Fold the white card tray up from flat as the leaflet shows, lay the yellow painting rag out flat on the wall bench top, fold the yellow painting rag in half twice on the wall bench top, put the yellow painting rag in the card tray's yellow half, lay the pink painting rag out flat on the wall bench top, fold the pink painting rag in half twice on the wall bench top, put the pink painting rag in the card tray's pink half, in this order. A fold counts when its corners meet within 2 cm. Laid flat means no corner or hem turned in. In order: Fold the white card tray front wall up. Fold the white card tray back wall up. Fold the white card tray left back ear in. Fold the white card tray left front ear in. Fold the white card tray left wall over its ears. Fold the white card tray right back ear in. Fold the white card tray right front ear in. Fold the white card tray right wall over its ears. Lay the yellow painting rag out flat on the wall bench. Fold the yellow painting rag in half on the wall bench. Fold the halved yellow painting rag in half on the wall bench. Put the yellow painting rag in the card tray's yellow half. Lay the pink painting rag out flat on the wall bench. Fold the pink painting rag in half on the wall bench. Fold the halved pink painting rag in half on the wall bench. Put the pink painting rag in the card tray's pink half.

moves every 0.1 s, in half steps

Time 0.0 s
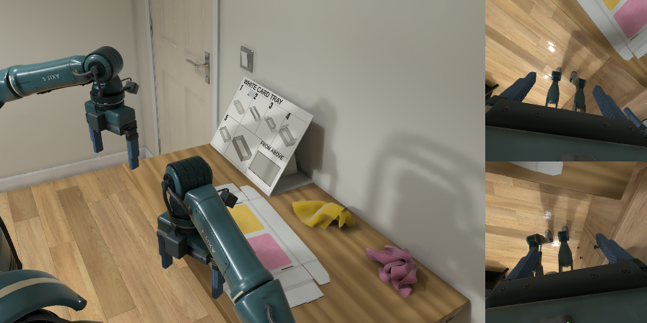C530 R483648393499600500581501442110e518625335 L435624462500600500581500441110e362591468

hold
B502501498
B508505493
B517510487
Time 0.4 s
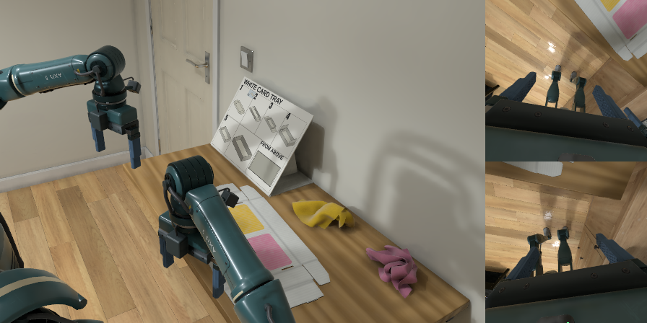C530 R484648394499600500581501441110e518625335 L436624462500600500581500441110e363591470

B526514480
B533518473
B540522467
B547525463
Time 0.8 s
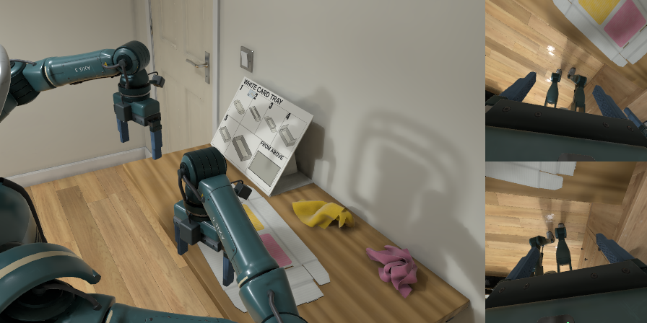C530 R489648402499600500576501435110e518625340 L446624474500600500576500435110e375591487

B552528459
B556530455
B559531453
B560531452
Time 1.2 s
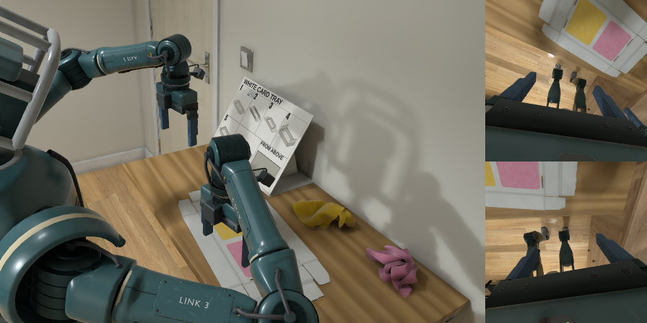C530 R499648415499600500566501425110e520625350 L466624492500600500566500425110e397591514

B560531452
B560531452
B558531453
B555529456
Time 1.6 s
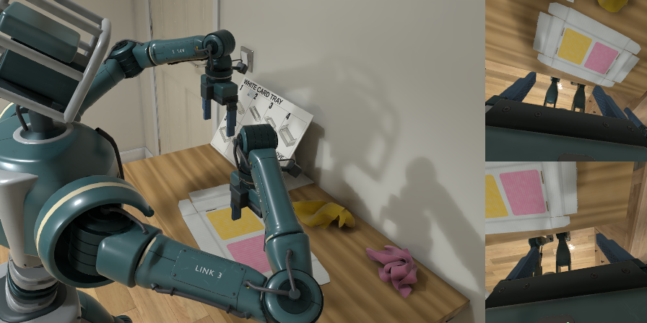C530 R512648427499600500555501416110e523625360 L491624508500600500555500416110e425591540

B551527459
B546524463
B539521468
B531518475
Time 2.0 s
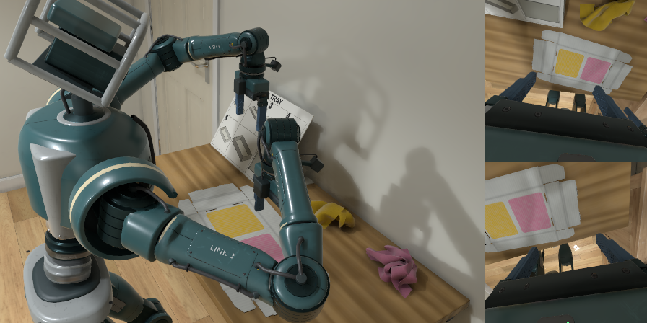C530 R524648436499600500544501410110e527625367 L513624519499600500544500410110e450591557

B524514481
B516509487
B508504493
hold
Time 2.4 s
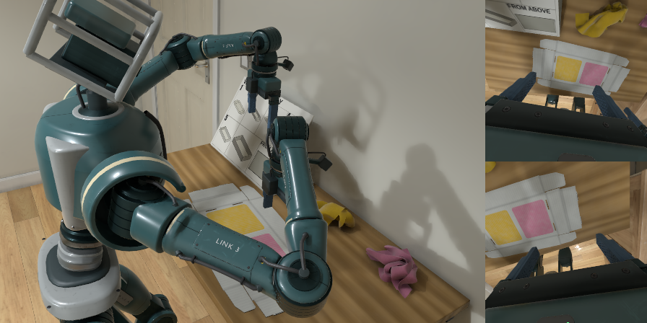C530 R528648438499600500541501409110e528625370 L520624521500600500541500409110e460591563

hold
hold
hold
R500502503 L496502498500498500500
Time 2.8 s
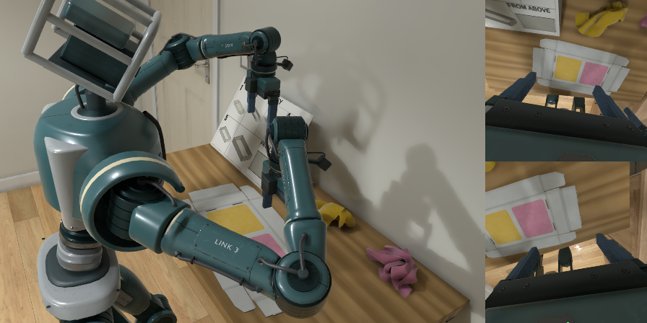C530 R527648438499600501541501409110e528625370 L519624521500600500541500409110e460591563

R498502507e503492503 L487504495500494500500e489488505
R497504514 L476506492500488500500e478480509
R495506518e507488510 L465512489500482500500
R495512527e508484514 L455516487499478499500
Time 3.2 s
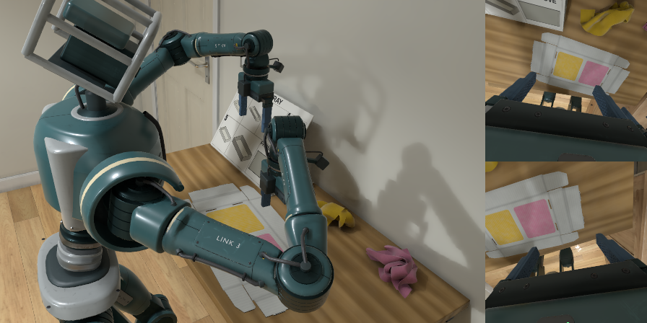C530 R527649441499600500541501409110e529624371 L513627519500600500551500414110e456589565

R495514532e509482519 L448520486499474499500
R492518538e510480526 L447522484500470500500
R492522541e512482530 L448528483500468500500
R491524544e513486534 L451530483499468499500
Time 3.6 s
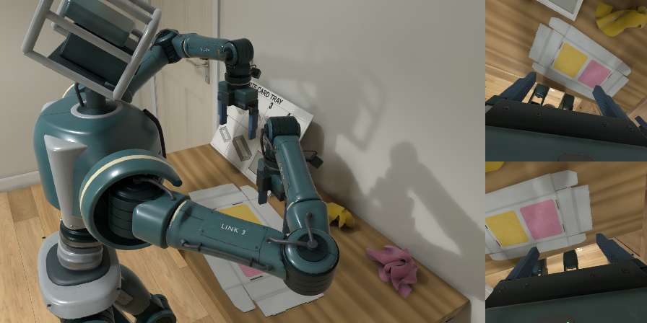C530 R525654450499600500541500409110e531620377 L502632516501600500569499427110e450589570

R490526545e512488536 L453532481499470499500e477506513
R490526542 L455532484500470500500
R492528538 L459536486500468500500
R492534535500498500500 L461544487499470501500
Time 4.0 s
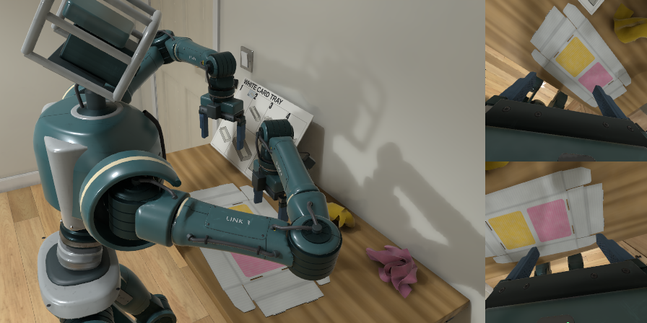C530 R524660458499600500541500409110e534619385 L492640513502600500584499445110e446590572

R493532534 L464542487499470499500
R492534532 L466542488499470499500
R493534528 L469544488499470499500
R495536524 L471546489500468500500
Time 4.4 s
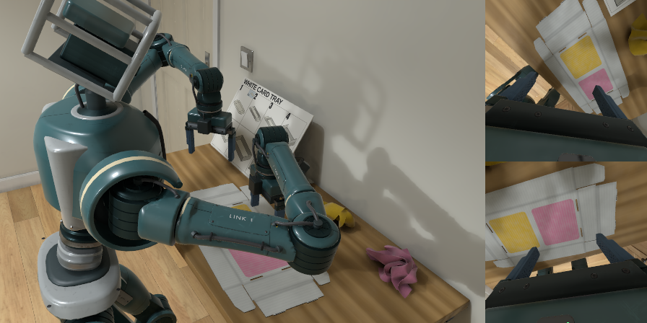C530 R522667465499600500542500409110e535623391 L485649511503600500594497466110e444593574

R492536521 L472548491500468500500
R492536518 L476548492499470499500
R495534515 L480550494499470499500
R498534513 L483552494500470500500
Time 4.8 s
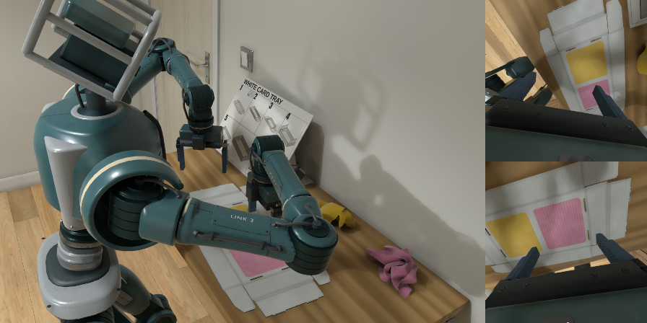C530 R521675469499600500542500409110e535627395 L480660509504600501599496489110e444597575

R500538508 L487552495500470500500
R500540503 L490552498500470497500
R500540500 L492552500500468497500
R500538500500498500500 L494554500499468499500
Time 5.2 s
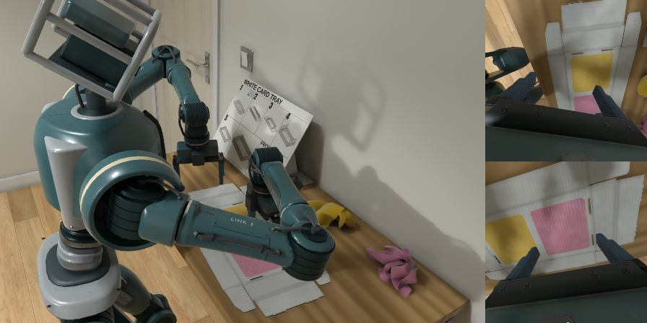C530 R521684470499600500542500409110e534631396 L477672509505600502599495513110e447602576

R500538500 L497558500499470499500
R501534501 L499564501500470500500
R500528500 L500566500500472500500
R500522500 L500558500499476499500
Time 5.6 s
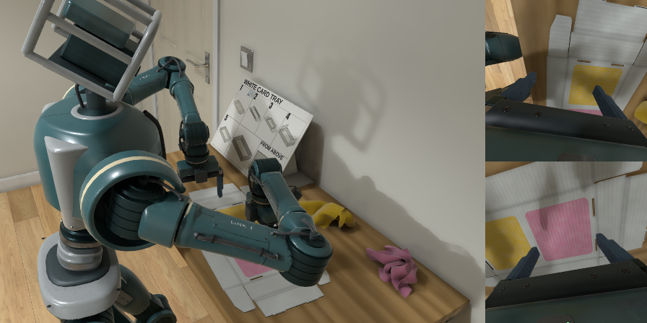C530 R521691470499600500543500410110e534635396 L477686509504600502594495534110e449611575

R500518500 L500546500499482499500e506524497
R500512500e500502497 L501532501499488499500
R500508500 L501520501500492500500
hold
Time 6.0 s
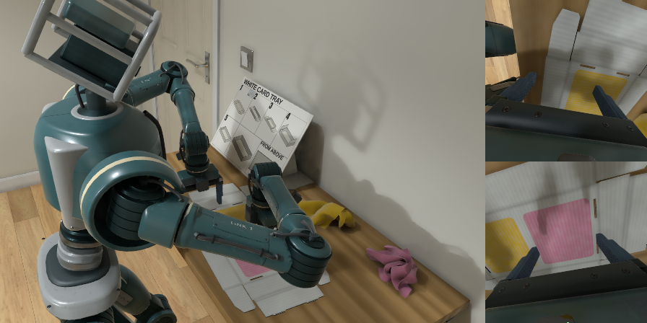C530 R521693470499600500543500410110e533635396 L477692509504600502591495542110e450615575

hold
L500500500
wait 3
R499502499 L500502500
R499506499 L501506499
R499514499 L501512499
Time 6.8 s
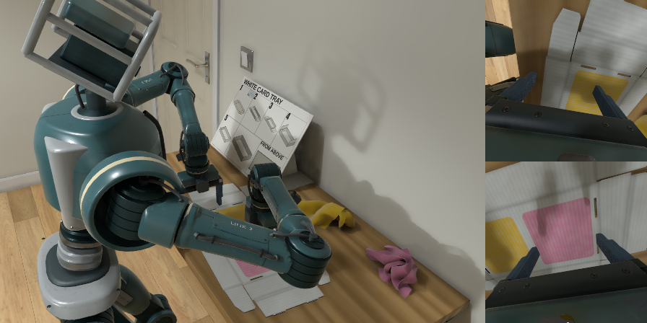C530 R521694470499600500543500410110e533636396 L477693509504600502591495542110e451615574

R500518500 L500518497
R500522500 L501524499
R501526499501502499500 L503528500
R500526497 L504526499
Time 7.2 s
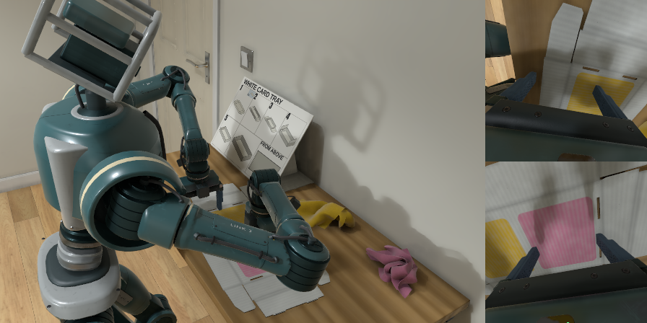C530 R521698470500600500542501409110e533638395 L477697509504600502591495542110e452619574

R499522499 L503520497
R500514500 L500514497
R500508500 L500510500
hold
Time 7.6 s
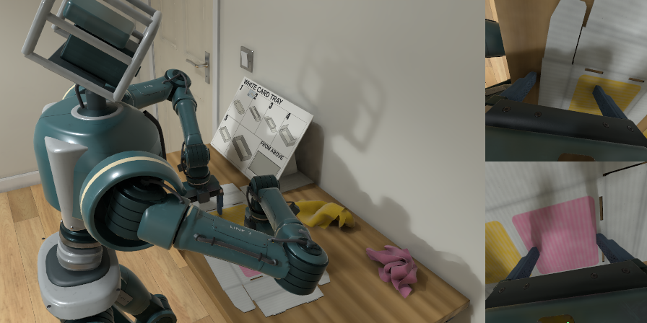C530 R521702469500600501542501409110e532639395 L478701508504600502591495542110e453621573

hold
hold
R501502501
R501508501
R500514500
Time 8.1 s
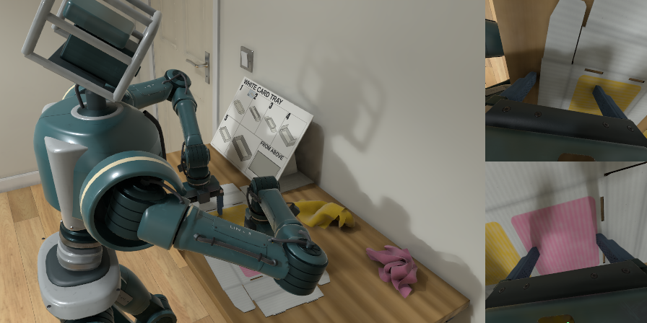C530 R521702469500600501542501409110e532640395 L478701508504600502591495542110e453621573

R499516499
R499518499
R499520499
hold
L500500500
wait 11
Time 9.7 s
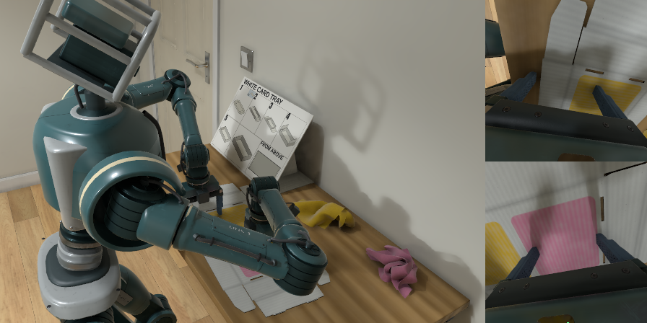C530 R521703469500600501542501409110e532640395 L477701508505600502591495542110e452621573

hold
L501502501
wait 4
L501502501
L501504501
hold
hold
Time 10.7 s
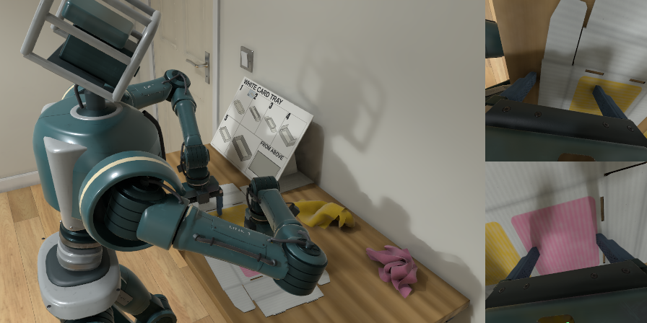C530 R521703469500600501542501409110e532640395 L477702508505600502591495542110e452621573

L501502499
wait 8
L503500500
L504500502
L507500504
L507500504
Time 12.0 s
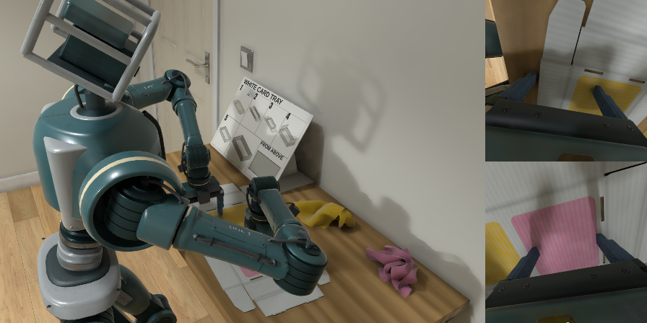C530 R521703469500600501542501409110e532640395 L478701509504600502591495542110e452621573

hold
hold
L503502500
L504502502
hold
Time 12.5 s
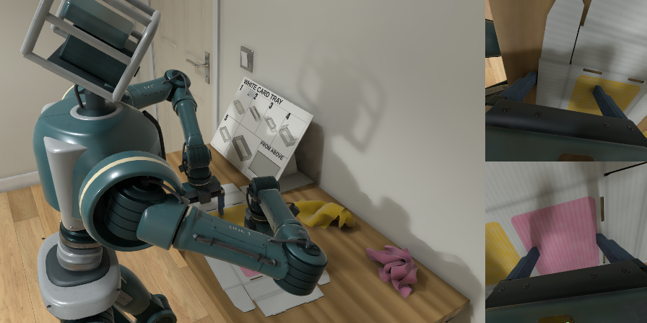C530 R521703469500600501542501409110e532640395 L479702509504600502591495542110e453621573

hold
L503502500
L506502500
L504500502
hold
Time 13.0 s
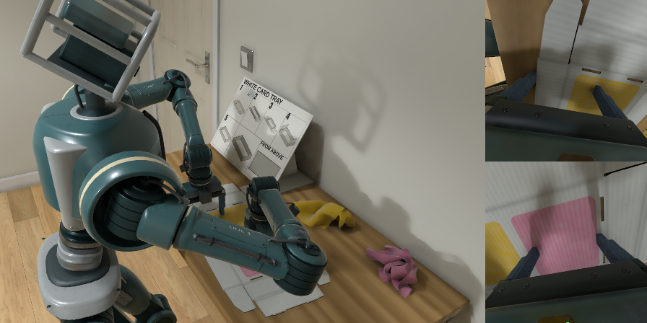C530 R521703469500600501542501409110e532640395 L479701509504600502591495542110e453621573

L503500503
hold
L504500502
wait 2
L507500502
hold
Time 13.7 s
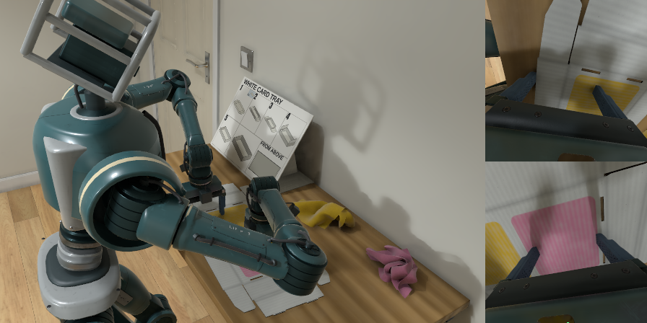C530 R521703469500600501542501409110e532640395 L479701509504600502591496542110e452621573

L501502501500500500500
L500502500
hold
L501500499
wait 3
L503502503499500499500
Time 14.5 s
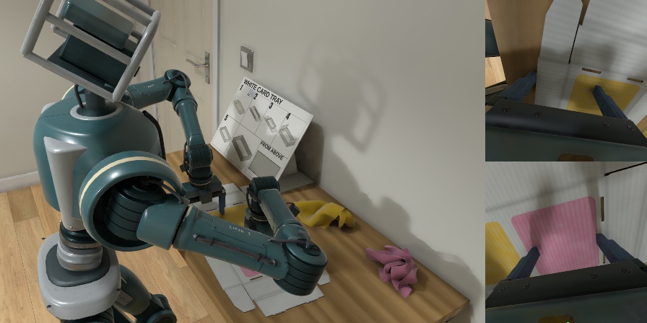C530 R521703469500600501542501409110e532640395 L479701509504600502591495542110e453621573

hold
L506502503
L506500503
L506498503
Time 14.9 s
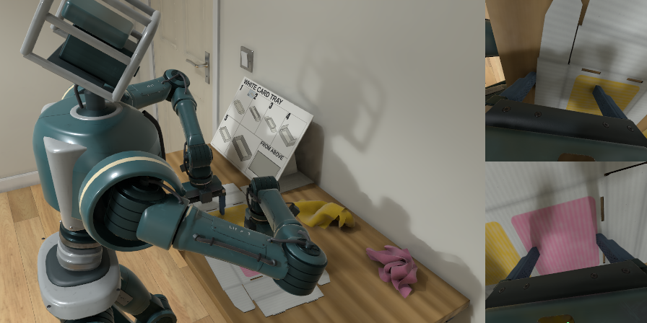C530 R521703469500600501542501409110e532640395 L479702509504600501591495542110e452621574

L506496503
L506494503
L504494502
L504492502
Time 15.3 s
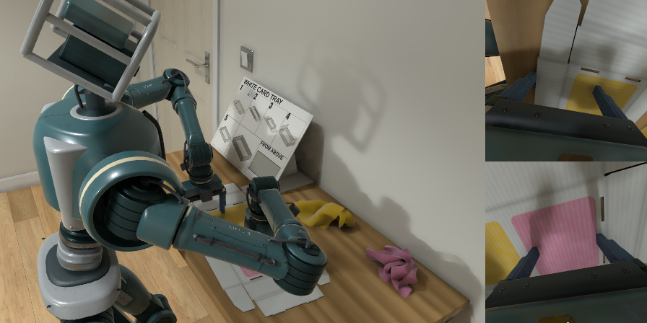C530 R521703470500600501542501409110e532640395 L480701509505600501591495542110e452620574

L504492502
L504492502
L504492502
L504490502
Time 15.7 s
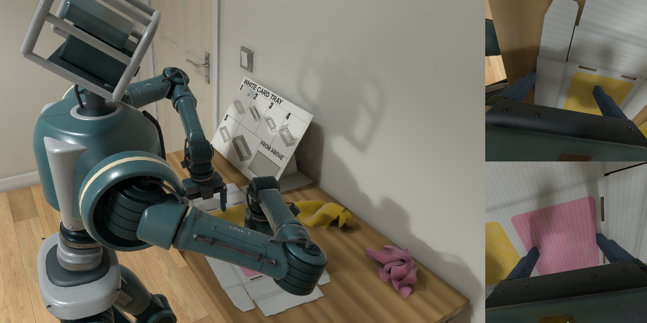C530 R521703470500600501542501409110e532640395 L480698510505600501591495542110e451619574

L504488502
L504488502
L506488503
L507488504
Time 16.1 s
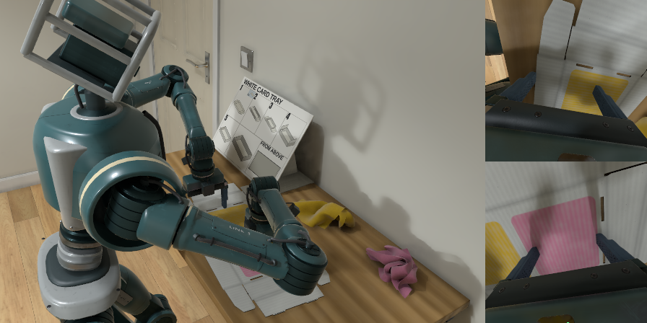C530 R521703470500600501542501409110e532640395 L481695510505600501591495542110e451618574

L507488504
L510488505
L510488505
L513490505
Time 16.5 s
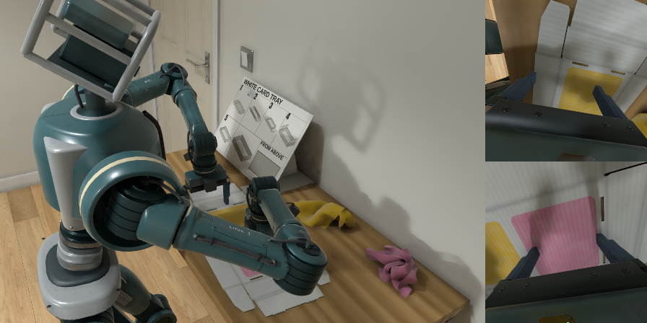C530 R521703470500600501542501409110e532640395 L483693511505600501591495542110e451616575

L513492505
L511492506
L510492505
L508496503
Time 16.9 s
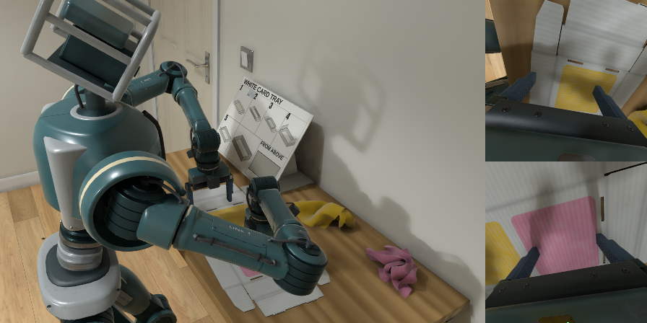C530 R521703470500600501542501409110e532640395 L485691512505600501591495542110e450615575

L504498502
hold
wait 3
L501502501
L503504500
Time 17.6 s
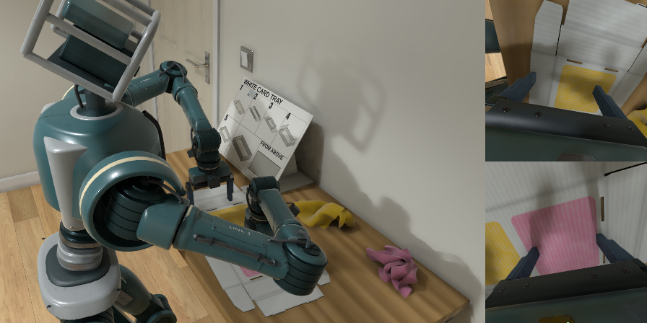C530 R521703470500600501542501409110e532640395 L485690512505600501591495542110e450614575

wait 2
L501500501
hold
L500502500
L499504496
L495508491
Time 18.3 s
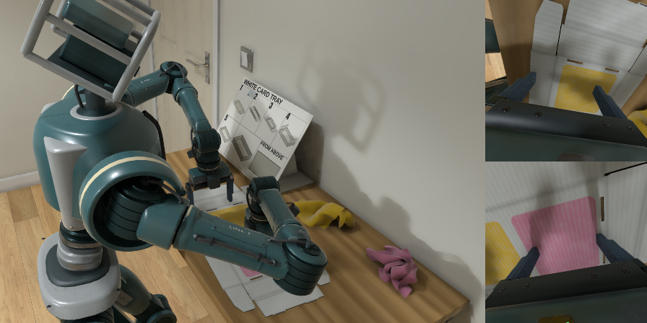C530 R521703470500600501542501409110e532640395 L485691512505600501591495542110e451615574

L491514487
L488520481501500501500
L485522478
L484522480
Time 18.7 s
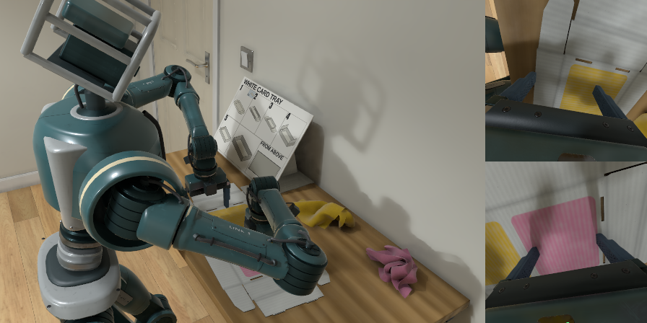C530 R521703470500600501542501409110e532640395 L483694508504600502591495542110e454618573

L489520483499500501500
L498518489
L500518494
L503516497e507504493
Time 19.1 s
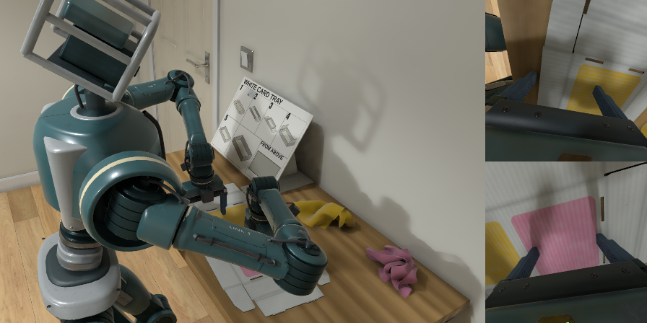C530 R521703470500600501542501409110e532640395 L480699505504600502591496542110e456621571

L503514497
L501512499
L501510501
hold
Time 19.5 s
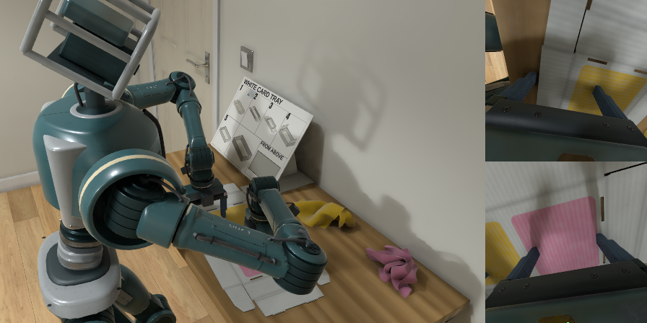C530 R521703470500600501542501409110e532639395 L480701505504600502591496542110e457622570

L501502501
L500502500
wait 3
R499524499
R499528499
R499530499
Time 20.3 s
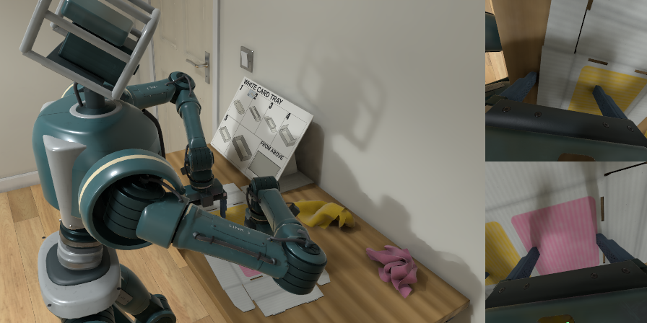C530 R521703470500600501542501409110e532639395 L480701505504600502591496542110e457622570

R499532499
R499532499500498503500
hold
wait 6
L501504501
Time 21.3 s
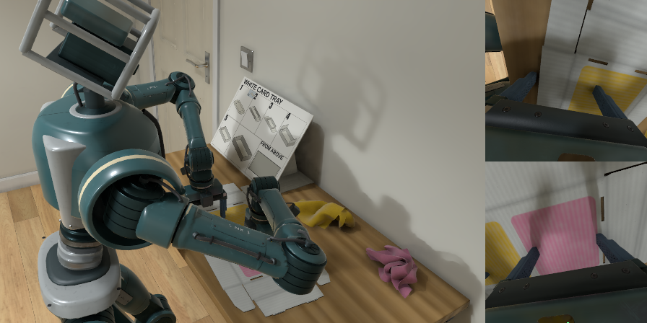C530 R521703470500600501542501409110e532639395 L480701505504600502591496542110e457622570

hold
L504504502
hold
L503502500
L501502501
hold
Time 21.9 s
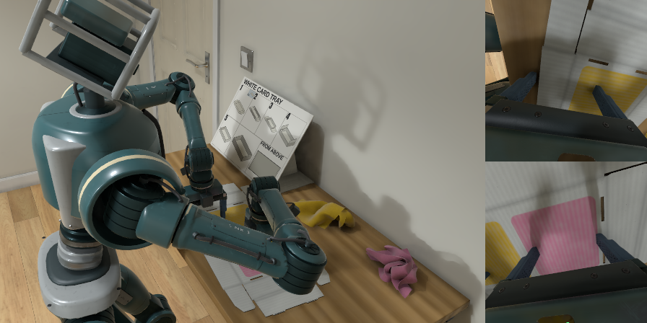C530 R521703470500600501542501409110e532639395 L480702505504600502591496542110e456622570

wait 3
L506502503
L507502504
L507502504
L507502504
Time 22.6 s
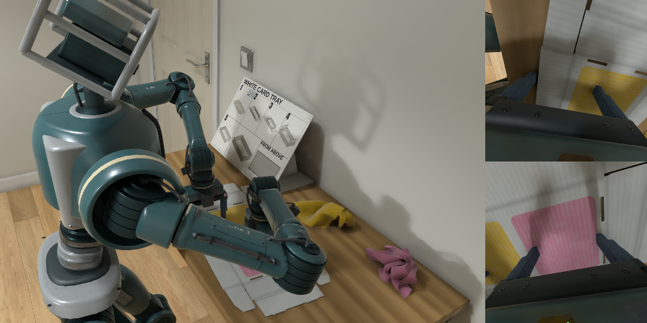C530 R521703470500600501542501409110e532639395 L481702505504600501591496542110e456622570

L508502503
L508502503
L507502502
hold
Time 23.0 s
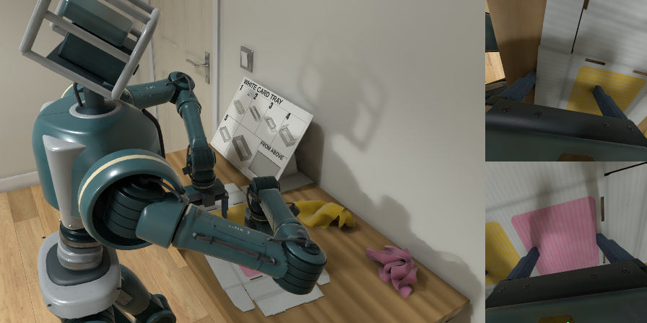C530 R521703470500600501542501409110e532639395 L481702505504600502591496542110e456622570

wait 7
L506502503
L508502503
hold
hold
hold
L510502505
L510500505
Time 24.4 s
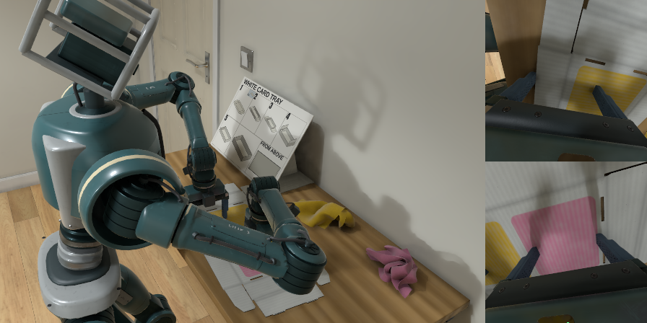C530 R521703470500600501542501409110e532639395 L481702505503600501591497542110e456622570

L510498505
L510496505
L510494502
L510492502
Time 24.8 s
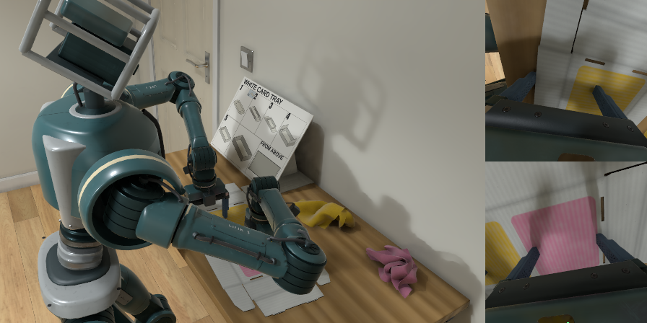C530 R521703470500600501541501409110e532639396 L482701506503600502591497542110e456622571

L511490503
hold
hold
hold
L510494502
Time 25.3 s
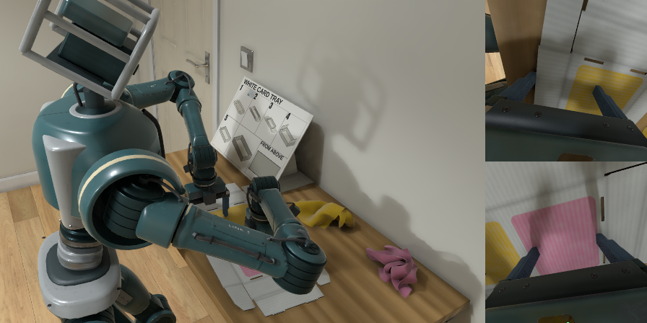C530 R521703470500600501541501409110e532639395 L482700506503600502591496541110e456621571

L510490502
L510488502
L510486502
L504488502
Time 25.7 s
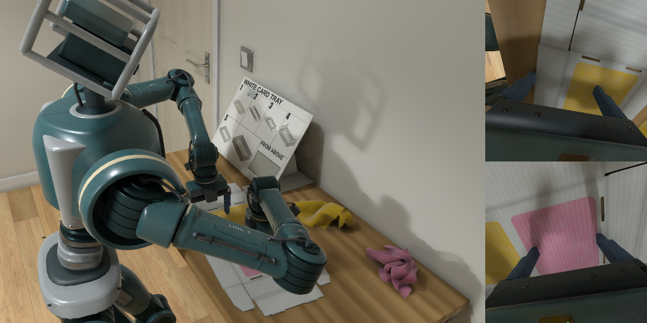C530 R521703470500600501541501409110e532639396 L483698506504600502591496542110e456620571

L506488503
L510488505
L514488506
L514490506
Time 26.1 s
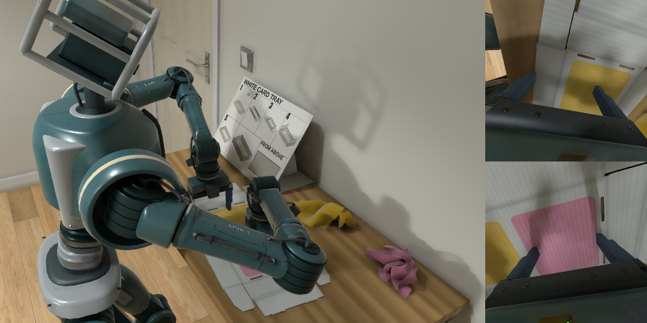C530 R521703470500600501541501409110e532639396 L485695507504600502591496542110e455618571

L514490506
L517490506
L518490508
L517490509
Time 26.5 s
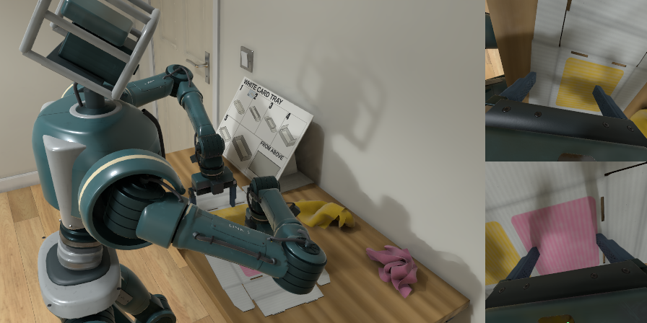C530 R521703470500600501541501409110e532639396 L488692508504600502591496542110e455616572

L517492509
L515494508
L517494506
L514496506
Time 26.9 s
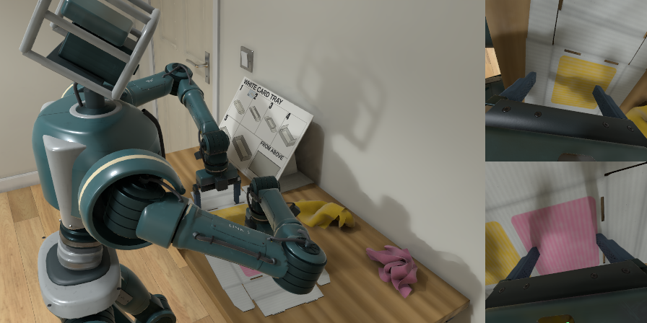C530 R521703470500600501541501409110e532639396 L491690510504600502591496542110e455615572

hold
hold
hold
L499504499
L494506497
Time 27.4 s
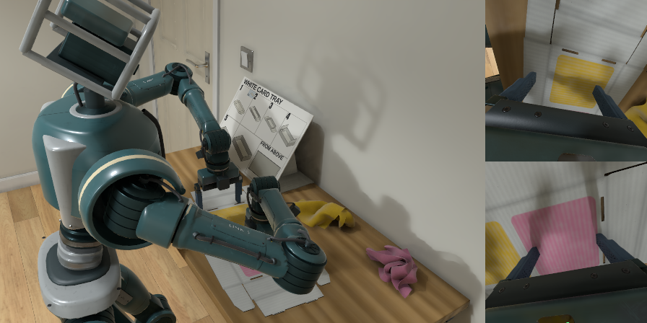C530 R521703470500600501541501409110e532639396 L491690510504600502591496542110e455615572

L488508493
L483512488
L478518485500502503500
L475520482
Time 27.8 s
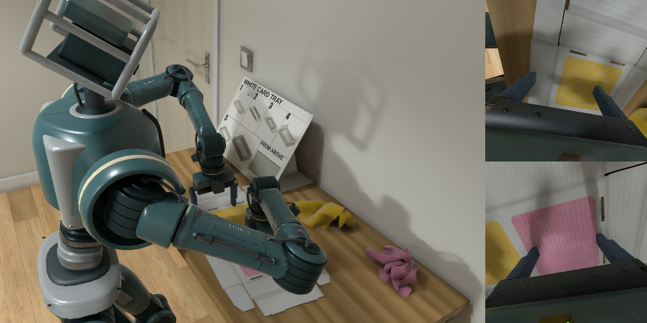C530 R521703470500600501541501409110e532639396 L488692508504600502591496542110e456617571

L476520484
L481520488499502501500
L488518493
L495518494
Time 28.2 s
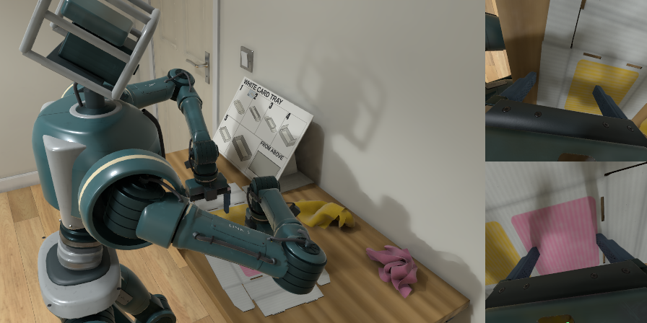C530 R521703470500600501541501409110e532639396 L482697505503600501591497541110e457620570

L499516496
L499514499
L500514500
L501512499
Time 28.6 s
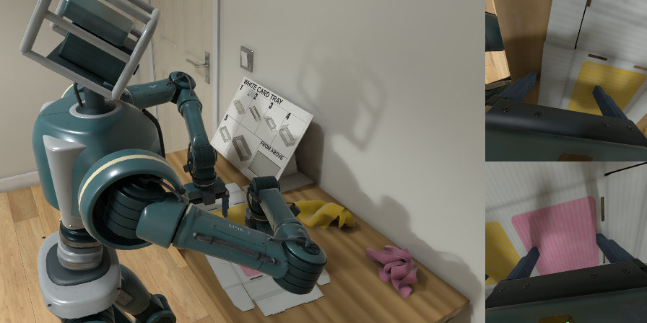C530 R521703470500600501541501409110e532639396 L482700504503600501591497541110e457622570

L503510497
hold
L503506500
hold
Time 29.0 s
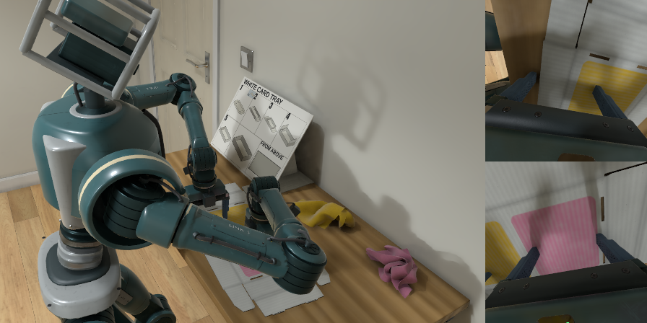C530 R521703470500600501541501409110e532639396 L482701504503600501591497541110e457623570

L503504500
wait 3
R496536496
R496538496
R496540496
hold
R496542496
hold
hold
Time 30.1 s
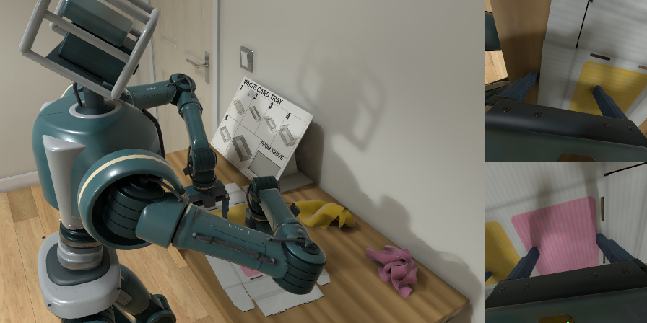C530 R521703470500600501541501409110e532640396 L482701503503600501591497541110e458623569

hold
hold
L503504503
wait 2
L503502500
hold
L503504500
L504504502
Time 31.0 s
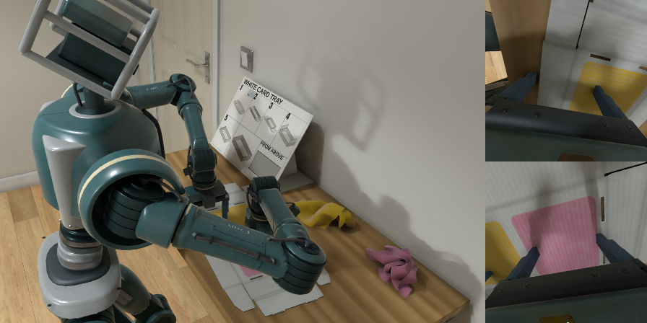C530 R521703470500600501541501409110e532640396 L482702504503600501591497541110e457623569

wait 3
L504504502
hold
L503502500
hold
L504502502
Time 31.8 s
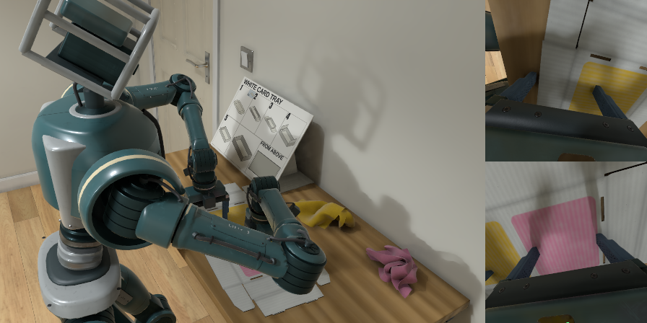C530 R521703470500600501541501409110e532640396 L482702504503600501591497541110e458623569

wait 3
L506502503
L507502504
L507504504
L508504503
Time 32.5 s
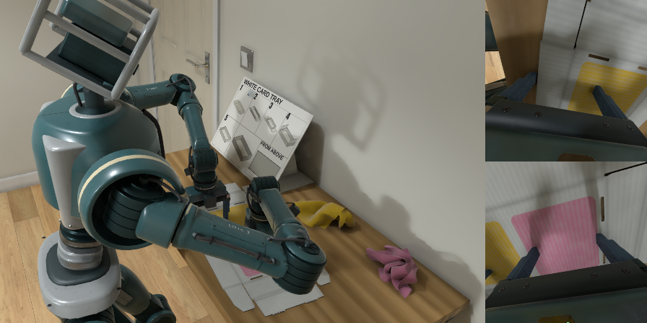C530 R521703470500600501541501409110e532640396 L482702504502600501591497541110e457623570

L510504505
L510504505
L510504505
L510504505
hold
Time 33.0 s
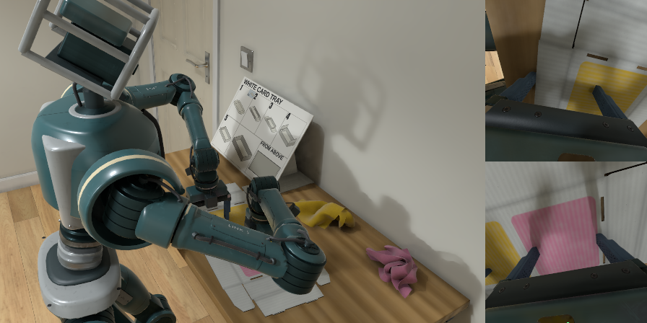C530 R521703470501600501541501409110e532640396 L483702504502600501591498541110e457623570

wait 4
L511502506
L514502506
L515500508
L518500508
L518498508
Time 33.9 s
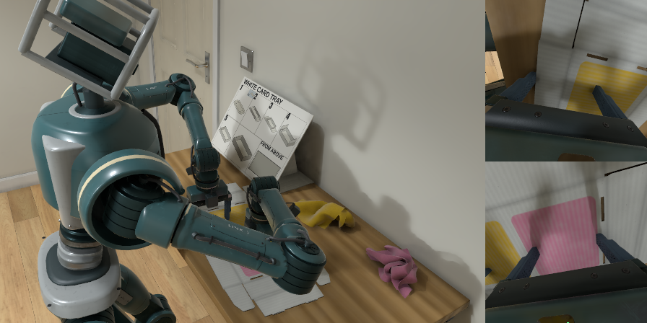C530 R521703470501600501541501409110e532640396 L483702505501600501591499540110e457623570

L517496506
L515492505
L517492503
hold
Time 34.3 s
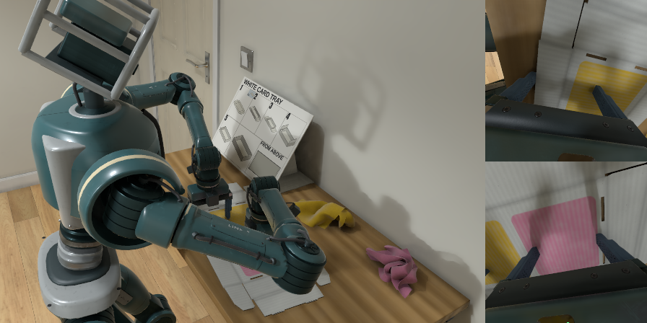C530 R521703470501600501540501409110e532640396 L484701505501600501592499540110e457622570

hold
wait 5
L514494503
L514490503
L515490505
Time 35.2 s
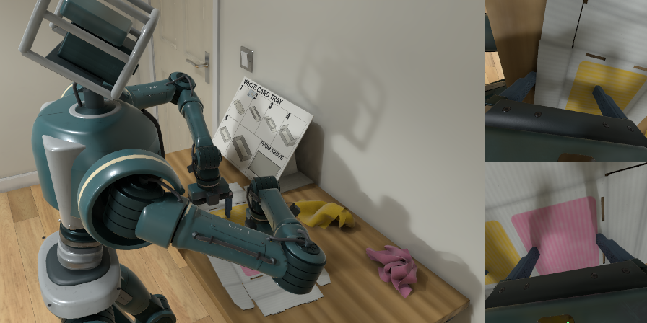C530 R522703470501600501540501408110e532640396 L484700505501600501592498540110e457622570

L515492505
L514494503
hold
hold
L503502500
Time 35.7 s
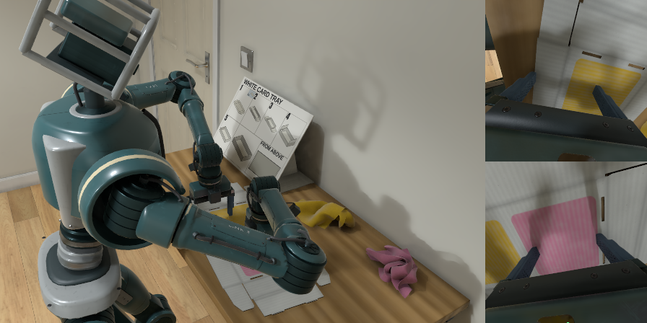C530 R522703470501600501540501408110e532640396 L485699506503600501591497541110e457621570

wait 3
R495536494
R495528494
R493522496
R493518496
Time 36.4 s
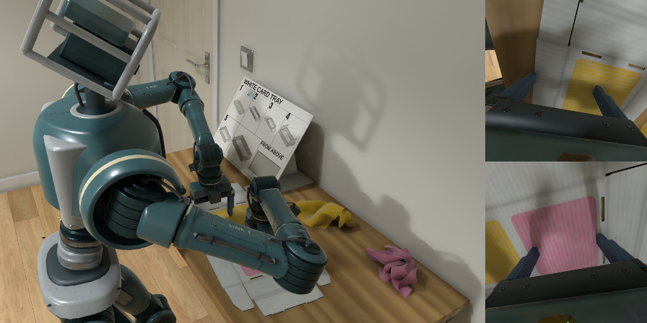C530 R522703470500600501540501408110e532639396 L485699506502600501591497541110e457621570

R493516496
R493516493
R490514490
R488514487500494503500
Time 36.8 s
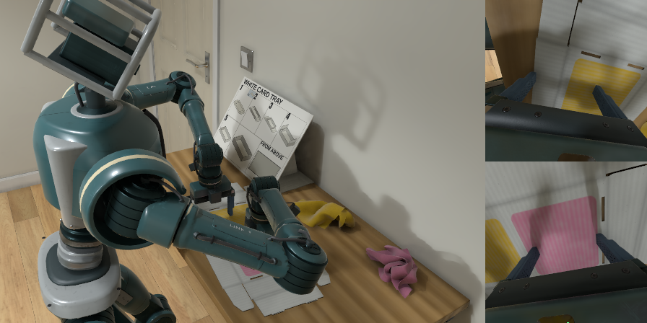C530 R521702470500600501542501409110e532639395 L486699506502600501591497541110e457621570

R484516482500494503500
R481516480500494503500
R481516477500492503500
R480514475500492503500
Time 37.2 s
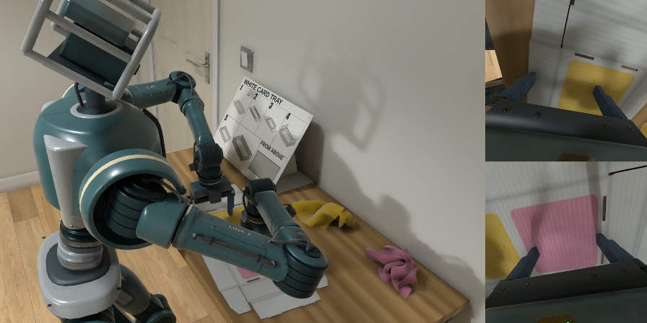C530 R518702467500600501546501411109e532639393 L486699506503600501591497541110e457621570

R478514477500492503500
R478514477500492503500
R478514477500492503500
R480514475501494501500
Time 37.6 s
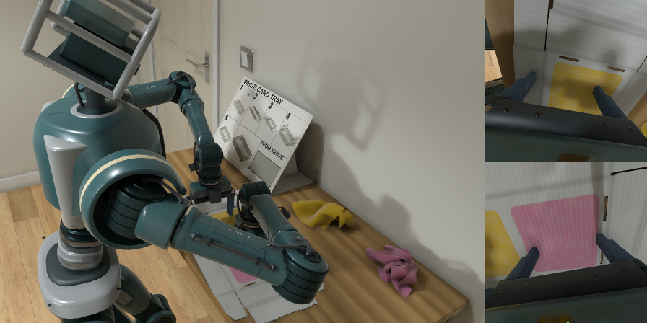C530 R515702463500600501550501413110e531639389 L486699506502600501591497541110e457621570

R482514478500496503500
R484514482500496503500
R488514487500496503500
R489514488
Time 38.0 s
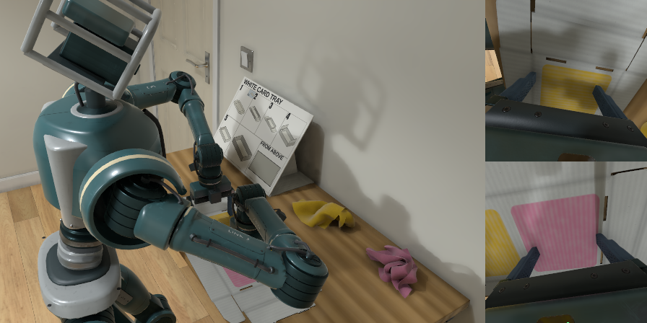C530 R512702460500600501553501415109e531639387 L486699506502600501591497541110e457621570

R492514488
hold
hold
R496514496
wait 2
R499514496 B499500500
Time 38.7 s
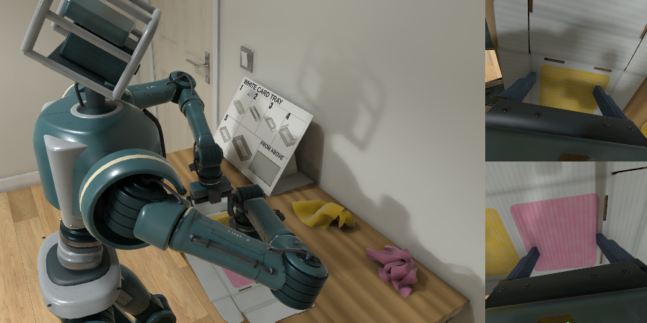C530 R511702459500600501554501416109e530639387 L486699506502600501591497541110e457621570

R500514497 B498499501
R503514500 B496499501
R506514500 B495499501
R507514502 B494499502
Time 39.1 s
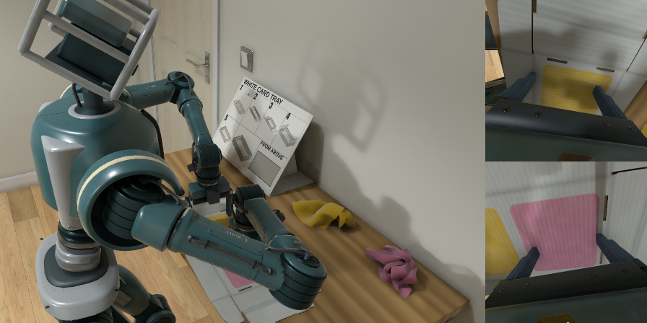C530 R511703459500600501554501416110e530639386 L484699505502600501591497541110e456621569

R508514503 B493498502
R510514505 B492498502
R513514505 B491498502
R513514505500502503500 B490498503
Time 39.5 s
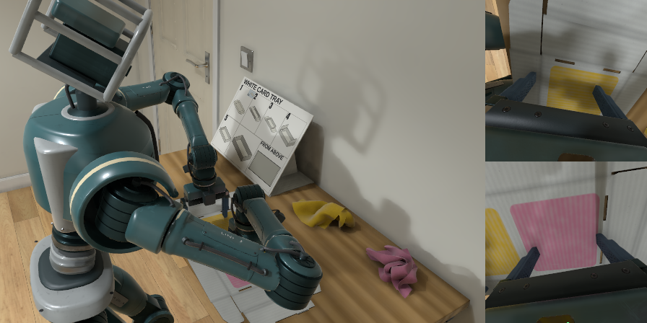C530 R511703459500600501554501416110e528639386 L481699503502600501591497541110e452621567

R515514508 B489497503
R515514508 B488497503
R518514508501502501500 B487497504
R520514509 B487497504
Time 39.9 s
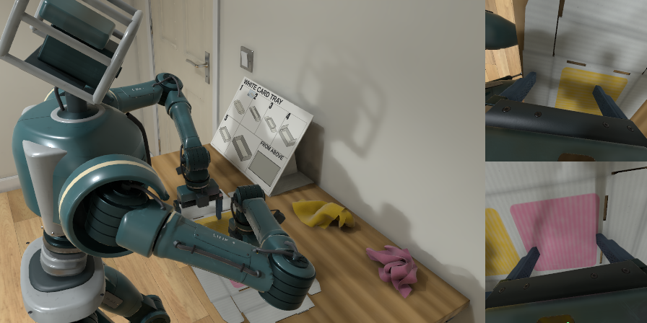C530 R511703459500600501554501416110e524638385 L477699501502600501591497542110e447621564

R520514509 B486496504
R521514511500502503500 B485496504
R522514512 B484496504
R522514512 B484496504
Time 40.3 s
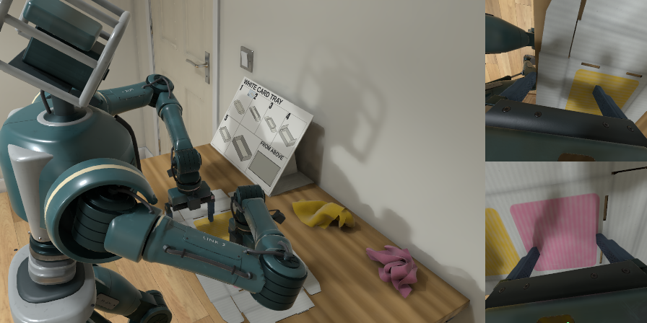C530 R511703459500600501554501416110e521638385 L471699497502600501590497543110e440621560

R522514512501502501500 B484496504
R524514511 B484496505
R524514511500502503500 B484496505
R522514512500502503500 B484496504
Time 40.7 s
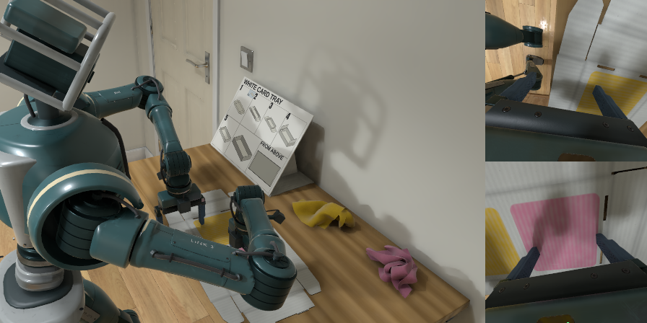C530 R511702459500600501554501416110e516637384 L464699493502600501589497545110e433621556

R522514512 B483496504
R524514511500502503500 B483496505
R522514512500502503500 B484496505
R521514511 B484496504
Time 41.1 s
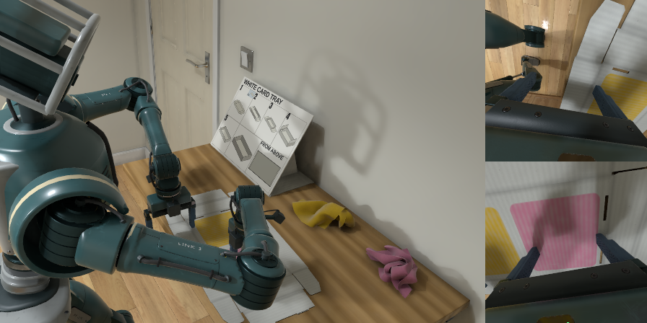C530 R511702459500600501554501416110e511637384 L458699489502600501589497546110e426621552

R521514511501502501500 B484496504
R521514511 B485496504
R520514509500504503500 B486496504
R520514509 B486497504
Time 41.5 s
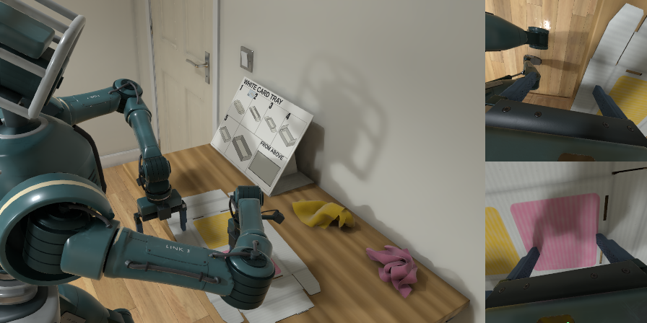C530 R511702459500600501554501416110e507637384 L453699485502600501588497547110e419621547

R520514509 B487497504
R517514509 B488497503
R514514509500502503500 B488497503
R514514506 B489497503
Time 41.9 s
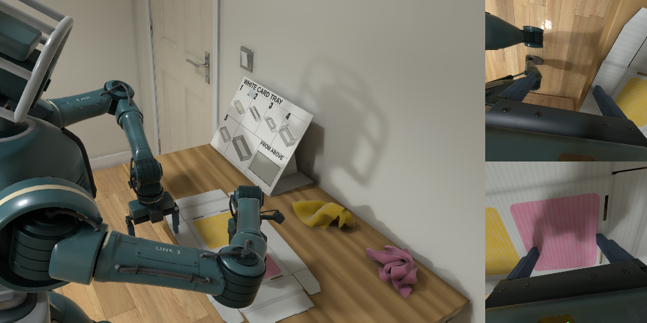C530 R511702459500600501554501416110e503636384 L448699482502600501588497548110e414621544

R511514506 B490497503
R510514505501502501500 B492498502
R508514503 B493499502
R507514502500502503500 B494499502
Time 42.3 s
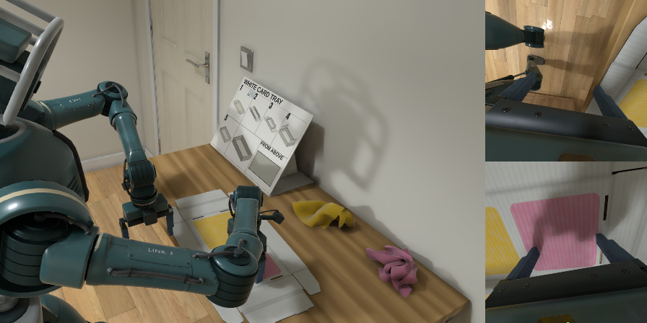C530 R511702459500600501554501416110e500636385 L444699480502600501587497549110e410621541

R506514503 B494498501
R503514503 B495498501
R501514499
R500514497 B498500501
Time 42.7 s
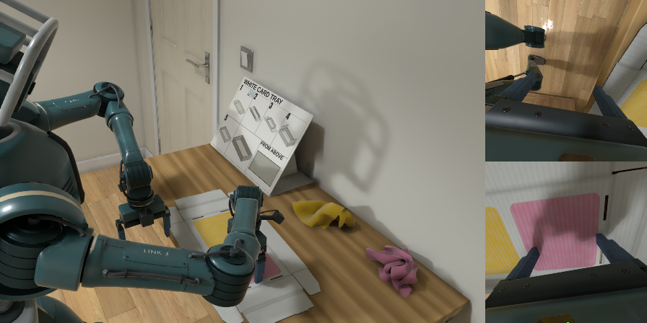C530 R511702459500600501554501416110e499636385 L442699478502600501587497549110e408621540

hold
R497516497
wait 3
R494518497
R493520496
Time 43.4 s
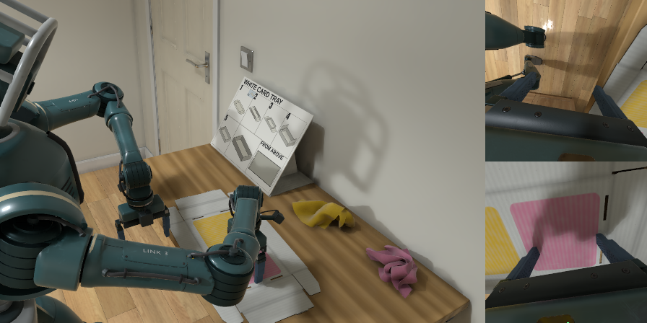C530 R511703459500600501554501416110e499636385 L442699478502600501587497549110e408621540

R492520494
R489522494500500503500
R486522491500498503500
R482522489
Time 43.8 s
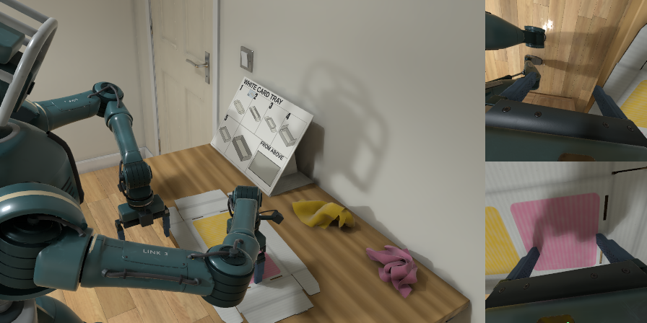C530 R510702459501600501555501416110e499636384 L442699478502600501587497549110e408621540

R481524488498496504500
R483522488
R486524488500498503500
R486524488500498503500
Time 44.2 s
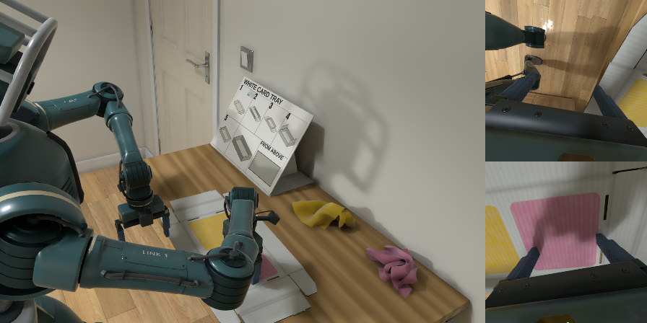C530 R508702458501600501556501417110e499636383 L442699478502600501587497549110e408621540

hold
R489522491498498504500
hold
R490524493
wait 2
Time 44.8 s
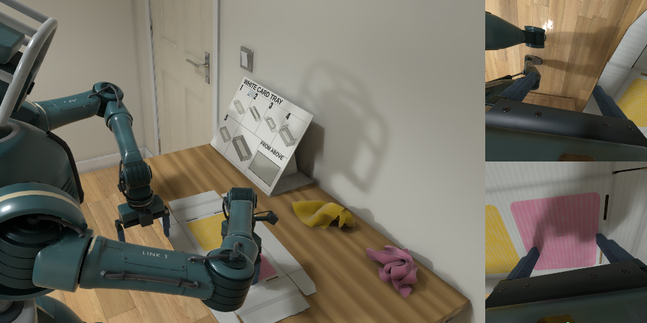C530 R508702457501600502557501418110e499636382 L442699478502600501587497549110e408621540

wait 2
R493530493
R492536494
R492542494
R492544491
R492548491
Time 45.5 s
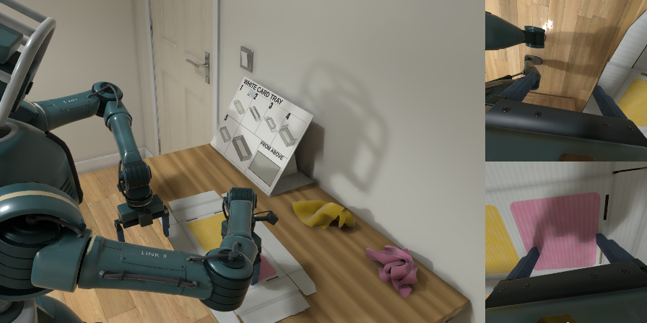C530 R508703457501600502557501418110e499636382 L442699478503600501587497549110e408621540

hold
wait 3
L506500503501500499500
L508500506502500496495
L511502509504500493500
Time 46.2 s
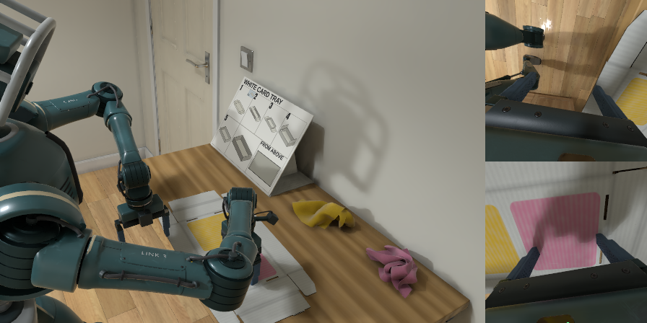C530 R508703457501600502557501418110e499636383 L442699478504600502587495549107e407621540

L512502513507500488491
L518502516511502482500
L521504519512502478494
L522504521514502476500
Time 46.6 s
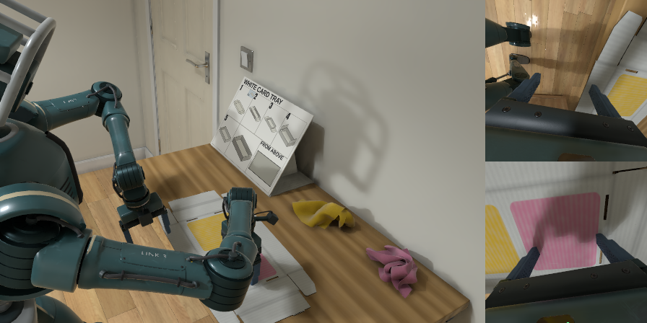C530 R508703457501600502557501418110e499636383 L445699481517598509586480547092e407621540

L523504522515502475493
L525504521515500475500
L523504519514500476493
L524502516514502476500
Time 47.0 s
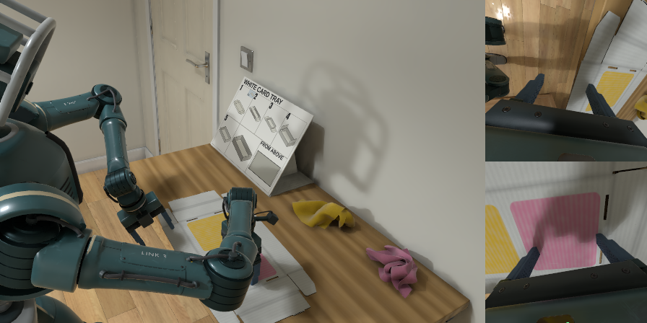C530 R508703457501600502557501418110e499636383 L450700486536591519580459543078e406624540

L522500518515502475494
L524500516514502474500
L525500515514502476500e506512495
L525500512512502481500
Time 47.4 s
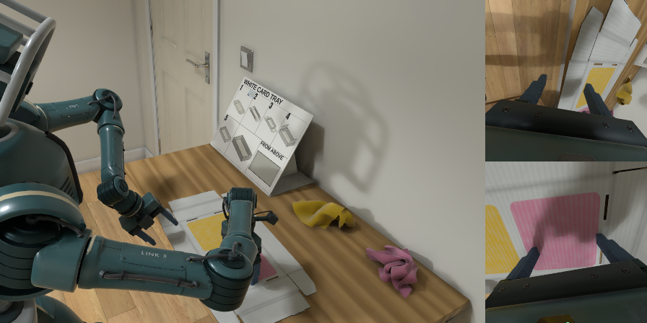C530 R508703457501600502557501418110e499636382 L453699488551582526573443538072e406627540

L524500511508500485500
L518502511505500490500
L518504511503500494503
L520502509503500494500e516484493
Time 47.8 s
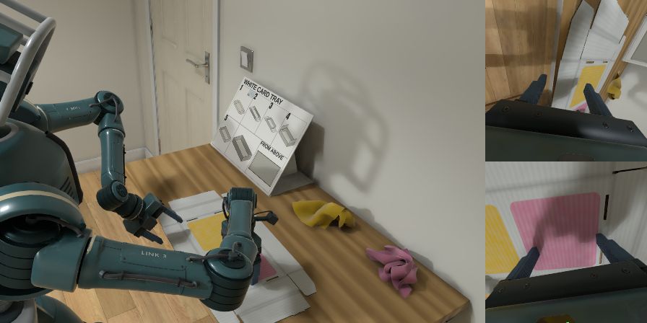C530 R508703457501600502557501418110e499636383 L458699491560574531566433534075e407628539

L520502509503500494495e527470488
L515502508503500497500e526470490
L512502507501500499500e520474492
L508500506501500499500
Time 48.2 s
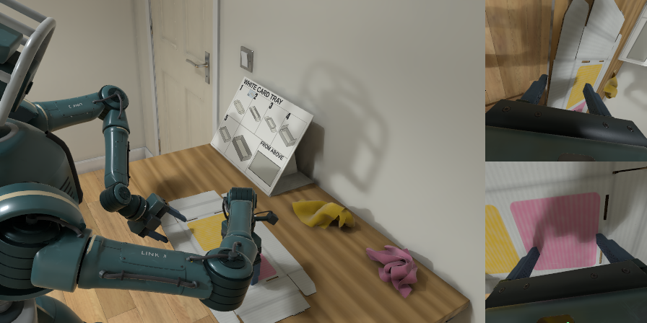C530 R508703457501600502557501418110e499636383 L460699492562571532564430533070e412622537

L506500503e509488495
L504502502
hold
R492550494
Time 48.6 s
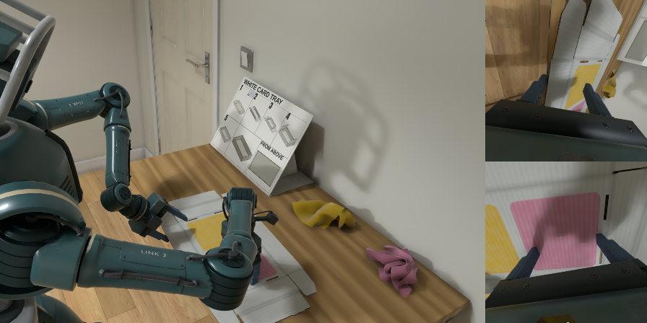C530 R508703457501600502557501418110e499636383 L461699492563571532563429532070e413621536

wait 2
L504504502
hold
L506502503
L507500504
L508498506
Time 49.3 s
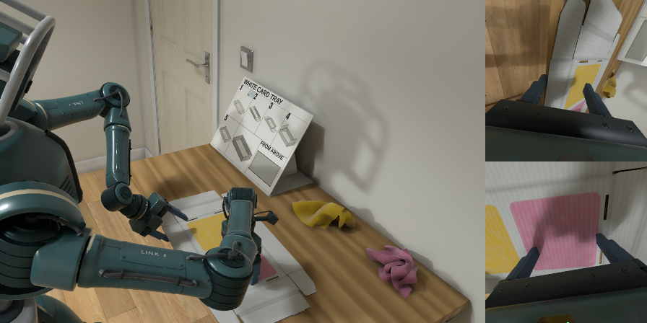C530 R508703457501600501557501418110e499636383 L461699493563571532563429532070e413620536

L507496504
L506494503
L504494504
L507494504
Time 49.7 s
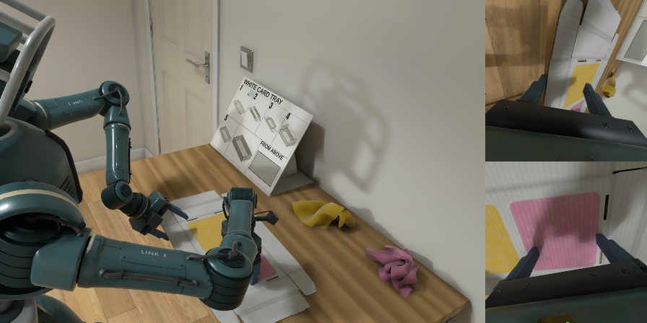C530 R508703457501600501557501418110e499636383 L461697493562571532563430533070e413620537

L507494504
L508492506
L508490506
L511488506
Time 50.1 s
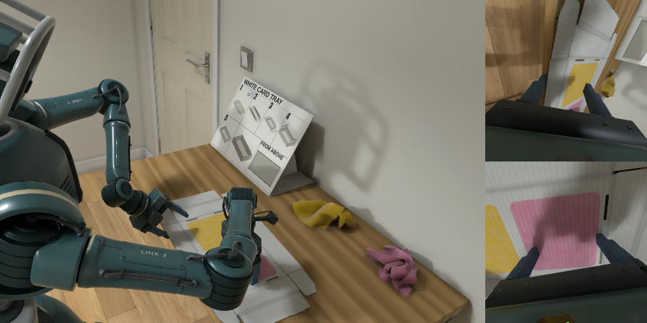C530 R508703457501600501557501418110e499636383 L462696493562571532564430533070e412618537

L511490506
L512490507
L512488507
hold
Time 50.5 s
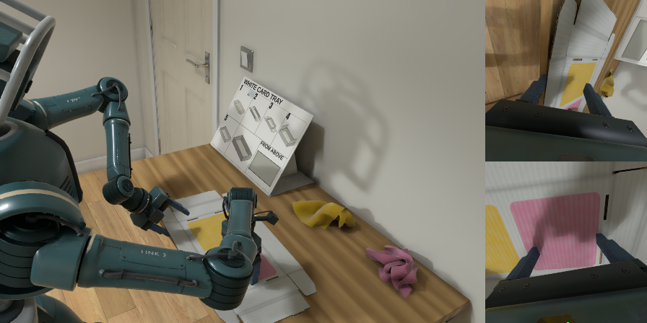C530 R508703457501600501557501418110e499636383 L462694493562572532564430533071e412617537

R492550491
L511496503
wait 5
L514494503502498496494
L517494503
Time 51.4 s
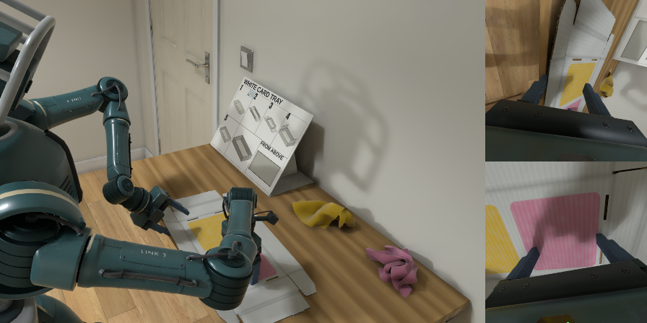C530 R508703457501600502557501418110e499636383 L462694494562572532564430533069e412617537

L517498503500498494494
L518500502500500494494
L518502502502500496494
L520504503502500496494
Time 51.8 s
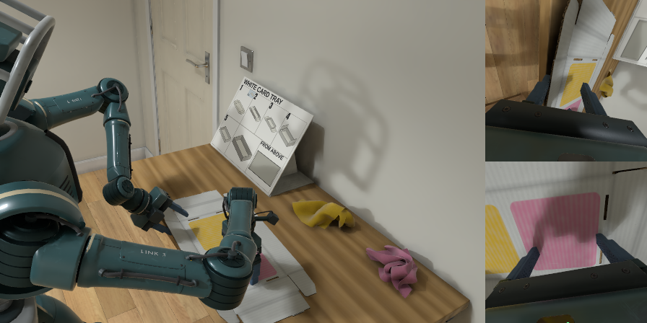C530 R508703457501600502556501417110e499636383 L462695493562571533563430532057e412617537

L520506506502500496494
R489550491 L520506506500498497494
L517508506500498497494
L515508505500498494494
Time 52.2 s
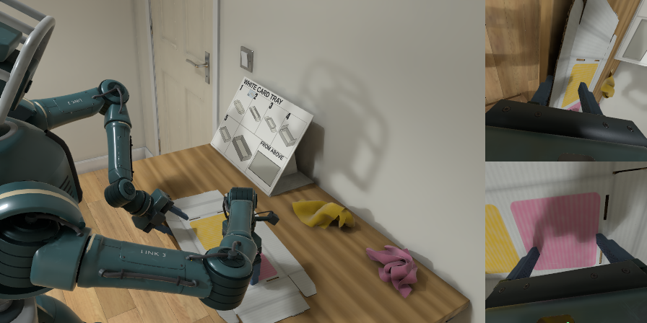C530 R508703457501600502555501417110e499636383 L463696493562571532563430532047e413618537

L513508505500498494494
L510508505500500497494
L510508505500500497494
L510506505500498497494
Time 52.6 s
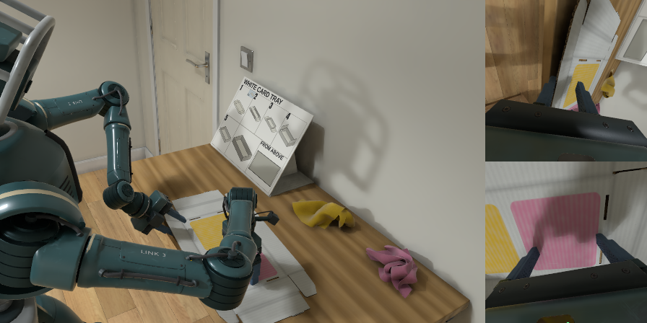C530 R508703457502600502555501417110e499636383 L462697493563571532563429533036e412620537

L511504506500498497494
L514504506501500499494
L514502506503500497494
L515500508502498496494
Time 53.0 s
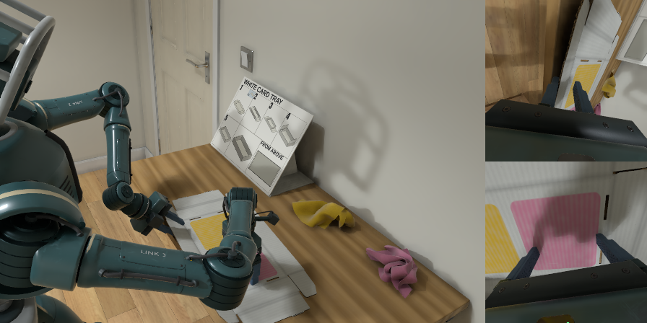C530 R508703457502600502555501417110e499636383 L462698493563571533563429532026e413620536

L515498508500498497494
L515498508500498497494
L515498505500498497494
L515498505500498497494
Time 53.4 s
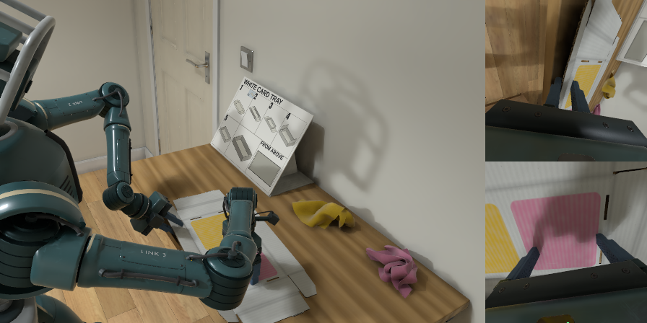C530 R508703457502600502555501416110e499636383 L462698493562571533563430533017e412620537

L515498505502500496494
L517498506502500496494
L517500506500498500495e504492499
L520500506497498506496
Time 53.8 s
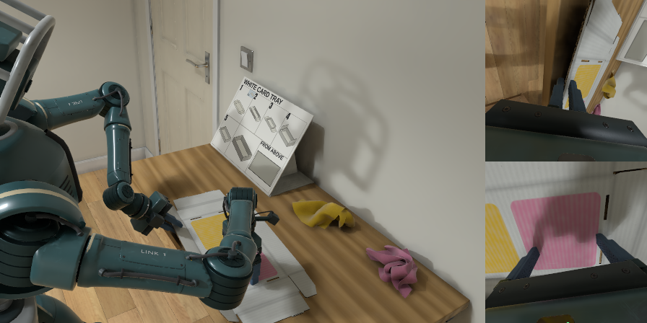C530 R508703457502600502555501416110e499636383 L462698493562571532563430533011e413620536

L521498508493500512500
L521496511489500518497
L518496511487498521500
L512504507484498526500
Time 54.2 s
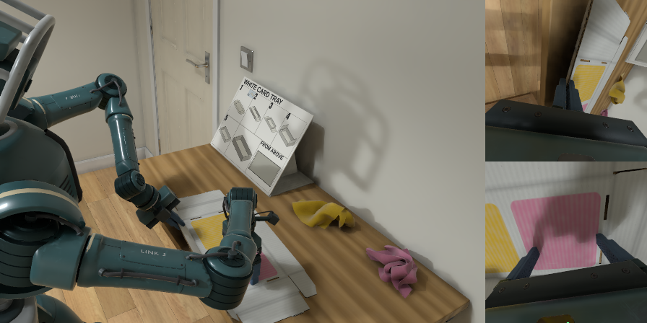C530 R508703457502600502555501416110e499636383 L464696494551582526573442537003e411614538

L511506506483498529497
L511506506482498531500e502468496
L508508506481498532500
L507510504482498531500
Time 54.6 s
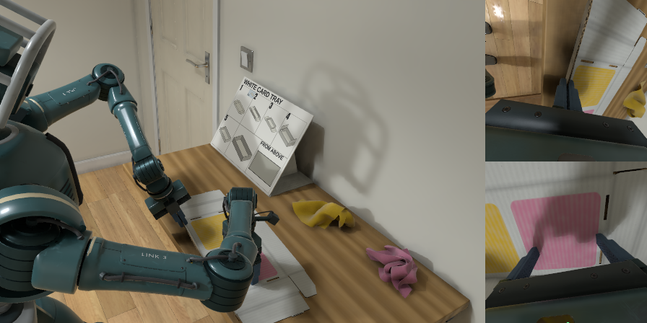C530 R508703457502600502555501416110e499637383 L466695495532593517583463542002e411607537

L507510504482496531500
L507512504481496532504
L506512503481496532500
L506514503482496531500
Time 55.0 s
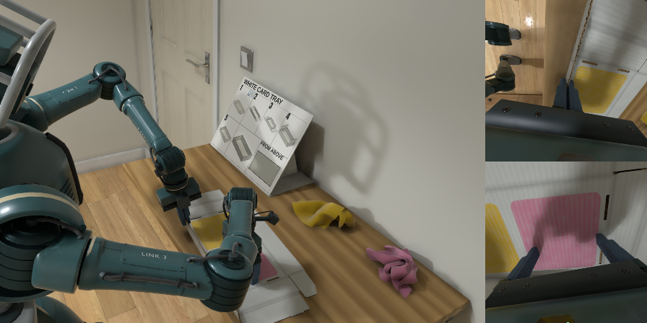C530 R508703457502600502555501416110e499637383 L468695495512599507589487544002e413605536

L506514503481496529500
L503514503481496529500
L501514501482496528500
L500514500484496526500
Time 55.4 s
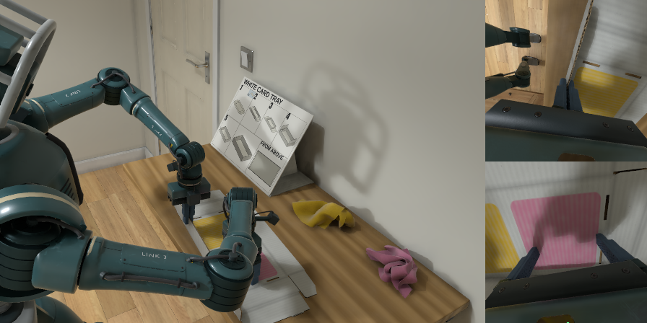C530 R508703457502600502555501416110e499637383 L469695496493600497589508545002e416609534

L499514501485496522500
L497514500487496521500
L497514500488496519500
L496514498488498517500
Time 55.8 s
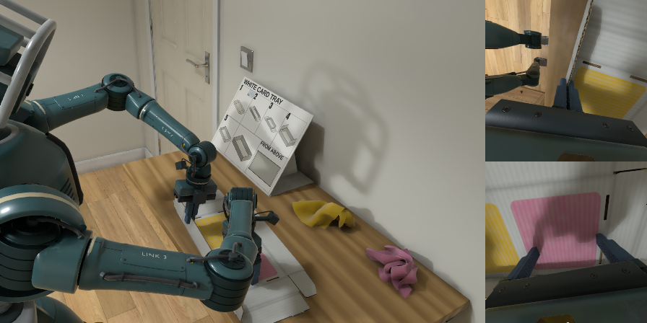C530 R508703457501600502555501417110e499637383 L470695496481598490587521544002e419612532

L494514500491498511500e507510496
L493514498494496508500
hold
hold
hold
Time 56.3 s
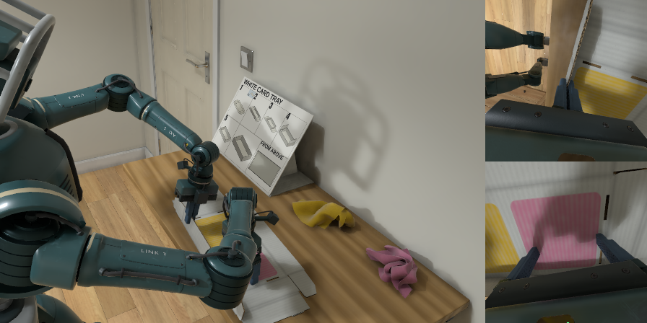C530 R508703457501600502556501417110e499636383 L470695496479597489587524544002e420612531

hold
L494512500500496497500
L493512498505496490500
L492510497506498486500
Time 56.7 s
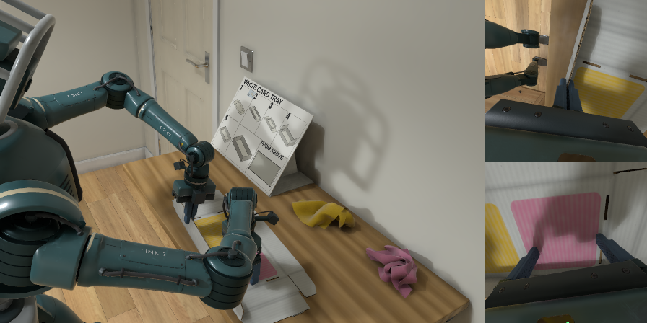C530 R508703457501600502556501417110e499636383 L470695496486599492588516545002e419611532

L492510497506498486500
L493510498506496486500
L494510500505496487500
L494508500502498493500
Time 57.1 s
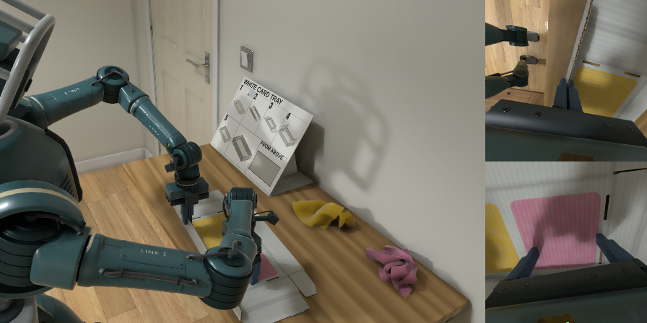C530 R508703457501600502556501417110e499636383 L469695496498600498589502545002e415608535

L496510501500498497500
hold
hold
hold
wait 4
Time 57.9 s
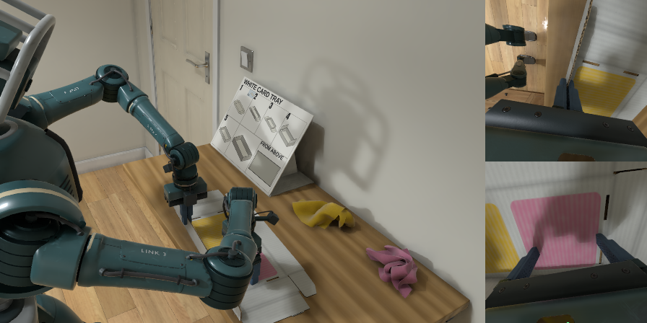C530 R508703457501600502556501417110e499636383 L468695495500600499589500545002e415607535

L500510503494496511500
L501510504489496518500
L503510506488496525500
L504510507485498531500
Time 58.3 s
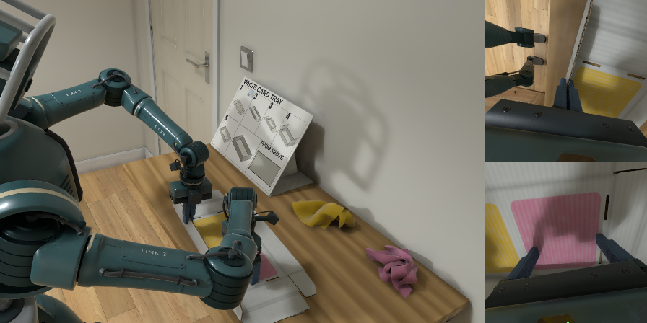C530 R508703457501600502556501417110e499636383 L469695496487599493588514545002e417609534

L507510507482498533500
L507512507483496535500
L505512509483496535500
L505512509483498535500
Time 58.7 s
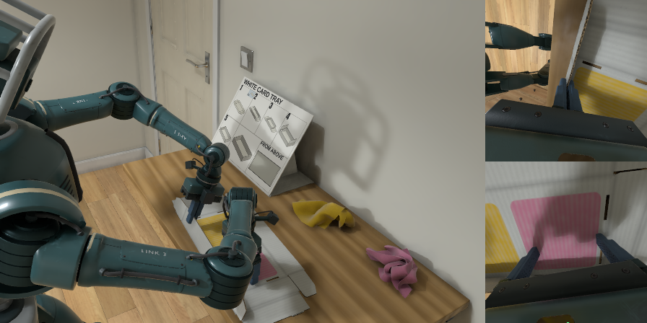C530 R508703457501600502556501417110e499636383 L471695497464591481581541541002e424616527

L505512509485498533500
L504512507488498528500
L504510507491498522500
L503510506494498517500
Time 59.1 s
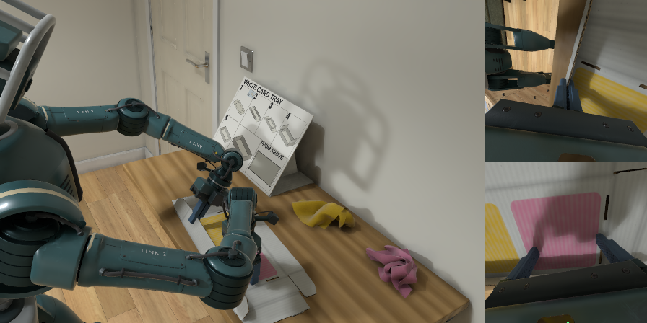C530 R508703457501600502556501417110e499636383 L472696497449581473573558537002e431624518

L501508504497498511500
L500508503498498507500
L500508503500498506500
hold
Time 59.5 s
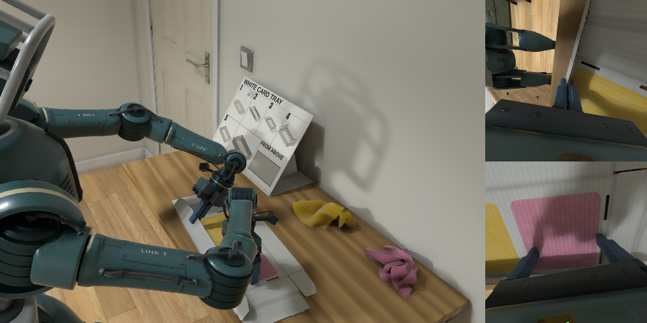C530 R508703457501600502556501417110e499636383 L473696497446580472571561536002e432626515

hold
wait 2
L498506504503498497500
L497506503509498489500
L496504501512498481500
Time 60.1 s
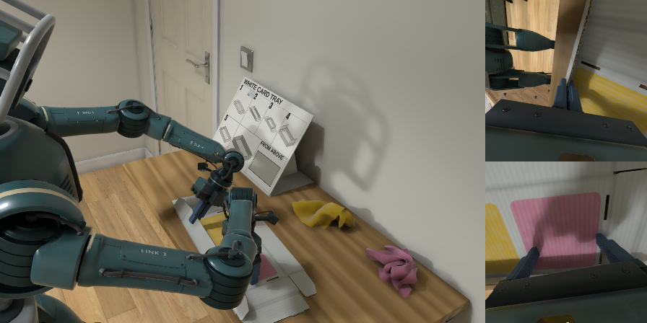C530 R508703457501600502556501417110e499636383 L472696497450583474574556537002e431624518

L494502500514498476500
L493504501516498474500e463454545
L492504500517498471500
L492504500517498471500
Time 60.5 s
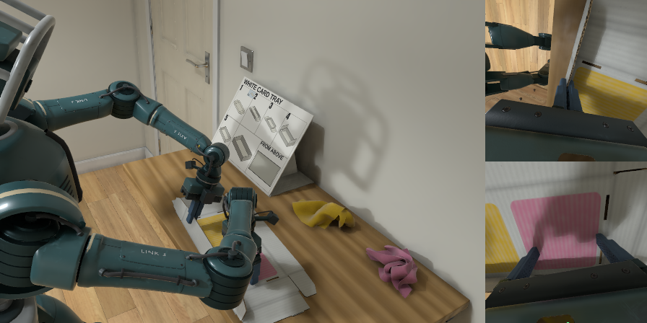C530 R508703457501600502556501417110e499636383 L471695497470594484584534542002e423614528

L492506500517498471500
L493506501515498475500
L494506503512498478500
L494506503509498483500
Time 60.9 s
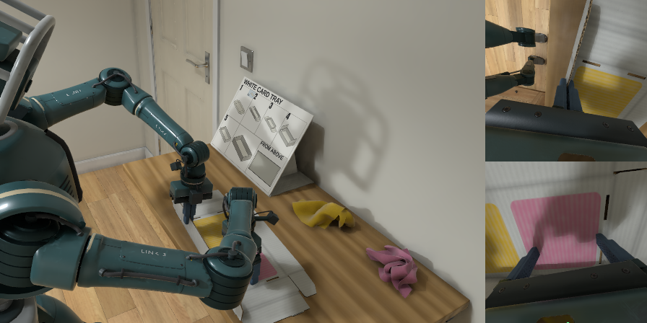C530 R508703457501600502556501417110e499636383 L469695496490599493589512545002e417608534

L497506503506498489500
hold
L500506506500498500500
hold
hold
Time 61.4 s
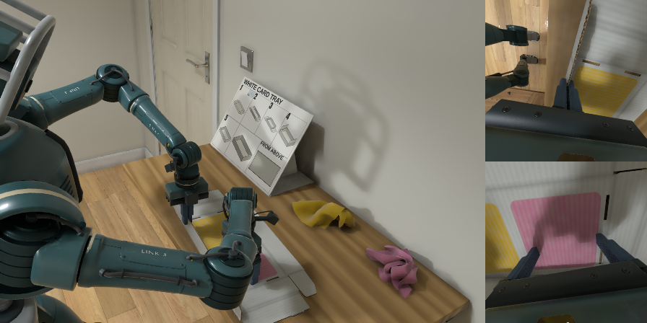C530 R508703457501600502556501417110e499636383 L469695495498600497589503545002e415606534

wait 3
R496522496500498503500
R490534490498496504500
R489528491
R489518491
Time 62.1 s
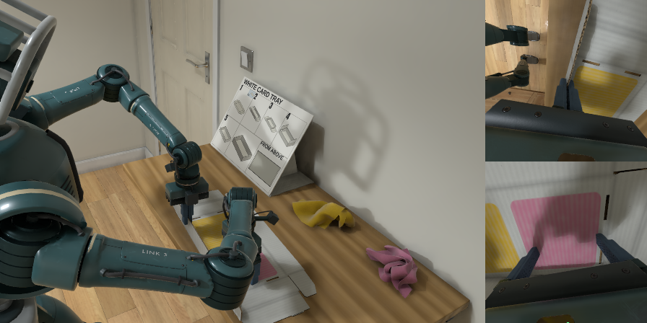C530 R508702457501600502556501417110e499636383 L469695495497600497589504545002e415606534

R492512491497498506500
R499508496498502504500
R511504503498508504500
R524502511498510504500
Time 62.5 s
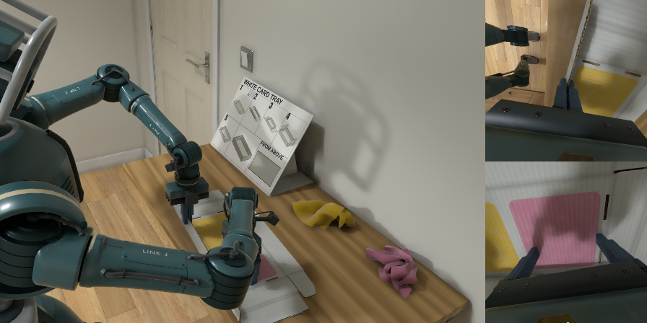C530 R508702457499600500554501416110e499636383 L469695496497600497590504544002e415606535

R538500520500510503500
R547498527500510500500
R555498533500510500500
R555500533499510501500
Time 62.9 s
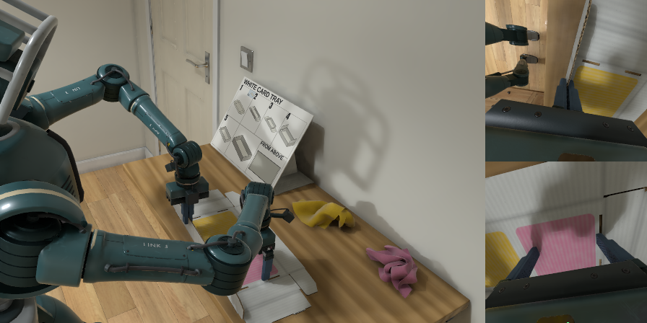C530 R516702461498600500548501413110e497635391 L469695496498600497589503545002e415606535

R535500520
R512500507
R503502500501500499500
hold
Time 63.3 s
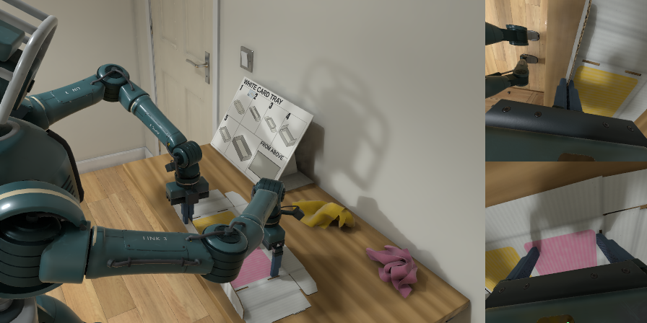C530 R523702465497600500545501411110e496634396 L469695496498600497589503545002e415606535

Re503510497 Le500510500
R503500503
R510498507
R518494513
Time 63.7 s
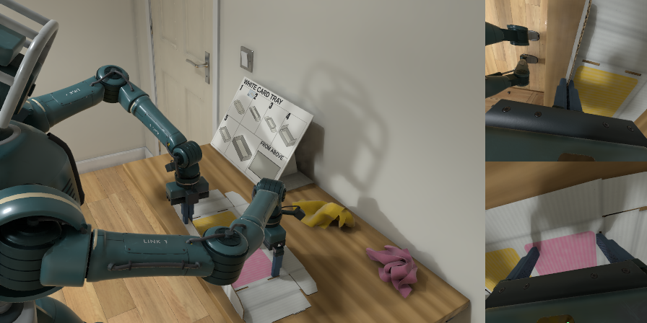C530 R523702465497600500545501411110e496635397 L469695496498600497589503545002e414607535

R524494516
R529492519501502499500
R532492522
R530496521500500497500
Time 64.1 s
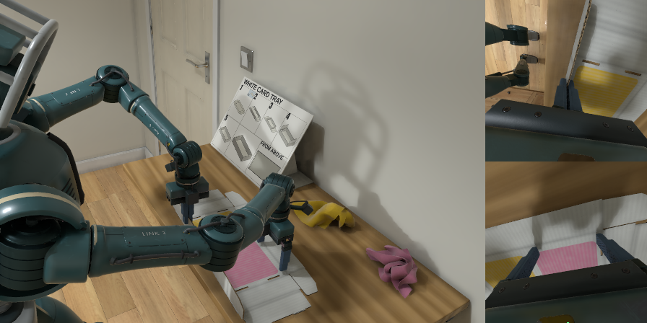C530 R530700469498600501544501410110e494633404 L469695496498600497589503545002e414607535

R526498516500500497500
R518502511
R512504507
R507508504501500499500
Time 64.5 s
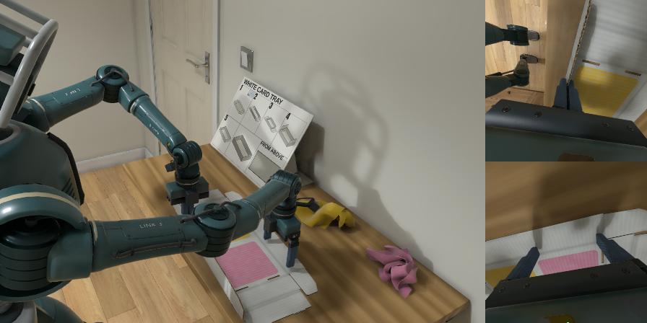C530 R534700472499600501544501410110e491633411 L469695496498600497589503545002e414607535

R506510503
hold
R500506503
hold
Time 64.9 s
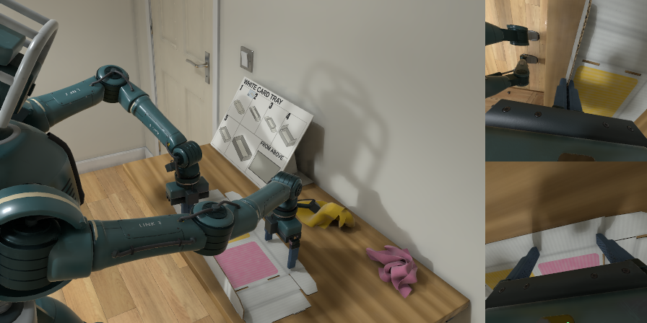C530 R534701472499600501544501410110e490633412 L469695496498600497589503545002e414607535

hold
hold
R501504499
R501510499
R500514500
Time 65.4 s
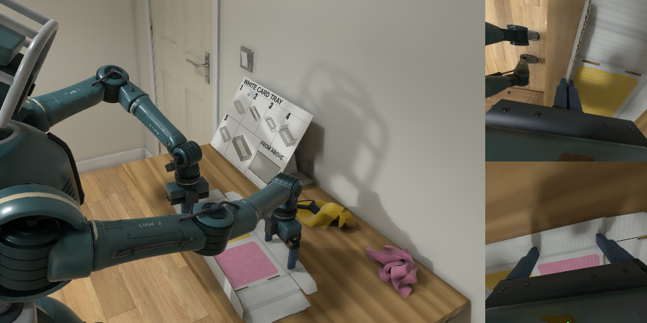C530 R534702472499600501544501410110e490633412 L469695496498600497589503545002e414607535

R500514503
R500520503500500500500
R500526503
R500532500
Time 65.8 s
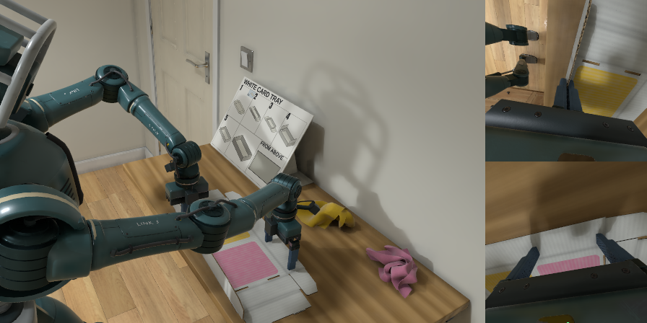C530 R534703472500600501544501410110e489633414 L469695496498600497589503545002e415607535

R500534500
R500536500
R500538500
hold
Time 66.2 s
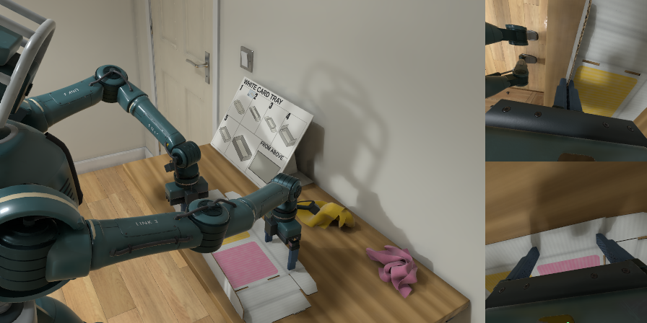C530 R535703472500600501544501410110e488633414 L469695496499600497589502545002e415607535

hold
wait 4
L499502501
L499496501
L500490500498500507500
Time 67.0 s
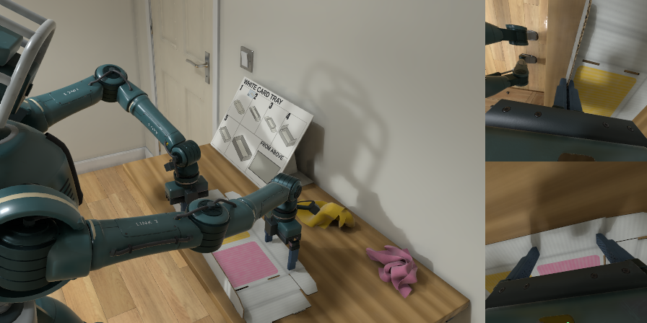C530 R535703472500600501544501410110e488634415 L469694496499600497589502545002e414607535

L501484501497500508500
L503478503497500508500
L504474502497500508500
L507472504497498508500
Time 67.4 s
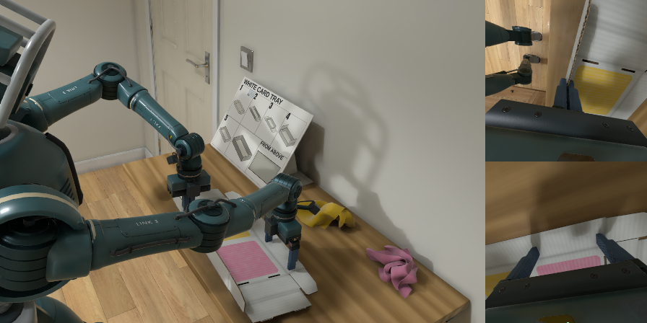C530 R535703472500600501544501410110e488634415 L469689496496600496589506545002e414605535

L508470506497498508500
L512466507497500508500
L515464508497500508500
L518462508497500508500
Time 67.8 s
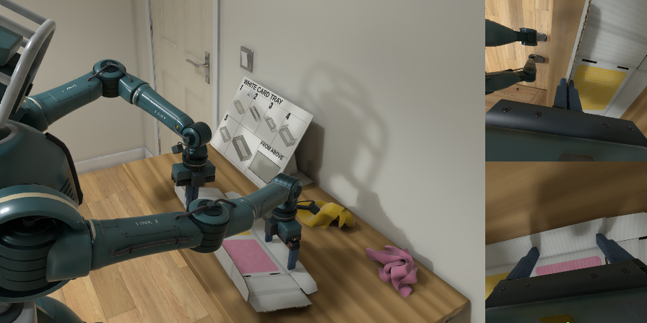C530 R535703472500600501544501410110e488634415 L472681497490599493589512545002e415603534

L520464509497498508500
R499538501 L522464512497498508500
L524466514497500508500
L525466515498500507500
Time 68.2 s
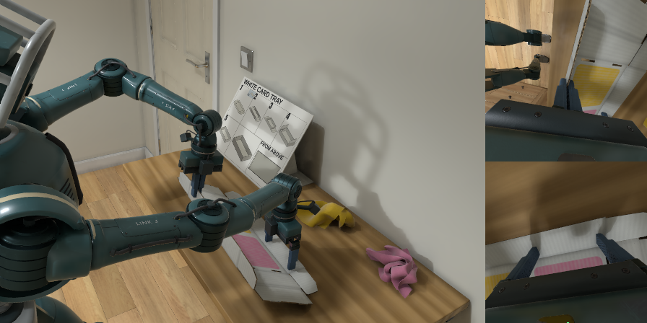C530 R535703472500600501544501410110e488633415 L475674499485598490588518544002e417601532

L526468516498500507500
L528470515498498507500
L526476514500498506500
L525480512500500506500
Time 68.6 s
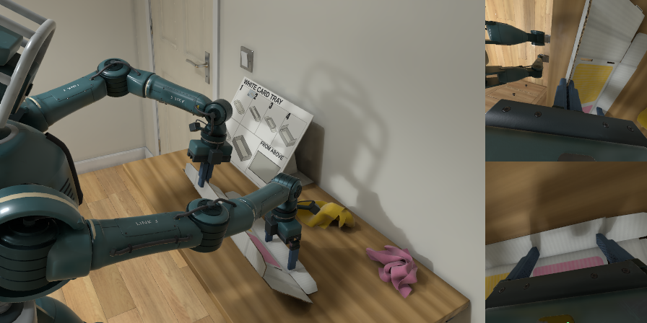C530 R535703472500600501544501410110e488633415 L480666502481597488587523544002e420600529

L524484511
L520490509500500503500
L515496508
L511500503501498501500
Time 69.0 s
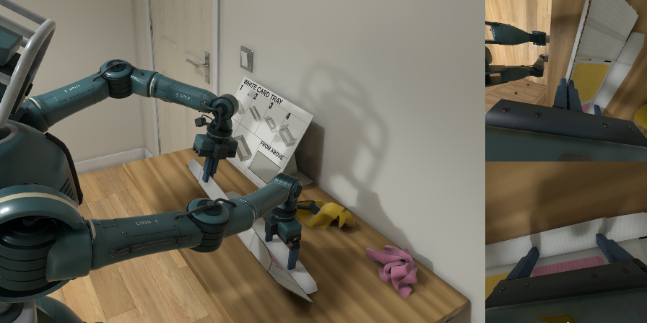C530 R535703472500600501544501410110e488633415 L483664503479597487587525544002e423600527

hold
L507504502
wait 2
R497534500
R497530500
R497520500
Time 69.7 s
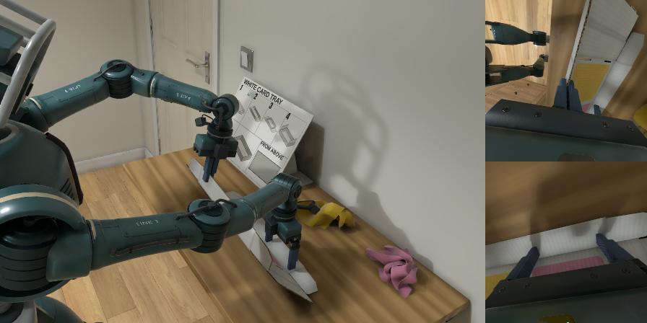C530 R535703472500600501544501410110e489633414 L483663503479597487586525544002e423600526

R496508498
R496492498
R494476497
R497464497 L501506499
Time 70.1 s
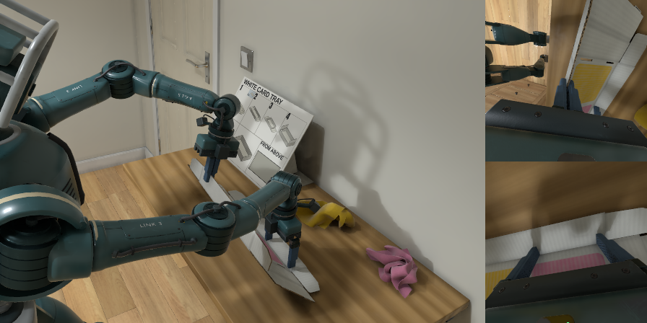C530 R534700472500600501544501410110e491632411 L483664503478597487586525543002e423600526

R499460499 L499508499
R499458501 L493516498503498497500
R501460501 L487520495503500497500
R503468500 L482524492503500494500
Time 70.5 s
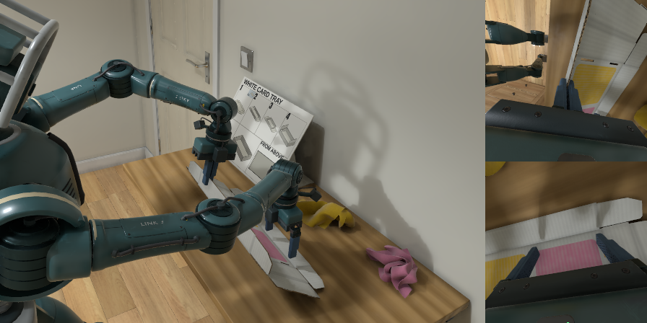C530 R534691472500600501544501410110e493628408 L482666502480597488587523544002e421601528

R499480499 L479530492503500494500
R494490497 L480536491503500494500e487500512
R490494495 L482538489504500496500
R485498492 L485538490504500496500
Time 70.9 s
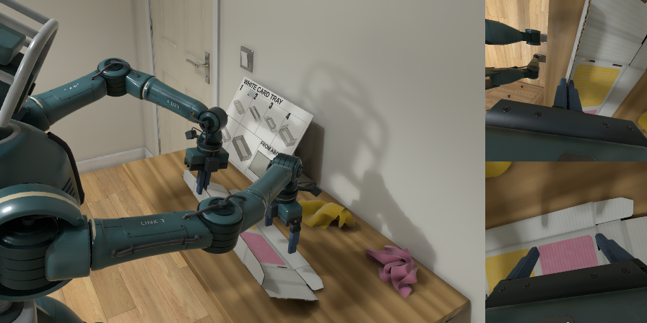C530 R534688471500600501544501410110e494627406 L478672501485598491588518545002e418601531

R479500489 L488542493503500494500
R475500488 L490544495503500494500
R476498486 L489546497504500493500
R476500486 L492544497506500495500
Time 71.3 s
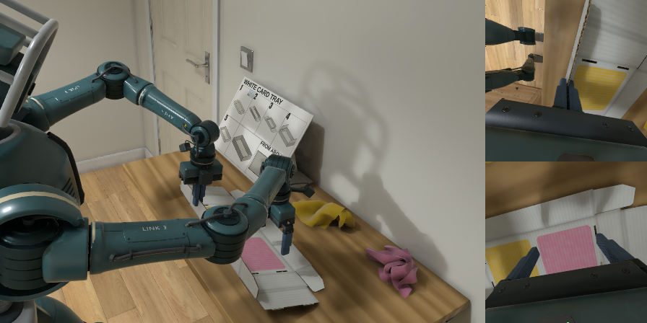C530 R528687469500600501544501410110e497627400 L476682499491599493588511545002e417604533

R476502486 L494540497504500496500
R476506486 L496536498504500496500
R476510486 L497536500503500494500
R475514488 L500530500
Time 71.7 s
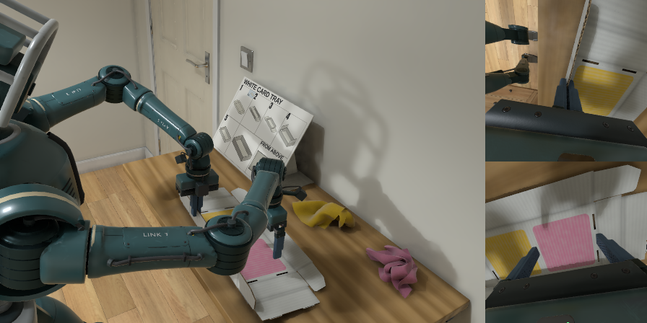C530 R523688466500600501544501410110e498628394 L475691499495600496589506545002e416607533

R475518488 L500524500501500499500
R476516489 L501520501501500499500
R482512489 L501516501501500499500
R487510495 L501508501
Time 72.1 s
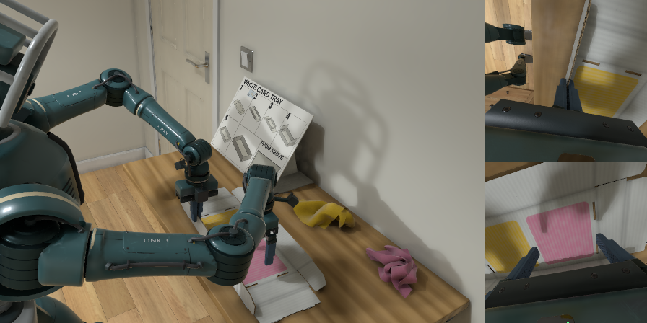C530 R518691464500600501544501410110e499630391 L475695499497600496589504545002e417609533

R492508497
hold
R501502499
hold
hold
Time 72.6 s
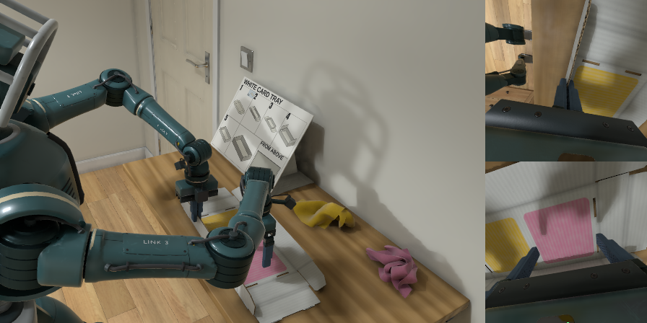C530 R517692463500600501544501410110e499631390 L475695499497600497589504545002e417609533

R501504501
R500508500
R500514500
R500518500
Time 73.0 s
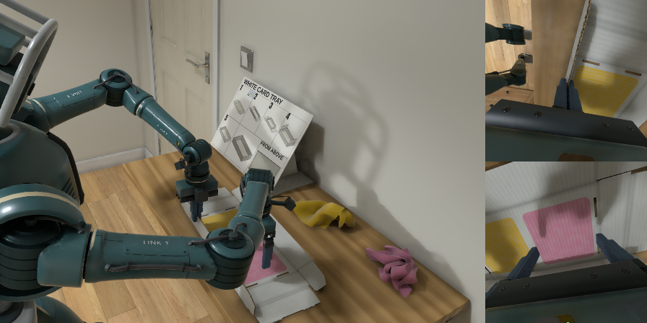C530 R517694463500600501544501410110e499632390 L475695499497600497589504545002e417609533

R500524500
R500528500
R500526500
R500522500
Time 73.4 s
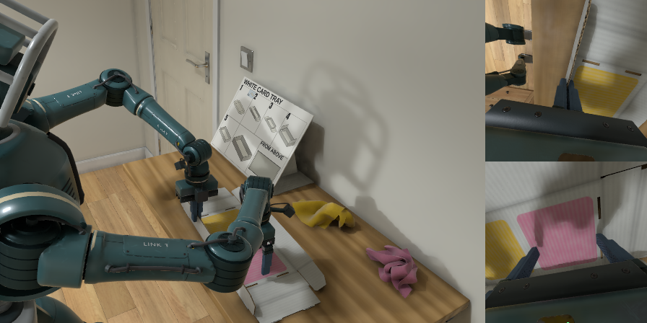C530 R517699463500600501544501410110e498634390 L475695499497600497589504545002e417609533

R501516499
R501512499
R501506501
hold
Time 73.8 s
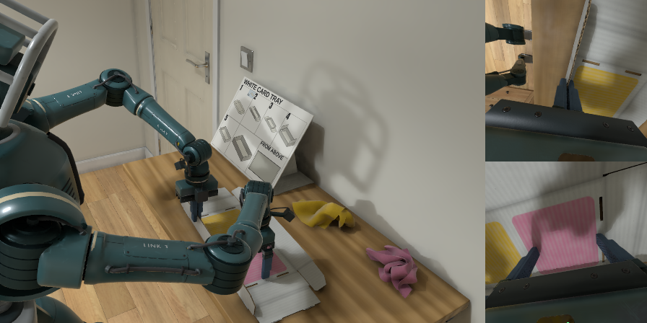C530 R517702463500600501544501410110e498635391 L475695499497600497589504545002e417609533

hold
R500500500
hold
R500506500
R500512500
R500516500
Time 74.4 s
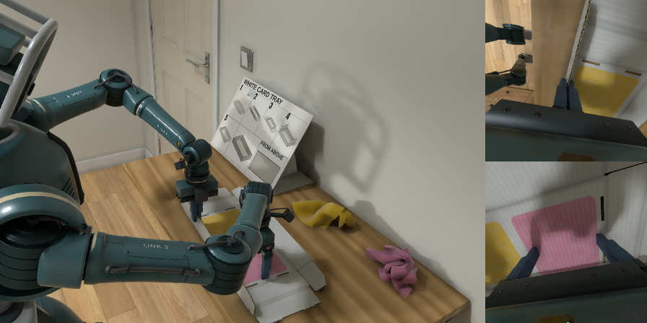C530 R517702463500600501544501410110e498636391 L475695499497600497589504545002e417609533

R501518501
R501524501
R501530501
R500532500
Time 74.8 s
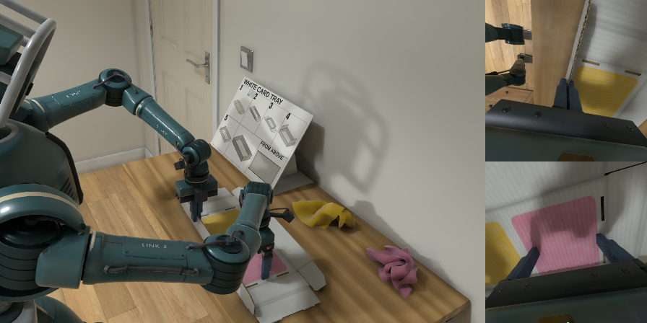C530 R517703463500600501544501410110e498636391 L475695499498600497589503545002e417609533

R500536500
hold
R501538501
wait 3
L504504502500500500500
hold
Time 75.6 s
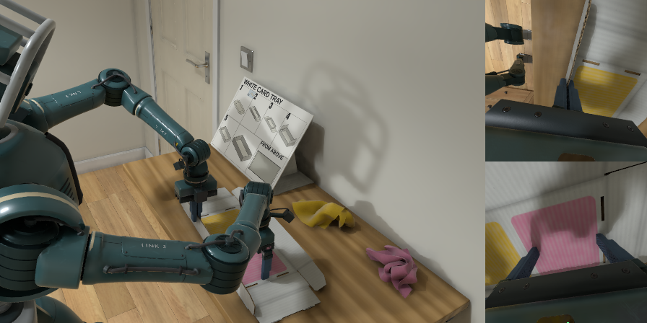C530 R517703463500600501544501410110e498636391 L475695499499600497589502545002e417609533

hold
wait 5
L503504503500500503514
L501506504500500503518
hold
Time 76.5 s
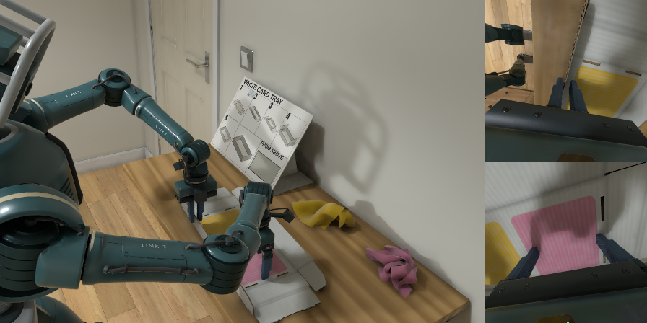C530 R517703463500600501544501410110e498636391 L474695499498600497589503545018e417609533

L504502504501498501526
L504500504503500500500
L504500502501500499530
L504500502501500499500
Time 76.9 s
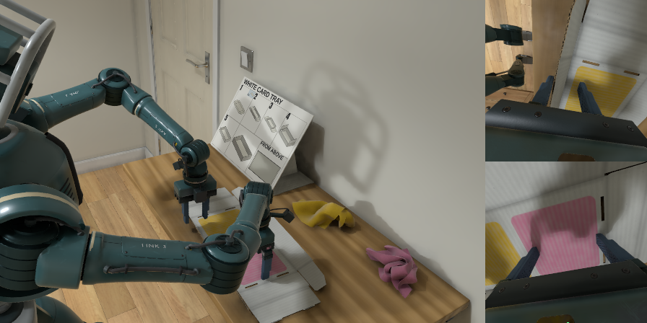C530 R517703463500600501544501410110e498636391 L474694499499600499589501545051e417609533

L506502503501500499527
L506502503
L504502502501500499514
hold
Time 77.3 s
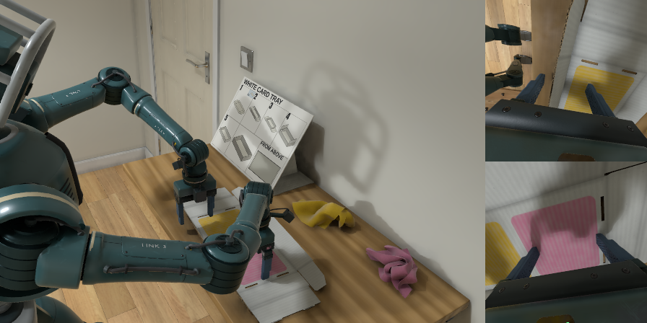C530 R517703463500600501544501410110e498636391 L475694499501600500589499545079e417608533

L503502503
hold
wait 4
L507506504
L507508504
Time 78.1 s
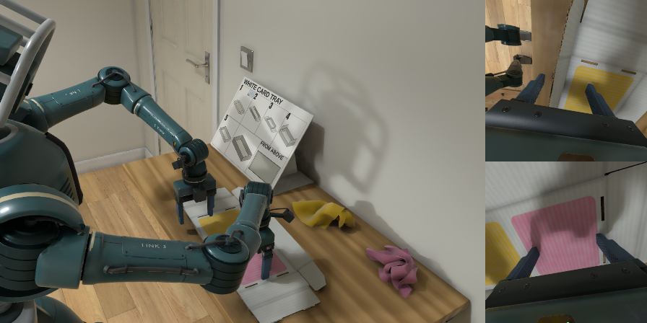C530 R517703463500600501544501410110e498636391 L475694499501600500589499545079e417608533

hold
hold
hold
L506502503
L507502504
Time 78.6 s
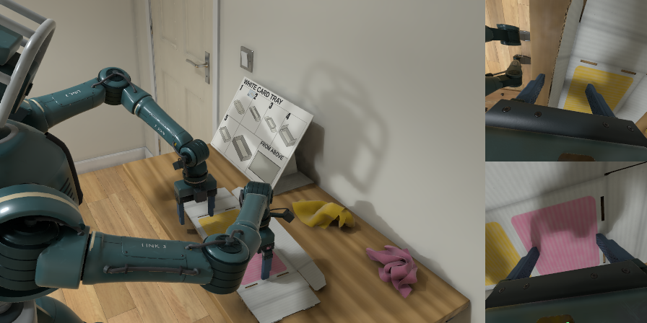C530 R517703463500600501544501410110e498636391 L475694499501600500589499545079e417608533

L512502507
L517500509499502501500
L520500509
L521500511
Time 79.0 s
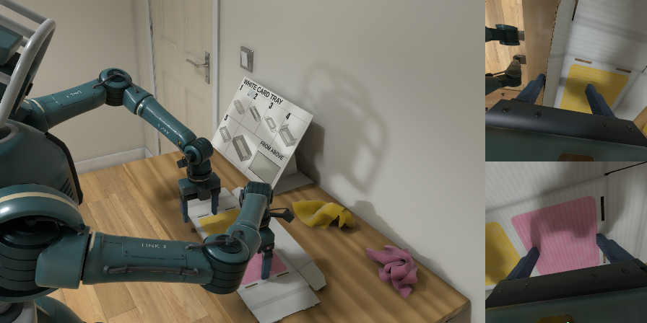C530 R517703463500600501544501410110e498636391 L477694501500600500590500544079e418609533

L524502514
L526502514
L526504514
L526506514500502500500
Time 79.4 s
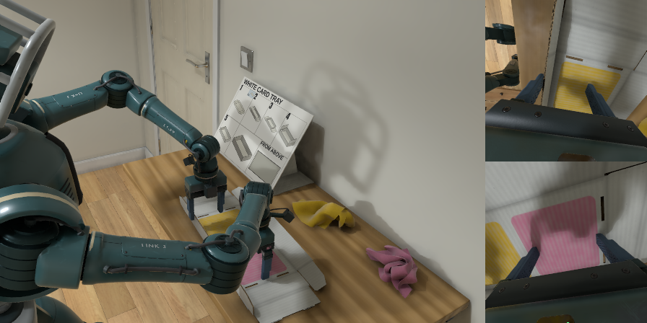C530 R517703463500600501544501410110e498636391 L482693503500600500590500544079e420610531

L525508515
L525508515
L525510515500500500500
R500538500 L526514514
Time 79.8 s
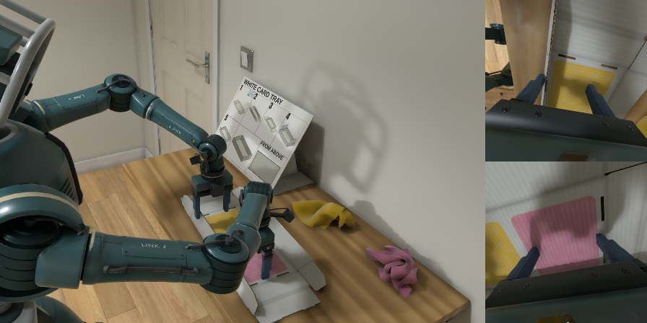C530 R517703463500600501544501410110e498636391 L486693505499600499590501544080e422611529

L525520512
L522522512
L520526509
L517528509
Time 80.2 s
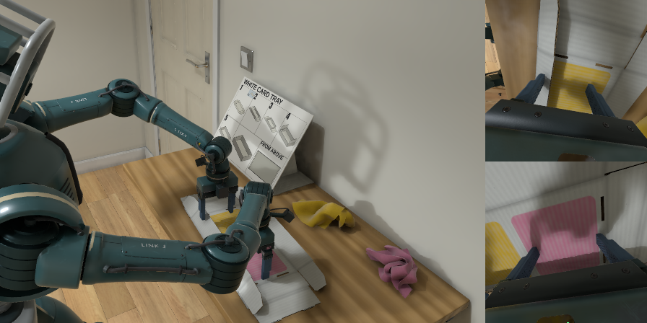C530 R517703463500600501544501410110e498636391 L490696507498600499590502544080e424614527

L515528508
L512530507
L512530507
R500540500
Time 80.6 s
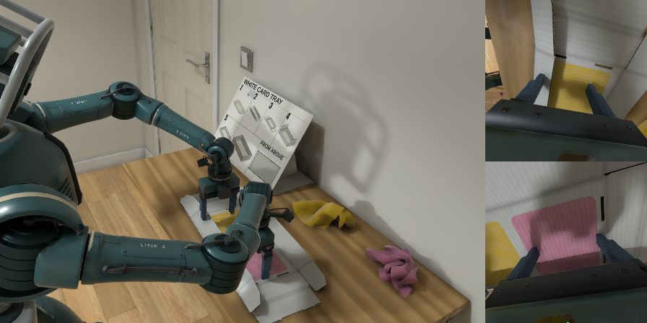C530 R517703463500600501544501410110e497636392 L490697507497600499590503543080e425616526

hold
hold
hold
hold
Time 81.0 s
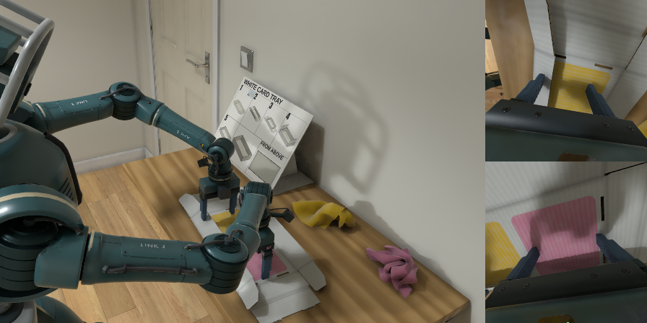C530 R517703463500600501544501410110e497636392 L490697507497600499590503543080e425616526

hold
L508526506
hold
hold
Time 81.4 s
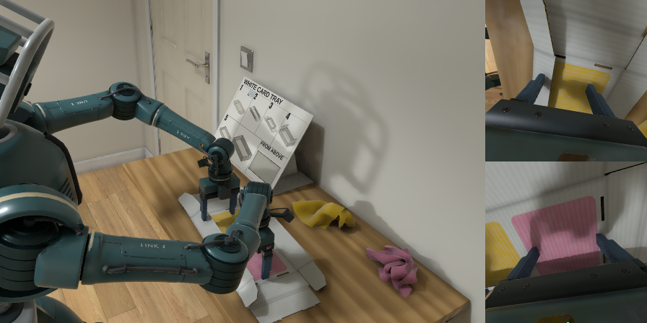C530 R517703463500600501544501410110e497636392 L490697507497600499590503543080e425616526

hold
hold
hold
hold
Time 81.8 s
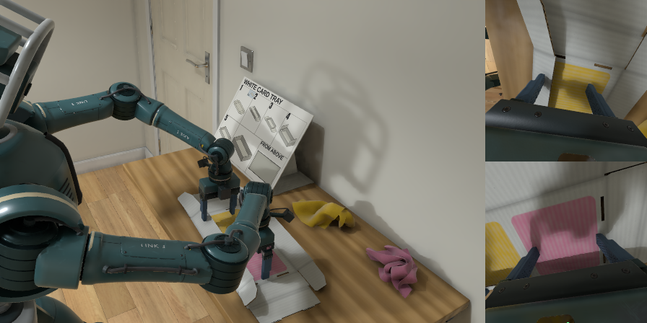C530 R517703463500600501544501410110e497636392 L490697507497600499590503543080e425616526

hold
hold
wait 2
L507520504
L507518504
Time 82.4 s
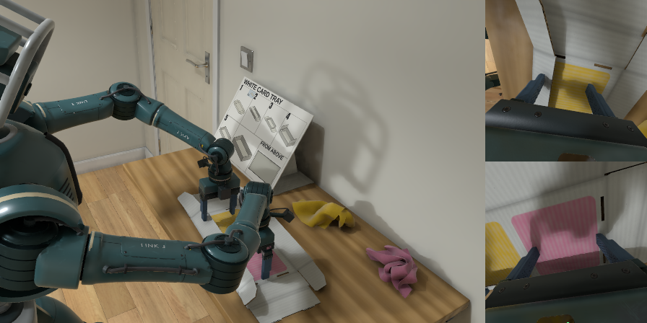C530 R517703463500600501544501410110e497636392 L490697507497600499590503543079e425616526

L503512503
L501506501
L496500498
L490494495
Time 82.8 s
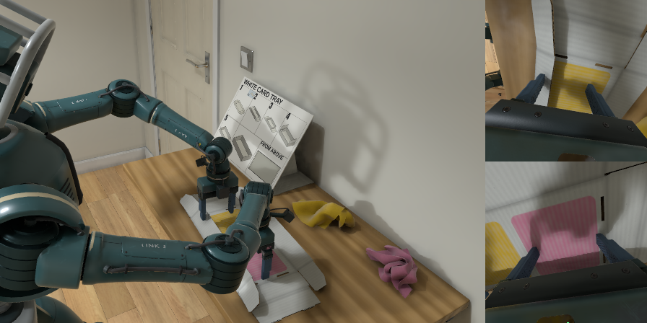C530 R517703463500600501544501410110e498636391 L490696507499600499590502543079e424615527

L486492494
L482492492
L479496492
L478498491
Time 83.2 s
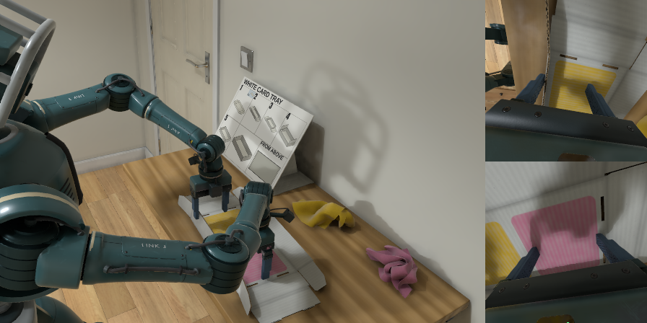C530 R517703463500600501544501410110e498636391 L485693504499600500590501544079e421611530

L478500491
L479500489e488484508
L483500491
L488500493
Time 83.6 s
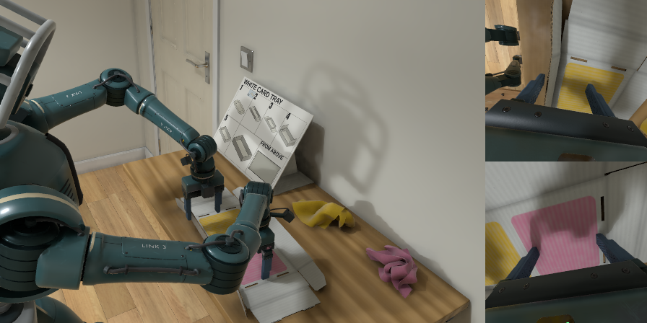C530 R517703463500600501544501410110e498636391 L479692502500600500590500544079e419609532

L494502497
L499504499
hold
L503504500
hold
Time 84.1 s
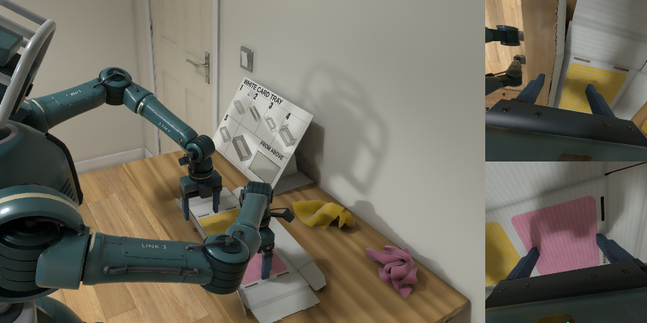C530 R517703463500600501544501410110e498636391 L478692501500600500590500544079e418608532

hold
hold
L504500504
L504496510
L504488516
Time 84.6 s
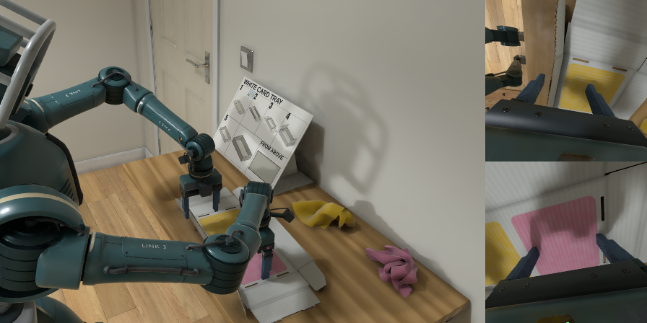C530 R517703463500600501544501410110e498636391 L478691502500600500590500544079e418608533

L505482520
L505478523
L505480523
L504486516
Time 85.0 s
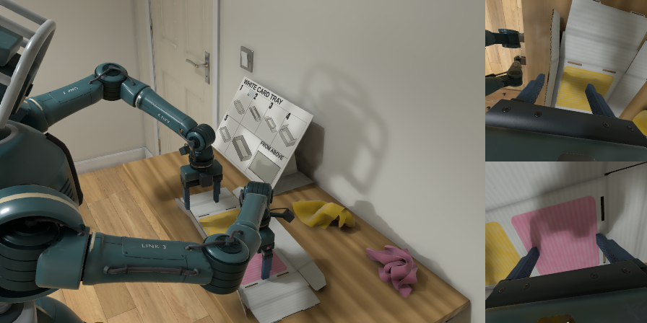C530 R517703463500600501544501410110e498636391 L478685506500600500590500544079e415605534

L504492510
hold
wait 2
R499542499
R497542497 B501500500
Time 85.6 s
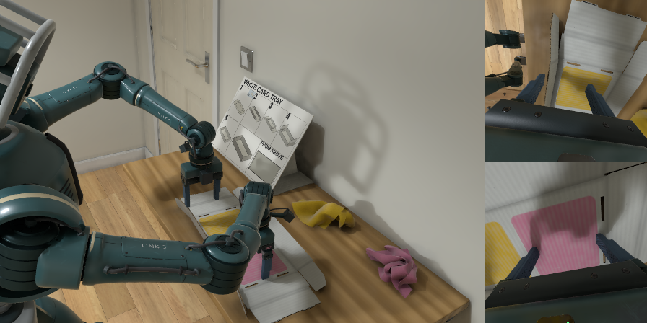C530 R517703463500600501544501410110e498636391 L478684507500600500590500544079e415605534

R493542496499498501500 B503500499
R490542495 B505500499
R489542494 B506501499
R488542493 B507501499
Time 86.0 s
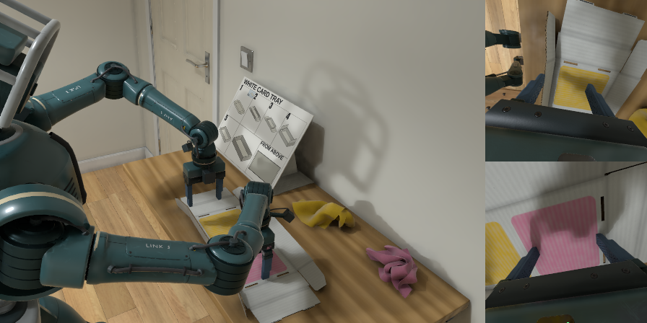C530 R517703463500600501544501410110e499636391 L481684508500600500590500543079e416605535

R485542492 B508501498
R482542492 B510501498
R479542489499498501500 B511501498
R478542491 B512501497
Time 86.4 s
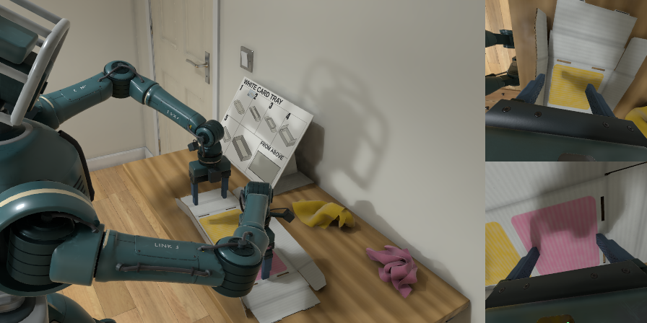C530 R517703463500600501544501410110e503636390 L484684509500600500590500543079e421605538

R476542489 B513501497
R475542488499498501500 B514501497
R474542486 B514501497
R472542488500498500500 B515501497
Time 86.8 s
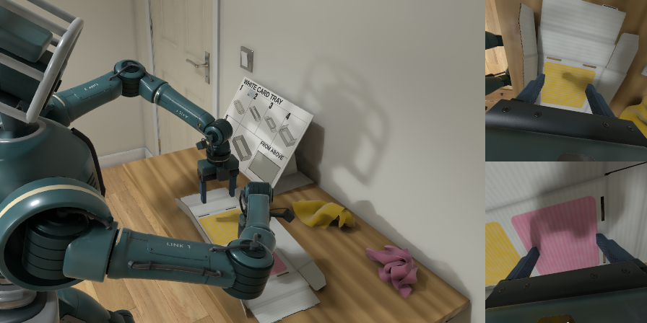C530 R517703463500600501544501410110e508637389 L491684512500600500591500542079e427605541

R471542486 B516501497
R471542486499498501500 B516501497
R471542486 B517501496
R471542486499496501500 B517501496
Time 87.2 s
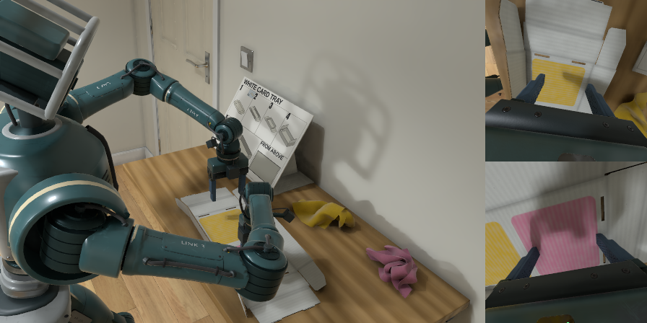C530 R517703463500600501544501410110e514637389 L498684515500600500591500541079e434605544

R471542486 B517501496
R472542485 B516502497
R474542486 B516502497
R474542486 B516501497
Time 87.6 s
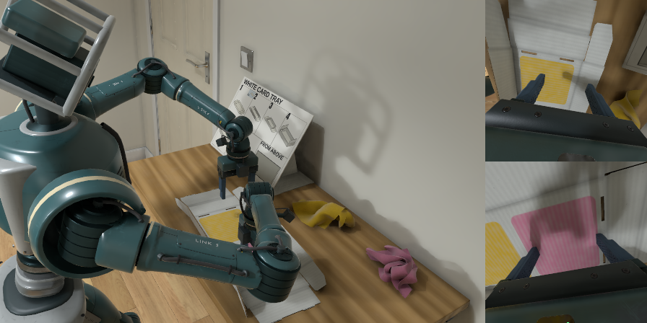C530 R517703463500600501544501410110e519637389 L504684518500600500592500540079e441605548

R475542488500498500500 B515501497
R476542489 B514501497
R476542489499498501500 B514501497
R479542489 B514501497
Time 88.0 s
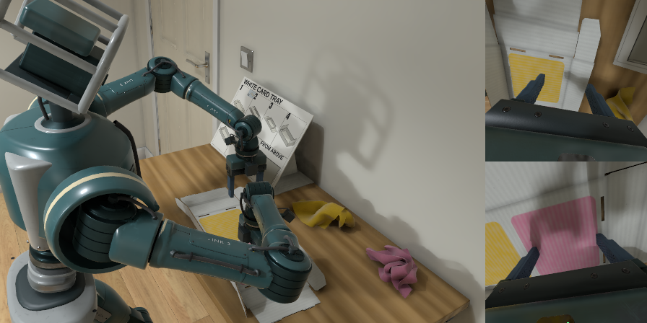C530 R517703463500600501544501410110e524638389 L511684520500600500592500539079e448605551

R480542491499498501500 B513501497
R483542491500498500500 B511501498
R488542493500498500500 B509501498
R489542494 B508501498
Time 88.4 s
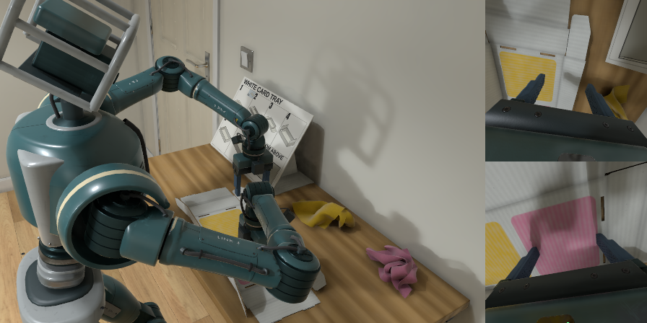C530 R517703463499600501544501410110e528638389 L515684522500600500592500539079e453605553

R490542495 B508500498
R493542496 B506500499
R496542496500498500500 B505500499
hold
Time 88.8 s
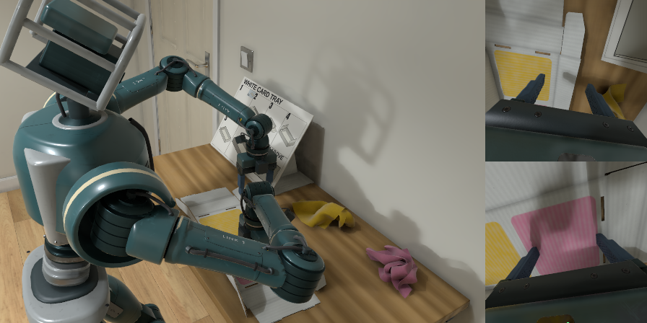C530 R517703463499600501544501410110e530639390 L518684523500600500592500538079e456605554

R501542499 B502500500
R504540499
R504536499
R506534500
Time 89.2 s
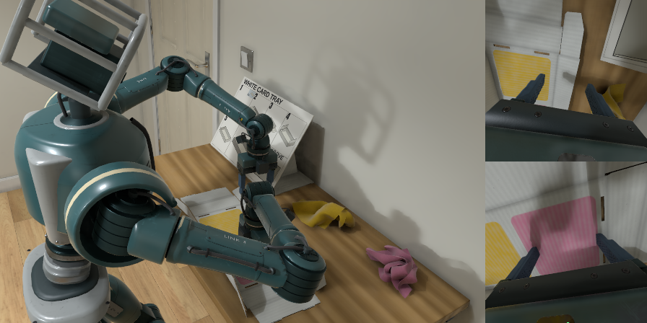C530 R517703463499600500544501410110e531639390 L518684523500600500592500538079e456605554

R506532500 L504502502
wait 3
L504508502500500503500
L504512502497498506500
L504522499495496510500
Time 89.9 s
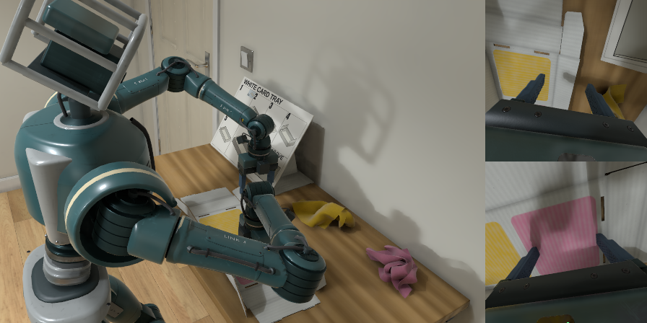C530 R517703463499600500544501410110e531639390 L518685523498600499592502539079e457605554

L503530497494496514500
L502536496491496517500
L503538497489494518500
L503536497492494518500
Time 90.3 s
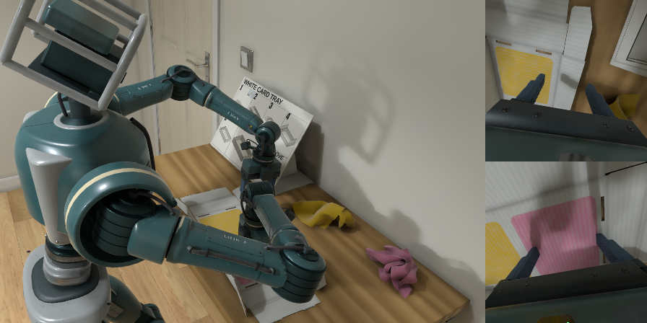C530 R517703463499600500544501410110e531639390 L518692522487599493590515542079e461612551

L501532499494496514500
L499528499497498508500
L496524498497500506500
L494518497
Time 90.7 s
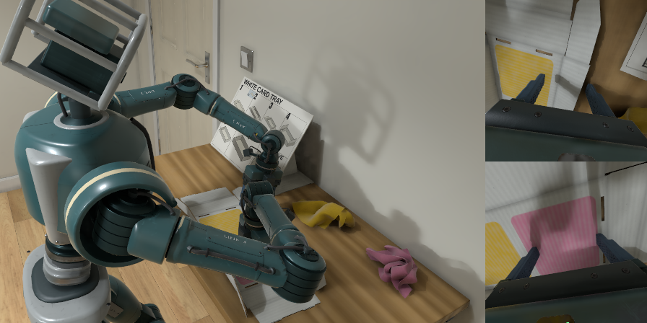C530 R517703463499600500544501410110e531639390 L517697521479597490587523543079e463616548

L494510497499500501500
L492502497
L490496495
L493490496
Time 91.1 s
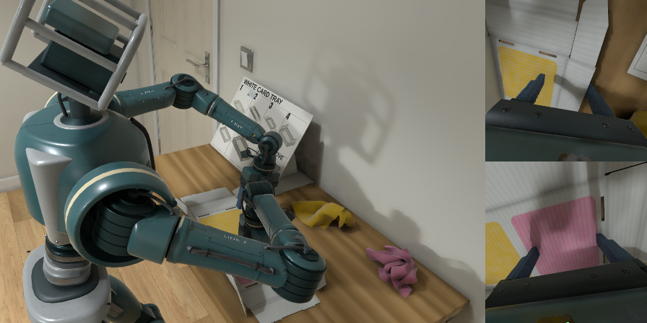C530 R517703463499600500544501410110e531639390 L515697520479597489587524543079e462616549

L493488496500500500500
L490488493501500499500
L489490494503500497500
L488492493502500496500
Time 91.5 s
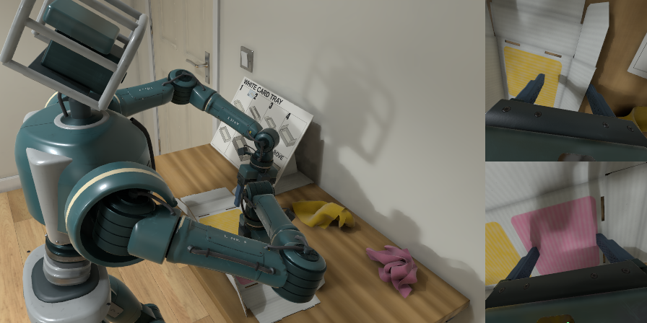C530 R517703463499600500544501410110e531639390 L514695520482598491588521543080e460613551

L486494494503500494500
L485496492503502494500
L486496491503502494500
L485498490504500493500
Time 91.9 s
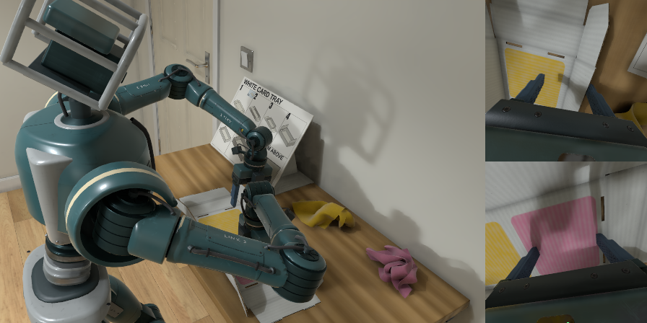C530 R517703463499600500545501411110e531639390 L511693519488599494589514544080e457610554

L483500488503500494500
L485502490502502496500
L486504491500502497500
L489506491
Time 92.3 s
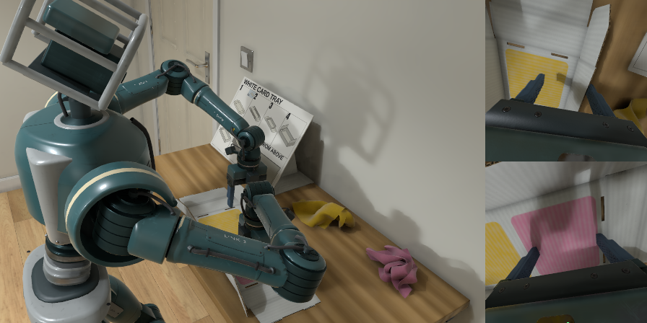C530 R517703463499600500545501411110e531639390 L509692518494600497589507544080e455608556

L490506493499502501500
hold
L495508494
hold
hold
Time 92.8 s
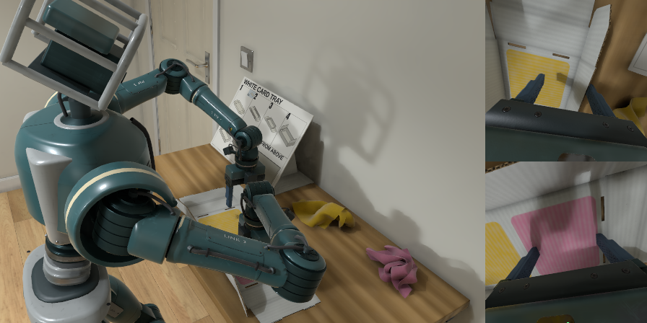C530 R517703463499600500545501411110e531639390 L508692517496600497590505544080e454608556

L495508494498500504500
L492508494500500503500e503494497
L489508491500502500500
L485508490501502499500
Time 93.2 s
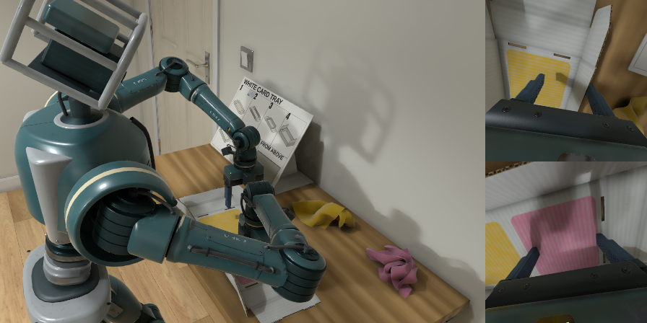C530 R517703463499600500545501411110e531638390 L507692517498600499589503545080e454606556

L481510488500502497500
L479510487500502497500
L476512486
L475514485
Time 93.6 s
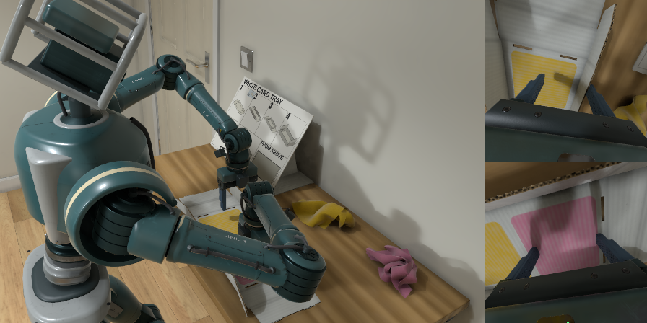C530 R517703463499600500545501411110e531638390 L504692515502600500590498544080e452605558

L475514488
L475518488
L478522488
L478526488
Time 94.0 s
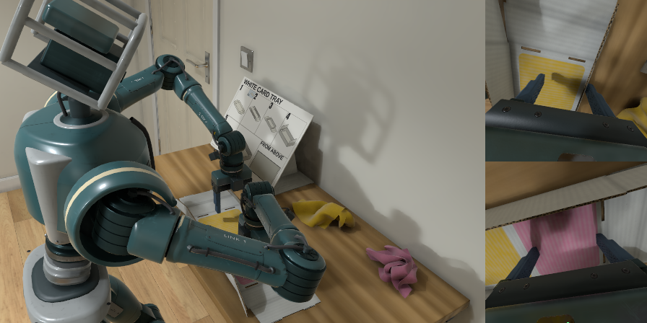C530 R517703463499600500545501411110e531638390 L500694513502600500590498544079e451605558

L480528491
L485530492
L487530495
L487528495
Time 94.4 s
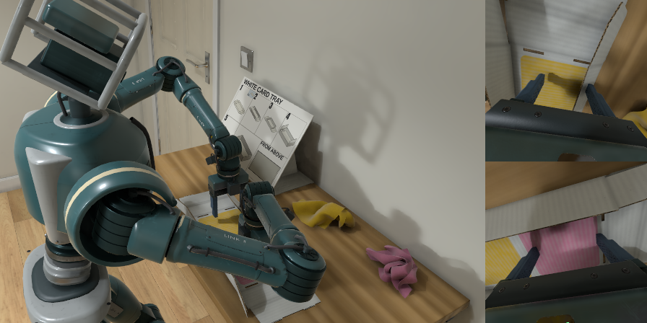C530 R517703463499600501545501411110e531638390 L498696512503600500590497544080e451607559

L487528495
hold
L489526497
hold
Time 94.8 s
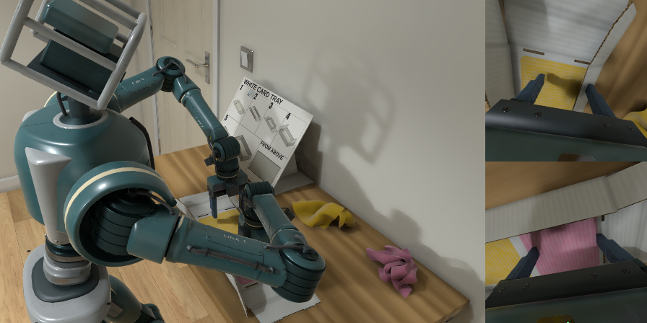C530 R517703463499600501545501411110e531638390 L498697512504600501590496544080e451607559

hold
hold
hold
hold
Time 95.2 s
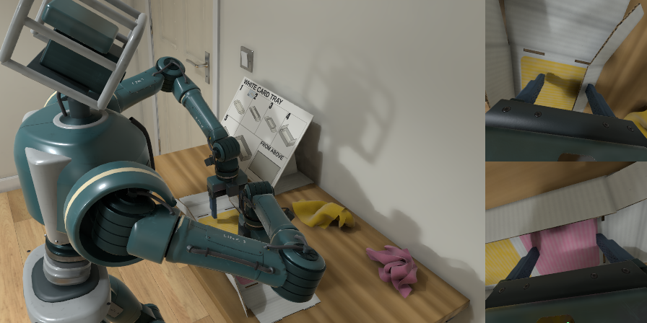C530 R517703463499600501545501411110e531638390 L498697511504600501590496544080e451607559

hold
hold
hold
hold
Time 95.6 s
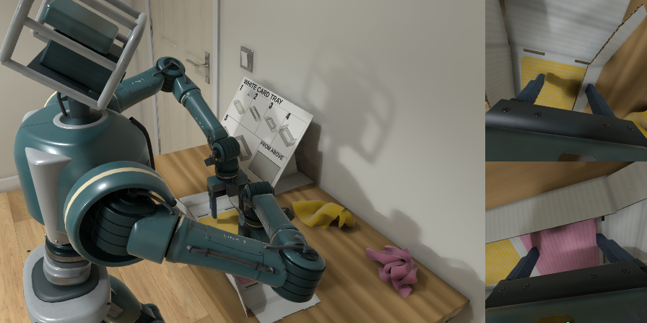C530 R517703463499600501545501411110e531638390 L498697511504600501590496544079e451607559

hold
hold
hold
L493520498
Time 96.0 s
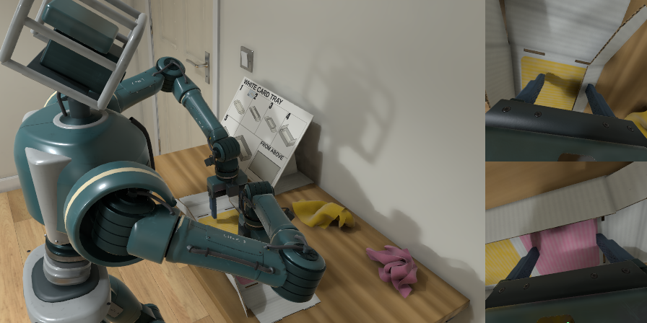C530 R517703463499600501545501411110e531638390 L498697511504600501590496544079e451607559

L493516498
L496510501
L500504503
L505496506498500507500
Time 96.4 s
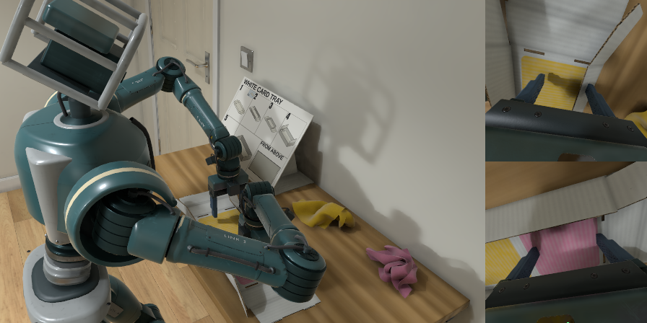C530 R517703463499600500545501411110e531638390 L498696512502600500590498544079e451607559

L511490509
L515488510
L521488511
L526492514
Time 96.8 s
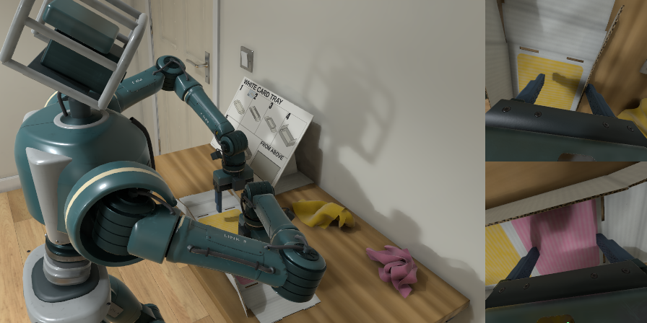C530 R517703463499600500545501411110e531638390 L501693514501600500590499544079e451606558

L529496514
L529498514e510494490
L528498515
L525498512
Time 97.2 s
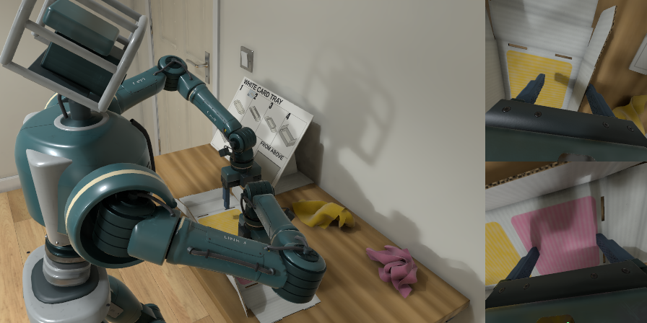C530 R517703463499600500545501411110e531639390 L507692517500600500590500544079e453605557

L521500511
L515502508
L511502506
hold
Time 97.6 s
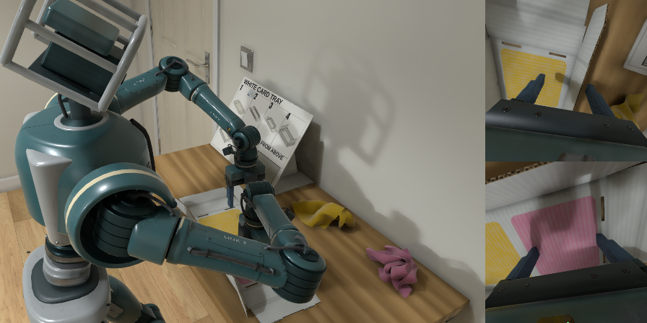C530 R517703463499600500545501411110e531639390 L510692518500600500590500544079e454606556

hold
hold
L503502506
L501504510
L499504517
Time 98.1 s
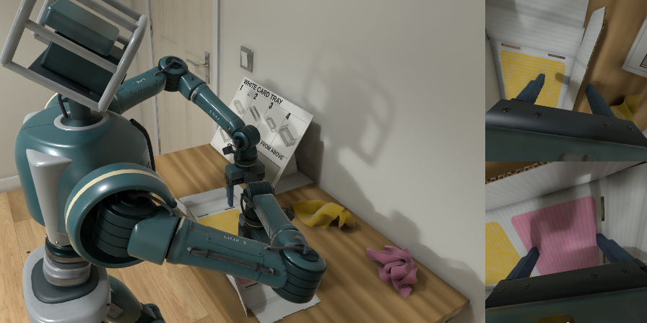C530 R517703463499600500545501411110e531639390 L509692519500600500590500544079e454606556

L495506524
L493506531
L490508536
L487508539500498500500
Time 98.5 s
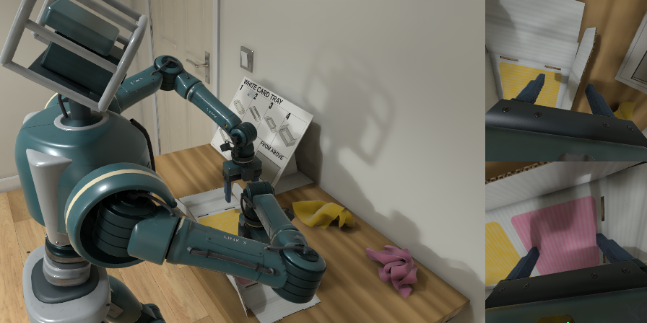C530 R517703463499600500545501411110e531639390 L507692526500600500590500544079e450606559

L485510539
L483510540
L480510540
L480510540
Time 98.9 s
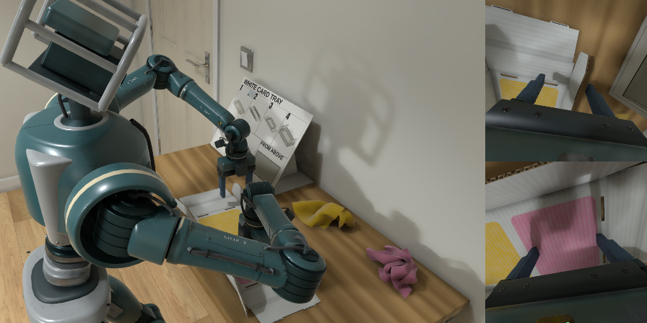C530 R517703463499600500545501411110e531639390 L503694533500600500589500545079e443607564

L480508535
L481508523
L480506511
L472506496
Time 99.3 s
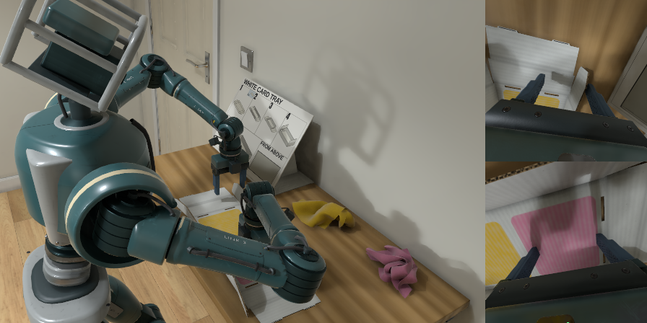C530 R517703463499600500545501411110e531639390 L497695538501600500589500545079e437607567

L464506487e481490506
L465504480
L468504475500500503500
L474504469
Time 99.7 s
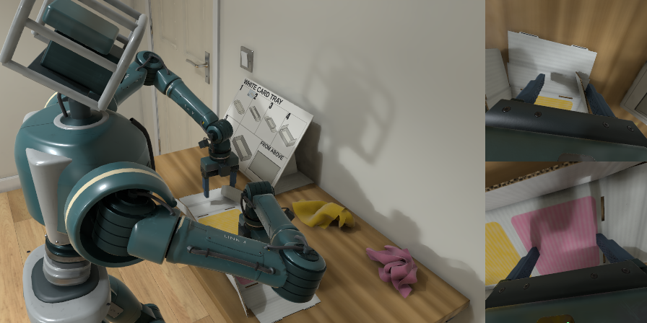C530 R517703463499600501545501411110e531639390 L490695534500600500589500545079e434606568

L481504465
L487504463
L493502460
L501502460
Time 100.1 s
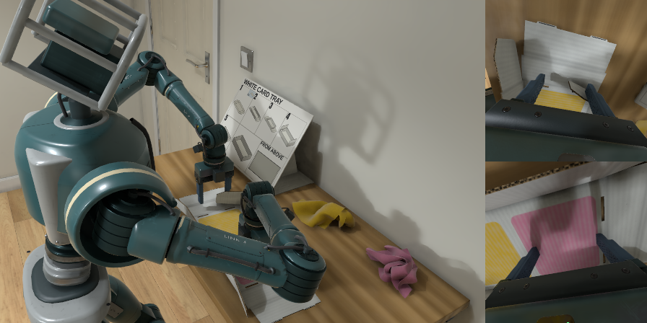C530 R517703463499600500545501411110e531639390 L486695525500600500589500545079e435606567

L508502459
L511504459
L514504462
L521504467
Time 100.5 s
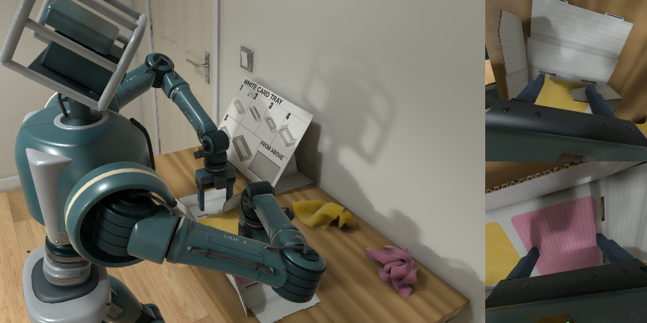C530 R517703463499600500545501411110e531639390 L488695516500600500589500545079e442606564

L531502471
L538502479
L539502486
L534502493
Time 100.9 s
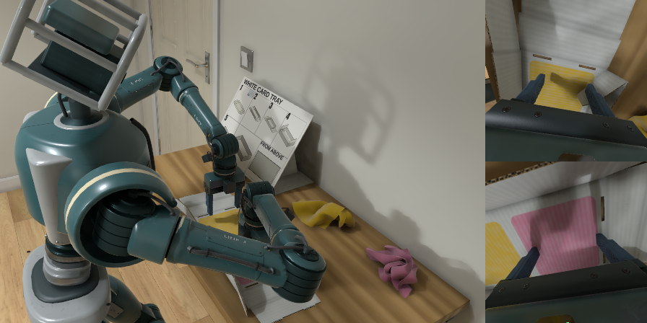C530 R517703463499600500545501411110e531639390 L494695512500600500589500545079e449607560

L528502495
L521504499e512496492
L515504502
hold
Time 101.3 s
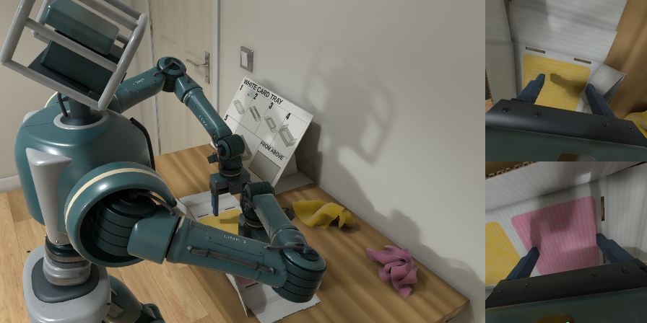C530 R517703463499600500545501411110e531639390 L499695511500600500589500545079e452607558

L504502502
hold
hold
hold
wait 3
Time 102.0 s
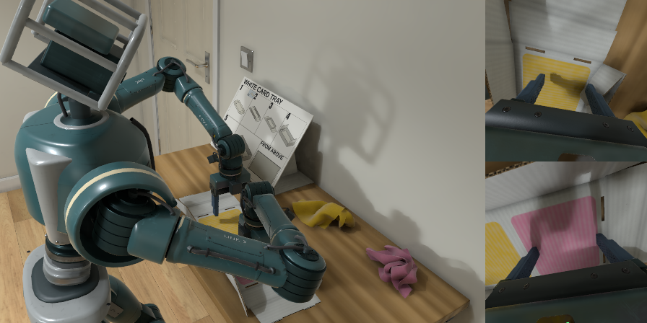C530 R517703463499600501545501411110e531639390 L499695511500600500589500545079e452607558

hold
L499500501
L494500503
L486500505
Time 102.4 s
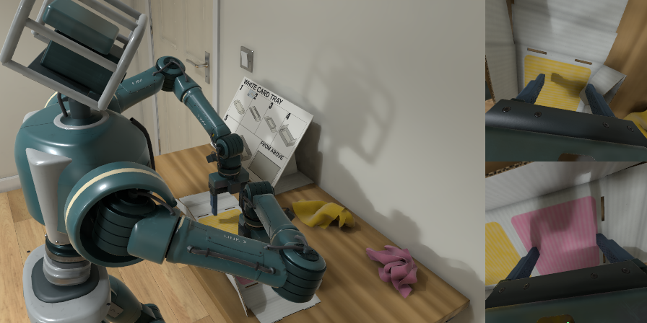C530 R517703463499600501545501411110e531639390 L498695512500600500589500545079e451606558

L479500506
L473498512
L470494520
L471490530
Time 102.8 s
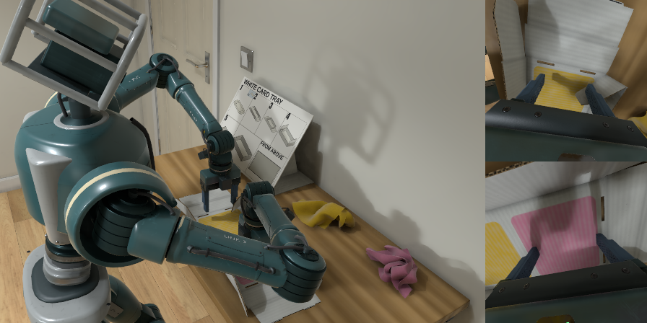C530 R517703463499600501545501411110e531639390 L491693515500600500589500545079e446605562

L478488537
L483486540
L485482539499504501491
L483480529499516501500
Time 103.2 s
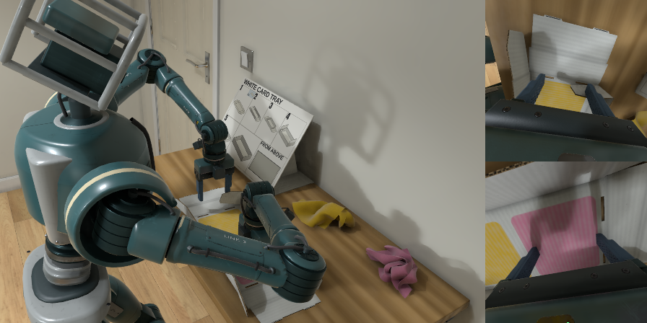C530 R517703463499600501545501411110e531639390 L487690522500600499590500544078e436604567

L478478518500526500482
L474478510501532501500e469484507
L472484505501532501492
L473490501500532500500
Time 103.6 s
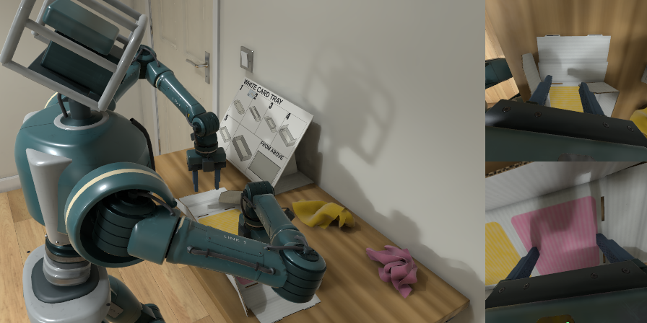C530 R517703463499600501545501411110e531639390 L481685525500600500597500523053e429601569

L477496499499532501492
L479498498500532503500
L477500496500534503493
L479502495500532500500
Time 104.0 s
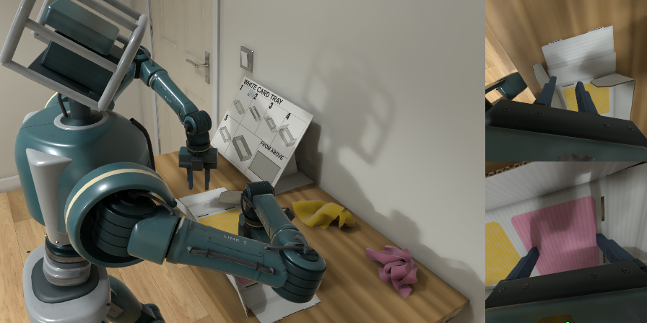C530 R517703463499600501545501411110e531639390 L475684524500600500600500498038e424601570

L479502495500532500492
L478500494499532501500
L478500494499532501492e479514506
L478502494500532500500
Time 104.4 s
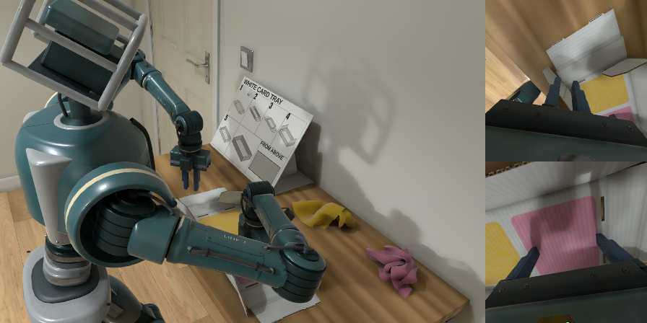C530 R517703463499600501545501411110e531639390 L469684522500600500596500471021e420603571

L479504495500532500493
L480502494500532503500
L482502492500532503495
L482502492500532500500
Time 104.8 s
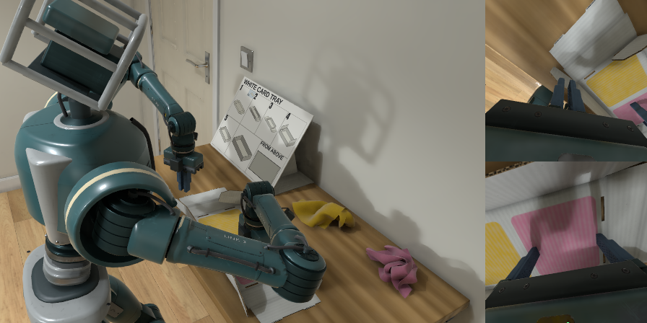C530 R517703463499600501545501411110e531639390 L464684520500600500586500448009e417604572

L483502494500532500500
L485502492499532501500
L486504491499532501500
L486506494500532500500
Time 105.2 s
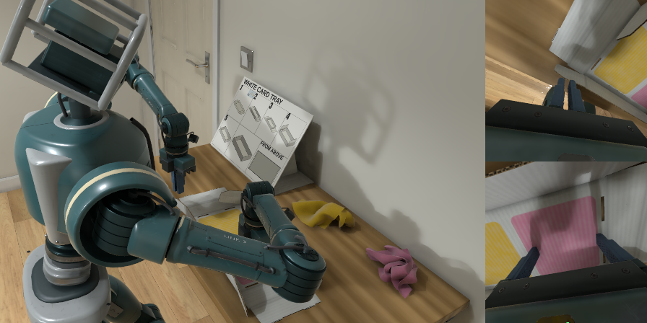C530 R517703463499600501545501411110e531639390 L460684518500600500571500429009e414605573

L486506494500532500491
L489506494500532503500
L490506495500530503500
L493508496500524500500
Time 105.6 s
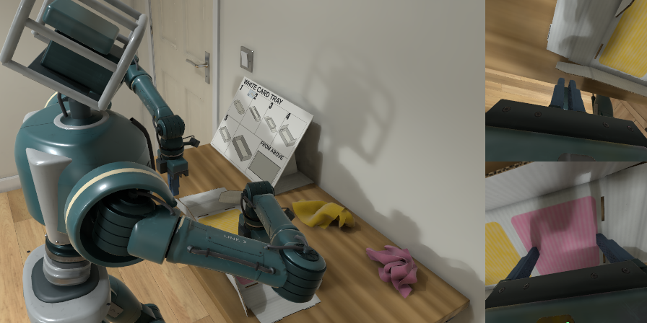C530 R517703463499600501545501411110e531639390 L457685517499600500552500415007e414605573

L497508497500518500500
L500504500499510501500
hold
L504502502
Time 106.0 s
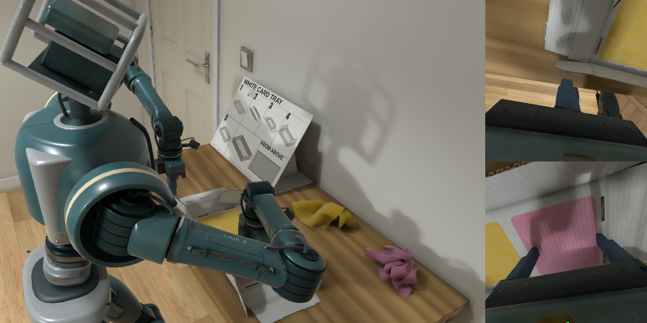C530 R517703463499600501545501411110e531639390 L456685516499600500547500412000e413606573

hold
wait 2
L504506502
L506514500
L504524499e508520500
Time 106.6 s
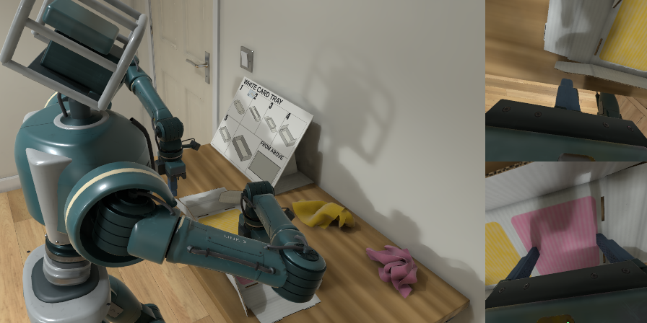C530 R517703463499600501545501411110e531639390 L457686516499600500547500412000e414606573

L504530499e507530502
L506530500
L507528502
L515522510
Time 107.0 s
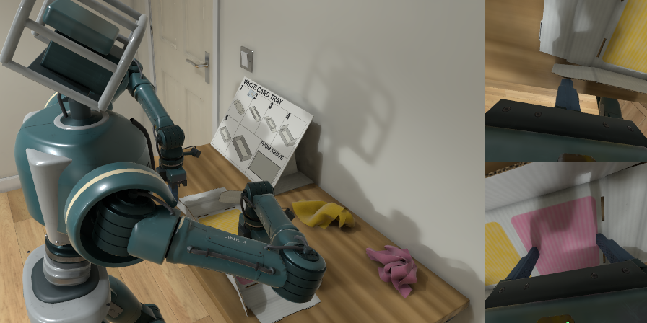C530 R517703463499600501545501411110e531639390 L457692516499600500547500412000e416611573

L523512519
L530506524
L537504525
L542504521
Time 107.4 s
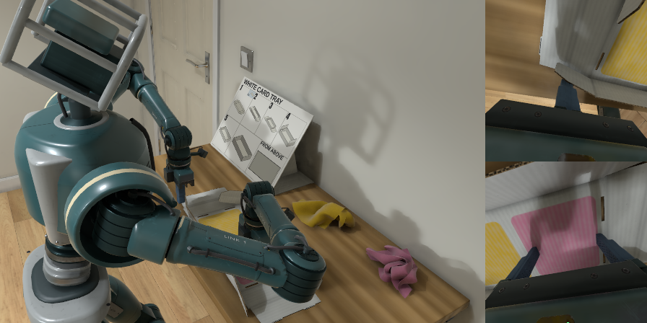C530 R517703463499600501545501411110e531639390 L463694520499600500547500412000e417611573

L542502516
L542502507
L542504501
L543504493
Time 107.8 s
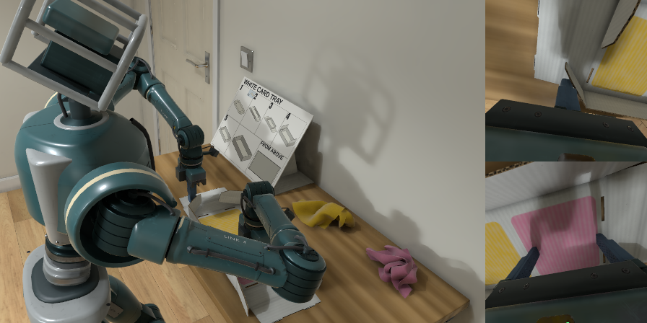C530 R517703463499600501545501411110e531639390 L470694522499600500547500412000e423611572

L542502486
L539502480
L536502477
L533502474
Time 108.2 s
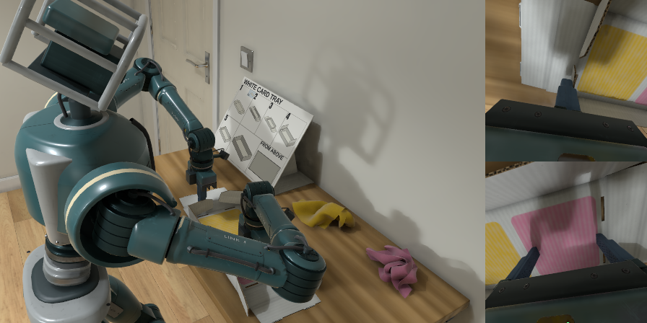C530 R517703463499600501545501411110e531639390 L478695518499600500547500412000e433611569

L529502473
L521504470
L513504464e536500483
L506504462
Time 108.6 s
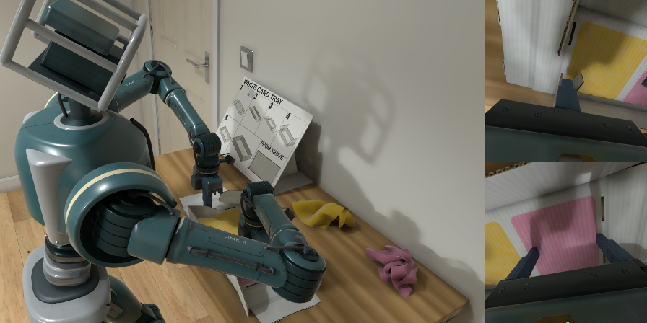C530 R517703463499600501545501411110e531639390 L483695510499600500547500412000e441612565

L501502463
L497500470
L492500477
L495502486
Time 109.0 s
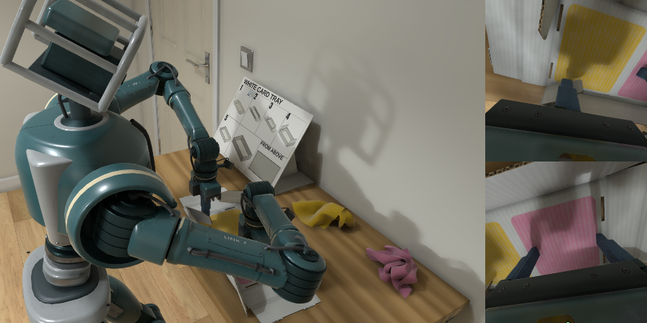C530 R517703463499600501545501411110e531639390 L482695504499600500547500412000e445612563

L497502491
hold
L503502500
hold
hold
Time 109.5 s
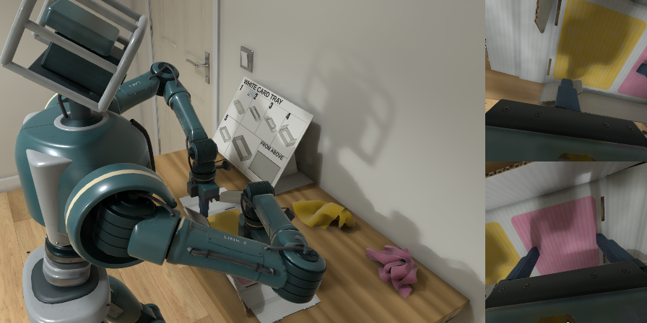C530 R517703463499600501545501411110e531639390 L481695502499600500547500412000e446612563

hold
L504502504
L508502509
L511502517
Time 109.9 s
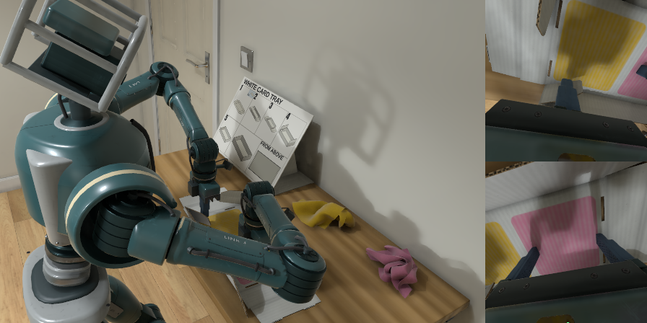C530 R517703463499600501545501411110e531639390 L482695503499600500547500412000e445612563

L510500526
L507498534
L503496538
L496492542
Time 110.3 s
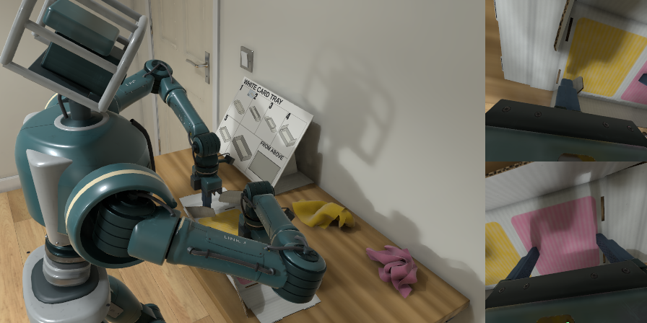C530 R517703463499600501545501411110e531639390 L482693510499600499547500412000e441611565

L489488543e458484517
L482488539
L482490536500500500514
L489496541501500501507
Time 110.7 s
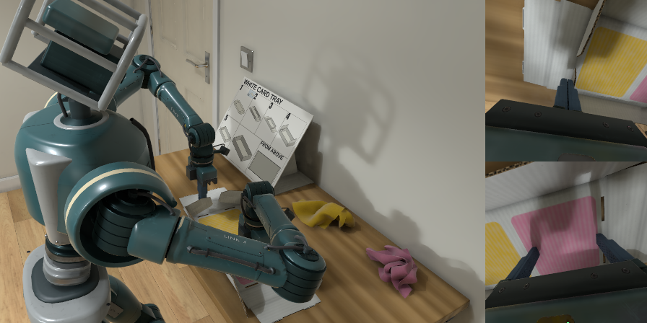C530 R517703463499600501545501411110e531639390 L478691519500600500547500412005e431609569

L500502547501500501515
L504506551497500500500
L505508553496500498523
L505512553496500498500
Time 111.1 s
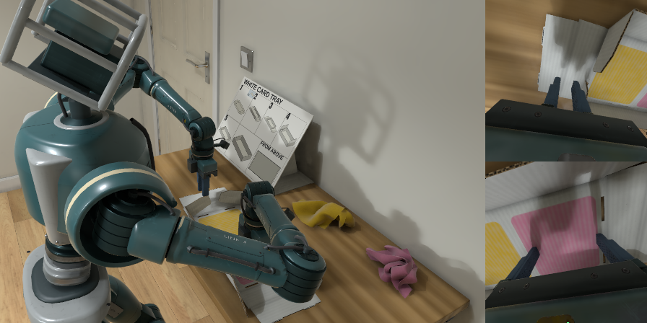C530 R517703463499600501545501411110e531639390 L479692530500600498547498412027e422610572

L505518553496500498517
L507520548496500498500
L506522541496500498509
L503520527496500498500
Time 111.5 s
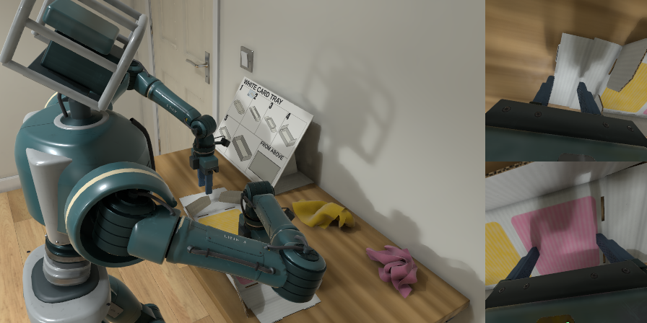C530 R517703463499600501545501411110e531639390 L479696539502600494547494412045e416612573

L501520516
L500520508
L500518508
L500514506
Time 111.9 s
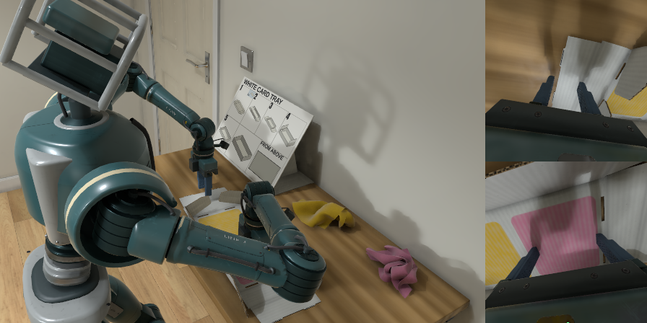C530 R517703463499600501545501411110e531639390 L479699541502600494547494412045e415614573

L501512504
L503510503500500500500
hold
L501504501
hold
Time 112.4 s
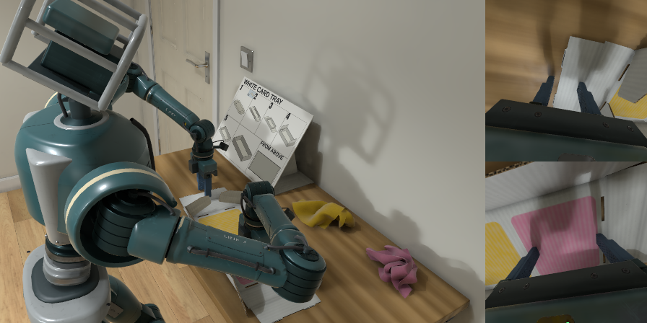C530 R517703463499600501545501411110e531639390 L478700541502600494547494412045e415614573

hold
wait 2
L504506499
Le507496499
L504506499
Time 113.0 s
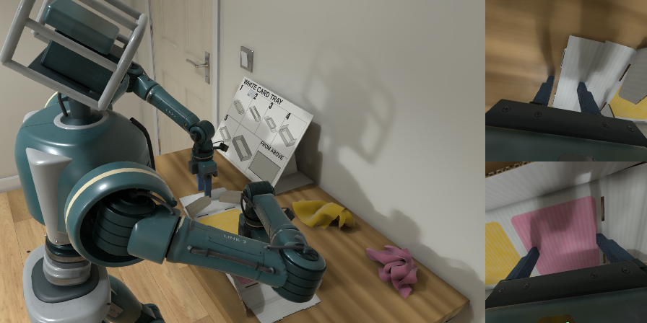C530 R517703463499600501545501411110e531639390 L478701541502600494547494412045e416614573

hold
L503506500
hold
hold
L504504502
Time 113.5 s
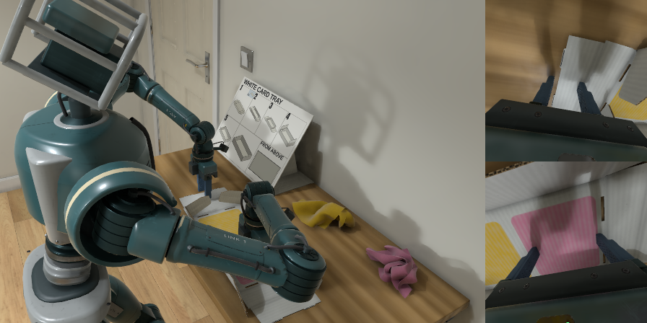C530 R517703463499600501545501411110e531638390 L478701541502600494547494412045e416614573

hold
L501504501
hold
L501504501
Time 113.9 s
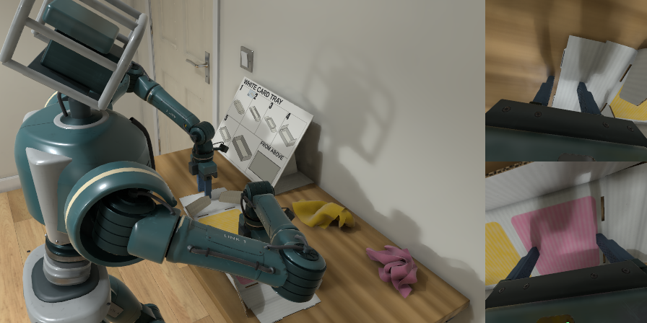C530 R517703463499600501545501411110e531638390 L478702541503600494547494412045e416614573

hold
L503506500
hold
L504502502
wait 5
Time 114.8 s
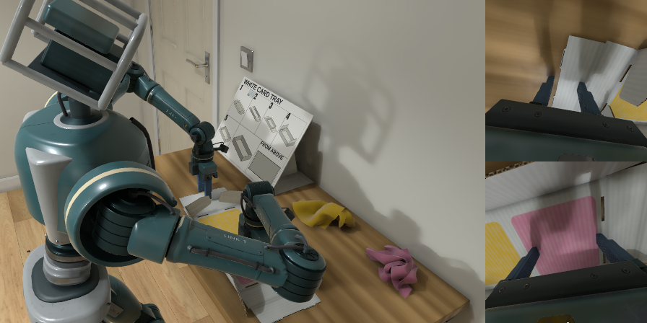C530 R517703463499600501545501411110e531638390 L479702541502600494547494412045e416614573

L504502499
L504502496
L506502495
L506502495
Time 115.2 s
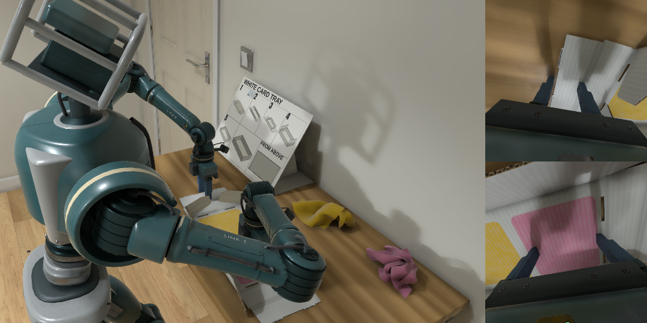C530 R517703463499600501545501411110e531638390 L479702540503600494547494412045e417614573

L506502495
L506504495
L506504495
L506502495
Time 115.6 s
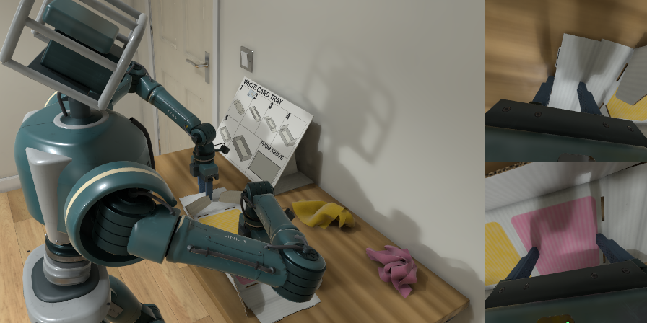C530 R517703463499600501545501411110e531638390 L479702539502600494547494412046e418614573

L507502493
L509502492
hold
hold
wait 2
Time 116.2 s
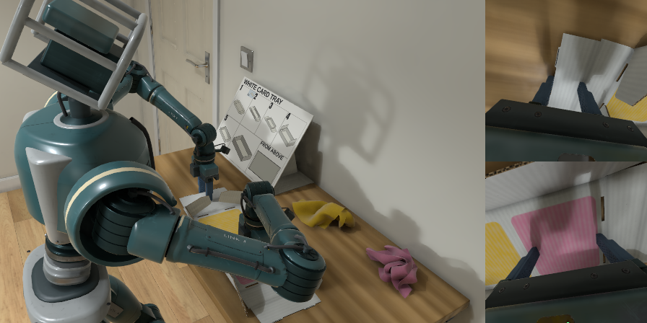C530 R517703463499600501545501411110e531638390 L479702539502600495547495412046e419614573

hold
L507498493
L507494493
L507490493
L509488492
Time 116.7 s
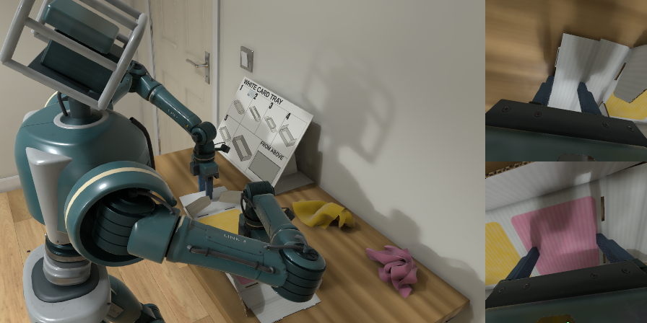C530 R517703463499600501545501411110e531638390 L479700539502600495547495412046e418614573

L509486492
L507484490
L507482490
L507480490
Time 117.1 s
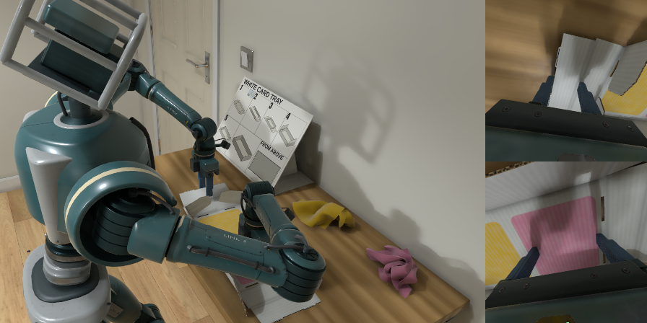C530 R517703463499600501545501411110e531638390 L480697538502600495547495412046e418613573

L509478489
L510478488
L512478486
L512478486
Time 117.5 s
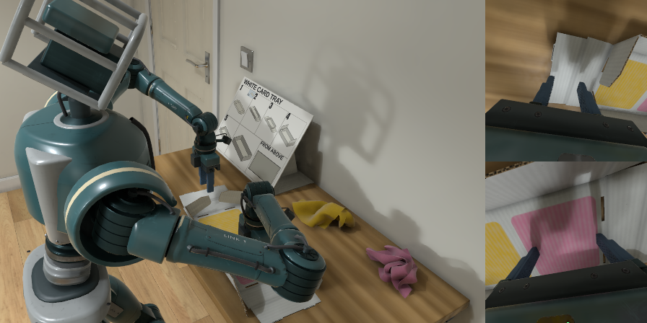C530 R517703463499600501545501411110e531638390 L481691536502600495547494412045e417611573

L510480488
L507480490
L509482492
L509484492
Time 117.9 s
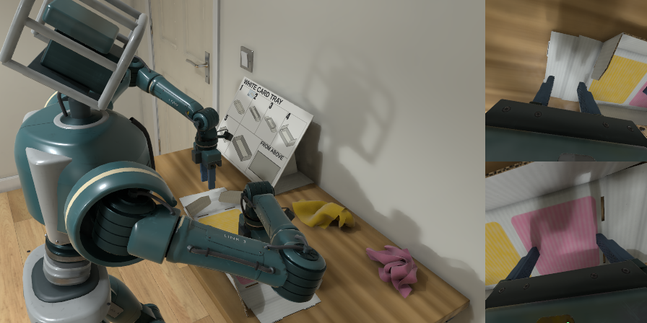C530 R517703463499600501545501411110e531638390 L482687534502600494547494412045e418609573

L509486492
L509488492
L509492495
L506494497
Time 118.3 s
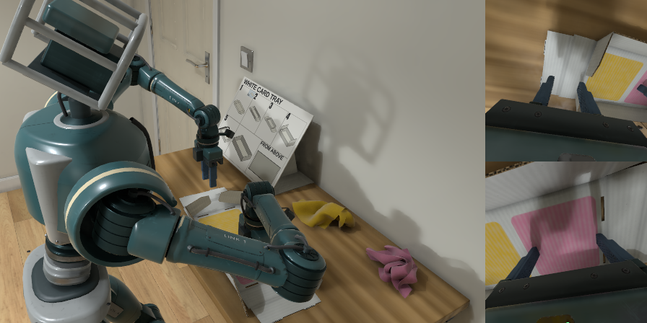C530 R517703463499600501545501411110e531638390 L483684532503600494547494412045e420608572

L504498499
hold
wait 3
R506528497
R506524497
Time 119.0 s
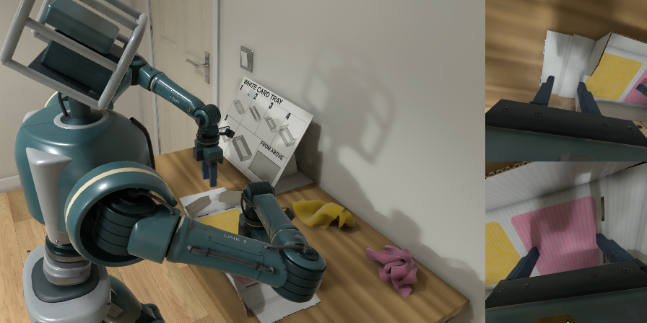C530 R517703463499600501545501411110e531638390 L483684532502600494547494412045e420608572

R506520497
R504518499
hold
R504516499
hold
R506518497500500500500
R506518497500498500500
R504516499500494500500
R504518499500490500500
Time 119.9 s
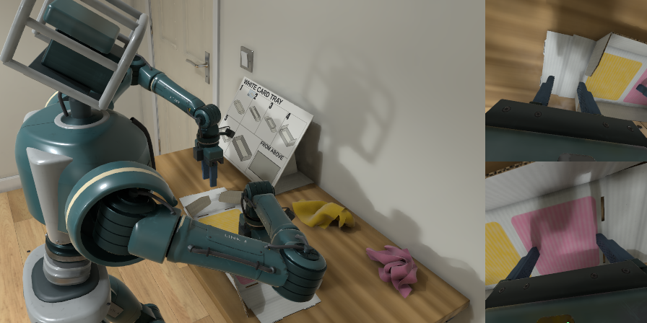C530 R517703463499600500545501411110e531638390 L483683532502600494547494412045e420608572

R503518497500488500500
R502518496500486500500
R502516496500484500500
R502518496500484500500
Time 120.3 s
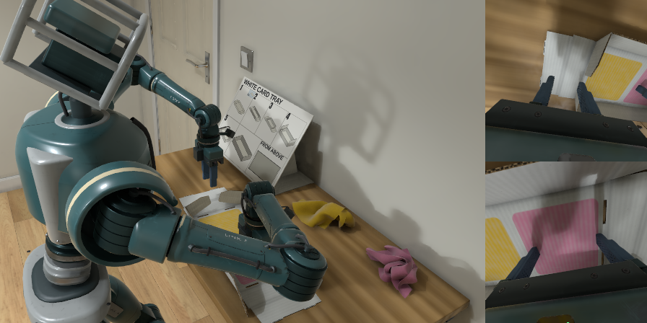C530 R517702464499600501552501415110e531638390 L483684532502600494547494412045e420608572

R502518496500484500500
R502518496500482500500
R500518497500482500500
R500516497500482500500
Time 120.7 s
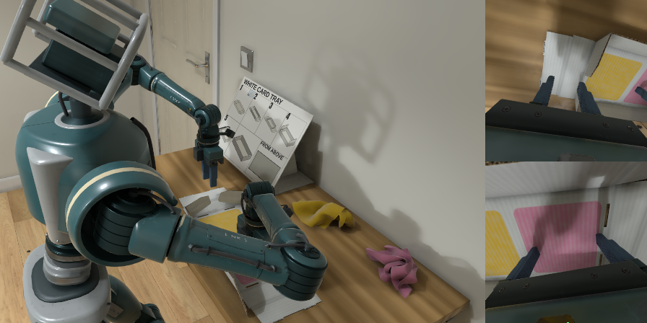C530 R517702463499600501559501420109e531637390 L483684532502600494547494412045e420608572

R500516497500482500500
R499516496500482500500
R499516496500482500500
R499518496499484501500
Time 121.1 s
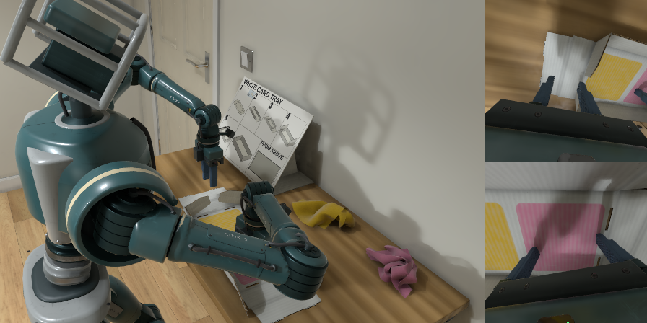C530 R517702464500600501567501426110e531637390 L483684532502600494547494412045e420608572

R499518496499484501500
R499518496500482500500
R499516496500482500500
R499516496500484500500
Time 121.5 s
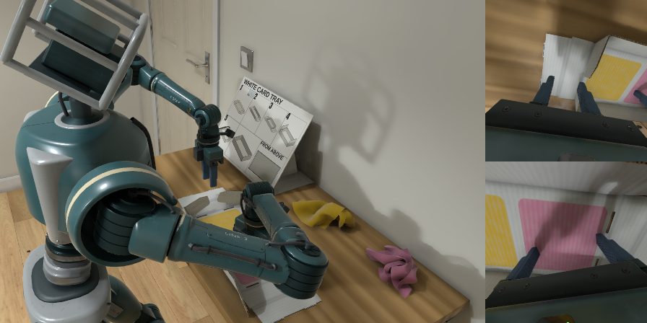C530 R517702463500600501573501431110e531636390 L483684532502600494547494412045e420608572

R500518497499486501500
R500516497499490501500
R500518494500492500500
R499518496500492500500
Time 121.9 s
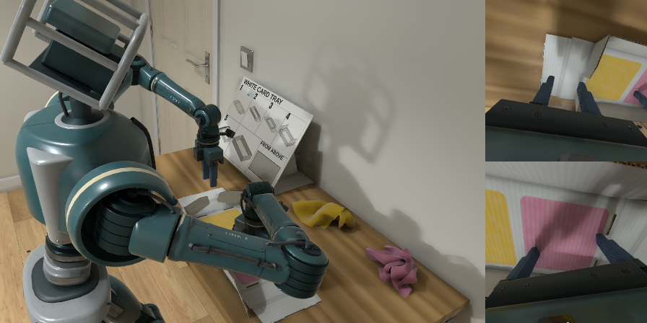C530 R517702463499600501576501435110e531636390 L483684532502600494547494412045e420608572

hold
hold
hold
R502512496 L501502501
R502508496499496501500 L501502504499500499500
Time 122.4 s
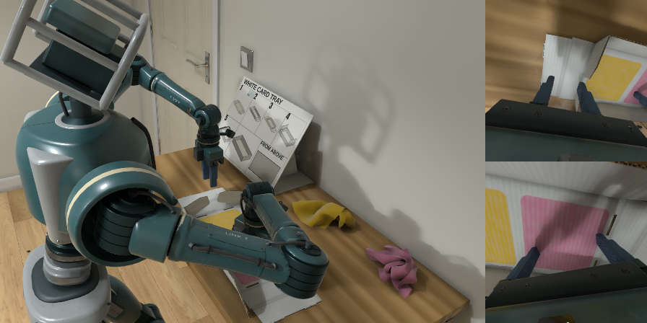C530 R517702463499600501577501436110e531636390 L483684532502600494547494412045e420608572

R502496496 L500500506
R502484496500498500500 L498498507496500498505
R500470497500500500500 L498500510496500498500
R499464499500502500500 L497502514496500498500
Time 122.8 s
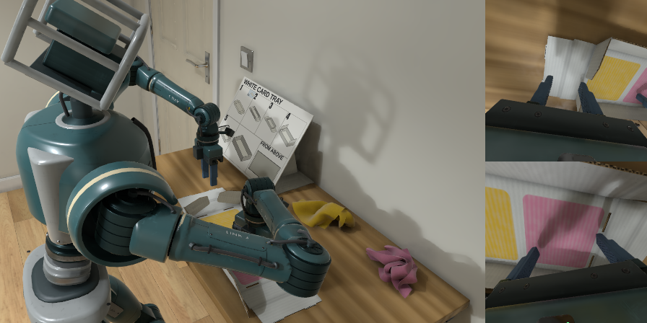C530 R517698463499600500577501436110e532635389 L483684534504600491547491412050e417609573

R499466501500504500500 L497504517494500497500
R499470501499506501495 L495502518493500496500e474500502
R503474503500516500500 L494502520493500496500
R504476504500528500491 L494502522492500494505
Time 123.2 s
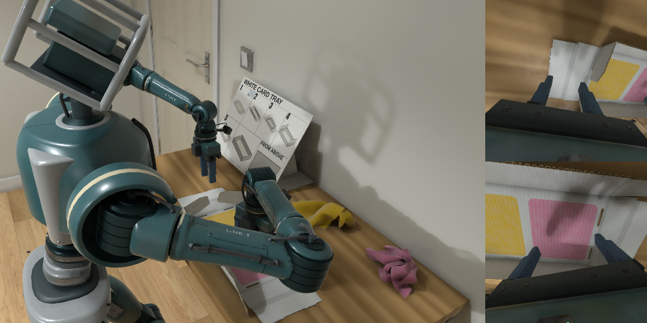C530 R517692463499600500571501429101e532632389 L482684538507599486546485413050e412609573

R508476506500534500500 L494502522492500494500
R511478509500534500495 L496502523492500494500
R514478512500534500500 L498502518489500494500
R515480513500534500495 L498502515489500494500
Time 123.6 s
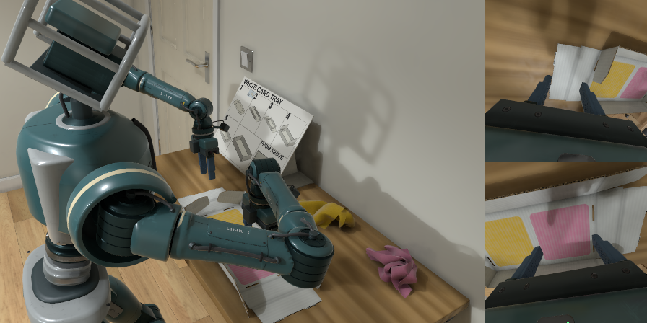C530 R520687465499600500550501414092e533630391 L481684542511597478545476414055e405611574

R517484512500534500500 L500504514489500494500
R515490510500534500496 L502504511489500494500
R514494512500534500500 L505504509489500494500
R514496512500534500496 L504504507489500494500
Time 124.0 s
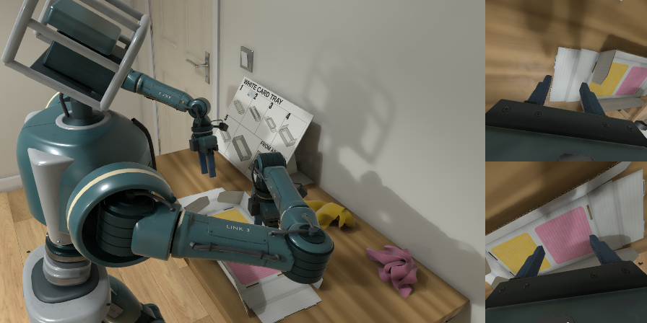C530 R523684467499600500526501403083e533630393 L482685545515594470544467417055e402613574

R514498509500532500500 L505504509488500493500
R514500509500532500497 L505504509488500493505
R515500510500534500500 L505504509489500494500
R518500511499534499497 L505504509489500494500
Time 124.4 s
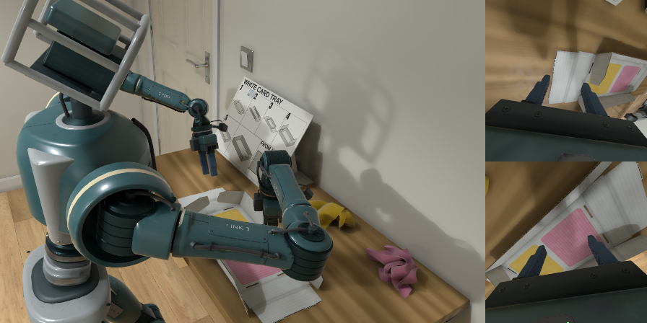C530 R526684469499600501504501400080e533630394 L483686546519591463542458420060e400614574

R518502511499534499500 L505506509489500494497
R517502512500534500496 L507506507489500494500
R517502512500532500500 L507504507489500494500
R518500511500532500497 L505506506489500494500
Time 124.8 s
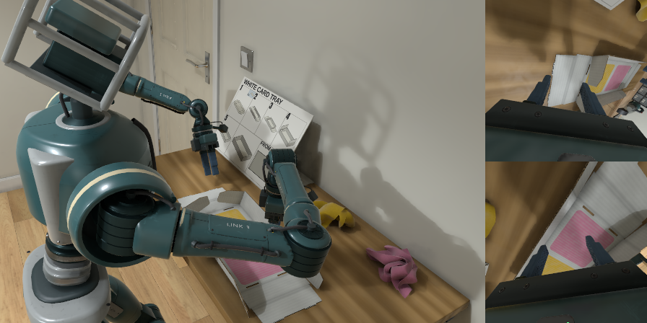C530 R530684472499600500476500403070e533630397 L484687548523586454540448424057e400616574

R517500509500534500500 L505506506489498494500
R515502510501534499496 L507506504489498494500
R514502509501534499500 L507504504490500493505
R514502509500534500497 L507506502489500491500
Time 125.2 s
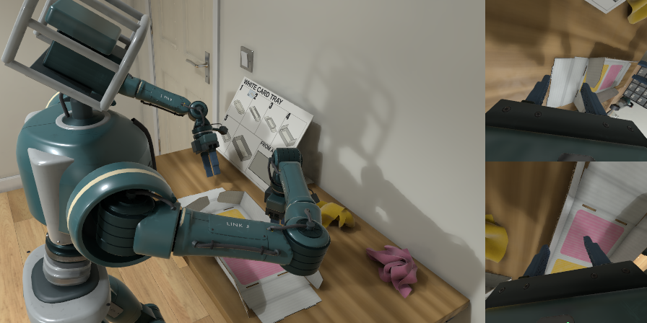C530 R533685473500600500454500411066e533631398 L485688549527581448538441428060e400618573

R512502507500532500500 L507506499489502494500e497526497
R512502507500530500496 L504506499489502494497e490548495
R511502506500528500500 L503506500490500495500e486560491
R510500505500530500500 L501506501490500495500e485564487
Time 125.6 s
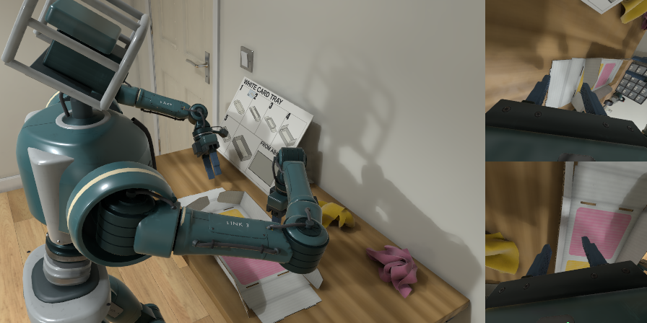C530 R536685474499600500435500424059e532631400 L487689549530575442535434433059e398627573

R507500504501532499497 L501506501490500495500e486560485
R504504502499532499500 L501508501493498496500e489554485
R504504502500528500500 L501508501494498497500e492540488
R501506501500520500500 L500510500
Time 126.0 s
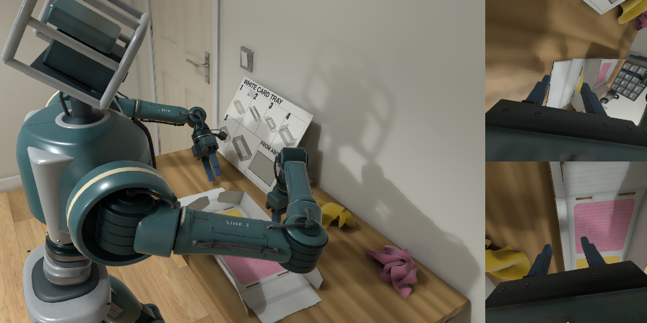C530 R537686475500600500418500443056e532632401 L487691550533571437533429438059e396638570

R499514501500512500496 L503508497
R499524501500508500500 L503508497
R499532501500508500500 L502508496
R499536501500506500500 L502508496
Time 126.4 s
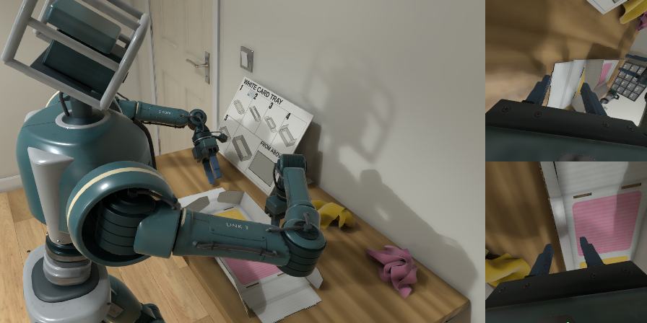C530 R537691475500600500414500448052e532634401 L487693549533571437533429438059e396639569

R500536500500504500500 L503506497e500512497
R499532499500504500500 L501506499
R500522500500504500503
R500512500 L499502499
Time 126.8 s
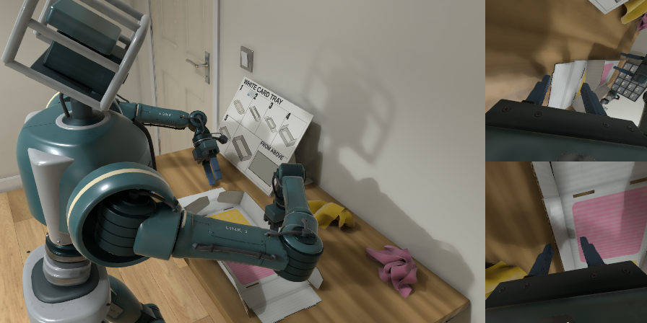C530 R537697475500600500413500451055e531637401 L487694549533571437533429438059e396641569

R500506500500500500496 L500502500
hold
hold
hold
R500500500
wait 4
L497498497
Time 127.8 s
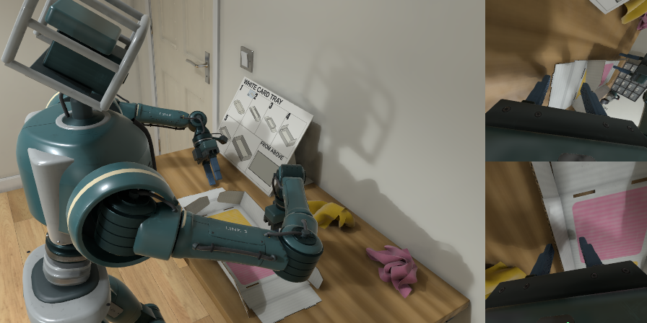C530 R537698475500600500413500451049e531638401 L487694549533571437533429438059e396641569

hold
hold
hold
R500500500500502500494
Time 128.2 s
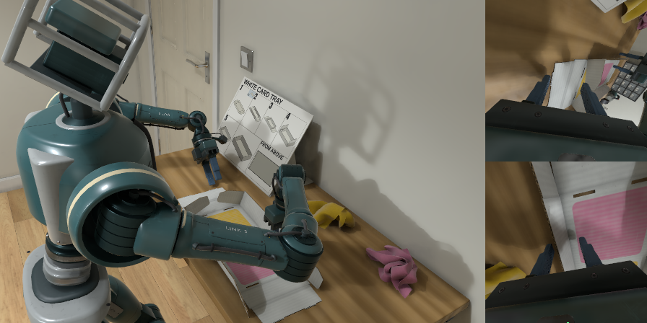C530 R537698475500600500413500451049e531638401 L487694548533571437533429438059e396640569

R499500499500502500475
R497500497501502499500
R499502496501502499471
R497502497500502500500
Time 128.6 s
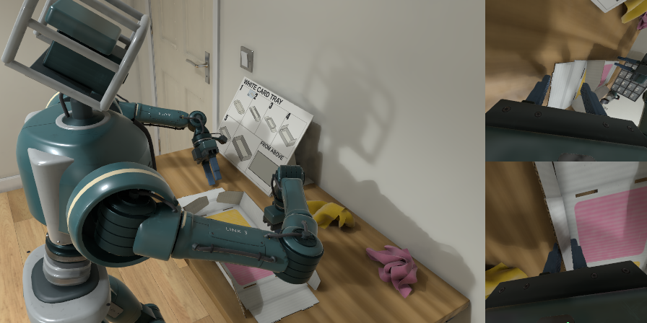C530 R536698475500600501412501452014e531638400 L487694548533571437533429438059e396640569

R496502496500502500481
hold
R500504497501502499500 L500500500
hold
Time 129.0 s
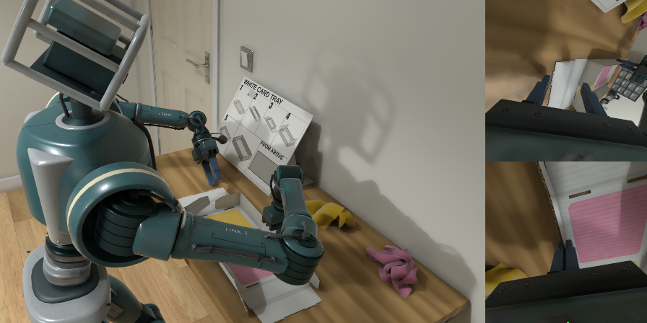C530 R536697474501600501412501453002e531638400 L487694548533571437533429438059e396640569

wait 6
R501502499
R501500499501500501500
R501494499503500503500
R501490499506500503500
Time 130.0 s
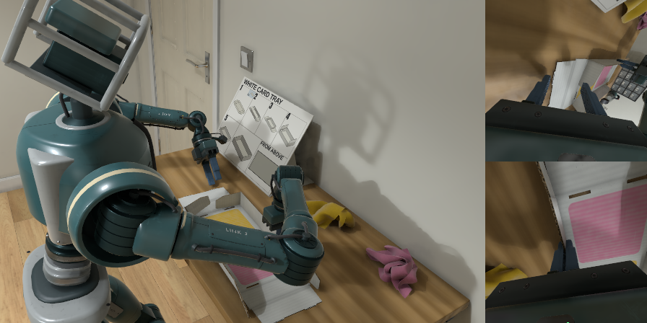C530 R536697474500600501412501453002e531638399 L487694548533571437533429438059e396640569

R501488499507500502500
R501488499506500503500
R500490500506500503500
R500494500
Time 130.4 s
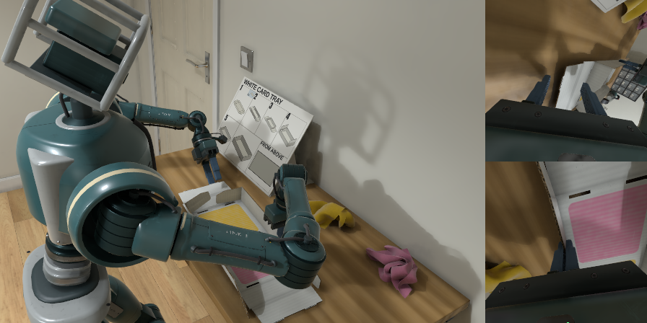C530 R536695474498600505411501454002e531637397 L487694548533571437533429438059e396640569

hold
hold
R500498500501500501500
hold
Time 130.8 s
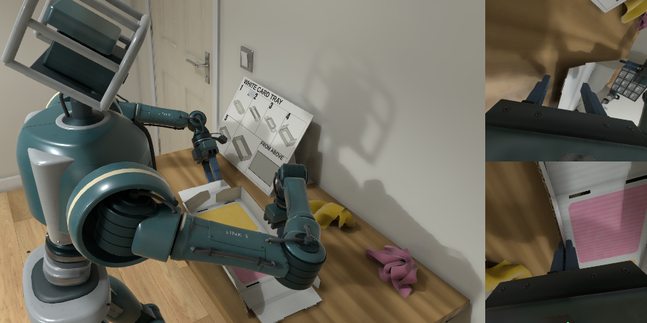C530 R536694474498600506411501454002e531637396 L487694548533571437533429438059e396640569

hold
hold
L502500496
L503500492
L508500485
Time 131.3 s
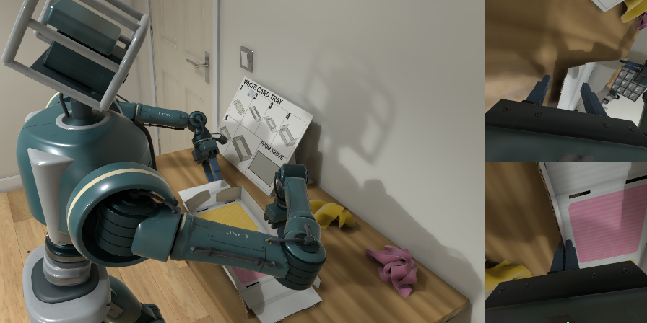C530 R536694474498600506411501454002e531637396 L487694547533571437533429438059e396641569

L512500481
L513500479
L513500479
R499502501 L509500483
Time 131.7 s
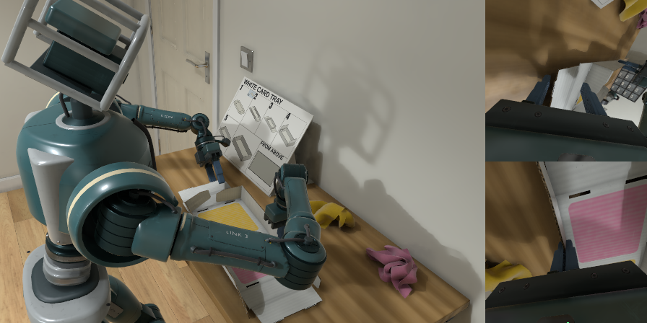C530 R536694474498600506411501454002e531637396 L490694543533571437533429438059e398642569

R499504501 L506500489501502499500
R500508500499500499500 L503500494
R500512500
R499516501497500497500
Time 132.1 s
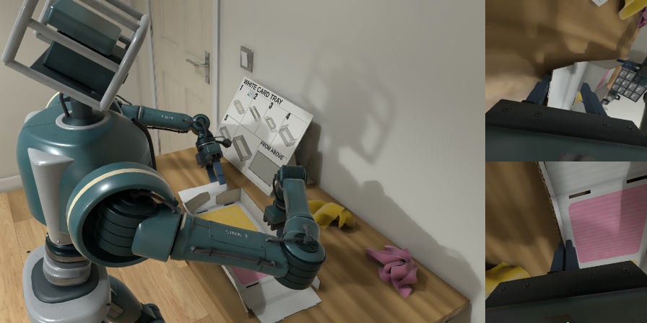C530 R536696474498600505411501453002e531638397 L491694542533571438532430437059e398642569

R500516503496500496500
R501516501496500496500
R501516501499500499500 L500498500
R501516501500500500500
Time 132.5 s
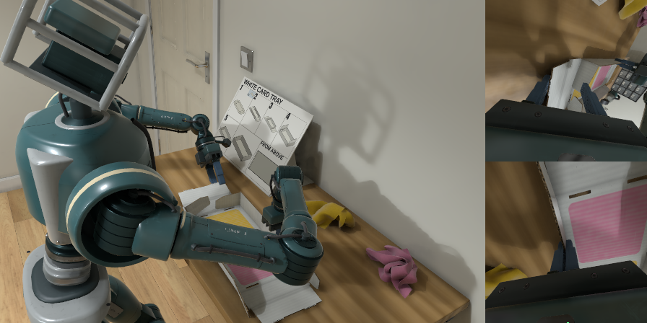C530 R535697474501600501412501453002e531638399 L490693542533571438532429437059e398642569

R501516501 L503496500
L503494500
R501518501 L504492499
L503490497
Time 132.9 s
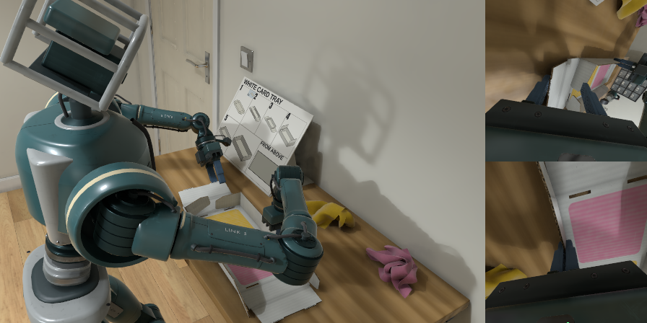C530 R536697474501600501411501453002e531638400 L491692541533571438532430437059e398642569

L503488497
L503486497
L504484496499500501503
L503484494
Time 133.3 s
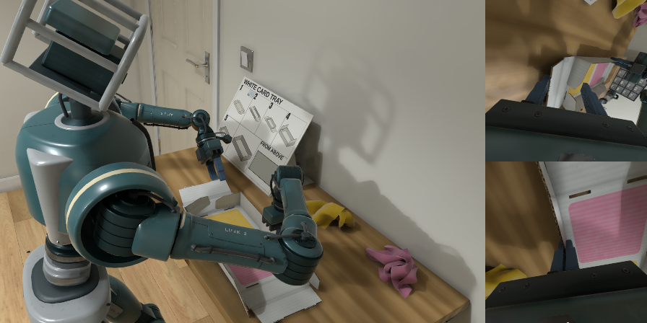C530 R536697474500600501411501453002e531638400 L491689540533571437532429437063e398641569

L503484492500500500492
L500486489
L499488487500500500486
L498490486
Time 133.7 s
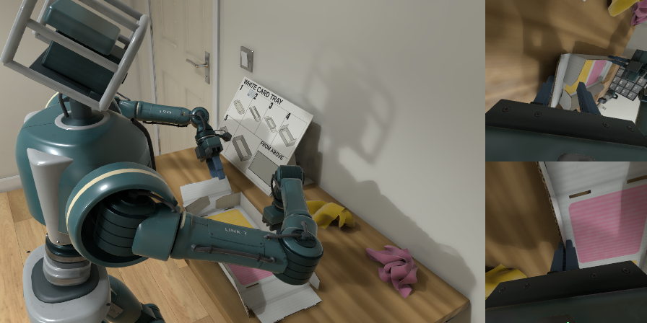C530 R536697474500600500412500453002e531638400 L491686538533571438533430437044e398640569

L495492483500500500490
L494496481
L494502481497500500489
L492506483
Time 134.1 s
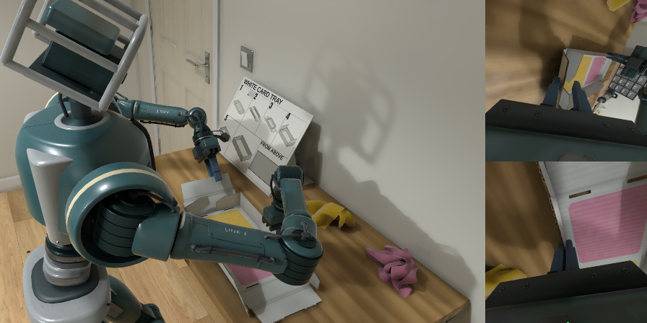C530 R535697474500600501412501453002e531638400 L489685534533571438532429437024e396639570

L492508486499500501491
L493506490
L493506493
hold
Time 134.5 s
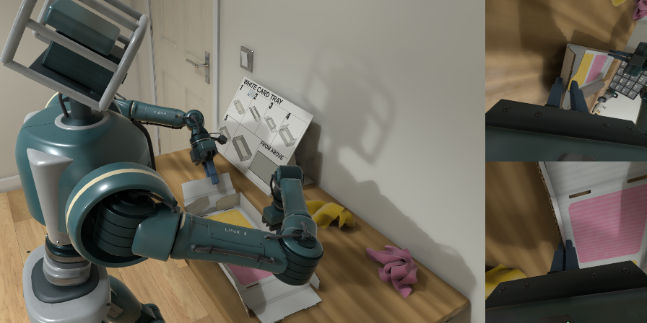C530 R535697474500600501412501453002e531638400 L487686532533571438533429437016e394638569

L500504500
hold
L501502501500500500503
hold
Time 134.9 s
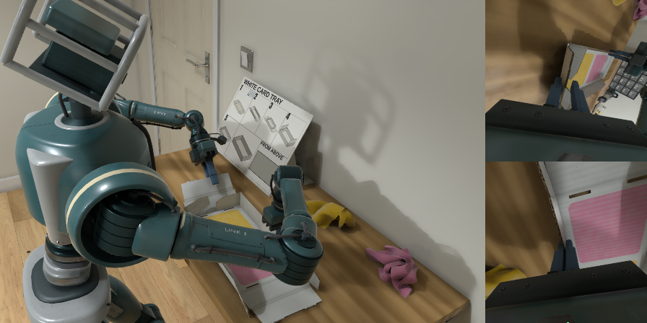C530 R535697474500600501412501453002e531638400 L487686532533571438533429437019e394638569

L501502501500500500495
hold
hold
hold
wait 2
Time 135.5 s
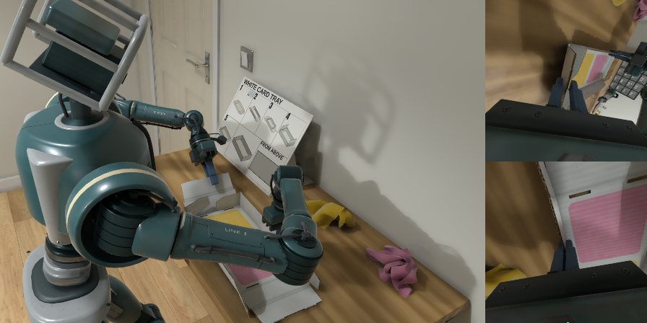C530 R535697474500600501412501453002e531638400 L487686533533571438533430437014e394638569

L500504500500500500494
L499506501500500500486
L497506503
L497506503
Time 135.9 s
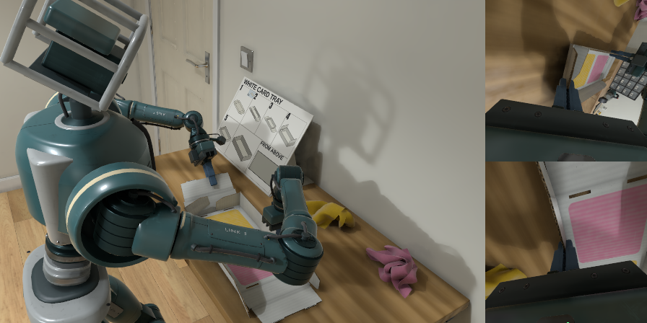C530 R535697474500600501412501453002e531638400 L486687533533571438533430437002e393638569

hold
hold
L501502499504502504500
L501502499510502507500
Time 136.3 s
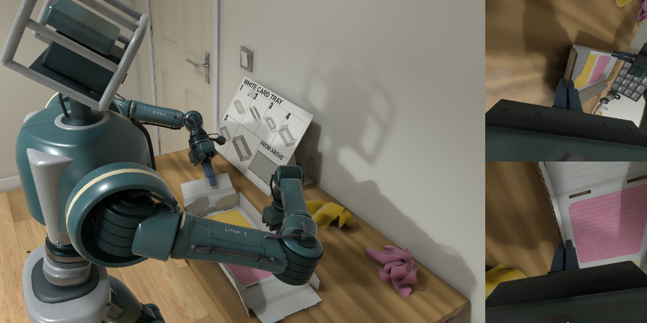C530 R535697474500600501412501453002e531638400 L486688534533572439534431436002e393638569

L502500496518502511500
L502502496525502515500
L502502496529502517500
L502504496531502518500
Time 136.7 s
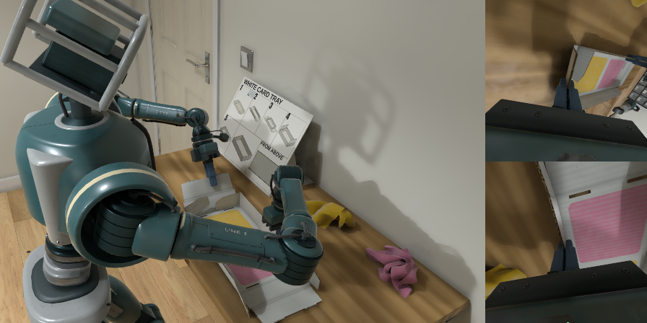C530 R535697474500600501412501453002e531638400 L486687533526584453539446425002e398638570

L503504497531502518500
L503506497531502518500
L503506497531502518500
L502508496531502518500
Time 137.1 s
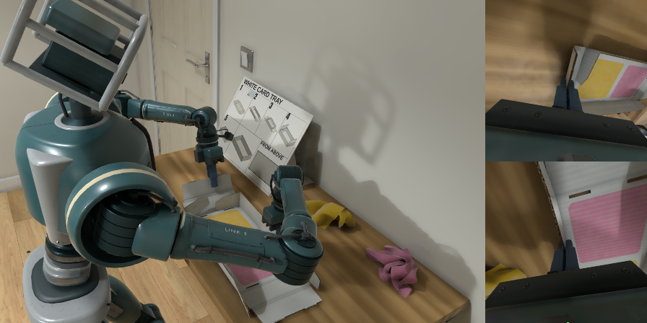C530 R535697474500600501412501453002e531638400 L487687532513596477545473415002e407639570

L502508496531502518500
L503508494532502519500
L503510494532502519500
L503510494532502519500
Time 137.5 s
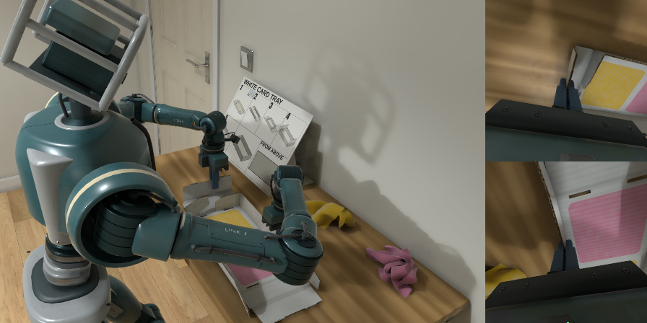C530 R535697474500600501412501453002e531638400 L487688531500600501547501412002e420641568

L504510493532502519500
L504510493531500518500e566494482
L504512493529500517500e563484482
L504512493528502518500e561480481
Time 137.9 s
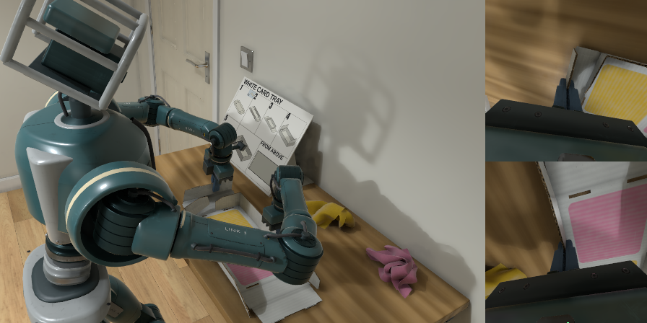C530 R535697474500600501412501453002e531638400 L488689530487596525545529415002e434640564

L504510493526502516500e560480479
L504508493524500514500e556480481
L503510492521500513500e550478480
L502510493519502512500e543478479
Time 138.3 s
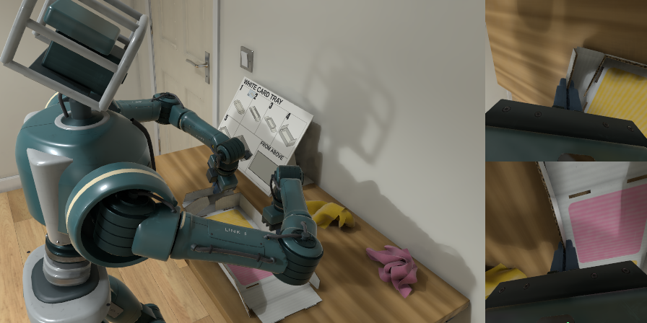C530 R535697474500600501412501453002e531638400 L488690530478588542542547422002e446635560

L502508493514502509500
L503506494510500507500e525490485
L503506494506500503500
hold
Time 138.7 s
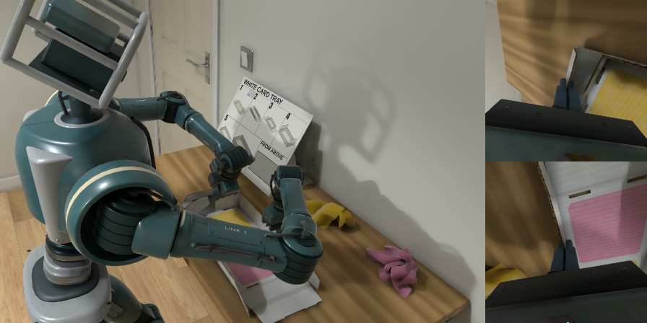C530 R535697474500600501412501453002e531638400 L488690529474582550539557427002e452632556

hold
hold
hold
L500504497492500497500e493492510
L499502499485500492500
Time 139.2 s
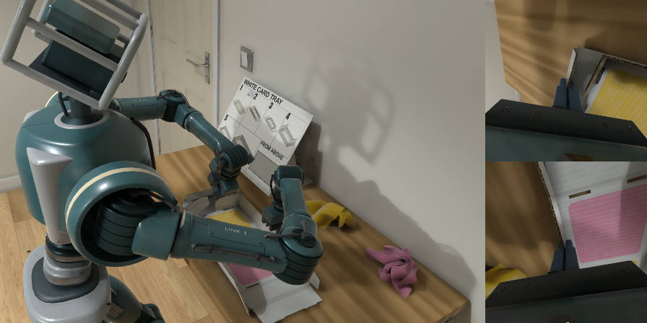C530 R535697474500600501412501453002e531638400 L488690529474583549539555427002e451631557

L499502499478500488500e468476527
L497504500474500486500e458470531
L497504500469500485500
L496506501468500483500
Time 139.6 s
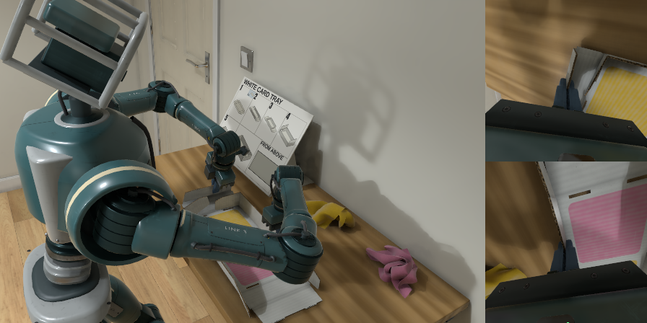C530 R535697474500600501412501453002e531638400 L487690530483593533544537418002e443627563

L496506501468500483500
L497506503469502485500
L499506501469502485500
L499506501468500483500
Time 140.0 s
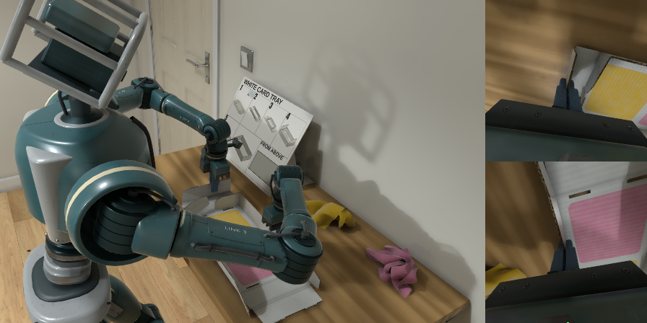C530 R535697474500600501412501453002e531638400 L486690532496600509547510412002e429627569

L500506503468500483500
L500506503468502483500
L499506501469502485500
L499506501471502486500
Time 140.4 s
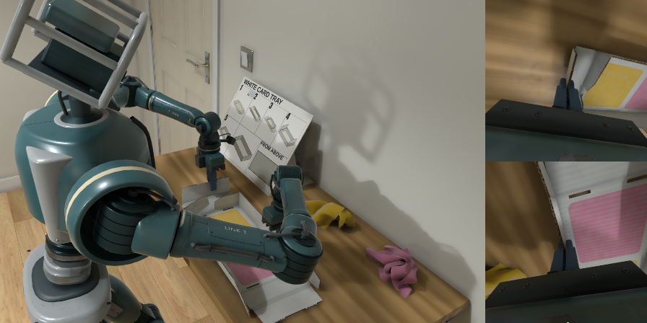C530 R535697474500600501412501453002e531638400 L485691533508599486546484413002e415627572

L499506501474500486500
L500506500478500488515
L501504499486502494504
L501502501494500500505
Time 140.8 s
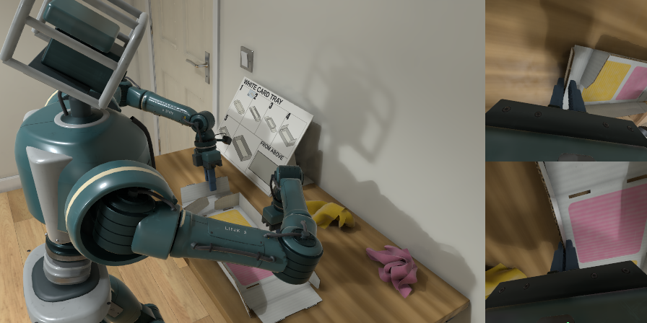C530 R535697474500600501412501453002e531638400 L485691534514595474544470416006e407627573

L503500503
L503498503500500500513
L503492503
L498486504500500500506
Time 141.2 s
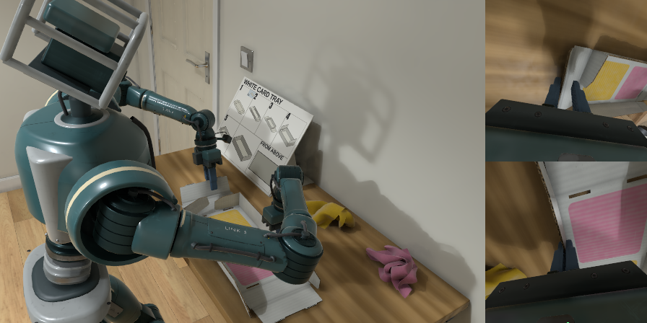C530 R535697474500600501412501453002e531638400 L485690534514595474545470416026e407627573

L497472506
L497458508500500500505
L497462511
L494474514496500498505
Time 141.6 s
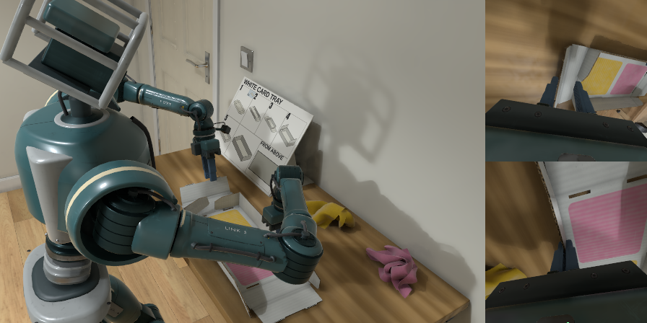C530 R535697474500600501412501453002e531638400 L484682536515595473544469416036e404624573

L485488519489500494500
L477498525483500491505
L468504527480500491500
L467506526480500491505
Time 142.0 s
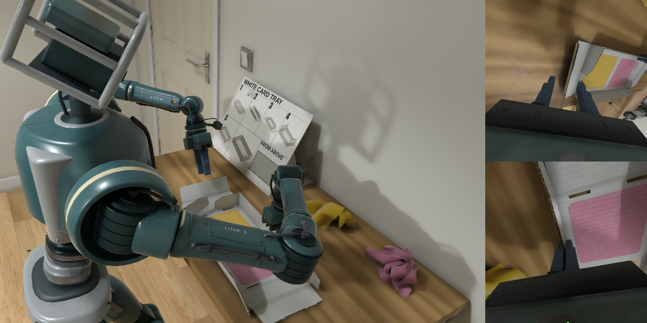C530 R535697474500600501412501453002e531638400 L478681541521590462542457420045e394622572

L474508522482500489500
L483512514483500491500
L491522505486500494500
L499530501492500497503
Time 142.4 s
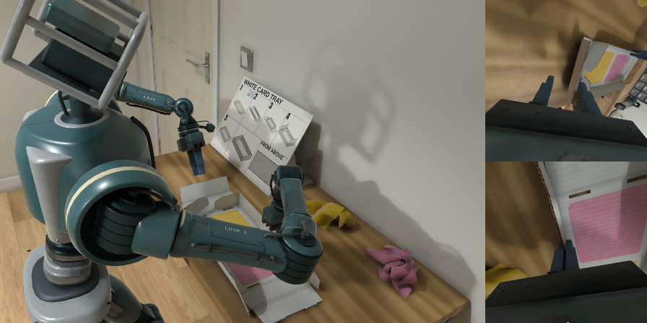C530 R535697474500600501412501453002e531638400 L474685543526584452539445426049e387621571

L503534497494500497500
L504530496496500498500
L503524497497500500500
L503514500499500499500
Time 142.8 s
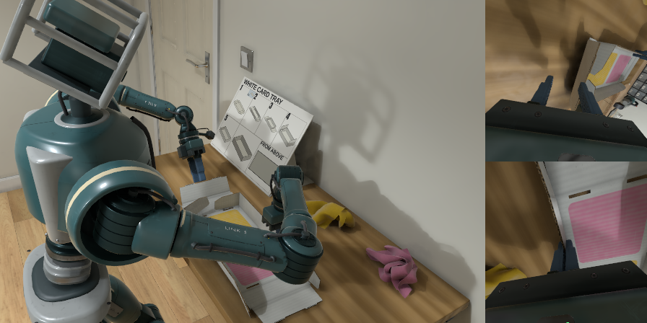C530 R535697474500600501412501453002e531638400 L475690543527582450538443427049e388623571

L501508501
L501504501
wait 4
L504502502
hold
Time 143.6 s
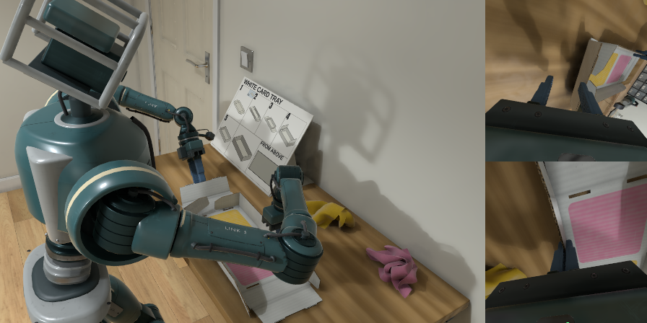C530 R535697474500600501412501453002e531638400 L475691543527582450538443427049e388623571

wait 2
L503502500
L501506499
L500510500
L499514501499500501500
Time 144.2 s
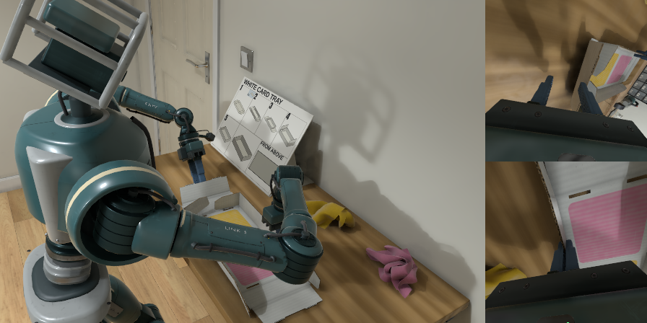C530 R535697474500600501412501453002e531638400 L475692543527582450538443427049e388624571

L500512500
L503508497
L506504492
L510500485
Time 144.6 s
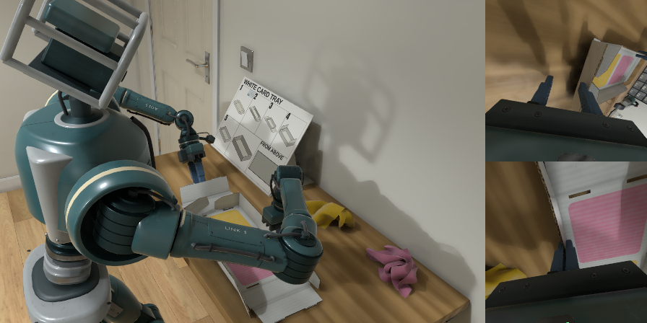C530 R535697474500600501412501453002e531638400 L475693542527582449538442428049e389624571

L512498483
L513496485
L512496486
L510496485
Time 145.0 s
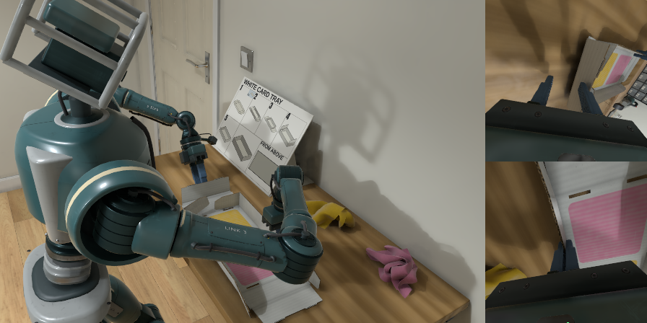C530 R535697474500600501412501453002e531638400 L477692538527582449538442428049e391625572

L510496485
L512494483
L510496485
L510498485
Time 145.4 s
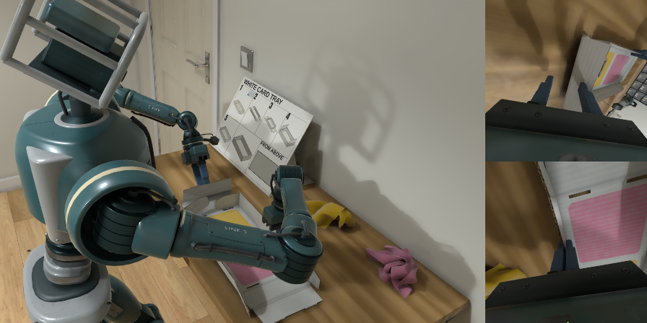C530 R535697474500600501412500453002e531638400 L479691535527582449538442428049e392626572

L510498485
L512498483
L510500485e514498503
L510500485
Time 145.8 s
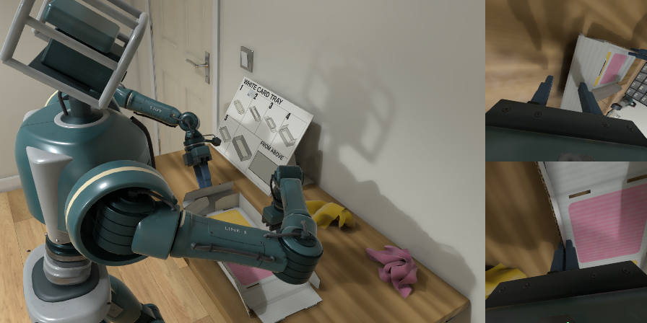C530 R535697474500600501412501453002e531638400 L480690532527582449538442428049e394626572

L510500485
L510500485
L510500485
L510500485
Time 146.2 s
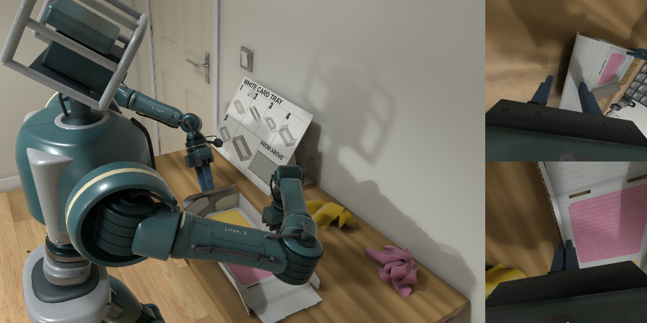C530 R535697474500600501412501453002e531638400 L482690528527582449538442428049e396626572

L510500485
L510500485
L509500483501500501500
L509502483
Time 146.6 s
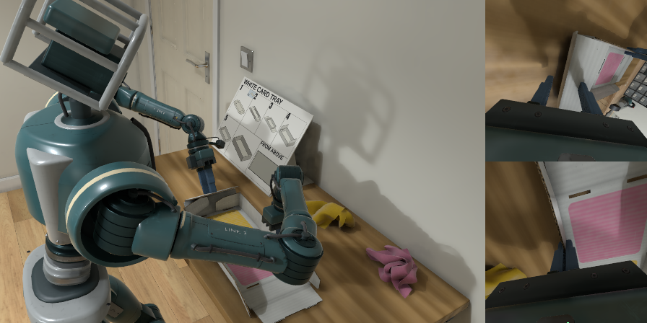C530 R535697474500600501412501453002e531638400 L484689525527582450539443428049e399627573

L510504485501500501500
L510504485503502503503
L510504485503502503503
L509504483503500503496
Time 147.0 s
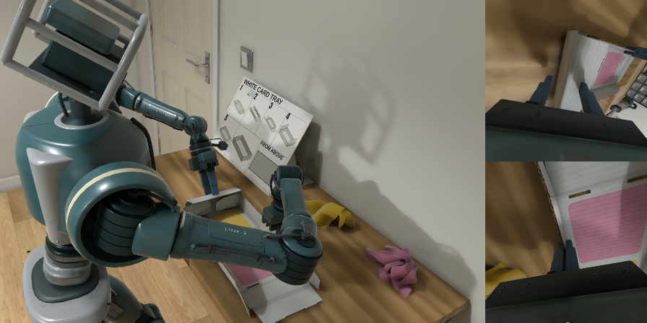C530 R535697474500600501412501453002e531638400 L486689522526583450539444427052e402628573

L510504485503500503500
L509506486504500504500
L509506486507500504500
L507506488508500506500
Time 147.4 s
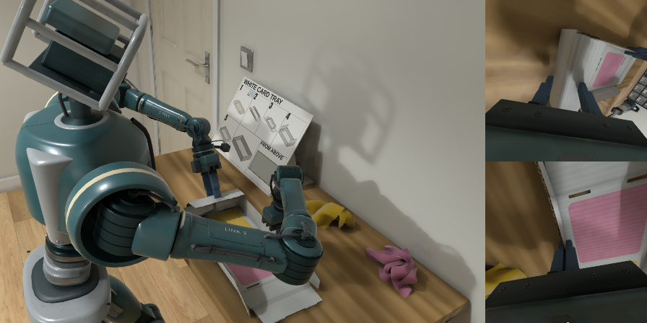C530 R535697474500600501412501453002e531638400 L488689518525584453540447426048e406628573

L507508490508500506500
L506508492507500504500
L504506496506500503500
L504506496
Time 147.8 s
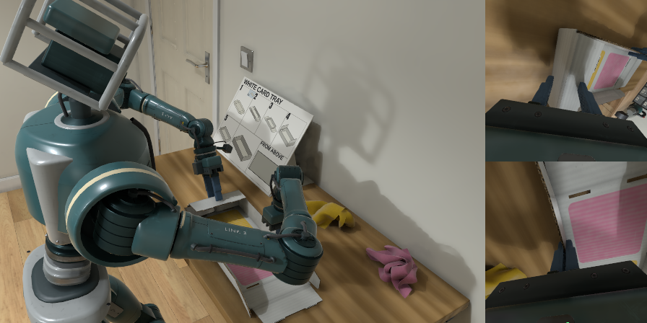C530 R535697474500600501412501453002e531638400 L489689516523588458542452423048e410629573

L503506497
hold
hold
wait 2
L501506499503502503503
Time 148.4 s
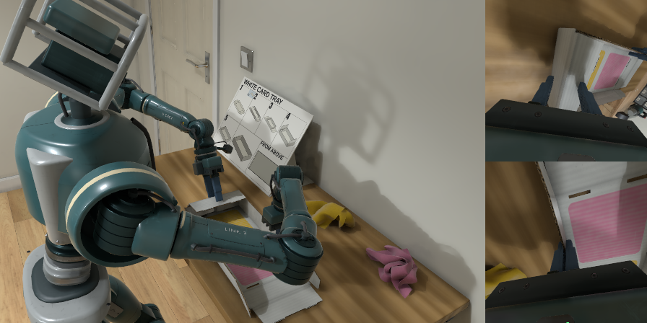C530 R535697474500600501412501453002e531638400 L489689516523588458542453422048e410629572

L501506499503502503503
L503506500504500504497
L503506500507500504493
L501508501511500506500
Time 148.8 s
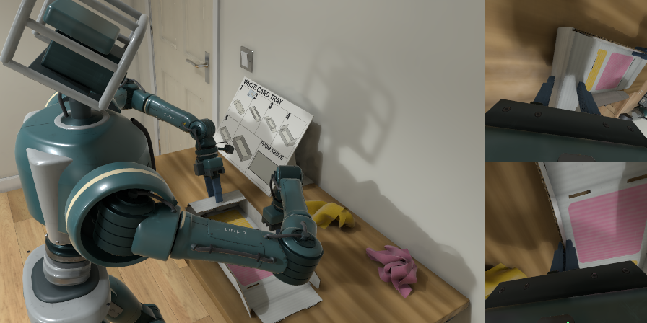C530 R535697474501600501412501453002e531638400 L489690515520590462542457420044e412629572

L501510501512500507497
L503510500511500509500
L501512501514500509500
L501512501514500509500
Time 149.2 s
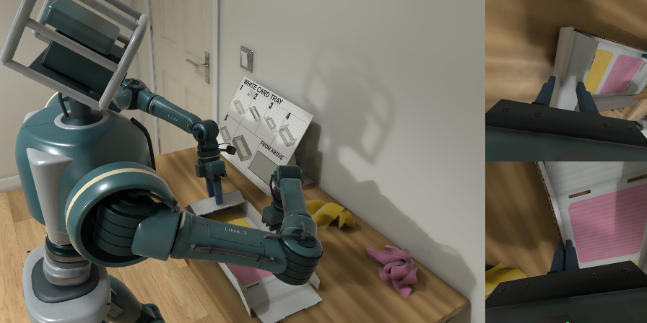C530 R535697474501600501412501453002e531638400 L489690515516594469544465417041e417629572

L503512500514500509497
L503510500514500509500
L501512501514500509500
L501514501512500507500
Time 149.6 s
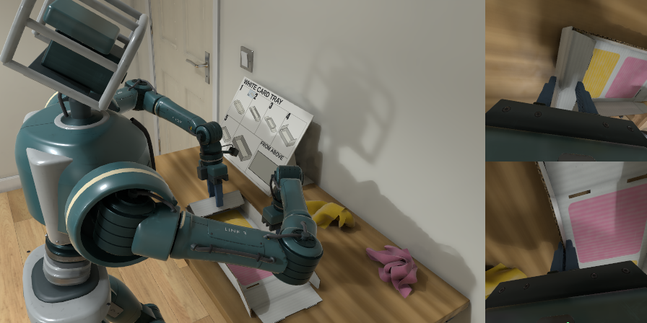C530 R535697474501600501412501453002e531638400 L490692515511597479545477414038e423629571

L503514503512498507497
L503514503511498506507
L503516503508500506490
L503516503507500504490
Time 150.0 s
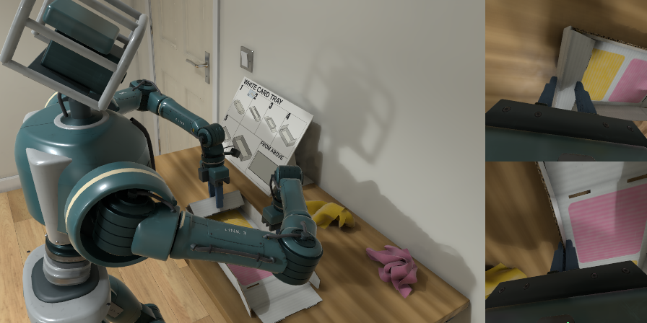C530 R535697474501600501412501453002e531638400 L490692515507599486546484413034e427629570

hold
L503514500501500501500
L503514500501500501503
hold
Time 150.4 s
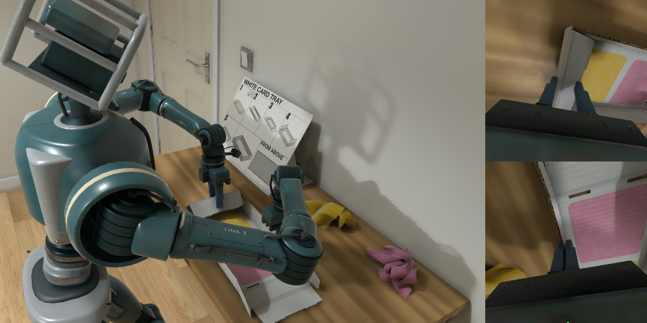C530 R535697474501600501412501453002e531638400 L490693515506599488547486413035e429629569

hold
hold
hold
hold
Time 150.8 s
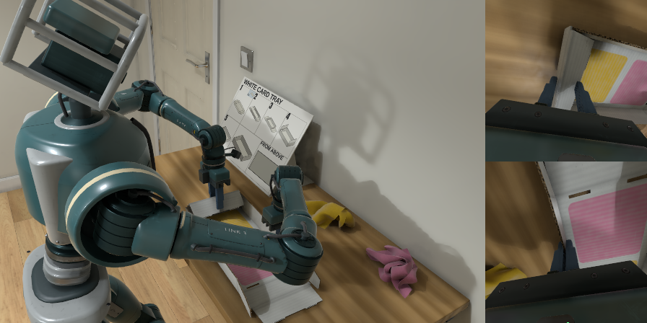C530 R535697474501600501412501453002e531638400 L490693515507599488546486413035e429629569

hold
hold
L501508501500500503497
L501510501501500501496
L501510501501500501490
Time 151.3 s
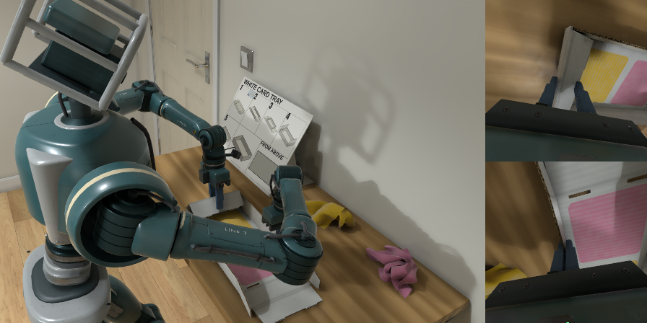C530 R535697474501600501412501453002e531638400 L490693515506599488547487412033e429629569

L503512500503500503497
L503514497504500504503e514500495
L501516499504500504500
L500516500504500504497
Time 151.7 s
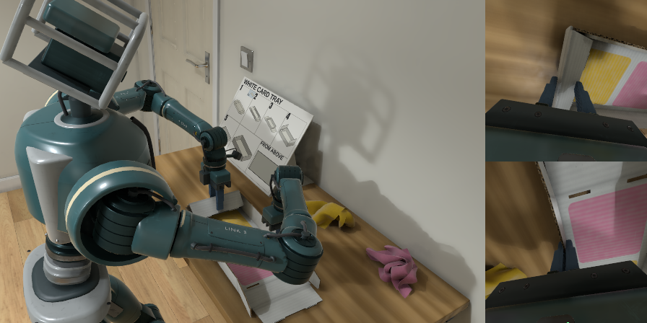C530 R535697474501600501412501453002e531638400 L490694515505600491547490412034e431628568

L501518501507500504500
L500520503507500504496
L499520501504500504495
R503518500500502500500 L500522503504500504500
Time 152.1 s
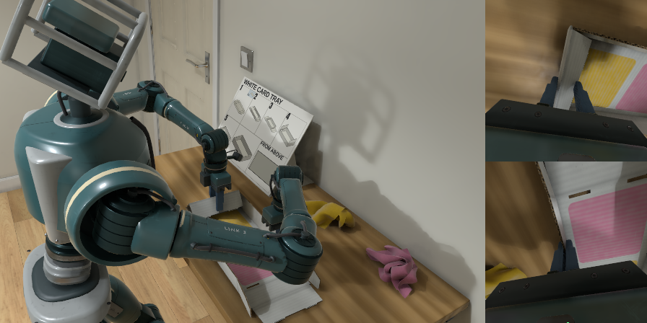C530 R535697474501600501412501453002e531638400 L490694515502600497547496412031e434628567

L500524500504500504493
L500526500
L499526501
L497528503500502503500
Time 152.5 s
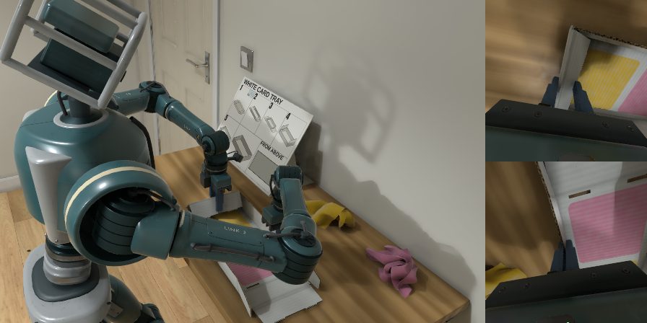C530 R535697474501600501412501453002e531638400 L489695515501600499547499412028e435629567

L498528504500502503490
L497528503500500503500
L497528503500500503490
hold
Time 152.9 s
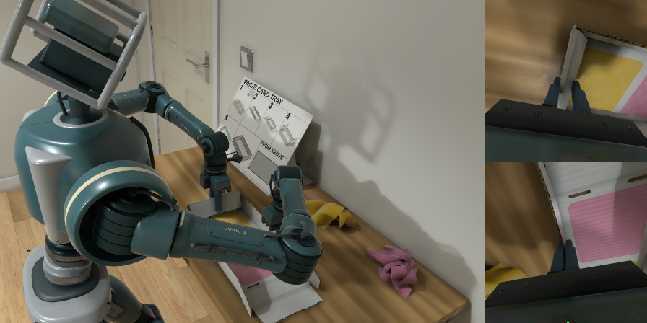C530 R535697474501600501412501453002e531638400 L489696516501600500547500412022e434629567

L499528501498502504490
L500524500
L500522500499500501495
hold
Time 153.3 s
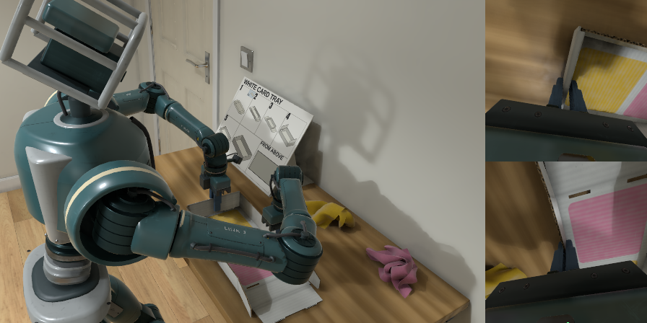C530 R535697474501600501412501453002e531638400 L489697517500600501547501412013e434629567

L501518499499500501496
hold
L501516499
hold
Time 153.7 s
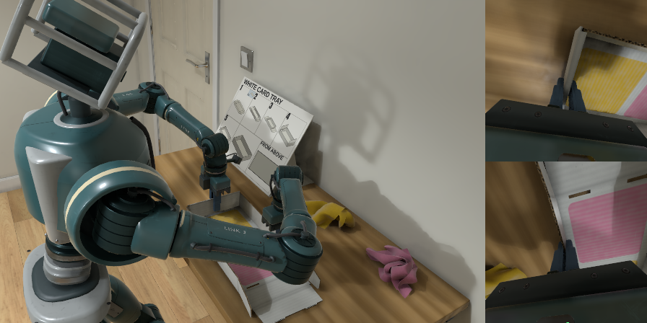C530 R535697474501600501412501453002e531638400 L488698517500600501548501412011e434629567

L501516499499502501497
hold
hold
L503514497499500501500
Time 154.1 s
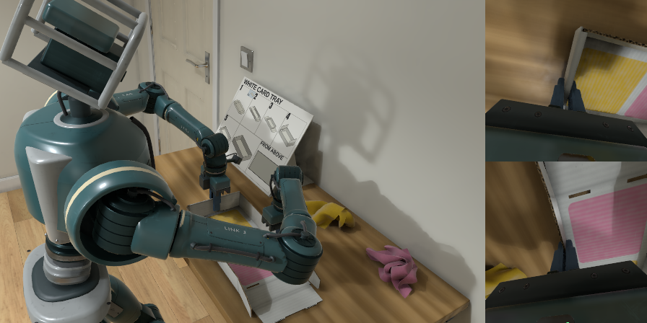C530 R535697474501600501412501453002e531638400 L488698517500600501547500412009e434629567

hold
hold
hold
hold
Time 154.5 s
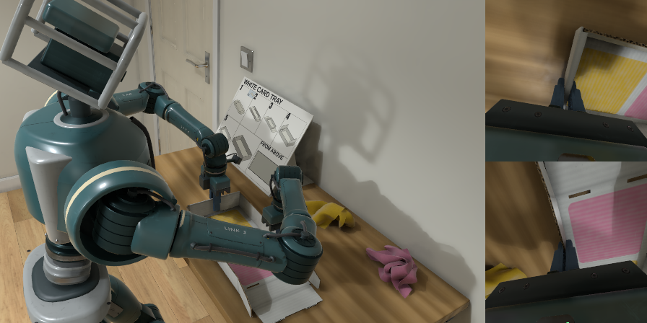C530 R535697474501600501412501453002e531638400 L488698517500600500547500412009e434629567

L503514497499500501496
hold
hold
L502514496499502501506
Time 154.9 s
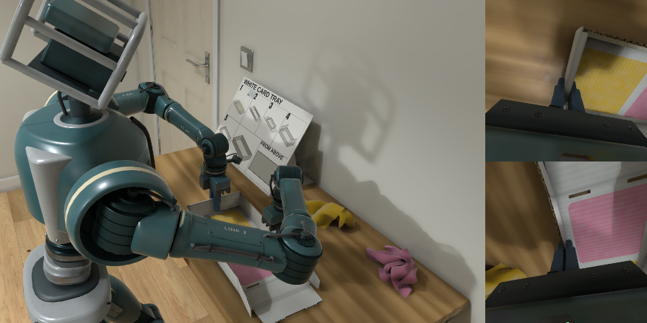C530 R535697474501600501412501453002e531638400 L488698517500600501547501412008e434629567

L501514499
L501514499499500501504
hold
L500514500499500501490
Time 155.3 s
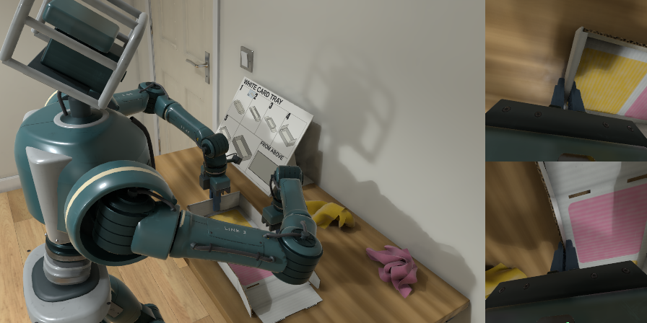C530 R535697474501600501412501453002e531638400 L488698517500600501547501412008e434629567

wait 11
L499514501499500501504
hold
L499516501
hold
L499518501
L500520500
L500524500
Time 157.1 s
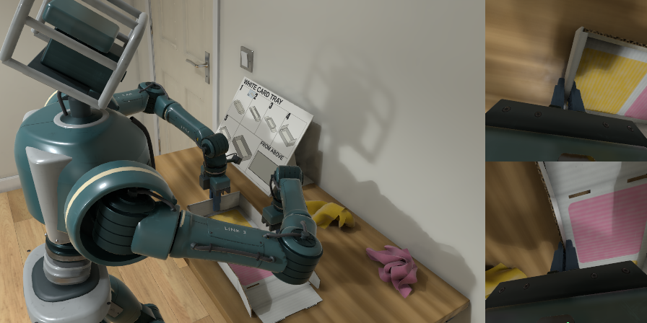C530 R535697474501600501412501453002e531638400 L488698517500600501547501412008e434629567

L499526501
L499528501
L500532503
L500534503
L500536503
hold
L500538503
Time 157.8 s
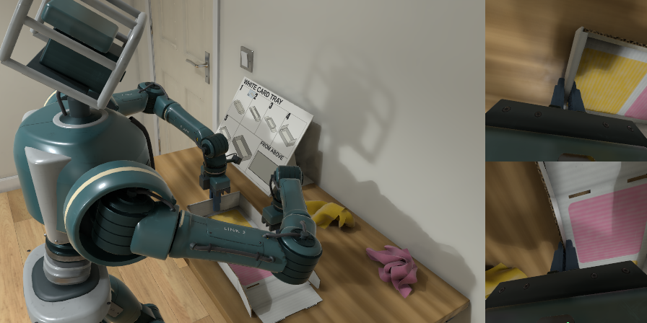C530 R535697474501600501412501453002e530638400 L488698517500600501547500412008e434630567

hold
hold
hold
hold
L499536501
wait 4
L499536501497502503506
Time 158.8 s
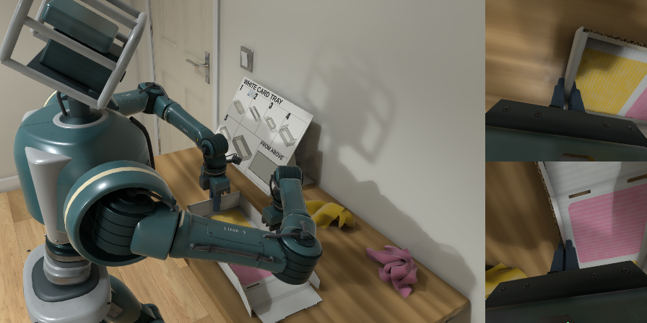C530 R535697474501600501412501453002e531638400 L488698517500600501547500412008e434630567

hold
L499534501499500501506
hold
hold
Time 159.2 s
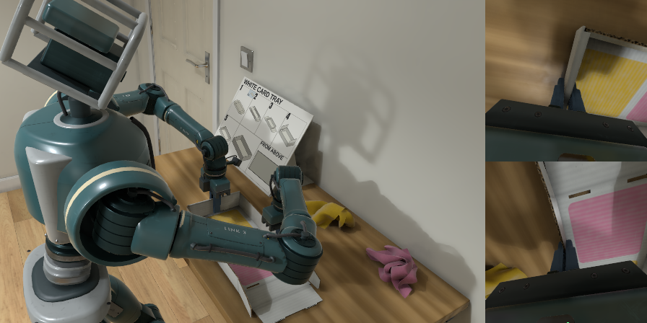C530 R535697474501600501412501453002e531638400 L488700517501600501548500412009e433630567

hold
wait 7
L499520501497500503490
L499516501
L497512503
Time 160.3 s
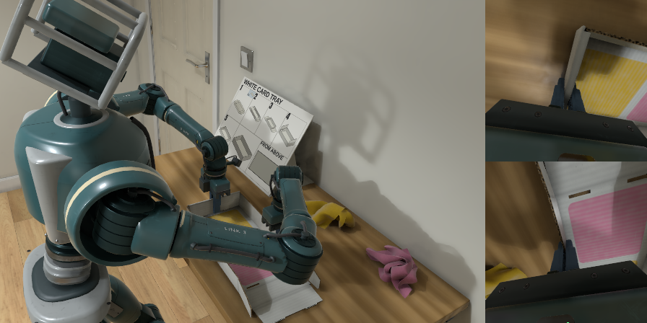C530 R535697474501600501412501453002e531638400 L488700517501600500547500412008e433631567

L497506503
L499504501
L499502501
hold
L499502501499500501509
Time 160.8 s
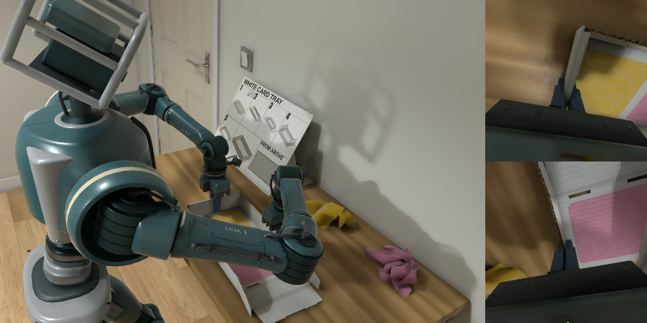C530 R535697474500600501412501453002e531638400 L488700517500600500547500412008e433630567

L500502500
L500500500499500501514
L500500497499500501504
L501500499499500501497
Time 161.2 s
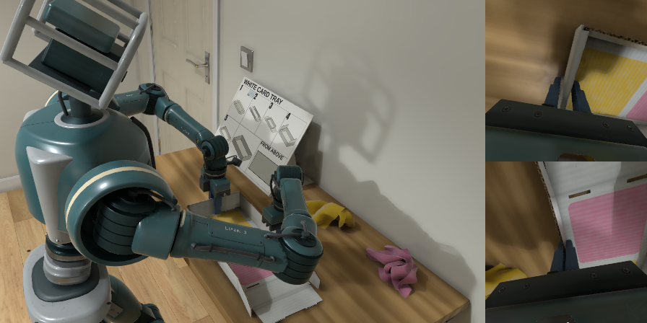C530 R535697474500600501412501453002e531638400 L488700517500600500547500412022e434630567

L503500500
hold
hold
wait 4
L501498501
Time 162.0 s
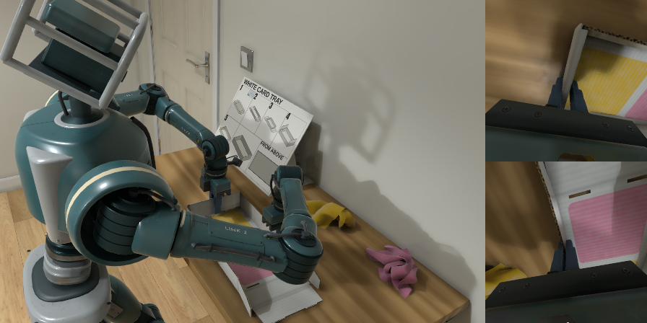C530 R536697474500600501412501453002e531638400 L489700517500600499547500412015e434630567

L500496500
L500494500503502500500
L499492501
L500492503
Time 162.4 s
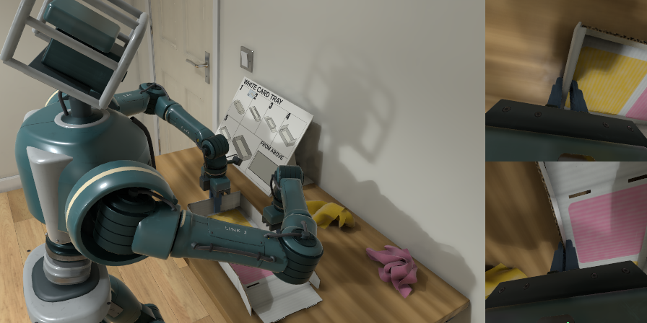C530 R536697474500600501412501453002e531638400 L488698517500600501547501412015e434630567

L500494503500500500494
hold
L498500504
L499500501500500500496
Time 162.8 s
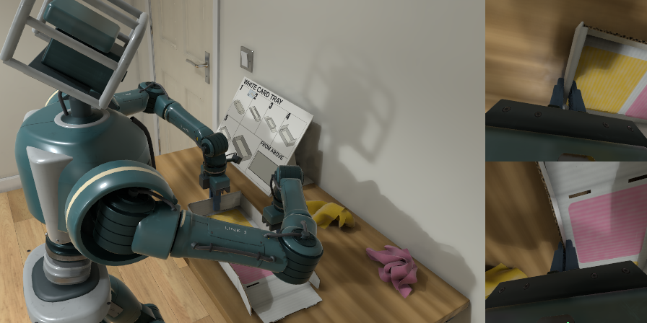C530 R536697474501600501412501453002e531638400 L488697517500600501547500412010e433629567

hold
hold
hold
L501500501501500501497
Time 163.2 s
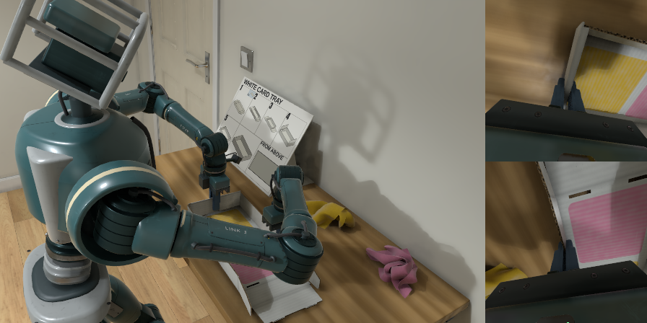C530 R536697474501600501412501453002e531638400 L488697517500600501547500412008e433629567

hold
hold
hold
hold
L501504501
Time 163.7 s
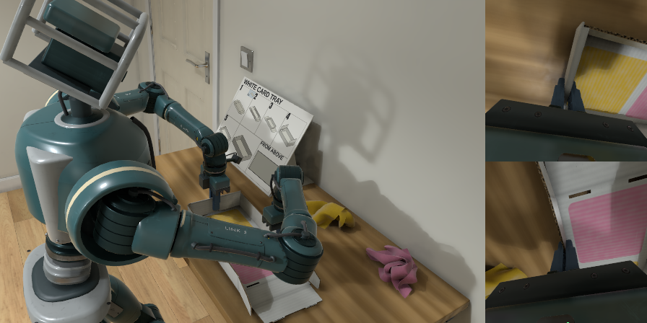C530 R536697474501600501412501453002e531638400 L488697517500600501547501412008e433629567

L501508501
L501512501
L503516500
L503518500
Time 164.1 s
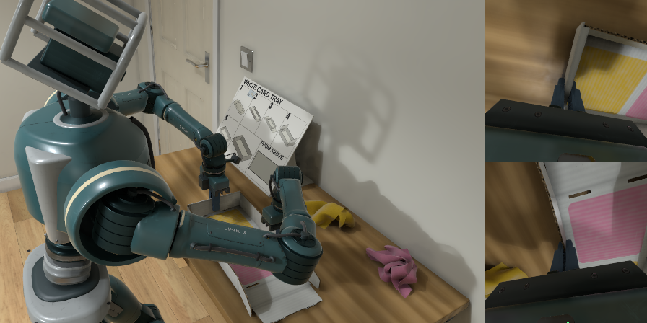C530 R535697474502600502412502453002e531638400 L488698517501600502547501412008e433630567

L503520500
L501524501
L501528501
L503530500
L503534500
L503536500
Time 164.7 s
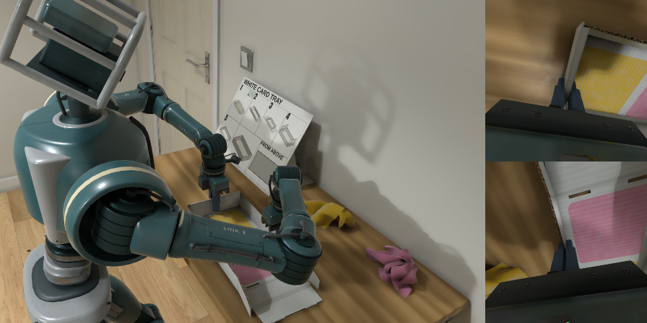C530 R535697474502600502412503453002e531638400 L488698517502600502547501412008e433630567

L503540500
L503542500
hold
L503544500498500504504
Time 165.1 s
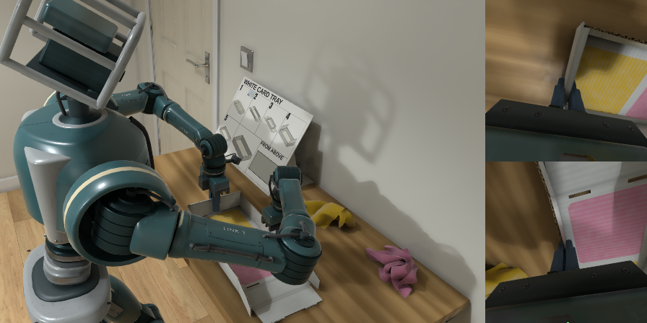C530 R535697474502600502412503453002e530638400 L488698517501600502547501412008e433630567

L503546500
hold
L500540500
hold
hold
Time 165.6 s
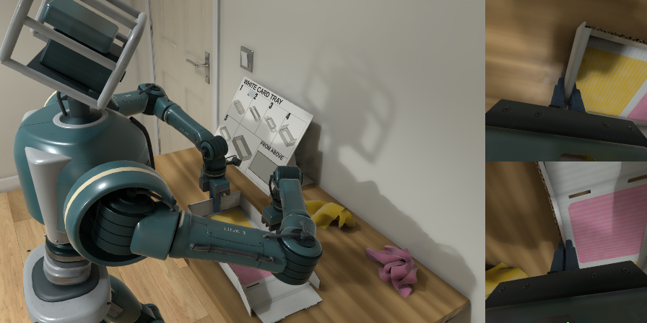C530 R536697474502600502412503453002e531638400 L488700518501600501547501412009e433631567

hold
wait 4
R500516500 L499530499499500501490
R500514500 L499524499
R500512500 L500514500
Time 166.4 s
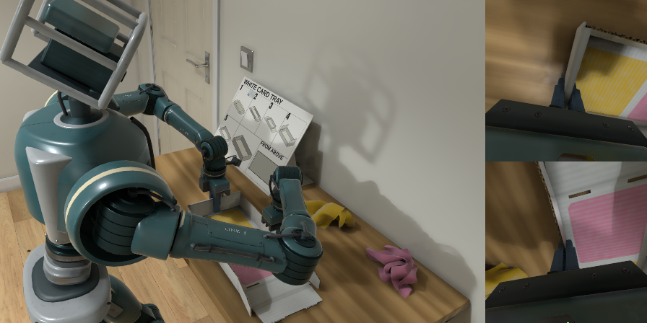C530 R536697474502600502412502453002e531638400 L488700518501600501547501412008e433631567

R500508500 L500506500
R501504499 L500500500
R501500499499502501514 L500496500500500503504
R503496500499502501511
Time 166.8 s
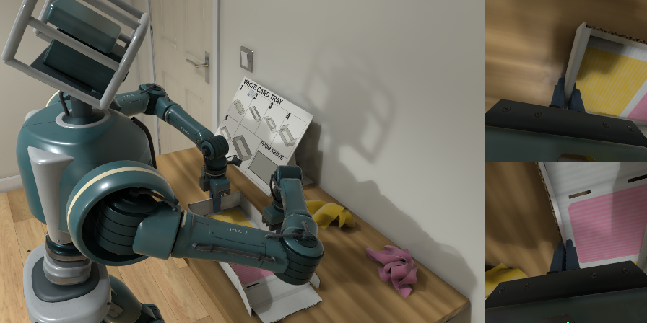C530 R536697474501600501411501453008e531638399 L488700518500600501547501412008e433631567

R503492500499500501518 L499498499500500500515
R501488501500500500500 L500502497500500500503
R501484501
R500468503 L497502497
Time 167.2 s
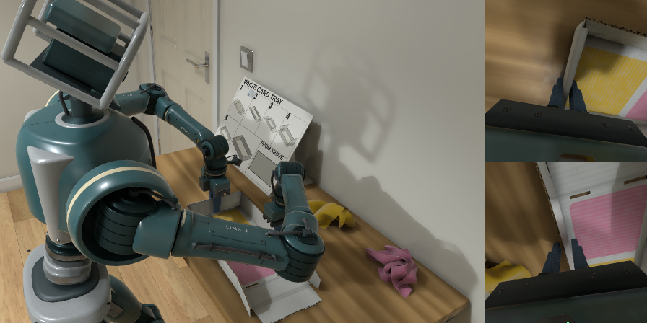C530 R536695475501600501411501454021e531636400 L488699517500600501547501412013e434630567

R498454504 L492502494
R497456508 L485502492e497494503
R495470510501500501497 L479502489
R493484512501500501507 L476502486
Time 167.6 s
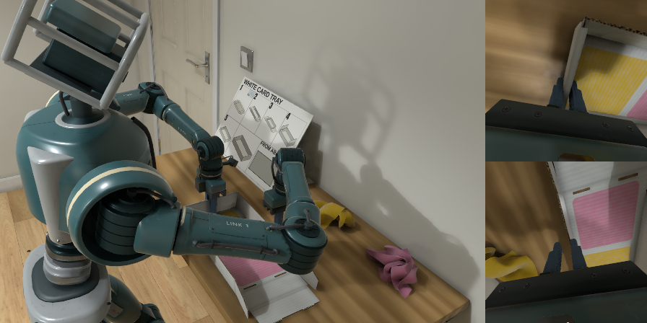C530 R535685476500600502411501454018e532633401 L485699515500600501547501412012e433630567

R487494518503500503497 L474502486
R479498525503500503500 L471502486
R476498530503500503494 L474502486
R473498536506500503504 L476500486
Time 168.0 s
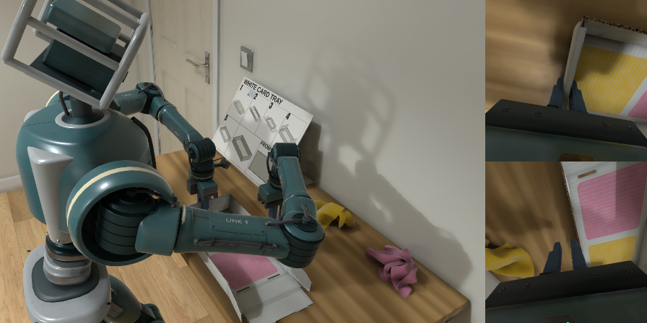C530 R531684482498600504411500454018e531633405 L479699512500600501547501412012e431630568

R469498540506500503490 L481500488
R466500543503500503495 L486502491
R464500547503500503500 L490502495499500501497
R463500548506500503500
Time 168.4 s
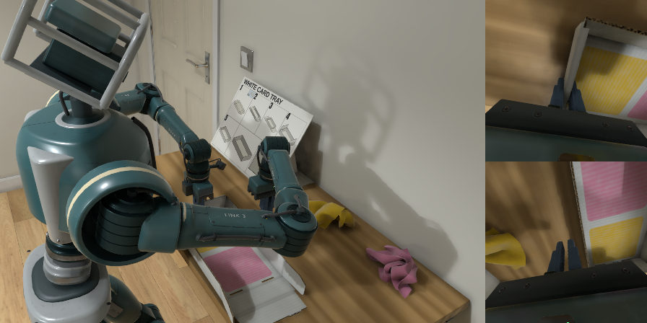C530 R524684492496600507411500454008e529633413 L476699511500600500547500412010e430631568

R462498550506500503500 L496500498
R463498548504500502500 L499500499501502501500
R467498547504500502492 L500502500
R467500547506498503500
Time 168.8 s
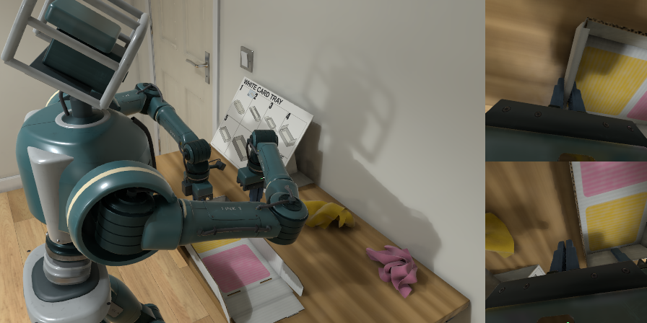C530 R516684503494599510411500454000e526634422 L476699511500600501547501412009e430631568

R469500546
R470500544503500503500
R473502542
R475504540
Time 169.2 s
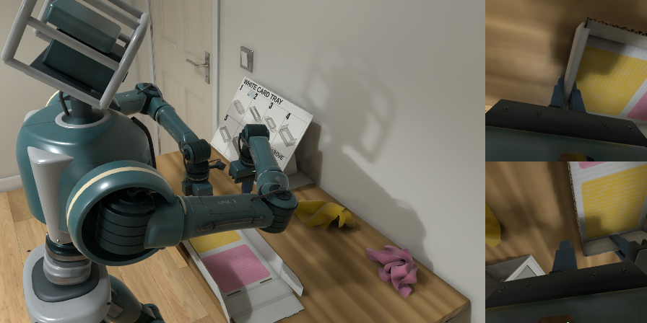C530 R511684511493599512412499453000e522634431 L476699511499600501547501412009e430631568

R473506542
R476508542
R480510538
R485510531 L499500501500500500497
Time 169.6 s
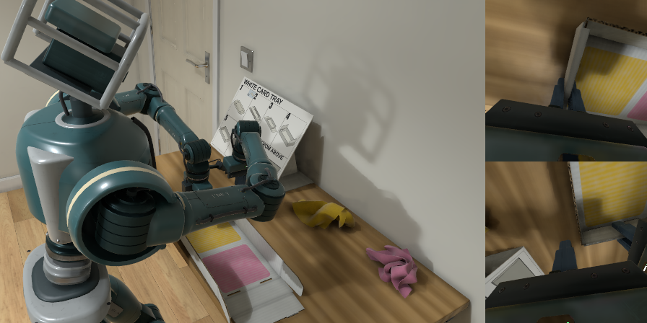C530 R505686521493599512412499453000e516633440 L476699511499600501547501412009e430631568

R486508524
R491504517 L500502500
R494502511
hold
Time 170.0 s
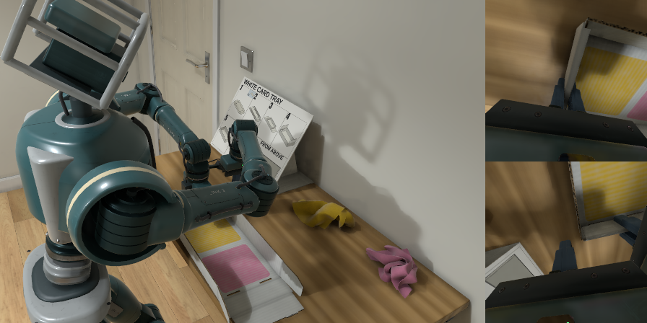C530 R504687524493599512412499453000e513633443 L476699511500600501547501412008e430631568

hold
hold
R500500500500500500514 L500500500500500500504
R500500500500500500507
hold
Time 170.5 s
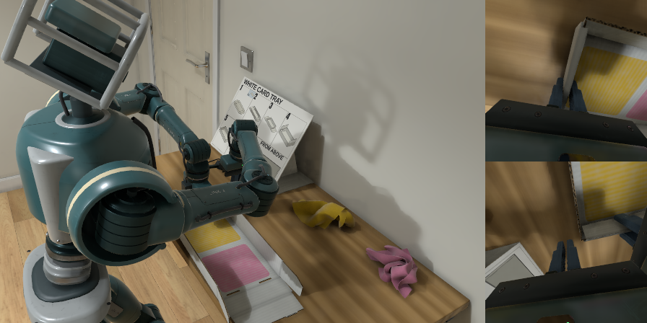C530 R504687524493599512412499453005e513633443 L476699511500600500547501412013e430631568

R501500501 L500502500500500500497
hold
hold
L500502500500500500497
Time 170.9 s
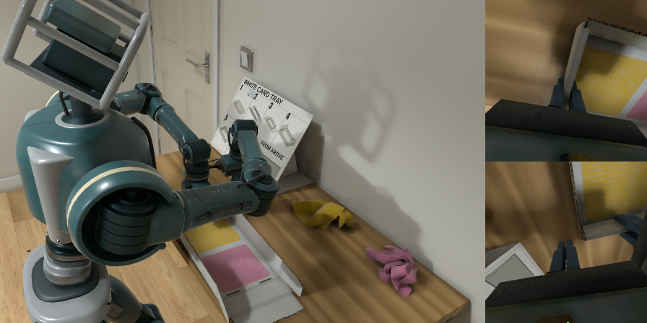C530 R504687524493599512412499453004e513633444 L476699511500600500547500412010e430631568

hold
R500502500500500500509
hold
hold
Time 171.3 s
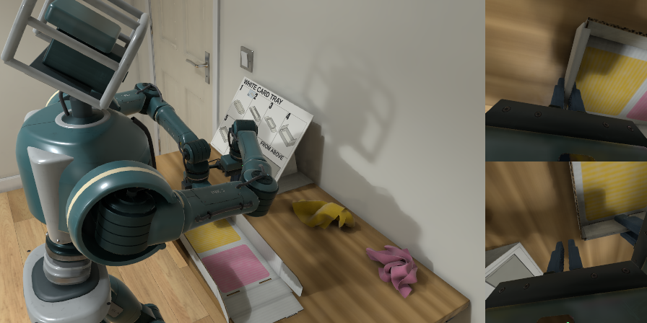C530 R504687524493599512412499453013e513633444 L476700511500600500547501412009e429631568

hold
R500500500500500500516 L500500500500500500504
hold
hold
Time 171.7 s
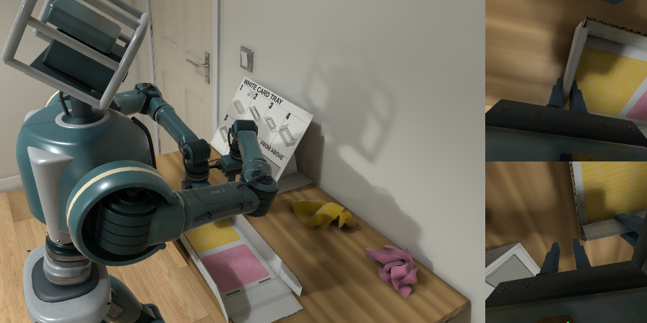C530 R504687524493599512412499453029e513633444 L476699511500600501547501412013e430631568

L500500500500500500497
R503500500500500500517
L500500500500500500497
hold
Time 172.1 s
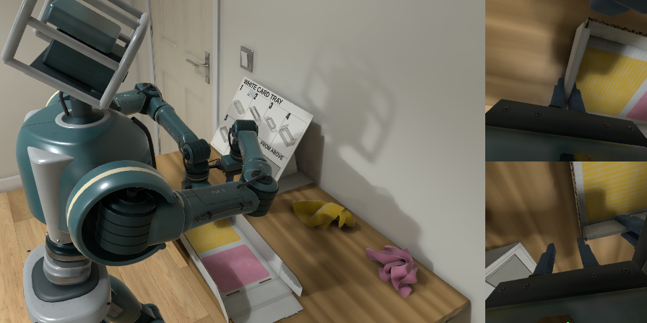C530 R504687524493599512412499453042e513633444 L476699511500600500547501412009e429631568

hold
R500502500500500500518
R501502501
hold
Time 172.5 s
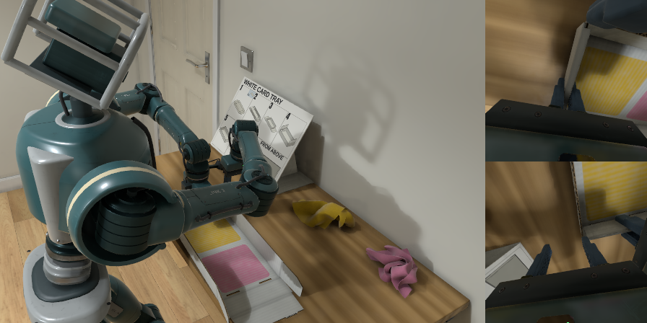C530 R504687524493599512412499453064e513633444 L476699511500600500547501412009e429631568

L500500500500500500504
R500500500500502500518
hold
L500502500500500500497
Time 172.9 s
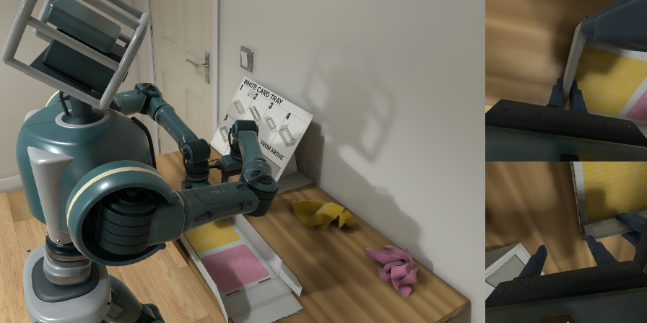C530 R504687524493599512411499454077e513633444 L476699511500600500547500412013e429631568

hold
R503500500500500500515 L500500500500500500497
hold
hold
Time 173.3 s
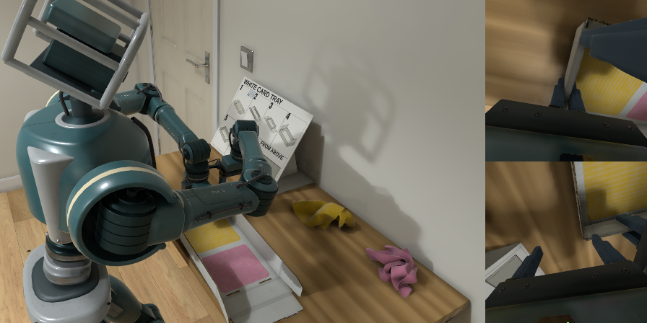C530 R504687524493599512411499454097e513633444 L476700511500600500547500412009e429631568

R500500500
R500500500500500500510
R500502500
L500500500500500500504
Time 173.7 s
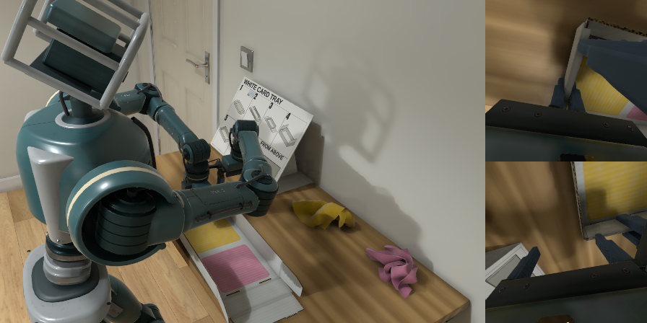C530 R505687524493599512411499454107e513633444 L476700511500600500547500412009e429631568

hold
R500500500500500500503 L500500500500500500497
hold
L500502500500500500497
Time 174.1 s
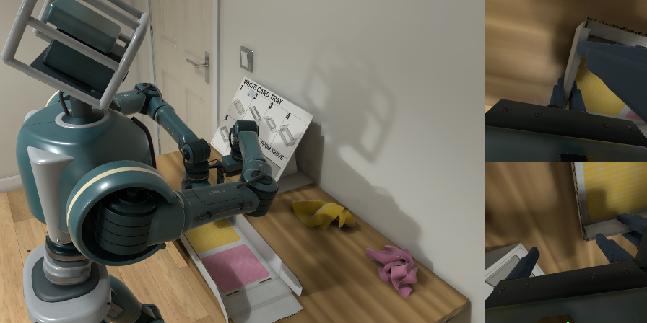C530 R505687524493599512411499454110e513633444 L476699511500600500547500412011e429631568

hold
hold
hold
hold
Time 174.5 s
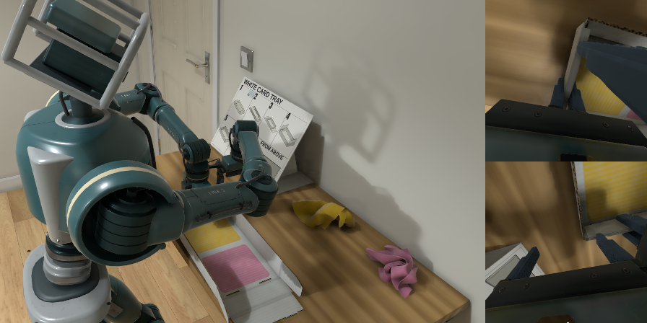C530 R504687524493599512411499454110e513633444 L476700511500600500547500412009e429631568

R500504500
R500512500
R500518500
R500520500
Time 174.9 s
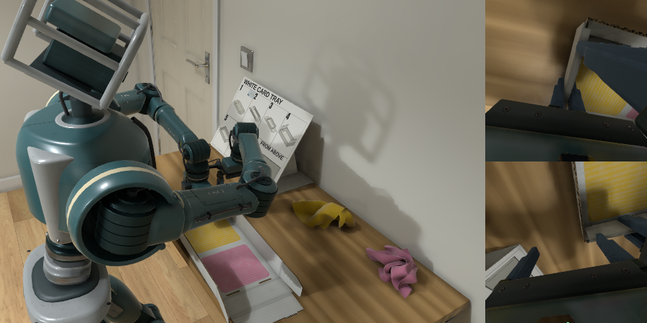C530 R504689524493599512411499454110e513634444 L476700511500600500547500412009e429631568

R500522500
R500518500
hold
hold
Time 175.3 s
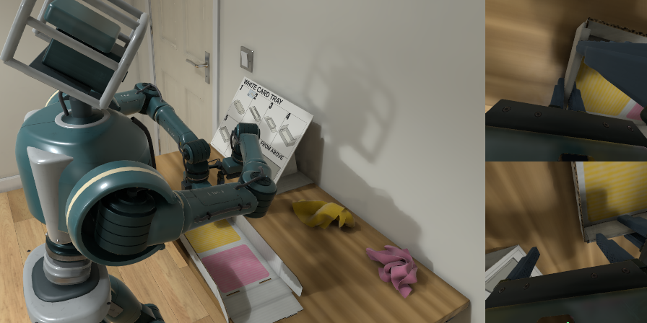C530 R504689524491599512411497454110e512634444 L476700511500600501547501412009e429631568

R500514500
R501500501500500500500 L500500500
hold
hold
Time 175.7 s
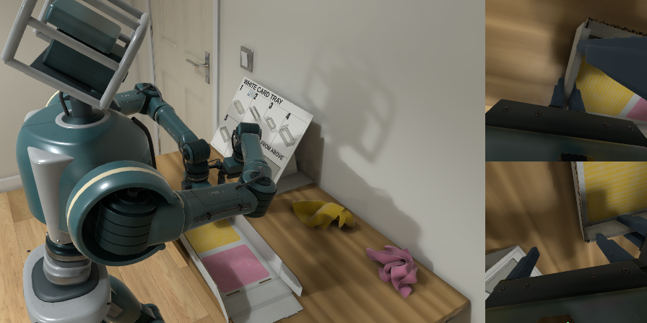C530 R505689525490599511411496454110e512634444 L476700511500600500547500412009e429631568

hold
hold
R500500497503500500500 L501500501
R499498496507500502500
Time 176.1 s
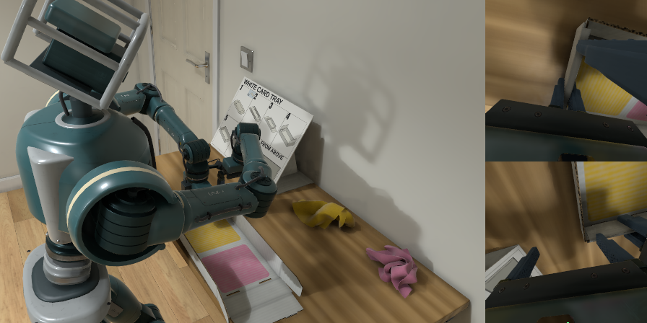C530 R504689525490599512412497454110e513634443 L476700511500600500547500412009e429631568

R499496496514500503500
R499496496518500505500
R499498496518500505500
R497500500517500503500
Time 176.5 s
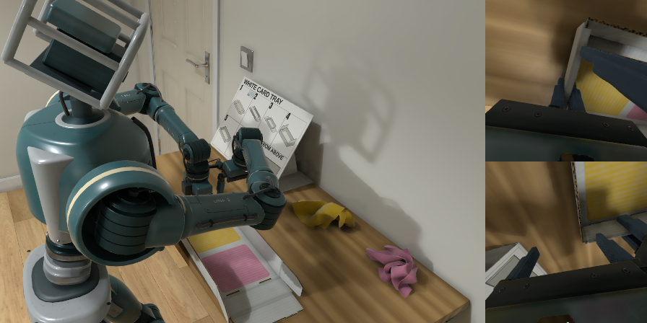C530 R504689523488596524412500453110e517637436 L476700511500600500547500412009e429631568

R499504501511500503500
R501506501
hold
hold
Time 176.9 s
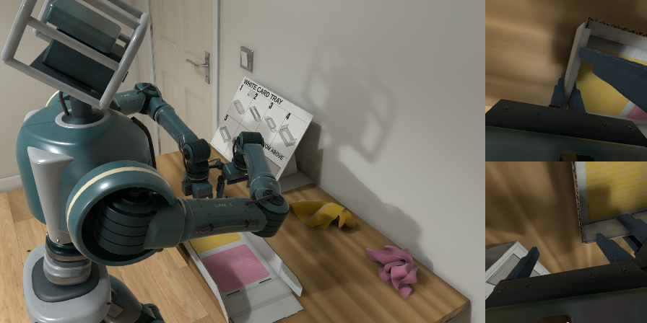C530 R504689524486595528412501453110e518639434 L476700511500600500547500412009e429631568

R501506501
R503510500
R503516500
R503520500
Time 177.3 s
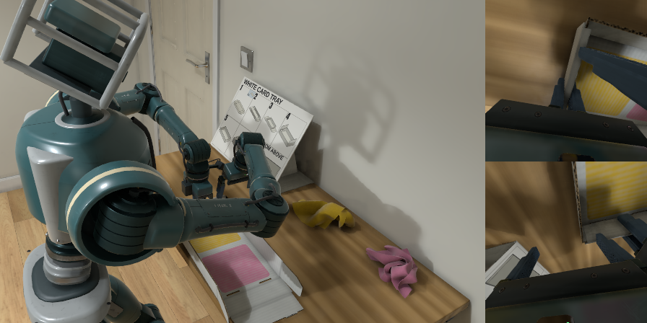C530 R504689524485595529412500453110e518639434 L476700511500600501547500412009e429631568

R503524500
R503526500
R503528500
hold
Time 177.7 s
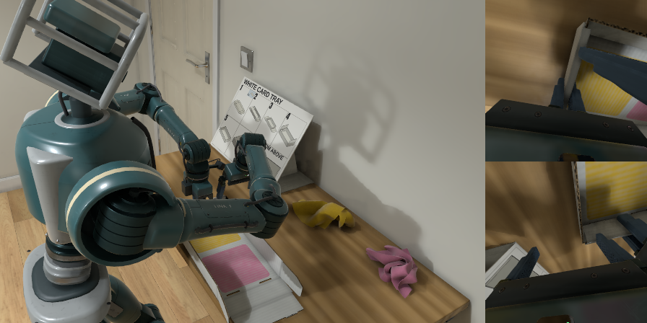C530 R504690524483594529412498453110e518640434 L476700511500600501547500412009e429631568

R503528500
R503528500
R503530500
hold
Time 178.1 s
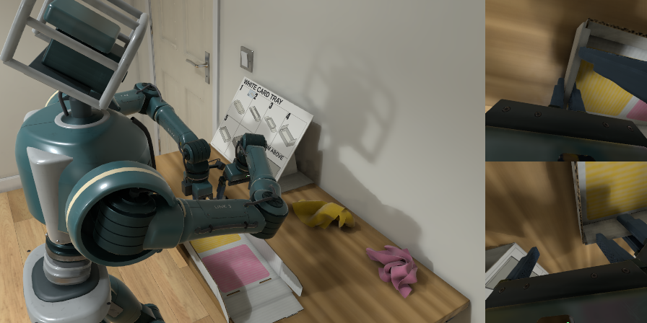C530 R504690524482594529412498453110e518640434 L476700511500600501547501412009e429631568

hold
hold
R503530500
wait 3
R503522500498500489500 L500500500500500500497
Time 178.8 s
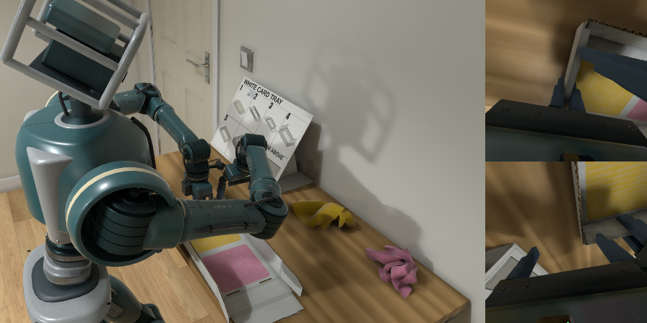C530 R504690524482594528412497453110e518640434 L476700511500600501547500412009e429631568

R503510500496500487500
R501488499495498486500
R501466499495496486495
R503456497495490489500
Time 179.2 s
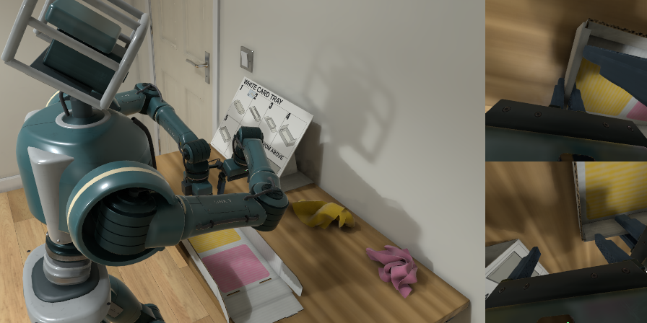C530 R504686523488596524413501450105e518637436 L476700511500600501547500412009e429631568

R505466490493482490488
R513480482495474489500
R522486471496468490486
R534492457495464491500
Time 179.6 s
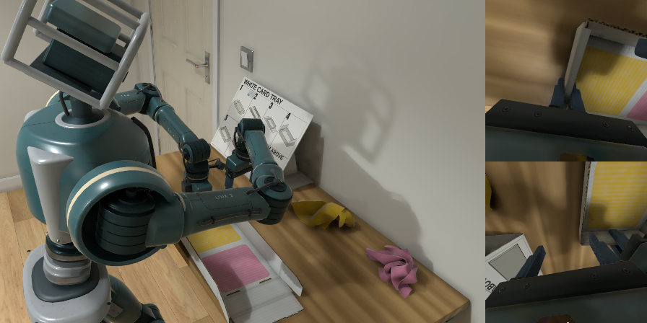C530 R508681518491598518425505433082e520632435 L476699511500600500547500412009e429631568

R541494450495464491486 L501502501
R544496442495464491500 L503502506
R547496439496464490486 L504500510
R549498438496466490500 L507502513
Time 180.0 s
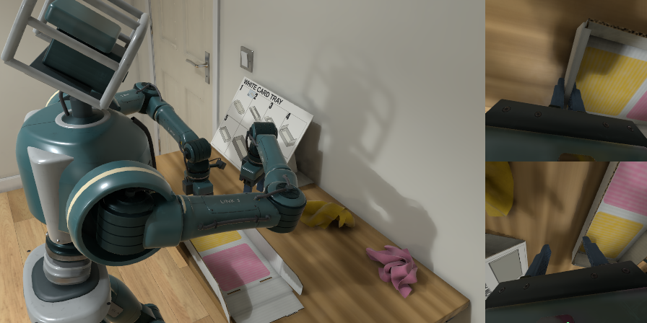C530 R516680507493599513444507417062e526630426 L476700512500600500547500412009e429630569

R549500435495466491488 L508502514
R546502438495464494500 L509502516
R540504441495464494490 L511502517
R539506442496464496500 L511502517
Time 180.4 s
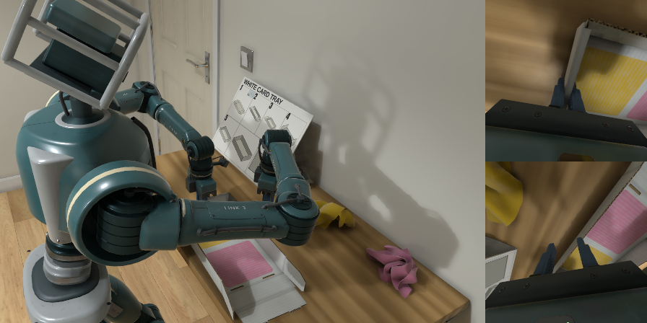C530 R526680494496600508468507405041e530628415 L479700515500600500547500412009e428630569

R539506442497464497491 L509502516
R540506441497464497500 L508500514
R540506441497464497491 L505500511
R540504438497464497500 L504500507
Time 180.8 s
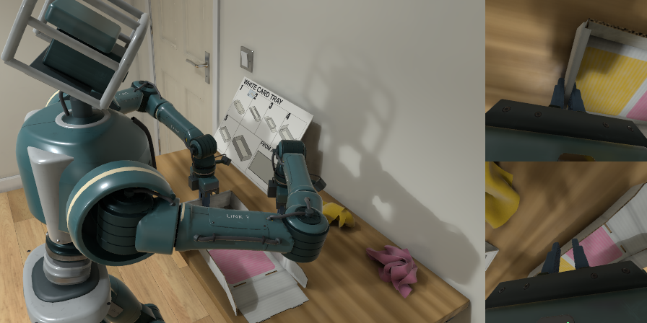C530 R535681479497600505499505400023e533627403 L480700518500600500547500412009e427629569

R542504436497464497491
R542506436497462497500 L501500501
R540508438497464497494 L501500501
R540510438496466496500
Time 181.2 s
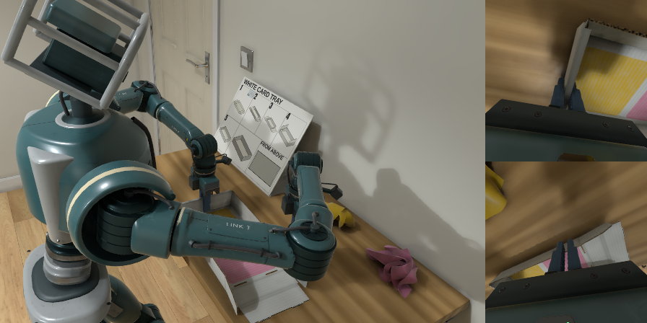C530 R543683467498600503523504403007e533626391 L481700519500600500547500412009e427629569

R537512440497466497493
R533510447497472497500
R526506457499478499500
R519502471499486499500
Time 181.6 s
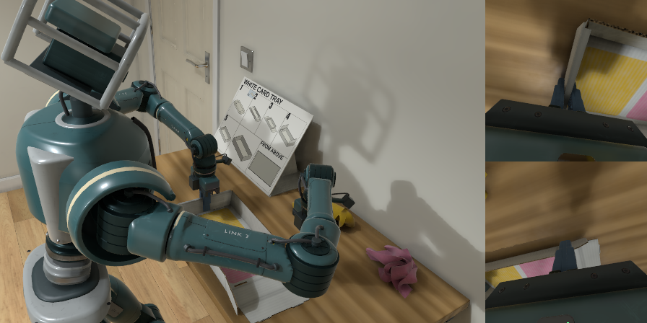C530 R550684454499600501545501411000e533626381 L481700519500600500547500412009e427629569

R512502483499492499500
R506502492
hold
R500500500
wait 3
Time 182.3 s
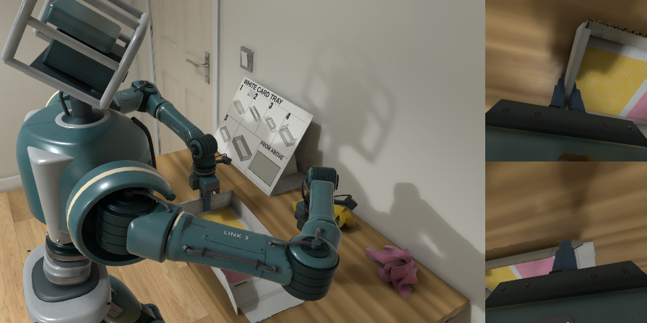C530 R552685453500600501547501412000e532626380 L481700519500600500547500412009e427629569

hold
L497498500
hold
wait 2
R500508500 L500502500
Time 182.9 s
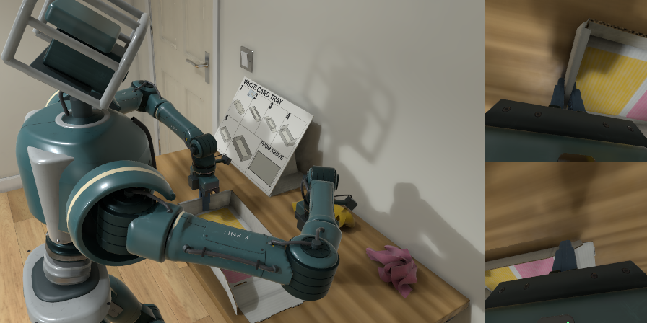C530 R552685453500600501547501412000e532626380 L480699519500600500547500412009e427629570

R500518500 L500504500
R499532499 L500506500
R499542499 L500508500
R496544496499498501500 L500510500
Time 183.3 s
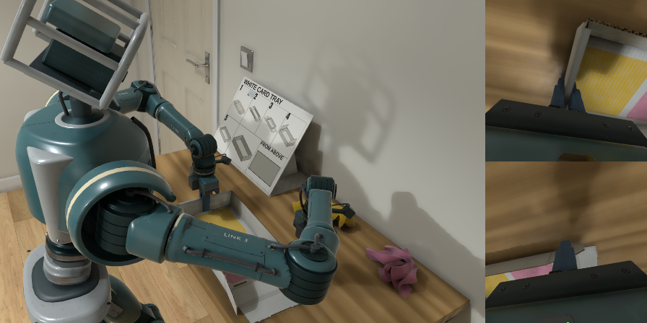C530 R551692453500600501547501412000e532628380 L480700519500600500547500412009e427629569

R493538493
R486522485
R478508477
R473502474
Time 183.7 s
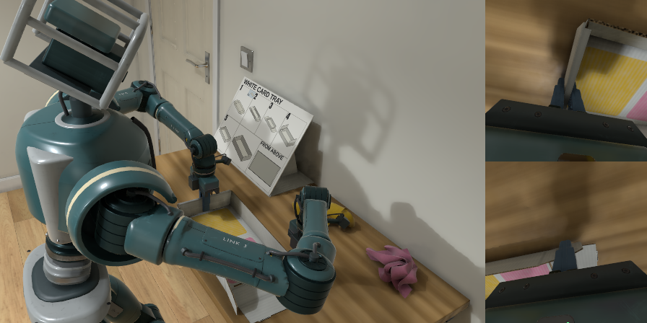C530 R547696449500600500547500412000e531630377 L480700519500600501547500412009e427629569

R467502476
R462502480
R462500486
R462500494
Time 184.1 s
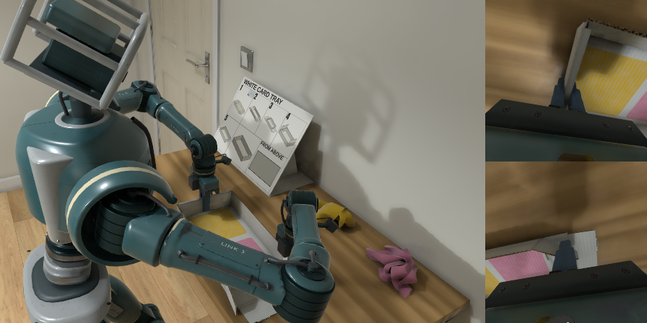C530 R539696445500600500547500412000e530630372 L480700519500600501547500412009e427629569

R460500501
R460500510
R461500517
R465500521
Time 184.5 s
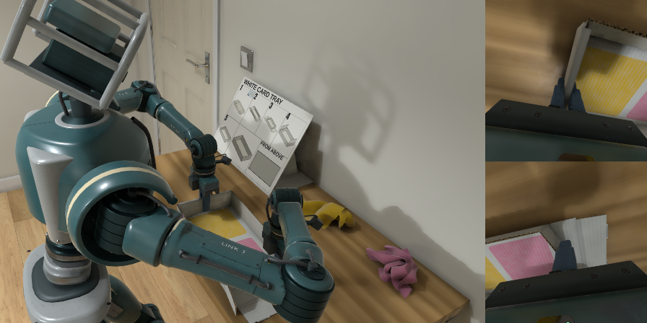C530 R531696448500600500547500412000e530631373 L480700518500600501547500412009e427629569

R469500526
R474500530
R475500535
R483500538501500501500
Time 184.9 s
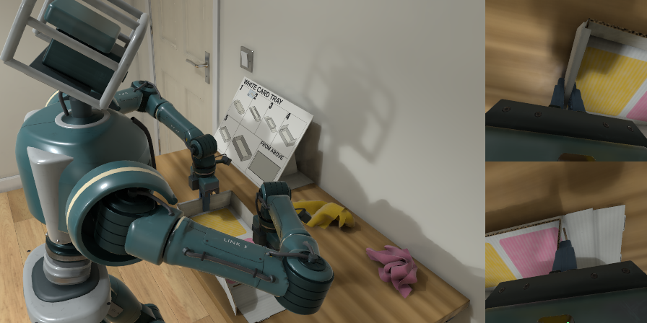C530 R525696454500600500547500412000e531633379 L480700518500600501547500412009e427629569

R492502541
R501502542
R506500541
R502496534
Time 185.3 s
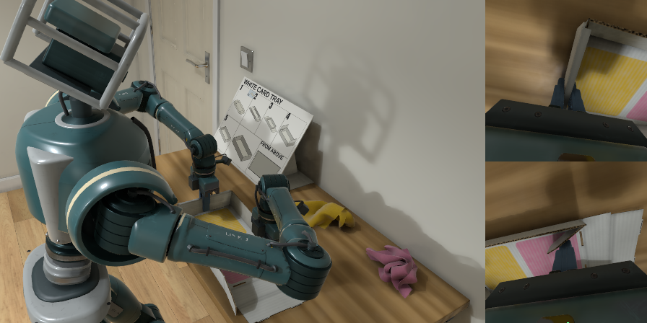C530 R525696463499600500547501412000e532634387 L480700518500600501547500412009e427629569

R494490522
R476476506
R458462490
R451454474
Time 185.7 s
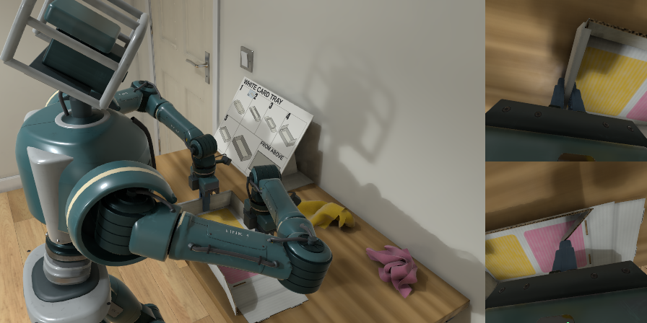C530 R520691464499600501547501412000e532633390 L480700518500600501547500412009e427629569

R453454464
R456464456
R458480452
R461492446
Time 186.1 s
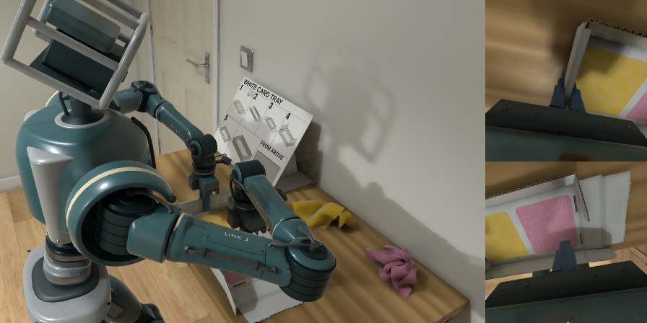C530 R509683454499600501547501412000e532630383 L480700518500600501547500412009e427629569

R462500442
R465504434
R467506427
R470506421
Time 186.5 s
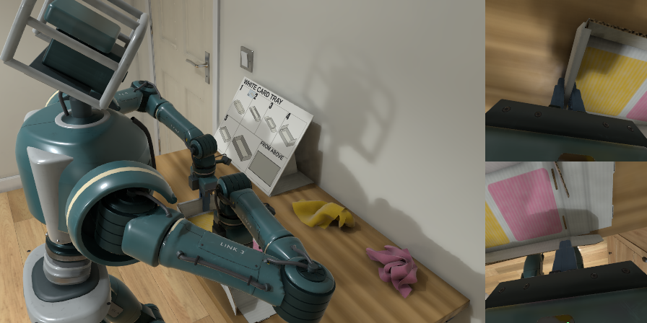C530 R501684439499600501547501412000e529630371 L480700518500600501547500412009e427629569

R477506423
R488504449
R496502479
hold
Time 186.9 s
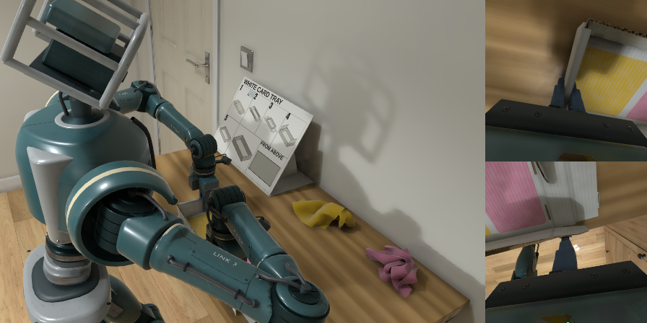C530 R498684430499600501547501412000e525629359 L480700518500600501547500412009e427629569

hold
hold
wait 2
R503502503
hold
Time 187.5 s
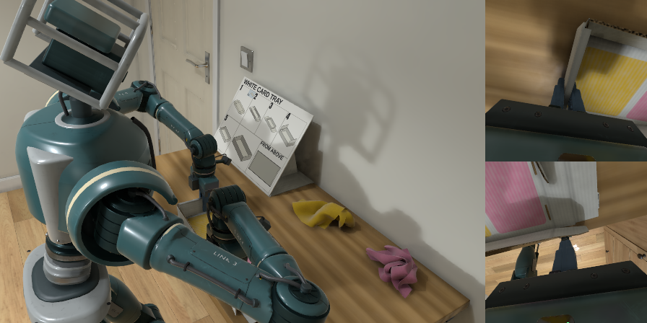C530 R499685430499600501547501412000e525629359 L480700518500600501547500412009e427629569

hold
hold
R497502494499500501500
R496504487496500504500
R494508476494502508500
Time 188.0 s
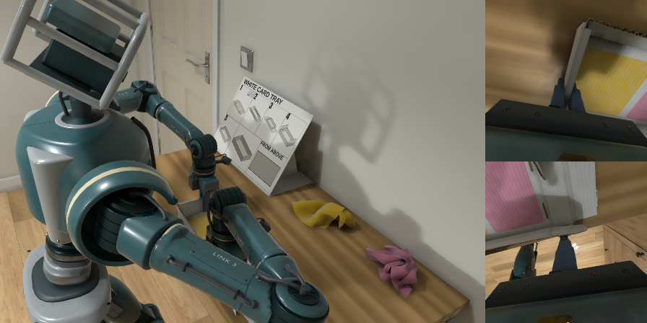C530 R498685428497600499547500412000e525629358 L480700518500600501547500412009e427629569

R493516469494502511500
R492532474495502510500
R496544487496502507500
R500544497
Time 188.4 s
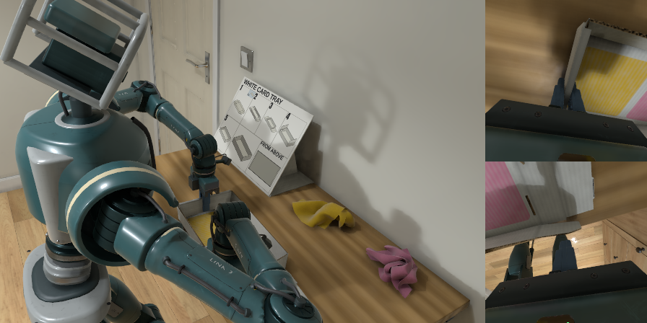C530 R497693423491599496546500411000e522631354 L480700518500600501547500412009e427629569

R507536502
R522520506501500499500
R535506511
R542500518502500496500
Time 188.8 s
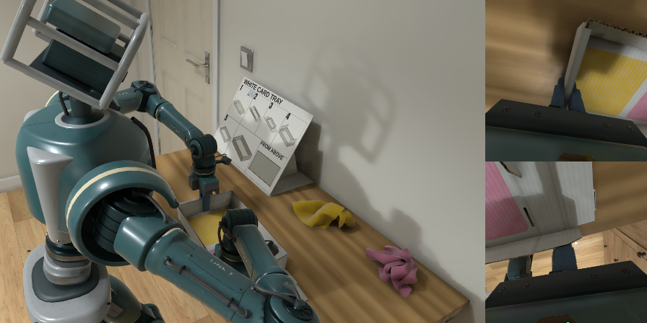C530 R502696425491600496546501411000e521632354 L480700518500600501547500412009e427629569

R540500523504500493500e508492514
R534500528504500493500
R531500534504500493500
R524500538504500493500
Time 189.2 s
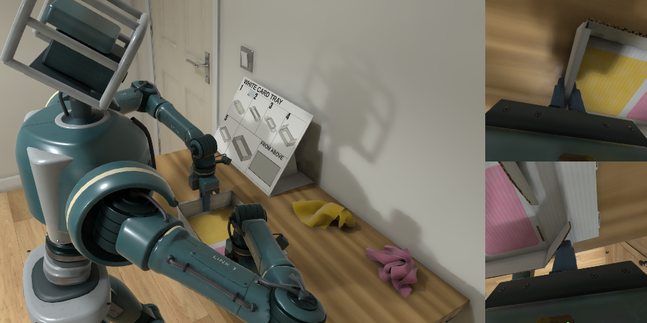C530 R509696431496600499546501411000e524631358 L480700518500600501547500412009e427629569

R518500540503500492500
R509500541
R501500542501500499500
R496500542
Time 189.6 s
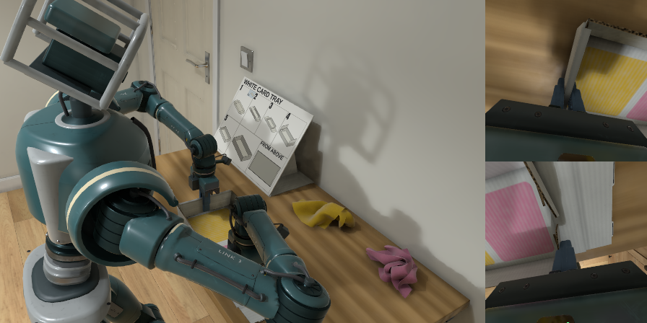C530 R510696440499600500546501411000e527633366 L480700518500600501547500412009e427629569

R492498541
R485498539
R478500535
R472502529
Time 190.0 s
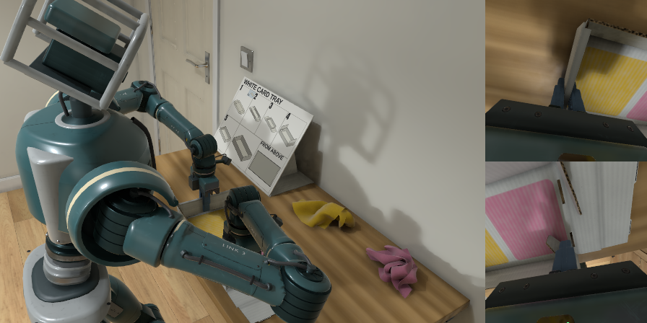C530 R507696448499600500546501411000e529635375 L480700518500600501547500412009e427629569

R467502523
R461500517
R461498511
R482492516
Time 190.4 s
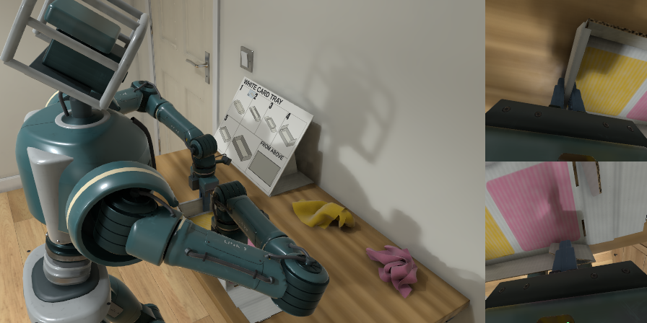C530 R499696451499600500546501411000e530638382 L480700518500600501547500412009e427629569

R508482526
R529466531504500502500
R540454525507500504514
R546448509511500506508
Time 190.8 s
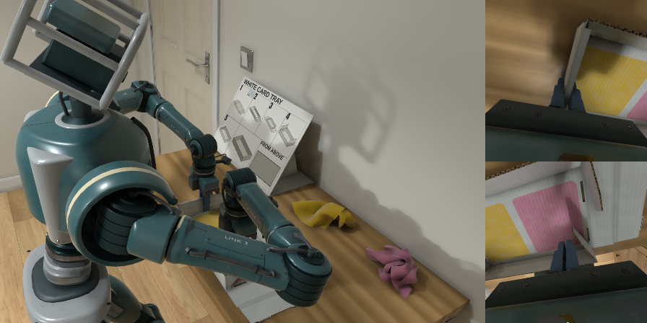C530 R506687457497600504546505411007e531634384 L480700518500600500547500412009e427629569

R546450487517500509511
R543466473524500514500
R541482462529500517513
R541490450532500517500
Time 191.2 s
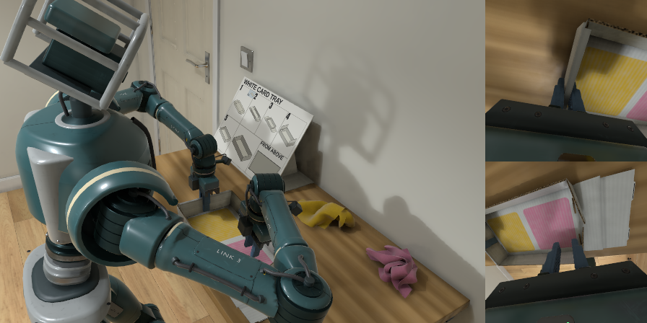C530 R515681450488597523544526414022e527631366 L480700518500600500547500412009e427629569

R543492443532500517507
R542496442529500517500 L500508500
R540500441528500515506 L500506500
R537508438524500514500 L500504500497500500500
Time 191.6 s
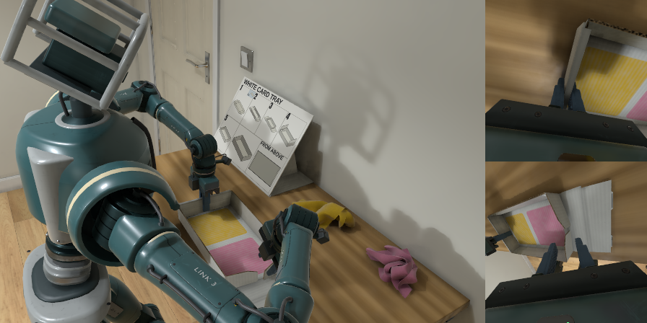C530 R523680437477587544540549423035e514627343 L480700518500600500547500412009e427629569

R537518438522500512506
R536528442521500511500 L499504501496500498500
R531536449520500509503
R520540465518500511500 L499504499496500498500
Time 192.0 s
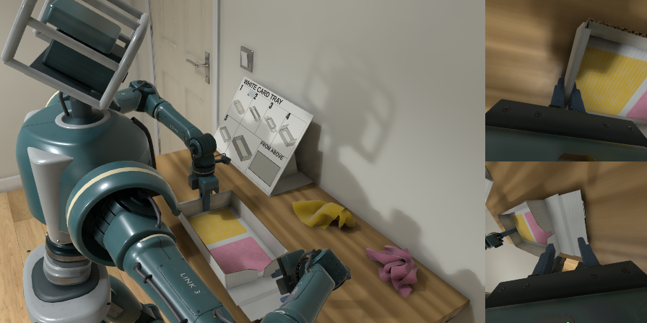C530 R530685426472578555536562430044e505625333 L480700519501600498547498412009e425629570

R509540480517500509500
R503532494510498505500 L499504499497500500500
R500526500506498503500e496532504 L499504499497500500500
R499524501e487550501
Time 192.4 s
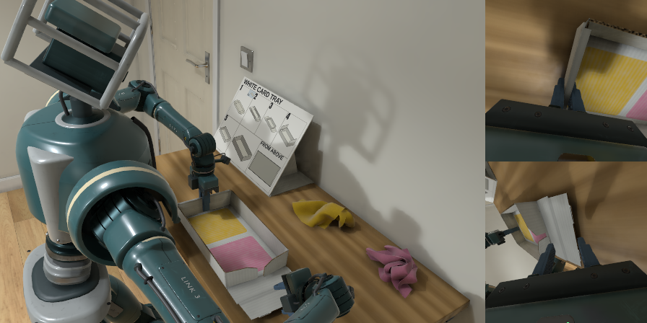C530 R531693423467571562533570437044e504628333 L480700519502600497547496412009e425629570

R497522497503500503500e483546499 L500504500497500500500
R499514499e486534500
R501508499
hold
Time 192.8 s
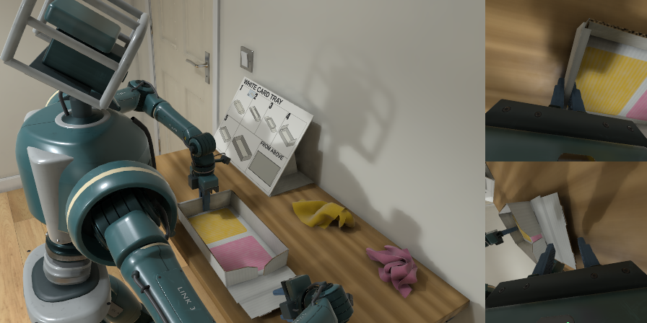C530 R531696423467570563532571438044e501636333 L480700519502600496547496412009e424629570

hold
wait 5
R499502501
R497502506
R495504510500502500500
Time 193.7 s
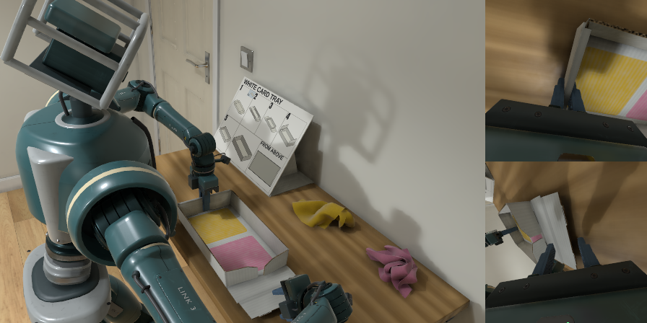C530 R530696424467570563532571438044e501636333 L480700519502600496547496412009e424629570

R495504513501502499503
R492504515
R492502518500500500494
R492500518
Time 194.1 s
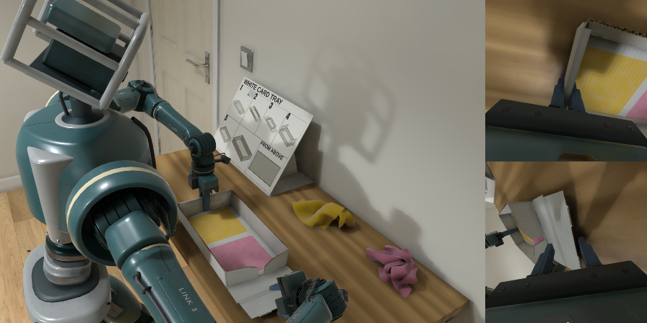C530 R529696427467570563532571438043e502637334 L480700519502600496547496412009e424629570

R492500518500500500486
R489496518
R488492519501500501489
R489484518 L499504496
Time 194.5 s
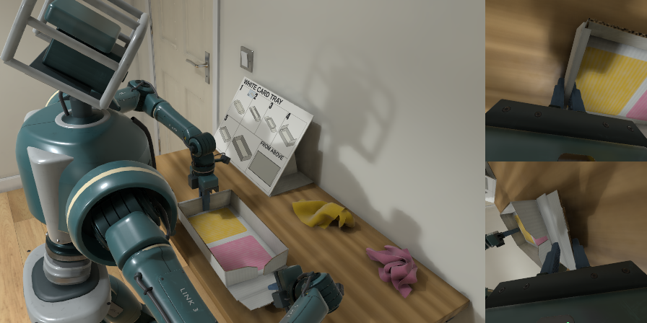C530 R527695430468570563532571438023e502638335 L480700519502600497547496412009e424629570

R491478517501500501488
R491476517 L499504496500500500500
R491476517500500500493 L499504496501500501500
R494480514 L500504497503500503500
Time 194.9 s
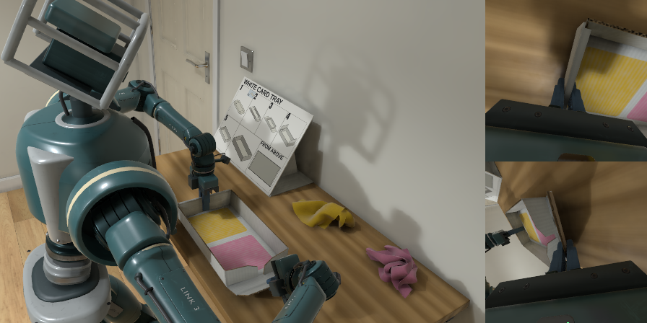C530 R525690433467570563532571438005e503638336 L480700519502600498547497412009e424629570

R495486510500500500495 L500504497503500503500
R497490506 L500504497503500503500
R498494504 L500504497506500503500
hold
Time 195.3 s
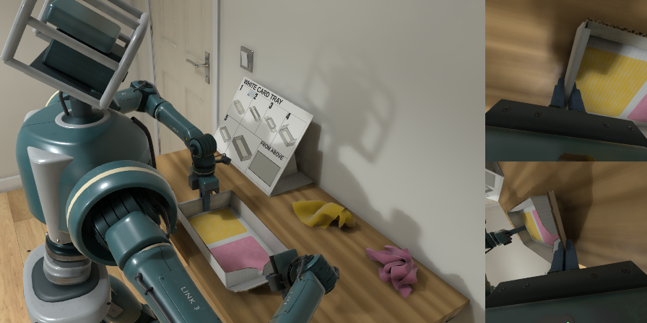C530 R525688434467570563533571438002e504638336 L480700519501600499547499412009e426629570

R501500501 L500506500506500503500
L500508500
L500510500
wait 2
R501500501497500500500
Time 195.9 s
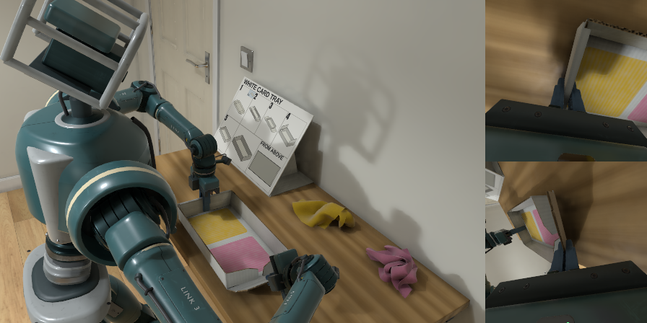C530 R525689435467570563533571438002e504638336 L480700518500600500547500412009e427629569

R500502503496502498500
R498502504490502495500
R497502506485502492500
R497502508479500489500
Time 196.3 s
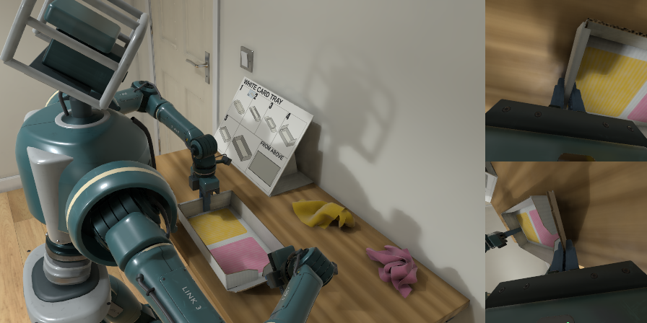C530 R525689435470576558535565433002e505638337 L481700518500600501547501412009e427629569

R497504508475500488500
R497502506472500488500
R498500504471502486500
R498502504471502486500
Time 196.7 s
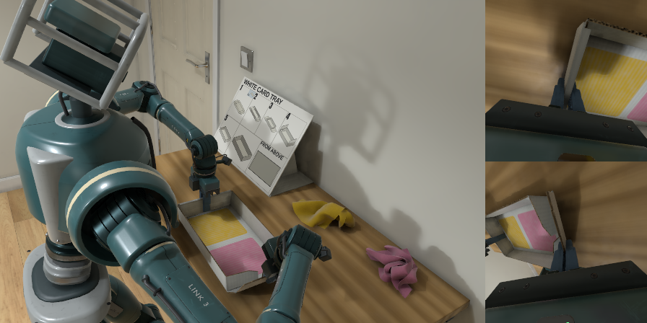C530 R524689436479588542541547422002e509640342 L481700518500600502547502412009e428630569

R497504503471500486500
R497504503471500486500
R497506503471502486500
R497506503468502486500
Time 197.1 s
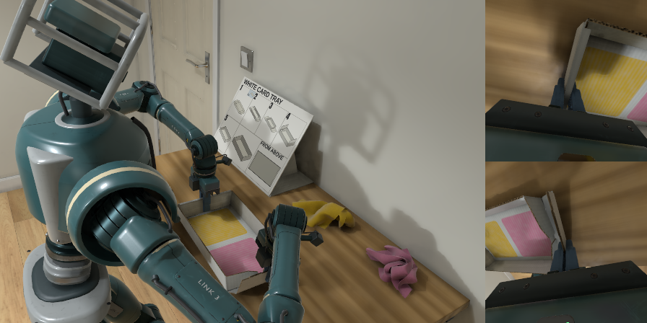C530 R524689436490597522545524414002e515643351 L481700518500600502547502412009e428630569

R499506501469502488500
R500506503469502488500
R500506503469502488500
R500508503469502488500e525504559
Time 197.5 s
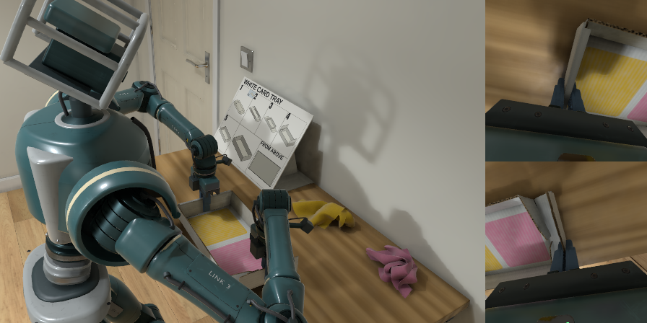C530 R524689437500600503546503411002e521646363 L481700518500600502547502412009e428630569

R500508503469502488500e528492559
R498508504471502489500e526484560
R498508504471502489500e525482562
R498510504471504489500e522482562
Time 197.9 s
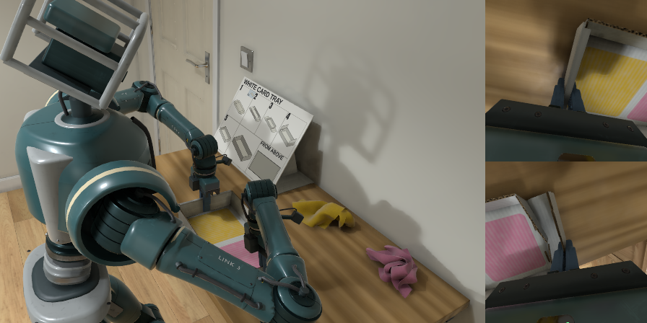C530 R523690437513597479545475414002e527643375 L481700518500600502547502412009e428629569

R500510503469504488500e518482563
R498510504471504489500e515480563
R498508504473504489500e515472560
R498508504476504492500e512470554
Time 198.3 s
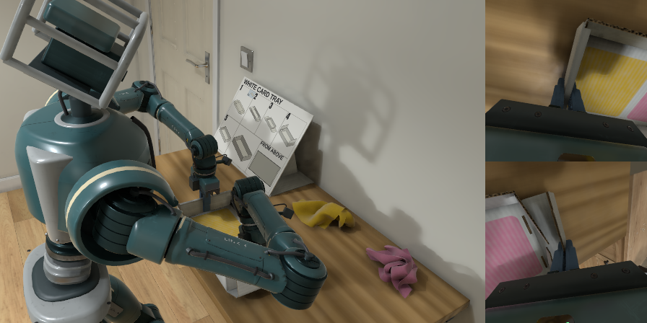C530 R523691438523588459541453422002e531638388 L481700518500600502547502412009e428629569

R500508503482504495500e510472546
R499506501487504498500
R499504501492504500500e504490519
R499504501497504503500
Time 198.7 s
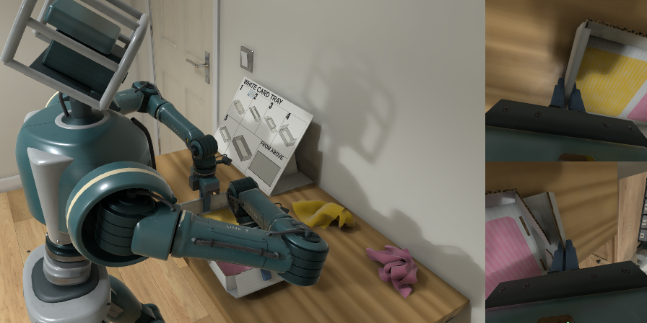C530 R523692438528583451538444427002e532633395 L481700518500600502547502412009e428630569

R500504503503504506514e503484497
R500504503510504510504
R500502503514504512503e505480473
R500502500519502512500e505472465
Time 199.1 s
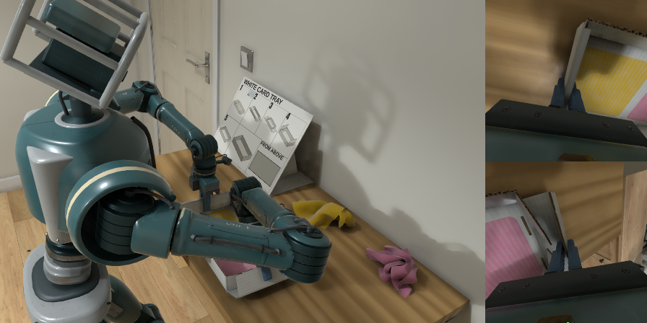C530 R523692438524586456540450423006e533630393 L481700518500600502547502412009e428629569

R499502501524502514504e504468455
R497502503526502516500
R499500501526500516500
R499500501528500515500
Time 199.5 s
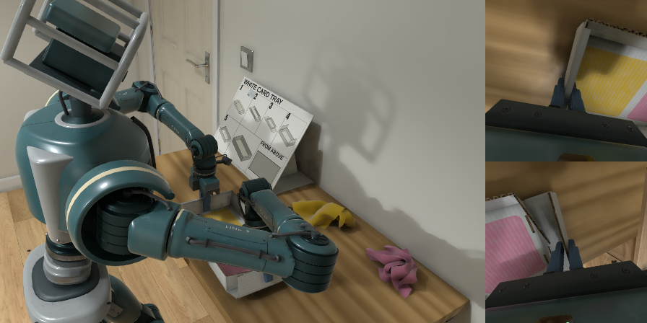C530 R523692438515594470543466416010e533625382 L481700518500600502547502412009e428629569

R497500503528500515506
R499500501528500515500
R500498500528500515500
R500494500528500515503
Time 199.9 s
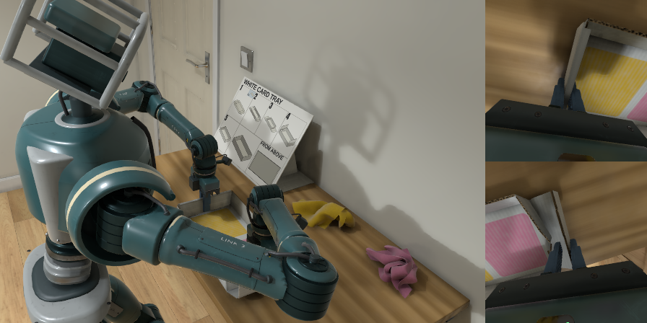C530 R523691438504600493545492411017e529625368 L481700518500600502547501412009e428629569

R500488497528500515507
R500476497528500515500
R503466497525500515504
R504456496519500512500
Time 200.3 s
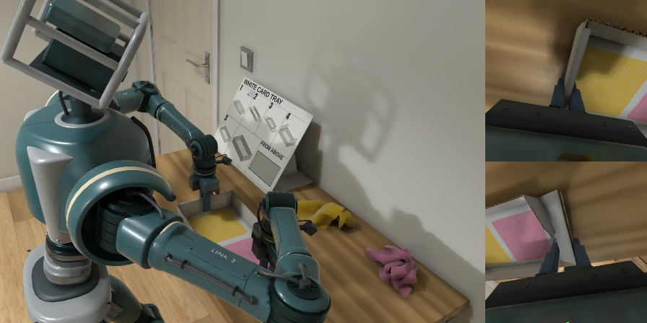C530 R523688437495599511545512412028e524624355 L481700518500600502547501412009e428629569

R504452493517500509504
R507466488515500508500
R511484479515500508504
R517500468514500509500
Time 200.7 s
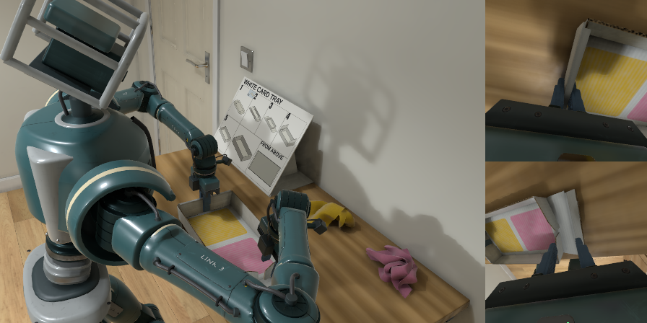C530 R524679435488596524544527414036e518621346 L481700518500600502547501412009e428629569

R523510457514500509504
R524514458517500509500
R524518464517500509504
R516526476517500509500
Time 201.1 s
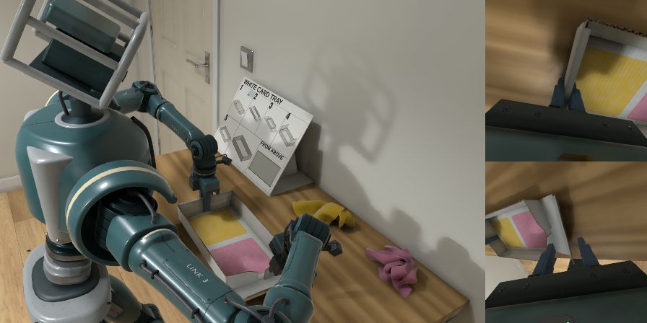C530 R529681427482592536542540418044e510621337 L481700518500600502547502412009e428629569

R509532486517500509503
R504534493515500508500
R503532497512500507500
R501524499508500506500
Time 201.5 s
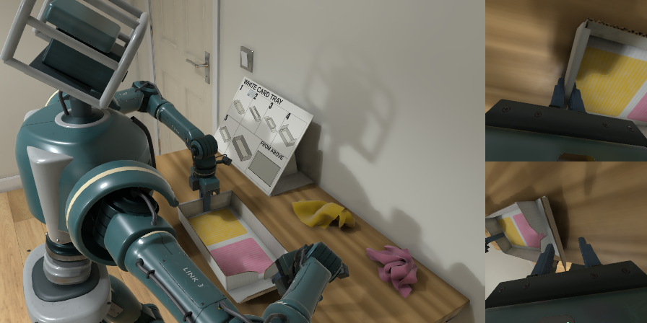C530 R530689424476585547539553425047e507622335 L481700518500600502547501412009e428629569

R500514500506500503500
hold
hold
hold
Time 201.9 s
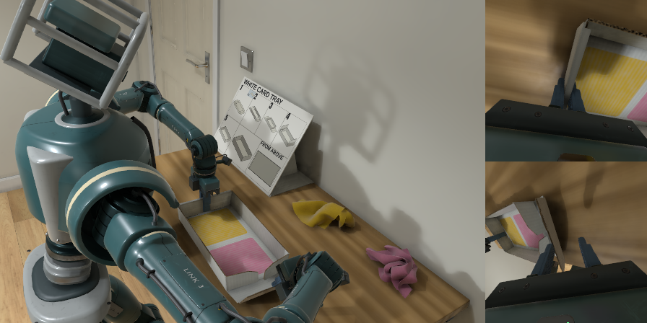C530 R530690423475583549538555426047e507622335 L481700518500600502547501412009e428629569

R504500499
R507500496500498500505
R512500492501498501500 L499510501501500501500
R513502491503500503500
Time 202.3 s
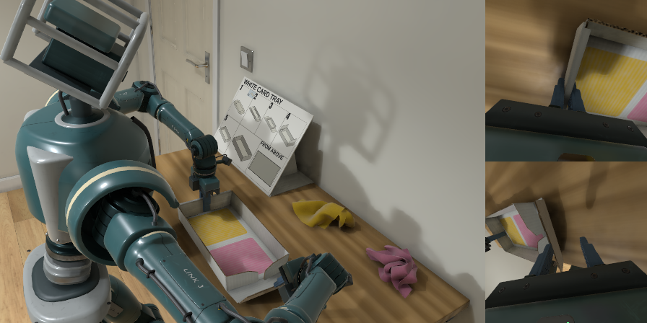C530 R532690422474583550538556427052e507622335 L481700518500600502547502412009e428629569

R509506492503500503500
R506510497503498503500
R501516504
R495520510500500500503
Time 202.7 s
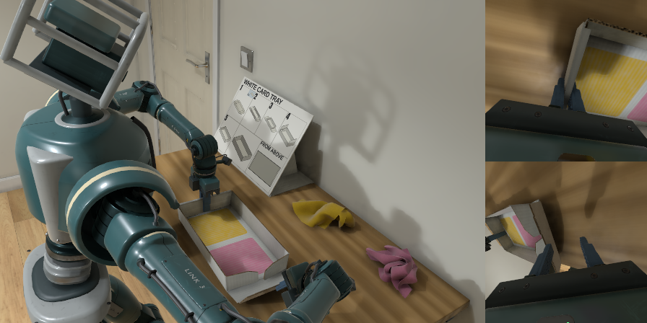C530 R533693422472582551538558428052e507623335 L481700518500600502547502412009e428629569

R491514517
R488504522500500500495
R486496524
R486494524
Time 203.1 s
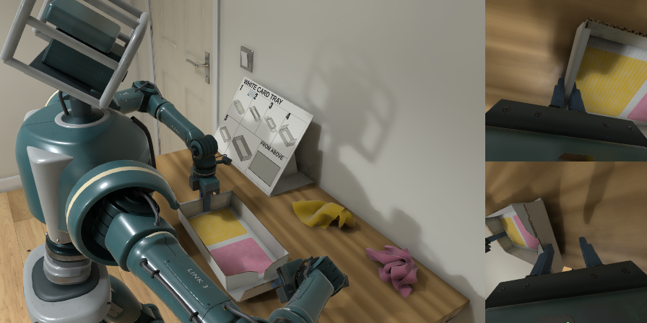C530 R530693426473582551538558428049e508624336 L481700518500600502547502412009e428629569

R489492524
R489492524
R488492525e512496510
R488496522
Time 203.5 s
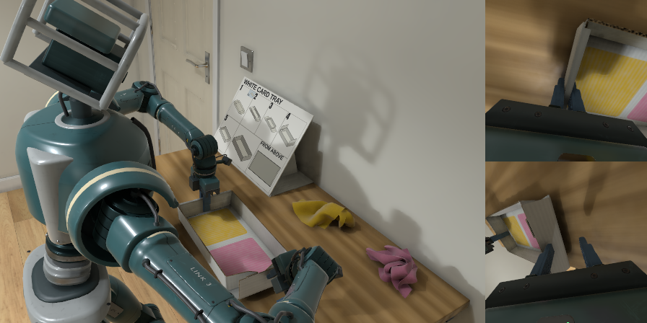C530 R528692431472582551538558428049e510624338 L481700518500600502547502412009e428630569

R488498522
R486498524
R485498525
R485498525
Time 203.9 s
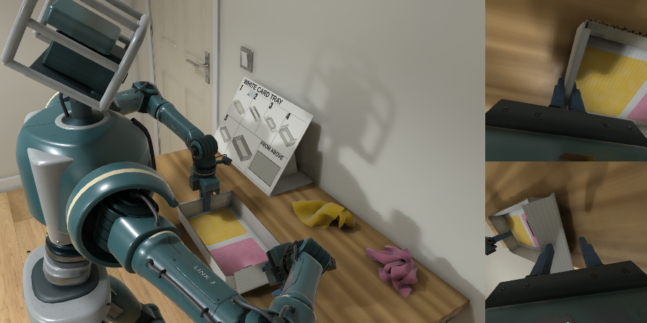C530 R525691436473582551538558428049e513625340 L481700518500600502547502412009e428630569

R485498525
R485496525
R486498524499498499500
R486500524499498499503
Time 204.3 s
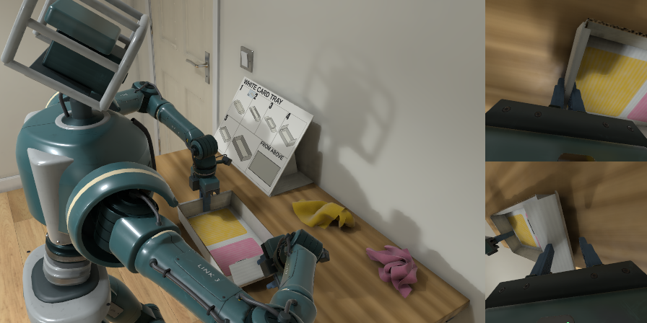C530 R522690441473582551539557428050e515626343 L481700518500600502547502412009e428630569

R486502524497500500503
R488502522496500498496
R489502518
R493504512497500500500
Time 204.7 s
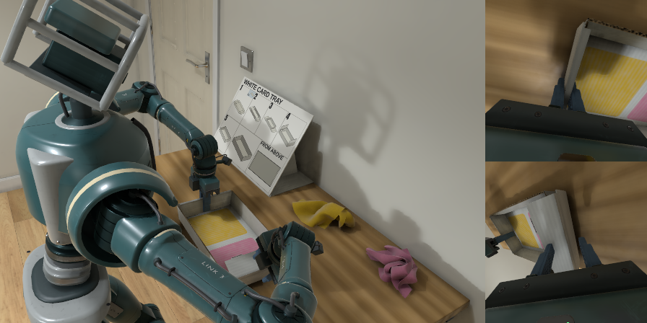C530 R520690445474583549539556427048e517627346 L481700518500600502547502412009e428630569

R495504510497500500500
R498504507
R498502504
hold
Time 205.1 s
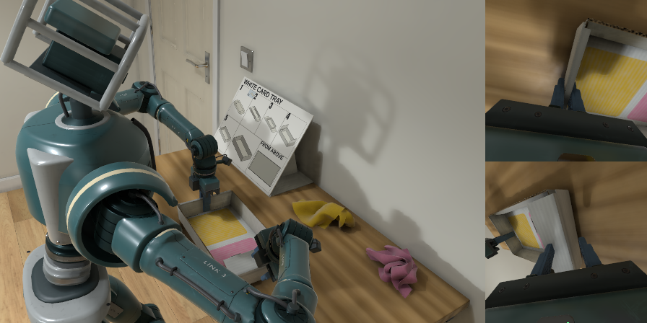C530 R519690447474583549539555426048e518627348 L481700518500600502547502412009e428630569

hold
hold
R501504501497500500500
R498504504496500498500
R498504507494500497500
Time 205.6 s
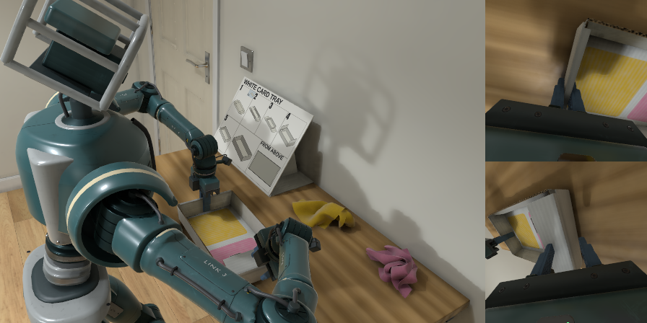C530 R519690447474584548539554426048e519627349 L481700518500600502547502412009e428630569

R497506511493500496503
R495508513489500494500
R494508511486500494495
R497508508486500494500
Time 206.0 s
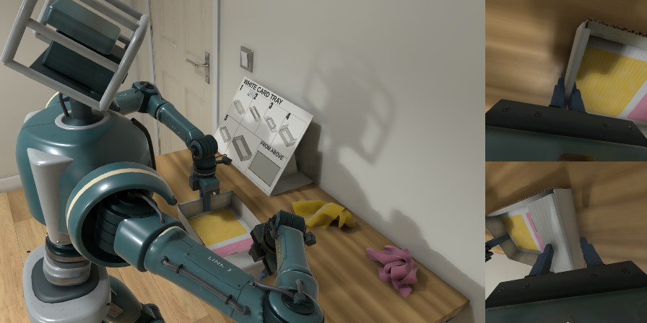C530 R518691449477588542541547422051e522627353 L481700518500600502547502412009e428630569

R497508506485500492490
R500508503483500491500
R501508501483498491500
R500510503485498492500
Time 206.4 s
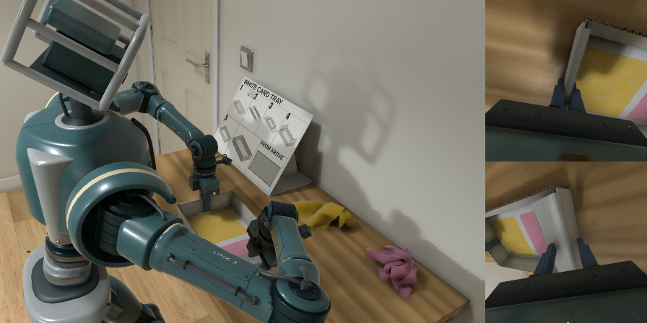C530 R517691450482593533543537418041e525627359 L481700518500600502547502412009e428630569

R500510503485500492496
R500510500485500492500
R500512500483500491500
R500514500483500491500
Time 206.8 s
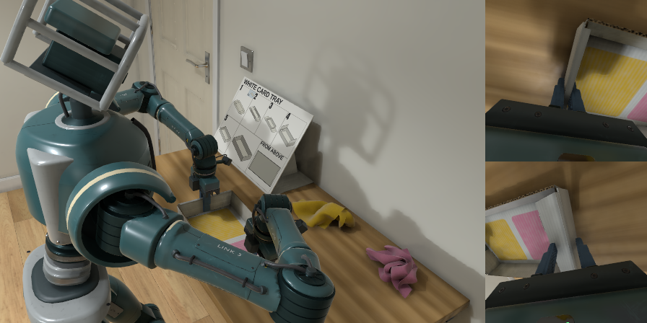C530 R517693451488597521546524414037e528627365 L481700518500600502547502412009e428630569

R500514500485500492496
R501514499485500492500
R503514500485500492496 L499510501500500500500
R503518497483500491500
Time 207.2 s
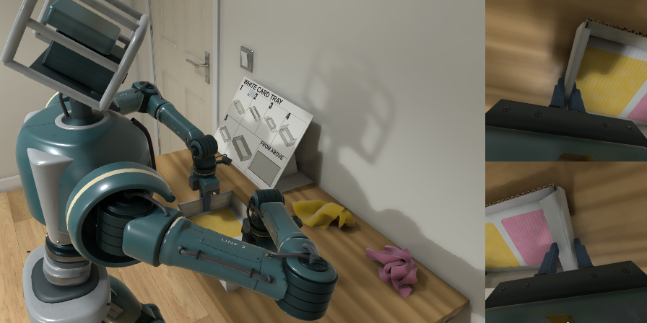C530 R517695450494599510547512412030e530627372 L481700518500600501547501412009e428630569

R501520499485500492493 L500510500
R501518499489500494500
R501520499494500497493
R503520494496500498500
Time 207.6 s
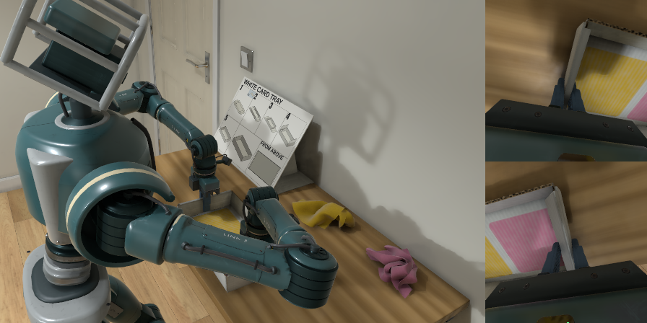C530 R518697450499600501547501412021e532627377 L481700518500600502547501412009e428630569

R503520494497500500490
R503520494
R504520493500500503491
hold
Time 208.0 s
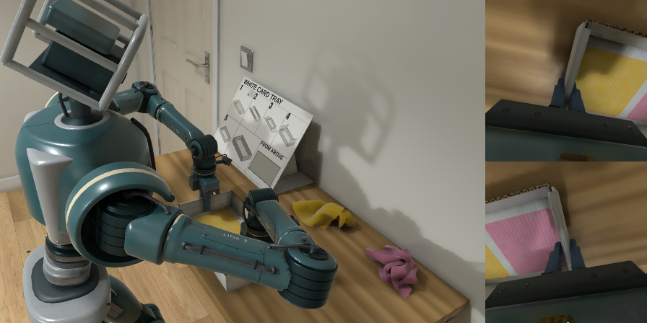C530 R518698449500600501547501412014e531627376 L481700518500600501547501412009e428630569

R503516494
hold
hold
hold
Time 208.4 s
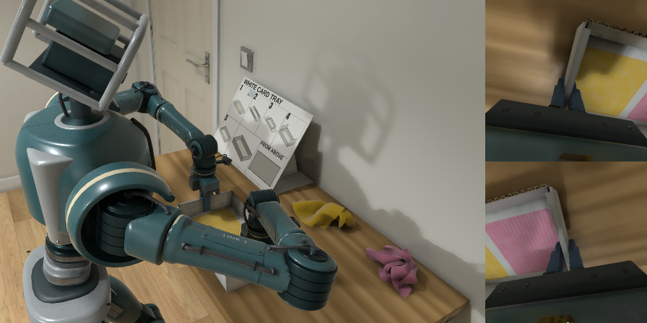C530 R518699449499600501547501412011e531627376 L481700518500600501547501412009e428630569

hold
hold
hold
hold
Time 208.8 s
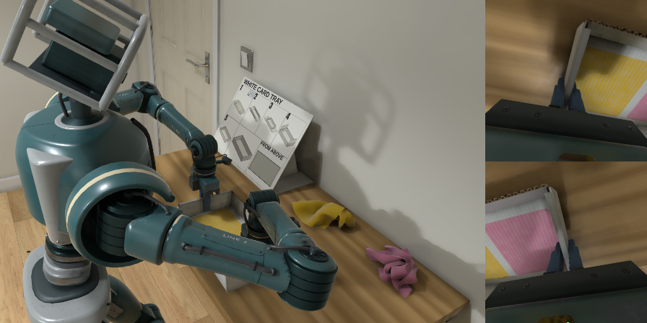C530 R519699448499600501547501412010e531627376 L481700518500600501547501412009e428630569

hold
hold
hold
hold
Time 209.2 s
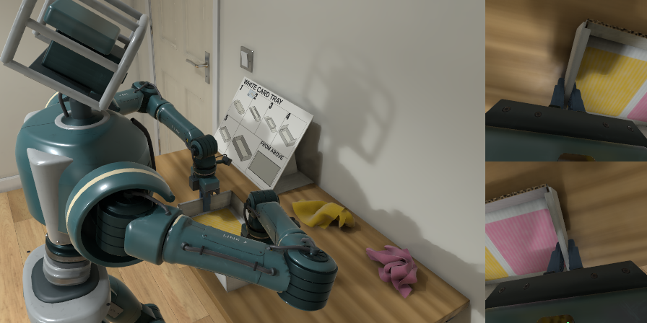C530 R519699448499600501547501412010e531627376 L481700518500600501547501412009e428630569

hold
hold
hold
hold
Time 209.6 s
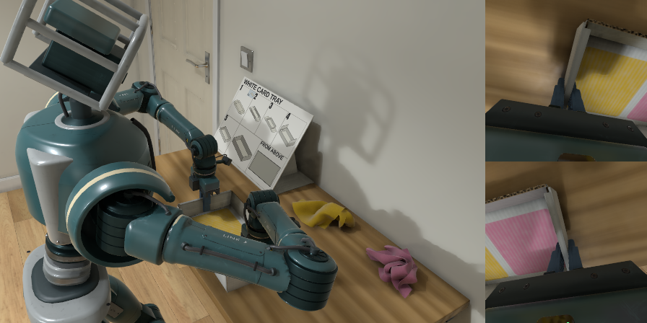C530 R519699448499600501547501412009e531627376 L481700518500600501547501412009e428630569

hold
hold
hold
hold
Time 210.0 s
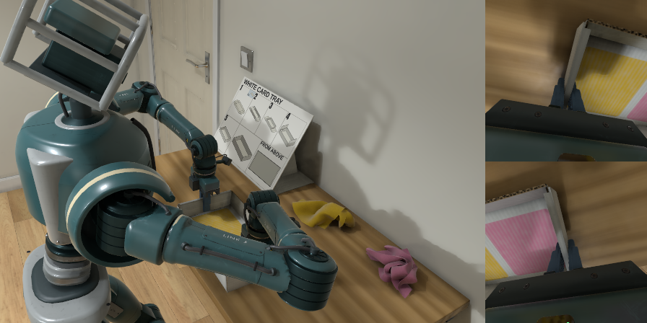C530 R519699448499600501547501412009e531627376 L481700518500600501547501412009e428630569

L500510500499500501500
L500510500499500501507
hold
L500506500500500500510
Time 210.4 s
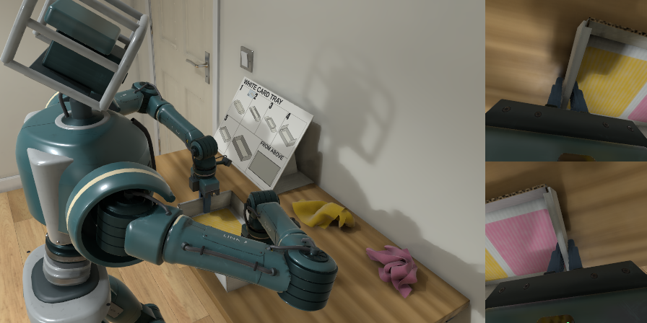C530 R519699448499600500547501412009e531628376 L480700518500600501547501412016e428630569

L500498500
L501496501
R500506500 L501496501
R500502500 L500496500499500501506
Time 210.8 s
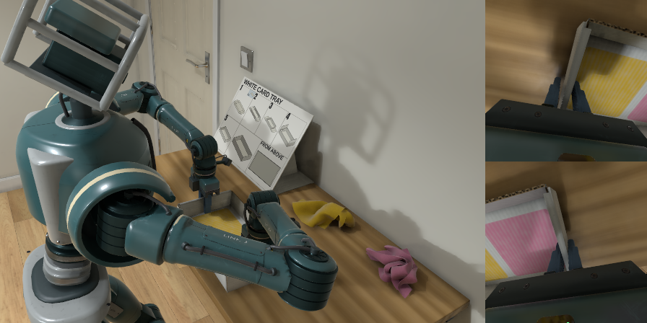C530 R519699448499600500547501412009e531628376 L481700518500600501547501412022e427630569

R499498499 L499488499
R499494499 L499478499499498499505
R501494499 L499452501499494499500
R501498499500500500497 L500424503500492500506e496460507
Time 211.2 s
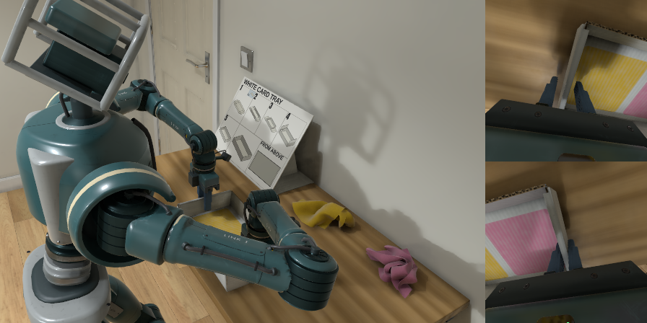C530 R519698448499600500547500412009e531627376 L480694518500600500549500413033e426628570

R500500500500502500507 L504426502499486501500
L506454497497480500506
L516478493496472501500
L533486491494468500506
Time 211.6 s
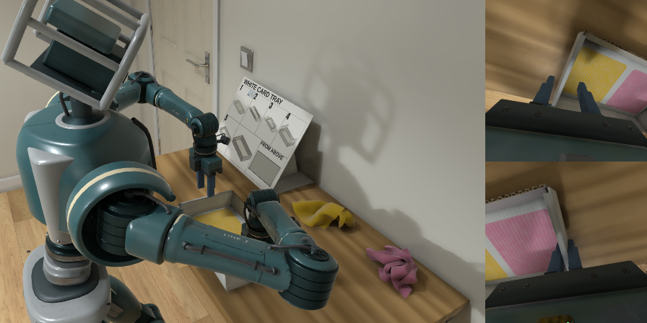C530 R518698448499600500547500412009e531627376 L482683518500600498561499421045e427622570

L549490487494466500500
L559494484494464500506
L570496481493464498500
L576498479493466498506
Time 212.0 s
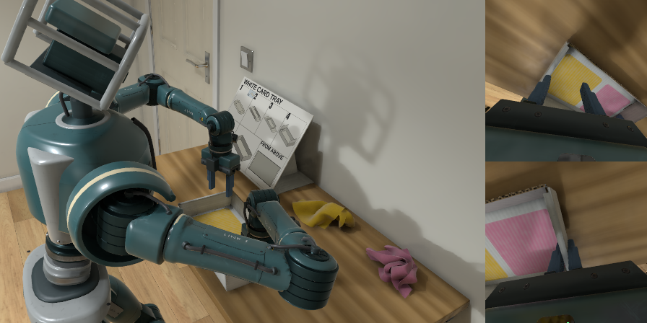C530 R519698448499600500547500412009e531627376 L494681515501600494580495440057e436623567

L580496477493466498500
L582496473493464498506
L576498470494464500500
L569498468496466498506
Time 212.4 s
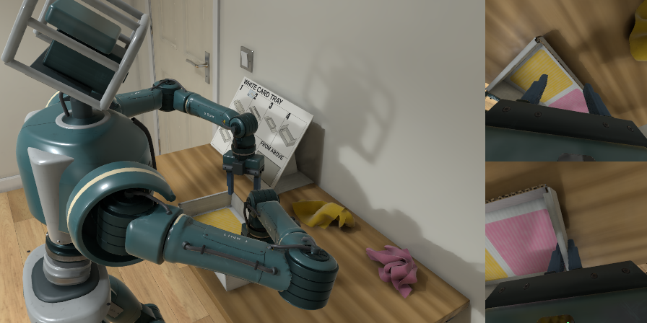C530 R519698448499600500547500412009e531627376 L509680510503599490592493460069e449625560

L561498465494466497500
L554500464493466498508
L549502459490466501500
L550502454490466501507
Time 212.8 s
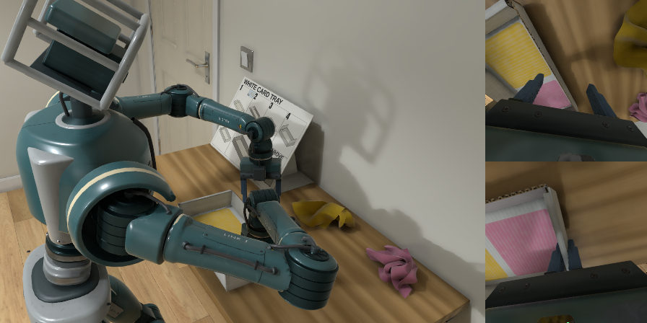C530 R519698448499600500547500412009e531627376 L523680501506599485599492489083e458626552

L551502449490466501500
L551502447490466501507
L549502444490466501500
L544502445490466501507
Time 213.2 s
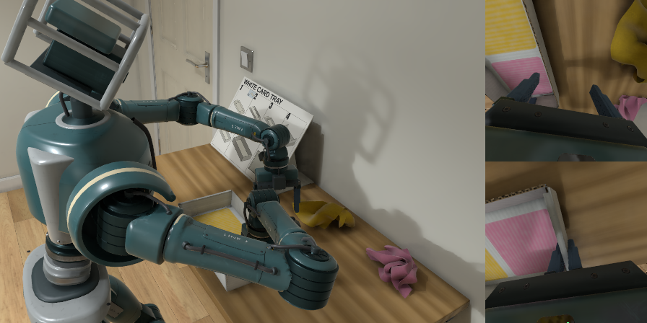C530 R519698448499600500547500412009e531627376 L534681489509598480599494515097e467628542

L541504448490466501500
L539504448489466502500
L533506450490474501500
L526510451494484500504
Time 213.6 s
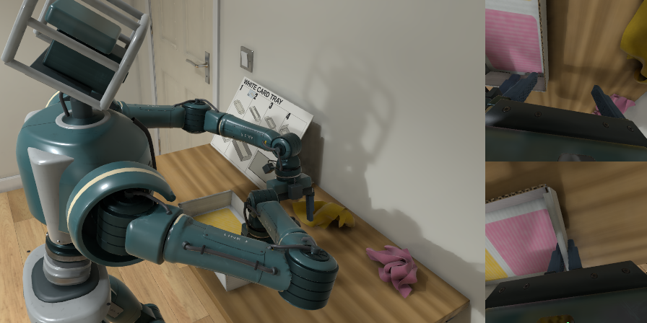C530 R519698448499600500547500412009e531627376 L541681479512596475593498537104e473630533

L520514454497490500500
L514516457497492500500
L510516464496494498500
L507512469496496498500
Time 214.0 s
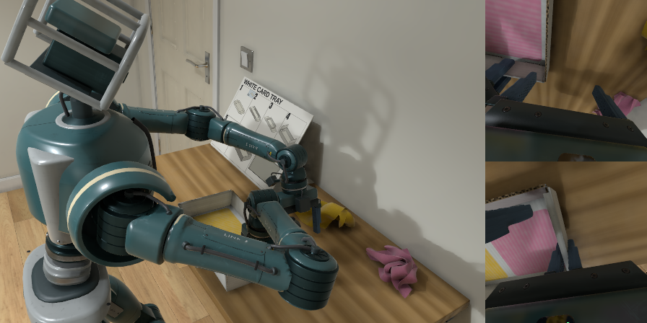C530 R519698448499600500547500412009e531627376 L545685469514595474590499544108e476631525

L502510479497496500500
L500506486
hold
L500500497
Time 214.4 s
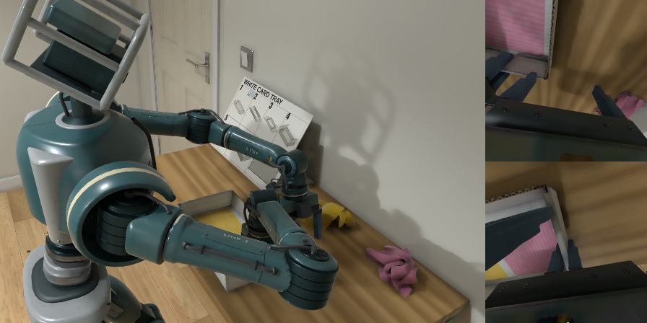C530 R519698448499600500547500412008e531627376 L545686465515595472589500546108e477632523

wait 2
L500502500
L500510500
L500518500
L500522500
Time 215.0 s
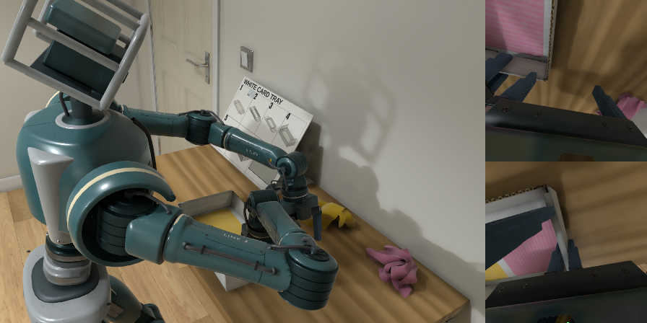C530 R518699448499600500546500411009e531627376 L545688465515595472589500546108e476633523

L500524500
L499524501
R501496501501498499500 L499526501
L500528503
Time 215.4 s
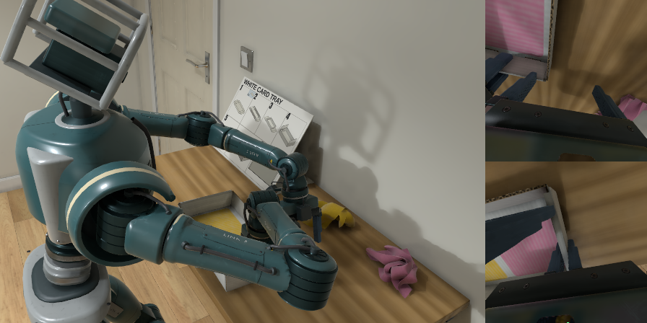C530 R518699448499600500547500412008e531627376 L545689464513594470589502546108e476634523

L500528503
L500528503
L500530503
hold
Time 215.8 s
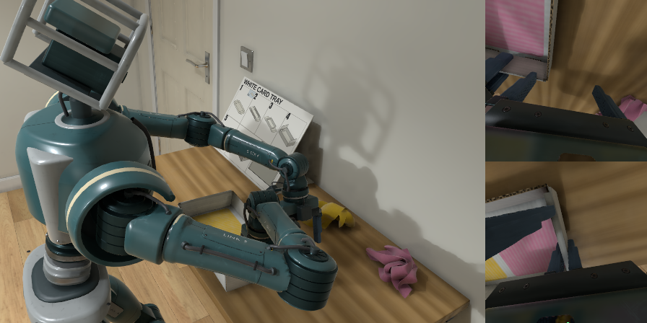C530 R518699448499600500547500412008e531627376 L545689464513594469589503546108e476634523

hold
L500530503
hold
L500532503
hold
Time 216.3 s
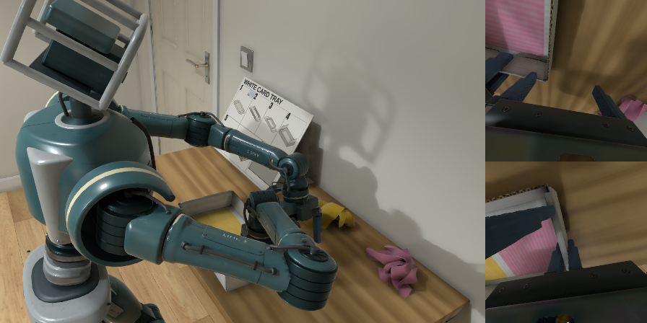C530 R518699448499600500547500412009e531627376 L545689464512594469589504546108e476634522

hold
L500530503
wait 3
R501496501500500500514
hold
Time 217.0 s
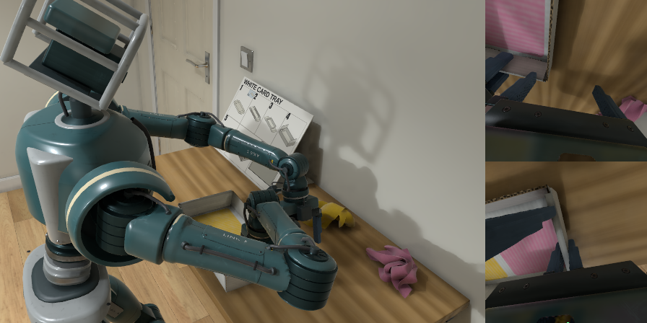C530 R518699448499600500547500412010e531627376 L545689464512594469589504546109e476634522

hold
R503502497500500500490
R503502497
hold
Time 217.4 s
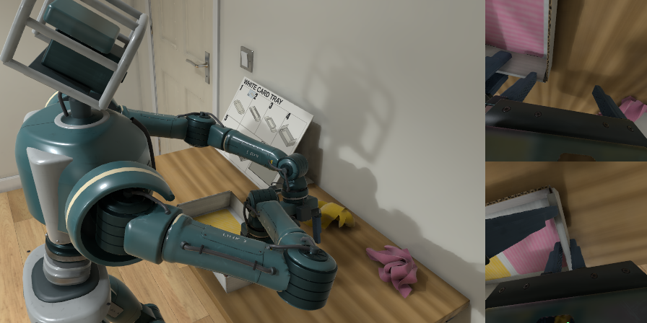C530 R518698448499600501547502412015e531627376 L545689464513594469589503546108e476635522

hold
hold
hold
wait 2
L503520503
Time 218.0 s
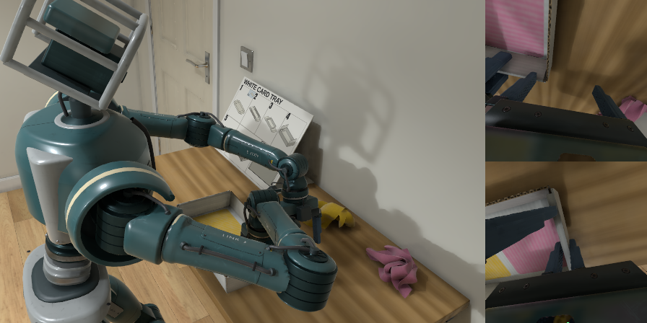C530 R518698448499600502547502412014e531627375 L545689464513594469589503546108e476635522

L503510503
L503500503
L503492503
R501506501 L503490503
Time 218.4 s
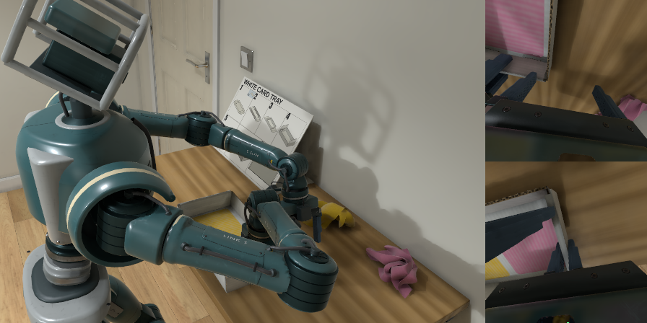C530 R519698448499600501547501412009e531627375 L545688464514595471589501546108e477634523

L501490501
R500508500499500499497
R500510500
R499512501
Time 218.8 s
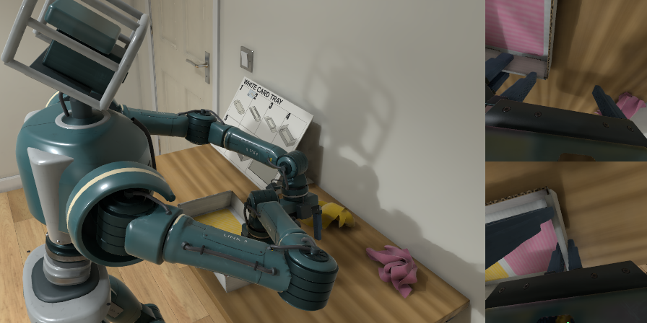C530 R519698448500600500547500412009e531627376 L545687465515595472589500546108e477633523

R499514501
hold
R500516500
R500516500500500500504
R501500501
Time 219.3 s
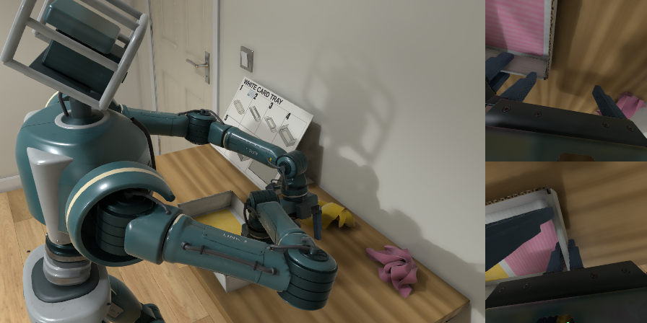C530 R519699448499600500547500412013e531627376 L545687465515595472589500546108e477633523

R501498501
R500496500500500500496
R499500499500500500500
hold
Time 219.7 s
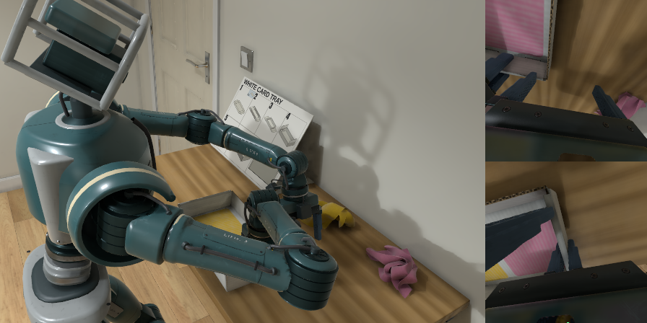C530 R519698448499600500547500412009e531627376 L545687465515595472589500546108e477633523

hold
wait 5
L500506500
L500516500
L500520500
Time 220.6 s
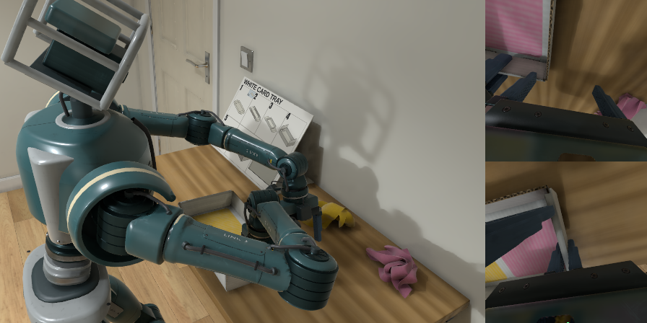C530 R519699448499600500547500412009e531627376 L545688465515595472589500546108e477633523

L500520500
L500524500
L500526500
L500528500
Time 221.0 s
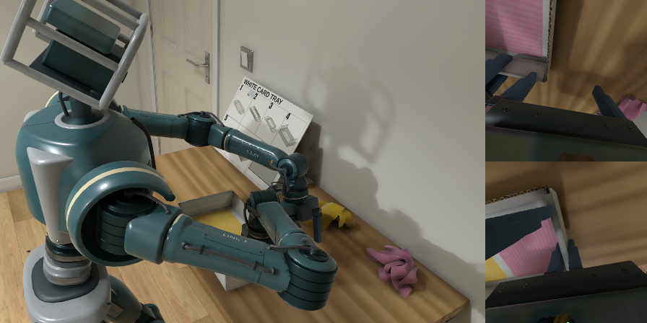C530 R519699448499600500547500412009e531627376 L545689465513595470589502546108e476634522

R501498501 L500528500
L500530500
hold
L500532500
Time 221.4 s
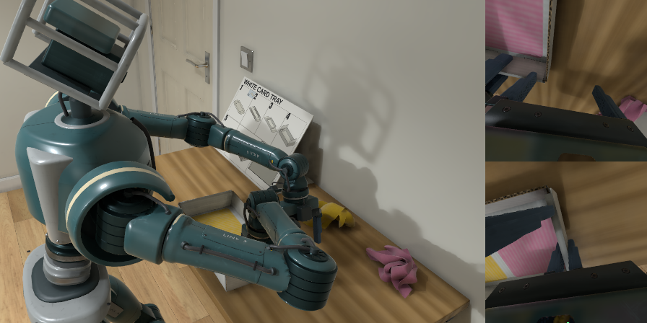C530 R519699448500600500547500412009e531627376 L545689465513594469589503546108e476634522

hold
hold
hold
L501534501
hold
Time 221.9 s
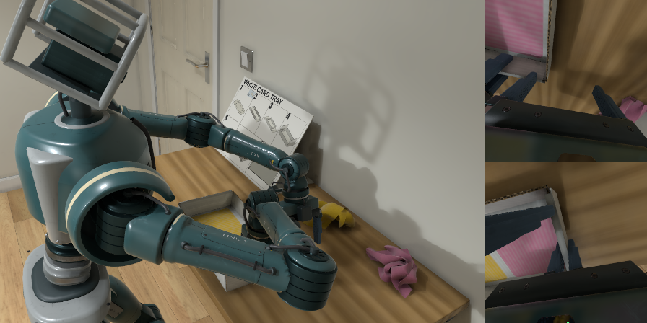C530 R519699448500600500547500412009e531627376 L545689465512594469589504545108e476635522

hold
hold
hold
R501498501500500500497 L501528501513498493500
L500520503516498493500
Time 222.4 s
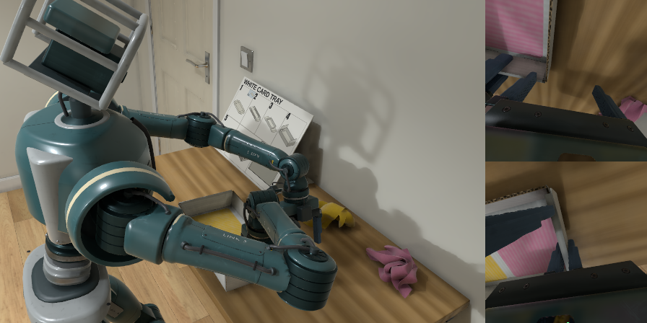C530 R519699448500600500546500411009e531627376 L545689465512595470589503546108e477634522

L501508504523500492500
L501494507527500491500
L503476509533500488500
L502462511537502490496
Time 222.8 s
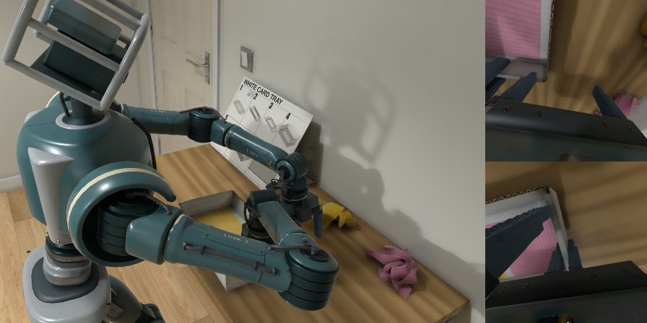C530 R519698448500600500547500412009e531627376 L545685466517598488589490545108e478629520

L504460510538502491500
L502468511534504493493
L501478513526514498500
L499488517517524503491
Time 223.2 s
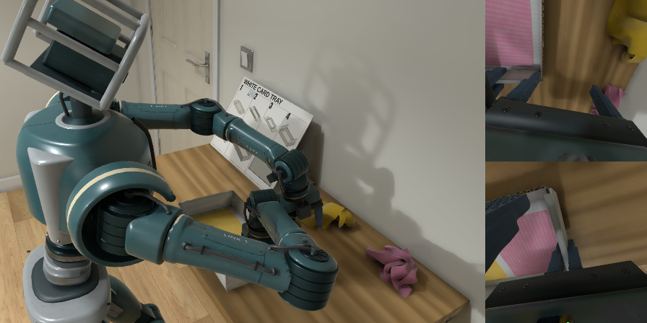C530 R519698448500600500547500412009e531627376 L546679468521597509591478534094e481621515

R501502499 L502494531510530507500
R504500499 L504496545507534510492
R509500497 L504498560507534510500
R511500498 L503500568507534510492
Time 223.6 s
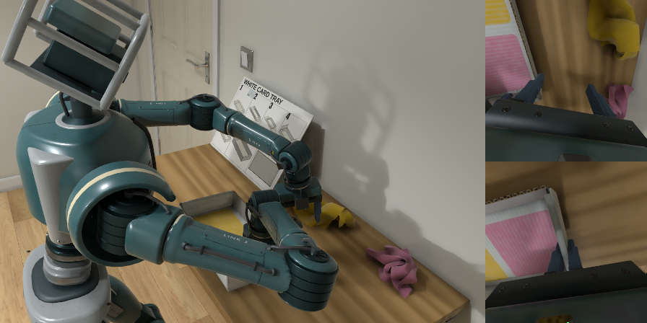C530 R520698448500600500547500412009e531627375 L547678479517598510598483509077e480619519

R516502496 L505500575507534510500
R520500495 L510498578507534510492
R523500495 L512498577507534510500
R524500494 L510500573508534509493
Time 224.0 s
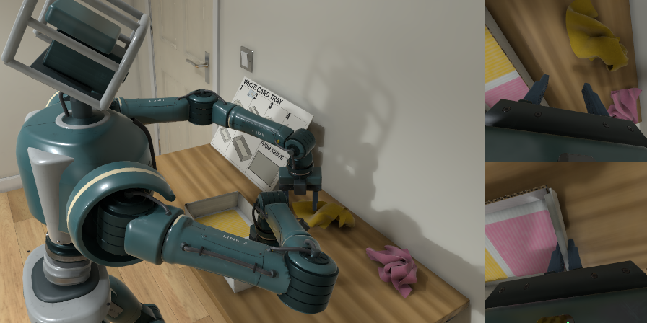C530 R524698447500600500547500412009e531627374 L549678495512599511598490483061e478619525

R521500494 L512502574510534505500
R520500495 L512502574511534500494
R517500495 L511506580511534500500
R514502495 L511510582511534500493
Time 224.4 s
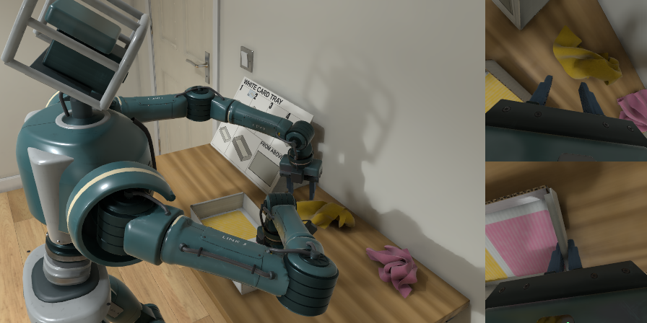C530 R528698446500600500547500412009e531626372 L552678510514598515592493461052e475618531

R510502496 L516514581513534499500
R506500497500500500507 L519514578513534499493
L522514567513534499500
R501500499499500499514 L522516556511532500496
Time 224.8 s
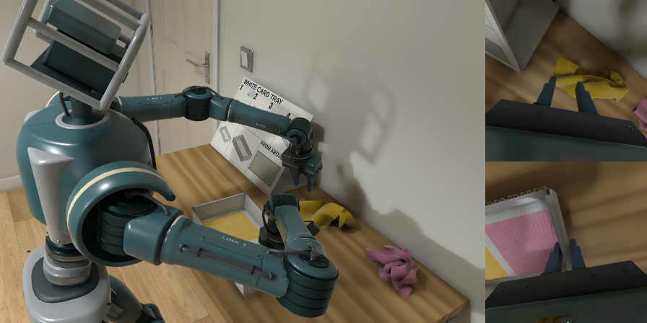C530 R530698445500600500547501412020e530626372 L557682527519596520577498436034e473619534

L523522536510528499500
R500500500499500501506 L523530522506522497500
R501498501 L521534513503516497500
R501496501 L517532509503510497500
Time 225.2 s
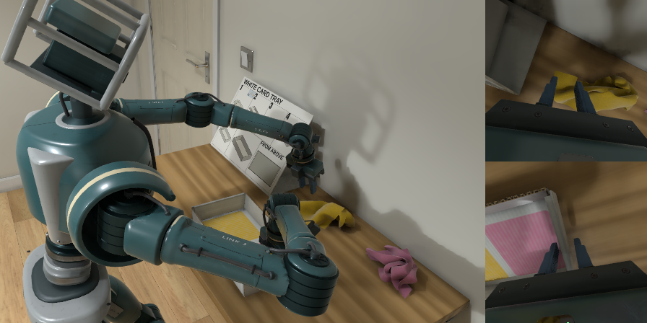C530 R530698445499600499547500412030e531626372 L561688532524595521566500425034e474623532

R500492500 L510524505
R499488499 L506514503501502499500
R499480499 L503506500500502500500
R499470501500500500505
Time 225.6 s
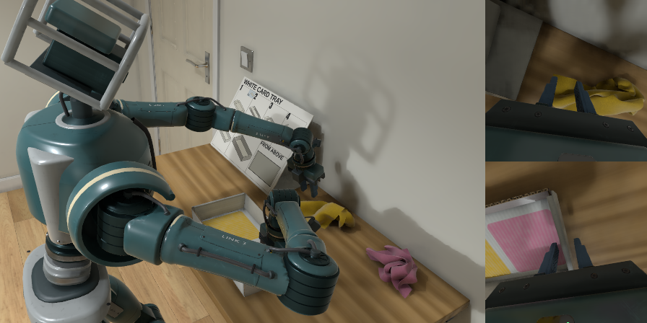C530 R530695445499600500547500412030e531625372 L563691533524595521565500424034e475625530

R499460501 L500500500
R500454503500500500506
R500450500
R500446500
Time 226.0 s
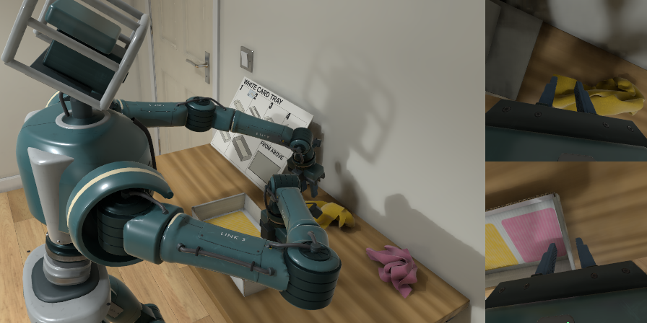C530 R530686445500600500547500412037e531621371 L563691533524595521565500424034e475625530

R501454499
R501466499
R501480499
R500488500500500500505
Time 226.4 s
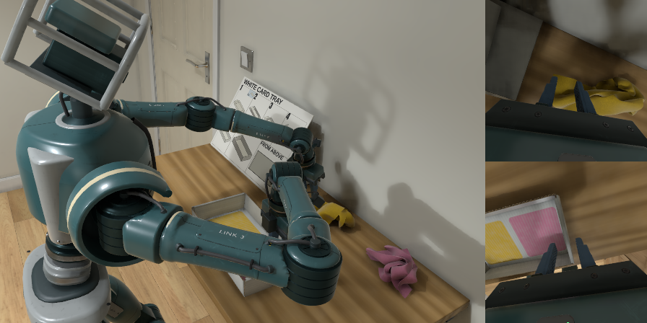C530 R530678445499600500547500412039e531618370 L563691533524595521565500424034e475625530

R500494500
R500498500500500500497
hold
hold
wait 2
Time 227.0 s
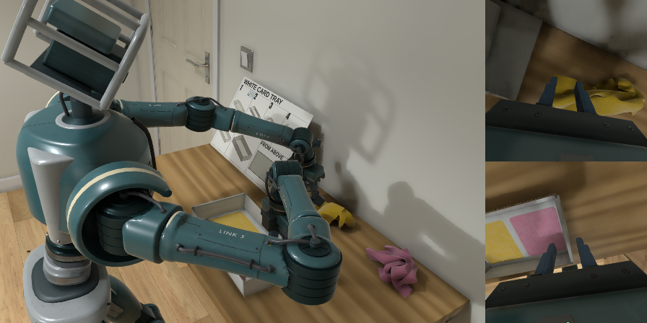C530 R530677445499600500547500412039e531617370 L563691533524595521565500424034e475625530

L500504500500500500503
L500508500
L500512500500500500495
L499518501500500500493
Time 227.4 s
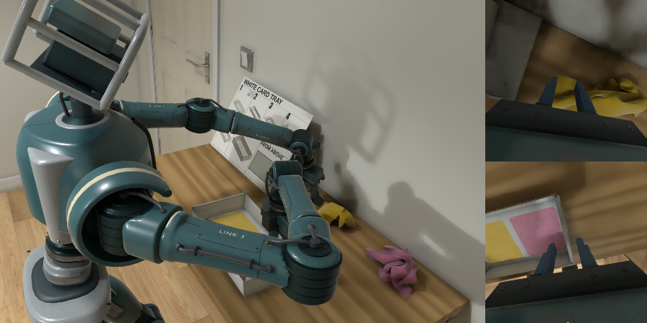C530 R530677445499600500547500412039e531617370 L563693533524595521565500424030e475626529

L498524504
L498528504
L500526500
L500520500
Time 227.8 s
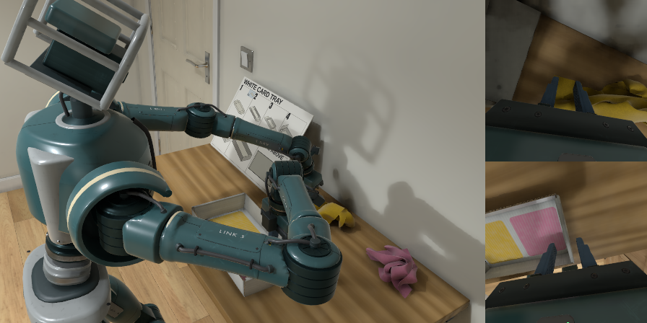C530 R530677445499600500547500412039e531617370 L562698533524595521565500424030e475629528

L500512500
L501508501
hold
hold
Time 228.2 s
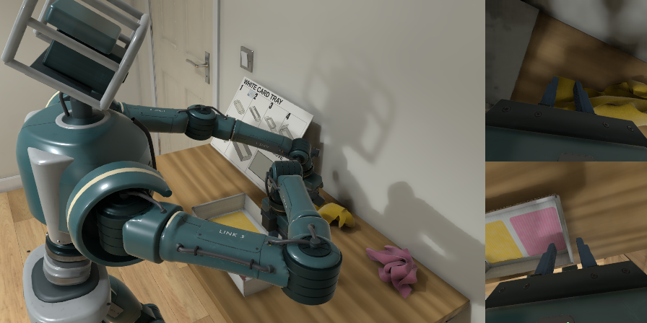C530 R530677445499600500547500412039e531617370 L562700533524595521565500424030e476630527

L500500500
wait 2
L500504500
L500506500
L500506500
L500506500
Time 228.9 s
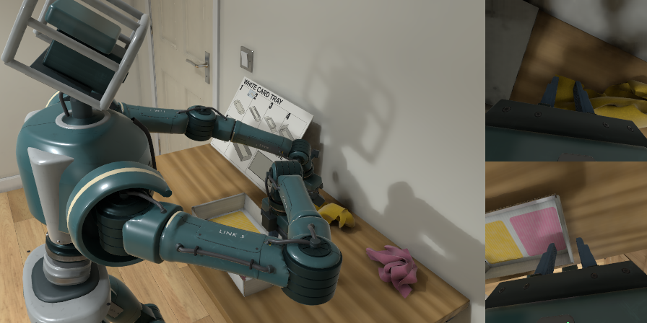C530 R530677445499600500547500412039e531617370 L562701533524595521565500424030e476631526

L500508500
L500508500500500500495
hold
L499508499500500500497
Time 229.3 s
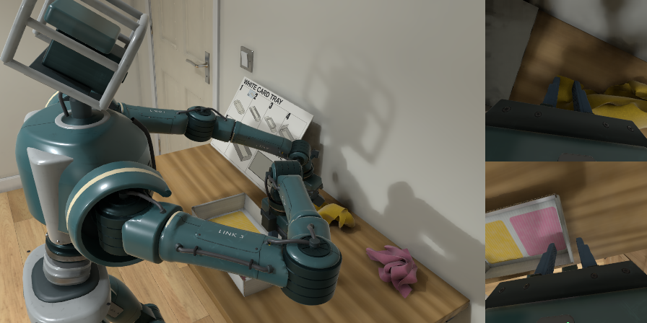C530 R530677445500600500547500412039e531617370 L563701533525595521565500424025e476631526

L499508499500500500490
L499508499500500500497
L499508499499500501505
hold
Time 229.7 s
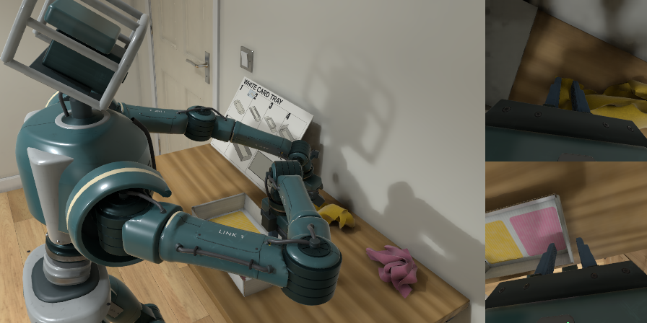C530 R530677445500600500547500412039e531617370 L563701533525594521565500424020e476631526

L499508501
L499508501501500501496
hold
hold
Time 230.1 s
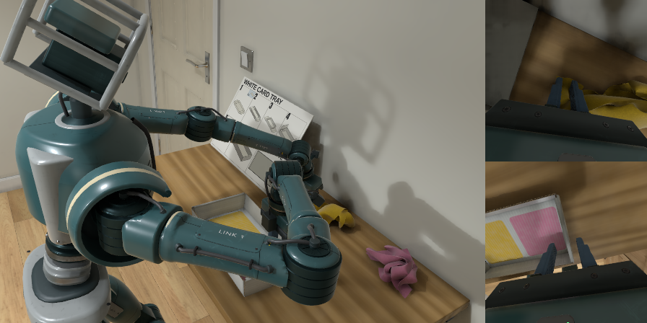C530 R530677445500600500547500412039e531617370 L563701533525594522565500424016e476631526

hold
L497508500499500501496
hold
L499508499500500500496
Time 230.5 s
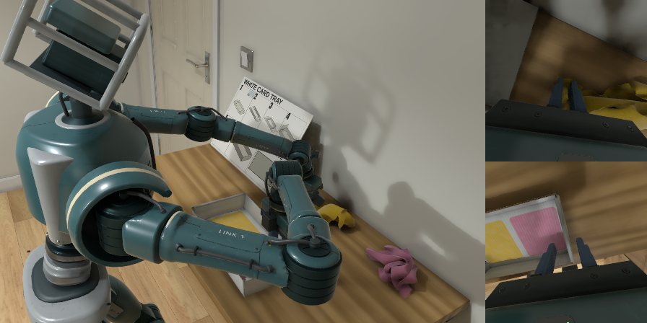C530 R530677445500600500547500412039e531617370 L563701533525595521565500424013e476631526

hold
L500508500499500501497
hold
L497508500500500500495
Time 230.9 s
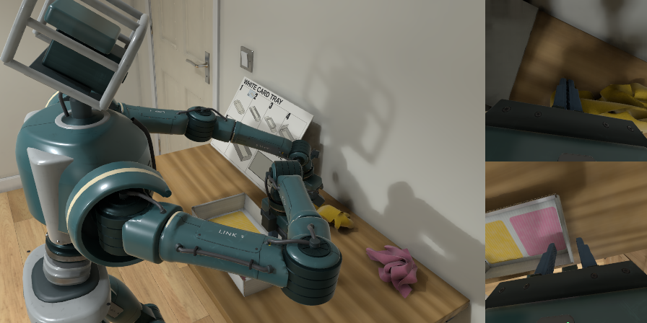C530 R530677445500600500547500412039e531617370 L563701533525595521565500424002e476631525

hold
hold
hold
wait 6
L499496499
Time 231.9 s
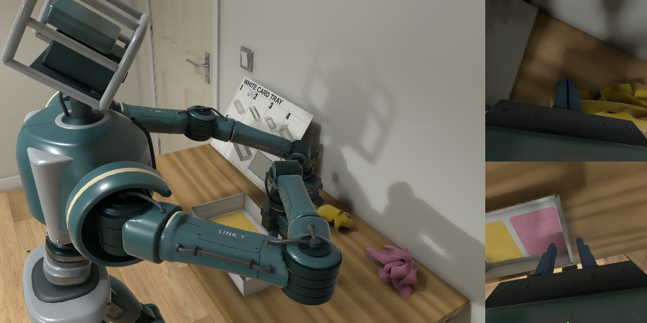C530 R530677445500600500547500412039e531617370 L563701533525594521565500424002e476631526

L497490497
L496474496501500499500
L493456496503500497500
L490436493503500497500
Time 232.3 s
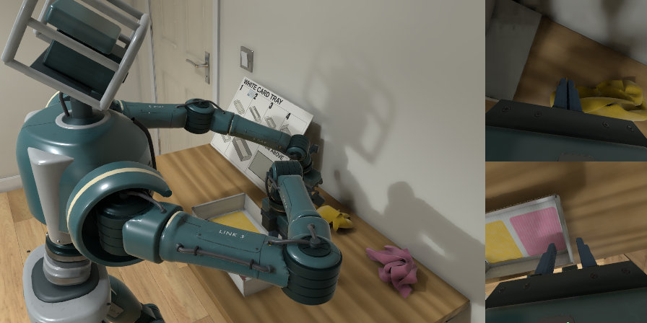C530 R530677445499600500547500412039e531617370 L562696532526594522565500424002e474628531

L486422488503500497500
L485416484506502495500
L485412481506502492500
L485414481506502492500
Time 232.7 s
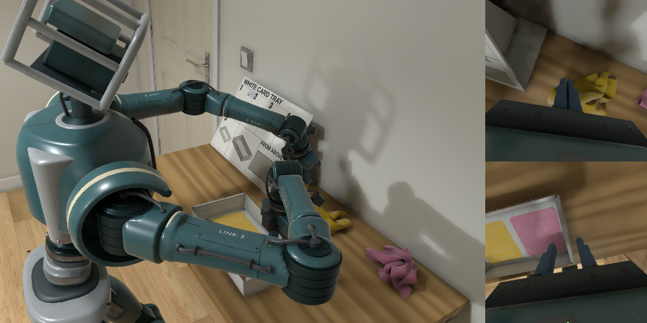C530 R530677445499600500547500412039e531617370 L558675529532591526564500423002e471617539

L486416483509502492500
L484418480509504492500
L482418478507504490500
L482416478507504490500
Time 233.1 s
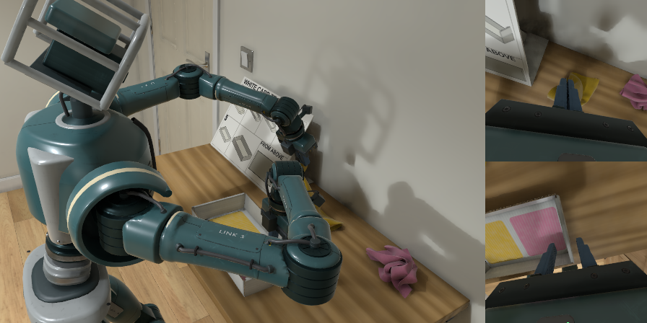C530 R530677445499600500547500412039e531617370 L554657524539587531562500421002e467606543

L482414478509504489500
L484412480509504489500
L482412481507504490500
L482412484509504492500
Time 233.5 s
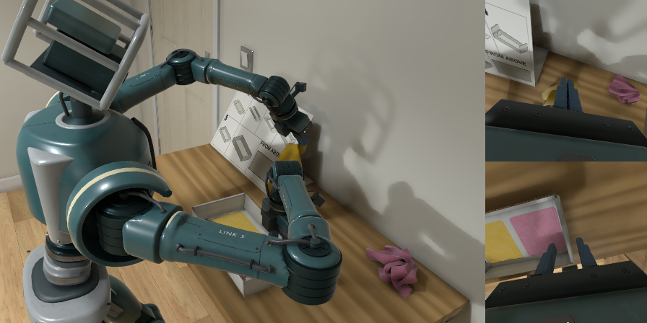C530 R530677445499600500547500412039e531617370 L550638520547581535559500419002e463596545

L483412488507504490500
L486408491509504489500
L486406494509504489500
L488406493507504490500
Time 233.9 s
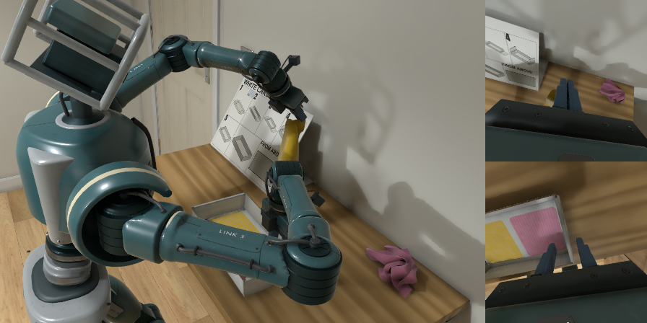C530 R530677445499600500547500412039e531617370 L547618518554575538557500418002e459587545

L488406493507504490500
L486412494509504489500
L485418492507504488500
L480424491507504488500
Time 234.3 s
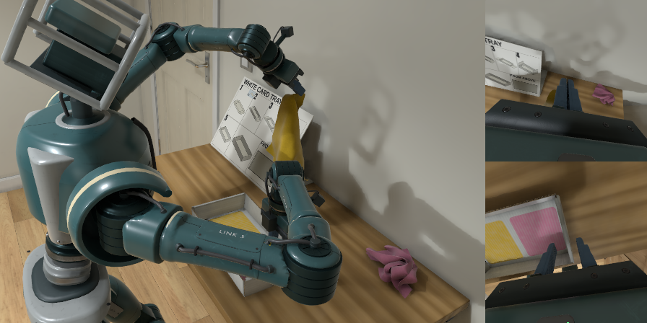C530 R530677445499600500547500412039e531617370 L544601517561569540555500416002e455579544

L473432489507504490500
L462436492507504490500
L452444493504502493500
L439448499504502493500
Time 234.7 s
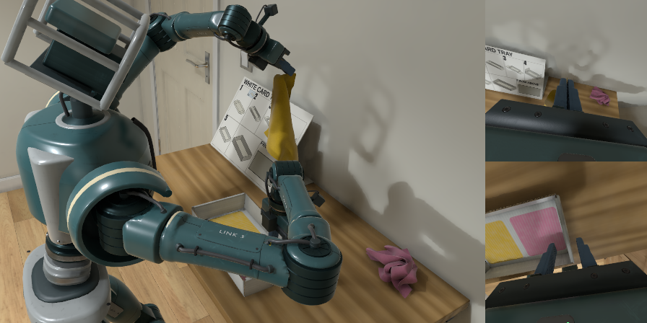C530 R530677445499600500547500412039e531617370 L534585515567562542552500415002e449573545

L432454503504504493500
L432464506
L445474505503502497500
L465484503
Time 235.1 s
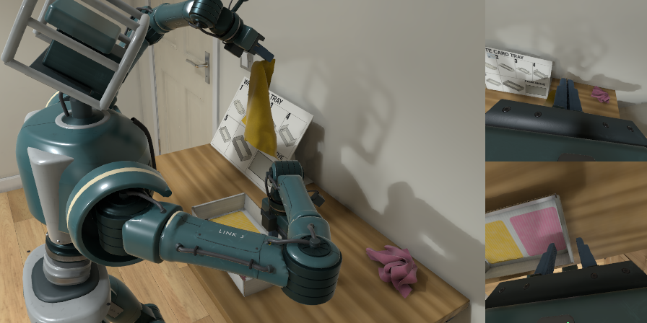C530 R530677445499600500547500412039e531617370 L521578516570558542551501414002e439570550

L479492501
L490496501500500500500
hold
hold
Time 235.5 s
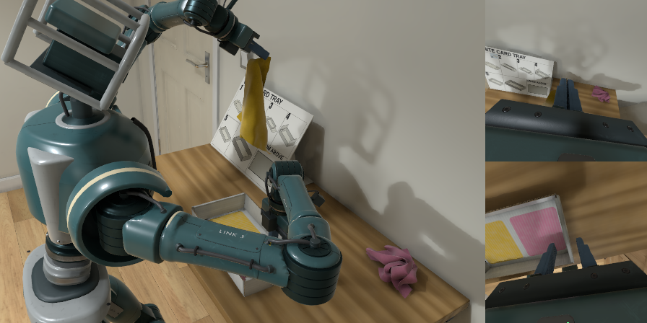C530 R530677445499600500547500412039e531617370 L519577516570558542551501414002e437570551

hold
hold
L500500500
hold
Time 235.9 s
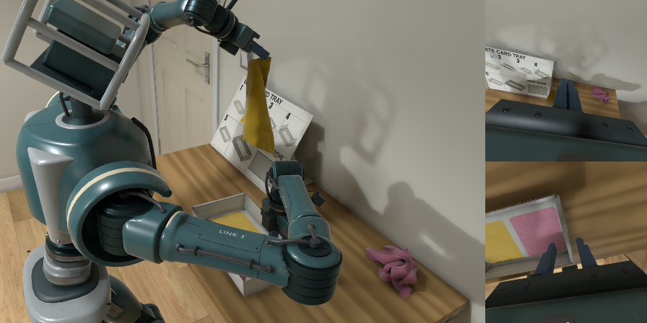C530 R530677445499600500547500412039e531617370 L519577516570558542551501414002e437570551

hold
hold
hold
hold
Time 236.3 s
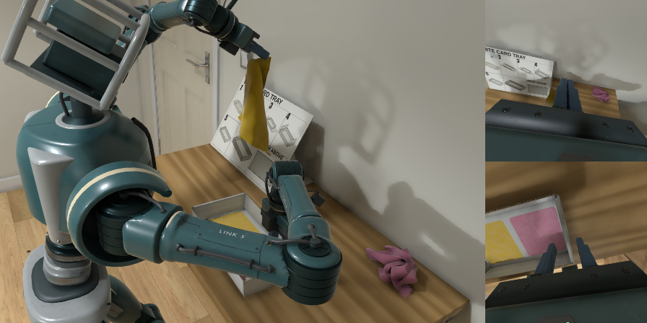C530 R530677445499600500547500412039e531617370 L519577516570558542551501414002e437570551

hold
hold
hold
hold
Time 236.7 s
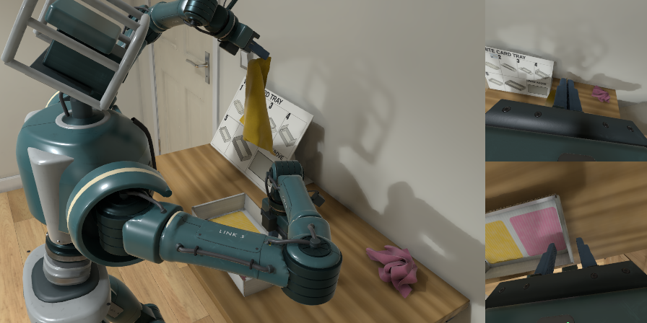C530 R530677445499600500547500412039e531617370 L519577516570558542551501414002e437570551

hold
hold
hold
hold
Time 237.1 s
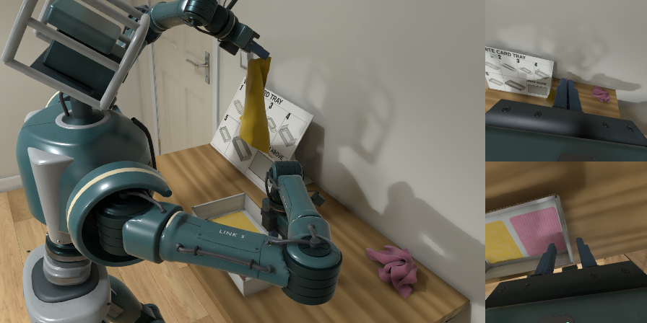C530 R530677445499600500547500412039e531617370 L519577516570558542551501414002e437570551

hold
hold
hold
hold
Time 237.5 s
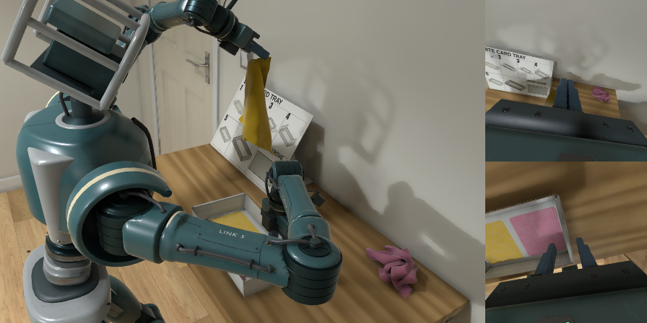C530 R530677445499600500547500412039e531617370 L519577516570558542551501414002e437570551

hold
hold
hold
hold
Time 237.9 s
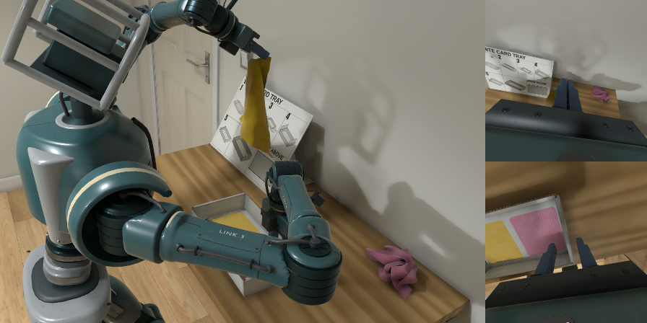C530 R530677445499600500547500412039e531617370 L519577516570558542551501414002e437570551

hold
hold
hold
hold
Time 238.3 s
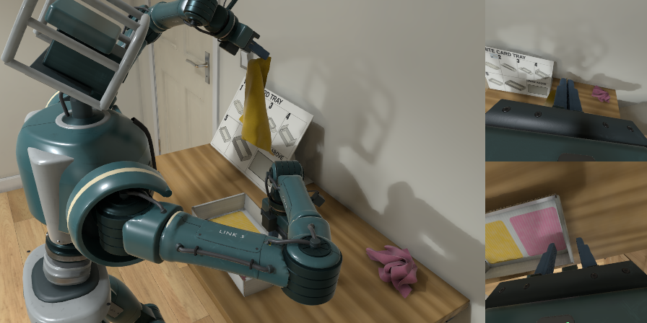C530 R530677445499600500547500412039e531617370 L519577516570558542551501414002e437570551

hold
hold
hold
hold
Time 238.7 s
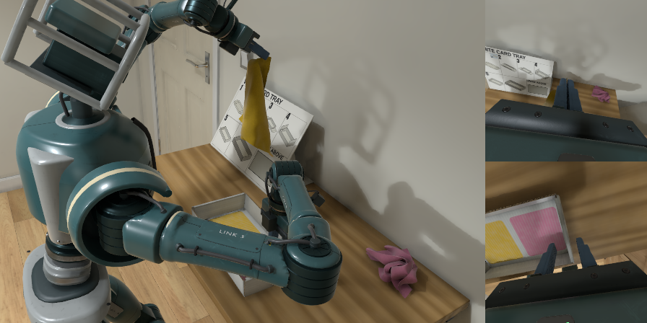C530 R530677445499600500547500412039e531617370 L519577516570558542551501414002e437570551

hold
hold
hold
hold
B499502500
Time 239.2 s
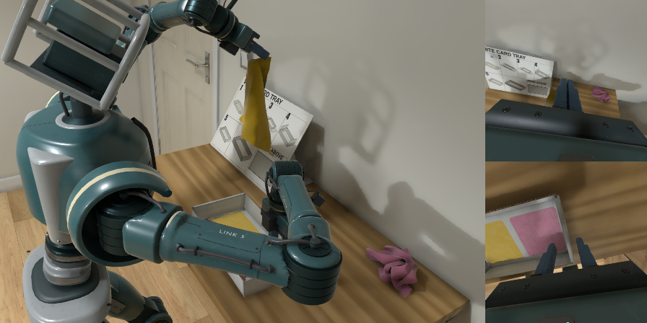C530 R530677445499600500547500412039e531617370 L519577516570558542551501414002e437570551

B499506501
B498511502
B497515502
B495518502
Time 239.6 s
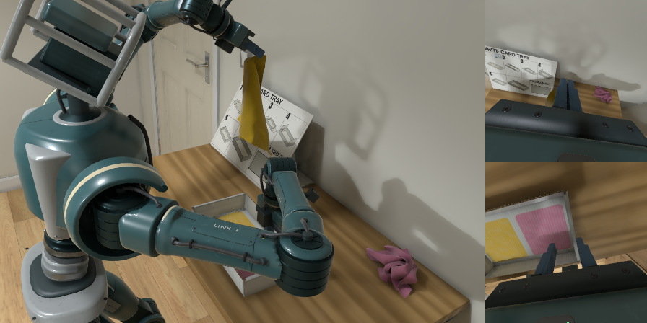C530 R526677450499600500547500412039e528617374 L515577521570558542551501414002e434570554

B495522503
B494525504
B493528504
B493531504
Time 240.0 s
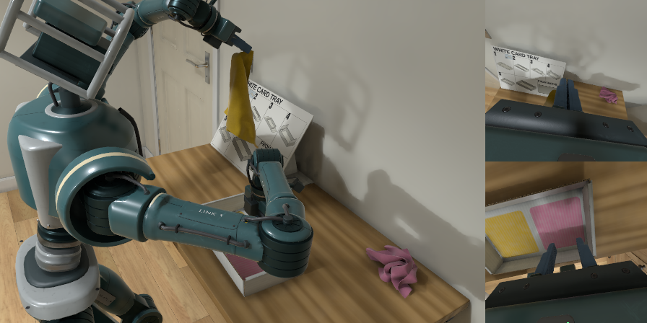C530 R519677460499600500548500412039e522617383 L507577531570558543552501415002e426570562

B493533504
B492535505
B491536505
B491538505
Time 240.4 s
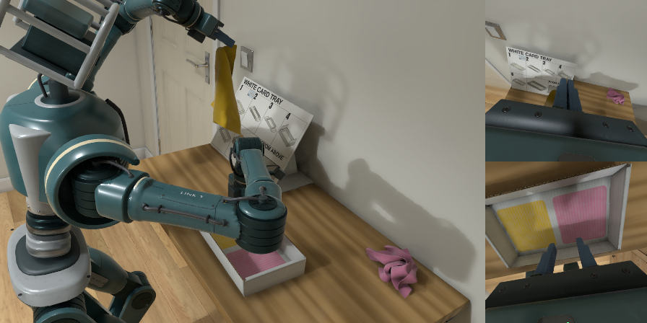C530 R508677473499600500550500413039e513617397 L495577544569558544553501415002e414570575

B491538505
B491538505
B491538505
B492537505
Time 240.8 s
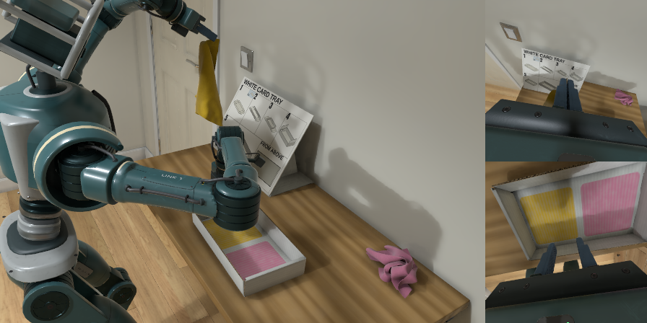C530 R498677486499600500551500414039e502617411 L484577557568558545554501416002e401570588

B492535505
B492534505
B492532505
B493530504
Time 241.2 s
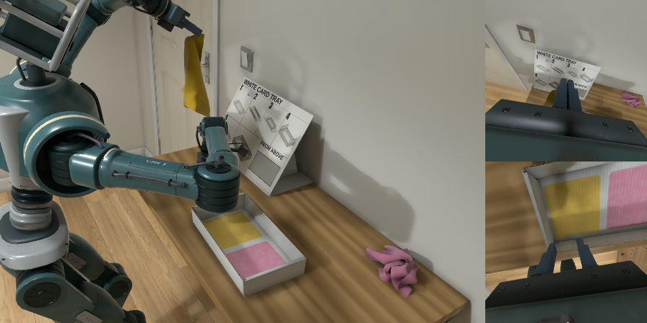C530 R487677501500600500552500415039e493617425 L471577571568558546556501417002e389570599

B494526504
B495523503
B495520503
B496517502
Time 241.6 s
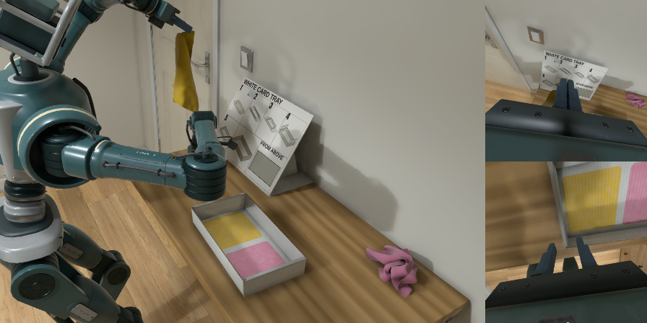C530 R480677508500600500553500415039e486617434 L465577578567558546556501417002e381570607

B497513502
B498508501
B499504501
hold
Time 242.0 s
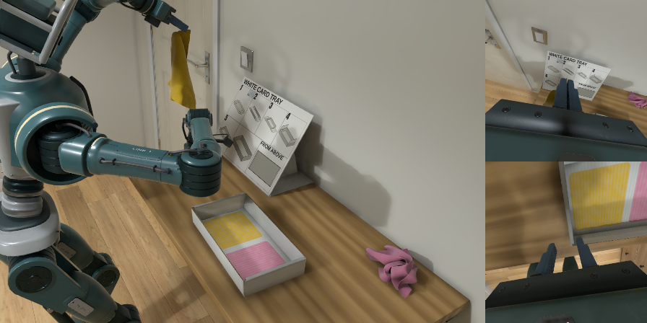C530 R477677512500600500553500415039e484617437 L461577582567558547557501418002e377570610

hold
hold
hold
hold
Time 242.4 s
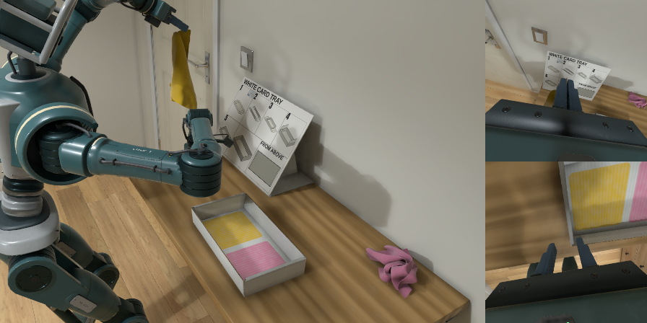C530 R478677512499600500553500415039e484617437 L462577582567558547557501418002e377570610

hold
hold
hold
hold
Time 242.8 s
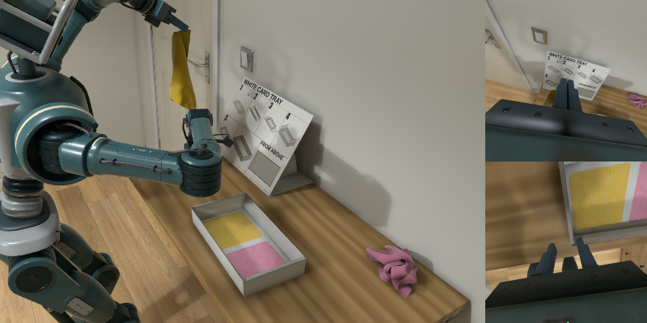C530 R477677512499600500553500415039e484617437 L462577582567558547557501418002e377570610

hold
hold
hold
hold
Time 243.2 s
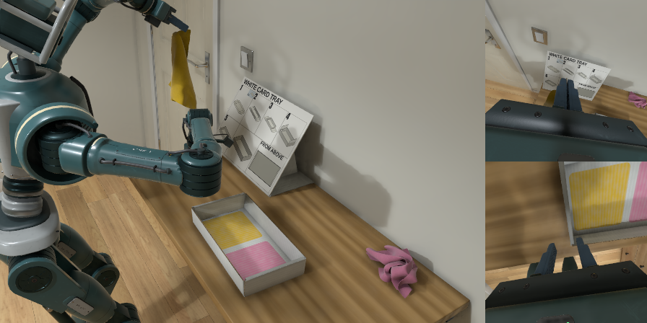C530 R477677512499600500553500415039e484617437 L462577582567558547557501418002e377570610

hold
hold
hold
hold
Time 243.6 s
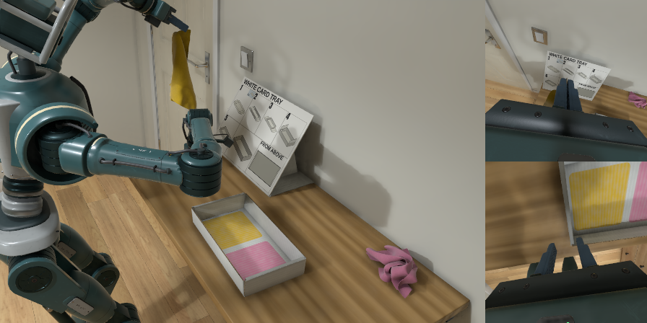C530 R477677512499600500553500415039e484617437 L462577582567558547557501418002e377570610

hold
hold
hold
hold
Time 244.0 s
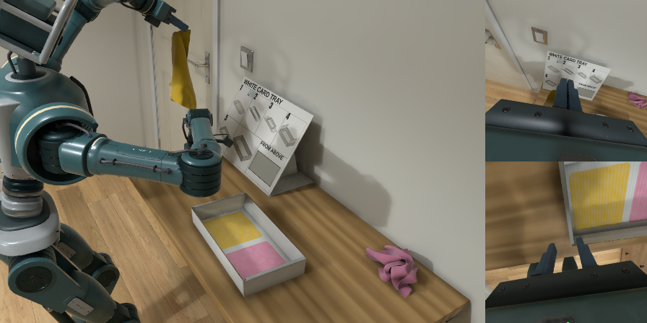C530 R477677512499600500553500415039e484617437 L462577582567558547557501418002e377570610

hold
hold
hold
R500500500500502500500 L500500500497498500500
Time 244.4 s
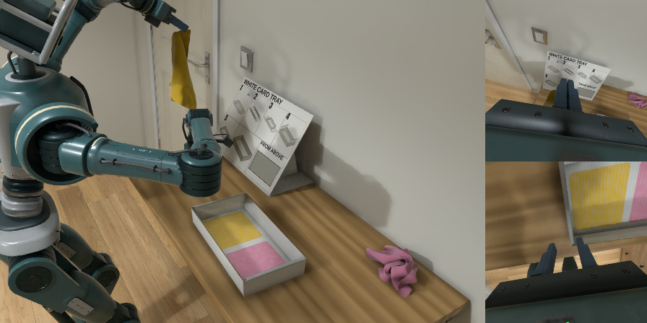C530 R477677512499600500553500415039e484617437 L462577582567558547557501418002e377570610

R500498500500506503504 L500502500494496500500
R500496503500512506500 L500506500490492498500
R498496504498518507500 L500508500486488497500
R496496504497524511500 L500510500480484494500
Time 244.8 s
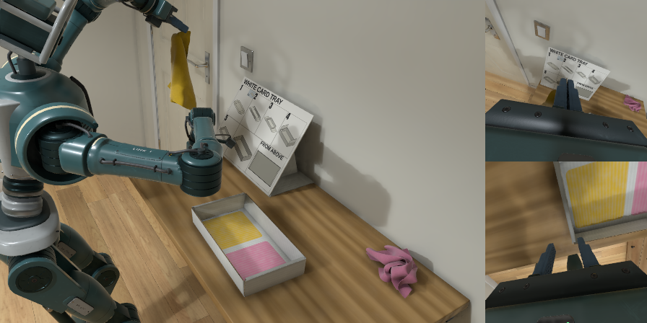C530 R477676512495600499544501410043e484617438 L462579582565561546563492422002e378570610

R494494505498528513500 L499512501476480495500
R496492507498530513500 L500512500473478495500
R496492507497532514500 L501512499472478493500
R496492507497532514500 L501510499472478493500
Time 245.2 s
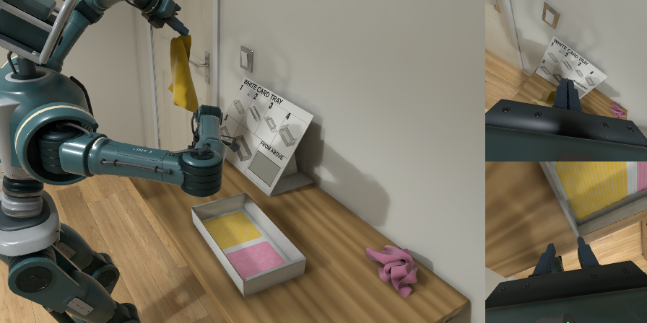C530 R476675513484599500521503402043e484618439 L462581582560567544574475437002e380571610

R497492508498532513504 L499510499473478495500
R497492508500532514500 L500512497475478493500
R496492507500532514500 L501514499473478492500
R496494507498530513500 L501512499472478493500
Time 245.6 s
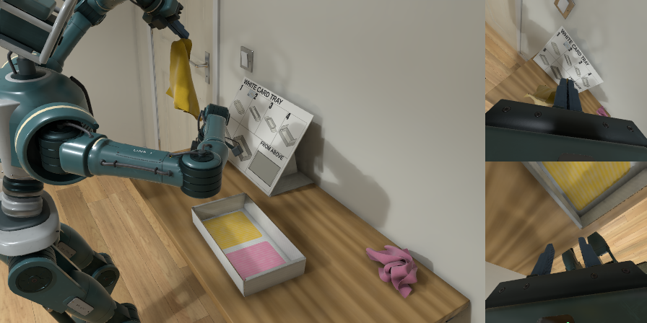C530 R475673515475597504497503400047e484619438 L462584582556573539581461457002e382572610

R495494510497530514500 L501510499472478493500
R495494510498530515500 L500512497473478495500
R495492510500532514500 L500514497473478495500
R494492511505530514500 L501514499475476496500
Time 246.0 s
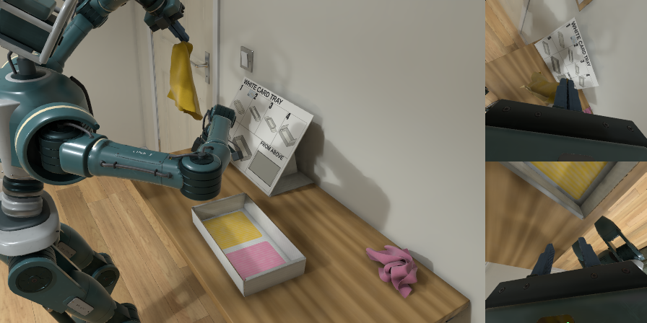C530 R475672517467594509477501403047e484620438 L462586582553578533585452477002e383574611

R495492513508530514505 L501514499477472496500
R498492513511530515500e494502476 L501512499480470499500
R498492513512528516500 L500512500482470501500
R498492513512528516500 L500514500480470502500e502490490
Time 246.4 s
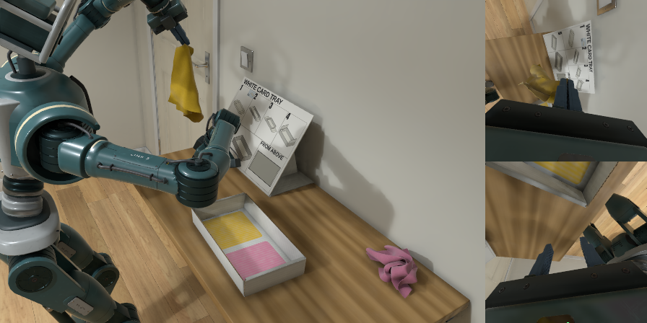C530 R474670520460588526453504412052e483621433 L462590582546583531586450507002e385574610

R497492514511528515500 L500516500480470502500e496484487
R497490514511528515500 L500512500482470501500
R497490514511530515500 L500512500482470501500
R498492513512530516500 L500514500482470501500
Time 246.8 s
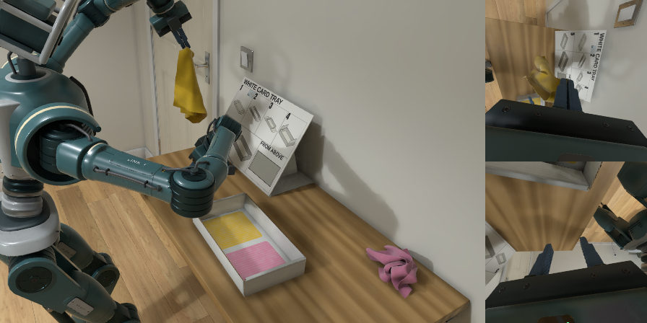C530 R473668523458580542434505425052e481623428 L462593582538588528582454533002e386573608

R498492513512528516504 L500514500482470501500
R498492513511528515500 L501514499482472501500
R497492514511530515500 L501514499480470502500
R497492514512528516500 L500514497480470502500
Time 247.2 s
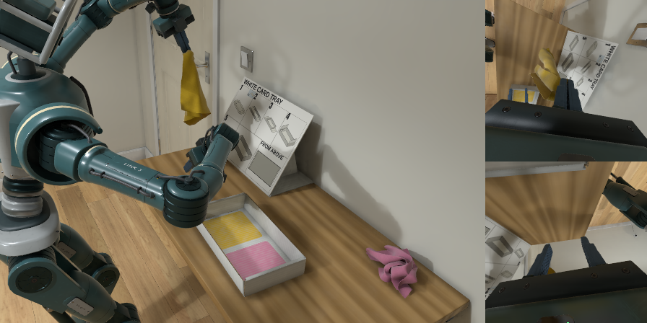C530 R472666526460571558419503441056e478625422 L462596581531592523573462557002e388574607

R498492515514528515500 L500512497482470501500
R499492517515528510500 L500514497482470501500
R499494517520526506503 L501514499482470501500
R498494518521526505500e485500473 L501514499483470502500
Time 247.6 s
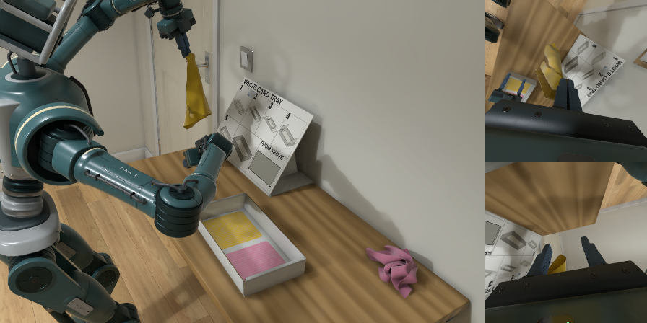C530 R472665530469560574409503459059e475626417 L462599581525595516557472577002e389575608

R498494518523526504500 L501514499484468504500
R499492517523526504496 L501514499487468504500
R499494517521526505500 L501514499490468504500e503488489
R501494518521528505500 L501514499491466505500e499480484
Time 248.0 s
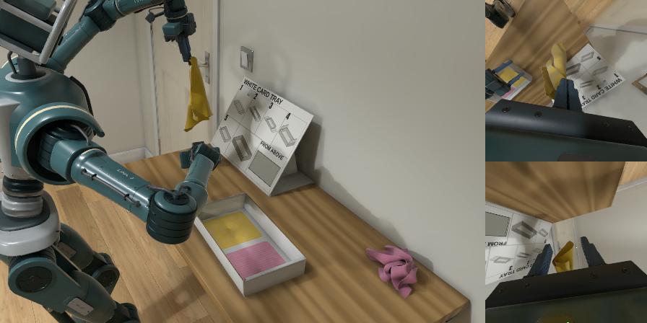C530 R472664534484546587402505479055e472627412 L462602581518597513538481591002e391575606

R498494518523526504500 L501512499491466505500
R498494515520522503500 L501512499493472504500
R497494514514518503500 L501512499493476504500
R495494513514516503500 L500510497494478503500
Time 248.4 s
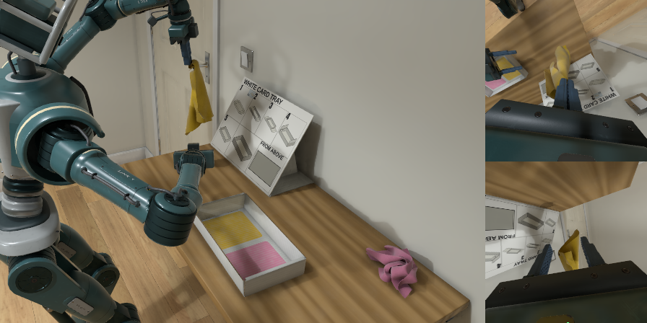C530 R472662537496535593400505494055e472628412 L462604580513599511520487597002e392574605

R494494514514516503500 L500508497494478503500
R497496514514518503500 L501510499493476504500
R500496514515518502500 L501512499491474505500
R504496513515518502500 L502514496491470505500
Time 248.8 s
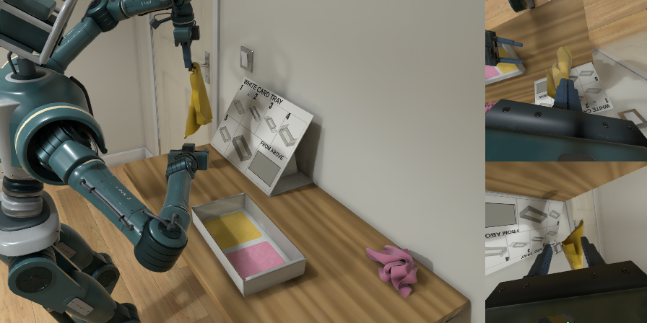C530 R471661540509523597400502508055e466644412 L462607579507599507500493600002e393575604

R502496511514516503500e456582508 L502514496491468505500
R501498507510512502500 L502514496491468505500
R501500504506508500500 L502512496491468505500
L503510497494474505500
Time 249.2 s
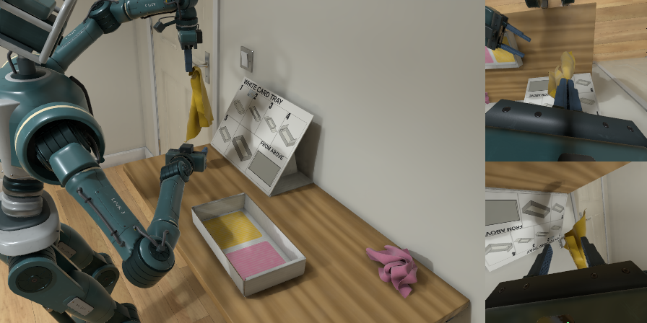C530 R471661542516517597401500516055e459656413 L463610578502600502477498597002e395576603

L503508497496480504500
L501506499496486501500
L500504500497492500500
hold
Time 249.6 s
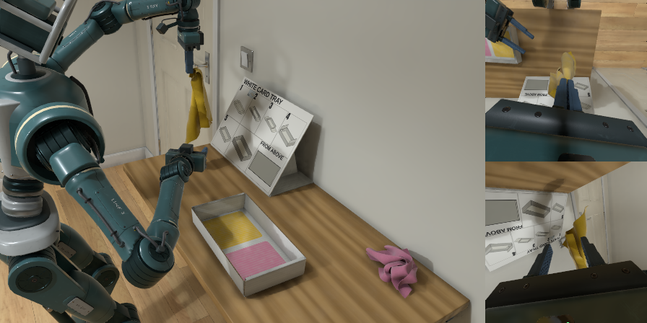C530 R471661542516517597401501516055e459657413 L463611578501600500468500595002e396577603

hold
hold
hold
hold
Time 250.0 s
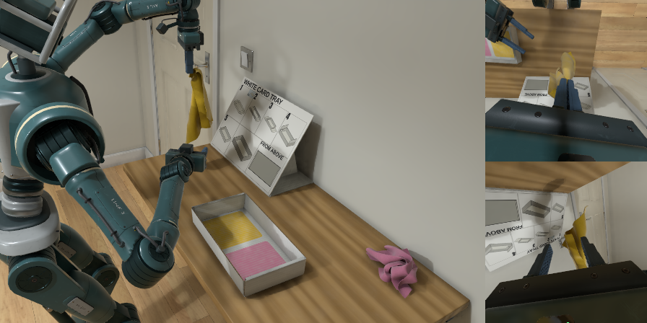C530 R471661542516517597401501516055e459657413 L463611578501600500468500595002e396577603

hold
hold
hold
hold
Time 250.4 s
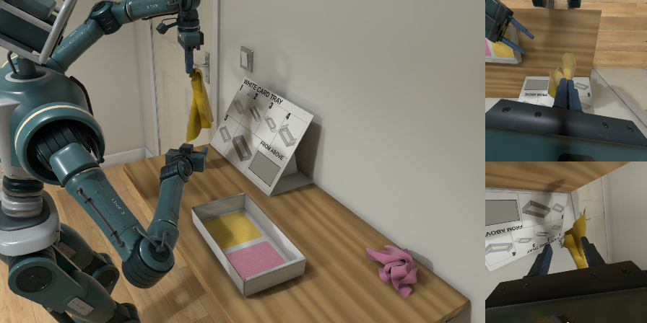C530 R471661542516517597401501516055e459657413 L463611578501600500468500595002e396577603

hold
hold
hold
hold
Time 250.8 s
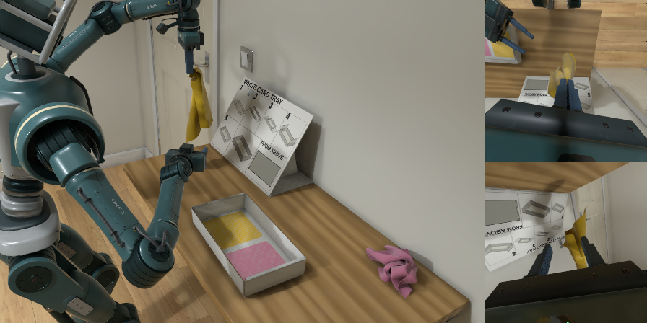C530 R471661542516517597401501516055e459657413 L463611578501600500468500595002e396577603

hold
hold
hold
hold
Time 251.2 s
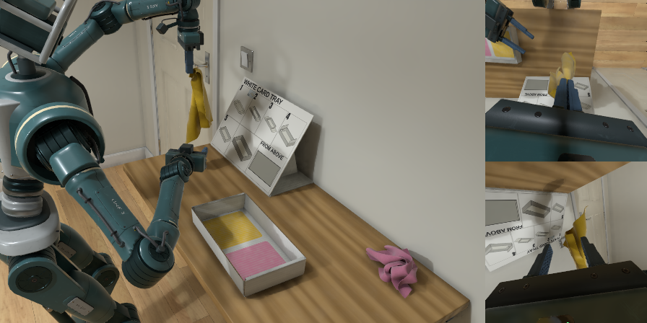C530 R471661542516517597401501516055e459657413 L463611578501600500468500595002e396577603

hold
hold
hold
hold
R503496503500498500500
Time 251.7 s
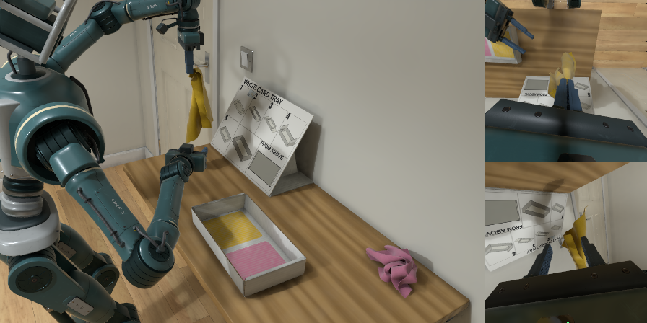C530 R471661542516517597401500516055e459657413 L463611578501600500468500595002e396577603

R507494507500496497497e510494507
R512490513499490493507e522484512
R515486522499484490500
R519482526500482489500
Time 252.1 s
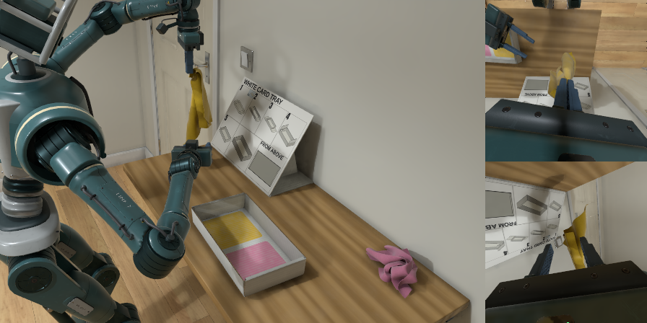C530 R473659545510517598401505509052e464652416 L463611578501600500468500595002e396577603

R519480529502482487500e551434526
R515482527500482489495
R508486523500484492500
R512490513500490492500
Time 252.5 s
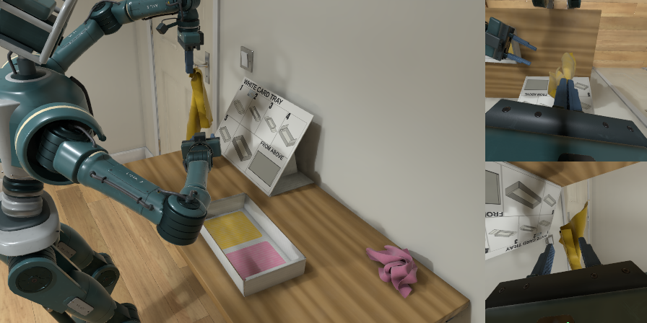C530 R477655551497516599401514495047e476636422 L463611578501600500468500595002e396577603

R515492510500492494500e533404529
R514492512500492494500e528402536 Le499494499
R515490513499490493497
R516488518499484487500e517406553
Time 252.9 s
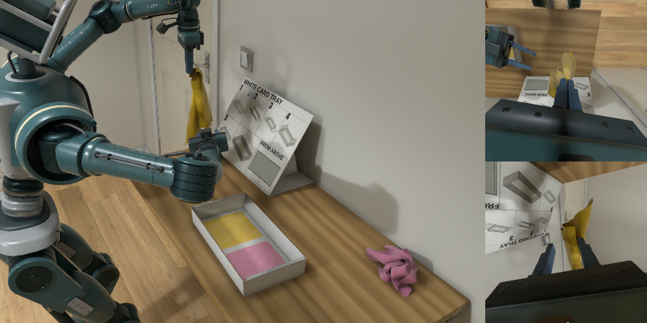C530 R480653553493516598402518490044e482616429 L463611578501600500468500595002e396576603

R522486523498478483497
R519484529499474482500
R513486529499474482497
R509488527499474482500
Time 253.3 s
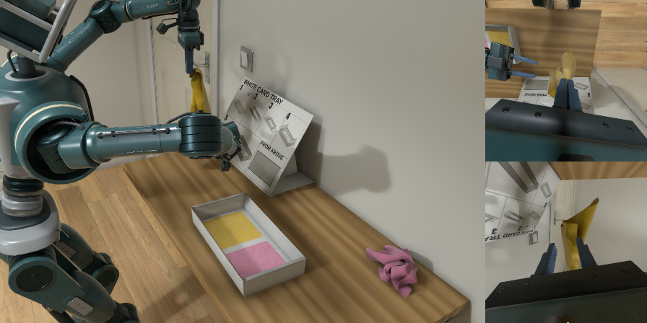C530 R484649559475519595410532470038e484600443 L463611578501600500468500595002e396576603

R505490523499474482500
R501494521499474482500
R498498518499476484497
R494500517499482487507
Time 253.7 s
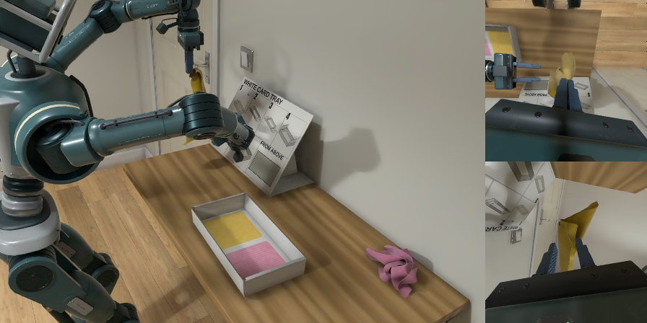C530 R485648563462523590421542455035e483594455 L463611578501600500468500595002e396576603

R489500518502490493500
R491500520
R492502521500500500500
R492504521
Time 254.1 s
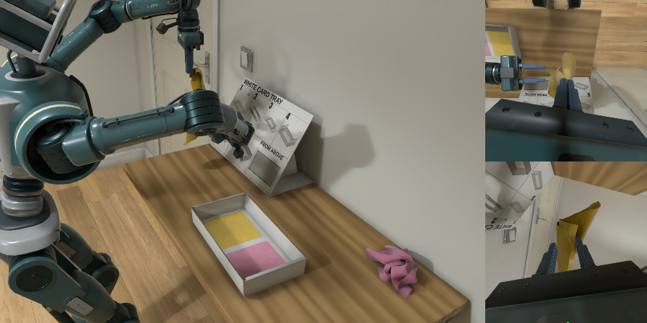C530 R483648568458524588424544452035e483594460 L463611578501600500468500595002e395576603

R491504520500500500503
R491506517
R491508517500500500495
R491508517
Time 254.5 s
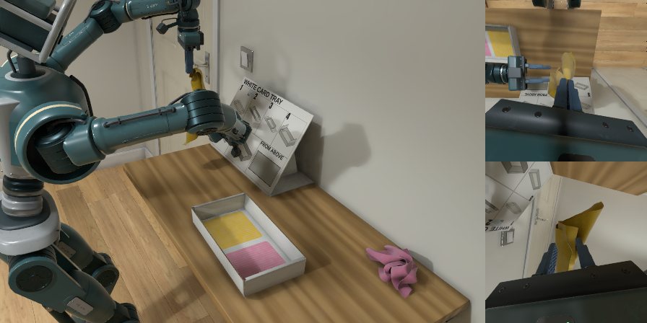C530 R481650571458524588424544452036e483595463 L463611578501600500468500595002e396576603

R492506515
R495506510
R497504506
hold
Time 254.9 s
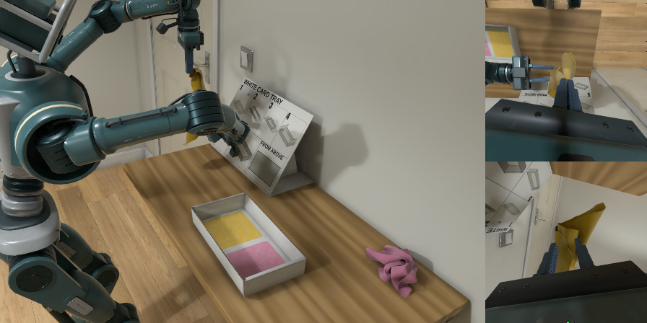C530 R480651574458524588424544452033e483596465 L463611578501600500468500595002e396576603

hold
hold
R500500500500502500489
R499502501500502500478
R499502501500500500500
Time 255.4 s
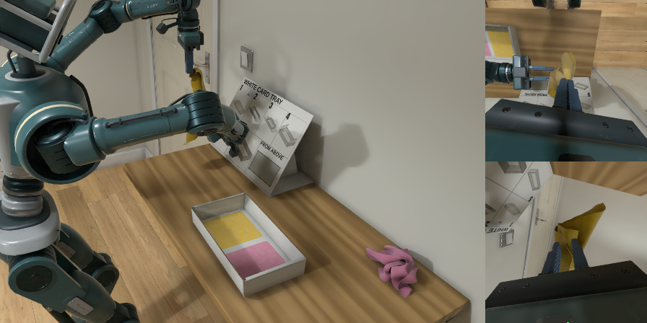C530 R480651574459524588424544453017e483597465 L463611578501600500468500595002e396576603

R500500503
hold
hold
R500500500500500500489
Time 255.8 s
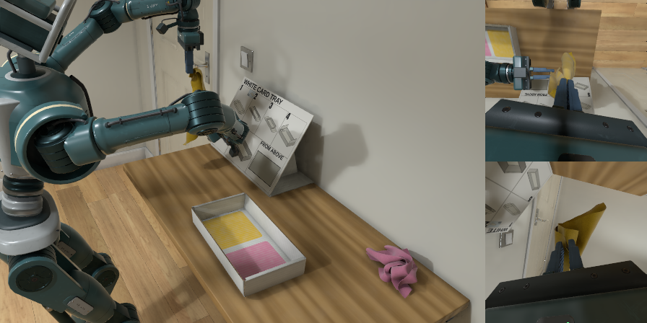C530 R480651574459524588424544452011e483597465 L463611578501600500468500595002e396576603

hold
hold
hold
hold
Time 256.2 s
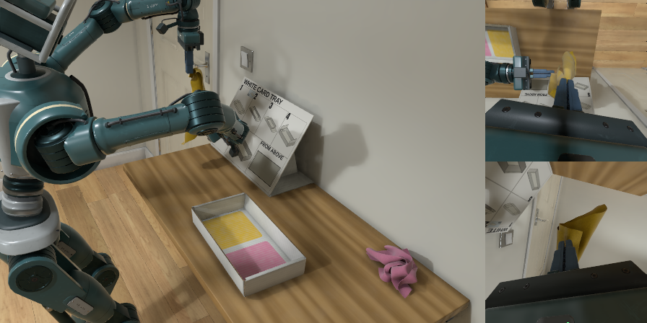C530 R480651574459524588424544452001e483597465 L463611578501600500468500595002e396576603

hold
hold
hold
hold
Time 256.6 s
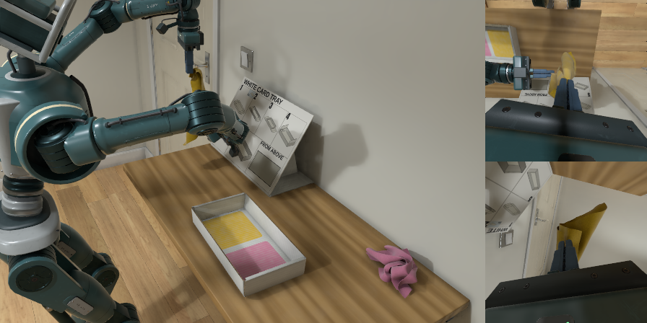C530 R480651574459524588424544452001e483597465 L463611578501600500468500595002e396576603

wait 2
R500500500499502501500
R501500499500504503500 L500502500500502500500
R502498496500508506500 L501504501501506499500
R500498494497514508500 L503506503501508499500
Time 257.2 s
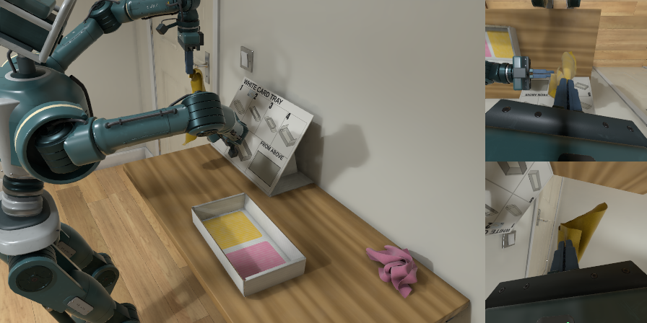C530 R480651574461524589422542455001e483597464 L463611578501600500470500596002e395576604

R502496496497518511500 L503508506501510499500
R503494494498520513500 L501508507501514499500
R504494493498522515500 L504510507501518499500
R506494492498524515500 L504512507503520500500
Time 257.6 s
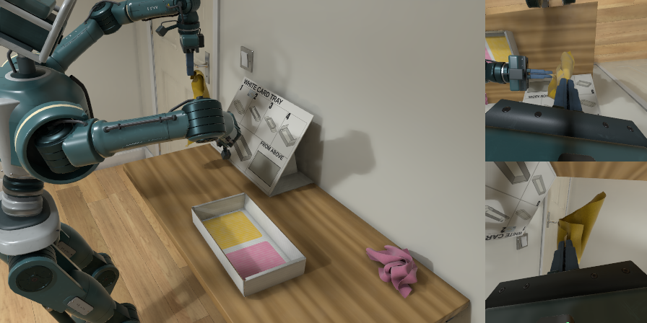C530 R480650573473522594412534466001e484598458 L464613580502600501481499598002e395577604

R509494492498524515500 L505512509504520499500
R509494492498524515500 L505512509503522497500
R509494492498524515500 L505512509503522497500
R506494492498524515500 L507512510503522497500
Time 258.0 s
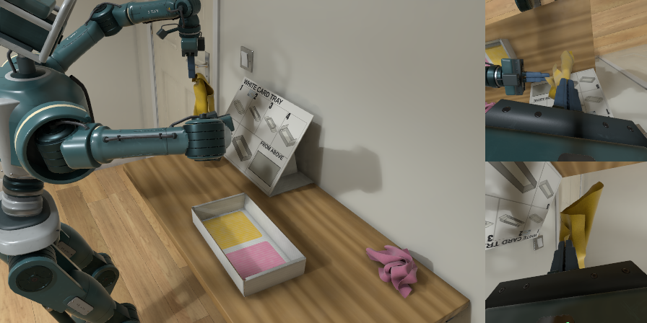C530 R482648571487521597404522483001e485606449 L465616582504600503497497600002e396579606

R506494492497522514500 L507510507501520499500
R506492492497520514500e490618460 L505510506501520499500
R510492490498520515500 L505510506503520497500
R515490489500524514500 L507512507503520497500
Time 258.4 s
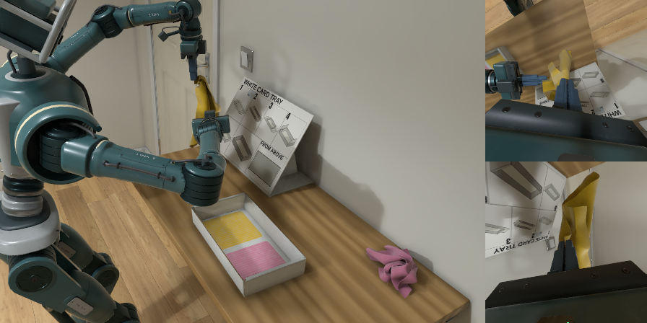C530 R483647569498523597401513495001e483628441 L466618583505600504510496599002e396581607

R515490486498526515500 L507512507501522499500
R513490488498524515500 L505512509501522499500
R510490490494516511500 L505510509503522497500
R509492492489502505500 L505512509503522497500
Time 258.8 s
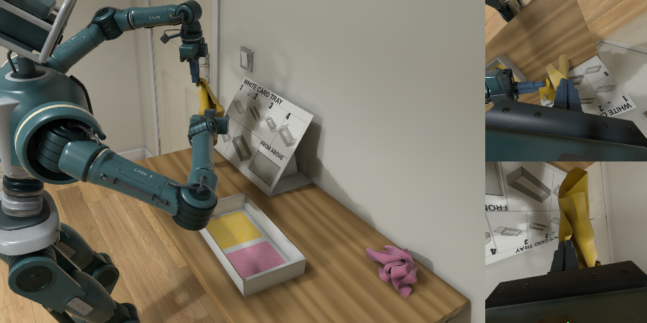C530 R485646566512525596401502512001e480640439 L468620585507600505525494597002e396583608

R507492490483492502500 L507512510504522499500
R507494490480484499500 L507512510504522499500
R509492489479482498500 L507510507504522499500
R512492489479482498500 L507510507504522499500
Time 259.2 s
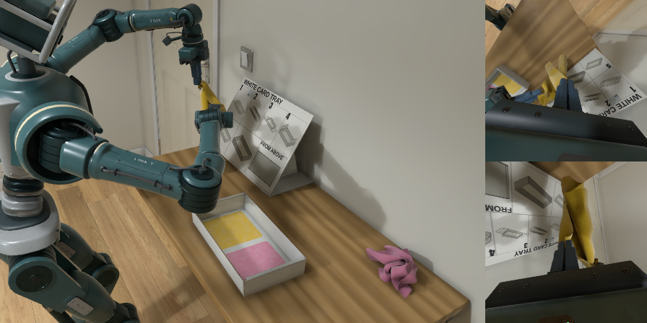C530 R487644564504539592400502504001e483627439 L469623587510599506543490590002e396584609

R512490489477480499500 L505510506504520499500
R512490489479480501500 L505510506504520499500
R513488488480480499500 L507510507504522499500
R512490489479480498500 L505510509504522499500
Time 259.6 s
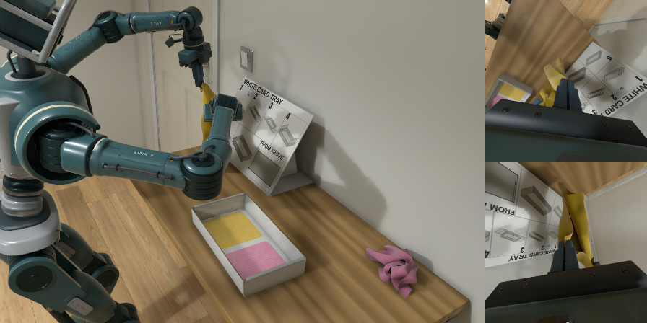C530 R490642561492553584401502489001e485621441 L471625588512599508557487581002e396586609

R512488489479480498500 L504510507506522500500
R510488488479480498500 L505510506506522500500
R512488486480482494500 L508510506504522499500
R512490489482484489500 L507510507503520500500
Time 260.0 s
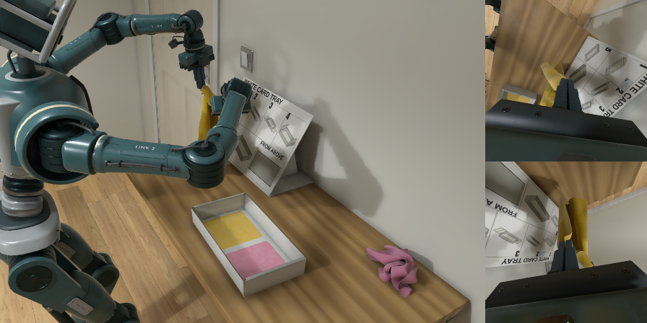C530 R493639558482566573403502474001e486617447 L472627590514599509569484570002e396587610

R513490491484486485500 L507510507503520500500
R513490491485488481500 L507512507504522499500
R513490491485488478500 L507510507504522499500
R513488491485486478500 L505508506504520499500
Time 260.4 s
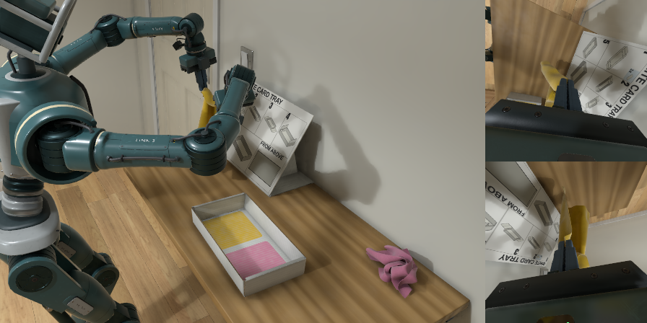C530 R495637556484576563407510464001e486612451 L474630592516598510579482558002e396589611

R513488491485486481500 L505508506504518499500
R512488492485488481500 L505510506504516499500
R510490493488490481500 L504508504503514500500
R509490495491492484500 L503506503503510500500
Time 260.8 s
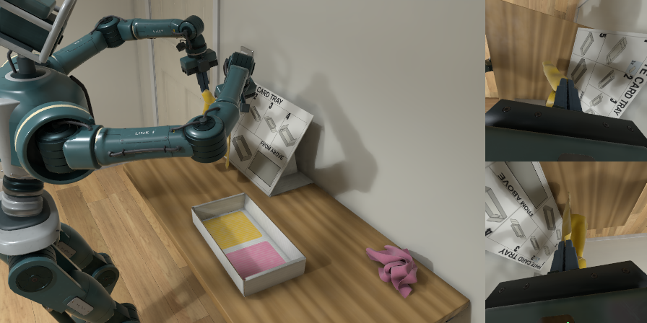C530 R498634554490584553413519454001e486606455 L475632593517598510586480547002e396590611

R506494495493494490500 L504502502501508499500
R503496497496496496500 L503502500
L501502501500502500500
R500500500499498499500
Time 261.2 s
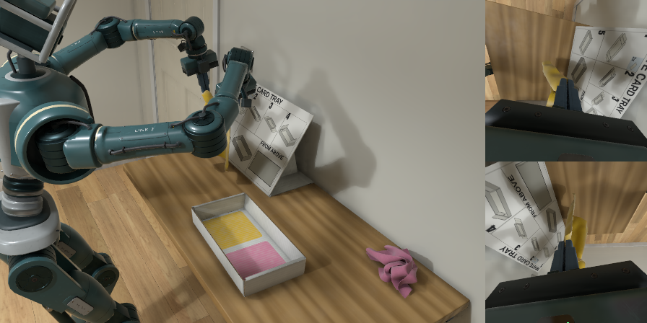C530 R499633553493587549416521451001e485605457 L476632593518598510587479544002e396591612

hold
hold
hold
hold
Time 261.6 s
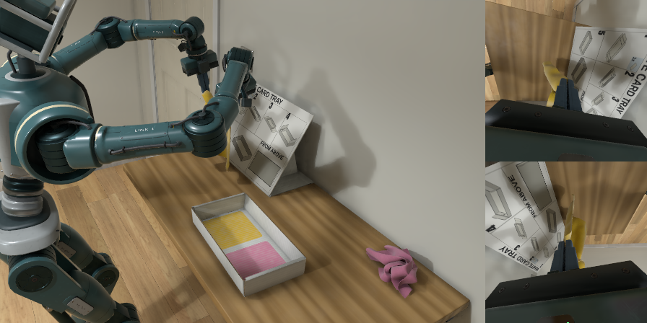C530 R499633553493587549416521450001e485605457 L476632593518598510587479544002e396591612

hold
hold
hold
R501500499 L499498501
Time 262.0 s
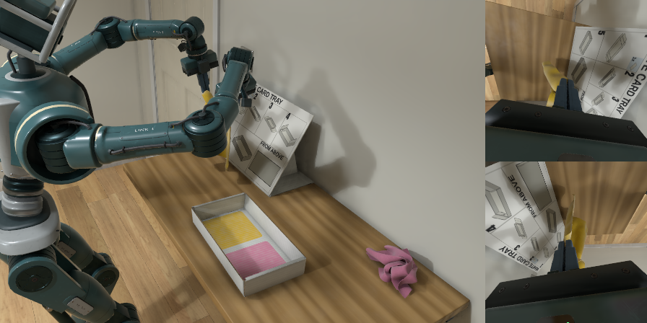C530 R499633553493587549416521450001e485605457 L476632593518598510587479544002e396591612

R502498496
R502498496
L499500501
R501500499
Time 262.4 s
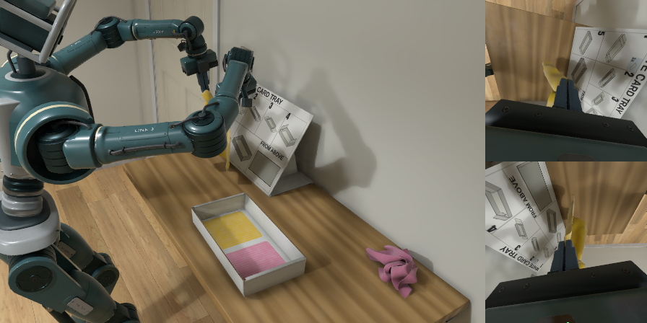C530 R499633553493587549416521450001e485604456 L475632593518598510587479544002e396591612

L497500503
hold
R501500499 L500500503
R502500496 L500500503
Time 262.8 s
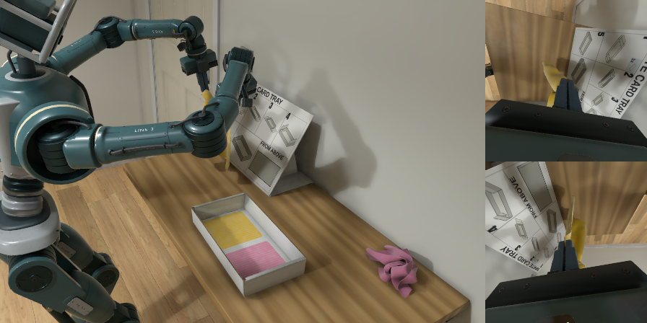C530 R499633553493587549416521450001e485605456 L475632594518598510587479544002e395591612

L499500501
L499500501
R500500500 L499500501
R501500499 L497500503
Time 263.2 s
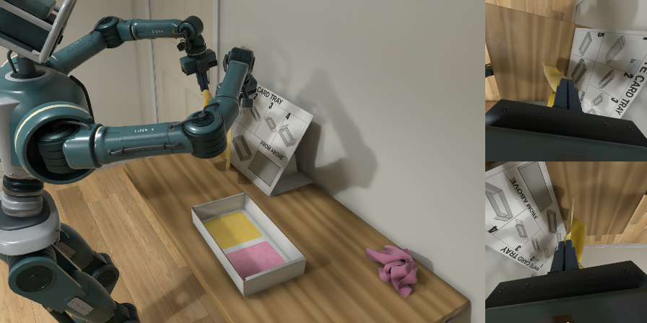C530 R500633552493587549416521450001e485605456 L475632594518598510587479544002e395591612

hold
R501500499 L499500501
R501500499 L500500503
R502500496
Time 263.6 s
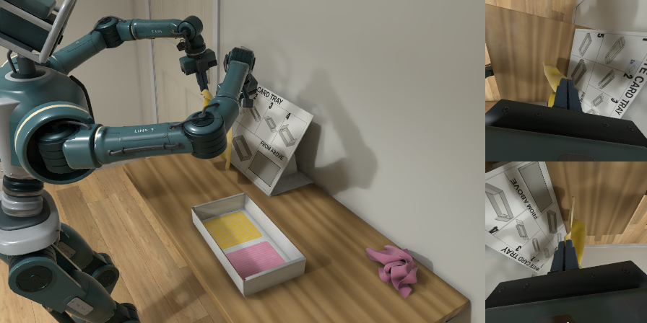C530 R500633552493587549416521450001e485605455 L474632595518598510587479544002e394591613

L499500501
R501500499 L499500501
R501500499 L499500501
L497500503
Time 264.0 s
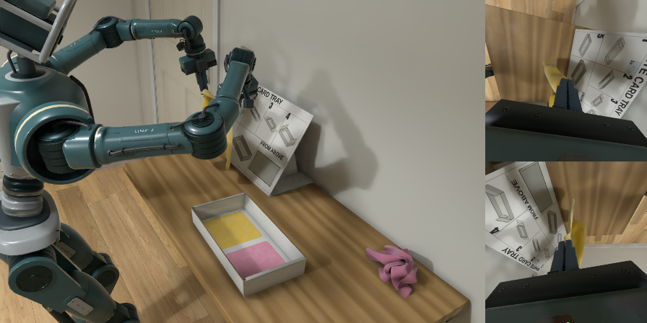C530 R500633551493587549416521450001e485605455 L474632595518598510587479544002e394591613

R500500497
R500500497
hold
L501500501
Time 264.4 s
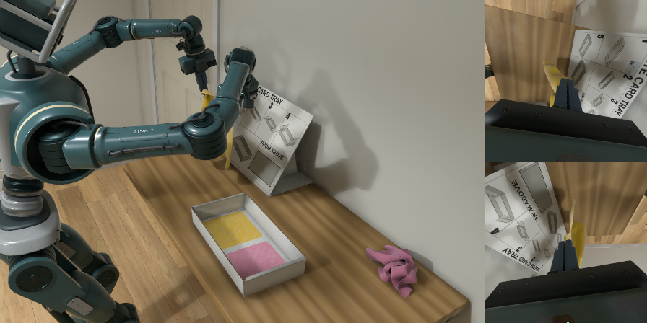C530 R500633551493587549416521450001e485605455 L474632595518598510587479544002e394591613

hold
L500500500
hold
hold
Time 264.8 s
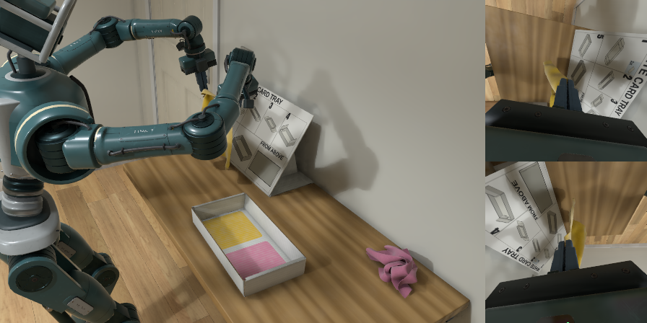C530 R500633551493587549416521450001e485605455 L474632595518598510587479544002e394591613

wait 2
R500498500 L500502500501502501500
R500496500 L500506500501502504500
R500492500 L500510497500502508500
R500488500 L502514496500504511500
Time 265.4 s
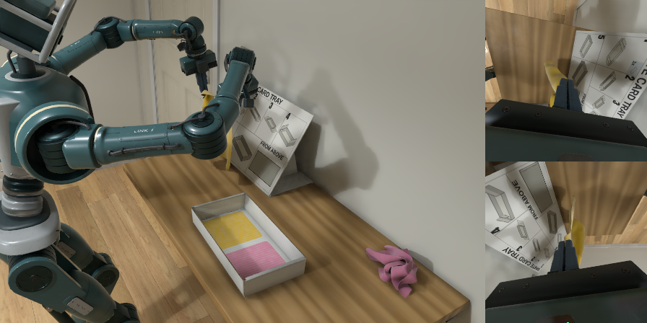C530 R500632551493587549416521450001e485604455 L474633595515598510589482543002e395591612

R499482501 L503518497501506516500
R499478501 L502520496502506517500
R499478501 L502522496501506518500
R499478501 L502520496501506518500
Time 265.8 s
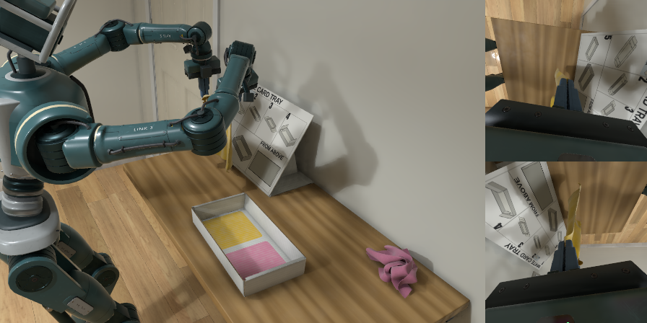C530 R500629551493587549416521450001e485602456 L474637594505599511591491539002e401593608

R500482503 L503518497501506516500
R500486503 L503512497501504513500
R499490501 L501510499500502508500
R500494500 L500506500501502504500
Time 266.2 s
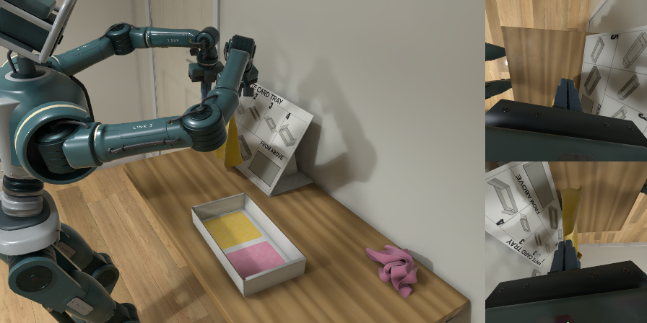C530 R500625551493587549416521450001e485601457 L475640594494599511593502536002e406594604

hold
L500500500
hold
L500500500499500501500
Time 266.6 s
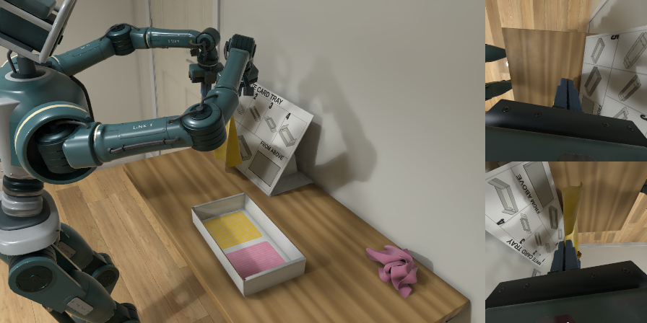C530 R500624551493587549416521450001e485601457 L475641594493599512593502536002e406594604

hold
hold
hold
hold
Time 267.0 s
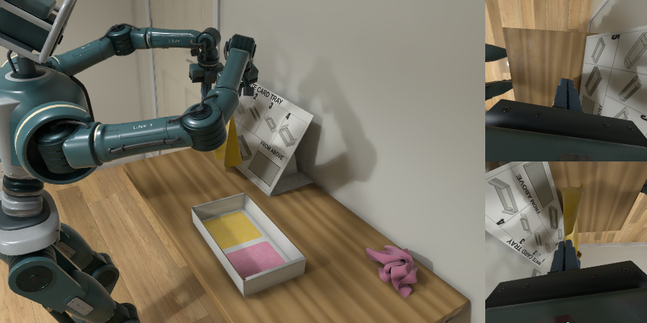C530 R500625551493587549416521450001e485601457 L475641594493599511593503536002e406594603

hold
hold
hold
hold
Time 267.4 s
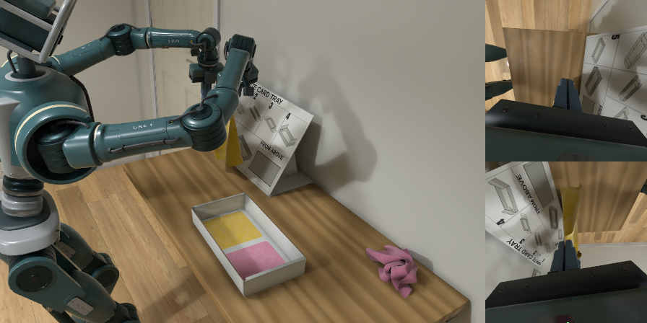C530 R500625551493587549416521450001e485601457 L475641594493599512593503536002e406594603

hold
hold
hold
hold
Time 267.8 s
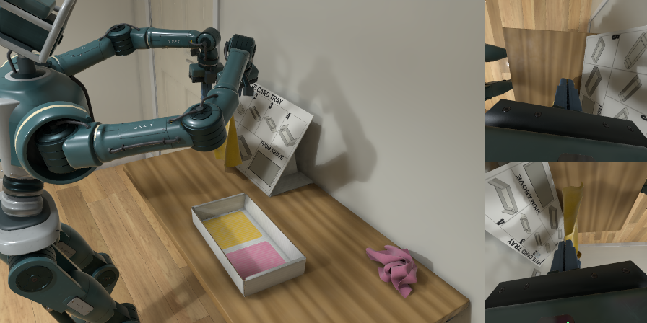C530 R500625551493587549416521450001e485601457 L475641594493599512593503536002e406594603

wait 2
R503500500 L501500501501500499500
R506504500 L504502502500500497500
R508510503500500497500 L507502504500500494500
R514514506 L511500509500500492500
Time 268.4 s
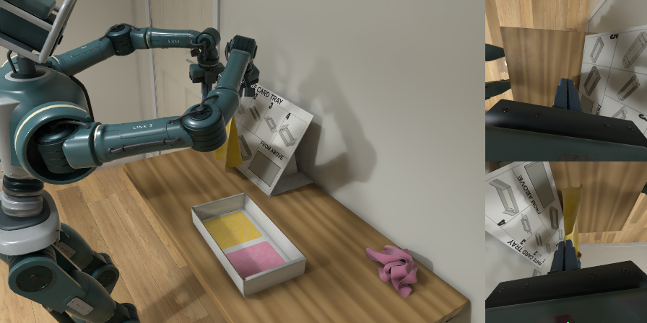C530 R501626552493587549416522450001e485601457 L476641594495599512593500536002e406594604

R520520509499500496500 L514500512500498489500
R524524511499502496500 L516500515502498487500
R525526512499502496500 L519502518500498486500
R524524511499500496500 L518500516500498486500
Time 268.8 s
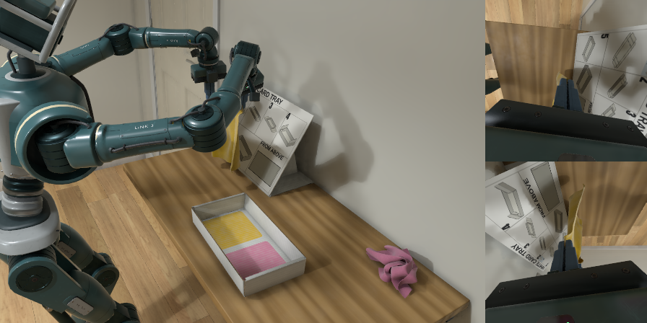C530 R505630553496587548416523451001e485603460 L479641597503599513593493537002e404595606

R520522509497500497500 L515500513502500487500
R517516506497502497500 L512498510502500490500
R510510505 L508500506502500493500
R506506503500500497500 L506500503
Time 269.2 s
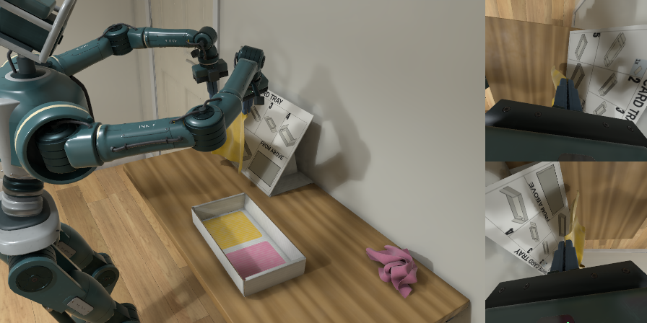C530 R509634555498588547416524451001e485604462 L482641600512598513591484537002e403595607

L503500500500500497500
hold
hold
hold
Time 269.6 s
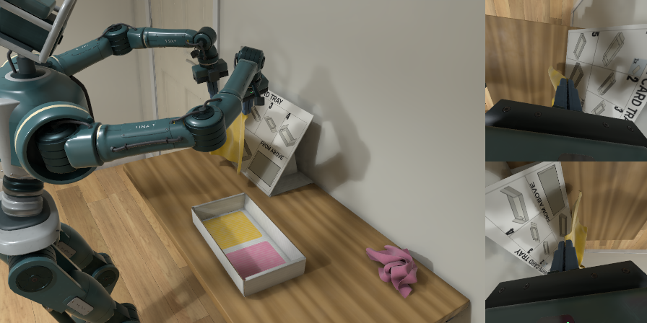C530 R510634555499588547417525451001e485604462 L482641600513598513591483537002e402595608

hold
hold
hold
hold
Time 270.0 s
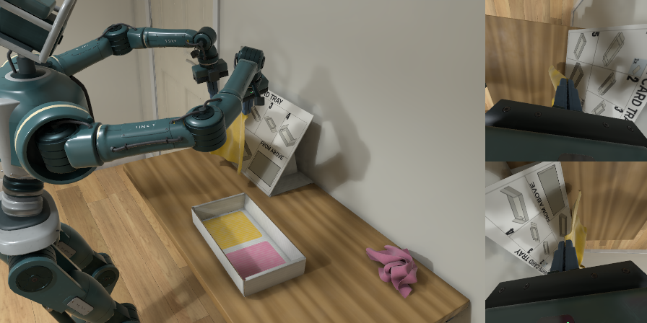C530 R510634555499588547417525451001e485604462 L482641600513598513591483537002e402595608

hold
hold
hold
hold
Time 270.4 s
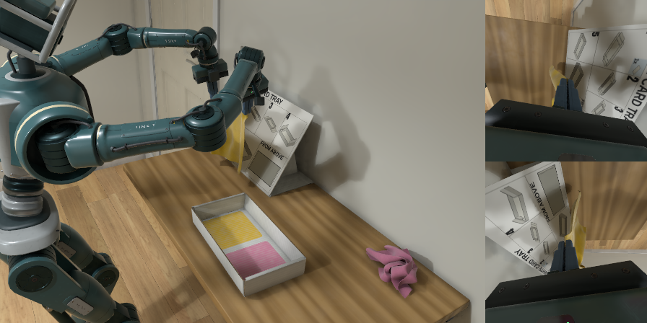C530 R510634555499588547416525451001e485604462 L482641600513598513591483537002e402595608

hold
hold
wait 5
R501500499 L499500501
L498500504
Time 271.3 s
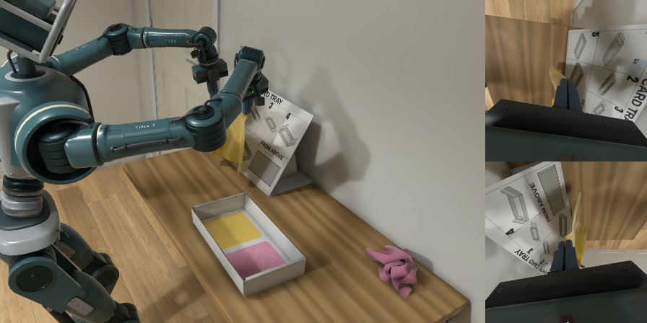C530 R510634555499588547417525451001e485604462 L482641600513598513591483537002e402595608

R503500497
L500500503
R502500496 L500500503
L498500504
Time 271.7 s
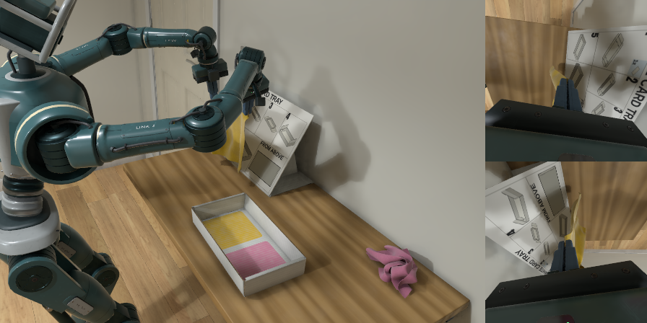C530 R510634555499588547417525451001e485604462 L482641600513598513591483537002e402595608

L497500503
R501500499 L497500503
hold
R503500497 L500500503
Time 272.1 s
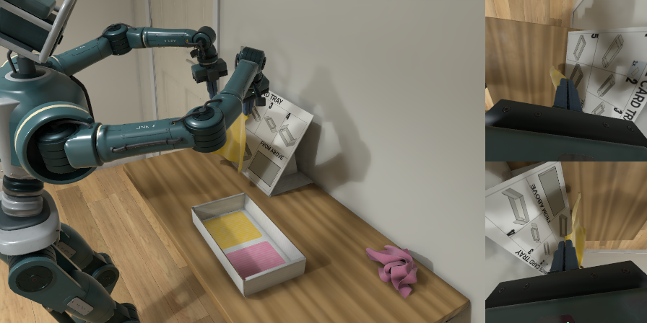C530 R510634555499588547417525451001e485604462 L482641601513598513591483537002e402595608

R503500497 L498500504
R503500497
R500500500 L500500500
hold
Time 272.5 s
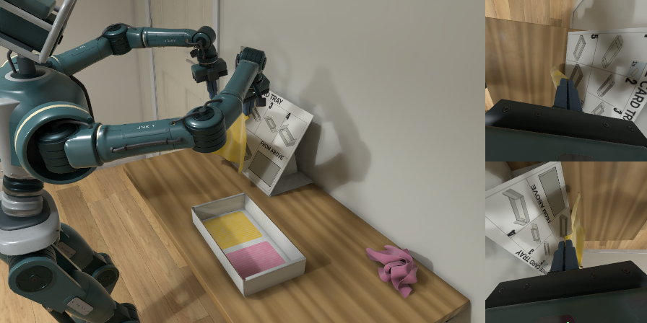C530 R510634554499588547416525451001e485604461 L482641601513598513591483537002e402595608

hold
L500500500
hold
hold
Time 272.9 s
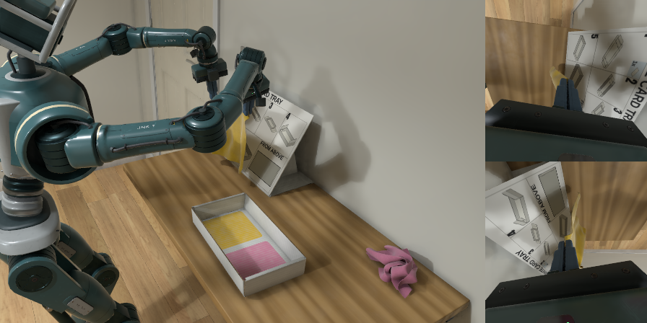C530 R510634554499588547416525451001e485604461 L482641601513598513591483537002e402595608

hold
hold
hold
R499504499 L497504500
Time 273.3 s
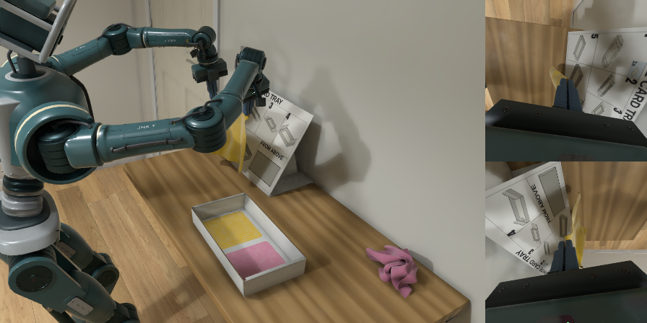C530 R510634554499588547417525451001e485604461 L482641601513598513591483537002e402595608

R497510497 L496508498
R493520496 L494514497499498501500
R489528494497500500500 L492522494
R482536489 L488528493499498501500
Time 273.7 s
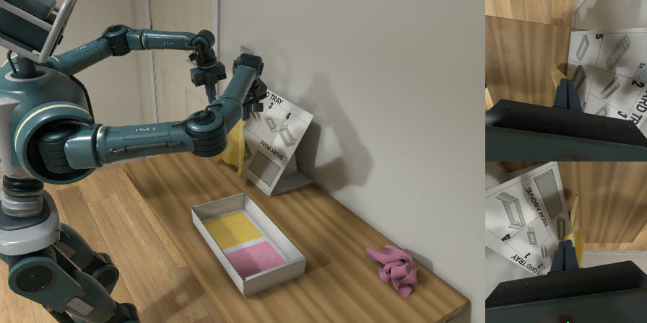C530 R508639553499589546416524451001e485606460 L480645600512598513591484539002e401596609

R476540486497500500500 L483534491
R472540482497500500500 L478538485499500501500
R470540479497500500500 L474540481497500503500
R468540478 L471540481497498503500
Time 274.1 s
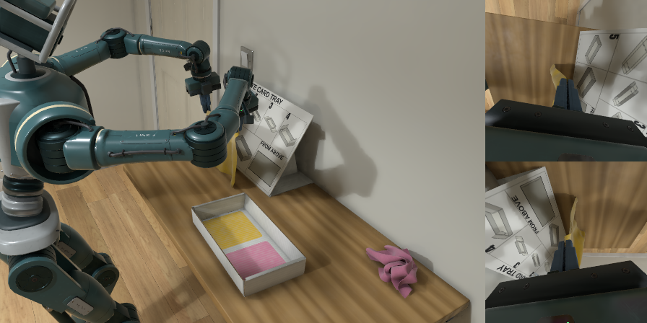C530 R503647550499590544416524450001e486610454 L476652597511599512591485539002e398600613

R465542478497500500500 L471540481
R465542478 L468540481
R467540479499500499500 L467540479499498501500
R465540478 L467538479
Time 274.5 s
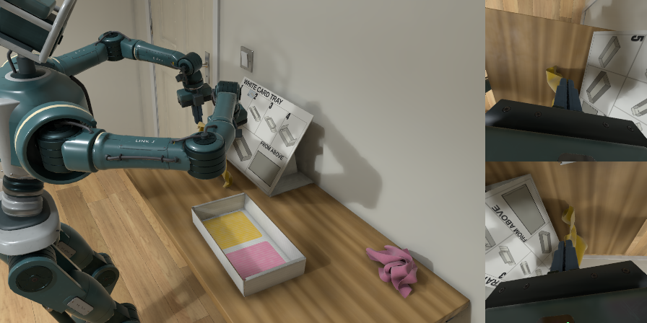C530 R496656546500590543416524450001e486613448 L469660593510599511590486541002e395603616

R463538478497500500500 L467536479500500503500
R464538479 L468538481499500501500
R467538479 L469538482499498501500
R465540478 L468538481
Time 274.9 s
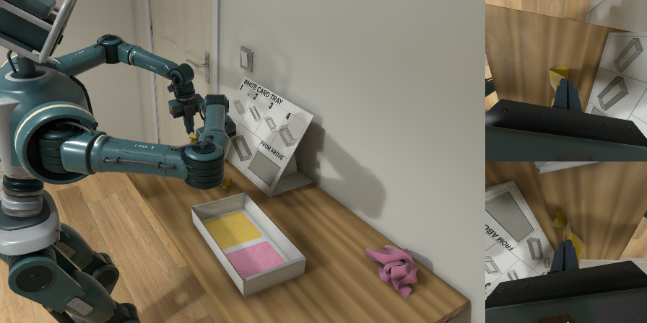C530 R487666540500591542416523450001e485616443 L461670588509599511590488542002e392606618

R465540478497500500500 L468536481499500501500
R467540479 L467536482499500501500
R468542481 L465536483
R467542479e496510484 L465538480499500501500
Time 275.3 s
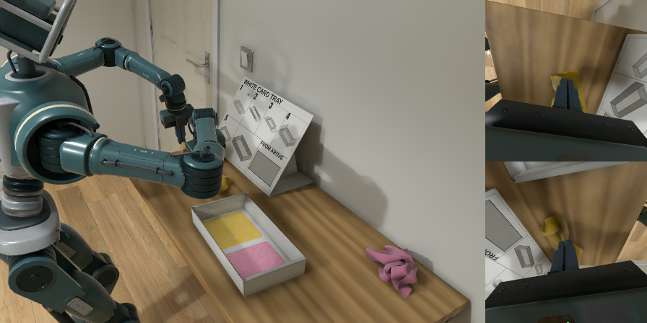C530 R479675536500591541416523450001e484620440 L454678584508599510590489542002e389610620

R465540478499500499500 L467538479
R465536478 L468536478499498501500e499510501
R465536478497500500500 L468536475
R465538478 L467538476499500501500
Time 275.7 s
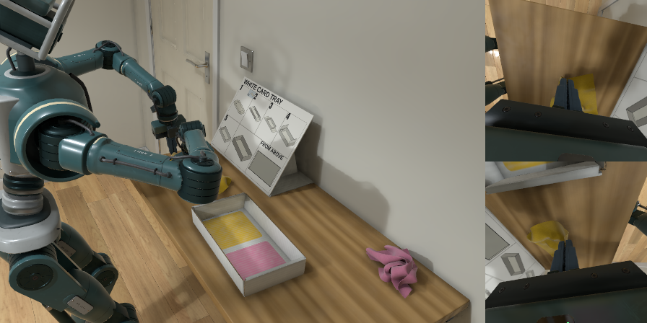C530 R473682532501592540416523450001e483622437 L448685580507599509590490543002e388612621

R465540478 L467540479
R464538479497500500500 L467536479499498501500
R461540479 L465536478
R462538480 L467534479499498501500
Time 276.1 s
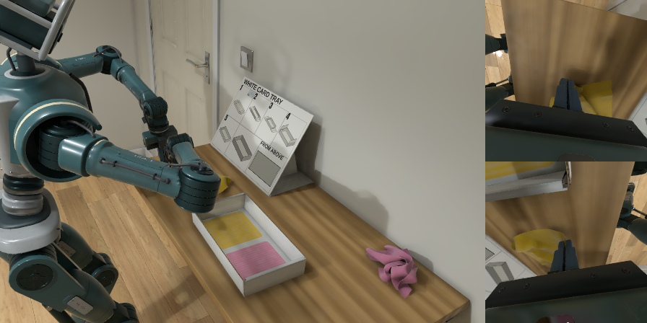C530 R464692527501592539416522450001e482626435 L439694575506599508590491544002e387617622

R464536479499500499500 L465532480497498503500
R465532478 L467526482
R465526478497500500500 L471520483
R470522479 L476516486499498501500
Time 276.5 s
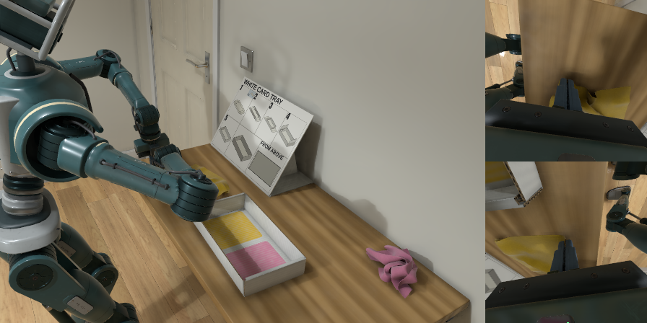C530 R456698522501593537416521450001e481631434 L432699571505600507589492545002e386621622

R475516482497500500500 L481512488
R483510488 L486508491
R489506494499500499500 L492504494
R494502497
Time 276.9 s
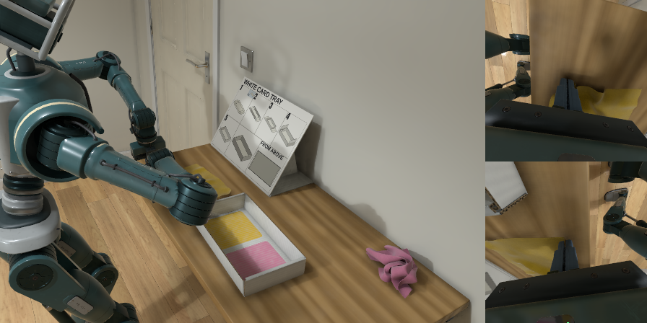C530 R453700520502593536416521450001e480633433 L430701570505600507589493545002e385622622

hold
R500500500 L500500500
hold
R500500500500500500514 L500500500499500501514
R500500500500500500509 L499500499499500501509
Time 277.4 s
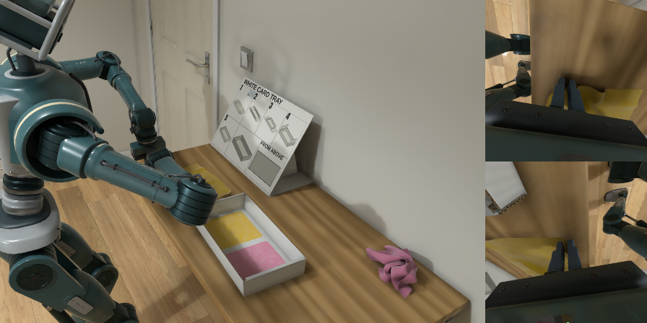C530 R452700520502593536416521450011e480633433 L430701570504600506589494545012e385622622

R500500500500500500514 L494500497500500500514
R499500499 L490500495
R494498497500500500519 L489500494500500500517
R492496494 L490498493
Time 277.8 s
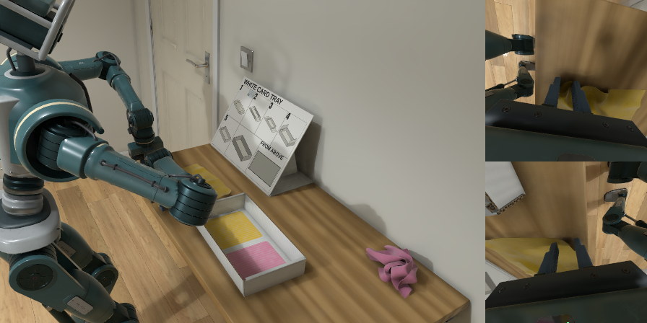C530 R452700520502593536416521450033e480633433 L428701568504600506589494545027e385622622

R492494494500500500511 L490498493500500500515
R492494494 L493496496
R493494496 L494494497
R495486494496502504500 L492484497493498498500
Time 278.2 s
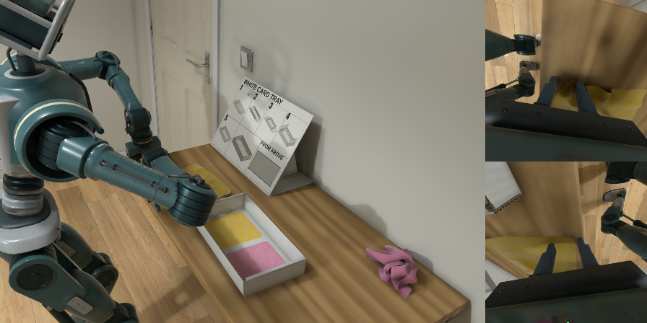C530 R450698518502593536416521450042e480633432 L426700567504600506589494545038e384622623

R499478493491502508500 L487476498485498495500
R500474494490500510500 L486472500483496494500
R502474496491500511496 L489472500483496494503
R503474497491500511500 L493472501482496495500
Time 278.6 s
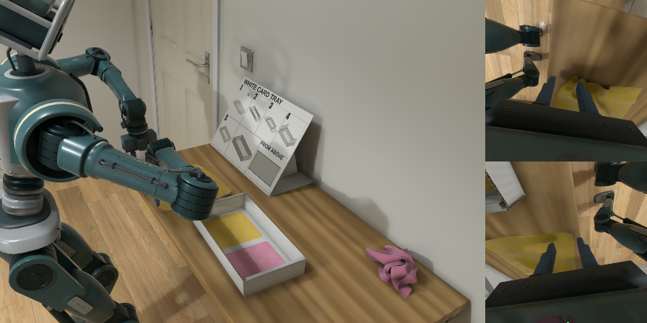C530 R450693517494595530415511449038e481629433 L423694567508599493587496549041e375620627

R504474499493500510494 L496472504482496495494
R504478502493500507500 L494472505485498495500
R506482503493500507500 L496476507487498495493
R506486503494500505500 L497480506487498495500
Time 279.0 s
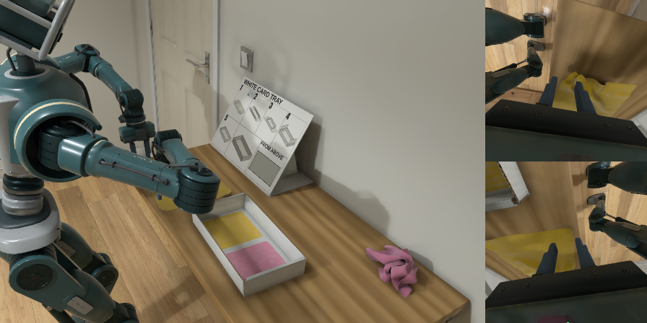C530 R451688517489596524414503449035e482626434 L423688569512598482586499551034e365618630

R506488500497500506500 L497484506490498498500
R503492500 L498490504493498498500
R503496500499500501503 L500494503
hold
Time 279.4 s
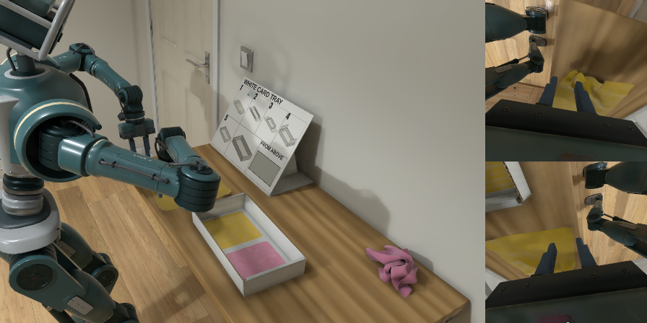C530 R452687517487596523414501449038e482625434 L422686569513597478586500552034e361618630

R500500500500500500495
hold
hold
hold
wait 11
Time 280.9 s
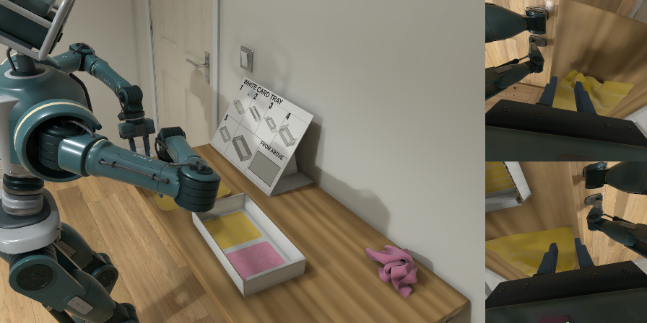C530 R452687517487596523414501449033e482625434 L422686570513597478586500552034e361618630

Re501508501 L504500504500500500503e500508500
L510500507501500501495
L521500511
R499498501500500500503 L532498517503500503489
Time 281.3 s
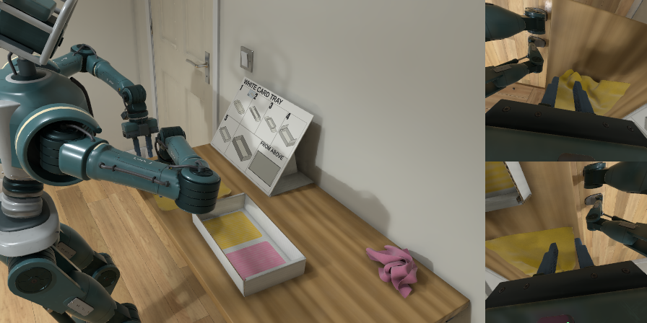C530 R452686517487596523414501449034e483626434 L425686571512597479586500552024e362619630

R498502504 L542504521506500503500
R495502510497502500493 L550504524506500503495
R489500518496504498500 L553504527506502503500
R485500528496506498493 L553502530506502503494
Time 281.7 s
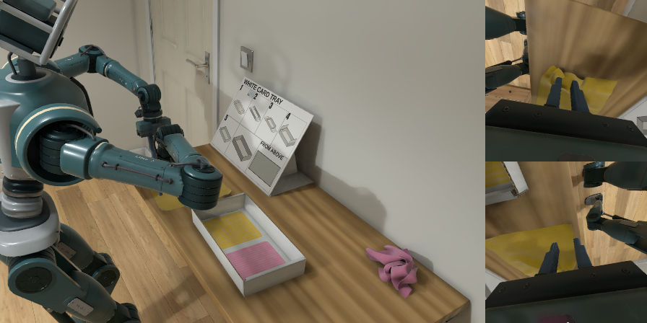C530 R450687520488597522413500451025e483626438 L436687577510598483586501551014e370619629

R479500536493510498500 L553504530507500504500
R476500542493512498495 L553508527508500503497
R473500547492512497500 L557512526510500505500
R473502550492512497495 L563516526511500506500
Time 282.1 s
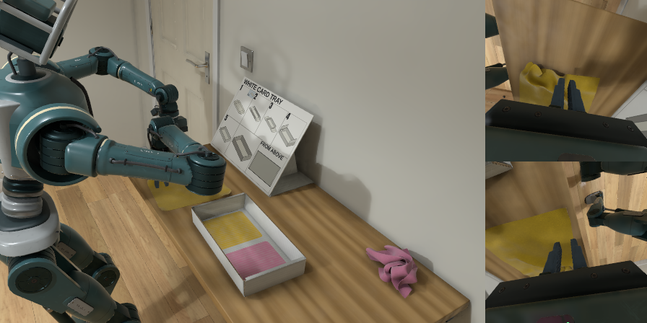C530 R445687528491598517410499457019e485627453 L447688582507599488586501551008e380619625

R473502550492512497500 L563518523512500507500e565498470
R473500550492512497496 L560522518512500507492
R470500550492512497500 L549524514513500505500
R469500551492514497500 L538526511510500505500
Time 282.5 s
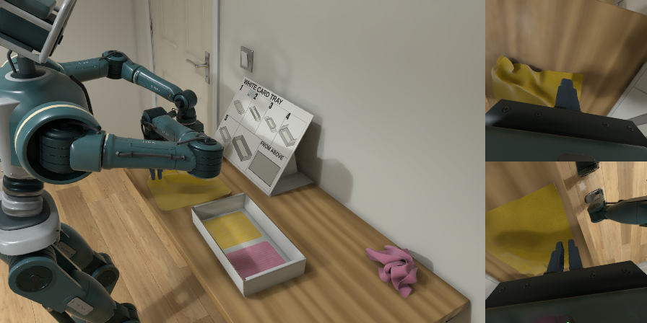C530 R439687541494599510406498467010e483628471 L460693586501600498586501551000e393620618

R470502556494514497500 L528524509506500503500
R470506558494514497497 L518524508
R470510558493514496500 L510520505501500499500
R468512557493516496495 L504518502
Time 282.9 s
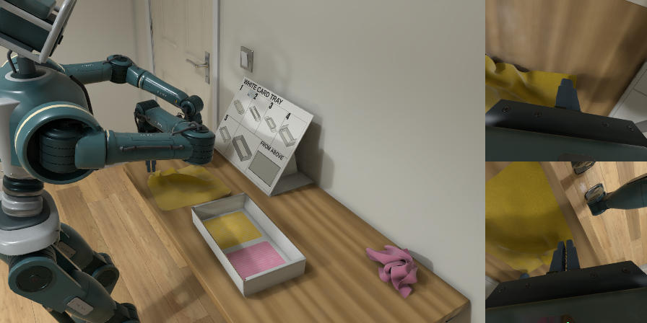C530 R432688554498600505402499478000e477628488 L464698587500600499586501551000e398622615

R470516553494516497500 L503514500
R477518546494514497500 L503508500
R485518536494512497500
R489520527496510498500
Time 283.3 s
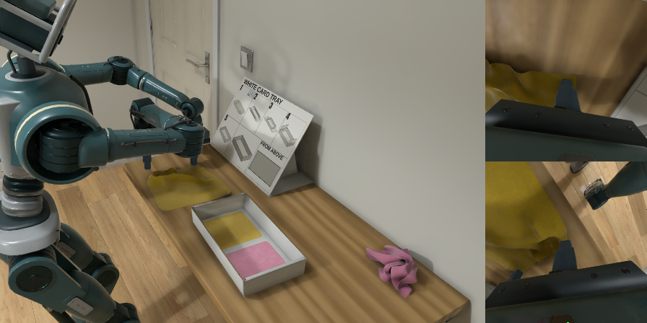C530 R428692562500600501401500487000e470630500 L464700587500600499586500551000e398624614

R495522518499506499500
R498524513
R498522510
R498516507
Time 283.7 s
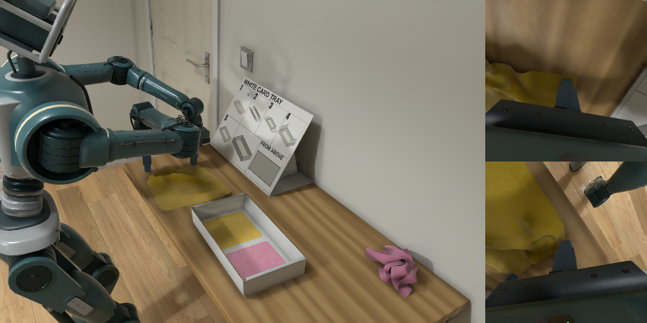C530 R427697565501600500401501490000e467633503 L464700587500600499586500551000e398624614

R500512503
R500508500
hold
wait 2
R500502500
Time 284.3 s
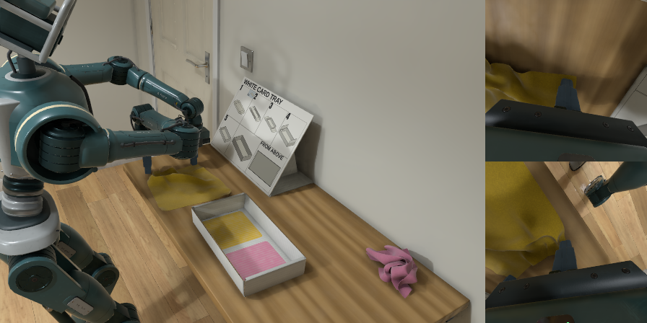C530 R427698566501600500401501490000e466634503 L464700587500600499586500551000e398624614

R501504501 L500502500
R501508501 L500506500
R501512501 L501508499
R500512503 L501508499
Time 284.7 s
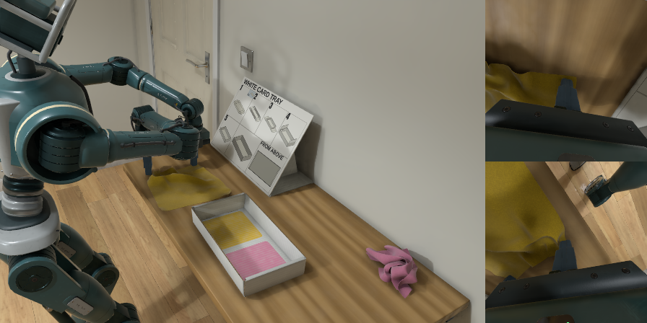C530 R428700566501600500401501490000e466634503 L465701587500600499586500551000e398624614

R500512503 L500506500
R501510501 L500504500
R500506500
L500502500
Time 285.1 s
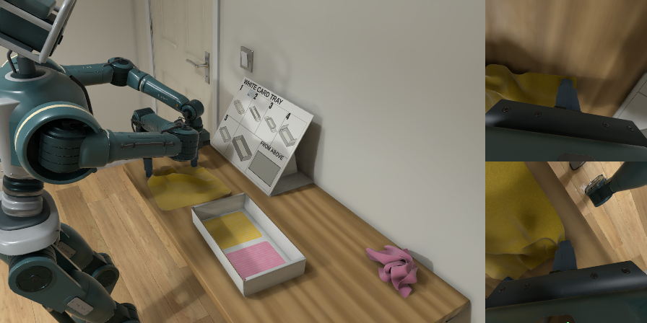C530 R428702566501600500401501490000e466635503 L465701587500600499586500551000e398625614

hold
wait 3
R500502500 L500502500
L500504500
R500504500 L499504499
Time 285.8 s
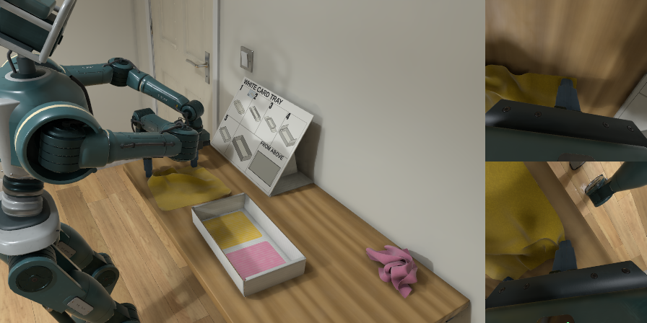C530 R428702566501600500401501490000e466635503 L465702587500600499586500551000e398625614

R500504500 L499504499
R500504500 L500504500
R500504500
R500506500500498500500 L501504501
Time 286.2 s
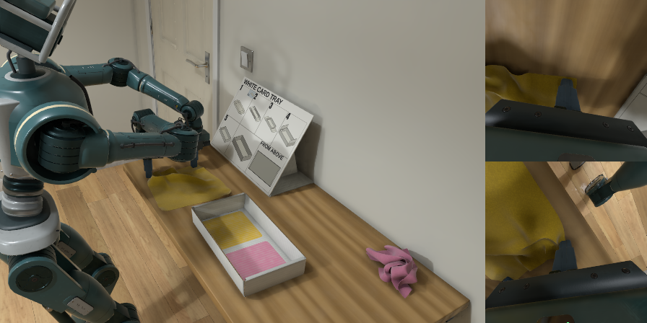C530 R428703566501600500401501490000e465636503 L465702587500600500586500551000e398625614

R499504501500496500500 L504504502
R497504500500494500500 L506504503
R494504500500492500500 L507504504
R493504498500490500500 L510504507
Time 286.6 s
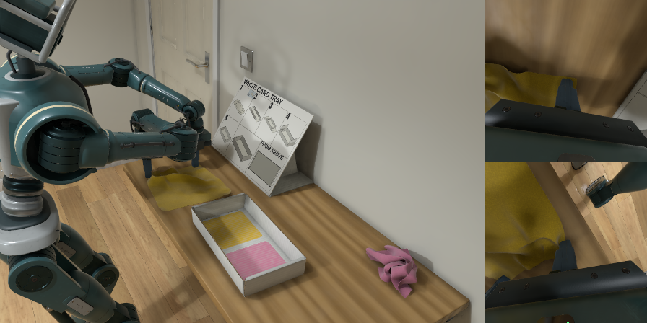C530 R427703566501600501401501485000e465636503 L466702588500600499586500551000e399625613

R490504498499486501500 L511504509
R490504498499484501500 L515504510
R490504498500484500500 L517504512
R487504498500482500500 L518504513
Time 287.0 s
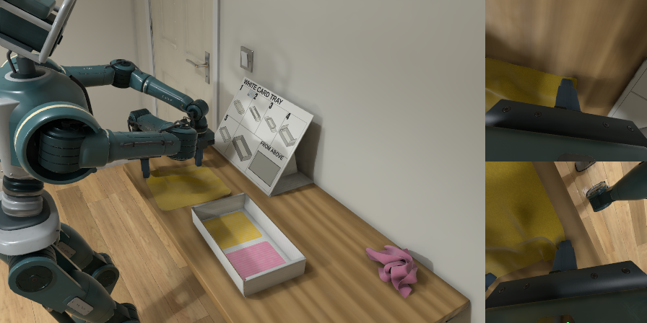C530 R425703566501600501404501473000e465635504 L469702590500600499586500551000e401626612

R487502498499480501500 L517504512
R487504498499480501500 L517504512
R490504498500484500500 L515504510
R490502498500486500500 L514504509
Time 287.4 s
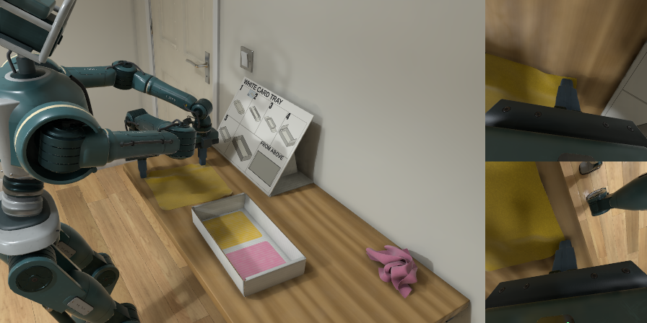C530 R423703566501600500408501461000e464635505 L472702592500600499586500551000e403626610

R492502500499488501500 L510504507
R493504498499490501500 L508504506
R496504498500494500500 L505504506
R496504498501496501500 L504504504
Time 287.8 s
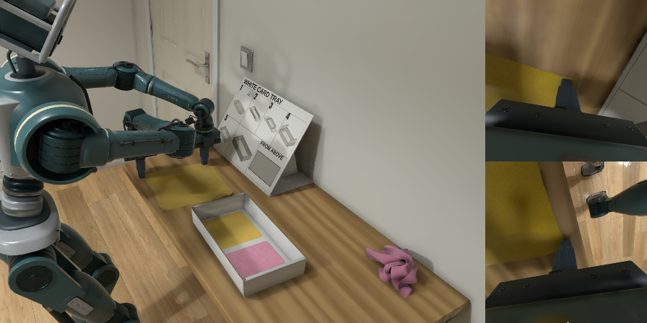C530 R421703566501600501411501455000e463635506 L474702593500600499586501551000e404626608

hold
L503504503
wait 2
R499496499 L501502501
R499488499 L501498501
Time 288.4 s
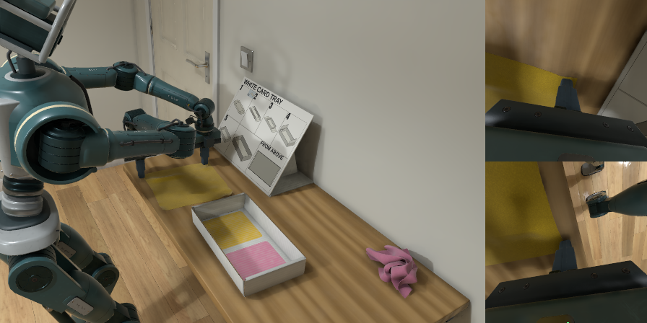C530 R421703565501600501411501455000e464635506 L474702593500600499586501551000e404626608

R500472500 L501494501
R500462500 L501486501500500500514
R504466499503500500500 L500480500500500500507
R510478493506500503500 L500478500500500500512
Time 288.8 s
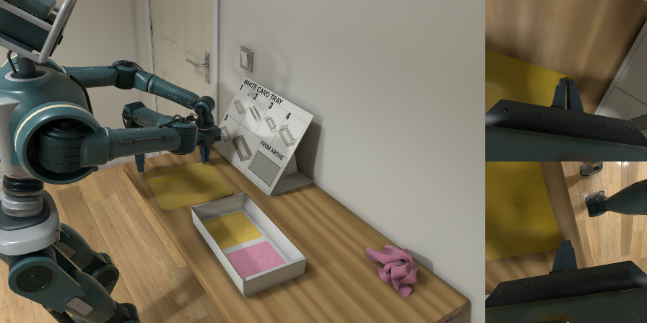C530 R421696565500600501411501455000e465631505 L474700593500600499586500551004e404625609

R520484481508500506500 L500478497493504496500
R534488469510500505500 L500480497488510493514
R545490458510502505500 L497484497486512491500
R555490451510502505500 L497486497488510493500
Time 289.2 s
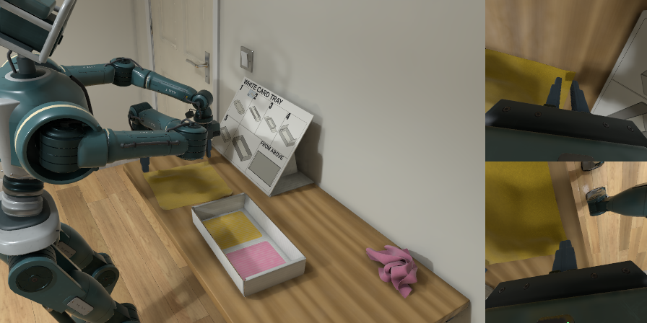C530 R426693560497600508411501455000e473630494 L474696593503600493588500547018e400624612

R564492446511500506500 L499490499490506495500
R566492444510500507500 L500494500493504498500
R568494444508502506500 L500498500497502500500
R570494449510502505500 L499500501500500500505
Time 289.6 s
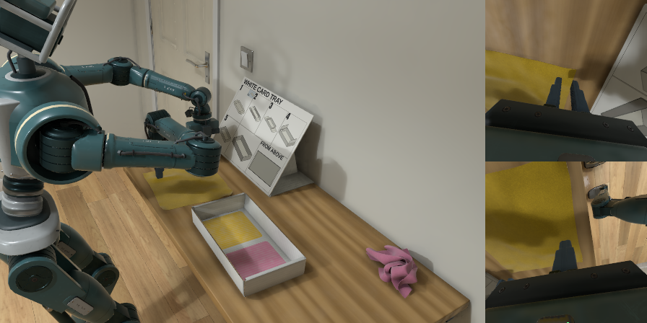C530 R442691547493598517410501456000e482629473 L474694593506599487590500543018e399624613

R567496454510500505500
R564498463508500506500
R559500475507502504500 L500502500500500500497
R558502486506502503500
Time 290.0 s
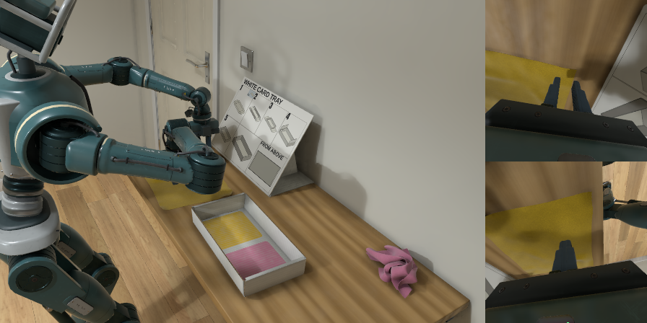C530 R454691539490597523410501457000e485629455 L474694593506599487590500543023e398624614

R558506498504500502500
R566510506 L500500500
R570514514
R573516517
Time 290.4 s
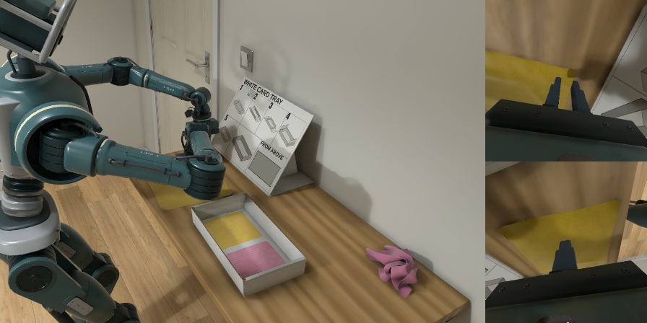C530 R468692539489596525410501457000e485629452 L474694593506599487590500543020e398624614

R576516520
R573516519
R563516518
R549516514499500499500
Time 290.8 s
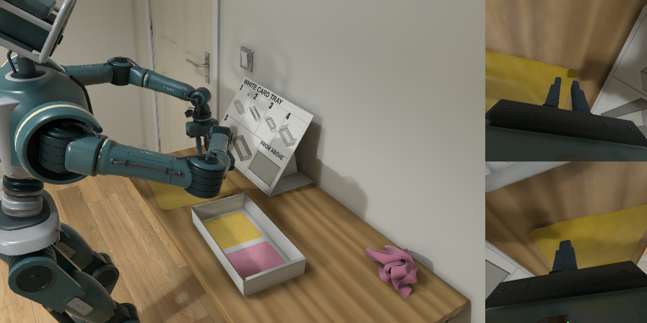C530 R485696543488596525410500457000e484631456 L474694593506599487590500543020e398624614

R538516508494500497500
R532516503489500494500
R527514499488500493500
R524512499488500493500
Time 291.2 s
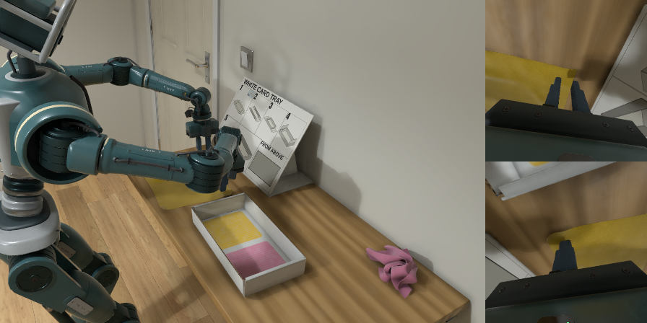C530 R493700544491598519410500457000e484631462 L474694593506599487590500543020e398624614

R523510498489500494500
R523508498492502494500
R523508498493500496500
R521506496
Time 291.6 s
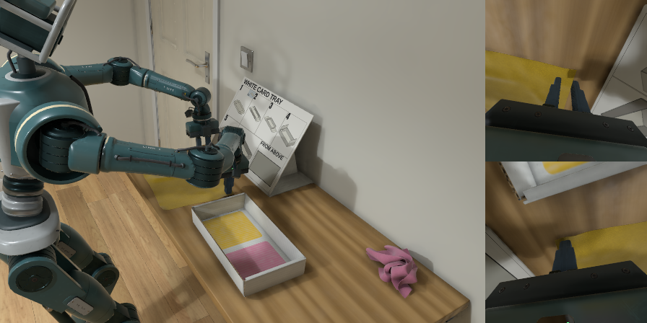C530 R498702543495599512410501457000e483631466 L474694593506599487590500543020e398624614

R517506498496500498500
R511506498
R506506497
R503506497
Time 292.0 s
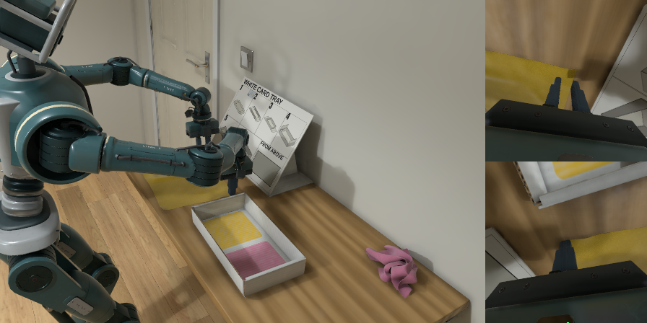C530 R500703543496599510410500457000e483631467 L474694593506599487590500543020e398624614

R501506499
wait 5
R499504499
R499502499
R499496499
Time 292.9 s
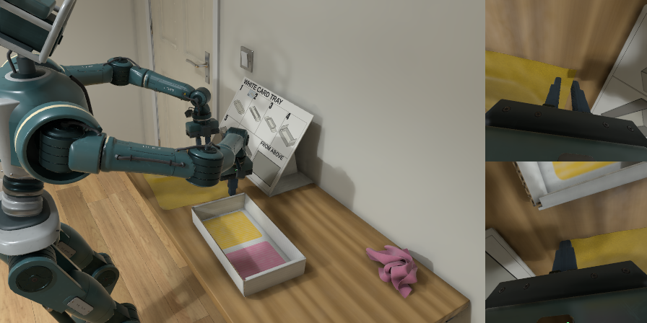C530 R500703543496599510410501457000e483631467 L474694593506599487590500543020e398624614

R497490497500500500514
R496484498500500500508
R492480500500500500513
R490478501503500500500
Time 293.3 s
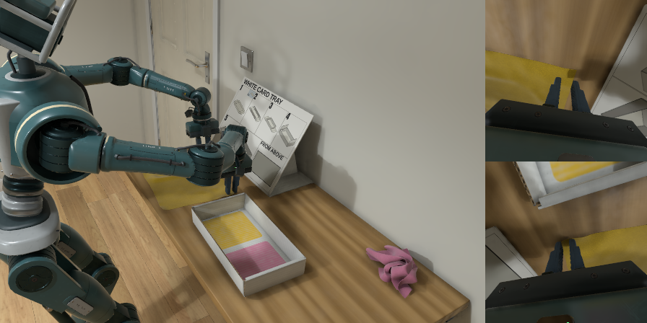C530 R499700542496599510410500457014e484630466 L474694593506599487590500543020e398624614

R491478503504500502505
R491482503
R491486503503500503507
R493492501
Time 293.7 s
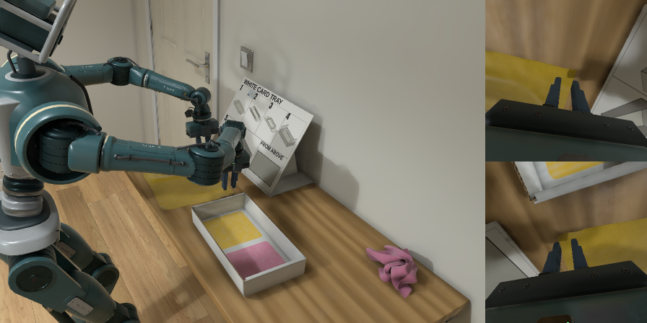C530 R497696543495599512410501457021e484628464 L474694593506599487590500543020e398624614

R497496500
hold
hold
R499500501
hold
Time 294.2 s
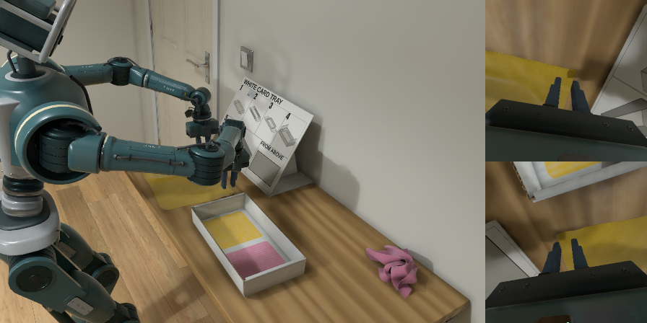C530 R497695543494599513410500457021e484628464 L474694593506599487590500543020e398624614

R500500500
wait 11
R500502500 L500502500
R500504500 L500506500
R501508499 L500512500
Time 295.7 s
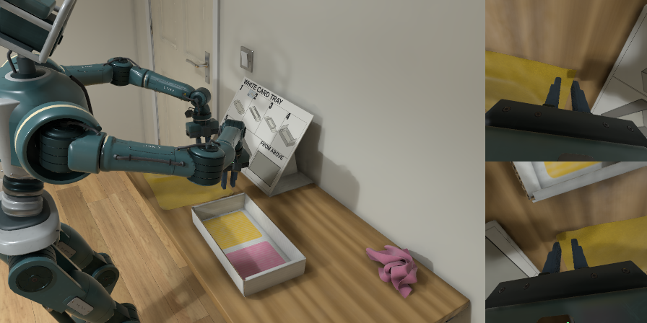C530 R497696543494599512410500457021e484628464 L474694593506599487590500543020e399625613

R501512499 L501516501
R503516500501500499500 L501520501
R503518500 L501522499
R503518500 L501520499
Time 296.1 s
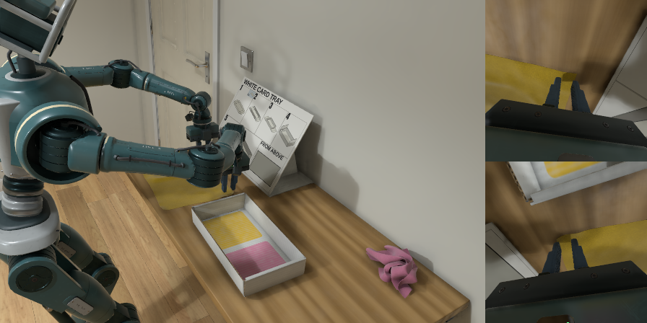C530 R498699542495599513410501457021e484630464 L474698593506599487590500543020e399627613

R503516500 L501516501
R501510501 L501510501
R500506500 L501506501
L499504501
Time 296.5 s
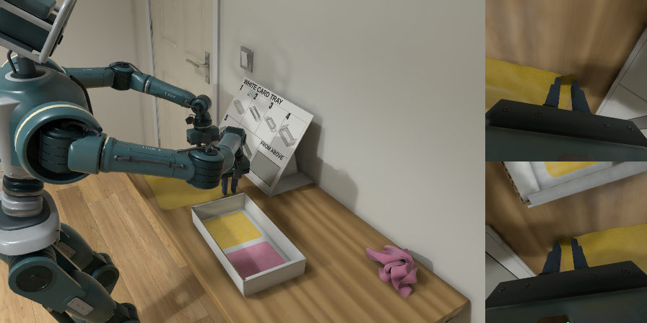C530 R498701543495599513410501457021e484631465 L474701593506599487590500543020e400628612

R501500499501502501500 L499502501
hold
R500500500500500500500
hold
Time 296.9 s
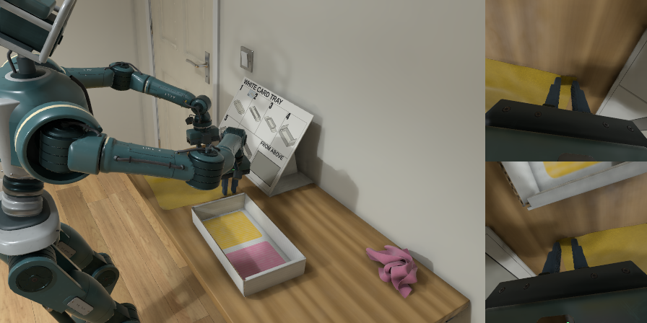C530 R498701542495599514410501457021e484631464 L474701593506599487590500543020e399628612

R500502500 L500502500
R500504500 L500506500
R500508500 L500508500
R500508500 L500506500
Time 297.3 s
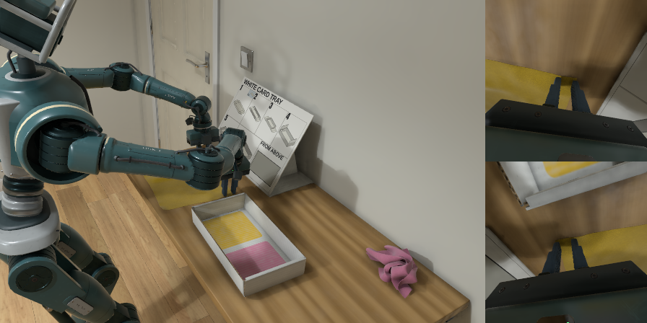C530 R498702542495599514410501457021e484632465 L474702593506599487590500543020e399628612

R500508500 L500508500
R500508500500500500496 L500508500500500500497
L499508499
R499510499500500500497 L497508497500500500495
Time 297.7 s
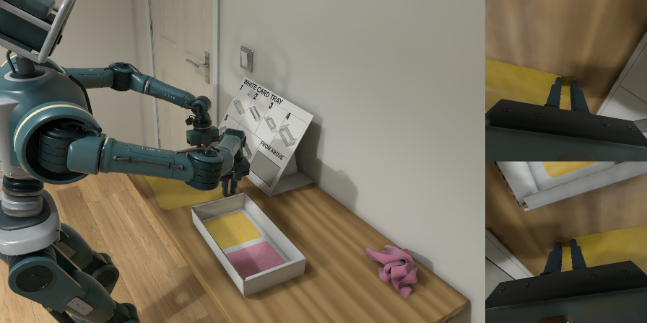C530 R498703542495599514410501457017e483632465 L474702593506599487590500543018e399629612

R496508498 L496508498
R496508498500500500496 L496508498500500500496
R496508498
R497508497499500501497 L496508498499500501497
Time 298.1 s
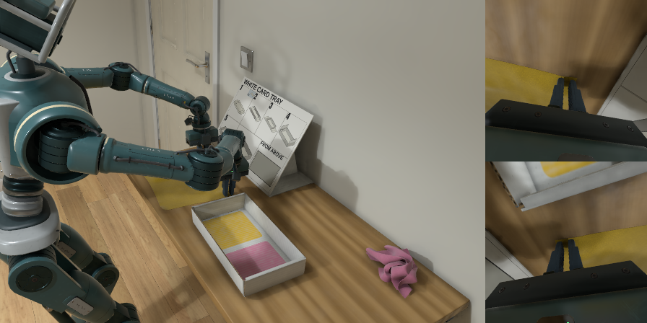C530 R497703542495599514410502457010e484632464 L474702593507599488590499543010e399628612

R494508497 L494508497
R497508497500500500497 L496508498500500500497
R494508497 L494508497
L496508498
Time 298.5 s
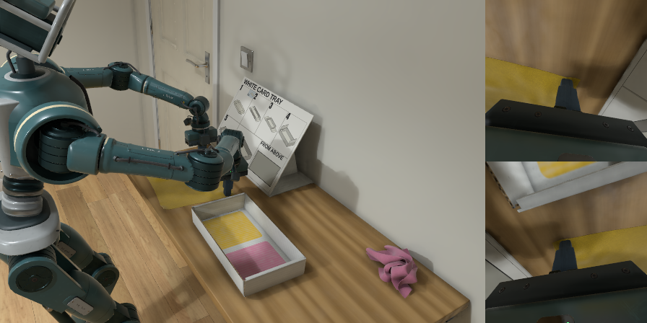C530 R496703542495599514410502457000e484632464 L473702592507599487590499543000e398628613

R496508496 L494508500
R494508497 L493508498
hold
hold
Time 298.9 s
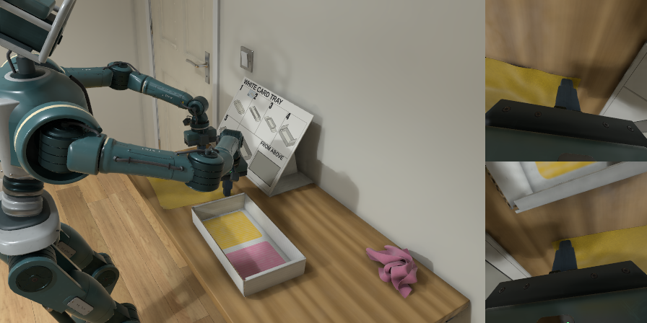C530 R496703542496599514410502457000e484632463 L472702592507599488590499543000e398628613

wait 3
R497506500 L497504500
R497500500499500501507 L497498500500500503507
R497490500 L499486499
R497480500500500500510 L499476499500500500511
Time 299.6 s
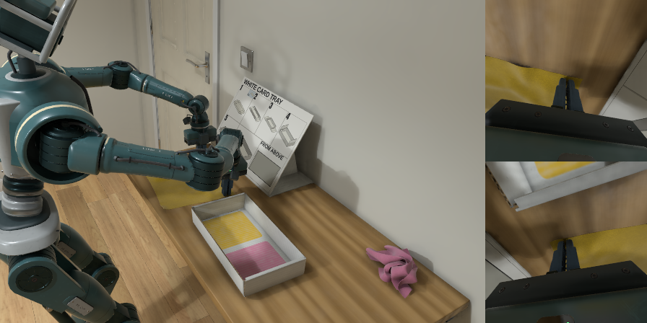C530 R496701542495599513410501457008e484632463 L472700592506599488590500543008e398628614

R496478498500500500500 L496476498
R494482497497500500510 L490482495501500501510
R483488491496500498500 L478490491506500503500
R467492485494500497512 L462492486507502504510
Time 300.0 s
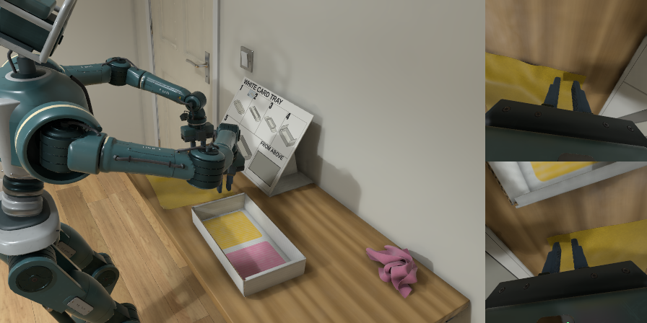C530 R493698540496599511410501457025e484629462 L468697590505599490590500543027e396625615

R454492480493500496500 L452492484507502504500
R446492477492500497512 L448494480506500503510
R447496476492500497500 L450498478506500503500
R453498476493500498506 L455498479506500503505
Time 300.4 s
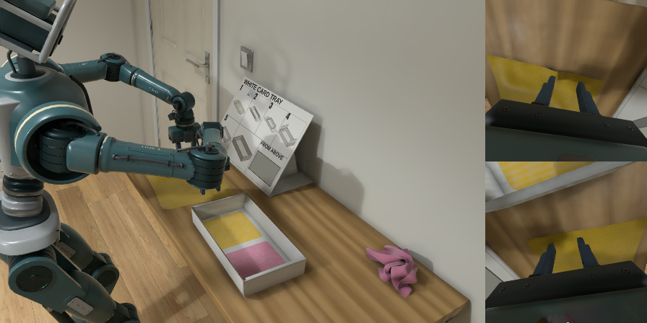C530 R483696536499600506410501457042e485628460 L458695587503600494591500542041e391623619

R465502480496500498500 L467500485506500503500
R475504485 L475504488503500503503
R481508488 L482508489
R486510491499500501503 L485512490
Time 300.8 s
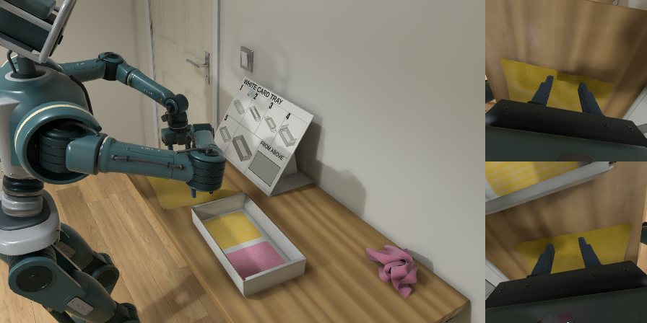C530 R476697532499600504410501457050e485628458 L452696584501600497591500542049e389622621

R489512494 L489512494
R493510496 L492510497
R496506498 L494506497
R499502499 L497504497500500500505
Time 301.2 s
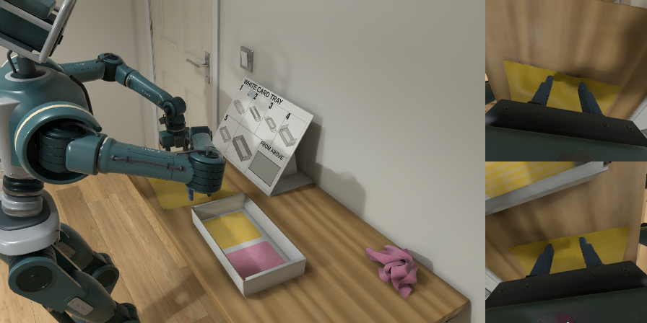C530 R475699532499600504410501457050e485629457 L450698583501600497591500542049e388623621

L499504499
hold
L500500500500500500497
hold
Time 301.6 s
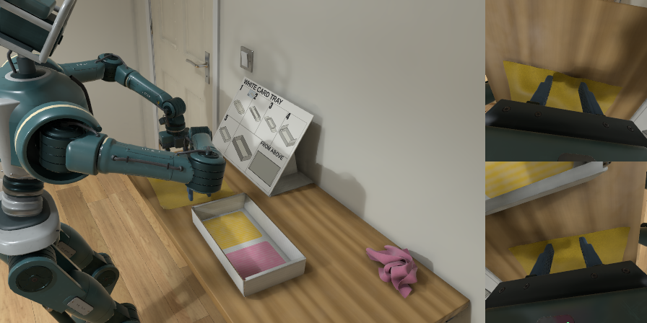C530 R475699532499600504410501457050e485629457 L450698583501600497591500542051e388623621

hold
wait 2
R499504501 L500504500
R497508503 L500506500
R496512507 L500510500
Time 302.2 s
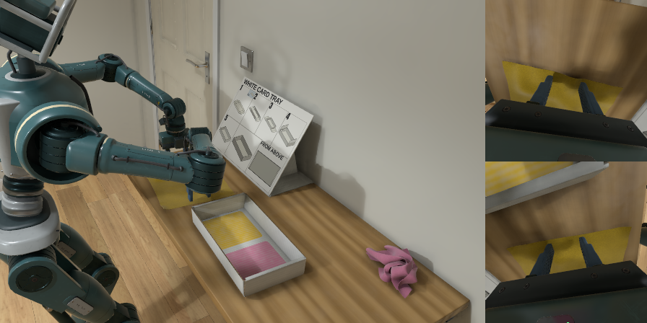C530 R474700532499600504410501457050e485630458 L450699583501600497591500542051e388624621

R494512508 L501514501
R496512507 L500512503
R497508503 L500508500
R499504501
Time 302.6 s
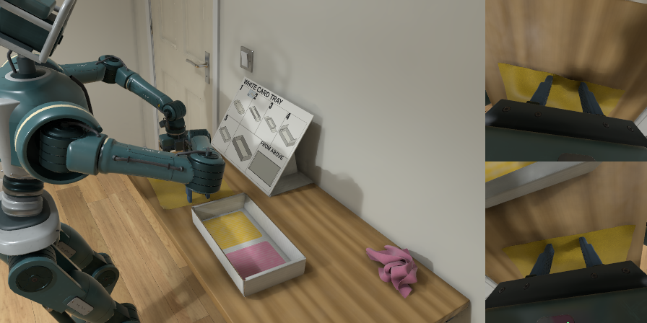C530 R474702533499600504410501457050e484631459 L450701583501600497591500542051e388625621

hold
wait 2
R500502500 L501502501
R500504500 L501504501
R500506500 L500508500
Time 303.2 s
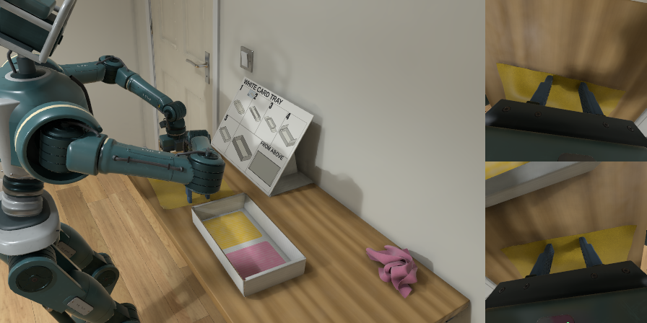C530 R474703533499600504410501457050e484631459 L451702583501600497591500542051e388625620

R500508500 L499508499
R500510500 L499510499
hold
R500508500500500500496 L500510500499500501495
hold
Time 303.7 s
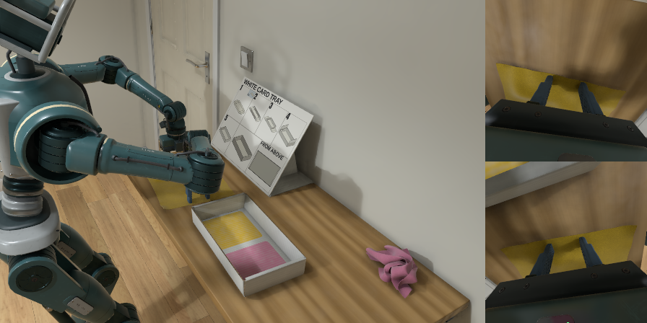C530 R474703533499600504410501457050e484631460 L451702583501600497591500542047e388625620

L497508500
hold
R500508500500502500495 L497508500500500500496
hold
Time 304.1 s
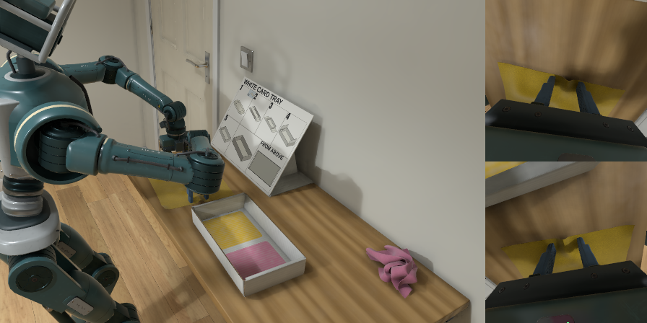C530 R474703533499600504409501458041e484631460 L451702583502600497591500542042e388625620

R501508499500500500500
hold
hold
R501506499
hold
R501508499
hold
hold
L500510500
hold
hold
L499508501
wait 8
L500510500
hold
hold
R501510499 L499508501
hold
R501508499
hold
hold
hold
hold
L500510500
hold
hold
L499508501
R501510499
hold
R501508499
hold
L500510500
hold
hold
L499508501
hold
hold
hold
hold
hold
L500510500
R501510499500500500496 L500510500500500500495
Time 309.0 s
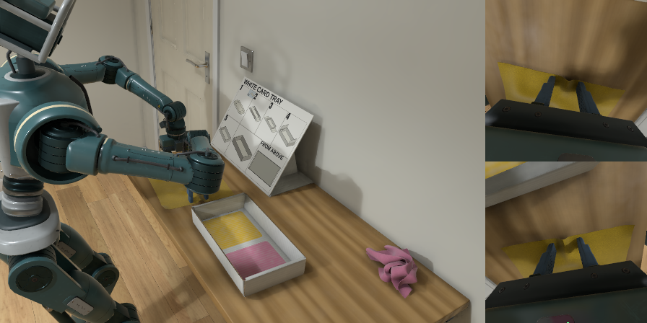C530 R474703533499600504409501458041e484631460 L451702583501600497591500542042e388625620

hold
R501508499500500500497 L499508501
hold
R501508499500500500497 L499508501500500500495
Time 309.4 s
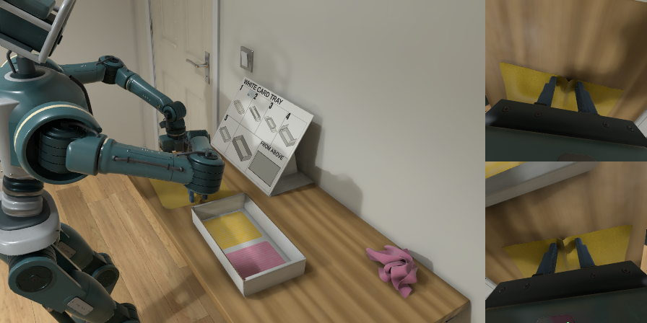C530 R473703533499600504410501457032e484631460 L451702583501600497591500542033e388625620

hold
L500510500
hold
R501510499500500500496 L500508500499500501495
hold
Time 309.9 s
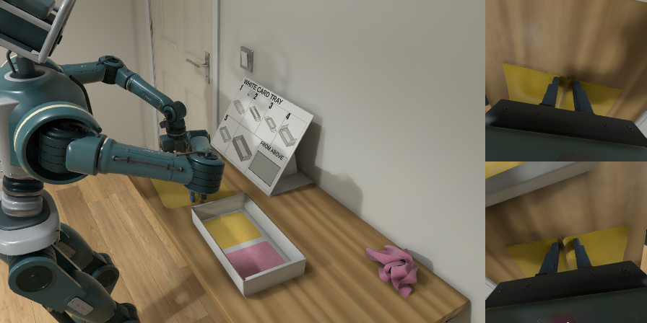C530 R473703533499600504410501457028e484631459 L451702583501600497591500542027e388625620

R501508499500500500497
hold
R501508499500500500497 L499510501500500500496
hold
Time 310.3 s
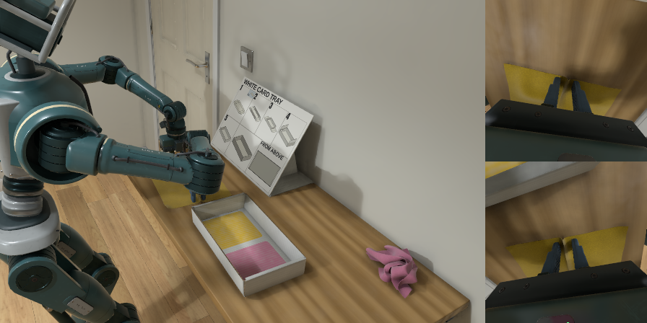C530 R473703533499600504410501457022e484631459 L451702583502600497591500542023e388625620

L497508500
hold
hold
hold
L499510501
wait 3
R501510499 L497508500
hold
R501508499
L499510501
R501508499499500499496 L499510501500500500495
hold
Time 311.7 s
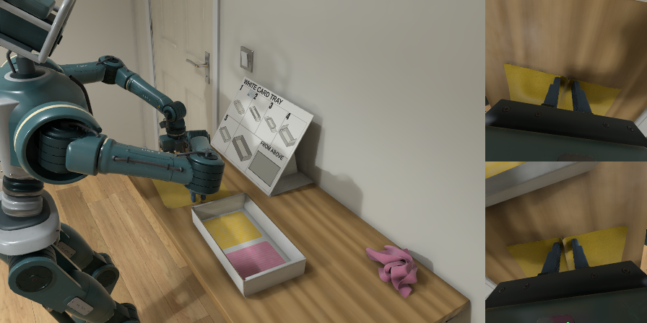C530 R473703533499600504410501457022e484631460 L451702583502600497591500542021e388625620

hold
R503508500 L499508501
hold
hold
L500510500
hold
hold
L499508501
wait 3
L500510500
hold
hold
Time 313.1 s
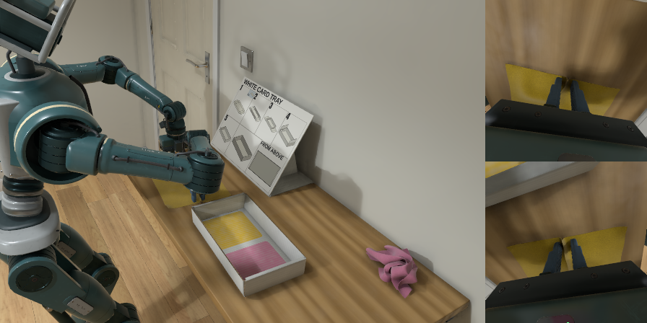C530 R473703533499600504410501457019e484631460 L451702583502600497591500542018e388625620

L499508501
R503510500
hold
R501508499 L500510500
hold
hold
L499508501
hold
hold
hold
L500510500
hold
hold
L499508501
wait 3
L500510500
hold
hold
R503510500 L499508501
hold
R501508499
hold
L500510500
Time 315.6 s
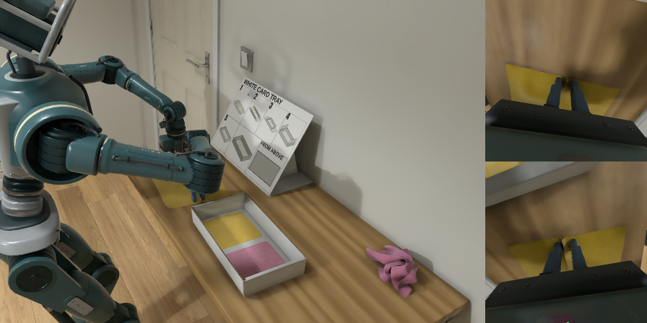C530 R473703533500600504410501457018e484631460 L451702583502600497591500542018e388626620

hold
hold
L499508501
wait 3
L500510500
hold
hold
R503510500500500500495 L499508501499500501495
hold
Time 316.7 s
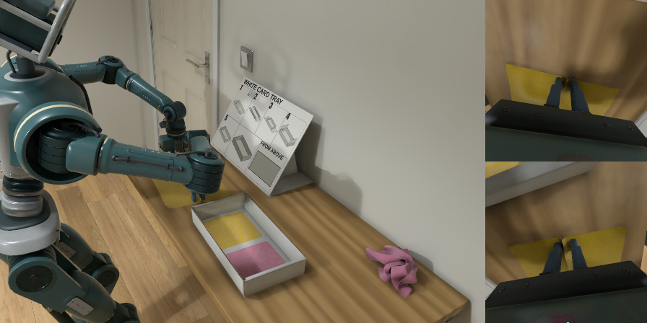C530 R473703533500600504410501457015e484631460 L451702583501600497591500542014e388626620

R501508499
hold
R501508499500502500496 L500510500500500500496
hold
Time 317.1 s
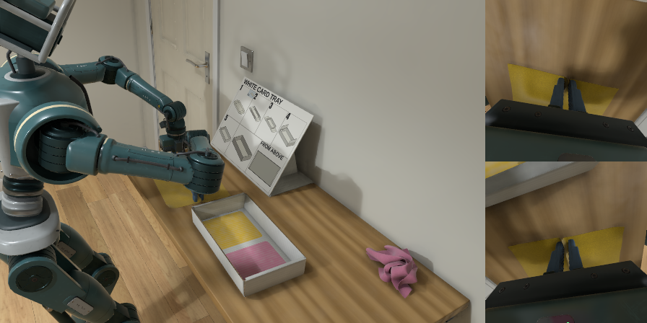C530 R473703533500600504409501458010e484631460 L451702583502600497591500542010e388626620

R503508500500500500497
hold
L497508500500500500497
hold
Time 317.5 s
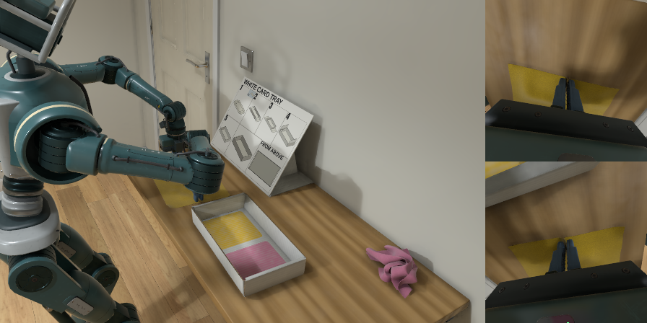C530 R474703534500600504410501457005e484631460 L451702583502600497591500542004e388626620

hold
L500510500
R501510499500500500495 L500510500499500501495
R501508499
L497508500
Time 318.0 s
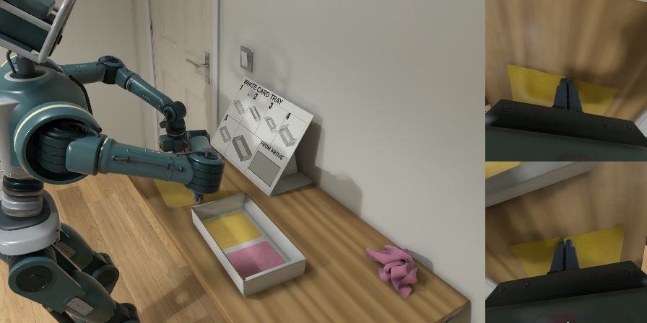C530 R474703534500600504410502457002e484631460 L451702583502600497591500542002e388626620

hold
hold
L497510500
hold
R499510499
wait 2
R499506499 L497506500
R499502499 L500502500
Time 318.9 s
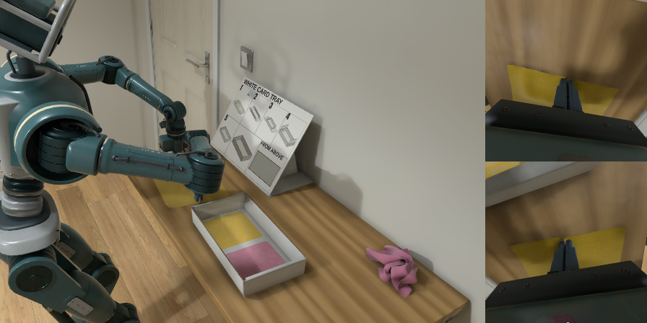C530 R474703534500600504410502457002e484631460 L451702583502600497591500542002e388626620

R500494500 L500492500
R500484500 L497480500
R503472500 L499468501
R503466500 L501464501
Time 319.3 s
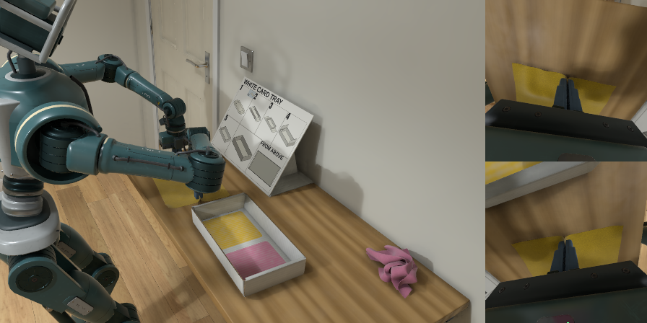C530 R474701534500600504410501457002e484630459 L450699583501600497591500542002e387624621

R504460502 L504460502
R504456504 L504456504500498500500
R507454504501498501500 L507454504
R510452507 L508456506499498499500
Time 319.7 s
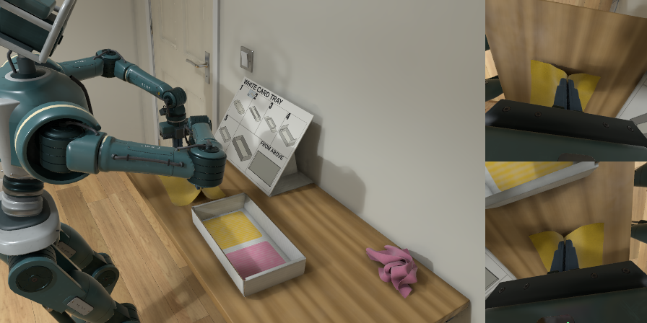C530 R475690534499600505410501457002e485625459 L451689584502600497590500543002e387619622

R512452507 L512458507
R517452509501498501500 L511460509
R519454512 L514460509497498500500
R522458512 L515462508
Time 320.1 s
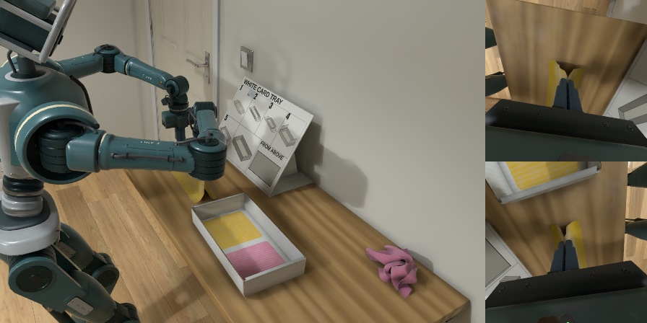C530 R478680536498600505410501456002e486621459 L454680586502600495590500544002e387616622

R525464515503498497500 L518466511500498497500
R528466518504498496500 L522468512502498496500
R530468521503498494500 L525470515502498496500
R533472521503498494500 L526472516502500496500
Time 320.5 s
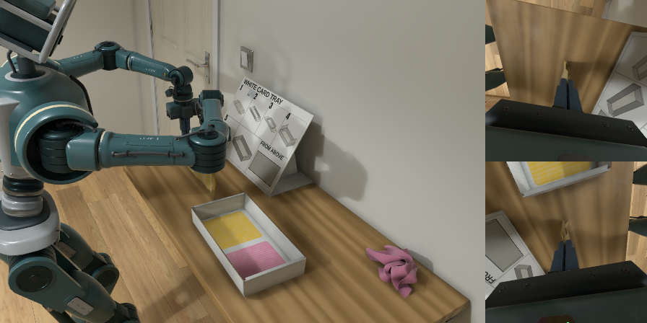C530 R483673539500600507411503455002e486617461 L458673588504600495589498545002e388613621

R533476521504498496500 L528474518503498494500
R531480518503498497500 L528478518502498493500
R525484515503498497500 L526482516
R519488512 L522486515500498497500
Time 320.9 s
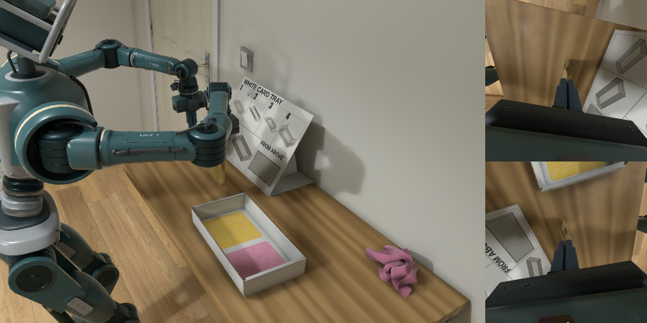C530 R490668543503600509412507454002e485615464 L464668591508600496589494546002e390611620

R512494507 L517490509
R507498504501500499500 L511494506501500499500
R503498503
hold
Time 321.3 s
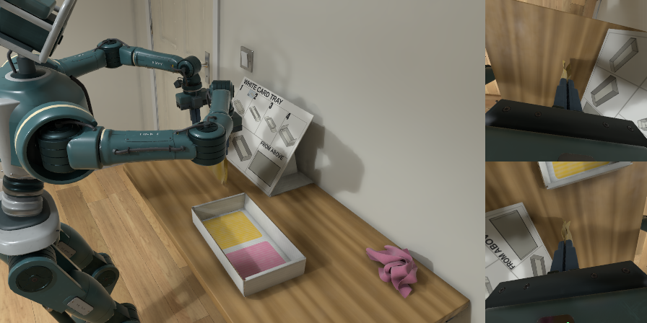C530 R493666545504599510412508454002e485615465 L467666593509600497588493546002e391611619

hold
hold
hold
hold
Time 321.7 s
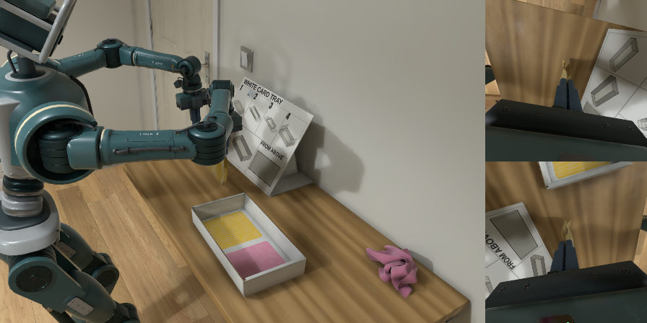C530 R493666545504599510412508454002e485615465 L467666593509600497588493546002e391611619

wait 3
R500504500 L499504499
R499510499 L499510499500500497500
R497516497502500496500 L497518497502500496500
R494518497503500494500 L493524496503500494500
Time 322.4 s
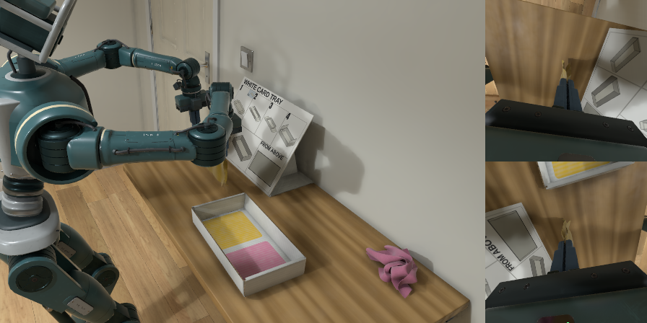C530 R493668545505599511412509454002e485616464 L467668593511599497588492546002e391612620

R490524495503500494500 L489530494504500493500
R488532493504500493500 L483536491505500490500
R485538490505500490500 L480538491506500489500
R481538488507500488500 L479534489507500488500
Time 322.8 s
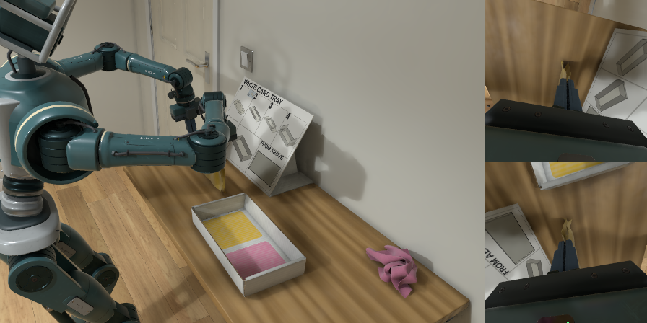C530 R490675543510599514413516454002e486618461 L463675591517598501588484546002e387615622

R475538485508500485500 L475532485507500488500
R472538482508500485500 L472532482506500486500e477506511
R471532481507500488500e501512477 L472530482506500486500
R470532479507500488500 L472528482507500488500
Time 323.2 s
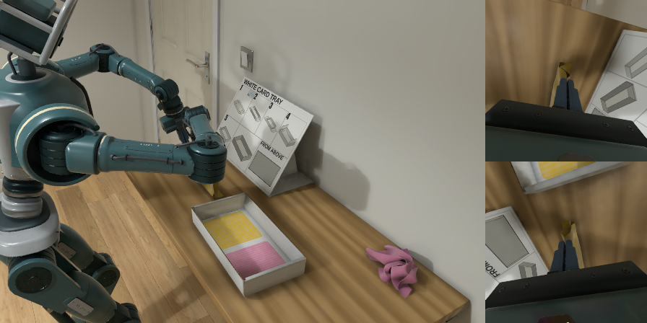C530 R484683540521596519415527455002e486622456 L458682588528596506585473544002e381617625

R468530481508500485500 L471528483507500488500
R468532481508500485500 L469530482507500488500
R468530481508500485500 L467530482507500488500
R467530479509500486500 L468528481508500485500
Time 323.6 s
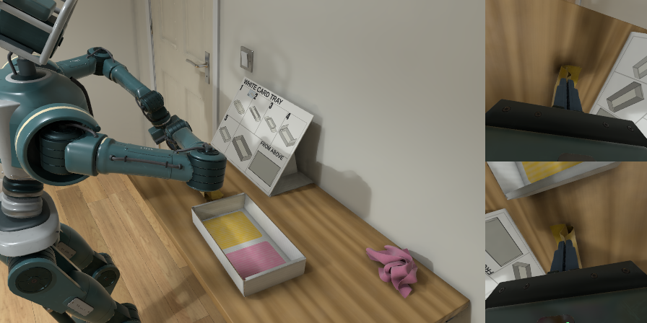C530 R478688536530592524418538457002e485626453 L452688584535593511583464543002e377620626

R467528479509500486500 L469524482508500485500
R464528476506500486500 L469524482507500488500
R467526476506500486500 L471524481507500488500
R470522479507500488500 L470522479506500489500
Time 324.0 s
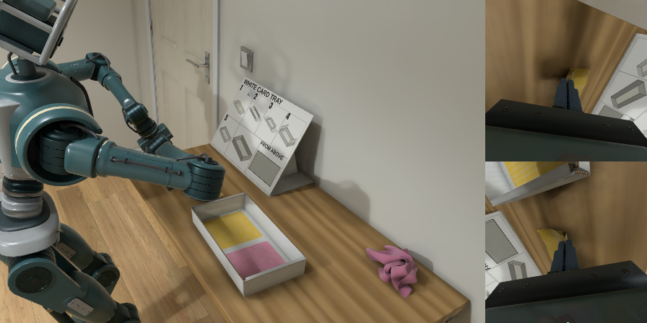C530 R470695531541586530424550460002e484632452 L444694580546587516578452540002e374626627

R469518482506500489500 L470520479506500489500
R471514483505500490500 L468518481506500489500
R476512486503500492500 L474514484505500490500
R481510488503500494500 L479510487504500493500
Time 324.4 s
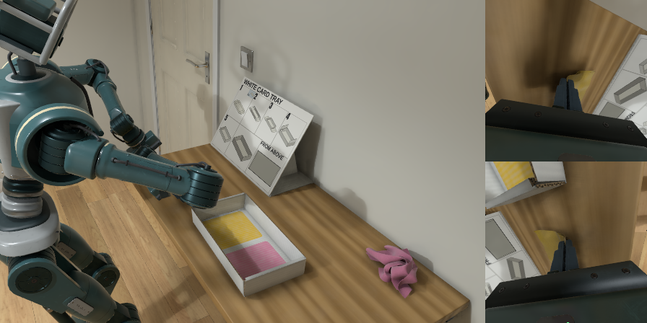C530 R463698527547582533428557462002e483637452 L438697576553583519573444538002e372632626

R488506493503500494500 L486508491503498494500
R493504496 L492504494
hold
hold
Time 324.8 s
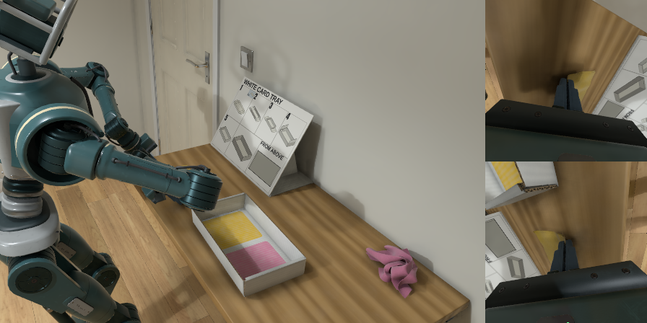C530 R462699526549580534429560462002e483639453 L435698574555581521572442538002e372634626

hold
R500498500500500500514 L500500500501500499514
R500496500500500500516 L500500500501500499516
R500496500 L500498500
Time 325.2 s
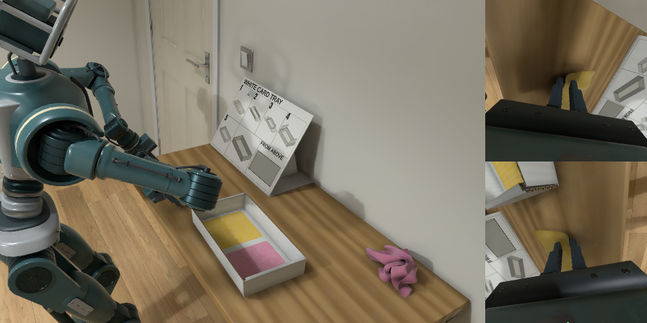C530 R461699526549580534429559462017e483638453 L435698574555581521571441538013e372634626

R499496499 L500496500
R499496499 L499494499
R496494498 L496494498
R494490497 L493490498
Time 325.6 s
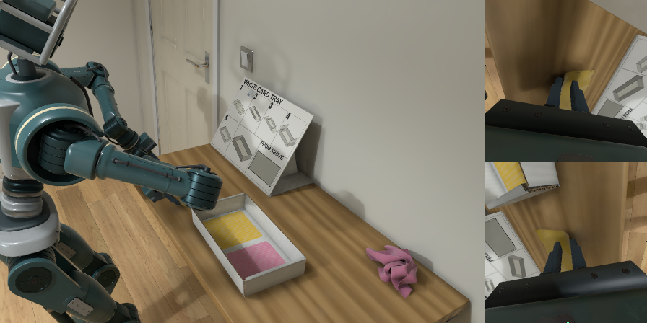C530 R461698526549580534429559462018e483638453 L435697574555581521571441538018e372634626

R489486494500500500504 L490484495500500500503e500486503
R481474488 L482474492
R474466484500498500500 L476468489500502503503
R481470488493490501500 L479466495500506506500
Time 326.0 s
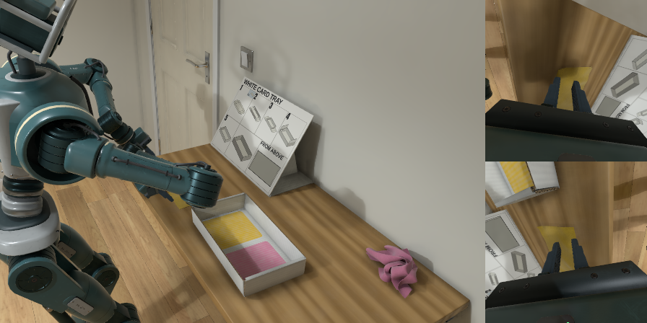C530 R456692523548580534429559461022e483637453 L431691572555581520573442537023e371630627

R493482498486480502505 L486468502500512508500
R501488507481476504500 L490470510500516511500
R502490511479474504503e510460510 L488470517500518514503
R502490514479472504500 L484472521500518514500
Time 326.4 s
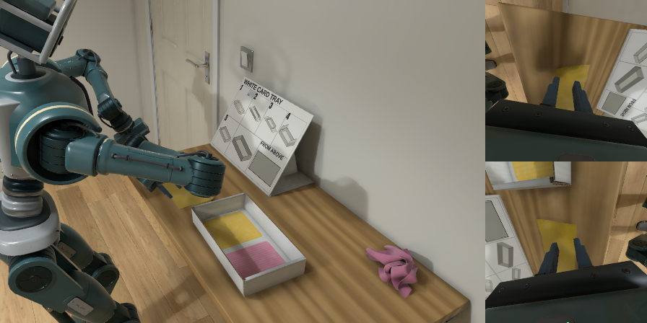C530 R457689525540586531437550441030e485630454 L428685575549586514581449528026e365623629

R504492516479470504500 L482472525500518514500
R504494519480470505500 L479474530498518515500
R506496521480472505505 L476476536498518515504
R505498523479472504500 L473480542500518514500
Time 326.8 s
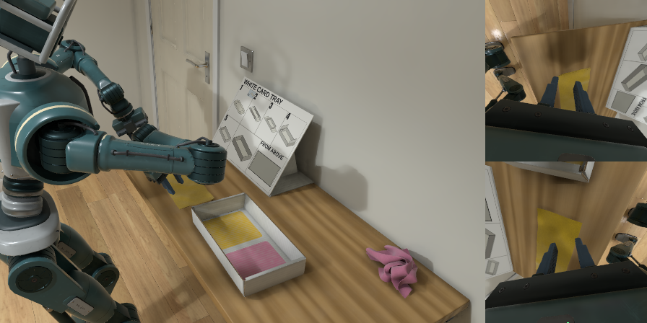C530 R458688529531592525451538421035e486623457 L423679582541591507590458516030e352615631

R505498523479472504503 L472482546500520514500
R505498523480472502500 L471484549500518514500
R505498523481472504500 L471484551500516511500
R505502523483470505500 L474488546500514511500
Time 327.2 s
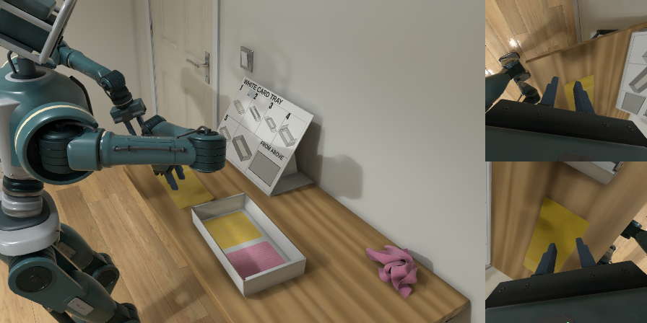C530 R459688533525595517466525409038e485619463 L418676592534594503594466506030e337613630

R505502523486468505504 L479490539500512508505
R505500526490468507500 L486494526500508506500
R503500527490468507500 L491496517501504504497
R502502528491466505500
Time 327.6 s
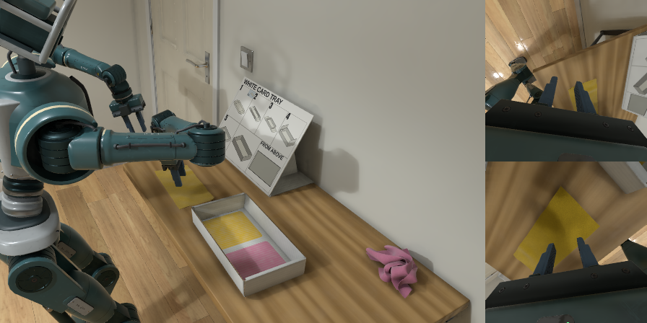C530 R460688540516598513491514401042e485618468 L415674598529596501596471499032e331613629

R502504528491466505504
R503504530490468507500
R500504533490468507500
R500506533491466508500
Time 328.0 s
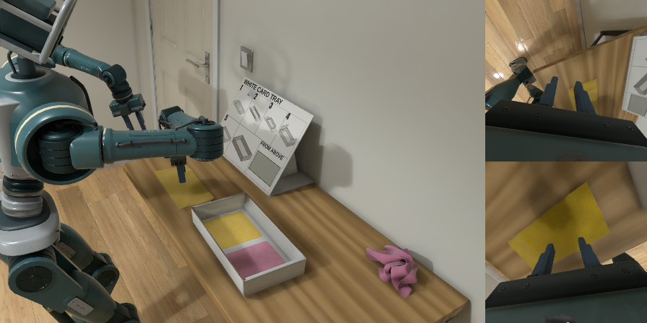C530 R460689547508599509516507401046e484618474 L415674598529596501596471499032e331613629

R502508534491466508503
R502508534491468505500
R500508533491470505500
R502506528493474504500
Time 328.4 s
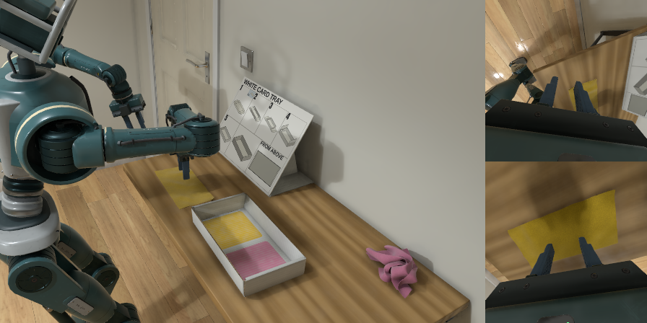C530 R461691553502600504536503407049e481619481 L415674598529596501596471499032e332613629

R503506524494480503500
R501504516497486503500
R500502508499492501504
hold
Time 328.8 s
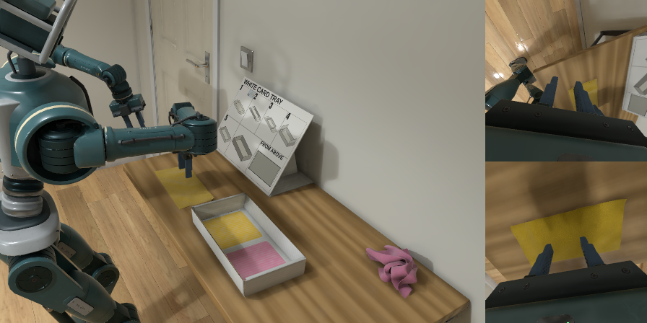C530 R461691557500600501546501411053e480620486 L415674598529596501596471499032e332613629

R499502501500498500500
R500500500500500500497
R500500500
R500500500500500500500
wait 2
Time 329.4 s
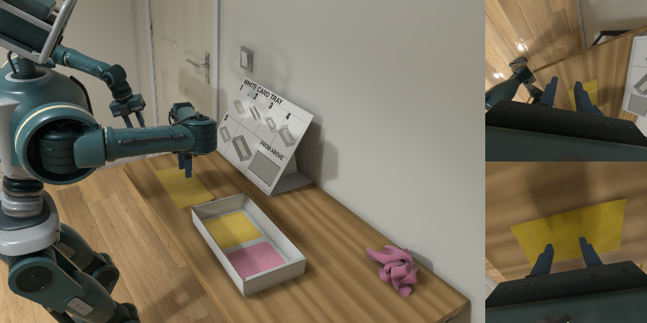C530 R461692557500600501547501412050e479620486 L415674598529596501596471499032e332613629

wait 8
R500502500500500500504
R499506499500500500503
R499510496
R499514496
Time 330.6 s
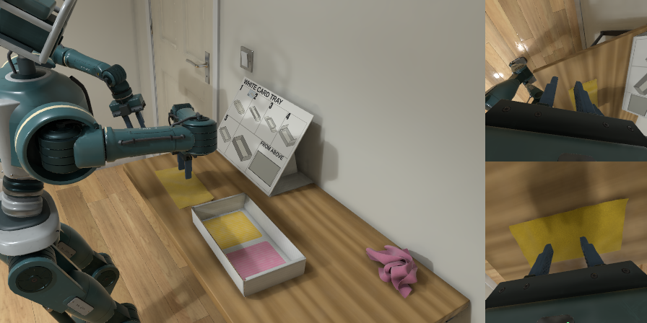C530 R461692557500600501547501412053e479621486 L415674598529596501596471499032e332613629

R496518496
R495520494500500500505
R495524494
R497524494500500500505
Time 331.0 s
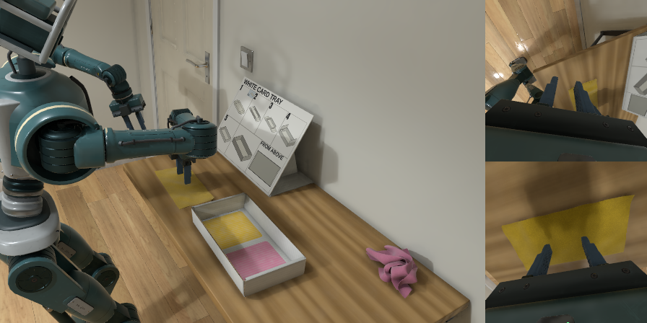C530 R460696556500600501547501412058e479623485 L415674598529596501596471499032e332613629

R497522494
R497518497
R499512499
R499506499
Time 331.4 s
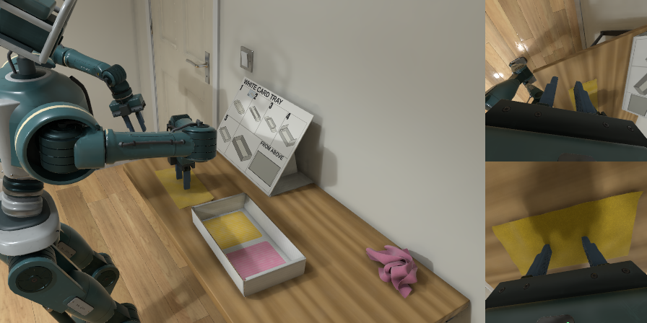C530 R459701555500600501547501412059e479625485 L415674598529596501596471499032e332613629

hold
hold
hold
R500502500
R500506500
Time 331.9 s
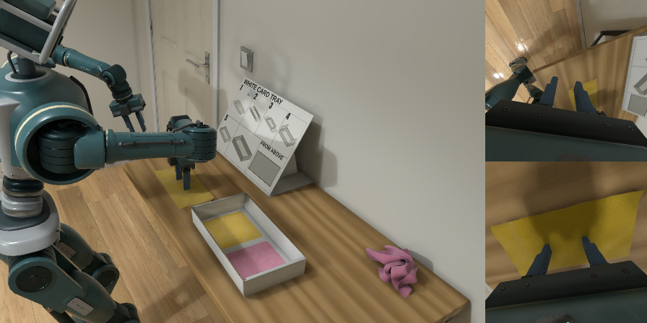C530 R459702555500600501547501412059e479625485 L415674598529596501596471499032e332613629

R499508501
R499508501
R500506500500500500493
hold
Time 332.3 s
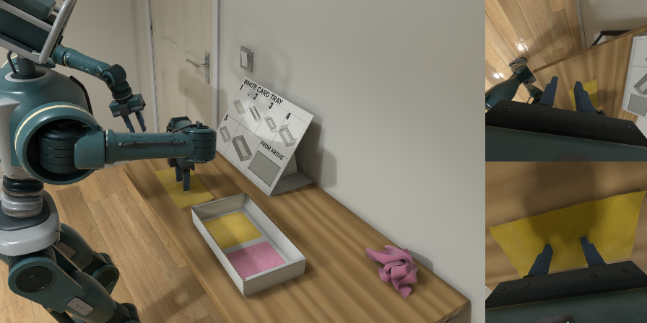C530 R459703555500600501547501412052e479626485 L415674598529596501596471499032e332613629

R501504499
R500506500500500500497
R500508500
hold
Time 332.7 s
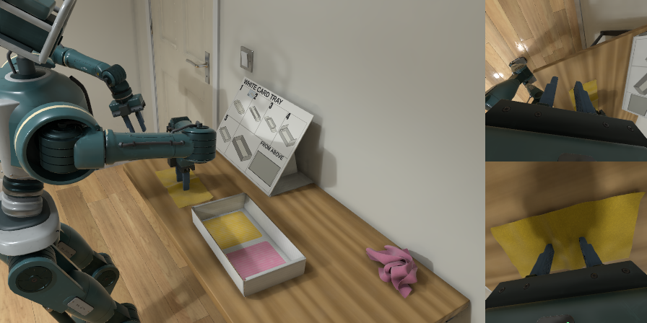C530 R459703555500600501547501412049e479626485 L415674598529596501596471499032e332613629

R500508500499500501495
hold
R500508497500500500500
hold
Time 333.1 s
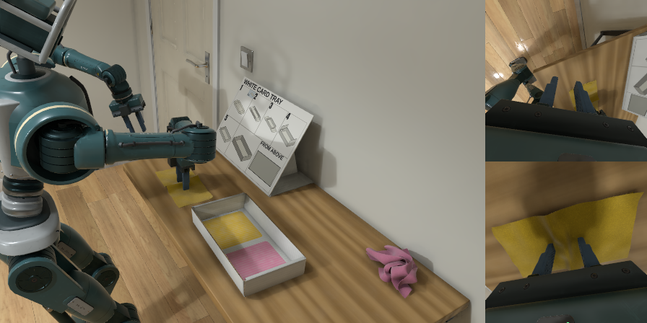C530 R459703555500600501547501412045e479626485 L415674598529596501596471499032e332613629

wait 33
R500510497
hold
hold
R500508497
hold
hold
hold
hold
hold
hold
hold
hold
R500510497
R500510497500500500492
hold
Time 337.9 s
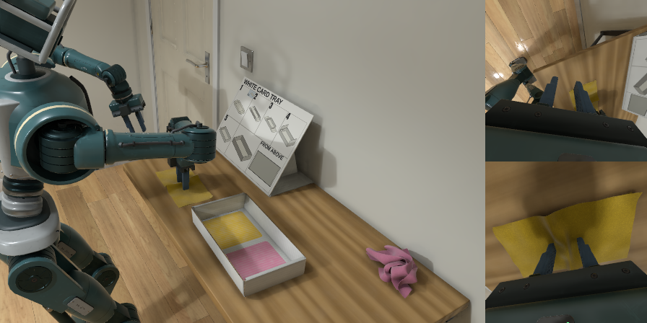C530 R459703555500600501547501412041e479626485 L415674598529596501596471499032e332613629

R500508500
R500508500
R500508500499500501492
hold
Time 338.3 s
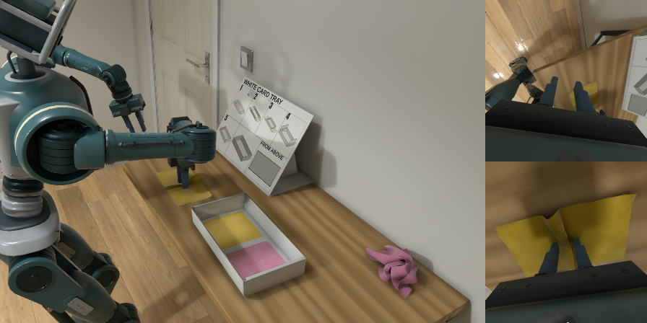C530 R459703555499600501547501412029e479626486 L415674598529596501596471499032e332613629

hold
hold
R500508497500500500493
hold
hold
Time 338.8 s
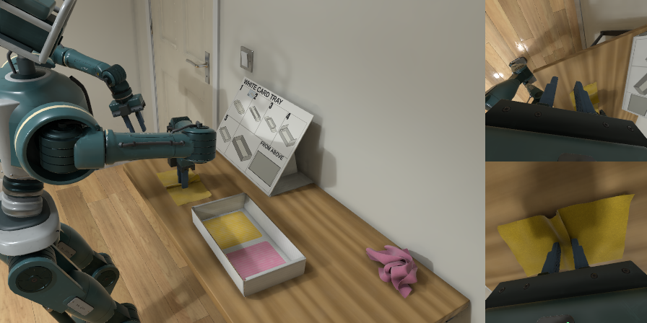C530 R459703555499600501547501412022e479626485 L415674598529596501596471499032e332613629

hold
R499510499500500500492
hold
R500508497
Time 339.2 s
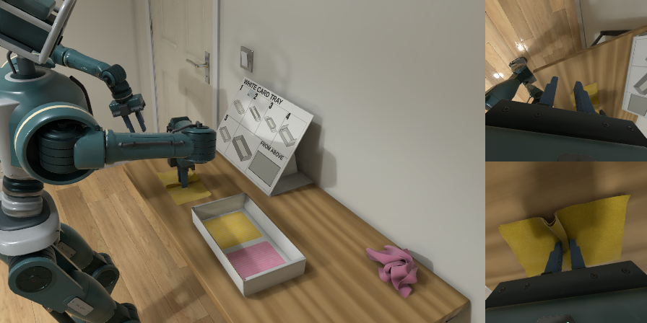C530 R459703555500600501547501412015e479626485 L415674598529596501596471499032e332613629

hold
R499508499499500501494
hold
R499508499500500500497
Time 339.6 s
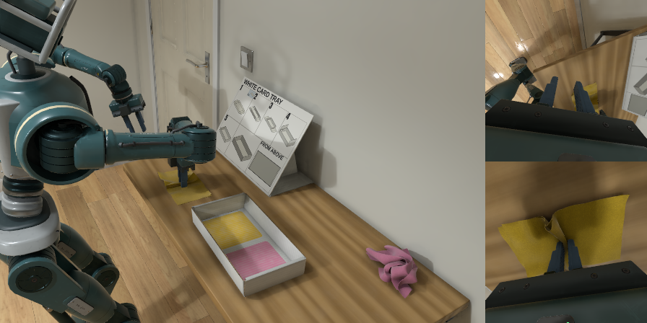C530 R459703555499600501547501412005e479626485 L415674598529596501596471499032e332613629

hold
hold
hold
R500510497
hold
hold
R500508497
hold
hold
hold
hold
hold
R500510497
hold
R500508497
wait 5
R500510497
hold
R500508497
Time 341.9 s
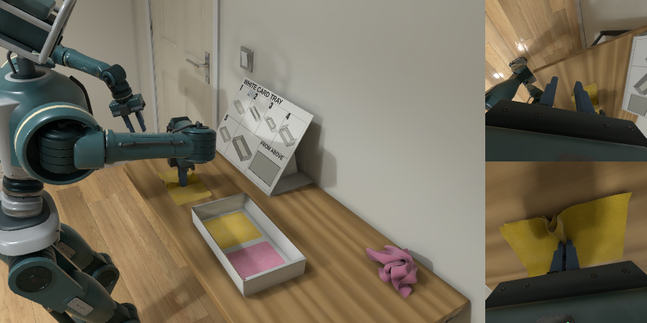C530 R459703555499600501547501412003e479626485 L415674598529596501596471499032e332613629

hold
hold
hold
hold
hold
R500510497
hold
R500508497
hold
hold
hold
hold
hold
R500510497
hold
R500508497
hold
hold
hold
hold
hold
R500510497
hold
R500508497
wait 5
R500510497
hold
R500508497
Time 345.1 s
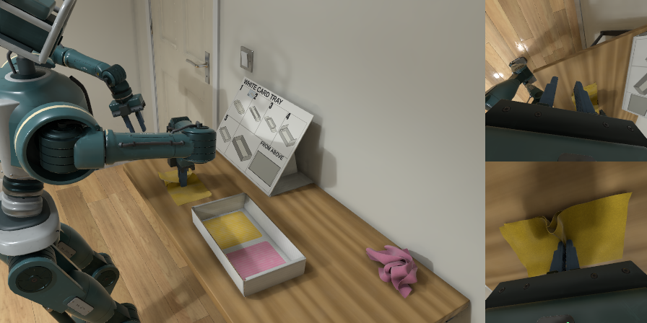C530 R459703555499600501547501412003e479626485 L415674598529596501596471499032e332613629

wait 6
R502504496
R502500496
R501490499
R500478500
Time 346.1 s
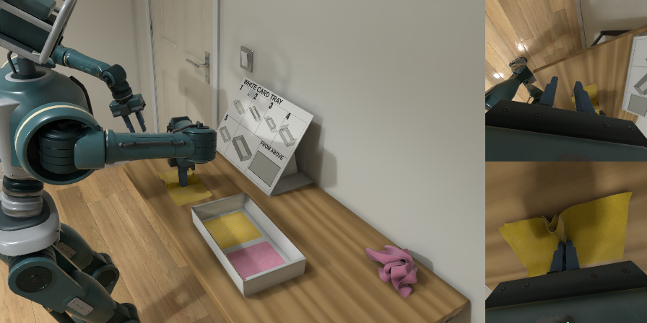C530 R459702555499600501547501412003e479626485 L415674598529596501596471499032e332613629

R499468501
R501464501
R503462503
R500462503
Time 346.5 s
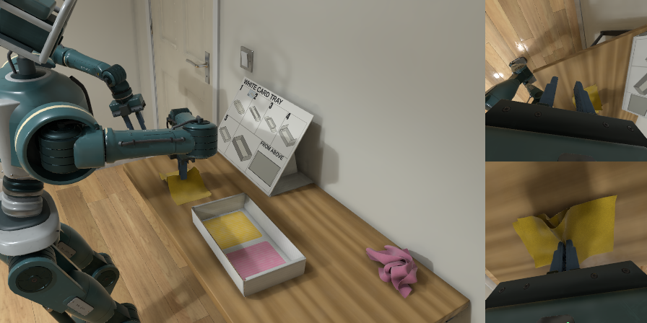C530 R459695555499600501547501412003e480622485 L415674598529596501596471499032e332613629

R498460504
R498458507
R497460511
R497462514
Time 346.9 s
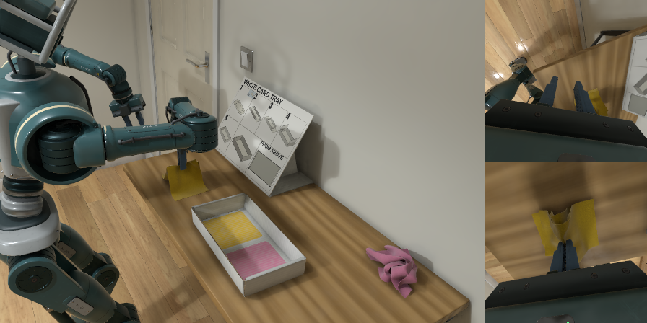C530 R459686557499600501547501412003e480617485 L415674598529596501596471499032e332613629

R494464514
R492464515
R492466515
R494470517501500501500
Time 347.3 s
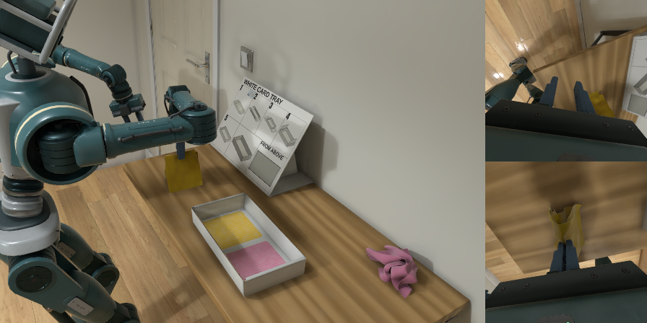C530 R457678560499600501547501412003e479614488 L415674598529596501596471499032e332613629

R491472520
R486472524504500502500
R486474526504500502500
R488476528504500502500
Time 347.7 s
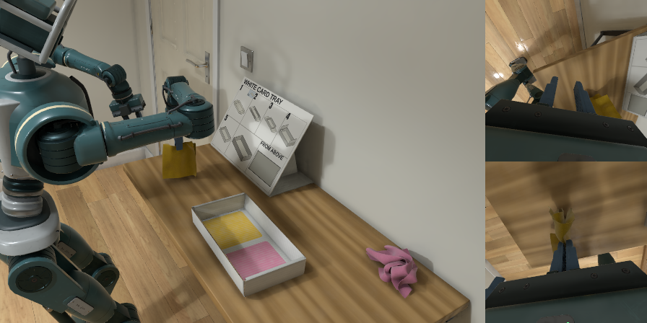C530 R455672565498600503547504412003e477611491 L415674598529596501596471499032e332613629

R488480525
R488486519501500501500
R493492512501500501500
R497494508
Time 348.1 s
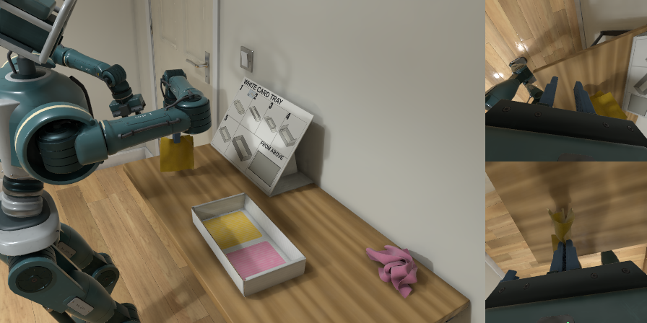C530 R453669569497600504547505412003e475610495 L415674598529596501596471499032e332613629

hold
hold
hold
hold
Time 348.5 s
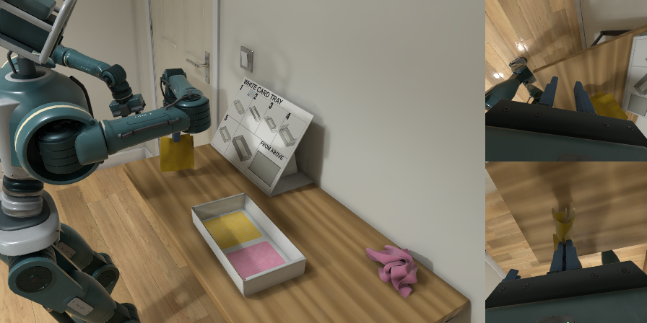C530 R453668570497600505547505412003e475610495 L415674598529596501596471499032e332613629

hold
hold
hold
hold
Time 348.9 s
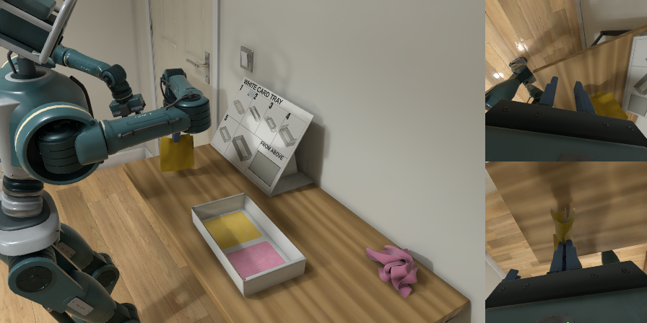C530 R453668570497600505547506412003e475610495 L415674598529596501596471499032e332613629

hold
hold
hold
hold
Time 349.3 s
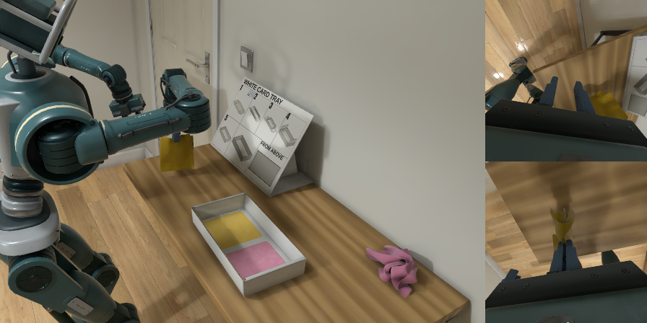C530 R453668570497600505547506412003e475610495 L415674598529596501596471499032e332613629

hold
hold
hold
hold
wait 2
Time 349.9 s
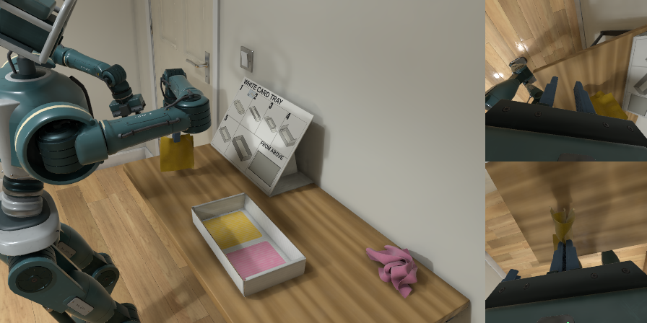C530 R453668570497600505547506412003e475610495 L415674598529596501596471499032e332613629

hold
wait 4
R500502500501500501500
R501506499504500502500
R503514494506500503500
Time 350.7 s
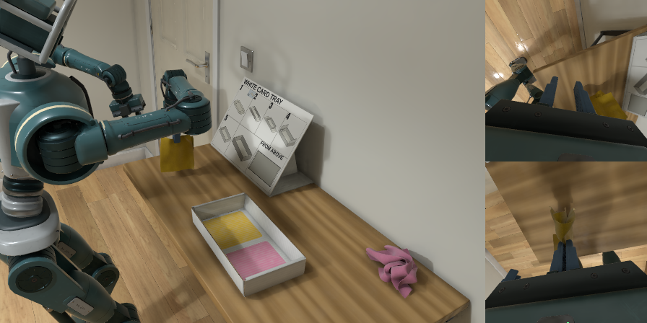C530 R453669570497600506547507412003e475611494 L415674598529596501596471499032e332613629

R506522492507500504500
R510528488508500506500
R512532483511500506500
R513532479511500506500
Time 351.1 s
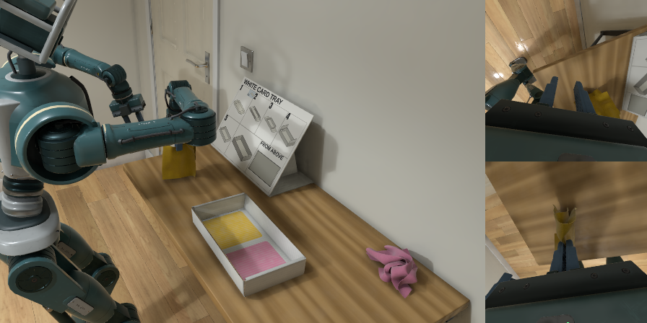C530 R455674567493599513546515413003e479615488 L415674598529596501596471499032e331613629

R514532476512500507500
R516530476512500507500
R516528476512500507500
R518528475514500506500
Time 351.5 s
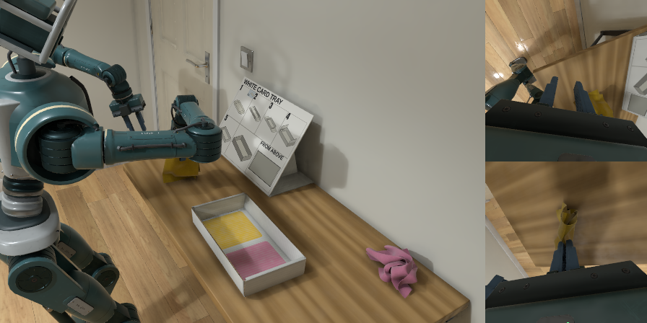C530 R458682561487596523545527415003e482621477 L415674598529596501596471499032e331613629

R518530475512500507500
R515528475512500507500
R514526476512500507500
R515526475512500507500
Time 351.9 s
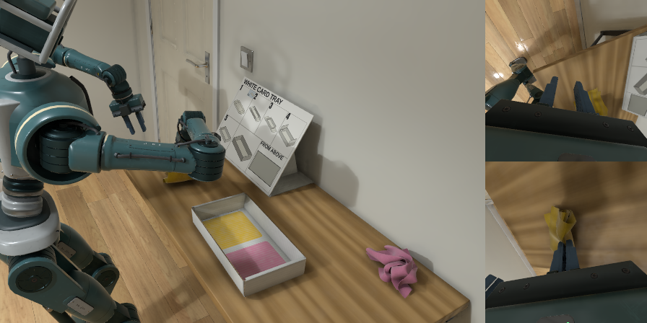C530 R461688556482593533544537418003e484626466 L415674598529596501596471499032e331613629

R518526472514500506500
R518526472514500506500
R517524471512500507500
R517522471512500507500
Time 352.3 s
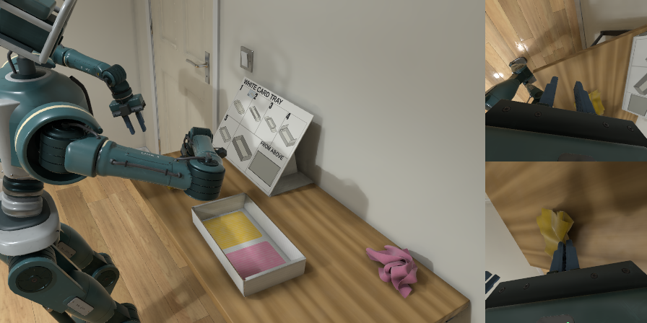C530 R465693549478588542541548422003e484632454 L415674598529596501596471499032e331613629

R518520472511500506500
R518518472508500506500
R518518469507500504500
R516516474506502503500
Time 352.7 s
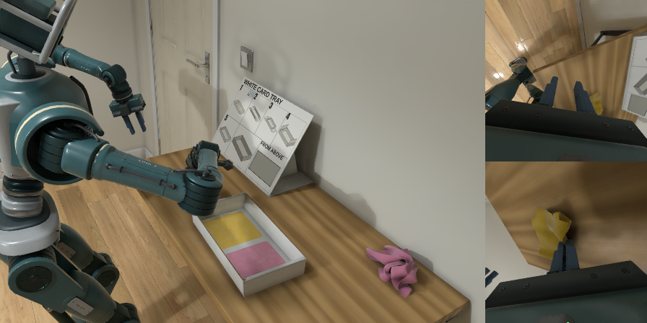C530 R469697543474584547539554426003e483635444 L415674598529596501596471499032e331613629

R511512479506500503500
R507508488504500502500
R504506493
R503502497501500501500
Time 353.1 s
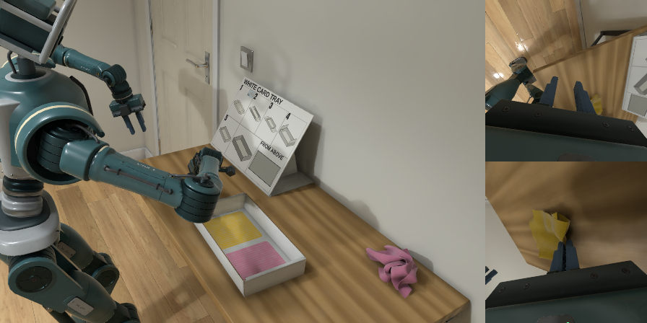C530 R470699541474583550539556427003e482636440 L415674598529596501596471499032e331613629

hold
hold
hold
hold
R500500500500500500509
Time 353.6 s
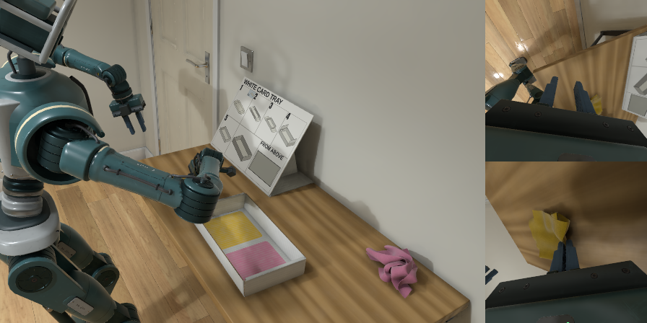C530 R470699540473582550538557427004e481636440 L415674598529596501596471499032e332613629

R500498500
hold
hold
R500498500500500500508
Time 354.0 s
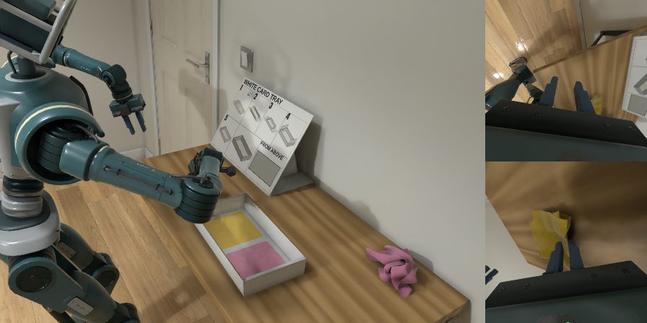C530 R470699540473582550538557427016e481636440 L415674598529596501596471499032e332613629

R501498499
R501496499
R500494497
R502492496
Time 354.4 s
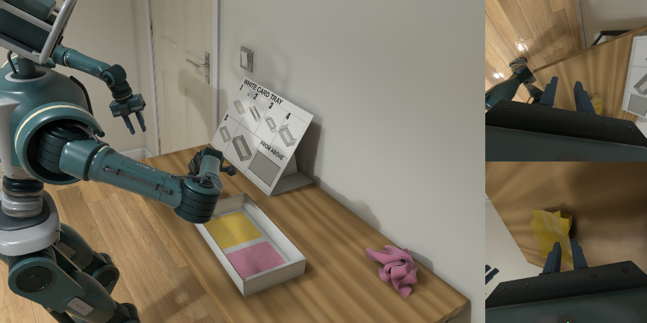C530 R471698540473582550538557427020e482636439 L415674598529596501596471499032e332613629

R504488493
R507480488500500500503
R511472479
R512468478496500498503e503474483
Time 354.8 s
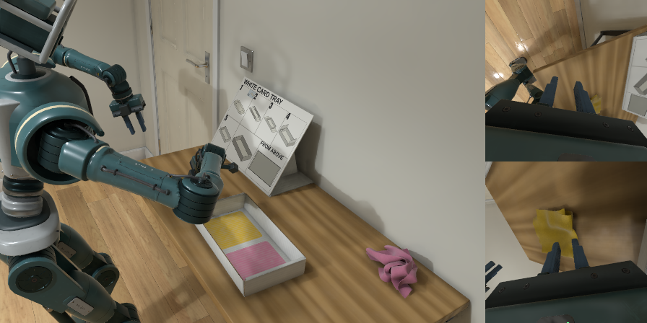C530 R472694537473582550538557427023e481634436 L415674598529596501596471499032e332613629

R509472483490500495500 Le500496500
R506476489483500491503
R506476492478500488500
R506480492476500486500
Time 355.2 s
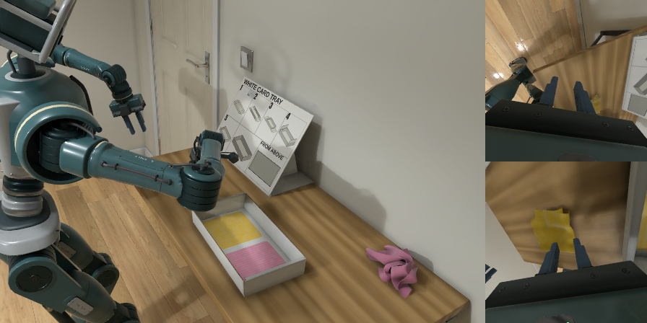C530 R474687534480590538542543420028e483627438 L415674598529596501596471499032e332612629

R506482492476500486500
R507486493479500489504
R504490496483500491500
R503494497488500493500
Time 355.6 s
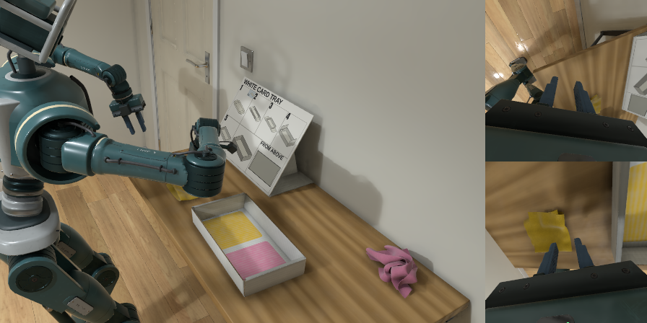C530 R475684533487596525545528415032e485622444 L415674598529596501596471499032e332613629

R501496499490500495500
hold
hold
hold
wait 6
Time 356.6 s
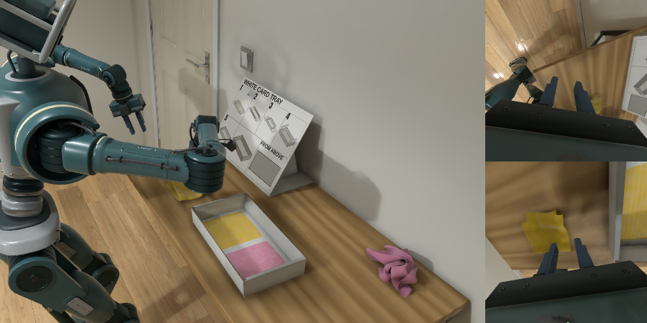C530 R475684533488597522545525414032e485621446 L415674598529596501596471499032e332613629

R498500504499500499500
R498500513497498497495
R499502523494498497500
R499506534493498496489
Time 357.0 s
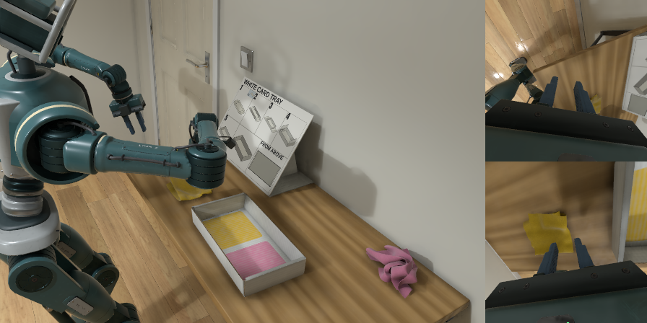C530 R475684536490598519546522414032e486621450 L415674598529596501596471499032e332613629

R500510544490498495500
R502514552489498494481
R502518558488496493500
R504522560486496491494
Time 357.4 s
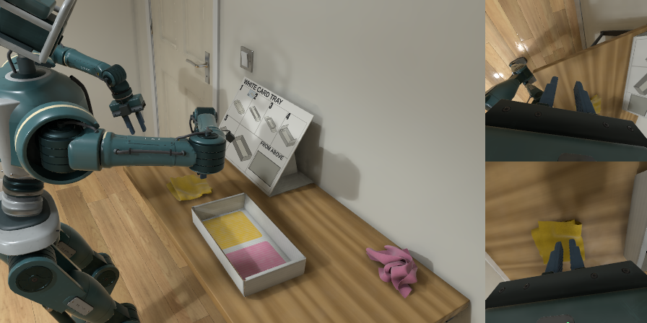C530 R476688548494599510549512414009e485621466 L415674598529596501596471499032e332613629

R505526558486496491500
R505528555488496490500
R507530551490498493500
R507530548494500497493
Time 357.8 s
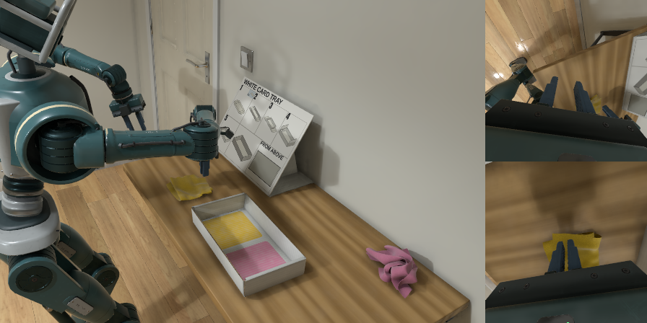C530 R477694559499600501551501414003e480624484 L415674598529596501596471499032e332613629

R506526538499500499500
R505524531
R505518520
R502512511
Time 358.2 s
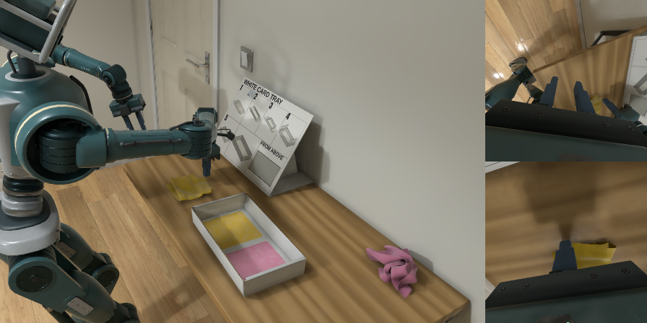C530 R478698565499600500551501414000e476627492 L415674598529596501596471499032e332613629

hold
hold
hold
R500502500
R500506500
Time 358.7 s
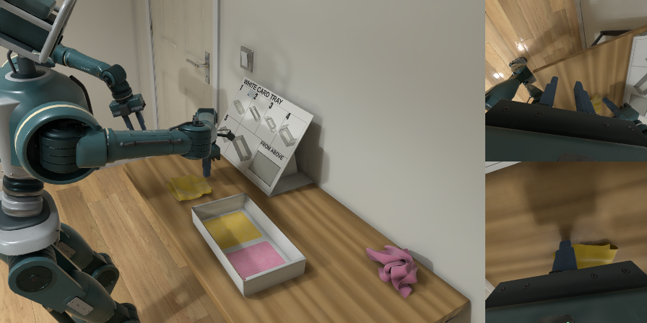C530 R478699566499600501551501414000e475627492 L415674598529596501596471499032e332613629

R497510500
R497512500
R500512500
R500508500
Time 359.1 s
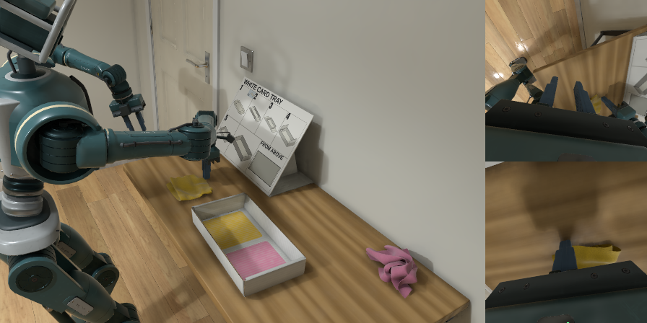C530 R478702565499600500551501414000e475629492 L415674598529596501596471499032e332613629

R499506499
R499506499
hold
R500502500
hold
R500504500
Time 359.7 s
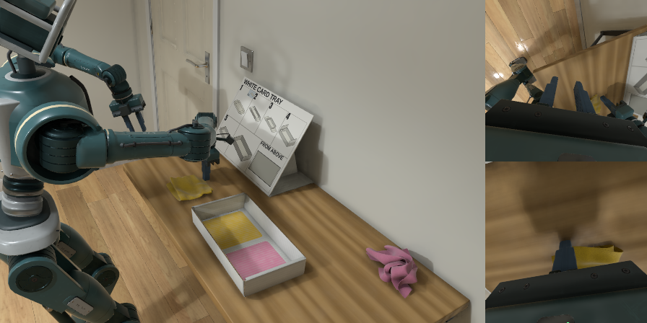C530 R478703565499600501551501414000e475629492 L415674598529596501596471499032e332613629

R500500500
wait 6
R501502499
R500502500
R499504501
R496504504
R494502505
R493502507
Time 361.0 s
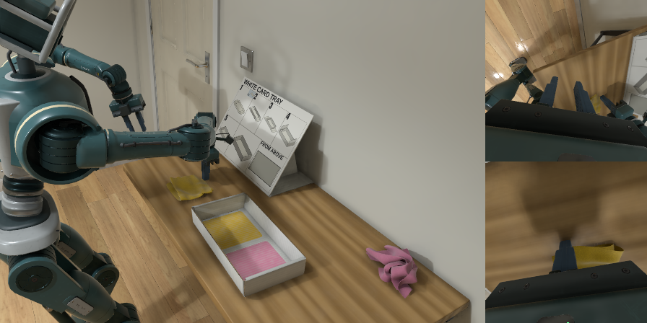C530 R477703566499600500551501414000e475629493 L415674598529596501596471499032e332613629

R491504508
R490502507
R488502508
R490502510
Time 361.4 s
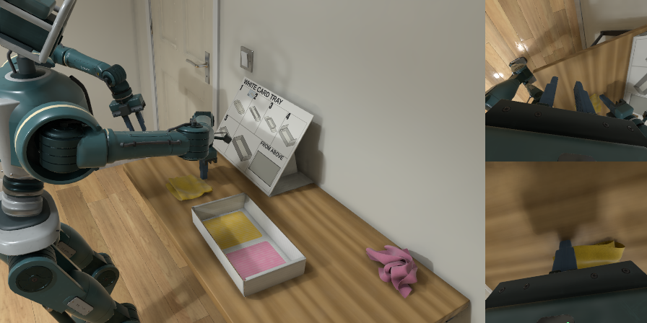C530 R475703567499600500551501414000e474629494 L415674598529596501596471499032e332613629

R491502511
R493502510
R494502508
R496502507
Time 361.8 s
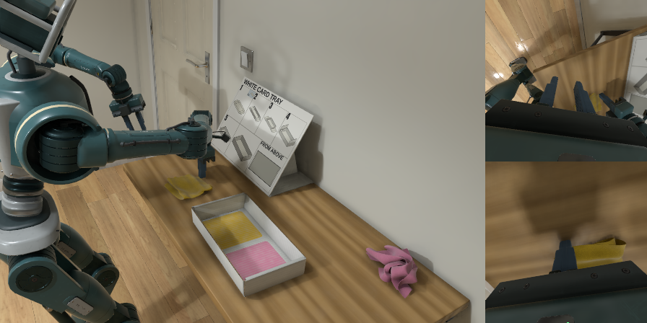C530 R474703569499600500551501414000e472629496 L415674598529596501596471499032e332613629

R496502507
hold
R499502501
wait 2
R500500500
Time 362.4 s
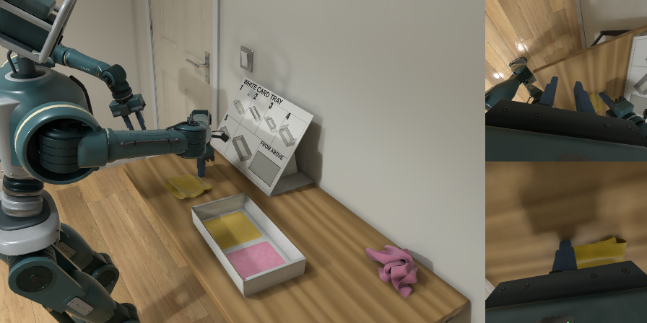C530 R473703570499600500551501414000e472630497 L415674598529596501596471499032e332613629

R500498500
R500492500
R501486499500500500514
R503484497500498500510
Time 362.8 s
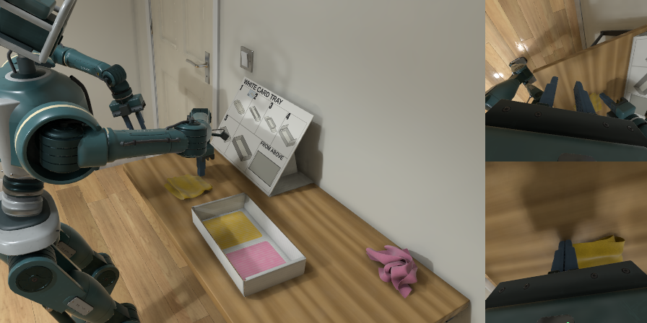C530 R473701570499600500551501414005e472629497 L415674598529596501596471499032e332613629

R503484494500496500523
R503486489500496500500
R506490483500496500524
R508496482500496500500
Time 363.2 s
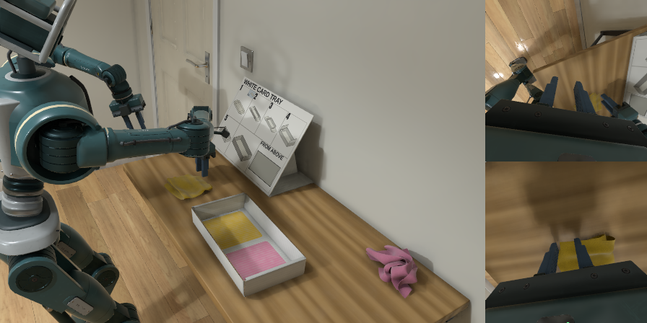C530 R474698567499600501554501416036e474627494 L415674598529596501596471499032e332613629

R510500485500494500520
R510502485500494500500
R510502485500496500518
R508502485500494500500
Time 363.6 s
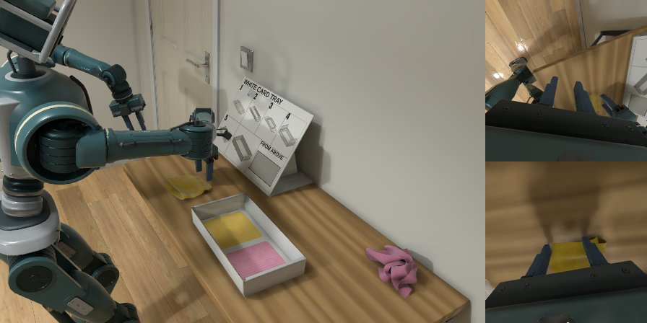C530 R476699564499600501557501418064e476627491 L415674598529596501596471499032e332613629

R508502485500494500512
R507502488
R507502490500498500500
R504502493
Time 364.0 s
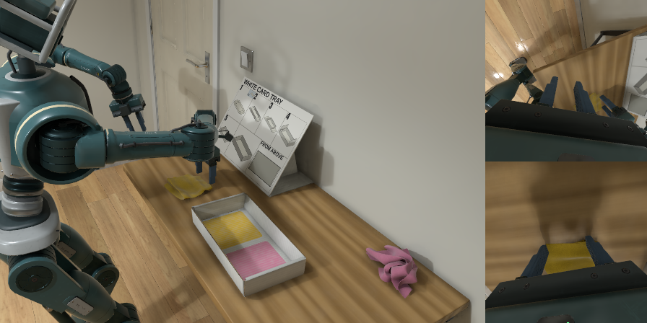C530 R478699562499600501559501420072e478627488 L415674598529596501596471499032e332613629

R503500494
R501500499
R500500500500498500506
hold
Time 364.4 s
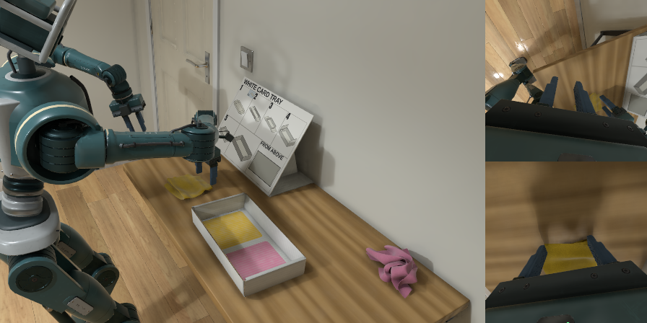C530 R478699561499600501560501420078e478627487 L415674598529596501596471499032e332613629

R500500500500500500497
hold
hold
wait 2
R500500503500504500494
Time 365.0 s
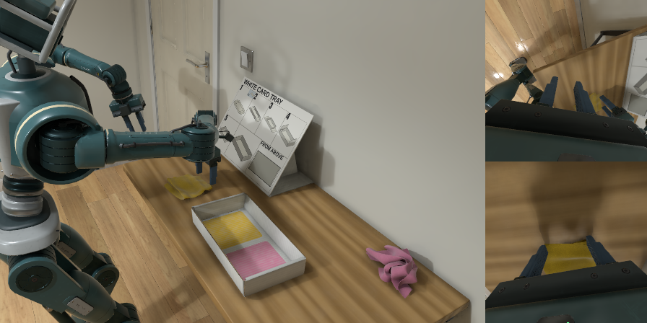C530 R478699561499600501560501420075e478627487 L415674598529596501596471499032e332613629

R501500507500510500500
R501500507500512500500
hold
R500504500
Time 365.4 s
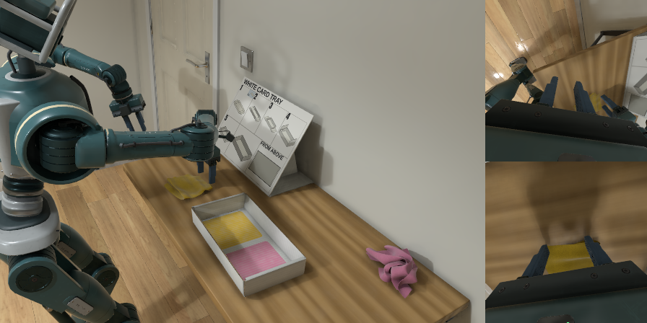C530 R478699562499600501555501416069e477627488 L415674598529596501596471499032e332613629

R500508500
R500510500
R500510500
R499510499
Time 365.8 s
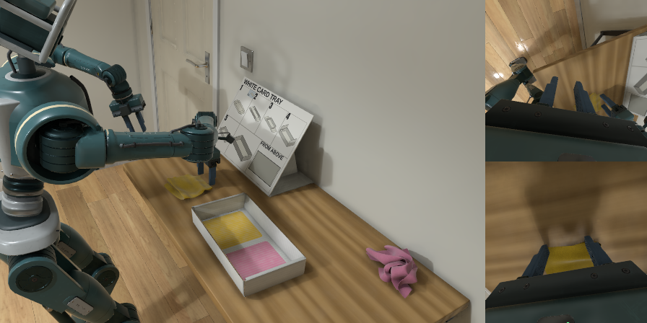C530 R478701562499600501555501416069e477628489 L415674598529596501596471499032e332613629

R499510499
R500508500
R501506501
R500504500
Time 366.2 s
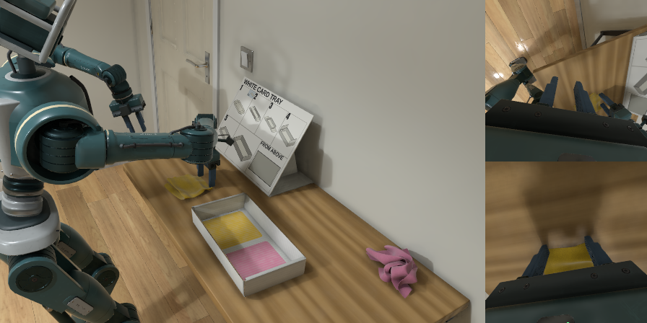C530 R478703562499600501555501416069e477629489 L415674598529596501596471499032e332613629

R500504500
R500500500
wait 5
R500502500
R500504500
R500506500
R500506500
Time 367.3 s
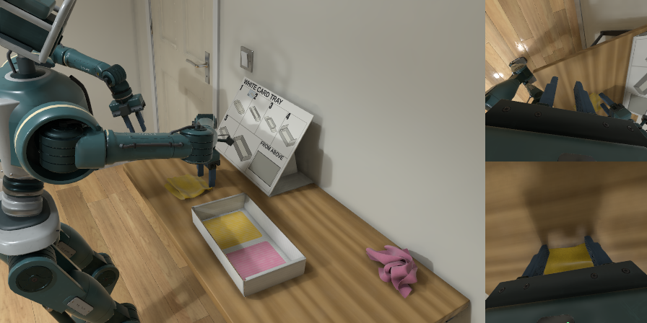C530 R478703562500600501555501416069e477629489 L415674598529596501596471499032e332613629

R500508500
hold
R500508500500500500505
hold
hold
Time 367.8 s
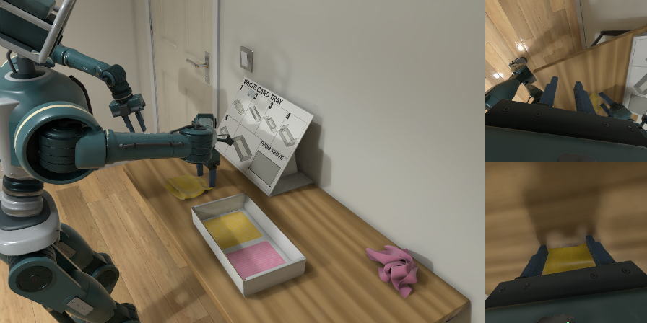C530 R478703562500600500555500416074e477629489 L415674598529596501596471499032e332613629

hold
hold
hold
hold
hold
hold
hold
hold
hold
hold
hold
hold
hold
hold
hold
hold
R501510499
hold
R501508499
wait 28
R501508499501500501504
hold
hold
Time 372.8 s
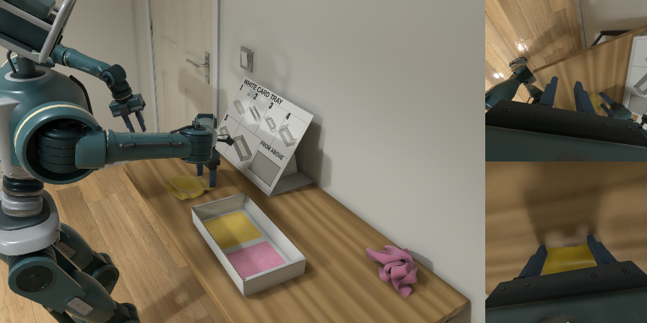C530 R478703562499600500554500416077e477629489 L415674598529596501596471499032e332613629

R501506499
R501504499500498500505
hold
R500506500501500501504
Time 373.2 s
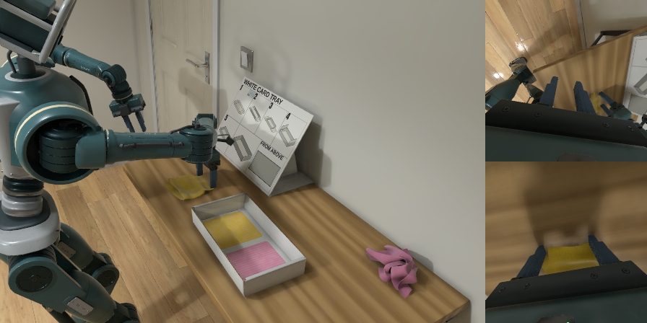C530 R478703562500600500555500417082e477629489 L415674598529596501596471499032e332613629

hold
R500508500500500500504
hold
hold
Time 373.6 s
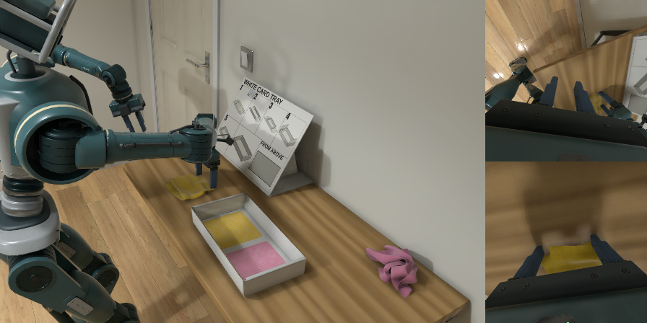C530 R478703562500600499555500416090e476629490 L415674598529596501596471499032e332613629

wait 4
R500508497
hold
hold
R500508500
R500506500506500503500
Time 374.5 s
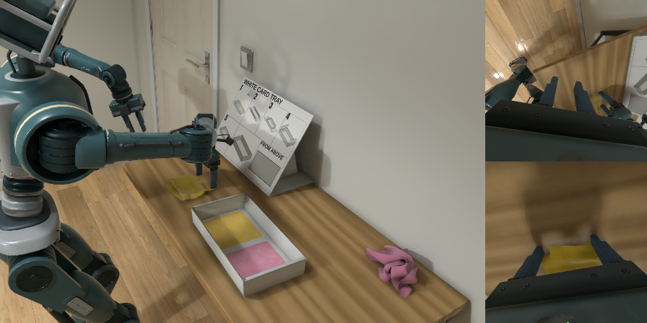C530 R478703562500600500555500416090e476629490 L415674598529596501596471499032e332613629

R500504500507500504500
R501504499508500506500
R501504499510502507495
R503504497510502507500
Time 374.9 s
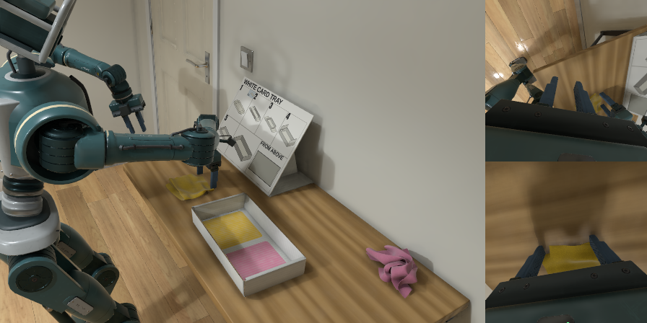C530 R478702562496600505554507416085e478629487 L415674598529596501596471499032e332613629

R503506497508504506495
R503506497506504503500
R503506497504504502496
R504508496504506502500
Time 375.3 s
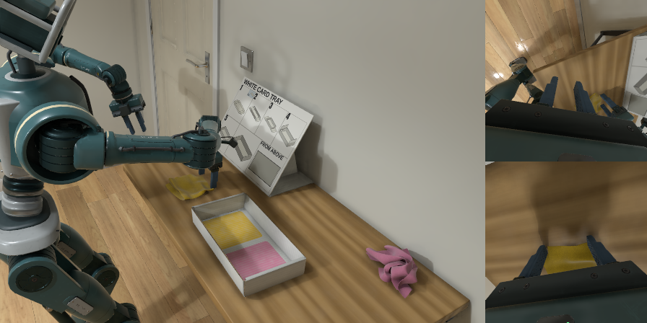C530 R479702561495600508552510415077e479629484 L415674598529596501596471499032e332613629

R504508496503506503496
R503508494501506501500
R504506496501506501495
R503506494
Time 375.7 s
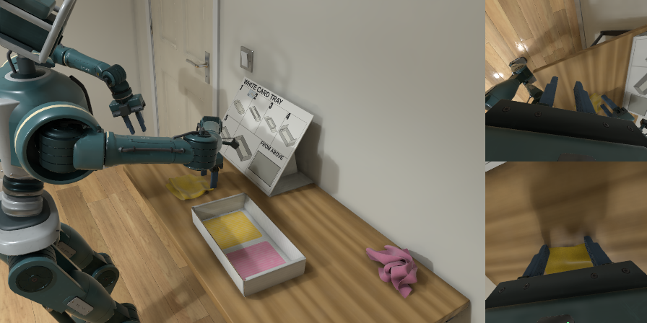C530 R480702561495599509548511413067e479629483 L415674598529596501596471499032e332613629

R503506497501504501500
R503508497500504500500
R502506496500504500500
R502506496
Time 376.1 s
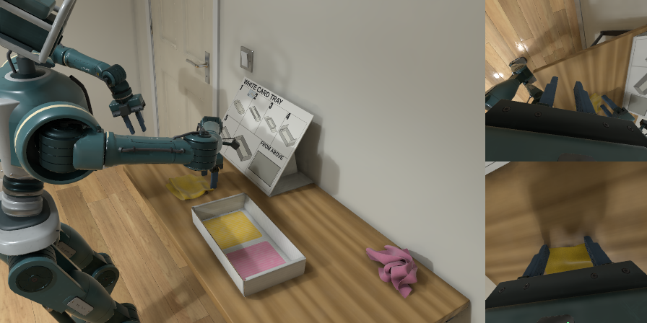C530 R481702560495599509545511412067e480629482 L415674598529596501596471499032e332613629

hold
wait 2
R501508499
R501510499496498498500
R499512499493498496500
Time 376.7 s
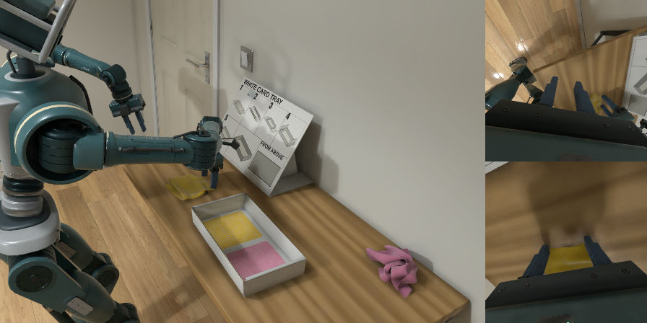C530 R481702560495600508546509412067e479629483 L415674598529596501596471499032e332613629

R499512499492498494500
R499512499490498495500
R501510499492498497500
R501510499494500497500
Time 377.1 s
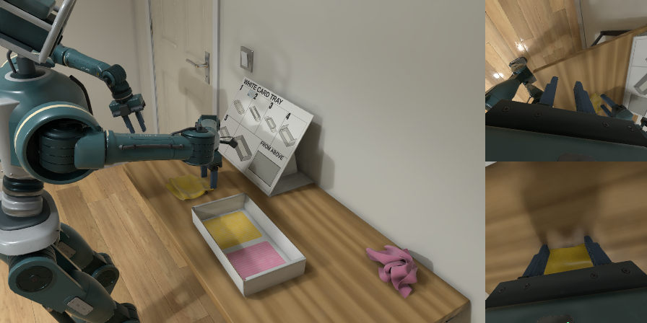C530 R480703560499600501547501412067e478629487 L415674598529596501596471499032e332613629

R501510499494500497500
hold
R500508500499500499500
hold
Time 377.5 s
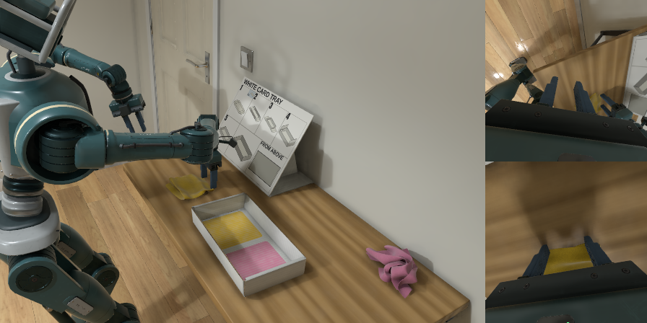C530 R480703560500600498547498412067e477629488 L415674598529596501596471499032e332613629

hold
R500510497
hold
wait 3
R500508500500500500505
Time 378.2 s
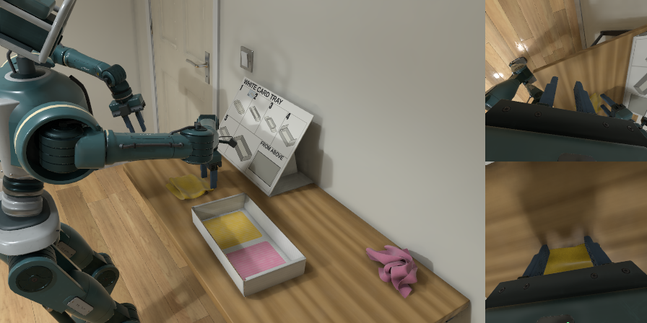C530 R480703560500600499547499412068e477629488 L415674598529596501596471499032e332613629

R499508501500498500500
R496510501500496500505
R494510503499494499500
R494508503497492500504
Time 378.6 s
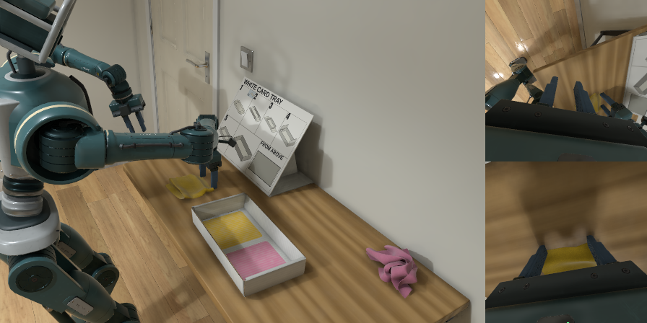C530 R480703561501600499549499413077e477629488 L415674598529596501596471499032e332613629

R494510503499492501500
R493510501500494500505
R491510503499494499500
R493510501497494500504
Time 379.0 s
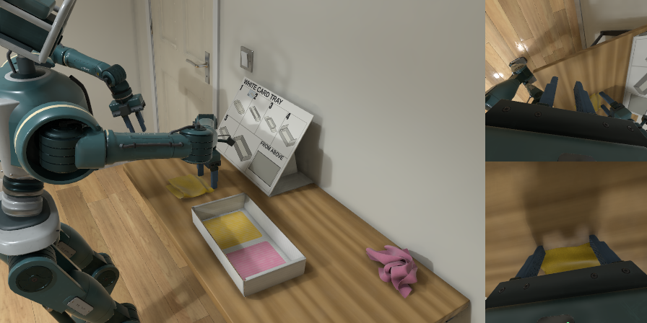C530 R479703562500600500553499415086e477629489 L415674598529596501596471499032e332613629

R493510501497494500500
R493510501499494499500
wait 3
R497508500
hold
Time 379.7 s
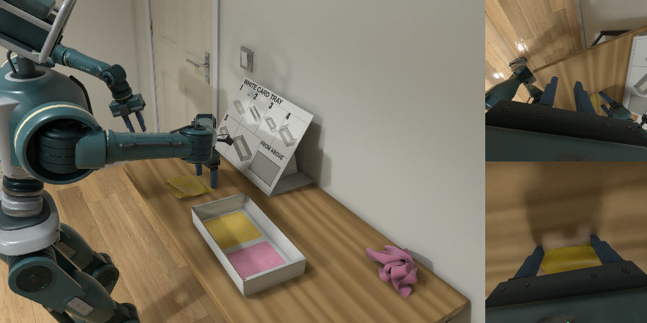C530 R478703562501600500556499417090e476629490 L415674598529596501596471499032e332613629

hold
R500504500
R499506499
R499502499
R499492499497500500495
R500470500
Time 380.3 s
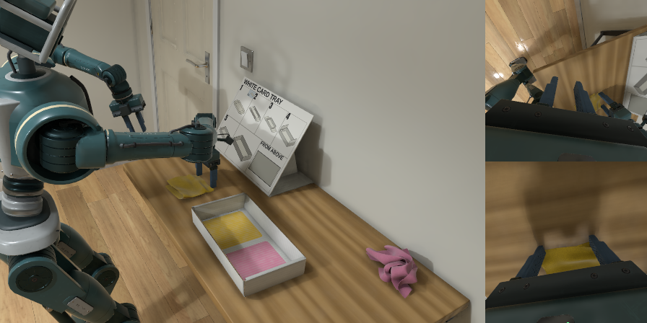C530 R478701562500600498556499417085e476628490 L415674598529596501596471499032e332613629

R494450500500500500490
R476450489501498501489
R455464479501496501487
R441476473501496501500
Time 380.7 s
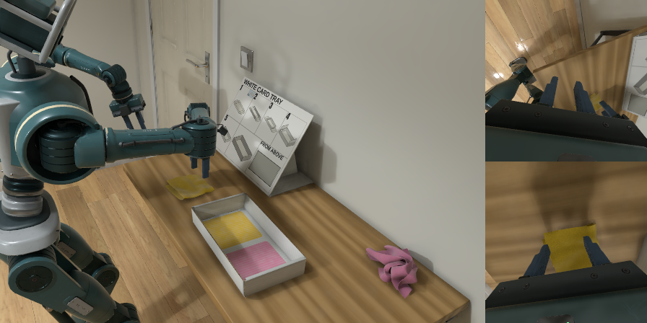C530 R471692559500600500558500418063e479623487 L415674598529596501596471499032e332613629

R435484468501496501489
R436490467501498501500
R443494468500500500494
R453496473
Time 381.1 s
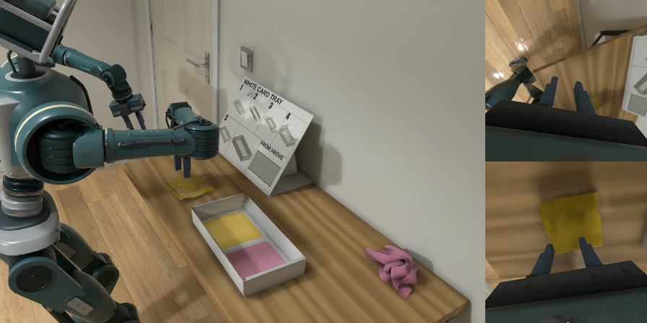C530 R458690553500600501559501419048e481622482 L415674598529596501596471499032e332613629

R463498478
R474500484
R483502488
hold
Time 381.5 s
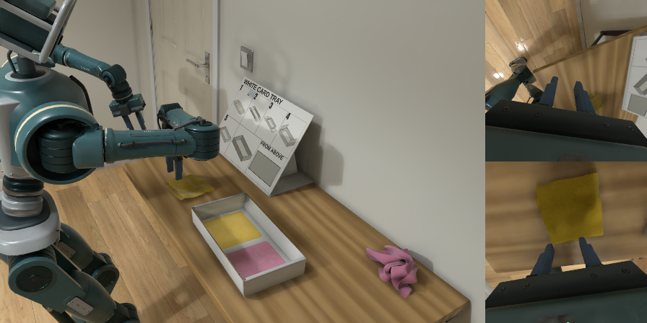C530 R453690549500600500559500419048e481621481 L415674598529596501596471499032e332613629

R499500499499500501503
R500500500
R499500501500500500496
hold
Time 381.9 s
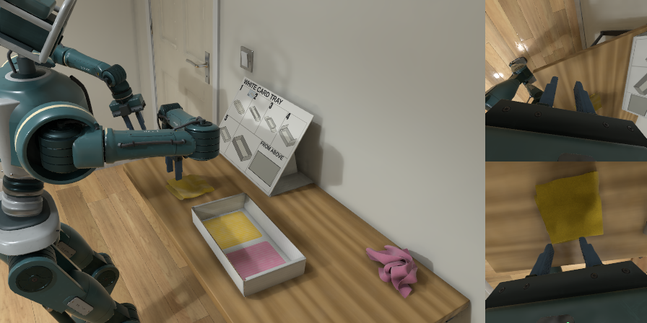C530 R453690549500600500558500419046e481621481 L415674598529596501596471499032e332613629

hold
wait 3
R500506497
R499514496
R499526496
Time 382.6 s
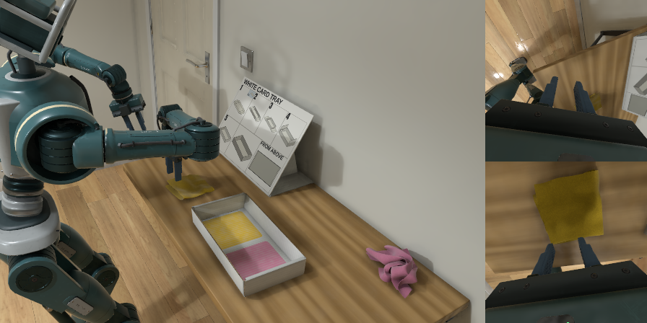C530 R453691549500600500559500419046e481622481 L415674598529596501596471499032e332613629

R497534494
R496534496
R494528497
R494520497
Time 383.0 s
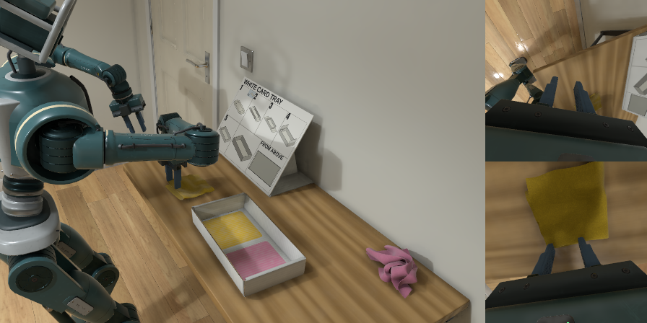C530 R452698548500600500558500419046e481626481 L415674598529596501596471499032e332613629

R494512497
R496508496
R496508496
R497506497
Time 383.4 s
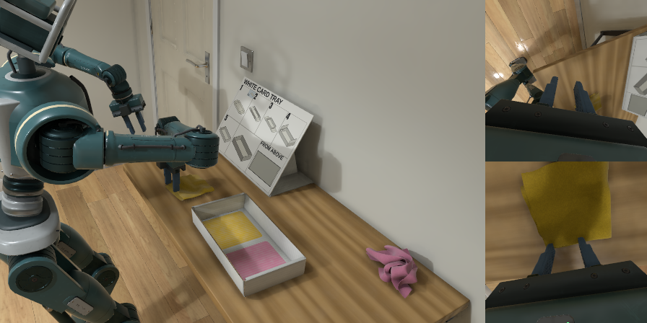C530 R451700547500600500559500419046e481627481 L415674598529596501596471499032e332613629

R496504498
R494504497
R494504497
R496504496
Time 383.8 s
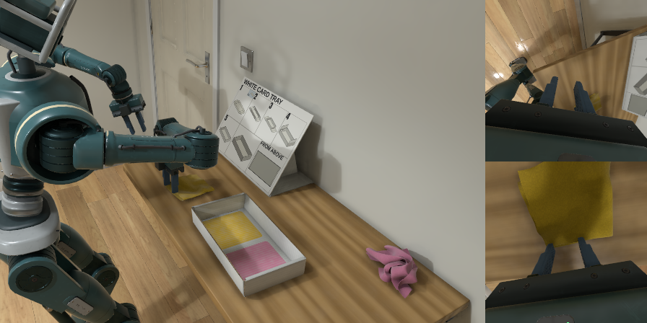C530 R450701547500600500558500419046e480628481 L415674598529596501596471499032e332613629

R495502494
R495502494
R494504497
R496504498
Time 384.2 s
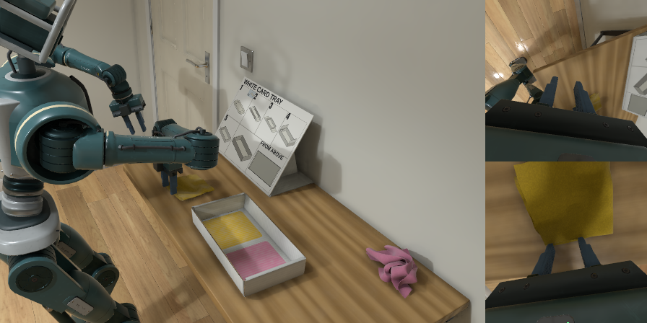C530 R449702546500600500558500419046e481628480 L415674598529596501596471499032e332613629

R497502497
R497500497
hold
hold
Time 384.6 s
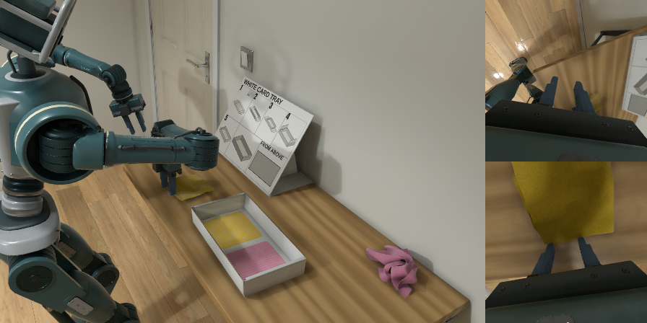C530 R448702545500600500558500419046e481628480 L415674598529596501596471499032e332613629

hold
R499502501
R500504500
R500506500
hold
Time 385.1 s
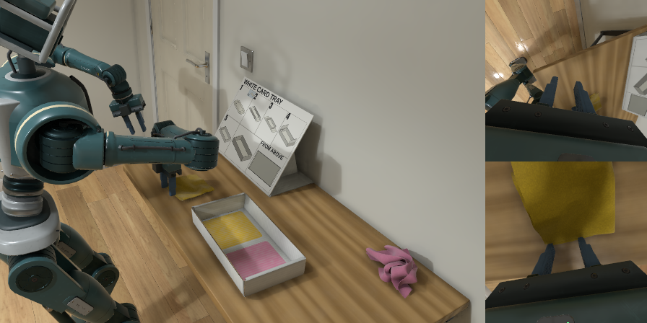C530 R448703545500600500558500419045e480629480 L415674598529596501596471499032e332613629

R500506500
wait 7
R500500500500500500500
hold
R500498500
R501494499
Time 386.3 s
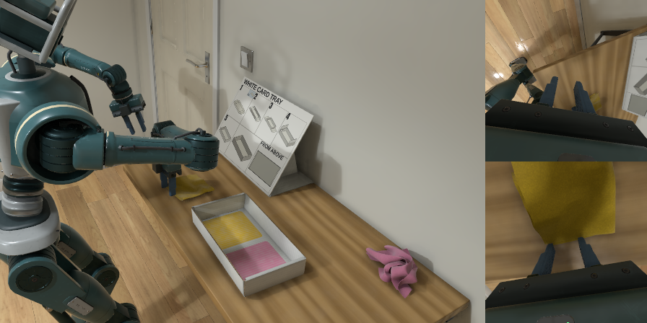C530 R448703545499600501559501419046e481629480 L415674598529596501596471499032e332613629

R503488500
R501484501
R504480504
R508480506
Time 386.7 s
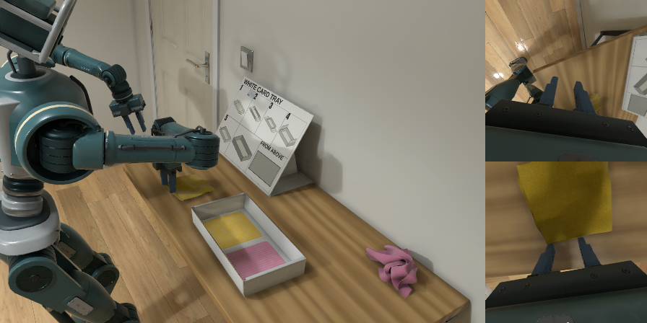C530 R449699546499600501559501419046e481627480 L415674598529596501596471499032e332613629

R514482509
R515484510
R511488509
R505494506
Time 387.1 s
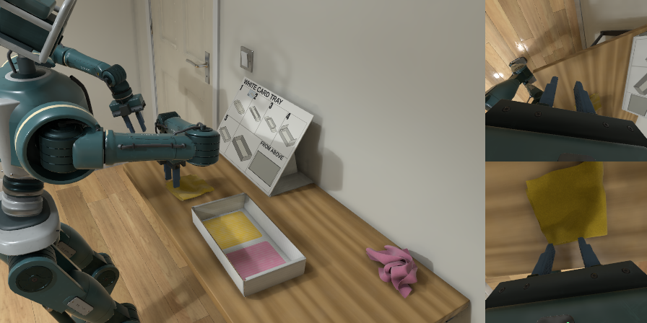C530 R451696548500600501558501419046e481625480 L415674598529596501596471499032e332613629

hold
R501500501
hold
hold
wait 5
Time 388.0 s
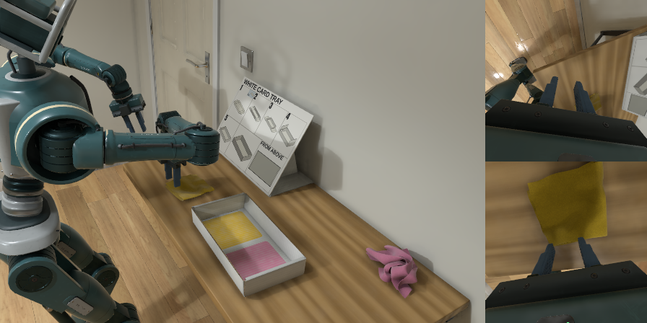C530 R452696548500600501559501419046e481625480 L415674598529596501596471499032e332613629

R500504500
R500508500
R500512500
R500516503
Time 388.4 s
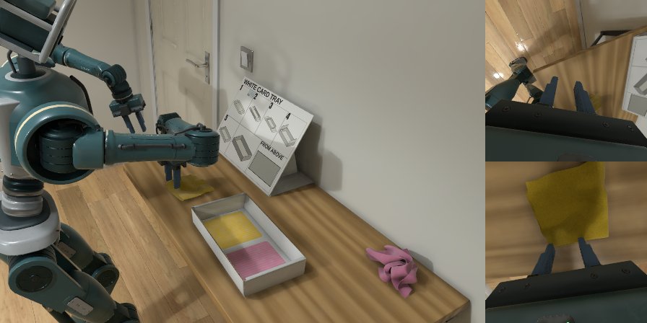C530 R452697548499600500558501419046e481626481 L415674598529596501596471499032e332613629

R500518503
R499516501
R499512499
R497508497
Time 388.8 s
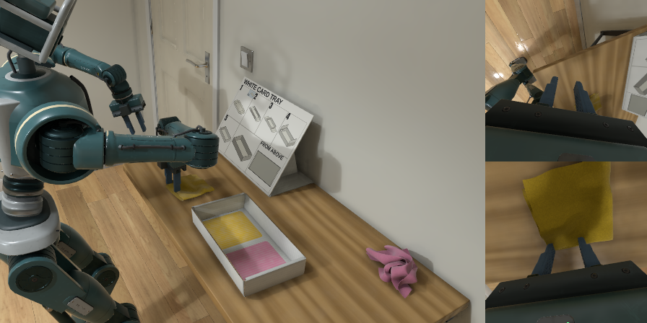C530 R452701548500600501559501419046e480627481 L415674598529596501596471499032e332613629

R496506496
R494504497
R494504497
R493504496
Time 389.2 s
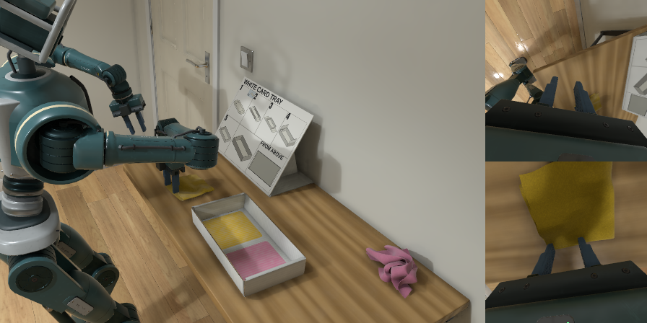C530 R450702547500600501558501419046e480628481 L415674598529596501596471499032e332613629

R495504494
R496502496
R494502497
R493502496
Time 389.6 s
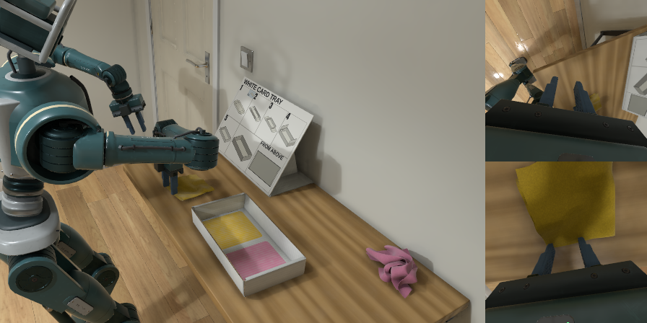C530 R449702546500600501559501419046e480628481 L415674598529596501596471499032e332613629

R492502494
R493500496
R494496497
R496490498
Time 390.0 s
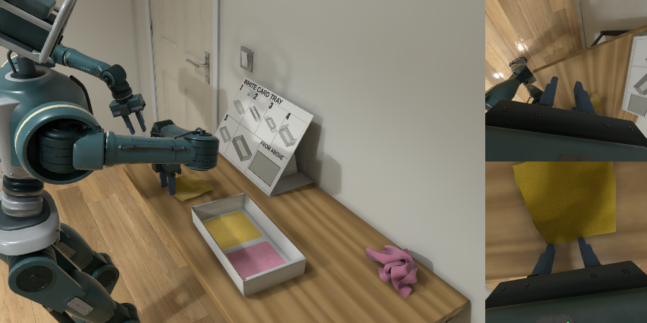C530 R448702546500600501559501419046e480628480 L415674598529596501596471499032e332613629

R499482499
R501476499
R503474497
R504476499
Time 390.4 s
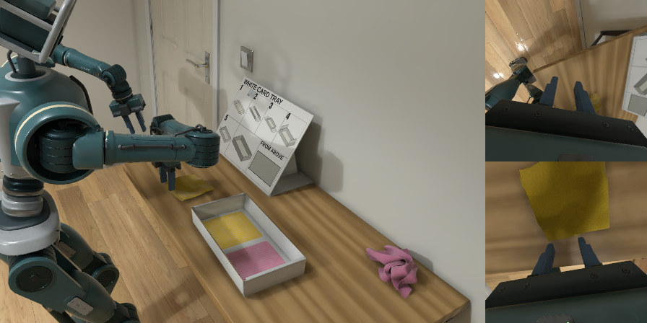C530 R448697545500600501559501419046e481626480 L415674598529596501596471499032e332613629

R504482499
R501488499
R501494499
hold
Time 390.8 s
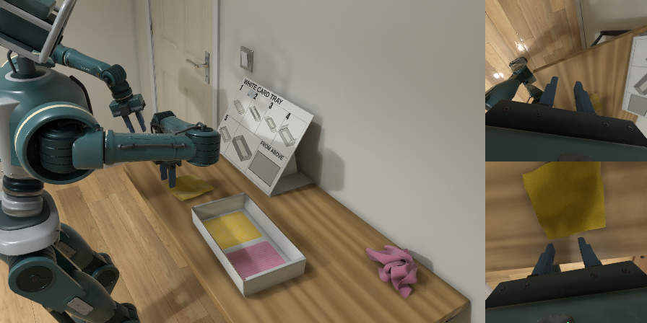C530 R448694545499600501558501419046e482624479 L415674598529596501596471499032e332613629

hold
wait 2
R506498500500500500504
R514496503500498500500
R527494505
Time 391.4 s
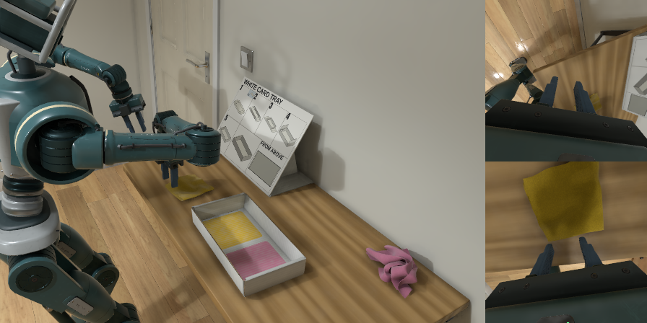C530 R450694545500600501559501419050e482624479 L415674598529596501596471499032e332613629

R538496506500496500504
R555498506
R565502508499496499500
R565512511
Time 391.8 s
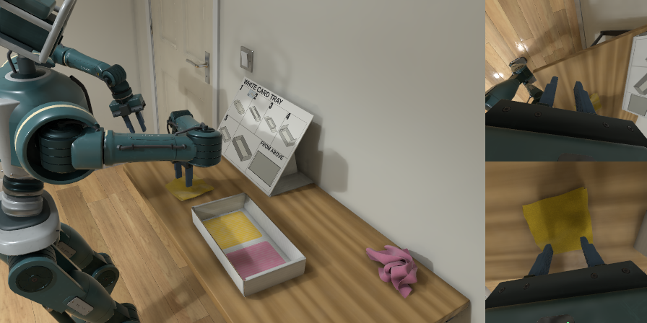C530 R463694547500600500561500421054e483623476 L415674598529596501596471499032e332613629

R553522510
R531524507
R511522503500500500504
R501520501
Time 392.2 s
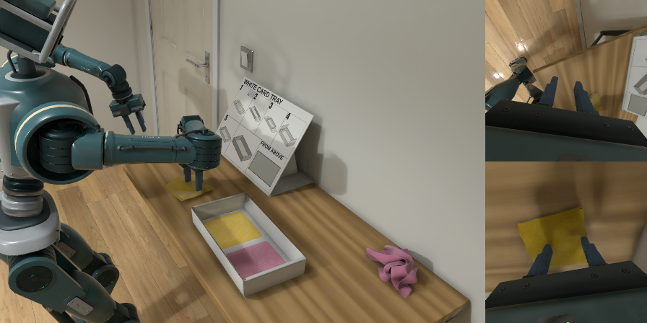C530 R469699548500600500561500421058e482625476 L415674598529596501596471499032e332613629

R503516500
R500510500500500500497
R500506500
hold
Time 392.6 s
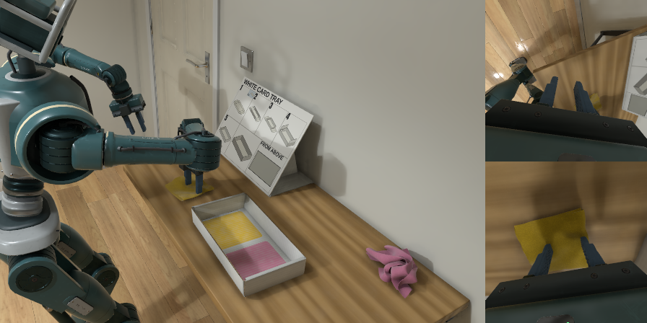C530 R469701548500600500561500421055e482627477 L415674598529596501596471499032e332613629

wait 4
R500502500
R500506500
R500506500
R500506500
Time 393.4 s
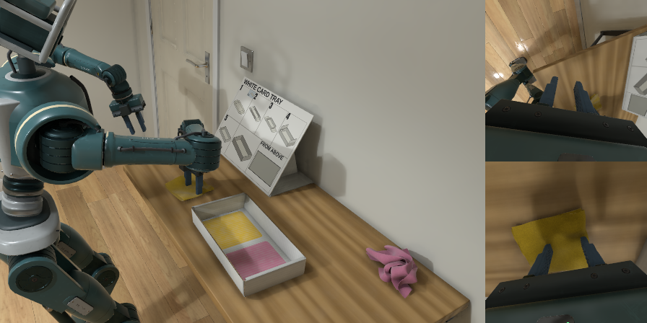C530 R469702548500600500561500421055e482627477 L415674598529596501596471499032e332613629

R500506500
R500506500
hold
R500500500
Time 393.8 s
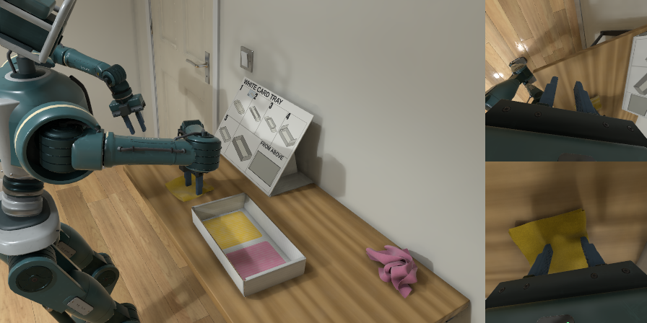C530 R469702548500600500561500421055e482628477 L415674598529596501596471499032e332613629

hold
hold
hold
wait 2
R501502499
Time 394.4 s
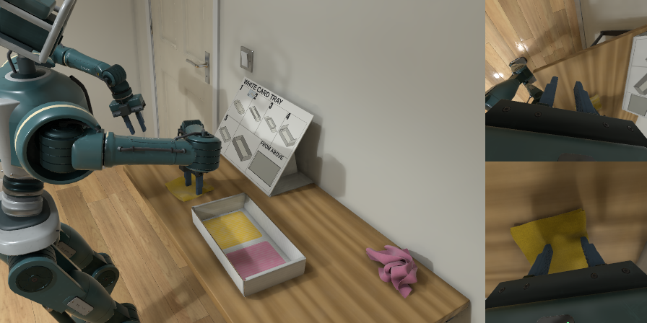C530 R469702548500600500561500421055e482627477 L415674598529596501596471499032e332613629

R501504499
R500506500
R500508500
hold
hold
hold
hold
R500508500
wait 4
R500508500500500500500
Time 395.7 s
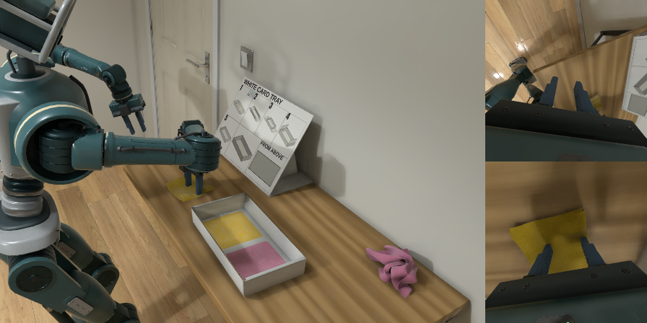C530 R469702548500600499561500421055e482628477 L415674598529596501596471499032e332613629

hold
R501508499500500500490
hold
hold
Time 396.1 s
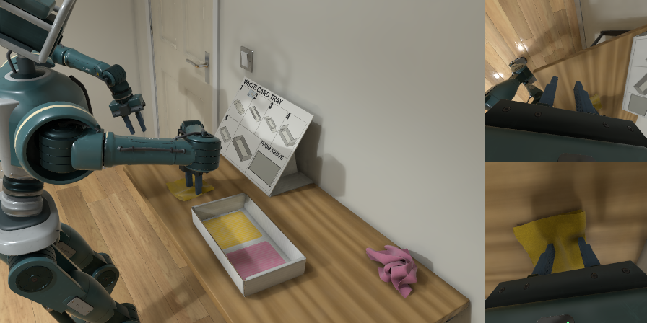C530 R469702548500600499561499421045e482628477 L415674598529596501596471499032e332613629

hold
R500508500500500500490
R500510500500500500490
R497508500
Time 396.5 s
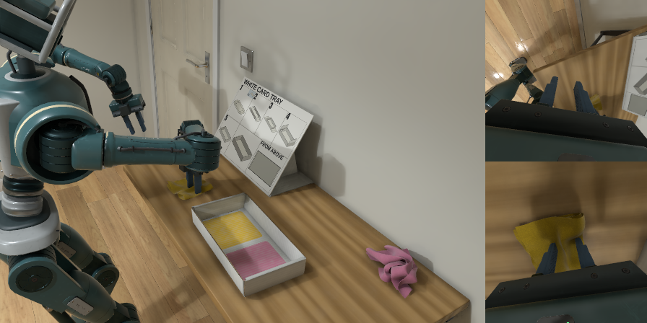C530 R469702548501600499561499421035e482627477 L415674598529596501596471499032e332613629

hold
R499508499501500501492
hold
hold
hold
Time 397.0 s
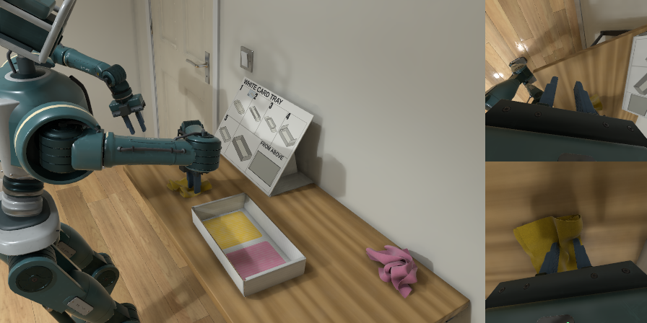C530 R469702548501600500561499421028e482627477 L415674598529596501596471499032e332613629

R499510501499500501490
R499508501
hold
hold
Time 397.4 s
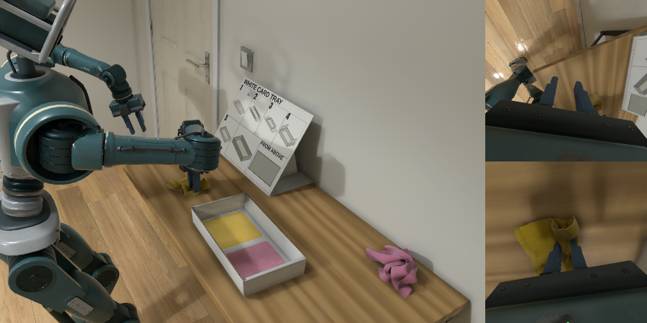C530 R469702548501600499561499421018e482627477 L415674598529596501596471499032e332613629

R497508500501500501491
hold
hold
hold
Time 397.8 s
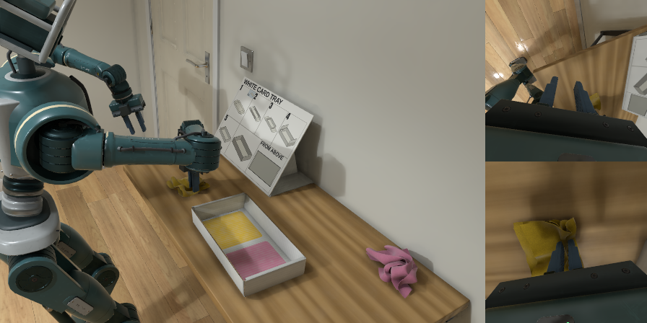C530 R469702548500600499561499421009e482627477 L415674598529596501596471499032e332613629

R497510500500500500495
R497508500500500500495
hold
hold
hold
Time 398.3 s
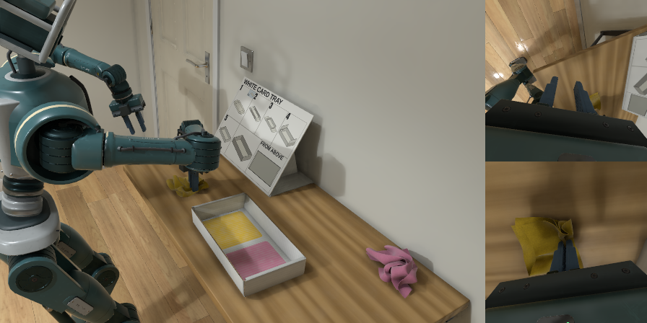C530 R469702548501600499561499421003e482627477 L415674598529596501596471499032e332613629

hold
hold
hold
hold
hold
hold
R500510500
hold
R497508500
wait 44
R500508500501500501507
hold
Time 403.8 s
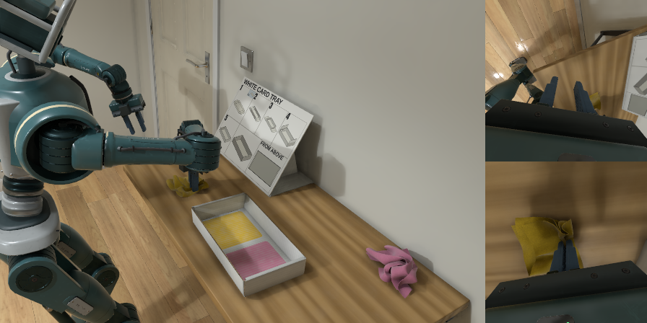C530 R469702548501600499561499421006e482627477 L415674598529596501596471499032e332613629

hold
hold
R500508497499500501509
hold
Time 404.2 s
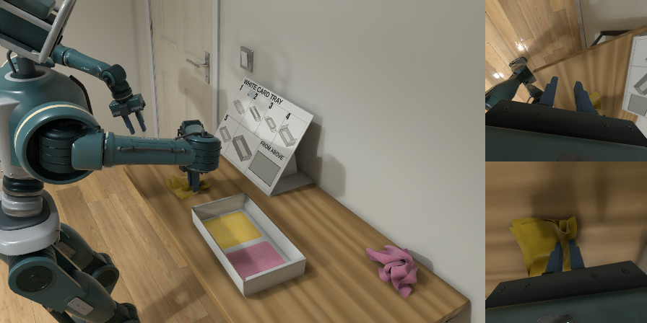C530 R469702548500600500561500421013e482628477 L415674598529596501596471499032e332613629

hold
hold
R501510499500500500509
R501508499
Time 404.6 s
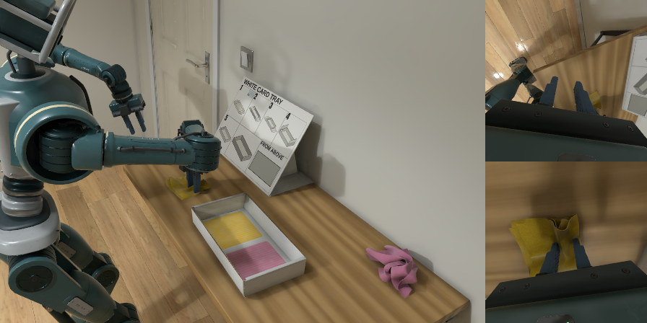C530 R469702548500600500561500421027e482628477 L415674598529596501596471499032e332613629

hold
hold
R502508496500500500509
hold
hold
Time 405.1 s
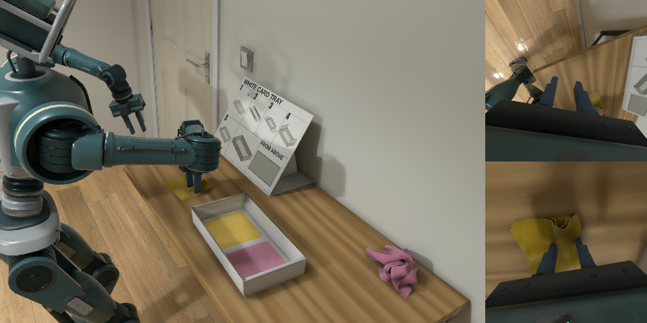C530 R469702548500600500562500421035e482628477 L415674598529596501596471499032e332613629

hold
R500508497499500499509
hold
hold
hold
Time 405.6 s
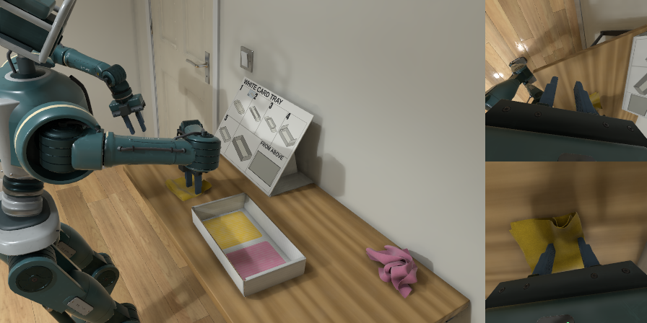C530 R469702548501600499562499421044e482628477 L415674598529596501596471499032e332613629

R503508497499500501508
hold
hold
hold
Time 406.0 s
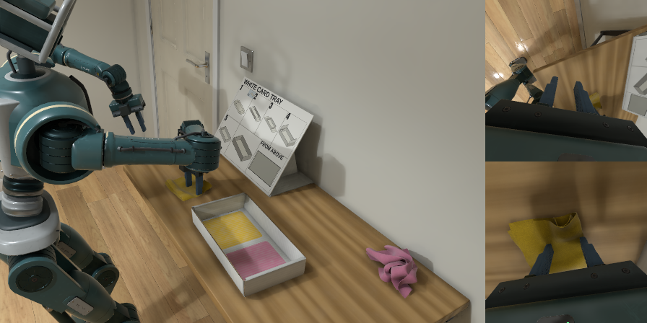C530 R469703548500600499562499421052e482628477 L415674598529596501596471499032e332613629

R500508500500500500506
hold
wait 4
R499506499
R497504497
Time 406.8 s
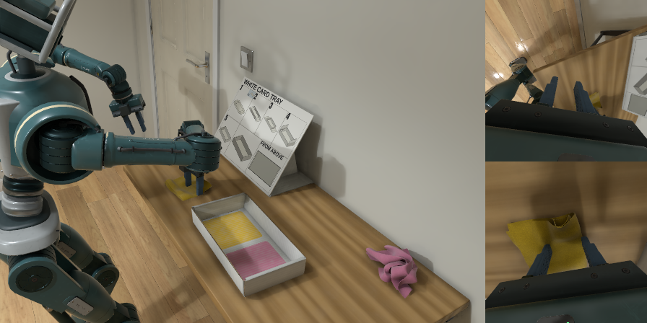C530 R469703548500600500562500421058e482628477 L415674598529596501596471499032e332613629

R494504497497500497500
R492504494496500496500
R488504493494500497500
R483504488
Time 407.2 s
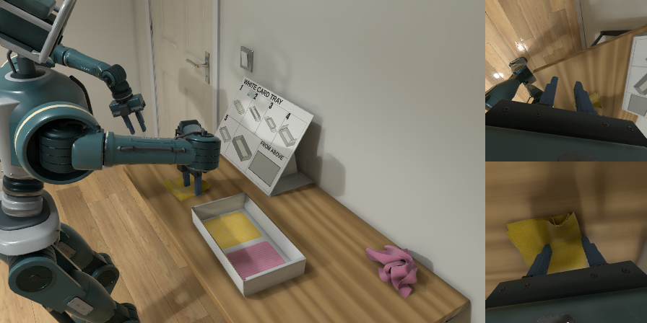C530 R467702547502600498561498421058e482627477 L415674598529596501596471499032e332613629

R479504487
R478504485
R478504485
R476504484
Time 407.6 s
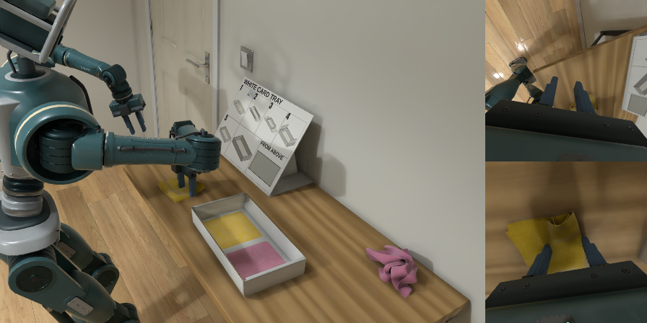C530 R463702545502600498561497421058e482627476 L415674598529596501596471499032e332613629

R476504484
R475504485
R475504485
R474504484
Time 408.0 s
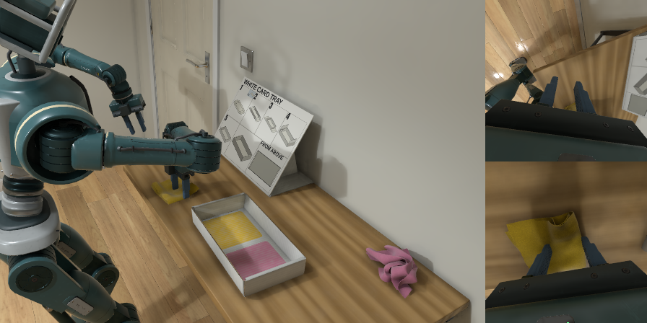C530 R459702542502600498561497421058e482627475 L415674598529596501596471499032e332613629

R475504482
R474504481
R474504481
R472504482
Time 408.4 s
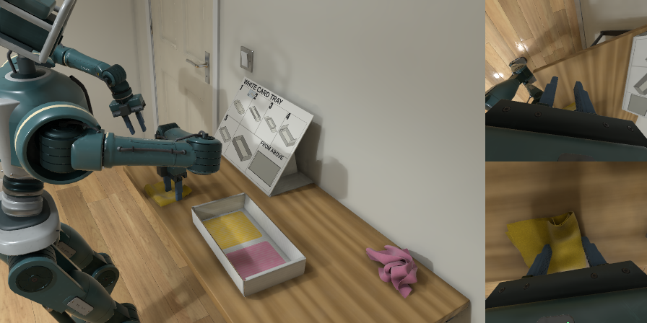C530 R452702539502600498561497421058e482628474 L415674598529596501596471499032e332613629

R472504479
R472504479
R474504481
R476504484
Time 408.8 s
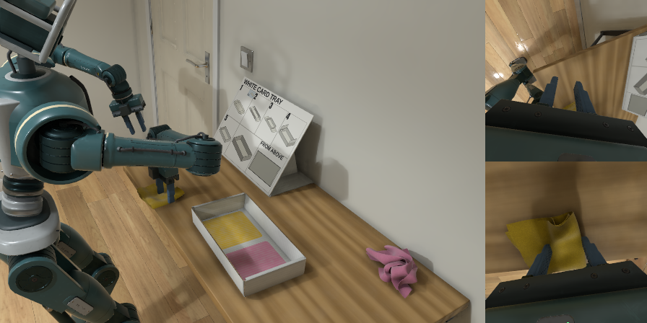C530 R447702535502600498561497421058e482628474 L415674598529596501596471499032e332613629

R481504485
R488504490
R493504493
hold
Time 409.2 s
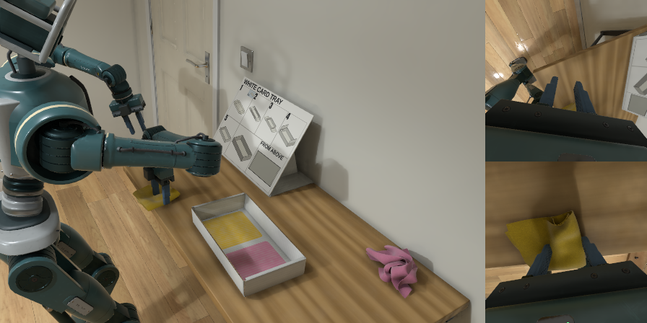C530 R444702533502600498561497421058e482629474 L415674598529596501596471499032e332613629

hold
hold
hold
R499500499
hold
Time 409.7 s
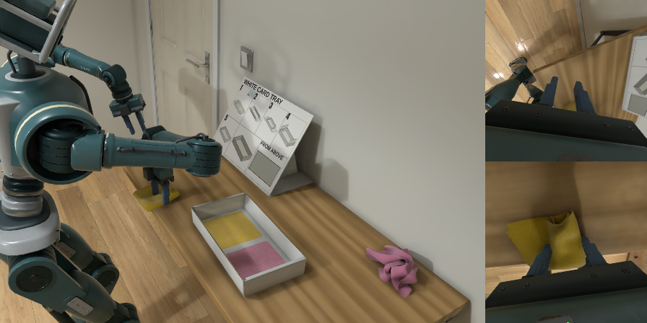C530 R444702533502600497561497421058e482629474 L415674598529596501596471499032e332613629

R500496497
R500490497
R500474497
R503460497
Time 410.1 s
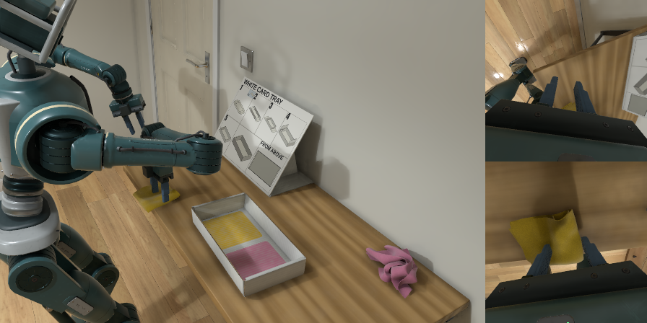C530 R444698532502600497561497421058e483627473 L415674598529596501596471499032e332613629

R504444493
R510432488500502500500
R519436482500508500500
R528444480501514501503
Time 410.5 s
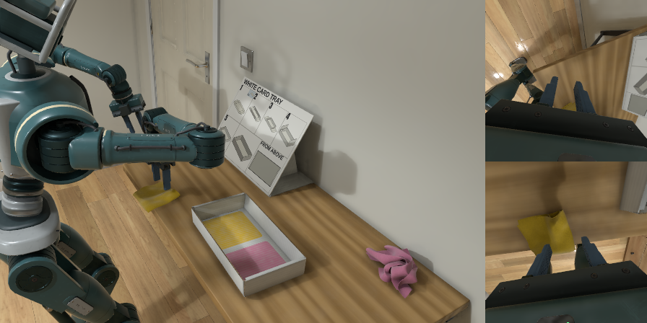C530 R446686530502600497559497420058e485620469 L415674598529596501596471499032e332613629

R538448479503518503500
R547452478501520501494
R556456475501520501500
R562460475501520501500
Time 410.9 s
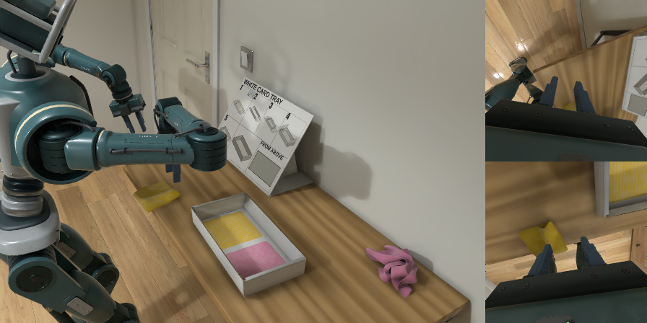C530 R456676525500600499547499412055e486614457 L415674598529596501596471499032e332613629

R563470474501520501500
R560476474503520500500
R558482471500518500500
R558486471500518500500
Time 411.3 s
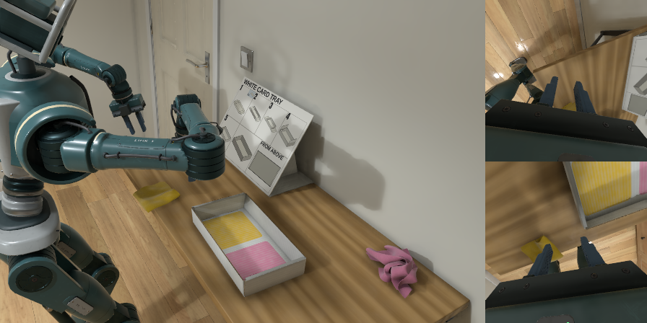C530 R470670518499600500532501405055e485612445 L415674598529596501596471499032e332613629

R559490472500518500503
R557492474500516500500
R549494476500512500495
R540496482499510499500
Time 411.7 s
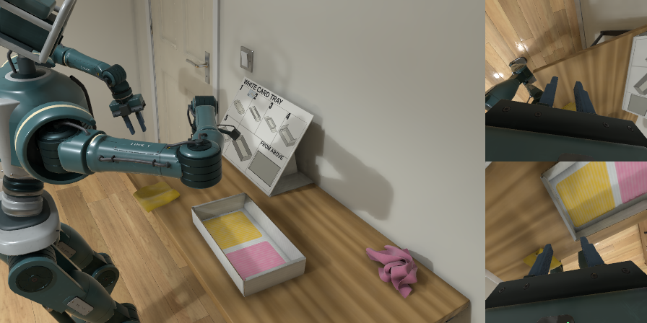C530 R482668512499600501522501402053e484612437 L415674598529596501596471499032e332613629

R527500488499508499500
R516502493
R507502496500502500500
hold
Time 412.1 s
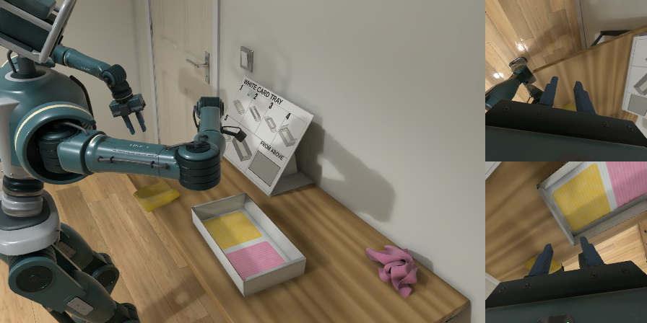C530 R485668511499600500519501402053e483612435 L415674598529596501596471499032e332613629

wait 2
B500499500
B499497500
B498493500
B496489500
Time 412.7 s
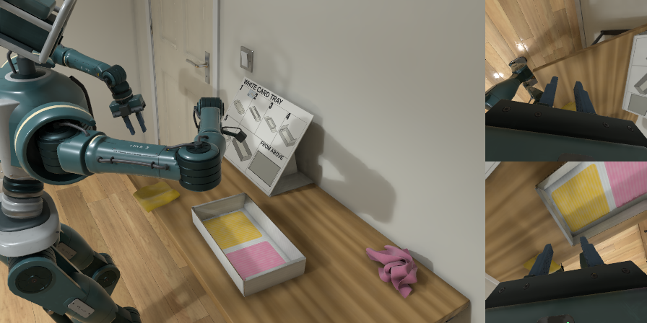C530 R485668510499600500519500402053e484612434 L415674597529596501596471499032e332613628

B495485500
B494482500
B494479501
B493476501
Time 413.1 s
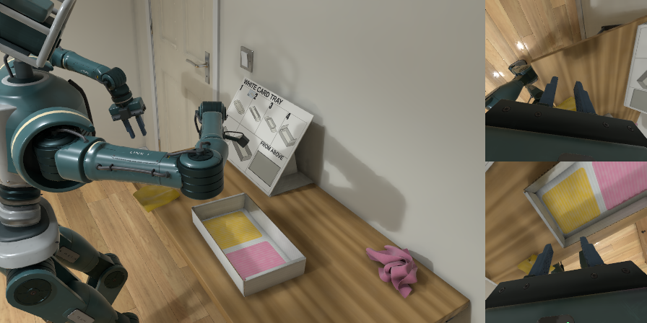C530 R487668502500600500519500402053e486612426 L417674589529596501596471500032e334613620

B491473500
B490470500
B490468500
B490466501
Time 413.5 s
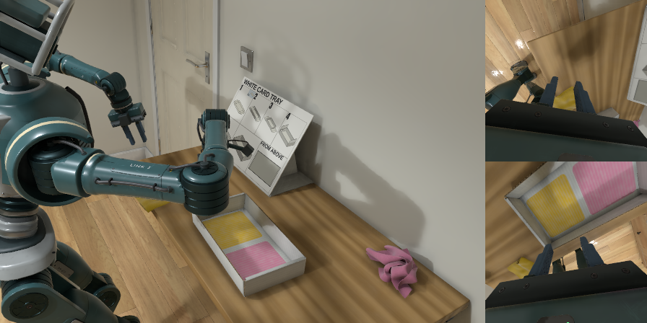C530 R490668489500600500519500402053e489612413 L420674576529596501596471500032e336613607

B489465501
B488463500
B488462500
B488462501
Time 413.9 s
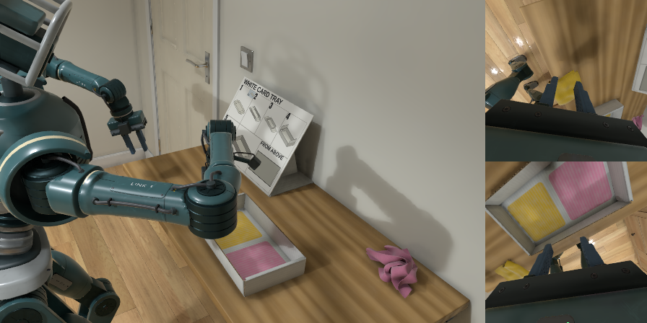C530 R494668472500600500519501402053e493612397 L423674560529596501596471500032e340613590

B488461501
B488462500
B488462500
B488463501
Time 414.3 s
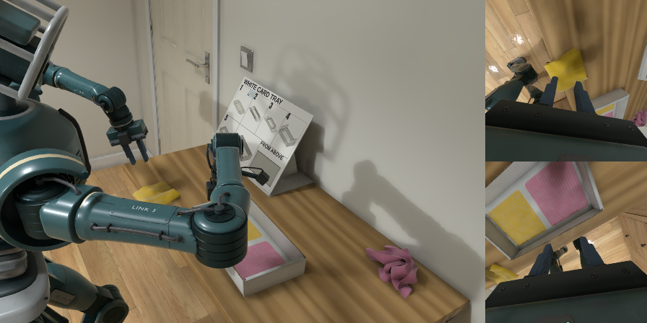C530 R498668456499600500519501402053e497612380 L427674543529596501596471500032e344613573

B488464501
B489465500
B490467500
B490469500
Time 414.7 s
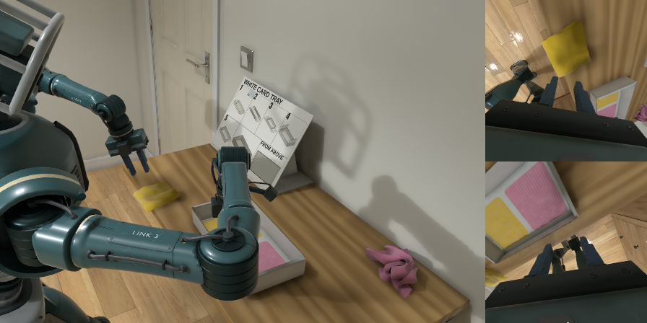C530 R501668442500600500519501402053e501612365 L430674529529596501596471500032e347613558

B491472501
B492475501
B493478500
B494481500
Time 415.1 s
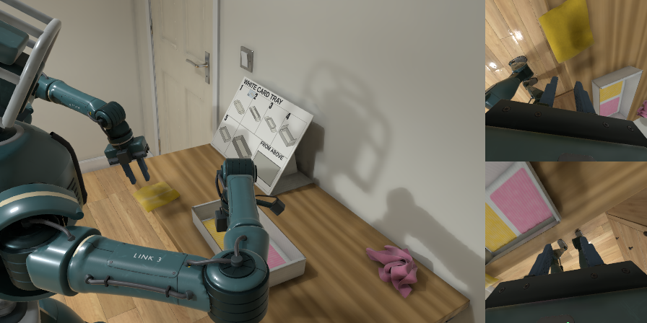C530 R504668429499600501520501402053e503612354 L433674516529596501596471500032e350613546

B495484500
B496488500
B497491500
hold
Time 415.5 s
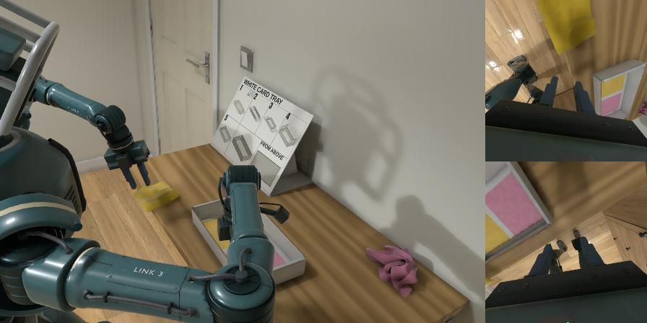C530 R505668423499600501520501402053e505612348 L435674510529596501596471500032e351613540

hold
hold
hold
hold
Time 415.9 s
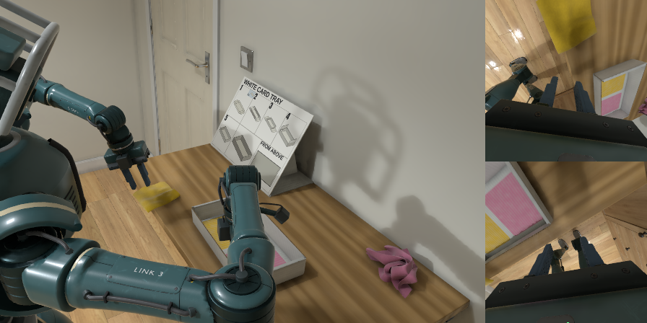C530 R505668423499600500520501402053e505612348 L435674510529596501596471500032e351613540

L498502504500498500504
L495508510501494499500
L491516517500488497500
L489522524502482496500
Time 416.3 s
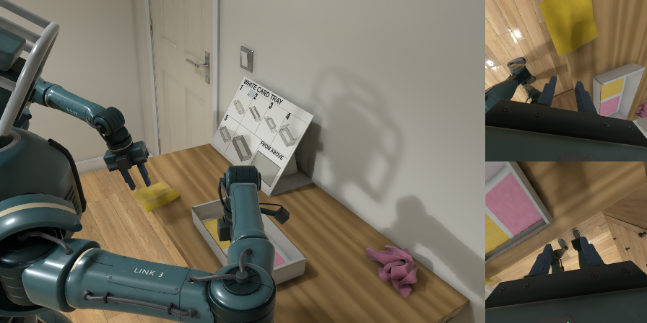C530 R506668423499600500520501402053e505612348 L434675511530595502595470503036e349613540

L485526533502476493500
L480530538502472493506
L480532540502470493500
L480534538502468493503
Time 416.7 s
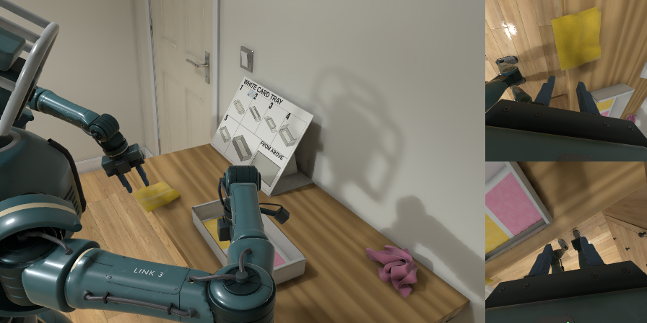C530 R505668423499600500520501402053e505612348 L430682520533594510591465523042e343616537

L482534533502468493500
L486530529502470493504
L489528524502470493500
L491528520503470492500
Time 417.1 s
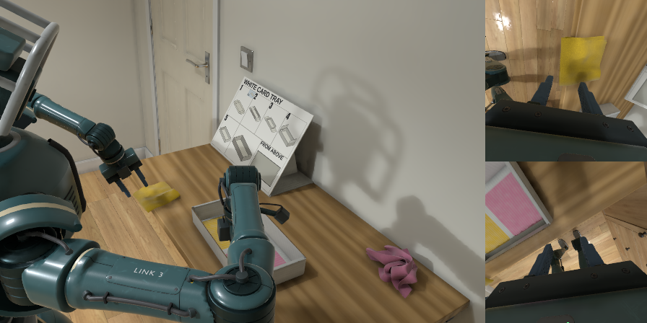C530 R506668423499600500520501402053e505612348 L427689526535592519581460543049e340617536

L495526513508478485500
L501524507513490479504
L501522504516496476500
L501518504516500476500
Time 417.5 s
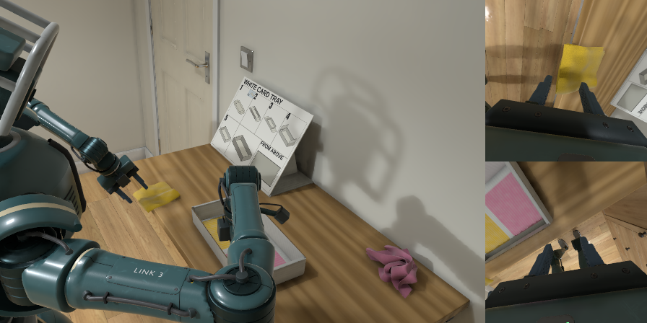C530 R506668423499600500520501402053e505612348 L426695528545584530569446548053e338618535

L501510501510500485500
hold
L501498499501500499500
hold
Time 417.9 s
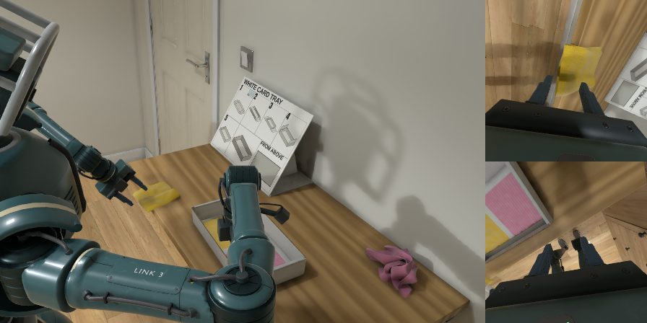C530 R506668423499600500520501402053e505612348 L426696528550579534565439545053e338619535

L500500500e494504497
hold
hold
Le499498499
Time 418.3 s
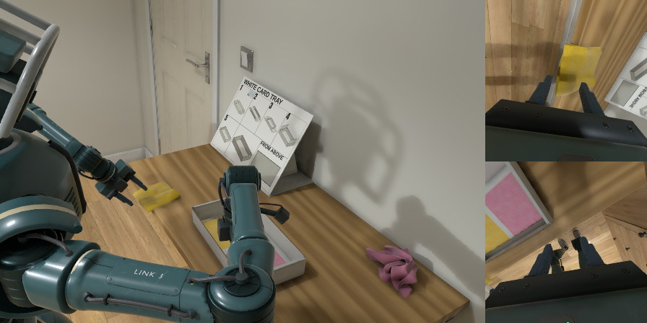C530 R506668423499600500520501402053e505612348 L426696528550579534565439545053e337619535

Le496500498
Le499500499
Le497502497
Le499502499
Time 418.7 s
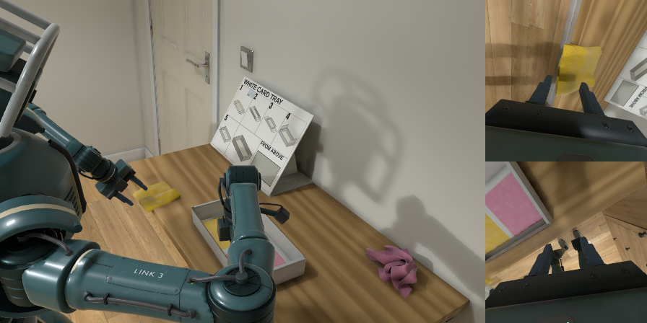C530 R506668423499600500520501402053e505612348 L426696528550579534565439545053e337620535

Le497502497
Le497502497
Le497502497
Le499500499
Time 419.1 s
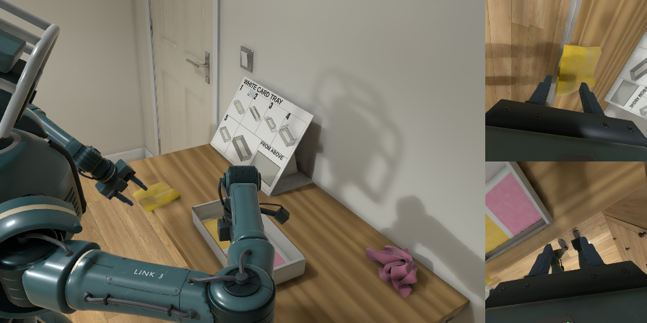C530 R506668423499600500520501402053e505612348 L426696528550579534565439545053e337620535

Le496500498
Le497502497
Le497502497
Le496502496
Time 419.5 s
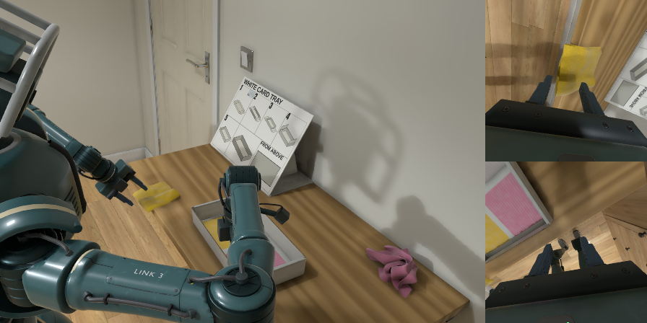C530 R506668423499600500520501402053e505612348 L426696528550579534565439545053e336621534

Le496504496
Le493508496
Le490510495
Le493508496
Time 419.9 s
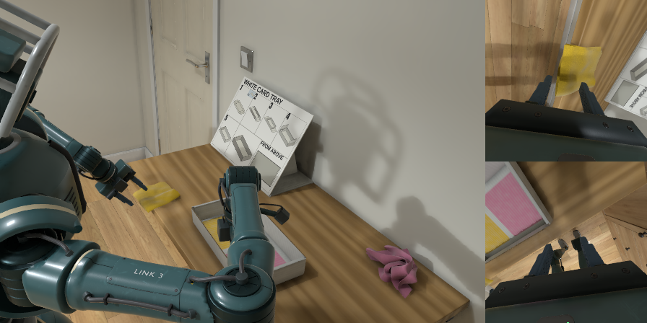C530 R505668423499600500520501402053e505613348 L426696528550579534565439545053e335622534

Le471548475
Le464562468
Le460568463
Le462566459
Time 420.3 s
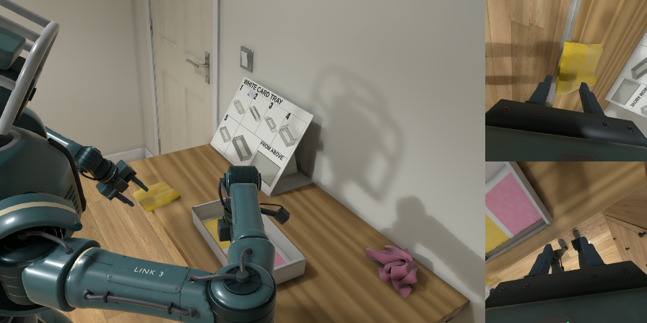C530 R506668423499600500520500402053e505612348 L427696527551579533566439545053e331631529

L497500503501500499504e470560459
L504502502504502493500e476554460
L501506501506500492497e476550457
L503504500507500490500e474574434
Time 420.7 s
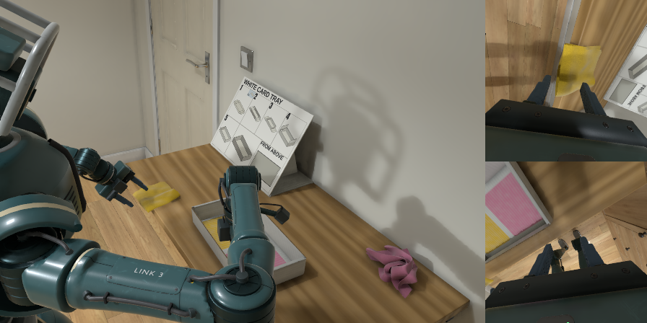C530 R506668423499600500520501402053e505612348 L427697528553577535564436543055e325643521

L506502500507500488500e475616392
L500506503507500490500e488636352
L497508503507500490500e511628328
L496510501509498489500e536610319
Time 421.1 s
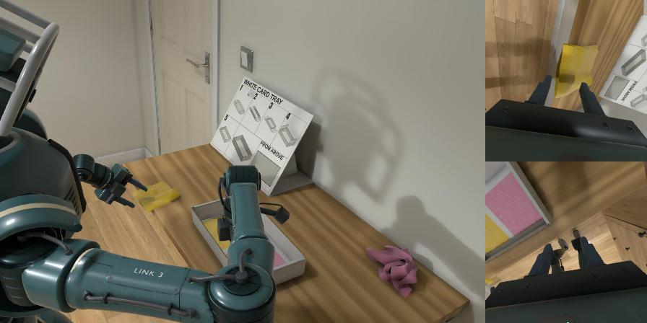C530 R506668423500600501520501402053e505612348 L427698529559570539558429540054e322669492

L497510500509498489505e539574348
L499510499510500488500e522530406
L499510499513500485504e501506434
L497512500516500479500e497500429
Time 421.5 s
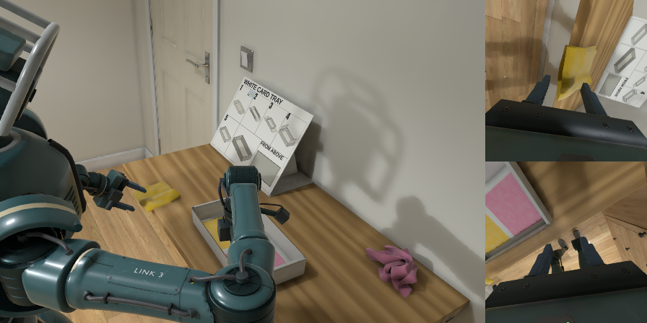C530 R506668423499600500520500402053e505612348 L426700529566561544551421534059e326678468

L497512500516500474500e498494425
L497512497518500472500
L494512497519500474503e493488454
L494512497518500475500
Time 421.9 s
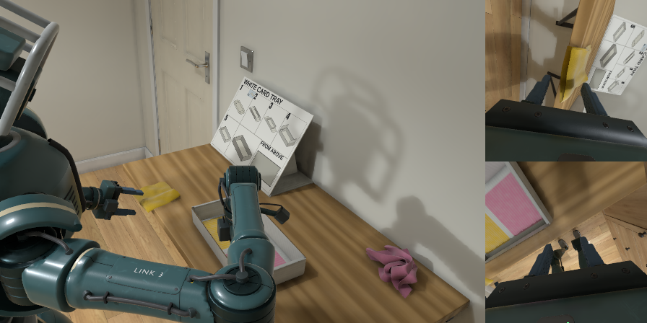C530 R506668423499600500520501402053e505612348 L425703528576541551534409523062e325677455

L493508498516498476500
L494504497513500479500
L494504497510500485500
L497502500507500490500
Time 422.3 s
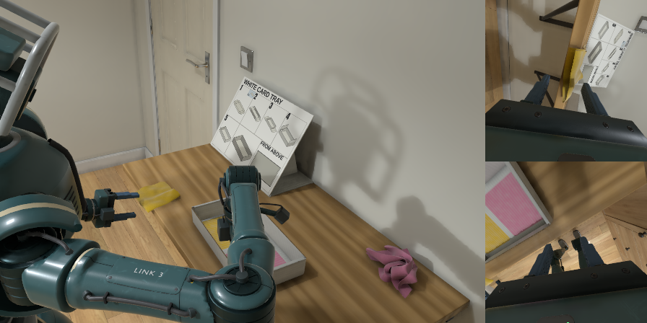C530 R505668423499600500520501402053e505612348 L424705528580524554520403513062e321674454

L499502501504500496504
L500502500
hold
hold
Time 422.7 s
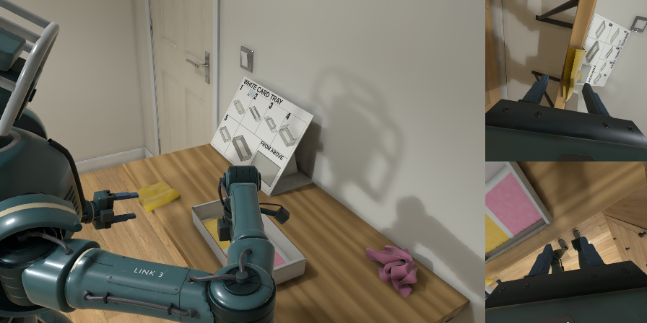C530 R506668423499600500520501402053e505612348 L424705528581521555518402512066e321674455

hold
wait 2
L501498501500500500503
L506498503500500500497
L507500504
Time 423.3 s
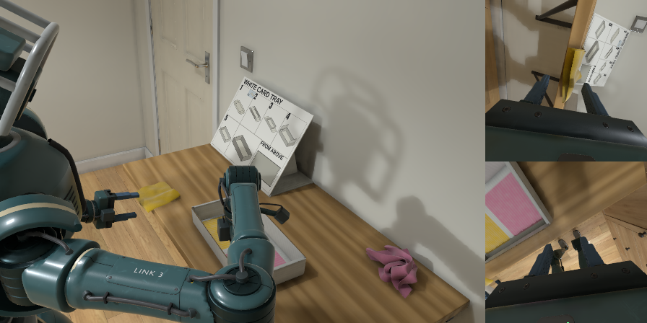C530 R506668423499600500520501402053e505612348 L424704528581521555518402512063e321674455

L507500504
L508500506
L508498506
L510500505
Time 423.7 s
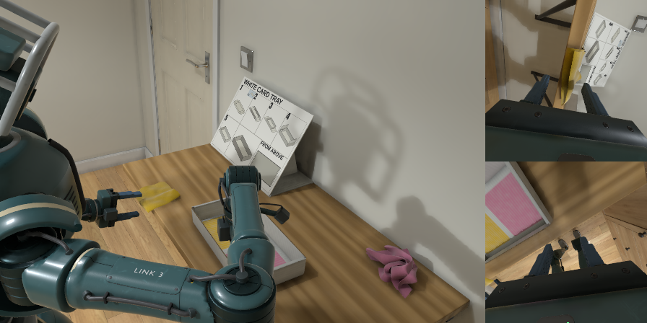C530 R506668423499600500520501402053e505612348 L426704529581521555518402512063e323676456

L511498506500500500503
L510500507500500500496
L508500506
L508500506e513508496
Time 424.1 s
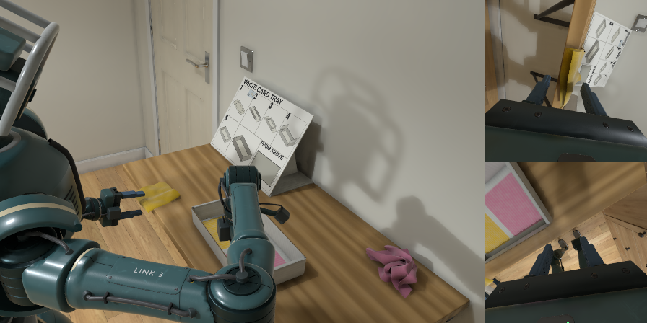C530 R506668423499600500520501402053e505612348 L428704531581521555518402512059e325677457

L510500505
L508498506
L508498506
L508500506
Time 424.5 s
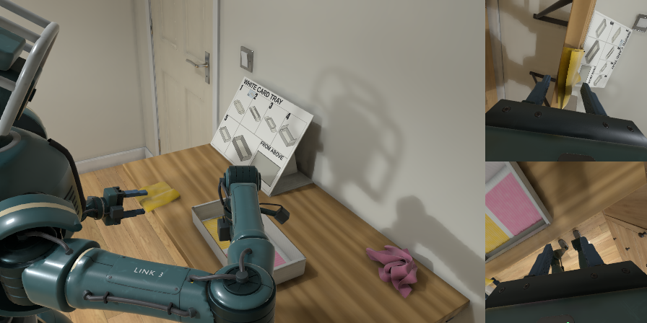C530 R506668423499600500520501402053e505612348 L430704532581521555518402512059e328679456

L508500506500500500503
L508500506
L507500504500500500495
Le509506495
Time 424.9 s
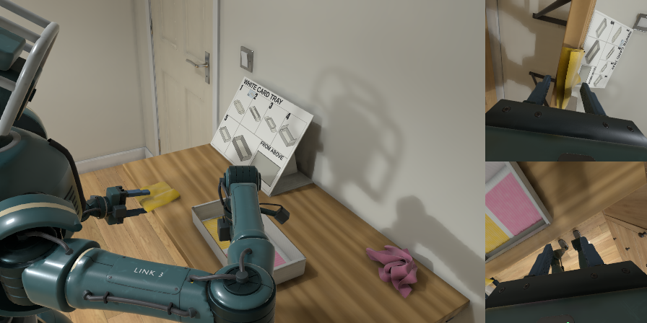C530 R506668423499600500520501402053e505612348 L432704533581521555518402512057e330680457

hold
L500500500
hold
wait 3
L500498500500500500491
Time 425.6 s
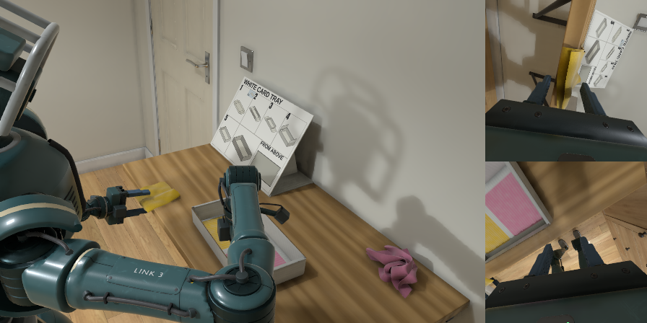C530 R506668423499600500520501402053e505612348 L432704533581521555518402512057e330681456

L497498500500500500481
L497496500
L499496499500500500482
L499496499
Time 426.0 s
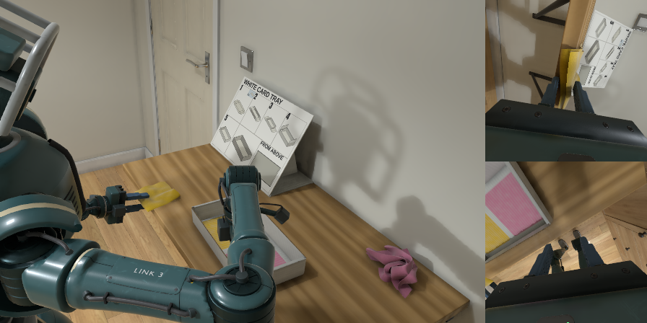C530 R506668423499600500520501402053e505612348 L432703533581521555518402512029e330680456

L497494500500500500490
L497494500
L499496499500500500490
L499496499
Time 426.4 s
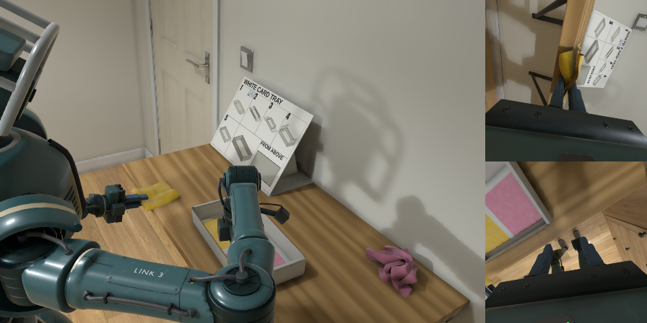C530 R506668423499600500520501402053e505612348 L431702532581521555518402512009e330680455

L499496499500500500495
L497498500500500500495
hold
hold
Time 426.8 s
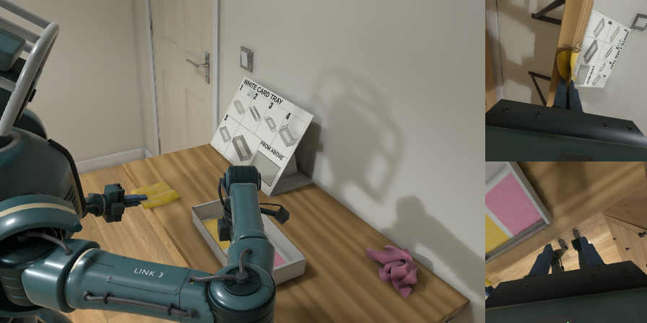C530 R506668423499600500520501402053e505612348 L431702532581521555518402511003e329680455

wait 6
L500498500
L500496497
L499490499
L500484500499500501500
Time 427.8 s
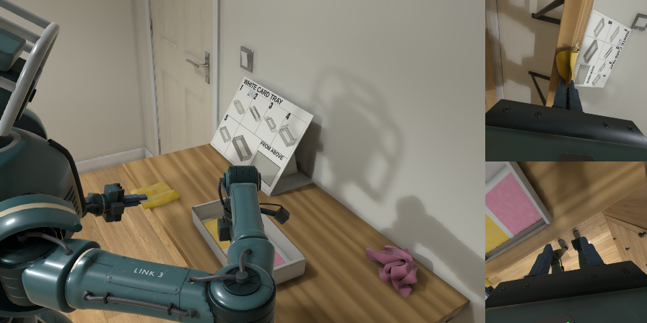C530 R506668423499600500520501402053e505612348 L431701532581521555518402512003e329680454

L503480500494500508500
L503478500490502515500
L506478503485502519500
L508478506485502522500
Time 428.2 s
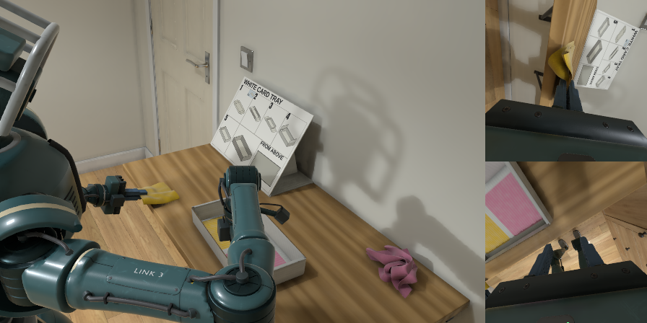C530 R506668423499600500520501402053e505612348 L431696532579533552527406518003e336683450

L508480506488500519500
L505484506490500515500
L504488504493500510500
L503492503496500507500
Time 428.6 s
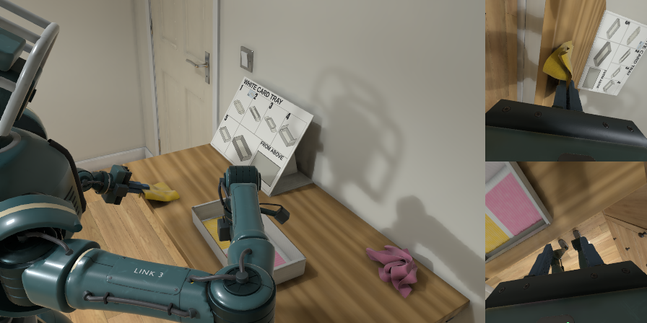C530 R506668423499600500520501402053e505612348 L433693534574546549538411525003e343687453

hold
hold
hold
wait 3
L501498501499500501500
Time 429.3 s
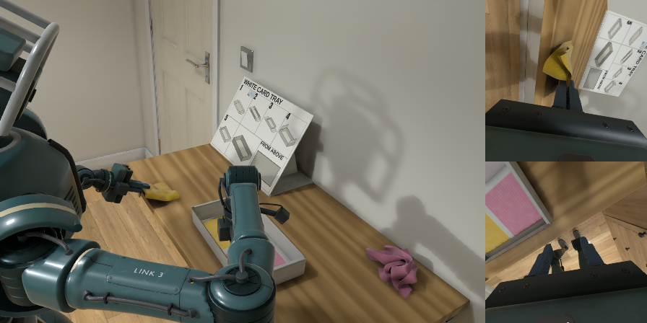C530 R506668423499600500520501402053e505612348 L433692534574547549540412526003e344687453

L503494503496502504500
L507490504493502510500
L511486506491502514500
L515478510489502518500
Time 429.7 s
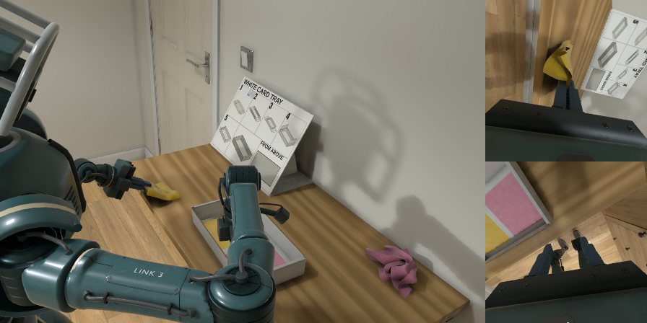C530 R506668423499600500520501402053e505612348 L434690535571554545546416529003e348689459

L517472512485502522500e557516573
L519470512482500525500
L522468509482502525500
L522466509484502526500e556488607
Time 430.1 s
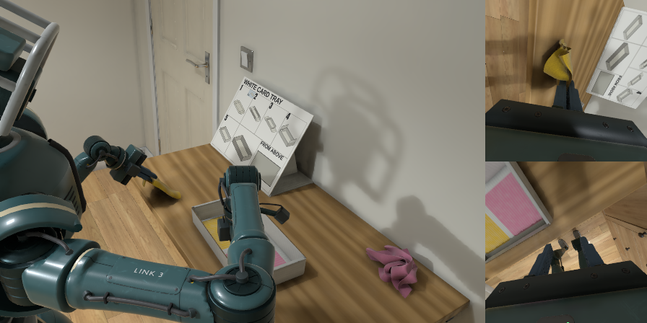C530 R506668423500600500520501402053e505612348 L439684537560570538559429538003e361691476

L525462509484502526500e551474619
L525458509484502526500e547460626
L524456508482502525500e546448619
L525456504482502525500e547440606
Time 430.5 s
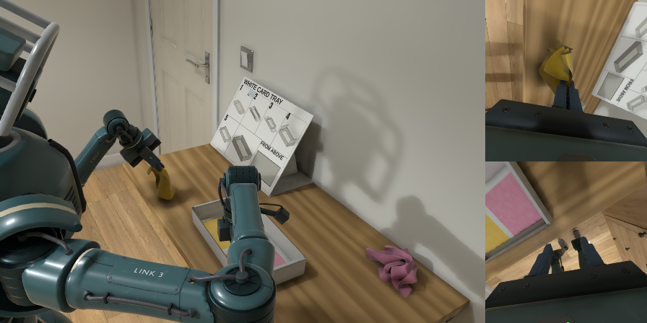C530 R506668423499600500520500402053e505612348 L444675539546585528572447544003e372683502

L527458499484502524500e536430600
L531460495489502518500e522424591
L534460490493502512500e517424580
L539462480493502510500e523424566
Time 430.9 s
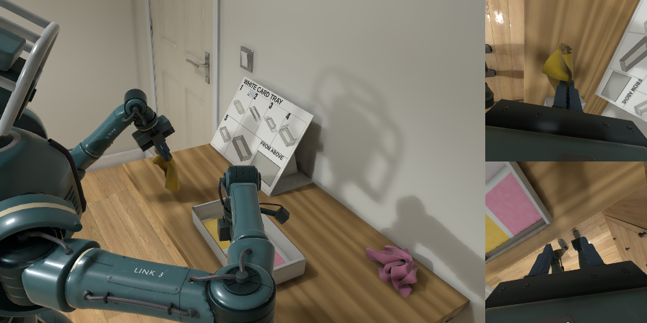C530 R505668423500600500520500402053e505612348 L451666538533592520579462547003e379667522

L545460472493502510500e532424555
L548466466494502508500e541430541
L548472461494502508500e546440528
L548478461493502507500e550450516
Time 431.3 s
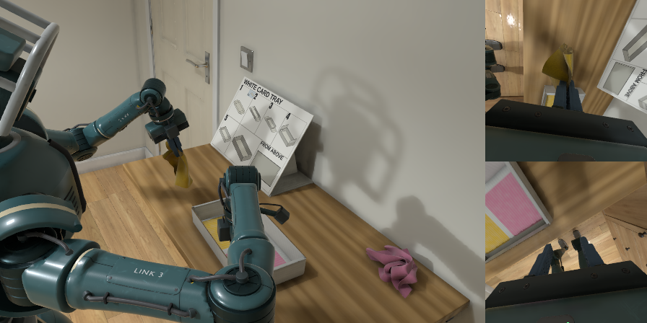C530 R505668423500600500520500402053e505612348 L461658531525595516582470548003e388652531

L547484462493502507500e549458506
L551492461496502504500e545464502
L552498459499502501500e541464500
L552502456e540464501
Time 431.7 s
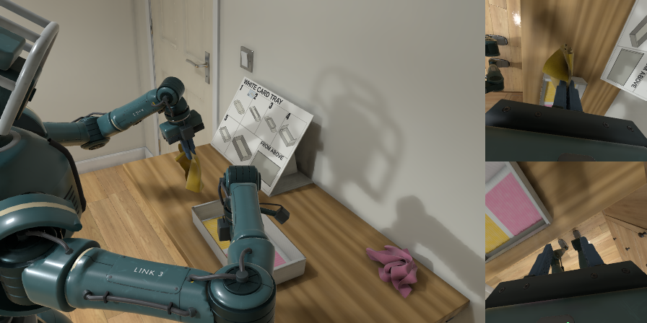C530 R506668423500600500520500402053e505612348 L471656523522597513584475548003e398643532

L553502454499502499500e540464499
L551500455e541464494
L551500455499502501500e543460490
L550500454e544458489
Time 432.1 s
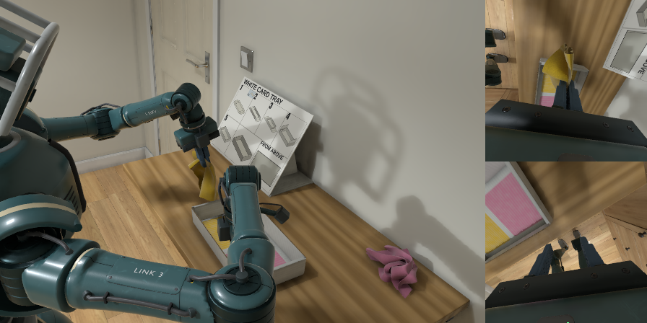C530 R506668423500600500520501402053e505612348 L481657514522597512584475548003e407635530

L548498455500502500500e542460486
L545500458
L541502465499502499500
L536504472
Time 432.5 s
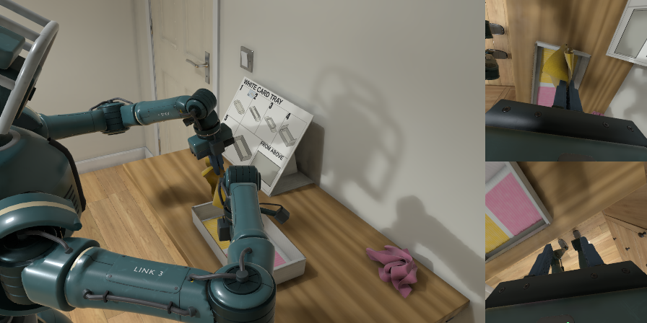C530 R506668423500600500520500402053e505612348 L492657503521597511585476547003e416629526

L533504480500502500500
L530510485
L527516488
L524524491
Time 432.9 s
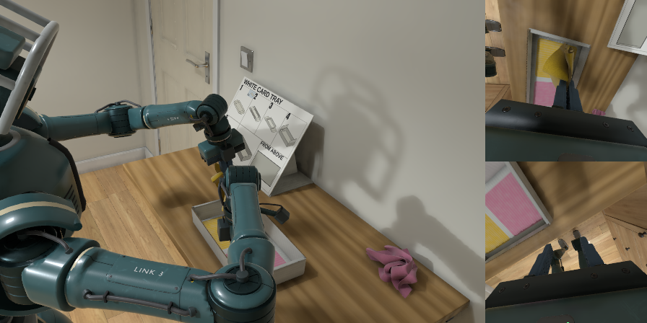C530 R506668423499600500520500402053e505612348 L499659499521597511585476546003e422629521

L520530492
L516528496
L511522498
L507514499
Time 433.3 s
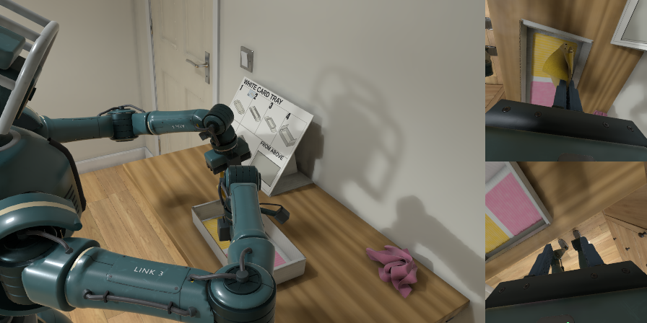C530 R506668423499600500520501402053e505612348 L502665498521597511585476546003e424631519

L503508500
hold
L500502500
hold
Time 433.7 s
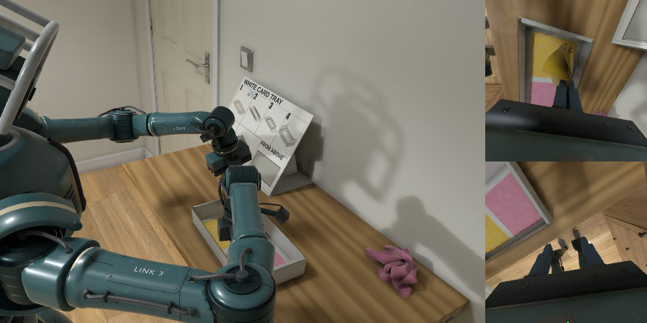C530 R506668423499600500520501402053e505612348 L503666498521597511585476546003e424631519

L500500500
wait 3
L501500501499500499500
L503500503497498497500
L501502504496494496500
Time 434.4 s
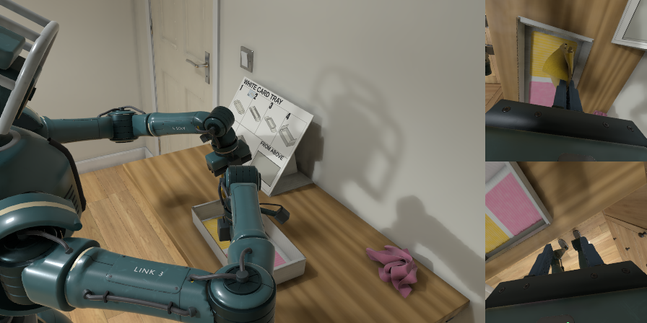C530 R506668423499600500520501402053e505612348 L503666498522597511585476546003e423632519

L501502504495492491500
L501502507492492488500
L502502511491490487500
L504502513491488487500
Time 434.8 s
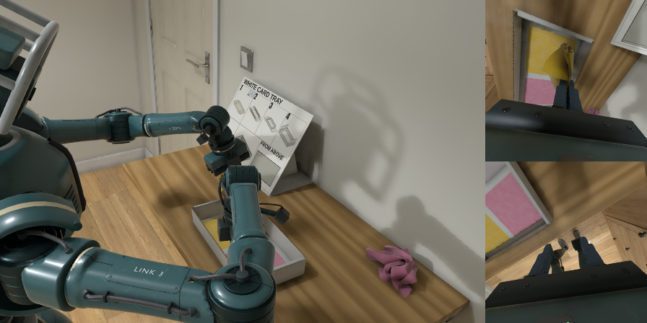C530 R506668423499600500520501402053e505612348 L503667500529595507580472554003e420634521

L505504511489486485500
L504504510489486485500
L503504509491488484500
L502504511491488484500
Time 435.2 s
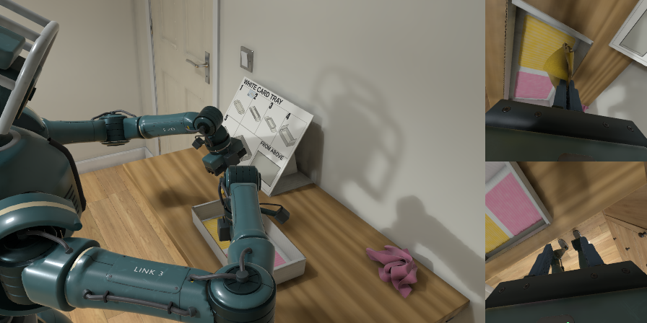C530 R506668423499600500520501402053e505612348 L504667502537593503572469563003e415638524

L504502513491488484500
L504502513489488485500
L505502511489486485500
L504502510489486485500
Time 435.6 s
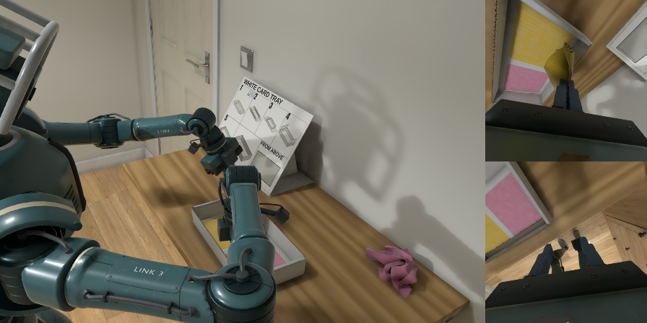C530 R506668423499600500520501402053e505612348 L505668505549587500560466573003e410641526

L504500510491488484500
L502500511493490487500
L501500507495492491500
L501500504495496494500
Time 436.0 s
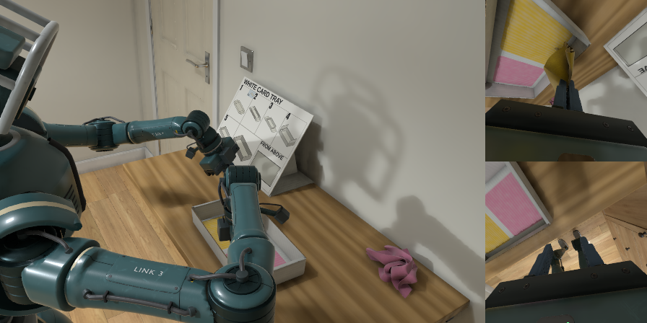C530 R506668423499600500520501402053e505612348 L505668507557582499551466579003e406644527

L500500503497498497500
L501502501499498499500
hold
L500500500
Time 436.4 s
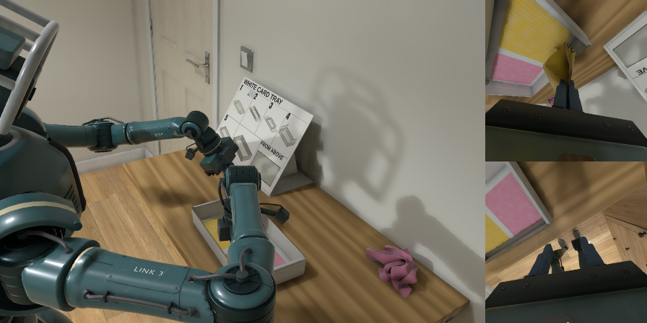C530 R506668423499600500520501402053e505612348 L506668508558581499549466580003e405645527

hold
hold
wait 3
L500494497501502501500
L497484494501504504500
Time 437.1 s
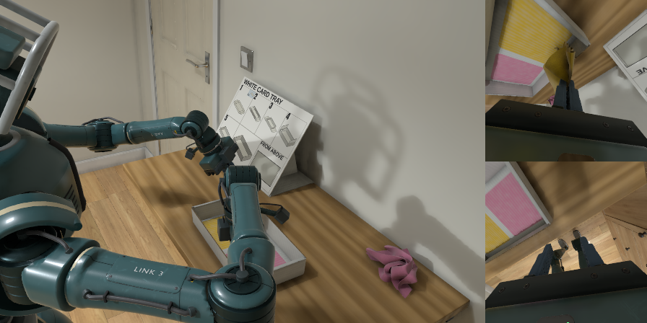C530 R506668423499600500520501402053e505612348 L506668508558582499550466580003e405644527

L495468491501506510500
L492456488502510517500
L488446487504514521500
L486446488503516524500
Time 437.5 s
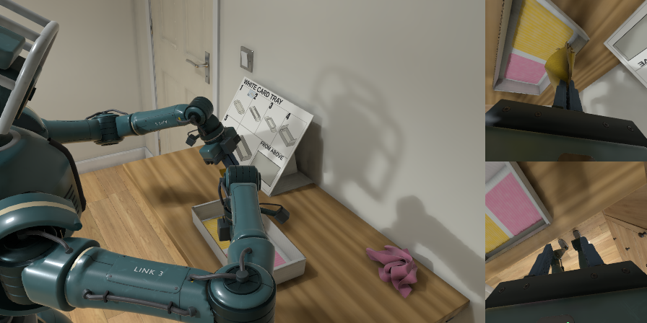C530 R506668423499600500520501402053e505612348 L504659505548588496559471575003e411637527

L483462491505520523500
L480484497506526519500
L474498508508530517500
L468502519508532514500
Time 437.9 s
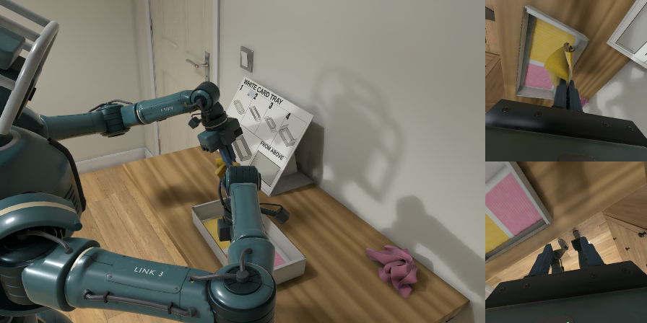C530 R506668423499600500520501402053e505612348 L500654505533594493576477561003e415631527

L462502530508532514500
L459502538508532514500
L456502547508532514500
L453502552508532514500
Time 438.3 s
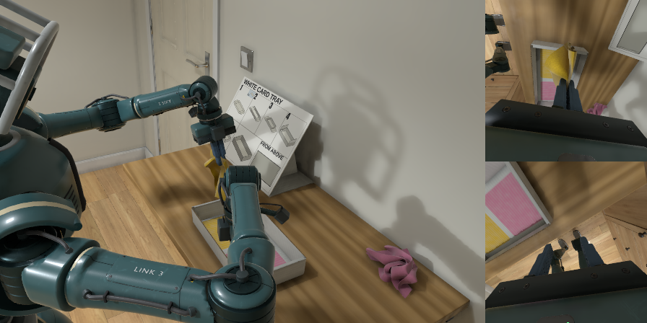C530 R506668423499600500520501402053e505612348 L492654512523597493589482542003e411628530

L451500554508532514500
L451498554507532513500
L451500556508532514500e471476519
L453504558508532514500
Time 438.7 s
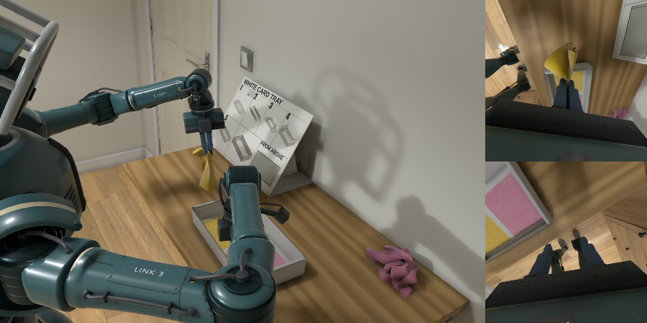C530 R505668423499600500520501402053e505612348 L481654525510599495598491515003e405624534

L456504558508534514500e473472515
L457502554507534513500
L460502548505534511500
L465504541502534511500e483480508
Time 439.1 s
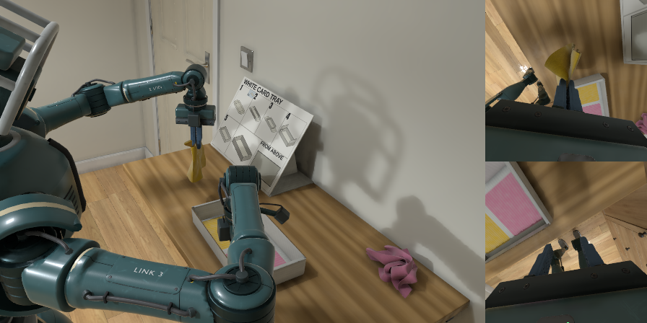C530 R506668423499600500520501402053e505612348 L473655536501600498600499493003e399620537

L466504540500534511500
L463504540498534510500e480484508
L462506538497536508500
L462506538498536507500
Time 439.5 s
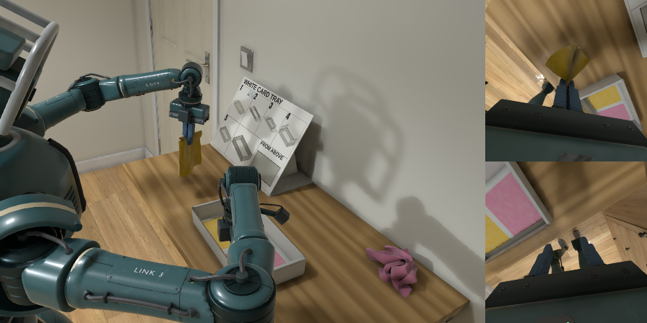C530 R506668423499600500520501402053e505612348 L465656545492600499593507464003e395617538

L462508538500536508500
L463510540498534510500
L466512540498534510500
L468512539498536510500e484490504
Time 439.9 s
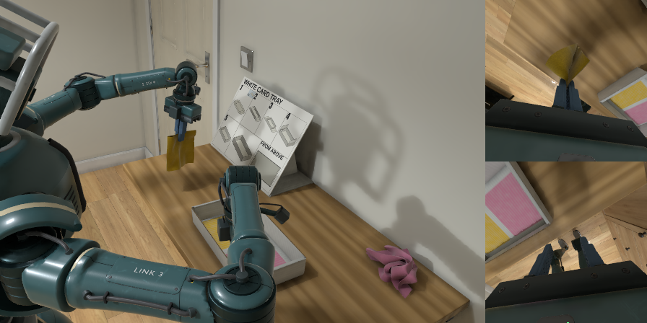C530 R506668423499600500520501402053e505612348 L458658553486599500582511444003e391616540

L466512537498536510500
L468510539500534508500
L468512539500536508500
L470514536497534508500
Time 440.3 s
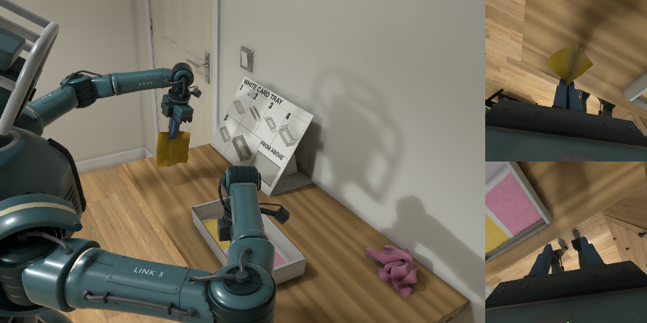C530 R506668423499600500520501402053e505612348 L450661562479598504560516422003e388615540

L473514536498528507500
L475514535501522507500
L475514532503514506500
L475516532504506504500
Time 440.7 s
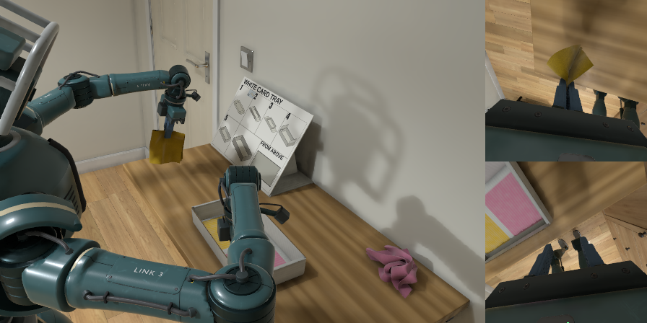C530 R506668423499600500520501402053e505612348 L445664570475597508545519413003e386616541

L476516530506500503500
L478518529507500502500
L481516523504500502500
L485514516504500502500
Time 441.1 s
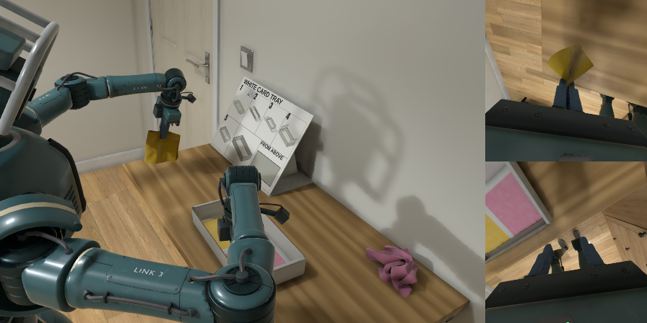C530 R506668423499600500520501402053e505612348 L440667575474596512544522413003e383617541

L491508511
L496504507
L498502504
hold
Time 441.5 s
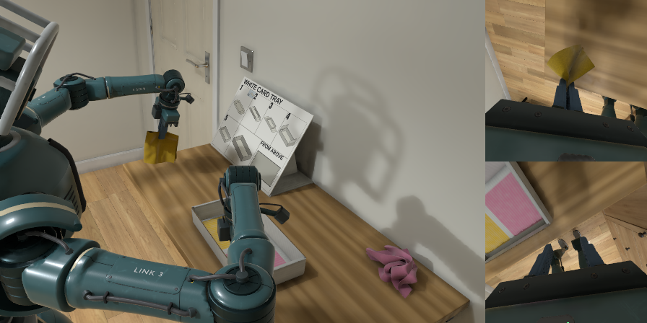C530 R506668423499600500520501402053e505612348 L439669578474596513544524414003e383617541

L500500500
hold
hold
hold
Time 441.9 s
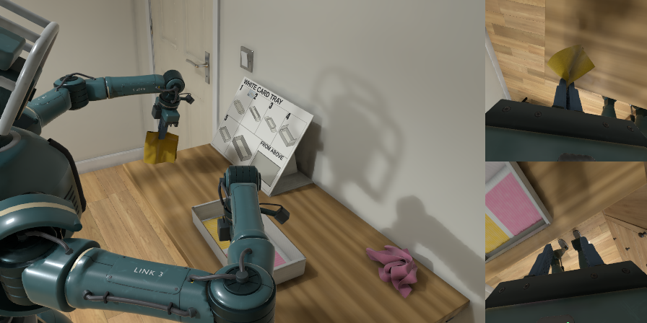C530 R506668423499600500520501402053e505612348 L438669578474596513544524414003e383617541

hold
hold
L501502499501500501500
L502506496503500503500
L503512494506500503500
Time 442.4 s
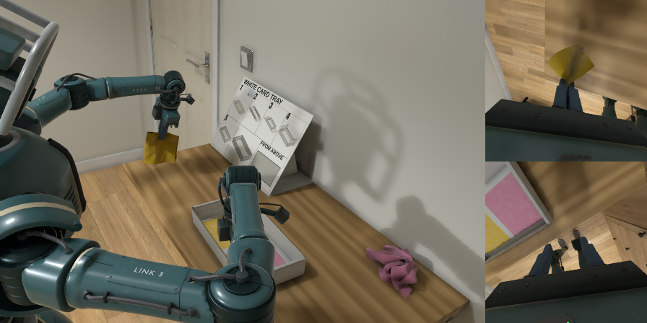C530 R506668423499600500520501402053e505612348 L439670577473595514544525414003e383617541

L503518492507500504500
L506524486508500506500
L509528483510500505500
L509528480511500506500
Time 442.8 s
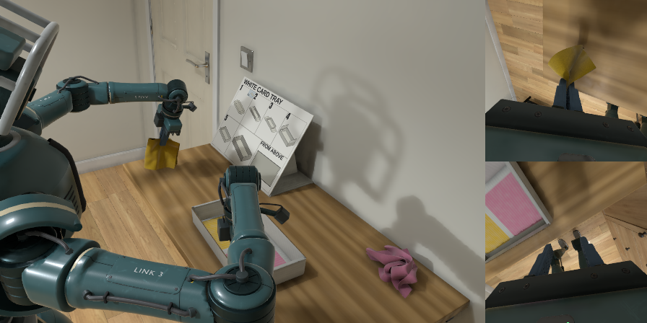C530 R506668423499600500520501402053e505612348 L440675575469593520543532416003e384619541

L512524478511500506500e511502498
L514520476511500506500
L515518475510500505500
L514522474510500505500
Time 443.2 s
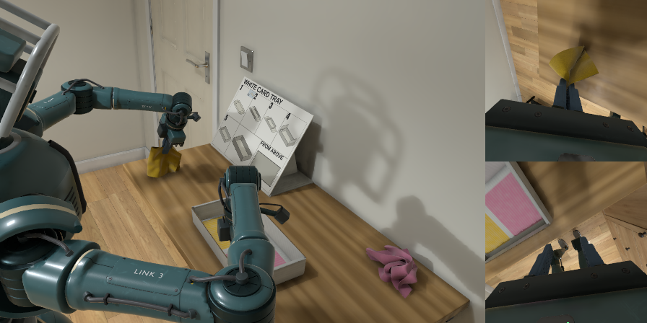C530 R506668423499600500520501402053e505612348 L443679569466590527542541419003e387620540

L514522474510500505500
L515522475510500505500
L514524474510500505500
L514524474510500502500
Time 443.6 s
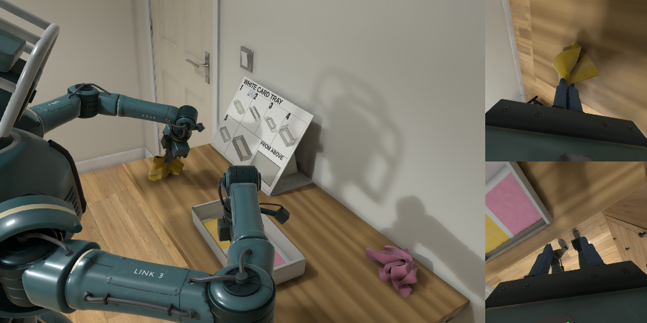C530 R506668423499600500520501402053e505612348 L446684564463586534540548422003e391623539

L514522474510502502500
L514522474510502502500
L514522471508500500500
L514522471508500500500
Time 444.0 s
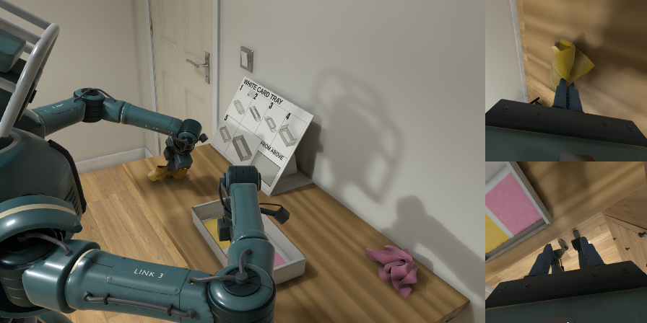C530 R506668423499600500520501402053e505612348 L448689558462584540539553425003e395625538

L514520474510500502500
L514520474511500500500
L514520471511500500500
L514520471511502500500
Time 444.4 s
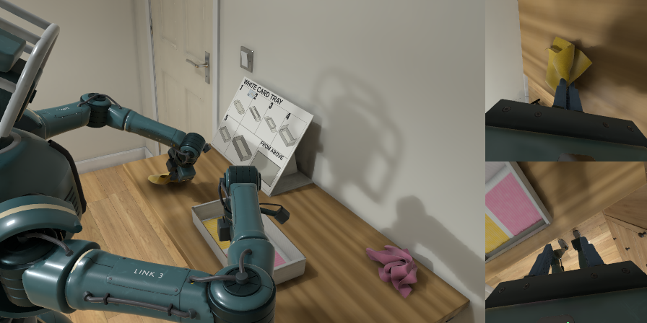C530 R506668423499600500520501402053e505612348 L451694551462580547539560430003e400628535

L515518472511502500500
L512518472511500500500
L514516474510500499500
L512514478508502500500
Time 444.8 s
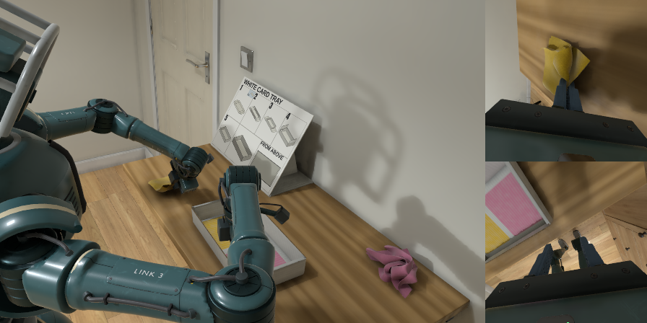C530 R506668423499600500520501402053e505612348 L454697546462576553539565435003e405631533

L509510483508502500500
L506506489
L503502492
hold
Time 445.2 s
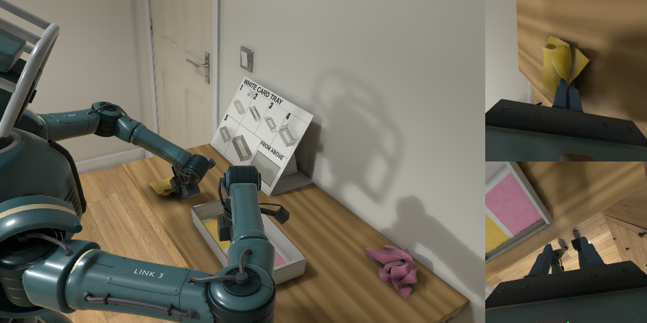C530 R506668423499600500520501402053e505612348 L456699543463573557539568438003e407632531

L500502497501500499500
hold
hold
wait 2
L500498500499500501507
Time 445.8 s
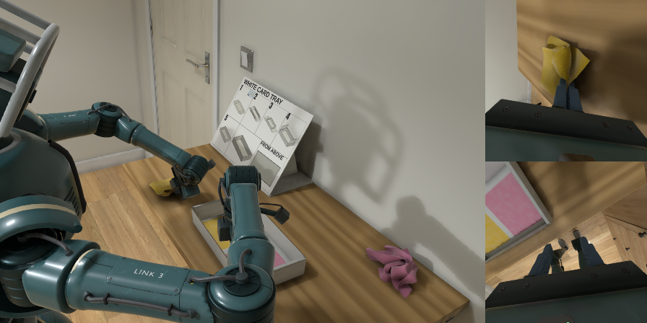C530 R506668423499600500520501402053e505612348 L456699542464573558539568438003e407633531

L500496500499500501515
L501496499499500499500
L501496499497500497517
L502498496493500496500
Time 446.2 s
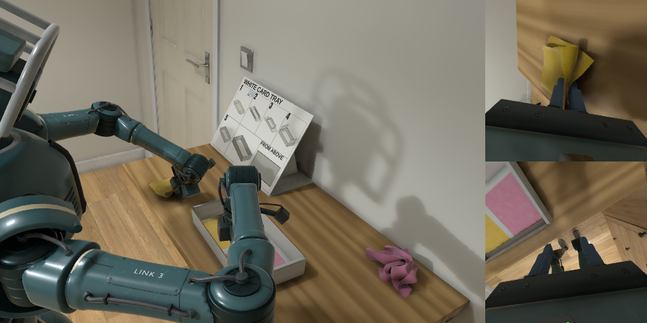C530 R506668423499600500520501402053e505612348 L456699542464574556539567437015e407632531

L504500493488500493500
L506500489485500490500
L508498485482500487500
L512498478478500485500
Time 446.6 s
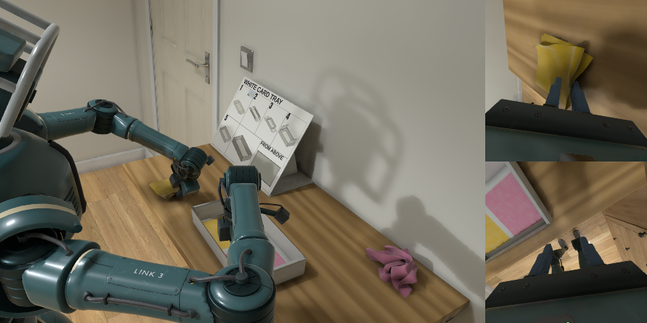C530 R506668423499600500520501402053e505612348 L457698540470582548544557430020e403631533

L516494474475500485500
L512488478475500485503
L506480486476500484497
L503468492475500482500
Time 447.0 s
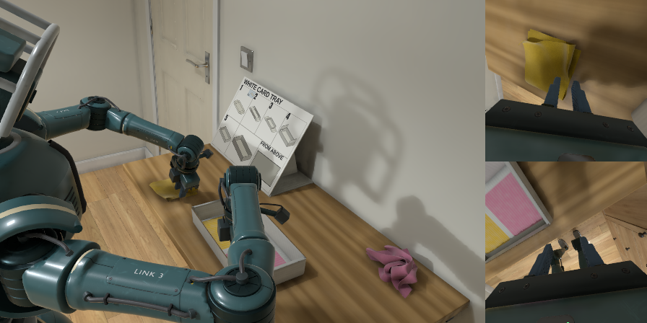C530 R506668423499600500520501402053e505612348 L459696535480593532549538421019e398630536

L504458496474498484495
L501464501478494485500
L494476508481490485500
L481486523482484487500
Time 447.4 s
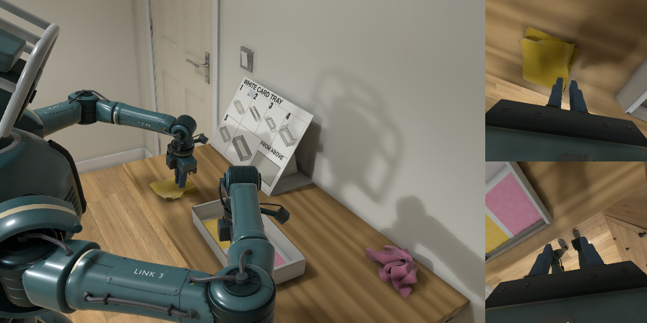C530 R506668423499600500520501402053e505612348 L459688535490598514556517419014e390627539

L469492540483478488495
L464494550486476488500
L464494553488476490500
L470500547490480493500
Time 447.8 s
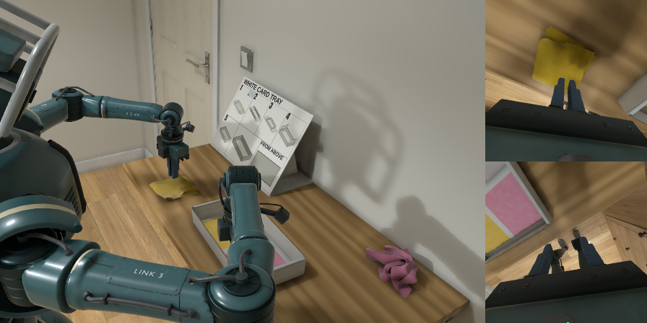C530 R505668423499600500520501402053e505612348 L452686545497600502570503428008e378626541

L477506540495482494500
L482512533499484499500
L485516531500486500500
L489518524500488500500
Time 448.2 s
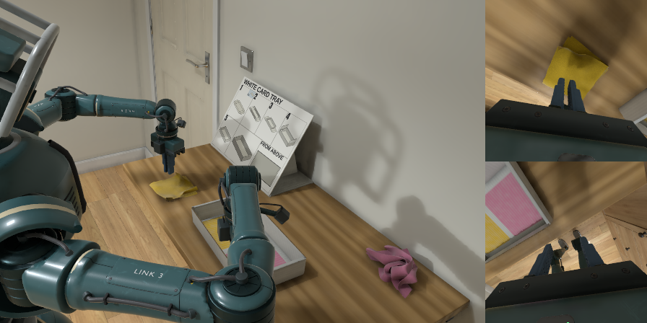C530 R506668423499600500520501402053e505612348 L448688553500600499577500436008e374627542

L492516518500490500503
L495512513501494501503
L498508507501498501497
L500504503
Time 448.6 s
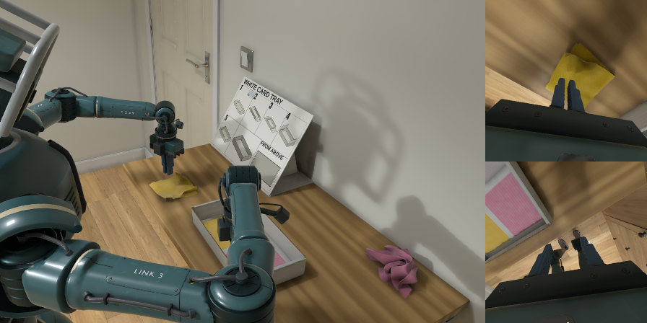C530 R506668423499600500520501402053e505612348 L447691556499600500581500441006e374628541

hold
hold
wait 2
L500500500500496500500
L500498500499492499500
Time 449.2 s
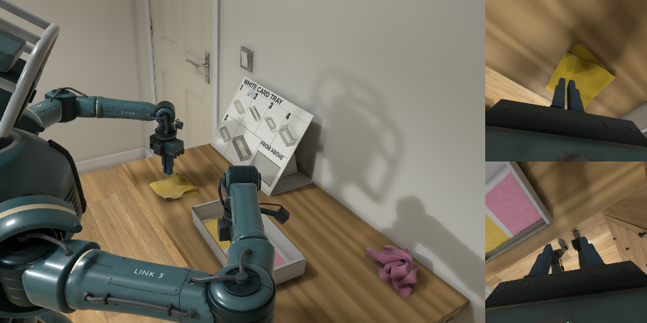C530 R506668423499600500520501402053e505612348 L447691557499600500582500443006e374628541

L499498501499486499500
L499500501501480499500
L499502501500474500500
L498502504500468500500
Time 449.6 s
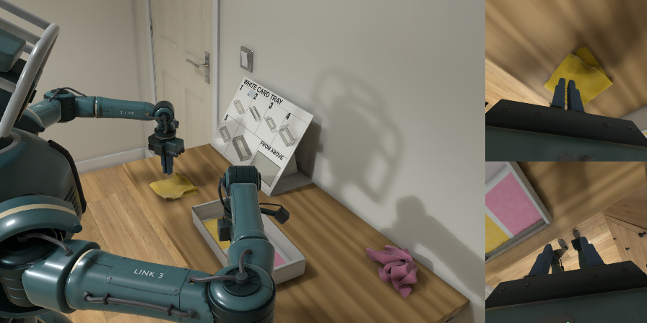C530 R506668423499600500520501402053e505612348 L446691557500600499590500457006e373628541

L498502504500466500500
L498502504500466500500
L498504504500464500500
L498506504500464500500
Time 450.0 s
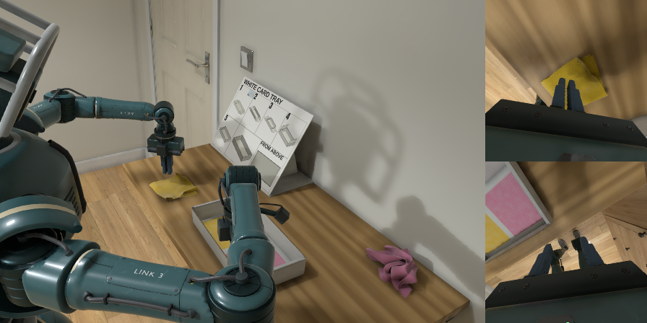C530 R506668423499600500520501402053e505612348 L446692558500600499599500483006e373628541

L498506504500464500500
L498506504500464500500
L497506503500464500500
L497508503500466500500
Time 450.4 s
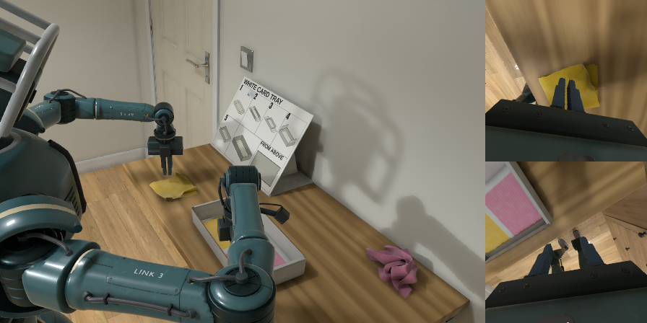C530 R506668423499600500520501402053e505612348 L445694559500600499599500510006e373629541

L498510504501466499500
L498512504501464499500
L498518504500466500500
L498522504500466500500
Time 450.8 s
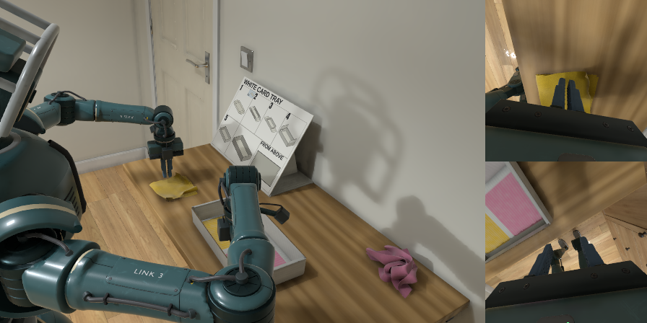C530 R505668423499600500520501402053e505612348 L445697560501600500593499536006e372630541

L500522503501472499500
L500518503501478499500
L499512501500486500500
L499508501500492500500
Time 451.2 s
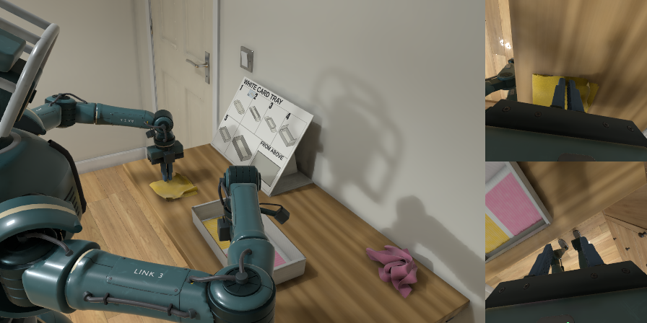C530 R506668423499600500520501402053e505612348 L444700561501600500587499549006e373632541

hold
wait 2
L500500500
L500504500
hold
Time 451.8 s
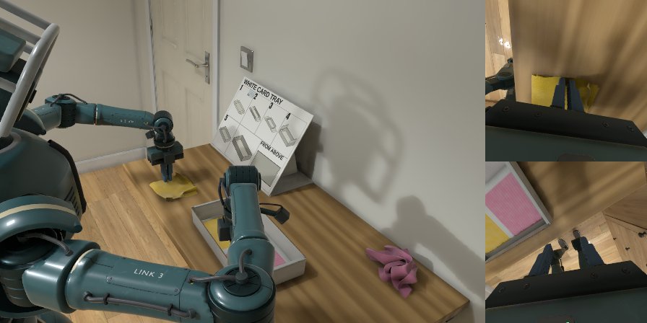C530 R506668423499600500520501402053e505612348 L444701561501600501587499550006e373632541

L500504497
L501504499
L500506500
L500506500
L500500500
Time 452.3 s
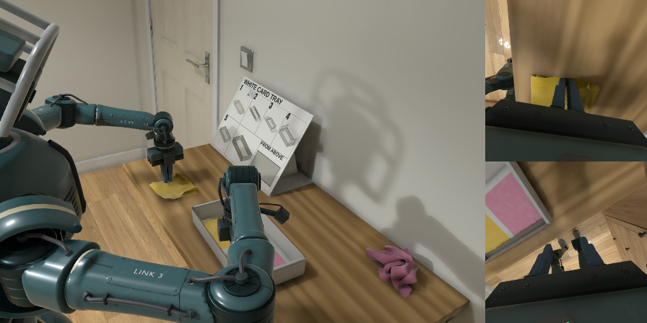C530 R505668423500600500520501402053e505612348 L444702560501600501587499550006e373632541

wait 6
L500504500
hold
L500506500
L500506500500498500506
L501506501
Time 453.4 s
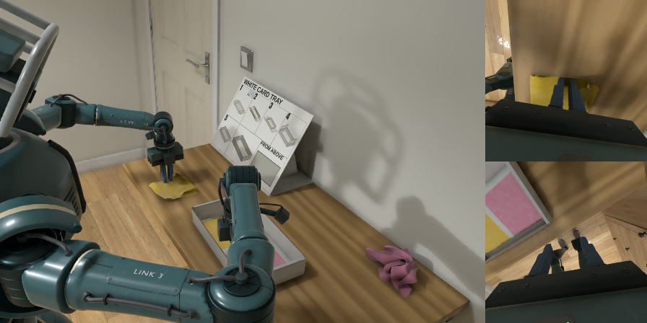C530 R505668423500600501520501402053e505612348 L444702560501600501586498550010e373632541

L503506503500500500507
L506508503
L506508503500500500507
L507506504
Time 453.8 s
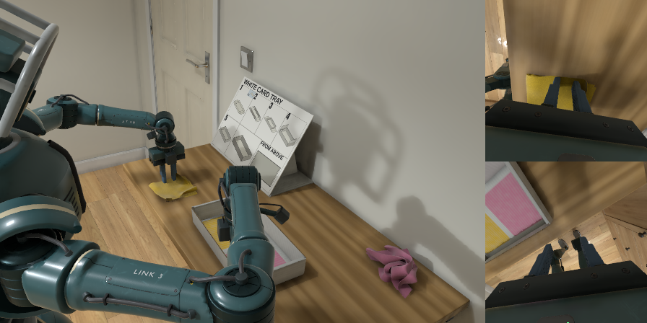C530 R505668423500600501520501402053e505612348 L446702561502600501586498551024e374632540

L506506503499500501507
L507506504
L506508503500500500507
L507506504
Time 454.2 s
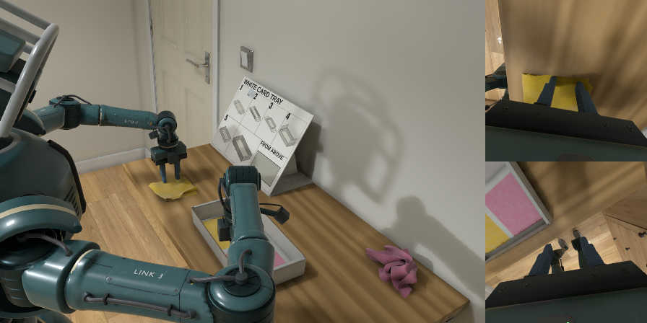C530 R505668423499600500520501402053e505612348 L447702562501600500586499551037e376633540

L504508504500500500507
L507508504
L506508503500502500507
L507506504
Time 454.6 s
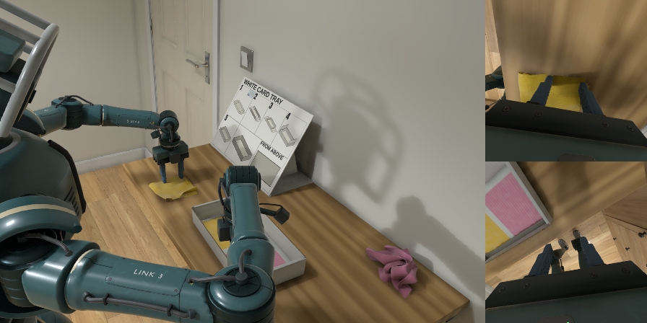C530 R505668423500600501520501402053e505612348 L449702563502600500587499550051e377633540

L504508504501500501505
L504508504
L503508503
L503506503
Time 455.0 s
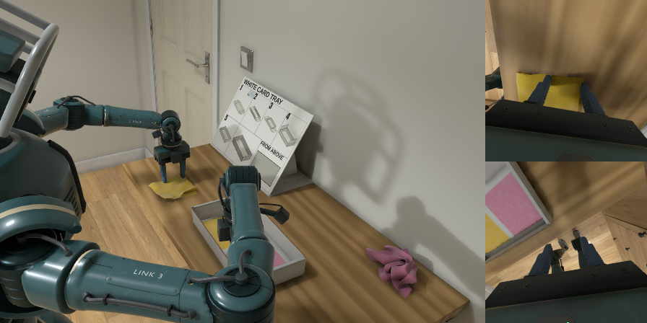C530 R505668423500600501520501402053e505612348 L449702563501600500586499550056e379633540

hold
L501508501
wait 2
L501504501
hold
L503502500
L503496500
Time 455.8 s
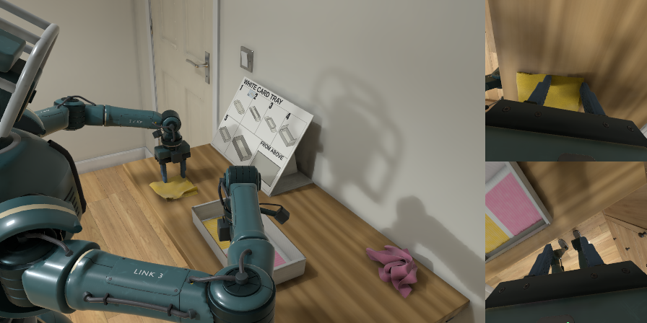C530 R505668423499600500520501402053e505612348 L450702564501600500586499550056e379633540

L504488502
L504480502500498500497
L506468495499496501503
L510464485499494501500
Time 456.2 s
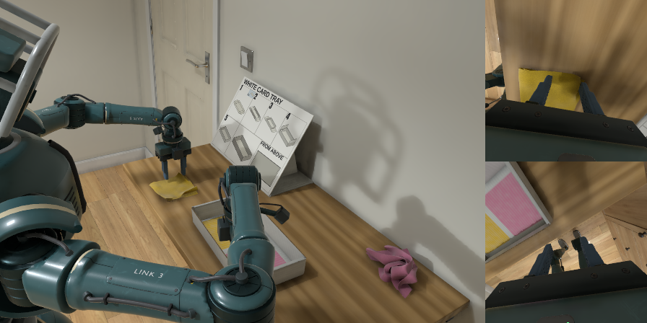C530 R506668423499600500520501402053e505612348 L451697563500600500586500552053e380632540

L519474474499496501497
L525488465500498500487
L530496459500500500500
L531498452500500500494
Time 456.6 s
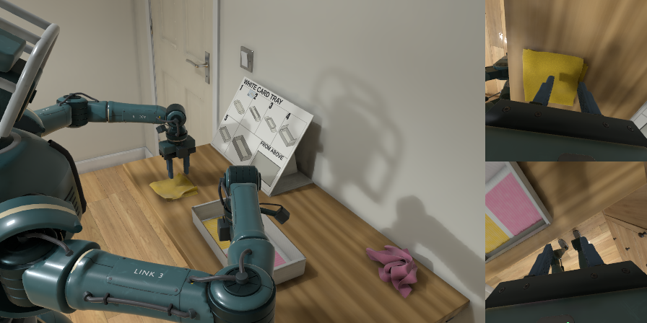C530 R506668423499600500520501402053e505612348 L455694557500600500585500553046e383631540

L530500453
L527502461
L521502472
L513500482
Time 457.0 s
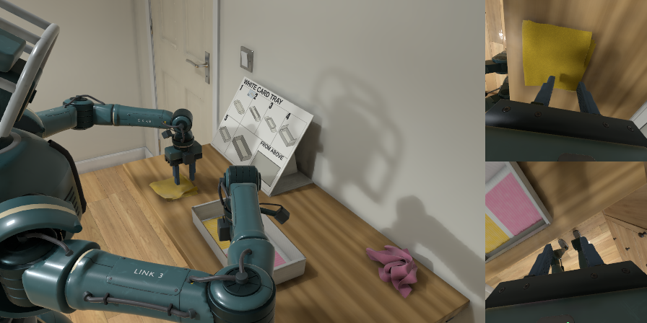C530 R506668423499600500520501402053e505612348 L461694548500600500585500553043e387632539

hold
L503500497500500500503
L500500500
hold
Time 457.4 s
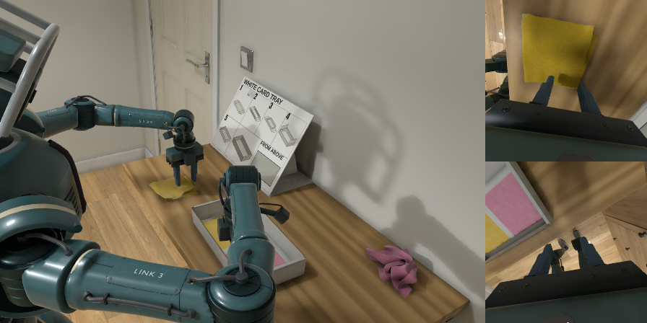C530 R506668423499600500520501402053e505612348 L462693546500600500585500553046e388632539

L499500501500500500496
hold
hold
hold
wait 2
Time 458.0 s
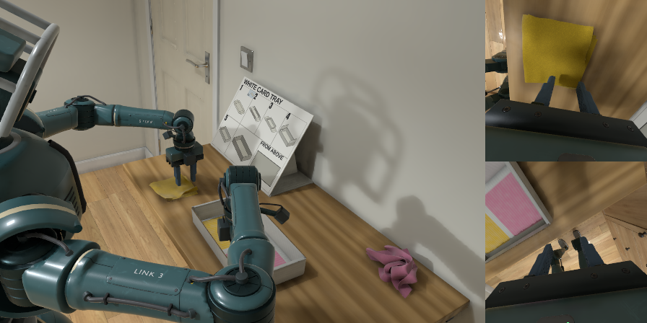C530 R506668423499600500520501402053e505612348 L462693546500600500585500553042e387632539

L503502500500500500497
L506506500500500500488
L510510502
L511512503500500500487
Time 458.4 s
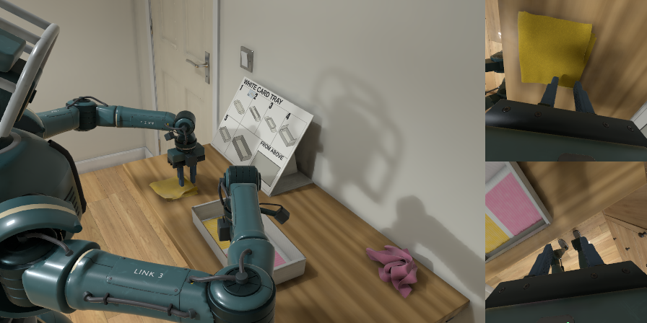C530 R506668423499600500520501402053e505612348 L463695547500600500585500553026e389633538

L515512502
L518514502500500500489
L513514502
L507512499
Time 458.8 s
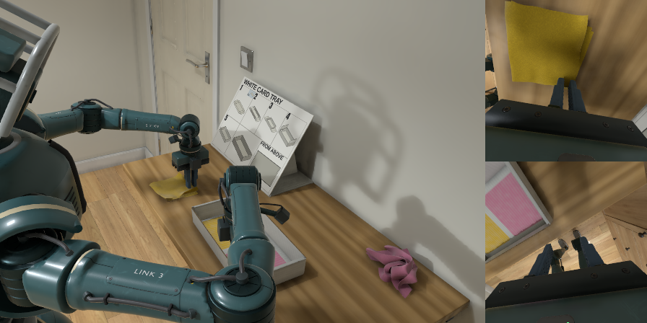C530 R506668423499600500520501402053e505612348 L466698547500600500584500553010e392634537

L504510499
L503508500
L501506499500500500497
L503506497500500500509
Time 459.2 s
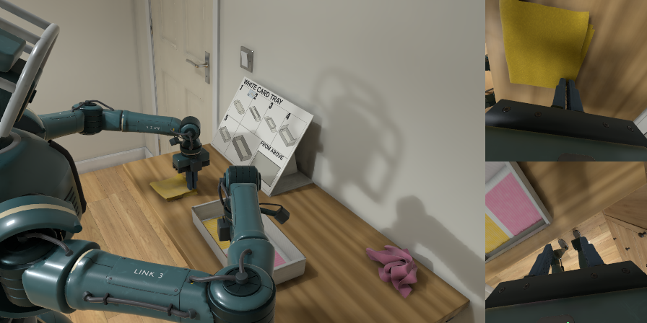C530 R506668423499600500520501402053e505612348 L467699547500600500585500553004e393635536

L504506496
L503506494
L503506494
L503504494
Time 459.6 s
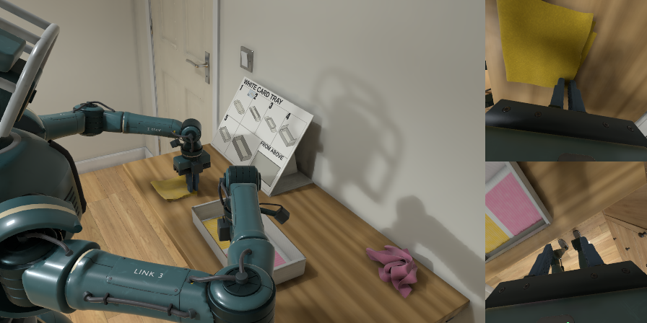C530 R505668423499600500520501402053e505612348 L468701546500600500584500553009e394635536

L503504494
L503504494
L503504494
L506502495
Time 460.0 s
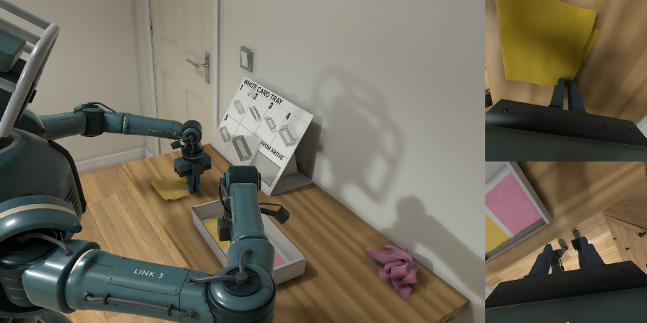C530 R506668423499600500520501402053e505612348 L468701545500600500585500553009e395636536

L507500493
L504500493
L503500492
L503500492
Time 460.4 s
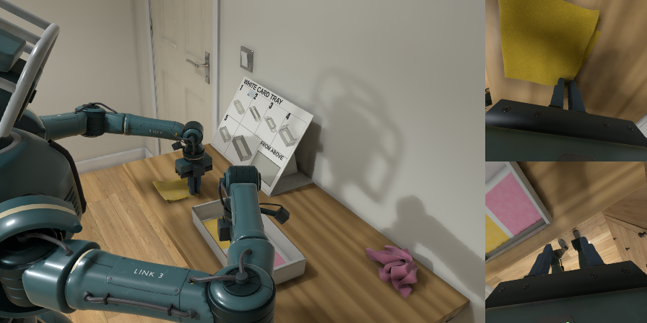C530 R505668423499600500520501402053e505612348 L469701543500600500584500554009e395636535

L504500493
L504500493
L503496494
L504492496
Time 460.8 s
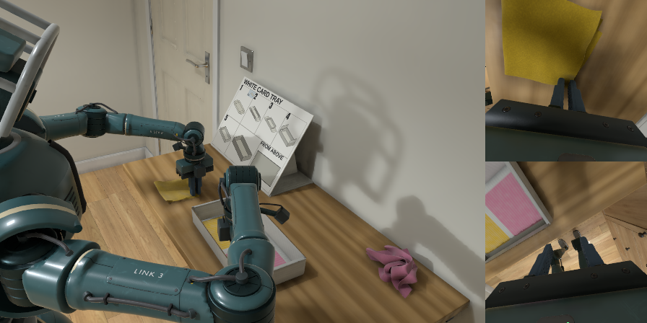C530 R506668423499600500520501402053e505612348 L470701541500600500585500553009e396636535

L503484497
L499478499
L496474498
L496476498
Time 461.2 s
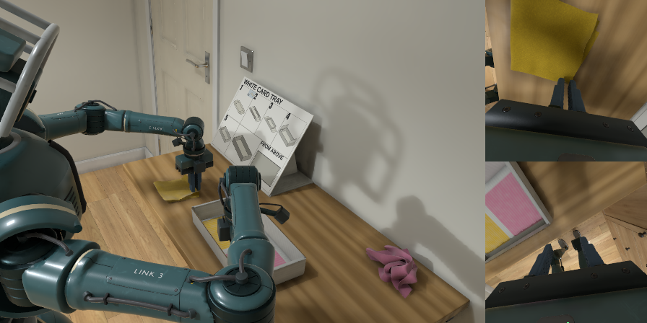C530 R505668423499600500520501402053e505612348 L470696541500600500584500554009e396634536

L496482498
L497488500
hold
hold
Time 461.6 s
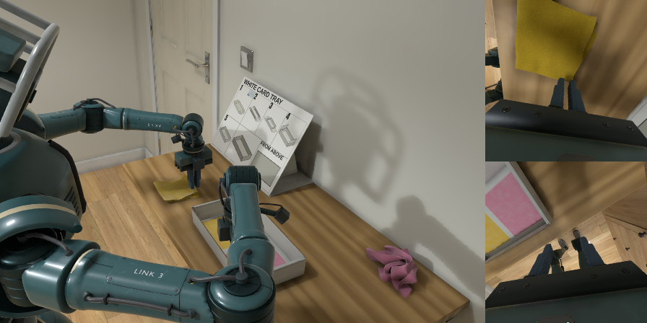C530 R506668423499600500520501402053e505612348 L469694541500600500584500553009e395633536

hold
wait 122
L500498500500498500505
L501498501500494500507
L501496504500486500500
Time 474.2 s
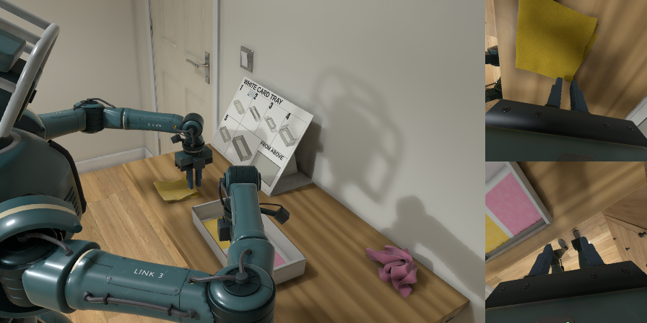C530 R506668423499600500520501402053e505612348 L470694541500600500583500556016e395633536

L503496506500480500510
L501494507500472500500
L503494509500466500510
L501496510500464500500
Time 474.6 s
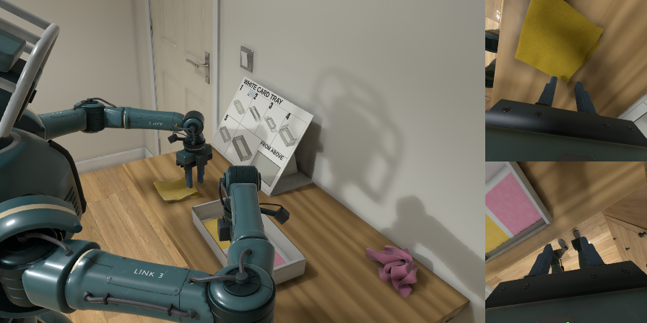C530 R506668423499600500520501402053e505612348 L470693543500600500568500573035e395633536

L503498509500464500510
L503500509500464500500
L501500507500464500510
L500500508500464500500
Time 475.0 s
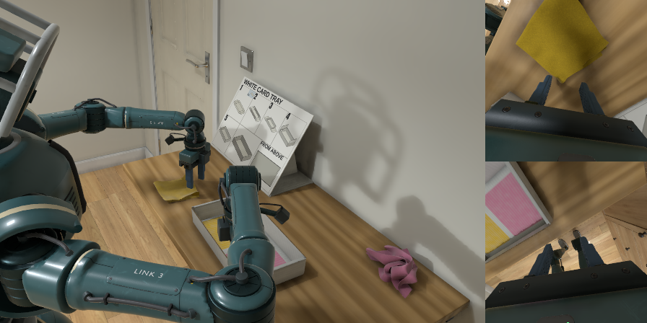C530 R506668423499600500520501402053e505612348 L470692544500600499546500589054e396633536

L501500510500464500510
L501504510500464500500
L500506508500462500510
L500508508500462500500
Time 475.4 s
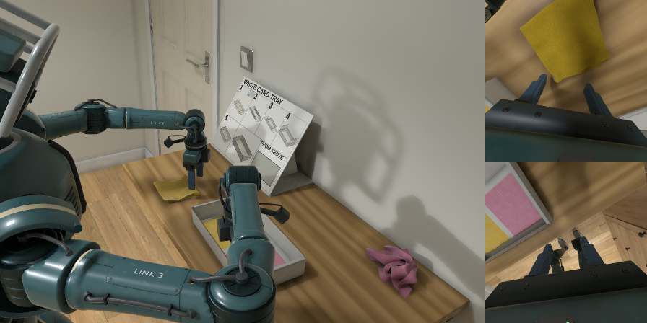C530 R506668423499600500520501402053e505612348 L470693546500600499519501598073e396634536

L500508508500464500508
L498510510500464500500
L498512510500466500506
L498510507500472500500
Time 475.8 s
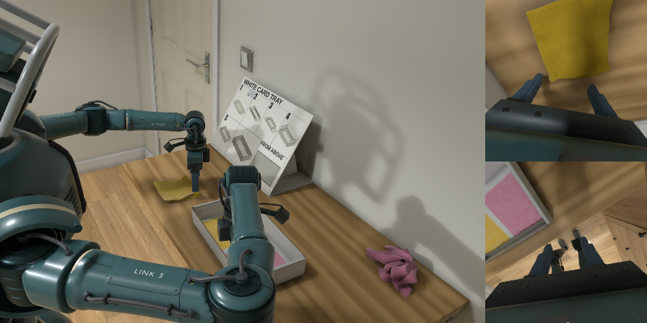C530 R506668423499600500520501402053e505612348 L470696548500600499493501600086e396635535

L498508504500476500500
L498506504500484500500
L500504503500490500500
hold
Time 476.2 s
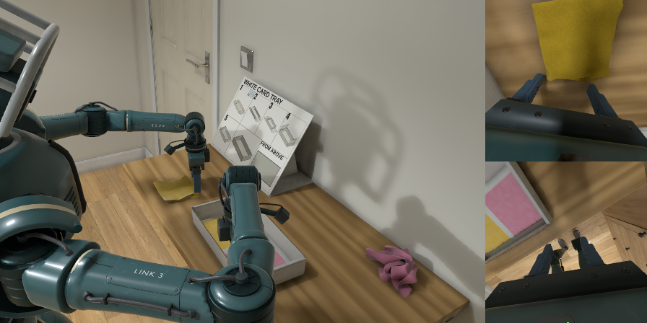C530 R506668423499600500520501402053e505612348 L469697549500600499482501598086e397636535

L500500500501500501504
hold
L500500500500500500500
hold
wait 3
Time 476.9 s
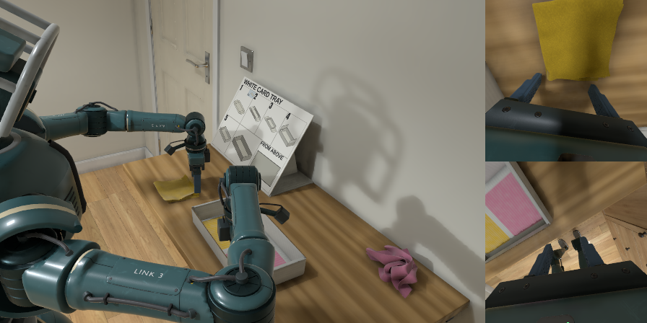C530 R506668423499600500520501402053e505612348 L469697549500600500482500598090e397636535

L499502501499502499500
L496502501497504500507
L493504501494506500500
L494506500492508497500
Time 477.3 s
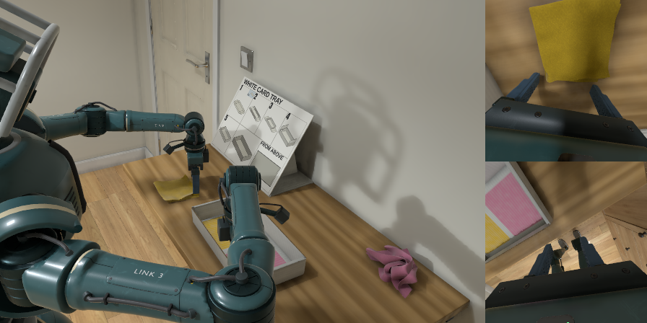C530 R506668423499600500520501402053e505612348 L468697549500600496486504599097e396636535

L496510501493506498500
L499512501
L501510499
L501510499
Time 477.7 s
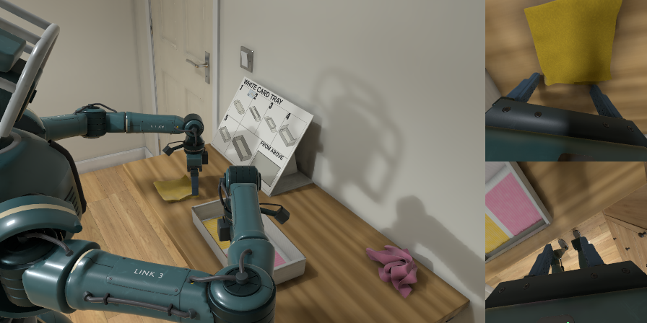C530 R506668423499600500520501402053e505612348 L468699549501600494488506599097e396637535

L500508500
L500504500
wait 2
L500502500
L500504500
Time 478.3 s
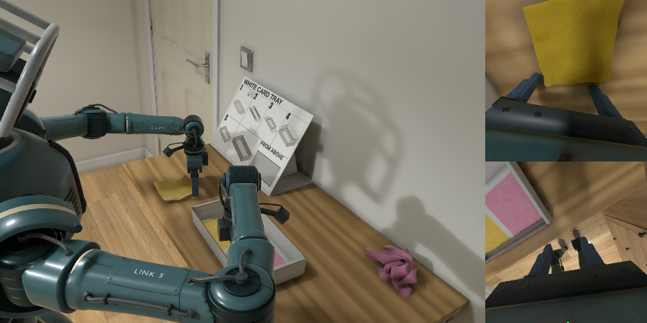C530 R506668423499600500520501402053e505612348 L468700549501600494488506599097e396637535

L500506500
hold
L500504500
L500504500
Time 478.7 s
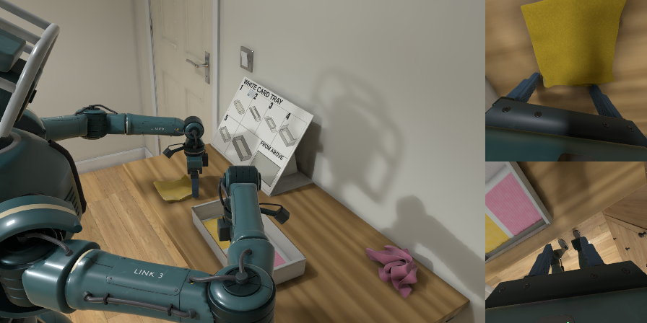C530 R505668423499600500520501402053e505612348 L468701549501600494488506599097e396638535

L500504500
L500500500
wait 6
L499504499
L500506500500500500496
L500506503
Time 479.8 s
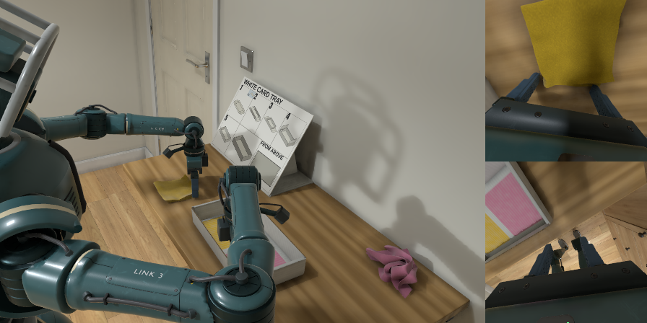C530 R505668423500600500520501402053e505612348 L468701549501600495488505599094e396638535

L500506503500500500495
L498506504
L498506504497500500494
L498506507
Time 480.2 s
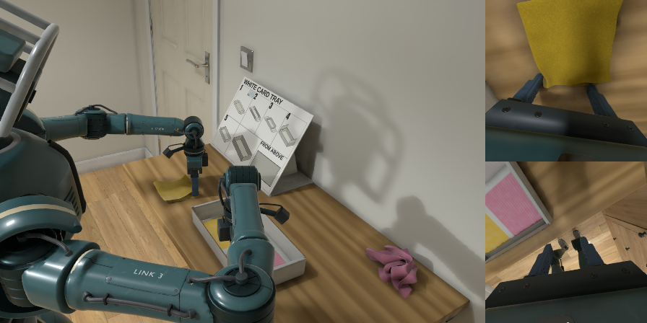C530 R505668423500600501520501402053e505612348 L468702550501600495487505599083e396638535

hold
hold
L499504501
hold
L500506500
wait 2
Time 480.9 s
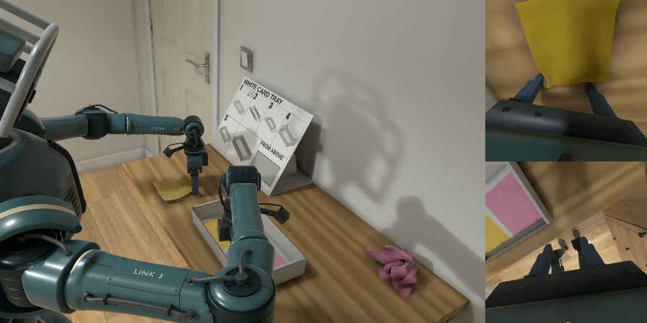C530 R505668423499600501520501402053e505612348 L468701551501600495487505599083e397638534

L500506500500500500500
L500508500503500500500
L500510500503500500500
L500510500504500502500
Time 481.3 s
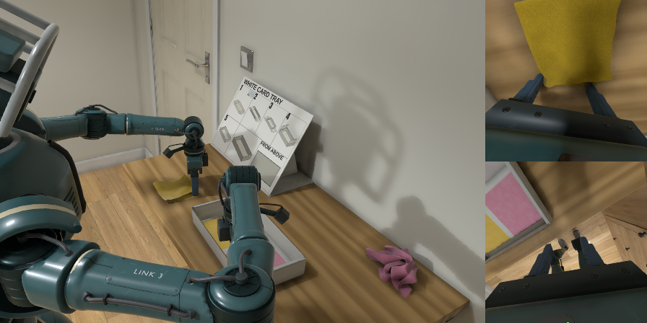C530 R505668423500600501520501402053e505612348 L468702551501600497487503599083e396638535

L500510500504500502500
L500510500
hold
hold
hold
hold
L500510500
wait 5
L499510501501500499504
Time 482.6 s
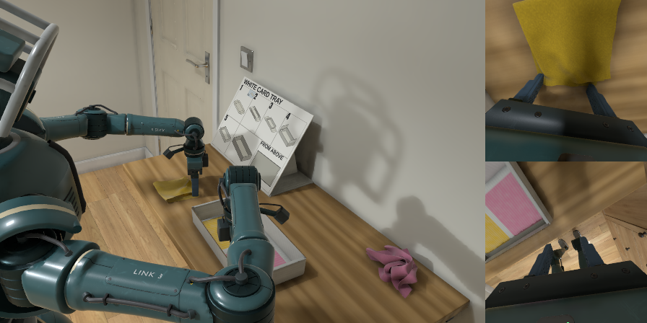C530 R505668423500600501520501402053e505612348 L468702551500600499487501599083e397638534

L497510503501498499500
L497510503500496500504
L496510504
L496510504500496503505
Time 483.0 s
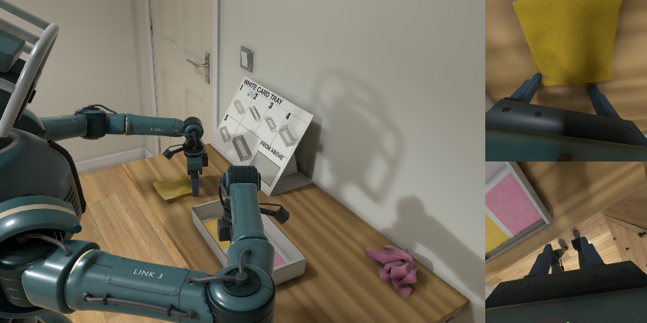C530 R505668423500600501520501402053e505612348 L468702551501600499485501599090e396638535

L494510505
L496510504500496500504
L496512507500494500500
hold
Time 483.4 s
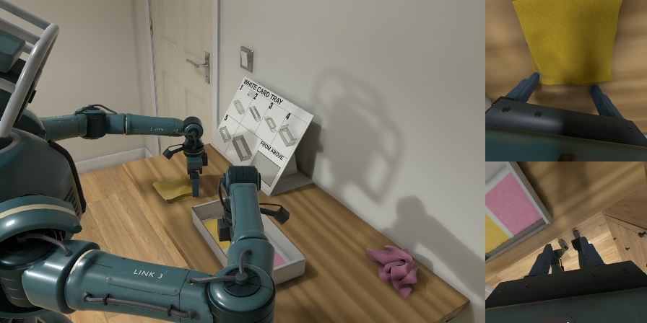C530 R505668423500600501520501402053e505612348 L468702552501600499482501598099e396638535

L496510504
hold
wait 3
L497510503497500500500
L497508503494500500500
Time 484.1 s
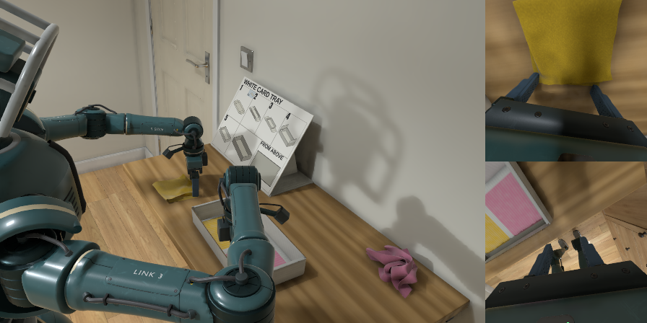C530 R505668423500600501520501402053e505612348 L467702552501600499482501598099e396638535

L496506501490498498500
L497504500485498498500
L496506501483500497496
L496506504483502497500
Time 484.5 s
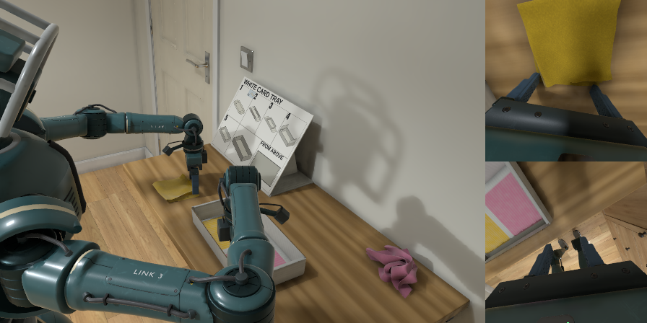C530 R505668423500600501520501402053e505612348 L467701552502600492481508598097e396637535

L496508504485502498494
L496512504489502500500
L497512503492502500495
L496512504494502500500
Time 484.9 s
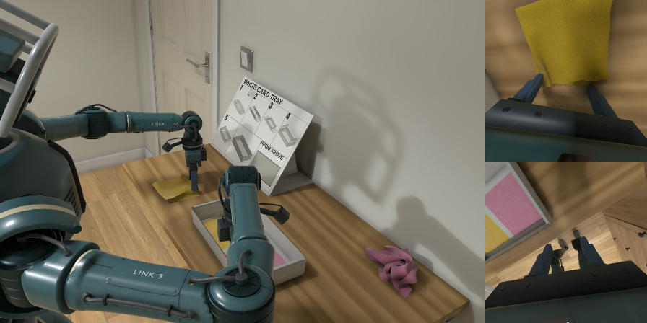C530 R505668423500600501520501402053e505612348 L467700554503599485483515597083e397637534

L497512503497502500496
L497514506501502501500
L497512503507502502500
L497512503510502502500
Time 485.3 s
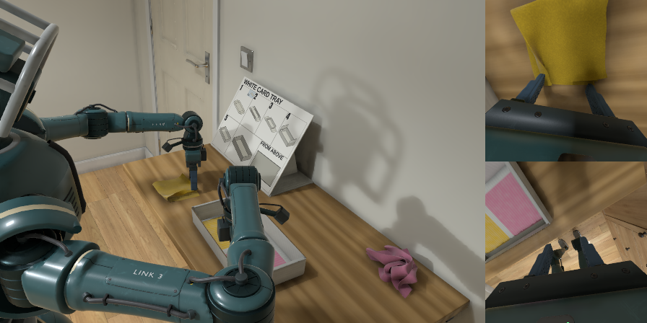C530 R505668423499600501520501402053e505612348 L467701555502599488485512598079e397637534

L497512500510500502500
L497512500511500503500
L496512501511500503500
L496512504508500503500
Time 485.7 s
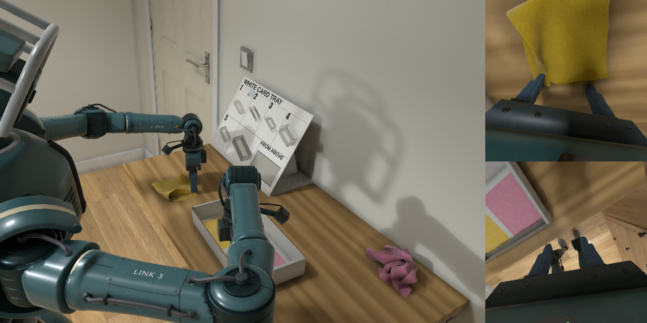C530 R506668423499600500520501402053e505612348 L466702555501600495485505599079e396637535

L499504501506500500500
L500504500
hold
L500506500
hold
L500508500
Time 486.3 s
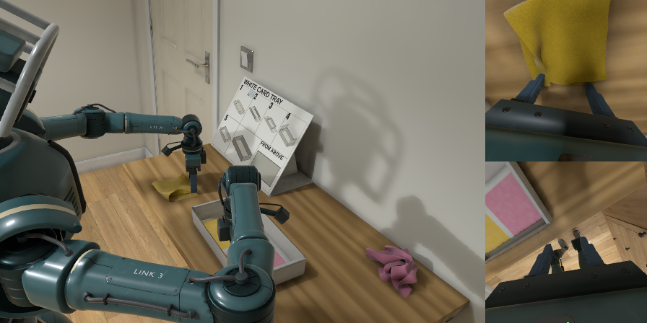C530 R505668423500600501520501402053e505612348 L466702555501600497485503599079e395637535

hold
hold
L499506501499500501500
L499506501496500501500
L500504500494500500505
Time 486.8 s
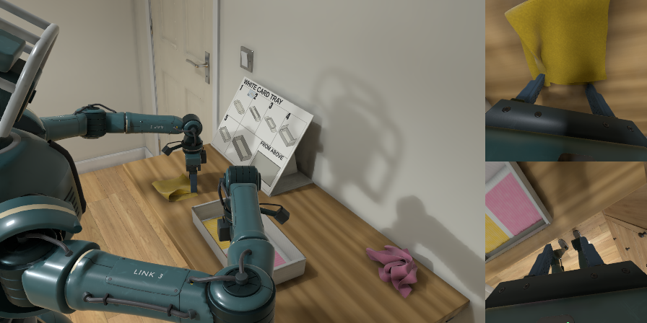C530 R505668423499600501520501402053e505612348 L466702555501600496485504599079e396637535

L500502497493500498500
L500502494490500498510
L500502494487500498500
L500502494483500497505
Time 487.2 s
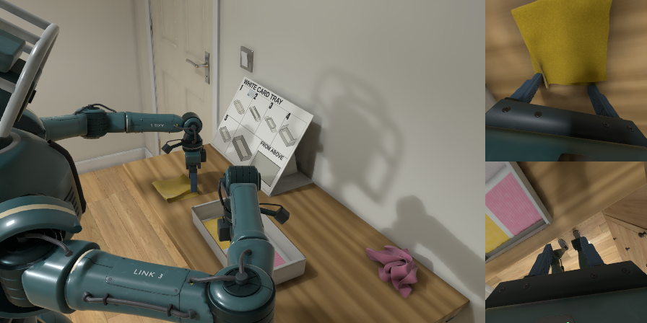C530 R505668423499600501520501402053e505612348 L466701554502599489485511598093e396637535

L500500492479500495500
L499502496477500496500
L500502497475500496500
L500504497475502496500
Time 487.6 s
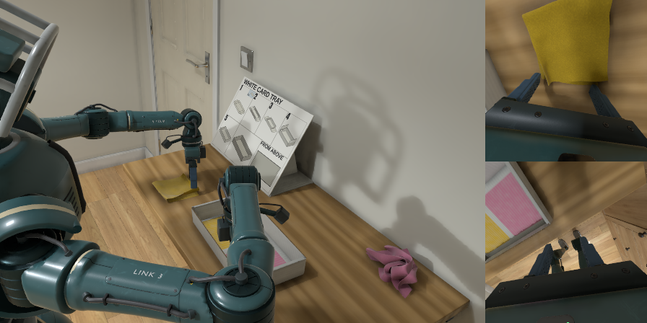C530 R505668423500600501520501402053e505612348 L466699554504597477485524596094e398637534

L500506497477502496500
L499508496482500498500
L500510494
L500510494
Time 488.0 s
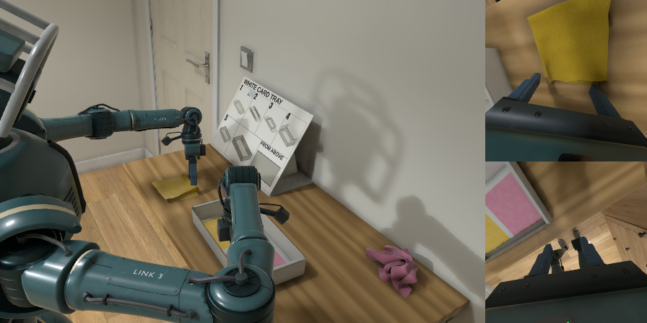C530 R505668423500600501520501402053e505612348 L466698554505595468485533593094e401637533

L499508496
L500508497
L500506497
hold
hold
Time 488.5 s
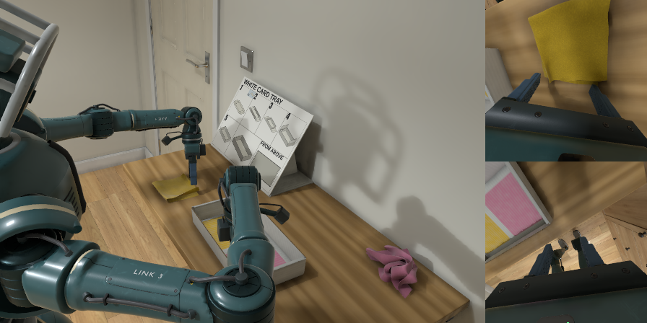C530 R505668423499600500520501402053e505612348 L466698555505594467485533593094e401637533

L500506500496500498491
L498506504493500498500
L498508507487502498482
L500506508485502498500
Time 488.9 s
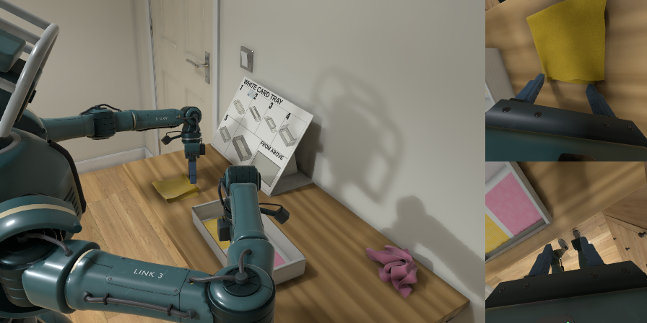C530 R505668423500600500520501402053e505612348 L466698556506593463486537592076e404636532

L500506508485502498490
L496508507487504498500
L497506500
hold
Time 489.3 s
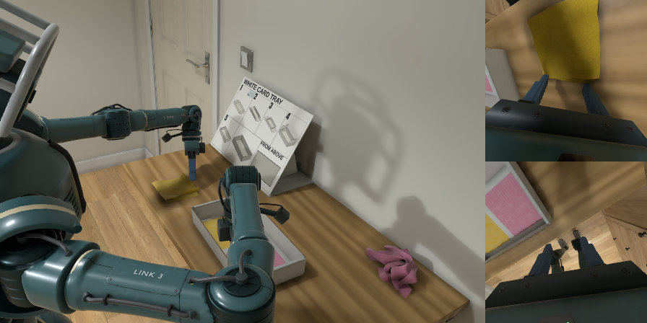C530 R505668423500600501520501402053e505612348 L466698557506590456488544589066e416633525

hold
L499508499499500499495
L497510500503502500500
L496510501510504502494
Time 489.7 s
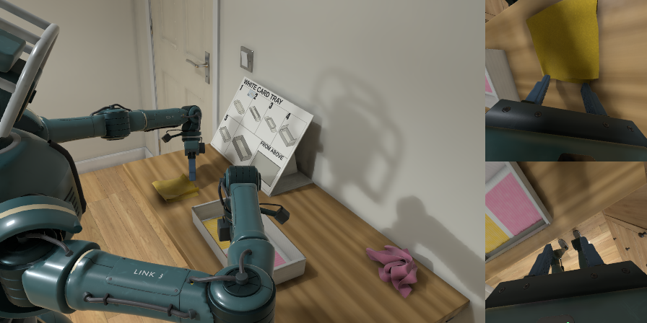C530 R506668423499600501520501402053e505612348 L466698558505590457489543590060e414634527

L497512503515506502500
L499510501517506501500
L499510501521506502500
L497510500525504504500
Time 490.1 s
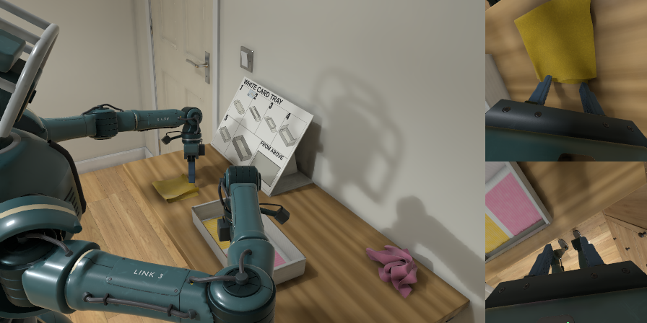C530 R505668423499600501520501402053e505612348 L465699558503595470492530595054e404636532

L499512499527504502500
L499510499525502501500
L500510500524502502500
L500510500521500502500
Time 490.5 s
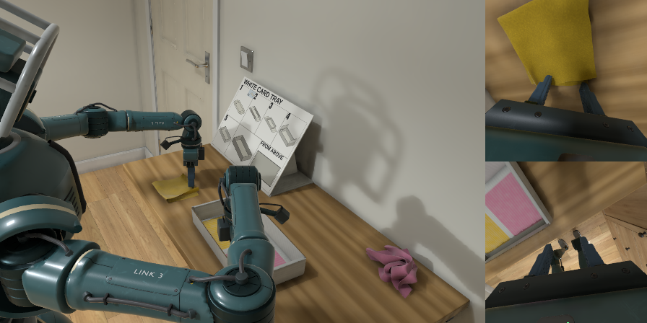C530 R505668423499600500520501402053e505612348 L465701558501599489494511599054e397636535

L500508500515500502500
L500506500508500500500
L500506500506500500500
L500508500
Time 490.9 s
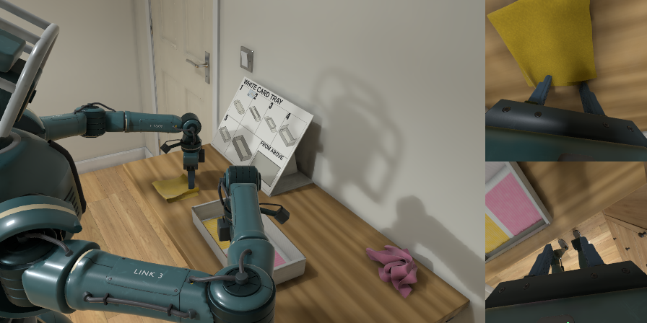C530 R505668423499600500520501402053e505612348 L465702558500600498494502600054e395636535

hold
L499508501
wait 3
L500510503
hold
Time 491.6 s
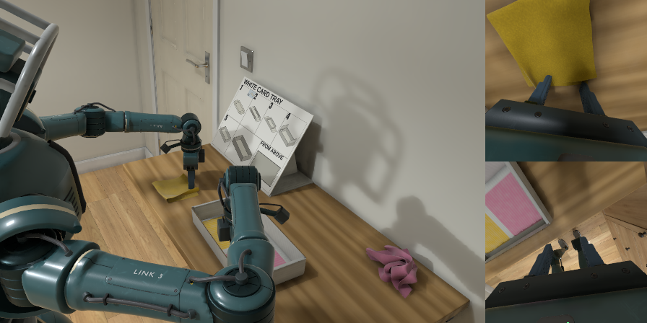C530 R505668423500600501520501402053e505612348 L465702558500600498494502600054e395637535

hold
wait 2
L500508500500498500504
L500508500500494500500
L504510499500488500505
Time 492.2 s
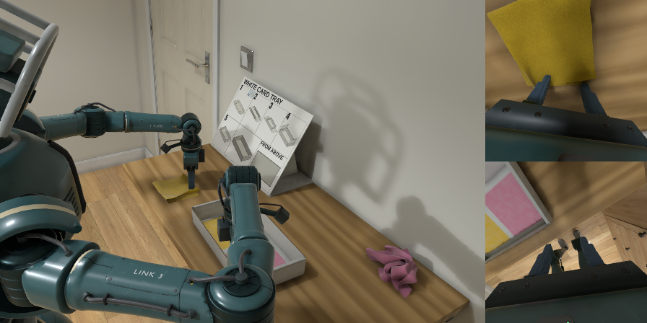C530 R505668423500600501520501402053e505612348 L465702558500600498493502600058e395637535

L504510496501484501500
L504508496501484501500
hold
hold
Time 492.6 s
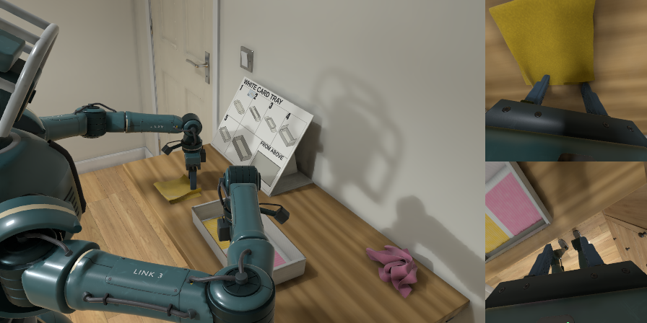C530 R505668423500600501520501402053e505612348 L466702557500600498482502598062e396637535

L501510499
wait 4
L501508499500500500500
hold
L501506499500498500503
hold
L502506496500496500504
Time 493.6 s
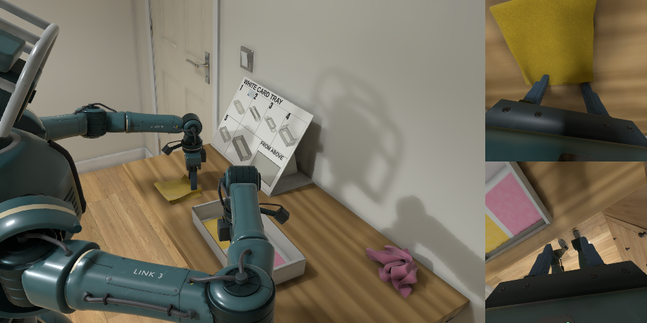C530 R505668423499600500520501402053e505612348 L466702557500600498481502598064e396637535

L503506494500496500500
L502508496500496500503
L502508496
L502506496500496500504
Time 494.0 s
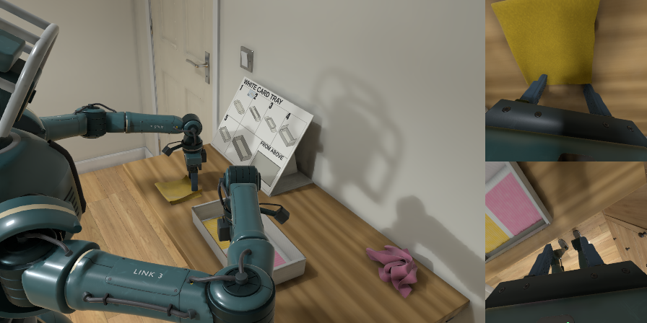C530 R505668423500600501520501402053e505612348 L466702556501600498479502598071e396637535

L503506494
L502508496500498500500
hold
hold
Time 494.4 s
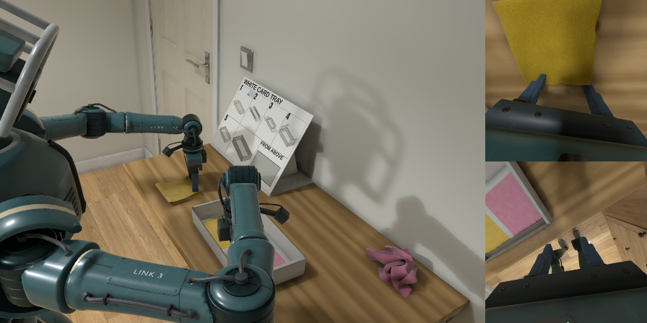C530 R505668423500600500520501402053e505612348 L467702556501600498477502597075e396637535

L501506499
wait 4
L500504500
hold
L501502499
L501496499
L500486500500500500497
L501474501
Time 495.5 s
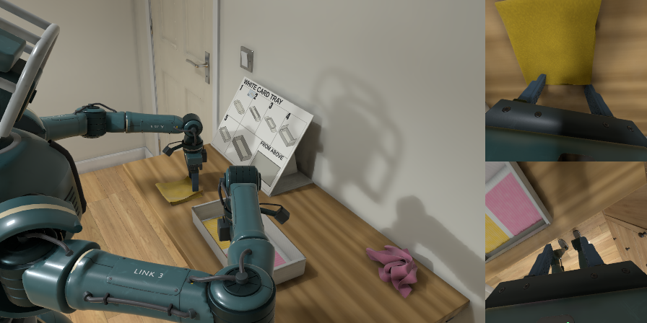C530 R506668423499600500520501402053e505612348 L467701556501600498477502597073e396636535

L504460496
L506456489500502500494
L503466480501508501500
L497484470501516501494
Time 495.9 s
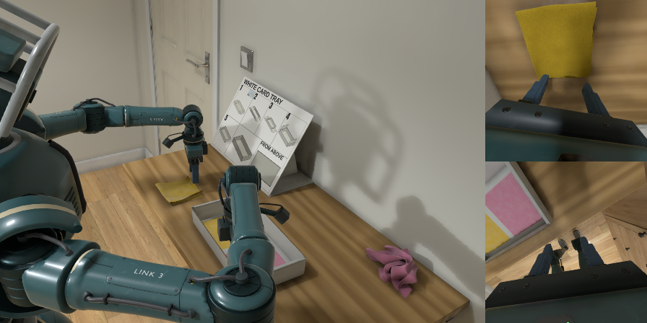C530 R506668423499600500520501402053e505612348 L467693553501600499479502598066e395633536

L492496456501522501500
L485500446501522501496
L482498443501518501500
L482498448500512500500
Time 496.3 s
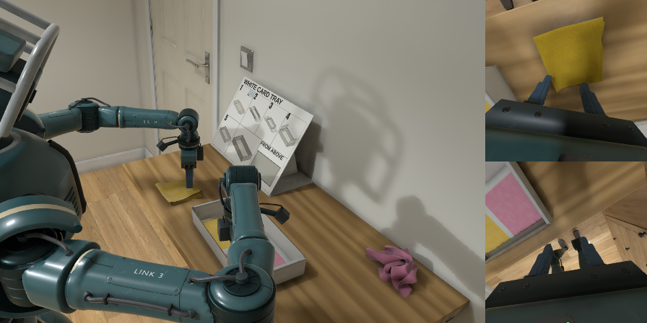C530 R506668423499600500520501402053e505612348 L465692544500600500493500600056e390634538

L489500461500508500500
L494500476500506500500
L498500486
hold
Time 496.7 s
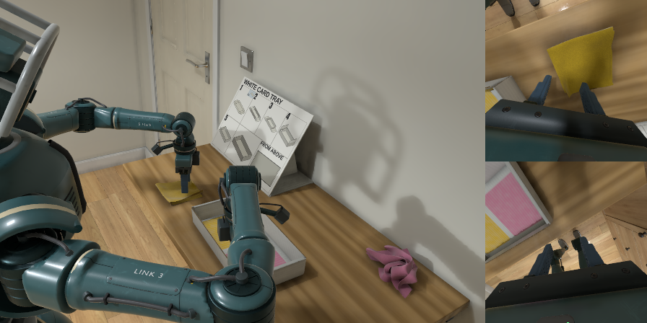C530 R506668423499600500520501402053e505612348 L463692537500600501499499600056e388634538

hold
hold
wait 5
L500500503500502500500
L500500506500506500503
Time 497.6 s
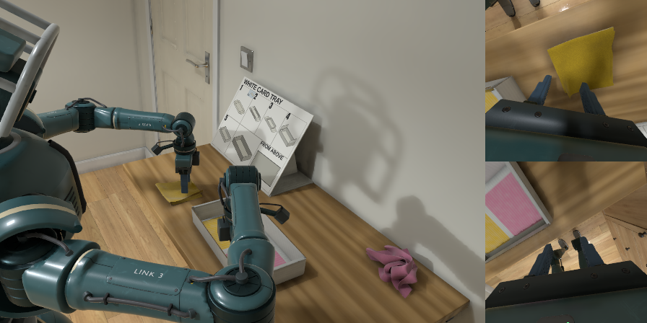C530 R506668423499600500520501402053e505612348 L463692537500600500500500600056e388634538

L497500511500512500500
L495500515500518500493
L492500521500526500500
L489500524500530500497
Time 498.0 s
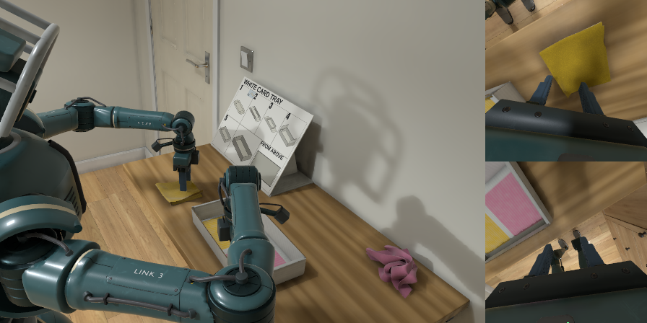C530 R506668423499600500520501402053e505612348 L462692540500600500513500599052e387633538

L489500527500532500500
L489500527500534500500
L491502525500534500500
L492502527500534500497
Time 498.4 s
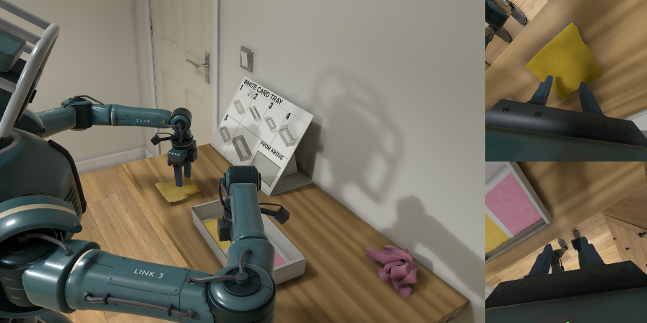C530 R506668423499600500520501402053e505612348 L460692546500600500538500593050e385632539

L491502525500534500507
L491502522500534500500
L491504522501534501500
L492504524501534501500
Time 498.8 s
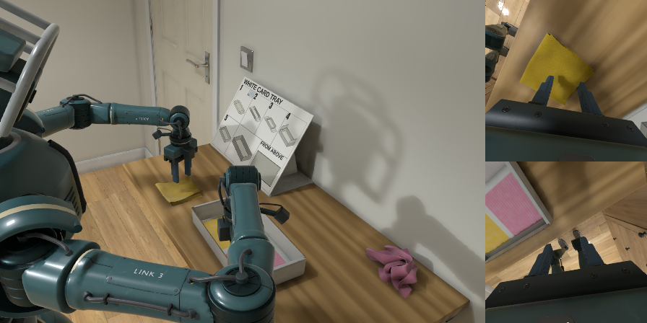C530 R505668423499600500520501402053e505612348 L458692551500600500560500580047e384632539

L492510524500534500500
L491514522500534500497
L491518520500534500500
L494518517500532500500
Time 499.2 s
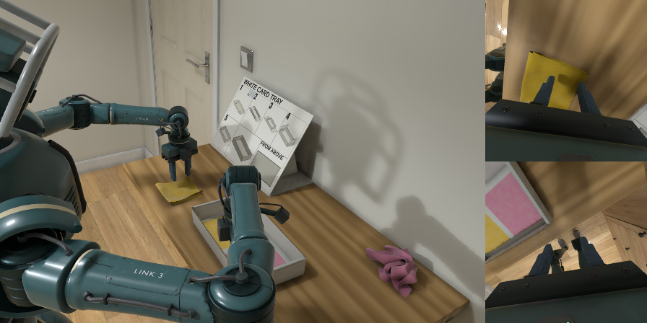C530 R506668423499600500520501402053e505612348 L456695556500600500579500562044e384632539

L498516513500526500500
L503514509500516500500
L504512504
L504512502500502500500
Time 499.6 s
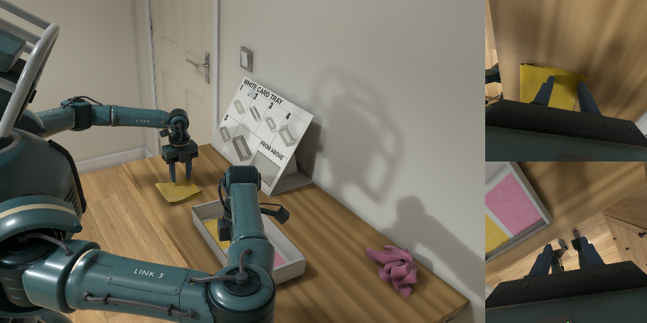C530 R506668423499600500520501402053e505612348 L457698558500600500586500551044e385633539

L503512503
L503510503
L503508503
L501506501
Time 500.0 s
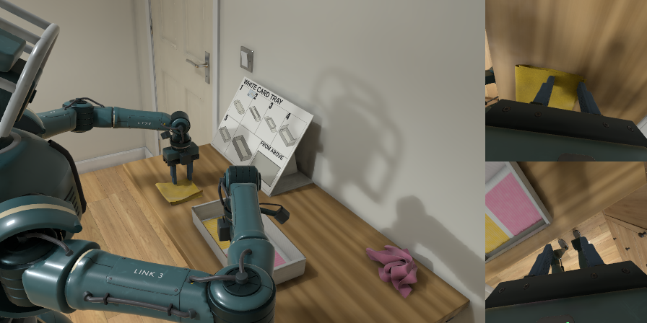C530 R506668423499600500520501402053e505612348 L457700559500600500586500550044e386634539

L500504500
L501502499
hold
hold
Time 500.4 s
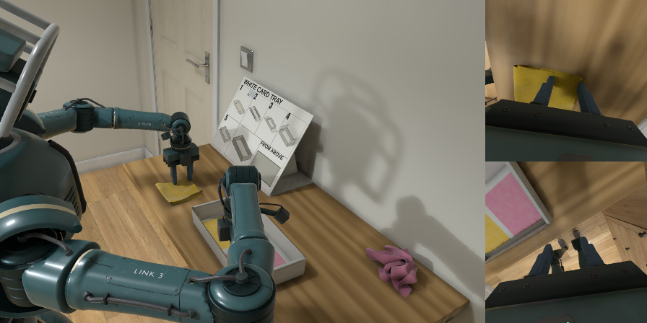C530 R506668423499600500520501402053e505612348 L457701559500600500586500550044e386634538

L500500500
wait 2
L500502500
L500504500
L500504500
L499504499
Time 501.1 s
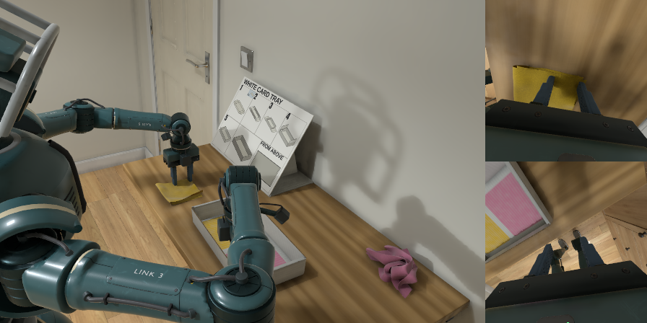C530 R506668423499600500520501402053e505612348 L457702559500600500586500551044e386635538

L500504500
L499504501
L500500500
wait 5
L500502500
L500504500
L500506500
hold
hold
L500508500
hold
hold
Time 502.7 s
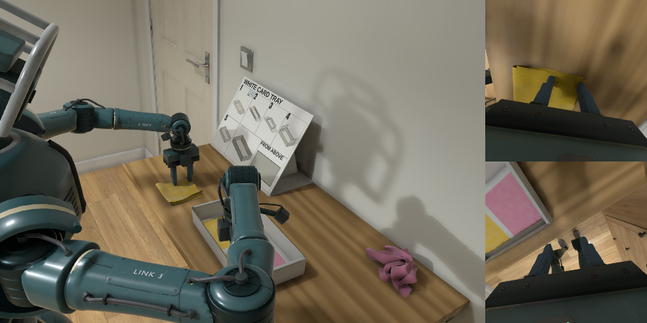C530 R505668423500600501520501402053e505612348 L457702559500600500586500551044e386635538

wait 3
L499506501
L497506500500500500495
hold
L496508498500500500495
L494508497
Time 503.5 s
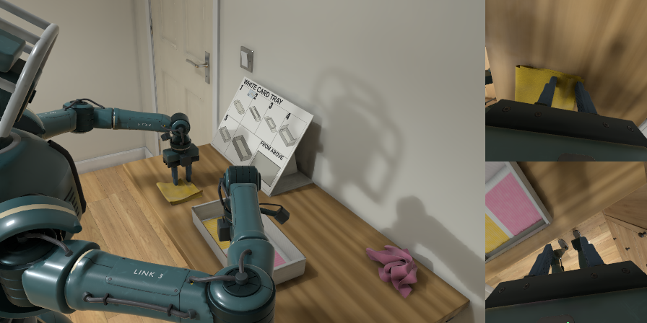C530 R505668423499600501520501402053e505612348 L457702559500600500586500551036e386635538

L494508497499500501496
L494508497
L494508497
hold
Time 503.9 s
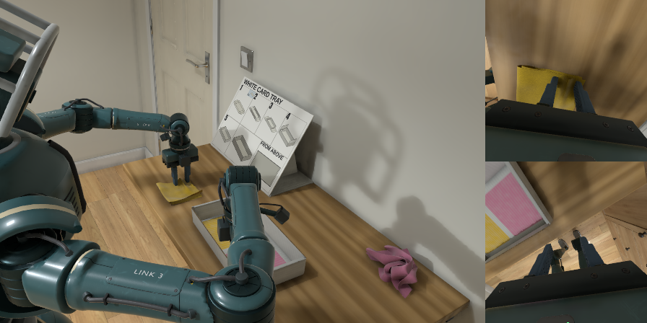C530 R506668423499600500520501402053e505612348 L457702558500600500586500550032e385635539

hold
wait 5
L499504501
L497506500
L497504500
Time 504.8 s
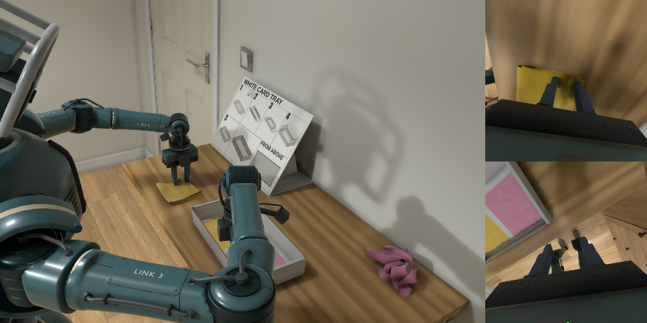C530 R505668423499600500520501402053e505612348 L456702558500600500586500550032e385635539

L496500501
L496494501
L497486500500500500503
L502470496
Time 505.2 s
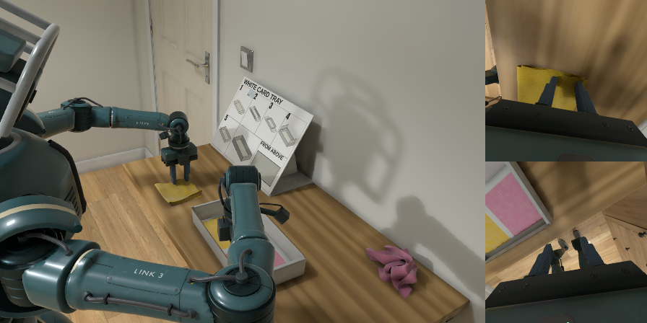C530 R506668423499600500520501402053e505612348 L456699558499600500586501550035e384634539

L502460490500500500505
L499468482500506500500
L498480474500510500506
L497490462500514500500
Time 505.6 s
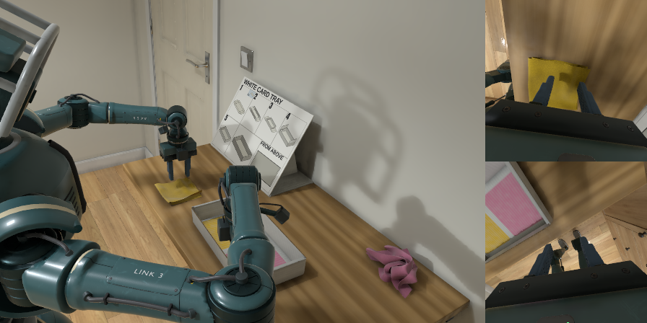C530 R506668423499600500520501402053e505612348 L456693553500600500589500546046e383632540

L499498449500516500503
L499500446500516500500
L497500453500512500500
L497498465500508500500
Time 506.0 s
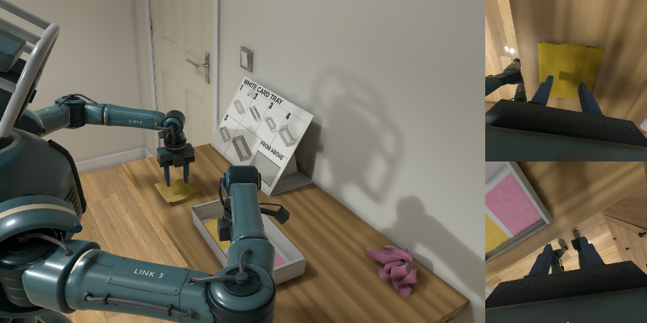C530 R506668423499600500520501402053e505612348 L455693543500600501593500536049e380632540

L498498477
L500500489500502500500
hold
hold
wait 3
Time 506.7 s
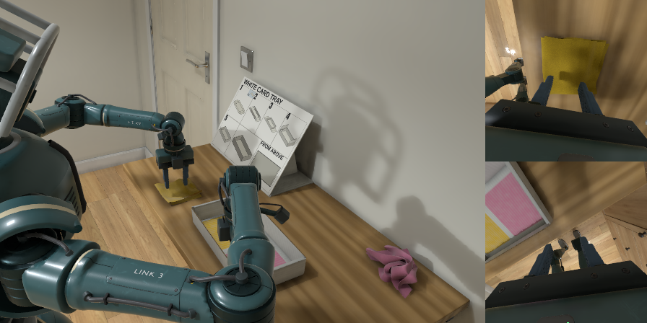C530 R506668423499600500520501402053e505612348 L455693541500600501594500535049e380632540

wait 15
L500500503500498500503
L501500504500498500491
L501502507500494500500
L500506508500492500481
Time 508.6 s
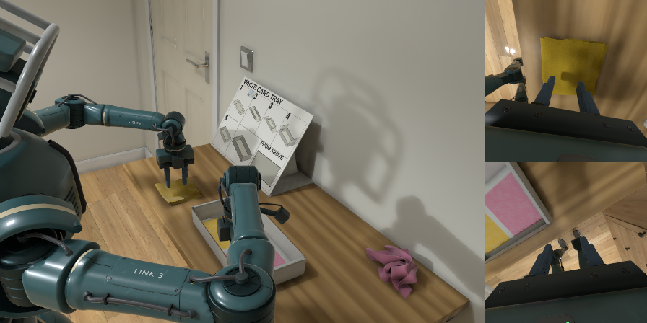C530 R506668423499600500520501402053e505612348 L455693541500600501593500537040e380632540

L500510511500488500500
L501512513500484500484
L501514510500484500500
L500514508500486500493
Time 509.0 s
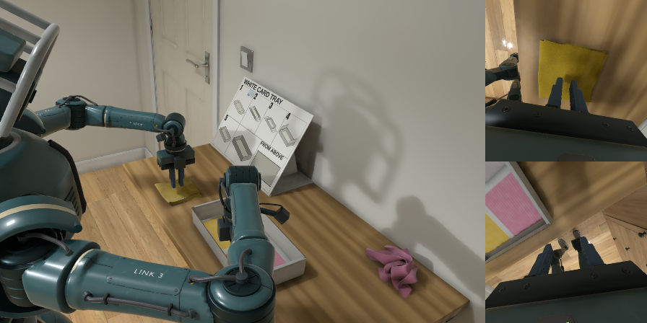C530 R506668423499600500520501402053e505612348 L455696544500600500588500547015e381633540

L498516507500490500500
L500518506
L500516503
L501514501
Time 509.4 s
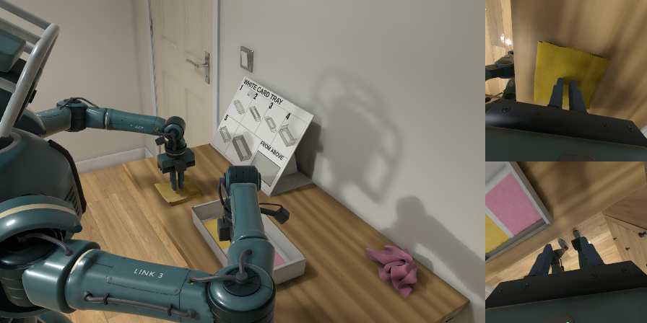C530 R506668423499600500520501402053e505612348 L455699545500600500586500551012e381634539

L500510500
L500506500500500500503
hold
L500502500500500500495
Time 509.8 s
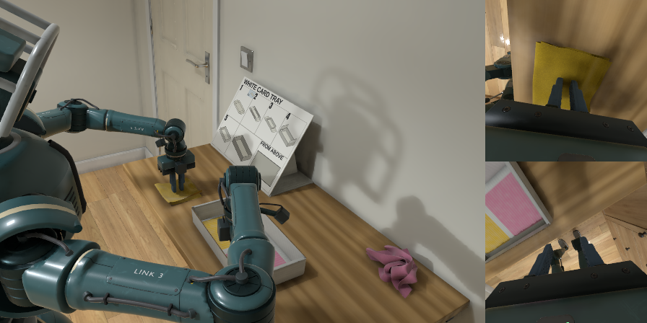C530 R506668423499600500520501402053e505612348 L455701545500600500586500551015e381635539

L500500500
hold
hold
hold
L500502500
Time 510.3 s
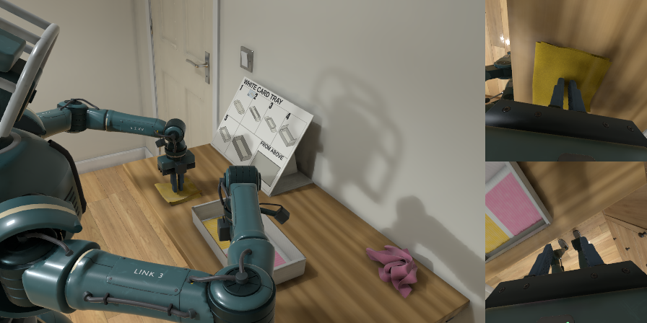C530 R506668423499600500520501402053e505612348 L455701545500600500586500551010e381635539

L500504500
L500506500
L500506500
L500506500
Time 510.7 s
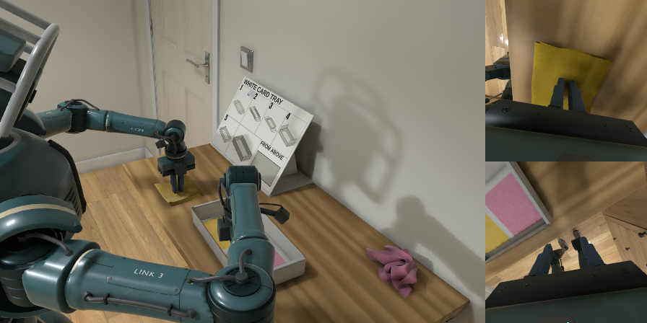C530 R506668423499600500520501402053e505612348 L455702545500600500586500551010e381635539

L500504500500500500497
L500500500
hold
L500500500500500500506
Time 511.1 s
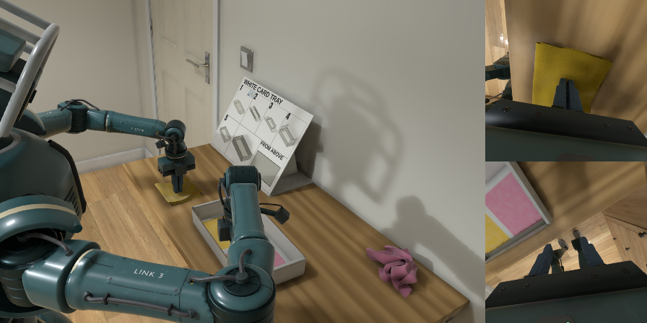C530 R506668423499600500520501402053e505612348 L455702545500600500586500551004e381635539

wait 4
L500502500
hold
L500504500
L496504498
L493504496
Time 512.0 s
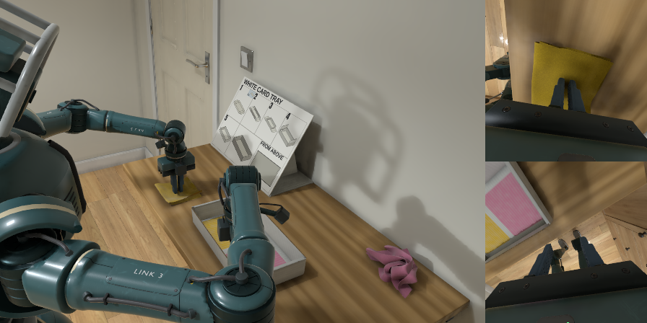C530 R505668423499600500520501402053e505612348 L455702545500600500586500551009e381635539

L489504494
L483504491
L481504488
L476504486
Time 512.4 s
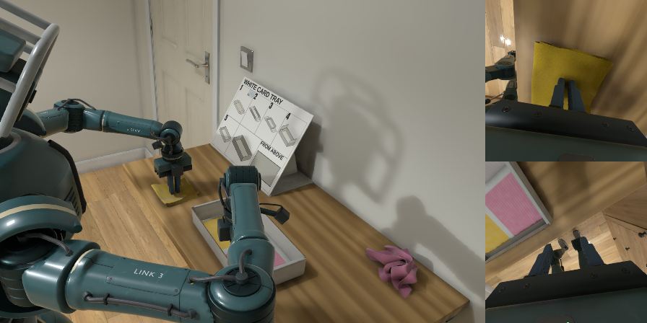C530 R506668423499600500520501402053e505612348 L452702543500600501586500551009e378635539

L475506485
L475504485
L475504485
L474504486
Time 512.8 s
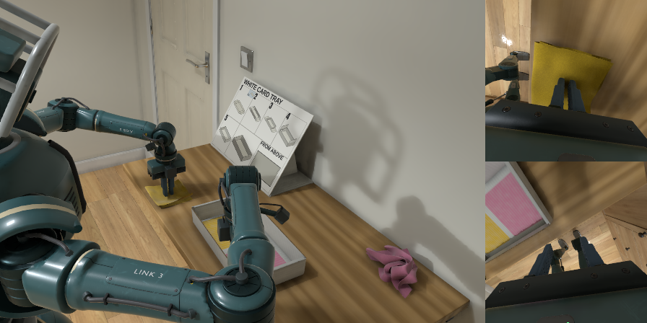C530 R506668423499600500520501402053e505612348 L447702540500600501586499551009e373634540

L472504485
L474506486
L476504486
L479504487
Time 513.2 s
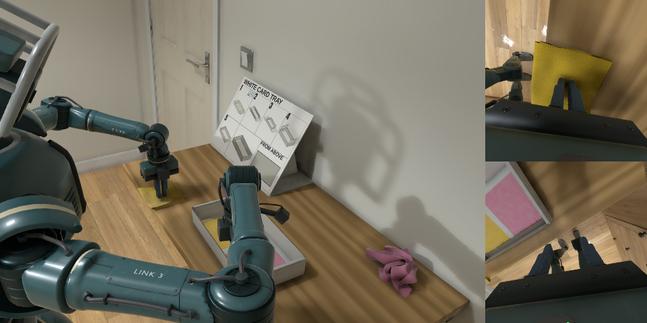C530 R506668423499600500520501402053e505612348 L442702538500600501586500551009e369633540

L483506491
L488504493
L490504495
hold
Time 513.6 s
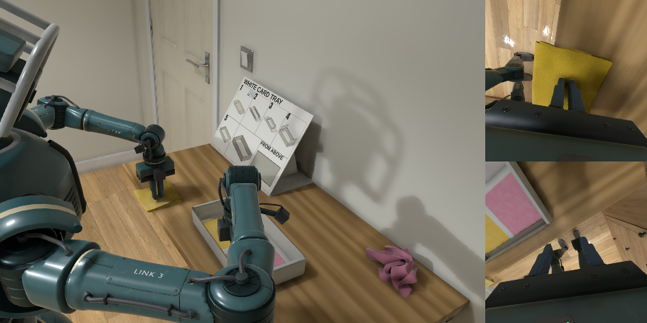C530 R506668423499600500520501402053e505612348 L440702536500600501586500551009e366633540

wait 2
L499502499
L497502500
L497498500
L497490500500500500506
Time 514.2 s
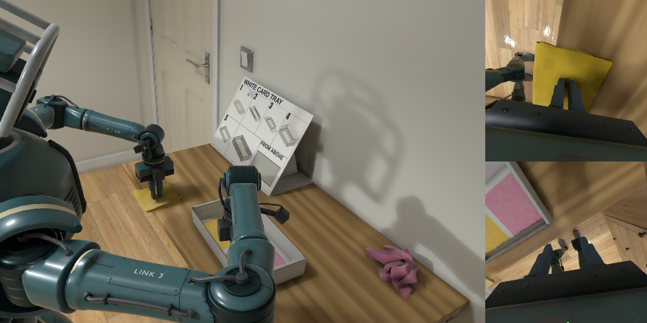C530 R506668423499600500520501402053e505612348 L439702536500600500586500551009e366633540

L496476498502500496500
L493464496506498492515
L483460491510498485500
L474462486513498479509
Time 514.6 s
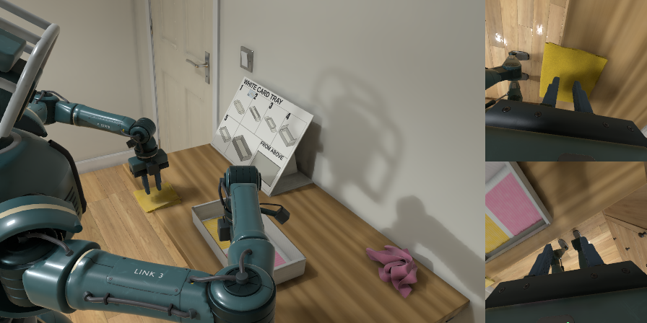C530 R506668423499600500520501402053e505612348 L437694534508599506585490551031e360630540

L468476483515496478500
L467492482516496476507
L468500481515496475500
L471498481515498475505
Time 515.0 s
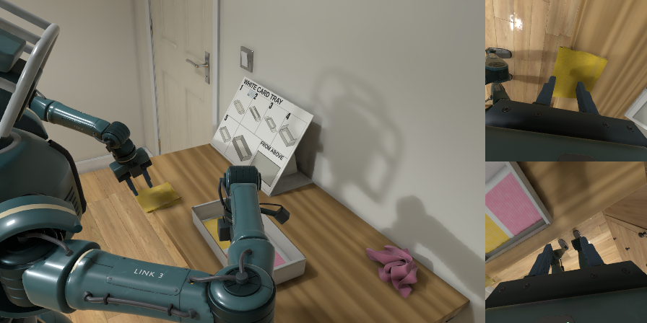C530 R506668423499600500520501402053e505612348 L430692531524596516581471552040e346624538

L476498486515498475500
L483498491518498475500
L489500494518500475500
L493500496515500478500
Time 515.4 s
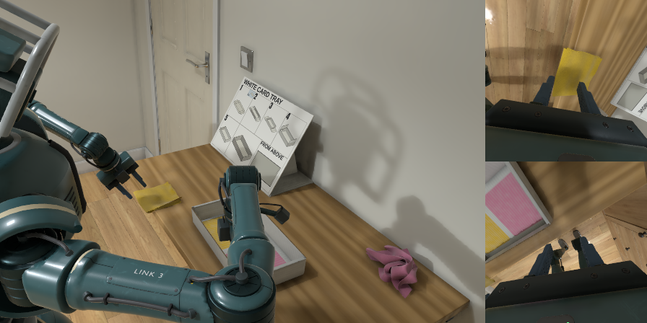C530 R506668423499600500520501402053e505612348 L426691528543585529571448547045e336619534

L497500497509500486500
L499500499503502494504
hold
L500500500500500500497
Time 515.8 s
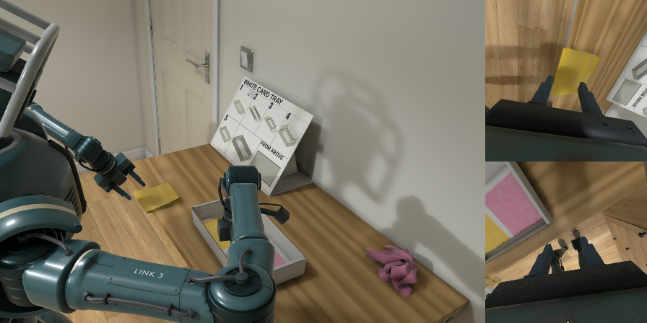C530 R506668423499600500520501402053e505612348 L425691528547583531569444545049e334618533

hold
hold
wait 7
Le500502500
Le500502500
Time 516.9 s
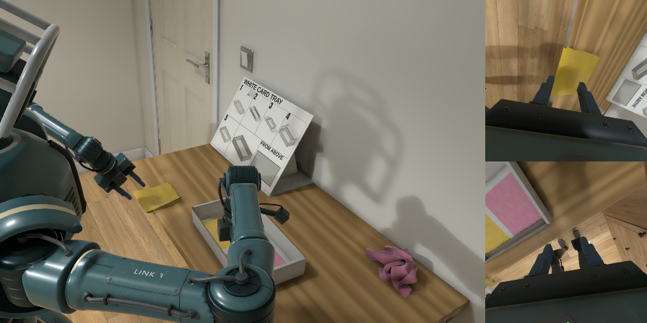C530 R505668423499600500520501402053e505612348 L426691528547583531569444545046e335618534

Le500500500
Le500500500
Le500500500
Le483536488
Le474558478
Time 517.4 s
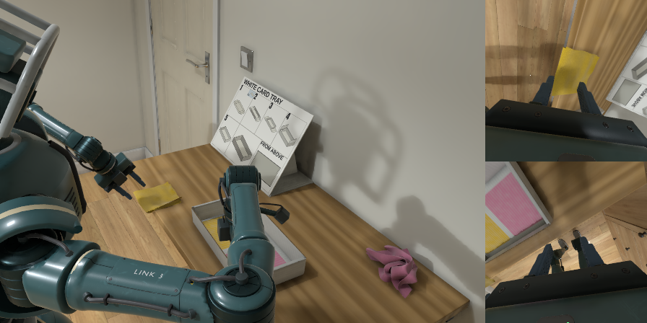C530 R506668423499600500520501402053e505612348 L426691528547582531569443544046e335619534

Le462584465
Le447610449
Le434628430
Le428638414
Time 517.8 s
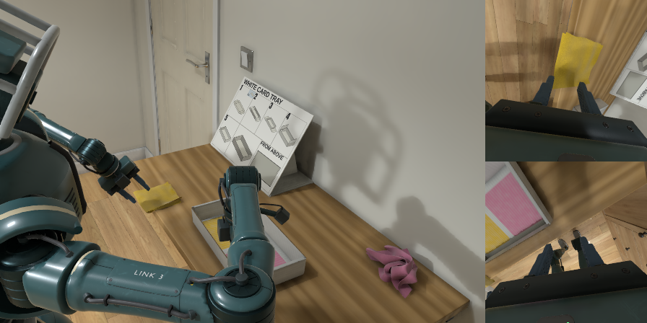C530 R506668423499600500520501402053e505613348 L430691524550582527571443541046e335629532

Le430638401
Le445628401
L475502520e477600420
Le505582441
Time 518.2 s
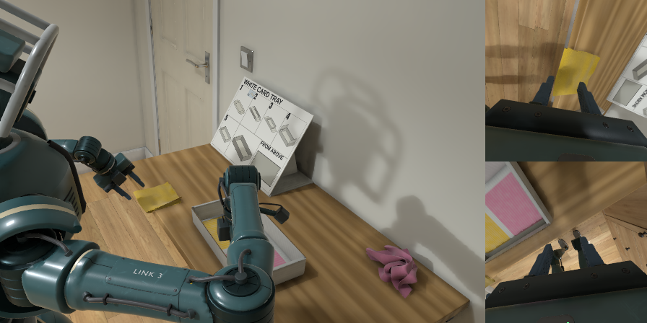C530 R505668423500600501520501402053e505612348 L425691528547583531569444545046e325653516

L503500500504500496505e503566442
L499504499509500486500
L496506498515500478503
L494508497518500475500
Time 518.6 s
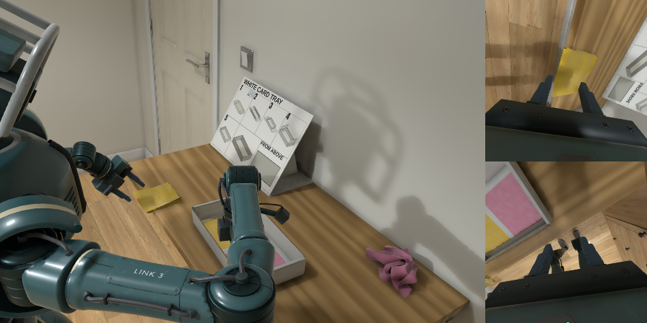C530 R506668423499600500520501402053e505612348 L425692528552578534565437543051e321662503

L496508496516500476500e469528406
L497508497513502479500e495560365
L497510500512500481500e510560362
L496514498515500481503e511536386
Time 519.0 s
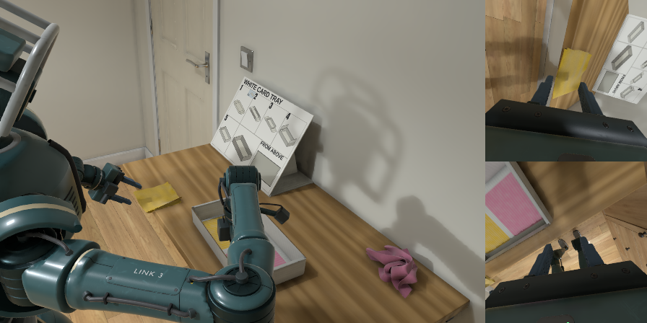C530 R505668423499600500520501402053e505612348 L424694527566562542552422534049e319671478

L497516497516500479500e505514405
L497516500516500476500e501502422
L499518501516500474500e501498436
L499520501516500474504e502498452
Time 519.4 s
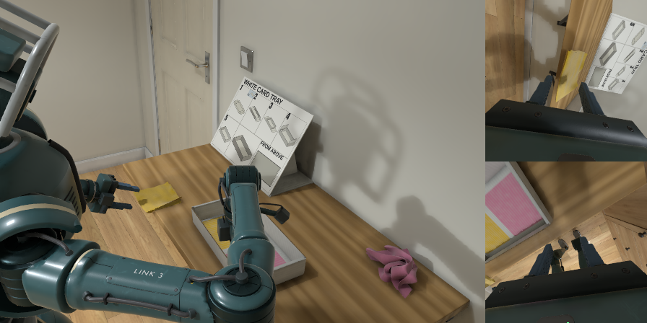C530 R506668423499600500520501402053e505612348 L423697527574547548540412525052e319673460

L500522500516502476500
L500520500515502478500
L499516501512500481500
L499512501509500486500
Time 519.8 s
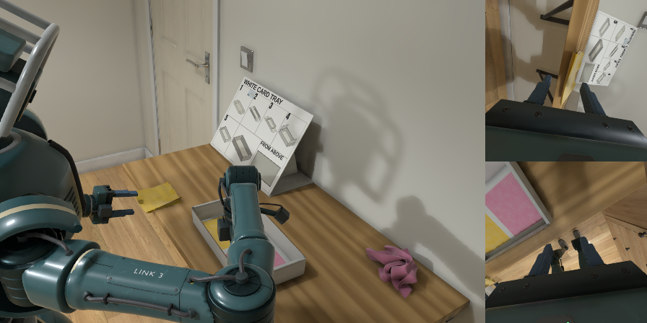C530 R505668423499600500520501402053e505612348 L423702528581526552522403513056e318672457

L501510501506500492500
hold
hold
L500500500
hold
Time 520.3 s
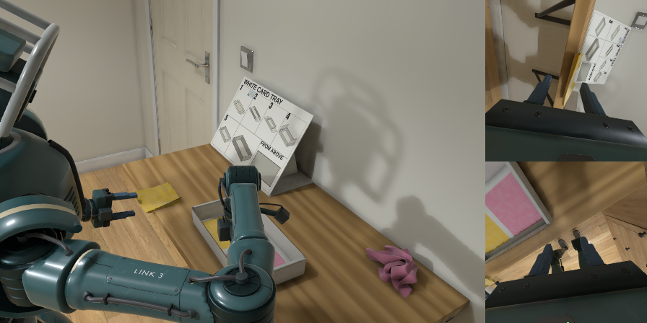C530 R506668423499600500520501402053e505612348 L423704528582521553518402511056e319673458

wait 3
L501500501
L503500503
L505500506
L508500506500500500503
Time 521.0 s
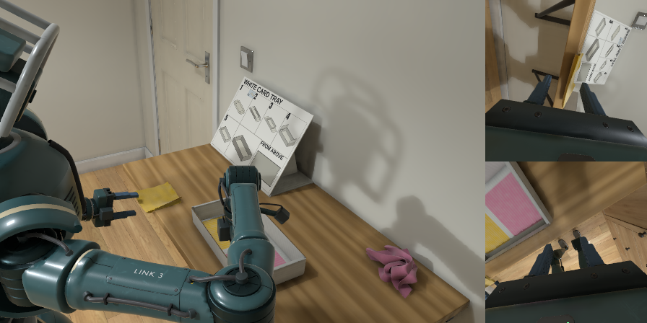C530 R506668423499600500520501402053e505612348 L424704529582521553518402511056e319673458

L508500506
L508500506500500500496
L510500507
L510500507
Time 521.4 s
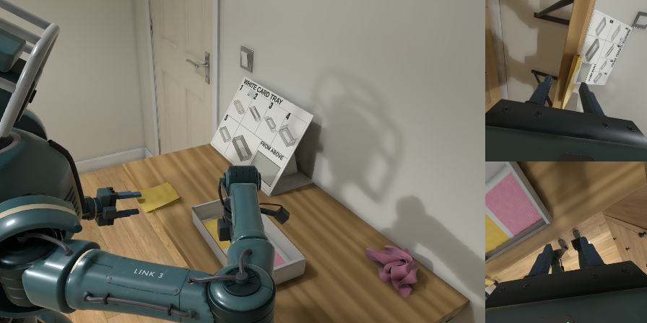C530 R506668423499600500520501402053e505612348 L426704530582521553518402511053e321675460

L510498507
L508498506
L508500506
L508500506500500500497
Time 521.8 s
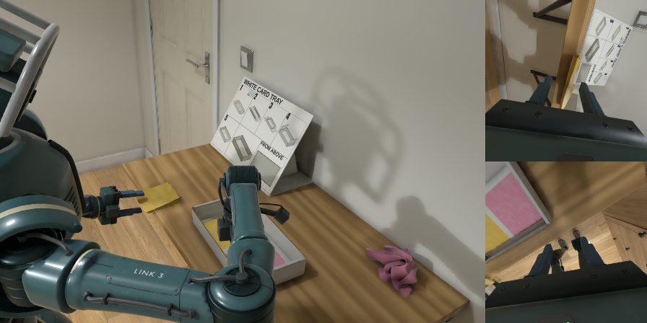C530 R506668423499600500520501402053e505612348 L428704531582521553518402511051e322676461

L510500507
L511500506e513510499
L511498506
L508498506
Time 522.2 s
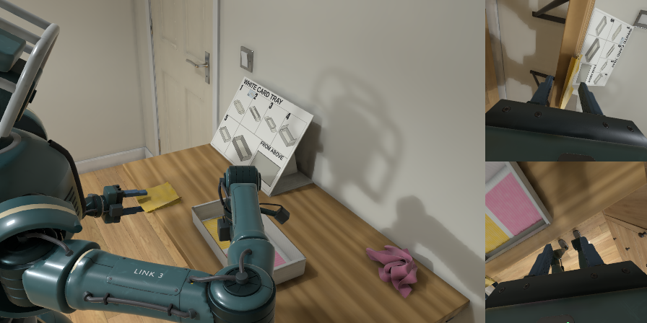C530 R506668423499600500520501402053e505612348 L430703533582521553518402510050e325678461

L507500507
L505500506500500500503
Le507504496
L500500500500500500497
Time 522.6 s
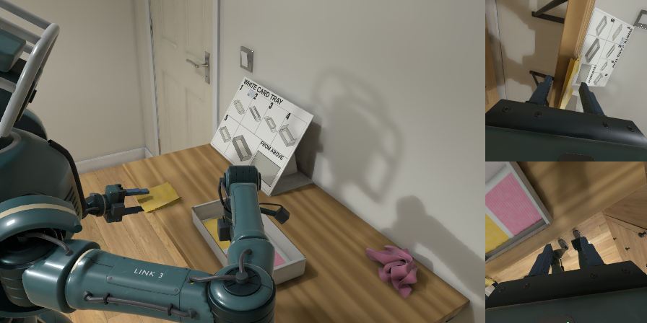C530 R506668423499600500520501402053e505612348 L431703534582521553518402511053e326679462

L500500500
hold
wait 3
L500498500500500500490
L499498499500500500480
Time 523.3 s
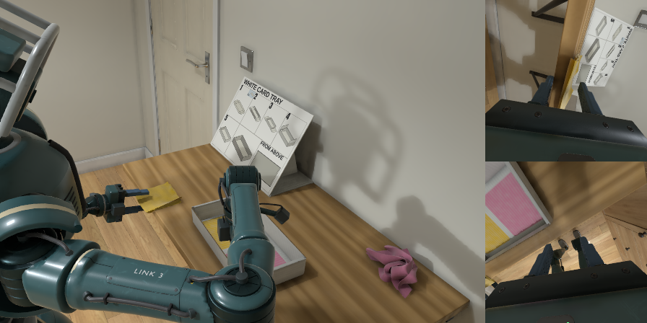C530 R506668423499600500520501402053e505612348 L431703534582521553518402510048e326679461

hold
L497498500500500500480
L499498499
L497498497500500500489
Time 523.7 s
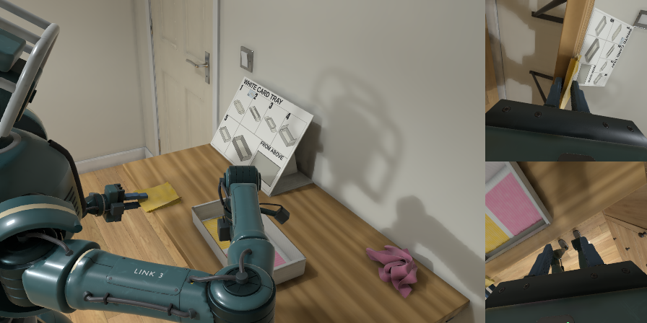C530 R506668423499600500520501402053e505612348 L431703533582521553518402510019e326679461

L497498497
L497498500500500500490
L497498500
L499500499500500500500
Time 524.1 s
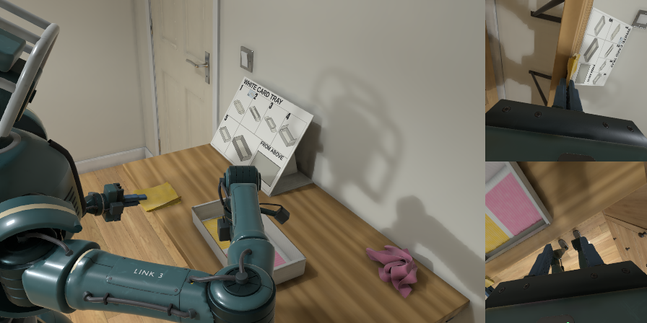C530 R506668423499600500520501402053e505612348 L430702533582521553518402510003e325678461

L499504499
hold
hold
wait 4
L500500500
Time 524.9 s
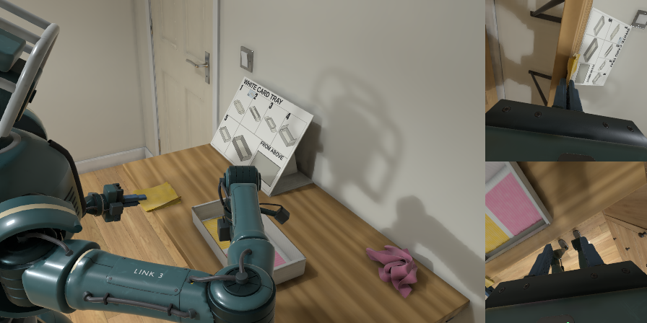C530 R506668423499600500520501402053e505612348 L430702533583520553518402510003e325678461

L500498500
L500492500e507504490
L503486500
L507478502497500506500
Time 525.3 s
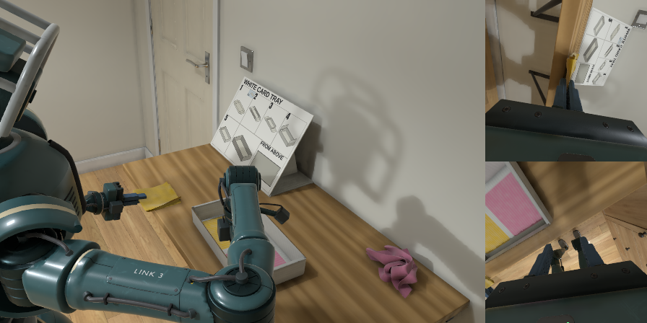C530 R505668423499600500520501402053e505612348 L430700533582521553518402510003e326679459

L508476503493500510500
L508476503488502517500
L507478504485502522500
L508478506484502526500
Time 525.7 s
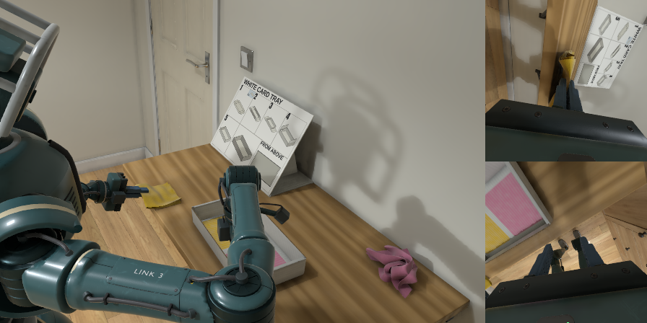C530 R506668423499600500520501402053e505612348 L432696533580532550528405516003e334683455

L510478507484502526500
L511476506484502526500
L512476507484502526500
L512474507482502528500
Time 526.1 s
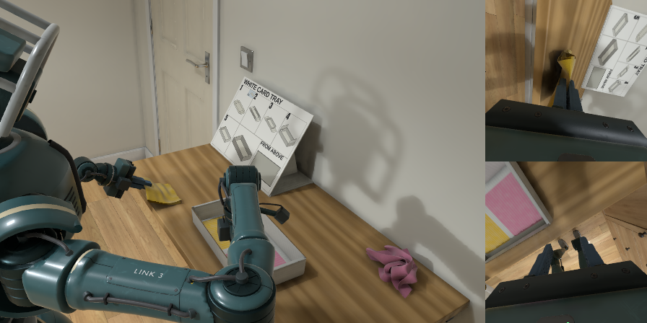C530 R506668423500600500520501402053e505612348 L434690535573553544545415526003e344688465

L515474508482502528500
L517472506484504526500e556504587
L517472503485508525500
L518468505488514525500e543480605
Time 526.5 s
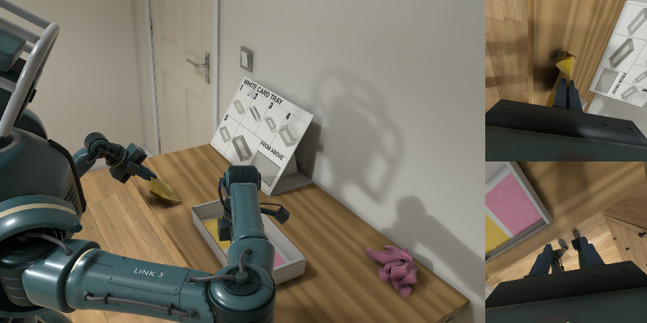C530 R506668423500600500520501402053e505612348 L438683537560572534564431535003e356689484

L522466506489516524500e531466616
L524464508489518524500e532454613
L522464506489518524500e533446603
L522464506489518524500e535442593
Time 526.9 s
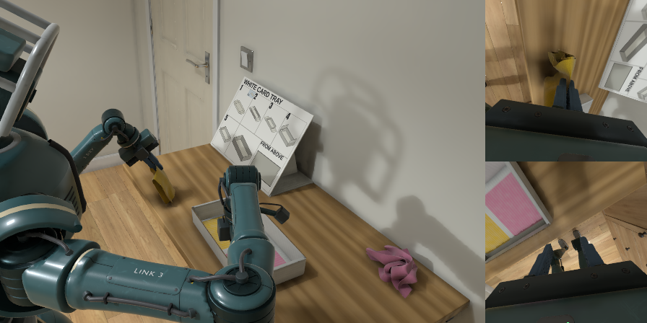C530 R506668423500600500520501402053e505612348 L443676538549585521579447530003e364680507

L524466505489518521500e537440580
L527466502492522518500e534442569
L530468500494524514500e531444556
L533468494498528510500e530448546
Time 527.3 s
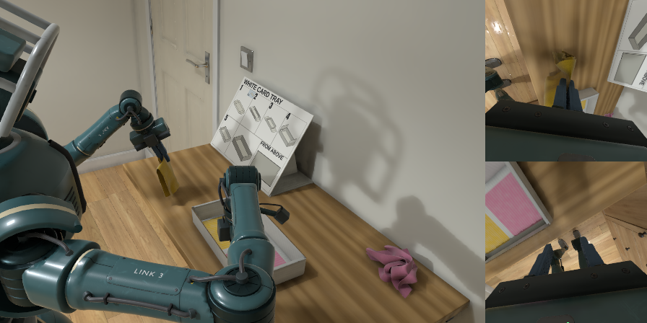C530 R506668423499600500520500402053e505612348 L449668539539592509590460519003e371667523

L536466488500530506500e528452539
L542466480500530506500e533450535
L546466473500530506500e539446532
L551468469500530506500e543446528
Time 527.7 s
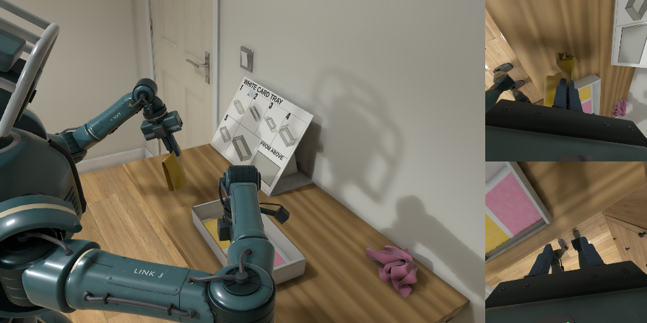C530 R506668423500600500520501402053e505612348 L458661535535594501594465499003e379655531

L552472465500530506500e547448521
L552476462500530506500e548450516
L551480461500530506500e546452511
L548486461498530504500e542454507
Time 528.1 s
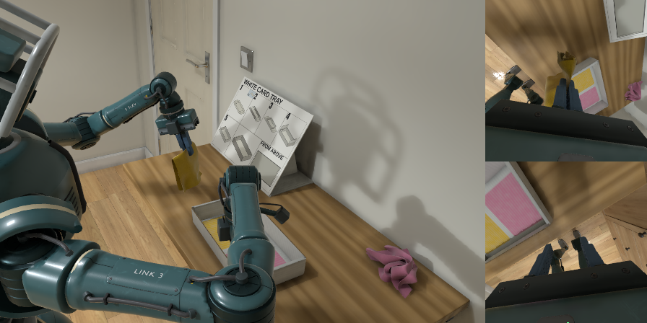C530 R506668423500600500520500402053e505612348 L468656527530595495593469480003e390644534

L547492459500530503500e539458504
L548498455499530501500e540462501
L550500454500530500500
L554500449499530499500
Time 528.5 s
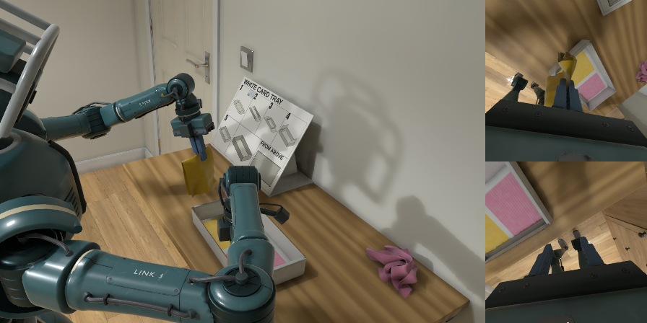C530 R505668423500600500520500402053e505613348 L480655517526596487586471457003e399637534

L556502448499530499500
L557502447500530500500
L557502444500530500500
L556502442500530497500
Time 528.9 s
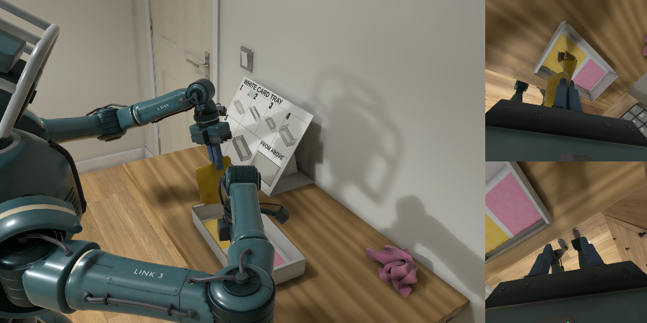C530 R506668423500600500520500402053e505612348 L493656505522596481574471439003e413635527

L553502445500530497500
L550502445499530499500
L547502445499530499500
L541504448500530500500
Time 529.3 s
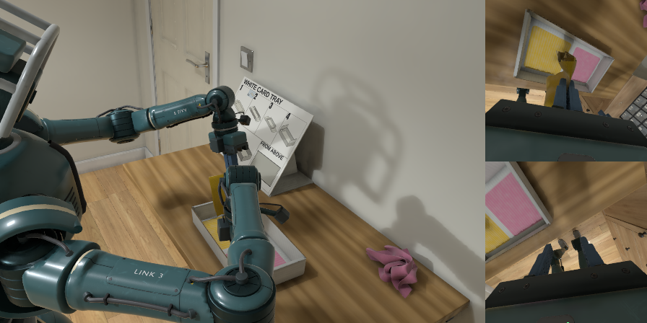C530 R506668423500600500520500402053e505612348 L502656494518595476560470426003e424632518

L534504452500528500500
L527506456499522499500
L525506460500512497500
L524512464499506499500
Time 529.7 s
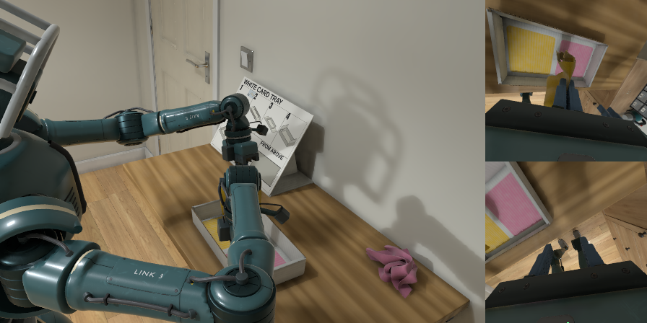C530 R506668423500600500520500402053e505612348 L510657482514595473545469416003e431630511

L522518465499502499500
L519524468499500499500
L517526471
L514530474499500499500
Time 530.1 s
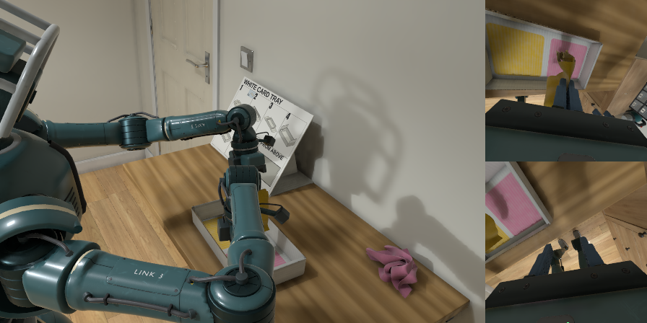C530 R506668423499600500520501402053e505612348 L514662475514595472544468416003e435631506

L514532476497500497500
L511528482
L507522488
L504514493
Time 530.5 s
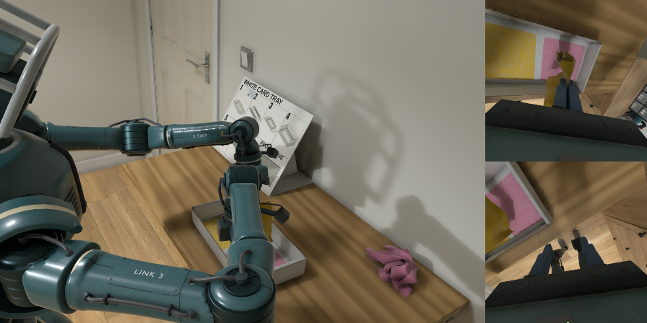C530 R506668423499600500520501402053e505612348 L516668471515594471544467416003e436634503

L503508497
L501504499
hold
hold
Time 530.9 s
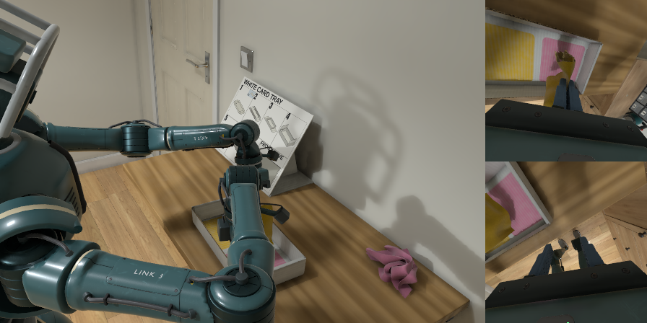C530 R506668423499600500520501402053e505612348 L517669470516594471544467416003e436634503

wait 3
L500502500
L499508501
L497516503
L494520505
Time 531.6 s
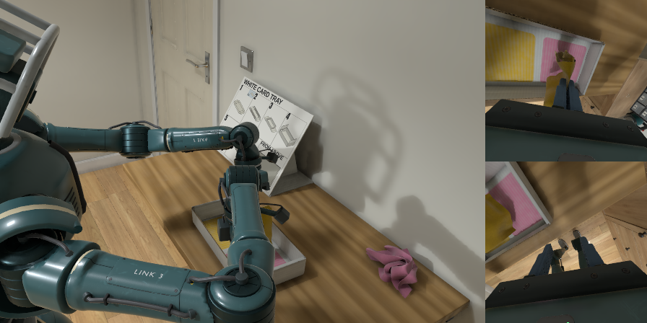C530 R506668423499600500520501402053e505612348 L516672471515594471544467416003e435635503

L493522510
L490524515499500499500
L487522521497500500500
L486520526497500500500
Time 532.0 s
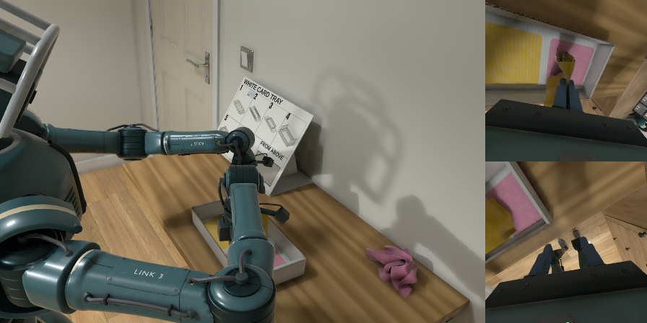C530 R506668423499600500520501402053e505613348 L514676475516594470544466417003e432638506

L485514528
L483514529e480518516
L485514531499500499500
L486516529
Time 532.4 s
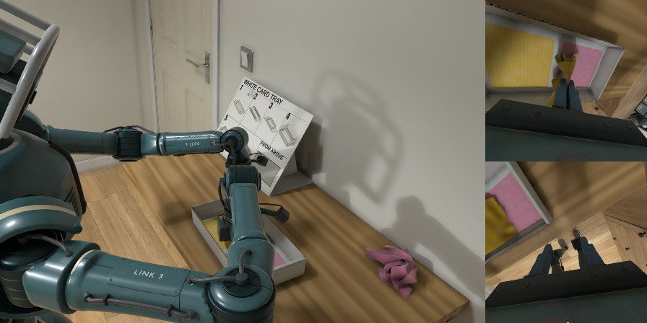C530 R506668423499600500520501402053e505613348 L511680481517593469544465417003e428642510

L485518528497502500500
L486518526
L488520528499500499500
L489522529
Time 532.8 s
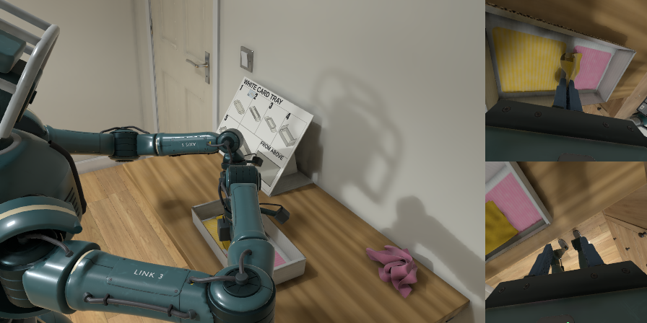C530 R506668423499600500520501402053e505613348 L508684487517593467543463418003e424644513

L492522527
L492520524
L494518520
L495516518
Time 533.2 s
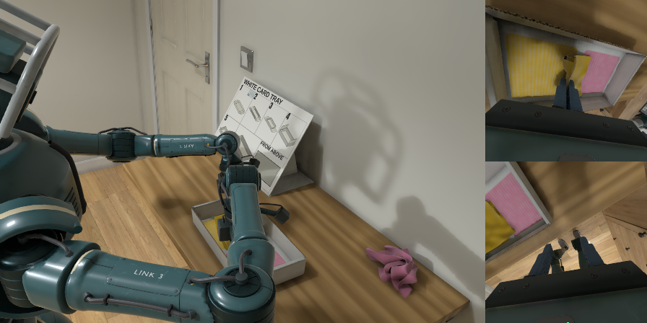C530 R506668423499600500520501402053e505613348 L506688492517593467543463417003e422645515

L497512511
L498508507
hold
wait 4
L499500501
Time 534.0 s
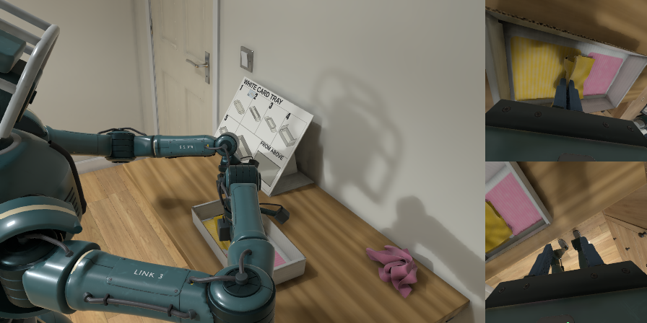C530 R506668423499600500520501402053e505613348 L506690493517593467543463418003e421646515

L498500504
L497504506501500501500
L497506508
L495506510503500500500
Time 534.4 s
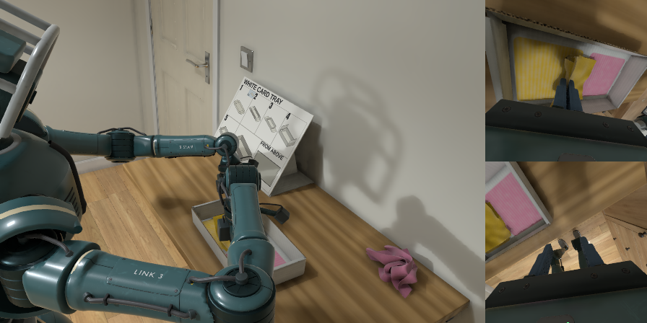C530 R506668423499600500520501402053e505613348 L506690494516593468543464417003e421646515

L495506510504500502500
L494506508
L494504508501500501500
L495504510501500501500
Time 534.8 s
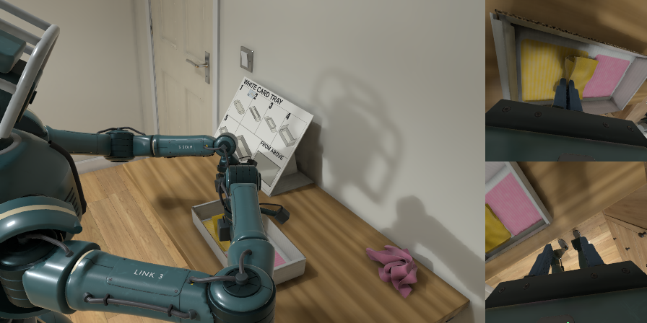C530 R506668423499600500520501402053e505613348 L505691496516594470544466417003e420646516

L495506510
L495506510504500502500
L495508510
L495506510
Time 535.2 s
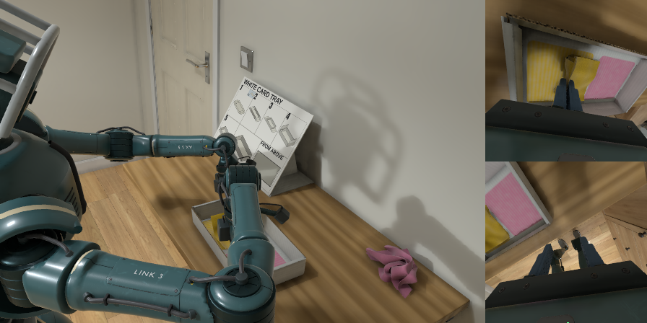C530 R506668423499600500520501402053e505613348 L504693499515595472544468416003e420646517

L495508510503502503500
L496506507504502502500
L496506507504500502500
L494508511
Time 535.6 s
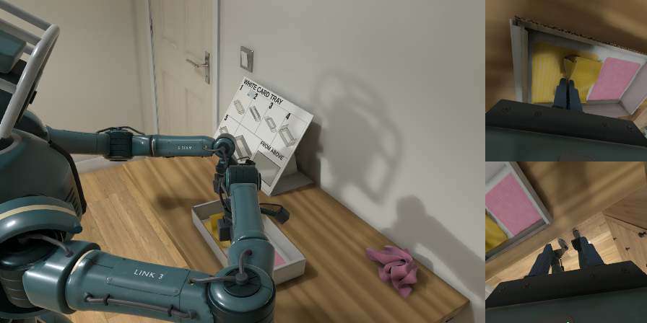C530 R506668423499600500520501402053e505613348 L503694501513596474544471415003e419646517

L495508510504500502500
L494506508504500502500
L496506507504500502500
L495506510503500503500
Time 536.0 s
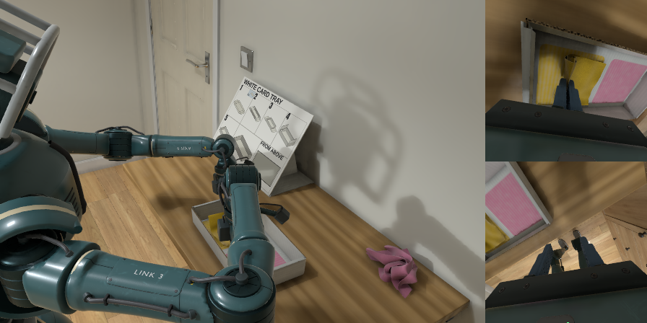C530 R506668423499600500520501402053e505613348 L501696503513596477545473415003e419646517

L495508510503500503500
L494508508504500502500
L494508508506500503500
L494508508
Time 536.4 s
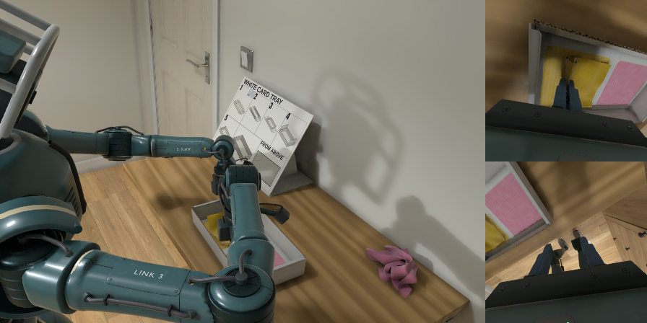C530 R506668423499600500520501402053e505613348 L501697504511597479545476414003e419646518

L496506507
L496506504501500501500
hold
hold
hold
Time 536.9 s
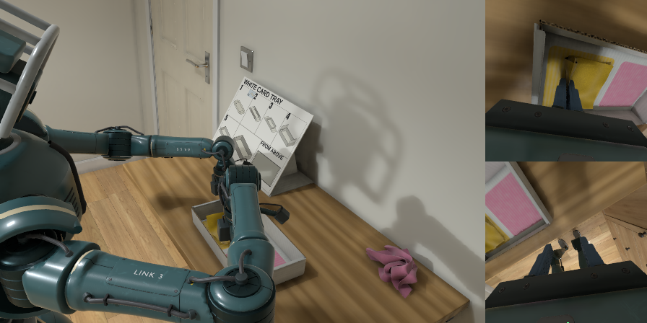C530 R505668423499600500520501402053e505613348 L500698505510597480545477414003e418646518

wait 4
L499502501501500501514
L500500500501500501506
L503498500500500500511
L503498500
L501496499
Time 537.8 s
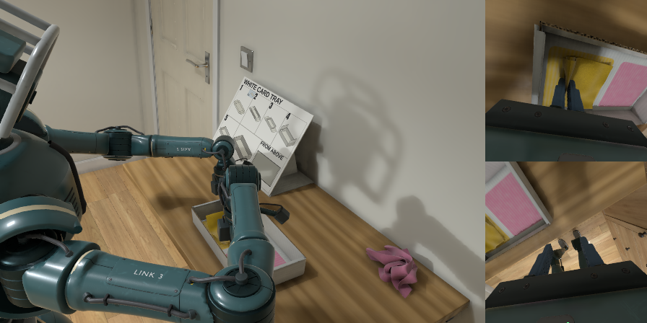C530 R506668423499600500520501402053e505613348 L500698505510597480545478414011e419646518

L500494497
L500492500
L497488503
L496482504
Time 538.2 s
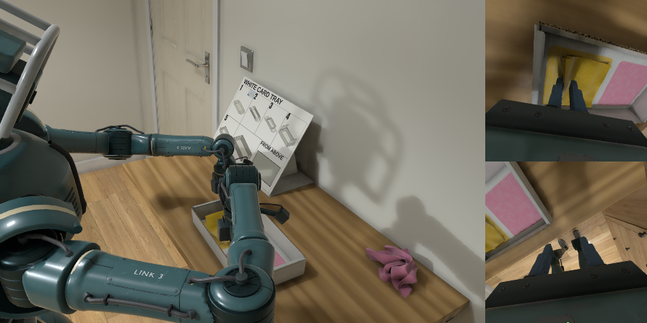C530 R506668423499600500520501402053e505613348 L500696505510597480545478414014e418645518

L496474507
L495466510500500500505
L496462507501500501500
L498462504504500502500
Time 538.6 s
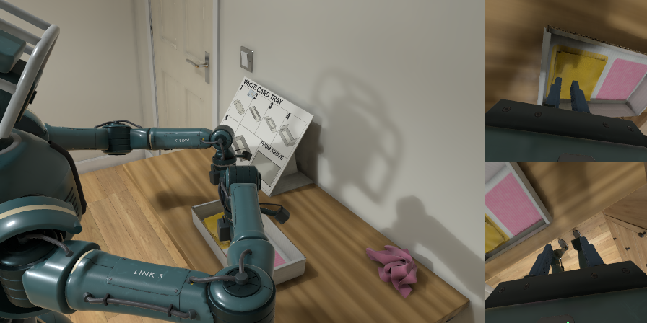C530 R506668423499600500520501402053e505613348 L499690507510598480545478414019e418642520

L501462501504500502500
L506462500506500503500
L510462499507500504500
L510466499508500506500e525480485
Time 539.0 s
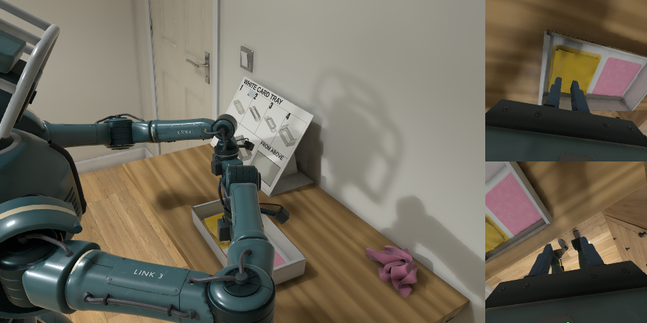C530 R505668423499600500520501402053e505613348 L500681507508599485546483413019e420637520

L509472497508500506500
L510478496508500503500
L509486497506500503500
L504492499
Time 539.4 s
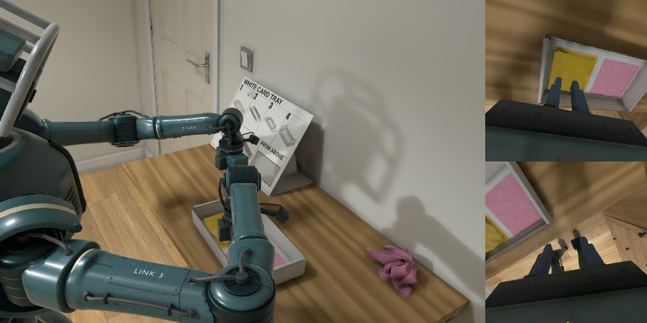C530 R506668423499600500520500402053e505612348 L502676507505599490546489412019e425634517

L503496500501500501500
hold
hold
hold
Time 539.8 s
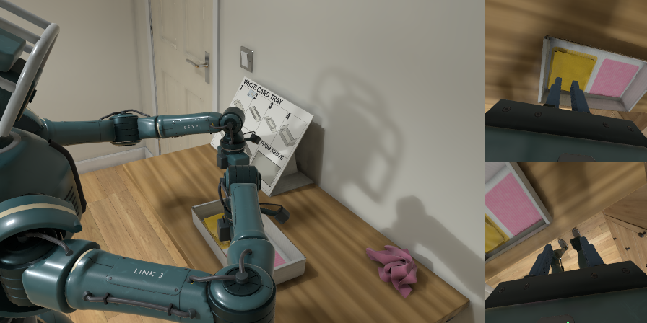C530 R505668423499600500520501402053e505612348 L502675506504600491546490412019e425633517

B504500500
B516500500
B532500500
B545500501
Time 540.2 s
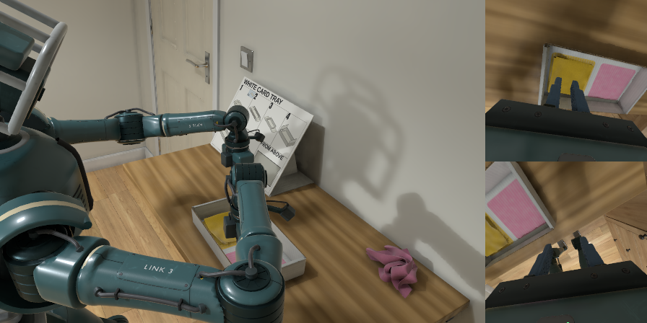C530 R511668426500600501520501402053e510612351 L507675510505600491546490412019e431633520

B549500501
B545500500
B534500500
B517500500
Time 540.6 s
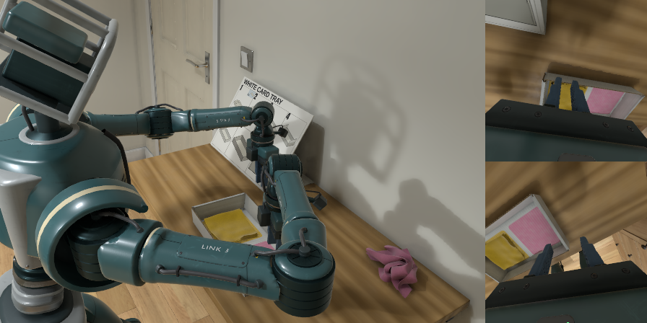C530 R528668437499600500520500402053e527612361 L525676520504600491547490412019e447633530

hold
hold
hold
hold
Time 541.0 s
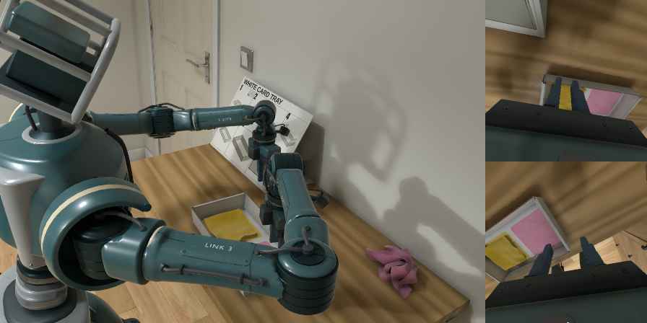C530 R528668437500600500520501402053e527612361 L525675520504600491546490412019e448633530

hold
hold
R503498500500504500500 L497498500500498500500
R506498500500508500503 L496498501500496500505
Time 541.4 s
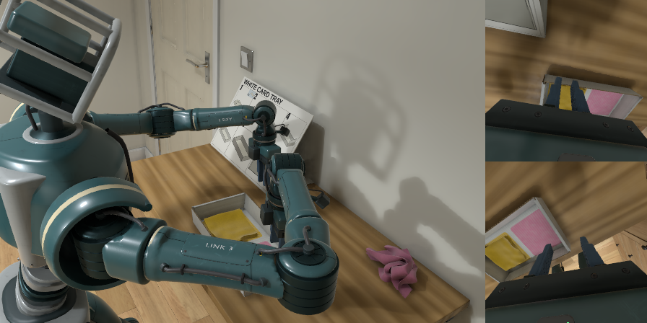C530 R528668437499600500519501402053e527612361 L525675520504600491547490412019e448633531

R510496502501512501500 L493496501499492501500
R514496500501520504496 L492492500498488504503
R518496502501528504500 L487490498498486504500
R521496502501532504495 L483488497498482504500
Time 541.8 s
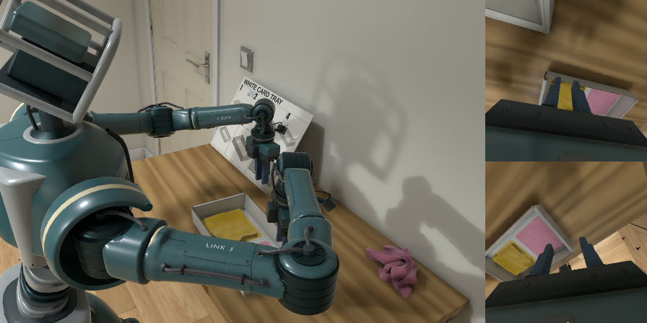C530 R531667437497600501504502400051e527612361 L523674520503600491554491416022e447633532

R523494504501534504500 L477486499497478506500
R524494502501534504500 L474484502497474506500
R524496502501536504500 L476486503497474506500
R524498502501536504500 L474486502498474507504
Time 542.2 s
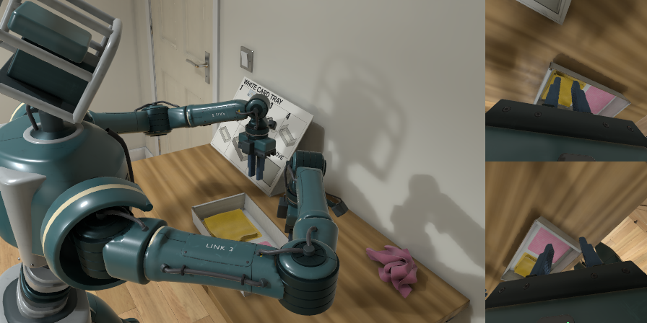C530 R536666437495600503482502402050e528613361 L518671521501599489567491426022e444634535

R524500502501536504500 L476486501498474507500e484486518
R524498502501536504497 L476486501497474506505e482476522
R523498501501536504507 L474486502497474506500e479476522
R523500501503536503500 L476486501497474506500e481480518
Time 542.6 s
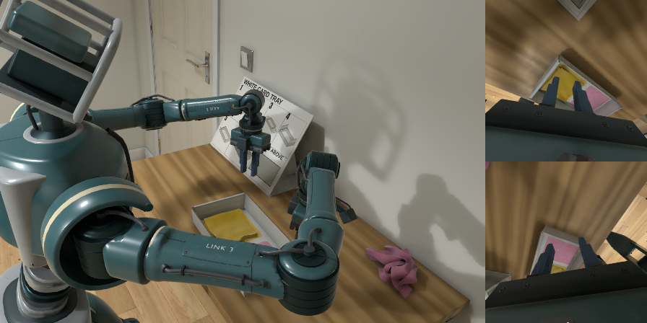C530 R542666437492600506452502412047e528613362 L512667521499599488582494443027e440630539

R523502501503536503500 L475490499496474507500
R524500502501536504497 L475490499496474507500e482488516
R523500501501534504507 L476492501498474507500
R523498501503534506500 L476492501498474507504
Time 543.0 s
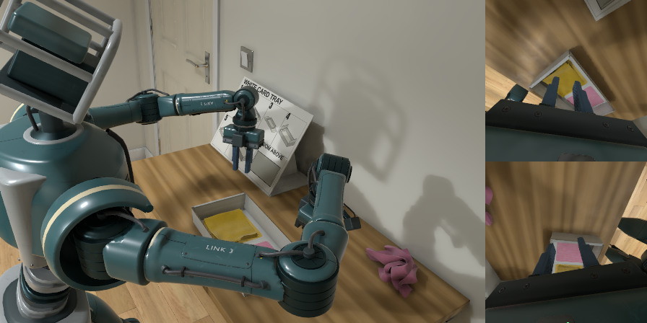C530 R546666437492599509433501426043e527614361 L507666521497599485591496458027e436628542

R524498502507534504500 L475494499496474504500e478492515
R527502502510536502500 L475496499494474503504e471486519
R525502501511534500500 L476496498492476500500
R524502499513534502496 L479496495486478497500
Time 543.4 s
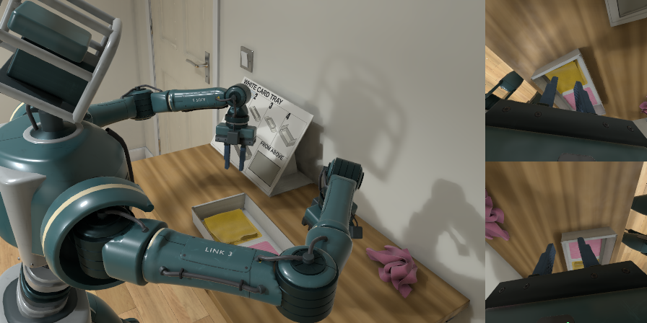C530 R552666437493598518414503449044e527614359 L501664521498598481598498479032e430626546

R524502499513534502500 L477498496485478495500
R526502498513534502500 L479498498486478494503
R524504499513534502500 L479498498486478494500
R524506499513534502500 L480498497486478494500
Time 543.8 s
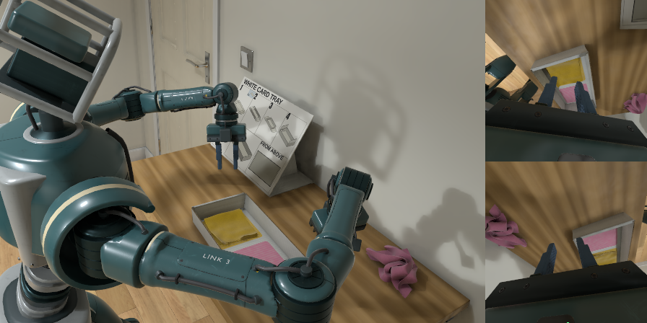C530 R556666437497596528405505470040e525616355 L497664521505596472600493494035e421629550

R524506499511532500500e494500481 L480496494486478494500
R526508498511534500497 L479496495486476494500
R523508498513534502507 L480496497486478494500
R523510498513534502500 L479498498486478494504
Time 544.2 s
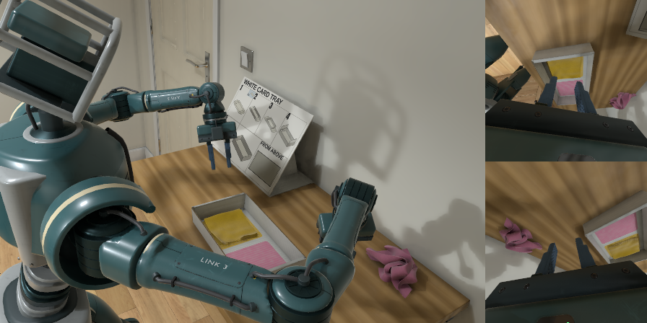C530 R562668437504593536400506496037e524617351 L492663520515592464599489513035e411631552

R526510498513534502500 L479498498485478492500
R527510499513534502497 L477498496483478494500
R527510499513534502500 L480496497485478495500
R528510501511534500500 L480496497486478494500
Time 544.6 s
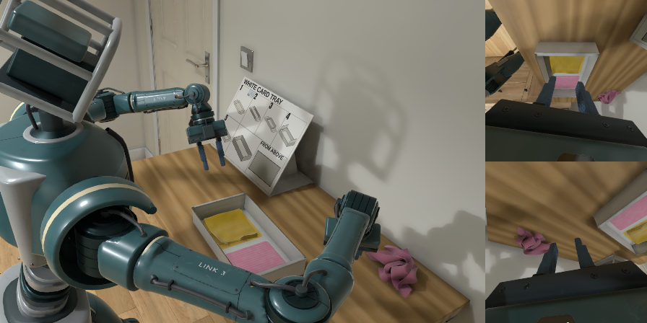C530 R568671436514589543403503525034e523618348 L487663520527586456594487532039e400632554

R527510502511532500500 L479496498486478494500
R528512504511532498500 L479498498486478494504
R531512501512534492500 L480498499486478494500
R531516501512534489497 L482498501486478494505
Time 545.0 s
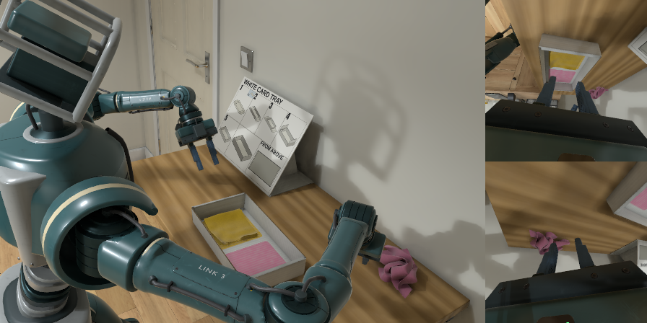C530 R573673437525585546411502546034e522620347 L483662519538580454587486547039e388632554

R531518501510532488507 L479496501486478494500
R532518503510532488500 L477496499486478494506
R532520505510532488500e504508510 L477496499486478494500
R532522505510532488500 L480496499485478492500
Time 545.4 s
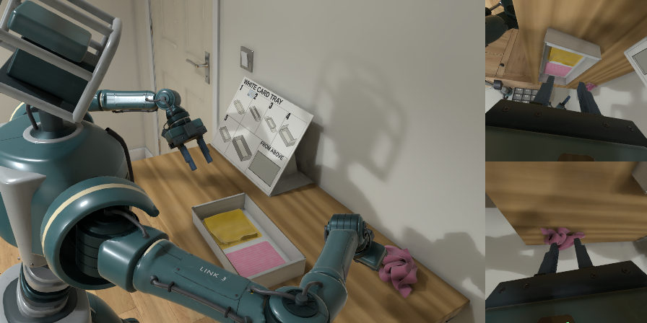C530 R580677437544579543425505566031e522622348 L478662519549573453577489562045e376629553

R535522505512532486500 L479498498485478492500
R534526504512534486497 L477498499486478494503
R535528505510534488507 L479498498486478494500
R538530506510532488500 L479498498486478494500
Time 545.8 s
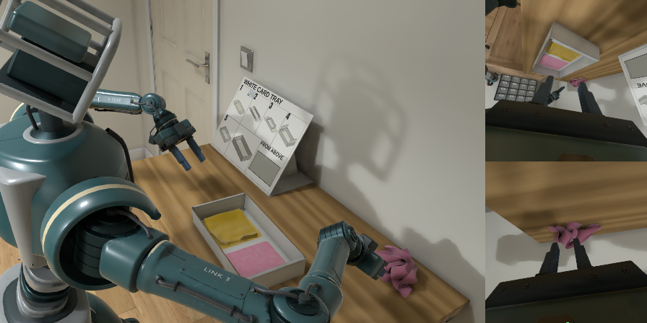C530 R589683439563569535447505585028e524628353 L473661519562564455563493577048e365623550

R535530505510532488500 L480498499487480495500
R532528505512530489500 L484498501490484495500
R528526507510526490500 L487498501492486497500
R523520504507522490503 L490498501492490497504
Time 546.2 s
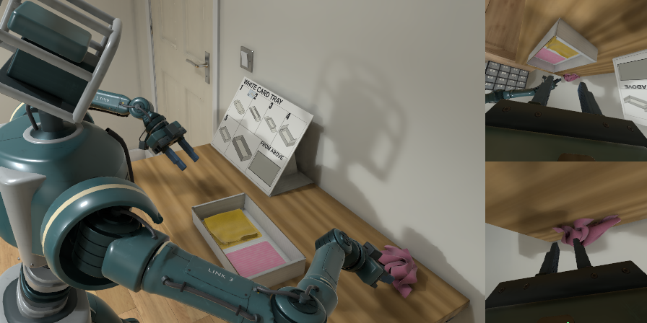C530 R596689440575562526467501594028e524635360 L469661519569559459552498585048e358616547

R514512500504514493500 L493498501494494497500
R510508499502508496496 L494500500499496499500
L497500500500498500497
hold
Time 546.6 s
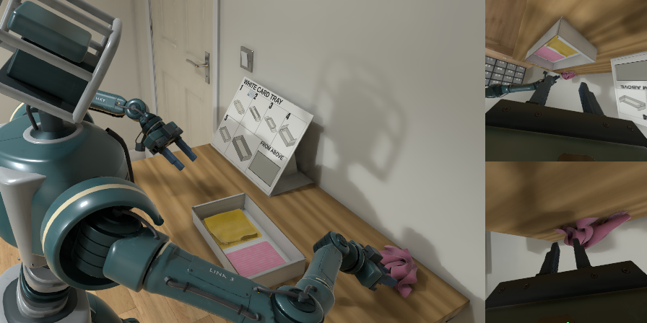C530 R598691440578558521474501596027e524638363 L468660519572557460549499587052e356614546

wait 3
R500500500
hold
hold
R501502501500500500503
R506504503500500500495
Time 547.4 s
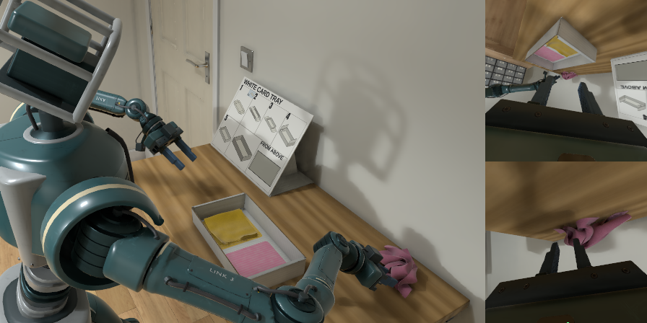C530 R598691440579558521474501596030e524638363 L468660519571557460549499587049e356614546

R510508502e504496510
R514512503501500501493
R518516505
R521520505500500500497
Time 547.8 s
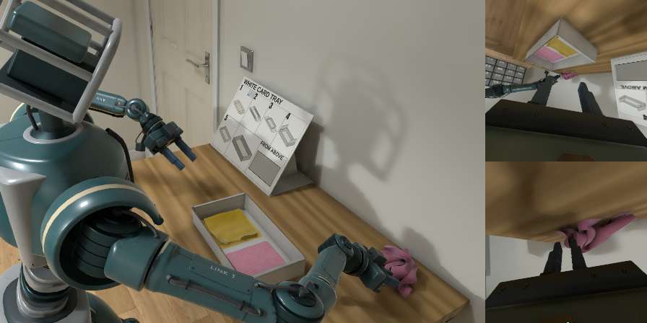C530 R601694441578559521474500596017e525638366 L468660519571557460549499587049e356614546

R523518504
R520516503
R520514503
R518514505
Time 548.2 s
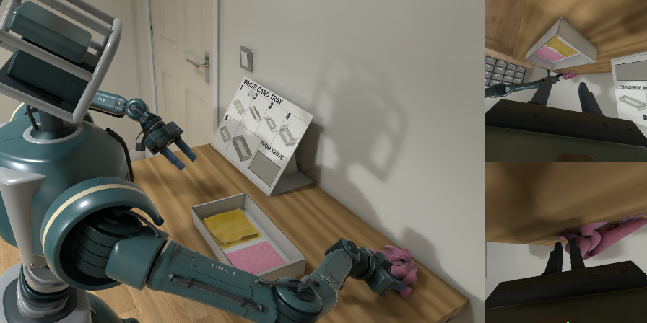C530 R606697441578558521474500597014e525640370 L468660519571557460549499587049e356614546

R515512505
R513510502
R511508503
R508504503
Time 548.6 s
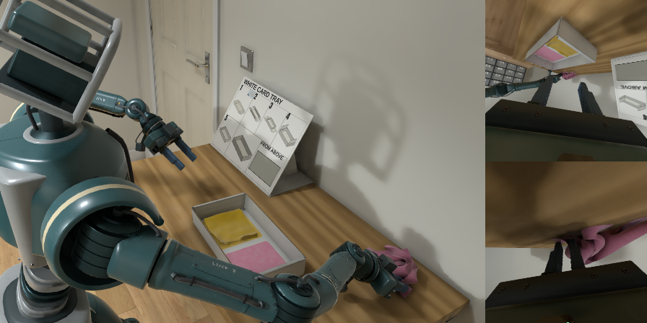C530 R609700442578558521474500596014e525641373 L468660519571557460549499587049e356614546

R506502503
hold
R501500501
R501500501500500500494
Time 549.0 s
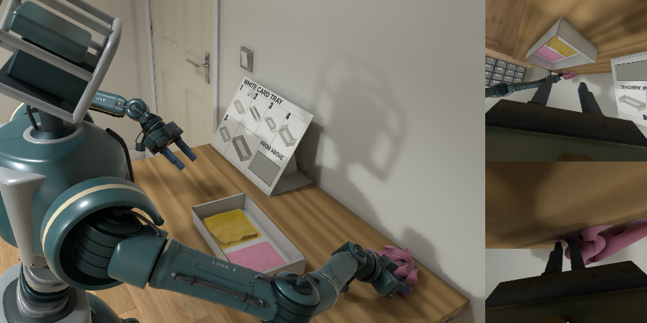C530 R610700443578558521474500596014e525641374 L468660519571557460549499587049e356614546

hold
hold
R499500499500500500497
hold
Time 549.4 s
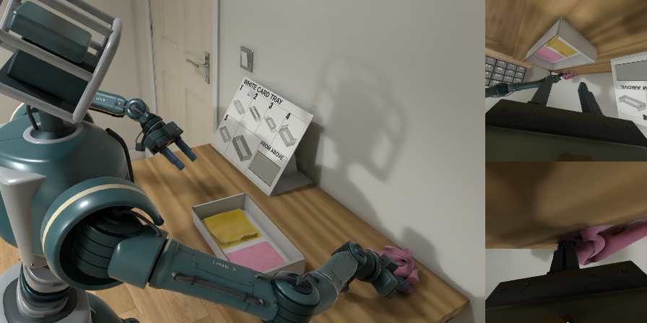C530 R610700443578558521474500596002e525641374 L468660519571557460549499587049e356614546

R500502500500500500507
hold
R500500500
R500498500500500500495
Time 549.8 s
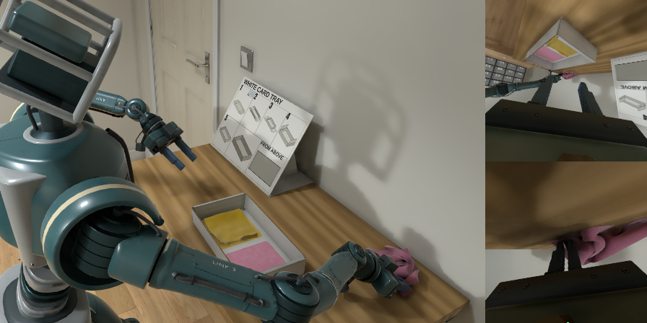C530 R610700443578558521474500596007e525641374 L468660519571557460549499587049e356614546

hold
R500500503
hold
hold
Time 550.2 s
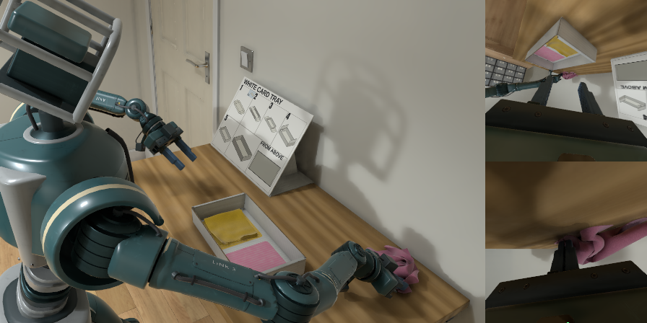C530 R610700443578558521474500596002e525641375 L468660519571557460549499587049e356614546

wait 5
R499498499
R497494500
R496484501500500503500
R493476501498498504500
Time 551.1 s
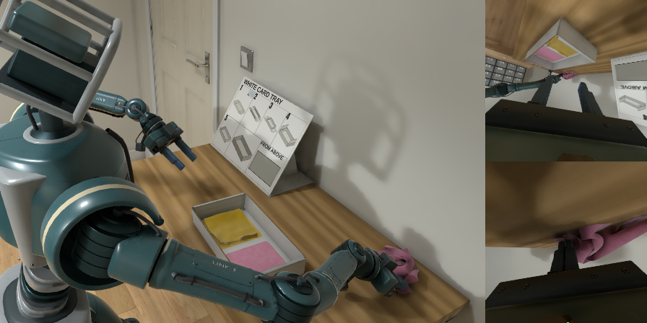C530 R609699443578559521474500596002e525640374 L468660519571557460549499587049e356614546

R492466500
R490458498498498504500
R489446500497492508500
R486440502495486510500e509454475
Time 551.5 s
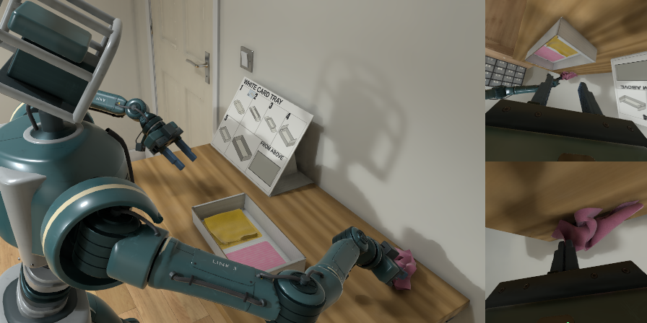C530 R607691443576561522472500596002e526635369 L468660519571557460549499587049e356614546

R484432504495482510500
R483426505494480511500
R483420508494480511500
R483418511494480511500
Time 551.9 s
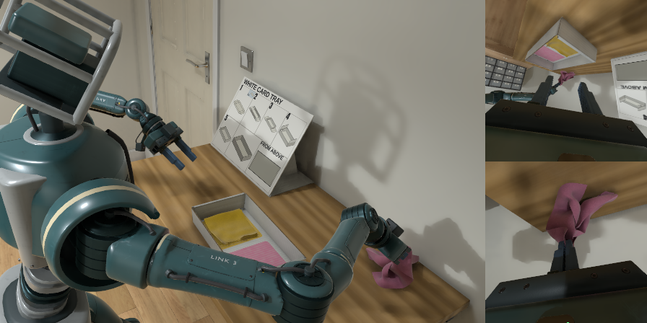C530 R603673444566569530457502590002e528625364 L468660519571557460549499587049e356615546

R481416509494480511500
R480418508494480511500
R479420506494480511500
R477426505494478511500
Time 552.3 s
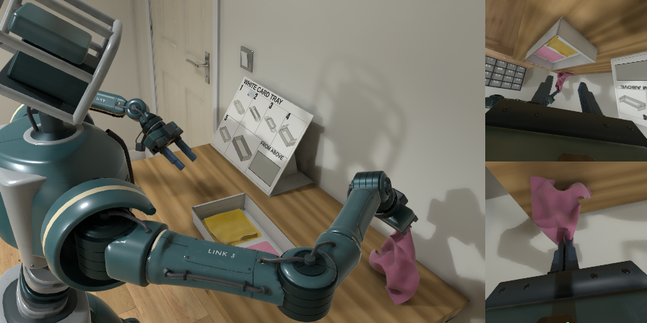C530 R599656446555575536444501583001e528617363 L468660519571557460549499587049e356615546

R476430506493474510500
R476432506490472507500
R473430506490472507500e501462513
R470430506488472508500
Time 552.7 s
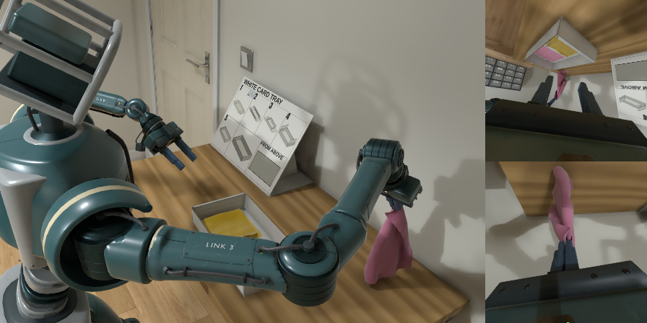C530 R594642447544580540430502572001e528610365 L468660519571557460549499587049e356615546

R469432505488472508500
R470436503490472507500
R469438505490472507500
R467444503490472507500
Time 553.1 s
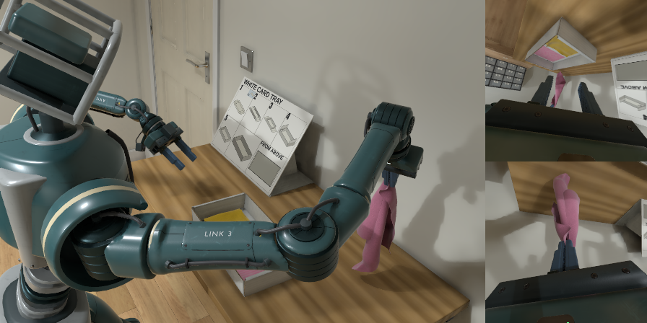C530 R587628448531585542417503555001e528603369 L468660519571557460549499587049e356615546

R463450504491472508500
R463458504490472507500
R462462506489472505500
R460466507487472504500
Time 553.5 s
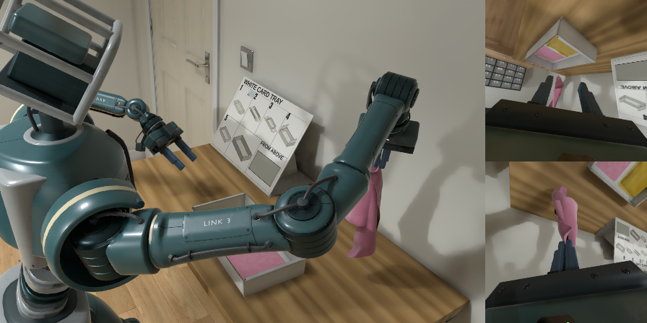C530 R578616449516590540406502533001e527597375 L468660519571557460549499587049e356615546

R460472507486474502500
R456474508484474501500
R453476511484474501500
R449478512484474501500
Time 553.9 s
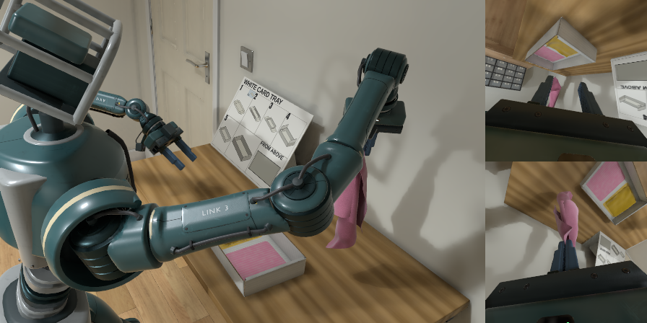C530 R569610451507594532401503514001e526592380 L468660519571557460549499587049e356615546

R446480515484472501500
R444482517486472502500
R444486517486472502500e491476522
R441488516486472500500e488468517
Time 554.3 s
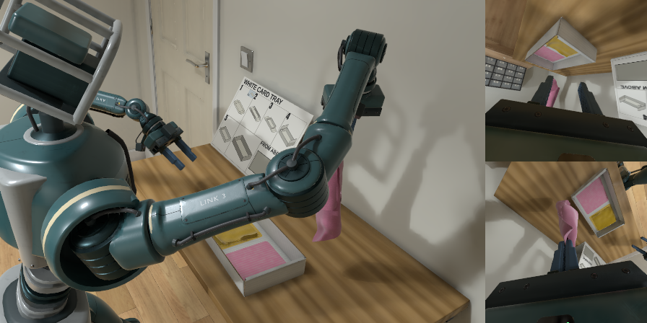C530 R557606455501598522400502493001e525588386 L468660519571557460549499587049e356614546

R441490516486474500500e484464515
R440492515486474500500e481462515
R440496518485474498500e478460515
R439498519485472495500e477460516
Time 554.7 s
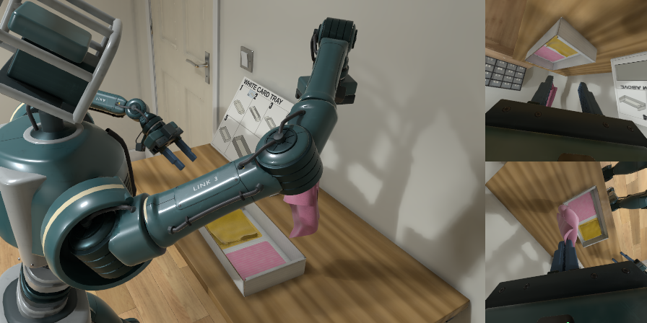C530 R544604459499599511404502473001e521579389 L468660519571557460549499587049e356614546

R436500522486474494500
R433502522486474494500e478474523
R431502523487474495500e474468525
R431500523489476494500
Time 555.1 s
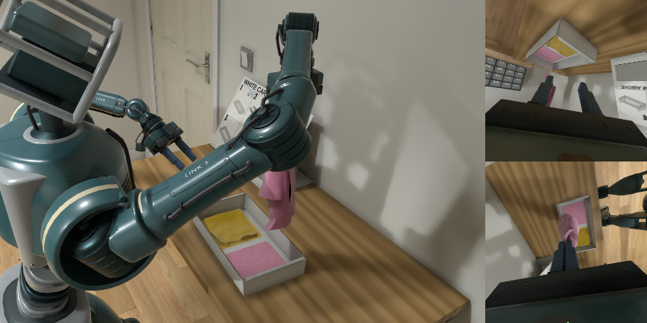C530 R530605464502600500411502454001e516573394 L468661519571557460549499587049e356614547

R440500521490478495500e477476525
R454500515492484497500e475476520
R470500509493490498500
R483500505496492498500
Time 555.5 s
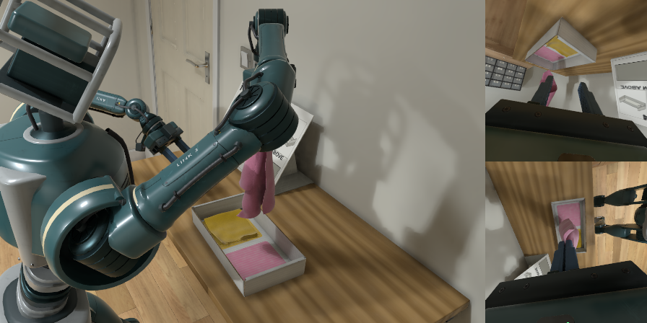C530 R520605467505600494418501443001e511568399 L468660519571557460549499587049e356614547

R491498503
hold
R500500500
hold
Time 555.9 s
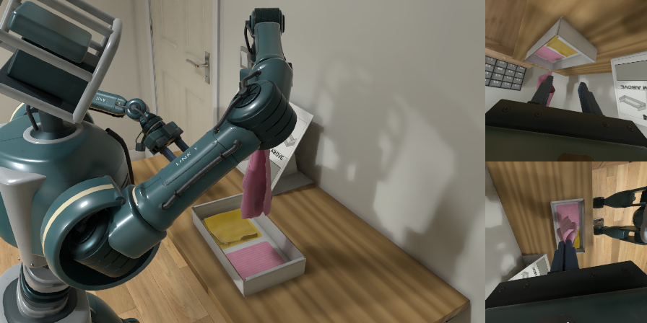C530 R519604468506600493419501442001e511568399 L468660519571557460549499587049e356614546

hold
hold
hold
hold
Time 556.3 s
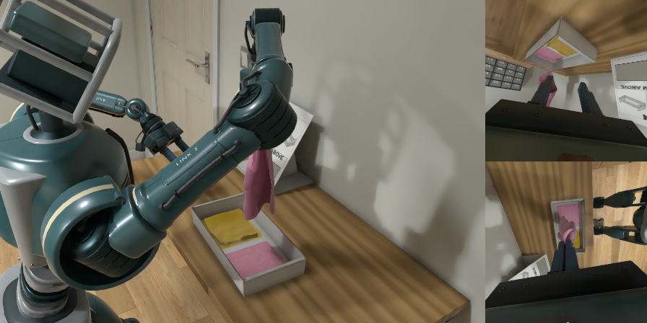C530 R519604468506600493419501442001e511568399 L468660519571557460549499587049e356614546

hold
hold
hold
hold
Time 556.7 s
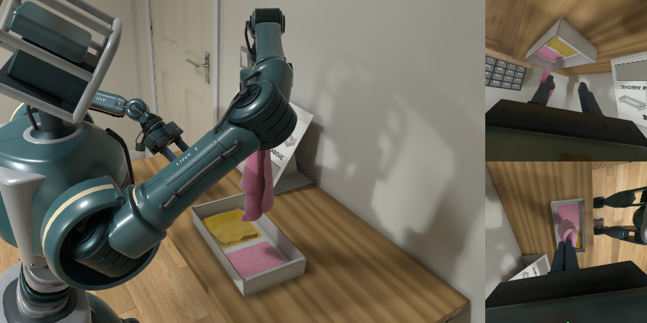C530 R519604468506600493419501442001e511568399 L468660519571557460549499587049e356614546

hold
hold
hold
hold
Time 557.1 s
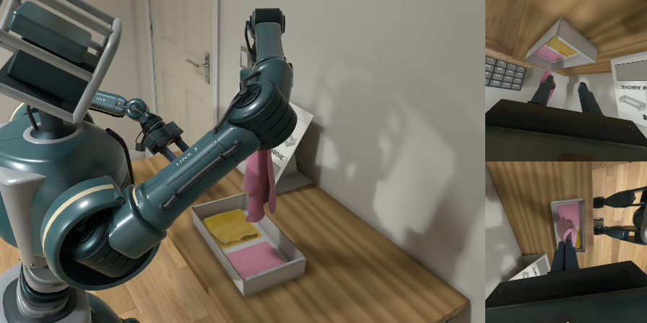C530 R519604468506600493419501442001e511568399 L468660519571557460549499587049e356614546

hold
hold
hold
hold
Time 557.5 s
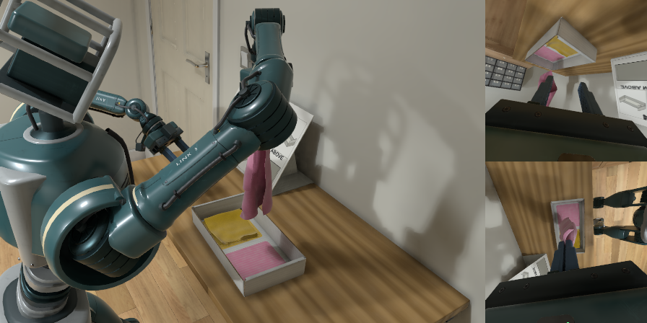C530 R519604468506600493419501442001e511568399 L468660519571557460549499587049e356614546

hold
hold
hold
hold
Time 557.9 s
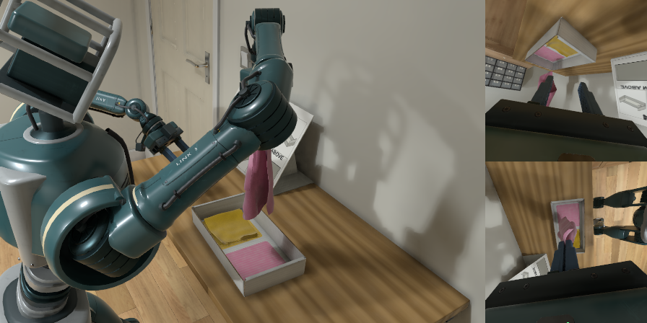C530 R519604468506600493419501442001e511568399 L468660519571557460549499587049e356614546

hold
hold
hold
hold
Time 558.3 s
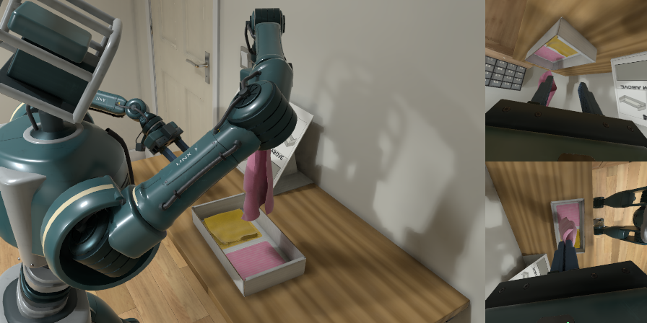C530 R519604468506600493419501442001e511568399 L468660519571557460549499587049e356614546

hold
hold
hold
hold
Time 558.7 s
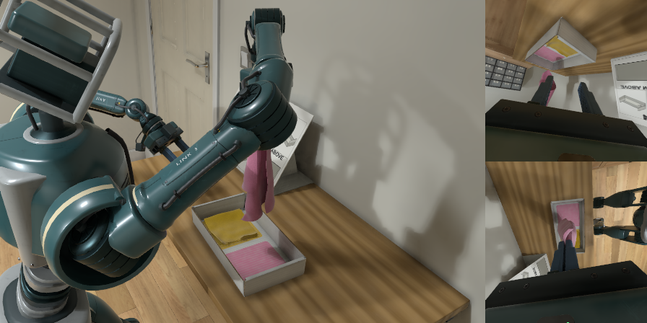C530 R519604468506600493419501442001e511568399 L468660519571557460549499587049e356614546

hold
hold
hold
hold
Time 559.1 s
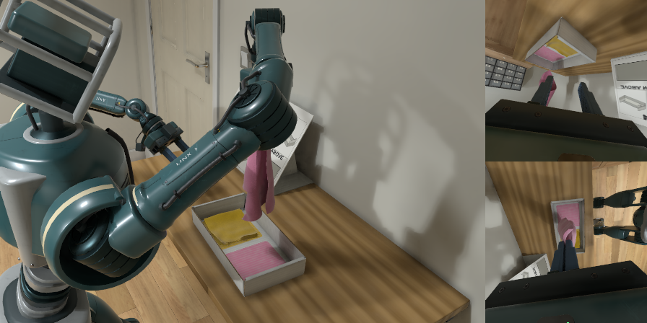C530 R519604468506600493419501442001e511568399 L468660519571557460549499587049e356614546

hold
hold
hold
hold
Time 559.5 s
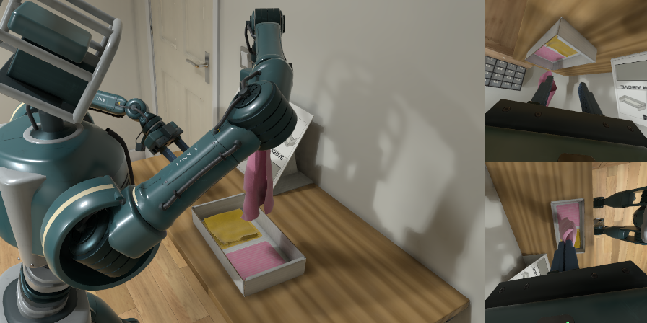C530 R519604468506600493419501442001e511568399 L468660519571557460549499587049e356614546

hold
hold
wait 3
B500501500
B500504500
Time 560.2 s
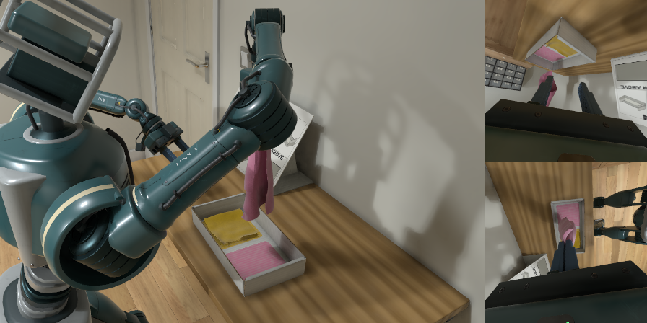C530 R519604468506600494419501442001e511568400 L468660519571557460549499587049e356614547

B500507500
B500510500
L500500500 B500513500
B500517499
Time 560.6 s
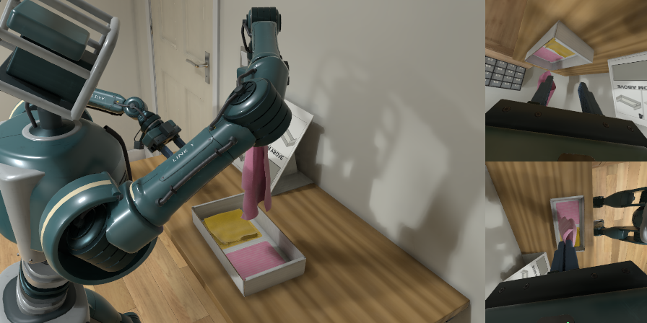C530 R517604471506600494419501442001e509568403 L466660523571557460549499587049e354614550

B500520499
B500522500
B501524500
B501527500
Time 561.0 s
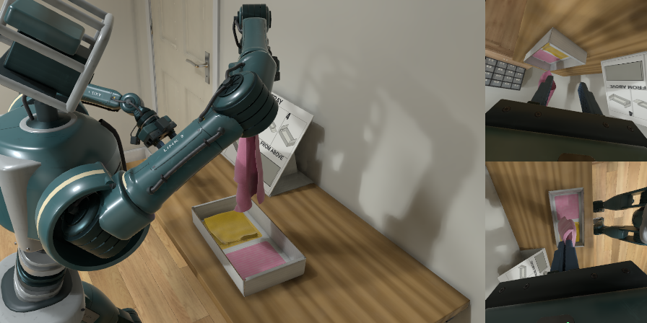C530 R512604479506600494419501442001e504568411 L461660531571557460550499587049e349614558

B501530499
B501532499
B501534499
B500534500
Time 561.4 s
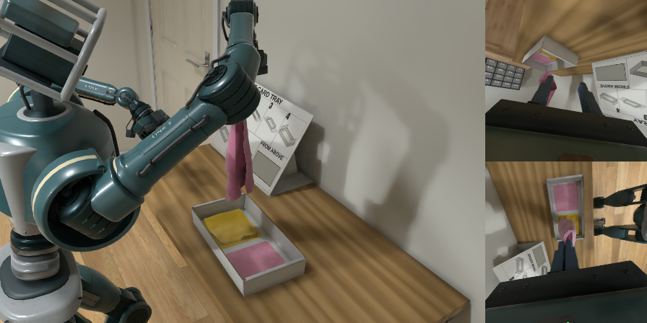C530 R506604489506600494419501442001e497568423 L456660541571557460550499587049e343614571

B500535500
B501537499
B501539499
B501539499
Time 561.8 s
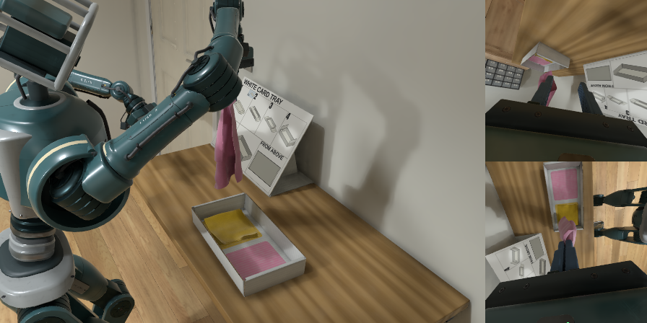C530 R497605505506600494418501442001e489568437 L447660556571557459550499587049e335614585

B501539499
B501539499
B501539500
B501539500
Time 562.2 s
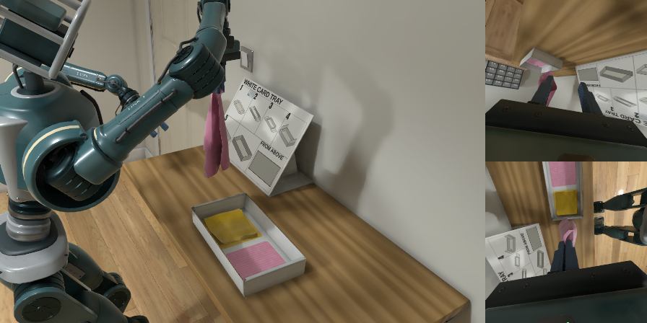C530 R489604520506600493418501442001e481568451 L439660571571557459550499587049e327614600

B501538499
B500537499
B500536499
B501534500
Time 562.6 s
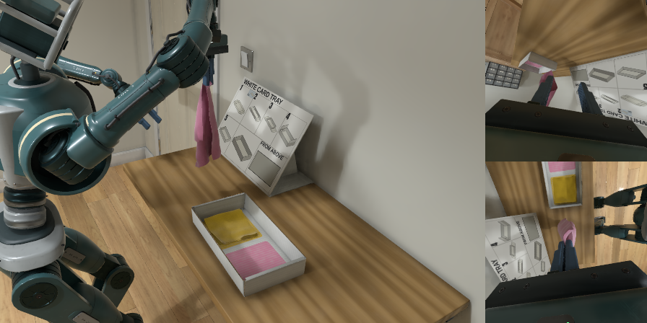C530 R481604534506600493418501443001e472568465 L431660585571557459550499586049e319614614

B501532500
B501530499
B501528499
B500526500
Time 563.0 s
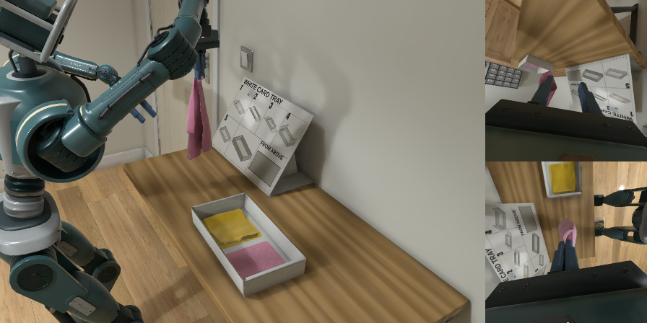C530 R475604545506600493418501443001e466568477 L424660597571557459550499586049e313614626

B500524500
B500521499
B501518499
B501515500
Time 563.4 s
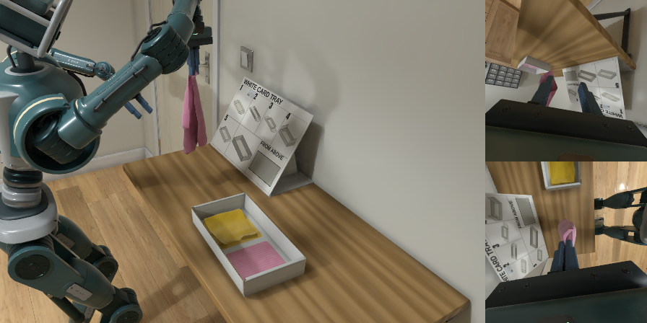C530 R470604553506600493418501443001e461568485 L420660605571557459551499586049e308614634

B500512500
B500509500
B500506500
hold
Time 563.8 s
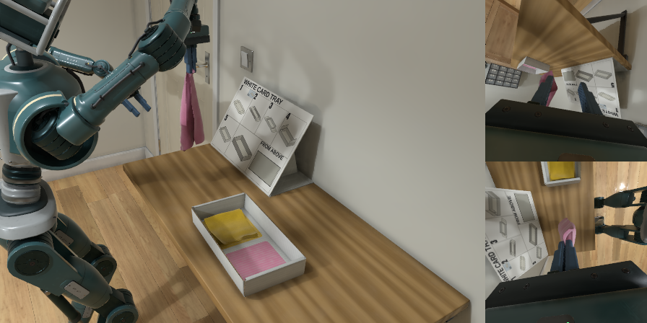C530 R468604557506600493418501443001e459568489 L418660609571557459551499586049e306614638

hold
hold
hold
hold
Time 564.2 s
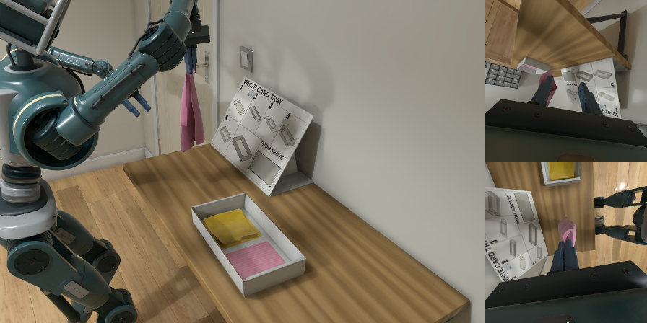C530 R468604557506600493418501443001e459568489 L418660609571557459551499586049e306614638

hold
hold
hold
hold
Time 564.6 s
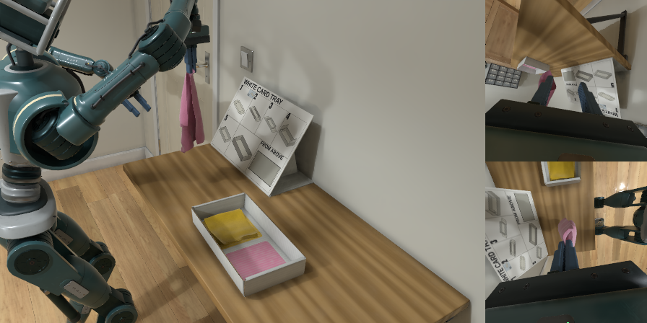C530 R468604557506600493418501443001e459568489 L418660609571557459551499586049e306614638

hold
hold
hold
hold
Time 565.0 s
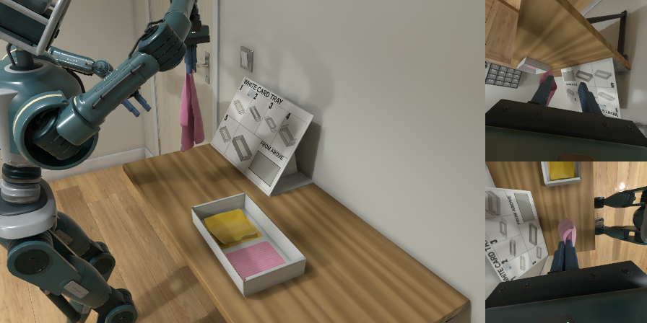C530 R468604557506600493418501443001e459568489 L418660609571557459551499586049e306614638

hold
hold
hold
hold
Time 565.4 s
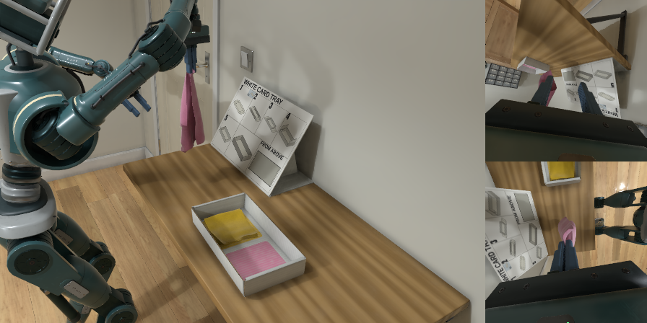C530 R468604557506600493418501443001e459568489 L418660609571557459551499586049e306614638

hold
hold
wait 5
R500500500500502500500 L501500499
R500500500500506500500 L503500497499500499500
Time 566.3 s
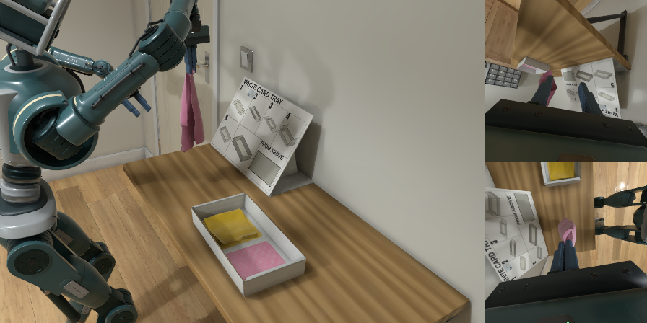C530 R468604557506600493418501443001e459568489 L418660609571557459551499586049e306614638

R500500503500510500500 L503498494
R500502503503514500500 L504498493499500496500
R501502504503520500500 L506498492497500494500
R501504504503526500500 L507498488496498493500
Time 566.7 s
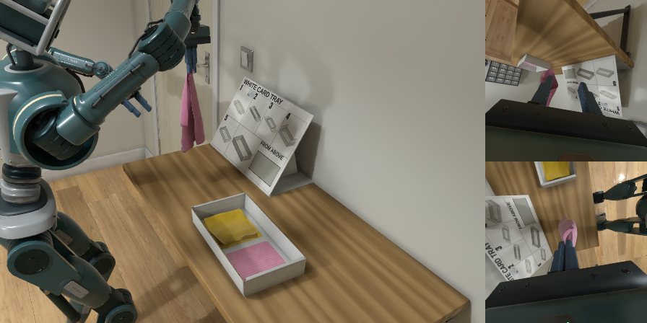C530 R468605557505600494411501455001e459568489 L419660607573554458550499586049e306615638

R498504507503528500500 L508498485495498491500
R498504507503528500500 L509498483495498491500
R500504506503528500500 L512496481495500489500
R500506506501528501500 L515494478493500487500
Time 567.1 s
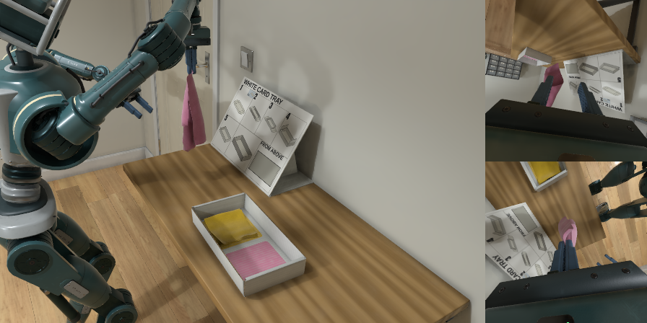C530 R468606559503600495403502475001e459568489 L421659603577546456550499587049e307616638

R500504506501528501500 L515494475493498487500
R500504508503528500500 L515494475493498487500
R498504507503528500500 L515494475493498487500
R500506506503528500500 L515494475492498486500
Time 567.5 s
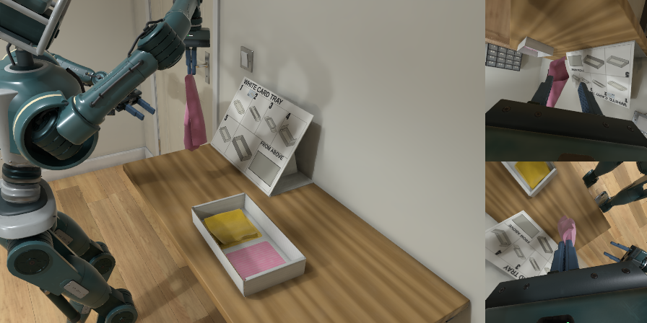C530 R467607560502600496400502496001e458568490 L425658597582536455548499588049e309619639

R500506506503528500500 L515494475492500486500
R500504506503528500500 L514494476493500487500
R501502507501528499500 L514496476493498487500
R500504506501528499500e491492503 L512496478493498487500
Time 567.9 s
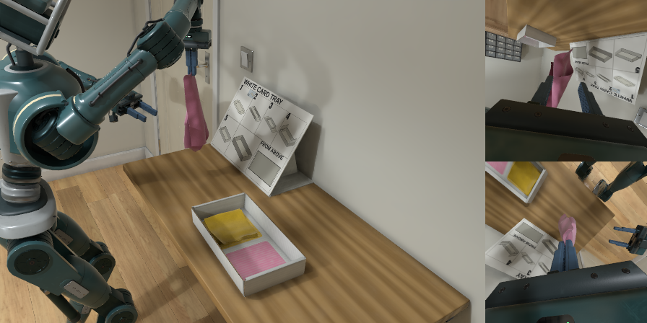C530 R468608562502600497402502517001e458567490 L428657592585525454547499588049e312624640

R498504507503528500500 L511494479493498490500
R500504506503528500500 L511494482495498491500
R501504504503528500500 L510496485495500491500
R500502506503526500500 L507498488496500493500
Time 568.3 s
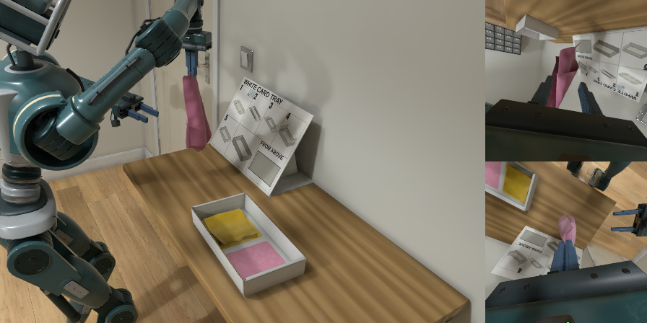C530 R467609563501600499407501538001e457566491 L430656588587517454547500588049e313631639

R500502506503522500500 L505500490497500494500
R500502503501518501500 L505498490499500496500
R500502503501512501500 L503498494497500497500
R500502503500506500500 L503498497
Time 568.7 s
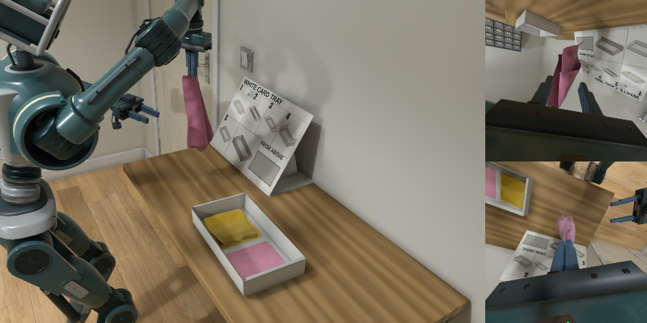C530 R467609564500600500412500548001e457566491 L430656587588514454547500588049e314635638

hold
R500500500500502500500
hold
hold
hold
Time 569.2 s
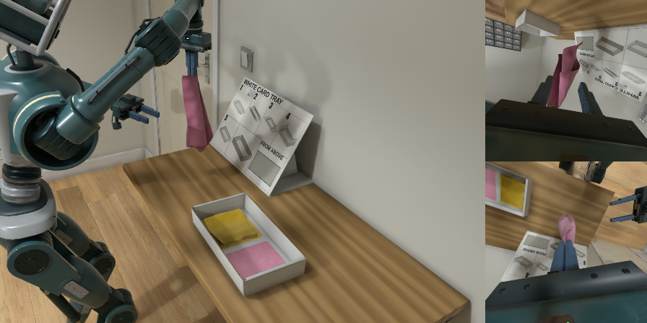C530 R467609564501600500413500549001e457566491 L431656587588514454547500589049e314636638

hold
hold
hold
hold
hold
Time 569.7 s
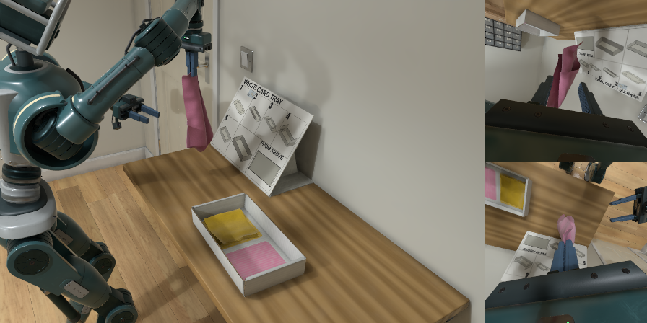C530 R467609564501600500413500549001e457566491 L431656587588514454547500588049e314636638

hold
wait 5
R501500499500496500500
R501500499499494499500
R503500500497488500500
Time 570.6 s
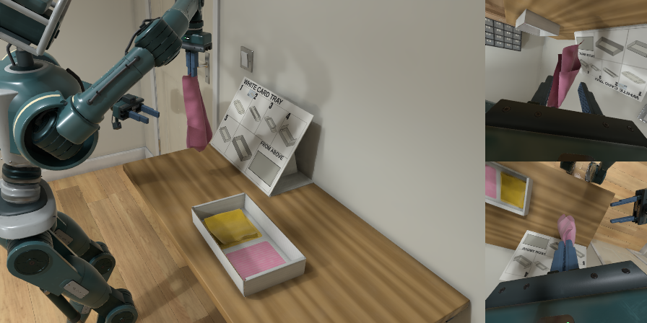C530 R467609564501600500412501547001e457566491 L431656587588514454547500589049e314636638

R504498499494482500500
R506498497494476500500
R506498500494472500500
R507498499493470498500
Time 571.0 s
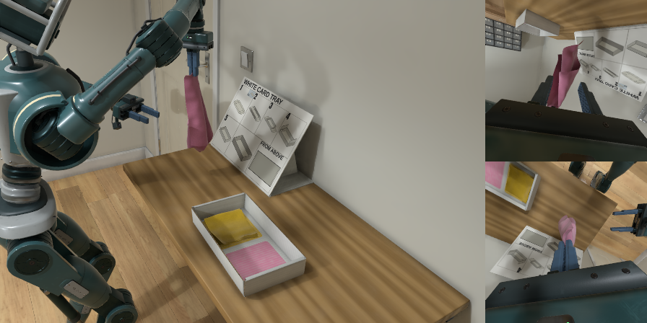C530 R468609563501600497406502534001e457567493 L431656587588514454547500589049e314636638

R507500499493470498500
R509500497492468500500
R510498499492468500500
R510498499494468500500
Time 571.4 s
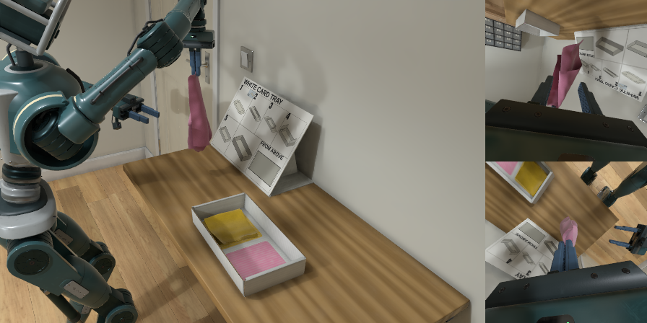C530 R470609563503600491401504510001e457569496 L431656587588514454547500589049e314636638

R509500497494468500500
R509500497493470498500
R509498497493470498500e493496510
R509498497492468500500
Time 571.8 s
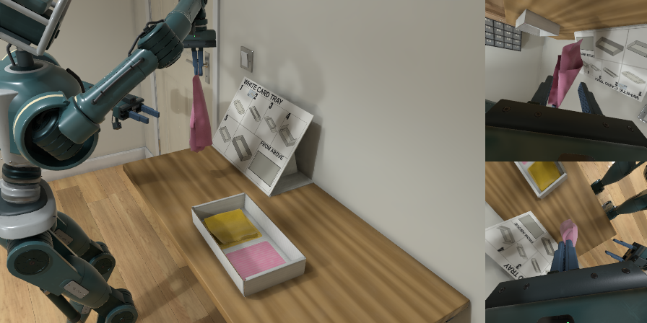C530 R473608562506599487401504484001e456569498 L431656587588514454547500589049e314636638

R507498499492468500500
R510500499493468498500e494496505
R509500497493468498500e490488504
R507498499493468498500
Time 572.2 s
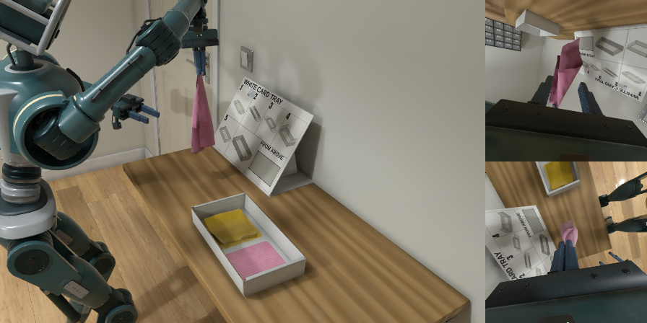C530 R475608562511598483408503460001e455568500 L431656587588514454547500589049e314635638

R507498499493468498500
R511500498493470498500 L500500500
R510500496492472494500
R510500496492472488500
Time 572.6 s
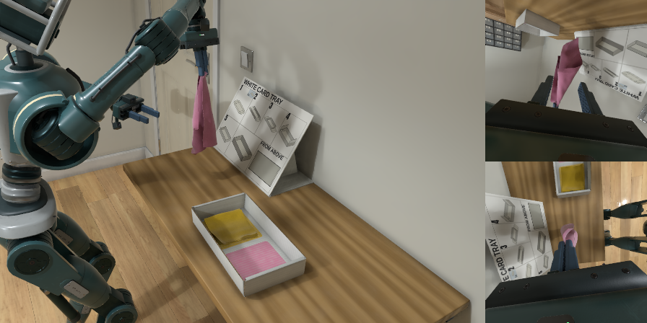C530 R477608562516597481418502442001e454568500 L431656587588514454547500588049e314636638

R511498498491474484500
R511498498491474481500
R510498499491474481500
R513498499492474483500
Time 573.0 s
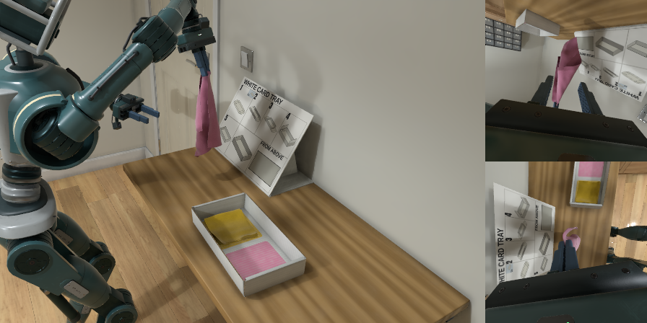C530 R479608561533592479434507425001e453566499 L431656587588514454547500588049e314635638

R513498499492474483500
R513498499492474483500e490486490
R510498499491476481500
R510500499491474481500
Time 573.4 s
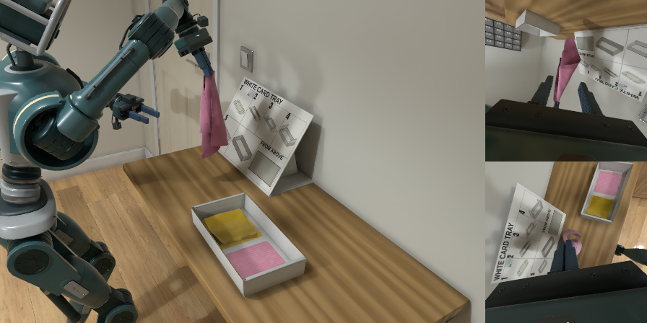C530 R482607561549585481451509413001e452563497 L431656587588514454547500588049e314636639

R511500500491474484500
R513498499491474484500
R511498500492474483500
R508498500491474481500
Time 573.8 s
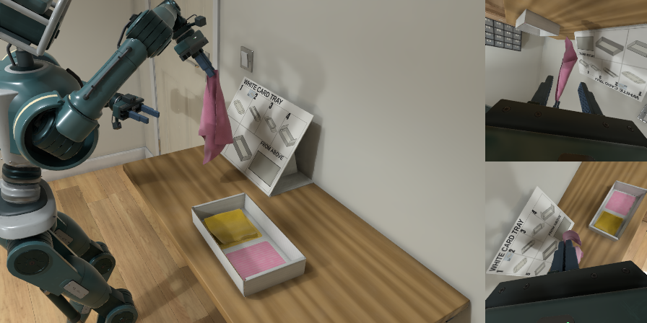C530 R485607561563577486470508405001e451562494 L431656587588514454547500588049e314635639

R508500500491474481500
R508500500492476483500
R508498500493478484500
R508498500493480487500
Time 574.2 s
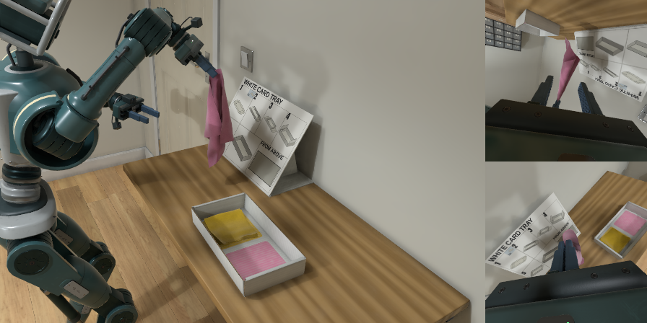C530 R486607561574567494488504401001e451560491 L431656587588514454547500588049e314635639

R506498500495484489500
R503500500496488493500
R501500501496492496500
hold
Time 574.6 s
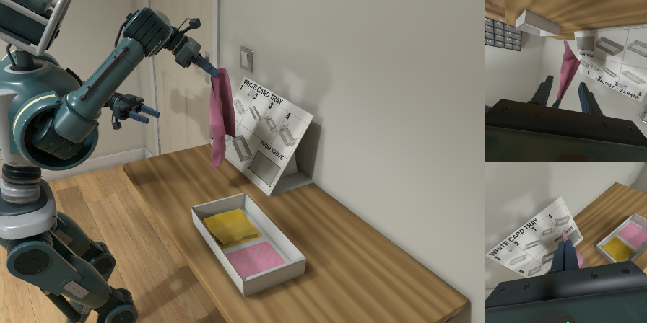C530 R487606561578562499498501400001e451560489 L431656587588514454547500588049e314635639

hold
hold
hold
hold
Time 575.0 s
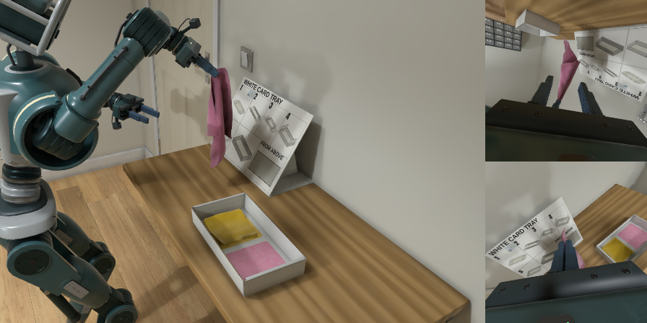C530 R487606561578562499498500400001e451560489 L431656587588514454547500588049e314635639

hold
hold
hold
hold
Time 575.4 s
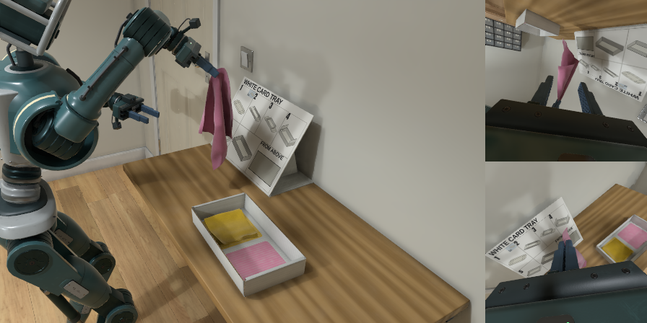C530 R487606561578562499498500400001e451560489 L431656587588514454547500588049e314635639

hold
hold
hold
hold
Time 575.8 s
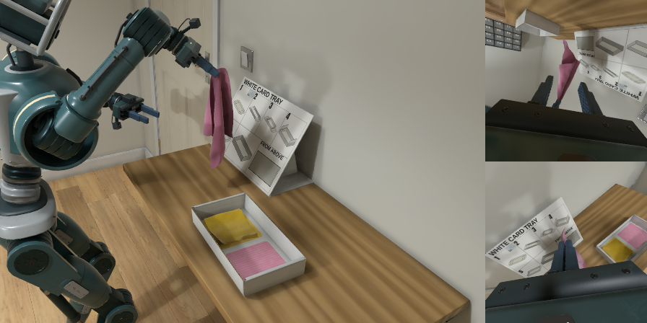C530 R487606561578562499498500400001e451560489 L431656587588514454547500589049e314635639

hold
hold
hold
hold
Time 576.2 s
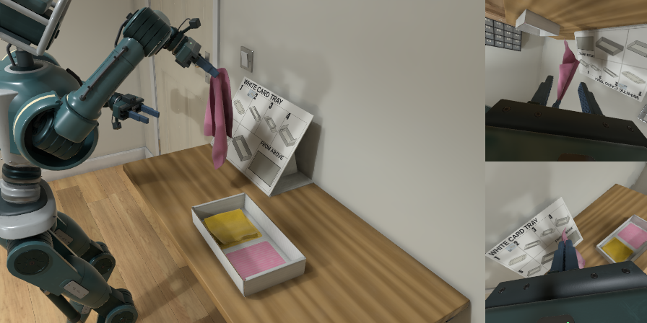C530 R487606561578562499498500400001e451560489 L431656587588514454547500589049e314635639

hold
hold
hold
hold
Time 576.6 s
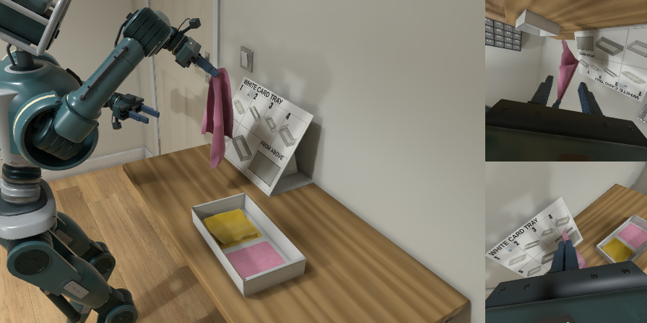C530 R487606561578562499498500400001e451560489 L431656587588514454547500589049e314635639

hold
hold
hold
hold
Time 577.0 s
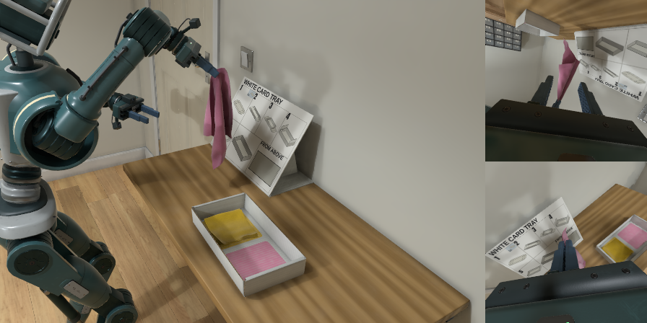C530 R487606561578562499498500400001e451560489 L431656587588514454547500589049e314635639

hold
hold
hold
hold
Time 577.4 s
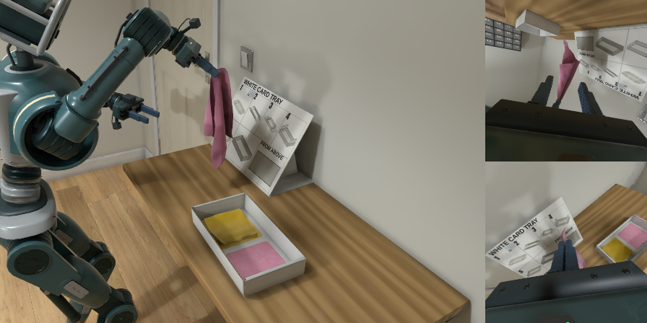C530 R487606561578562499498500400001e451560489 L431656587588514454547500589049e314635639

hold
hold
hold
hold
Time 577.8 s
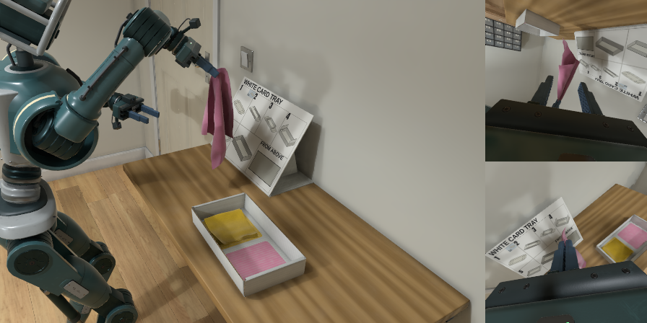C530 R487606561578562499498500400001e451560489 L431656587588514454547500589049e314635639

hold
hold
hold
hold
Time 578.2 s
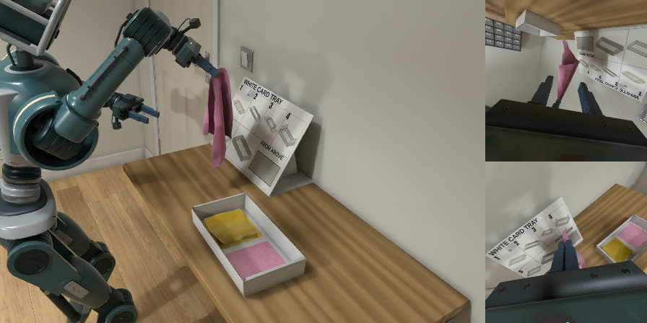C530 R487606561578562499498500400001e451560489 L431656587588514454547500588049e314635639

hold
hold
hold
hold
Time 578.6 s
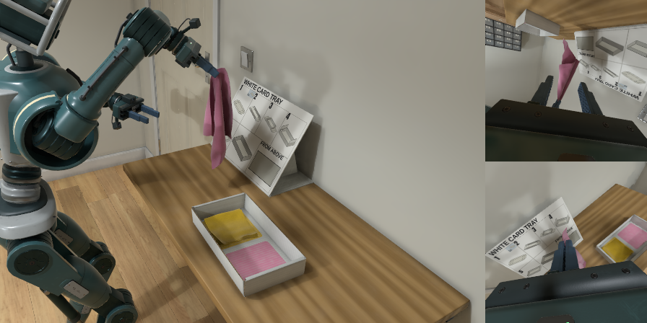C530 R487606561578562499498500400001e451560489 L431656587588514454547500589049e314635639

hold
hold
hold
hold
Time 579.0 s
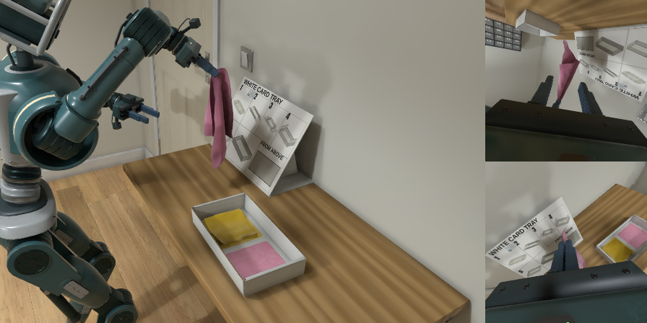C530 R487606561578562499498500400001e451560489 L431656587588514454547500589049e314635639

hold
hold
hold
hold
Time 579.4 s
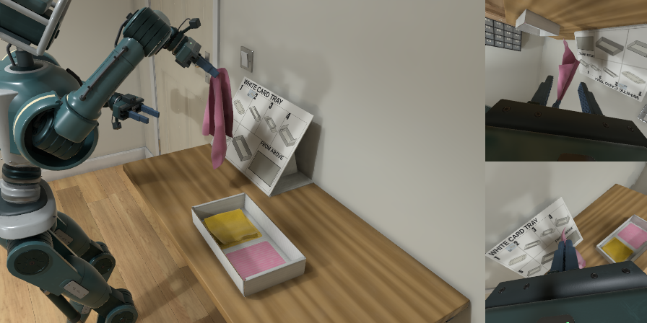C530 R487606561578562499498500400001e451560489 L431656587588514454547500588049e314635639

hold
hold
hold
hold
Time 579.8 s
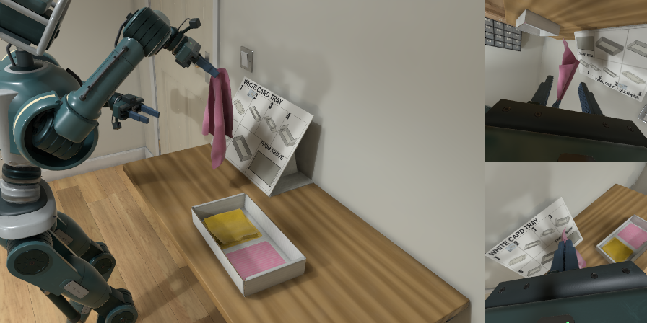C530 R487606561578562499498500400001e451560489 L431656587588514454547500589049e314635639

hold
hold
hold
hold
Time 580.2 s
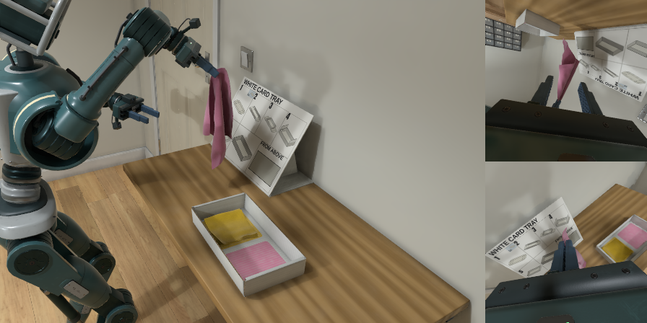C530 R487606561578562499498500400001e451560489 L431656587588514454547500589049e314635639

hold
hold
hold
R500500500501502501500
R500500500503506503500
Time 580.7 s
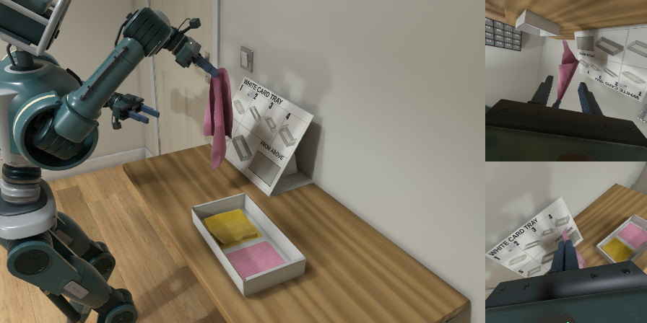C530 R487606561578562499498501400001e451560489 L431656587588514454547500589049e314635639

R497500500504510507500 L501500499
R496498501504514510500
R496498501507520513500 L503500500500498500500
R493500501509526516500 L504500499
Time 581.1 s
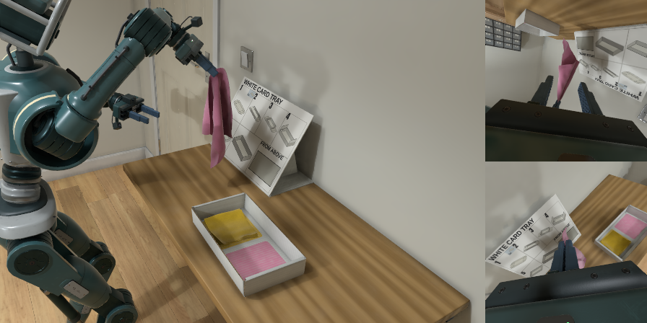C530 R487606561573568493487504401001e451561491 L431656587588514454546500589049e314635639

R493500501509528519500 L503500497
R491498503509528519500 L503500497500500497500
R491498503508528517500 L504500496
R493498501508528517500 L506502497500500500503
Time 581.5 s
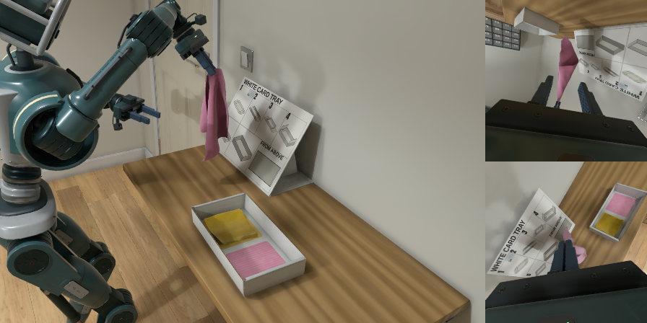C530 R485606562562577485468507406001e451563496 L432656586588513455546500589049e315636639

R493498501509528519500 L506500497500498500500
R491500503509528519500 L504500496499498499496
R491500503509528519500 L504500493
R491498503509530519500e497506517 L506502495
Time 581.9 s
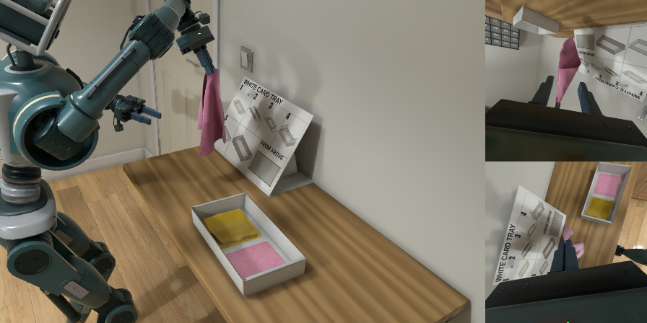C530 R483606562545587478445508417001e452565500 L433656585589512455545500589047e317637639

R491500503509530519500e491500517 L509500495500498500500
R491500505509528516500 L507502493499498499500
R491498505511528517500e495504515 L507502493
R491498505509528519500 L509502495499498499503
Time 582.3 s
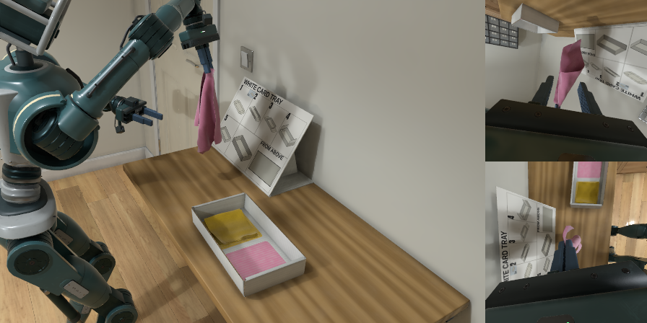C530 R481606563528593477428505431001e450566504 L434657583589511456544500590047e320637640

R491496505509528516500 L510500493
R491498505510530510500 L510500490501498499497
R491498505510532505500 L510500490500498497500
R494498505508534500500 L510500493
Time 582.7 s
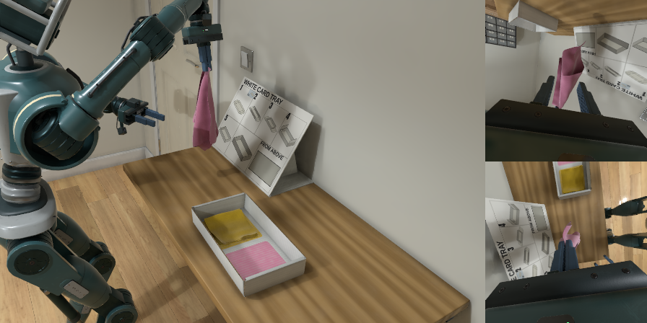C530 R479605564515597480414503450001e451567505 L437656582590510458543499590044e323638641

R494498505508534500500 L510502493499498499500
R494498505508534500500 L510500493
R493498504508534500500 L510500493499498499500
R493498504507534499500 L510502493499498499503
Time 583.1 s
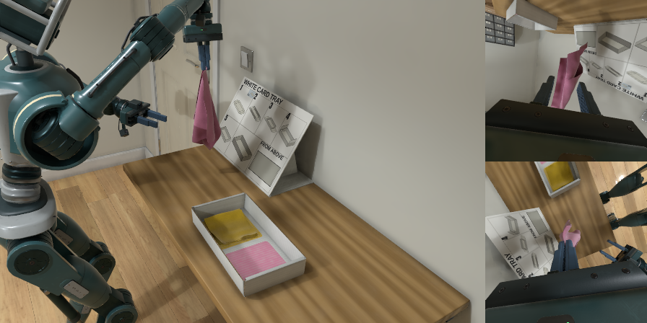C530 R478605565510598482405505471001e451568506 L439657580591509458542499591044e326640641

R493498507507534499500 L509502492
R493498507510534499500 L509500492500498497494
R494498505510534499500 L509502495
R493496504508534500500 L509502495
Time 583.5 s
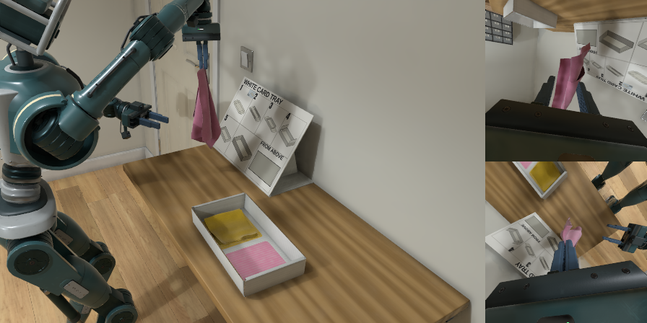C530 R476604566507599486400507496001e451567505 L441657579591507460540499591042e329642641

R493498504508534500500 L509500495500498500500e509510497
R493498504508532500500 L507500496499498499500
R493498504508532500500 L506500495
R493498507509534497500 L504500496
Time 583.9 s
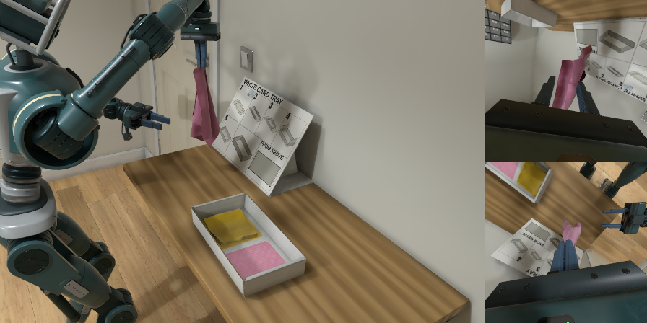C530 R474604567504600492403506525001e451566503 L442657577592506461540500592041e331644640

R493498507509534497500e493488490 L504500496500498500503
R493498504508534500500 L504502496
R493498504508534500500 L504500496499500499496
R494498505508534500500 L503500497499500499495
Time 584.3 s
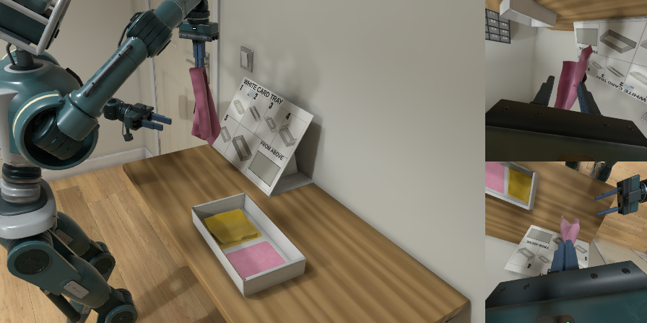C530 R473604569504600496412505546001e450564500 L443657577592506461539500592044e332645640

R493498507508534500500 L501500499
R491498505507532499500 L501500499
R493500504507526499500 L503500497
R496500501506520500500 L501500499500498500500
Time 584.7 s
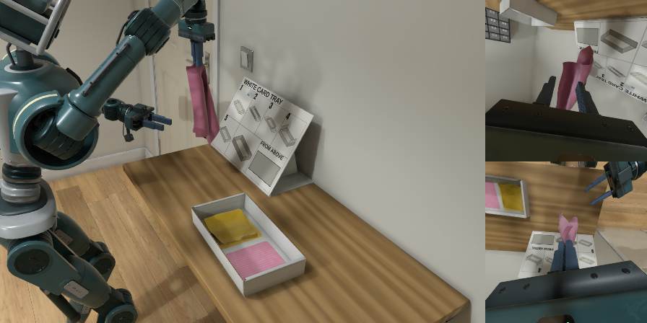C530 R471603570504600502427502568001e450562498 L444657576592505461539500592039e333646640

R499498501503514500500
R499498501503508500500
R499500501501504499500
L501500499
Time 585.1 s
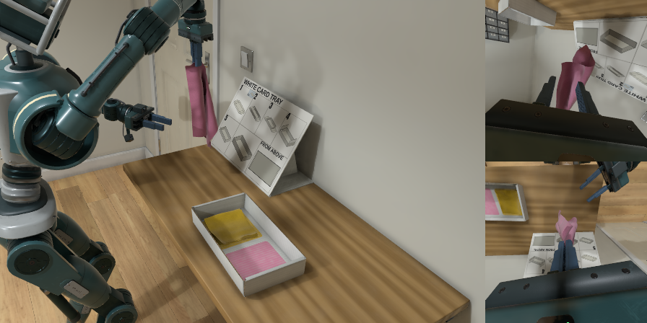C530 R470603570504600504432500574001e449561497 L444657576592505462538500592039e333646640

hold
L500500500
hold
hold
hold
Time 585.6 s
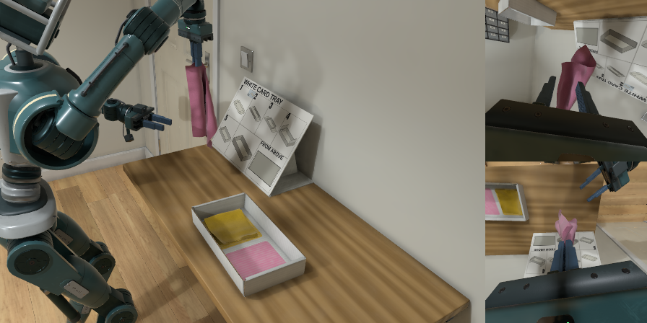C530 R470603570505600503432501574001e449561497 L444657576592505462538500592039e333646640

L503500497
L507500493500498500500
L516498488500496500500
L522498482500494500503
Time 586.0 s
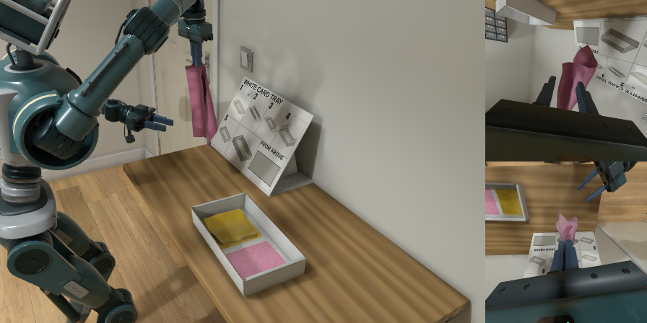C530 R470603570505600503432501574001e449561497 L446657574593505464536500593040e336647640

L528500477501490499500
L531500474501488499494
L532500473499488499500
L533500474499488499500
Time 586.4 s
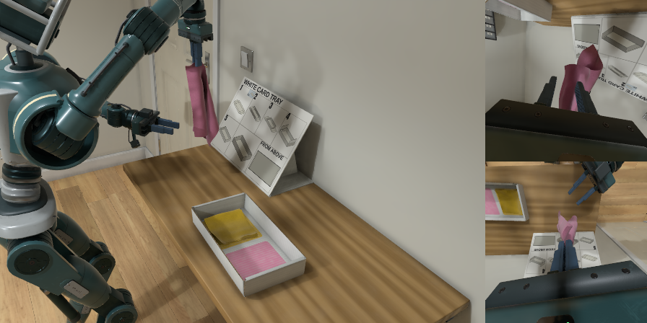C530 R470603570505600503432501574001e449561497 L453657568596504472528500596036e347652638

L533500477500488500500
L532498481500488500500
L530500485500488500500
L527500488499490499500
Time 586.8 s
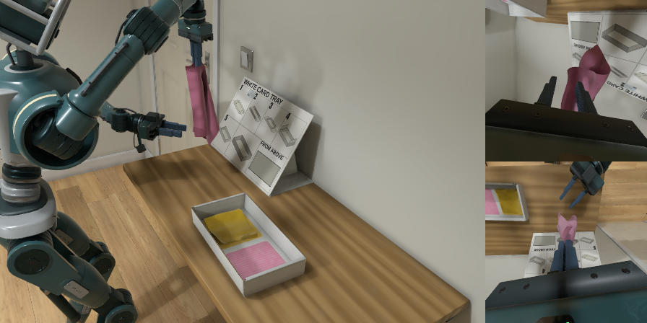C530 R470603570505600503432501574001e449561497 L460657564598504480520500598036e358657633

L526500490499494499503
L524498488
L524498491500500500494
L523500492
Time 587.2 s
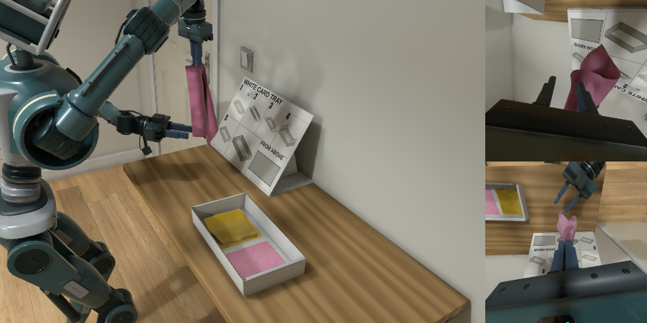C530 R470603570505600503432501574001e449561497 L465657562598503482518500598039e364659630

L521500494
L520500495500500500504
L520500498
L517500501
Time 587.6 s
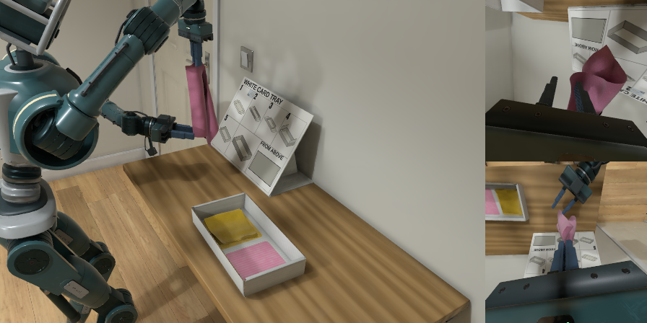C530 R470603570505600503432501574001e449561497 L469657561598503482518500598033e368659628

L513500502
L508500503
L506502503
L504502502
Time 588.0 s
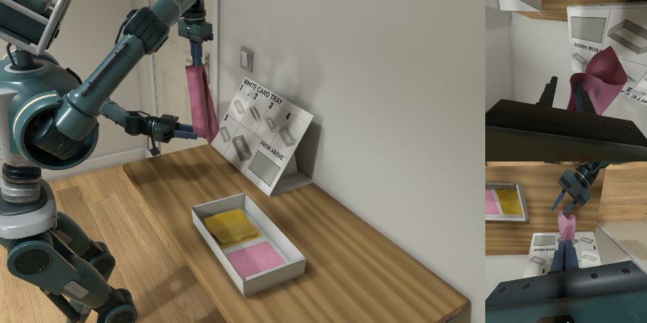C530 R470603570505600503432501574001e449561497 L472657561598503482518500598033e369659628

hold
hold
hold
hold
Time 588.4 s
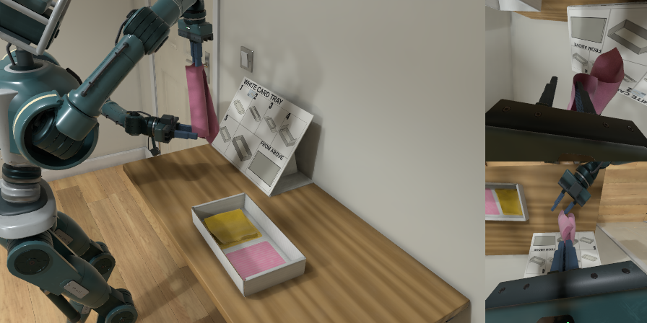C530 R470603570505600503432501574001e449561497 L472657561598503482518500598033e369659627

hold
hold
hold
hold
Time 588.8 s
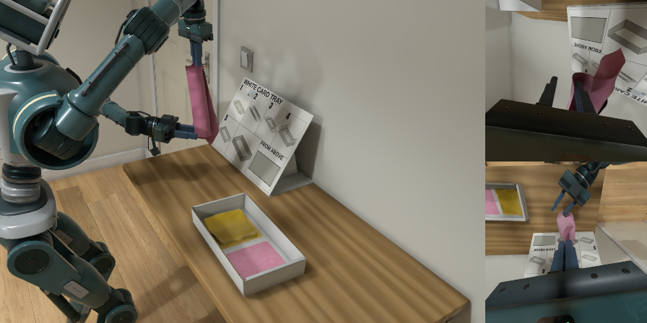C530 R470603570505600503432501574001e449561497 L472657561598503482518500598033e369659627

hold
hold
hold
hold
hold
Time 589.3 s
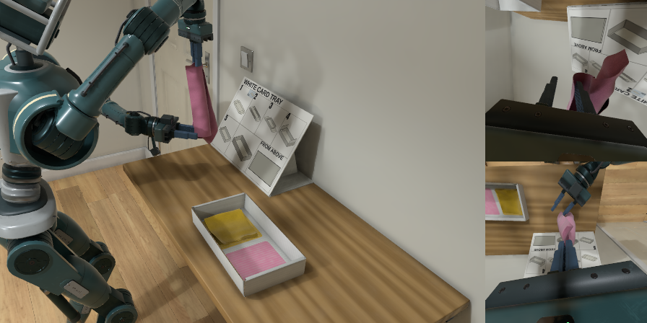C530 R470603570505600503432501574001e449561497 L472657561598503482518500598033e369659627

L501500504500500500489
L501502507500500500480
L501502507
L500500506500500500484
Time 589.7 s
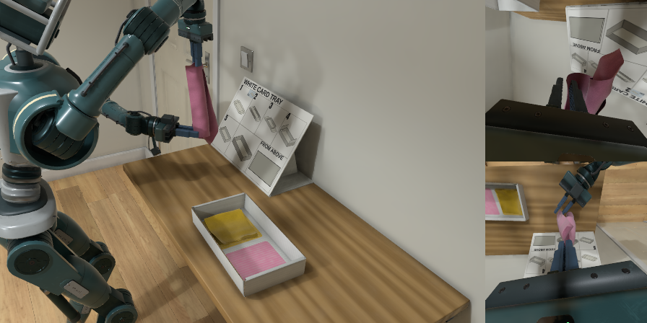C530 R470603570505600503432501574001e449561497 L472657563598503482518500598009e368659628

L500500506
L501500507500500500495
hold
L501500504
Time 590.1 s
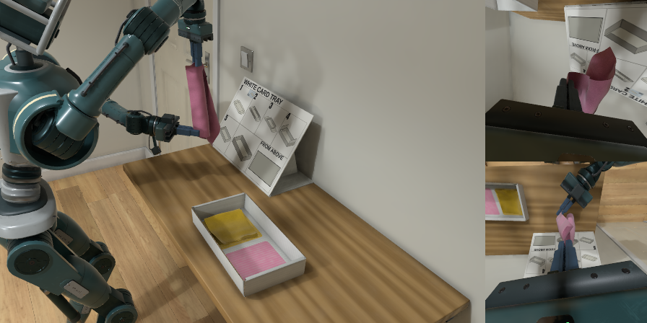C530 R470603570505600503432501574001e449561497 L472657564598503482518500598002e368658628

hold
hold
hold
hold
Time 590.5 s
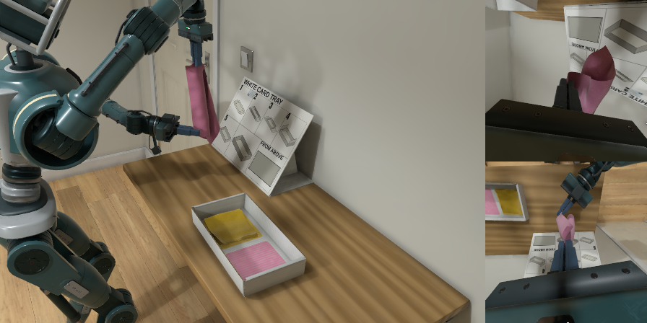C530 R470603570505600503432501574001e449561497 L472657564598503482518500598002e368658629

hold
hold
R503500500501502501500 L498498504501504501500
R506500497503504506500 L498496510504506504500
R507500496504506507500 L498496513504508507500
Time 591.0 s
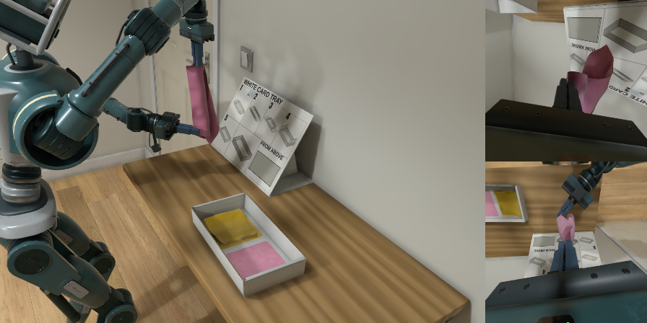C530 R471603570502600505434498575001e450561497 L472657565598506479521499598002e367656630

R509500497504508507500 L498496513504508507500
R507500499504508507500 L497496514504510507500
R509500497504508507500 L497496517504510507500
R510500496505510509500 L497496520505512509500
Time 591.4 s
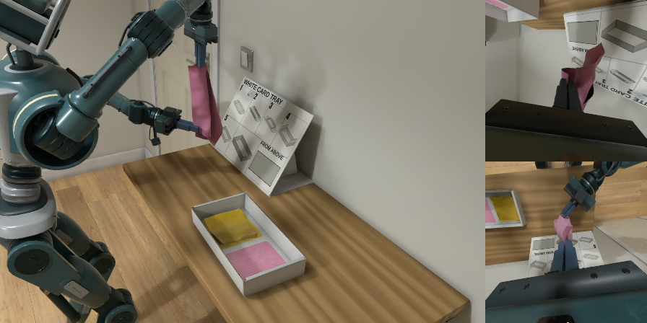C530 R473603569498600507438493578001e452563495 L471656568596511474527497596002e366648635

R513500496505510511500 L496496523505514511500
R513500496505510511500 L498494524505514511500
R513502496507512513500 L498494524507514513500
R514500495507512513500 L498494524507516513500
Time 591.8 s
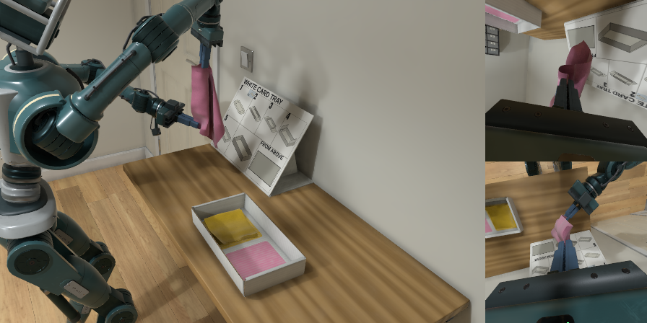C530 R476603568489599513447483583001e455565493 L471655574591521464538496592002e364635641

R514502495507514513500 L496494525507518513500
R514504498507514513500 L495492527508518514500
R516504499508514514500 L496492528508518514500
R516504496509514516500 L498490527508518514500
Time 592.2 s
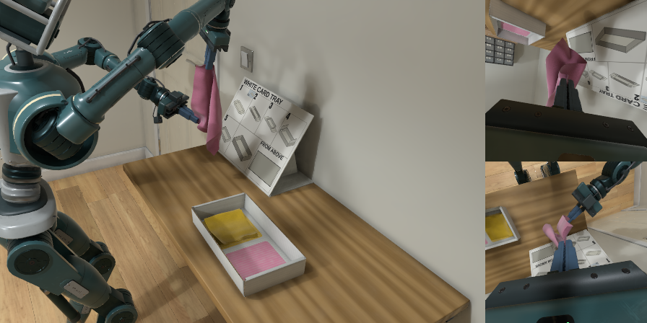C530 R478604568482596519456475586001e458567491 L470653579584531455549495587002e364616644

R517506495509514516500e512508483 L498490527508518514500
R516508496508516514500 L498490530509520516500
R517508498508516514500 L497490532508520517500
R516510496509516516500 L497488532508520517500
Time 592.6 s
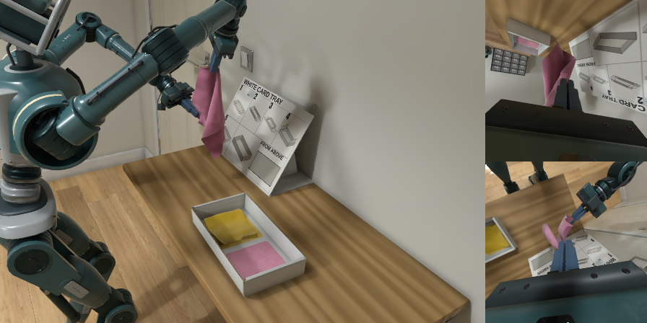C530 R482606567473592529472463589001e461570487 L469650587571544445563497578002e368593639

R516512496511516517500 L496488531511520517500
R516514496508516517500 L496490528511520517500e522450468
R517516498508516517500 L498490527511520517500
R516518499509518516500 L498490530515514516500e515472478
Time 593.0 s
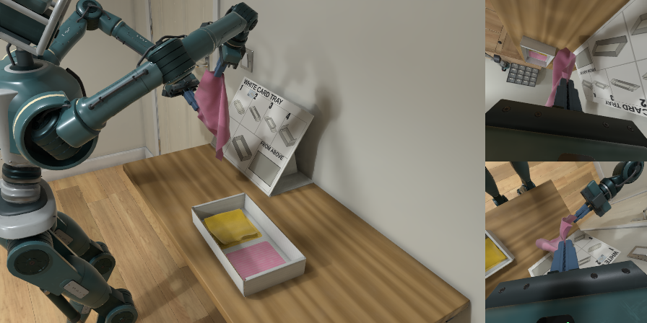C530 R486609566466585539488454588001e465574483 L469648593556557440574499568002e373581632

R516518499509518516500 L499488528519508512500
R513520499511518517500 L498488527522504512500e508472479
R514522500511516517500 L501488527522502512500
R515524502508516517500 L502488528522502512500e511476476
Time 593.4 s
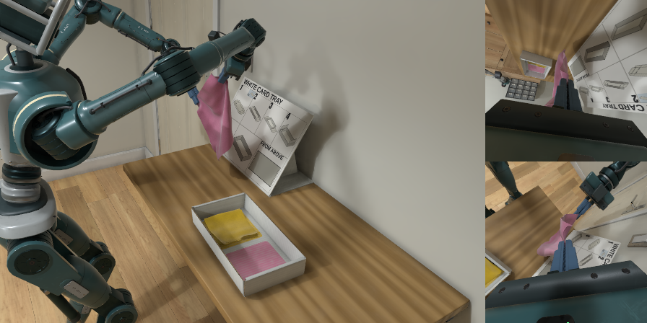C530 R489613566461577550505447585001e468578477 L469645599549571449576495565002e374574627

R514526503508516517500 L501488527522504512500
R513526505509516516500 L499488525519504512500
R514524503509518516500 L501488524519504512500
R513524505509518516500 L501490524522504512500e512492486
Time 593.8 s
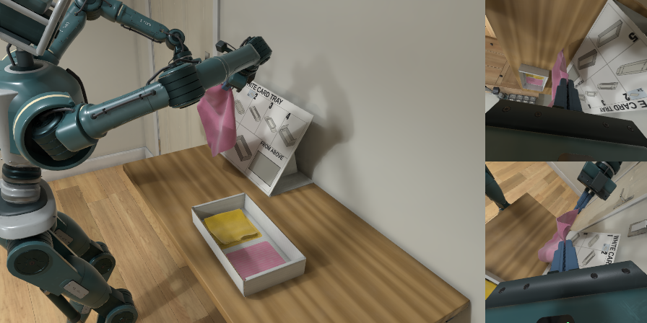C530 R492619567459569560523444579001e471584473 L469642605540582459578492562002e377570622

R513526505509516516500 L502488523521504511500
R510526505509514516500 L502488523519502512500e513494488
R510526505509514516500 L502490520519502512500
R510526507508516514500 L502492517518504511500e513500491
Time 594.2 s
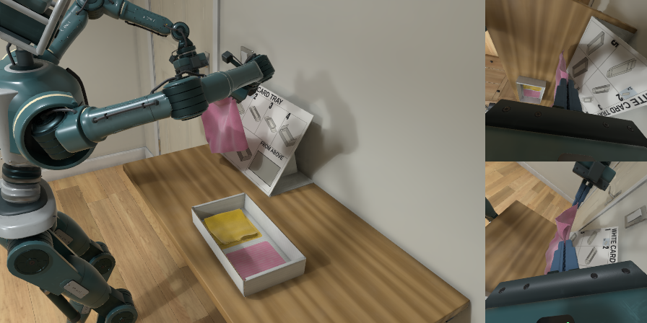C530 R494624568459559569538442572001e474590469 L470640610532590472580490559002e380569619

R508526509508516514500 L502490517520504509500e511504495
R507526507508514514500 L504490516517502509500
R508526506507512513500 L504492513517502509500e516504491
R508526506507512513500 L502492511517504509500
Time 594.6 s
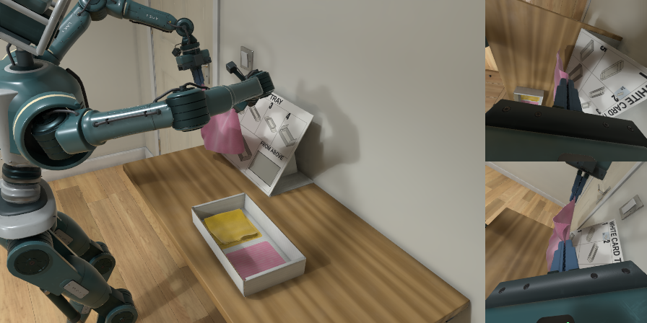C530 R496629570461552576549442565001e475595466 L470638613527595482582488556002e383569617

R504526507507512513500 L502492511515504508500e515502489
R504524507507512510500 L502492511514502509500
R505522509507512510500 L504494510514502509500e516504491
R505520506505510511500 L505494509512502507500
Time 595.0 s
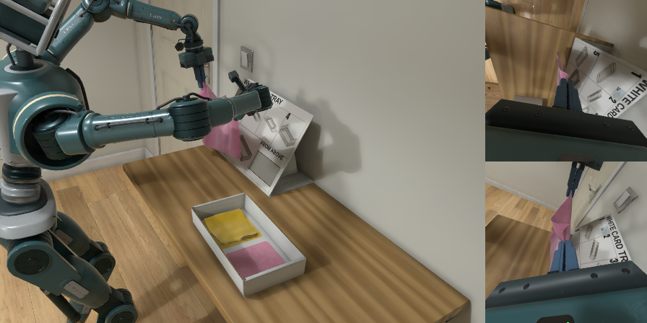C530 R497635572464544582561444556001e476600464 L471636615519598493584487553002e386570615

R504518504504508510500 L505496509511502506500
R503516506504508507500 L504494507510502505500e510506493
R503514506504508507500 L503494506510502505500
R503512506503506506500 L503496506508502503500e509506497
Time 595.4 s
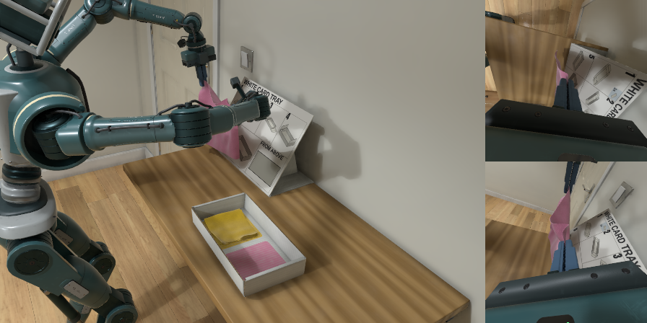C530 R498639573466539585567447551001e477604463 L472634617516599500585486551002e389571613

R501510504504504504500 L504498504507502504500
hold
R500504500
hold
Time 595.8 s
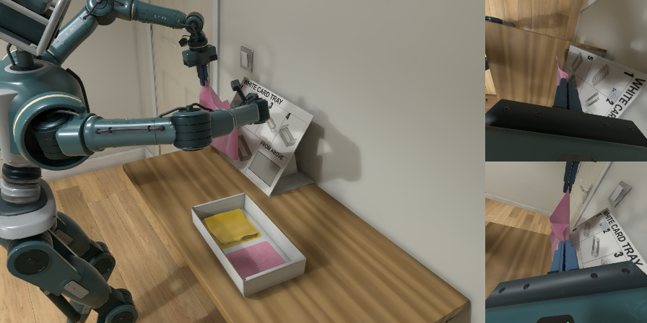C530 R498640573467537587569447549001e477605463 L473634617514599502585487550002e390571612

hold
hold
hold
hold
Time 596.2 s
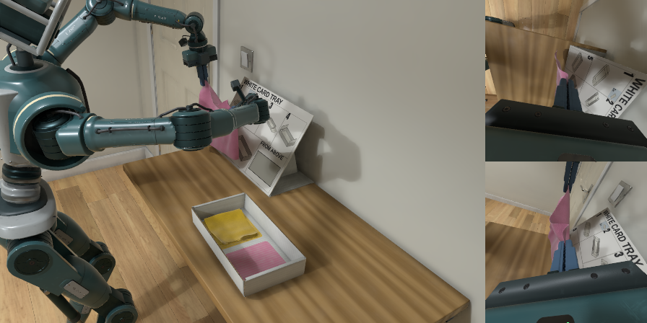C530 R498640573467538586569447550001e477605463 L472634617514599502585486550002e390571612

hold
hold
hold
hold
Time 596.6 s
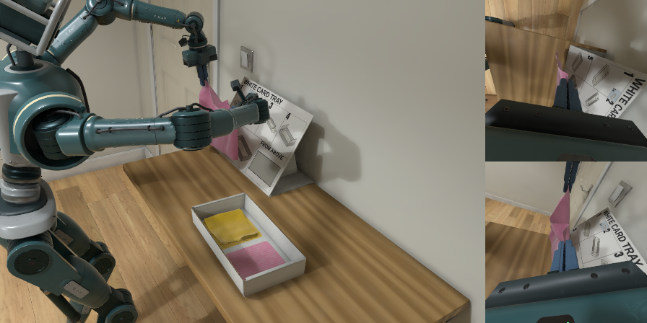C530 R498640573467538586569447550001e477605463 L472634617514599502585486550002e390571612

hold
hold
R501500499 L500500503e498506510
R503502497500500503500 L498502504
R504502496 L500502506e497510511
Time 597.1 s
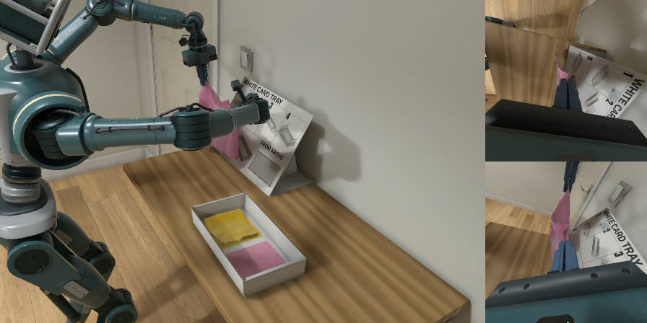C530 R498640573467538586569447550001e477605463 L472634617514599502585486550002e390572613

R504502496 L500502506
R506500497501500501500 L500500506e497510511
R504502499 L500500506
R504502499501500501500 L500502506e498510510
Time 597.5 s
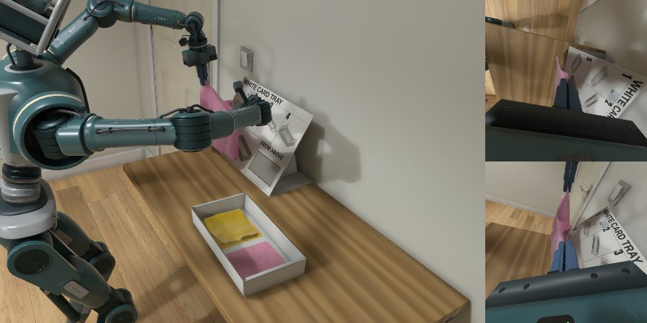C530 R499640572466537587569448549001e477606463 L472635619514599502585486550002e390574615

R506502497501500504500 L500502506
R506502497 L500502506e498512510
R504502499 L501500507
R504502499501500501500 L500502508e498512510
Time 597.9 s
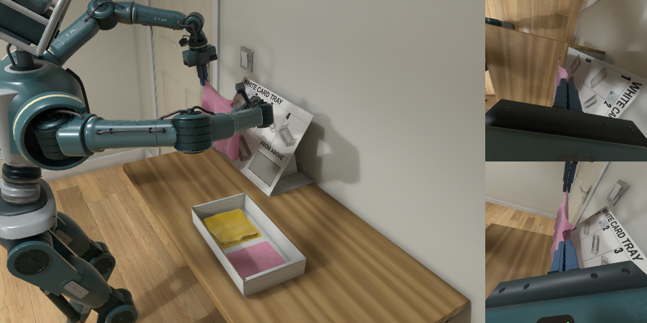C530 R500641572465535587570449549001e477607464 L472635620514599502585486550002e390576617

R506502497 L500502506
hold
hold
hold
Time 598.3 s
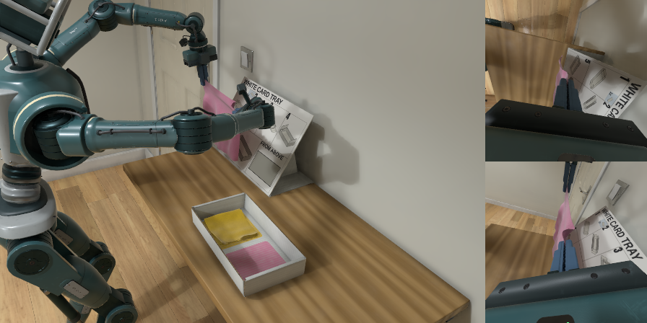C530 R501641572465535587571449549001e477608464 L472635621514599502585487550002e390578618

hold
hold
hold
hold
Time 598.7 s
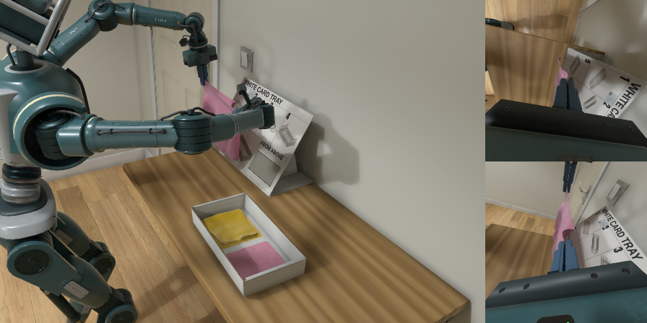C530 R501641572465535587571449549001e477608464 L472635621514599502585486550002e390578618

hold
hold
hold
hold
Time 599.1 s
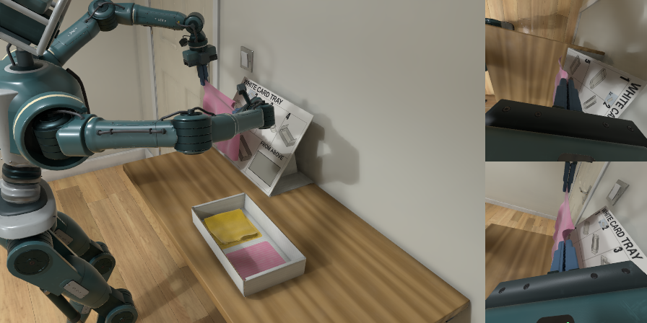C530 R501641572465535587571449549001e477608464 L472635621514599502585486550002e390578618

hold
hold
hold
R497508500 L497506500
R496514501503500500500 L499512499501500499500
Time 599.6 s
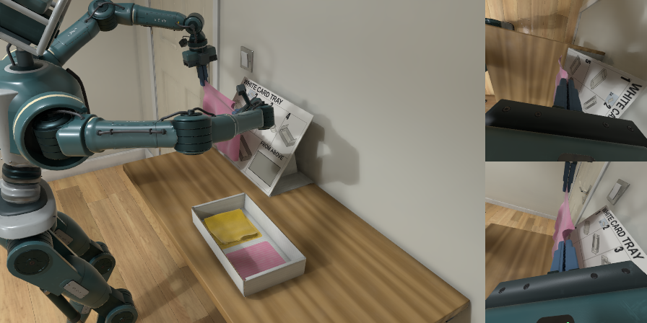C530 R501642572465534587571449549001e477608464 L472636621514599502585486550002e389578618

R494518500504498499500 L497518497
R494520497506496497500 L494520497501500499500
R495520494506496497500 L493524496500500497500e490508515
R492522494506496497500 L492524494500500497500
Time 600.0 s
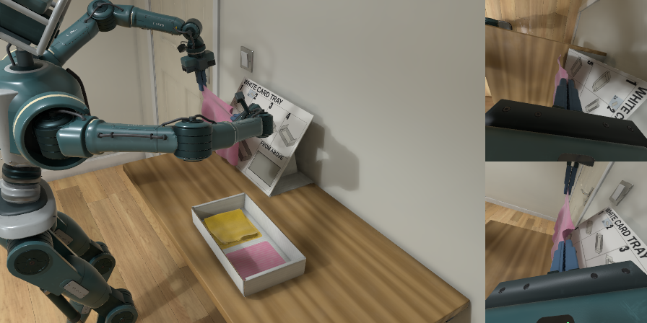C530 R500646571463532587569446549001e478612463 L471640620516599503585485550002e388578620

R489524494503494494500 L489526491502500496500e485512522
R486526491503492492500 L483526491504500496500
R481524488505490490500 L478526488503500494500
R476524486505490490500 L475524485503500494500
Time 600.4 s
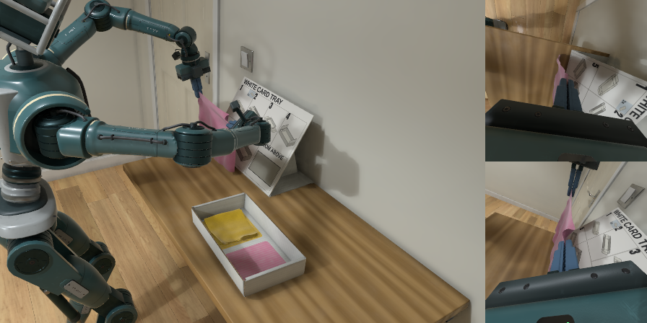C530 R496652569460531586562440551001e477615462 L467647617520598505584480550002e384579624

R478524485505490490500 L474526484503500494500
R476526484505490490500 L474528484504500496500e480506516
R475528485505490490500 L475530485503500497500
R475530485503488489500 L472532485502500496500e481512518
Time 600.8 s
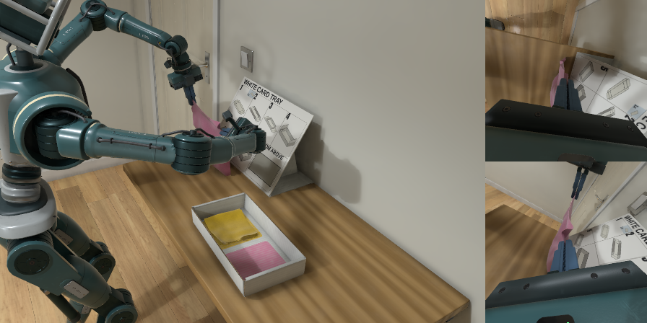C530 R490658566456532584553434553001e477618459 L461653614523597508584476549002e380580628

R474532484503488489500 L472532485503502494500
R474532484502488487500 L471534483503502494500e482512516
R474532484502488487500 L471534481502500496500e484518518
R471536483502488487500 L469536482502500496500
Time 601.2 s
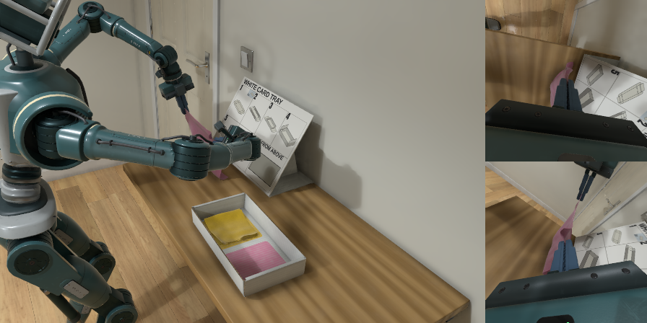C530 R484665562451535580541429557001e477621457 L455660610527596509583472549002e375583632

R471536483505488487500 L468536481504500496500
R472534482505488487500e499506493 L468534481504500496500e488514514
R471534481503486486500 L468534481503500494500e487526518
R469534482502486485500 L468534481503500494500
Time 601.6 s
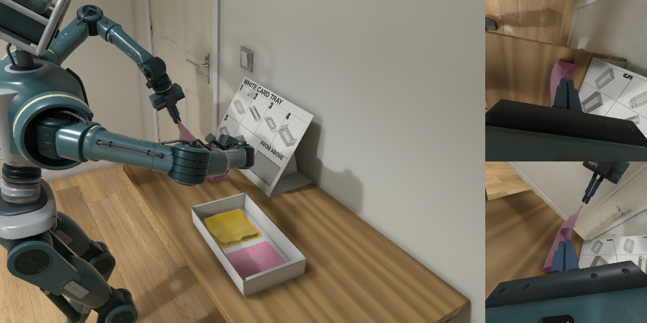C530 R478672559447538576528423558001e476623455 L448668606531594512582468548002e373586635

R469534482502488482500 L467532479504500496500
R469532482502488482500 L467532479504500496500e493524512
R471530481502488482500 L465534480503500494500e492536518
R471530481502488482500 L467536482503498494500
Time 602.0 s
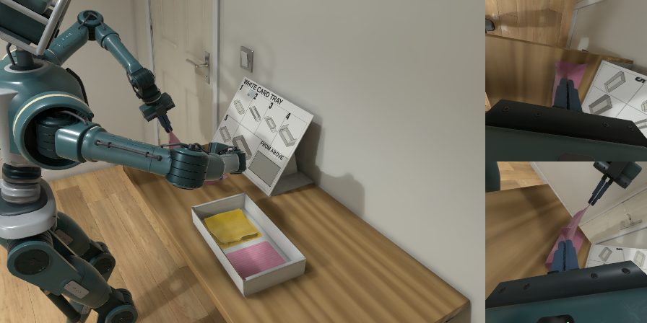C530 R471679555447544572512420558001e475624452 L440675602534593514580463547002e371591637

R471530481503488480500 L467534479504498496500
R470532479503490480500 L467534479504500496500
R471528481502490482500 L468532481504500496500e498534510
R469526482502488482500 L467532482503500497500e495546513
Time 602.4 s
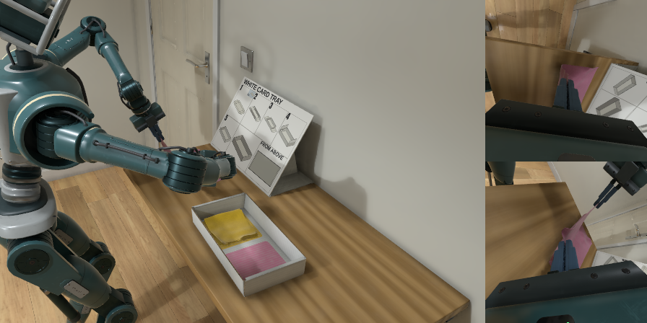C530 R464686551448551569496418557001e474624449 L433682597537591517579459546002e372596639

R472526482499490482500 L468528483504500496500
R475524482498492483500 L469526482504500496500
R474524481499494484500 L468528481503500497500
R474522481499494484500 L468528481502500496500
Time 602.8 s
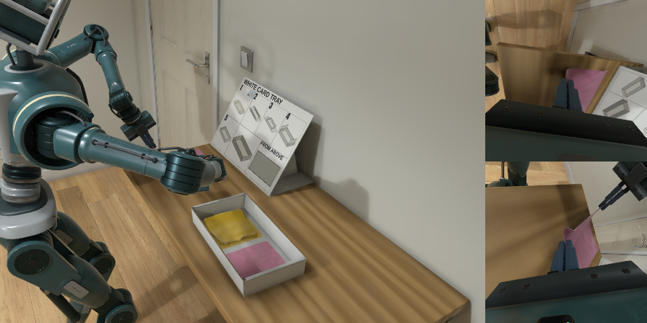C530 R458691547451557565482420557001e474623447 L426688593540590519578456545002e372603640

R475520482496494484500 L469526482502500496500
R478518485496496484500 L472524485503500497500
R476516486498496486500 L474524486503500497500e504534502
R475516485499496487500 L475522485503500497500e498544504
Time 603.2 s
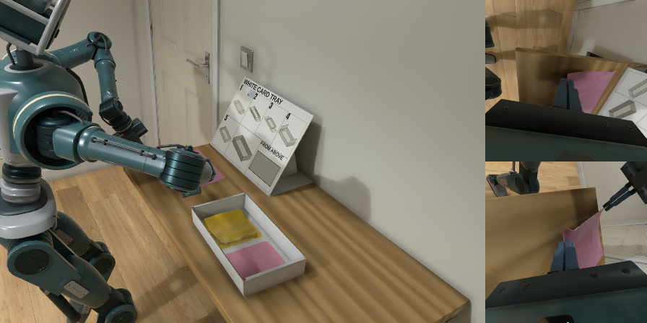C530 R453695544455564563472424558001e474621446 L420694590542588520576453545002e373610640

R478514485498496489500 L476518486503500497500
R482514487498496489500 L479516487503500497500
R483510488499496490500 L481514488
R485508490499496493500 L482514489501500499500
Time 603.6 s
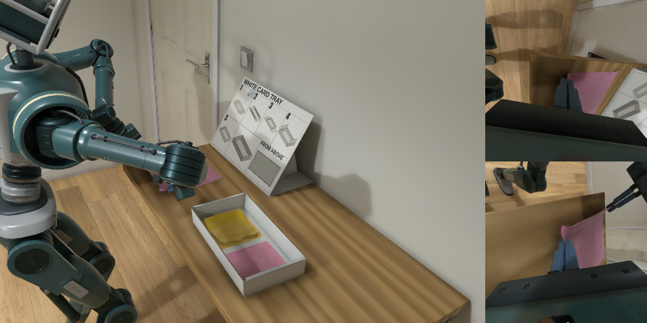C530 R449698541459568561464427558001e474619446 L416697587544587521576451544002e374617640

R488506490499498493500 L486510491
R490506493497498494500 L489508494501500499500
R495504494 L493504498
hold
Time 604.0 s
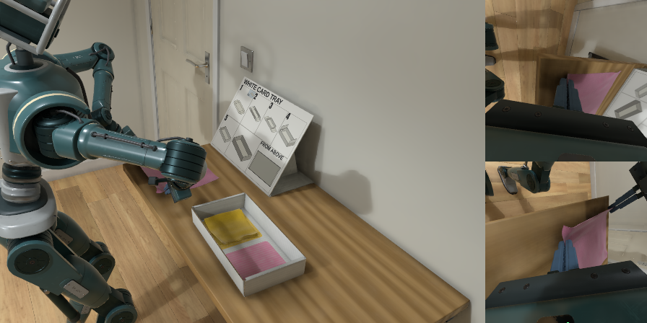C530 R447699540460570560462428558001e474617447 L414698586545587522575450544002e375620640

hold
hold
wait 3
R499500501501500499515
R498500504501500499510
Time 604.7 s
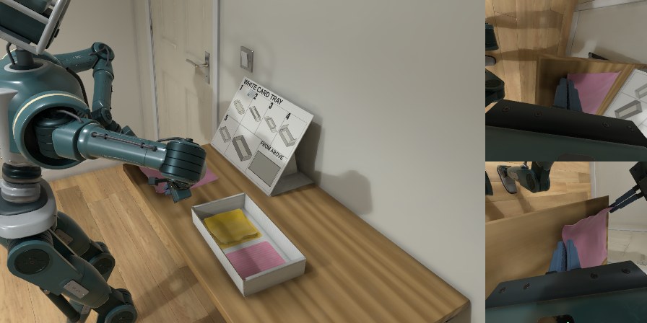C530 R447699540460570560461428558010e474617446 L414698586544587522575451544002e375620640

hold
R499498501500500500503
R500496500
R501494499499500499500
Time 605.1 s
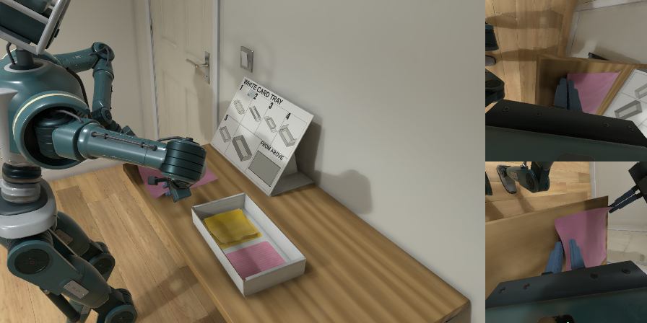C530 R447699540461570560461428558014e474617447 L414698586544587522575451544002e375620640

R503494494496500498500
R505492490493500496500
R507490488492500494500e500472503
R508488485489498491500e499470501 L500500500499500499514
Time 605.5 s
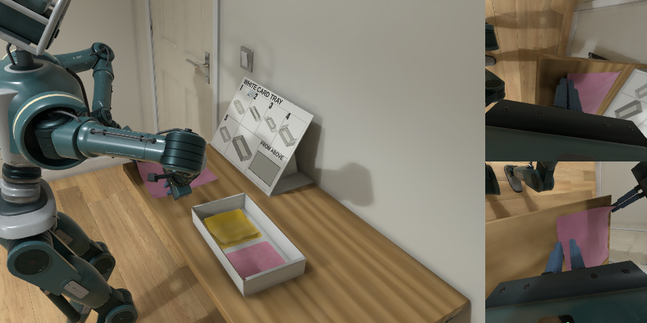C530 R448697538463574556459433562014e474612447 L414699586544587522575451544002e375620640

R509480480488492484505 L500500500500498500508
R511470479488486478500e496450504 L500500500500500500511
R512476486489480477500e497468503 L499500499500500500500
R509486495492476477503e501488507 L499498499500500503506
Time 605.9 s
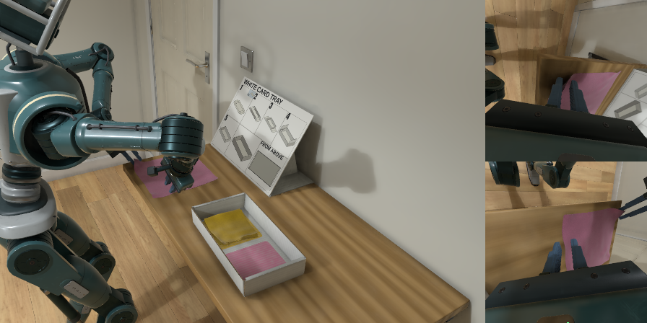C530 R450692534470584546442446561022e474603448 L413698586544587522575451544016e374620640

R507490502494472479500e502498511 L497496497497500506500
R508490506495470480503e504504513 L494492497494500508500
R508490509496470481500e504508513 L489488494493500512500
R510490510496472481503e505506514 L488482493491500514503
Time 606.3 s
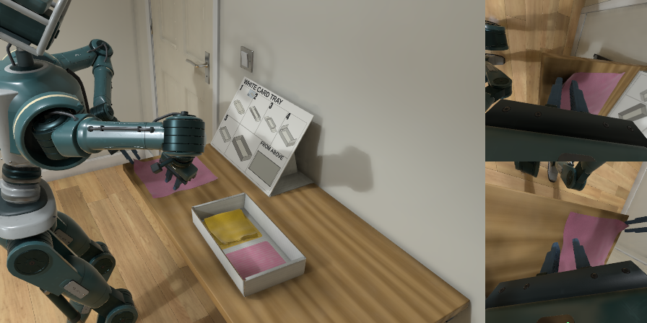C530 R452690535473589537424457549025e474604450 L412697585539590519578457546016e374617640

R514494512498472480500 L486474491490500515500
R516496515498472480503 L489466491489500518505
R514496515496472481500 L494468497491500517500
R512496516496472481503 L504474504491500514506
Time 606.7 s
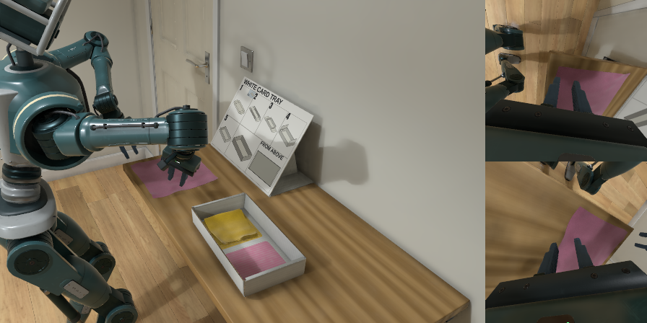C530 R456689538480594529409472530034e476603456 L410690584526596511583472548028e371610641

R512496516498470480500 L518478513493500512500
R511498515498470480503 L529484522494500511505
R511500515496470484500 L535486525493500510500e493478498
R509502513493470487503 L535490522493500510504
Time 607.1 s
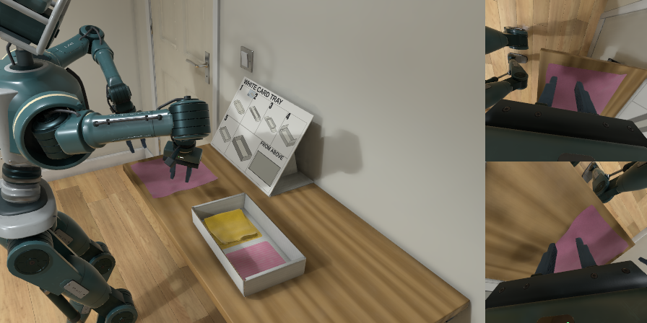C530 R458688541487597522402484509040e476600463 L416686588518598506585481550039e368605642

R508502514493468490500 L533496521494500508500
R508502514493468490500 L532500519495500510503
R507500516493468490500 L532500519496500507500
R507500516493468490505 L531502518496500507503
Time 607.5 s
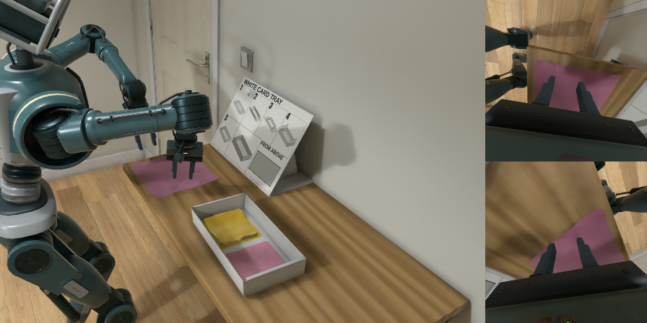C530 R460689544489598515401491488040e476600471 L423686592512599503586488550042e369604641

R507502516493468490500 L531504518494500508500
R507502516495468489503 L532504519494500508503
R508502517495468489500 L532506519496500507500
R508502517495470491500 L529508519496500507500
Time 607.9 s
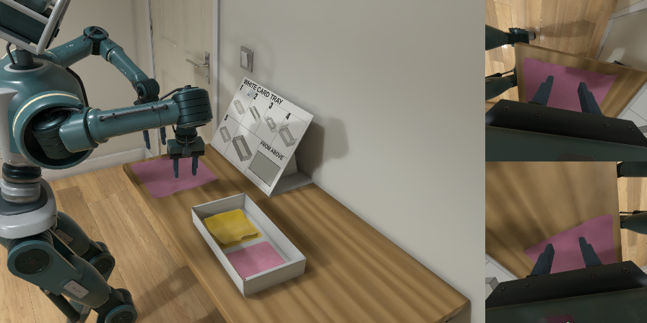C530 R462689548495600508406498465048e476599478 L430687596506600499586495551048e373605640

R505504514495474494500 L525506518497500506500
R504502513496480493500e493494525 L519504512498500504500
R503502509497486494500 L514504506498500504500e511498495
R503500506497492497505 L507504504499500501506
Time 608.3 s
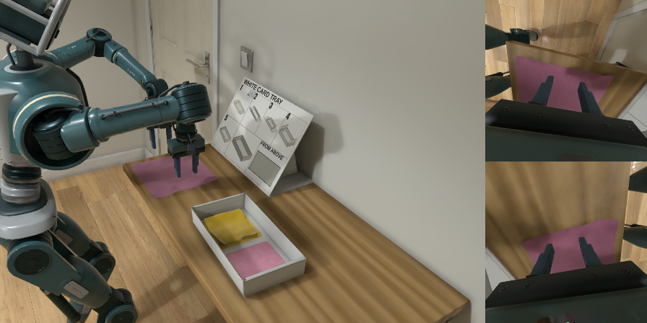C530 R463689551498600504414501450048e475599484 L434688599502600497586500551048e376606639

L506500503500500500500
hold
R500500500500500500497 L500500500500500500497
hold
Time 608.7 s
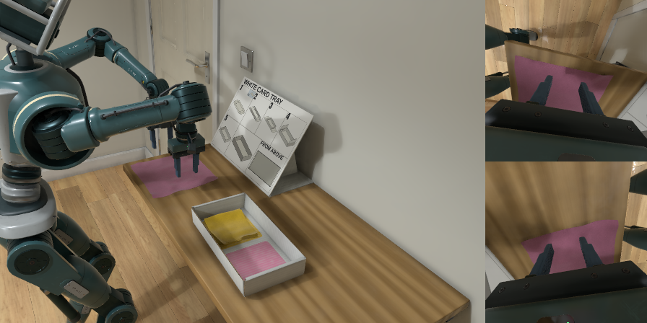C530 R463689551498600503414500449050e475599485 L435688599502600497586500550051e376606639

hold
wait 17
R500502500 L500502500
R500506500 L500506500
R500510500 L499510499
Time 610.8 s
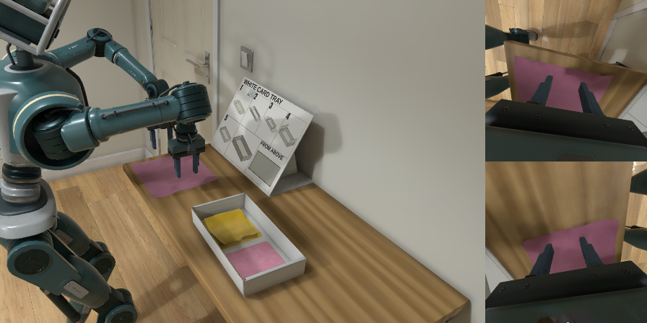C530 R463690551498600503414500449050e475599485 L435689599502600497586500550051e376606639

R500514500 L499514499
R499518499 L500520500
R497522500 L501524501
R500526500 L500526500
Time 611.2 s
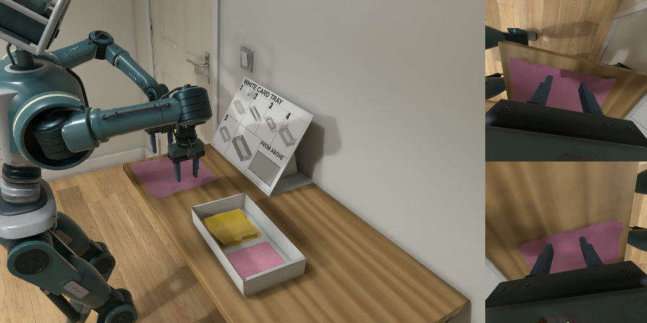C530 R462694551498600503414500449050e475601486 L435694599502600497586500551051e377608639

R499528499 L499526499
R499528499 L501528499
R500524500 L503526500
R500520500 L500522500
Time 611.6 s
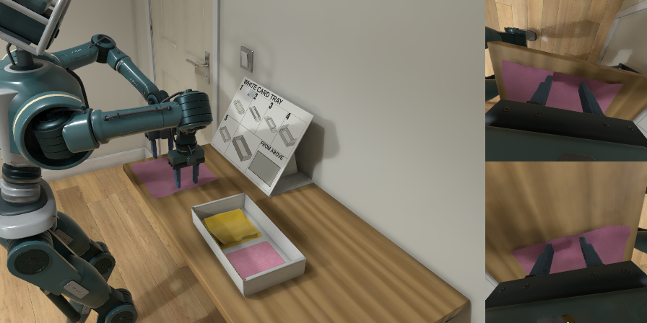C530 R462700551498600503414500449050e475605487 L435699599502600497586500550051e378612638

R500514500 L500516500
R500510500 L500512500
R500506500 L499508501
hold
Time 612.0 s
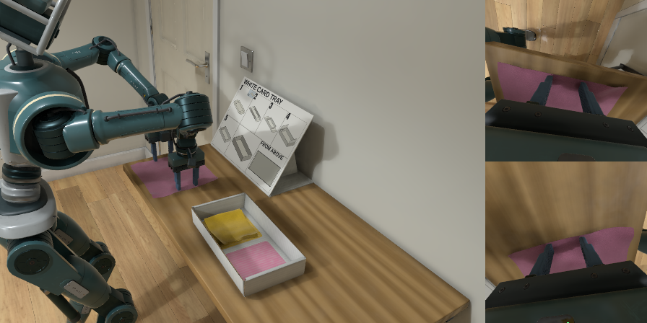C530 R462702551498600503414500449050e476606488 L435702599502600497586500550051e379613638

hold
hold
R500504500 L499502499
R500508500 L499504499
R500510500 L499506499
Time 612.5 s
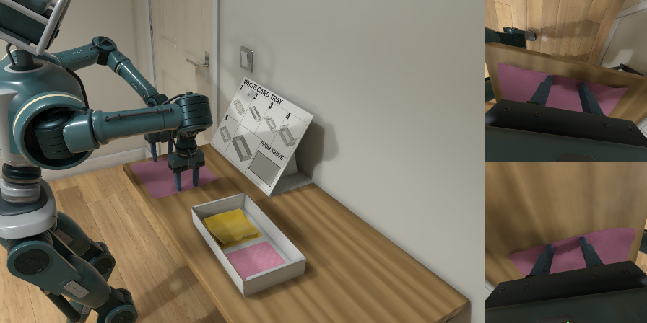C530 R462703551499600503414501449050e476607488 L434702599502600497586500550051e379613638

R500508500 L499508499
L499510499
hold
R500508500500500500490 L499508499500500500490
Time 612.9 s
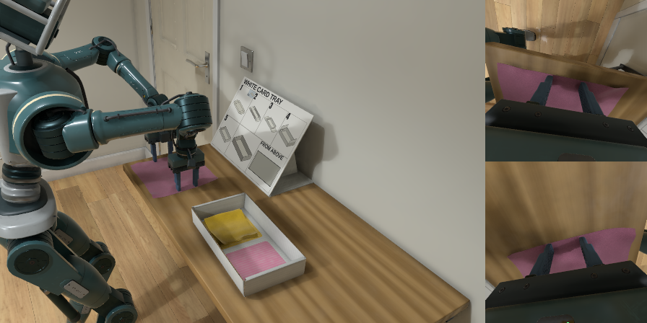C530 R462703551499600503414501449050e476607488 L434702599502600497586500550050e379613638

R500508500500500500490
hold
R500506500
R500506500501500501493 L500506503500500500492
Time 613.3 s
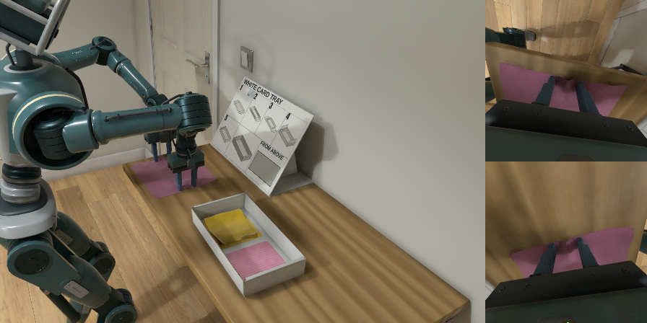C530 R462703551499600503414501449041e476607488 L434702598502600497586500550041e379613638

hold
hold
hold
R500508500500500500490 L500508500500498500492
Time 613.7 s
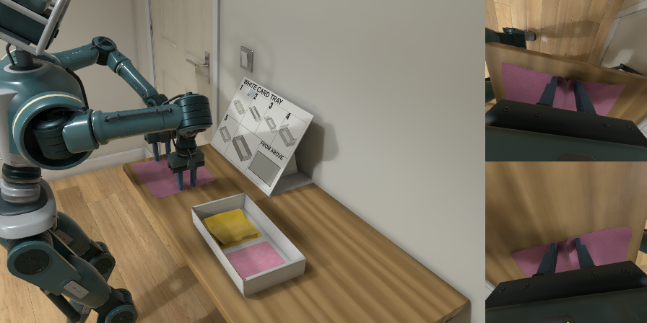C530 R462703551499600504414501449030e476607488 L434702599502600497586500550029e379613638

hold
hold
hold
R501506499500500500492 L499506501500500500490
hold
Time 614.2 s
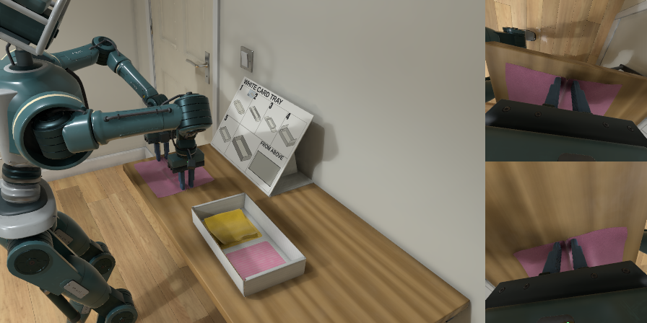C530 R462703551499600504414501449016e476607488 L434702598502600497586500551017e379613638

R500508500 L501508501
hold
R501506499500500500493 L501508501499500501494
hold
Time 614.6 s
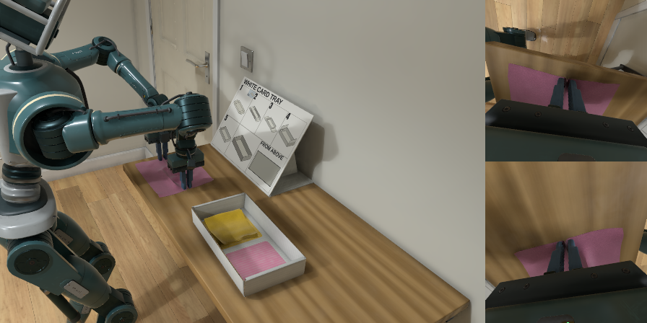C530 R462703551499600504414501449009e476607488 L434702599502600497586500551010e379614638

R501508499500500500497 L499506501500500500497
hold
R501508499500502500506 L499508501500500500505
hold
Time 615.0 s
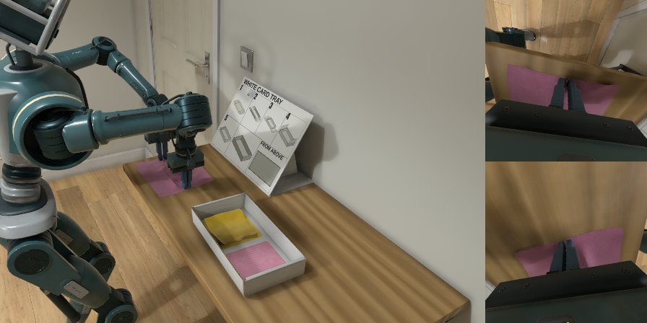C530 R462703551499600504414501449003e476607488 L434702599502600497586500551009e379614638

hold
R501506501
hold
R500508500
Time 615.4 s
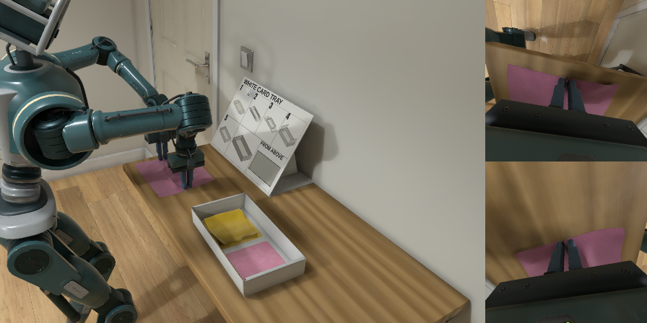C530 R462703551499600504414501449009e476607488 L434702599502600497586500551009e379613638

R499508499499500501497
hold
R501506499500500500505
hold
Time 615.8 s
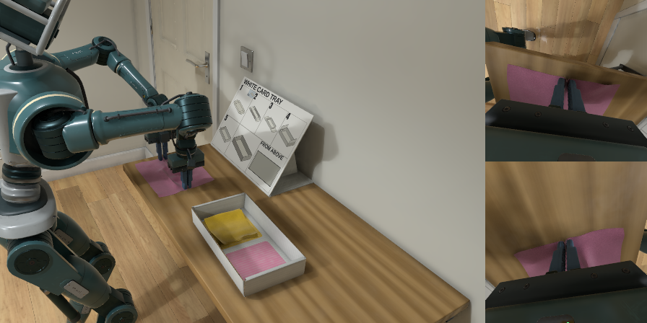C530 R462703551499600504414501449008e476607488 L434702599502600497586500551009e379613638

R500508500
hold
hold
hold
hold
hold
R500506500
hold
hold
R499508499
hold
hold
hold
R500506500
hold
R500508500
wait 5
R499506499
hold
R500508500
hold
hold
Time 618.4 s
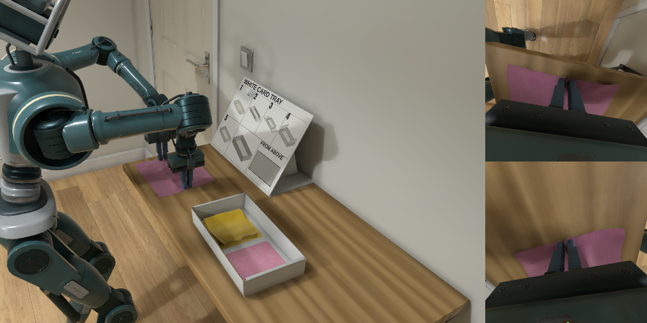C530 R462703551499600504414501449008e476607488 L434702599502600497586500551009e379614638

hold
hold
hold
R500506500
hold
hold
R500508500
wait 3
R499506499501500501495 L500510500499500501495
hold
R500508500 L497508500
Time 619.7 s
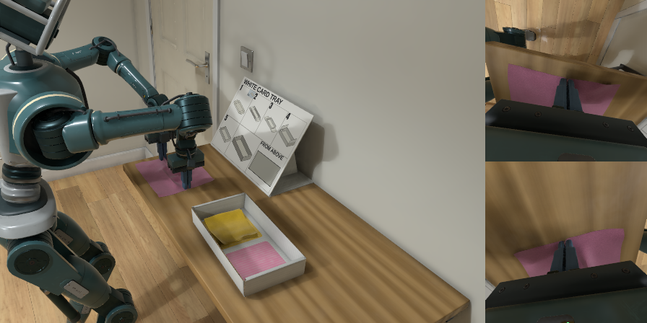C530 R462703551499600504414501449002e476607488 L434702599502600497586500551002e379614638

hold
L499508501
hold
R500506500500500500490
hold
R500508500
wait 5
R500506500
hold
hold
R500508500
hold
hold
hold
hold
R500506500
hold
R500508500
hold
hold
hold
R500506500
hold
R500508500
hold
hold
hold
R500506500
hold
R500508500
hold
hold
hold
hold
R500506500
hold
R500508500
hold
hold
hold
R500506500
hold
R500508500
hold
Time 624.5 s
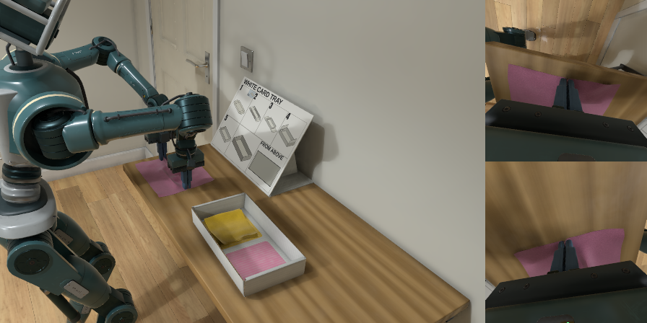C530 R462703551499600504414501449002e476607488 L434702599502600497586500551002e379614638

hold
hold
R500506500
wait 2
R500502500 L499502501
R500494500 L499496501
R501488499 L500488503
R503480500 L501478501
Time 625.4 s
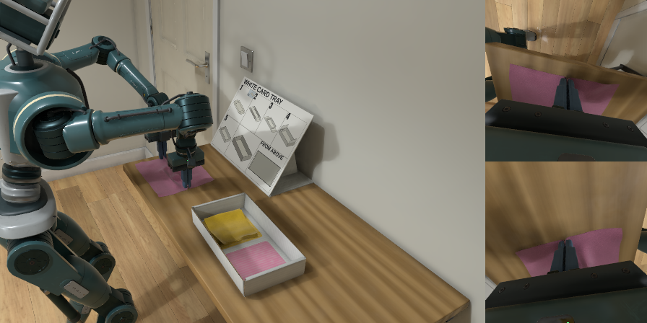C530 R462701551499600504414501449002e476606487 L434700599501600497586500551002e378613638

R501476501 L503474500
R501474501 L503472500
R503470503 L503470503501500499500
R505466506 L504468504
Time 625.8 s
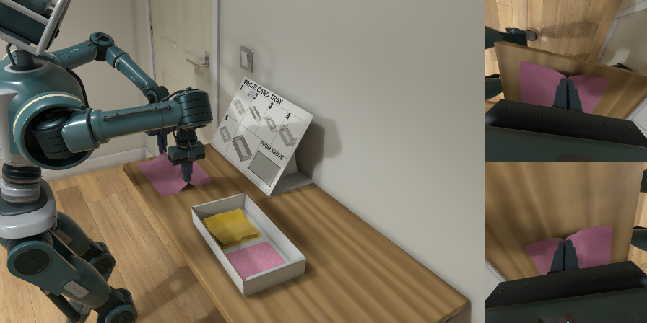C530 R463696551499600504414501449002e476603485 L435695599502600497586500551002e377610639

R507466507 L507466507
R508466509 L508464509
R510464510501500499500 L511462509
R511462512 L512462513501500499500
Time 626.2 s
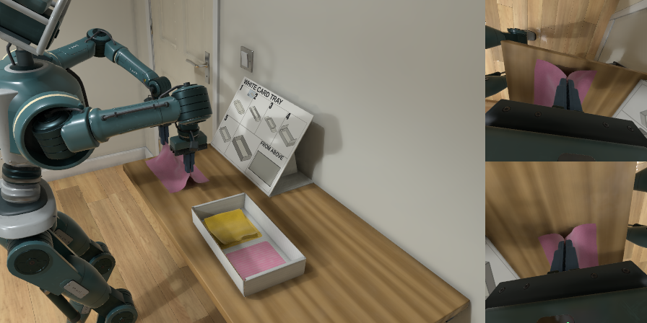C530 R465687553499600505414502449002e475600484 L437686601502600497586499551002e376606639

R512462510 L512464513
R512464513500500497500 L514464515
R515464513 L515462513500500497500
R516462515501500499500 L515462513
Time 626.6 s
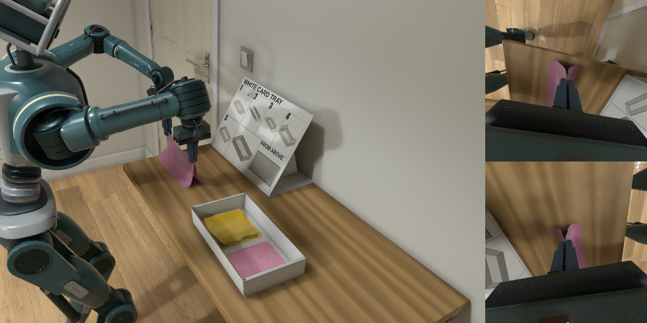C530 R468679556501600505414503449002e474596484 L440678604504600498586498551002e374603639

R519462518503500500500 L518462516500500497500
R522464518503500497500 L519466518500500497500e500482497
R522470521503500497500 L522470518500500497500
R522476521 L522476518
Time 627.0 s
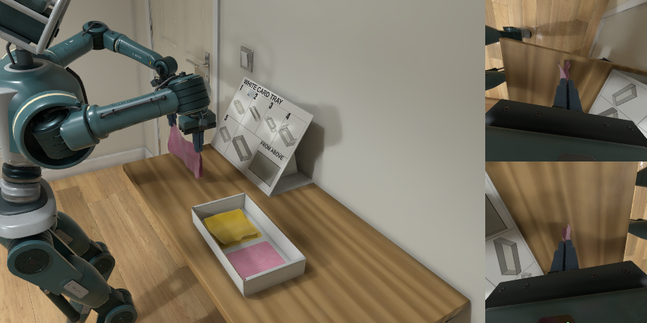C530 R472672559502600507414505449002e474594485 L444671607506600498586496551002e374600639

R521486519501500499500 L522486518500500497500
R521490519503500497500 L522490518502500496500
R521494519503500497500 L521494519
R521498516503500497500 L521496519503500497500
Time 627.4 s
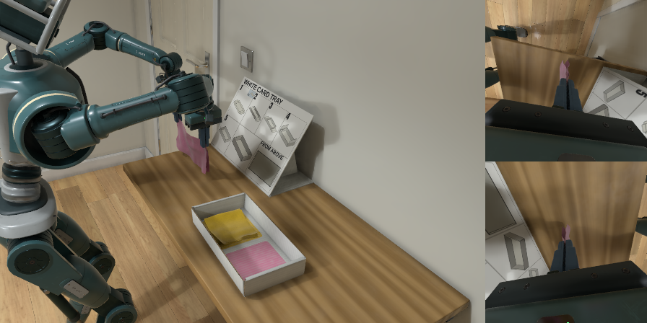C530 R477669564503600509414507449002e473594487 L449668612508600498586494551002e376600638

R519498515503500497500 L521498516
R518498516 L519498515502500496500
R515498513500500497500 L515500513
R512498510500500497500 L511500512
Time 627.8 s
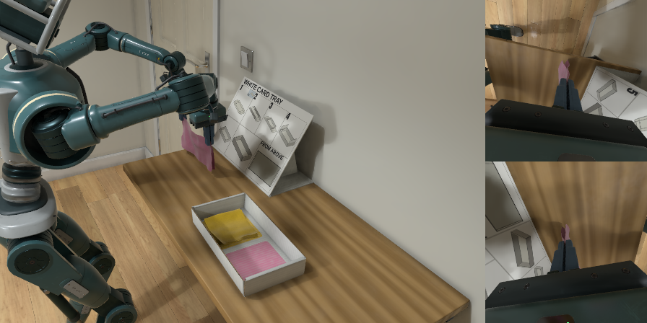C530 R481669567505599509414509449002e473595490 L453668615510599499586492551002e377600637

R508500506
L501500501
hold
hold
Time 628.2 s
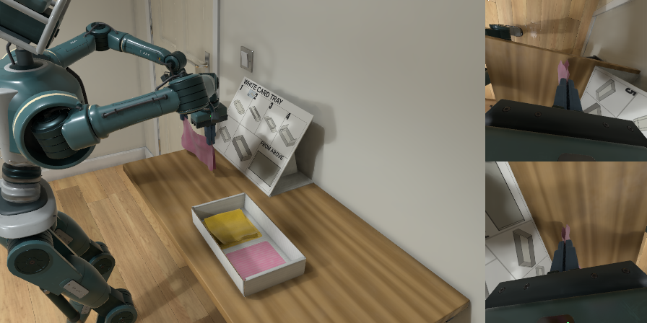C530 R482669567505599510414509449002e473595490 L453668615510599499586492551002e378600637

hold
hold
hold
hold
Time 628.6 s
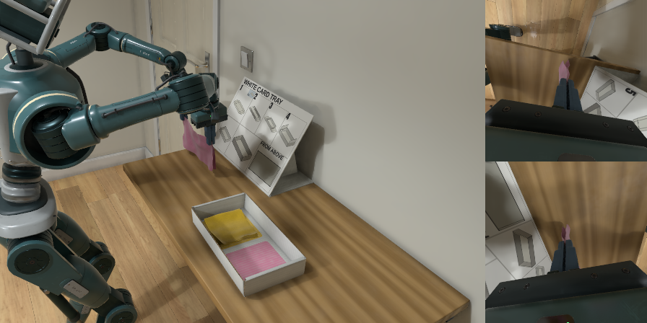C530 R482669567505599510414509449002e473595490 L453668615510599499586492551002e377600637

hold
hold
hold
hold
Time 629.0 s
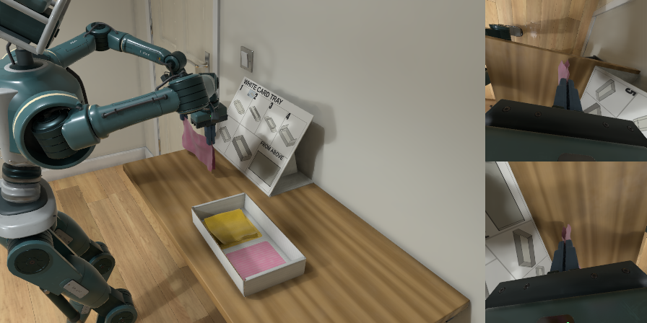C530 R482669567505599510414509449002e473595490 L453668615510599499586492551002e377600637

hold
hold
hold
R499504499501500499500e497494500 L499504499501500499500
R497510497503500497500 L497510497503500497500
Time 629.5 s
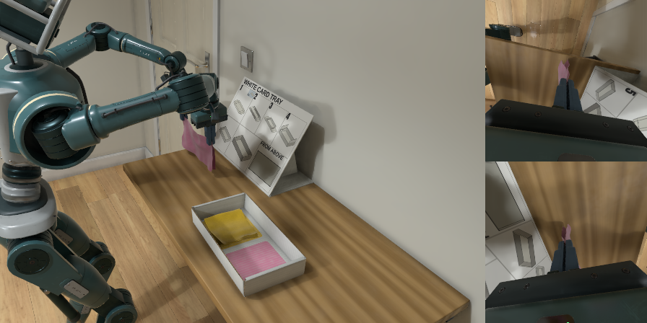C530 R482669567506599510414510449002e473595490 L453668615511599500586491551002e377601637

R496514496503500497500 L496516496502500496500
R495516494503500494500 L496518496503500494500
R493522493503500494500 L493522496503500494500e494498503
R490522493504500493500 L490522493503500494500
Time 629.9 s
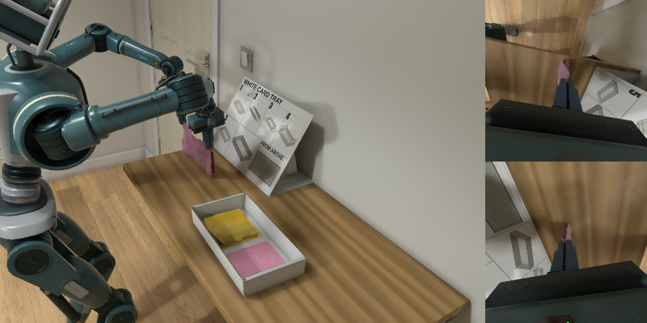C530 R480673566509599512415514449002e473595489 L452672614514599502585487550002e376601638

R489522491504500493500 L488520490504500493500
R486522491504500493500 L486522491504500493500
R482522489504500493500 L483522488506500492500
R479522487506500492500 L479524487506500492500
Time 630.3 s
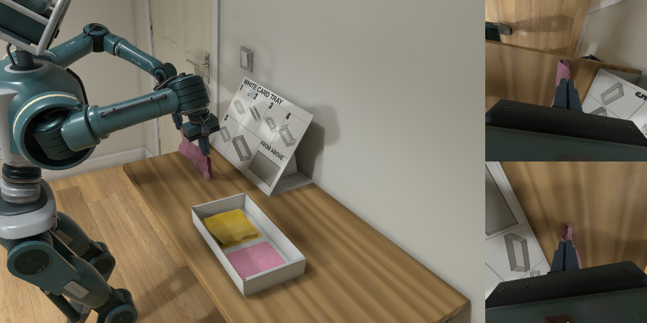C530 R477678564514598515416520450002e473595487 L449677612519598505584480550002e374602639

R478522485506500492500 L475522485505500490500
R475522485505500490500 L474522484505500490500
R474524484506500489500 L474524484506500492500
R472524482507500490500 L475526482506500492500
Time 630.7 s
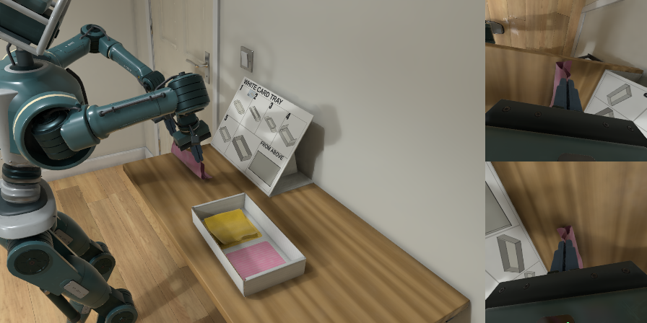C530 R473682561520596519417527451002e473594486 L444681609526596509583473549002e370604641

R472524482506500492500 L474526481507500490500
R472524482505500490500 L472526482506500489500
R474524484506500489500e498502510 L474524484506500489500
R474524484506500489500 L472524482507500490500
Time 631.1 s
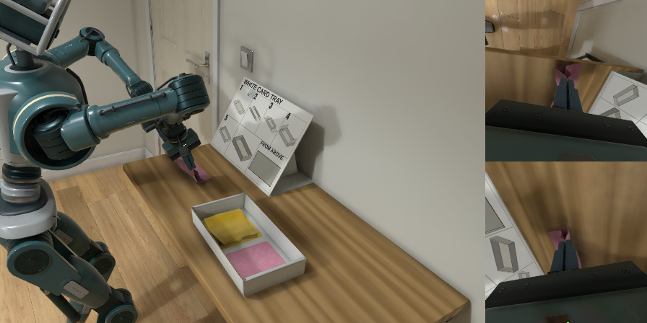C530 R467687558528593523420536452002e473595487 L438687605533594513581465548002e368607642

R472524482506500489500 L474524481507500490500
R472524482506500489500 L474522484505500490500
R472522482506500492500 L474520484505500490500
R472518482506500492500 L474518484506500492500
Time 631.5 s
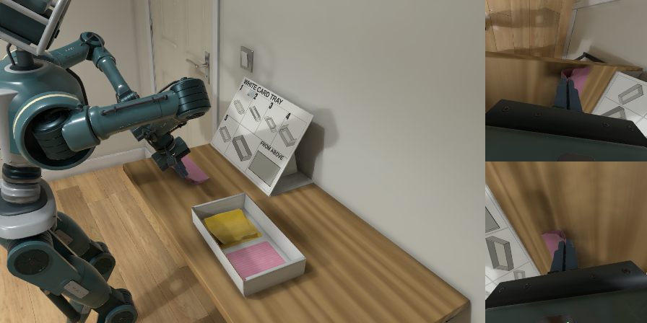C530 R460693553535589528423545454002e474599489 L432692601541590518577456546002e366612643

R474516484504500493500 L474516484504500493500e500516500
R474516484503500494500 L474516484503500494500
R475516485503500494500 L475514485503500494500
R476514486503500494500 L475512485503500494500
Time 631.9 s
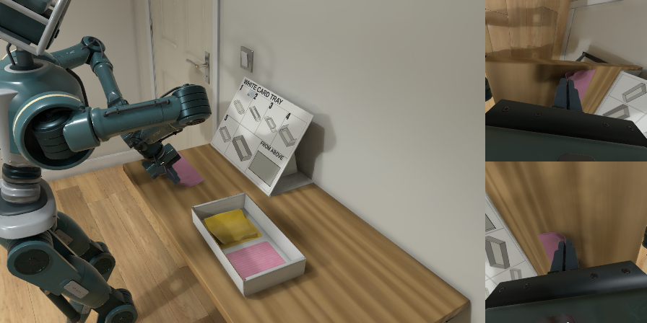C530 R454697550540587531425550456002e474603491 L426696598545587520575451544002e366616643

R479512487503500494500e497516517 L476512486504500496500
R479512487503500494500 L476512486504500496500
R482510489 L481510488
R482508489502500496500 L483506491502500496500
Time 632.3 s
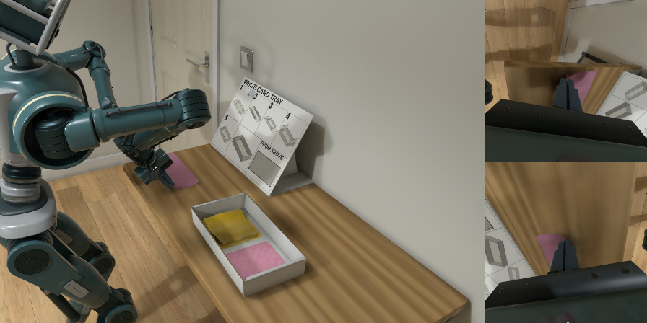C530 R449699547543585532427553457002e474607494 L421698595548585522573448543002e366620643

R485504492 L486506494
R487504495501500499500 L488506493
R494502497501500499500 L493504496501500499500
hold
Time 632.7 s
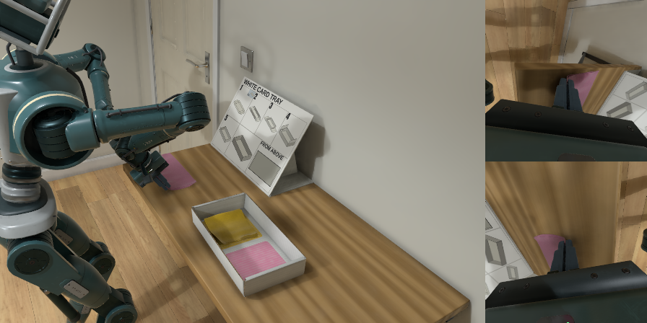C530 R447700546544583533428555458002e473609496 L418699594549584523572446543002e365622643

R500500500
hold
R500500500500500500515 L500500500500500500507
R500498500500500500507 L500498500
hold
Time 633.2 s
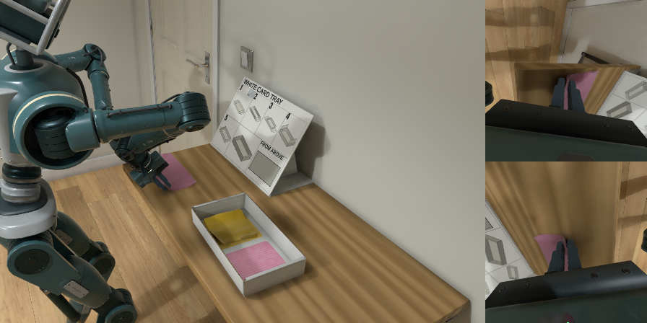C530 R447700546544583533428555458007e473609496 L418699594549584523572445543008e365622643

hold
R501500499500500500508 L500500500500500500507
R501498499499500501500 L500498500499500501500
R499496499498500504500 L499496499497500503500
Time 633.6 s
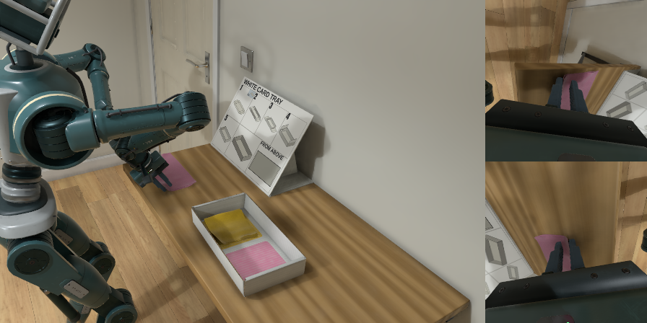C530 R447700546544583533428555457014e474609495 L418699594549584523572446543015e365622643

R497494497497500506500 L496494498497500506500
R495494494496500507500 L493494496495500510500
R492490494493500510500 L490490493494500511500
R488486493493500510500 L488484493493500512505e497474503
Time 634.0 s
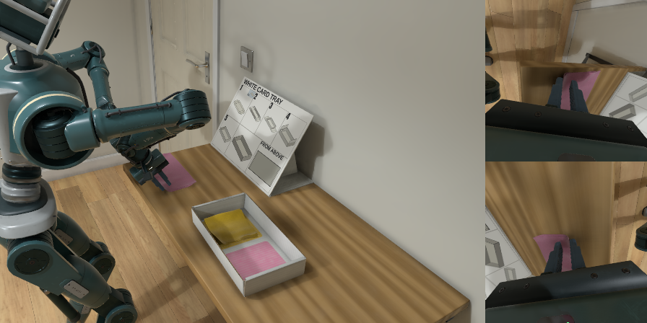C530 R446698545539587530425549455016e474606494 L417697593544588520576452544015e365619643

R485482492498500504500 L486476497488500517500
R483482491501500499500 L486468500485498522506
R488484493503500494500 L490474501481488515500
R490488495504500493503e494494514 L496484504479478504500
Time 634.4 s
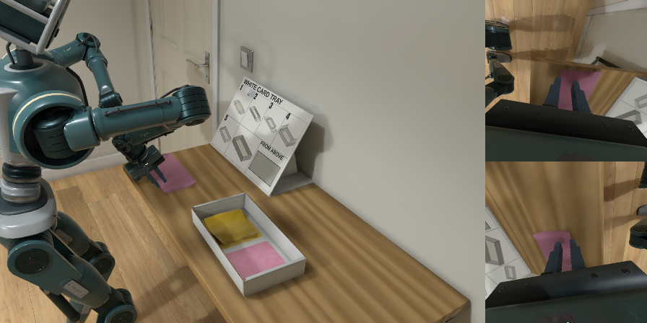C530 R443694543539587530425549456016e474604494 L414691592532594512579467552021e361612645

R493490498505500490500 L497492508477474499500e460494507
R497490500505502487493 L497492511479472498503
R499494501506502486500 L498492513480472499500
R500494503506502486497 L500494514480472499500
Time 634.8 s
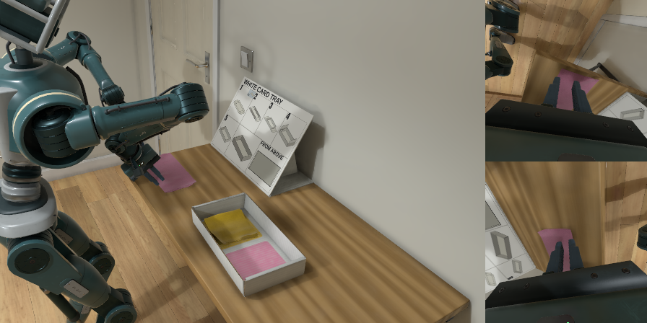C530 R442692543547582533429557458012e472605499 L414690595531595503566476571024e352612646

R501494504506502486500 L499494517480474499500
R498494504506502486500 L501494518479472498503
R500496506506502486500 L501496518479472498500
R500498506506500486500 L501496518480474499500
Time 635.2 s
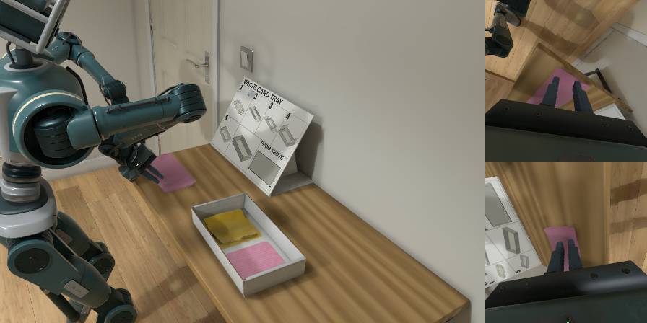C530 R442691544554576535434565461009e470607504 L414688598532595496551487585027e343613647

R501500507507500488500 L501496518480472499500
R503500506507502488497 L502496517480472497503
R504502507506502486500 L501498518480472497500
R503504509506500489492 L501498518479474498500
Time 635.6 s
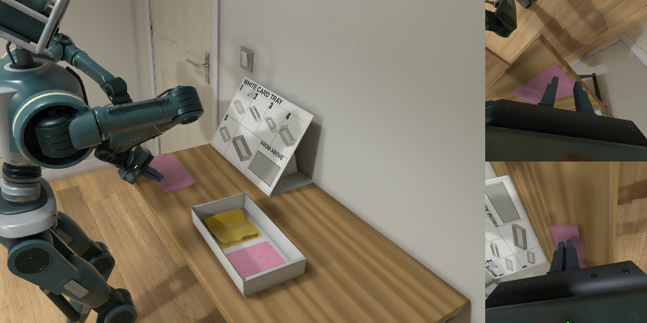C530 R442691546563567539442574466003e467611510 L414688602535593487530502595030e335614646

R501506507505500490500 L502500517479476501500
R503506506505500490500 L504500516476478503500
R503506506506500492500 L500502514473480503500
R501504504504500493500 L498504515472482505503
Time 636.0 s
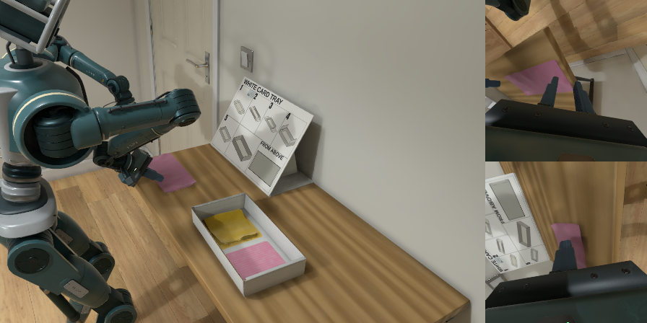C530 R443692547567562541447578468000e465614513 L414688605536591478515518597030e329615646

R501504504503502494500 L497504517470484506500
R503504503 L498506518469484505504
R501504501501500499500 L498508518470484503500
L499508520472484505500
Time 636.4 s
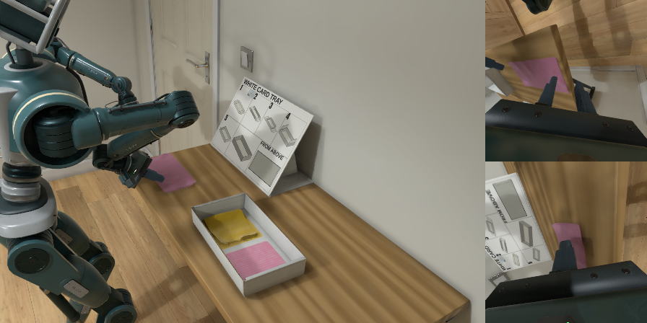C530 R443693548569559542449581471000e464616514 L414689609537584461500542591035e326616645

L501508518470484506500
L501510518470484506500
L501510516472482505500
L501510516470482503503
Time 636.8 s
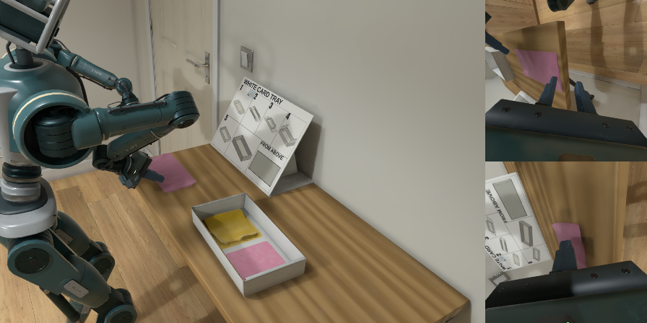C530 R443693548569559542449581471000e464616514 L414691613538577449489558580035e325618645

L504512516470484503500
L505512514470484506503
L504512510470484506500
L505512509470484503500
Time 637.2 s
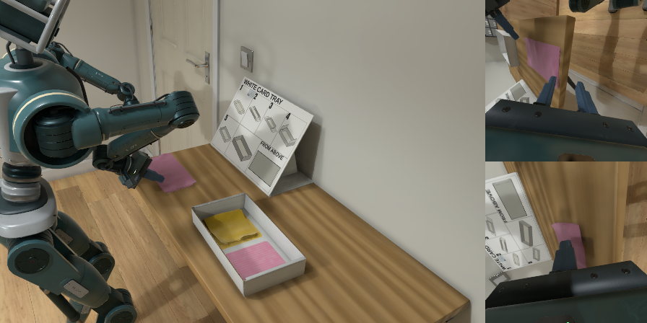C530 R443693548569559542449581471000e464616514 L415694616543565437475576561038e327621645

L507512504472486502500
L507514502472490499503
L507516499471498492500
L507518496472504485500
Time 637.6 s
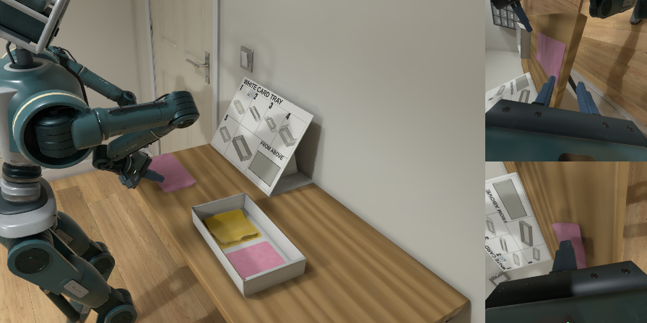C530 R443693548569559542449581471000e464616514 L416697617548549427473587540041e331627645

L507522496472506482500e535538500
Re496498507 L507524496475504482500
L507520496479504484500
L504516496483504488505
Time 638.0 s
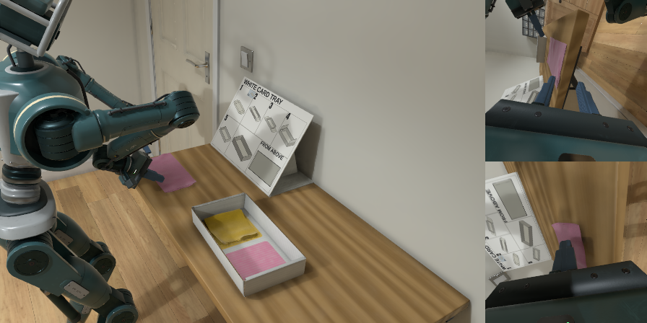C530 R443693548569559542449581471000e464616514 L418702616550528418486596524041e338635644

L503512497488502493500
L504506499493500496500
hold
R499500501
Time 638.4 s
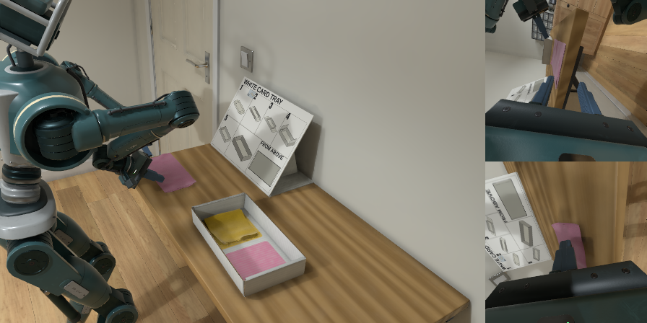C530 R443693548569559542449581471000e464616515 L418703615550521416490598518046e341639643

hold
L500500500500500500503
hold
L500500500500500500494
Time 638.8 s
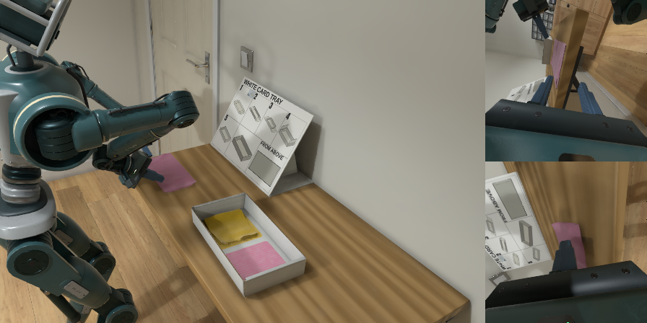C530 R443693548569559542449581471000e464616515 L418703615550521416490598518049e341639643

hold
hold
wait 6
R503502500
R503506500
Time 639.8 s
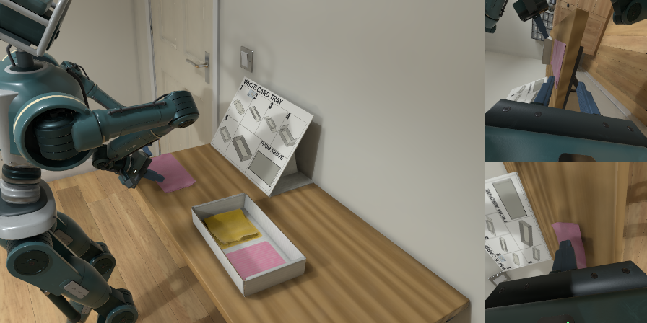C530 R443693548569559542449581471000e464616515 L418703615550521416490598518043e341639643

R501510501
R503514503
R506518503
R507520504
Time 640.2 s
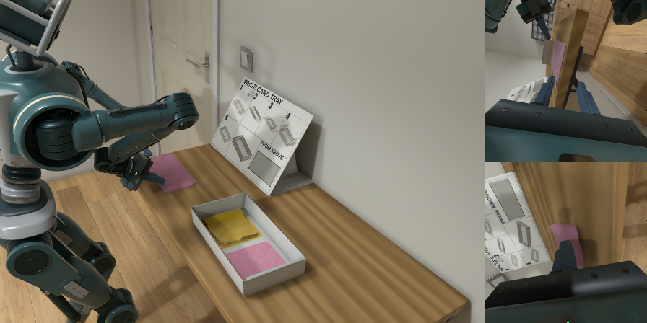C530 R444696548569558542449581471000e464618515 L418703615550521416490598518043e341639643

R507518504
R506514503
R504510502
R503506503
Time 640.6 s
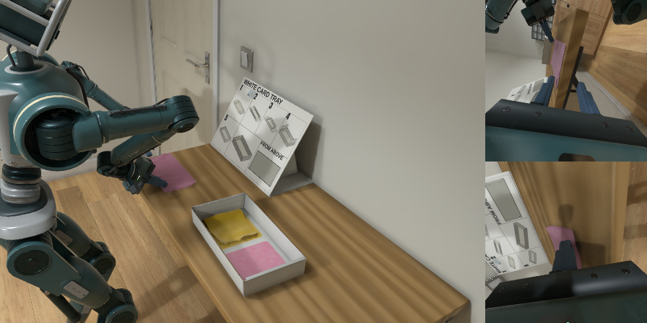C530 R445699549569558542449581471000e464620515 L418703615550521416490598518043e341639643

hold
hold
hold
R500502500
hold
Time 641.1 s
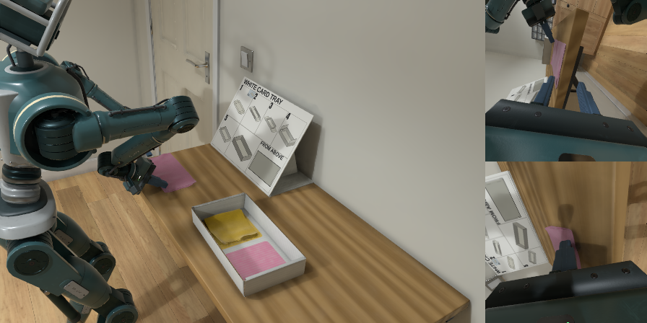C530 R445700549569559542449581471000e464620515 L418703615550521416490598518043e341639643

R500502500
R500502500
R500504500
hold
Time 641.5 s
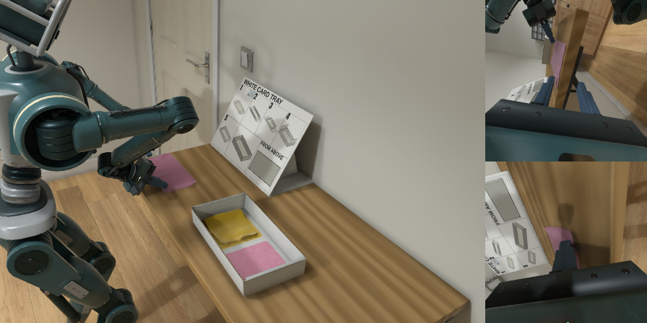C530 R445700549569559542449581471000e464620515 L418703615550521416490598518043e341639643

R500502500
R499502501
R497502503
R497502506
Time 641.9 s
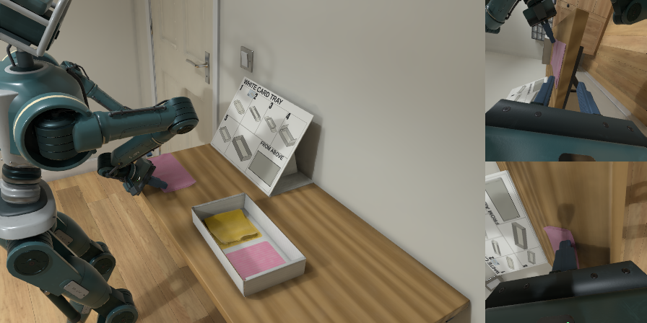C530 R445701550569558542449581471000e464621515 L418703615550521416490598518043e341639643

R496504507
R494504508
R493502510500500500500
R494502511
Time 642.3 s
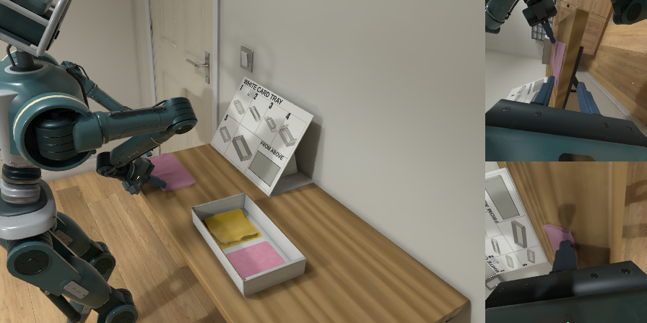C530 R444701552570558542450581471000e463621516 L418703615550521416490598518043e341639643

R494502511
R493502512
R491504511
R491502511
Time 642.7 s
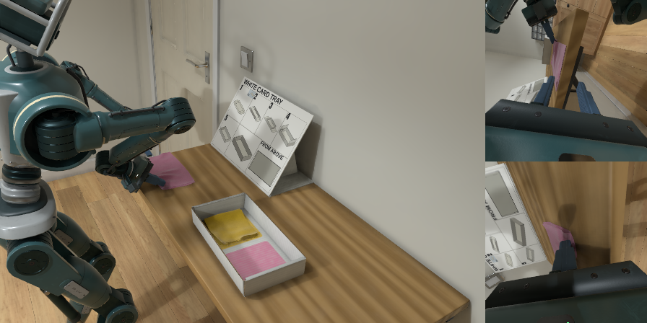C530 R443701554570558542450582471000e461622518 L418703615550521416490598518043e341639643

R494502511
R494504511
R493502510
R494502508
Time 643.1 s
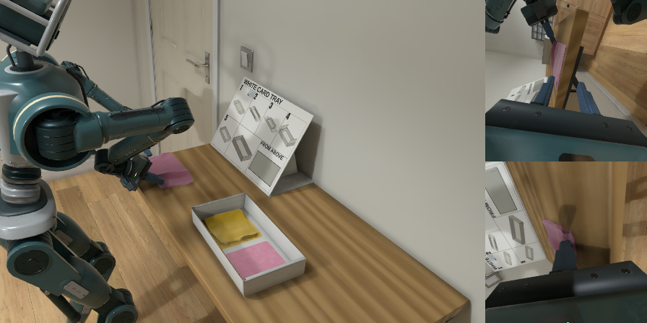C530 R441701556570558542450582471000e460623519 L418703615550521416490598518043e341639643

R496502507
hold
R500504503
hold
hold
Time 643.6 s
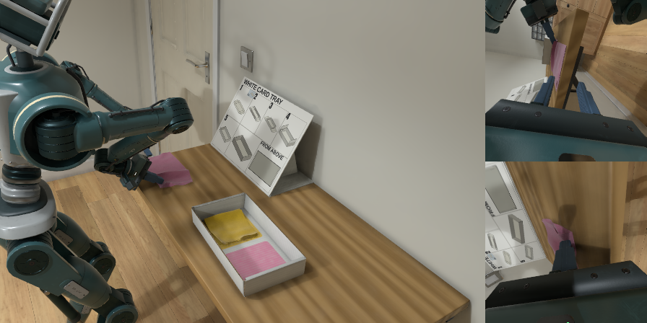C530 R441701557570558542450582471000e460623520 L418703615550521416490598518043e341639643

L501502499500500500505
R500502500 L503504497
L504506493
L509510489500500500505
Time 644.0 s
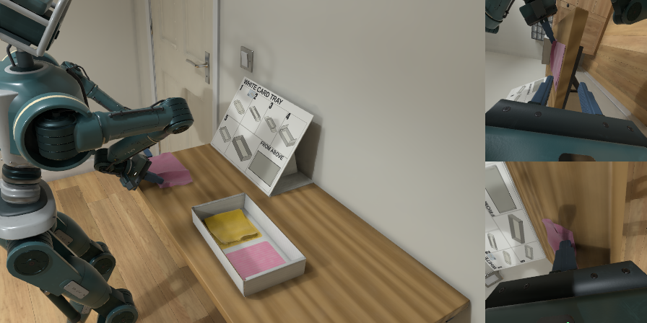C530 R441701557570558542450582471000e460623520 L419704615550521416490598518048e341640643

L510514485
L512516481499500501506
L513512479
L515508478500500500500
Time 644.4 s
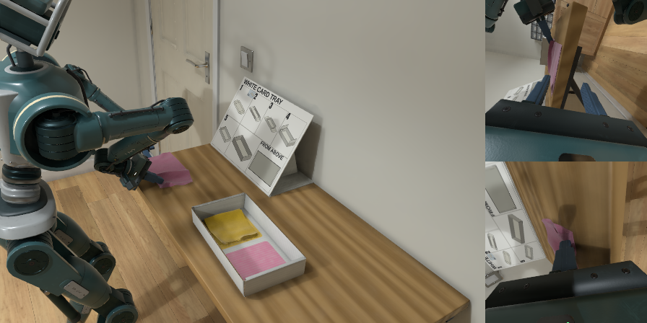C530 R441701557570558542450582471000e460623520 L421707611550521416489598517059e344642642

L515506475
L514502474
L515500472
L518502472500500500504
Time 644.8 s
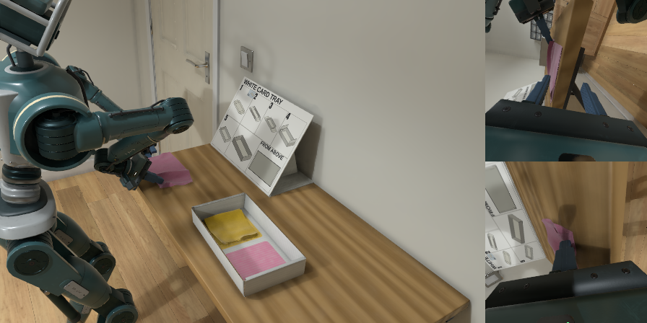C530 R441701557570558542450582471000e460623520 L425707605550521416489598518059e345643642

L516502474
L513502479
L511504482500500500497
L510506485
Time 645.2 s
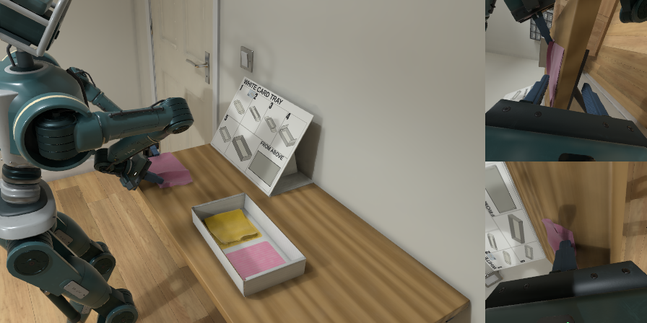C530 R441701557570558542450582471000e460623520 L427708600550521416489598518063e347645641

L507506490
L506506495
L503506497
hold
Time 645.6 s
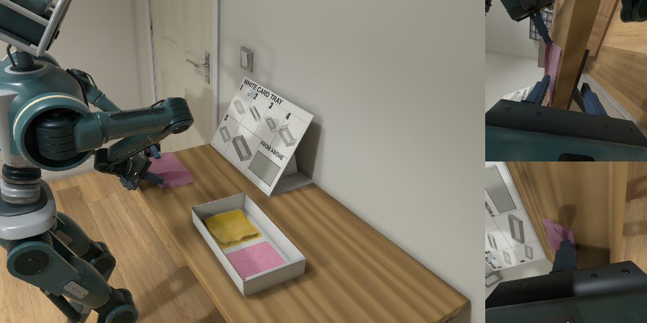C530 R441701557570558542450581471000e460623520 L429709598550521416489598518060e348646641

hold
hold
L500502500
hold
L500504500
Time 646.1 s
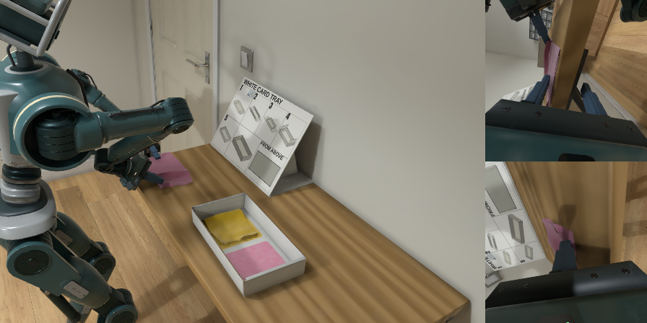C530 R441701557570558542450582471000e460623520 L429710598550521416489598518060e348646641

L500504500
L500504500
L500504500
hold
L499504501
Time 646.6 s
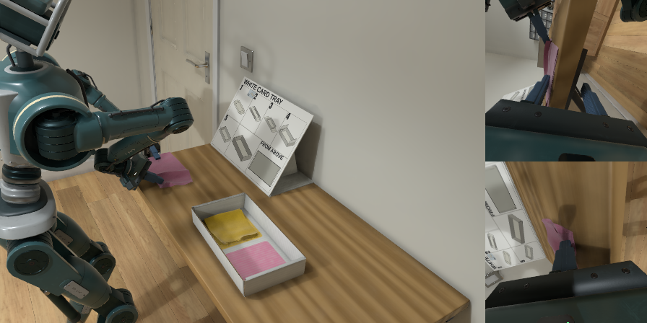C530 R441701557570558542450582471000e460623520 L429710598550520416490598517061e349646640

R500504500
L497504506
L496504507
R500502500 L494504508
L494504511
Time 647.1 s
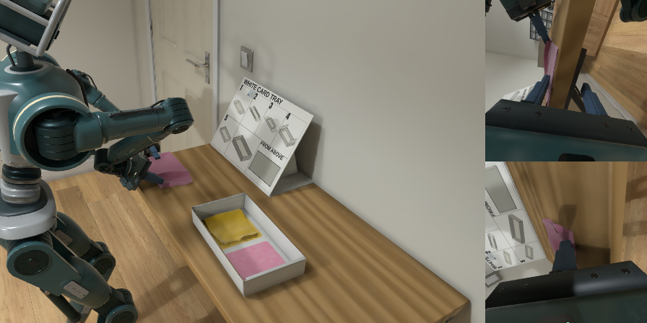C530 R441701557570558542450582471000e460623520 L428710599550520416490598517061e348646640

L493504512
L493504512
L493504510
L493504510
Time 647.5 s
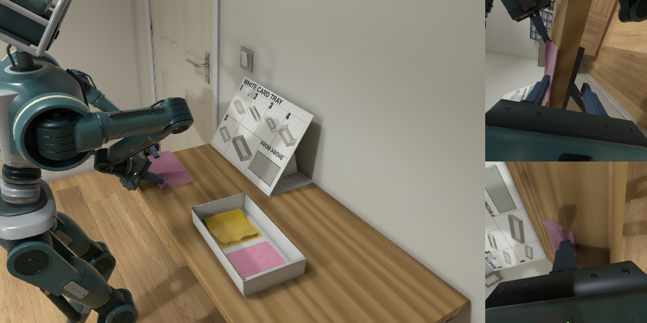C530 R441701557570558542450582471000e460623520 L427710601550520416490598517061e348646640

L493504512
L493504512
L493504512
L493504510
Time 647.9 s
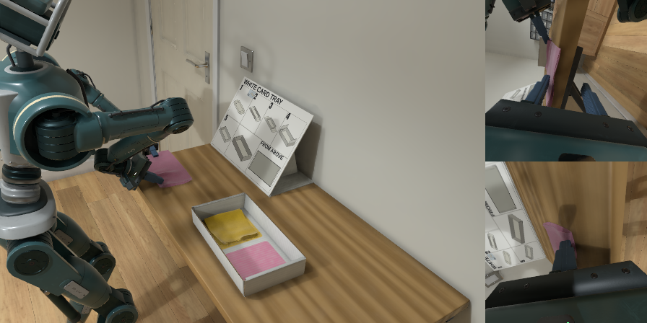C530 R441701557570558542450582471000e460623520 L426710603550520416490598517061e347646641

R500504500 L494504508
L496504507
R500502500 L497504506
hold
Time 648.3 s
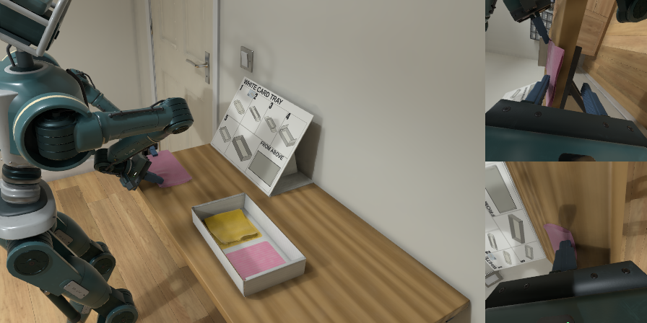C530 R441701557570558542450582471000e460623520 L425710604550520416490598517061e347646641

hold
L500500503
L500498506501500501496
L498496507
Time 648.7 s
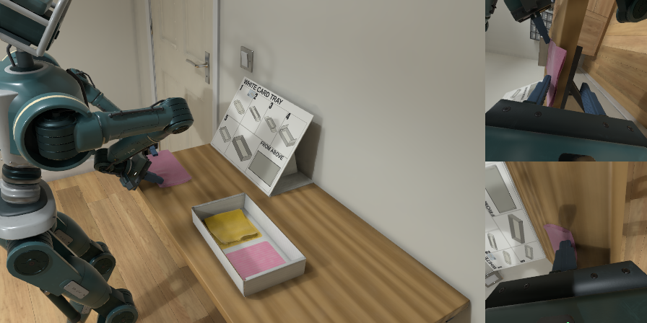C530 R441701557570558542450582471000e460623520 L425710605550521416490598518057e347645641

L497496506500500500491
R500504500 L496492504500500500500
L496496507501500501488
R500502500 L497492506
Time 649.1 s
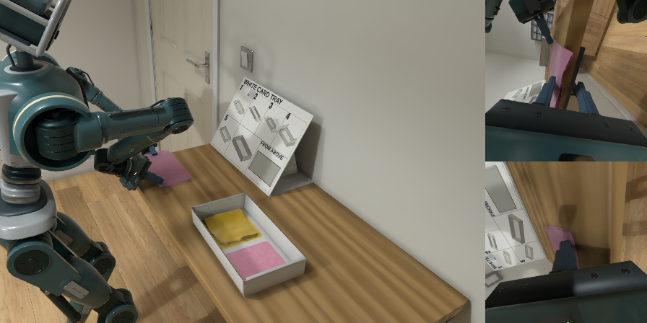C530 R441701557570558542450582471000e460623520 L425707605550520416490598517037e346644641

L498494504501500501486
L501490501
L501490499500500500487
L503488497
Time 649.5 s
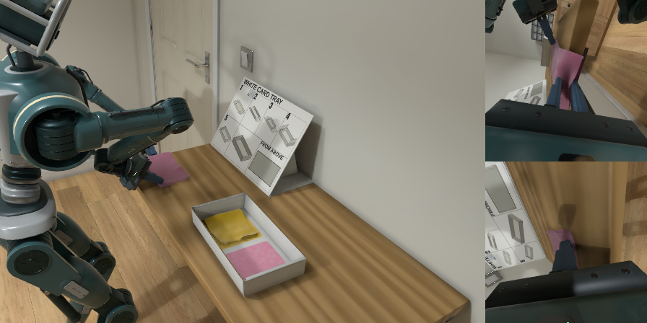C530 R441701557570558542450582471000e460623520 L425705606550520416490598517016e345643642

L501490499501500501491
L501490499
L502490496500500500495
L503492494
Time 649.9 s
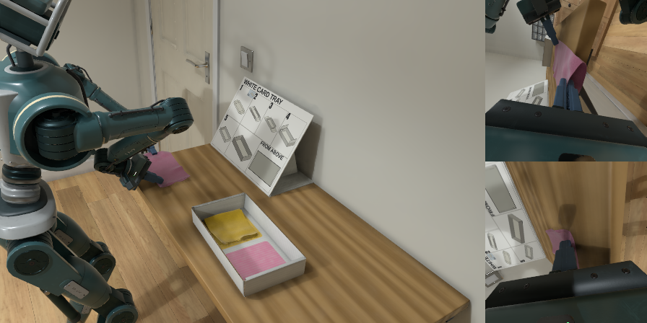C530 R441701557570558542450582471000e460623520 L425703605550521416490598518002e343641643

L500500497
R500504500 L501498499
hold
R501502499
hold
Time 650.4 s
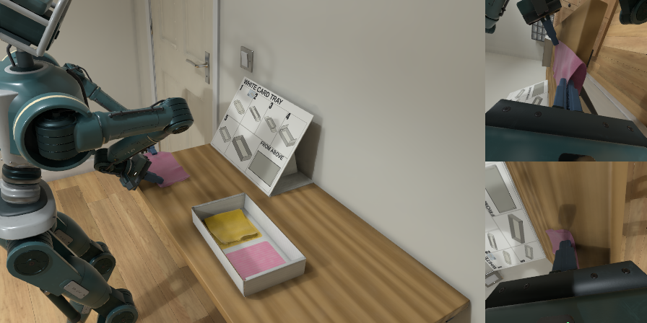C530 R441701557570558542450582471000e460623520 L425703605550521416489598518002e343641643

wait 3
L500504503500500500509
L498506504500500500524
L497508503
L497508503500500500528
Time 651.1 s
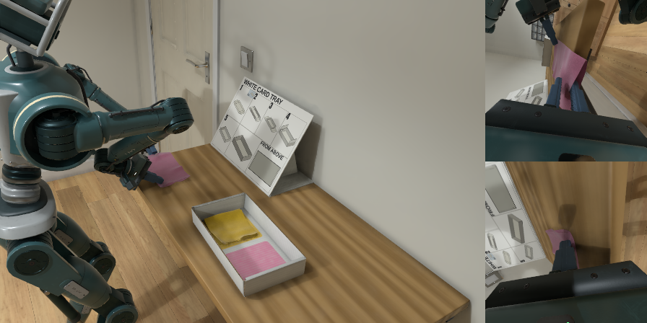C530 R441701557570558542450581471000e460623520 L425704606550521416489598518022e344642642

L497510503
L497512503500500500523
L500512500
L501512499500500500511
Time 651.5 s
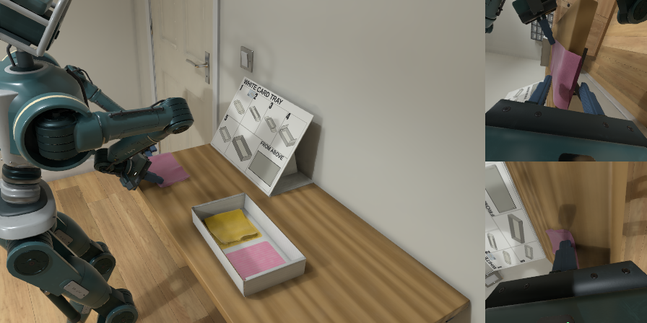C530 R441701557570558542450581471000e460623520 L424706606550521416489598518054e344643642

L504510496
L506508492
L506504489
L506502489
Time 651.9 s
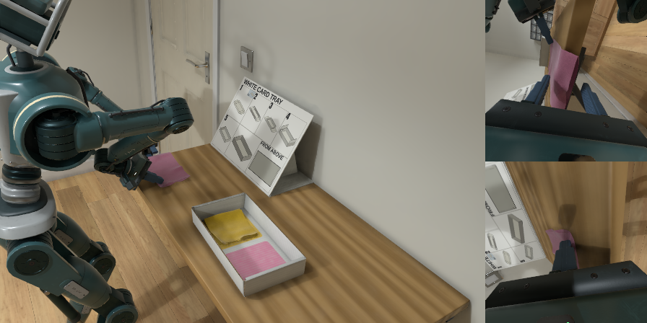C530 R441701557570558542450581471000e460623520 L425708604550521416490598518060e345644641

L506504489
L506506492
L504508496
L501508499
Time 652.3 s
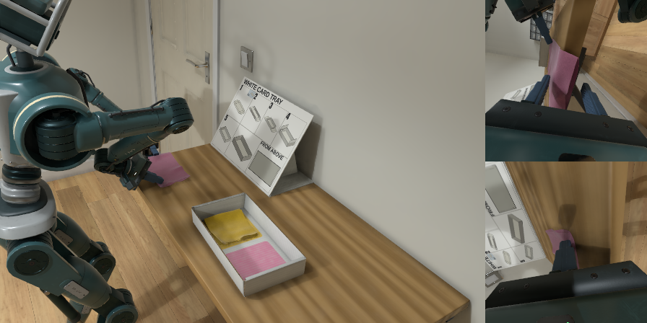C530 R441701557570558542450581471000e460623520 L426708603550521416490598518060e346645641

hold
hold
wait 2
L500502500
hold
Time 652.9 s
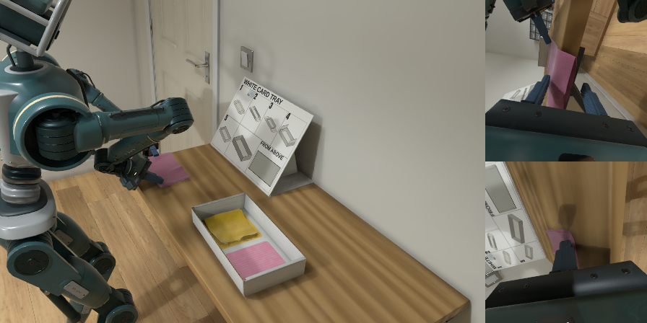C530 R441701557570558542450581471000e460623520 L426709603550521416490598518060e347646641

L501504499
hold
R500504500 L500504500
L501504501
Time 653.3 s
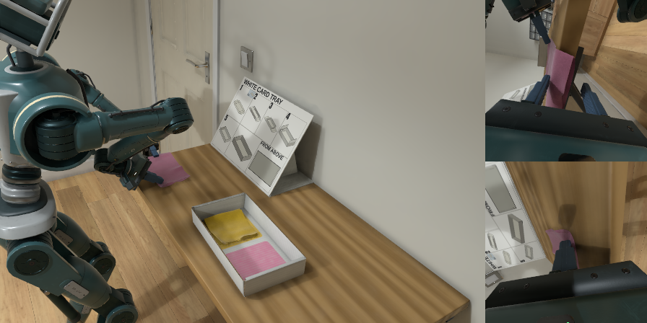C530 R441701557570558542450582471000e460623520 L426710602550521416490598518060e347646641

R501502499
L501504499
hold
R503504497 L500504497
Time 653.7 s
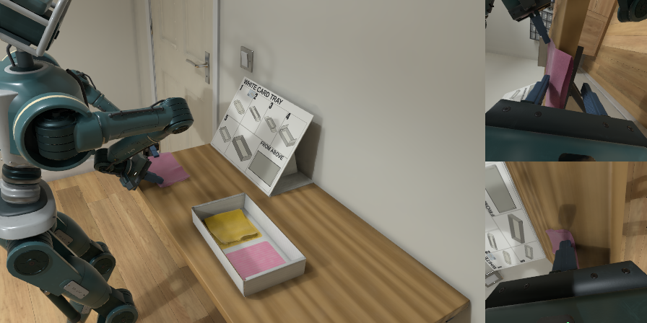C530 R441701557570558542450582471000e460623520 L427710602550520416490598517061e347647640

R504502496 L503504494
R504502493 L504502493
R506504492 L504502493
R506502492 L504502493
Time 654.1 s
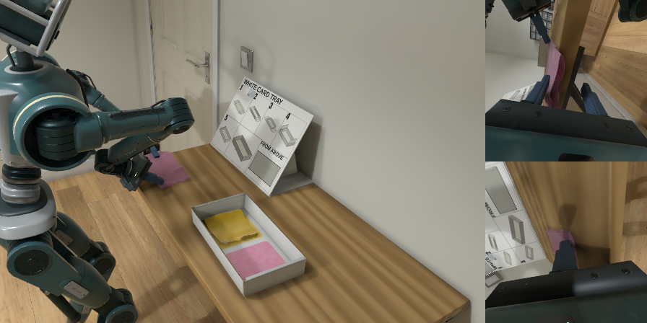C530 R441701556570558542450582471000e460623519 L427710601550520416490598517061e348647640

R506502492 L504502493
R506502495 L503502494
R504502496 L502502496
hold
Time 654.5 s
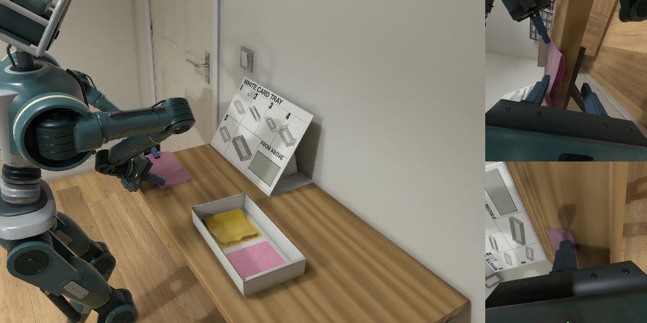C530 R442701555570558542450581471000e461622518 L428710600550520416490598517061e348647640

hold
L500496500
L500492497500500500503
L500490497
L500488500500500500495
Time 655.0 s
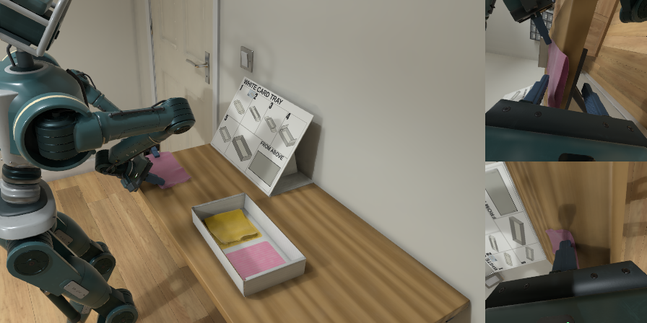C530 R442701555570558542450581471000e461622518 L428709600550520416490598517064e347646641

L498486507
L495488513500500500489
L492490515
L492490515500500500492
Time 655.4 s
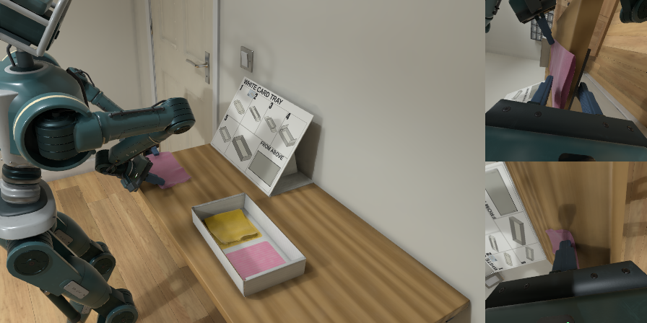C530 R442701555570558542450581471000e461622518 L427707602550520416490598518049e346644641

L494492511
L496494507
R501504499
hold
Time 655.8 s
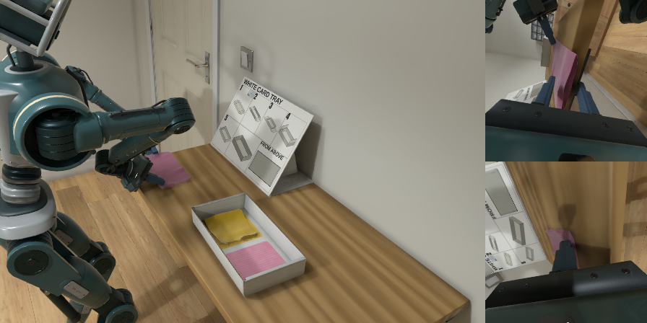C530 R442701555570558542450582471000e461622518 L426705604550520416490598518041e344643642

R501502499
hold
L500500500500500500493
L500498500
L500492500500500500489
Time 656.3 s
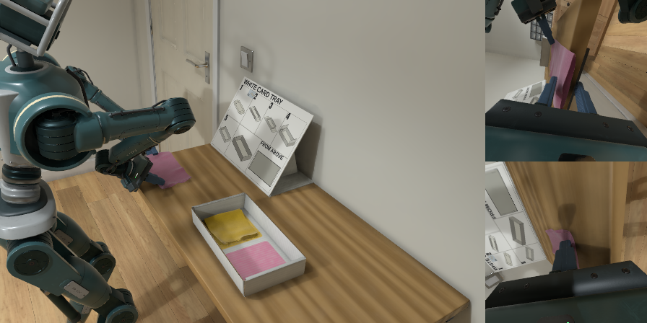C530 R442701555570558542450581471000e461622518 L426706604550521416489598518035e344643642

L500486500
L501478501497500497493
L500476503
L500474506496500498487
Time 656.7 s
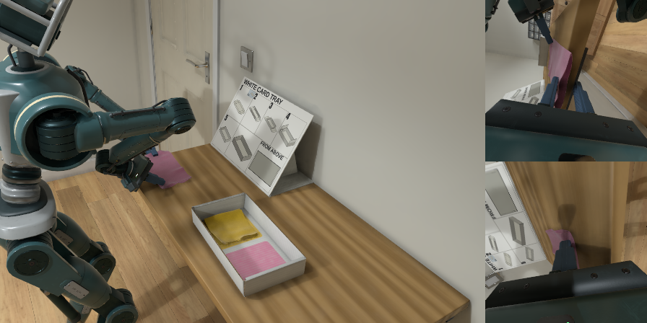C530 R442701555570558542450581471000e461622518 L426706604550523417488597520030e344643642

L498472507
L498470507494500497480
L497468508
L497468508494502497477
hold
R499500499
hold
R499502499
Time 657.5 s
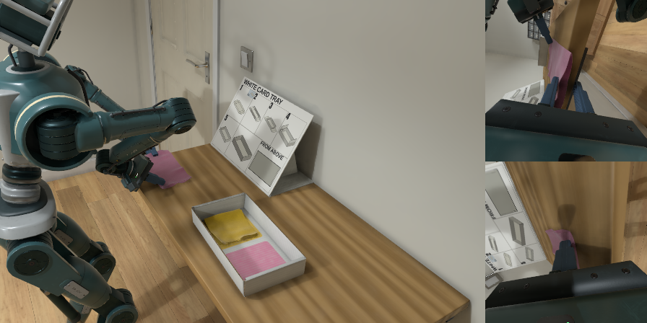C530 R442701555570558542450581471000e461622518 L426706604550523417488597520030e344643642

hold
hold
hold
hold
hold
hold
hold
L497468508
hold
hold
R499500499
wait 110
L498476507
L500484503
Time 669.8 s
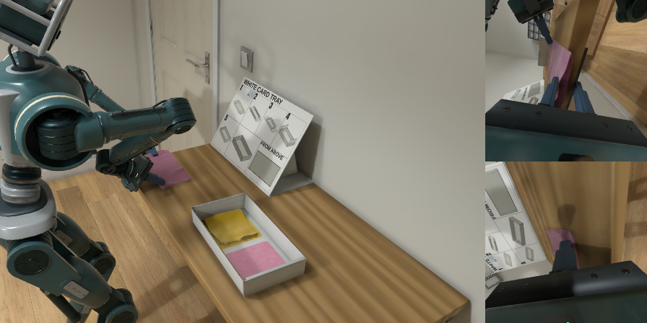C530 R442701555570558542450581471000e461622518 L426706604550523416488597520030e344643642

L501492501
R499502499 L503498500
hold
L501500499499500499514
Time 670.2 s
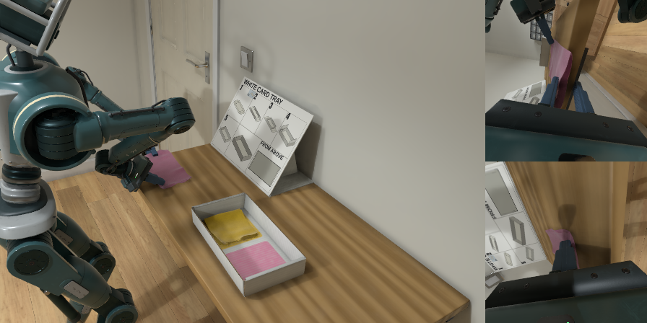C530 R442701555570558542450582471000e461622518 L426707604550521416489598518030e345644641

L501500499500500500503
L500502497500500500508
L500500500
hold
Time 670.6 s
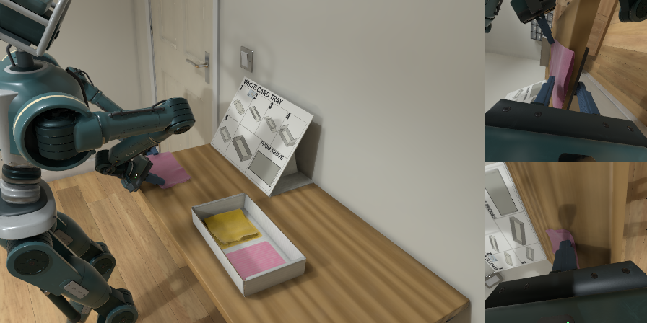C530 R442701555570558542450582471000e461622518 L426706604550521416490598518042e345644641

R500500497
L500500500499500501506
hold
R500500500 L500498500
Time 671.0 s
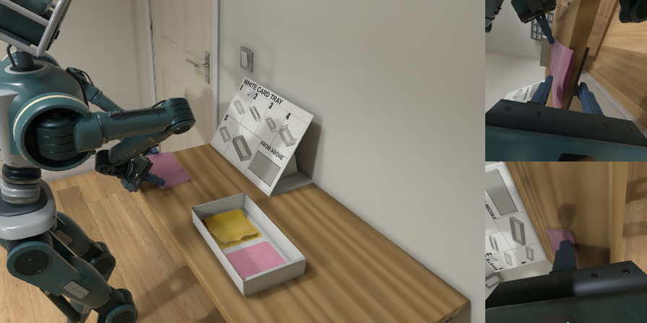C530 R442701555570558542450581471000e461622518 L426706604550520416490598517050e345644641

hold
L499496501
R500502500
hold
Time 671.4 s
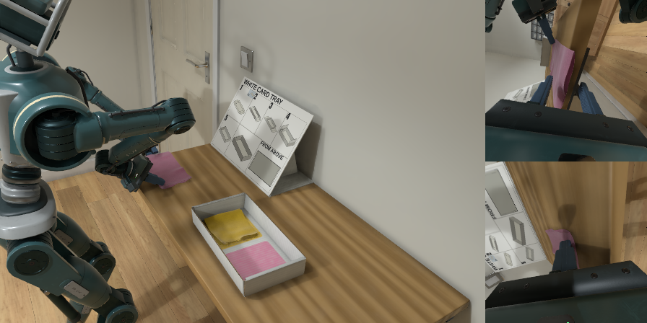C530 R442701555570558542450581471000e461622518 L426706604550520416490598517050e345644642

hold
L501500501500500500497
L498498504
L497494506500500500489
L497492506
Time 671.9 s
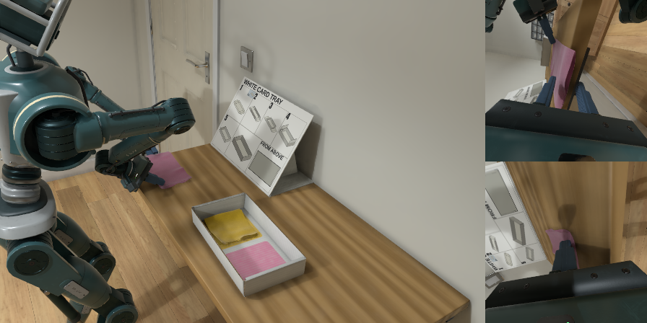C530 R442701555570558542450582471000e461622518 L426705605550520416490598517039e344644642

L497490503500500500491
L499490501
L500490500500500500492
L501492501
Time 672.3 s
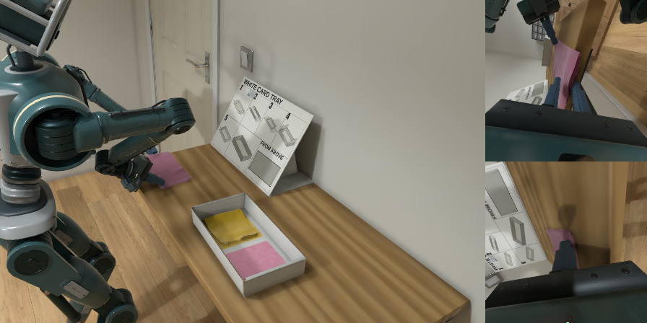C530 R442701555570558542450582471000e461622518 L425703605550520416490598517023e343642642

L501494501500500500494
L500496500
L500496500500500500494
hold
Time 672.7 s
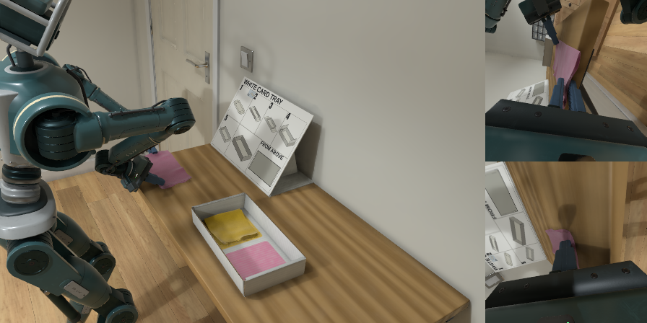C530 R442701555570558542450582471000e461622518 L425702605550520416490598517010e343642642

L500498500
L500500500500500500496
hold
L500502500500500500495
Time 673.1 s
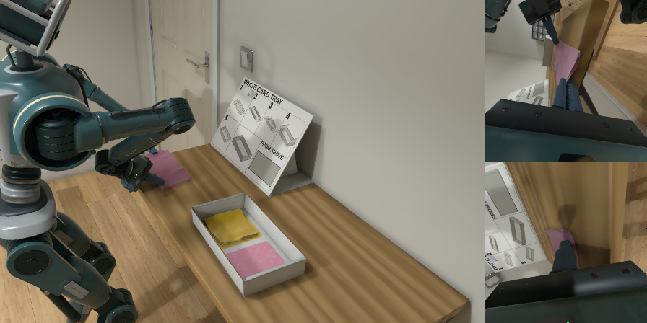C530 R442701555570558542450582471000e461622518 L425702605550520416490598518002e343642642

hold
hold
hold
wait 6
L500498500501500501500
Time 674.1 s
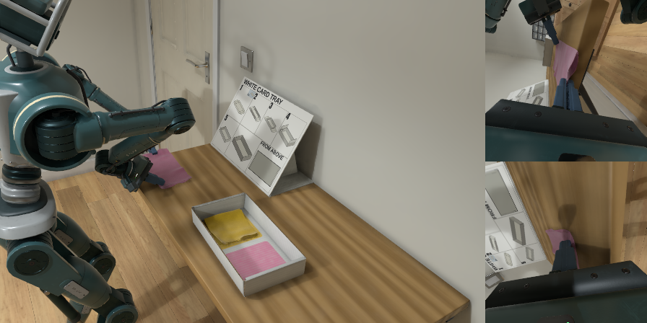C530 R442701555570558542450582471000e461622518 L425702605550520416489598517002e343642642

L500494500504500502500
L500488500506500503500
L500484500507500504500
L503482497512500507500
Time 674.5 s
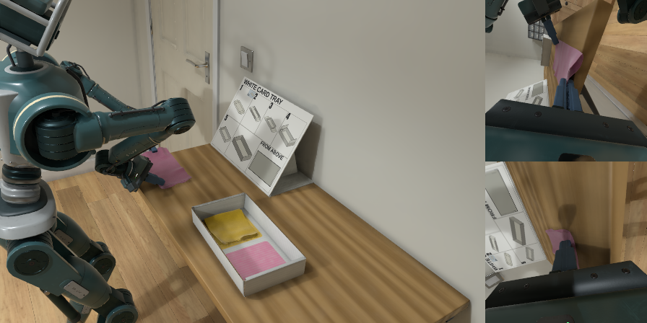C530 R442701555570558542450582471000e461622518 L425700605550526417487597522002e341639643

L503480494518500511500
L504478493521500513500
L506478492522502515500
L506480492522502515500e503456509
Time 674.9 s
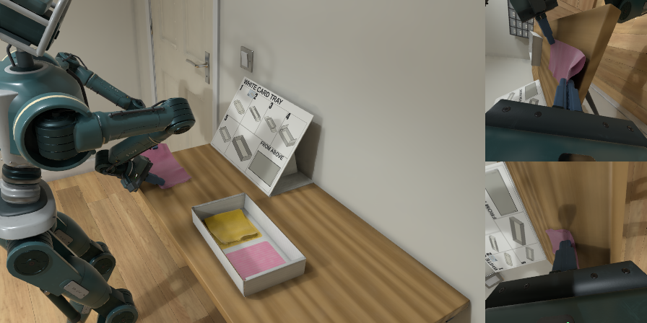C530 R442701555570558542450582471000e461622518 L426695603546544423478590538002e339631645

L506482492521500513500
L504482493522500512500
L506484492524500514500
L507484490522500515500
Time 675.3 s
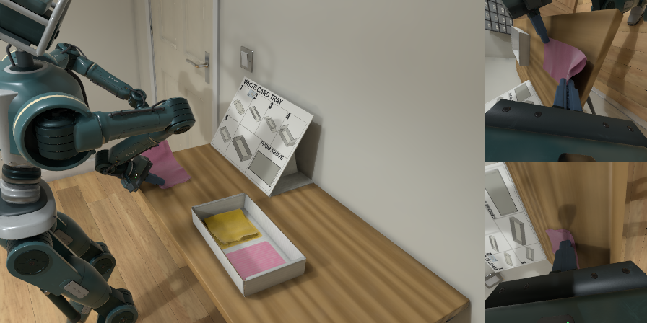C530 R442701555570558542450582471000e461622518 L427692602542558430471581550002e340623647

L507482488522500515500
L506484489521500513500
L507486488521500513500
L509486486522500515500
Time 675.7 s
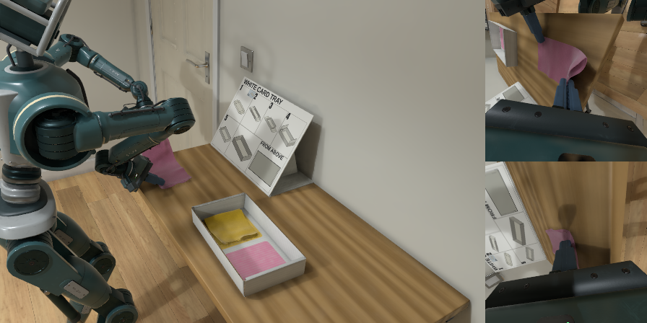C530 R442701555570558542450582471000e461622518 L429688599534574442462567564002e345614647

L509486486522500515500
L509486486524500514500e538464494
L509486486524500514500
L509486486522500515500e537476493
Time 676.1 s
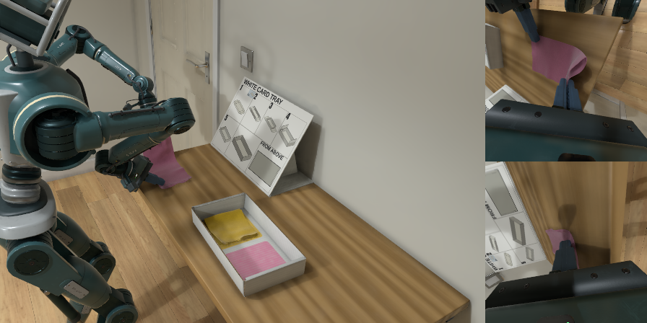C530 R442701555570558542450582471000e461622518 L431684595526586457456550574002e354606645

L509486486521500513500
L510486488521500513500
L512488486522500515500
L509490483524500514500
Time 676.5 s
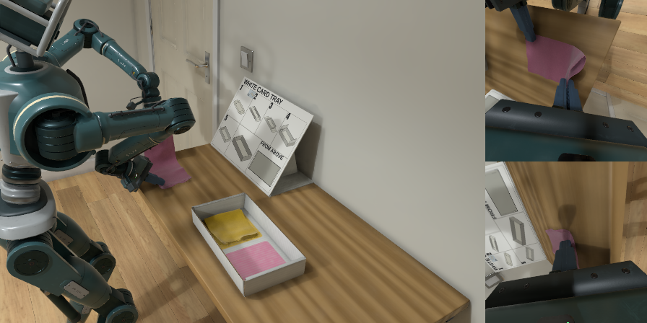C530 R442701555570558542450582471000e461622518 L433682593518594469453535581002e364599642

L509492483524500514500
L508494485522500515500
L509494483522500515500
L511494482521500513500
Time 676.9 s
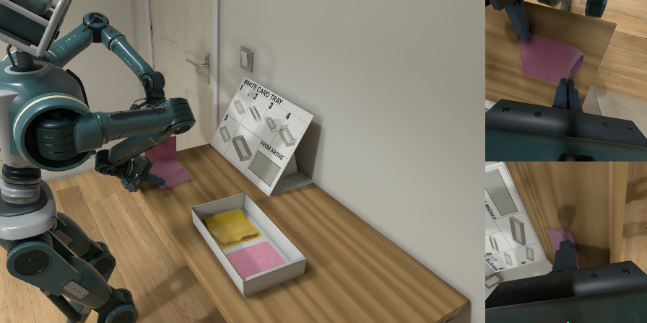C530 R442701555570558542450582471000e461622518 L435680589508599486450516585002e376592635

L512494481521500513500
L512496481522500512500
L512496481524500514500
L512496481522500515500
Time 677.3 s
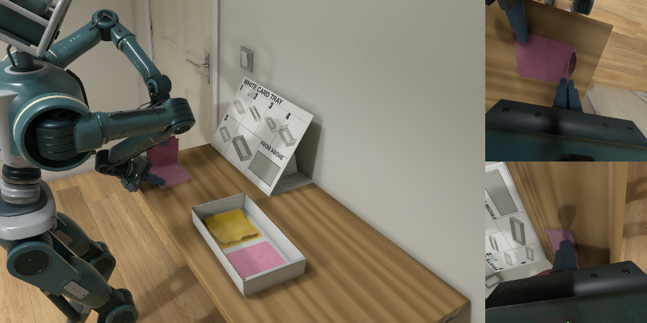C530 R442701555570558542450582471000e461622518 L437679584497600505449494586002e389588625

L513498479521500513500
L513500479519500512500
L512502481518500511500e546494446
L509502483515500510500
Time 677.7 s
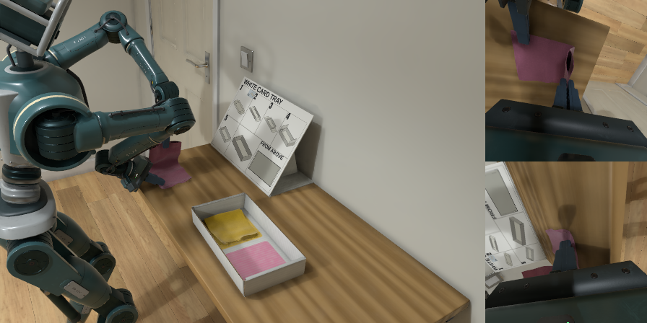C530 R442701555570558542450581471000e461622518 L440679580489598518450479584002e399586613

L507502488512502507500
L506504492508500506500
L504502496506500503500
hold
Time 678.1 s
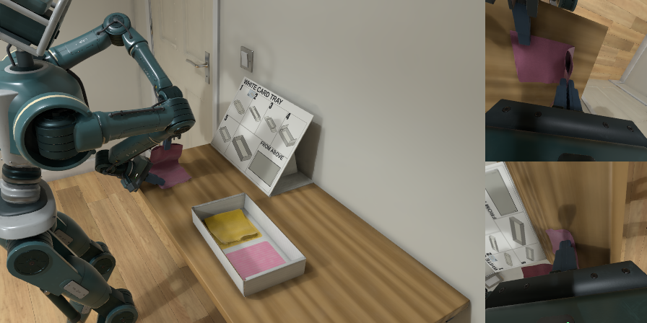C530 R442701555570558542450582471000e461622518 L441679578485596525452471583002e404587607

L500500500
hold
hold
L501500499501500501500
hold
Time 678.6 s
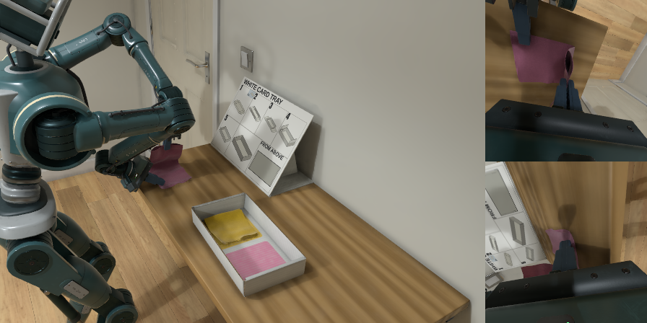C530 R442701555570558542450582471000e461622518 L441679578485596525452471582002e404587607

L503502494506500503500
L505504490507500504500
L507506488511500506500
L510506488512500507500
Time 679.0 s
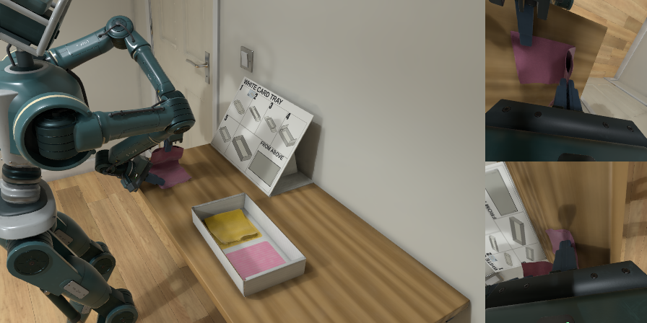C530 R442701555570558542450582471000e461622518 L443680576482593532453463580002e407588603

L512506486512500507500
L510508485514500509500
L509510483514500509500
L509512483512500507500e521528467
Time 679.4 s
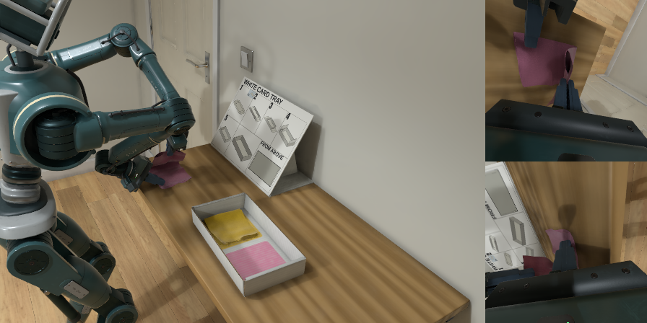C530 R442701555570558542450582471000e461622518 L445682572476588541455453576002e412592594

L510512485511500506500
L509512486511500506500e518534475
L509514486511500506500
L507516488511500506500e515538475
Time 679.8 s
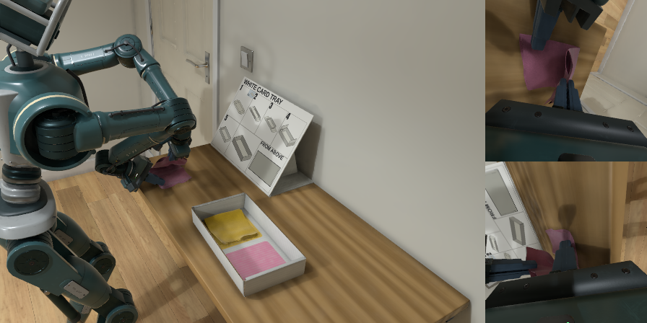C530 R442701555570558542450581471000e461622518 L446684569472584547457446572002e416599588

R500504500 L507516488511502506500
L509514486510502505500e512536475
R500502500 L509514486508500506500
L507514488508500506500e508536476
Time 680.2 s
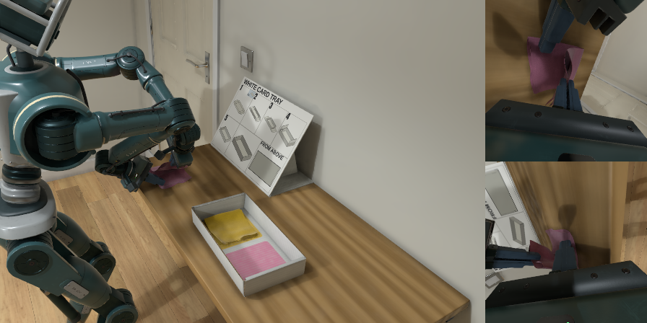C530 R442701555570558542450582471000e461622518 L448688566468578553460438568002e419607582

L507512490507500504500
L504510493506500503500e503526489
L503508494
L503506497503500500500e501520499
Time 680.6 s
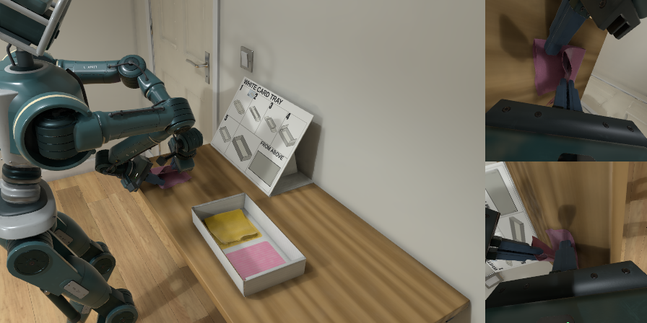C530 R442701555570558542450581471000e461622518 L449690564467576556462435566002e420612579

hold
hold
hold
hold
R500496500
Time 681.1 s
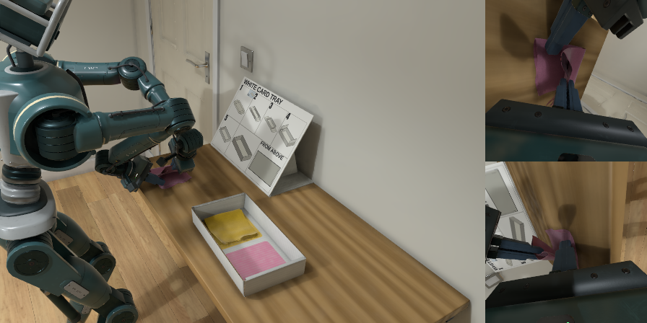C530 R442701555570558542450581471000e461623518 L449690564467576556462435565002e419614579

R500494500
R500492500
R497492497
R489496494499500501500
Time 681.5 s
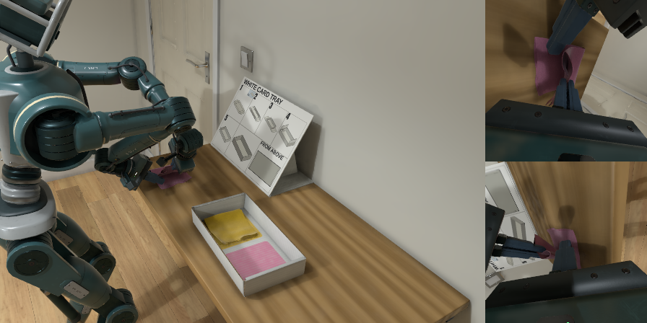C530 R442699554570558542450581471000e461621518 L449690564467576556462435565002e420614579

R480498491497500503500
R478498488497500503500
R481496488498500504500
R483494488496500507500
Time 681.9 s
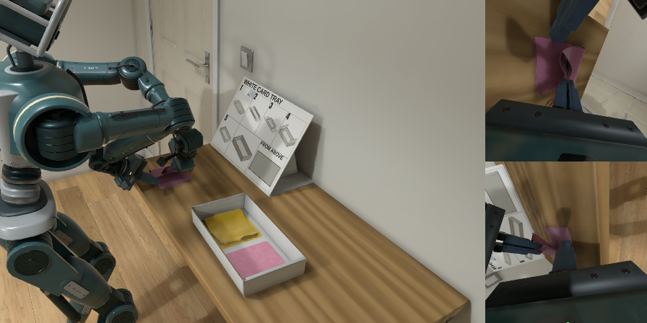C530 R437699552568561541447579469000e461623519 L449690564467576556462435565002e420614579

R485494487494500511500
R486490485493500512500 L499502499
R489488485494500511500 L499504499
R493488487494500508500 L501506499501500501500
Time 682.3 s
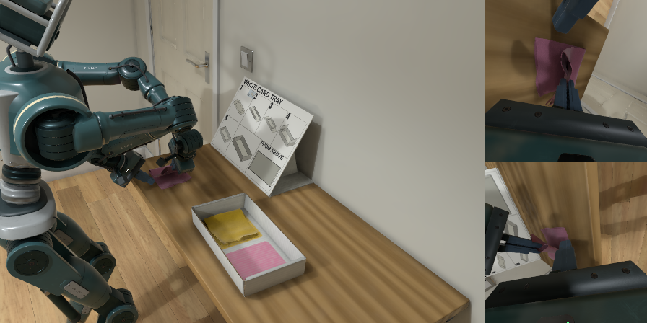C530 R435697549563568538441573466000e463620516 L449690564467576556462435565002e420614579

R496490490496500507500 L503506497
R497494494497500506500 L502508496503500503500
L503510497e500518492
L503512497503500500500
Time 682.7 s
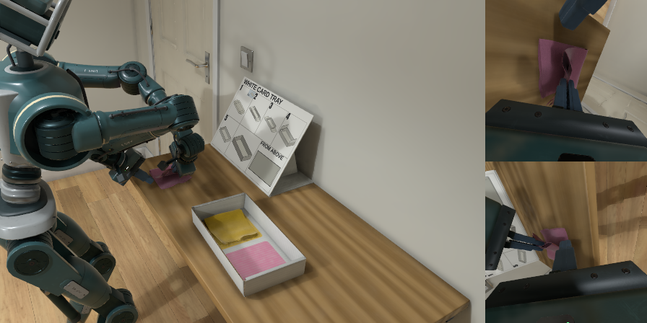C530 R434695548560571536439570464000e464618514 L450692563466574558463433564002e420617577

R500500500 L503510497503500500500e500522494
L503510494
L503510494501500501500
L503512494503502503500e499522487
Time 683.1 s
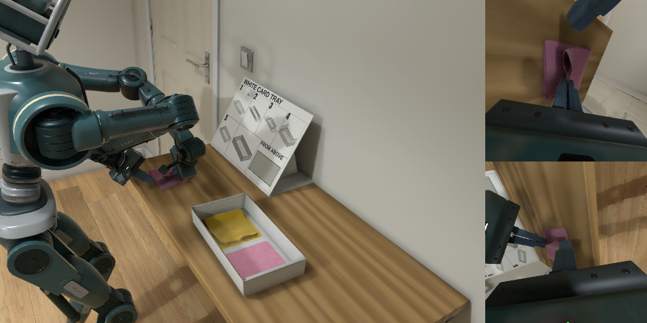C530 R434695548560571536439570464000e464618514 L450694563465573559463432563002e420621575

L504512493e497530491
L503512492503500500500e497534494
L503510494503500500500e496536496
L503508497503500500500e496532496
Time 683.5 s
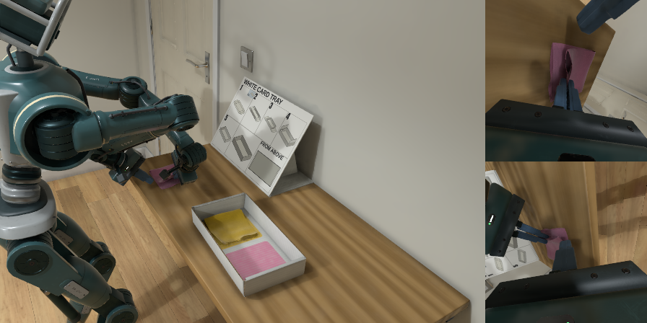C530 R434695548560571536439570464000e464618514 L451697561465572560464430562002e419628574

L501508499
L500506497501500501500e497518497
L501504499
hold
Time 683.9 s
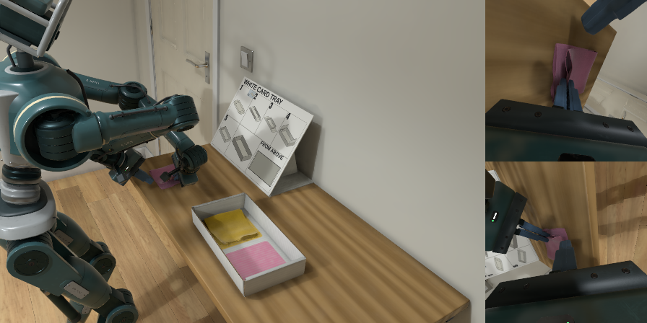C530 R434695548560571536439570464000e464619514 L452698561464571561464430561002e418632573

hold
hold
L499500501
L497500503500498500500
L497500503500494500500
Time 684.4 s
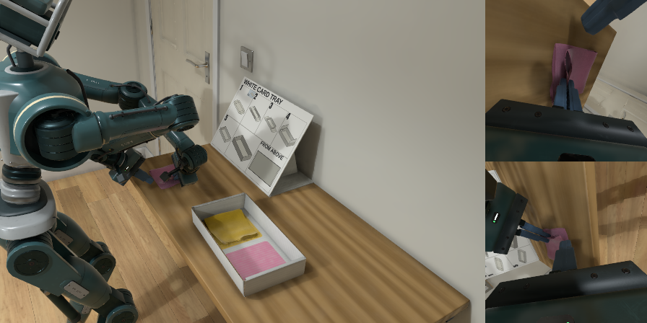C530 R434695548560571536439570464000e464618514 L451698561464571560463430561002e418632573

L497500503500492500500
L497500503501494501500
L497500503501496501500
hold
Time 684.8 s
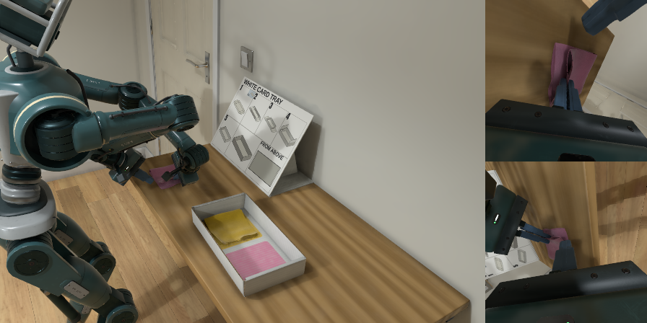C530 R434695548560571536439570464000e464619514 L451698562461571559461429559002e418632573

L500500500500500500515
L499498501500500500506
L497496503500500500505
L497494506
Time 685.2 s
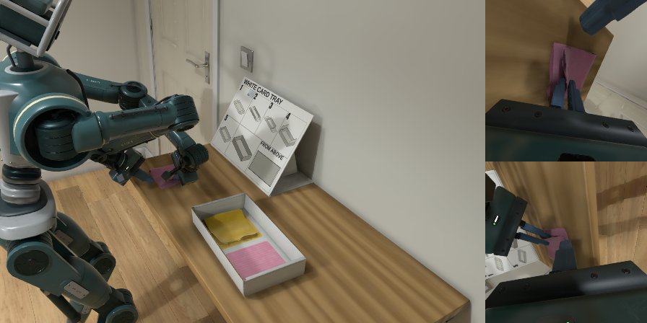C530 R434695548560571536439570464000e464619514 L450698562461571559461429559012e418632574

L498494504500500500505
L501494501
L501494499
L503492494
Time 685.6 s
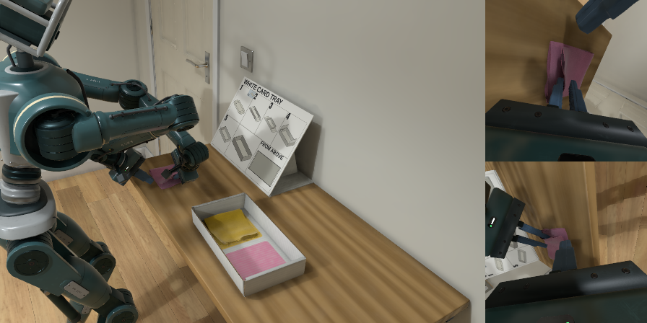C530 R434695548560571536439570464000e464619514 L450697562461571559461429559013e418631575

L505490490
L507488490
L507486490499500499500e500502494
L509480486497500497500
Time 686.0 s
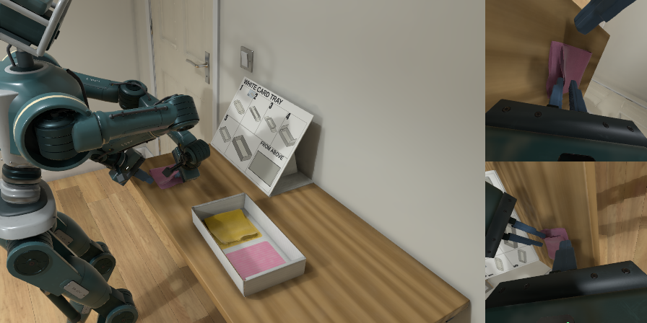C530 R434695548560571536439570464000e464618514 L452693560461571558461430560013e419631573

L510474485493502496503
L509470489486504491500
L504472496479504487494e500458555
L501474501474504484500
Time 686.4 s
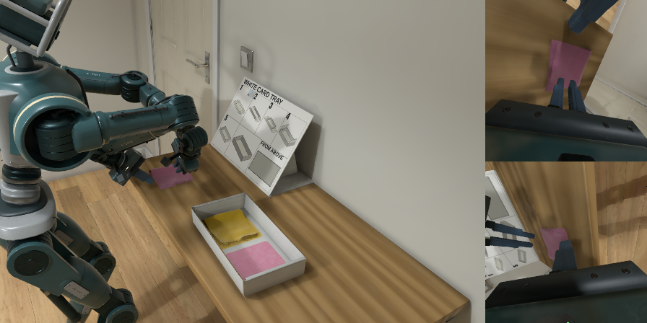C530 R434695548560571536439570464000e464619514 L453687558469581550458441569010e419625579

L499474501474504484500e491458566
L499478501474502484500
L496484501474502484500
L493488510474502484500
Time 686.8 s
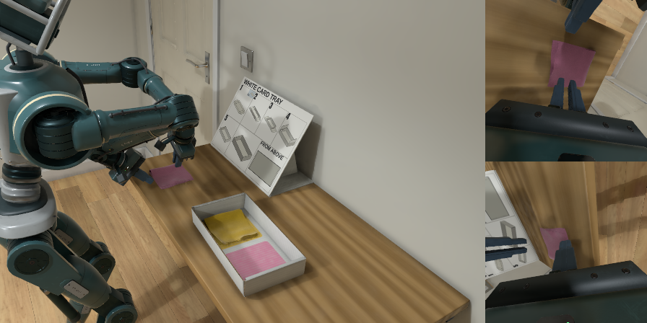C530 R434695548560571537439570464000e464618514 L453683559481592533453462580010e416618594

L491488517475500485503
L488490522474500486503
L486492526475500485495
L485496528479500487500
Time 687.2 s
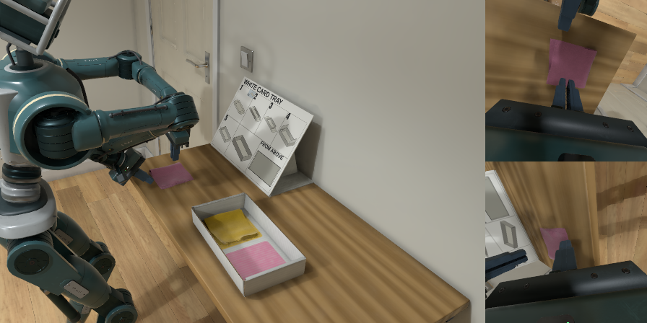C530 R434695548560571537439570464000e464618514 L450681564492599515450483585004e408617611

L486498524483500491500
L491500517489500494500
L495502510494500497500
L498502504497500500500
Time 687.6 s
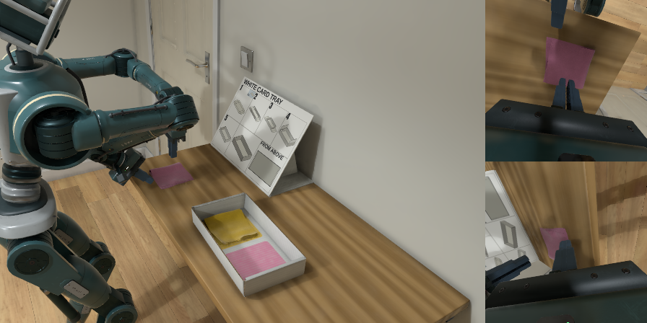C530 R434695548560571536439570464000e464618514 L448681567496600508450491586004e402618619

hold
hold
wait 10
L499500501499500499500
L497502503494500497500
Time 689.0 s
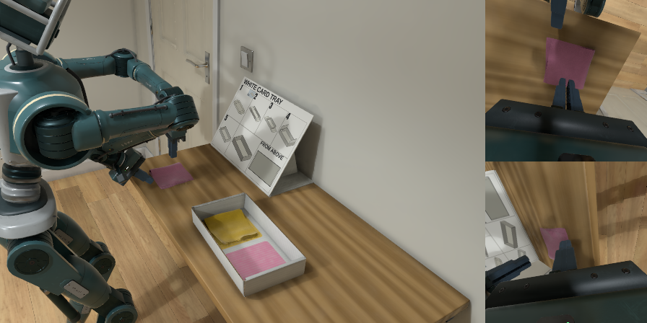C530 R434695548560571536439570464000e464618514 L448681567496600507450492586004e402618619

L496506504492500494500
L496510504489500494500
L496512504486500491500
L494516505481500488495
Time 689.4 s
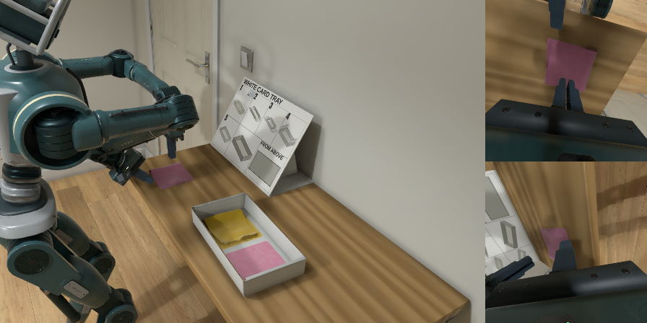C530 R434695548560571537439570464000e464618514 L447683568501600499450501586004e397621624

R502498496497500503500 L494516505479500487500
R505494490496500507514 L496518507476500486500
R509488483494500511507 L497518506476500486500
R511484476490500515505 L497518506476500486500
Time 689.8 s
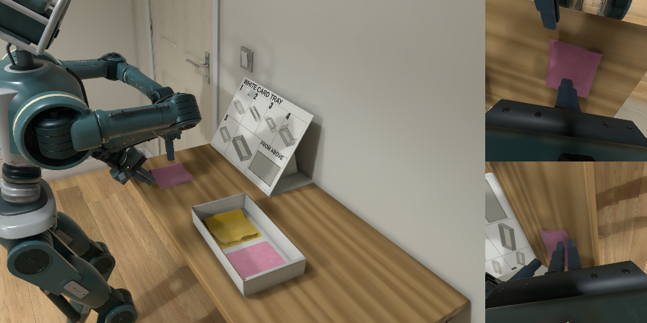C530 R435694546556575534435566462011e467615510 L446687570511598482451521584000e387626632

R517478468485500522500 L497518506478500485500
R520474462484500526505 L496518504478498485500
R521474464481496526500 L494516503479500487500
R521472467481490526503 L496516504481500488500
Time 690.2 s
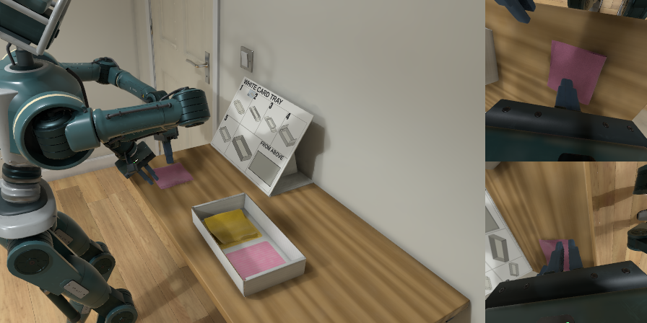C530 R439689538541588525425548454010e474605493 L445691570521592466454540579000e377632637

R521470472482482522500 L496516504482500489500
R521470475482478519503 L496518501483500491500
R523472481482476516500 L497518503483500491500
R526472484482474516503 L498518504486500491500
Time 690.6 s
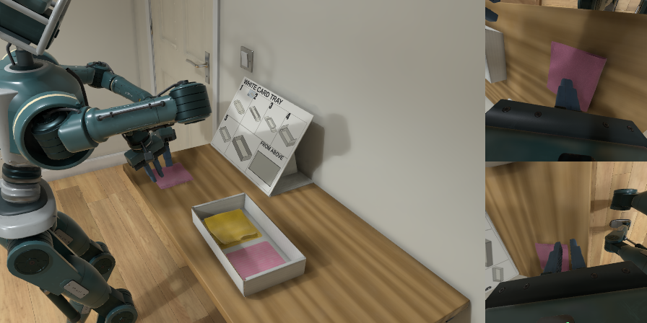C530 R443682533524595518428530438016e475595475 L444694571527585454457553573000e369637639

R526472484482474516500 L498516504486500491500
R525474482482474516503 L497514503488500493500
R523476478481474518500 L497512503489500494500
R519480477482474516504 L500510503493500496500
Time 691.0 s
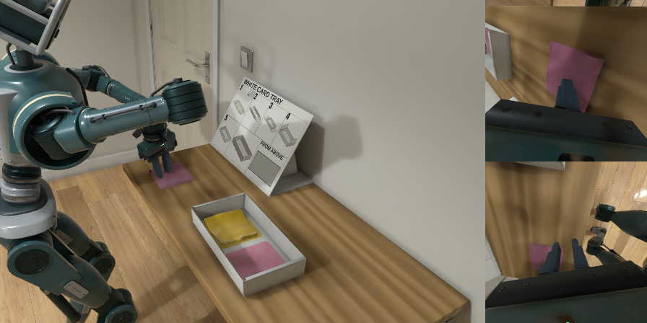C530 R448677529510599510437514424022e474590463 L444697572531579447460561568000e364641639

R519482474485472514500 L501506501494500497500
R518484469490468510503
R518486467494466505500 L500500500499500499500
R521488467497466500504e489498459
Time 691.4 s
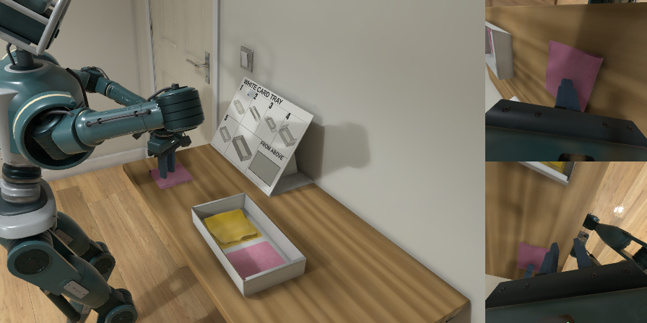C530 R452673522499600502458501409029e472591455 L444698572533577445461564566000e363642639

R521488467499464499500 Le503496503
R519486468500464500504 L500500500
R521486464500464500500
R523488460499466499504
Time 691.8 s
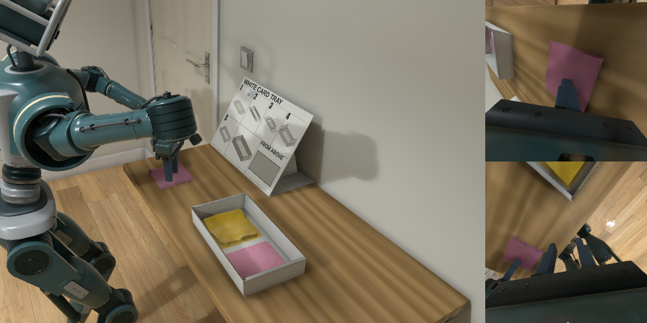C530 R457670515499600502483501401037e469592444 L444698572533576444461565566000e363642639

R524490458499466499500
R525492460500466500500
R522494465500472500500
R518498472500478500500
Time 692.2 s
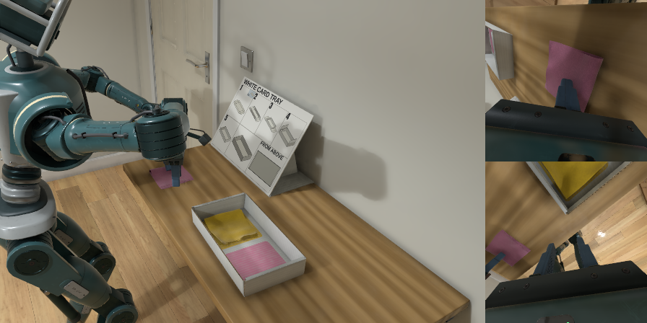C530 R462668507499600502507502400041e465596433 L444698572533576444461564566000e363642639

R512498481499484499500
R507500490499492499505
R503500497
hold
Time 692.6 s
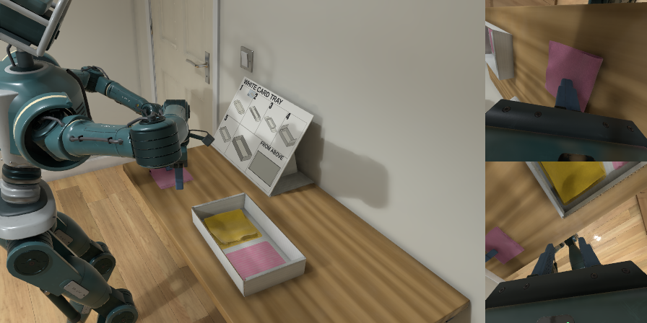C530 R464668504500600501515501401046e464597430 L444698572533576445461564566000e363642639

hold
R500500500500498500500
hold
hold
R500500500500502500503
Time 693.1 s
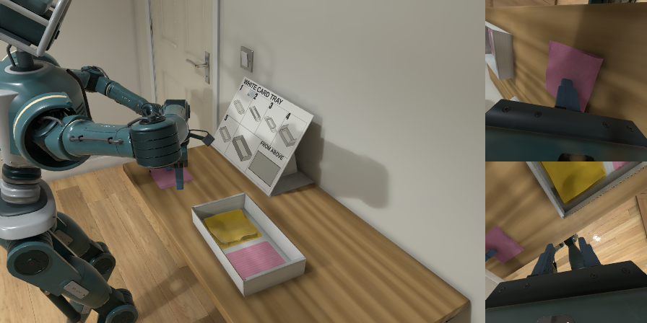C530 R464668504500600501516501401046e464597430 L444698572533576445461564566000e363642639

L500502500
R500500500500500500497 L500504500
L500504500
L500504500
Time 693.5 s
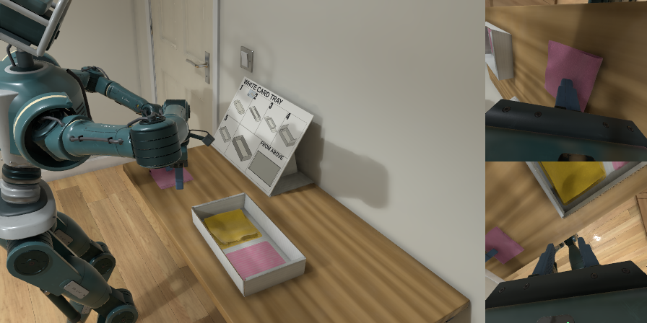C530 R464668504500600501515501401044e464597430 L444699572533576445461564566000e363642639

L500504500
L500504500
L500504500
L500504500
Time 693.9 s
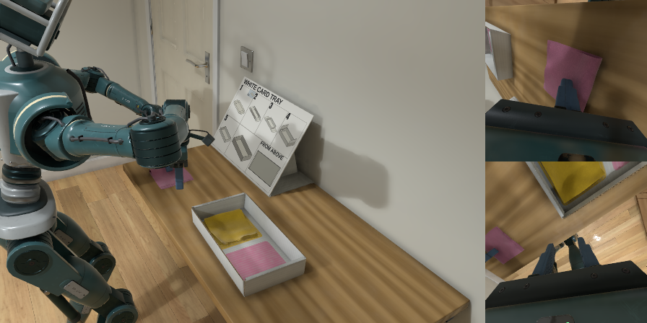C530 R464668504500600501515501401044e464597430 L444700572533576445461564566000e363642639

L499504501
L496504504
L494504508
L493504512
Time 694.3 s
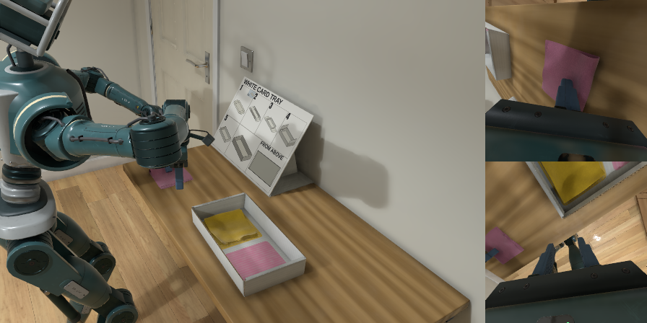C530 R464668504500600501515501401044e464597430 L443701573533576444461564566000e362642639

L491504517
L488504519
L485504522
L485504525
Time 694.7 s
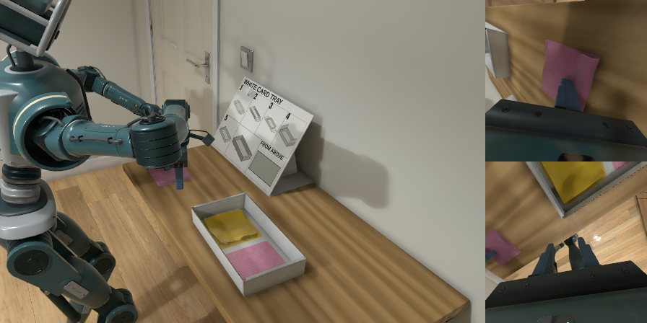C530 R464668504500600501515501401044e464597430 L441701577533576444462565566000e359642641

L485504525
R500500500 L484504524
L485504522
L485504522
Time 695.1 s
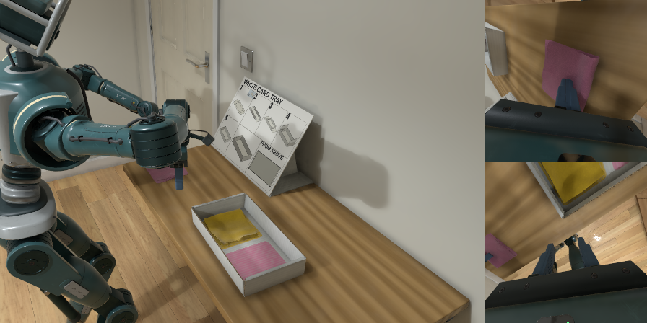C530 R464668504500600501515501401044e464597430 L438701582533576444462565566000e354641642

L485504525
L485504525
L485504525
L485504525
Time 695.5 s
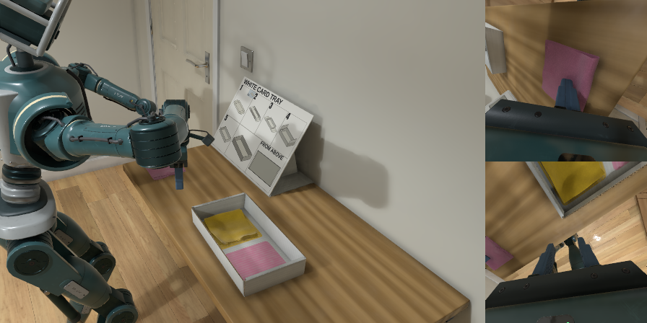C530 R464668504500600501515501401044e464597430 L436701586533576444462565566000e350640643

L485504525
L485504522
L484504524
L484504524
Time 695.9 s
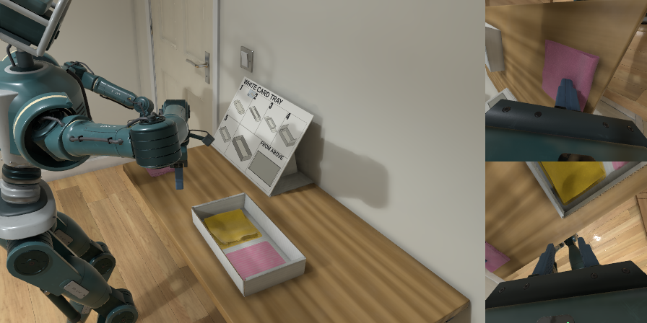C530 R464668504500600501515501401044e464597430 L433701591533576444462565566000e346639643

L485504525
L486504524
L486504524
L486504524
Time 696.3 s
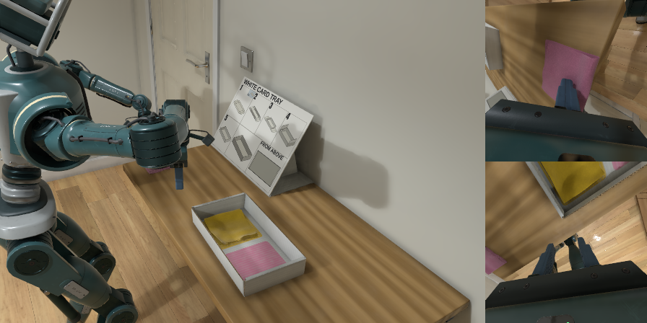C530 R464668504500600501515501401044e464597430 L429701597533576444462565566000e342638644

L488504519
L490504515
L493504510
L496504507
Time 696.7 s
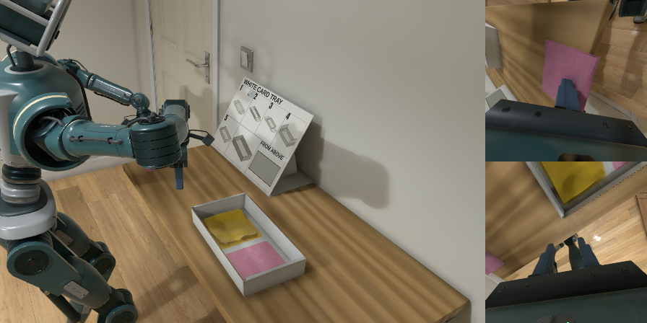C530 R464668504500600501515501401044e464597430 L428701600533576444462565566000e340637644

hold
hold
hold
L500496500
L499492501
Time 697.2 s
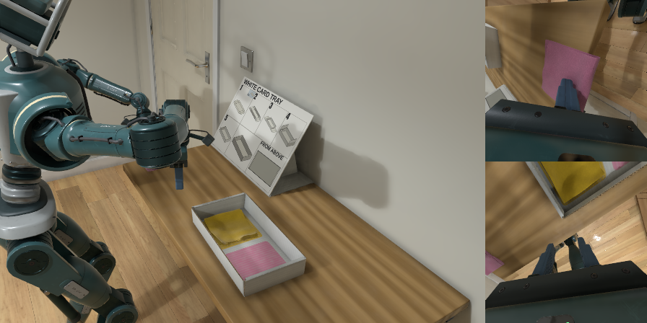C530 R464668504500600501515501401044e464597430 L427700600533576444461565566000e340637644

L500484500
L501478501499500499514
L497470506493500496507
L493468512488500493506
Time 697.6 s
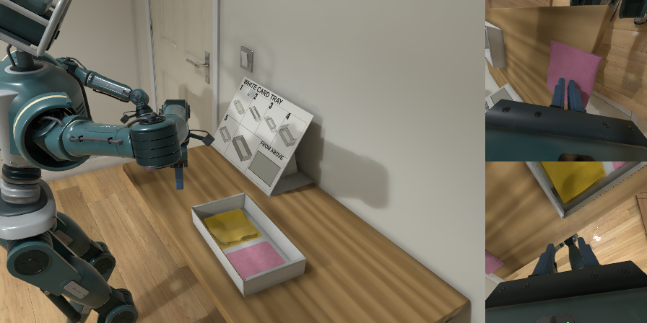C530 R464668504500600501515501401044e464597430 L427696601534575443462566565005e338635644

L488480517482500489500
L487490521481500488505
L484498524481500488500
L482498528481500488505
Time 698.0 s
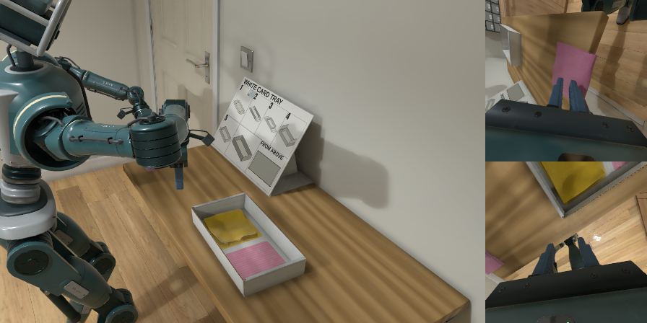C530 R464668504500600501515501401044e464597430 L424693605539563433468577555013e332635644

L482498528479500487500
L484502526479500487506
L485508522478500488500
L488514519478500488506
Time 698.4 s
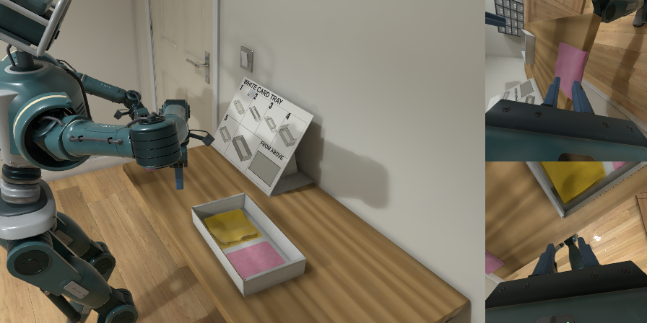C530 R464668504500600501515501401044e464597430 L421693611544550426475587543024e328638642

L491522517479500487500
L491526514479500487505
L496528507481500488500
L500528500482500489500
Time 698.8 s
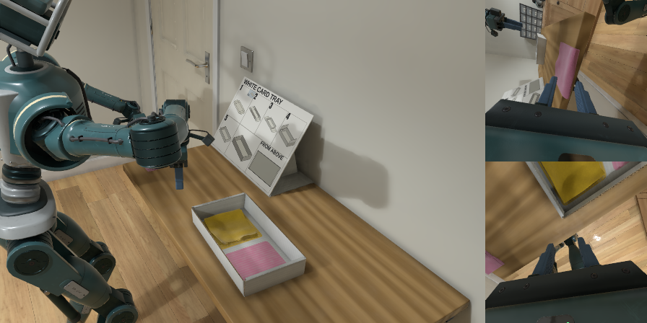C530 R464668504500600501515501401044e464597430 L419698614548533419483594528035e330645640

L503522494486500491500
L502518493489500494500
L503512494494500497500
L504506496497500497505
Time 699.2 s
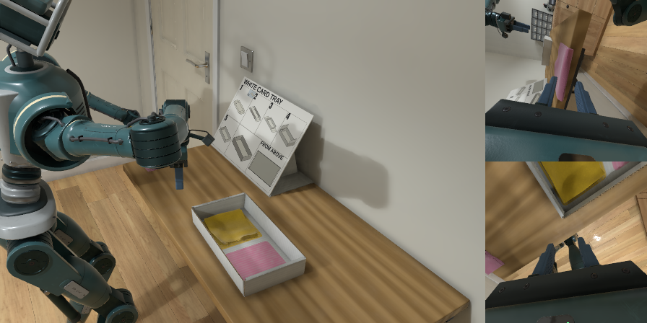C530 R464668504500600501515501401044e464597430 L419703613550521416489598518035e333650638

hold
L500502500500500500497
hold
hold
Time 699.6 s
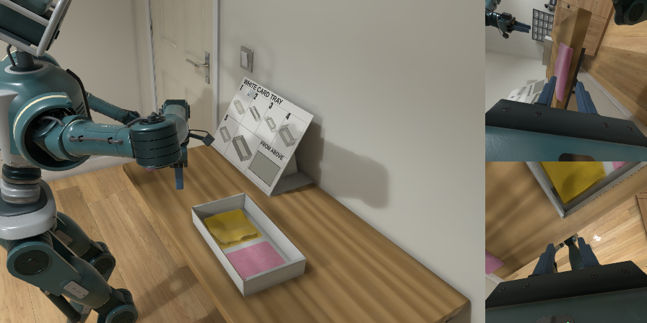C530 R464668504500600501515501401044e464597430 L420703613550521416490598518037e334651638

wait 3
L501500499
L503500497
L504500496
L504500493
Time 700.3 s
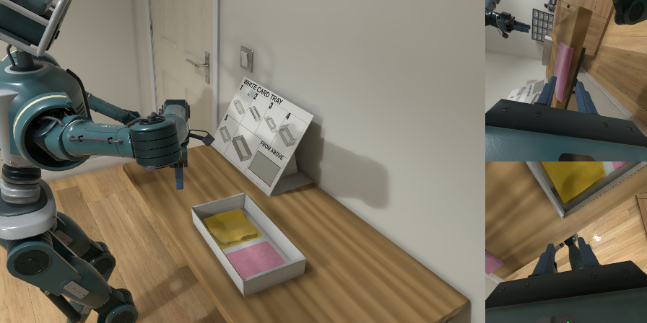C530 R464668504500600501515501401044e464597430 L420703612550521416490598518037e334651638

L506500492
L507500490
L506498489
L506498489
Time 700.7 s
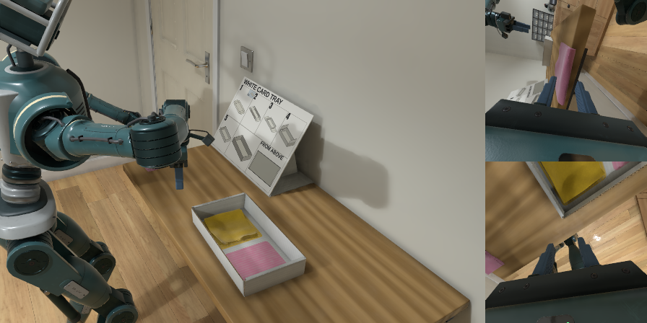C530 R464668504500600501515501401044e464597430 L422703610550521416490598518037e334651638

L505500490
L506500492
L506500492
L509500492
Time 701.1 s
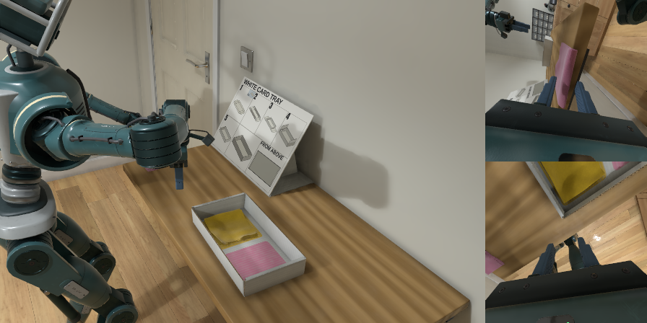C530 R464668504500600501515501401044e464597430 L423703608550521416490598518037e335652638

L507500490
L506498492
L506498492
L506500492
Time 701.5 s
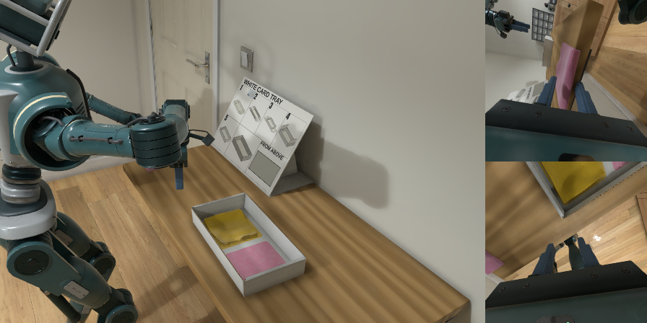C530 R464668504500600501515501401044e464597430 L424703606550521416490598518037e335652637

L507500490500500500491
L504498493
L500496497500500500489
L499496501
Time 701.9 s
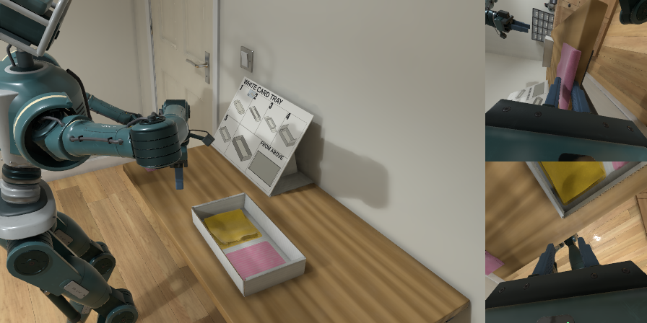C530 R464668504500600501515501401044e464597430 L425702605550521416490598518021e335652637

L500498503500500500492
L500498503
hold
L500498500500500500495
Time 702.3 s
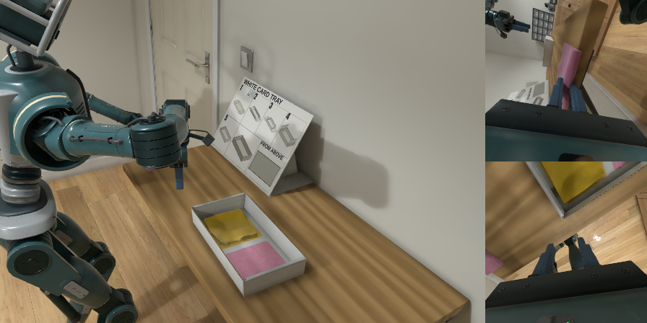C530 R464668504500600501515501401044e464597430 L425702605550521416490598518008e335652637

L500498500
hold
L499500501
L499500501500500500495
hold
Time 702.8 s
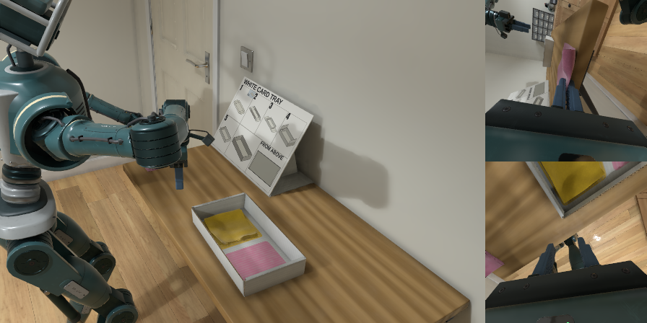C530 R464668504500600501515501401044e464597430 L425702605550521416490598518004e335652638

hold
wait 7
R500500497500498500504 L500498500
R502498493 L500494500501500501500
R505496487500494500500 L499490501503500503500
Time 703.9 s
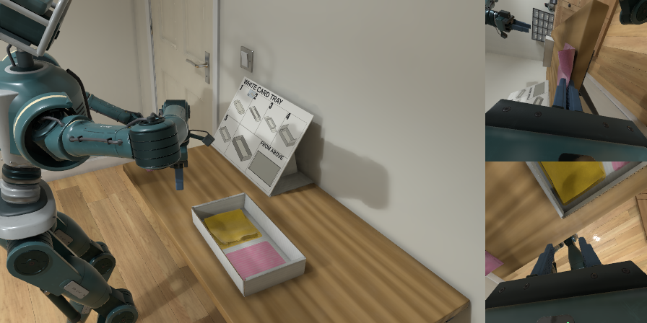C530 R464668503500600501516501401048e464597429 L425701605550521416489598518003e335652638

R508496482500492500506 L499484501506500503500
R512496478500488500500 L500480500511500506500
R514494474500486500506 L500476500517500509500
R514492471500486500500 L503474497521500513500
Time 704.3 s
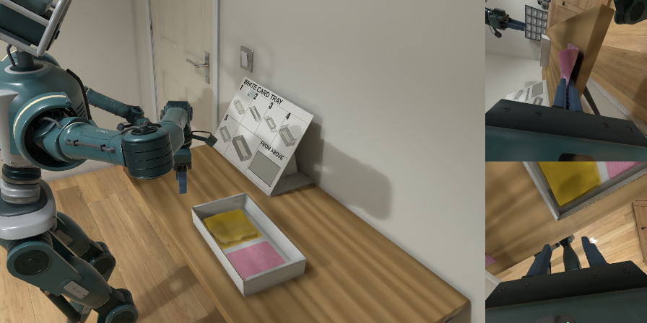C530 R466667499500600501523501403058e460600424 L425698605549528417486596525003e333646640

R512492469500486500506 L504474493522500515500
R512494469500484500500 L506474492525500515500
R514494468500484500506 L503476492525500515500
R515494469500484500500 L504476493522500515500
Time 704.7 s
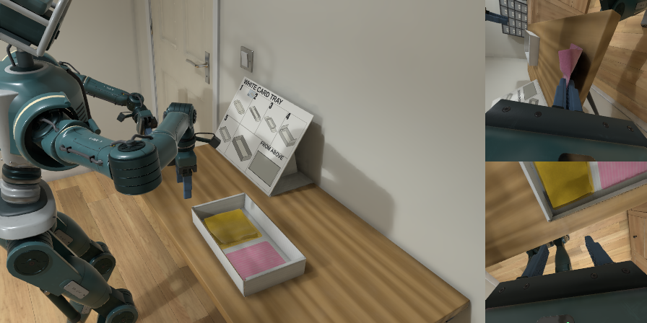C530 R468665493499600501534502406070e456604417 L426692604545547424476588541003e332638643

R514494468499484499505 L506478492522500515500
R514492468497484500500 L507478490525500515500e515468510
R514492468499484501506 L509476489525500515500
R514492468500486500500 L510474488525500515500
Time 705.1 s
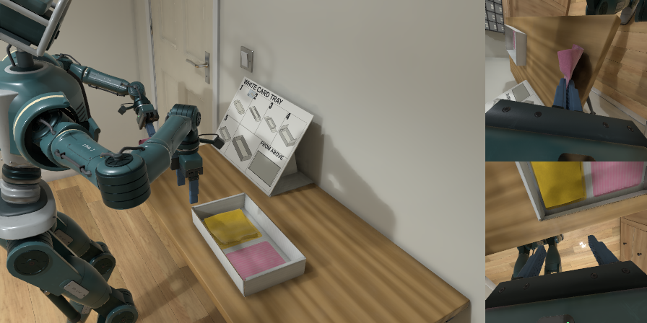C530 R471664486499600501545501411081e451608412 L427687602539565435467576556003e334632645

R514492468500486500506 L510474485524500516500
R514492468500484500500 L511472482524500516500
R514494468500484500505 L512470481522500515500
R514494471499486499500 L515464478521500513500
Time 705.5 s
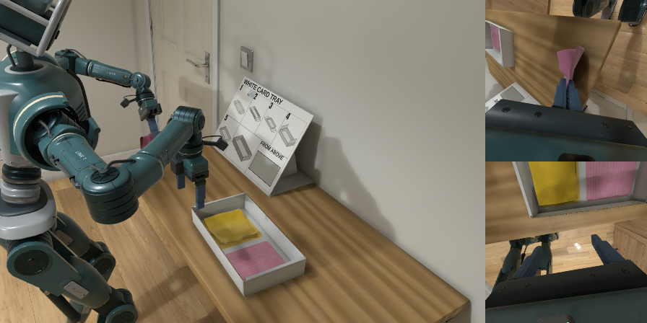C530 R474662479499600501555502417093e446613408 L429681598531579448460561568003e342628646

R512494472499486499504 L516462474519500512500
R509496475500488500500 L519460471518500511500
R508498479500490500500 L524458467518500511500
R506498486500494500500 L524460464515500510500
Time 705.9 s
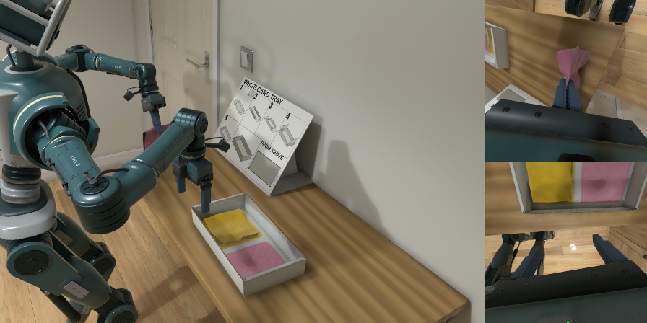C530 R476661472499600501564501423098e443616405 L434671592523589462455545577003e354624646

R503498492500496500500 L525462463514500509500
L528466463511500506500
R501500499500500500504 L530470461507500504500
Re500500500 L531472457506500503500e559474481
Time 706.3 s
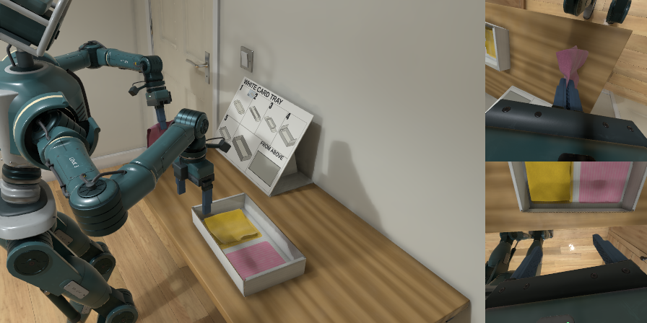C530 R477661471499600501565501424098e442617405 L439664584519593469453536580003e368619642

L531474454506500503500
R500500500500500500497 L533478453506500503500
L533482453504500504500
L536486453506500503500
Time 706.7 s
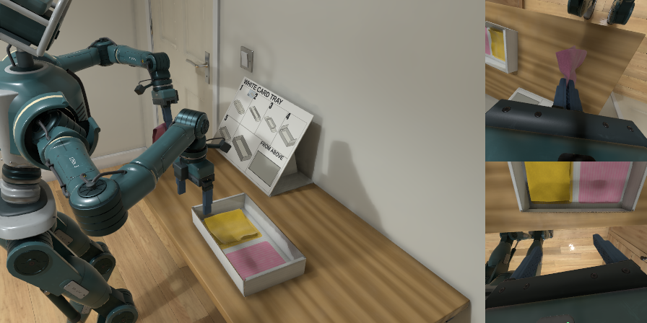C530 R477661471499600501565501424099e442617405 L446659574516595473452532582003e382614636

L537490452504502502500
L538490450
L538492453501502501500
L540492452503504500500
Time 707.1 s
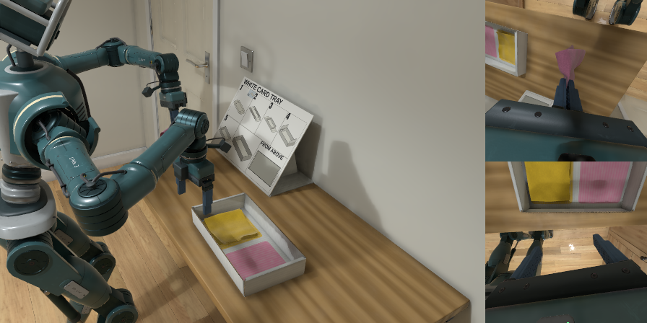C530 R477661471499600501565501424099e442617405 L453657564514596475452529583003e394612628

L538494450503504500500
L537494452503504500500
L537494455
L534496457501502501500
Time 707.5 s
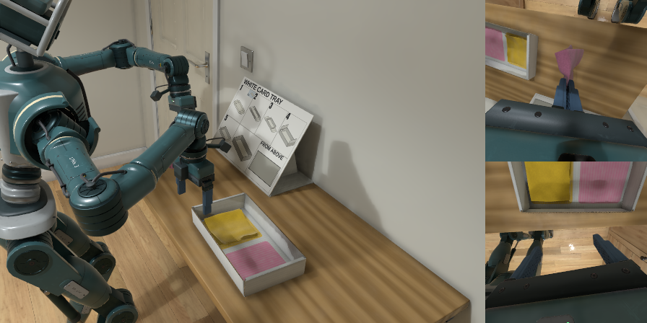C530 R477661471499600501565501424099e442617405 L462655553513596476455527585003e403611617

L531500460
L530502461
L531500463
L528500463
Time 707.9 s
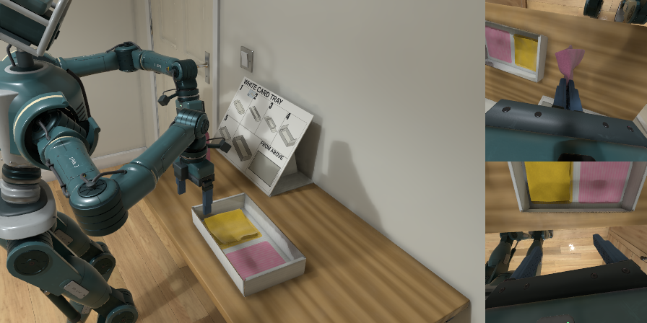C530 R477661471499600501565501424099e442617405 L468655544512597477455526585003e410610608

L525500463
L524500467
L522498471
L516498476
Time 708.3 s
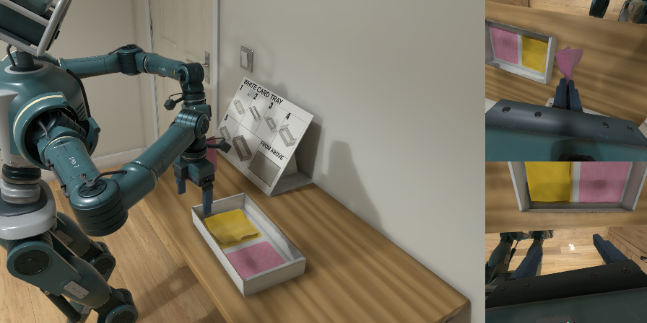C530 R477661471499600501565501424099e442617405 L474655536512597477455526585003e414610599

L512500481
L510500488
L507500493
L503500497
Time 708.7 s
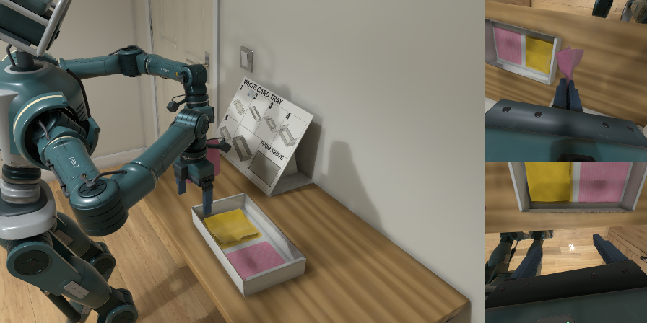C530 R477661471499600501565501424099e442617405 L476655533512597477455526585003e415610595

hold
hold
hold
hold
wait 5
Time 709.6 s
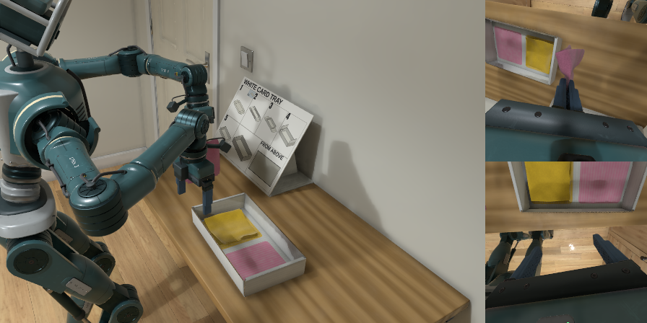C530 R477661471499600501565501424099e442617405 L477655532512596477455526585003e415610595

B500498500
B500494500
B500490500
B500486500
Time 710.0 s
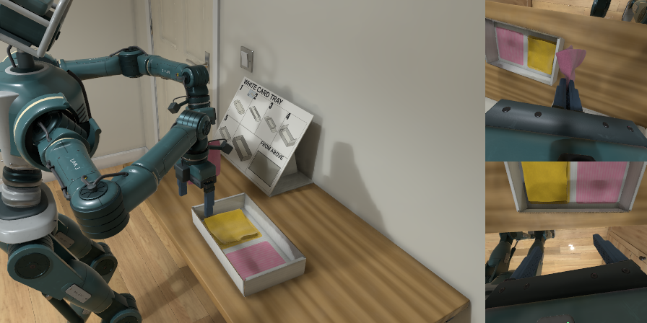C530 R478661469499600501565501424099e443617403 L478655531512596477455526585003e416610593

B500482500
B500479500
B500476500
B501473500
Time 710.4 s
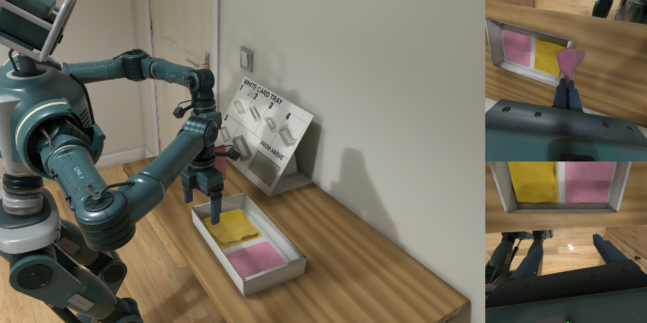C530 R482661462499600501565501424099e447617395 L482655523512596477455526585003e421610586

B501470500
B500467500
B500465500
B500464500
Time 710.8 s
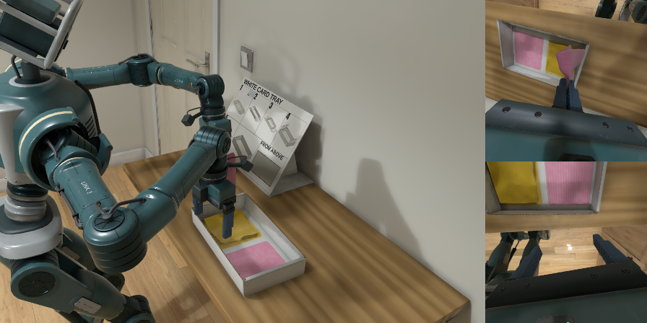C530 R490661450499600501565501424099e455617383 L489655511512596477455526585003e428610574

B501463500
B501463500
B500462500
B500462500
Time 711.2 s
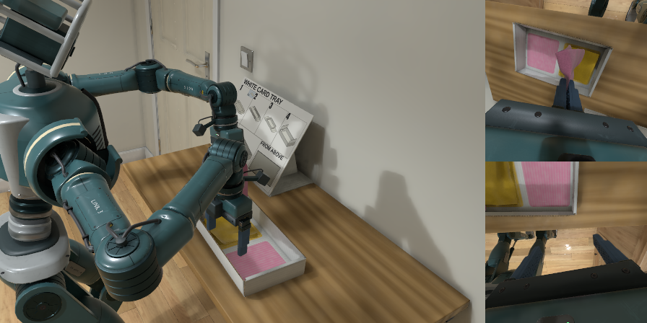C530 R498661436499600501565501424099e463617369 L498655497512596477455526585003e437610560

B500462500
B501463500
B501464500
B500466500
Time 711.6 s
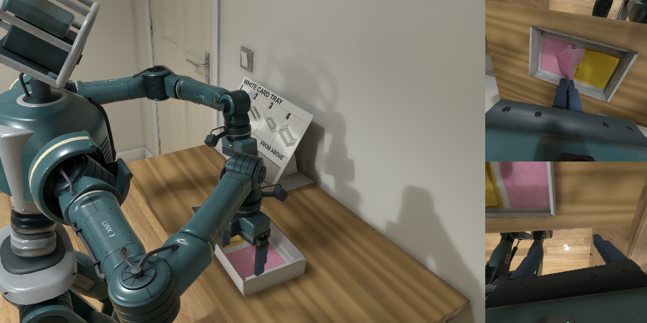C530 R508661420499600501565501424099e472617355 L507655481512597477455526585003e445610546

B500468500
B500470500
B500473500
B500476500
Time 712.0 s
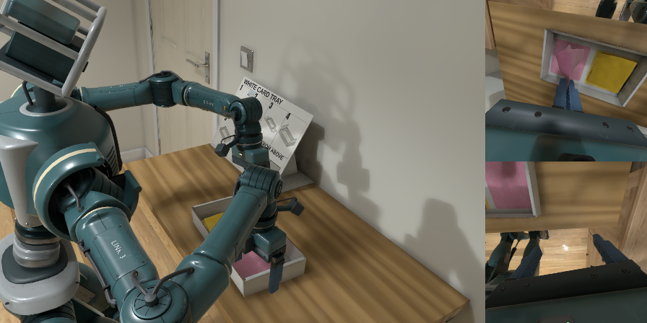C530 R513661410499600501565501424099e478617344 L513655471512597477455526585003e452610535

B501479500
B501483500
B500486500
B500490500
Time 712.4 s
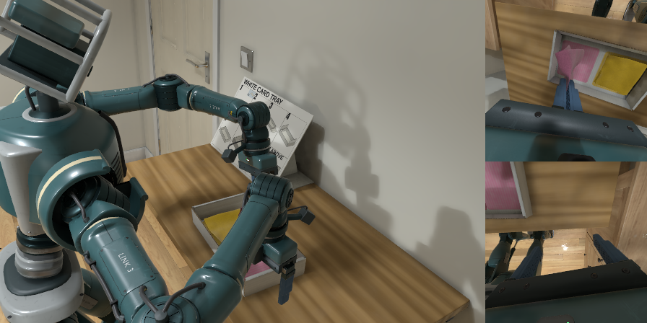C530 R518661403499600501565501424099e482617337 L517655464512596477455526585003e456610528

B500494500
hold
hold
hold
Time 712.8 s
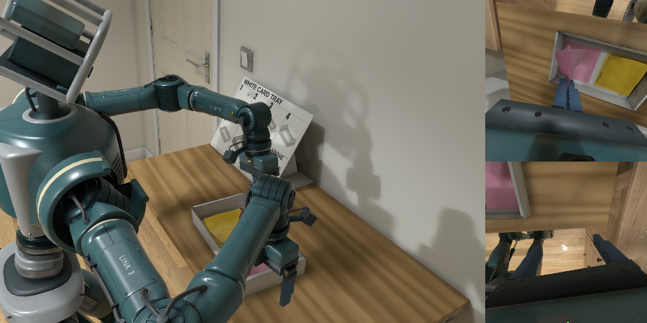C530 R518661402499600501565501424099e483617336 L518655463512596477455526585003e457610527

hold
hold
hold
hold
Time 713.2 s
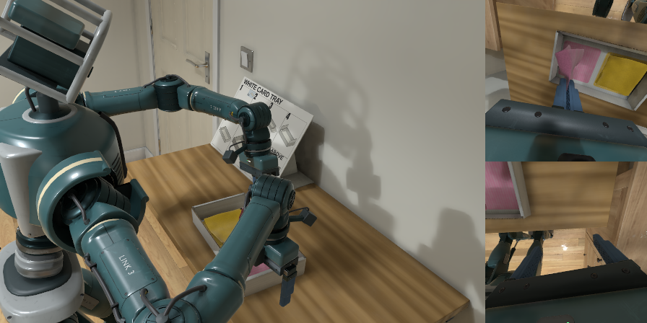C530 R518661402499600501565501424099e483617336 L518655464512596477455526585003e457610527

hold
hold
hold
hold
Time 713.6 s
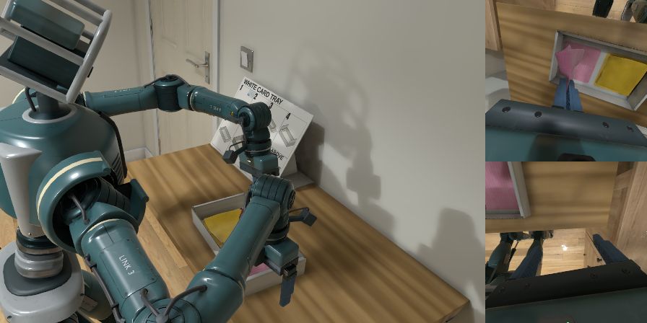C530 R518661402499600501565501424099e483617336 L518655463512596477455526585003e457610527

hold
hold
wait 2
L501502499
L503504494
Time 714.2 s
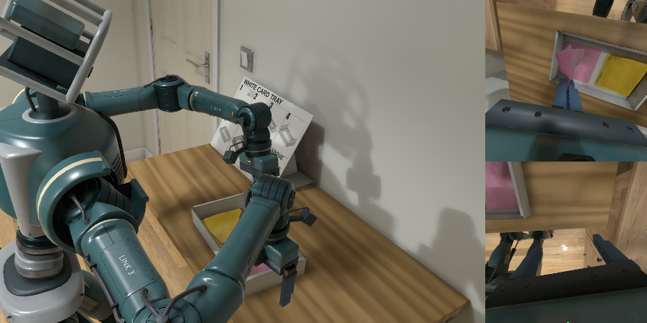C530 R518661402499600501565501424099e483617336 L518655463512596477455526585003e457610526

L506506489
L510510485
L513514482
L513516482
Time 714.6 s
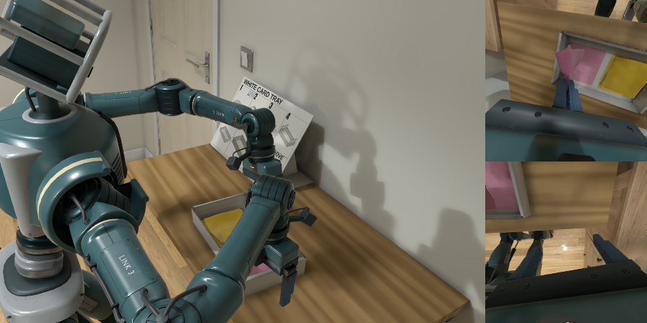C530 R518661402499600501565501424099e483617336 L520658460512597477455526585003e458611523

L512518483501500499500
L509520483
L508522485
L507522488
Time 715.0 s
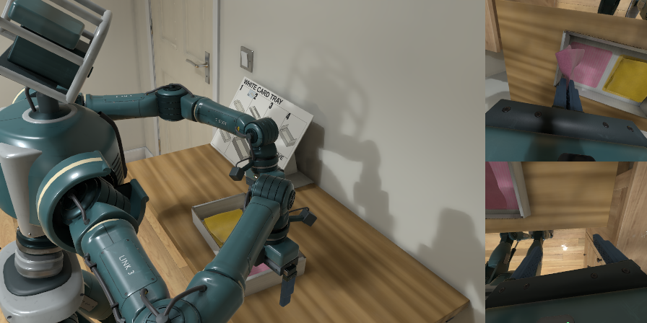C530 R518661402499600501565501424099e483617336 L522662456512597477455526585003e459613518

L506522489
L505522490
L505522490
L507520490
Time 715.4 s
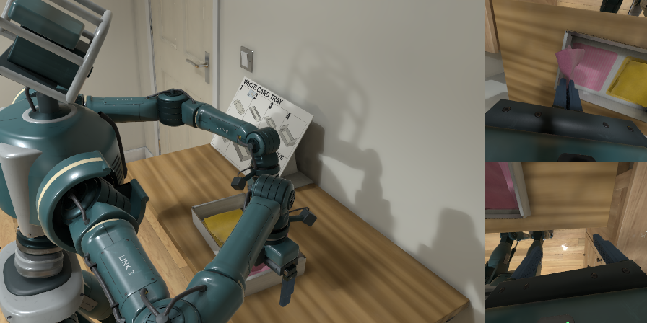C530 R518661402499600501565501424099e483617336 L523667454513597477455526585003e460615516

L509516489
L507514488499500499500
L506512489
L506512489499500499500
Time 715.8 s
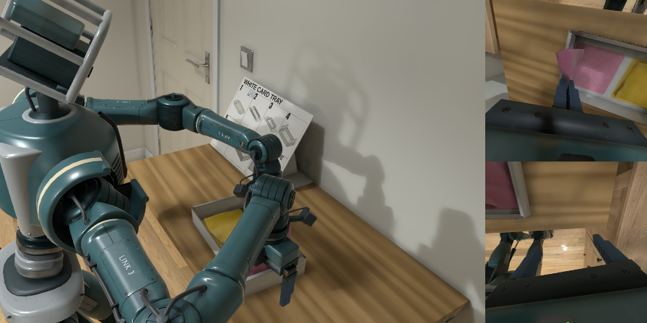C530 R518661402499600501565501424099e483617336 L525670452513596476455527585003e460617512

L507512488
L507510488499500499500
L507508488
L507508488497498500500
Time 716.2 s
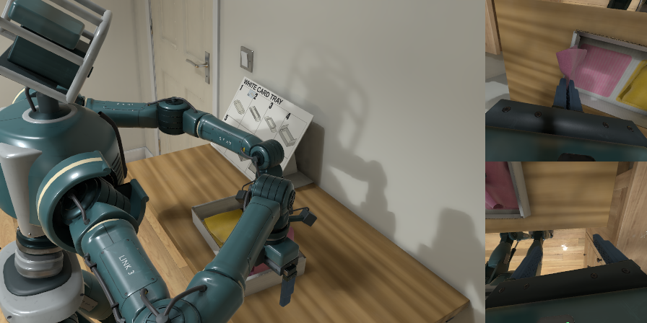C530 R518661402499600501565501424099e483617336 L527672449514596475455528585003e461619509

L506506489
L504504493499500499500
L502504496
hold
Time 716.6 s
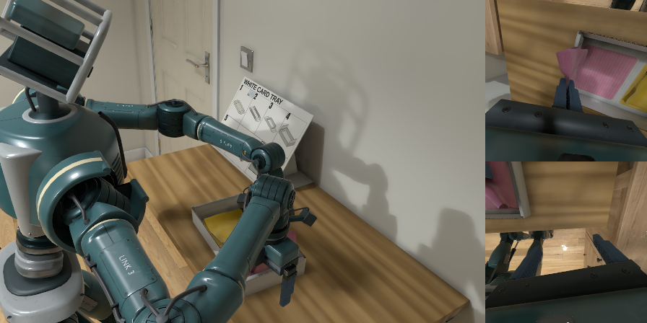C530 R518661402499600501565501424099e483617336 L527673447514596474455530584003e461620508

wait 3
L499502499
L499504499497500500500
L499508501496500498500
L498510504494500497500
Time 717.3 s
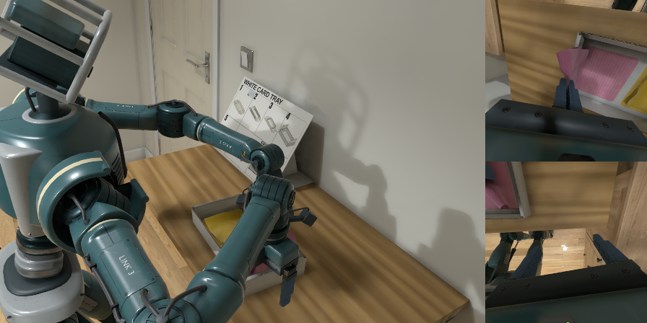C530 R518661402499600501565501424099e483617336 L527674447515595473455531584003e461621509

L497510508492500494500
L495510510489500494500
L494510514490500495500
L491508517490500495500
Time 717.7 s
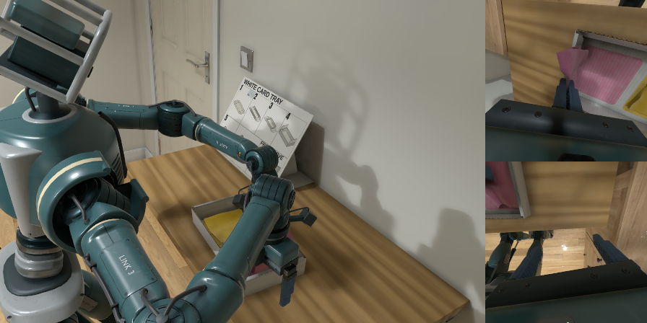C530 R518661402499600501565501424099e483617336 L526676449518593467457538582003e459624516

L491506517492500497500
L491506517493500496500
L489508518494500497500
L488508517494500497500
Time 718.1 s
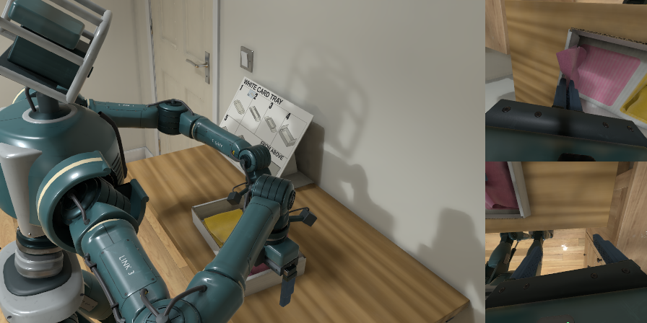C530 R518661402499600501565501424099e483617336 L524678453522590461458545579003e457626524

L490508515494500497500
L491508517496500498500
L491510517496500498500
L491510514496500498500
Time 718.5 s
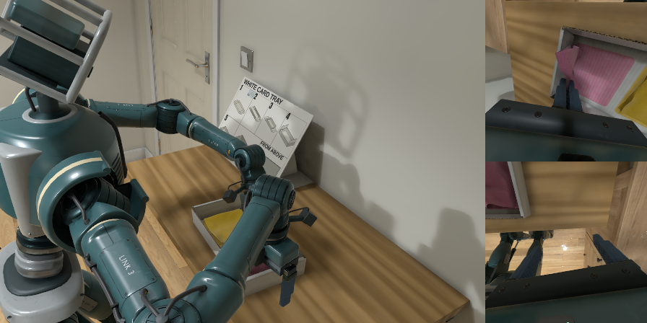C530 R518661402499600501565501424099e483617336 L522680456523588458459548578003e454628530

L492512515494500497500
L491512514
L490512515496500498500
L491512514494500497500
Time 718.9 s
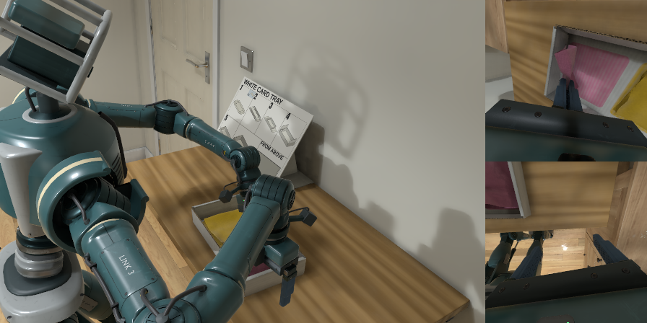C530 R518661402499600501565501424099e483617336 L520682460525586455460552576003e452631535

L492514515
L494512514496500498500
L493512512494500497500
L493512512
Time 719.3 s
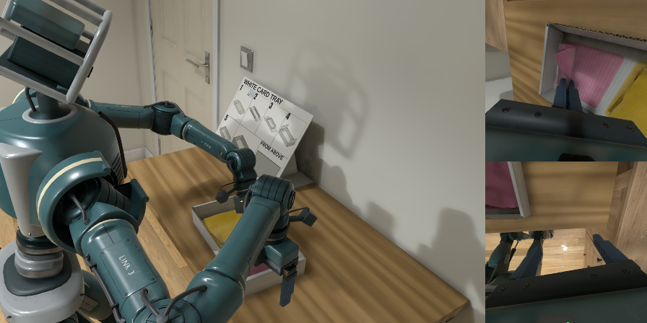C530 R518661402499600501565501424099e483617336 L518685463526583451461555573003e449634539

L494510511497500497500
L494508508
L497506506497500500500
L498504504
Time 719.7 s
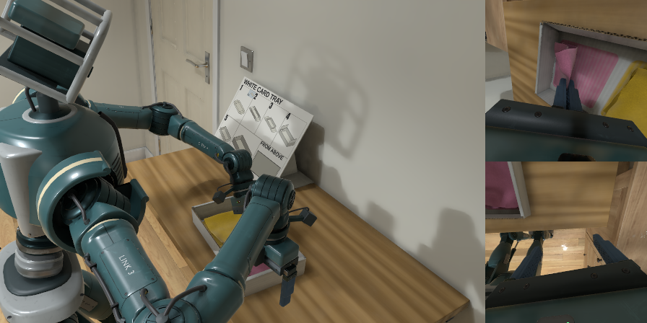C530 R518661402499600501565501424099e483617336 L517687465527582450461557573003e447636541

hold
L501500501
hold
hold
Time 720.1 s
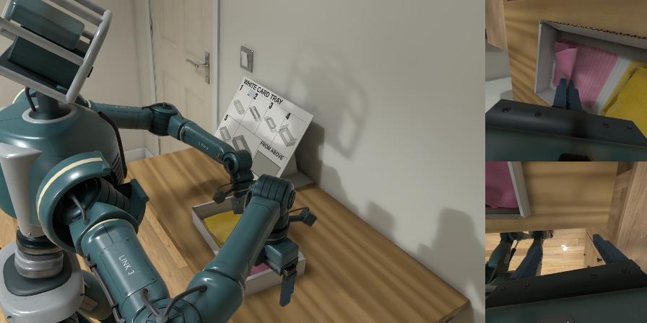C530 R518661402499600501565501424099e483617336 L517687465527582450461557572003e446636541

L500498497
L502494496
L504488493
L507482490
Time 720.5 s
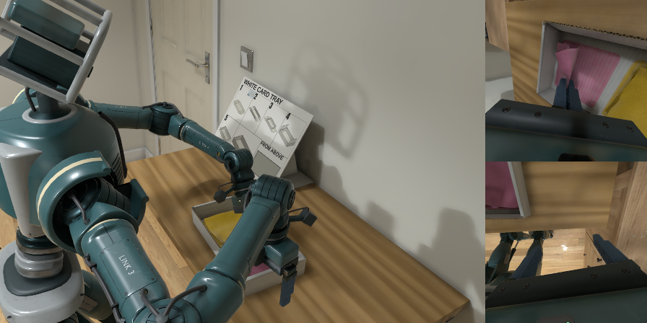C530 R518661402499600501565501424099e483617336 L518686464527582450461557572003e447635541

L509476486
L509472483
L511468482
L512466483
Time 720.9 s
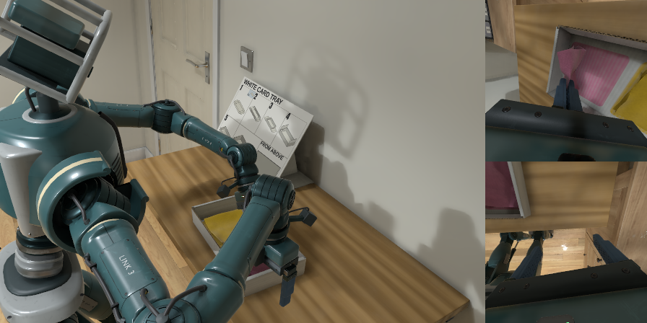C530 R518661402499600501565501424099e483617336 L520679461527582449461557572003e449632538

L510464485
L509464486
L508462485
L508464485
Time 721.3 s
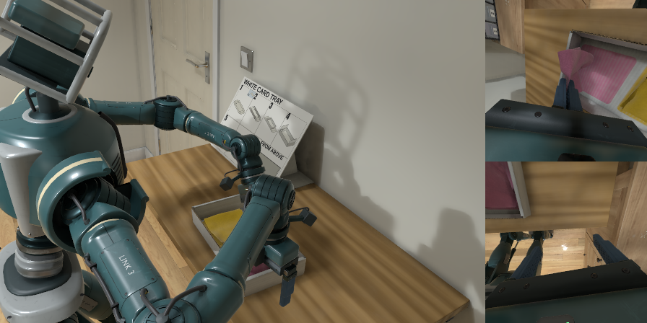C530 R518661402499600501565501424099e483617336 L522672458527582450461557572003e452628536

L508462485
L506460486
L506462486
L509468483
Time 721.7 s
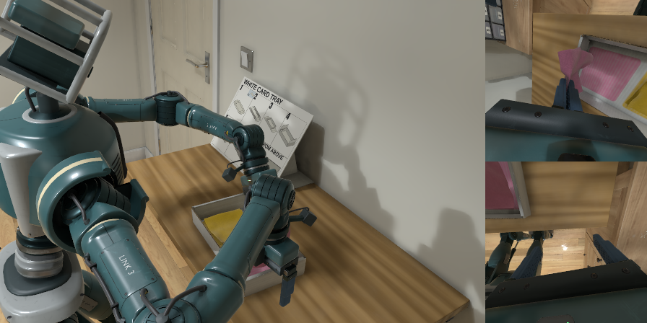C530 R518661402499600501565501424099e483617336 L523664455527582450461557572003e454624533

L512474478
L516478474
L518482469
L517486468
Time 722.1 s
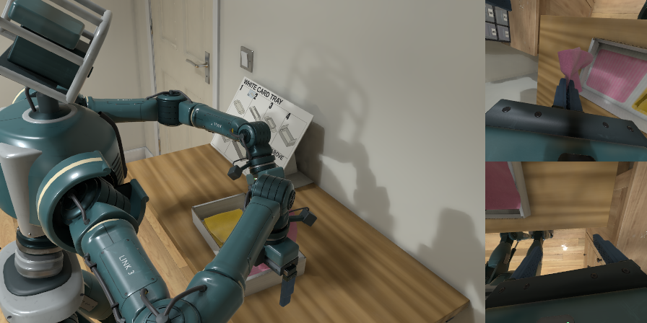C530 R518661402499600501565501424099e483617336 L527659448527582450461557572003e457621526

L515492469
L515498472500500497500
L515502472
L515504475
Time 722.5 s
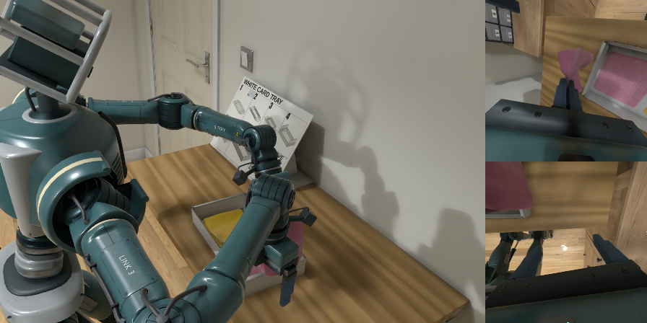C530 R518661402499600501565501424099e483617336 L530658442528582449462558572003e459620519

L513504479
L512506481
L511508482
L508508485
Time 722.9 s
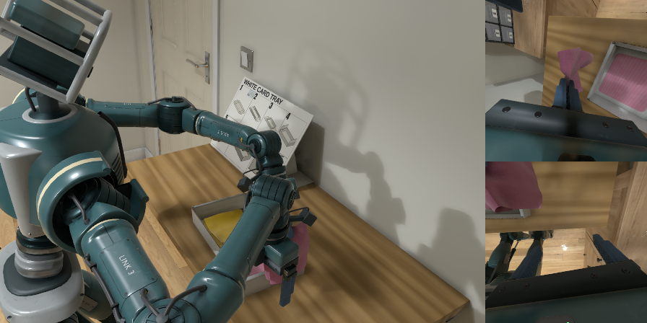C530 R518661402499600501565501424099e483617336 L532660438528582449462558572003e460620513

L505506490
L503504497
L501502499
hold
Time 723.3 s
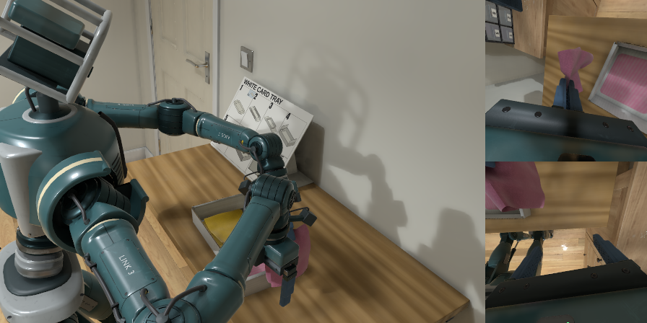C530 R518661402499600501565501424099e483617336 L533660437528582450462558572003e460621512

hold
hold
hold
hold
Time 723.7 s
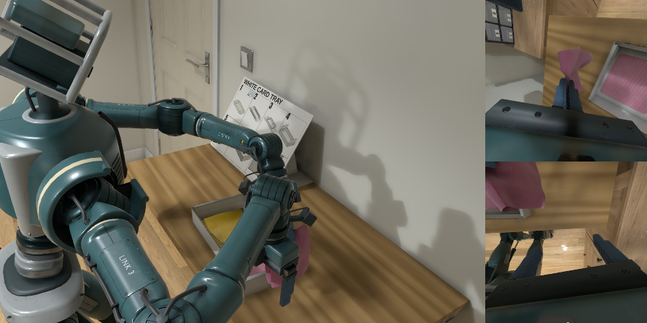C530 R518661402499600501565501424099e483617336 L533660437528582450462558572003e460621512

hold
hold
hold
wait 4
L500504500
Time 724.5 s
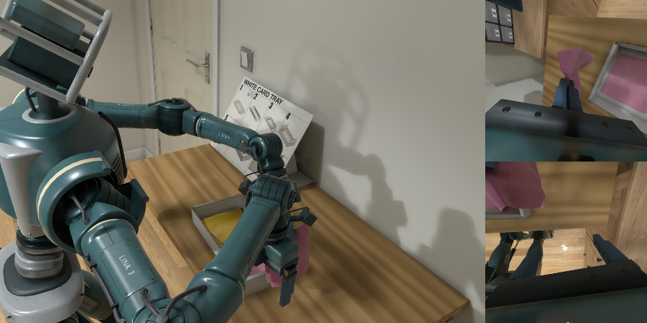C530 R518661402499600501565501424099e483617336 L533660437528582450462558572003e460621512

L499506499
L499512499
L499516501
L498522504
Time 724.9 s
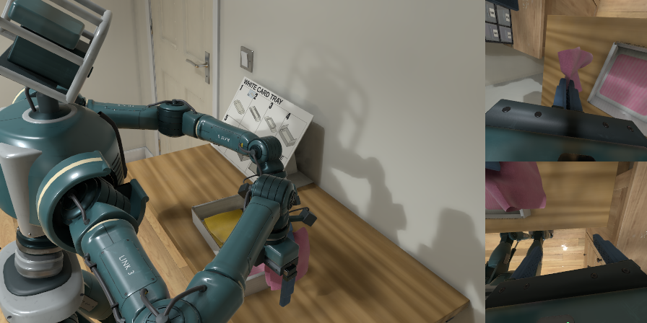C530 R518661402499600501565501424099e483617336 L533662437528582450462558572003e460622512

L498526507
L498528507
L497526508497500500500
L494524511
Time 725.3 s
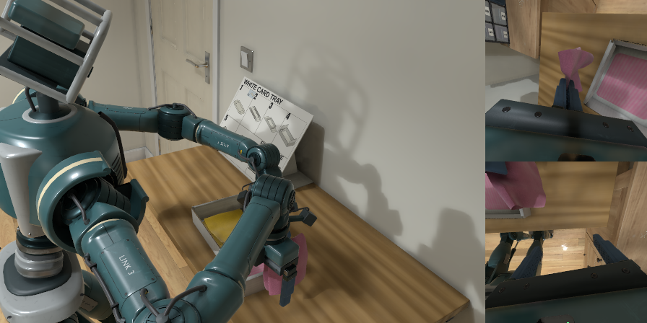C530 R518661402499600501565501424099e483617336 L532668438528582449462558572003e460625514

L491524514496500498500
L488522514494500497500
L489520518494500497500
L489520521494500497500
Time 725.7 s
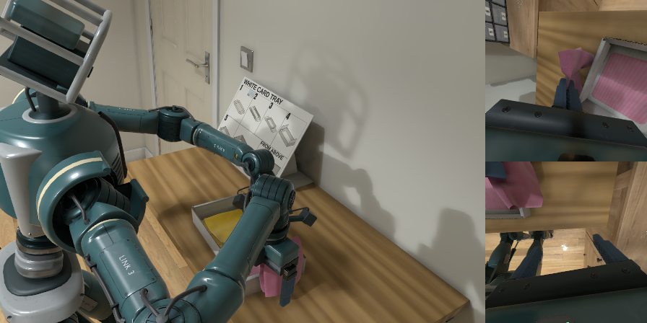C530 R518661402499600501565501424099e483617336 L530673442529579446463561570003e458629520

L491518522494500497500
L488516522494500497500
L487516521496502498500
L488514522496502498500
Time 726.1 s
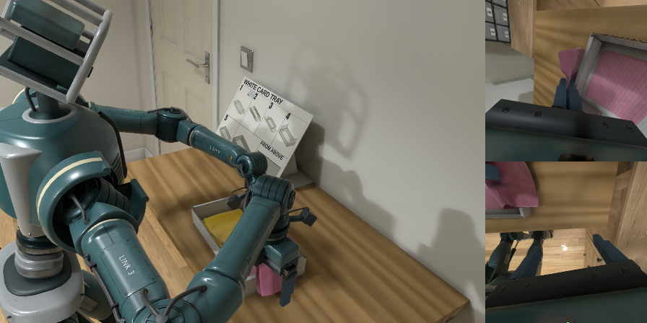C530 R518661402499600501565501424099e483617336 L528677446531576443464565567003e455633526

L489512521494500497500
L488514522494500497500
L489516524494500497500
L489518521
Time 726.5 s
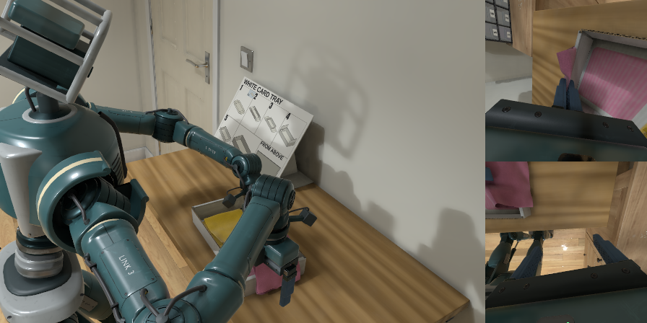C530 R518661402499600501565501424099e483617336 L525680451532573440466568565003e451637533

L488520519496500498500
L489518521496500498500
L489518521496500498500
L488520519
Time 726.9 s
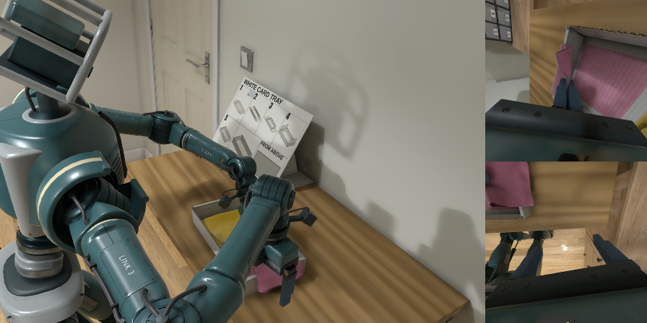C530 R518661402499600501565501424099e483617336 L523684456533571438467571563003e448641537

L488522517
L491522517
L491524520
L489524518504500502500
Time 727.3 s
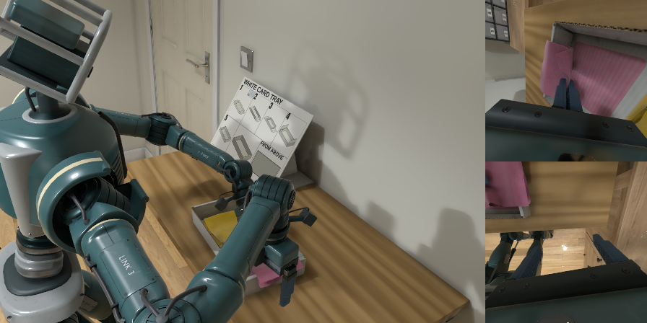C530 R518661402499600501565501424099e483617336 L521688459533571438467571562003e445644540

L490524515506500503500
L491520514506500503500
L491518511504500502500
L496510507504500502500
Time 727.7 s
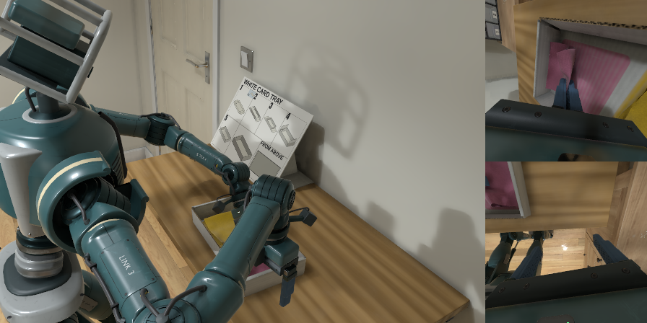C530 R518661402499600501565501424099e483617336 L519694463532573440466568565003e443644541

L498506504
hold
hold
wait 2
L499500501
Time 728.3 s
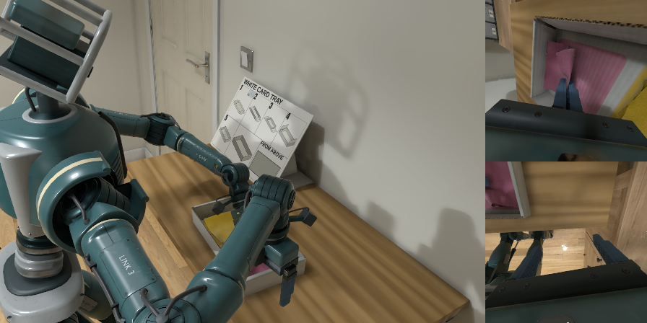C530 R518661402499600501565501424099e483617336 L519694463532574441465567566003e443644541

L497502503
L497506506
L496508507501500501500
L494506508
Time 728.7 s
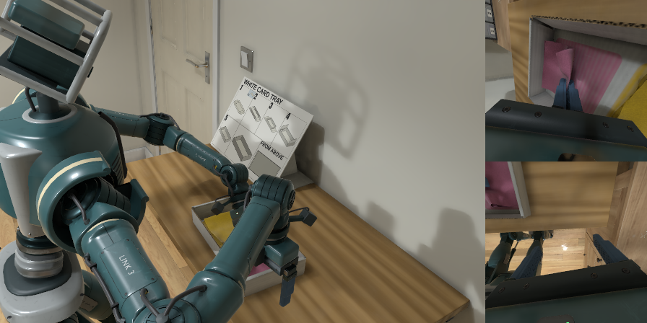C530 R518661402499600501565501424099e483617336 L518696464531575442465566566003e443645542

L494506508
L494506511
L494504508501500501500
L494504508
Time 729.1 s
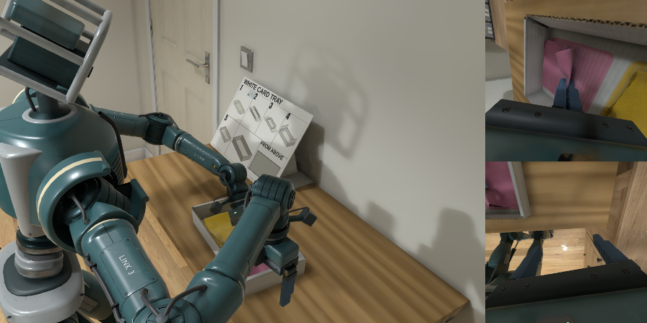C530 R518661402499600501565501424099e483617336 L517697466531575442464566566003e442645543

L494504508
L495504510
L495504510503500500500
L495504510
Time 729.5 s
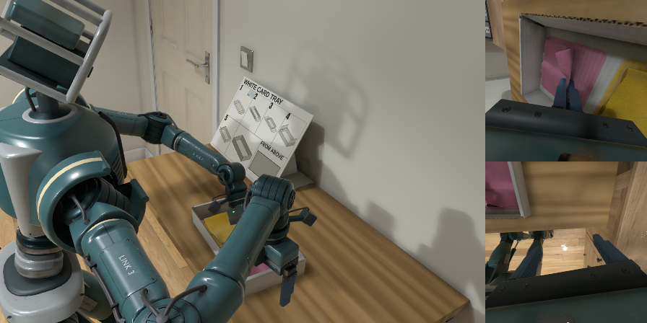C530 R518661402499600501565501424099e483617336 L515698469531576443464565567003e440645545

L495504510
L494504511
L494502508
hold
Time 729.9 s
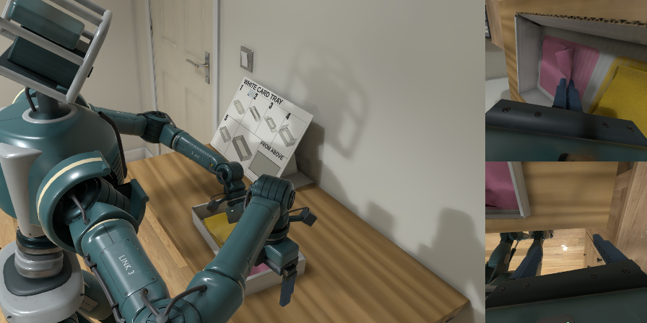C530 R518661402499600501565501424099e483617336 L514698471531576443464565567003e439645546

L499500501501500501500
hold
hold
L500500500500500500514
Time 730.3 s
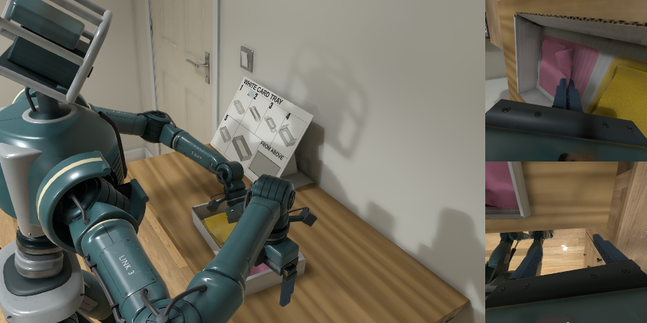C530 R518661402499600501565501424099e483617336 L514698471531577444464564568004e439645546

L501498501500500500512
L501496501
L500494503
hold
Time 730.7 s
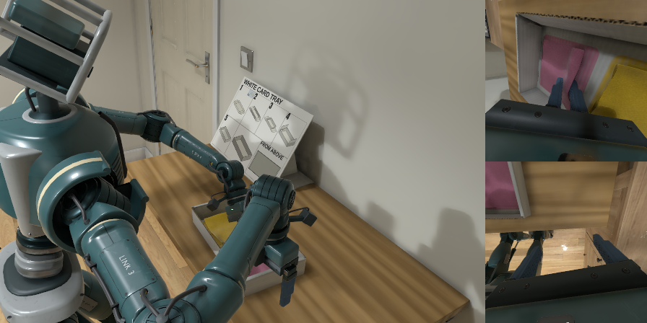C530 R518661402499600501565501424099e483617336 L514697471531577444464564568015e439644547

hold
L499498501
L498494504
L496492507499500499500
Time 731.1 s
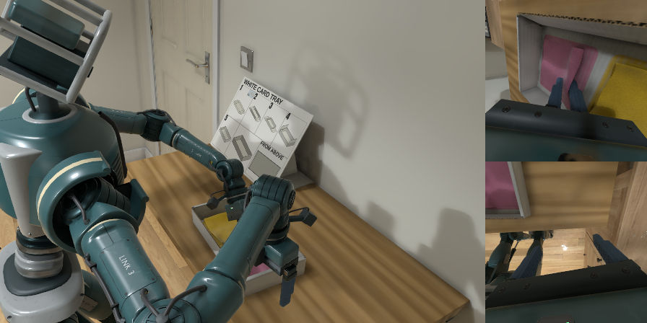C530 R518661402499600501565501424099e483617336 L514696472531577444464564568015e439644547

L494492508
L493490510
L493486512497500500500
L491484514
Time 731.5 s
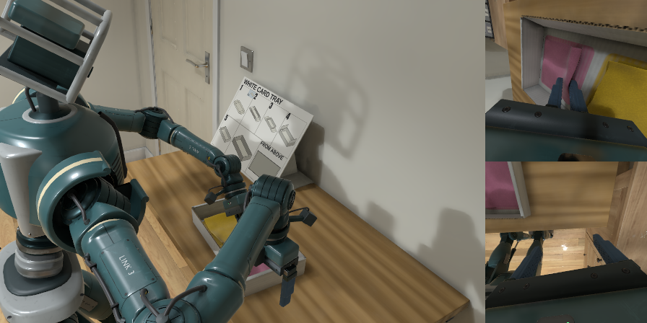C530 R518661402499600501565501424099e483617336 L512694474531575442464566567015e437643550

L490482515500500500505
L492478515503500500500
L492476515504500502500
L492474515504500502500
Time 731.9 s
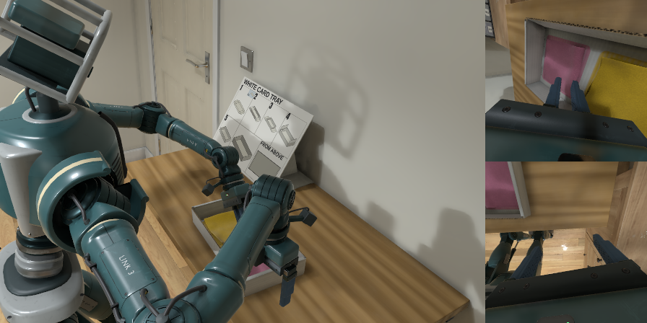C530 R518661402499600501565501424099e483617336 L511689478531577444464564568020e435640553

L491474514506502503500
L494474514506500503500
L495476510504500504504
L498478507504500504500
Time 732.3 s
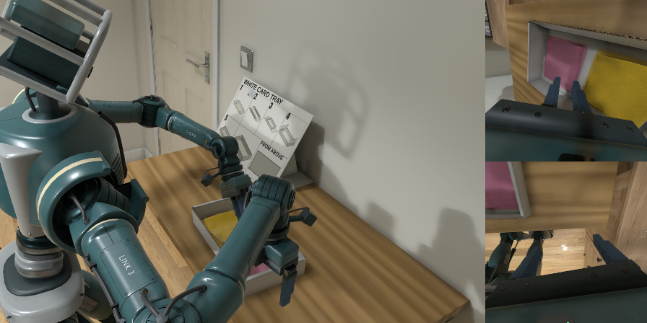C530 R518661402499600501565501424099e483617336 L509684480529580447463561570024e435636555

L498482504
L497488503503500500500
L498492504
hold
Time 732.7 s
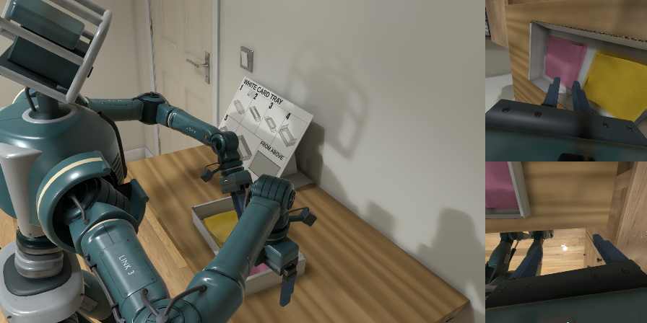C530 R518661402499600501565501424099e483617336 L509681481529581448462559571024e435634556

hold
hold
L497498503501500501505
L497496508503500503507
L495490518506500503500
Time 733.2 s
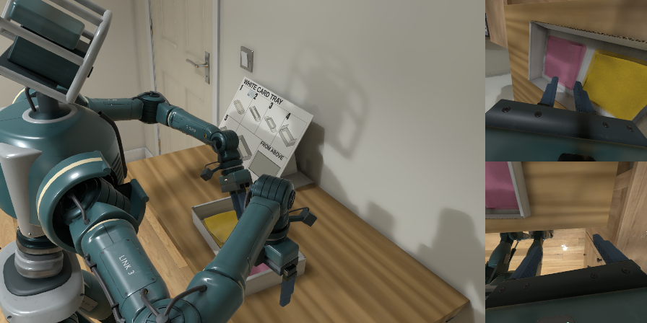C530 R518661402499600501565501424099e483617336 L509681482528581449462558572031e435633556

L491488528507500504508
L485484536510500505500
L483484543511500506508
L480484549512500507500
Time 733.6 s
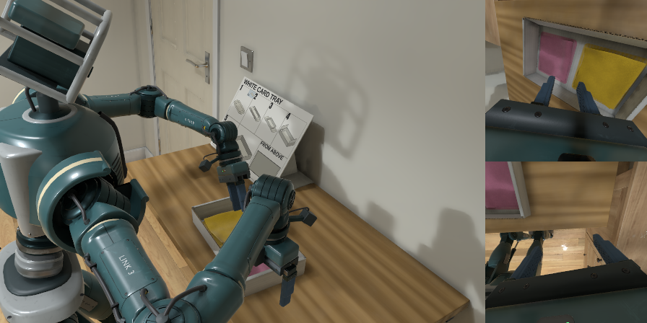C530 R518661402499600501565501424099e483617336 L506678488526585454460553575043e433629559

L477486549512500507507
L476488547512500507500
L476490547511500506506
L477492549511500506500
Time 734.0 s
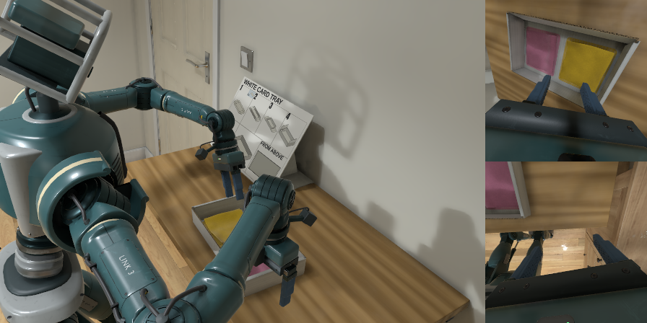C530 R518661402499600501565501424099e483617336 L501675500521590463458543580060e429624563

L479494547510500507505
L480496543508500506500
L483498535507500504500
L486500524
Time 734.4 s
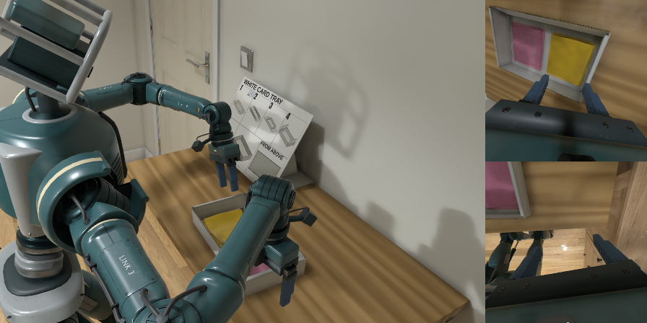C530 R518661402499600501565501424099e483617336 L497674508518593468456536582065e425622566

L493500512
L497500506501502501500
L499500501501502501504
hold
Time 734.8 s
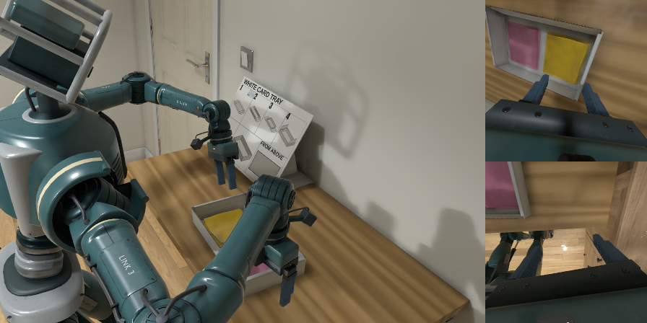C530 R518661402499600501565501424099e483617336 L496673511516594470456535583068e424622567

hold
L500500500500500500497
hold
hold
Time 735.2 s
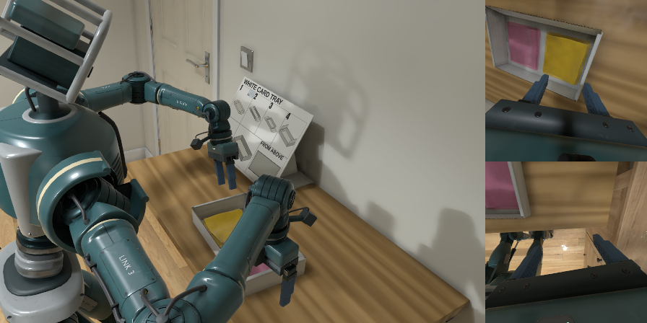C530 R518661402499600501565501424099e483617336 L496673511516594470456534583066e424622567

hold
L496498504
L491494508501500499504e490488507
L481488515503500500500
L470484523503498503505
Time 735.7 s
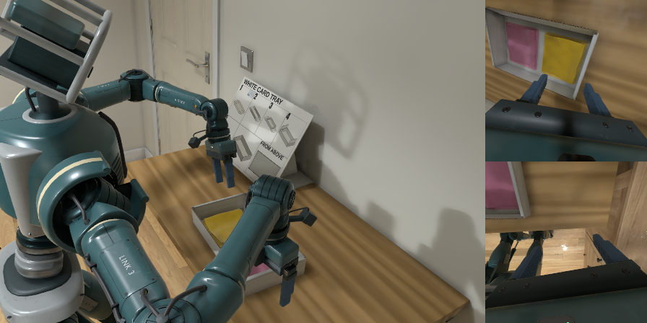C530 R518661402499600501565501424099e483617336 L494672513516594471456534583070e422620568

L458478531503500503500
L448476535504500502505
L444474536506500503500
L441474536504500504506
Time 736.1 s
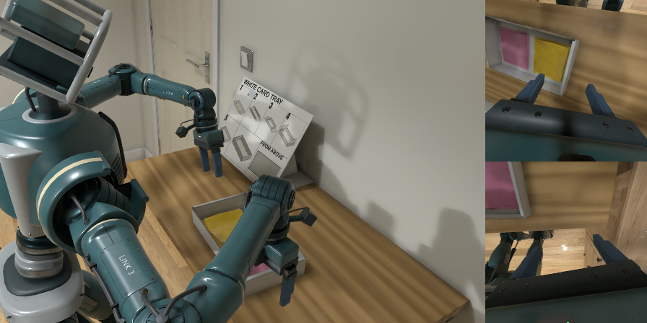C530 R518661402499600501565501424099e483617336 L483667520515595474455530584080e411617573

L439478535504500504500
L439480535506500503504
L439480535506500503500
L438480536504498504504
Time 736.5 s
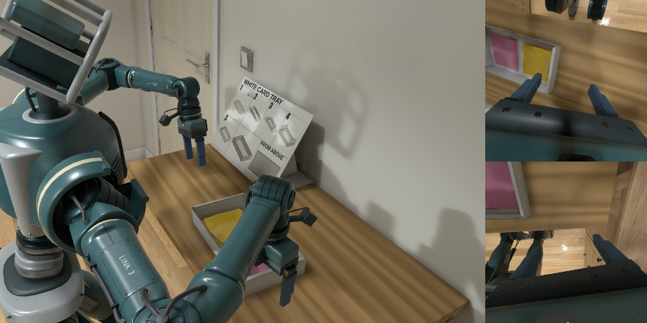C530 R518661402499600501565501424099e483617336 L470662528513596477455526585090e398615577

L437480532504498504500
L437482529506498503504
L435484528506498503500
L434484529504498504503
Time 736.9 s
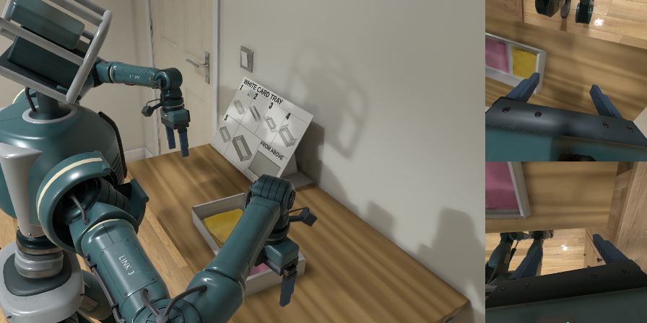C530 R518661402499600501565501424099e483617336 L458659534512597481453523585098e384613578

L433486527504496504500
L437488523503496503503
L446490518503498503500
L456494514503498503500
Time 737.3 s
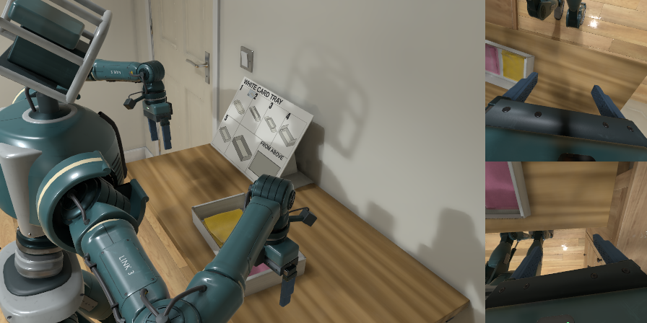C530 R518661402499600501565501424099e483617336 L444656540511598483450520584104e369613577

L470498509
L481498506501500501500
L491498503
hold
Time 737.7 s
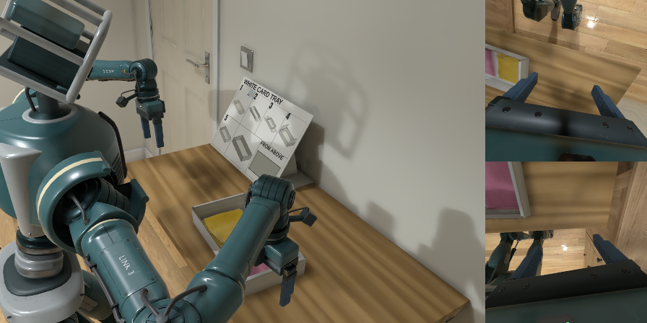C530 R518661402499600501565501424099e483617336 L438655542510598485450518585104e364613576

L500500500
hold
hold
hold
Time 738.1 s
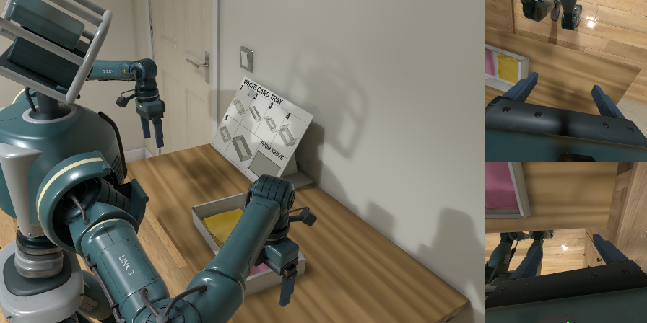C530 R518661402499600501565501424099e483617336 L438655542509598485450518585104e364613576

hold
hold
hold
hold
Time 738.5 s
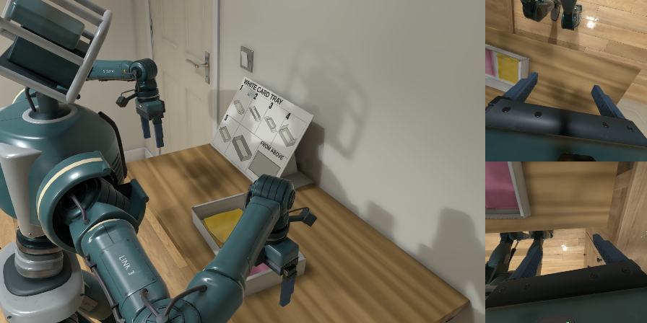C530 R518661402499600501565501424099e483617336 L438655542509598485450518585104e364613576

done
